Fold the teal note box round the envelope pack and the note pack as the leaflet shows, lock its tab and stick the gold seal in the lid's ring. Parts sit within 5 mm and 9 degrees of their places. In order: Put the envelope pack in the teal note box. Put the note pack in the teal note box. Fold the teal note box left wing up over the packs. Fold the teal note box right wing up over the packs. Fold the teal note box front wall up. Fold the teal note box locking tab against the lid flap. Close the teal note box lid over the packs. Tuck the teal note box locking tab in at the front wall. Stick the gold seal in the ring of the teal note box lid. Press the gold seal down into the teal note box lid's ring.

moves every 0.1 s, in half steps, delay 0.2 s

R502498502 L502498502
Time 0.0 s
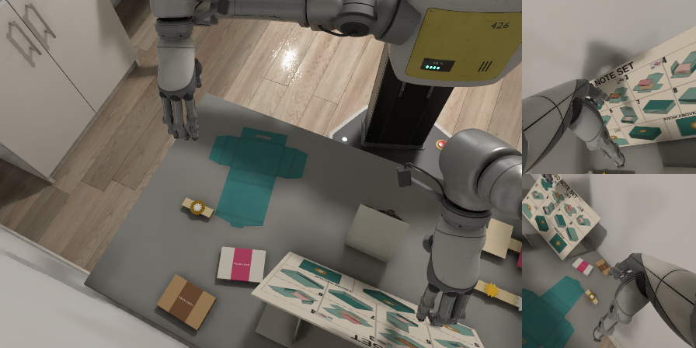C564 R452666367500600501489501401104t509490633i525612635m507613635r489613631e446679453 L553677285501600500512500599104t509510633i525388635m506387635r489387631e643629324

hold
Rr500489501
Rr499455493
Ri501500500r499438468
Rr500450443
Rr500478452
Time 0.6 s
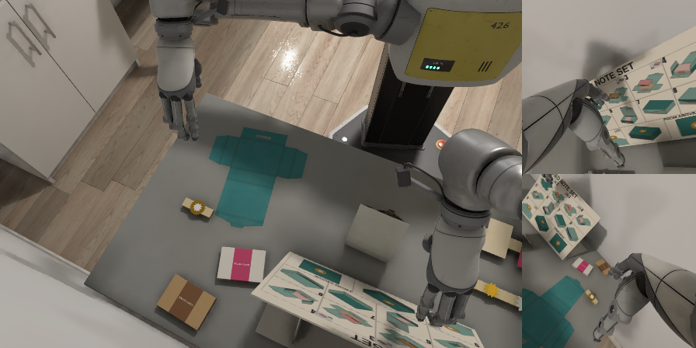C564 R452666367500600501489501401104t509490633i525612635m507613635r488579628e446679453 L553677285501600500512499599104t509510633i525388635m506387635r489387631e642629324

hold
Rr501500493
Rt500501500i500499500m500499500
R501500484500502500500 L504498503
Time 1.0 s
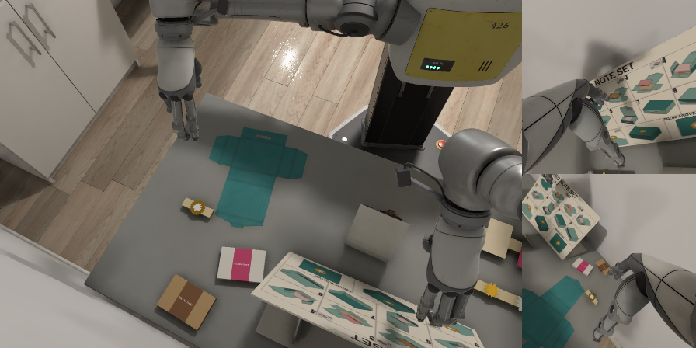C564 R452666367500600501489501401104t509490633i526612635m507613635r488543573e446679453 L553677285501600500512500599104t509510633i525388635m506387635r489387631e642629324

R497506455500506500500m500499500
R495514434500508500500
R494520428498510502500t500501501i500499501m500498500
R494526428498510502500
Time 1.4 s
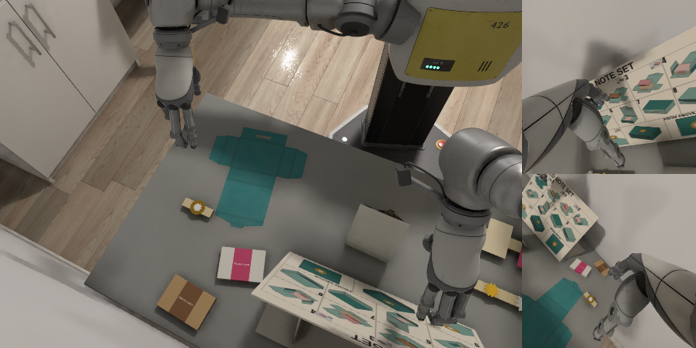C564 R451667361500600501487501401104t509491633i526611635m507612635r489543572e446677451 L553676285501600500512500599104t509510633i525388635m506387635r489387631e643629324

R494530426498512502500t500502500m500499500
R494532424498512500500t500503501i500499500m500499500
R495534420498512500500t500514503i500494502m500494501r500501498
R495538418498512502500t500501500i500499500m500498500r501500500
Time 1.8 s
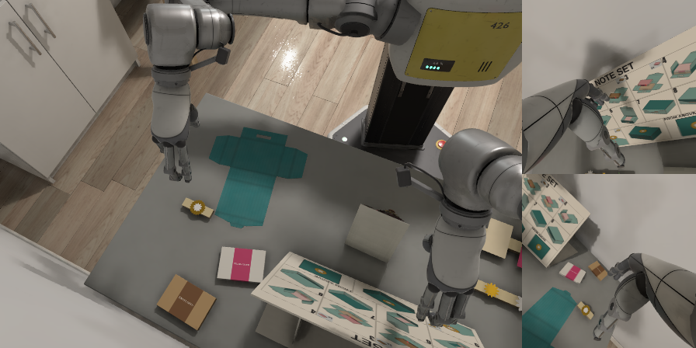C564 R449673346500600502479502402102t509492633i526610636m507610635r489543571e445669447 L553677285501600500512500599104t509510633i525388635m506387635r489387631e643629324

R496544416496512501500t499501500i500498500m500497500e510410465
R495546418496514501500t499512502i499493501m500493500r500500498
R497544420496514501500t499496499i500500499m501500500r499500500
R494544424496514501500t499496498i500502499m500502500r500500501e552362428
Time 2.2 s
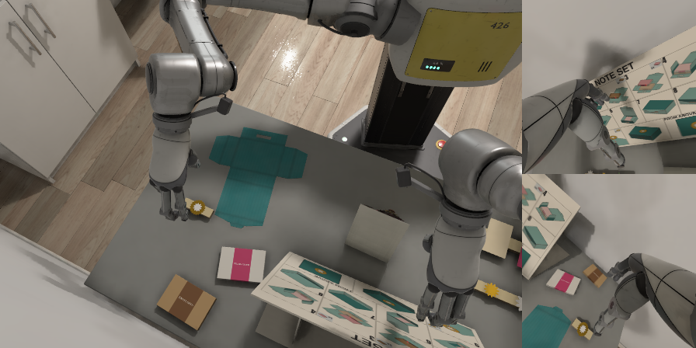C564 R448682328501600502471502404092t510498635i526606636m506606636r490543571e446653440 L553677285501600500512500599104t509510633i525388635m506387635r489387631e643629324

R492546428496514501500t499499500i500501500m500498500r500500501
R491550430496514501500t499496499i500500499m500500499r500500501
R493552434496514501500t500499499i500499500
R494556438496514499500m500501500
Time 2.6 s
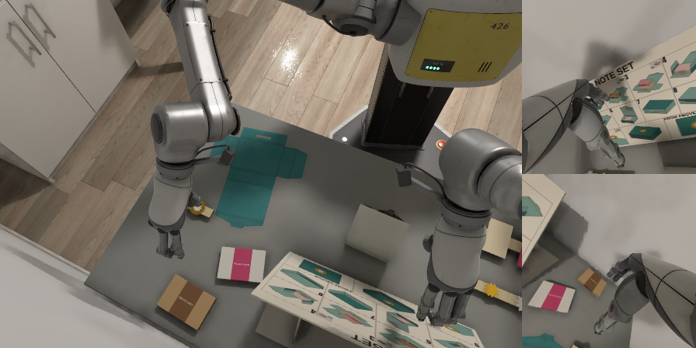C564 R446692312500600502462502408089t510499635i525605636m507603636r489543571e456626426 L553677285501600500512500599104t509510633i525388635m506387635r489387631e643629324

R494554440498514500500i500499500
R493552442498510500500t500501500m500497500
R492552448498506502500t500513502i500493501m500492500r500500497
R487554455496504501500t500500499i501500500m500501500r500500499
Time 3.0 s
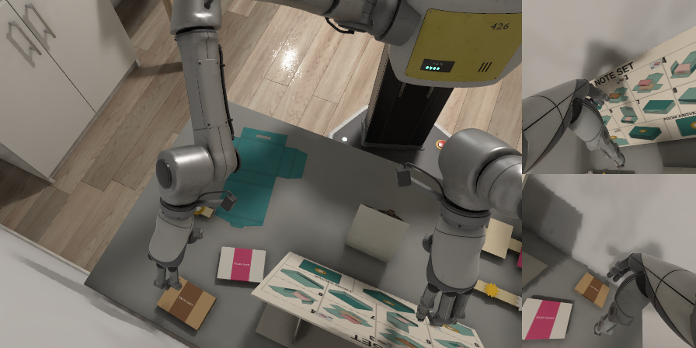C564 R444703299501600502453502412090t510497634i525604636m507604635r489543572e465618405 L553677285501600500512500599104t509510633i525388635m506387635r489387631e642629324

R484556461t499501500i500499500m500500501
R481556465t499495498i500503499m500504500r500500501
R483552467t500498499r500500501
R487536478
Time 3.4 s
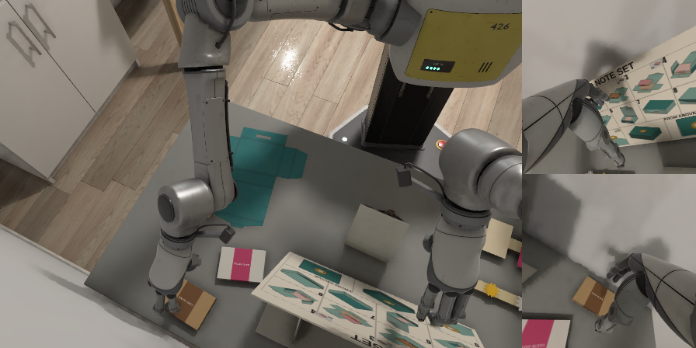C564 R441715290500600501451501413085t510501635i526602636m507602636r489543571e470622390 L553677285501600500512500599104t509510633i525388635m506387635r489387631e642629324

R495516491t500499500
hold
hold
R504496503
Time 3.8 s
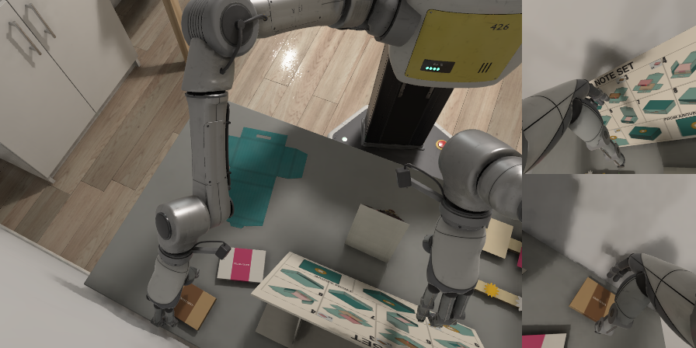C564 R438722285500600501451501413089t510499634i526603635m507604635r489543571e472628383 L553677285501600500512500599104t509510633i525388635m506387635r489387631e643629324

hold
hold
R506498501
hold
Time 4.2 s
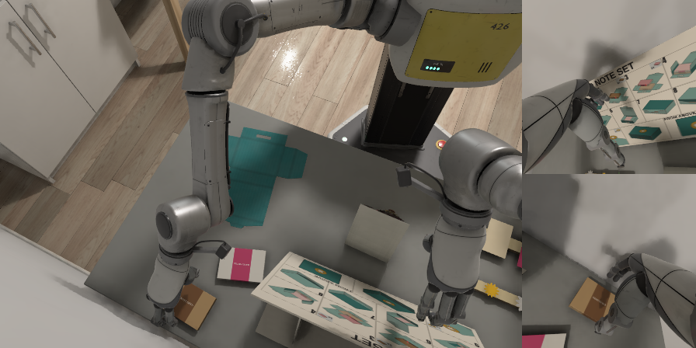C564 R438722285500600500451500413089t510499634i526603635m507604635r489543571e472628383 L553677285501600500512500599104t509510633i525388635m506387635r489387631e643629324

hold
hold
R504496503e497508495
hold
R502496502e500514498 L502496502e496508501
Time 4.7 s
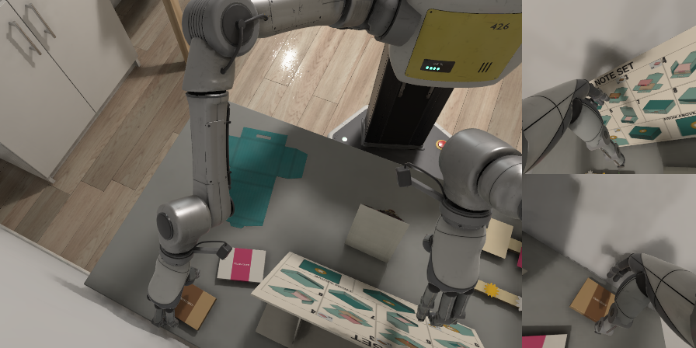C564 R439722285500600500451500413089t510499634i526603635m507604635r489543571e472628383 L553677285501600500512500599104t509510633i525388635m506387635r489387631e642629324

Re502518500 Le493514503
Re502522502 Le493518505
Re501522504 Le493520505
R503496505e501528506 Le493524507
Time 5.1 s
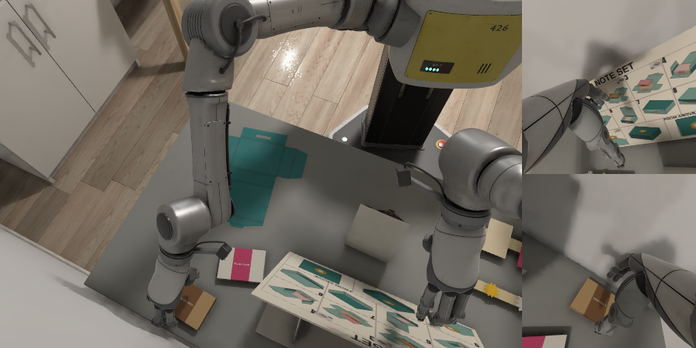C564 R439722285500600500451500413089t510499634i526603635m507604635r489543571e471629384 L553676285501600500512500599104t509510633i525388635m506387635r489387631e642630324

Re501530506 Le492526509
Re501534506 Le490526509
Re501536506 Le490526509
Re501536506 Le490528509
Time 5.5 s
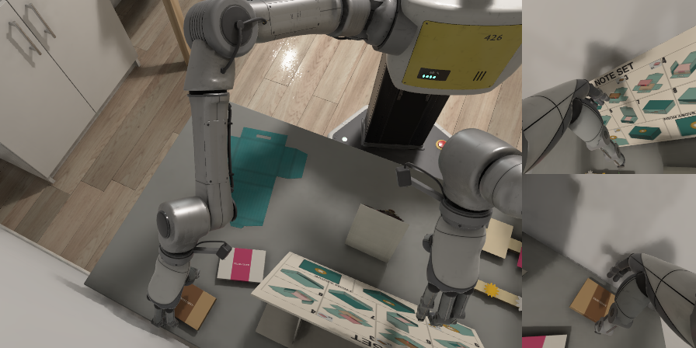C564 R439722285500600500451500413089t510499634i526603635m507604635r489543571e471634386 L553676285501600500512499599104t509510633i525388635m506387635r489387631e642634326

Re501536504 Le490528509
Re502536502 Le490526509
R504498503e502532500 Le490524509
Re502530498 L504498503e491522507
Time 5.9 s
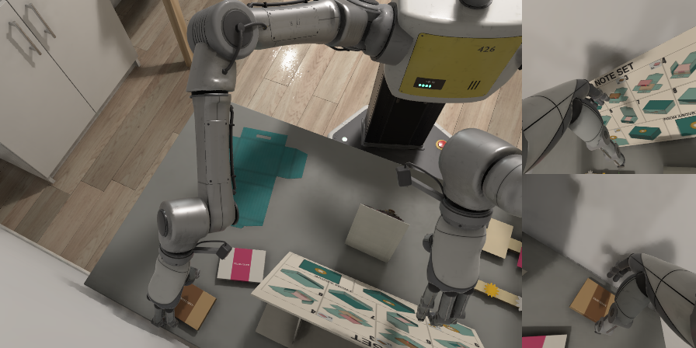C564 R439721285500600500451500413089t510499634i526603635m507604635r489543571e471640389 L553676285501600501512499599104t509510633i525388635m506387635r489387631e641639328

Re503524496 L504500503e491518505
R502498502e503520496 Le491514505
hold
hold
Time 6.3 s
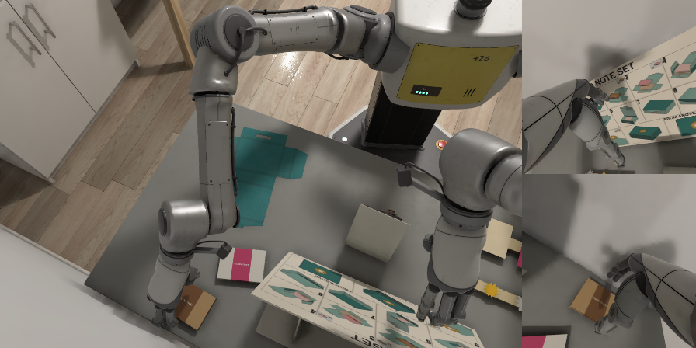C564 R439722285500600500451500413089t510499634i526603635m507604635r489543571e471645391 L553676285501600500512499599104t509510633i525388635m506387635r489387631e640643330

hold
hold
hold
hold
R502500502
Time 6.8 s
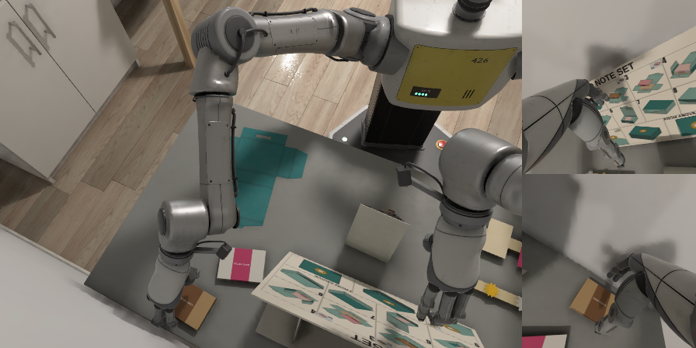C564 R439722285500600500451500413089t510499634i526603635m507604635r489543571e471646391 L553676285501600500512500599104t509510633i525388635m506387635r489387631e639643330

R502506502
R500508502
R500510502
R500508502
R502510500
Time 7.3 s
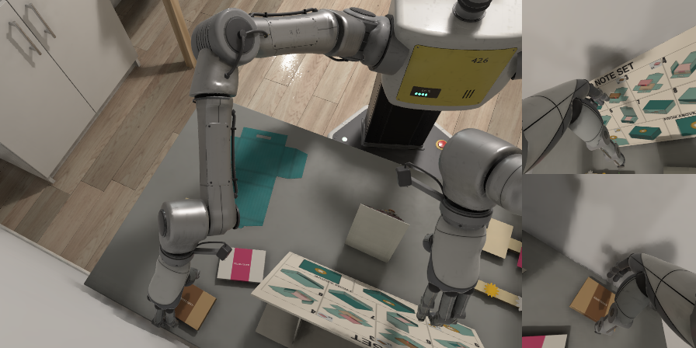C564 R438723285500600500451500413089t510499634i526603635m507604635r489543571e471646391 L553676285501600500512500599104t509510633i525388635m506387635r489387631e639643330

R502510500
R500512500
R500512500
R502498502
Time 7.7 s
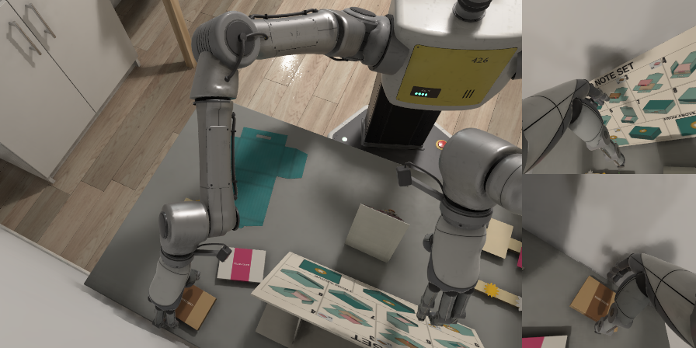C564 R438725285500600500451500413088t510499634i526603635m507603636r489543571e471647390 L553676285501600500512500599104t509510633i525388635m506387635r489387631e639643330

R502492500m500502499
R502492500m500502499
Rm500504499
hold
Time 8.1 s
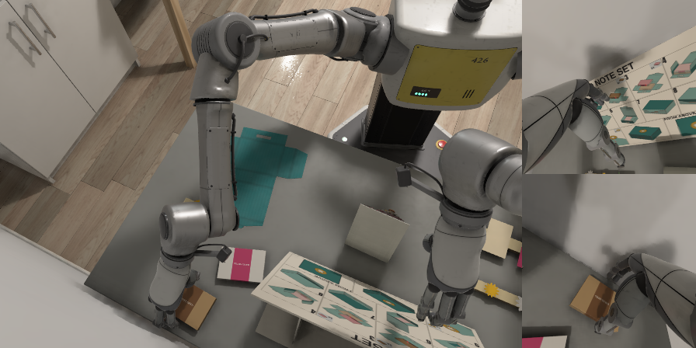C564 R438726285500600500451500413087t510499634i526603635m507601636r489543571e471647390 L553677285501600500512500599104t509510633i525388635m506387635r489387631e639643330

Rm500505499
Rm500506499
R504498503
R505500507m500506499
Rm500505499
R503498505
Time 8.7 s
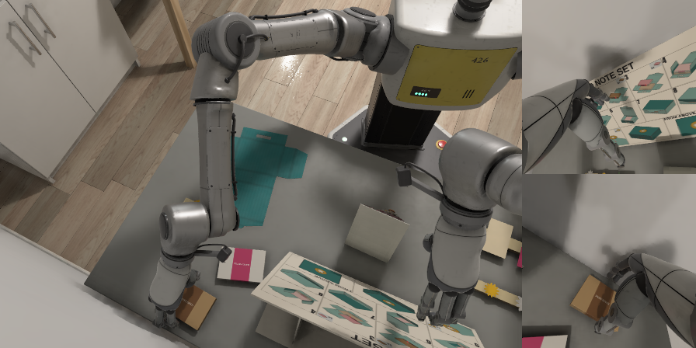C564 R438726285500600500451500413089t510499634i526603635m507604635r489543571e471647390 L553676285501600500512500599104t509510633i525388635m506387635r489387631e639643330

Rm500502500
Rm500501500
Rm500500501
Rm500499501
R503496505m500498500
R503496507m500497500
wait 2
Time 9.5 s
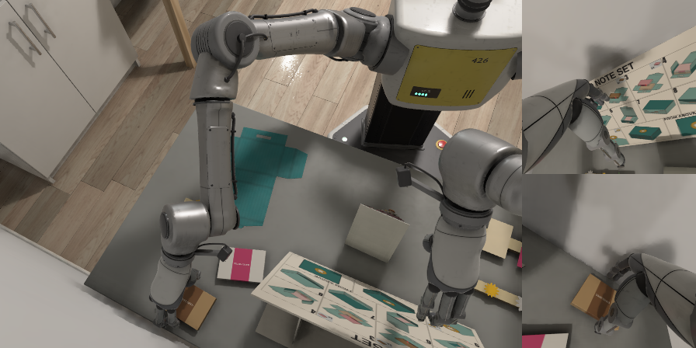C564 R438727286500600500451500413090t510499634i526603635m507606635r489543571e470647390 L553676285501600500512500599104t509510633i525388635m506387635r489387631e639643330

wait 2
R502500502
R502504502
R502508502
R502508502
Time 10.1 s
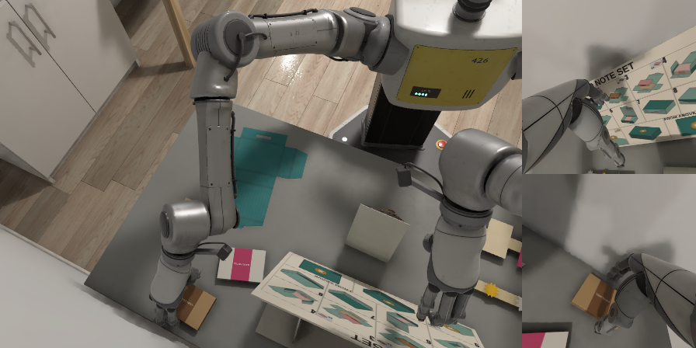C564 R438727286500600500451500413089t510499634i526603635m507604635r489543571e470647391 L553676285501600500512500599104t509510633i525388635m506387635r489387631e639643330

R502508502
R502508502
R504510503
R504510503
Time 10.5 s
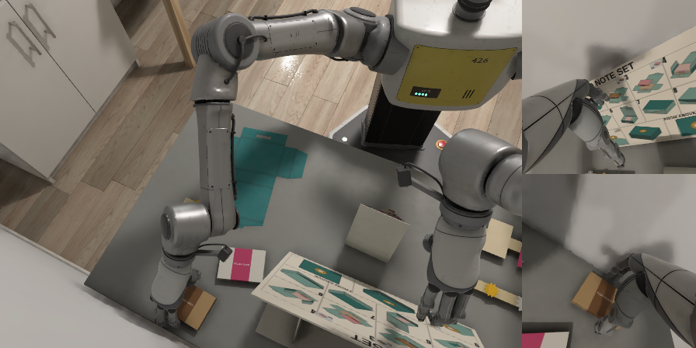C564 R438729286500600500451500413089t510499634i526603635m507604635r489543571e470648390 L553676285501600500512500599104t509510633i525388635m506387635r489387631e639643330

R502508502
R502508502
R504508503
R504510503
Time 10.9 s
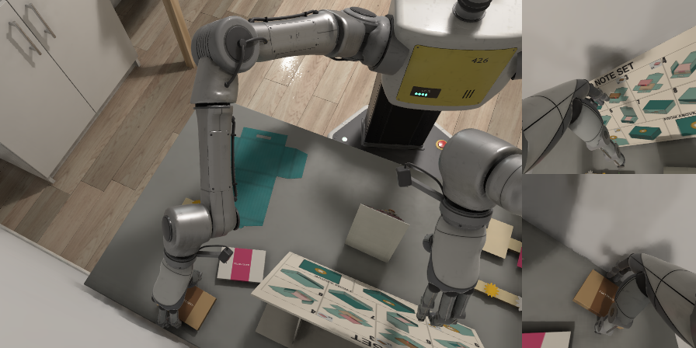C564 R438732286500600500451500413089t510499634i526603635m507604635r489543571e470648389 L553676285501600500512500599104t509510633i525388635m506387635r489387631e639643330

R504510503
R504508503
hold
hold
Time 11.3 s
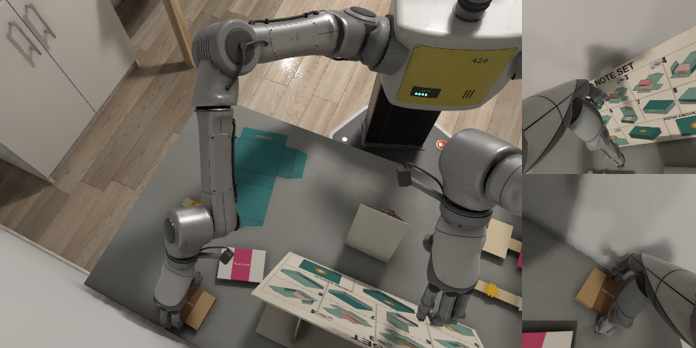C564 R438734286500600500451500413089t510499634i526603635m507604635r489543571e471649388 L553676285501600500512500599104t509510633i525388635m506387635r489387631e639643330

R504494503t500501500i500498500m500499500
R504492503t501505500i500495500m500495500
Rt501508500i500492500m500492500
R502494502t502510500i500490500m500490500
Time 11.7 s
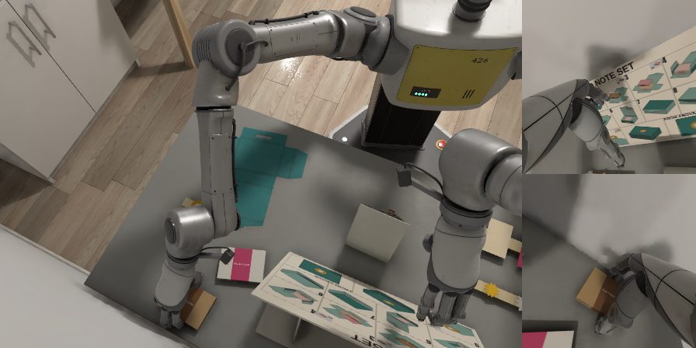C564 R438734286500600500451500413087t510499634i526602635m507603635r489543571e471649388 L553676285501600500512500599104t509510633i525388635m506387635r489387631e639643330

Rt501505500i500494500m500490500
Rt500503500i500499500m500499500
Rt500509501i500498501m500499500r500500498
Rt501516500i499495500m500497499r500500497
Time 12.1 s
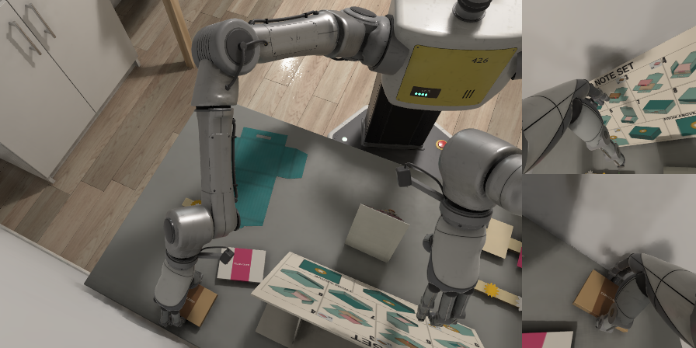C564 R438734286500600500451500413074t511504634i526595635m507595636r489543571e471649388 L553676285501600500512500599104t509510633i525388635m506387635r489387631e639643330

Rt501516500i499492500m500493499r500500497
Rt500515499r500500497
Rt500515499i500491500m500492499r500500497
Rt500515499r500500497
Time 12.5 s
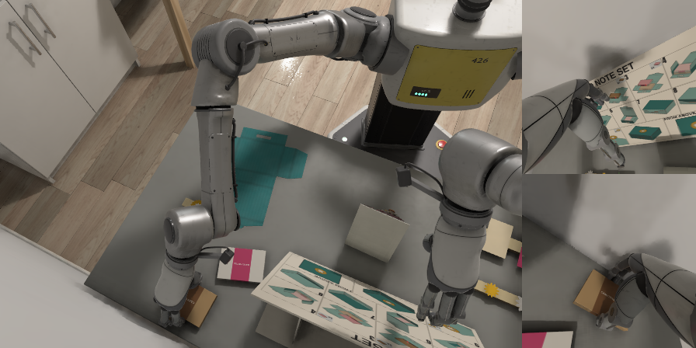C564 R438734286500600500451500413073t511507634i526596635m507596635r489543568e471649388 L553676285501600500512500599104t509510633i525388635m506387635r489387631e639643330

Rt500515499r500501497
Rt500515500i499492500r500501497
R504496503t500515500r500501497 L508498503
R503490505t500515500 L529496511
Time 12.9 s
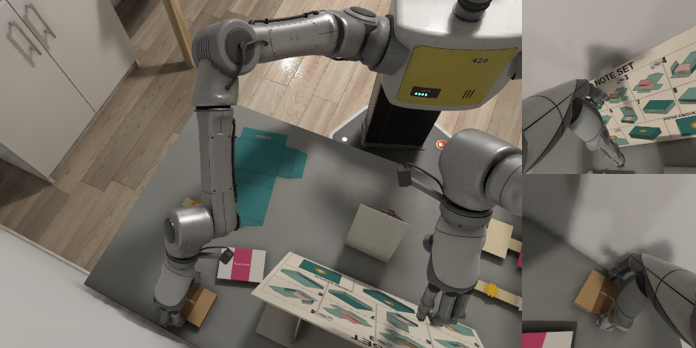C564 R438734286500600500451500413072t511507634i526595635m507596635r489544564e471649388 L553676285501600500512500599104t509510633i525388635m506387635r489387631e639643330

R505482505t500515500r500501498 L554492517
R507478507t500515499 L569492524
R507478507t500515499r500502499 L570492528
R505478509t500515499 L569496525
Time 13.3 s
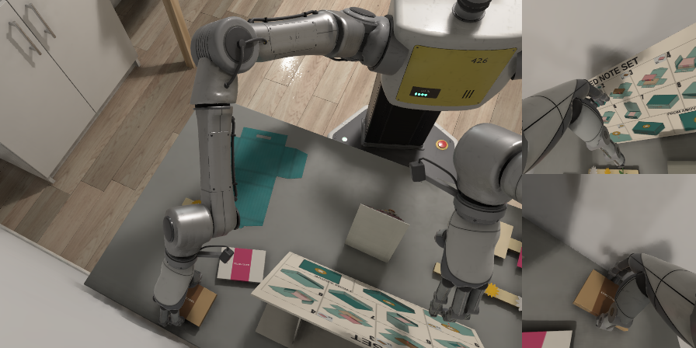C564 R438732286500600500451500413072t511507634i526595635m507596635r489545561e470648389 L560676287501600500512500599104t509510633i525388635m506387635r489387631e645643330

R506478511t500515500 L569496522
R511478520t500515500 L576498521
R517476529t500515500 L582496520
R521474542t500515500 L587498516
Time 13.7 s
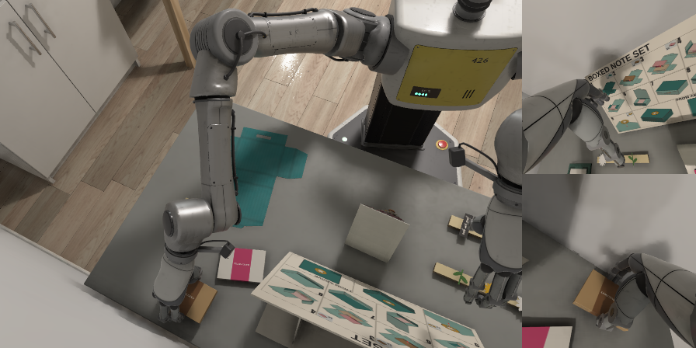C564 R439728288500600500451500413072t511507634i526595635m507596635r489547560e470647392 L574675292500600500512500599104t509510633i525388635m506387635r489387631e660642329

R522476552t500515499 L587498514
R525478555t500515499 L589502513
R527480555t500515499 L591502513
R532482552502494498500t500515500 L596508510
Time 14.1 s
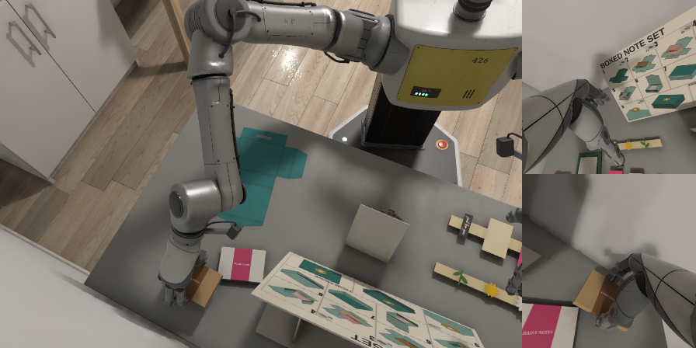C564 R443723296500600500451500413072t511507634i526595635m507596635r489547560e467644401 L591675295500600500512500599104t509510633i525388635m506387635r489387631e677643332

R537484547502488498500t500515500 L596510508
R542486543502484500500t500515500 L591516503
R546488542502482500500t500515499 L587520500
R548490538502484500500t500515499 L587522500
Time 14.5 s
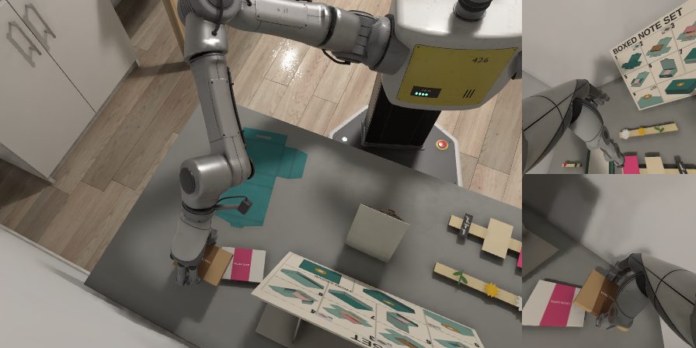C564 R450720306500600500456500410072t511507634i526595635m507596635r489547560e462645414 L611677297500600500512500599104t509510633i525388635m506387635r489387631e695646337

R551490533500484498500t500515499 L589522500
R554490531500484498500t500515500 L585520500
R552490529502484498500t500515500 L581520501
R550492527502486500500t500515500 L575522500
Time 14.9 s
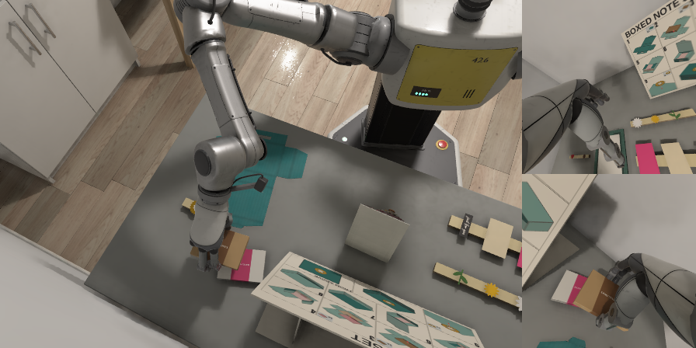C564 R460718313500600500467500406072t511507634i526595635m507596635r489547560e457650424 L628682296500600500512500599104t509510633i525388635m506387635r489387631e711651344

R550492527502486500500t500515499 L573524500
R551496525500488500500t500515499 L569524497
R549498520500488498500t500515499 L561520496
R532498513t500515500 L539512496
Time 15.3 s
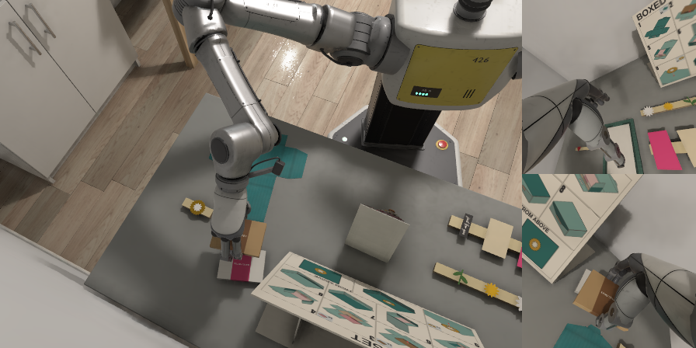C564 R470717318499600500476500403072t511507634i526595635m507596635r489547560e454654429 L644687296501600500512500599104t509510633i525388635m506387635r489387631e723656353

R513498506t500515500
Rt500515500 L502500502
Rt500515499
Rt500515499
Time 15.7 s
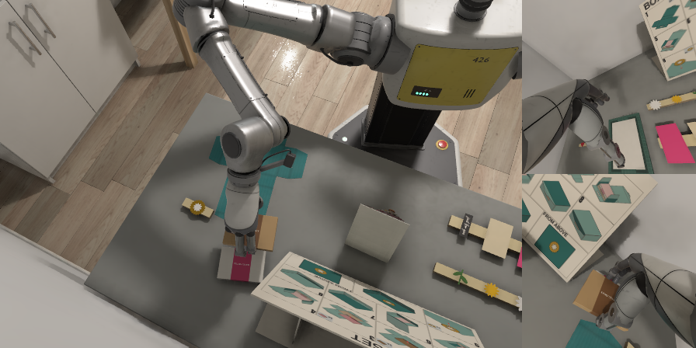C564 R475717320500600500480500402072t511507634i526595635m507596635r489547560e453656430 L650689295501600500512500599104t509510633i525388635m506387635r489387631e728659358

Rt500515499m499493500
Rt500515500
Rt500515500m500493500 L502496502
Rt500515500
Rt500515499
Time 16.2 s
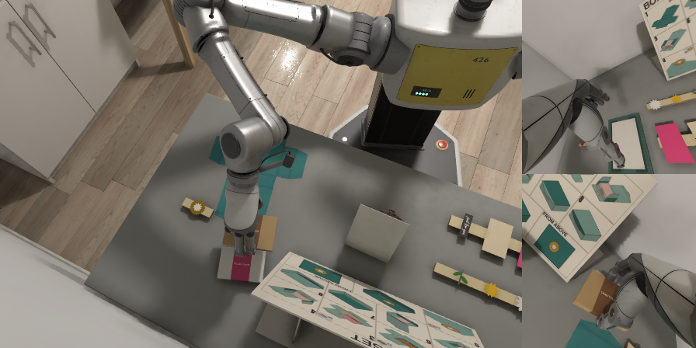C564 R475717320500600501480501402072t511507634i526595635m506596635r489547560e453656430 L650689295501600500512500599104t509510633i525388635m506387635r489387631e729659358

Rt500515499
Rt500515499
R500496502t500515499 L502496502e498492502
R500486502t500515499e503484496 L502488502e498484502
R502474502t500515500e503472496 L500476502e498476498
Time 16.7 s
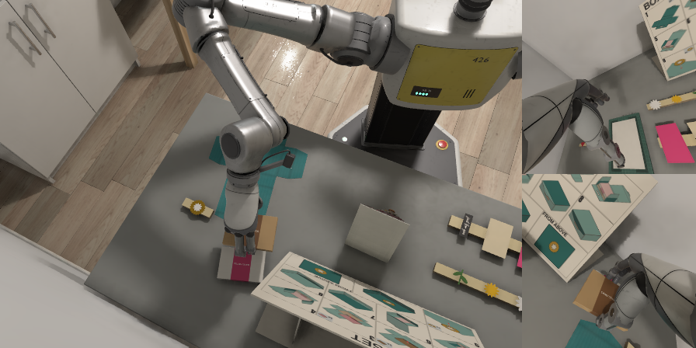C564 R475717320500600501480501402072t511507634i526595635m507596635r489547560e453656430 L650689296501600500512500599104t509510633i525388635m506387635r489387631e729659358

R502462502t500515500e503460496 L499464504e499466496
R502452502t500515500e503452496 L502452502e498458498
R502442502t500515499e503450496 L502442502e496454497
R502446502t500515499e503450496 L502448502e496456497
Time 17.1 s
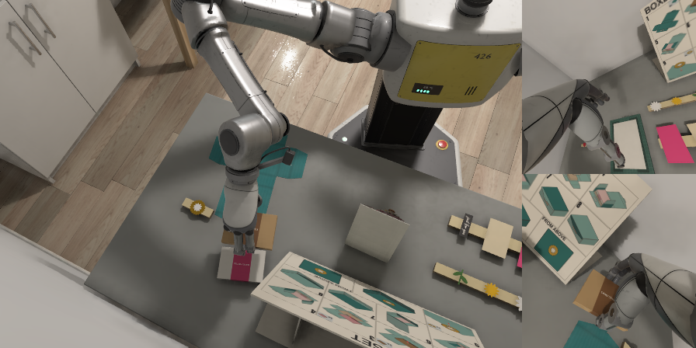C564 R475713320500600501480501402072t511507634i526595635m507596635r489547560e453652430 L650685296501600500512499599104t509510633i525388635m506387635r489387631e728654359

R500454502t500515499e503452496 L502454502e498458498
R500456502t500515500e503450496 L502458502e498458498
R502454502t500515500e503450496 L502456502e498458498
R501456504t500515500e503450496 L502458502e498458498
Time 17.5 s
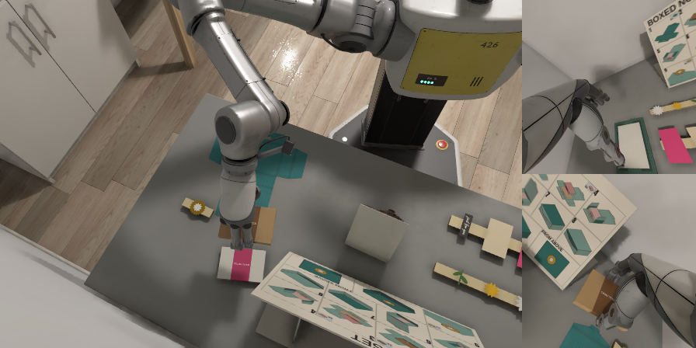C564 R475702320500600501480501402072t511507634i526595635m507596635r489547560e453643430 L650674296501600500512500599104t509510633i525388635m506387635r489387631e728644359

R501454504t500515499e503450496 L502454502e498458498
R502456502t500515499e503450496 L500456502e499458496
R502452502t500515499e503448494 L500452502e499456496
R502452502t500515500e503448496 L502452502e498454498
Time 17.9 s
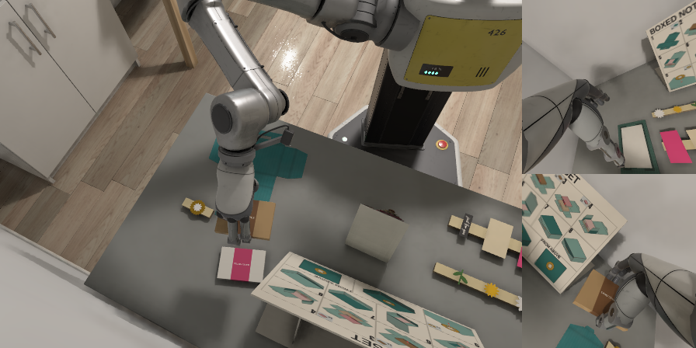C564 R475693320500600501480501402072t511507634i526595635m507596635r489547560e453634430 L650665296501600500512500599104t509510633i525388635m506387635r489387631e728635359

R502450502t500515500e503448496 L502452502e498454498
R501452504t500515500e503448496 L502452502e498456498
R500454502t500515499e503448496 L502454502e498456498
R500456502t500515499e503448494 L502458502e498458498
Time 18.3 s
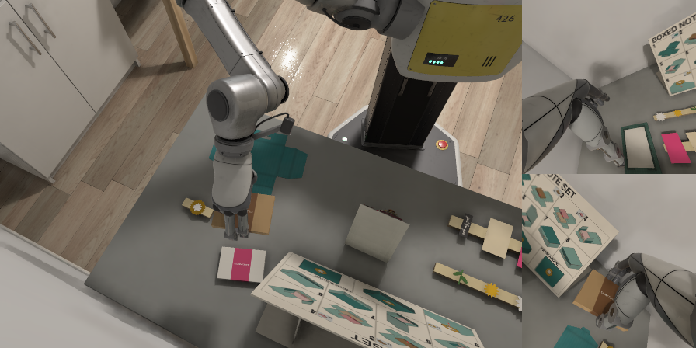C564 R475684320500600501480501402072t511507634i526595635m507596635r489547560e453624430 L650656295501600500512500599104t509510633i525388635m506387635r489387631e728626359

R502462502t500515499e503448494 L502464502e500458498
R502470502t500515500e503456494 L502472502e500466498
R502484502t500515500
Rt500515500 L502496502
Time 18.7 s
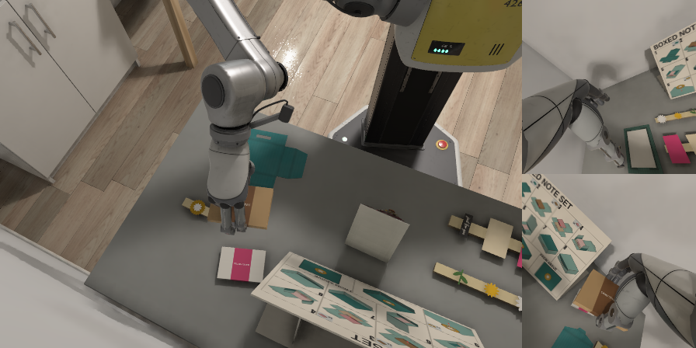C564 R475675320500600501480501402072t511507634i526595635m507596635r489547560e453615430 L650647295501600500512500599104t509510633i525388635m506387635r489387631e728617359

Rt500515499
Rt500515499 L500496502
Rt500515499
Rt500515499
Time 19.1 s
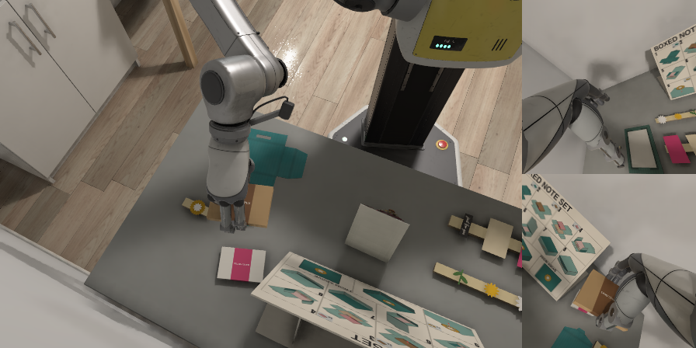C564 R475674320500600501480501402072t511507634i526595635m507596635r489547560e453612430 L650646295501600500512499599104t509510633i525388635m506387635r489387631e729615359

Rt500515500 B498497498
Rt500515500 B494490494
Rt500515500 B489480489
Rt500515499 B484471485
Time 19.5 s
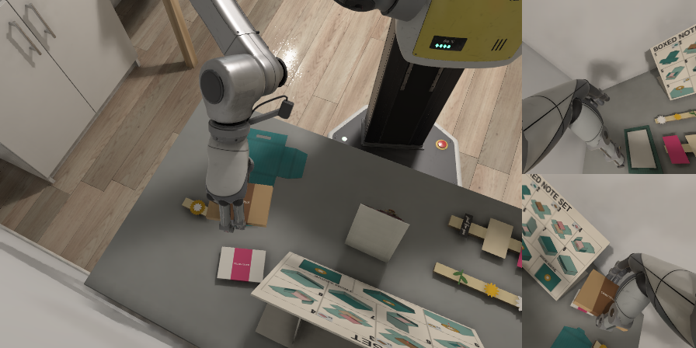C564 R474673321500600501480501402072t511507634i526595635m507596635r489547560e453613430 L649646296501600501512499599104t509510633i525388635m506387635r489387631e728614359

R490500509t500515499 B479462480
Rt500515499 L493494507 B474455475
Rt500515500i500492500 B470449471
Rt500515500 B467444469
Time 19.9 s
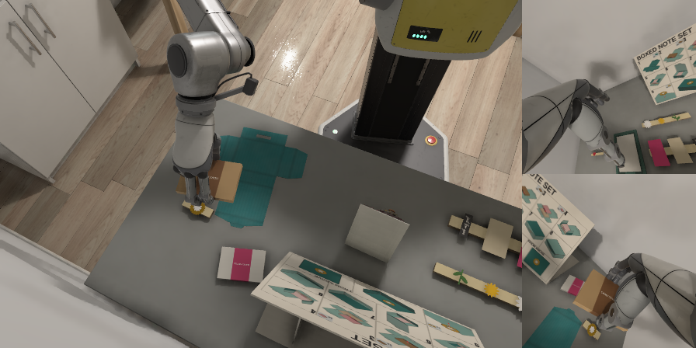C564 R456673336500600501475501403072t511507634i526595635m507596635r489547560e442613444 L630646302501600500517500599104t509510633i525388635m506387635r489387631e714614361

Rt500515500 B465441467
Rt500515499 B464439466
Rt500515499 B465439466
Rt500515499 B465440467
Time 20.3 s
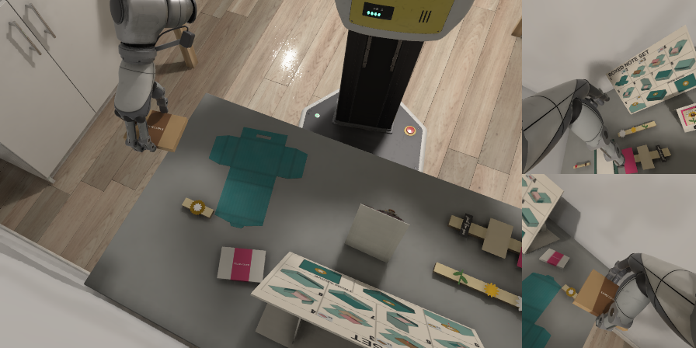C564 R426673366500600501467501406072t511507634i526595635m507596635r489547560e422613474 L596645317501600500526499597104t509510633i525388635m506387635r489387631e686614368

Rt500515500 B467443469
Rt500515500 B469448471
Rt500515500 B473454474
Rt500515499 B478461478
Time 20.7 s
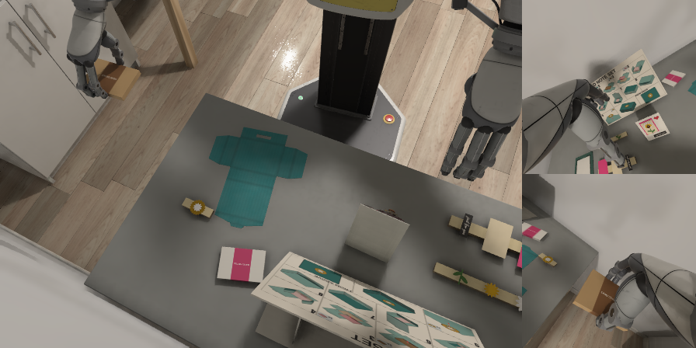C564 R397674400501600500458501409072t511507634i526595635m507596635r489547560e404613508 L562645336501600500535499594104t509510633i525388635m506387635r489387631e657614377

Rt500515499 B483469483
Rt500515499 B488479488
R507496497502500502500t500515500 B493488493
R506496499t500515500
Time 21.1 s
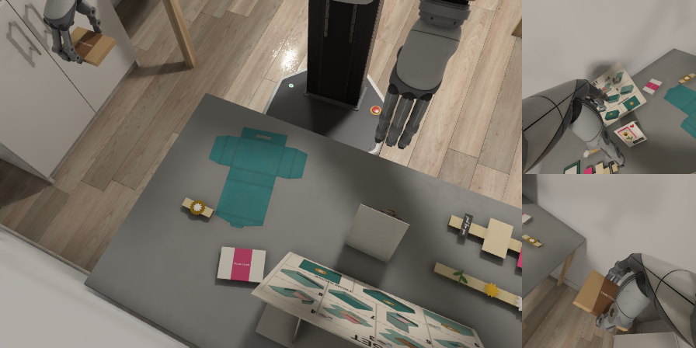C564 R381674423501600500453501412072t511507634i526595635m507596635r489547560e393612532 L542645349501600500540500592104t509510633i525388635m506387635r489387631e637615385

Rt500515500
Rt500515499
Rt500515499
Rt500515499
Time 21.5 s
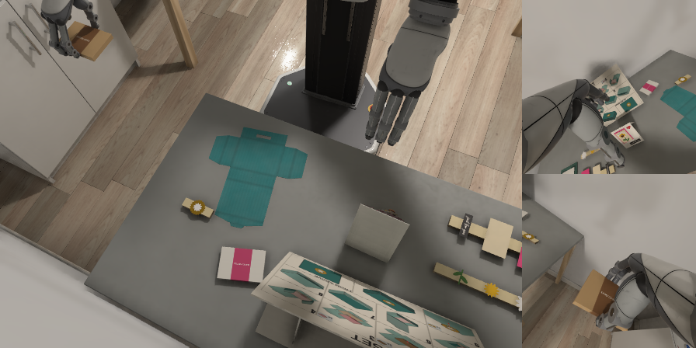C564 R380673425500600501452501412072t511507634i526595635m507596635r489547560e392612536 L540646349501600500541499591104t509510633i525388635m506387635r489387631e633615387

Rt500515500
Rt500515500
Rt500515500
Rt500515499
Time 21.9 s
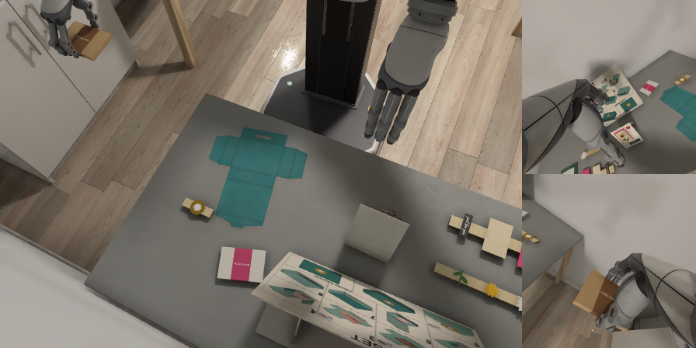C564 R380674425500600501452501412072t511507634i526595635m507596635r489547560e391612537 L540645350501600500541500591104t509510633i525388635m506387635r489387631e633614387

Rt500515499
Rt500515499
Rt500515500 L501500504502500502500
Rt500515500 L497506508503500505500
Rt501515500 L494516513508502511500
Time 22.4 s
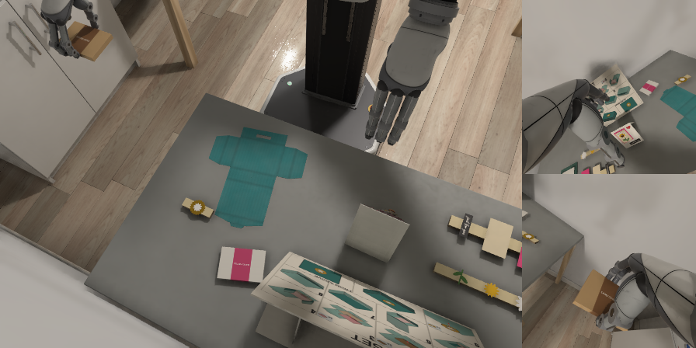C564 R380674425500600501452501412072t511507634i526595635m507596635r489547560e391612536 L540645350501600500541500591104t509510633i525388635m506387635r489387631e633614387

Rt501515499 L489524520515502519500
Rt501515499 L485530528520502524500
Rt501515499 L480534535525500531500
Rt501515500 L477534541530496537500
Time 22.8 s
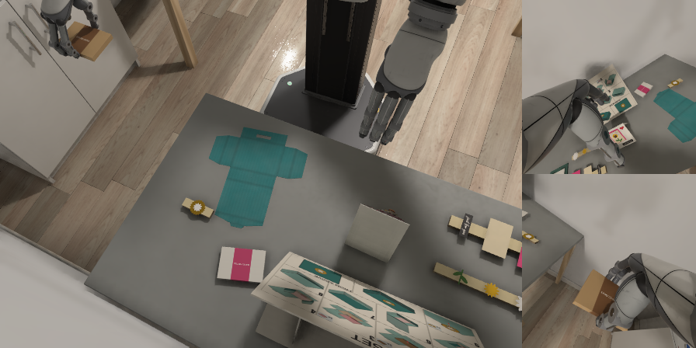C564 R380674425500600501452501412072t511507634i526595635m507596635r489547560e391612536 L538648353493600506542497591104t509510633i525388635m506387635r489387631e635617387

Rt501515500 L476530547538492543500
Rt501515500i499492500 L475522551545490550500
Rt501515500 L476512549550484555500
Rt501515500 L472494546557476562500
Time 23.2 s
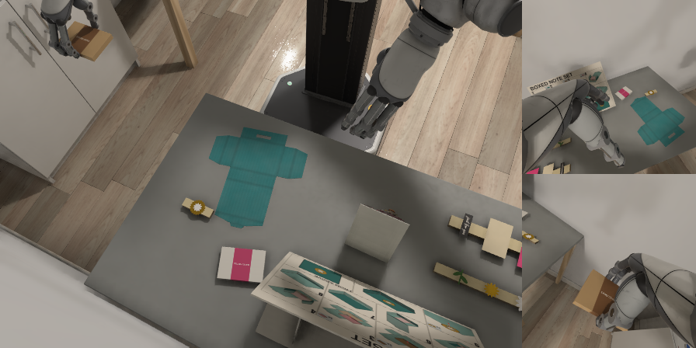C564 R380674425500600501452501412072t511507634i526595635m507596635r489547560e391612536 L531655361469592526542488590104t509510633i525388635m506387635r489387631e641623390

Rt501515500 L460466544572468569500
Rt501515499m499493499 L445428538591462576500
Rt501515499 L433396525611462579500
Rt501515499 L432376507625466577500
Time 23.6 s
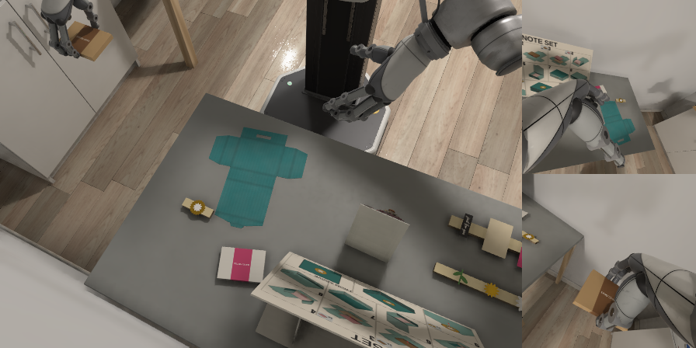C564 R380673425500600501452501412072t511507634i526595635m507596635r489547560e391612536 L523652372431555548536469588104t509510633i525388635m506387635r489387631e649629395

Rt501515500 L444376483638470571500
Rt501515500 L461394453647474565500
Rt501515500 L477424427656476560500
Rt501515500 L489466409662478553500
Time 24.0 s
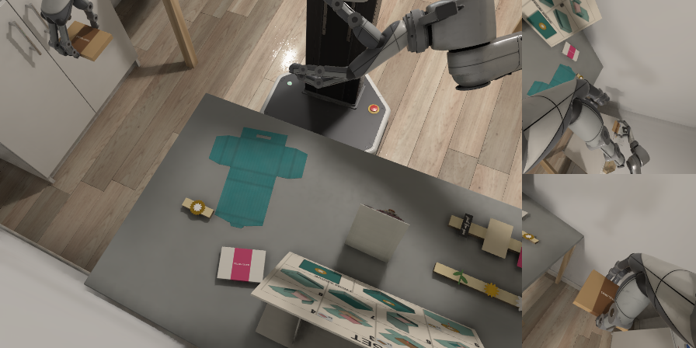C564 R380674425500600501452501412072t511507634i526595635m507596635r489547560e391612536 L508625373412471538546427550104t509510633i525388635m506387635r489387631e646638390

Rt501515499 L494512402667480544500
Rt501515499 L493558406668484536500e463584476
Rt501515499 L490596423665486529500
Rt501515500 L489632445661486520500e464588486
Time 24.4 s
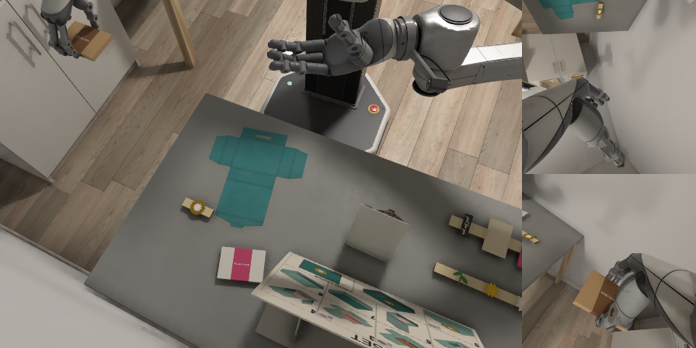C564 R380674425500600501452501412072t511506634i526595635m506595635r489547560e391612536 L505614352430438464571435473104t509510633i525388635m506387635r489387631e640652383

Rt501515500 L498648465650482510500e472574495
Rt501515500 L515664482636478496500e487560506
Rt501515500 L537666498620474483500e500542512
Rt501515500 L554664515606474473500e512530516
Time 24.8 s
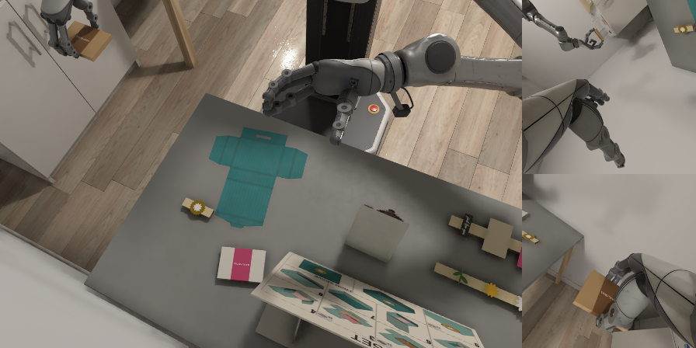C564 R380674425500600501452501412072t511506634i526595635m506595635r489547560e391613537 L504642335443502418582502443104t509510633i525388635m506387635r489387631e634668381

Rt501515500 L564652531595476467500e517520517
Rt501516499 L569634548583480465500e518512515
Rt501516499 L569614560575484466500e518508515
Rt500515499 L564594567564490468500e514508512
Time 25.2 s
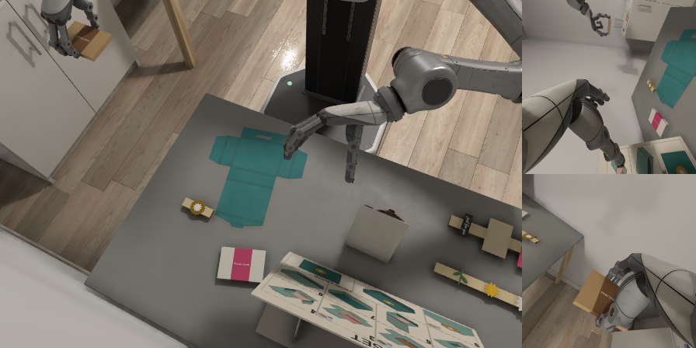C564 R380673425500600501452501412072t511506634i526595635m506595635r489547560e391612536 L515679338463569438593523471104t509510633i525388635m506387635r489387631e636676385

Rt500515500 L558572568555494471500e511504510
Rt500515500 L552556563547496473500e507504507
Rt500515500 L544538554538496476500e505502505
Rt500515499 L535528544529498483500
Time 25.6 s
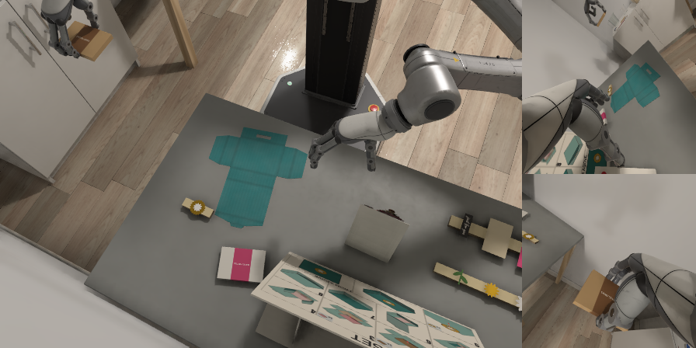C564 R380674425500600501452501412072t511506634i526595635m506596635r489547560e391613536 L529702353485596475599512487104t509510633i525388635m506387635r489387631e640678389

Rt500515499 L525518532520500487500e500502502
Rt500515499 L515508519513500492500
Rt500515500 L507502509
Rt500515500
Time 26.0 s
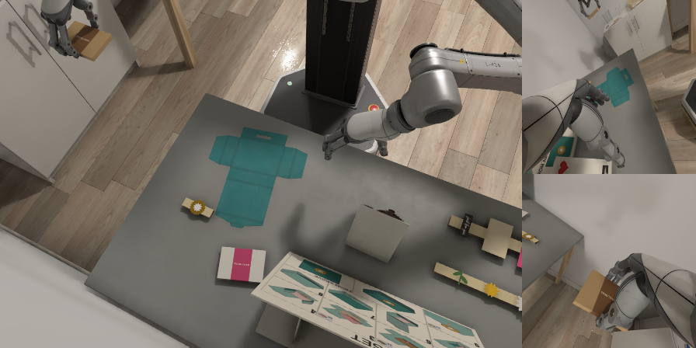C564 R380673425500600501452501412072t511506634i526595635m506596635r489547560e391612536 L537709364499600497600501490104t509510633i525388635m506387635r489387631e642678390

Rt500515500
Rt500515499
Rt500515499
R499498504t500515499
R492500509500504500500t500515500m500493500
R485504516500508500500t500515500
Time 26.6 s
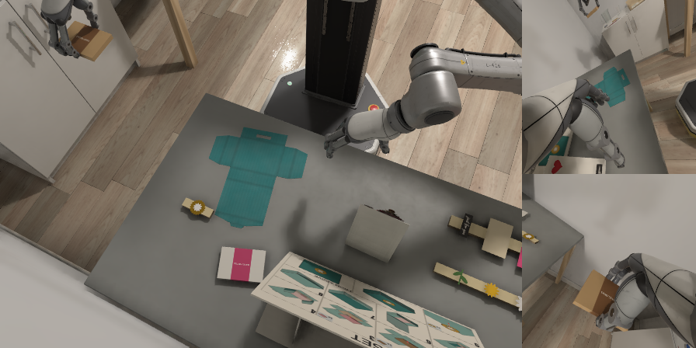C564 R380673425500600501452501412072t511506634i526595635m506596635r489547560e391612536 L538709365500600500600500491104t509510633i525388635m506387635r489387631e642678390

R476510524500512500500t500515500
R469518531500514500500t500515500
R467526531500516500500t500515500
R473534528500516500500t500515499
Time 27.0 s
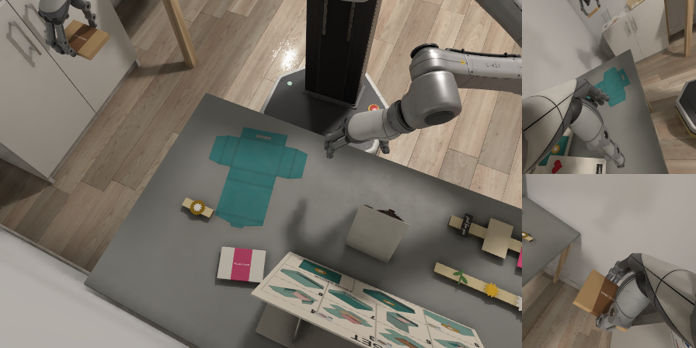C564 R377675428500600501448501415072t511506634i526595635m507596636r489547560e390615539 L538709365500600500600500491104t509510633i525388635m506387635r489387631e642678390

R480536521500514502500t500515499e493522507
R490532513500512502500t500515499e494520501
R495524507500508502500t500515500e490528498
R499532508502508500500t500515500m500493499e482564499
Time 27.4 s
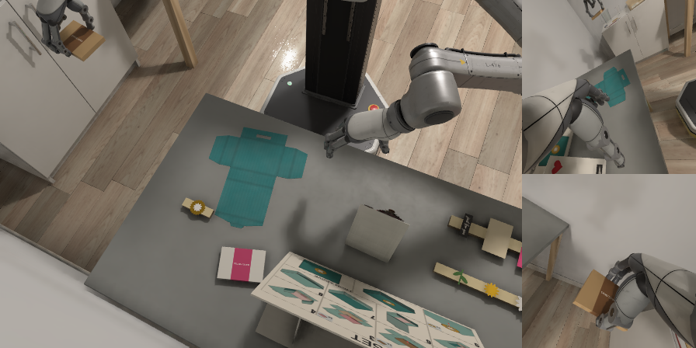C564 R371682433500600501439501421072t511506634i526595635m507596636r489547560e389623543 L538709365500600500600500491104t509510633i525388635m506387635r489387631e642678390

R504542503500508500500t500515500e473604493
R513560492500510500500t500515499e469636481
R529572474500508500500t500516499e471648457
R553582450t500516499e479654432
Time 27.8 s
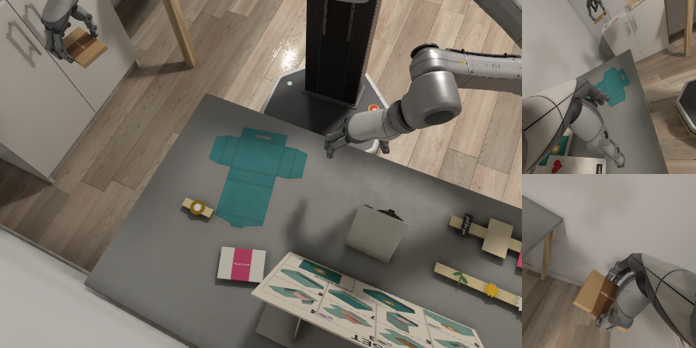C564 R370689434500600501434501425072t511506634i526595635m507595635r489547560e385636542 L538709365500600500600500491104t509510633i525388635m506387635r489387631e642679390

R577580427500498500500t500515500
R602570409500494500500t500515500
R624560397500488500500t500515500
R644544388500482502500t500515499e518600343
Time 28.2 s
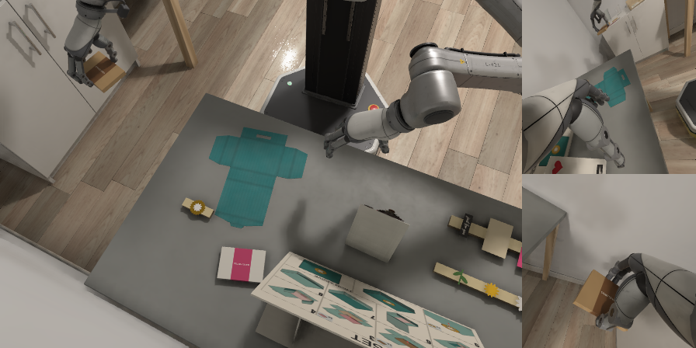C564 R379705424501600501432501427072t511507634i526595635m507596635r489547560e381665530 L538709365500600499600500491104t509510633i525388635m506387635r489387631e642678390

R660526386498478500500t500515499e529574335
R672508392498476500500t500515499e540550332
R676492403498474500500t500515500e549528336
R676482417500472500500t500515500e556510345 L502498502
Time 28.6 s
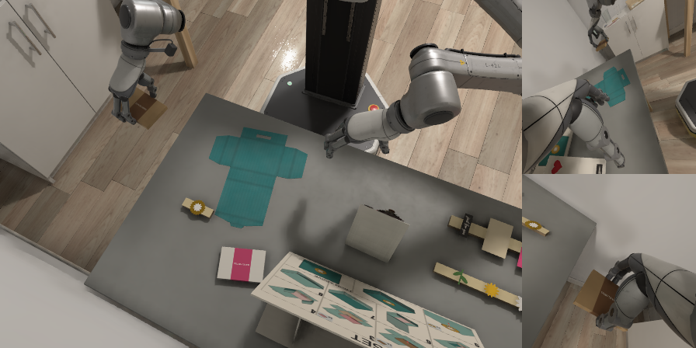C564 R407715402500600501440501420072t511506634i526595635m507595635r489547560e384686499 L538710365500600500600500491104t509510633i525388635m506387635r489387631e642678390

R667474434500472498500t500515500e559496360
R656470449498474498500t500515499e561488376
R642470464498478498500t500515499e558484394
R621470477500480498500t500515499
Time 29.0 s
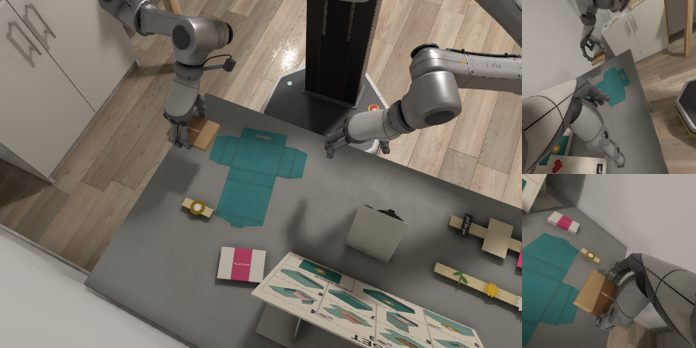C564 R443713383499600501456501410072t511506634i526595635m507595635r489547560e395689466 L538709365500600500600500491104t509510633i525388635m506387635r489387631e642678390

R602474486500482498500t500515500e548482433
R576478492498486498500t500515500
R555484497498490498500t500515500e524486467
R530490501500494498500t500515499
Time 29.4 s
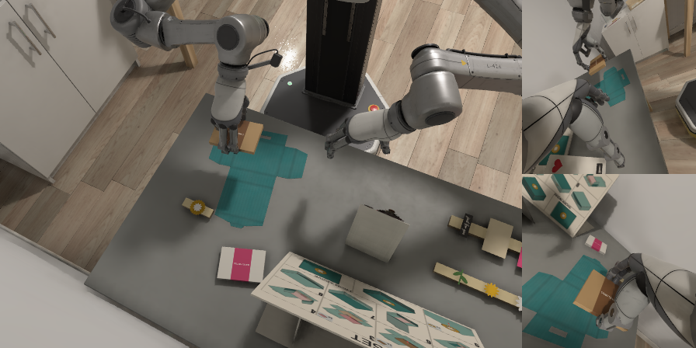C564 R469707377499600501470501405072t511507634i526595635m507595635r489547560e407685447 L538709365500600500600500491104t509510633i525388635m506387635r489387631e642678390

Rt500515499
R500496502t500515499
Rt500515500
Rt500515500
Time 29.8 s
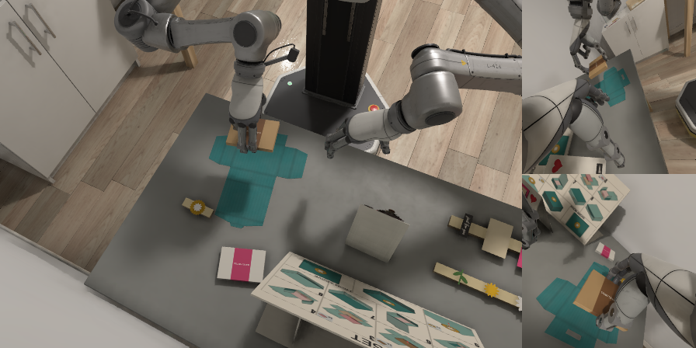C564 R477705376499600501475501403072t511507634i526595635m507595635r489547560e411683442 L538709365500600500600500491104t509510633i525388635m506387635r489387631e642678390

Rt500515500
Rt500515499
R497500504t500515499
R495500503t500515499
Rt500515500
Rt500515500
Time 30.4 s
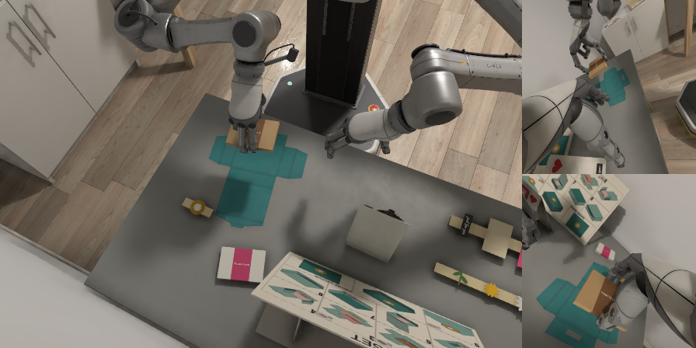C564 R477705376500600501475501403072t511507634i526595635m507595635r489547560e411683442 L538709365500600500600500491104t509510633i525388635m506387635r489387631e642678390

Rt500515500
Rt500515499
R499506504t500515499
R499528504t500515499
R499550504498502500500t500515500
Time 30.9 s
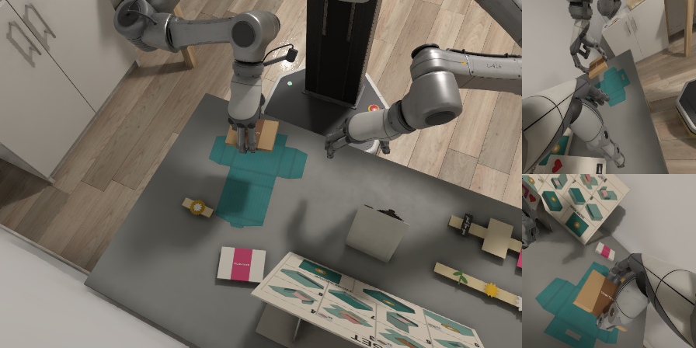C564 R477705376500600501475501403072t511507634i526595635m507595635r489547560e410683442 L538709365500600500600500491104t509510633i525388635m506387635r489387631e642678390

R499558504498504500500t500515500
R501556504t500515500
R501556504500502500500t500515499
R501552504500502500500t500515499
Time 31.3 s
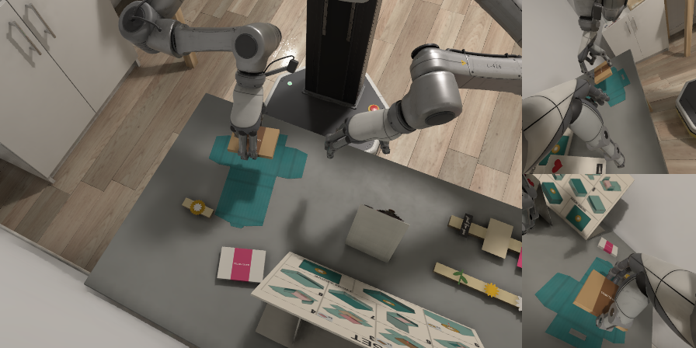C564 R477715376500600500473500404072t511507634i526595635m507595635r489547560e411688445 L538709365500600500600500491104t509510633i525388635m506387635r489387631e642678390

R499544504t500515499e502520511
R499538504500502500500t500515500
R500530502t500515500
R500524502t500515500
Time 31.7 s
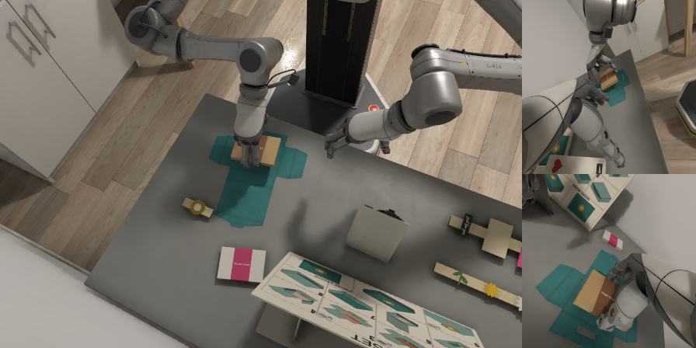C564 R477726377500600501472501404072t511507634i526595635m507595635r489547560e412694448 L538709365500600500600500491104t509510633i525388635m506387635r489387631e642678390

R498518502t500515499
R499512504t500515499
R499506504t500515499
Rt500515500
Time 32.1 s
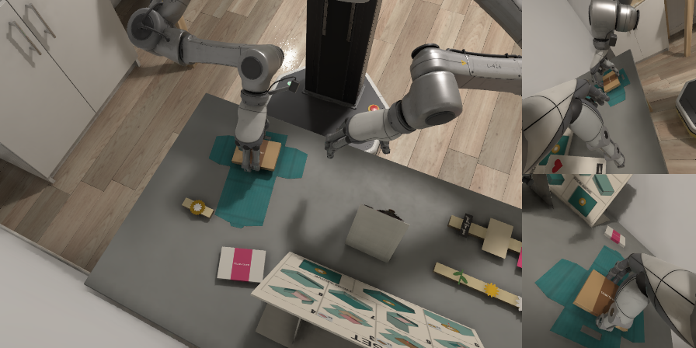C564 R477731377500600501471501404072t511507634i526595635m507595635r489547560e412697449 L538709365500600500600500491104t509510633i525388635m506387635r489387631e642678390

Rt500515500
Rt500515500
Rt500515499
R500500502t500515499
R500502502t500515499
R498502502t500515500
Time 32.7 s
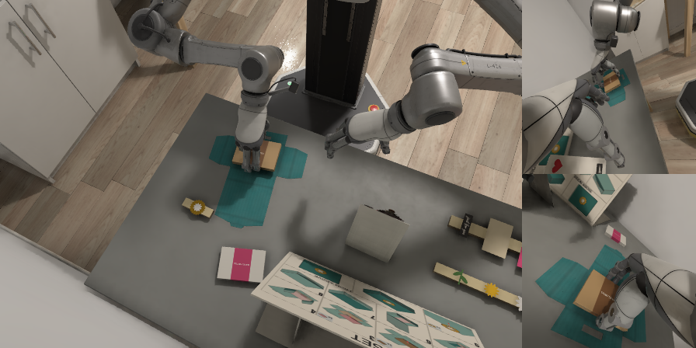C564 R477732377500600501471501404072t511507634i526595635m507595635r489547560e412698450 L538709365500600500600500491104t509510633i525388635m506387635r489387631e642678390

R498502502t500515500
R497504504t500515500
R499504504t500515499
R500504502t500515499
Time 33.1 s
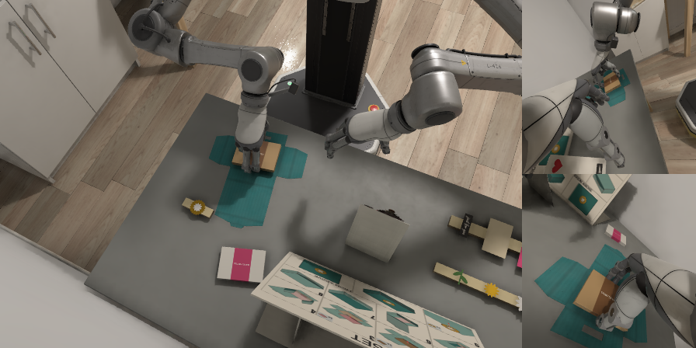C564 R477732377500600501471501404072t511507634i526595635m507595635r489547560e412698450 L538709365500600500600500491104t509510633i525388635m506387635r489387631e642678390

R500504502t500515499
R499504504t500515500
R500498502t500515500
R500498502t500515500
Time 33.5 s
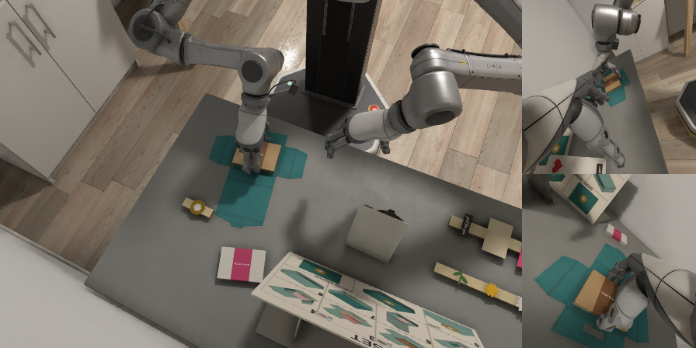C564 R477734377500600501471501404072t511507634i526595635m507595635r489547560e413699450 L538709365500600500600500491104t509510633i525388635m506387635r489387631e642678390

Rt500515499
Rt500515499
Rt500515499
Rt500515500
Rt500513500i499494500m500494499
Rt500505500i500497500m500498500
R499498504t500500499i500501500m500501500
Rt500499500
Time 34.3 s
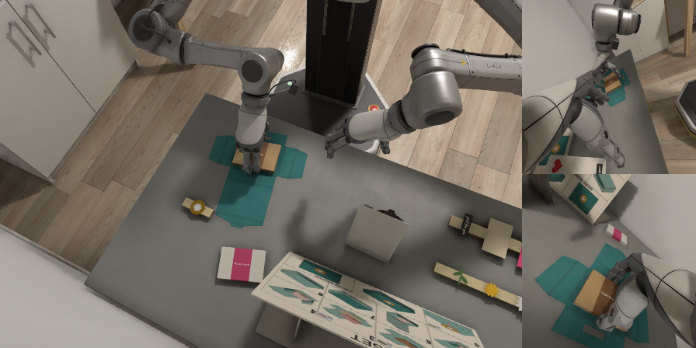C564 R477733377500600501471501404072t511506634i526595635m507596635r489547560e413699450 L538709365500600500600500491104t509510633i525388635m506387635r489387631e642678390

Ri500501500m500501500
Rt500499500i500501500
Rt500498500i500502500m500502500
Rt499494500i500505500m500505500r500499502
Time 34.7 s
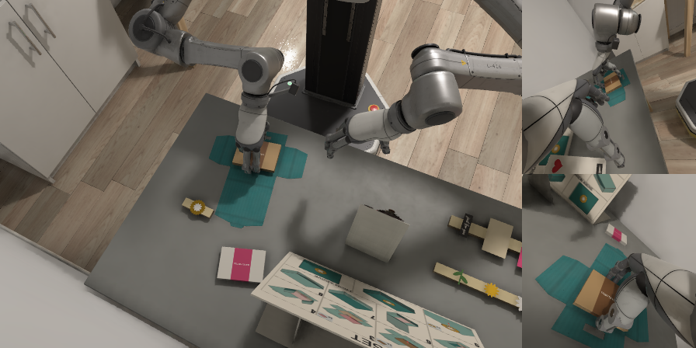C564 R477733377500600501471501404076t511504633i526597635m507597635r489547560e413699450 L538709365500600500600500491104t509510633i525388635m506387635r489387631e642678390

Rt499494500i500507500m500507500r500498506
Rm500504500r500497507
Rt500499500r500498507
hold
Rr500500503
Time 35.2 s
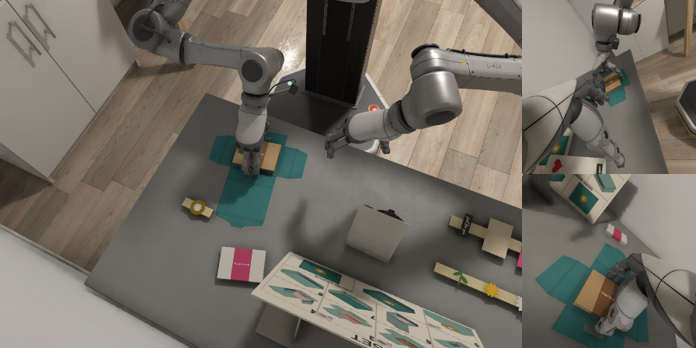C564 R477733377500600501471501404089t510498633i526604635m507604635r489544566e413699450 L538709365500600500600500491104t509510633i525388635m506387635r489387631e642678390

hold
hold
R500488502
R500478502
R500472502
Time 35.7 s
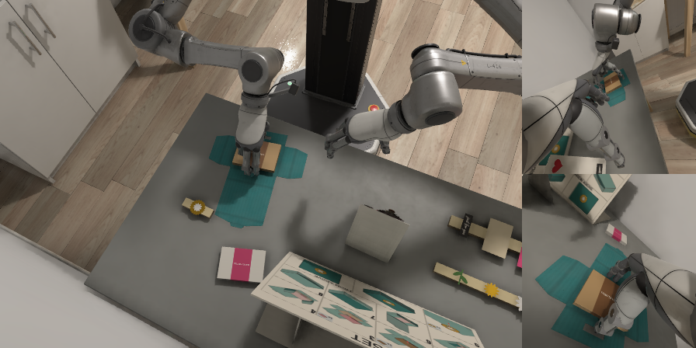C564 R477733377500600501471501404089t510498633i526604635m507604635r489544571e413699450 L538709365500600500600500491104t509510633i525388635m506387635r489387631e642678390

R500472500
R500474490
R498474477
R494470452
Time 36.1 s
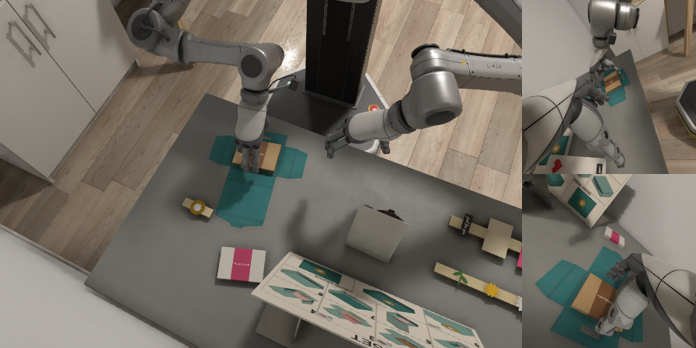C564 R477729377500600501471501404089t510498633i526604635m507604635r489544571e413697449 L538709365500600500600500491104t509510633i525388635m506387635r489387631e642678390

R489466431
R487474417498498500500e516464462
R486484413498496500500
R485490406498492500500
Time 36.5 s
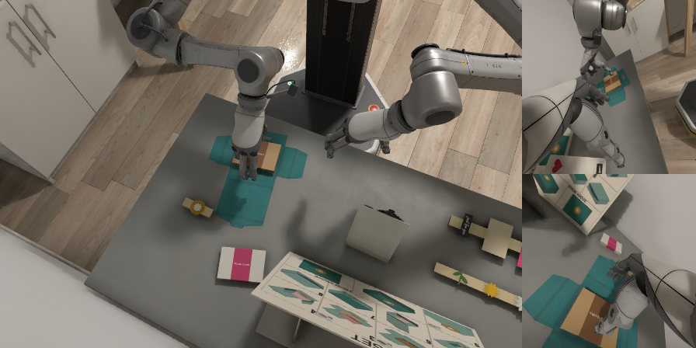C564 R476723367500600501471501404089t510498633i526604635m507604635r489544571e415692444 L538709365500600500600500491104t509510633i525388635m506387635r489387631e642678390

R486494400498490500500m500501500
R485498396498490500500
R484502398496488499500e539472460
R484504400496488499500
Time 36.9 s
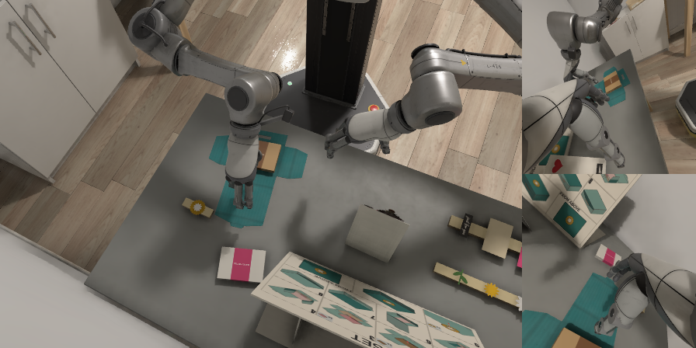C564 R474721347500600502476502403090t510498633i526604635m507604635r489544571e420686436 L538709365500600500600500491104t509510633i525388635m506387635r489387631e642678390

R483502406496488499500t500499500
R487502419496490499500
R491502430496490499500
R491506442
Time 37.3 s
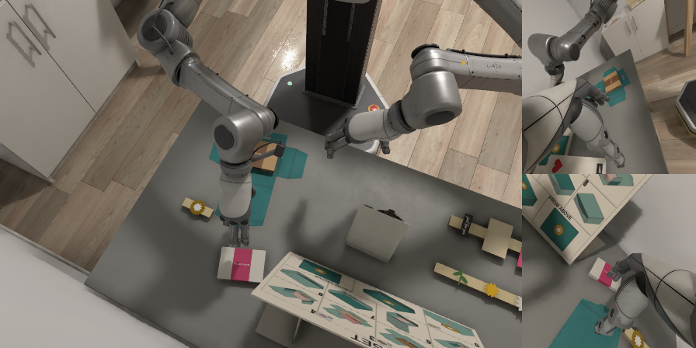C564 R471722326500600503484503401090t510498633i526604635m507604635r489544571e429679427 L538709365500600500600500491104t509510633i525388635m506387635r489387631e642678390

R492506452
R490510460496500501500
R492510464
R493512468
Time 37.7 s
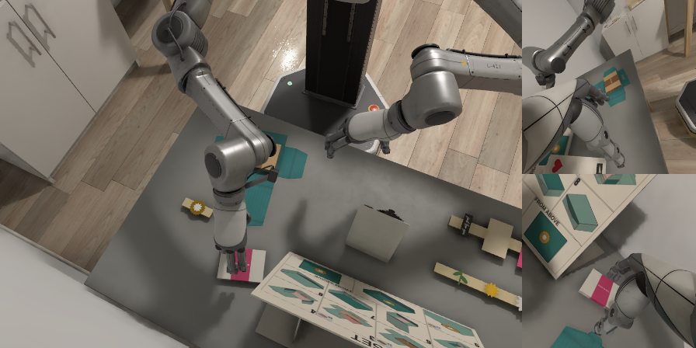C564 R469723313500600502489502401091t510497633i526604635m507604635r489544571e440676421 L538709365500600500600500491104t509510633i525388635m506387635r489387631e642678390

R494512475
R496508487
hold
hold
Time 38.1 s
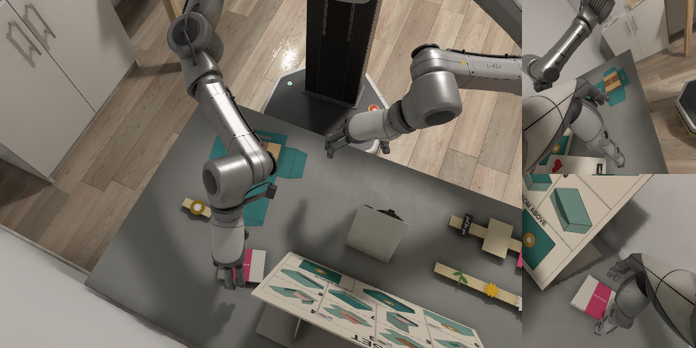C564 R468726305500600501489501401091t510497633i526604635m507604635r489544571e449674417 L538709365500600500600500491104t509510633i525388635m506387635r489387631e642678390

R497498504
hold
hold
hold
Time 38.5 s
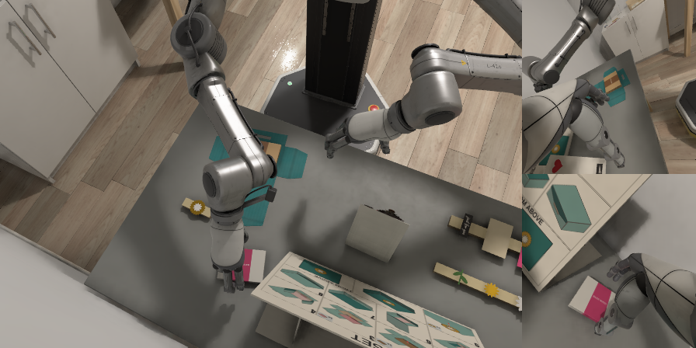C564 R467727305500600501489501401091t510497633i526604635m507604635r489544571e450674417 L538709365500600500600500491104t509510633i525388635m506387635r489387631e642678390

hold
hold
R501498506
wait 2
R499496504
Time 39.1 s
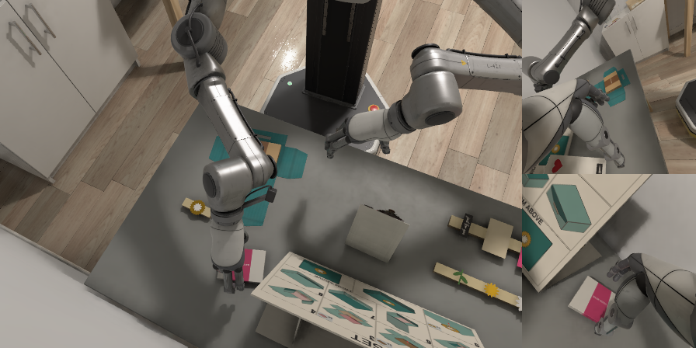C564 R467727304500600501489501401091t510497633i526604635m507604635r489544571e450674417 L538709365500600500600500491104t509510633i525388635m506387635r489387631e642678390

hold
R499500504
R499506506
R499510506t500501500
R499510504
R501508504
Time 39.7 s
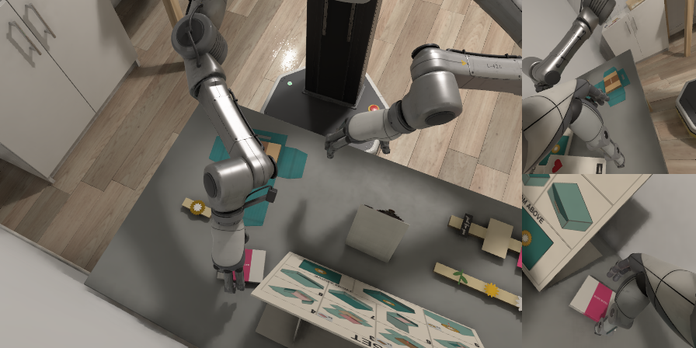C564 R468728305500600501489501401091t510497633i526604635m507604635r489544571e450674417 L538709365500600500600500491104t509510633i525388635m506387635r489387631e642678390

R499508506
R499508506
R497510506
R499508506
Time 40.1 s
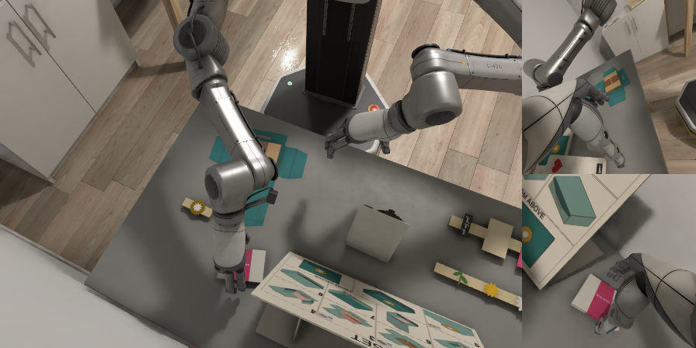C564 R468730305500600501489501401090t510498633i526604635m507604635r489544571e451676417 L538709365500600500600500491104t509510633i525388635m506387635r489387631e642678390

R499508506
R499508506m500499500
R499510506
R499506506
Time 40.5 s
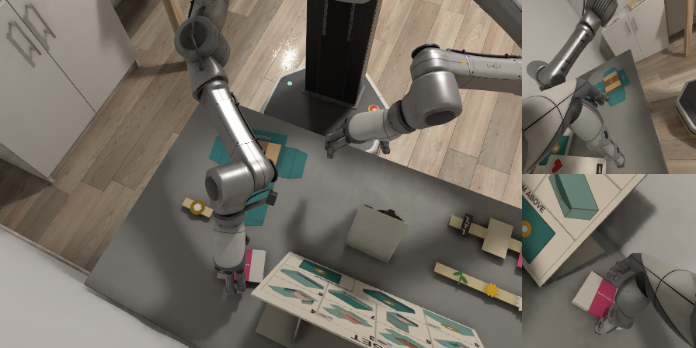C564 R467732305500600501489501401090t510498633i526604635m507604635r489544571e451677417 L538709365500600500600500491104t509510633i525388635m506387635r489387631e642678390

R499502506
hold
hold
hold
Rt501505500i500496500m500497500
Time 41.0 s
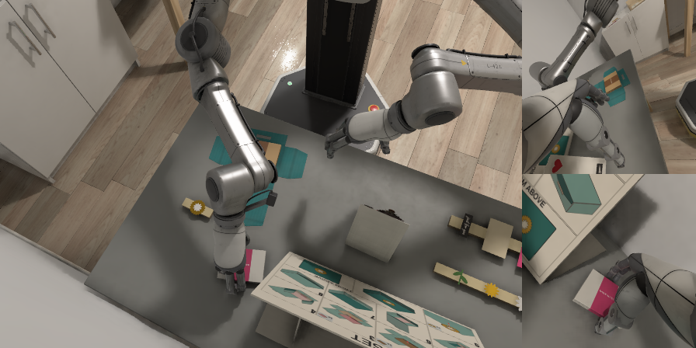C564 R467734305500600501489501401089t510498633i526604635m507604635r489544571e452678418 L538709365500600500600500491104t509510633i525388635m506387635r489387631e642678390

Rt501506500i500494500m500495500
Rm500495500
Rt500506501i499497501
Rt500502500i500498500
Rt501505500i500495500m500496500
Ri500492500m500493500
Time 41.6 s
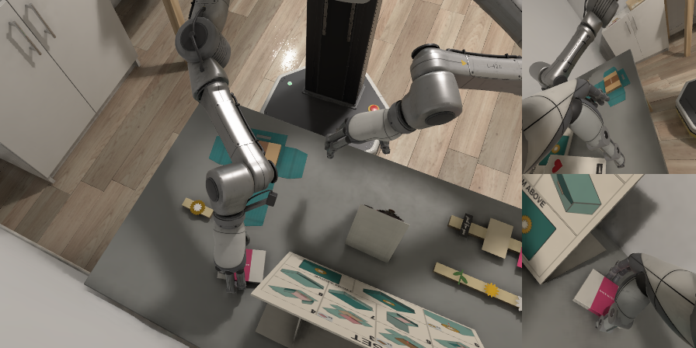C564 R467734305500600501489501401077t511505634i526598635m507598635r489544571e452678418 L538709365500600500600500491104t509510633i525388635m506387635r489387631e642678390

Rt500501500i500495500m500491500
Rt500503500i499500500m499500500
Rt501511500i500499500m500500499r500500499
Rt501517500i500496500m500498499r500500497
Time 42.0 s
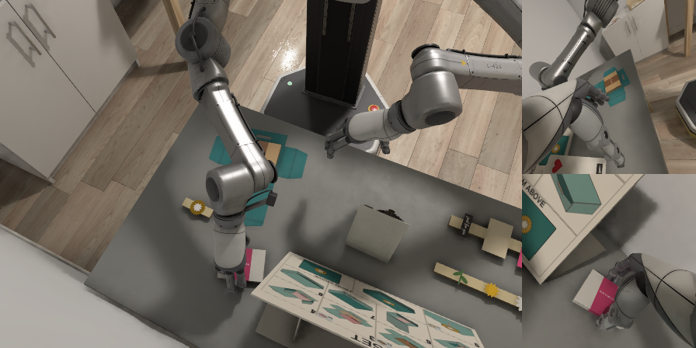C564 R467734305500600501489501401071t511506634i526593636m507593635r489544571e452678418 L538709365500600500600500491104t509510633i525388635m506387635r489387631e642678390

Rt501516499i500493500m500493499
Rt501515499i499491500m500491499r500500497
Rt500514499r500500497
Rt500514499i499491500r500500497
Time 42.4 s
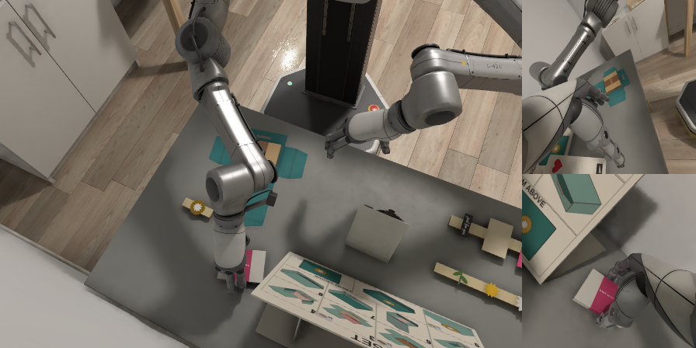C564 R467734305500600501489501401069t512510634i526595635m507595635r489544568e452678418 L538709365500600500600500491104t509510633i525388635m506387635r489387631e642678390

Rt500515499r500501497
Rt500515499r500501497
R501494504t500515499r500501497
R501486508t500515499r500501497
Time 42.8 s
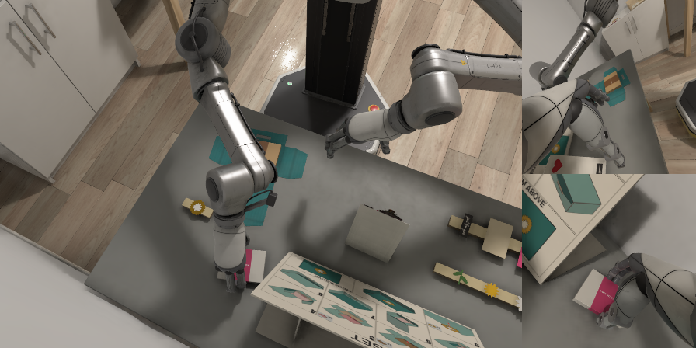C564 R467734305500600501489501401069t512509634i526594635m507595635r489544565e452678418 L538709365500600500600500491104t509510633i525388635m506387635r489387631e642678390

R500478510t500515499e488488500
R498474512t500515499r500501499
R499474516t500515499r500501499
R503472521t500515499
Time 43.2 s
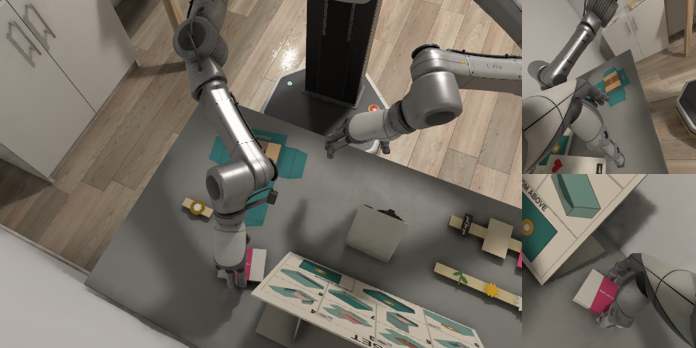C564 R468732306500600501489501401069t512509634i526594635m507595635r489546561e449677418 L538709365500600500600500491104t509510633i525388635m506387635r489387631e642678390

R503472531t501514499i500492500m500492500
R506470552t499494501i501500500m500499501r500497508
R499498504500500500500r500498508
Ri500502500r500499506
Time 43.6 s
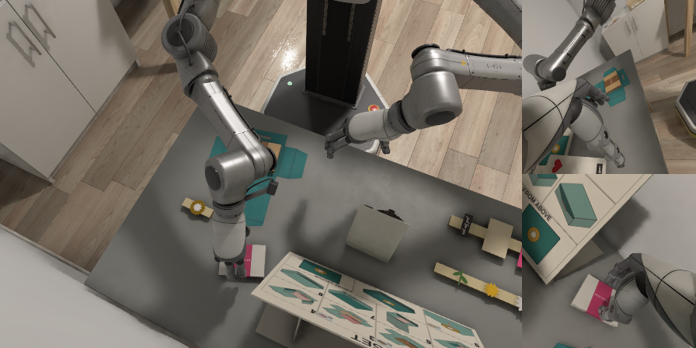C564 R468727309500600500489500401045t514524633i525585635m507586634r489546560e443676420 L538709365500600500600500491104t509510633i525388635m506387635r489387631e642678390

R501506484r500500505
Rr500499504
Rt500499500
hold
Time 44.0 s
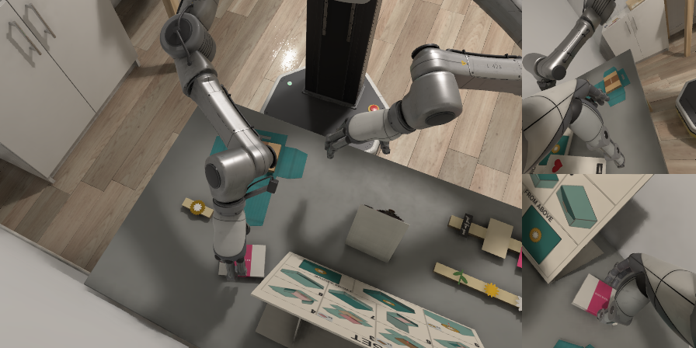C564 R468727309499600501489500401054t513516634i526587635m507586635r489544569e443676420 L538710364500600500600500491104t509510633i525388635m506387635r489387631e642678390

R500500502t499497500i500503500m500503500
R502502500500498500500t500499500i501500500m500501500
R502502500t500497500i500503500m500503500
R500502500498496500500t500499500i499500500m500501500
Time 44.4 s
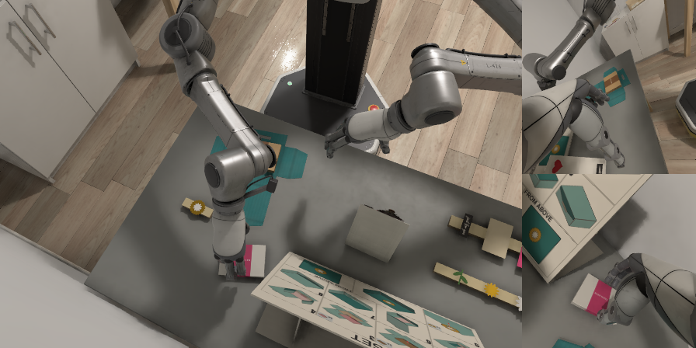C564 R468727309500600500489500401056t513515634i525587635m507587635r489543572e443676420 L538709365500600500600500491104t509510633i525388635m506387635r489387631e642678390

R500504500t499496500i500504500m500504500
R498504500498496500500t500499500i500501500m500502500
R500504500t500497500i500503500m500503501
R498504500498496500500t500499500i500501500m500501501
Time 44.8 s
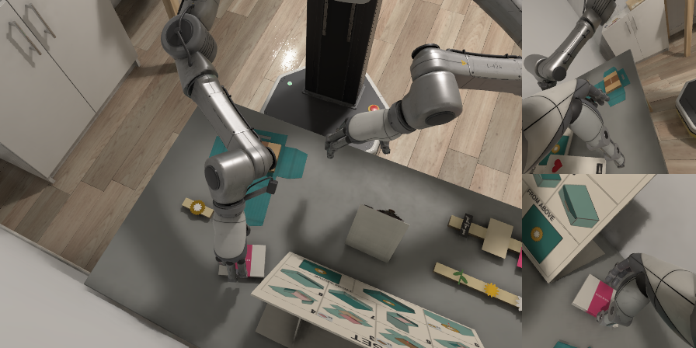C564 R468728308500600500491500400061t512512634i525590636m507590635r489543572e444677420 L538709365500600500600500491104t509510633i525388635m506387635r489387631e642678390

R500504500t499496500i500504500m500503500
R500502500t499493500i500507500m500506500
R502502500500498500500t499491500i500509500m500509500
R500500502t499492500i500508500m500509500
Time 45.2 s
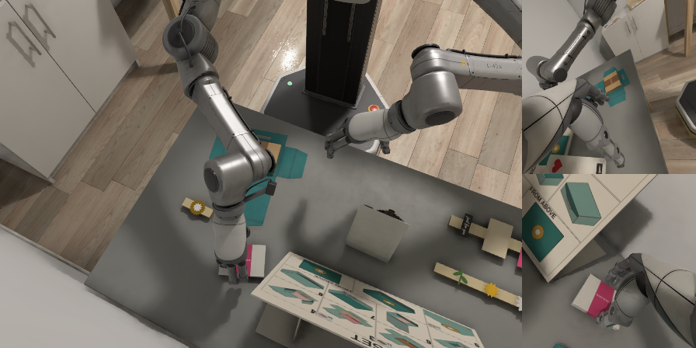C564 R468729308500600499493499400067t512509634i525593636m507593636r489543572e444677419 L538709365500600500600500491104t509510633i525388635m506387635r489387631e642678390

hold
hold
hold
hold
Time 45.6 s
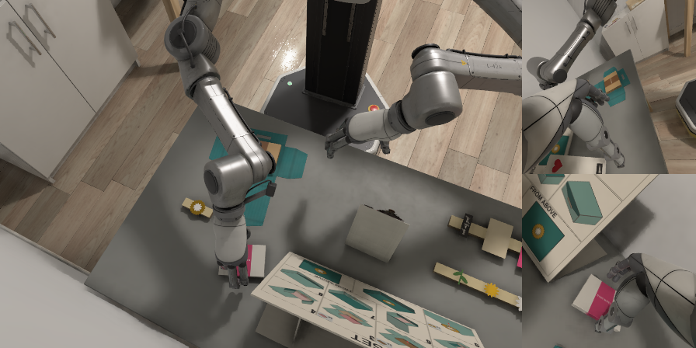C564 R469730307500600499494499400087t510499634i526603636m507603636r489543572e445677419 L538709365500600500600500491104t509510633i525388635m506387635r489387631e642678390

R499502506
R499504506
R499506504
R502506502
R502508502
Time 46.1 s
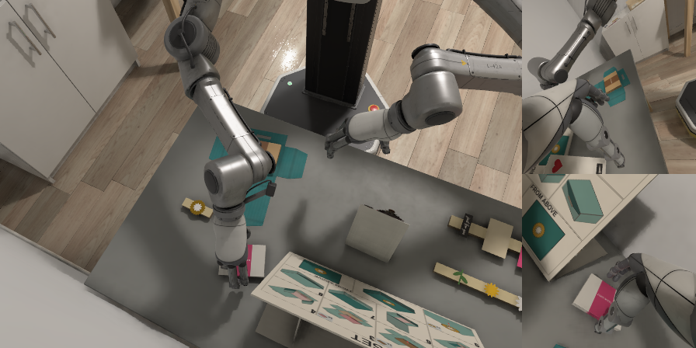C564 R468731307500600499494499400088t510499634i526603636m507604636r489543572e445678419 L538709365500600500600500491104t509510633i525388635m506387635r489387631e642678390

R501506504
R501504504
R499504506
R499506506
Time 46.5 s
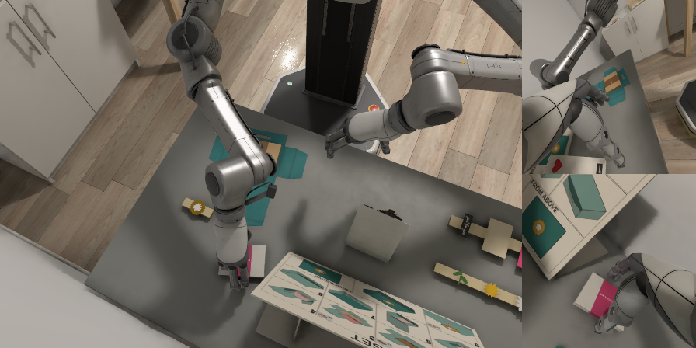C564 R469732307500600499494499400088t510499634i526603636m507604636r489543572e446679419 L538709365500600500600500491104t509510633i525388635m506387635r489387631e642678390

R497508506
R499508504
hold
R499498504m500499500
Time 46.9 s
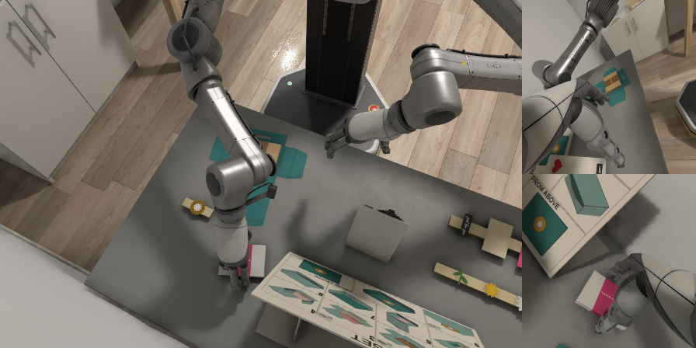C564 R469734308500600499494499400088t510499634i526603636m507604636r489543572e446680420 L538709365500600500600500491104t509510633i525388635m506387635r489387631e642678390

Rt500506501i500497501m500497500r500500498
Rt500512501i500494501m500494500r500500497
Rt500514501i500493501m500493500r500500497
Rt500512500r500500497
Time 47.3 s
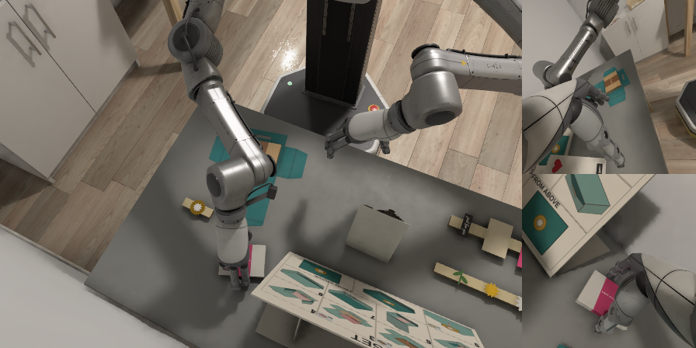C564 R469735307500600499494499400085t510500635i526601636m507602635r489543570e446680420 L538709365500600500600500491104t509510633i525388635m506387635r489387631e642678390

Rt499509500r500500497
Rt499506499i500497499m500497499r500500497
Rt499506499r500501497
Rt499508500i500496500m500497500r500501497
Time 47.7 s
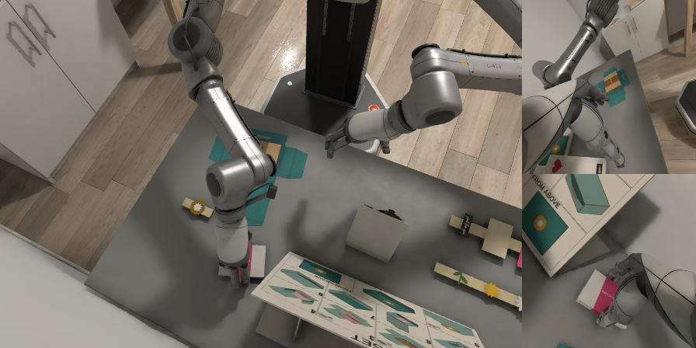C564 R469734308500600500494499400072t512508635i526596637m507596635r489543566e447680419 L538709365500600500600500491104t509510633i525388635m506387635r489387631e642678390

Rt500512500i500493500m500494500r500501497
Rt500513499m500493500r500501497
Rt500513499
Rt500514499r500501499
Rt501515499i499493499r500502499
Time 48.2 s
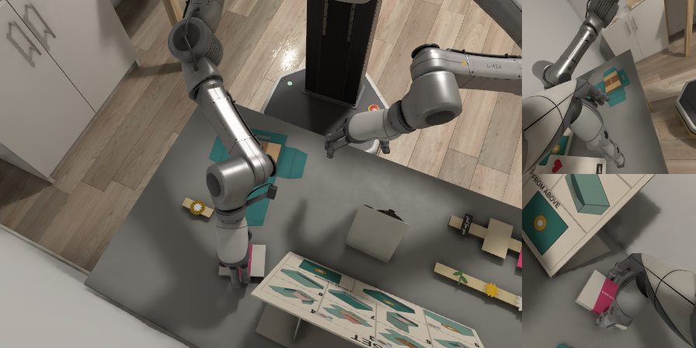C564 R469734308500600500494500400070t512508635i526594636m507594635r489545562e447680419 L538709365500600500600500491104t509510633i525388635m506387635r489387631e642678390

Rt501515499m500494499
R498500502t501515499
Rt501514499
Rt501515499
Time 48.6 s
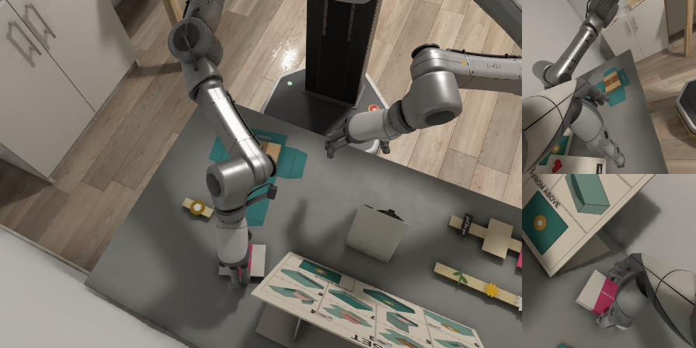C564 R469734308500600499494499400069t512508634i526593635m507594635r489547560e447680419 L538709365500600500600500491104t509510633i525388635m506387635r489387631e642678390

Rt501515500
R499496504t501515500
R501490504t501515500
R502484502t501516499
R499482504t501515499
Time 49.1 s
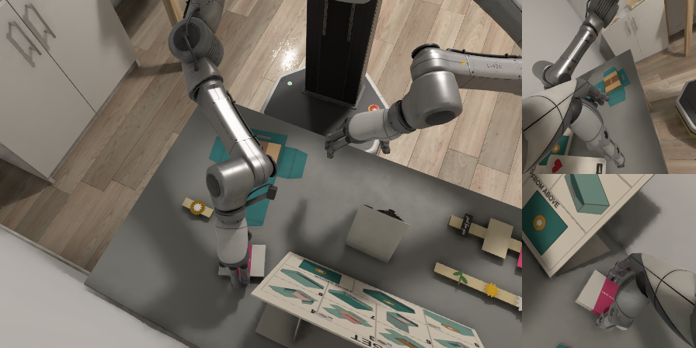C564 R469734307500600499494499400069t512508634i526593635m507593635r489547560e447680419 L538709365500600500600500491104t509510633i525388635m506387635r489387631e642678390

R499482506t501515499
R501482506t501515499
R502478512t501515499
R503476521t500515499
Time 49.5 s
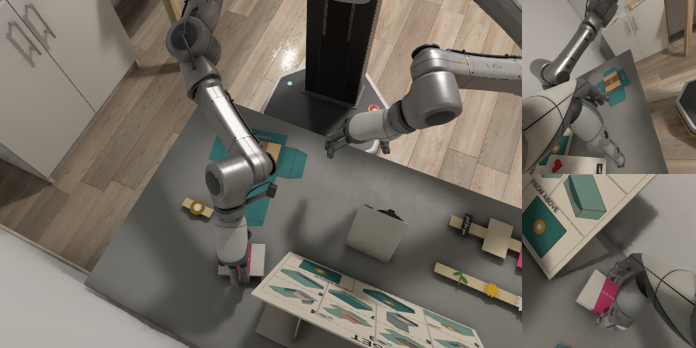C564 R469732308500600499494499400069t512508634i526593635m507594635r489547560e445679420 L538709365500600500600500491104t509510633i525388635m506387635r489387631e642678390

R502474539t500515499
R503472555t500515499
R505474570t500514499
R508480576t500514499
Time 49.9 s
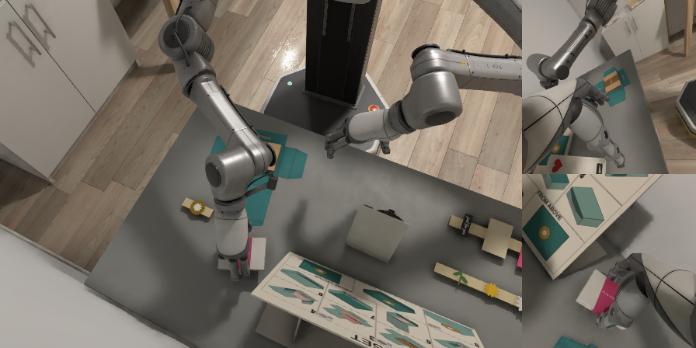C564 R470728311500600499494499400069t512509634i526594635m507594635r489547560e440679422 L538709365500600500600500491104t509510633i525388635m506387635r489387631e642678390

R509490583502504498500t500515499e447516536
R506496586502508498500t500515499
R507498590502510498500t500515499
R510500597502512498500t500514499
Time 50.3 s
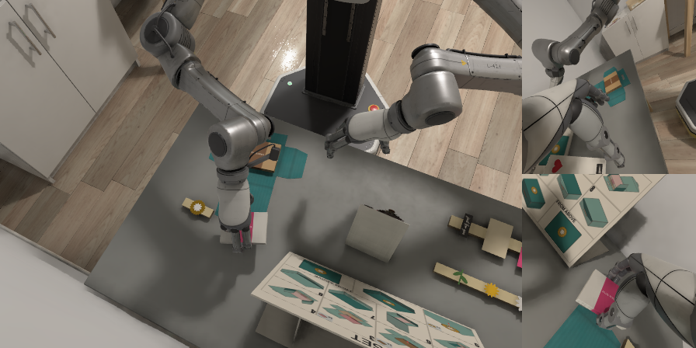C564 R471724326500600498493498400069t512509634i526593635m507594635r489547560e427683429 L538709365500600500600500491104t509510633i525388635m506387635r489387631e642678390

R510500599502512500500t500514499
R508500599504512501500t500515499e470522536
R505502592504512501500t500515499
R503502584504512501500t500515499
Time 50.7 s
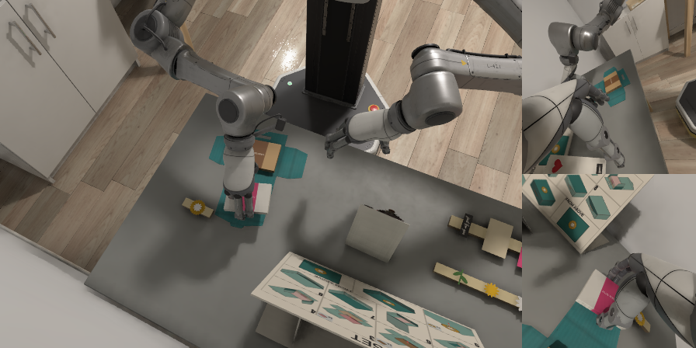C564 R473723345500600497485497401069t512508634i526593635m507594635r489547560e419689438 L538709365500600500600500491104t509510633i525388635m506387635r489387631e642678390

R504504572502510500500t500514499
R504504560502510500500t500514499
R506504550t500514499
R507506544t500515499e492506511
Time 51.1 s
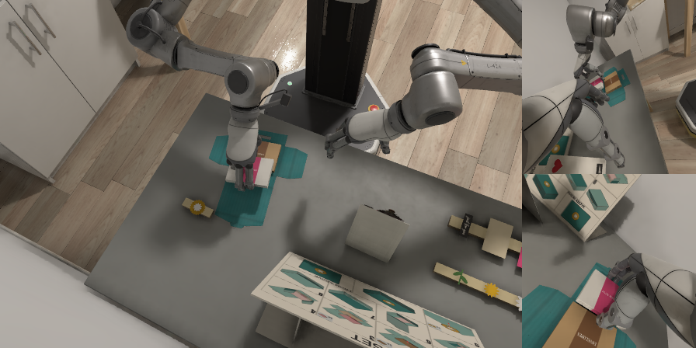C564 R474724362500600498477498403069t512509634i526593635m507594635r489547560e414694445 L538709365500600500600500491104t509510633i525388635m506387635r489387631e642678390

R506508537t500515500
R505510531t500515499m499493499
R504512527t500515499
R504514525t500515499
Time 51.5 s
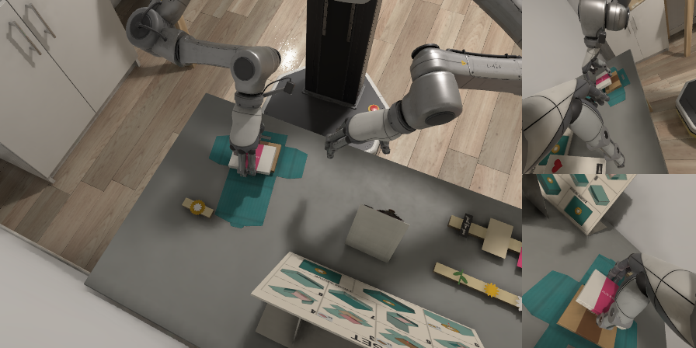C564 R475725371499600498474498403069t512509634i526593635m507594635r489547560e412696448 L538709365500600500600500491104t509510633i525388635m506387635r489387631e642679390

R505514521t500514499
R505512517t500514499
R502508512t500515499
Rt500515499
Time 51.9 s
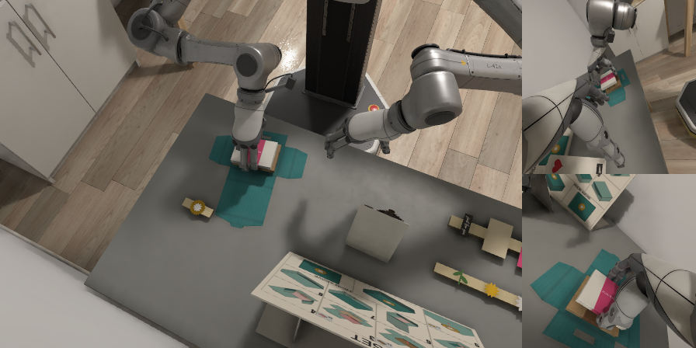C564 R476728376499600499474498403069t512509634i525593635m507594635r489547560e412699451 L538709365500600500600500491104t509510633i525388635m506387635r489387631e642679390

Rt500515499
R500498502t500515499
Rt500515499
Rt500515499
R500500502t500515499
R500500500t500515499
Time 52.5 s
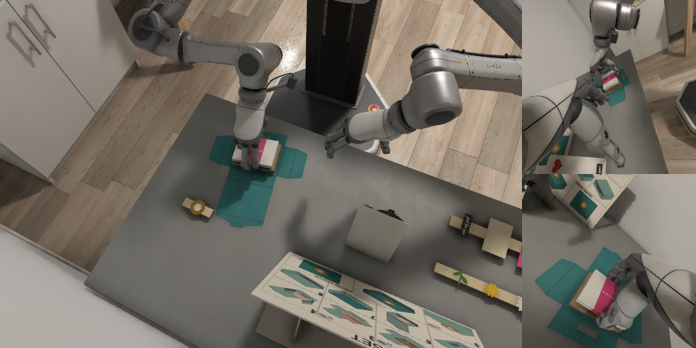C564 R476730377499600499474499403069t512508634i525593635m507594635r489547560e412700451 L538709365500600500600500491104t509510633i525388635m506387635r489387631e642679390

Rt500515499
Rt500515499
Rt500515499
Rt500515499
Rt500515499
R502500502t499515499
R502502502t499515499
R502504500t499515499
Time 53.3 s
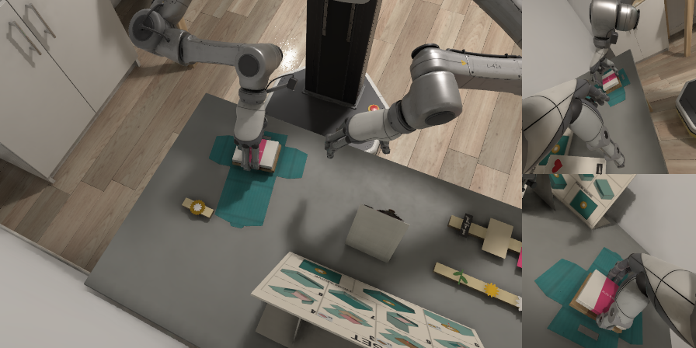C564 R477730377499600499474499403069t512508634i525593635m507594635r489547560e412700451 L538709365500600500600500491104t509510633i525388635m506387635r489387631e642679390

Rt499515499
R502502502t499515499m500493499
R499504504t499515499
R499504504t499515499
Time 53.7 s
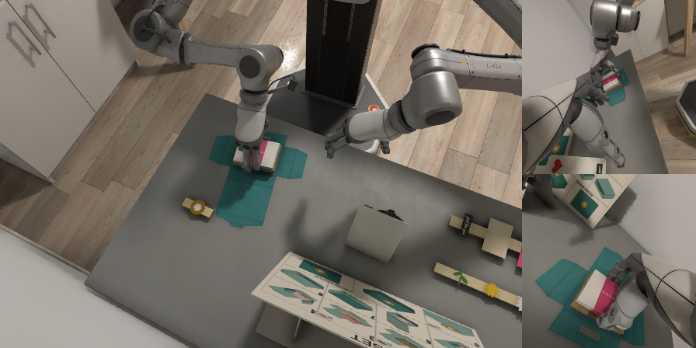C564 R477731376499600499474499403069t512508634i525593635m507594635r489547560e413700451 L538709365500600500600500491104t509510633i525388635m506387635r489387631e642679390

R498504502t499515499
R500498502t499514499
Rt499514499
Rt499515499
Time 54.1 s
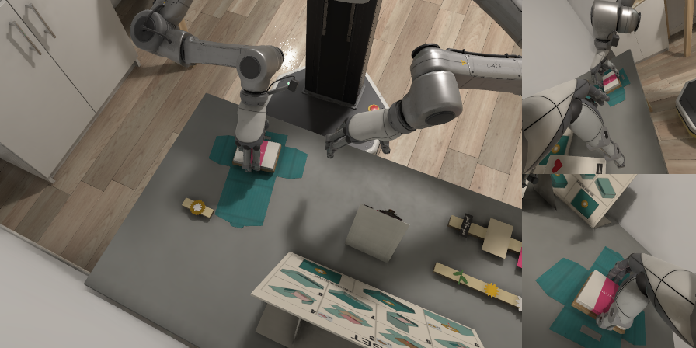C564 R477731376499600499474499403069t512508634i525593635m507593634r489547560e413701451 L538709365500600500600500491104t509510633i525388635m506387635r489387631e642679390

Rt499515500
Rt499515500
Rt499515499
Rt499508500i500496501m500496500
Rt500501500i500499500m500499500
Rt500499500i500501500m500501500
hold
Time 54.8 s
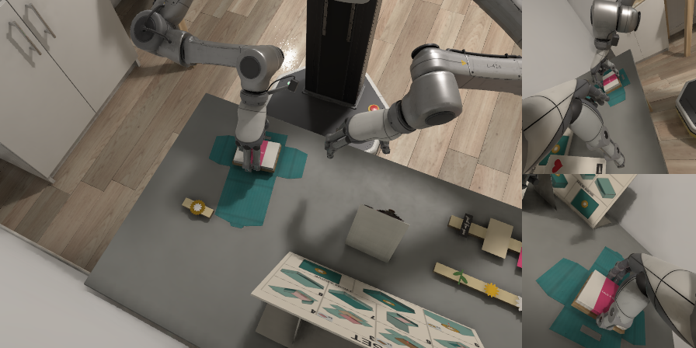C564 R477731376499600499474499403071t511507634i526594635m507594635r489547560e413701451 L538709365500600500600500491104t509510633i525388635m506387635r489387631e642679390

Rt500499500i500501500m500501500
Ri500501500m500501500
Rt499496500i500504500m500504500
Rt499493500i500507500m500508500r500498505
Rt499492500i500508500m500508501r500497507
Rr500497507
Rt500498500r500499506
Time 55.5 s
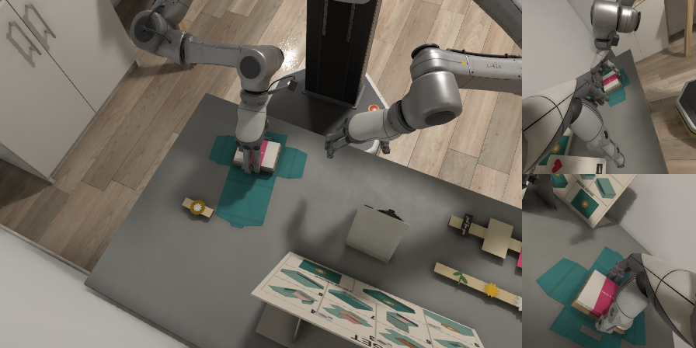C564 R477731376499600499474499403084t510501634i526601635m507601635r489545563e413701451 L538709365500600500600500491104t509510633i525388635m506387635r489387631e642679390

hold
hold
Rr500500501
hold
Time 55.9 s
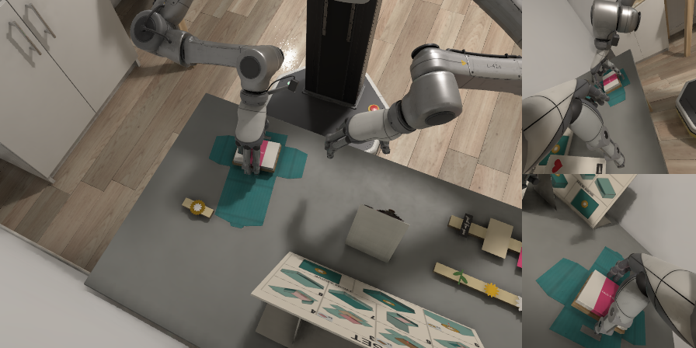C564 R477731376499600499474499403091t510497634i526604635m507604636r489544571e413701451 L538709365500600500600500491104t509510633i525388635m506387635r489387631e642679390

hold
R498490502i500501500m500501500
R498480502t500499500i500502500m500502500
R497470504
R499468506t500499500i500501500
R499468504
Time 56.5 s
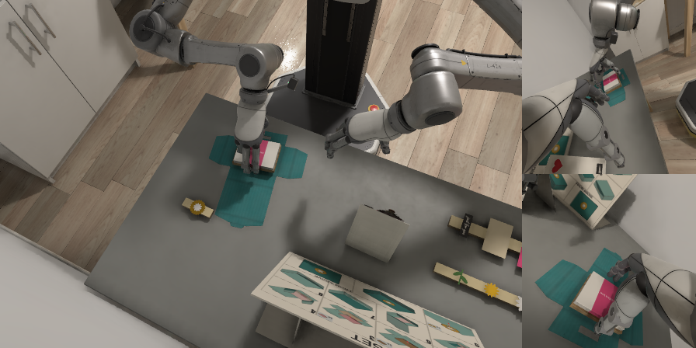C564 R477729376499600499474499403093t510496634i526606635m507606636r489544571e413700451 L538709365500600500600500491104t509510633i525388635m506387635r489387631e642679390

R499472504
R500482502
hold
hold
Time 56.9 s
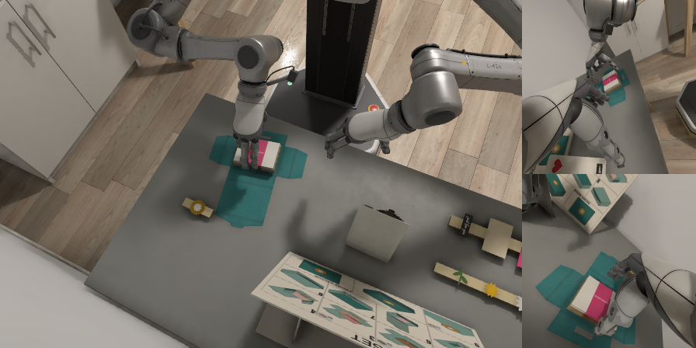C564 R477723377500600499474499403094t510496634i526607635m507606636r489544571e412698449 L538709365500600500600500491104t509510633i525388635m506387635r489387631e642679390

hold
Ri499500500m500499500
Rt500498500i497502500m499485498
Rt499496500i494504500m498456482
Rt499495499i492504499m499450461
Ri494503499m501463452
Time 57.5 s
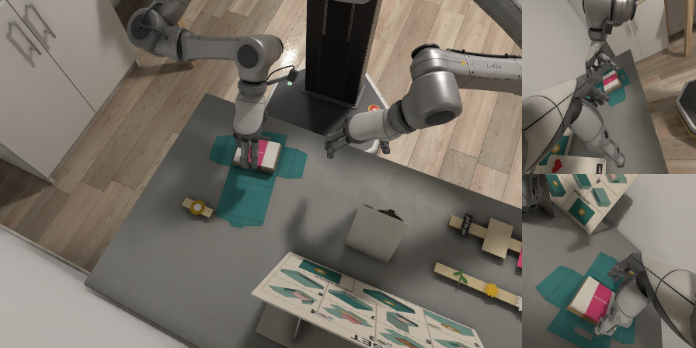C564 R477723377499600499474499403093t510495634i524607635m507601635r489544571e412697449 L538709365500600500600500491104t509510633i525388635m506387635r489387631e642679390

Rm502485467
Rm501496486
Rm500500495
Rm500500498
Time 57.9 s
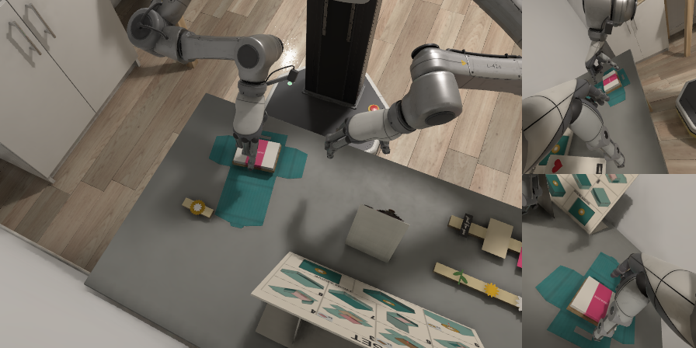C564 R477723377499600499474499403073t509490633i517611635m507547585r489544571e412697449 L538709365500600500600500491104t509510633i525388635m506387635r489387631e642679390

Rt501506501i500497501
Rt502510501i500493501
Rt502511501i500490501
Rt502510500i500490500
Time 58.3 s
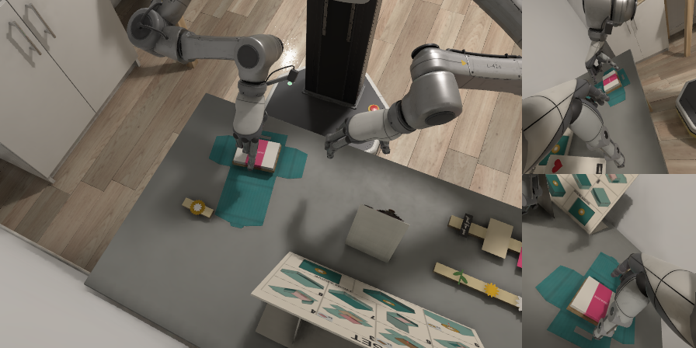C564 R477723377499600499474499403068t509494634i516611635m507547580r489544571e412697449 L538709365500600500600500491104t509510633i525388635m506387635r489387631e642679390

Rt502510497i500491500
Rt502510494i500491497
Rt503510491i500490494
Rt503509491i500490491
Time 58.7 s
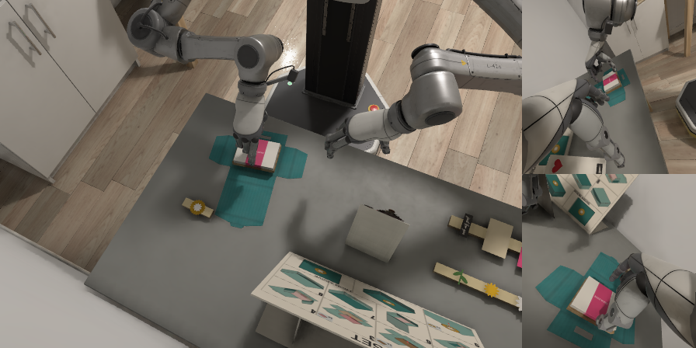C564 R477723377499600499474499403047t512509632i516596635m507547580r489544571e412697449 L538709365500600500600500491104t509510633i525388635m506387635r489387631e642679390

Rt501504495i500491491
Rt501501497i500496495
Rt500500499i500497498
Rt500501500
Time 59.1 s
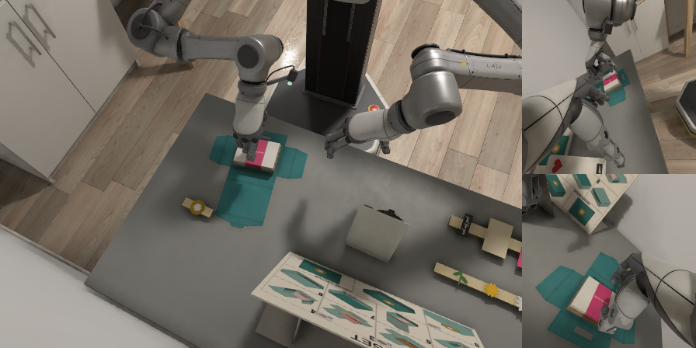C564 R477723377499600499474499403030t514519623i517582624m507547580r489544571e412697449 L538709365500600500600500491104t509510633i525388635m506387635r489387631e642679390

Rt500502500
Rt499500502i500497499
Rt500504501i501494499m500500498r500500498
Rt500499500i500501500m499500500r500500501
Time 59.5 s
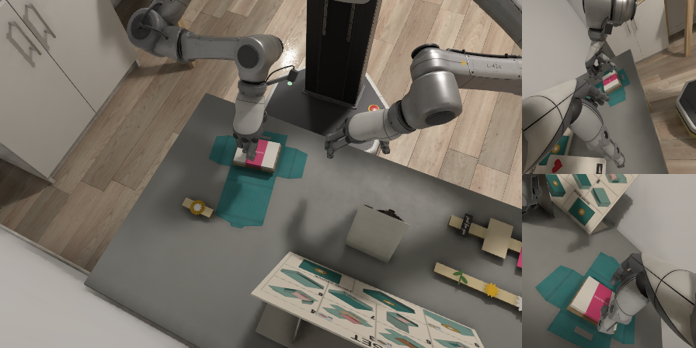C564 R477723377499600499474499403028t515519622i517581624m507547580r489544571e412697449 L538709365500600500600500491104t509510633i525388635m506387635r489387631e642679390

Rt500501499m500500501r500500501
Rt500500499m500500501
Ri500501500
Lm500501500
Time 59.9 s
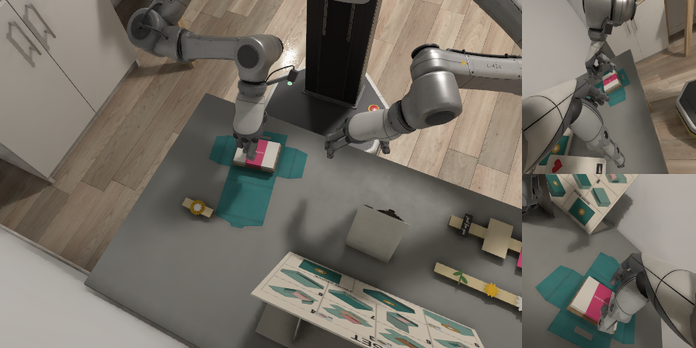C564 R477723377499600499474499403027t515520623i517580623m507547580r489544571e412697449 L538709365500600500600500491104t509510633i525388635m506387635r489387631e642679390

Li497500500m499516499r500509501
Li494500500m498543486r499540495
Li493500500m500557462r500565467
Li495500500m502543450r500553446
Lm502519464r502524454
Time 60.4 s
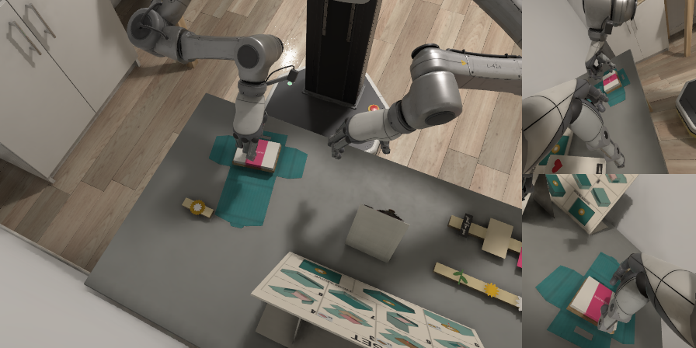C564 R477723377499600499474499403027t515521622i517581623m507547580r489544571e412697449 L538709365500600500600500491089t509510633i520388635m505422626r488418629e642679390

Lr501504477
Lm500501495r501501493
Lm500500498r500499495
Ri500499500 Lt500497501i499504501
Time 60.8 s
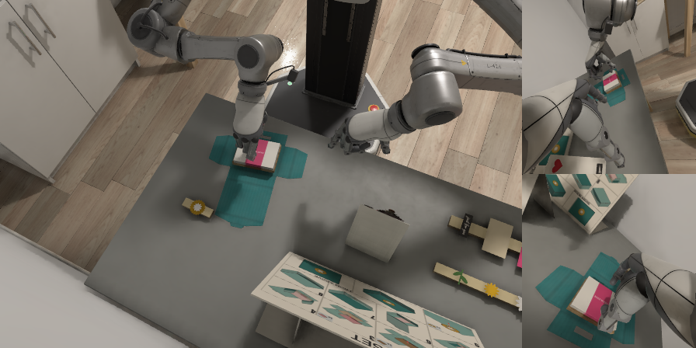C564 R477723377499600499474499403027t515521622i517581623m507547580r489544571e412697449 L538709365500600500600500491073t509510633i517388634m507453582r489457575e642679390

R489498506 L478506498500494500500i499505502
R472498510t500503499i500497499m500500499r500500499 L450518494500486502500t500491502i500511503m500500499r500500498
R460500512500500498500t500502500i500498500m500500499r500499500 L431526489499482504500t500499500i500503500m500499500r500501500
R456502511t501505500i501496500m501500500r500499500 L427526486497480504500t500498499i500500499m500500501
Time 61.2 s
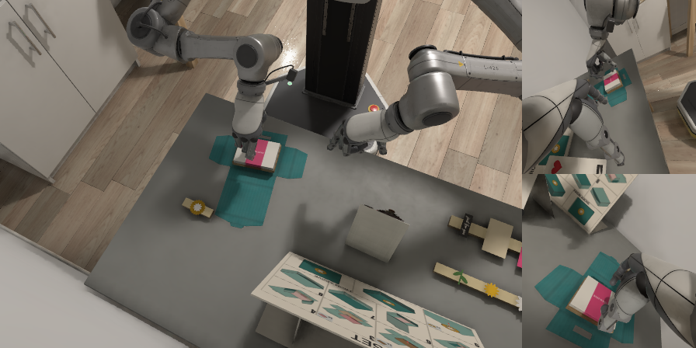C564 R476723377499600499474499403026t515521622i517580623m507547580r489544571e412697449 L536711364500600500600500493069t509507634i516392636m507453580r489456571e641679389

R456500511t501507501i500496501m500500501r500500501e469488529 L427528488497478504500t501496499i500500498m500500501r500500501
R457500513502500500500t501505500i501495500 L426532492497476504500t501492499i500503498
R462502512t501505500i501494500 L432534495499474506500t501491500i500504498
R466504511t501505500i501495500 L440534496497472506500t502490497i500505499
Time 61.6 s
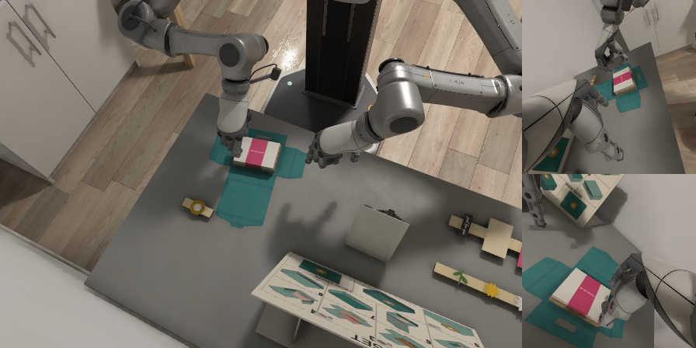C564 R467723379500600499474499403017t516527622i517575624m507547580r489543572e406696456 L521717361498600500600502508059t510501634i516399637m507453581r489457572e629689385

R470506509t501505500i501493500 L452536496497472506500t502490494i500507496
R474508508t501505500i500495500 L464534498497472506500t502490491i500510493
R481514507t501505500i500495500 L476532500497480504500i500510491
R485520506t501505500i500495500 L484530501498490502500t501496495i500504495
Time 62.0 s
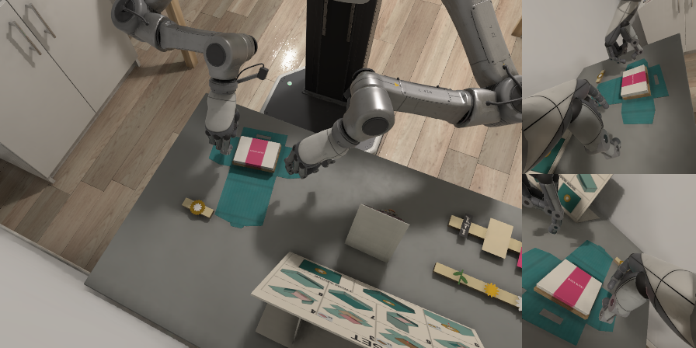C564 R460725381500600500474500403008t517533622i519568624m507547581r489543572e401695461 L509724360495600499596505527041t513487629i516409633m507453581r489457572e618699385

R487526506t501505500i501495500 L488530502t501497497i500504495
R491530505t500501500i500499500r500500499 L489528504i500503497
R495532505t500504499i500496498m500500498r500500498 L493526505
R497530504t500502500i500498500m500500499r500500499 L497522504t500494501i501507498m500500498r500500498
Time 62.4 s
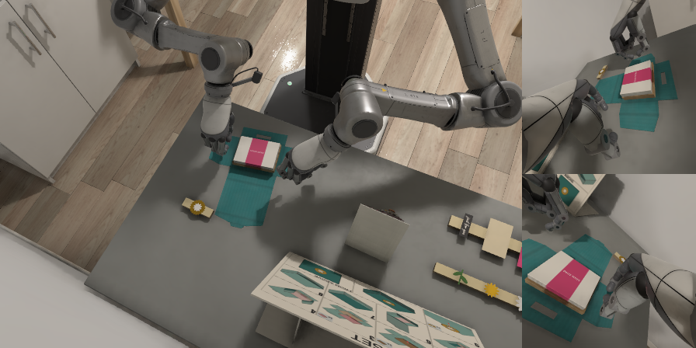C564 R456729382500600500474500403000t518539622i519562624m507547580r489543572e399696465 L505731359494600497594507534030t514482622i516417624m507453581r489457572e614706387

R499524504t501504500i501496500m500500501 L499516504t499502502i500500501m500500499r500500499
Rt500504501i500496501m500500501r500500501 Lt500501500i500498501
Rt500504500i500495500 Lm500500501r500500501
Rt500502499i500498499
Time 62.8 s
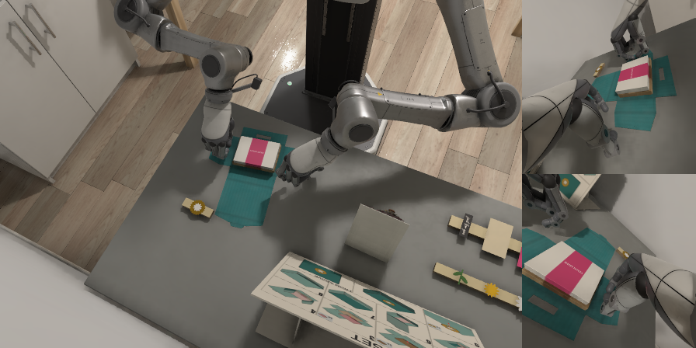C564 R456735382500600500474500403000t518543622i520559624m507547580r489543571e400700468 L505735360494600497594507533028t515480623i517421623m507453580r489457571e614709389

Rt501507497i502493496m500500498r500500498
R500500502t501510496i502490495m500500496r500500497
R500502502t501511496i502490495r500500497
R500504502t501510496m500500497r500500497
R500506502t501510496m500500497r500500497
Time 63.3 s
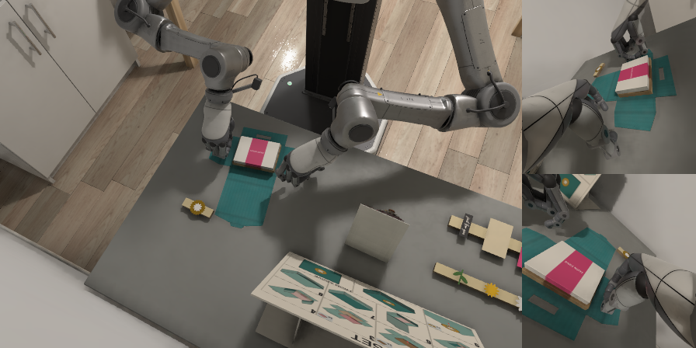C564 R456735382500600500474500403000t519545622i520556624m507547577r489543569e400700468 L505735360494600497594507533029t515481622i517418624m507453580r489457571e614709389

R500506502t501509496m500500497r500500497
R502506502t501509496m500500497r500501497
R502504500t501509496m500500497r500501497
R500504500t501509496m500500497r500501497
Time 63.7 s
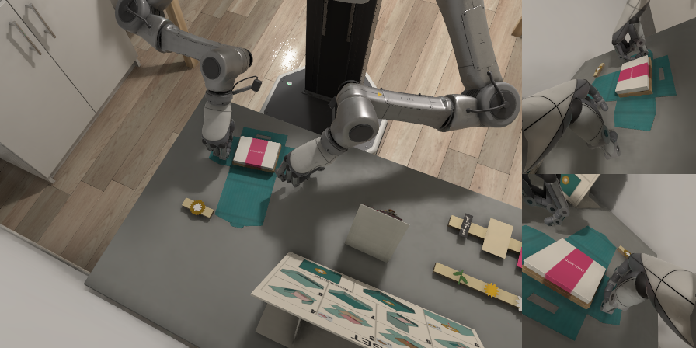C564 R456737382500600500474500403000t519546622i521557624m507547573r489543565e400701469 L505735360494600497594507533029t515481622i517418624m507453580r489457571e614709389

R500506502t501509496m500500497r500501497
Rt501509496m500501498r500501498
Rt501509497m500501498r500501499
Rt501509497m500501499r500501499
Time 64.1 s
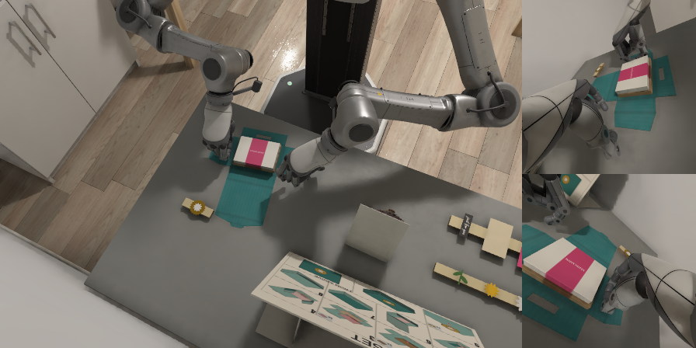C564 R456737382500600500474500403000t519546622i521556623m507547569r489545561e400701469 L505735360494600497594507533029t515481622i517418624m507453580r489457571e614709389

Rt501510497m500501499
Rt501510496
Rt501510496
Rt501510496
Rt501510497
Rt501510497
Rt501510496
Rt501509496 L498500502
Rt501509496 L495504503
Rt501509496 L495506505
Rt501510497 L495508507
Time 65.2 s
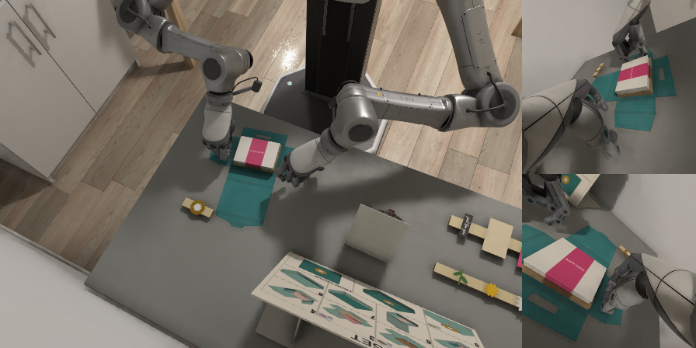C564 R456737382500600500474500403000t519546622i521556623m507549568r489546560e400701469 L504735360494600497594507533029t515481622i517418624m507453580r489457571e613709389

Rt501510497 L495508505
Rt501510496 L493508505
Rt501509496 L495506505
Rt501509496
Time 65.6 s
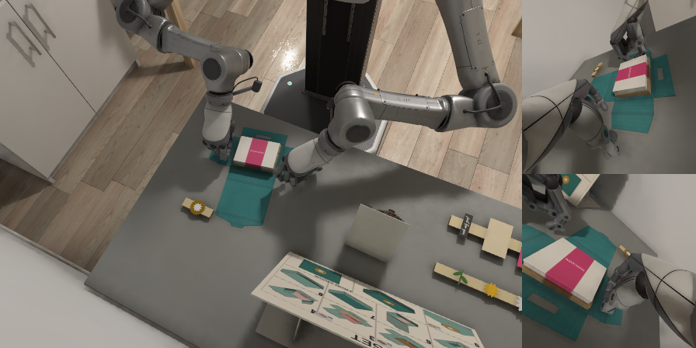C564 R456737382500600500474500403000t519546622i521556623m507549568r489546560e400701469 L503737361494600497594507534029t515481622i517418624m507453580r489457571e613710390

Rt501509497 L500502502
Rt501510497 L500504502
Rt501510497
Rt501510496 L502502502
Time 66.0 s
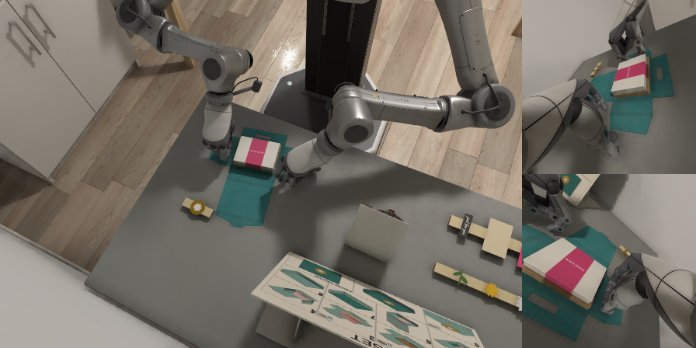C564 R456737382500600500474500403000t519546622i521556623m507549568r489546560e400701469 L503738361494600497594507533029t515481622i517418624m507453580r489457571e612711390

Rt501509496
Rt501509496 L500502500
Rt501509496
Rt501510497 L500498502
Rt501510497 Lt500499500
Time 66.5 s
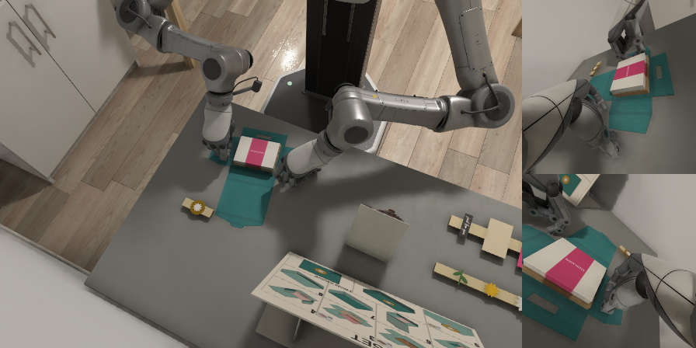C564 R456737382500600500474500403000t519546622i521556623m507549568r489546560e400701469 L503739361494600497594507533029t515481622i517418624m507453580r489457571e612711391

Rt501510496
Rt501509496
Rt501509496
Rt501510497
Rt501510497 L500498500
Rt501510496 L500500500
Rt501509496
Rt501509496 L500502502
Rt501509496 L500502502t500501500
Rt501510497
Rt501510497
Rt501510496 Lt500501501
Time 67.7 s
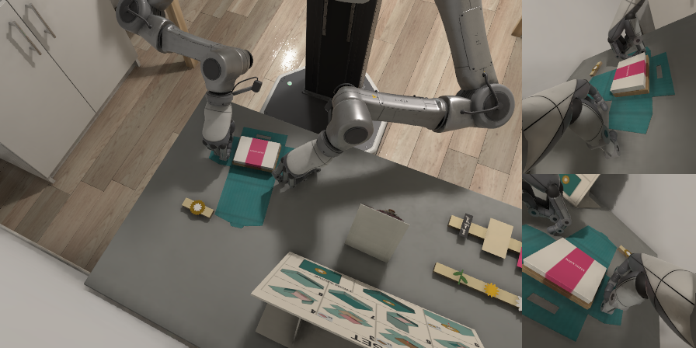C564 R456737382500600500474500403000t519546622i521556623m507549568r489546560e400701469 L503739361494600497594507533028t515480622i517418624m507453580r489457571e612711391

Rt501509496 L498500502
Rt501509496 L495502503
Rt501509496
Rt501510497 L497502504
Rt501510497 L497500504
Rt501510496 L495500503
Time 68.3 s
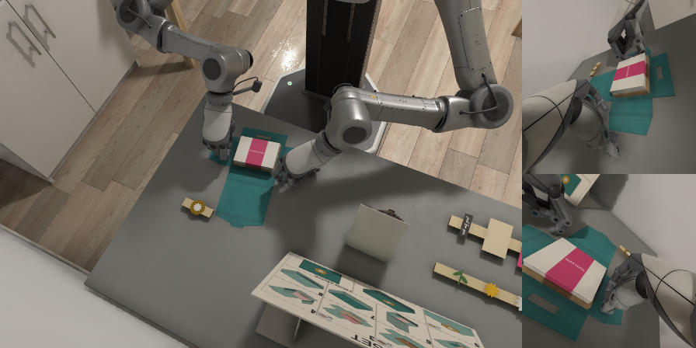C564 R456737382500600500474500403000t519546622i521556623m507549568r489546560e400701469 L502739361494600497594507533029t515481622i517418624m507453580r489457571e611711390

Rt501509496
Rt501509496 L498502502t500499501
Rt501509496 L496502501
Rt501510497 L495502503
Rt501510497 L495502503
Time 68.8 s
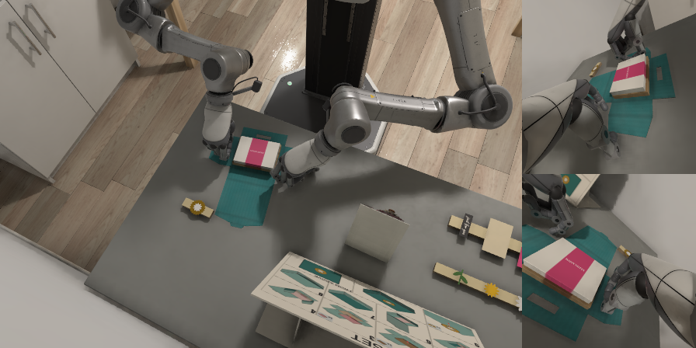C564 R456737382500600500474500403000t519546622i521556623m507549568r489546560e400701469 L502739361494600497594507533030t514481622i517418624m507453580r489457571e611712390

R500506502t501510496 L495500503
Rt501509496 Lt500498500
Rt501509496
Rt501510496
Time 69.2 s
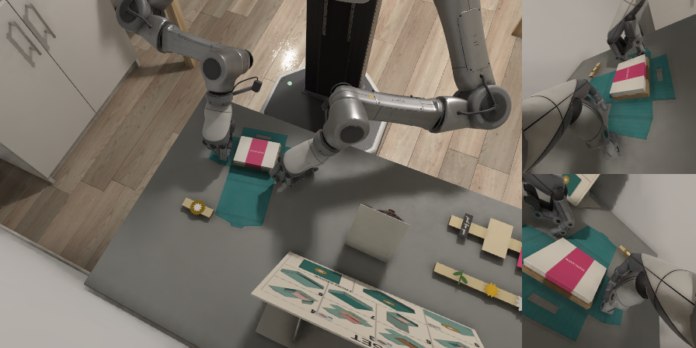C564 R456737382500600500474500403000t519546622i521556623m507549568r489546560e400701469 L501739362494600497594506533029t514481623i517418624m507453580r489457571e610712390

R502504502t501510497
Rt501510497 Lt501497500
Rt501510496
Rt501510496 L498500502
Rt501510496 L495500503
Rt501510496
Rt501510496 L493500503t501496499
Rt501510496
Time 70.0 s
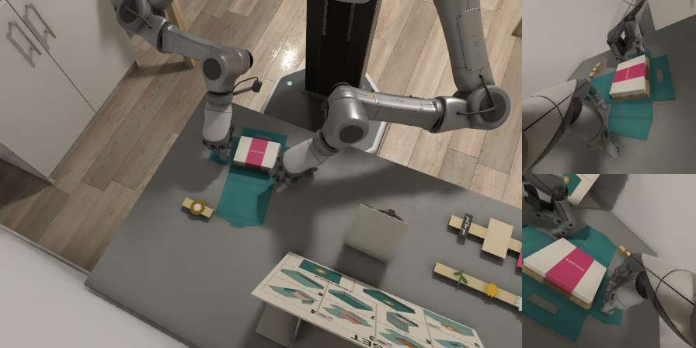C564 R456737382500600500474500403000t519546622i521556623m507549568r489546560e401701469 L501739362494600497594507533030t514482623i517418624m507453580r489457571e610712390

Rt501510496 Lt501495499
Rt501510496 L493500505t501494499
Rt501510496 Lt501493499
Rt501510496 L493500505
Rt501510496 L493500503t502492500
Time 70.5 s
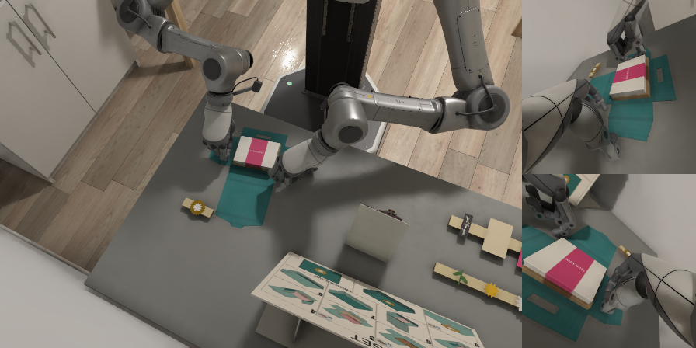C564 R456737382500600500474500403000t519546622i521556623m507549568r489546560e401701469 L500739362494600497594506533032t514483622i517418624m507453580r489457571e609712390

Rt501510496 Lt502491499
Rt501510496
Rt501510497 L495500503t502490499
Rt501510496
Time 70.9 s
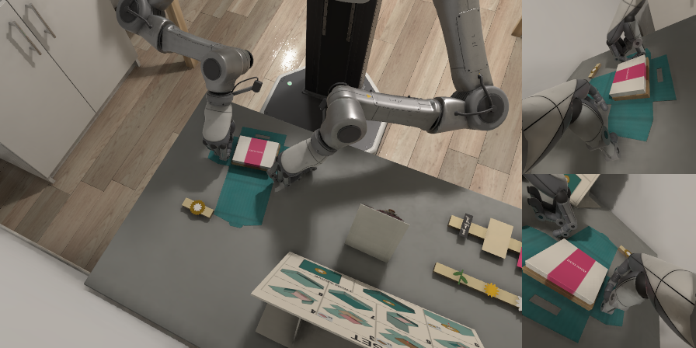C564 R456737382500600500474500403000t519546622i521556623m507549568r489546560e401701469 L500739362494600497594506533031t514483622i517418624m507453580r489457571e609712390

Rt501510496
R500506502t501510496 L495498503t502489499
Rt501510496 L495496503
Rt501510496 L495494503t502489499
Rt501510496 Lt502489498
Rt501510496 L496494501t502489498
Rt501510496 L496492501
Rt501510496 L496492501t502489498
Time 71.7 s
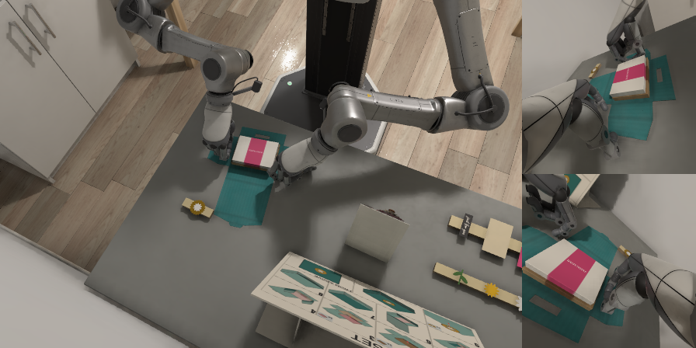C564 R456737382500600500474500403000t519546622i521556623m507549568r489546560e400701469 L500738362494600497594506533030t514482623i517418624m507453580r489457571e609712390

Rt501510496 L496492501t502489498
Rt501510497
Rt501510496 L494494501
Rt501510496 L494492501t502489497
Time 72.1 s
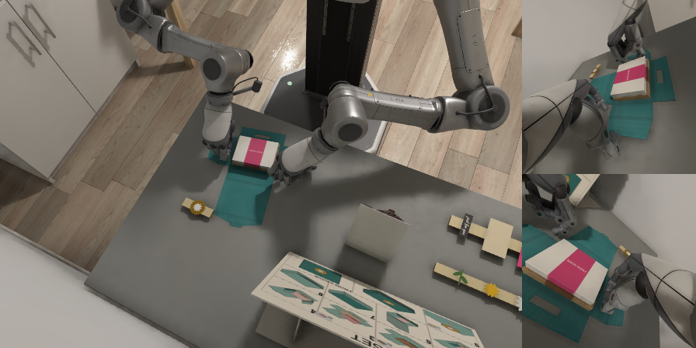C564 R456737382500600500474500403000t519546622i521556623m507549568r489546560e400701469 L500737362494600497594507533029t515481623i517418624m507453580r489457571e609711389

Rt501510496 L494492501
Rt501510496
Rt501510496 Lt502489498
Rt501510496
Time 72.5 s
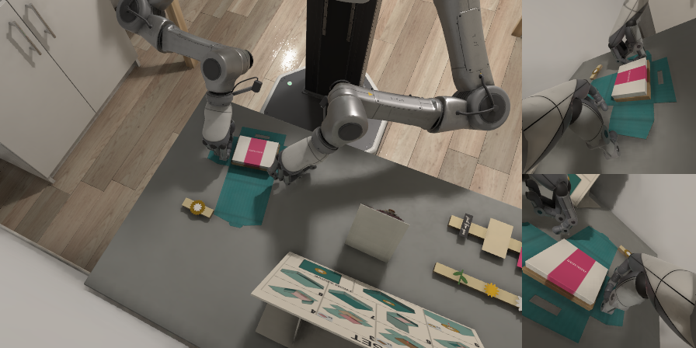C564 R456737382500600500474500403000t519546622i521556623m507549568r489546560e400701469 L500736362494600497594507533028t515480622i517418624m507453580r489457571e609711389

Rt501510496
Rt501510496
Rt501510496 L493494503
Rt501510496 L493490503
Rt501510496 L493488503
Rt501510497 L495488503
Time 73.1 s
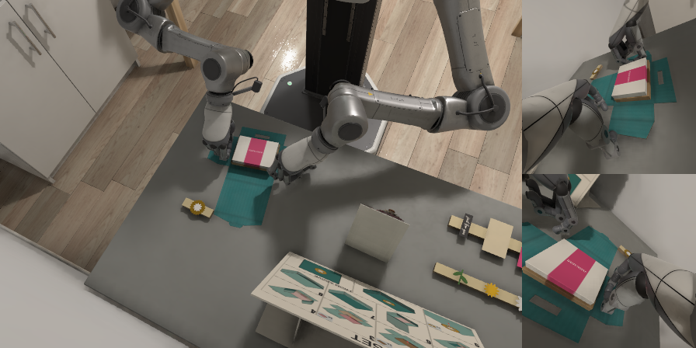C564 R456737382500600500474500403000t519546622i521556623m507549568r489546560e400701469 L500736362494600497594506533028t515480622i517418624m507453580r489457571e609711389

Rt501510497 L494488501
Rt501510496 L494490501t501493500
Rt501509496 L494490501t500501501
Rt501510496 L495486503t499508502
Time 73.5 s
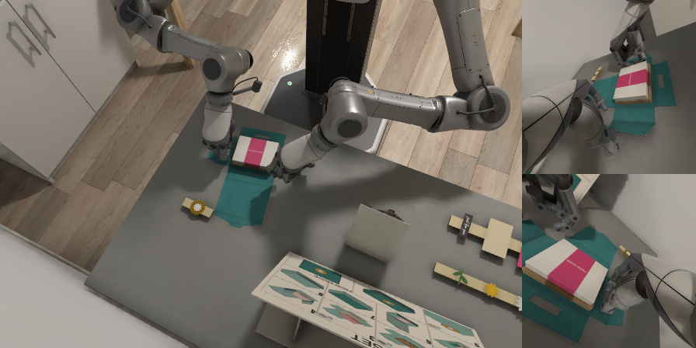C564 R456737382500600500474500403000t519546622i521556623m507549568r489546560e401701469 L499734362494600497594507533022t516473621i517418624m507453580r489457571e608710388

R499504504t501510496 L495486503t499508501
Rt501510496 L495488503t499506501
Rt501510497 L493488503
Rt501510497 L493486503
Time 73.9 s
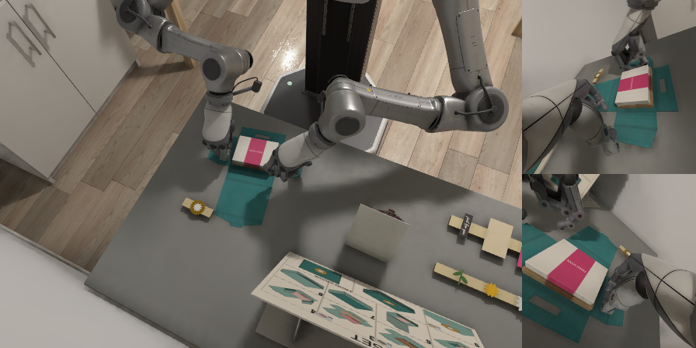C564 R456737382500600500474500403000t519546622i521556623m507549568r489546560e400701469 L498732362494600497594507533026t515477622i517418624m507453580r489457571e607709387

Rt501510496 L493488503
Rt501509496 L493490503
Rt501509496 L493492503
Rt501510497 L495492503
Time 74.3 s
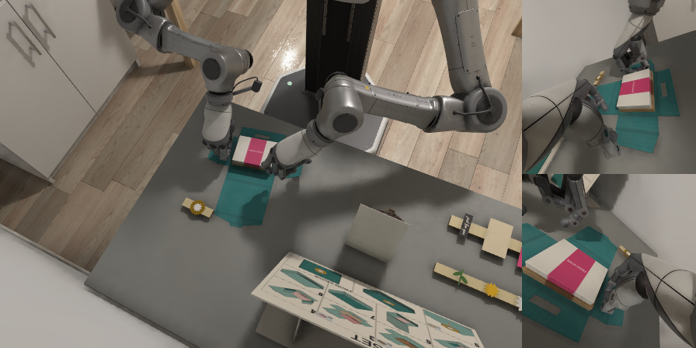C564 R456737382500600500474500403000t519546622i521556623m507549568r489546560e400701469 L497730363494600497594507533028t515480623i517418624m507453580r489457571e605708386

Rt501510497 L495492503
R502504502t501510496 L493490503
Rt501509496 L491490505
Rt501509496 L493492505
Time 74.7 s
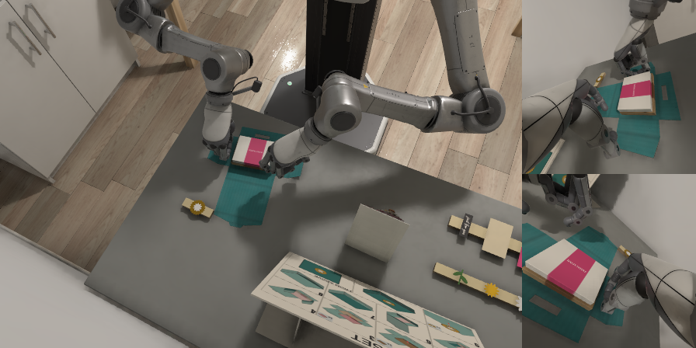C564 R456737382500600500474500403000t519546622i521556623m507549568r489546560e400701469 L496728363494600497594507533028t515480623i517418624m507453580r489457571e604708385

Rt501509496 L495494503
Rt501510497
Rt501510497
Rt501510496
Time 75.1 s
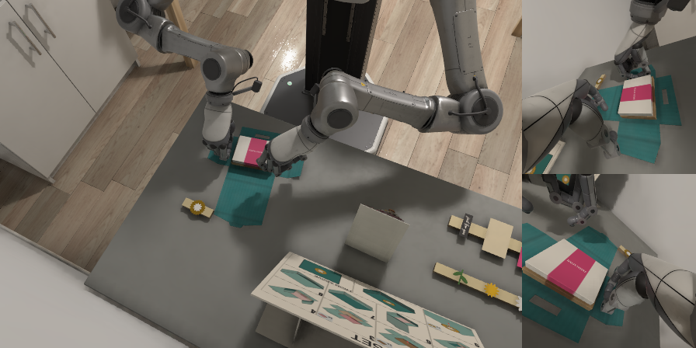C564 R456737382500600500474500403000t519546622i521556623m507549568r489546560e401701469 L494727363494600497594507534028t515480623i517418624m507453580r489457571e602708384

Rt501509496
Rt501509496 L514504502
Rt501510497 L528508501
Rt501510497 L532512501
Rt501510496 L528516501
Rt501509496 L520520499
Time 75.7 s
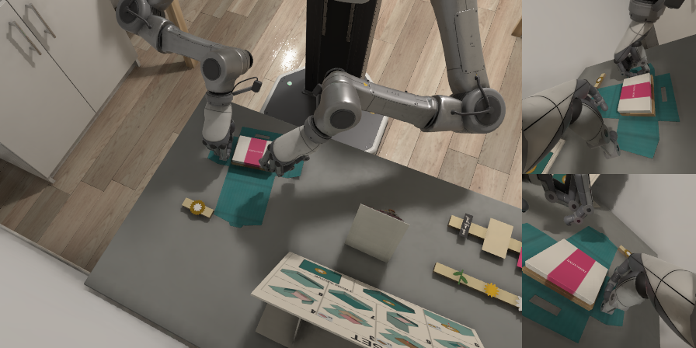C564 R456737382500600500474500403000t519546622i521556623m507549568r489546560e401701469 L496727363494600497594507533028t515480623i517418624m507453580r489457571e605708385

Rt501509496 L516524499
Rt501509496 L510524500
Rt501510497 L508524499
Rt501510497 L504522503
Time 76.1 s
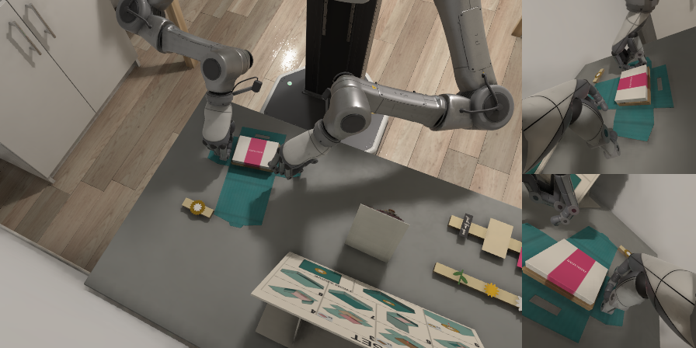C564 R456737382500600500474500403000t519546622i521556623m507549568r489546560e401701469 L501732363494600497594507533028t515480623i517418624m507453580r489457571e610709388

Rt501510496 L499518504
Rt501510496 L497516504
Rt501509496 L496512501
Rt501510496 L496506501
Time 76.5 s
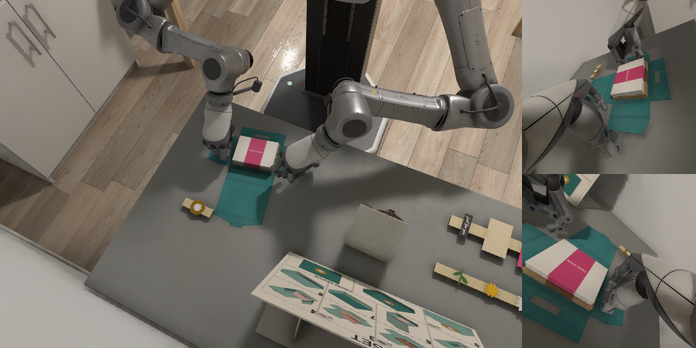C564 R456737382500600500474500403000t519546622i521556623m507549568r489546560e401701469 L502736363494600497594507533028t515480623i517418624m507453580r489457571e611711390

Rt501510496 L494502501
Rt501510496 L491498503
Rt501510497 L491498505
Rt501510496 L493496505
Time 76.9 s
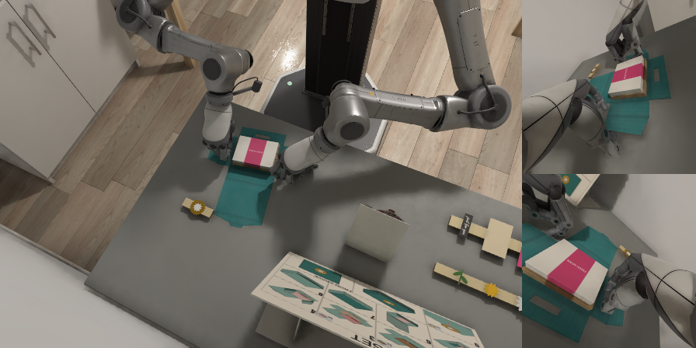C564 R456737382500600500474500403000t519546622i521556623m507549568r489546560e401701469 L501738363494600497594507533028t515480623i517418624m507453580r489457571e610712390

Rt501510496 L495494503
Rt501510496 L495492503t501497499
Rt501510496 L497490504t501496499
Rt501510496 L495488503
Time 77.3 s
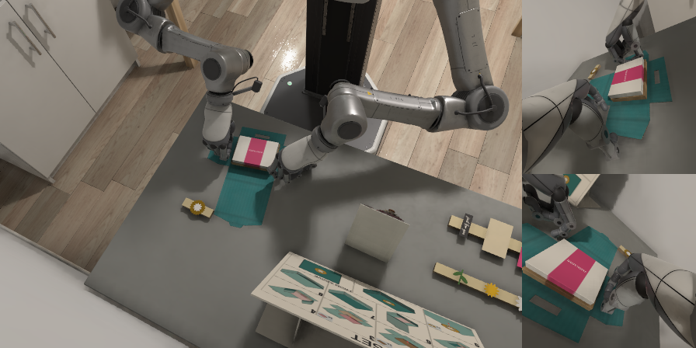C564 R456737382500600500474500403000t519546622i521556623m507549568r489546560e401701469 L500738363494600497594507533031t514483623i517418624m507453580r489457571e609712390

Rt501510496 L495486503t501495499
Rt501510496 L493486503
Rt501510496 L493488503
Rt501510496 L493488503
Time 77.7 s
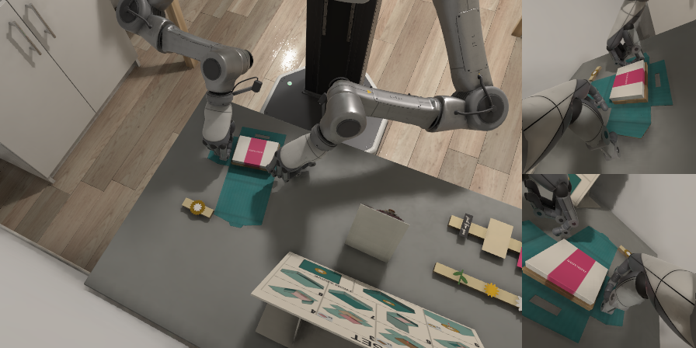C564 R456737382500600500474500403000t519546622i521556623m507549568r489546560e401701469 L499736364494600497594507533030t514482622i517418624m507453580r489457571e608711389

Rt501510496 L493488503
Rt501510496 L493486505
Rt501510496 L493486505
Rt501510496 L491486503t500498501
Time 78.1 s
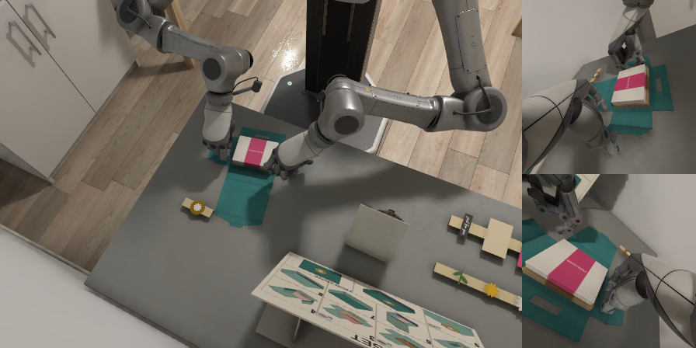C564 R456737382500600500474500403000t519546622i521556623m507549568r489546560e401701469 L498733364494600497594507533028t515480621i517418624m507453580r489457571e607711388

Rt501510496 L489488502
Rt501510496 L489490504t500499501
Rt501510496 L491492505
Rt501510496 L491492505
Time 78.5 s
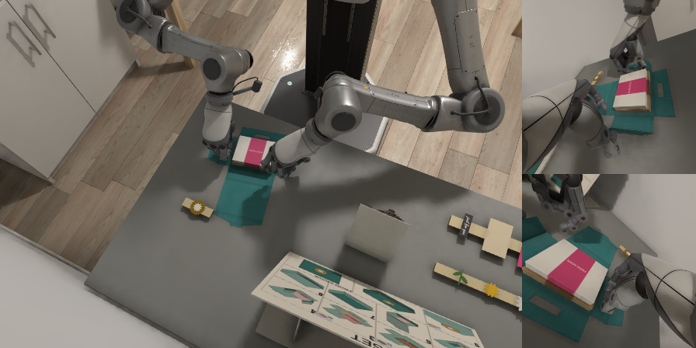C564 R456737382500600500474500403000t519546622i521556623m507549568r489546560e401701469 L496731364494600497594507533027t515479622i517418624m507453580r489457571e605710387

Rt501510496 L491492505t500500499
Rt501510496 L491492505
Rt501510496 L491492503
Rt501510496 L491492503
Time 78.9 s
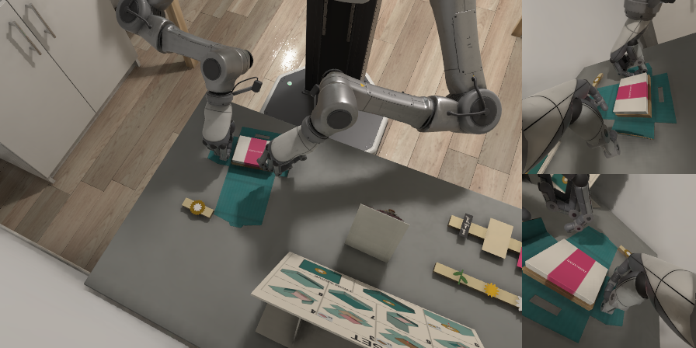C564 R456737382500600500474500403000t519546622i521556623m507549568r489546560e401701469 L494729365494600497594507533027t515479622i517418624m507453580r489457571e603710386

Rt501510496 L489492502t500500501
Rt501510496 L489494504
Rt501510496 L491496505
Rt501510496 L495496503
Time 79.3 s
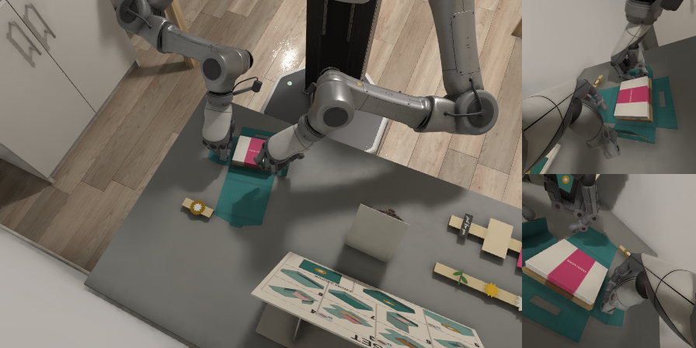C564 R456737382500600500474500403000t519546622i521556623m507549568r489546560e401701469 L492728365494600497594507533028t515480622i517418624m507453580r489457571e601709385

Rt501510496
Rt501510496 L500498502t500500499
Rt501510496
Rt501510496
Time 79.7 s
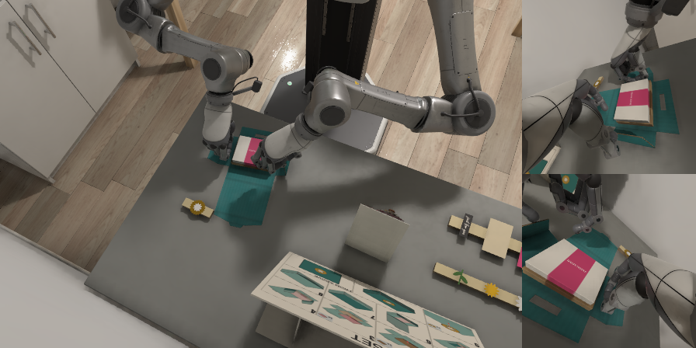C564 R456737382500600500474500403000t519546622i521556623m507549568r489546560e401701469 L491728366494600497594507533029t515480623i517418624m507453580r489457571e599709385

Rt501510496
Rt501510496 Lt500499500
Rt501510496 L504500501
Rt501510496 L510500500500500502500
Rt501510496 L514498498
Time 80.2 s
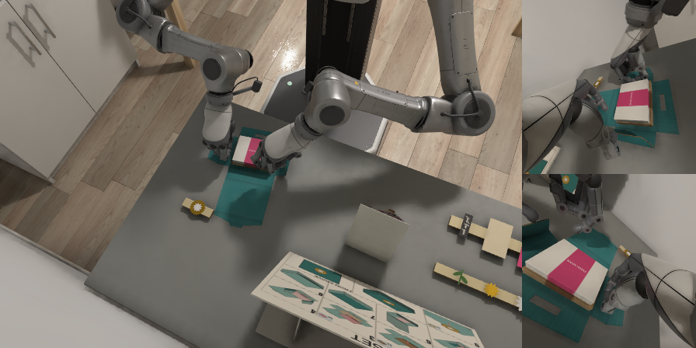C564 R456737382500600500474500403000t519546622i521556623m507549568r489546560e401701469 L491728366494600497594507533029t515481622i517418624m507453580r489457571e599709385

Rt501510496 L516496499499500504500t500499500
Rt501510496 L516496501
Rt501510496 L516496501499500504500i499499500
Rt501510497 L514494500497500506500t499503503i499496503
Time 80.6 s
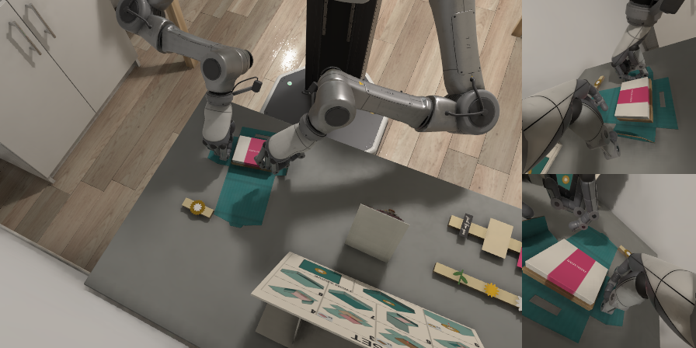C564 R456737382500600500474500403000t519546622i521556623m507549568r489546560e401701469 L493727365492600497594508533029t515481622i517418624m507453580r489457571e602709385

Rt501510496 L512492500497502508500t500502502i500499500
Rt501510496 L512488500496504512500t499504503i500497503
R500506502t501509496 L512482498495506515500t499503503i500498502
Rt501510496 L508484499495506519500t499504503i500496504
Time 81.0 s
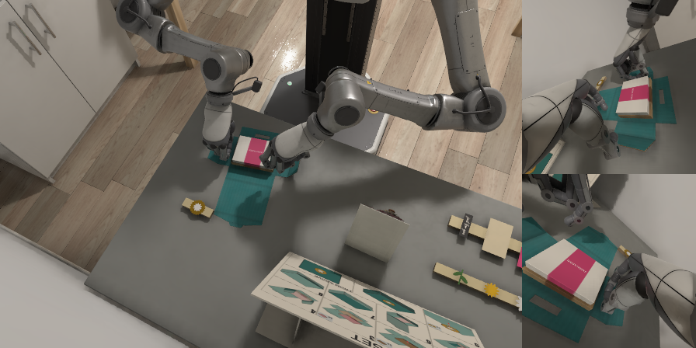C564 R456737382500600500474500403000t519546622i521556623m507549568r489546560e401701469 L496727365488599495594513533032t514482624i516416625m507453580r489457571e606710387

R500504502t501510496 L506492501495506519500t499505504i500497503
Rt501510496 L500502502493504519500t499502502i500497503
Rt501510497 L493508503493504519500t499504503
Rt501510496 L489512504495504519500t499502501i500498502
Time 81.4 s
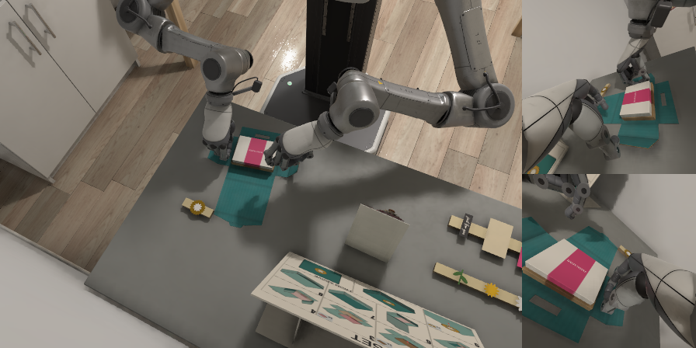C564 R456737382500600500474500403000t519546622i521556623m507549568r489546560e401701469 L497724365476597493593525528039t513487628i516412629m507453580r489457571e613712391

Rt501510496 L491512505495504517500t499503504i500495505
Rt501510496 L491510505496502513500t499505503i500492504
Rt501510496 L493510505t498509502i500491502
Rt501510496 L493510503499500504500t498511500i500491500
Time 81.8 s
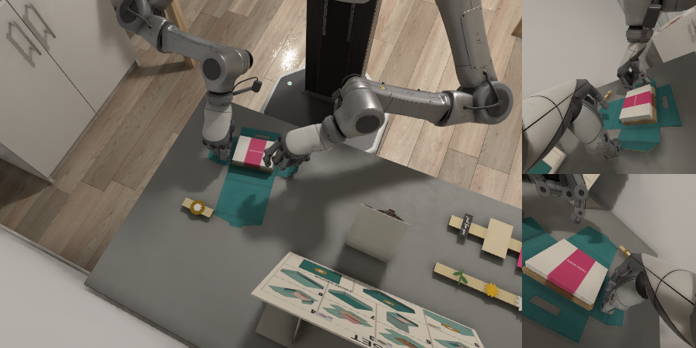C564 R456737382500600500474500403000t519546622i521556623m507549568r489546560e401701469 L495726365463592490589538524045t512491632i516407633m507453580r489457571e615717397

Rt501510496 L493510503t498512500i500490500
Rt501510496 L495510503t498511499i500490499
Rt501510496 L497508504t499507499i501494499
Rt501510496 L497506504500500502500t500504499
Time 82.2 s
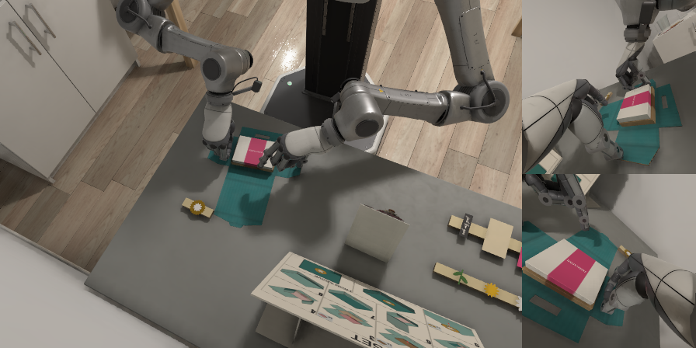C564 R456737382500600500474500403000t519546622i521556623m507549568r489546560e401701469 L493728365460591489588542524064t510503634i516393635m507453580r489457571e615720400

Rt501510496 Lt500503499
Rt501510496
Rt501510496
Rt501510496
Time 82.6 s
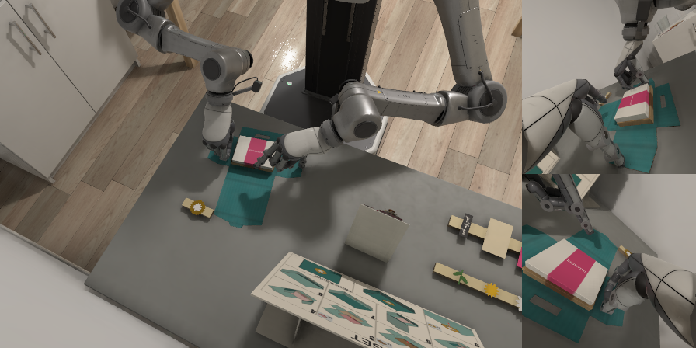C564 R456737382500600500474500403000t519546622i521556623m507549568r489546560e401701469 L492730366459591489588542523074t509511633i517388634m507453580r489457571e614721401

Rt501510496
Rt501510496
Rt501510496 L500500500t500499500
Rt501510496
Rt501510496
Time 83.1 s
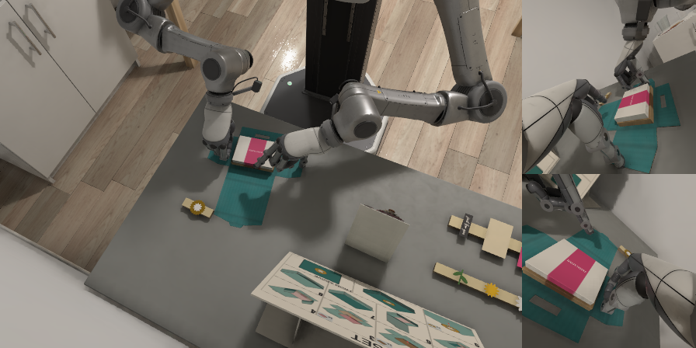C564 R456737382500600500474500403000t519546622i521556623m507549568r489546560e401701469 L492730366459591489588542523075t509511632i517388634m507453580r489457571e614721401

Rt501510496
Rt501510496
Rt501510496
Rt501510496 L504500501
Rt501510496 L508500499
Rt501510496 L510498500
Rt501510496 L510498500
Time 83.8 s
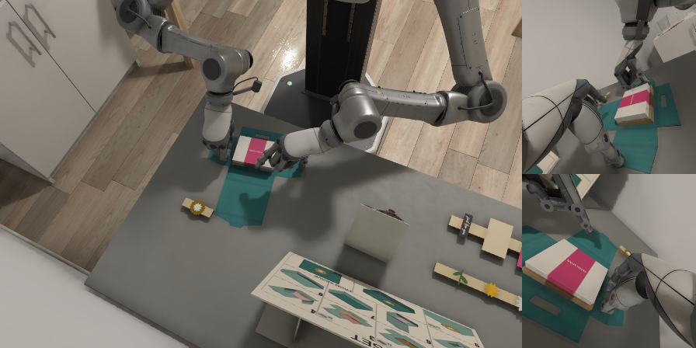C564 R456737382500600500474500403000t519546622i521556623m507549568r489546560e401701469 L493730365459591489588542523074t509510633i517388634m507453580r489457571e615721401

Rt501510496 L512498498
Rt501510496 L512500498
Rt501510496 L511500498
Rt501510496 L509500497
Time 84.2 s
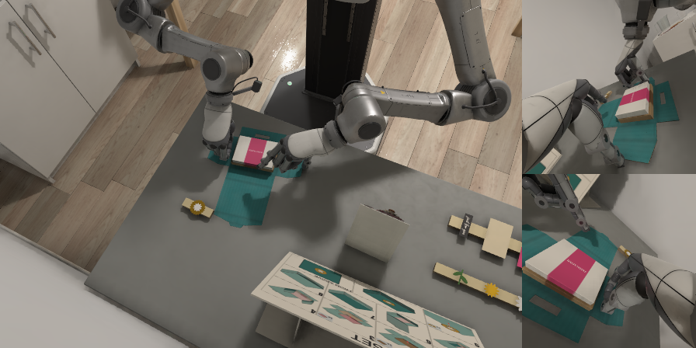C564 R456737382500600500474500403000t519546622i521556623m507549568r489546560e401701469 L495730365459591489588542523074t509510633i517388634m507453580r489457571e617720401

Rt501510496
Rt501510496
Rt501510496
Rt501510496
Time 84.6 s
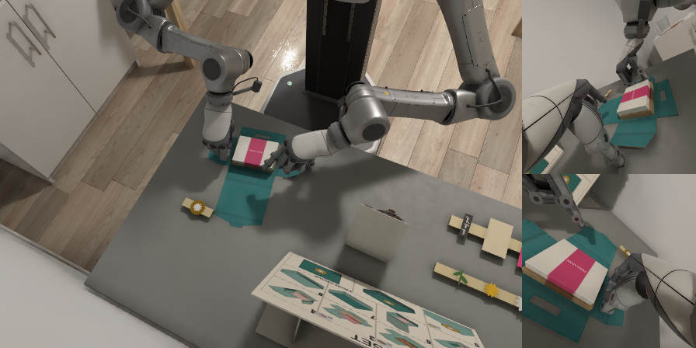C564 R456737382500600500474500403000t519546622i521556623m507549568r489546560e401701469 L497730364459591489587542523074t509510633i517388634m507453580r489457571e619719401

Rt501510496
Rt501510496 L495498503
Rt501510496 L491498505
Rt501510496 L489498506
Rt501510496 L491498505
Rt501510496 L493500503
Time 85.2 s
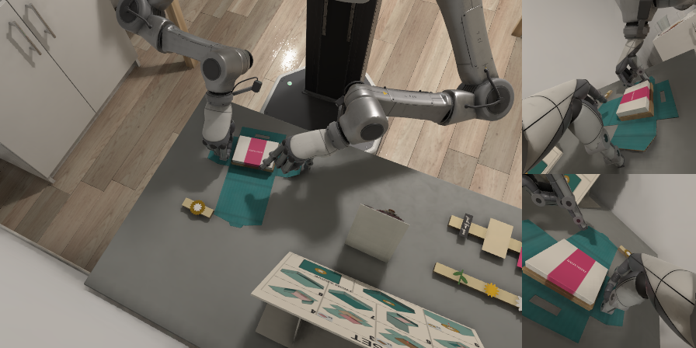C564 R456737382500600500474500403000t519546622i521556623m507549568r489546560e401701469 L495730365459591489588542523074t509510633i517388634m507453580r489457571e618720401

Rt501510496 L495500503
Rt501510496 L498496502
Rt501510496 L498492502t500499501
Rt501510496 L498490502
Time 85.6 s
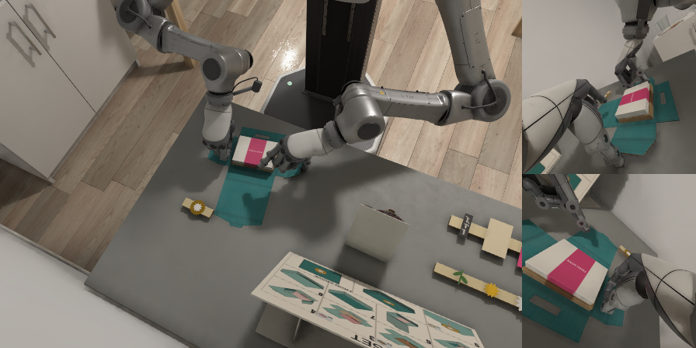C564 R456737382500600500474500403000t519546622i521556623m507549568r489546560e401701469 L494730365459591489588542523075t509511632i517388634m507453580r489457571e616720401

Rt501510496 L495490503
Rt501510496 L495488503
Rt501510496 L493488503t500498500
Rt501510496 L493490503
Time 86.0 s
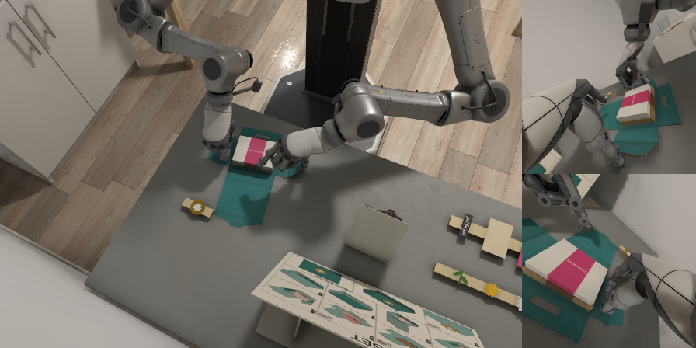C564 R456737382500600500474500403000t519546622i521556623m507549568r489546560e401701469 L493728365459591489588542523075t509511633i517388634m507453580r489457571e616720400

Rt501510496 L491492503
Rt501510496 L491492505
Rt501510496 L491490505
Rt501510496 L491488505
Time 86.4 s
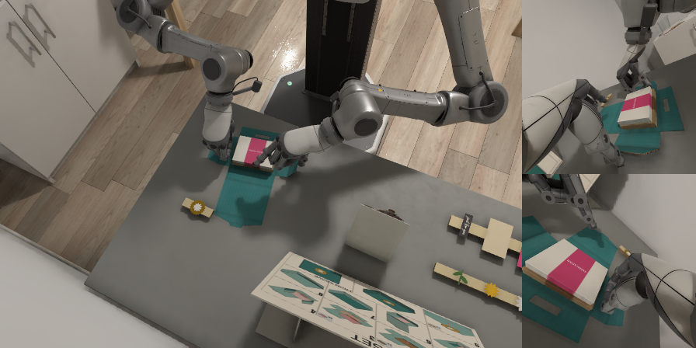C564 R456737382500600500474500403000t519546622i521556623m507549568r489546560e401701469 L492727365459591489588542523073t509510633i517388634m507453580r489457571e614720399

Rt501510496 L489486506t500499500
Rt501510496 L487486506t501497501
Rt501510496 L485488506t501496501
Rt501510496 L485490506
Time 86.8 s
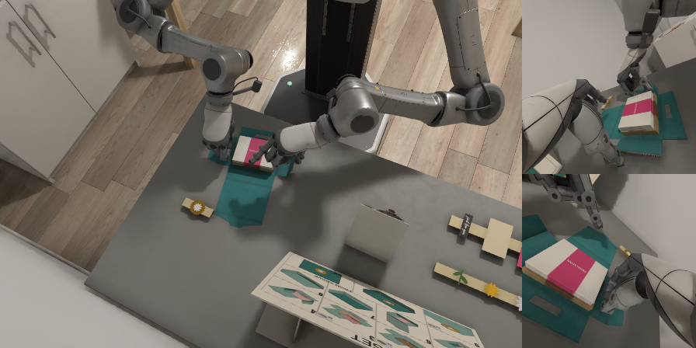C564 R456737382500600500474500403000t519546622i521556623m507549568r489546560e401701469 L490724366459591489588542523073t509509633i517388634m507453580r489457571e612720398

Rt501510496 L485492506
Rt501510496 L483494505t500499500
Rt501510496 L483496505
Rt501510496 L485498506
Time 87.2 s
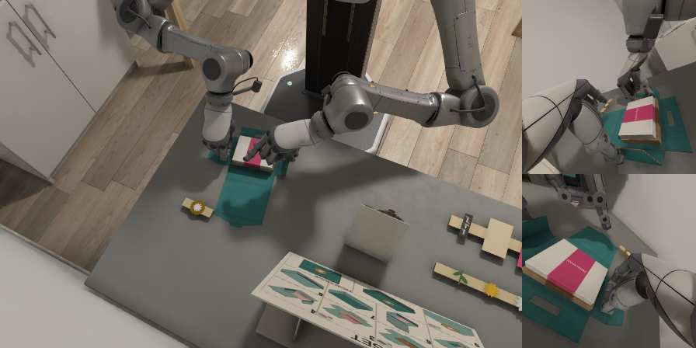C564 R456737382500600500474500403000t519546622i521556623m507549568r489546560e401701469 L487722367459591489588542524070t509507633i517388634m507453580r489457571e608720397

Rt501510496 L487500504
Rt501510496 L489506502
Rt501510496 L491510503
Rt501510496 L493510503
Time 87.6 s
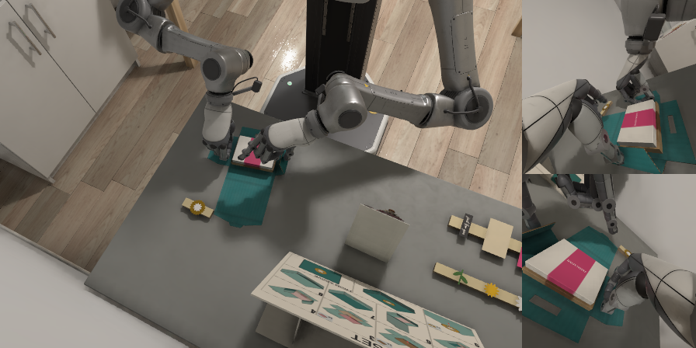C564 R456737382500600500474500403000t519546622i521556623m507549568r489546560e401701469 L484722368459591489588542523071t509507633i517388634m507453580r489457571e605720396

Rt501510496 L493508503
Rt501510497 L493508503
Rt501510497 L493506505
Rt501510496 L491506505
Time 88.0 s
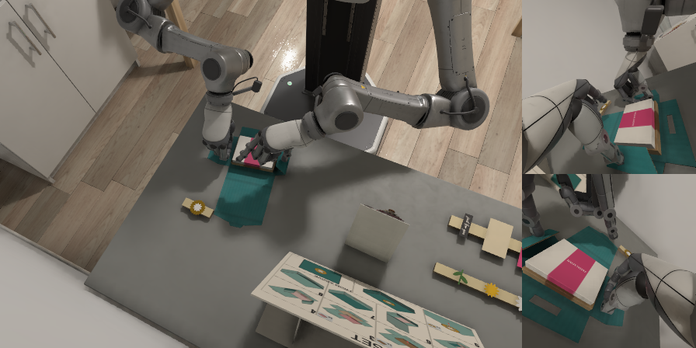C564 R456737382500600500474500403000t519546622i521556623m507549568r489546560e401701469 L482725368459591489588542524071t509508633i517388634m507453580r489457571e604722397

Rt501510496 L491506505
Rt501510496 L491506505
Rt501510496 L491504503
Rt501510496
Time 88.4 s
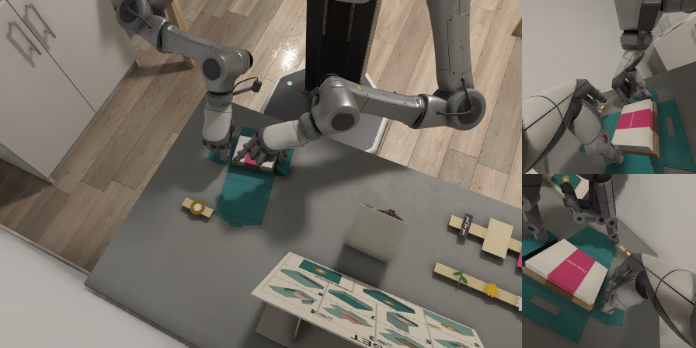C564 R456737382500600500474500403000t519546622i521556623m507549568r489546560e401701469 L481726369459591489588542523071t509508633i517388634m507453580r489457571e602723398

Rt501510496
Rt501510496
Rt501510496
Rt501510496
Rt501510496
Rt501510496
Rt501510496
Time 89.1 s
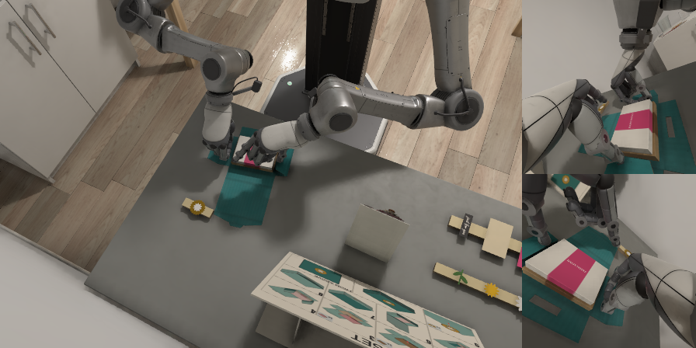C564 R456737382500600500474500403000t519546622i521556623m507549568r489546560e401701469 L480726369459591489588542523070t509507633i517388634m507453580r489457571e601723398

Rt501510496
Rt501510496
Rt501510496 L502498502
Rt501510496 L502492502
Rt501510496 L504486501
Rt501510496 L504484501
Rt501510496 L506486501
Rt501510496 L510486500t500502500
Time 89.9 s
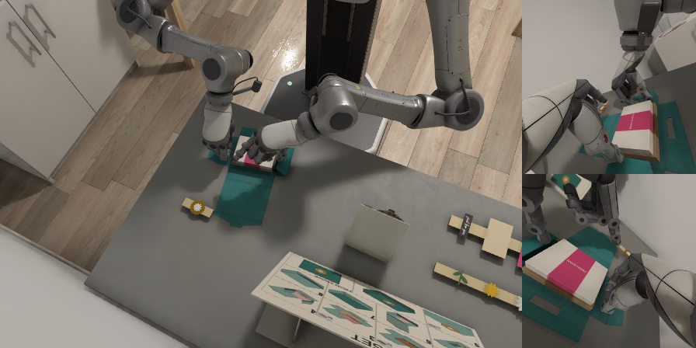C564 R456737382500600500474500403000t519546622i521556623m507549568r489546560e401701469 L480725369459591489588542523070t509507633i517388634m507453580r489457571e601723398

Rt501510496 L514488498t500503500
Rt501510496 L519488497
Rt501510496 L523490496t500502500
Rt501510496 L528492492
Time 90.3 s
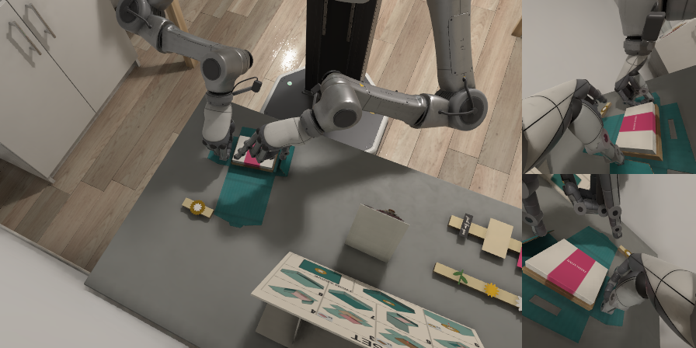C564 R456737382500600500474500403000t519546622i521556623m507549568r489546560e401701469 L482722368459591489587542523072t509508633i517388634m507453580r489457571e603721396

Rt501510496 L530494491
Rt501510496 L530498493
Rt501510496 L530502493
Rt501510496 L532508493
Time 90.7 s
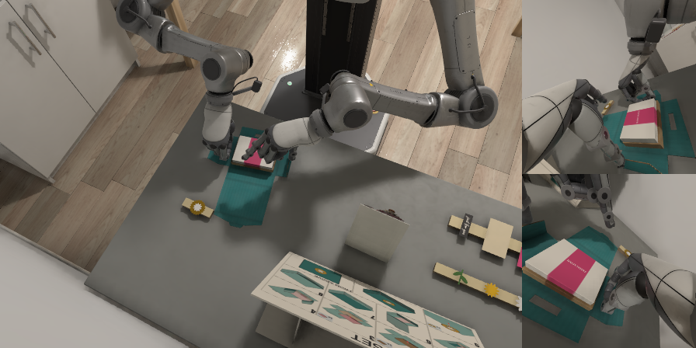C564 R456737382500600500474500403000t519546622i521556623m507549568r489546560e401701469 L487721367459591489587542524074t509510633i517388634m507453580r489457571e608719396

Rt501510496 L530514493
Rt501510496 L523516496
Rt501510496 L517516497
Rt501510496 L510516500
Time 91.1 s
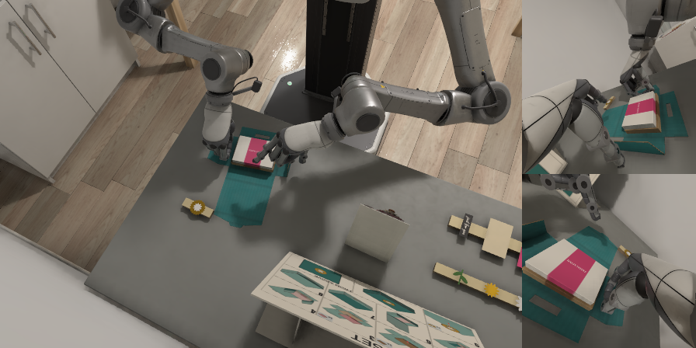C564 R456737382500600500474500403000t519546622i521556623m507549568r489546560e401701469 L493723365459591489587542523074t509510633i517388634m507453580r489457571e615718398

Rt501510496 L506514501
Rt501510496 L504516501
Rt501510496 L502518500
Rt501510496 L502518502
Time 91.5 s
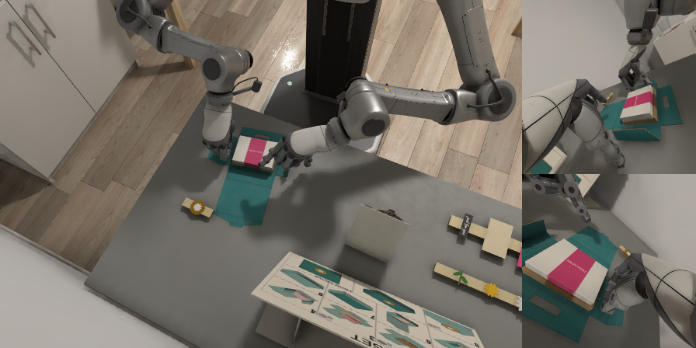C564 R456737382500600500474500403000t519546622i521556623m507549568r489546560e401701469 L496726364459591489587542523074t509510633i517388634m507453580r489457571e618718400

Rt501510496 L500514502
Rt501510496 L500508502
Rt501510496
Rt501510496
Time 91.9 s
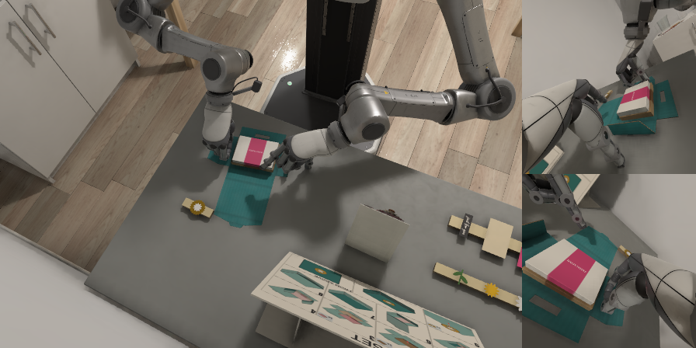C564 R456737382500600500474500403000t519546622i521556623m507549568r489546560e401701469 L496730364459591489588542523074t509510633i517388634m507453580r489457571e618719401

Rt501510496
Rt501510496 L498498502
Rt501510496 L491498505
Rt501510496 L485498508
Rt501510496 L480498509
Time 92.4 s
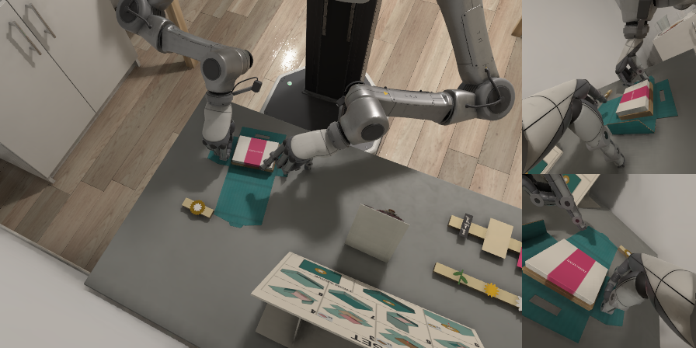C564 R456737382500600500474500403000t519546622i521556623m507549568r489546560e401701469 L496730364459591489587542523074t509510633i517388634m507453580r489457571e618719401

Rt501510496 L480500509
Rt501510496 L480500509
Rt501510496 L485500508
Rt501510496
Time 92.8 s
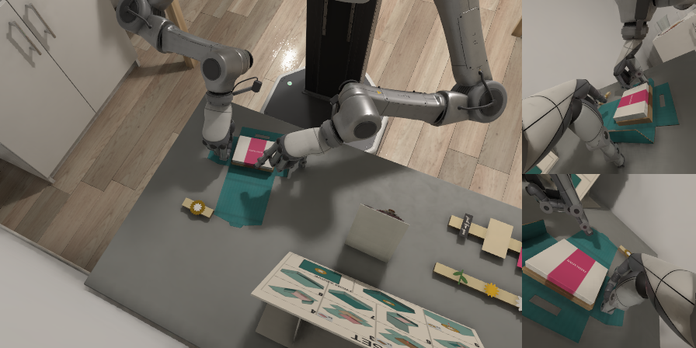C564 R456737382500600500474500403000t519546622i521556623m507549568r489546560e401701469 L492730366459591489587542524074t509510633i517388634m507453580r489457571e615721401

Rt501510496
Rt501510496
Rt501510496
Rt501510496
Rt501510496 L496498501
Rt501510496
Rt501510496 L494498501
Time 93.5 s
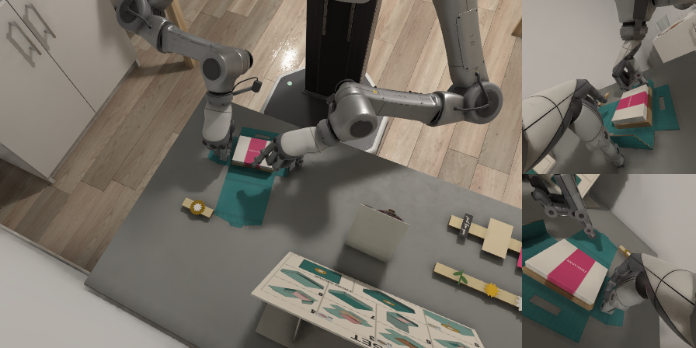C564 R456737382500600500474500403000t519546622i521556623m507549568r489546560e401701469 L490730367459591489587542523074t509510633i517388634m507453580r489457571e613722401

Rt501510496 L495498503
Rt501510496 L495500503
Rt501510496 L495500503
Rt501510497 L495498503
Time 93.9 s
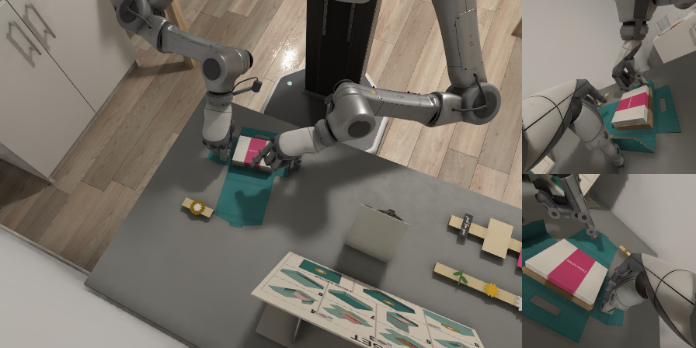C564 R456737382500600500474500403000t519546622i521556623m507549568r489546560e401701469 L489730367459591489588542523074t509510633i517388634m507453580r489457571e611722401

Rt501510496 L495498503
Rt501510496 L496498501
Rt501509496 L496498501
Rt501510496 L495498503
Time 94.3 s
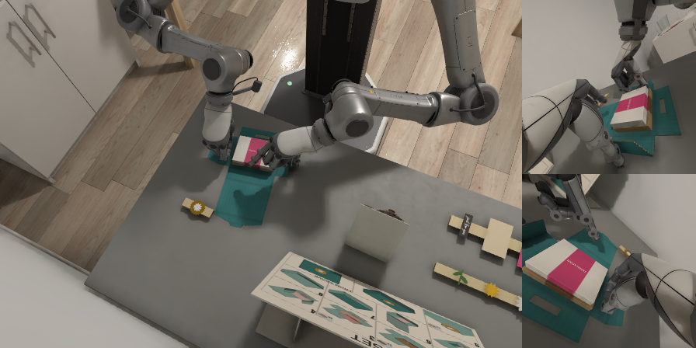C564 R456737382500600500474500403000t519546622i521556623m507549568r489546560e401701469 L488730367459591489588542523074t509511633i517388634m507453580r489457571e610723401

Rt501510496
Rt501510496 L497498504
Rt501510497 L495498503
Rt501510496
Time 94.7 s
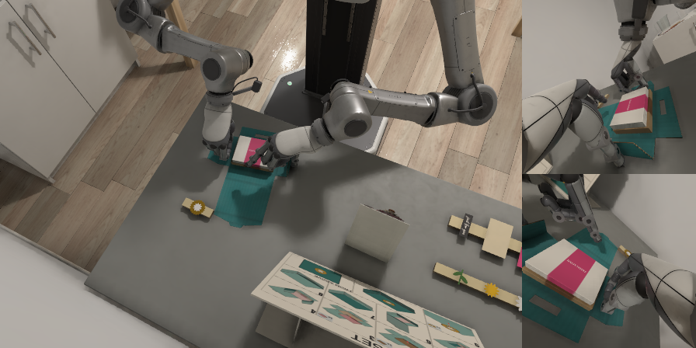C564 R456737382500600500474500403000t519546622i521556623m507549568r489546560e401701469 L488730367459591489588542523074t509511633i517388634m507453580r489457571e610723401

Rt501510496 Lt500498501
Rt501510496
Rt501510496
Rt501510496 Lt501497501
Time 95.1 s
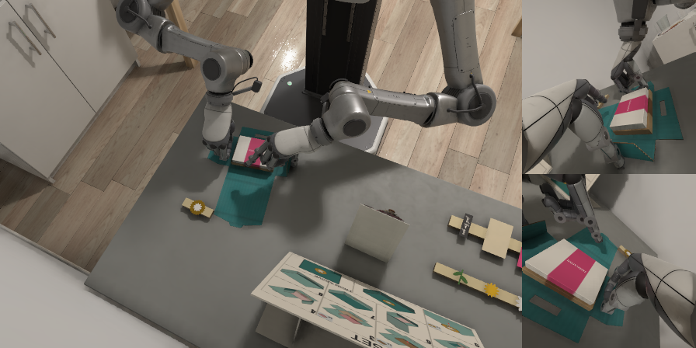C564 R456737382500600500474500403000t519546622i521556623m507549568r489546560e401701469 L487730367459591489588542523076t508512632i517388634m507453580r489457571e609723401

Rt501510496 Lt501496501
Rt501510496 L500498502
Rt501510496 L500496502
Rt501510496 L498496502
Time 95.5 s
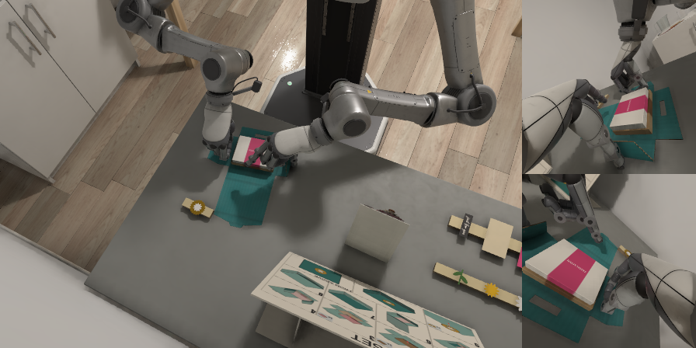C564 R456737382500600500474500403000t519546622i521556623m507549568r489546560e401701469 L487730367459591489588542523075t509512632i517388634m507453580r489457571e609723401

Rt501510496 L498496502t501496502
Rt501510496 L498496502
Rt501510496 L500494502
Rt501510496 L498494502t501495501
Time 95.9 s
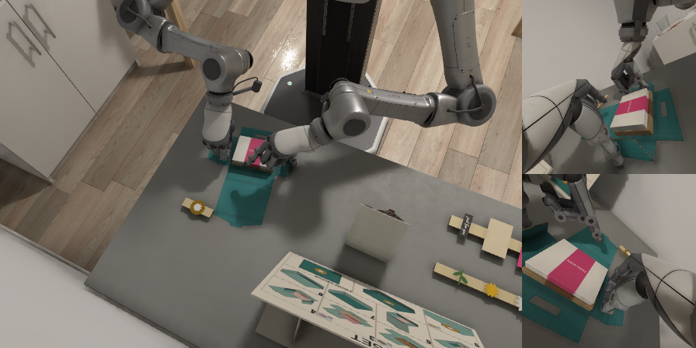C564 R456737382500600500474500403000t519546622i521556623m507549568r489546560e401701469 L487730367459591489588542523075t509511632i517388634m507453580r489457571e609723400

Rt501510496 L498494502
Rt501510496 L496494501
Rt501510496 L496492501t501497501
Rt501510496 L493490503t500499500
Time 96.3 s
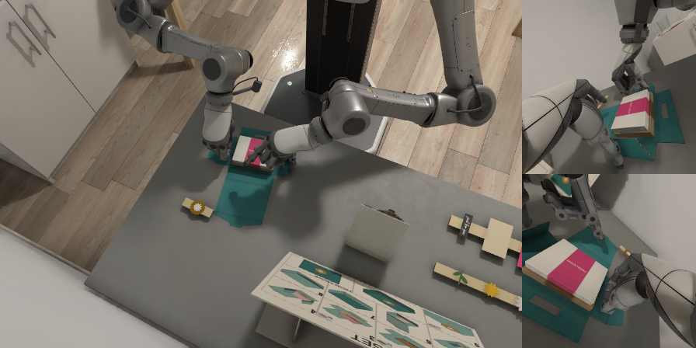C564 R456737382500600500474500403000t519546622i521556623m507549568r489546560e401701469 L487729367459591489588542523074t509511632i517388634m507453580r489457571e608723400

Rt501510496 L493490503t500501499
Rt501510496 L491490503t500503499
Rt501510496 L493492505
Rt501510496 L493494505
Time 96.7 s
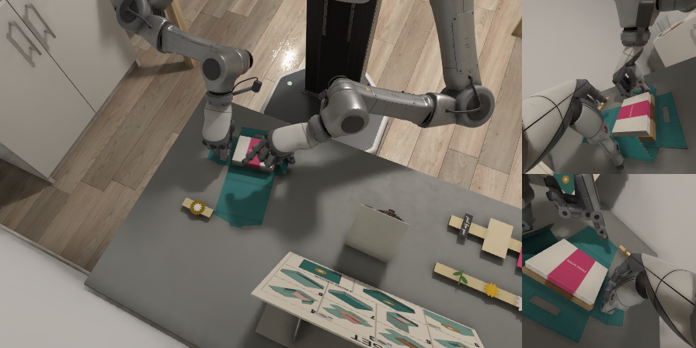C564 R456737382500600500474500403000t519546622i521556623m507549568r489546560e401701469 L486727368459591489588542523075t509512631i517388634m507453580r489457571e607722399

Rt501510496 L493496505
Rt501510497 L491496505
Rt501510496 L491496505
Rt501510496 L491498505
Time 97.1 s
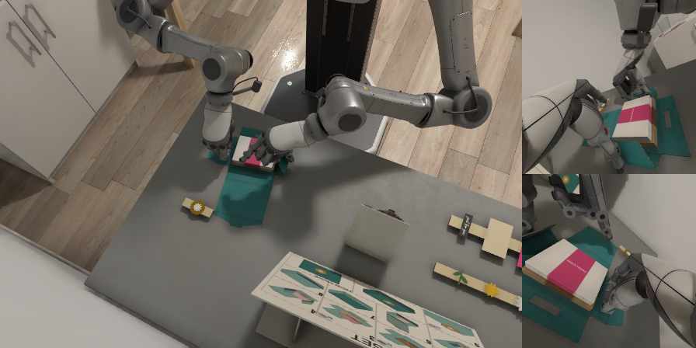C564 R456737382500600500474500403000t519546622i521556623m507549568r489546560e401701469 L484726368459591489588542523079t508515630i517388634m507453580r489457571e606722398

Rt501510496 L491500505
Rt501510496 L491500505
Rt501510496 L491500505
Rt501510496 L491500505
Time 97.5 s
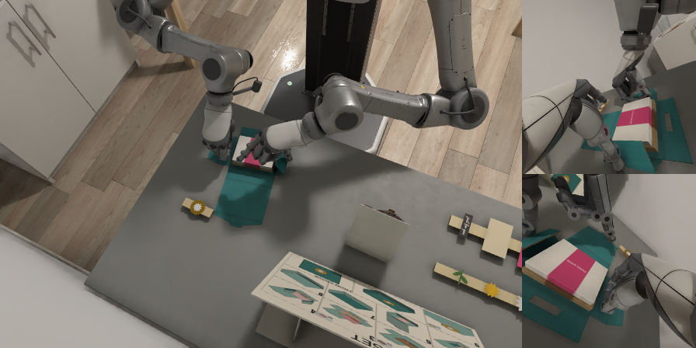C564 R456737382500600500474500403000t519546622i521556623m507549568r489546560e401701469 L483726369460591489588542523080t508517630i517388634m507453580r489457571e604722398

Rt501510496 L491502505
Rt501510496 L491502503
Rt501510496 L493504503
R502506502t501510496
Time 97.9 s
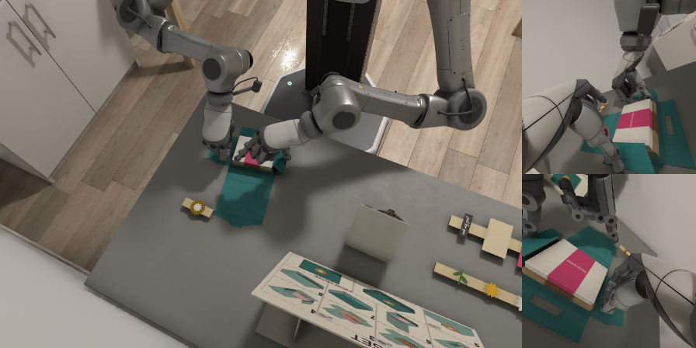C564 R456737382500600500474500403000t519546622i521556623m507549568r489546560e401701469 L481725369460591489588542523082t508518629i517388634m507453580r489457571e602722397

Rt501510496
R502504502t501510496
Rt501510496
Rt501510497 L498502502
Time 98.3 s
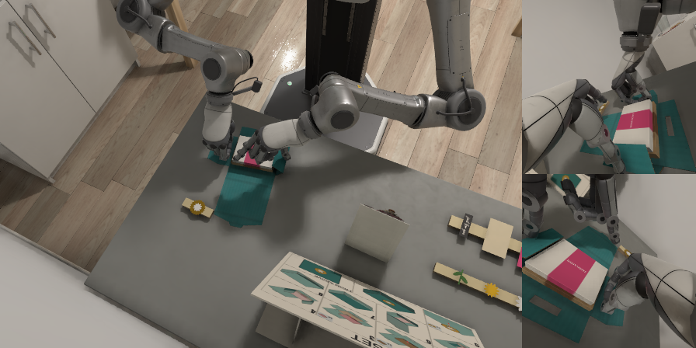C564 R456737382500600500474500403000t519546622i521556623m507549568r489546560e401701469 L481725369460591489588541523083t508519629i517388634m507453580r489457571e602722397

Rt501510496 L498500502
Rt501510496 L498498502
Rt501510496 L497498504
Rt501510496 L497498504
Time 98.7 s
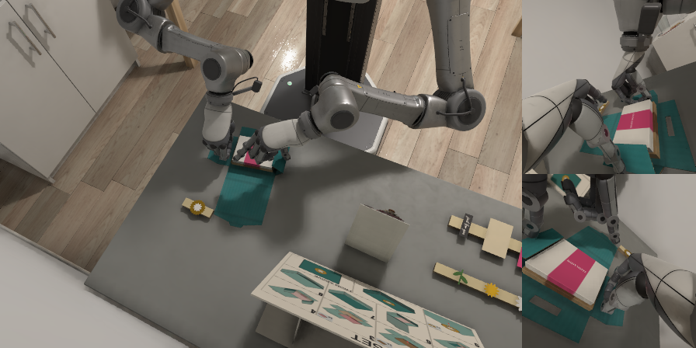C564 R456737382500600500474500403000t519546622i521556623m507549568r489546560e401701469 L481725369460591489588541523083t508519629i517388634m507453580r489457571e602722397

Rt501510496 L497496504
Rt501510496 L495496503
Rt501510496 L493498503
Rt501510496 L493498503
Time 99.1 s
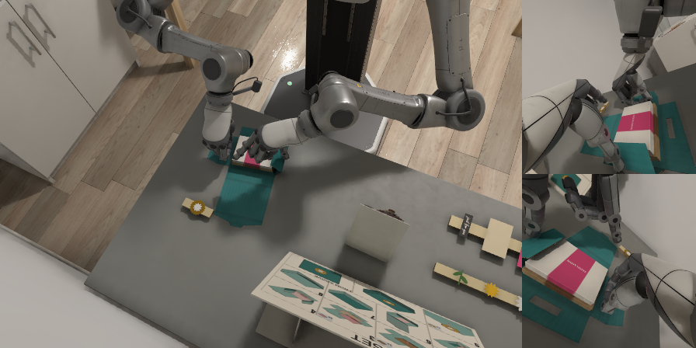C564 R456737382500600500474500403000t519546622i521556623m507549568r489546560e401701469 L480724369460591489588541523081t508517629i517388634m507453580r489457571e601722397

Rt501510497 L491498503
Rt501510496 L491500505
Rt501510496 L493500505
Rt501509496 L493500503
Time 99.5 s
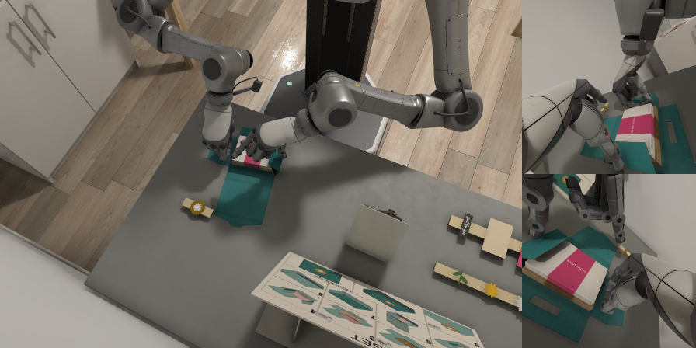C564 R456737382500600500474500403000t519546622i521556623m507549568r489546560e401701469 L479723369460591489588542523080t508516630i517388634m507453580r489457571e600722397

Rt501510496 L493502503
Rt501510496 L494502501
Rt501510497 L494502501
Rt501510497
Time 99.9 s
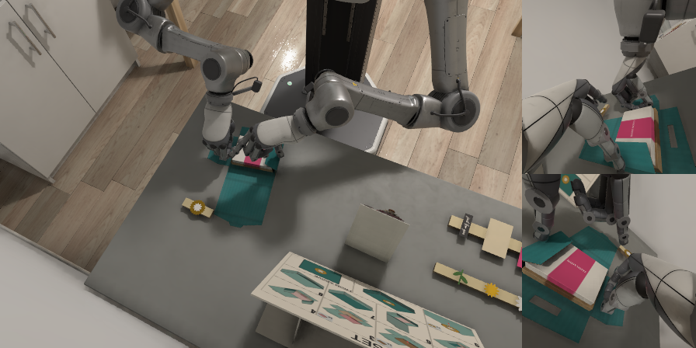C564 R456737382500600500474500403000t519546622i521556623m507549568r489546560e401701469 L478723370460591489588542523079t508515630i517388634m507453580r489457571e598723396

Rt501510496 L496502501
Rt501509496
R500506502t501509496
Rt501509496
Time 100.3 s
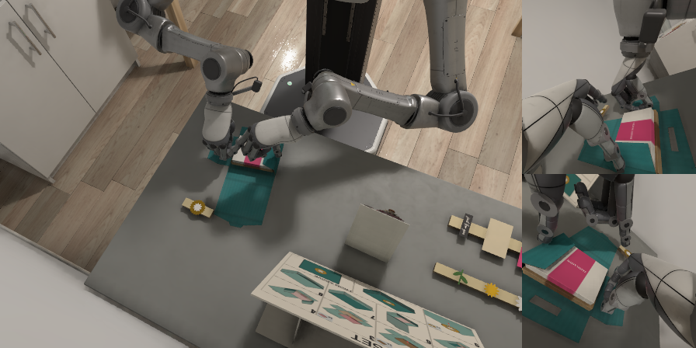C564 R456737382500600500474500403000t519546622i521556623m507549568r489546560e401701469 L477723370460591489588542523078t508515630i517388634m507453580r489457571e597723397

Rt501510496
Rt501510497
Rt501510497
Rt501510496
Rt501510496
Rt501510496
Rt501510496
Rt501510496
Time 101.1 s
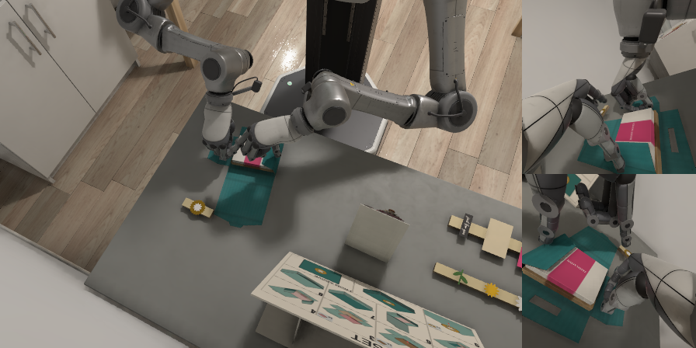C564 R456737382500600500474500403000t519546622i521556623m507549568r489546560e401701469 L476723370460591489588542524078t508514631i517388634m507453580r489457571e597723397

Rt501510496
Rt501510496
Rt501510496
Rt501510496
Rt501510496
Rt501510496
Rt501510496
Rt501510496
Rt501510496
Rt501510496
Rt501510496
Rt501510496
Rt501510496
Rt501510496
Rt501510496
Rt501510496
Rt501510496
Rt501510496
Rt501510496
Rt501510496
Rt501510496 L502500500
Rt501510496
Rt501510496 L504498499
Rt501510496 L504496499
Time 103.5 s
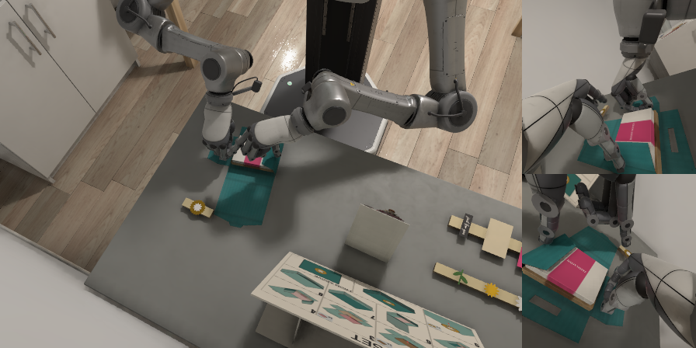C564 R456737382500600500474500403000t519546622i521556623m507549568r489546560e401701469 L476723370460591489588542524078t508514631i517388634m507453580r489457571e597723397

Rt501510496 L504496499
Rt501510496 L504494499
Rt501510496 L506492499
Rt501510496 L506492499t500498501
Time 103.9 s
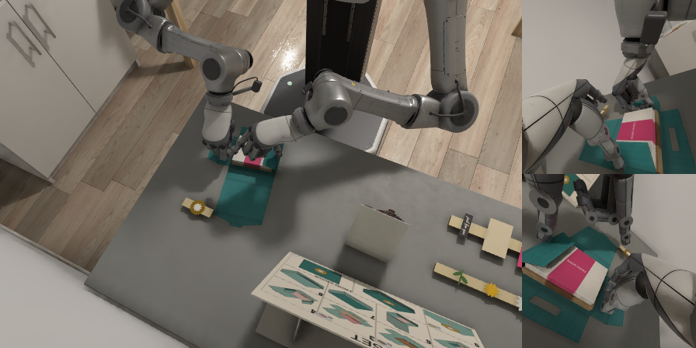C564 R456737382500600500474500403000t519546622i521556623m507549568r489546560e401701469 L477723370459591489588542524078t508514631i517388634m507453580r489457571e598723396

Rt501510496 L506490499t501497502
Rt501510496 L508488499
Rt501510496 L514488498t500498501
Rt501510496 L519488497e511496498
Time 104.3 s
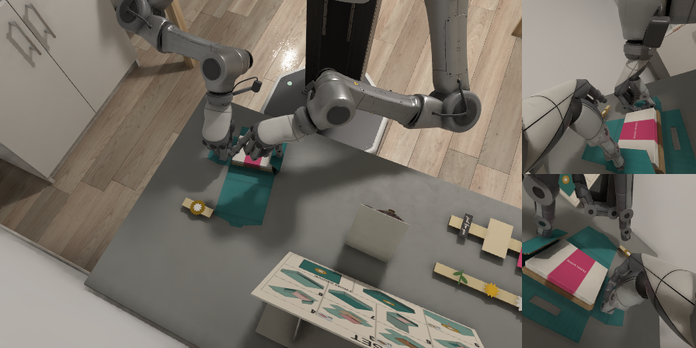C564 R456737382500600500474500403000t519546622i521556623m507549568r489546560e401701469 L478721369459591489587542523075t509512632i517388634m507453580r489457571e599722396

Rt501510496 L521486497
Rt501510496 L521488497
R502504502t501510496 L521492495
Rt501510496 L523494494
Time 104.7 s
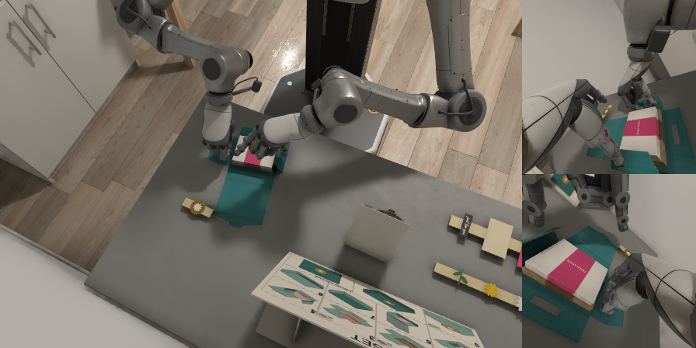C564 R456737382500600500474500403000t519546622i521556623m507549568r489546560e400701469 L482718369459591489587542523074t509510633i517388634m507453580r489457571e601721395

Rt501510497 L523494494
Rt501510496 L525496494
Rt501510496 L523498498
Rt501510496
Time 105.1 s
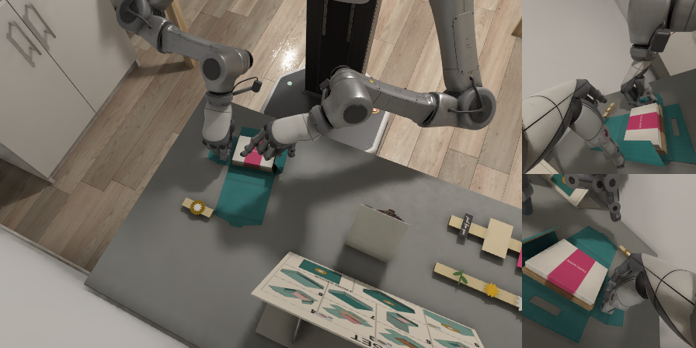C564 R456737382500600500474500403000t519546622i521556623m507549568r489546560e401701469 L487717367459591489587542523074t509510633i517388634m507453580r489457571e606719395

Rt501510496 L504498501
Rt501510496
Rt501510496
Rt501510496 L500502502
Rt501510496 L502510502
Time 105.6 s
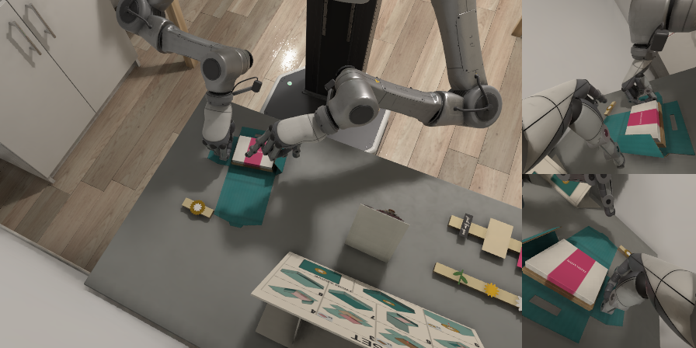C564 R456737382500600500474500403000t519546622i521556623m507549568r489546560e401701469 L489717367459591489587542523074t509510633i517388634m507453580r489457571e609718395

Rt501510496 L502518502
Rt501510496 L500522502
Rt501510496 L495522503
Rt501510496 L495520503
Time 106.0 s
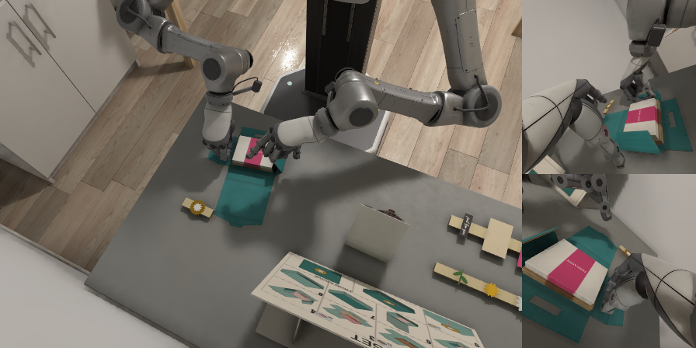C564 R456737382500600500474500403000t519546622i521556623m507549568r489546560e401701469 L489720367459591489588542523074t509510633i517388634m507453580r489457571e609719396

Rt501510496 L497518504
Rt501510496 L497516504
Rt501510496 L493514503
Rt501510496 L491512503
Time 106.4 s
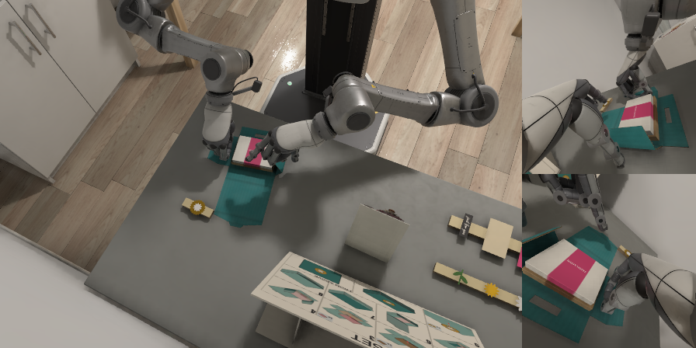C564 R456737382500600500474500403000t519546622i521556623m507549568r489546560e401701469 L488724367459591489588542523074t509510633i517388634m507453580r489457571e609721398

Rt501510496 L489508504
Rt501510496 L487504506
Rt501510496 L487500504
Rt501510496 L489496504
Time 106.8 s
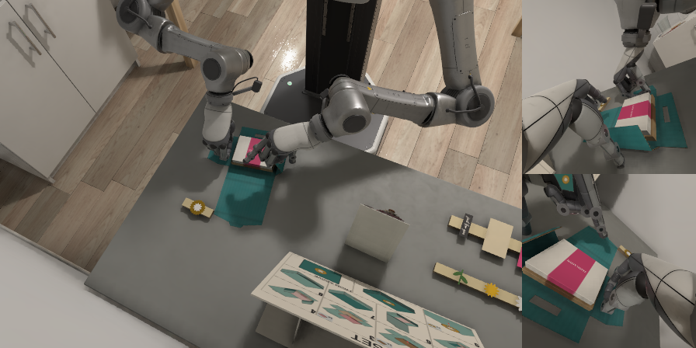C564 R456737382500600500474500403000t519546622i521556623m507549568r489546560e401701469 L486727368459591489587542523074t509510633i517388634m507453580r489457571e608723400

Rt501510496 L491492505
Rt501510496 L491492505
Rt501510496 L489494504
Rt501510496 L489496504
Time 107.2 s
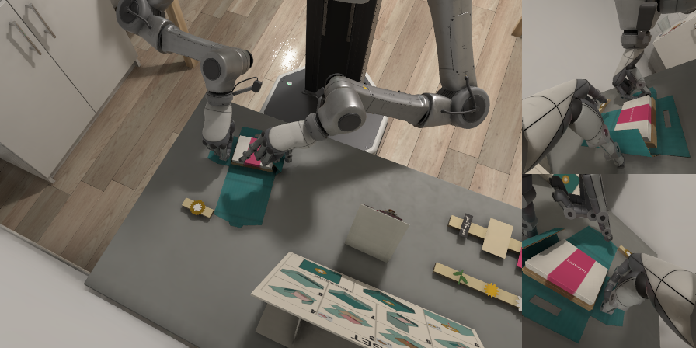C564 R456737382500600500474500403000t519546622i521556623m507549568r489546560e401701469 L484726368459591489588542523074t509510633i517388634m507453580r489457571e605723399

Rt501510496 L491496505
Rt501510496 L491498503
Rt501510496 L489498502
Rt501510496 L491498503t500499500
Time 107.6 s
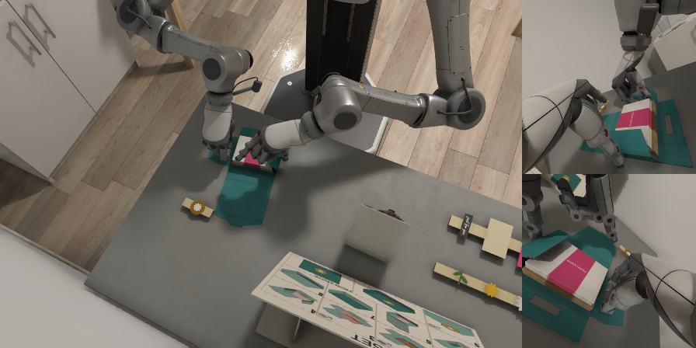C564 R456737382500600500474500403000t519546622i521556623m507549568r489546560e401701469 L482725369459591489588542523074t509511633i517388634m507453580r489457571e603724399

Rt501510496 L491498503
Rt501510496 L493500503
Rt501510496 L493500503
Rt501510496 L496500501
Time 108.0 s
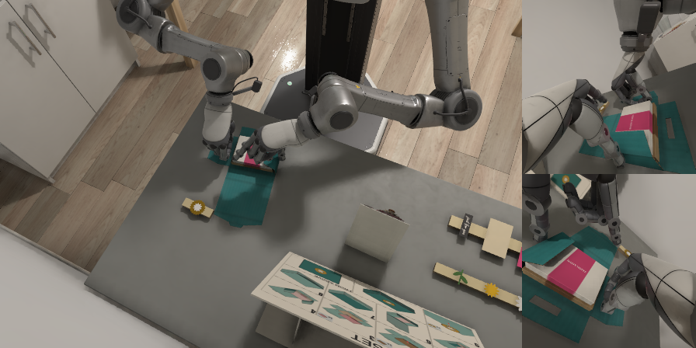C564 R456737382500600500474500403000t519546622i521556623m507549568r489546560e401701469 L480725369459591489588542523074t509511632i517388634m507453580r489457571e601724398

Rt501510496 L496500501t500498500
Rt501510496 Lt500499500
Rt501510496 Lt500501499
Rt501510496 Lt500503499
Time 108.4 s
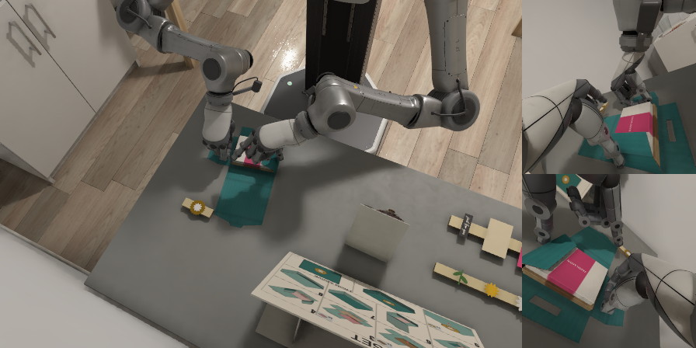C564 R456737382500600500474500403000t519546622i521556623m507549568r489546560e401701469 L479726369459591489588542523074t509511632i517388634m507453580r489457571e599724398

Rt501510496
Rt501510496
Rt501510496
Rt501510496
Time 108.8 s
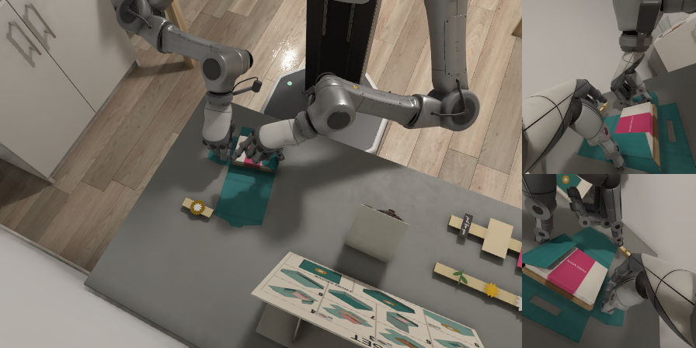C564 R456737382500600500474500403000t519546622i521556623m507549568r489546560e401701469 L479726369459591489588542523077t508513631i517388634m507453580r489457571e599724398

Rt501510496
Rt501510496 L499498504
Rt501510496 L497498504
Rt501510496
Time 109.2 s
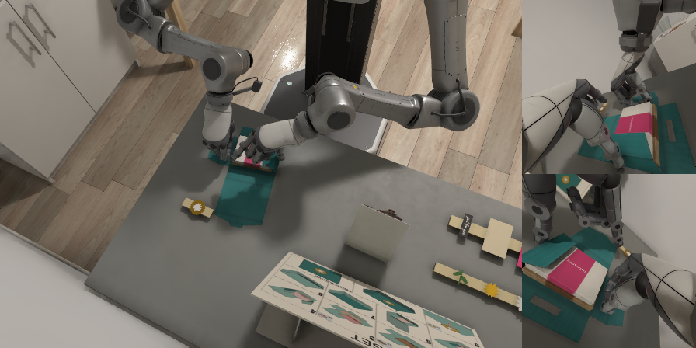C564 R456737382500600500474500403000t519546622i521556623m507549568r489546560e401701469 L479726369459591489588542523077t508514631i517388634m507453580r489457571e599724398

Rt501510496 L498500502
Rt501510496 L498500502
Rt501510496 L498500502
Rt501510496
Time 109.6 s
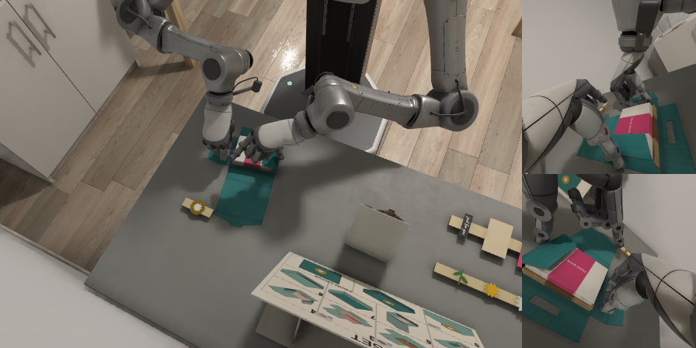C564 R456737382500600500474500403000t519546622i521556623m507549568r489546560e401701469 L478726370459591489588542523078t508514631i517388634m507453580r489457571e599724399

Rt501510496
Rt501510496 L500498502
Rt501510496
Rt501510496
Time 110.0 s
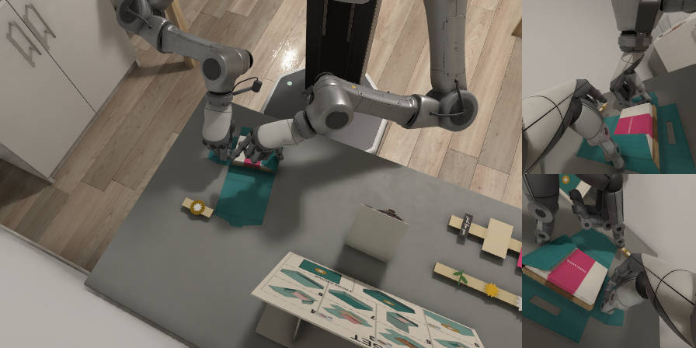C564 R456737382500600500474500403000t519546622i521556623m507549568r489546560e401701469 L478726370459591489588542523078t508514631i517388634m507453580r489457571e599725399

Rt501510496
Rt501510496
Rt501510496
Rt501510496
Rt501510496
Rt501510496
Rt501510496
Rt501510496
Rt501510496
Rt501510496
Rt501510496
Rt501510496
Rt501510496
Rt501510496
Rt501510496
Rt501510496
Rt501510496
Rt501510496
Rt501510496
Rt501510496
Rt501510496
Rt501510496
Rt501510496
Rt501510496
Rt501510496
Rt501510496
Rt501510496
Rt501510496
Rt501510496
Rt501510496
Rt501510496
Rt501510496
Rt501510496
Rt501510496
Rt501510496
Rt501510496
Rt501510496
Rt501510496
Rt501510496
Rt501510496
Rt501510496
Rt501510496
Rt501510496
Rt501510496
Rt501510496
Rt501510496
Rt501510496
Rt501510496
Rt501510496
Rt501510496
Rt501510496
Rt501510496
Rt501510496
Rt501510496
Rt501510496
Rt501510496
Rt501510496
Rt501510496
Rt501510496
Rt501510496
Rt501510496
Rt501510496
Rt501510496
Rt501510496
Rt501510496
Rt501510496
Rt501510496
Rt501510496
Rt501510496
Rt501510496
Rt501510496 L504498501
Rt501510496 L506498499
Rt501510496 L509498497
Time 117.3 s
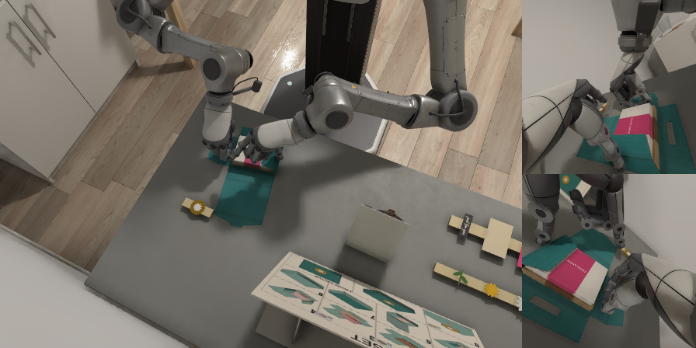C564 R456737382500600500474500403000t519546622i521556623m507549568r489546560e401701469 L478726370459591489588542523078t508514631i517388634m507453580r489457571e598725399

Rt501510496 L511498498
Rt501510496 L512498498
Rt501510496 L514498498t500497502
Rt501510496 L516498499
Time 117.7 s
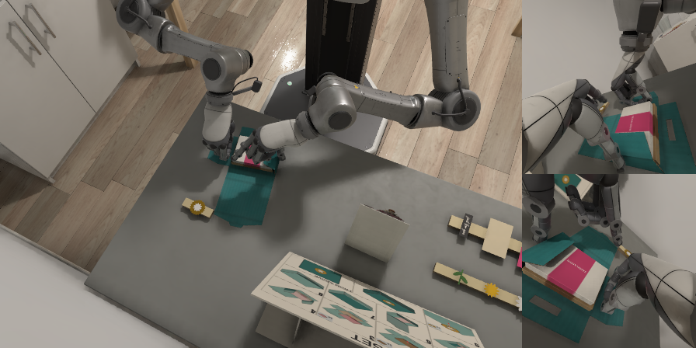C564 R456737382500600500474500403000t519546622i521556623m507549568r489546560e401701469 L479725369459591489588542523078t508514631i517388634m507453580r489457571e600724398

Rt501510496 L518496501t500497501
Rt501510496 L518496499
Rt501510496 L521496497
Rt501510497 L521498495
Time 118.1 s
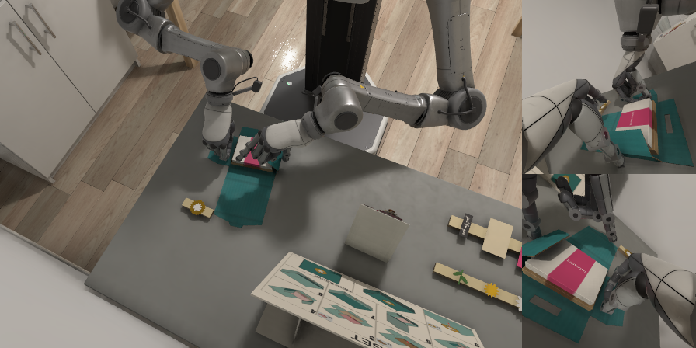C564 R456737382500600500474500403000t519546622i521556623m507549568r489546560e401701469 L483725369459591489587542523074t509510633i517388634m507453580r489457571e603724399

Rt501510496 L521498495
Rt501510496 L519500495
Rt501510496 L515500496
Rt501510496 L508498499
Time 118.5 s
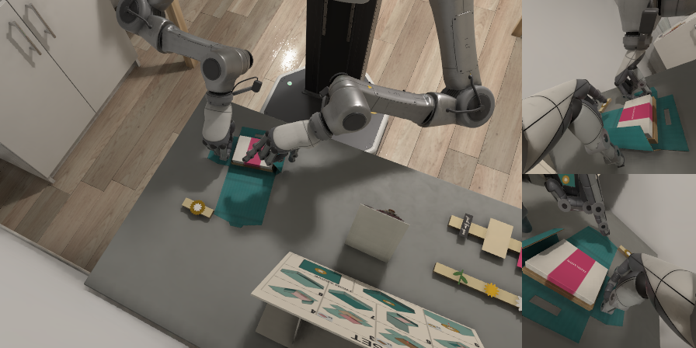C564 R456737382500600500474500403000t519546622i521556623m507549568r489546560e401701469 L487725367459591489587542524074t509510633i517388634m507453580r489457571e607722399

Rt501510496
Rt501510496
Rt501510496
Rt501510496 L502498502500502498500t501497501i500503501
Rt501510496 L503498505501506496500t501492502i500504501
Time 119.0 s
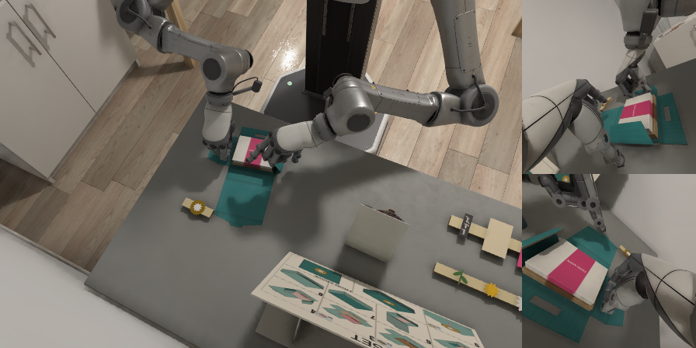C564 R456737382500600500474500403000t519546622i521556623m507549568r489546560e401701469 L488725367459591489587542523074t509510633i517388634m507453580r489457571e610722399

Rt501510496 L505498505501508496500t501496501i500501500
Rt501510496 L507496507501510496500t501496500i500502500
Rt501510496 L507496507501512494500t501497500i500505500
Rt501510496 L507498507501512494500t501496500i500507500
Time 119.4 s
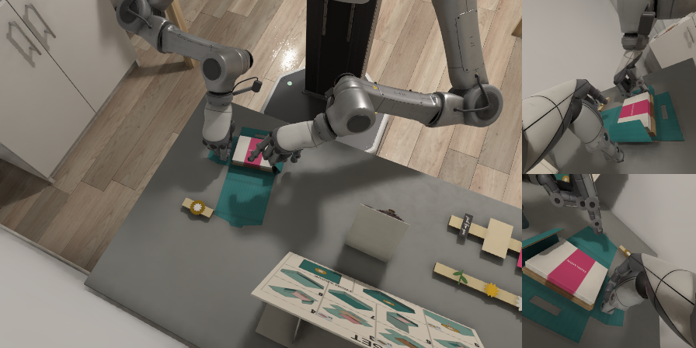C564 R456737382500600500474500403000t519546622i521556623m507549568r489546560e401701469 L489725368461592491589540520066t510504634i517391635m507453580r489457571e610719397

Rt501510496 L505498507501512494500t501496500i500506500
Rt501510496 L505496507501512494500t501496500i500506500
Rt501510496 L505496507501512494500t501494500i500506500
Rt501510496 L505498507501514494500i500506500
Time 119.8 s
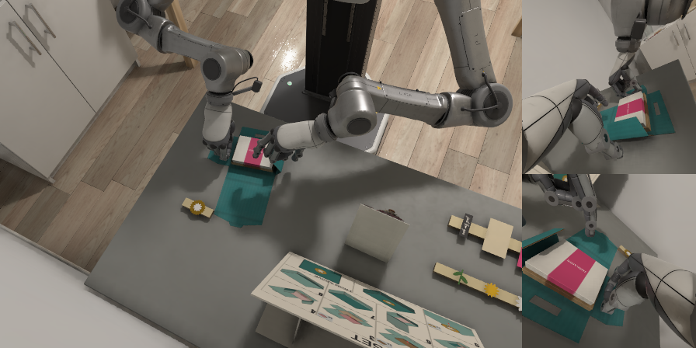C564 R456737382500600500474500403000t519546622i521556623m507549568r489546560e401701469 L490725369464593494592536512057t510499634i517399635m507453580r489457571e613714393

Rt501510496 L503498507501514494500t501494498i499506497
Rt501510497 L503502507501512494500i500506495
Rt501510496 L503506505501510496500t502495495i500504495
Rt501510496 L503508505500510498500t501495495i500504495
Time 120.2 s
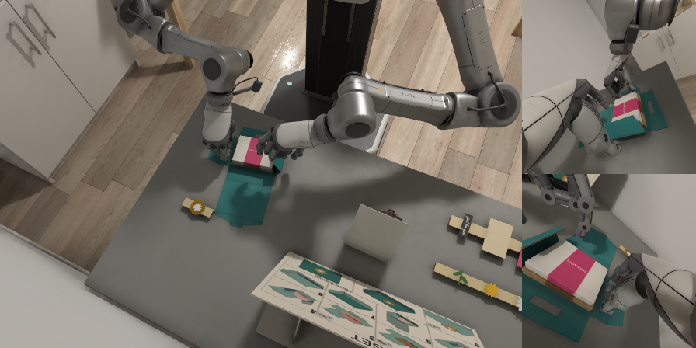C564 R456737382500600500474500403000t519546622i521556623m507549568r489546560e401701469 L491725370468595498595532504045t512492633i516408633m507453580r489457571e614708389

Rt501510496 L503510505500510498500t501495495i499505495
Rt501510496 L503512505501508496500t501495495i500504495
Rt501510496 L502514502501506496500t501494498i501503500
Rt501510496 L499516504t501487498i502512498m500500497r500500498
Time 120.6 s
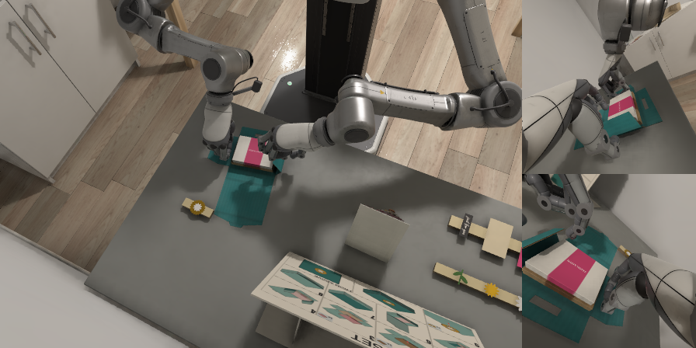C564 R456737382500600500474500403000t519546622i521556623m507549568r489546560e401701469 L492727371470595500595530497035t513485627i516415626m507453580r489457571e614706387

Rt501510496 L499518504t500501500i500500499m500500499r501500500
Rt501510496 L497518504t499501500i499500499r501500500
Rt501510496 L495514503t500505498i499494500m500500502r500500501
Rt501510496 L493508503
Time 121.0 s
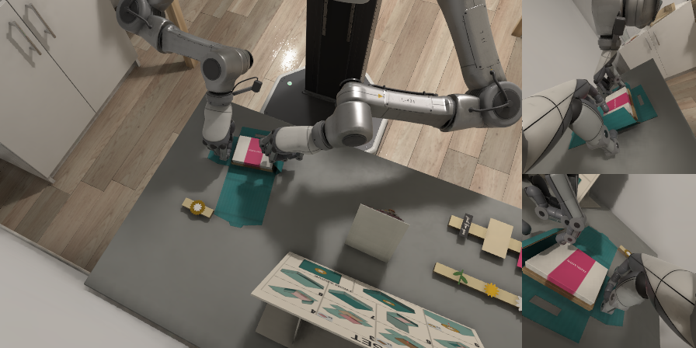C564 R456737382500600500474500403000t519546622i521556623m507549568r489546560e401701469 L492731372471596501596529495027t515479625i517420624m507453579r490457571e614706387

Rt501510496 L493502503t500501499
Rt501510496 L493500503
Rt501510496 L493498503
Rt501510496 L493496503
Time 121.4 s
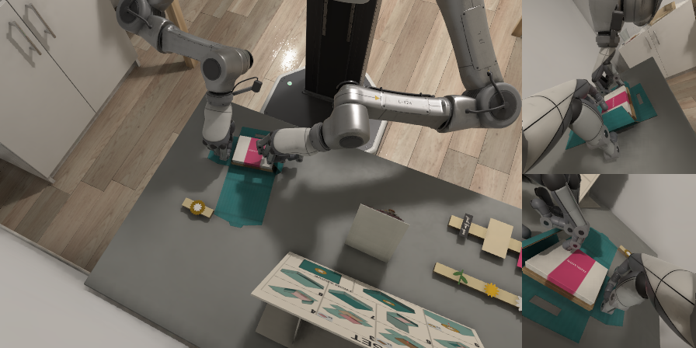C564 R456737382500600500474500403000t519546622i521556623m507549568r489546560e401701469 L491732372471596501596529495031t514482623i516417624m507453580r489457571e613707387

Rt501510496 L493496505
Rt501510496 L493496505
Rt501510496 L493494503
Rt501510496
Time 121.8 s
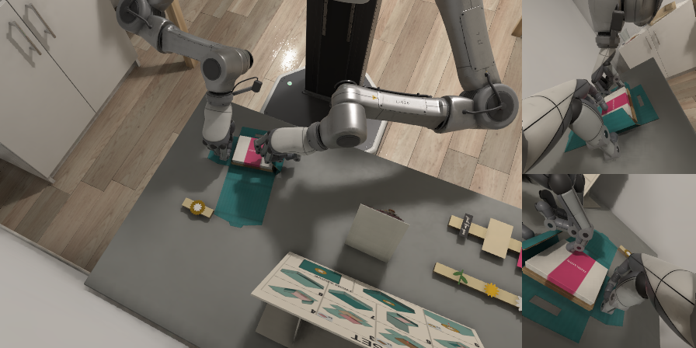C564 R456737382500600500474500403000t519546622i521556623m507549568r489546560e401701469 L489732372471596501596529495031t514482623i516417624m507453580r489457571e611707387

Rt501510496
Rt501510496
Rt501510496
Rt501510496 L500500502500500498500
Rt501510496 L498502502500500490500
Rt501510496 L498502502498500486500
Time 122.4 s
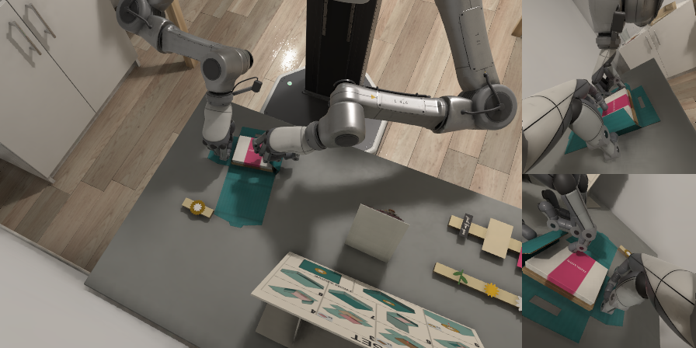C564 R456737382500600500474500403000t519546622i521556623m507549568r489546560e401701469 L488731372471596501596529495031t514482623i516417624m507453580r489457571e611707387

Rt501510496
Rt501510496
Rt501510496
Rt501510496
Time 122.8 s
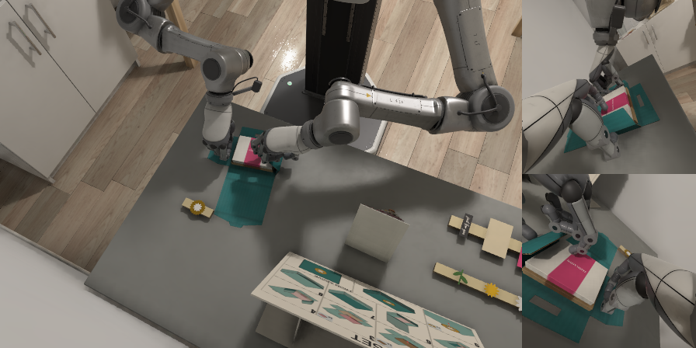C564 R456737382500600500474500403000t519546622i521556623m507549568r489546560e401701469 L488732372478597501597522495031t514482623i516417624m507453580r489457571e608706385

Rt501510496 Lt500500499i500500499
Rt501510496 Lt501496499i500504499
Rt501510496 Lt501493499i500507499
Rt501510496 Lt502490500i501510500
Rt501510496 Lt501491500i501510500
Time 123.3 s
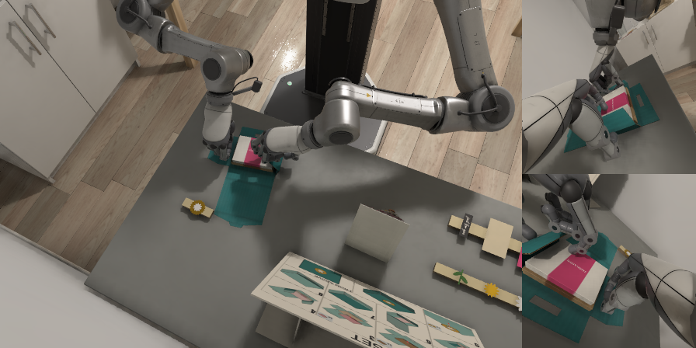C564 R456737382500600500474500403000t519546622i521556623m507549568r489546560e401701469 L488732372478597501597522495030t514481623i516418624m507453580r489457571e608706385

Rt501510496 Li501505500
Rt501510496 Lt500500499i500501499
Rt501510496 Lt500498499i500502499m500500498r500500498
Rt501510496 Lm500500496r500500497
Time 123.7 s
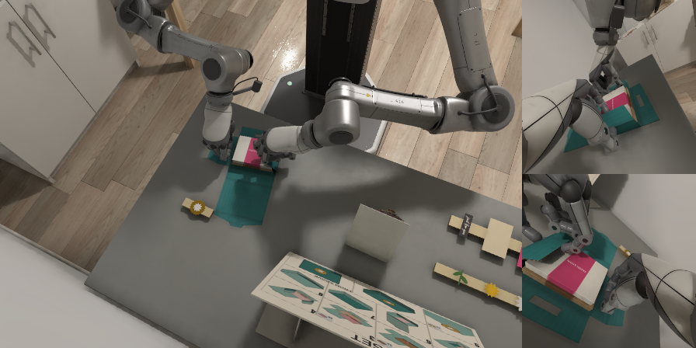C564 R456737382500600500474500403000t519546622i521556623m507549568r489546560e401701469 L488732372478597501597522495017t516473623i518427624m507453580r489457571e608706385

Rt501510496 Lt500497499i500503499r500500497
Rt501510496 Lm500500497r500500497
Rt501510496 Lm500500497r500499498
Rt501510496 Lt500498500i500502500r500499498
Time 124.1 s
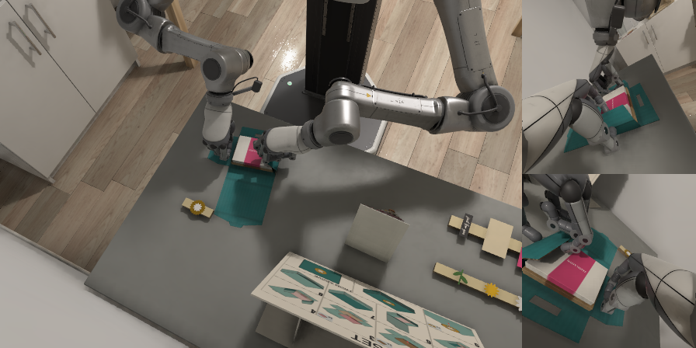C564 R456737382500600500474500403000t519546622i521556623m507549568r489546560e401701469 L488732372478597501597522495017t516473622i518428623m507453577r489457568e608706385

Rt501510496 Lt500498500
Rt501510496 Lt500498500
Rt501510496 Lt500498500i500502500
Rt501510496 Lt500498500
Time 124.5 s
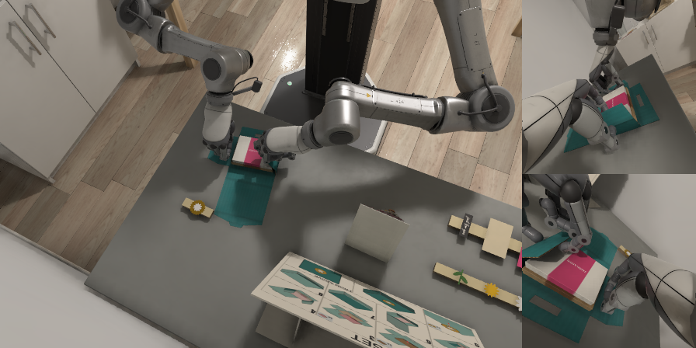C564 R456737382500600500474500403000t519546622i521556623m507549568r489546560e401701469 L488732372478597501597522495013t516471622i518431623m507453574r489456566e608706385

Rt501510496 Lt500498500
Rt501510496 Lt500497500i500502500
Rt501510496
Rt501510496
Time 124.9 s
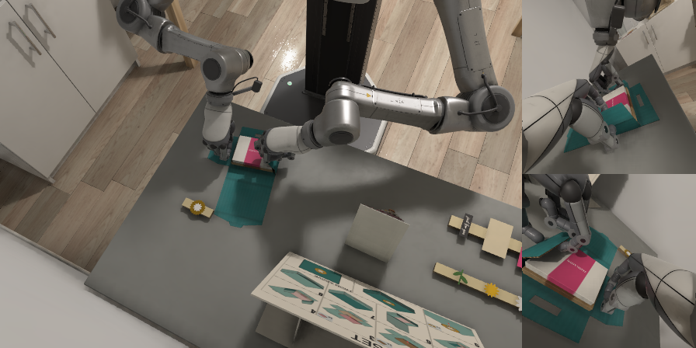C564 R456737382500600500474500403000t519546622i521556623m507549568r489546560e401701469 L488732372478597501597522495011t516470622i518432623m507453574r489456566e608706385

Rt501510496 Lt500497499i500502499
Rt501510496 Lt500498500i500501500
Rt501510496 Lt499503500i499495501m500500502r500500502
Rt501510496 Lt498511500i498487501m500499504r500501504
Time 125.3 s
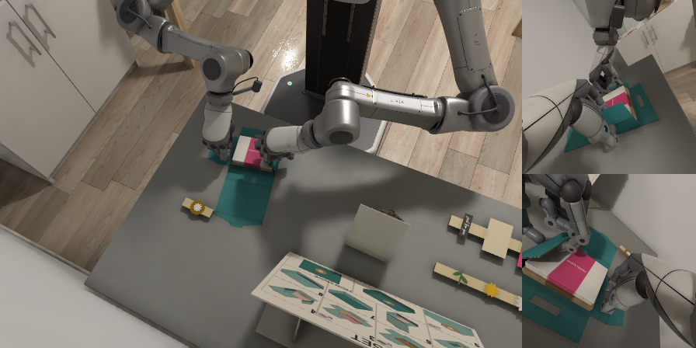C564 R456737382500600500474500403000t519546622i521556623m507549568r489546560e401701469 L488732372478597501597522495009t517468622i518434623m507453574r489456566e608706385

Rt501510496 Lt498513500i498485500r500501505
Rt501510496 Lt499510500m500500504
Rt501510496
Rt501510496
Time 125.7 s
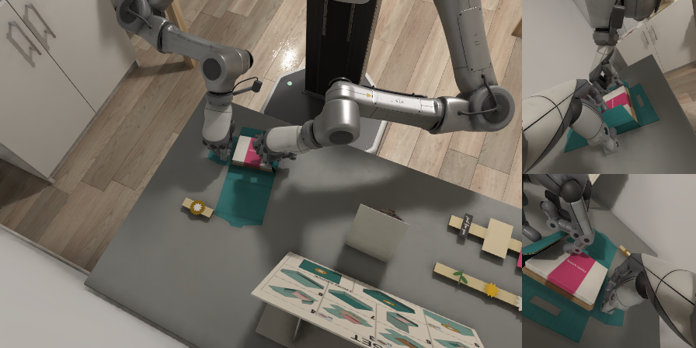C564 R456737382500600500474500403000t519546622i521556623m507549568r489546560e401701469 L488732372478597501597522495024t515477622i517422624m507452577r489457570e608706385

Rt501510496
Rt501510496
Rt501510496
Rt501510496
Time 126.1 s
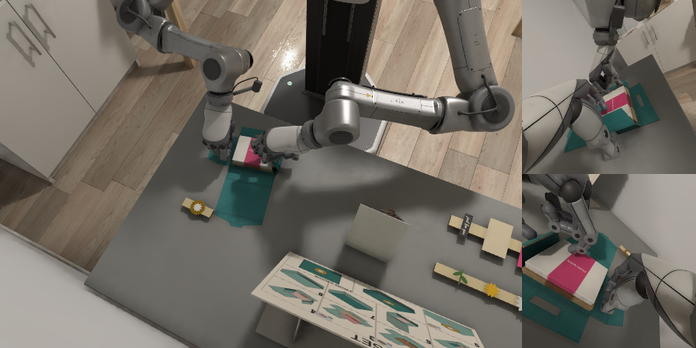C564 R456737382500600500474500403000t519546622i521556623m507549568r489546560e401701469 L488732372478597501597522495030t514482622i516418623m507453580r489457571e608706385

Rt501510496
Rt501510496 L498498500500500502500
Rt501510496 L498498502
Rt501510496 L497500504500500502500
Rt501510496 L497500504499500504500
Rt501510496 L495500503
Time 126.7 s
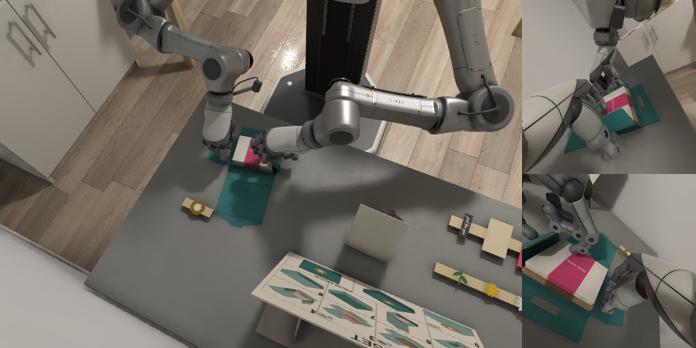C564 R456737382500600500474500403000t519546622i521556623m507549568r489546560e401701469 L488732372477597501597523495031t514482622i516418623m507453580r489457571e608706385

Rt501510496 L495498503502500502500t500499500
Rt501510497 L495498503502500502500
Rt501510496 L495498503
Rt501510496 L496500501
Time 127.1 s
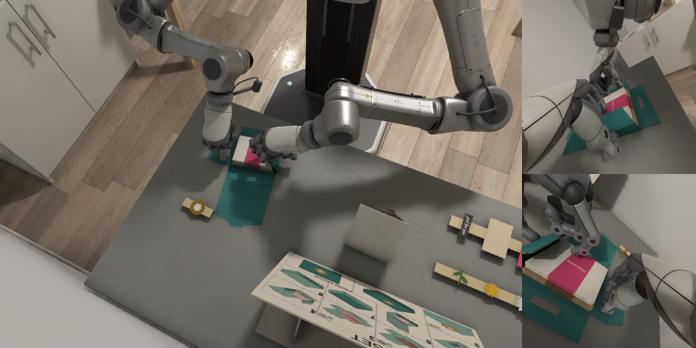C564 R456737382500600500474500403000t519546622i521556623m507549568r489546560e401701469 L487732373475597501597525495030t514481622i516418623m507453580r489457571e608707385

Rt501510496 L494498501
Rt501510496 L493498503
Rt501510496 L493498503
Rt501510496 L495498503
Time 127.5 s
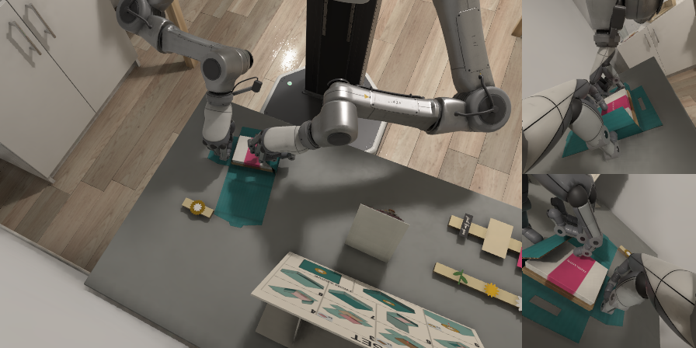C564 R456737382500600500474500403000t519546622i521556623m507549568r489546560e401701469 L486732373474597501596526495030t515481622i516418623m507453580r489457571e607707385

Rt501510496 L495498503
Rt501510496 L495498503
Rt501510496 L493498503
Rt501510496 L495498503
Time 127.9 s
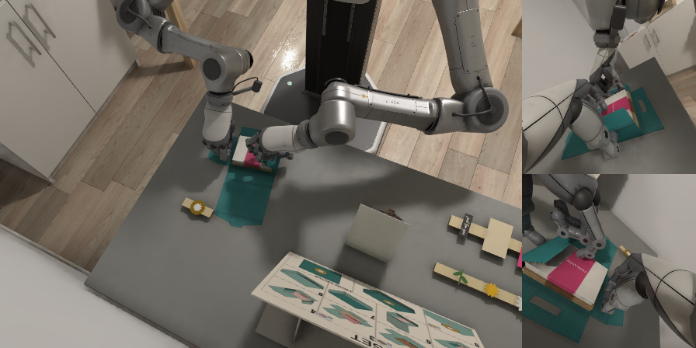C564 R456737382500600500474500403000t519546622i521556623m507549568r489546560e401701469 L485732373474597501597526495030t514481622i516418623m507453580r489457571e606708385

Rt501510496 L497500504
Rt501510496
Rt501510496
Rt501510496
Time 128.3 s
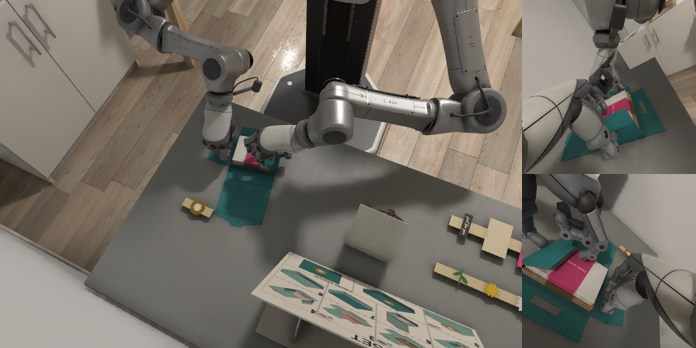C564 R456737382500600500474500403000t519546622i521556623m507549568r489546560e401701469 L484732374474597501597526495030t514481622i516418623m507453580r489457571e605708385

Rt501509497i500492496r500500501 L504498501
R499498504t500505498i499495498m500499504r500499504 L509498497
R499494504t499499500i499501500m500499509r500497507 L515498496
R497490504t499495500i499505501m500500508r500499506 L517500495
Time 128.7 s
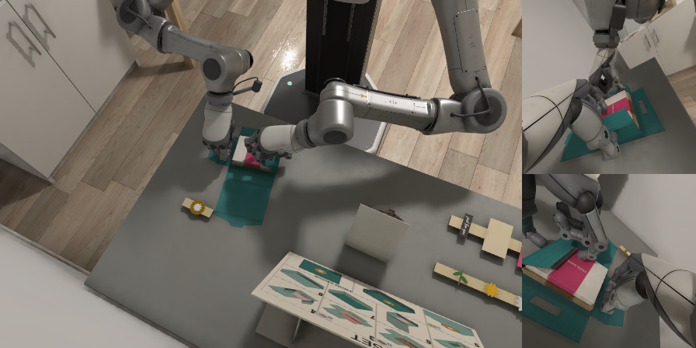C564 R456737382500600500474500403000t519545622i521556623m507549568r489546561e401701469 L484732374474597501597526495030t514481622i516418623m507453580r489457571e605708385

R499484504t499497500i499503500m500500505r500499506 L517502497
R499484504t499496500i499504500m500500502r500499505 L514500498
R497486504m500500502 L514496498
R495488503t499497500i499503500m500500502 L514494498
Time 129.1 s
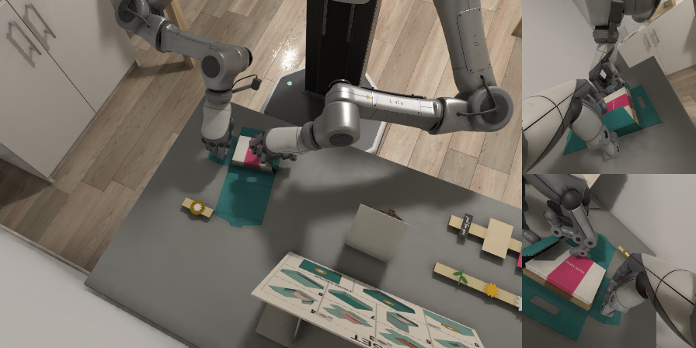C564 R456735382500600500474500403000t518541622i519560624m507547577r489544569e400701469 L488732372474597501596526495030t514481622i516418623m507453580r489457571e608707386

R497490504500498500500i500502500m500500502 L512494500
R498492502500494500500t500497500i500503500 L512492502498502498500
R496492501500488500500m500500501 L512486502499502496500
R492494499498482500500t499496500i499504500 L510474502499502494500
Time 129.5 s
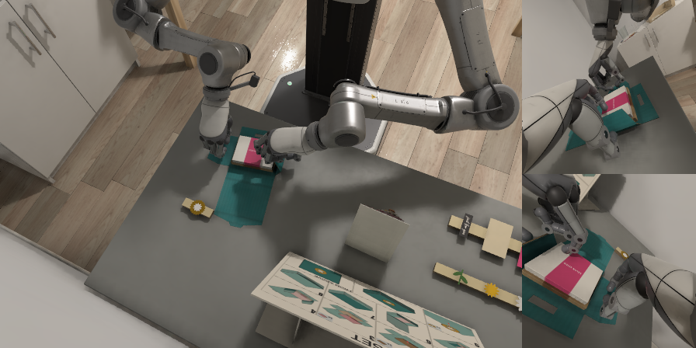C564 R455733383500600500475500403001t518538622i519564623m507547579r489543571e399699469 L490731372474597501597526495030t515481622i516418623m507453580r489457571e611706386

R490494496498476500500 L508462501499502494500
R489494494498472500500t499495500i499505500 L508456503499504492500
R485492491496472499500t500498500i500502500 L507458507501504492500
R483494491496472499500t499495500i499504500 L505470509499504492500t500497500i500504500m500500499r500500499
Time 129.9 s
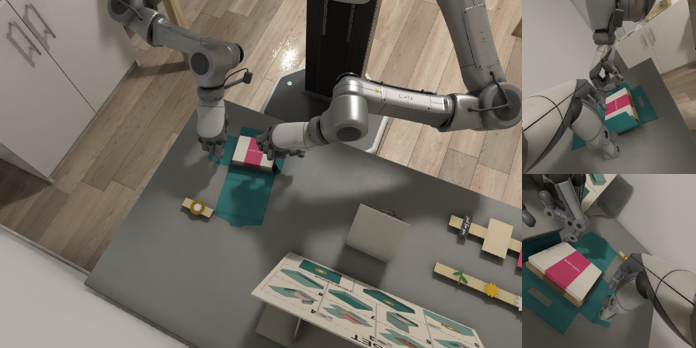C564 R453732382500600499489499401007t517534622i518568623m507547580r489543571e396697471 L492726372478598500597522493030t515481622i516418623m507453580r489457571e611702383

R479496491498472500500t500497500i500502500e477466515 L501482516500506490500t500498500i500502500m500500501r500500501
R482498489498470498500t499495500i499505500 L499492532498510488500t501496500i501505500m500500501r500500501
R484498489496470497500t500498500i500502500 L496496546498512486500t501495500i501506500
R483496491496472499500t499496500i499504500 L493498554498512486500t502492500i501506500
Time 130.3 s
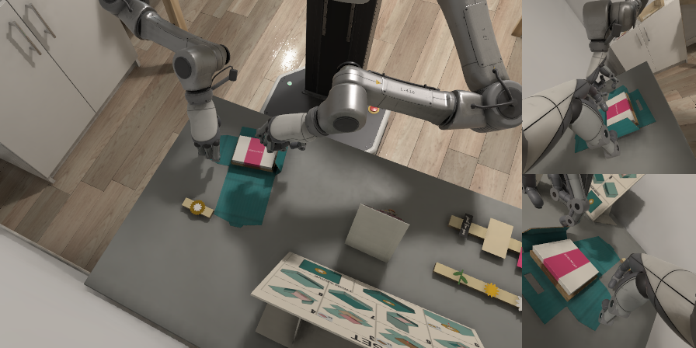C564 R450732379500600498510498401014t516529622i518572623m507547580r489543571e392691474 L493721374485599501598515490027t515479622i517420623m507453580r489457571e610696379

R487494492498472500500t500498500i500502500 L491500555498512486500t501490500i500505500
R489496494498474500500t499495500i499505500 L492500547498510486500t502489500i501507500
R493498495498474500500t500498500i500502500 L492504537498510488500t502491500i501509500
R494498499498476500500t499495500i499504500 L492506523t501496500i501505500
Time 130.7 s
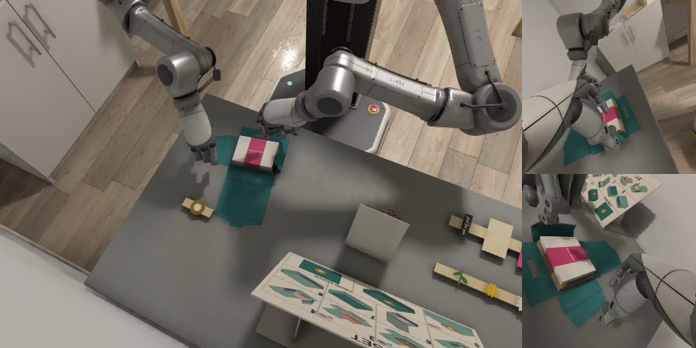C564 R447731377501600496530496405020t516526622i517576624m507547580r489543571e389685476 L492721385495600500598505481013t516469622i518427623m507453581r489457572e604693376

R498500500498478498500i500503500 L492512513t500496500i500505500
R502502502498480498500 L492516511t500499500i500501500
R502504502498480500500i500501500 L494522509t500496499i500504499m500500498r500500498
R500506502498482500500 L497528506t500498500i500502500m500500499r500500499
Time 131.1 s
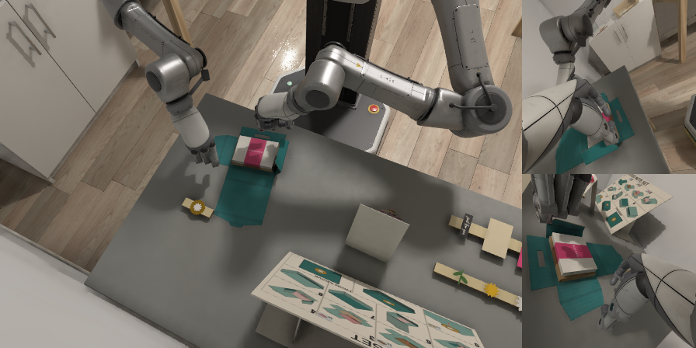C564 R446732376502600495546495411027t515521622i517581624m507547580r489543571e387680476 L490723389500600499597500478002t518462622i519435624m507453581r489457572e599693375

R500506500500484500500 L497532506500500500500t501496500i501504500m500500501
R500506500500484500500 L497534508t500496501i500504501m500500501r500500501
R502506500498484498500 L495536507t500496500i500505500
R502506502498486498500 L493538505t500497500i500505500
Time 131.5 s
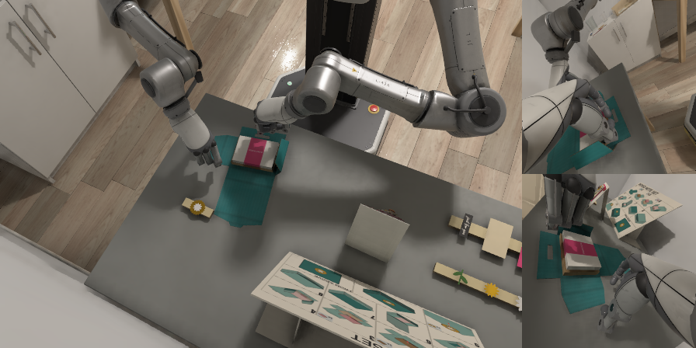C564 R446733375503600495557494418028t515520622i517581624m507547580r489543571e386677476 L489729390500600500597500478000t518458622i519438624m507453580r489457571e598697377

R502506500500488500500 L495532503i500502499
L498518502t501495498i501505497m500500499r500500498
R504500501500498500500 Lt501491496i502508495m500500496r500500497
Lt501490496i502510495r500500497
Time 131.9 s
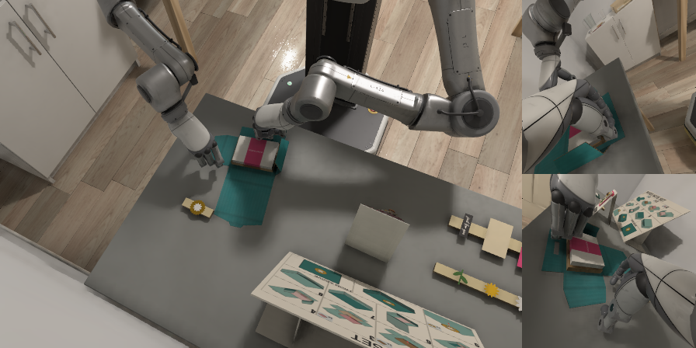C564 R446735375504600495565493424028t515520622i517581624m507547580r489543571e386675475 L488736391500600500597500478000t519455622i519442624m507453580r489457571e597701379

Lt501490496m500500497r500500497
Lt501491497m500500497r500500497
Lt501491496m500500497r500500497
Lt501491496m500500497r500500497
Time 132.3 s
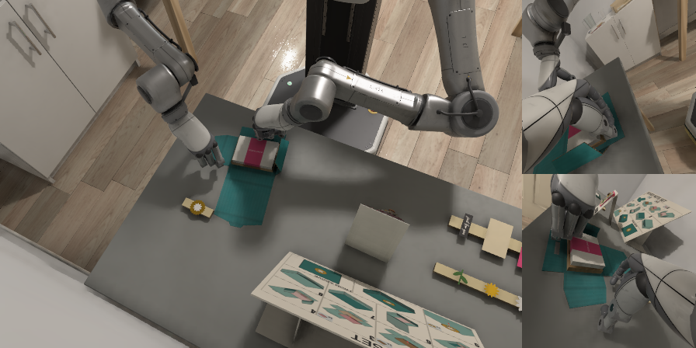C564 R446735375504600495565493424028t515520622i517581624m507547580r489543571e386675474 L488737391500600500597500478000t519454622i520443623m507453576r489456567e597702379

R504498503 Lt501491496m500500497r500499497
Lt501491496m500500497r500499497
Lt501491496m500500497
Lt501491496m500499497r500499498
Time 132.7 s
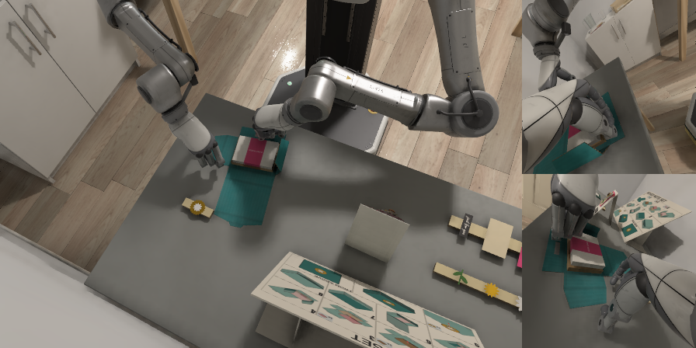C564 R446735375505600495565493424028t515520622i517581624m507547580r489543571e386675474 L488737391500600500597500478000t519453622i520443623m507453572r489456563e597702379

Lt501491496
L502502500t501491496r500499499
L502506500t501491496m500499499r500499499
L502510502t501491496
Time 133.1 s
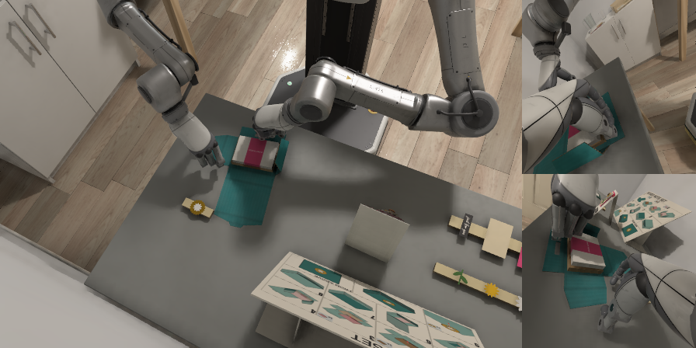C564 R446735375504600495565493424028t515520622i517581624m507547580r489543571e386675474 L488737391500600500597500478000t519453622i520443623m507452568r489455561e597702379

L502510502t501491496
L502510502t501491496
L502510502t501491496
L502512502t501491497
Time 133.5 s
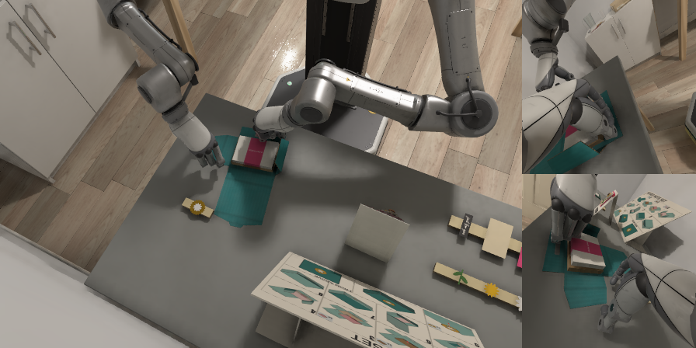C564 R446735375504600495565493424028t515520622i517581624m507547580r489543571e386675474 L488739390500600500597500478000t519453622i520443623m507451567r489454560e598703380

L502514500t501491497
L504512501t501491497
L504510501t501491497
Lt501491497
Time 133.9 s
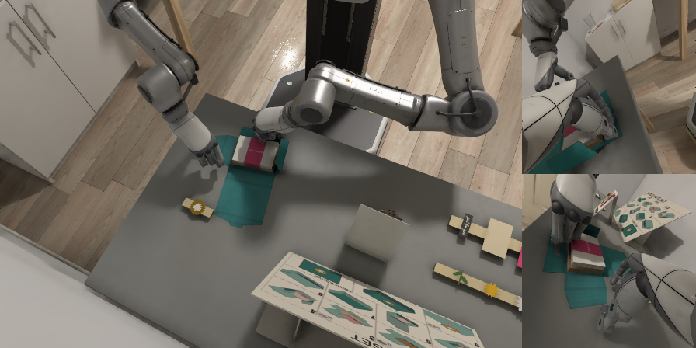C564 R446735376504600494565493424028t515520622i517581624m507547580r489543571e386675474 L487739391499600500597501478000t519454621i520443622m507451567r489454560e598703380

Lt501491497
Lt501491497
Lt501491497
Lt501491497
Lt501491497
Lt501491497
Lt501491497
Lt501491497
Lt501491497
Lt501491497
R502500500 Lt501491497
R504502503 Lt501491497
R506504503 Lt501491497
R505504505 Lt501491497
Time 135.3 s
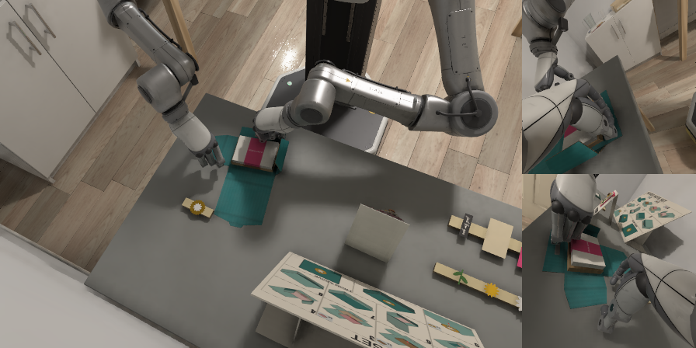C564 R446735375504600494565493424028t515520622i517581624m507547580r489543571e386676474 L488739390499600500597501478000t519454621i520443622m507451567r489454560e598703380

R506502503 Lt501491497
R506502503 Lt501491497
Lt501491497
Lt501491497
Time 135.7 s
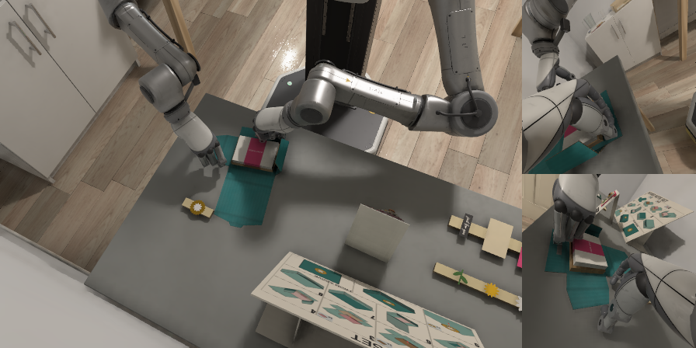C564 R447736376504600494565493424028t515520622i517581624m507547580r489543571e387676474 L488739391499600500597501478000t519454621i520443622m507451567r489454560e598703380

Lt501491497
Lt501491497
Lt501491497
Lt501491497
R502500500 Lt501491497
Lt501491497
R502502500 Lt501491497
Lt501491497
Lt501491497
R502500502 Lt501491497
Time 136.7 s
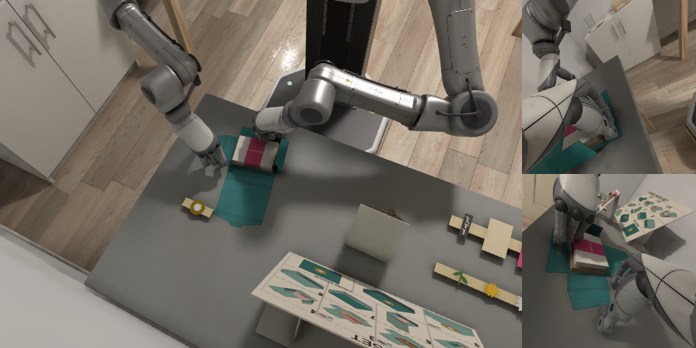C564 R447737376504600495565493424028t515520622i517581624m507547580r489543571e387677474 L488739390499600500597501478000t519454621i520443622m507451567r489454560e598703380

Lt501491497
R502502500 Lt501491497
R504502499 Lt501491497
Lt501491497
R506500501 Lt501491497
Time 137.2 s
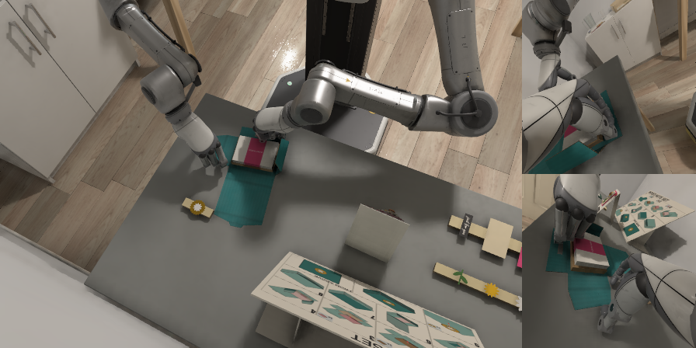C564 R447737376504600494565493424028t515520622i517581624m507547580r489543571e387677474 L488739391499600500597501478000t519454621i520443622m507451567r489454560e598703380

R506500499 Lt501491497
R506500499 Lt501491497
R506500499 Lt501491497
Lt501491497
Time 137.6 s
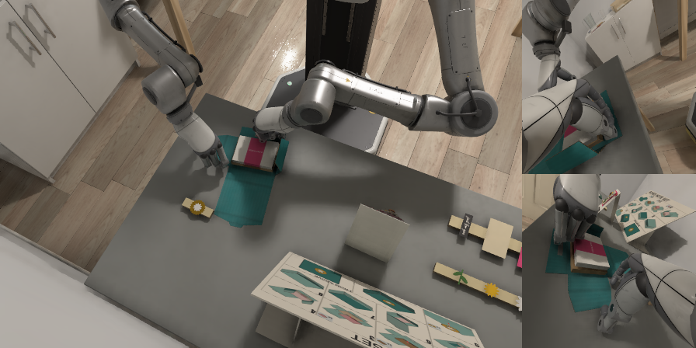C564 R448737376504600495565493424029t515520622i517581624m507547580r489543571e387678474 L488739391499600500597501478000t519454621i520443622m507451567r489454560e598703380

R506500501 Lt501491497
R506500501 Lt501491497
R508500499t500502500 Lt501491497
Lt501491497
R508500501 Lt501491497
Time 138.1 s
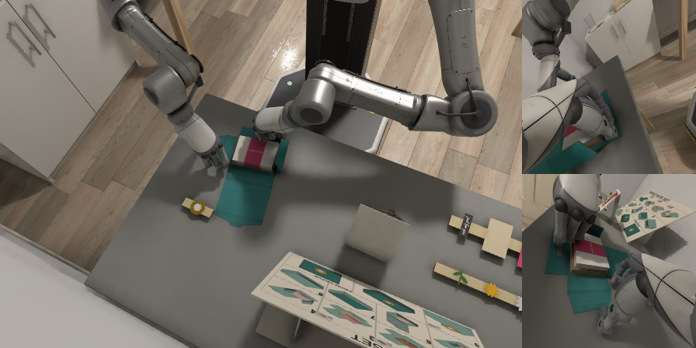C564 R449737376504600495565493424030t514518622i517581624m507547580r489543571e387678473 L488739391499600500597501478000t519454621i520443622m507451567r489454560e598703380

R506500501500500500500t501504500 Lt501491497
Rt501505500 Lt501491497
Rt501506500 Lt501491497
Lt501491497
R506500501t501507500 Lt501491497
R506498501t501507499 Lt501491497
R506496501 Lt501491497
R506494499t501507499 Lt501491497
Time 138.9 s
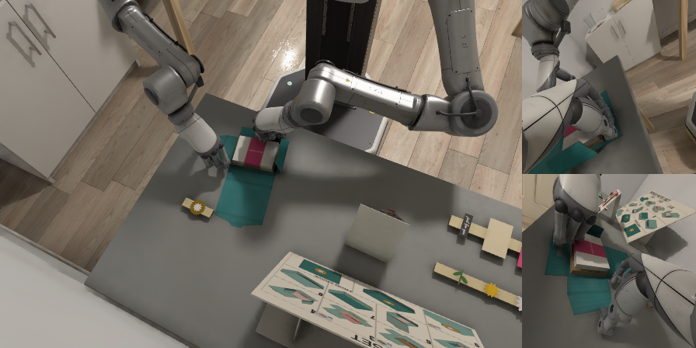C564 R449737375504600495565494424031t514517623i517581624m507547580r489543571e388678473 L488739391499600500597501478000t519454621i520443622m507451567r489454560e598703380

R506492501t502508499 Lt501491497
R506492501 Lt501491497
R506492501 Lt501491497
R506492501 Lt501491497
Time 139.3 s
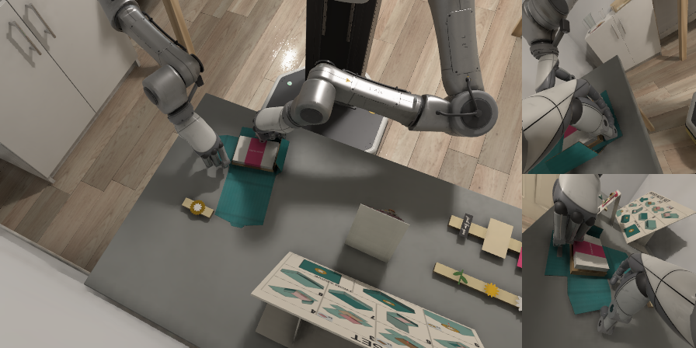C564 R449736375504600495565493424029t514519623i517581624m507547580r489543571e387677473 L488739391499600500597501478000t519454621i520443622m507451567r489454560e598703380

R506492501t502508498 Lt501491497
R506492501 Lt501491497
R506492501 Lt501491497
Lt501491497
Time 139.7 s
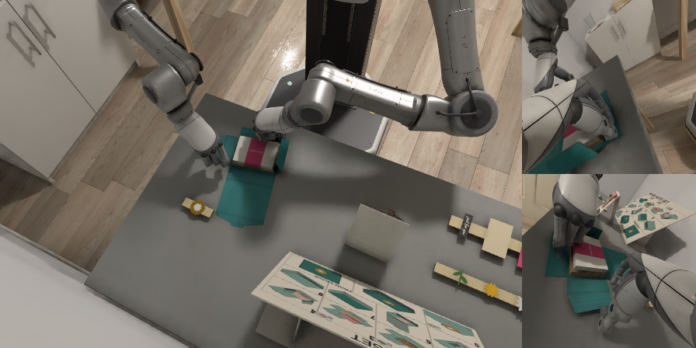C564 R449735376504600495565493424028t515520622i517581624m507547580r489543571e387677473 L488739391499600500597501478000t519454621i520443622m507451567r489454560e598703380

R506494499 Lt501491497
Lt501491497
Rt501506499 Lt501491497
R506500501 Lt501491497i501508497
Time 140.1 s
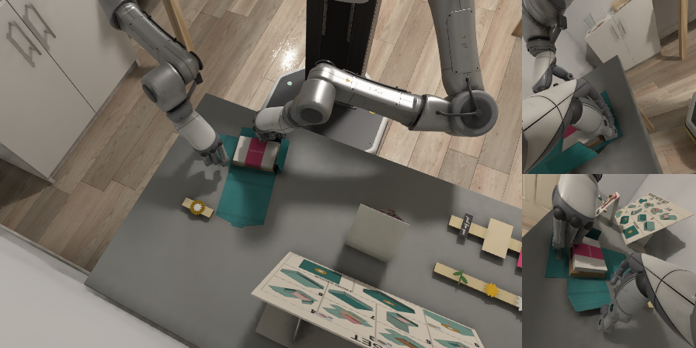C564 R449734375504600495565493424027t515521622i517581624m507547580r489543571e387676473 L488739391499600500597501478000t519454621i520444622m507451567r489454560e598703380

Rt501505499 Lt501491497
R506498501 Lt501490497
R504496501 Lt501490497
R504496503t501505500 Lt501490497
Rt501504500 Lt501490497
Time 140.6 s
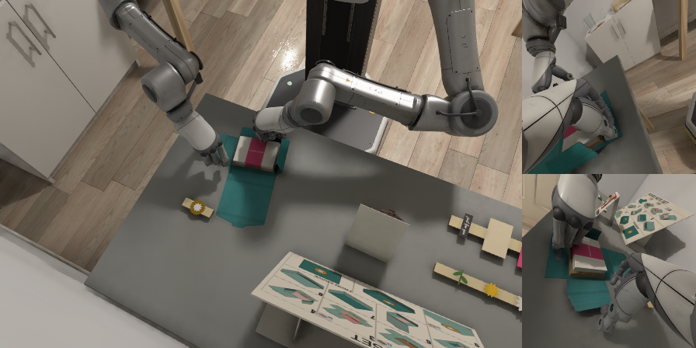C564 R449734375504600495565493424027t515521622i517581624m507547580r489543571e387676473 L488739391499600500597501478000t519454621i520444622m507451567r489454560e598703380

R504496501 Lt501490497
Lt501490497
R504494501t501503500 Lt501490497
Lt501490497
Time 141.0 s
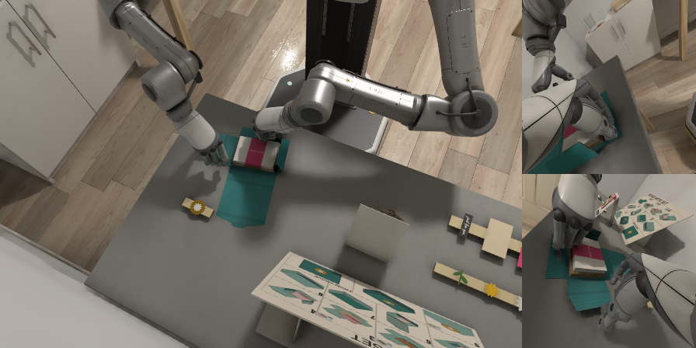C564 R449733376504600495565493424027t515521622i517581624m507547580r489543571e387676473 L488739391499600500597501478000t519454621i520444622m507451567r489454560e598703380

R504494501t500502500 Lt501490497
R504494501 Lt501490497
R506492499t500501500 Lt501490497
R506492499 Lt501490497
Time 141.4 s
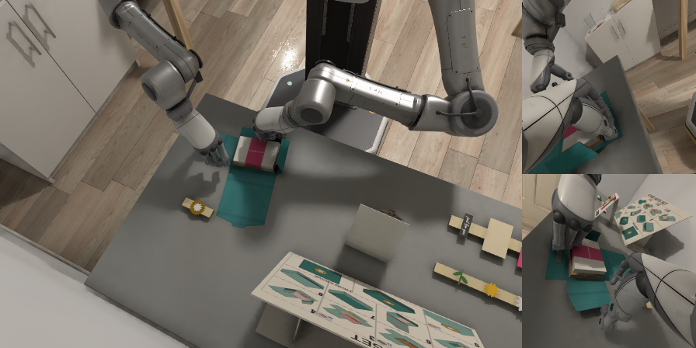C564 R449732376504600495565493424027t515521622i517581624m507547580r489543571e387675473 L488739391499600500597501478000t519454621i520444622m507451567r489454560e598703380

R508492499 Lt501490497
R508492499t500501499 Lt501490497
R510492500 Lt501490497
R510490500 Lt501490497
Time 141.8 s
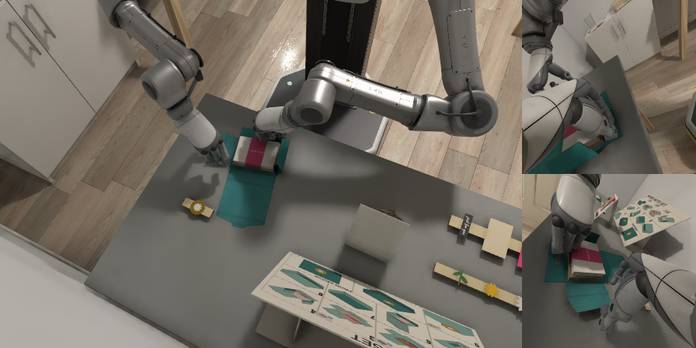C564 R450731375504600495565493424028t515520622i517581624m507547580r489543571e387675473 L488739391499600500597501478000t519454621i520444622m507451567r489454560e598703380

R511490498 Lt501490497
R511490496t500499501 Lt501490497
R511490496 Lt501491497
R511490496 Lt501490497
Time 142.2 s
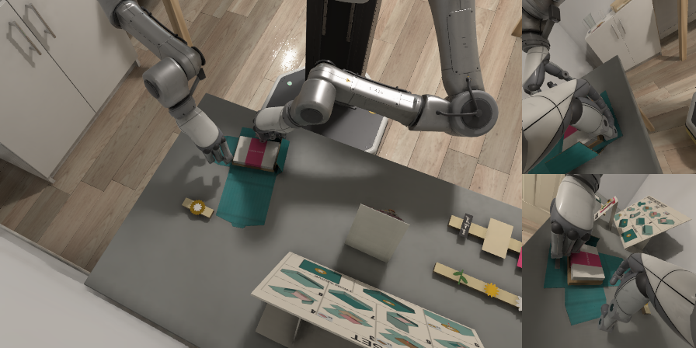C564 R452729375504600495565493424027t515521622i517581624m507547580r489543571e387675472 L488739391499600500597501478000t519454621i520444622m507451567r489454560e598703380

R509492497 Lt501490497
R509494497 Lt501490497
R508494499 Lt501491497
R510494500 Lt501491497
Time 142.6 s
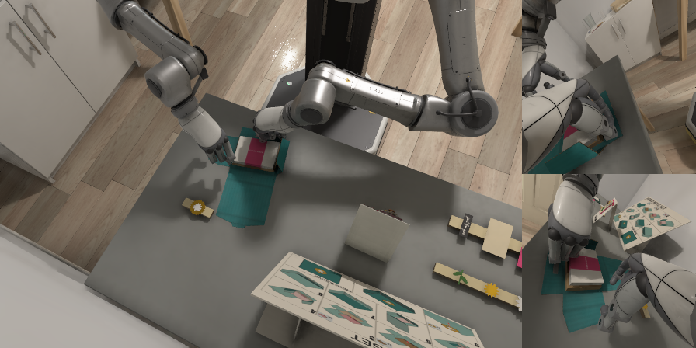C564 R454728374504600495565493424028t515520623i517581624m507547580r489543571e388674470 L488739391499600500597501478000t519454621i520444622m507451567r489454560e598703380

R510494500 Lt501490497
R508494499 Lt501490497
R508494499 Lt501490497
R508494499 Lt501491497
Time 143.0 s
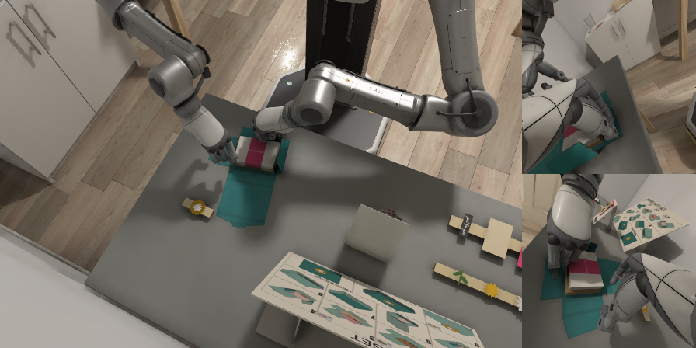C564 R456727374504600495565493424028t515520623i517581624m507547580r489543571e388675469 L488739391499600500597501478000t519454621i520444622m507451567r489454560e598703380

R508496499 Lt501491497
R508496499 Lt501490497
R508496499 Lt501490497
Lt501490497
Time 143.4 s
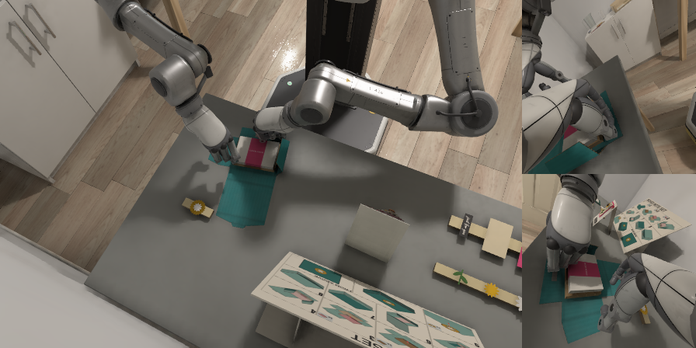C564 R457726373504600495565493424028t515520623i517581624m507547580r489543571e389674468 L488739391499600500597501478000t519454621i520444622m507451567r489454560e598703380

Lt501491497
Lt501491497
Lt501490497
R495502505 Lt501490497
R488506510500498500500 Lt501490497
R482510513 Lt501491497
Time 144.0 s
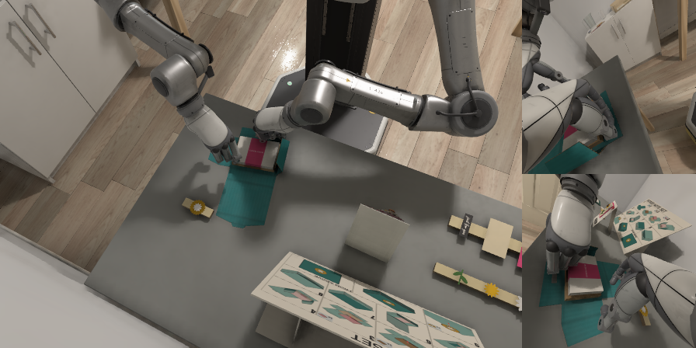C564 R458726373504600495565493424028t515520623i517581624m507547580r489543571e389675468 L488739391499600500597501478000t519454621i520444622m507451567r489454560e598703380

R479512515500498500500 Lt501491497
R480514513500498500500 Lt501490497
R482514509 Lt501490497
R485514508 Lt501490497
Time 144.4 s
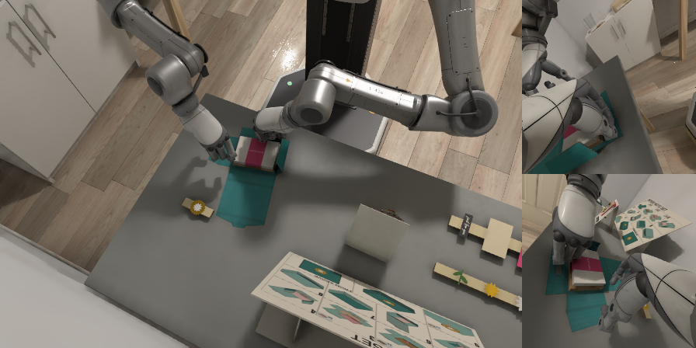C564 R454728376504600495566493425028t515520623i517581624m507547580r489543571e387674471 L488739391499600500597501478000t519454621i520444622m507451567r489454560e598703380

R485516508 Lt501491497
R485518508 Lt501491497
R487518506 Lt501491497
R493516505 Lt501490497
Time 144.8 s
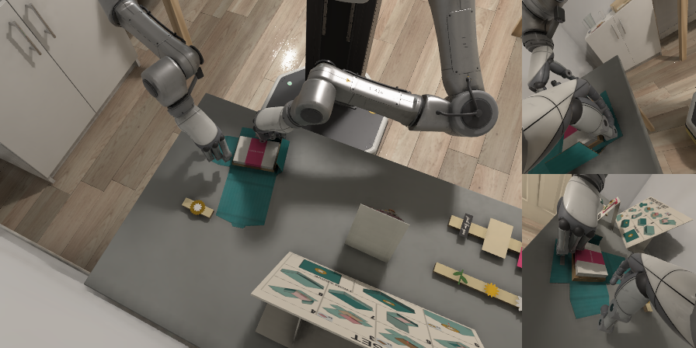C564 R450731377504600495566493425028t515520623i517581624m507547580r489543571e386675474 L488739391499600500597501478000t519454621i520444622m507451567r489454560e598703380

R497514504 Lt501490497
R502510502 Lt501490497
R504508501 Lt501491497
R504508501 Lt501491497
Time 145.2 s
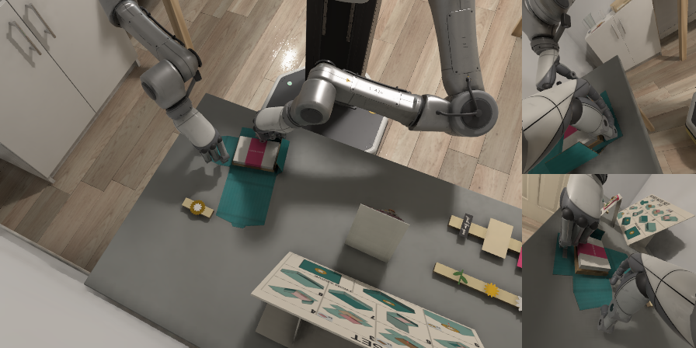C564 R448735378504600494566493425028t515520623i517581624m507547580r489543571e386676475 L488739391499600500597501478000t519454621i520444622m507451567r489454560e598703380

R502506500 Lt501490497
Lt501490497
R502500500 Lt501490497
Lt501491497
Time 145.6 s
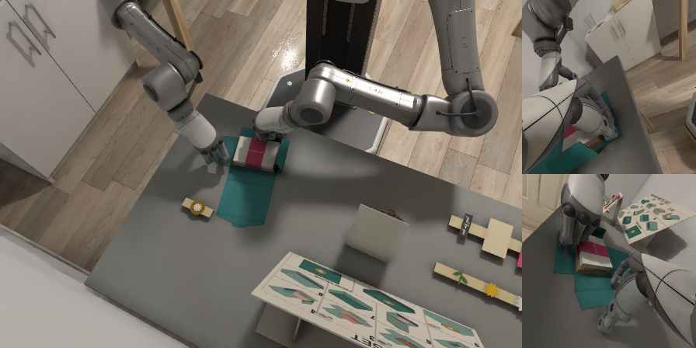C564 R449736378504600495566493425028t515520623i517581624m507547580r489543571e387677475 L488739391499600500597501478000t519454621i520444622m507451567r489454560e598703380

Lt501491497
Lt501491497
Lt501490497
Lt501490497
R500500500 Lt501490497
Lt501491497
R502502500 Lt501491497
Lt501490497
Lt501490497
R500500502 Lt501490497
R502500500 Lt501491497
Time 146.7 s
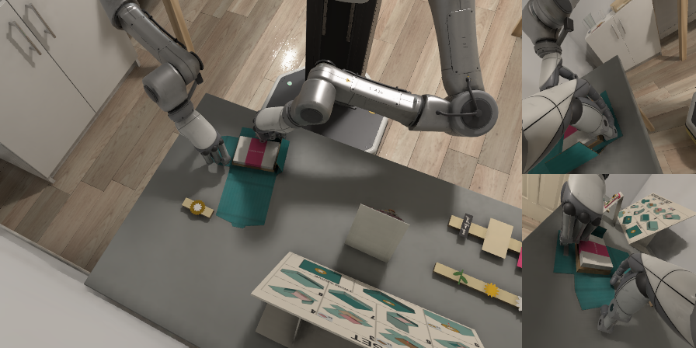C564 R449737378504600495566493425028t515520622i517581624m507547580r489543571e387678475 L488739391499600500597501478000t519454621i520444622m507451567r489454560e598703380

R504500501 Lt501491497
Rt500499500 Lt501491497
R506500501 Lt501490497
R506500499 Lt501490497
R506500499 Lt501490497
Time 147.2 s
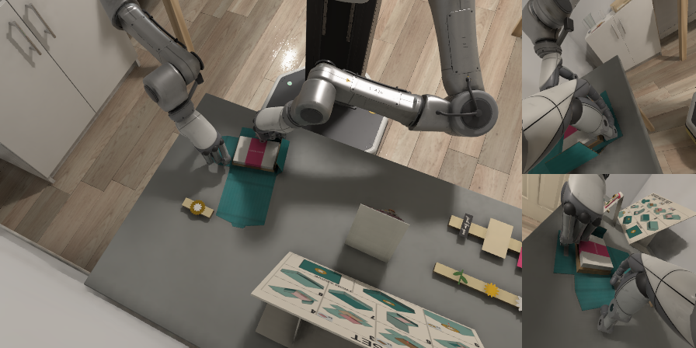C564 R449737378504600495566493425028t515520622i517581624m507547580r489543571e387678475 L488739391499600500597501478000t519454621i520444622m507451567r489454560e598703380

Lt501491497
R506500501 Lt501491497
R508500501 Lt501490497
R508500499t501502499 Lt501490497
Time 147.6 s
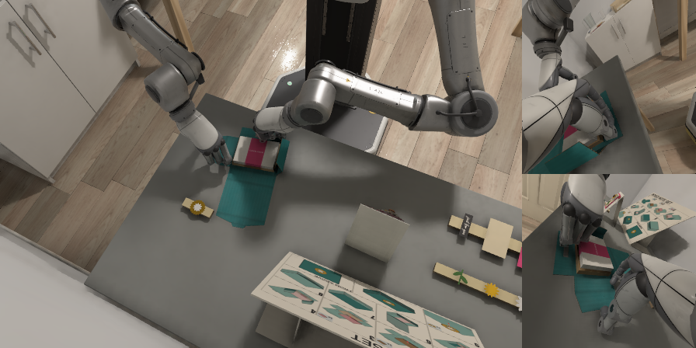C564 R450737378504600495566493425030t514518622i517581624m507547580r489543571e387678474 L488739391499600500597501478000t519454621i520444622m507451567r489454560e598703380

Rt501503499 Lt501490497
R506500501t501505499 Lt501490497
Lt501490497
Lt501491497
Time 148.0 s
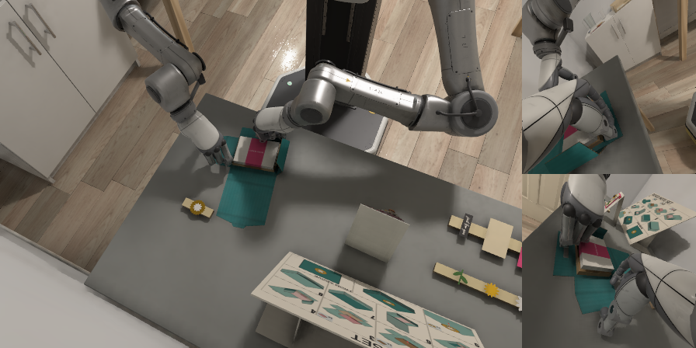C564 R450737377504600495566493425031t514517622i517581624m507547580r489543571e387678474 L488739391499600500597501478000t519454621i520444622m507451567r489454560e598703380

Rt501504500 Lt501491497
R504498501502500500500 Lt501490497
R504498499504500503500t501505500 Lt501490497
R506498499505500505500 Lt501490497
R506496499505500505500t501505500 Lt501490497
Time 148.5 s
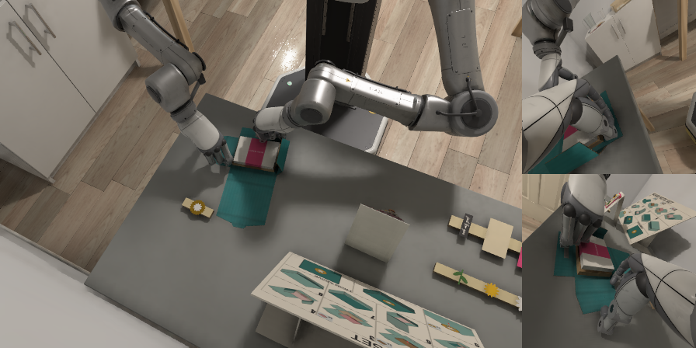C564 R451737378504600496566494425030t514518622i517581624m507547580r489543571e387678474 L488739391499600500597501478000t519454621i520444622m507451567r489454560e598703380

R506496499505500505500 Lt501490497
R506494499505500505500 Lt501490497
R504494499507500507500 Lt501490497
R505494497507500505500t501506499 Lt501490497
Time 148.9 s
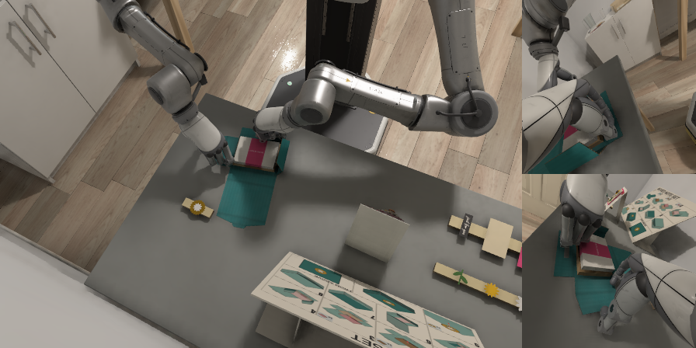C564 R451737377500600499567499426030t514518623i517581624m507547580r489543571e388677471 L488739391499600500597501478000t519454621i520444622m507451567r489454560e598703380

R507494497507500505500t501506499 Lt501491497
R507496497505502505500t501506499 Lt501491497
R506496499507502507500 Lt501490497
R509494497507500507500 Lt501490497
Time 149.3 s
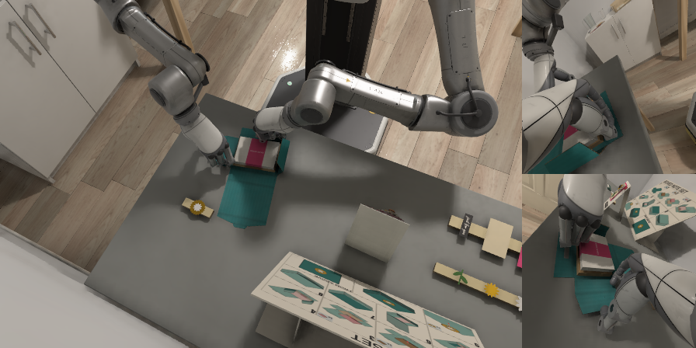C564 R451736377496600504567506426029t514519622i517581624m507547580r489543571e389675468 L488739390499600500597501478000t519454621i520444622m507451567r489454560e598703380

R509494497507500505500t501506499 Lt501490497
R508494499 Lt501490497
R508494499502500502500 Lt501490497
R508494499500500500500t501507499 Lt501490497
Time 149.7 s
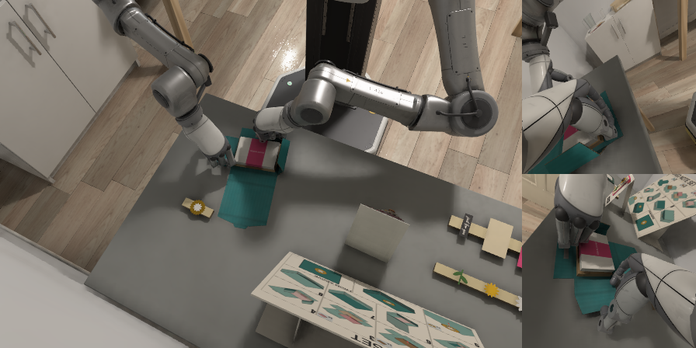C564 R451736377492599509566512426029t514519622i517581624m507547580r489543571e390673464 L488739390499600500597501478000t519454621i520444622m507451567r489454560e598703380

R508494499 Lt501490497
R508492501498502498500 Lt501490497
R508492501496502497500 Lt501490497
R510494502496500497500 Lt501490497
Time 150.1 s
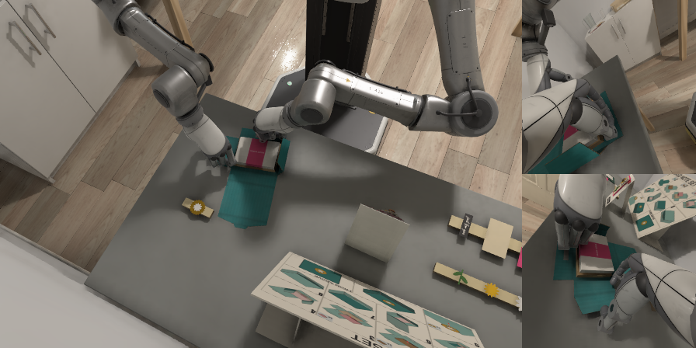C564 R452735377492599509567512426029t514519622i517581624m507547580r489543571e390673464 L488739390499600500597501478000t519454621i520444622m507451567r489454560e598703380

R510494502497500495500 Lt501490497
R510492502495502495500 Lt501490497
R508490501493502495500t501507498 Lt501490497
R506492499493500495500 Lt501490497
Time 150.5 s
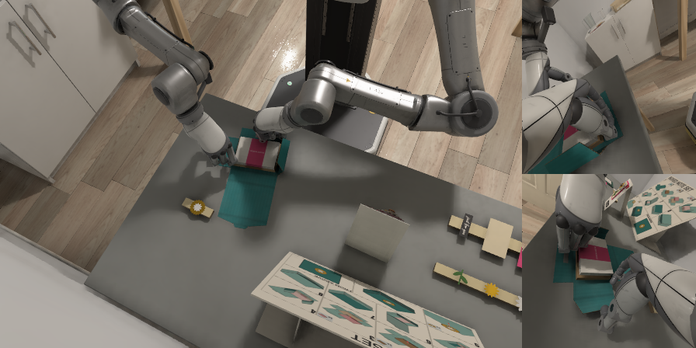C564 R453733377494600506567509426029t515520622i517581624m507547580r489543571e390673465 L488739390499600500597501478000t519454621i520444622m507451567r489454560e598703380

R506492499495500493500 Lt501491497
R506492501495500493500 Lt501491497
R506492501495502495500t501503500 Lt501490497
R506492501495502495500t500501501 Lt501490497
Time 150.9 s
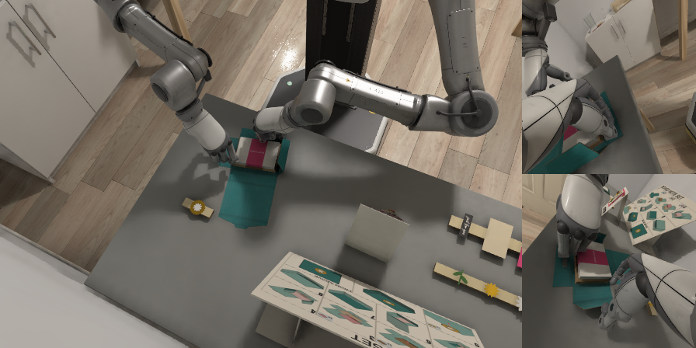C564 R454731377498600502567503426025t515523621i517581624m507547580r489543571e389674467 L488739390499600500597501478000t519454621i520444622m507451567r489454560e598703380

R506490499495500495500t500500501 Lt501490497
R506490501495500495500t500499501 Lt501491497
R508490501494500497500t500498501 Lt501491497
R508492501496500497500t500498500 Lt501490497
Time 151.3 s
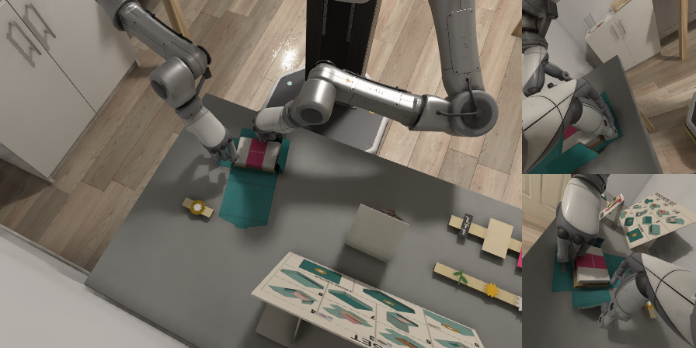C564 R455730376501600499567498426024t515524622i517581624m507547580r489543571e388675469 L488739390499600500597501478000t519454621i520444622m507451567r489454560e598703380

R508492501496500497500t500498500 Lt501490497
R508490499t500498500 Lt501490497
R508490499 Lt501491497
R511492498t500499500 Lt501491497
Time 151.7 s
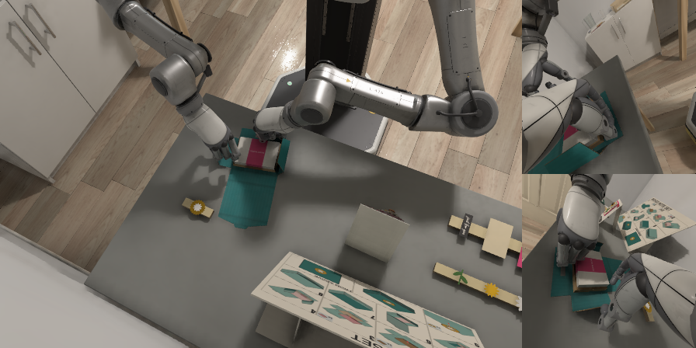C564 R456728376503600496567495426027t515521622i517581624m507547580r489543571e388675470 L488739390499600500597501478000t519454621i520444622m507451567r489454560e598703380

R510494500 Lt501490497
R508496499498500498500 Lt501490497
R508496499 Lt501490497
R510496500 Lt501491497
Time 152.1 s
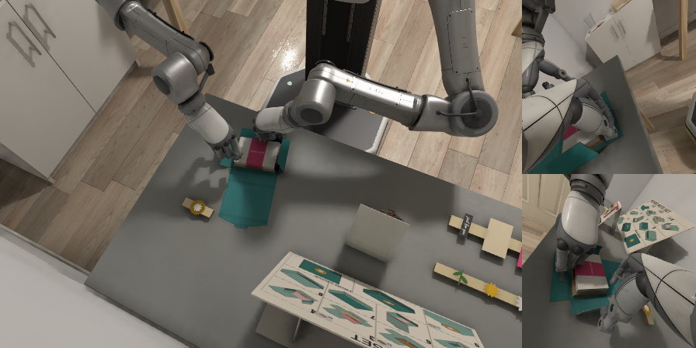C564 R458727376503600496567494426029t514519622i517581624m507547580r489543571e389675469 L488739390499600500597501478000t519454621i520444622m507451567r489454560e598703380

R511496498 Lt501490497
R511496498 Lt501490497
Lt501490497
Rt500502500 Lt501491497
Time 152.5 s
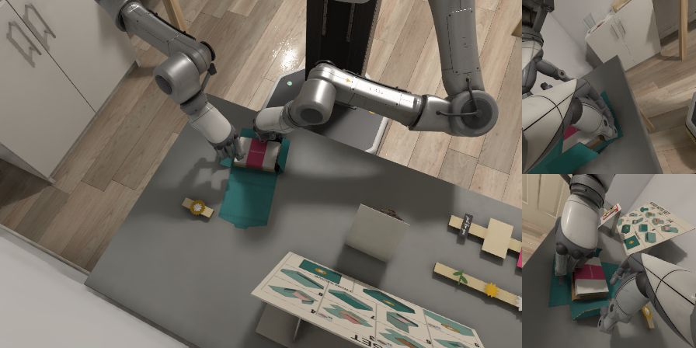C564 R460726375504600495567493426029t514519622i517581624m507547580r489543571e389676468 L488739390499600500597501478000t519454621i520444622m507451567r489454560e598703380

Lt501491497
Rt500502499 Lt501490497
Lt501490497
Lt501490497
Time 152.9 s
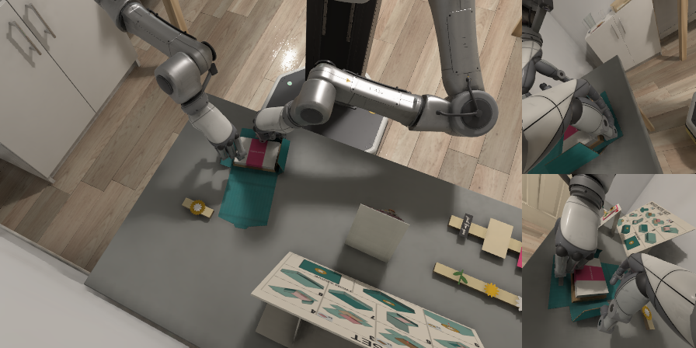C564 R460726375504600495566493426029t515519622i517581624m507547580r489543571e389676468 L488739390499600500597501478000t519454621i520444622m507451567r489454560e598703380

Lt501491497
Lt501491497
R504500501 Lt501490497
Lt501490497
R506502501 Lt501490497
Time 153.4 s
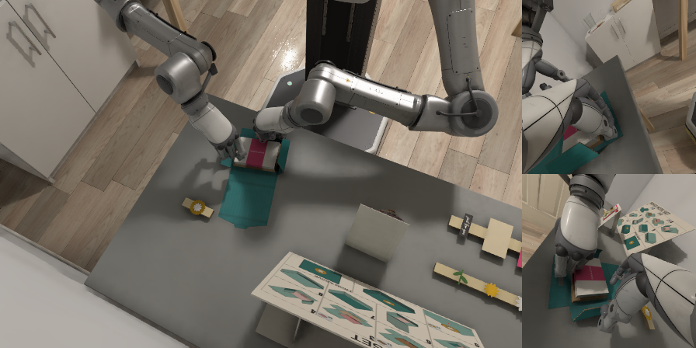C564 R460726375504600495566493426028t515520622i517581624m507547580r489543571e389676468 L488739390499600500597501478000t519454621i520444622m507451567r489454560e598703380

R504502501t500500501 Lt501491497
R506504499 Lt501491497
R506504499 Lt501490497
R506504499 Lt501490497
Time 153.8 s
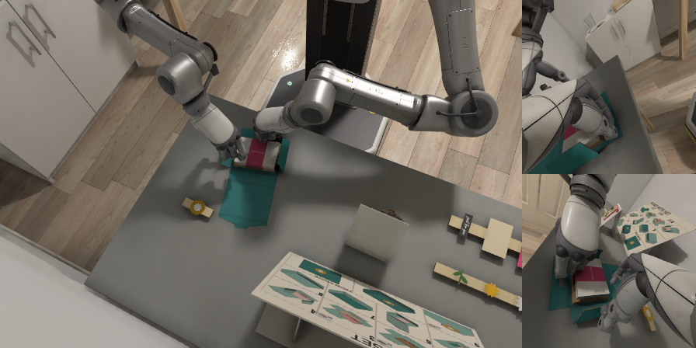C564 R461726375504600495566493426028t515520622i517581624m507547580r489543571e390676467 L488739390499600500597501478000t519454621i520444622m507451567r489454560e598703380

R504502499t500501500 Lt501490497
R504502499 Lt501491497
R506504499 Lt501491497
R506504499 Lt501490497
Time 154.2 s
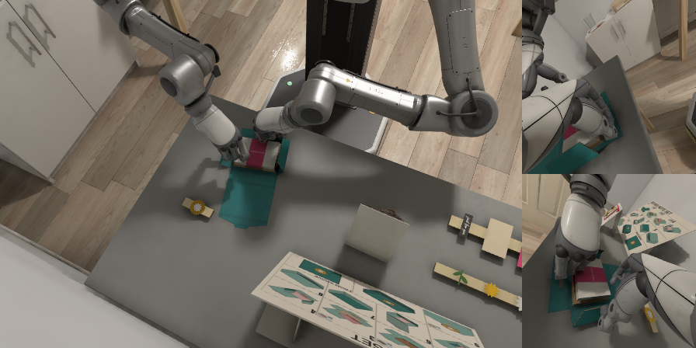C564 R462727375504600495566493426029t515519623i517581624m507547580r489543571e390677467 L488739390499600500597501478000t519454621i520444622m507451567r489454560e598703380

R506504499 Lt501490497
R506504499 Lt501490497
R508504499 Lt501491497
R508502499t500501499 Lt501491497
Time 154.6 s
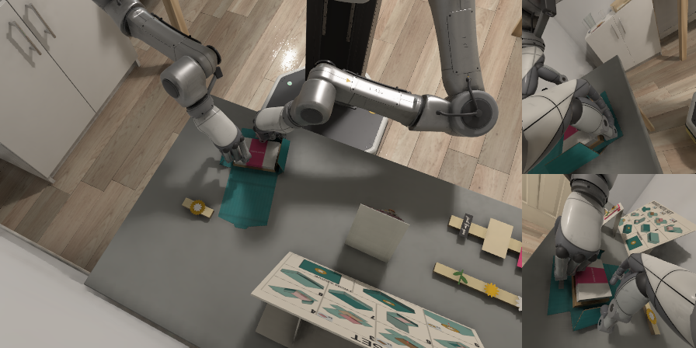C564 R463728374504600495567493426028t515520622i517581624m507547580r489543571e391678466 L488739390499600500597501478000t519454621i520444622m507451567r489454560e598703380

R506502501 Lt501490497
R506502501 Lt501490497
Lt501490497
Lt501491497
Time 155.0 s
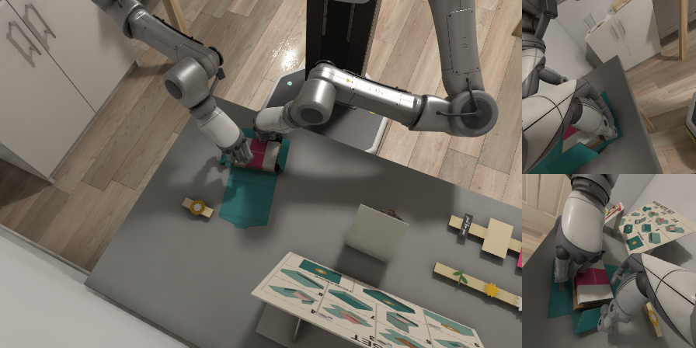C564 R464729374504600495566493426028t515520622i517581624m507547580r489543571e391679465 L488739390499600500597501478000t519454621i520444622m507451567r489454560e598703380

R502500500t500499501 Lt501491497
Lt501491497
Lt501490497
Lt501490497
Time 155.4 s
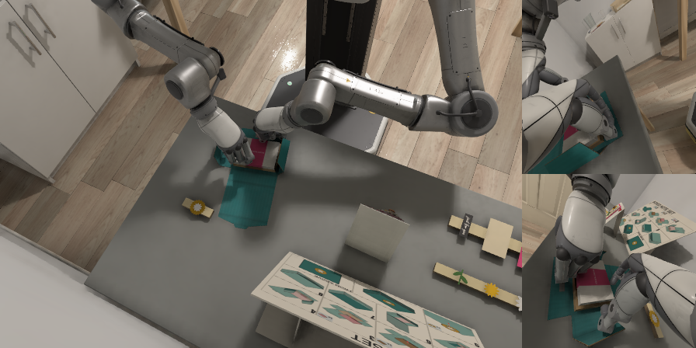C564 R465729374504600495566493426028t515520622i517581624m507547580r489543571e392679465 L488739390499600500597501478000t519454621i520444622m507451567r489454560e598703380

R500494500498500500500 Lt501490497
R500488500 Lt501491497
R498484500496498497500 Lt501491497
R498484498497498495500 Lt501490497
R496484499497500495500 Lt501490497
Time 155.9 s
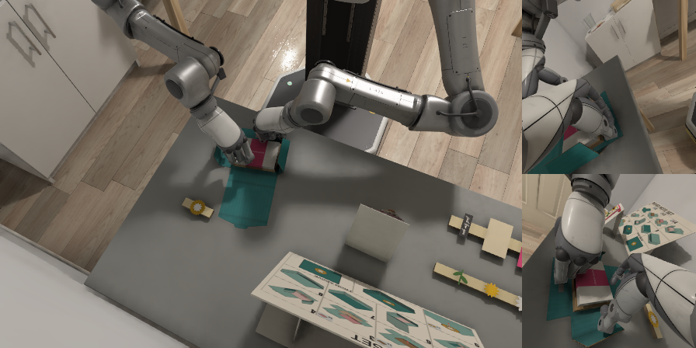C564 R465728374505600494566493426029t515519622i517581624m507547580r489543571e391679465 L488739390499600500597501478000t519454621i520444622m507451567r489454560e598703380

R496486501496500497500 Lt501490497
R495488503494500497500 Lt501491497
R493490503493498495500 Lt501491497
R489490504491498492500 Lt501491497
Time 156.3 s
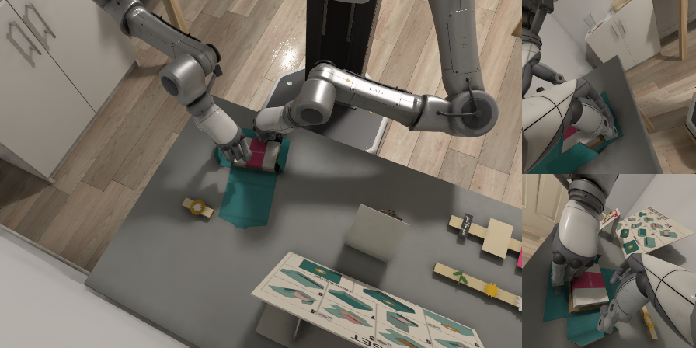C564 R464725374507599492567489426029t515519622i517581624m507547580r489543571e390678467 L488739390499600500597501478000t519454621i520444622m507451567r489454560e598703380

R485490506490496488500 Lt501490497
R478490509486494486500 Lt501490497
R472494510484494485500 Lt501490497
R468496511484496485500 Lt501491497
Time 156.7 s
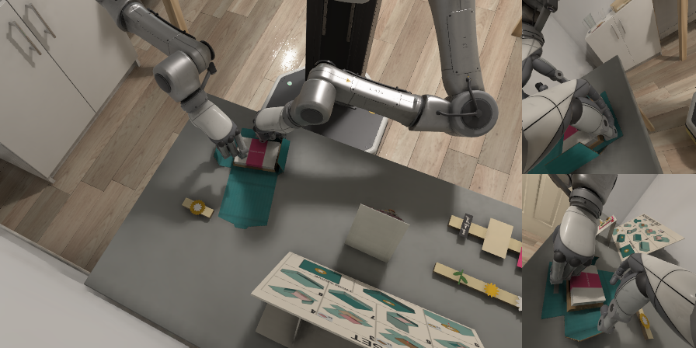C564 R462723374513598486567481428029t515519622i517581624m507547580r489543571e388678471 L488739390499600500597501478000t519454621i520444622m507451567r489454560e598703380

R470500509484496485500 Lt501491497
R474506510485498483500 Lt501490497
R476514508485498483500 Lt501490497
R482518509486500484500 Lt501490497
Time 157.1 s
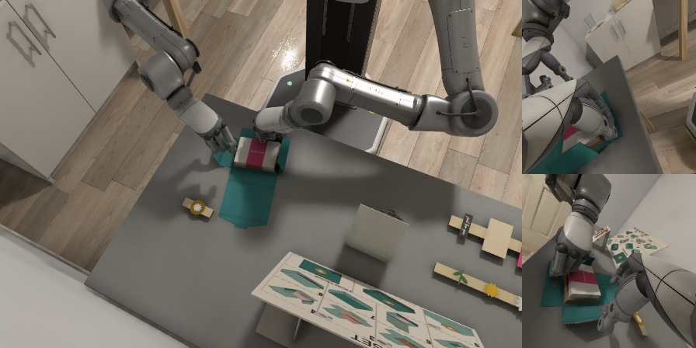C564 R456722376524594475567466434029t515519622i517581624m507547580r489543571e385678481 L488739390499600500597501478000t519454621i520444622m507451567r489454560e598703380

R489522508488500488500 Lt501491497
R497522506489500490500e502514511 Lt501491497
R504522503 Lt501490497
R508520499498500498500 Lt501490497
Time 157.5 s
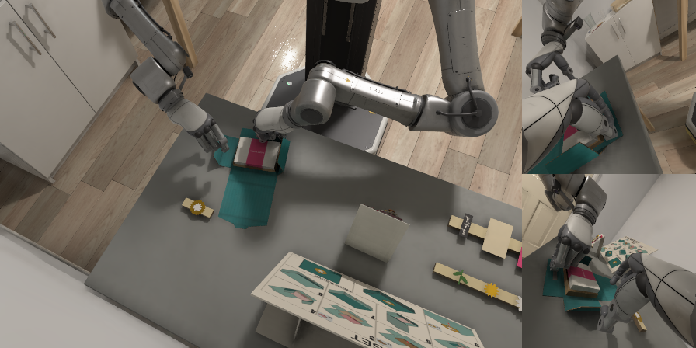C564 R452726377534588466563452439029t515519622i517581624m507547580r489543571e384680487 L488739390499600500597501478000t519454621i520444622m507451567r489454560e598703380

R508520499498500498500 Lt501490497
R508518499 Lt501491497
R510512500498500498500 Lt501491497
R510508500 Lt501490497
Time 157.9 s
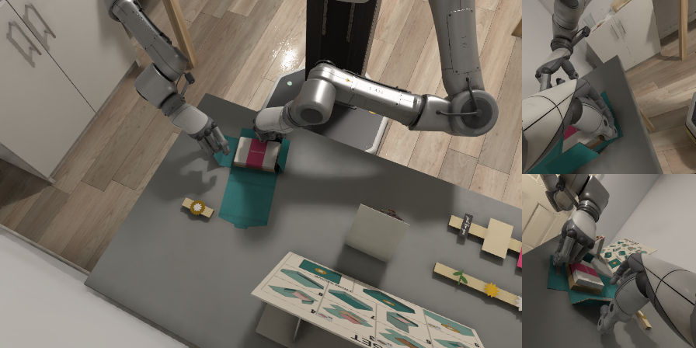C564 R453730377537586463561448440029t515519622i517581624m507547580r489543571e384683488 L488739390499600500597501478000t519454621i520444622m507451567r489454560e598703380

R508506499 Lt501490497
R508504499 Lt501490497
R510500500 Lt501491497
R510498502 Lt501491497
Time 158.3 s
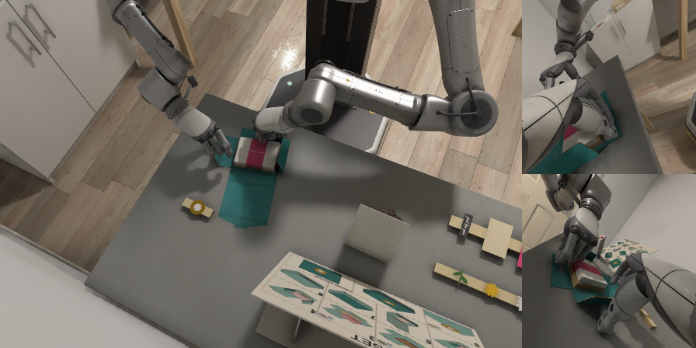C564 R455732377538585463561447441029t515519622i517581624m507547580r489543571e385685487 L488739390499600500597501478000t519454621i520444622m507451567r489454560e598703380

R506498501 Lt501490497
Lt501490497
Lt501490497
Lt501491497
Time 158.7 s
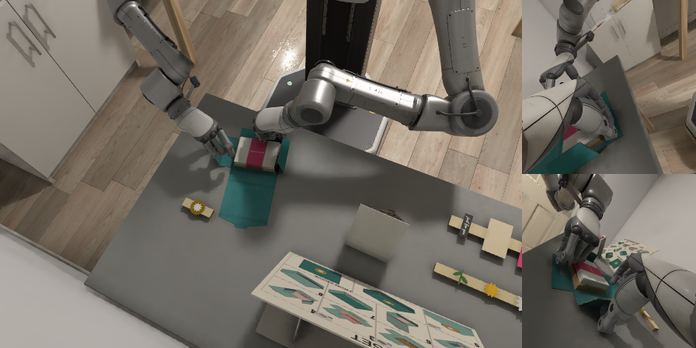C564 R456733376538585463561447441029t515519623i517581624m507547580r489543571e386685487 L488739390499600500597501478000t519454621i520444622m507451567r489454560e598703380

Lt501491497
R504498501 Lt501490497
R506498499 Lt501490497
Lt501490497
R506500499 Lt501491497
Lt501491497
R506500499 Lt501490497
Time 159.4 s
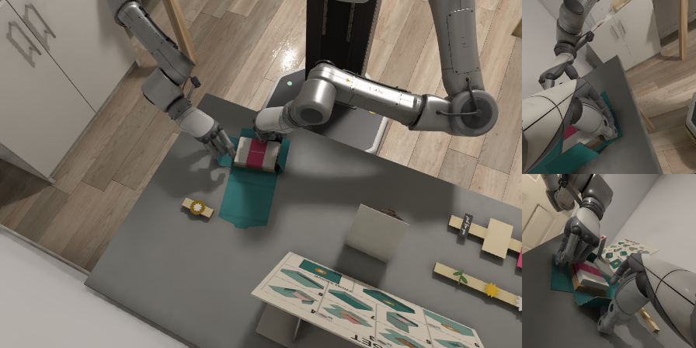C564 R456732376538585463561447441029t515519623i517581624m507547580r489543571e386685487 L488739390499600500597501478000t519454621i520444622m507451567r489454560e598703380

R506500499 Lt501490497
Rt500501499 Lt501490497
R502498502 Lt501490497
Rt501503500 Lt501490497
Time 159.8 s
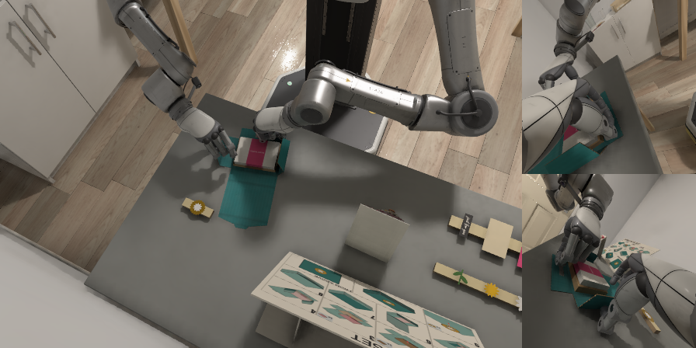C564 R457733376538585463561447441030t514518623i517581624m507547580r489543571e386686486 L488739390499600500597501478000t519454621i520444622m507451567r489454560e598703380

Lt501491497
R502500500 Lt501491497
Lt501490497
Lt501490497
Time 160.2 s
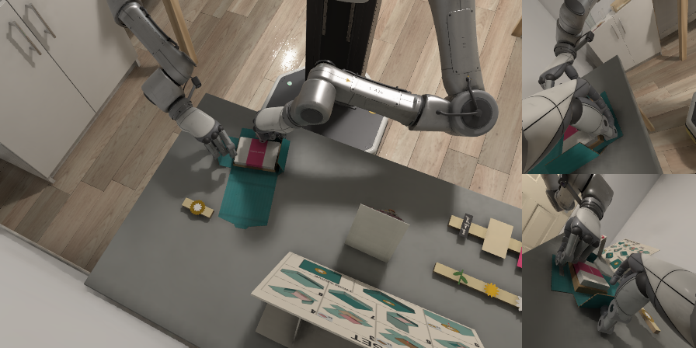C564 R457732376538585463561447441029t515519622i517581624m507547580r489543571e386686486 L488739390499600500597501478000t519454621i520444622m507451567r489454560e598703380

Lt501490497
R504498499 Lt501491497
R504496499 Lt501491497
R506494499 Lt501490497
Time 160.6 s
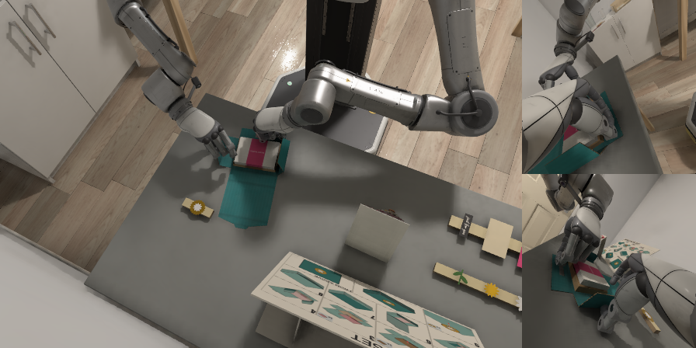C564 R457733376538585463561447441028t515520622i517581624m507547580r489543571e386686486 L488739390499600500597501478000t519454621i520444622m507451567r489454560e598703380

R506494501 Lt501490497
R506494501 Lt501490497
R506494501 Lt501490497
R508494499 Lt501490497
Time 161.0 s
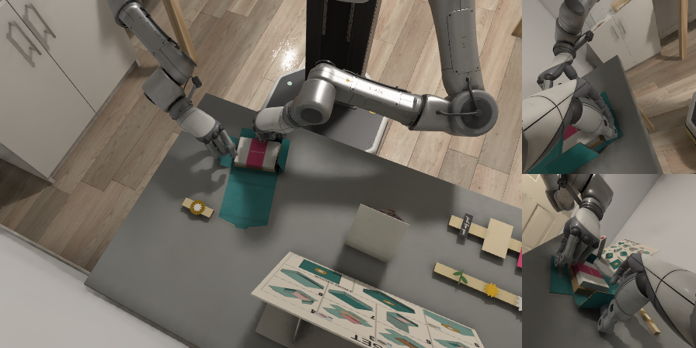C564 R457732376538585463561447441028t515520622i517581624m507547580r489543571e386686486 L488739390499600500597501478000t519454621i520444622m507451567r489454560e598703380

R508496499 Lt501490497
R508496499 Lt501490497
R510494500 Lt501490497
R511494498 Lt501490497
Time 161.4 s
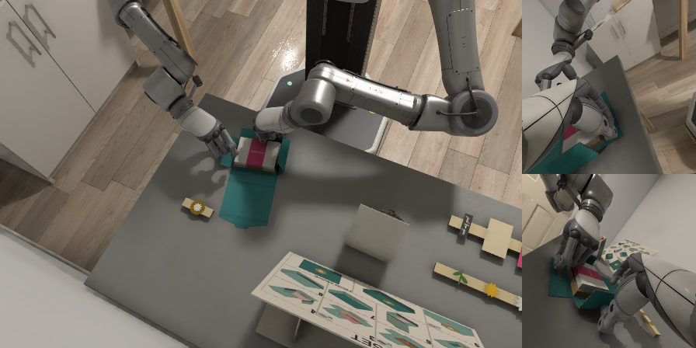C564 R458731376537585463561447441029t515519622i517581624m507547580r489543571e386686486 L488739390499600500597501478000t519454621i520444622m507451567r489454560e598703380

R511494498 Lt501490497
R511494496 Lt501490497
R513494496t501504500 Lt501490497
R515494496 Lt501490497
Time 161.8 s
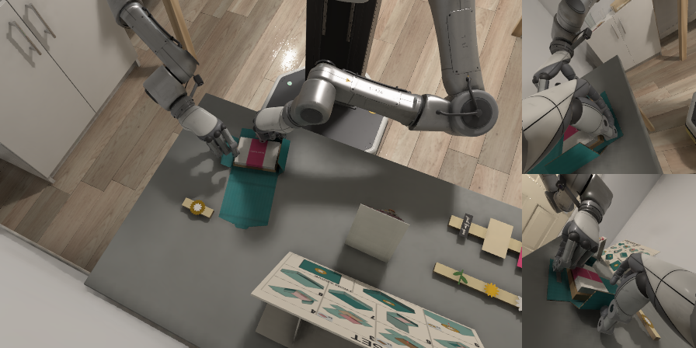C564 R459730375537585463561448441030t514518622i517581624m507547580r489543571e386686485 L488739390499600500597501478000t519454621i520444622m507451567r489454560e598703380

R514496498 Lt501490497
R514498498 Lt501490497
R514498498 Lt501491497
R512496498 Lt501491497
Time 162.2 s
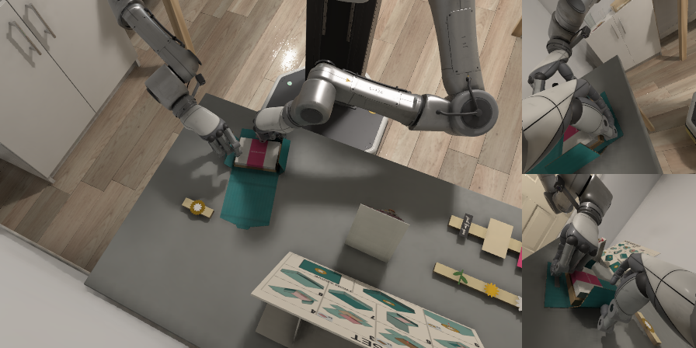C564 R461728375537585463561448441027t515521622i517581624m507547580r489543571e387687485 L488739390499600500597501478000t519454621i520444622m507451567r489454560e598703380

R512496500 Lt501490497
R512496500t500499500 Lt501490497
R512496500 Lt501490497
R512498498 Lt501491497
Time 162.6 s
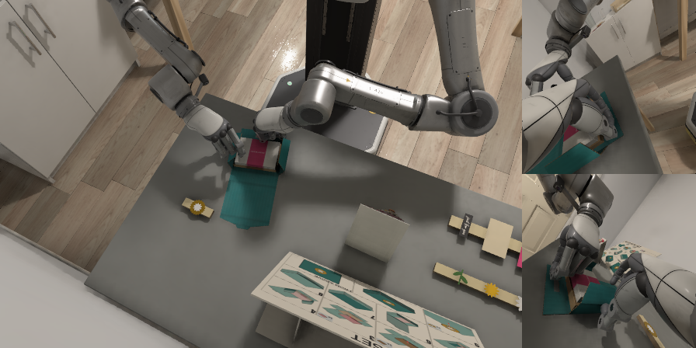C564 R463728374537585463561447440026t515522622i517581624m507547580r489543571e388690484 L488739390499600500597501478000t519454621i520444622m507451567r489454560e598703380

R510498500 Lt501491497
R508500499t500499500 Lt501490497
R508500499 Lt501490497
R508500499 Lt501490497
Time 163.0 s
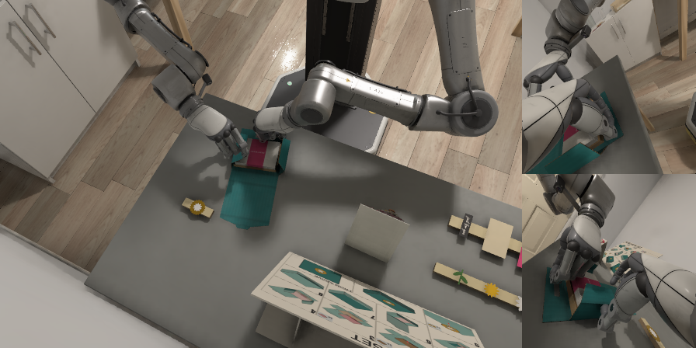C564 R465728374537585463561447441028t515520622i517581624m507547580r489543571e389692484 L488739390499600500597501478000t519454621i520444622m507451567r489454560e598703380

R506500499 Lt501491497
Lt501491497
R504500501t500501500 Lt501490497
Lt501490497
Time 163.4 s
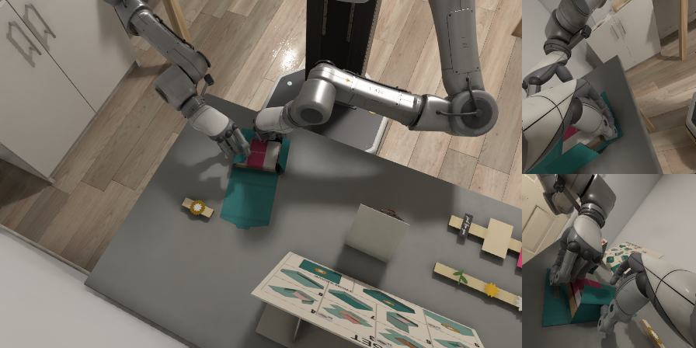C564 R466728374538585463561447441029t515519622i517581624m507547580r489543571e390693483 L488739390499600500597501478000t519454621i520444622m507451567r489454560e598703380

Lt501490497
Lt501491497
Lt501491497
R500500502t500501500 Lt501490497
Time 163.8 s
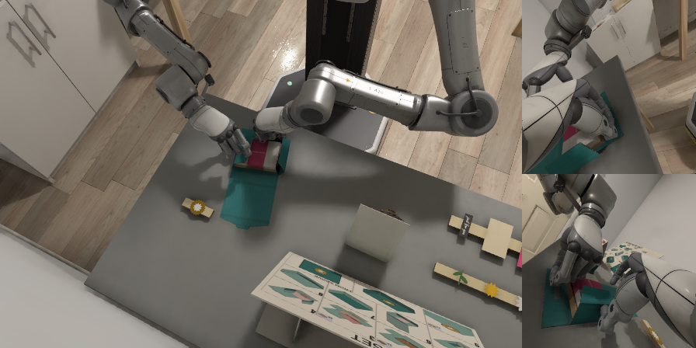C564 R466728374538585463561447441029t515519622i517581624m507547580r489543571e390693483 L488739390499600500597501478000t519454621i520444622m507451567r489454560e598703380

R495500503 Lt501490497
R491498503t500501500 Lt501490497
R491498503t500501500 Lt501491497
R491498503 Lt501491497
R489498504 Lt501490497
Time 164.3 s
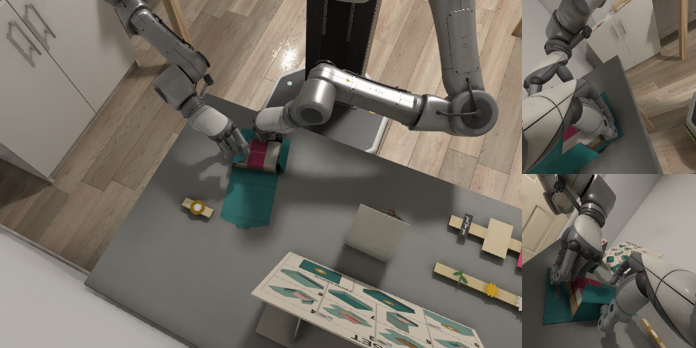C564 R465728374538585463561447441028t515520622i517581624m507547580r489543571e389692484 L488739390499600500597501478000t519454621i520444622m507451567r489454560e598703380

R489498504 Lt501490497
R489498504 Lt501490497
R491496503t500499500 Lt501491497
R493492503 Lt501491497
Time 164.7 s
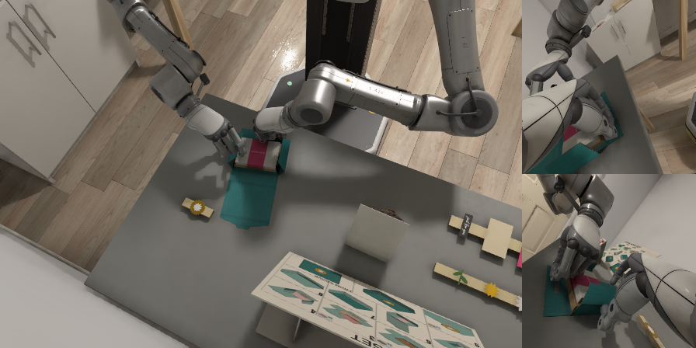C564 R463728375538585463561447441028t515520622i517581624m507547580r489543571e388690485 L488739390499600500597501478000t519454621i520444622m507451567r489454560e598703380

R497490504 Lt501490497
R500488502 Lt501490497
R502488500 Lt501490497
R502488500 Lt501491497
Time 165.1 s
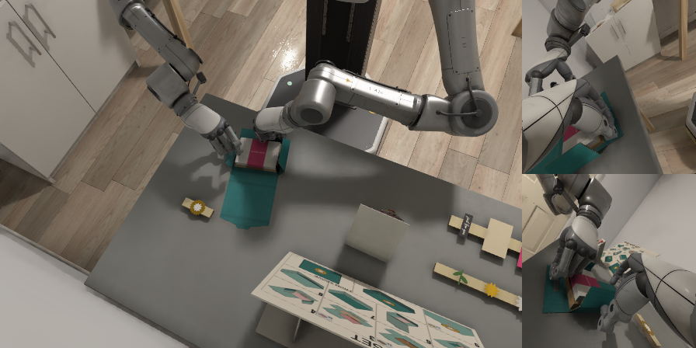C564 R461727375538585463561447441029t515519622i517581624m507547580r489543571e387687485 L488739390499600500597501478000t519454621i520444622m507451567r489454560e598703380

R502486502 Lt501491497
R502486502 Lt501490497
R504486501 Lt501490497
R506490499 Lt501490497
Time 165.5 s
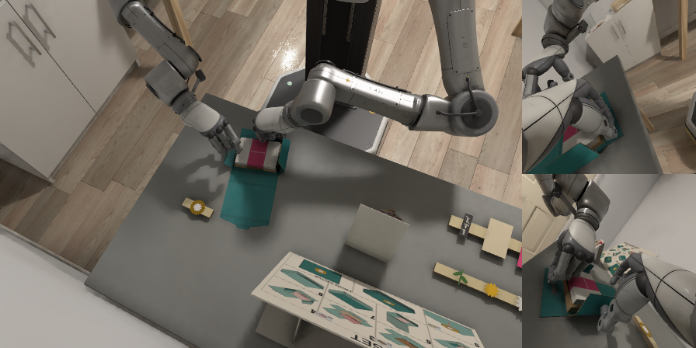C564 R461724375538585463561447440029t515519622i517581624m507547580r489543571e386686485 L488739390499600500597501478000t519454621i520444622m507451567r489454560e598703380

R509492497 Lt501491497
R511496498 Lt501491497
R512498498 Lt501490497
R512500498 Lt501490497
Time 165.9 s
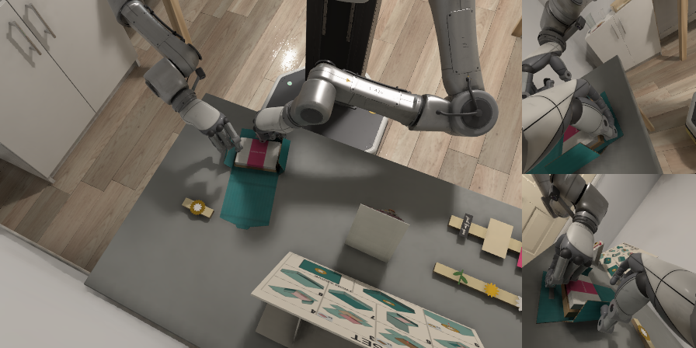C564 R462722375538585463561447440029t515519622i517581624m507547580r489543571e387686485 L488739390499600500597501478000t519454621i520444622m507451567r489454560e598703380

R510502500 Lt501490497
R510506500 Lt501491497
R508508499 Lt501491497
R506506499 Lt501490497
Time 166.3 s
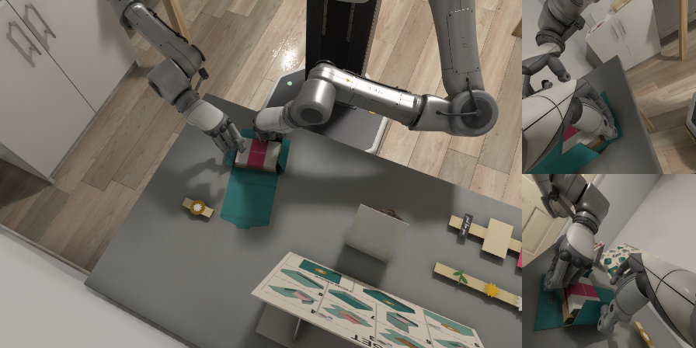C564 R464722374537585463561447441029t515519622i517581624m507547580r489543571e388688484 L488739390499600500597501478000t519454621i520444622m507451567r489454560e598703380

R504506501 Lt501490497
R504506501 Lt501490497
R504506501 Lt501491497
R504506501 Lt501491497
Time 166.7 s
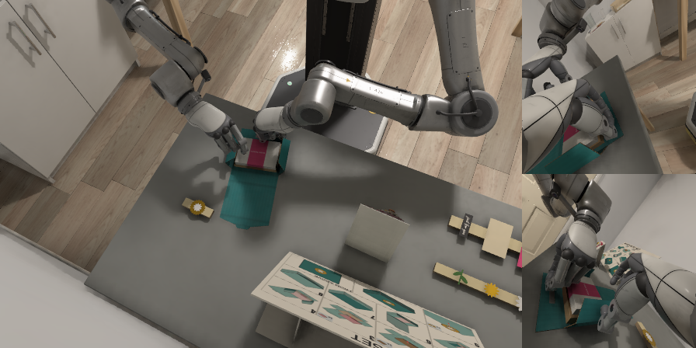C564 R465724374538585463561447441029t515519622i517581624m507547580r489543571e388690483 L488739390499600500597501478000t519454621i520444622m507451567r489454560e598703380

R504504501 Lt501491497
R504504501t500500501 Lt501490497
R504504501 Lt501490497
R502504500 Lt501490497
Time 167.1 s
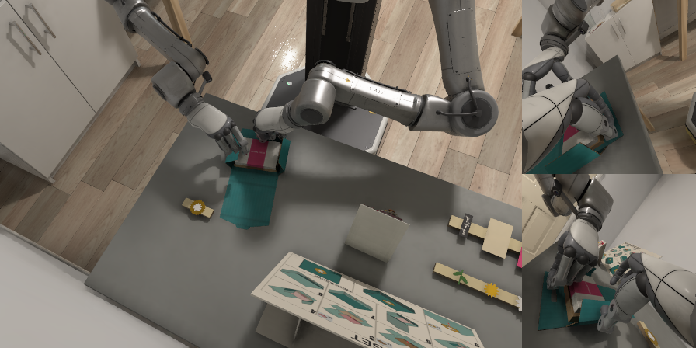C564 R465725374538585463561447441028t515520622i517581624m507547580r489543571e389691483 L488739390499600500597501478000t519454621i520444622m507451567r489454560e598703380

R502502498 Lt501491497
Rt500499500 Lt501491497
Lt501490497
R502498500 Lt501490497
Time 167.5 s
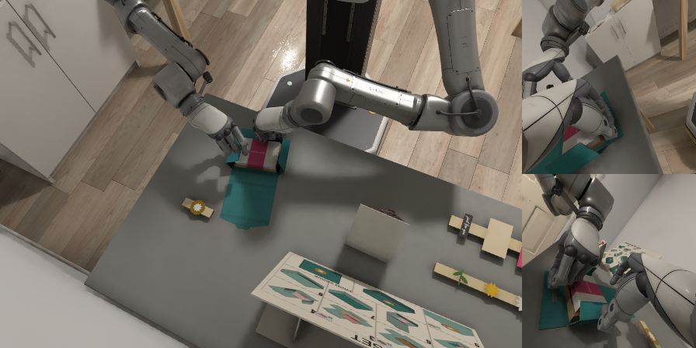C564 R466726374537585463561447440028t515520622i517581624m507547580r489543571e389691483 L488739390499600500597501478000t519454621i520444622m507451567r489454560e598703380

Lt501490497
Lt501491497
Lt501491497
Lt501491497
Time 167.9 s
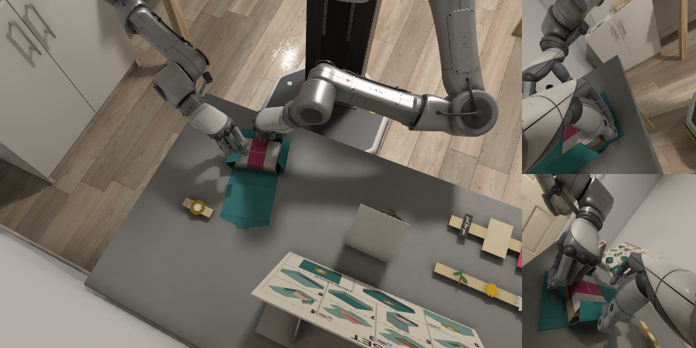C564 R466725374537585463561447440028t515520622i517581624m507547580r489543571e389691483 L488739390499600500597501478000t519454621i520444622m507451567r489454560e598703380

Lt501490497
R502500502 Lt501490497
Lt501490497
R500500502t500499500 Lt501491497
Lt501491497
R500502502 Lt501491497
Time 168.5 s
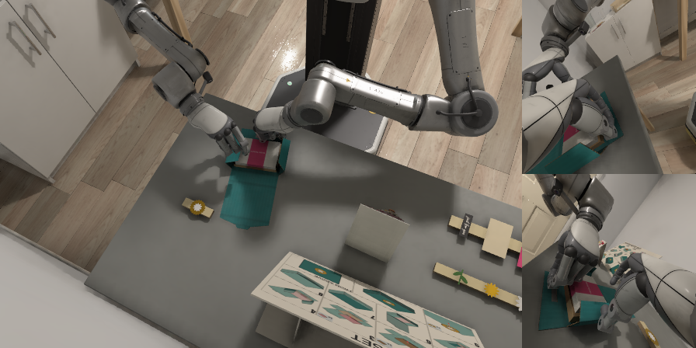C564 R466725374537585463561447441028t515520622i517581624m507547580r489543571e389691483 L488739390499600500597501478000t519454621i520444622m507451567r489454560e598703380

Lt501490497
R500502502 Lt501490497
R498502502 Lt501490497
R498504502 Lt501491497
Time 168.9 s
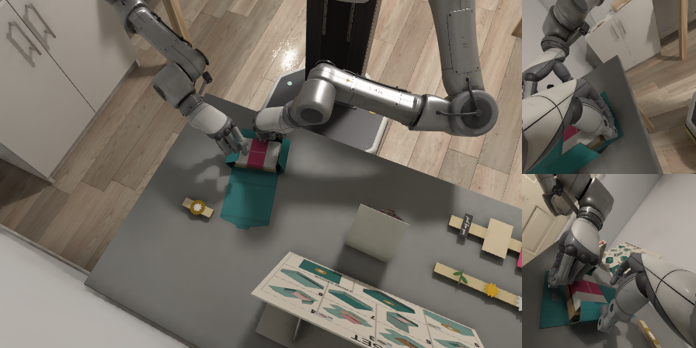C564 R465726374538585463561447441028t515520622i517581624m507547580r489543571e389691484 L488739390499600500597501478000t519454621i520444622m507451567r489454560e598703380

Rt500498500 Lt501491497
Lt501490497
Lt501490497
Lt501490497
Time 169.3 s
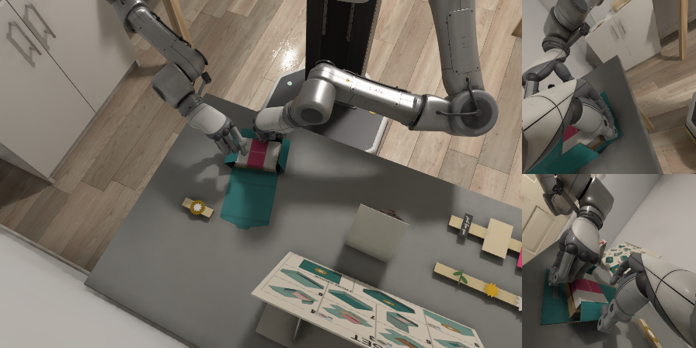C564 R465726374537585463561447441028t515520622i517581624m507547580r489543571e389691484 L488739390499600500597501478000t519454621i520444622m507451567r489454560e598703380

Rt500499501 Lt501491497
Lt501491497
Lt501490497
R500500502 L502508502t501490497
R498500502 L502506500t501490497
R498498502 L502502500t501491497
R498496502 L502500500t501491497
R498494502 L502498502t501490497
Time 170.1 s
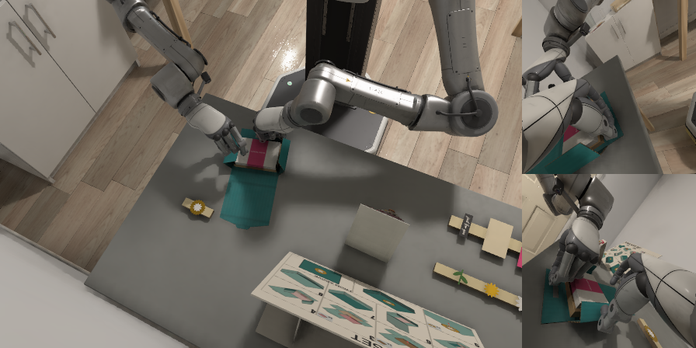C564 R464726374537585463561447441028t515520622i517581624m507547580r489543571e388690484 L488739390499600500597501478000t519454621i520444622m507451567r489454560e598703380

R498492502 L502496502t501490497
R498490502 L502494502t501490496
R498486502 L502492500t501490496i502509495
R498486502500500502500 L502492502t501490496
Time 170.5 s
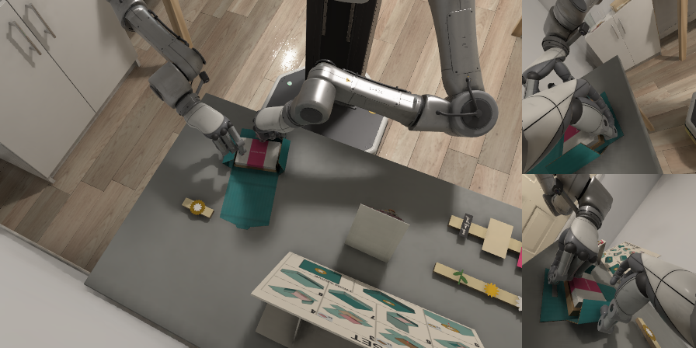C564 R463726374537585463561447440029t515519622i517581624m507547580r489543571e388689484 L488739391500600500597500478000t519454622i519443623m507451567r489454560e598703380

R496484501501500504500 Lt501490496
R496478501505500507500t500501500 L502496502500502500500t501490496
R496472501509500510500 L502496502t501490496
R498472502513500510500 L499496504t501490496
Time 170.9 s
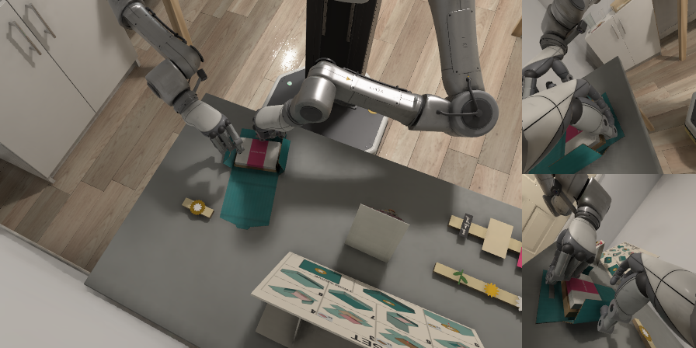C564 R462723374536586463561448440029t514519623i517581624m507547580r489543571e387687484 L488738391500600500597500478000t519454622i520443624m507451567r489454560e598702380

R500474500512500512500i500499500 L499496506t501490496
R501482492512502512500t500503500i500497500 L499498508t501490496
R503492482514506512500t500502499i500497499 L496498510t501490496
R505500468516508515500t500499500i500499500 L496498513t501490496
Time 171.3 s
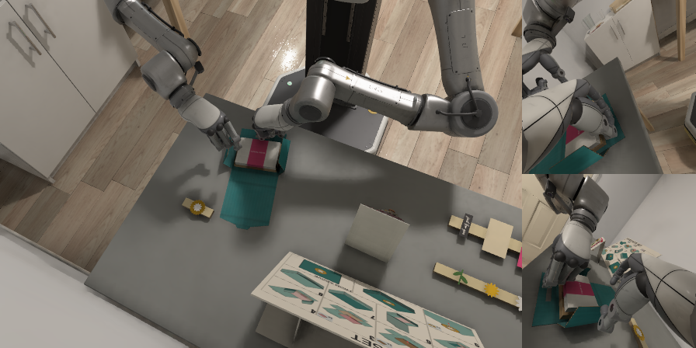C564 R461718374530590470565457437028t515520623i517581624m507547580r489543571e386681481 L487737391500600500597500477000t519453622i520443624m507451567r489454560e597702379

R505502454516508515500t500501500i500497500 L496498513t501490496
R507504444514506514500t501504500i501496500 L496498513t501490496
R506506440514508514500t501505500i501495500 L494500513t501490496
R508506440514508514500t501507500i500495500 L494500511t501490496
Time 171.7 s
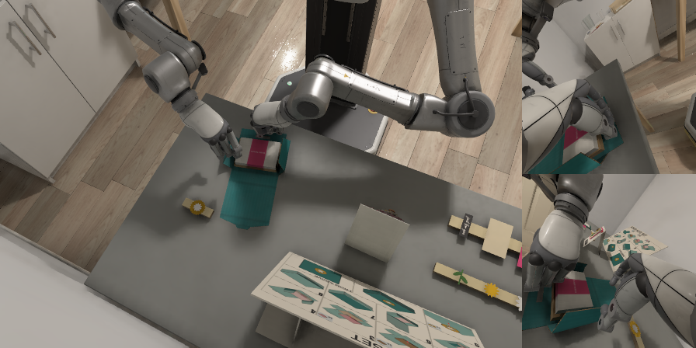C564 R461718368520596479565471430026t515521622i517578623m507547580r489543571e389679472 L486737393500600500597500477000t519453622i520443624m507451567r489454560e596703380

R509506445512508514500i500496500 L494500509t501490496i501510495
R509506455508506511500t501505500i501495500 L496498510t501490496
R508508465507504507500t501505500i501495500 L496498510t501490496
R509514471505502505500t501505500i501495500 Lt501490496
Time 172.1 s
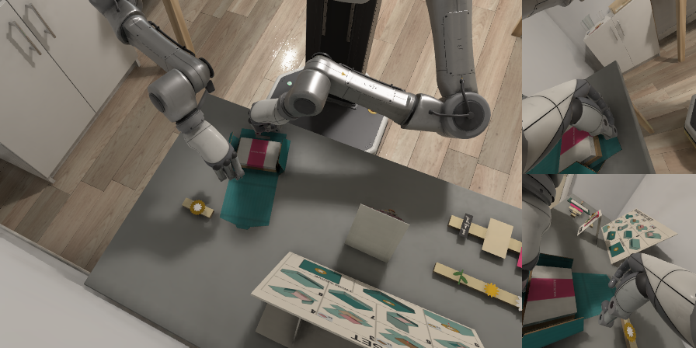C564 R462720356510599488563484424015t516528622i518572623m507547580r489543571e395676457 L485737395500600500597500477000t519454622i519443624m507451567r489454560e594704380

R511518469505502505500t501505500i500495500 L497500506t501490496
R511522471503502505500t501505500 Lt501490496
R511520471503502505500t500503499i500498499 L499502504t501490496
R510522475503502505500t500501500i500499500 L499502504t501490496
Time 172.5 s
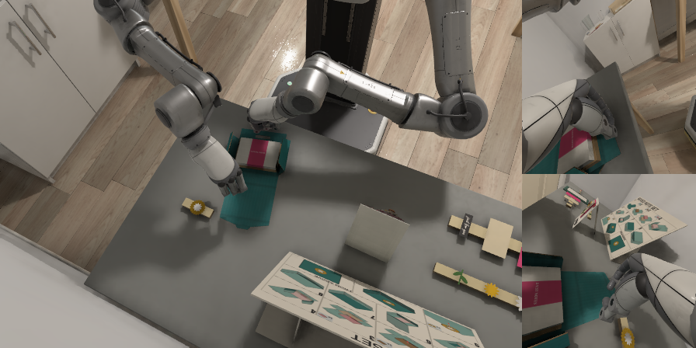C564 R464723349506600493562491422006t517534622i519566624m507547580r489543571e401676449 L484737396500600500597500477000t519453622i519443624m507451567r489454560e593704380

R511522480503502505500t500503500i500497500 L501502506t501490496
R511524482503502505500t500501500i500499500 L501502504t501490496
R511522482503502505500t501504499i501496499m500500499r500501498 L499502504t501490496
R513524482503502505500t500502500i500498500m499500501r500501500 Lt501490496
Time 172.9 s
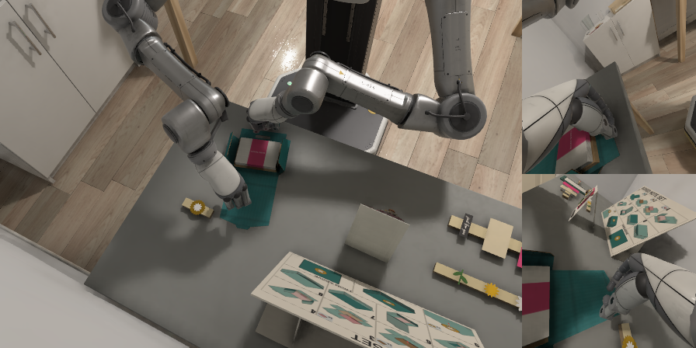C564 R465728343503600497562495421001t518538622i519563624m507547580r489543571e407677443 L484738397500600500597500477000t519453622i519443624m507451567r489454560e593705380

R511524484503502505500t500504501i500496501 L499500504t501491496
R508516489t500503501i500496501m500500501r500500501 Lt501491496m500500501
Rt501504500i501495500 Lt501490496
R502500502t500503499i500497499 Lt501490496
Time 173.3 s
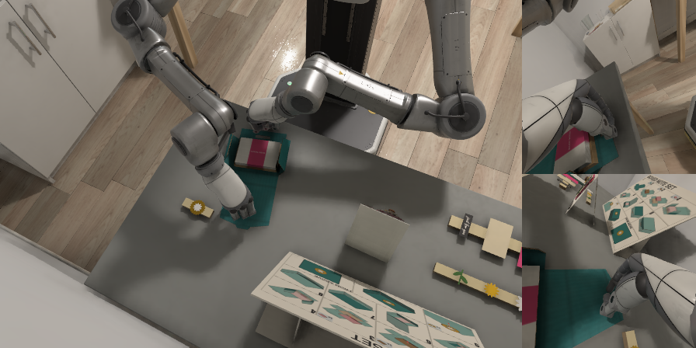C564 R468734339500600500561500421000t518541622i519561624m507547580r489544571e412678438 L484738397500600500597500477000t519453622i519443624m507451567r489454560e592705381

Rt501507498i501494497m500500498r500500498 Lt501490496
Rt501510496i502490495m500500496r500500497 Lt501490496
Rt501510496i502490495r500500497 Lt501490496
Rt501510496m500500497r500500497 Lt501490496
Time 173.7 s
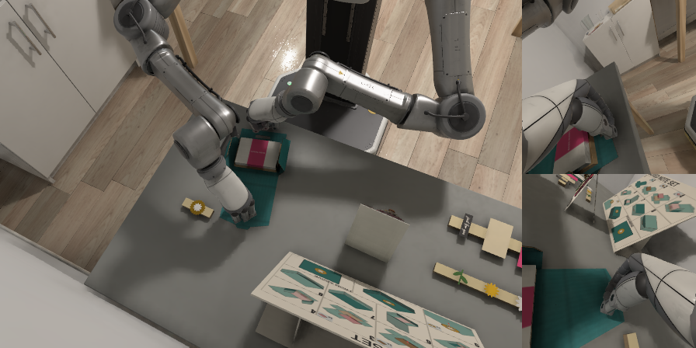C564 R468735339500600500561500420000t519544622i519557624m507547580r489544571e413679438 L484738397500600500597500477000t519453622i519443624m507451568r489454560e592705381

Rt501510496m500500497r500500497 Lt501491496
Rt501510496m500500497r500500497 Lt501491496
Rt501509496m500500497r500501497 Lt501491496
Rt501509496m500500497r500501497 Lt501490496
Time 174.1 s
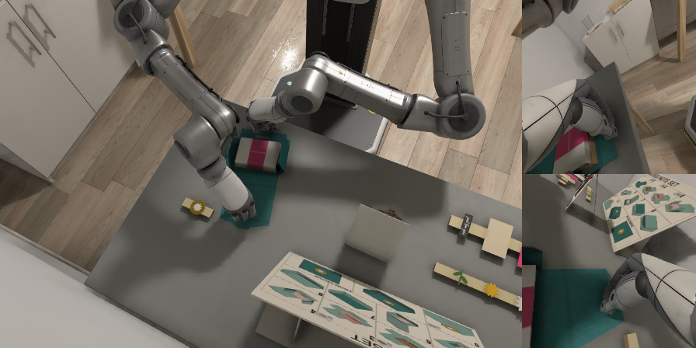C564 R468735339500600500561500420000t519545622i520556624m507547575r489544566e413679438 L484738397500600500597500477000t519453622i519443624m507451568r489454560e592705381

R500502502t501509496m500500497r500501497 Lt501490496
R500506502t501509497m500500497r500501497 Lt501490496
R502508502t501509497m500501497r500501498 Lt501490496
R502508502t501510496r500501499 Lt501490496
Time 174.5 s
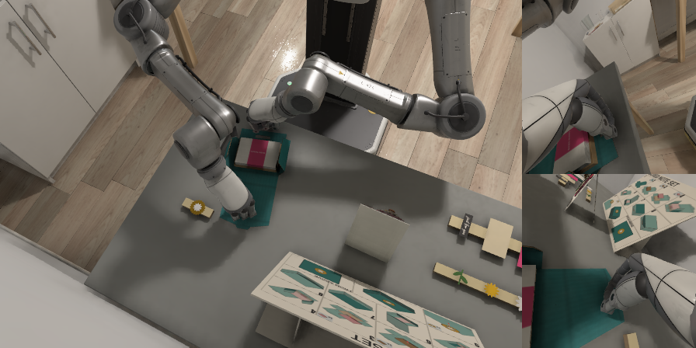C564 R468735339500600500561500420000t519545622i520556624m507547571r489545562e413679438 L484738397500600500597500477000t519453622i519443624m507451568r489454560e592705381

R500508502t501510496 Lt501490496
R500508502t501510496 Lt501491496
R500508502t501510496 Lt501491496
R500510502t501510496 Lt501490496
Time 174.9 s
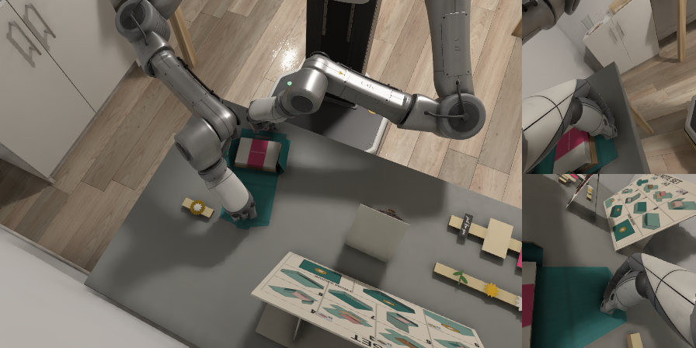C564 R468737339500600500561500421000t519546622i520556624m507548568r489546560e414680438 L484738397500600500597500477000t519453622i519443624m507451568r489454560e592705381

Rt501510496 Lt501490496
R499508504t501510496 Lt501490496
Rt501510496 Lt501491496
Rt501510496 Lt501491496
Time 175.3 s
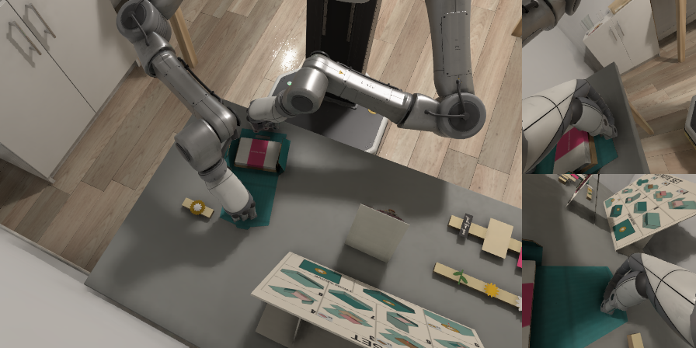C564 R468737339500600499561500421000t519545622i520556623m507548568r489546560e414680438 L484738397500600500597500477000t519453622i519443624m507451568r489454560e592705381

Rt501510496 Lt501490496
Rt501510496 Lt501490496
Rt501510496 Lt501490496
Rt501510496 Lt501490496
Rt501510496 Lt501490496
Rt501510496 Lt501491496
Rt501510496 Lt501491496
Rt501510496 Lt501490496
Rt501510496 Lt501490496
Rt501510496 L502500500t501490496
Rt501510496 Lt501490496
Rt501510496 L500502502t501491496
Rt501510496 Lt501491496
Rt501510496 Lt501490496
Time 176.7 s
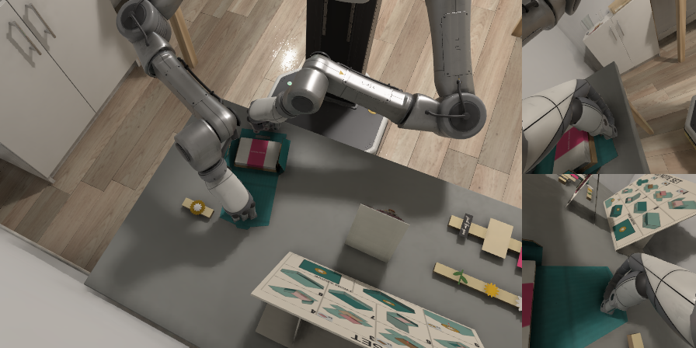C564 R468737339500600499561500420000t519545622i520556623m507548568r489546560e414680438 L484738397500600500597500477000t519453622i519443624m507451568r489454560e593705381

Rt501510496 L500500498t501490496
Rt501510496 Lt501490496
Rt501510496 L498500498t501490496
Rt501510496 L498500498t501490496
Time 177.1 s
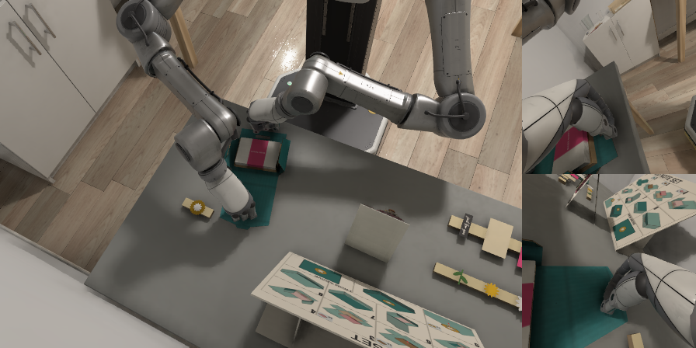C564 R468737339500600499561500420000t519545622i520556623m507548568r489546560e414680438 L484739397500600500597500477000t519453622i519443624m507451568r489454560e593705381

Rt501510496 L498500498t501491496
Rt501510496 L501500496t501491496
Rt501510496 L501500496t501490496
Rt501510496 Lt501490496
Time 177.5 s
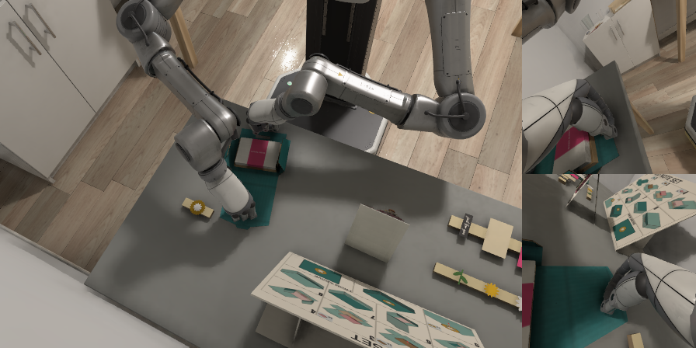C564 R468737339500600499561500420000t519545622i520556623m507548568r489546560e414680438 L483739396500600500597500477000t519453622i519443624m507451568r489454560e592705381

Rt501510496 L498500498t501490496
Rt501510496 L499502496t501490496
Rt501510496 L499500496t501490496
Rt501510496 Lt501490496
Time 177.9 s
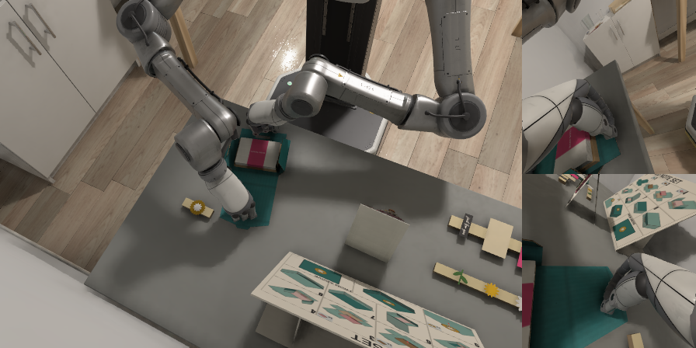C564 R468737339500600499561500420000t519545622i520556623m507548568r489546560e414680438 L483739396500600500597500477000t519453622i519443624m507451568r489454560e592705381

Rt501510496 Lt501492496i502509496
Rt501510496 Lt501491496i502510495
Rt501510496 Lt501490496
Rt501510496 Lt501490496m500500499
Rt501510496 L500500500t501490496
Rt501510496 L500500498t501490496
Rt501510496 L498500498t501490496
Rt501510496 L499500496t501490496
Rt501510496 Lt501490496
R499510504t501510496 L499500494t501490496
Rt501510496 Lt501490496
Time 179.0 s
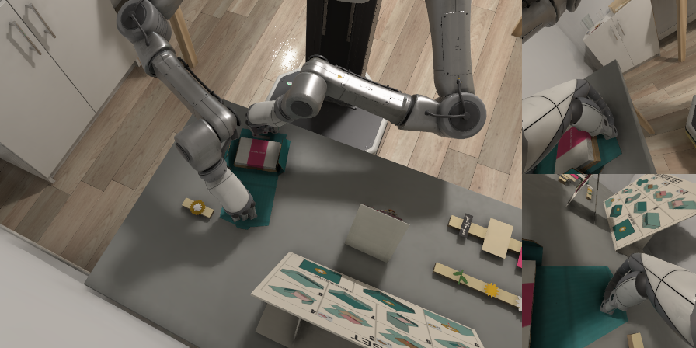C564 R468737339500600499561500420000t519545622i520556623m507548568r489546560e414680438 L483739395500600500597500477000t519454622i520443624m507451567r489454560e592705380

Rt501510496 Lt501490496
Rt501510496 Lt501490496
Rt501510496 Lt501490496
Rt501510496 Lt501490496
Rt501510496 Lt501490496
Rt501510496 L499496494t501490496
Rt501510496 L499494494t501490496
Rt501510496 L499492494t501490496
Rt501510496 L501492496t501490496
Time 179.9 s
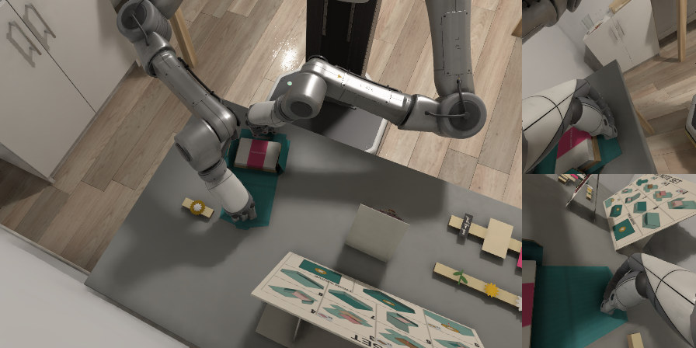C564 R468737338500600499561499420000t519545622i520556623m507548568r489546560e414681438 L483739395500600500597500477000t519454622i520443624m507451567r489454560e592704380

Rt501510496 L501490496t501490496m500500501
Rt501510496 L501488496t501491496
Rt501510496 L499486496t501491496i502509495r500500501
Rt501510496 L499486494t501491496
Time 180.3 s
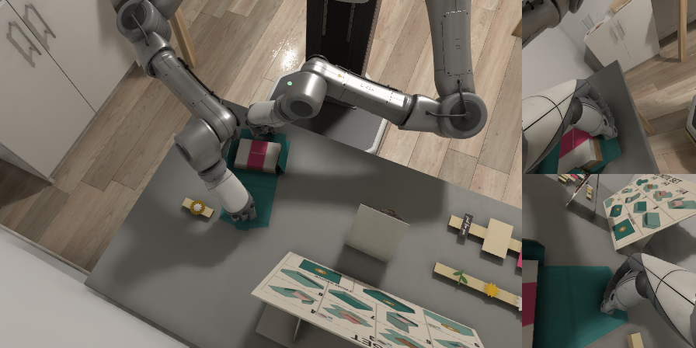C564 R468737338500600499561499420000t519545622i520556623m507548568r489546560e414681438 L483738394500600500597500477000t519454623i520443624m507451568r489454560e592704380

Rt501510496 L497486493t501490496i501510495
Rt501510496 L497486493t501490496
Rt501510496 L497488493t501490496r500500499
Rt501510496 L499490494t501491496i502509495
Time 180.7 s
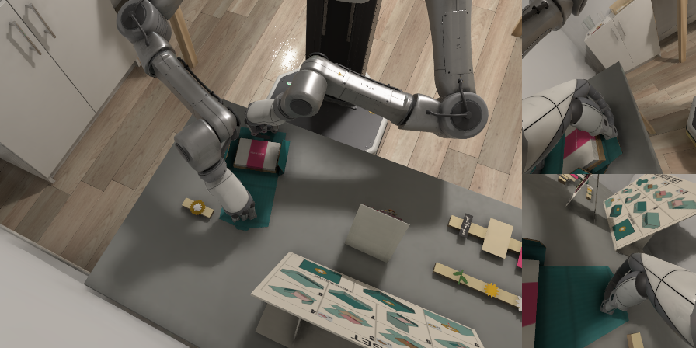C564 R468737338500600499561499420000t519545622i520556623m507548568r489546560e414681438 L483735394500600500597500477000t519454622i520443624m507451568r489454561e592702379

R501508504t501510496 L499490494t501491496
Rt501510496 L499490492t501491496r500500501
Rt501510496 L499492492t501490496i502510495
Rt501510496 L497494491t501490496
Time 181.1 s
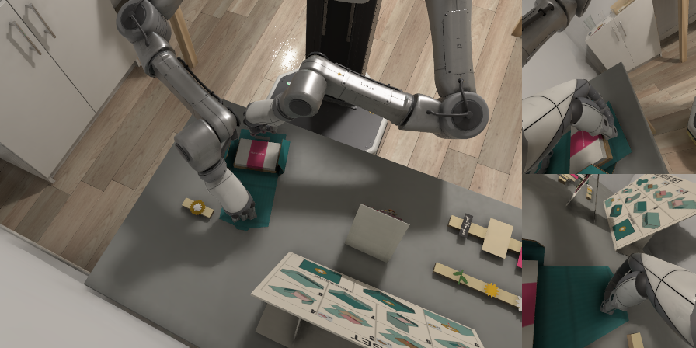C564 R468737338500600499561500420000t519545622i520556623m507548568r489546560e414680438 L482733392500600500597500477000t519454622i520443624m507451568r489454560e591701378

Rt501510496 L498496489t501491496
Rt501510496 L498496489t501491496i501509495
Rt501510496 L500494490t501491496i500509495
Rt501510496 L500494490t501491496
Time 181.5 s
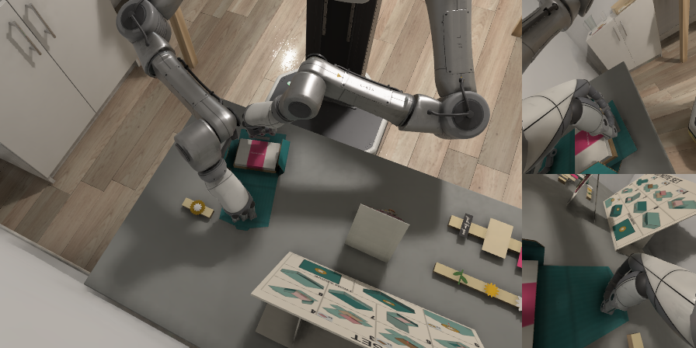C564 R468737338500600499561500420000t519545622i520556623m507548568r489546560e414680438 L482732390500600500597500477000t519454622i521443624m507451568r489454561e591699377

Rt501510496 L500496490t501491496
Rt501510496 L497498491t501491496
Rt501510496 L497498491t501491496i502510495
Rt501510496 L497498493t501490496
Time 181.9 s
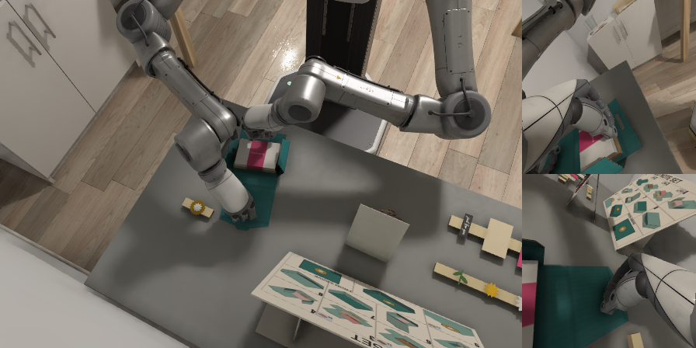C564 R468737338500600499561500420000t519545622i520556623m507548568r489546560e414680438 L482731387500600500597500477000t519454622i519443624m507451568r489454561e591698376

Rt501510496 L499498494t501490496
Rt501510496 L499500496t501491496i502509495
Rt501510496 L501500496t501491496
Rt501510496 Lt501491496
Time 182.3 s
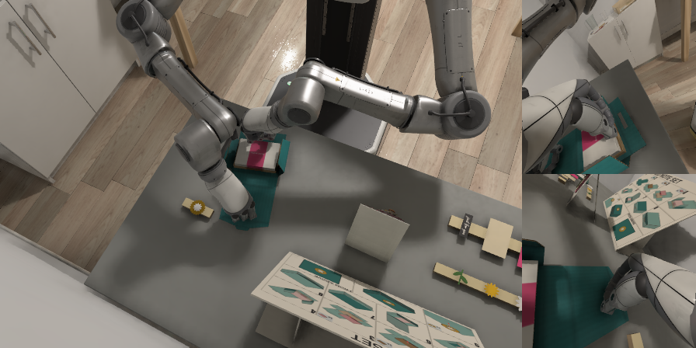C564 R468737338500600499561500420000t519545622i520556623m507548568r489546560e414680438 L481731386500600500597500477000t519454622i520443624m507451568r489454561e591697376

Rt501510496 L500498500t501491496
Rt501510496 Lt501491496i501510495
Rt501510496 Lt501490496
Rt501510496 Lt501490496
Rt501510496 Lt501491496i502509495
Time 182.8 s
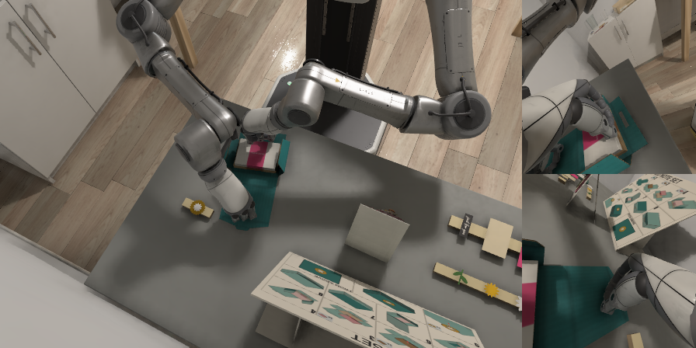C564 R468737338500600499561500420000t519545622i520556623m507548568r489546560e414680438 L481731385500600500597500477000t519454622i520443624m507451568r489454561e590697376

Rt501510496 Lt501492496
Rt501510496 Lt501491496m500501501
Rt501510496 Lt501490496i502510495
Rt501510496 Lt501490496m499500500
Rt501510496 L501498504t501490496m500499499r500500499
Rt501510496 L501494508t501491496i500509495
Rt501510496 L500492510t501492496
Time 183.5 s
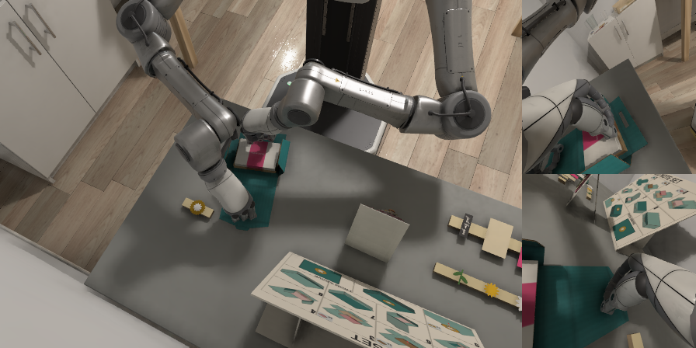C564 R468737338500600499561500420000t519545622i520556623m507548568r489546560e414680438 L481731385500600500597500477000t519454622i521443624m507452569r489454561e590697376

Rt501510496 L500492512t501491496m500501500r500500501
Rt501510496 L502496512t501490496i501510495
Rt501510496 L502498512t501490496r499500500
Rt501510496 L501498516t501490496r500500499
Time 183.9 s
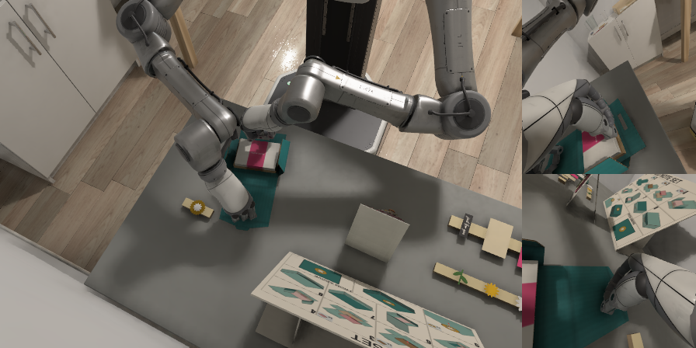C564 R468737338500600499561500420000t519545622i520556623m507548568r489546560e414680438 L481730387500600500597500477000t519454622i520443624m507451568r489454560e590697376

Rt501510496 L503498521t501491496i502509495
Rt501510496 L504502525t501491496r500500501
Rt501510496 L506506525t501491496m500500501r500500501
Rt501510496 L506508525t501491496
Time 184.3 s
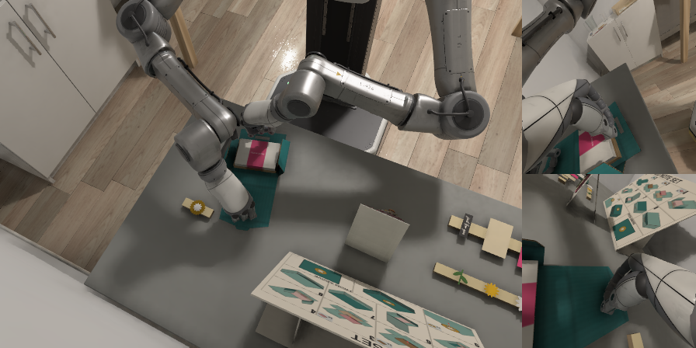C564 R468737338500600499561500420000t519545622i520556623m507548568r489546560e414680438 L482730390500600500597500477000t519454622i519443624m507452568r489454560e590698376

Rt501510496 L506508525t501490496
Rt501510496 L507508521t501490496i501510495m500500499
Rt501510496 L506510515t501490496r500500499
Rt501510496 L503514509t501491496i502509495
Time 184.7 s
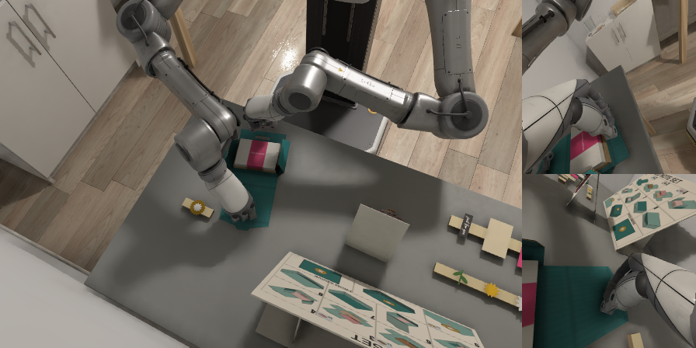C564 R468737338500600499561500420000t519545622i520556623m507548568r489546560e414680438 L483732395500600500597500477000t519454622i520443624m507452569r489454561e591701378

Rt501510496 L503518507t501492496i502508495m500500501r499500500
Rt501510496 L503520507t501491496r500500501
Rt501510496 L501518506t501490496i502510495
Rt501510496 L500514502t501490496m500499499r501500500
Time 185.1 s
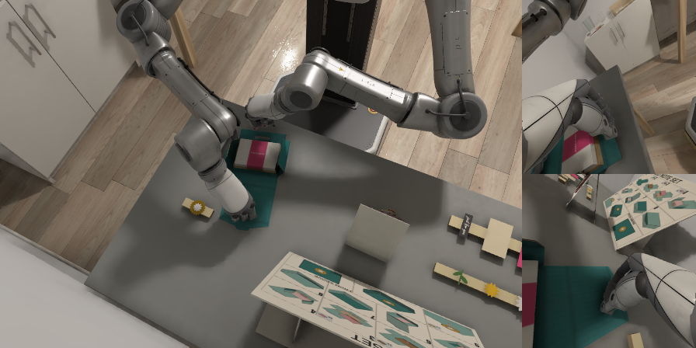C564 R468737338500600499561500420000t519545622i520556623m507548568r489546560e414680438 L483735397500600500597500477000t519454622i520443624m507452568r489454560e592703379

Rt501510496 L500510500t501490496r500500499
Rt501510496 L500508500t501490496
Rt501510496 L500504500t501491496i500509495
Rt501510496 L498502498t501491496
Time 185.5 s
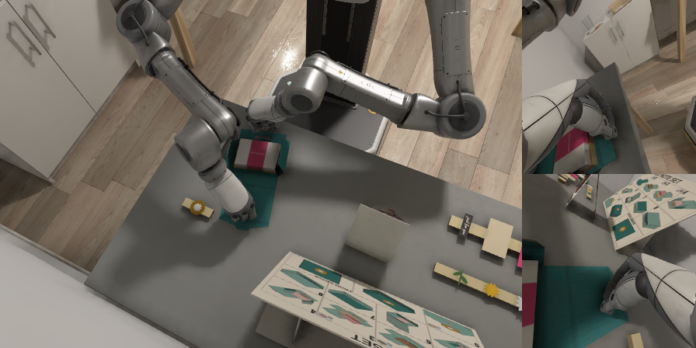C564 R468737338500600499561500420000t519545622i520556623m507548568r489546560e414680438 L484738397500600500597500477000t519454622i521443624m507451568r489454561e592705380

Rt501510496 L498502498t501491496m500501501
Rt501510496 Lt501491496
Rt501510496 Lt501490496
Rt501510496 Lt501490496i502510495
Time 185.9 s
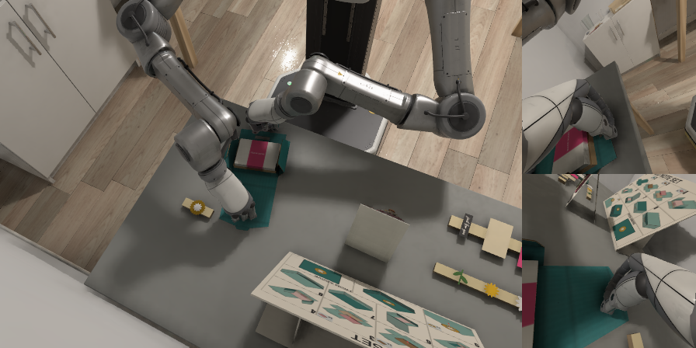C564 R468737338500600499561500420000t519545622i520556623m507548568r489546560e414680438 L483739397500600500597500477000t519454622i519443624m507451568r489454560e592705380

Rt501510496 Lt501491496m500499500
Rt501510496 Lt501491496i502509495
Rt501510496 Lt501491496r500500501
Rt501510496 L500498500t501491496
Rt501510496 L498498498t501491496
Rt501510496 L499498496t501491496i501510495
Rt501510496 L499500496t501490496
Rt501510496 L501500496t501490496r500500499
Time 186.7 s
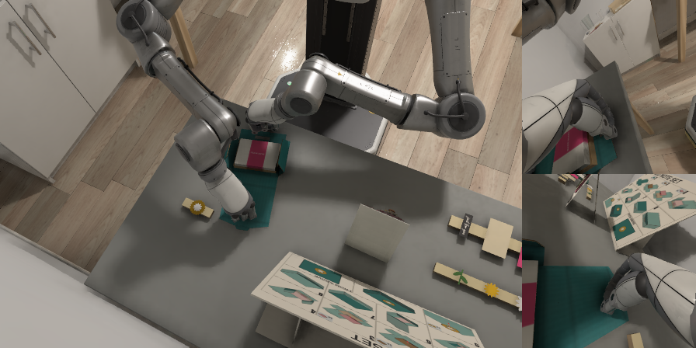C564 R468737338500600499561500420000t519545622i520556623m507548568r489546560e414680438 L483739396500600500597500477000t519454622i520443624m507451569r489454561e592705380

Rt501510496 L500500498t501491496i502509495
Rt501510496 L500498498t501492496i502508495
Rt501510496 L500498498t501492496i502509495m500501500r500500501
Rt501510496 L500498498t501490496i502510495r500500501
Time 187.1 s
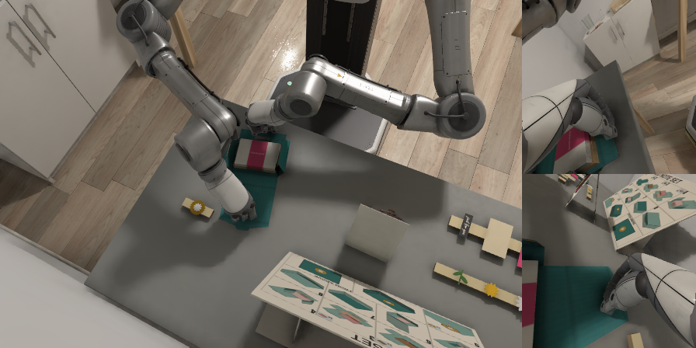C564 R468737338500600499561500420000t519545622i520556623m507548568r489546560e414680438 L483739396500600500597500477000t519454622i519443624m507451569r489454560e592704380

Rt501510496 L498500498t501490496i501510495
Rt501510496 L498500498t501490496m500500499r500500499
Rt501510496 L500498502t501490496i501510494m500499499
Rt501510496 Lt501490496
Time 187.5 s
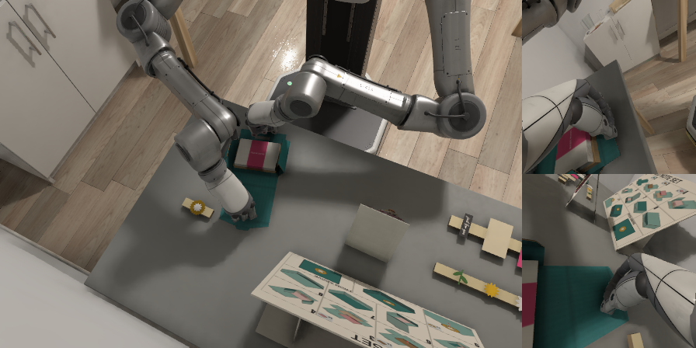C564 R468737338500600499561500420000t519545622i520556623m507548568r489546560e414680438 L483739395500600500597500477000t519454622i520443624m507452569r489454561e592704380

Rt501510496 Lt501490496
Rt501510496 Lt501490496
Rt501510496 Lt501490496
Rt501510496 L502500500t501490496
Rt501510496 Lt501490496
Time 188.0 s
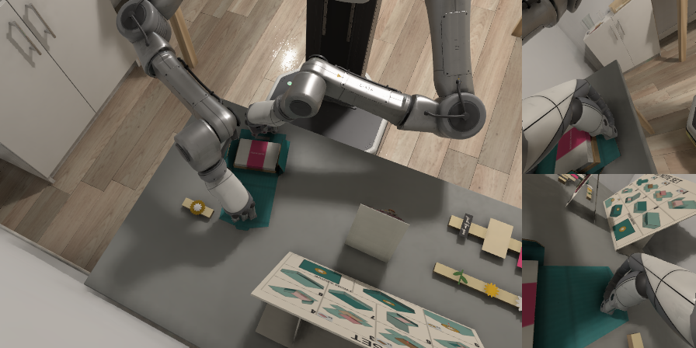C564 R468737338500600499561500420000t519545622i520556623m507548568r489546560e414680438 L483739395500600500597500477000t519454622i519443624m507451568r489454560e592704380

Rt501510496 Lt501490496
Rt501510496 L500500500t501490496
Rt501510496 Lt501490496
Rt501510496 L500500500t501490496
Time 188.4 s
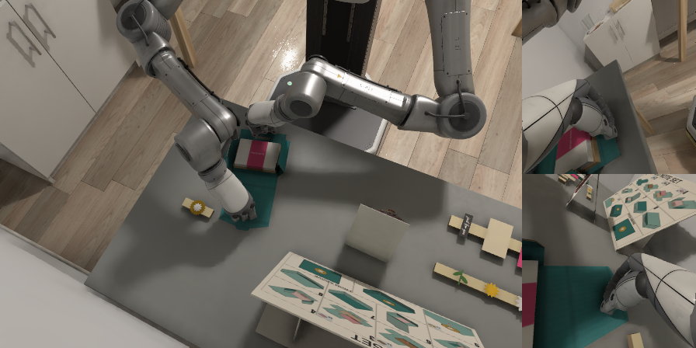C564 R468737338500600499561500420000t519545622i520556623m507548568r489546560e414680438 L483739395500600500597500477000t519454622i519443624m507451568r489454560e592704380

Rt501510496 L500498498t501490496
Rt501510496 L498496498t501490496
Rt501510496 L498492498t501490496
Rt501510496 L499492496t501490496
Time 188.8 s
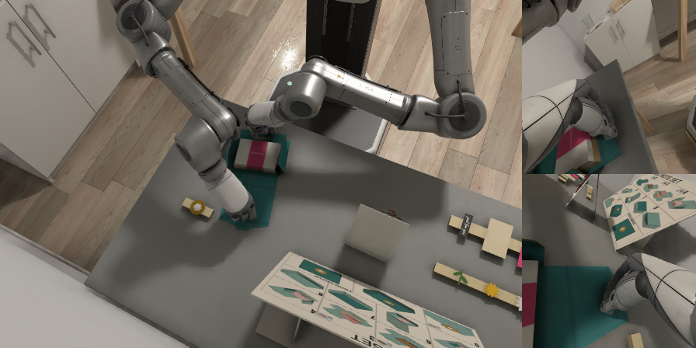C564 R468737338500600499561500420000t519545622i520556623m507548568r489546560e414680438 L483739395500600500597500477000t519454622i519443624m507451568r489454560e592704380

Rt501510496 L499492494t501490496
Rt501510496 L499490492t501490496
Rt501510496 L500490490t501490496
Rt501510497 L498492488t501490496
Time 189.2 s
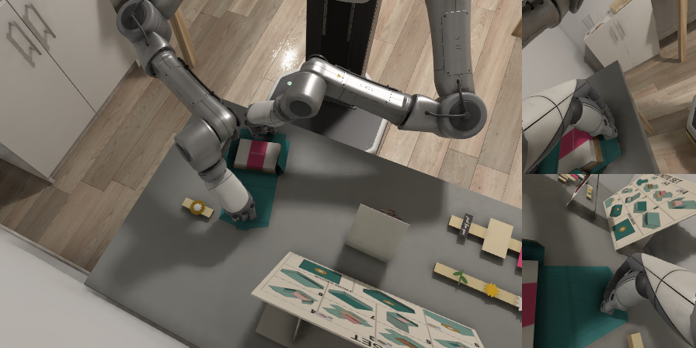C564 R468737338500600499561500420000t519545622i520556623m507548568r489546560e414681438 L483737394500600500597500477000t519454622i519443624m507451568r489454560e592703379

Rt501510497 L498492486t501490496
Rt501510496 L498492488t501490496
R501510504t501510496 L498492488t501490496
Rt501510496 L500494490t501490496
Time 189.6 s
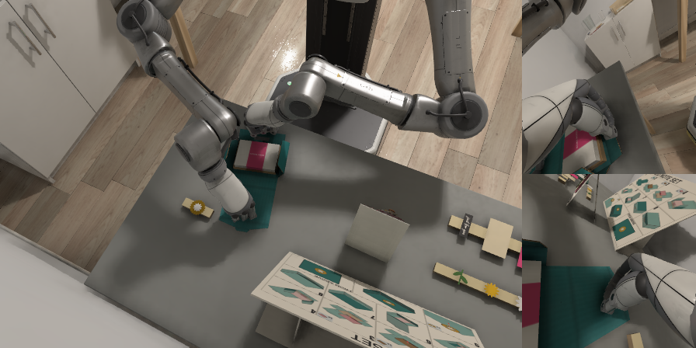C564 R468737338500600499561500420000t519545622i520556623m507548568r489546560e414680438 L482736393500600500597500477000t519454622i519443624m507451568r489454560e592702379

Rt501510496 L499496492t501490496
Rt501510496 Lt501490496
Rt501510496 Lt501490496
Rt501510496 Lt501490496
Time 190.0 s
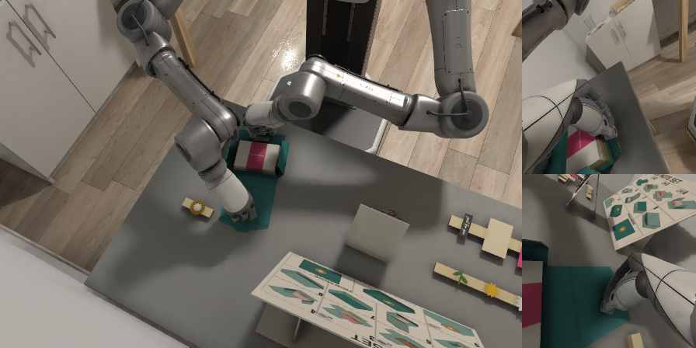C564 R468737338500600499561499420000t519545622i520556623m507548568r489546560e414681438 L482735392500600500597500477000t519454622i520443623m507451568r489454560e591701378

Rt501510496 Lt501490496
Rt501510496 L501500494t501490496
Rt501510496 L499498492t501490496
Rt501510496 L499496492t501490496
Rt501510496 L497496491t501490496
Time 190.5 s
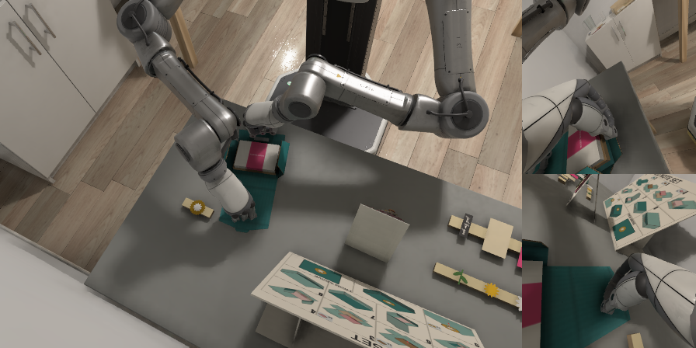C564 R468737338500600499561499420000t519545622i520556623m507548568r489546560e414681438 L482734392500600500597500477000t519454622i520443623m507451568r489454560e591701378

Rt501510496 L498496489t501490496
Rt501510496 L496496489t501489496
Rt501510496 L497494491t501490496
Rt501510496 L497494491t501490496
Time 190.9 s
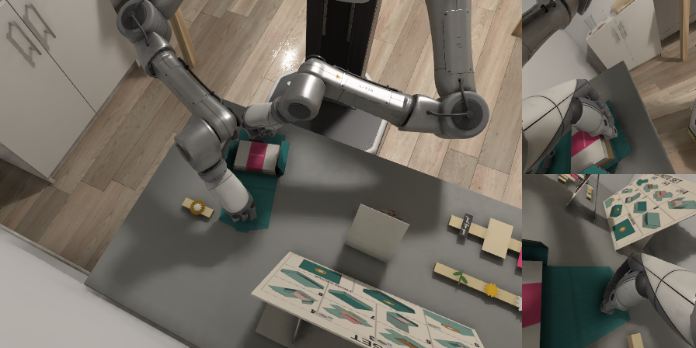C564 R468737338500600499561500420000t519545622i520556623m507548568r489546560e414681438 L482734390500600500597500477000t519454622i520443624m507451568r489454560e591700377

R501508506t501510496 L499494492t501490496i502510495
Rt501510496 L497494493t501490496
Rt501510496 L497494491t501490496
Rt501510496 L499494492t501490496
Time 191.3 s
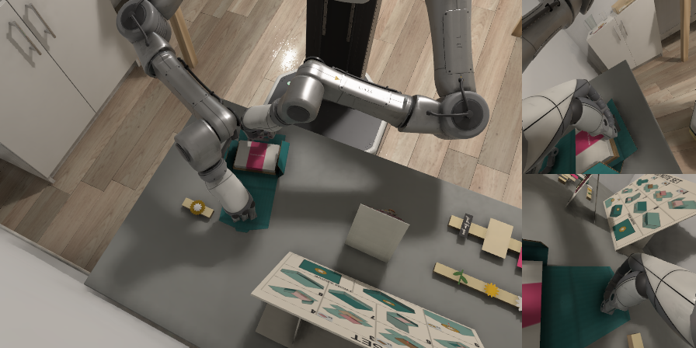C564 R468737338500600499561500420000t519545622i520556623m507548568r489546560e414681438 L481733388500600500597500477000t519454622i520443624m507451568r489454560e590699376

Rt501510496 L500496490t501490496
Rt501510496 L499498492t501490496
Rt501510496 L499498492t501490496
Rt501510496 L499498494t501490496
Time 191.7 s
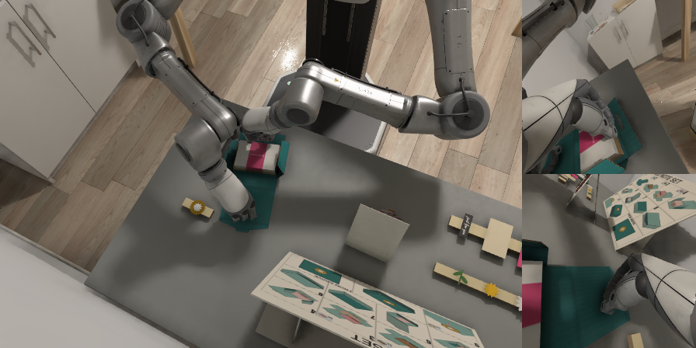C564 R468737338500600499561500420000t519545622i520556623m507548568r489546560e414681438 L481732386500600500597500477000t519454622i520443624m507451568r489454560e590697376

Rt501510496 L499498496t501490496
Rt501510496 L500500498t501490496i502510495
Rt501510496 L500500498t501490496
Rt501510496 Lt501491496i501509495
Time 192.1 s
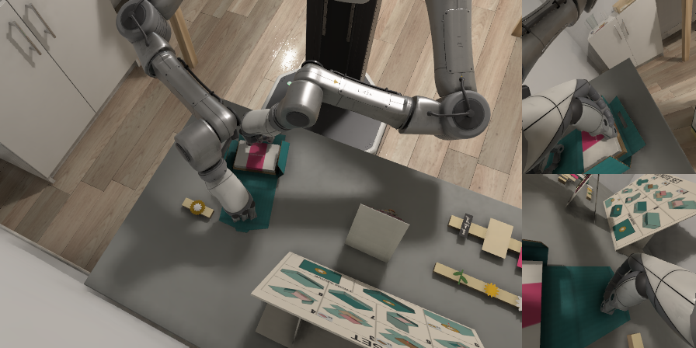C564 R468737338500600499561500420000t519545622i520556623m507548568r489546560e414681438 L480732384500600500597500477000t519454622i520443624m507451568r489454560e590697376

Rt501510496 Lt501491496m500500501
Rt501510496 Lt501491496r500500501
Rt501510496 Lt501490496i502510495
Rt501510496 Lt501490496
Rt501510496 Lt501491496
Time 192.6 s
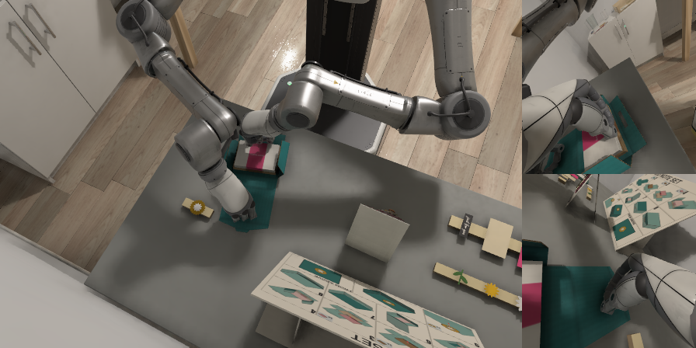C564 R468737338500600499561500420000t519545622i520556623m507548568r489546560e414681438 L480732384500600500597500477000t519454622i519443624m507451568r489454561e590697375

Rt501510496 Lt501491496i502509495
Rt501510496 Lt501491496
Rt501510496 Lt501491496
Rt501510496 Lt501490496i501510495
Rt501510496 Lt501490496
Rt501510496 Lt501491496r500500499
Rt501510496 Lt501492496i502509495
Rt501510496 Lt501491496r500500501
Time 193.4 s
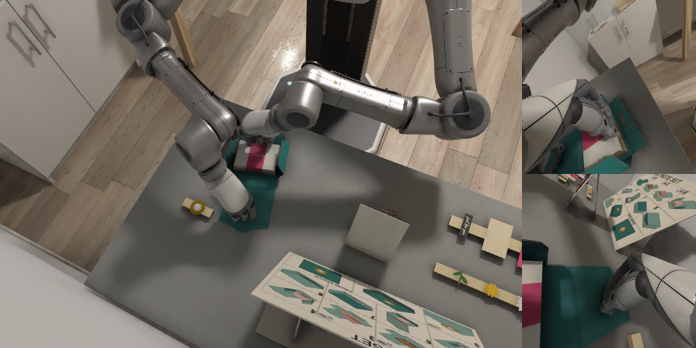C564 R468737338500600499561500420000t519545622i520556623m507548568r489546560e414681438 L480732384500600500597500477000t519454622i519443624m507451569r489454561e590697375

Rt501510496 Lt501490496i502510495r500500501
Rt501510496 Lt501490496i502510494r500499500
Rt501510496 L501492504t501490496m500500499r500500499
Rt501510496 L505484509t501490496i501510495
Rt501510496 L508480511t501490496i501510495
Rt501510496 L512480512t501490496
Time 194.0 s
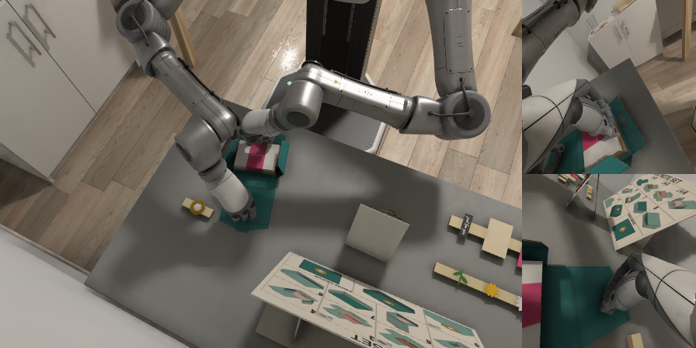C564 R468737338500600499561500420000t519545622i520556623m507548568r489546560e414681438 L481731384500600500597500477000t519454622i521443624m507451568r489453561e590697375

Rt501510496 L516482515492500499500t501491496i501509495
Rt501510496 L519486517482500497500t501492496m500500501
Rt501510496 L523490520474502496500t501491496r500500501
Rt501510496 L527492521468504495500t501490496i502510495
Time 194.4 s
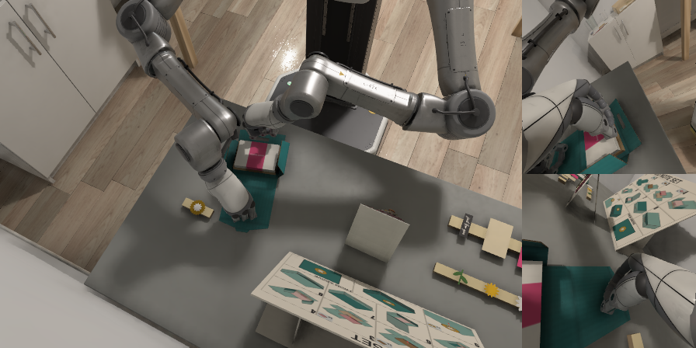C564 R468737338500600499561500420000t519545622i520556623m507548568r489546560e414681438 L483727386500600496597499477000t519454622i520443624m507451568r489454560e592695375

Rt501510496 L533492520466504496500t501490496i502510494r500499500
R499508504t501510496 L537492520466502496500t501490496r500500499
Rt501510496 L537494520468502497500t501490496i502509495
Rt501510496 L537496520472502495500t501490496i502510495
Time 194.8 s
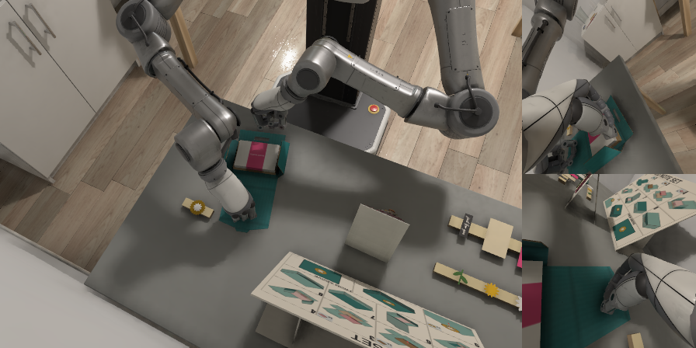C564 R468737338500600499561500420000t519545622i520556623m507548568r489546560e414681438 L489725389502597474597492476000t519454622i519443624m507451568r489453561e593695375

Rt501510496 L538498518474502496500t501490496m500500499
Rt501510496 L538498518476502496500t501490496
Rt501510496 L526498514482502497500t501491496i502509495
Rt501510496 Lt501491496m500500501
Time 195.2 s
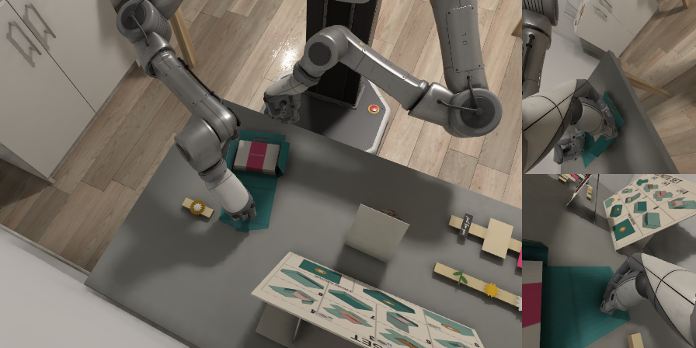C564 R468737338500600499561500420000t519545622i520556623m507548568r489546560e414681438 L497724392503589455596485477000t519454622i520443624m507451568r489454560e596696376

Rt501510496 Lt501491496i501509495r500500501
Rt501510496 Lt501490496i501510494
Rt501510496 Lt501490496
Rt501510496 Lt500495498i501505497
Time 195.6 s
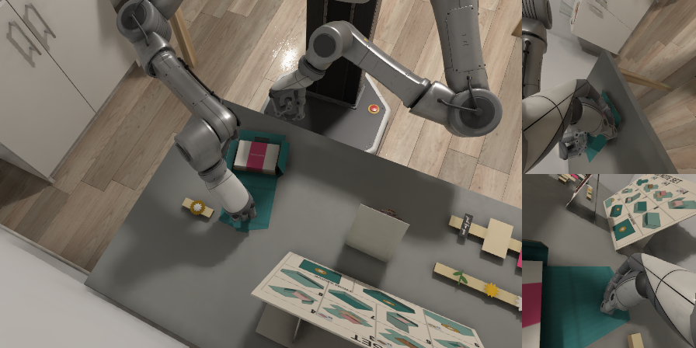C564 R468737338500600499561500420000t519545622i520556623m507548568r489546560e414681438 L500724393504587450596483478000t519454622i520443624m507451568r489454561e597696376

Rt501510496 Lt502483497i498491504m499503509r500501502
Rt501510496 Lt505467495i499450508m498493544r500506521
Rt501510496 Lt508456489i504420492m497445565r498482558
Rt501510496 Lt508462485i507425477m498385530r494424561
Rt501510496 Lt506475484i509459478r493390520
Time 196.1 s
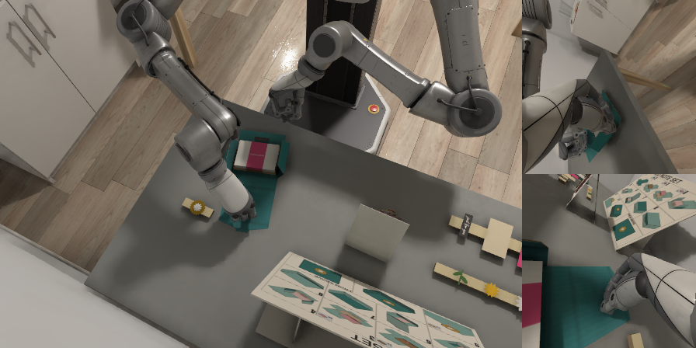C564 R468737338500600499561500420000t519545622i520556623m507548568r489546560e414681438 L500724393504587450596483478000t521439622i518424631m506455586r489458568e597696376

Rt501510496 Lt502490493i506486489m500449479
Rt501510496 Lt501494494i503494494m501488490r498466481
Rt501510496 Lt500499498i502502502m501510507
Rt501510496 Lt500503499i502513512m500566520r501534518
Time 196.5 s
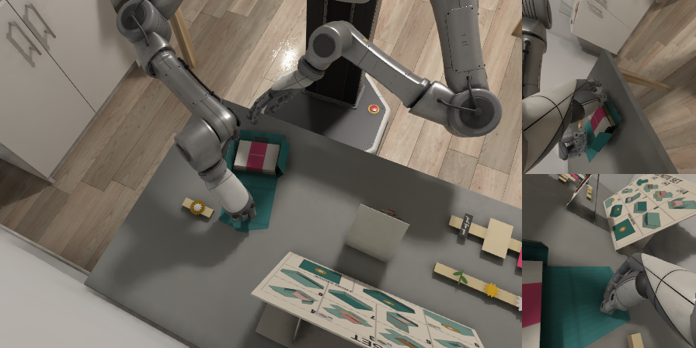C564 R468737338500600499561500420000t519545622i520556623m507548568r489546560e414681438 L500724393504587450596483477038t529400606i528350610m504342618r482356617e597696376

Rt501510496 Lt498512499i502526520m501609488r506591507
Rt501510496 Lt498514499i502522515m501592443r508604460
Rt501510496 Lt498510499m502543441r505563434
Rt501510496 Lt499506501i500510504
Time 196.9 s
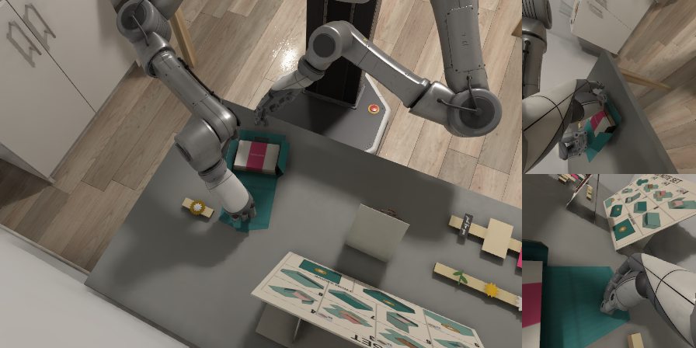C564 R468737338500600499561500420000t519545622i520556623m507548568r489546560e414681438 L500724393504587450596483478000t529402603i530362621m504415633r484396631e597696376

Rt501510496 Lt500503500m500500493r500499483
Rt501510496 Lm500500497r500500496
Rt501510496 L500502500t500502501r500500498
Rt501510496 L498510498t500502500m500500497
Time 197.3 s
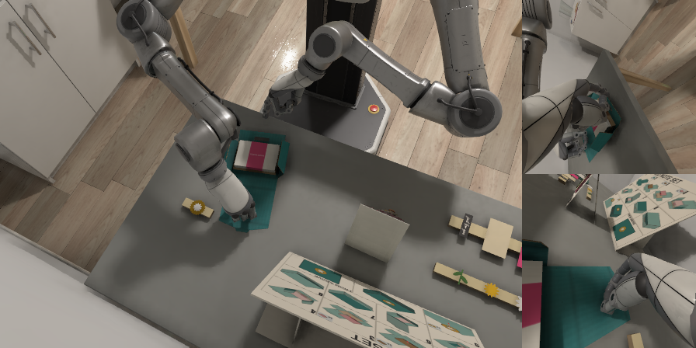C564 R468737338500600499561500420000t519545622i520556623m507548568r489546560e414681438 L500724393504587450596483478000t527413602i531380630m506457576r489459565e597696376

Rt501510496 L499516496t500501500
Rt501510496 L497518493
Rt501510496 L497518491m501500497
Rt501510496 L497516493
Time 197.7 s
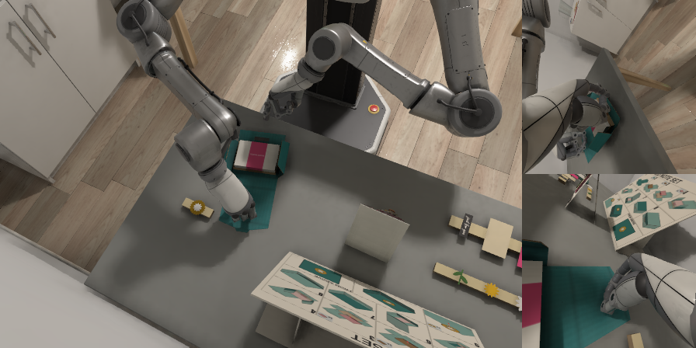C564 R468737338500600499561500420000t519545622i520556623m507548568r489546560e414681438 L499726392504587450596483478000t527414602i531381630m505457574r489459563e597697377

Rt501510496 L499514494
Rt501510496 L497512495m500500497
Rt501510496 L497510495
Rt501510496 L499510496
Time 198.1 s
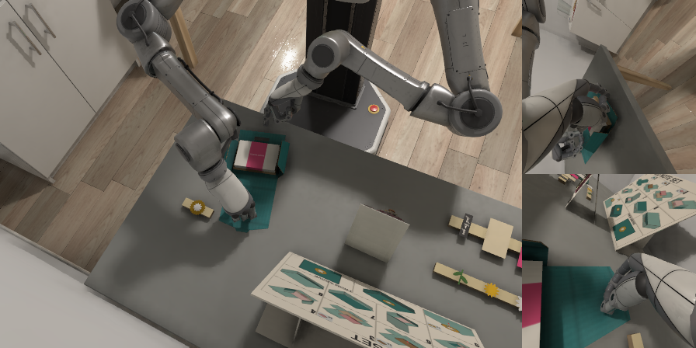C564 R468737338500600499561500420000t519545622i520556623m507548568r489546560e414681438 L499729391504587450596483478000t527414602i531381631m506457573r489459563e598699378

Rt501510496 L499510494m500500497
Rt501510496 L499508494
Rt501510496 L497504493
Rt501510496 L499502496
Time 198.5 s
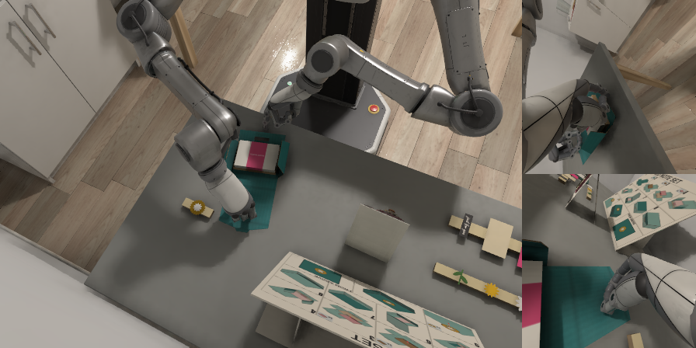C564 R468737338500600499561500420000t519545622i520556623m507548568r489546560e414681438 L499732389504587450596483478000t527414602i531381631m505457572r489459563e599699378

Rt501510496 L498500498
Rt501510496 L498500498i500501501
Rt501510496 L497498495
Rt501510496 L497498495
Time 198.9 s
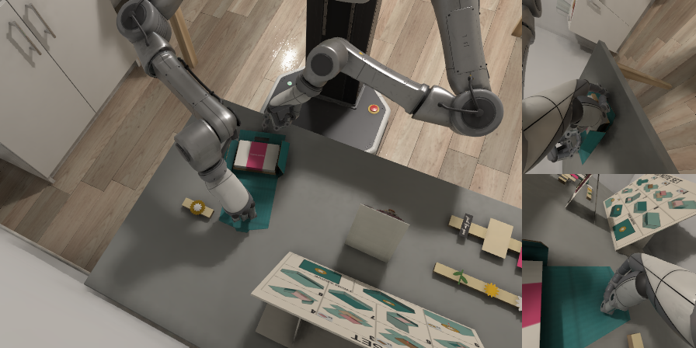C564 R468737338500600499561500420000t519545622i520556623m507548568r489546560e414681438 L498733388504587451596483477000t527414602i531381630m505457570r489459563e600699378

Rt501510496 L499498496
Rt501510496 L499498496
Rt501510496 L499498496
Rt501510496 L499498496
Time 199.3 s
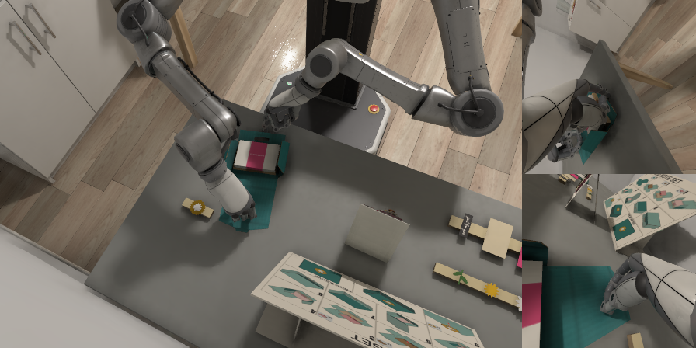C564 R468737338500600499561500420000t519545622i520556623m507548568r489546560e414681438 L498732387504587451596483477000t527414602i532382631m505457570r489459563e599699378

Rt501510496 L499496496
Rt501510496 L499494496i498500500
Rt501510496 L499494496
Rt501510496 L501494496
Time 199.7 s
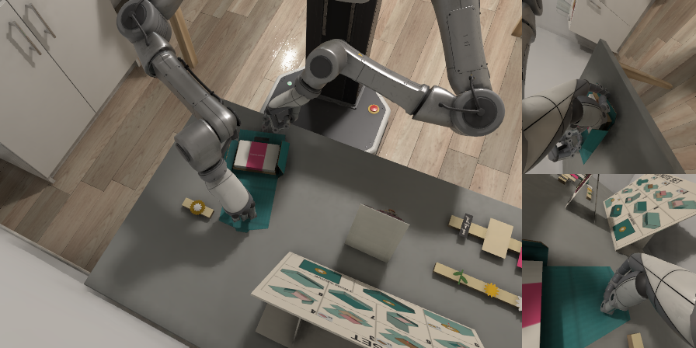C564 R468737338500600499561500420000t519545622i520556623m507548568r489546560e414681438 L497732386504587451596483477000t527414602i532381631m505457570r489459563e599698378

Rt501510496 L501494496i497500500
Rt501510496 L499494496
Rt501510496 L497494493
Rt501510496 L497494493i498501500
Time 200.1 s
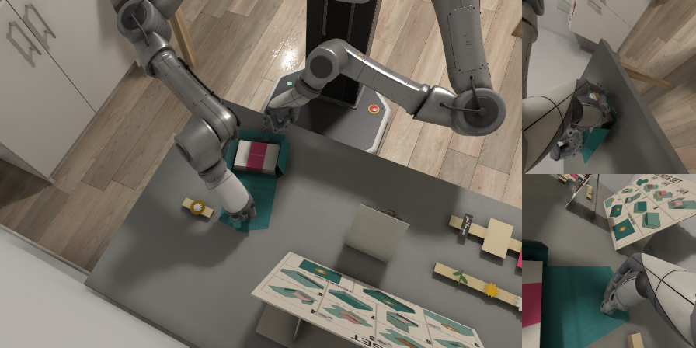C564 R468737338500600499561500420000t519545622i520556623m507548568r489546560e414681438 L498731386504587451596483477000t527414602i532381631m505457570r489459563e600697377

Rt501510496 L497494493
Rt501510496 L497494493
Rt501510496 L497494493i498501501
Rt501510496 L499494494
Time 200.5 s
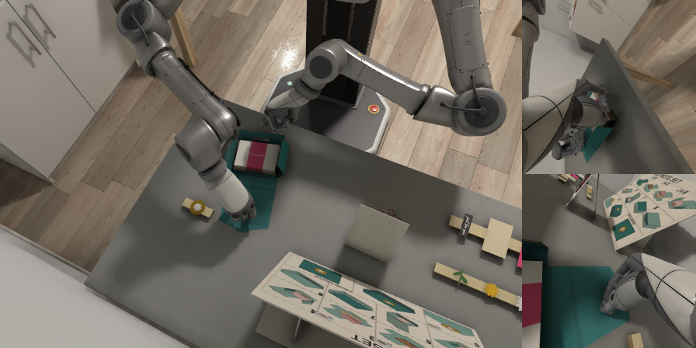C564 R468737338500600499561500420000t519545622i520556623m507548568r489546560e414681438 L497730384504587451596483477000t527414602i531381631m505457570r489459563e599697377

Rt501510496 L499496494
Rt501510496 L499496494
Rt501510496 L499496494
Rt501510496 L499498496
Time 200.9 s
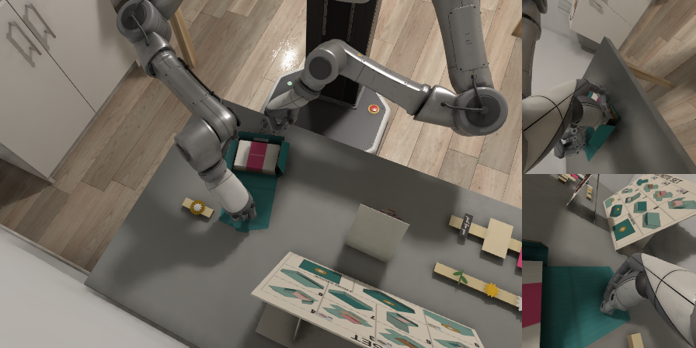C564 R468737338500600499561500420000t519545622i520556623m507548568r489546560e414681438 L497729383504587450596483477000t527414602i531381631m505457570r489459563e599695376

Rt501510496 Li499501500
Rt501510496
Rt501510496
Rt501510496 L500498500
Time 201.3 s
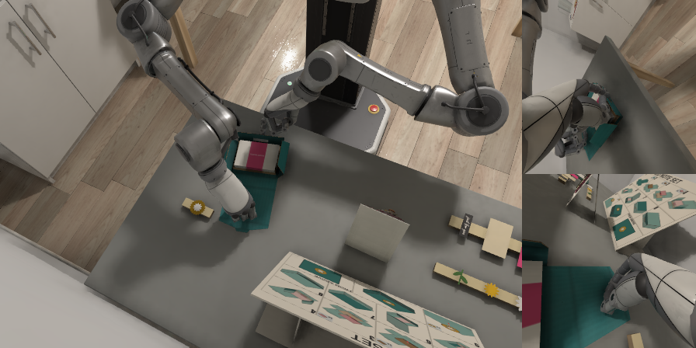C564 R468737338500600499561500420000t519545622i520556623m507548568r489546560e414681438 L496729382504587451596483477000t527414602i531382631m505457570r489459563e599695376

Rt501510496 L500496498
Rt501510496 L499496494
Rt501510496 L497498491
Rt501510496 L497498491
Rt501510496 L497498491i500501500
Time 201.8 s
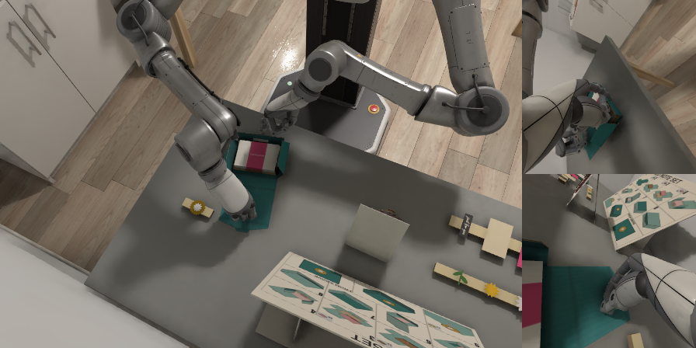C564 R468737338500600499561500420000t519545622i520556623m507548568r489546560e414681438 L496728382504587451596483477000t527414602i531381631m505457570r489459563e599695376

Rt501510496 L499498492
Rt501510496 L499500494
Rt501510496 L499500494i499501501
Rt501510496 L497498493
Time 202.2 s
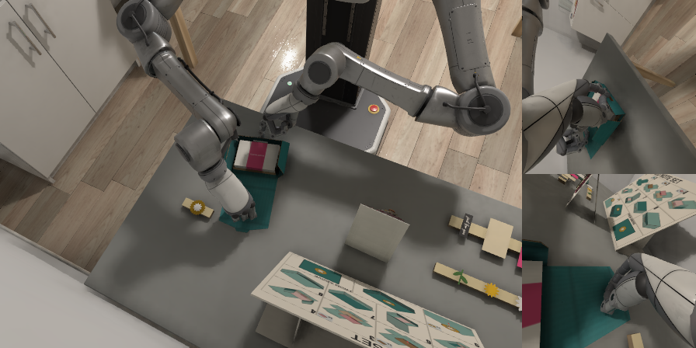C564 R468737338500600499561500420000t519545622i520556623m507548568r489546560e414681438 L496728380504587451596483477000t527414602i532381631m505457570r489459563e599694375

Rt501510496
Rt501510496 Li498501501
Rt501510496 L500500500
Rt501510496
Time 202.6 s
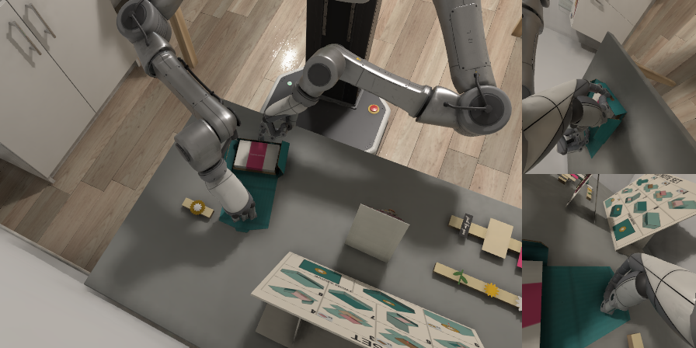C564 R468737338500600499561500420000t519545622i520556623m507548568r489546560e414681438 L496728378504587451596483477000t527414602i532382631m505457570r489459563e599693375

Rt501510496 Li498499500
Rt501510496 Li498500500
Rt501510496
Rt501510496 Li499501500
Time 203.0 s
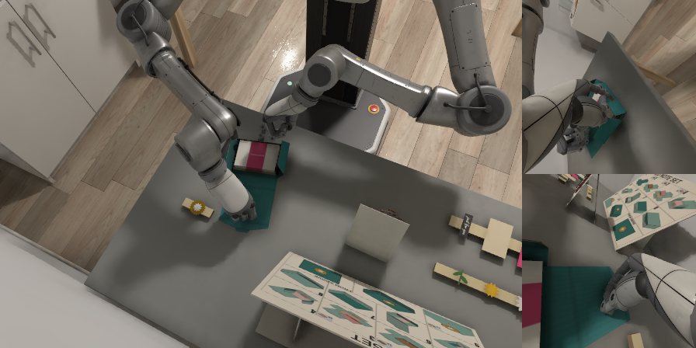C564 R468737338500600499561500420000t519545622i520556623m507548568r489546560e414681438 L496728378504587451596483477000t527414602i531382632m505457570r489459563e599693375

Rt501510496 Li499500499
Rt501510496 L500498502i499499499
Rt501510496 L501498508i499500499
Rt501510496 L502498512i499500500
Rt501510496 L504496515
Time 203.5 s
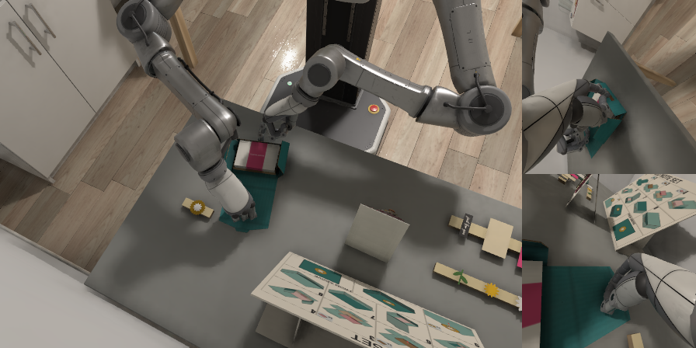C564 R468737338500600499561500420000t519545622i520556623m507548568r489546560e414681438 L496728378504587451596483477000t527414602i531381631m505457570r489459563e599693375

Rt501510496 L505494517i500501501
Rt501510496 L505492517
Rt501510496 L506490515500498500500
Rt501510496 L508482513504494501500
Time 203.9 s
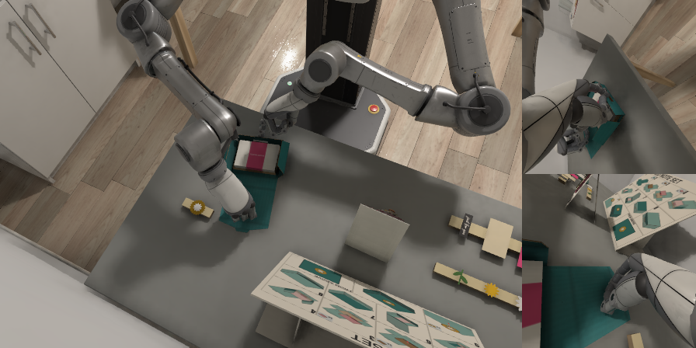C564 R468737338500600499561500420000t519545622i520556623m507548568r489546560e414681438 L496727381504587450596483477000t527414602i531381631m505457570r489459563e599694375

R501506504t501510496 L512472514506490503500
R501500504t501510496 L516458513507486505500
R501494504t501510496 L519452509509484508500i500499500
R499490504t501510496 L520460501511482508500
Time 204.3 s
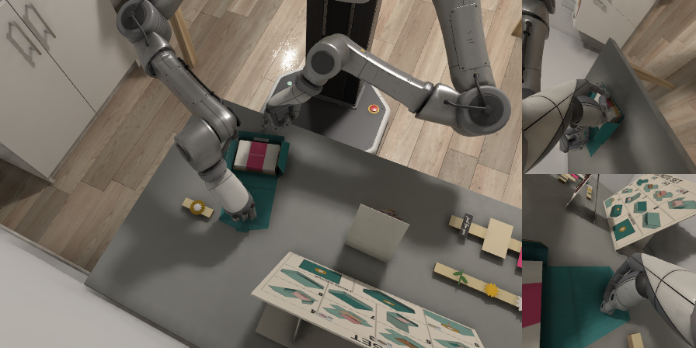C564 R468737338500600499561500420000t519545622i520556623m507548568r489546560e414680438 L498724384505588452597484481000t527414602i531382631m505457570r489459563e600693375

R500486502t501509496 L520472489513478508500
R500486502500504500500t500505498i501495497m500500502r500499503 L517478470514474510500
R500490502500510500500t500500499i500500499m500499505r500497507 L512482451516472513500
R500494500500518500500t499494500i499506500m499499510r500499508 L508488438516472513500
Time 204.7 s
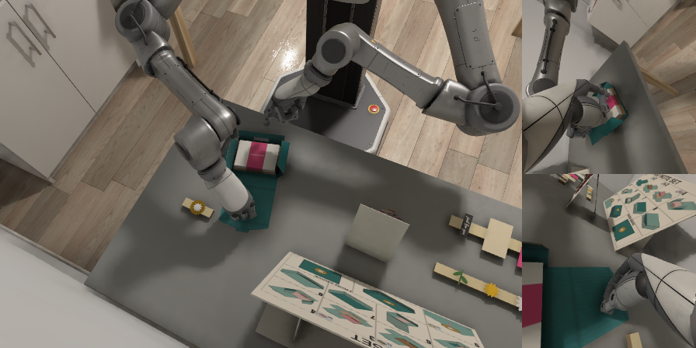C564 R468736339500600500561500420000t519545622i520556624m507548568r489546560e413680438 L502717384505592460599491492000t527414602i531381631m505457570r489459563e603691375

R501494496500522500500t499497500i499503500m499499509r500499506 L503492432516472513500
R499494494500524500500t499495501i499504501r500500504 L497494431516470513500
R495494491500526500500i500502500 L493498432516470513500
R494496489500526500500t499494500i499505500m500501502 L490508427514472512500
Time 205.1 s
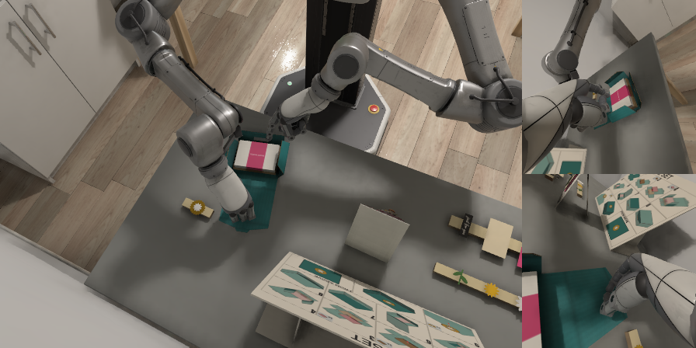C564 R468735338500600500551500414000t518541622i519561624m507547577r489544569e413680438 L504714373504596472599500512000t527414602i531381631m505457570r489459563e609691377

R494498487498524500500t500498500i500502500 L486518423514472512500
R494498487500524500500t499496500i499504500 L482524422514472512500
R492498485500522500500t500498500i500502500 L480526426512474512500
R492496485500520500500t499495500i499505500 L478528436512474512500
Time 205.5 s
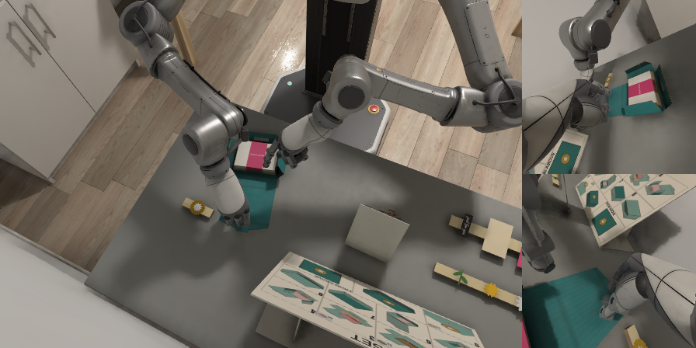C564 R466734336500600500535500406004t517536622i519565624m507547580r489544571e415683438 L502716358500599485594505532000t527414602i531381631m505457570r489459563e609693378

R492498487498520502500t500498500i500502500 L480526448511478510500
R494496487498520502500t499496500i499504500 L484526461505484505500
R493496491500516500500t499494500i499506500 L487526469502492502500
R497496495500508500500t499491500i499509500 L488526474
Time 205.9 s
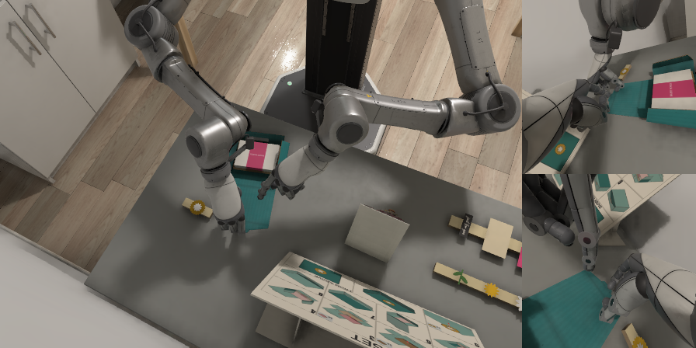C564 R465734332500600500520500402009t517532622i518569624m507547581r489544571e418684436 L498722344494600495586508550000t527414602i531381631m505457570r489459563e605697379

Rt499490500i499510500 L490526476498500502500
R500498502 L491526480
L492528485
L494528487
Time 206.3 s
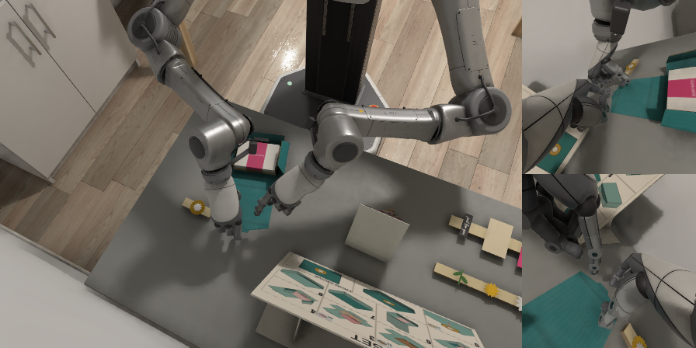C564 R464734331500600500513500401023t515524622i517579624m507547581r489544571e420685435 L495728338493600496585508553000t527414602i531381631m505457570r489459563e602699379

L495524491
hold
hold
L500498502
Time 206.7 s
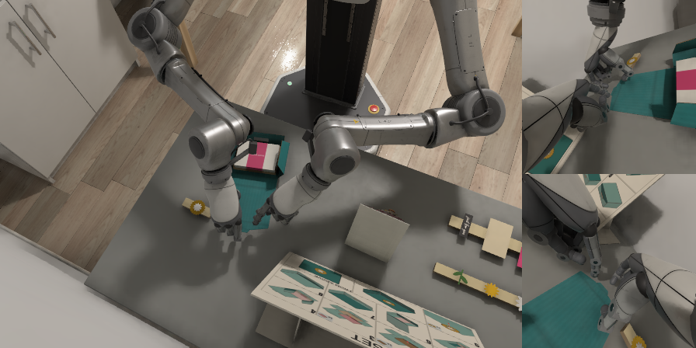C564 R464734330500600500513500401028t515520622i517582624m506547581r489544571e420685435 L494734334493600496585508553000t527414602i531381631m505457570r489459563e600702380

hold
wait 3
L499496504
hold
hold
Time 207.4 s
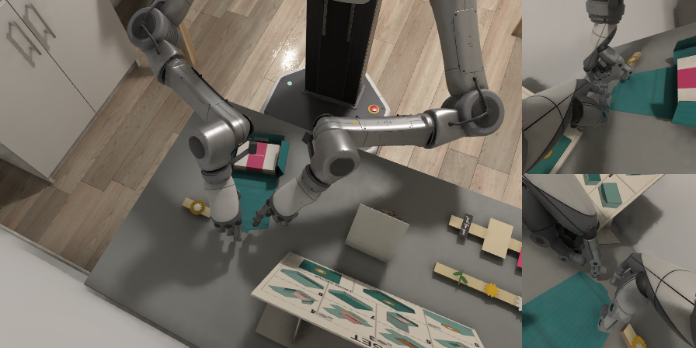C564 R464734330500600500513500401028t515520622i517582624m506547581r489544571e420685435 L494734334493600495585509553000t527414602i531381631m505457570r489459563e600702380

R497498504
hold
R500498502 L500500502
R502500502502500500500 L500504502
R502502502 L500508502
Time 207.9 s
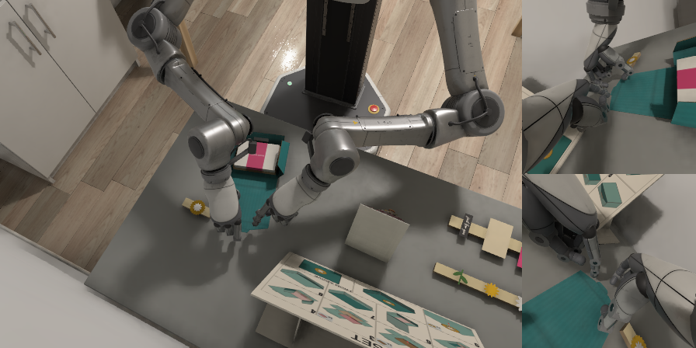C564 R464734331500600500513500401028t515520622i517582624m506547581r489544571e419685435 L494734334493600495585509553000t527414602i531381631m505457570r489459563e600702380

R500504502502500500500 L499508504
R499504504502500500500 L497508504
R501502504502500500500 L497508504
R501502504502500500500 L497508504
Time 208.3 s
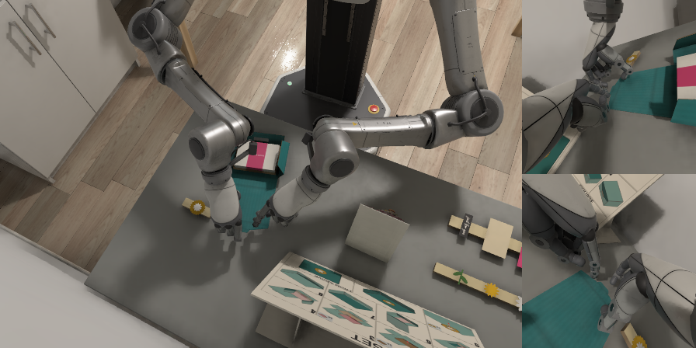C564 R464734331500600501513501401028t515520622i517582624m506547581r489544571e420684435 L494736334493600495585509553000t527414602i531381631m505457570r489459563e600703381

R500504502502500500500 L497508504
hold
hold
R499498504
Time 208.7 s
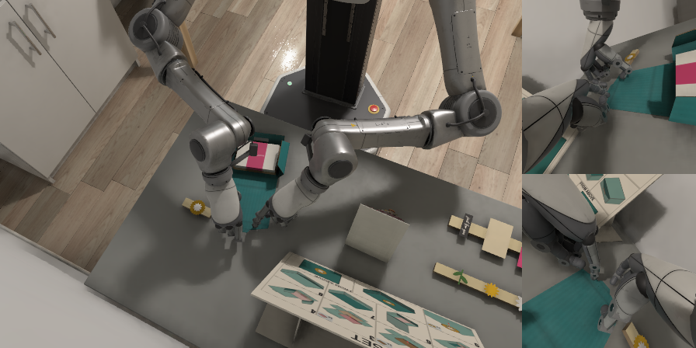C564 R464735331500600503513503401028t515520622i517582624m506547581r489544571e421684434 L493738335493600495585509553000t527414602i531381631m505457570r489459563e599704381

hold
hold
hold
L500500502
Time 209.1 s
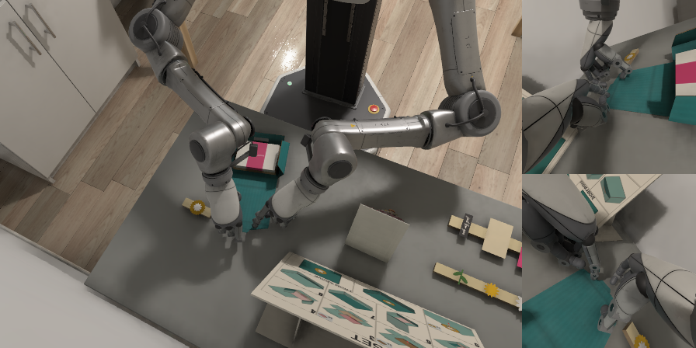C564 R464736331499600503513503401028t515520622i517582624m506547581r489544571e420685434 L493738335493600495585509553000t527414602i531381631m505457570r489459563e599704381

L500506502
L498510502
L496512501
L498514500i501500500
L498514500
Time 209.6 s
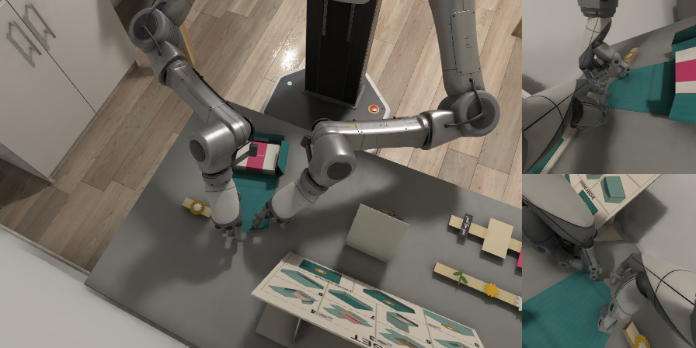C564 R464736331499600503513503401028t515520622i517582624m506547581r489544571e420685434 L493739335493600495585509553000t527414602i531381631m505457570r489459563e599705382

hold
L498512502
Li500501500
hold
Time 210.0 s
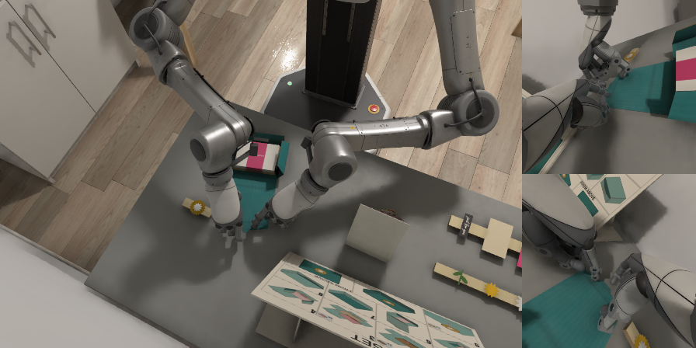C564 R464735331499600503513503401028t515520622i517582624m506547581r489544571e421685434 L493740334491599494584511553000t527414602i531380631m505457570r489459563e599706382

hold
Li500502500
L500512502
R500500502 Li500502501
L500512502i500501501
R500502502 L498512502
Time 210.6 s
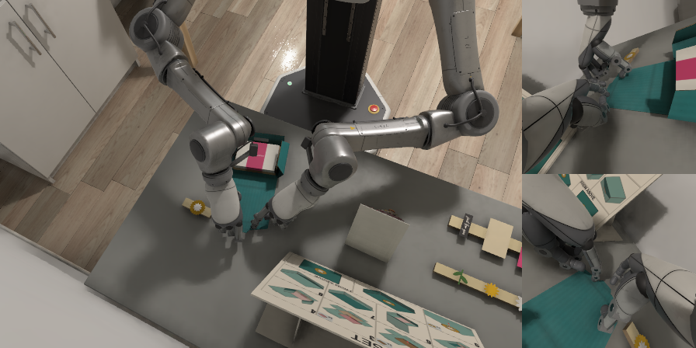C564 R464736331499600503513503401028t515520622i517582624m506547581r489544571e421685434 L492740334490599494584511552000t527414602i531380630m505457570r489459563e599706382

R500504502 Li499503502
R500504502
Li499504502
L500514502
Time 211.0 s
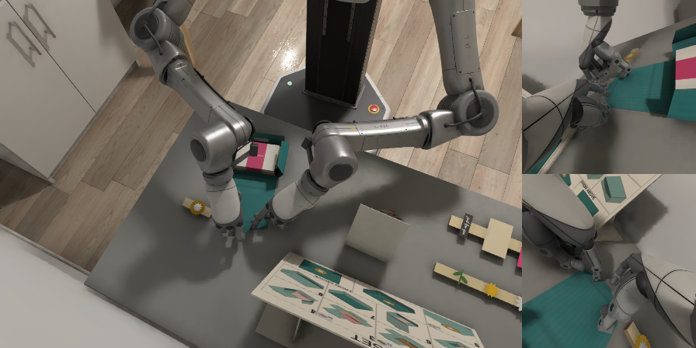C564 R464736331499600503513503401028t515520622i517582624m506547581r489544571e421685434 L492740334490599494584512552000t527414602i532380630m505457570r489459563e599706383

R498502502
hold
Li499505502
R500498500
hold
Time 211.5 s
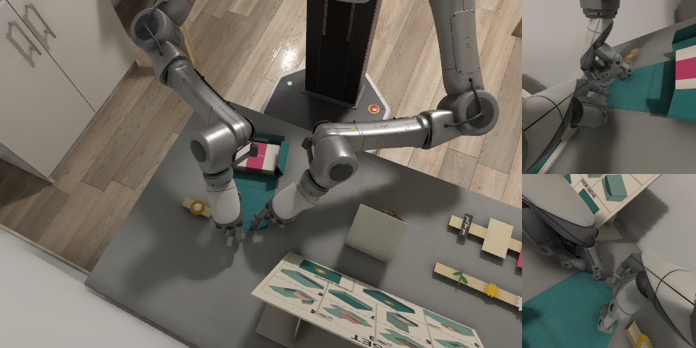C564 R464737331499600503513503401028t515520622i517582624m506547581r489544571e421685435 L492740334489599494584512552000t527414602i531380631m505457570r489459563e599706383

hold
hold
Li499506502
R500502502
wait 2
R498500500 Li499506503
hold
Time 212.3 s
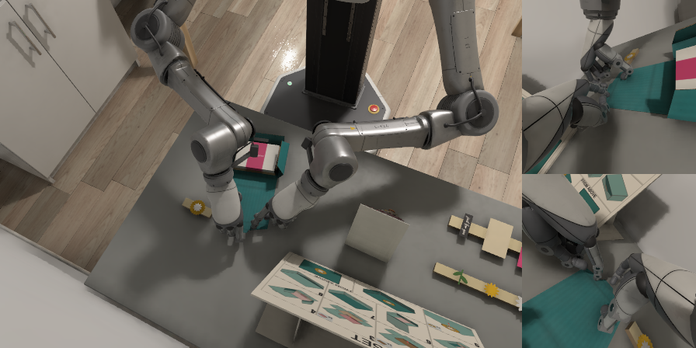C564 R464737331499600503513503401028t515520622i517582624m506547581r489544571e421686434 L492740334489599494584512552000t527414602i531380631m505457570r489459563e599706383

R500502502
R500502502
hold
R500502502
Li500506502
R499502504i500499500
Ri500499499
R499500504502500500500 Li499507502
hold
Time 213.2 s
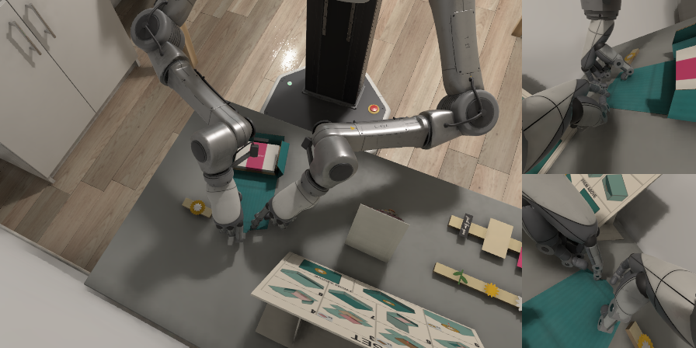C564 R464737331500600503513503401028t515520622i516582624m506547581r489544571e421686435 L492740334489599494584512552000t527414602i531381631m505457570r489459563e599706383

R500500502
R500500502i500500501
R499500504
Ri500501501
hold
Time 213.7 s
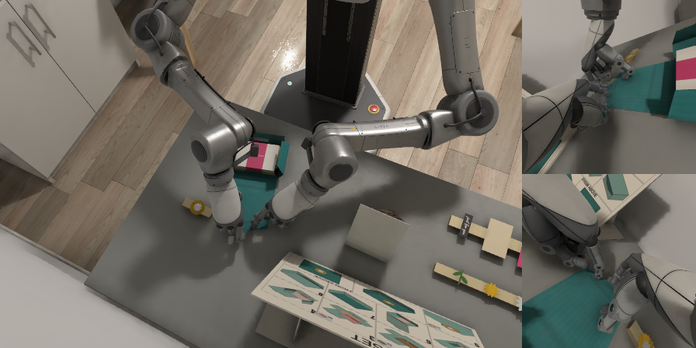C564 R464737332499600504513504401028t515520622i517581623m506547581r489544571e421686435 L492740334489599494584512552000t527414602i531381631m505457570r489459563e599706383

Li499508503
L500516502
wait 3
Ri500499500
R500502502
R500500502 Li499508503
R499500504
hold
hold
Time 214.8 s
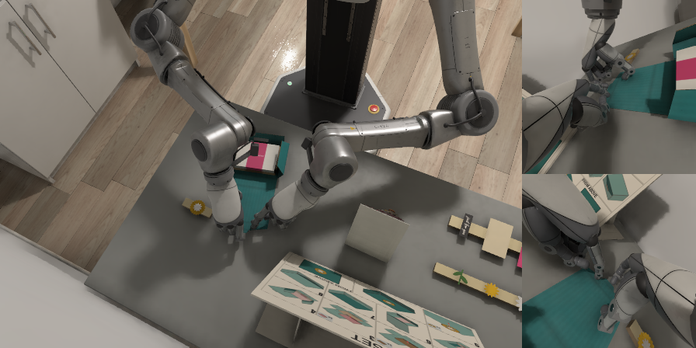C564 R464737332499600503513503401029t515520622i516582624m506547581r489544571e421686435 L492740334489599494584513552000t527414602i531381631m505457570r489459563e599706383

hold
Ri500498500
R500500502
Ri500497500
hold
Li498508503
hold
Ri501496499
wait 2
R501500504
Ri501496499 Li499508503
Ri501495499
R501500504
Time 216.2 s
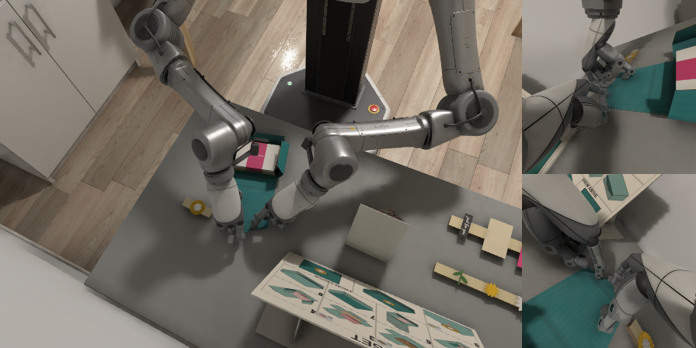C564 R464737332499600504513504401029t515520622i516583624m506547581r489544571e420686435 L492740334489599494584513552000t527414602i531381631m505457570r489459563e599706383

Ri501494499
R499498504 L501516504
R501496504i501493499
R501496506 Li499508502
R501496506i501492498
R501496506i501491498
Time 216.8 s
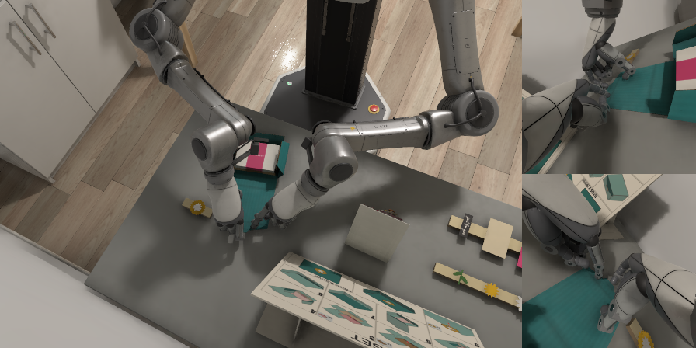C564 R464737333499600504513504401029t515520622i516584624m506547581r489544571e420686435 L492740334489599494584513552000t527414602i531381631m505457570r489459563e599706383

R501494504
Ri502490497
R501496504
R501498506i502490497
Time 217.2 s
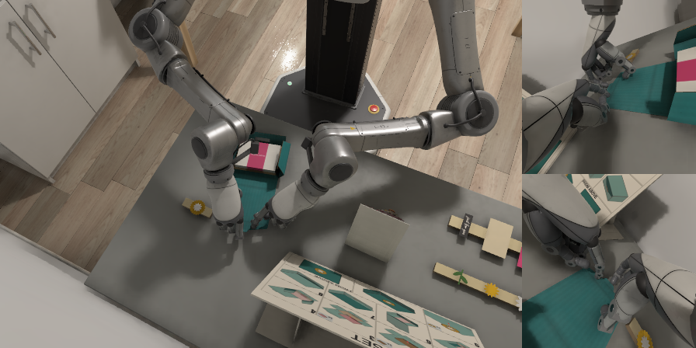C564 R464736333499600504513504401029t515520622i516584624m506547581r489544571e420686435 L492740334489599494584513552000t527414602i531381631m505457570r489459563e599706383

R503498507 Li498508503
R503500509i501490498
R501502508
Ri499504502
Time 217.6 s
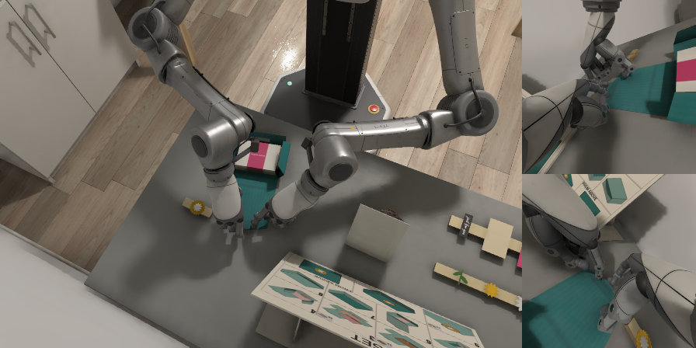C564 R465735334499600503513503401026t515520622i517577622m506547581r489544571e419685436 L492740334489599494584513552000t527414602i531381631m505457570r489459563e599706383

Ri499507502
Ri499507502 Li499509504
hold
hold
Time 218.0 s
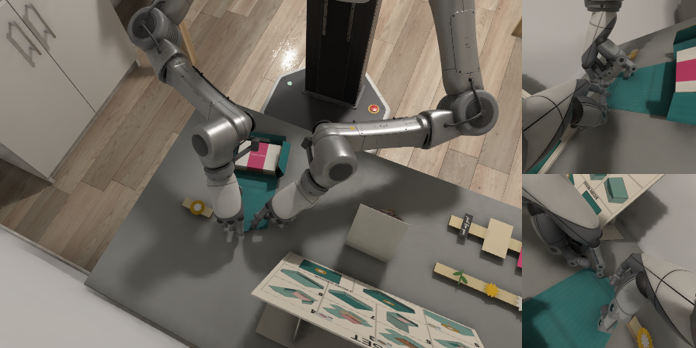C564 R465736334499600504513504401027t515520622i517579623m506547580r489544571e419686436 L492740334489599494584513552000t527414602i531381631m505457570r489459563e599706383

Li499507503
Li499507502
R498500500
hold
Li499509503
hold
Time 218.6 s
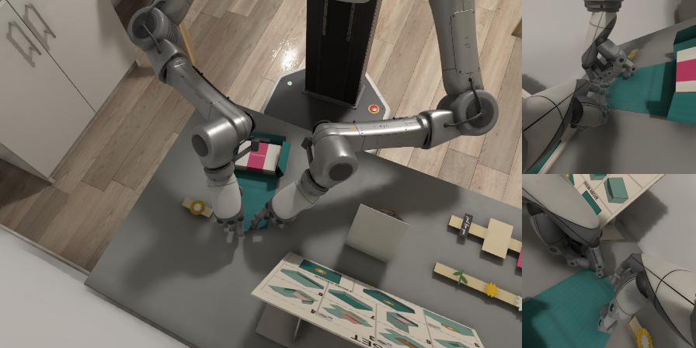C564 R465736334499600504513504401028t515520622i517581624m506547580r489544571e419686436 L492740334489599494584513552000t527414602i531381631m505457570r489459563e599706383

hold
R500496500502500500500
R500492500504500501500
R500492498508500501500
R498494498508500499500 Li499509502
R499496494510500500500
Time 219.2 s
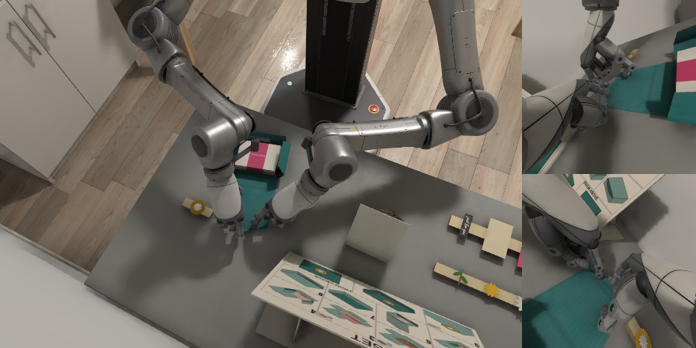C564 R465735334499600506513506401028t515520622i517581624m506547580r489544571e419685435 L492740334489599494584513552000t527414602i531381631m505457570r489459563e599706383

R496494489512500502500
R498494486514502502500 L502514502i499510503
R498496486516500503500 Li499509503
R500498488514500502500 L502516502i499509504
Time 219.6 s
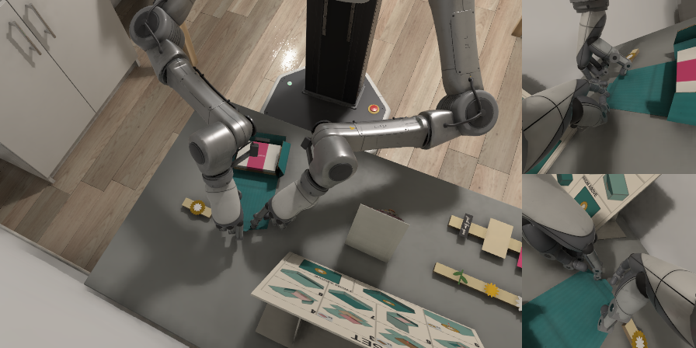C564 R464734332498599514513514402028t515520622i517581624m506547580r489544571e422681432 L492740334489599494584513552000t527414602i531381630m505457570r489459563e599706383

R499500492514500502500
R499504494512500502500 Li498510504
R501506494510500502500
hold
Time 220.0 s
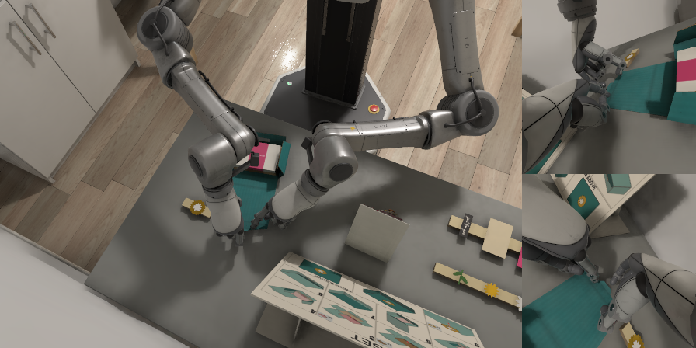C564 R464734330497597524513524404028t515520622i517581624m506547581r489544571e429677426 L492740334489599494584513552000t527414602i532381631m505457570r489459563e599706383

hold
Li498510503
R498500502500500500500
hold
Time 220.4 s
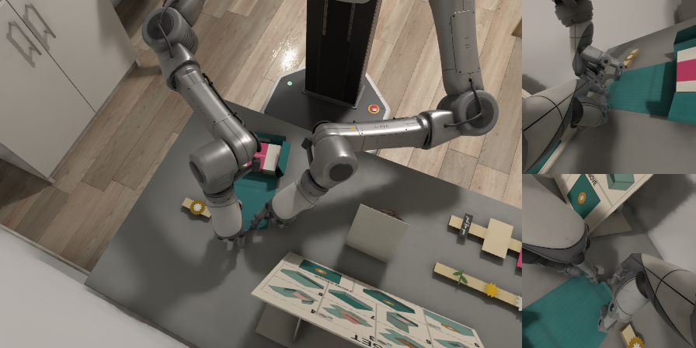C564 R465735330497596527513527405028t515520622i517581624m506547581r489544571e432676424 L492740334489599494584513552000t527414602i531381631m505457570r489459563e599706383

hold
R497500504
R497502506
R497504506
R499504504
R501502506
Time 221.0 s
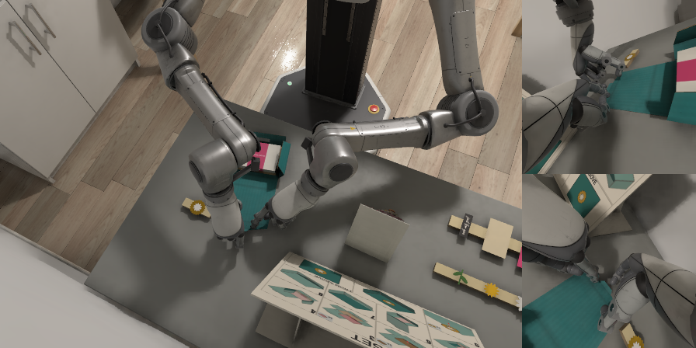C564 R464735330497596527513528405028t515520622i517581624m506547581r489544571e432676424 L492740334489599494584513552000t527414602i531381631m505457570r489459563e599706383

hold
R499500506
hold
R499500504
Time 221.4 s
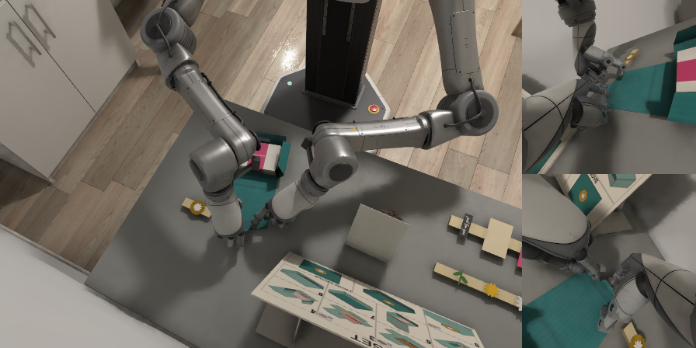C564 R464735331497596527513527405028t515520622i517581624m506547581r489544571e431677425 L492740334489599494584513552000t527414602i531381631m505457570r489459563e599706383

R499498504i500500499
R499496504
R499496504
R499496504
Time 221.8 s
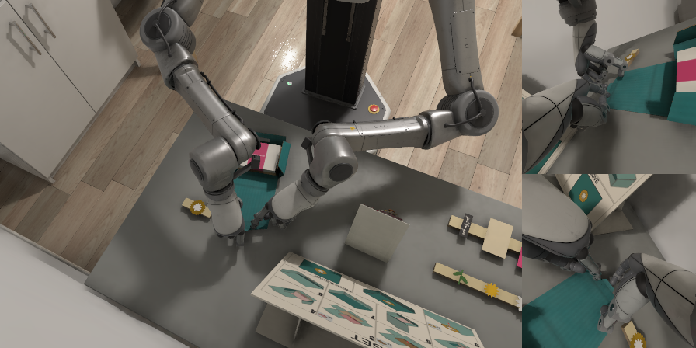C564 R464735331497596527513527405028t515520622i517582624m506547581r489544571e431677425 L492740334489599494584513552000t527414602i531381631m505457570r489459563e599706383

R499496506i500500501
R499496506
R501496506
R501498506
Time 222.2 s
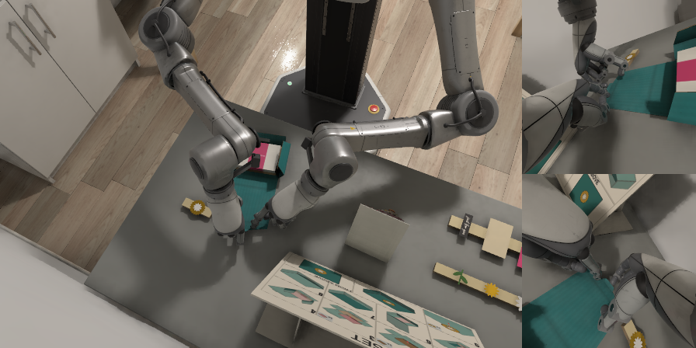C564 R464735332497596527513527405028t515520622i516582623m506547581r489544571e430677425 L492740334489599494584513552000t527414602i531381631m505457570r489459563e599706383

R501498506
Ri500498499
R499500504
hold
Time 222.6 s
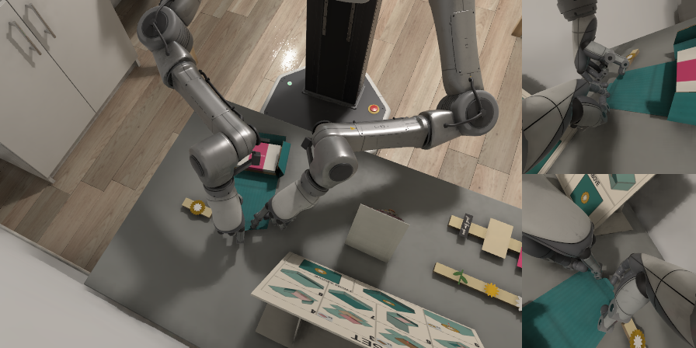C564 R465734333497596527512527405029t515520622i516583624m506547581r489544571e429677426 L492740334489599494584513552000t527414602i531381631m505457570r489459563e599706383

Ri500497500
hold
Ri501496500
R501502504
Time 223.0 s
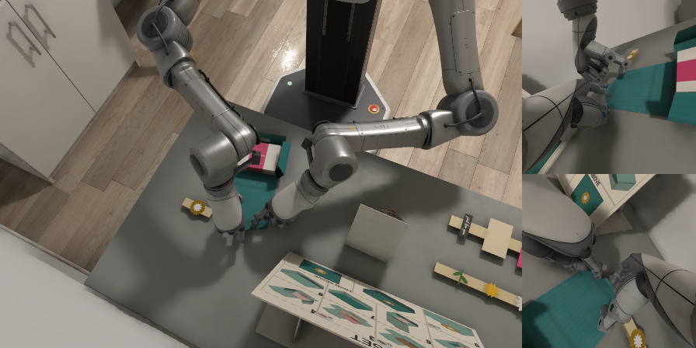C564 R465734333497596527512527405029t515520622i516583623m506547581r489544571e429677426 L492740334489599494584513552000t527414602i531381631m505457570r489459563e599706383

R501502506
Ri501496499
R501502508i501495499 Li498509503
hold
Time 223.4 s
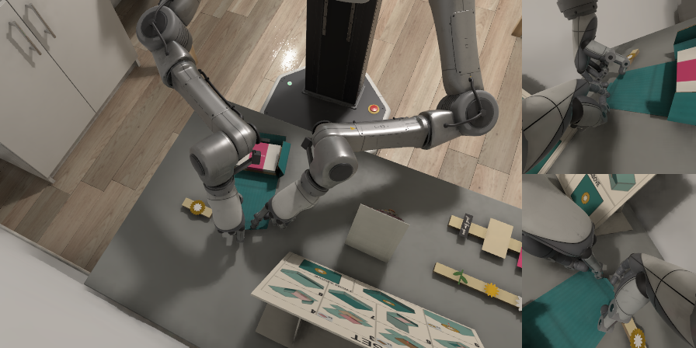C564 R465734333497596527512527405029t515520622i516583624m506547581r489544571e429677426 L492740334489599494584513552000t527414602i531382631m505457570r489459563e599706383

R501502506
R501500504
R501500504i500498500
R501502506
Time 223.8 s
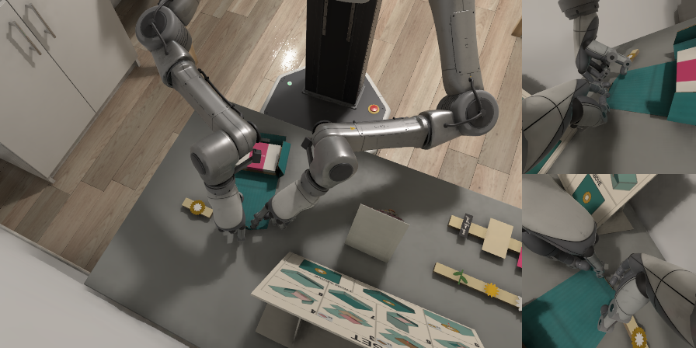C564 R465734334497596527513527405028t515520622i517580623m506547581r489544571e428677427 L492740334489599494584513552000t527414602i531381631m505457570r489459563e599706383

hold
R499504504i500499500
Ri500500501
R499504504
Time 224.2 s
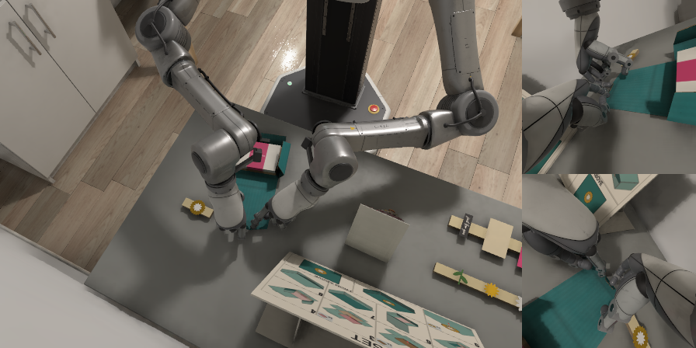C564 R465734335497596527513527405027t515520622i517580623m506547580r489544571e428678427 L492740334489599494584513552000t527414602i531381631m505457570r489459563e599706383

Ri500501501
R500502502i500502500
hold
hold
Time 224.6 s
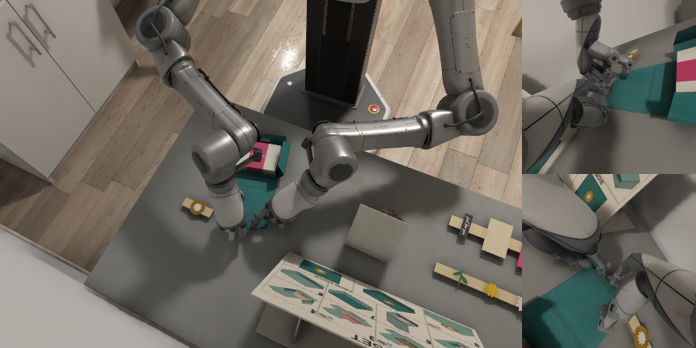C564 R465735335497596527513527405027t515520622i517580623m506547581r489544571e427678427 L492740334489599494584513552000t527414602i531381631m505457570r489459563e599706383

Ri499502500
Ri499503500
R498498500 Li499510503
R498496500
R498496498
R498496498
R499496496
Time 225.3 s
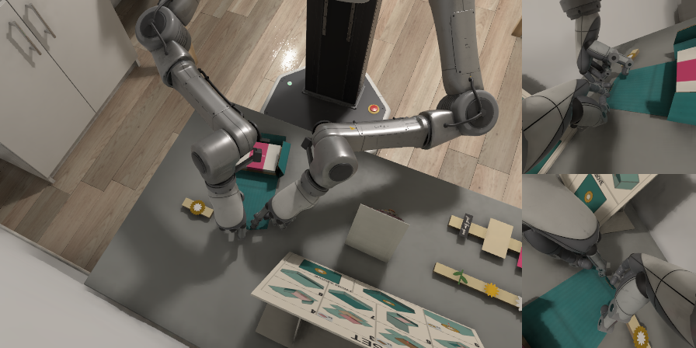C564 R465735335497596527513527405029t515520622i516582623m506547581r489544571e428678427 L492740334489599494584513552000t527414602i531381631m505457570r489459563e599706383

R499496496i500500501
R499496496
R497496495i500499500 L502514502
R497496495 L502508502
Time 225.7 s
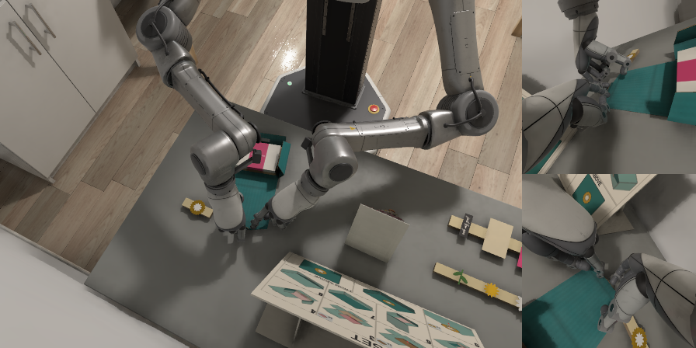C564 R465734334497596527513528405029t515520622i516583624m506547581r489544571e428677426 L492740334489599494584513552000t527414602i531381631m505457570r489459563e599706383

R495498495 L504504503
R493498495 L504500503i498509504
R490498498 L505498505
R488496500 L505496507
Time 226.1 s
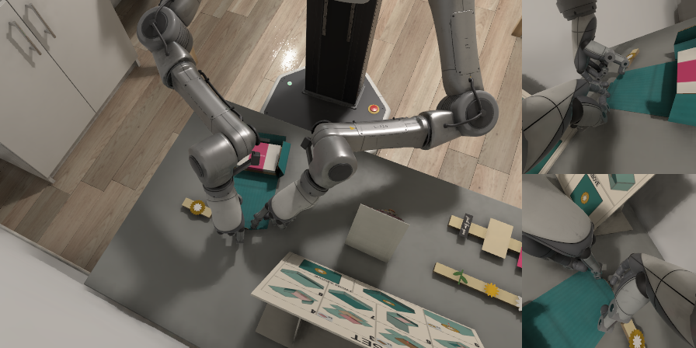C564 R464734332497596528513528405028t515520622i516582624m506547581r489544571e429677426 L492740334490599494584511552000t527414602i531382631m505457570r489459563e599706382

R483498503 L503498509i498509503
R483498503 L499498508i499506501
R487500504 L494498511i500504501
R489500506 L491498515i501502500
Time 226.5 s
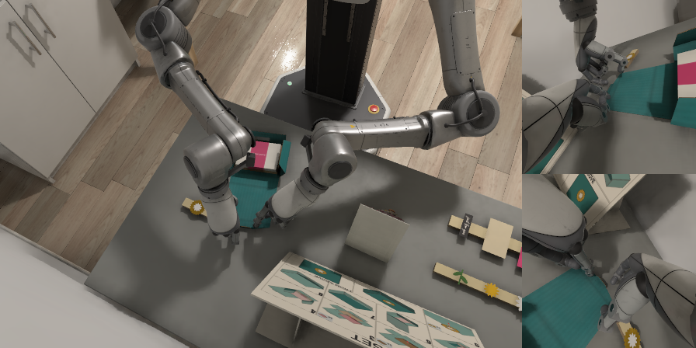C564 R461734332497596527513528405028t515520622i516582624m506547581r489544571e428676426 L493739335492600495584510553000t527414602i529386633m505457570r489459563e599705382

R491502507 L491498519
R489502506 L487498520i502500499
R491500507 L485500520i502499499
R493500507e498494500 L485498520i501500500
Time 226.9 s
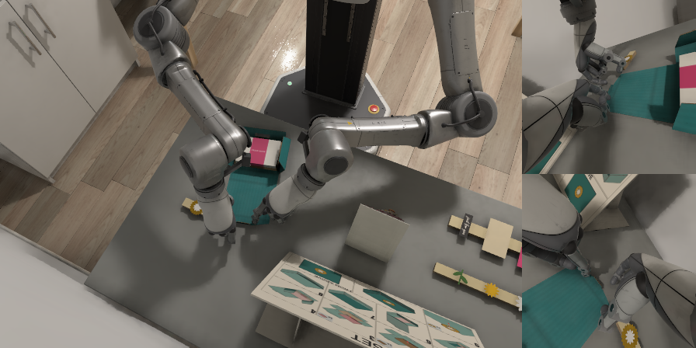C564 R459734332497596527513528405028t515520622i516582624m506547581r489544571e427677427 L491738337492600495584509553000t527414602i530388633m505457570r489459563e598705382

R495500507 L490498514i500499500
L494498509i500498500
Li500496499
R500500502 Li501496499
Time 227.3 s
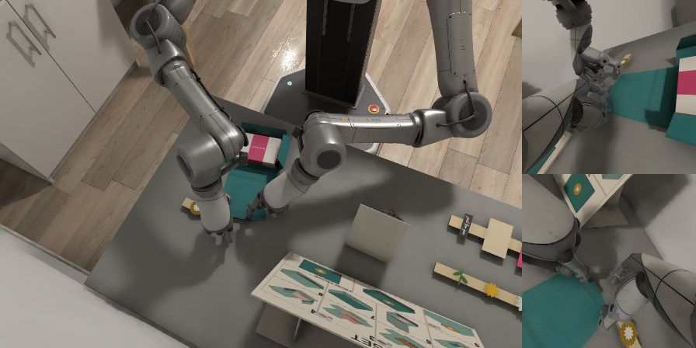C564 R458735333497596527513528405028t515520622i516582624m506547581r489544571e426676428 L488738340493600495585509553000t527414602i531386633m505457570r489459563e596706382

Li500497499
hold
hold
R501496504
hold
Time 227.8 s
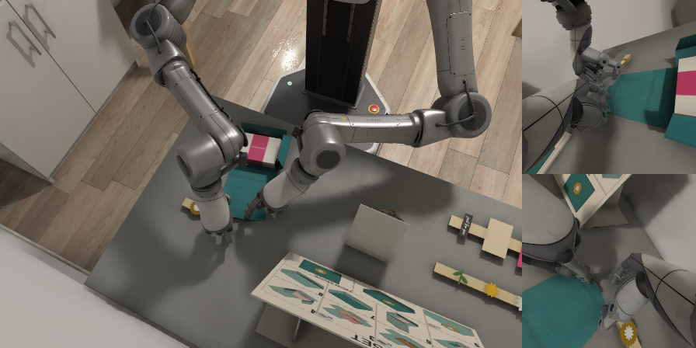C564 R458735333497596527513528405028t515520622i516582624m506547581r489544571e425676428 L488738341493600495585509553000t527414602i531382631m505457570r489459563e596707382

hold
hold
R499498508 L499496504500500498500
R496498513 L499494508
R495498517 L496492512500500498500
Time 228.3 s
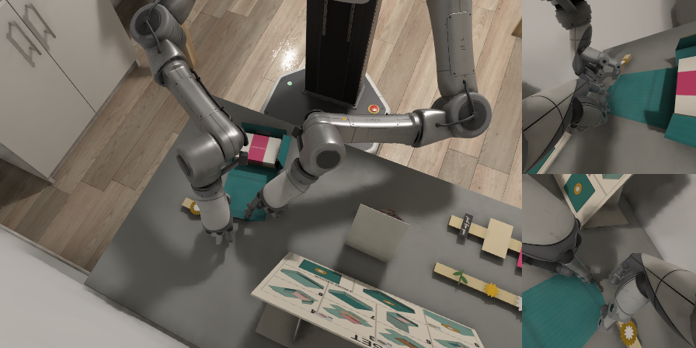C564 R458735333497596527513528405028t515520622i516582624m506547581r489544571e425676428 L488738341493600495585509553000t527414602i531382631m505457570r489459563e596707382

R495498519 L496494512501500496500
R497498518 L496494512
R497498518 L494496511
R497498516 L496498513
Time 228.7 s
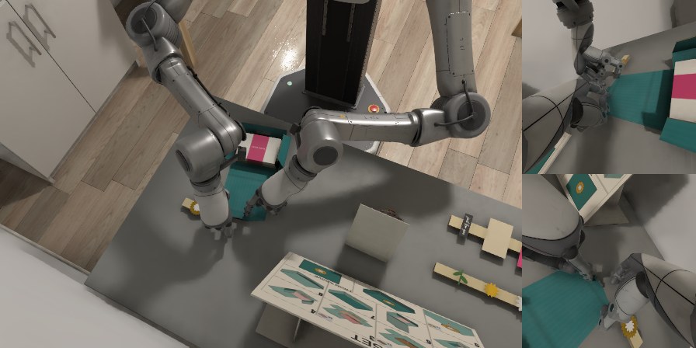C564 R457734337497596527513527405028t515520622i516582624m506547581r489544571e422677430 L488737342495600496585506553000t527414602i531382631m505457570r489459563e595706382

R498500514 L496500513
R502500512 L498500514
R502500512 L498500512
R500500512 L498500512
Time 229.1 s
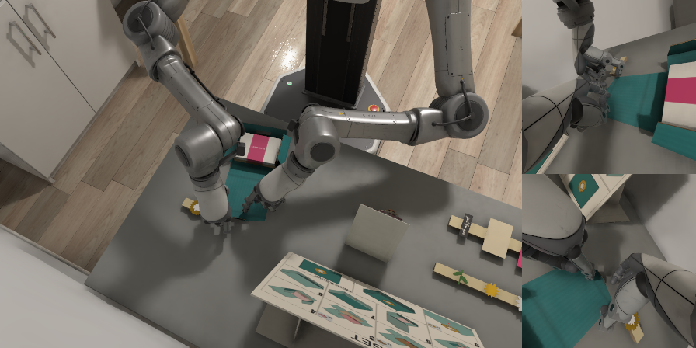C564 R457735339497596527513527405028t515520622i516582624m506547581r489544571e420677432 L487737345495600496585506553000t527414602i531382631m505457570r489459563e594706382

R500500510 L498500510
L499500508
hold
hold
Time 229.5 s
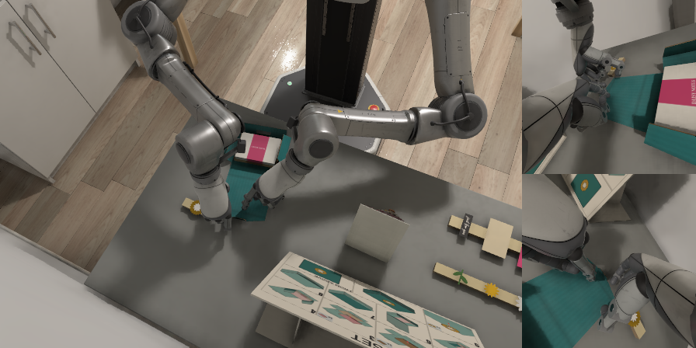C564 R457735341497596527513527405028t515520622i516582624m506547581r489544571e419678433 L487738346495600496585506553000t527414602i531382631m505457570r489459563e594707383

hold
L502500502
L500502502
L500502502
L500504502
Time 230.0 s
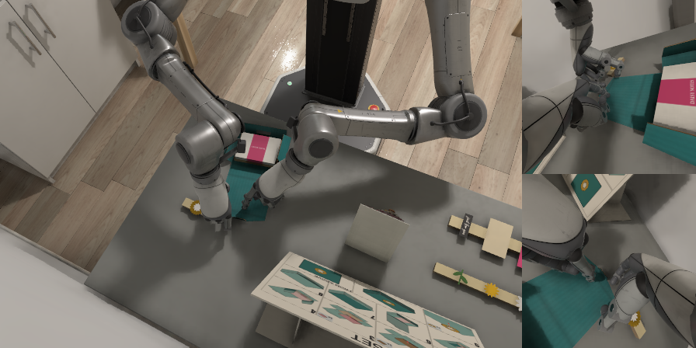C564 R457735341497596527513528405028t515520622i516582624m506547581r489544571e419678433 L487738347495600496585506553000t527414602i531382631m505457570r489459563e594708383

L502506502
L501506504
L501508504
L500510502
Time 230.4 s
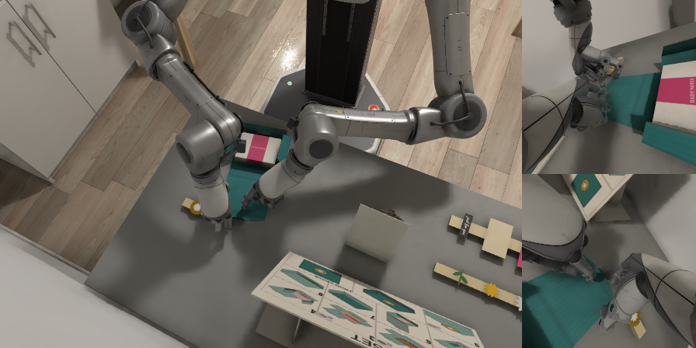C564 R457735341497596527513528405028t515520622i516582624m506547581r489544571e419678433 L486739347495600496585507553000t527414602i531381631m505457570r489459563e594708383

L500510500i501501500
L500512500i501502500
L500514500
L500498502500500500500
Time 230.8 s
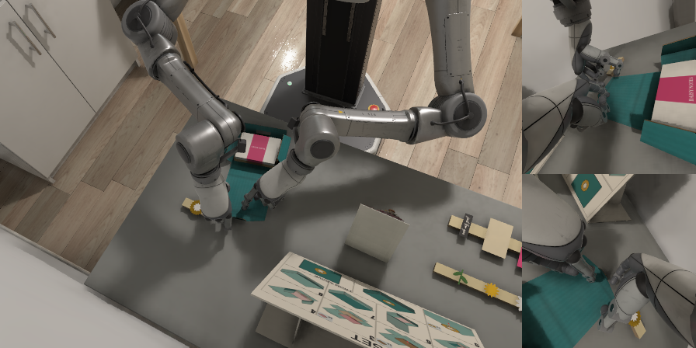C564 R457735341497596527513528405028t515520622i516582624m506547581r489544571e419678433 L487739347494600495585508553000t527414602i531380630m505457570r489459563e594709384

L498498502501500496500i500503501
hold
Li500503502
Li500501501
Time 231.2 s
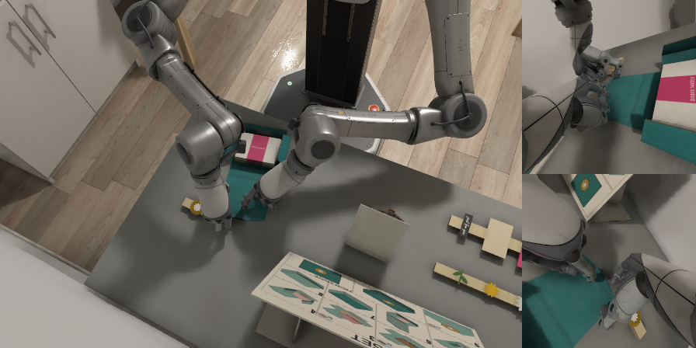C564 R457735341497596528513528405028t515520622i516582624m506547581r489544571e419678433 L486739346493600495585508553000t527414602i531381630m505457570r489459563e595709384

Li500503502
L502502502503500496500i500502501
L502504502
L502508502
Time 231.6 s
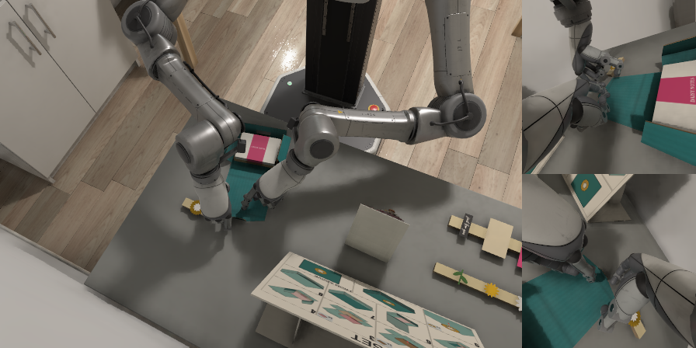C564 R457735341497596527513528405028t515520622i516582624m506547581r489544571e419678433 L486739346494600495585508553000t527414602i531381631m505457570r489459563e594709384

L502510502
L500512502
L500512502
hold
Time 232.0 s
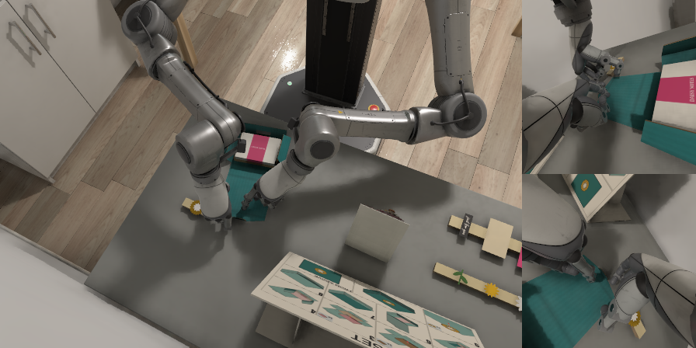C564 R457735341497596527513528405028t515520622i516582624m506547581r489544571e419678433 L486739347494600495585508553000t527414602i531380631m505457570r489459563e594709384

Li500504501
hold
hold
hold
R500500502 Li499505502
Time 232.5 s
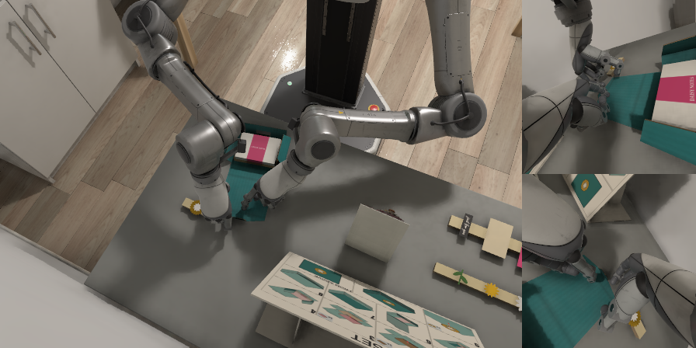C564 R457735341497596527513528405028t515520622i516582624m506547581r489544571e419678433 L486740347493600495585509553000t527414602i531380630m505457570r489459563e594709384

hold
Li499505503
R499500504
Li500505502
R499502504 Li500504502
R501502504i500499500
R501500506
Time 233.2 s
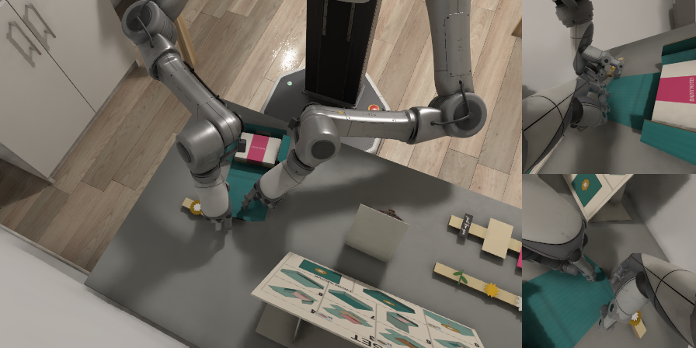C564 R457735341497596527513528405029t515520622i516582624m506547581r489544571e419678433 L486739347492600495585509553000t527414602i531381631m505457570r489459563e594709384

hold
Li500504501
R501500506i501497500
Ri501496499
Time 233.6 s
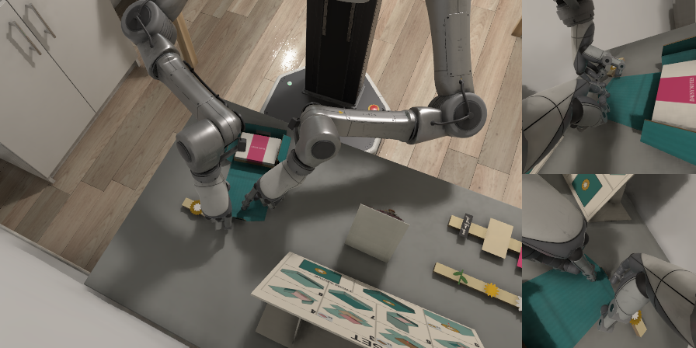C564 R457735342497596527512527405029t515520622i516584624m506547581r489544571e418678434 L486739347492600495585509553000t527414602i531381632m505457570r489459563e595709384

hold
Ri501494499 Li500505501
R503500505
Ri501493499
Li499506502
Ri501492499 Li499506502
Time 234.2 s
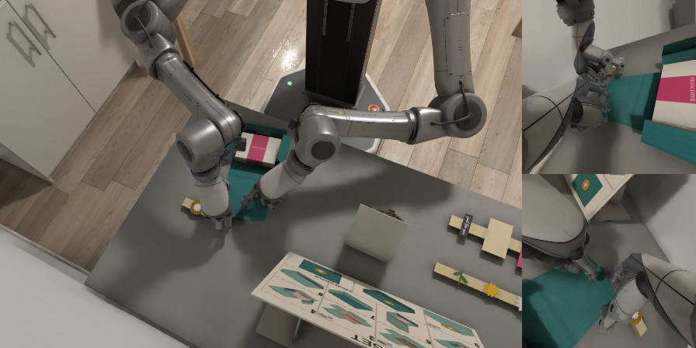C564 R457735342497596527512527405030t515520622i516585624m506547581r489544571e418679434 L486740346492600495585509553000t527414602i532381630m505457570r489459563e595709384

hold
Ri501491499 Li499507502
hold
R501498504i501491498
Li498505503
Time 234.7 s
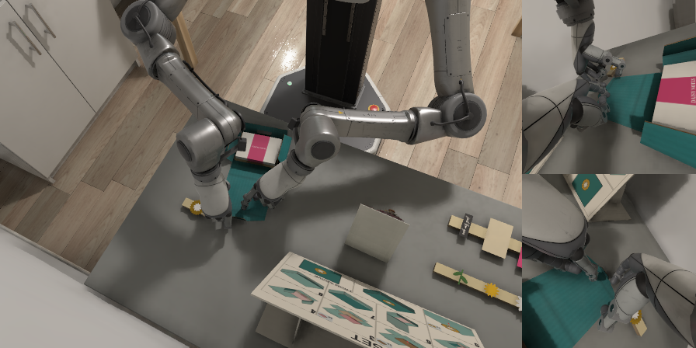C564 R457735342497596527512527405029t515520622i516583624m506547581r489544571e418679434 L486740347492600495585509553000t527414602i532381630m505457570r489459563e594709384

R503496505
R503496505 Li498506503
R503494505
R503494505i502491498 Li498505502
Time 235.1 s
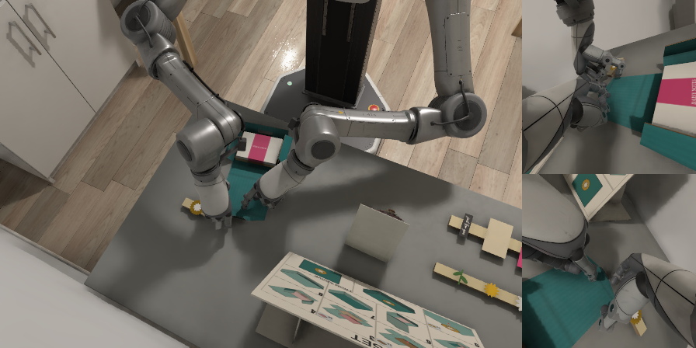C564 R457735342497596527512527405029t515520622i516583624m506547581r489544571e418678434 L486739347492600495585509552000t527414602i532382631m505457570r489459563e595709384

R503494507
R503492507i502491497
R503492507 Li498504501
R501492504i499500500
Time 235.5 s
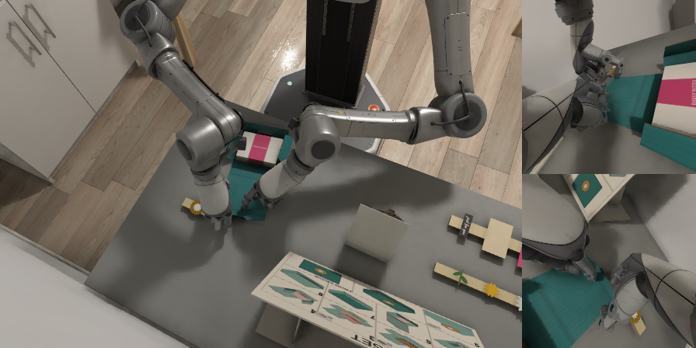C564 R457734342497596527512527405029t515520622i516582624m506547581r489544571e417678434 L486739347492600495585509552000t527414602i531382632m505457570r489459563e595709384

R501496504i499506502
R503496505i499506502
R503496505i499504501
R501496504
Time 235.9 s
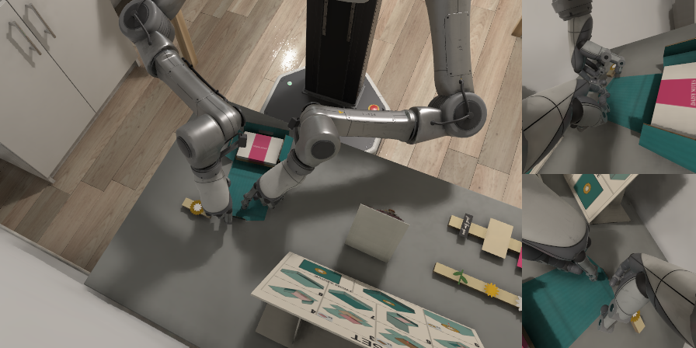C564 R458733343497596527513527405026t515520622i517577623m506547581r489544571e417678434 L486739347492600495585509552000t527414602i531382631m505457570r489459563e594709384

R499496506
hold
R499498506
R499498506
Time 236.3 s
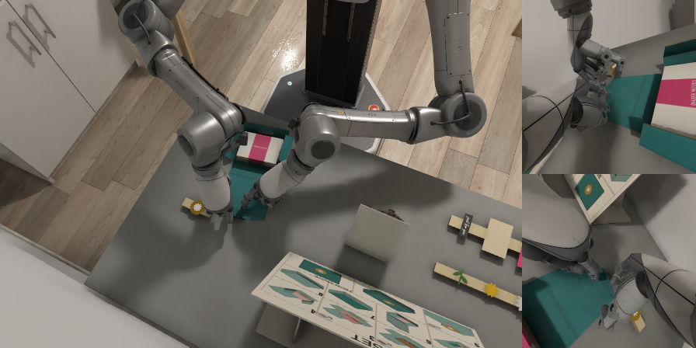C564 R458732344497596527513528405028t515520622i516581624m506547581r489544571e416678435 L486739347492600495585509552000t527414602i531382631m505457570r489459563e594709384

hold
Li498504502
hold
hold
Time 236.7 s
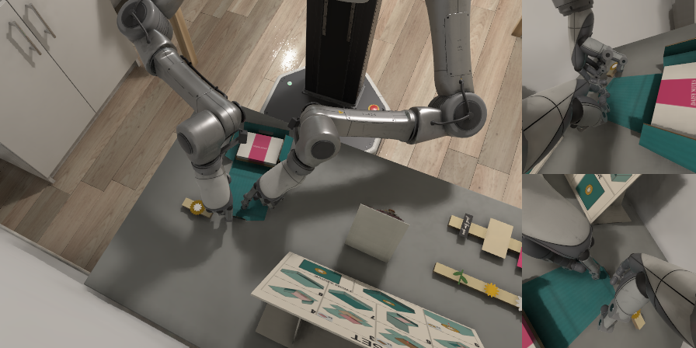C564 R458732345497596527513528405028t515520622i516581624m506547581r489544571e416678435 L486739347492600495585509552000t527414602i531382631m505457570r489459563e594709384

hold
Li498504501
hold
R500500500
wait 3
R499498496
R500500490
R500500486
R500502486 Li498504502
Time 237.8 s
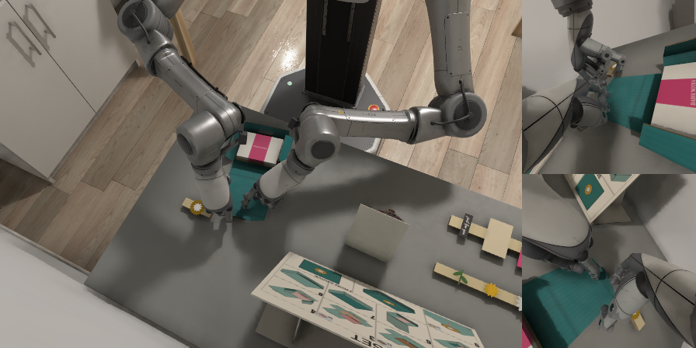C564 R458732344497596527513528405028t515520622i516581624m506547581r489544571e416678435 L486739347492600495585509552000t527414602i531381631m505457570r489459563e595709384

R502500486
R504502488
R506504489
R510506489
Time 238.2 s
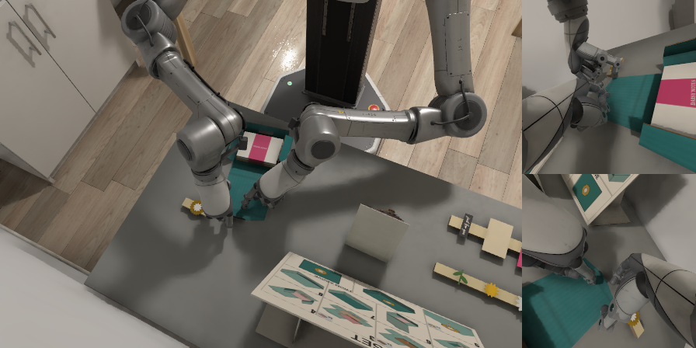C564 R458733341497596528513528405028t515520622i516581624m506547581r489544571e419677433 L486739347492600495585509552000t527414602i531381631m505457570r489459563e595709384

R515504492
R517504495
R513504496
R511504498
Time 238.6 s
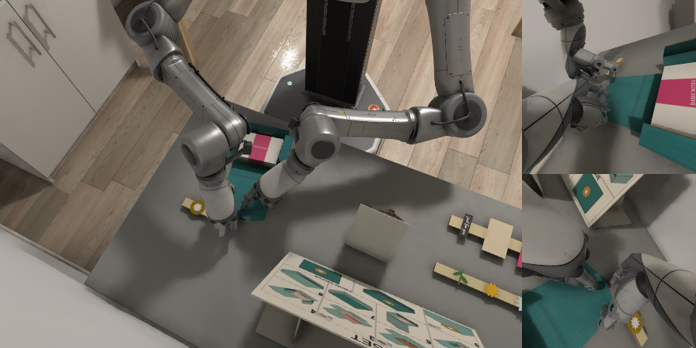C564 R461734339497596528513528405028t515520622i516581624m506547581r489544571e422678431 L486739347492600495585509552000t527414602i531381631m505457570r489459563e595709384

R508502501
R506502503
R503502505
R504502503
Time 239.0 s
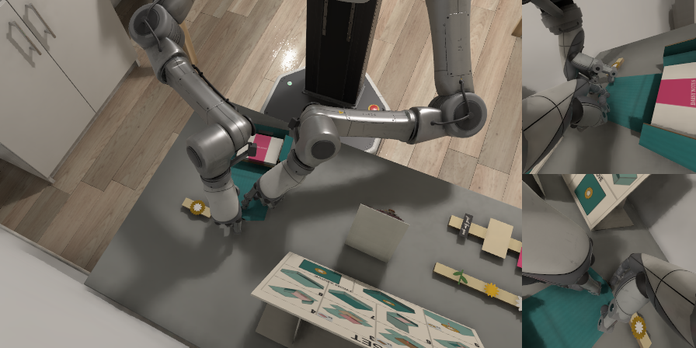C564 R463734338497596527513528405028t515520622i516581624m506547581r489544571e423678430 L486739347492600495585509552000t527414602i531381631m505457570r489459563e595709384

R502502502
hold
hold
Li499504501
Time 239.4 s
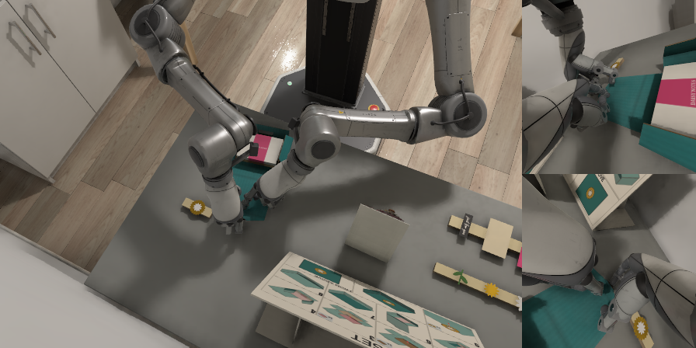C564 R464735339497596527513528405028t515520622i516581624m506547581r489544571e424679430 L486739347492600495585509552000t527414602i531381631m505457570r489459563e595709384

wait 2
R500500502
hold
R499500504 Li498505502
R499500504
hold
R500502502
hold
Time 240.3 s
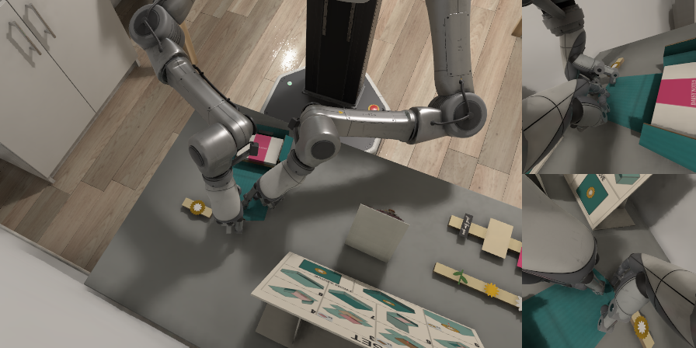C564 R463735339497596527513528405028t515520622i516581624m506547581r489544571e423679430 L486739347492600495585509552000t527414602i531381631m505457570r489459563e594709384

hold
hold
R499500504
R499500506
R501500508
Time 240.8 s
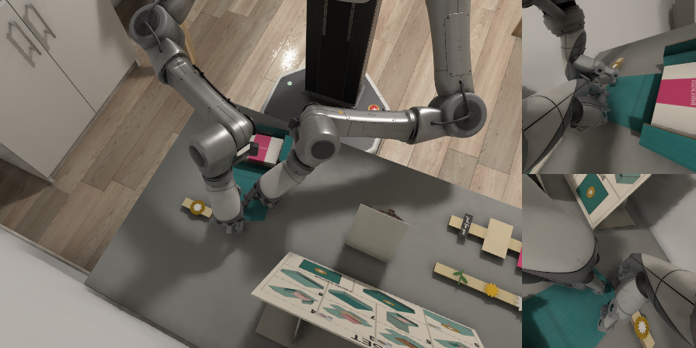C564 R463736339497596527513527405028t515520622i516581623m506547581r489544571e423679430 L486739347492600495585509552000t527414602i531381631m505457570r489459563e594709384

R501500508
R501500506 Li498505503
R501500506
R501500506i500499500
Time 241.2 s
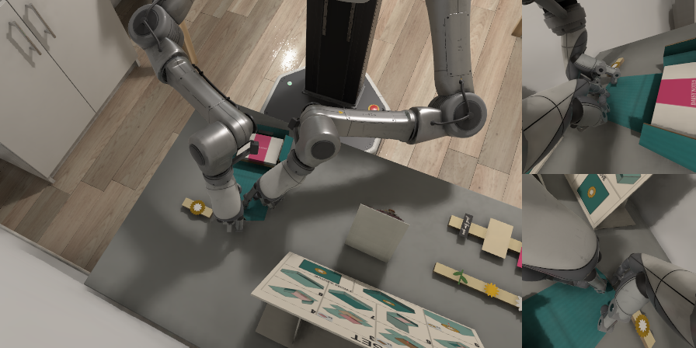C564 R464735340497596527513527405029t515520622i516582624m506547581r489544571e422679431 L486739347492600495585509552000t527414602i531381631m505457570r489459563e594709384

R501498504 Li498503501
R501496504i501497500 Li498504501
R501496504
R501496504i501495499
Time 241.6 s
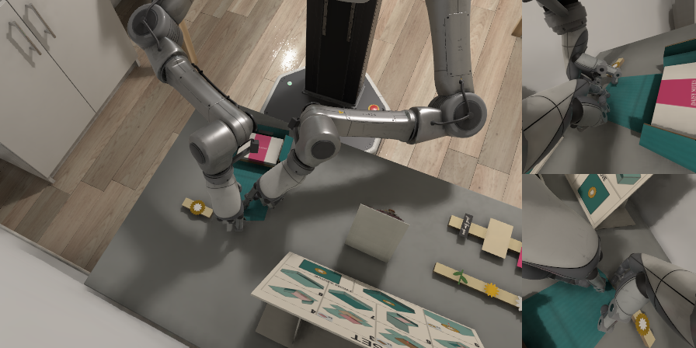C564 R464735341497596527512527405029t515520622i516584624m506547581r489544571e422679431 L486739347492600495585509552000t527414602i531382632m505457570r489459563e595709384

R501496504
R501494506i501494499
R503494507i501493498
R503494507i501492498
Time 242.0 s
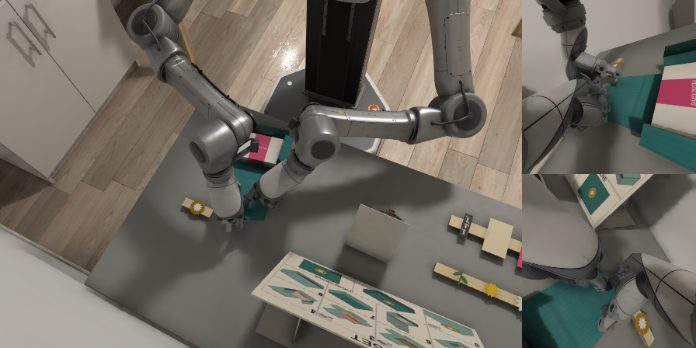C564 R464735341497596527512527405030t515520622i516585624m506547581r489544571e422679431 L486739347492600495585509552000t527414602i531381631m505457570r489459563e595709384

R503494507i502491498
R503492509i502489498
Ri502488497
R503494509
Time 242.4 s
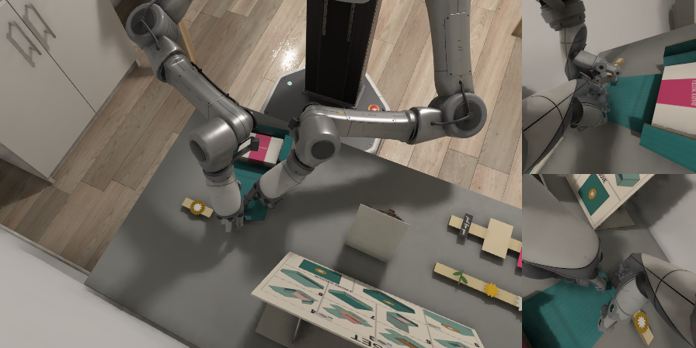C564 R464734341497596527512527405031t515520622i516586624m506547581r489544571e421679431 L486739347492600495585509552000t527414602i531382631m505457570r489459563e595709384

R502496511i502487497 Li498504501
R502498511i502486497
R502502511
Ri502488498
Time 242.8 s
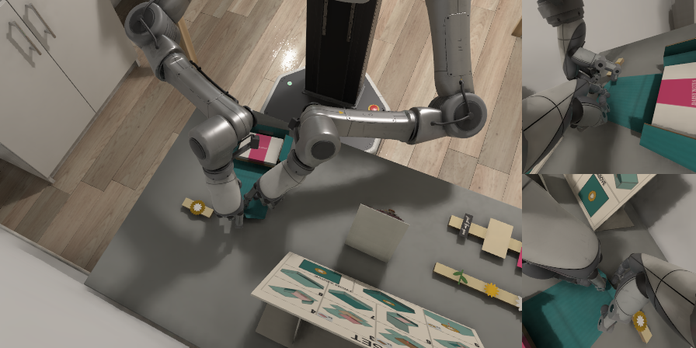C564 R464733342497596527512527404030t515520622i516585623m506547581r489544571e420678432 L486739347492600495585509552000t527414602i531381631m505457570r489459563e595709384

Ri501494500
R499504506i501495500
Ri500497501
Li498505502
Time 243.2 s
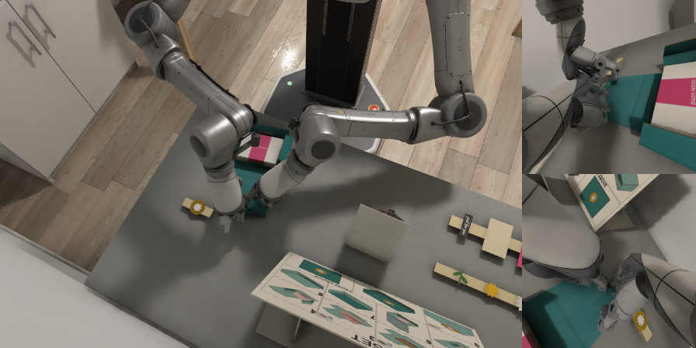C564 R464732343497596527512527404026t515520622i517577622m506547580r489544571e420678432 L486740347492600495585509552000t527414602i531381631m505457570r489459563e595709384

R497504504i500498501
R498504500i500499501
R496504497i500500501
R495504495i500502502 Li498506502
R495506493i499503502
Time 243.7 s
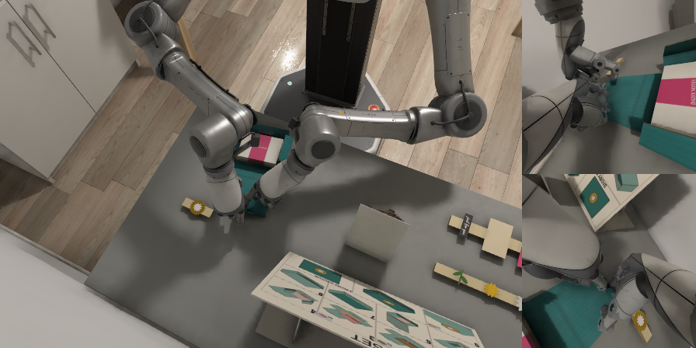C564 R464732342497596527513527405026t515520622i517576622m506547580r489544571e420678432 L486740347492600495585509552000t527414602i531381631m505457570r489459563e594709384

R495508491i499503502
R497510493i499502501 L502504500
R497508495i500501500 L502498502
R499506496 L502492502
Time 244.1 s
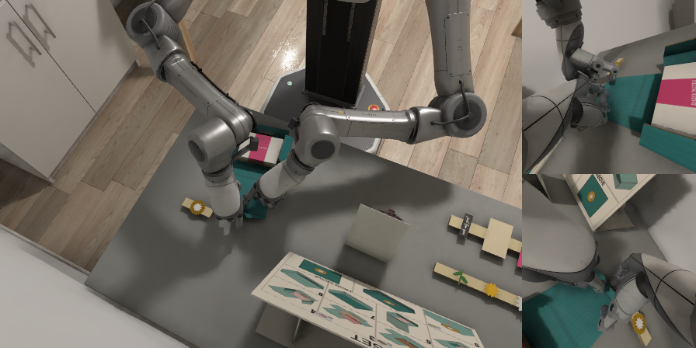C564 R464733340497596527513527405028t515520622i516580624m506547581r489544571e422678431 L486739347492600495585509552000t527414602i531381631m505457570r489459563e594709384

R500504498 L502486502501500494500i498505502
R502502500 L502480502i499504502
R502502502 L500476502i500500501
L501470504498502500500i502496499
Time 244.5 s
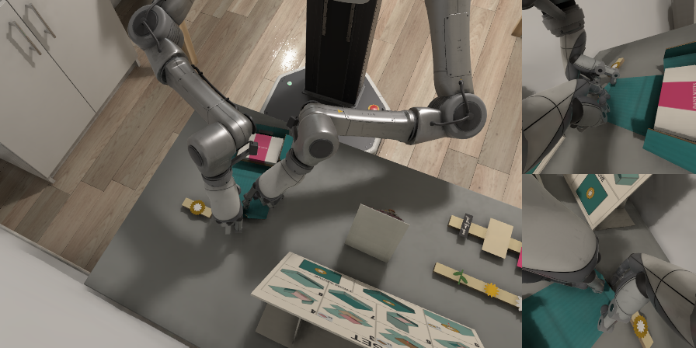C564 R463735339497596528513528405028t515520622i516581624m506547581r489544571e423679430 L486738347495600496585506552000t527414602i529386633m505457570r489459563e594708383

L507464507494504499500i502496498
L510462512492506497500i501497498
L510462514494506497500
L508464515494508497500
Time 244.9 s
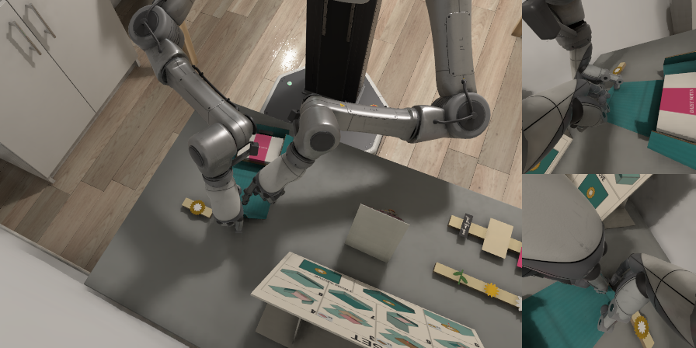C564 R464735339497596527513528405028t515520622i516581624m506547581r489544571e423679430 L487731347496600493586507551000t527414602i531383632m505457570r489459563e594705381

L505462517492508499500
L504462523488510498500
L503464531485514495500
L501464541481518495500
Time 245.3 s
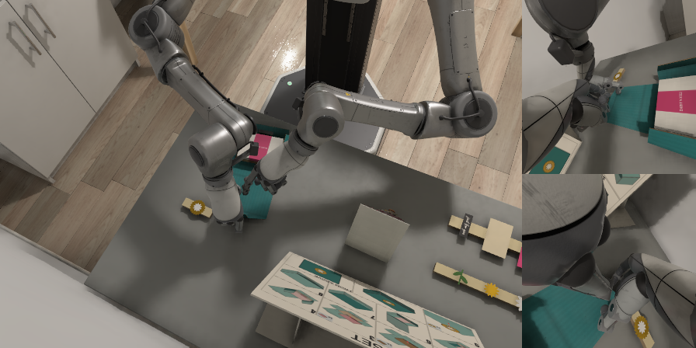C564 R464735339497596527513528405028t515520622i516581624m506547581r489544571e423679430 L489724350497599488589509546000t527414602i531382631m505457570r489459563e596702379

L500462547479520494500
L502458551479522494500
L501456555477522494500
L500460559477522492500
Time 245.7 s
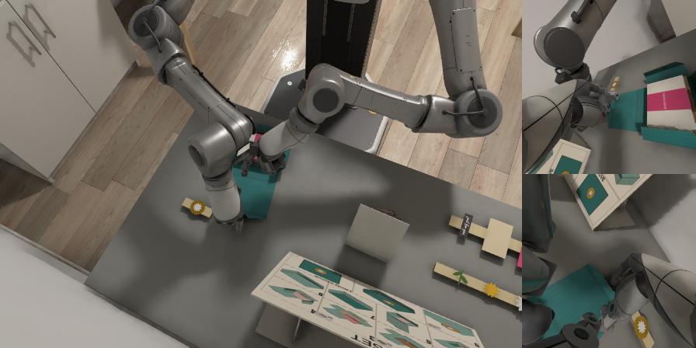C564 R463735339497596528513528405028t515520622i516581624m506547581r489544571e423679430 L489717357497597475594511533000t527414602i531382631m505457570r489459563e597699378

L500468563477522492500
L498482562477522492500
L496494562477522494500
L492502560479522494500
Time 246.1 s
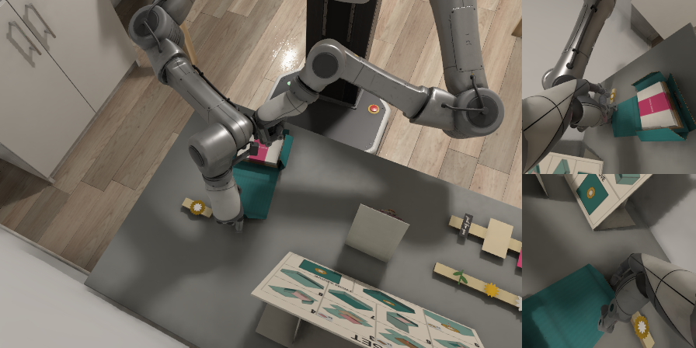C564 R464735339497596528513528405028t515520622i516581624m506547581r489544571e423679430 L490709368497591459598511515000t527414602i531382631m505457570r489459563e596695375

L493510556479522494500
L493514554479522494500
L493518554481520495500
L491520553481518495500
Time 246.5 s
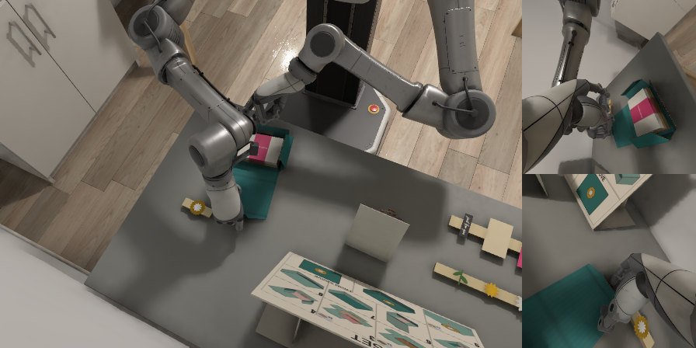C564 R464735339497596527513528405028t515520622i516581624m506547581r489544571e423679430 L488709379492583445600508498000t527414602i531382631m505457570r489459563e593696376

L490524551481518495500
L490528549483516495500
L490532549485516495500e482516509
L490536547485516495500
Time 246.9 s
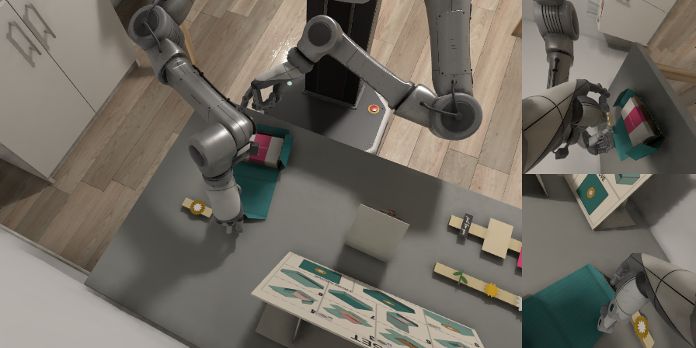C564 R463735339497596527513528405028t515520622i516581624m506547581r489544571e423679430 L486714389487575435599503484000t527414602i531382631m505457570r489459563e589700377

L491536543485516495500
L495524530490510496500
hold
hold
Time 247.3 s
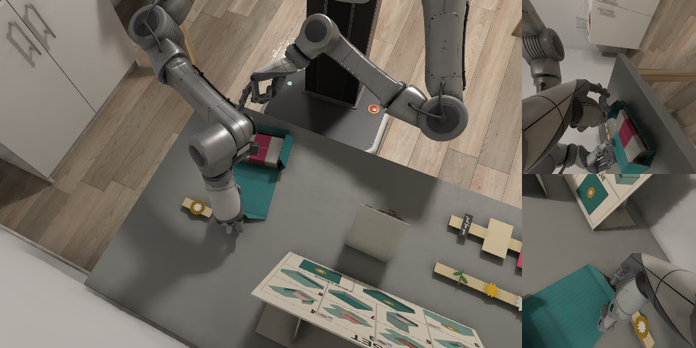C564 R463735339497596527513528405028t515520622i516581624m506547581r489544571e423679430 L484720398482568429596498473000t527414602i531382631m505457570r489459563e585705380

hold
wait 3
R501498504
hold
hold
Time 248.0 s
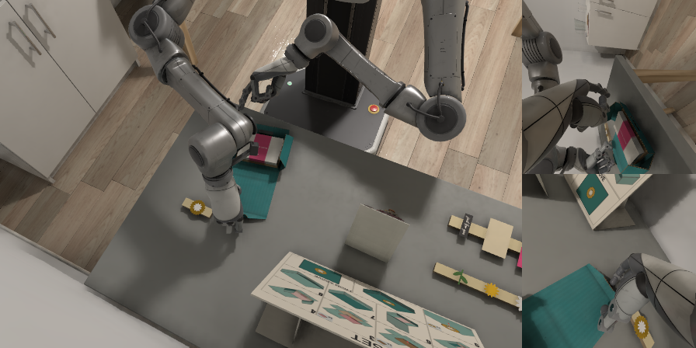C564 R463735339497596527513528405028t515520622i516581624m506547581r489544571e423679430 L483721398482568429596497473000t527414602i531382631m505457570r489459563e585705380

hold
Lt499503504i500498500
Lt495519520i499492495m500498511r500501506
Lt486567535i496486490m500480538r499493533
Lt481606517i495481484m500441550r498458556
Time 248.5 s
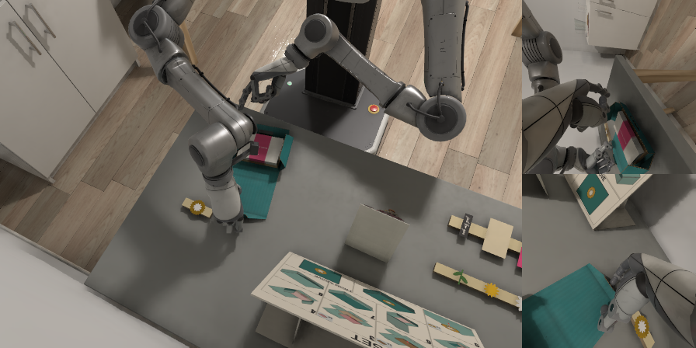C564 R464735339497596527513528405028t515520622i516581624m506547581r489544571e423679430 L483721398482568429596497473000t527416604i531380631m505457571r489459563e585705380

Lt485594494i495486488m501408527r496407539
Lt493557480i498492492m501425501r498412511
Lt497525484i499496496r502448489
Lt498517489m500488494r503484492
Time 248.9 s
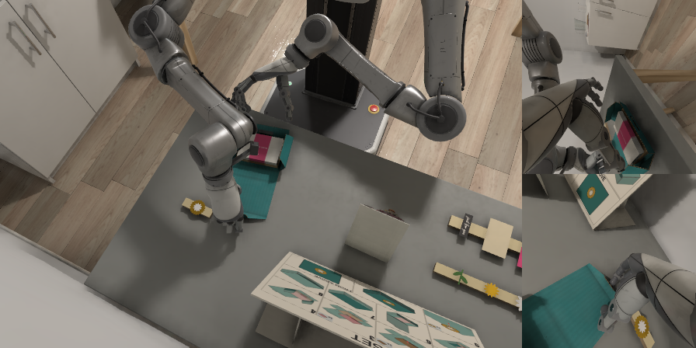C564 R464735339497596527513528405028t515520622i516581624m506547581r489544571e423679430 L483721398482568429596497473104t508521627i525360615m506380622r486392623e585705380

Lt499514489m500496498r502492494
hold
hold
L501514492500500502500
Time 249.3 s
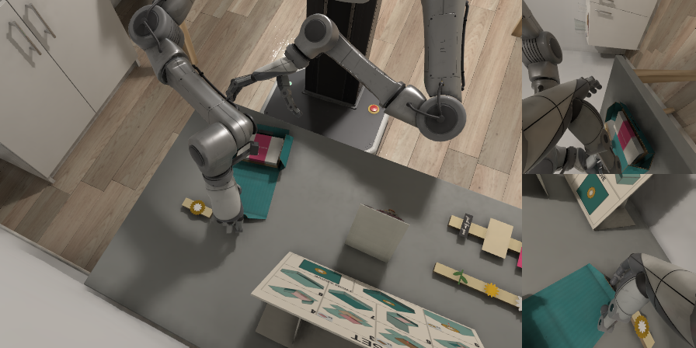C564 R464735339497596527513528405028t515520622i516581624m506547581r489544571e423679430 L483721398482568429596497473104t506538616i525358612m506358612r489359610e585705380

L499526484501500504500
L498532477501500504500
L498532475501498504500
R500498502 L500532476501498506500
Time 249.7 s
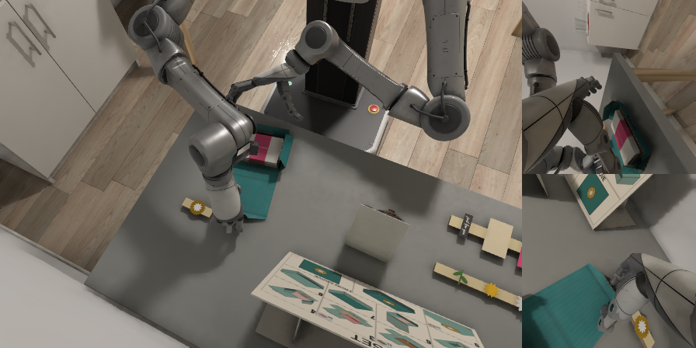C564 R464735339497596527513528405028t515520622i516581624m506547581r489544571e423679430 L483724396481568429596499473104t506539615i525358612m506358612r488357608e588706381

L500530478
L499526480
L497520481500502502500
L497516483
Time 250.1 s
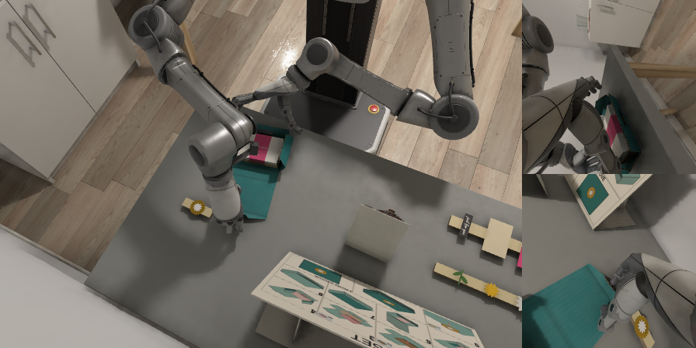C564 R464735339497596527513528405028t515520622i516581624m506547581r489544571e423679430 L483731390480568429597502474104t506539615i525358612m506358612r488357608e594709384

L498512486
L498508489
L497506491
Ri500500499
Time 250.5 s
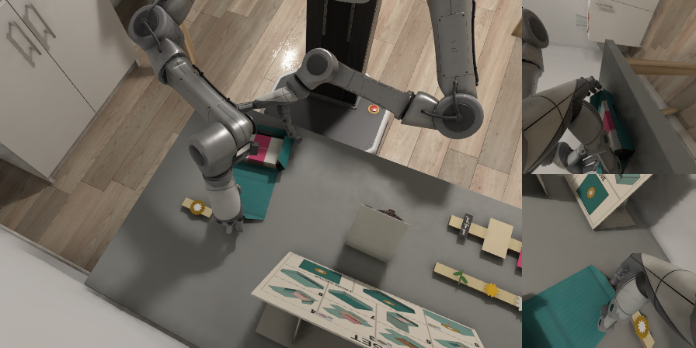C564 R464735339497596527513528405028t515520622i516581624m506547581r489544571e423679430 L482735387479568430596502474104t506539615i525358612m506358612r488357608e596709384

hold
hold
Lt500499501i500504504m500503504r500503504
Li500501501m501500500r500506506
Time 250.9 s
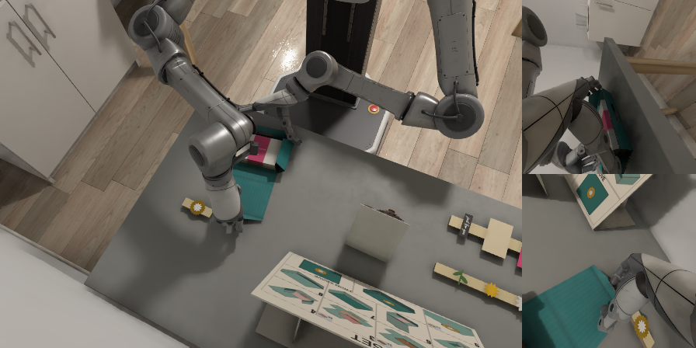C564 R464735339497596527513528405028t515520622i516582623m506547581r489544571e423679430 L482735386479568430596503474104t506539615i525357612m506358612r488357608e596709384

Lt499496503i500502501m500501500r500505505
Lt499495504i500503502m500501500r500501501
Lt499495503i500503502r500502502
Lt499496503
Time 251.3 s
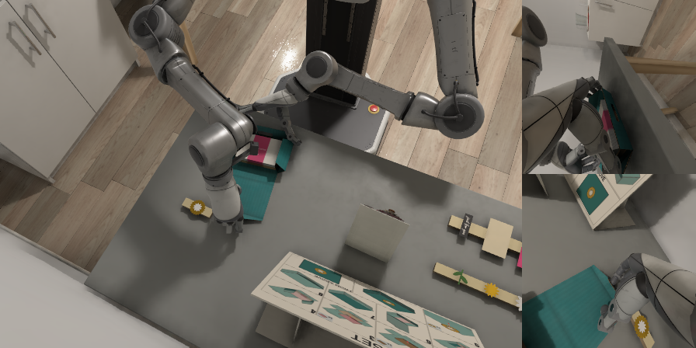C564 R464735339497596527513528405028t515520622i516582623m506547581r489544571e423679430 L482735386479568430596503474104t506538615i525359613m507359613r489362614e596709384

Lt499496502i500502501m500502501r500503503
L500498500t499496503i500502502m500502502
Lt499497502
L500500500t499496502m500501501r500501501
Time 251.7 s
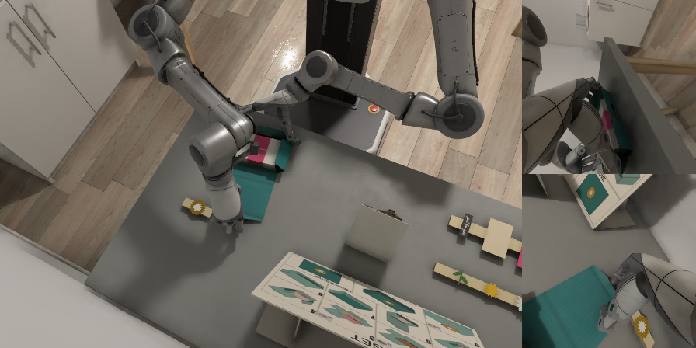C564 R464735339497596527513528405028t515520622i516582623m506547581r489544571e423679430 L482735386479568430596502474104t506537617i525362615m507361615r489365616e596709384

Ri500500501 Lt499496502i500502501m500501501r500501501
L502500500t499496503m500501501r500501501
Lt499496503i500502502m500501501r500501501
Ri500499500 Lt499496503m500501501
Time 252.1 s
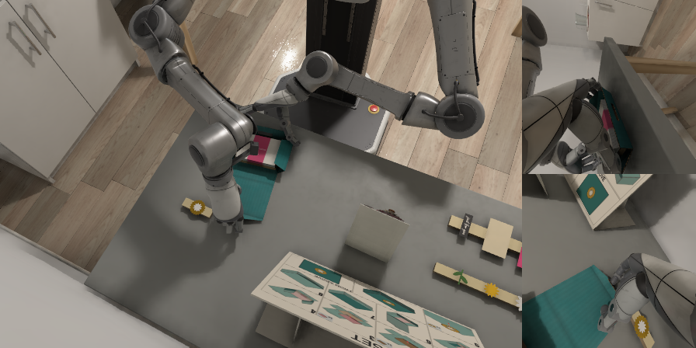C564 R464735339497596527513528405028t515520622i516582624m506547581r489544571e423679430 L482735385479568430596502474104t506536617i525364617m507362617r489366617e597709384

Lt499496502
Ri500499499 Lt499496502i500502501m500501501r500501501
Lt499496503
Lt499495503i500502501m500501501r500502501
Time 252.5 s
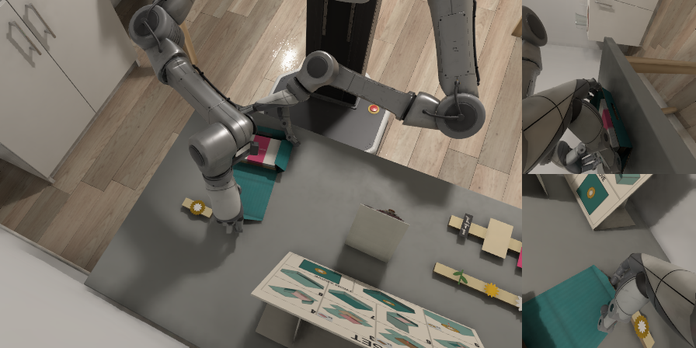C564 R464735339497596527513528405028t515520622i516582624m506547581r489544571e423679430 L482735385479568430596502474104t506535618i525365618m507363618r489367618e597709384

Lt499495503m500501501
Ri500499500 Lt500494504i500503503m500502502r500502501
Lt499494503i500502502
Lt500494504i500502502m500502502r500501501
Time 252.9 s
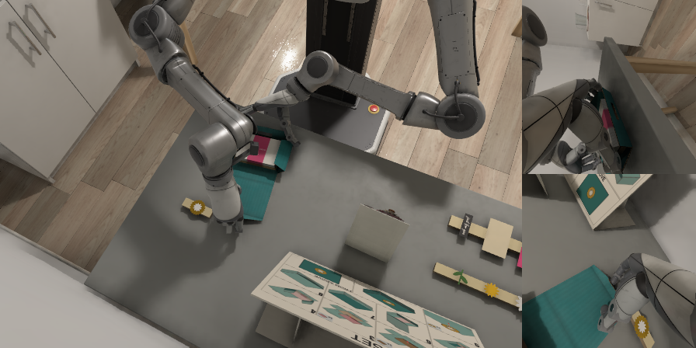C564 R464735339497596527513528405028t515520622i516582623m506547581r489544571e423679430 L483735385479568429596502474104t506533619i525366619m507365619r489369619e597709384

Lt500494503i500502501m500502501r500501501
Lt499494503m500502501r500501501
Lt499494503i500502501r500501501
Lt499495503
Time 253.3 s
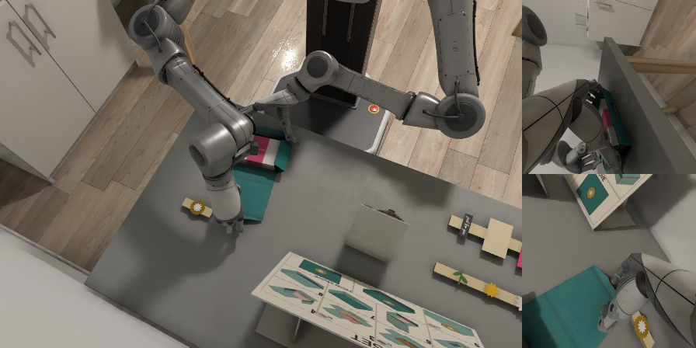C564 R464735339497596527513528405028t515520622i516582623m506547581r489544571e423679430 L483735385479568429596502474104t506532620i525368621m506367621r489370621e597708384

Lt499495503
Lt499495503
Lt499495503
R500496502 Lt499495503
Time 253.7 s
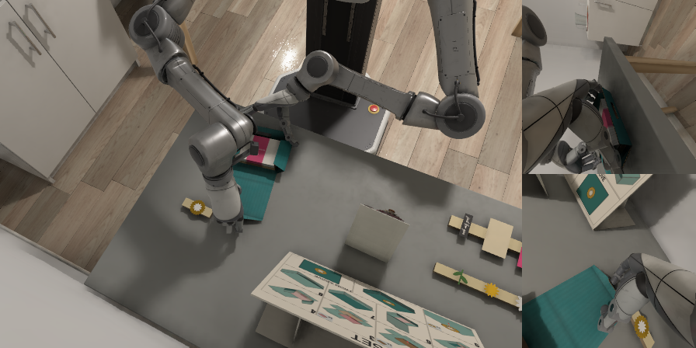C564 R464735339497596527513528405028t515520622i516582623m506547581r489544571e423679430 L483735385479568429596502474104t507531620i525369621m506368621r489371621e597708384

R500494502 Lt499495503
R500492502 Lt499495503
R502490502 Lt499495503
R501488504 Lt499496503
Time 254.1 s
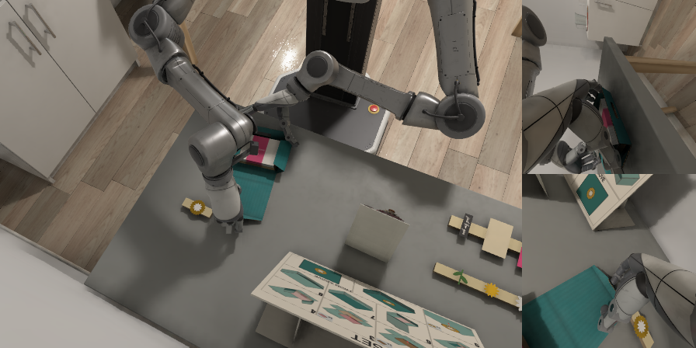C564 R464735339497596527513528405028t515520622i516582623m506547581r489544571e423679430 L483735385480568429596502474104t507531621i525369621m506368621r489371621e597708384

R501486504 Lt499496502
R499484506 Lt499496502i500501501r500501500
R499480506 L500500502t499496502
R501474508500498500500i500501500 Lt499496502
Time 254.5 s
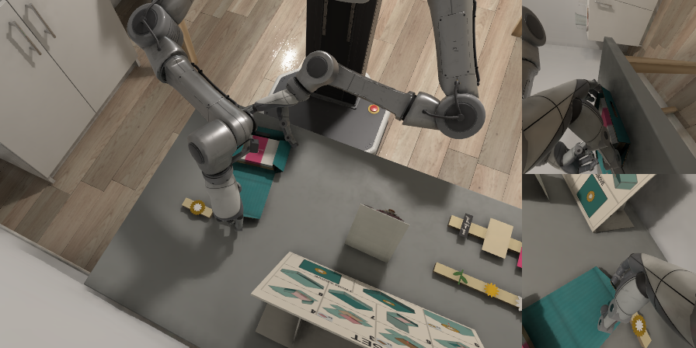C564 R464733340497596527513528405028t515520622i516581623m506547581r489544571e423678430 L482735385479568430596502474104t507530622i525369621m506368621r489371621e597709384

R502468511500496500500 Lt499497502
R502468512500496500500 Lt499497502m500501501
R500468512500494500500 Lt499497502
R500468512500494500500i500499500 Lt499497502r500500501
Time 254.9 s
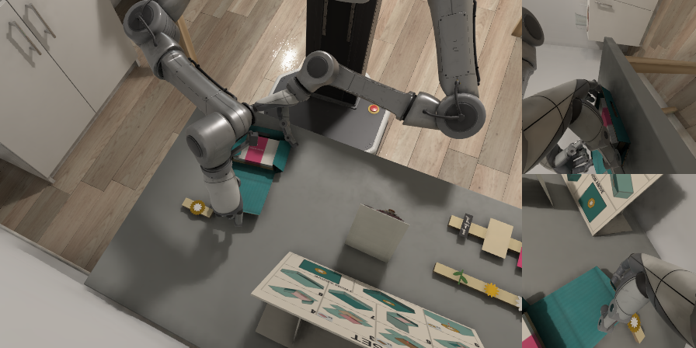C564 R464727341496596527514527405029t515520622i516582623m506547581r489544571e421676431 L483735385479568430596502474104t507529622i525369622m506368621r489372621e597708384

R500468512500492500500 Lt499497502
R502472514500492500500 Lt499497502i500502501
R503476519502492500500 Lt499497502
R503476519502492500500 Lt499497502
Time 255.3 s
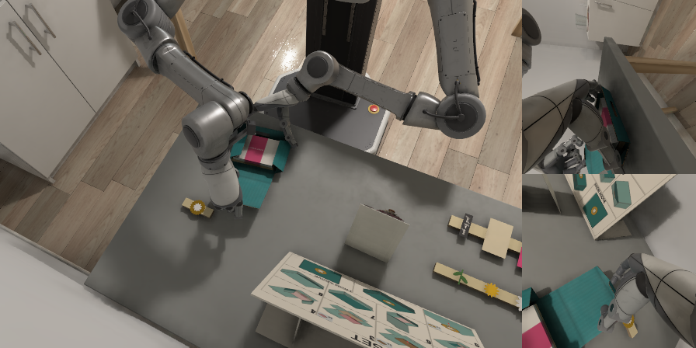C564 R464721343495596526519527406028t515520622i516582624m506547581r489544571e419673431 L483735385479568430596502473104t507529623i525369622m506369622r489372622e597708384

R501478516500494500500 Lt499497501
R503480517500494498500e491486503 Lt499497501
R503482517500494498500 Lt499498501i500502502m500501501r500501500
R502488511500496500500 Lt499499501i500505504m500503503r500503502
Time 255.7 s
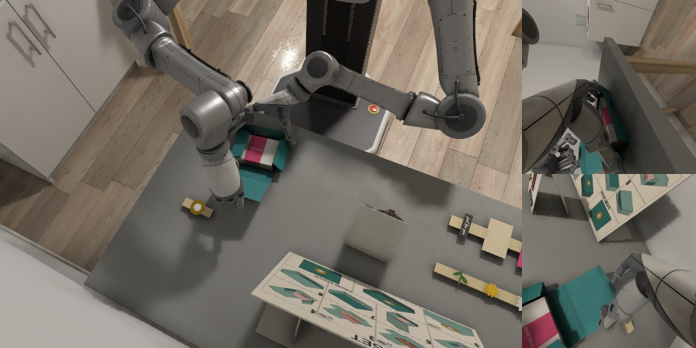C564 R465717346493596526523527407028t515520622i516582624m506547581r489544571e416671433 L483735385479568430596502473104t507525626i525369622m506369622r489372622e597708384

R501496506i500499500 Lt499498502i500506504r500503502
Lt499496501i500504502
Lt499496501m500501500
Lt499498500
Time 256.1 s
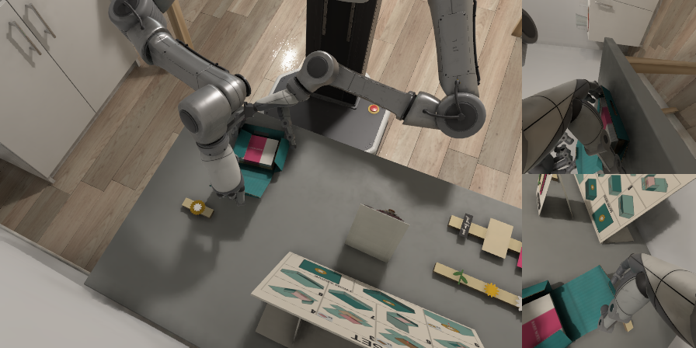C564 R465715348493596526526527407028t515520622i516582624m506547581r489544571e415669433 L482735386479568430596503473104t507525627i525372624m506371625r489375624e597708384

Lt499497501i500504502m500501501r500501501
Lt499496502i500503502m500501501
R499498504500498500500 Lt499497501i500502501
R495496507500494500500 Lt500499500i500501500m500500499r500500499
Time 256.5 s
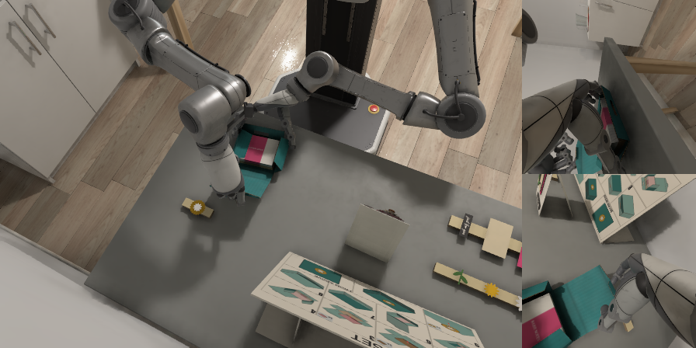C564 R465715348493596526526527407028t515520622i516582624m506547581r489544571e415669433 L482735385479568430596503473104t507525626i525372624m506372625r489376625e597708384

R490496511498490500500 Lt500501500i500500499m500499499r500499499
R488494512498488500500 Lt500502499i500499499m500498498r500498499
R488494514498486500500i500498500 Lt500502499i500499499m500498498r500498499
R486494514498486500500 Lt500502499i500499499m500498498r500498498
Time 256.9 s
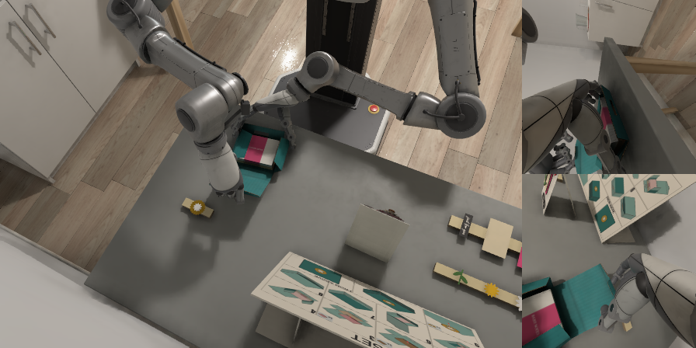C564 R464715349492596525530527408028t515520622i516582624m506547581r489544571e414669434 L482735385479568430596503473104t507526626i525371623m506372625r489376624e597708384

R485496516498486500500 Lt500503499i500499499m500498499r500498498
R485496518498484498500 Li500499499
R485498520498482498500
R485496520498480498500i500500499 Lr500499500
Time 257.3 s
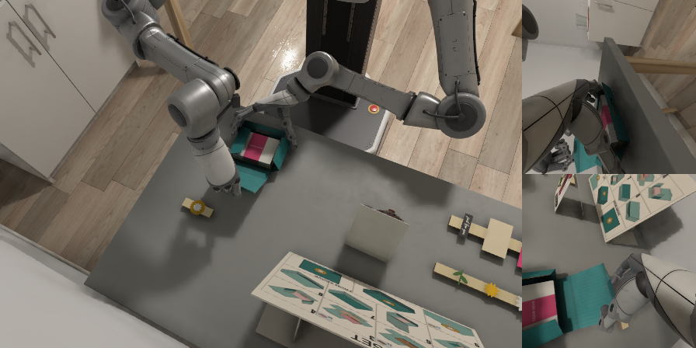C564 R461714351489597523539525412028t515520622i516581624m506547581r489544571e410669437 L482735385479568430596503473104t506529625i525368621m506369623r489373622e597709384

R484496522496478497500
R484496522496476497500
R486498522496472497500 Lm500501500
R489496520496470497500
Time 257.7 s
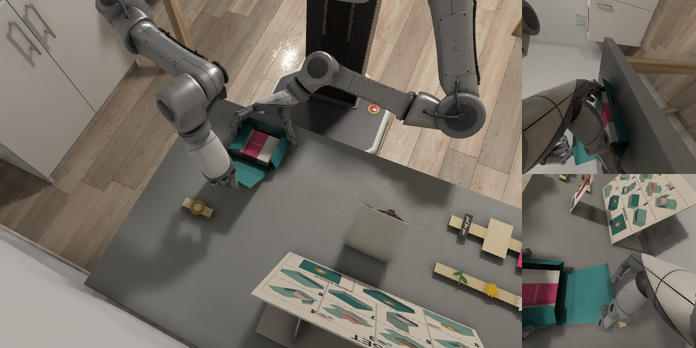C564 R457714355488597519553522418028t515520622i517581623m506547581r489544571e406669441 L482735385479568430596503473104t506529624i525368621m506369622r489372622e597709384

R491496521496468497500i500499501
R493496519497468495500
R495498519497468495500
R497498518497470495500 Lm500501501
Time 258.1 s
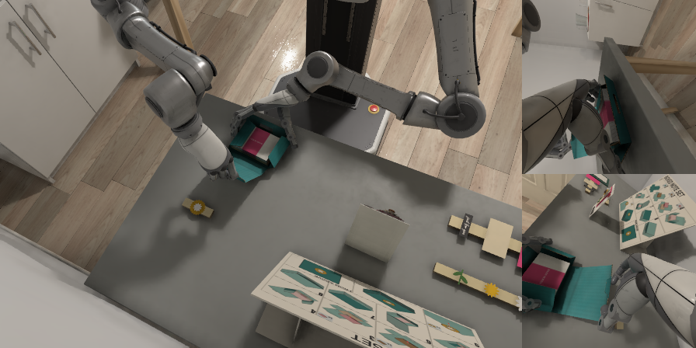C564 R455713358486598513570519431028t515520622i516582623m506547581r489544571e402669445 L482735385479568430596503473104t506530624i525368621m507369622r489372622e597709384

R499498518497472495500
R499500516497472493500i500499500 Lt500499500
R500500514497472493500
R502500514499476496500
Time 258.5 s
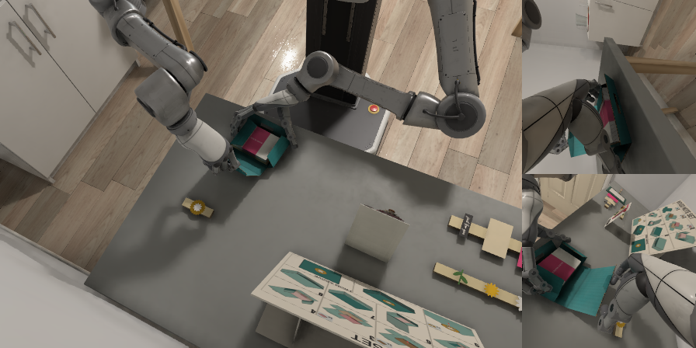C564 R455713361488599507583514447028t515520622i516581624m506547581r489544571e400670448 L482735385479568430596503473104t506530624i525368621m507369623r489372622e597709384

R502500514499476496500
R502500512499478496500 Lt500498501
R502498511499480496500 Lm499501500
R503498507500488498500 Lt500497502
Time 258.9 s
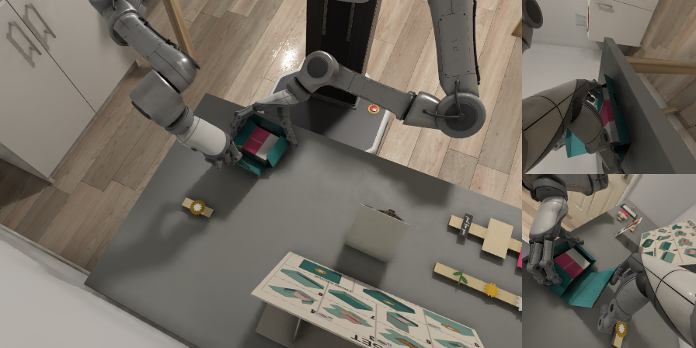C564 R455713364491599503592510463028t515520622i516581624m506547581r489544571e400671449 L482735385479568430596502473104t506530623i525368621m507369623r489372622e597708384

hold
Ri500500499
hold
Ri500501500
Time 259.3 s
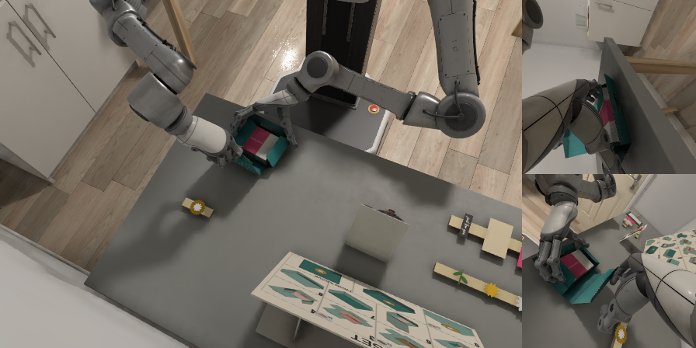C564 R455713364492600502595509469028t515520622i516581624m506547581r489544571e400671449 L482735385479568430596502473104t506529624i525368621m506370623r489372622e597708384

hold
R500500500
R499500496502502498500 Lm501500501
R497500493507502497500 Lm501500500
R493500493509504497500
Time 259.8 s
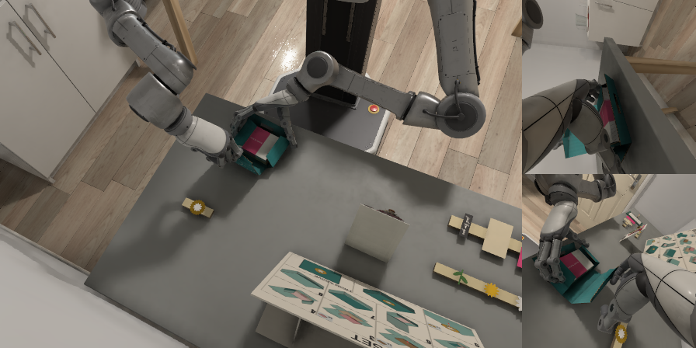C564 R455713364492600503595509469028t515520622i516582623m506547581r489544571e400671449 L482735385479568430596502473104t506529624i525368621m506370623r489372622e597708384

R493502493507504497500
R493504493507504497500
R492506489509506497500
R490506484513508496500 Lt500499500
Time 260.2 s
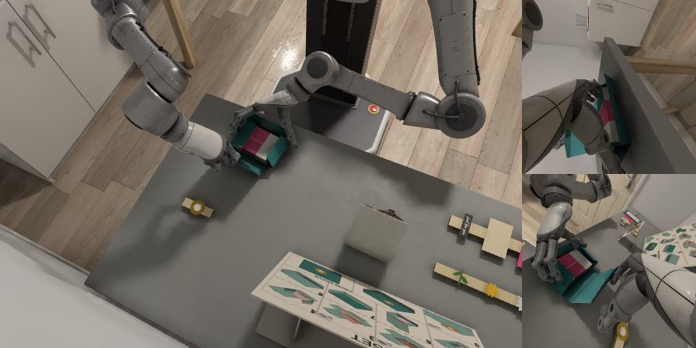C564 R454714363495600508594508467028t515520622i516582623m506547581r489544571e402671447 L482735385479568430596503473104t507528625i525368621m507369622r489372622e597708384

R487508482517510495500 Lt500505494i500497497m500496497r500496496
R485508479517510493500 Li500497498r500494495
R483508483519510493500 L502496500t500502493i500497498m500496497r500493494
R480508489521512493500 L500494502i500497498m500496497r500495496
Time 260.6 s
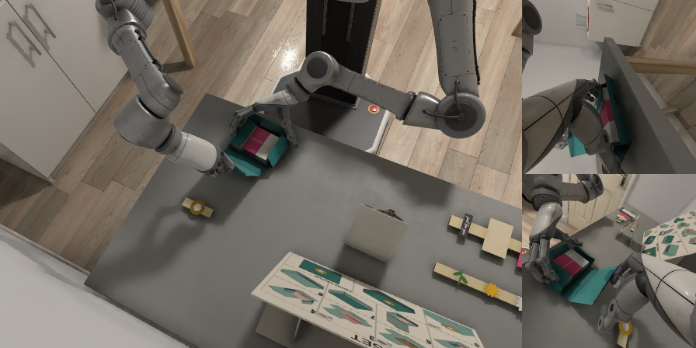C564 R451716359499598519592508462029t515520622i516582623m506547581r489544571e405671443 L482735385479568430596503473104t506533621i525366619m507367621r489370620e597708384

R477508492521512493500 L500494502t500502496i500496496m500495495r500495496
R475508494522512491500 L500494502t499509492i500494494m500494495r500494494
R472506495522512491500 L503494505500502500500t499512489m500496495r500494494
R470506497521512493500 L506496511500508500500t499510492
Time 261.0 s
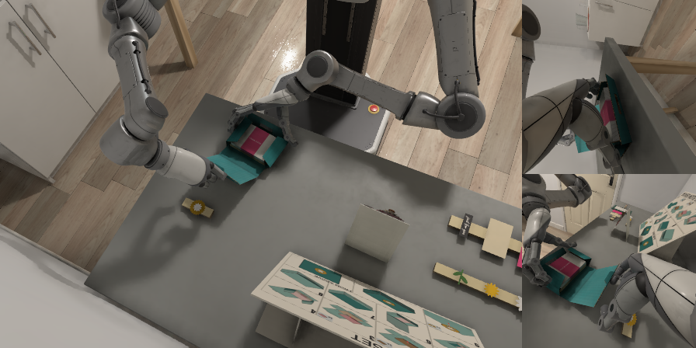C564 R447718357507594533589509456029t515520622i516582623m506547581r489544571e410670437 L482734385479568430596502473104t507530620i525362616m507361616r489362614e597708384

R472506499519512495500 L507498517500514502500t499506496m500499499r500498498e518484491
R472506499519512495500 L509498518500516502500t500503498
R471504501517510495500 L508498515498516500500
R471502501517508495500 L506500515498516500500
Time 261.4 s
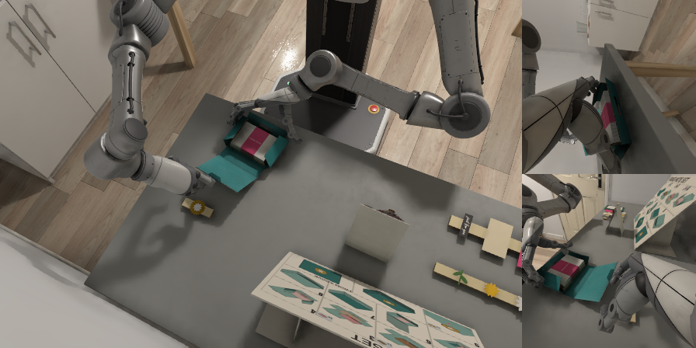C564 R441720356515587546586511450029t515520622i516582623m506547581r489544571e416669432 L483734388474567431594503467104t506539615i525358612m507357612r489357608e599707383

R481500505513506496500 L506500513500518500500
R495498507 L506500511500520502500
L505498509500520502500
L503498509500520500500
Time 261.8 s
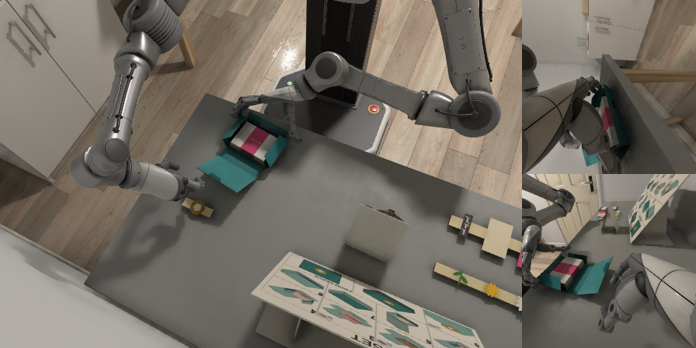C564 R436721356522581554583513446029t515520622i516582623m506547581r489544571e426665424 L484734390466567434590503456104t506539615i525358612m507357612r489357608e603703382

L501502504500514500500
L498508500
L496514499502502502500
L496516501
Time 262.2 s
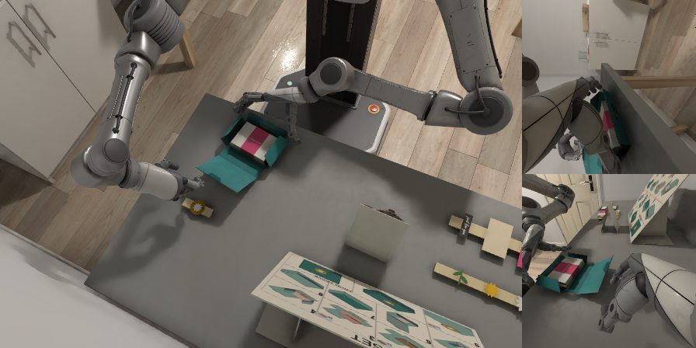C564 R436720356522581554583514447029t515520622i516582623m506547581r489544571e427665424 L484734391458566438584503446104t506539615i525358612m507357612r489357608e606699380

L496516501502500502500
L496512499
L496510499502500502500
L498508498m501503502
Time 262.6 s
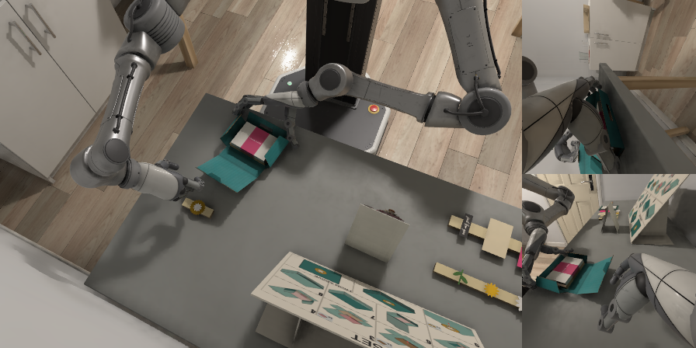C564 R436720356521581554584514447029t515520622i516582623m506547581r489544571e427665424 L483738391456567439584505445104t506539615i525358612m506355611r489357608e607701382

L500506498500500502500
hold
Lm501504502
hold
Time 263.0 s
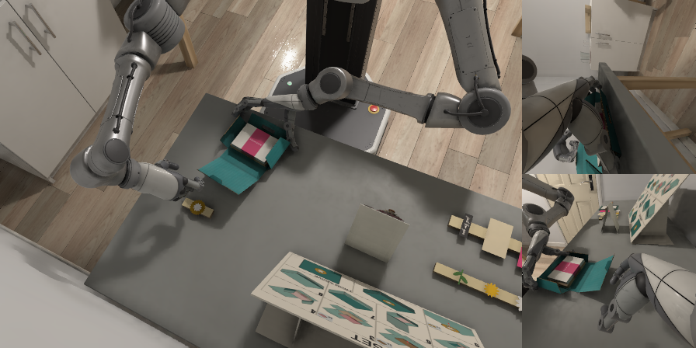C564 R436720356521581554583514447029t515520622i516582623m506547581r489544571e427665424 L482739391455566440583507445104t506539614i525358612m506356611r489357608e608703383

hold
hold
Lm502504503
Rt502511503i500510502m500500508r500499502
Rt505535504i502538502m498512536r500500521
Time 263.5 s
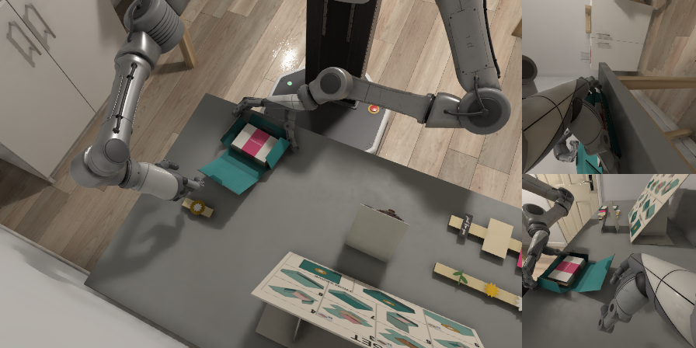C564 R436720356521581554583514447029t515520622i516582623m506547581r489544571e427665424 L482739391455566440583507445104t506539614i525358612m506356611r489357608e608703383

Rt510561495i507558491m497561553r496532554
Rt513569477i509552483m498607524r492589546
Rt510547477i509528484m501600488r493607507
Ri506512490r497574478
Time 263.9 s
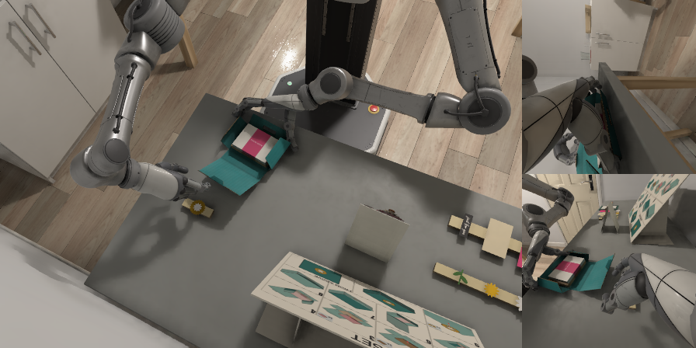C564 R436720356521581554583514447023t520555627i519622625m504565623r488547601e427665424 L482739391455566440583507445104t506539614i525358612m507358613r489357608e608703383

Rt502507493i504506494m501514487
Rt500500499i502499502m500493505r500504497 Lm501502501
Rt499496500i502485514m500436525r501472518
Rt498489500i502477518m500390497r505413515
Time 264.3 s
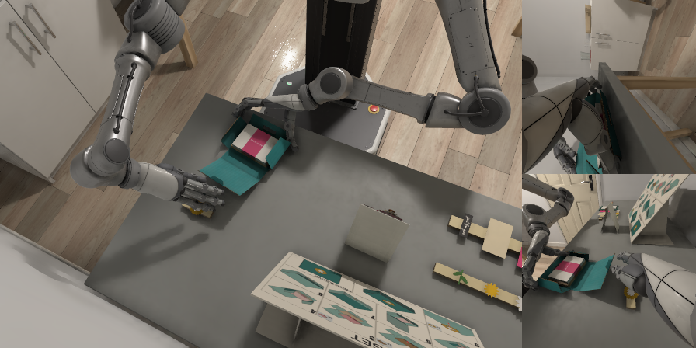C564 R436720356521581554584514447041t530602605i529653607m505664612r481654608e427665424 L482739391455566440583507445104t506539614i525358612m507358613r489357608e608703383

Rt498485499i502478515m501400449r508392470
Rt498490499i501487508m508451438r506428438
Rt499494500i500490505m500493463r503476449
Rt500497500i500491504m499500486 Lm501502500
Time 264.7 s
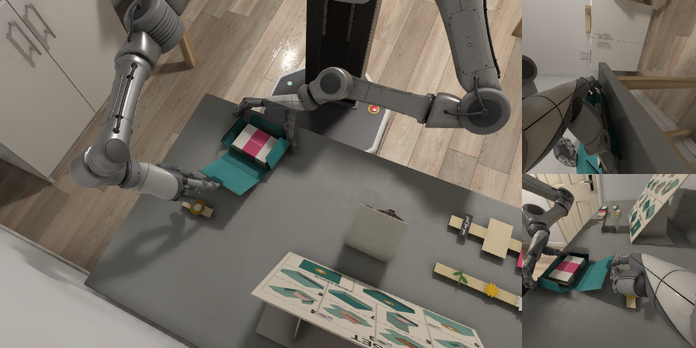C564 R436720356521581554583514447000t528592603i531631625m506551608r486563619e427665424 L482739391455566440583507445104t506539614i525358612m507358613r489357608e608703383

Rm500500494r500500493
Rm500500498r500501495
Rm500500498 L498496502500502500500
Rt500499500m500500498 L496494499
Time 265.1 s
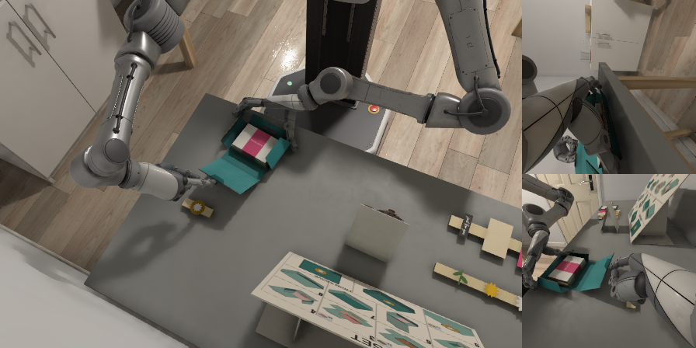C564 R436720356521581554583514447000t527586602i531619631m506543572r489539567e427665424 L482739391455566440584507445104t506539614i525358612m507358612r489357608e608703383

L495492495502502502500m500501501
L495492493i500502502m499499500r500503502
L497492495t500498501i500501500m499499500r500503503
L498492500500500502500t499495503i500502501m500500501r500505505
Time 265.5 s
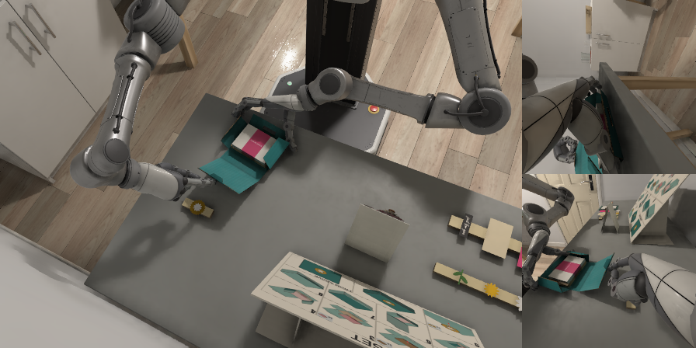C564 R436720356521581554583514447000t527585602i531618631m506544570r489540563e427665424 L482738390455566441583507445104t506539614i525358612m507359613r489357608e608702382

L500492500t499493505i500504503m500503502
L502492500t499496503m500503502r500505504
Ri500501500 L502492500t499498502m500502502r500503503
L500492500t499498501i500502502m500502502r500503503
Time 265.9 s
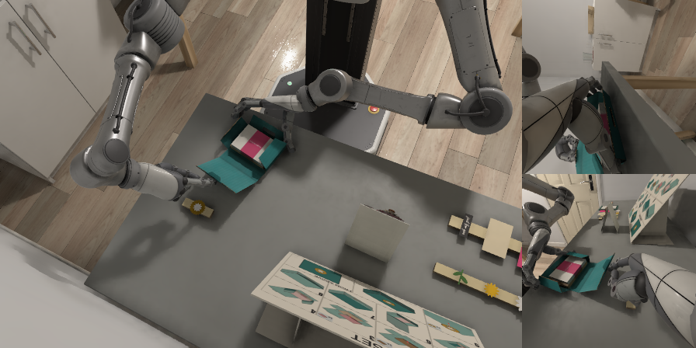C564 R436720356521581554583514447000t527585602i531618631m506544570r489540563e427665424 L481737389454566441583509445104t506535617i525361614m507359614r489362613e608702382

L500492500498500498500t499498501m500502502r500502502
L502492500499500496500t499498501r500502502
Ri500501499 L502494500t499498502i500502502m500502502r500502502
L500494500498502498500t499498501
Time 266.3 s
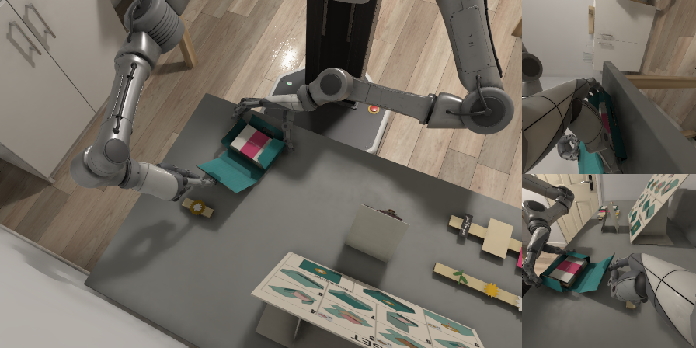C564 R436720356522581554583514447000t527585602i531619631m506544570r489540563e427665424 L481736389454566441583508445104t506533619i525364617m507362616r489366617e608701381

Ri500500499 L500494500t499496502i500503503m500503503r500503502
L498494500t499496501
Lt499496502i500502502m500502502r500502502
Ri500499501 L500496502t499497501i500502501m500502501r500502501
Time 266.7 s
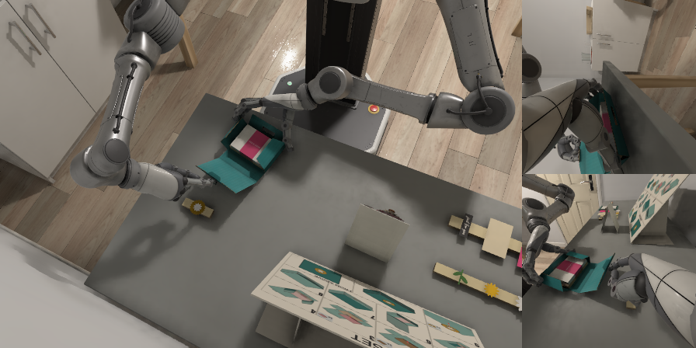C564 R436720356521581554583514447000t527585602i531619631m506544570r489540563e427665424 L481735389455566440583506444104t506531621i525366619m507365618r489368619e607698380

L500496502498500498500t499497501i500502501m500502501r500502501
L500494500t499498501
Ri501500500 Lt499498501m500501501
Lt499499501
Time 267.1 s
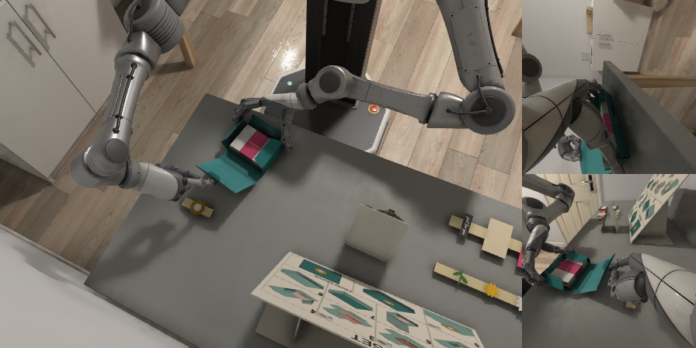C564 R436720356522581554583514447000t527585602i531619631m506544570r489540563e427665424 L481734388455566440583506444104t507528622i525369621m506367620r489371621e607698379

Lt499499501
Lt499500500
Lt499500500
Lt499500500i500501501
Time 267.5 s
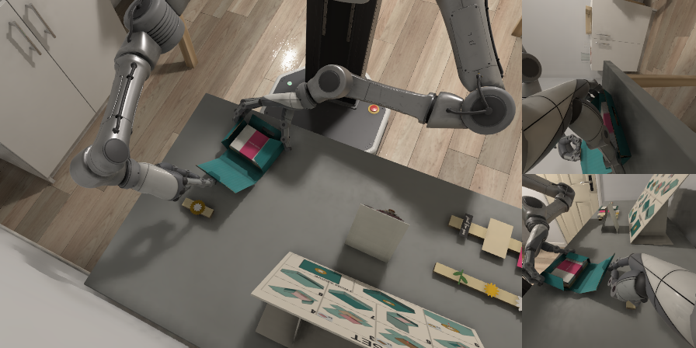C564 R436720356522581554583513447000t527585602i531618631m506544570r489540563e427665424 L481734388455566440583505444104t507527623i525369621m506367621r489372621e606697379

Lt499499500
Lt499499500
Lt499499501m500501501r499500501
Lt499499501
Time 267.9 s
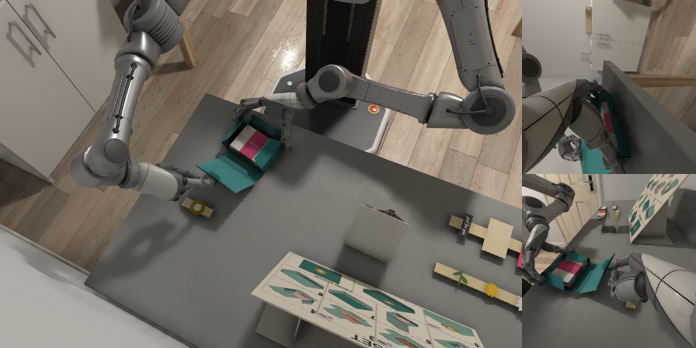C564 R436720356522581554583513447000t527585602i531618631m506544570r489540563e427665424 L481734388455566440583505444104t507527623i525370622m506367621r489372621e606697379

Lt499499500r500501501
Lt499500500
R499498504498502500500 L500500502
R496500501i500501500 Lm500500499r500499499
R496502501500504502500e549492474 L502500502t500500499i500499499m500499499
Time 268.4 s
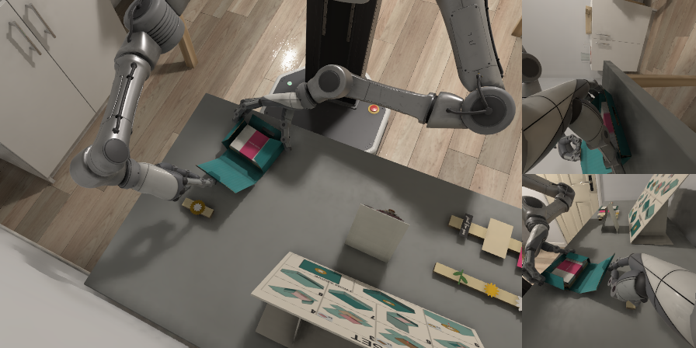C564 R436720356522581554583513446000t527585602i531618631m506544570r489540563e427665424 L481734388455566440583505444104t507527623i525370622m506368622r489372622e606697379

R501504504502504502500e539504482 L504500501t500504497i500498499m500499500r500495496
R503508509502504500500i500499500e510520500 L504502501t499502499
R502512511500504500500e488530512 Lt499497502i500502501m500501500
R502514512500504500500 L500500500t499494504i500504502m500502501
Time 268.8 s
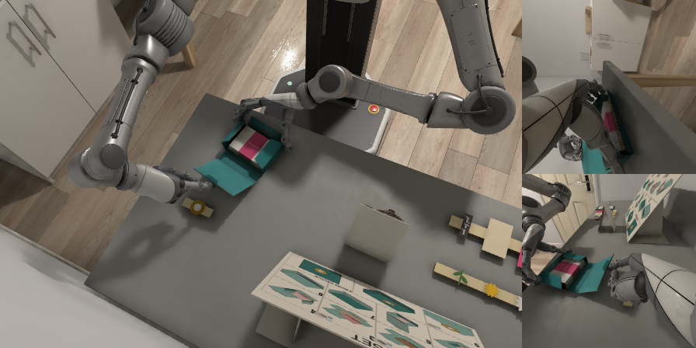C564 R434721355523581553582513444000t527585602i531619631m506544570r489540563e434664420 L482734388455566440583505444104t507528622i525369622m506367621r489370621e607697379

R506514515500506500500 Lt499494504r500505504
R507516517500506500500 L502502500t499495503
R507514519498504500500 L502500500t499496502i500502501m500501500
R508510515 L502500500t498497501
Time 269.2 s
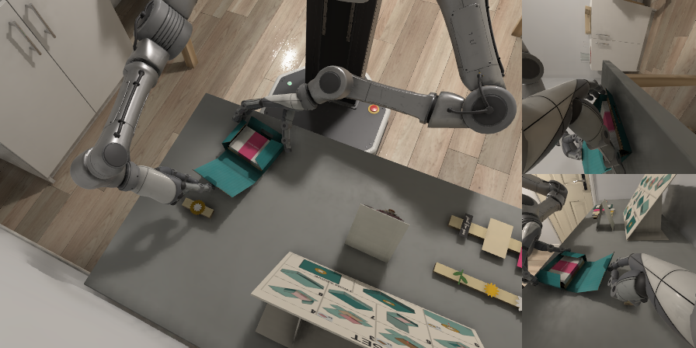C564 R435724355525581553580514442000t527585602i531618631m506544570r489540563e429671424 L482734388455566440583505444104t507525625i525371623m506369622r489368619e607697380

R508510513500502500500 Lt498499501
R508508511 Lt498499500i500502501m500501501r500501501
R508508511 L502500502t498498501i500502502m500502502r500502502
R508506511 Lt499500500i500501501
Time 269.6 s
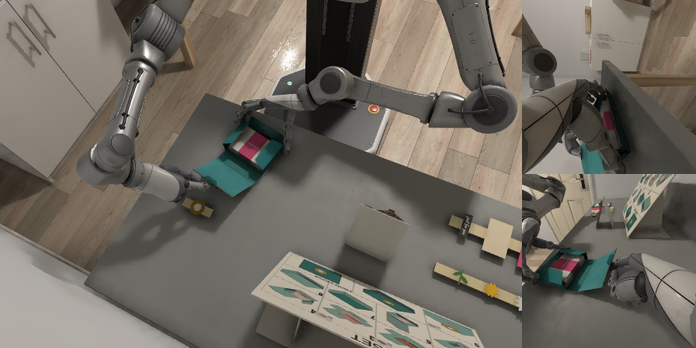C564 R436727358525581552579514440000t527585602i531618631m506544570r489540563e423679430 L482735388455566440583505444104t507521628i525372623m506370622r489372622e608697380

R510504512 L502498502t499502499i500500501m500500501r500502501
R508502511 Lt499504498i500499500
Lt499505498i500498499r500494495
Lt499504498
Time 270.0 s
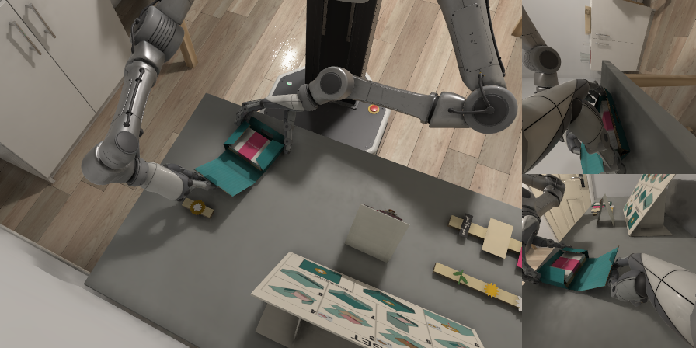C564 R437729359526581552579514440000t527585602i531618631m506544570r489540563e422683433 L482735388455566440583505444104t507521628i525373625m506371624r489374624e608697380

hold
Lt500501499r500499500
Lt500501499i500499500m500499500
Lt500501499
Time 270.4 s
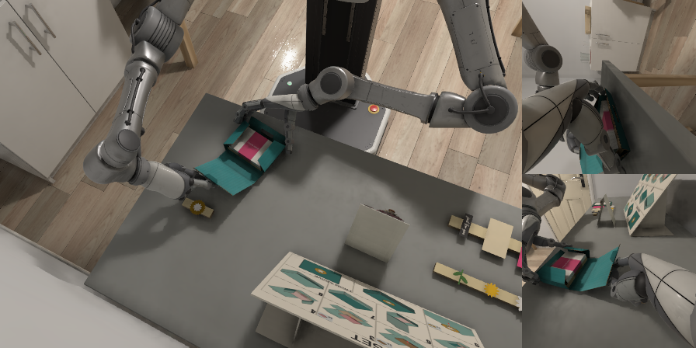C564 R438729360526581552579514440000t527585602i531618631m506544570r489540563e421683434 L482735388455566440583505444104t507526626i525371624m506370624r489369619e608697380

Lt500502499r500500499
R501494506
R503492509
R502490511
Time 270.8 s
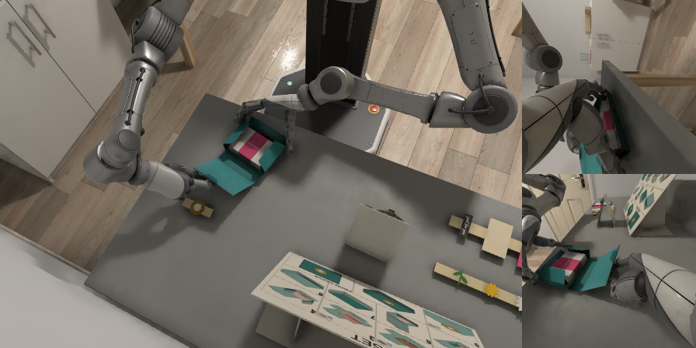C564 R438729360526581552579514440000t527585602i531618631m506544570r489540563e421683434 L482735388455566440583505444104t507527625i525370624m506369624r489369620e608697380

R504490511
R506488511
R508486511
R510484514
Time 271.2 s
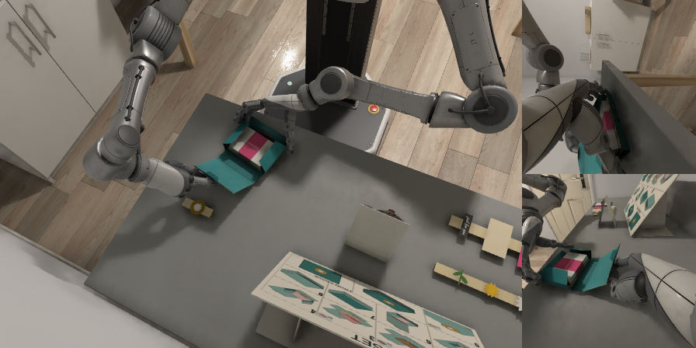C564 R438728361526581552579514440000t527585602i531618631m506544570r489540563e419685435 L482735388455566440583505444104t507528625i525370624m506369624r489369619e608697380

R512484516
R513482520
R515478521
R518476523496498501500
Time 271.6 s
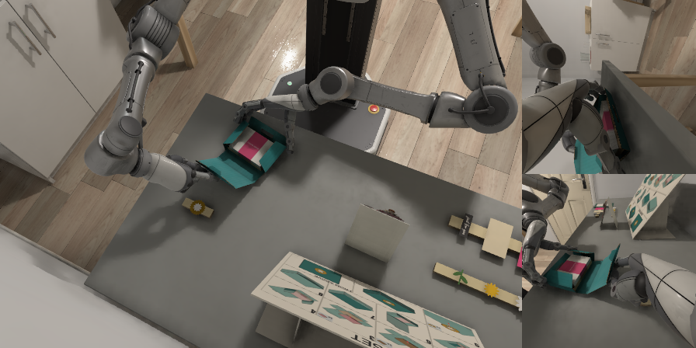C564 R440725363525581552579514440000t527585602i531618631m506544570r489540563e417687438 L482735388455566440583505444104t507528625i525370624m506369624r489369619e608697380

R520474526491498505500
R522476528489498506500
R523478530489498508500 Lt500497501i500504502m500505503r500505504
R525482532488498510500 Lt501490503i500508506m500509506r500515510
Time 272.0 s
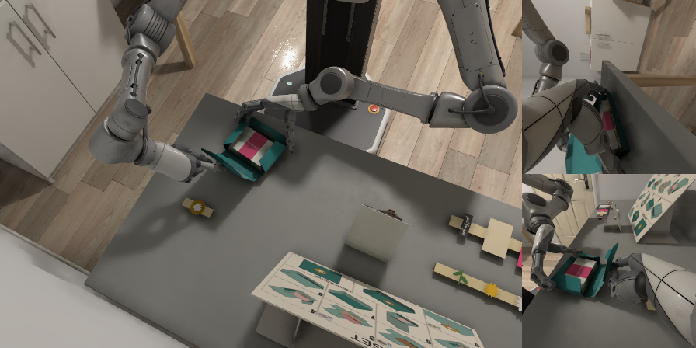C564 R443721368523584549579513440000t527585602i531618631m506544570r489540563e413690444 L482735388455566440583505444104t507528625i525370624m506369624r489369619e608697380

R527488533488498510500
R525492534486496510500
R523492534486496510500
R523496534486498510500
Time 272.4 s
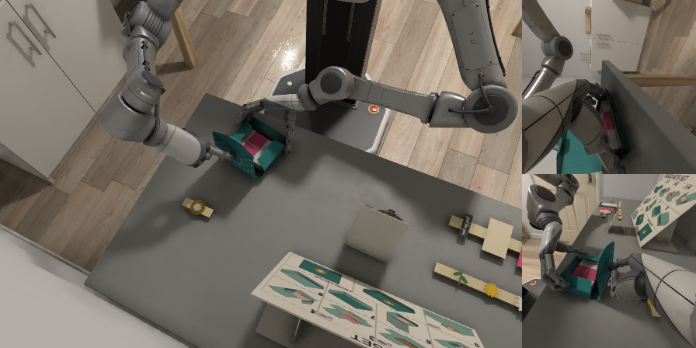C564 R448718373516589542579514440000t527585602i531619631m506544570r489540563e409694450 L482735388455566440583505444104t508521627i525376628m506376629r489381628e608697380

R521500532486498510500
R522504528489496508500i500500501
R518506523490496509500
R515506519490498509500
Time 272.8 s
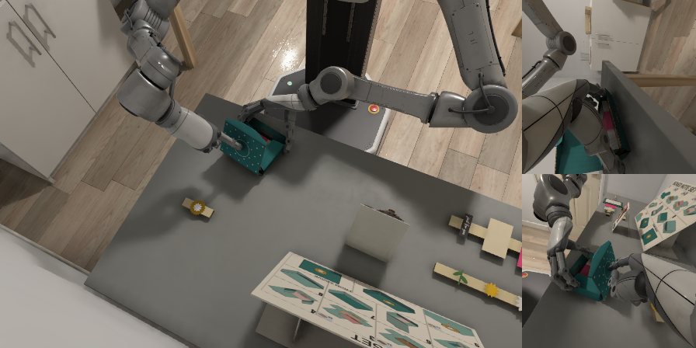C564 R452717379509594532579513440000t527585602i531619631m506544570r489540563e406697457 L482735388455566440583505444104t508519628i525377629m506378630r489384629e608697380

R514504516491498507500i500499500
R514506516491498507500i500498500
R510506514493498507500i500499500
hold
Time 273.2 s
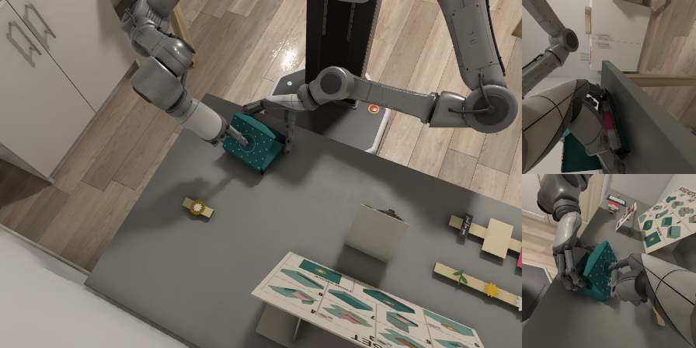C564 R455718383503597525579513440000t527585602i531619631m506544570r489540563e405700461 L482735388455566440583505444104t508519628i525377629m506378630r489384629e608697380

hold
R500500502500500500500
R502498502
R502498502
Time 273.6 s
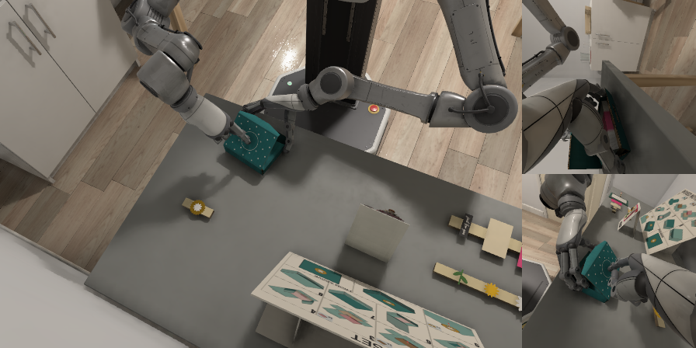C564 R456719385500598522579514440000t527585602i531619631m506544570r489540563e405701462 L482735388455566440583505444104t508519628i525377629m506378630r489384629e608697380

Li500501500m500499499r500499500
Ri501500500 L502498502t499506499i500496497m500495497r500493496
L504498503t500503499i500499499m500498499r500494497
L506496503t499505498i500496497m500496497r500491494
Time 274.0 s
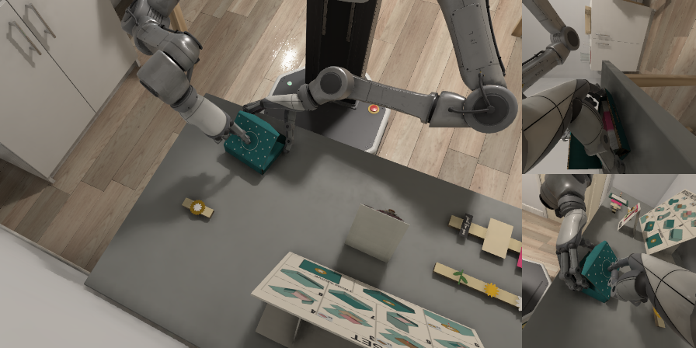C564 R456719385500598522579514440000t527585602i531619631m506544570r489540563e405701462 L482735388455566440583505444104t508519628i525377629m506377629r489383629e608697380

L506494503r500493495
L507490507t499507497i500494495m500494495r500492494
Ri500499499 L507490509t499508494i500492493m500492493r500491493
R502500502498500502500 L504488511498500502500t499510492i500490491m500490491r500492493
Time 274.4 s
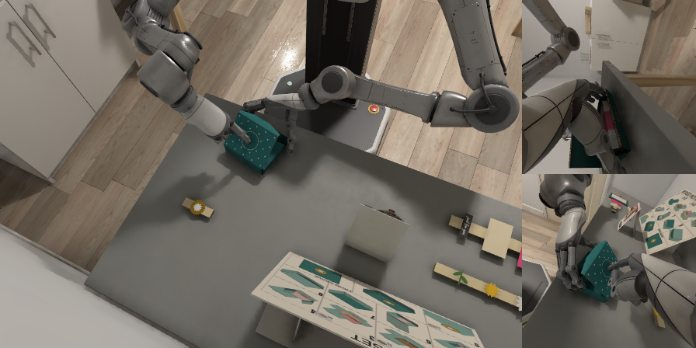C564 R456719385500598522579514440000t527585602i531619631m506544570r489540563e405701462 L483734388455566440583505444104t507525626i525373625m506372626r489372622e608697380

R504502503 L504488511497500504500t499512490i500489490m500489490r500490490
R503504505497500504500 L504486513497502506500r500492492
R503504505497500504500i500501500 L506486513495502505500t500505495
R503504505495498503500 L510488516495502505500
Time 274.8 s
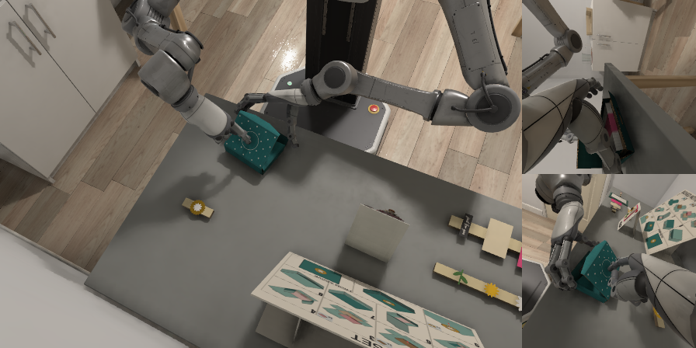C564 R457719385499598521579514440000t527585602i531618630m506544570r489540563e405701463 L484732390454565440583506444104t506536618i525360614m506360614r489360611e609697380

R503504505 L511490520495502505500
R503504507495500503500i500500501 L513492522495504505500
R503504507495500503500i500499501 L515494523493504505500
R503506507497500504500 L516496523493502505500
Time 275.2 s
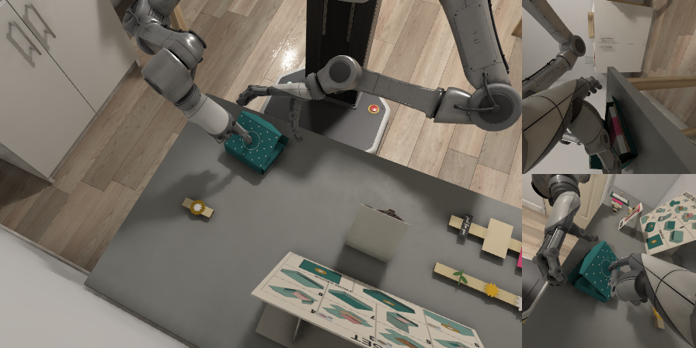C564 R457720385497598519579513440000t527585602i531619630m506544570r489540563e405702464 L486729393451561438581507442104t506538615i525358612m506357612r489357608e612699382

R503506505497498504500i500498501 L518500525495502505500
R503506505 L518500525495502505500
R501504504498500502500 L517502521495502503500
L510500512498502502500
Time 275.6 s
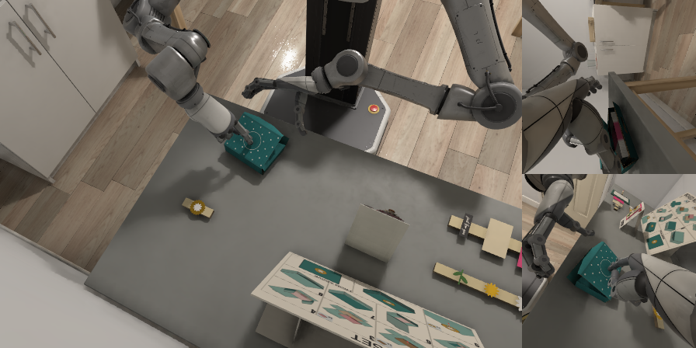C564 R457722386495599516579514440000t527585602i531619631m506544570r489540563e405703465 L489729398447557437580508440104t506538615i525358612m506357612r489357608e615702386

hold
hold
hold
R502498502
Ri499498500
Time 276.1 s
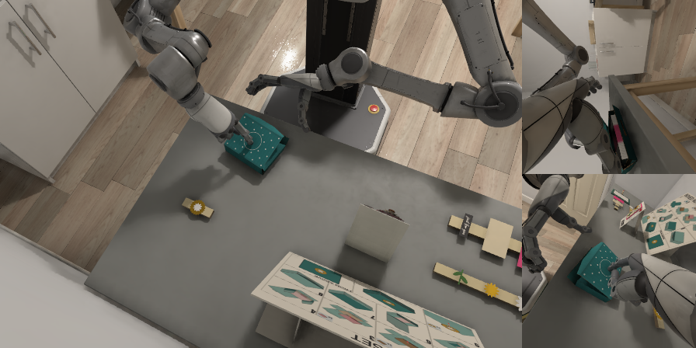C564 R457722386495599515579513440000t527585602i531619631m506544570r489540563e405704465 L490729400446555437579508439104t506538615i525358612m506357612r489357608e618704388

Lt500497503i497504506m499511505r500504503
Lt501489510i494514515m498548509r498534513
Lt502479514i493523518m499580489r498578501
Ri500498501 Lt502477513i494521513m501575466r500587467
Lt502483508i497517508m502541465r503556455
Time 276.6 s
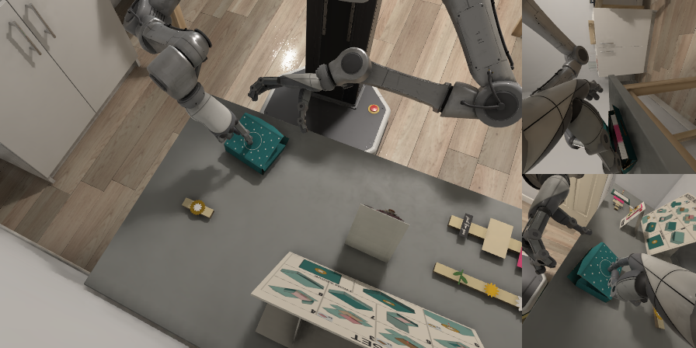C564 R458722386495599515579513440000t527585602i531618631m506544570r489540563e405704465 L490729400446555437579508439104t506531622i520366623m505393621r487382619e618704388

Ri500499501 Lm501513480
Lm501502493r501503490
Ri501500500 Lm500501495r500501493
L500502502t500498501i500502501m500501497
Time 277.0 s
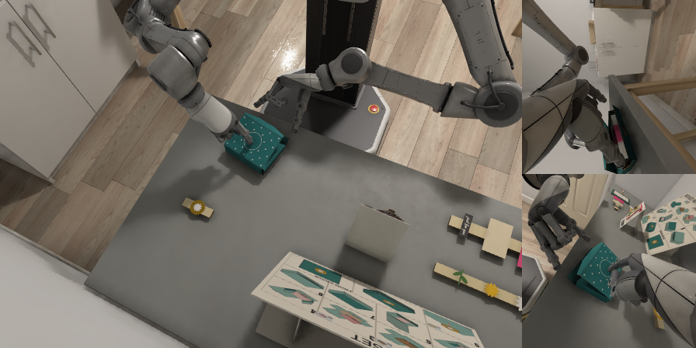C564 R458722386495599515579513440000t527585602i531617632m506544570r489540563e405704465 L490729400446555437579508439075t509510633i516387634m506452584r489456577e618704388

Ri501501500 L498508500500498500500r500500497
L498512500498496500500t501496501e492506499
L498512500498496498500t500498500i500504501
Ri500501499 L498512500498496498500t500494501i500509502m500500498r500500498
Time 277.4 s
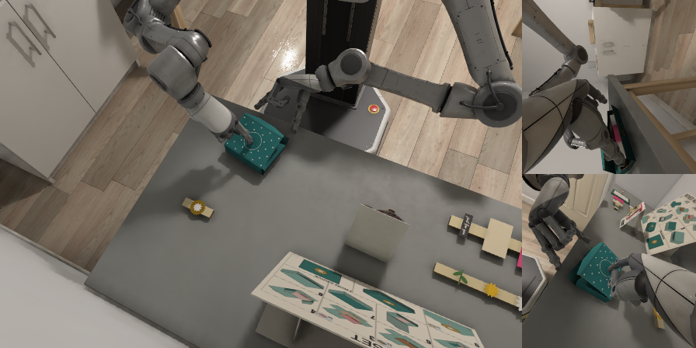C564 R457722386495599515579513440000t527585602i531618632m506544570r489540563e405704465 L490730400446555436580508440071t509508634i516390635m506453580r489457571e618705389

Ri500502499 L498512500498496498500t500499500i500503500m500501500r501500500
Ri500501499 L500512500496496497500i500499500m500500501r500500501
L498510500t500496501i500502501m500500499r500500499
L496510499t500500499i500501500m500499500r499500500
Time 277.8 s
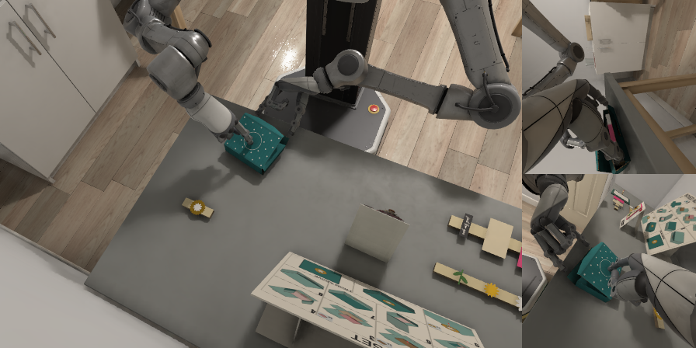C564 R457722386495599515579513440000t527585602i531619631m506544570r489540563e405704465 L490733399449555434581506442064t510504634i516396636m506453580r490457571e616706389

L494508499t500501500i500499500
L496506497t500498500i500501500m500500499r500500499
L496504497t500491502i500505501m500500497r500500497
L497502495t500490501i500507501m500500497
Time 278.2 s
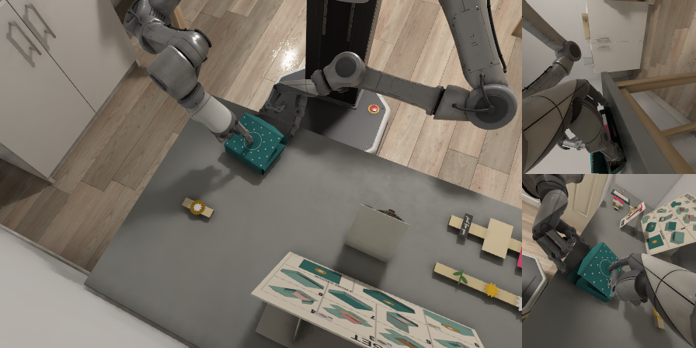C564 R458722386495599515579513440000t527585602i531619631m506544570r489540563e405704465 L489735398450555433582505443063t510504634i516397637m506452580r489457571e615708389

Ri500499501 L495500495t499493501m500500497r500500497
L495498493t499497500m500500497r500500497
L497498495t499499500m500500497r500500497
L497498495t499499500m500500497r500499497
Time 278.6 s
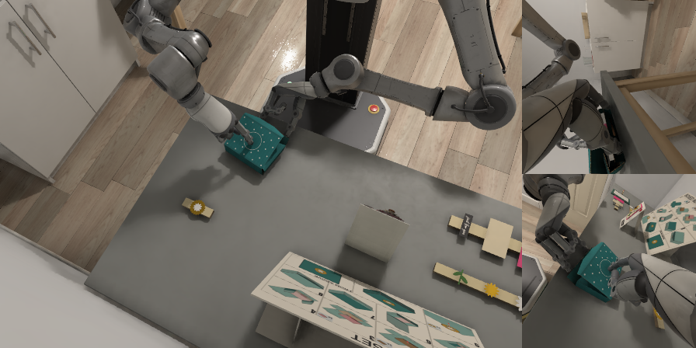C564 R458722386495599515579513440000t527585602i531619631m506544570r489540563e405704465 L488736397450555433582505443048t511494636i517408639m507452576r489456567e615708389

L497498495t499500500i500496499m500500497r500499497
L495498495t499500500m500500497r500499497
L497498495t499500500m500500497r500499497
L497498495t498499500m500500497r500499498
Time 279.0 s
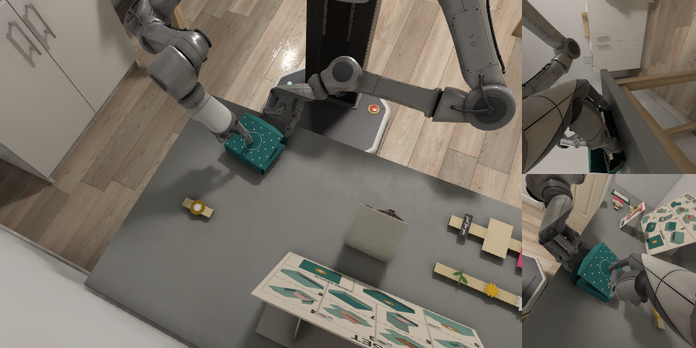C564 R458722386495599515579513440000t527585602i531619631m506544570r489540563e405704465 L487736396450555433582505443046t511494636i517410639m507452572r489455563e614707389

Ri500499500 L497498495t498499500m500499498r500498499
L497496495t498500500
L497498495t498500500
Ri500499500 L497498495t498500500
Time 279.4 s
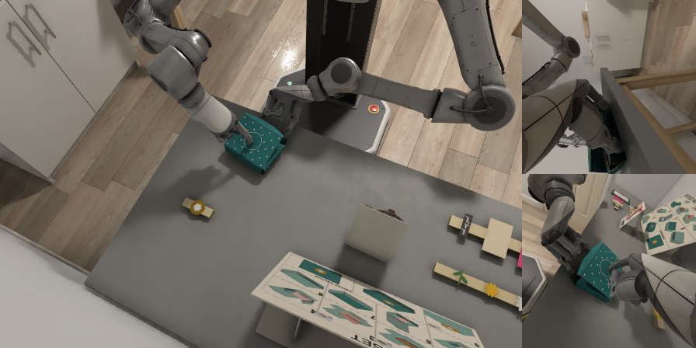C564 R458722386495599515579513440000t527585602i531619631m506544570r489540563e405704465 L486736395450555433582505443046t511493636i517410639m507452568r489454560e613707388

L497500495t498499499
Lt498499499
L498500498t498500500
L498498498t498500500
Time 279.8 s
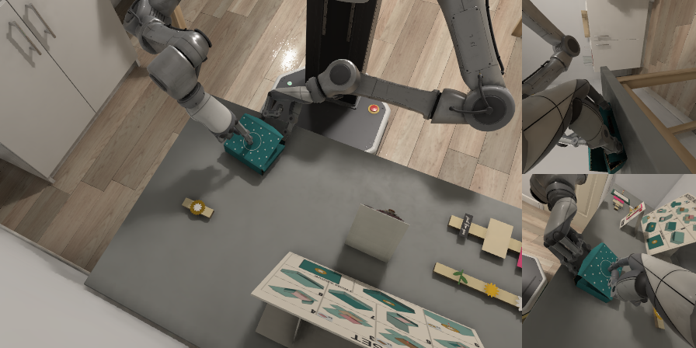C564 R458722386495599515579513440000t527585602i531618631m506544570r489540563e405704465 L485736393450555433582505443047t511493636i517410639m507451568r489453560e613707387

Lt498499500
Lt498499500
Lt498499500
Ri501500500 Lt498499500
Lt498499500
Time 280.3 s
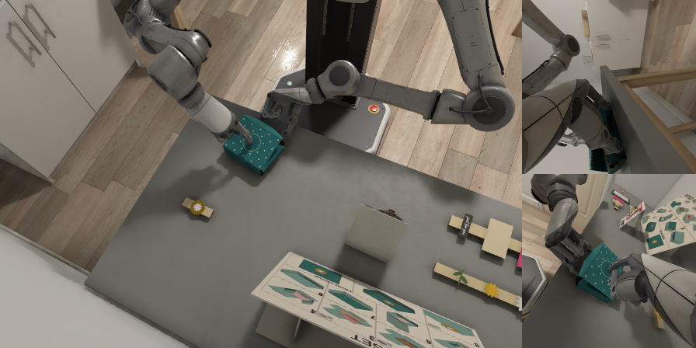C564 R458722386495599515579513440000t527585602i531618631m506544570r489540563e405704465 L485736393450555433582505443046t511493636i517410639m507451568r489453560e613706387

Lt498499500
Lt498502500i499493499m500500501r500501501
R500500500 L501498504t498508499i499487498m500501506r500502505
L503496507t498514498i499482497m500501509r501504508
R500500502 L503496507t498512497i499485496r500502508
L503494505i500489497m500500506r500501506
Ri500500501 L504494503i500494498
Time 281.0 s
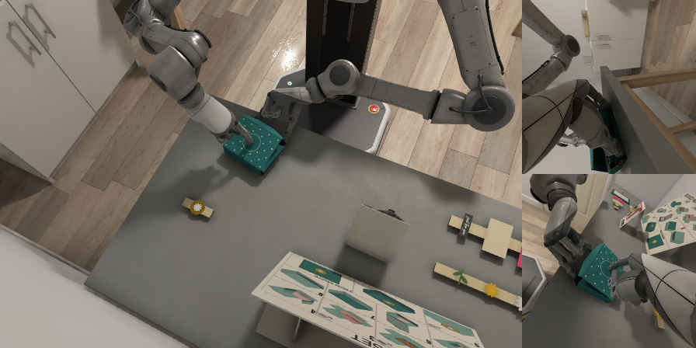C564 R457722386495599515579513440000t527585602i532618631m506544570r489540563e405704465 L485735393450555433582505443060t510501635i516398637m507453574r489456566e613706387

R500500502 L502494502t500501500i500497499
R502502502
Ri500501499 L500496502
R502500500i499502499 L498496500
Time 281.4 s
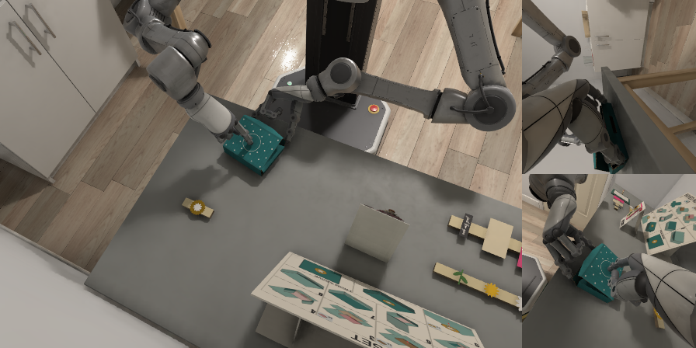C564 R457722386495599515579513440000t527585602i532619632m506544570r489540563e405704465 L486734394450555433582505443071t509508633i516389635m507453580r489457571e613706387

Ri499501499 L496496497
Ri499500500
Ri500499500 L496498497
L496498497
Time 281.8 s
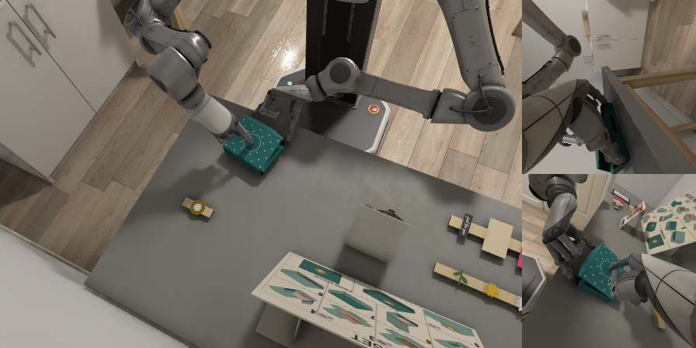C564 R457723386495599515579513440000t527585602i531620631m506544570r489540563e405704465 L485734394450555433582505443071t509508633i516390635m507453580r489457571e612706387

Ri500499501 L495498495
Ri500499501
L498500498
L498500500
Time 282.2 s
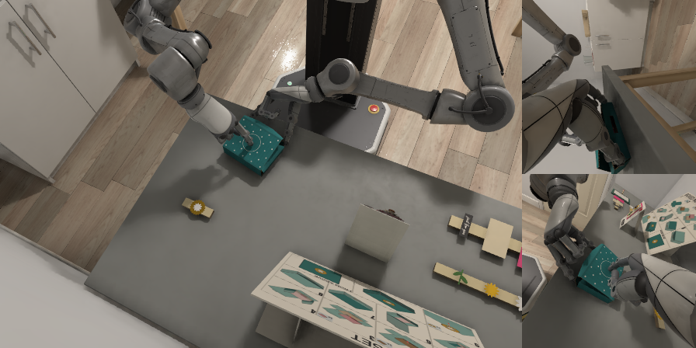C564 R457723386495599515579513440000t527585602i531619631m506544570r489540563e405704465 L485734393450555433582505443071t509508633i516390635m507453580r489457571e612706386

Ri500499500 L498500498
hold
hold
Ri500499500
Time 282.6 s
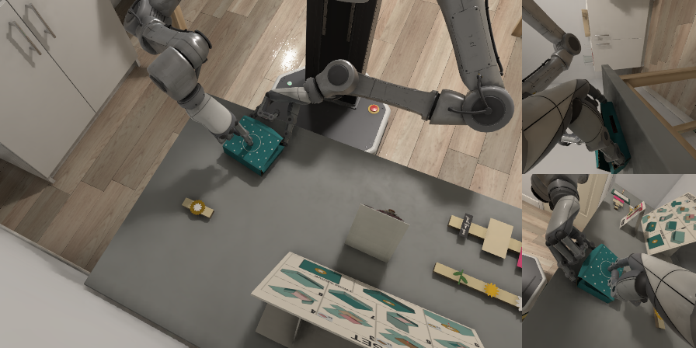C564 R457723386495599515579513440000t527585602i531619631m506544570r489540563e405704465 L484734392450555433582505443071t509508633i516390635m507453580r489457571e611705386

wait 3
Li500501500
Li500502500
L502500500
Li500503501
Li500504501
Li500506502
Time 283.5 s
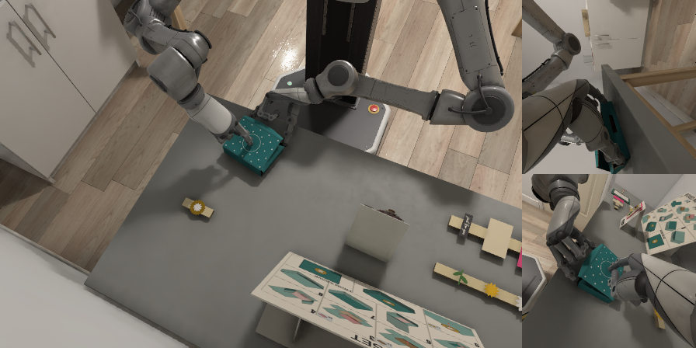C564 R457723386495599515579513440000t527585602i531619631m506544570r489540563e405704465 L484734392450555433582505443071t509508633i516391635m507453580r489457571e611705386

Li500506502
Li501507501
Ri501499501 Li501506501
L500500500
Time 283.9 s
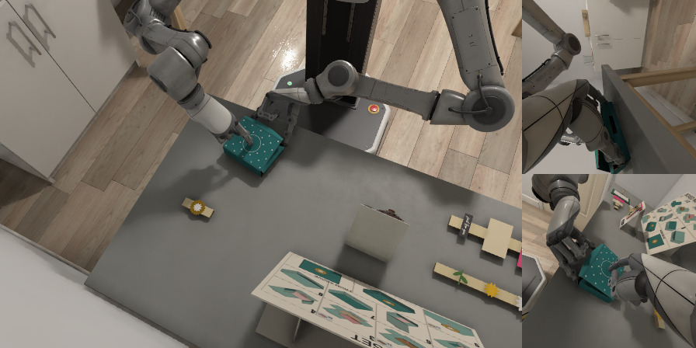C564 R457723386495599515579513440000t527585602i531619631m506544570r489540563e405704465 L484734392450555433582505442069t509508633i516394636m507453580r489457571e612705386

R500500502 L500500498
R500502502 L498500498i500503501
Ri501500500
R500502500 L498500500i499504501
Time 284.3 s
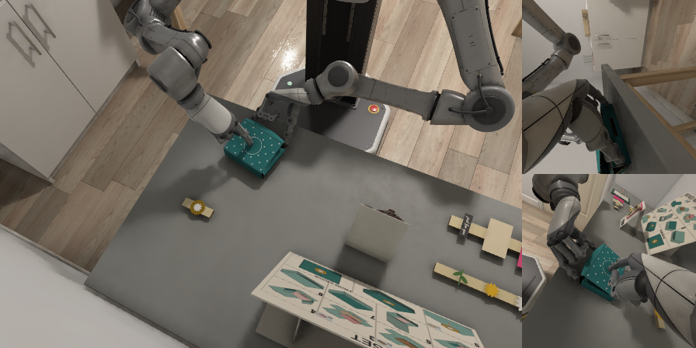C564 R457723386495599515579513440000t527585602i531619631m506544570r489540563e405704465 L484734391450555433582505443068t509508633i517397636m507453580r489457571e612705386

R500502500i500500499 L498502500i499503500
R500502500 L498502498
R502502500i499499500 Li500502500
R502502500 L498500500
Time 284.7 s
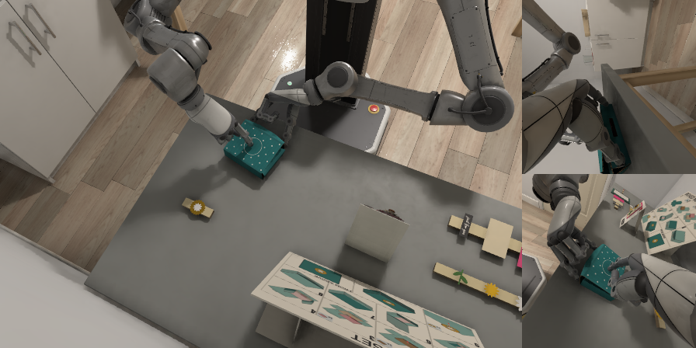C564 R457724386495599515579513440000t527585602i532619631m506544570r489540563e405704466 L484735391450555433582505442068t509509633i516398637m507453580r489457571e611705386

R500502502i499498501
R499502504 Lt500498501
R499502504
R500504502
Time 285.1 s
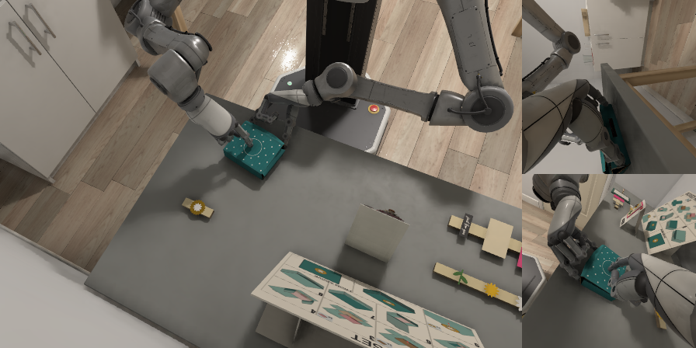C564 R457724385495599515579513440000t527585602i531619631m506544570r489540563e405704466 L483735391450555433582505443068t509509633i516398636m507453580r489457571e611706386

Li501503501
R500502500 Lt500497501
hold
R502502502i500499501
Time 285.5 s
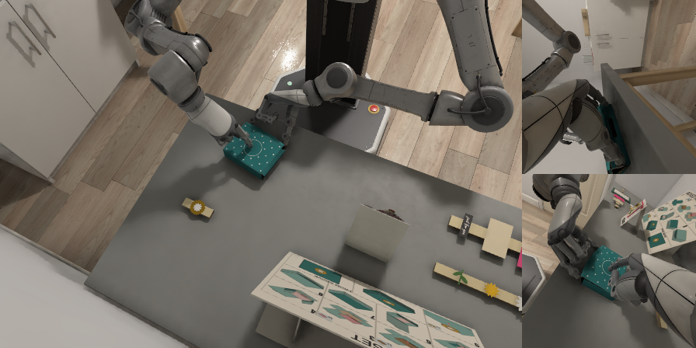C564 R457725386495599515579513440000t527585602i531619631m506544570r489540563e405705466 L483735391450555433582505443068t509509633i516398637m507453580r489457571e611706386

R502502502
Li500502500
Li500501500
Ri501500500 Lt500497501
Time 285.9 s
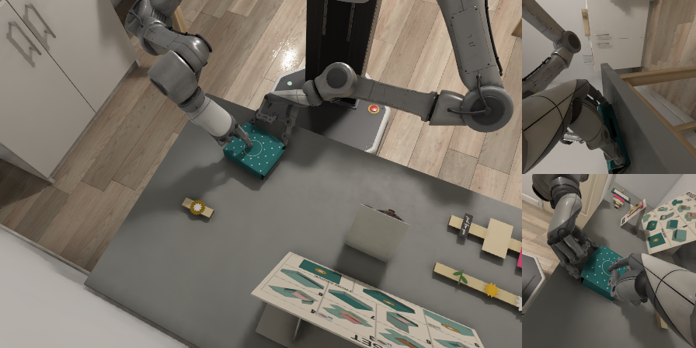C564 R457725385495599515579513440000t527585602i531618632m506544570r489540563e405705466 L483735391450555433582505443068t509509633i517398637m507453580r489457571e611706386

Ri501500499
Lt500497501
R499504504498500498500
R499508504495500493500 Lt500496501
R497510504491500490500i500499501
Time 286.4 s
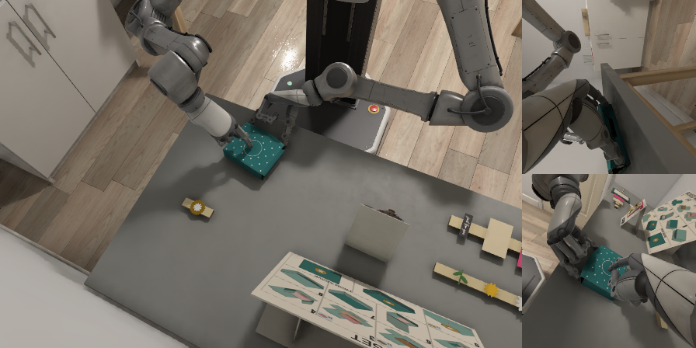C564 R457725385495599515579513440000t527585602i531618631m506544570r489540563e405705466 L483735391450555433582505443068t509509633i517398637m507453580r489457571e611706386

R497512504491500490500i500498501
R497512504491500490500i500499501
R499514504491498490500
R499514504492500489500
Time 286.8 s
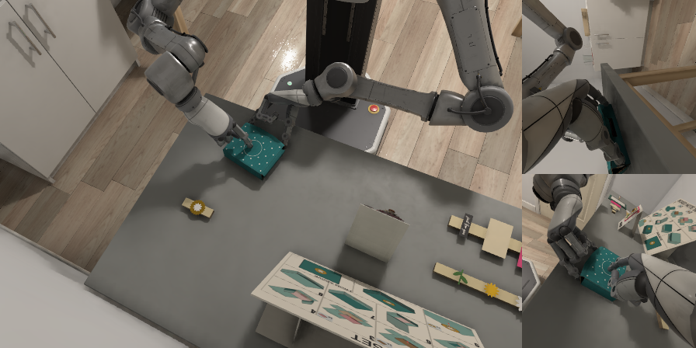C564 R457727386502600510579505439000t527585602i532618631m506544570r489540563e405708470 L483735391450555433582505443068t509509633i517398637m507453580r489457571e611706386

R500514502492500489500i499500500 L498500500
R500512502 L498498498
R502508500
R502506500 L498498498t501495501
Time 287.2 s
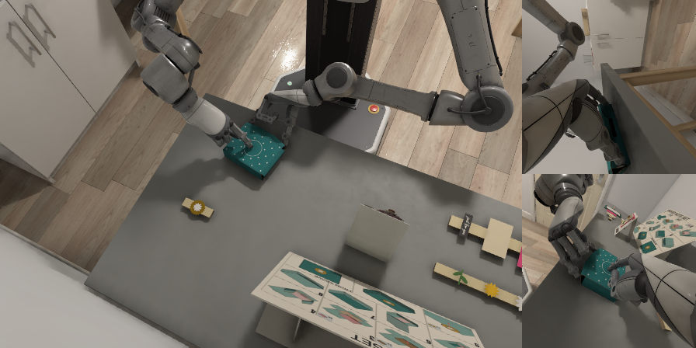C564 R457729386511599503579494439000t527585602i531618631m506544570r489540563e405712476 L483735391450555433582505443068t509509633i517398637m507453580r489457571e611706386

R502508500 L498498498
L496498497
R502508502502500502500 L496498497i499501500
Lt501494502
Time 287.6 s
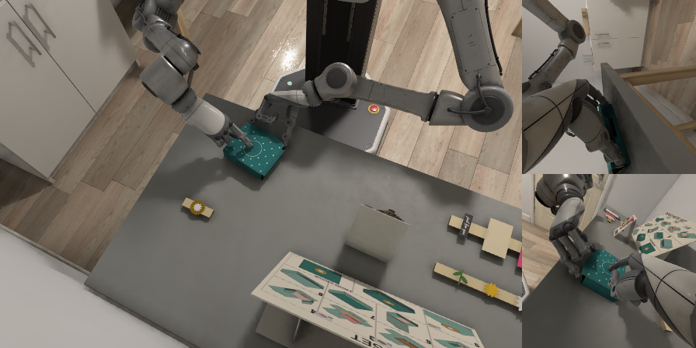C564 R457729386512599502579492440000t527585602i531619631m506544570r489540563e406713477 L483735391450555433582505443068t509509633i517398637m507453580r489457571e611706386

R502508500 L498498498t501493502
hold
Ri500499501 Lt501492502
Ri500498501 L498498500500500500500
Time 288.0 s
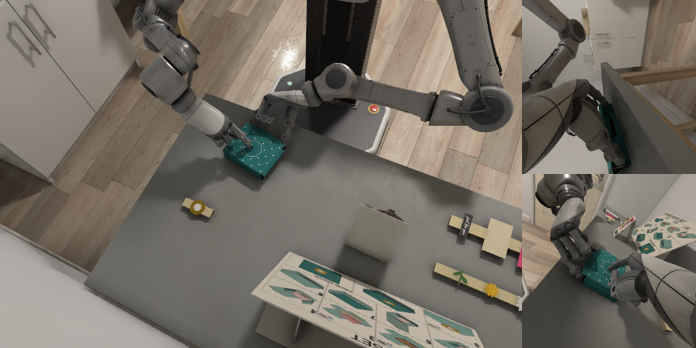C564 R457730386513599502579491439000t527585602i531619631m506544570r489540563e406713477 L483735390450555433582505443068t509509633i517398637m507453580r489457571e611705386

hold
Lt501492502i499502500
R501508504
R501510504 Lt501491502
R501510504i501498500 L500498498
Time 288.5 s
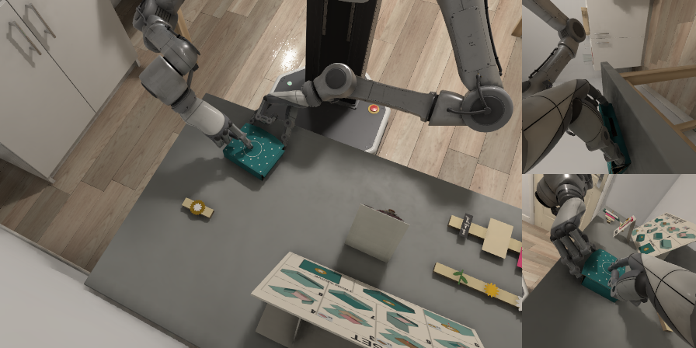C564 R457730385513599502579491439000t527585602i531619631m506544570r489540563e406713477 L483735390450555433582505443068t509509633i517398636m507453580r489457571e610705385

R501512504 Li499503501
Ri501497501 L498498498t501491502i499504501
L496498497i499505501
L497498495t501491502
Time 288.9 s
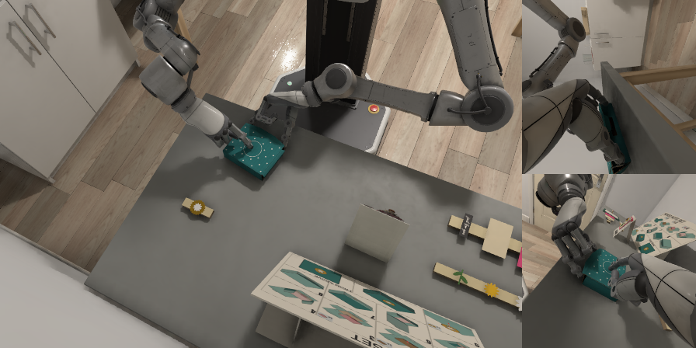C564 R456730386513599501579490439000t527585602i531621630m506544570r489540563e406713478 L483735390451555433582505443067t509508634i517397637m507453580r489457571e611705385

L497498495500500500500
Ri501495502
L496500499t501492502
Ri501494503 Li499504500
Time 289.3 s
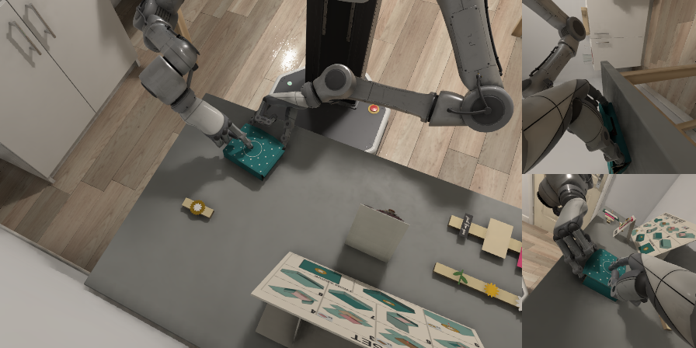C564 R456730386513599501579490439000t527585602i531621630m506544570r489540563e406713478 L483735389450555433582505443067t509508634i517397637m507453580r489457571e610705385

Lt501492501
Ri501493503 L498498498t501492501
Lt501493502
Lt501493502
Ri501493503 Lt501494501i499505501
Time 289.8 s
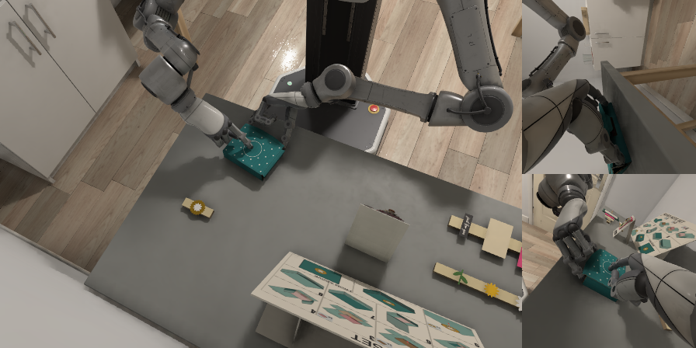C564 R457730386513599501579490439000t527585602i531620631m506544570r489540563e406713478 L482735389450555433582505443068t509509633i517397636m507453580r489457571e610705385

Ri501492503 Lt501495500i499506501
hold
Ri502493502 L500500500t501495501i499507501
R502510502 L500498502
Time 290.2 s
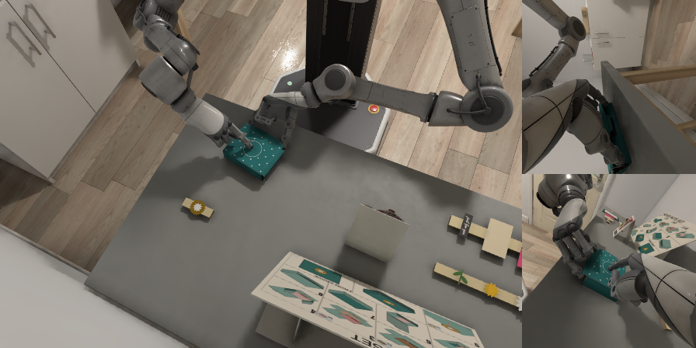C564 R457730386513599501579490439000t527585602i531620631m506544570r489540563e406713478 L482735389450555433582505443068t509509632i517397636m507453580r489457571e610705385

Ri501492502 L501498504
R502508502 L503498505
L505498505
R500508502 L505498505
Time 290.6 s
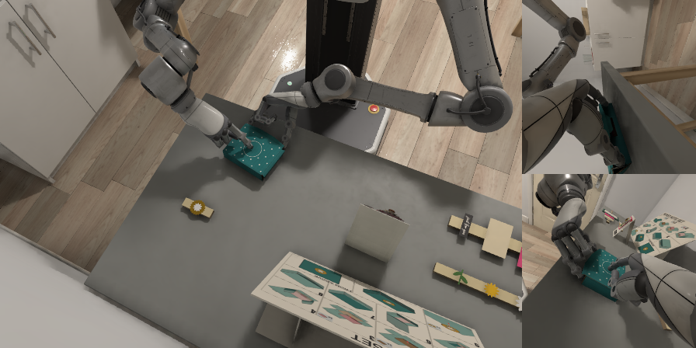C564 R456730386514599501579490439000t527585602i532620630m506544570r489540563e406713478 L482735390450555433582505443069t509510632i516398636m507453580r489457571e610705385

Ri500491503 L505498505
L507498507
R501508504i498491504 L507498509
Ri497490504 L511498510t500500501i500505501
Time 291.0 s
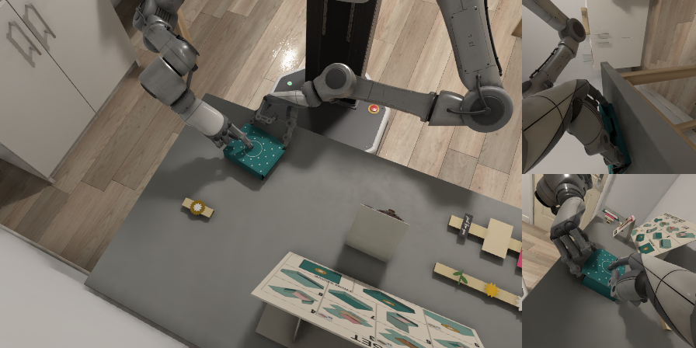C564 R456730385513599501579490439000t527585602i533620630m506544570r489540563e406713478 L483735390450555433582505443067t509508633i516398636m507453580r489457571e610705385

L515498509500500498500t499503500
Ri497489504 L517496505501500496500i500492499
L518494503501500496500i501487498
L518494503501500496500t500501500
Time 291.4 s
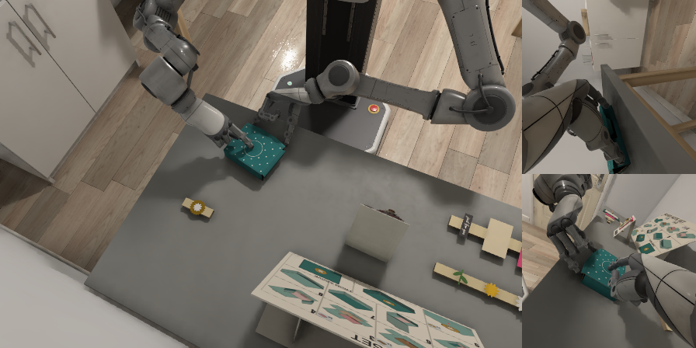C564 R457730386513599501579490440000t527585602i533620631m506544570r489540563e406713478 L485734392451556433582504443063t509507634i516403638m507453580r489457571e612705386

Ri497489504 L520492503501502496500i500495499
L523488498503502494500
L525484494503500492500
Ri497490503 L524478490502500490500i500499500
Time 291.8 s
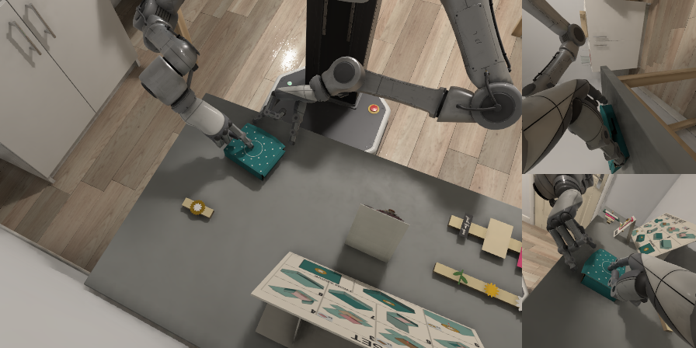C564 R457730386513599501579490440000t527585602i532620631m506544570r489540563e406713478 L489733392452558434582502442071t509508634i516391635m507453580r489457571e615702385

Ri496490503 L523474485502502490500
L519476483502502490500
Ri496489503 L515480484503500492500
L510484486503500492500
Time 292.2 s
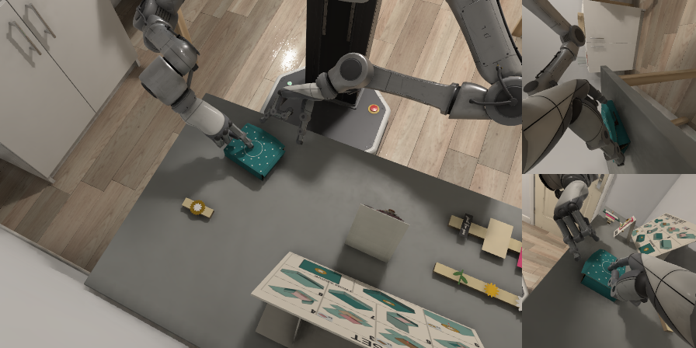C564 R457730386513599501579490440000t527585602i532620631m506544570r489540563e406713477 L494729390455562435581498442071t509508634i516390635m507453580r489457571e618693381

Ri496488503 L509488483501500494500
L505490483501500494500
Ri496488504 L505494481
Ri496487504 L501494482501502496500
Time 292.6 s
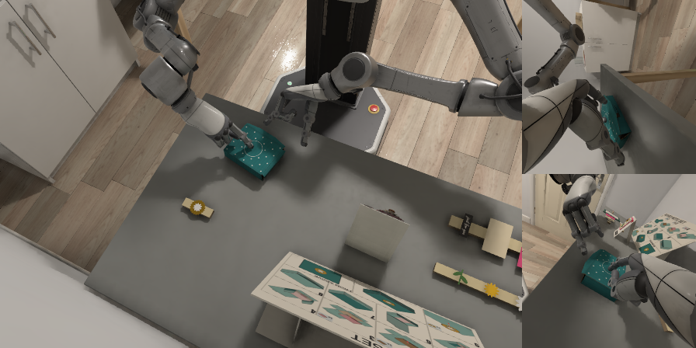C564 R457730386513599501579490440000t527585602i531619630m506544570r489540563e406713477 L497726386458564436581495442071t509508634i516391635m507453580r489457571e619684378

L501496484501502496500
L498496488501500496500
L499498494
Ri496487505
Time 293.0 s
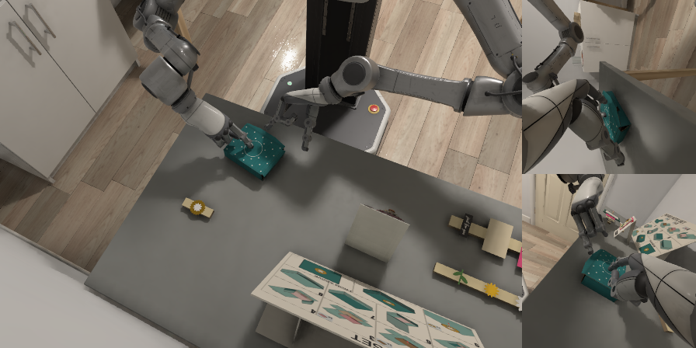C564 R457730386513599501579490440000t527585602i531619630m506544570r489540563e406713477 L497725382459566437580493441071t509508634i516391635m507453580r489457571e619679376

hold
hold
L500502502
Ri497488504 L500504500
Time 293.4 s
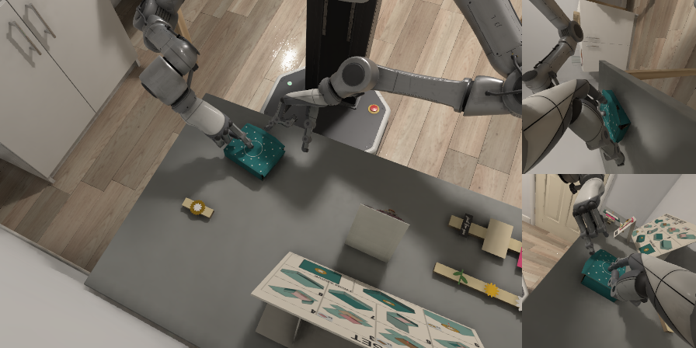C564 R457730386513599501579490440000t527585602i531619631m506544570r489540563e406713477 L497725382460566437581492441071t509508634i516391635m507453580r489457571e619678376

Ri497489503 L502506500
L502506500
L502508502
Ri497488503 L502508502
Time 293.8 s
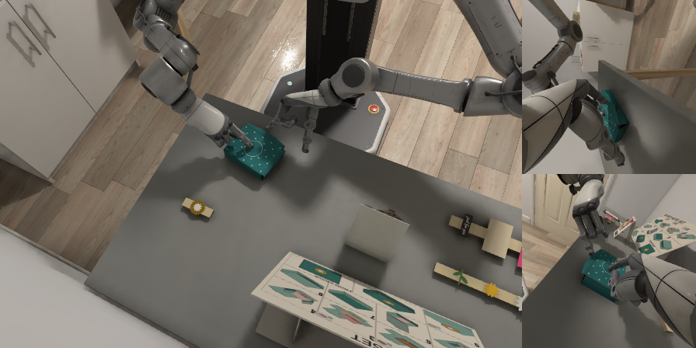C564 R457730386513599501579490440000t527585602i531619631m506544570r489540563e406713477 L497726382460566437581492441071t509508634i516391635m507453580r489457571e619679376

L502506502
L500506502
L498506502
Ri497487504 L498506500
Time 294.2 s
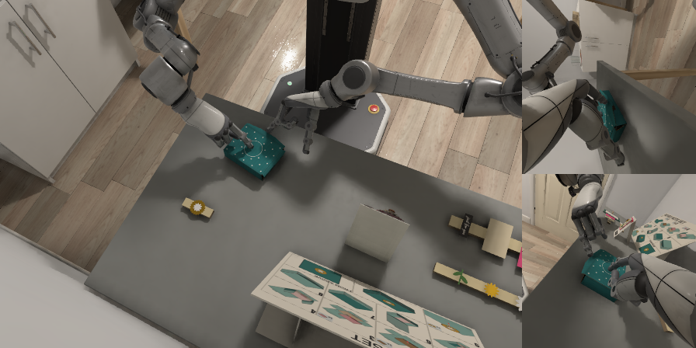C564 R457730386513599501579490440000t527585602i531619631m506544570r489540563e406713477 L498728382460566437581492441071t509508634i516391635m507453580r489457571e620680376

L500506500
L500504500
L500504500
L498504500
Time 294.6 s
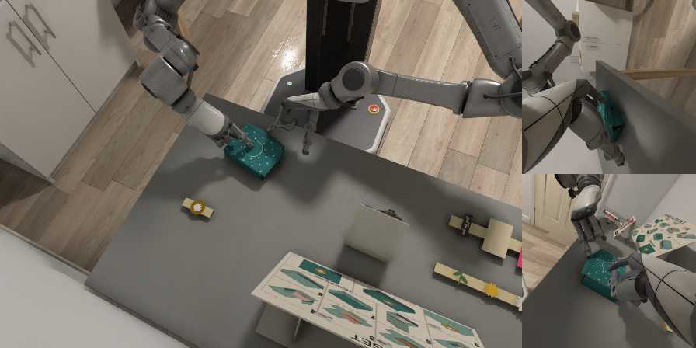C564 R457730386513599501579490440000t527585602i531619631m506544570r489540563e406713477 L497729382460566437581493441071t509508634i516391635m507453580r489457571e620681377

L498504500i500498499
L498504500
Ri497487505
hold
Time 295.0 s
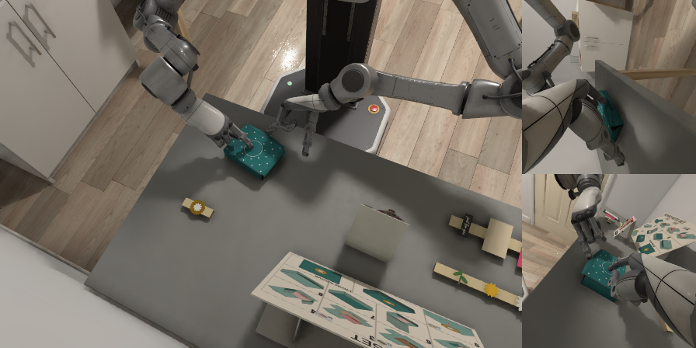C564 R457730386513599501579490440000t527585602i531619631m506544570r489540563e406713477 L497730382460566437581493441070t509508634i516391635m507453580r489457571e619682377

Li501495499
Ri497488504
Ri497487504 Li501495498
L500500500
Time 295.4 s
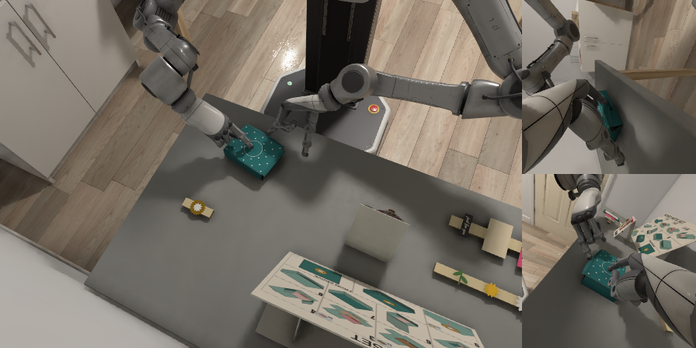C564 R457730386513599501579490440000t527585602i531619632m506544570r489540563e406713477 L497730382460566437581493441070t509508634i516391635m507453580r489457571e619682377

Ri497487503 L498502500
hold
Ri497489503 L498502498i500495498
Ri497488503 L498502498
L497502495
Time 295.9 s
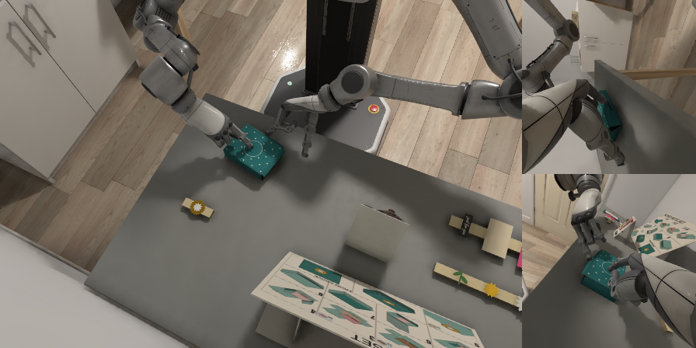C564 R457730385513599501579490440000t527585602i531618631m506544570r489540563e406713477 L497731381460566437580493441070t509508634i517391635m507453580r489457571e619682377

L495502495
hold
L496502497i499495498
hold
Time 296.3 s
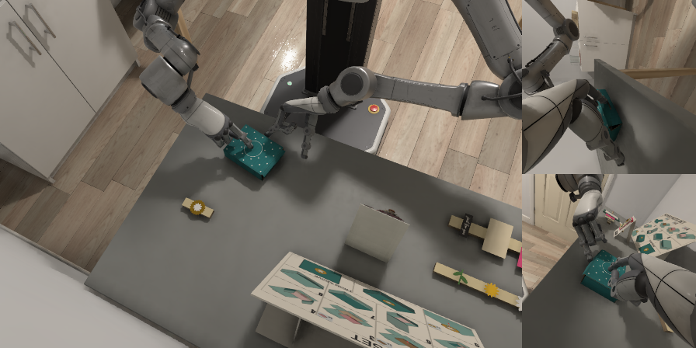C564 R457730386513599501579490440000t527585602i531619631m506544570r489540563e406713477 L496731380460566437580493441071t509508634i517390635m507453580r489457571e619682377

Ri498487504 L496502497
L496502497
hold
Ri498488504 L496500499
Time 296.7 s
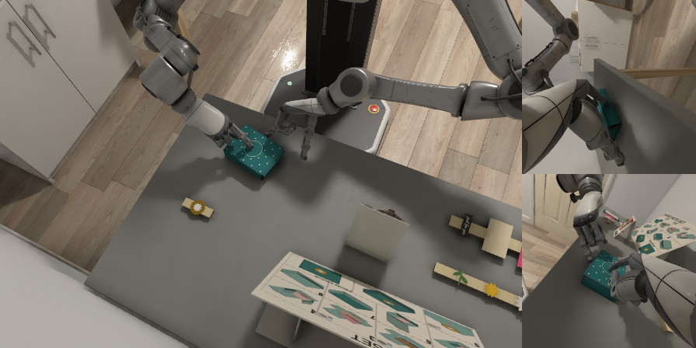C564 R457730385513599501579490440000t527585602i531619631m506544570r489540563e406713477 L496732380460566437580493441071t509508634i516390635m507453580r489457571e619682377

hold
hold
L502500502
L505498507i499495497
L505498509
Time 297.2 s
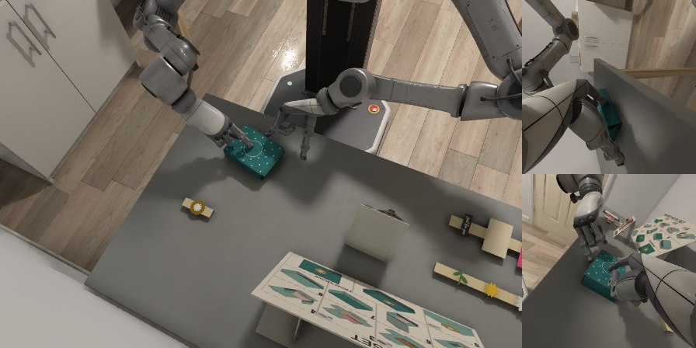C564 R457730385513599501579490440000t527585602i531619631m506544570r489540563e406713477 L496732380459566437580493441071t509508634i517390635m507453580r489457571e618682377

L505498509500500500500i500498499
L503498505502504502500i501500500
L502500502501510504500
L494502499503518507500
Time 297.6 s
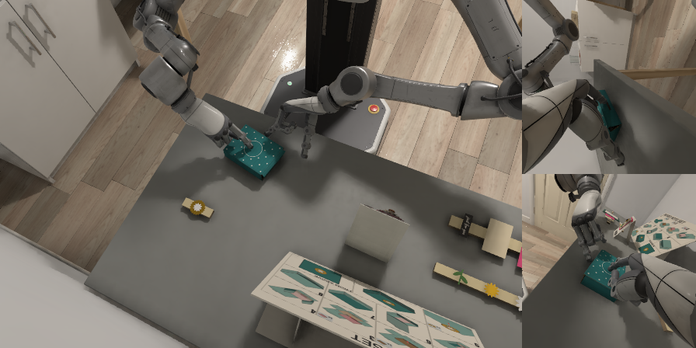C564 R457730385513599501579490440000t527585602i531619631m506544570r489540563e406713478 L497732381460566437580493441071t509508634i516390635m507453580r489457571e619683377

L488504498507526507500i500497499
L484502499507528509500
L484502501507528509500
L485502504507526509500
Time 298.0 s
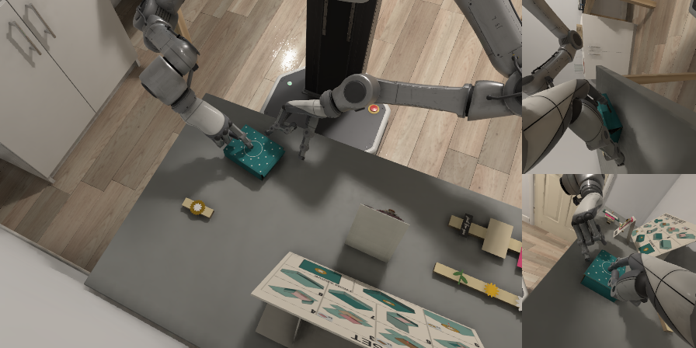C564 R457730385513599501579490440000t527585602i531619631m506544570r489540563e406713478 L495732381450566444573497432070t509508634i517393636m507453580r489457572e621679377

L485502506507526509500
L487502508507520507500
L489502506505516505500
L493500507
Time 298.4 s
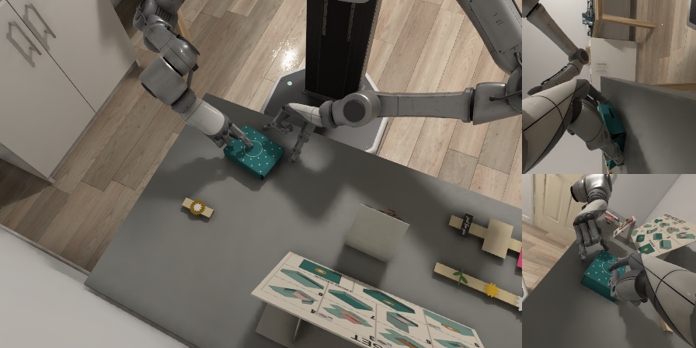C564 R457730385513599501579490440000t527585602i531619631m506544570r489540563e406713478 L491733383436564458559505419070t509508634i517392636m507453580r489457572e619674374

L495500507
L495500507
L495500505
L495500503
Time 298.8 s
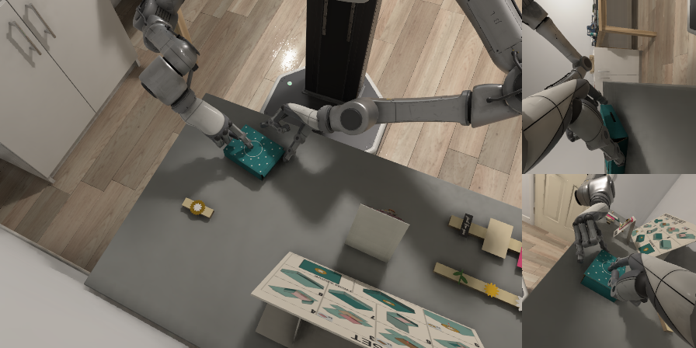C564 R457730385513599501579490440000t527585602i531619631m506544570r489540563e406713478 L489733384432564464553508415070t509508634i517392636m507453580r489457572e617672373

L496500501
L496498501
hold
L497498504
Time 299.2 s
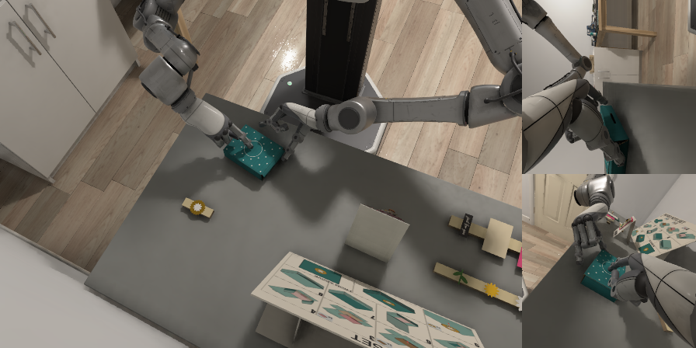C564 R457730385513599501579490440000t527585602i531619631m506544570r489540563e406713478 L488733385432564464553508415070t509508634i517392636m507453580r489457572e616672373

Ri497487504
hold
hold
hold
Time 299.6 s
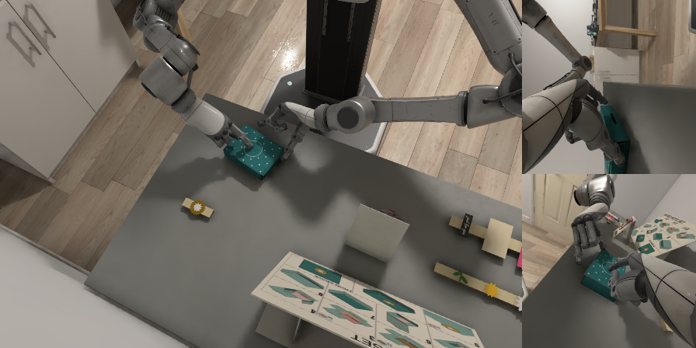C564 R457730385513599501579490440000t527585602i531619631m506544570r489540563e406713478 L488733385432564464553508415070t509509633i517392636m507453580r489457572e615673373

L499498504
L497498504
L497498504
L497498504
L497500504
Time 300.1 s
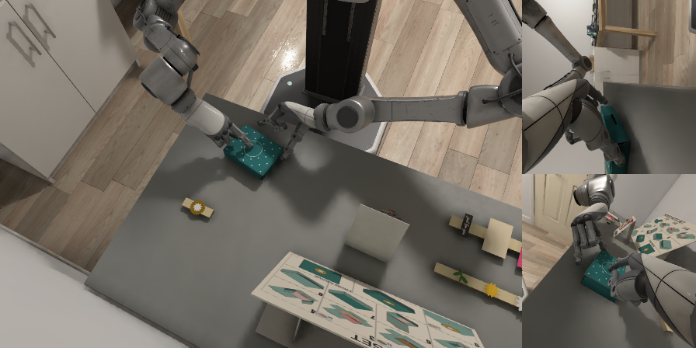C564 R457730385513599501579490440000t527585602i531618631m506544570r489540563e406713478 L487733385432564464553508415070t509509633i517392636m507453580r489457572e615673373

Ri498488504 L495500503
L495500503
hold
L497498504
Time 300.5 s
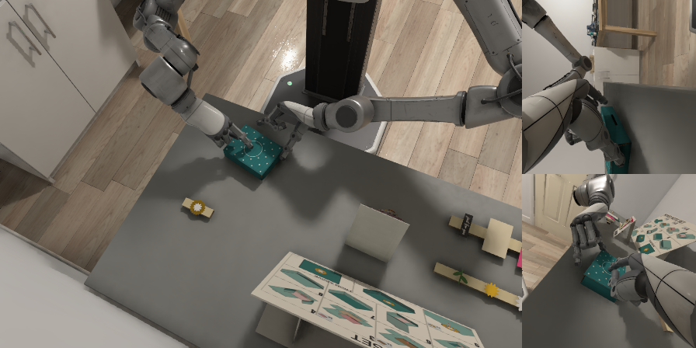C564 R457730385513599501579490440000t527585602i531618631m506544570r489540563e406713478 L487733386432564464553508415071t509509633i517392636m507453580r489457572e615673372

Lt500498501
hold
L500500502t501496501
hold
hold
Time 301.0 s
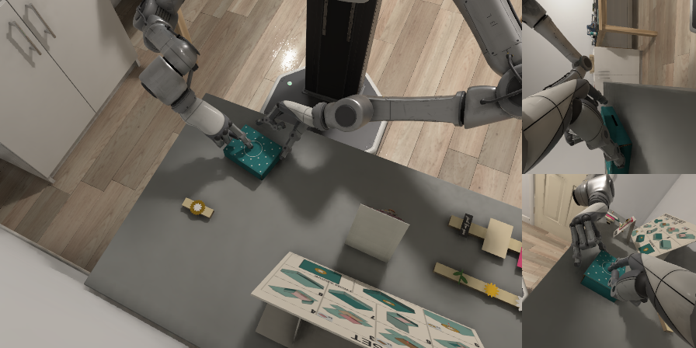C564 R457730385513599501579490440000t527585602i531618631m506544570r489540563e406713478 L487733386432564464553508416072t509510633i517392636m507453580r489457572e615674372

L502500500
L504498499t501496501
L506498499
Ri498488503 L506498499
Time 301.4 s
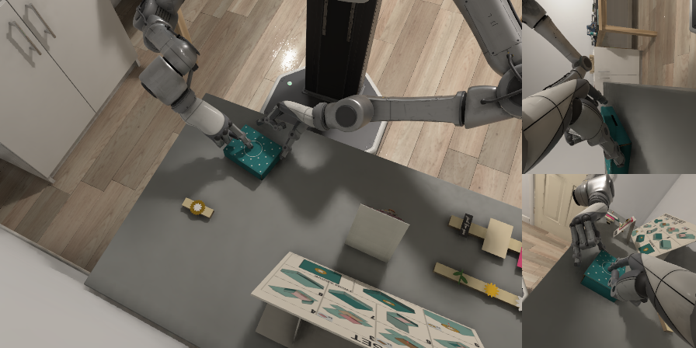C564 R457730385514599501579490440000t527585602i531618631m506544570r489540563e406713478 L487733386432564464553508415070t509509633i517392636m507453580r489457572e615673372

R497508504 L509498497
R497504504i498489503 L509496497t500501500
R497500504 L509496497t500502500
R497494504 L508496499t500502500
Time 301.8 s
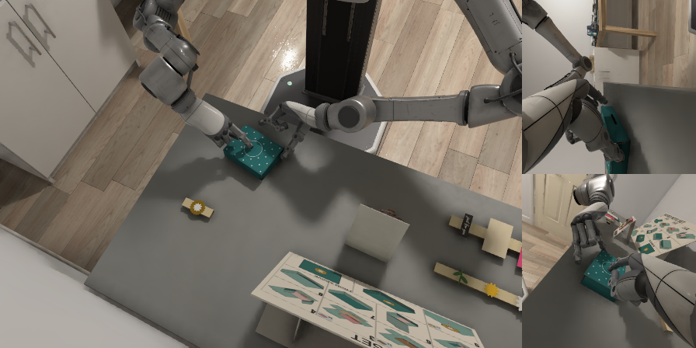C564 R457730386513599501579490440000t527585602i531618631m506544570r489540563e406713478 L489733385432564464553508415067t509505634i517392635m507453580r489457572e616672373

R498486502 L508498499t500501500
R500478502 L506498499
R502470502i499494501 L506498499
R502470502i501507498
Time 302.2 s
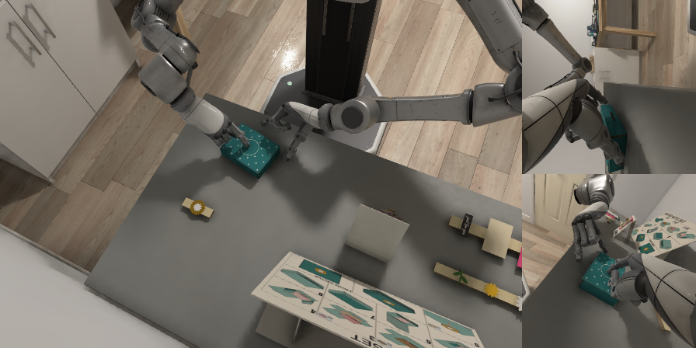C564 R456728386512599502579492439000t527585602i529609634m506544570r489540563e405712477 L490732384432564464553508415070t509508634i517391635m507453580r489457572e618671373

R502480502i502511497
Ri502510497
hold
hold
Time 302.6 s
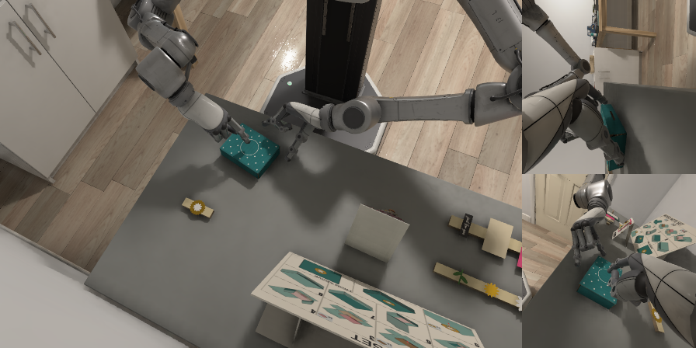C564 R457723386511599503579493439000t527585602i531616632m506544570r489540563e404710475 L491732384432564464553508415070t509508634i517391635m507453580r489457572e618671373

R493488495500510500500 L510494500500500502500
R484476487500518500500 L520490499497498504500
R483476481500524502500 L526488500497496504500
R485486477500526502500 L526488502497496504500
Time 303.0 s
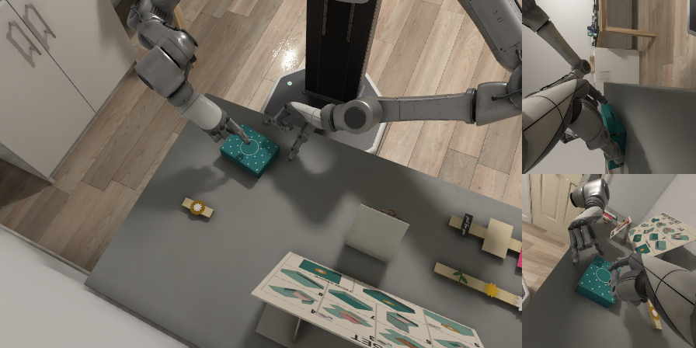C564 R455722385511599502577493436000t527585602i531618631m506544570r489540563e404709475 L492731384432563464553508416070t509508634i517391635m507453580r489457572e619670374

R487492478500526502500 L526486502497496504500
R485492477502526502500 L528486501497494504500
R487492478501528504500 L529484499497494504500
R490494476499530504500 L531486499497496504500
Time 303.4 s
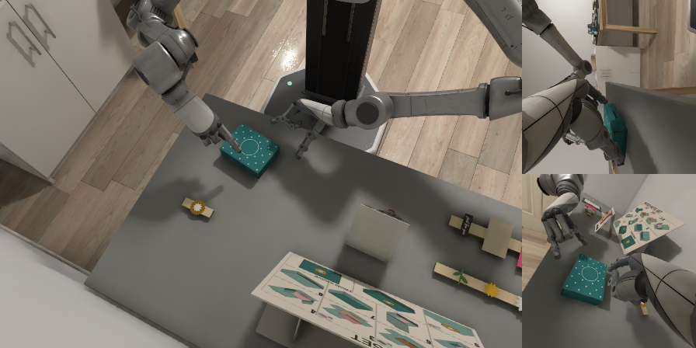C564 R452719380510599501564494423000t527585602i531618631m506544570r489540563e404709473 L497729384431561460555508417070t509508634i517391635m507453580r489457572e626671377

R490494474499530504500 L530486501497496504500
R486492471502532502500 L533484499495494505500
R488492472502534502500 L535486500495494505500
R491494470499534504500 L535488500495496505500
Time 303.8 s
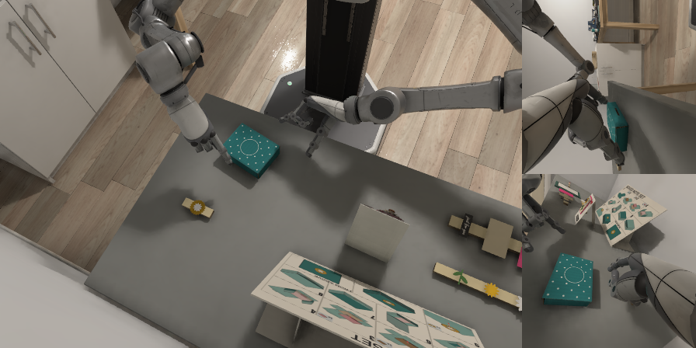C564 R449718374509600500546496411000t527585602i531618631m506544570r489540563e405709471 L504726383431558457558508419070t509508634i517391635m507453580r489457572e634671382

R489494470499534504500 L535488498497496506500
R487494467501534504500 L535486496497494504500
R489496468501536504500 L535484496495494503500
R489496468501536504500 L533484497495494505500
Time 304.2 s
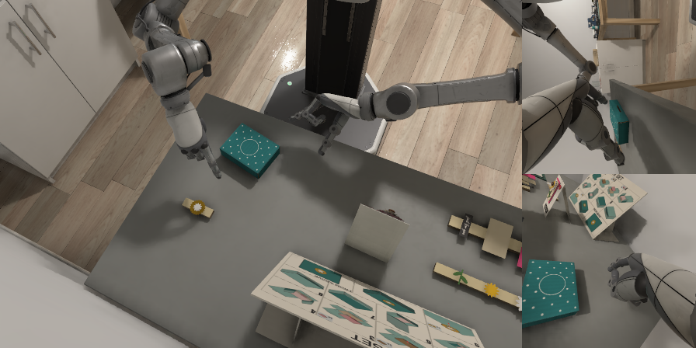C564 R446717368507600499523498403000t527585602i531618631m506544570r489540563e408709466 L511723382431555453561508421070t509508634i517391635m507453580r489457572e642672388

R491498470499534504500 L533486497497494506500
R493498468499532504500 L533486497497496506500
R495498469501530504500 L531488497495496505500
R493496468501530504500 L531490499495496503500
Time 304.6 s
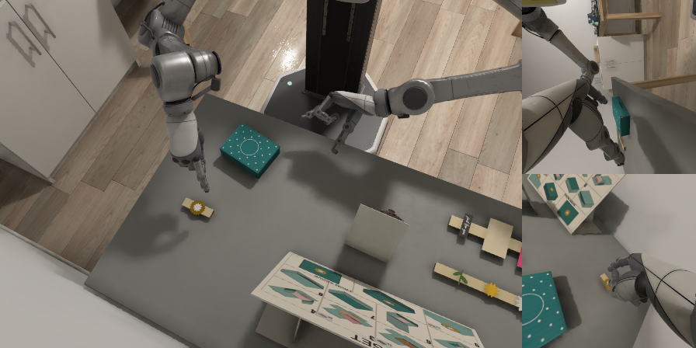C564 R444716361505600499498499400000t527585602i531618631m506544570r489540563e413709460 L518720381431552449564508423070t509508634i517391635m507453580r489457572e650671395

R493498468501530504500 L531490499495494503500
R495498471499528504500 L529490497
R494498475499526504500 L527492496497496504500
R494496475500524502500 L525492496497496504500
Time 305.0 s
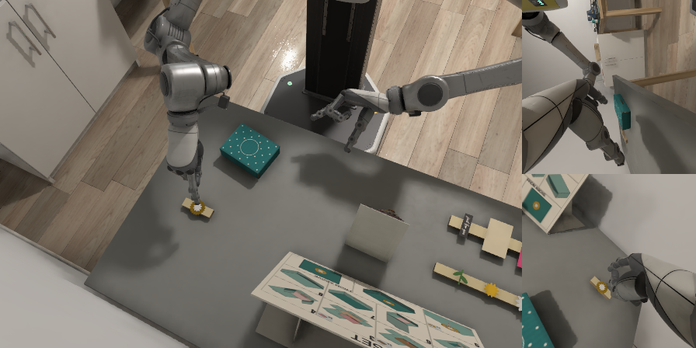C564 R443716354503600500477501403000t527585602i531618631m506544570r489540563e418708453 L525718380432548445566508425070t509508634i517391635m507453580r489457572e656670402

R494498475502524502500 L525492498497496506500
R496498477502522502500 L523490498495496503500
R498500488500514502500 L514494498
hold
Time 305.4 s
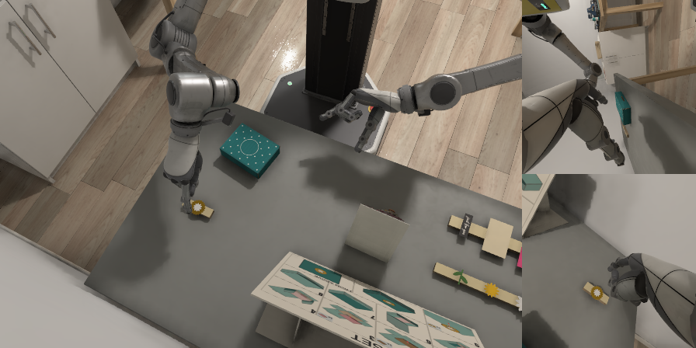C564 R442716349501600500460501408000t527585602i531618631m506544570r489540563e423706447 L530716378432546443567509426070t509508634i517391635m507453580r489457572e661670409

hold
R498498502
hold
hold
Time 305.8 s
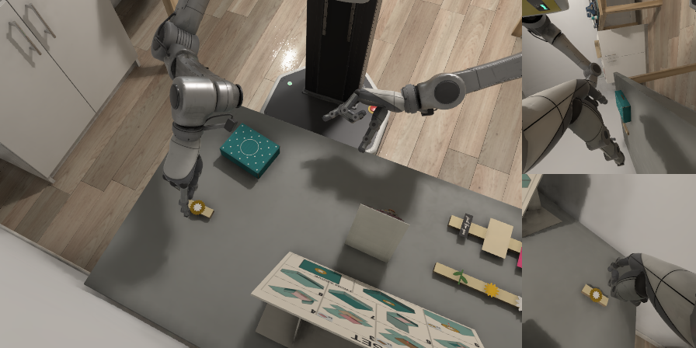C564 R442716347501600500456500410000t527585602i531618631m506544570r489540563e425706445 L532716378432545442568508427070t509508634i517391635m507453580r489457572e662670411

hold
L497498504
hold
hold
hold
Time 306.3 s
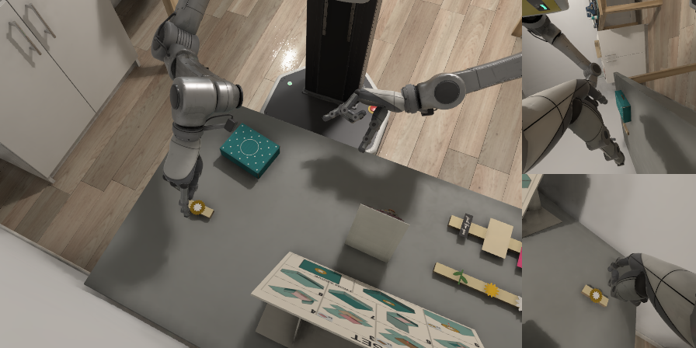C564 R442716347501600500457500410000t527585602i531618631m506544570r489540563e425706445 L532716378432545442568508427070t509508634i517391635m507453580r489457572e662670411

Rt500498502i499500500
Rt496486515i495499501m501500501
Rt489451533i490497503m501501504r500501503
Rt485423529i490495503m501503507r500502505
Rt487425513i492494502r500502506
Rt493453499i495496501m500502506r500502505
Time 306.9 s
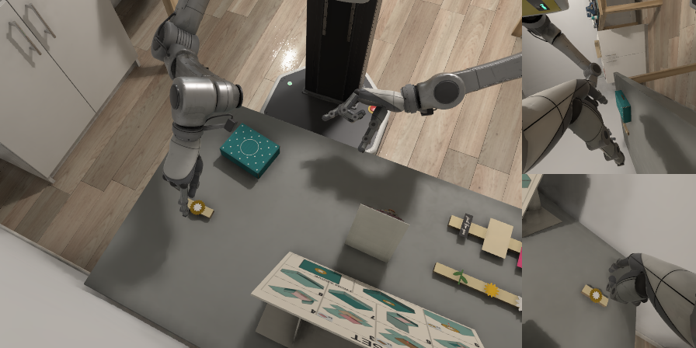C564 R442716347501600500457500410000t523568621i526618632m506544572r489541564e425706445 L531716378432545442568508427070t509508634i517391635m507453580r489457572e662670411

Rt497478496
hold
hold
R498502500t500501500i500499500
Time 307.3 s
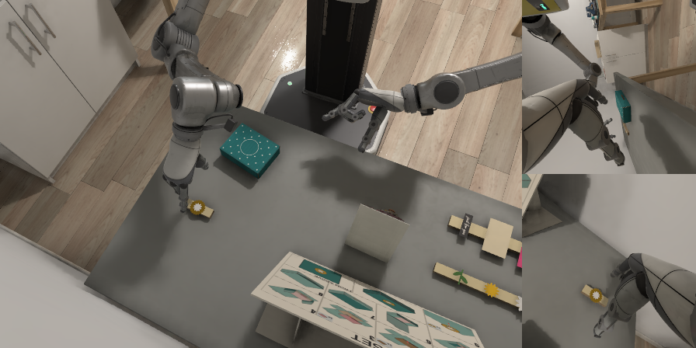C564 R442716347501600500457500410070t509493634i517611635m507547580r489543571e425706445 L531716378432545442568508427070t509508634i517391635m507453580r489457572e662670411

R498508498t500505502i500494502m500500499r500500499
R499512496t500503500i499499500m500501500r500501500
R499512494t501505500i500499499m500500501r500500501
R497512493t500502500i499497499m500500501r500500501
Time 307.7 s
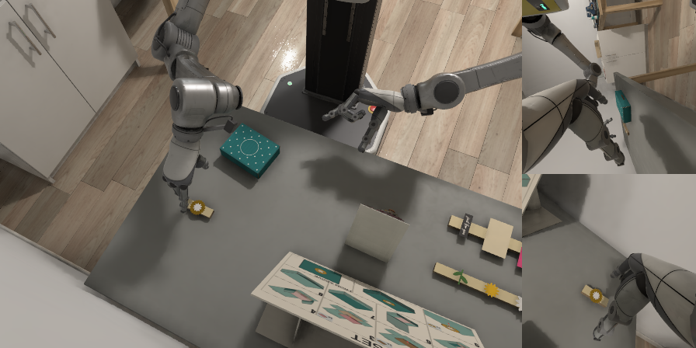C564 R441717347501600500457500410069t509492634i517607636m507547580r489543571e425706445 L531716378432545442568508427070t509508634i517391635m507453580r489457572e662670411

R497512493t500502499i500495500
R497512495t500502499i500494500
R497512495t501505500i500494500
R497514495t501505500i500494500
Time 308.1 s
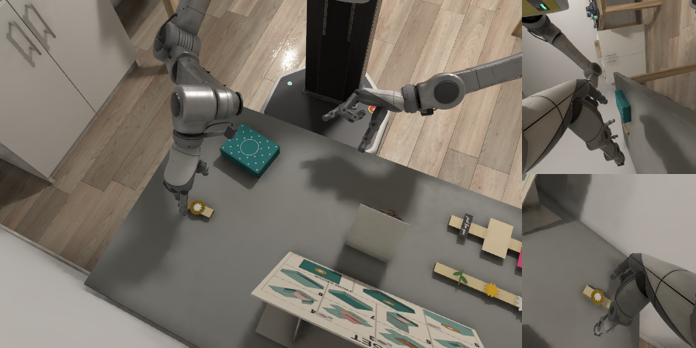C564 R441720345501600500457500410063t510496634i516604635m507547581r489543572e426706445 L531716378432545442568508427070t509508634i517391635m507453580r489457572e662670411

R499514496t501507500i500494499
R498514498i500494497
R498512498t501505500i500495496
R498512498t501505497i500496496
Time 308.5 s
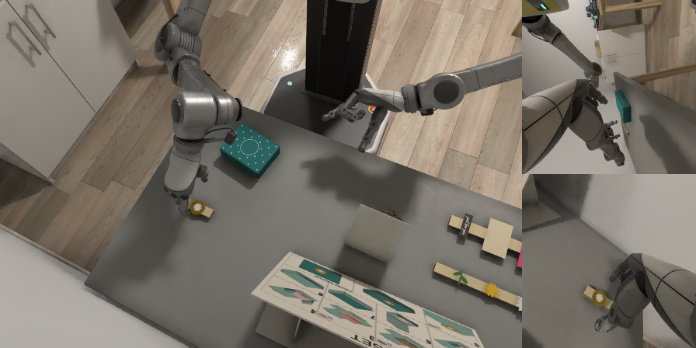C564 R441723343501600500457501410052t511503634i516595635m507547581r489543572e427707444 L531716378432545442568508427070t509508634i517391635m507453580r489457572e662670411

R498512498t501506496i500496496
R498512500t501505495i500497496
R498510500t501505495i500497496
R498508500t501504495i500497497
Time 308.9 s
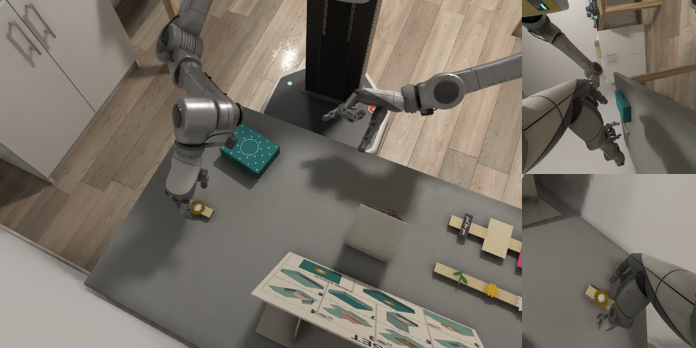C564 R441726342501600500457500410041t512510631i516588630m507547581r489543572e427708445 L531716378432545442568508427070t509508634i517391635m507453580r489457572e662670411

R498506500t501504495i500497497
R498506500t501503497i500497498
R500506502t501503498
Rt499501503i500498500m500500499r500500499
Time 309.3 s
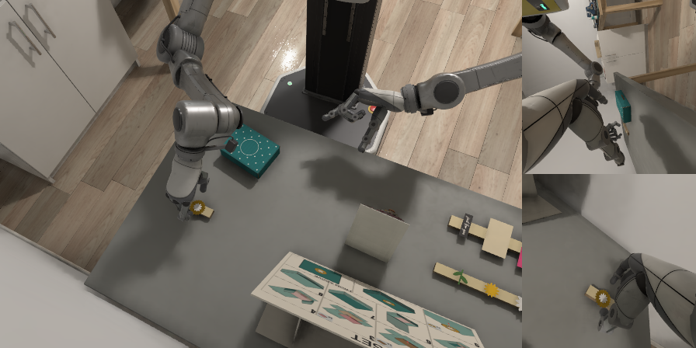C564 R440728342501600500457500410033t514516625i516584625m507547581r489543572e428708445 L531716378432545442568508427070t509508634i517391635m507453580r489457572e662670411

Rt500504502i501494498m500500497r500500497
R498498502t500501499i500501500m500500499r500500499
Rm500500501r500500501
Rt500499498
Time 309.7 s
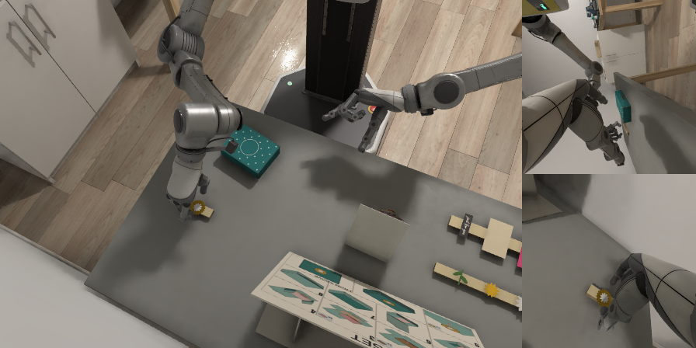C564 R440729342501600500457500410028t514519625i517580623m507547579r489544570e428709445 L531716378432545442568508427070t509508634i517391635m507453580r489457572e662670411

Ri500501500
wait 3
R498504502
R496506501
R495508503
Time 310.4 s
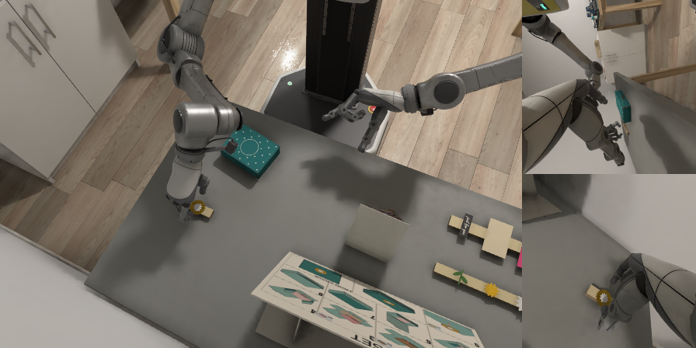C564 R440729342501600500457500410029t515519623i516582624m507547580r489544571e428709445 L531716378432545442568508427070t509508634i517391635m507453580r489457572e662670411

R495506503
R495506503
R497506504
R499508504
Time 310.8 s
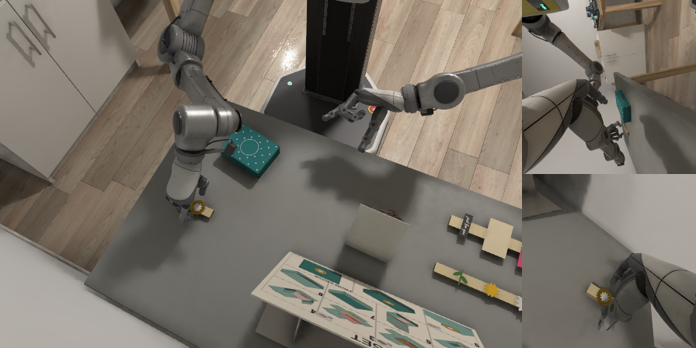C564 R439731341501600500457500410029t515519623i516582624m507547580r489544571e428709446 L531716378432545442568508427070t509508634i517391635m507453580r489457572e662670411

R502508502
R500506500
R500506502
R499506504
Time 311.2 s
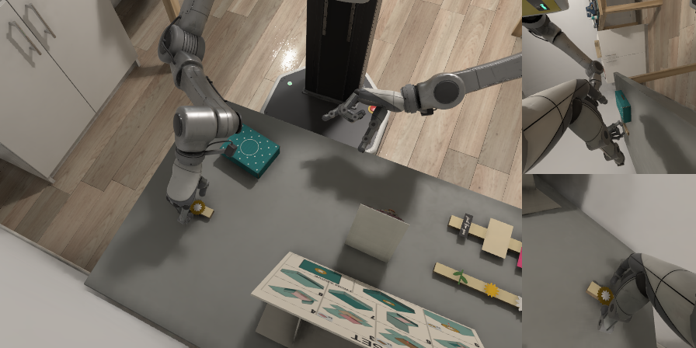C564 R439733342501600500457500410029t515519623i516582624m507547580r489544571e428710446 L531716378432545442568508427070t509508634i517391635m507453580r489457572e662670411

R499504504
R498504502
R498504500
R498504502
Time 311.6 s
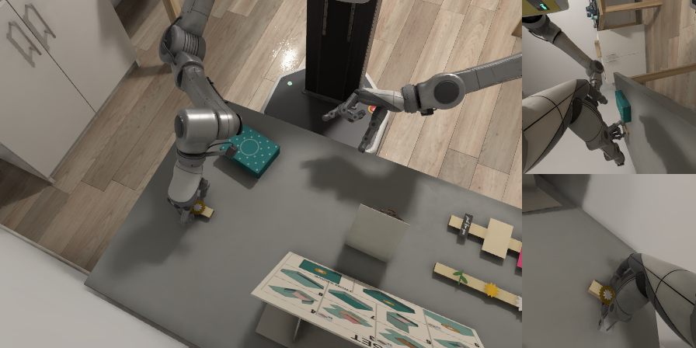C564 R439734342501600500457500410029t515519623i516582624m507547580r489544571e428711447 L531716378432545442568508427070t509508634i517391635m507453580r489457572e662670411

hold
hold
hold
hold
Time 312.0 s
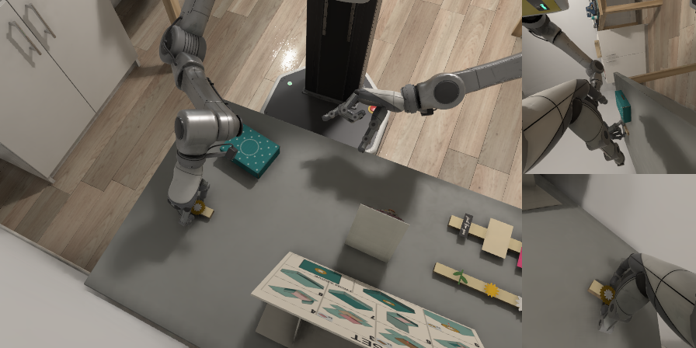C564 R439735341501600500457500410029t515519623i516582624m507547580r489544571e428711447 L531716378432545442568508427070t509508634i517391635m507453580r489457572e662670411

R500500502
Rt500501500i500499500
R500500502t501504500i501496500
Ri501495500
Ri500495500
Rt500502500i500495500
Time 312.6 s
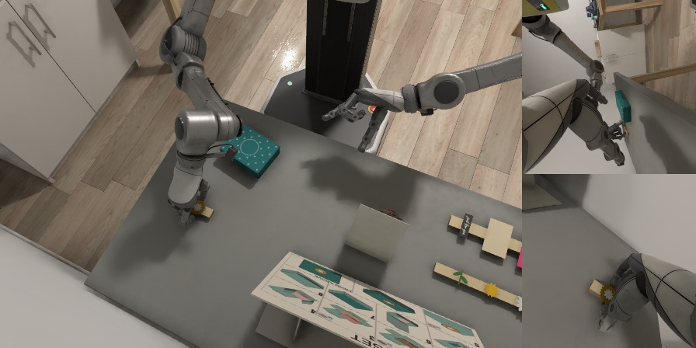C564 R439736341501600500457500410027t515521623i517581624m507547580r489544571e429711447 L531716378432545442568508427070t509508634i517391635m507453580r489457572e662670411

Rt501504500i501495500
Rt501505500i500500499
Rt500501499i500498499
Rt500503499i500495499m500500498r500500498
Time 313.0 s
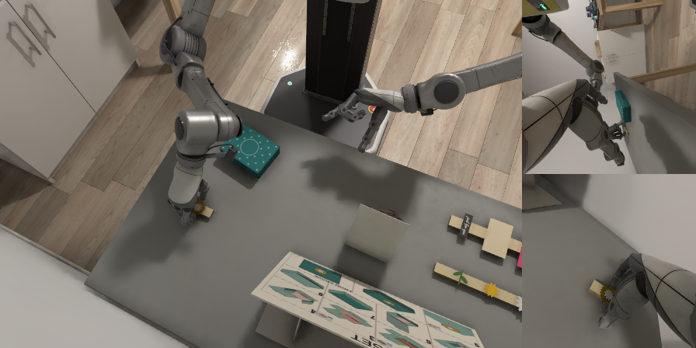C564 R439736341501600500457500410020t515525623i517576624m507547580r489544571e429711447 L531716378432545442568508427070t509508634i517391635m507453580r489457572e662670411

Rm500500496r500500497
Rr500500497
Rm500500497r500500497
Rm500500497r500500497
Rm500500497r500500497
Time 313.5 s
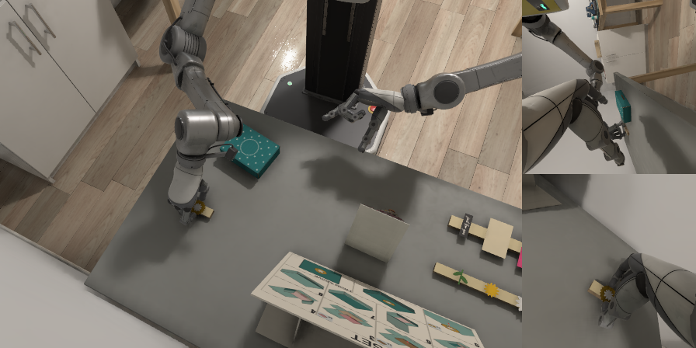C564 R439735341501600500457500410019t516525622i517575624m507547577r489544568e429711447 L531716378432545442568508427070t509508634i517391635m507453580r489457572e662670411

hold
R497498504m500500498r500501498
R499498504
R499496504
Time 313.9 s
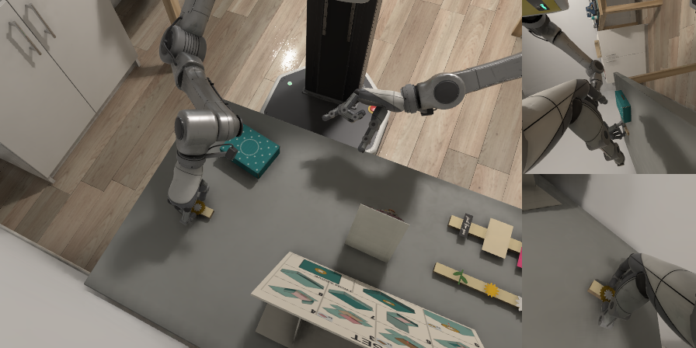C564 R439735341501600500457500410019t516525622i517575624m507547573r489544565e429711447 L531716378432545442568508427070t509508634i517391635m507453580r489457572e662670411

Rr500501500
R498496502t500502500
R500496502t500503499i501496499
R500494502
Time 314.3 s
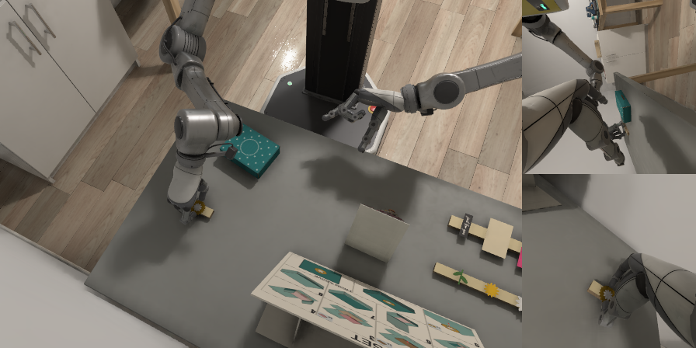C564 R439735341501600500457500410017t516527622i517574623m507547572r489545564e428711447 L531716378432545442568508427070t509508634i517391635m507453580r489457572e662670410

R498492502
Rt500503500
R498494502m500500501r500499501
R498494502
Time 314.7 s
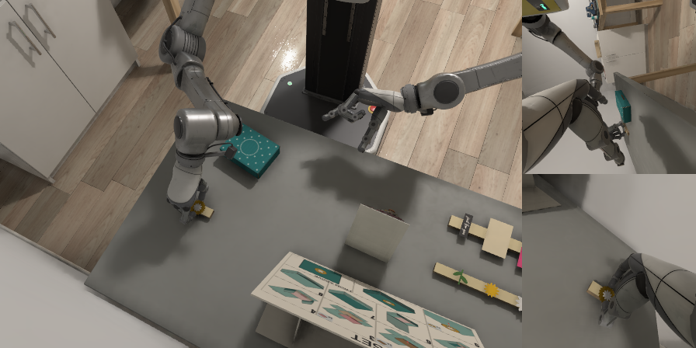C564 R439734341501600500456500410017t516527622i518573623m507547572r489545564e428710446 L531716378432545442568508427070t509508634i517391635m507453580r489457572e662670410

R498492502t500504499i500496499
R498492502m500500499r500501499
R497492504t500503499
R497492504t500502500i500499500
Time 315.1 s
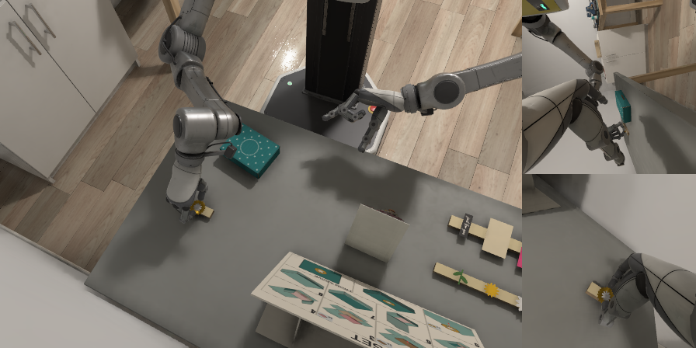C564 R439733341501600500456500410015t516528622i518571623m507547573r489544565e428710446 L531716378432545442568508427070t509508634i517391635m507453580r489457572e662670411

R499492504t500502500i500498500
R499490504t500503500
R499486504t500502500i500498500 L499496504
R500486502m500500501r500499501
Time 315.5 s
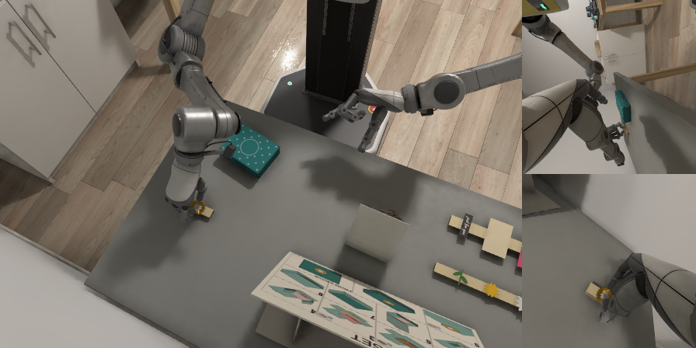C564 R439732341501600500456500410010t517531622i518568622m507547572r489546564e428710446 L531716378432545442568508427070t509508634i517391635m507453580r489457572e662670411

Rt500500501i500501501m500500509r500498508
R500498502t500503501i500498501
Rt500504501i500497501
Rt501505500i500495500
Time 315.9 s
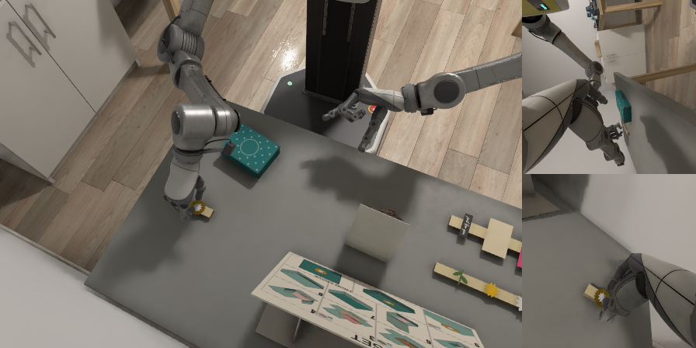C564 R439730341501600500457500410008t517533622i518567623m507547577r489544569e428709446 L531715378432545442568508427070t509508634i517391635m507453580r489457572e662670411

Rt501506500i501495500
Rt501506500i501495500
Rt501505500i501495500
Rt501504500i500496500
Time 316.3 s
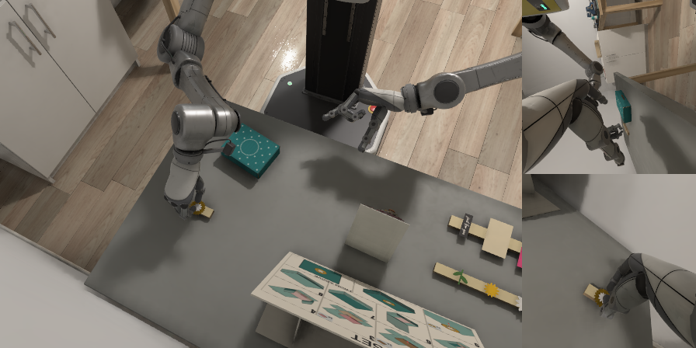C564 R439730341501600500457500410000t518539623i519562624m507547580r489544572e428709446 L531715378432545442568508427070t509508634i517391635m507453580r489457572e662670411

Rt499499504i499502504m500500504
Rt496483511i499522512m499504522
Rt493467513i502537513m498526545
Rt492456506i505542505m497551547
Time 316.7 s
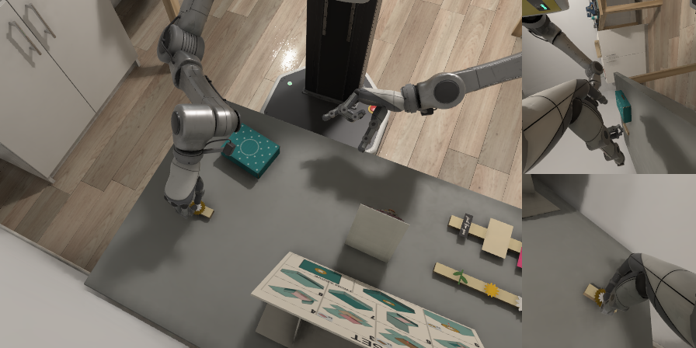C564 R439730341501600500457500410000t518541626i519562628m507547584r489544572e428709446 L531715378432545442568508427070t509508634i517391635m507453580r489457572e662670411

Rt495470500i506529498m501553527
Rt497481497i505515497
Rt499490497m502519500
hold
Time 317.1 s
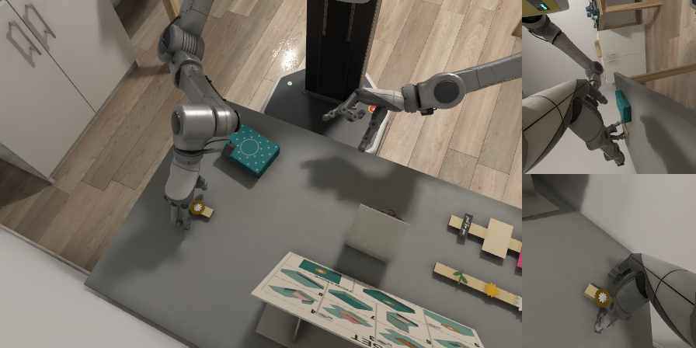C564 R439730341501600500457500410091t510498635i524609636m505600636r489544572e428709446 L531715378432545442568508427070t509508634i517391635m507453580r489457572e662670411

hold
Rt501505501i500499500m500495500
R501498504t501509501i500495500m500490500
R503496505t502511501i500493500m500488500
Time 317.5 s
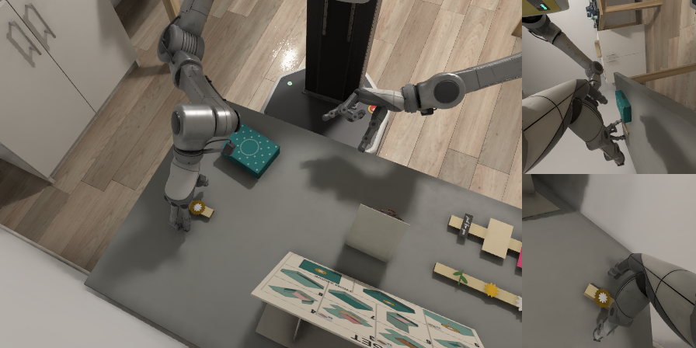C564 R439730341501600500457500410104t509490633i526611635m506612635r489544572e428709446 L531715378432545442568508427070t509508634i517391635m507453580r489457572e662670411

R506496503t502511500i500495498m501489500
Rt502510500i500497498m501490500
Rt502510500i500496499m500490500
Rt502510500i500493500m500490500
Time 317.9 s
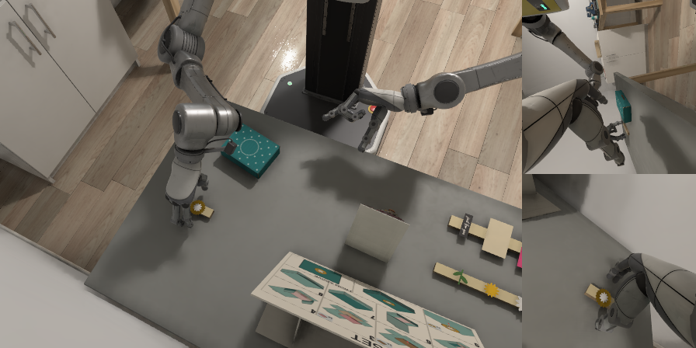C564 R440730341501600500457500410078t511504634i525600636m507597635r489544572e428709446 L531715378432545442568508427070t509508634i517391635m507453580r489457572e662670411

Rt501509500i500490500m500495500
Rt501504500i500490500m500495500
Rt500503500i500495500
Ri500495500m500497500
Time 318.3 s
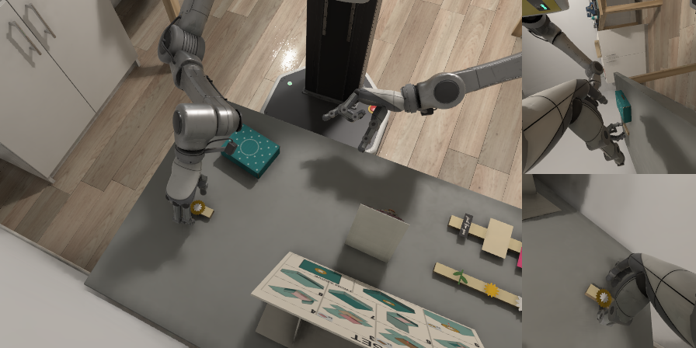C564 R440730341501600500457500410057t513516634i525591635m507587635r489544572e428709445 L531715378432545442568508427070t509508634i517391635m507453580r489457572e662670411

Rt500501500i500499500
R497498504t500505500i500497500m500497500r500500497
Rt500501500m500499500r500500499
Rt500503500i500498500m500499500
Rt500498500m500501500r500500502
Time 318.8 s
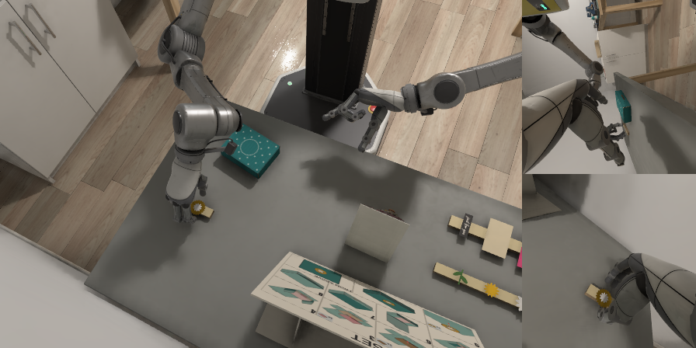C564 R440730341501600500457500410050t513519634i525586635m507583635r489544571e428709445 L531715378432545442568508427070t509508634i517391635m507453580r489457572e662670411

hold
Rm500501500
R500500502
R498504502
R498506502
R497506504
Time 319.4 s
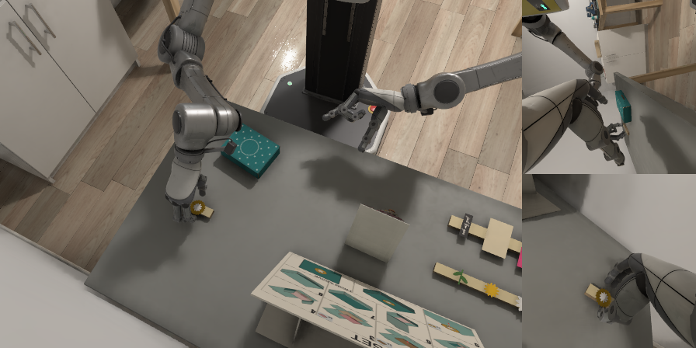C564 R439730342501600500457500410049t513518634i525584635m507583635r489544572e428709446 L531715378432545442568508427070t509508634i517391635m507453580r489457572e662670411

R497504504
R497506504
R498506502
R500506502
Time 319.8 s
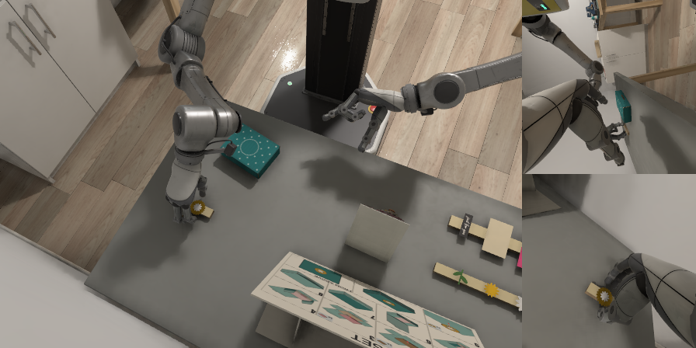C564 R439732342501600500457500410049t513518634i525584635m507583635r489544572e428710446 L531715378432545442568508427070t509508634i517391635m507453580r489457572e662670411

R500504502
hold
R499500504
R499500504
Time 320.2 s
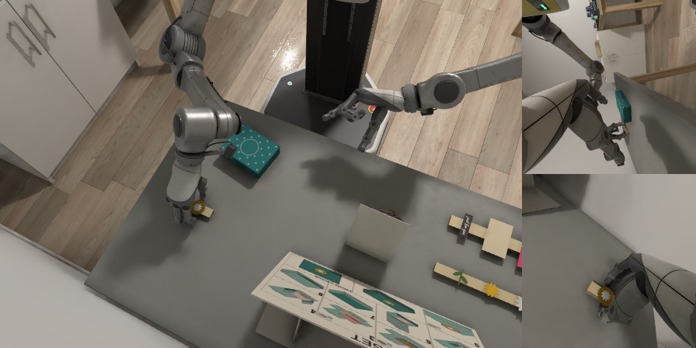C564 R439733341501600500457500410049t513518634i525584635m507583635r489544572e428710446 L531715378432545442568508427070t509508634i517391635m507453580r489457572e662670411

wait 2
R500498502t500502500i500498500m500498500
Rt501505500i500495500m500495500
Rm500495500
Rt501504500i500495500m500495500
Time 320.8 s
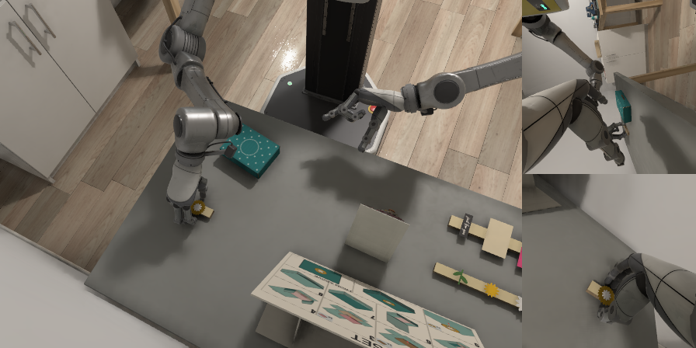C564 R439734342501600500457500410049t513518634i525584635m507583635r489544572e428710447 L531715378432545442568508427070t509508634i517391635m507453580r489457572e662670411

Rt501504500i500495500m500495500
Ri500495500m500495500
Rt501503500i500498500m500500499
Rm500498499r500500499
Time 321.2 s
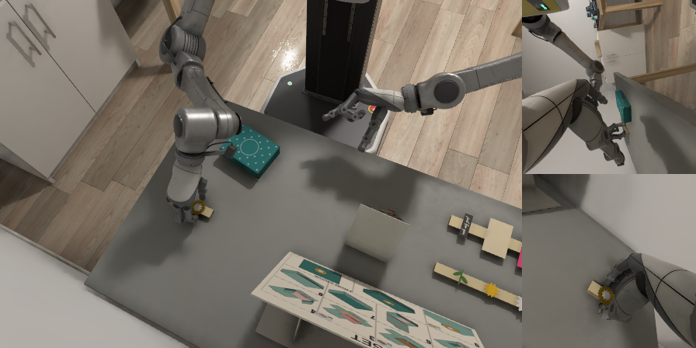C564 R439734342501600500457500410037t514524634i525577636m507577636r489544572e428710447 L531715378432545442568508427070t509508634i517391635m507453580r489457572e662670411

Rt500503499i500498499r500500497
Rt500504499i500497499m500496499
Rr500500497
Rr500500497
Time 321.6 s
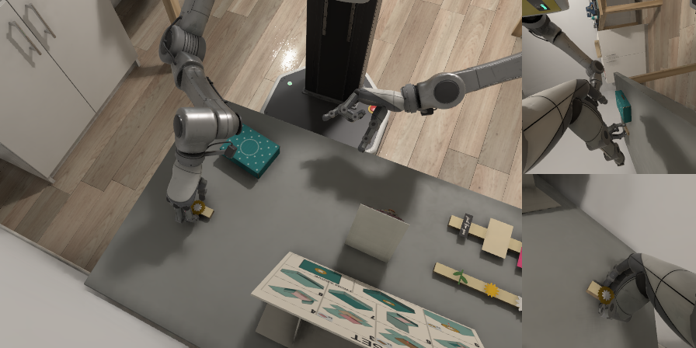C564 R439734342501600500457500410035t514525634i525576636m507576635r489544570e428710447 L531715378432545442568508427070t509508634i517391635m507453580r489457572e662670411

Rr500501497
Rm500498500
hold
hold
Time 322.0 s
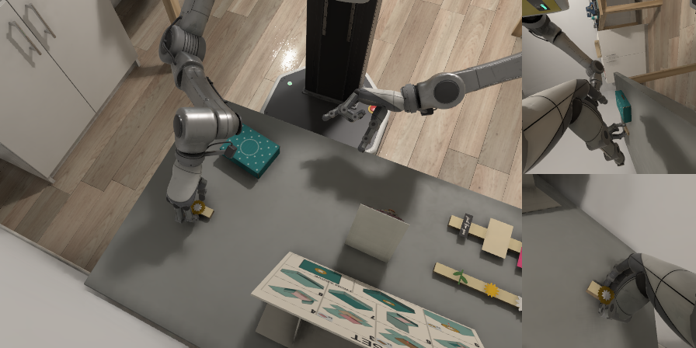C564 R439734342501600500457500410034t514525634i526576635m507575635r489544566e428710447 L531715378432545442568508427070t509508634i517391635m507453580r489457572e662670411

hold
R500496502
R500494502
R500492502
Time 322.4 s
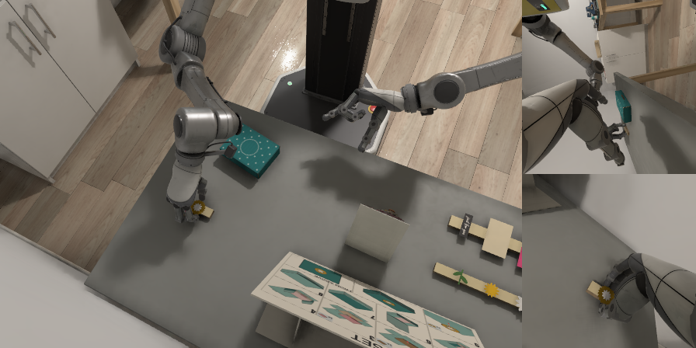C564 R439734342501600500457500410034t514525634i526576635m507576636r489545565e428710447 L531715378432545442568508427070t509508634i517391635m507453580r489457572e662670411

R500492502
R500492502
R500490502i500499500m500498499
R498490502t500503500
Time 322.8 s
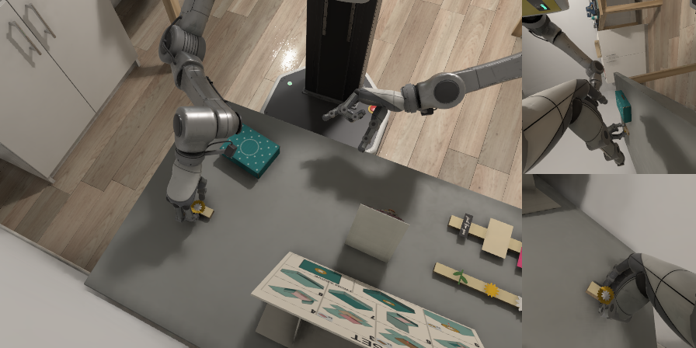C564 R439733342501600500457500410032t514525634i525574635m507574635r489545565e428710446 L531715378432545442568508427070t509508634i517391635m507453580r489457572e662670411

R498490502m500499500
R499492504t500498501i500501501m500500501r500499506
R499494504t500501501i500497501m500497501
Rt501504500i500496500m500496500
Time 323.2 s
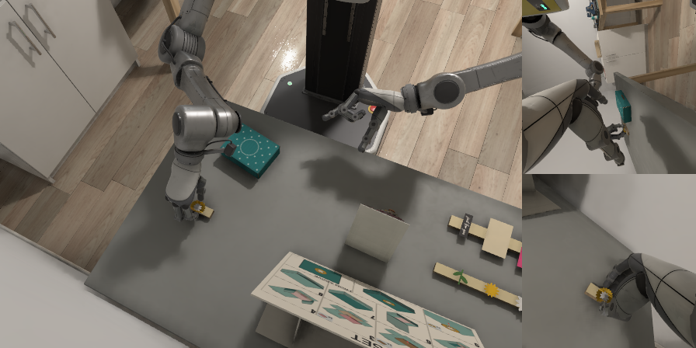C564 R439731341501600500457500410028t515529634i525573635m507572634r489545565e428710446 L531715378432545442568508427070t509508634i517391635m507453580r489457572e662670411

Rt501505500i500494500m500495500
Rt501505500i500494500m500495500
Rt500498500i500503500m500504500
hold
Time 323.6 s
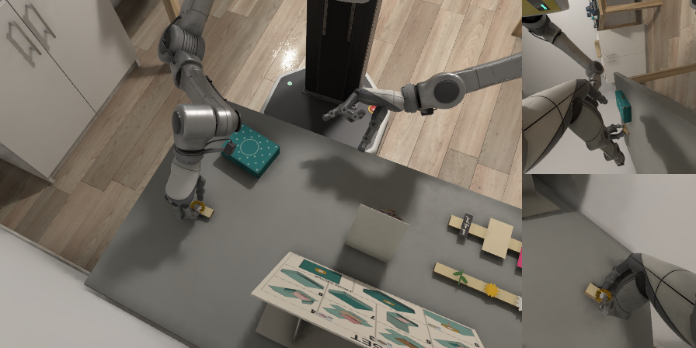C564 R439731342501600500457500410022t515531634i526569636m507569635r489544571e428709446 L531715378432545442568508427070t509508634i517391635m507453580r489457572e662670411

hold
Rt500498500
hold
R500496502
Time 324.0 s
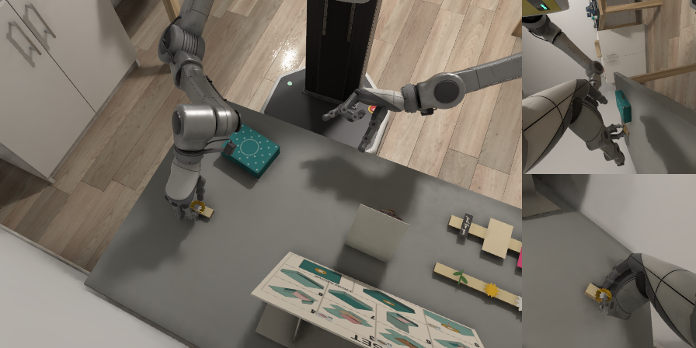C564 R439731342501600500457500410026t515529634i526572636m507572635r489544571e428709446 L531715378432545442568508427070t509508634i517391635m507453580r489457572e662670411

R500494502
R500492502
R499492504
R499492504
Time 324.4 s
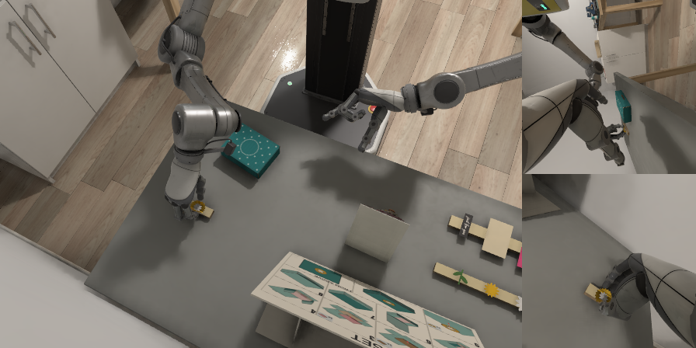C564 R439730341501600500457500410028t515529634i526572636m507573635r489544571e428709446 L531715378432545442568508427070t509508634i517391635m507453580r489457572e662670411

R499492504
hold
hold
hold
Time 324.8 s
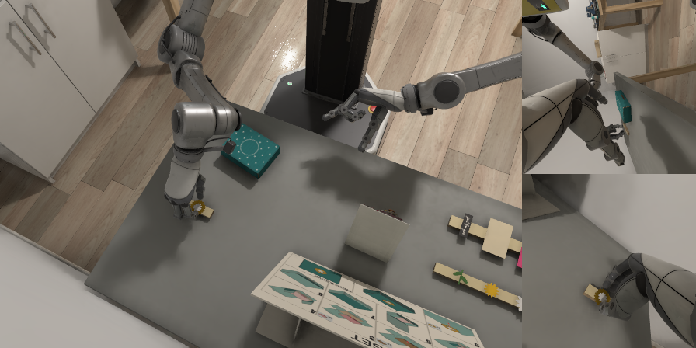C564 R439729342501600500457500410028t515529634i526572636m507573635r489544571e428709445 L531715378432545442568508427070t509508634i517391635m507453580r489457572e662670411

Rt500497500i500503500m500503500
R500500502t499494500i500507500m500507500
R500502502t499491500i500510500m500510500
R500504502t499492500i500508500m500508500
R500504502
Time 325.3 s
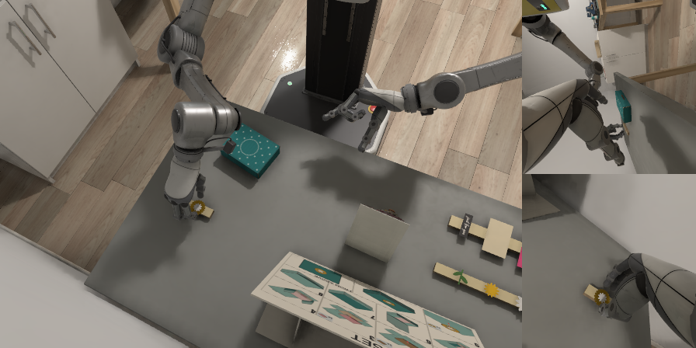C564 R439729342501600500457500410037t514524634i526578636m507578635r489544571e428709445 L531715378432545442568508427070t509508634i517391635m507453580r489457572e662670411

R498504502
R498506502
R498508502
R498506502
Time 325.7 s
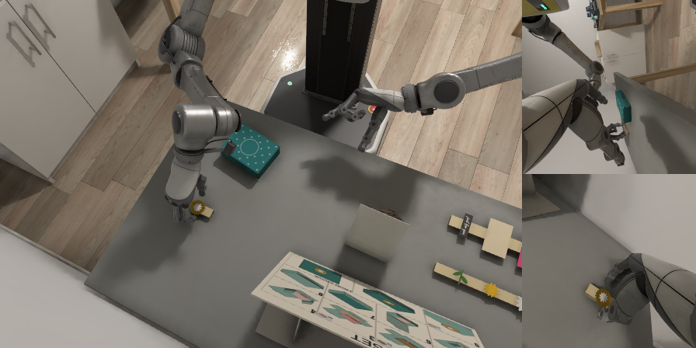C564 R439730341501600500457500410049t513518634i526584636m507584635r489544571e428709446 L531715378432545442568508427070t509508634i517391635m507453580r489457572e662670411

R498504502
R500506502
R500508502
R500506502
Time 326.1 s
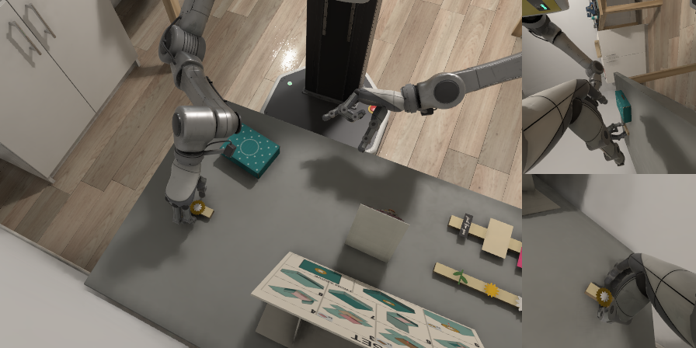C564 R439732341501600500457500410049t513518634i526584636m507584635r489544571e428710446 L531715378432545442568508427070t509508634i517391635m507453580r489457572e662670411

R500504502
hold
R499500504
hold
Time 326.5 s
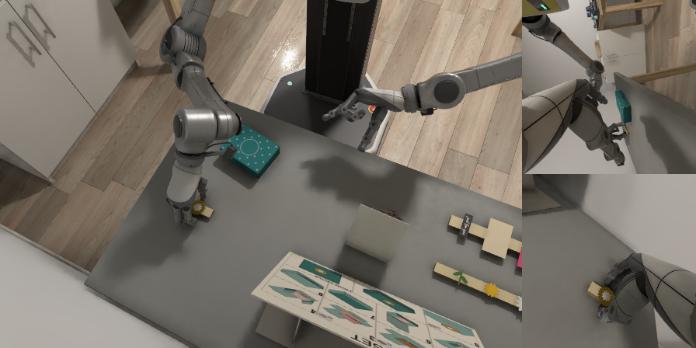C564 R439734341501600500457500410049t513518634i526584636m507584635r489544571e429710446 L531715378432545442568508427070t509508634i517391635m507453580r489457572e662670411

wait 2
Rt501505500i500496500m500496500
Rt501506500i500495500m500495500
Rt501506500i500494500m500495500
Rt501504500i500494500m500495500
Rt500499500i500494500m500495500
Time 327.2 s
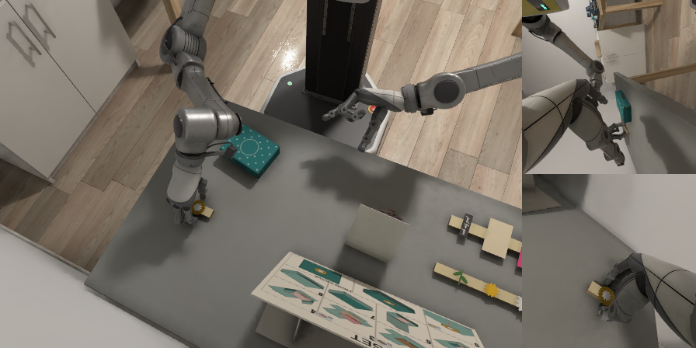C564 R439734341501600500457500410042t514522634i526580636m507580635r489544571e429711446 L531715378432545442568508427070t509508634i517391635m507453580r489457572e662670411

Ri500494500m500495500
Rt500501500i500498500m500499500
Rt501508499i499497499m500498499r500500499
Rt501513498i499496498m500496498r500500497
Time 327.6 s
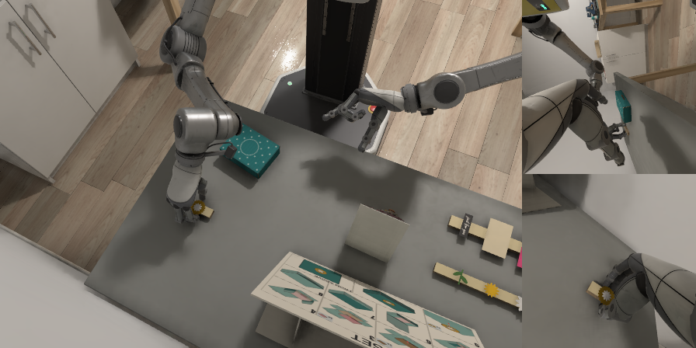C564 R439734341501600500457500410036t514523634i526574636m507575636r489544571e429711446 L531715378432545442568508427070t509508634i517391635m507453580r489457572e662670411

Rt500508499i500498499m500497499
Rt500506499r500500497
Rt500507498r500500497
Rt500508498i500499500m500499500r500500497
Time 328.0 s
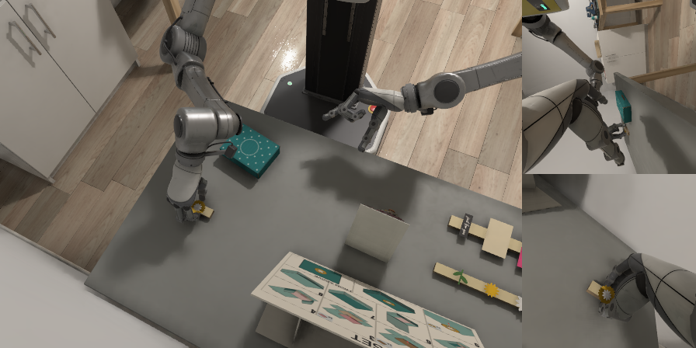C564 R439734342501600500457500410029t515526634i525570634m507572634r489544569e429711447 L531715378432545442568508427070t509508634i517391635m507453580r489457572e662670411

Rt501510498i499498500m500498499r500500497
Rt501511498m500498499r500501497
R500498502t501512497i500497499m500498499r500501497
Rt501514497i500495499m500496499r500501497
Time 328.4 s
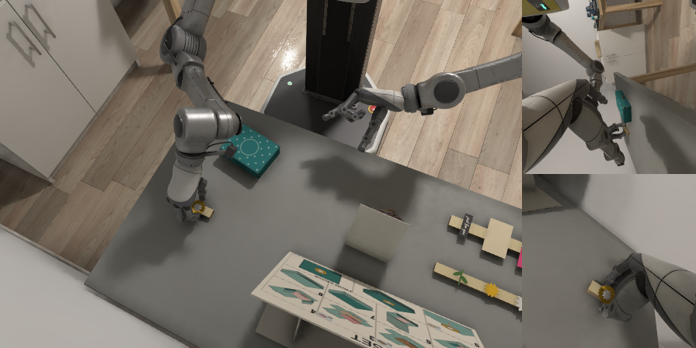C564 R439734342501600500457500410028t515526634i525570635m507571634r489544565e429711447 L531715378432545442568508427070t509508634i517391635m507453580r489457572e662670410

Rt501514497r500501498
Rt501513497
Rt500508499i500497500m500498500
Rt500501500i500499500m500500499
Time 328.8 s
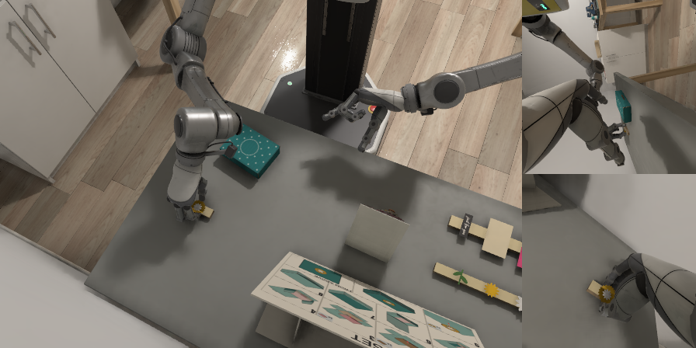C564 R439734342501600500457500410026t515527634i525570635m507570634r489545561e429711447 L531715378432545442568508427070t509508634i517391635m507453580r489457572e662670410

Rt500499500i500501500m500501500r500499501
hold
Ri500502499m500502500
Rt500500499i500502500m500502500
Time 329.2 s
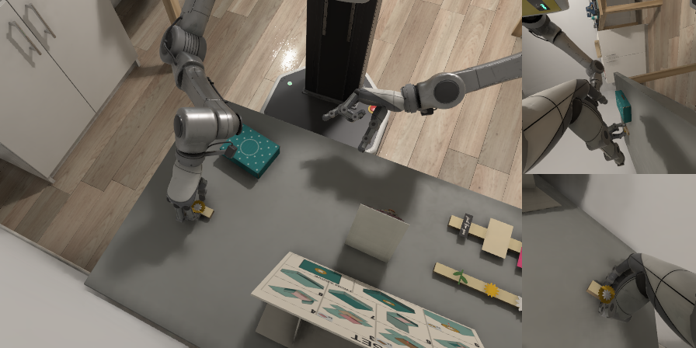C564 R439734342501600500457500410029t514525634i526570635m507571633r489545561e429711447 L531715378432545442568508427070t509508634i517391635m507453580r489457572e662670411

Rt500497499i500505500m500504500
Rt499492500i500510501m500509501r500499504
Rt498490500i500513500m500512501r500499506
Rt499493500m500510501r500499506
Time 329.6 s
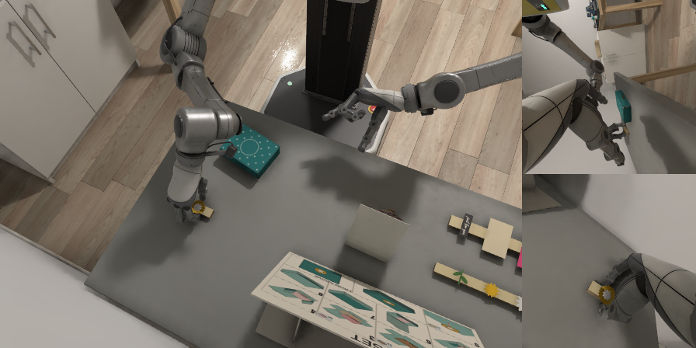C564 R439734342501600500457500410033t514524633i526573635m507573634r489545562e429711447 L531715378432545442568508427070t509508634i517391635m507453580r489457572e662670411

Ri500505500r500500505
hold
hold
Rt500501501r500500501
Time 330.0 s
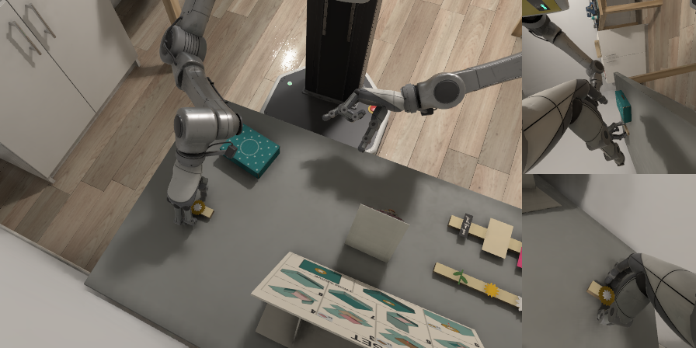C564 R439734342501600500457500410055t513515633i526586635m507586635r489543569e429711447 L531715378432545442568508427070t509508634i517391635m507453580r489457572e662670411

Rt500501501
R498498502
R498494500
R498490502
R498484502
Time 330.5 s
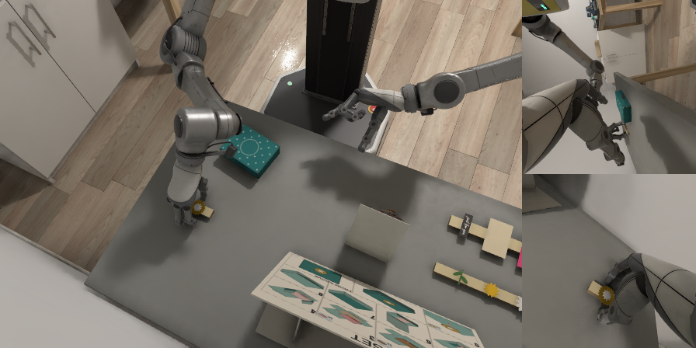C564 R439734342501600500457500410055t513515634i526586635m507586635r489543571e429711447 L531715378432545442568508427070t509508634i517391635m507453580r489457572e662670411

R498478502
R498474502
R497474504
R497478504
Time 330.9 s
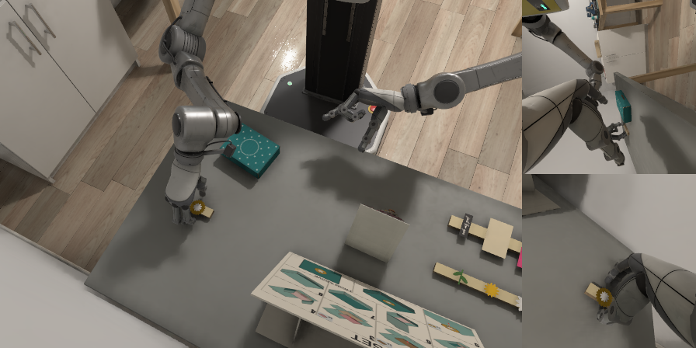C564 R439731341501600500457500410055t513515634i526586635m507586635r489543571e428710446 L531715378432545442568508427070t509508634i517391635m507453580r489457572e662670411

R499486504
hold
hold
hold
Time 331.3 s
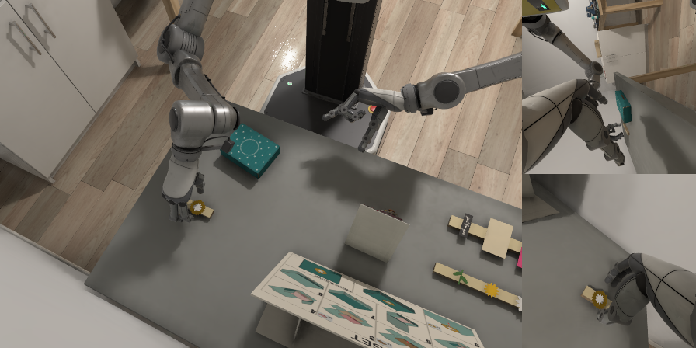C564 R439727341501600500457500410055t513515634i526586635m507586635r489543571e428708445 L531715378432545442568508427070t509508634i517391635m507453580r489457572e662670411

Rt500499500i500501500
Rt499495500i498506501m499492497
Rt498487501i496515502m498476484
Rt497480500i494518501m499466464
Rt497481498i493517497m501473453
Rm501487470
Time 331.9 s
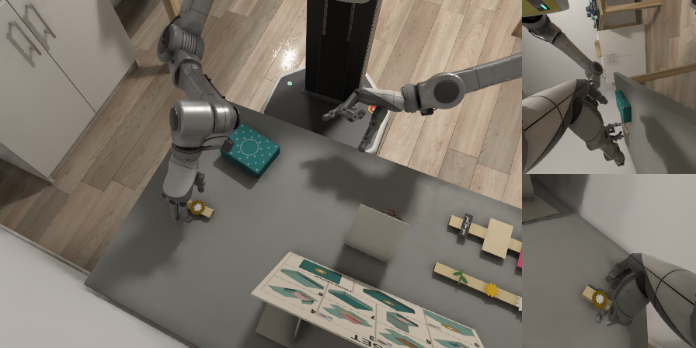C564 R439727341501600500457500410059t512509635i524595637m506574629r489543571e428708445 L531715378432545442568508427070t509508634i517391635m507453580r489457572e662670411

hold
Rm500500494
hold
Rt500501501i500499501
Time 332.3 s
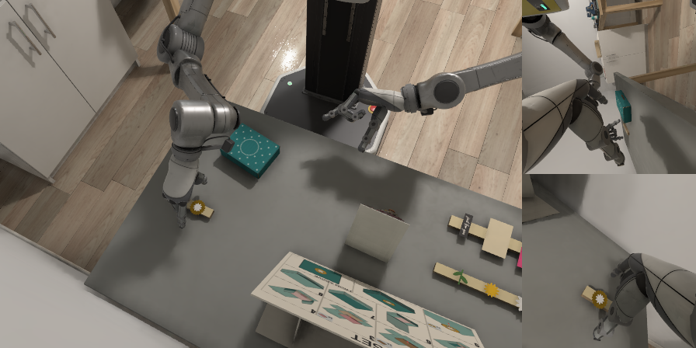C564 R439727341501600500457500410072t509490633i517612634m506547585r489543571e428708445 L531715378432545442568508427070t509508634i517391635m507453580r489457572e662670411

R498498500502500498500t501504501i500494502
R498496498507500497500t501509502i500489503m500500499r500500499
R499492496509500495500t500501500i500496500m500499500r500500501
R498490498509500495500t500501500i499497499r500500501
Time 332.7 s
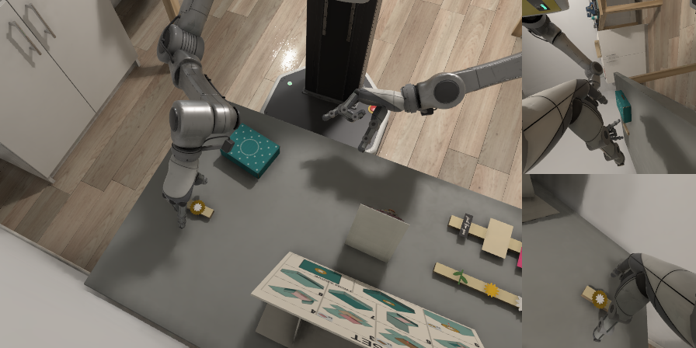C564 R439727341501600501457501410072t509491633i517610635m506547580r489543571e428708445 L531715378432545442568508427070t509508634i517391635m507453580r489457572e662670411

R498490498509500495500t501503500i500496499
R496492497511500494500t501507500i500492500
R497494495513500494500t501508499i500491500m500501500r500500499
R497498495513500494500t502508499i500490500
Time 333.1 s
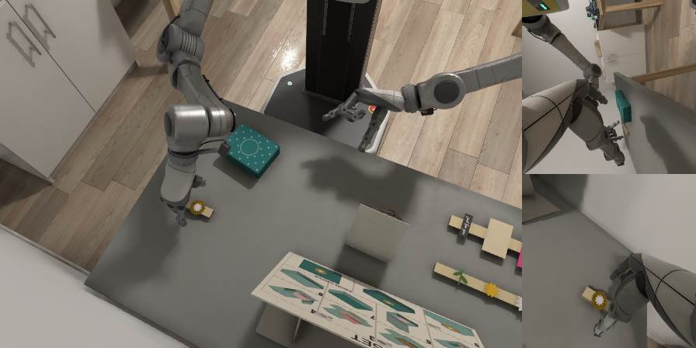C564 R439726340504600507457508410061t510496635i516602635m506546580r489543572e429705441 L531715378432545442568508427070t509508634i517391635m507453580r489457572e662670411

R497498495513500494500t502509500i500490500
R495498495513500492500t502509500i500489500
R495496495513500492500t502510500i500489500
R494498497513500494500t502510500i500495500
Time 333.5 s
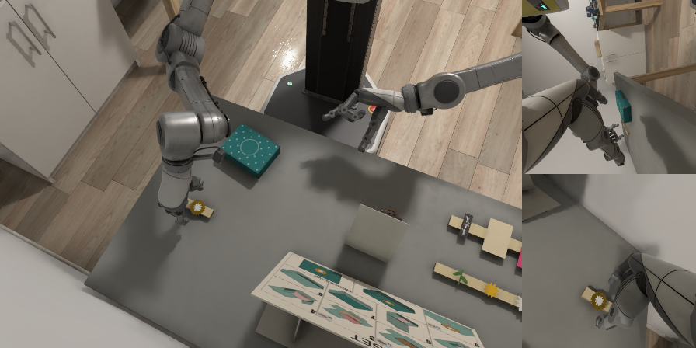C564 R438726339509598517457519412044t512507634i516589635m506547580r489543571e430700437 L531715378432545442568508427070t509508634i517391635m507453580r489457572e662670411

R494500497513500494500t502509500i500495500
R494502497513500494500t501508500i499495500
R494502497513500494500t501508500
R496502497511500494500t501508500i500494500
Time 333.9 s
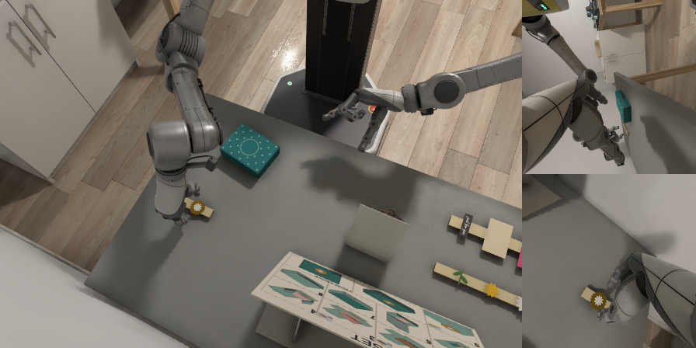C564 R437726338514595527459530414027t514520634i517580636m506547580r489543571e433695432 L531715378432545442568508427070t509508634i517391635m507453580r489457572e662670411

R496502497511500494500t501508500i500494500
R496502497511500494500t500503500i500494500
R496502497509500495500t500503500i500494500
R496504499509500495500t500503500i500495500
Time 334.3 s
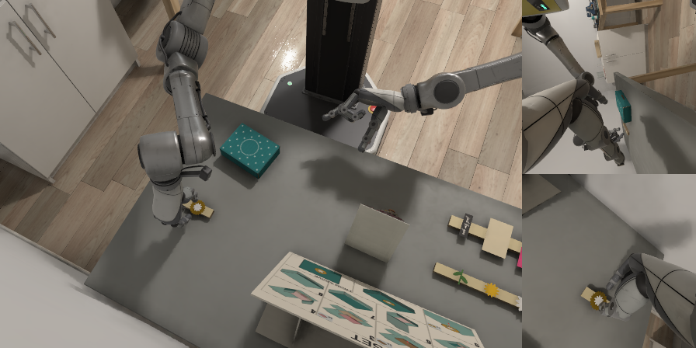C564 R437727337518592536460540417014t515530634i516573636m506547580r489543571e435689428 L531715378432545442568508427070t509508634i517391635m507453580r489457572e662670411

R498504502507500497500
Rt500501500
Rt500504499i501494498m500500499
Rt500501500i500499500m500499500
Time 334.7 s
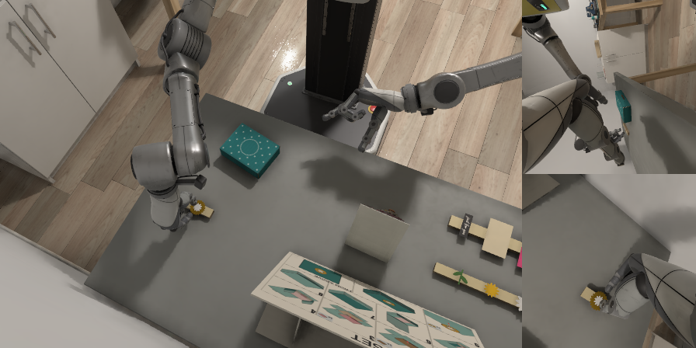C564 R436728337521588542462547420008t516533634i517567636m506547580r489543571e438684424 L531715378432545442568508427070t509508634i517391635m507453580r489457572e662670411

Ri500499500
Rt500505499i501495499m500500499r500500499
Rt500501500i500502500m500501500r500500501
R500500502r500500501
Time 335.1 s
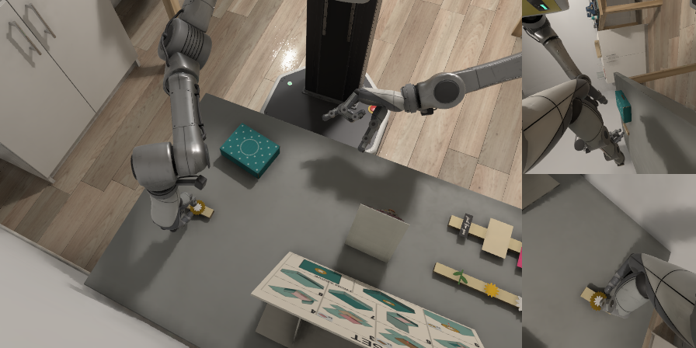C564 R436728337521588542462547420004t516535634i517564635m507547580r489543571e438684424 L531715378432545442568508427070t509508634i517391635m507453580r489457572e662670411

R498502502m500500501
R498504500
R498504502
R500506502
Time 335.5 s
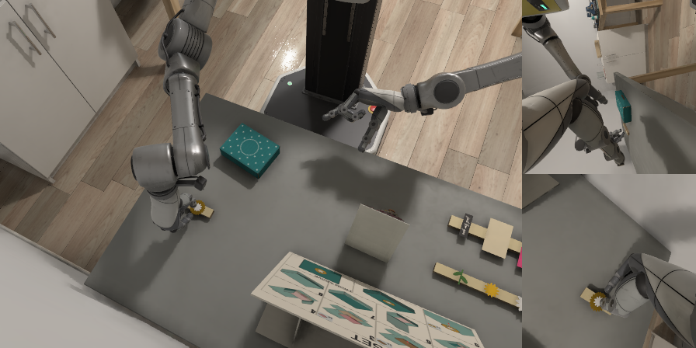C564 R436729336521588542462547420004t516536634i517566635m507547580r489543572e439684424 L531715378432545442568508427070t509508634i517391635m507453580r489457572e662670411

R502506502
R500506502
R497506504
R497506504
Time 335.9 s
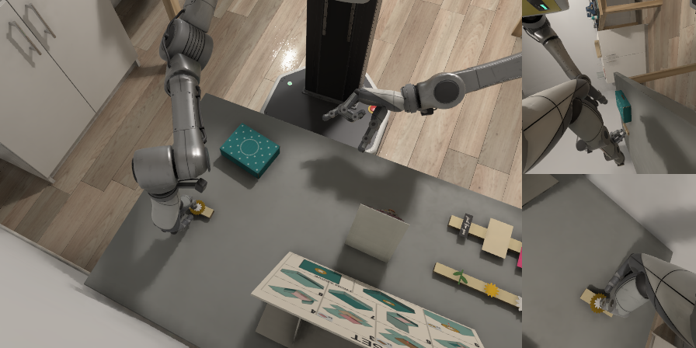C564 R436730336521588542462547420005t516536634i517566635m507547581r489543572e439684424 L531715378432545442568508427070t509508634i517391635m507453580r489457572e662670411

R500508502
R500506502
R499506504
R499504506
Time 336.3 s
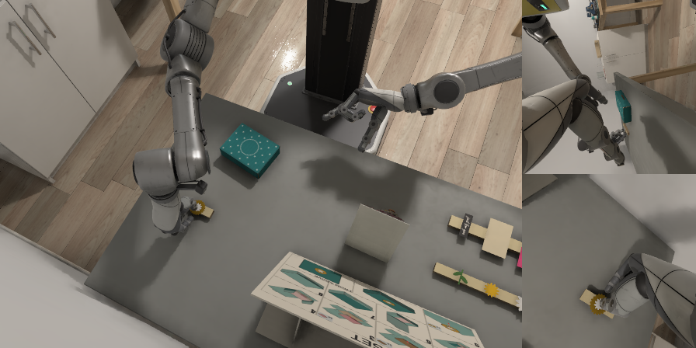C564 R436732336521588542462547420005t516536634i517566635m507547581r489543572e440684424 L531715378432545442568508427070t509508634i517391635m507453580r489457572e662670411

R501500506
R501498506
R501498506
R501496508
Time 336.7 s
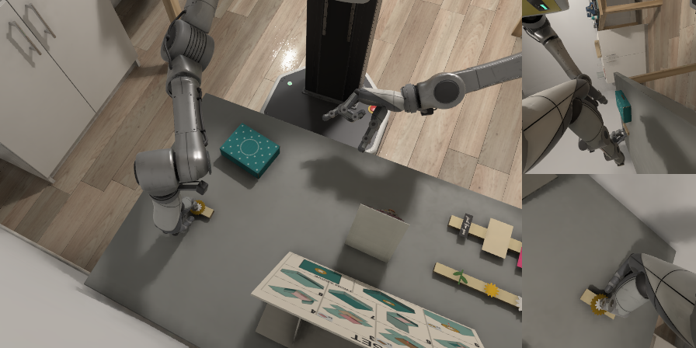C564 R436733336521588542462547420004t516536634i517566635m507547581r489543572e440685424 L531715378432545442568508427070t509508634i517391635m507453580r489457572e662670411

R503496509
hold
R501496506
hold
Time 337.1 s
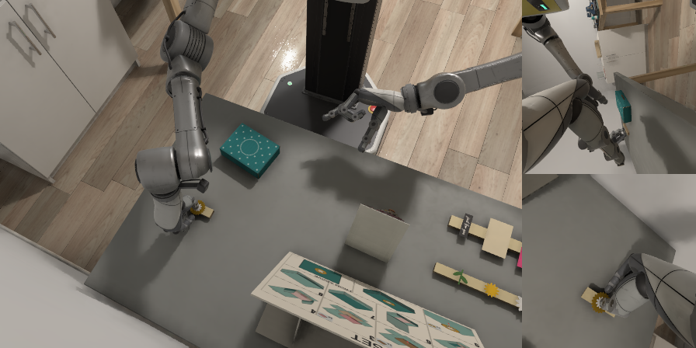C564 R436733337521588542462547420004t516536634i517566635m507547581r489543572e439686425 L531715378432545442568508427070t509508634i517391635m507453580r489457572e662670411

R501496506
hold
hold
hold
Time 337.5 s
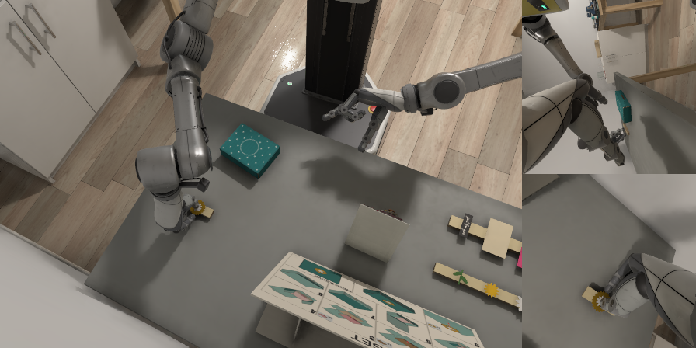C564 R437732337521588542462547420005t516536634i517566635m507547581r489543572e439687425 L531715378432545442568508427070t509508634i517391635m507453580r489457572e662670411

Ri500499500
hold
R501498504
hold
Ri499499500
hold
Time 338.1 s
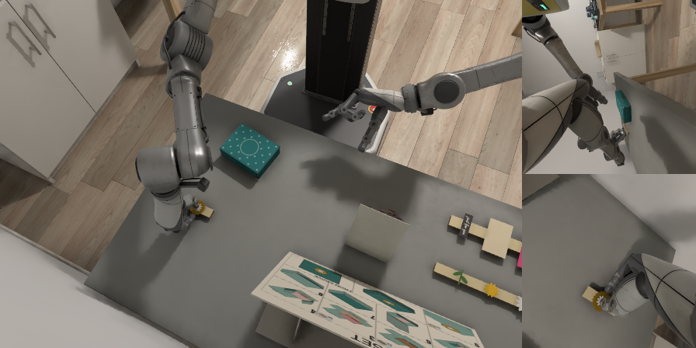C564 R437732337521588542462547420005t516536634i517566636m507547580r489543572e439687425 L531715378432545442568508427070t509508634i517391635m507453580r489457572e662670411

hold
hold
R500496502i500498499
R498498500
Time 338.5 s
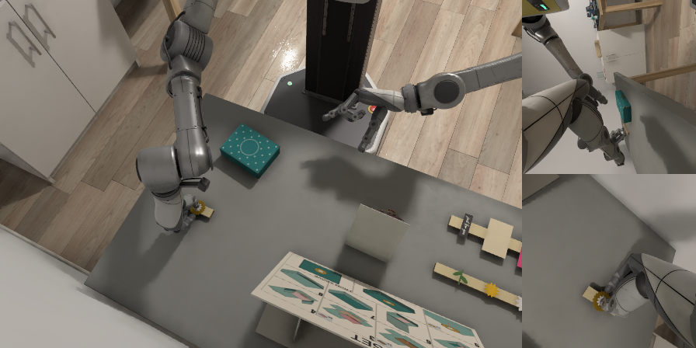C564 R437732337521588542462547420005t516536634i516567636m507547580r489543572e439687425 L531715378432545442568508427070t509508634i517391635m507453580r489457572e662670411

hold
R499500504
R499500506i500501500
R499502506
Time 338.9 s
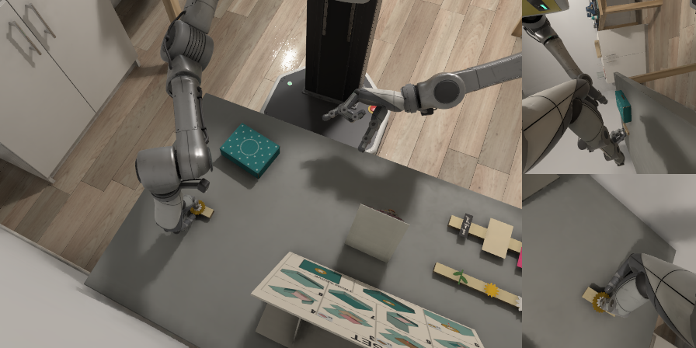C564 R437733337521588542462547420004t516536634i517565635m507547580r489543572e439686425 L531715378432545442568508427070t509508634i517391635m507453580r489457572e662670411

R501500508
hold
R501496506
R501496506
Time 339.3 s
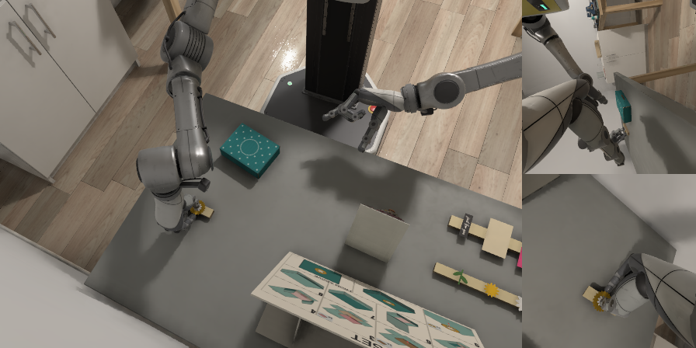C564 R437733338521588542462547420004t516536634i517565635m507547580r489543572e439687425 L531715378432545442568508427070t509508634i517391635m507453580r489457572e662670411

R499496506
R499496506
hold
R501496504
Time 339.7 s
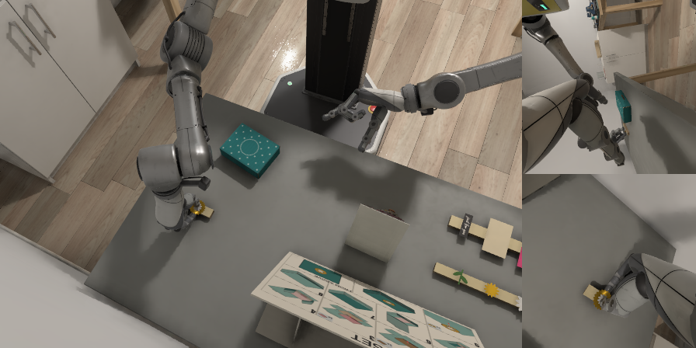C564 R437733338521588542462547420004t516536634i517565635m507547580r489543572e438688426 L531715378432545442568508427070t509508634i517391635m507453580r489457572e662670411

hold
R501496504
hold
R499496504
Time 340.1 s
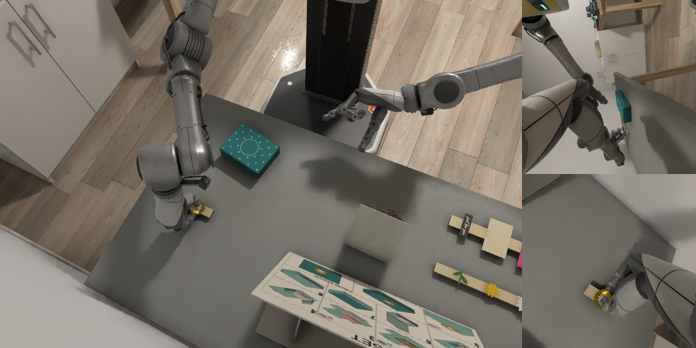C564 R437732338521588542462547420004t516536634i517565635m507547580r489543572e438688426 L531715378432545442568508427070t509508634i517391635m507453580r489457572e662670411

hold
hold
hold
R500500502
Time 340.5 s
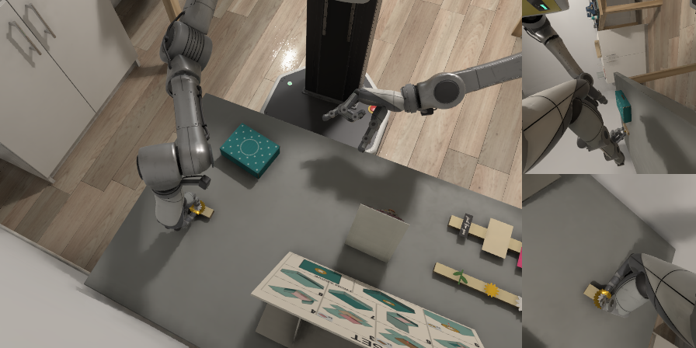C564 R437732338521588542462547420004t516536634i517565635m507547580r489543572e438688426 L531715378432545442568508427070t509508634i517391635m507453580r489457572e662670411

R500500500t500501500
R498500500t500504500i500496500
R496500499
R498502502t500504500i500496500
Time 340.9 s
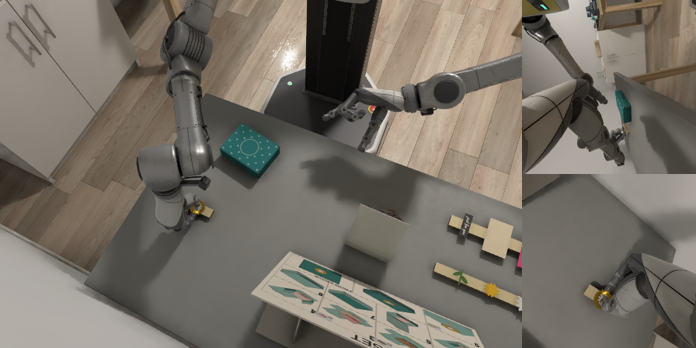C564 R437732338521588542462547420004t516536634i517565635m507547580r489543572e438688426 L531715378432545442568508427070t509508634i517391635m507453580r489457572e662670411

Rt501503500i501496500
Rt500503500i500496500
Rt501503500i501495500
Rt501503501i501495500
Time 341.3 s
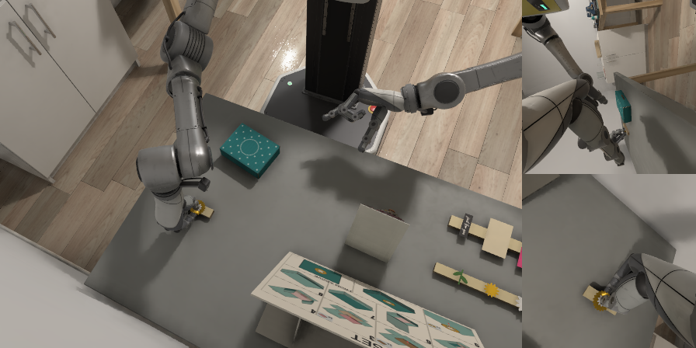C564 R437733338521588542462547420000t517541634i517561636m507547580r489543572e439687425 L531715378432545442568508427070t509508634i517391635m507453580r489457572e662670411

Rt501503500
Rt500503499i501494498
Rt501510496i502487495m500500497r500500497
Rt502516493i503482492
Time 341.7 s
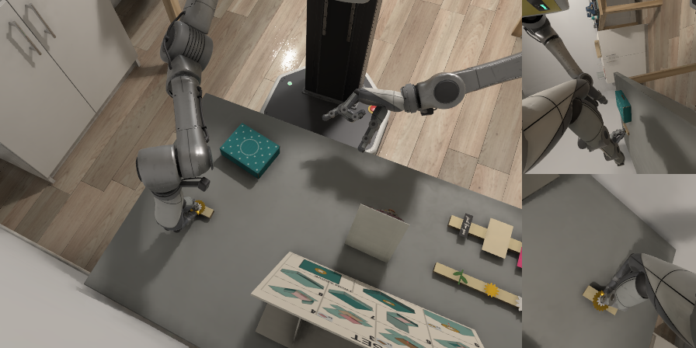C564 R437733338521588542462547420000t517543635i518558636m507547580r489543572e439687426 L531715378432545442568508427070t509508634i517391635m507453580r489457572e662670411

Rt501510496i502490496m500500496r500500497
Rt500507497i501492497m500500497r500500497
Rt500508497i501491497m500500497r500500497
Rt500507498i501492497m500500497r500500497
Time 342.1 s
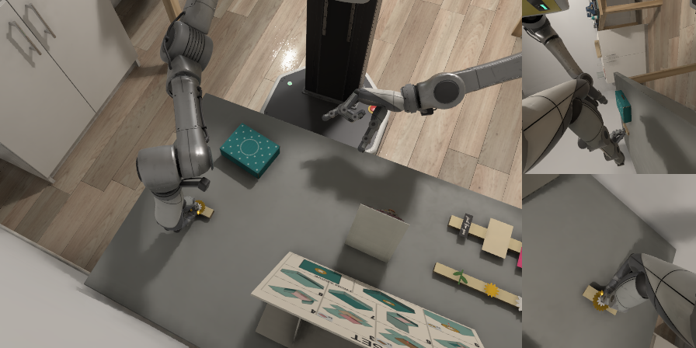C564 R437733338521588542462547420000t517544634i518556635m507547576r489543568e439688426 L531715378432545442568508427070t509508634i517391635m507453580r489457572e662670411

R499494504t500508498m500500497r500501497
Rt500508497m500500497r500501497
R501492506t501508497i502491497m500500497r500501497
R501490506t501510496i502488495m500500497
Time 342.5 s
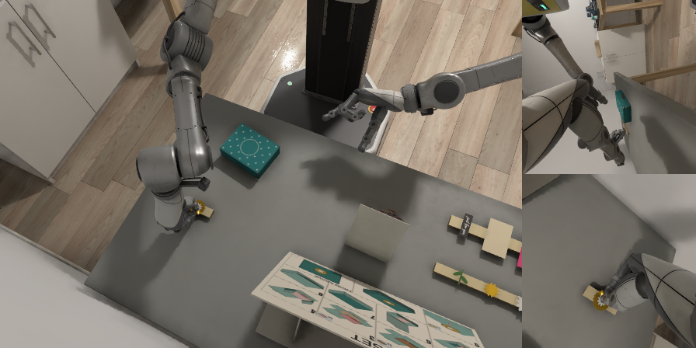C564 R437733338521588542462547420000t517544634i518557636m507547572r489544564e439688426 L531715378432545442568508427070t509508634i517391635m507453580r489457572e662670411

R501490504t501511496i503485494m500501497r500501498
R501490504t501512496i503483493
R501490504t501514495i503481492r500502499
R501490504t501515494i503479491
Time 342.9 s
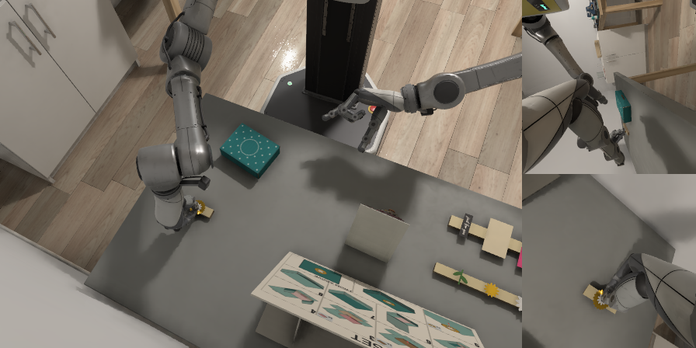C564 R437732338521588542462547420000t518545633i519558636m507548569r489545561e438688426 L531715378432545442568508427070t509508634i517391635m507453580r489457572e662670411

Rt501515494
Rt501515494i503478491
Rt501515494
R499490504t501515493i504478490
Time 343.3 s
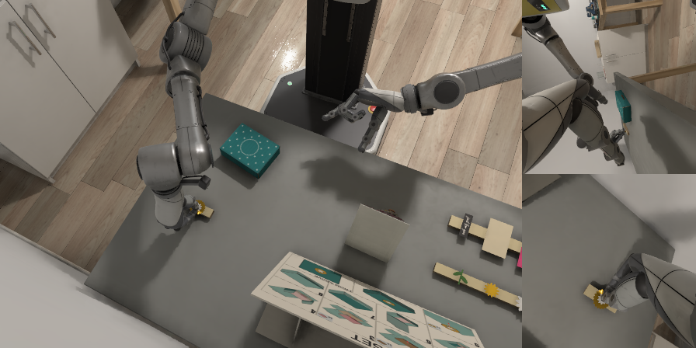C564 R437732338521588542462547420000t518546633i518558636m507548568r489547560e438688426 L531715378432545442568508427070t509508634i517391635m507453580r489457572e662670411

R501490504t501515493
R501488504t501515494
R501488504t501515494i503478490
R501486504t501514494
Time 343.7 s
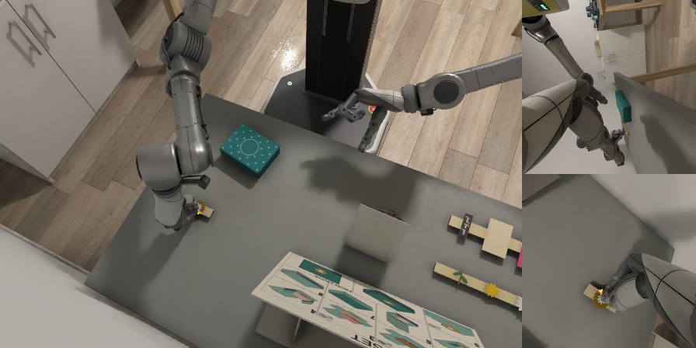C564 R437732338521588542462547420000t518546633i519558636m507548568r489547560e438688426 L531715378432545442568508427070t509508634i517391635m507453580r489457572e662670411

R501486504t501514494
Rt501514494
Rt501513495i504476490
Rt501513495
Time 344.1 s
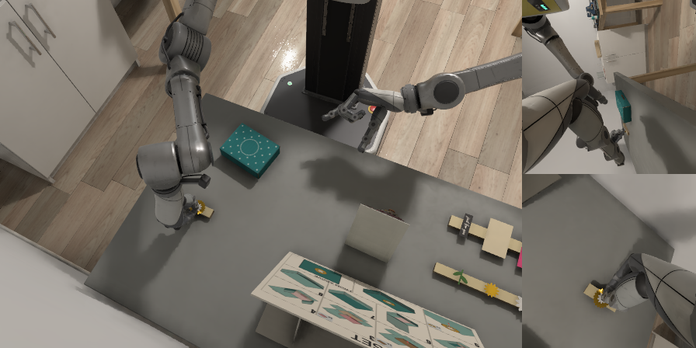C564 R437731339521588542462547420000t518547633i518559636m507548568r489547560e438689426 L531715378432545442568508427070t509508634i517391635m507453580r489457572e663670411

Rt501513495i505475489
Rt501513495i505475489
R499488504t501513495
R501486504t501513494
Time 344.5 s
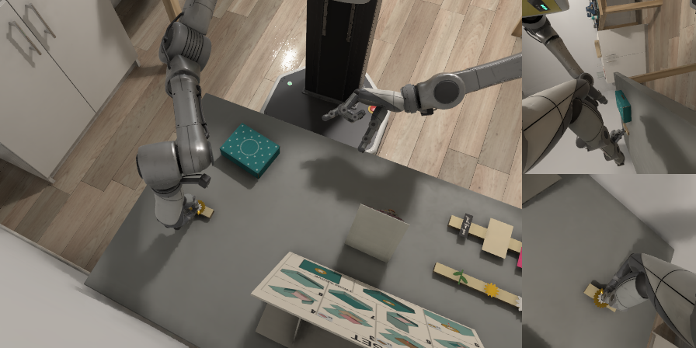C564 R437731339521588542462547420000t518547633i517559636m507548568r489547560e438688426 L531715378432545442568508427070t509508634i517391635m507453580r489457572e663670411

R501486506t501513494
R501486506t501513495
R501486506t500513495
R501488508t500512495
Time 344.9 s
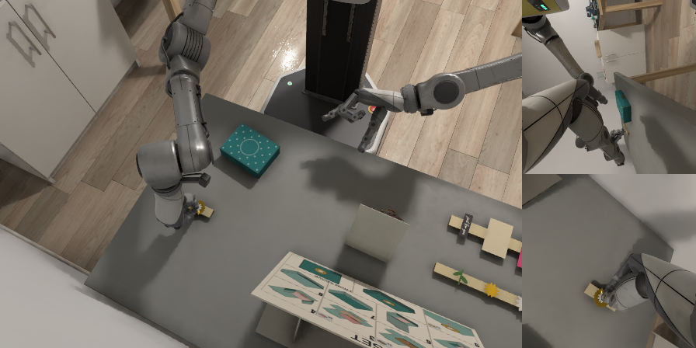C564 R438730339521588542462547420000t518547633i517560637m507548568r489547560e437689427 L531715378432545442568508427070t509508634i517391635m507453580r489457572e663670411

R501490506t499506498i504478491
Rt499500500i502486495m500500501r500499501
Rt499497501i502490497m500499503r500498503
Rt499498501m500499504r500498504
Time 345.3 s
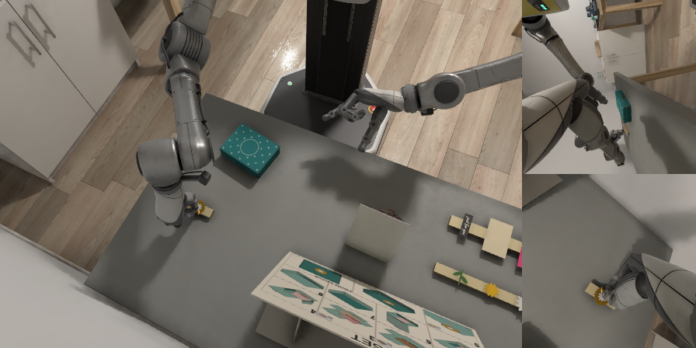C564 R438729339521588542462547420000t519551631i518559636m507548568r489547560e437689427 L531715378432545442568508427070t509508634i517391635m507453580r489457572e662670411

Rm500500502
R501496504t499497501i501494498m500500504r500499503
R501494506498500500500t499496501i500498498m500500506r500499505
R501492506493500503500t498491501i499504499m500499508r500499506
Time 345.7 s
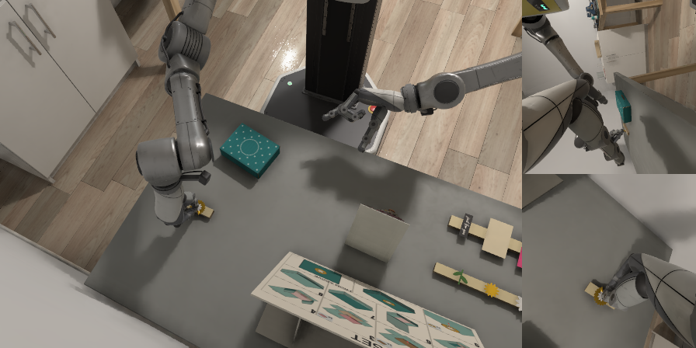C564 R438729339521588542462547420000t518549633i518558636m507548572r489545564e437688427 L531715378432545442568508427070t509508634i517391635m507453580r489457572e662670411

R501492506489500506500t499495501i500500499m500500505
R503492507487500506500t499494501i500502499e483518517
R503492509485500506500r500500501
R503492509485500508500t499494500i499504499
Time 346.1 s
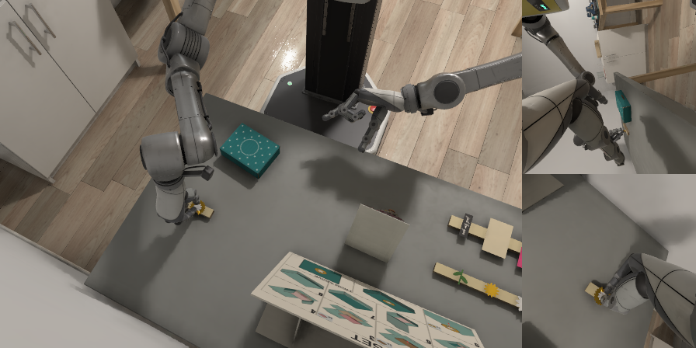C564 R438728340518591537461541418000t517541634i517563636m507547580r489543571e436691429 L531715378432545442568508427070t509508634i517391635m507453580r489457572e662670411

R501494508485500508500t499497500i499502500
R503496507483500507500t499496500i499504501
R503498509483500507500
R500500510483500507500t499495500i499506500
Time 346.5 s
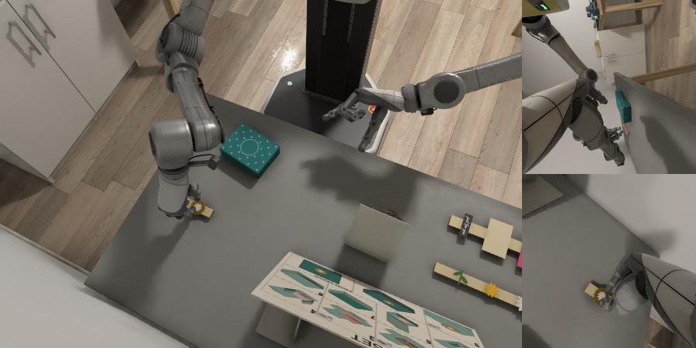C564 R439727340513596526459529414004t516536634i517565635m507547580r489543571e432696433 L531715378432545442568508427070t509508634i517391635m507453580r489457572e662670411

R501500508485500508500t500499500i500501500
R501500508485500508500t500497500i500503500
R503504509485500508500t500499500
R503504507485500508500t499495500i499505500
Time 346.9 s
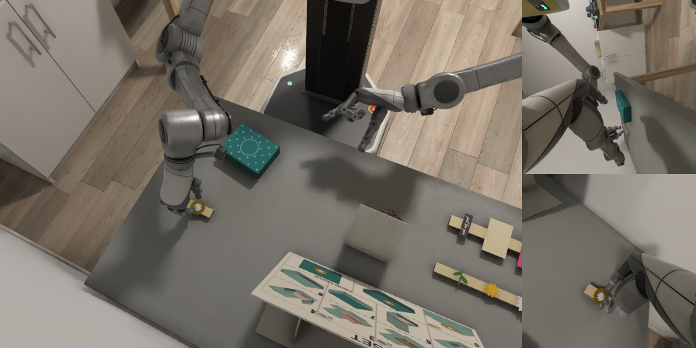C564 R439727341508599514457516411009t516532634i516568636m507547580r489543571e429702439 L531715378432545442568508427070t509508634i517391635m507453580r489457572e662670411

R501506506487500506500t500499500i500501500
R499504506487500506500t500497500i500503500
R499506506489500504500t499494500i500506500
R501502504493500503500t499491500i500510500
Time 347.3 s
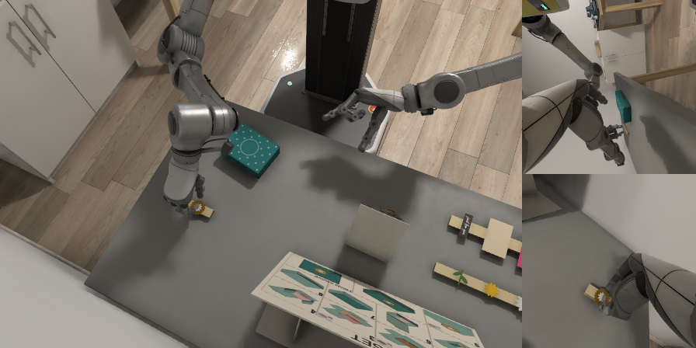C564 R439729342503600504457505410014t515529634i516571636m507547580r489543571e428707443 L531715378432545442568508427070t509508634i517391635m507453580r489457572e662670411

Rt499491500i500510500
Rt499494500
hold
hold
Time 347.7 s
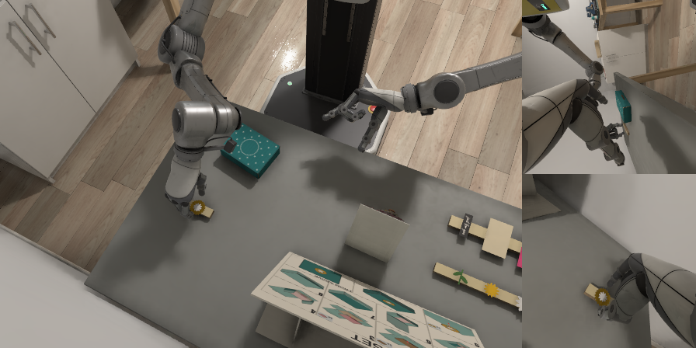C564 R439729342501600500457500410029t514520634i517582636m507547580r489543571e428709446 L531715378432545442568508427070t509508634i517391635m507453580r489457572e662670411

hold
R498498502
R498502500
R498504500
R498506500
R498504502
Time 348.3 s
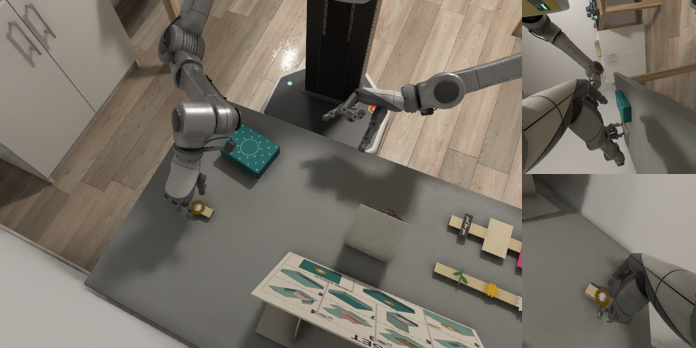C564 R439729342501600500457500410031t513518634i517584636m507547580r489543571e428709445 L531715378432545442568508427070t509508634i517391635m507453580r489457572e662670411

R498506502
R498506502
R500506502
R500504502
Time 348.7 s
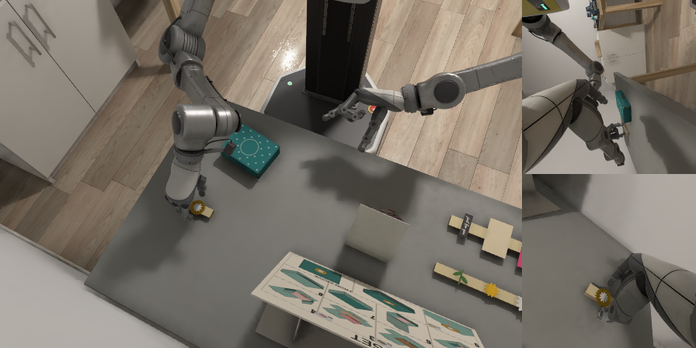C564 R439731341501600500457500410031t513518634i517584636m507547580r489543571e428710446 L531715378432545442568508427070t509508634i517391635m507453580r489457572e662670411

R500504502
R500504500
R500504500
R500502502
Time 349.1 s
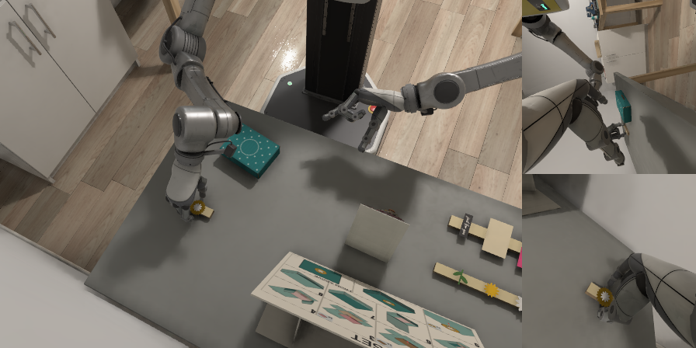C564 R439732341501600500457501410031t513518634i517584636m507547580r489543571e429710446 L531715378432545442568508427070t509508634i517391635m507453580r489457572e662670411

hold
hold
hold
hold
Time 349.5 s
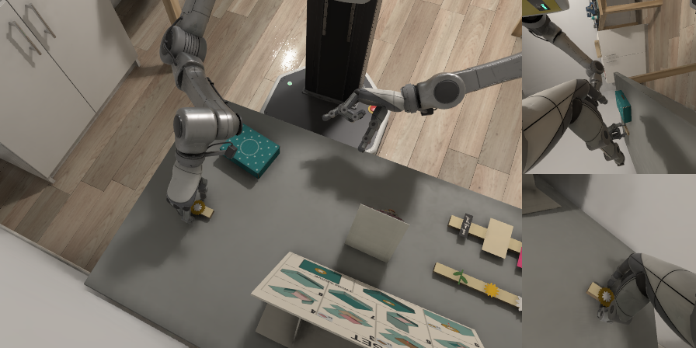C564 R439733341501600500457500410031t513518634i517584636m507547580r489543571e429710446 L531715378432545442568508427070t509508634i517391635m507453580r489457572e662670411

hold
R498498502
hold
R498498502
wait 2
R499498504
R501496506t501504500i500498500
Rt501507500i499495500
Ri500495500
Rt501505500i500495500
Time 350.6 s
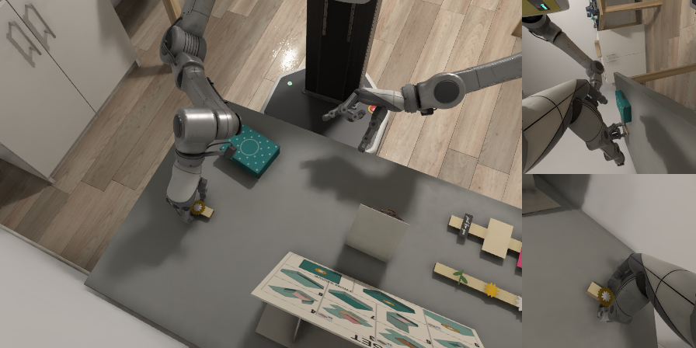C564 R439733341501600500457500410030t513519634i517583636m507547580r489543571e429711446 L531715378432545442568508427070t509508634i517391635m507453580r489457572e662670411

Rt501504500i500494500
Rt500499500i500494500
Rt500505499i500494499
Rt501517496i502484496m500500497r500500497
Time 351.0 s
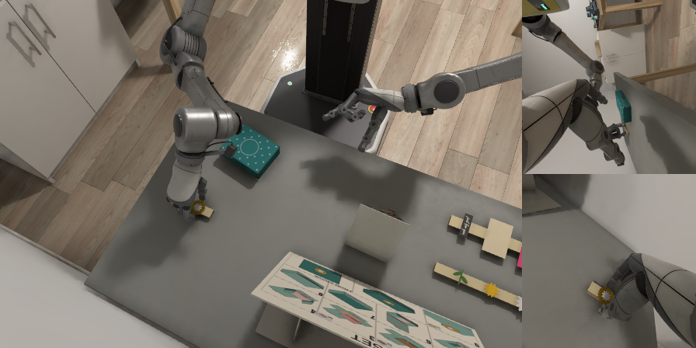C564 R439733341501600500457500410021t514525635i516578636m507547580r489543571e429711446 L531715378432545442568508427070t509508634i517391635m507453580r489457572e662670411

Rt503527492i504475492
Rt503528491i504474491m500500496r500500497
Rt501519494i502482494m500500497r500500497
Rt501518494m500500497r500500497
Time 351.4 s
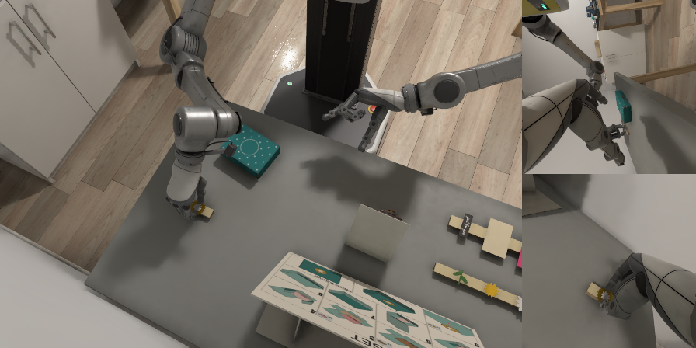C564 R439732341501600500457500410007t516535632i518569634m507547577r489543569e429710446 L531715378432545442568508427070t509508634i517391635m507453580r489457572e662670410

Rt501519493i502480493m500500497r500500497
Rt501520493m500500497r500501497
Rt502521492i503479492m500500497r500501497
Rt501520492m500500497r500501497
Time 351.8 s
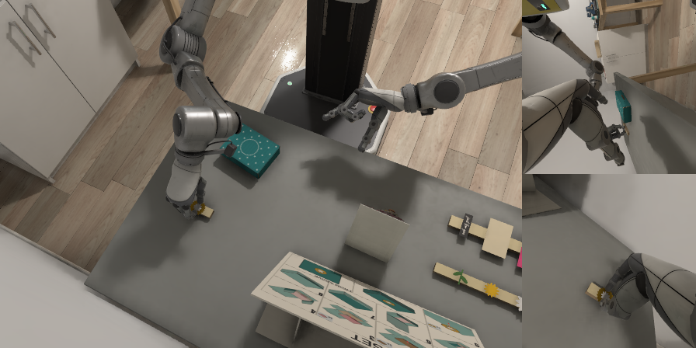C564 R439732341501600500457500410006t516535632i518568634m507547573r489544565e429710446 L531715378432545442568508427070t509508634i517391635m507453580r489457572e662670410

Rt501520492m500500497r500501498
Rt501520492m500501498r500501498
Rt501520493m500501498r500501499
Rt501520493r500501499
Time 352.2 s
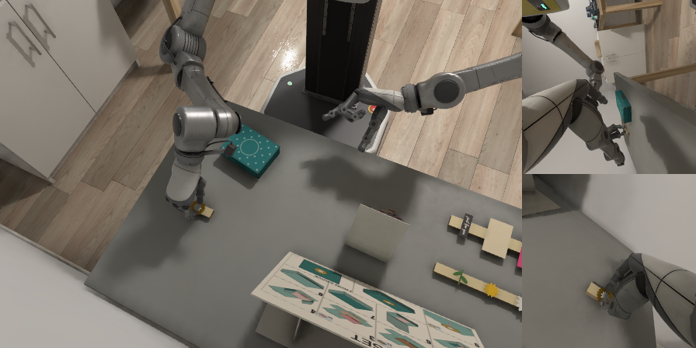C564 R439732341501600500457500410006t516535632i518568634m507548569r489545561e429710446 L531715378432545442568508427070t509508634i517391635m507453580r489457572e662670410

Rt501520493
Rt501520492
Rt501520492
R500502502t501520492
R500500502t501520493
R499498504t501520493
R499496504t501520492
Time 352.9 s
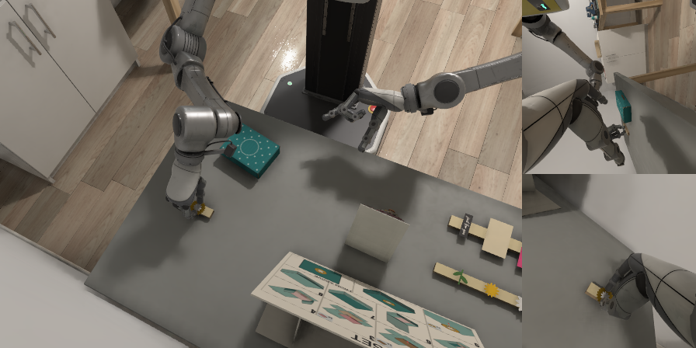C564 R439732341501600500457500410006t516536632i518568634m507548568r489546560e429710446 L531715378432545442568508427070t509508634i517391635m507453580r489457572e662670410

Rt501520492
R500498502t501519493
Rt501519493
Rt501518493
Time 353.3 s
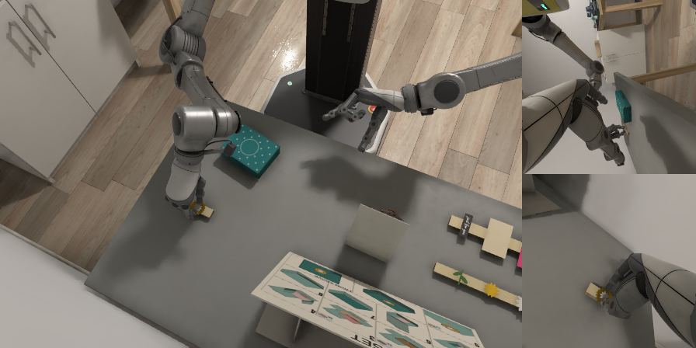C564 R439731341501600500457500410005t516537632i518567634m507548568r489546560e429710446 L531715378432545442568508427070t509508634i517391635m507453580r489457572e662670410

Rt501517493
Rt501517493i502483493
R502508502t501516494
R502508500t500515495i500496499
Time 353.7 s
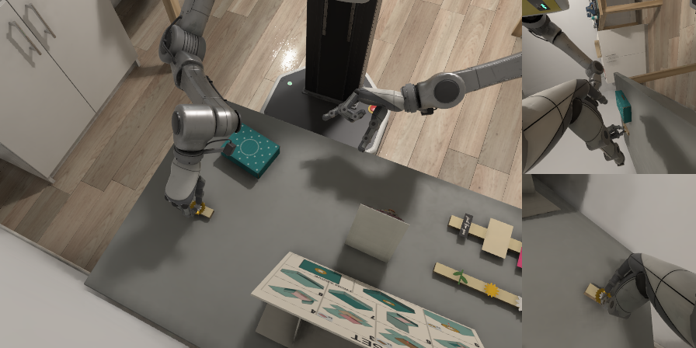C564 R439731341501600500457500410000t517539631i519561632m507548568r489546560e428710446 L531715378432545442568508427070t509508634i517391635m507453580r489457572e662670410

R503506496t500514495
R498498500t500515494
Rt501515494
Rt501515494
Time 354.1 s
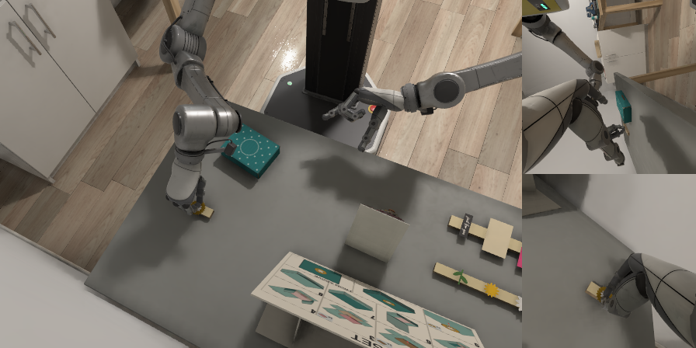C564 R439732342501600500457501410000t517539632i519552629m507548567r489546560e429710446 L531715378432545442568508427070t509508634i517391635m507453580r489457572e662670410

Rt501515494
Rt501515494i501497498
Rt500514494
Rt500514494
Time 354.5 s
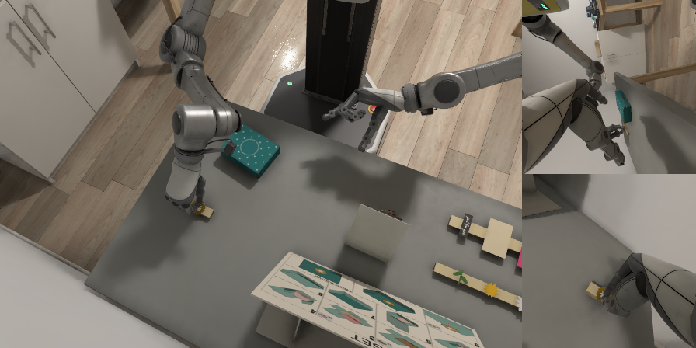C564 R439731342501600500457501410000t517541631i519553629m507548567r489546560e429710446 L531715378432545442568508427070t509508634i517391635m507453580r489457572e662670410

Rt500514494
Rt501516494i501492497
Rt501515495
Rt498490504i497513506m500499513r500497511
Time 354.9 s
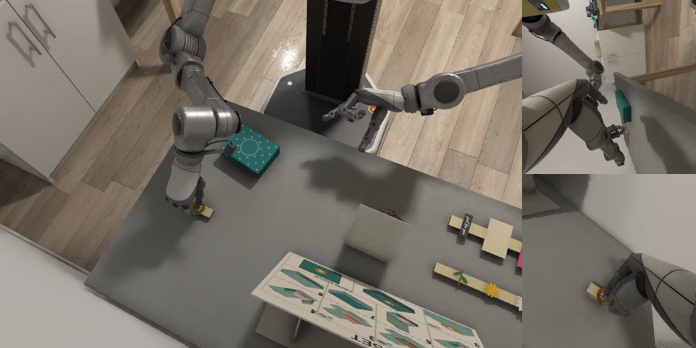C564 R439732341501600500457501410000t518543630i520555629m507548568r489546560e429710446 L531716378432545442568508427070t509508634i517391635m507453580r489457572e662670410

R499498504t498491503i497510505
Ri498507504
Ri499503501
R500498502t499500500i500499500
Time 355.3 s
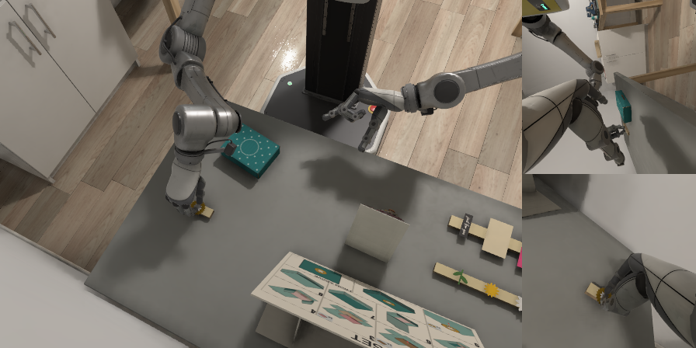C564 R439731342501600500457500410001t516537633i517563635m507547579r489543570e429710446 L531715378432545442568508427070t509508634i517391635m507453580r489457572e662670411

R500496502t500507498i501494498m500500499r500500499
R500494502t500504499i500498499
R497492504500498500500t500499500i500503500r500500501
R497492504500490500500t498491502i498512502m500500501r500500501
R499492504500482500500t499494501i499507501
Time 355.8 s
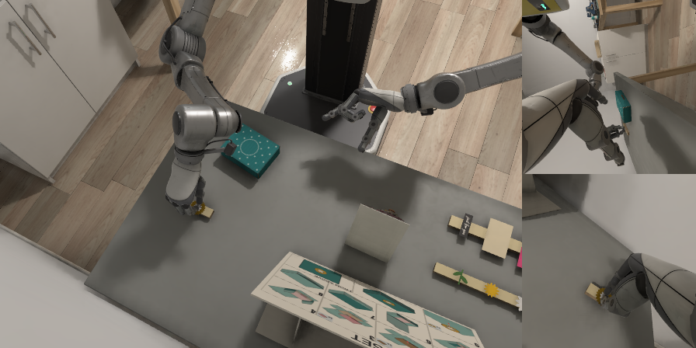C564 R439731341501600500457500410000t517540633i518559634m507547580r489543570e429710446 L531715378432545442568508427070t509508634i517391635m507453580r489457572e662670410

R500494502500476500500t499494501i499507501
R500492500500472500500t500499500i500502500
R500492500498470498500t500496500i500505500
R502492502498468498500t500499500i500501500
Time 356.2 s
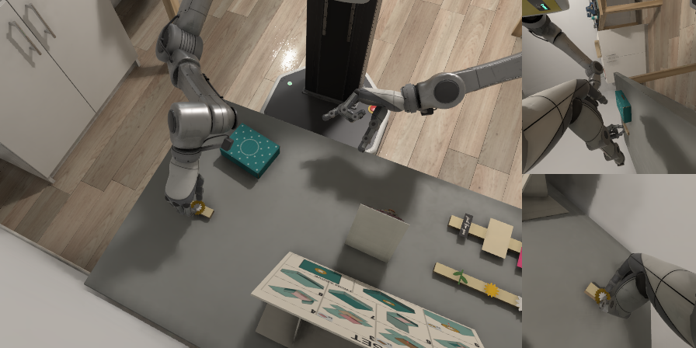C564 R439730342500600500467501406010t516532634i517568635m507547581r489543571e426709447 L531715378432545442568508427070t509508634i517391635m507453580r489457572e662670411

R502494502500468500500t499496500i499504500
R500492502500466500500t500498500i500502500
R500494502500466498500t499495500i500505500
R500496502498466498500t500499500i500501500
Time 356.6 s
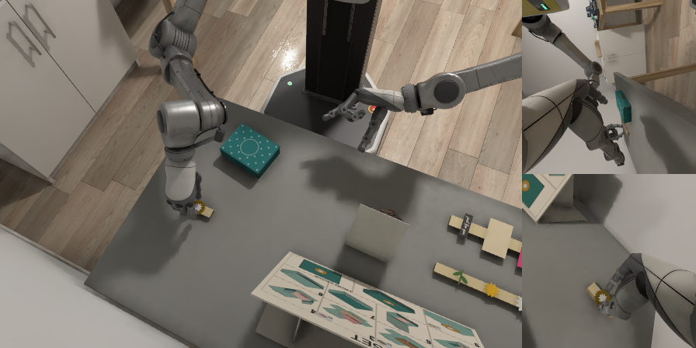C564 R440729341500600500489500401014t515529634i516572635m507547581r489543571e422707448 L531715378432545442568508427070t509508634i517391635m507453580r489457572e662670411

R500496502498464500500t500496500i500504500
R499496504498464500500t500498500i500502500
R497496504500464498500t499495500i499505500
R498496502500464498500t500498500i500501500
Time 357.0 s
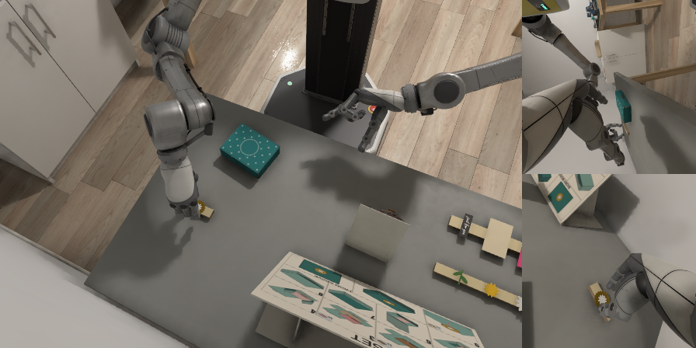C564 R440728341500600500514500401020t514526634i517576635m507547581r489543571e418703448 L531715378432545442568508427070t509508634i517391635m507453580r489457572e662670411

R498496502500464498500t500496500i500504500
R498496502498464500500t500499500i500501500
R498496502498466500500t500496500i500504500
R500496502500466500500t500499500i500501500
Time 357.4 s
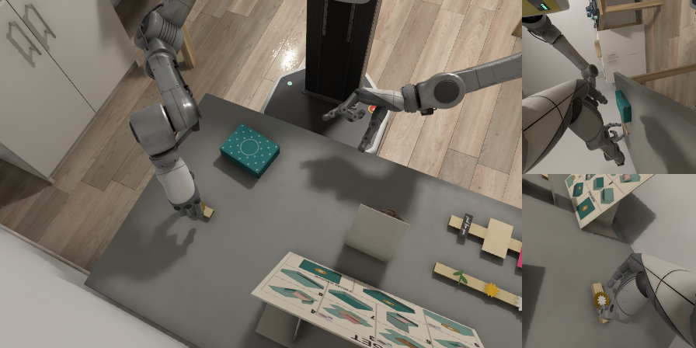C564 R440728340500600500540500408025t514522634i516580635m507547581r489543571e415699447 L531715378432545442568508427070t509508634i517391635m507453580r489457572e662670411

R499496504500468498500t499496500i500504500
R499496504500468498500t500499500i500501500
R499498504500470500500t499496500i500504500
R500496502500470500500t500499500i500501500
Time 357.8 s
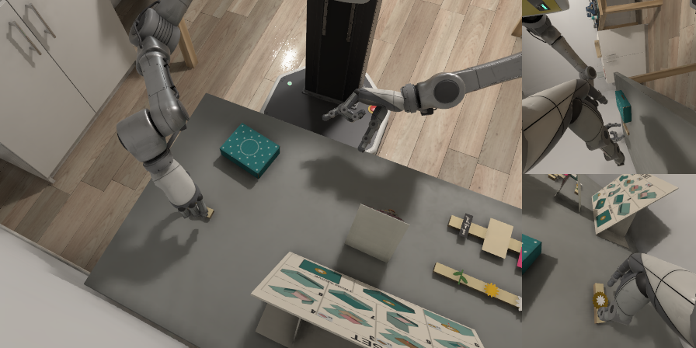C564 R440728340500600500561500421030t513519634i516583635m507547581r489543571e414695445 L531715378432545442568508427070t509508634i517391635m507453580r489457572e662670411

R500498502500472500500t499496500i500504500
R500496502500472500500t500499500i500501500
R499498504500474500500t499496500i500504500
R497498504500476500500t500498500i500501500
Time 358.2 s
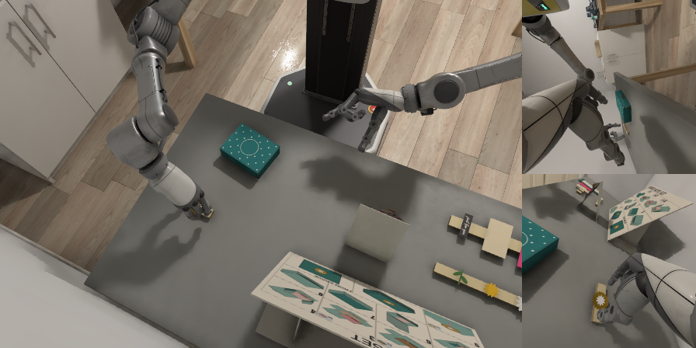C564 R440727340500600500576500436035t513516634i516586635m507547581r489543571e415690441 L531715378432545442568508427070t509508634i517391635m507453580r489457572e662670411

R499498504500476500500t499496500i500504500
R501498504500476500500t499493499i500507500
Rt499491499i500510500
R499498504500494500500t498490500i500510500
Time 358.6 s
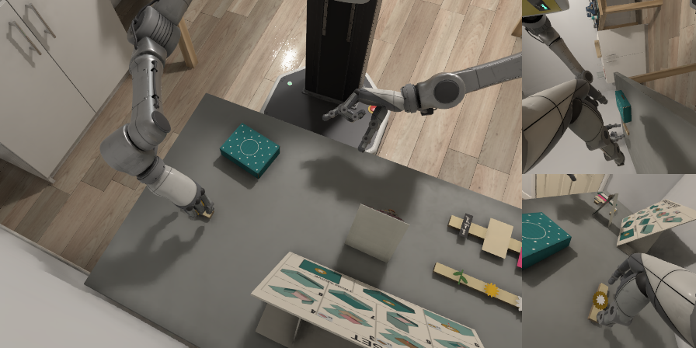C564 R440728340500600500587500451040t512512634i516589635m507547581r489543571e418687438 L531715378432545442568508427070t509508634i517391635m507453580r489457572e662670411

Rt498489500i500510500
Rt498489500i500510500
Rt498490499i500509499
R500498502
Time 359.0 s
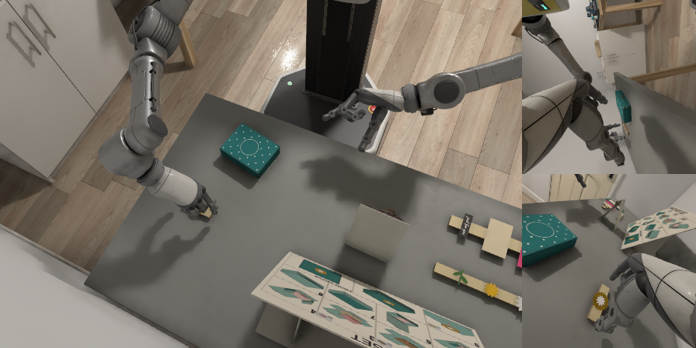C564 R440727340500600500590500457059t510500634i516603635m507547581r489543571e419685436 L531715378432545442568508427070t509508634i517391635m507453580r489457572e662670411

hold
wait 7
R500500502t501505501i500497501
R500502502t501509501i500494501
R499504504t502511501i500491501
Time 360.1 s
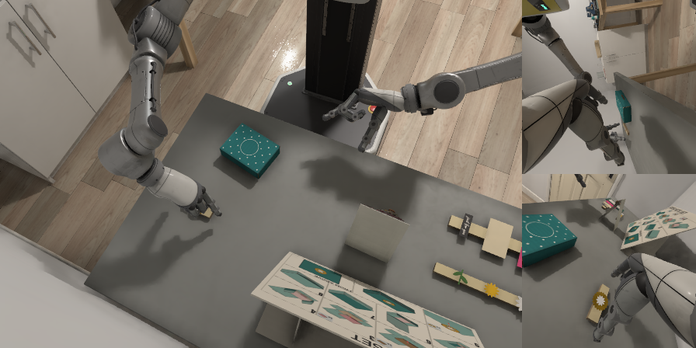C564 R440727340500600500590500457074t509490633i516612634m507547581r489543571e419685436 L531715378432545442568508427070t509508634i517391635m507453580r489457572e662670411

R499504504t502510500i500490500
R497504504t502510499i500490500
R498504502t502509495i500490496
R500504502t502509492i500490493
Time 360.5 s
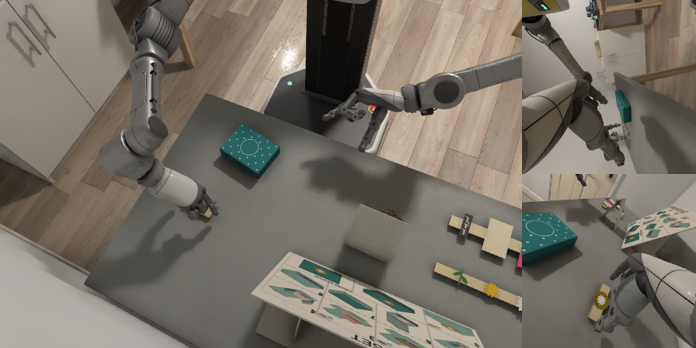C564 R440728340500600500590500457056t511502634i516601636m507547581r489543571e419686436 L531715378432545442568508427070t509508634i517391635m507453580r489457572e662670411

R500504502t502509490i500491490
R499506504t501504495i500496495
R499506504t501503496i500496495
R499504504t500502499i500499500
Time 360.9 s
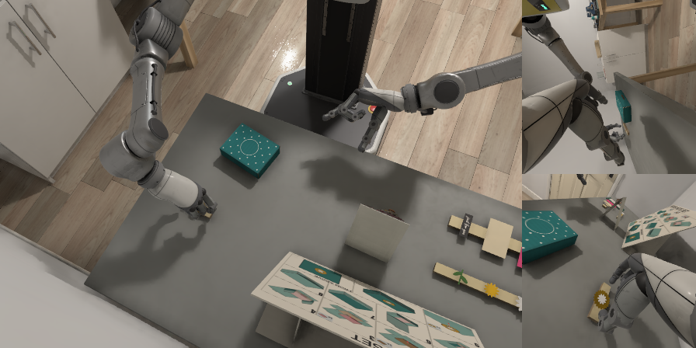C564 R440730340500600500590500457035t514515626i516586628m507547581r489543571e419686436 L531715378432545442568508427070t509508634i517391635m507453580r489457572e662670411

R498504502t500504502i501495499m500500498r500500499
R500504502t500498502i500499499m500500499r500500501
R499504504t500500498r500500501
R501502504t500507498i500494497m500500499r500500499
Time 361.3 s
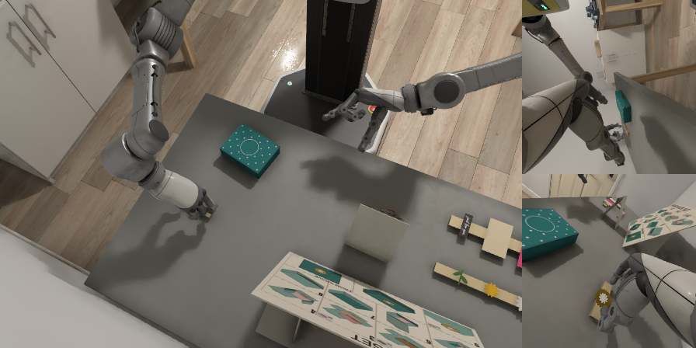C564 R440731340500600500590500457030t514519624i517582625m507547580r489543571e420686436 L531715378432545442568508427070t509508634i517391635m507453580r489457572e662670411

Rt501501498i500501499m500500501r500500499
Ri500502500
Rr500500501
hold
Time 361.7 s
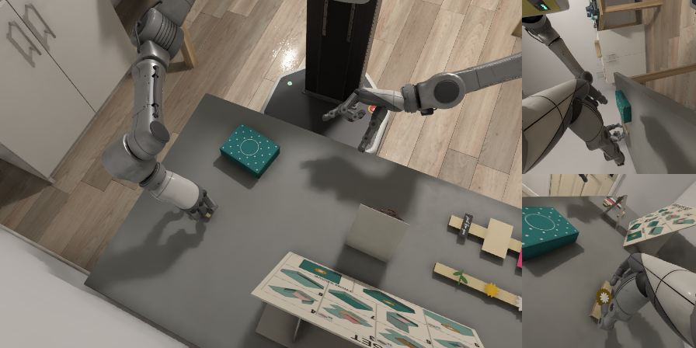C564 R440732340500600500590500457025t515522623i517578622m507547579r489543571e420687436 L531715378432545442568508427070t509508634i517391635m507453580r489457572e662670411

hold
R497500504
R497502504
R497502504
R497502506
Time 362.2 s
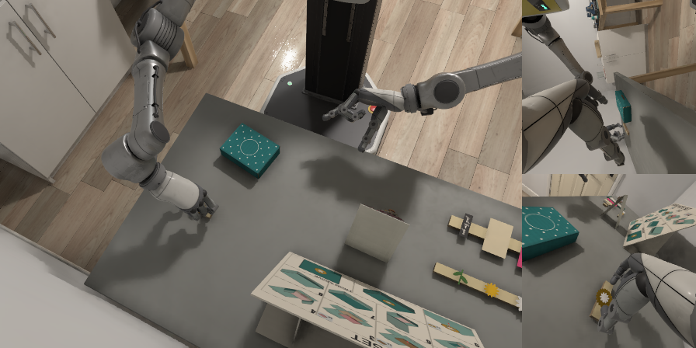C564 R440732340500600500590500457029t515519622i517582623m507547580r489543572e420687436 L531715378432545442568508427070t509508634i517391635m507453580r489457572e662670411

R497504506
R499504504
R500504502
R500504502
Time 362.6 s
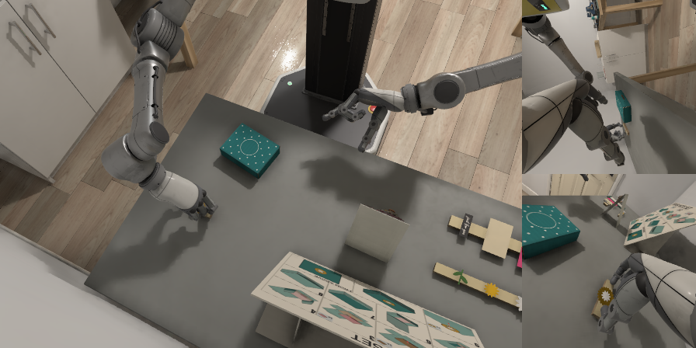C564 R440733340500600500590500457029t515519622i517582623m507547580r489543572e420687436 L531715378432545442568508427070t509508634i517391635m507453580r489457572e662670411

hold
R499502504
hold
R501500504
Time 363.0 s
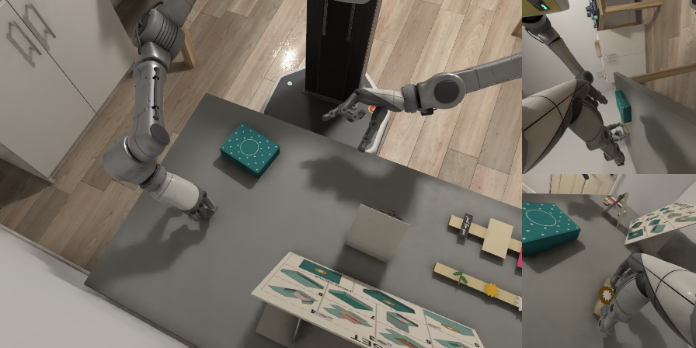C564 R440734340500600500590500457029t515519622i517582623m507547580r489543572e420688436 L531715378432545442568508427070t509508634i517391635m507453580r489457572e662670411

R499498504
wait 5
R502498502
R502500502
hold
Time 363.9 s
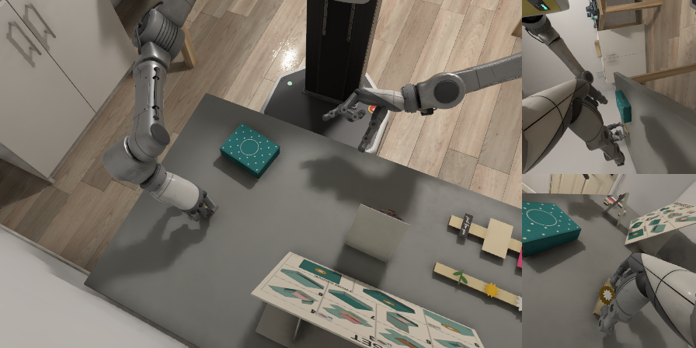C564 R440734340500600500590500457029t515519622i517582623m507547580r489543572e420688436 L531715378432545442568508427070t509508634i517391635m507453580r489457572e662670411

R500502502
hold
R500500502t500501501i499501501
Rt501503501i500498501
Rt501505500i500496500
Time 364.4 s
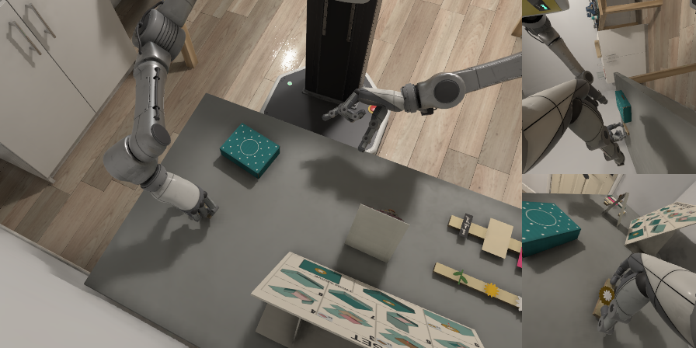C564 R440735340500600500590500457029t515519622i517582623m507547580r489543572e420688436 L531715378432545442568508427070t509508634i517391635m507453580r489457572e662670411

Ri501495500
Rt501504500i501495500
Rt501504500i501496500
Ri500496500
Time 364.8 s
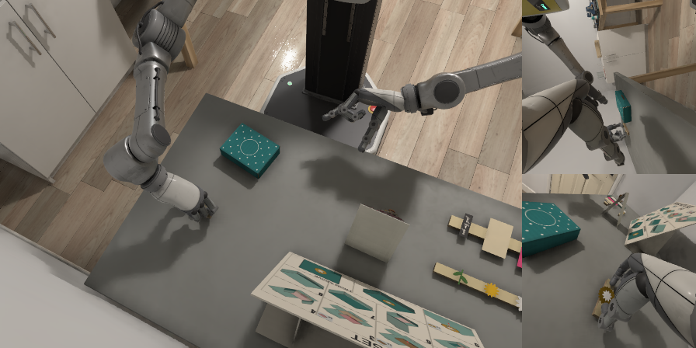C564 R440735340500600500590500457023t515523622i517578623m507547580r489543572e420688436 L531715378432545442568508427070t509508634i517391635m507453580r489457572e662670411

Rt500499500i500496500
Ri500496500
R499502504i501496500
Rt500502500i500499500
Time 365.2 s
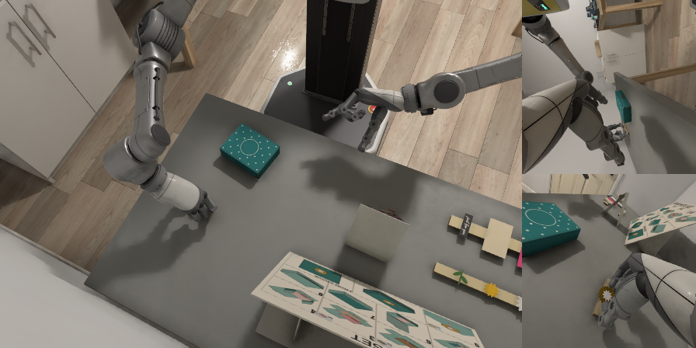C564 R440735340500600500590499457019t516525622i518573623m507547580r489543572e420688436 L531715378432545442568508427070t509508634i517391635m507453580r489457572e662670411

R497500506t500506499i500497499m500500497r500500497
Rt501507499i501496498
Rt500506499i501494498m500500496r500500497
Rt500505499m500500497r500500497
R502500502t500506499i500497500m500500497r500500497
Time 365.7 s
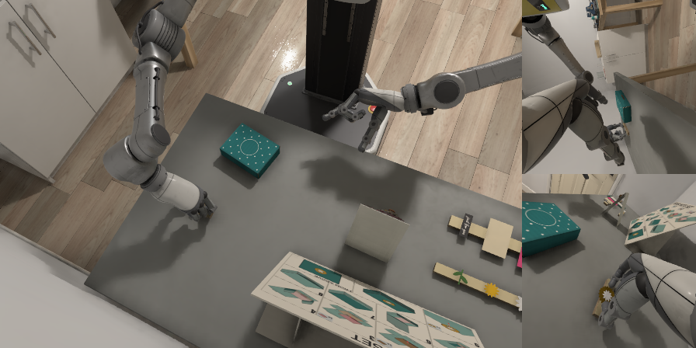C564 R440735340500600500590499457018t516526622i518573623m507547578r489543569e420688436 L531715378432545442568508427070t509508634i517391635m507453580r489457572e662670411

Rt500506499i500498500m500500497r500500497
R499498504t500506499m500500497r500501497
Rt500506499i500498500m500500497r500501497
R502498502t500506499m500500497r500501497
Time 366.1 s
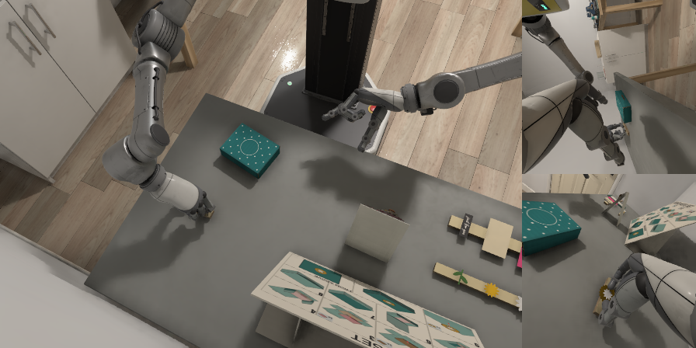C564 R439735340500600500590500457013t516528621i519567622m507547574r489543566e420688436 L531715378432545442568508427070t509508634i517391635m507453580r489457572e662670411

Rt500506499i500498500m500500497
Rt500506499m500501497r500501498
R500498502t500506499
Rt500506499r500502499
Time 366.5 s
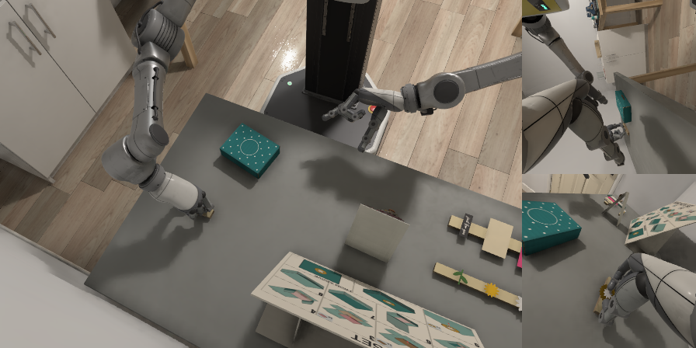C564 R439735340500600500590500457010t516530622i519565622m507548570r489545562e420688436 L531715378432545442568508427070t509508634i517391635m507453580r489457572e662670411

R502498502t500506499i500499500
Rt500506499
Rt500507499i500497500
R506498503t501515496i502491496m500500502r500499502
R500498502t502523492i503484491
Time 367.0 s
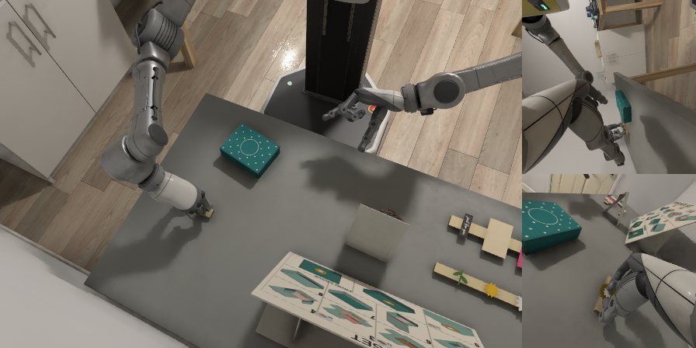C564 R439735341500600500590500457008t517531622i519563621m507549568r489547560e420688436 L531715378432545442568508427070t509508634i517391635m507453580r489457572e662670411

R502498502t502523491m500500501r499500500
Rt503524491i501490496m500500499r500500499
Rt502523491i500494499
Rt502523491i500493498m500500499r500500499
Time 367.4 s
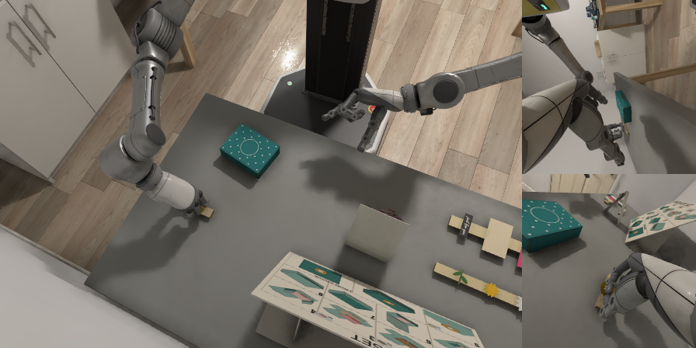C564 R437735341500600500590500457000t518537621i523550615m507548570r489546562e419688437 L531715378432545442568508427070t509508634i517391635m507453580r489457572e662670411

Rt500499501i497515507m500499508r500498507
Rt500498501i497517508
Rt498493505i496523512r500499506
Rt495479512i496532514m499500502r500499505
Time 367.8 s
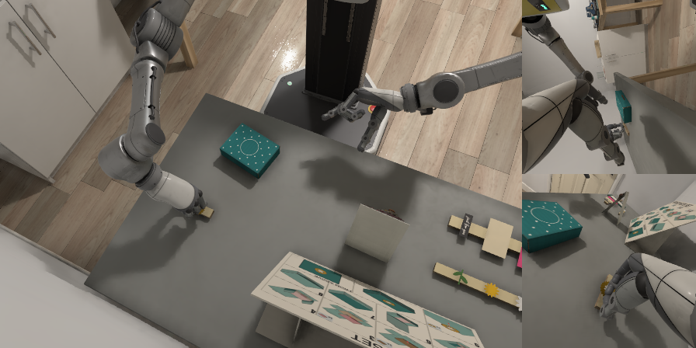C564 R437735341500600500590500457000t517537622i521552619m507548571r489545562e419688437 L531715378432545442568508427070t509508634i517391635m507453580r489457572e662670411

Rt493464511i497544511m499500502
Rt493462505i498544505m500500502
Rt495468498m500500503
Rt496469495i501507498
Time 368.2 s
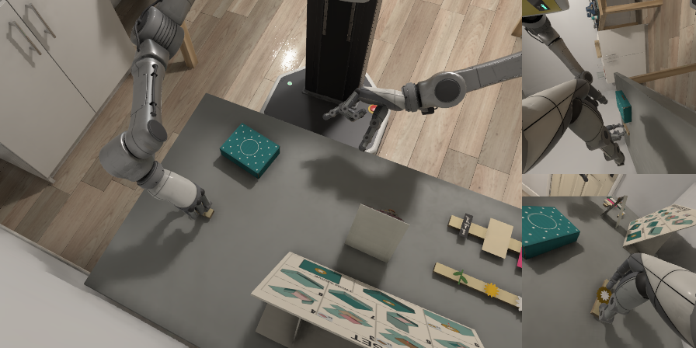C564 R439731340500600499590499457028t514522635i516587637m506547577r489543571e420687436 L532715379432545442568508427070t509508634i517391635m507453580r489457572e662670411

Rt498488497
Rt499496499
R501492504500504500500t500501500i499500500
R502488500504512501500t501503501
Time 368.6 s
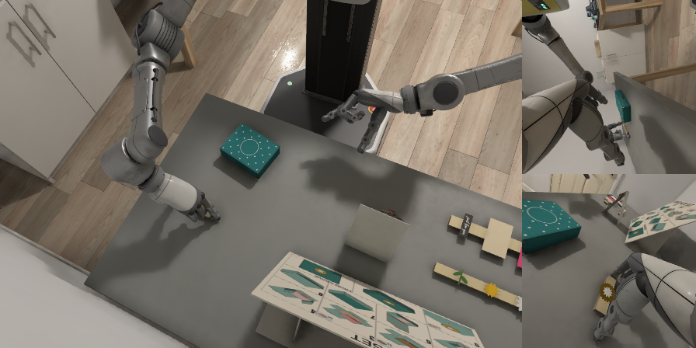C564 R438735340500600500590500457074t509489633i517611635m507547580r489543571e420688436 L531716378432545442568508427070t509508634i517391635m507453580r489457572e662670410

R499486496506518503500t501504501i500499500
R498486498506520503500t500506502i500497501
R498486498506520503500t500516503i500487503m500500498r500501498
R498486500508522501500t500502500i500498500m500499500r500501500
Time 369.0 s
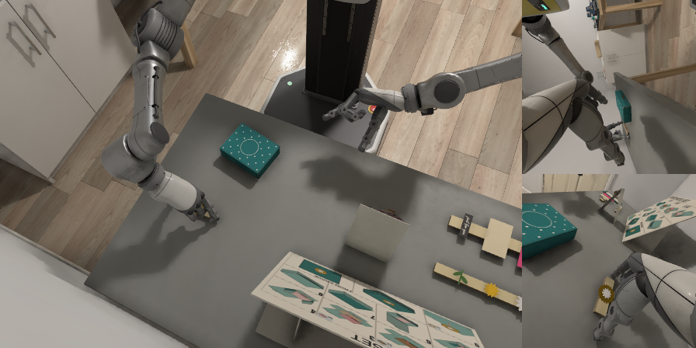C564 R438733340499600502587502451071t509491633i516610635m506547580r489543571e420688437 L531715378432545442568508427070t509508634i517391635m507453580r489457572e662670411

R498484498508522501500t499507501i500491502m500500499r500500499
R500486498508522503500t499507500i501492501m500500498r500500498
R501488496506522503500t500510501i501489501m500500497r500500497
R500488498506524503500t499491498i500510498m500500502r500500502
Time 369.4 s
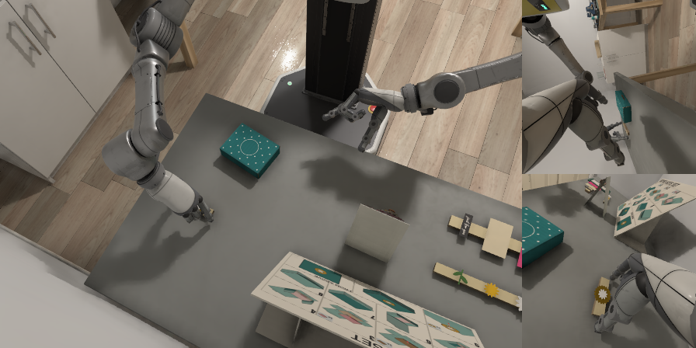C564 R438731339499600508578506438059t510499635i516602637m507547579r489544571e419687437 L531715378432545442568508427070t509508634i517391635m507453580r489457572e662670411

R498488500508524503500t499491498i500511498
R498488500508524503500t499495498i499506498
R498488498508524503500i500496499
R498490498508526503500t501503500i500498499
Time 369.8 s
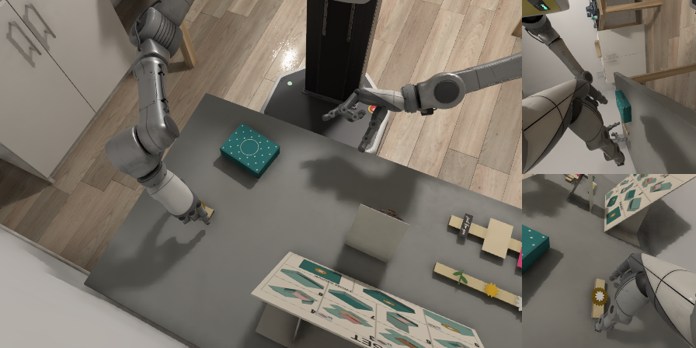C564 R438729339498599514566511426060t510499635i516604637m507547580r489544571e419687436 L531715378432545442568508427070t509508634i517391635m507453580r489457572e662670411

R498490498510528504500t501504500i500497500
R500490498510528504500t501504500i500496500
R500490498510528504500t501504500
R498492498510528504500t501504500i500496500
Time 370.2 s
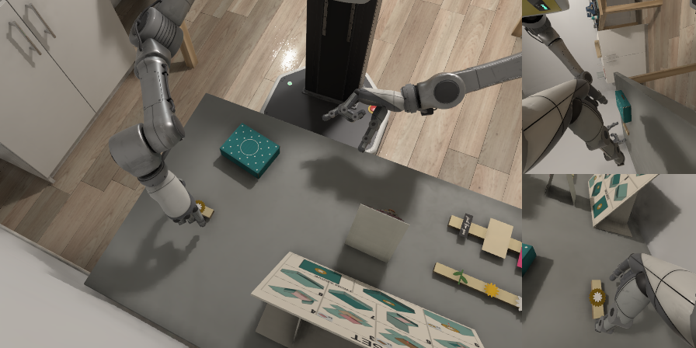C564 R437727338499598520551518416056t511502634i516600636m507547580r489544572e420686435 L531715378432545442568508427070t509508634i517391635m507453580r489457572e662670411

R498492500510528504500t501504500i500496500
R498494502510530504500t501504500i500496500
R498494500508530503500t501504500i500496500
R496494499510530504500t501504500i500496500
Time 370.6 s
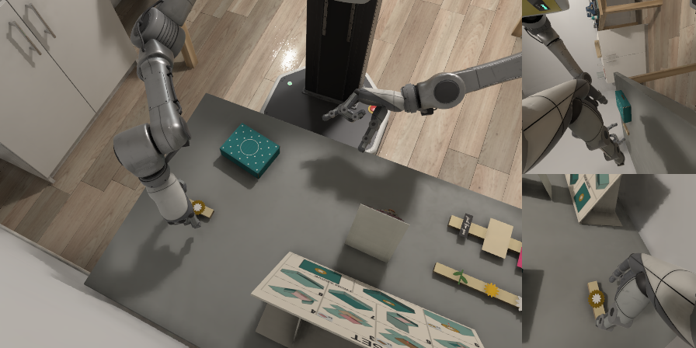C564 R437725337502596527533525409048t511507634i516594636m507547580r489544572e421684434 L531715378432545442568508427070t509508634i517391635m507453580r489457572e662670411

R496496499510530504500t501504500i500496500
R498496498510530504500t501504500i500496500
R498498500510528504500t501506500i500495500
R498498500510528504500t501503500i500495500
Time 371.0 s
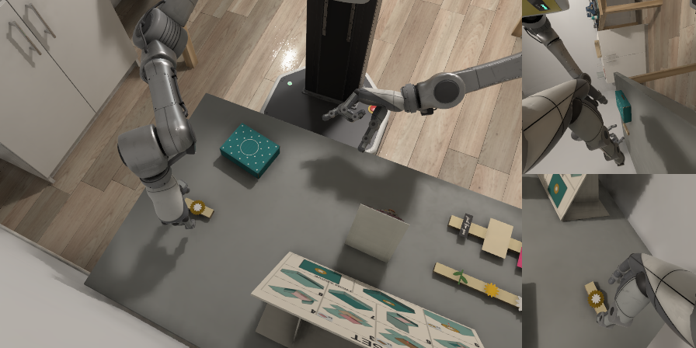C564 R437725337506594533511532406040t512512634i516589636m507547580r489544572e423683432 L531715378432545442568508427070t509508634i517391635m507453580r489457572e662670411

R496498501510528504500t501504500i500495500
R498496500510528504500t501506500i500495500
R498496502510528504500t500508499i501489498m500500499r500500499
R498498502509528506500t500498500i500499500m501500500r500499500
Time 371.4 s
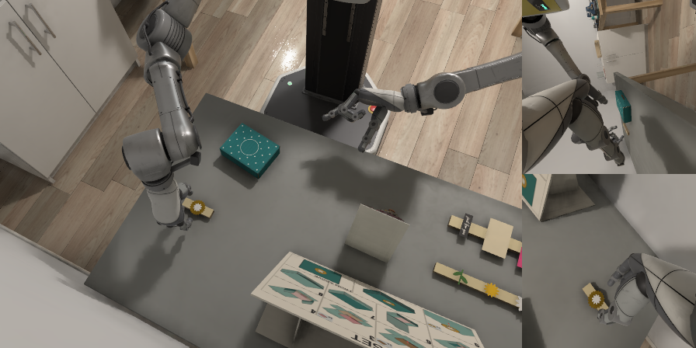C564 R437725337512592538491539408032t513517634i516583636m507547580r489544572e427682429 L531715378432545442568508427070t509508634i517391635m507453580r489457572e662670411

R498498502509526506500t500498500i500498500m500500501
R498498500508526503500t500501501i499498501m500500501
R498498502508522503500t501507500
R499500504504514503500t501505500i500495500r500501500
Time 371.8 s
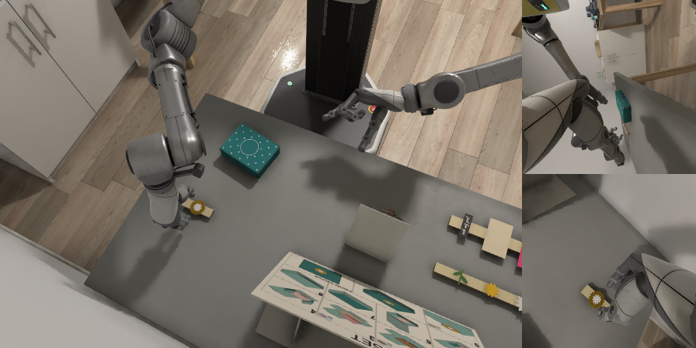C564 R436724337517589541472545415027t513519634i517578635m507547580r489543571e430680426 L531715378432545442568508427070t509508634i517391635m507453580r489457572e662670411

R501500504502506500500t501505500i500495500
R499504504
R500504502t501503501i500496500
R499506504t501504500
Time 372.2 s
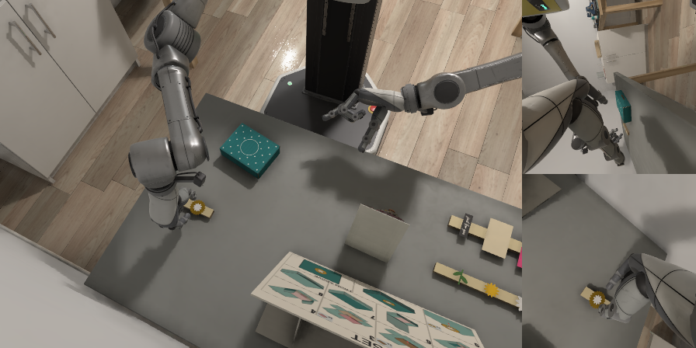C564 R436725337521588542462547420018t514526634i516573636m507547581r489544571e433679425 L531715378432545442568508427070t509508634i517391635m507453580r489457572e662670411

R499508504t501505500i500497500
R499510506t500504499i500495499
R499510506t501515496i502484495m500500497r500500498
R499508504t500500501i500499500m500500499r500499500
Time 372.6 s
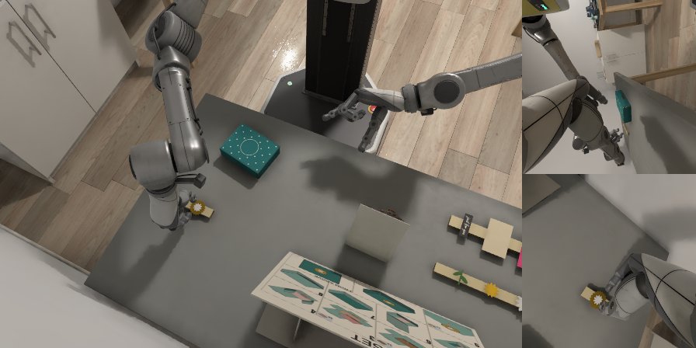C564 R436726337521588543462547421011t515530634i517569636m507547581r489544571e433679425 L531715378432545442568508427070t509508634i517391635m507453580r489457572e662670411

R500506502t500500501
Rt500505499i501496499r500500499
R499500504t500500501i500502500m500500501r500501500
Rt499498501
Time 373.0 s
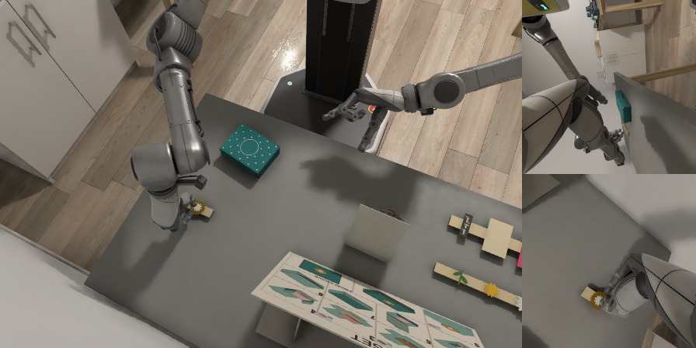C564 R436728337521588543462547420004t516535634i517564635m507547579r489543571e433680425 L531715378432545442568508427070t509508634i517391635m507453580r489457572e662670411

Rr500500501
Rt500499500i499502501
hold
hold
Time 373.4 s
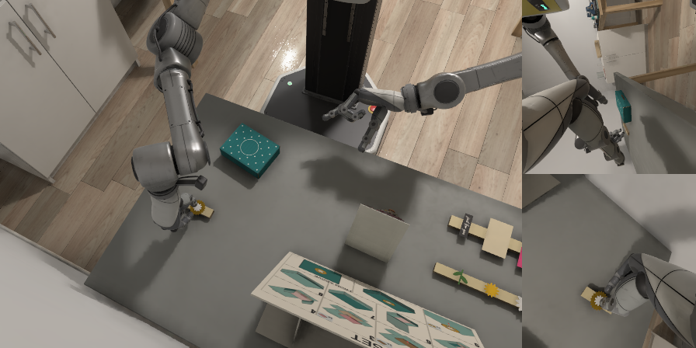C564 R436729337521588543462547420004t516536634i517566636m507547580r489544571e433681425 L531715378432545442568508427070t509508634i517391635m507453580r489457572e662670411

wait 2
R500502502
R498506500
R498508500
R498508500
R498506502
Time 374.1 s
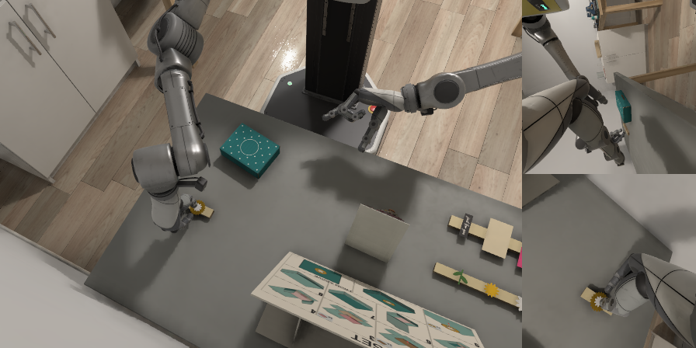C564 R436730336521588543462548421004t516536634i517566636m507547580r489544571e434681425 L531715378432545442568508427070t509508634i517391635m507453580r489457572e662670411

R500506502
R501506504
R503506505
R501506504
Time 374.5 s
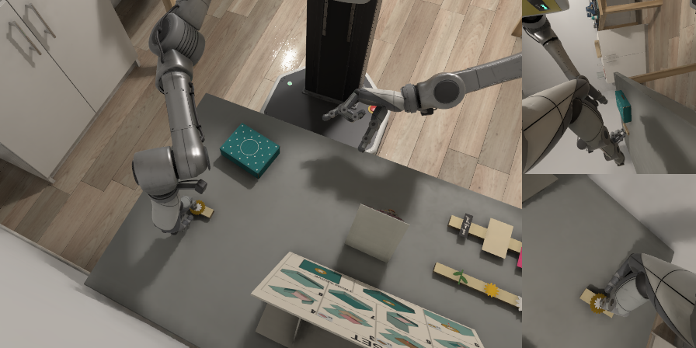C564 R436731336521588543462547421004t516536634i517566636m507547580r489544571e435681424 L531715378432545442568508427070t509508634i517391635m507453580r489457572e662670411

R500506502
R499504504
hold
R499500506
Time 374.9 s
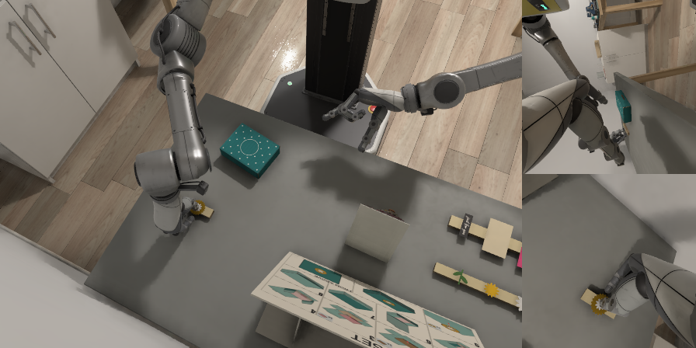C564 R436733336521588543462547421004t516536634i517565636m507547580r489544571e435681424 L531715378432545442568508427070t509508634i517391635m507453580r489457572e662670411

R499500506i500501500
R501500508e496496501
R500500510
R502500511
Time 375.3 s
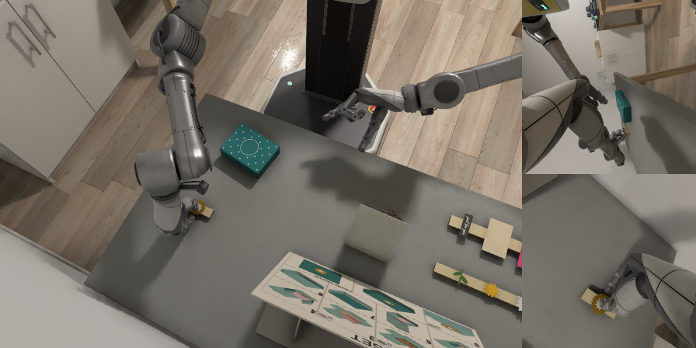C564 R436733336521588542462547420004t516536634i517565635m507547580r489544571e435682425 L531715378432545442568508427070t509508634i517391635m507453580r489457572e662670411

R503498509i500502500
hold
R501498506i499503501
R501496506
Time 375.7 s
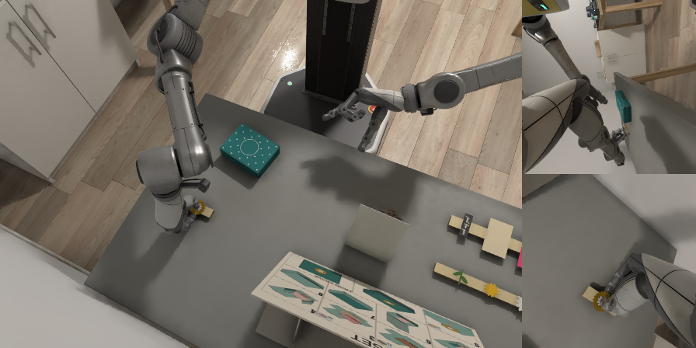C564 R437733337521588542462547420004t516536634i517565635m507547580r489544571e433682426 L531715378432545442568508427070t509508634i517391635m507453580r489457572e662670411

hold
R499496506
hold
hold
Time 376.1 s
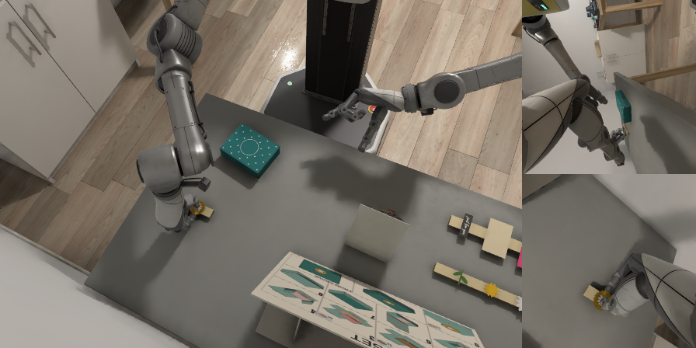C564 R437733338521588542462547420005t516536634i517566636m507547580r489544571e433683426 L531715378432545442568508427070t509508634i517391635m507453580r489457572e662670411

R501496504i500499500
hold
hold
hold
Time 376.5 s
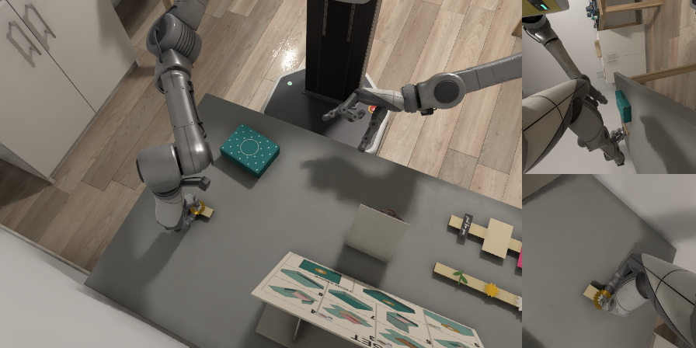C564 R437733338521588542462547420005t516536634i516567636m507547580r489544571e432683426 L531715378432545442568508427070t509508634i517391635m507453580r489457572e662670411

hold
R498500502t500502500i500496500
Rt501505500i501493500
R498500502t501505500i501493500
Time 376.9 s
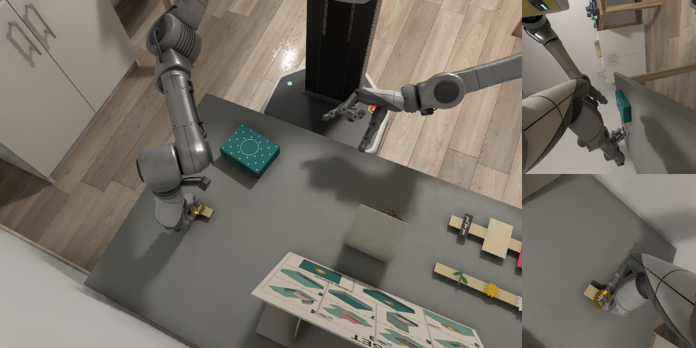C564 R437733338521588543462547420004t516536634i517566636m507547580r489544571e432683426 L531715378432545442568508427070t509508634i517391635m507453580r489457572e662670411

R498500502t501505500i501492499
Rt501505500
Rt501504500
Rt501507497i502491497
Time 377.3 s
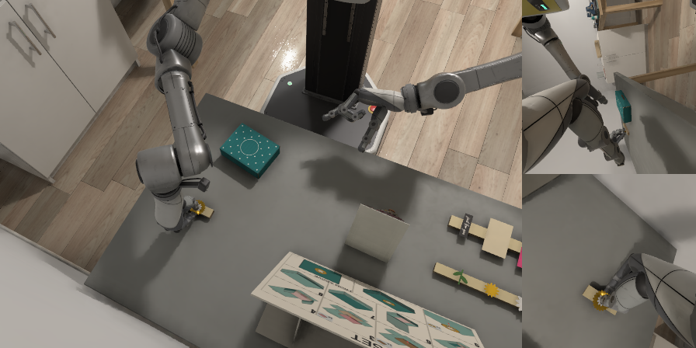C564 R437733338521588543462547421000t517541635i518558636m507547580r489544571e433683426 L531715378432545442568508427070t509508634i517391635m507453580r489457572e662670411

Rt503523490i505475489m500500497r500500497
Rt505537480i508462477
Rt505540476i509458472m500500496r500500497
Rt505540476i509459473m500500497r500500497
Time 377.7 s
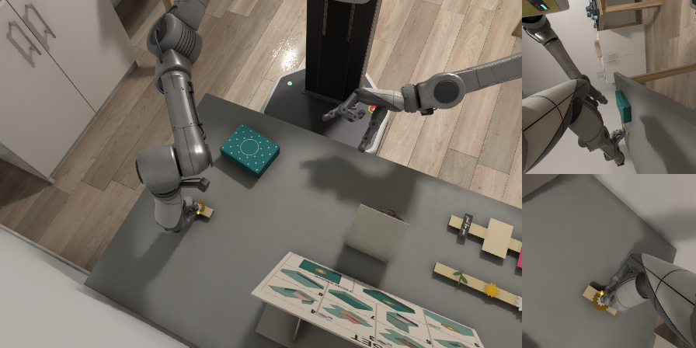C564 R437733338521588543462547420000t517544634i518556636m507547579r489544570e433683426 L531715378432545442568508427070t509508634i517391635m507453580r489457572e662670411

Rt505540476m500500497r500500497
Rt505539477m500500497r500500497
Rt505538477m500500497r500501497
Rt505538477m500500497r500501497
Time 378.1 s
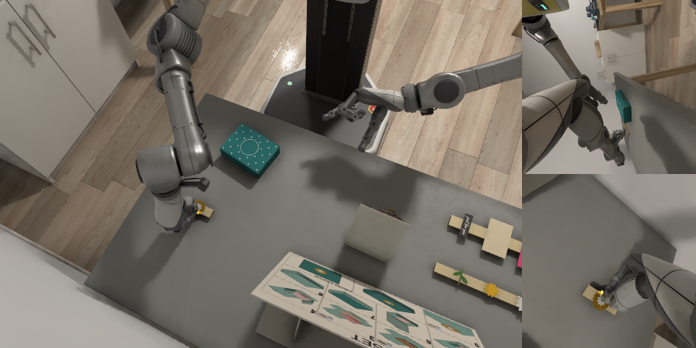C564 R437733338521588542462547420000t518546633i518555635m507547575r489544566e433683426 L531715378432545442568508427070t509508634i517391635m507453580r489457572e662670411

Rt505538478m500500497r500501497
Rt505538478m500500497
Rt505538478m500501497r500501498
Rt505538478
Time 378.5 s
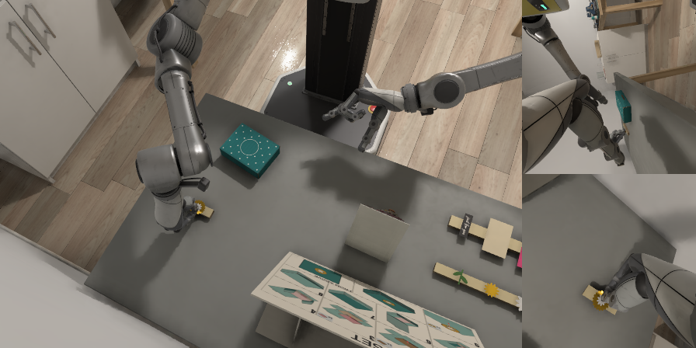C564 R437733338521588542462547420000t518546633i518555635m507547571r489545562e433683426 L531715378432545442568508427070t509508634i517391635m507453580r489457572e662670411

Rt505538478r500501499
Rt505537478
Rt504537478r500501500
R501498504495502503500t504537478
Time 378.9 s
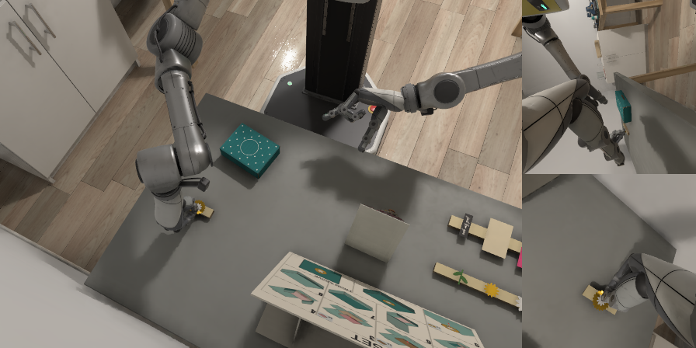C564 R437733338521588543462547421000t518546633i518555635m507548568r489546560e433682426 L531715378432545442568508427070t509508634i517391635m507453580r489457572e662670411

R501498504489502506500t504537478
R503496507487500506500t504537479i509459473
R503494507487500506500t504537478i509460473
R501494506487500506500t504536479
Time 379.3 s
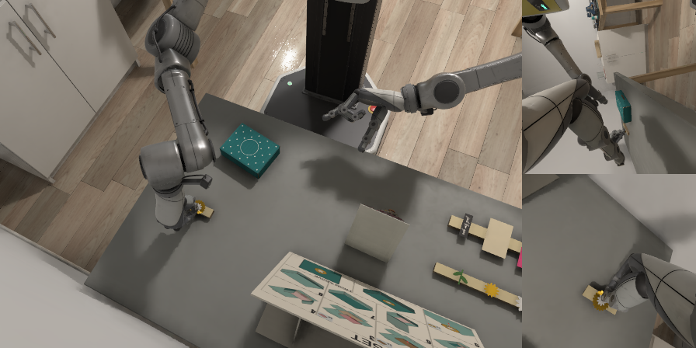C564 R437733338519591538460542419000t518546633i518554635m507548568r489547560e431684428 L531715378432545442568508427070t509508634i517391635m507453580r489457572e662670411

R501494506487500506500t504536479i509459472
R501492506487500506500t504535479
R503492509487500506500t504535479
R503492509487500506500t504535479
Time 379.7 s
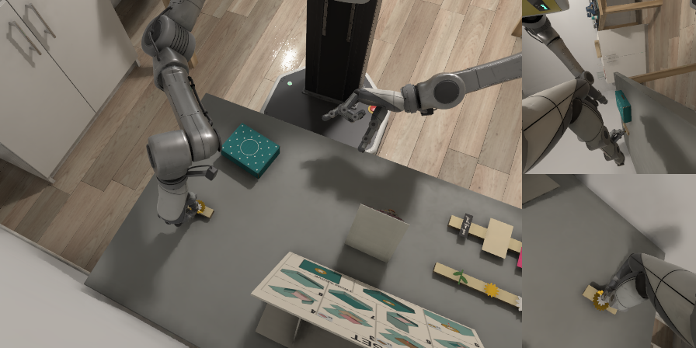C564 R437732339514594530458533415000t518547633i518555635m507548568r489547560e427689432 L531715378432545442568508427070t509508634i517391635m507453580r489457572e662670411

R505490509487500506500t504535480
R505490509487500506500t504535480
R505490509489498504500t504534480
R503492509493498503500t504534480i510457471
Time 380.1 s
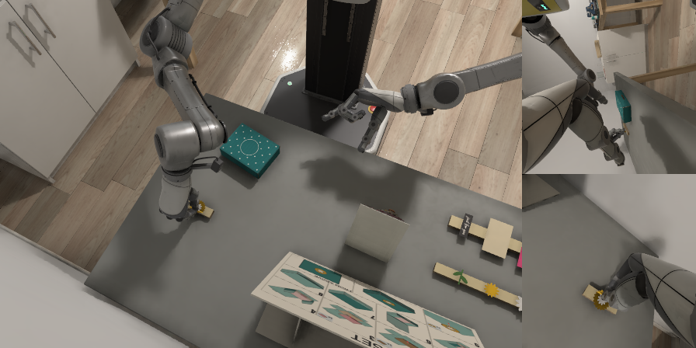C564 R437732339510597520457522413000t518548632i518556635m507548568r489547560e423693437 L531715378432545442568508427070t509508634i517391635m507453580r489457572e662670411

R503492507t504533480
Rt503533480
Rt503533481
Rt503533481
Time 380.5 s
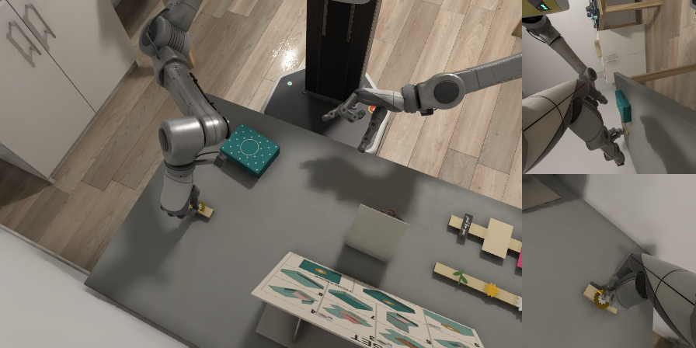C564 R438732340508598516457518411000t518549632i518556636m507548568r489547560e422695439 L531715378432545442568508427070t509508634i517391635m507453580r489457572e663670411

R499490504t503533480
R500488502t503533480
R500484502t503533480i510456470
R500482502t503533480
R500480502t503533481
R500478502498500500500t503533481
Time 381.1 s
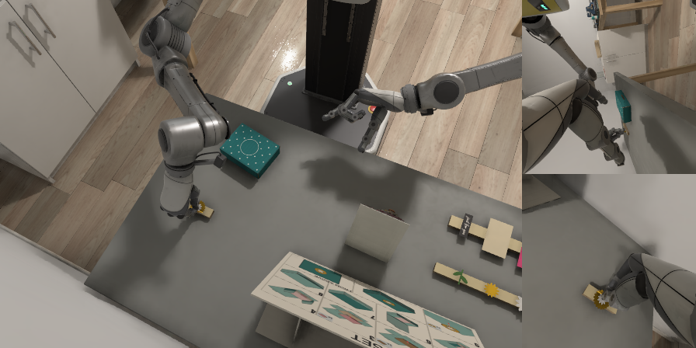C564 R438732340508598516457518411000t518548632i518556636m507548568r489547560e422695439 L531716378432545442568508427070t509508634i517391635m507453580r489457572e663670411

R500476502t504535478i509458472
R498474500t504536478
Rt504535478
Rt504535478
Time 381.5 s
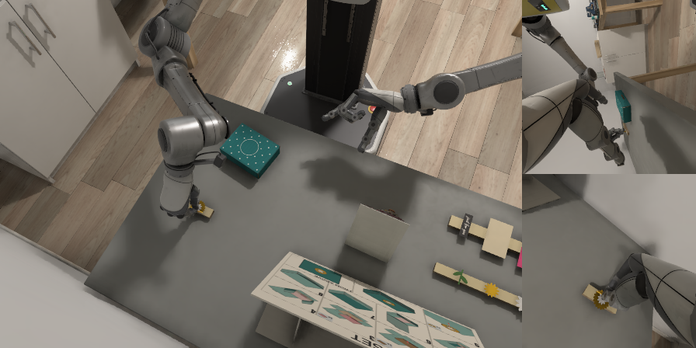C564 R438731340508598516457518411000t518548632i518556636m507548568r489547560e422695439 L531716378432545442568508427070t509508634i517391635m507453580r489457572e663670411

Rt505535478
Rt504535478
R500478500498500502500t504535478
R500482502489500504500t504535478
R501486506483500507500t504535478
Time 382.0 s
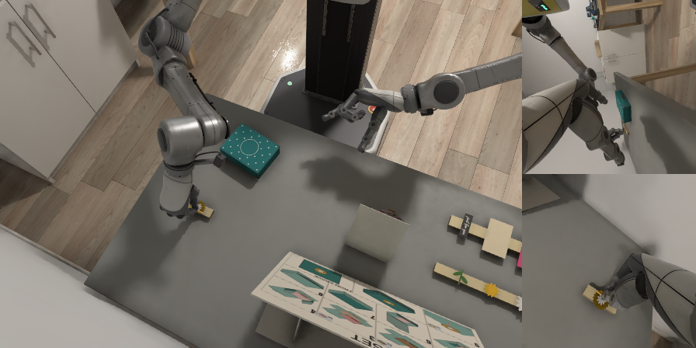C564 R438731339508598516457518411000t518548632i518556636m507548568r489547560e422695439 L531715378432545442568508427070t509508634i517391635m507453580r489457572e663670411

R503490509478500511500t505536478
R503494509478500511500t505535478
R502494511478500511500t505536478
R502496511478500511500t505535478
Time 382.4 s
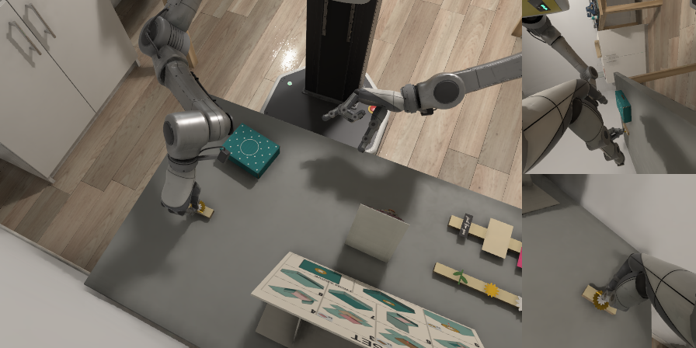C564 R438731340503600507457507410000t518548632i518556636m507548568r489547560e420698443 L531715378432545442568508427070t509508634i517391635m507453580r489457572e663670411

R504496513478500511500t504535478e490522527
R504496513478500509500t504535478
R504498513478500509500t504535478
R506498515478500511500t504535479
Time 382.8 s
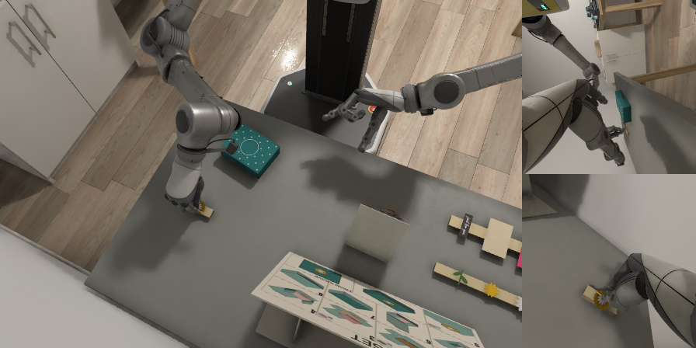C564 R438731341495599490457489410000t518549632i518556636m507548568r489547560e418704449 L531716378432545442568508427070t509508634i517391635m507453580r489457572e662670411

R506498515478500511500t504534479
R504498513480500509500t504534479
R502498511489500506500t504534479
Rt504534479
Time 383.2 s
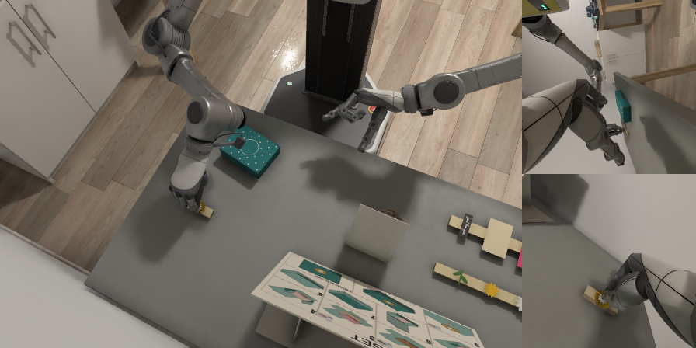C564 R439731342488596474458472414000t519549632i518556636m507548568r489547560e417709455 L531716378432545442568508427070t509508634i517391635m507453580r489457572e662670411

Rt504534479
Rt504534480
R501494506t504534480
R501492506t504534479
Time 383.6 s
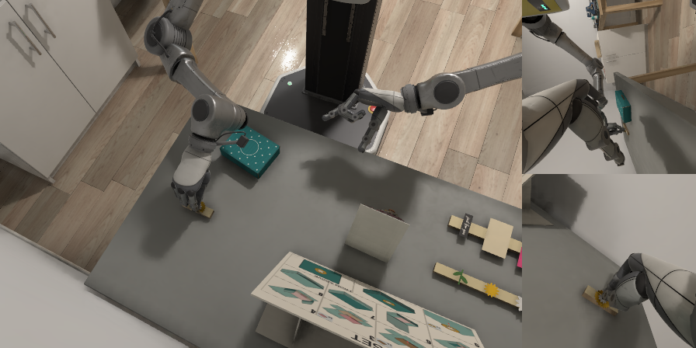C564 R439731342485594469459466415000t519549632i518557636m507548568r489547560e418711457 L531716378432545442568508427070t509508634i517391635m507453580r489457572e663670411

R499488504t504533479
R499482504t504534479
R499478504t504534479
R501474504t504534479
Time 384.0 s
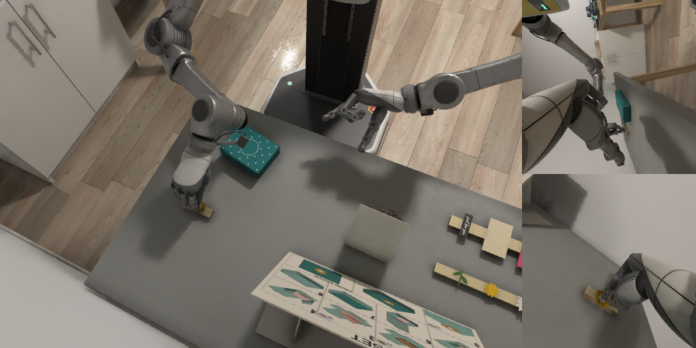C564 R439731342485594470459466415000t519549632i518556636m507548568r489547560e418711456 L531716378432545442568508427070t509508634i517391635m507453580r489457572e662670411

R501470504t504535478e493484491
R501464504t504535478
R501462504t504535478
R501462504t505535478
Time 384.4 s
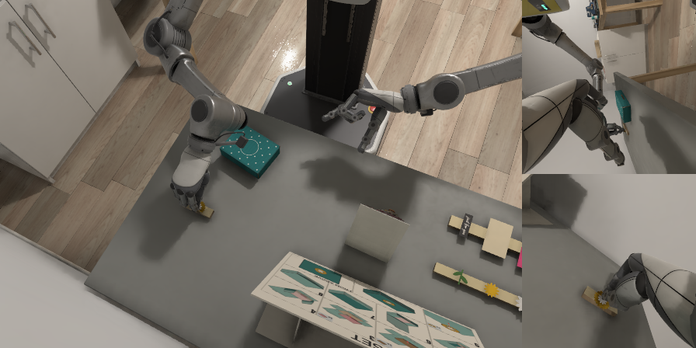C564 R439731342485594471459467415000t518549632i518556636m507548568r489547560e417710456 L531716378432545442568508427070t509508634i517391635m507453580r489457572e663670411

R501498506t504529482i509459474
Rt503530482i509457473
R497530504t504530481i510456472
Rt504530481
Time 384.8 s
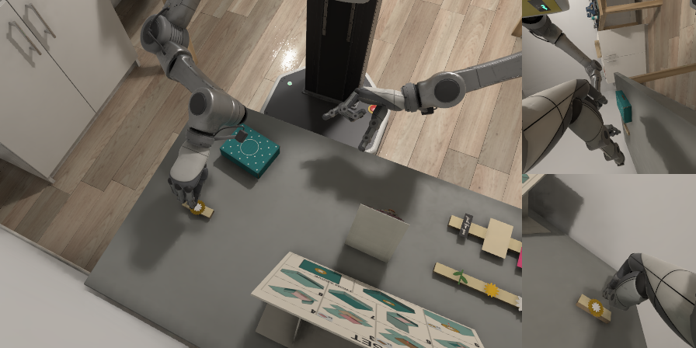C564 R439726342485594469459465415000t519553630i518557636m507548568r489547560e417709455 L532715379432545442568508427070t509508634i517391635m507453580r489457572e663670411

Rt504530481
Rt504530481
R499498504502500498500t503527484i509459475
R499496504511500494500t500512493i505475487m500500503r500498504
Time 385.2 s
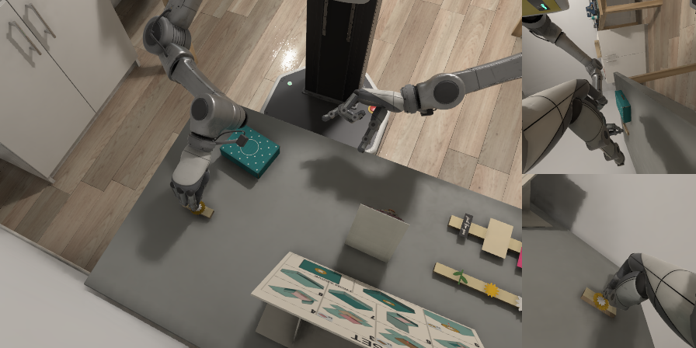C564 R439730342485594470459466415000t519553630i518558636m507548568r489547560e417710456 L531716378432545442568508427070t509508634i517391635m507453580r489457572e662670411

R498494502518500491500t498496502i501493497m500497507r500497508
R498494498522500489500t497485504i499507500m500499510r500499507
R498496498524500490500t498489503i500504500r500499506
R498496500524500488500t498490502i499505500r500499504
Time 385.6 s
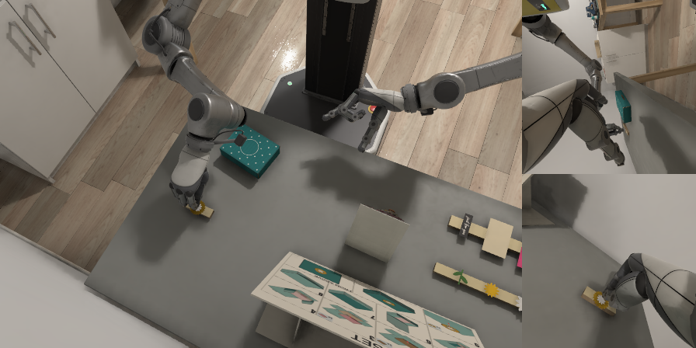C564 R439730342488596476458473413000t519551631i518557636m507547572r489544565e417708454 L531715378432545442568508427070t509508634i517391635m507453580r489457572e662670410

R502496502522500487500t500497500i500502500m500500502
R502498502522500489500t499495500i499505500
R502500500517500493500t499493500i499507500
Rt498490500i499510500
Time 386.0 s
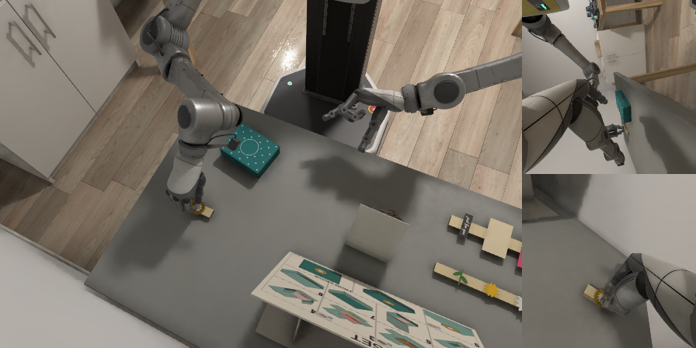C564 R439730342497600493457492410000t517538634i517563635m507547579r489543571e418703448 L531715378432545442568508427070t509508634i517391635m507453580r489457572e662670411

Rt498490500i499511500
R499496504t498489500i500511500
Rt498491500i500510500
Ri500506500
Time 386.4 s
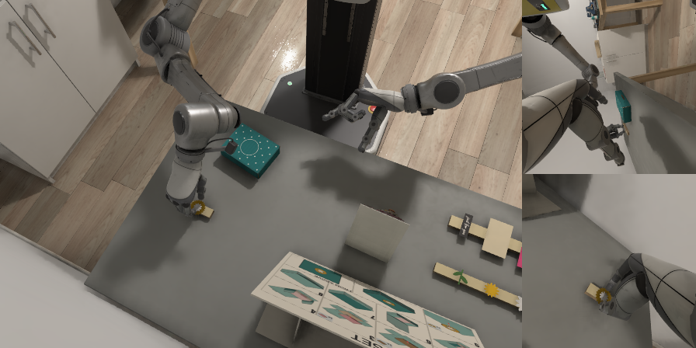C564 R440730342500600500457500410015t515528634i516573635m507547580r489543571e419701446 L531715378432545442568508427070t509508634i517391635m507453580r489457572e662670411

hold
hold
hold
R498500502
R498504502
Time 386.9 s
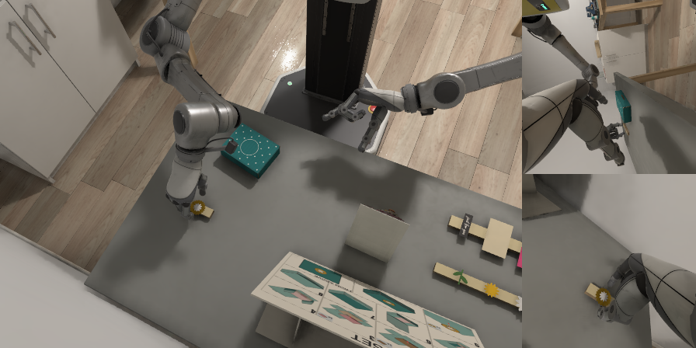C564 R440730342500600500457500410029t513519634i516583635m507547580r489543571e419701446 L531715378432545442568508427070t509508634i517391635m507453580r489457572e662670411

R498506500
R498508500
R498508502
R499510504
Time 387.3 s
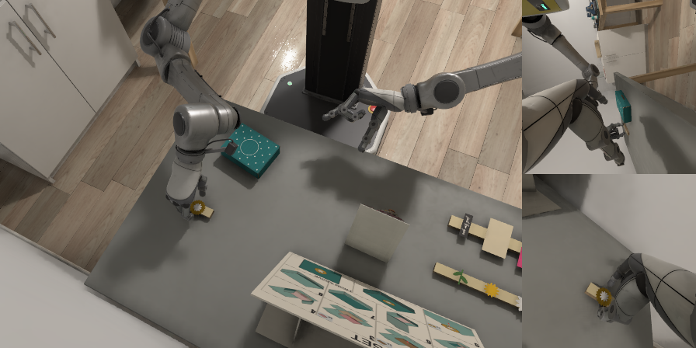C564 R439731342500600500456500410029t513519634i516583635m507547580r489543571e419702446 L531715378432545442568508427070t509508634i517391635m507453580r489457572e662670411

R499508504e498498500
R500508502
R500504502
hold
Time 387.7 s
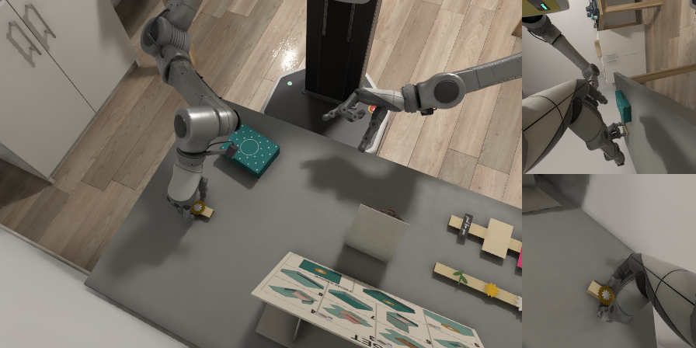C564 R439733342500600500457500410029t513519634i516583635m507547580r489543571e419702446 L531715378432545442568508427070t509508634i517391635m507453580r489457572e662670411

hold
Rt500502500i500499500
R498498502
Rt501508499i501492499m500500499r500500499
Rt500502500i500497500m499500500r500501500
Rt500504500i500496500
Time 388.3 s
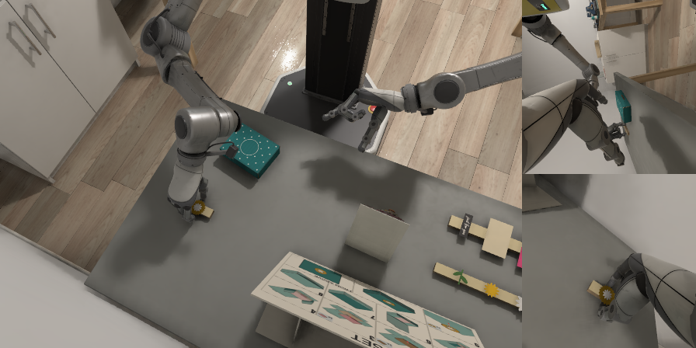C564 R439734342500600500457500410027t514521634i516582635m507547580r489543571e419702446 L531715378432545442568508427070t509508634i517391635m507453580r489457572e662670411

Rt501510498i501491498m500500498r500500498
Rt502518496i502483496m500500496r500500497
Rt501516496r500500497
Rt501516496i501490498m500500497r500500497
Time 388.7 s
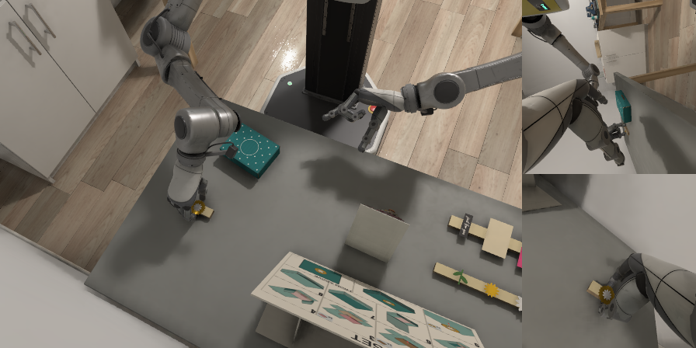C564 R439734342500600500457500410019t515526634i517575635m506547579r489544570e419702446 L531715378432545442568508427070t509508634i517391635m507453580r489457572e662670411

Rt501517495i501489497m500500497r500500497
Rt501519495i501487497m500500497r500500497
Rt501520495m500500497r500501497
R500496500t502519495m500500497r500501497
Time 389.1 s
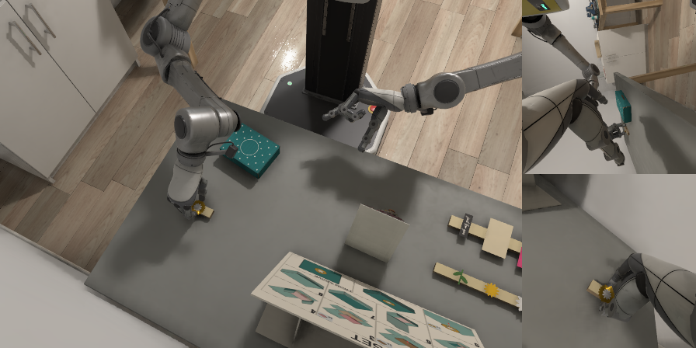C564 R439734342500600500457500410014t515528633i517569634m507547574r489544566e419702446 L531715378432545442568508427070t509508634i517391635m507453580r489457572e662670410

R500494500t502520495i502487496m500500497r500501497
R500492500t501520495m500501497
R500488500t501520495r500501498
R498486500t502520495m500501499
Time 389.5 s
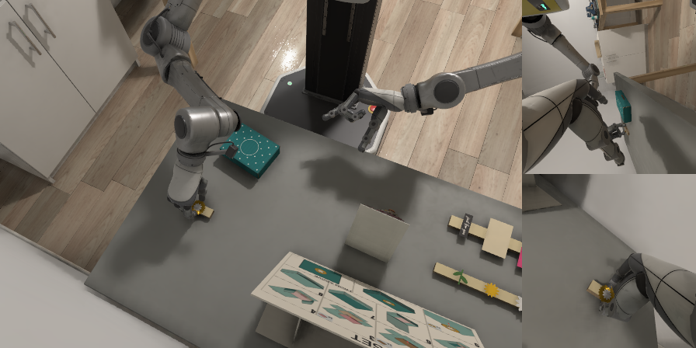C564 R439734342500600500457500410014t515528634i517569634m507547570r489545562e419702446 L531715378432545442568508427070t509508634i517391635m507453580r489457572e662670410

R498486502t502520495m500501499r500501499
Rt501517495i501487496 L500498502
R502494502t500510497i501491498
R500496502t500505498i500499500
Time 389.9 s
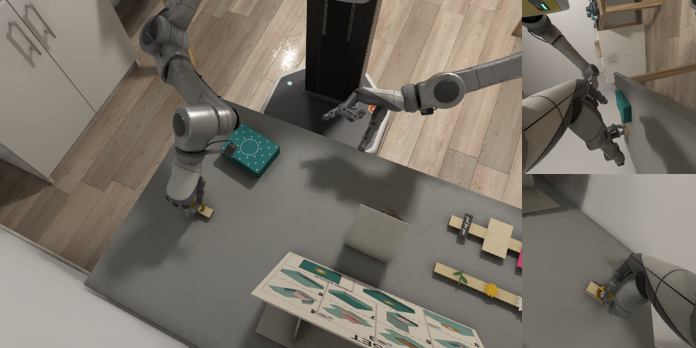C564 R439732342500600500457500410001t517538632i518564633m507548568r489546560e419701446 L531715378432545442568508427070t509508634i517391635m507453580r489457572e662670411

Rt499499500i499506502
Rt499496501i499508502
Rt498494502i498508502m500500501r500500501
Ri499506502m500499503r500499503
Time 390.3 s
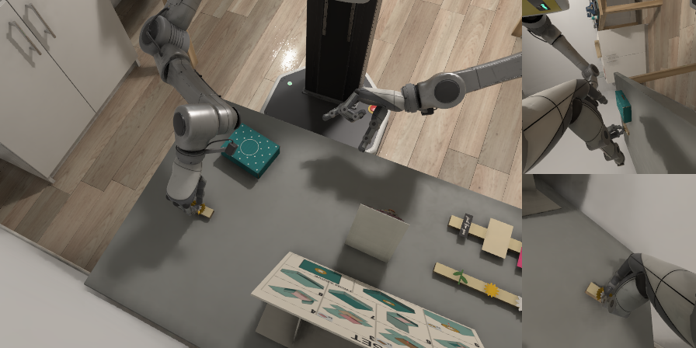C564 R439731342500600500457500410000t517541631i518559632m507549567r489546560e419701446 L532715378432545442568508427070t509508634i517391635m507453580r489457572e662670411

Rm500499504r500499504
Rt499501500i500497499r500499502
Rt499505498i501491497m500501500r500500499
Rt499503499i501493498m500501498r500501498
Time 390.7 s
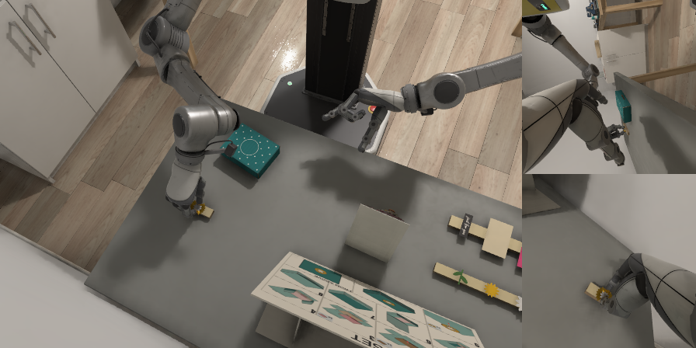C564 R439732342500600500457500410004t517538632i517568635m507548570r489546563e419701446 L531715378432545442568508427070t509508634i517391635m507453580r489457572e662670411

R500498502t499500500i500499500r500501498
Rt499499501m500500498r500501498
Rt499499500
Rt499500500
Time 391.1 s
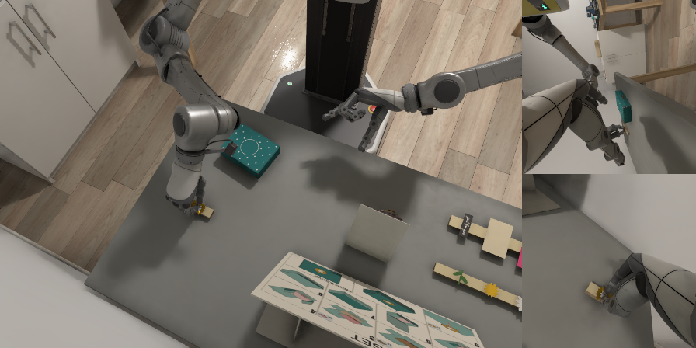C564 R439732342500600500457500410000t517540632i518562633m507548569r489546562e419701446 L531715378432545442568508427070t509508634i517391635m507453580r489457572e662670411

Rt499500500
Rt499500500
Rt499500500
Rt499500500
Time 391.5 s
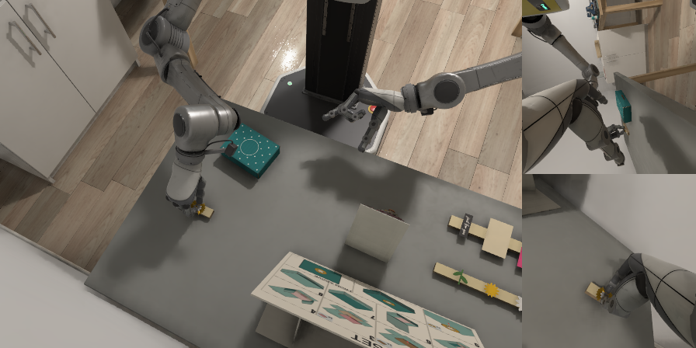C564 R439732342500600500457500410001t517539632i517563633m507548568r489547560e419701446 L531715378432545442568508427070t509508634i517391635m507453580r489457572e662670411

Rt499500500
Rt499500500
Rt499500500
Rt499500500
Rt499500500
Rt499500500
Rt499500500
Rt499500500
Rt499500500
Rt499500500
Rt499500500
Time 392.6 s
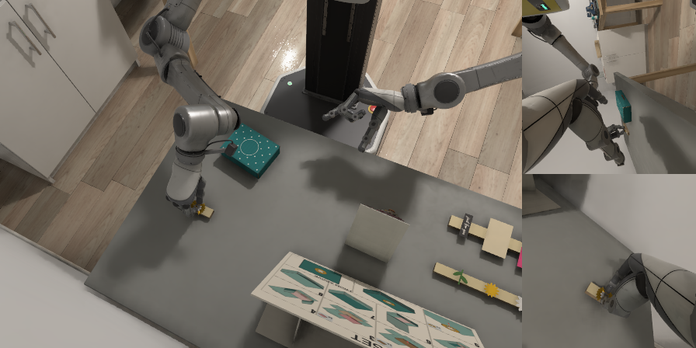C564 R439732342500600500457500410001t517539632i517563633m507548568r489547560e419701446 L531715378432545442568508427070t509508634i517391635m507453580r489457572e662670411

Rt499500500
Rt499500500
Rt499500500
Rt499500500
Rt499500500
Rt499500500
Rt499500500
Rt499500500
R500496502t499500500
R500494502t499500500
R500492502t499500500
R500492502t499500500
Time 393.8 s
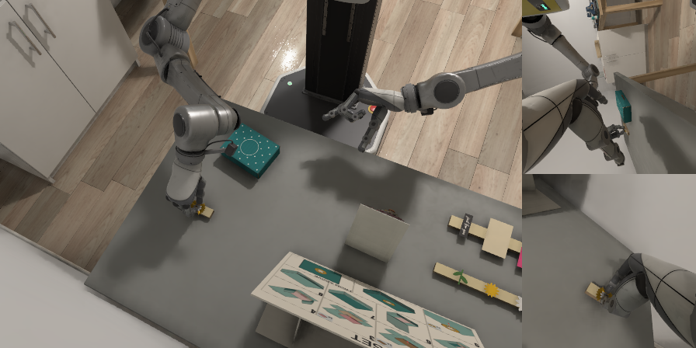C564 R439731342500600500457500410000t517539632i517563633m507548568r489547560e419701446 L531715378432545442568508427070t509508634i517391635m507453580r489457572e662670411

R500492502t499499500
Rt499502500i500497500
Rt499495502i499506502m500499509r500497508
Rt499498502i499503502m500499512r500497511
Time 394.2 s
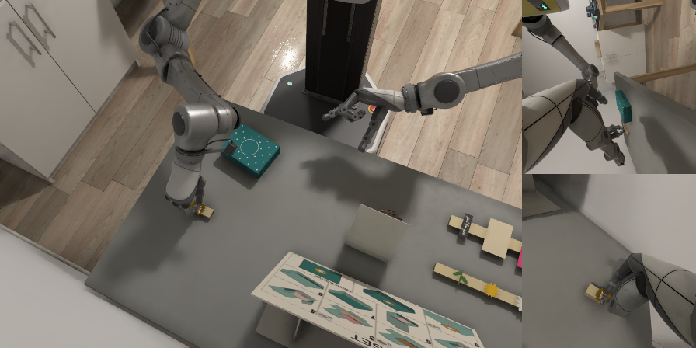C564 R439730342500600500457500410001t517539632i517563633m507548568r489547560e419701445 L531715378432545442568508427070t509508634i517391635m507453580r489457572e662670411

Rt500500501i500500501
Rt501504500i501496500
Rt501504500i501495500
Rt500503500i500496500
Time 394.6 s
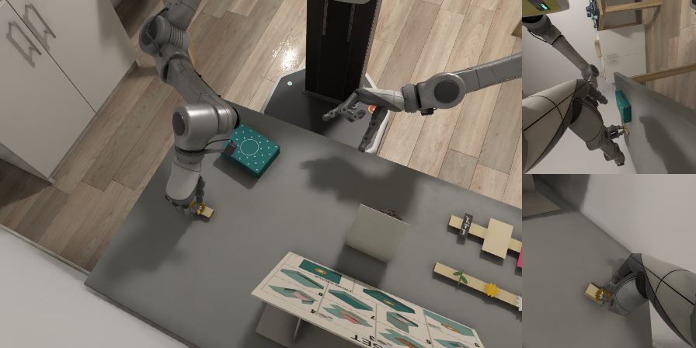C564 R439730341500600500457500410002t516538634i517565635m507547579r489544571e419701445 L531715378432545442568508427070t509508634i517391635m507453580r489457572e662670411

Rt500503500i500495500
Rt500503500i500495500
Rt501503500i501495500
Rt501503501i501496500
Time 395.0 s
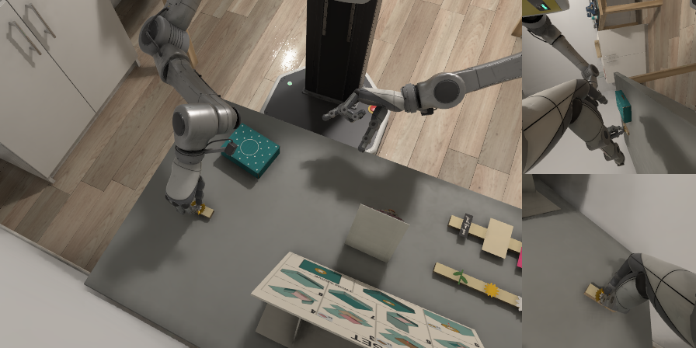C564 R439730341500600500457500410000t517542634i517560636m507547580r489544571e419701445 L531715378432545442568508427070t509508634i517391635m507453580r489457572e662670411

Rt500501500i501496499
Rt501509497i502489496m500500498r500500498
Rt502516493i503483492m500500496r500500497
Rt502519491i503482491r500500497
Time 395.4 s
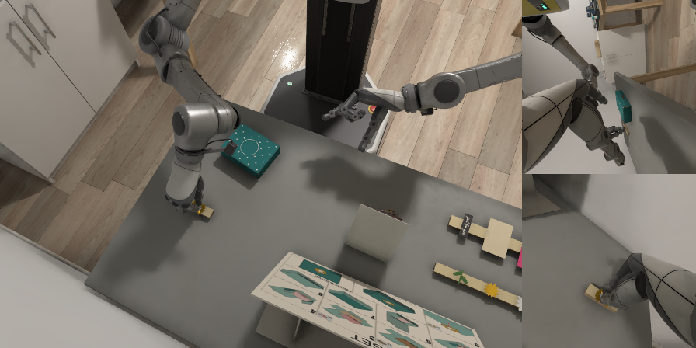C564 R439730341500600500457500410000t517543635i518557636m507547580r489544571e419701445 L531715378432545442568508427070t509508634i517391635m507453580r489457572e662670411

Rt502520492i502481492m500500497r500500497
R500496502t502522491i502479491m500500497r500500497
Rt504530485i505470484m500500497r500500497
R499494504t504532484i505469483m500500497r500501497
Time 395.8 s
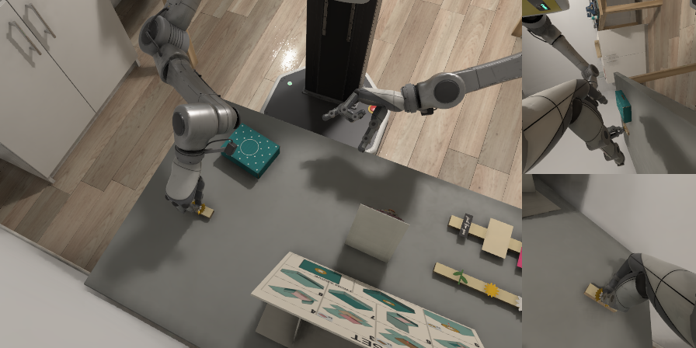C564 R439730342500600500456500410000t518545634i519555635m507547575r489544567e419701445 L531715378432545442568508427070t509508634i517391635m507453580r489457572e662670411

R499492504t504532484m500500497r500501497
R500492502t504532483m500500497r500501497
R500492502t504533483m500500497r500501497
R499492504t504530487i505477488m500501498
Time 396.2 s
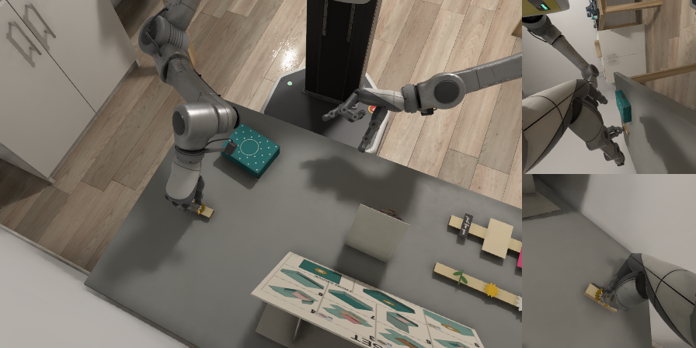C564 R439730342500600500457500410000t517544634i518553635m507547571r489545563e419701445 L531715378432545442568508427070t509508634i517391635m507453580r489457572e662670411

R497490504t502522491i503485493m500501498r500501499
R498490502t502516494i502490496m500501499
Rt501512497i501494498m500500501r500500501
Rt501510497i500496498m500499504r500499503
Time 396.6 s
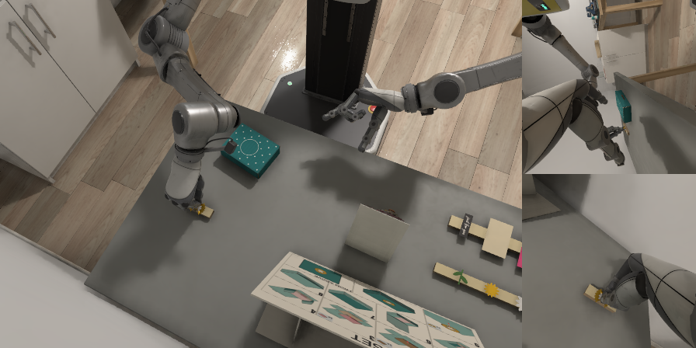C564 R439729342500600500457500410000t517543635i519550634m507548568r489546560e419700445 L531715378432545442568508427070t509508634i517391635m507453580r489457572e662670411

Rt501511497i500495498m500499505r500499505
Rt502512497m500499505r500499504
Rr500499503
Rt501504499i499505502m500500504r500499503
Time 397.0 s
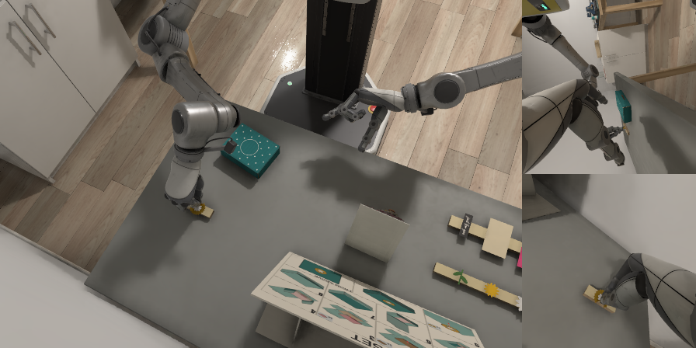C564 R439728341500600500457500410000t517542635i519550634m507547572r489545565e419700445 L531715378432545442568508427070t509508634i517391635m507453580r489457572e662670411

Rm500500504r500499504
Rm500500504
Rr500500503
Rm500500502
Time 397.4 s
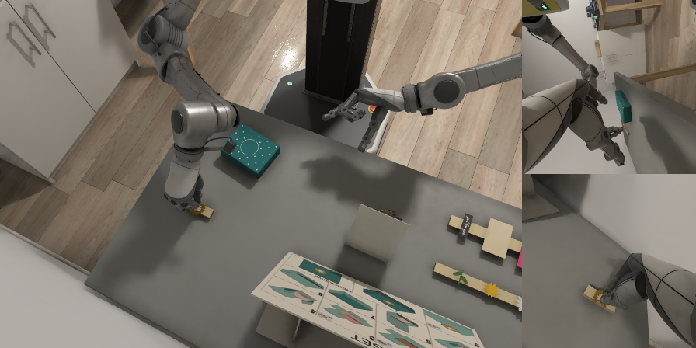C564 R439728341500600500457500410000t517543635i518554635m507547578r489544569e419700445 L531715378432545442568508427070t509508634i517391635m507453580r489457572e662670411

hold
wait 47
R498496502
R498494502
R499498504
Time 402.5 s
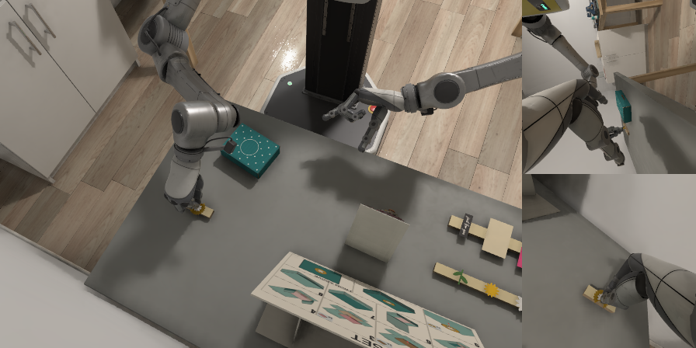C564 R439728341500600500457500410000t517544635i518554635m507547580r489544571e419700445 L531715378432545442568508427070t509508634i517391635m507453580r489457572e662670411

hold
hold
R500498502
hold
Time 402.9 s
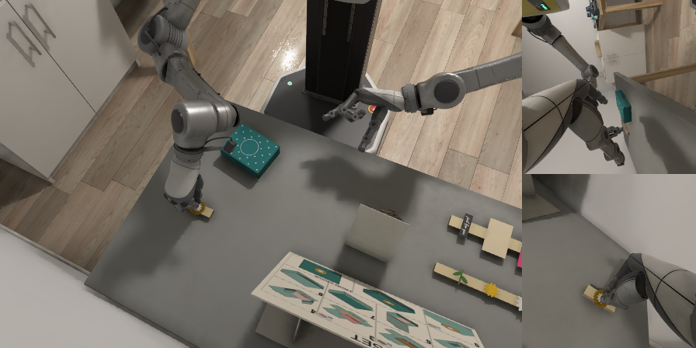C564 R439728342500600500457500410000t517544635i518554635m507547580r489544571e419700445 L531715378432545442568508427070t509508634i517391635m507453580r489457572e662670411

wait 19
R498500502
R498504500
R498506500
R498506500
R498504500
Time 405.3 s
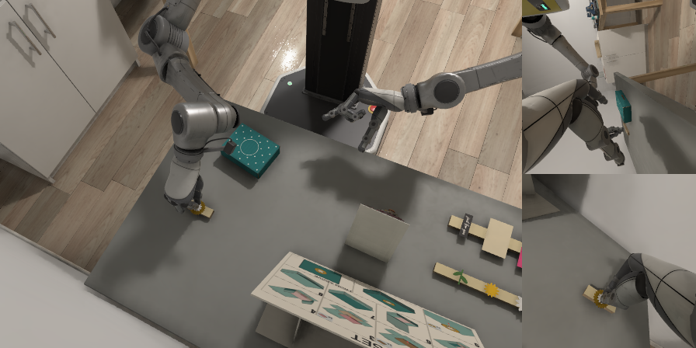C564 R439729341500600500457500410000t517544635i518554635m507547580r489544571e419700445 L531715378432545442568508427070t509508634i517391635m507453580r489457572e662670411

R498504502
R498504502
R498504502
R500504500
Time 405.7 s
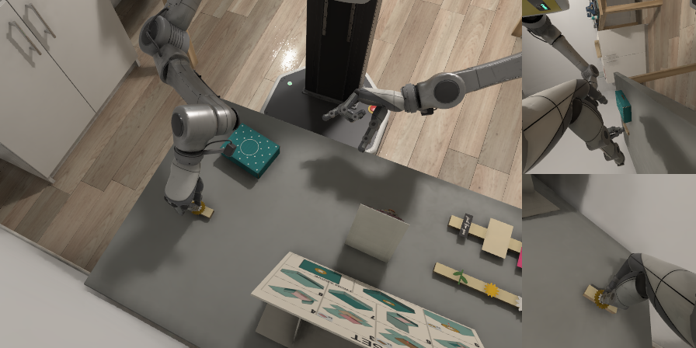C564 R439730341500600500457500410000t517544635i518554635m507547580r489544571e419700445 L531715378432545442568508427070t509508634i517391635m507453580r489457572e662670411

R500504502
R500504502
R500506502
R500498502
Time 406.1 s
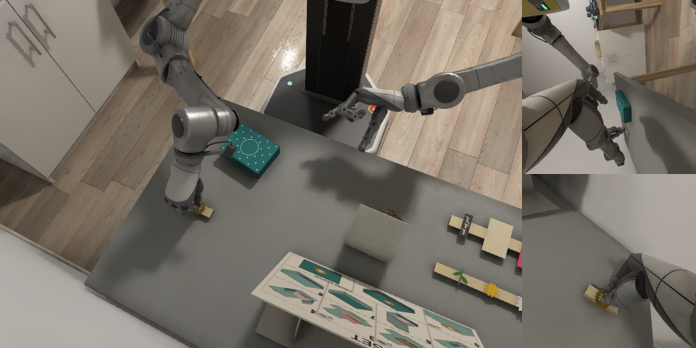C564 R439731341500600500457500410000t517544635i518554635m507547580r489544571e419701445 L531715378432545442568508427070t509508634i517391635m507453580r489457572e662670411

hold
hold
hold
hold
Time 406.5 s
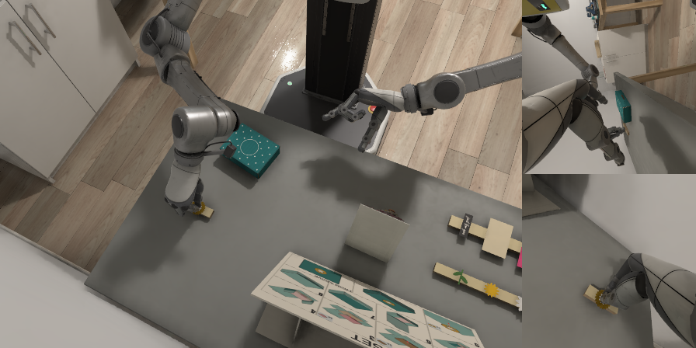C564 R439731340500600500457500410000t517544635i518554635m507547580r489544571e420701445 L531715378432545442568508427070t509508634i517391635m507453580r489457572e662670410

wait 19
R499500504
R499502504
hold
R498504502i500499500
R500504502
R502504500t501506498i501496499m500500499r500500499
R504504501t501509498i501494498m500500497r500500497
R504504501t501508498i501494498m500500496r500500497
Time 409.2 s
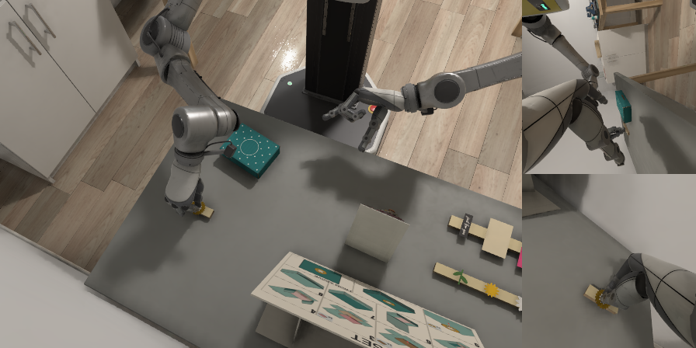C564 R439731341500600500457500410000t517544635i518555635m507547580r489544571e420701445 L531715378432545442568508427070t509508634i517391635m507453580r489457572e662670411

R504504501t500505499i500497499r500500497
R504506501m500500499r500500499
R504506501
Rm500500501r500500501
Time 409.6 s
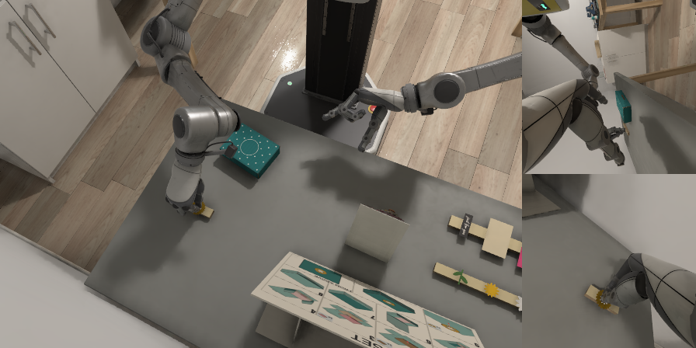C564 R439731340500600500457500410000t518545635i518555635m507547576r489544568e420701445 L531715378432545442568508427070t509508634i517391635m507453580r489457572e662670410

hold
Ri500497499m500500501r500500501
Rm500500501r500500501
hold
Ri501496499
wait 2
Rt500503499i500498499
Rm500500501r500500501
Rt500501499i499500500
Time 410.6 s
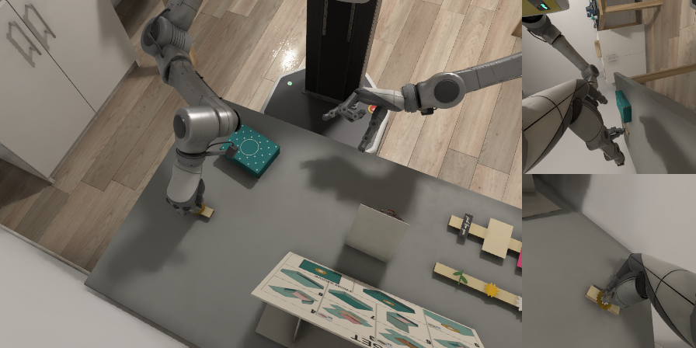C564 R440731340500600500457500410000t518546635i518555636m507547578r489544569e420701444 L531715378432545442568508427070t509508634i517391635m507453580r489457572e662670410

Ri500501500m500500501r500500501
Rm500500501r500500501
Rt501505499i501497499
Rt500501500i500501500
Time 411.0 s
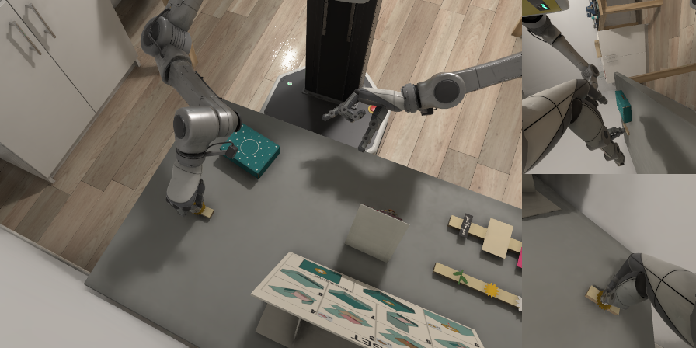C564 R440731340500600500457500410000t518545635i518555635m507547579r489544570e420701444 L531715378432545442568508427070t509508634i517391635m507453580r489457572e662670410

hold
Rm500500501
hold
Rr500500501
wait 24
R502502502
R502498502
R502494502t500500499i499502501
R501490504t500502499i499501500
R499488504500498500500t500499499i499504500
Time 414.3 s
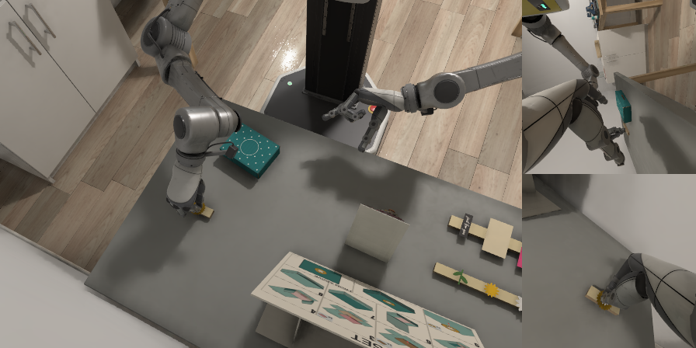C564 R440731340500600500457500410000t517544635i518554635m507547580r489544572e420701444 L531715378432545442568508427070t509508634i517391635m507453580r489457572e662670410

R500490502504494499500t500499500i500502500
R500492500508488499500t499496500i499505500
R498494498514480498500t500498500i500503500
R498496498517476497500t499496500i499505500
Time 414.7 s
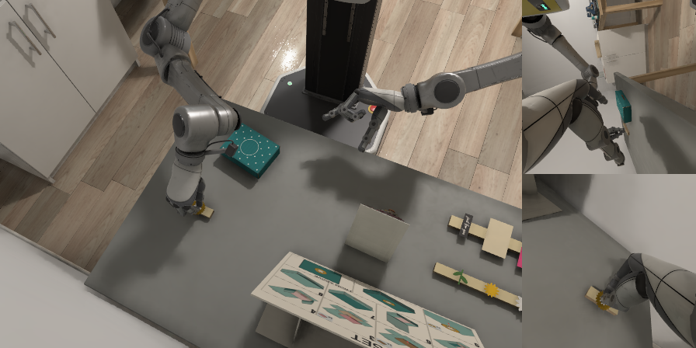C564 R440729340500600502458501409000t517543634i518557635m507547580r489544572e420700444 L531715378432545442568508427070t509508634i517391635m507453580r489457572e662670411

R499496496519474497500t500498500i500502500
R498496498518474499500t500497500i500503500
R499494496518474499500i500502500
R499496496519474497500t500498500
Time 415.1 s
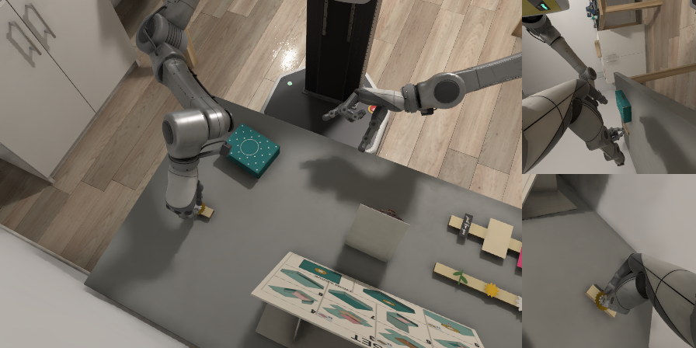C564 R440729339500599513473513405000t517539634i517562635m507547580r489544572e420694440 L531715378432545442568508427070t509508634i517391635m507453580r489457572e662670411

R501498496519474497500
R501498494517476497500t500499500
R501498494516476499500t500499500i500501500
R501496494516478499500
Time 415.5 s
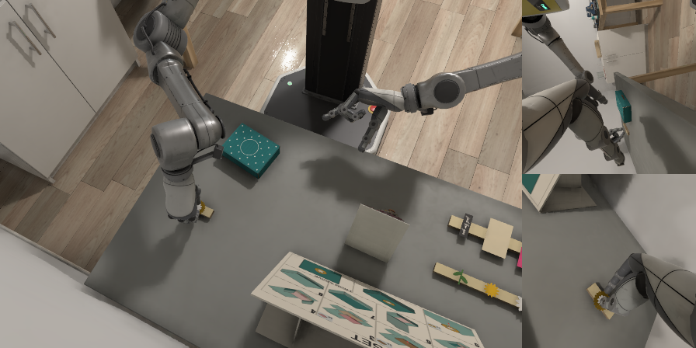C564 R440729338498596527492526404002t516537634i517563635m507547580r489544572e422688435 L531715378432545442568508427070t509508634i517391635m507453580r489457572e662670411

R501496494514478498500t500499500i500502500
R499498494514480498500i499501500
R501500496512482498500t500499500i499501500
R501498496512482498500
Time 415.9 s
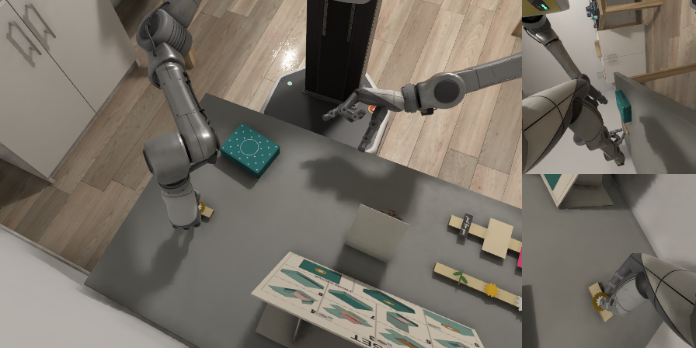C564 R440729336493593537508538408003t516536634i517564635m507547580r489544572e427681429 L531715378432545442568508427070t509508634i517391635m507453580r489457572e662670411

R501498496510482500500
R500496498506490501500
R500498502502496500500
hold
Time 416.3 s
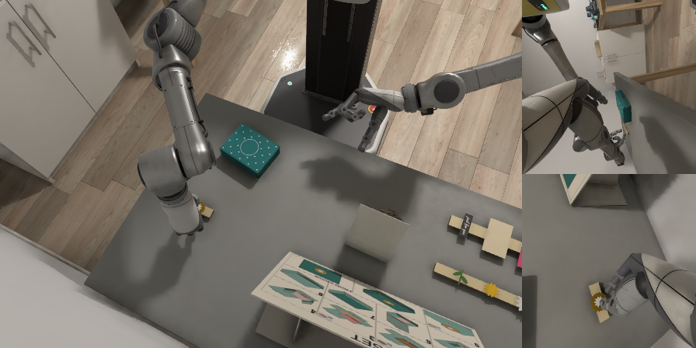C564 R440729335489589545520546414004t516535634i517565635m507547580r489544572e435675423 L531715378432545442568508427070t509508634i517391635m507453580r489457572e662670411

R499498504
hold
hold
hold
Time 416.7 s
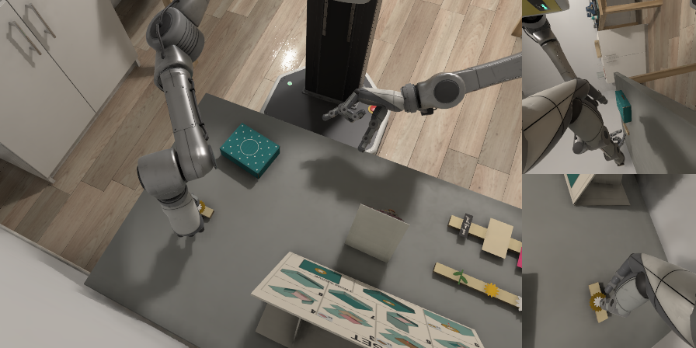C564 R440729335488588546522547415004t516535634i517565635m507547580r489544572e436674422 L531715378432545442568508427070t509508634i517391635m507453580r489457572e662670411

R501502504
R501506504
R501508504
R500506502
R500506502
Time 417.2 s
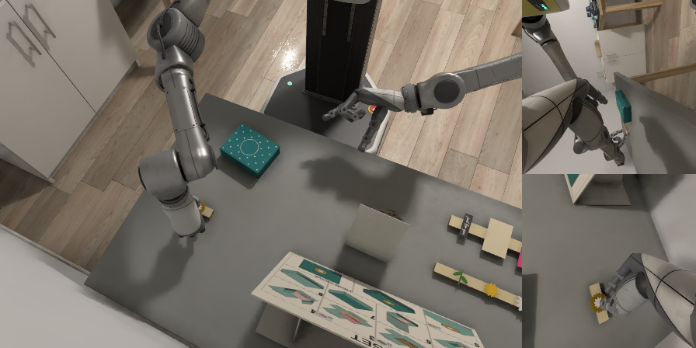C564 R440730335488588546522547415004t516535634i517565635m507547580r489544572e436675422 L531715378432545442568508427070t509508634i517391635m507453580r489457572e662670411

R497506504
R497506506
R497504506
R499504506
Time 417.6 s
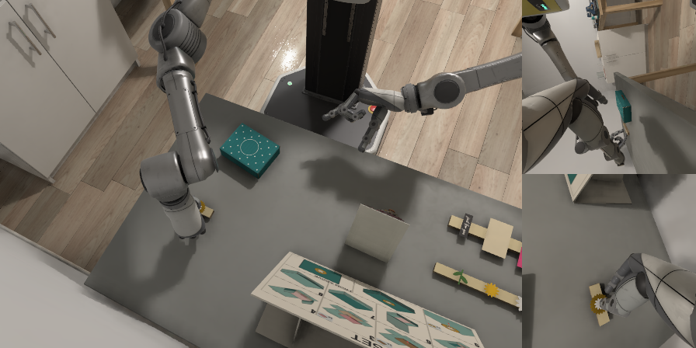C564 R440732335488588546522547415004t516535634i517565635m507547580r489544572e437675422 L531715378432545442568508427070t509508634i517391635m507453580r489457572e662670411

R499502506
R497500506
R497498508
R498498510
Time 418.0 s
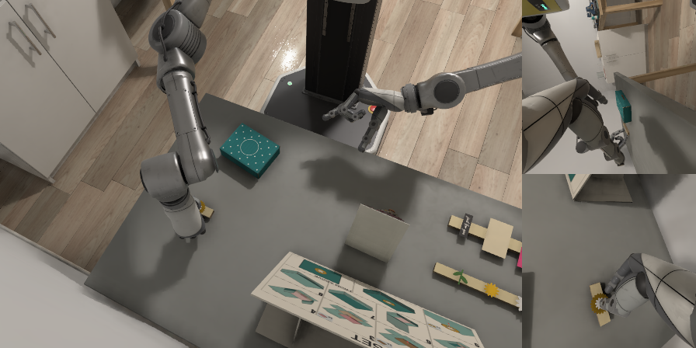C564 R440733335488588546522547414004t516535634i517565635m507547580r489544572e437676422 L531715378432545442568508427070t509508634i517391635m507453580r489457572e662670411

R500498512
hold
R499496506
R499494506
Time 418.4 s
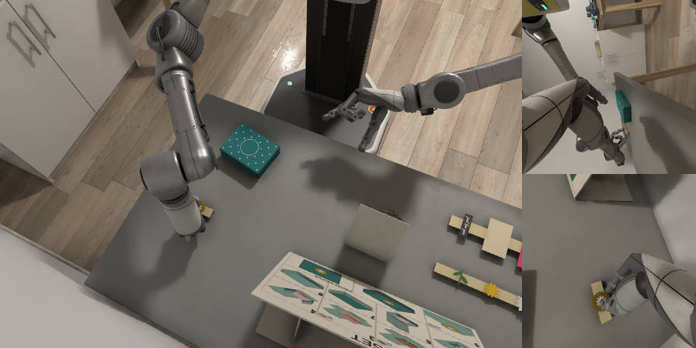C564 R440733336488588545522547414005t516535634i517566635m507547580r489544572e435677423 L531715378432545442568508427070t509508634i517391635m507453580r489457572e662670411

R499494506
R497494506
R497494506
R499494506
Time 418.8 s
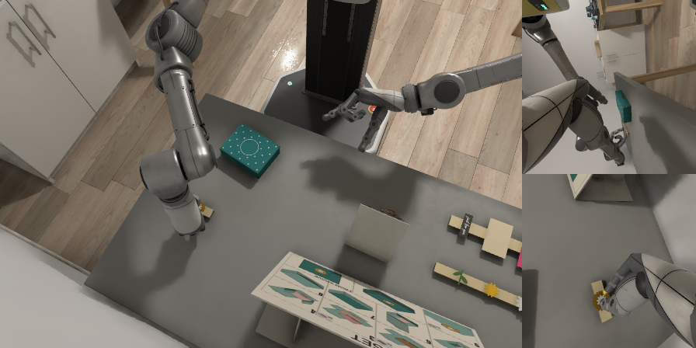C564 R440732336488588546522547414005t516535634i517566635m507547580r489544572e434677423 L531715378432545442568508427070t509508634i517391635m507453580r489457572e662670411

R499494506
hold
hold
hold
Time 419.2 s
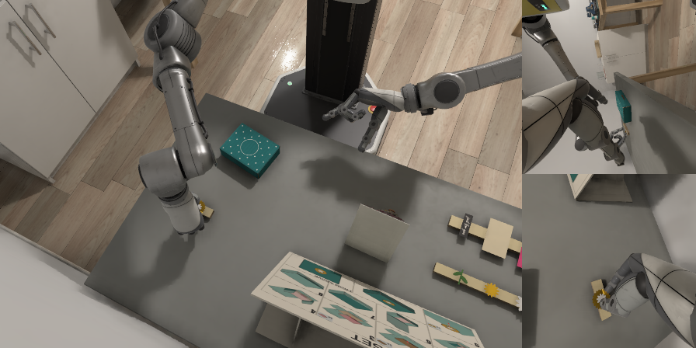C564 R439731337488588545522547414005t516535634i517565635m507547580r489544572e433677424 L531715378432545442568508427070t509508634i517391635m507453580r489457572e662670411

hold
R501496504
hold
hold
hold
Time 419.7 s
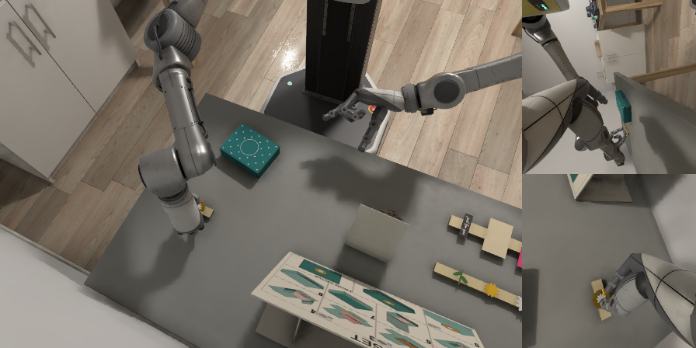C564 R440731337488588546522547414005t516535634i517565635m507547580r489544572e433677424 L531715378432545442568508427070t509508634i517391635m507453580r489457572e662670411

R499498504494512499500
R499498506490524500500
R497500508486528500500
R497498508486530500500e469522525
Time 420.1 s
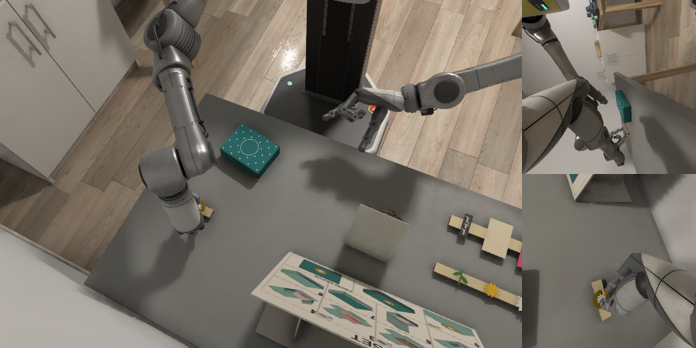C564 R440731337489589545519546413005t516535634i517565635m507547580r489544572e432678425 L531715378432545442568508427070t509508634i517391635m507453580r489457572e662670411

R501498508486530500500
R501496506486528500500
R501498506486528500500
R501500508486528500500
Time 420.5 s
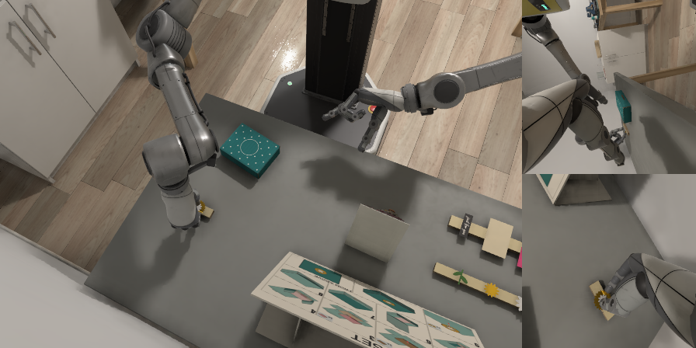C564 R440731338498593537500537407005t516535634i517565635m507547580r489544572e425683430 L531715378432545442568508427070t509508634i517391635m507453580r489457572e662670411

R501500508488528500500
R501500508488528500500
R499500504492518501500
R498502502t500502500i500499500
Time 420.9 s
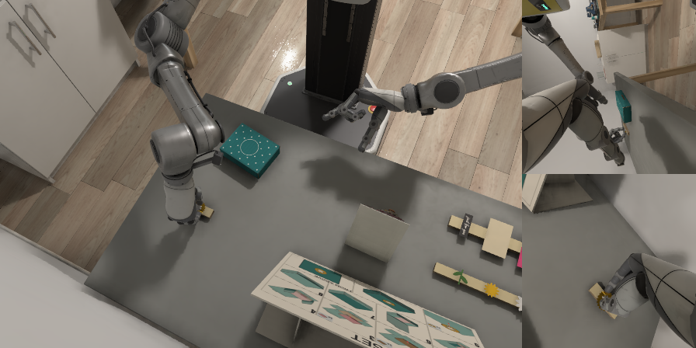C564 R440731339504596527481528406005t516535634i517565635m507547580r489544572e422689435 L531715378432545442568508427070t509508634i517391635m507453580r489457572e662670411

R496502497t501505500i500501500
R496502497i500501500
R498500498t501504500
Rt501504500i500502500
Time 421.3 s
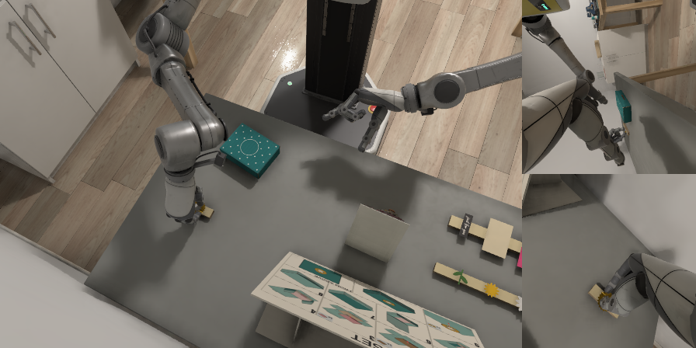C564 R440732338506597523473524407002t516537634i517564635m507547580r489544572e422691436 L531715378432545442568508427070t509508634i517391635m507453580r489457572e662670411

Rt501504500
Rt501504500
Rt500500499
Rt501510496i501490497m500500498r500500498
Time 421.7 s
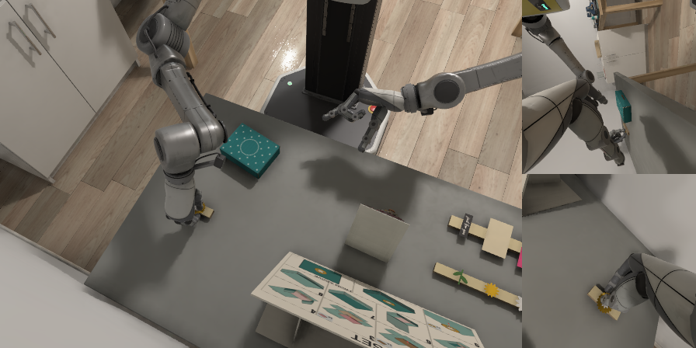C564 R440732338506597524473524407000t517543634i517566635m507547580r489544572e422690436 L531715378432545442568508427070t509508634i517391635m507453580r489457572e662670410

Rt500500501i499501501m499500500r500499500
Rt500499501i500500501
Rt500504498i501495498m500501500
Rt502521489i504477490m501500497r500501497
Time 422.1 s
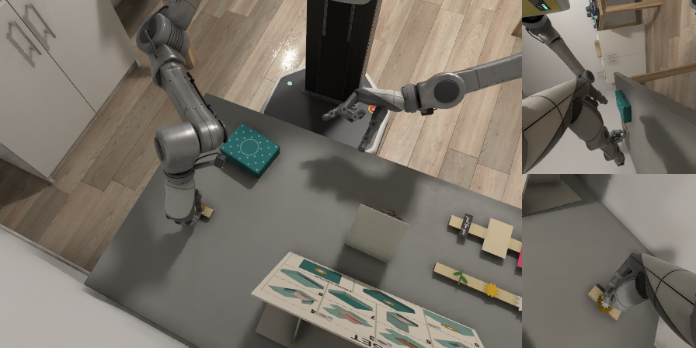C564 R440732338506597524473524407000t518547633i517563634m507547579r489543571e422690436 L531715378432545442568508427070t509508634i517391635m507453580r489457572e662670411

Rt504534480i507466481r500500497
Rt504535478i507466480m500500497r500500497
Rt504534479i507466480m500500497r500500497
Rt504534479m500500497r500500497
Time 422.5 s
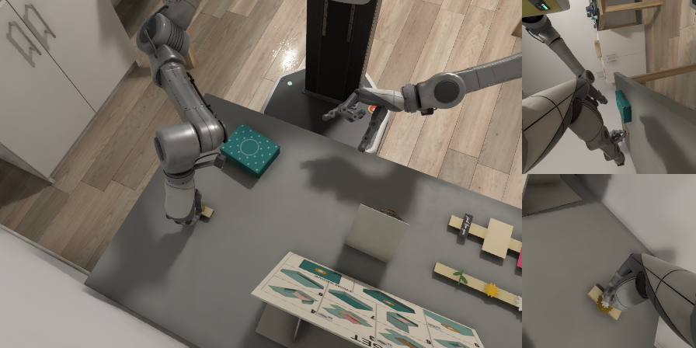C564 R440732338506597524473524407000t518549632i518560634m507547578r489543569e422690436 L531715378432545442568508427070t509508634i517391635m507453580r489457572e662670411

Rt504533479m500500497r500500497
Rt504533479m500500497r500501497
Rt504534479m500500497r500501497
Rt504533479m500500497r500501497
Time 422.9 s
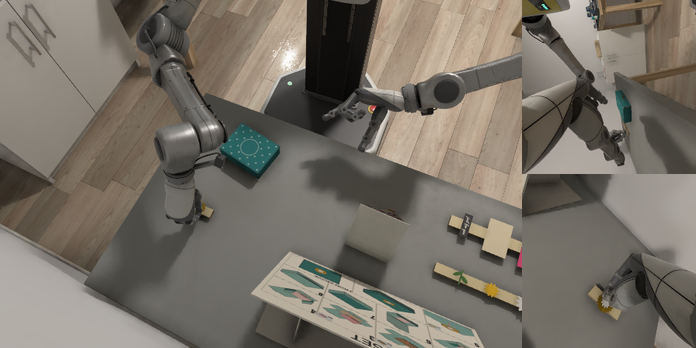C564 R440732338506597524473524407000t519550632i518560633m507547574r489543565e422690436 L531715378432545442568508427070t509508634i517391635m507453580r489457572e662670411

Rt504533479m500500497r500501498
Rt504533479m500500497
R499494504t504533480m500501498r500502499
Rt504533480
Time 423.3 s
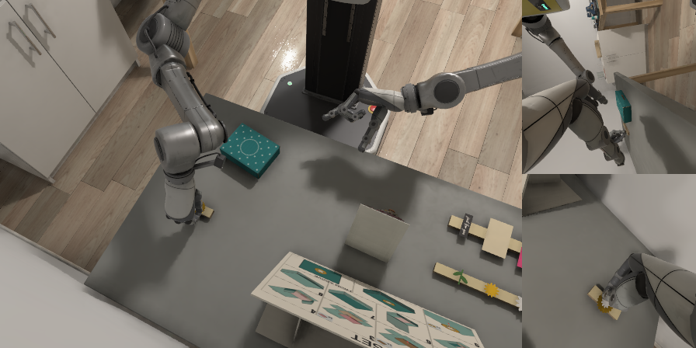C564 R440732338506597524473524407000t519550632i518560633m507548570r489545562e422690436 L531715378432545442568508427070t509508634i517391635m507453580r489457572e662670411

R497492506t504533480
R499490506t504533480
R499492506t504533480
R499496506t504533480
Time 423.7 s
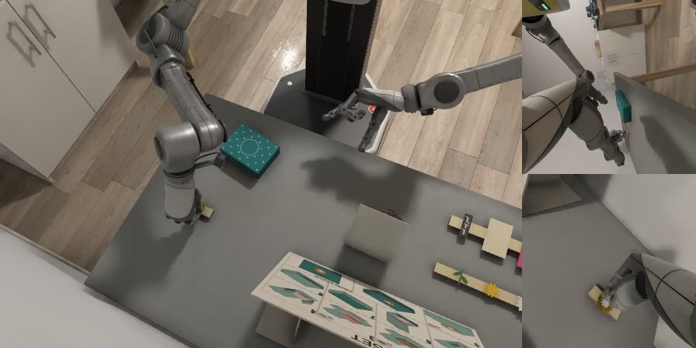C564 R440731338506597523474524407000t519550632i518560633m507548568r489547561e422690436 L531715378432545442568508427070t509508634i517391635m507453580r489457572e662670411

R499496506t504533480
Rt504532480
Rt503527483i507464479
Rt502521487i506469483m500500499
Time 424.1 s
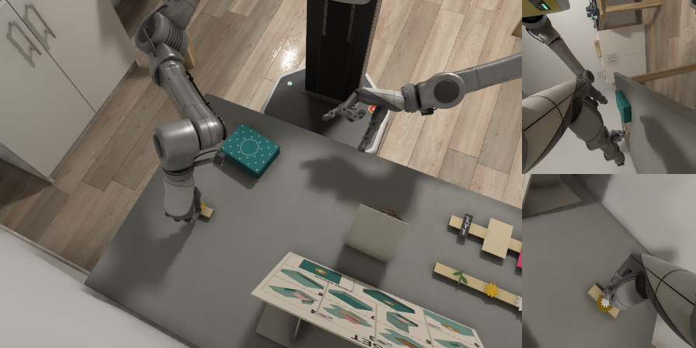C564 R440730339506597523474524407000t520556629i518561634m507548568r489547561e422690436 L531715378432545442568508427070t509508634i517391635m507453580r489457572e662670411

Rt498490504i500501500m499499512r500497511
Rt499504499i502487495m499499510r500497509
Rt500512495i504479491m500500504r500499503
Rt500508497i503484494m500500497r500500497
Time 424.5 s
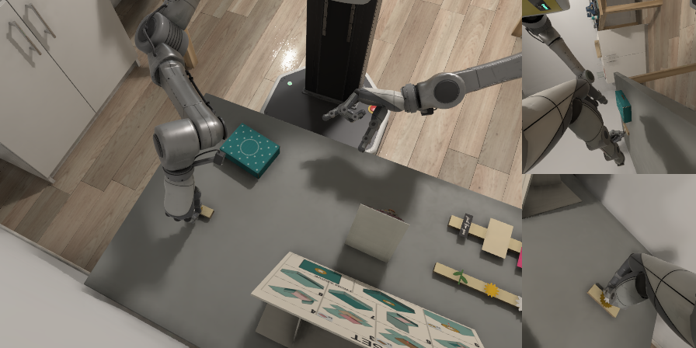C564 R440730339506597524473524407000t520556629i518561634m507547571r489545563e422690436 L531715378432545442568508427070t509508634i517391635m507453580r489457572e662670411

Rt499502499i502489496
Rt498488504i500503501m500500505r500499505
Rt498492503i500498500r500500505
Rt498496502i500496499m500500503r500500502
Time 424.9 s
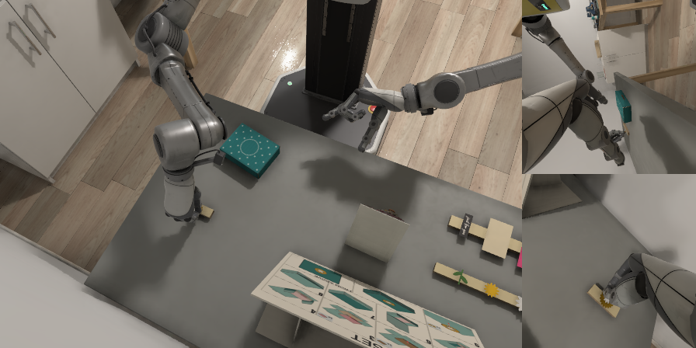C564 R440730339506597524473524407000t520556630i517561635m507547574r489544566e422690436 L531715378432545442568508427070t509508634i517391635m507453580r489457572e662670411

Rt500502500i501494498m500500498r500501498
Rt500505499i501493498m500500497r500500497
Rt500506498i501493498m500500497r500501497
Rt499496501i499502501m500500503r500500503
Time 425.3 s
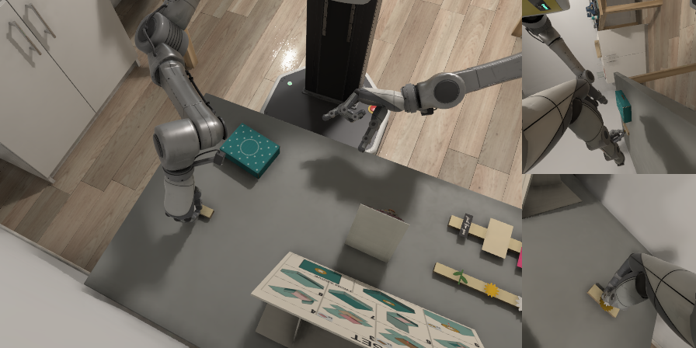C564 R440730339506597524473524407000t518548633i517560635m507547579r489544570e422690436 L531715378432545442568508427070t509508634i517391635m507453580r489457572e662670411

Rt499497501i500499501
R499496504i500496500
R500498502i501494500
Rt501511496i502487495m500500499r500500499
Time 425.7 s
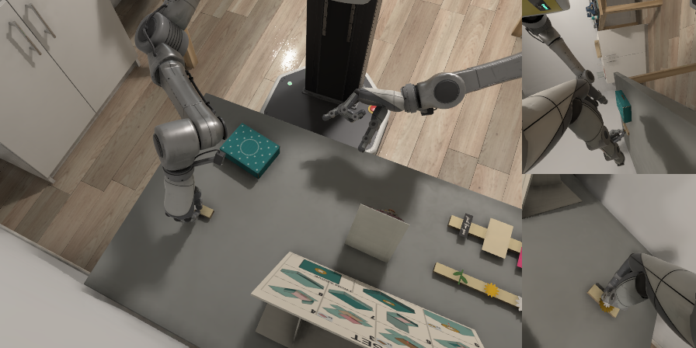C564 R440730339506597524473524407000t518546634i517561636m507547580r489544571e422690436 L531715378432545442568508427070t509508634i517391635m507453580r489457572e662670411

Rt503526489i505474488m500500496r500500497
Rt505538479i508464478r500500497
Rt505537480m500500497r500500497
Rt505537479m500500497r500500497
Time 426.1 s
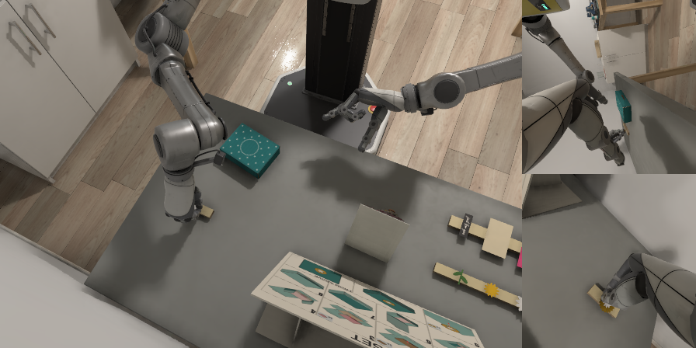C564 R440730339506597524474524407000t518546634i518556635m507547579r489544570e422690436 L531715378432545442568508427070t509508634i517391635m507453580r489457572e662670411

Rt504531484i507470483m500500497r500500497
Rt502523490i504477489m500500497r500500497
R499496504t502518493i504482492m500500497r500501497
R499494504t501514495i502485494m500500497r500501497
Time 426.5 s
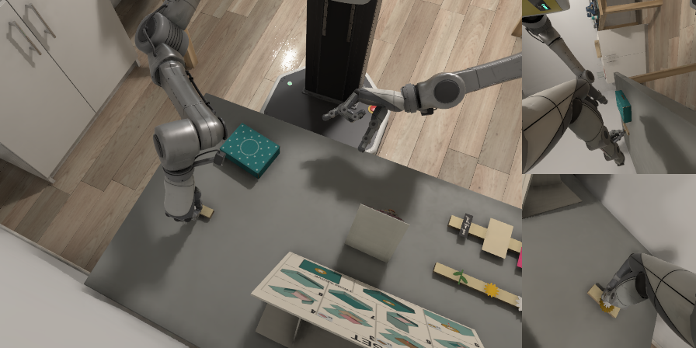C564 R440730339506597524473524407000t518548634i518557635m507547574r489544566e422690436 L531715378432545442568508427070t509508634i517391635m507453580r489457572e662670411

R499492504t501512495i502488495m500500497r500501497
R499492504t501510496i502490496m500500497r500501498
R499494504t501509497i502491497m500501498r500501498
R497494504t501508497m500501498r500501499
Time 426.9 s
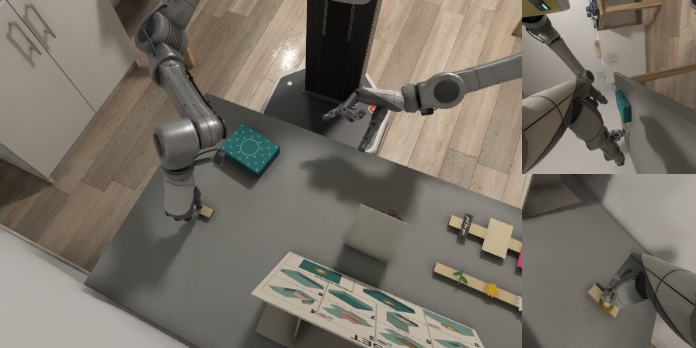C564 R440730339506597524473524407000t518547634i518557636m507547570r489545562e421690436 L531715378432545442568508427070t509508634i517391635m507453580r489457572e662670411

R497492504t501507498i501492497m500501499
R500492502t501507498i501492497m500500501r500500501
Rt501507498
Rt501507498i501493498r500500501
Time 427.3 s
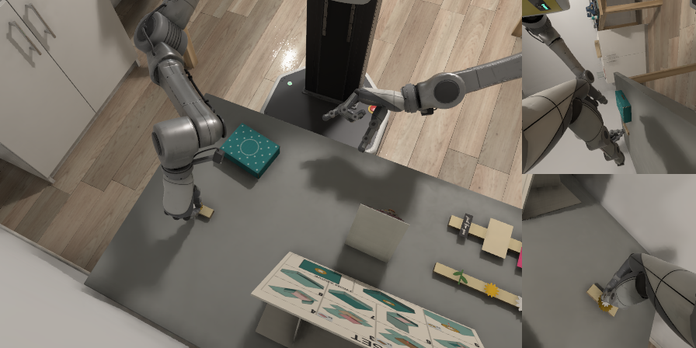C564 R440728339506597524473524407000t518547634i518558636m507549568r489546560e421690436 L531715378432545442568508427070t509508634i517391635m507453580r489457572e662670411

Rt501506498m500500501r500500501
hold
R498498502502502498500t500505498i501493498m500499502r500499502
R494500499507506497500t500501499i501497499m500500502r500498504
R495500495513510496500t499498500i500500499m500499507r500498507
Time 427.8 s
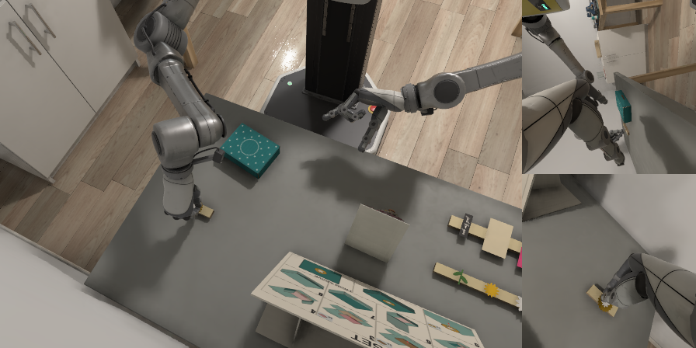C564 R440728339506597524473524407000t518546634i518558636m507548570r489546562e421689436 L531715378432545442568508427070t509508634i517391635m507453580r489457572e662670411

R495500493515512494500t499493500i499504500m500500507r500498507
R495498493517512493500t499497500i499501500m500500506
R493502495517514493500t499495500i499504500m500499503r500500502
R493502493515514494500t500498500i500502500m500500502
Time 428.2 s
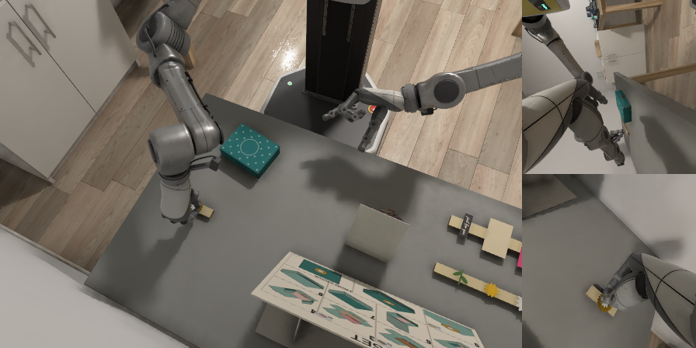C564 R439729338511595531469533411000t517543634i518559636m507547576r489543569e425686432 L531715378432545442568508427070t509508634i517391635m507453580r489457572e662670411

R493502493515512494500t499495500i499505500
R495498495511508496500
hold
Ri500501500
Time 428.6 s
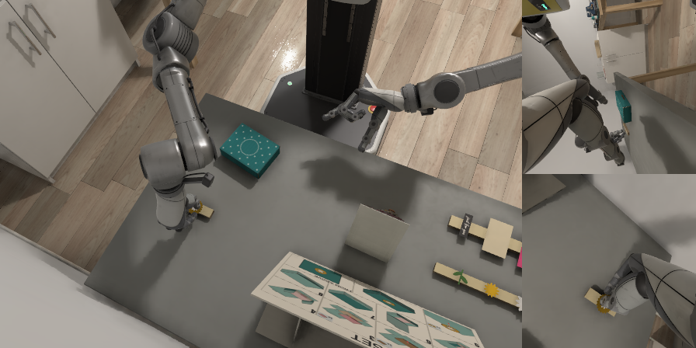C564 R438729336519589541463545419001t516538634i517563636m507547580r489543571e432681426 L531715378432545442568508427070t509508634i517391635m507453580r489457572e662670411

hold
R499500504
hold
hold
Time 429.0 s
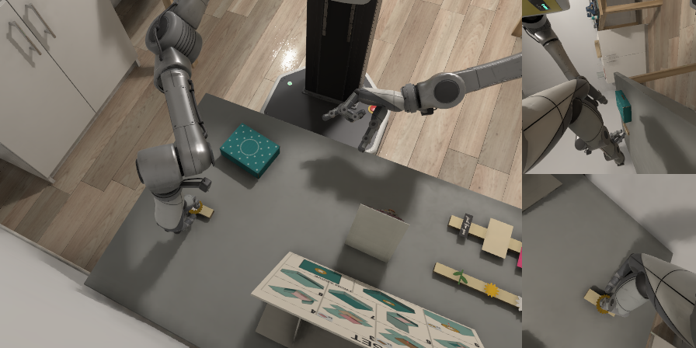C564 R438729336520588542462547420004t516536634i517565636m507548580r489543571e433679424 L531715378432545442568508427070t509508634i517391635m507453580r489457572e662670411

hold
hold
R499502504
R499506504
R499510504
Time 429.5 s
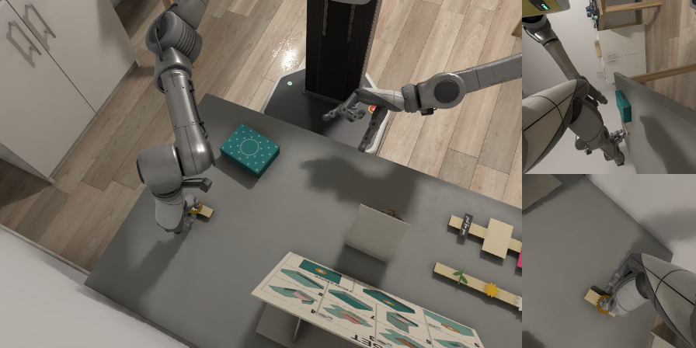C564 R438729336520588542462547420004t516536634i517565636m507548580r489543571e433679424 L531715378432545442568508427070t509508634i517391635m507453580r489457572e662670411

R497510504
R499510506
R501508506
R501504506
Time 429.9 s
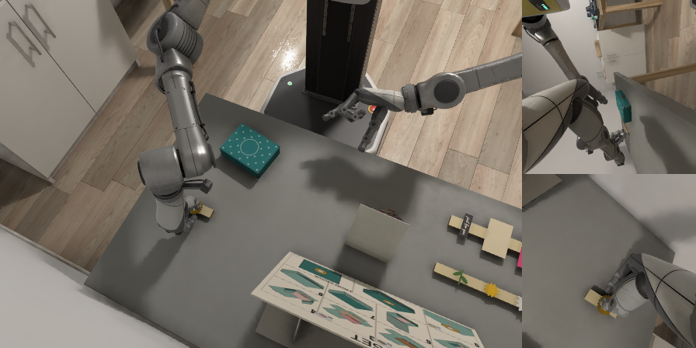C564 R438731336520588542462547420004t516536634i517565636m507548580r489543571e434680425 L531715378432545442568508427070t509508634i517391635m507453580r489457572e662670411

R501500508
R500498510
R501496508
R501494508
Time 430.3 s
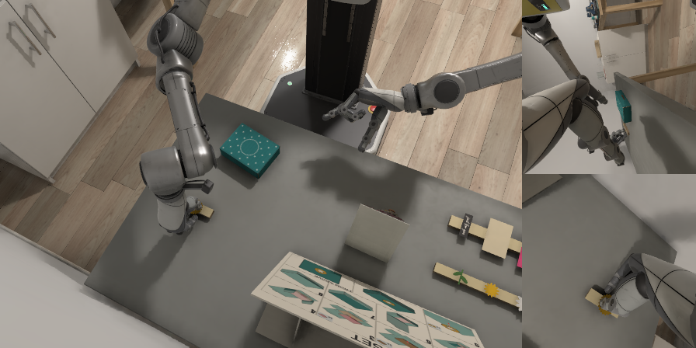C564 R438733337520588542462547420004t516536634i517565636m507548580r489543571e433682425 L531715378432545442568508427070t509508634i517391635m507453580r489457572e662670411

R501492506
R501492508495500503500
R503492509485500508500
R502496512476500512500
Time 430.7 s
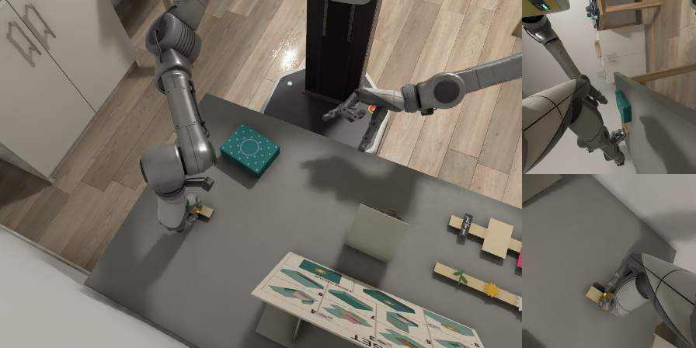C564 R439732338520588542462547420005t516536634i517565636m507548580r489543571e432682426 L531715378432545442568508427070t509508634i517391635m507453580r489457572e662670411

R502496514471500514500
R502496514469500515500
R504498515469500513500
R502500512476500510500e476526533
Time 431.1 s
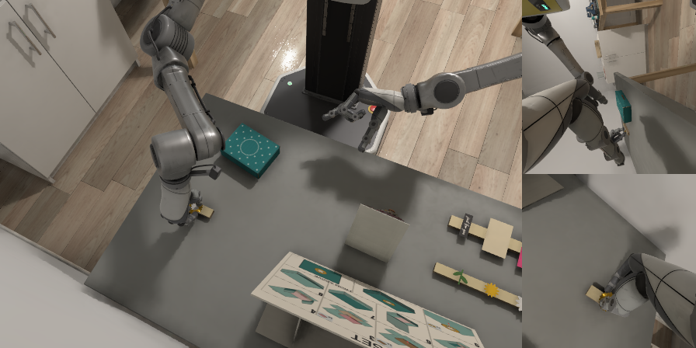C564 R439731339513595528459531414004t516536634i517565636m507548580r489543571e425689433 L531715378432545442568508427070t509508634i517391635m507453580r489457572e662670411

hold
R497500506
hold
hold
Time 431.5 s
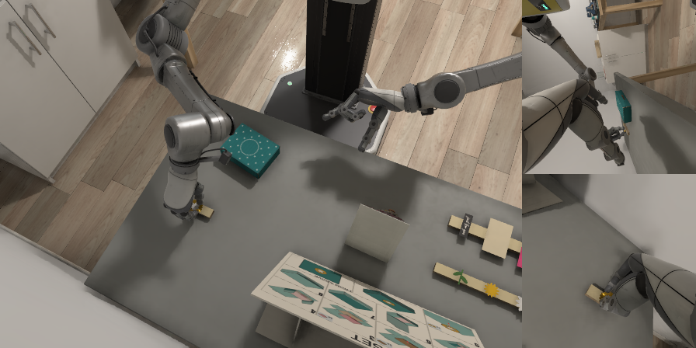C564 R439731340505599512457513411004t516536634i517565636m507548580r489543571e420695440 L531715378432545442568508427070t509508634i517391635m507453580r489457572e662670411

R497498504
Rt500501500
Rt500503499i500497499
R496496501t501507498i501492498m500499499r500500499
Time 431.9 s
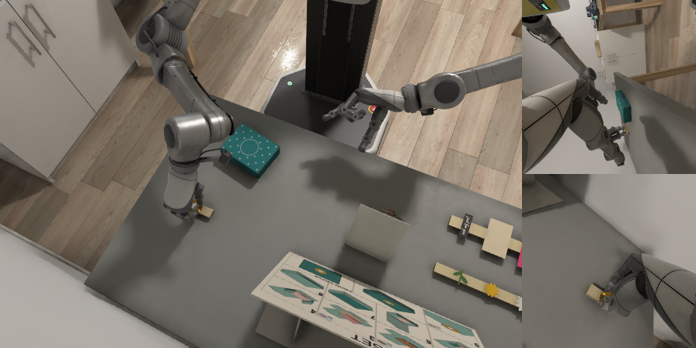C564 R439731340506599513457514411005t516536634i517566636m507548580r489543571e420695440 L531715378432545442568508427070t509508634i517391635m507453580r489457572e662670411

R492496501t501511497i502488496m500500496r500500497
R492498501t501512496i502486495r500500497
Rt500508497m500500497r500500497
R495502505t500507498m500500497r500500497
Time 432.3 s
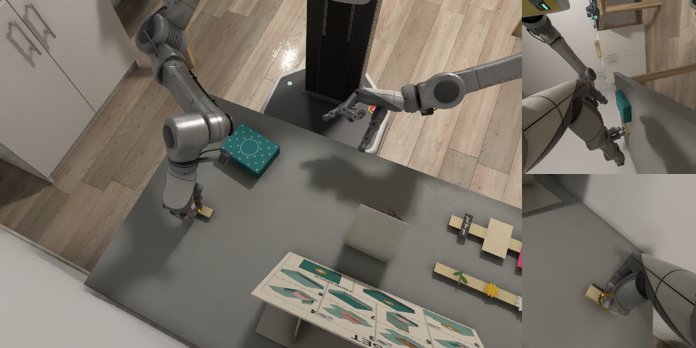C564 R439731340506599513457514411000t517543633i518562635m507547578r489543570e420694440 L531715378432545442568508427070t509508634i517391635m507453580r489457572e662670410

Rt500507498m500500497r500500497
R497502504t500508497i501492497m500500497r500501497
Rt500508497m500500497r500501497
Rt500508497m500500497r500501497
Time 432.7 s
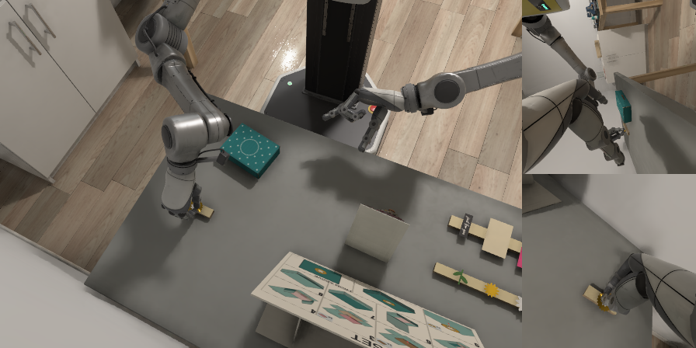C564 R438731339506599512457514411000t518544632i518559634m507548574r489543566e420694440 L532715378432545442568508427070t509508634i517391635m507453580r489457572e662670410

Rt500508497
R497500506495502503500t500504499i500496499r500500499
R501498508489502506500t500499500i500501500m500500502r500500502
R500496510485500508500m500500502
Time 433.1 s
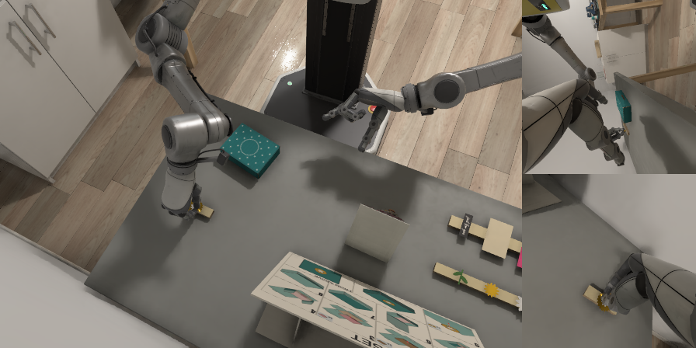C564 R438731339506599513457514411000t518544632i518559634m507548571r489545562e420694440 L531715378432545442568508427070t509508634i517391635m507453580r489457572e662670410

R500496510483500507500t499497501i499504501m500500505r500499504
R501498508483500507500t499499501i499501501m499499508r500499507
R499498504485500508500t500504499i500497499m500500504r500500504
R498498502491500505500t501508498i501493498m500500497r500501498
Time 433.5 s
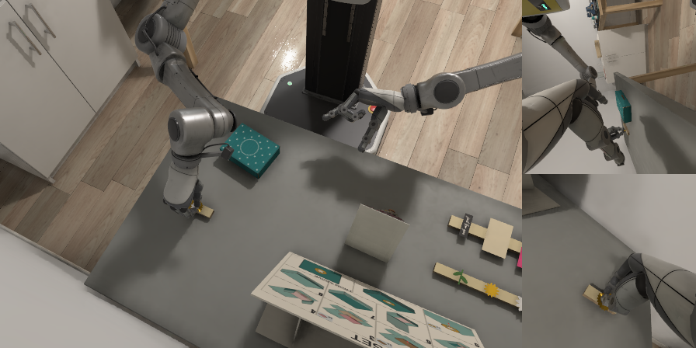C564 R438731340501600503457503410000t517543633i518560634m507547573r489544564e418698444 L531715378432545442568508427070t509508634i517391635m507453580r489457572e662670410

R496498499t500507498m500500497r500500497
R496498499t500506498i500495498m500500497r500500497
Rt500508497m500500497r500501497
Rt501508497r500501497
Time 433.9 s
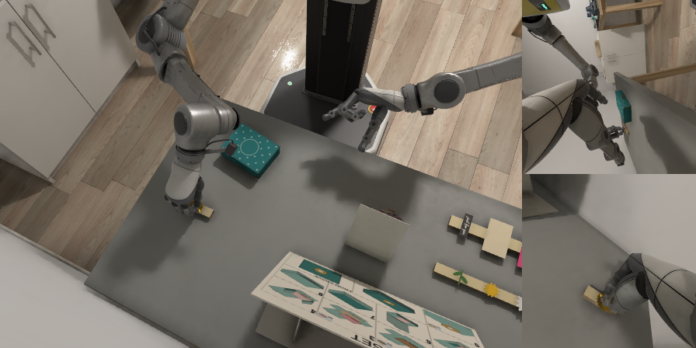C564 R438731340497600496457495410000t517542633i518558634m507547575r489544566e417700446 L531715378432545442568508427070t509508634i517391635m507453580r489457572e662670410

Rt501509497i501495498m500500497r500501497
Rt501509497m500500497
Rt501509497m500500497r500501498
Rt500508498
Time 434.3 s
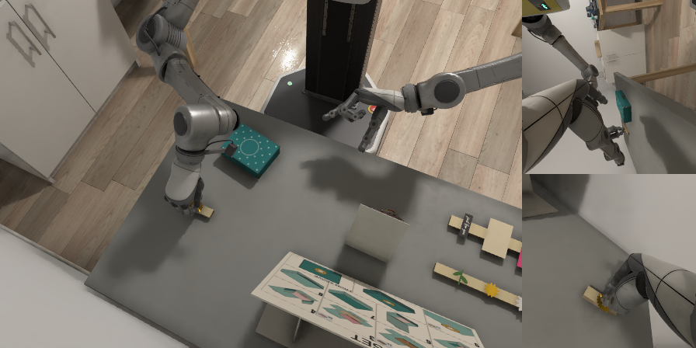C564 R438731340497600496457495410000t517542633i518557634m507547572r489545562e417700446 L531715378432545442568508427070t509508634i517391635m507453580r489457572e662670410

R498498502498492500500t500504499i500498499
R496498501498478500500t500500499i499500500m500500502r500499501
R495498503500470500500t500499500i500501500
R495498503500466500500t500499500m500500501
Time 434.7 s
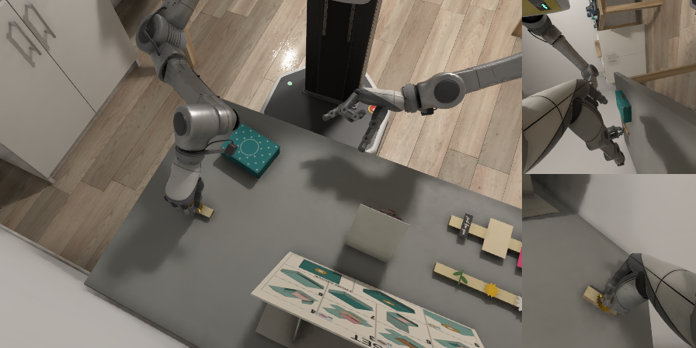C564 R438731340498600496458495409000t517542633i518558634m507547569r489546560e417700446 L531715378432545442568508427070t509508634i517391635m507453580r489457572e662670410

R498498502500466500500
R498500502500468500500t500498501i499507502m500500503r500499503e479482507
R498500500500478500500t500501501m499500510r500498510
R496502499t500502501i498507502
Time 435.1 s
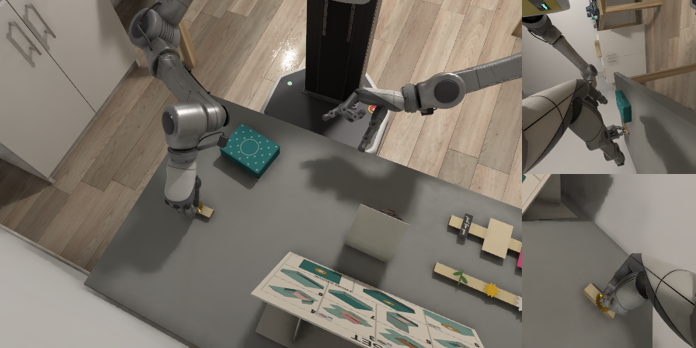C564 R438731340498600495480495402000t517541633i518557633m507547571r489545561e412698449 L531715378432545442568508427070t509508634i517391635m507453580r489457572e662670410

R496502499t501504500m500500505
R496502499t501505500
Rt500503499i500501500
Rt500506498i500496499m500500498r500501498
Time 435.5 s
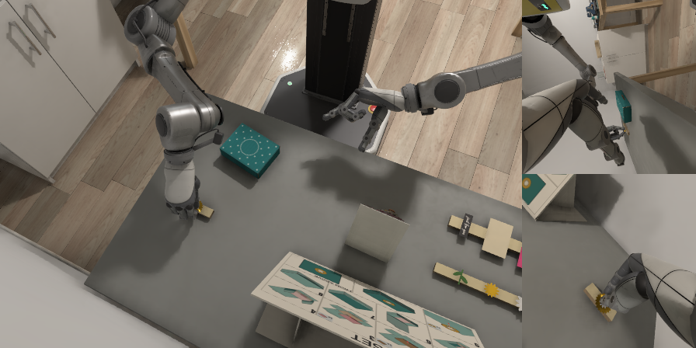C564 R438731339498600495490495401000t517542635i518561634m506547580r489543571e411696449 L532715378432545442568508427070t509508634i517391635m507453580r489457572e662670410

Rt501508497i501493498m500500496r500500497
Rt500504498i501496499r500500497
R500500502t500505498m500500497r500500497
Rt500505498i500497499m500500497r500500497
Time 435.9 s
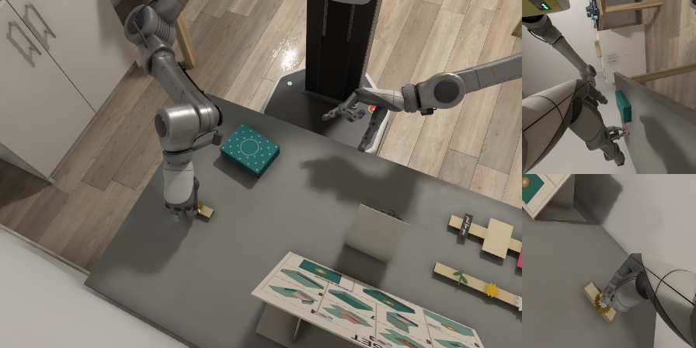C564 R438731339499600495489495401000t518545634i517561634m507547578r489544570e411696449 L531715378432545442568508427070t509508634i517391635m507453580r489457572e662670410

Rt500506498i500495499m500500497r500500497
Rt500507498m500500497r500501497
Rt500508498i501494498
R499500504t500503499i500497499r500500499
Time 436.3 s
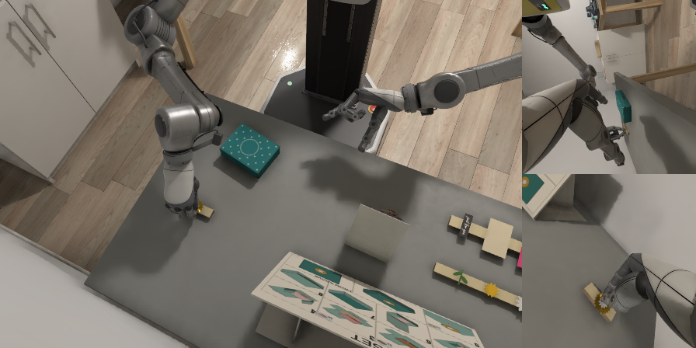C564 R438731339499600495489495401000t518545633i517561634m507547574r489544566e411696449 L531715378432545442568508427070t509508634i517391635m507453580r489457572e662670410

R501498506t500499500i500500499m500500502r500499502
R503498507i500501500m500500502
R503498509t500498500i500501500
hold
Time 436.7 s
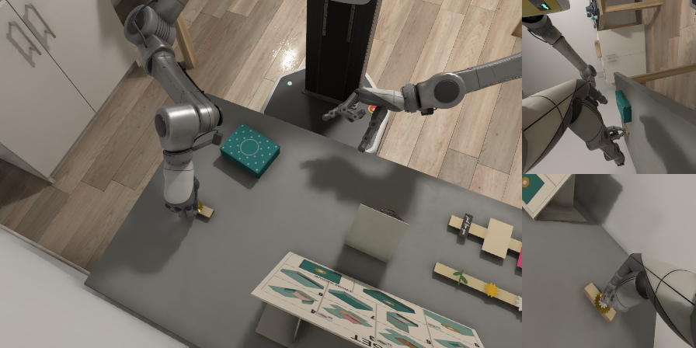C564 R438731339498600495489495401000t518545634i517561635m507547573r489544564e411696449 L531715378432545442568508427070t509508634i517391635m507453580r489457572e662670410

R501500506
hold
hold
Ri500497499
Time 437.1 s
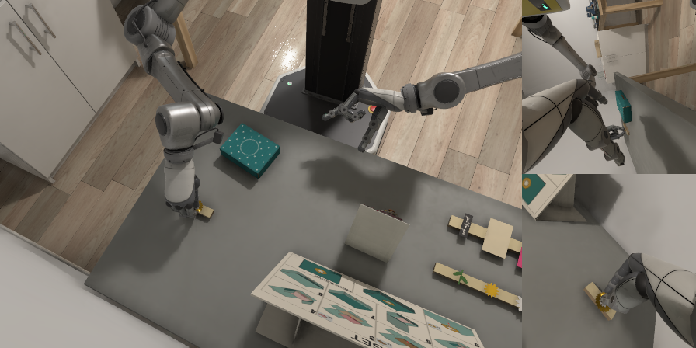C564 R438731340499600495489495401000t517543634i517564635m507548574r489543566e410696450 L531715378432545442568508427070t509508634i517391635m507453580r489457572e663670410

R501498504506498499500
R501496504511498498500i501497499
R501496504514500498500i501496499
R503498505512500498500
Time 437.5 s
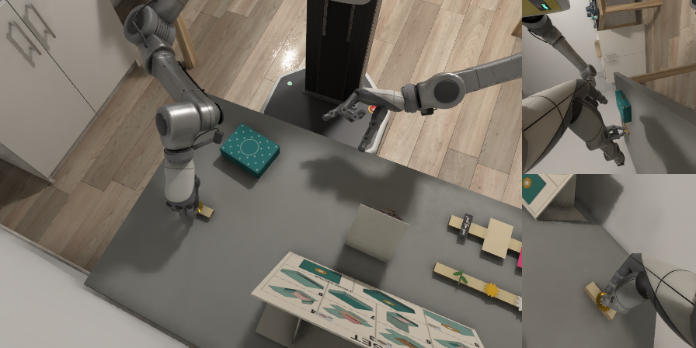C564 R438731340499600497490497401000t517543633i517564635m507548574r489543566e410696449 L531715378432545442568508427070t509508634i517391635m507453580r489457572e663670411

R503500505508500499500i500497499
R502502502i500497499
R502502502
hold
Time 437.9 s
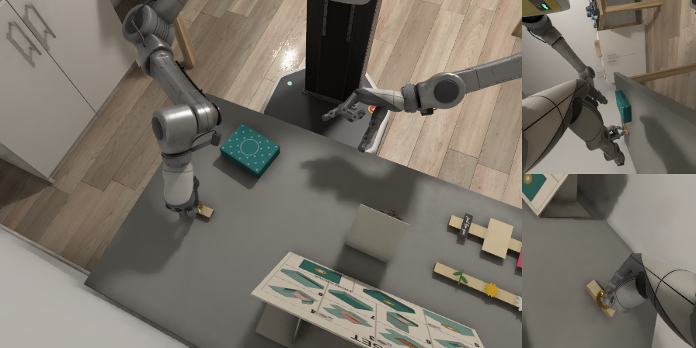C564 R438731341500600505490505401000t517543633i517562634m507548574r489543566e411693447 L531715378432545442568508427070t509508634i517391635m507453580r489457572e662670410

hold
hold
Ri499500500
Ri500501500
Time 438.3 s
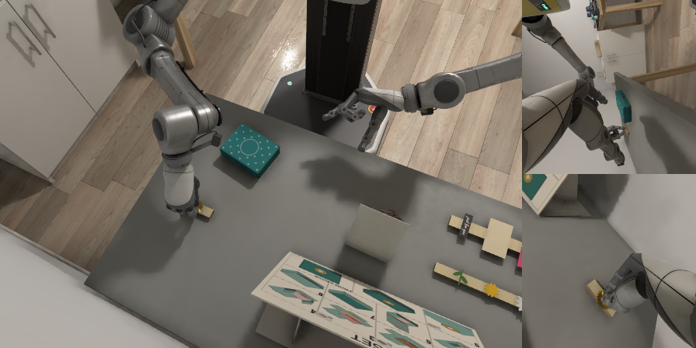C564 R438731341500600505490505401000t517543633i518561634m507547574r489543566e411693446 L531715378432545442568508427070t509508634i517391635m507453580r489457572e663670411

hold
hold
R498498500
hold
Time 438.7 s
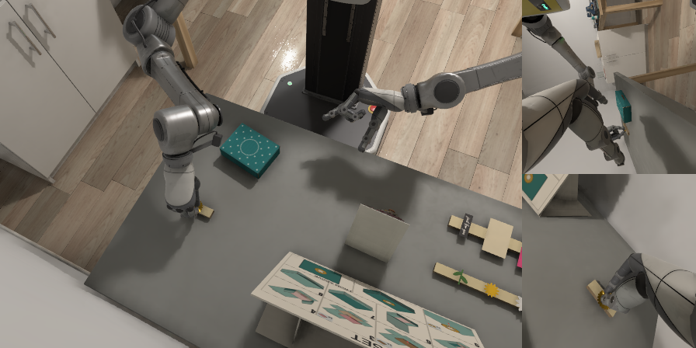C564 R439731341500600505490505401000t517543633i517562634m507547574r489543566e411693446 L531715378432545442568508427070t509508634i517391635m507453580r489457572e663670411

R498498500i499501501
R498498498
R496498497
hold
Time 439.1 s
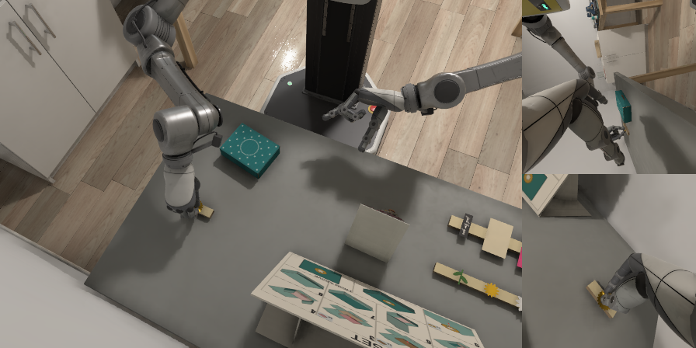C564 R439731340500600505490505401000t517543634i517561634m507547574r489543566e412693446 L531715378432545442568508427070t509508634i517391635m507453580r489457572e663670411

R496498501
R496498501
hold
Ri500499500
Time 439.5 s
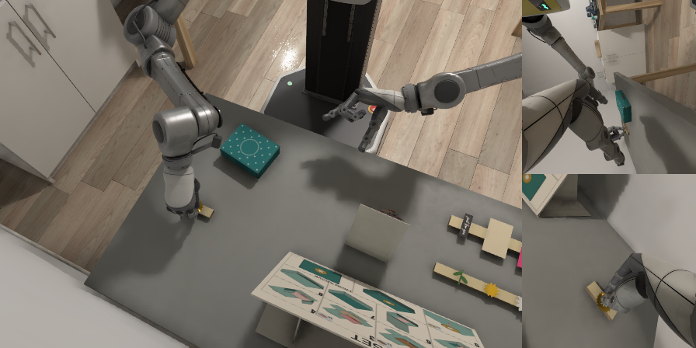C564 R438731339500600505490505401000t517543634i517562635m507547574r489543566e412693446 L531715378432545442568508427070t509508634i517391635m507453580r489457572e662670410

Ri500498500
hold
hold
hold
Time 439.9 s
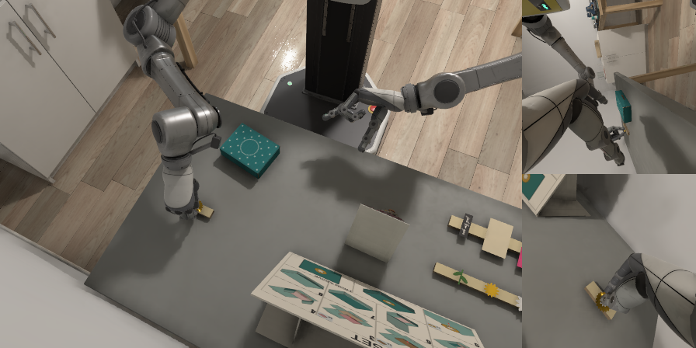C564 R438731339500600505490505401000t517543634i517562635m507547574r489543566e412693446 L531715378432545442568508427070t509508634i517391635m507453580r489457572e662670410

R500498502
R500500500
hold
R500502500
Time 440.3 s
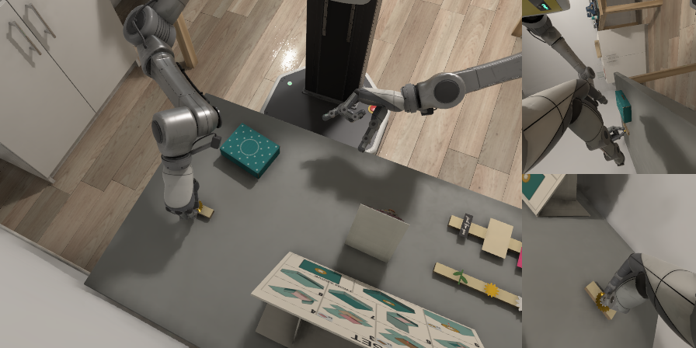C564 R438731339500600505490505401000t517543634i517561635m507547574r489543566e412693446 L531715378432545442568508427070t509508634i517391635m507453580r489457572e663670410

hold
hold
hold
Rt500500501i500500501m500500506r500500506
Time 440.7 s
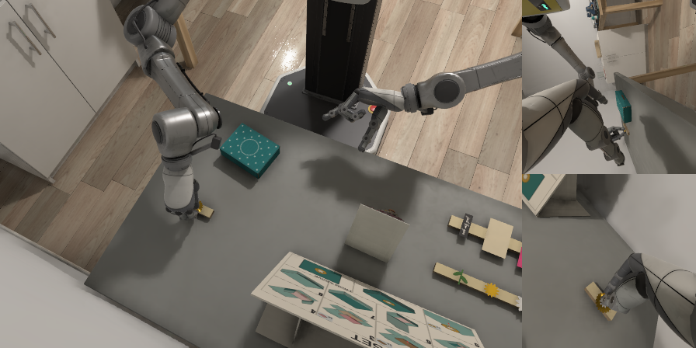C564 R438731339500600505490505401000t517542634i517560635m507547574r489543566e412693445 L531715378432545442568508427070t509508634i517391635m507453580r489457572e662670410

Rt500503501i500497501
Ri500496500
Rt500502499
Rt501506498i501494498m500500499r500500499
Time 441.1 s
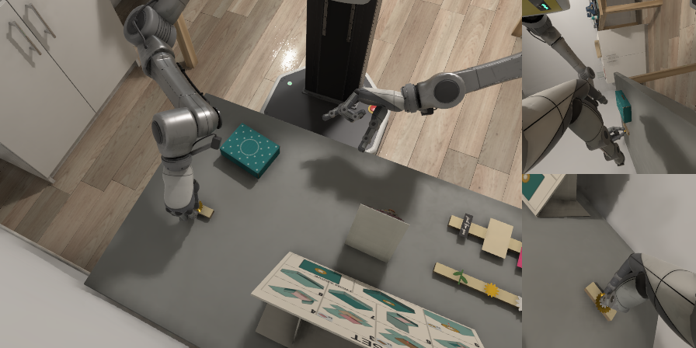C564 R438731339500600505490505401000t517542635i517560636m507547579r489543571e412692445 L531715378432545442568508427070t509508634i517391635m507453580r489457572e662670410

Rt501511496i502490496m500500496r500500497
Rt501513496i502489496r500500497
R500504502t501512496i501491497m500500497r500500497
Rt501512496m500500497r500500497
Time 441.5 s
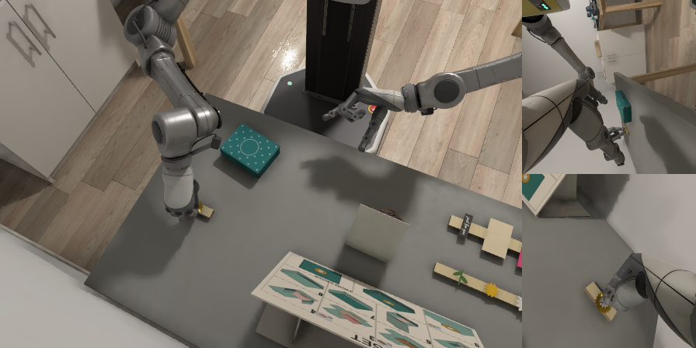C564 R438731339500600505490505401000t517543635i518556635m507547578r489543570e412692445 L531715378432545442568508427070t509508634i517391635m507453580r489457572e662670410

Rt501512496m500500497r500500497
Rt501512496m500500497r500500497
Rt501512496m500500497r500501497
hold
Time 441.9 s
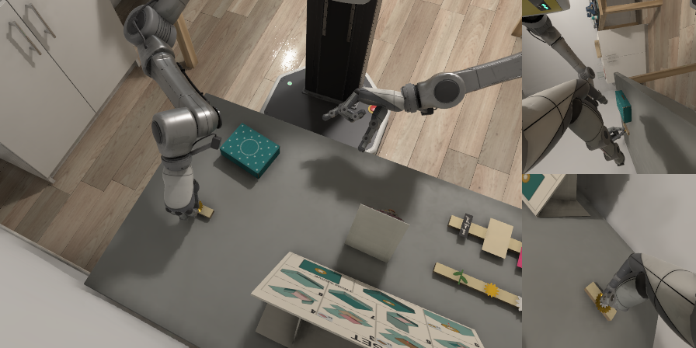C564 R438731339500600505490505401000t517543635i518556635m507548574r489544566e412692445 L531715378432545442568508427070t509508634i517391635m507453580r489457572e662670410

R500502502t501512496m500500497r500501497
R500500502
R500498500t502512496m500501497r500501498
hold
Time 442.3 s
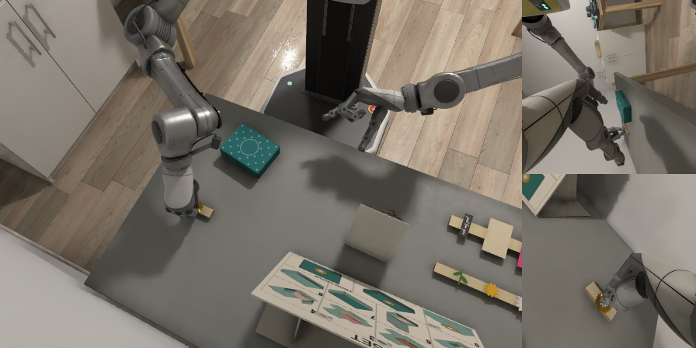C564 R438731339500600505490505401000t517543635i518556635m507548571r489545563e412692445 L531715378432545442568508427070t509508634i517391635m507453580r489457572e662670410

R500496500
hold
R500494502
hold
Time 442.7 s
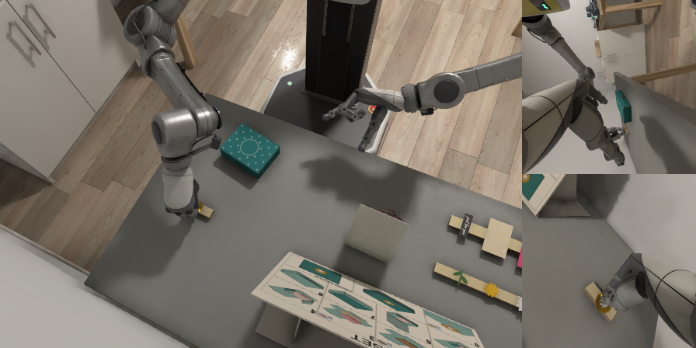C564 R438731339500600506490505401000t517543635i518556635m507549568r489546561e412692445 L531715378432545442568508427070t509508634i517391635m507453580r489457572e662670410

R499492504t502513495r500501499
hold
hold
R499492504
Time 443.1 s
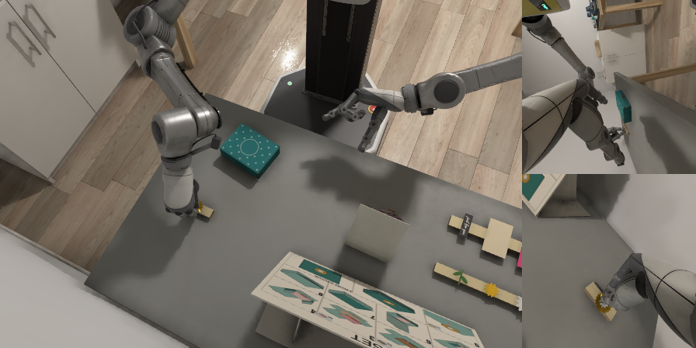C564 R438731339500600506490505401000t517543634i518556635m507549568r489546560e412692445 L531715378432545442568508427070t509508634i517391635m507453580r489457572e663670411

R497490504
hold
hold
hold
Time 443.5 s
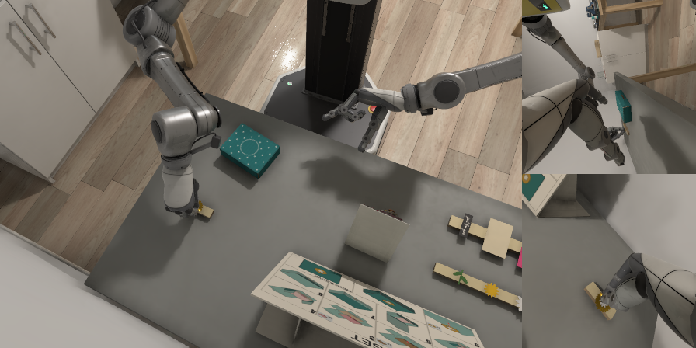C564 R438731339500600505490505401000t517544634i518557636m507549568r489547560e412692445 L531715378432545442568508427070t509508634i517391635m507453580r489457572e663670411

hold
R499492504
hold
hold
hold
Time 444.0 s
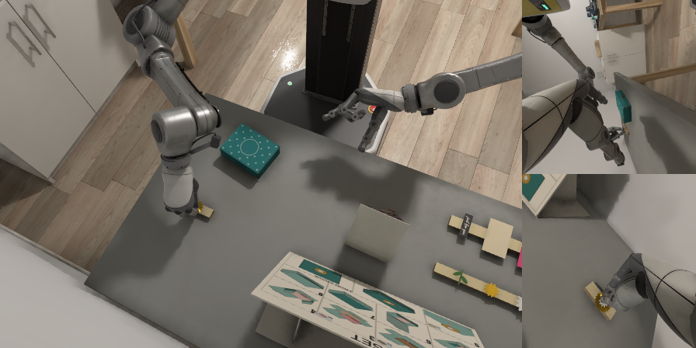C564 R438731339500600505490505401000t518544634i518557636m507549568r489547560e412692446 L531715378432545442568508427070t509508634i517391635m507453580r489457572e663670411

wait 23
Ri502490496
hold
Rt502511497
R500492502
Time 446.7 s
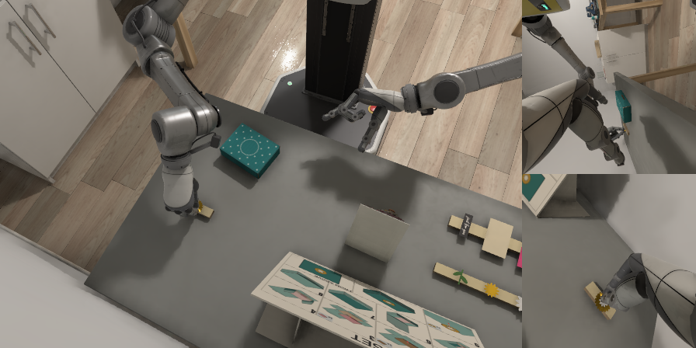C564 R438731339500600505490505401000t518545634i518557636m507549568r489547560e412692446 L531715378432545442568508427070t509508634i517391635m507453580r489457572e663670411

hold
hold
hold
Rt502517493i502484493r500500501
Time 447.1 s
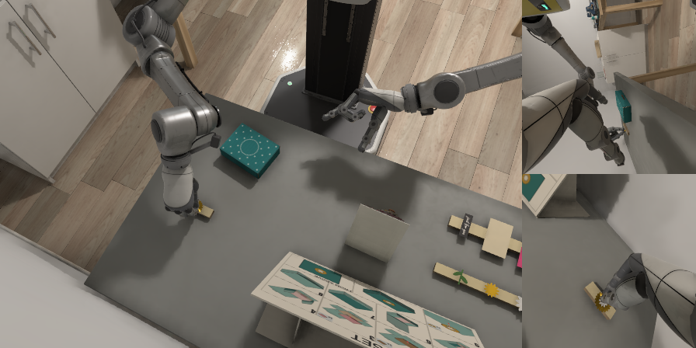C564 R438731339500600505490505401000t518545635i518557636m507549568r489547560e412692446 L531715378432545442568508427070t509508634i517391635m507453580r489457572e663670411

R499494504t503522490i503479490
Rt503522490i504479490
R499494506t503523490i504478490
Rt503522491r500500499
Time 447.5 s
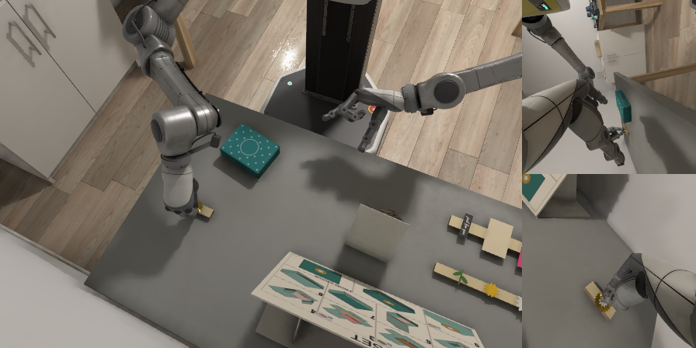C564 R438731339500600505490505401000t518545634i519557635m507549568r489547561e412692446 L531715378432545442568508427070t509508634i517391635m507453580r489457572e663670411

Rt503522491
R497496504
R497496506
hold
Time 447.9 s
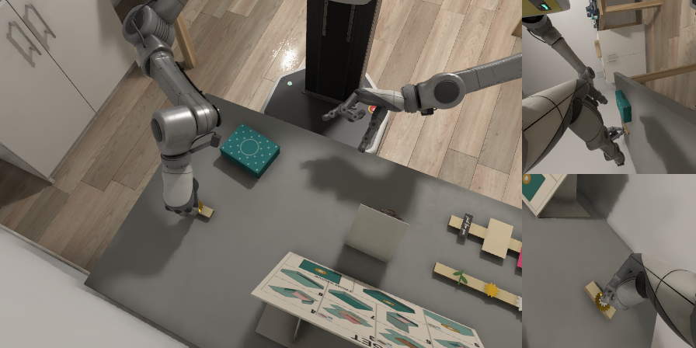C564 R438731340500600505490505401000t518546634i518557635m507549568r489547560e412692446 L531715378432545442568508427070t509508634i517391635m507453580r489457572e663670411

R497494506
R497496506
hold
hold
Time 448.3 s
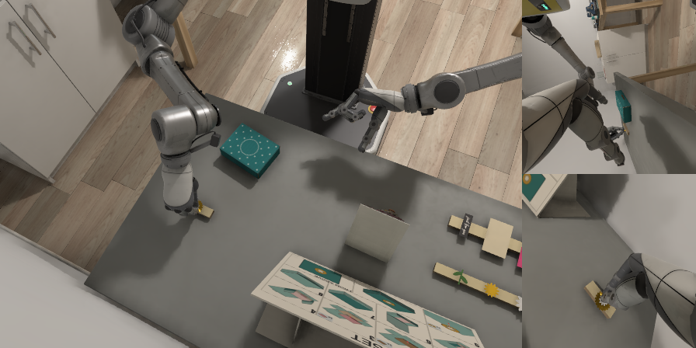C564 R438730340500600505490505401000t518546634i518557636m507549568r489547560e411693446 L531715378432545442568508427070t509508634i517391635m507453580r489457572e663670411

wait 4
R497496504t502511496i502488496
R498496502t500501500i500499500
R498494502t500499500i500501500
R498494502500502500500
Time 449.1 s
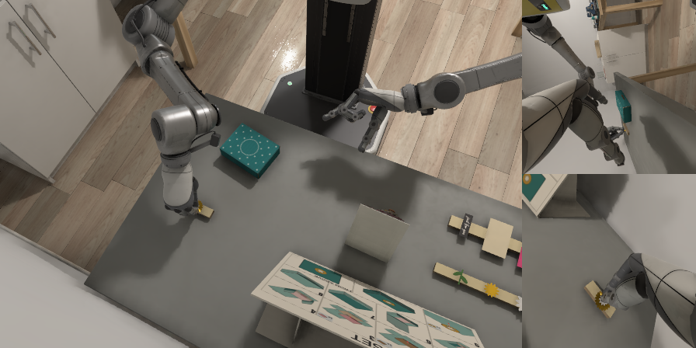C564 R438730340500600505490505401000t518545634i519557636m507549568r489547560e411693446 L531715378432545442568508427070t509508634i517391635m507453580r489457572e663670411

R496494501500508500500t500500499i500501499
R495492503498516500500t500499500
R495492505496524501500t499495500i499505500m500500501r500500501
R495490507496526501500t499491500i498509499m500500502r500498505
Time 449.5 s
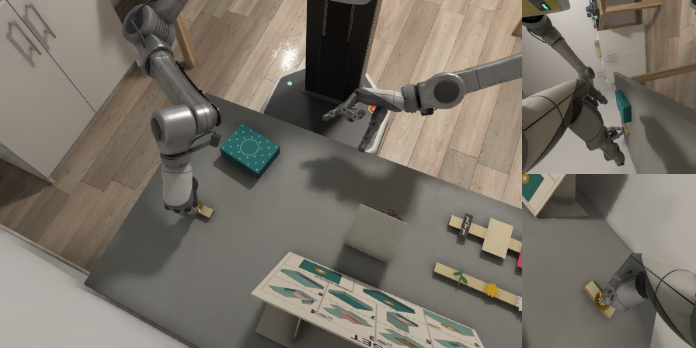C564 R438730340500600505488505401000t517544634i519559636m507549568r489547560e412693446 L531715378432545442568508427070t509508634i517391635m507453580r489457572e662670410

R495492505496528501500t498489500i497514499m500499507r500497507
R493492505496528501500t498489500i496518499m500499505r500497507
R491490505496526501500t498489500i496521499m499499507r500499506
R497498506498522502500t498489500i499510501m499499506e509502493
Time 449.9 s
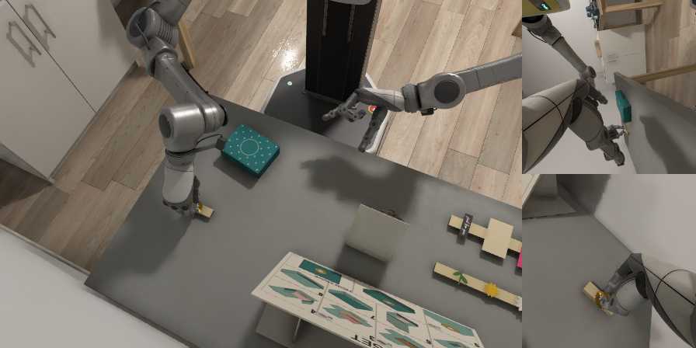C564 R438730341501600503471503404005t516535634i518565634m507548571r489544565e413695446 L532715378432545442568508427070t509508634i517391635m507453580r489457572e663670411

R499500506498516502500t498489500i501505501
R499498504498512502500r500500501
Rm500501501
hold
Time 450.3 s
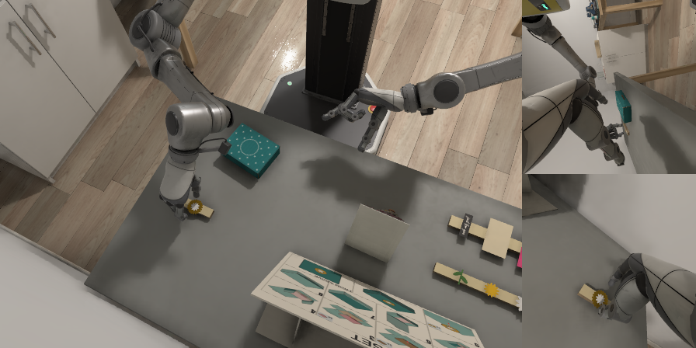C564 R436729341500600500456500410028t514521634i515584635m506546579r489543570e415696445 L531715378432545442568508427070t509508634i517391635m507453580r489457572e662670410

R499502504
R497504504
R498504502
R500504502
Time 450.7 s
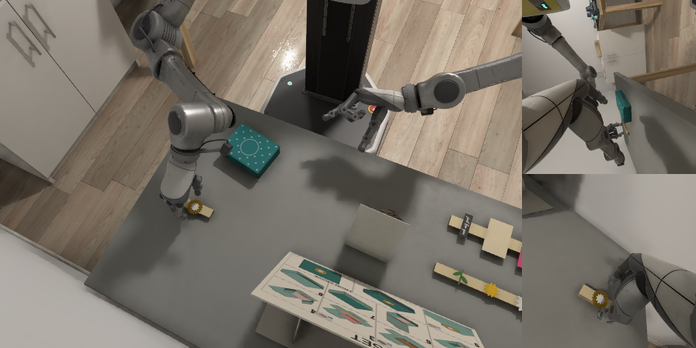C564 R436729342499600500454500411032t513518634i516585635m506547580r489543571e415697445 L531715378432545442568508427070t509508634i517391635m507453580r489457572e662670410

hold
R500500502
hold
hold
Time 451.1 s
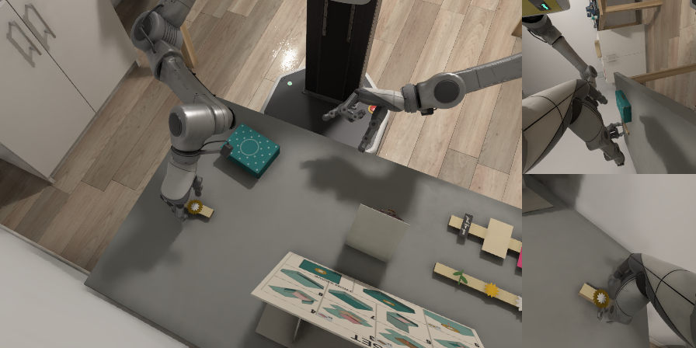C564 R436730342499600500454500411032t513518634i516585635m506547580r489543571e415697445 L531715378432545442568508427070t509508634i517391635m507453580r489457572e662670410

R500498502
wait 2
R500500502i500499500
R501502504t500502499
R501504504t500504499i500497500
R501506504t501507499i501495500m500500497r500501498
R501506504t500501500i500498500m500500501r500500501
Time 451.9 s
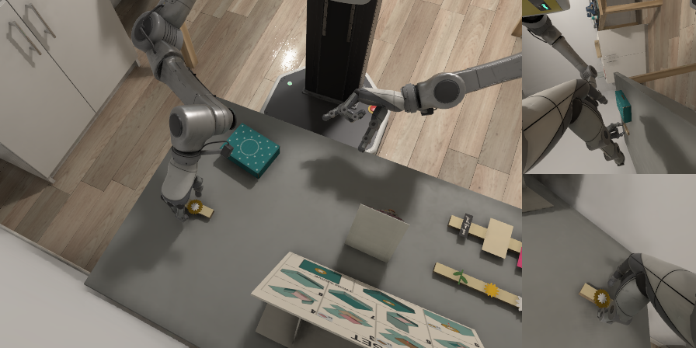C564 R437731341499600500454500411031t513519634i516584635m506547580r489543571e416697445 L531715378432545442568508427070t509508634i517391635m507453580r489457572e662670410

R501506504t500501500i500497500m500500501r500500501
R502504502t500504500i500494500m500500498r500500498
R502504502t500499500i500499500m500500501r500501500
Rm500500501r500500501
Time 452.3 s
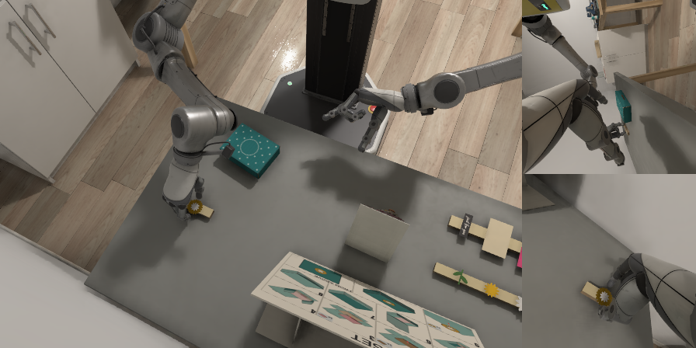C564 R437733342499600500454500411025t514522634i517580635m506547580r489543571e416698446 L531715378432545442568508427070t509508634i517391635m507453580r489457572e662670410

Rm500500502
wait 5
Rt500503500i499497500
R500500502t501504500i500496500
Rt500500501i499500500
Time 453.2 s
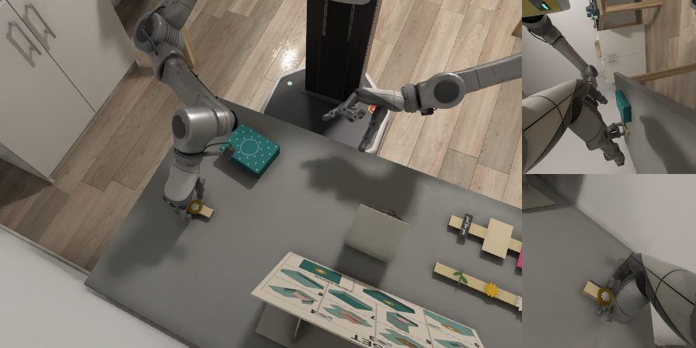C564 R437733342499600500454500411026t514521634i517580635m506547580r489544571e416699446 L531715378432545442568508427070t509508634i517391635m507453580r489457572e662670410

Rt500504500i500496500m500500499r500500499
Rt500507499i500494499m500500496r500500497
Rt501508499i501493499r500500497
Rt501508499i501494499m500500497r500500497
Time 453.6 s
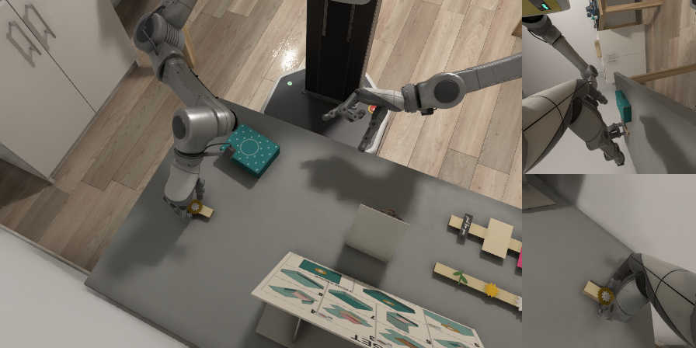C564 R437733342499600500454500411022t514524634i516577635m507547579r489544571e416699446 L531715378432545442568508427070t509508634i517391635m507453580r489457572e662670410

Rt501507499i501494499m500500497r500500497
Rt500507499m500500497r500500497
Rt500507499m500500497r500500497
Rt500507499m500500497r500501497
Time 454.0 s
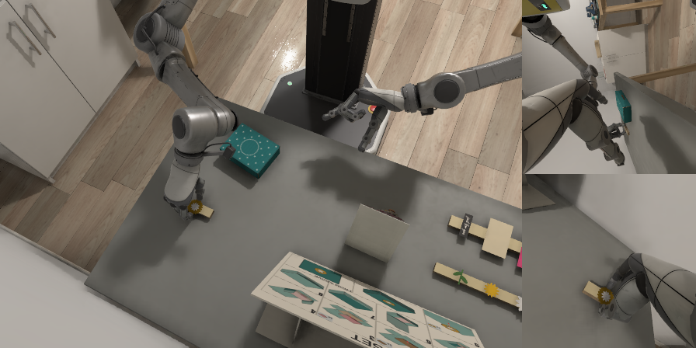C564 R437733342499600500454500411020t514525634i517575635m507547574r489544566e416699446 L531715378432545442568508427070t509508634i517391635m507453580r489457572e662670410

hold
Rt500507499m500501498r500501498
hold
hold
hold
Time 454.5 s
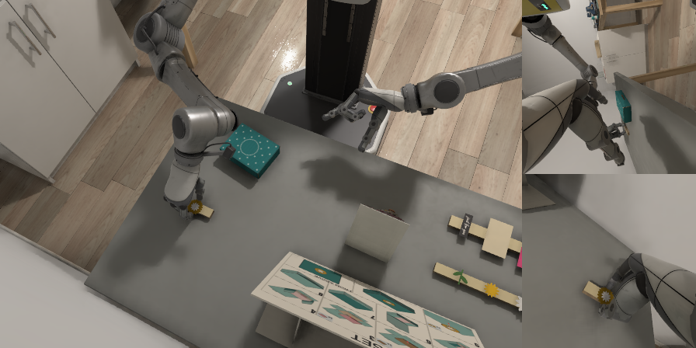C564 R437733342499600500454500411020t514525634i517575635m507548570r489545562e416699446 L531715378432545442568508427070t509508634i517391635m507453580r489457572e662670410

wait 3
R499498504
hold
Rt501508499i500494499r500501500
R497496504
R497494504
Rt500505499i500496499
R500498502t500502499i500499500m500500501r500499501
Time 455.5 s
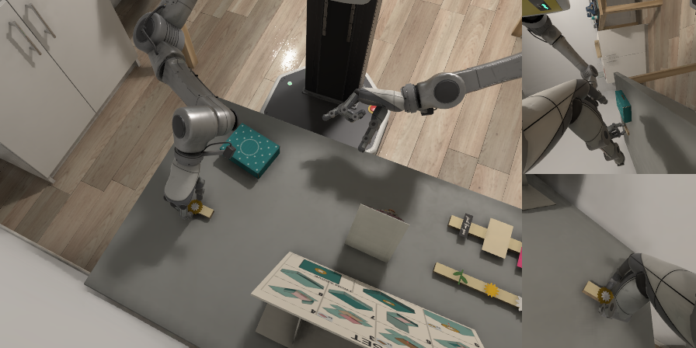C564 R437733342499600500454500411019t515526634i516574635m507548570r489546562e416699446 L531715378432545442568508427070t509508634i517391635m507453580r489457572e662670410

R500498502i500501501m500500503r500499502
R500496502t499500500i500502501m500499504r500499503
Rm500499504r500499503
Rt500499500i500502500m500500503r500499503
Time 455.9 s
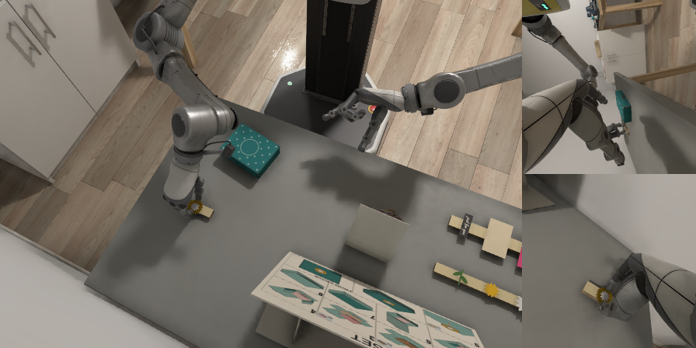C564 R437732342499600500454500411015t515529633i517571635m507548571r489545563e416698446 L531715378432545442568508427070t509508634i517391635m507453580r489457572e662670410

R500498502m500500503r500500503
Rr500500502
Rm500500502r500500502
Rt499498501i499502500m500500502r500499504
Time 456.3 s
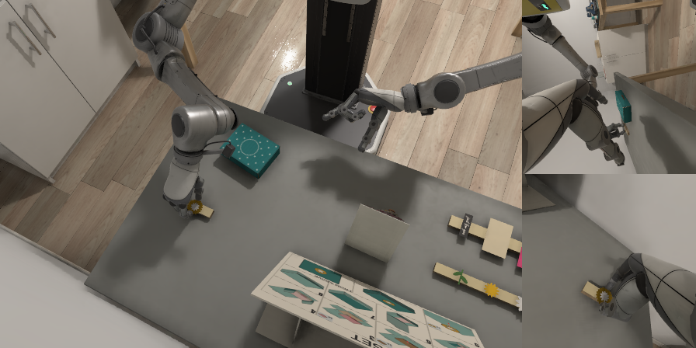C564 R437732342499600500454500411016t515528633i517574635m507547575r489544567e416698446 L531715378432545442568508427070t509508634i517391635m507453580r489457572e662670410

Rm500500502
Rm500500502r500500502
Rm500500502
hold
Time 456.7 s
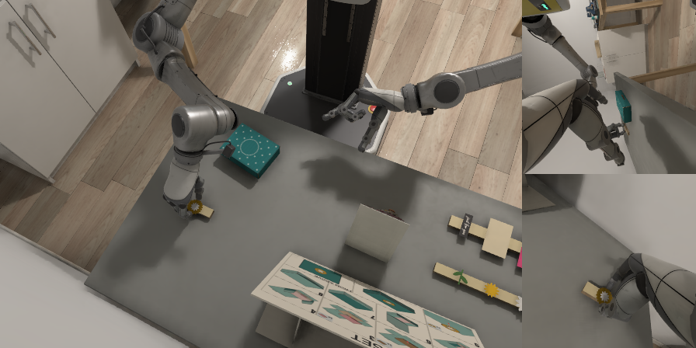C564 R437732342499600500454500411019t515526634i516576635m507547578r489543571e416698446 L531715378432545442568508427070t509508634i517391635m507453580r489457572e662670410

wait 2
R499498504t500498500i500502500
R501498506t499496499i500503500
R499500504
Rt500498500
R500504502
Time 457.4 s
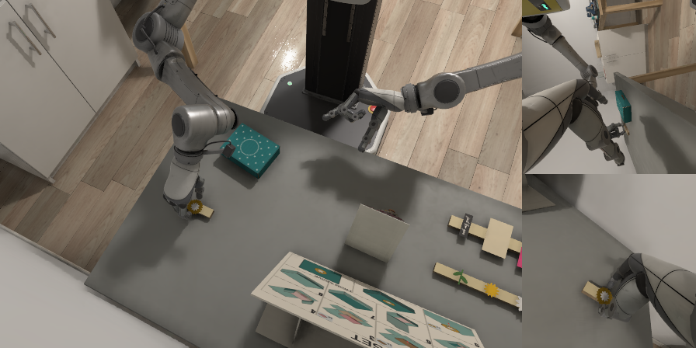C564 R438732342499600500454500411022t514524634i516578635m507547580r489544572e416698446 L531715378432545442568508427070t509508634i517391635m507453580r489457572e662670410

R500506502
R499506504
R499506504
hold
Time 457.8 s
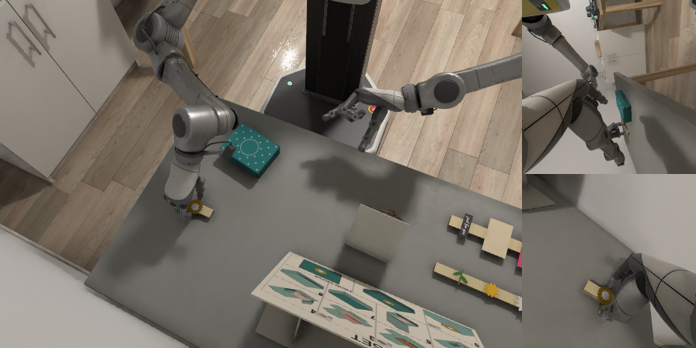C564 R438733342499600500454500411025t514522634i516579635m507547580r489544572e416699446 L531715378432545442568508427070t509508634i517391635m507453580r489457572e662670410

R499502504
hold
R501498504
R501498506
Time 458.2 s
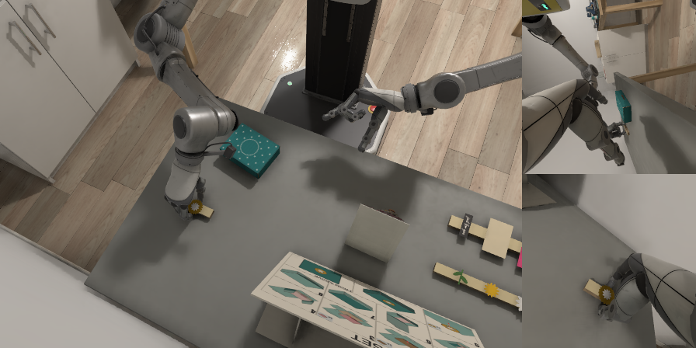C564 R438734342499600500454500411025t514522634i516580635m507547580r489544572e416699446 L531715378432545442568508427070t509508634i517391635m507453580r489457572e662670410

R501498506
R499496506
R501494504
R501492506i501497500
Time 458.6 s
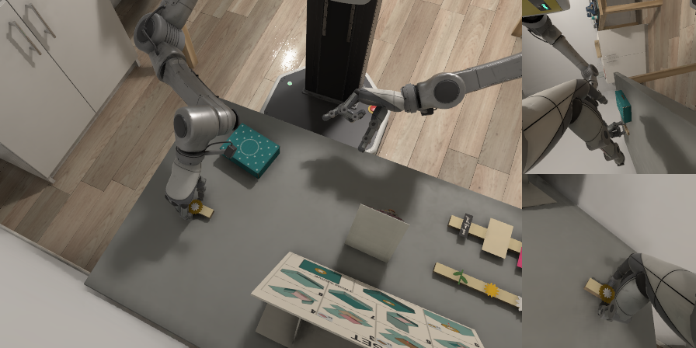C564 R438734343499600500454500411026t514522634i516581635m507547580r489544572e416700447 L531715378432545442568508427070t509508634i517391635m507453580r489457572e662670410

R501492506i500499500
R501492506
R501494506
R501494506
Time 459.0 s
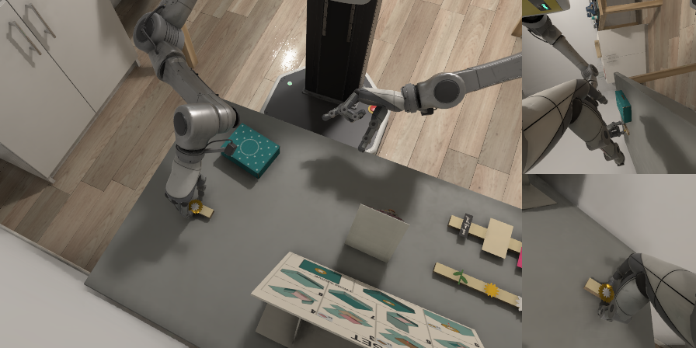C564 R438733344499600500454500411025t514522634i516580635m507547580r489544572e416700447 L531715378432545442568508427070t509508634i517391635m507453580r489457572e663670410

R503494507
R503494507500498500500
R503494507500496500500
R501494508500494500500i501497500
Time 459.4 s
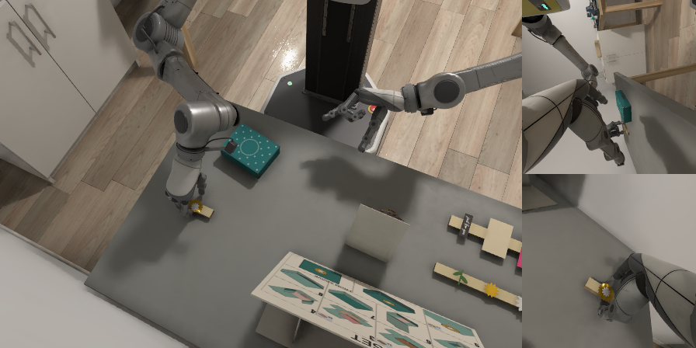C564 R439732344499600500454500411026t514522634i516581636m507547580r489544572e415700447 L531715378432545442568508427070t509508634i517391635m507453580r489457572e662670410

R501494508500494500500
R499494508500494500500i501495500
R499496508500492500500t500502500i501497500
R497498506500486500500t500504499i501495499r500500499
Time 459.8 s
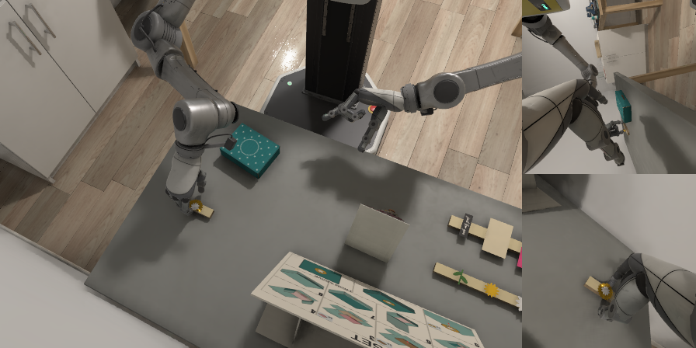C564 R439731345499600500457500410026t514522634i516582636m507547580r489544572e414699448 L531715378432545442568508427070t509508634i517391635m507453580r489457572e662670410

R498498502500482500500t501508498i501491498m500500497r500500497
R498498500500482500500t500510498i501488498m500500496r500500497
R498498498498482498500t500504500i501492499r500500497
R498498500498482498500t499504500i501491499m500500497r500500497
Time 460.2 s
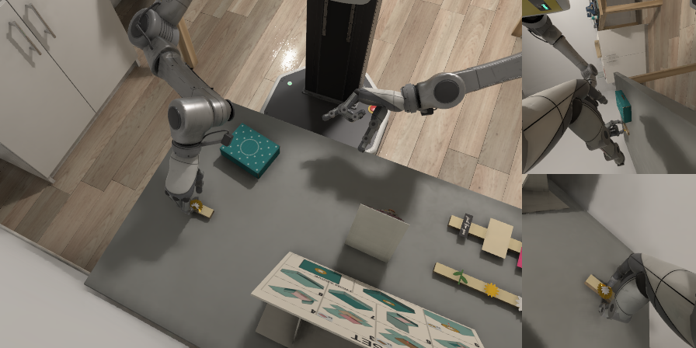C564 R438732345499600500466500406019t515528633i516580635m507547578r489544570e412699450 L531715378432545442568508427070t509508634i517391635m507453580r489457572e663670411

R498496500500482500500t499499500i501496499m500500497r500500497
R498496500500482500500t499502500i501494499m500500497r500500497
R496496497500482500500t499498500i501498499m500500497r500501497
R496496497498482500500t500503500i501493499m500500497
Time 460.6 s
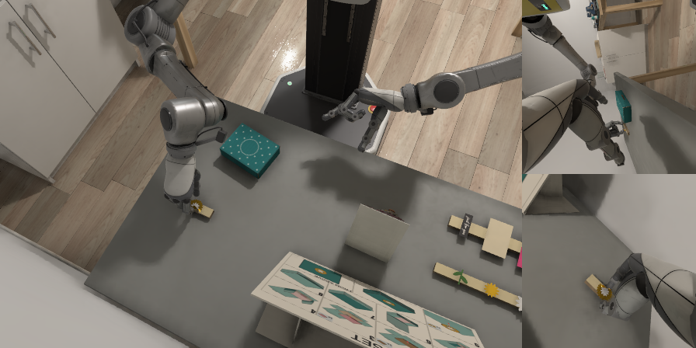C564 R437732345499600500478500402014t516531633i516576635m507547574r489544566e410697451 L531715378432545442568508427070t509508634i517391635m507453580r489457572e663670411

R496496497498482500500t500503499m500501498r500501498
R496496497500482500500t500506499i501492499m500501498r500501498
R496494497500482500500t500501500i501496500m500501498r500501498
R498494498498482500500t500504500i501494499m500501498r500501498
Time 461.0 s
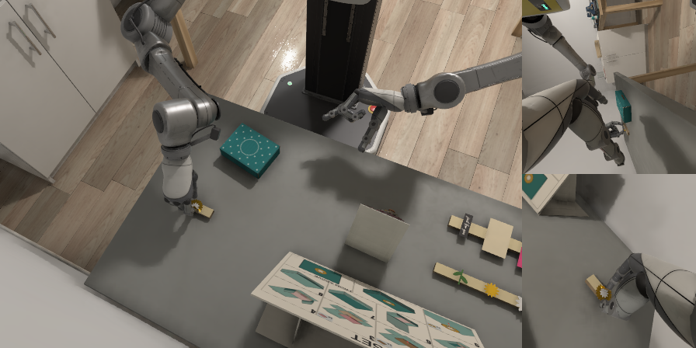C564 R437732343499600500491500400009t516534632i517572634m507547570r489545563e408695451 L531715378432545442568508427070t509508634i517391635m507453580r489457572e663670411

R498494498498482500500t499500500i500497499
R498496498500482500500t499503499i500495498e492482497
R496496499500482500500t500503499r500501500
R496496499500482500500t500505499i501493499
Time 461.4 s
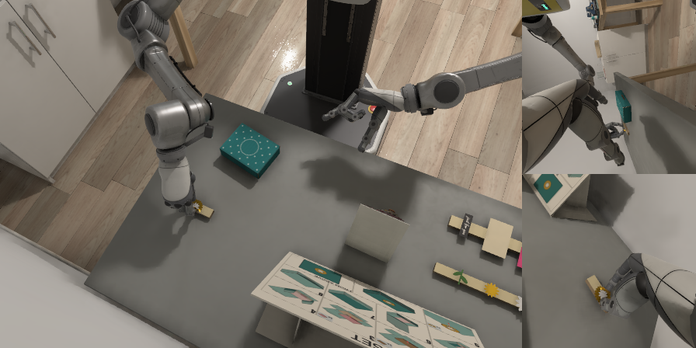C564 R436731342499600500504500400006t516537632i517569634m507548568r489546560e407693451 L531715378432545442568508427070t509508634i517391635m507453580r489457572e663670411

R498496502498484500500t500504499i501494499
R498496502t499503500
Rt499503500i500495499
R500496502500500500500t499502500i500495499
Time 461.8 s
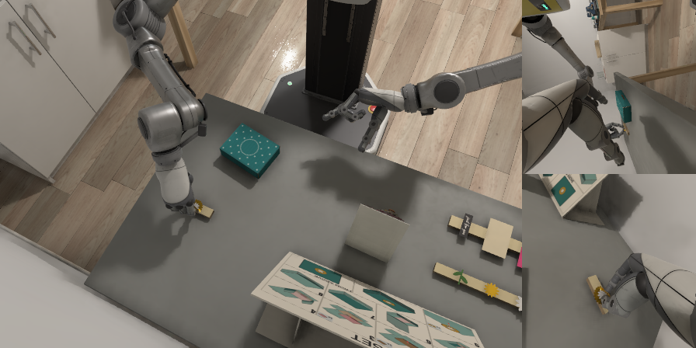C564 R436731341499600500516500401000t517541631i517564634m507548568r489547560e406690451 L531715378432545442568508427070t509508634i517391635m507453580r489457572e663670411

Rt499503500i500495499
Rt499503499i500496499
Rt499503499
Rt499499501i500501501
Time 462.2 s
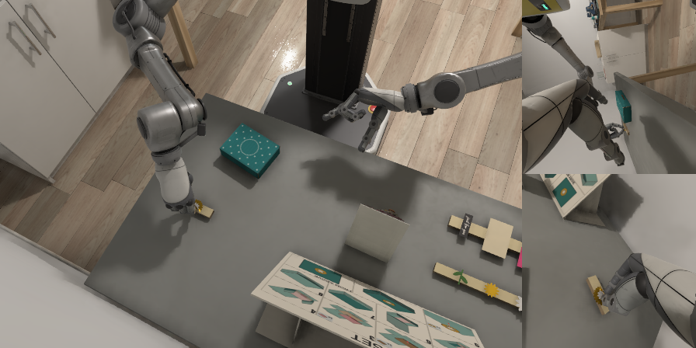C564 R436731341499600500516500401000t518544632i518560633m507548568r489547560e406690451 L531715378432545442568508427070t509508634i517391635m507453580r489457572e663670411

Rt499498501m500500502r500499502
Rt499499501m500500503
Rt499500500i499500500m500499503r500499503
Rr500499502
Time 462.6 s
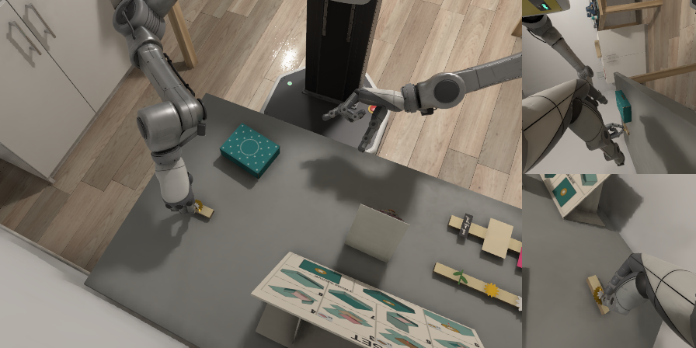C564 R436731341499600500516500401000t518543632i518559633m507548569r489546562e405690451 L531715378432545442568508427070t509508634i517391635m507453580r489457572e663670410

Rt500501500i500500501m500500502
Rt499501500
Rt500502500i500500501
Rt500503500i500499500
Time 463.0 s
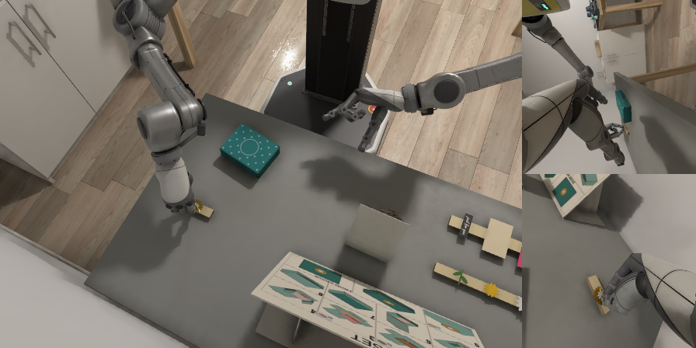C564 R436731341499600500516500401000t517543633i518558634m507548572r489545564e406690451 L531715378432545442568508427070t509508634i517391635m507453580r489457572e662670410

R500498502t500503499
Rt500503499i500499499
Rt500501500i500499500
Rt500499500i500499500
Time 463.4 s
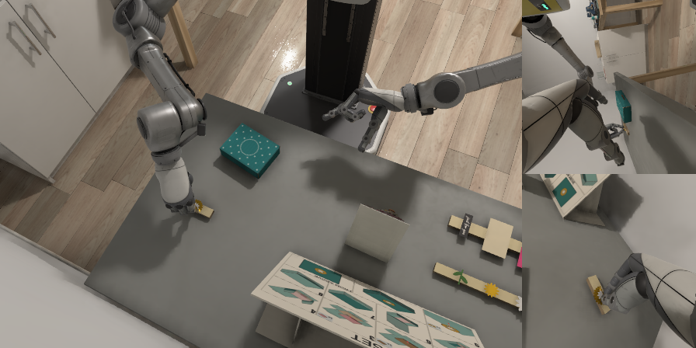C564 R436731341499600500516500401000t518544633i518558634m507548573r489545564e406690451 L531715378432545442568508427070t509508634i517391635m507453580r489457572e663670410

Rt500499500i500501500
Rt500499500
Rt500498500i500502500
Rt500497500i500503500
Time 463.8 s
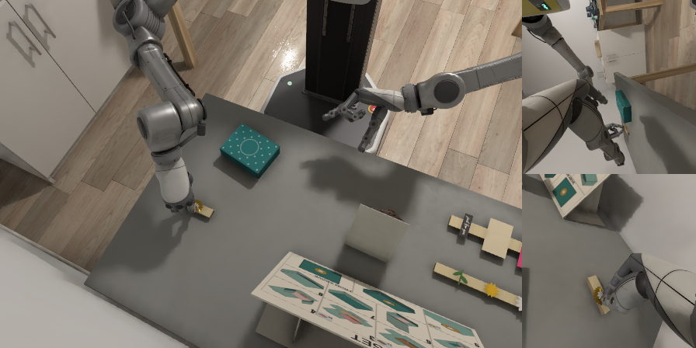C564 R436731341499600500516500401000t517543633i518558634m507548573r489545564e406690451 L531715378432545442568508427070t509508634i517391635m507453580r489457572e663670410

Ri500504501
Ri499504501
R501498504500498500500
R501498506500496500500i499504501
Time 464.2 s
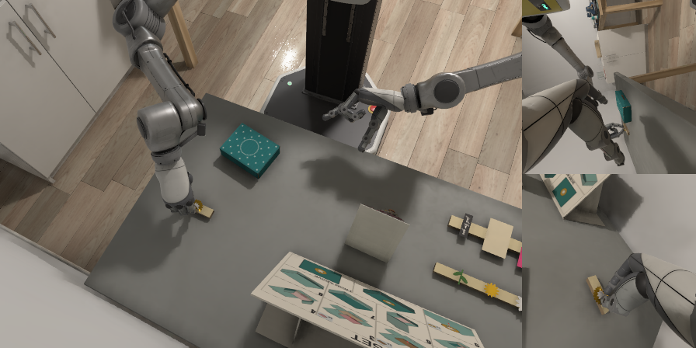C564 R436731341499600500516500401000t517540633i518560634m507548573r489545564e405690451 L531715378432545442568508427070t509508634i517391635m507453580r489457572e663670410

R499498504500492500500
R498500502500486500500
R498500500500480500500
R498500500500478500500
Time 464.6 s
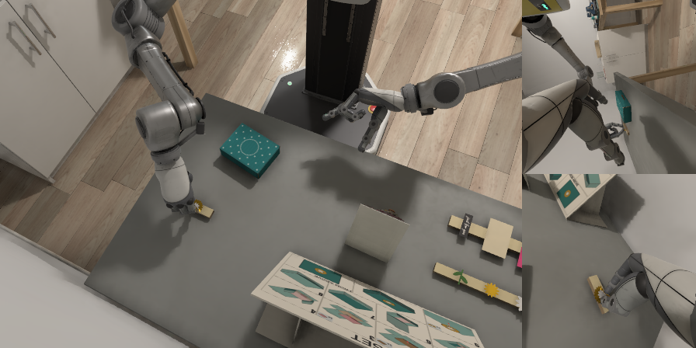C564 R436731342499600500520500402000t517540633i517562634m507548573r489545564e405690451 L531715378432545442568508427070t509508634i517391635m507453580r489457572e662670410

R498500500500476500500
R496500499500476500500
R496500499500478500500
R496500499500480500500
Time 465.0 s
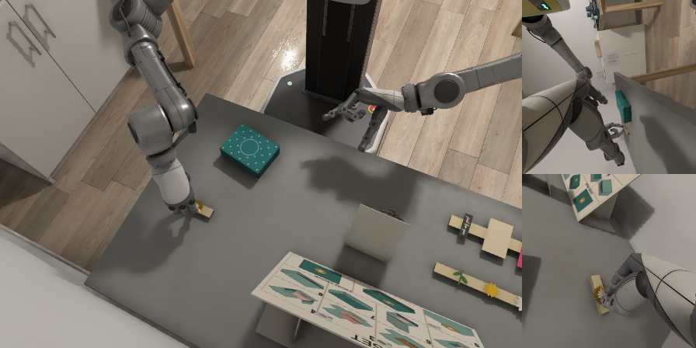C564 R436731341499600500536500407000t517540633i518561634m507548573r489545564e404687450 L531715378432545442568508427070t509508634i517391635m507453580r489457572e663670410

R496500499500484500500
R496500499500490500500
hold
hold
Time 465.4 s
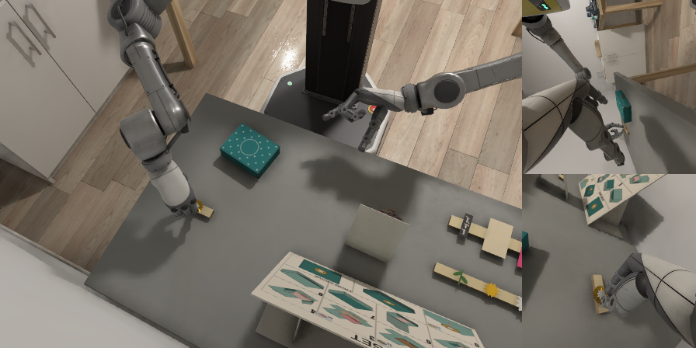C564 R436731340499600500548500412000t517540633i518561634m507548573r489545564e405685449 L531715378432545442568508427070t509508634i517391635m507453580r489457572e663670410

hold
hold
Ri500499500
Ri500498499
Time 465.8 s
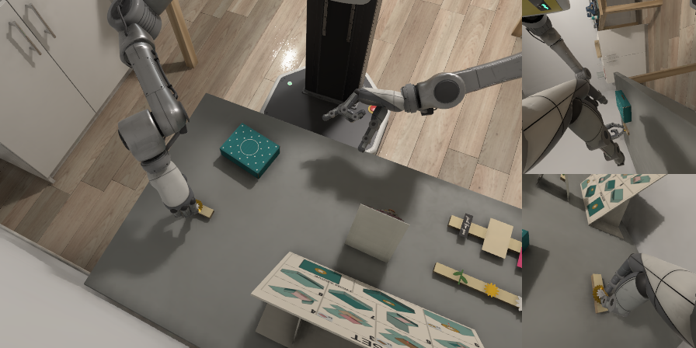C564 R435731340499600500549500413000t517540633i517563635m507548573r489545564e405685448 L531715378432545442568508427070t509508634i517391635m507453580r489457572e662670410

hold
Ri500499500
Rt500499500i500501500
R499496504500496500500t499496501i499504501m500500502r500499502
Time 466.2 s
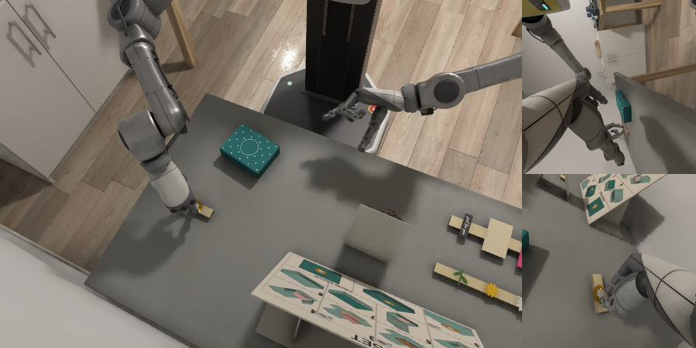C564 R435731340499600500549500413000t517540633i517562634m507548573r489545564e405685448 L531715378432545442568508427070t509508634i517391635m507453580r489457572e663670411

R501496504500490500500t499495501i499505501m500498504r500499505
R502498502500486500500t499495501i499505501m500499505r500499505
R500498502500486500500r500499504
R498498502500488500500t500498500m499500502
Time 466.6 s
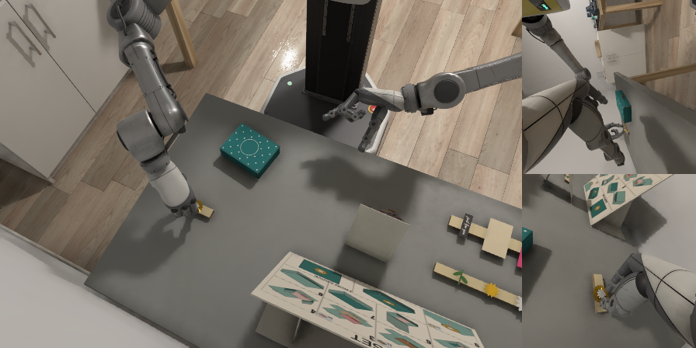C564 R436731340498600500553501415004t516536634i517566635m507547576r489544568e405684448 L531715378432545442568508427070t509508634i517391635m507453580r489457572e663670411

R500496502500488500500i500501500m499500502r500500502
R500498502500492500500t500499500
hold
hold
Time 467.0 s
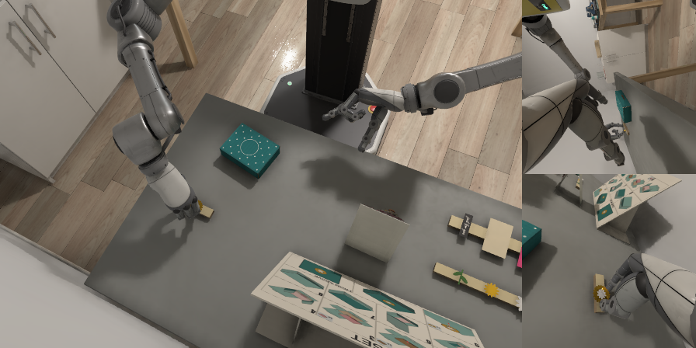C564 R436731340498600500560501420008t516533634i517569635m506547579r489543571e406683447 L531715378432545442568508427070t509508634i517391635m507453580r489457572e663670411

hold
hold
R500498502500510500500t500501500i500498500
R502498502500520500500t500502500
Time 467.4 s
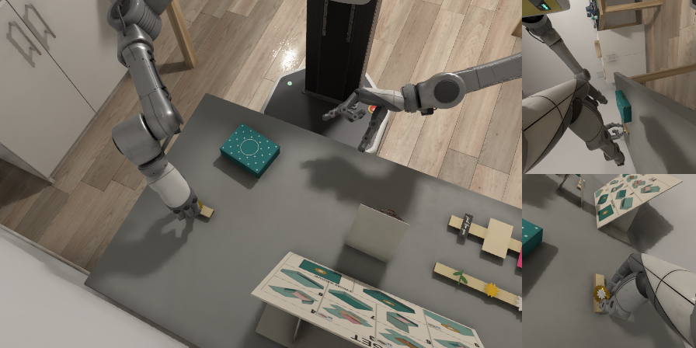C564 R436731340498600500560501420008t516533634i517569635m506547580r489544571e406683447 L531715378432545442568508427070t509508634i517391635m507453580r489457572e663670411

R504498503502526500500t501507498i501493498m500500498r500500498
R504498501502528500500t501512497i502488497m500500496r500500497
R504498501500528500500t501512496i502488496r500500497
R504498503500528500500t500508498m500500497r500500497
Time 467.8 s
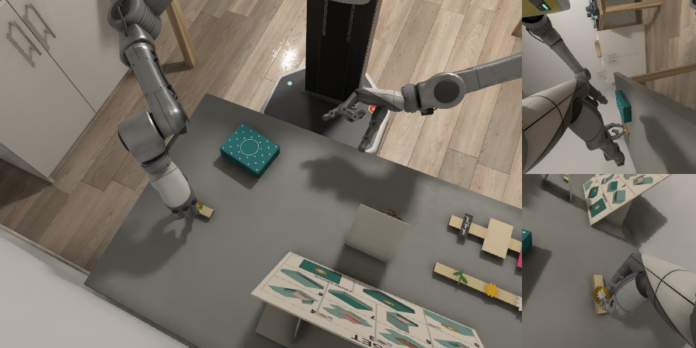C564 R436731340498600501549502413001t517538633i517564634m506547578r489544570e405684448 L531715378432545442568508427070t509508634i517391635m507453580r489457572e663670411

R503500505500526502500t500506498i501495498m500500497r500500497
R503500505498524502500t499505499i500495499m500500497r500500497
R503500505498520500500t499506499m500500497r500500497e502508500
R504502503500516500500t500506498m500500497r500501497
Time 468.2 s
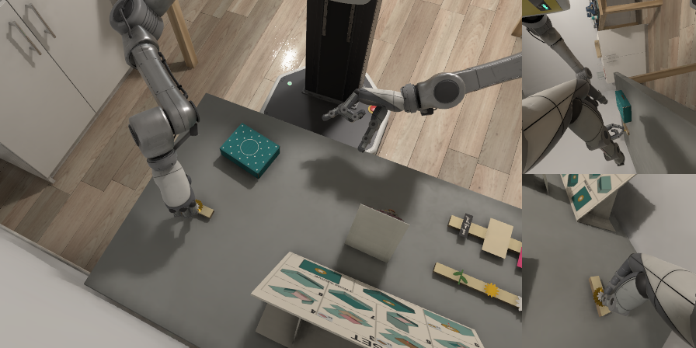C564 R436731340498600501530502405000t518544632i519558633m507547574r489544566e406686449 L531715378432545442568508427070t509508634i517391635m507453580r489457572e663670410

Rt500506498m500500497r500501497
R501504504t499503499i500498500m500500497
R501504504t499501500i500501500m500501498r500501498
R502504502500500498500t500503499r500501500
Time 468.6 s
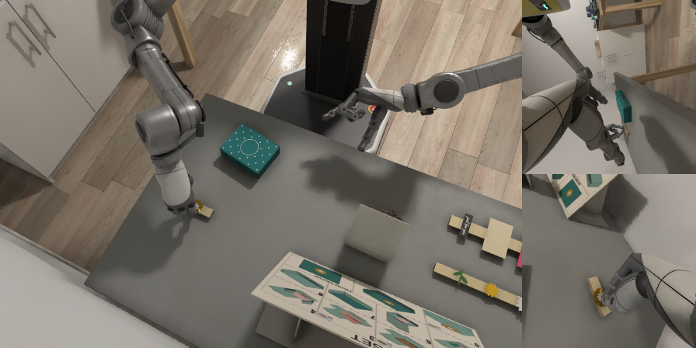C564 R437731340498600501521502402000t518544632i518557633m507547570r489545562e406688449 L531715378432545442568508427070t509508634i517391635m507453580r489457572e662670410

Rt500508498i501496499m500501500
R504502499t500510497i501494499r500501500
R504502499t500510496i501494498m500500499
R504504499t501511496i501493497r500501499
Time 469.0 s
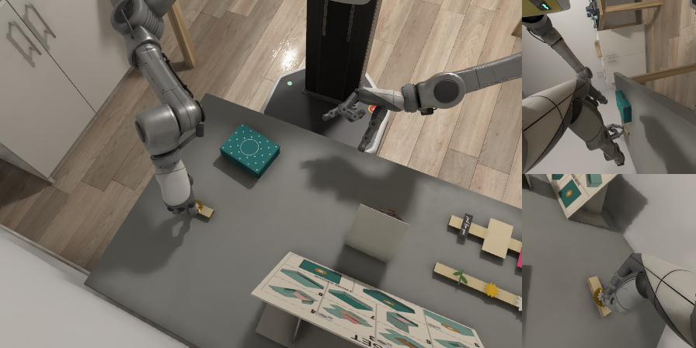C564 R437731340499600501521501402000t517543633i518557633m507548569r489546562e406688449 L531715378432545442568508427070t509508634i517391635m507453580r489457572e662670410

Rt500510496
Rt500510497
Rt500509497
Rt500509497
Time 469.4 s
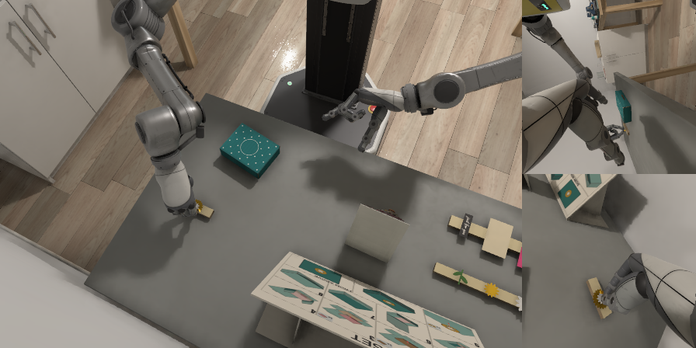C564 R437731340499600501521501402000t518544632i518557633m507548568r489547561e406688449 L531715378432545442568508427070t509508634i517391635m507453580r489457572e662670410

Rt500509497
Rt500509497
Rt500509497
Rt500509497
Rt500509497
Rt500509497
Rt500509497
Rt500509497i501493498
R501502504t500509497
Rt500509496
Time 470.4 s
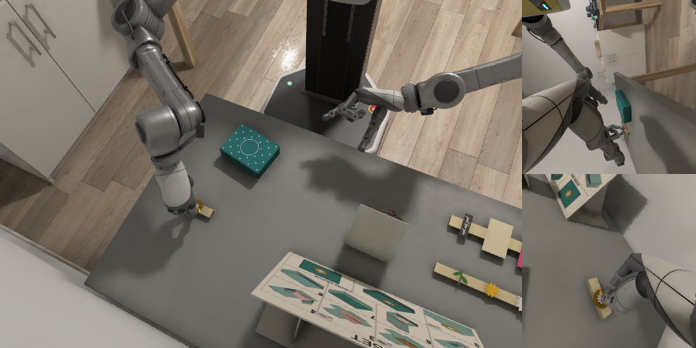C564 R437731340499600501521501402000t518545633i518557633m507548568r489547561e406688449 L531715378432545442568508427070t509508634i517391635m507453580r489457572e663670410

R500500502t500510496i502492497
Rt500510497
Rt499510497i501491497
R501498504t500509497
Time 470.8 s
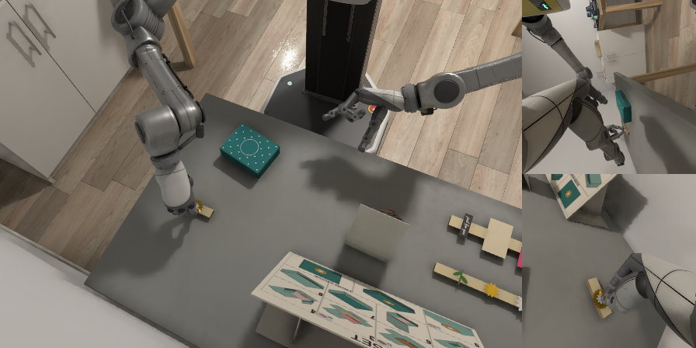C564 R437731340499600501521501402000t518545632i519557634m507548568r489547561e406687449 L531715378432545442568508427070t509508634i517391635m507453580r489457572e663670410

Rt500508497i501492497
R499498504t499506498i501494498m500501500
Rt499504499i501497499
R499496504t499502499i500498499
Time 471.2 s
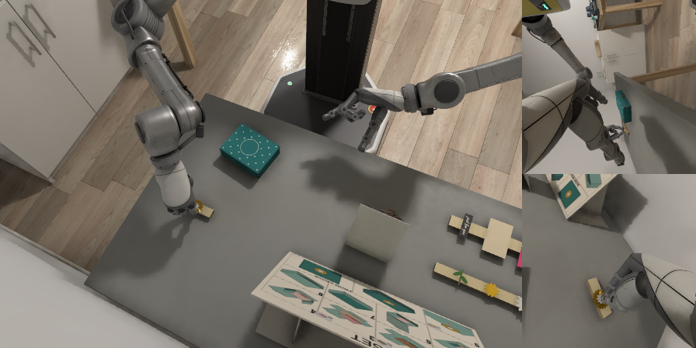C564 R437731340499600501521502402000t518545633i518558634m507548568r489547561e406687449 L531715378432545442568508427070t509508634i517391635m507453580r489457572e663670410

R500494502t499501500i500499500m500499502r500499501
Rt499499500i499500500m500499503r500499502
R498494502t499500500m500499504r500499503
Rt499499500r500499503
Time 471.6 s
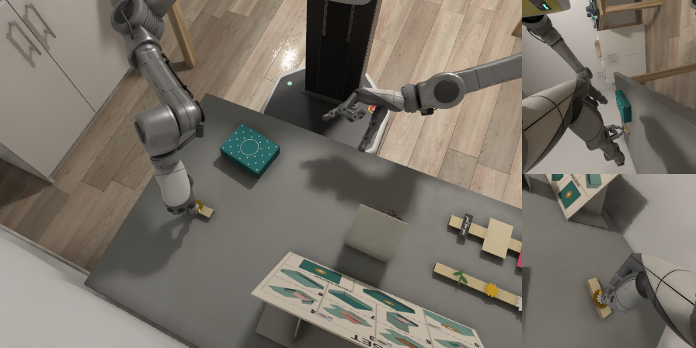C564 R437730340499600501521502402000t518544633i518559635m507548569r489546561e406687449 L531715378432545442568508427070t509508634i517391635m507453580r489457572e663670410

Rt499498500i500501500m500500503r500499503
Rm500500503r500499503
Rt500497501i500502501m500500505r500499506
R500498502m500501504
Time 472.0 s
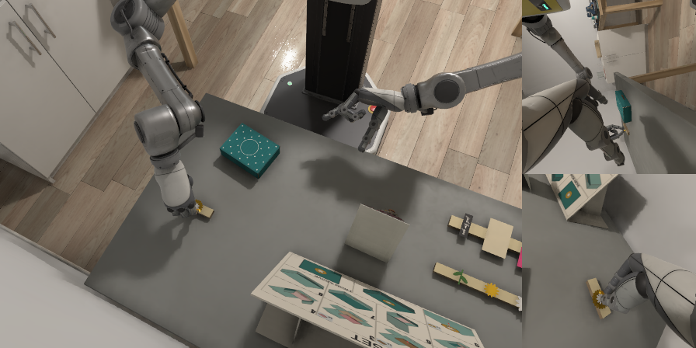C564 R437730340499600501521502402000t517543633i517560635m507548573r489545565e406687448 L531715378432545442568508427070t509508634i517391635m507453580r489457572e663670411

Rm500500502r500499504
Rm500500502
R499500504i499500500
Rm500500502
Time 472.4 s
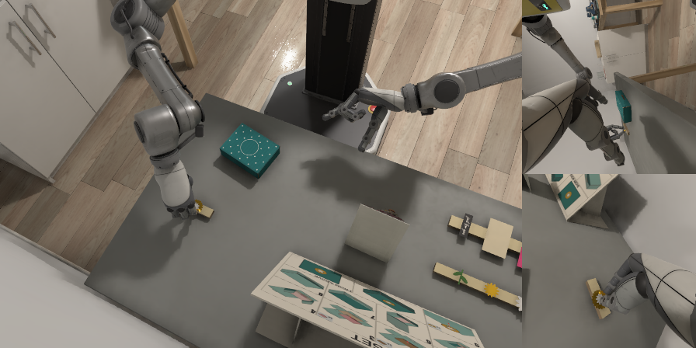C564 R437730340499600501521502402000t517540634i518562636m507548578r489543571e406687448 L531715378432545442568508427070t509508634i517391635m507453580r489457572e663670411

Rt500499500
Rt499496500i499504500m500499501
Rt499493500i499509499
Rt498490500i498513499
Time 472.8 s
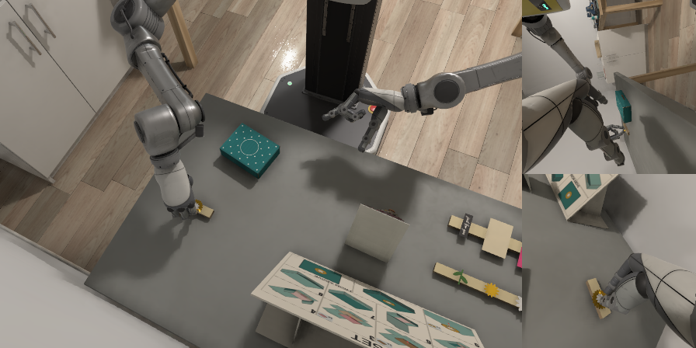C564 R437730340499600501521502402000t517540634i517562636m507548580r489543572e406687449 L531715378432545442568508427070t509508634i517391635m507453580r489457572e663670410

Rt499491500i499514499
Ri499507500
Rt500498500i500499501
R499498504500506500500t499496500i500500501
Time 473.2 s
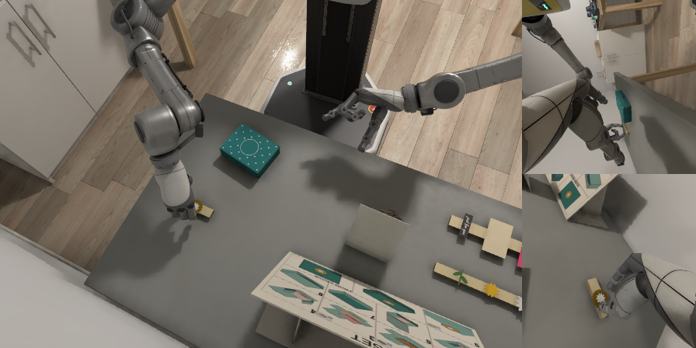C564 R437730340499600501521502402016t515529634i516576635m507547580r489543572e406687449 L531715378432545442568508427070t509508634i517391635m507453580r489457572e663670410

R499498504500516500500t499493500i501503500
R501500504500526500500t498491500i500508500
R501500504498532500500
R503500507498534500500
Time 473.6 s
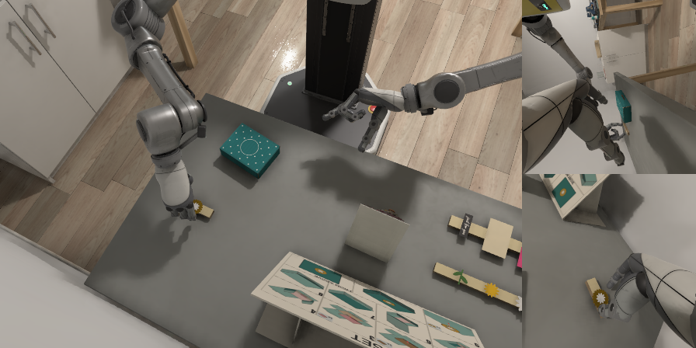C564 R437730340499600502514502401023t514523634i516578635m507547580r489543572e406688449 L531715378432545442568508427070t509508634i517391635m507453580r489457572e663670410

R501500506500536500500
R501500506500538500500
R503500505500538500500
R503500505500538500500
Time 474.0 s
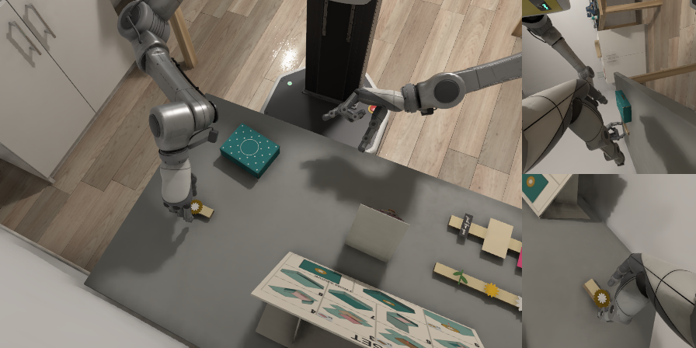C564 R437730341500600501489501401031t513518634i516584636m507547580r489543572e408692449 L531715378432545442568508427070t509508634i517391635m507453580r489457572e663670410

R501500504500536502500
R501500506500532502500
R501498506500526500500
R501498504500516500500
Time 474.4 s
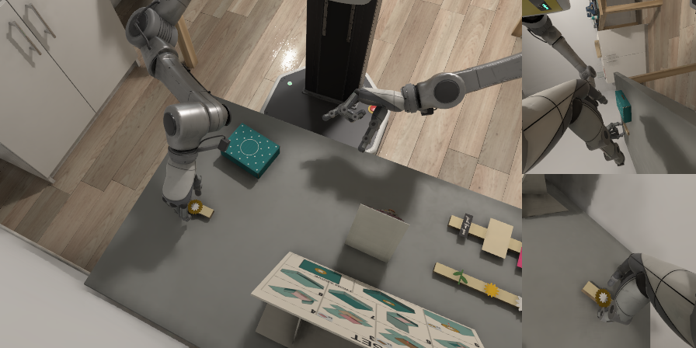C564 R437731342500600501463501407031t513518634i516584636m507547580r489543572e412695447 L531715378432545442568508427070t509508634i517391635m507453580r489457572e663670410

R500502502
R498504502
R498506502500500500500t500503500i500498500
R498506502t500504500
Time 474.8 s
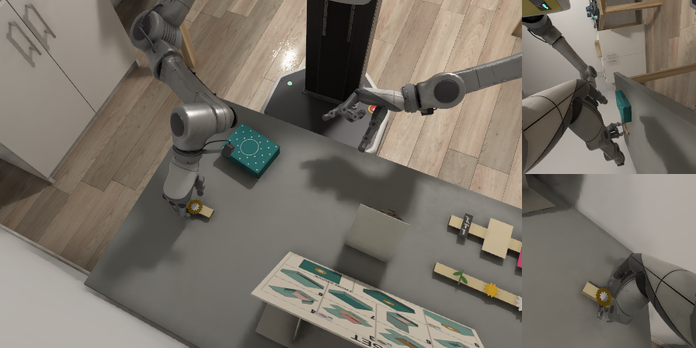C564 R438731342500600501454501411031t513518634i516584636m507547580r489543572e415697445 L531715378432545442568508427070t509508634i517391635m507453580r489457572e663670410

R500508502t501508499i501494499m500500499r500501499
R499508504t500501500i500498500m500501500r500501500
R501506504
R499504504m500500501
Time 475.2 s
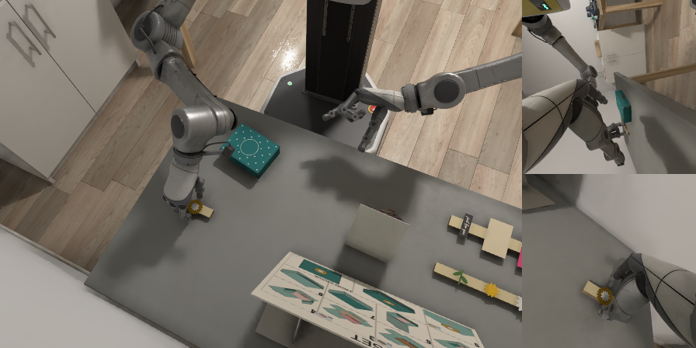C564 R437733342500600501454501411023t514524634i516579635m507547579r489544571e415697445 L531715378432545442568508427070t509508634i517391635m507453580r489457572e663670410

Rr500499500
hold
hold
hold
hold
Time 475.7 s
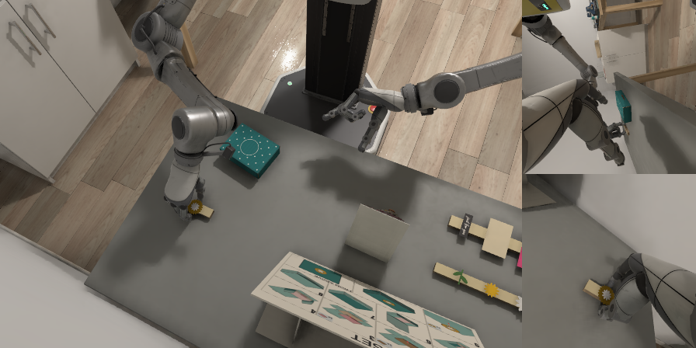C564 R437734342500600501454501411026t514522634i516581636m507547580r489543571e415698446 L531715378432545442568508427070t509508634i517391635m507453580r489457572e663670410

hold
hold
R500496502
R500496500e499492494
R500496500
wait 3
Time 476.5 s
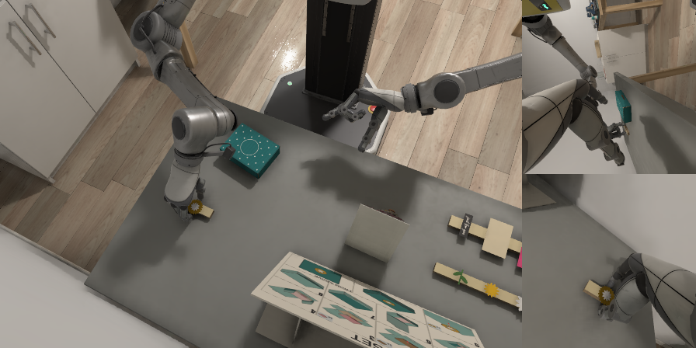C564 R438734342500600501454501411026t514522634i516581636m507547580r489543571e415697445 L531715378432545442568508427070t509508634i517391635m507453580r489457572e663670410

hold
hold
R498496502
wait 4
Rt500503500i500497500
Rt501506500i500494500
Ri500494500
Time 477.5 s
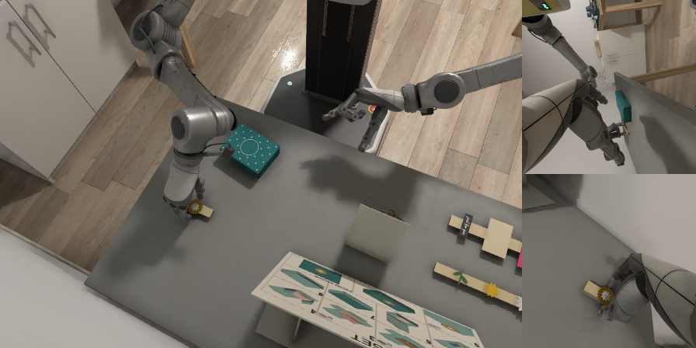C564 R437733342500600501454501411026t514522634i516581636m507547580r489543571e415697445 L531715378432545442568508427070t509508634i517391635m507453580r489457572e663670410

Rt500503499i500496499
Rt500507498i501493498m500500498r500501498
Rt501511497i502489497m500500496r500500497
Rt501512498r500500497
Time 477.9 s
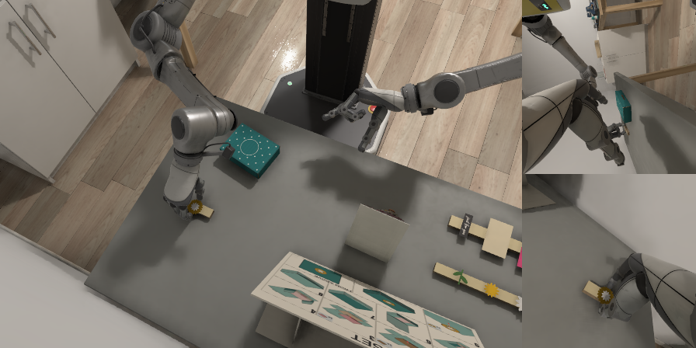C564 R437733342500600501454501411021t514525635i516577636m507547580r489543571e415697445 L531715378432545442568508427070t509508634i517391635m507453580r489457572e663670410

Rt501511498i501489498m500500497r500500497
R499502504t501511498m500500497r500500497
Rt501510498m500500497r500500497
R499504504t500510498m500500497r500500497
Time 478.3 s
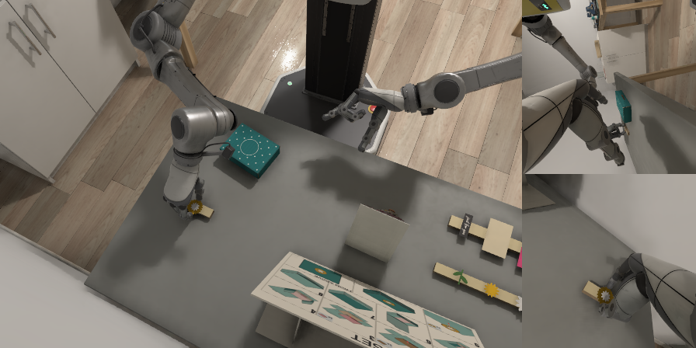C564 R437733342500600501454501411019t515526634i517576635m507547576r489543568e415697445 L531715378432545442568508427070t509508634i517391635m507453580r489457572e663670410

R498504502t500510498m500500497r500501497
Rt500510498m500500497r500501497
Rt500511498m500500497
Rt500511498m500501497r500501498
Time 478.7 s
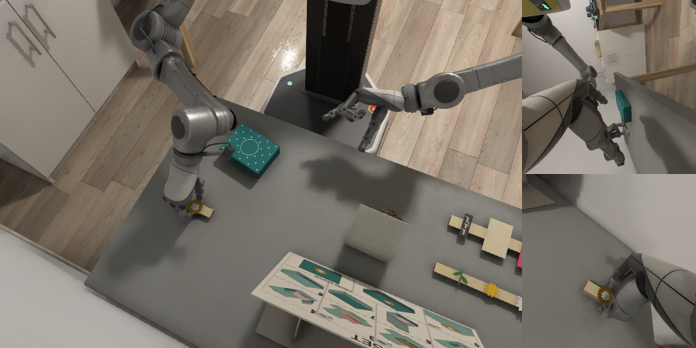C564 R437733342500600501454501411019t515526634i516576635m507547572r489544564e415697445 L531715378432545442568508427070t509508634i517391635m507453580r489457572e663670410

R499502504t500511498
Rt501511498m500501499r500502499
Rt501511498
Rt500511498
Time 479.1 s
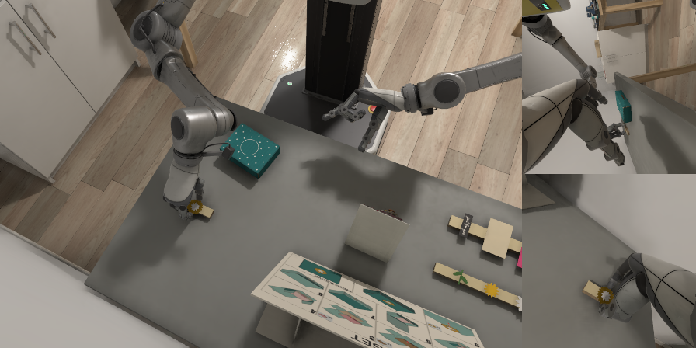C564 R437733342500600501454501411020t514526634i516576635m507548568r489545561e415697445 L531715378432545442568508427070t509508634i517391635m507453580r489457572e662670410

Rt500511498
R500502502500504500500t500511498
R500500502500506500500t500511498
R500500502500506500500t500511498
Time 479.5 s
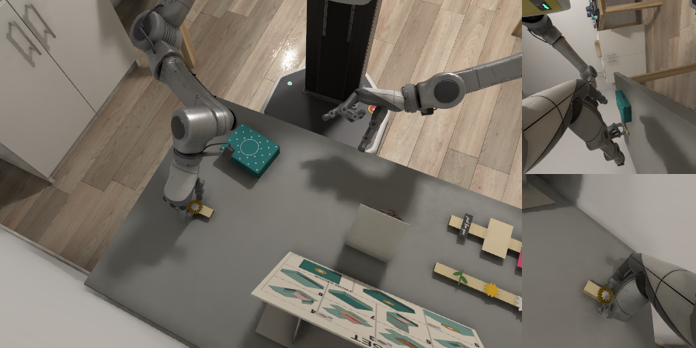C564 R437733342500600501454501411020t515526634i516576635m507548568r489547560e415697446 L531715378432545442568508427070t509508634i517391635m507453580r489457572e663670410

R500500502500506500500t500511498
R500502502500508500500t501511498
R500502502500508500500t501511498
R500502502500506500500t501511498
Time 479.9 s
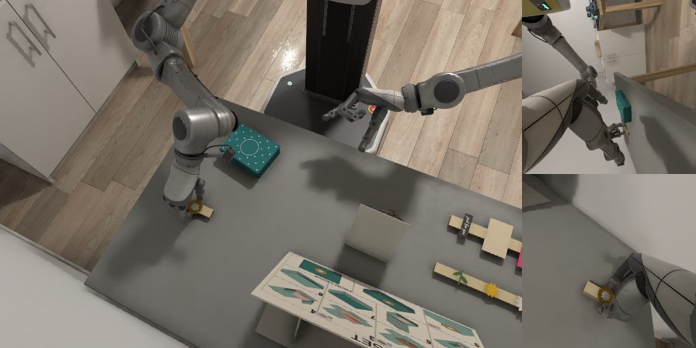C564 R437733342501600501450501414020t514526634i516576635m507548568r489547560e416697445 L531715378432545442568508427070t509508634i517391635m507453580r489457572e663670410

R498500502498506500500t501511498
R498500502498508500500t501511498
R498502502500508500500t501512498i501490498
Rt501512498
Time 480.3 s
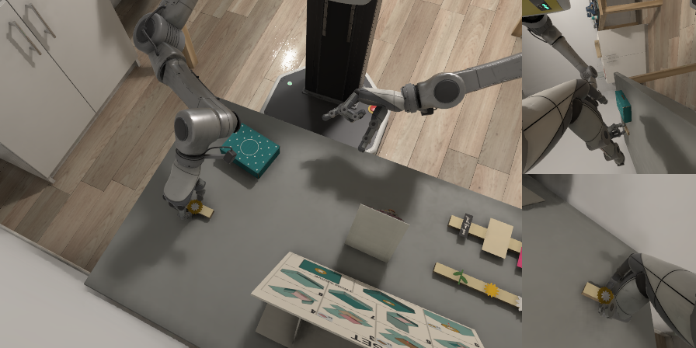C564 R437733342501600501446501416020t514525634i517575635m507548568r489547560e417698444 L531715378432545442568508427070t509508634i517391635m507453580r489457572e662670410

Rt501512498
Rt501512498
Rt501512497
hold
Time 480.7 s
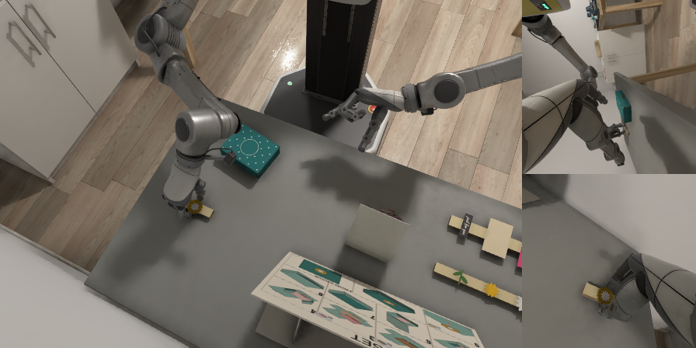C564 R437733342501600501443502418021t514525634i517575635m507548568r489547560e417698444 L531715378432545442568508427070t509508634i517391635m507453580r489457572e662670410

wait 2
Rt501509499i501493499
Rt500503500i500498500
Rt500499500i500501500
hold
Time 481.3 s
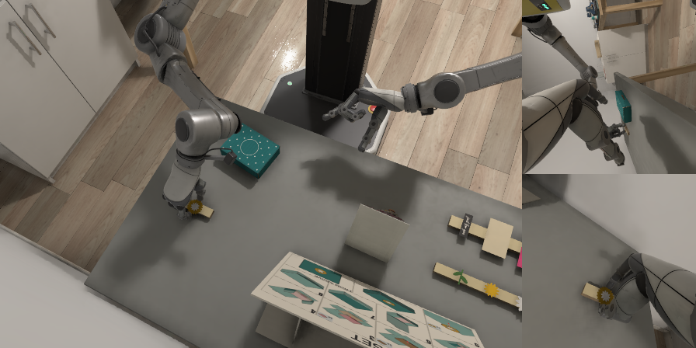C564 R437733342501600501443502418021t514524634i517575635m507548568r489547560e417698444 L531715378432545442568508427070t509508634i517391635m507453580r489457572e662670410

Ri500501500
Rt500500499i500501500
R499498504t500499500i500502500
Rt500498500
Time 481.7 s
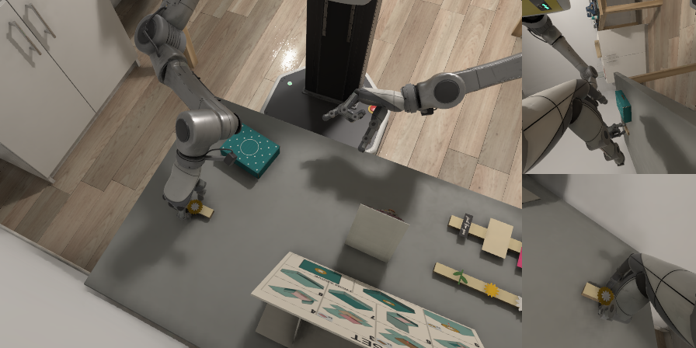C564 R437734342501600501443501418024t514522634i517577636m507548568r489547560e418698444 L531715378432545442568508427070t509508634i517391635m507453580r489457572e663670410

hold
R498494500505498497500t500500501i500501500m500499505r500498505
R496492499509496493500t500501500m500498508
R494490497516494488500t500501500m500498508r500499506
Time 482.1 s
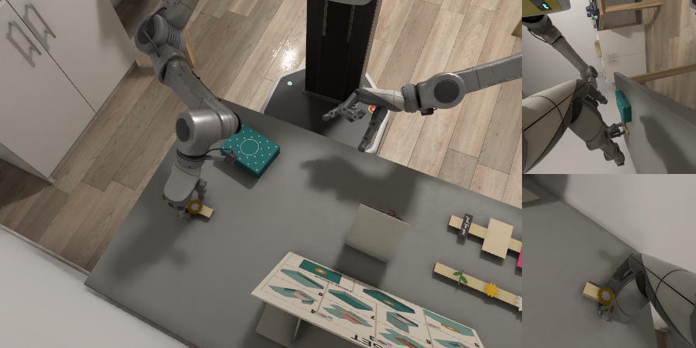C564 R437734342501600501443502418026t514521634i517579636m507548568r489547561e417698444 L531715378432545442568508427070t509508634i517391635m507453580r489457572e663670410

R494492497523492485500t500501500m500500506r500499506
R493488495527490484500m500501504r500499505
R493490495529490484500t500502500i499498500m500501503r500499503
R491490492527488482500i500498500
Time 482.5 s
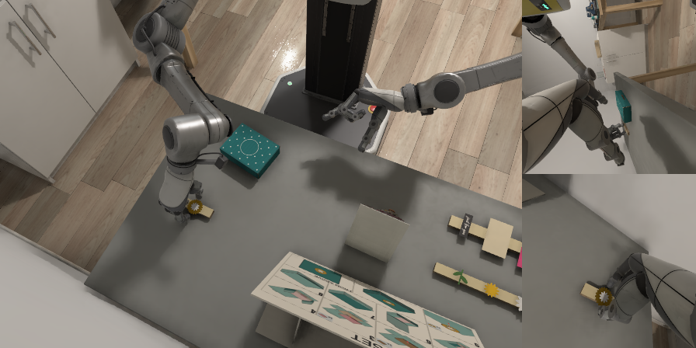C564 R436733341509598515448517416025t514522634i517579636m507546578r490544569e418694440 L531715378432545442568508427070t509508634i517391635m507453580r489457572e663670410

R491494490529486484500t500507499i500494499m500500499r500500499
R490496488527486486500t501503500i500497500m499500500r500500501
R492498487524486488500t501504500i500496500r500500501
R492498489522488489500t501503500i500496500m500500501
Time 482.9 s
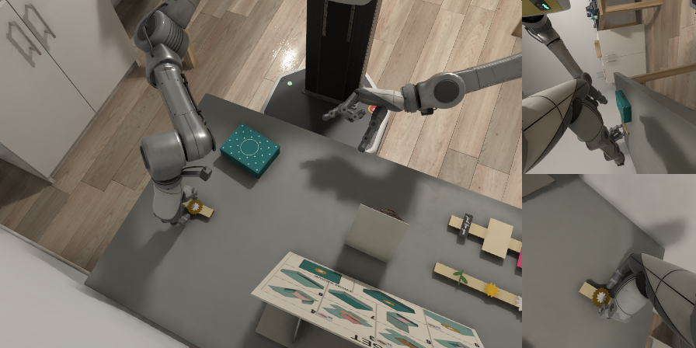C564 R435731340518591537459541418019t515526634i517575635m507547579r490544570e424685432 L531715378432545442568508427070t509508634i517391635m507453580r489457572e663670410

R493500491517490493500t501504500i500495500
R493500493511492496500t501503500i500496500
R494502497506494499500t501503500i500496500
Rt500503500i500495500
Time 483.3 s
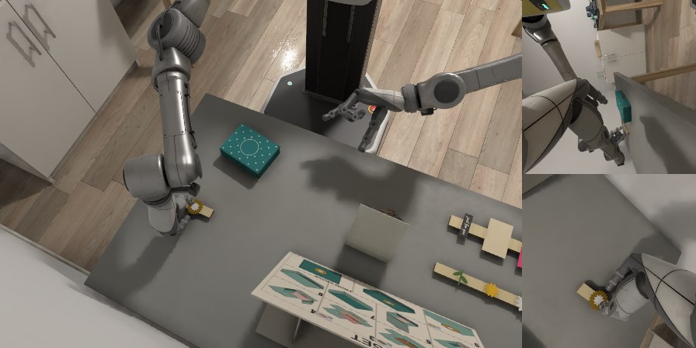C564 R434732337521583552470556423012t515530634i517571635m507547580r490543572e437674421 L531715378432545442568508427070t509508634i517391635m507453580r489457572e663670410

R499500506t501503500
Rt500501500i500499500
Rt500504499i500495499m500500499r500500499
Rt500500501i500499500m499500500r499500500
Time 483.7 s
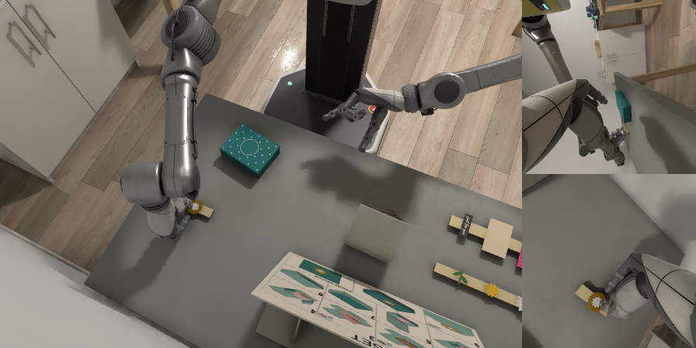C564 R433732336520582554471557423007t516534634i517566636m507547580r490543572e446669416 L531715378432545442568508427070t509508634i517391635m507453580r489457572e663670410

Rt499500500i500499500
Rt500504499i500496499m500500499r500500499
Rt500501500i500502500m501500500r501500500
Rm500500501
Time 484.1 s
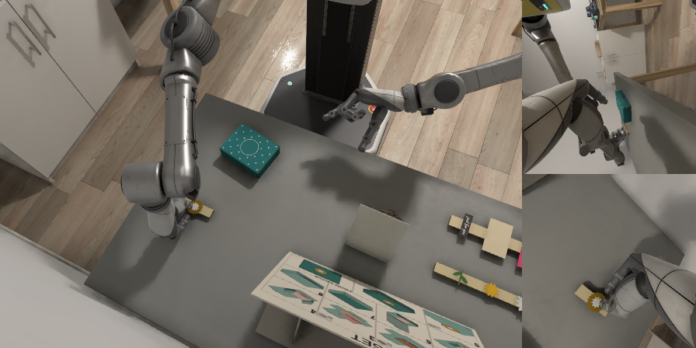C564 R433732336520582553471557423003t516535634i517563635m506547580r489543571e446669417 L531715378432545442568508427070t509508634i517391635m507453580r489457572e663670410

Rm500500501
hold
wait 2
R500498510
R502500514
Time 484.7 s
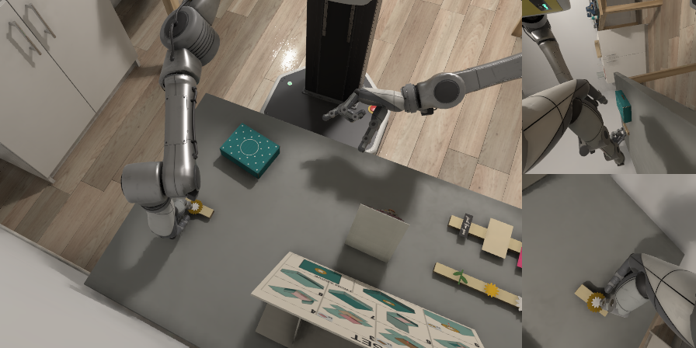C564 R433732336520582553471557423005t516535634i517566635m507547580r490543571e446669417 L531715378432545442568508427070t509508634i517391635m507453580r489457572e663670410

R501500516
R501500516
R502498512
R505498509
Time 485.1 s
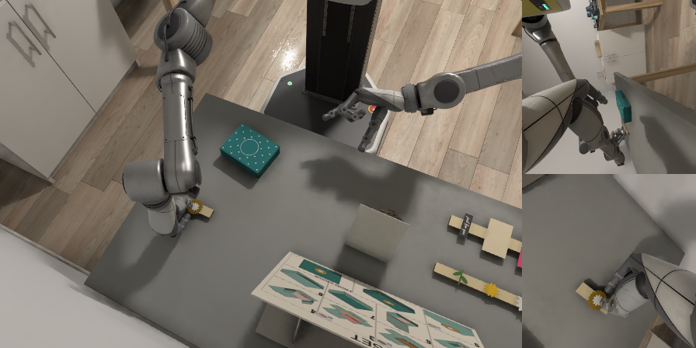C564 R433733337520582553471557423005t516535634i517566635m507547580r490543571e441672419 L531715378432545442568508427070t509508634i517391635m507453580r489457572e663670410

R505496507
R503496509
R501494508
R500494510
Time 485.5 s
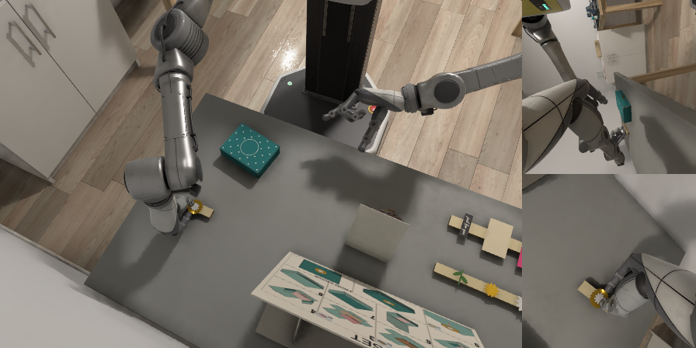C564 R434733338520582553471557423005t516535634i517566635m507547580r490543571e439674420 L531715378432545442568508427070t509508634i517391635m507453580r489457572e663670410

hold
R501498508
R503498509
R502498511
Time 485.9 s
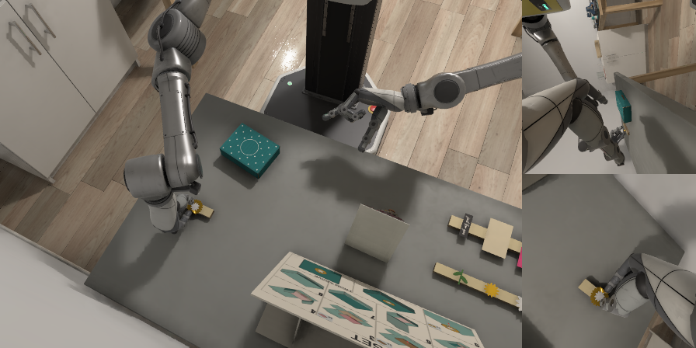C564 R434732339520582553471557423005t516535634i517566635m507547580r490543571e437675421 L531715378432545442568508427070t509508634i517391635m507453580r489457572e663670410

R503498509i499499500
hold
Ri500497500
hold
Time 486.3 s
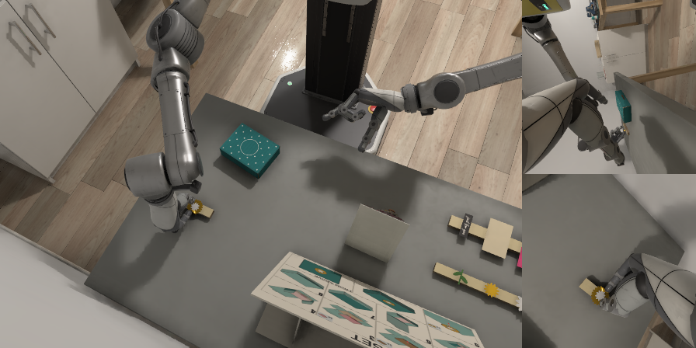C564 R434732339520582553471557423006t516535634i516568636m507547580r490543571e436676422 L531715378432545442568508427070t509508634i517391635m507453580r489457572e663670410

hold
Ri500496499
hold
hold
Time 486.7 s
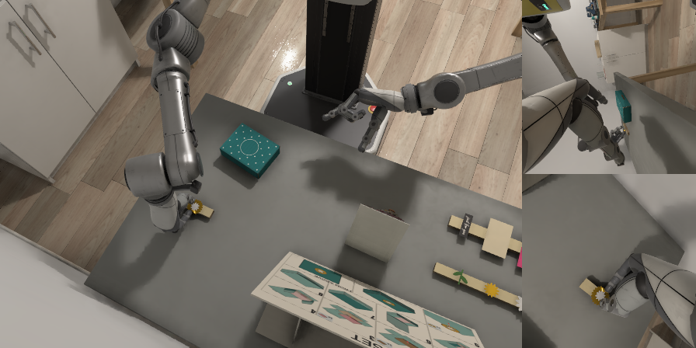C564 R434732339520582553471557423006t516535634i516567636m507547580r490543571e436676422 L531715378432545442568508427070t509508634i517391635m507453580r489457572e663670410

R497498504500498500500
R496496499500496500500i500496499
R495496495500488500500
R497496493500480500500
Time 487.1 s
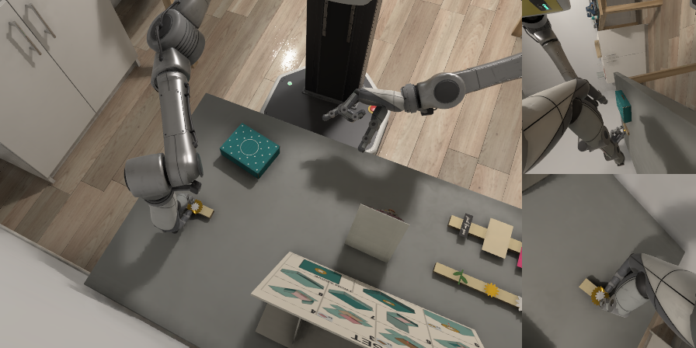C564 R434732339519582553472557423005t516535634i517565636m507547580r490543571e436675422 L531715378432545442568508427070t509508634i517391635m507453580r489457572e663670410

R499496494500472500500
R505498495500468500500i499501500
R508496499498470502500i499502500e553458476
R505496505498476502500e516466488
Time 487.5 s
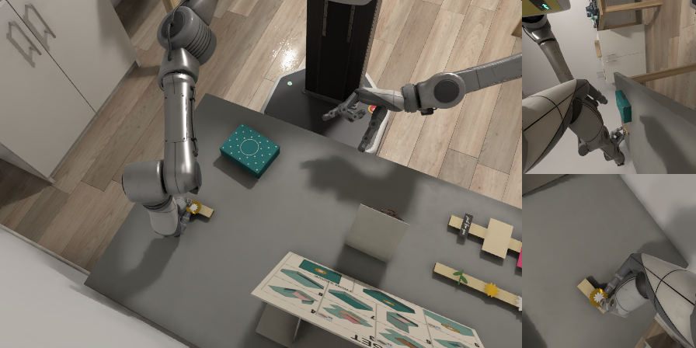C564 R433732337511582557484558420003t516535634i517563635m507547580r490543571e444670417 L531715378432545442568508427070t509508634i517391635m507453580r489457572e663670410

R500500510500480502500i499502501
R498502510500488500500i499502501
hold
hold
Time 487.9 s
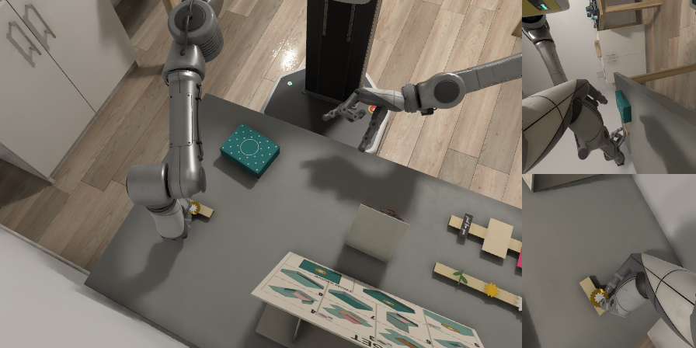C564 R434732336501582557498557418004t516535634i517565636m507547580r490543571e451663414 L531715378432545442568508427070t509508634i517391635m507453580r489457572e662670411

R501498508500500500500i499502500
hold
hold
hold
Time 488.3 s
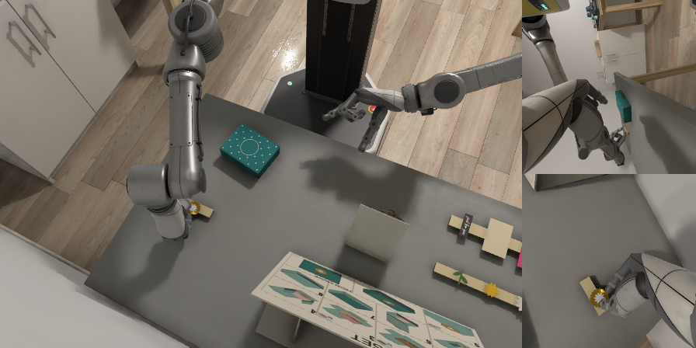C564 R434732336500582557499557418005t516535634i517566636m507547580r490543571e451663414 L531715378432545442568508427070t509508634i517391635m507453580r489457572e662670411

hold
R499498508498500500500e458498509
R498500510496498499500
R498502514494498499500i500501500
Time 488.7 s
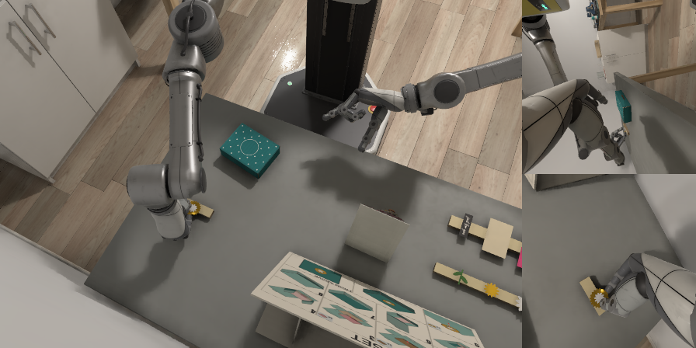C564 R434732336500582557498557418005t516535634i517566636m507547580r490543571e451663414 L531715378432545442568508427070t509508634i517391635m507453580r489457572e662670411

R500498510492500499500
R501500508492500499500
R501502508492500499500
R499502506492500497500i500500499
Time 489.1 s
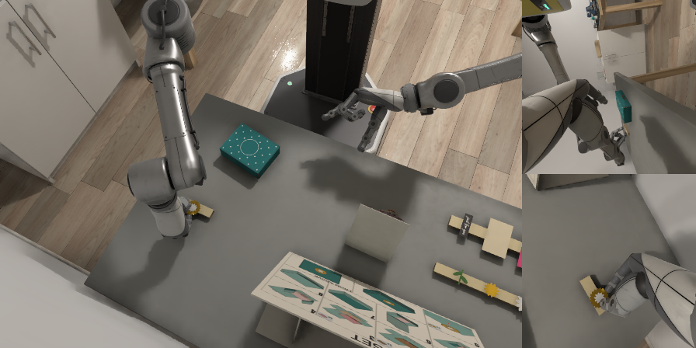C564 R434733337500585553499553415005t516535634i517566636m507547580r490543571e436662419 L531715378432545442568508427070t509508634i517391635m507453580r489457572e663670410

R499500506494500497500
R499500506494500499500i499500500
Ri500500501
hold
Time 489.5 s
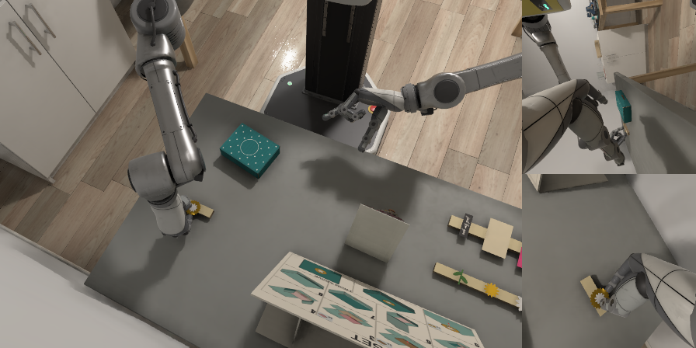C564 R434733337500587550500550413005t516535634i517566635m507547580r490543571e430662422 L531715378432545442568508427070t509508634i517391635m507453580r489457572e663670410

hold
hold
hold
Ri499502500
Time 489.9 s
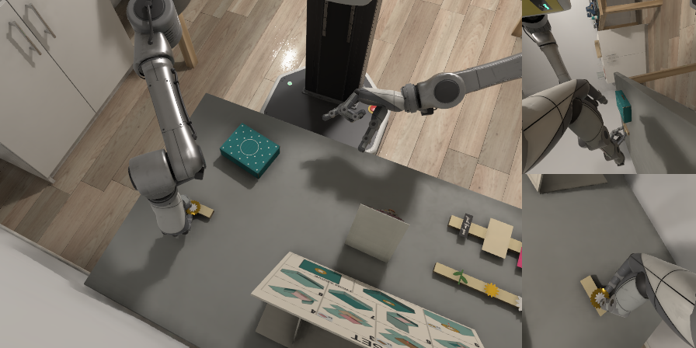C564 R434733337500588548500548412004t516535634i517565635m507547580r490543571e428662423 L531715378432545442568508427070t509508634i517391635m507453580r489457572e663670410

hold
hold
Ri499502501
hold
hold
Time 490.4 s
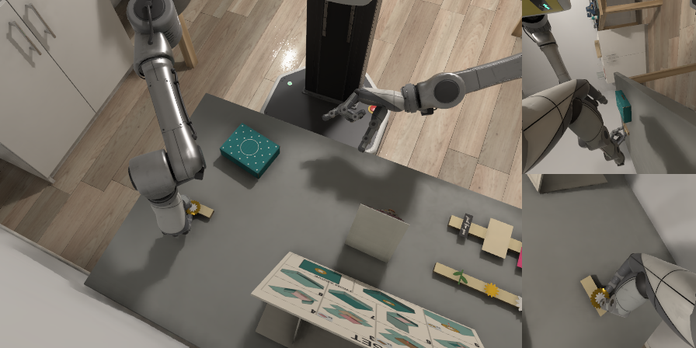C564 R434733337500587548500548413004t516535634i517565635m507547580r490543571e428662423 L531715378432545442568508427070t509508634i517391635m507453580r489457572e663670410

Ri499503501
R499498506
hold
R501496508
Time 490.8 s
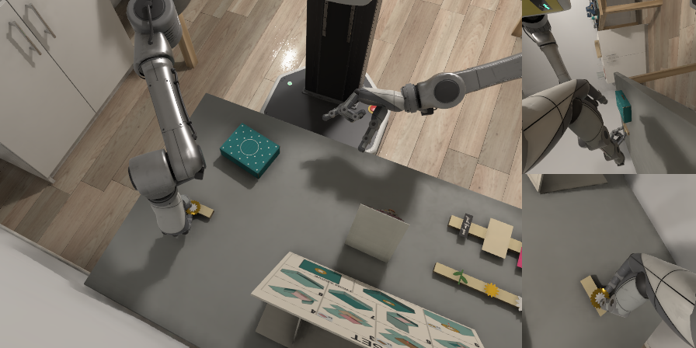C564 R434733337500588548500548412004t516535634i517565636m507547580r490543571e428662423 L531715378432545442568508427070t509508634i517391635m507453580r489457572e663670410

R501498508
hold
R501500506i500501500
R501498506i500501499
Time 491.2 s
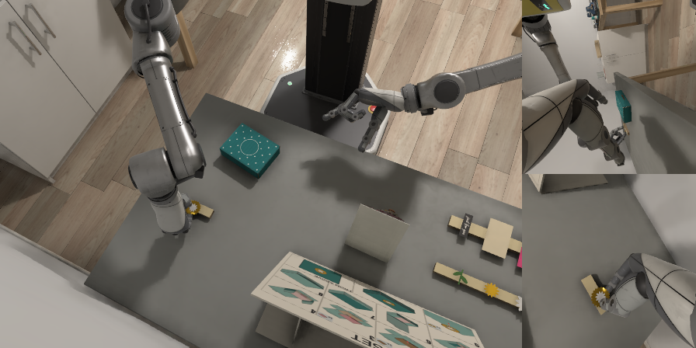C564 R434733338500588548500548412005t516535634i516567636m507547580r490543571e427662424 L531715378432545442568508427070t509508634i517391635m507453580r489457572e663670410

hold
R499494504
Ri500499500
hold
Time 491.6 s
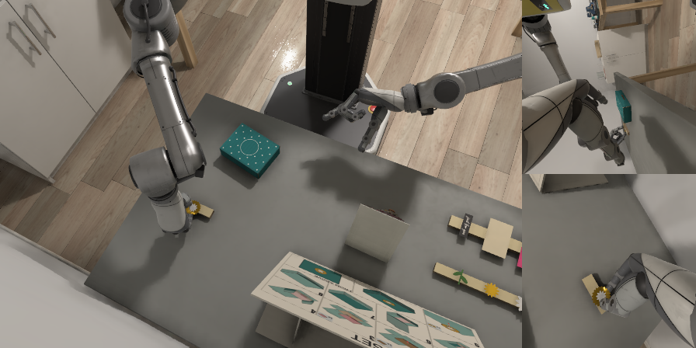C564 R434733338500587548500548413005t516535634i517567635m507547580r490543571e426662424 L531715378432545442568508427070t509508634i517391635m507453580r489457572e663670410

hold
hold
hold
hold
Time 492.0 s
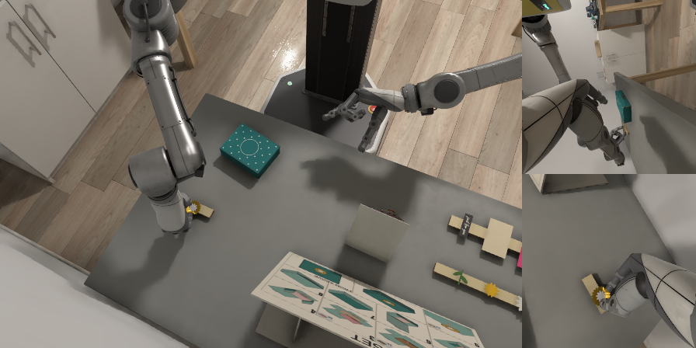C564 R434732338500587548500548413005t516535634i517566635m507547580r490543571e426662424 L531715378432545442568508427070t509508634i517391635m507453580r489457572e663670410

R501496504
R503494505
R503494505t500502500i500499500
R502496502t500503499i500498499
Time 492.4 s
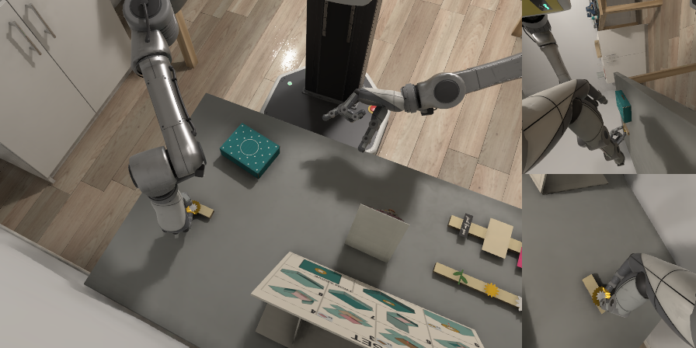C564 R435732338500587548500548413005t516535634i517566635m507547580r490543571e426662424 L531715378432545442568508427070t509508634i517391635m507453580r489457572e663670410

R500498500t501507498i501493498m500500498r500500498
R500500498t501511497i502489497m500500496r500500497
R500500498t500508498i501492498r500500497
R500500500t500507498i501493498m500500497r500500497
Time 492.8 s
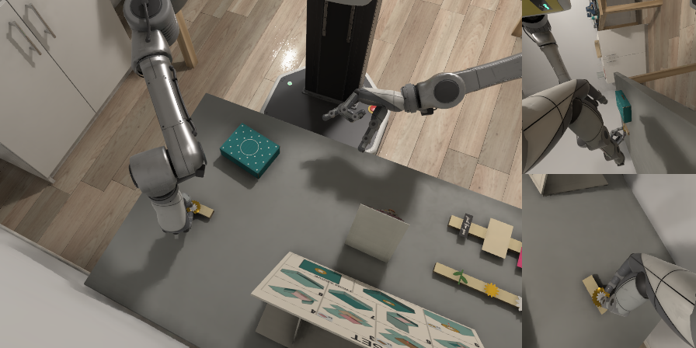C564 R435732337500587549500549413000t517540633i517562634m507547579r490544570e426661424 L531715378432545442568508427070t509508634i517391635m507453580r489457572e663670410

R500500500t500504498i501495498m500500497r500500497
R500500500t499501500i500498500m500500497r500500497
R500500498t499499500i500500501m500500497r500500497
R500500500t499500500m500500497r500501497
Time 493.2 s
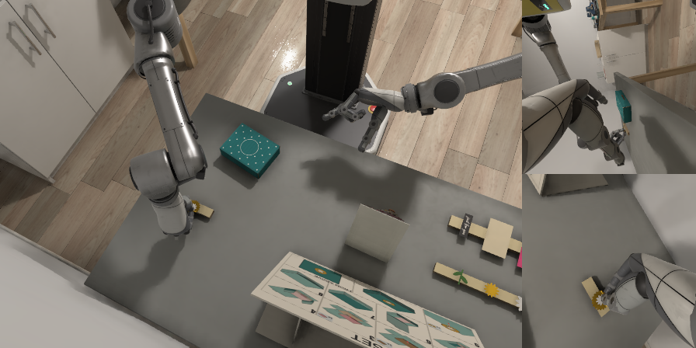C564 R435732337500587549500549413000t518544632i518558633m507547575r490544566e428662423 L531715378432545442568508427070t509508634i517391635m507453580r489457572e663670410

Rt499502500i500499500m500500497
R500498502t500502500m500501498r499502499
Rt500503500
Ri501498499
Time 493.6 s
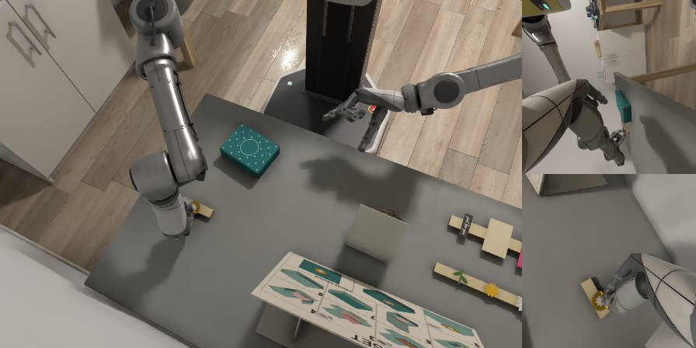C564 R435733336500587549500549413000t517543633i518558634m507547571r490545563e430662422 L531715378432545442568508427070t509508634i517391635m507453580r489457572e663670410

Rt500503499
Rt500503499i501497499
Rt500502499i500497499
Rt500502500
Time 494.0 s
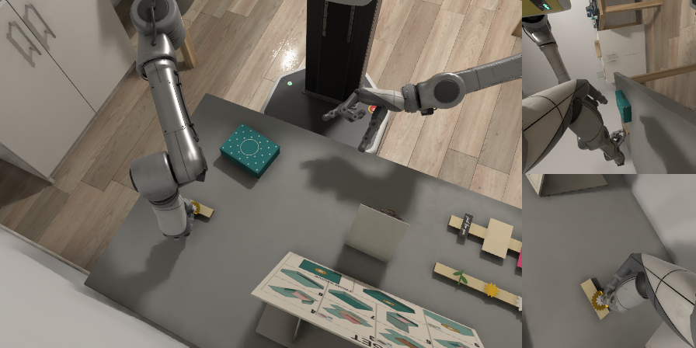C564 R435733336500587549500549413000t518544633i518559634m507548570r489546562e430662422 L531715378432545442568508427070t509508634i517391635m507453580r489457572e663670410

hold
hold
Rt500502499i500496499
hold
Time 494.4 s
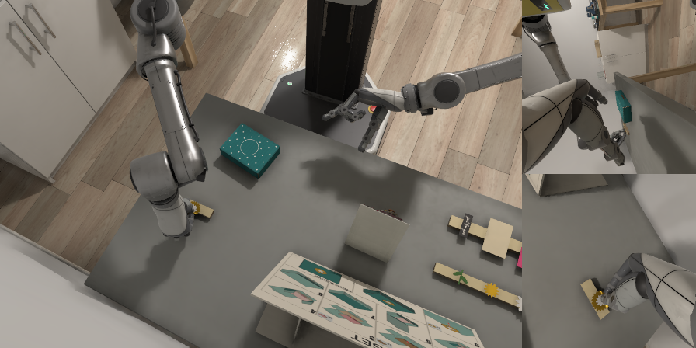C564 R435733336500587549500549413000t518544633i518559634m507548570r489546562e430662422 L531715378432545442568508427070t509508634i517391635m507453580r489457572e663670410

Rt500502499
R501500506t500503499
R501498506t500503499
R501496506t500504499
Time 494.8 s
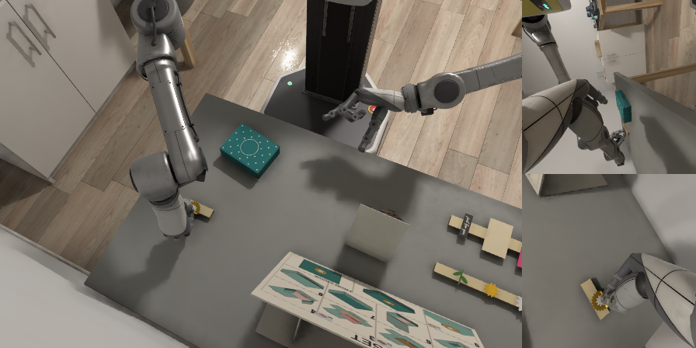C564 R435733336500587548500548413000t518544633i518558635m507548570r489546562e430662422 L531715378432545442568508427070t509508634i517391635m507453580r489457572e663670410

R501496506t500505498i501494498m500500499r500500499
R499494506t500502500i501496499
R499494508
R501492508t500503499i501495498
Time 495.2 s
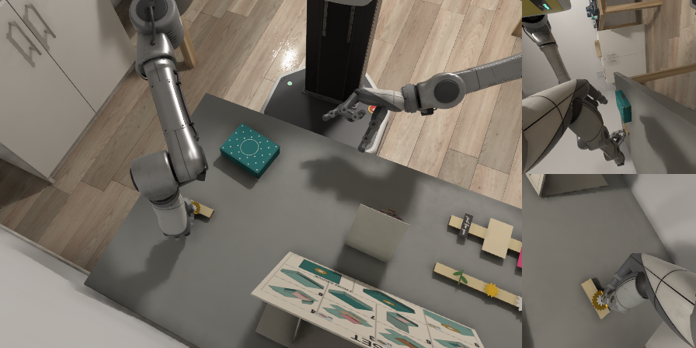C564 R435732336500587548500548413000t518545633i518558635m507548570r489546562e429662422 L531715378432545442568508427070t509508634i517391635m507453580r489457572e663670410

Rt500505498i501494497
R499494506t500503499i500496499
R501496506t500503499i500497499
R501496506t500502499
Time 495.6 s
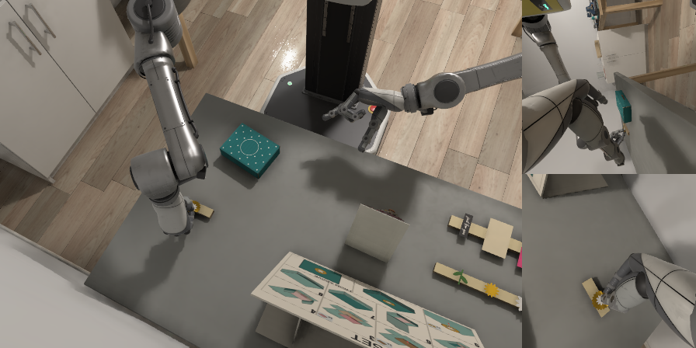C564 R435732336500587548500548413000t518545633i518558634m507548569r489546562e428662423 L531715378432545442568508427070t509508634i517391635m507453580r489457572e663670410

R499496506t500503499m500500501r500500501
hold
hold
hold
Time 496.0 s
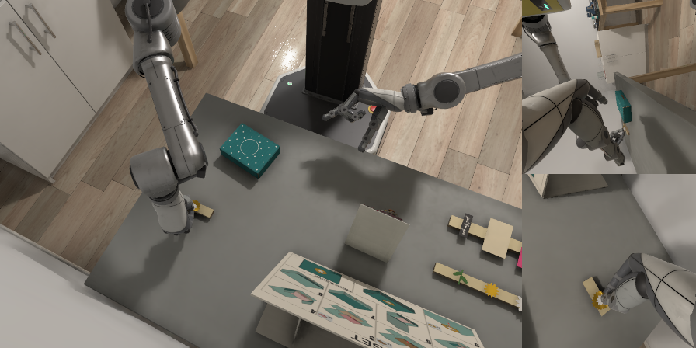C564 R435731337500587548500548413000t518544633i518558634m507548570r489546562e427661423 L531715378432545442568508427070t509508634i517391635m507453580r489457572e663670410

hold
hold
R501494504
R501492504
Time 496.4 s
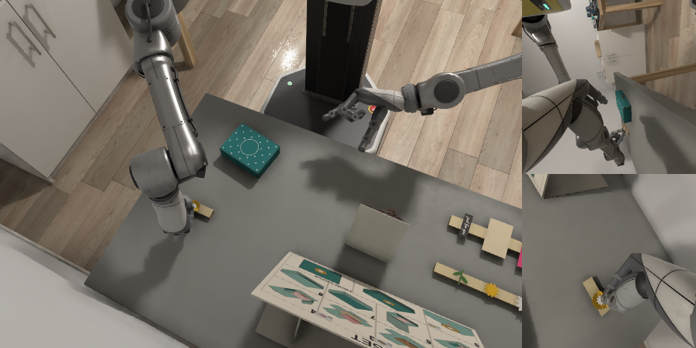C564 R435731337500587548500548413000t518544633i518558634m507548570r489546562e427661423 L531715378432545442568508427070t509508634i517391635m507453580r489457572e663670410

R501492504
R501494504
R499492504
R499492504
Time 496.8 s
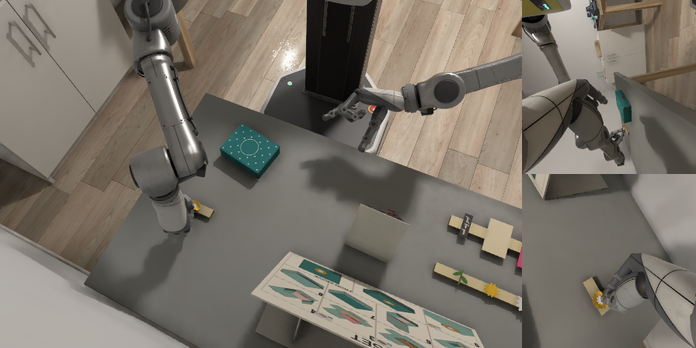C564 R436730337500587548500548413000t518544633i518558634m507548570r489546562e427661423 L531715378432545442568508427070t509508634i517391635m507453580r489457572e663670410

R499492504
R499492504
R499492504
R499492506
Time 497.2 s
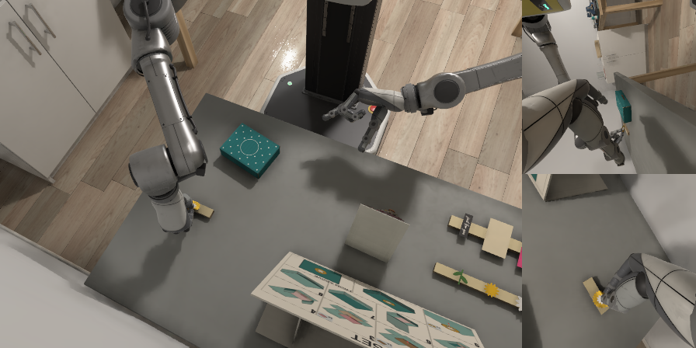C564 R436729337500587548500548413000t518544633i518558634m507548570r489546562e427660423 L531715378432545442568508427070t509508634i517391635m507453580r489457572e663670410

R499492506
R499492504
R499492504
R501490504
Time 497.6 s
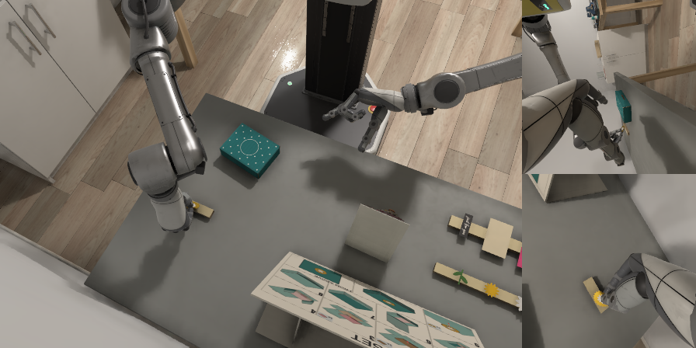C564 R436728337500587548500548413000t518544633i518558634m507548570r489546562e426660423 L531715378432545442568508427070t509508634i517391635m507453580r489457572e663670410

hold
R499492504
R499492504
R499492504
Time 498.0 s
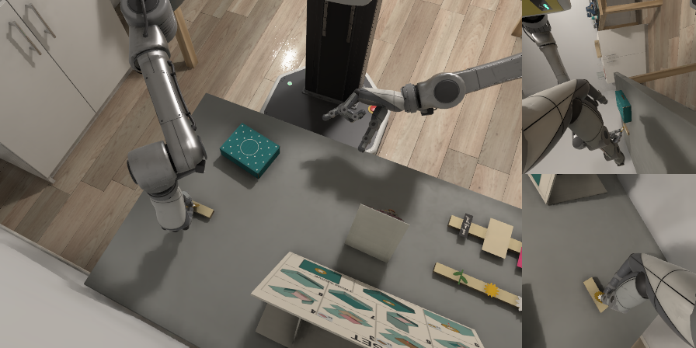C564 R436726337500587548500548413000t518544633i518558634m507548570r489546562e426659424 L531715378432545442568508427070t509508634i517391635m507453580r489457572e663670410

R501494506
hold
R499496504
hold
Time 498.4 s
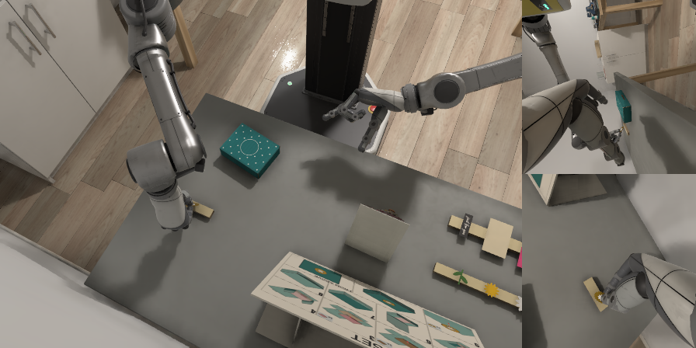C564 R436725338500588548500548412000t518544633i518558634m507548570r489546562e425658424 L531715378432545442568508427070t509508634i517391635m507453580r489457572e663670410

hold
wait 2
R505492509
R508486511
R512484514498502500500
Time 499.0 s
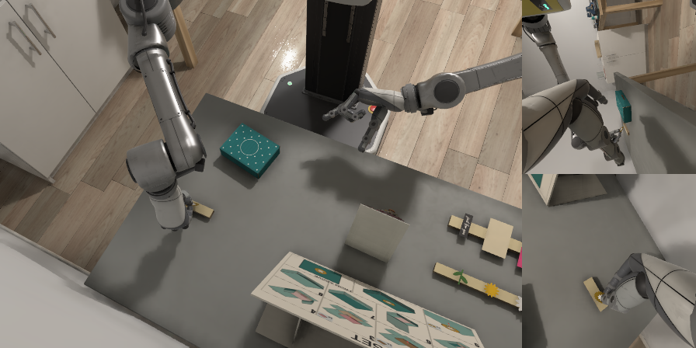C564 R436725338500587548500548413000t518544633i518558634m507548570r489546562e425658424 L531715378432545442568508427070t509508634i517391635m507453580r489457572e663670410

R512484516
R511484518500502498500t500504499i501496499
R511486518502502498500t500504499i501497499
R511488518500504500500t500504499
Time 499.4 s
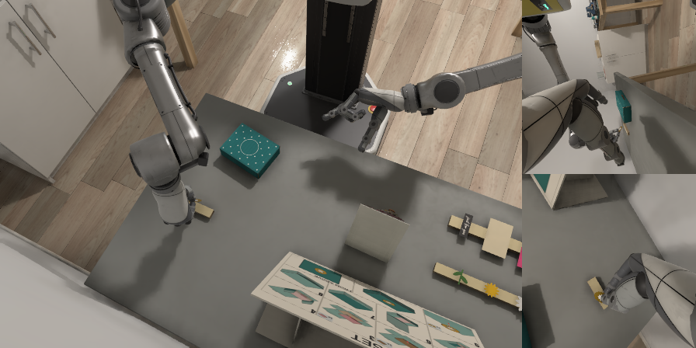C564 R438723340501588548499548412000t518544633i518558634m507548570r489546562e422657426 L531715378432545442568508427070t509508634i517391635m507453580r489457572e663670410

R514488516t500503499
R513490518500502500500t500504499i500496499
R513490518t500503499
R513492518500504498500t500503499
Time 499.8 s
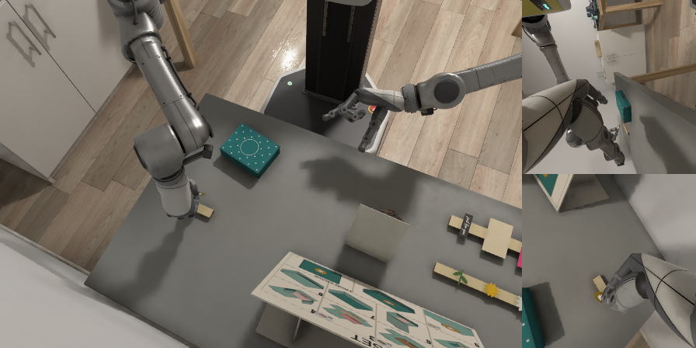C564 R441720343502588548497548412000t518545633i518558635m507548570r489546562e419655428 L531715378432545442568508427070t509508634i517391635m507453580r489457572e663670410

R515494521t500504499
R515494523t500504499
R516490525502502500500e493490507
R518490523502504500500
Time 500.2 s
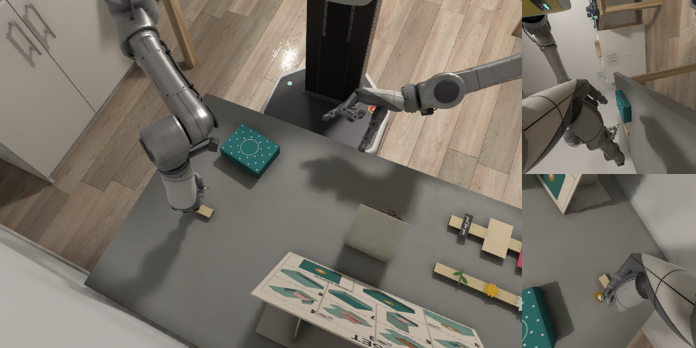C564 R444719346503588548496548412000t518544634i518558635m507548570r489546562e416654430 L531715378432545442568508427070t509508634i517391635m507453580r489457572e663670410

R518490523500504500500
R518494523
R520494526500502498500t500505498i501495498
R522494526500504498500t500504499i501496499
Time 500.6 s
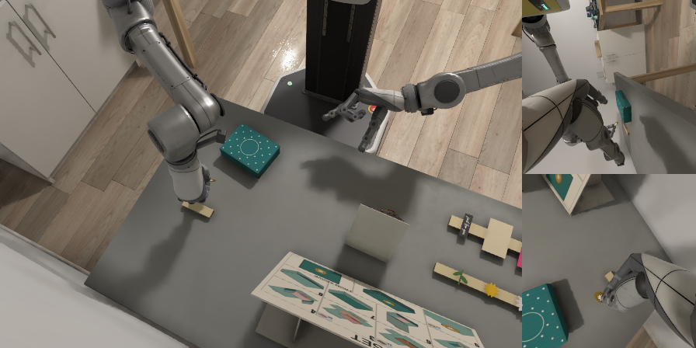C564 R448718350504588548494548413000t518545634i518558635m507548570r489546562e414652432 L532715378432545442568508427070t509508634i517391635m507453580r489457572e662670411

R520494526500504500500t500504499
R518492525t500504499
R518494523500502500500t500504498
R520496524500504498500t500505498i500495498
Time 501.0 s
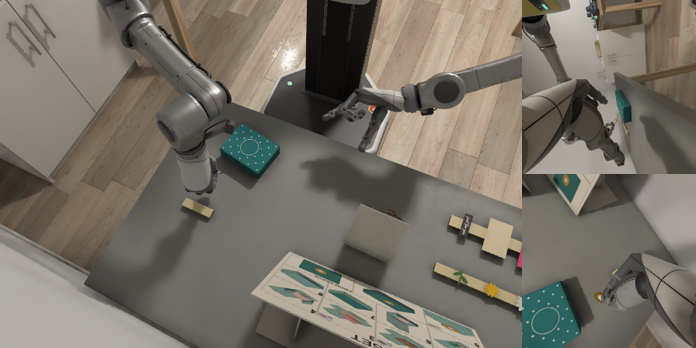C564 R452717355505588548492548413000t518545634i518558635m507548570r489546562e411652434 L531715378432545442568508427070t509508634i517391635m507453580r489457572e663670410

R520498524t500505498
R520498524502504500500t500505499e500494500
R519498521
R519498521500502500500
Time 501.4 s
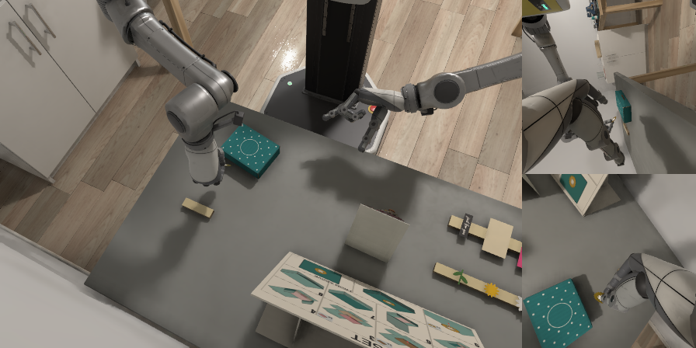C564 R457716360506588547491548413000t518545633i518558635m507548570r489546562e409652435 L531715378432545442568508427070t509508634i517391635m507453580r489457572e663670410

R518496523500502498500
R518498523
R518500523500502500500
R516502523500502500500
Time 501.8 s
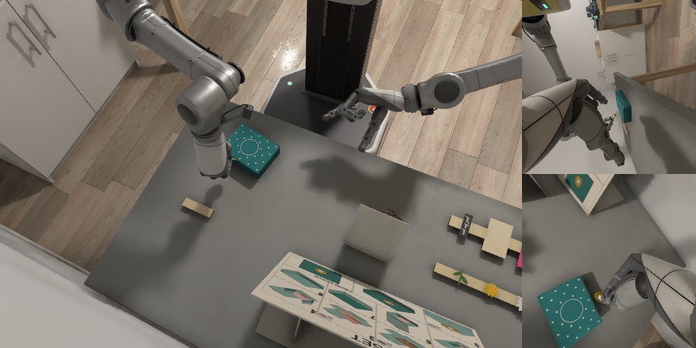C564 R461716364507588548489548413000t518545634i518558635m507548570r489546562e409651436 L531715378432545442568508427070t509508634i517391635m507453580r489457572e663670410

R515500521500504500500
R515500521
R517500519
R515500519500502500500
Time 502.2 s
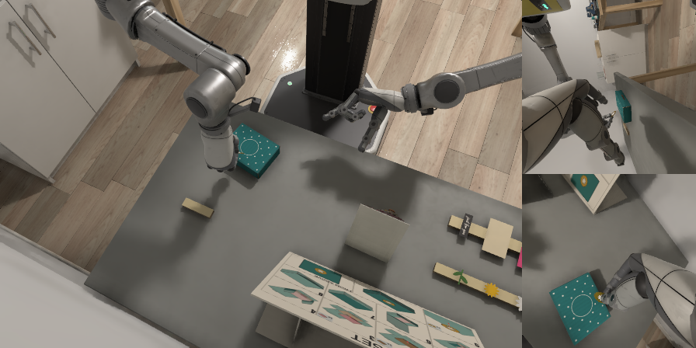C564 R464716368508588547487548413000t518545634i518558635m507548570r489546562e408651437 L531715378432545442568508427070t509508634i517391635m507453580r489457572e663670410

R513500518
R513502520500502498500
R515502519500502498500
R515502517500502500500
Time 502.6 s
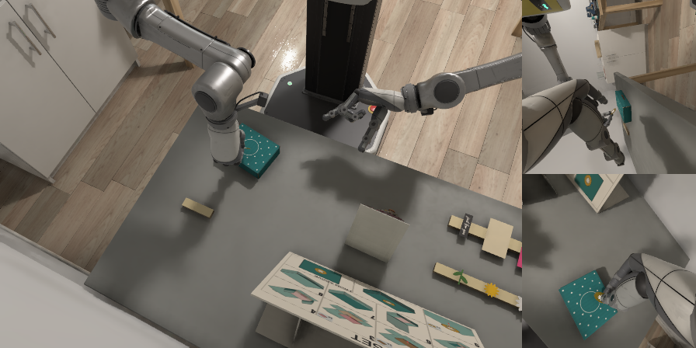C564 R468717371508588547486548413000t518545634i518558635m507548570r489546562e407651437 L531715378432545442568508427070t509508634i517391635m507453580r489457572e663670410

R515502517
R515502517500502500500
R514502516
R508500511
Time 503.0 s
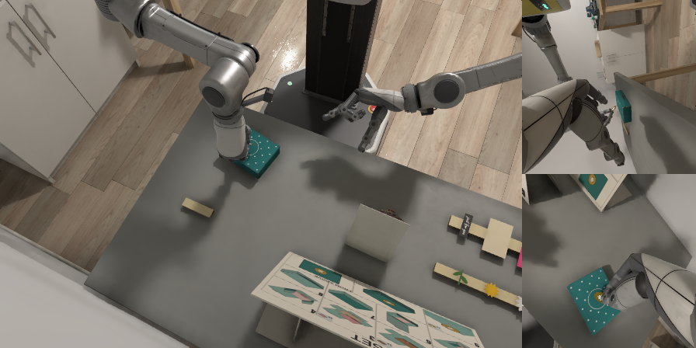C564 R471717375509588547485548414000t518545634i518558635m507548570r489546562e407652437 L531715378432545442568508427070t509508634i517391635m507453580r489457572e663670410

hold
hold
hold
hold
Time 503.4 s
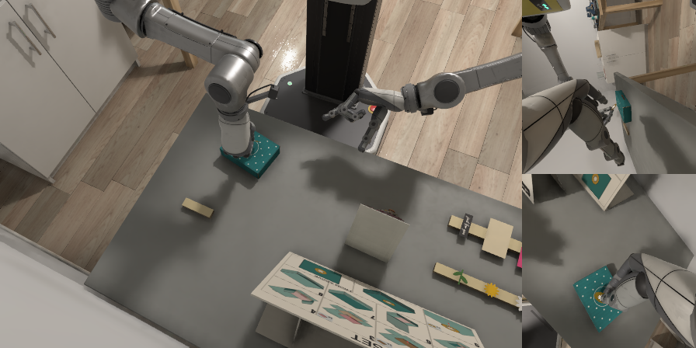C564 R473718377509588547484548414000t518545634i518558635m507548570r489546562e407652437 L531715378432545442568508427070t509508634i517391635m507453580r489457572e663670410

R497498506
R497500508
R497502506
R497504504
R497504504
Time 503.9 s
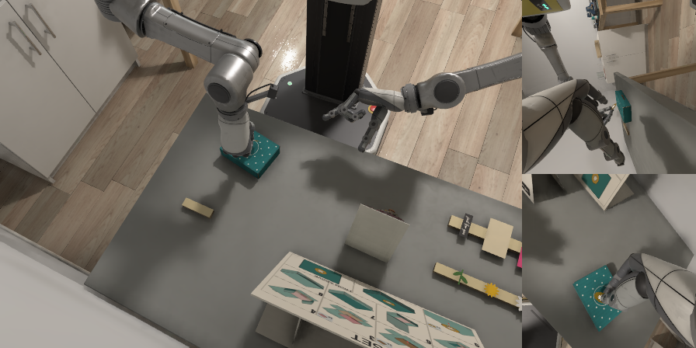C564 R473718377510588547484548414000t518545634i518558635m507548570r489546562e407652437 L531715378432545442568508427070t509508634i517391635m507453580r489457572e663670410

R495502505
R495502505
R497502506e500496500
R497504506
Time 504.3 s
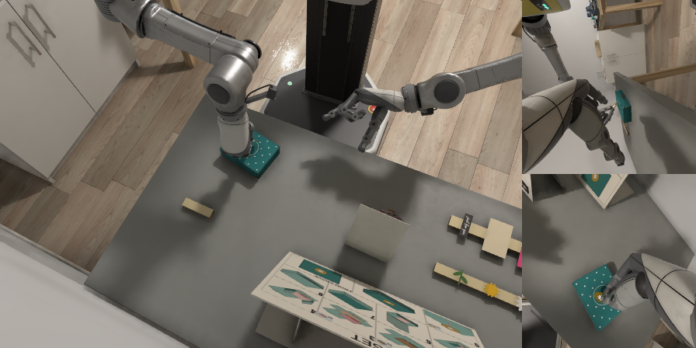C564 R472719377509588547484548414000t518545634i518558635m507548570r489546562e407653438 L531715378432545442568508427070t509508634i517391635m507453580r489457572e663670410

R497502504
R497504504
R498502502
R498502502t500505498i501496499
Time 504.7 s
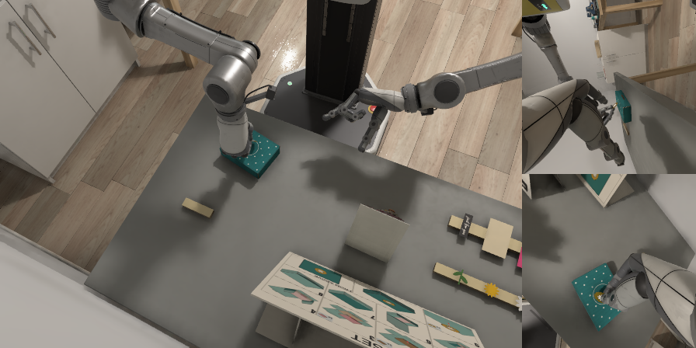C564 R472720378509588547484548414000t518545634i518558635m507548570r489546562e406652438 L531715378432545442568508427070t509508634i517391635m507453580r489457572e662670410

R498502502
R498504500
R498504498
R498502498
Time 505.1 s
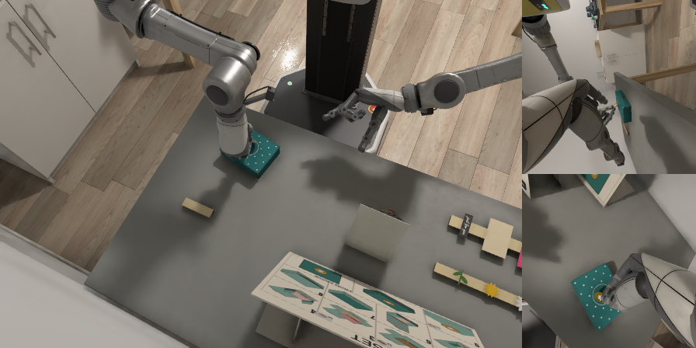C564 R471721378509588547484548414000t518545634i518558635m507548570r489546562e406653438 L531715378432545442568508427070t509508634i517391635m507453580r489457572e662670410

R496502497
R498502498
R500502498
R500502500
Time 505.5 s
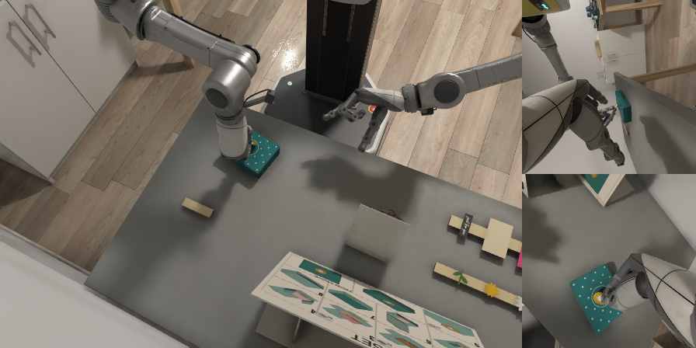C564 R471722376510588547484548414000t518545634i518558635m507548570r489546562e407654438 L531715378432545442568508427070t509508634i517391635m507453580r489457572e662670410

R498502502
R498502500
R498502500
R498502500
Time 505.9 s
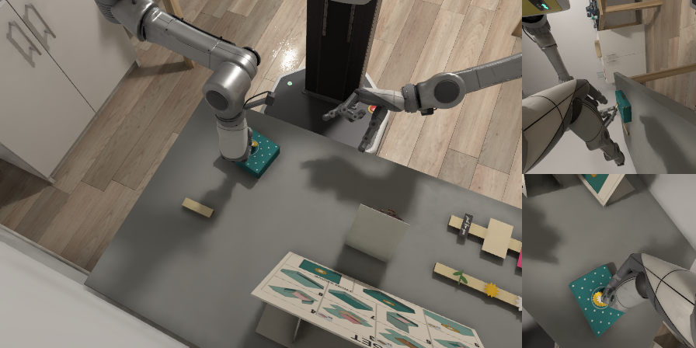C564 R471722376510588547484548414000t518545634i518558635m507548570r489546562e407654437 L531715378432545442568508427070t509508634i517391635m507453580r489457572e662670410

hold
hold
hold
hold
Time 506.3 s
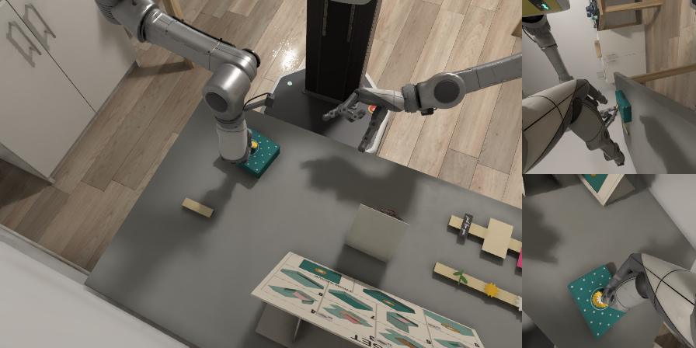C564 R471723375510588547484548414000t518545634i518558635m507548570r489546562e407655437 L531715378432545442568508427070t509508634i517391635m507453580r489457572e662670410

hold
hold
hold
hold
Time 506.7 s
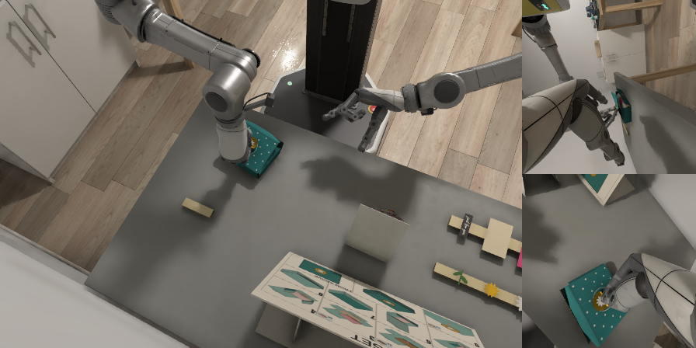C564 R471723375510588547484548414000t518545634i518558635m507548570r489546562e407655437 L531715378432545442568508427070t509508634i517391635m507453580r489457572e662670410

R498498502500502500500 L486504510500498498500
R498500502500504500500 L473508518500496498500
R498500502500504500500 L466510521500496498500
R498500502500504500500 L466512523502496498500
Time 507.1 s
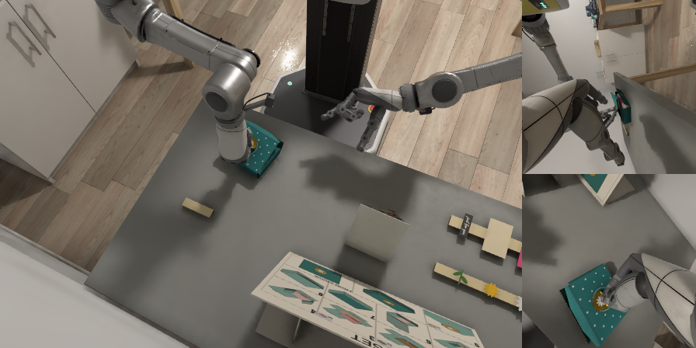C564 R471723375510588547484548414000t518545634i518558635m507548570r489546562e407654437 L530716379433545441568507428070t509508634i517391635m507453580r489457572e662671410

R498498500500506500500 L468512523502496498500
R498500502500506500500 L468512521503494496500
R496500501500506500500 L466510521501494496500
R496500501500506500500 L466510521501496496500
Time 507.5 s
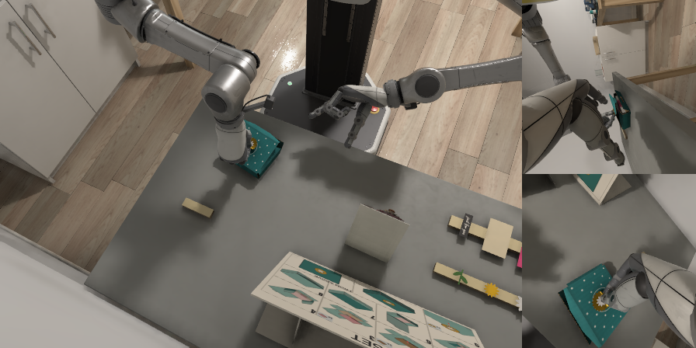C564 R471723375512587547480548415000t518545634i518558635m507548570r489546562e407655437 L523719383435547440571508430070t509508634i517391635m507453580r489457572e658679407

R496500501500506500500 L466514521502496498500
R498498502500504500500 L467514519502494498500
R498498502500504500500 L465514519503494496500
R498498502498506500500 L465512519501496496500
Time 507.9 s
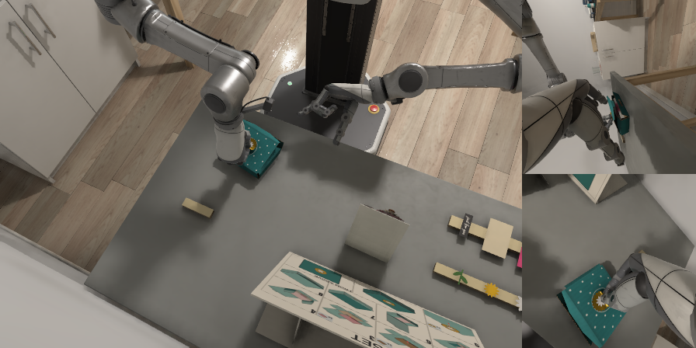C564 R470723375513587547477549416000t518545634i518558635m507548570r489546562e407655437 L516722386439549438574507433070t509508634i517391635m507453580r489457572e652688404

R498500502 L461514518501496496500
R498500500500504500500 L459516516500494498500
R496500499500504500500 L457514515502494498500
R498498502500504500500 L457514517502496498500
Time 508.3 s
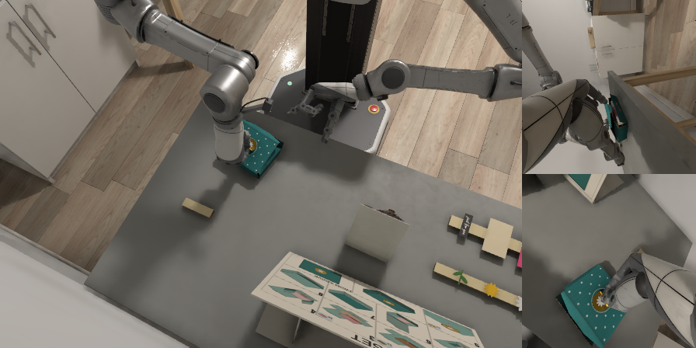C564 R470723375515588546474548416000t518545634i518558635m507548570r489546562e407655438 L509725390442551436576506436070t509508634i517391635m507453580r489457572e643698401

L458512520503496496500
L459510518501494496500
L461510516501494496500
L463512516502494498500
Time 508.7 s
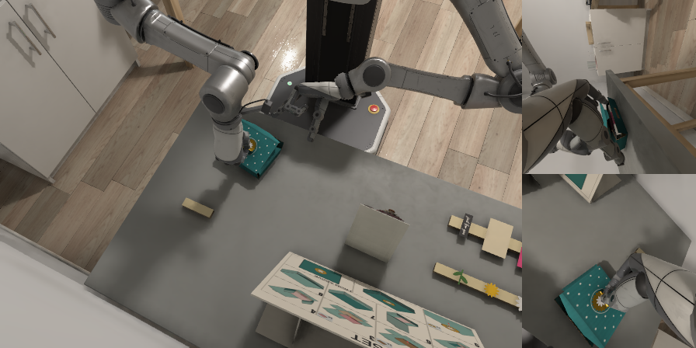C564 R469723374516587546472548417000t518545634i518558635m507548570r489546562e407655437 L500729392446553435579505439070t509508634i517391635m507453580r489457572e633708399

L466512513502494498500
L470510509501496496500
L475510506500498498500
L479510503
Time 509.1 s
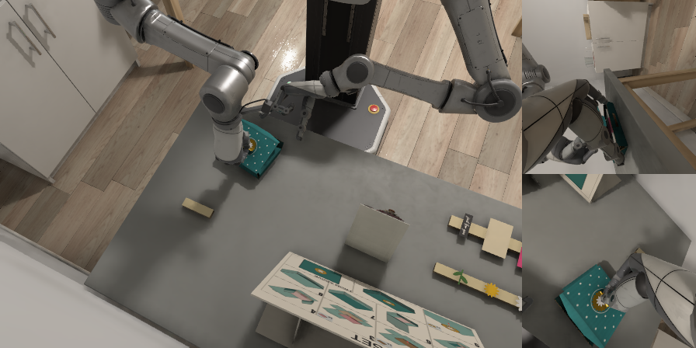C564 R469723374516588546472548417000t518545634i518558635m507548570r489546562e407655437 L493731395450554433582505442070t509508634i517391635m507453580r489457572e623715399

L482510499
L483508495
L485504495
L489502494
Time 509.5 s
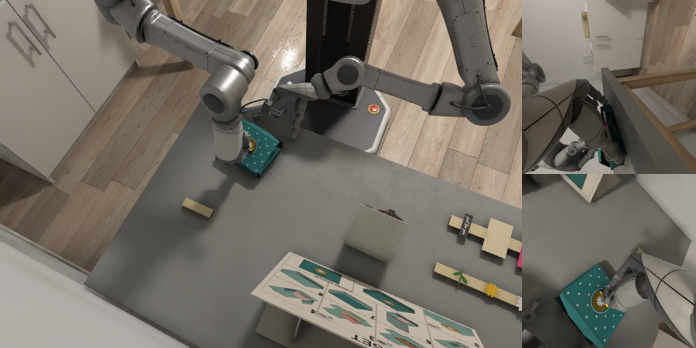C564 R469723374516588546473548417000t518545634i518558635m507548570r489546562e407655437 L488734394450555433582504443070t509508634i517391635m507453580r489457572e617718399

L493500495
L494500497
L494498497
L494498497
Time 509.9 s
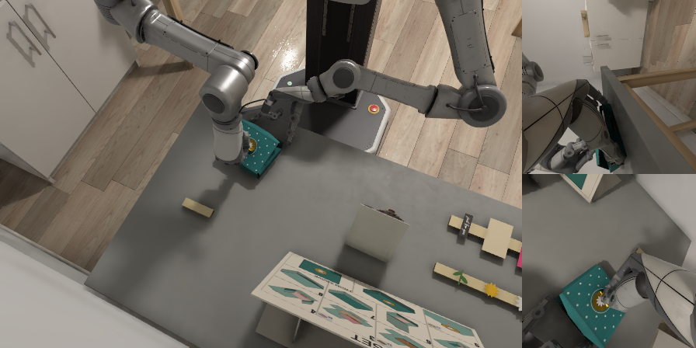C564 R469723374516588546473548417000t518545634i518558635m507548570r489546562e407655437 L486735393450555433582504443070t509508634i517391635m507453580r489457572e615719398

L496498497
L496500497
L496498497
L496498497
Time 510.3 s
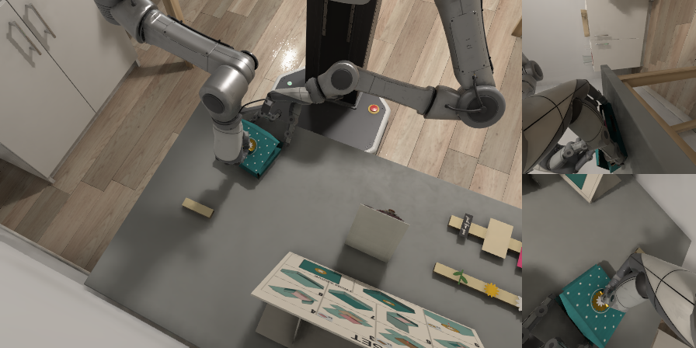C564 R469723374516588546473548417000t518545634i518558635m507548570r489546562e407655437 L485735392450555433582504443070t509508634i517391635m507453580r489457572e614719397

L496498499
L496500499
L498498500
L500498500i499497499
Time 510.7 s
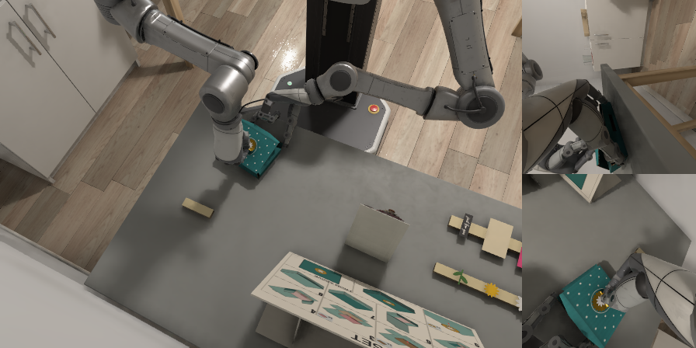C564 R469723374516588546473548417000t518545634i518558635m507548570r489546562e407655437 L484735391450555433582504443070t509508634i517391635m507453580r489457572e613718397

L500498498
hold
L498498500
L498498500
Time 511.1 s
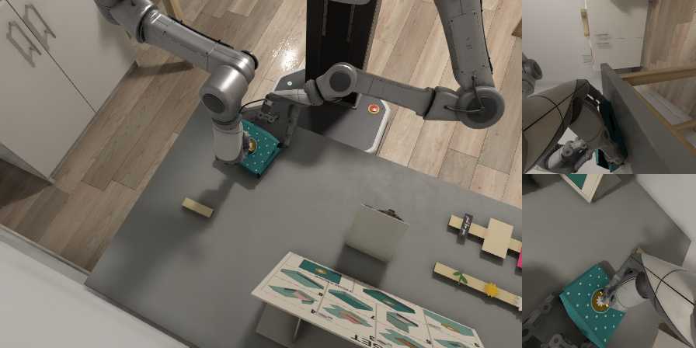C564 R469723374516588546473548417000t518545634i518558635m507548570r489546562e407655437 L484735391450555433582504443071t509508634i516389635m507453580r489457572e613718397

hold
hold
hold
Li500501500
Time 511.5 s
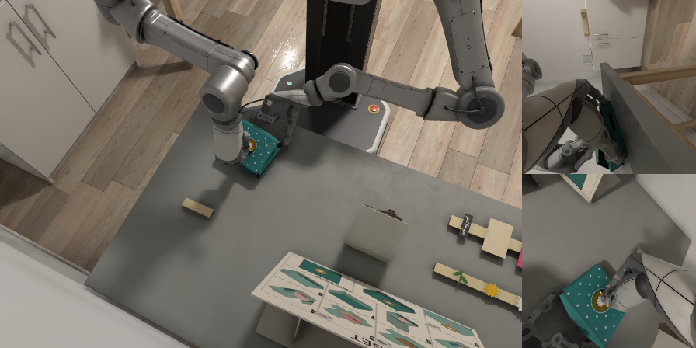C564 R469723374516588546473548417000t518545634i518558635m507548570r489546562e407655437 L484735390450555433582504443072t509508634i516388634m507453580r489457572e613718396

hold
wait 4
Li500501501
R502500500
hold
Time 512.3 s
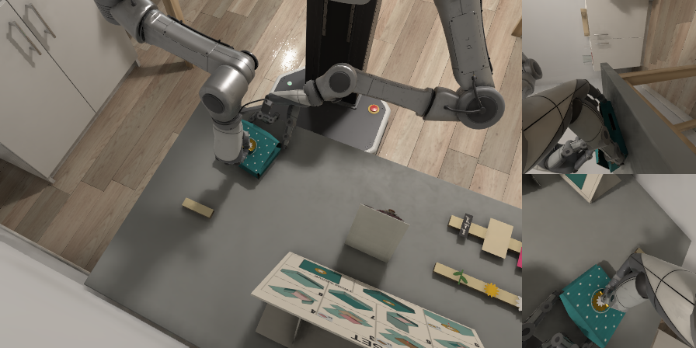C564 R469723374516588546473548417000t518545634i518558635m507548570r489546562e407655437 L484735390450555433582504443071t509508634i516389634m507453580r489457572e613718396

Li500501500
Li500501500
hold
hold
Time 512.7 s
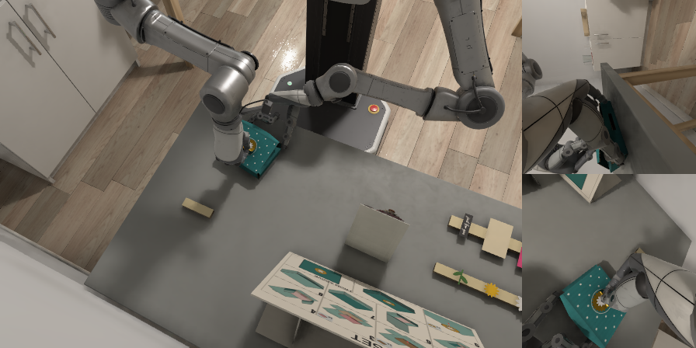C564 R469724374516587546473548417000t518545634i518558635m507548570r489546562e407655437 L484735390450555433582504443071t509508634i517390635m507453580r489457572e613718396

Li500502500
L498498500i500503501
Li499504501
L498498498i499505501
Li499505501
Li500504501
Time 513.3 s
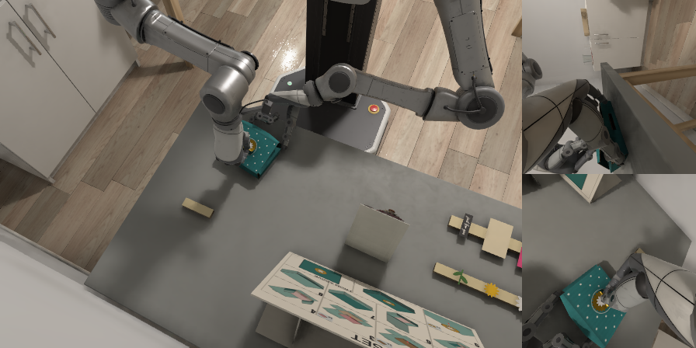C564 R470724374516588546473548417000t518545634i518558635m507548570r489546562e407655437 L484734390450555433582504443070t509508634i517392635m507453580r489457572e613718396

L500500500i500504501
hold
R499500504 L500498500i500503501
L500498500
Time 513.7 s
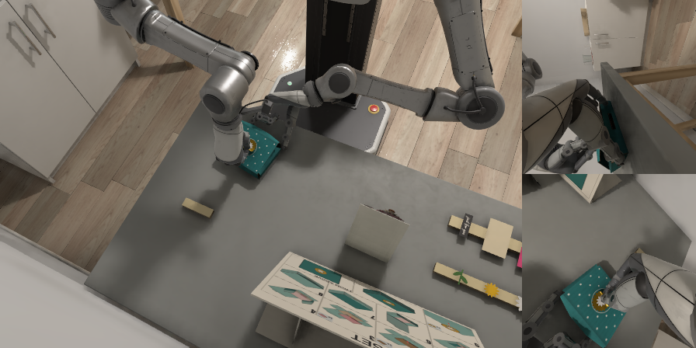C564 R470723374516588546473548417000t518545634i518558635m507548570r489546562e407655437 L484735390450555433582504443067t509508634i516397636m507453580r489457572e613718396

hold
R500500502 Li500501500
hold
R502502502 Li500499499
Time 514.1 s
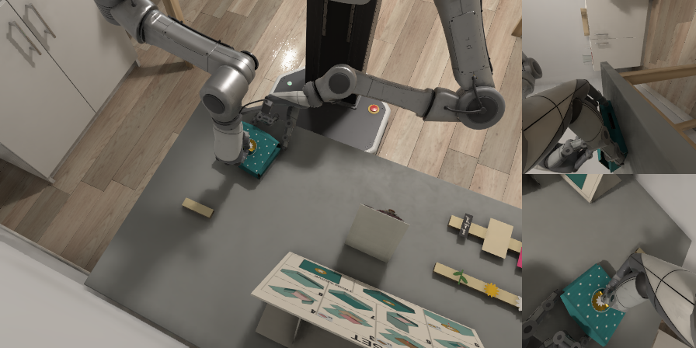C564 R469724374516588546473548417000t518545634i518558635m507548570r489546562e407655437 L484735389450555433582504443067t509508634i517398637m507453580r489457572e613718396

hold
R502502502 Li500498500
R502502502 Li499499500
R502504502 Li499500500
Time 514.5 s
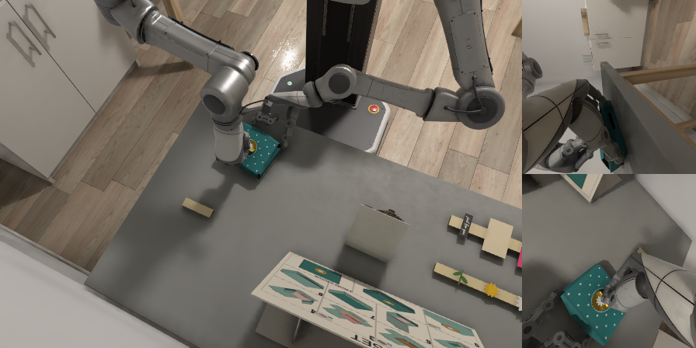C564 R470724374516588546473548417000t518545634i518558635m507548570r489546562e407656437 L484735389450555433582504443067t509508634i517398636m507453580r489457572e613718396

hold
hold
Rt502506498i501494498 Li500501500
Rt502508497i501493497m500500499r500500499
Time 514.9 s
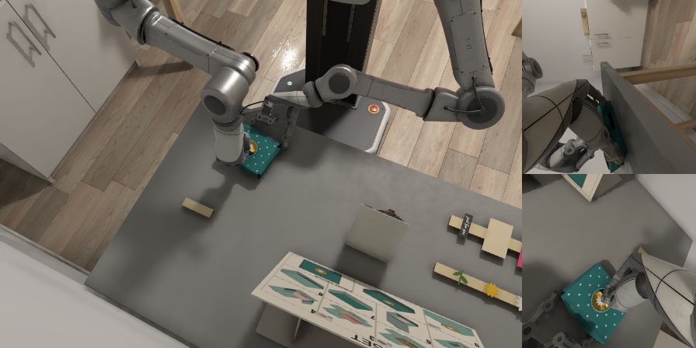C564 R470725374516588546472548417000t518545634i518558635m507548570r489546562e407656437 L484735389450555433582504443067t509508634i516397636m507453580r489457572e613718396

R501500504t502509497i501491497m500500498
Rt502505499i500496499
Rt502504499m499500500 Li500501500
R500500502t502505498m500500501
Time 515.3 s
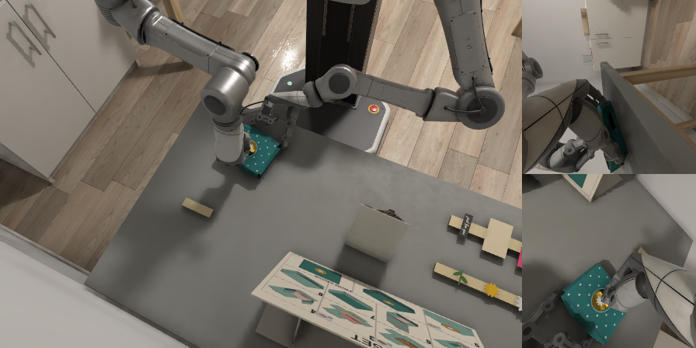C564 R470725374516588546473548417000t518545633i518557635m507548569r489546562e407656437 L484735389450555433582504443067t509508634i516397636m507453580r489457572e613718396

Rt502507498i501495498 Li500502500
Rt502508497i501493497
Rt502510497i501492497m500500499r500501499 Li500502501
Rt502505499i500496499 Li500502501
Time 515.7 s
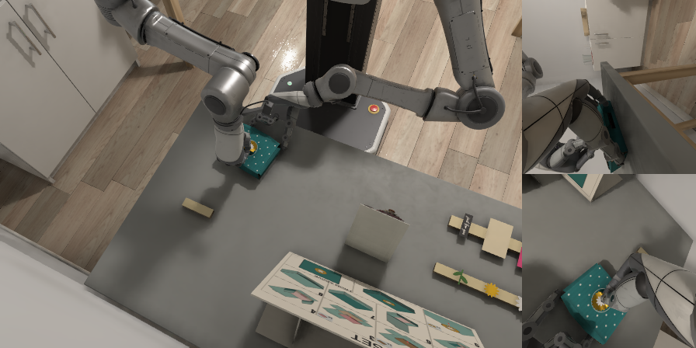C564 R470725374516588546473548417000t518544634i518557635m507548569r489546562e407656437 L484735389450555433582504443067t509508634i517398636m507453580r489457572e613718396

Rt502505499r501500500
Rt502507498i501495498r500499501
Rt502509496i501493497
Rt503510496i502491497r500500499 L500498502i499500500
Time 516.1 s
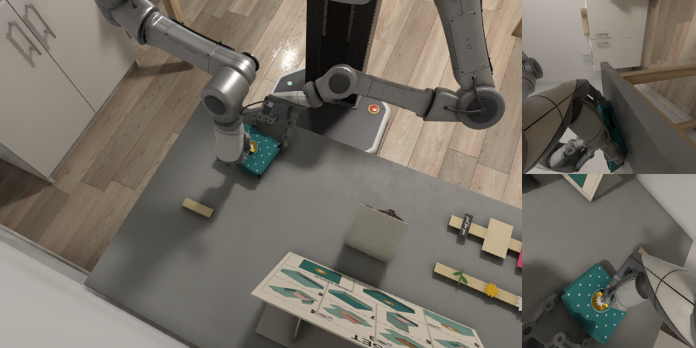C564 R470725374516588546473548417000t518544634i518557635m507548569r489547561e407656437 L484735389450555433582504443066t509508634i517400637m507453580r489457572e613718396

Rt502506498i501496498r500501499 L501498504
Rt502505499i500496499 L503498507i499499500
Rt502506498i500495498r500500501 L503498507i500497499
Rt502506498i500496498m500500501 L503498507i500492498
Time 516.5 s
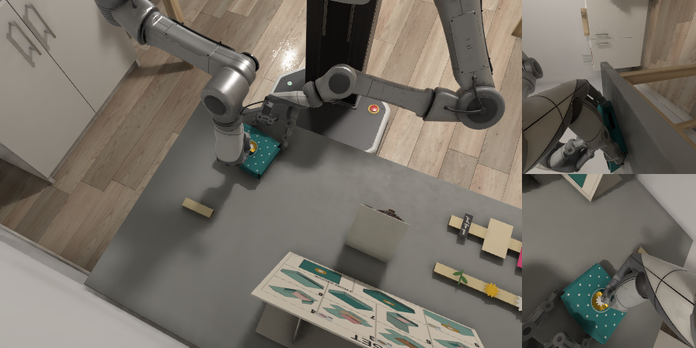C564 R470725374516588546472548417000t518545634i518557635m507548569r489546561e407656437 L484735390450555433582504443066t509508634i516400637m507453580r489457572e613718396

Rt502505498 L501500506i500492498
Rt502505499i500496499 L501500506500498500500i500494499
Rt502505499 L499498506
Rt502505498m500500501r500499501 L497496506500496500500
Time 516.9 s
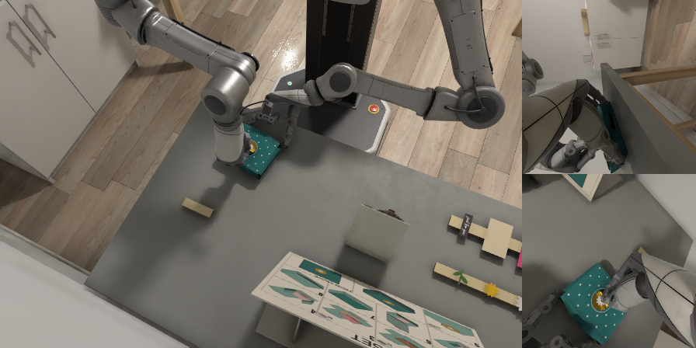C564 R470725375516587546473548417000t518545634i518557635m507548569r489546562e407656437 L484735391450555433582504443070t509508634i516392635m507453580r489457572e613718396

Rt502507497i501495498 L497498508
Rt502505498i500496498 L497498508500496500500
Rt502505499 L495498505500496500500
Rt502505499 L495498503
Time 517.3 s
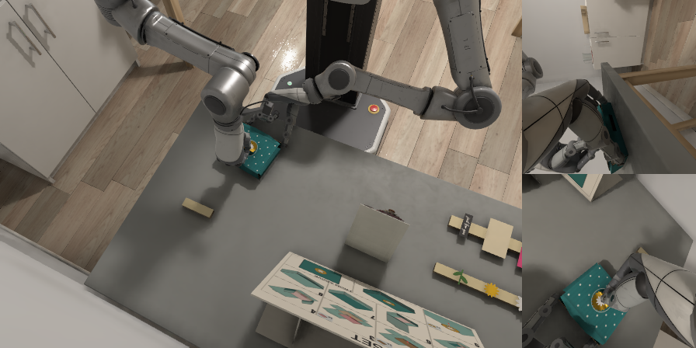C564 R470725374516588546473548417000t518544634i518557635m507548570r489545562e407656437 L484734391452555432583504444070t509508634i516391635m507453580r489457572e612720398

Rt502505498 L495498503500498500500
L496500501
L494500499
L496500497
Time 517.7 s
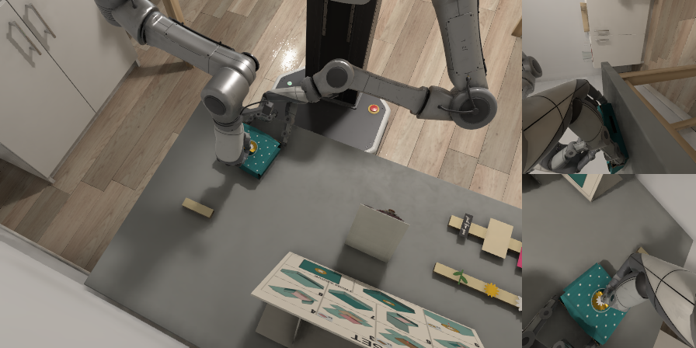C564 R470725375516588546473548417000t518545634i518557635m507548571r489545562e407656437 L483734392453555431584504446070t509508634i516392635m507453580r489457572e610721398

L496500497
L498498498i500498499
Li500497499
L500498500
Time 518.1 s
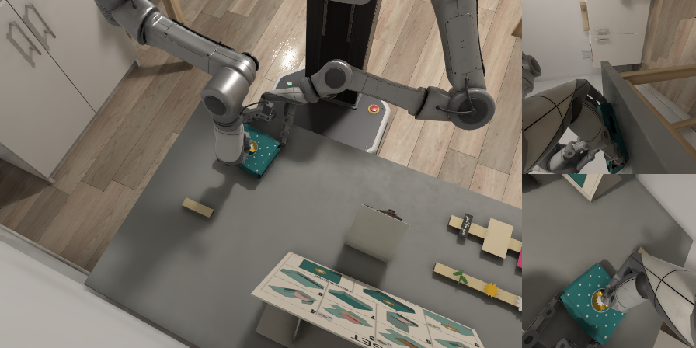C564 R470725374516588546473548417000t518544633i518557635m507548571r489545562e407656437 L482735391453555431584504446070t509508634i516392635m507453580r489457572e609721398

L498500500i500496499
L498498500i500496499
R499500504 L498498500
L498498500
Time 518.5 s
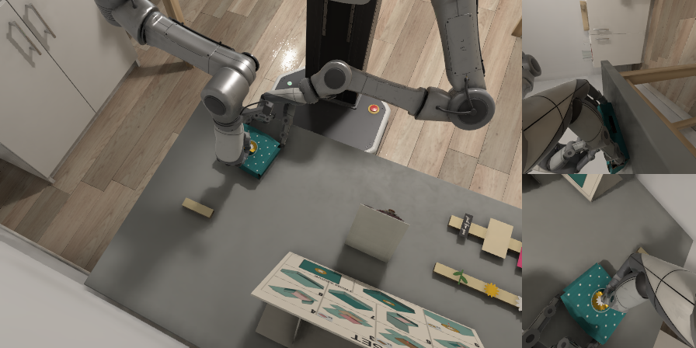C564 R470725374516588546473548417000t518544633i518557635m507548571r489545562e407656437 L482735391453555431584504446070t509508634i516391635m507453580r489457572e609721398

hold
hold
R500500500
Lt500501500
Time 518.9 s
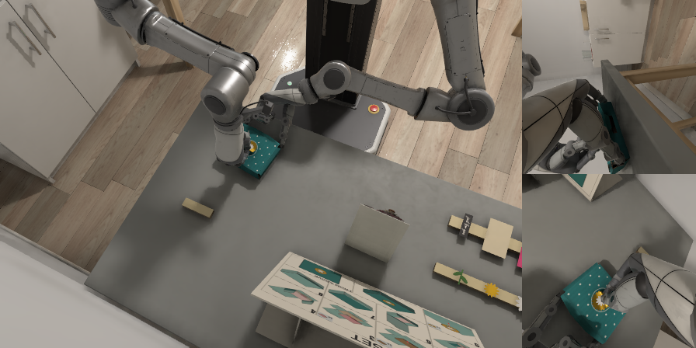C564 R470725375516588546473548417000t518544633i518557635m507548571r489545562e407656437 L481734391453555431584504447071t509508634i516389635m507453580r489457572e609721398

Li499500500
hold
Li500501500
hold
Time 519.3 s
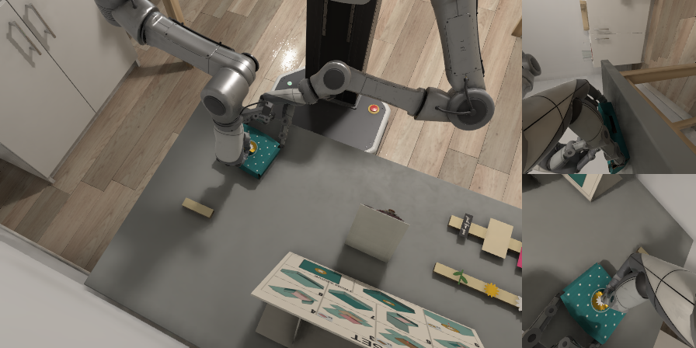C564 R470725374516587546473548417000t518544633i518557635m507548571r489545562e407656437 L481734391453555431584504446072t509509633i516389635m507453580r489457572e609721398

hold
Lt500499500
hold
hold
hold
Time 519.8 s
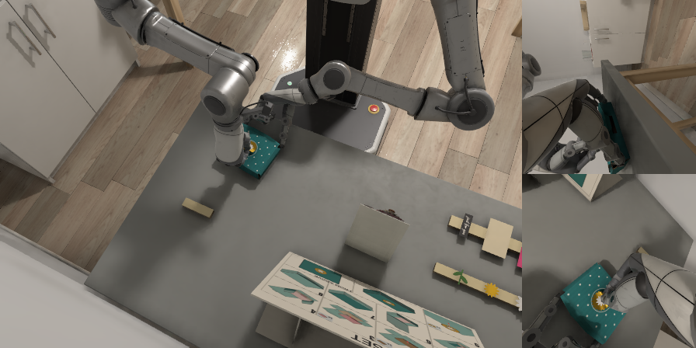C564 R470725374516588546473548417000t518544633i518557635m507548571r489545562e407656437 L481734391453555431584504446071t509509633i516390635m507453580r489457572e609721398

L500498500
R502500502
hold
R501500504 L500498500
Rt502507498 L498498500
R501500504t502506498i500497499m500500499r500501499 L498498500
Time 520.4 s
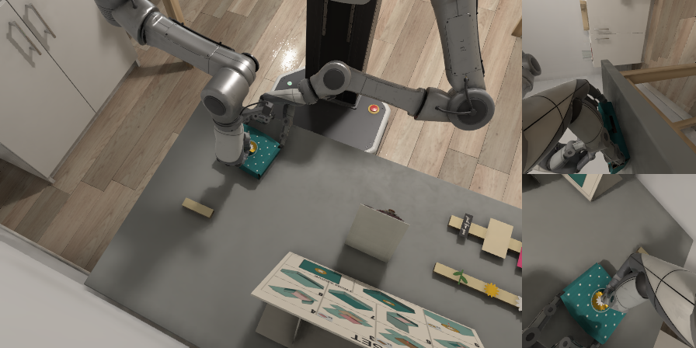C564 R470725374516588546472548417000t518544633i518557635m507548571r489545562e407656437 L481734390453555431584504446071t509508633i516390635m507453580r489457572e609721397

R502500502t502506498 L498498500
R502500502t502505499
Rt502505499r500500501
R500500502t502507498i501495499 L498500500
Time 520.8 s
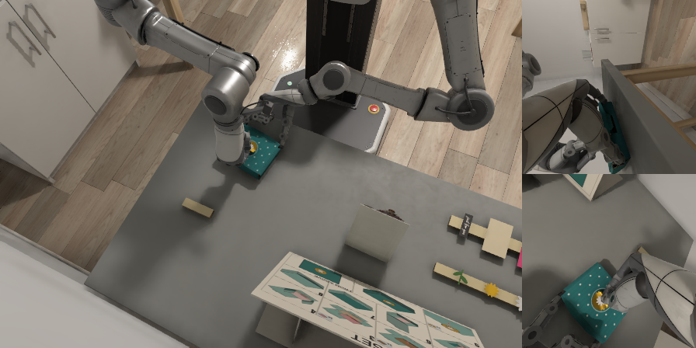C564 R470725375516588546473548417000t518545633i518557635m507548570r489546562e407656437 L481734390453555431584504446071t509508633i516390635m507453580r489457572e608721397

Rt502508497i501494498m500500499r500500499 Li500501500
Rt502510496i501492497 L500498500i500503501
Rt503511496i502491496m500500499 Li500504501
Rt502507498i501495498m500500499 Li500505501
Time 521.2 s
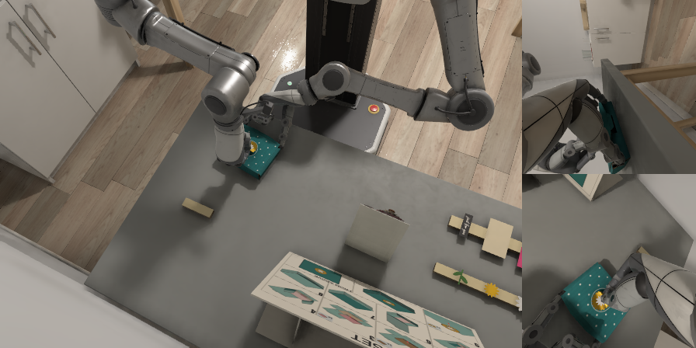C564 R470725375516588546473548417000t518545634i518557635m507548569r489546562e407656437 L481734390453555431584504446071t509508633i516390635m507453580r489457572e608721397

Rt502505499i500497499 Li500505501
Rt502505499m500500501r500500501 Lt500499500i499505501
Rt502506498i500495499 Lt501497500i500506501
Rt502508497i501493498 Lt500500501i500507502
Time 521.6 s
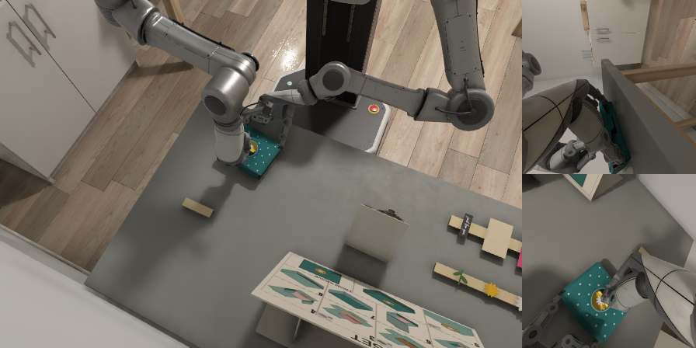C564 R470725375516588546473548417000t518545634i518557635m507549568r489546561e407656437 L481734390453555431584504446070t509508633i517393635m507453580r489457572e608721397

Rt502509496i501492497m500500499r500500499 Lt500501500i500507502
Rt503511496i502491496 Lt500502500i500508502
Rt503513496i502490496 Li500507501
Rt502509497i501494498m500500499
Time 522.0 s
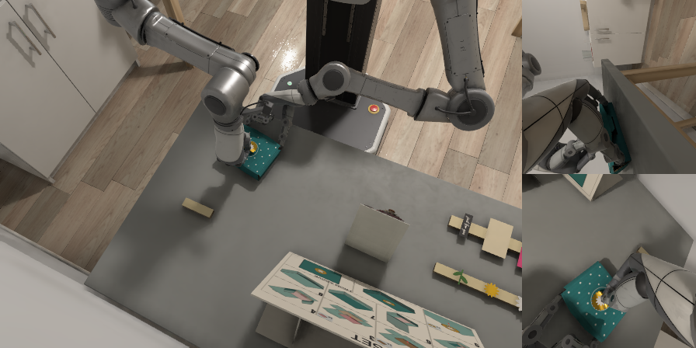C564 R470725375516588546473548417000t518545634i518557635m507549569r489546561e407656437 L481734390453555431584504446067t509508633i516396637m507453580r489457572e608721397

Rt502506498i500495498
Rt502507497i501493497
Rt502508497 L501500504
Rt502505499i501496499 L503500507
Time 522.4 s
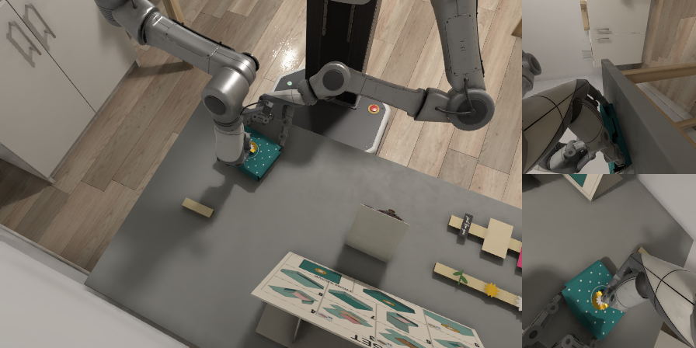C564 R470725375516588546473548417000t518545634i518557635m507549568r489546561e407656437 L481734390453555431584505446067t509509633i516398637m507453580r489457572e608721397

Rt502505499m500500501r500500501 L505500509
Rt502506498 L507502509
Rt502508497i500494498 L507502509i500495499
R502500502t503509496i501492497r500500499 L507500507i500490498
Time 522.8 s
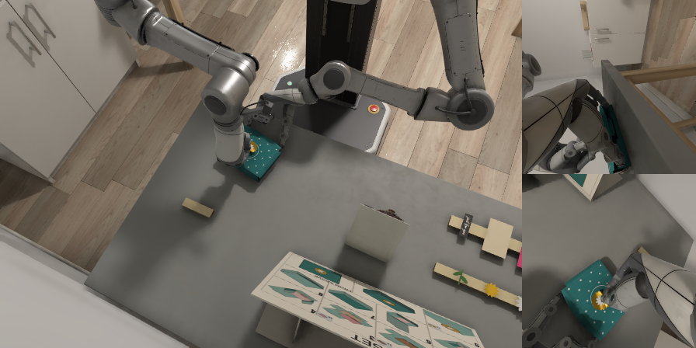C564 R470725375516588546473548417000t518545634i518557635m507549568r489546561e407656437 L481734391453555431584504446066t509509633i516401637m507453580r489457572e609721398

Rt502511496i501491497m500500499 L509498508i500490498
Rt503512495i502490496 L509500506498500498500i500494499
Rt503513495i502489495 L513496504501500496500
Rt503512496i502490496 L518490501501502494500
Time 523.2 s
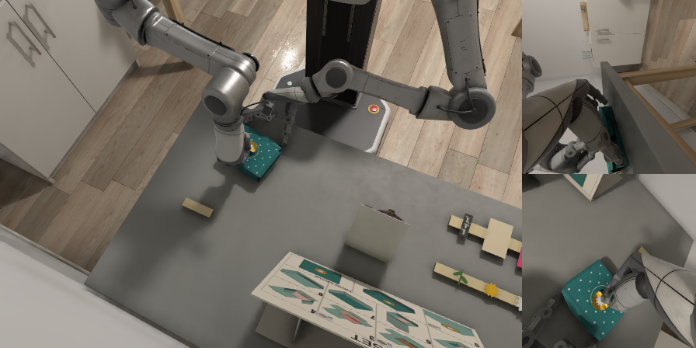C564 R470725375516588546473548417000t518545633i518557635m507549568r489546561e407656437 L483735392453555431584504446071t509509633i516391635m507453580r489457572e610722399

Rt502507498i501494498 L522484500501502494500
Rt502505499i500497499 L525482498501502492500
Rt502506498i500496499m500500501r500500501 L527480498503502492500
Rt502507498 L526480500503502492500
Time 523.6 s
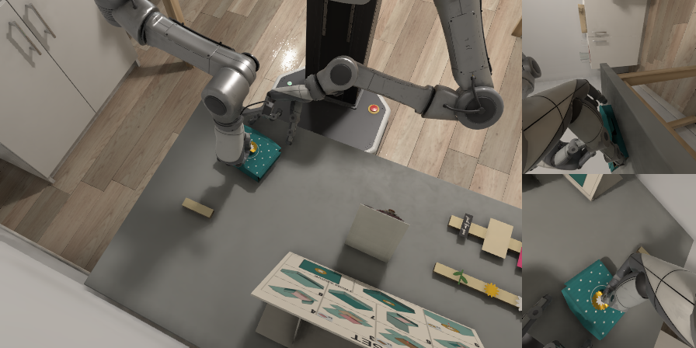C564 R470725375516588546473548417000t518545634i518557635m507549568r489546560e407656437 L487733392455557432584501446071t509509633i516390635m507453580r489457572e612718396

Rt502506498 L523482498501502492500
Rt502508497i501494498 L517482495501502492500
Rt502510496i501493497m500500499r500500499 L514484488503502492500
Rt503511496i502491497 L513484482503502492500
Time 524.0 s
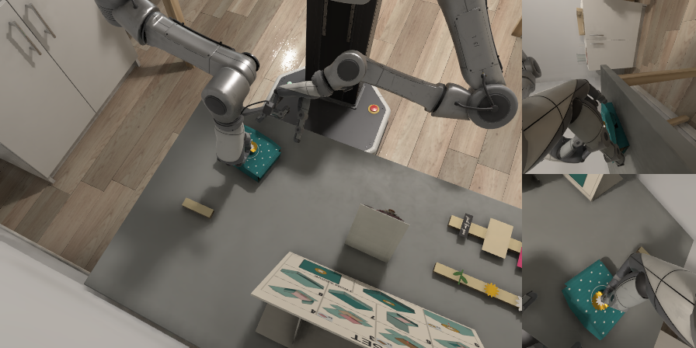C564 R470725375516588546473548417000t518545634i518557635m507549569r489546561e407656437 L492730391457561433583497444071t509509633i516390635m507453580r489457572e616711392

Rt503512495i502490496 L510486477501502492500
Rt503513495i502489496 L508488479501502492500
L505492483501502494500
L504494487503502494500
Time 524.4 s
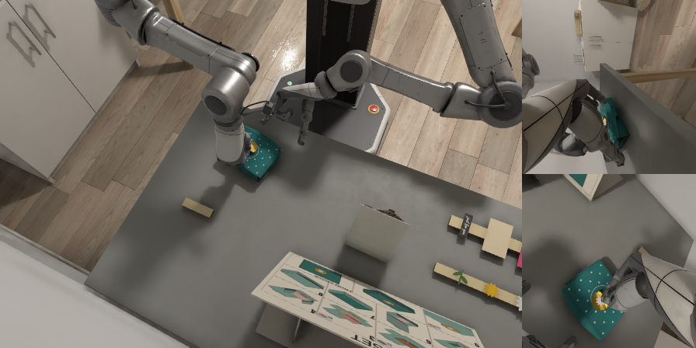C564 R470725375516588546472548417000t518545633i518557635m507549568r489546560e407656437 L495727387459564435582494443071t509509633i516390635m507453580r489457572e618703387

L502496490
L501500492
Rt503511496i501491496r500501500 L501502494
Rt503513496i502489496 L501502496
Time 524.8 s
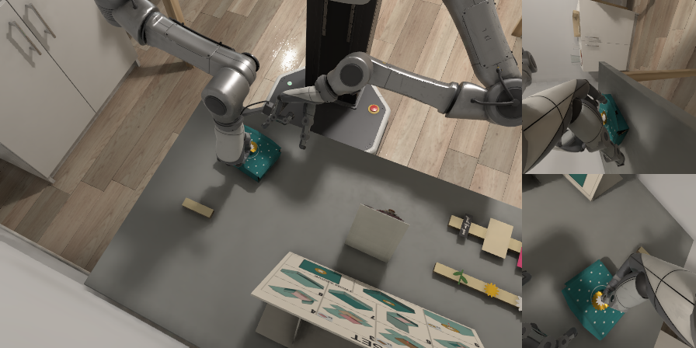C564 R470725375516588546472548417000t518545633i518557635m507549568r489546560e407656437 L495726384461566436581492442071t509509633i516390635m507453580r489457572e618698383

Rt503512496i502490496 L499502496
Rt503509497i501493497 L498502498
Rt503510496i501491496 L498502498
Rt503512496i501490496
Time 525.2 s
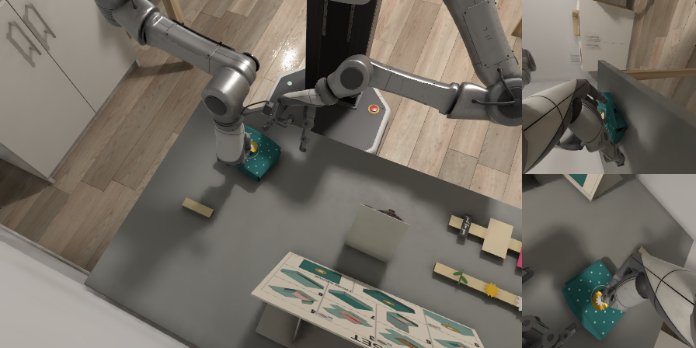C564 R470725375516588546473548417000t518545634i519557635m507549568r489547560e407656437 L495727383461566436581492442071t509509633i516390635m507453580r489457572e619697383

hold
hold
Rt503512495i502489496
hold
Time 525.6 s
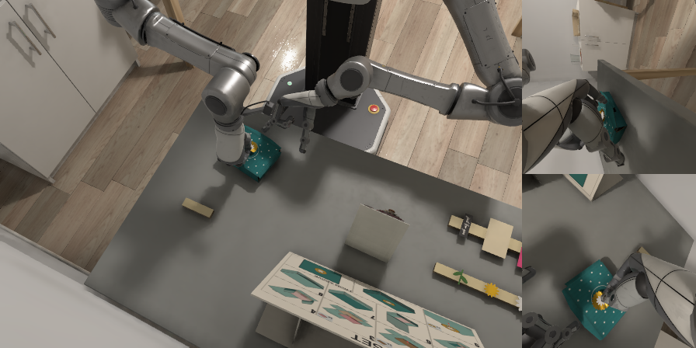C564 R470725375516588546473548417000t518546634i518557635m507549568r489547560e407656437 L495727382461566436581492442071t509509633i516390635m507453580r489457572e619697383

hold
L500500502
L498502502
hold
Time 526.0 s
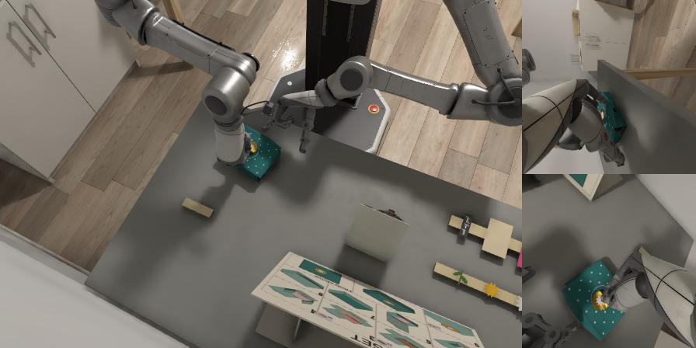C564 R470725375516588546473548417000t518545633i518557635m507549568r489547560e407656437 L495727382461566436581492442071t509509633i516390635m507453580r489457572e619697383

L498502500
L498504500
hold
L498502502
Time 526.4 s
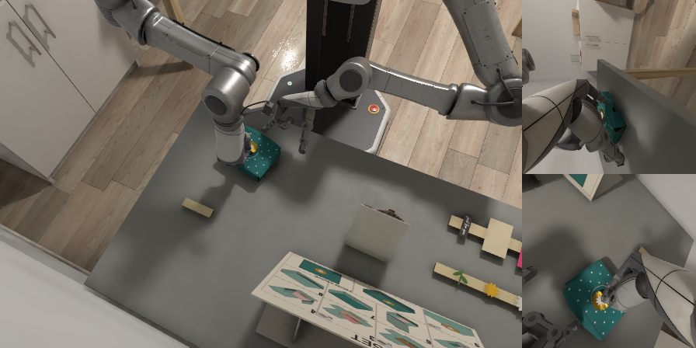C564 R470725375516588546473548417000t518545633i518557635m507549568r489547560e407656437 L495728382461566436581492442071t509509633i516390635m507453580r489457572e618698383

L498504502
L498504500
L500502500
L500502500
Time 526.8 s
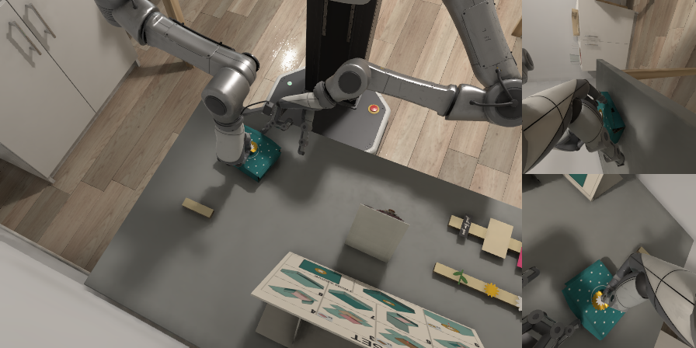C564 R470725375516588546473548417000t518545633i518557635m507549568r489547560e407656437 L494729382461566436581492442071t509509633i516390635m507453580r489457572e618698384

L500504500
hold
L498502500
L498502500
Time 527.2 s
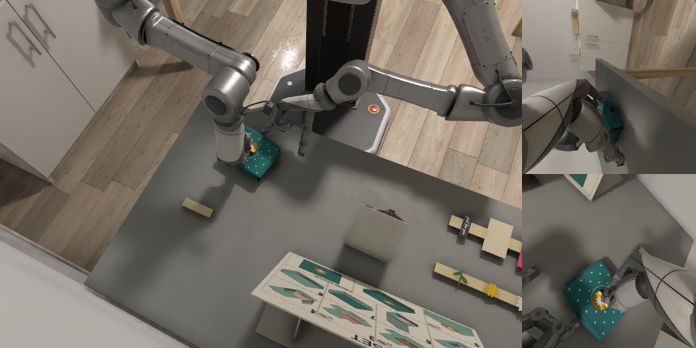C564 R470725375516588546473548417000t518545633i518557635m507549568r489547560e407656437 L494730382461566436581492442071t509509633i516390635m507453580r489457572e618699384

L498502500
hold
L498502500
hold
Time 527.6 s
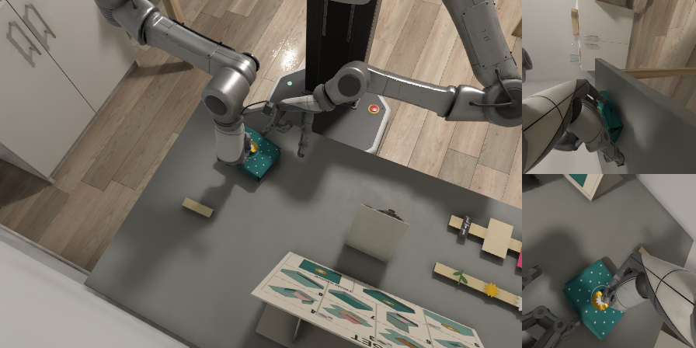C564 R470725375516588546473548417000t518545633i518557635m507549568r489547560e407656437 L494731381461566436581492442071t509509633i516390635m507453580r489457572e618699384

L498502500
Rt503510496i501491496
Rt503509497i501493497
Rt502505499i500497499 L498500500
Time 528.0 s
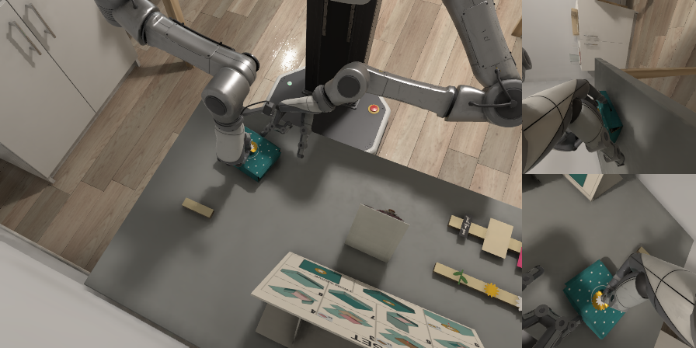C564 R470725375516588546473548417000t518545633i518557635m507549568r489547560e407656437 L494731381460566436581493442071t509509633i516390635m507453580r489457572e618699384

Rt502505498m500500501r500499501 L498502500
Rt502505498 L498502498
Rt503507498i501495499
Rt502505499i500497499 L498500498i501500500
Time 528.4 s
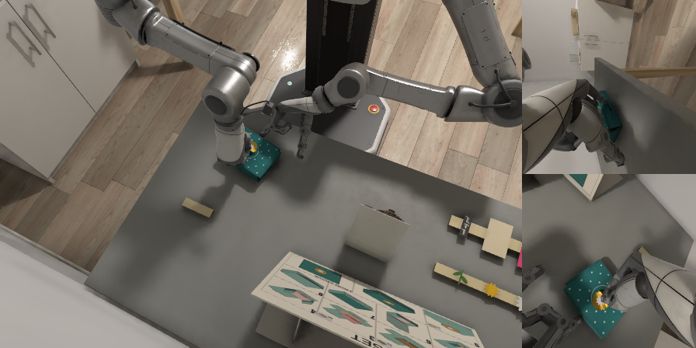C564 R470725375516588546473548417000t518545634i518557635m507549568r489546561e407656437 L494731381460566436581493442071t509509633i516390635m507453580r489457572e618699384

Rt503506498i501496498
Rt503508497i501495498 L498498498
Rt503506498i501496499 L498498498
Rt502506498
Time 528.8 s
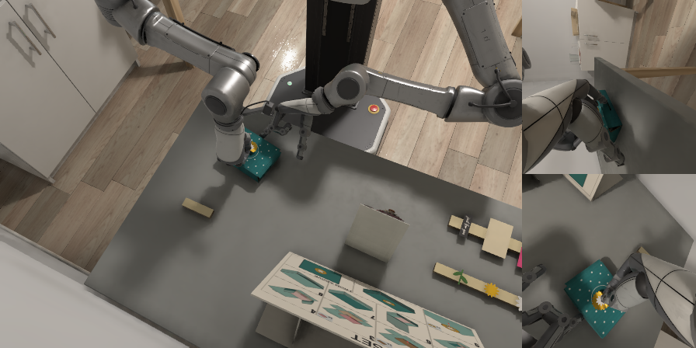C564 R470725375516588546473548417000t518545634i518558635m507549569r489546561e407656437 L494732380460566436581493442071t509509633i517390635m507453580r489457572e618699384

Rt503507498i501494498 L498500500i499499500
Rt503509497i501493497r500500499
Rt503510496i501491496m500500499
Rt503511496i501490496
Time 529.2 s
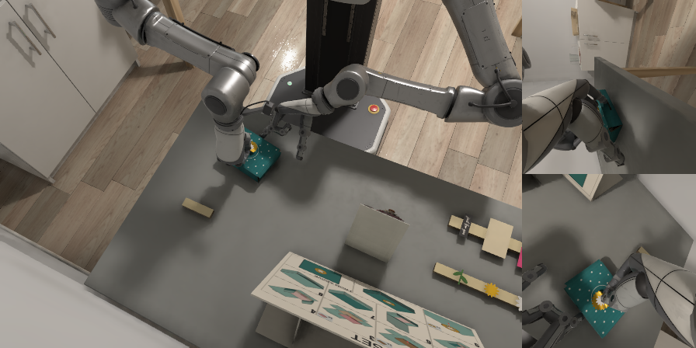C564 R470725375516588546472548417000t518545634i518557635m507549569r489546561e407656437 L493732380460566436581492442072t509509633i517389635m507453580r489457572e618699384

Rt503510497i501491497
Rt502505499i500496499
Rt502505499m500500501r500500501 Li499501500
Rt503507497i501494498
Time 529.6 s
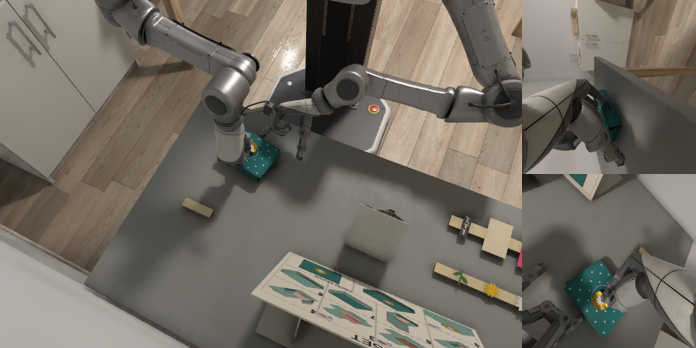C564 R470725375516588546473548417000t518545634i518557635m507549568r489546560e407656437 L493732380460566436581492442072t509509633i517389635m507453580r489457572e618699384

Rt503509496i501493497m499500500
Rt503511496i502490496r500501499 Li499502500
Rt503509497i502492497m500500499 L498498500
Rt502505499i500497499 Li499502501
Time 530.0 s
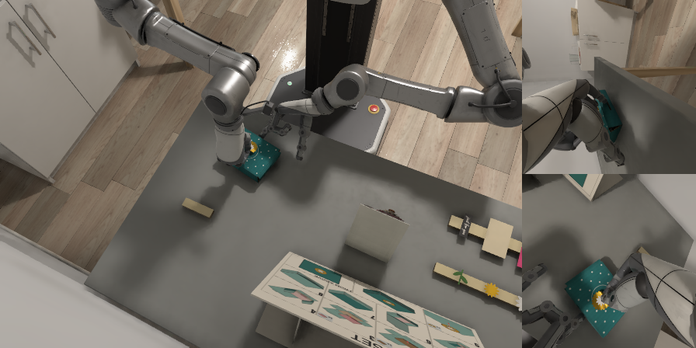C564 R470725375516588546473548417000t518545633i518557635m507549569r489546561e407656437 L493732380460566436581492442072t509509633i516389634m507453580r489457572e618699384

Rt502506498i500495498r500499500 Li499502501
Rt503508498i501493498 L500500500
Rt503509497i502492497 Li500502500
Rt503511496i502490496
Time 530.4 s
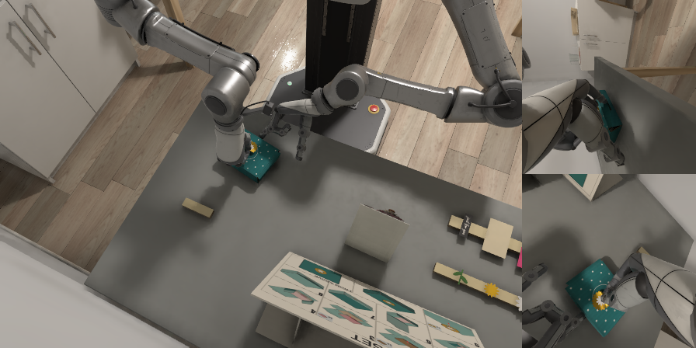C564 R470725375516588546473548417000t518545634i518558635m507549568r489546560e407656437 L493731380460566436581492442072t509509633i516389635m507453580r489457572e617699383

Rt503512495i501489495r500501500
Rt502507497i500493497 L498502500i500503501
Rt502504499i500496499 Li500505501
Rt502504499m500500501r500499501 L498500500i500506502
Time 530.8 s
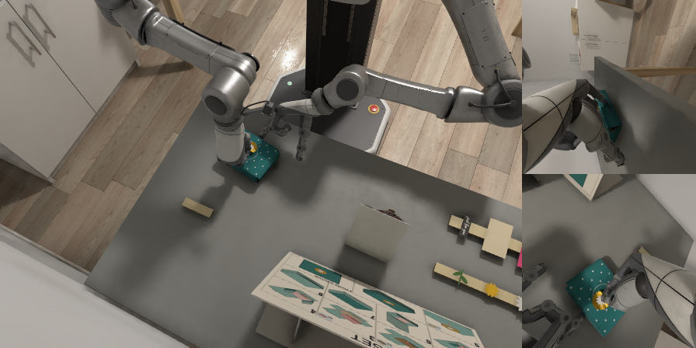C564 R470725375516588546473548417000t518546633i518558635m507549568r489547560e407656437 L493732379460566436581492442072t509509633i516389634m507453580r489457572e617699384

Rt502505498 Li500507502
Rt503507497i501494498 Li500508502
Rt503509497i501493497 Li500508501
Rt503510497i502491497m500500499r500501499 Li500507501
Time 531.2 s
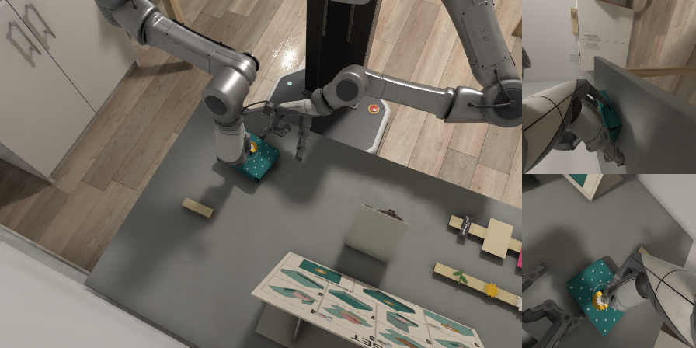C564 R470725375516588546473548417000t518545634i518558635m507549569r489546561e407656437 L493732379460566436581493442070t509509633i516393635m507453580r489457572e617699384

Rt503509497i501493497
Rt503510497i502491497 Li500503501
Rt503511496i502490496 Li500504501
Rt503507498i501494498
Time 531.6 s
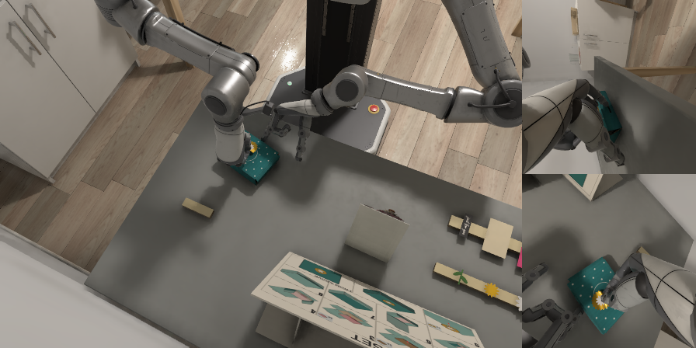C564 R470725375516588546472548417000t518545634i518557635m507549568r489547560e407656437 L493732379460566436581492442067t509509633i516399636m507453580r489457572e617699383

Rt503509497i501492497
Rt502504499i500496499 L501498504
Rt502505499m500500501r500499501 L505496509i500502500
Rt502506498 L505496509i500501500
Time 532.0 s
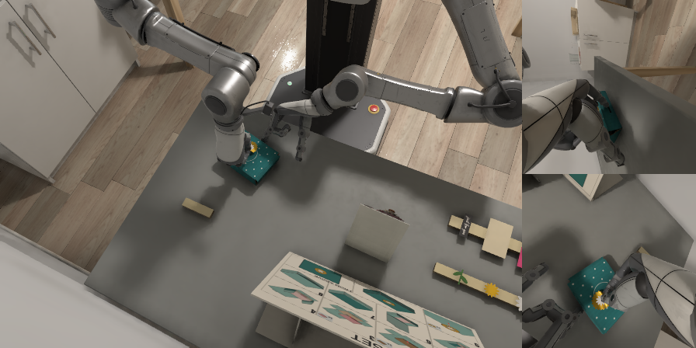C564 R470725375516588546473548417000t518545634i518557635m507549568r489547560e407656437 L493732379460566436581492442066t509509633i516400637m507453580r489457572e617699383

Rt503508497i501495498 L505494509
Rt503509496i501493497 L505494509i500498500
Rt503510496i501492497m500500499r500501499 L507492509i500491498
Rt503509497i501493497 L507492505i500489498
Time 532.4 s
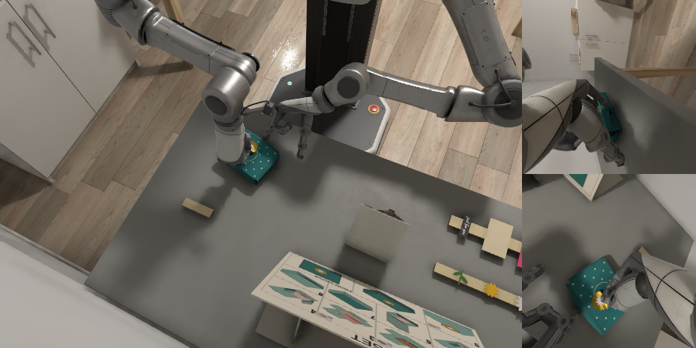C564 R470725375516588546473548417000t518545634i518557635m507549569r489546561e407656437 L494731381461566436581492442066t509509633i516401637m507453580r489457572e618699384

Rt502505499i500497499 L506492503
Rt502505499m500500501r500499501 L506492501506496501500
Rt502505498m500499502 L506490499512490504500
Rt503507497i501495498 L507488495517486505500
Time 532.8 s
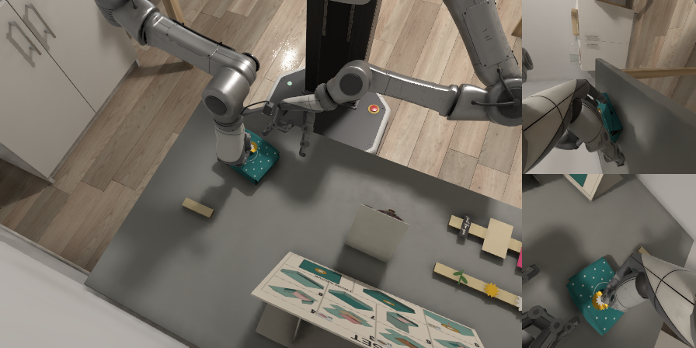C564 R470725375516588546473548417000t518545634i518557635m507549568r489547560e407657437 L495730381461566436581493442071t509509633i516390635m507453580r489457572e619698384

Rt503508497i501494498m500500499 L505488493519484505500i500499500
Rt503507498i501495498r500501499 L506486489519484505500
Rt502505499i500497499m500500499r500501500 L509486485519484507500
Rt503507498i501495499m500500501 L509484481521484508500
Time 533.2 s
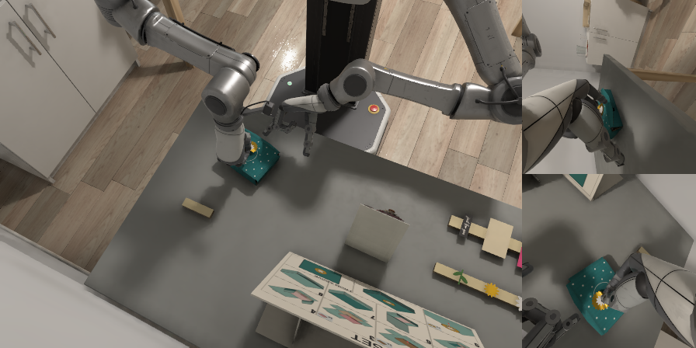C564 R470725375516588546473548417000t518545633i518557635m507548569r489546561e407656437 L497728380465573441587502450071t509509633i516390635m507453580r489457572e621698385

Rt502505498i500497499r500499501 L507486481521484508500
Rt503507497i501495498 L505486483521482508500
Rt503506498i501497499 L505486485521482508500t500501500
Rt502506498i500497499 L502488486523482506500
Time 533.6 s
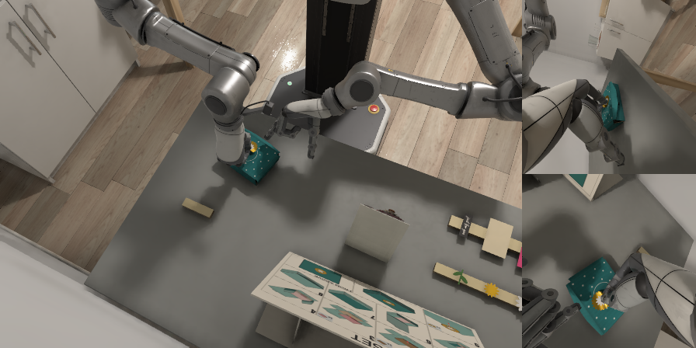C564 R470725375516588546473548417000t518545634i518557635m507548569r489546562e407656437 L499726376467579449591514462071t509509633i516390635m507453580r489457572e623698386

Rt502506498i500496499 L500490486523482506500
Rt503508498i501494498 L496490485523482508500
Rt503506498i501496498 L496492485523480508500
Rt503508497i501495498m500500499r500501499 L496490487523480508500
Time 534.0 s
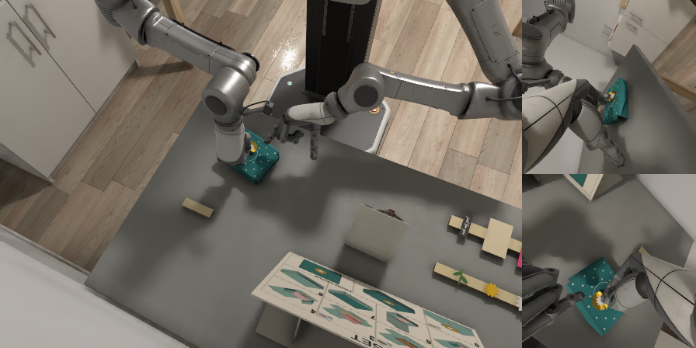C564 R470725375516588546473548417000t518545633i518557635m507548570r489546562e407656437 L499724373469586459595523477072t509510633i516390635m507453580r489457572e624698387

Rt503509497i501493498 L498492489523480508500i500498499
Rt502505499i500497499 L498492489523480508500
Rt503506498i501495498 L496492487525480508500
Rt503508497i501494498 L494492487525480508500
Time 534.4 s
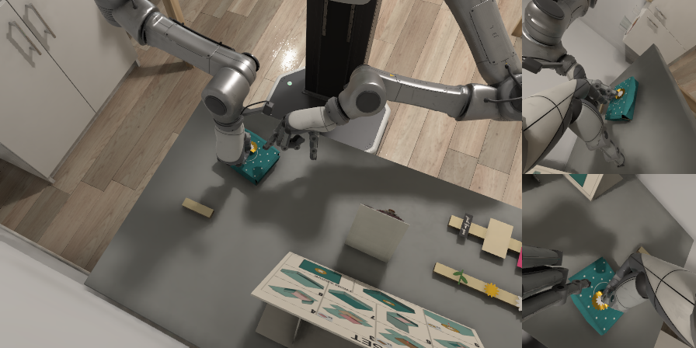C564 R470725375516588546473548417000t518545634i518557635m507548569r489546561e407656437 L499723371469590470595531496071t509510633i516392635m507453580r489457572e624701388

Rt503505498i501497499 L492492487525480508500
Rt502506498i500496499m500500501r500499501 L494492489525480508500
Rt503508498i501495498 L494494489525480508500
Rt503509497i501493498m500500499r500500499 L495496491525480508500
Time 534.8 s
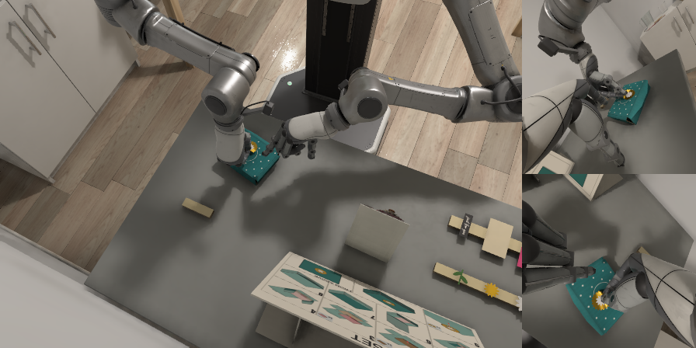C564 R470725375516588546473548417000t518545633i518557635m507548569r489546561e407656437 L498722369467593483592536515071t509510633i516393636m507453580r489457572e622704390

Rt503510496i501492497 L493496491525480508500
Rt503512495i501490496 L493498493525480506500
Rt503513495i502489495 L493498493525480506500
Rt503509497i501493497 L495498495525480508500
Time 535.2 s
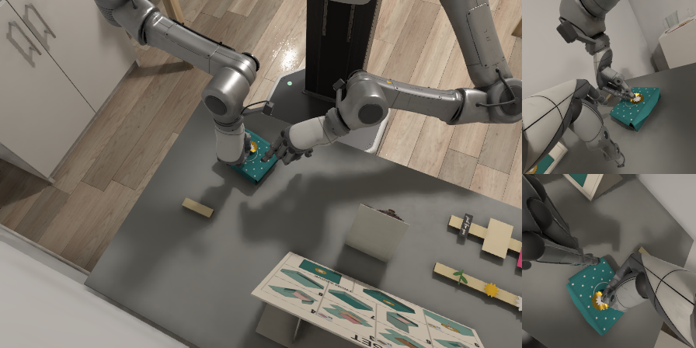C564 R470725375516588546473548417000t518545633i518557635m507549568r489546560e407656437 L496721367463593495586536535071t509510633i516393636m507453580r489457572e620708391

Rt502505499i500497499 L495496495523478508500
Rt502505499m500500501r500500501 L494498497523480508500t500501500
Rt502505498 L494500497523480508500
Rt503507498i501495499 L492502497525480508500i500495498
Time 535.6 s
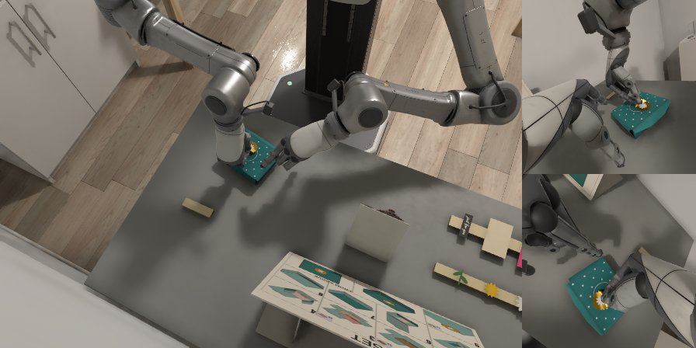C564 R470725375516588546473548417000t518545634i518557635m507549568r489546560e407656437 L495721366458591506578532554071t509510633i516393636m507453580r489457572e617713394

Rt503508497i501493498 L490502498523480506500
Rt503510496i501492497m500500499 L488502502523482506500
Rt503511496i501491497r500500499 L486502502523482508500
Rt503513495i502490496 L486502502521482508500
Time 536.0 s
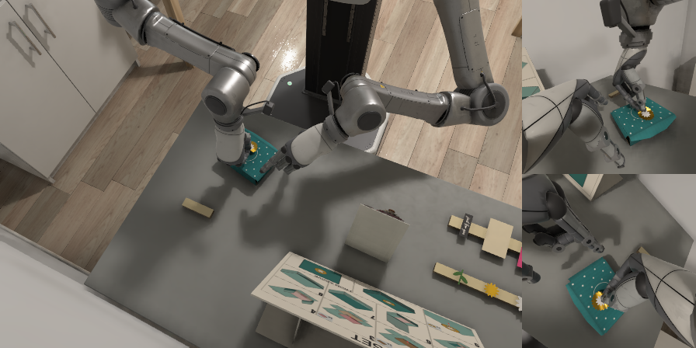C564 R470725375516588546473548417000t518545634i518557635m507549569r489546561e407656437 L493722366452586516568525569071t509510633i516393636m507453580r489457572e613718397

Rt503511496i501492497 L484502501521482508500
Rt503513496i502490496 L486504500521482506500
Rt503508498i501494498 L486506500521482506500
Rt503510497i501493497 L486504502521484508500
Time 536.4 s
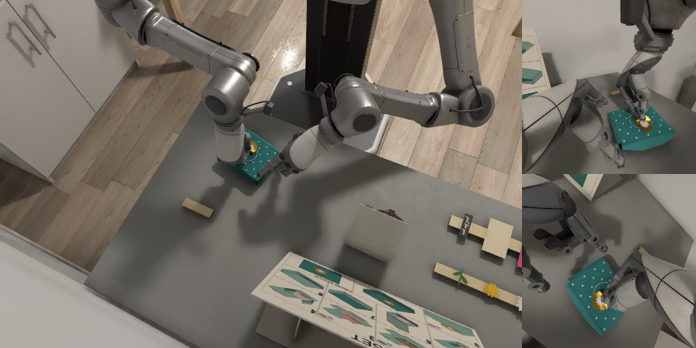C564 R470725375516588546473548417000t518545633i518557635m507549568r489546560e407656437 L489722366445580523557516580072t509510633i516393636m507453580r489457572e608724400

Rt503511496i501491497 L485504504519484507500
Rt503512495i502490496 L487504504519484505500
Rt503513495i502489496 L489502504517484505500
Rt503513495 L493502503512490504500
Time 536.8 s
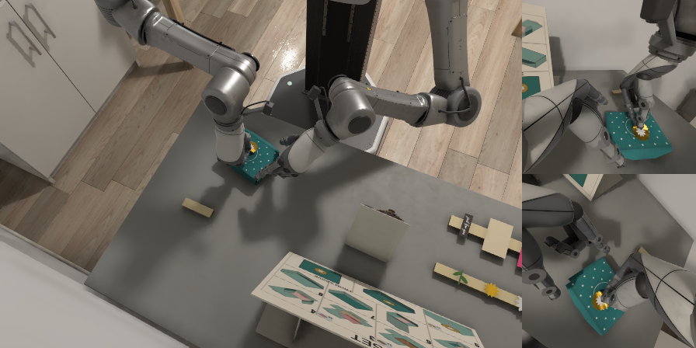C564 R470725375516588546473548417000t518545634i518557635m507549568r489546560e407656437 L486723366438574528547506588072t509510633i516393636m507453580r489457572e603728404

Rt503511496i501490496 L493502503
Rt503513495i502489495 L493502503
Rt503513495 L491504505
Rt503511496i502491497 L493506507
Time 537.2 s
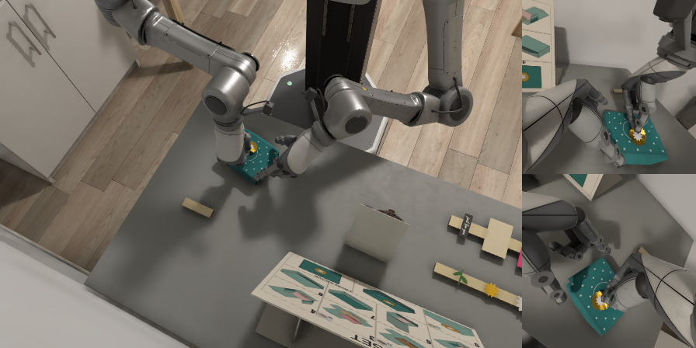C564 R470725375516588546473548417000t518545634i518557635m507549568r489546560e407656437 L484724367435570529541500591072t509510633i516393636m507453580r489457572e600731406

Rt503509497i501492498 L495506507
Rt503510496i501491496 L494504509
Rt503512495i501489495 L494504509
Rt503513495 L497504508
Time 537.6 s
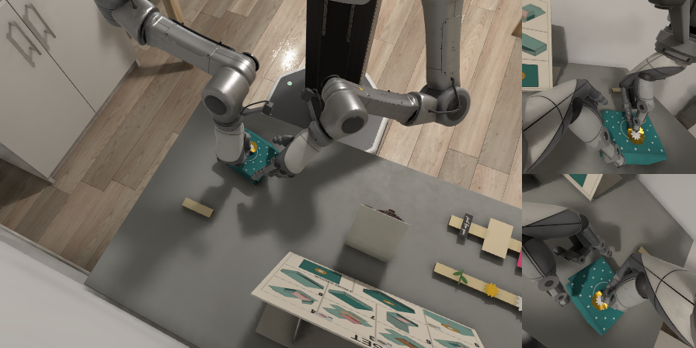C564 R470725375516588546473548417000t518545634i518557635m507548568r489546560e407656437 L483725368435570529541501591072t509510633i516393636m507453580r489457572e599732407

Rt503508497i501493498 L497504508
Rt503507498i501495499
Rt502505499i500496499
Rt503507498i501495498
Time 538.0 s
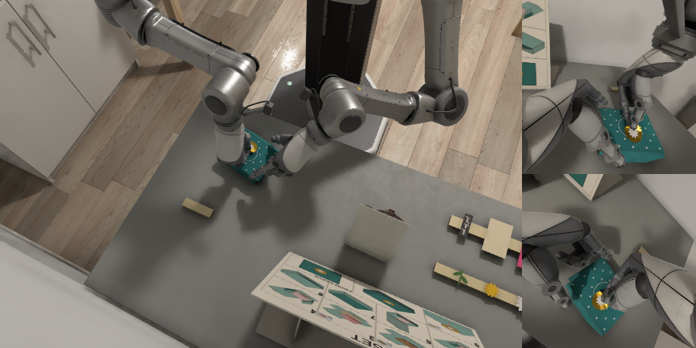C564 R470725375516588546473548417000t518545633i518557635m507548568r489546560e407656437 L482726369435570529541501591072t509510633i516393636m507453580r489457572e598733408

Rt503509496i501493497
Rt503511496i501492497
Rt503512495i501491496
Rt503513495i502489496
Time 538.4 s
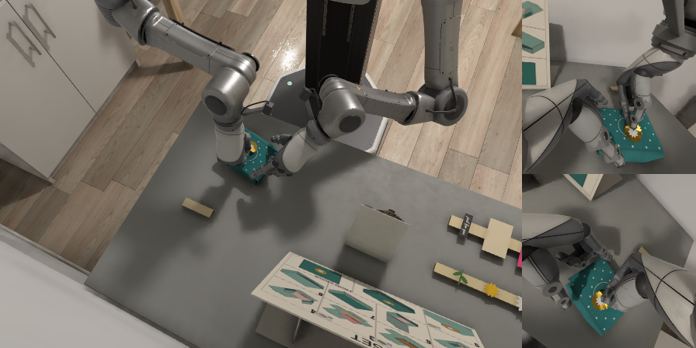C564 R470725375516588546473548417000t518545633i518557635m507548568r489546560e407656437 L482726369435570529541501591072t509510633i516393636m507453580r489457572e598733408

Rt503513495
Rt503506498i501495498r500501500 L500498502
Rt503508498i501494498 L497498504498502500500
Rt503509497i501493497 L495498503496504497500
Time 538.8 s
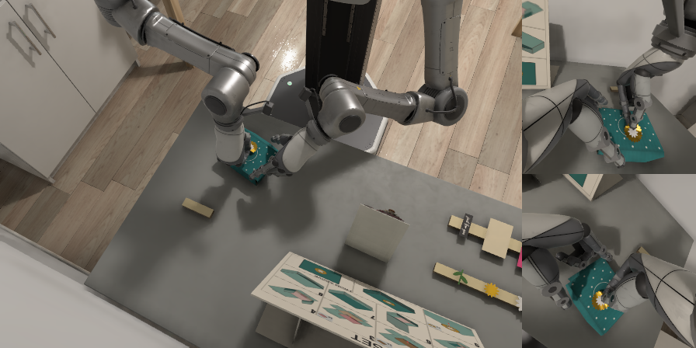C564 R470725375516588546473548417000t518545633i518557635m507548568r489546560e407656437 L482726369435570529541501591072t509510633i516393636m507453580r489457572e598733408

Rt502505498i500497499 L493500505494504497500
Rt503506498i501495499r500499501 L493500505492504497500
Rt503506498i501496499m500500501 L493500505492504497500
Rt503508498i501495498 L495498503494504497500
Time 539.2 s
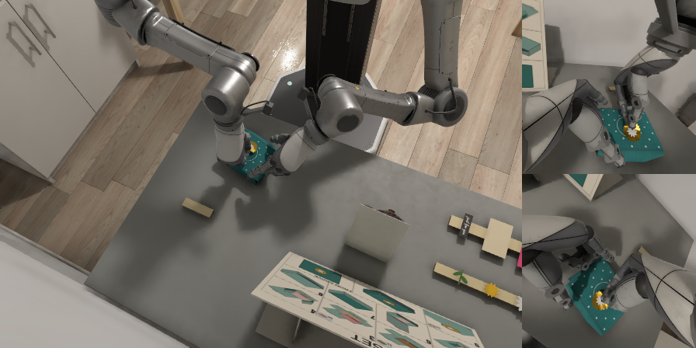C564 R470725375516588546473548417000t518545633i518557635m507548568r489547560e407656437 L481726370437572529544502590072t509510633i516393636m507453580r489457572e597732408

Rt503509497i501493497 L497500504494504497500
Rt503511496i501492497m500500499r500500499 L497500506492504497500
Rt503512495i501490496 L497500506492504497500
Rt503513495i502489496 L497500506492504497500
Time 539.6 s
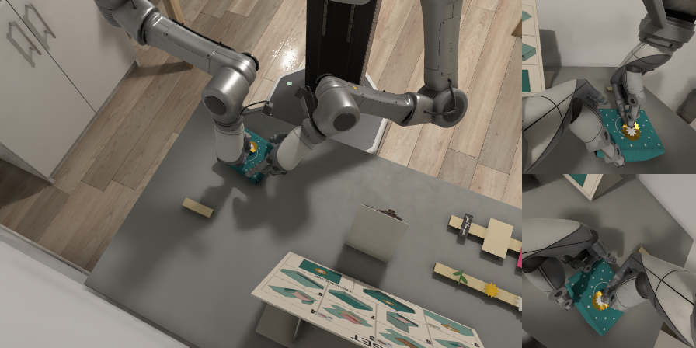C564 R470725375516588546473548417000t518545634i518557635m507549569r489546561e407656437 L480727370439575527546506588072t509510633i516393636m507453580r489457572e597732406

L497500504494504499500
Rt503511496i502490496 L498500502
Rt503513495i502489495r500501500 L498502502
L498504502
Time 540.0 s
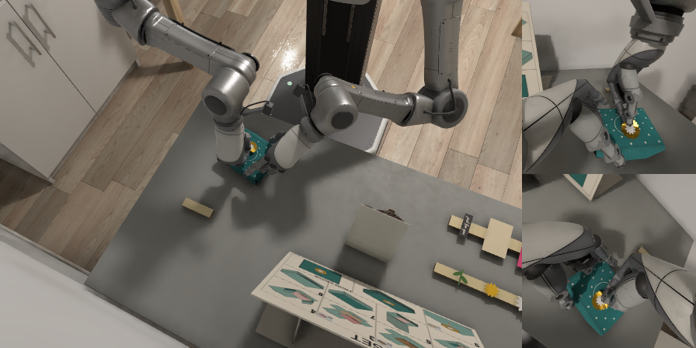C564 R470725375516588546473548417000t518545633i518557635m507549568r489546560e407656437 L479727370441577525549509587072t509510633i516393636m507453580r489457572e596731406

Rt503508497i501493497 L500504502
Rt502504499i500497499 L500504502
Rt502504499m499500501r500499501 L500504502
Rt502505499r500499502 L500504502
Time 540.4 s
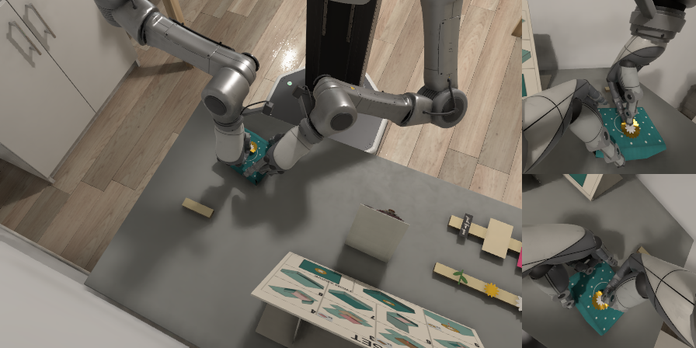C564 R470725375516588546473548417000t518545633i518557635m507549568r489547560e407656437 L479728370441577525549509587072t509510633i516393636m507453580r489457572e596731406

Rt503507498i501495499 L500504502
Rt503508497i501494498r499500500 L498502500
Rt503510496i501492497r500500499 L500502500
Rt503511496i501491497m500500499 L500502500t500499500
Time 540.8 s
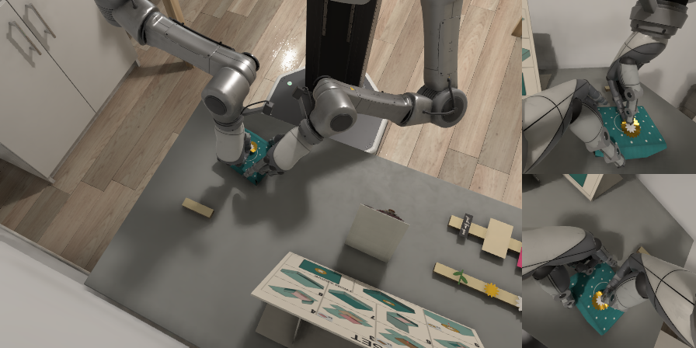C564 R470725375516588546473548417000t518545634i518557635m507549569r489546562e407656437 L479729370441577525549509587072t509511633i516393636m507453580r489457572e596732407

Rt503509497i501492497
Rt503511496i501491497r500501499 L500502502
Rt503512495i502490496
Rt503508497i501494498 L502502502t500498501
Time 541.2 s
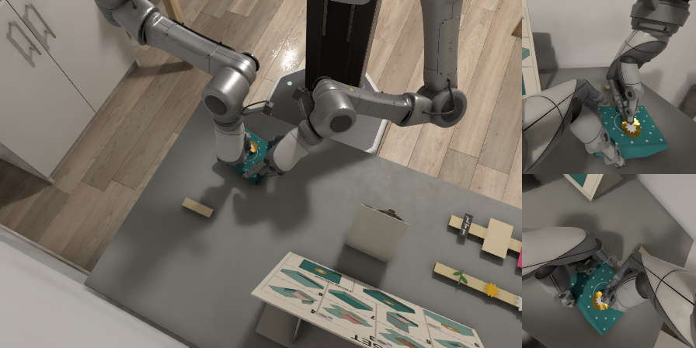C564 R470725375516588546473548417000t518545634i518557635m507549568r489546561e407656437 L479730370441577525549509587072t509511633i516393636m507453580r489457572e596732407

Rt503509497i501493497 L502502502
Rt502505499i500497499 L500502502
Rt502505499m500500501r500499501
Rt502505498
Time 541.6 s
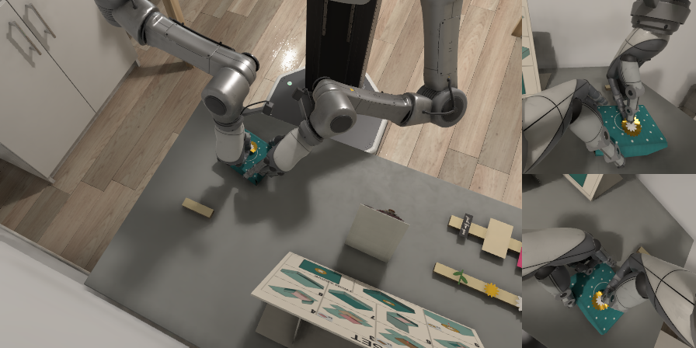C564 R470725375516588546473548417000t518545633i518557635m507549568r489547560e407656437 L479730370441577525549509587072t509510633i516393636m507453580r489457572e597732407

Rt503507497i501495498r500499501
Rt503508497i501494498
Rt503507498i501495498
Rt502505499i500497499
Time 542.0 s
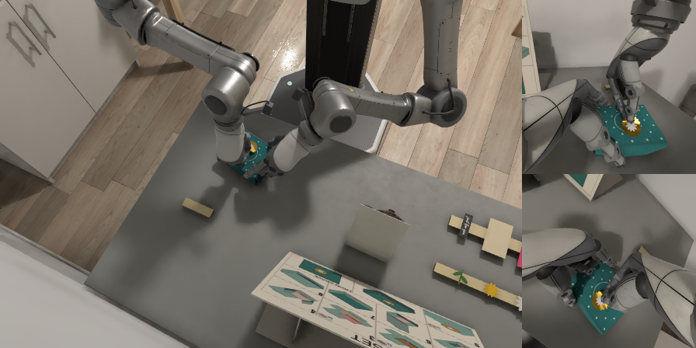C564 R470725375516588546473548417000t518545633i518557635m507549569r489546561e407656437 L479730370441577525549509587071t509510633i516393636m507453580r489457572e596732407

Rt502505498
Rt502505498m500499501r500500501
Rt503508497i501495498 Lt501497501i500496499
Rt503506498i501496498m501500500r500501500
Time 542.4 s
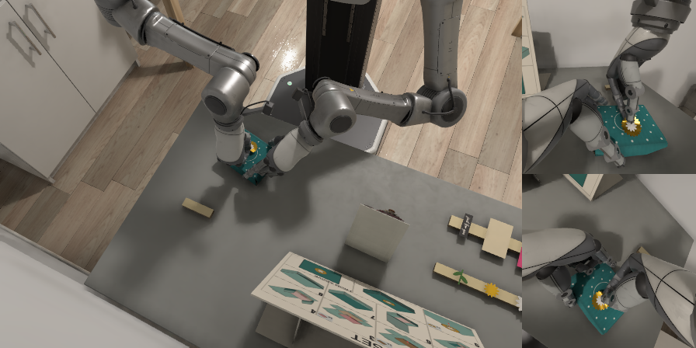C564 R470725375516588546473548417000t518545634i518557635m507549569r489546561e407656437 L479730370441577525549509587071t509510633i516393636m507453580r489457572e596732407

Rt502505499i500497499 Lt501496501i500497499
Rt502505499r500499500
Rt502505498m499500501r500499501 Li500501500
Rt503507498i501495499m499500500
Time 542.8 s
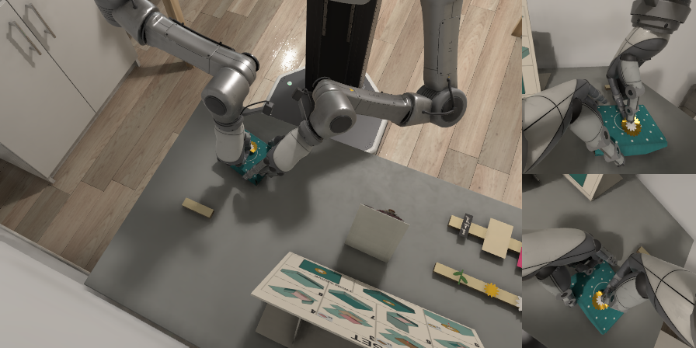C564 R470725375516588546473548417000t518545634i518558635m508548569r489547562e407657437 L479730370441577525549509587072t509509633i516390635m507453580r489457572e596732407

Rt503508498i501493498r500501499 L498500500t500496501i500504501
Rt503509497i501492497m500500499 Li500501501
Rt503511496i501491496m500500499 Lt501495501
Rt503512495i502489496r500500499 Lt501497501i500501500
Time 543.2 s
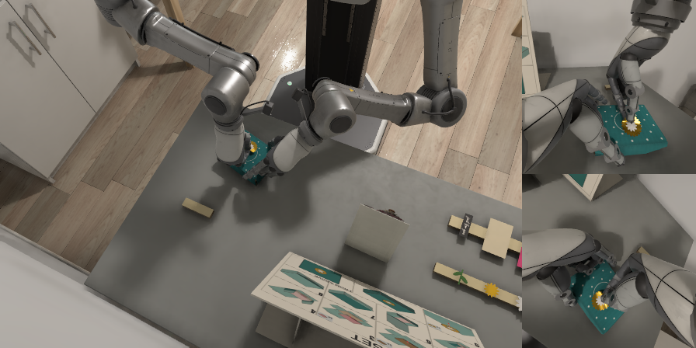C564 R470725375516588546473548417000t518545634i518557635m507548569r489546562e407656437 L479731370441577525549509587070t509509633i516392635m507453580r489457572e596732407

Rt503513495m500500499 Lt500493501i500506501m500500499r500500499
L500498500t500490502i500511502m500500496r500500497
Ri502489495 Lt500487502i500512502
Lt500488502m500500497r500500497
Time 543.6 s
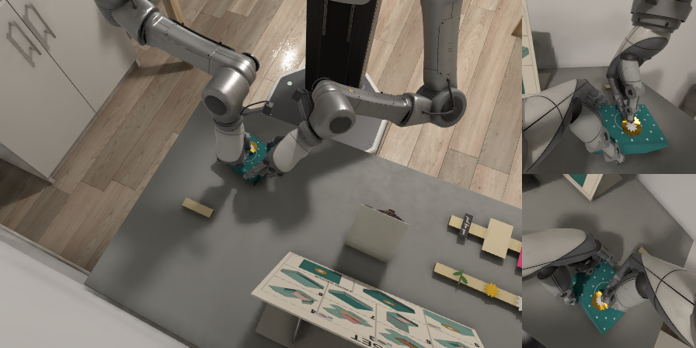C564 R470725375516588546472548417000t518545634i518557635m507548568r489546561e407656437 L479731370441577525549509587067t509506634i517394636m507453579r489457571e596732407

Lt500489502i500511502m500500497r500500497
Rt503510496i502491497 Lt500490501m500500497r500500497
Rt503511496i502489496 L500500502t500490501m500500497r500500497
Rt503512496 Lt499490501m500500497r500499497
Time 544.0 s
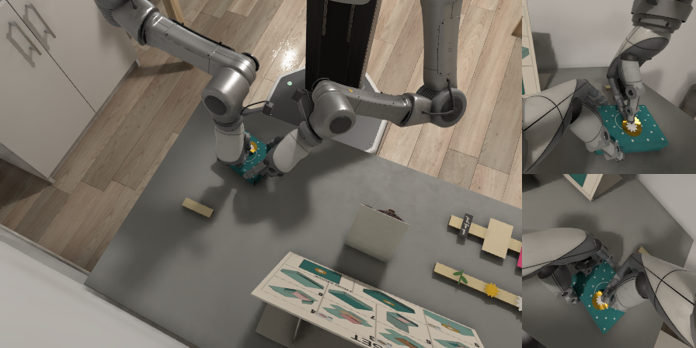C564 R470725375516588546473548417000t518546633i518557635m507548568r489546560e407656437 L479731370441577525549509587064t510504634i517396636m507452574r489457567e596732407

Lt499490501m500500497r500499497
Rt503512495 Lt499490501m500500497r500499497
Lt499490501m500499497r500499498
Lt499490502
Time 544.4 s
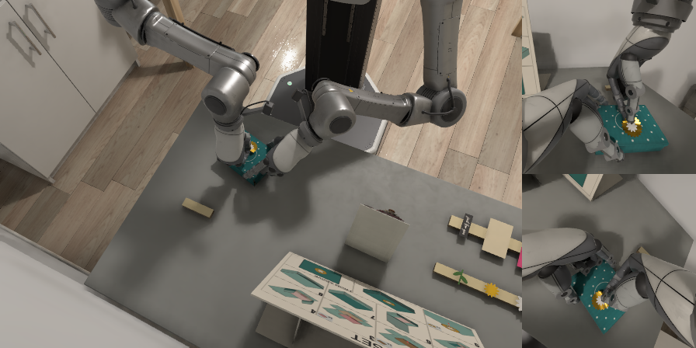C564 R470725375516588546473548417000t518546634i518557635m507548568r489546560e407656437 L478731370441577525549509587064t510504634i517396636m507452570r489456563e596732407

Lt499490502r500498499
Lt499489501
Lt499489501
Lt499490501
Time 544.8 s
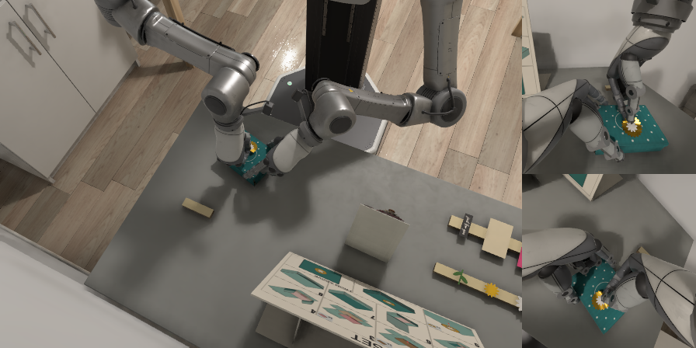C564 R470725375516588546473548417000t518546633i518557635m507548568r489546560e407656437 L479731370441577525549509587064t510504634i517396636m507451568r489454561e596732407

Lt499490501
Lt499490501
Lt499490501
Lt499490502
R500500502 Lt499489502
R500498500 Lt499489502
R498498500 Lt499489501
R498498498t503510497i501491497 Lt499490501
R498498498t502506498i500495498 Lt499490501
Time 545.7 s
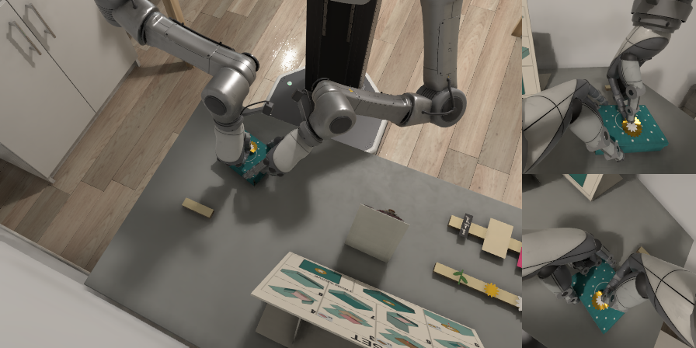C564 R470725375516587546473548417000t518546633i518557635m507548568r489546560e407656437 L479731370441577525549509587064t510504634i517396636m507451568r489453560e596732407

R500498498t502504499i500496499 Lt499490501
R498496498t502505499m500500501r500500501 Lt499490501
R498498498500502500500t503505499m500500502 Lt499490501
R498500498t503505498r500499502 Lt499490501
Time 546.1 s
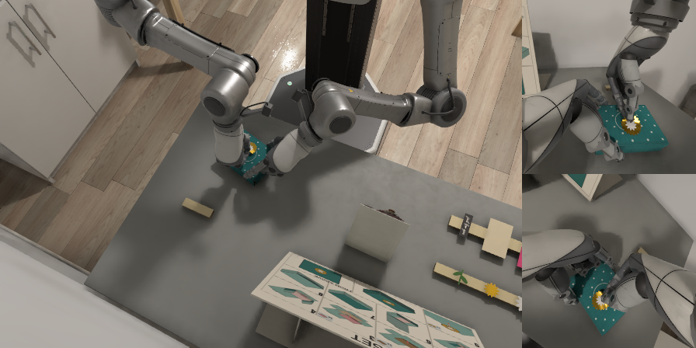C564 R470725374516587546473548417000t518545634i518558635m507548568r489546560e408656437 L479731370441577525549509587064t510504634i517396636m507451568r489453560e596732407

R498500498t503505498 Lt499490502
R498500498t503505498 Lt499489502
R498500498t503505498 Lt499489501
R498500498t503506498 Lt499490501
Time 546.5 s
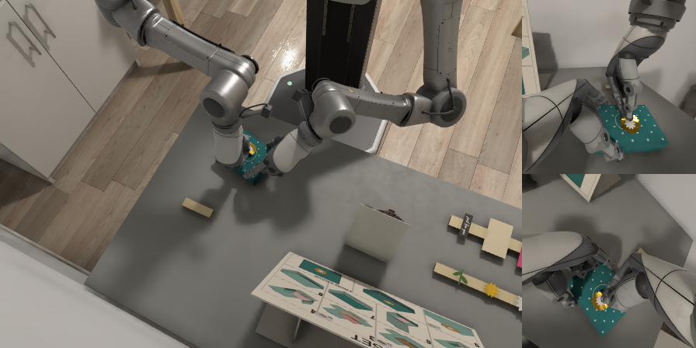C564 R469725373516587546472549417000t518545634i518557635m507548570r489545562e408656437 L478731370441577525549509587064t510504634i517396636m507451568r489453560e596732407

R499498496500502500500t503506498 Lt499490501
R499498496t503506498 Lt499490501
R498500498t503506498 Lt499490501
R498500498t503506498 Lt499490501
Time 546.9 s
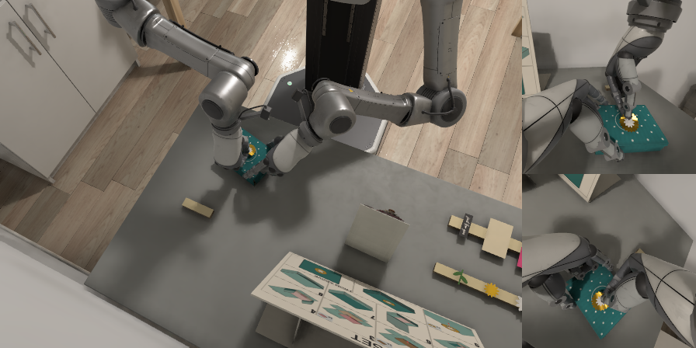C564 R469725372517587546472549417000t518544634i518557635m507548570r489545563e408657437 L479731370441577525549509587064t510504634i517396636m507451568r489453560e596732407

R496500497t503506498 Lt499490502
Rt503508498i501496498 Lt499490502
R498498500t503506499i501497499m500500499r500501499 Lt499490501
Rt503506499 Lt499489501
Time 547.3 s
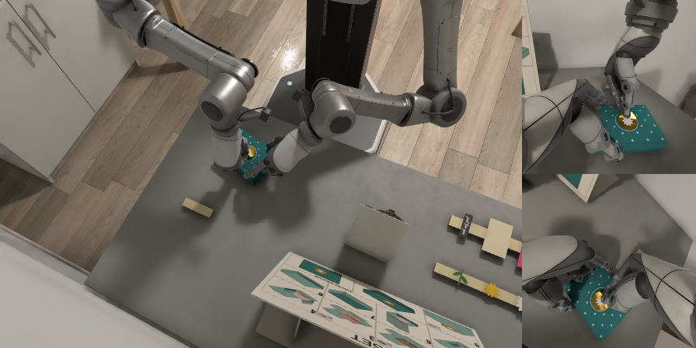C564 R468725371517587546471549418000t518544634i518557635m507548570r489545563e408657436 L479731370441577525549509587064t510504634i517396636m507451568r489453560e596732407

Rt503507498i501495498 Lt499490501
Rt502505498i500496498 Lt499490501
Rt503505498m500500501 Lt499490501
Rt502504498r500499501 Lt499490501
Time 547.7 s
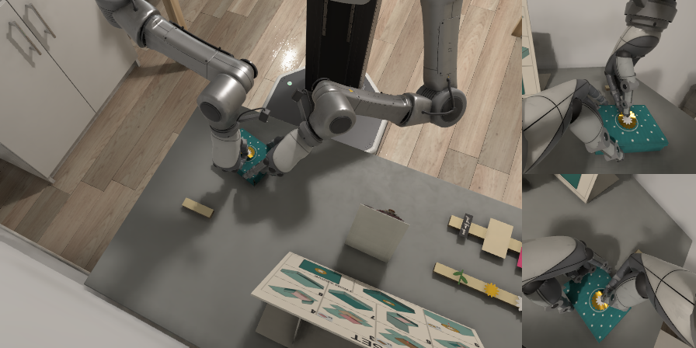C564 R468725371517587546471549418000t518545634i518558635m507548569r489546562e408657436 L479731370441577525549509587064t510504634i517396636m507451568r489453560e596732407

Rt503504499 Lt499490502
Rt503504499 Lt499489502
Rt503504499 Lt499492501i499508501
Rt503504499 Lt500497500i500502500
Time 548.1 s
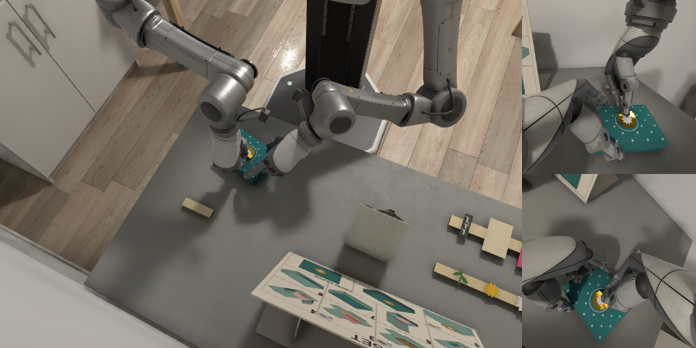C564 R468725371517587546471549418000t518545633i518558635m507548570r489545562e408657436 L478731370441577525549509587064t510504634i517396636m507451568r489453560e596732407

Rt503504499 Lt500501500i500499500
Rt503504499
Rt503504499 Lt500501500
Rt502504499 Lt500501500i500499500
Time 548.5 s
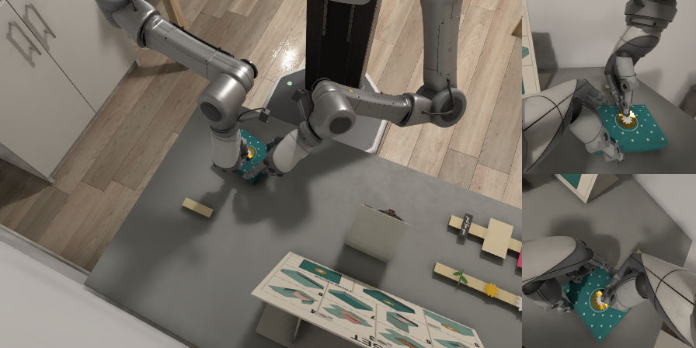C564 R468725371517587546471549418000t518545634i518558635m507548570r489545563e408657436 L478731370441577525549509587067t509505634i517394636m507451568r489453560e596732407

Rt502504499 Lt500503499i500498499
Rt502505499 Li500497499
Rt502505498 Lt500503499m500501503r500501503
Rt502504498 Li500496499
Rt502504498 Lt500501500r500501502
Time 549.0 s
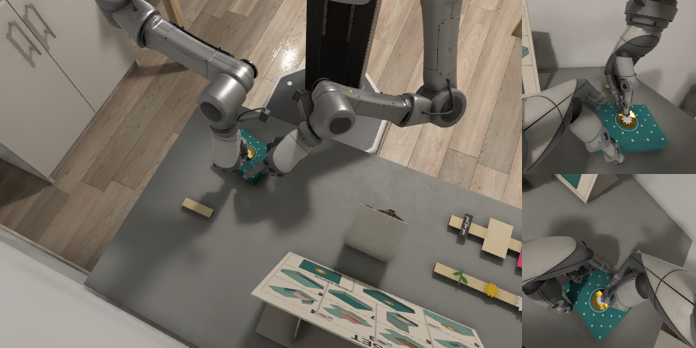C564 R468725371517587546471549418000t518545634i518558635m507548570r489545563e408657436 L478731370441577525549509587069t509508633i517394636m507451568r489453560e596732407

Rt502504499 Lm500500502r500501501
Rt502505499 L502498502i500498499m500500505r500501504
Rt502505499 Lm500500506r500501506
Rt502505499 Lt500501500i499498499m500500506r500501506
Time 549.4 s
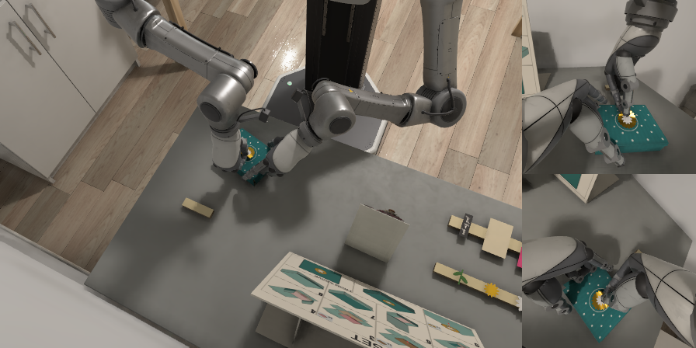C564 R468725371517587546471549418000t518545633i518558635m507548570r489545563e408657436 L478731370441577525549509587072t509510633i517390635m507452571r489455563e596732407

Rt502504499
Rt502504498 Lm500500502
Rt502504498
hold
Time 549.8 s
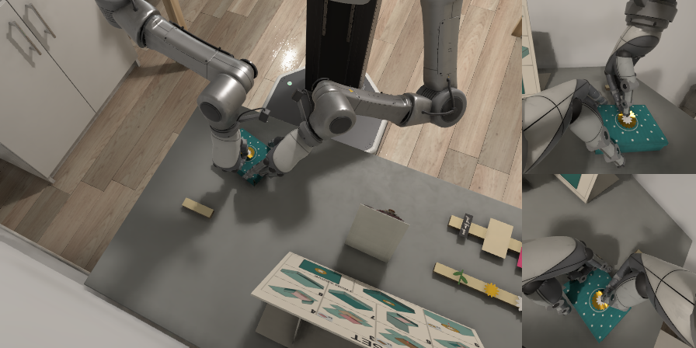C564 R468725371517587546471549418000t518545634i518558635m507548570r489545563e408657436 L479731370441577525549509587072t509510633i516392636m507453579r489456570e596732407

hold
L501498504
hold
Li500496499
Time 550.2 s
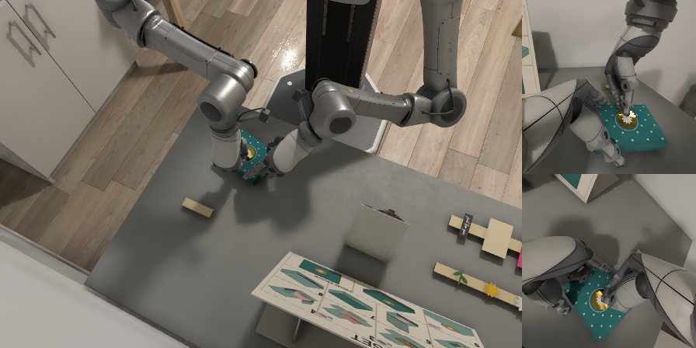C564 R468725371517587546471549418000t518545633i518558635m507548570r489545563e408657436 L479731370441577525549509587072t509510633i516392636m507453579r489456571e596732407

Li500496499
L502496502
L502496500m500500501
L502496498r500500501
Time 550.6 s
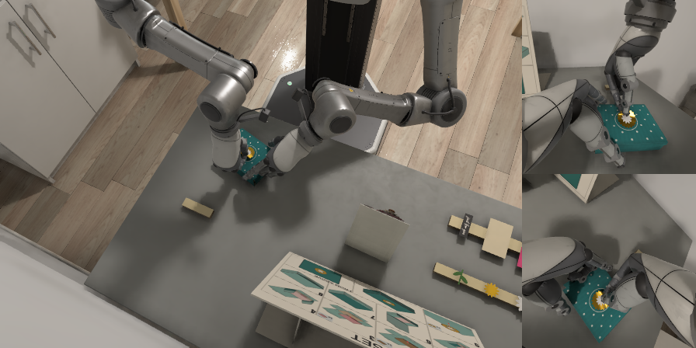C564 R468725371517587546471549418000t518545633i518558635m507548570r489545563e408657436 L479731370441577525549509587074t509510633i516388634m507453579r489456571e596732407

L505498497
L509496497
L511496496
L513496494
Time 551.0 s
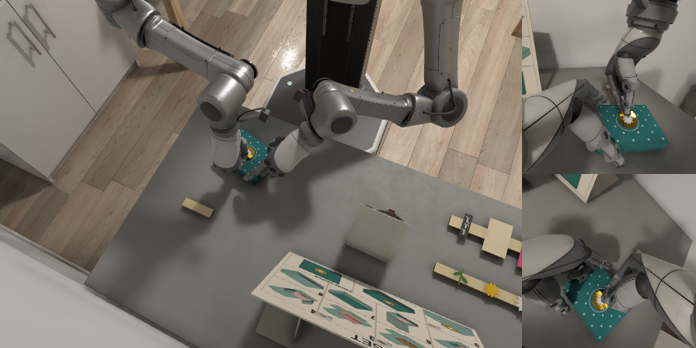C564 R468725371517587546471549418000t518545633i518558635m507548570r489545563e408657436 L479730370441577525549509587074t509510633i516388634m507453580r489456571e597732407

L516498490500502500500
L518498487
L523498482500502498500
L526500480502502498500e528478478
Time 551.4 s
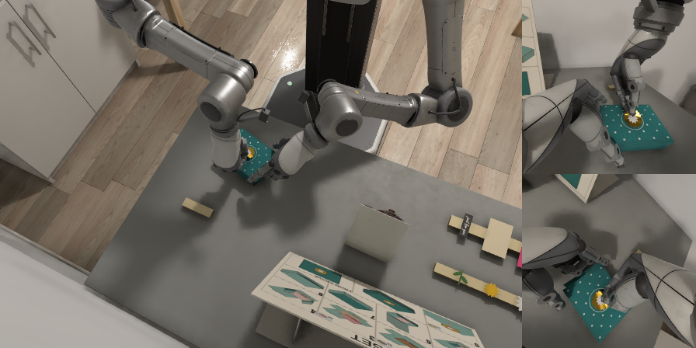C564 R468725371517587546471549418000t518545633i518558635m507548570r489545563e408657436 L482730368441577526550509586074t509510633i516388634m507453580r489456571e599731406

L526500478502504498500
L526500478t500499500
L521498483500504500500
L514498488500504498500t500496501i500502501
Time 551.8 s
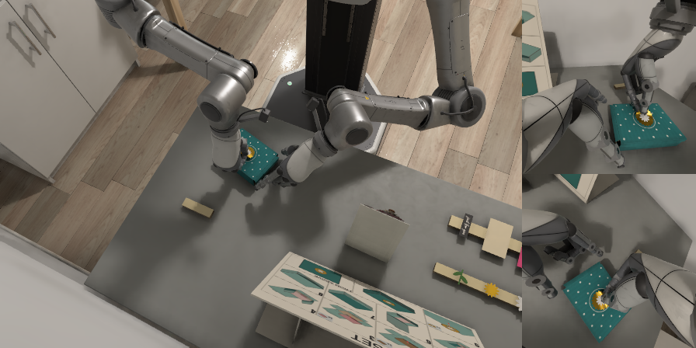C564 R468725371517587546471549418000t518545633i518558635m507548570r489545563e408657436 L487730363443577528551507586074t509510633i516388634m507453580r489456571e605727403

L508500491502506498500
L503502492505508497500t500493501i500504501m500500499r500500499
L503504496505510497500t500499500m500501500r500501500
L502502498504508499500t501497499i500505500r500501500
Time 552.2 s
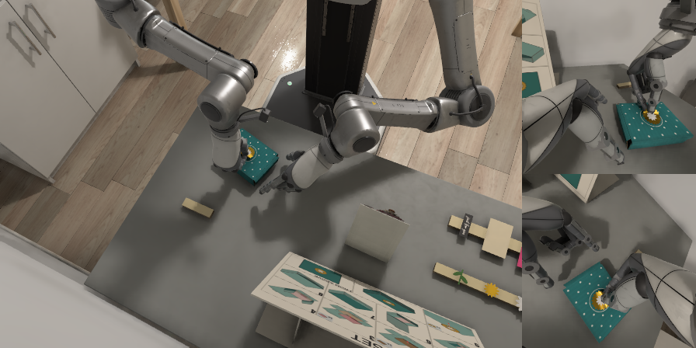C564 R468725371517587546471549418000t518545633i518558635m507548570r489545563e408657436 L490731360444577531554506584069t509506634i516390635m507453580r489456571e608724400

L502502500502508498500t501497500i500505500m500500501r500500501
L500500500502506498500t501496500i500504500
L500500500t500499500i500501500r500499500
Lt500494501i500505501m500500498r500500498
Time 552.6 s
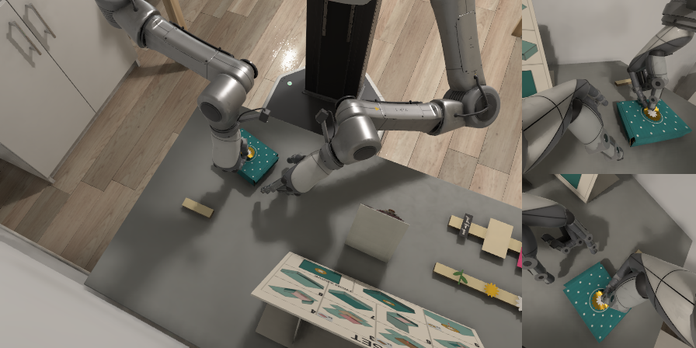C564 R468725371517587546471549418000t518545633i518558635m507548570r489545563e408657436 L491732360448577536560503580060t510502634i516397636m507453580r489457572e610721397

Lt500499500i500501500m500500499r500500499
Lt501497500i500503500
Lm500500501r500500501
Lt501497500i500503500
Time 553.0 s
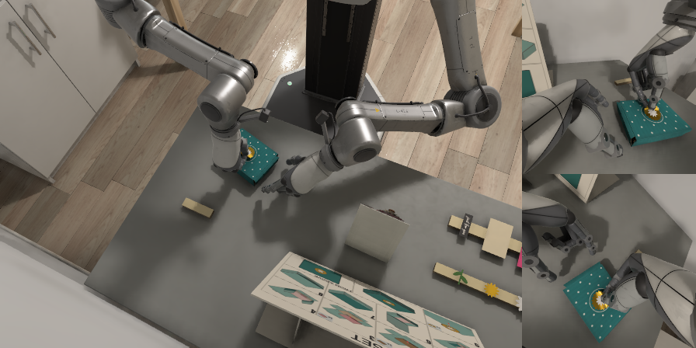C564 R468725371517587546471549418000t518545633i518558635m507548570r489545563e408657436 L491732360448577537560502580055t511498634i516400636m507453579r489457571e610720397

Lt500499500i500501500
Lt500494500i500506500m500500498r500500498
Lt500499500i500501500m500499500r501500500
Lt500498500i500502500m500500501r500500501
Lt500502500i500498500m500500501r500500501
Lt500500499i500500499
Lt500501500i500498500
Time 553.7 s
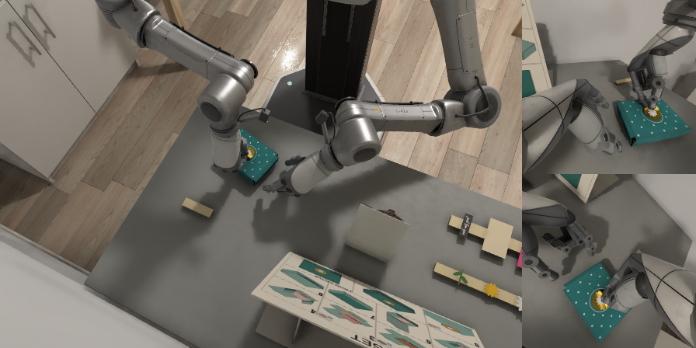C564 R468725371517587546471549418000t518545633i518558635m507548570r489545563e408657436 L491732360448577537560502580049t511493634i516405636m507453580r489457571e610720397

Lt500496500i500504500m500500499r500500499
Lt500499500i500502500m500501500r499500500
Lt500498500m500501500r499500500
Lt500493500i500506500m500500499r500500499
Lt501498500i500502500m500499500r501500500
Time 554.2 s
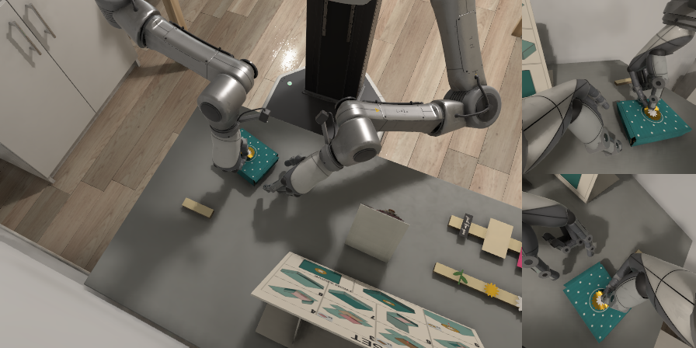C564 R468725371517587546471549418000t518545633i518558635m507548570r489545563e408657436 L491732360448577537560502580046t512492634i516407635m507453580r489457571e610720397

L497498504i500502500
Lt500496500i500506500m500500499r500500499
Lt500498500i500503500m500500501r500500501
Lt501497500i500502500m500500501r500500501
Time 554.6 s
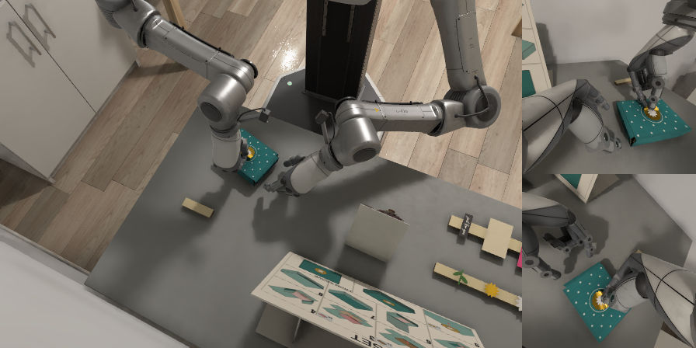C564 R468725371517587546471549418000t518545633i518558635m507548570r489545563e408657436 L490732360448577537560502580042t512489634i516410635m507453580r490457571e610720397

Lt500499500i500503500m500500501r500500501
Lt500495499i500508499m500500498r500500498
Lt500501500i500499500m500501500r499500500
Lt500499500i500502500m500501500r499500500
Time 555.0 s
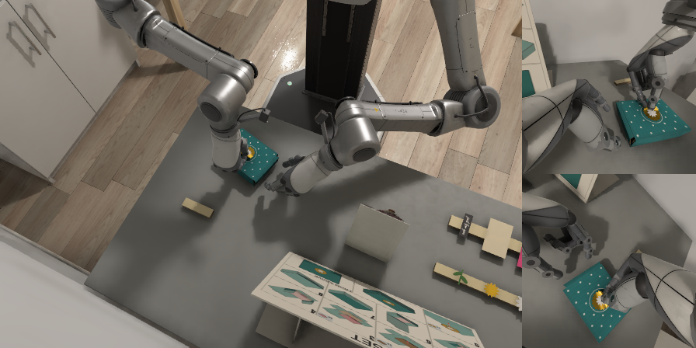C564 R468725371517587546471549418000t518545633i518558635m507548570r489545563e408657436 L490732360448577537560502580035t513485634i516416636m507453580r489457571e609720397

Lt500495500i500506500m500500499r500500499
Lt500498500i499500500m500499500r501500500
Lt500499500i500497500
Lr500500501
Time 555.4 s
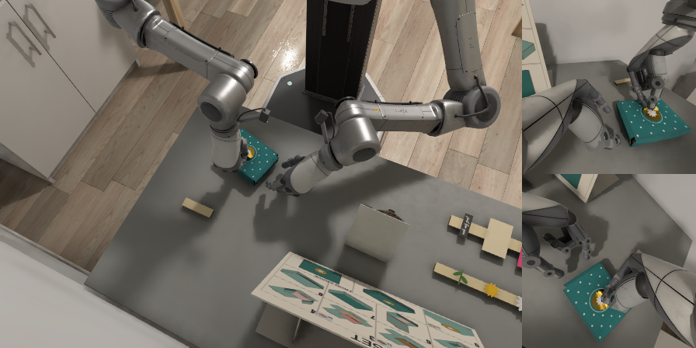C564 R468725371517587546471549418000t518545633i518558635m507548570r489545563e408657436 L490732360448577537560502580028t513482634i516421635m507453579r489457570e609720397

hold
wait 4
R499500504496502501500
R501500504494502501500
R501498504493500503500
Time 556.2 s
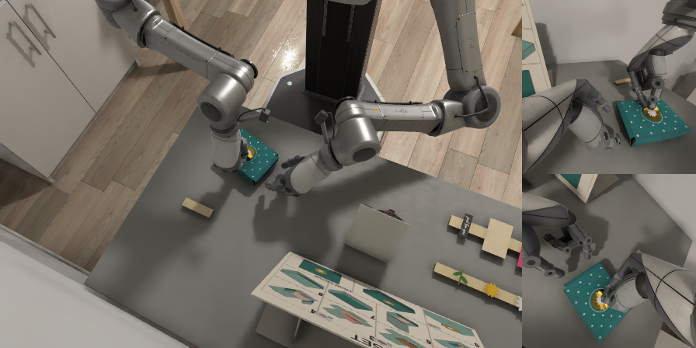C564 R468725371517587546471549417000t518545633i518558635m507548570r489545563e408657436 L490732360448577537560502580031t513482634i516417635m507453580r489457571e609720397

R502498502493500503500
R502498502493500503500
R499498504491500503500
R501500506491500503500
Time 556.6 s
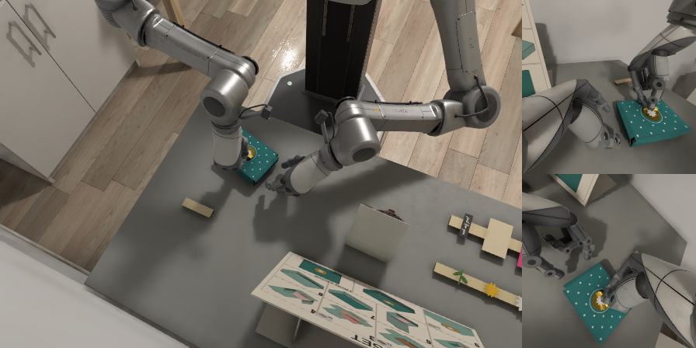C564 R468725371515590541470544415000t518545633i518558635m507548570r489545563e408657437 L490732360448577537560502580031t513482634i516417635m507453580r489457571e609720397

R501500506491500503500
R499500504491500503500
R499500504491500503500e498498502 L500498502
R499498504491500503500t501506499i501495499
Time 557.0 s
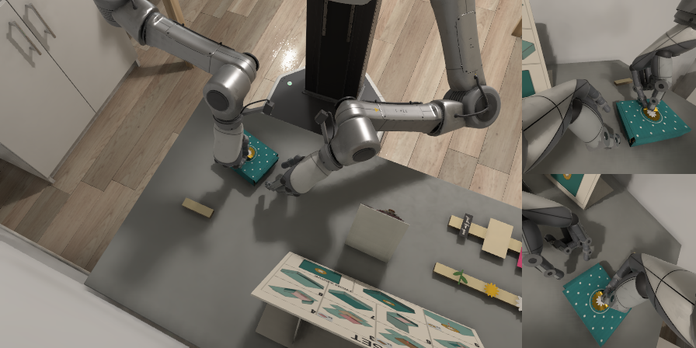C564 R468725371514593535469538413000t518545633i518558635m507548570r489545563e406657438 L490732360448577537560502580031t513482634i516417635m507453580r489457571e609720397

R501498504491500503500t501507498i501494498m500500499r500501499
R501500504491500503500t501506498i501495498
R503500505491500505500t501505498i501495498
R503500505491500505500
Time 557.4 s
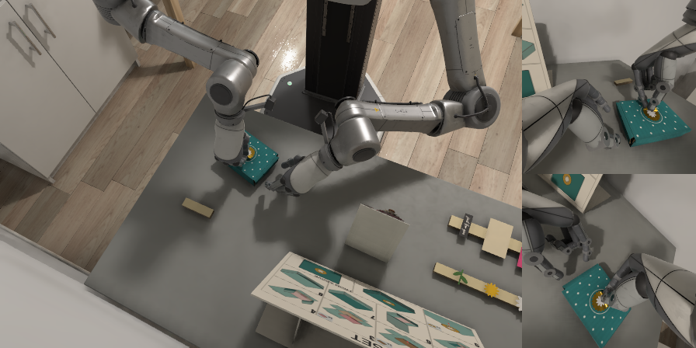C564 R468725371512595530468532411000t518545634i518558635m507548570r489546562e405657439 L490732360448577537560502580031t513482634i516417635m507453580r489457571e609720396

R503500505491500503500t501506498i501494498
R501500504492500501500t501508498i501493498
R501498504493500503500t501509497i501492497m500500499r500500499
R501498504493500503500t502511496i502490496
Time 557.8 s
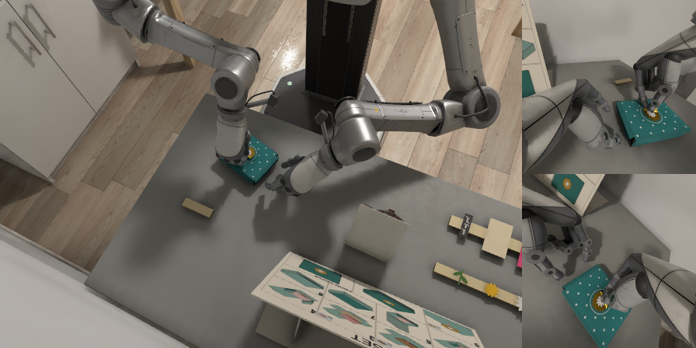C564 R469725372509597524467525409000t518545634i518558635m507548569r489546562e405658440 L490732360448577537560502580031t513482634i516417635m507453580r489457571e609720396

R501498504493500503500t502512495i502489495m500500499
Rt501507497i501493497
Rt501504499i500495499
Rm500500501r500500501
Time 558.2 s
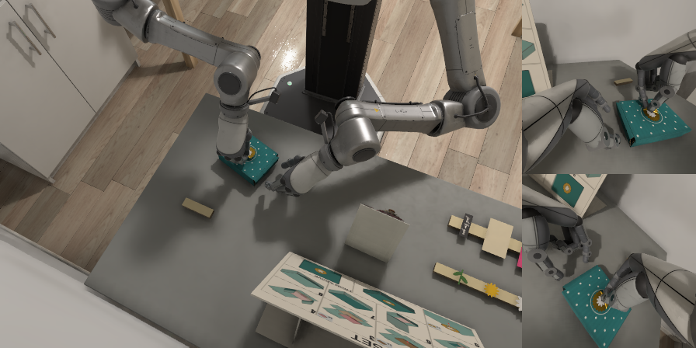C564 R469725372507598519467521408000t518546633i518558635m507548568r489546561e404659441 L490732360448577537560502580031t513482634i516417635m507453580r489457571e609720396

Rt501504499
Ri501496498m500500502
R500500502
hold
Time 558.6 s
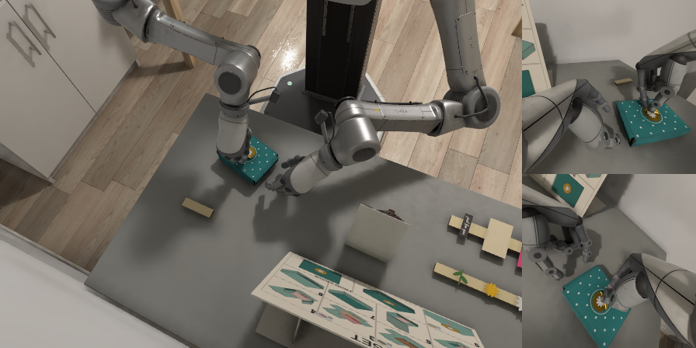C564 R469725372507598519467521408000t518545634i518558635m507548569r489546562e404659441 L490732360448577537560502580031t513482634i516417635m507453580r489457571e609720396

hold
R500500502498498500500
R500500502496498501500
R499500504496498501500
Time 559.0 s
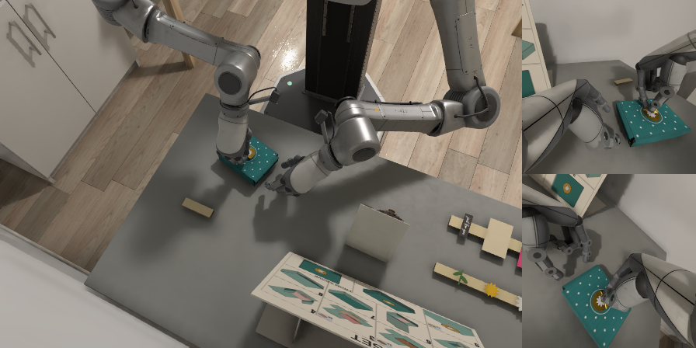C564 R469725372507598519467520408000t518545634i518558635m507548570r489546562e404659441 L490732360448577537560502580031t513482634i516417635m507453580r489457571e609720396

R499500504496496501500r500499501
R499500504496496501500t501505498i500495498
R499500504494496501500t501507498i501493498m500500499r500500499
R499500504494496501500t501508497i501492497m500500498
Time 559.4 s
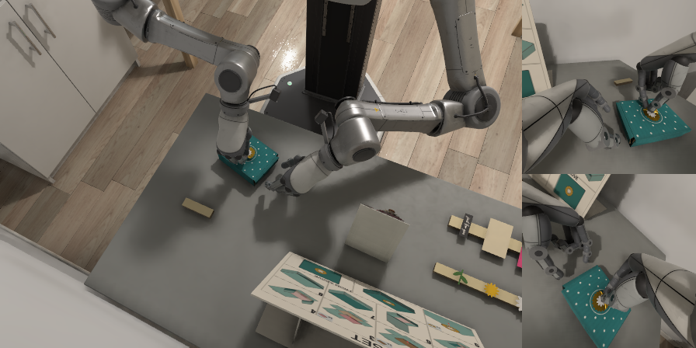C564 R469725372506598516469517406000t518545634i518558635m507548570r489546562e403659442 L490732360448577537560502580031t513482634i516417635m507453580r489457571e609720396

R501500504493496503500t502510497i502491497
R502500502493496503500t502511496i502489496r500501499
R502500502494496501500t502512495i502488495m500500499
R500500500494496501500
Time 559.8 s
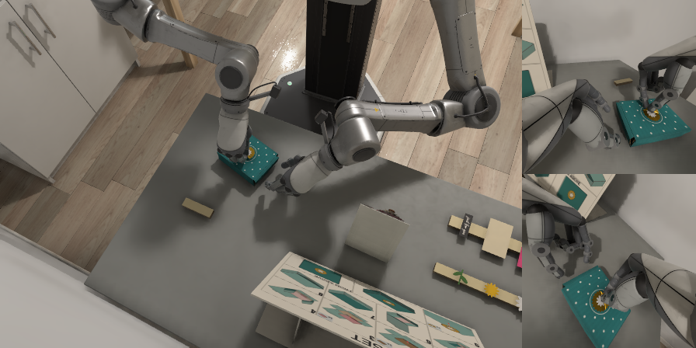C564 R469725372504599512471513405000t518545634i518558635m507549569r489546561e402660443 L490732360448577537560502580031t513482634i516417635m507453580r489457571e609720396

R500500500496496501500
R500500502496496501500i502489496
R502500502494496501500
R499500504494496501500
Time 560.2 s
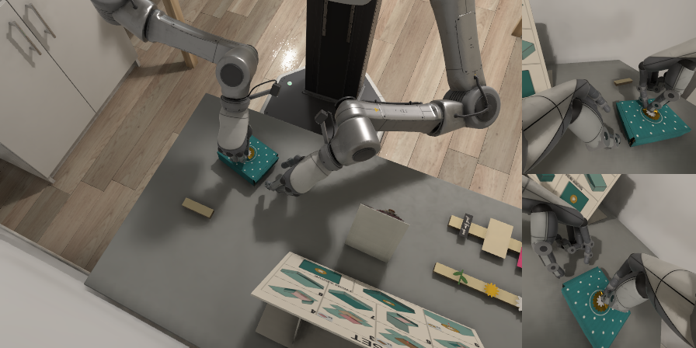C564 R469725372503600509474509404000t518545633i518557635m507549568r489547560e402661443 L490732360448577537560502580031t513482634i516417635m507453580r489457571e609720396

R499500504496498501500
hold
hold
hold
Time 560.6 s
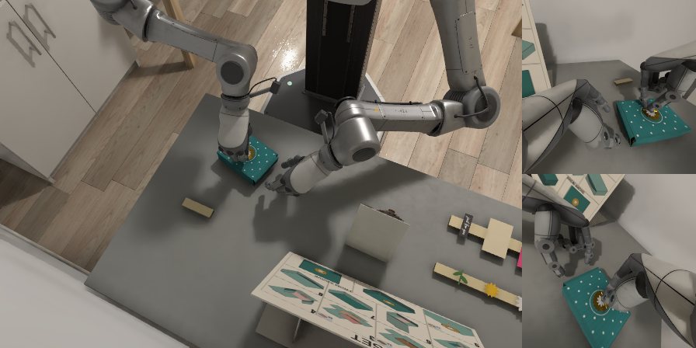C564 R469726372502600505476506403000t518545633i518558635m507549568r489547560e401662444 L490732360448577537560502580031t513482634i516417635m507453580r489457571e609720396

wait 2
R500500502498498500500
R500500502498496500500
R500500502500496500500
R500500502500496502500
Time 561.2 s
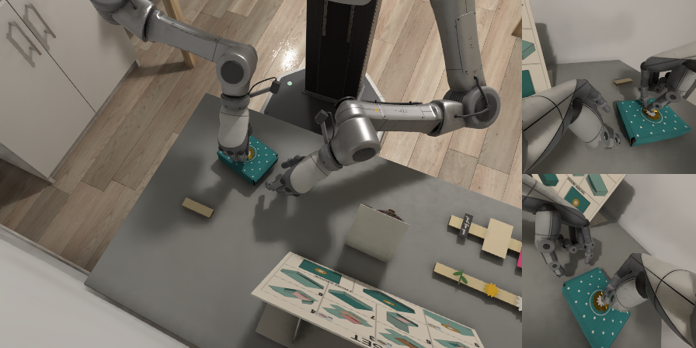C564 R469726372502600505477505403000t518545633i518558635m507549568r489547560e401662445 L490732360448577537560502580031t513482634i516417635m507453580r489457571e609720396

R500500502500494502500
R500500502500494500500
R500500502500494500500
R500500502500494500500
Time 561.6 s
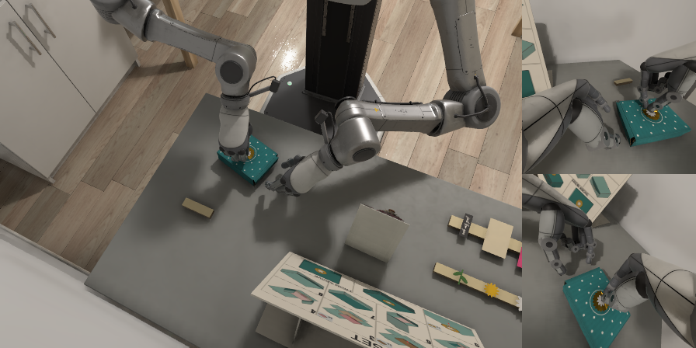C564 R469726372501600505481505402000t518546633i518558635m507549568r489547560e401662445 L490732360448577537560502580031t513482634i516417635m507453580r489457571e609720396

hold
R500500502500496500500
hold
hold
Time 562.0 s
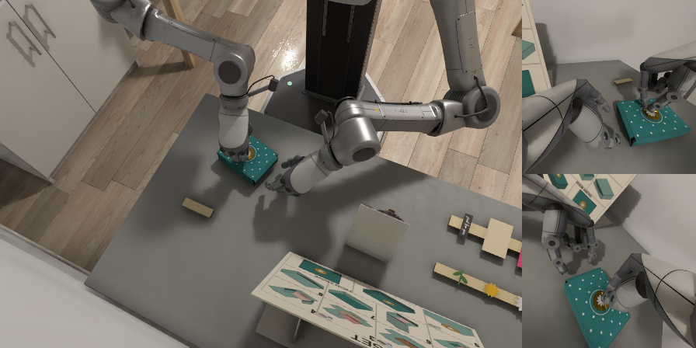C564 R469726372501600505484505401000t518545633i518558635m507549568r489547560e400662445 L490732360448577537560502580031t513482634i516417635m507453580r489457571e609720396

hold
hold
R500500502
hold
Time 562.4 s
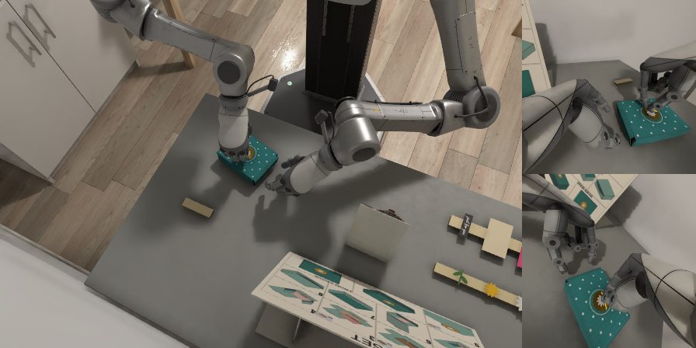C564 R469726372501600505485505401000t518546633i518558635m507549568r489547560e400661446 L490732360448577537560502580031t513482634i516417635m507453580r489457571e609720396

hold
R500500498496500499500t501506498i501494498
R499500496494500501500t500499500i500500501
R499500496494500501500i500501500
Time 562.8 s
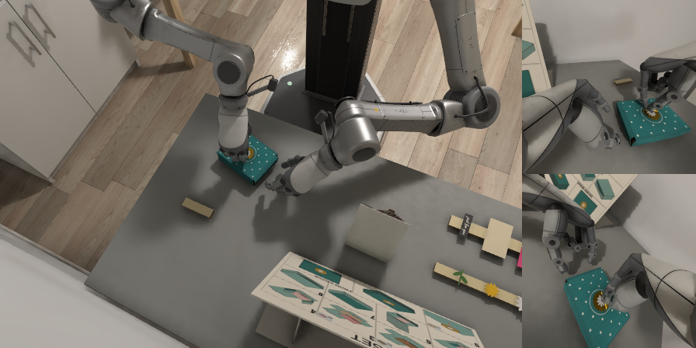C564 R469726372501600505485505401000t518546633i518558635m507549568r489547560e400661446 L490732360448577537560502580031t513482634i516417635m507453580r489457571e609720396

R500500498494500501500t500501500i500500499e500502500
R502500498494500501500t500501500i500501500
R502500498494500501500
R502500500494500501500t499496500i499503500
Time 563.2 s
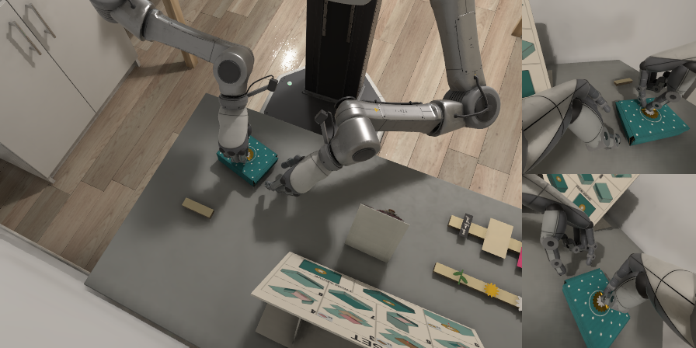C564 R468726371500600501485501401000t518545633i518559635m507549568r489547560e400662446 L490732360448577537560502580031t513482634i516417635m507453580r489457571e609720396

R502500500494500501500t500499499i500501499
R500500500494500501500t499495500i499504499
R500500500494500501500m500500502r500499502
R500498500t499490501i499507500m500499505r500498504
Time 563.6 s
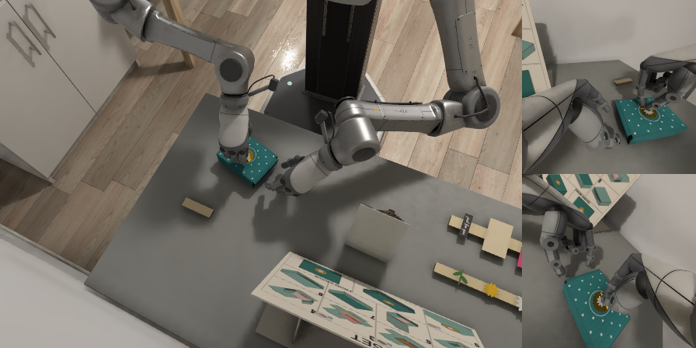C564 R469726370500600497485497401000t518544633i518560635m507549568r489547560e400663446 L490732360448577537560502580031t513482634i516417635m507453580r489457571e609720396

R500498500494500501500t498489502i499507500m500499505r500498506
R500498500494500501500t497485502i498510500m500501504r500499506
R502498502494500501500t499493501m500501504r500499505
Rt499492502i499506501m500500502r500499504
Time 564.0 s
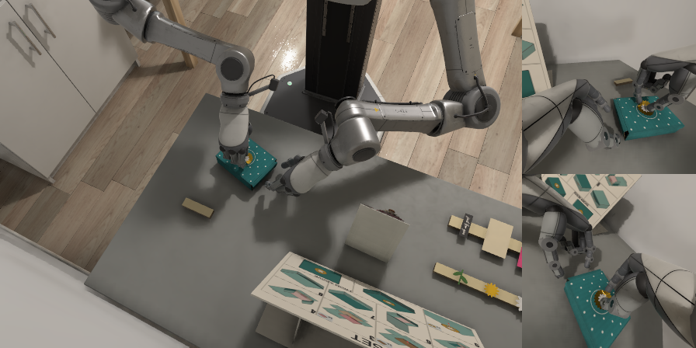C564 R468725370499600493485493401004t516537633i517567634m507548573r489545566e399665447 L490732360448577537560502580031t513482634i516417635m507453580r489457571e609720396

Rt500503500i500499500m499498505
Rt501510498i502491498m500499501r500500499
R500502502t501515496i502486497m500500497r500500497
Rt501512496m500500497r500500497
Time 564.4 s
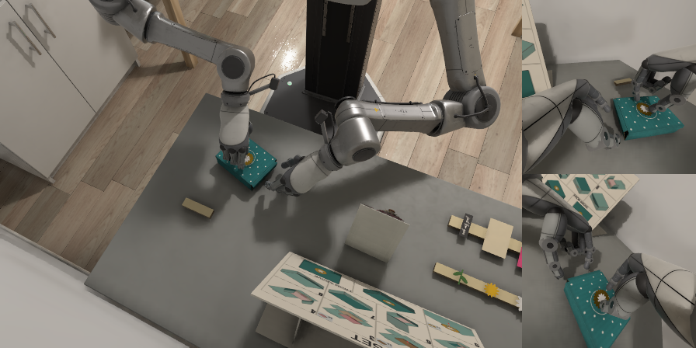C564 R469725370499600491485491402010t516533634i516571635m507547578r489543570e399665447 L490732360448577537560502580031t513482634i516417635m507453580r489457571e609720396

Rt500506498m500500497r500500497
Rt498488504i499508503m500501504r500500504
hold
Ri499507502
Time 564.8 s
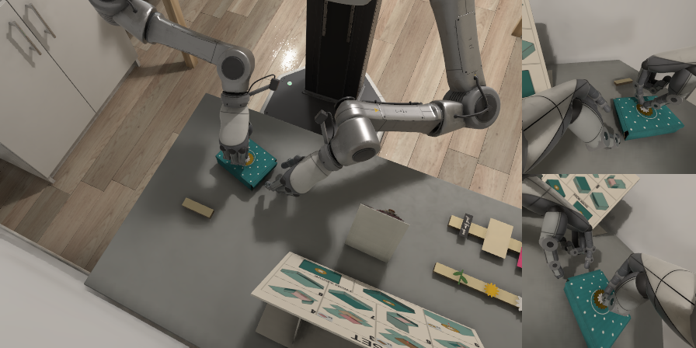C564 R468726370499600491485491402000t518545631i518560633m507547574r489544567e399666447 L490732360448577537560502580031t513482634i516417635m507453580r489457571e609720396

Rt499493501m500500502
Rt499493501
Rt499493501m500499501
hold
Rt499494501
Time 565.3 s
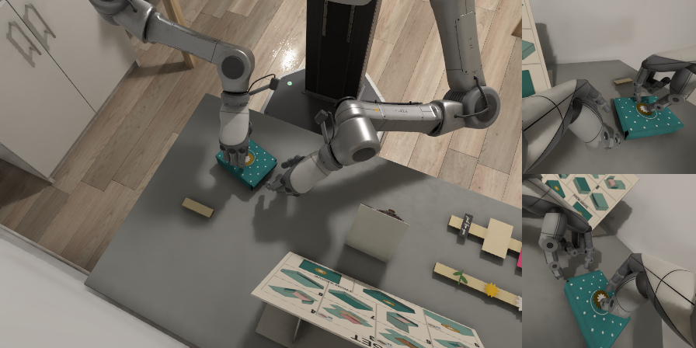C564 R468725370499600491485491402007t516535634i517569635m507548579r489544572e399666447 L490732360448577537560502580031t513482634i516417635m507453580r489457571e609720396

R500498502t499494501
R502496502t499494501
R502494502
R500494500
R498492500t500502500
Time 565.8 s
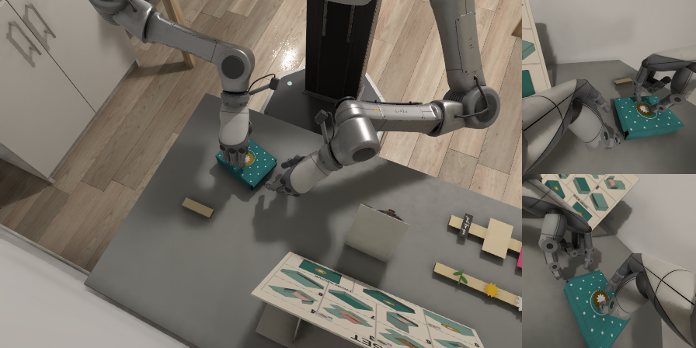C564 R469725370499600491485491402012t515529635i517569635m507547580r489544572e399665447 L490732360448577537560502580031t513482634i516417635m507453580r489457571e609720396

Rt501504500
R500494502t501506499i500497500r500500499
R500496502502500498500t501503499i499500500r501500500
R500498502508498499500t500503499i500499499
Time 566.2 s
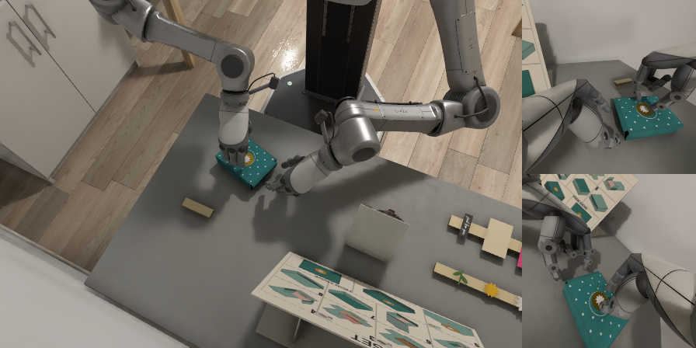C564 R468724369499600491485491402010t515531635i517569635m507547580r489544572e399665447 L490732360448577537560502580031t513482634i516417635m507453580r489457571e609720396

R500498498512498498500t501507499i501495499m500500499r500500499
R503496496516498499500t500501501i500499501m499500500r499500500
R503496494516498499500t499500500i499500500
R503496492516498499500t500505499i500494499m500500499r500500499e513472482
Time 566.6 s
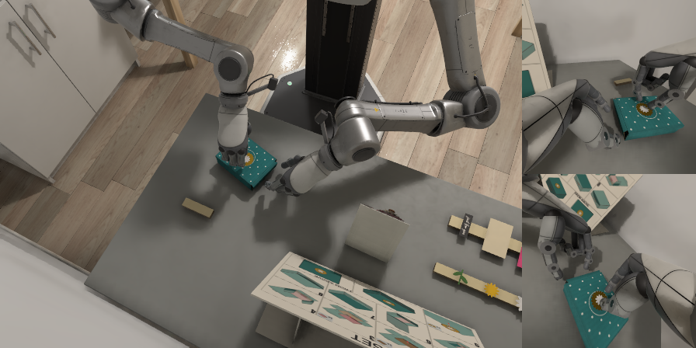C564 R468724369500600498486498401002t516537633i517565635m507547579r490544571e400663446 L490732360448577537560502580031t513482634i516417635m507453580r489457571e609720396

R501498492516498499500t500502500i500498500m500500501r501500500
R502498490516498499500t500502500i500499500m500500501 L500498502
R502500490517498497500t500497501i500502501r500500501
R502496490519498497500t500499500i500501500
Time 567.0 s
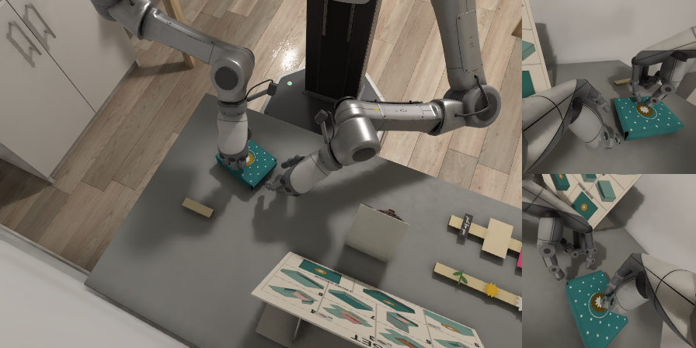C564 R469724368501600510487510401000t517539634i517562635m507547580r490544571e402657443 L490732360448577537560502580031t513482634i516417635m507453580r489457571e609719397

R502496490518498499500t500504499i500495499m500500499r499500499
R502498490518498499500t500502500i500498500m500499500r499500500
R502498490516498499500t500501500i500499500m500499500r500499500
R499498492516498499500t500505499i501495499m500500498r500500499
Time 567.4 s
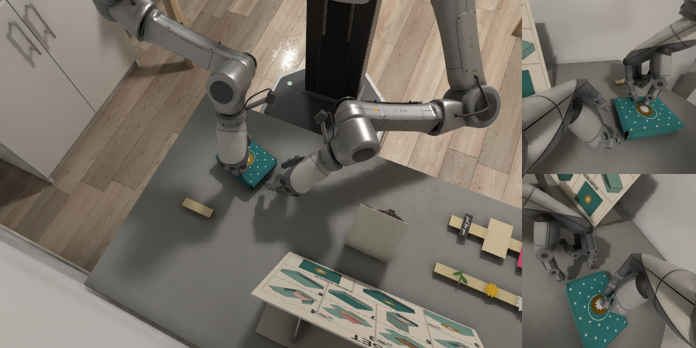C564 R469724365502597523489523403000t517540634i517561635m507547580r489544571e405654439 L490732360448577537560502580031t513482634i516417635m507453580r489457571e609720397

R499496492516498499500t500500501i500499501m500501500r501500500
R501496492516498499500t500502501i500498501
R501498494517498497500t500502501i500497501r500500501
R501500496516498499500t501505500
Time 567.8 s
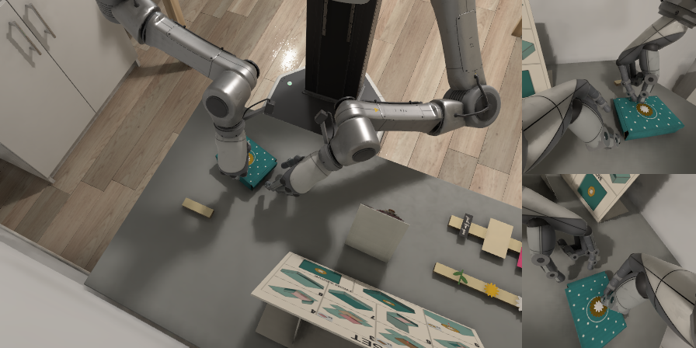C564 R469724364503594535491535407000t517542634i518559636m507547579r489543571e409652435 L490732360448577537560502580031t513482634i516417635m507453580r489457571e609720397

R499500496516498499500t501504498i501495498e524492478
R499500496516498499500t501510497i502489497m500500497r500500498
R499500496514498498500t502515495i503484495r500500497
R501500496514498498500t502515495i503484494m500500497r500500497
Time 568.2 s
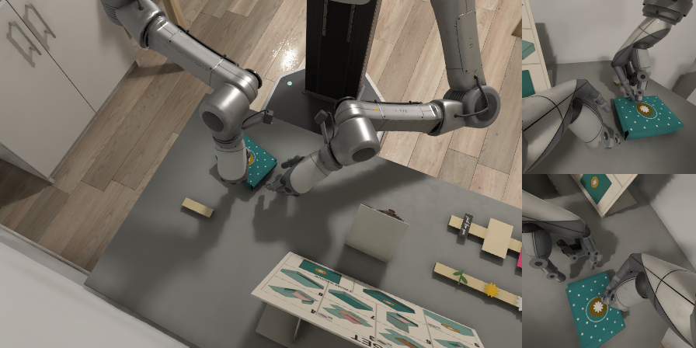C564 R469724362504588546493547412000t517544634i518556636m507547580r489543571e414650431 L490732360448577537560502580031t513482634i516417635m507453580r489457571e609720397

R500500498514498498500t501515495m500500497r500500497
R500502498514498498500t501510497i499492497m500500497r500500497
R500500498512498498500t502516494i500486494m500500497r500500497
R500500500512498498500t501515495i500486495m500500497r500501497
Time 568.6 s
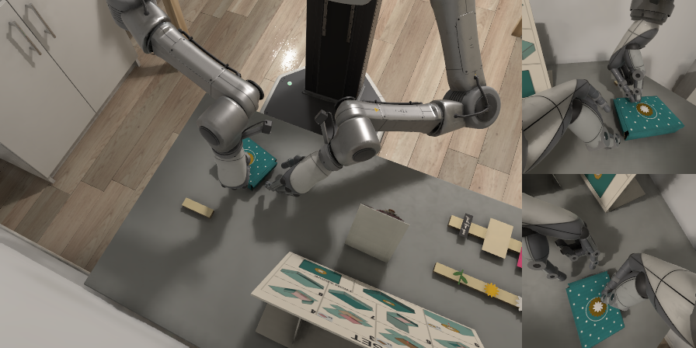C564 R469724362504583556494556417000t518545635i521555636m507548575r489543567e418650428 L490732360448577537560502580031t513482634i516417635m507453580r489457571e609720396

R498500500512498500500t502515495m500500497r500501497
R498500502508498499500t501515495m500500497
R500500502t501511496i502489496m500501497r500501498
Rt501510496m500500499
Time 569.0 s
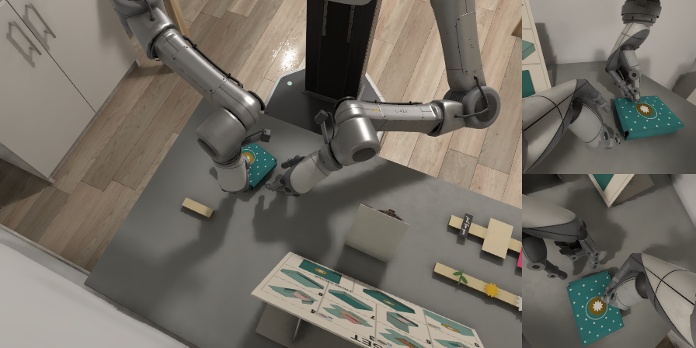C564 R469725361504577563496564423000t518545635i518556636m507548571r489544563e422652425 L490732360448577537560502580031t513482634i516417635m507453580r489457571e609720396

Rt501511496r500501500
Rt501515495i502486495
Rt502516494i503484494m500500499r500501500
Rt501514495i502486495m500501499r500501499
Rt501508497i501492497m500501500r500500499
Rt501507498i500494498m500500503r500499502
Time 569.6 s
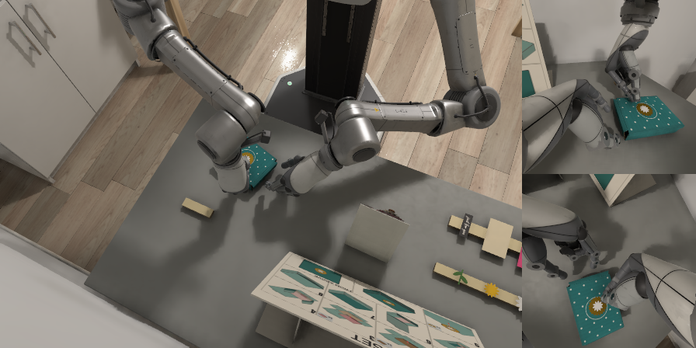C564 R469725361504577564497564423000t518545635i519555636m507548569r489546562e423652425 L490732360448577537560502580031t513482634i516417635m507453580r489457571e609720396

Rt500502500i500500501m500499505r500498505
Rm500499506r500498506
Rt502514496i502488496
Rt502516494i503484494m500500499r500501499
Rt501512496i502487496m500500497r500500497
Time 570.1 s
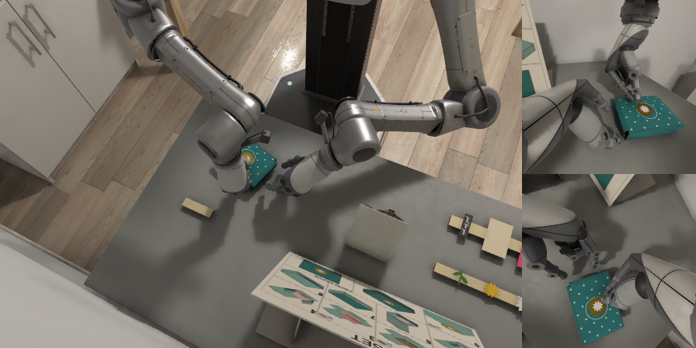C564 R469725361504577564497564423000t517544635i518557636m507547574r489544566e423652425 L490732360448577537560502580031t513482634i516417635m507453580r489457571e609720396

Rt501508497i501491497r500501497
Rt501510497i501490497
Rt501509497i501491497
Rt501509497r500500501
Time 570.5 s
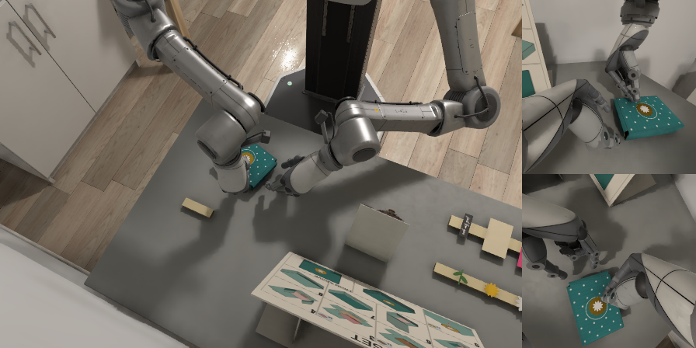C564 R469725361504577564497564423000t518545635i518556636m507547573r489544565e423652425 L490732360448577537560502580031t513482634i516417635m507453580r489457571e609720396

Rt501502499i500499500m500500502r500499503
Rm500500504r500499504
Rt501507498i501496499m500500505r500499504
Rt502514496i502488496m500500501r500500501
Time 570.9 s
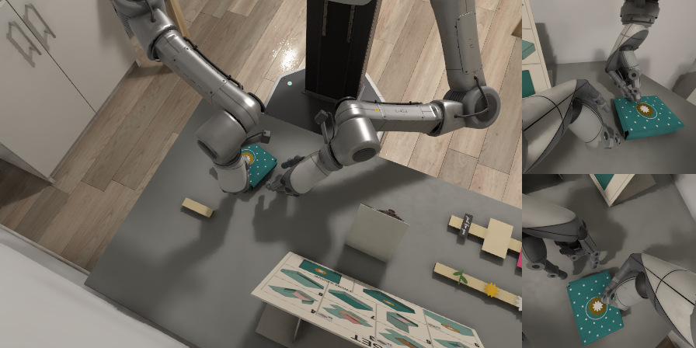C564 R469725361504577564497564423000t517543635i518555636m507547574r489544566e423652425 L490732360448577537560502580031t513482634i516417635m507453580r489457571e609720396

Rt502515495m500500497r500500497
Rt501510497i501491497
Rt501507498i501494498r500501498
Rt501508498m500500501r500500501
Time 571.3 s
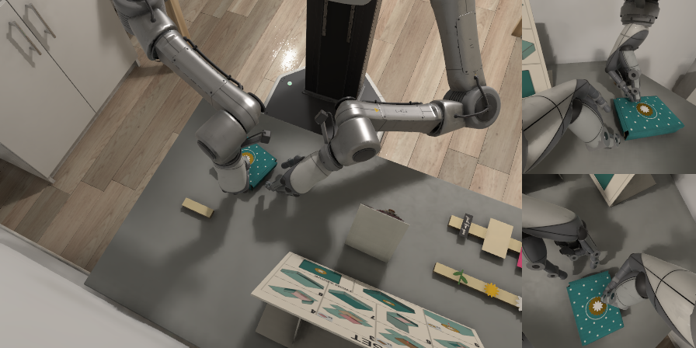C564 R469725361504577564497564423000t517544635i518555636m507547575r489544566e423652425 L490732360448577537560502580031t513482634i516417635m507453580r489457571e609720396

Rt501506498i501496499m500500502
Rt501503499i499500500m500500503r500499503
Rt501504499i500499500m500500503r500500503
Rt502512496i502490496m500500501r500500501
Rt501512496i502489496m500500498r500501498
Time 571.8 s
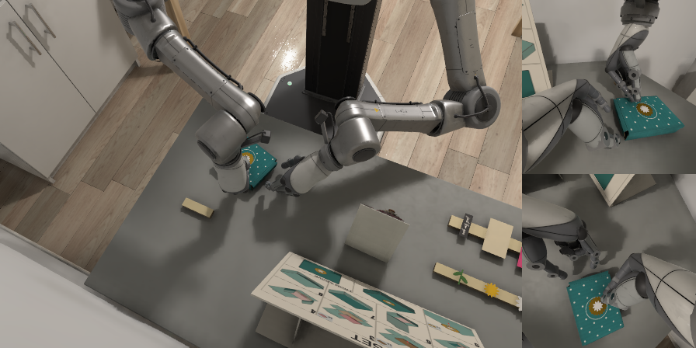C564 R469725361504577564497564423000t517543635i518557636m507547576r489544568e423652425 L490732360448577537560502580031t513482634i516417635m507453580r489457571e609720396

Rt502513496i502488496m500500497r500500497
Rt501515495i502485495m500500497r500500497
Rt501512496i502488496m500500497r500500497
Rt501508497i501492497m500500497r500501498
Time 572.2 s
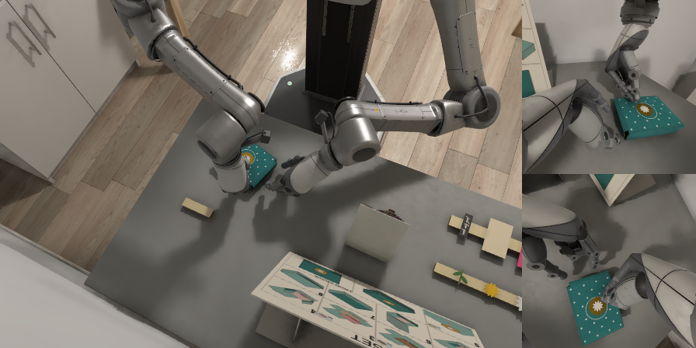C564 R469725361504577564497564423000t518545635i518556636m507547575r489544566e423652425 L490732360448577537560502580031t513482634i516417635m507453580r489457571e609720396

Rt501508497m500500499r500501500
Rt501502499i500499500m500500502r500500502
Rm500500505r500499504
Rt501504499i500501500m500500505r500499504
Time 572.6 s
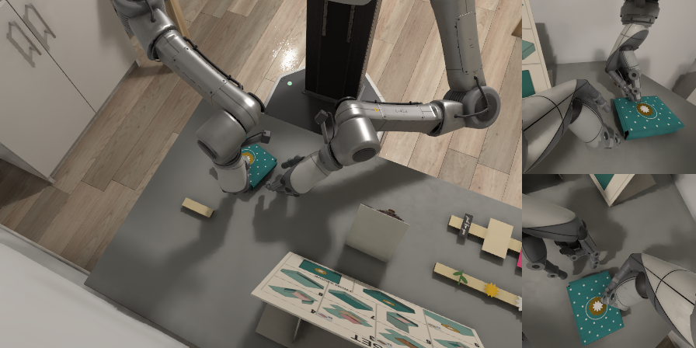C564 R469725361504577564497564423000t517542635i518554635m507547572r489545565e423652425 L490732360448577537560502580031t513482634i516417635m507453580r489457571e609720396

Rt502515496i502488496m500500502r500500502
Rt502513496i502490496m500500497r500501498
Rt501503499i500501500m500500499r500500499
Rm500500502r500499501
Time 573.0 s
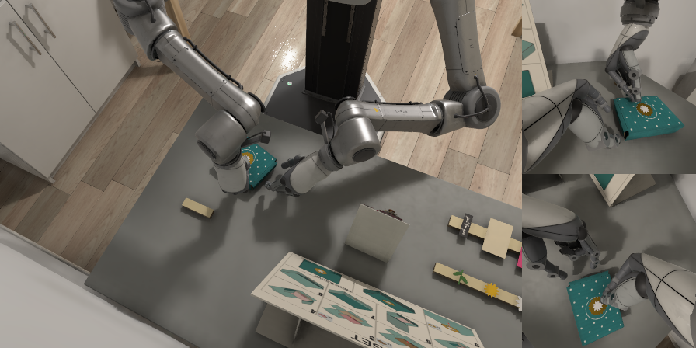C564 R469725361504577564497564423000t517543635i518554635m507547577r489544568e423652425 L490732360448577537560502580031t513482634i516417635m507453580r489457571e609720396

Rm500500504r500499503
Rm500500503r500500503
Rm500500502r500500502
hold
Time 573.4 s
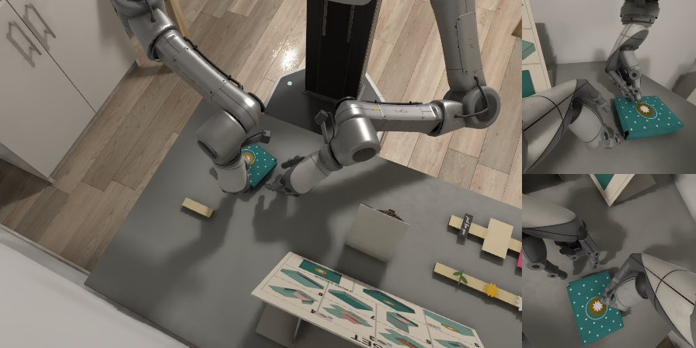C564 R469725361504577564497564423000t517542635i518554635m507547578r489544569e423652425 L490732360448577537560502580031t513482634i516417635m507453580r489457571e609720396

Rr500500501
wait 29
R499496504
R499494504t500502499i499503501
R499494504t500498499i499507501
Rt500497499i499508500
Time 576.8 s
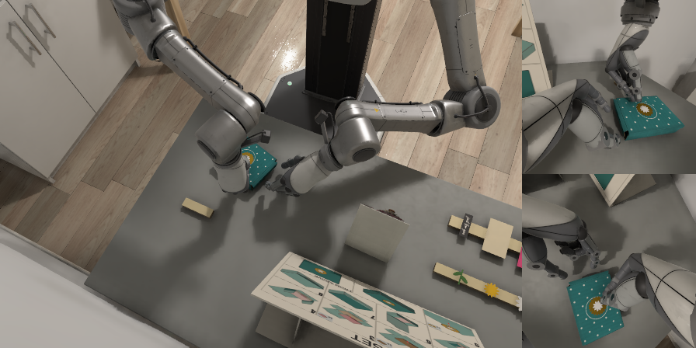C564 R469725361504577564497564423000t517542635i518554635m507547580r489544571e423652425 L490732360448577537560502580031t513482634i516417635m507453580r489457571e609720396

R497498506
hold
R497496506t500499500
hold
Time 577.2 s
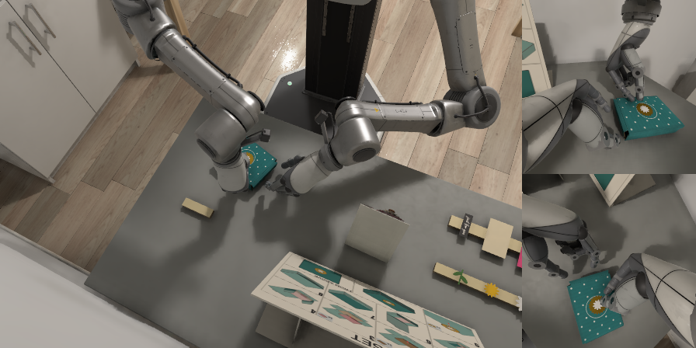C564 R469724362504577564497564423000t517539634i517562635m507547580r489544571e423651425 L490732360448577537560502580031t513482634i516417635m507453580r489457571e609720396

R497494504
R497496506
R497496506
R497496504
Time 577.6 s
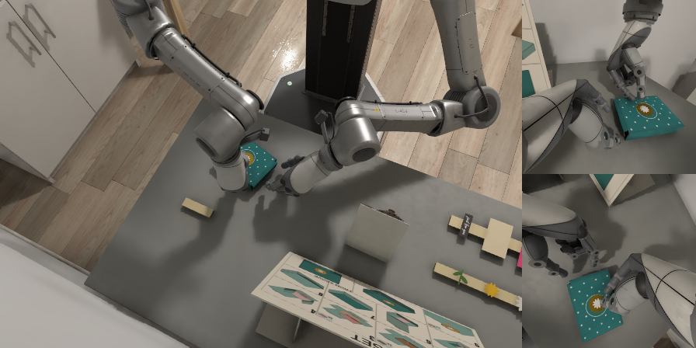C564 R469724362504577564497564423000t517539634i517563635m507547580r489544571e422651426 L490732360448577537560502580031t513482634i516417635m507453580r489457571e609720396

R497496504
R497498504
hold
R497500504
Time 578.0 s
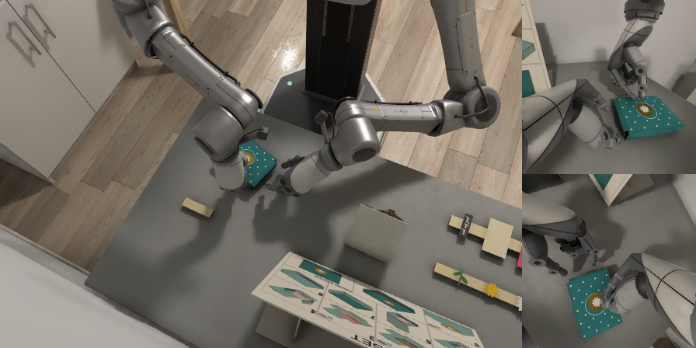C564 R468723362504577564497564423000t517539634i517563635m507547580r489544571e421651426 L490732360448577537560502580031t513482634i516417635m507453580r489457571e609720396

R497498506
R497498506
R499498506
hold
hold
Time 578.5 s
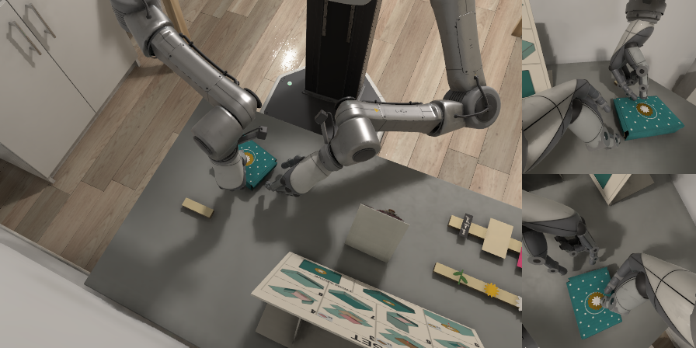C564 R468723363504577564497564423000t517539634i517563635m507547580r489544571e421651426 L490732360448577537560502580031t513482634i516417635m507453580r489457571e609720396

R498500502
R497500504
R497500504
hold
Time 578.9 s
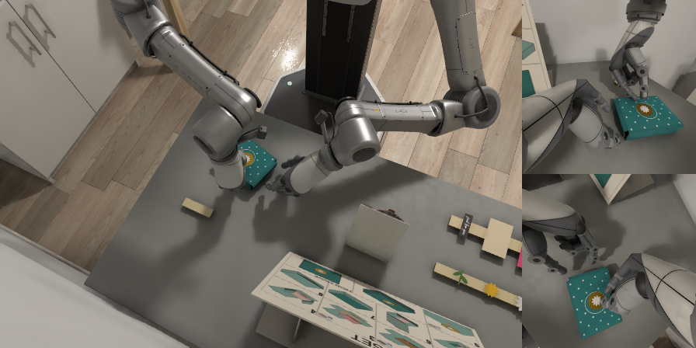C564 R468724363504577564497564423000t517539634i517563635m507547580r489544571e421651426 L490732360448577537560502580031t513482634i516417635m507453580r489457571e609720396

R500500502
hold
R499500504
R499500504
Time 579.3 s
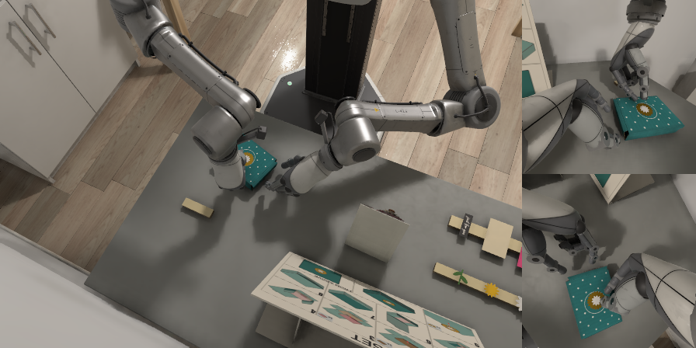C564 R467724363504577564497564423000t517539634i517563635m507547580r489544571e420651427 L490732360448577537560502580031t513482634i516417635m507453580r489457571e609720396

hold
R500500502
R498500502
hold
hold
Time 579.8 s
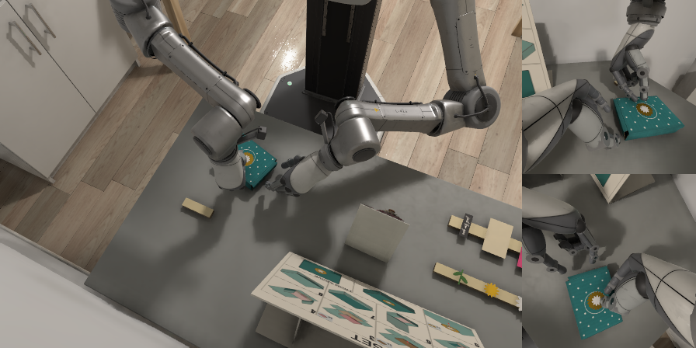C564 R467724363504577564497564423000t517539634i517563635m507547580r489544571e420652427 L490732360448577537560502580031t513482634i516417635m507453580r489457571e609720396

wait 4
R499500504
hold
hold
R499498504
hold
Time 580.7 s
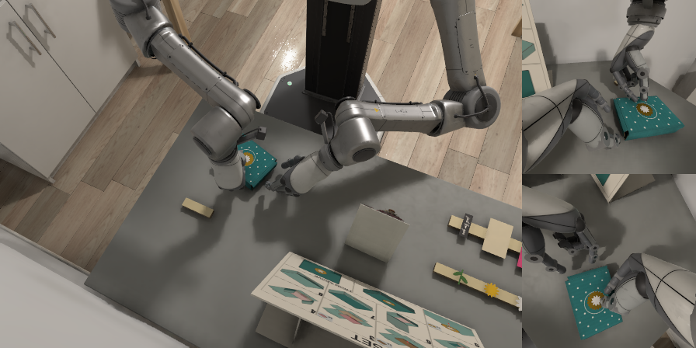C564 R467725363504577564497564423000t517539634i517562635m507547580r489544571e420652427 L490732360448577537560502580031t513482634i516417635m507453580r489457571e609720396

hold
R499498504
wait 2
R499500506
hold
R499500506
hold
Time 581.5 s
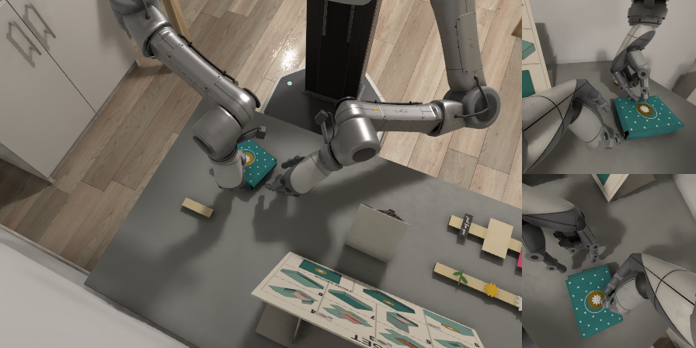C564 R467725364504577564497564423000t517539634i517562635m507547580r489544571e420652427 L490732360448577537560502580031t513482634i516417635m507453580r489457571e609720396

hold
R499500504
hold
Ri499502501
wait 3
R499500506i499503500
hold
Ri499504501
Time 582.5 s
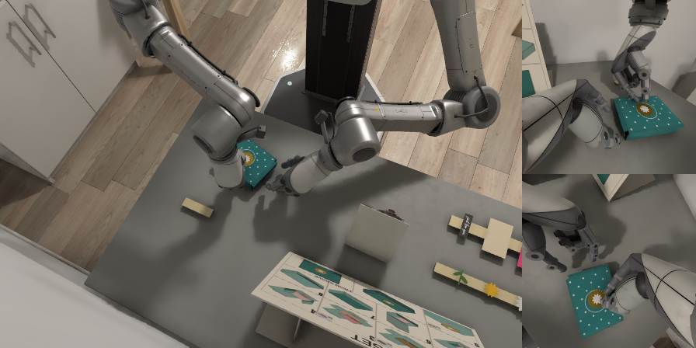C564 R467725364504577564497564423000t517539634i517561635m507547580r489544571e419652427 L490732360448577537560502580031t513482634i516417635m507453580r489457571e609720396

R499498504
hold
R499498506i499504501
hold
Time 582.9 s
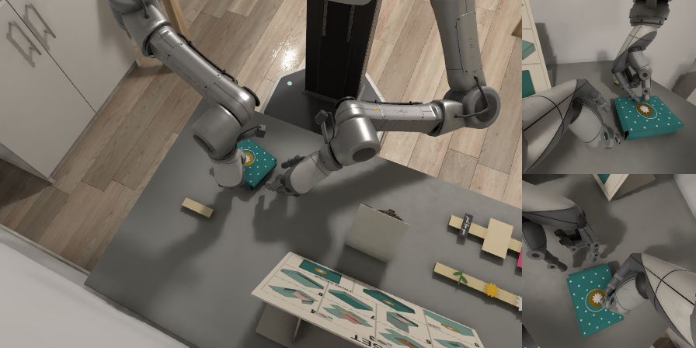C564 R467725365504577564497564423000t517539634i517562635m507547580r489544571e419652427 L490732360448577537560502580031t513482634i516417635m507453580r489457571e609720396

R499498506
hold
R499500506
hold
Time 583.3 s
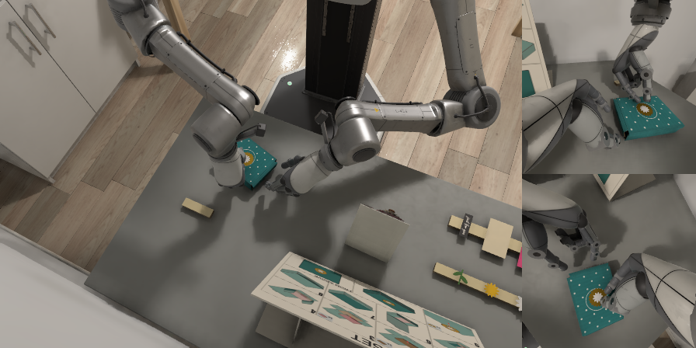C564 R467725365504577564497564423000t517539634i517563636m507547580r489544571e419652428 L490732360448577537560502580031t513482634i516417635m507453580r489457571e609720396

R499500506
R501502508
hold
R499502506
hold
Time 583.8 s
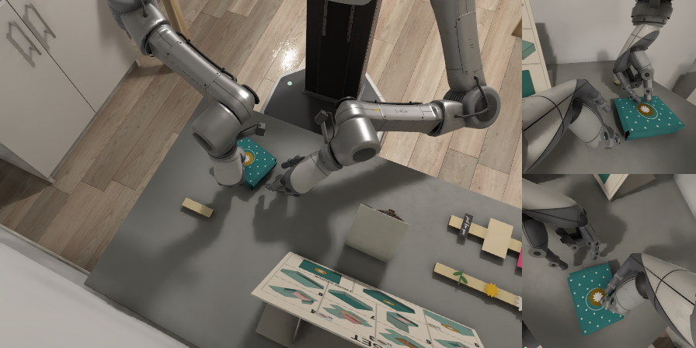C564 R467725366504577564497564423000t517539634i517563636m507547580r489544571e418651428 L490732360448577537560502580031t513482634i516417635m507453580r489457571e609720396

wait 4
R499500504
R499498504
hold
Ri499503500
hold
R499498504
hold
hold
hold
Ri500501500
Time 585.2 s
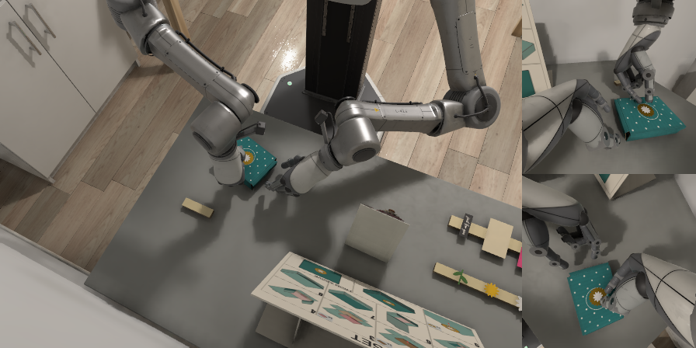C564 R467724366504577564497564423001t517539634i517564635m507547580r489544571e418651428 L490732360448577537560502580031t513482634i516417635m507453580r489457571e609720396

Ri500501501
R499500504i500500501
hold
R501500506
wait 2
R499498504i499501500
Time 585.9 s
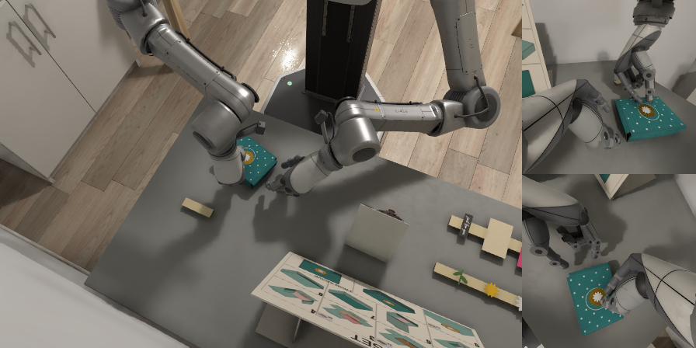C564 R467724366504577564497564423000t517539634i517563636m507547580r489544571e418651428 L490732360448577537560502580031t513482634i516417635m507453580r489457571e609720396

R499498506
hold
hold
R499500504
Ri500500499
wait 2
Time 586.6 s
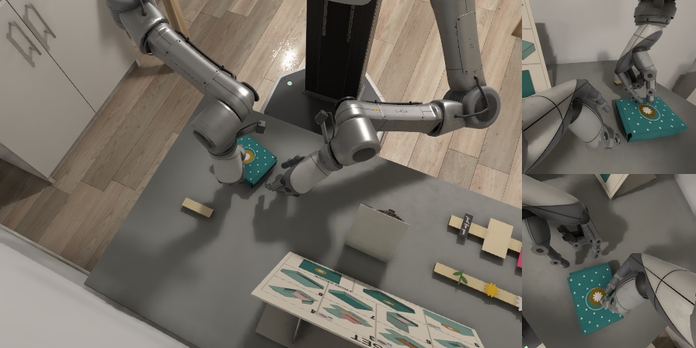C564 R467724367504577564497564423000t517539634i517563636m507547580r489544571e417651429 L490732360448577537560502580031t513482634i516417635m507453580r489457571e609720396

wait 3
R500498502502500500500
R502498502504500501500
R502498502504500501500i500499500
R500500502504500501500i500499501
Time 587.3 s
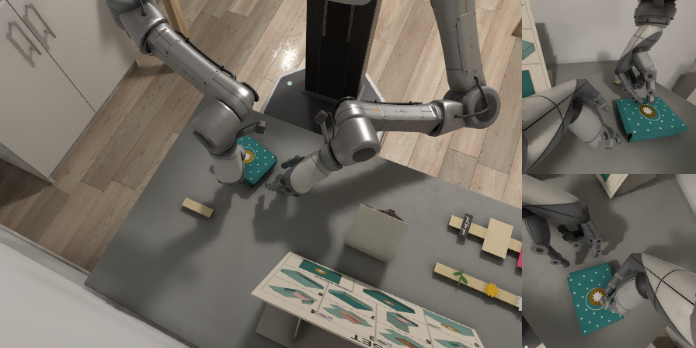C564 R467725367504577564497564423000t517539634i517563635m507547580r489544571e418651429 L490732360448577537560502580031t513482634i516417635m507453580r489457571e609720396

R500500502504500501500
R500498502504500501500
R500498502504498501500
R500498502504498501500
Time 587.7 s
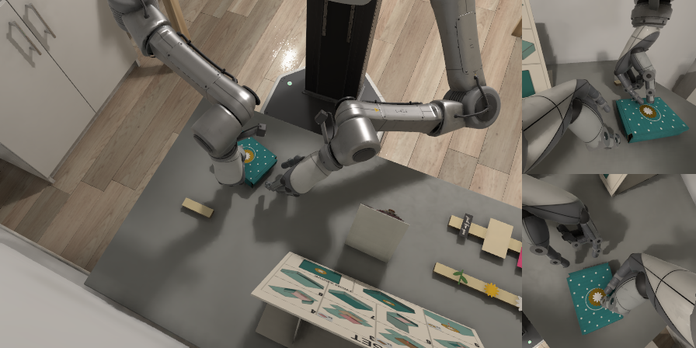C564 R467725367504575567496567426000t517539634i517562636m507547580r489544571e419652427 L490732360448577537560502580031t513482634i516417635m507453580r489457571e609720396

R500498502504500499500
R499498504504500499500
hold
R501498504502500500500
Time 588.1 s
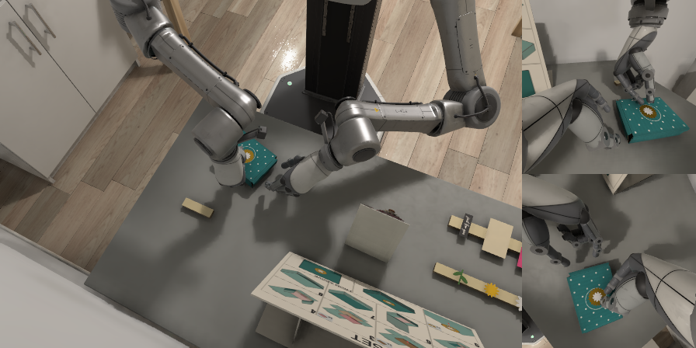C564 R467725367503572569497569428000t517539634i517562636m507547580r489544571e421652426 L490732360448577537560502580031t513482634i516417635m507453580r489457571e609720396

Ri500500499
R500496502502500500500
hold
R500496502502500500500
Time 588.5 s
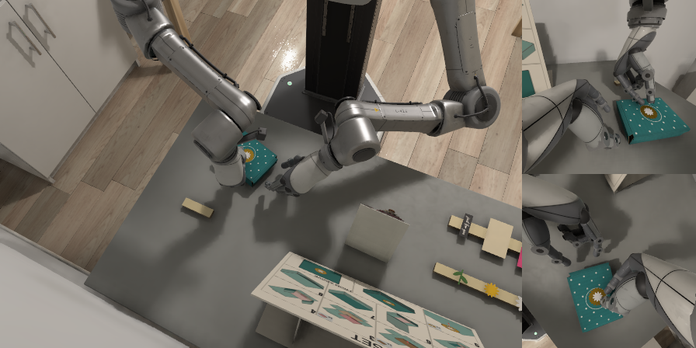C564 R467725367504571570497570429000t517539634i517562636m507547580r489544571e421652426 L490732360448577537560502580031t513482634i516417635m507453580r489457571e609720396

hold
R499498504502500500500
R499498504
hold
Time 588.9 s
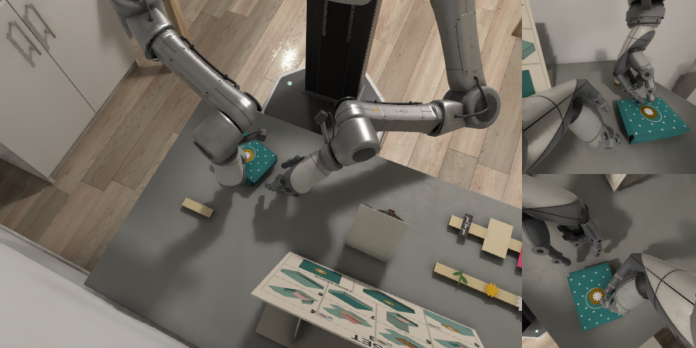C564 R467724367503570571497571430000t517539634i517562635m507547580r489544571e422652426 L490732360448577537560502580031t513482634i516417635m507453580r489457571e609720396

R500496502502500500500
hold
hold
R499498504
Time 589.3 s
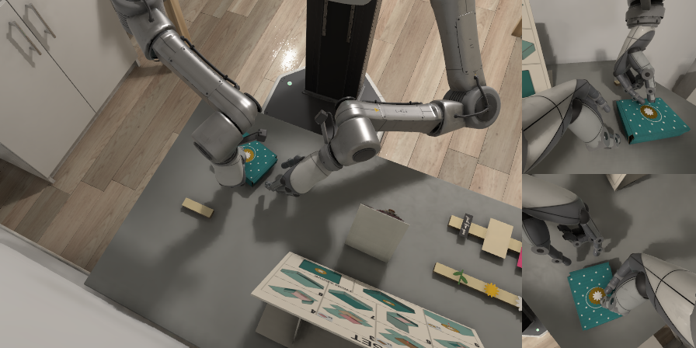C564 R467724367503569572497572431000t517539634i517562635m507547580r489544571e422652425 L490732360448577537560502580031t513482634i516417635m507453580r489457571e609720396

hold
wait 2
R499488508492500501500 L498498502500502500500
R500476512482500501500
R499474516476500500500
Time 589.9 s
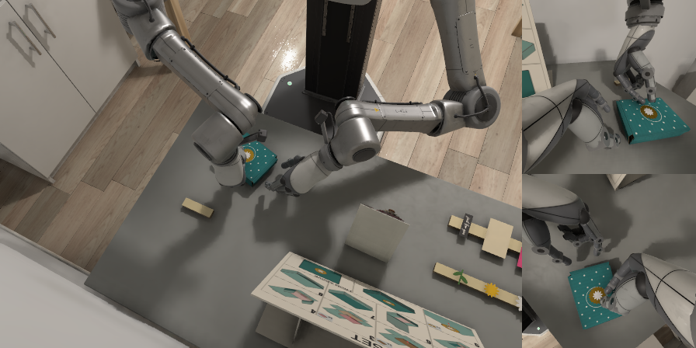C564 R467724367503569572497572431000t517539634i517562635m507547580r489544571e423652425 L490732360448577537560502580031t513482634i516417635m507453580r489457571e609720396

R501484518476500500500 L497496504500502500500
R501494520476500500500 L496498501
R502498525473500502500 L494498501
R502498527471500501500 L494498501498502500500
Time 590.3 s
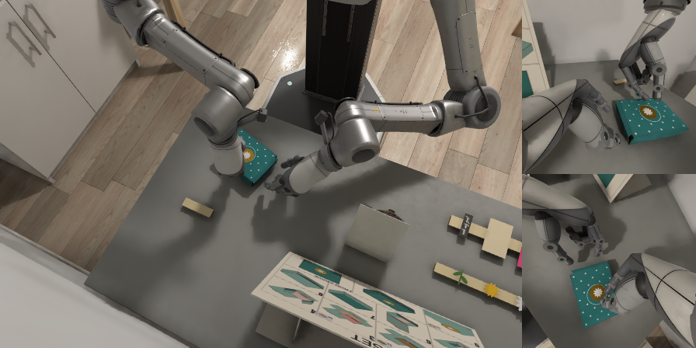C564 R467720370502580559496560420000t517539634i517562635m507547580r489544571e415648431 L490732360449577538561502579031t513482634i516417635m507453580r489457571e609719396

R501498529469500501500 L494498501
R499500532469500501500 L496500501500502500500
R500500536469500501500e461508542 L495500503500502500500e496498497
R500500538469500501500 L495500503500504498500
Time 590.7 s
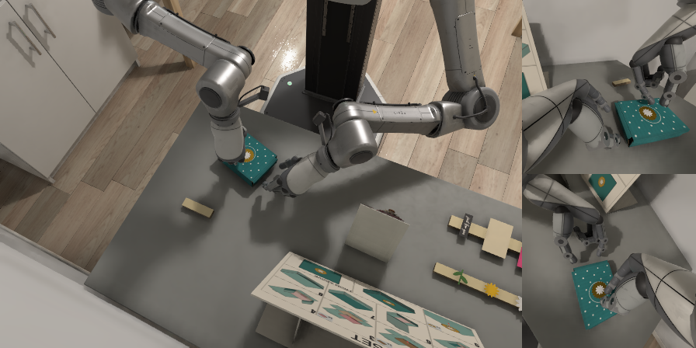C564 R467720374501591541496541409000t517539634i517562635m507547580r489544571e406648438 L489732360449577538562502578031t513482634i516417635m507453580r489457571e608719395

R500500538469500501500
R498500538472500499500 L498498502500502500500
R498500538474500500500
R500500536475500502500 L498498502500502500500
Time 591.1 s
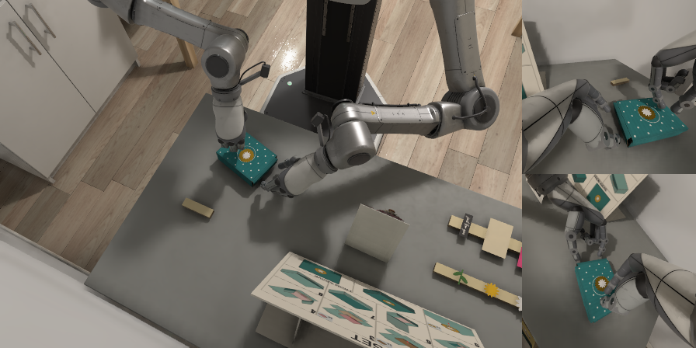C564 R467720381500598520495520402000t517539634i517562635m507547580r489544571e398651447 L488732360451577539564502577031t513482634i516417635m507453580r489457571e607718394

R502502535475500502500 L498498502
R500504535477500502500 L498498500500502500500
R501504533480500501500
R499504520488500500500
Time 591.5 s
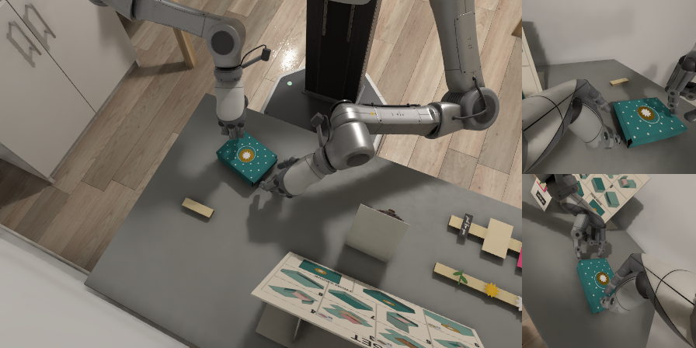C564 R467720387499600501495501400000t517539634i517562635m507547580r489544571e393657455 L487732360451577540565502576031t513482634i516417635m507453580r489457571e607718394

L500500502
hold
R502500500
hold
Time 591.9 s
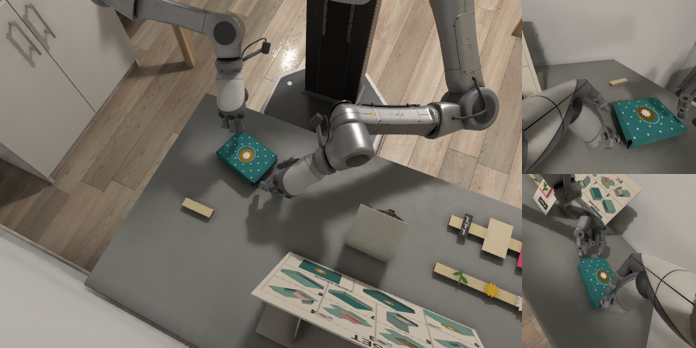C564 R467721391499600494495494400000t517539634i517562635m507547580r489544571e390663460 L487732360451577540565502576031t513482634i516417635m507453580r489457571e607718393

hold
Rt500502500i500505501m500500501
R500498502t502513498i498525503m499502518r500499507
Rt508540487i501558494m497528548r499507534
Rt512557472i505575477m496584547r495550557
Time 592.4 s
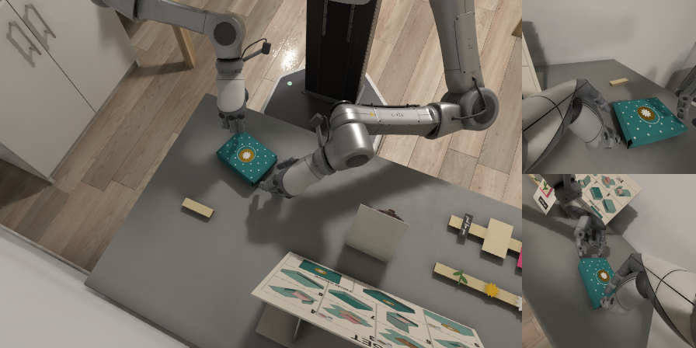C564 R467721390499600494495494400000t517539634i517563635m507547580r489544571e391663460 L487732360451577540565502576031t513482634i516417635m507453580r489457571e607718393

Rt510546474i511561469m497612506r493606528
Rt506526480i510529480m501582479r493595499
Rt502507493i506508492
Rt500501499i503500501m502506495
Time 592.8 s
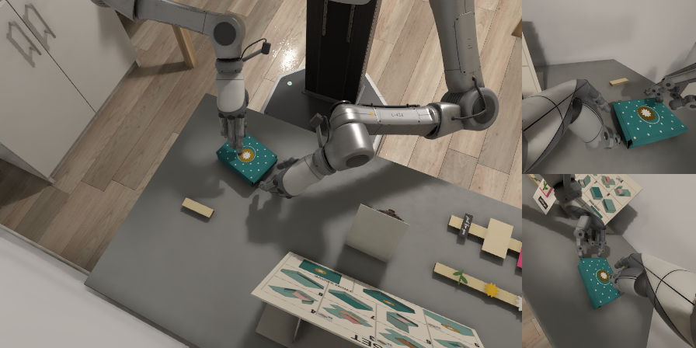C564 R467721390499600494495494400027t527593612i522643617m502630633r486600632e390663460 L487732360451577540565502576031t513482634i516417635m507453580r489457571e607718393

Rt499497502i502492507m501480514r500492506
Rt499494500i502482514m501418521r503441519
Rt498490498i503480515m501387480r507398489
Rt498487497i502478513m501414442r507411445
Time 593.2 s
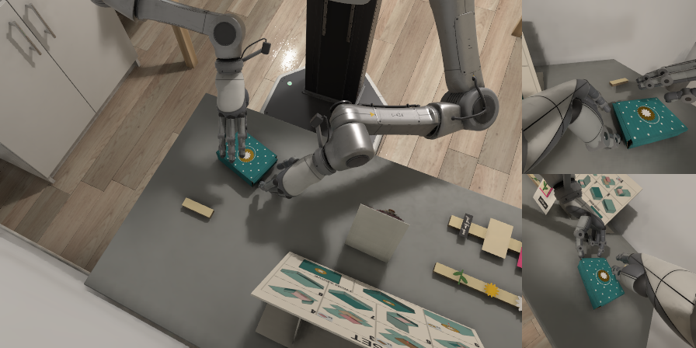C564 R467721390499600494495494400036t529600606i529648612m505657618r482647614e390663460 L487732360451577540565502576031t513482634i516417635m507453580r489457571e607718393

Rt498490500m501467445r505458440
Rt499495500i500491504m500496476r501494468
Rt500498500
Rm500500497r500501494
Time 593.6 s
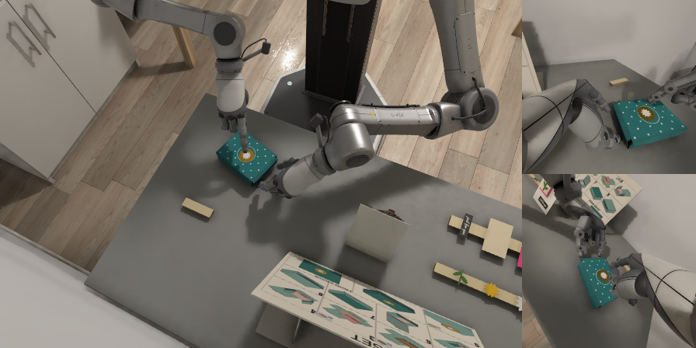C564 R467721390499600494495494400000t528588603i532621630m506543580r489539576e390663460 L487732360451577540565502576031t513482634i516417635m507453580r489457571e607718393

R502500502t500499501
R500506500t500499500m500500497
R500510500t500499499
R500508502
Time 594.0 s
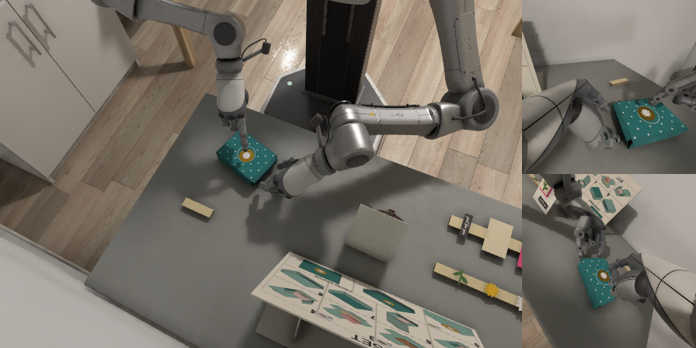C564 R467721390499600494495494400000t527586603i531619631m505543575r490540565e391663460 L487732360451577540565502576031t513482634i516417635m507453580r489457571e607718393

R500506502m501500497
R498508502e500500500
R498508502
R500506500m500500497
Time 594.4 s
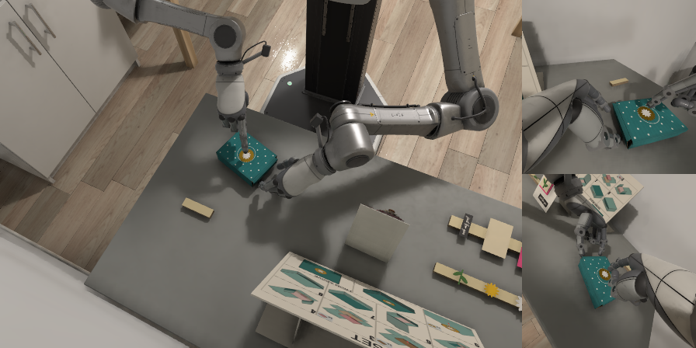C564 R467723390499600494495494400000t527585602i531619631m505543573r490541564e391664460 L487732360451577540565502576031t513482634i516417635m507453580r489457571e607718393

R502504500
R502506500
R500506502m500500498
R500506502
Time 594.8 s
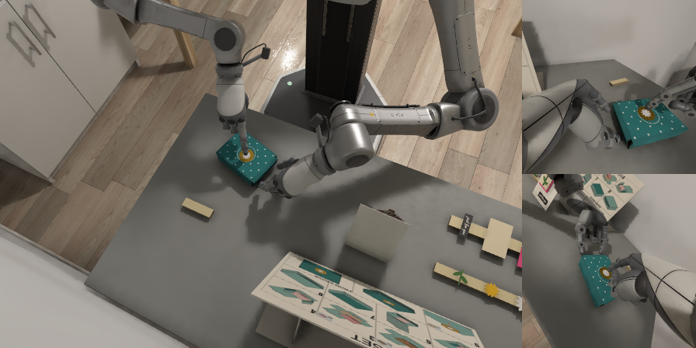C564 R467725390499600494495494400000t527585602i532619631m506543571r490541564e391665460 L487732360451577540565502576031t513482634i516417635m507453580r489457571e607718393

R500506502
R502508500
R502508502
R502506502
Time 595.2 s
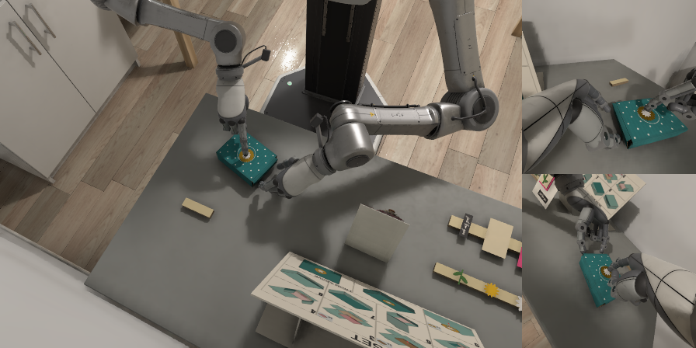C564 R467726390499600494495494400000t527585602i532619631m506544570r490541564e391666460 L487732360451577540565502576031t513482634i516417635m507453580r489457571e607718393

R501504504
hold
R500500502
Ri499499500
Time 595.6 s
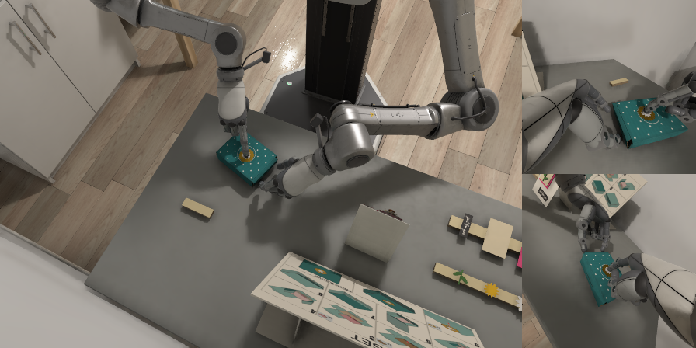C564 R467728390499600494495494400000t527585602i532619631m506544570r490541564e391667460 L487732360451577540565502576031t513482634i516417635m507453580r489457571e607718393

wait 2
R502502500
R502504500
R500506500
R500506502
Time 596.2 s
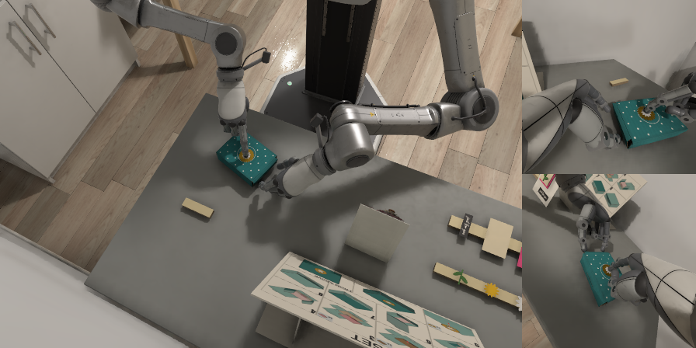C564 R467728390499600494495494400000t527585602i531619631m506544570r490541564e391668460 L487732360451577540565502576031t513482634i516417635m507453580r489457571e607718393

hold
hold
R500506500i500499501
hold
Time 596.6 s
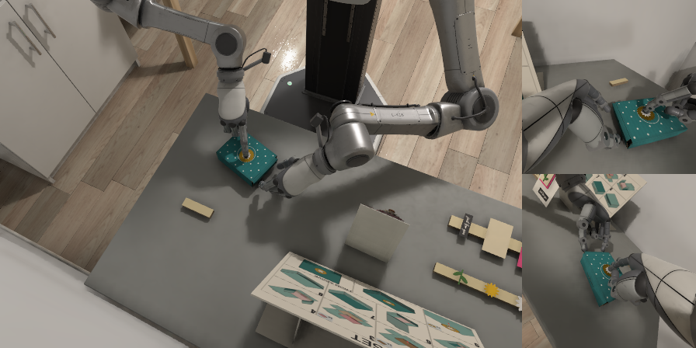C564 R467729390500600493495493400000t527585602i531619630m506544570r490541564e391668460 L487732360451577540565502576031t513482634i516417635m507453580r489457571e607718393

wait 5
R500508502
hold
hold
hold
Ri500498501 L500498502
L498498502
L497498504
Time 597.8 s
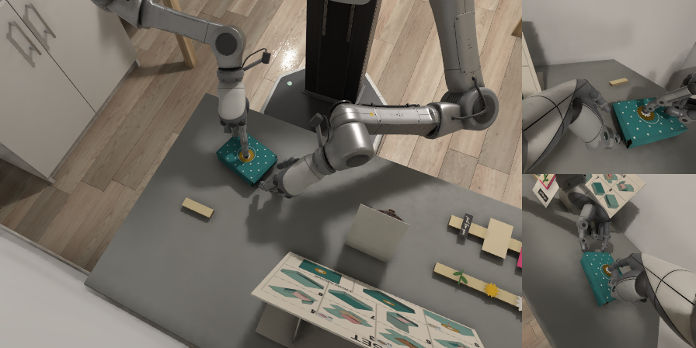C564 R467729390500600492496492400000t527585602i531619631m506544570r490541564e391669461 L487732360451577540565502576031t513482634i516417635m507453580r489457571e607718393

L497498506
L497498506
Ri500499500 L495498503
L495500503
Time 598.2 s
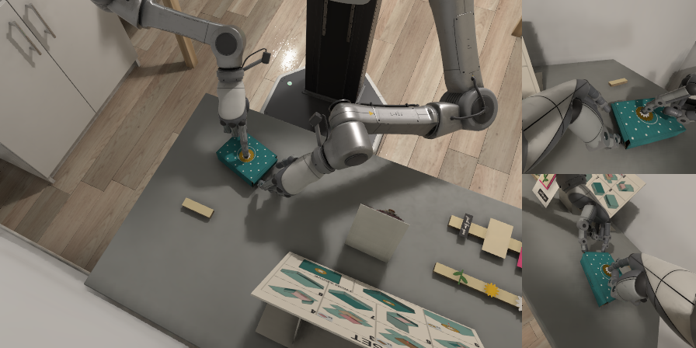C564 R467729390500600492495492400000t527585602i531619631m506544570r490541564e391669461 L486732360451577540565502576031t513482634i516417635m507453580r489457571e606718393

Ri500498500 L495500505
L495498505
Ri500498501 L495498505
Ri500497501 L495498505
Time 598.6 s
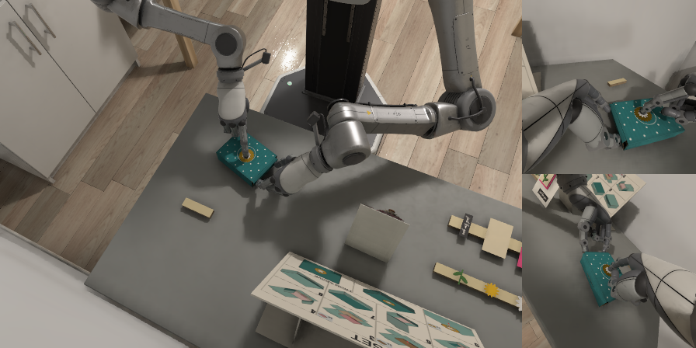C564 R467729390500600492495492400000t527585602i531619630m506544570r490541564e391669461 L485732361451577540565502576031t513482634i516417635m507453580r489457571e605718393

L495498505
Ri500497501 L497498506
Ri500496502 L497498506
Ri500497502 L500498502
Ri500497502 L500498500
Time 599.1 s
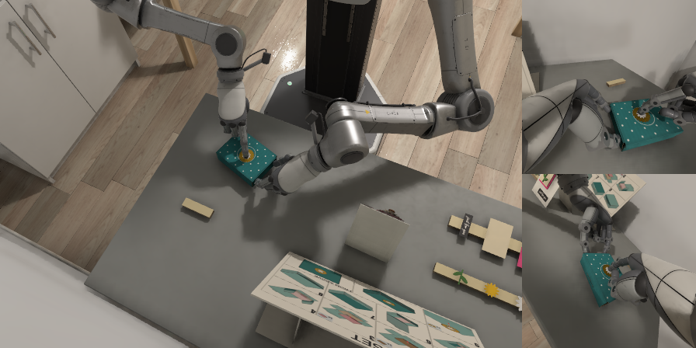C564 R467729390500600492495492400000t527585602i531619630m506544570r490541564e391669461 L485732362451577540565502576031t513482634i516416635m507453580r489457571e604719393

hold
hold
Ri500497501
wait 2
Lt500500501
L499498504
L499500506
hold
L500498502
L500500500
Lt500501499
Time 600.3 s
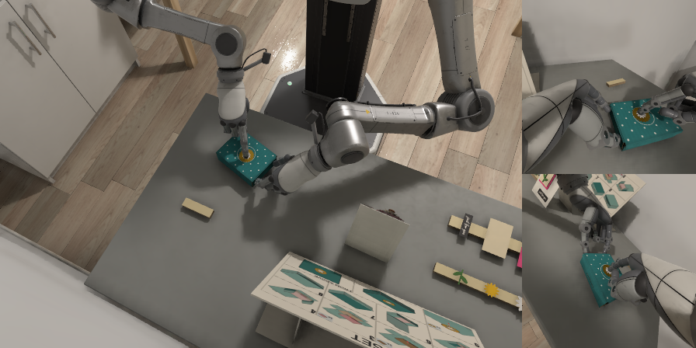C564 R467729390500600492495492400000t527585602i531619631m506544570r490541564e391669461 L485732362451577540565502576031t513481635i516416635m507453580r489457571e605719393

hold
hold
hold
R502506502
R502504502
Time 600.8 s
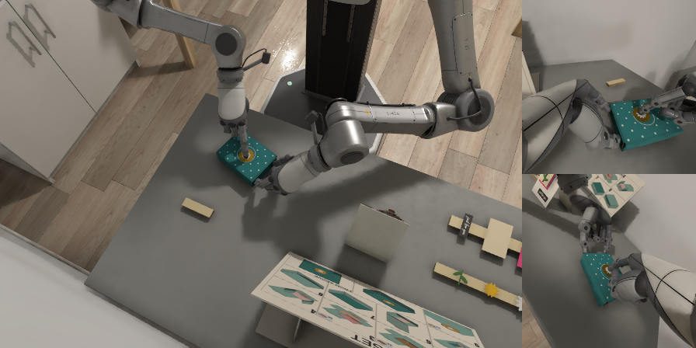C564 R467729390500600492495492400000t527585602i531619631m506544570r490541564e391669461 L485732362451577540565502576032t513482634i516416635m507453580r489457571e605719393

R502502502
R500498502
R500494502
R502492502
R501488504i499498500
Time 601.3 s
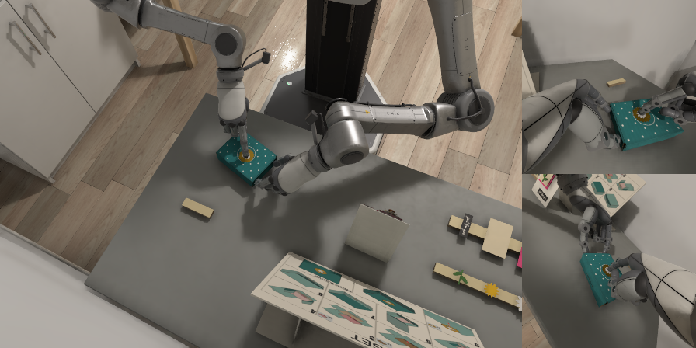C564 R467728390500600493495493400000t527585602i531618631m506544570r490541564e391668461 L485732361451577540565502576032t513482634i516416635m507453580r489457571e605719393

R501486504
Ri500502499 L501498504
hold
R500498500i500502500
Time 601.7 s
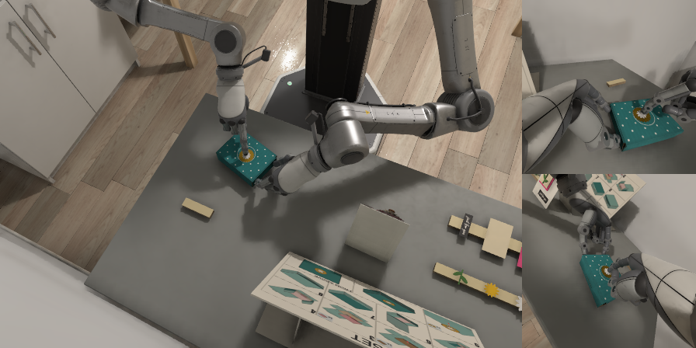C564 R467726390499600494495494400000t527585602i531616632m506544570r490541564e391667460 L485732361451577540565502576032t513482634i516416635m507453580r489457571e605719393

Ri500501500
hold
R501498506
R502498511
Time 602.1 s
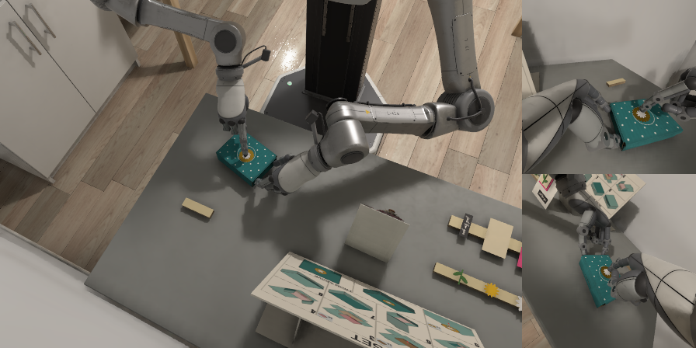C564 R467726390499600494495494400000t527585602i531618631m506544570r490541564e391666460 L485732362451577540565502576032t513482634i516416635m507453580r489457571e605719394

R502500512
R502500511
R503502509
R503504507
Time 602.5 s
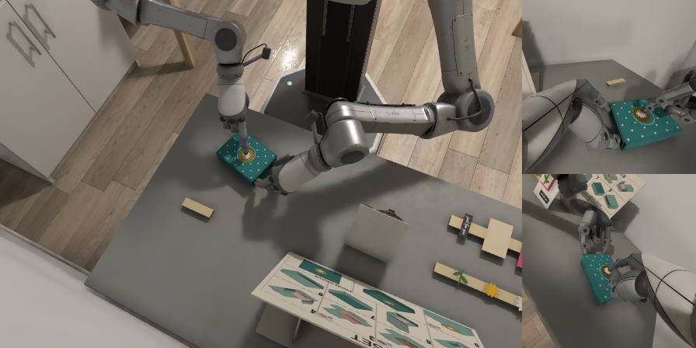C564 R467726391499600494495494400000t527585602i531618631m506544570r490541564e391666461 L485732362451577540565502576032t513482634i516416635m507453580r489457571e605719394

R503506507
R503506505
R502506502
R500506502
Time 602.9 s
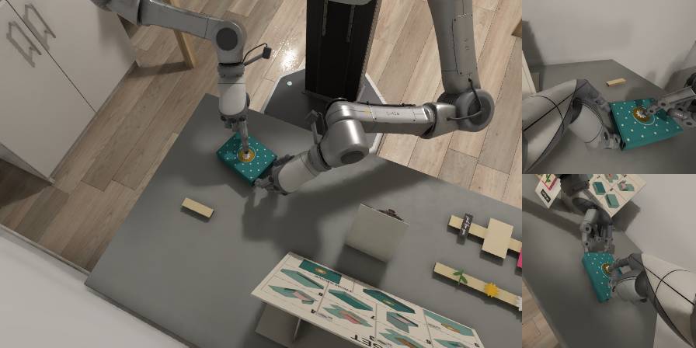C564 R467727392499600494495494400000t527585602i531618631m506544570r490541564e391668461 L485732362451577540565502576032t513482634i516416635m507453580r489457571e605719394

R500504502
hold
R502496502
R502492502
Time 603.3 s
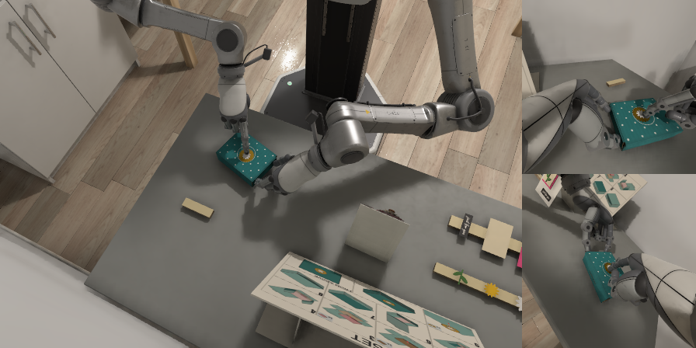C564 R467728392499600494495494400000t527585602i531619631m506544570r490541564e391669461 L485732362451577540565502576032t513482634i516416635m507453580r489457571e605719394

R500488502
R496488499
R491490492
R486494486
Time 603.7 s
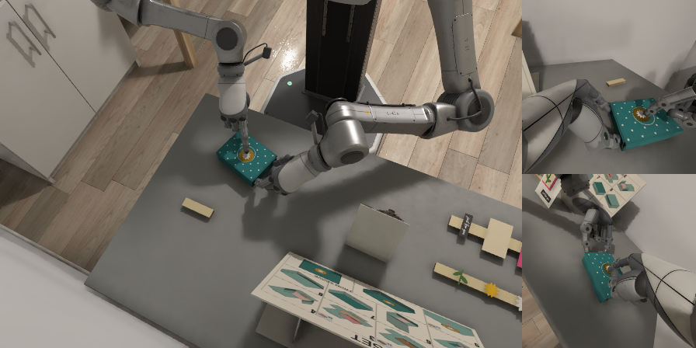C564 R467727393499600494495494400000t527585602i531619631m506544570r490541564e390668461 L485732362451577540565502576032t513482634i516416635m507453580r489457571e605719394

R486500486e498490502
R490504488
R495506495
R500508500
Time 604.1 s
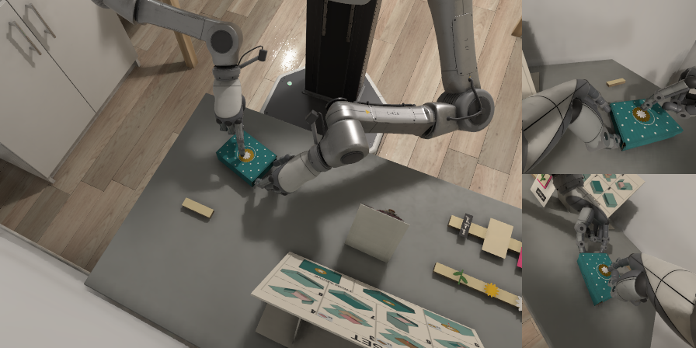C564 R464727390499600494495494400000t527585602i531619631m506544570r490541564e390666462 L485732362451577540565502576032t513482634i516416635m507453580r489457571e605719394

R500506502
R500504502
R500502502
hold
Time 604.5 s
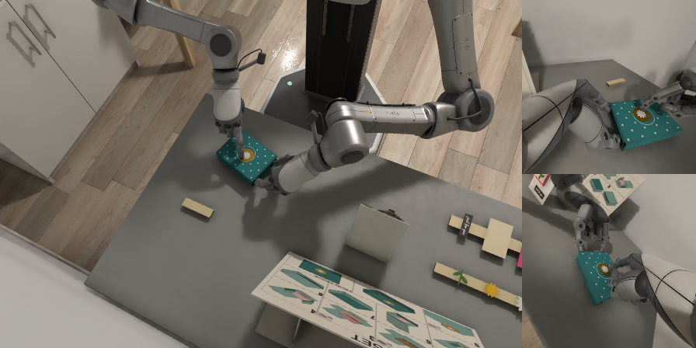C564 R464728389499600494495494400000t527585602i531619631m506544570r490541564e390667462 L485732362451577540565502576032t513482634i516416635m507453580r489457571e605719394

R502496502
R502490500
R502488500
R504488499
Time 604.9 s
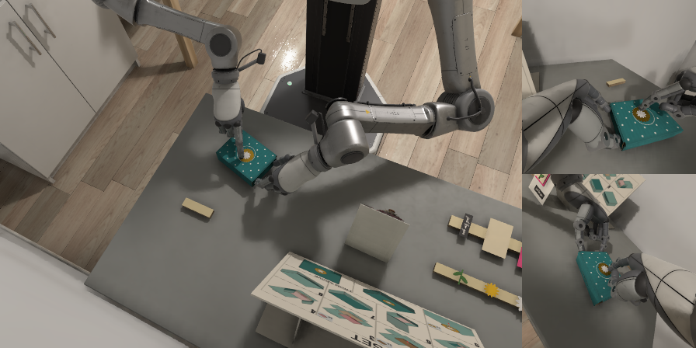C564 R464728389499600494495494400000t527585602i531619631m506544570r490541564e390667462 L485732362451577540565502576032t513482634i516416635m507453580r489457571e605719394

R511490492
R518494487
R516500486
R512502490
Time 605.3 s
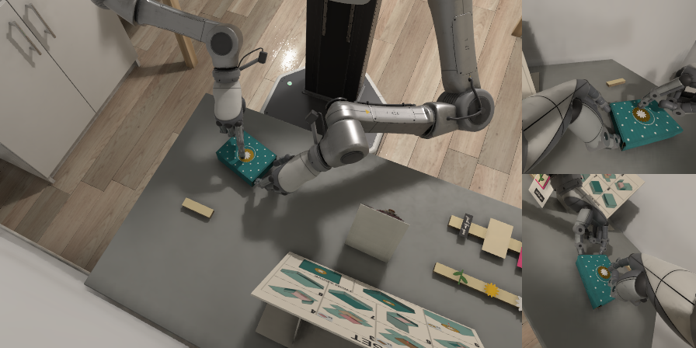C564 R465726388499600494495494400000t527585602i531619631m506544570r490541564e390666461 L485732362451577540565502576032t513482634i516416635m507453580r489457571e605719394

R507504495
R502508500
R500510502
R500506502
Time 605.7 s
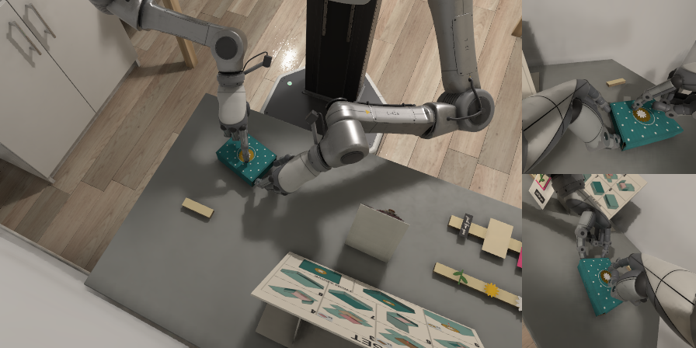C564 R467727386499600494495494400000t527585602i531619631m506544570r490541564e392667458 L485732362451577540565502576032t513482634i516416635m507453580r489457571e605719394

R502502502
hold
R499496504
R499490504e498488498
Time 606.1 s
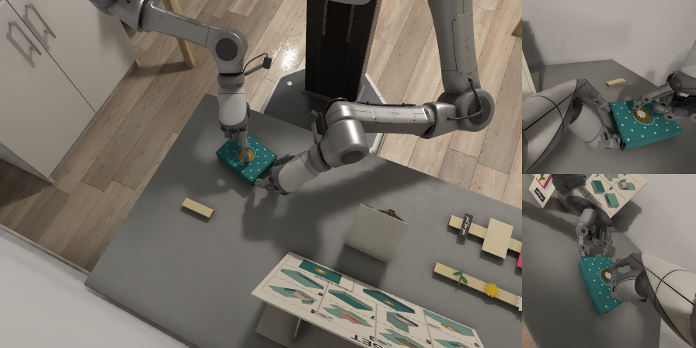C564 R467728386499600494495494400000t527585602i531619631m506544570r490541564e392668458 L485732362451577540565502576032t513482634i516416635m507453580r489457571e605719394

R501488504
R505488505
R510492512
R514496516
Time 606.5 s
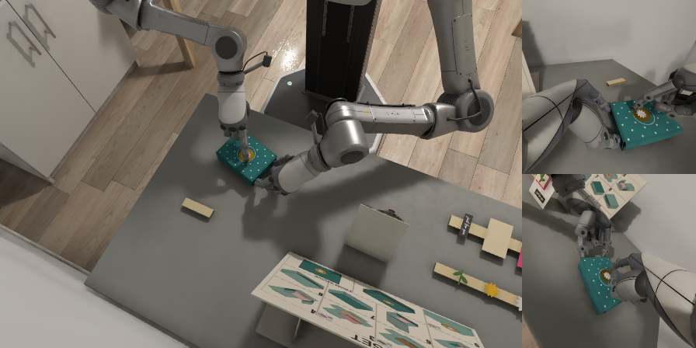C564 R467727386499600494495494400000t527585602i531619631m506544570r490541564e392667458 L485732362451577540565502576032t513482634i516416635m507453580r489457571e605719394

R514502516
R512504512
R509508508
R506508503
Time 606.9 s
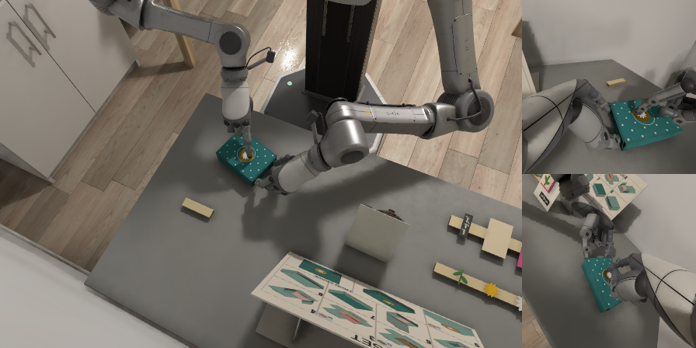C564 R470727389499600494495494400000t527585602i531619631m506544570r490541564e393667457 L485732362451577540565502576032t513482634i516416635m507453580r489457571e605719393

R504506501
R502504500
hold
R500500502
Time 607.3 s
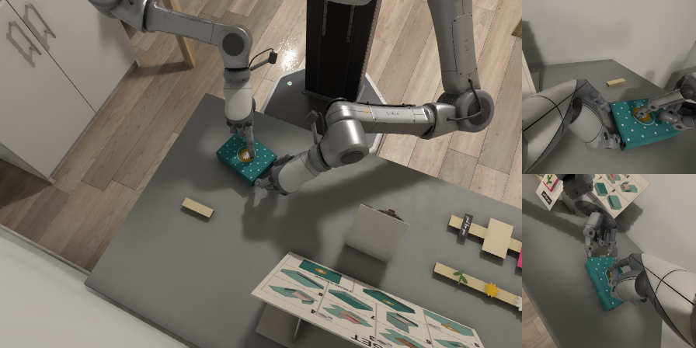C564 R471728389499600494495494400000t527585602i531619631m506544570r490541564e393669457 L485732362451577540565502576032t513482634i516416635m507453580r489457571e605719393

R500496502
R500492502
R500488502
R502484502
R502482502
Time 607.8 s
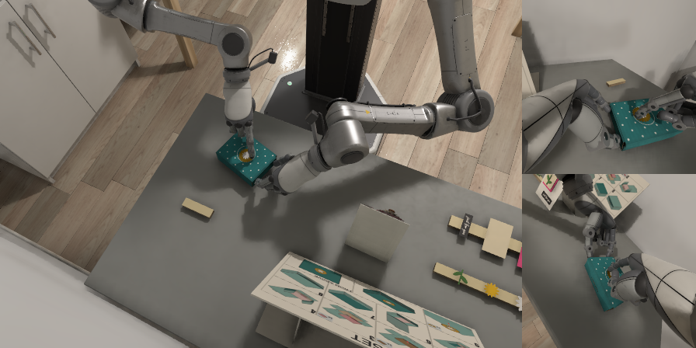C564 R470728389499600494495494400000t527585602i531619631m506544570r490541564e393669457 L485732362451577540565502576032t513482634i516416635m507453580r489457571e605719393

R502482502
Re501486496
hold
hold
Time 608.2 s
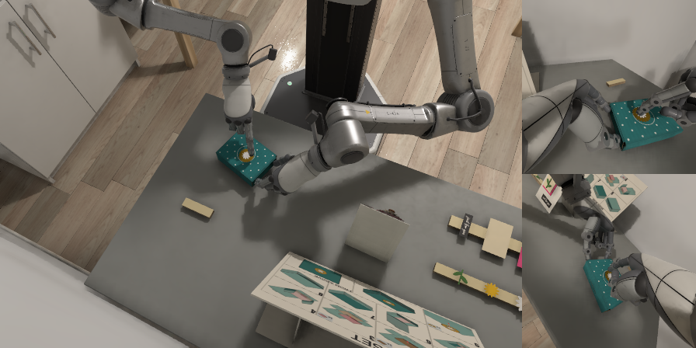C564 R471725389499600494495494400000t527585602i531619631m506544570r490541564e393667456 L485732362451577540565502576032t513482634i516416635m507453580r489457571e605719393

hold
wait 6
R499504504
R499508506
R499510506
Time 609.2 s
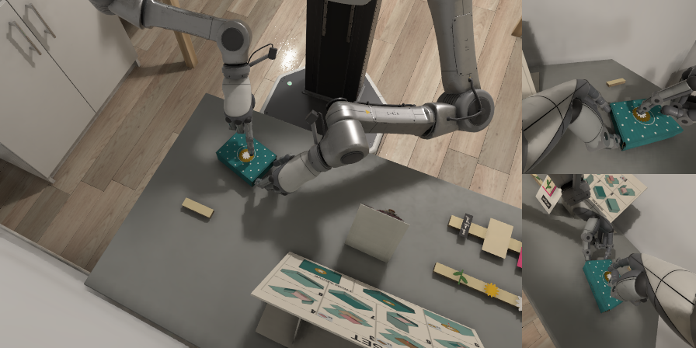C564 R471724389499600494495494400000t527585602i531619631m506544570r490541564e393666456 L485732362451577540565502576032t513482634i516416635m507453580r489457571e605719394

R499510504
R499510504
R499508504
R502506502
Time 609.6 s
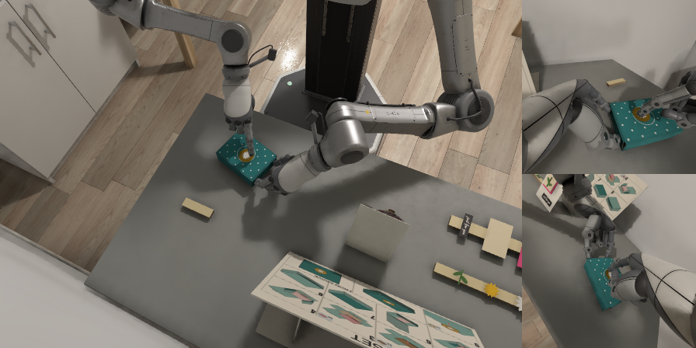C564 R470726390499600494495494400000t527585602i531619631m506544570r490541564e393667457 L485732362451577540565502576032t513482634i516416635m507453580r489457571e605719394

R502506500
R502504500
R502504502
R500506502
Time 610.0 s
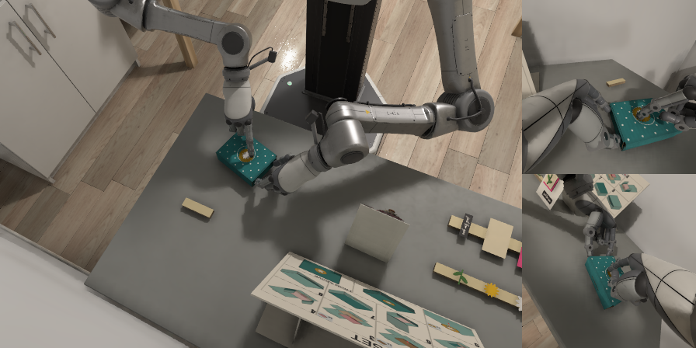C564 R470728390499600494495494400000t527585602i531619631m506544570r490541564e393669457 L485732362451577540565502576032t513482634i516416635m507453580r489457571e605719394

R500498502500500500500
hold
hold
hold
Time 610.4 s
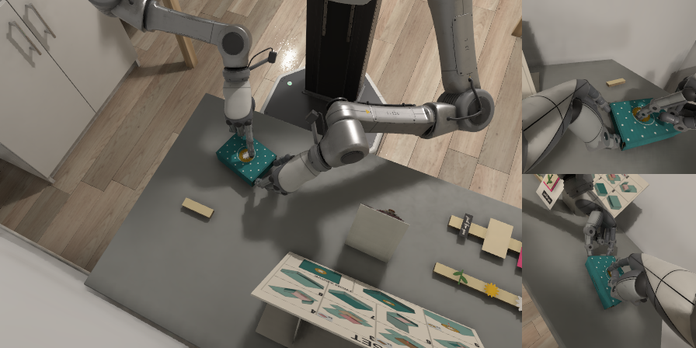C564 R470728390499600493495493400000t527585602i531619631m506544570r490541564e393670458 L485732362451577540565502576032t513482634i516416635m507453580r489457571e605719394

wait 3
R500496502
R500492502
R502488502
R502488500
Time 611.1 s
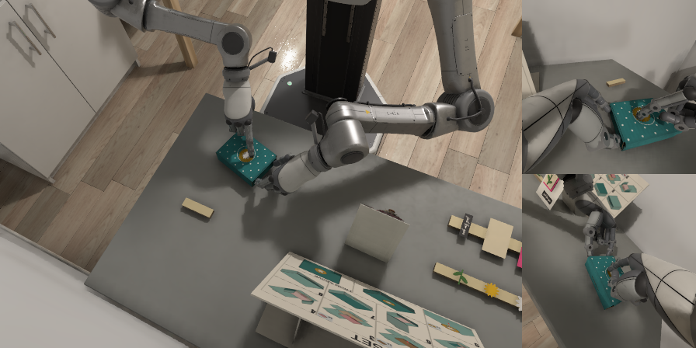C564 R470728390499600494495493400000t527585602i531619631m506544570r490541564e393669458 L485732362451577540565502576032t513482634i516416635m507453580r489457571e605719394

hold
hold
hold
R500498502
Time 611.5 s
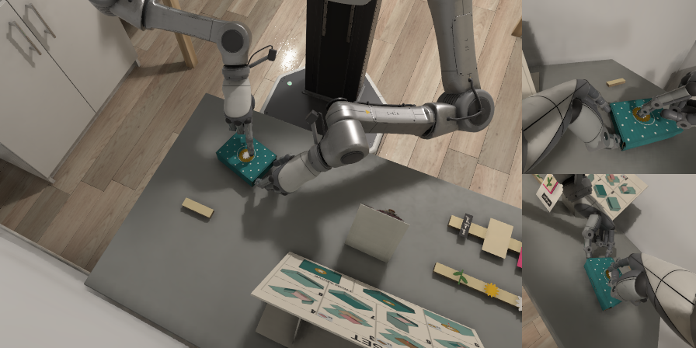C564 R470726390499600494495494400000t527585602i531619631m506544570r490541564e393668457 L485732362451577540565502576032t513482634i516416635m507453580r489457571e605719394

R496498499
R493498495
R491500492
R493500495
R493500495
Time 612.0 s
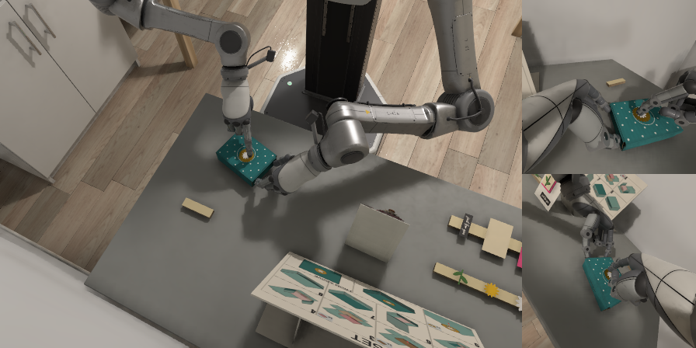C564 R469726389499600494495494400000t527585602i531619631m506544570r490541564e392668458 L485732362451577540565502576032t513482634i516416635m507453580r489457571e605719394

R493500495
R493500495
R494502497
R496504497
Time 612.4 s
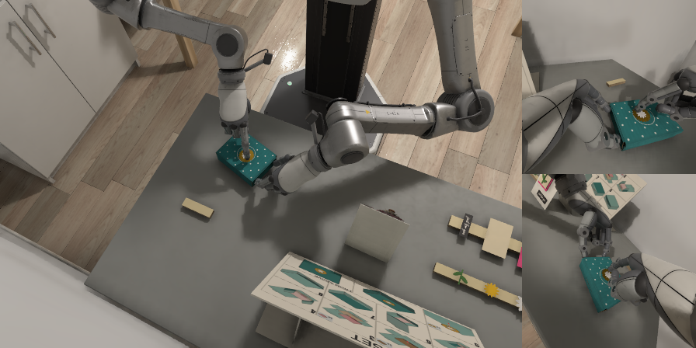C564 R468727387499600494495494400000t527585602i531619631m506544570r490541564e392667458 L485732362451577540565502576032t513482634i516416635m507453580r489457571e605719394

R500506500
R502506502
R502506502
R502506502
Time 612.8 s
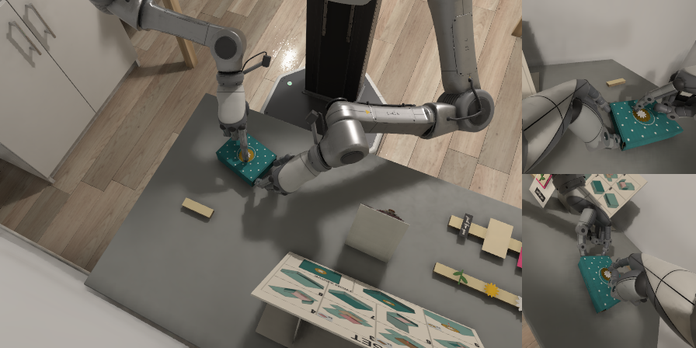C564 R467728387499600494495494400000t527585602i531619631m506544570r490541564e392668459 L485732362451577540565502576032t513482634i516416635m507453580r489457571e605719394

R502506502
R502498502
hold
hold
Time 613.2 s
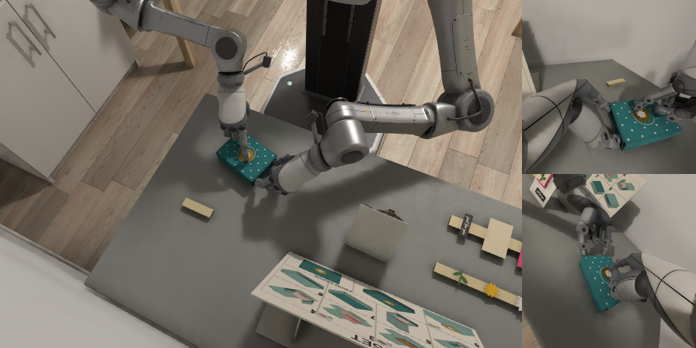C564 R467729387500600493495493400000t527585602i531620631m506544570r490541564e392669459 L485732362451577540565502576032t513482634i516416635m507453580r489457571e605719394

hold
Ri501498501
hold
R502498500
R502494500
R502490502
R499488504
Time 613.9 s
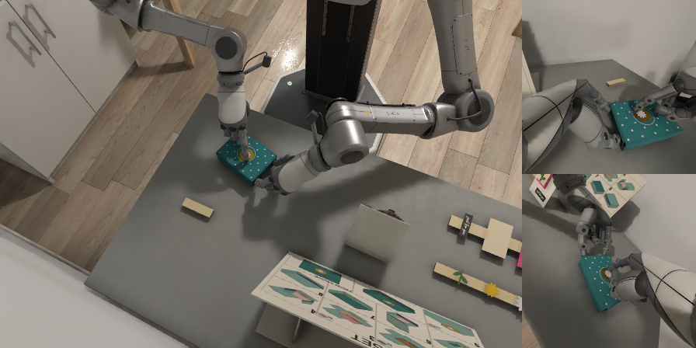C564 R467728387499600493495493400000t527585602i531619631m506544570r490541564e392669459 L485732362451577540565502576032t513482634i516416635m507453580r489457571e605719394

R499490504i500500499
Ri500501499
hold
hold
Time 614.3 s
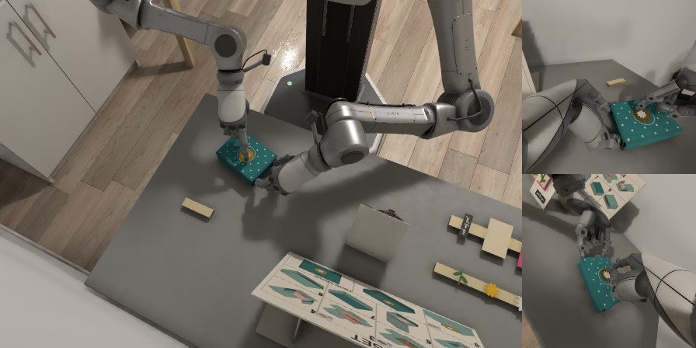C564 R467727387499600494495494400000t527585602i532617632m506544570r490541564e392667459 L485732362451577540565502576032t513482634i516416635m507453580r489457571e605719394

R500498502
R497498504
R493496507
R491496507
R491498507
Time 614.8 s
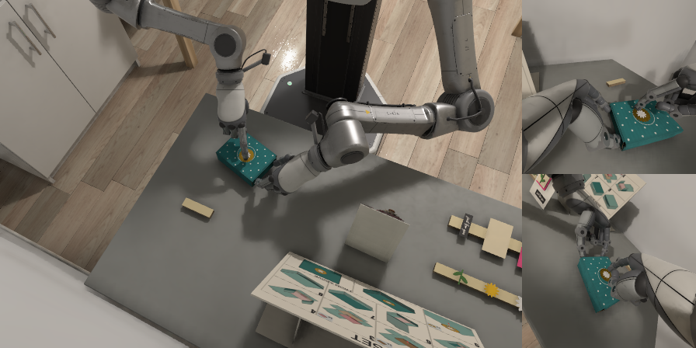C564 R466727387499600494495494400000t527585602i532618631m506544570r490541564e392667459 L485732362451577540565502576032t513482634i516416635m507453580r489457571e605719394

R493500507
R495500507
R495500507
R495502507
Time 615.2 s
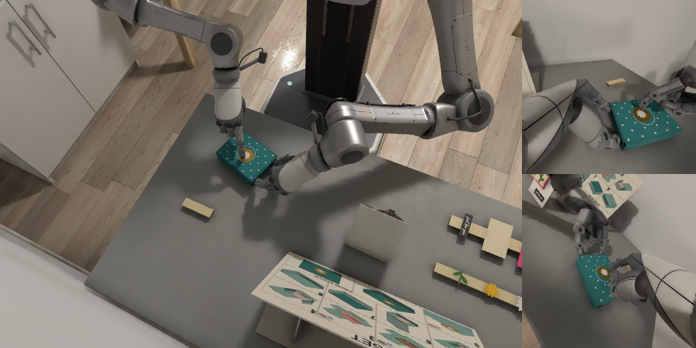C564 R465726388499600494495494400000t527585602i532618631m506544570r490541564e390667461 L485732362451577540565502576032t513482634i516416635m507453580r489457571e605719394

R497504506
R497504504
R500504502
R500506500
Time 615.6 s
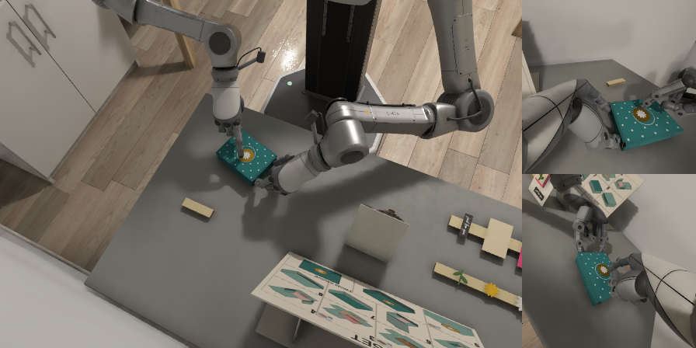C564 R464727389499600494495494400000t527585602i532618631m506544570r490541564e389667463 L485732362451577540565502576032t513482634i516416635m507453580r489457571e605719394

R502506502
R502506502
R502506502
R500508502i499499501
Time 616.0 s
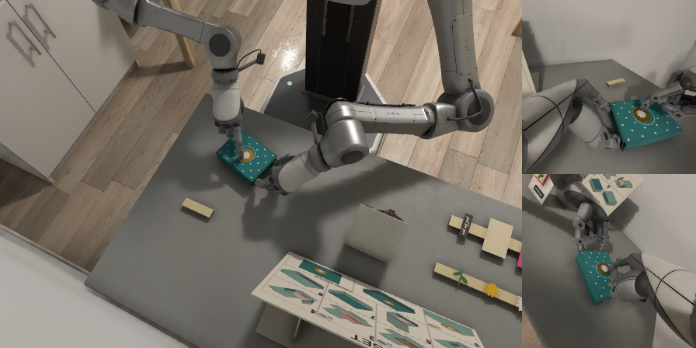C564 R463728389499600494495494400000t527585602i532619630m506544570r490541564e390668463 L485732362451577540565502576032t513482634i516416635m507453580r489457571e605719394

R500498502
hold
hold
Ri499498501
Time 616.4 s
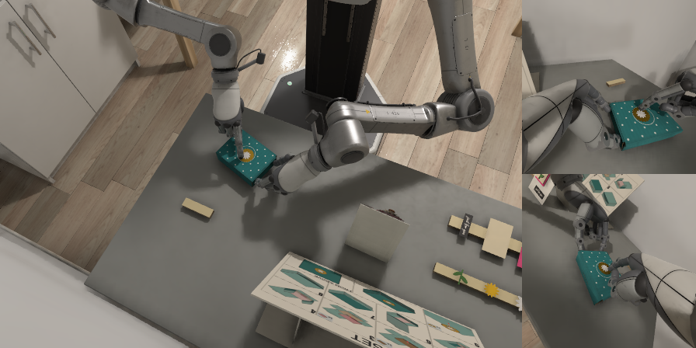C564 R463728389500600493495493400000t527585602i531620631m506544570r490541564e389669463 L485732362451577540565502576032t513482634i516416635m507453580r489457571e605719394

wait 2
R500496502
R500490500
R502488500
R504488503
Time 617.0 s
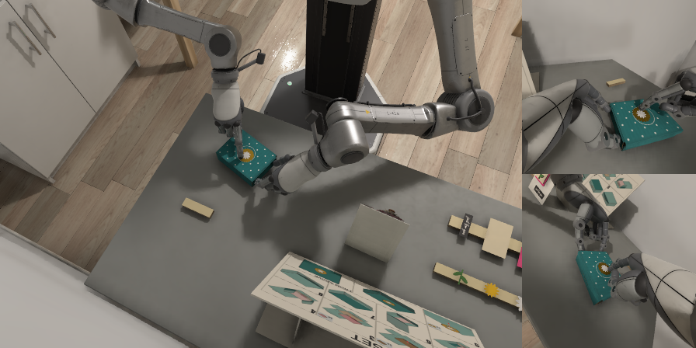C564 R463728389500600493495493400000t527585602i531619631m506544570r490541564e389669463 L485732362451577540565502576032t513482634i516416635m507453580r489457571e605719394

Ri501501499
hold
hold
hold
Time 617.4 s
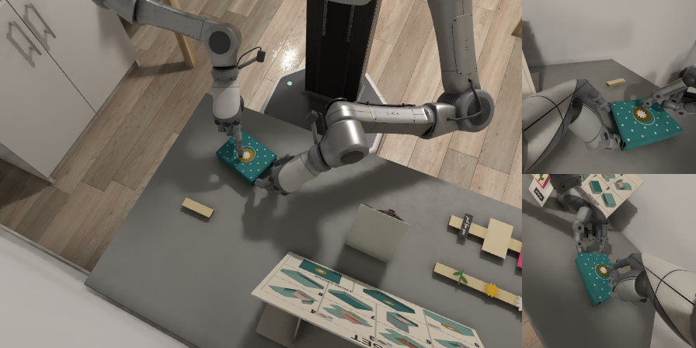C564 R464726389499600494495494400000t527585602i530618632m506544570r490541564e389667463 L485732362451577540565502576032t513482634i516416635m507453580r489457571e605719394

R503498505
R507498507
R509498510
R509500510
R509500510
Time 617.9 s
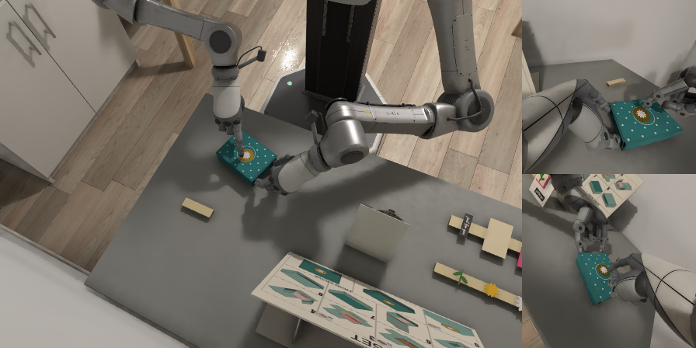C564 R464726390499600494495494400000t527585602i531619631m506544570r490541564e390667463 L485732362451577540565502576032t513482634i516416635m507453580r489457571e605719394

R510500512
R510500512
R509500510
R505502505
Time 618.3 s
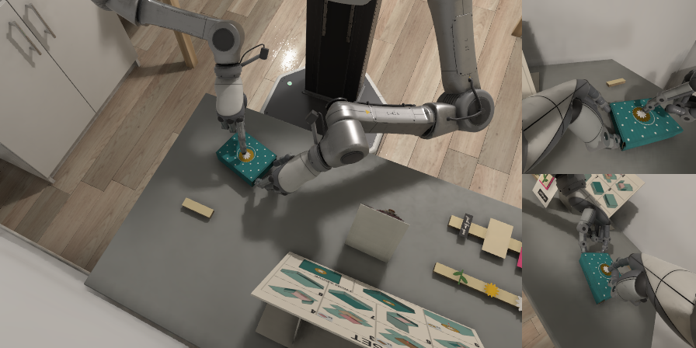C564 R466727392499600494495494400000t527585602i531619631m506544570r490541564e390669462 L485732362451577540565502576032t513482634i516416635m507453580r489457571e605719394

R504504503
R502506502
R500506502
R500506502
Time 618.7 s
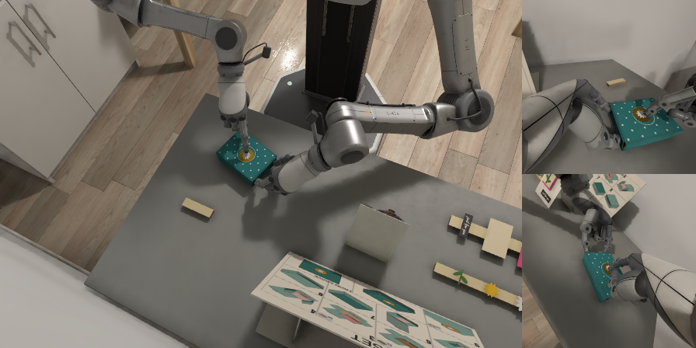C564 R467727393499600494495494400000t527585602i531619631m506544570r490541564e390670462 L485732362451577540565502576032t513482634i516416635m507453580r489457571e605719394

R500506502
R502506502
R500498502
hold
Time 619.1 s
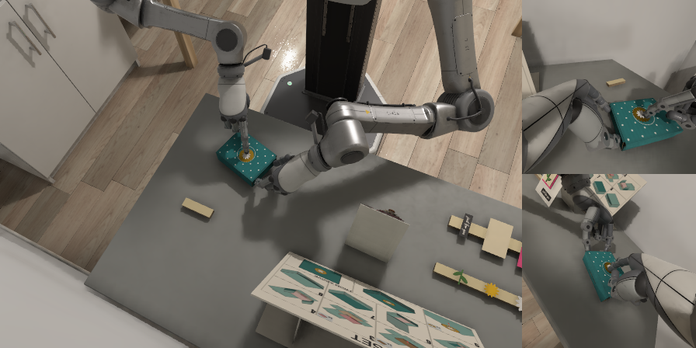C564 R467729393499600493495493400000t527585602i531619631m506544570r490541564e390671462 L485732362451577540565502576032t513482634i516416635m507453580r489457571e605719394

Ri499499501
Ri499499501
R502500502
hold
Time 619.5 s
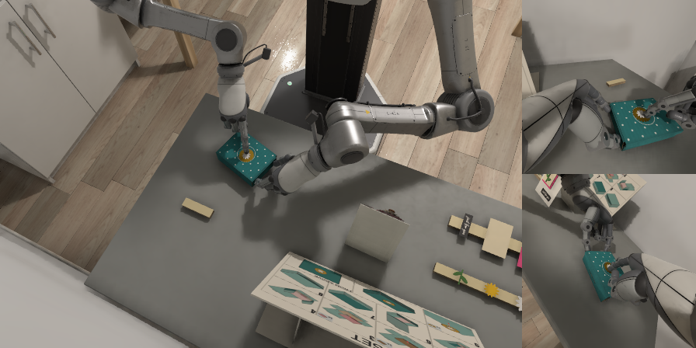C564 R467728393499600493495493400000t527585602i531619631m506544570r490541564e390671462 L485732362451577540565502576032t513482634i516416635m507453580r489457571e605719394

R502500502
R502496502
R502492502i500498500
R500490500
R500488502
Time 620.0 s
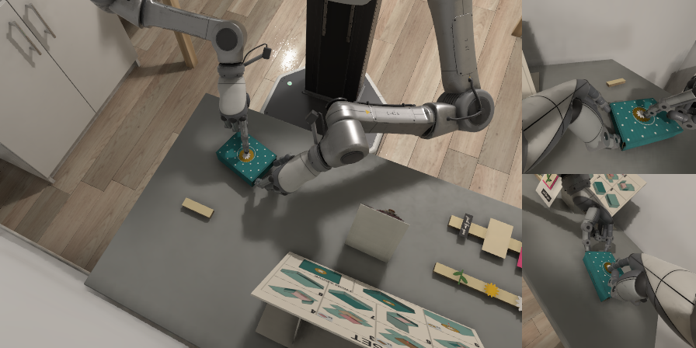C564 R467728393500600493495493400000t527585602i531619631m506544570r490541564e390671462 L485732362451577540565502576032t513482634i516416635m507453580r489457571e605719394

Ri500501500
R502496502
Ri500501500
hold
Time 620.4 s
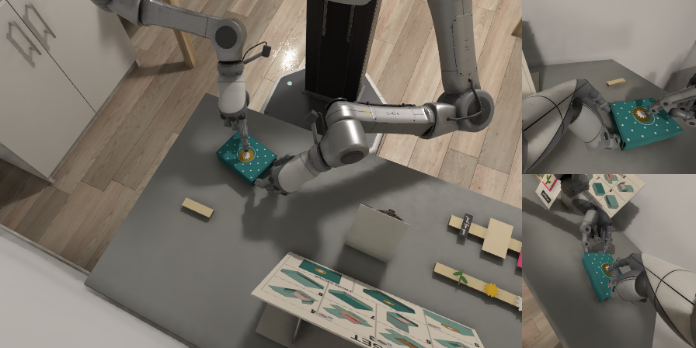C564 R467727393499600494495494400000t527585602i531618631m506544570r490541564e390670462 L485732362451577540565502576032t513482634i516416635m507453580r489457571e605719394

hold
R500488500 L504496499
R498478500 L509496493t500501500i500499500
R496470501 L512494490
R491468503 L514494490i500499500
R483466503 L516494490t500504500i500496500
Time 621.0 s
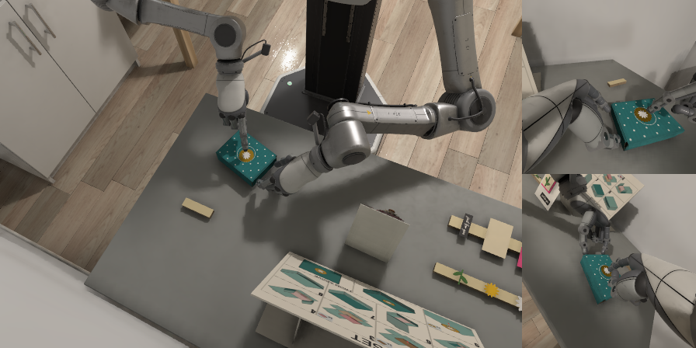C564 R467724393499600494495494400000t527585602i531619631m506544570r490541564e390668462 L486732361451577540565502576032t513483634i516416635m507453580r489457571e605719393

R475464504 L517492493t500501500i500499500
R465460506 L517482493t500504500i500496500
R452460506e477450543 L517472493t500501500i500499500
R443460503 L518462491t499504500i500496500
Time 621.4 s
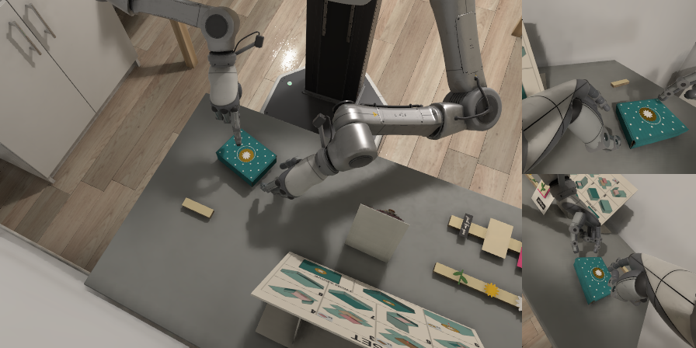C564 R462717393499600494495494400000t527585602i531619631m506544570r490541564e388663465 L489730359451577540565502576036t513485634i516414635m507453580r489457571e608717393

R434462497 L518456491t500501500i500499500
R428466496 L518450491t499504500i500496500
R424464494 L517442493t500501500i500499500
R425464498 L516440499t499504500i500496500
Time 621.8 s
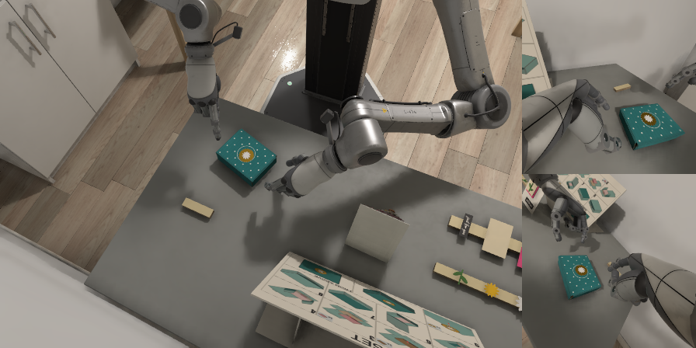C564 R450709393499600494495494400000t527585602i531619631m506544570r490541564e383653475 L492723356451577540565502576040t512488634i516410635m507453580r489457571e611713391

R433464501 L516440501t500501500i500499500
R455476505 L516440501t499504500i500496500
L516444499t499507500i500493500
L510460500t498510500i500490500
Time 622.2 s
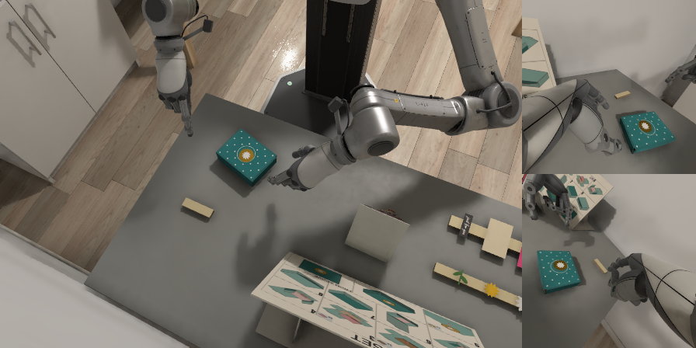C564 R435703392500600494495494400000t527585602i531619631m506544570r490541564e380644488 L496710356451577540565502576045t512491634i516407635m507453580r489457571e613707387

R502498500 Lt498511500i500490500
Lt498510500i500490500
Lt499509499i500492499
Li500495499
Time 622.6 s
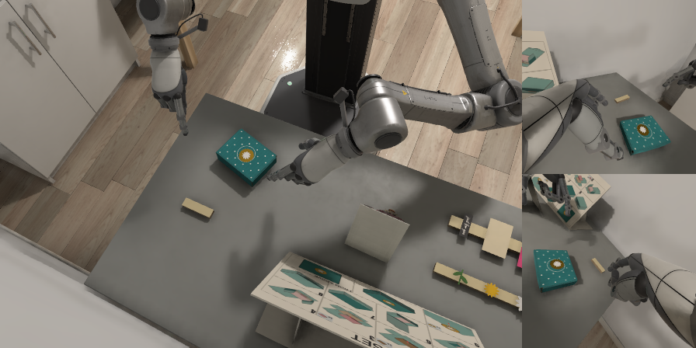C564 R434702392499600494495494400000t527585602i531619631m506544570r490541564e379643490 L497704355451577540565502576064t510504634i516394635m507453580r489457571e614702384

hold
Rt498491511i499499501m500499506r500499502
Rt492467527i497497502m500501528r500496517
Rt485429532i495495503m500528556r498517554
Rt486426520i495495503m501562556r498552563
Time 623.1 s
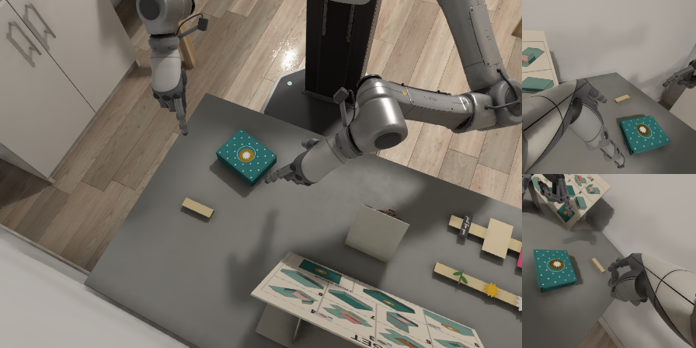C564 R434702392499600494495494400000t527583605i531619631m505543571r490540564e379643490 L497704355451577540565502576074t509510633i516388634m507453580r489457571e614702384

Rt490441503r498569542
Rt495469496m501534507r501550512
Rm500517500r501525500
Rr501511499
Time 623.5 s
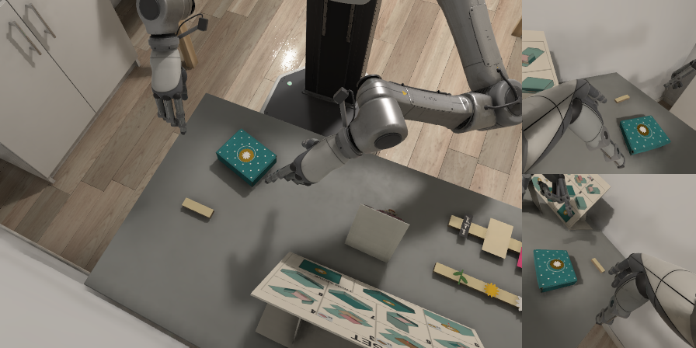C564 R434702392499600494495494400085t511503636i525613635m506595636r487586632e379643490 L497704355451577540565502576074t509510633i516388634m507453580r489457571e614702384

hold
hold
hold
hold
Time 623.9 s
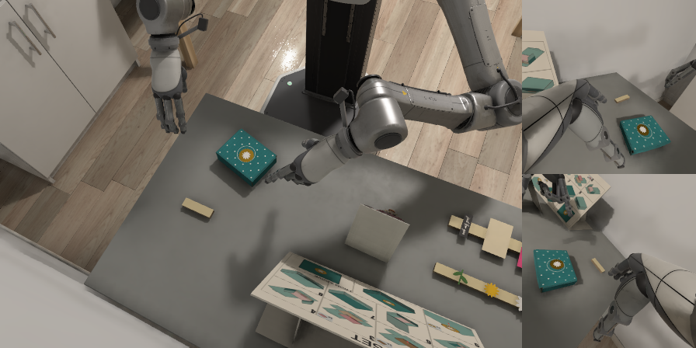C564 R434702392499600494495494400104t509490633i525611635m506612636r489612632e379643490 L497704355451577540565502576074t509510633i516388634m507453580r489457571e614702384

hold
hold
hold
hold
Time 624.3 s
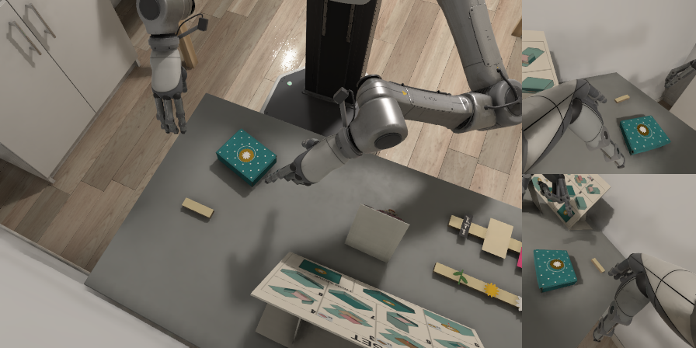C564 R434702392499600494495494400104t509490633i525611635m506612636r489613632e379643490 L497704355451577540565502576074t509510633i516388634m507453580r489457571e614702384

hold
hold
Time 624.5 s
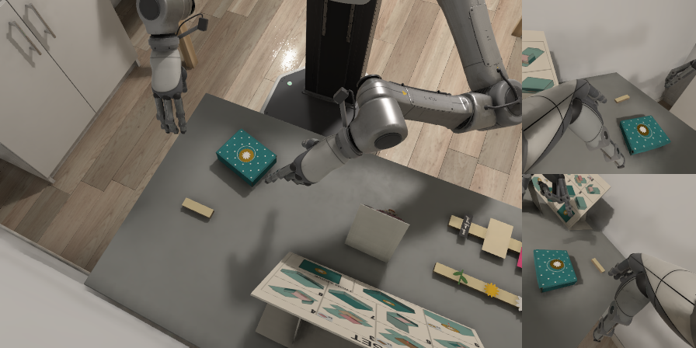C564 R434702392499600494495494400104t509490633i525611635m506612636r489613632e379643490 L497704355451577540565502576074t509510633i516388634m507453580r489457571e614702384

hold
hold
hold
hold
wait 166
done
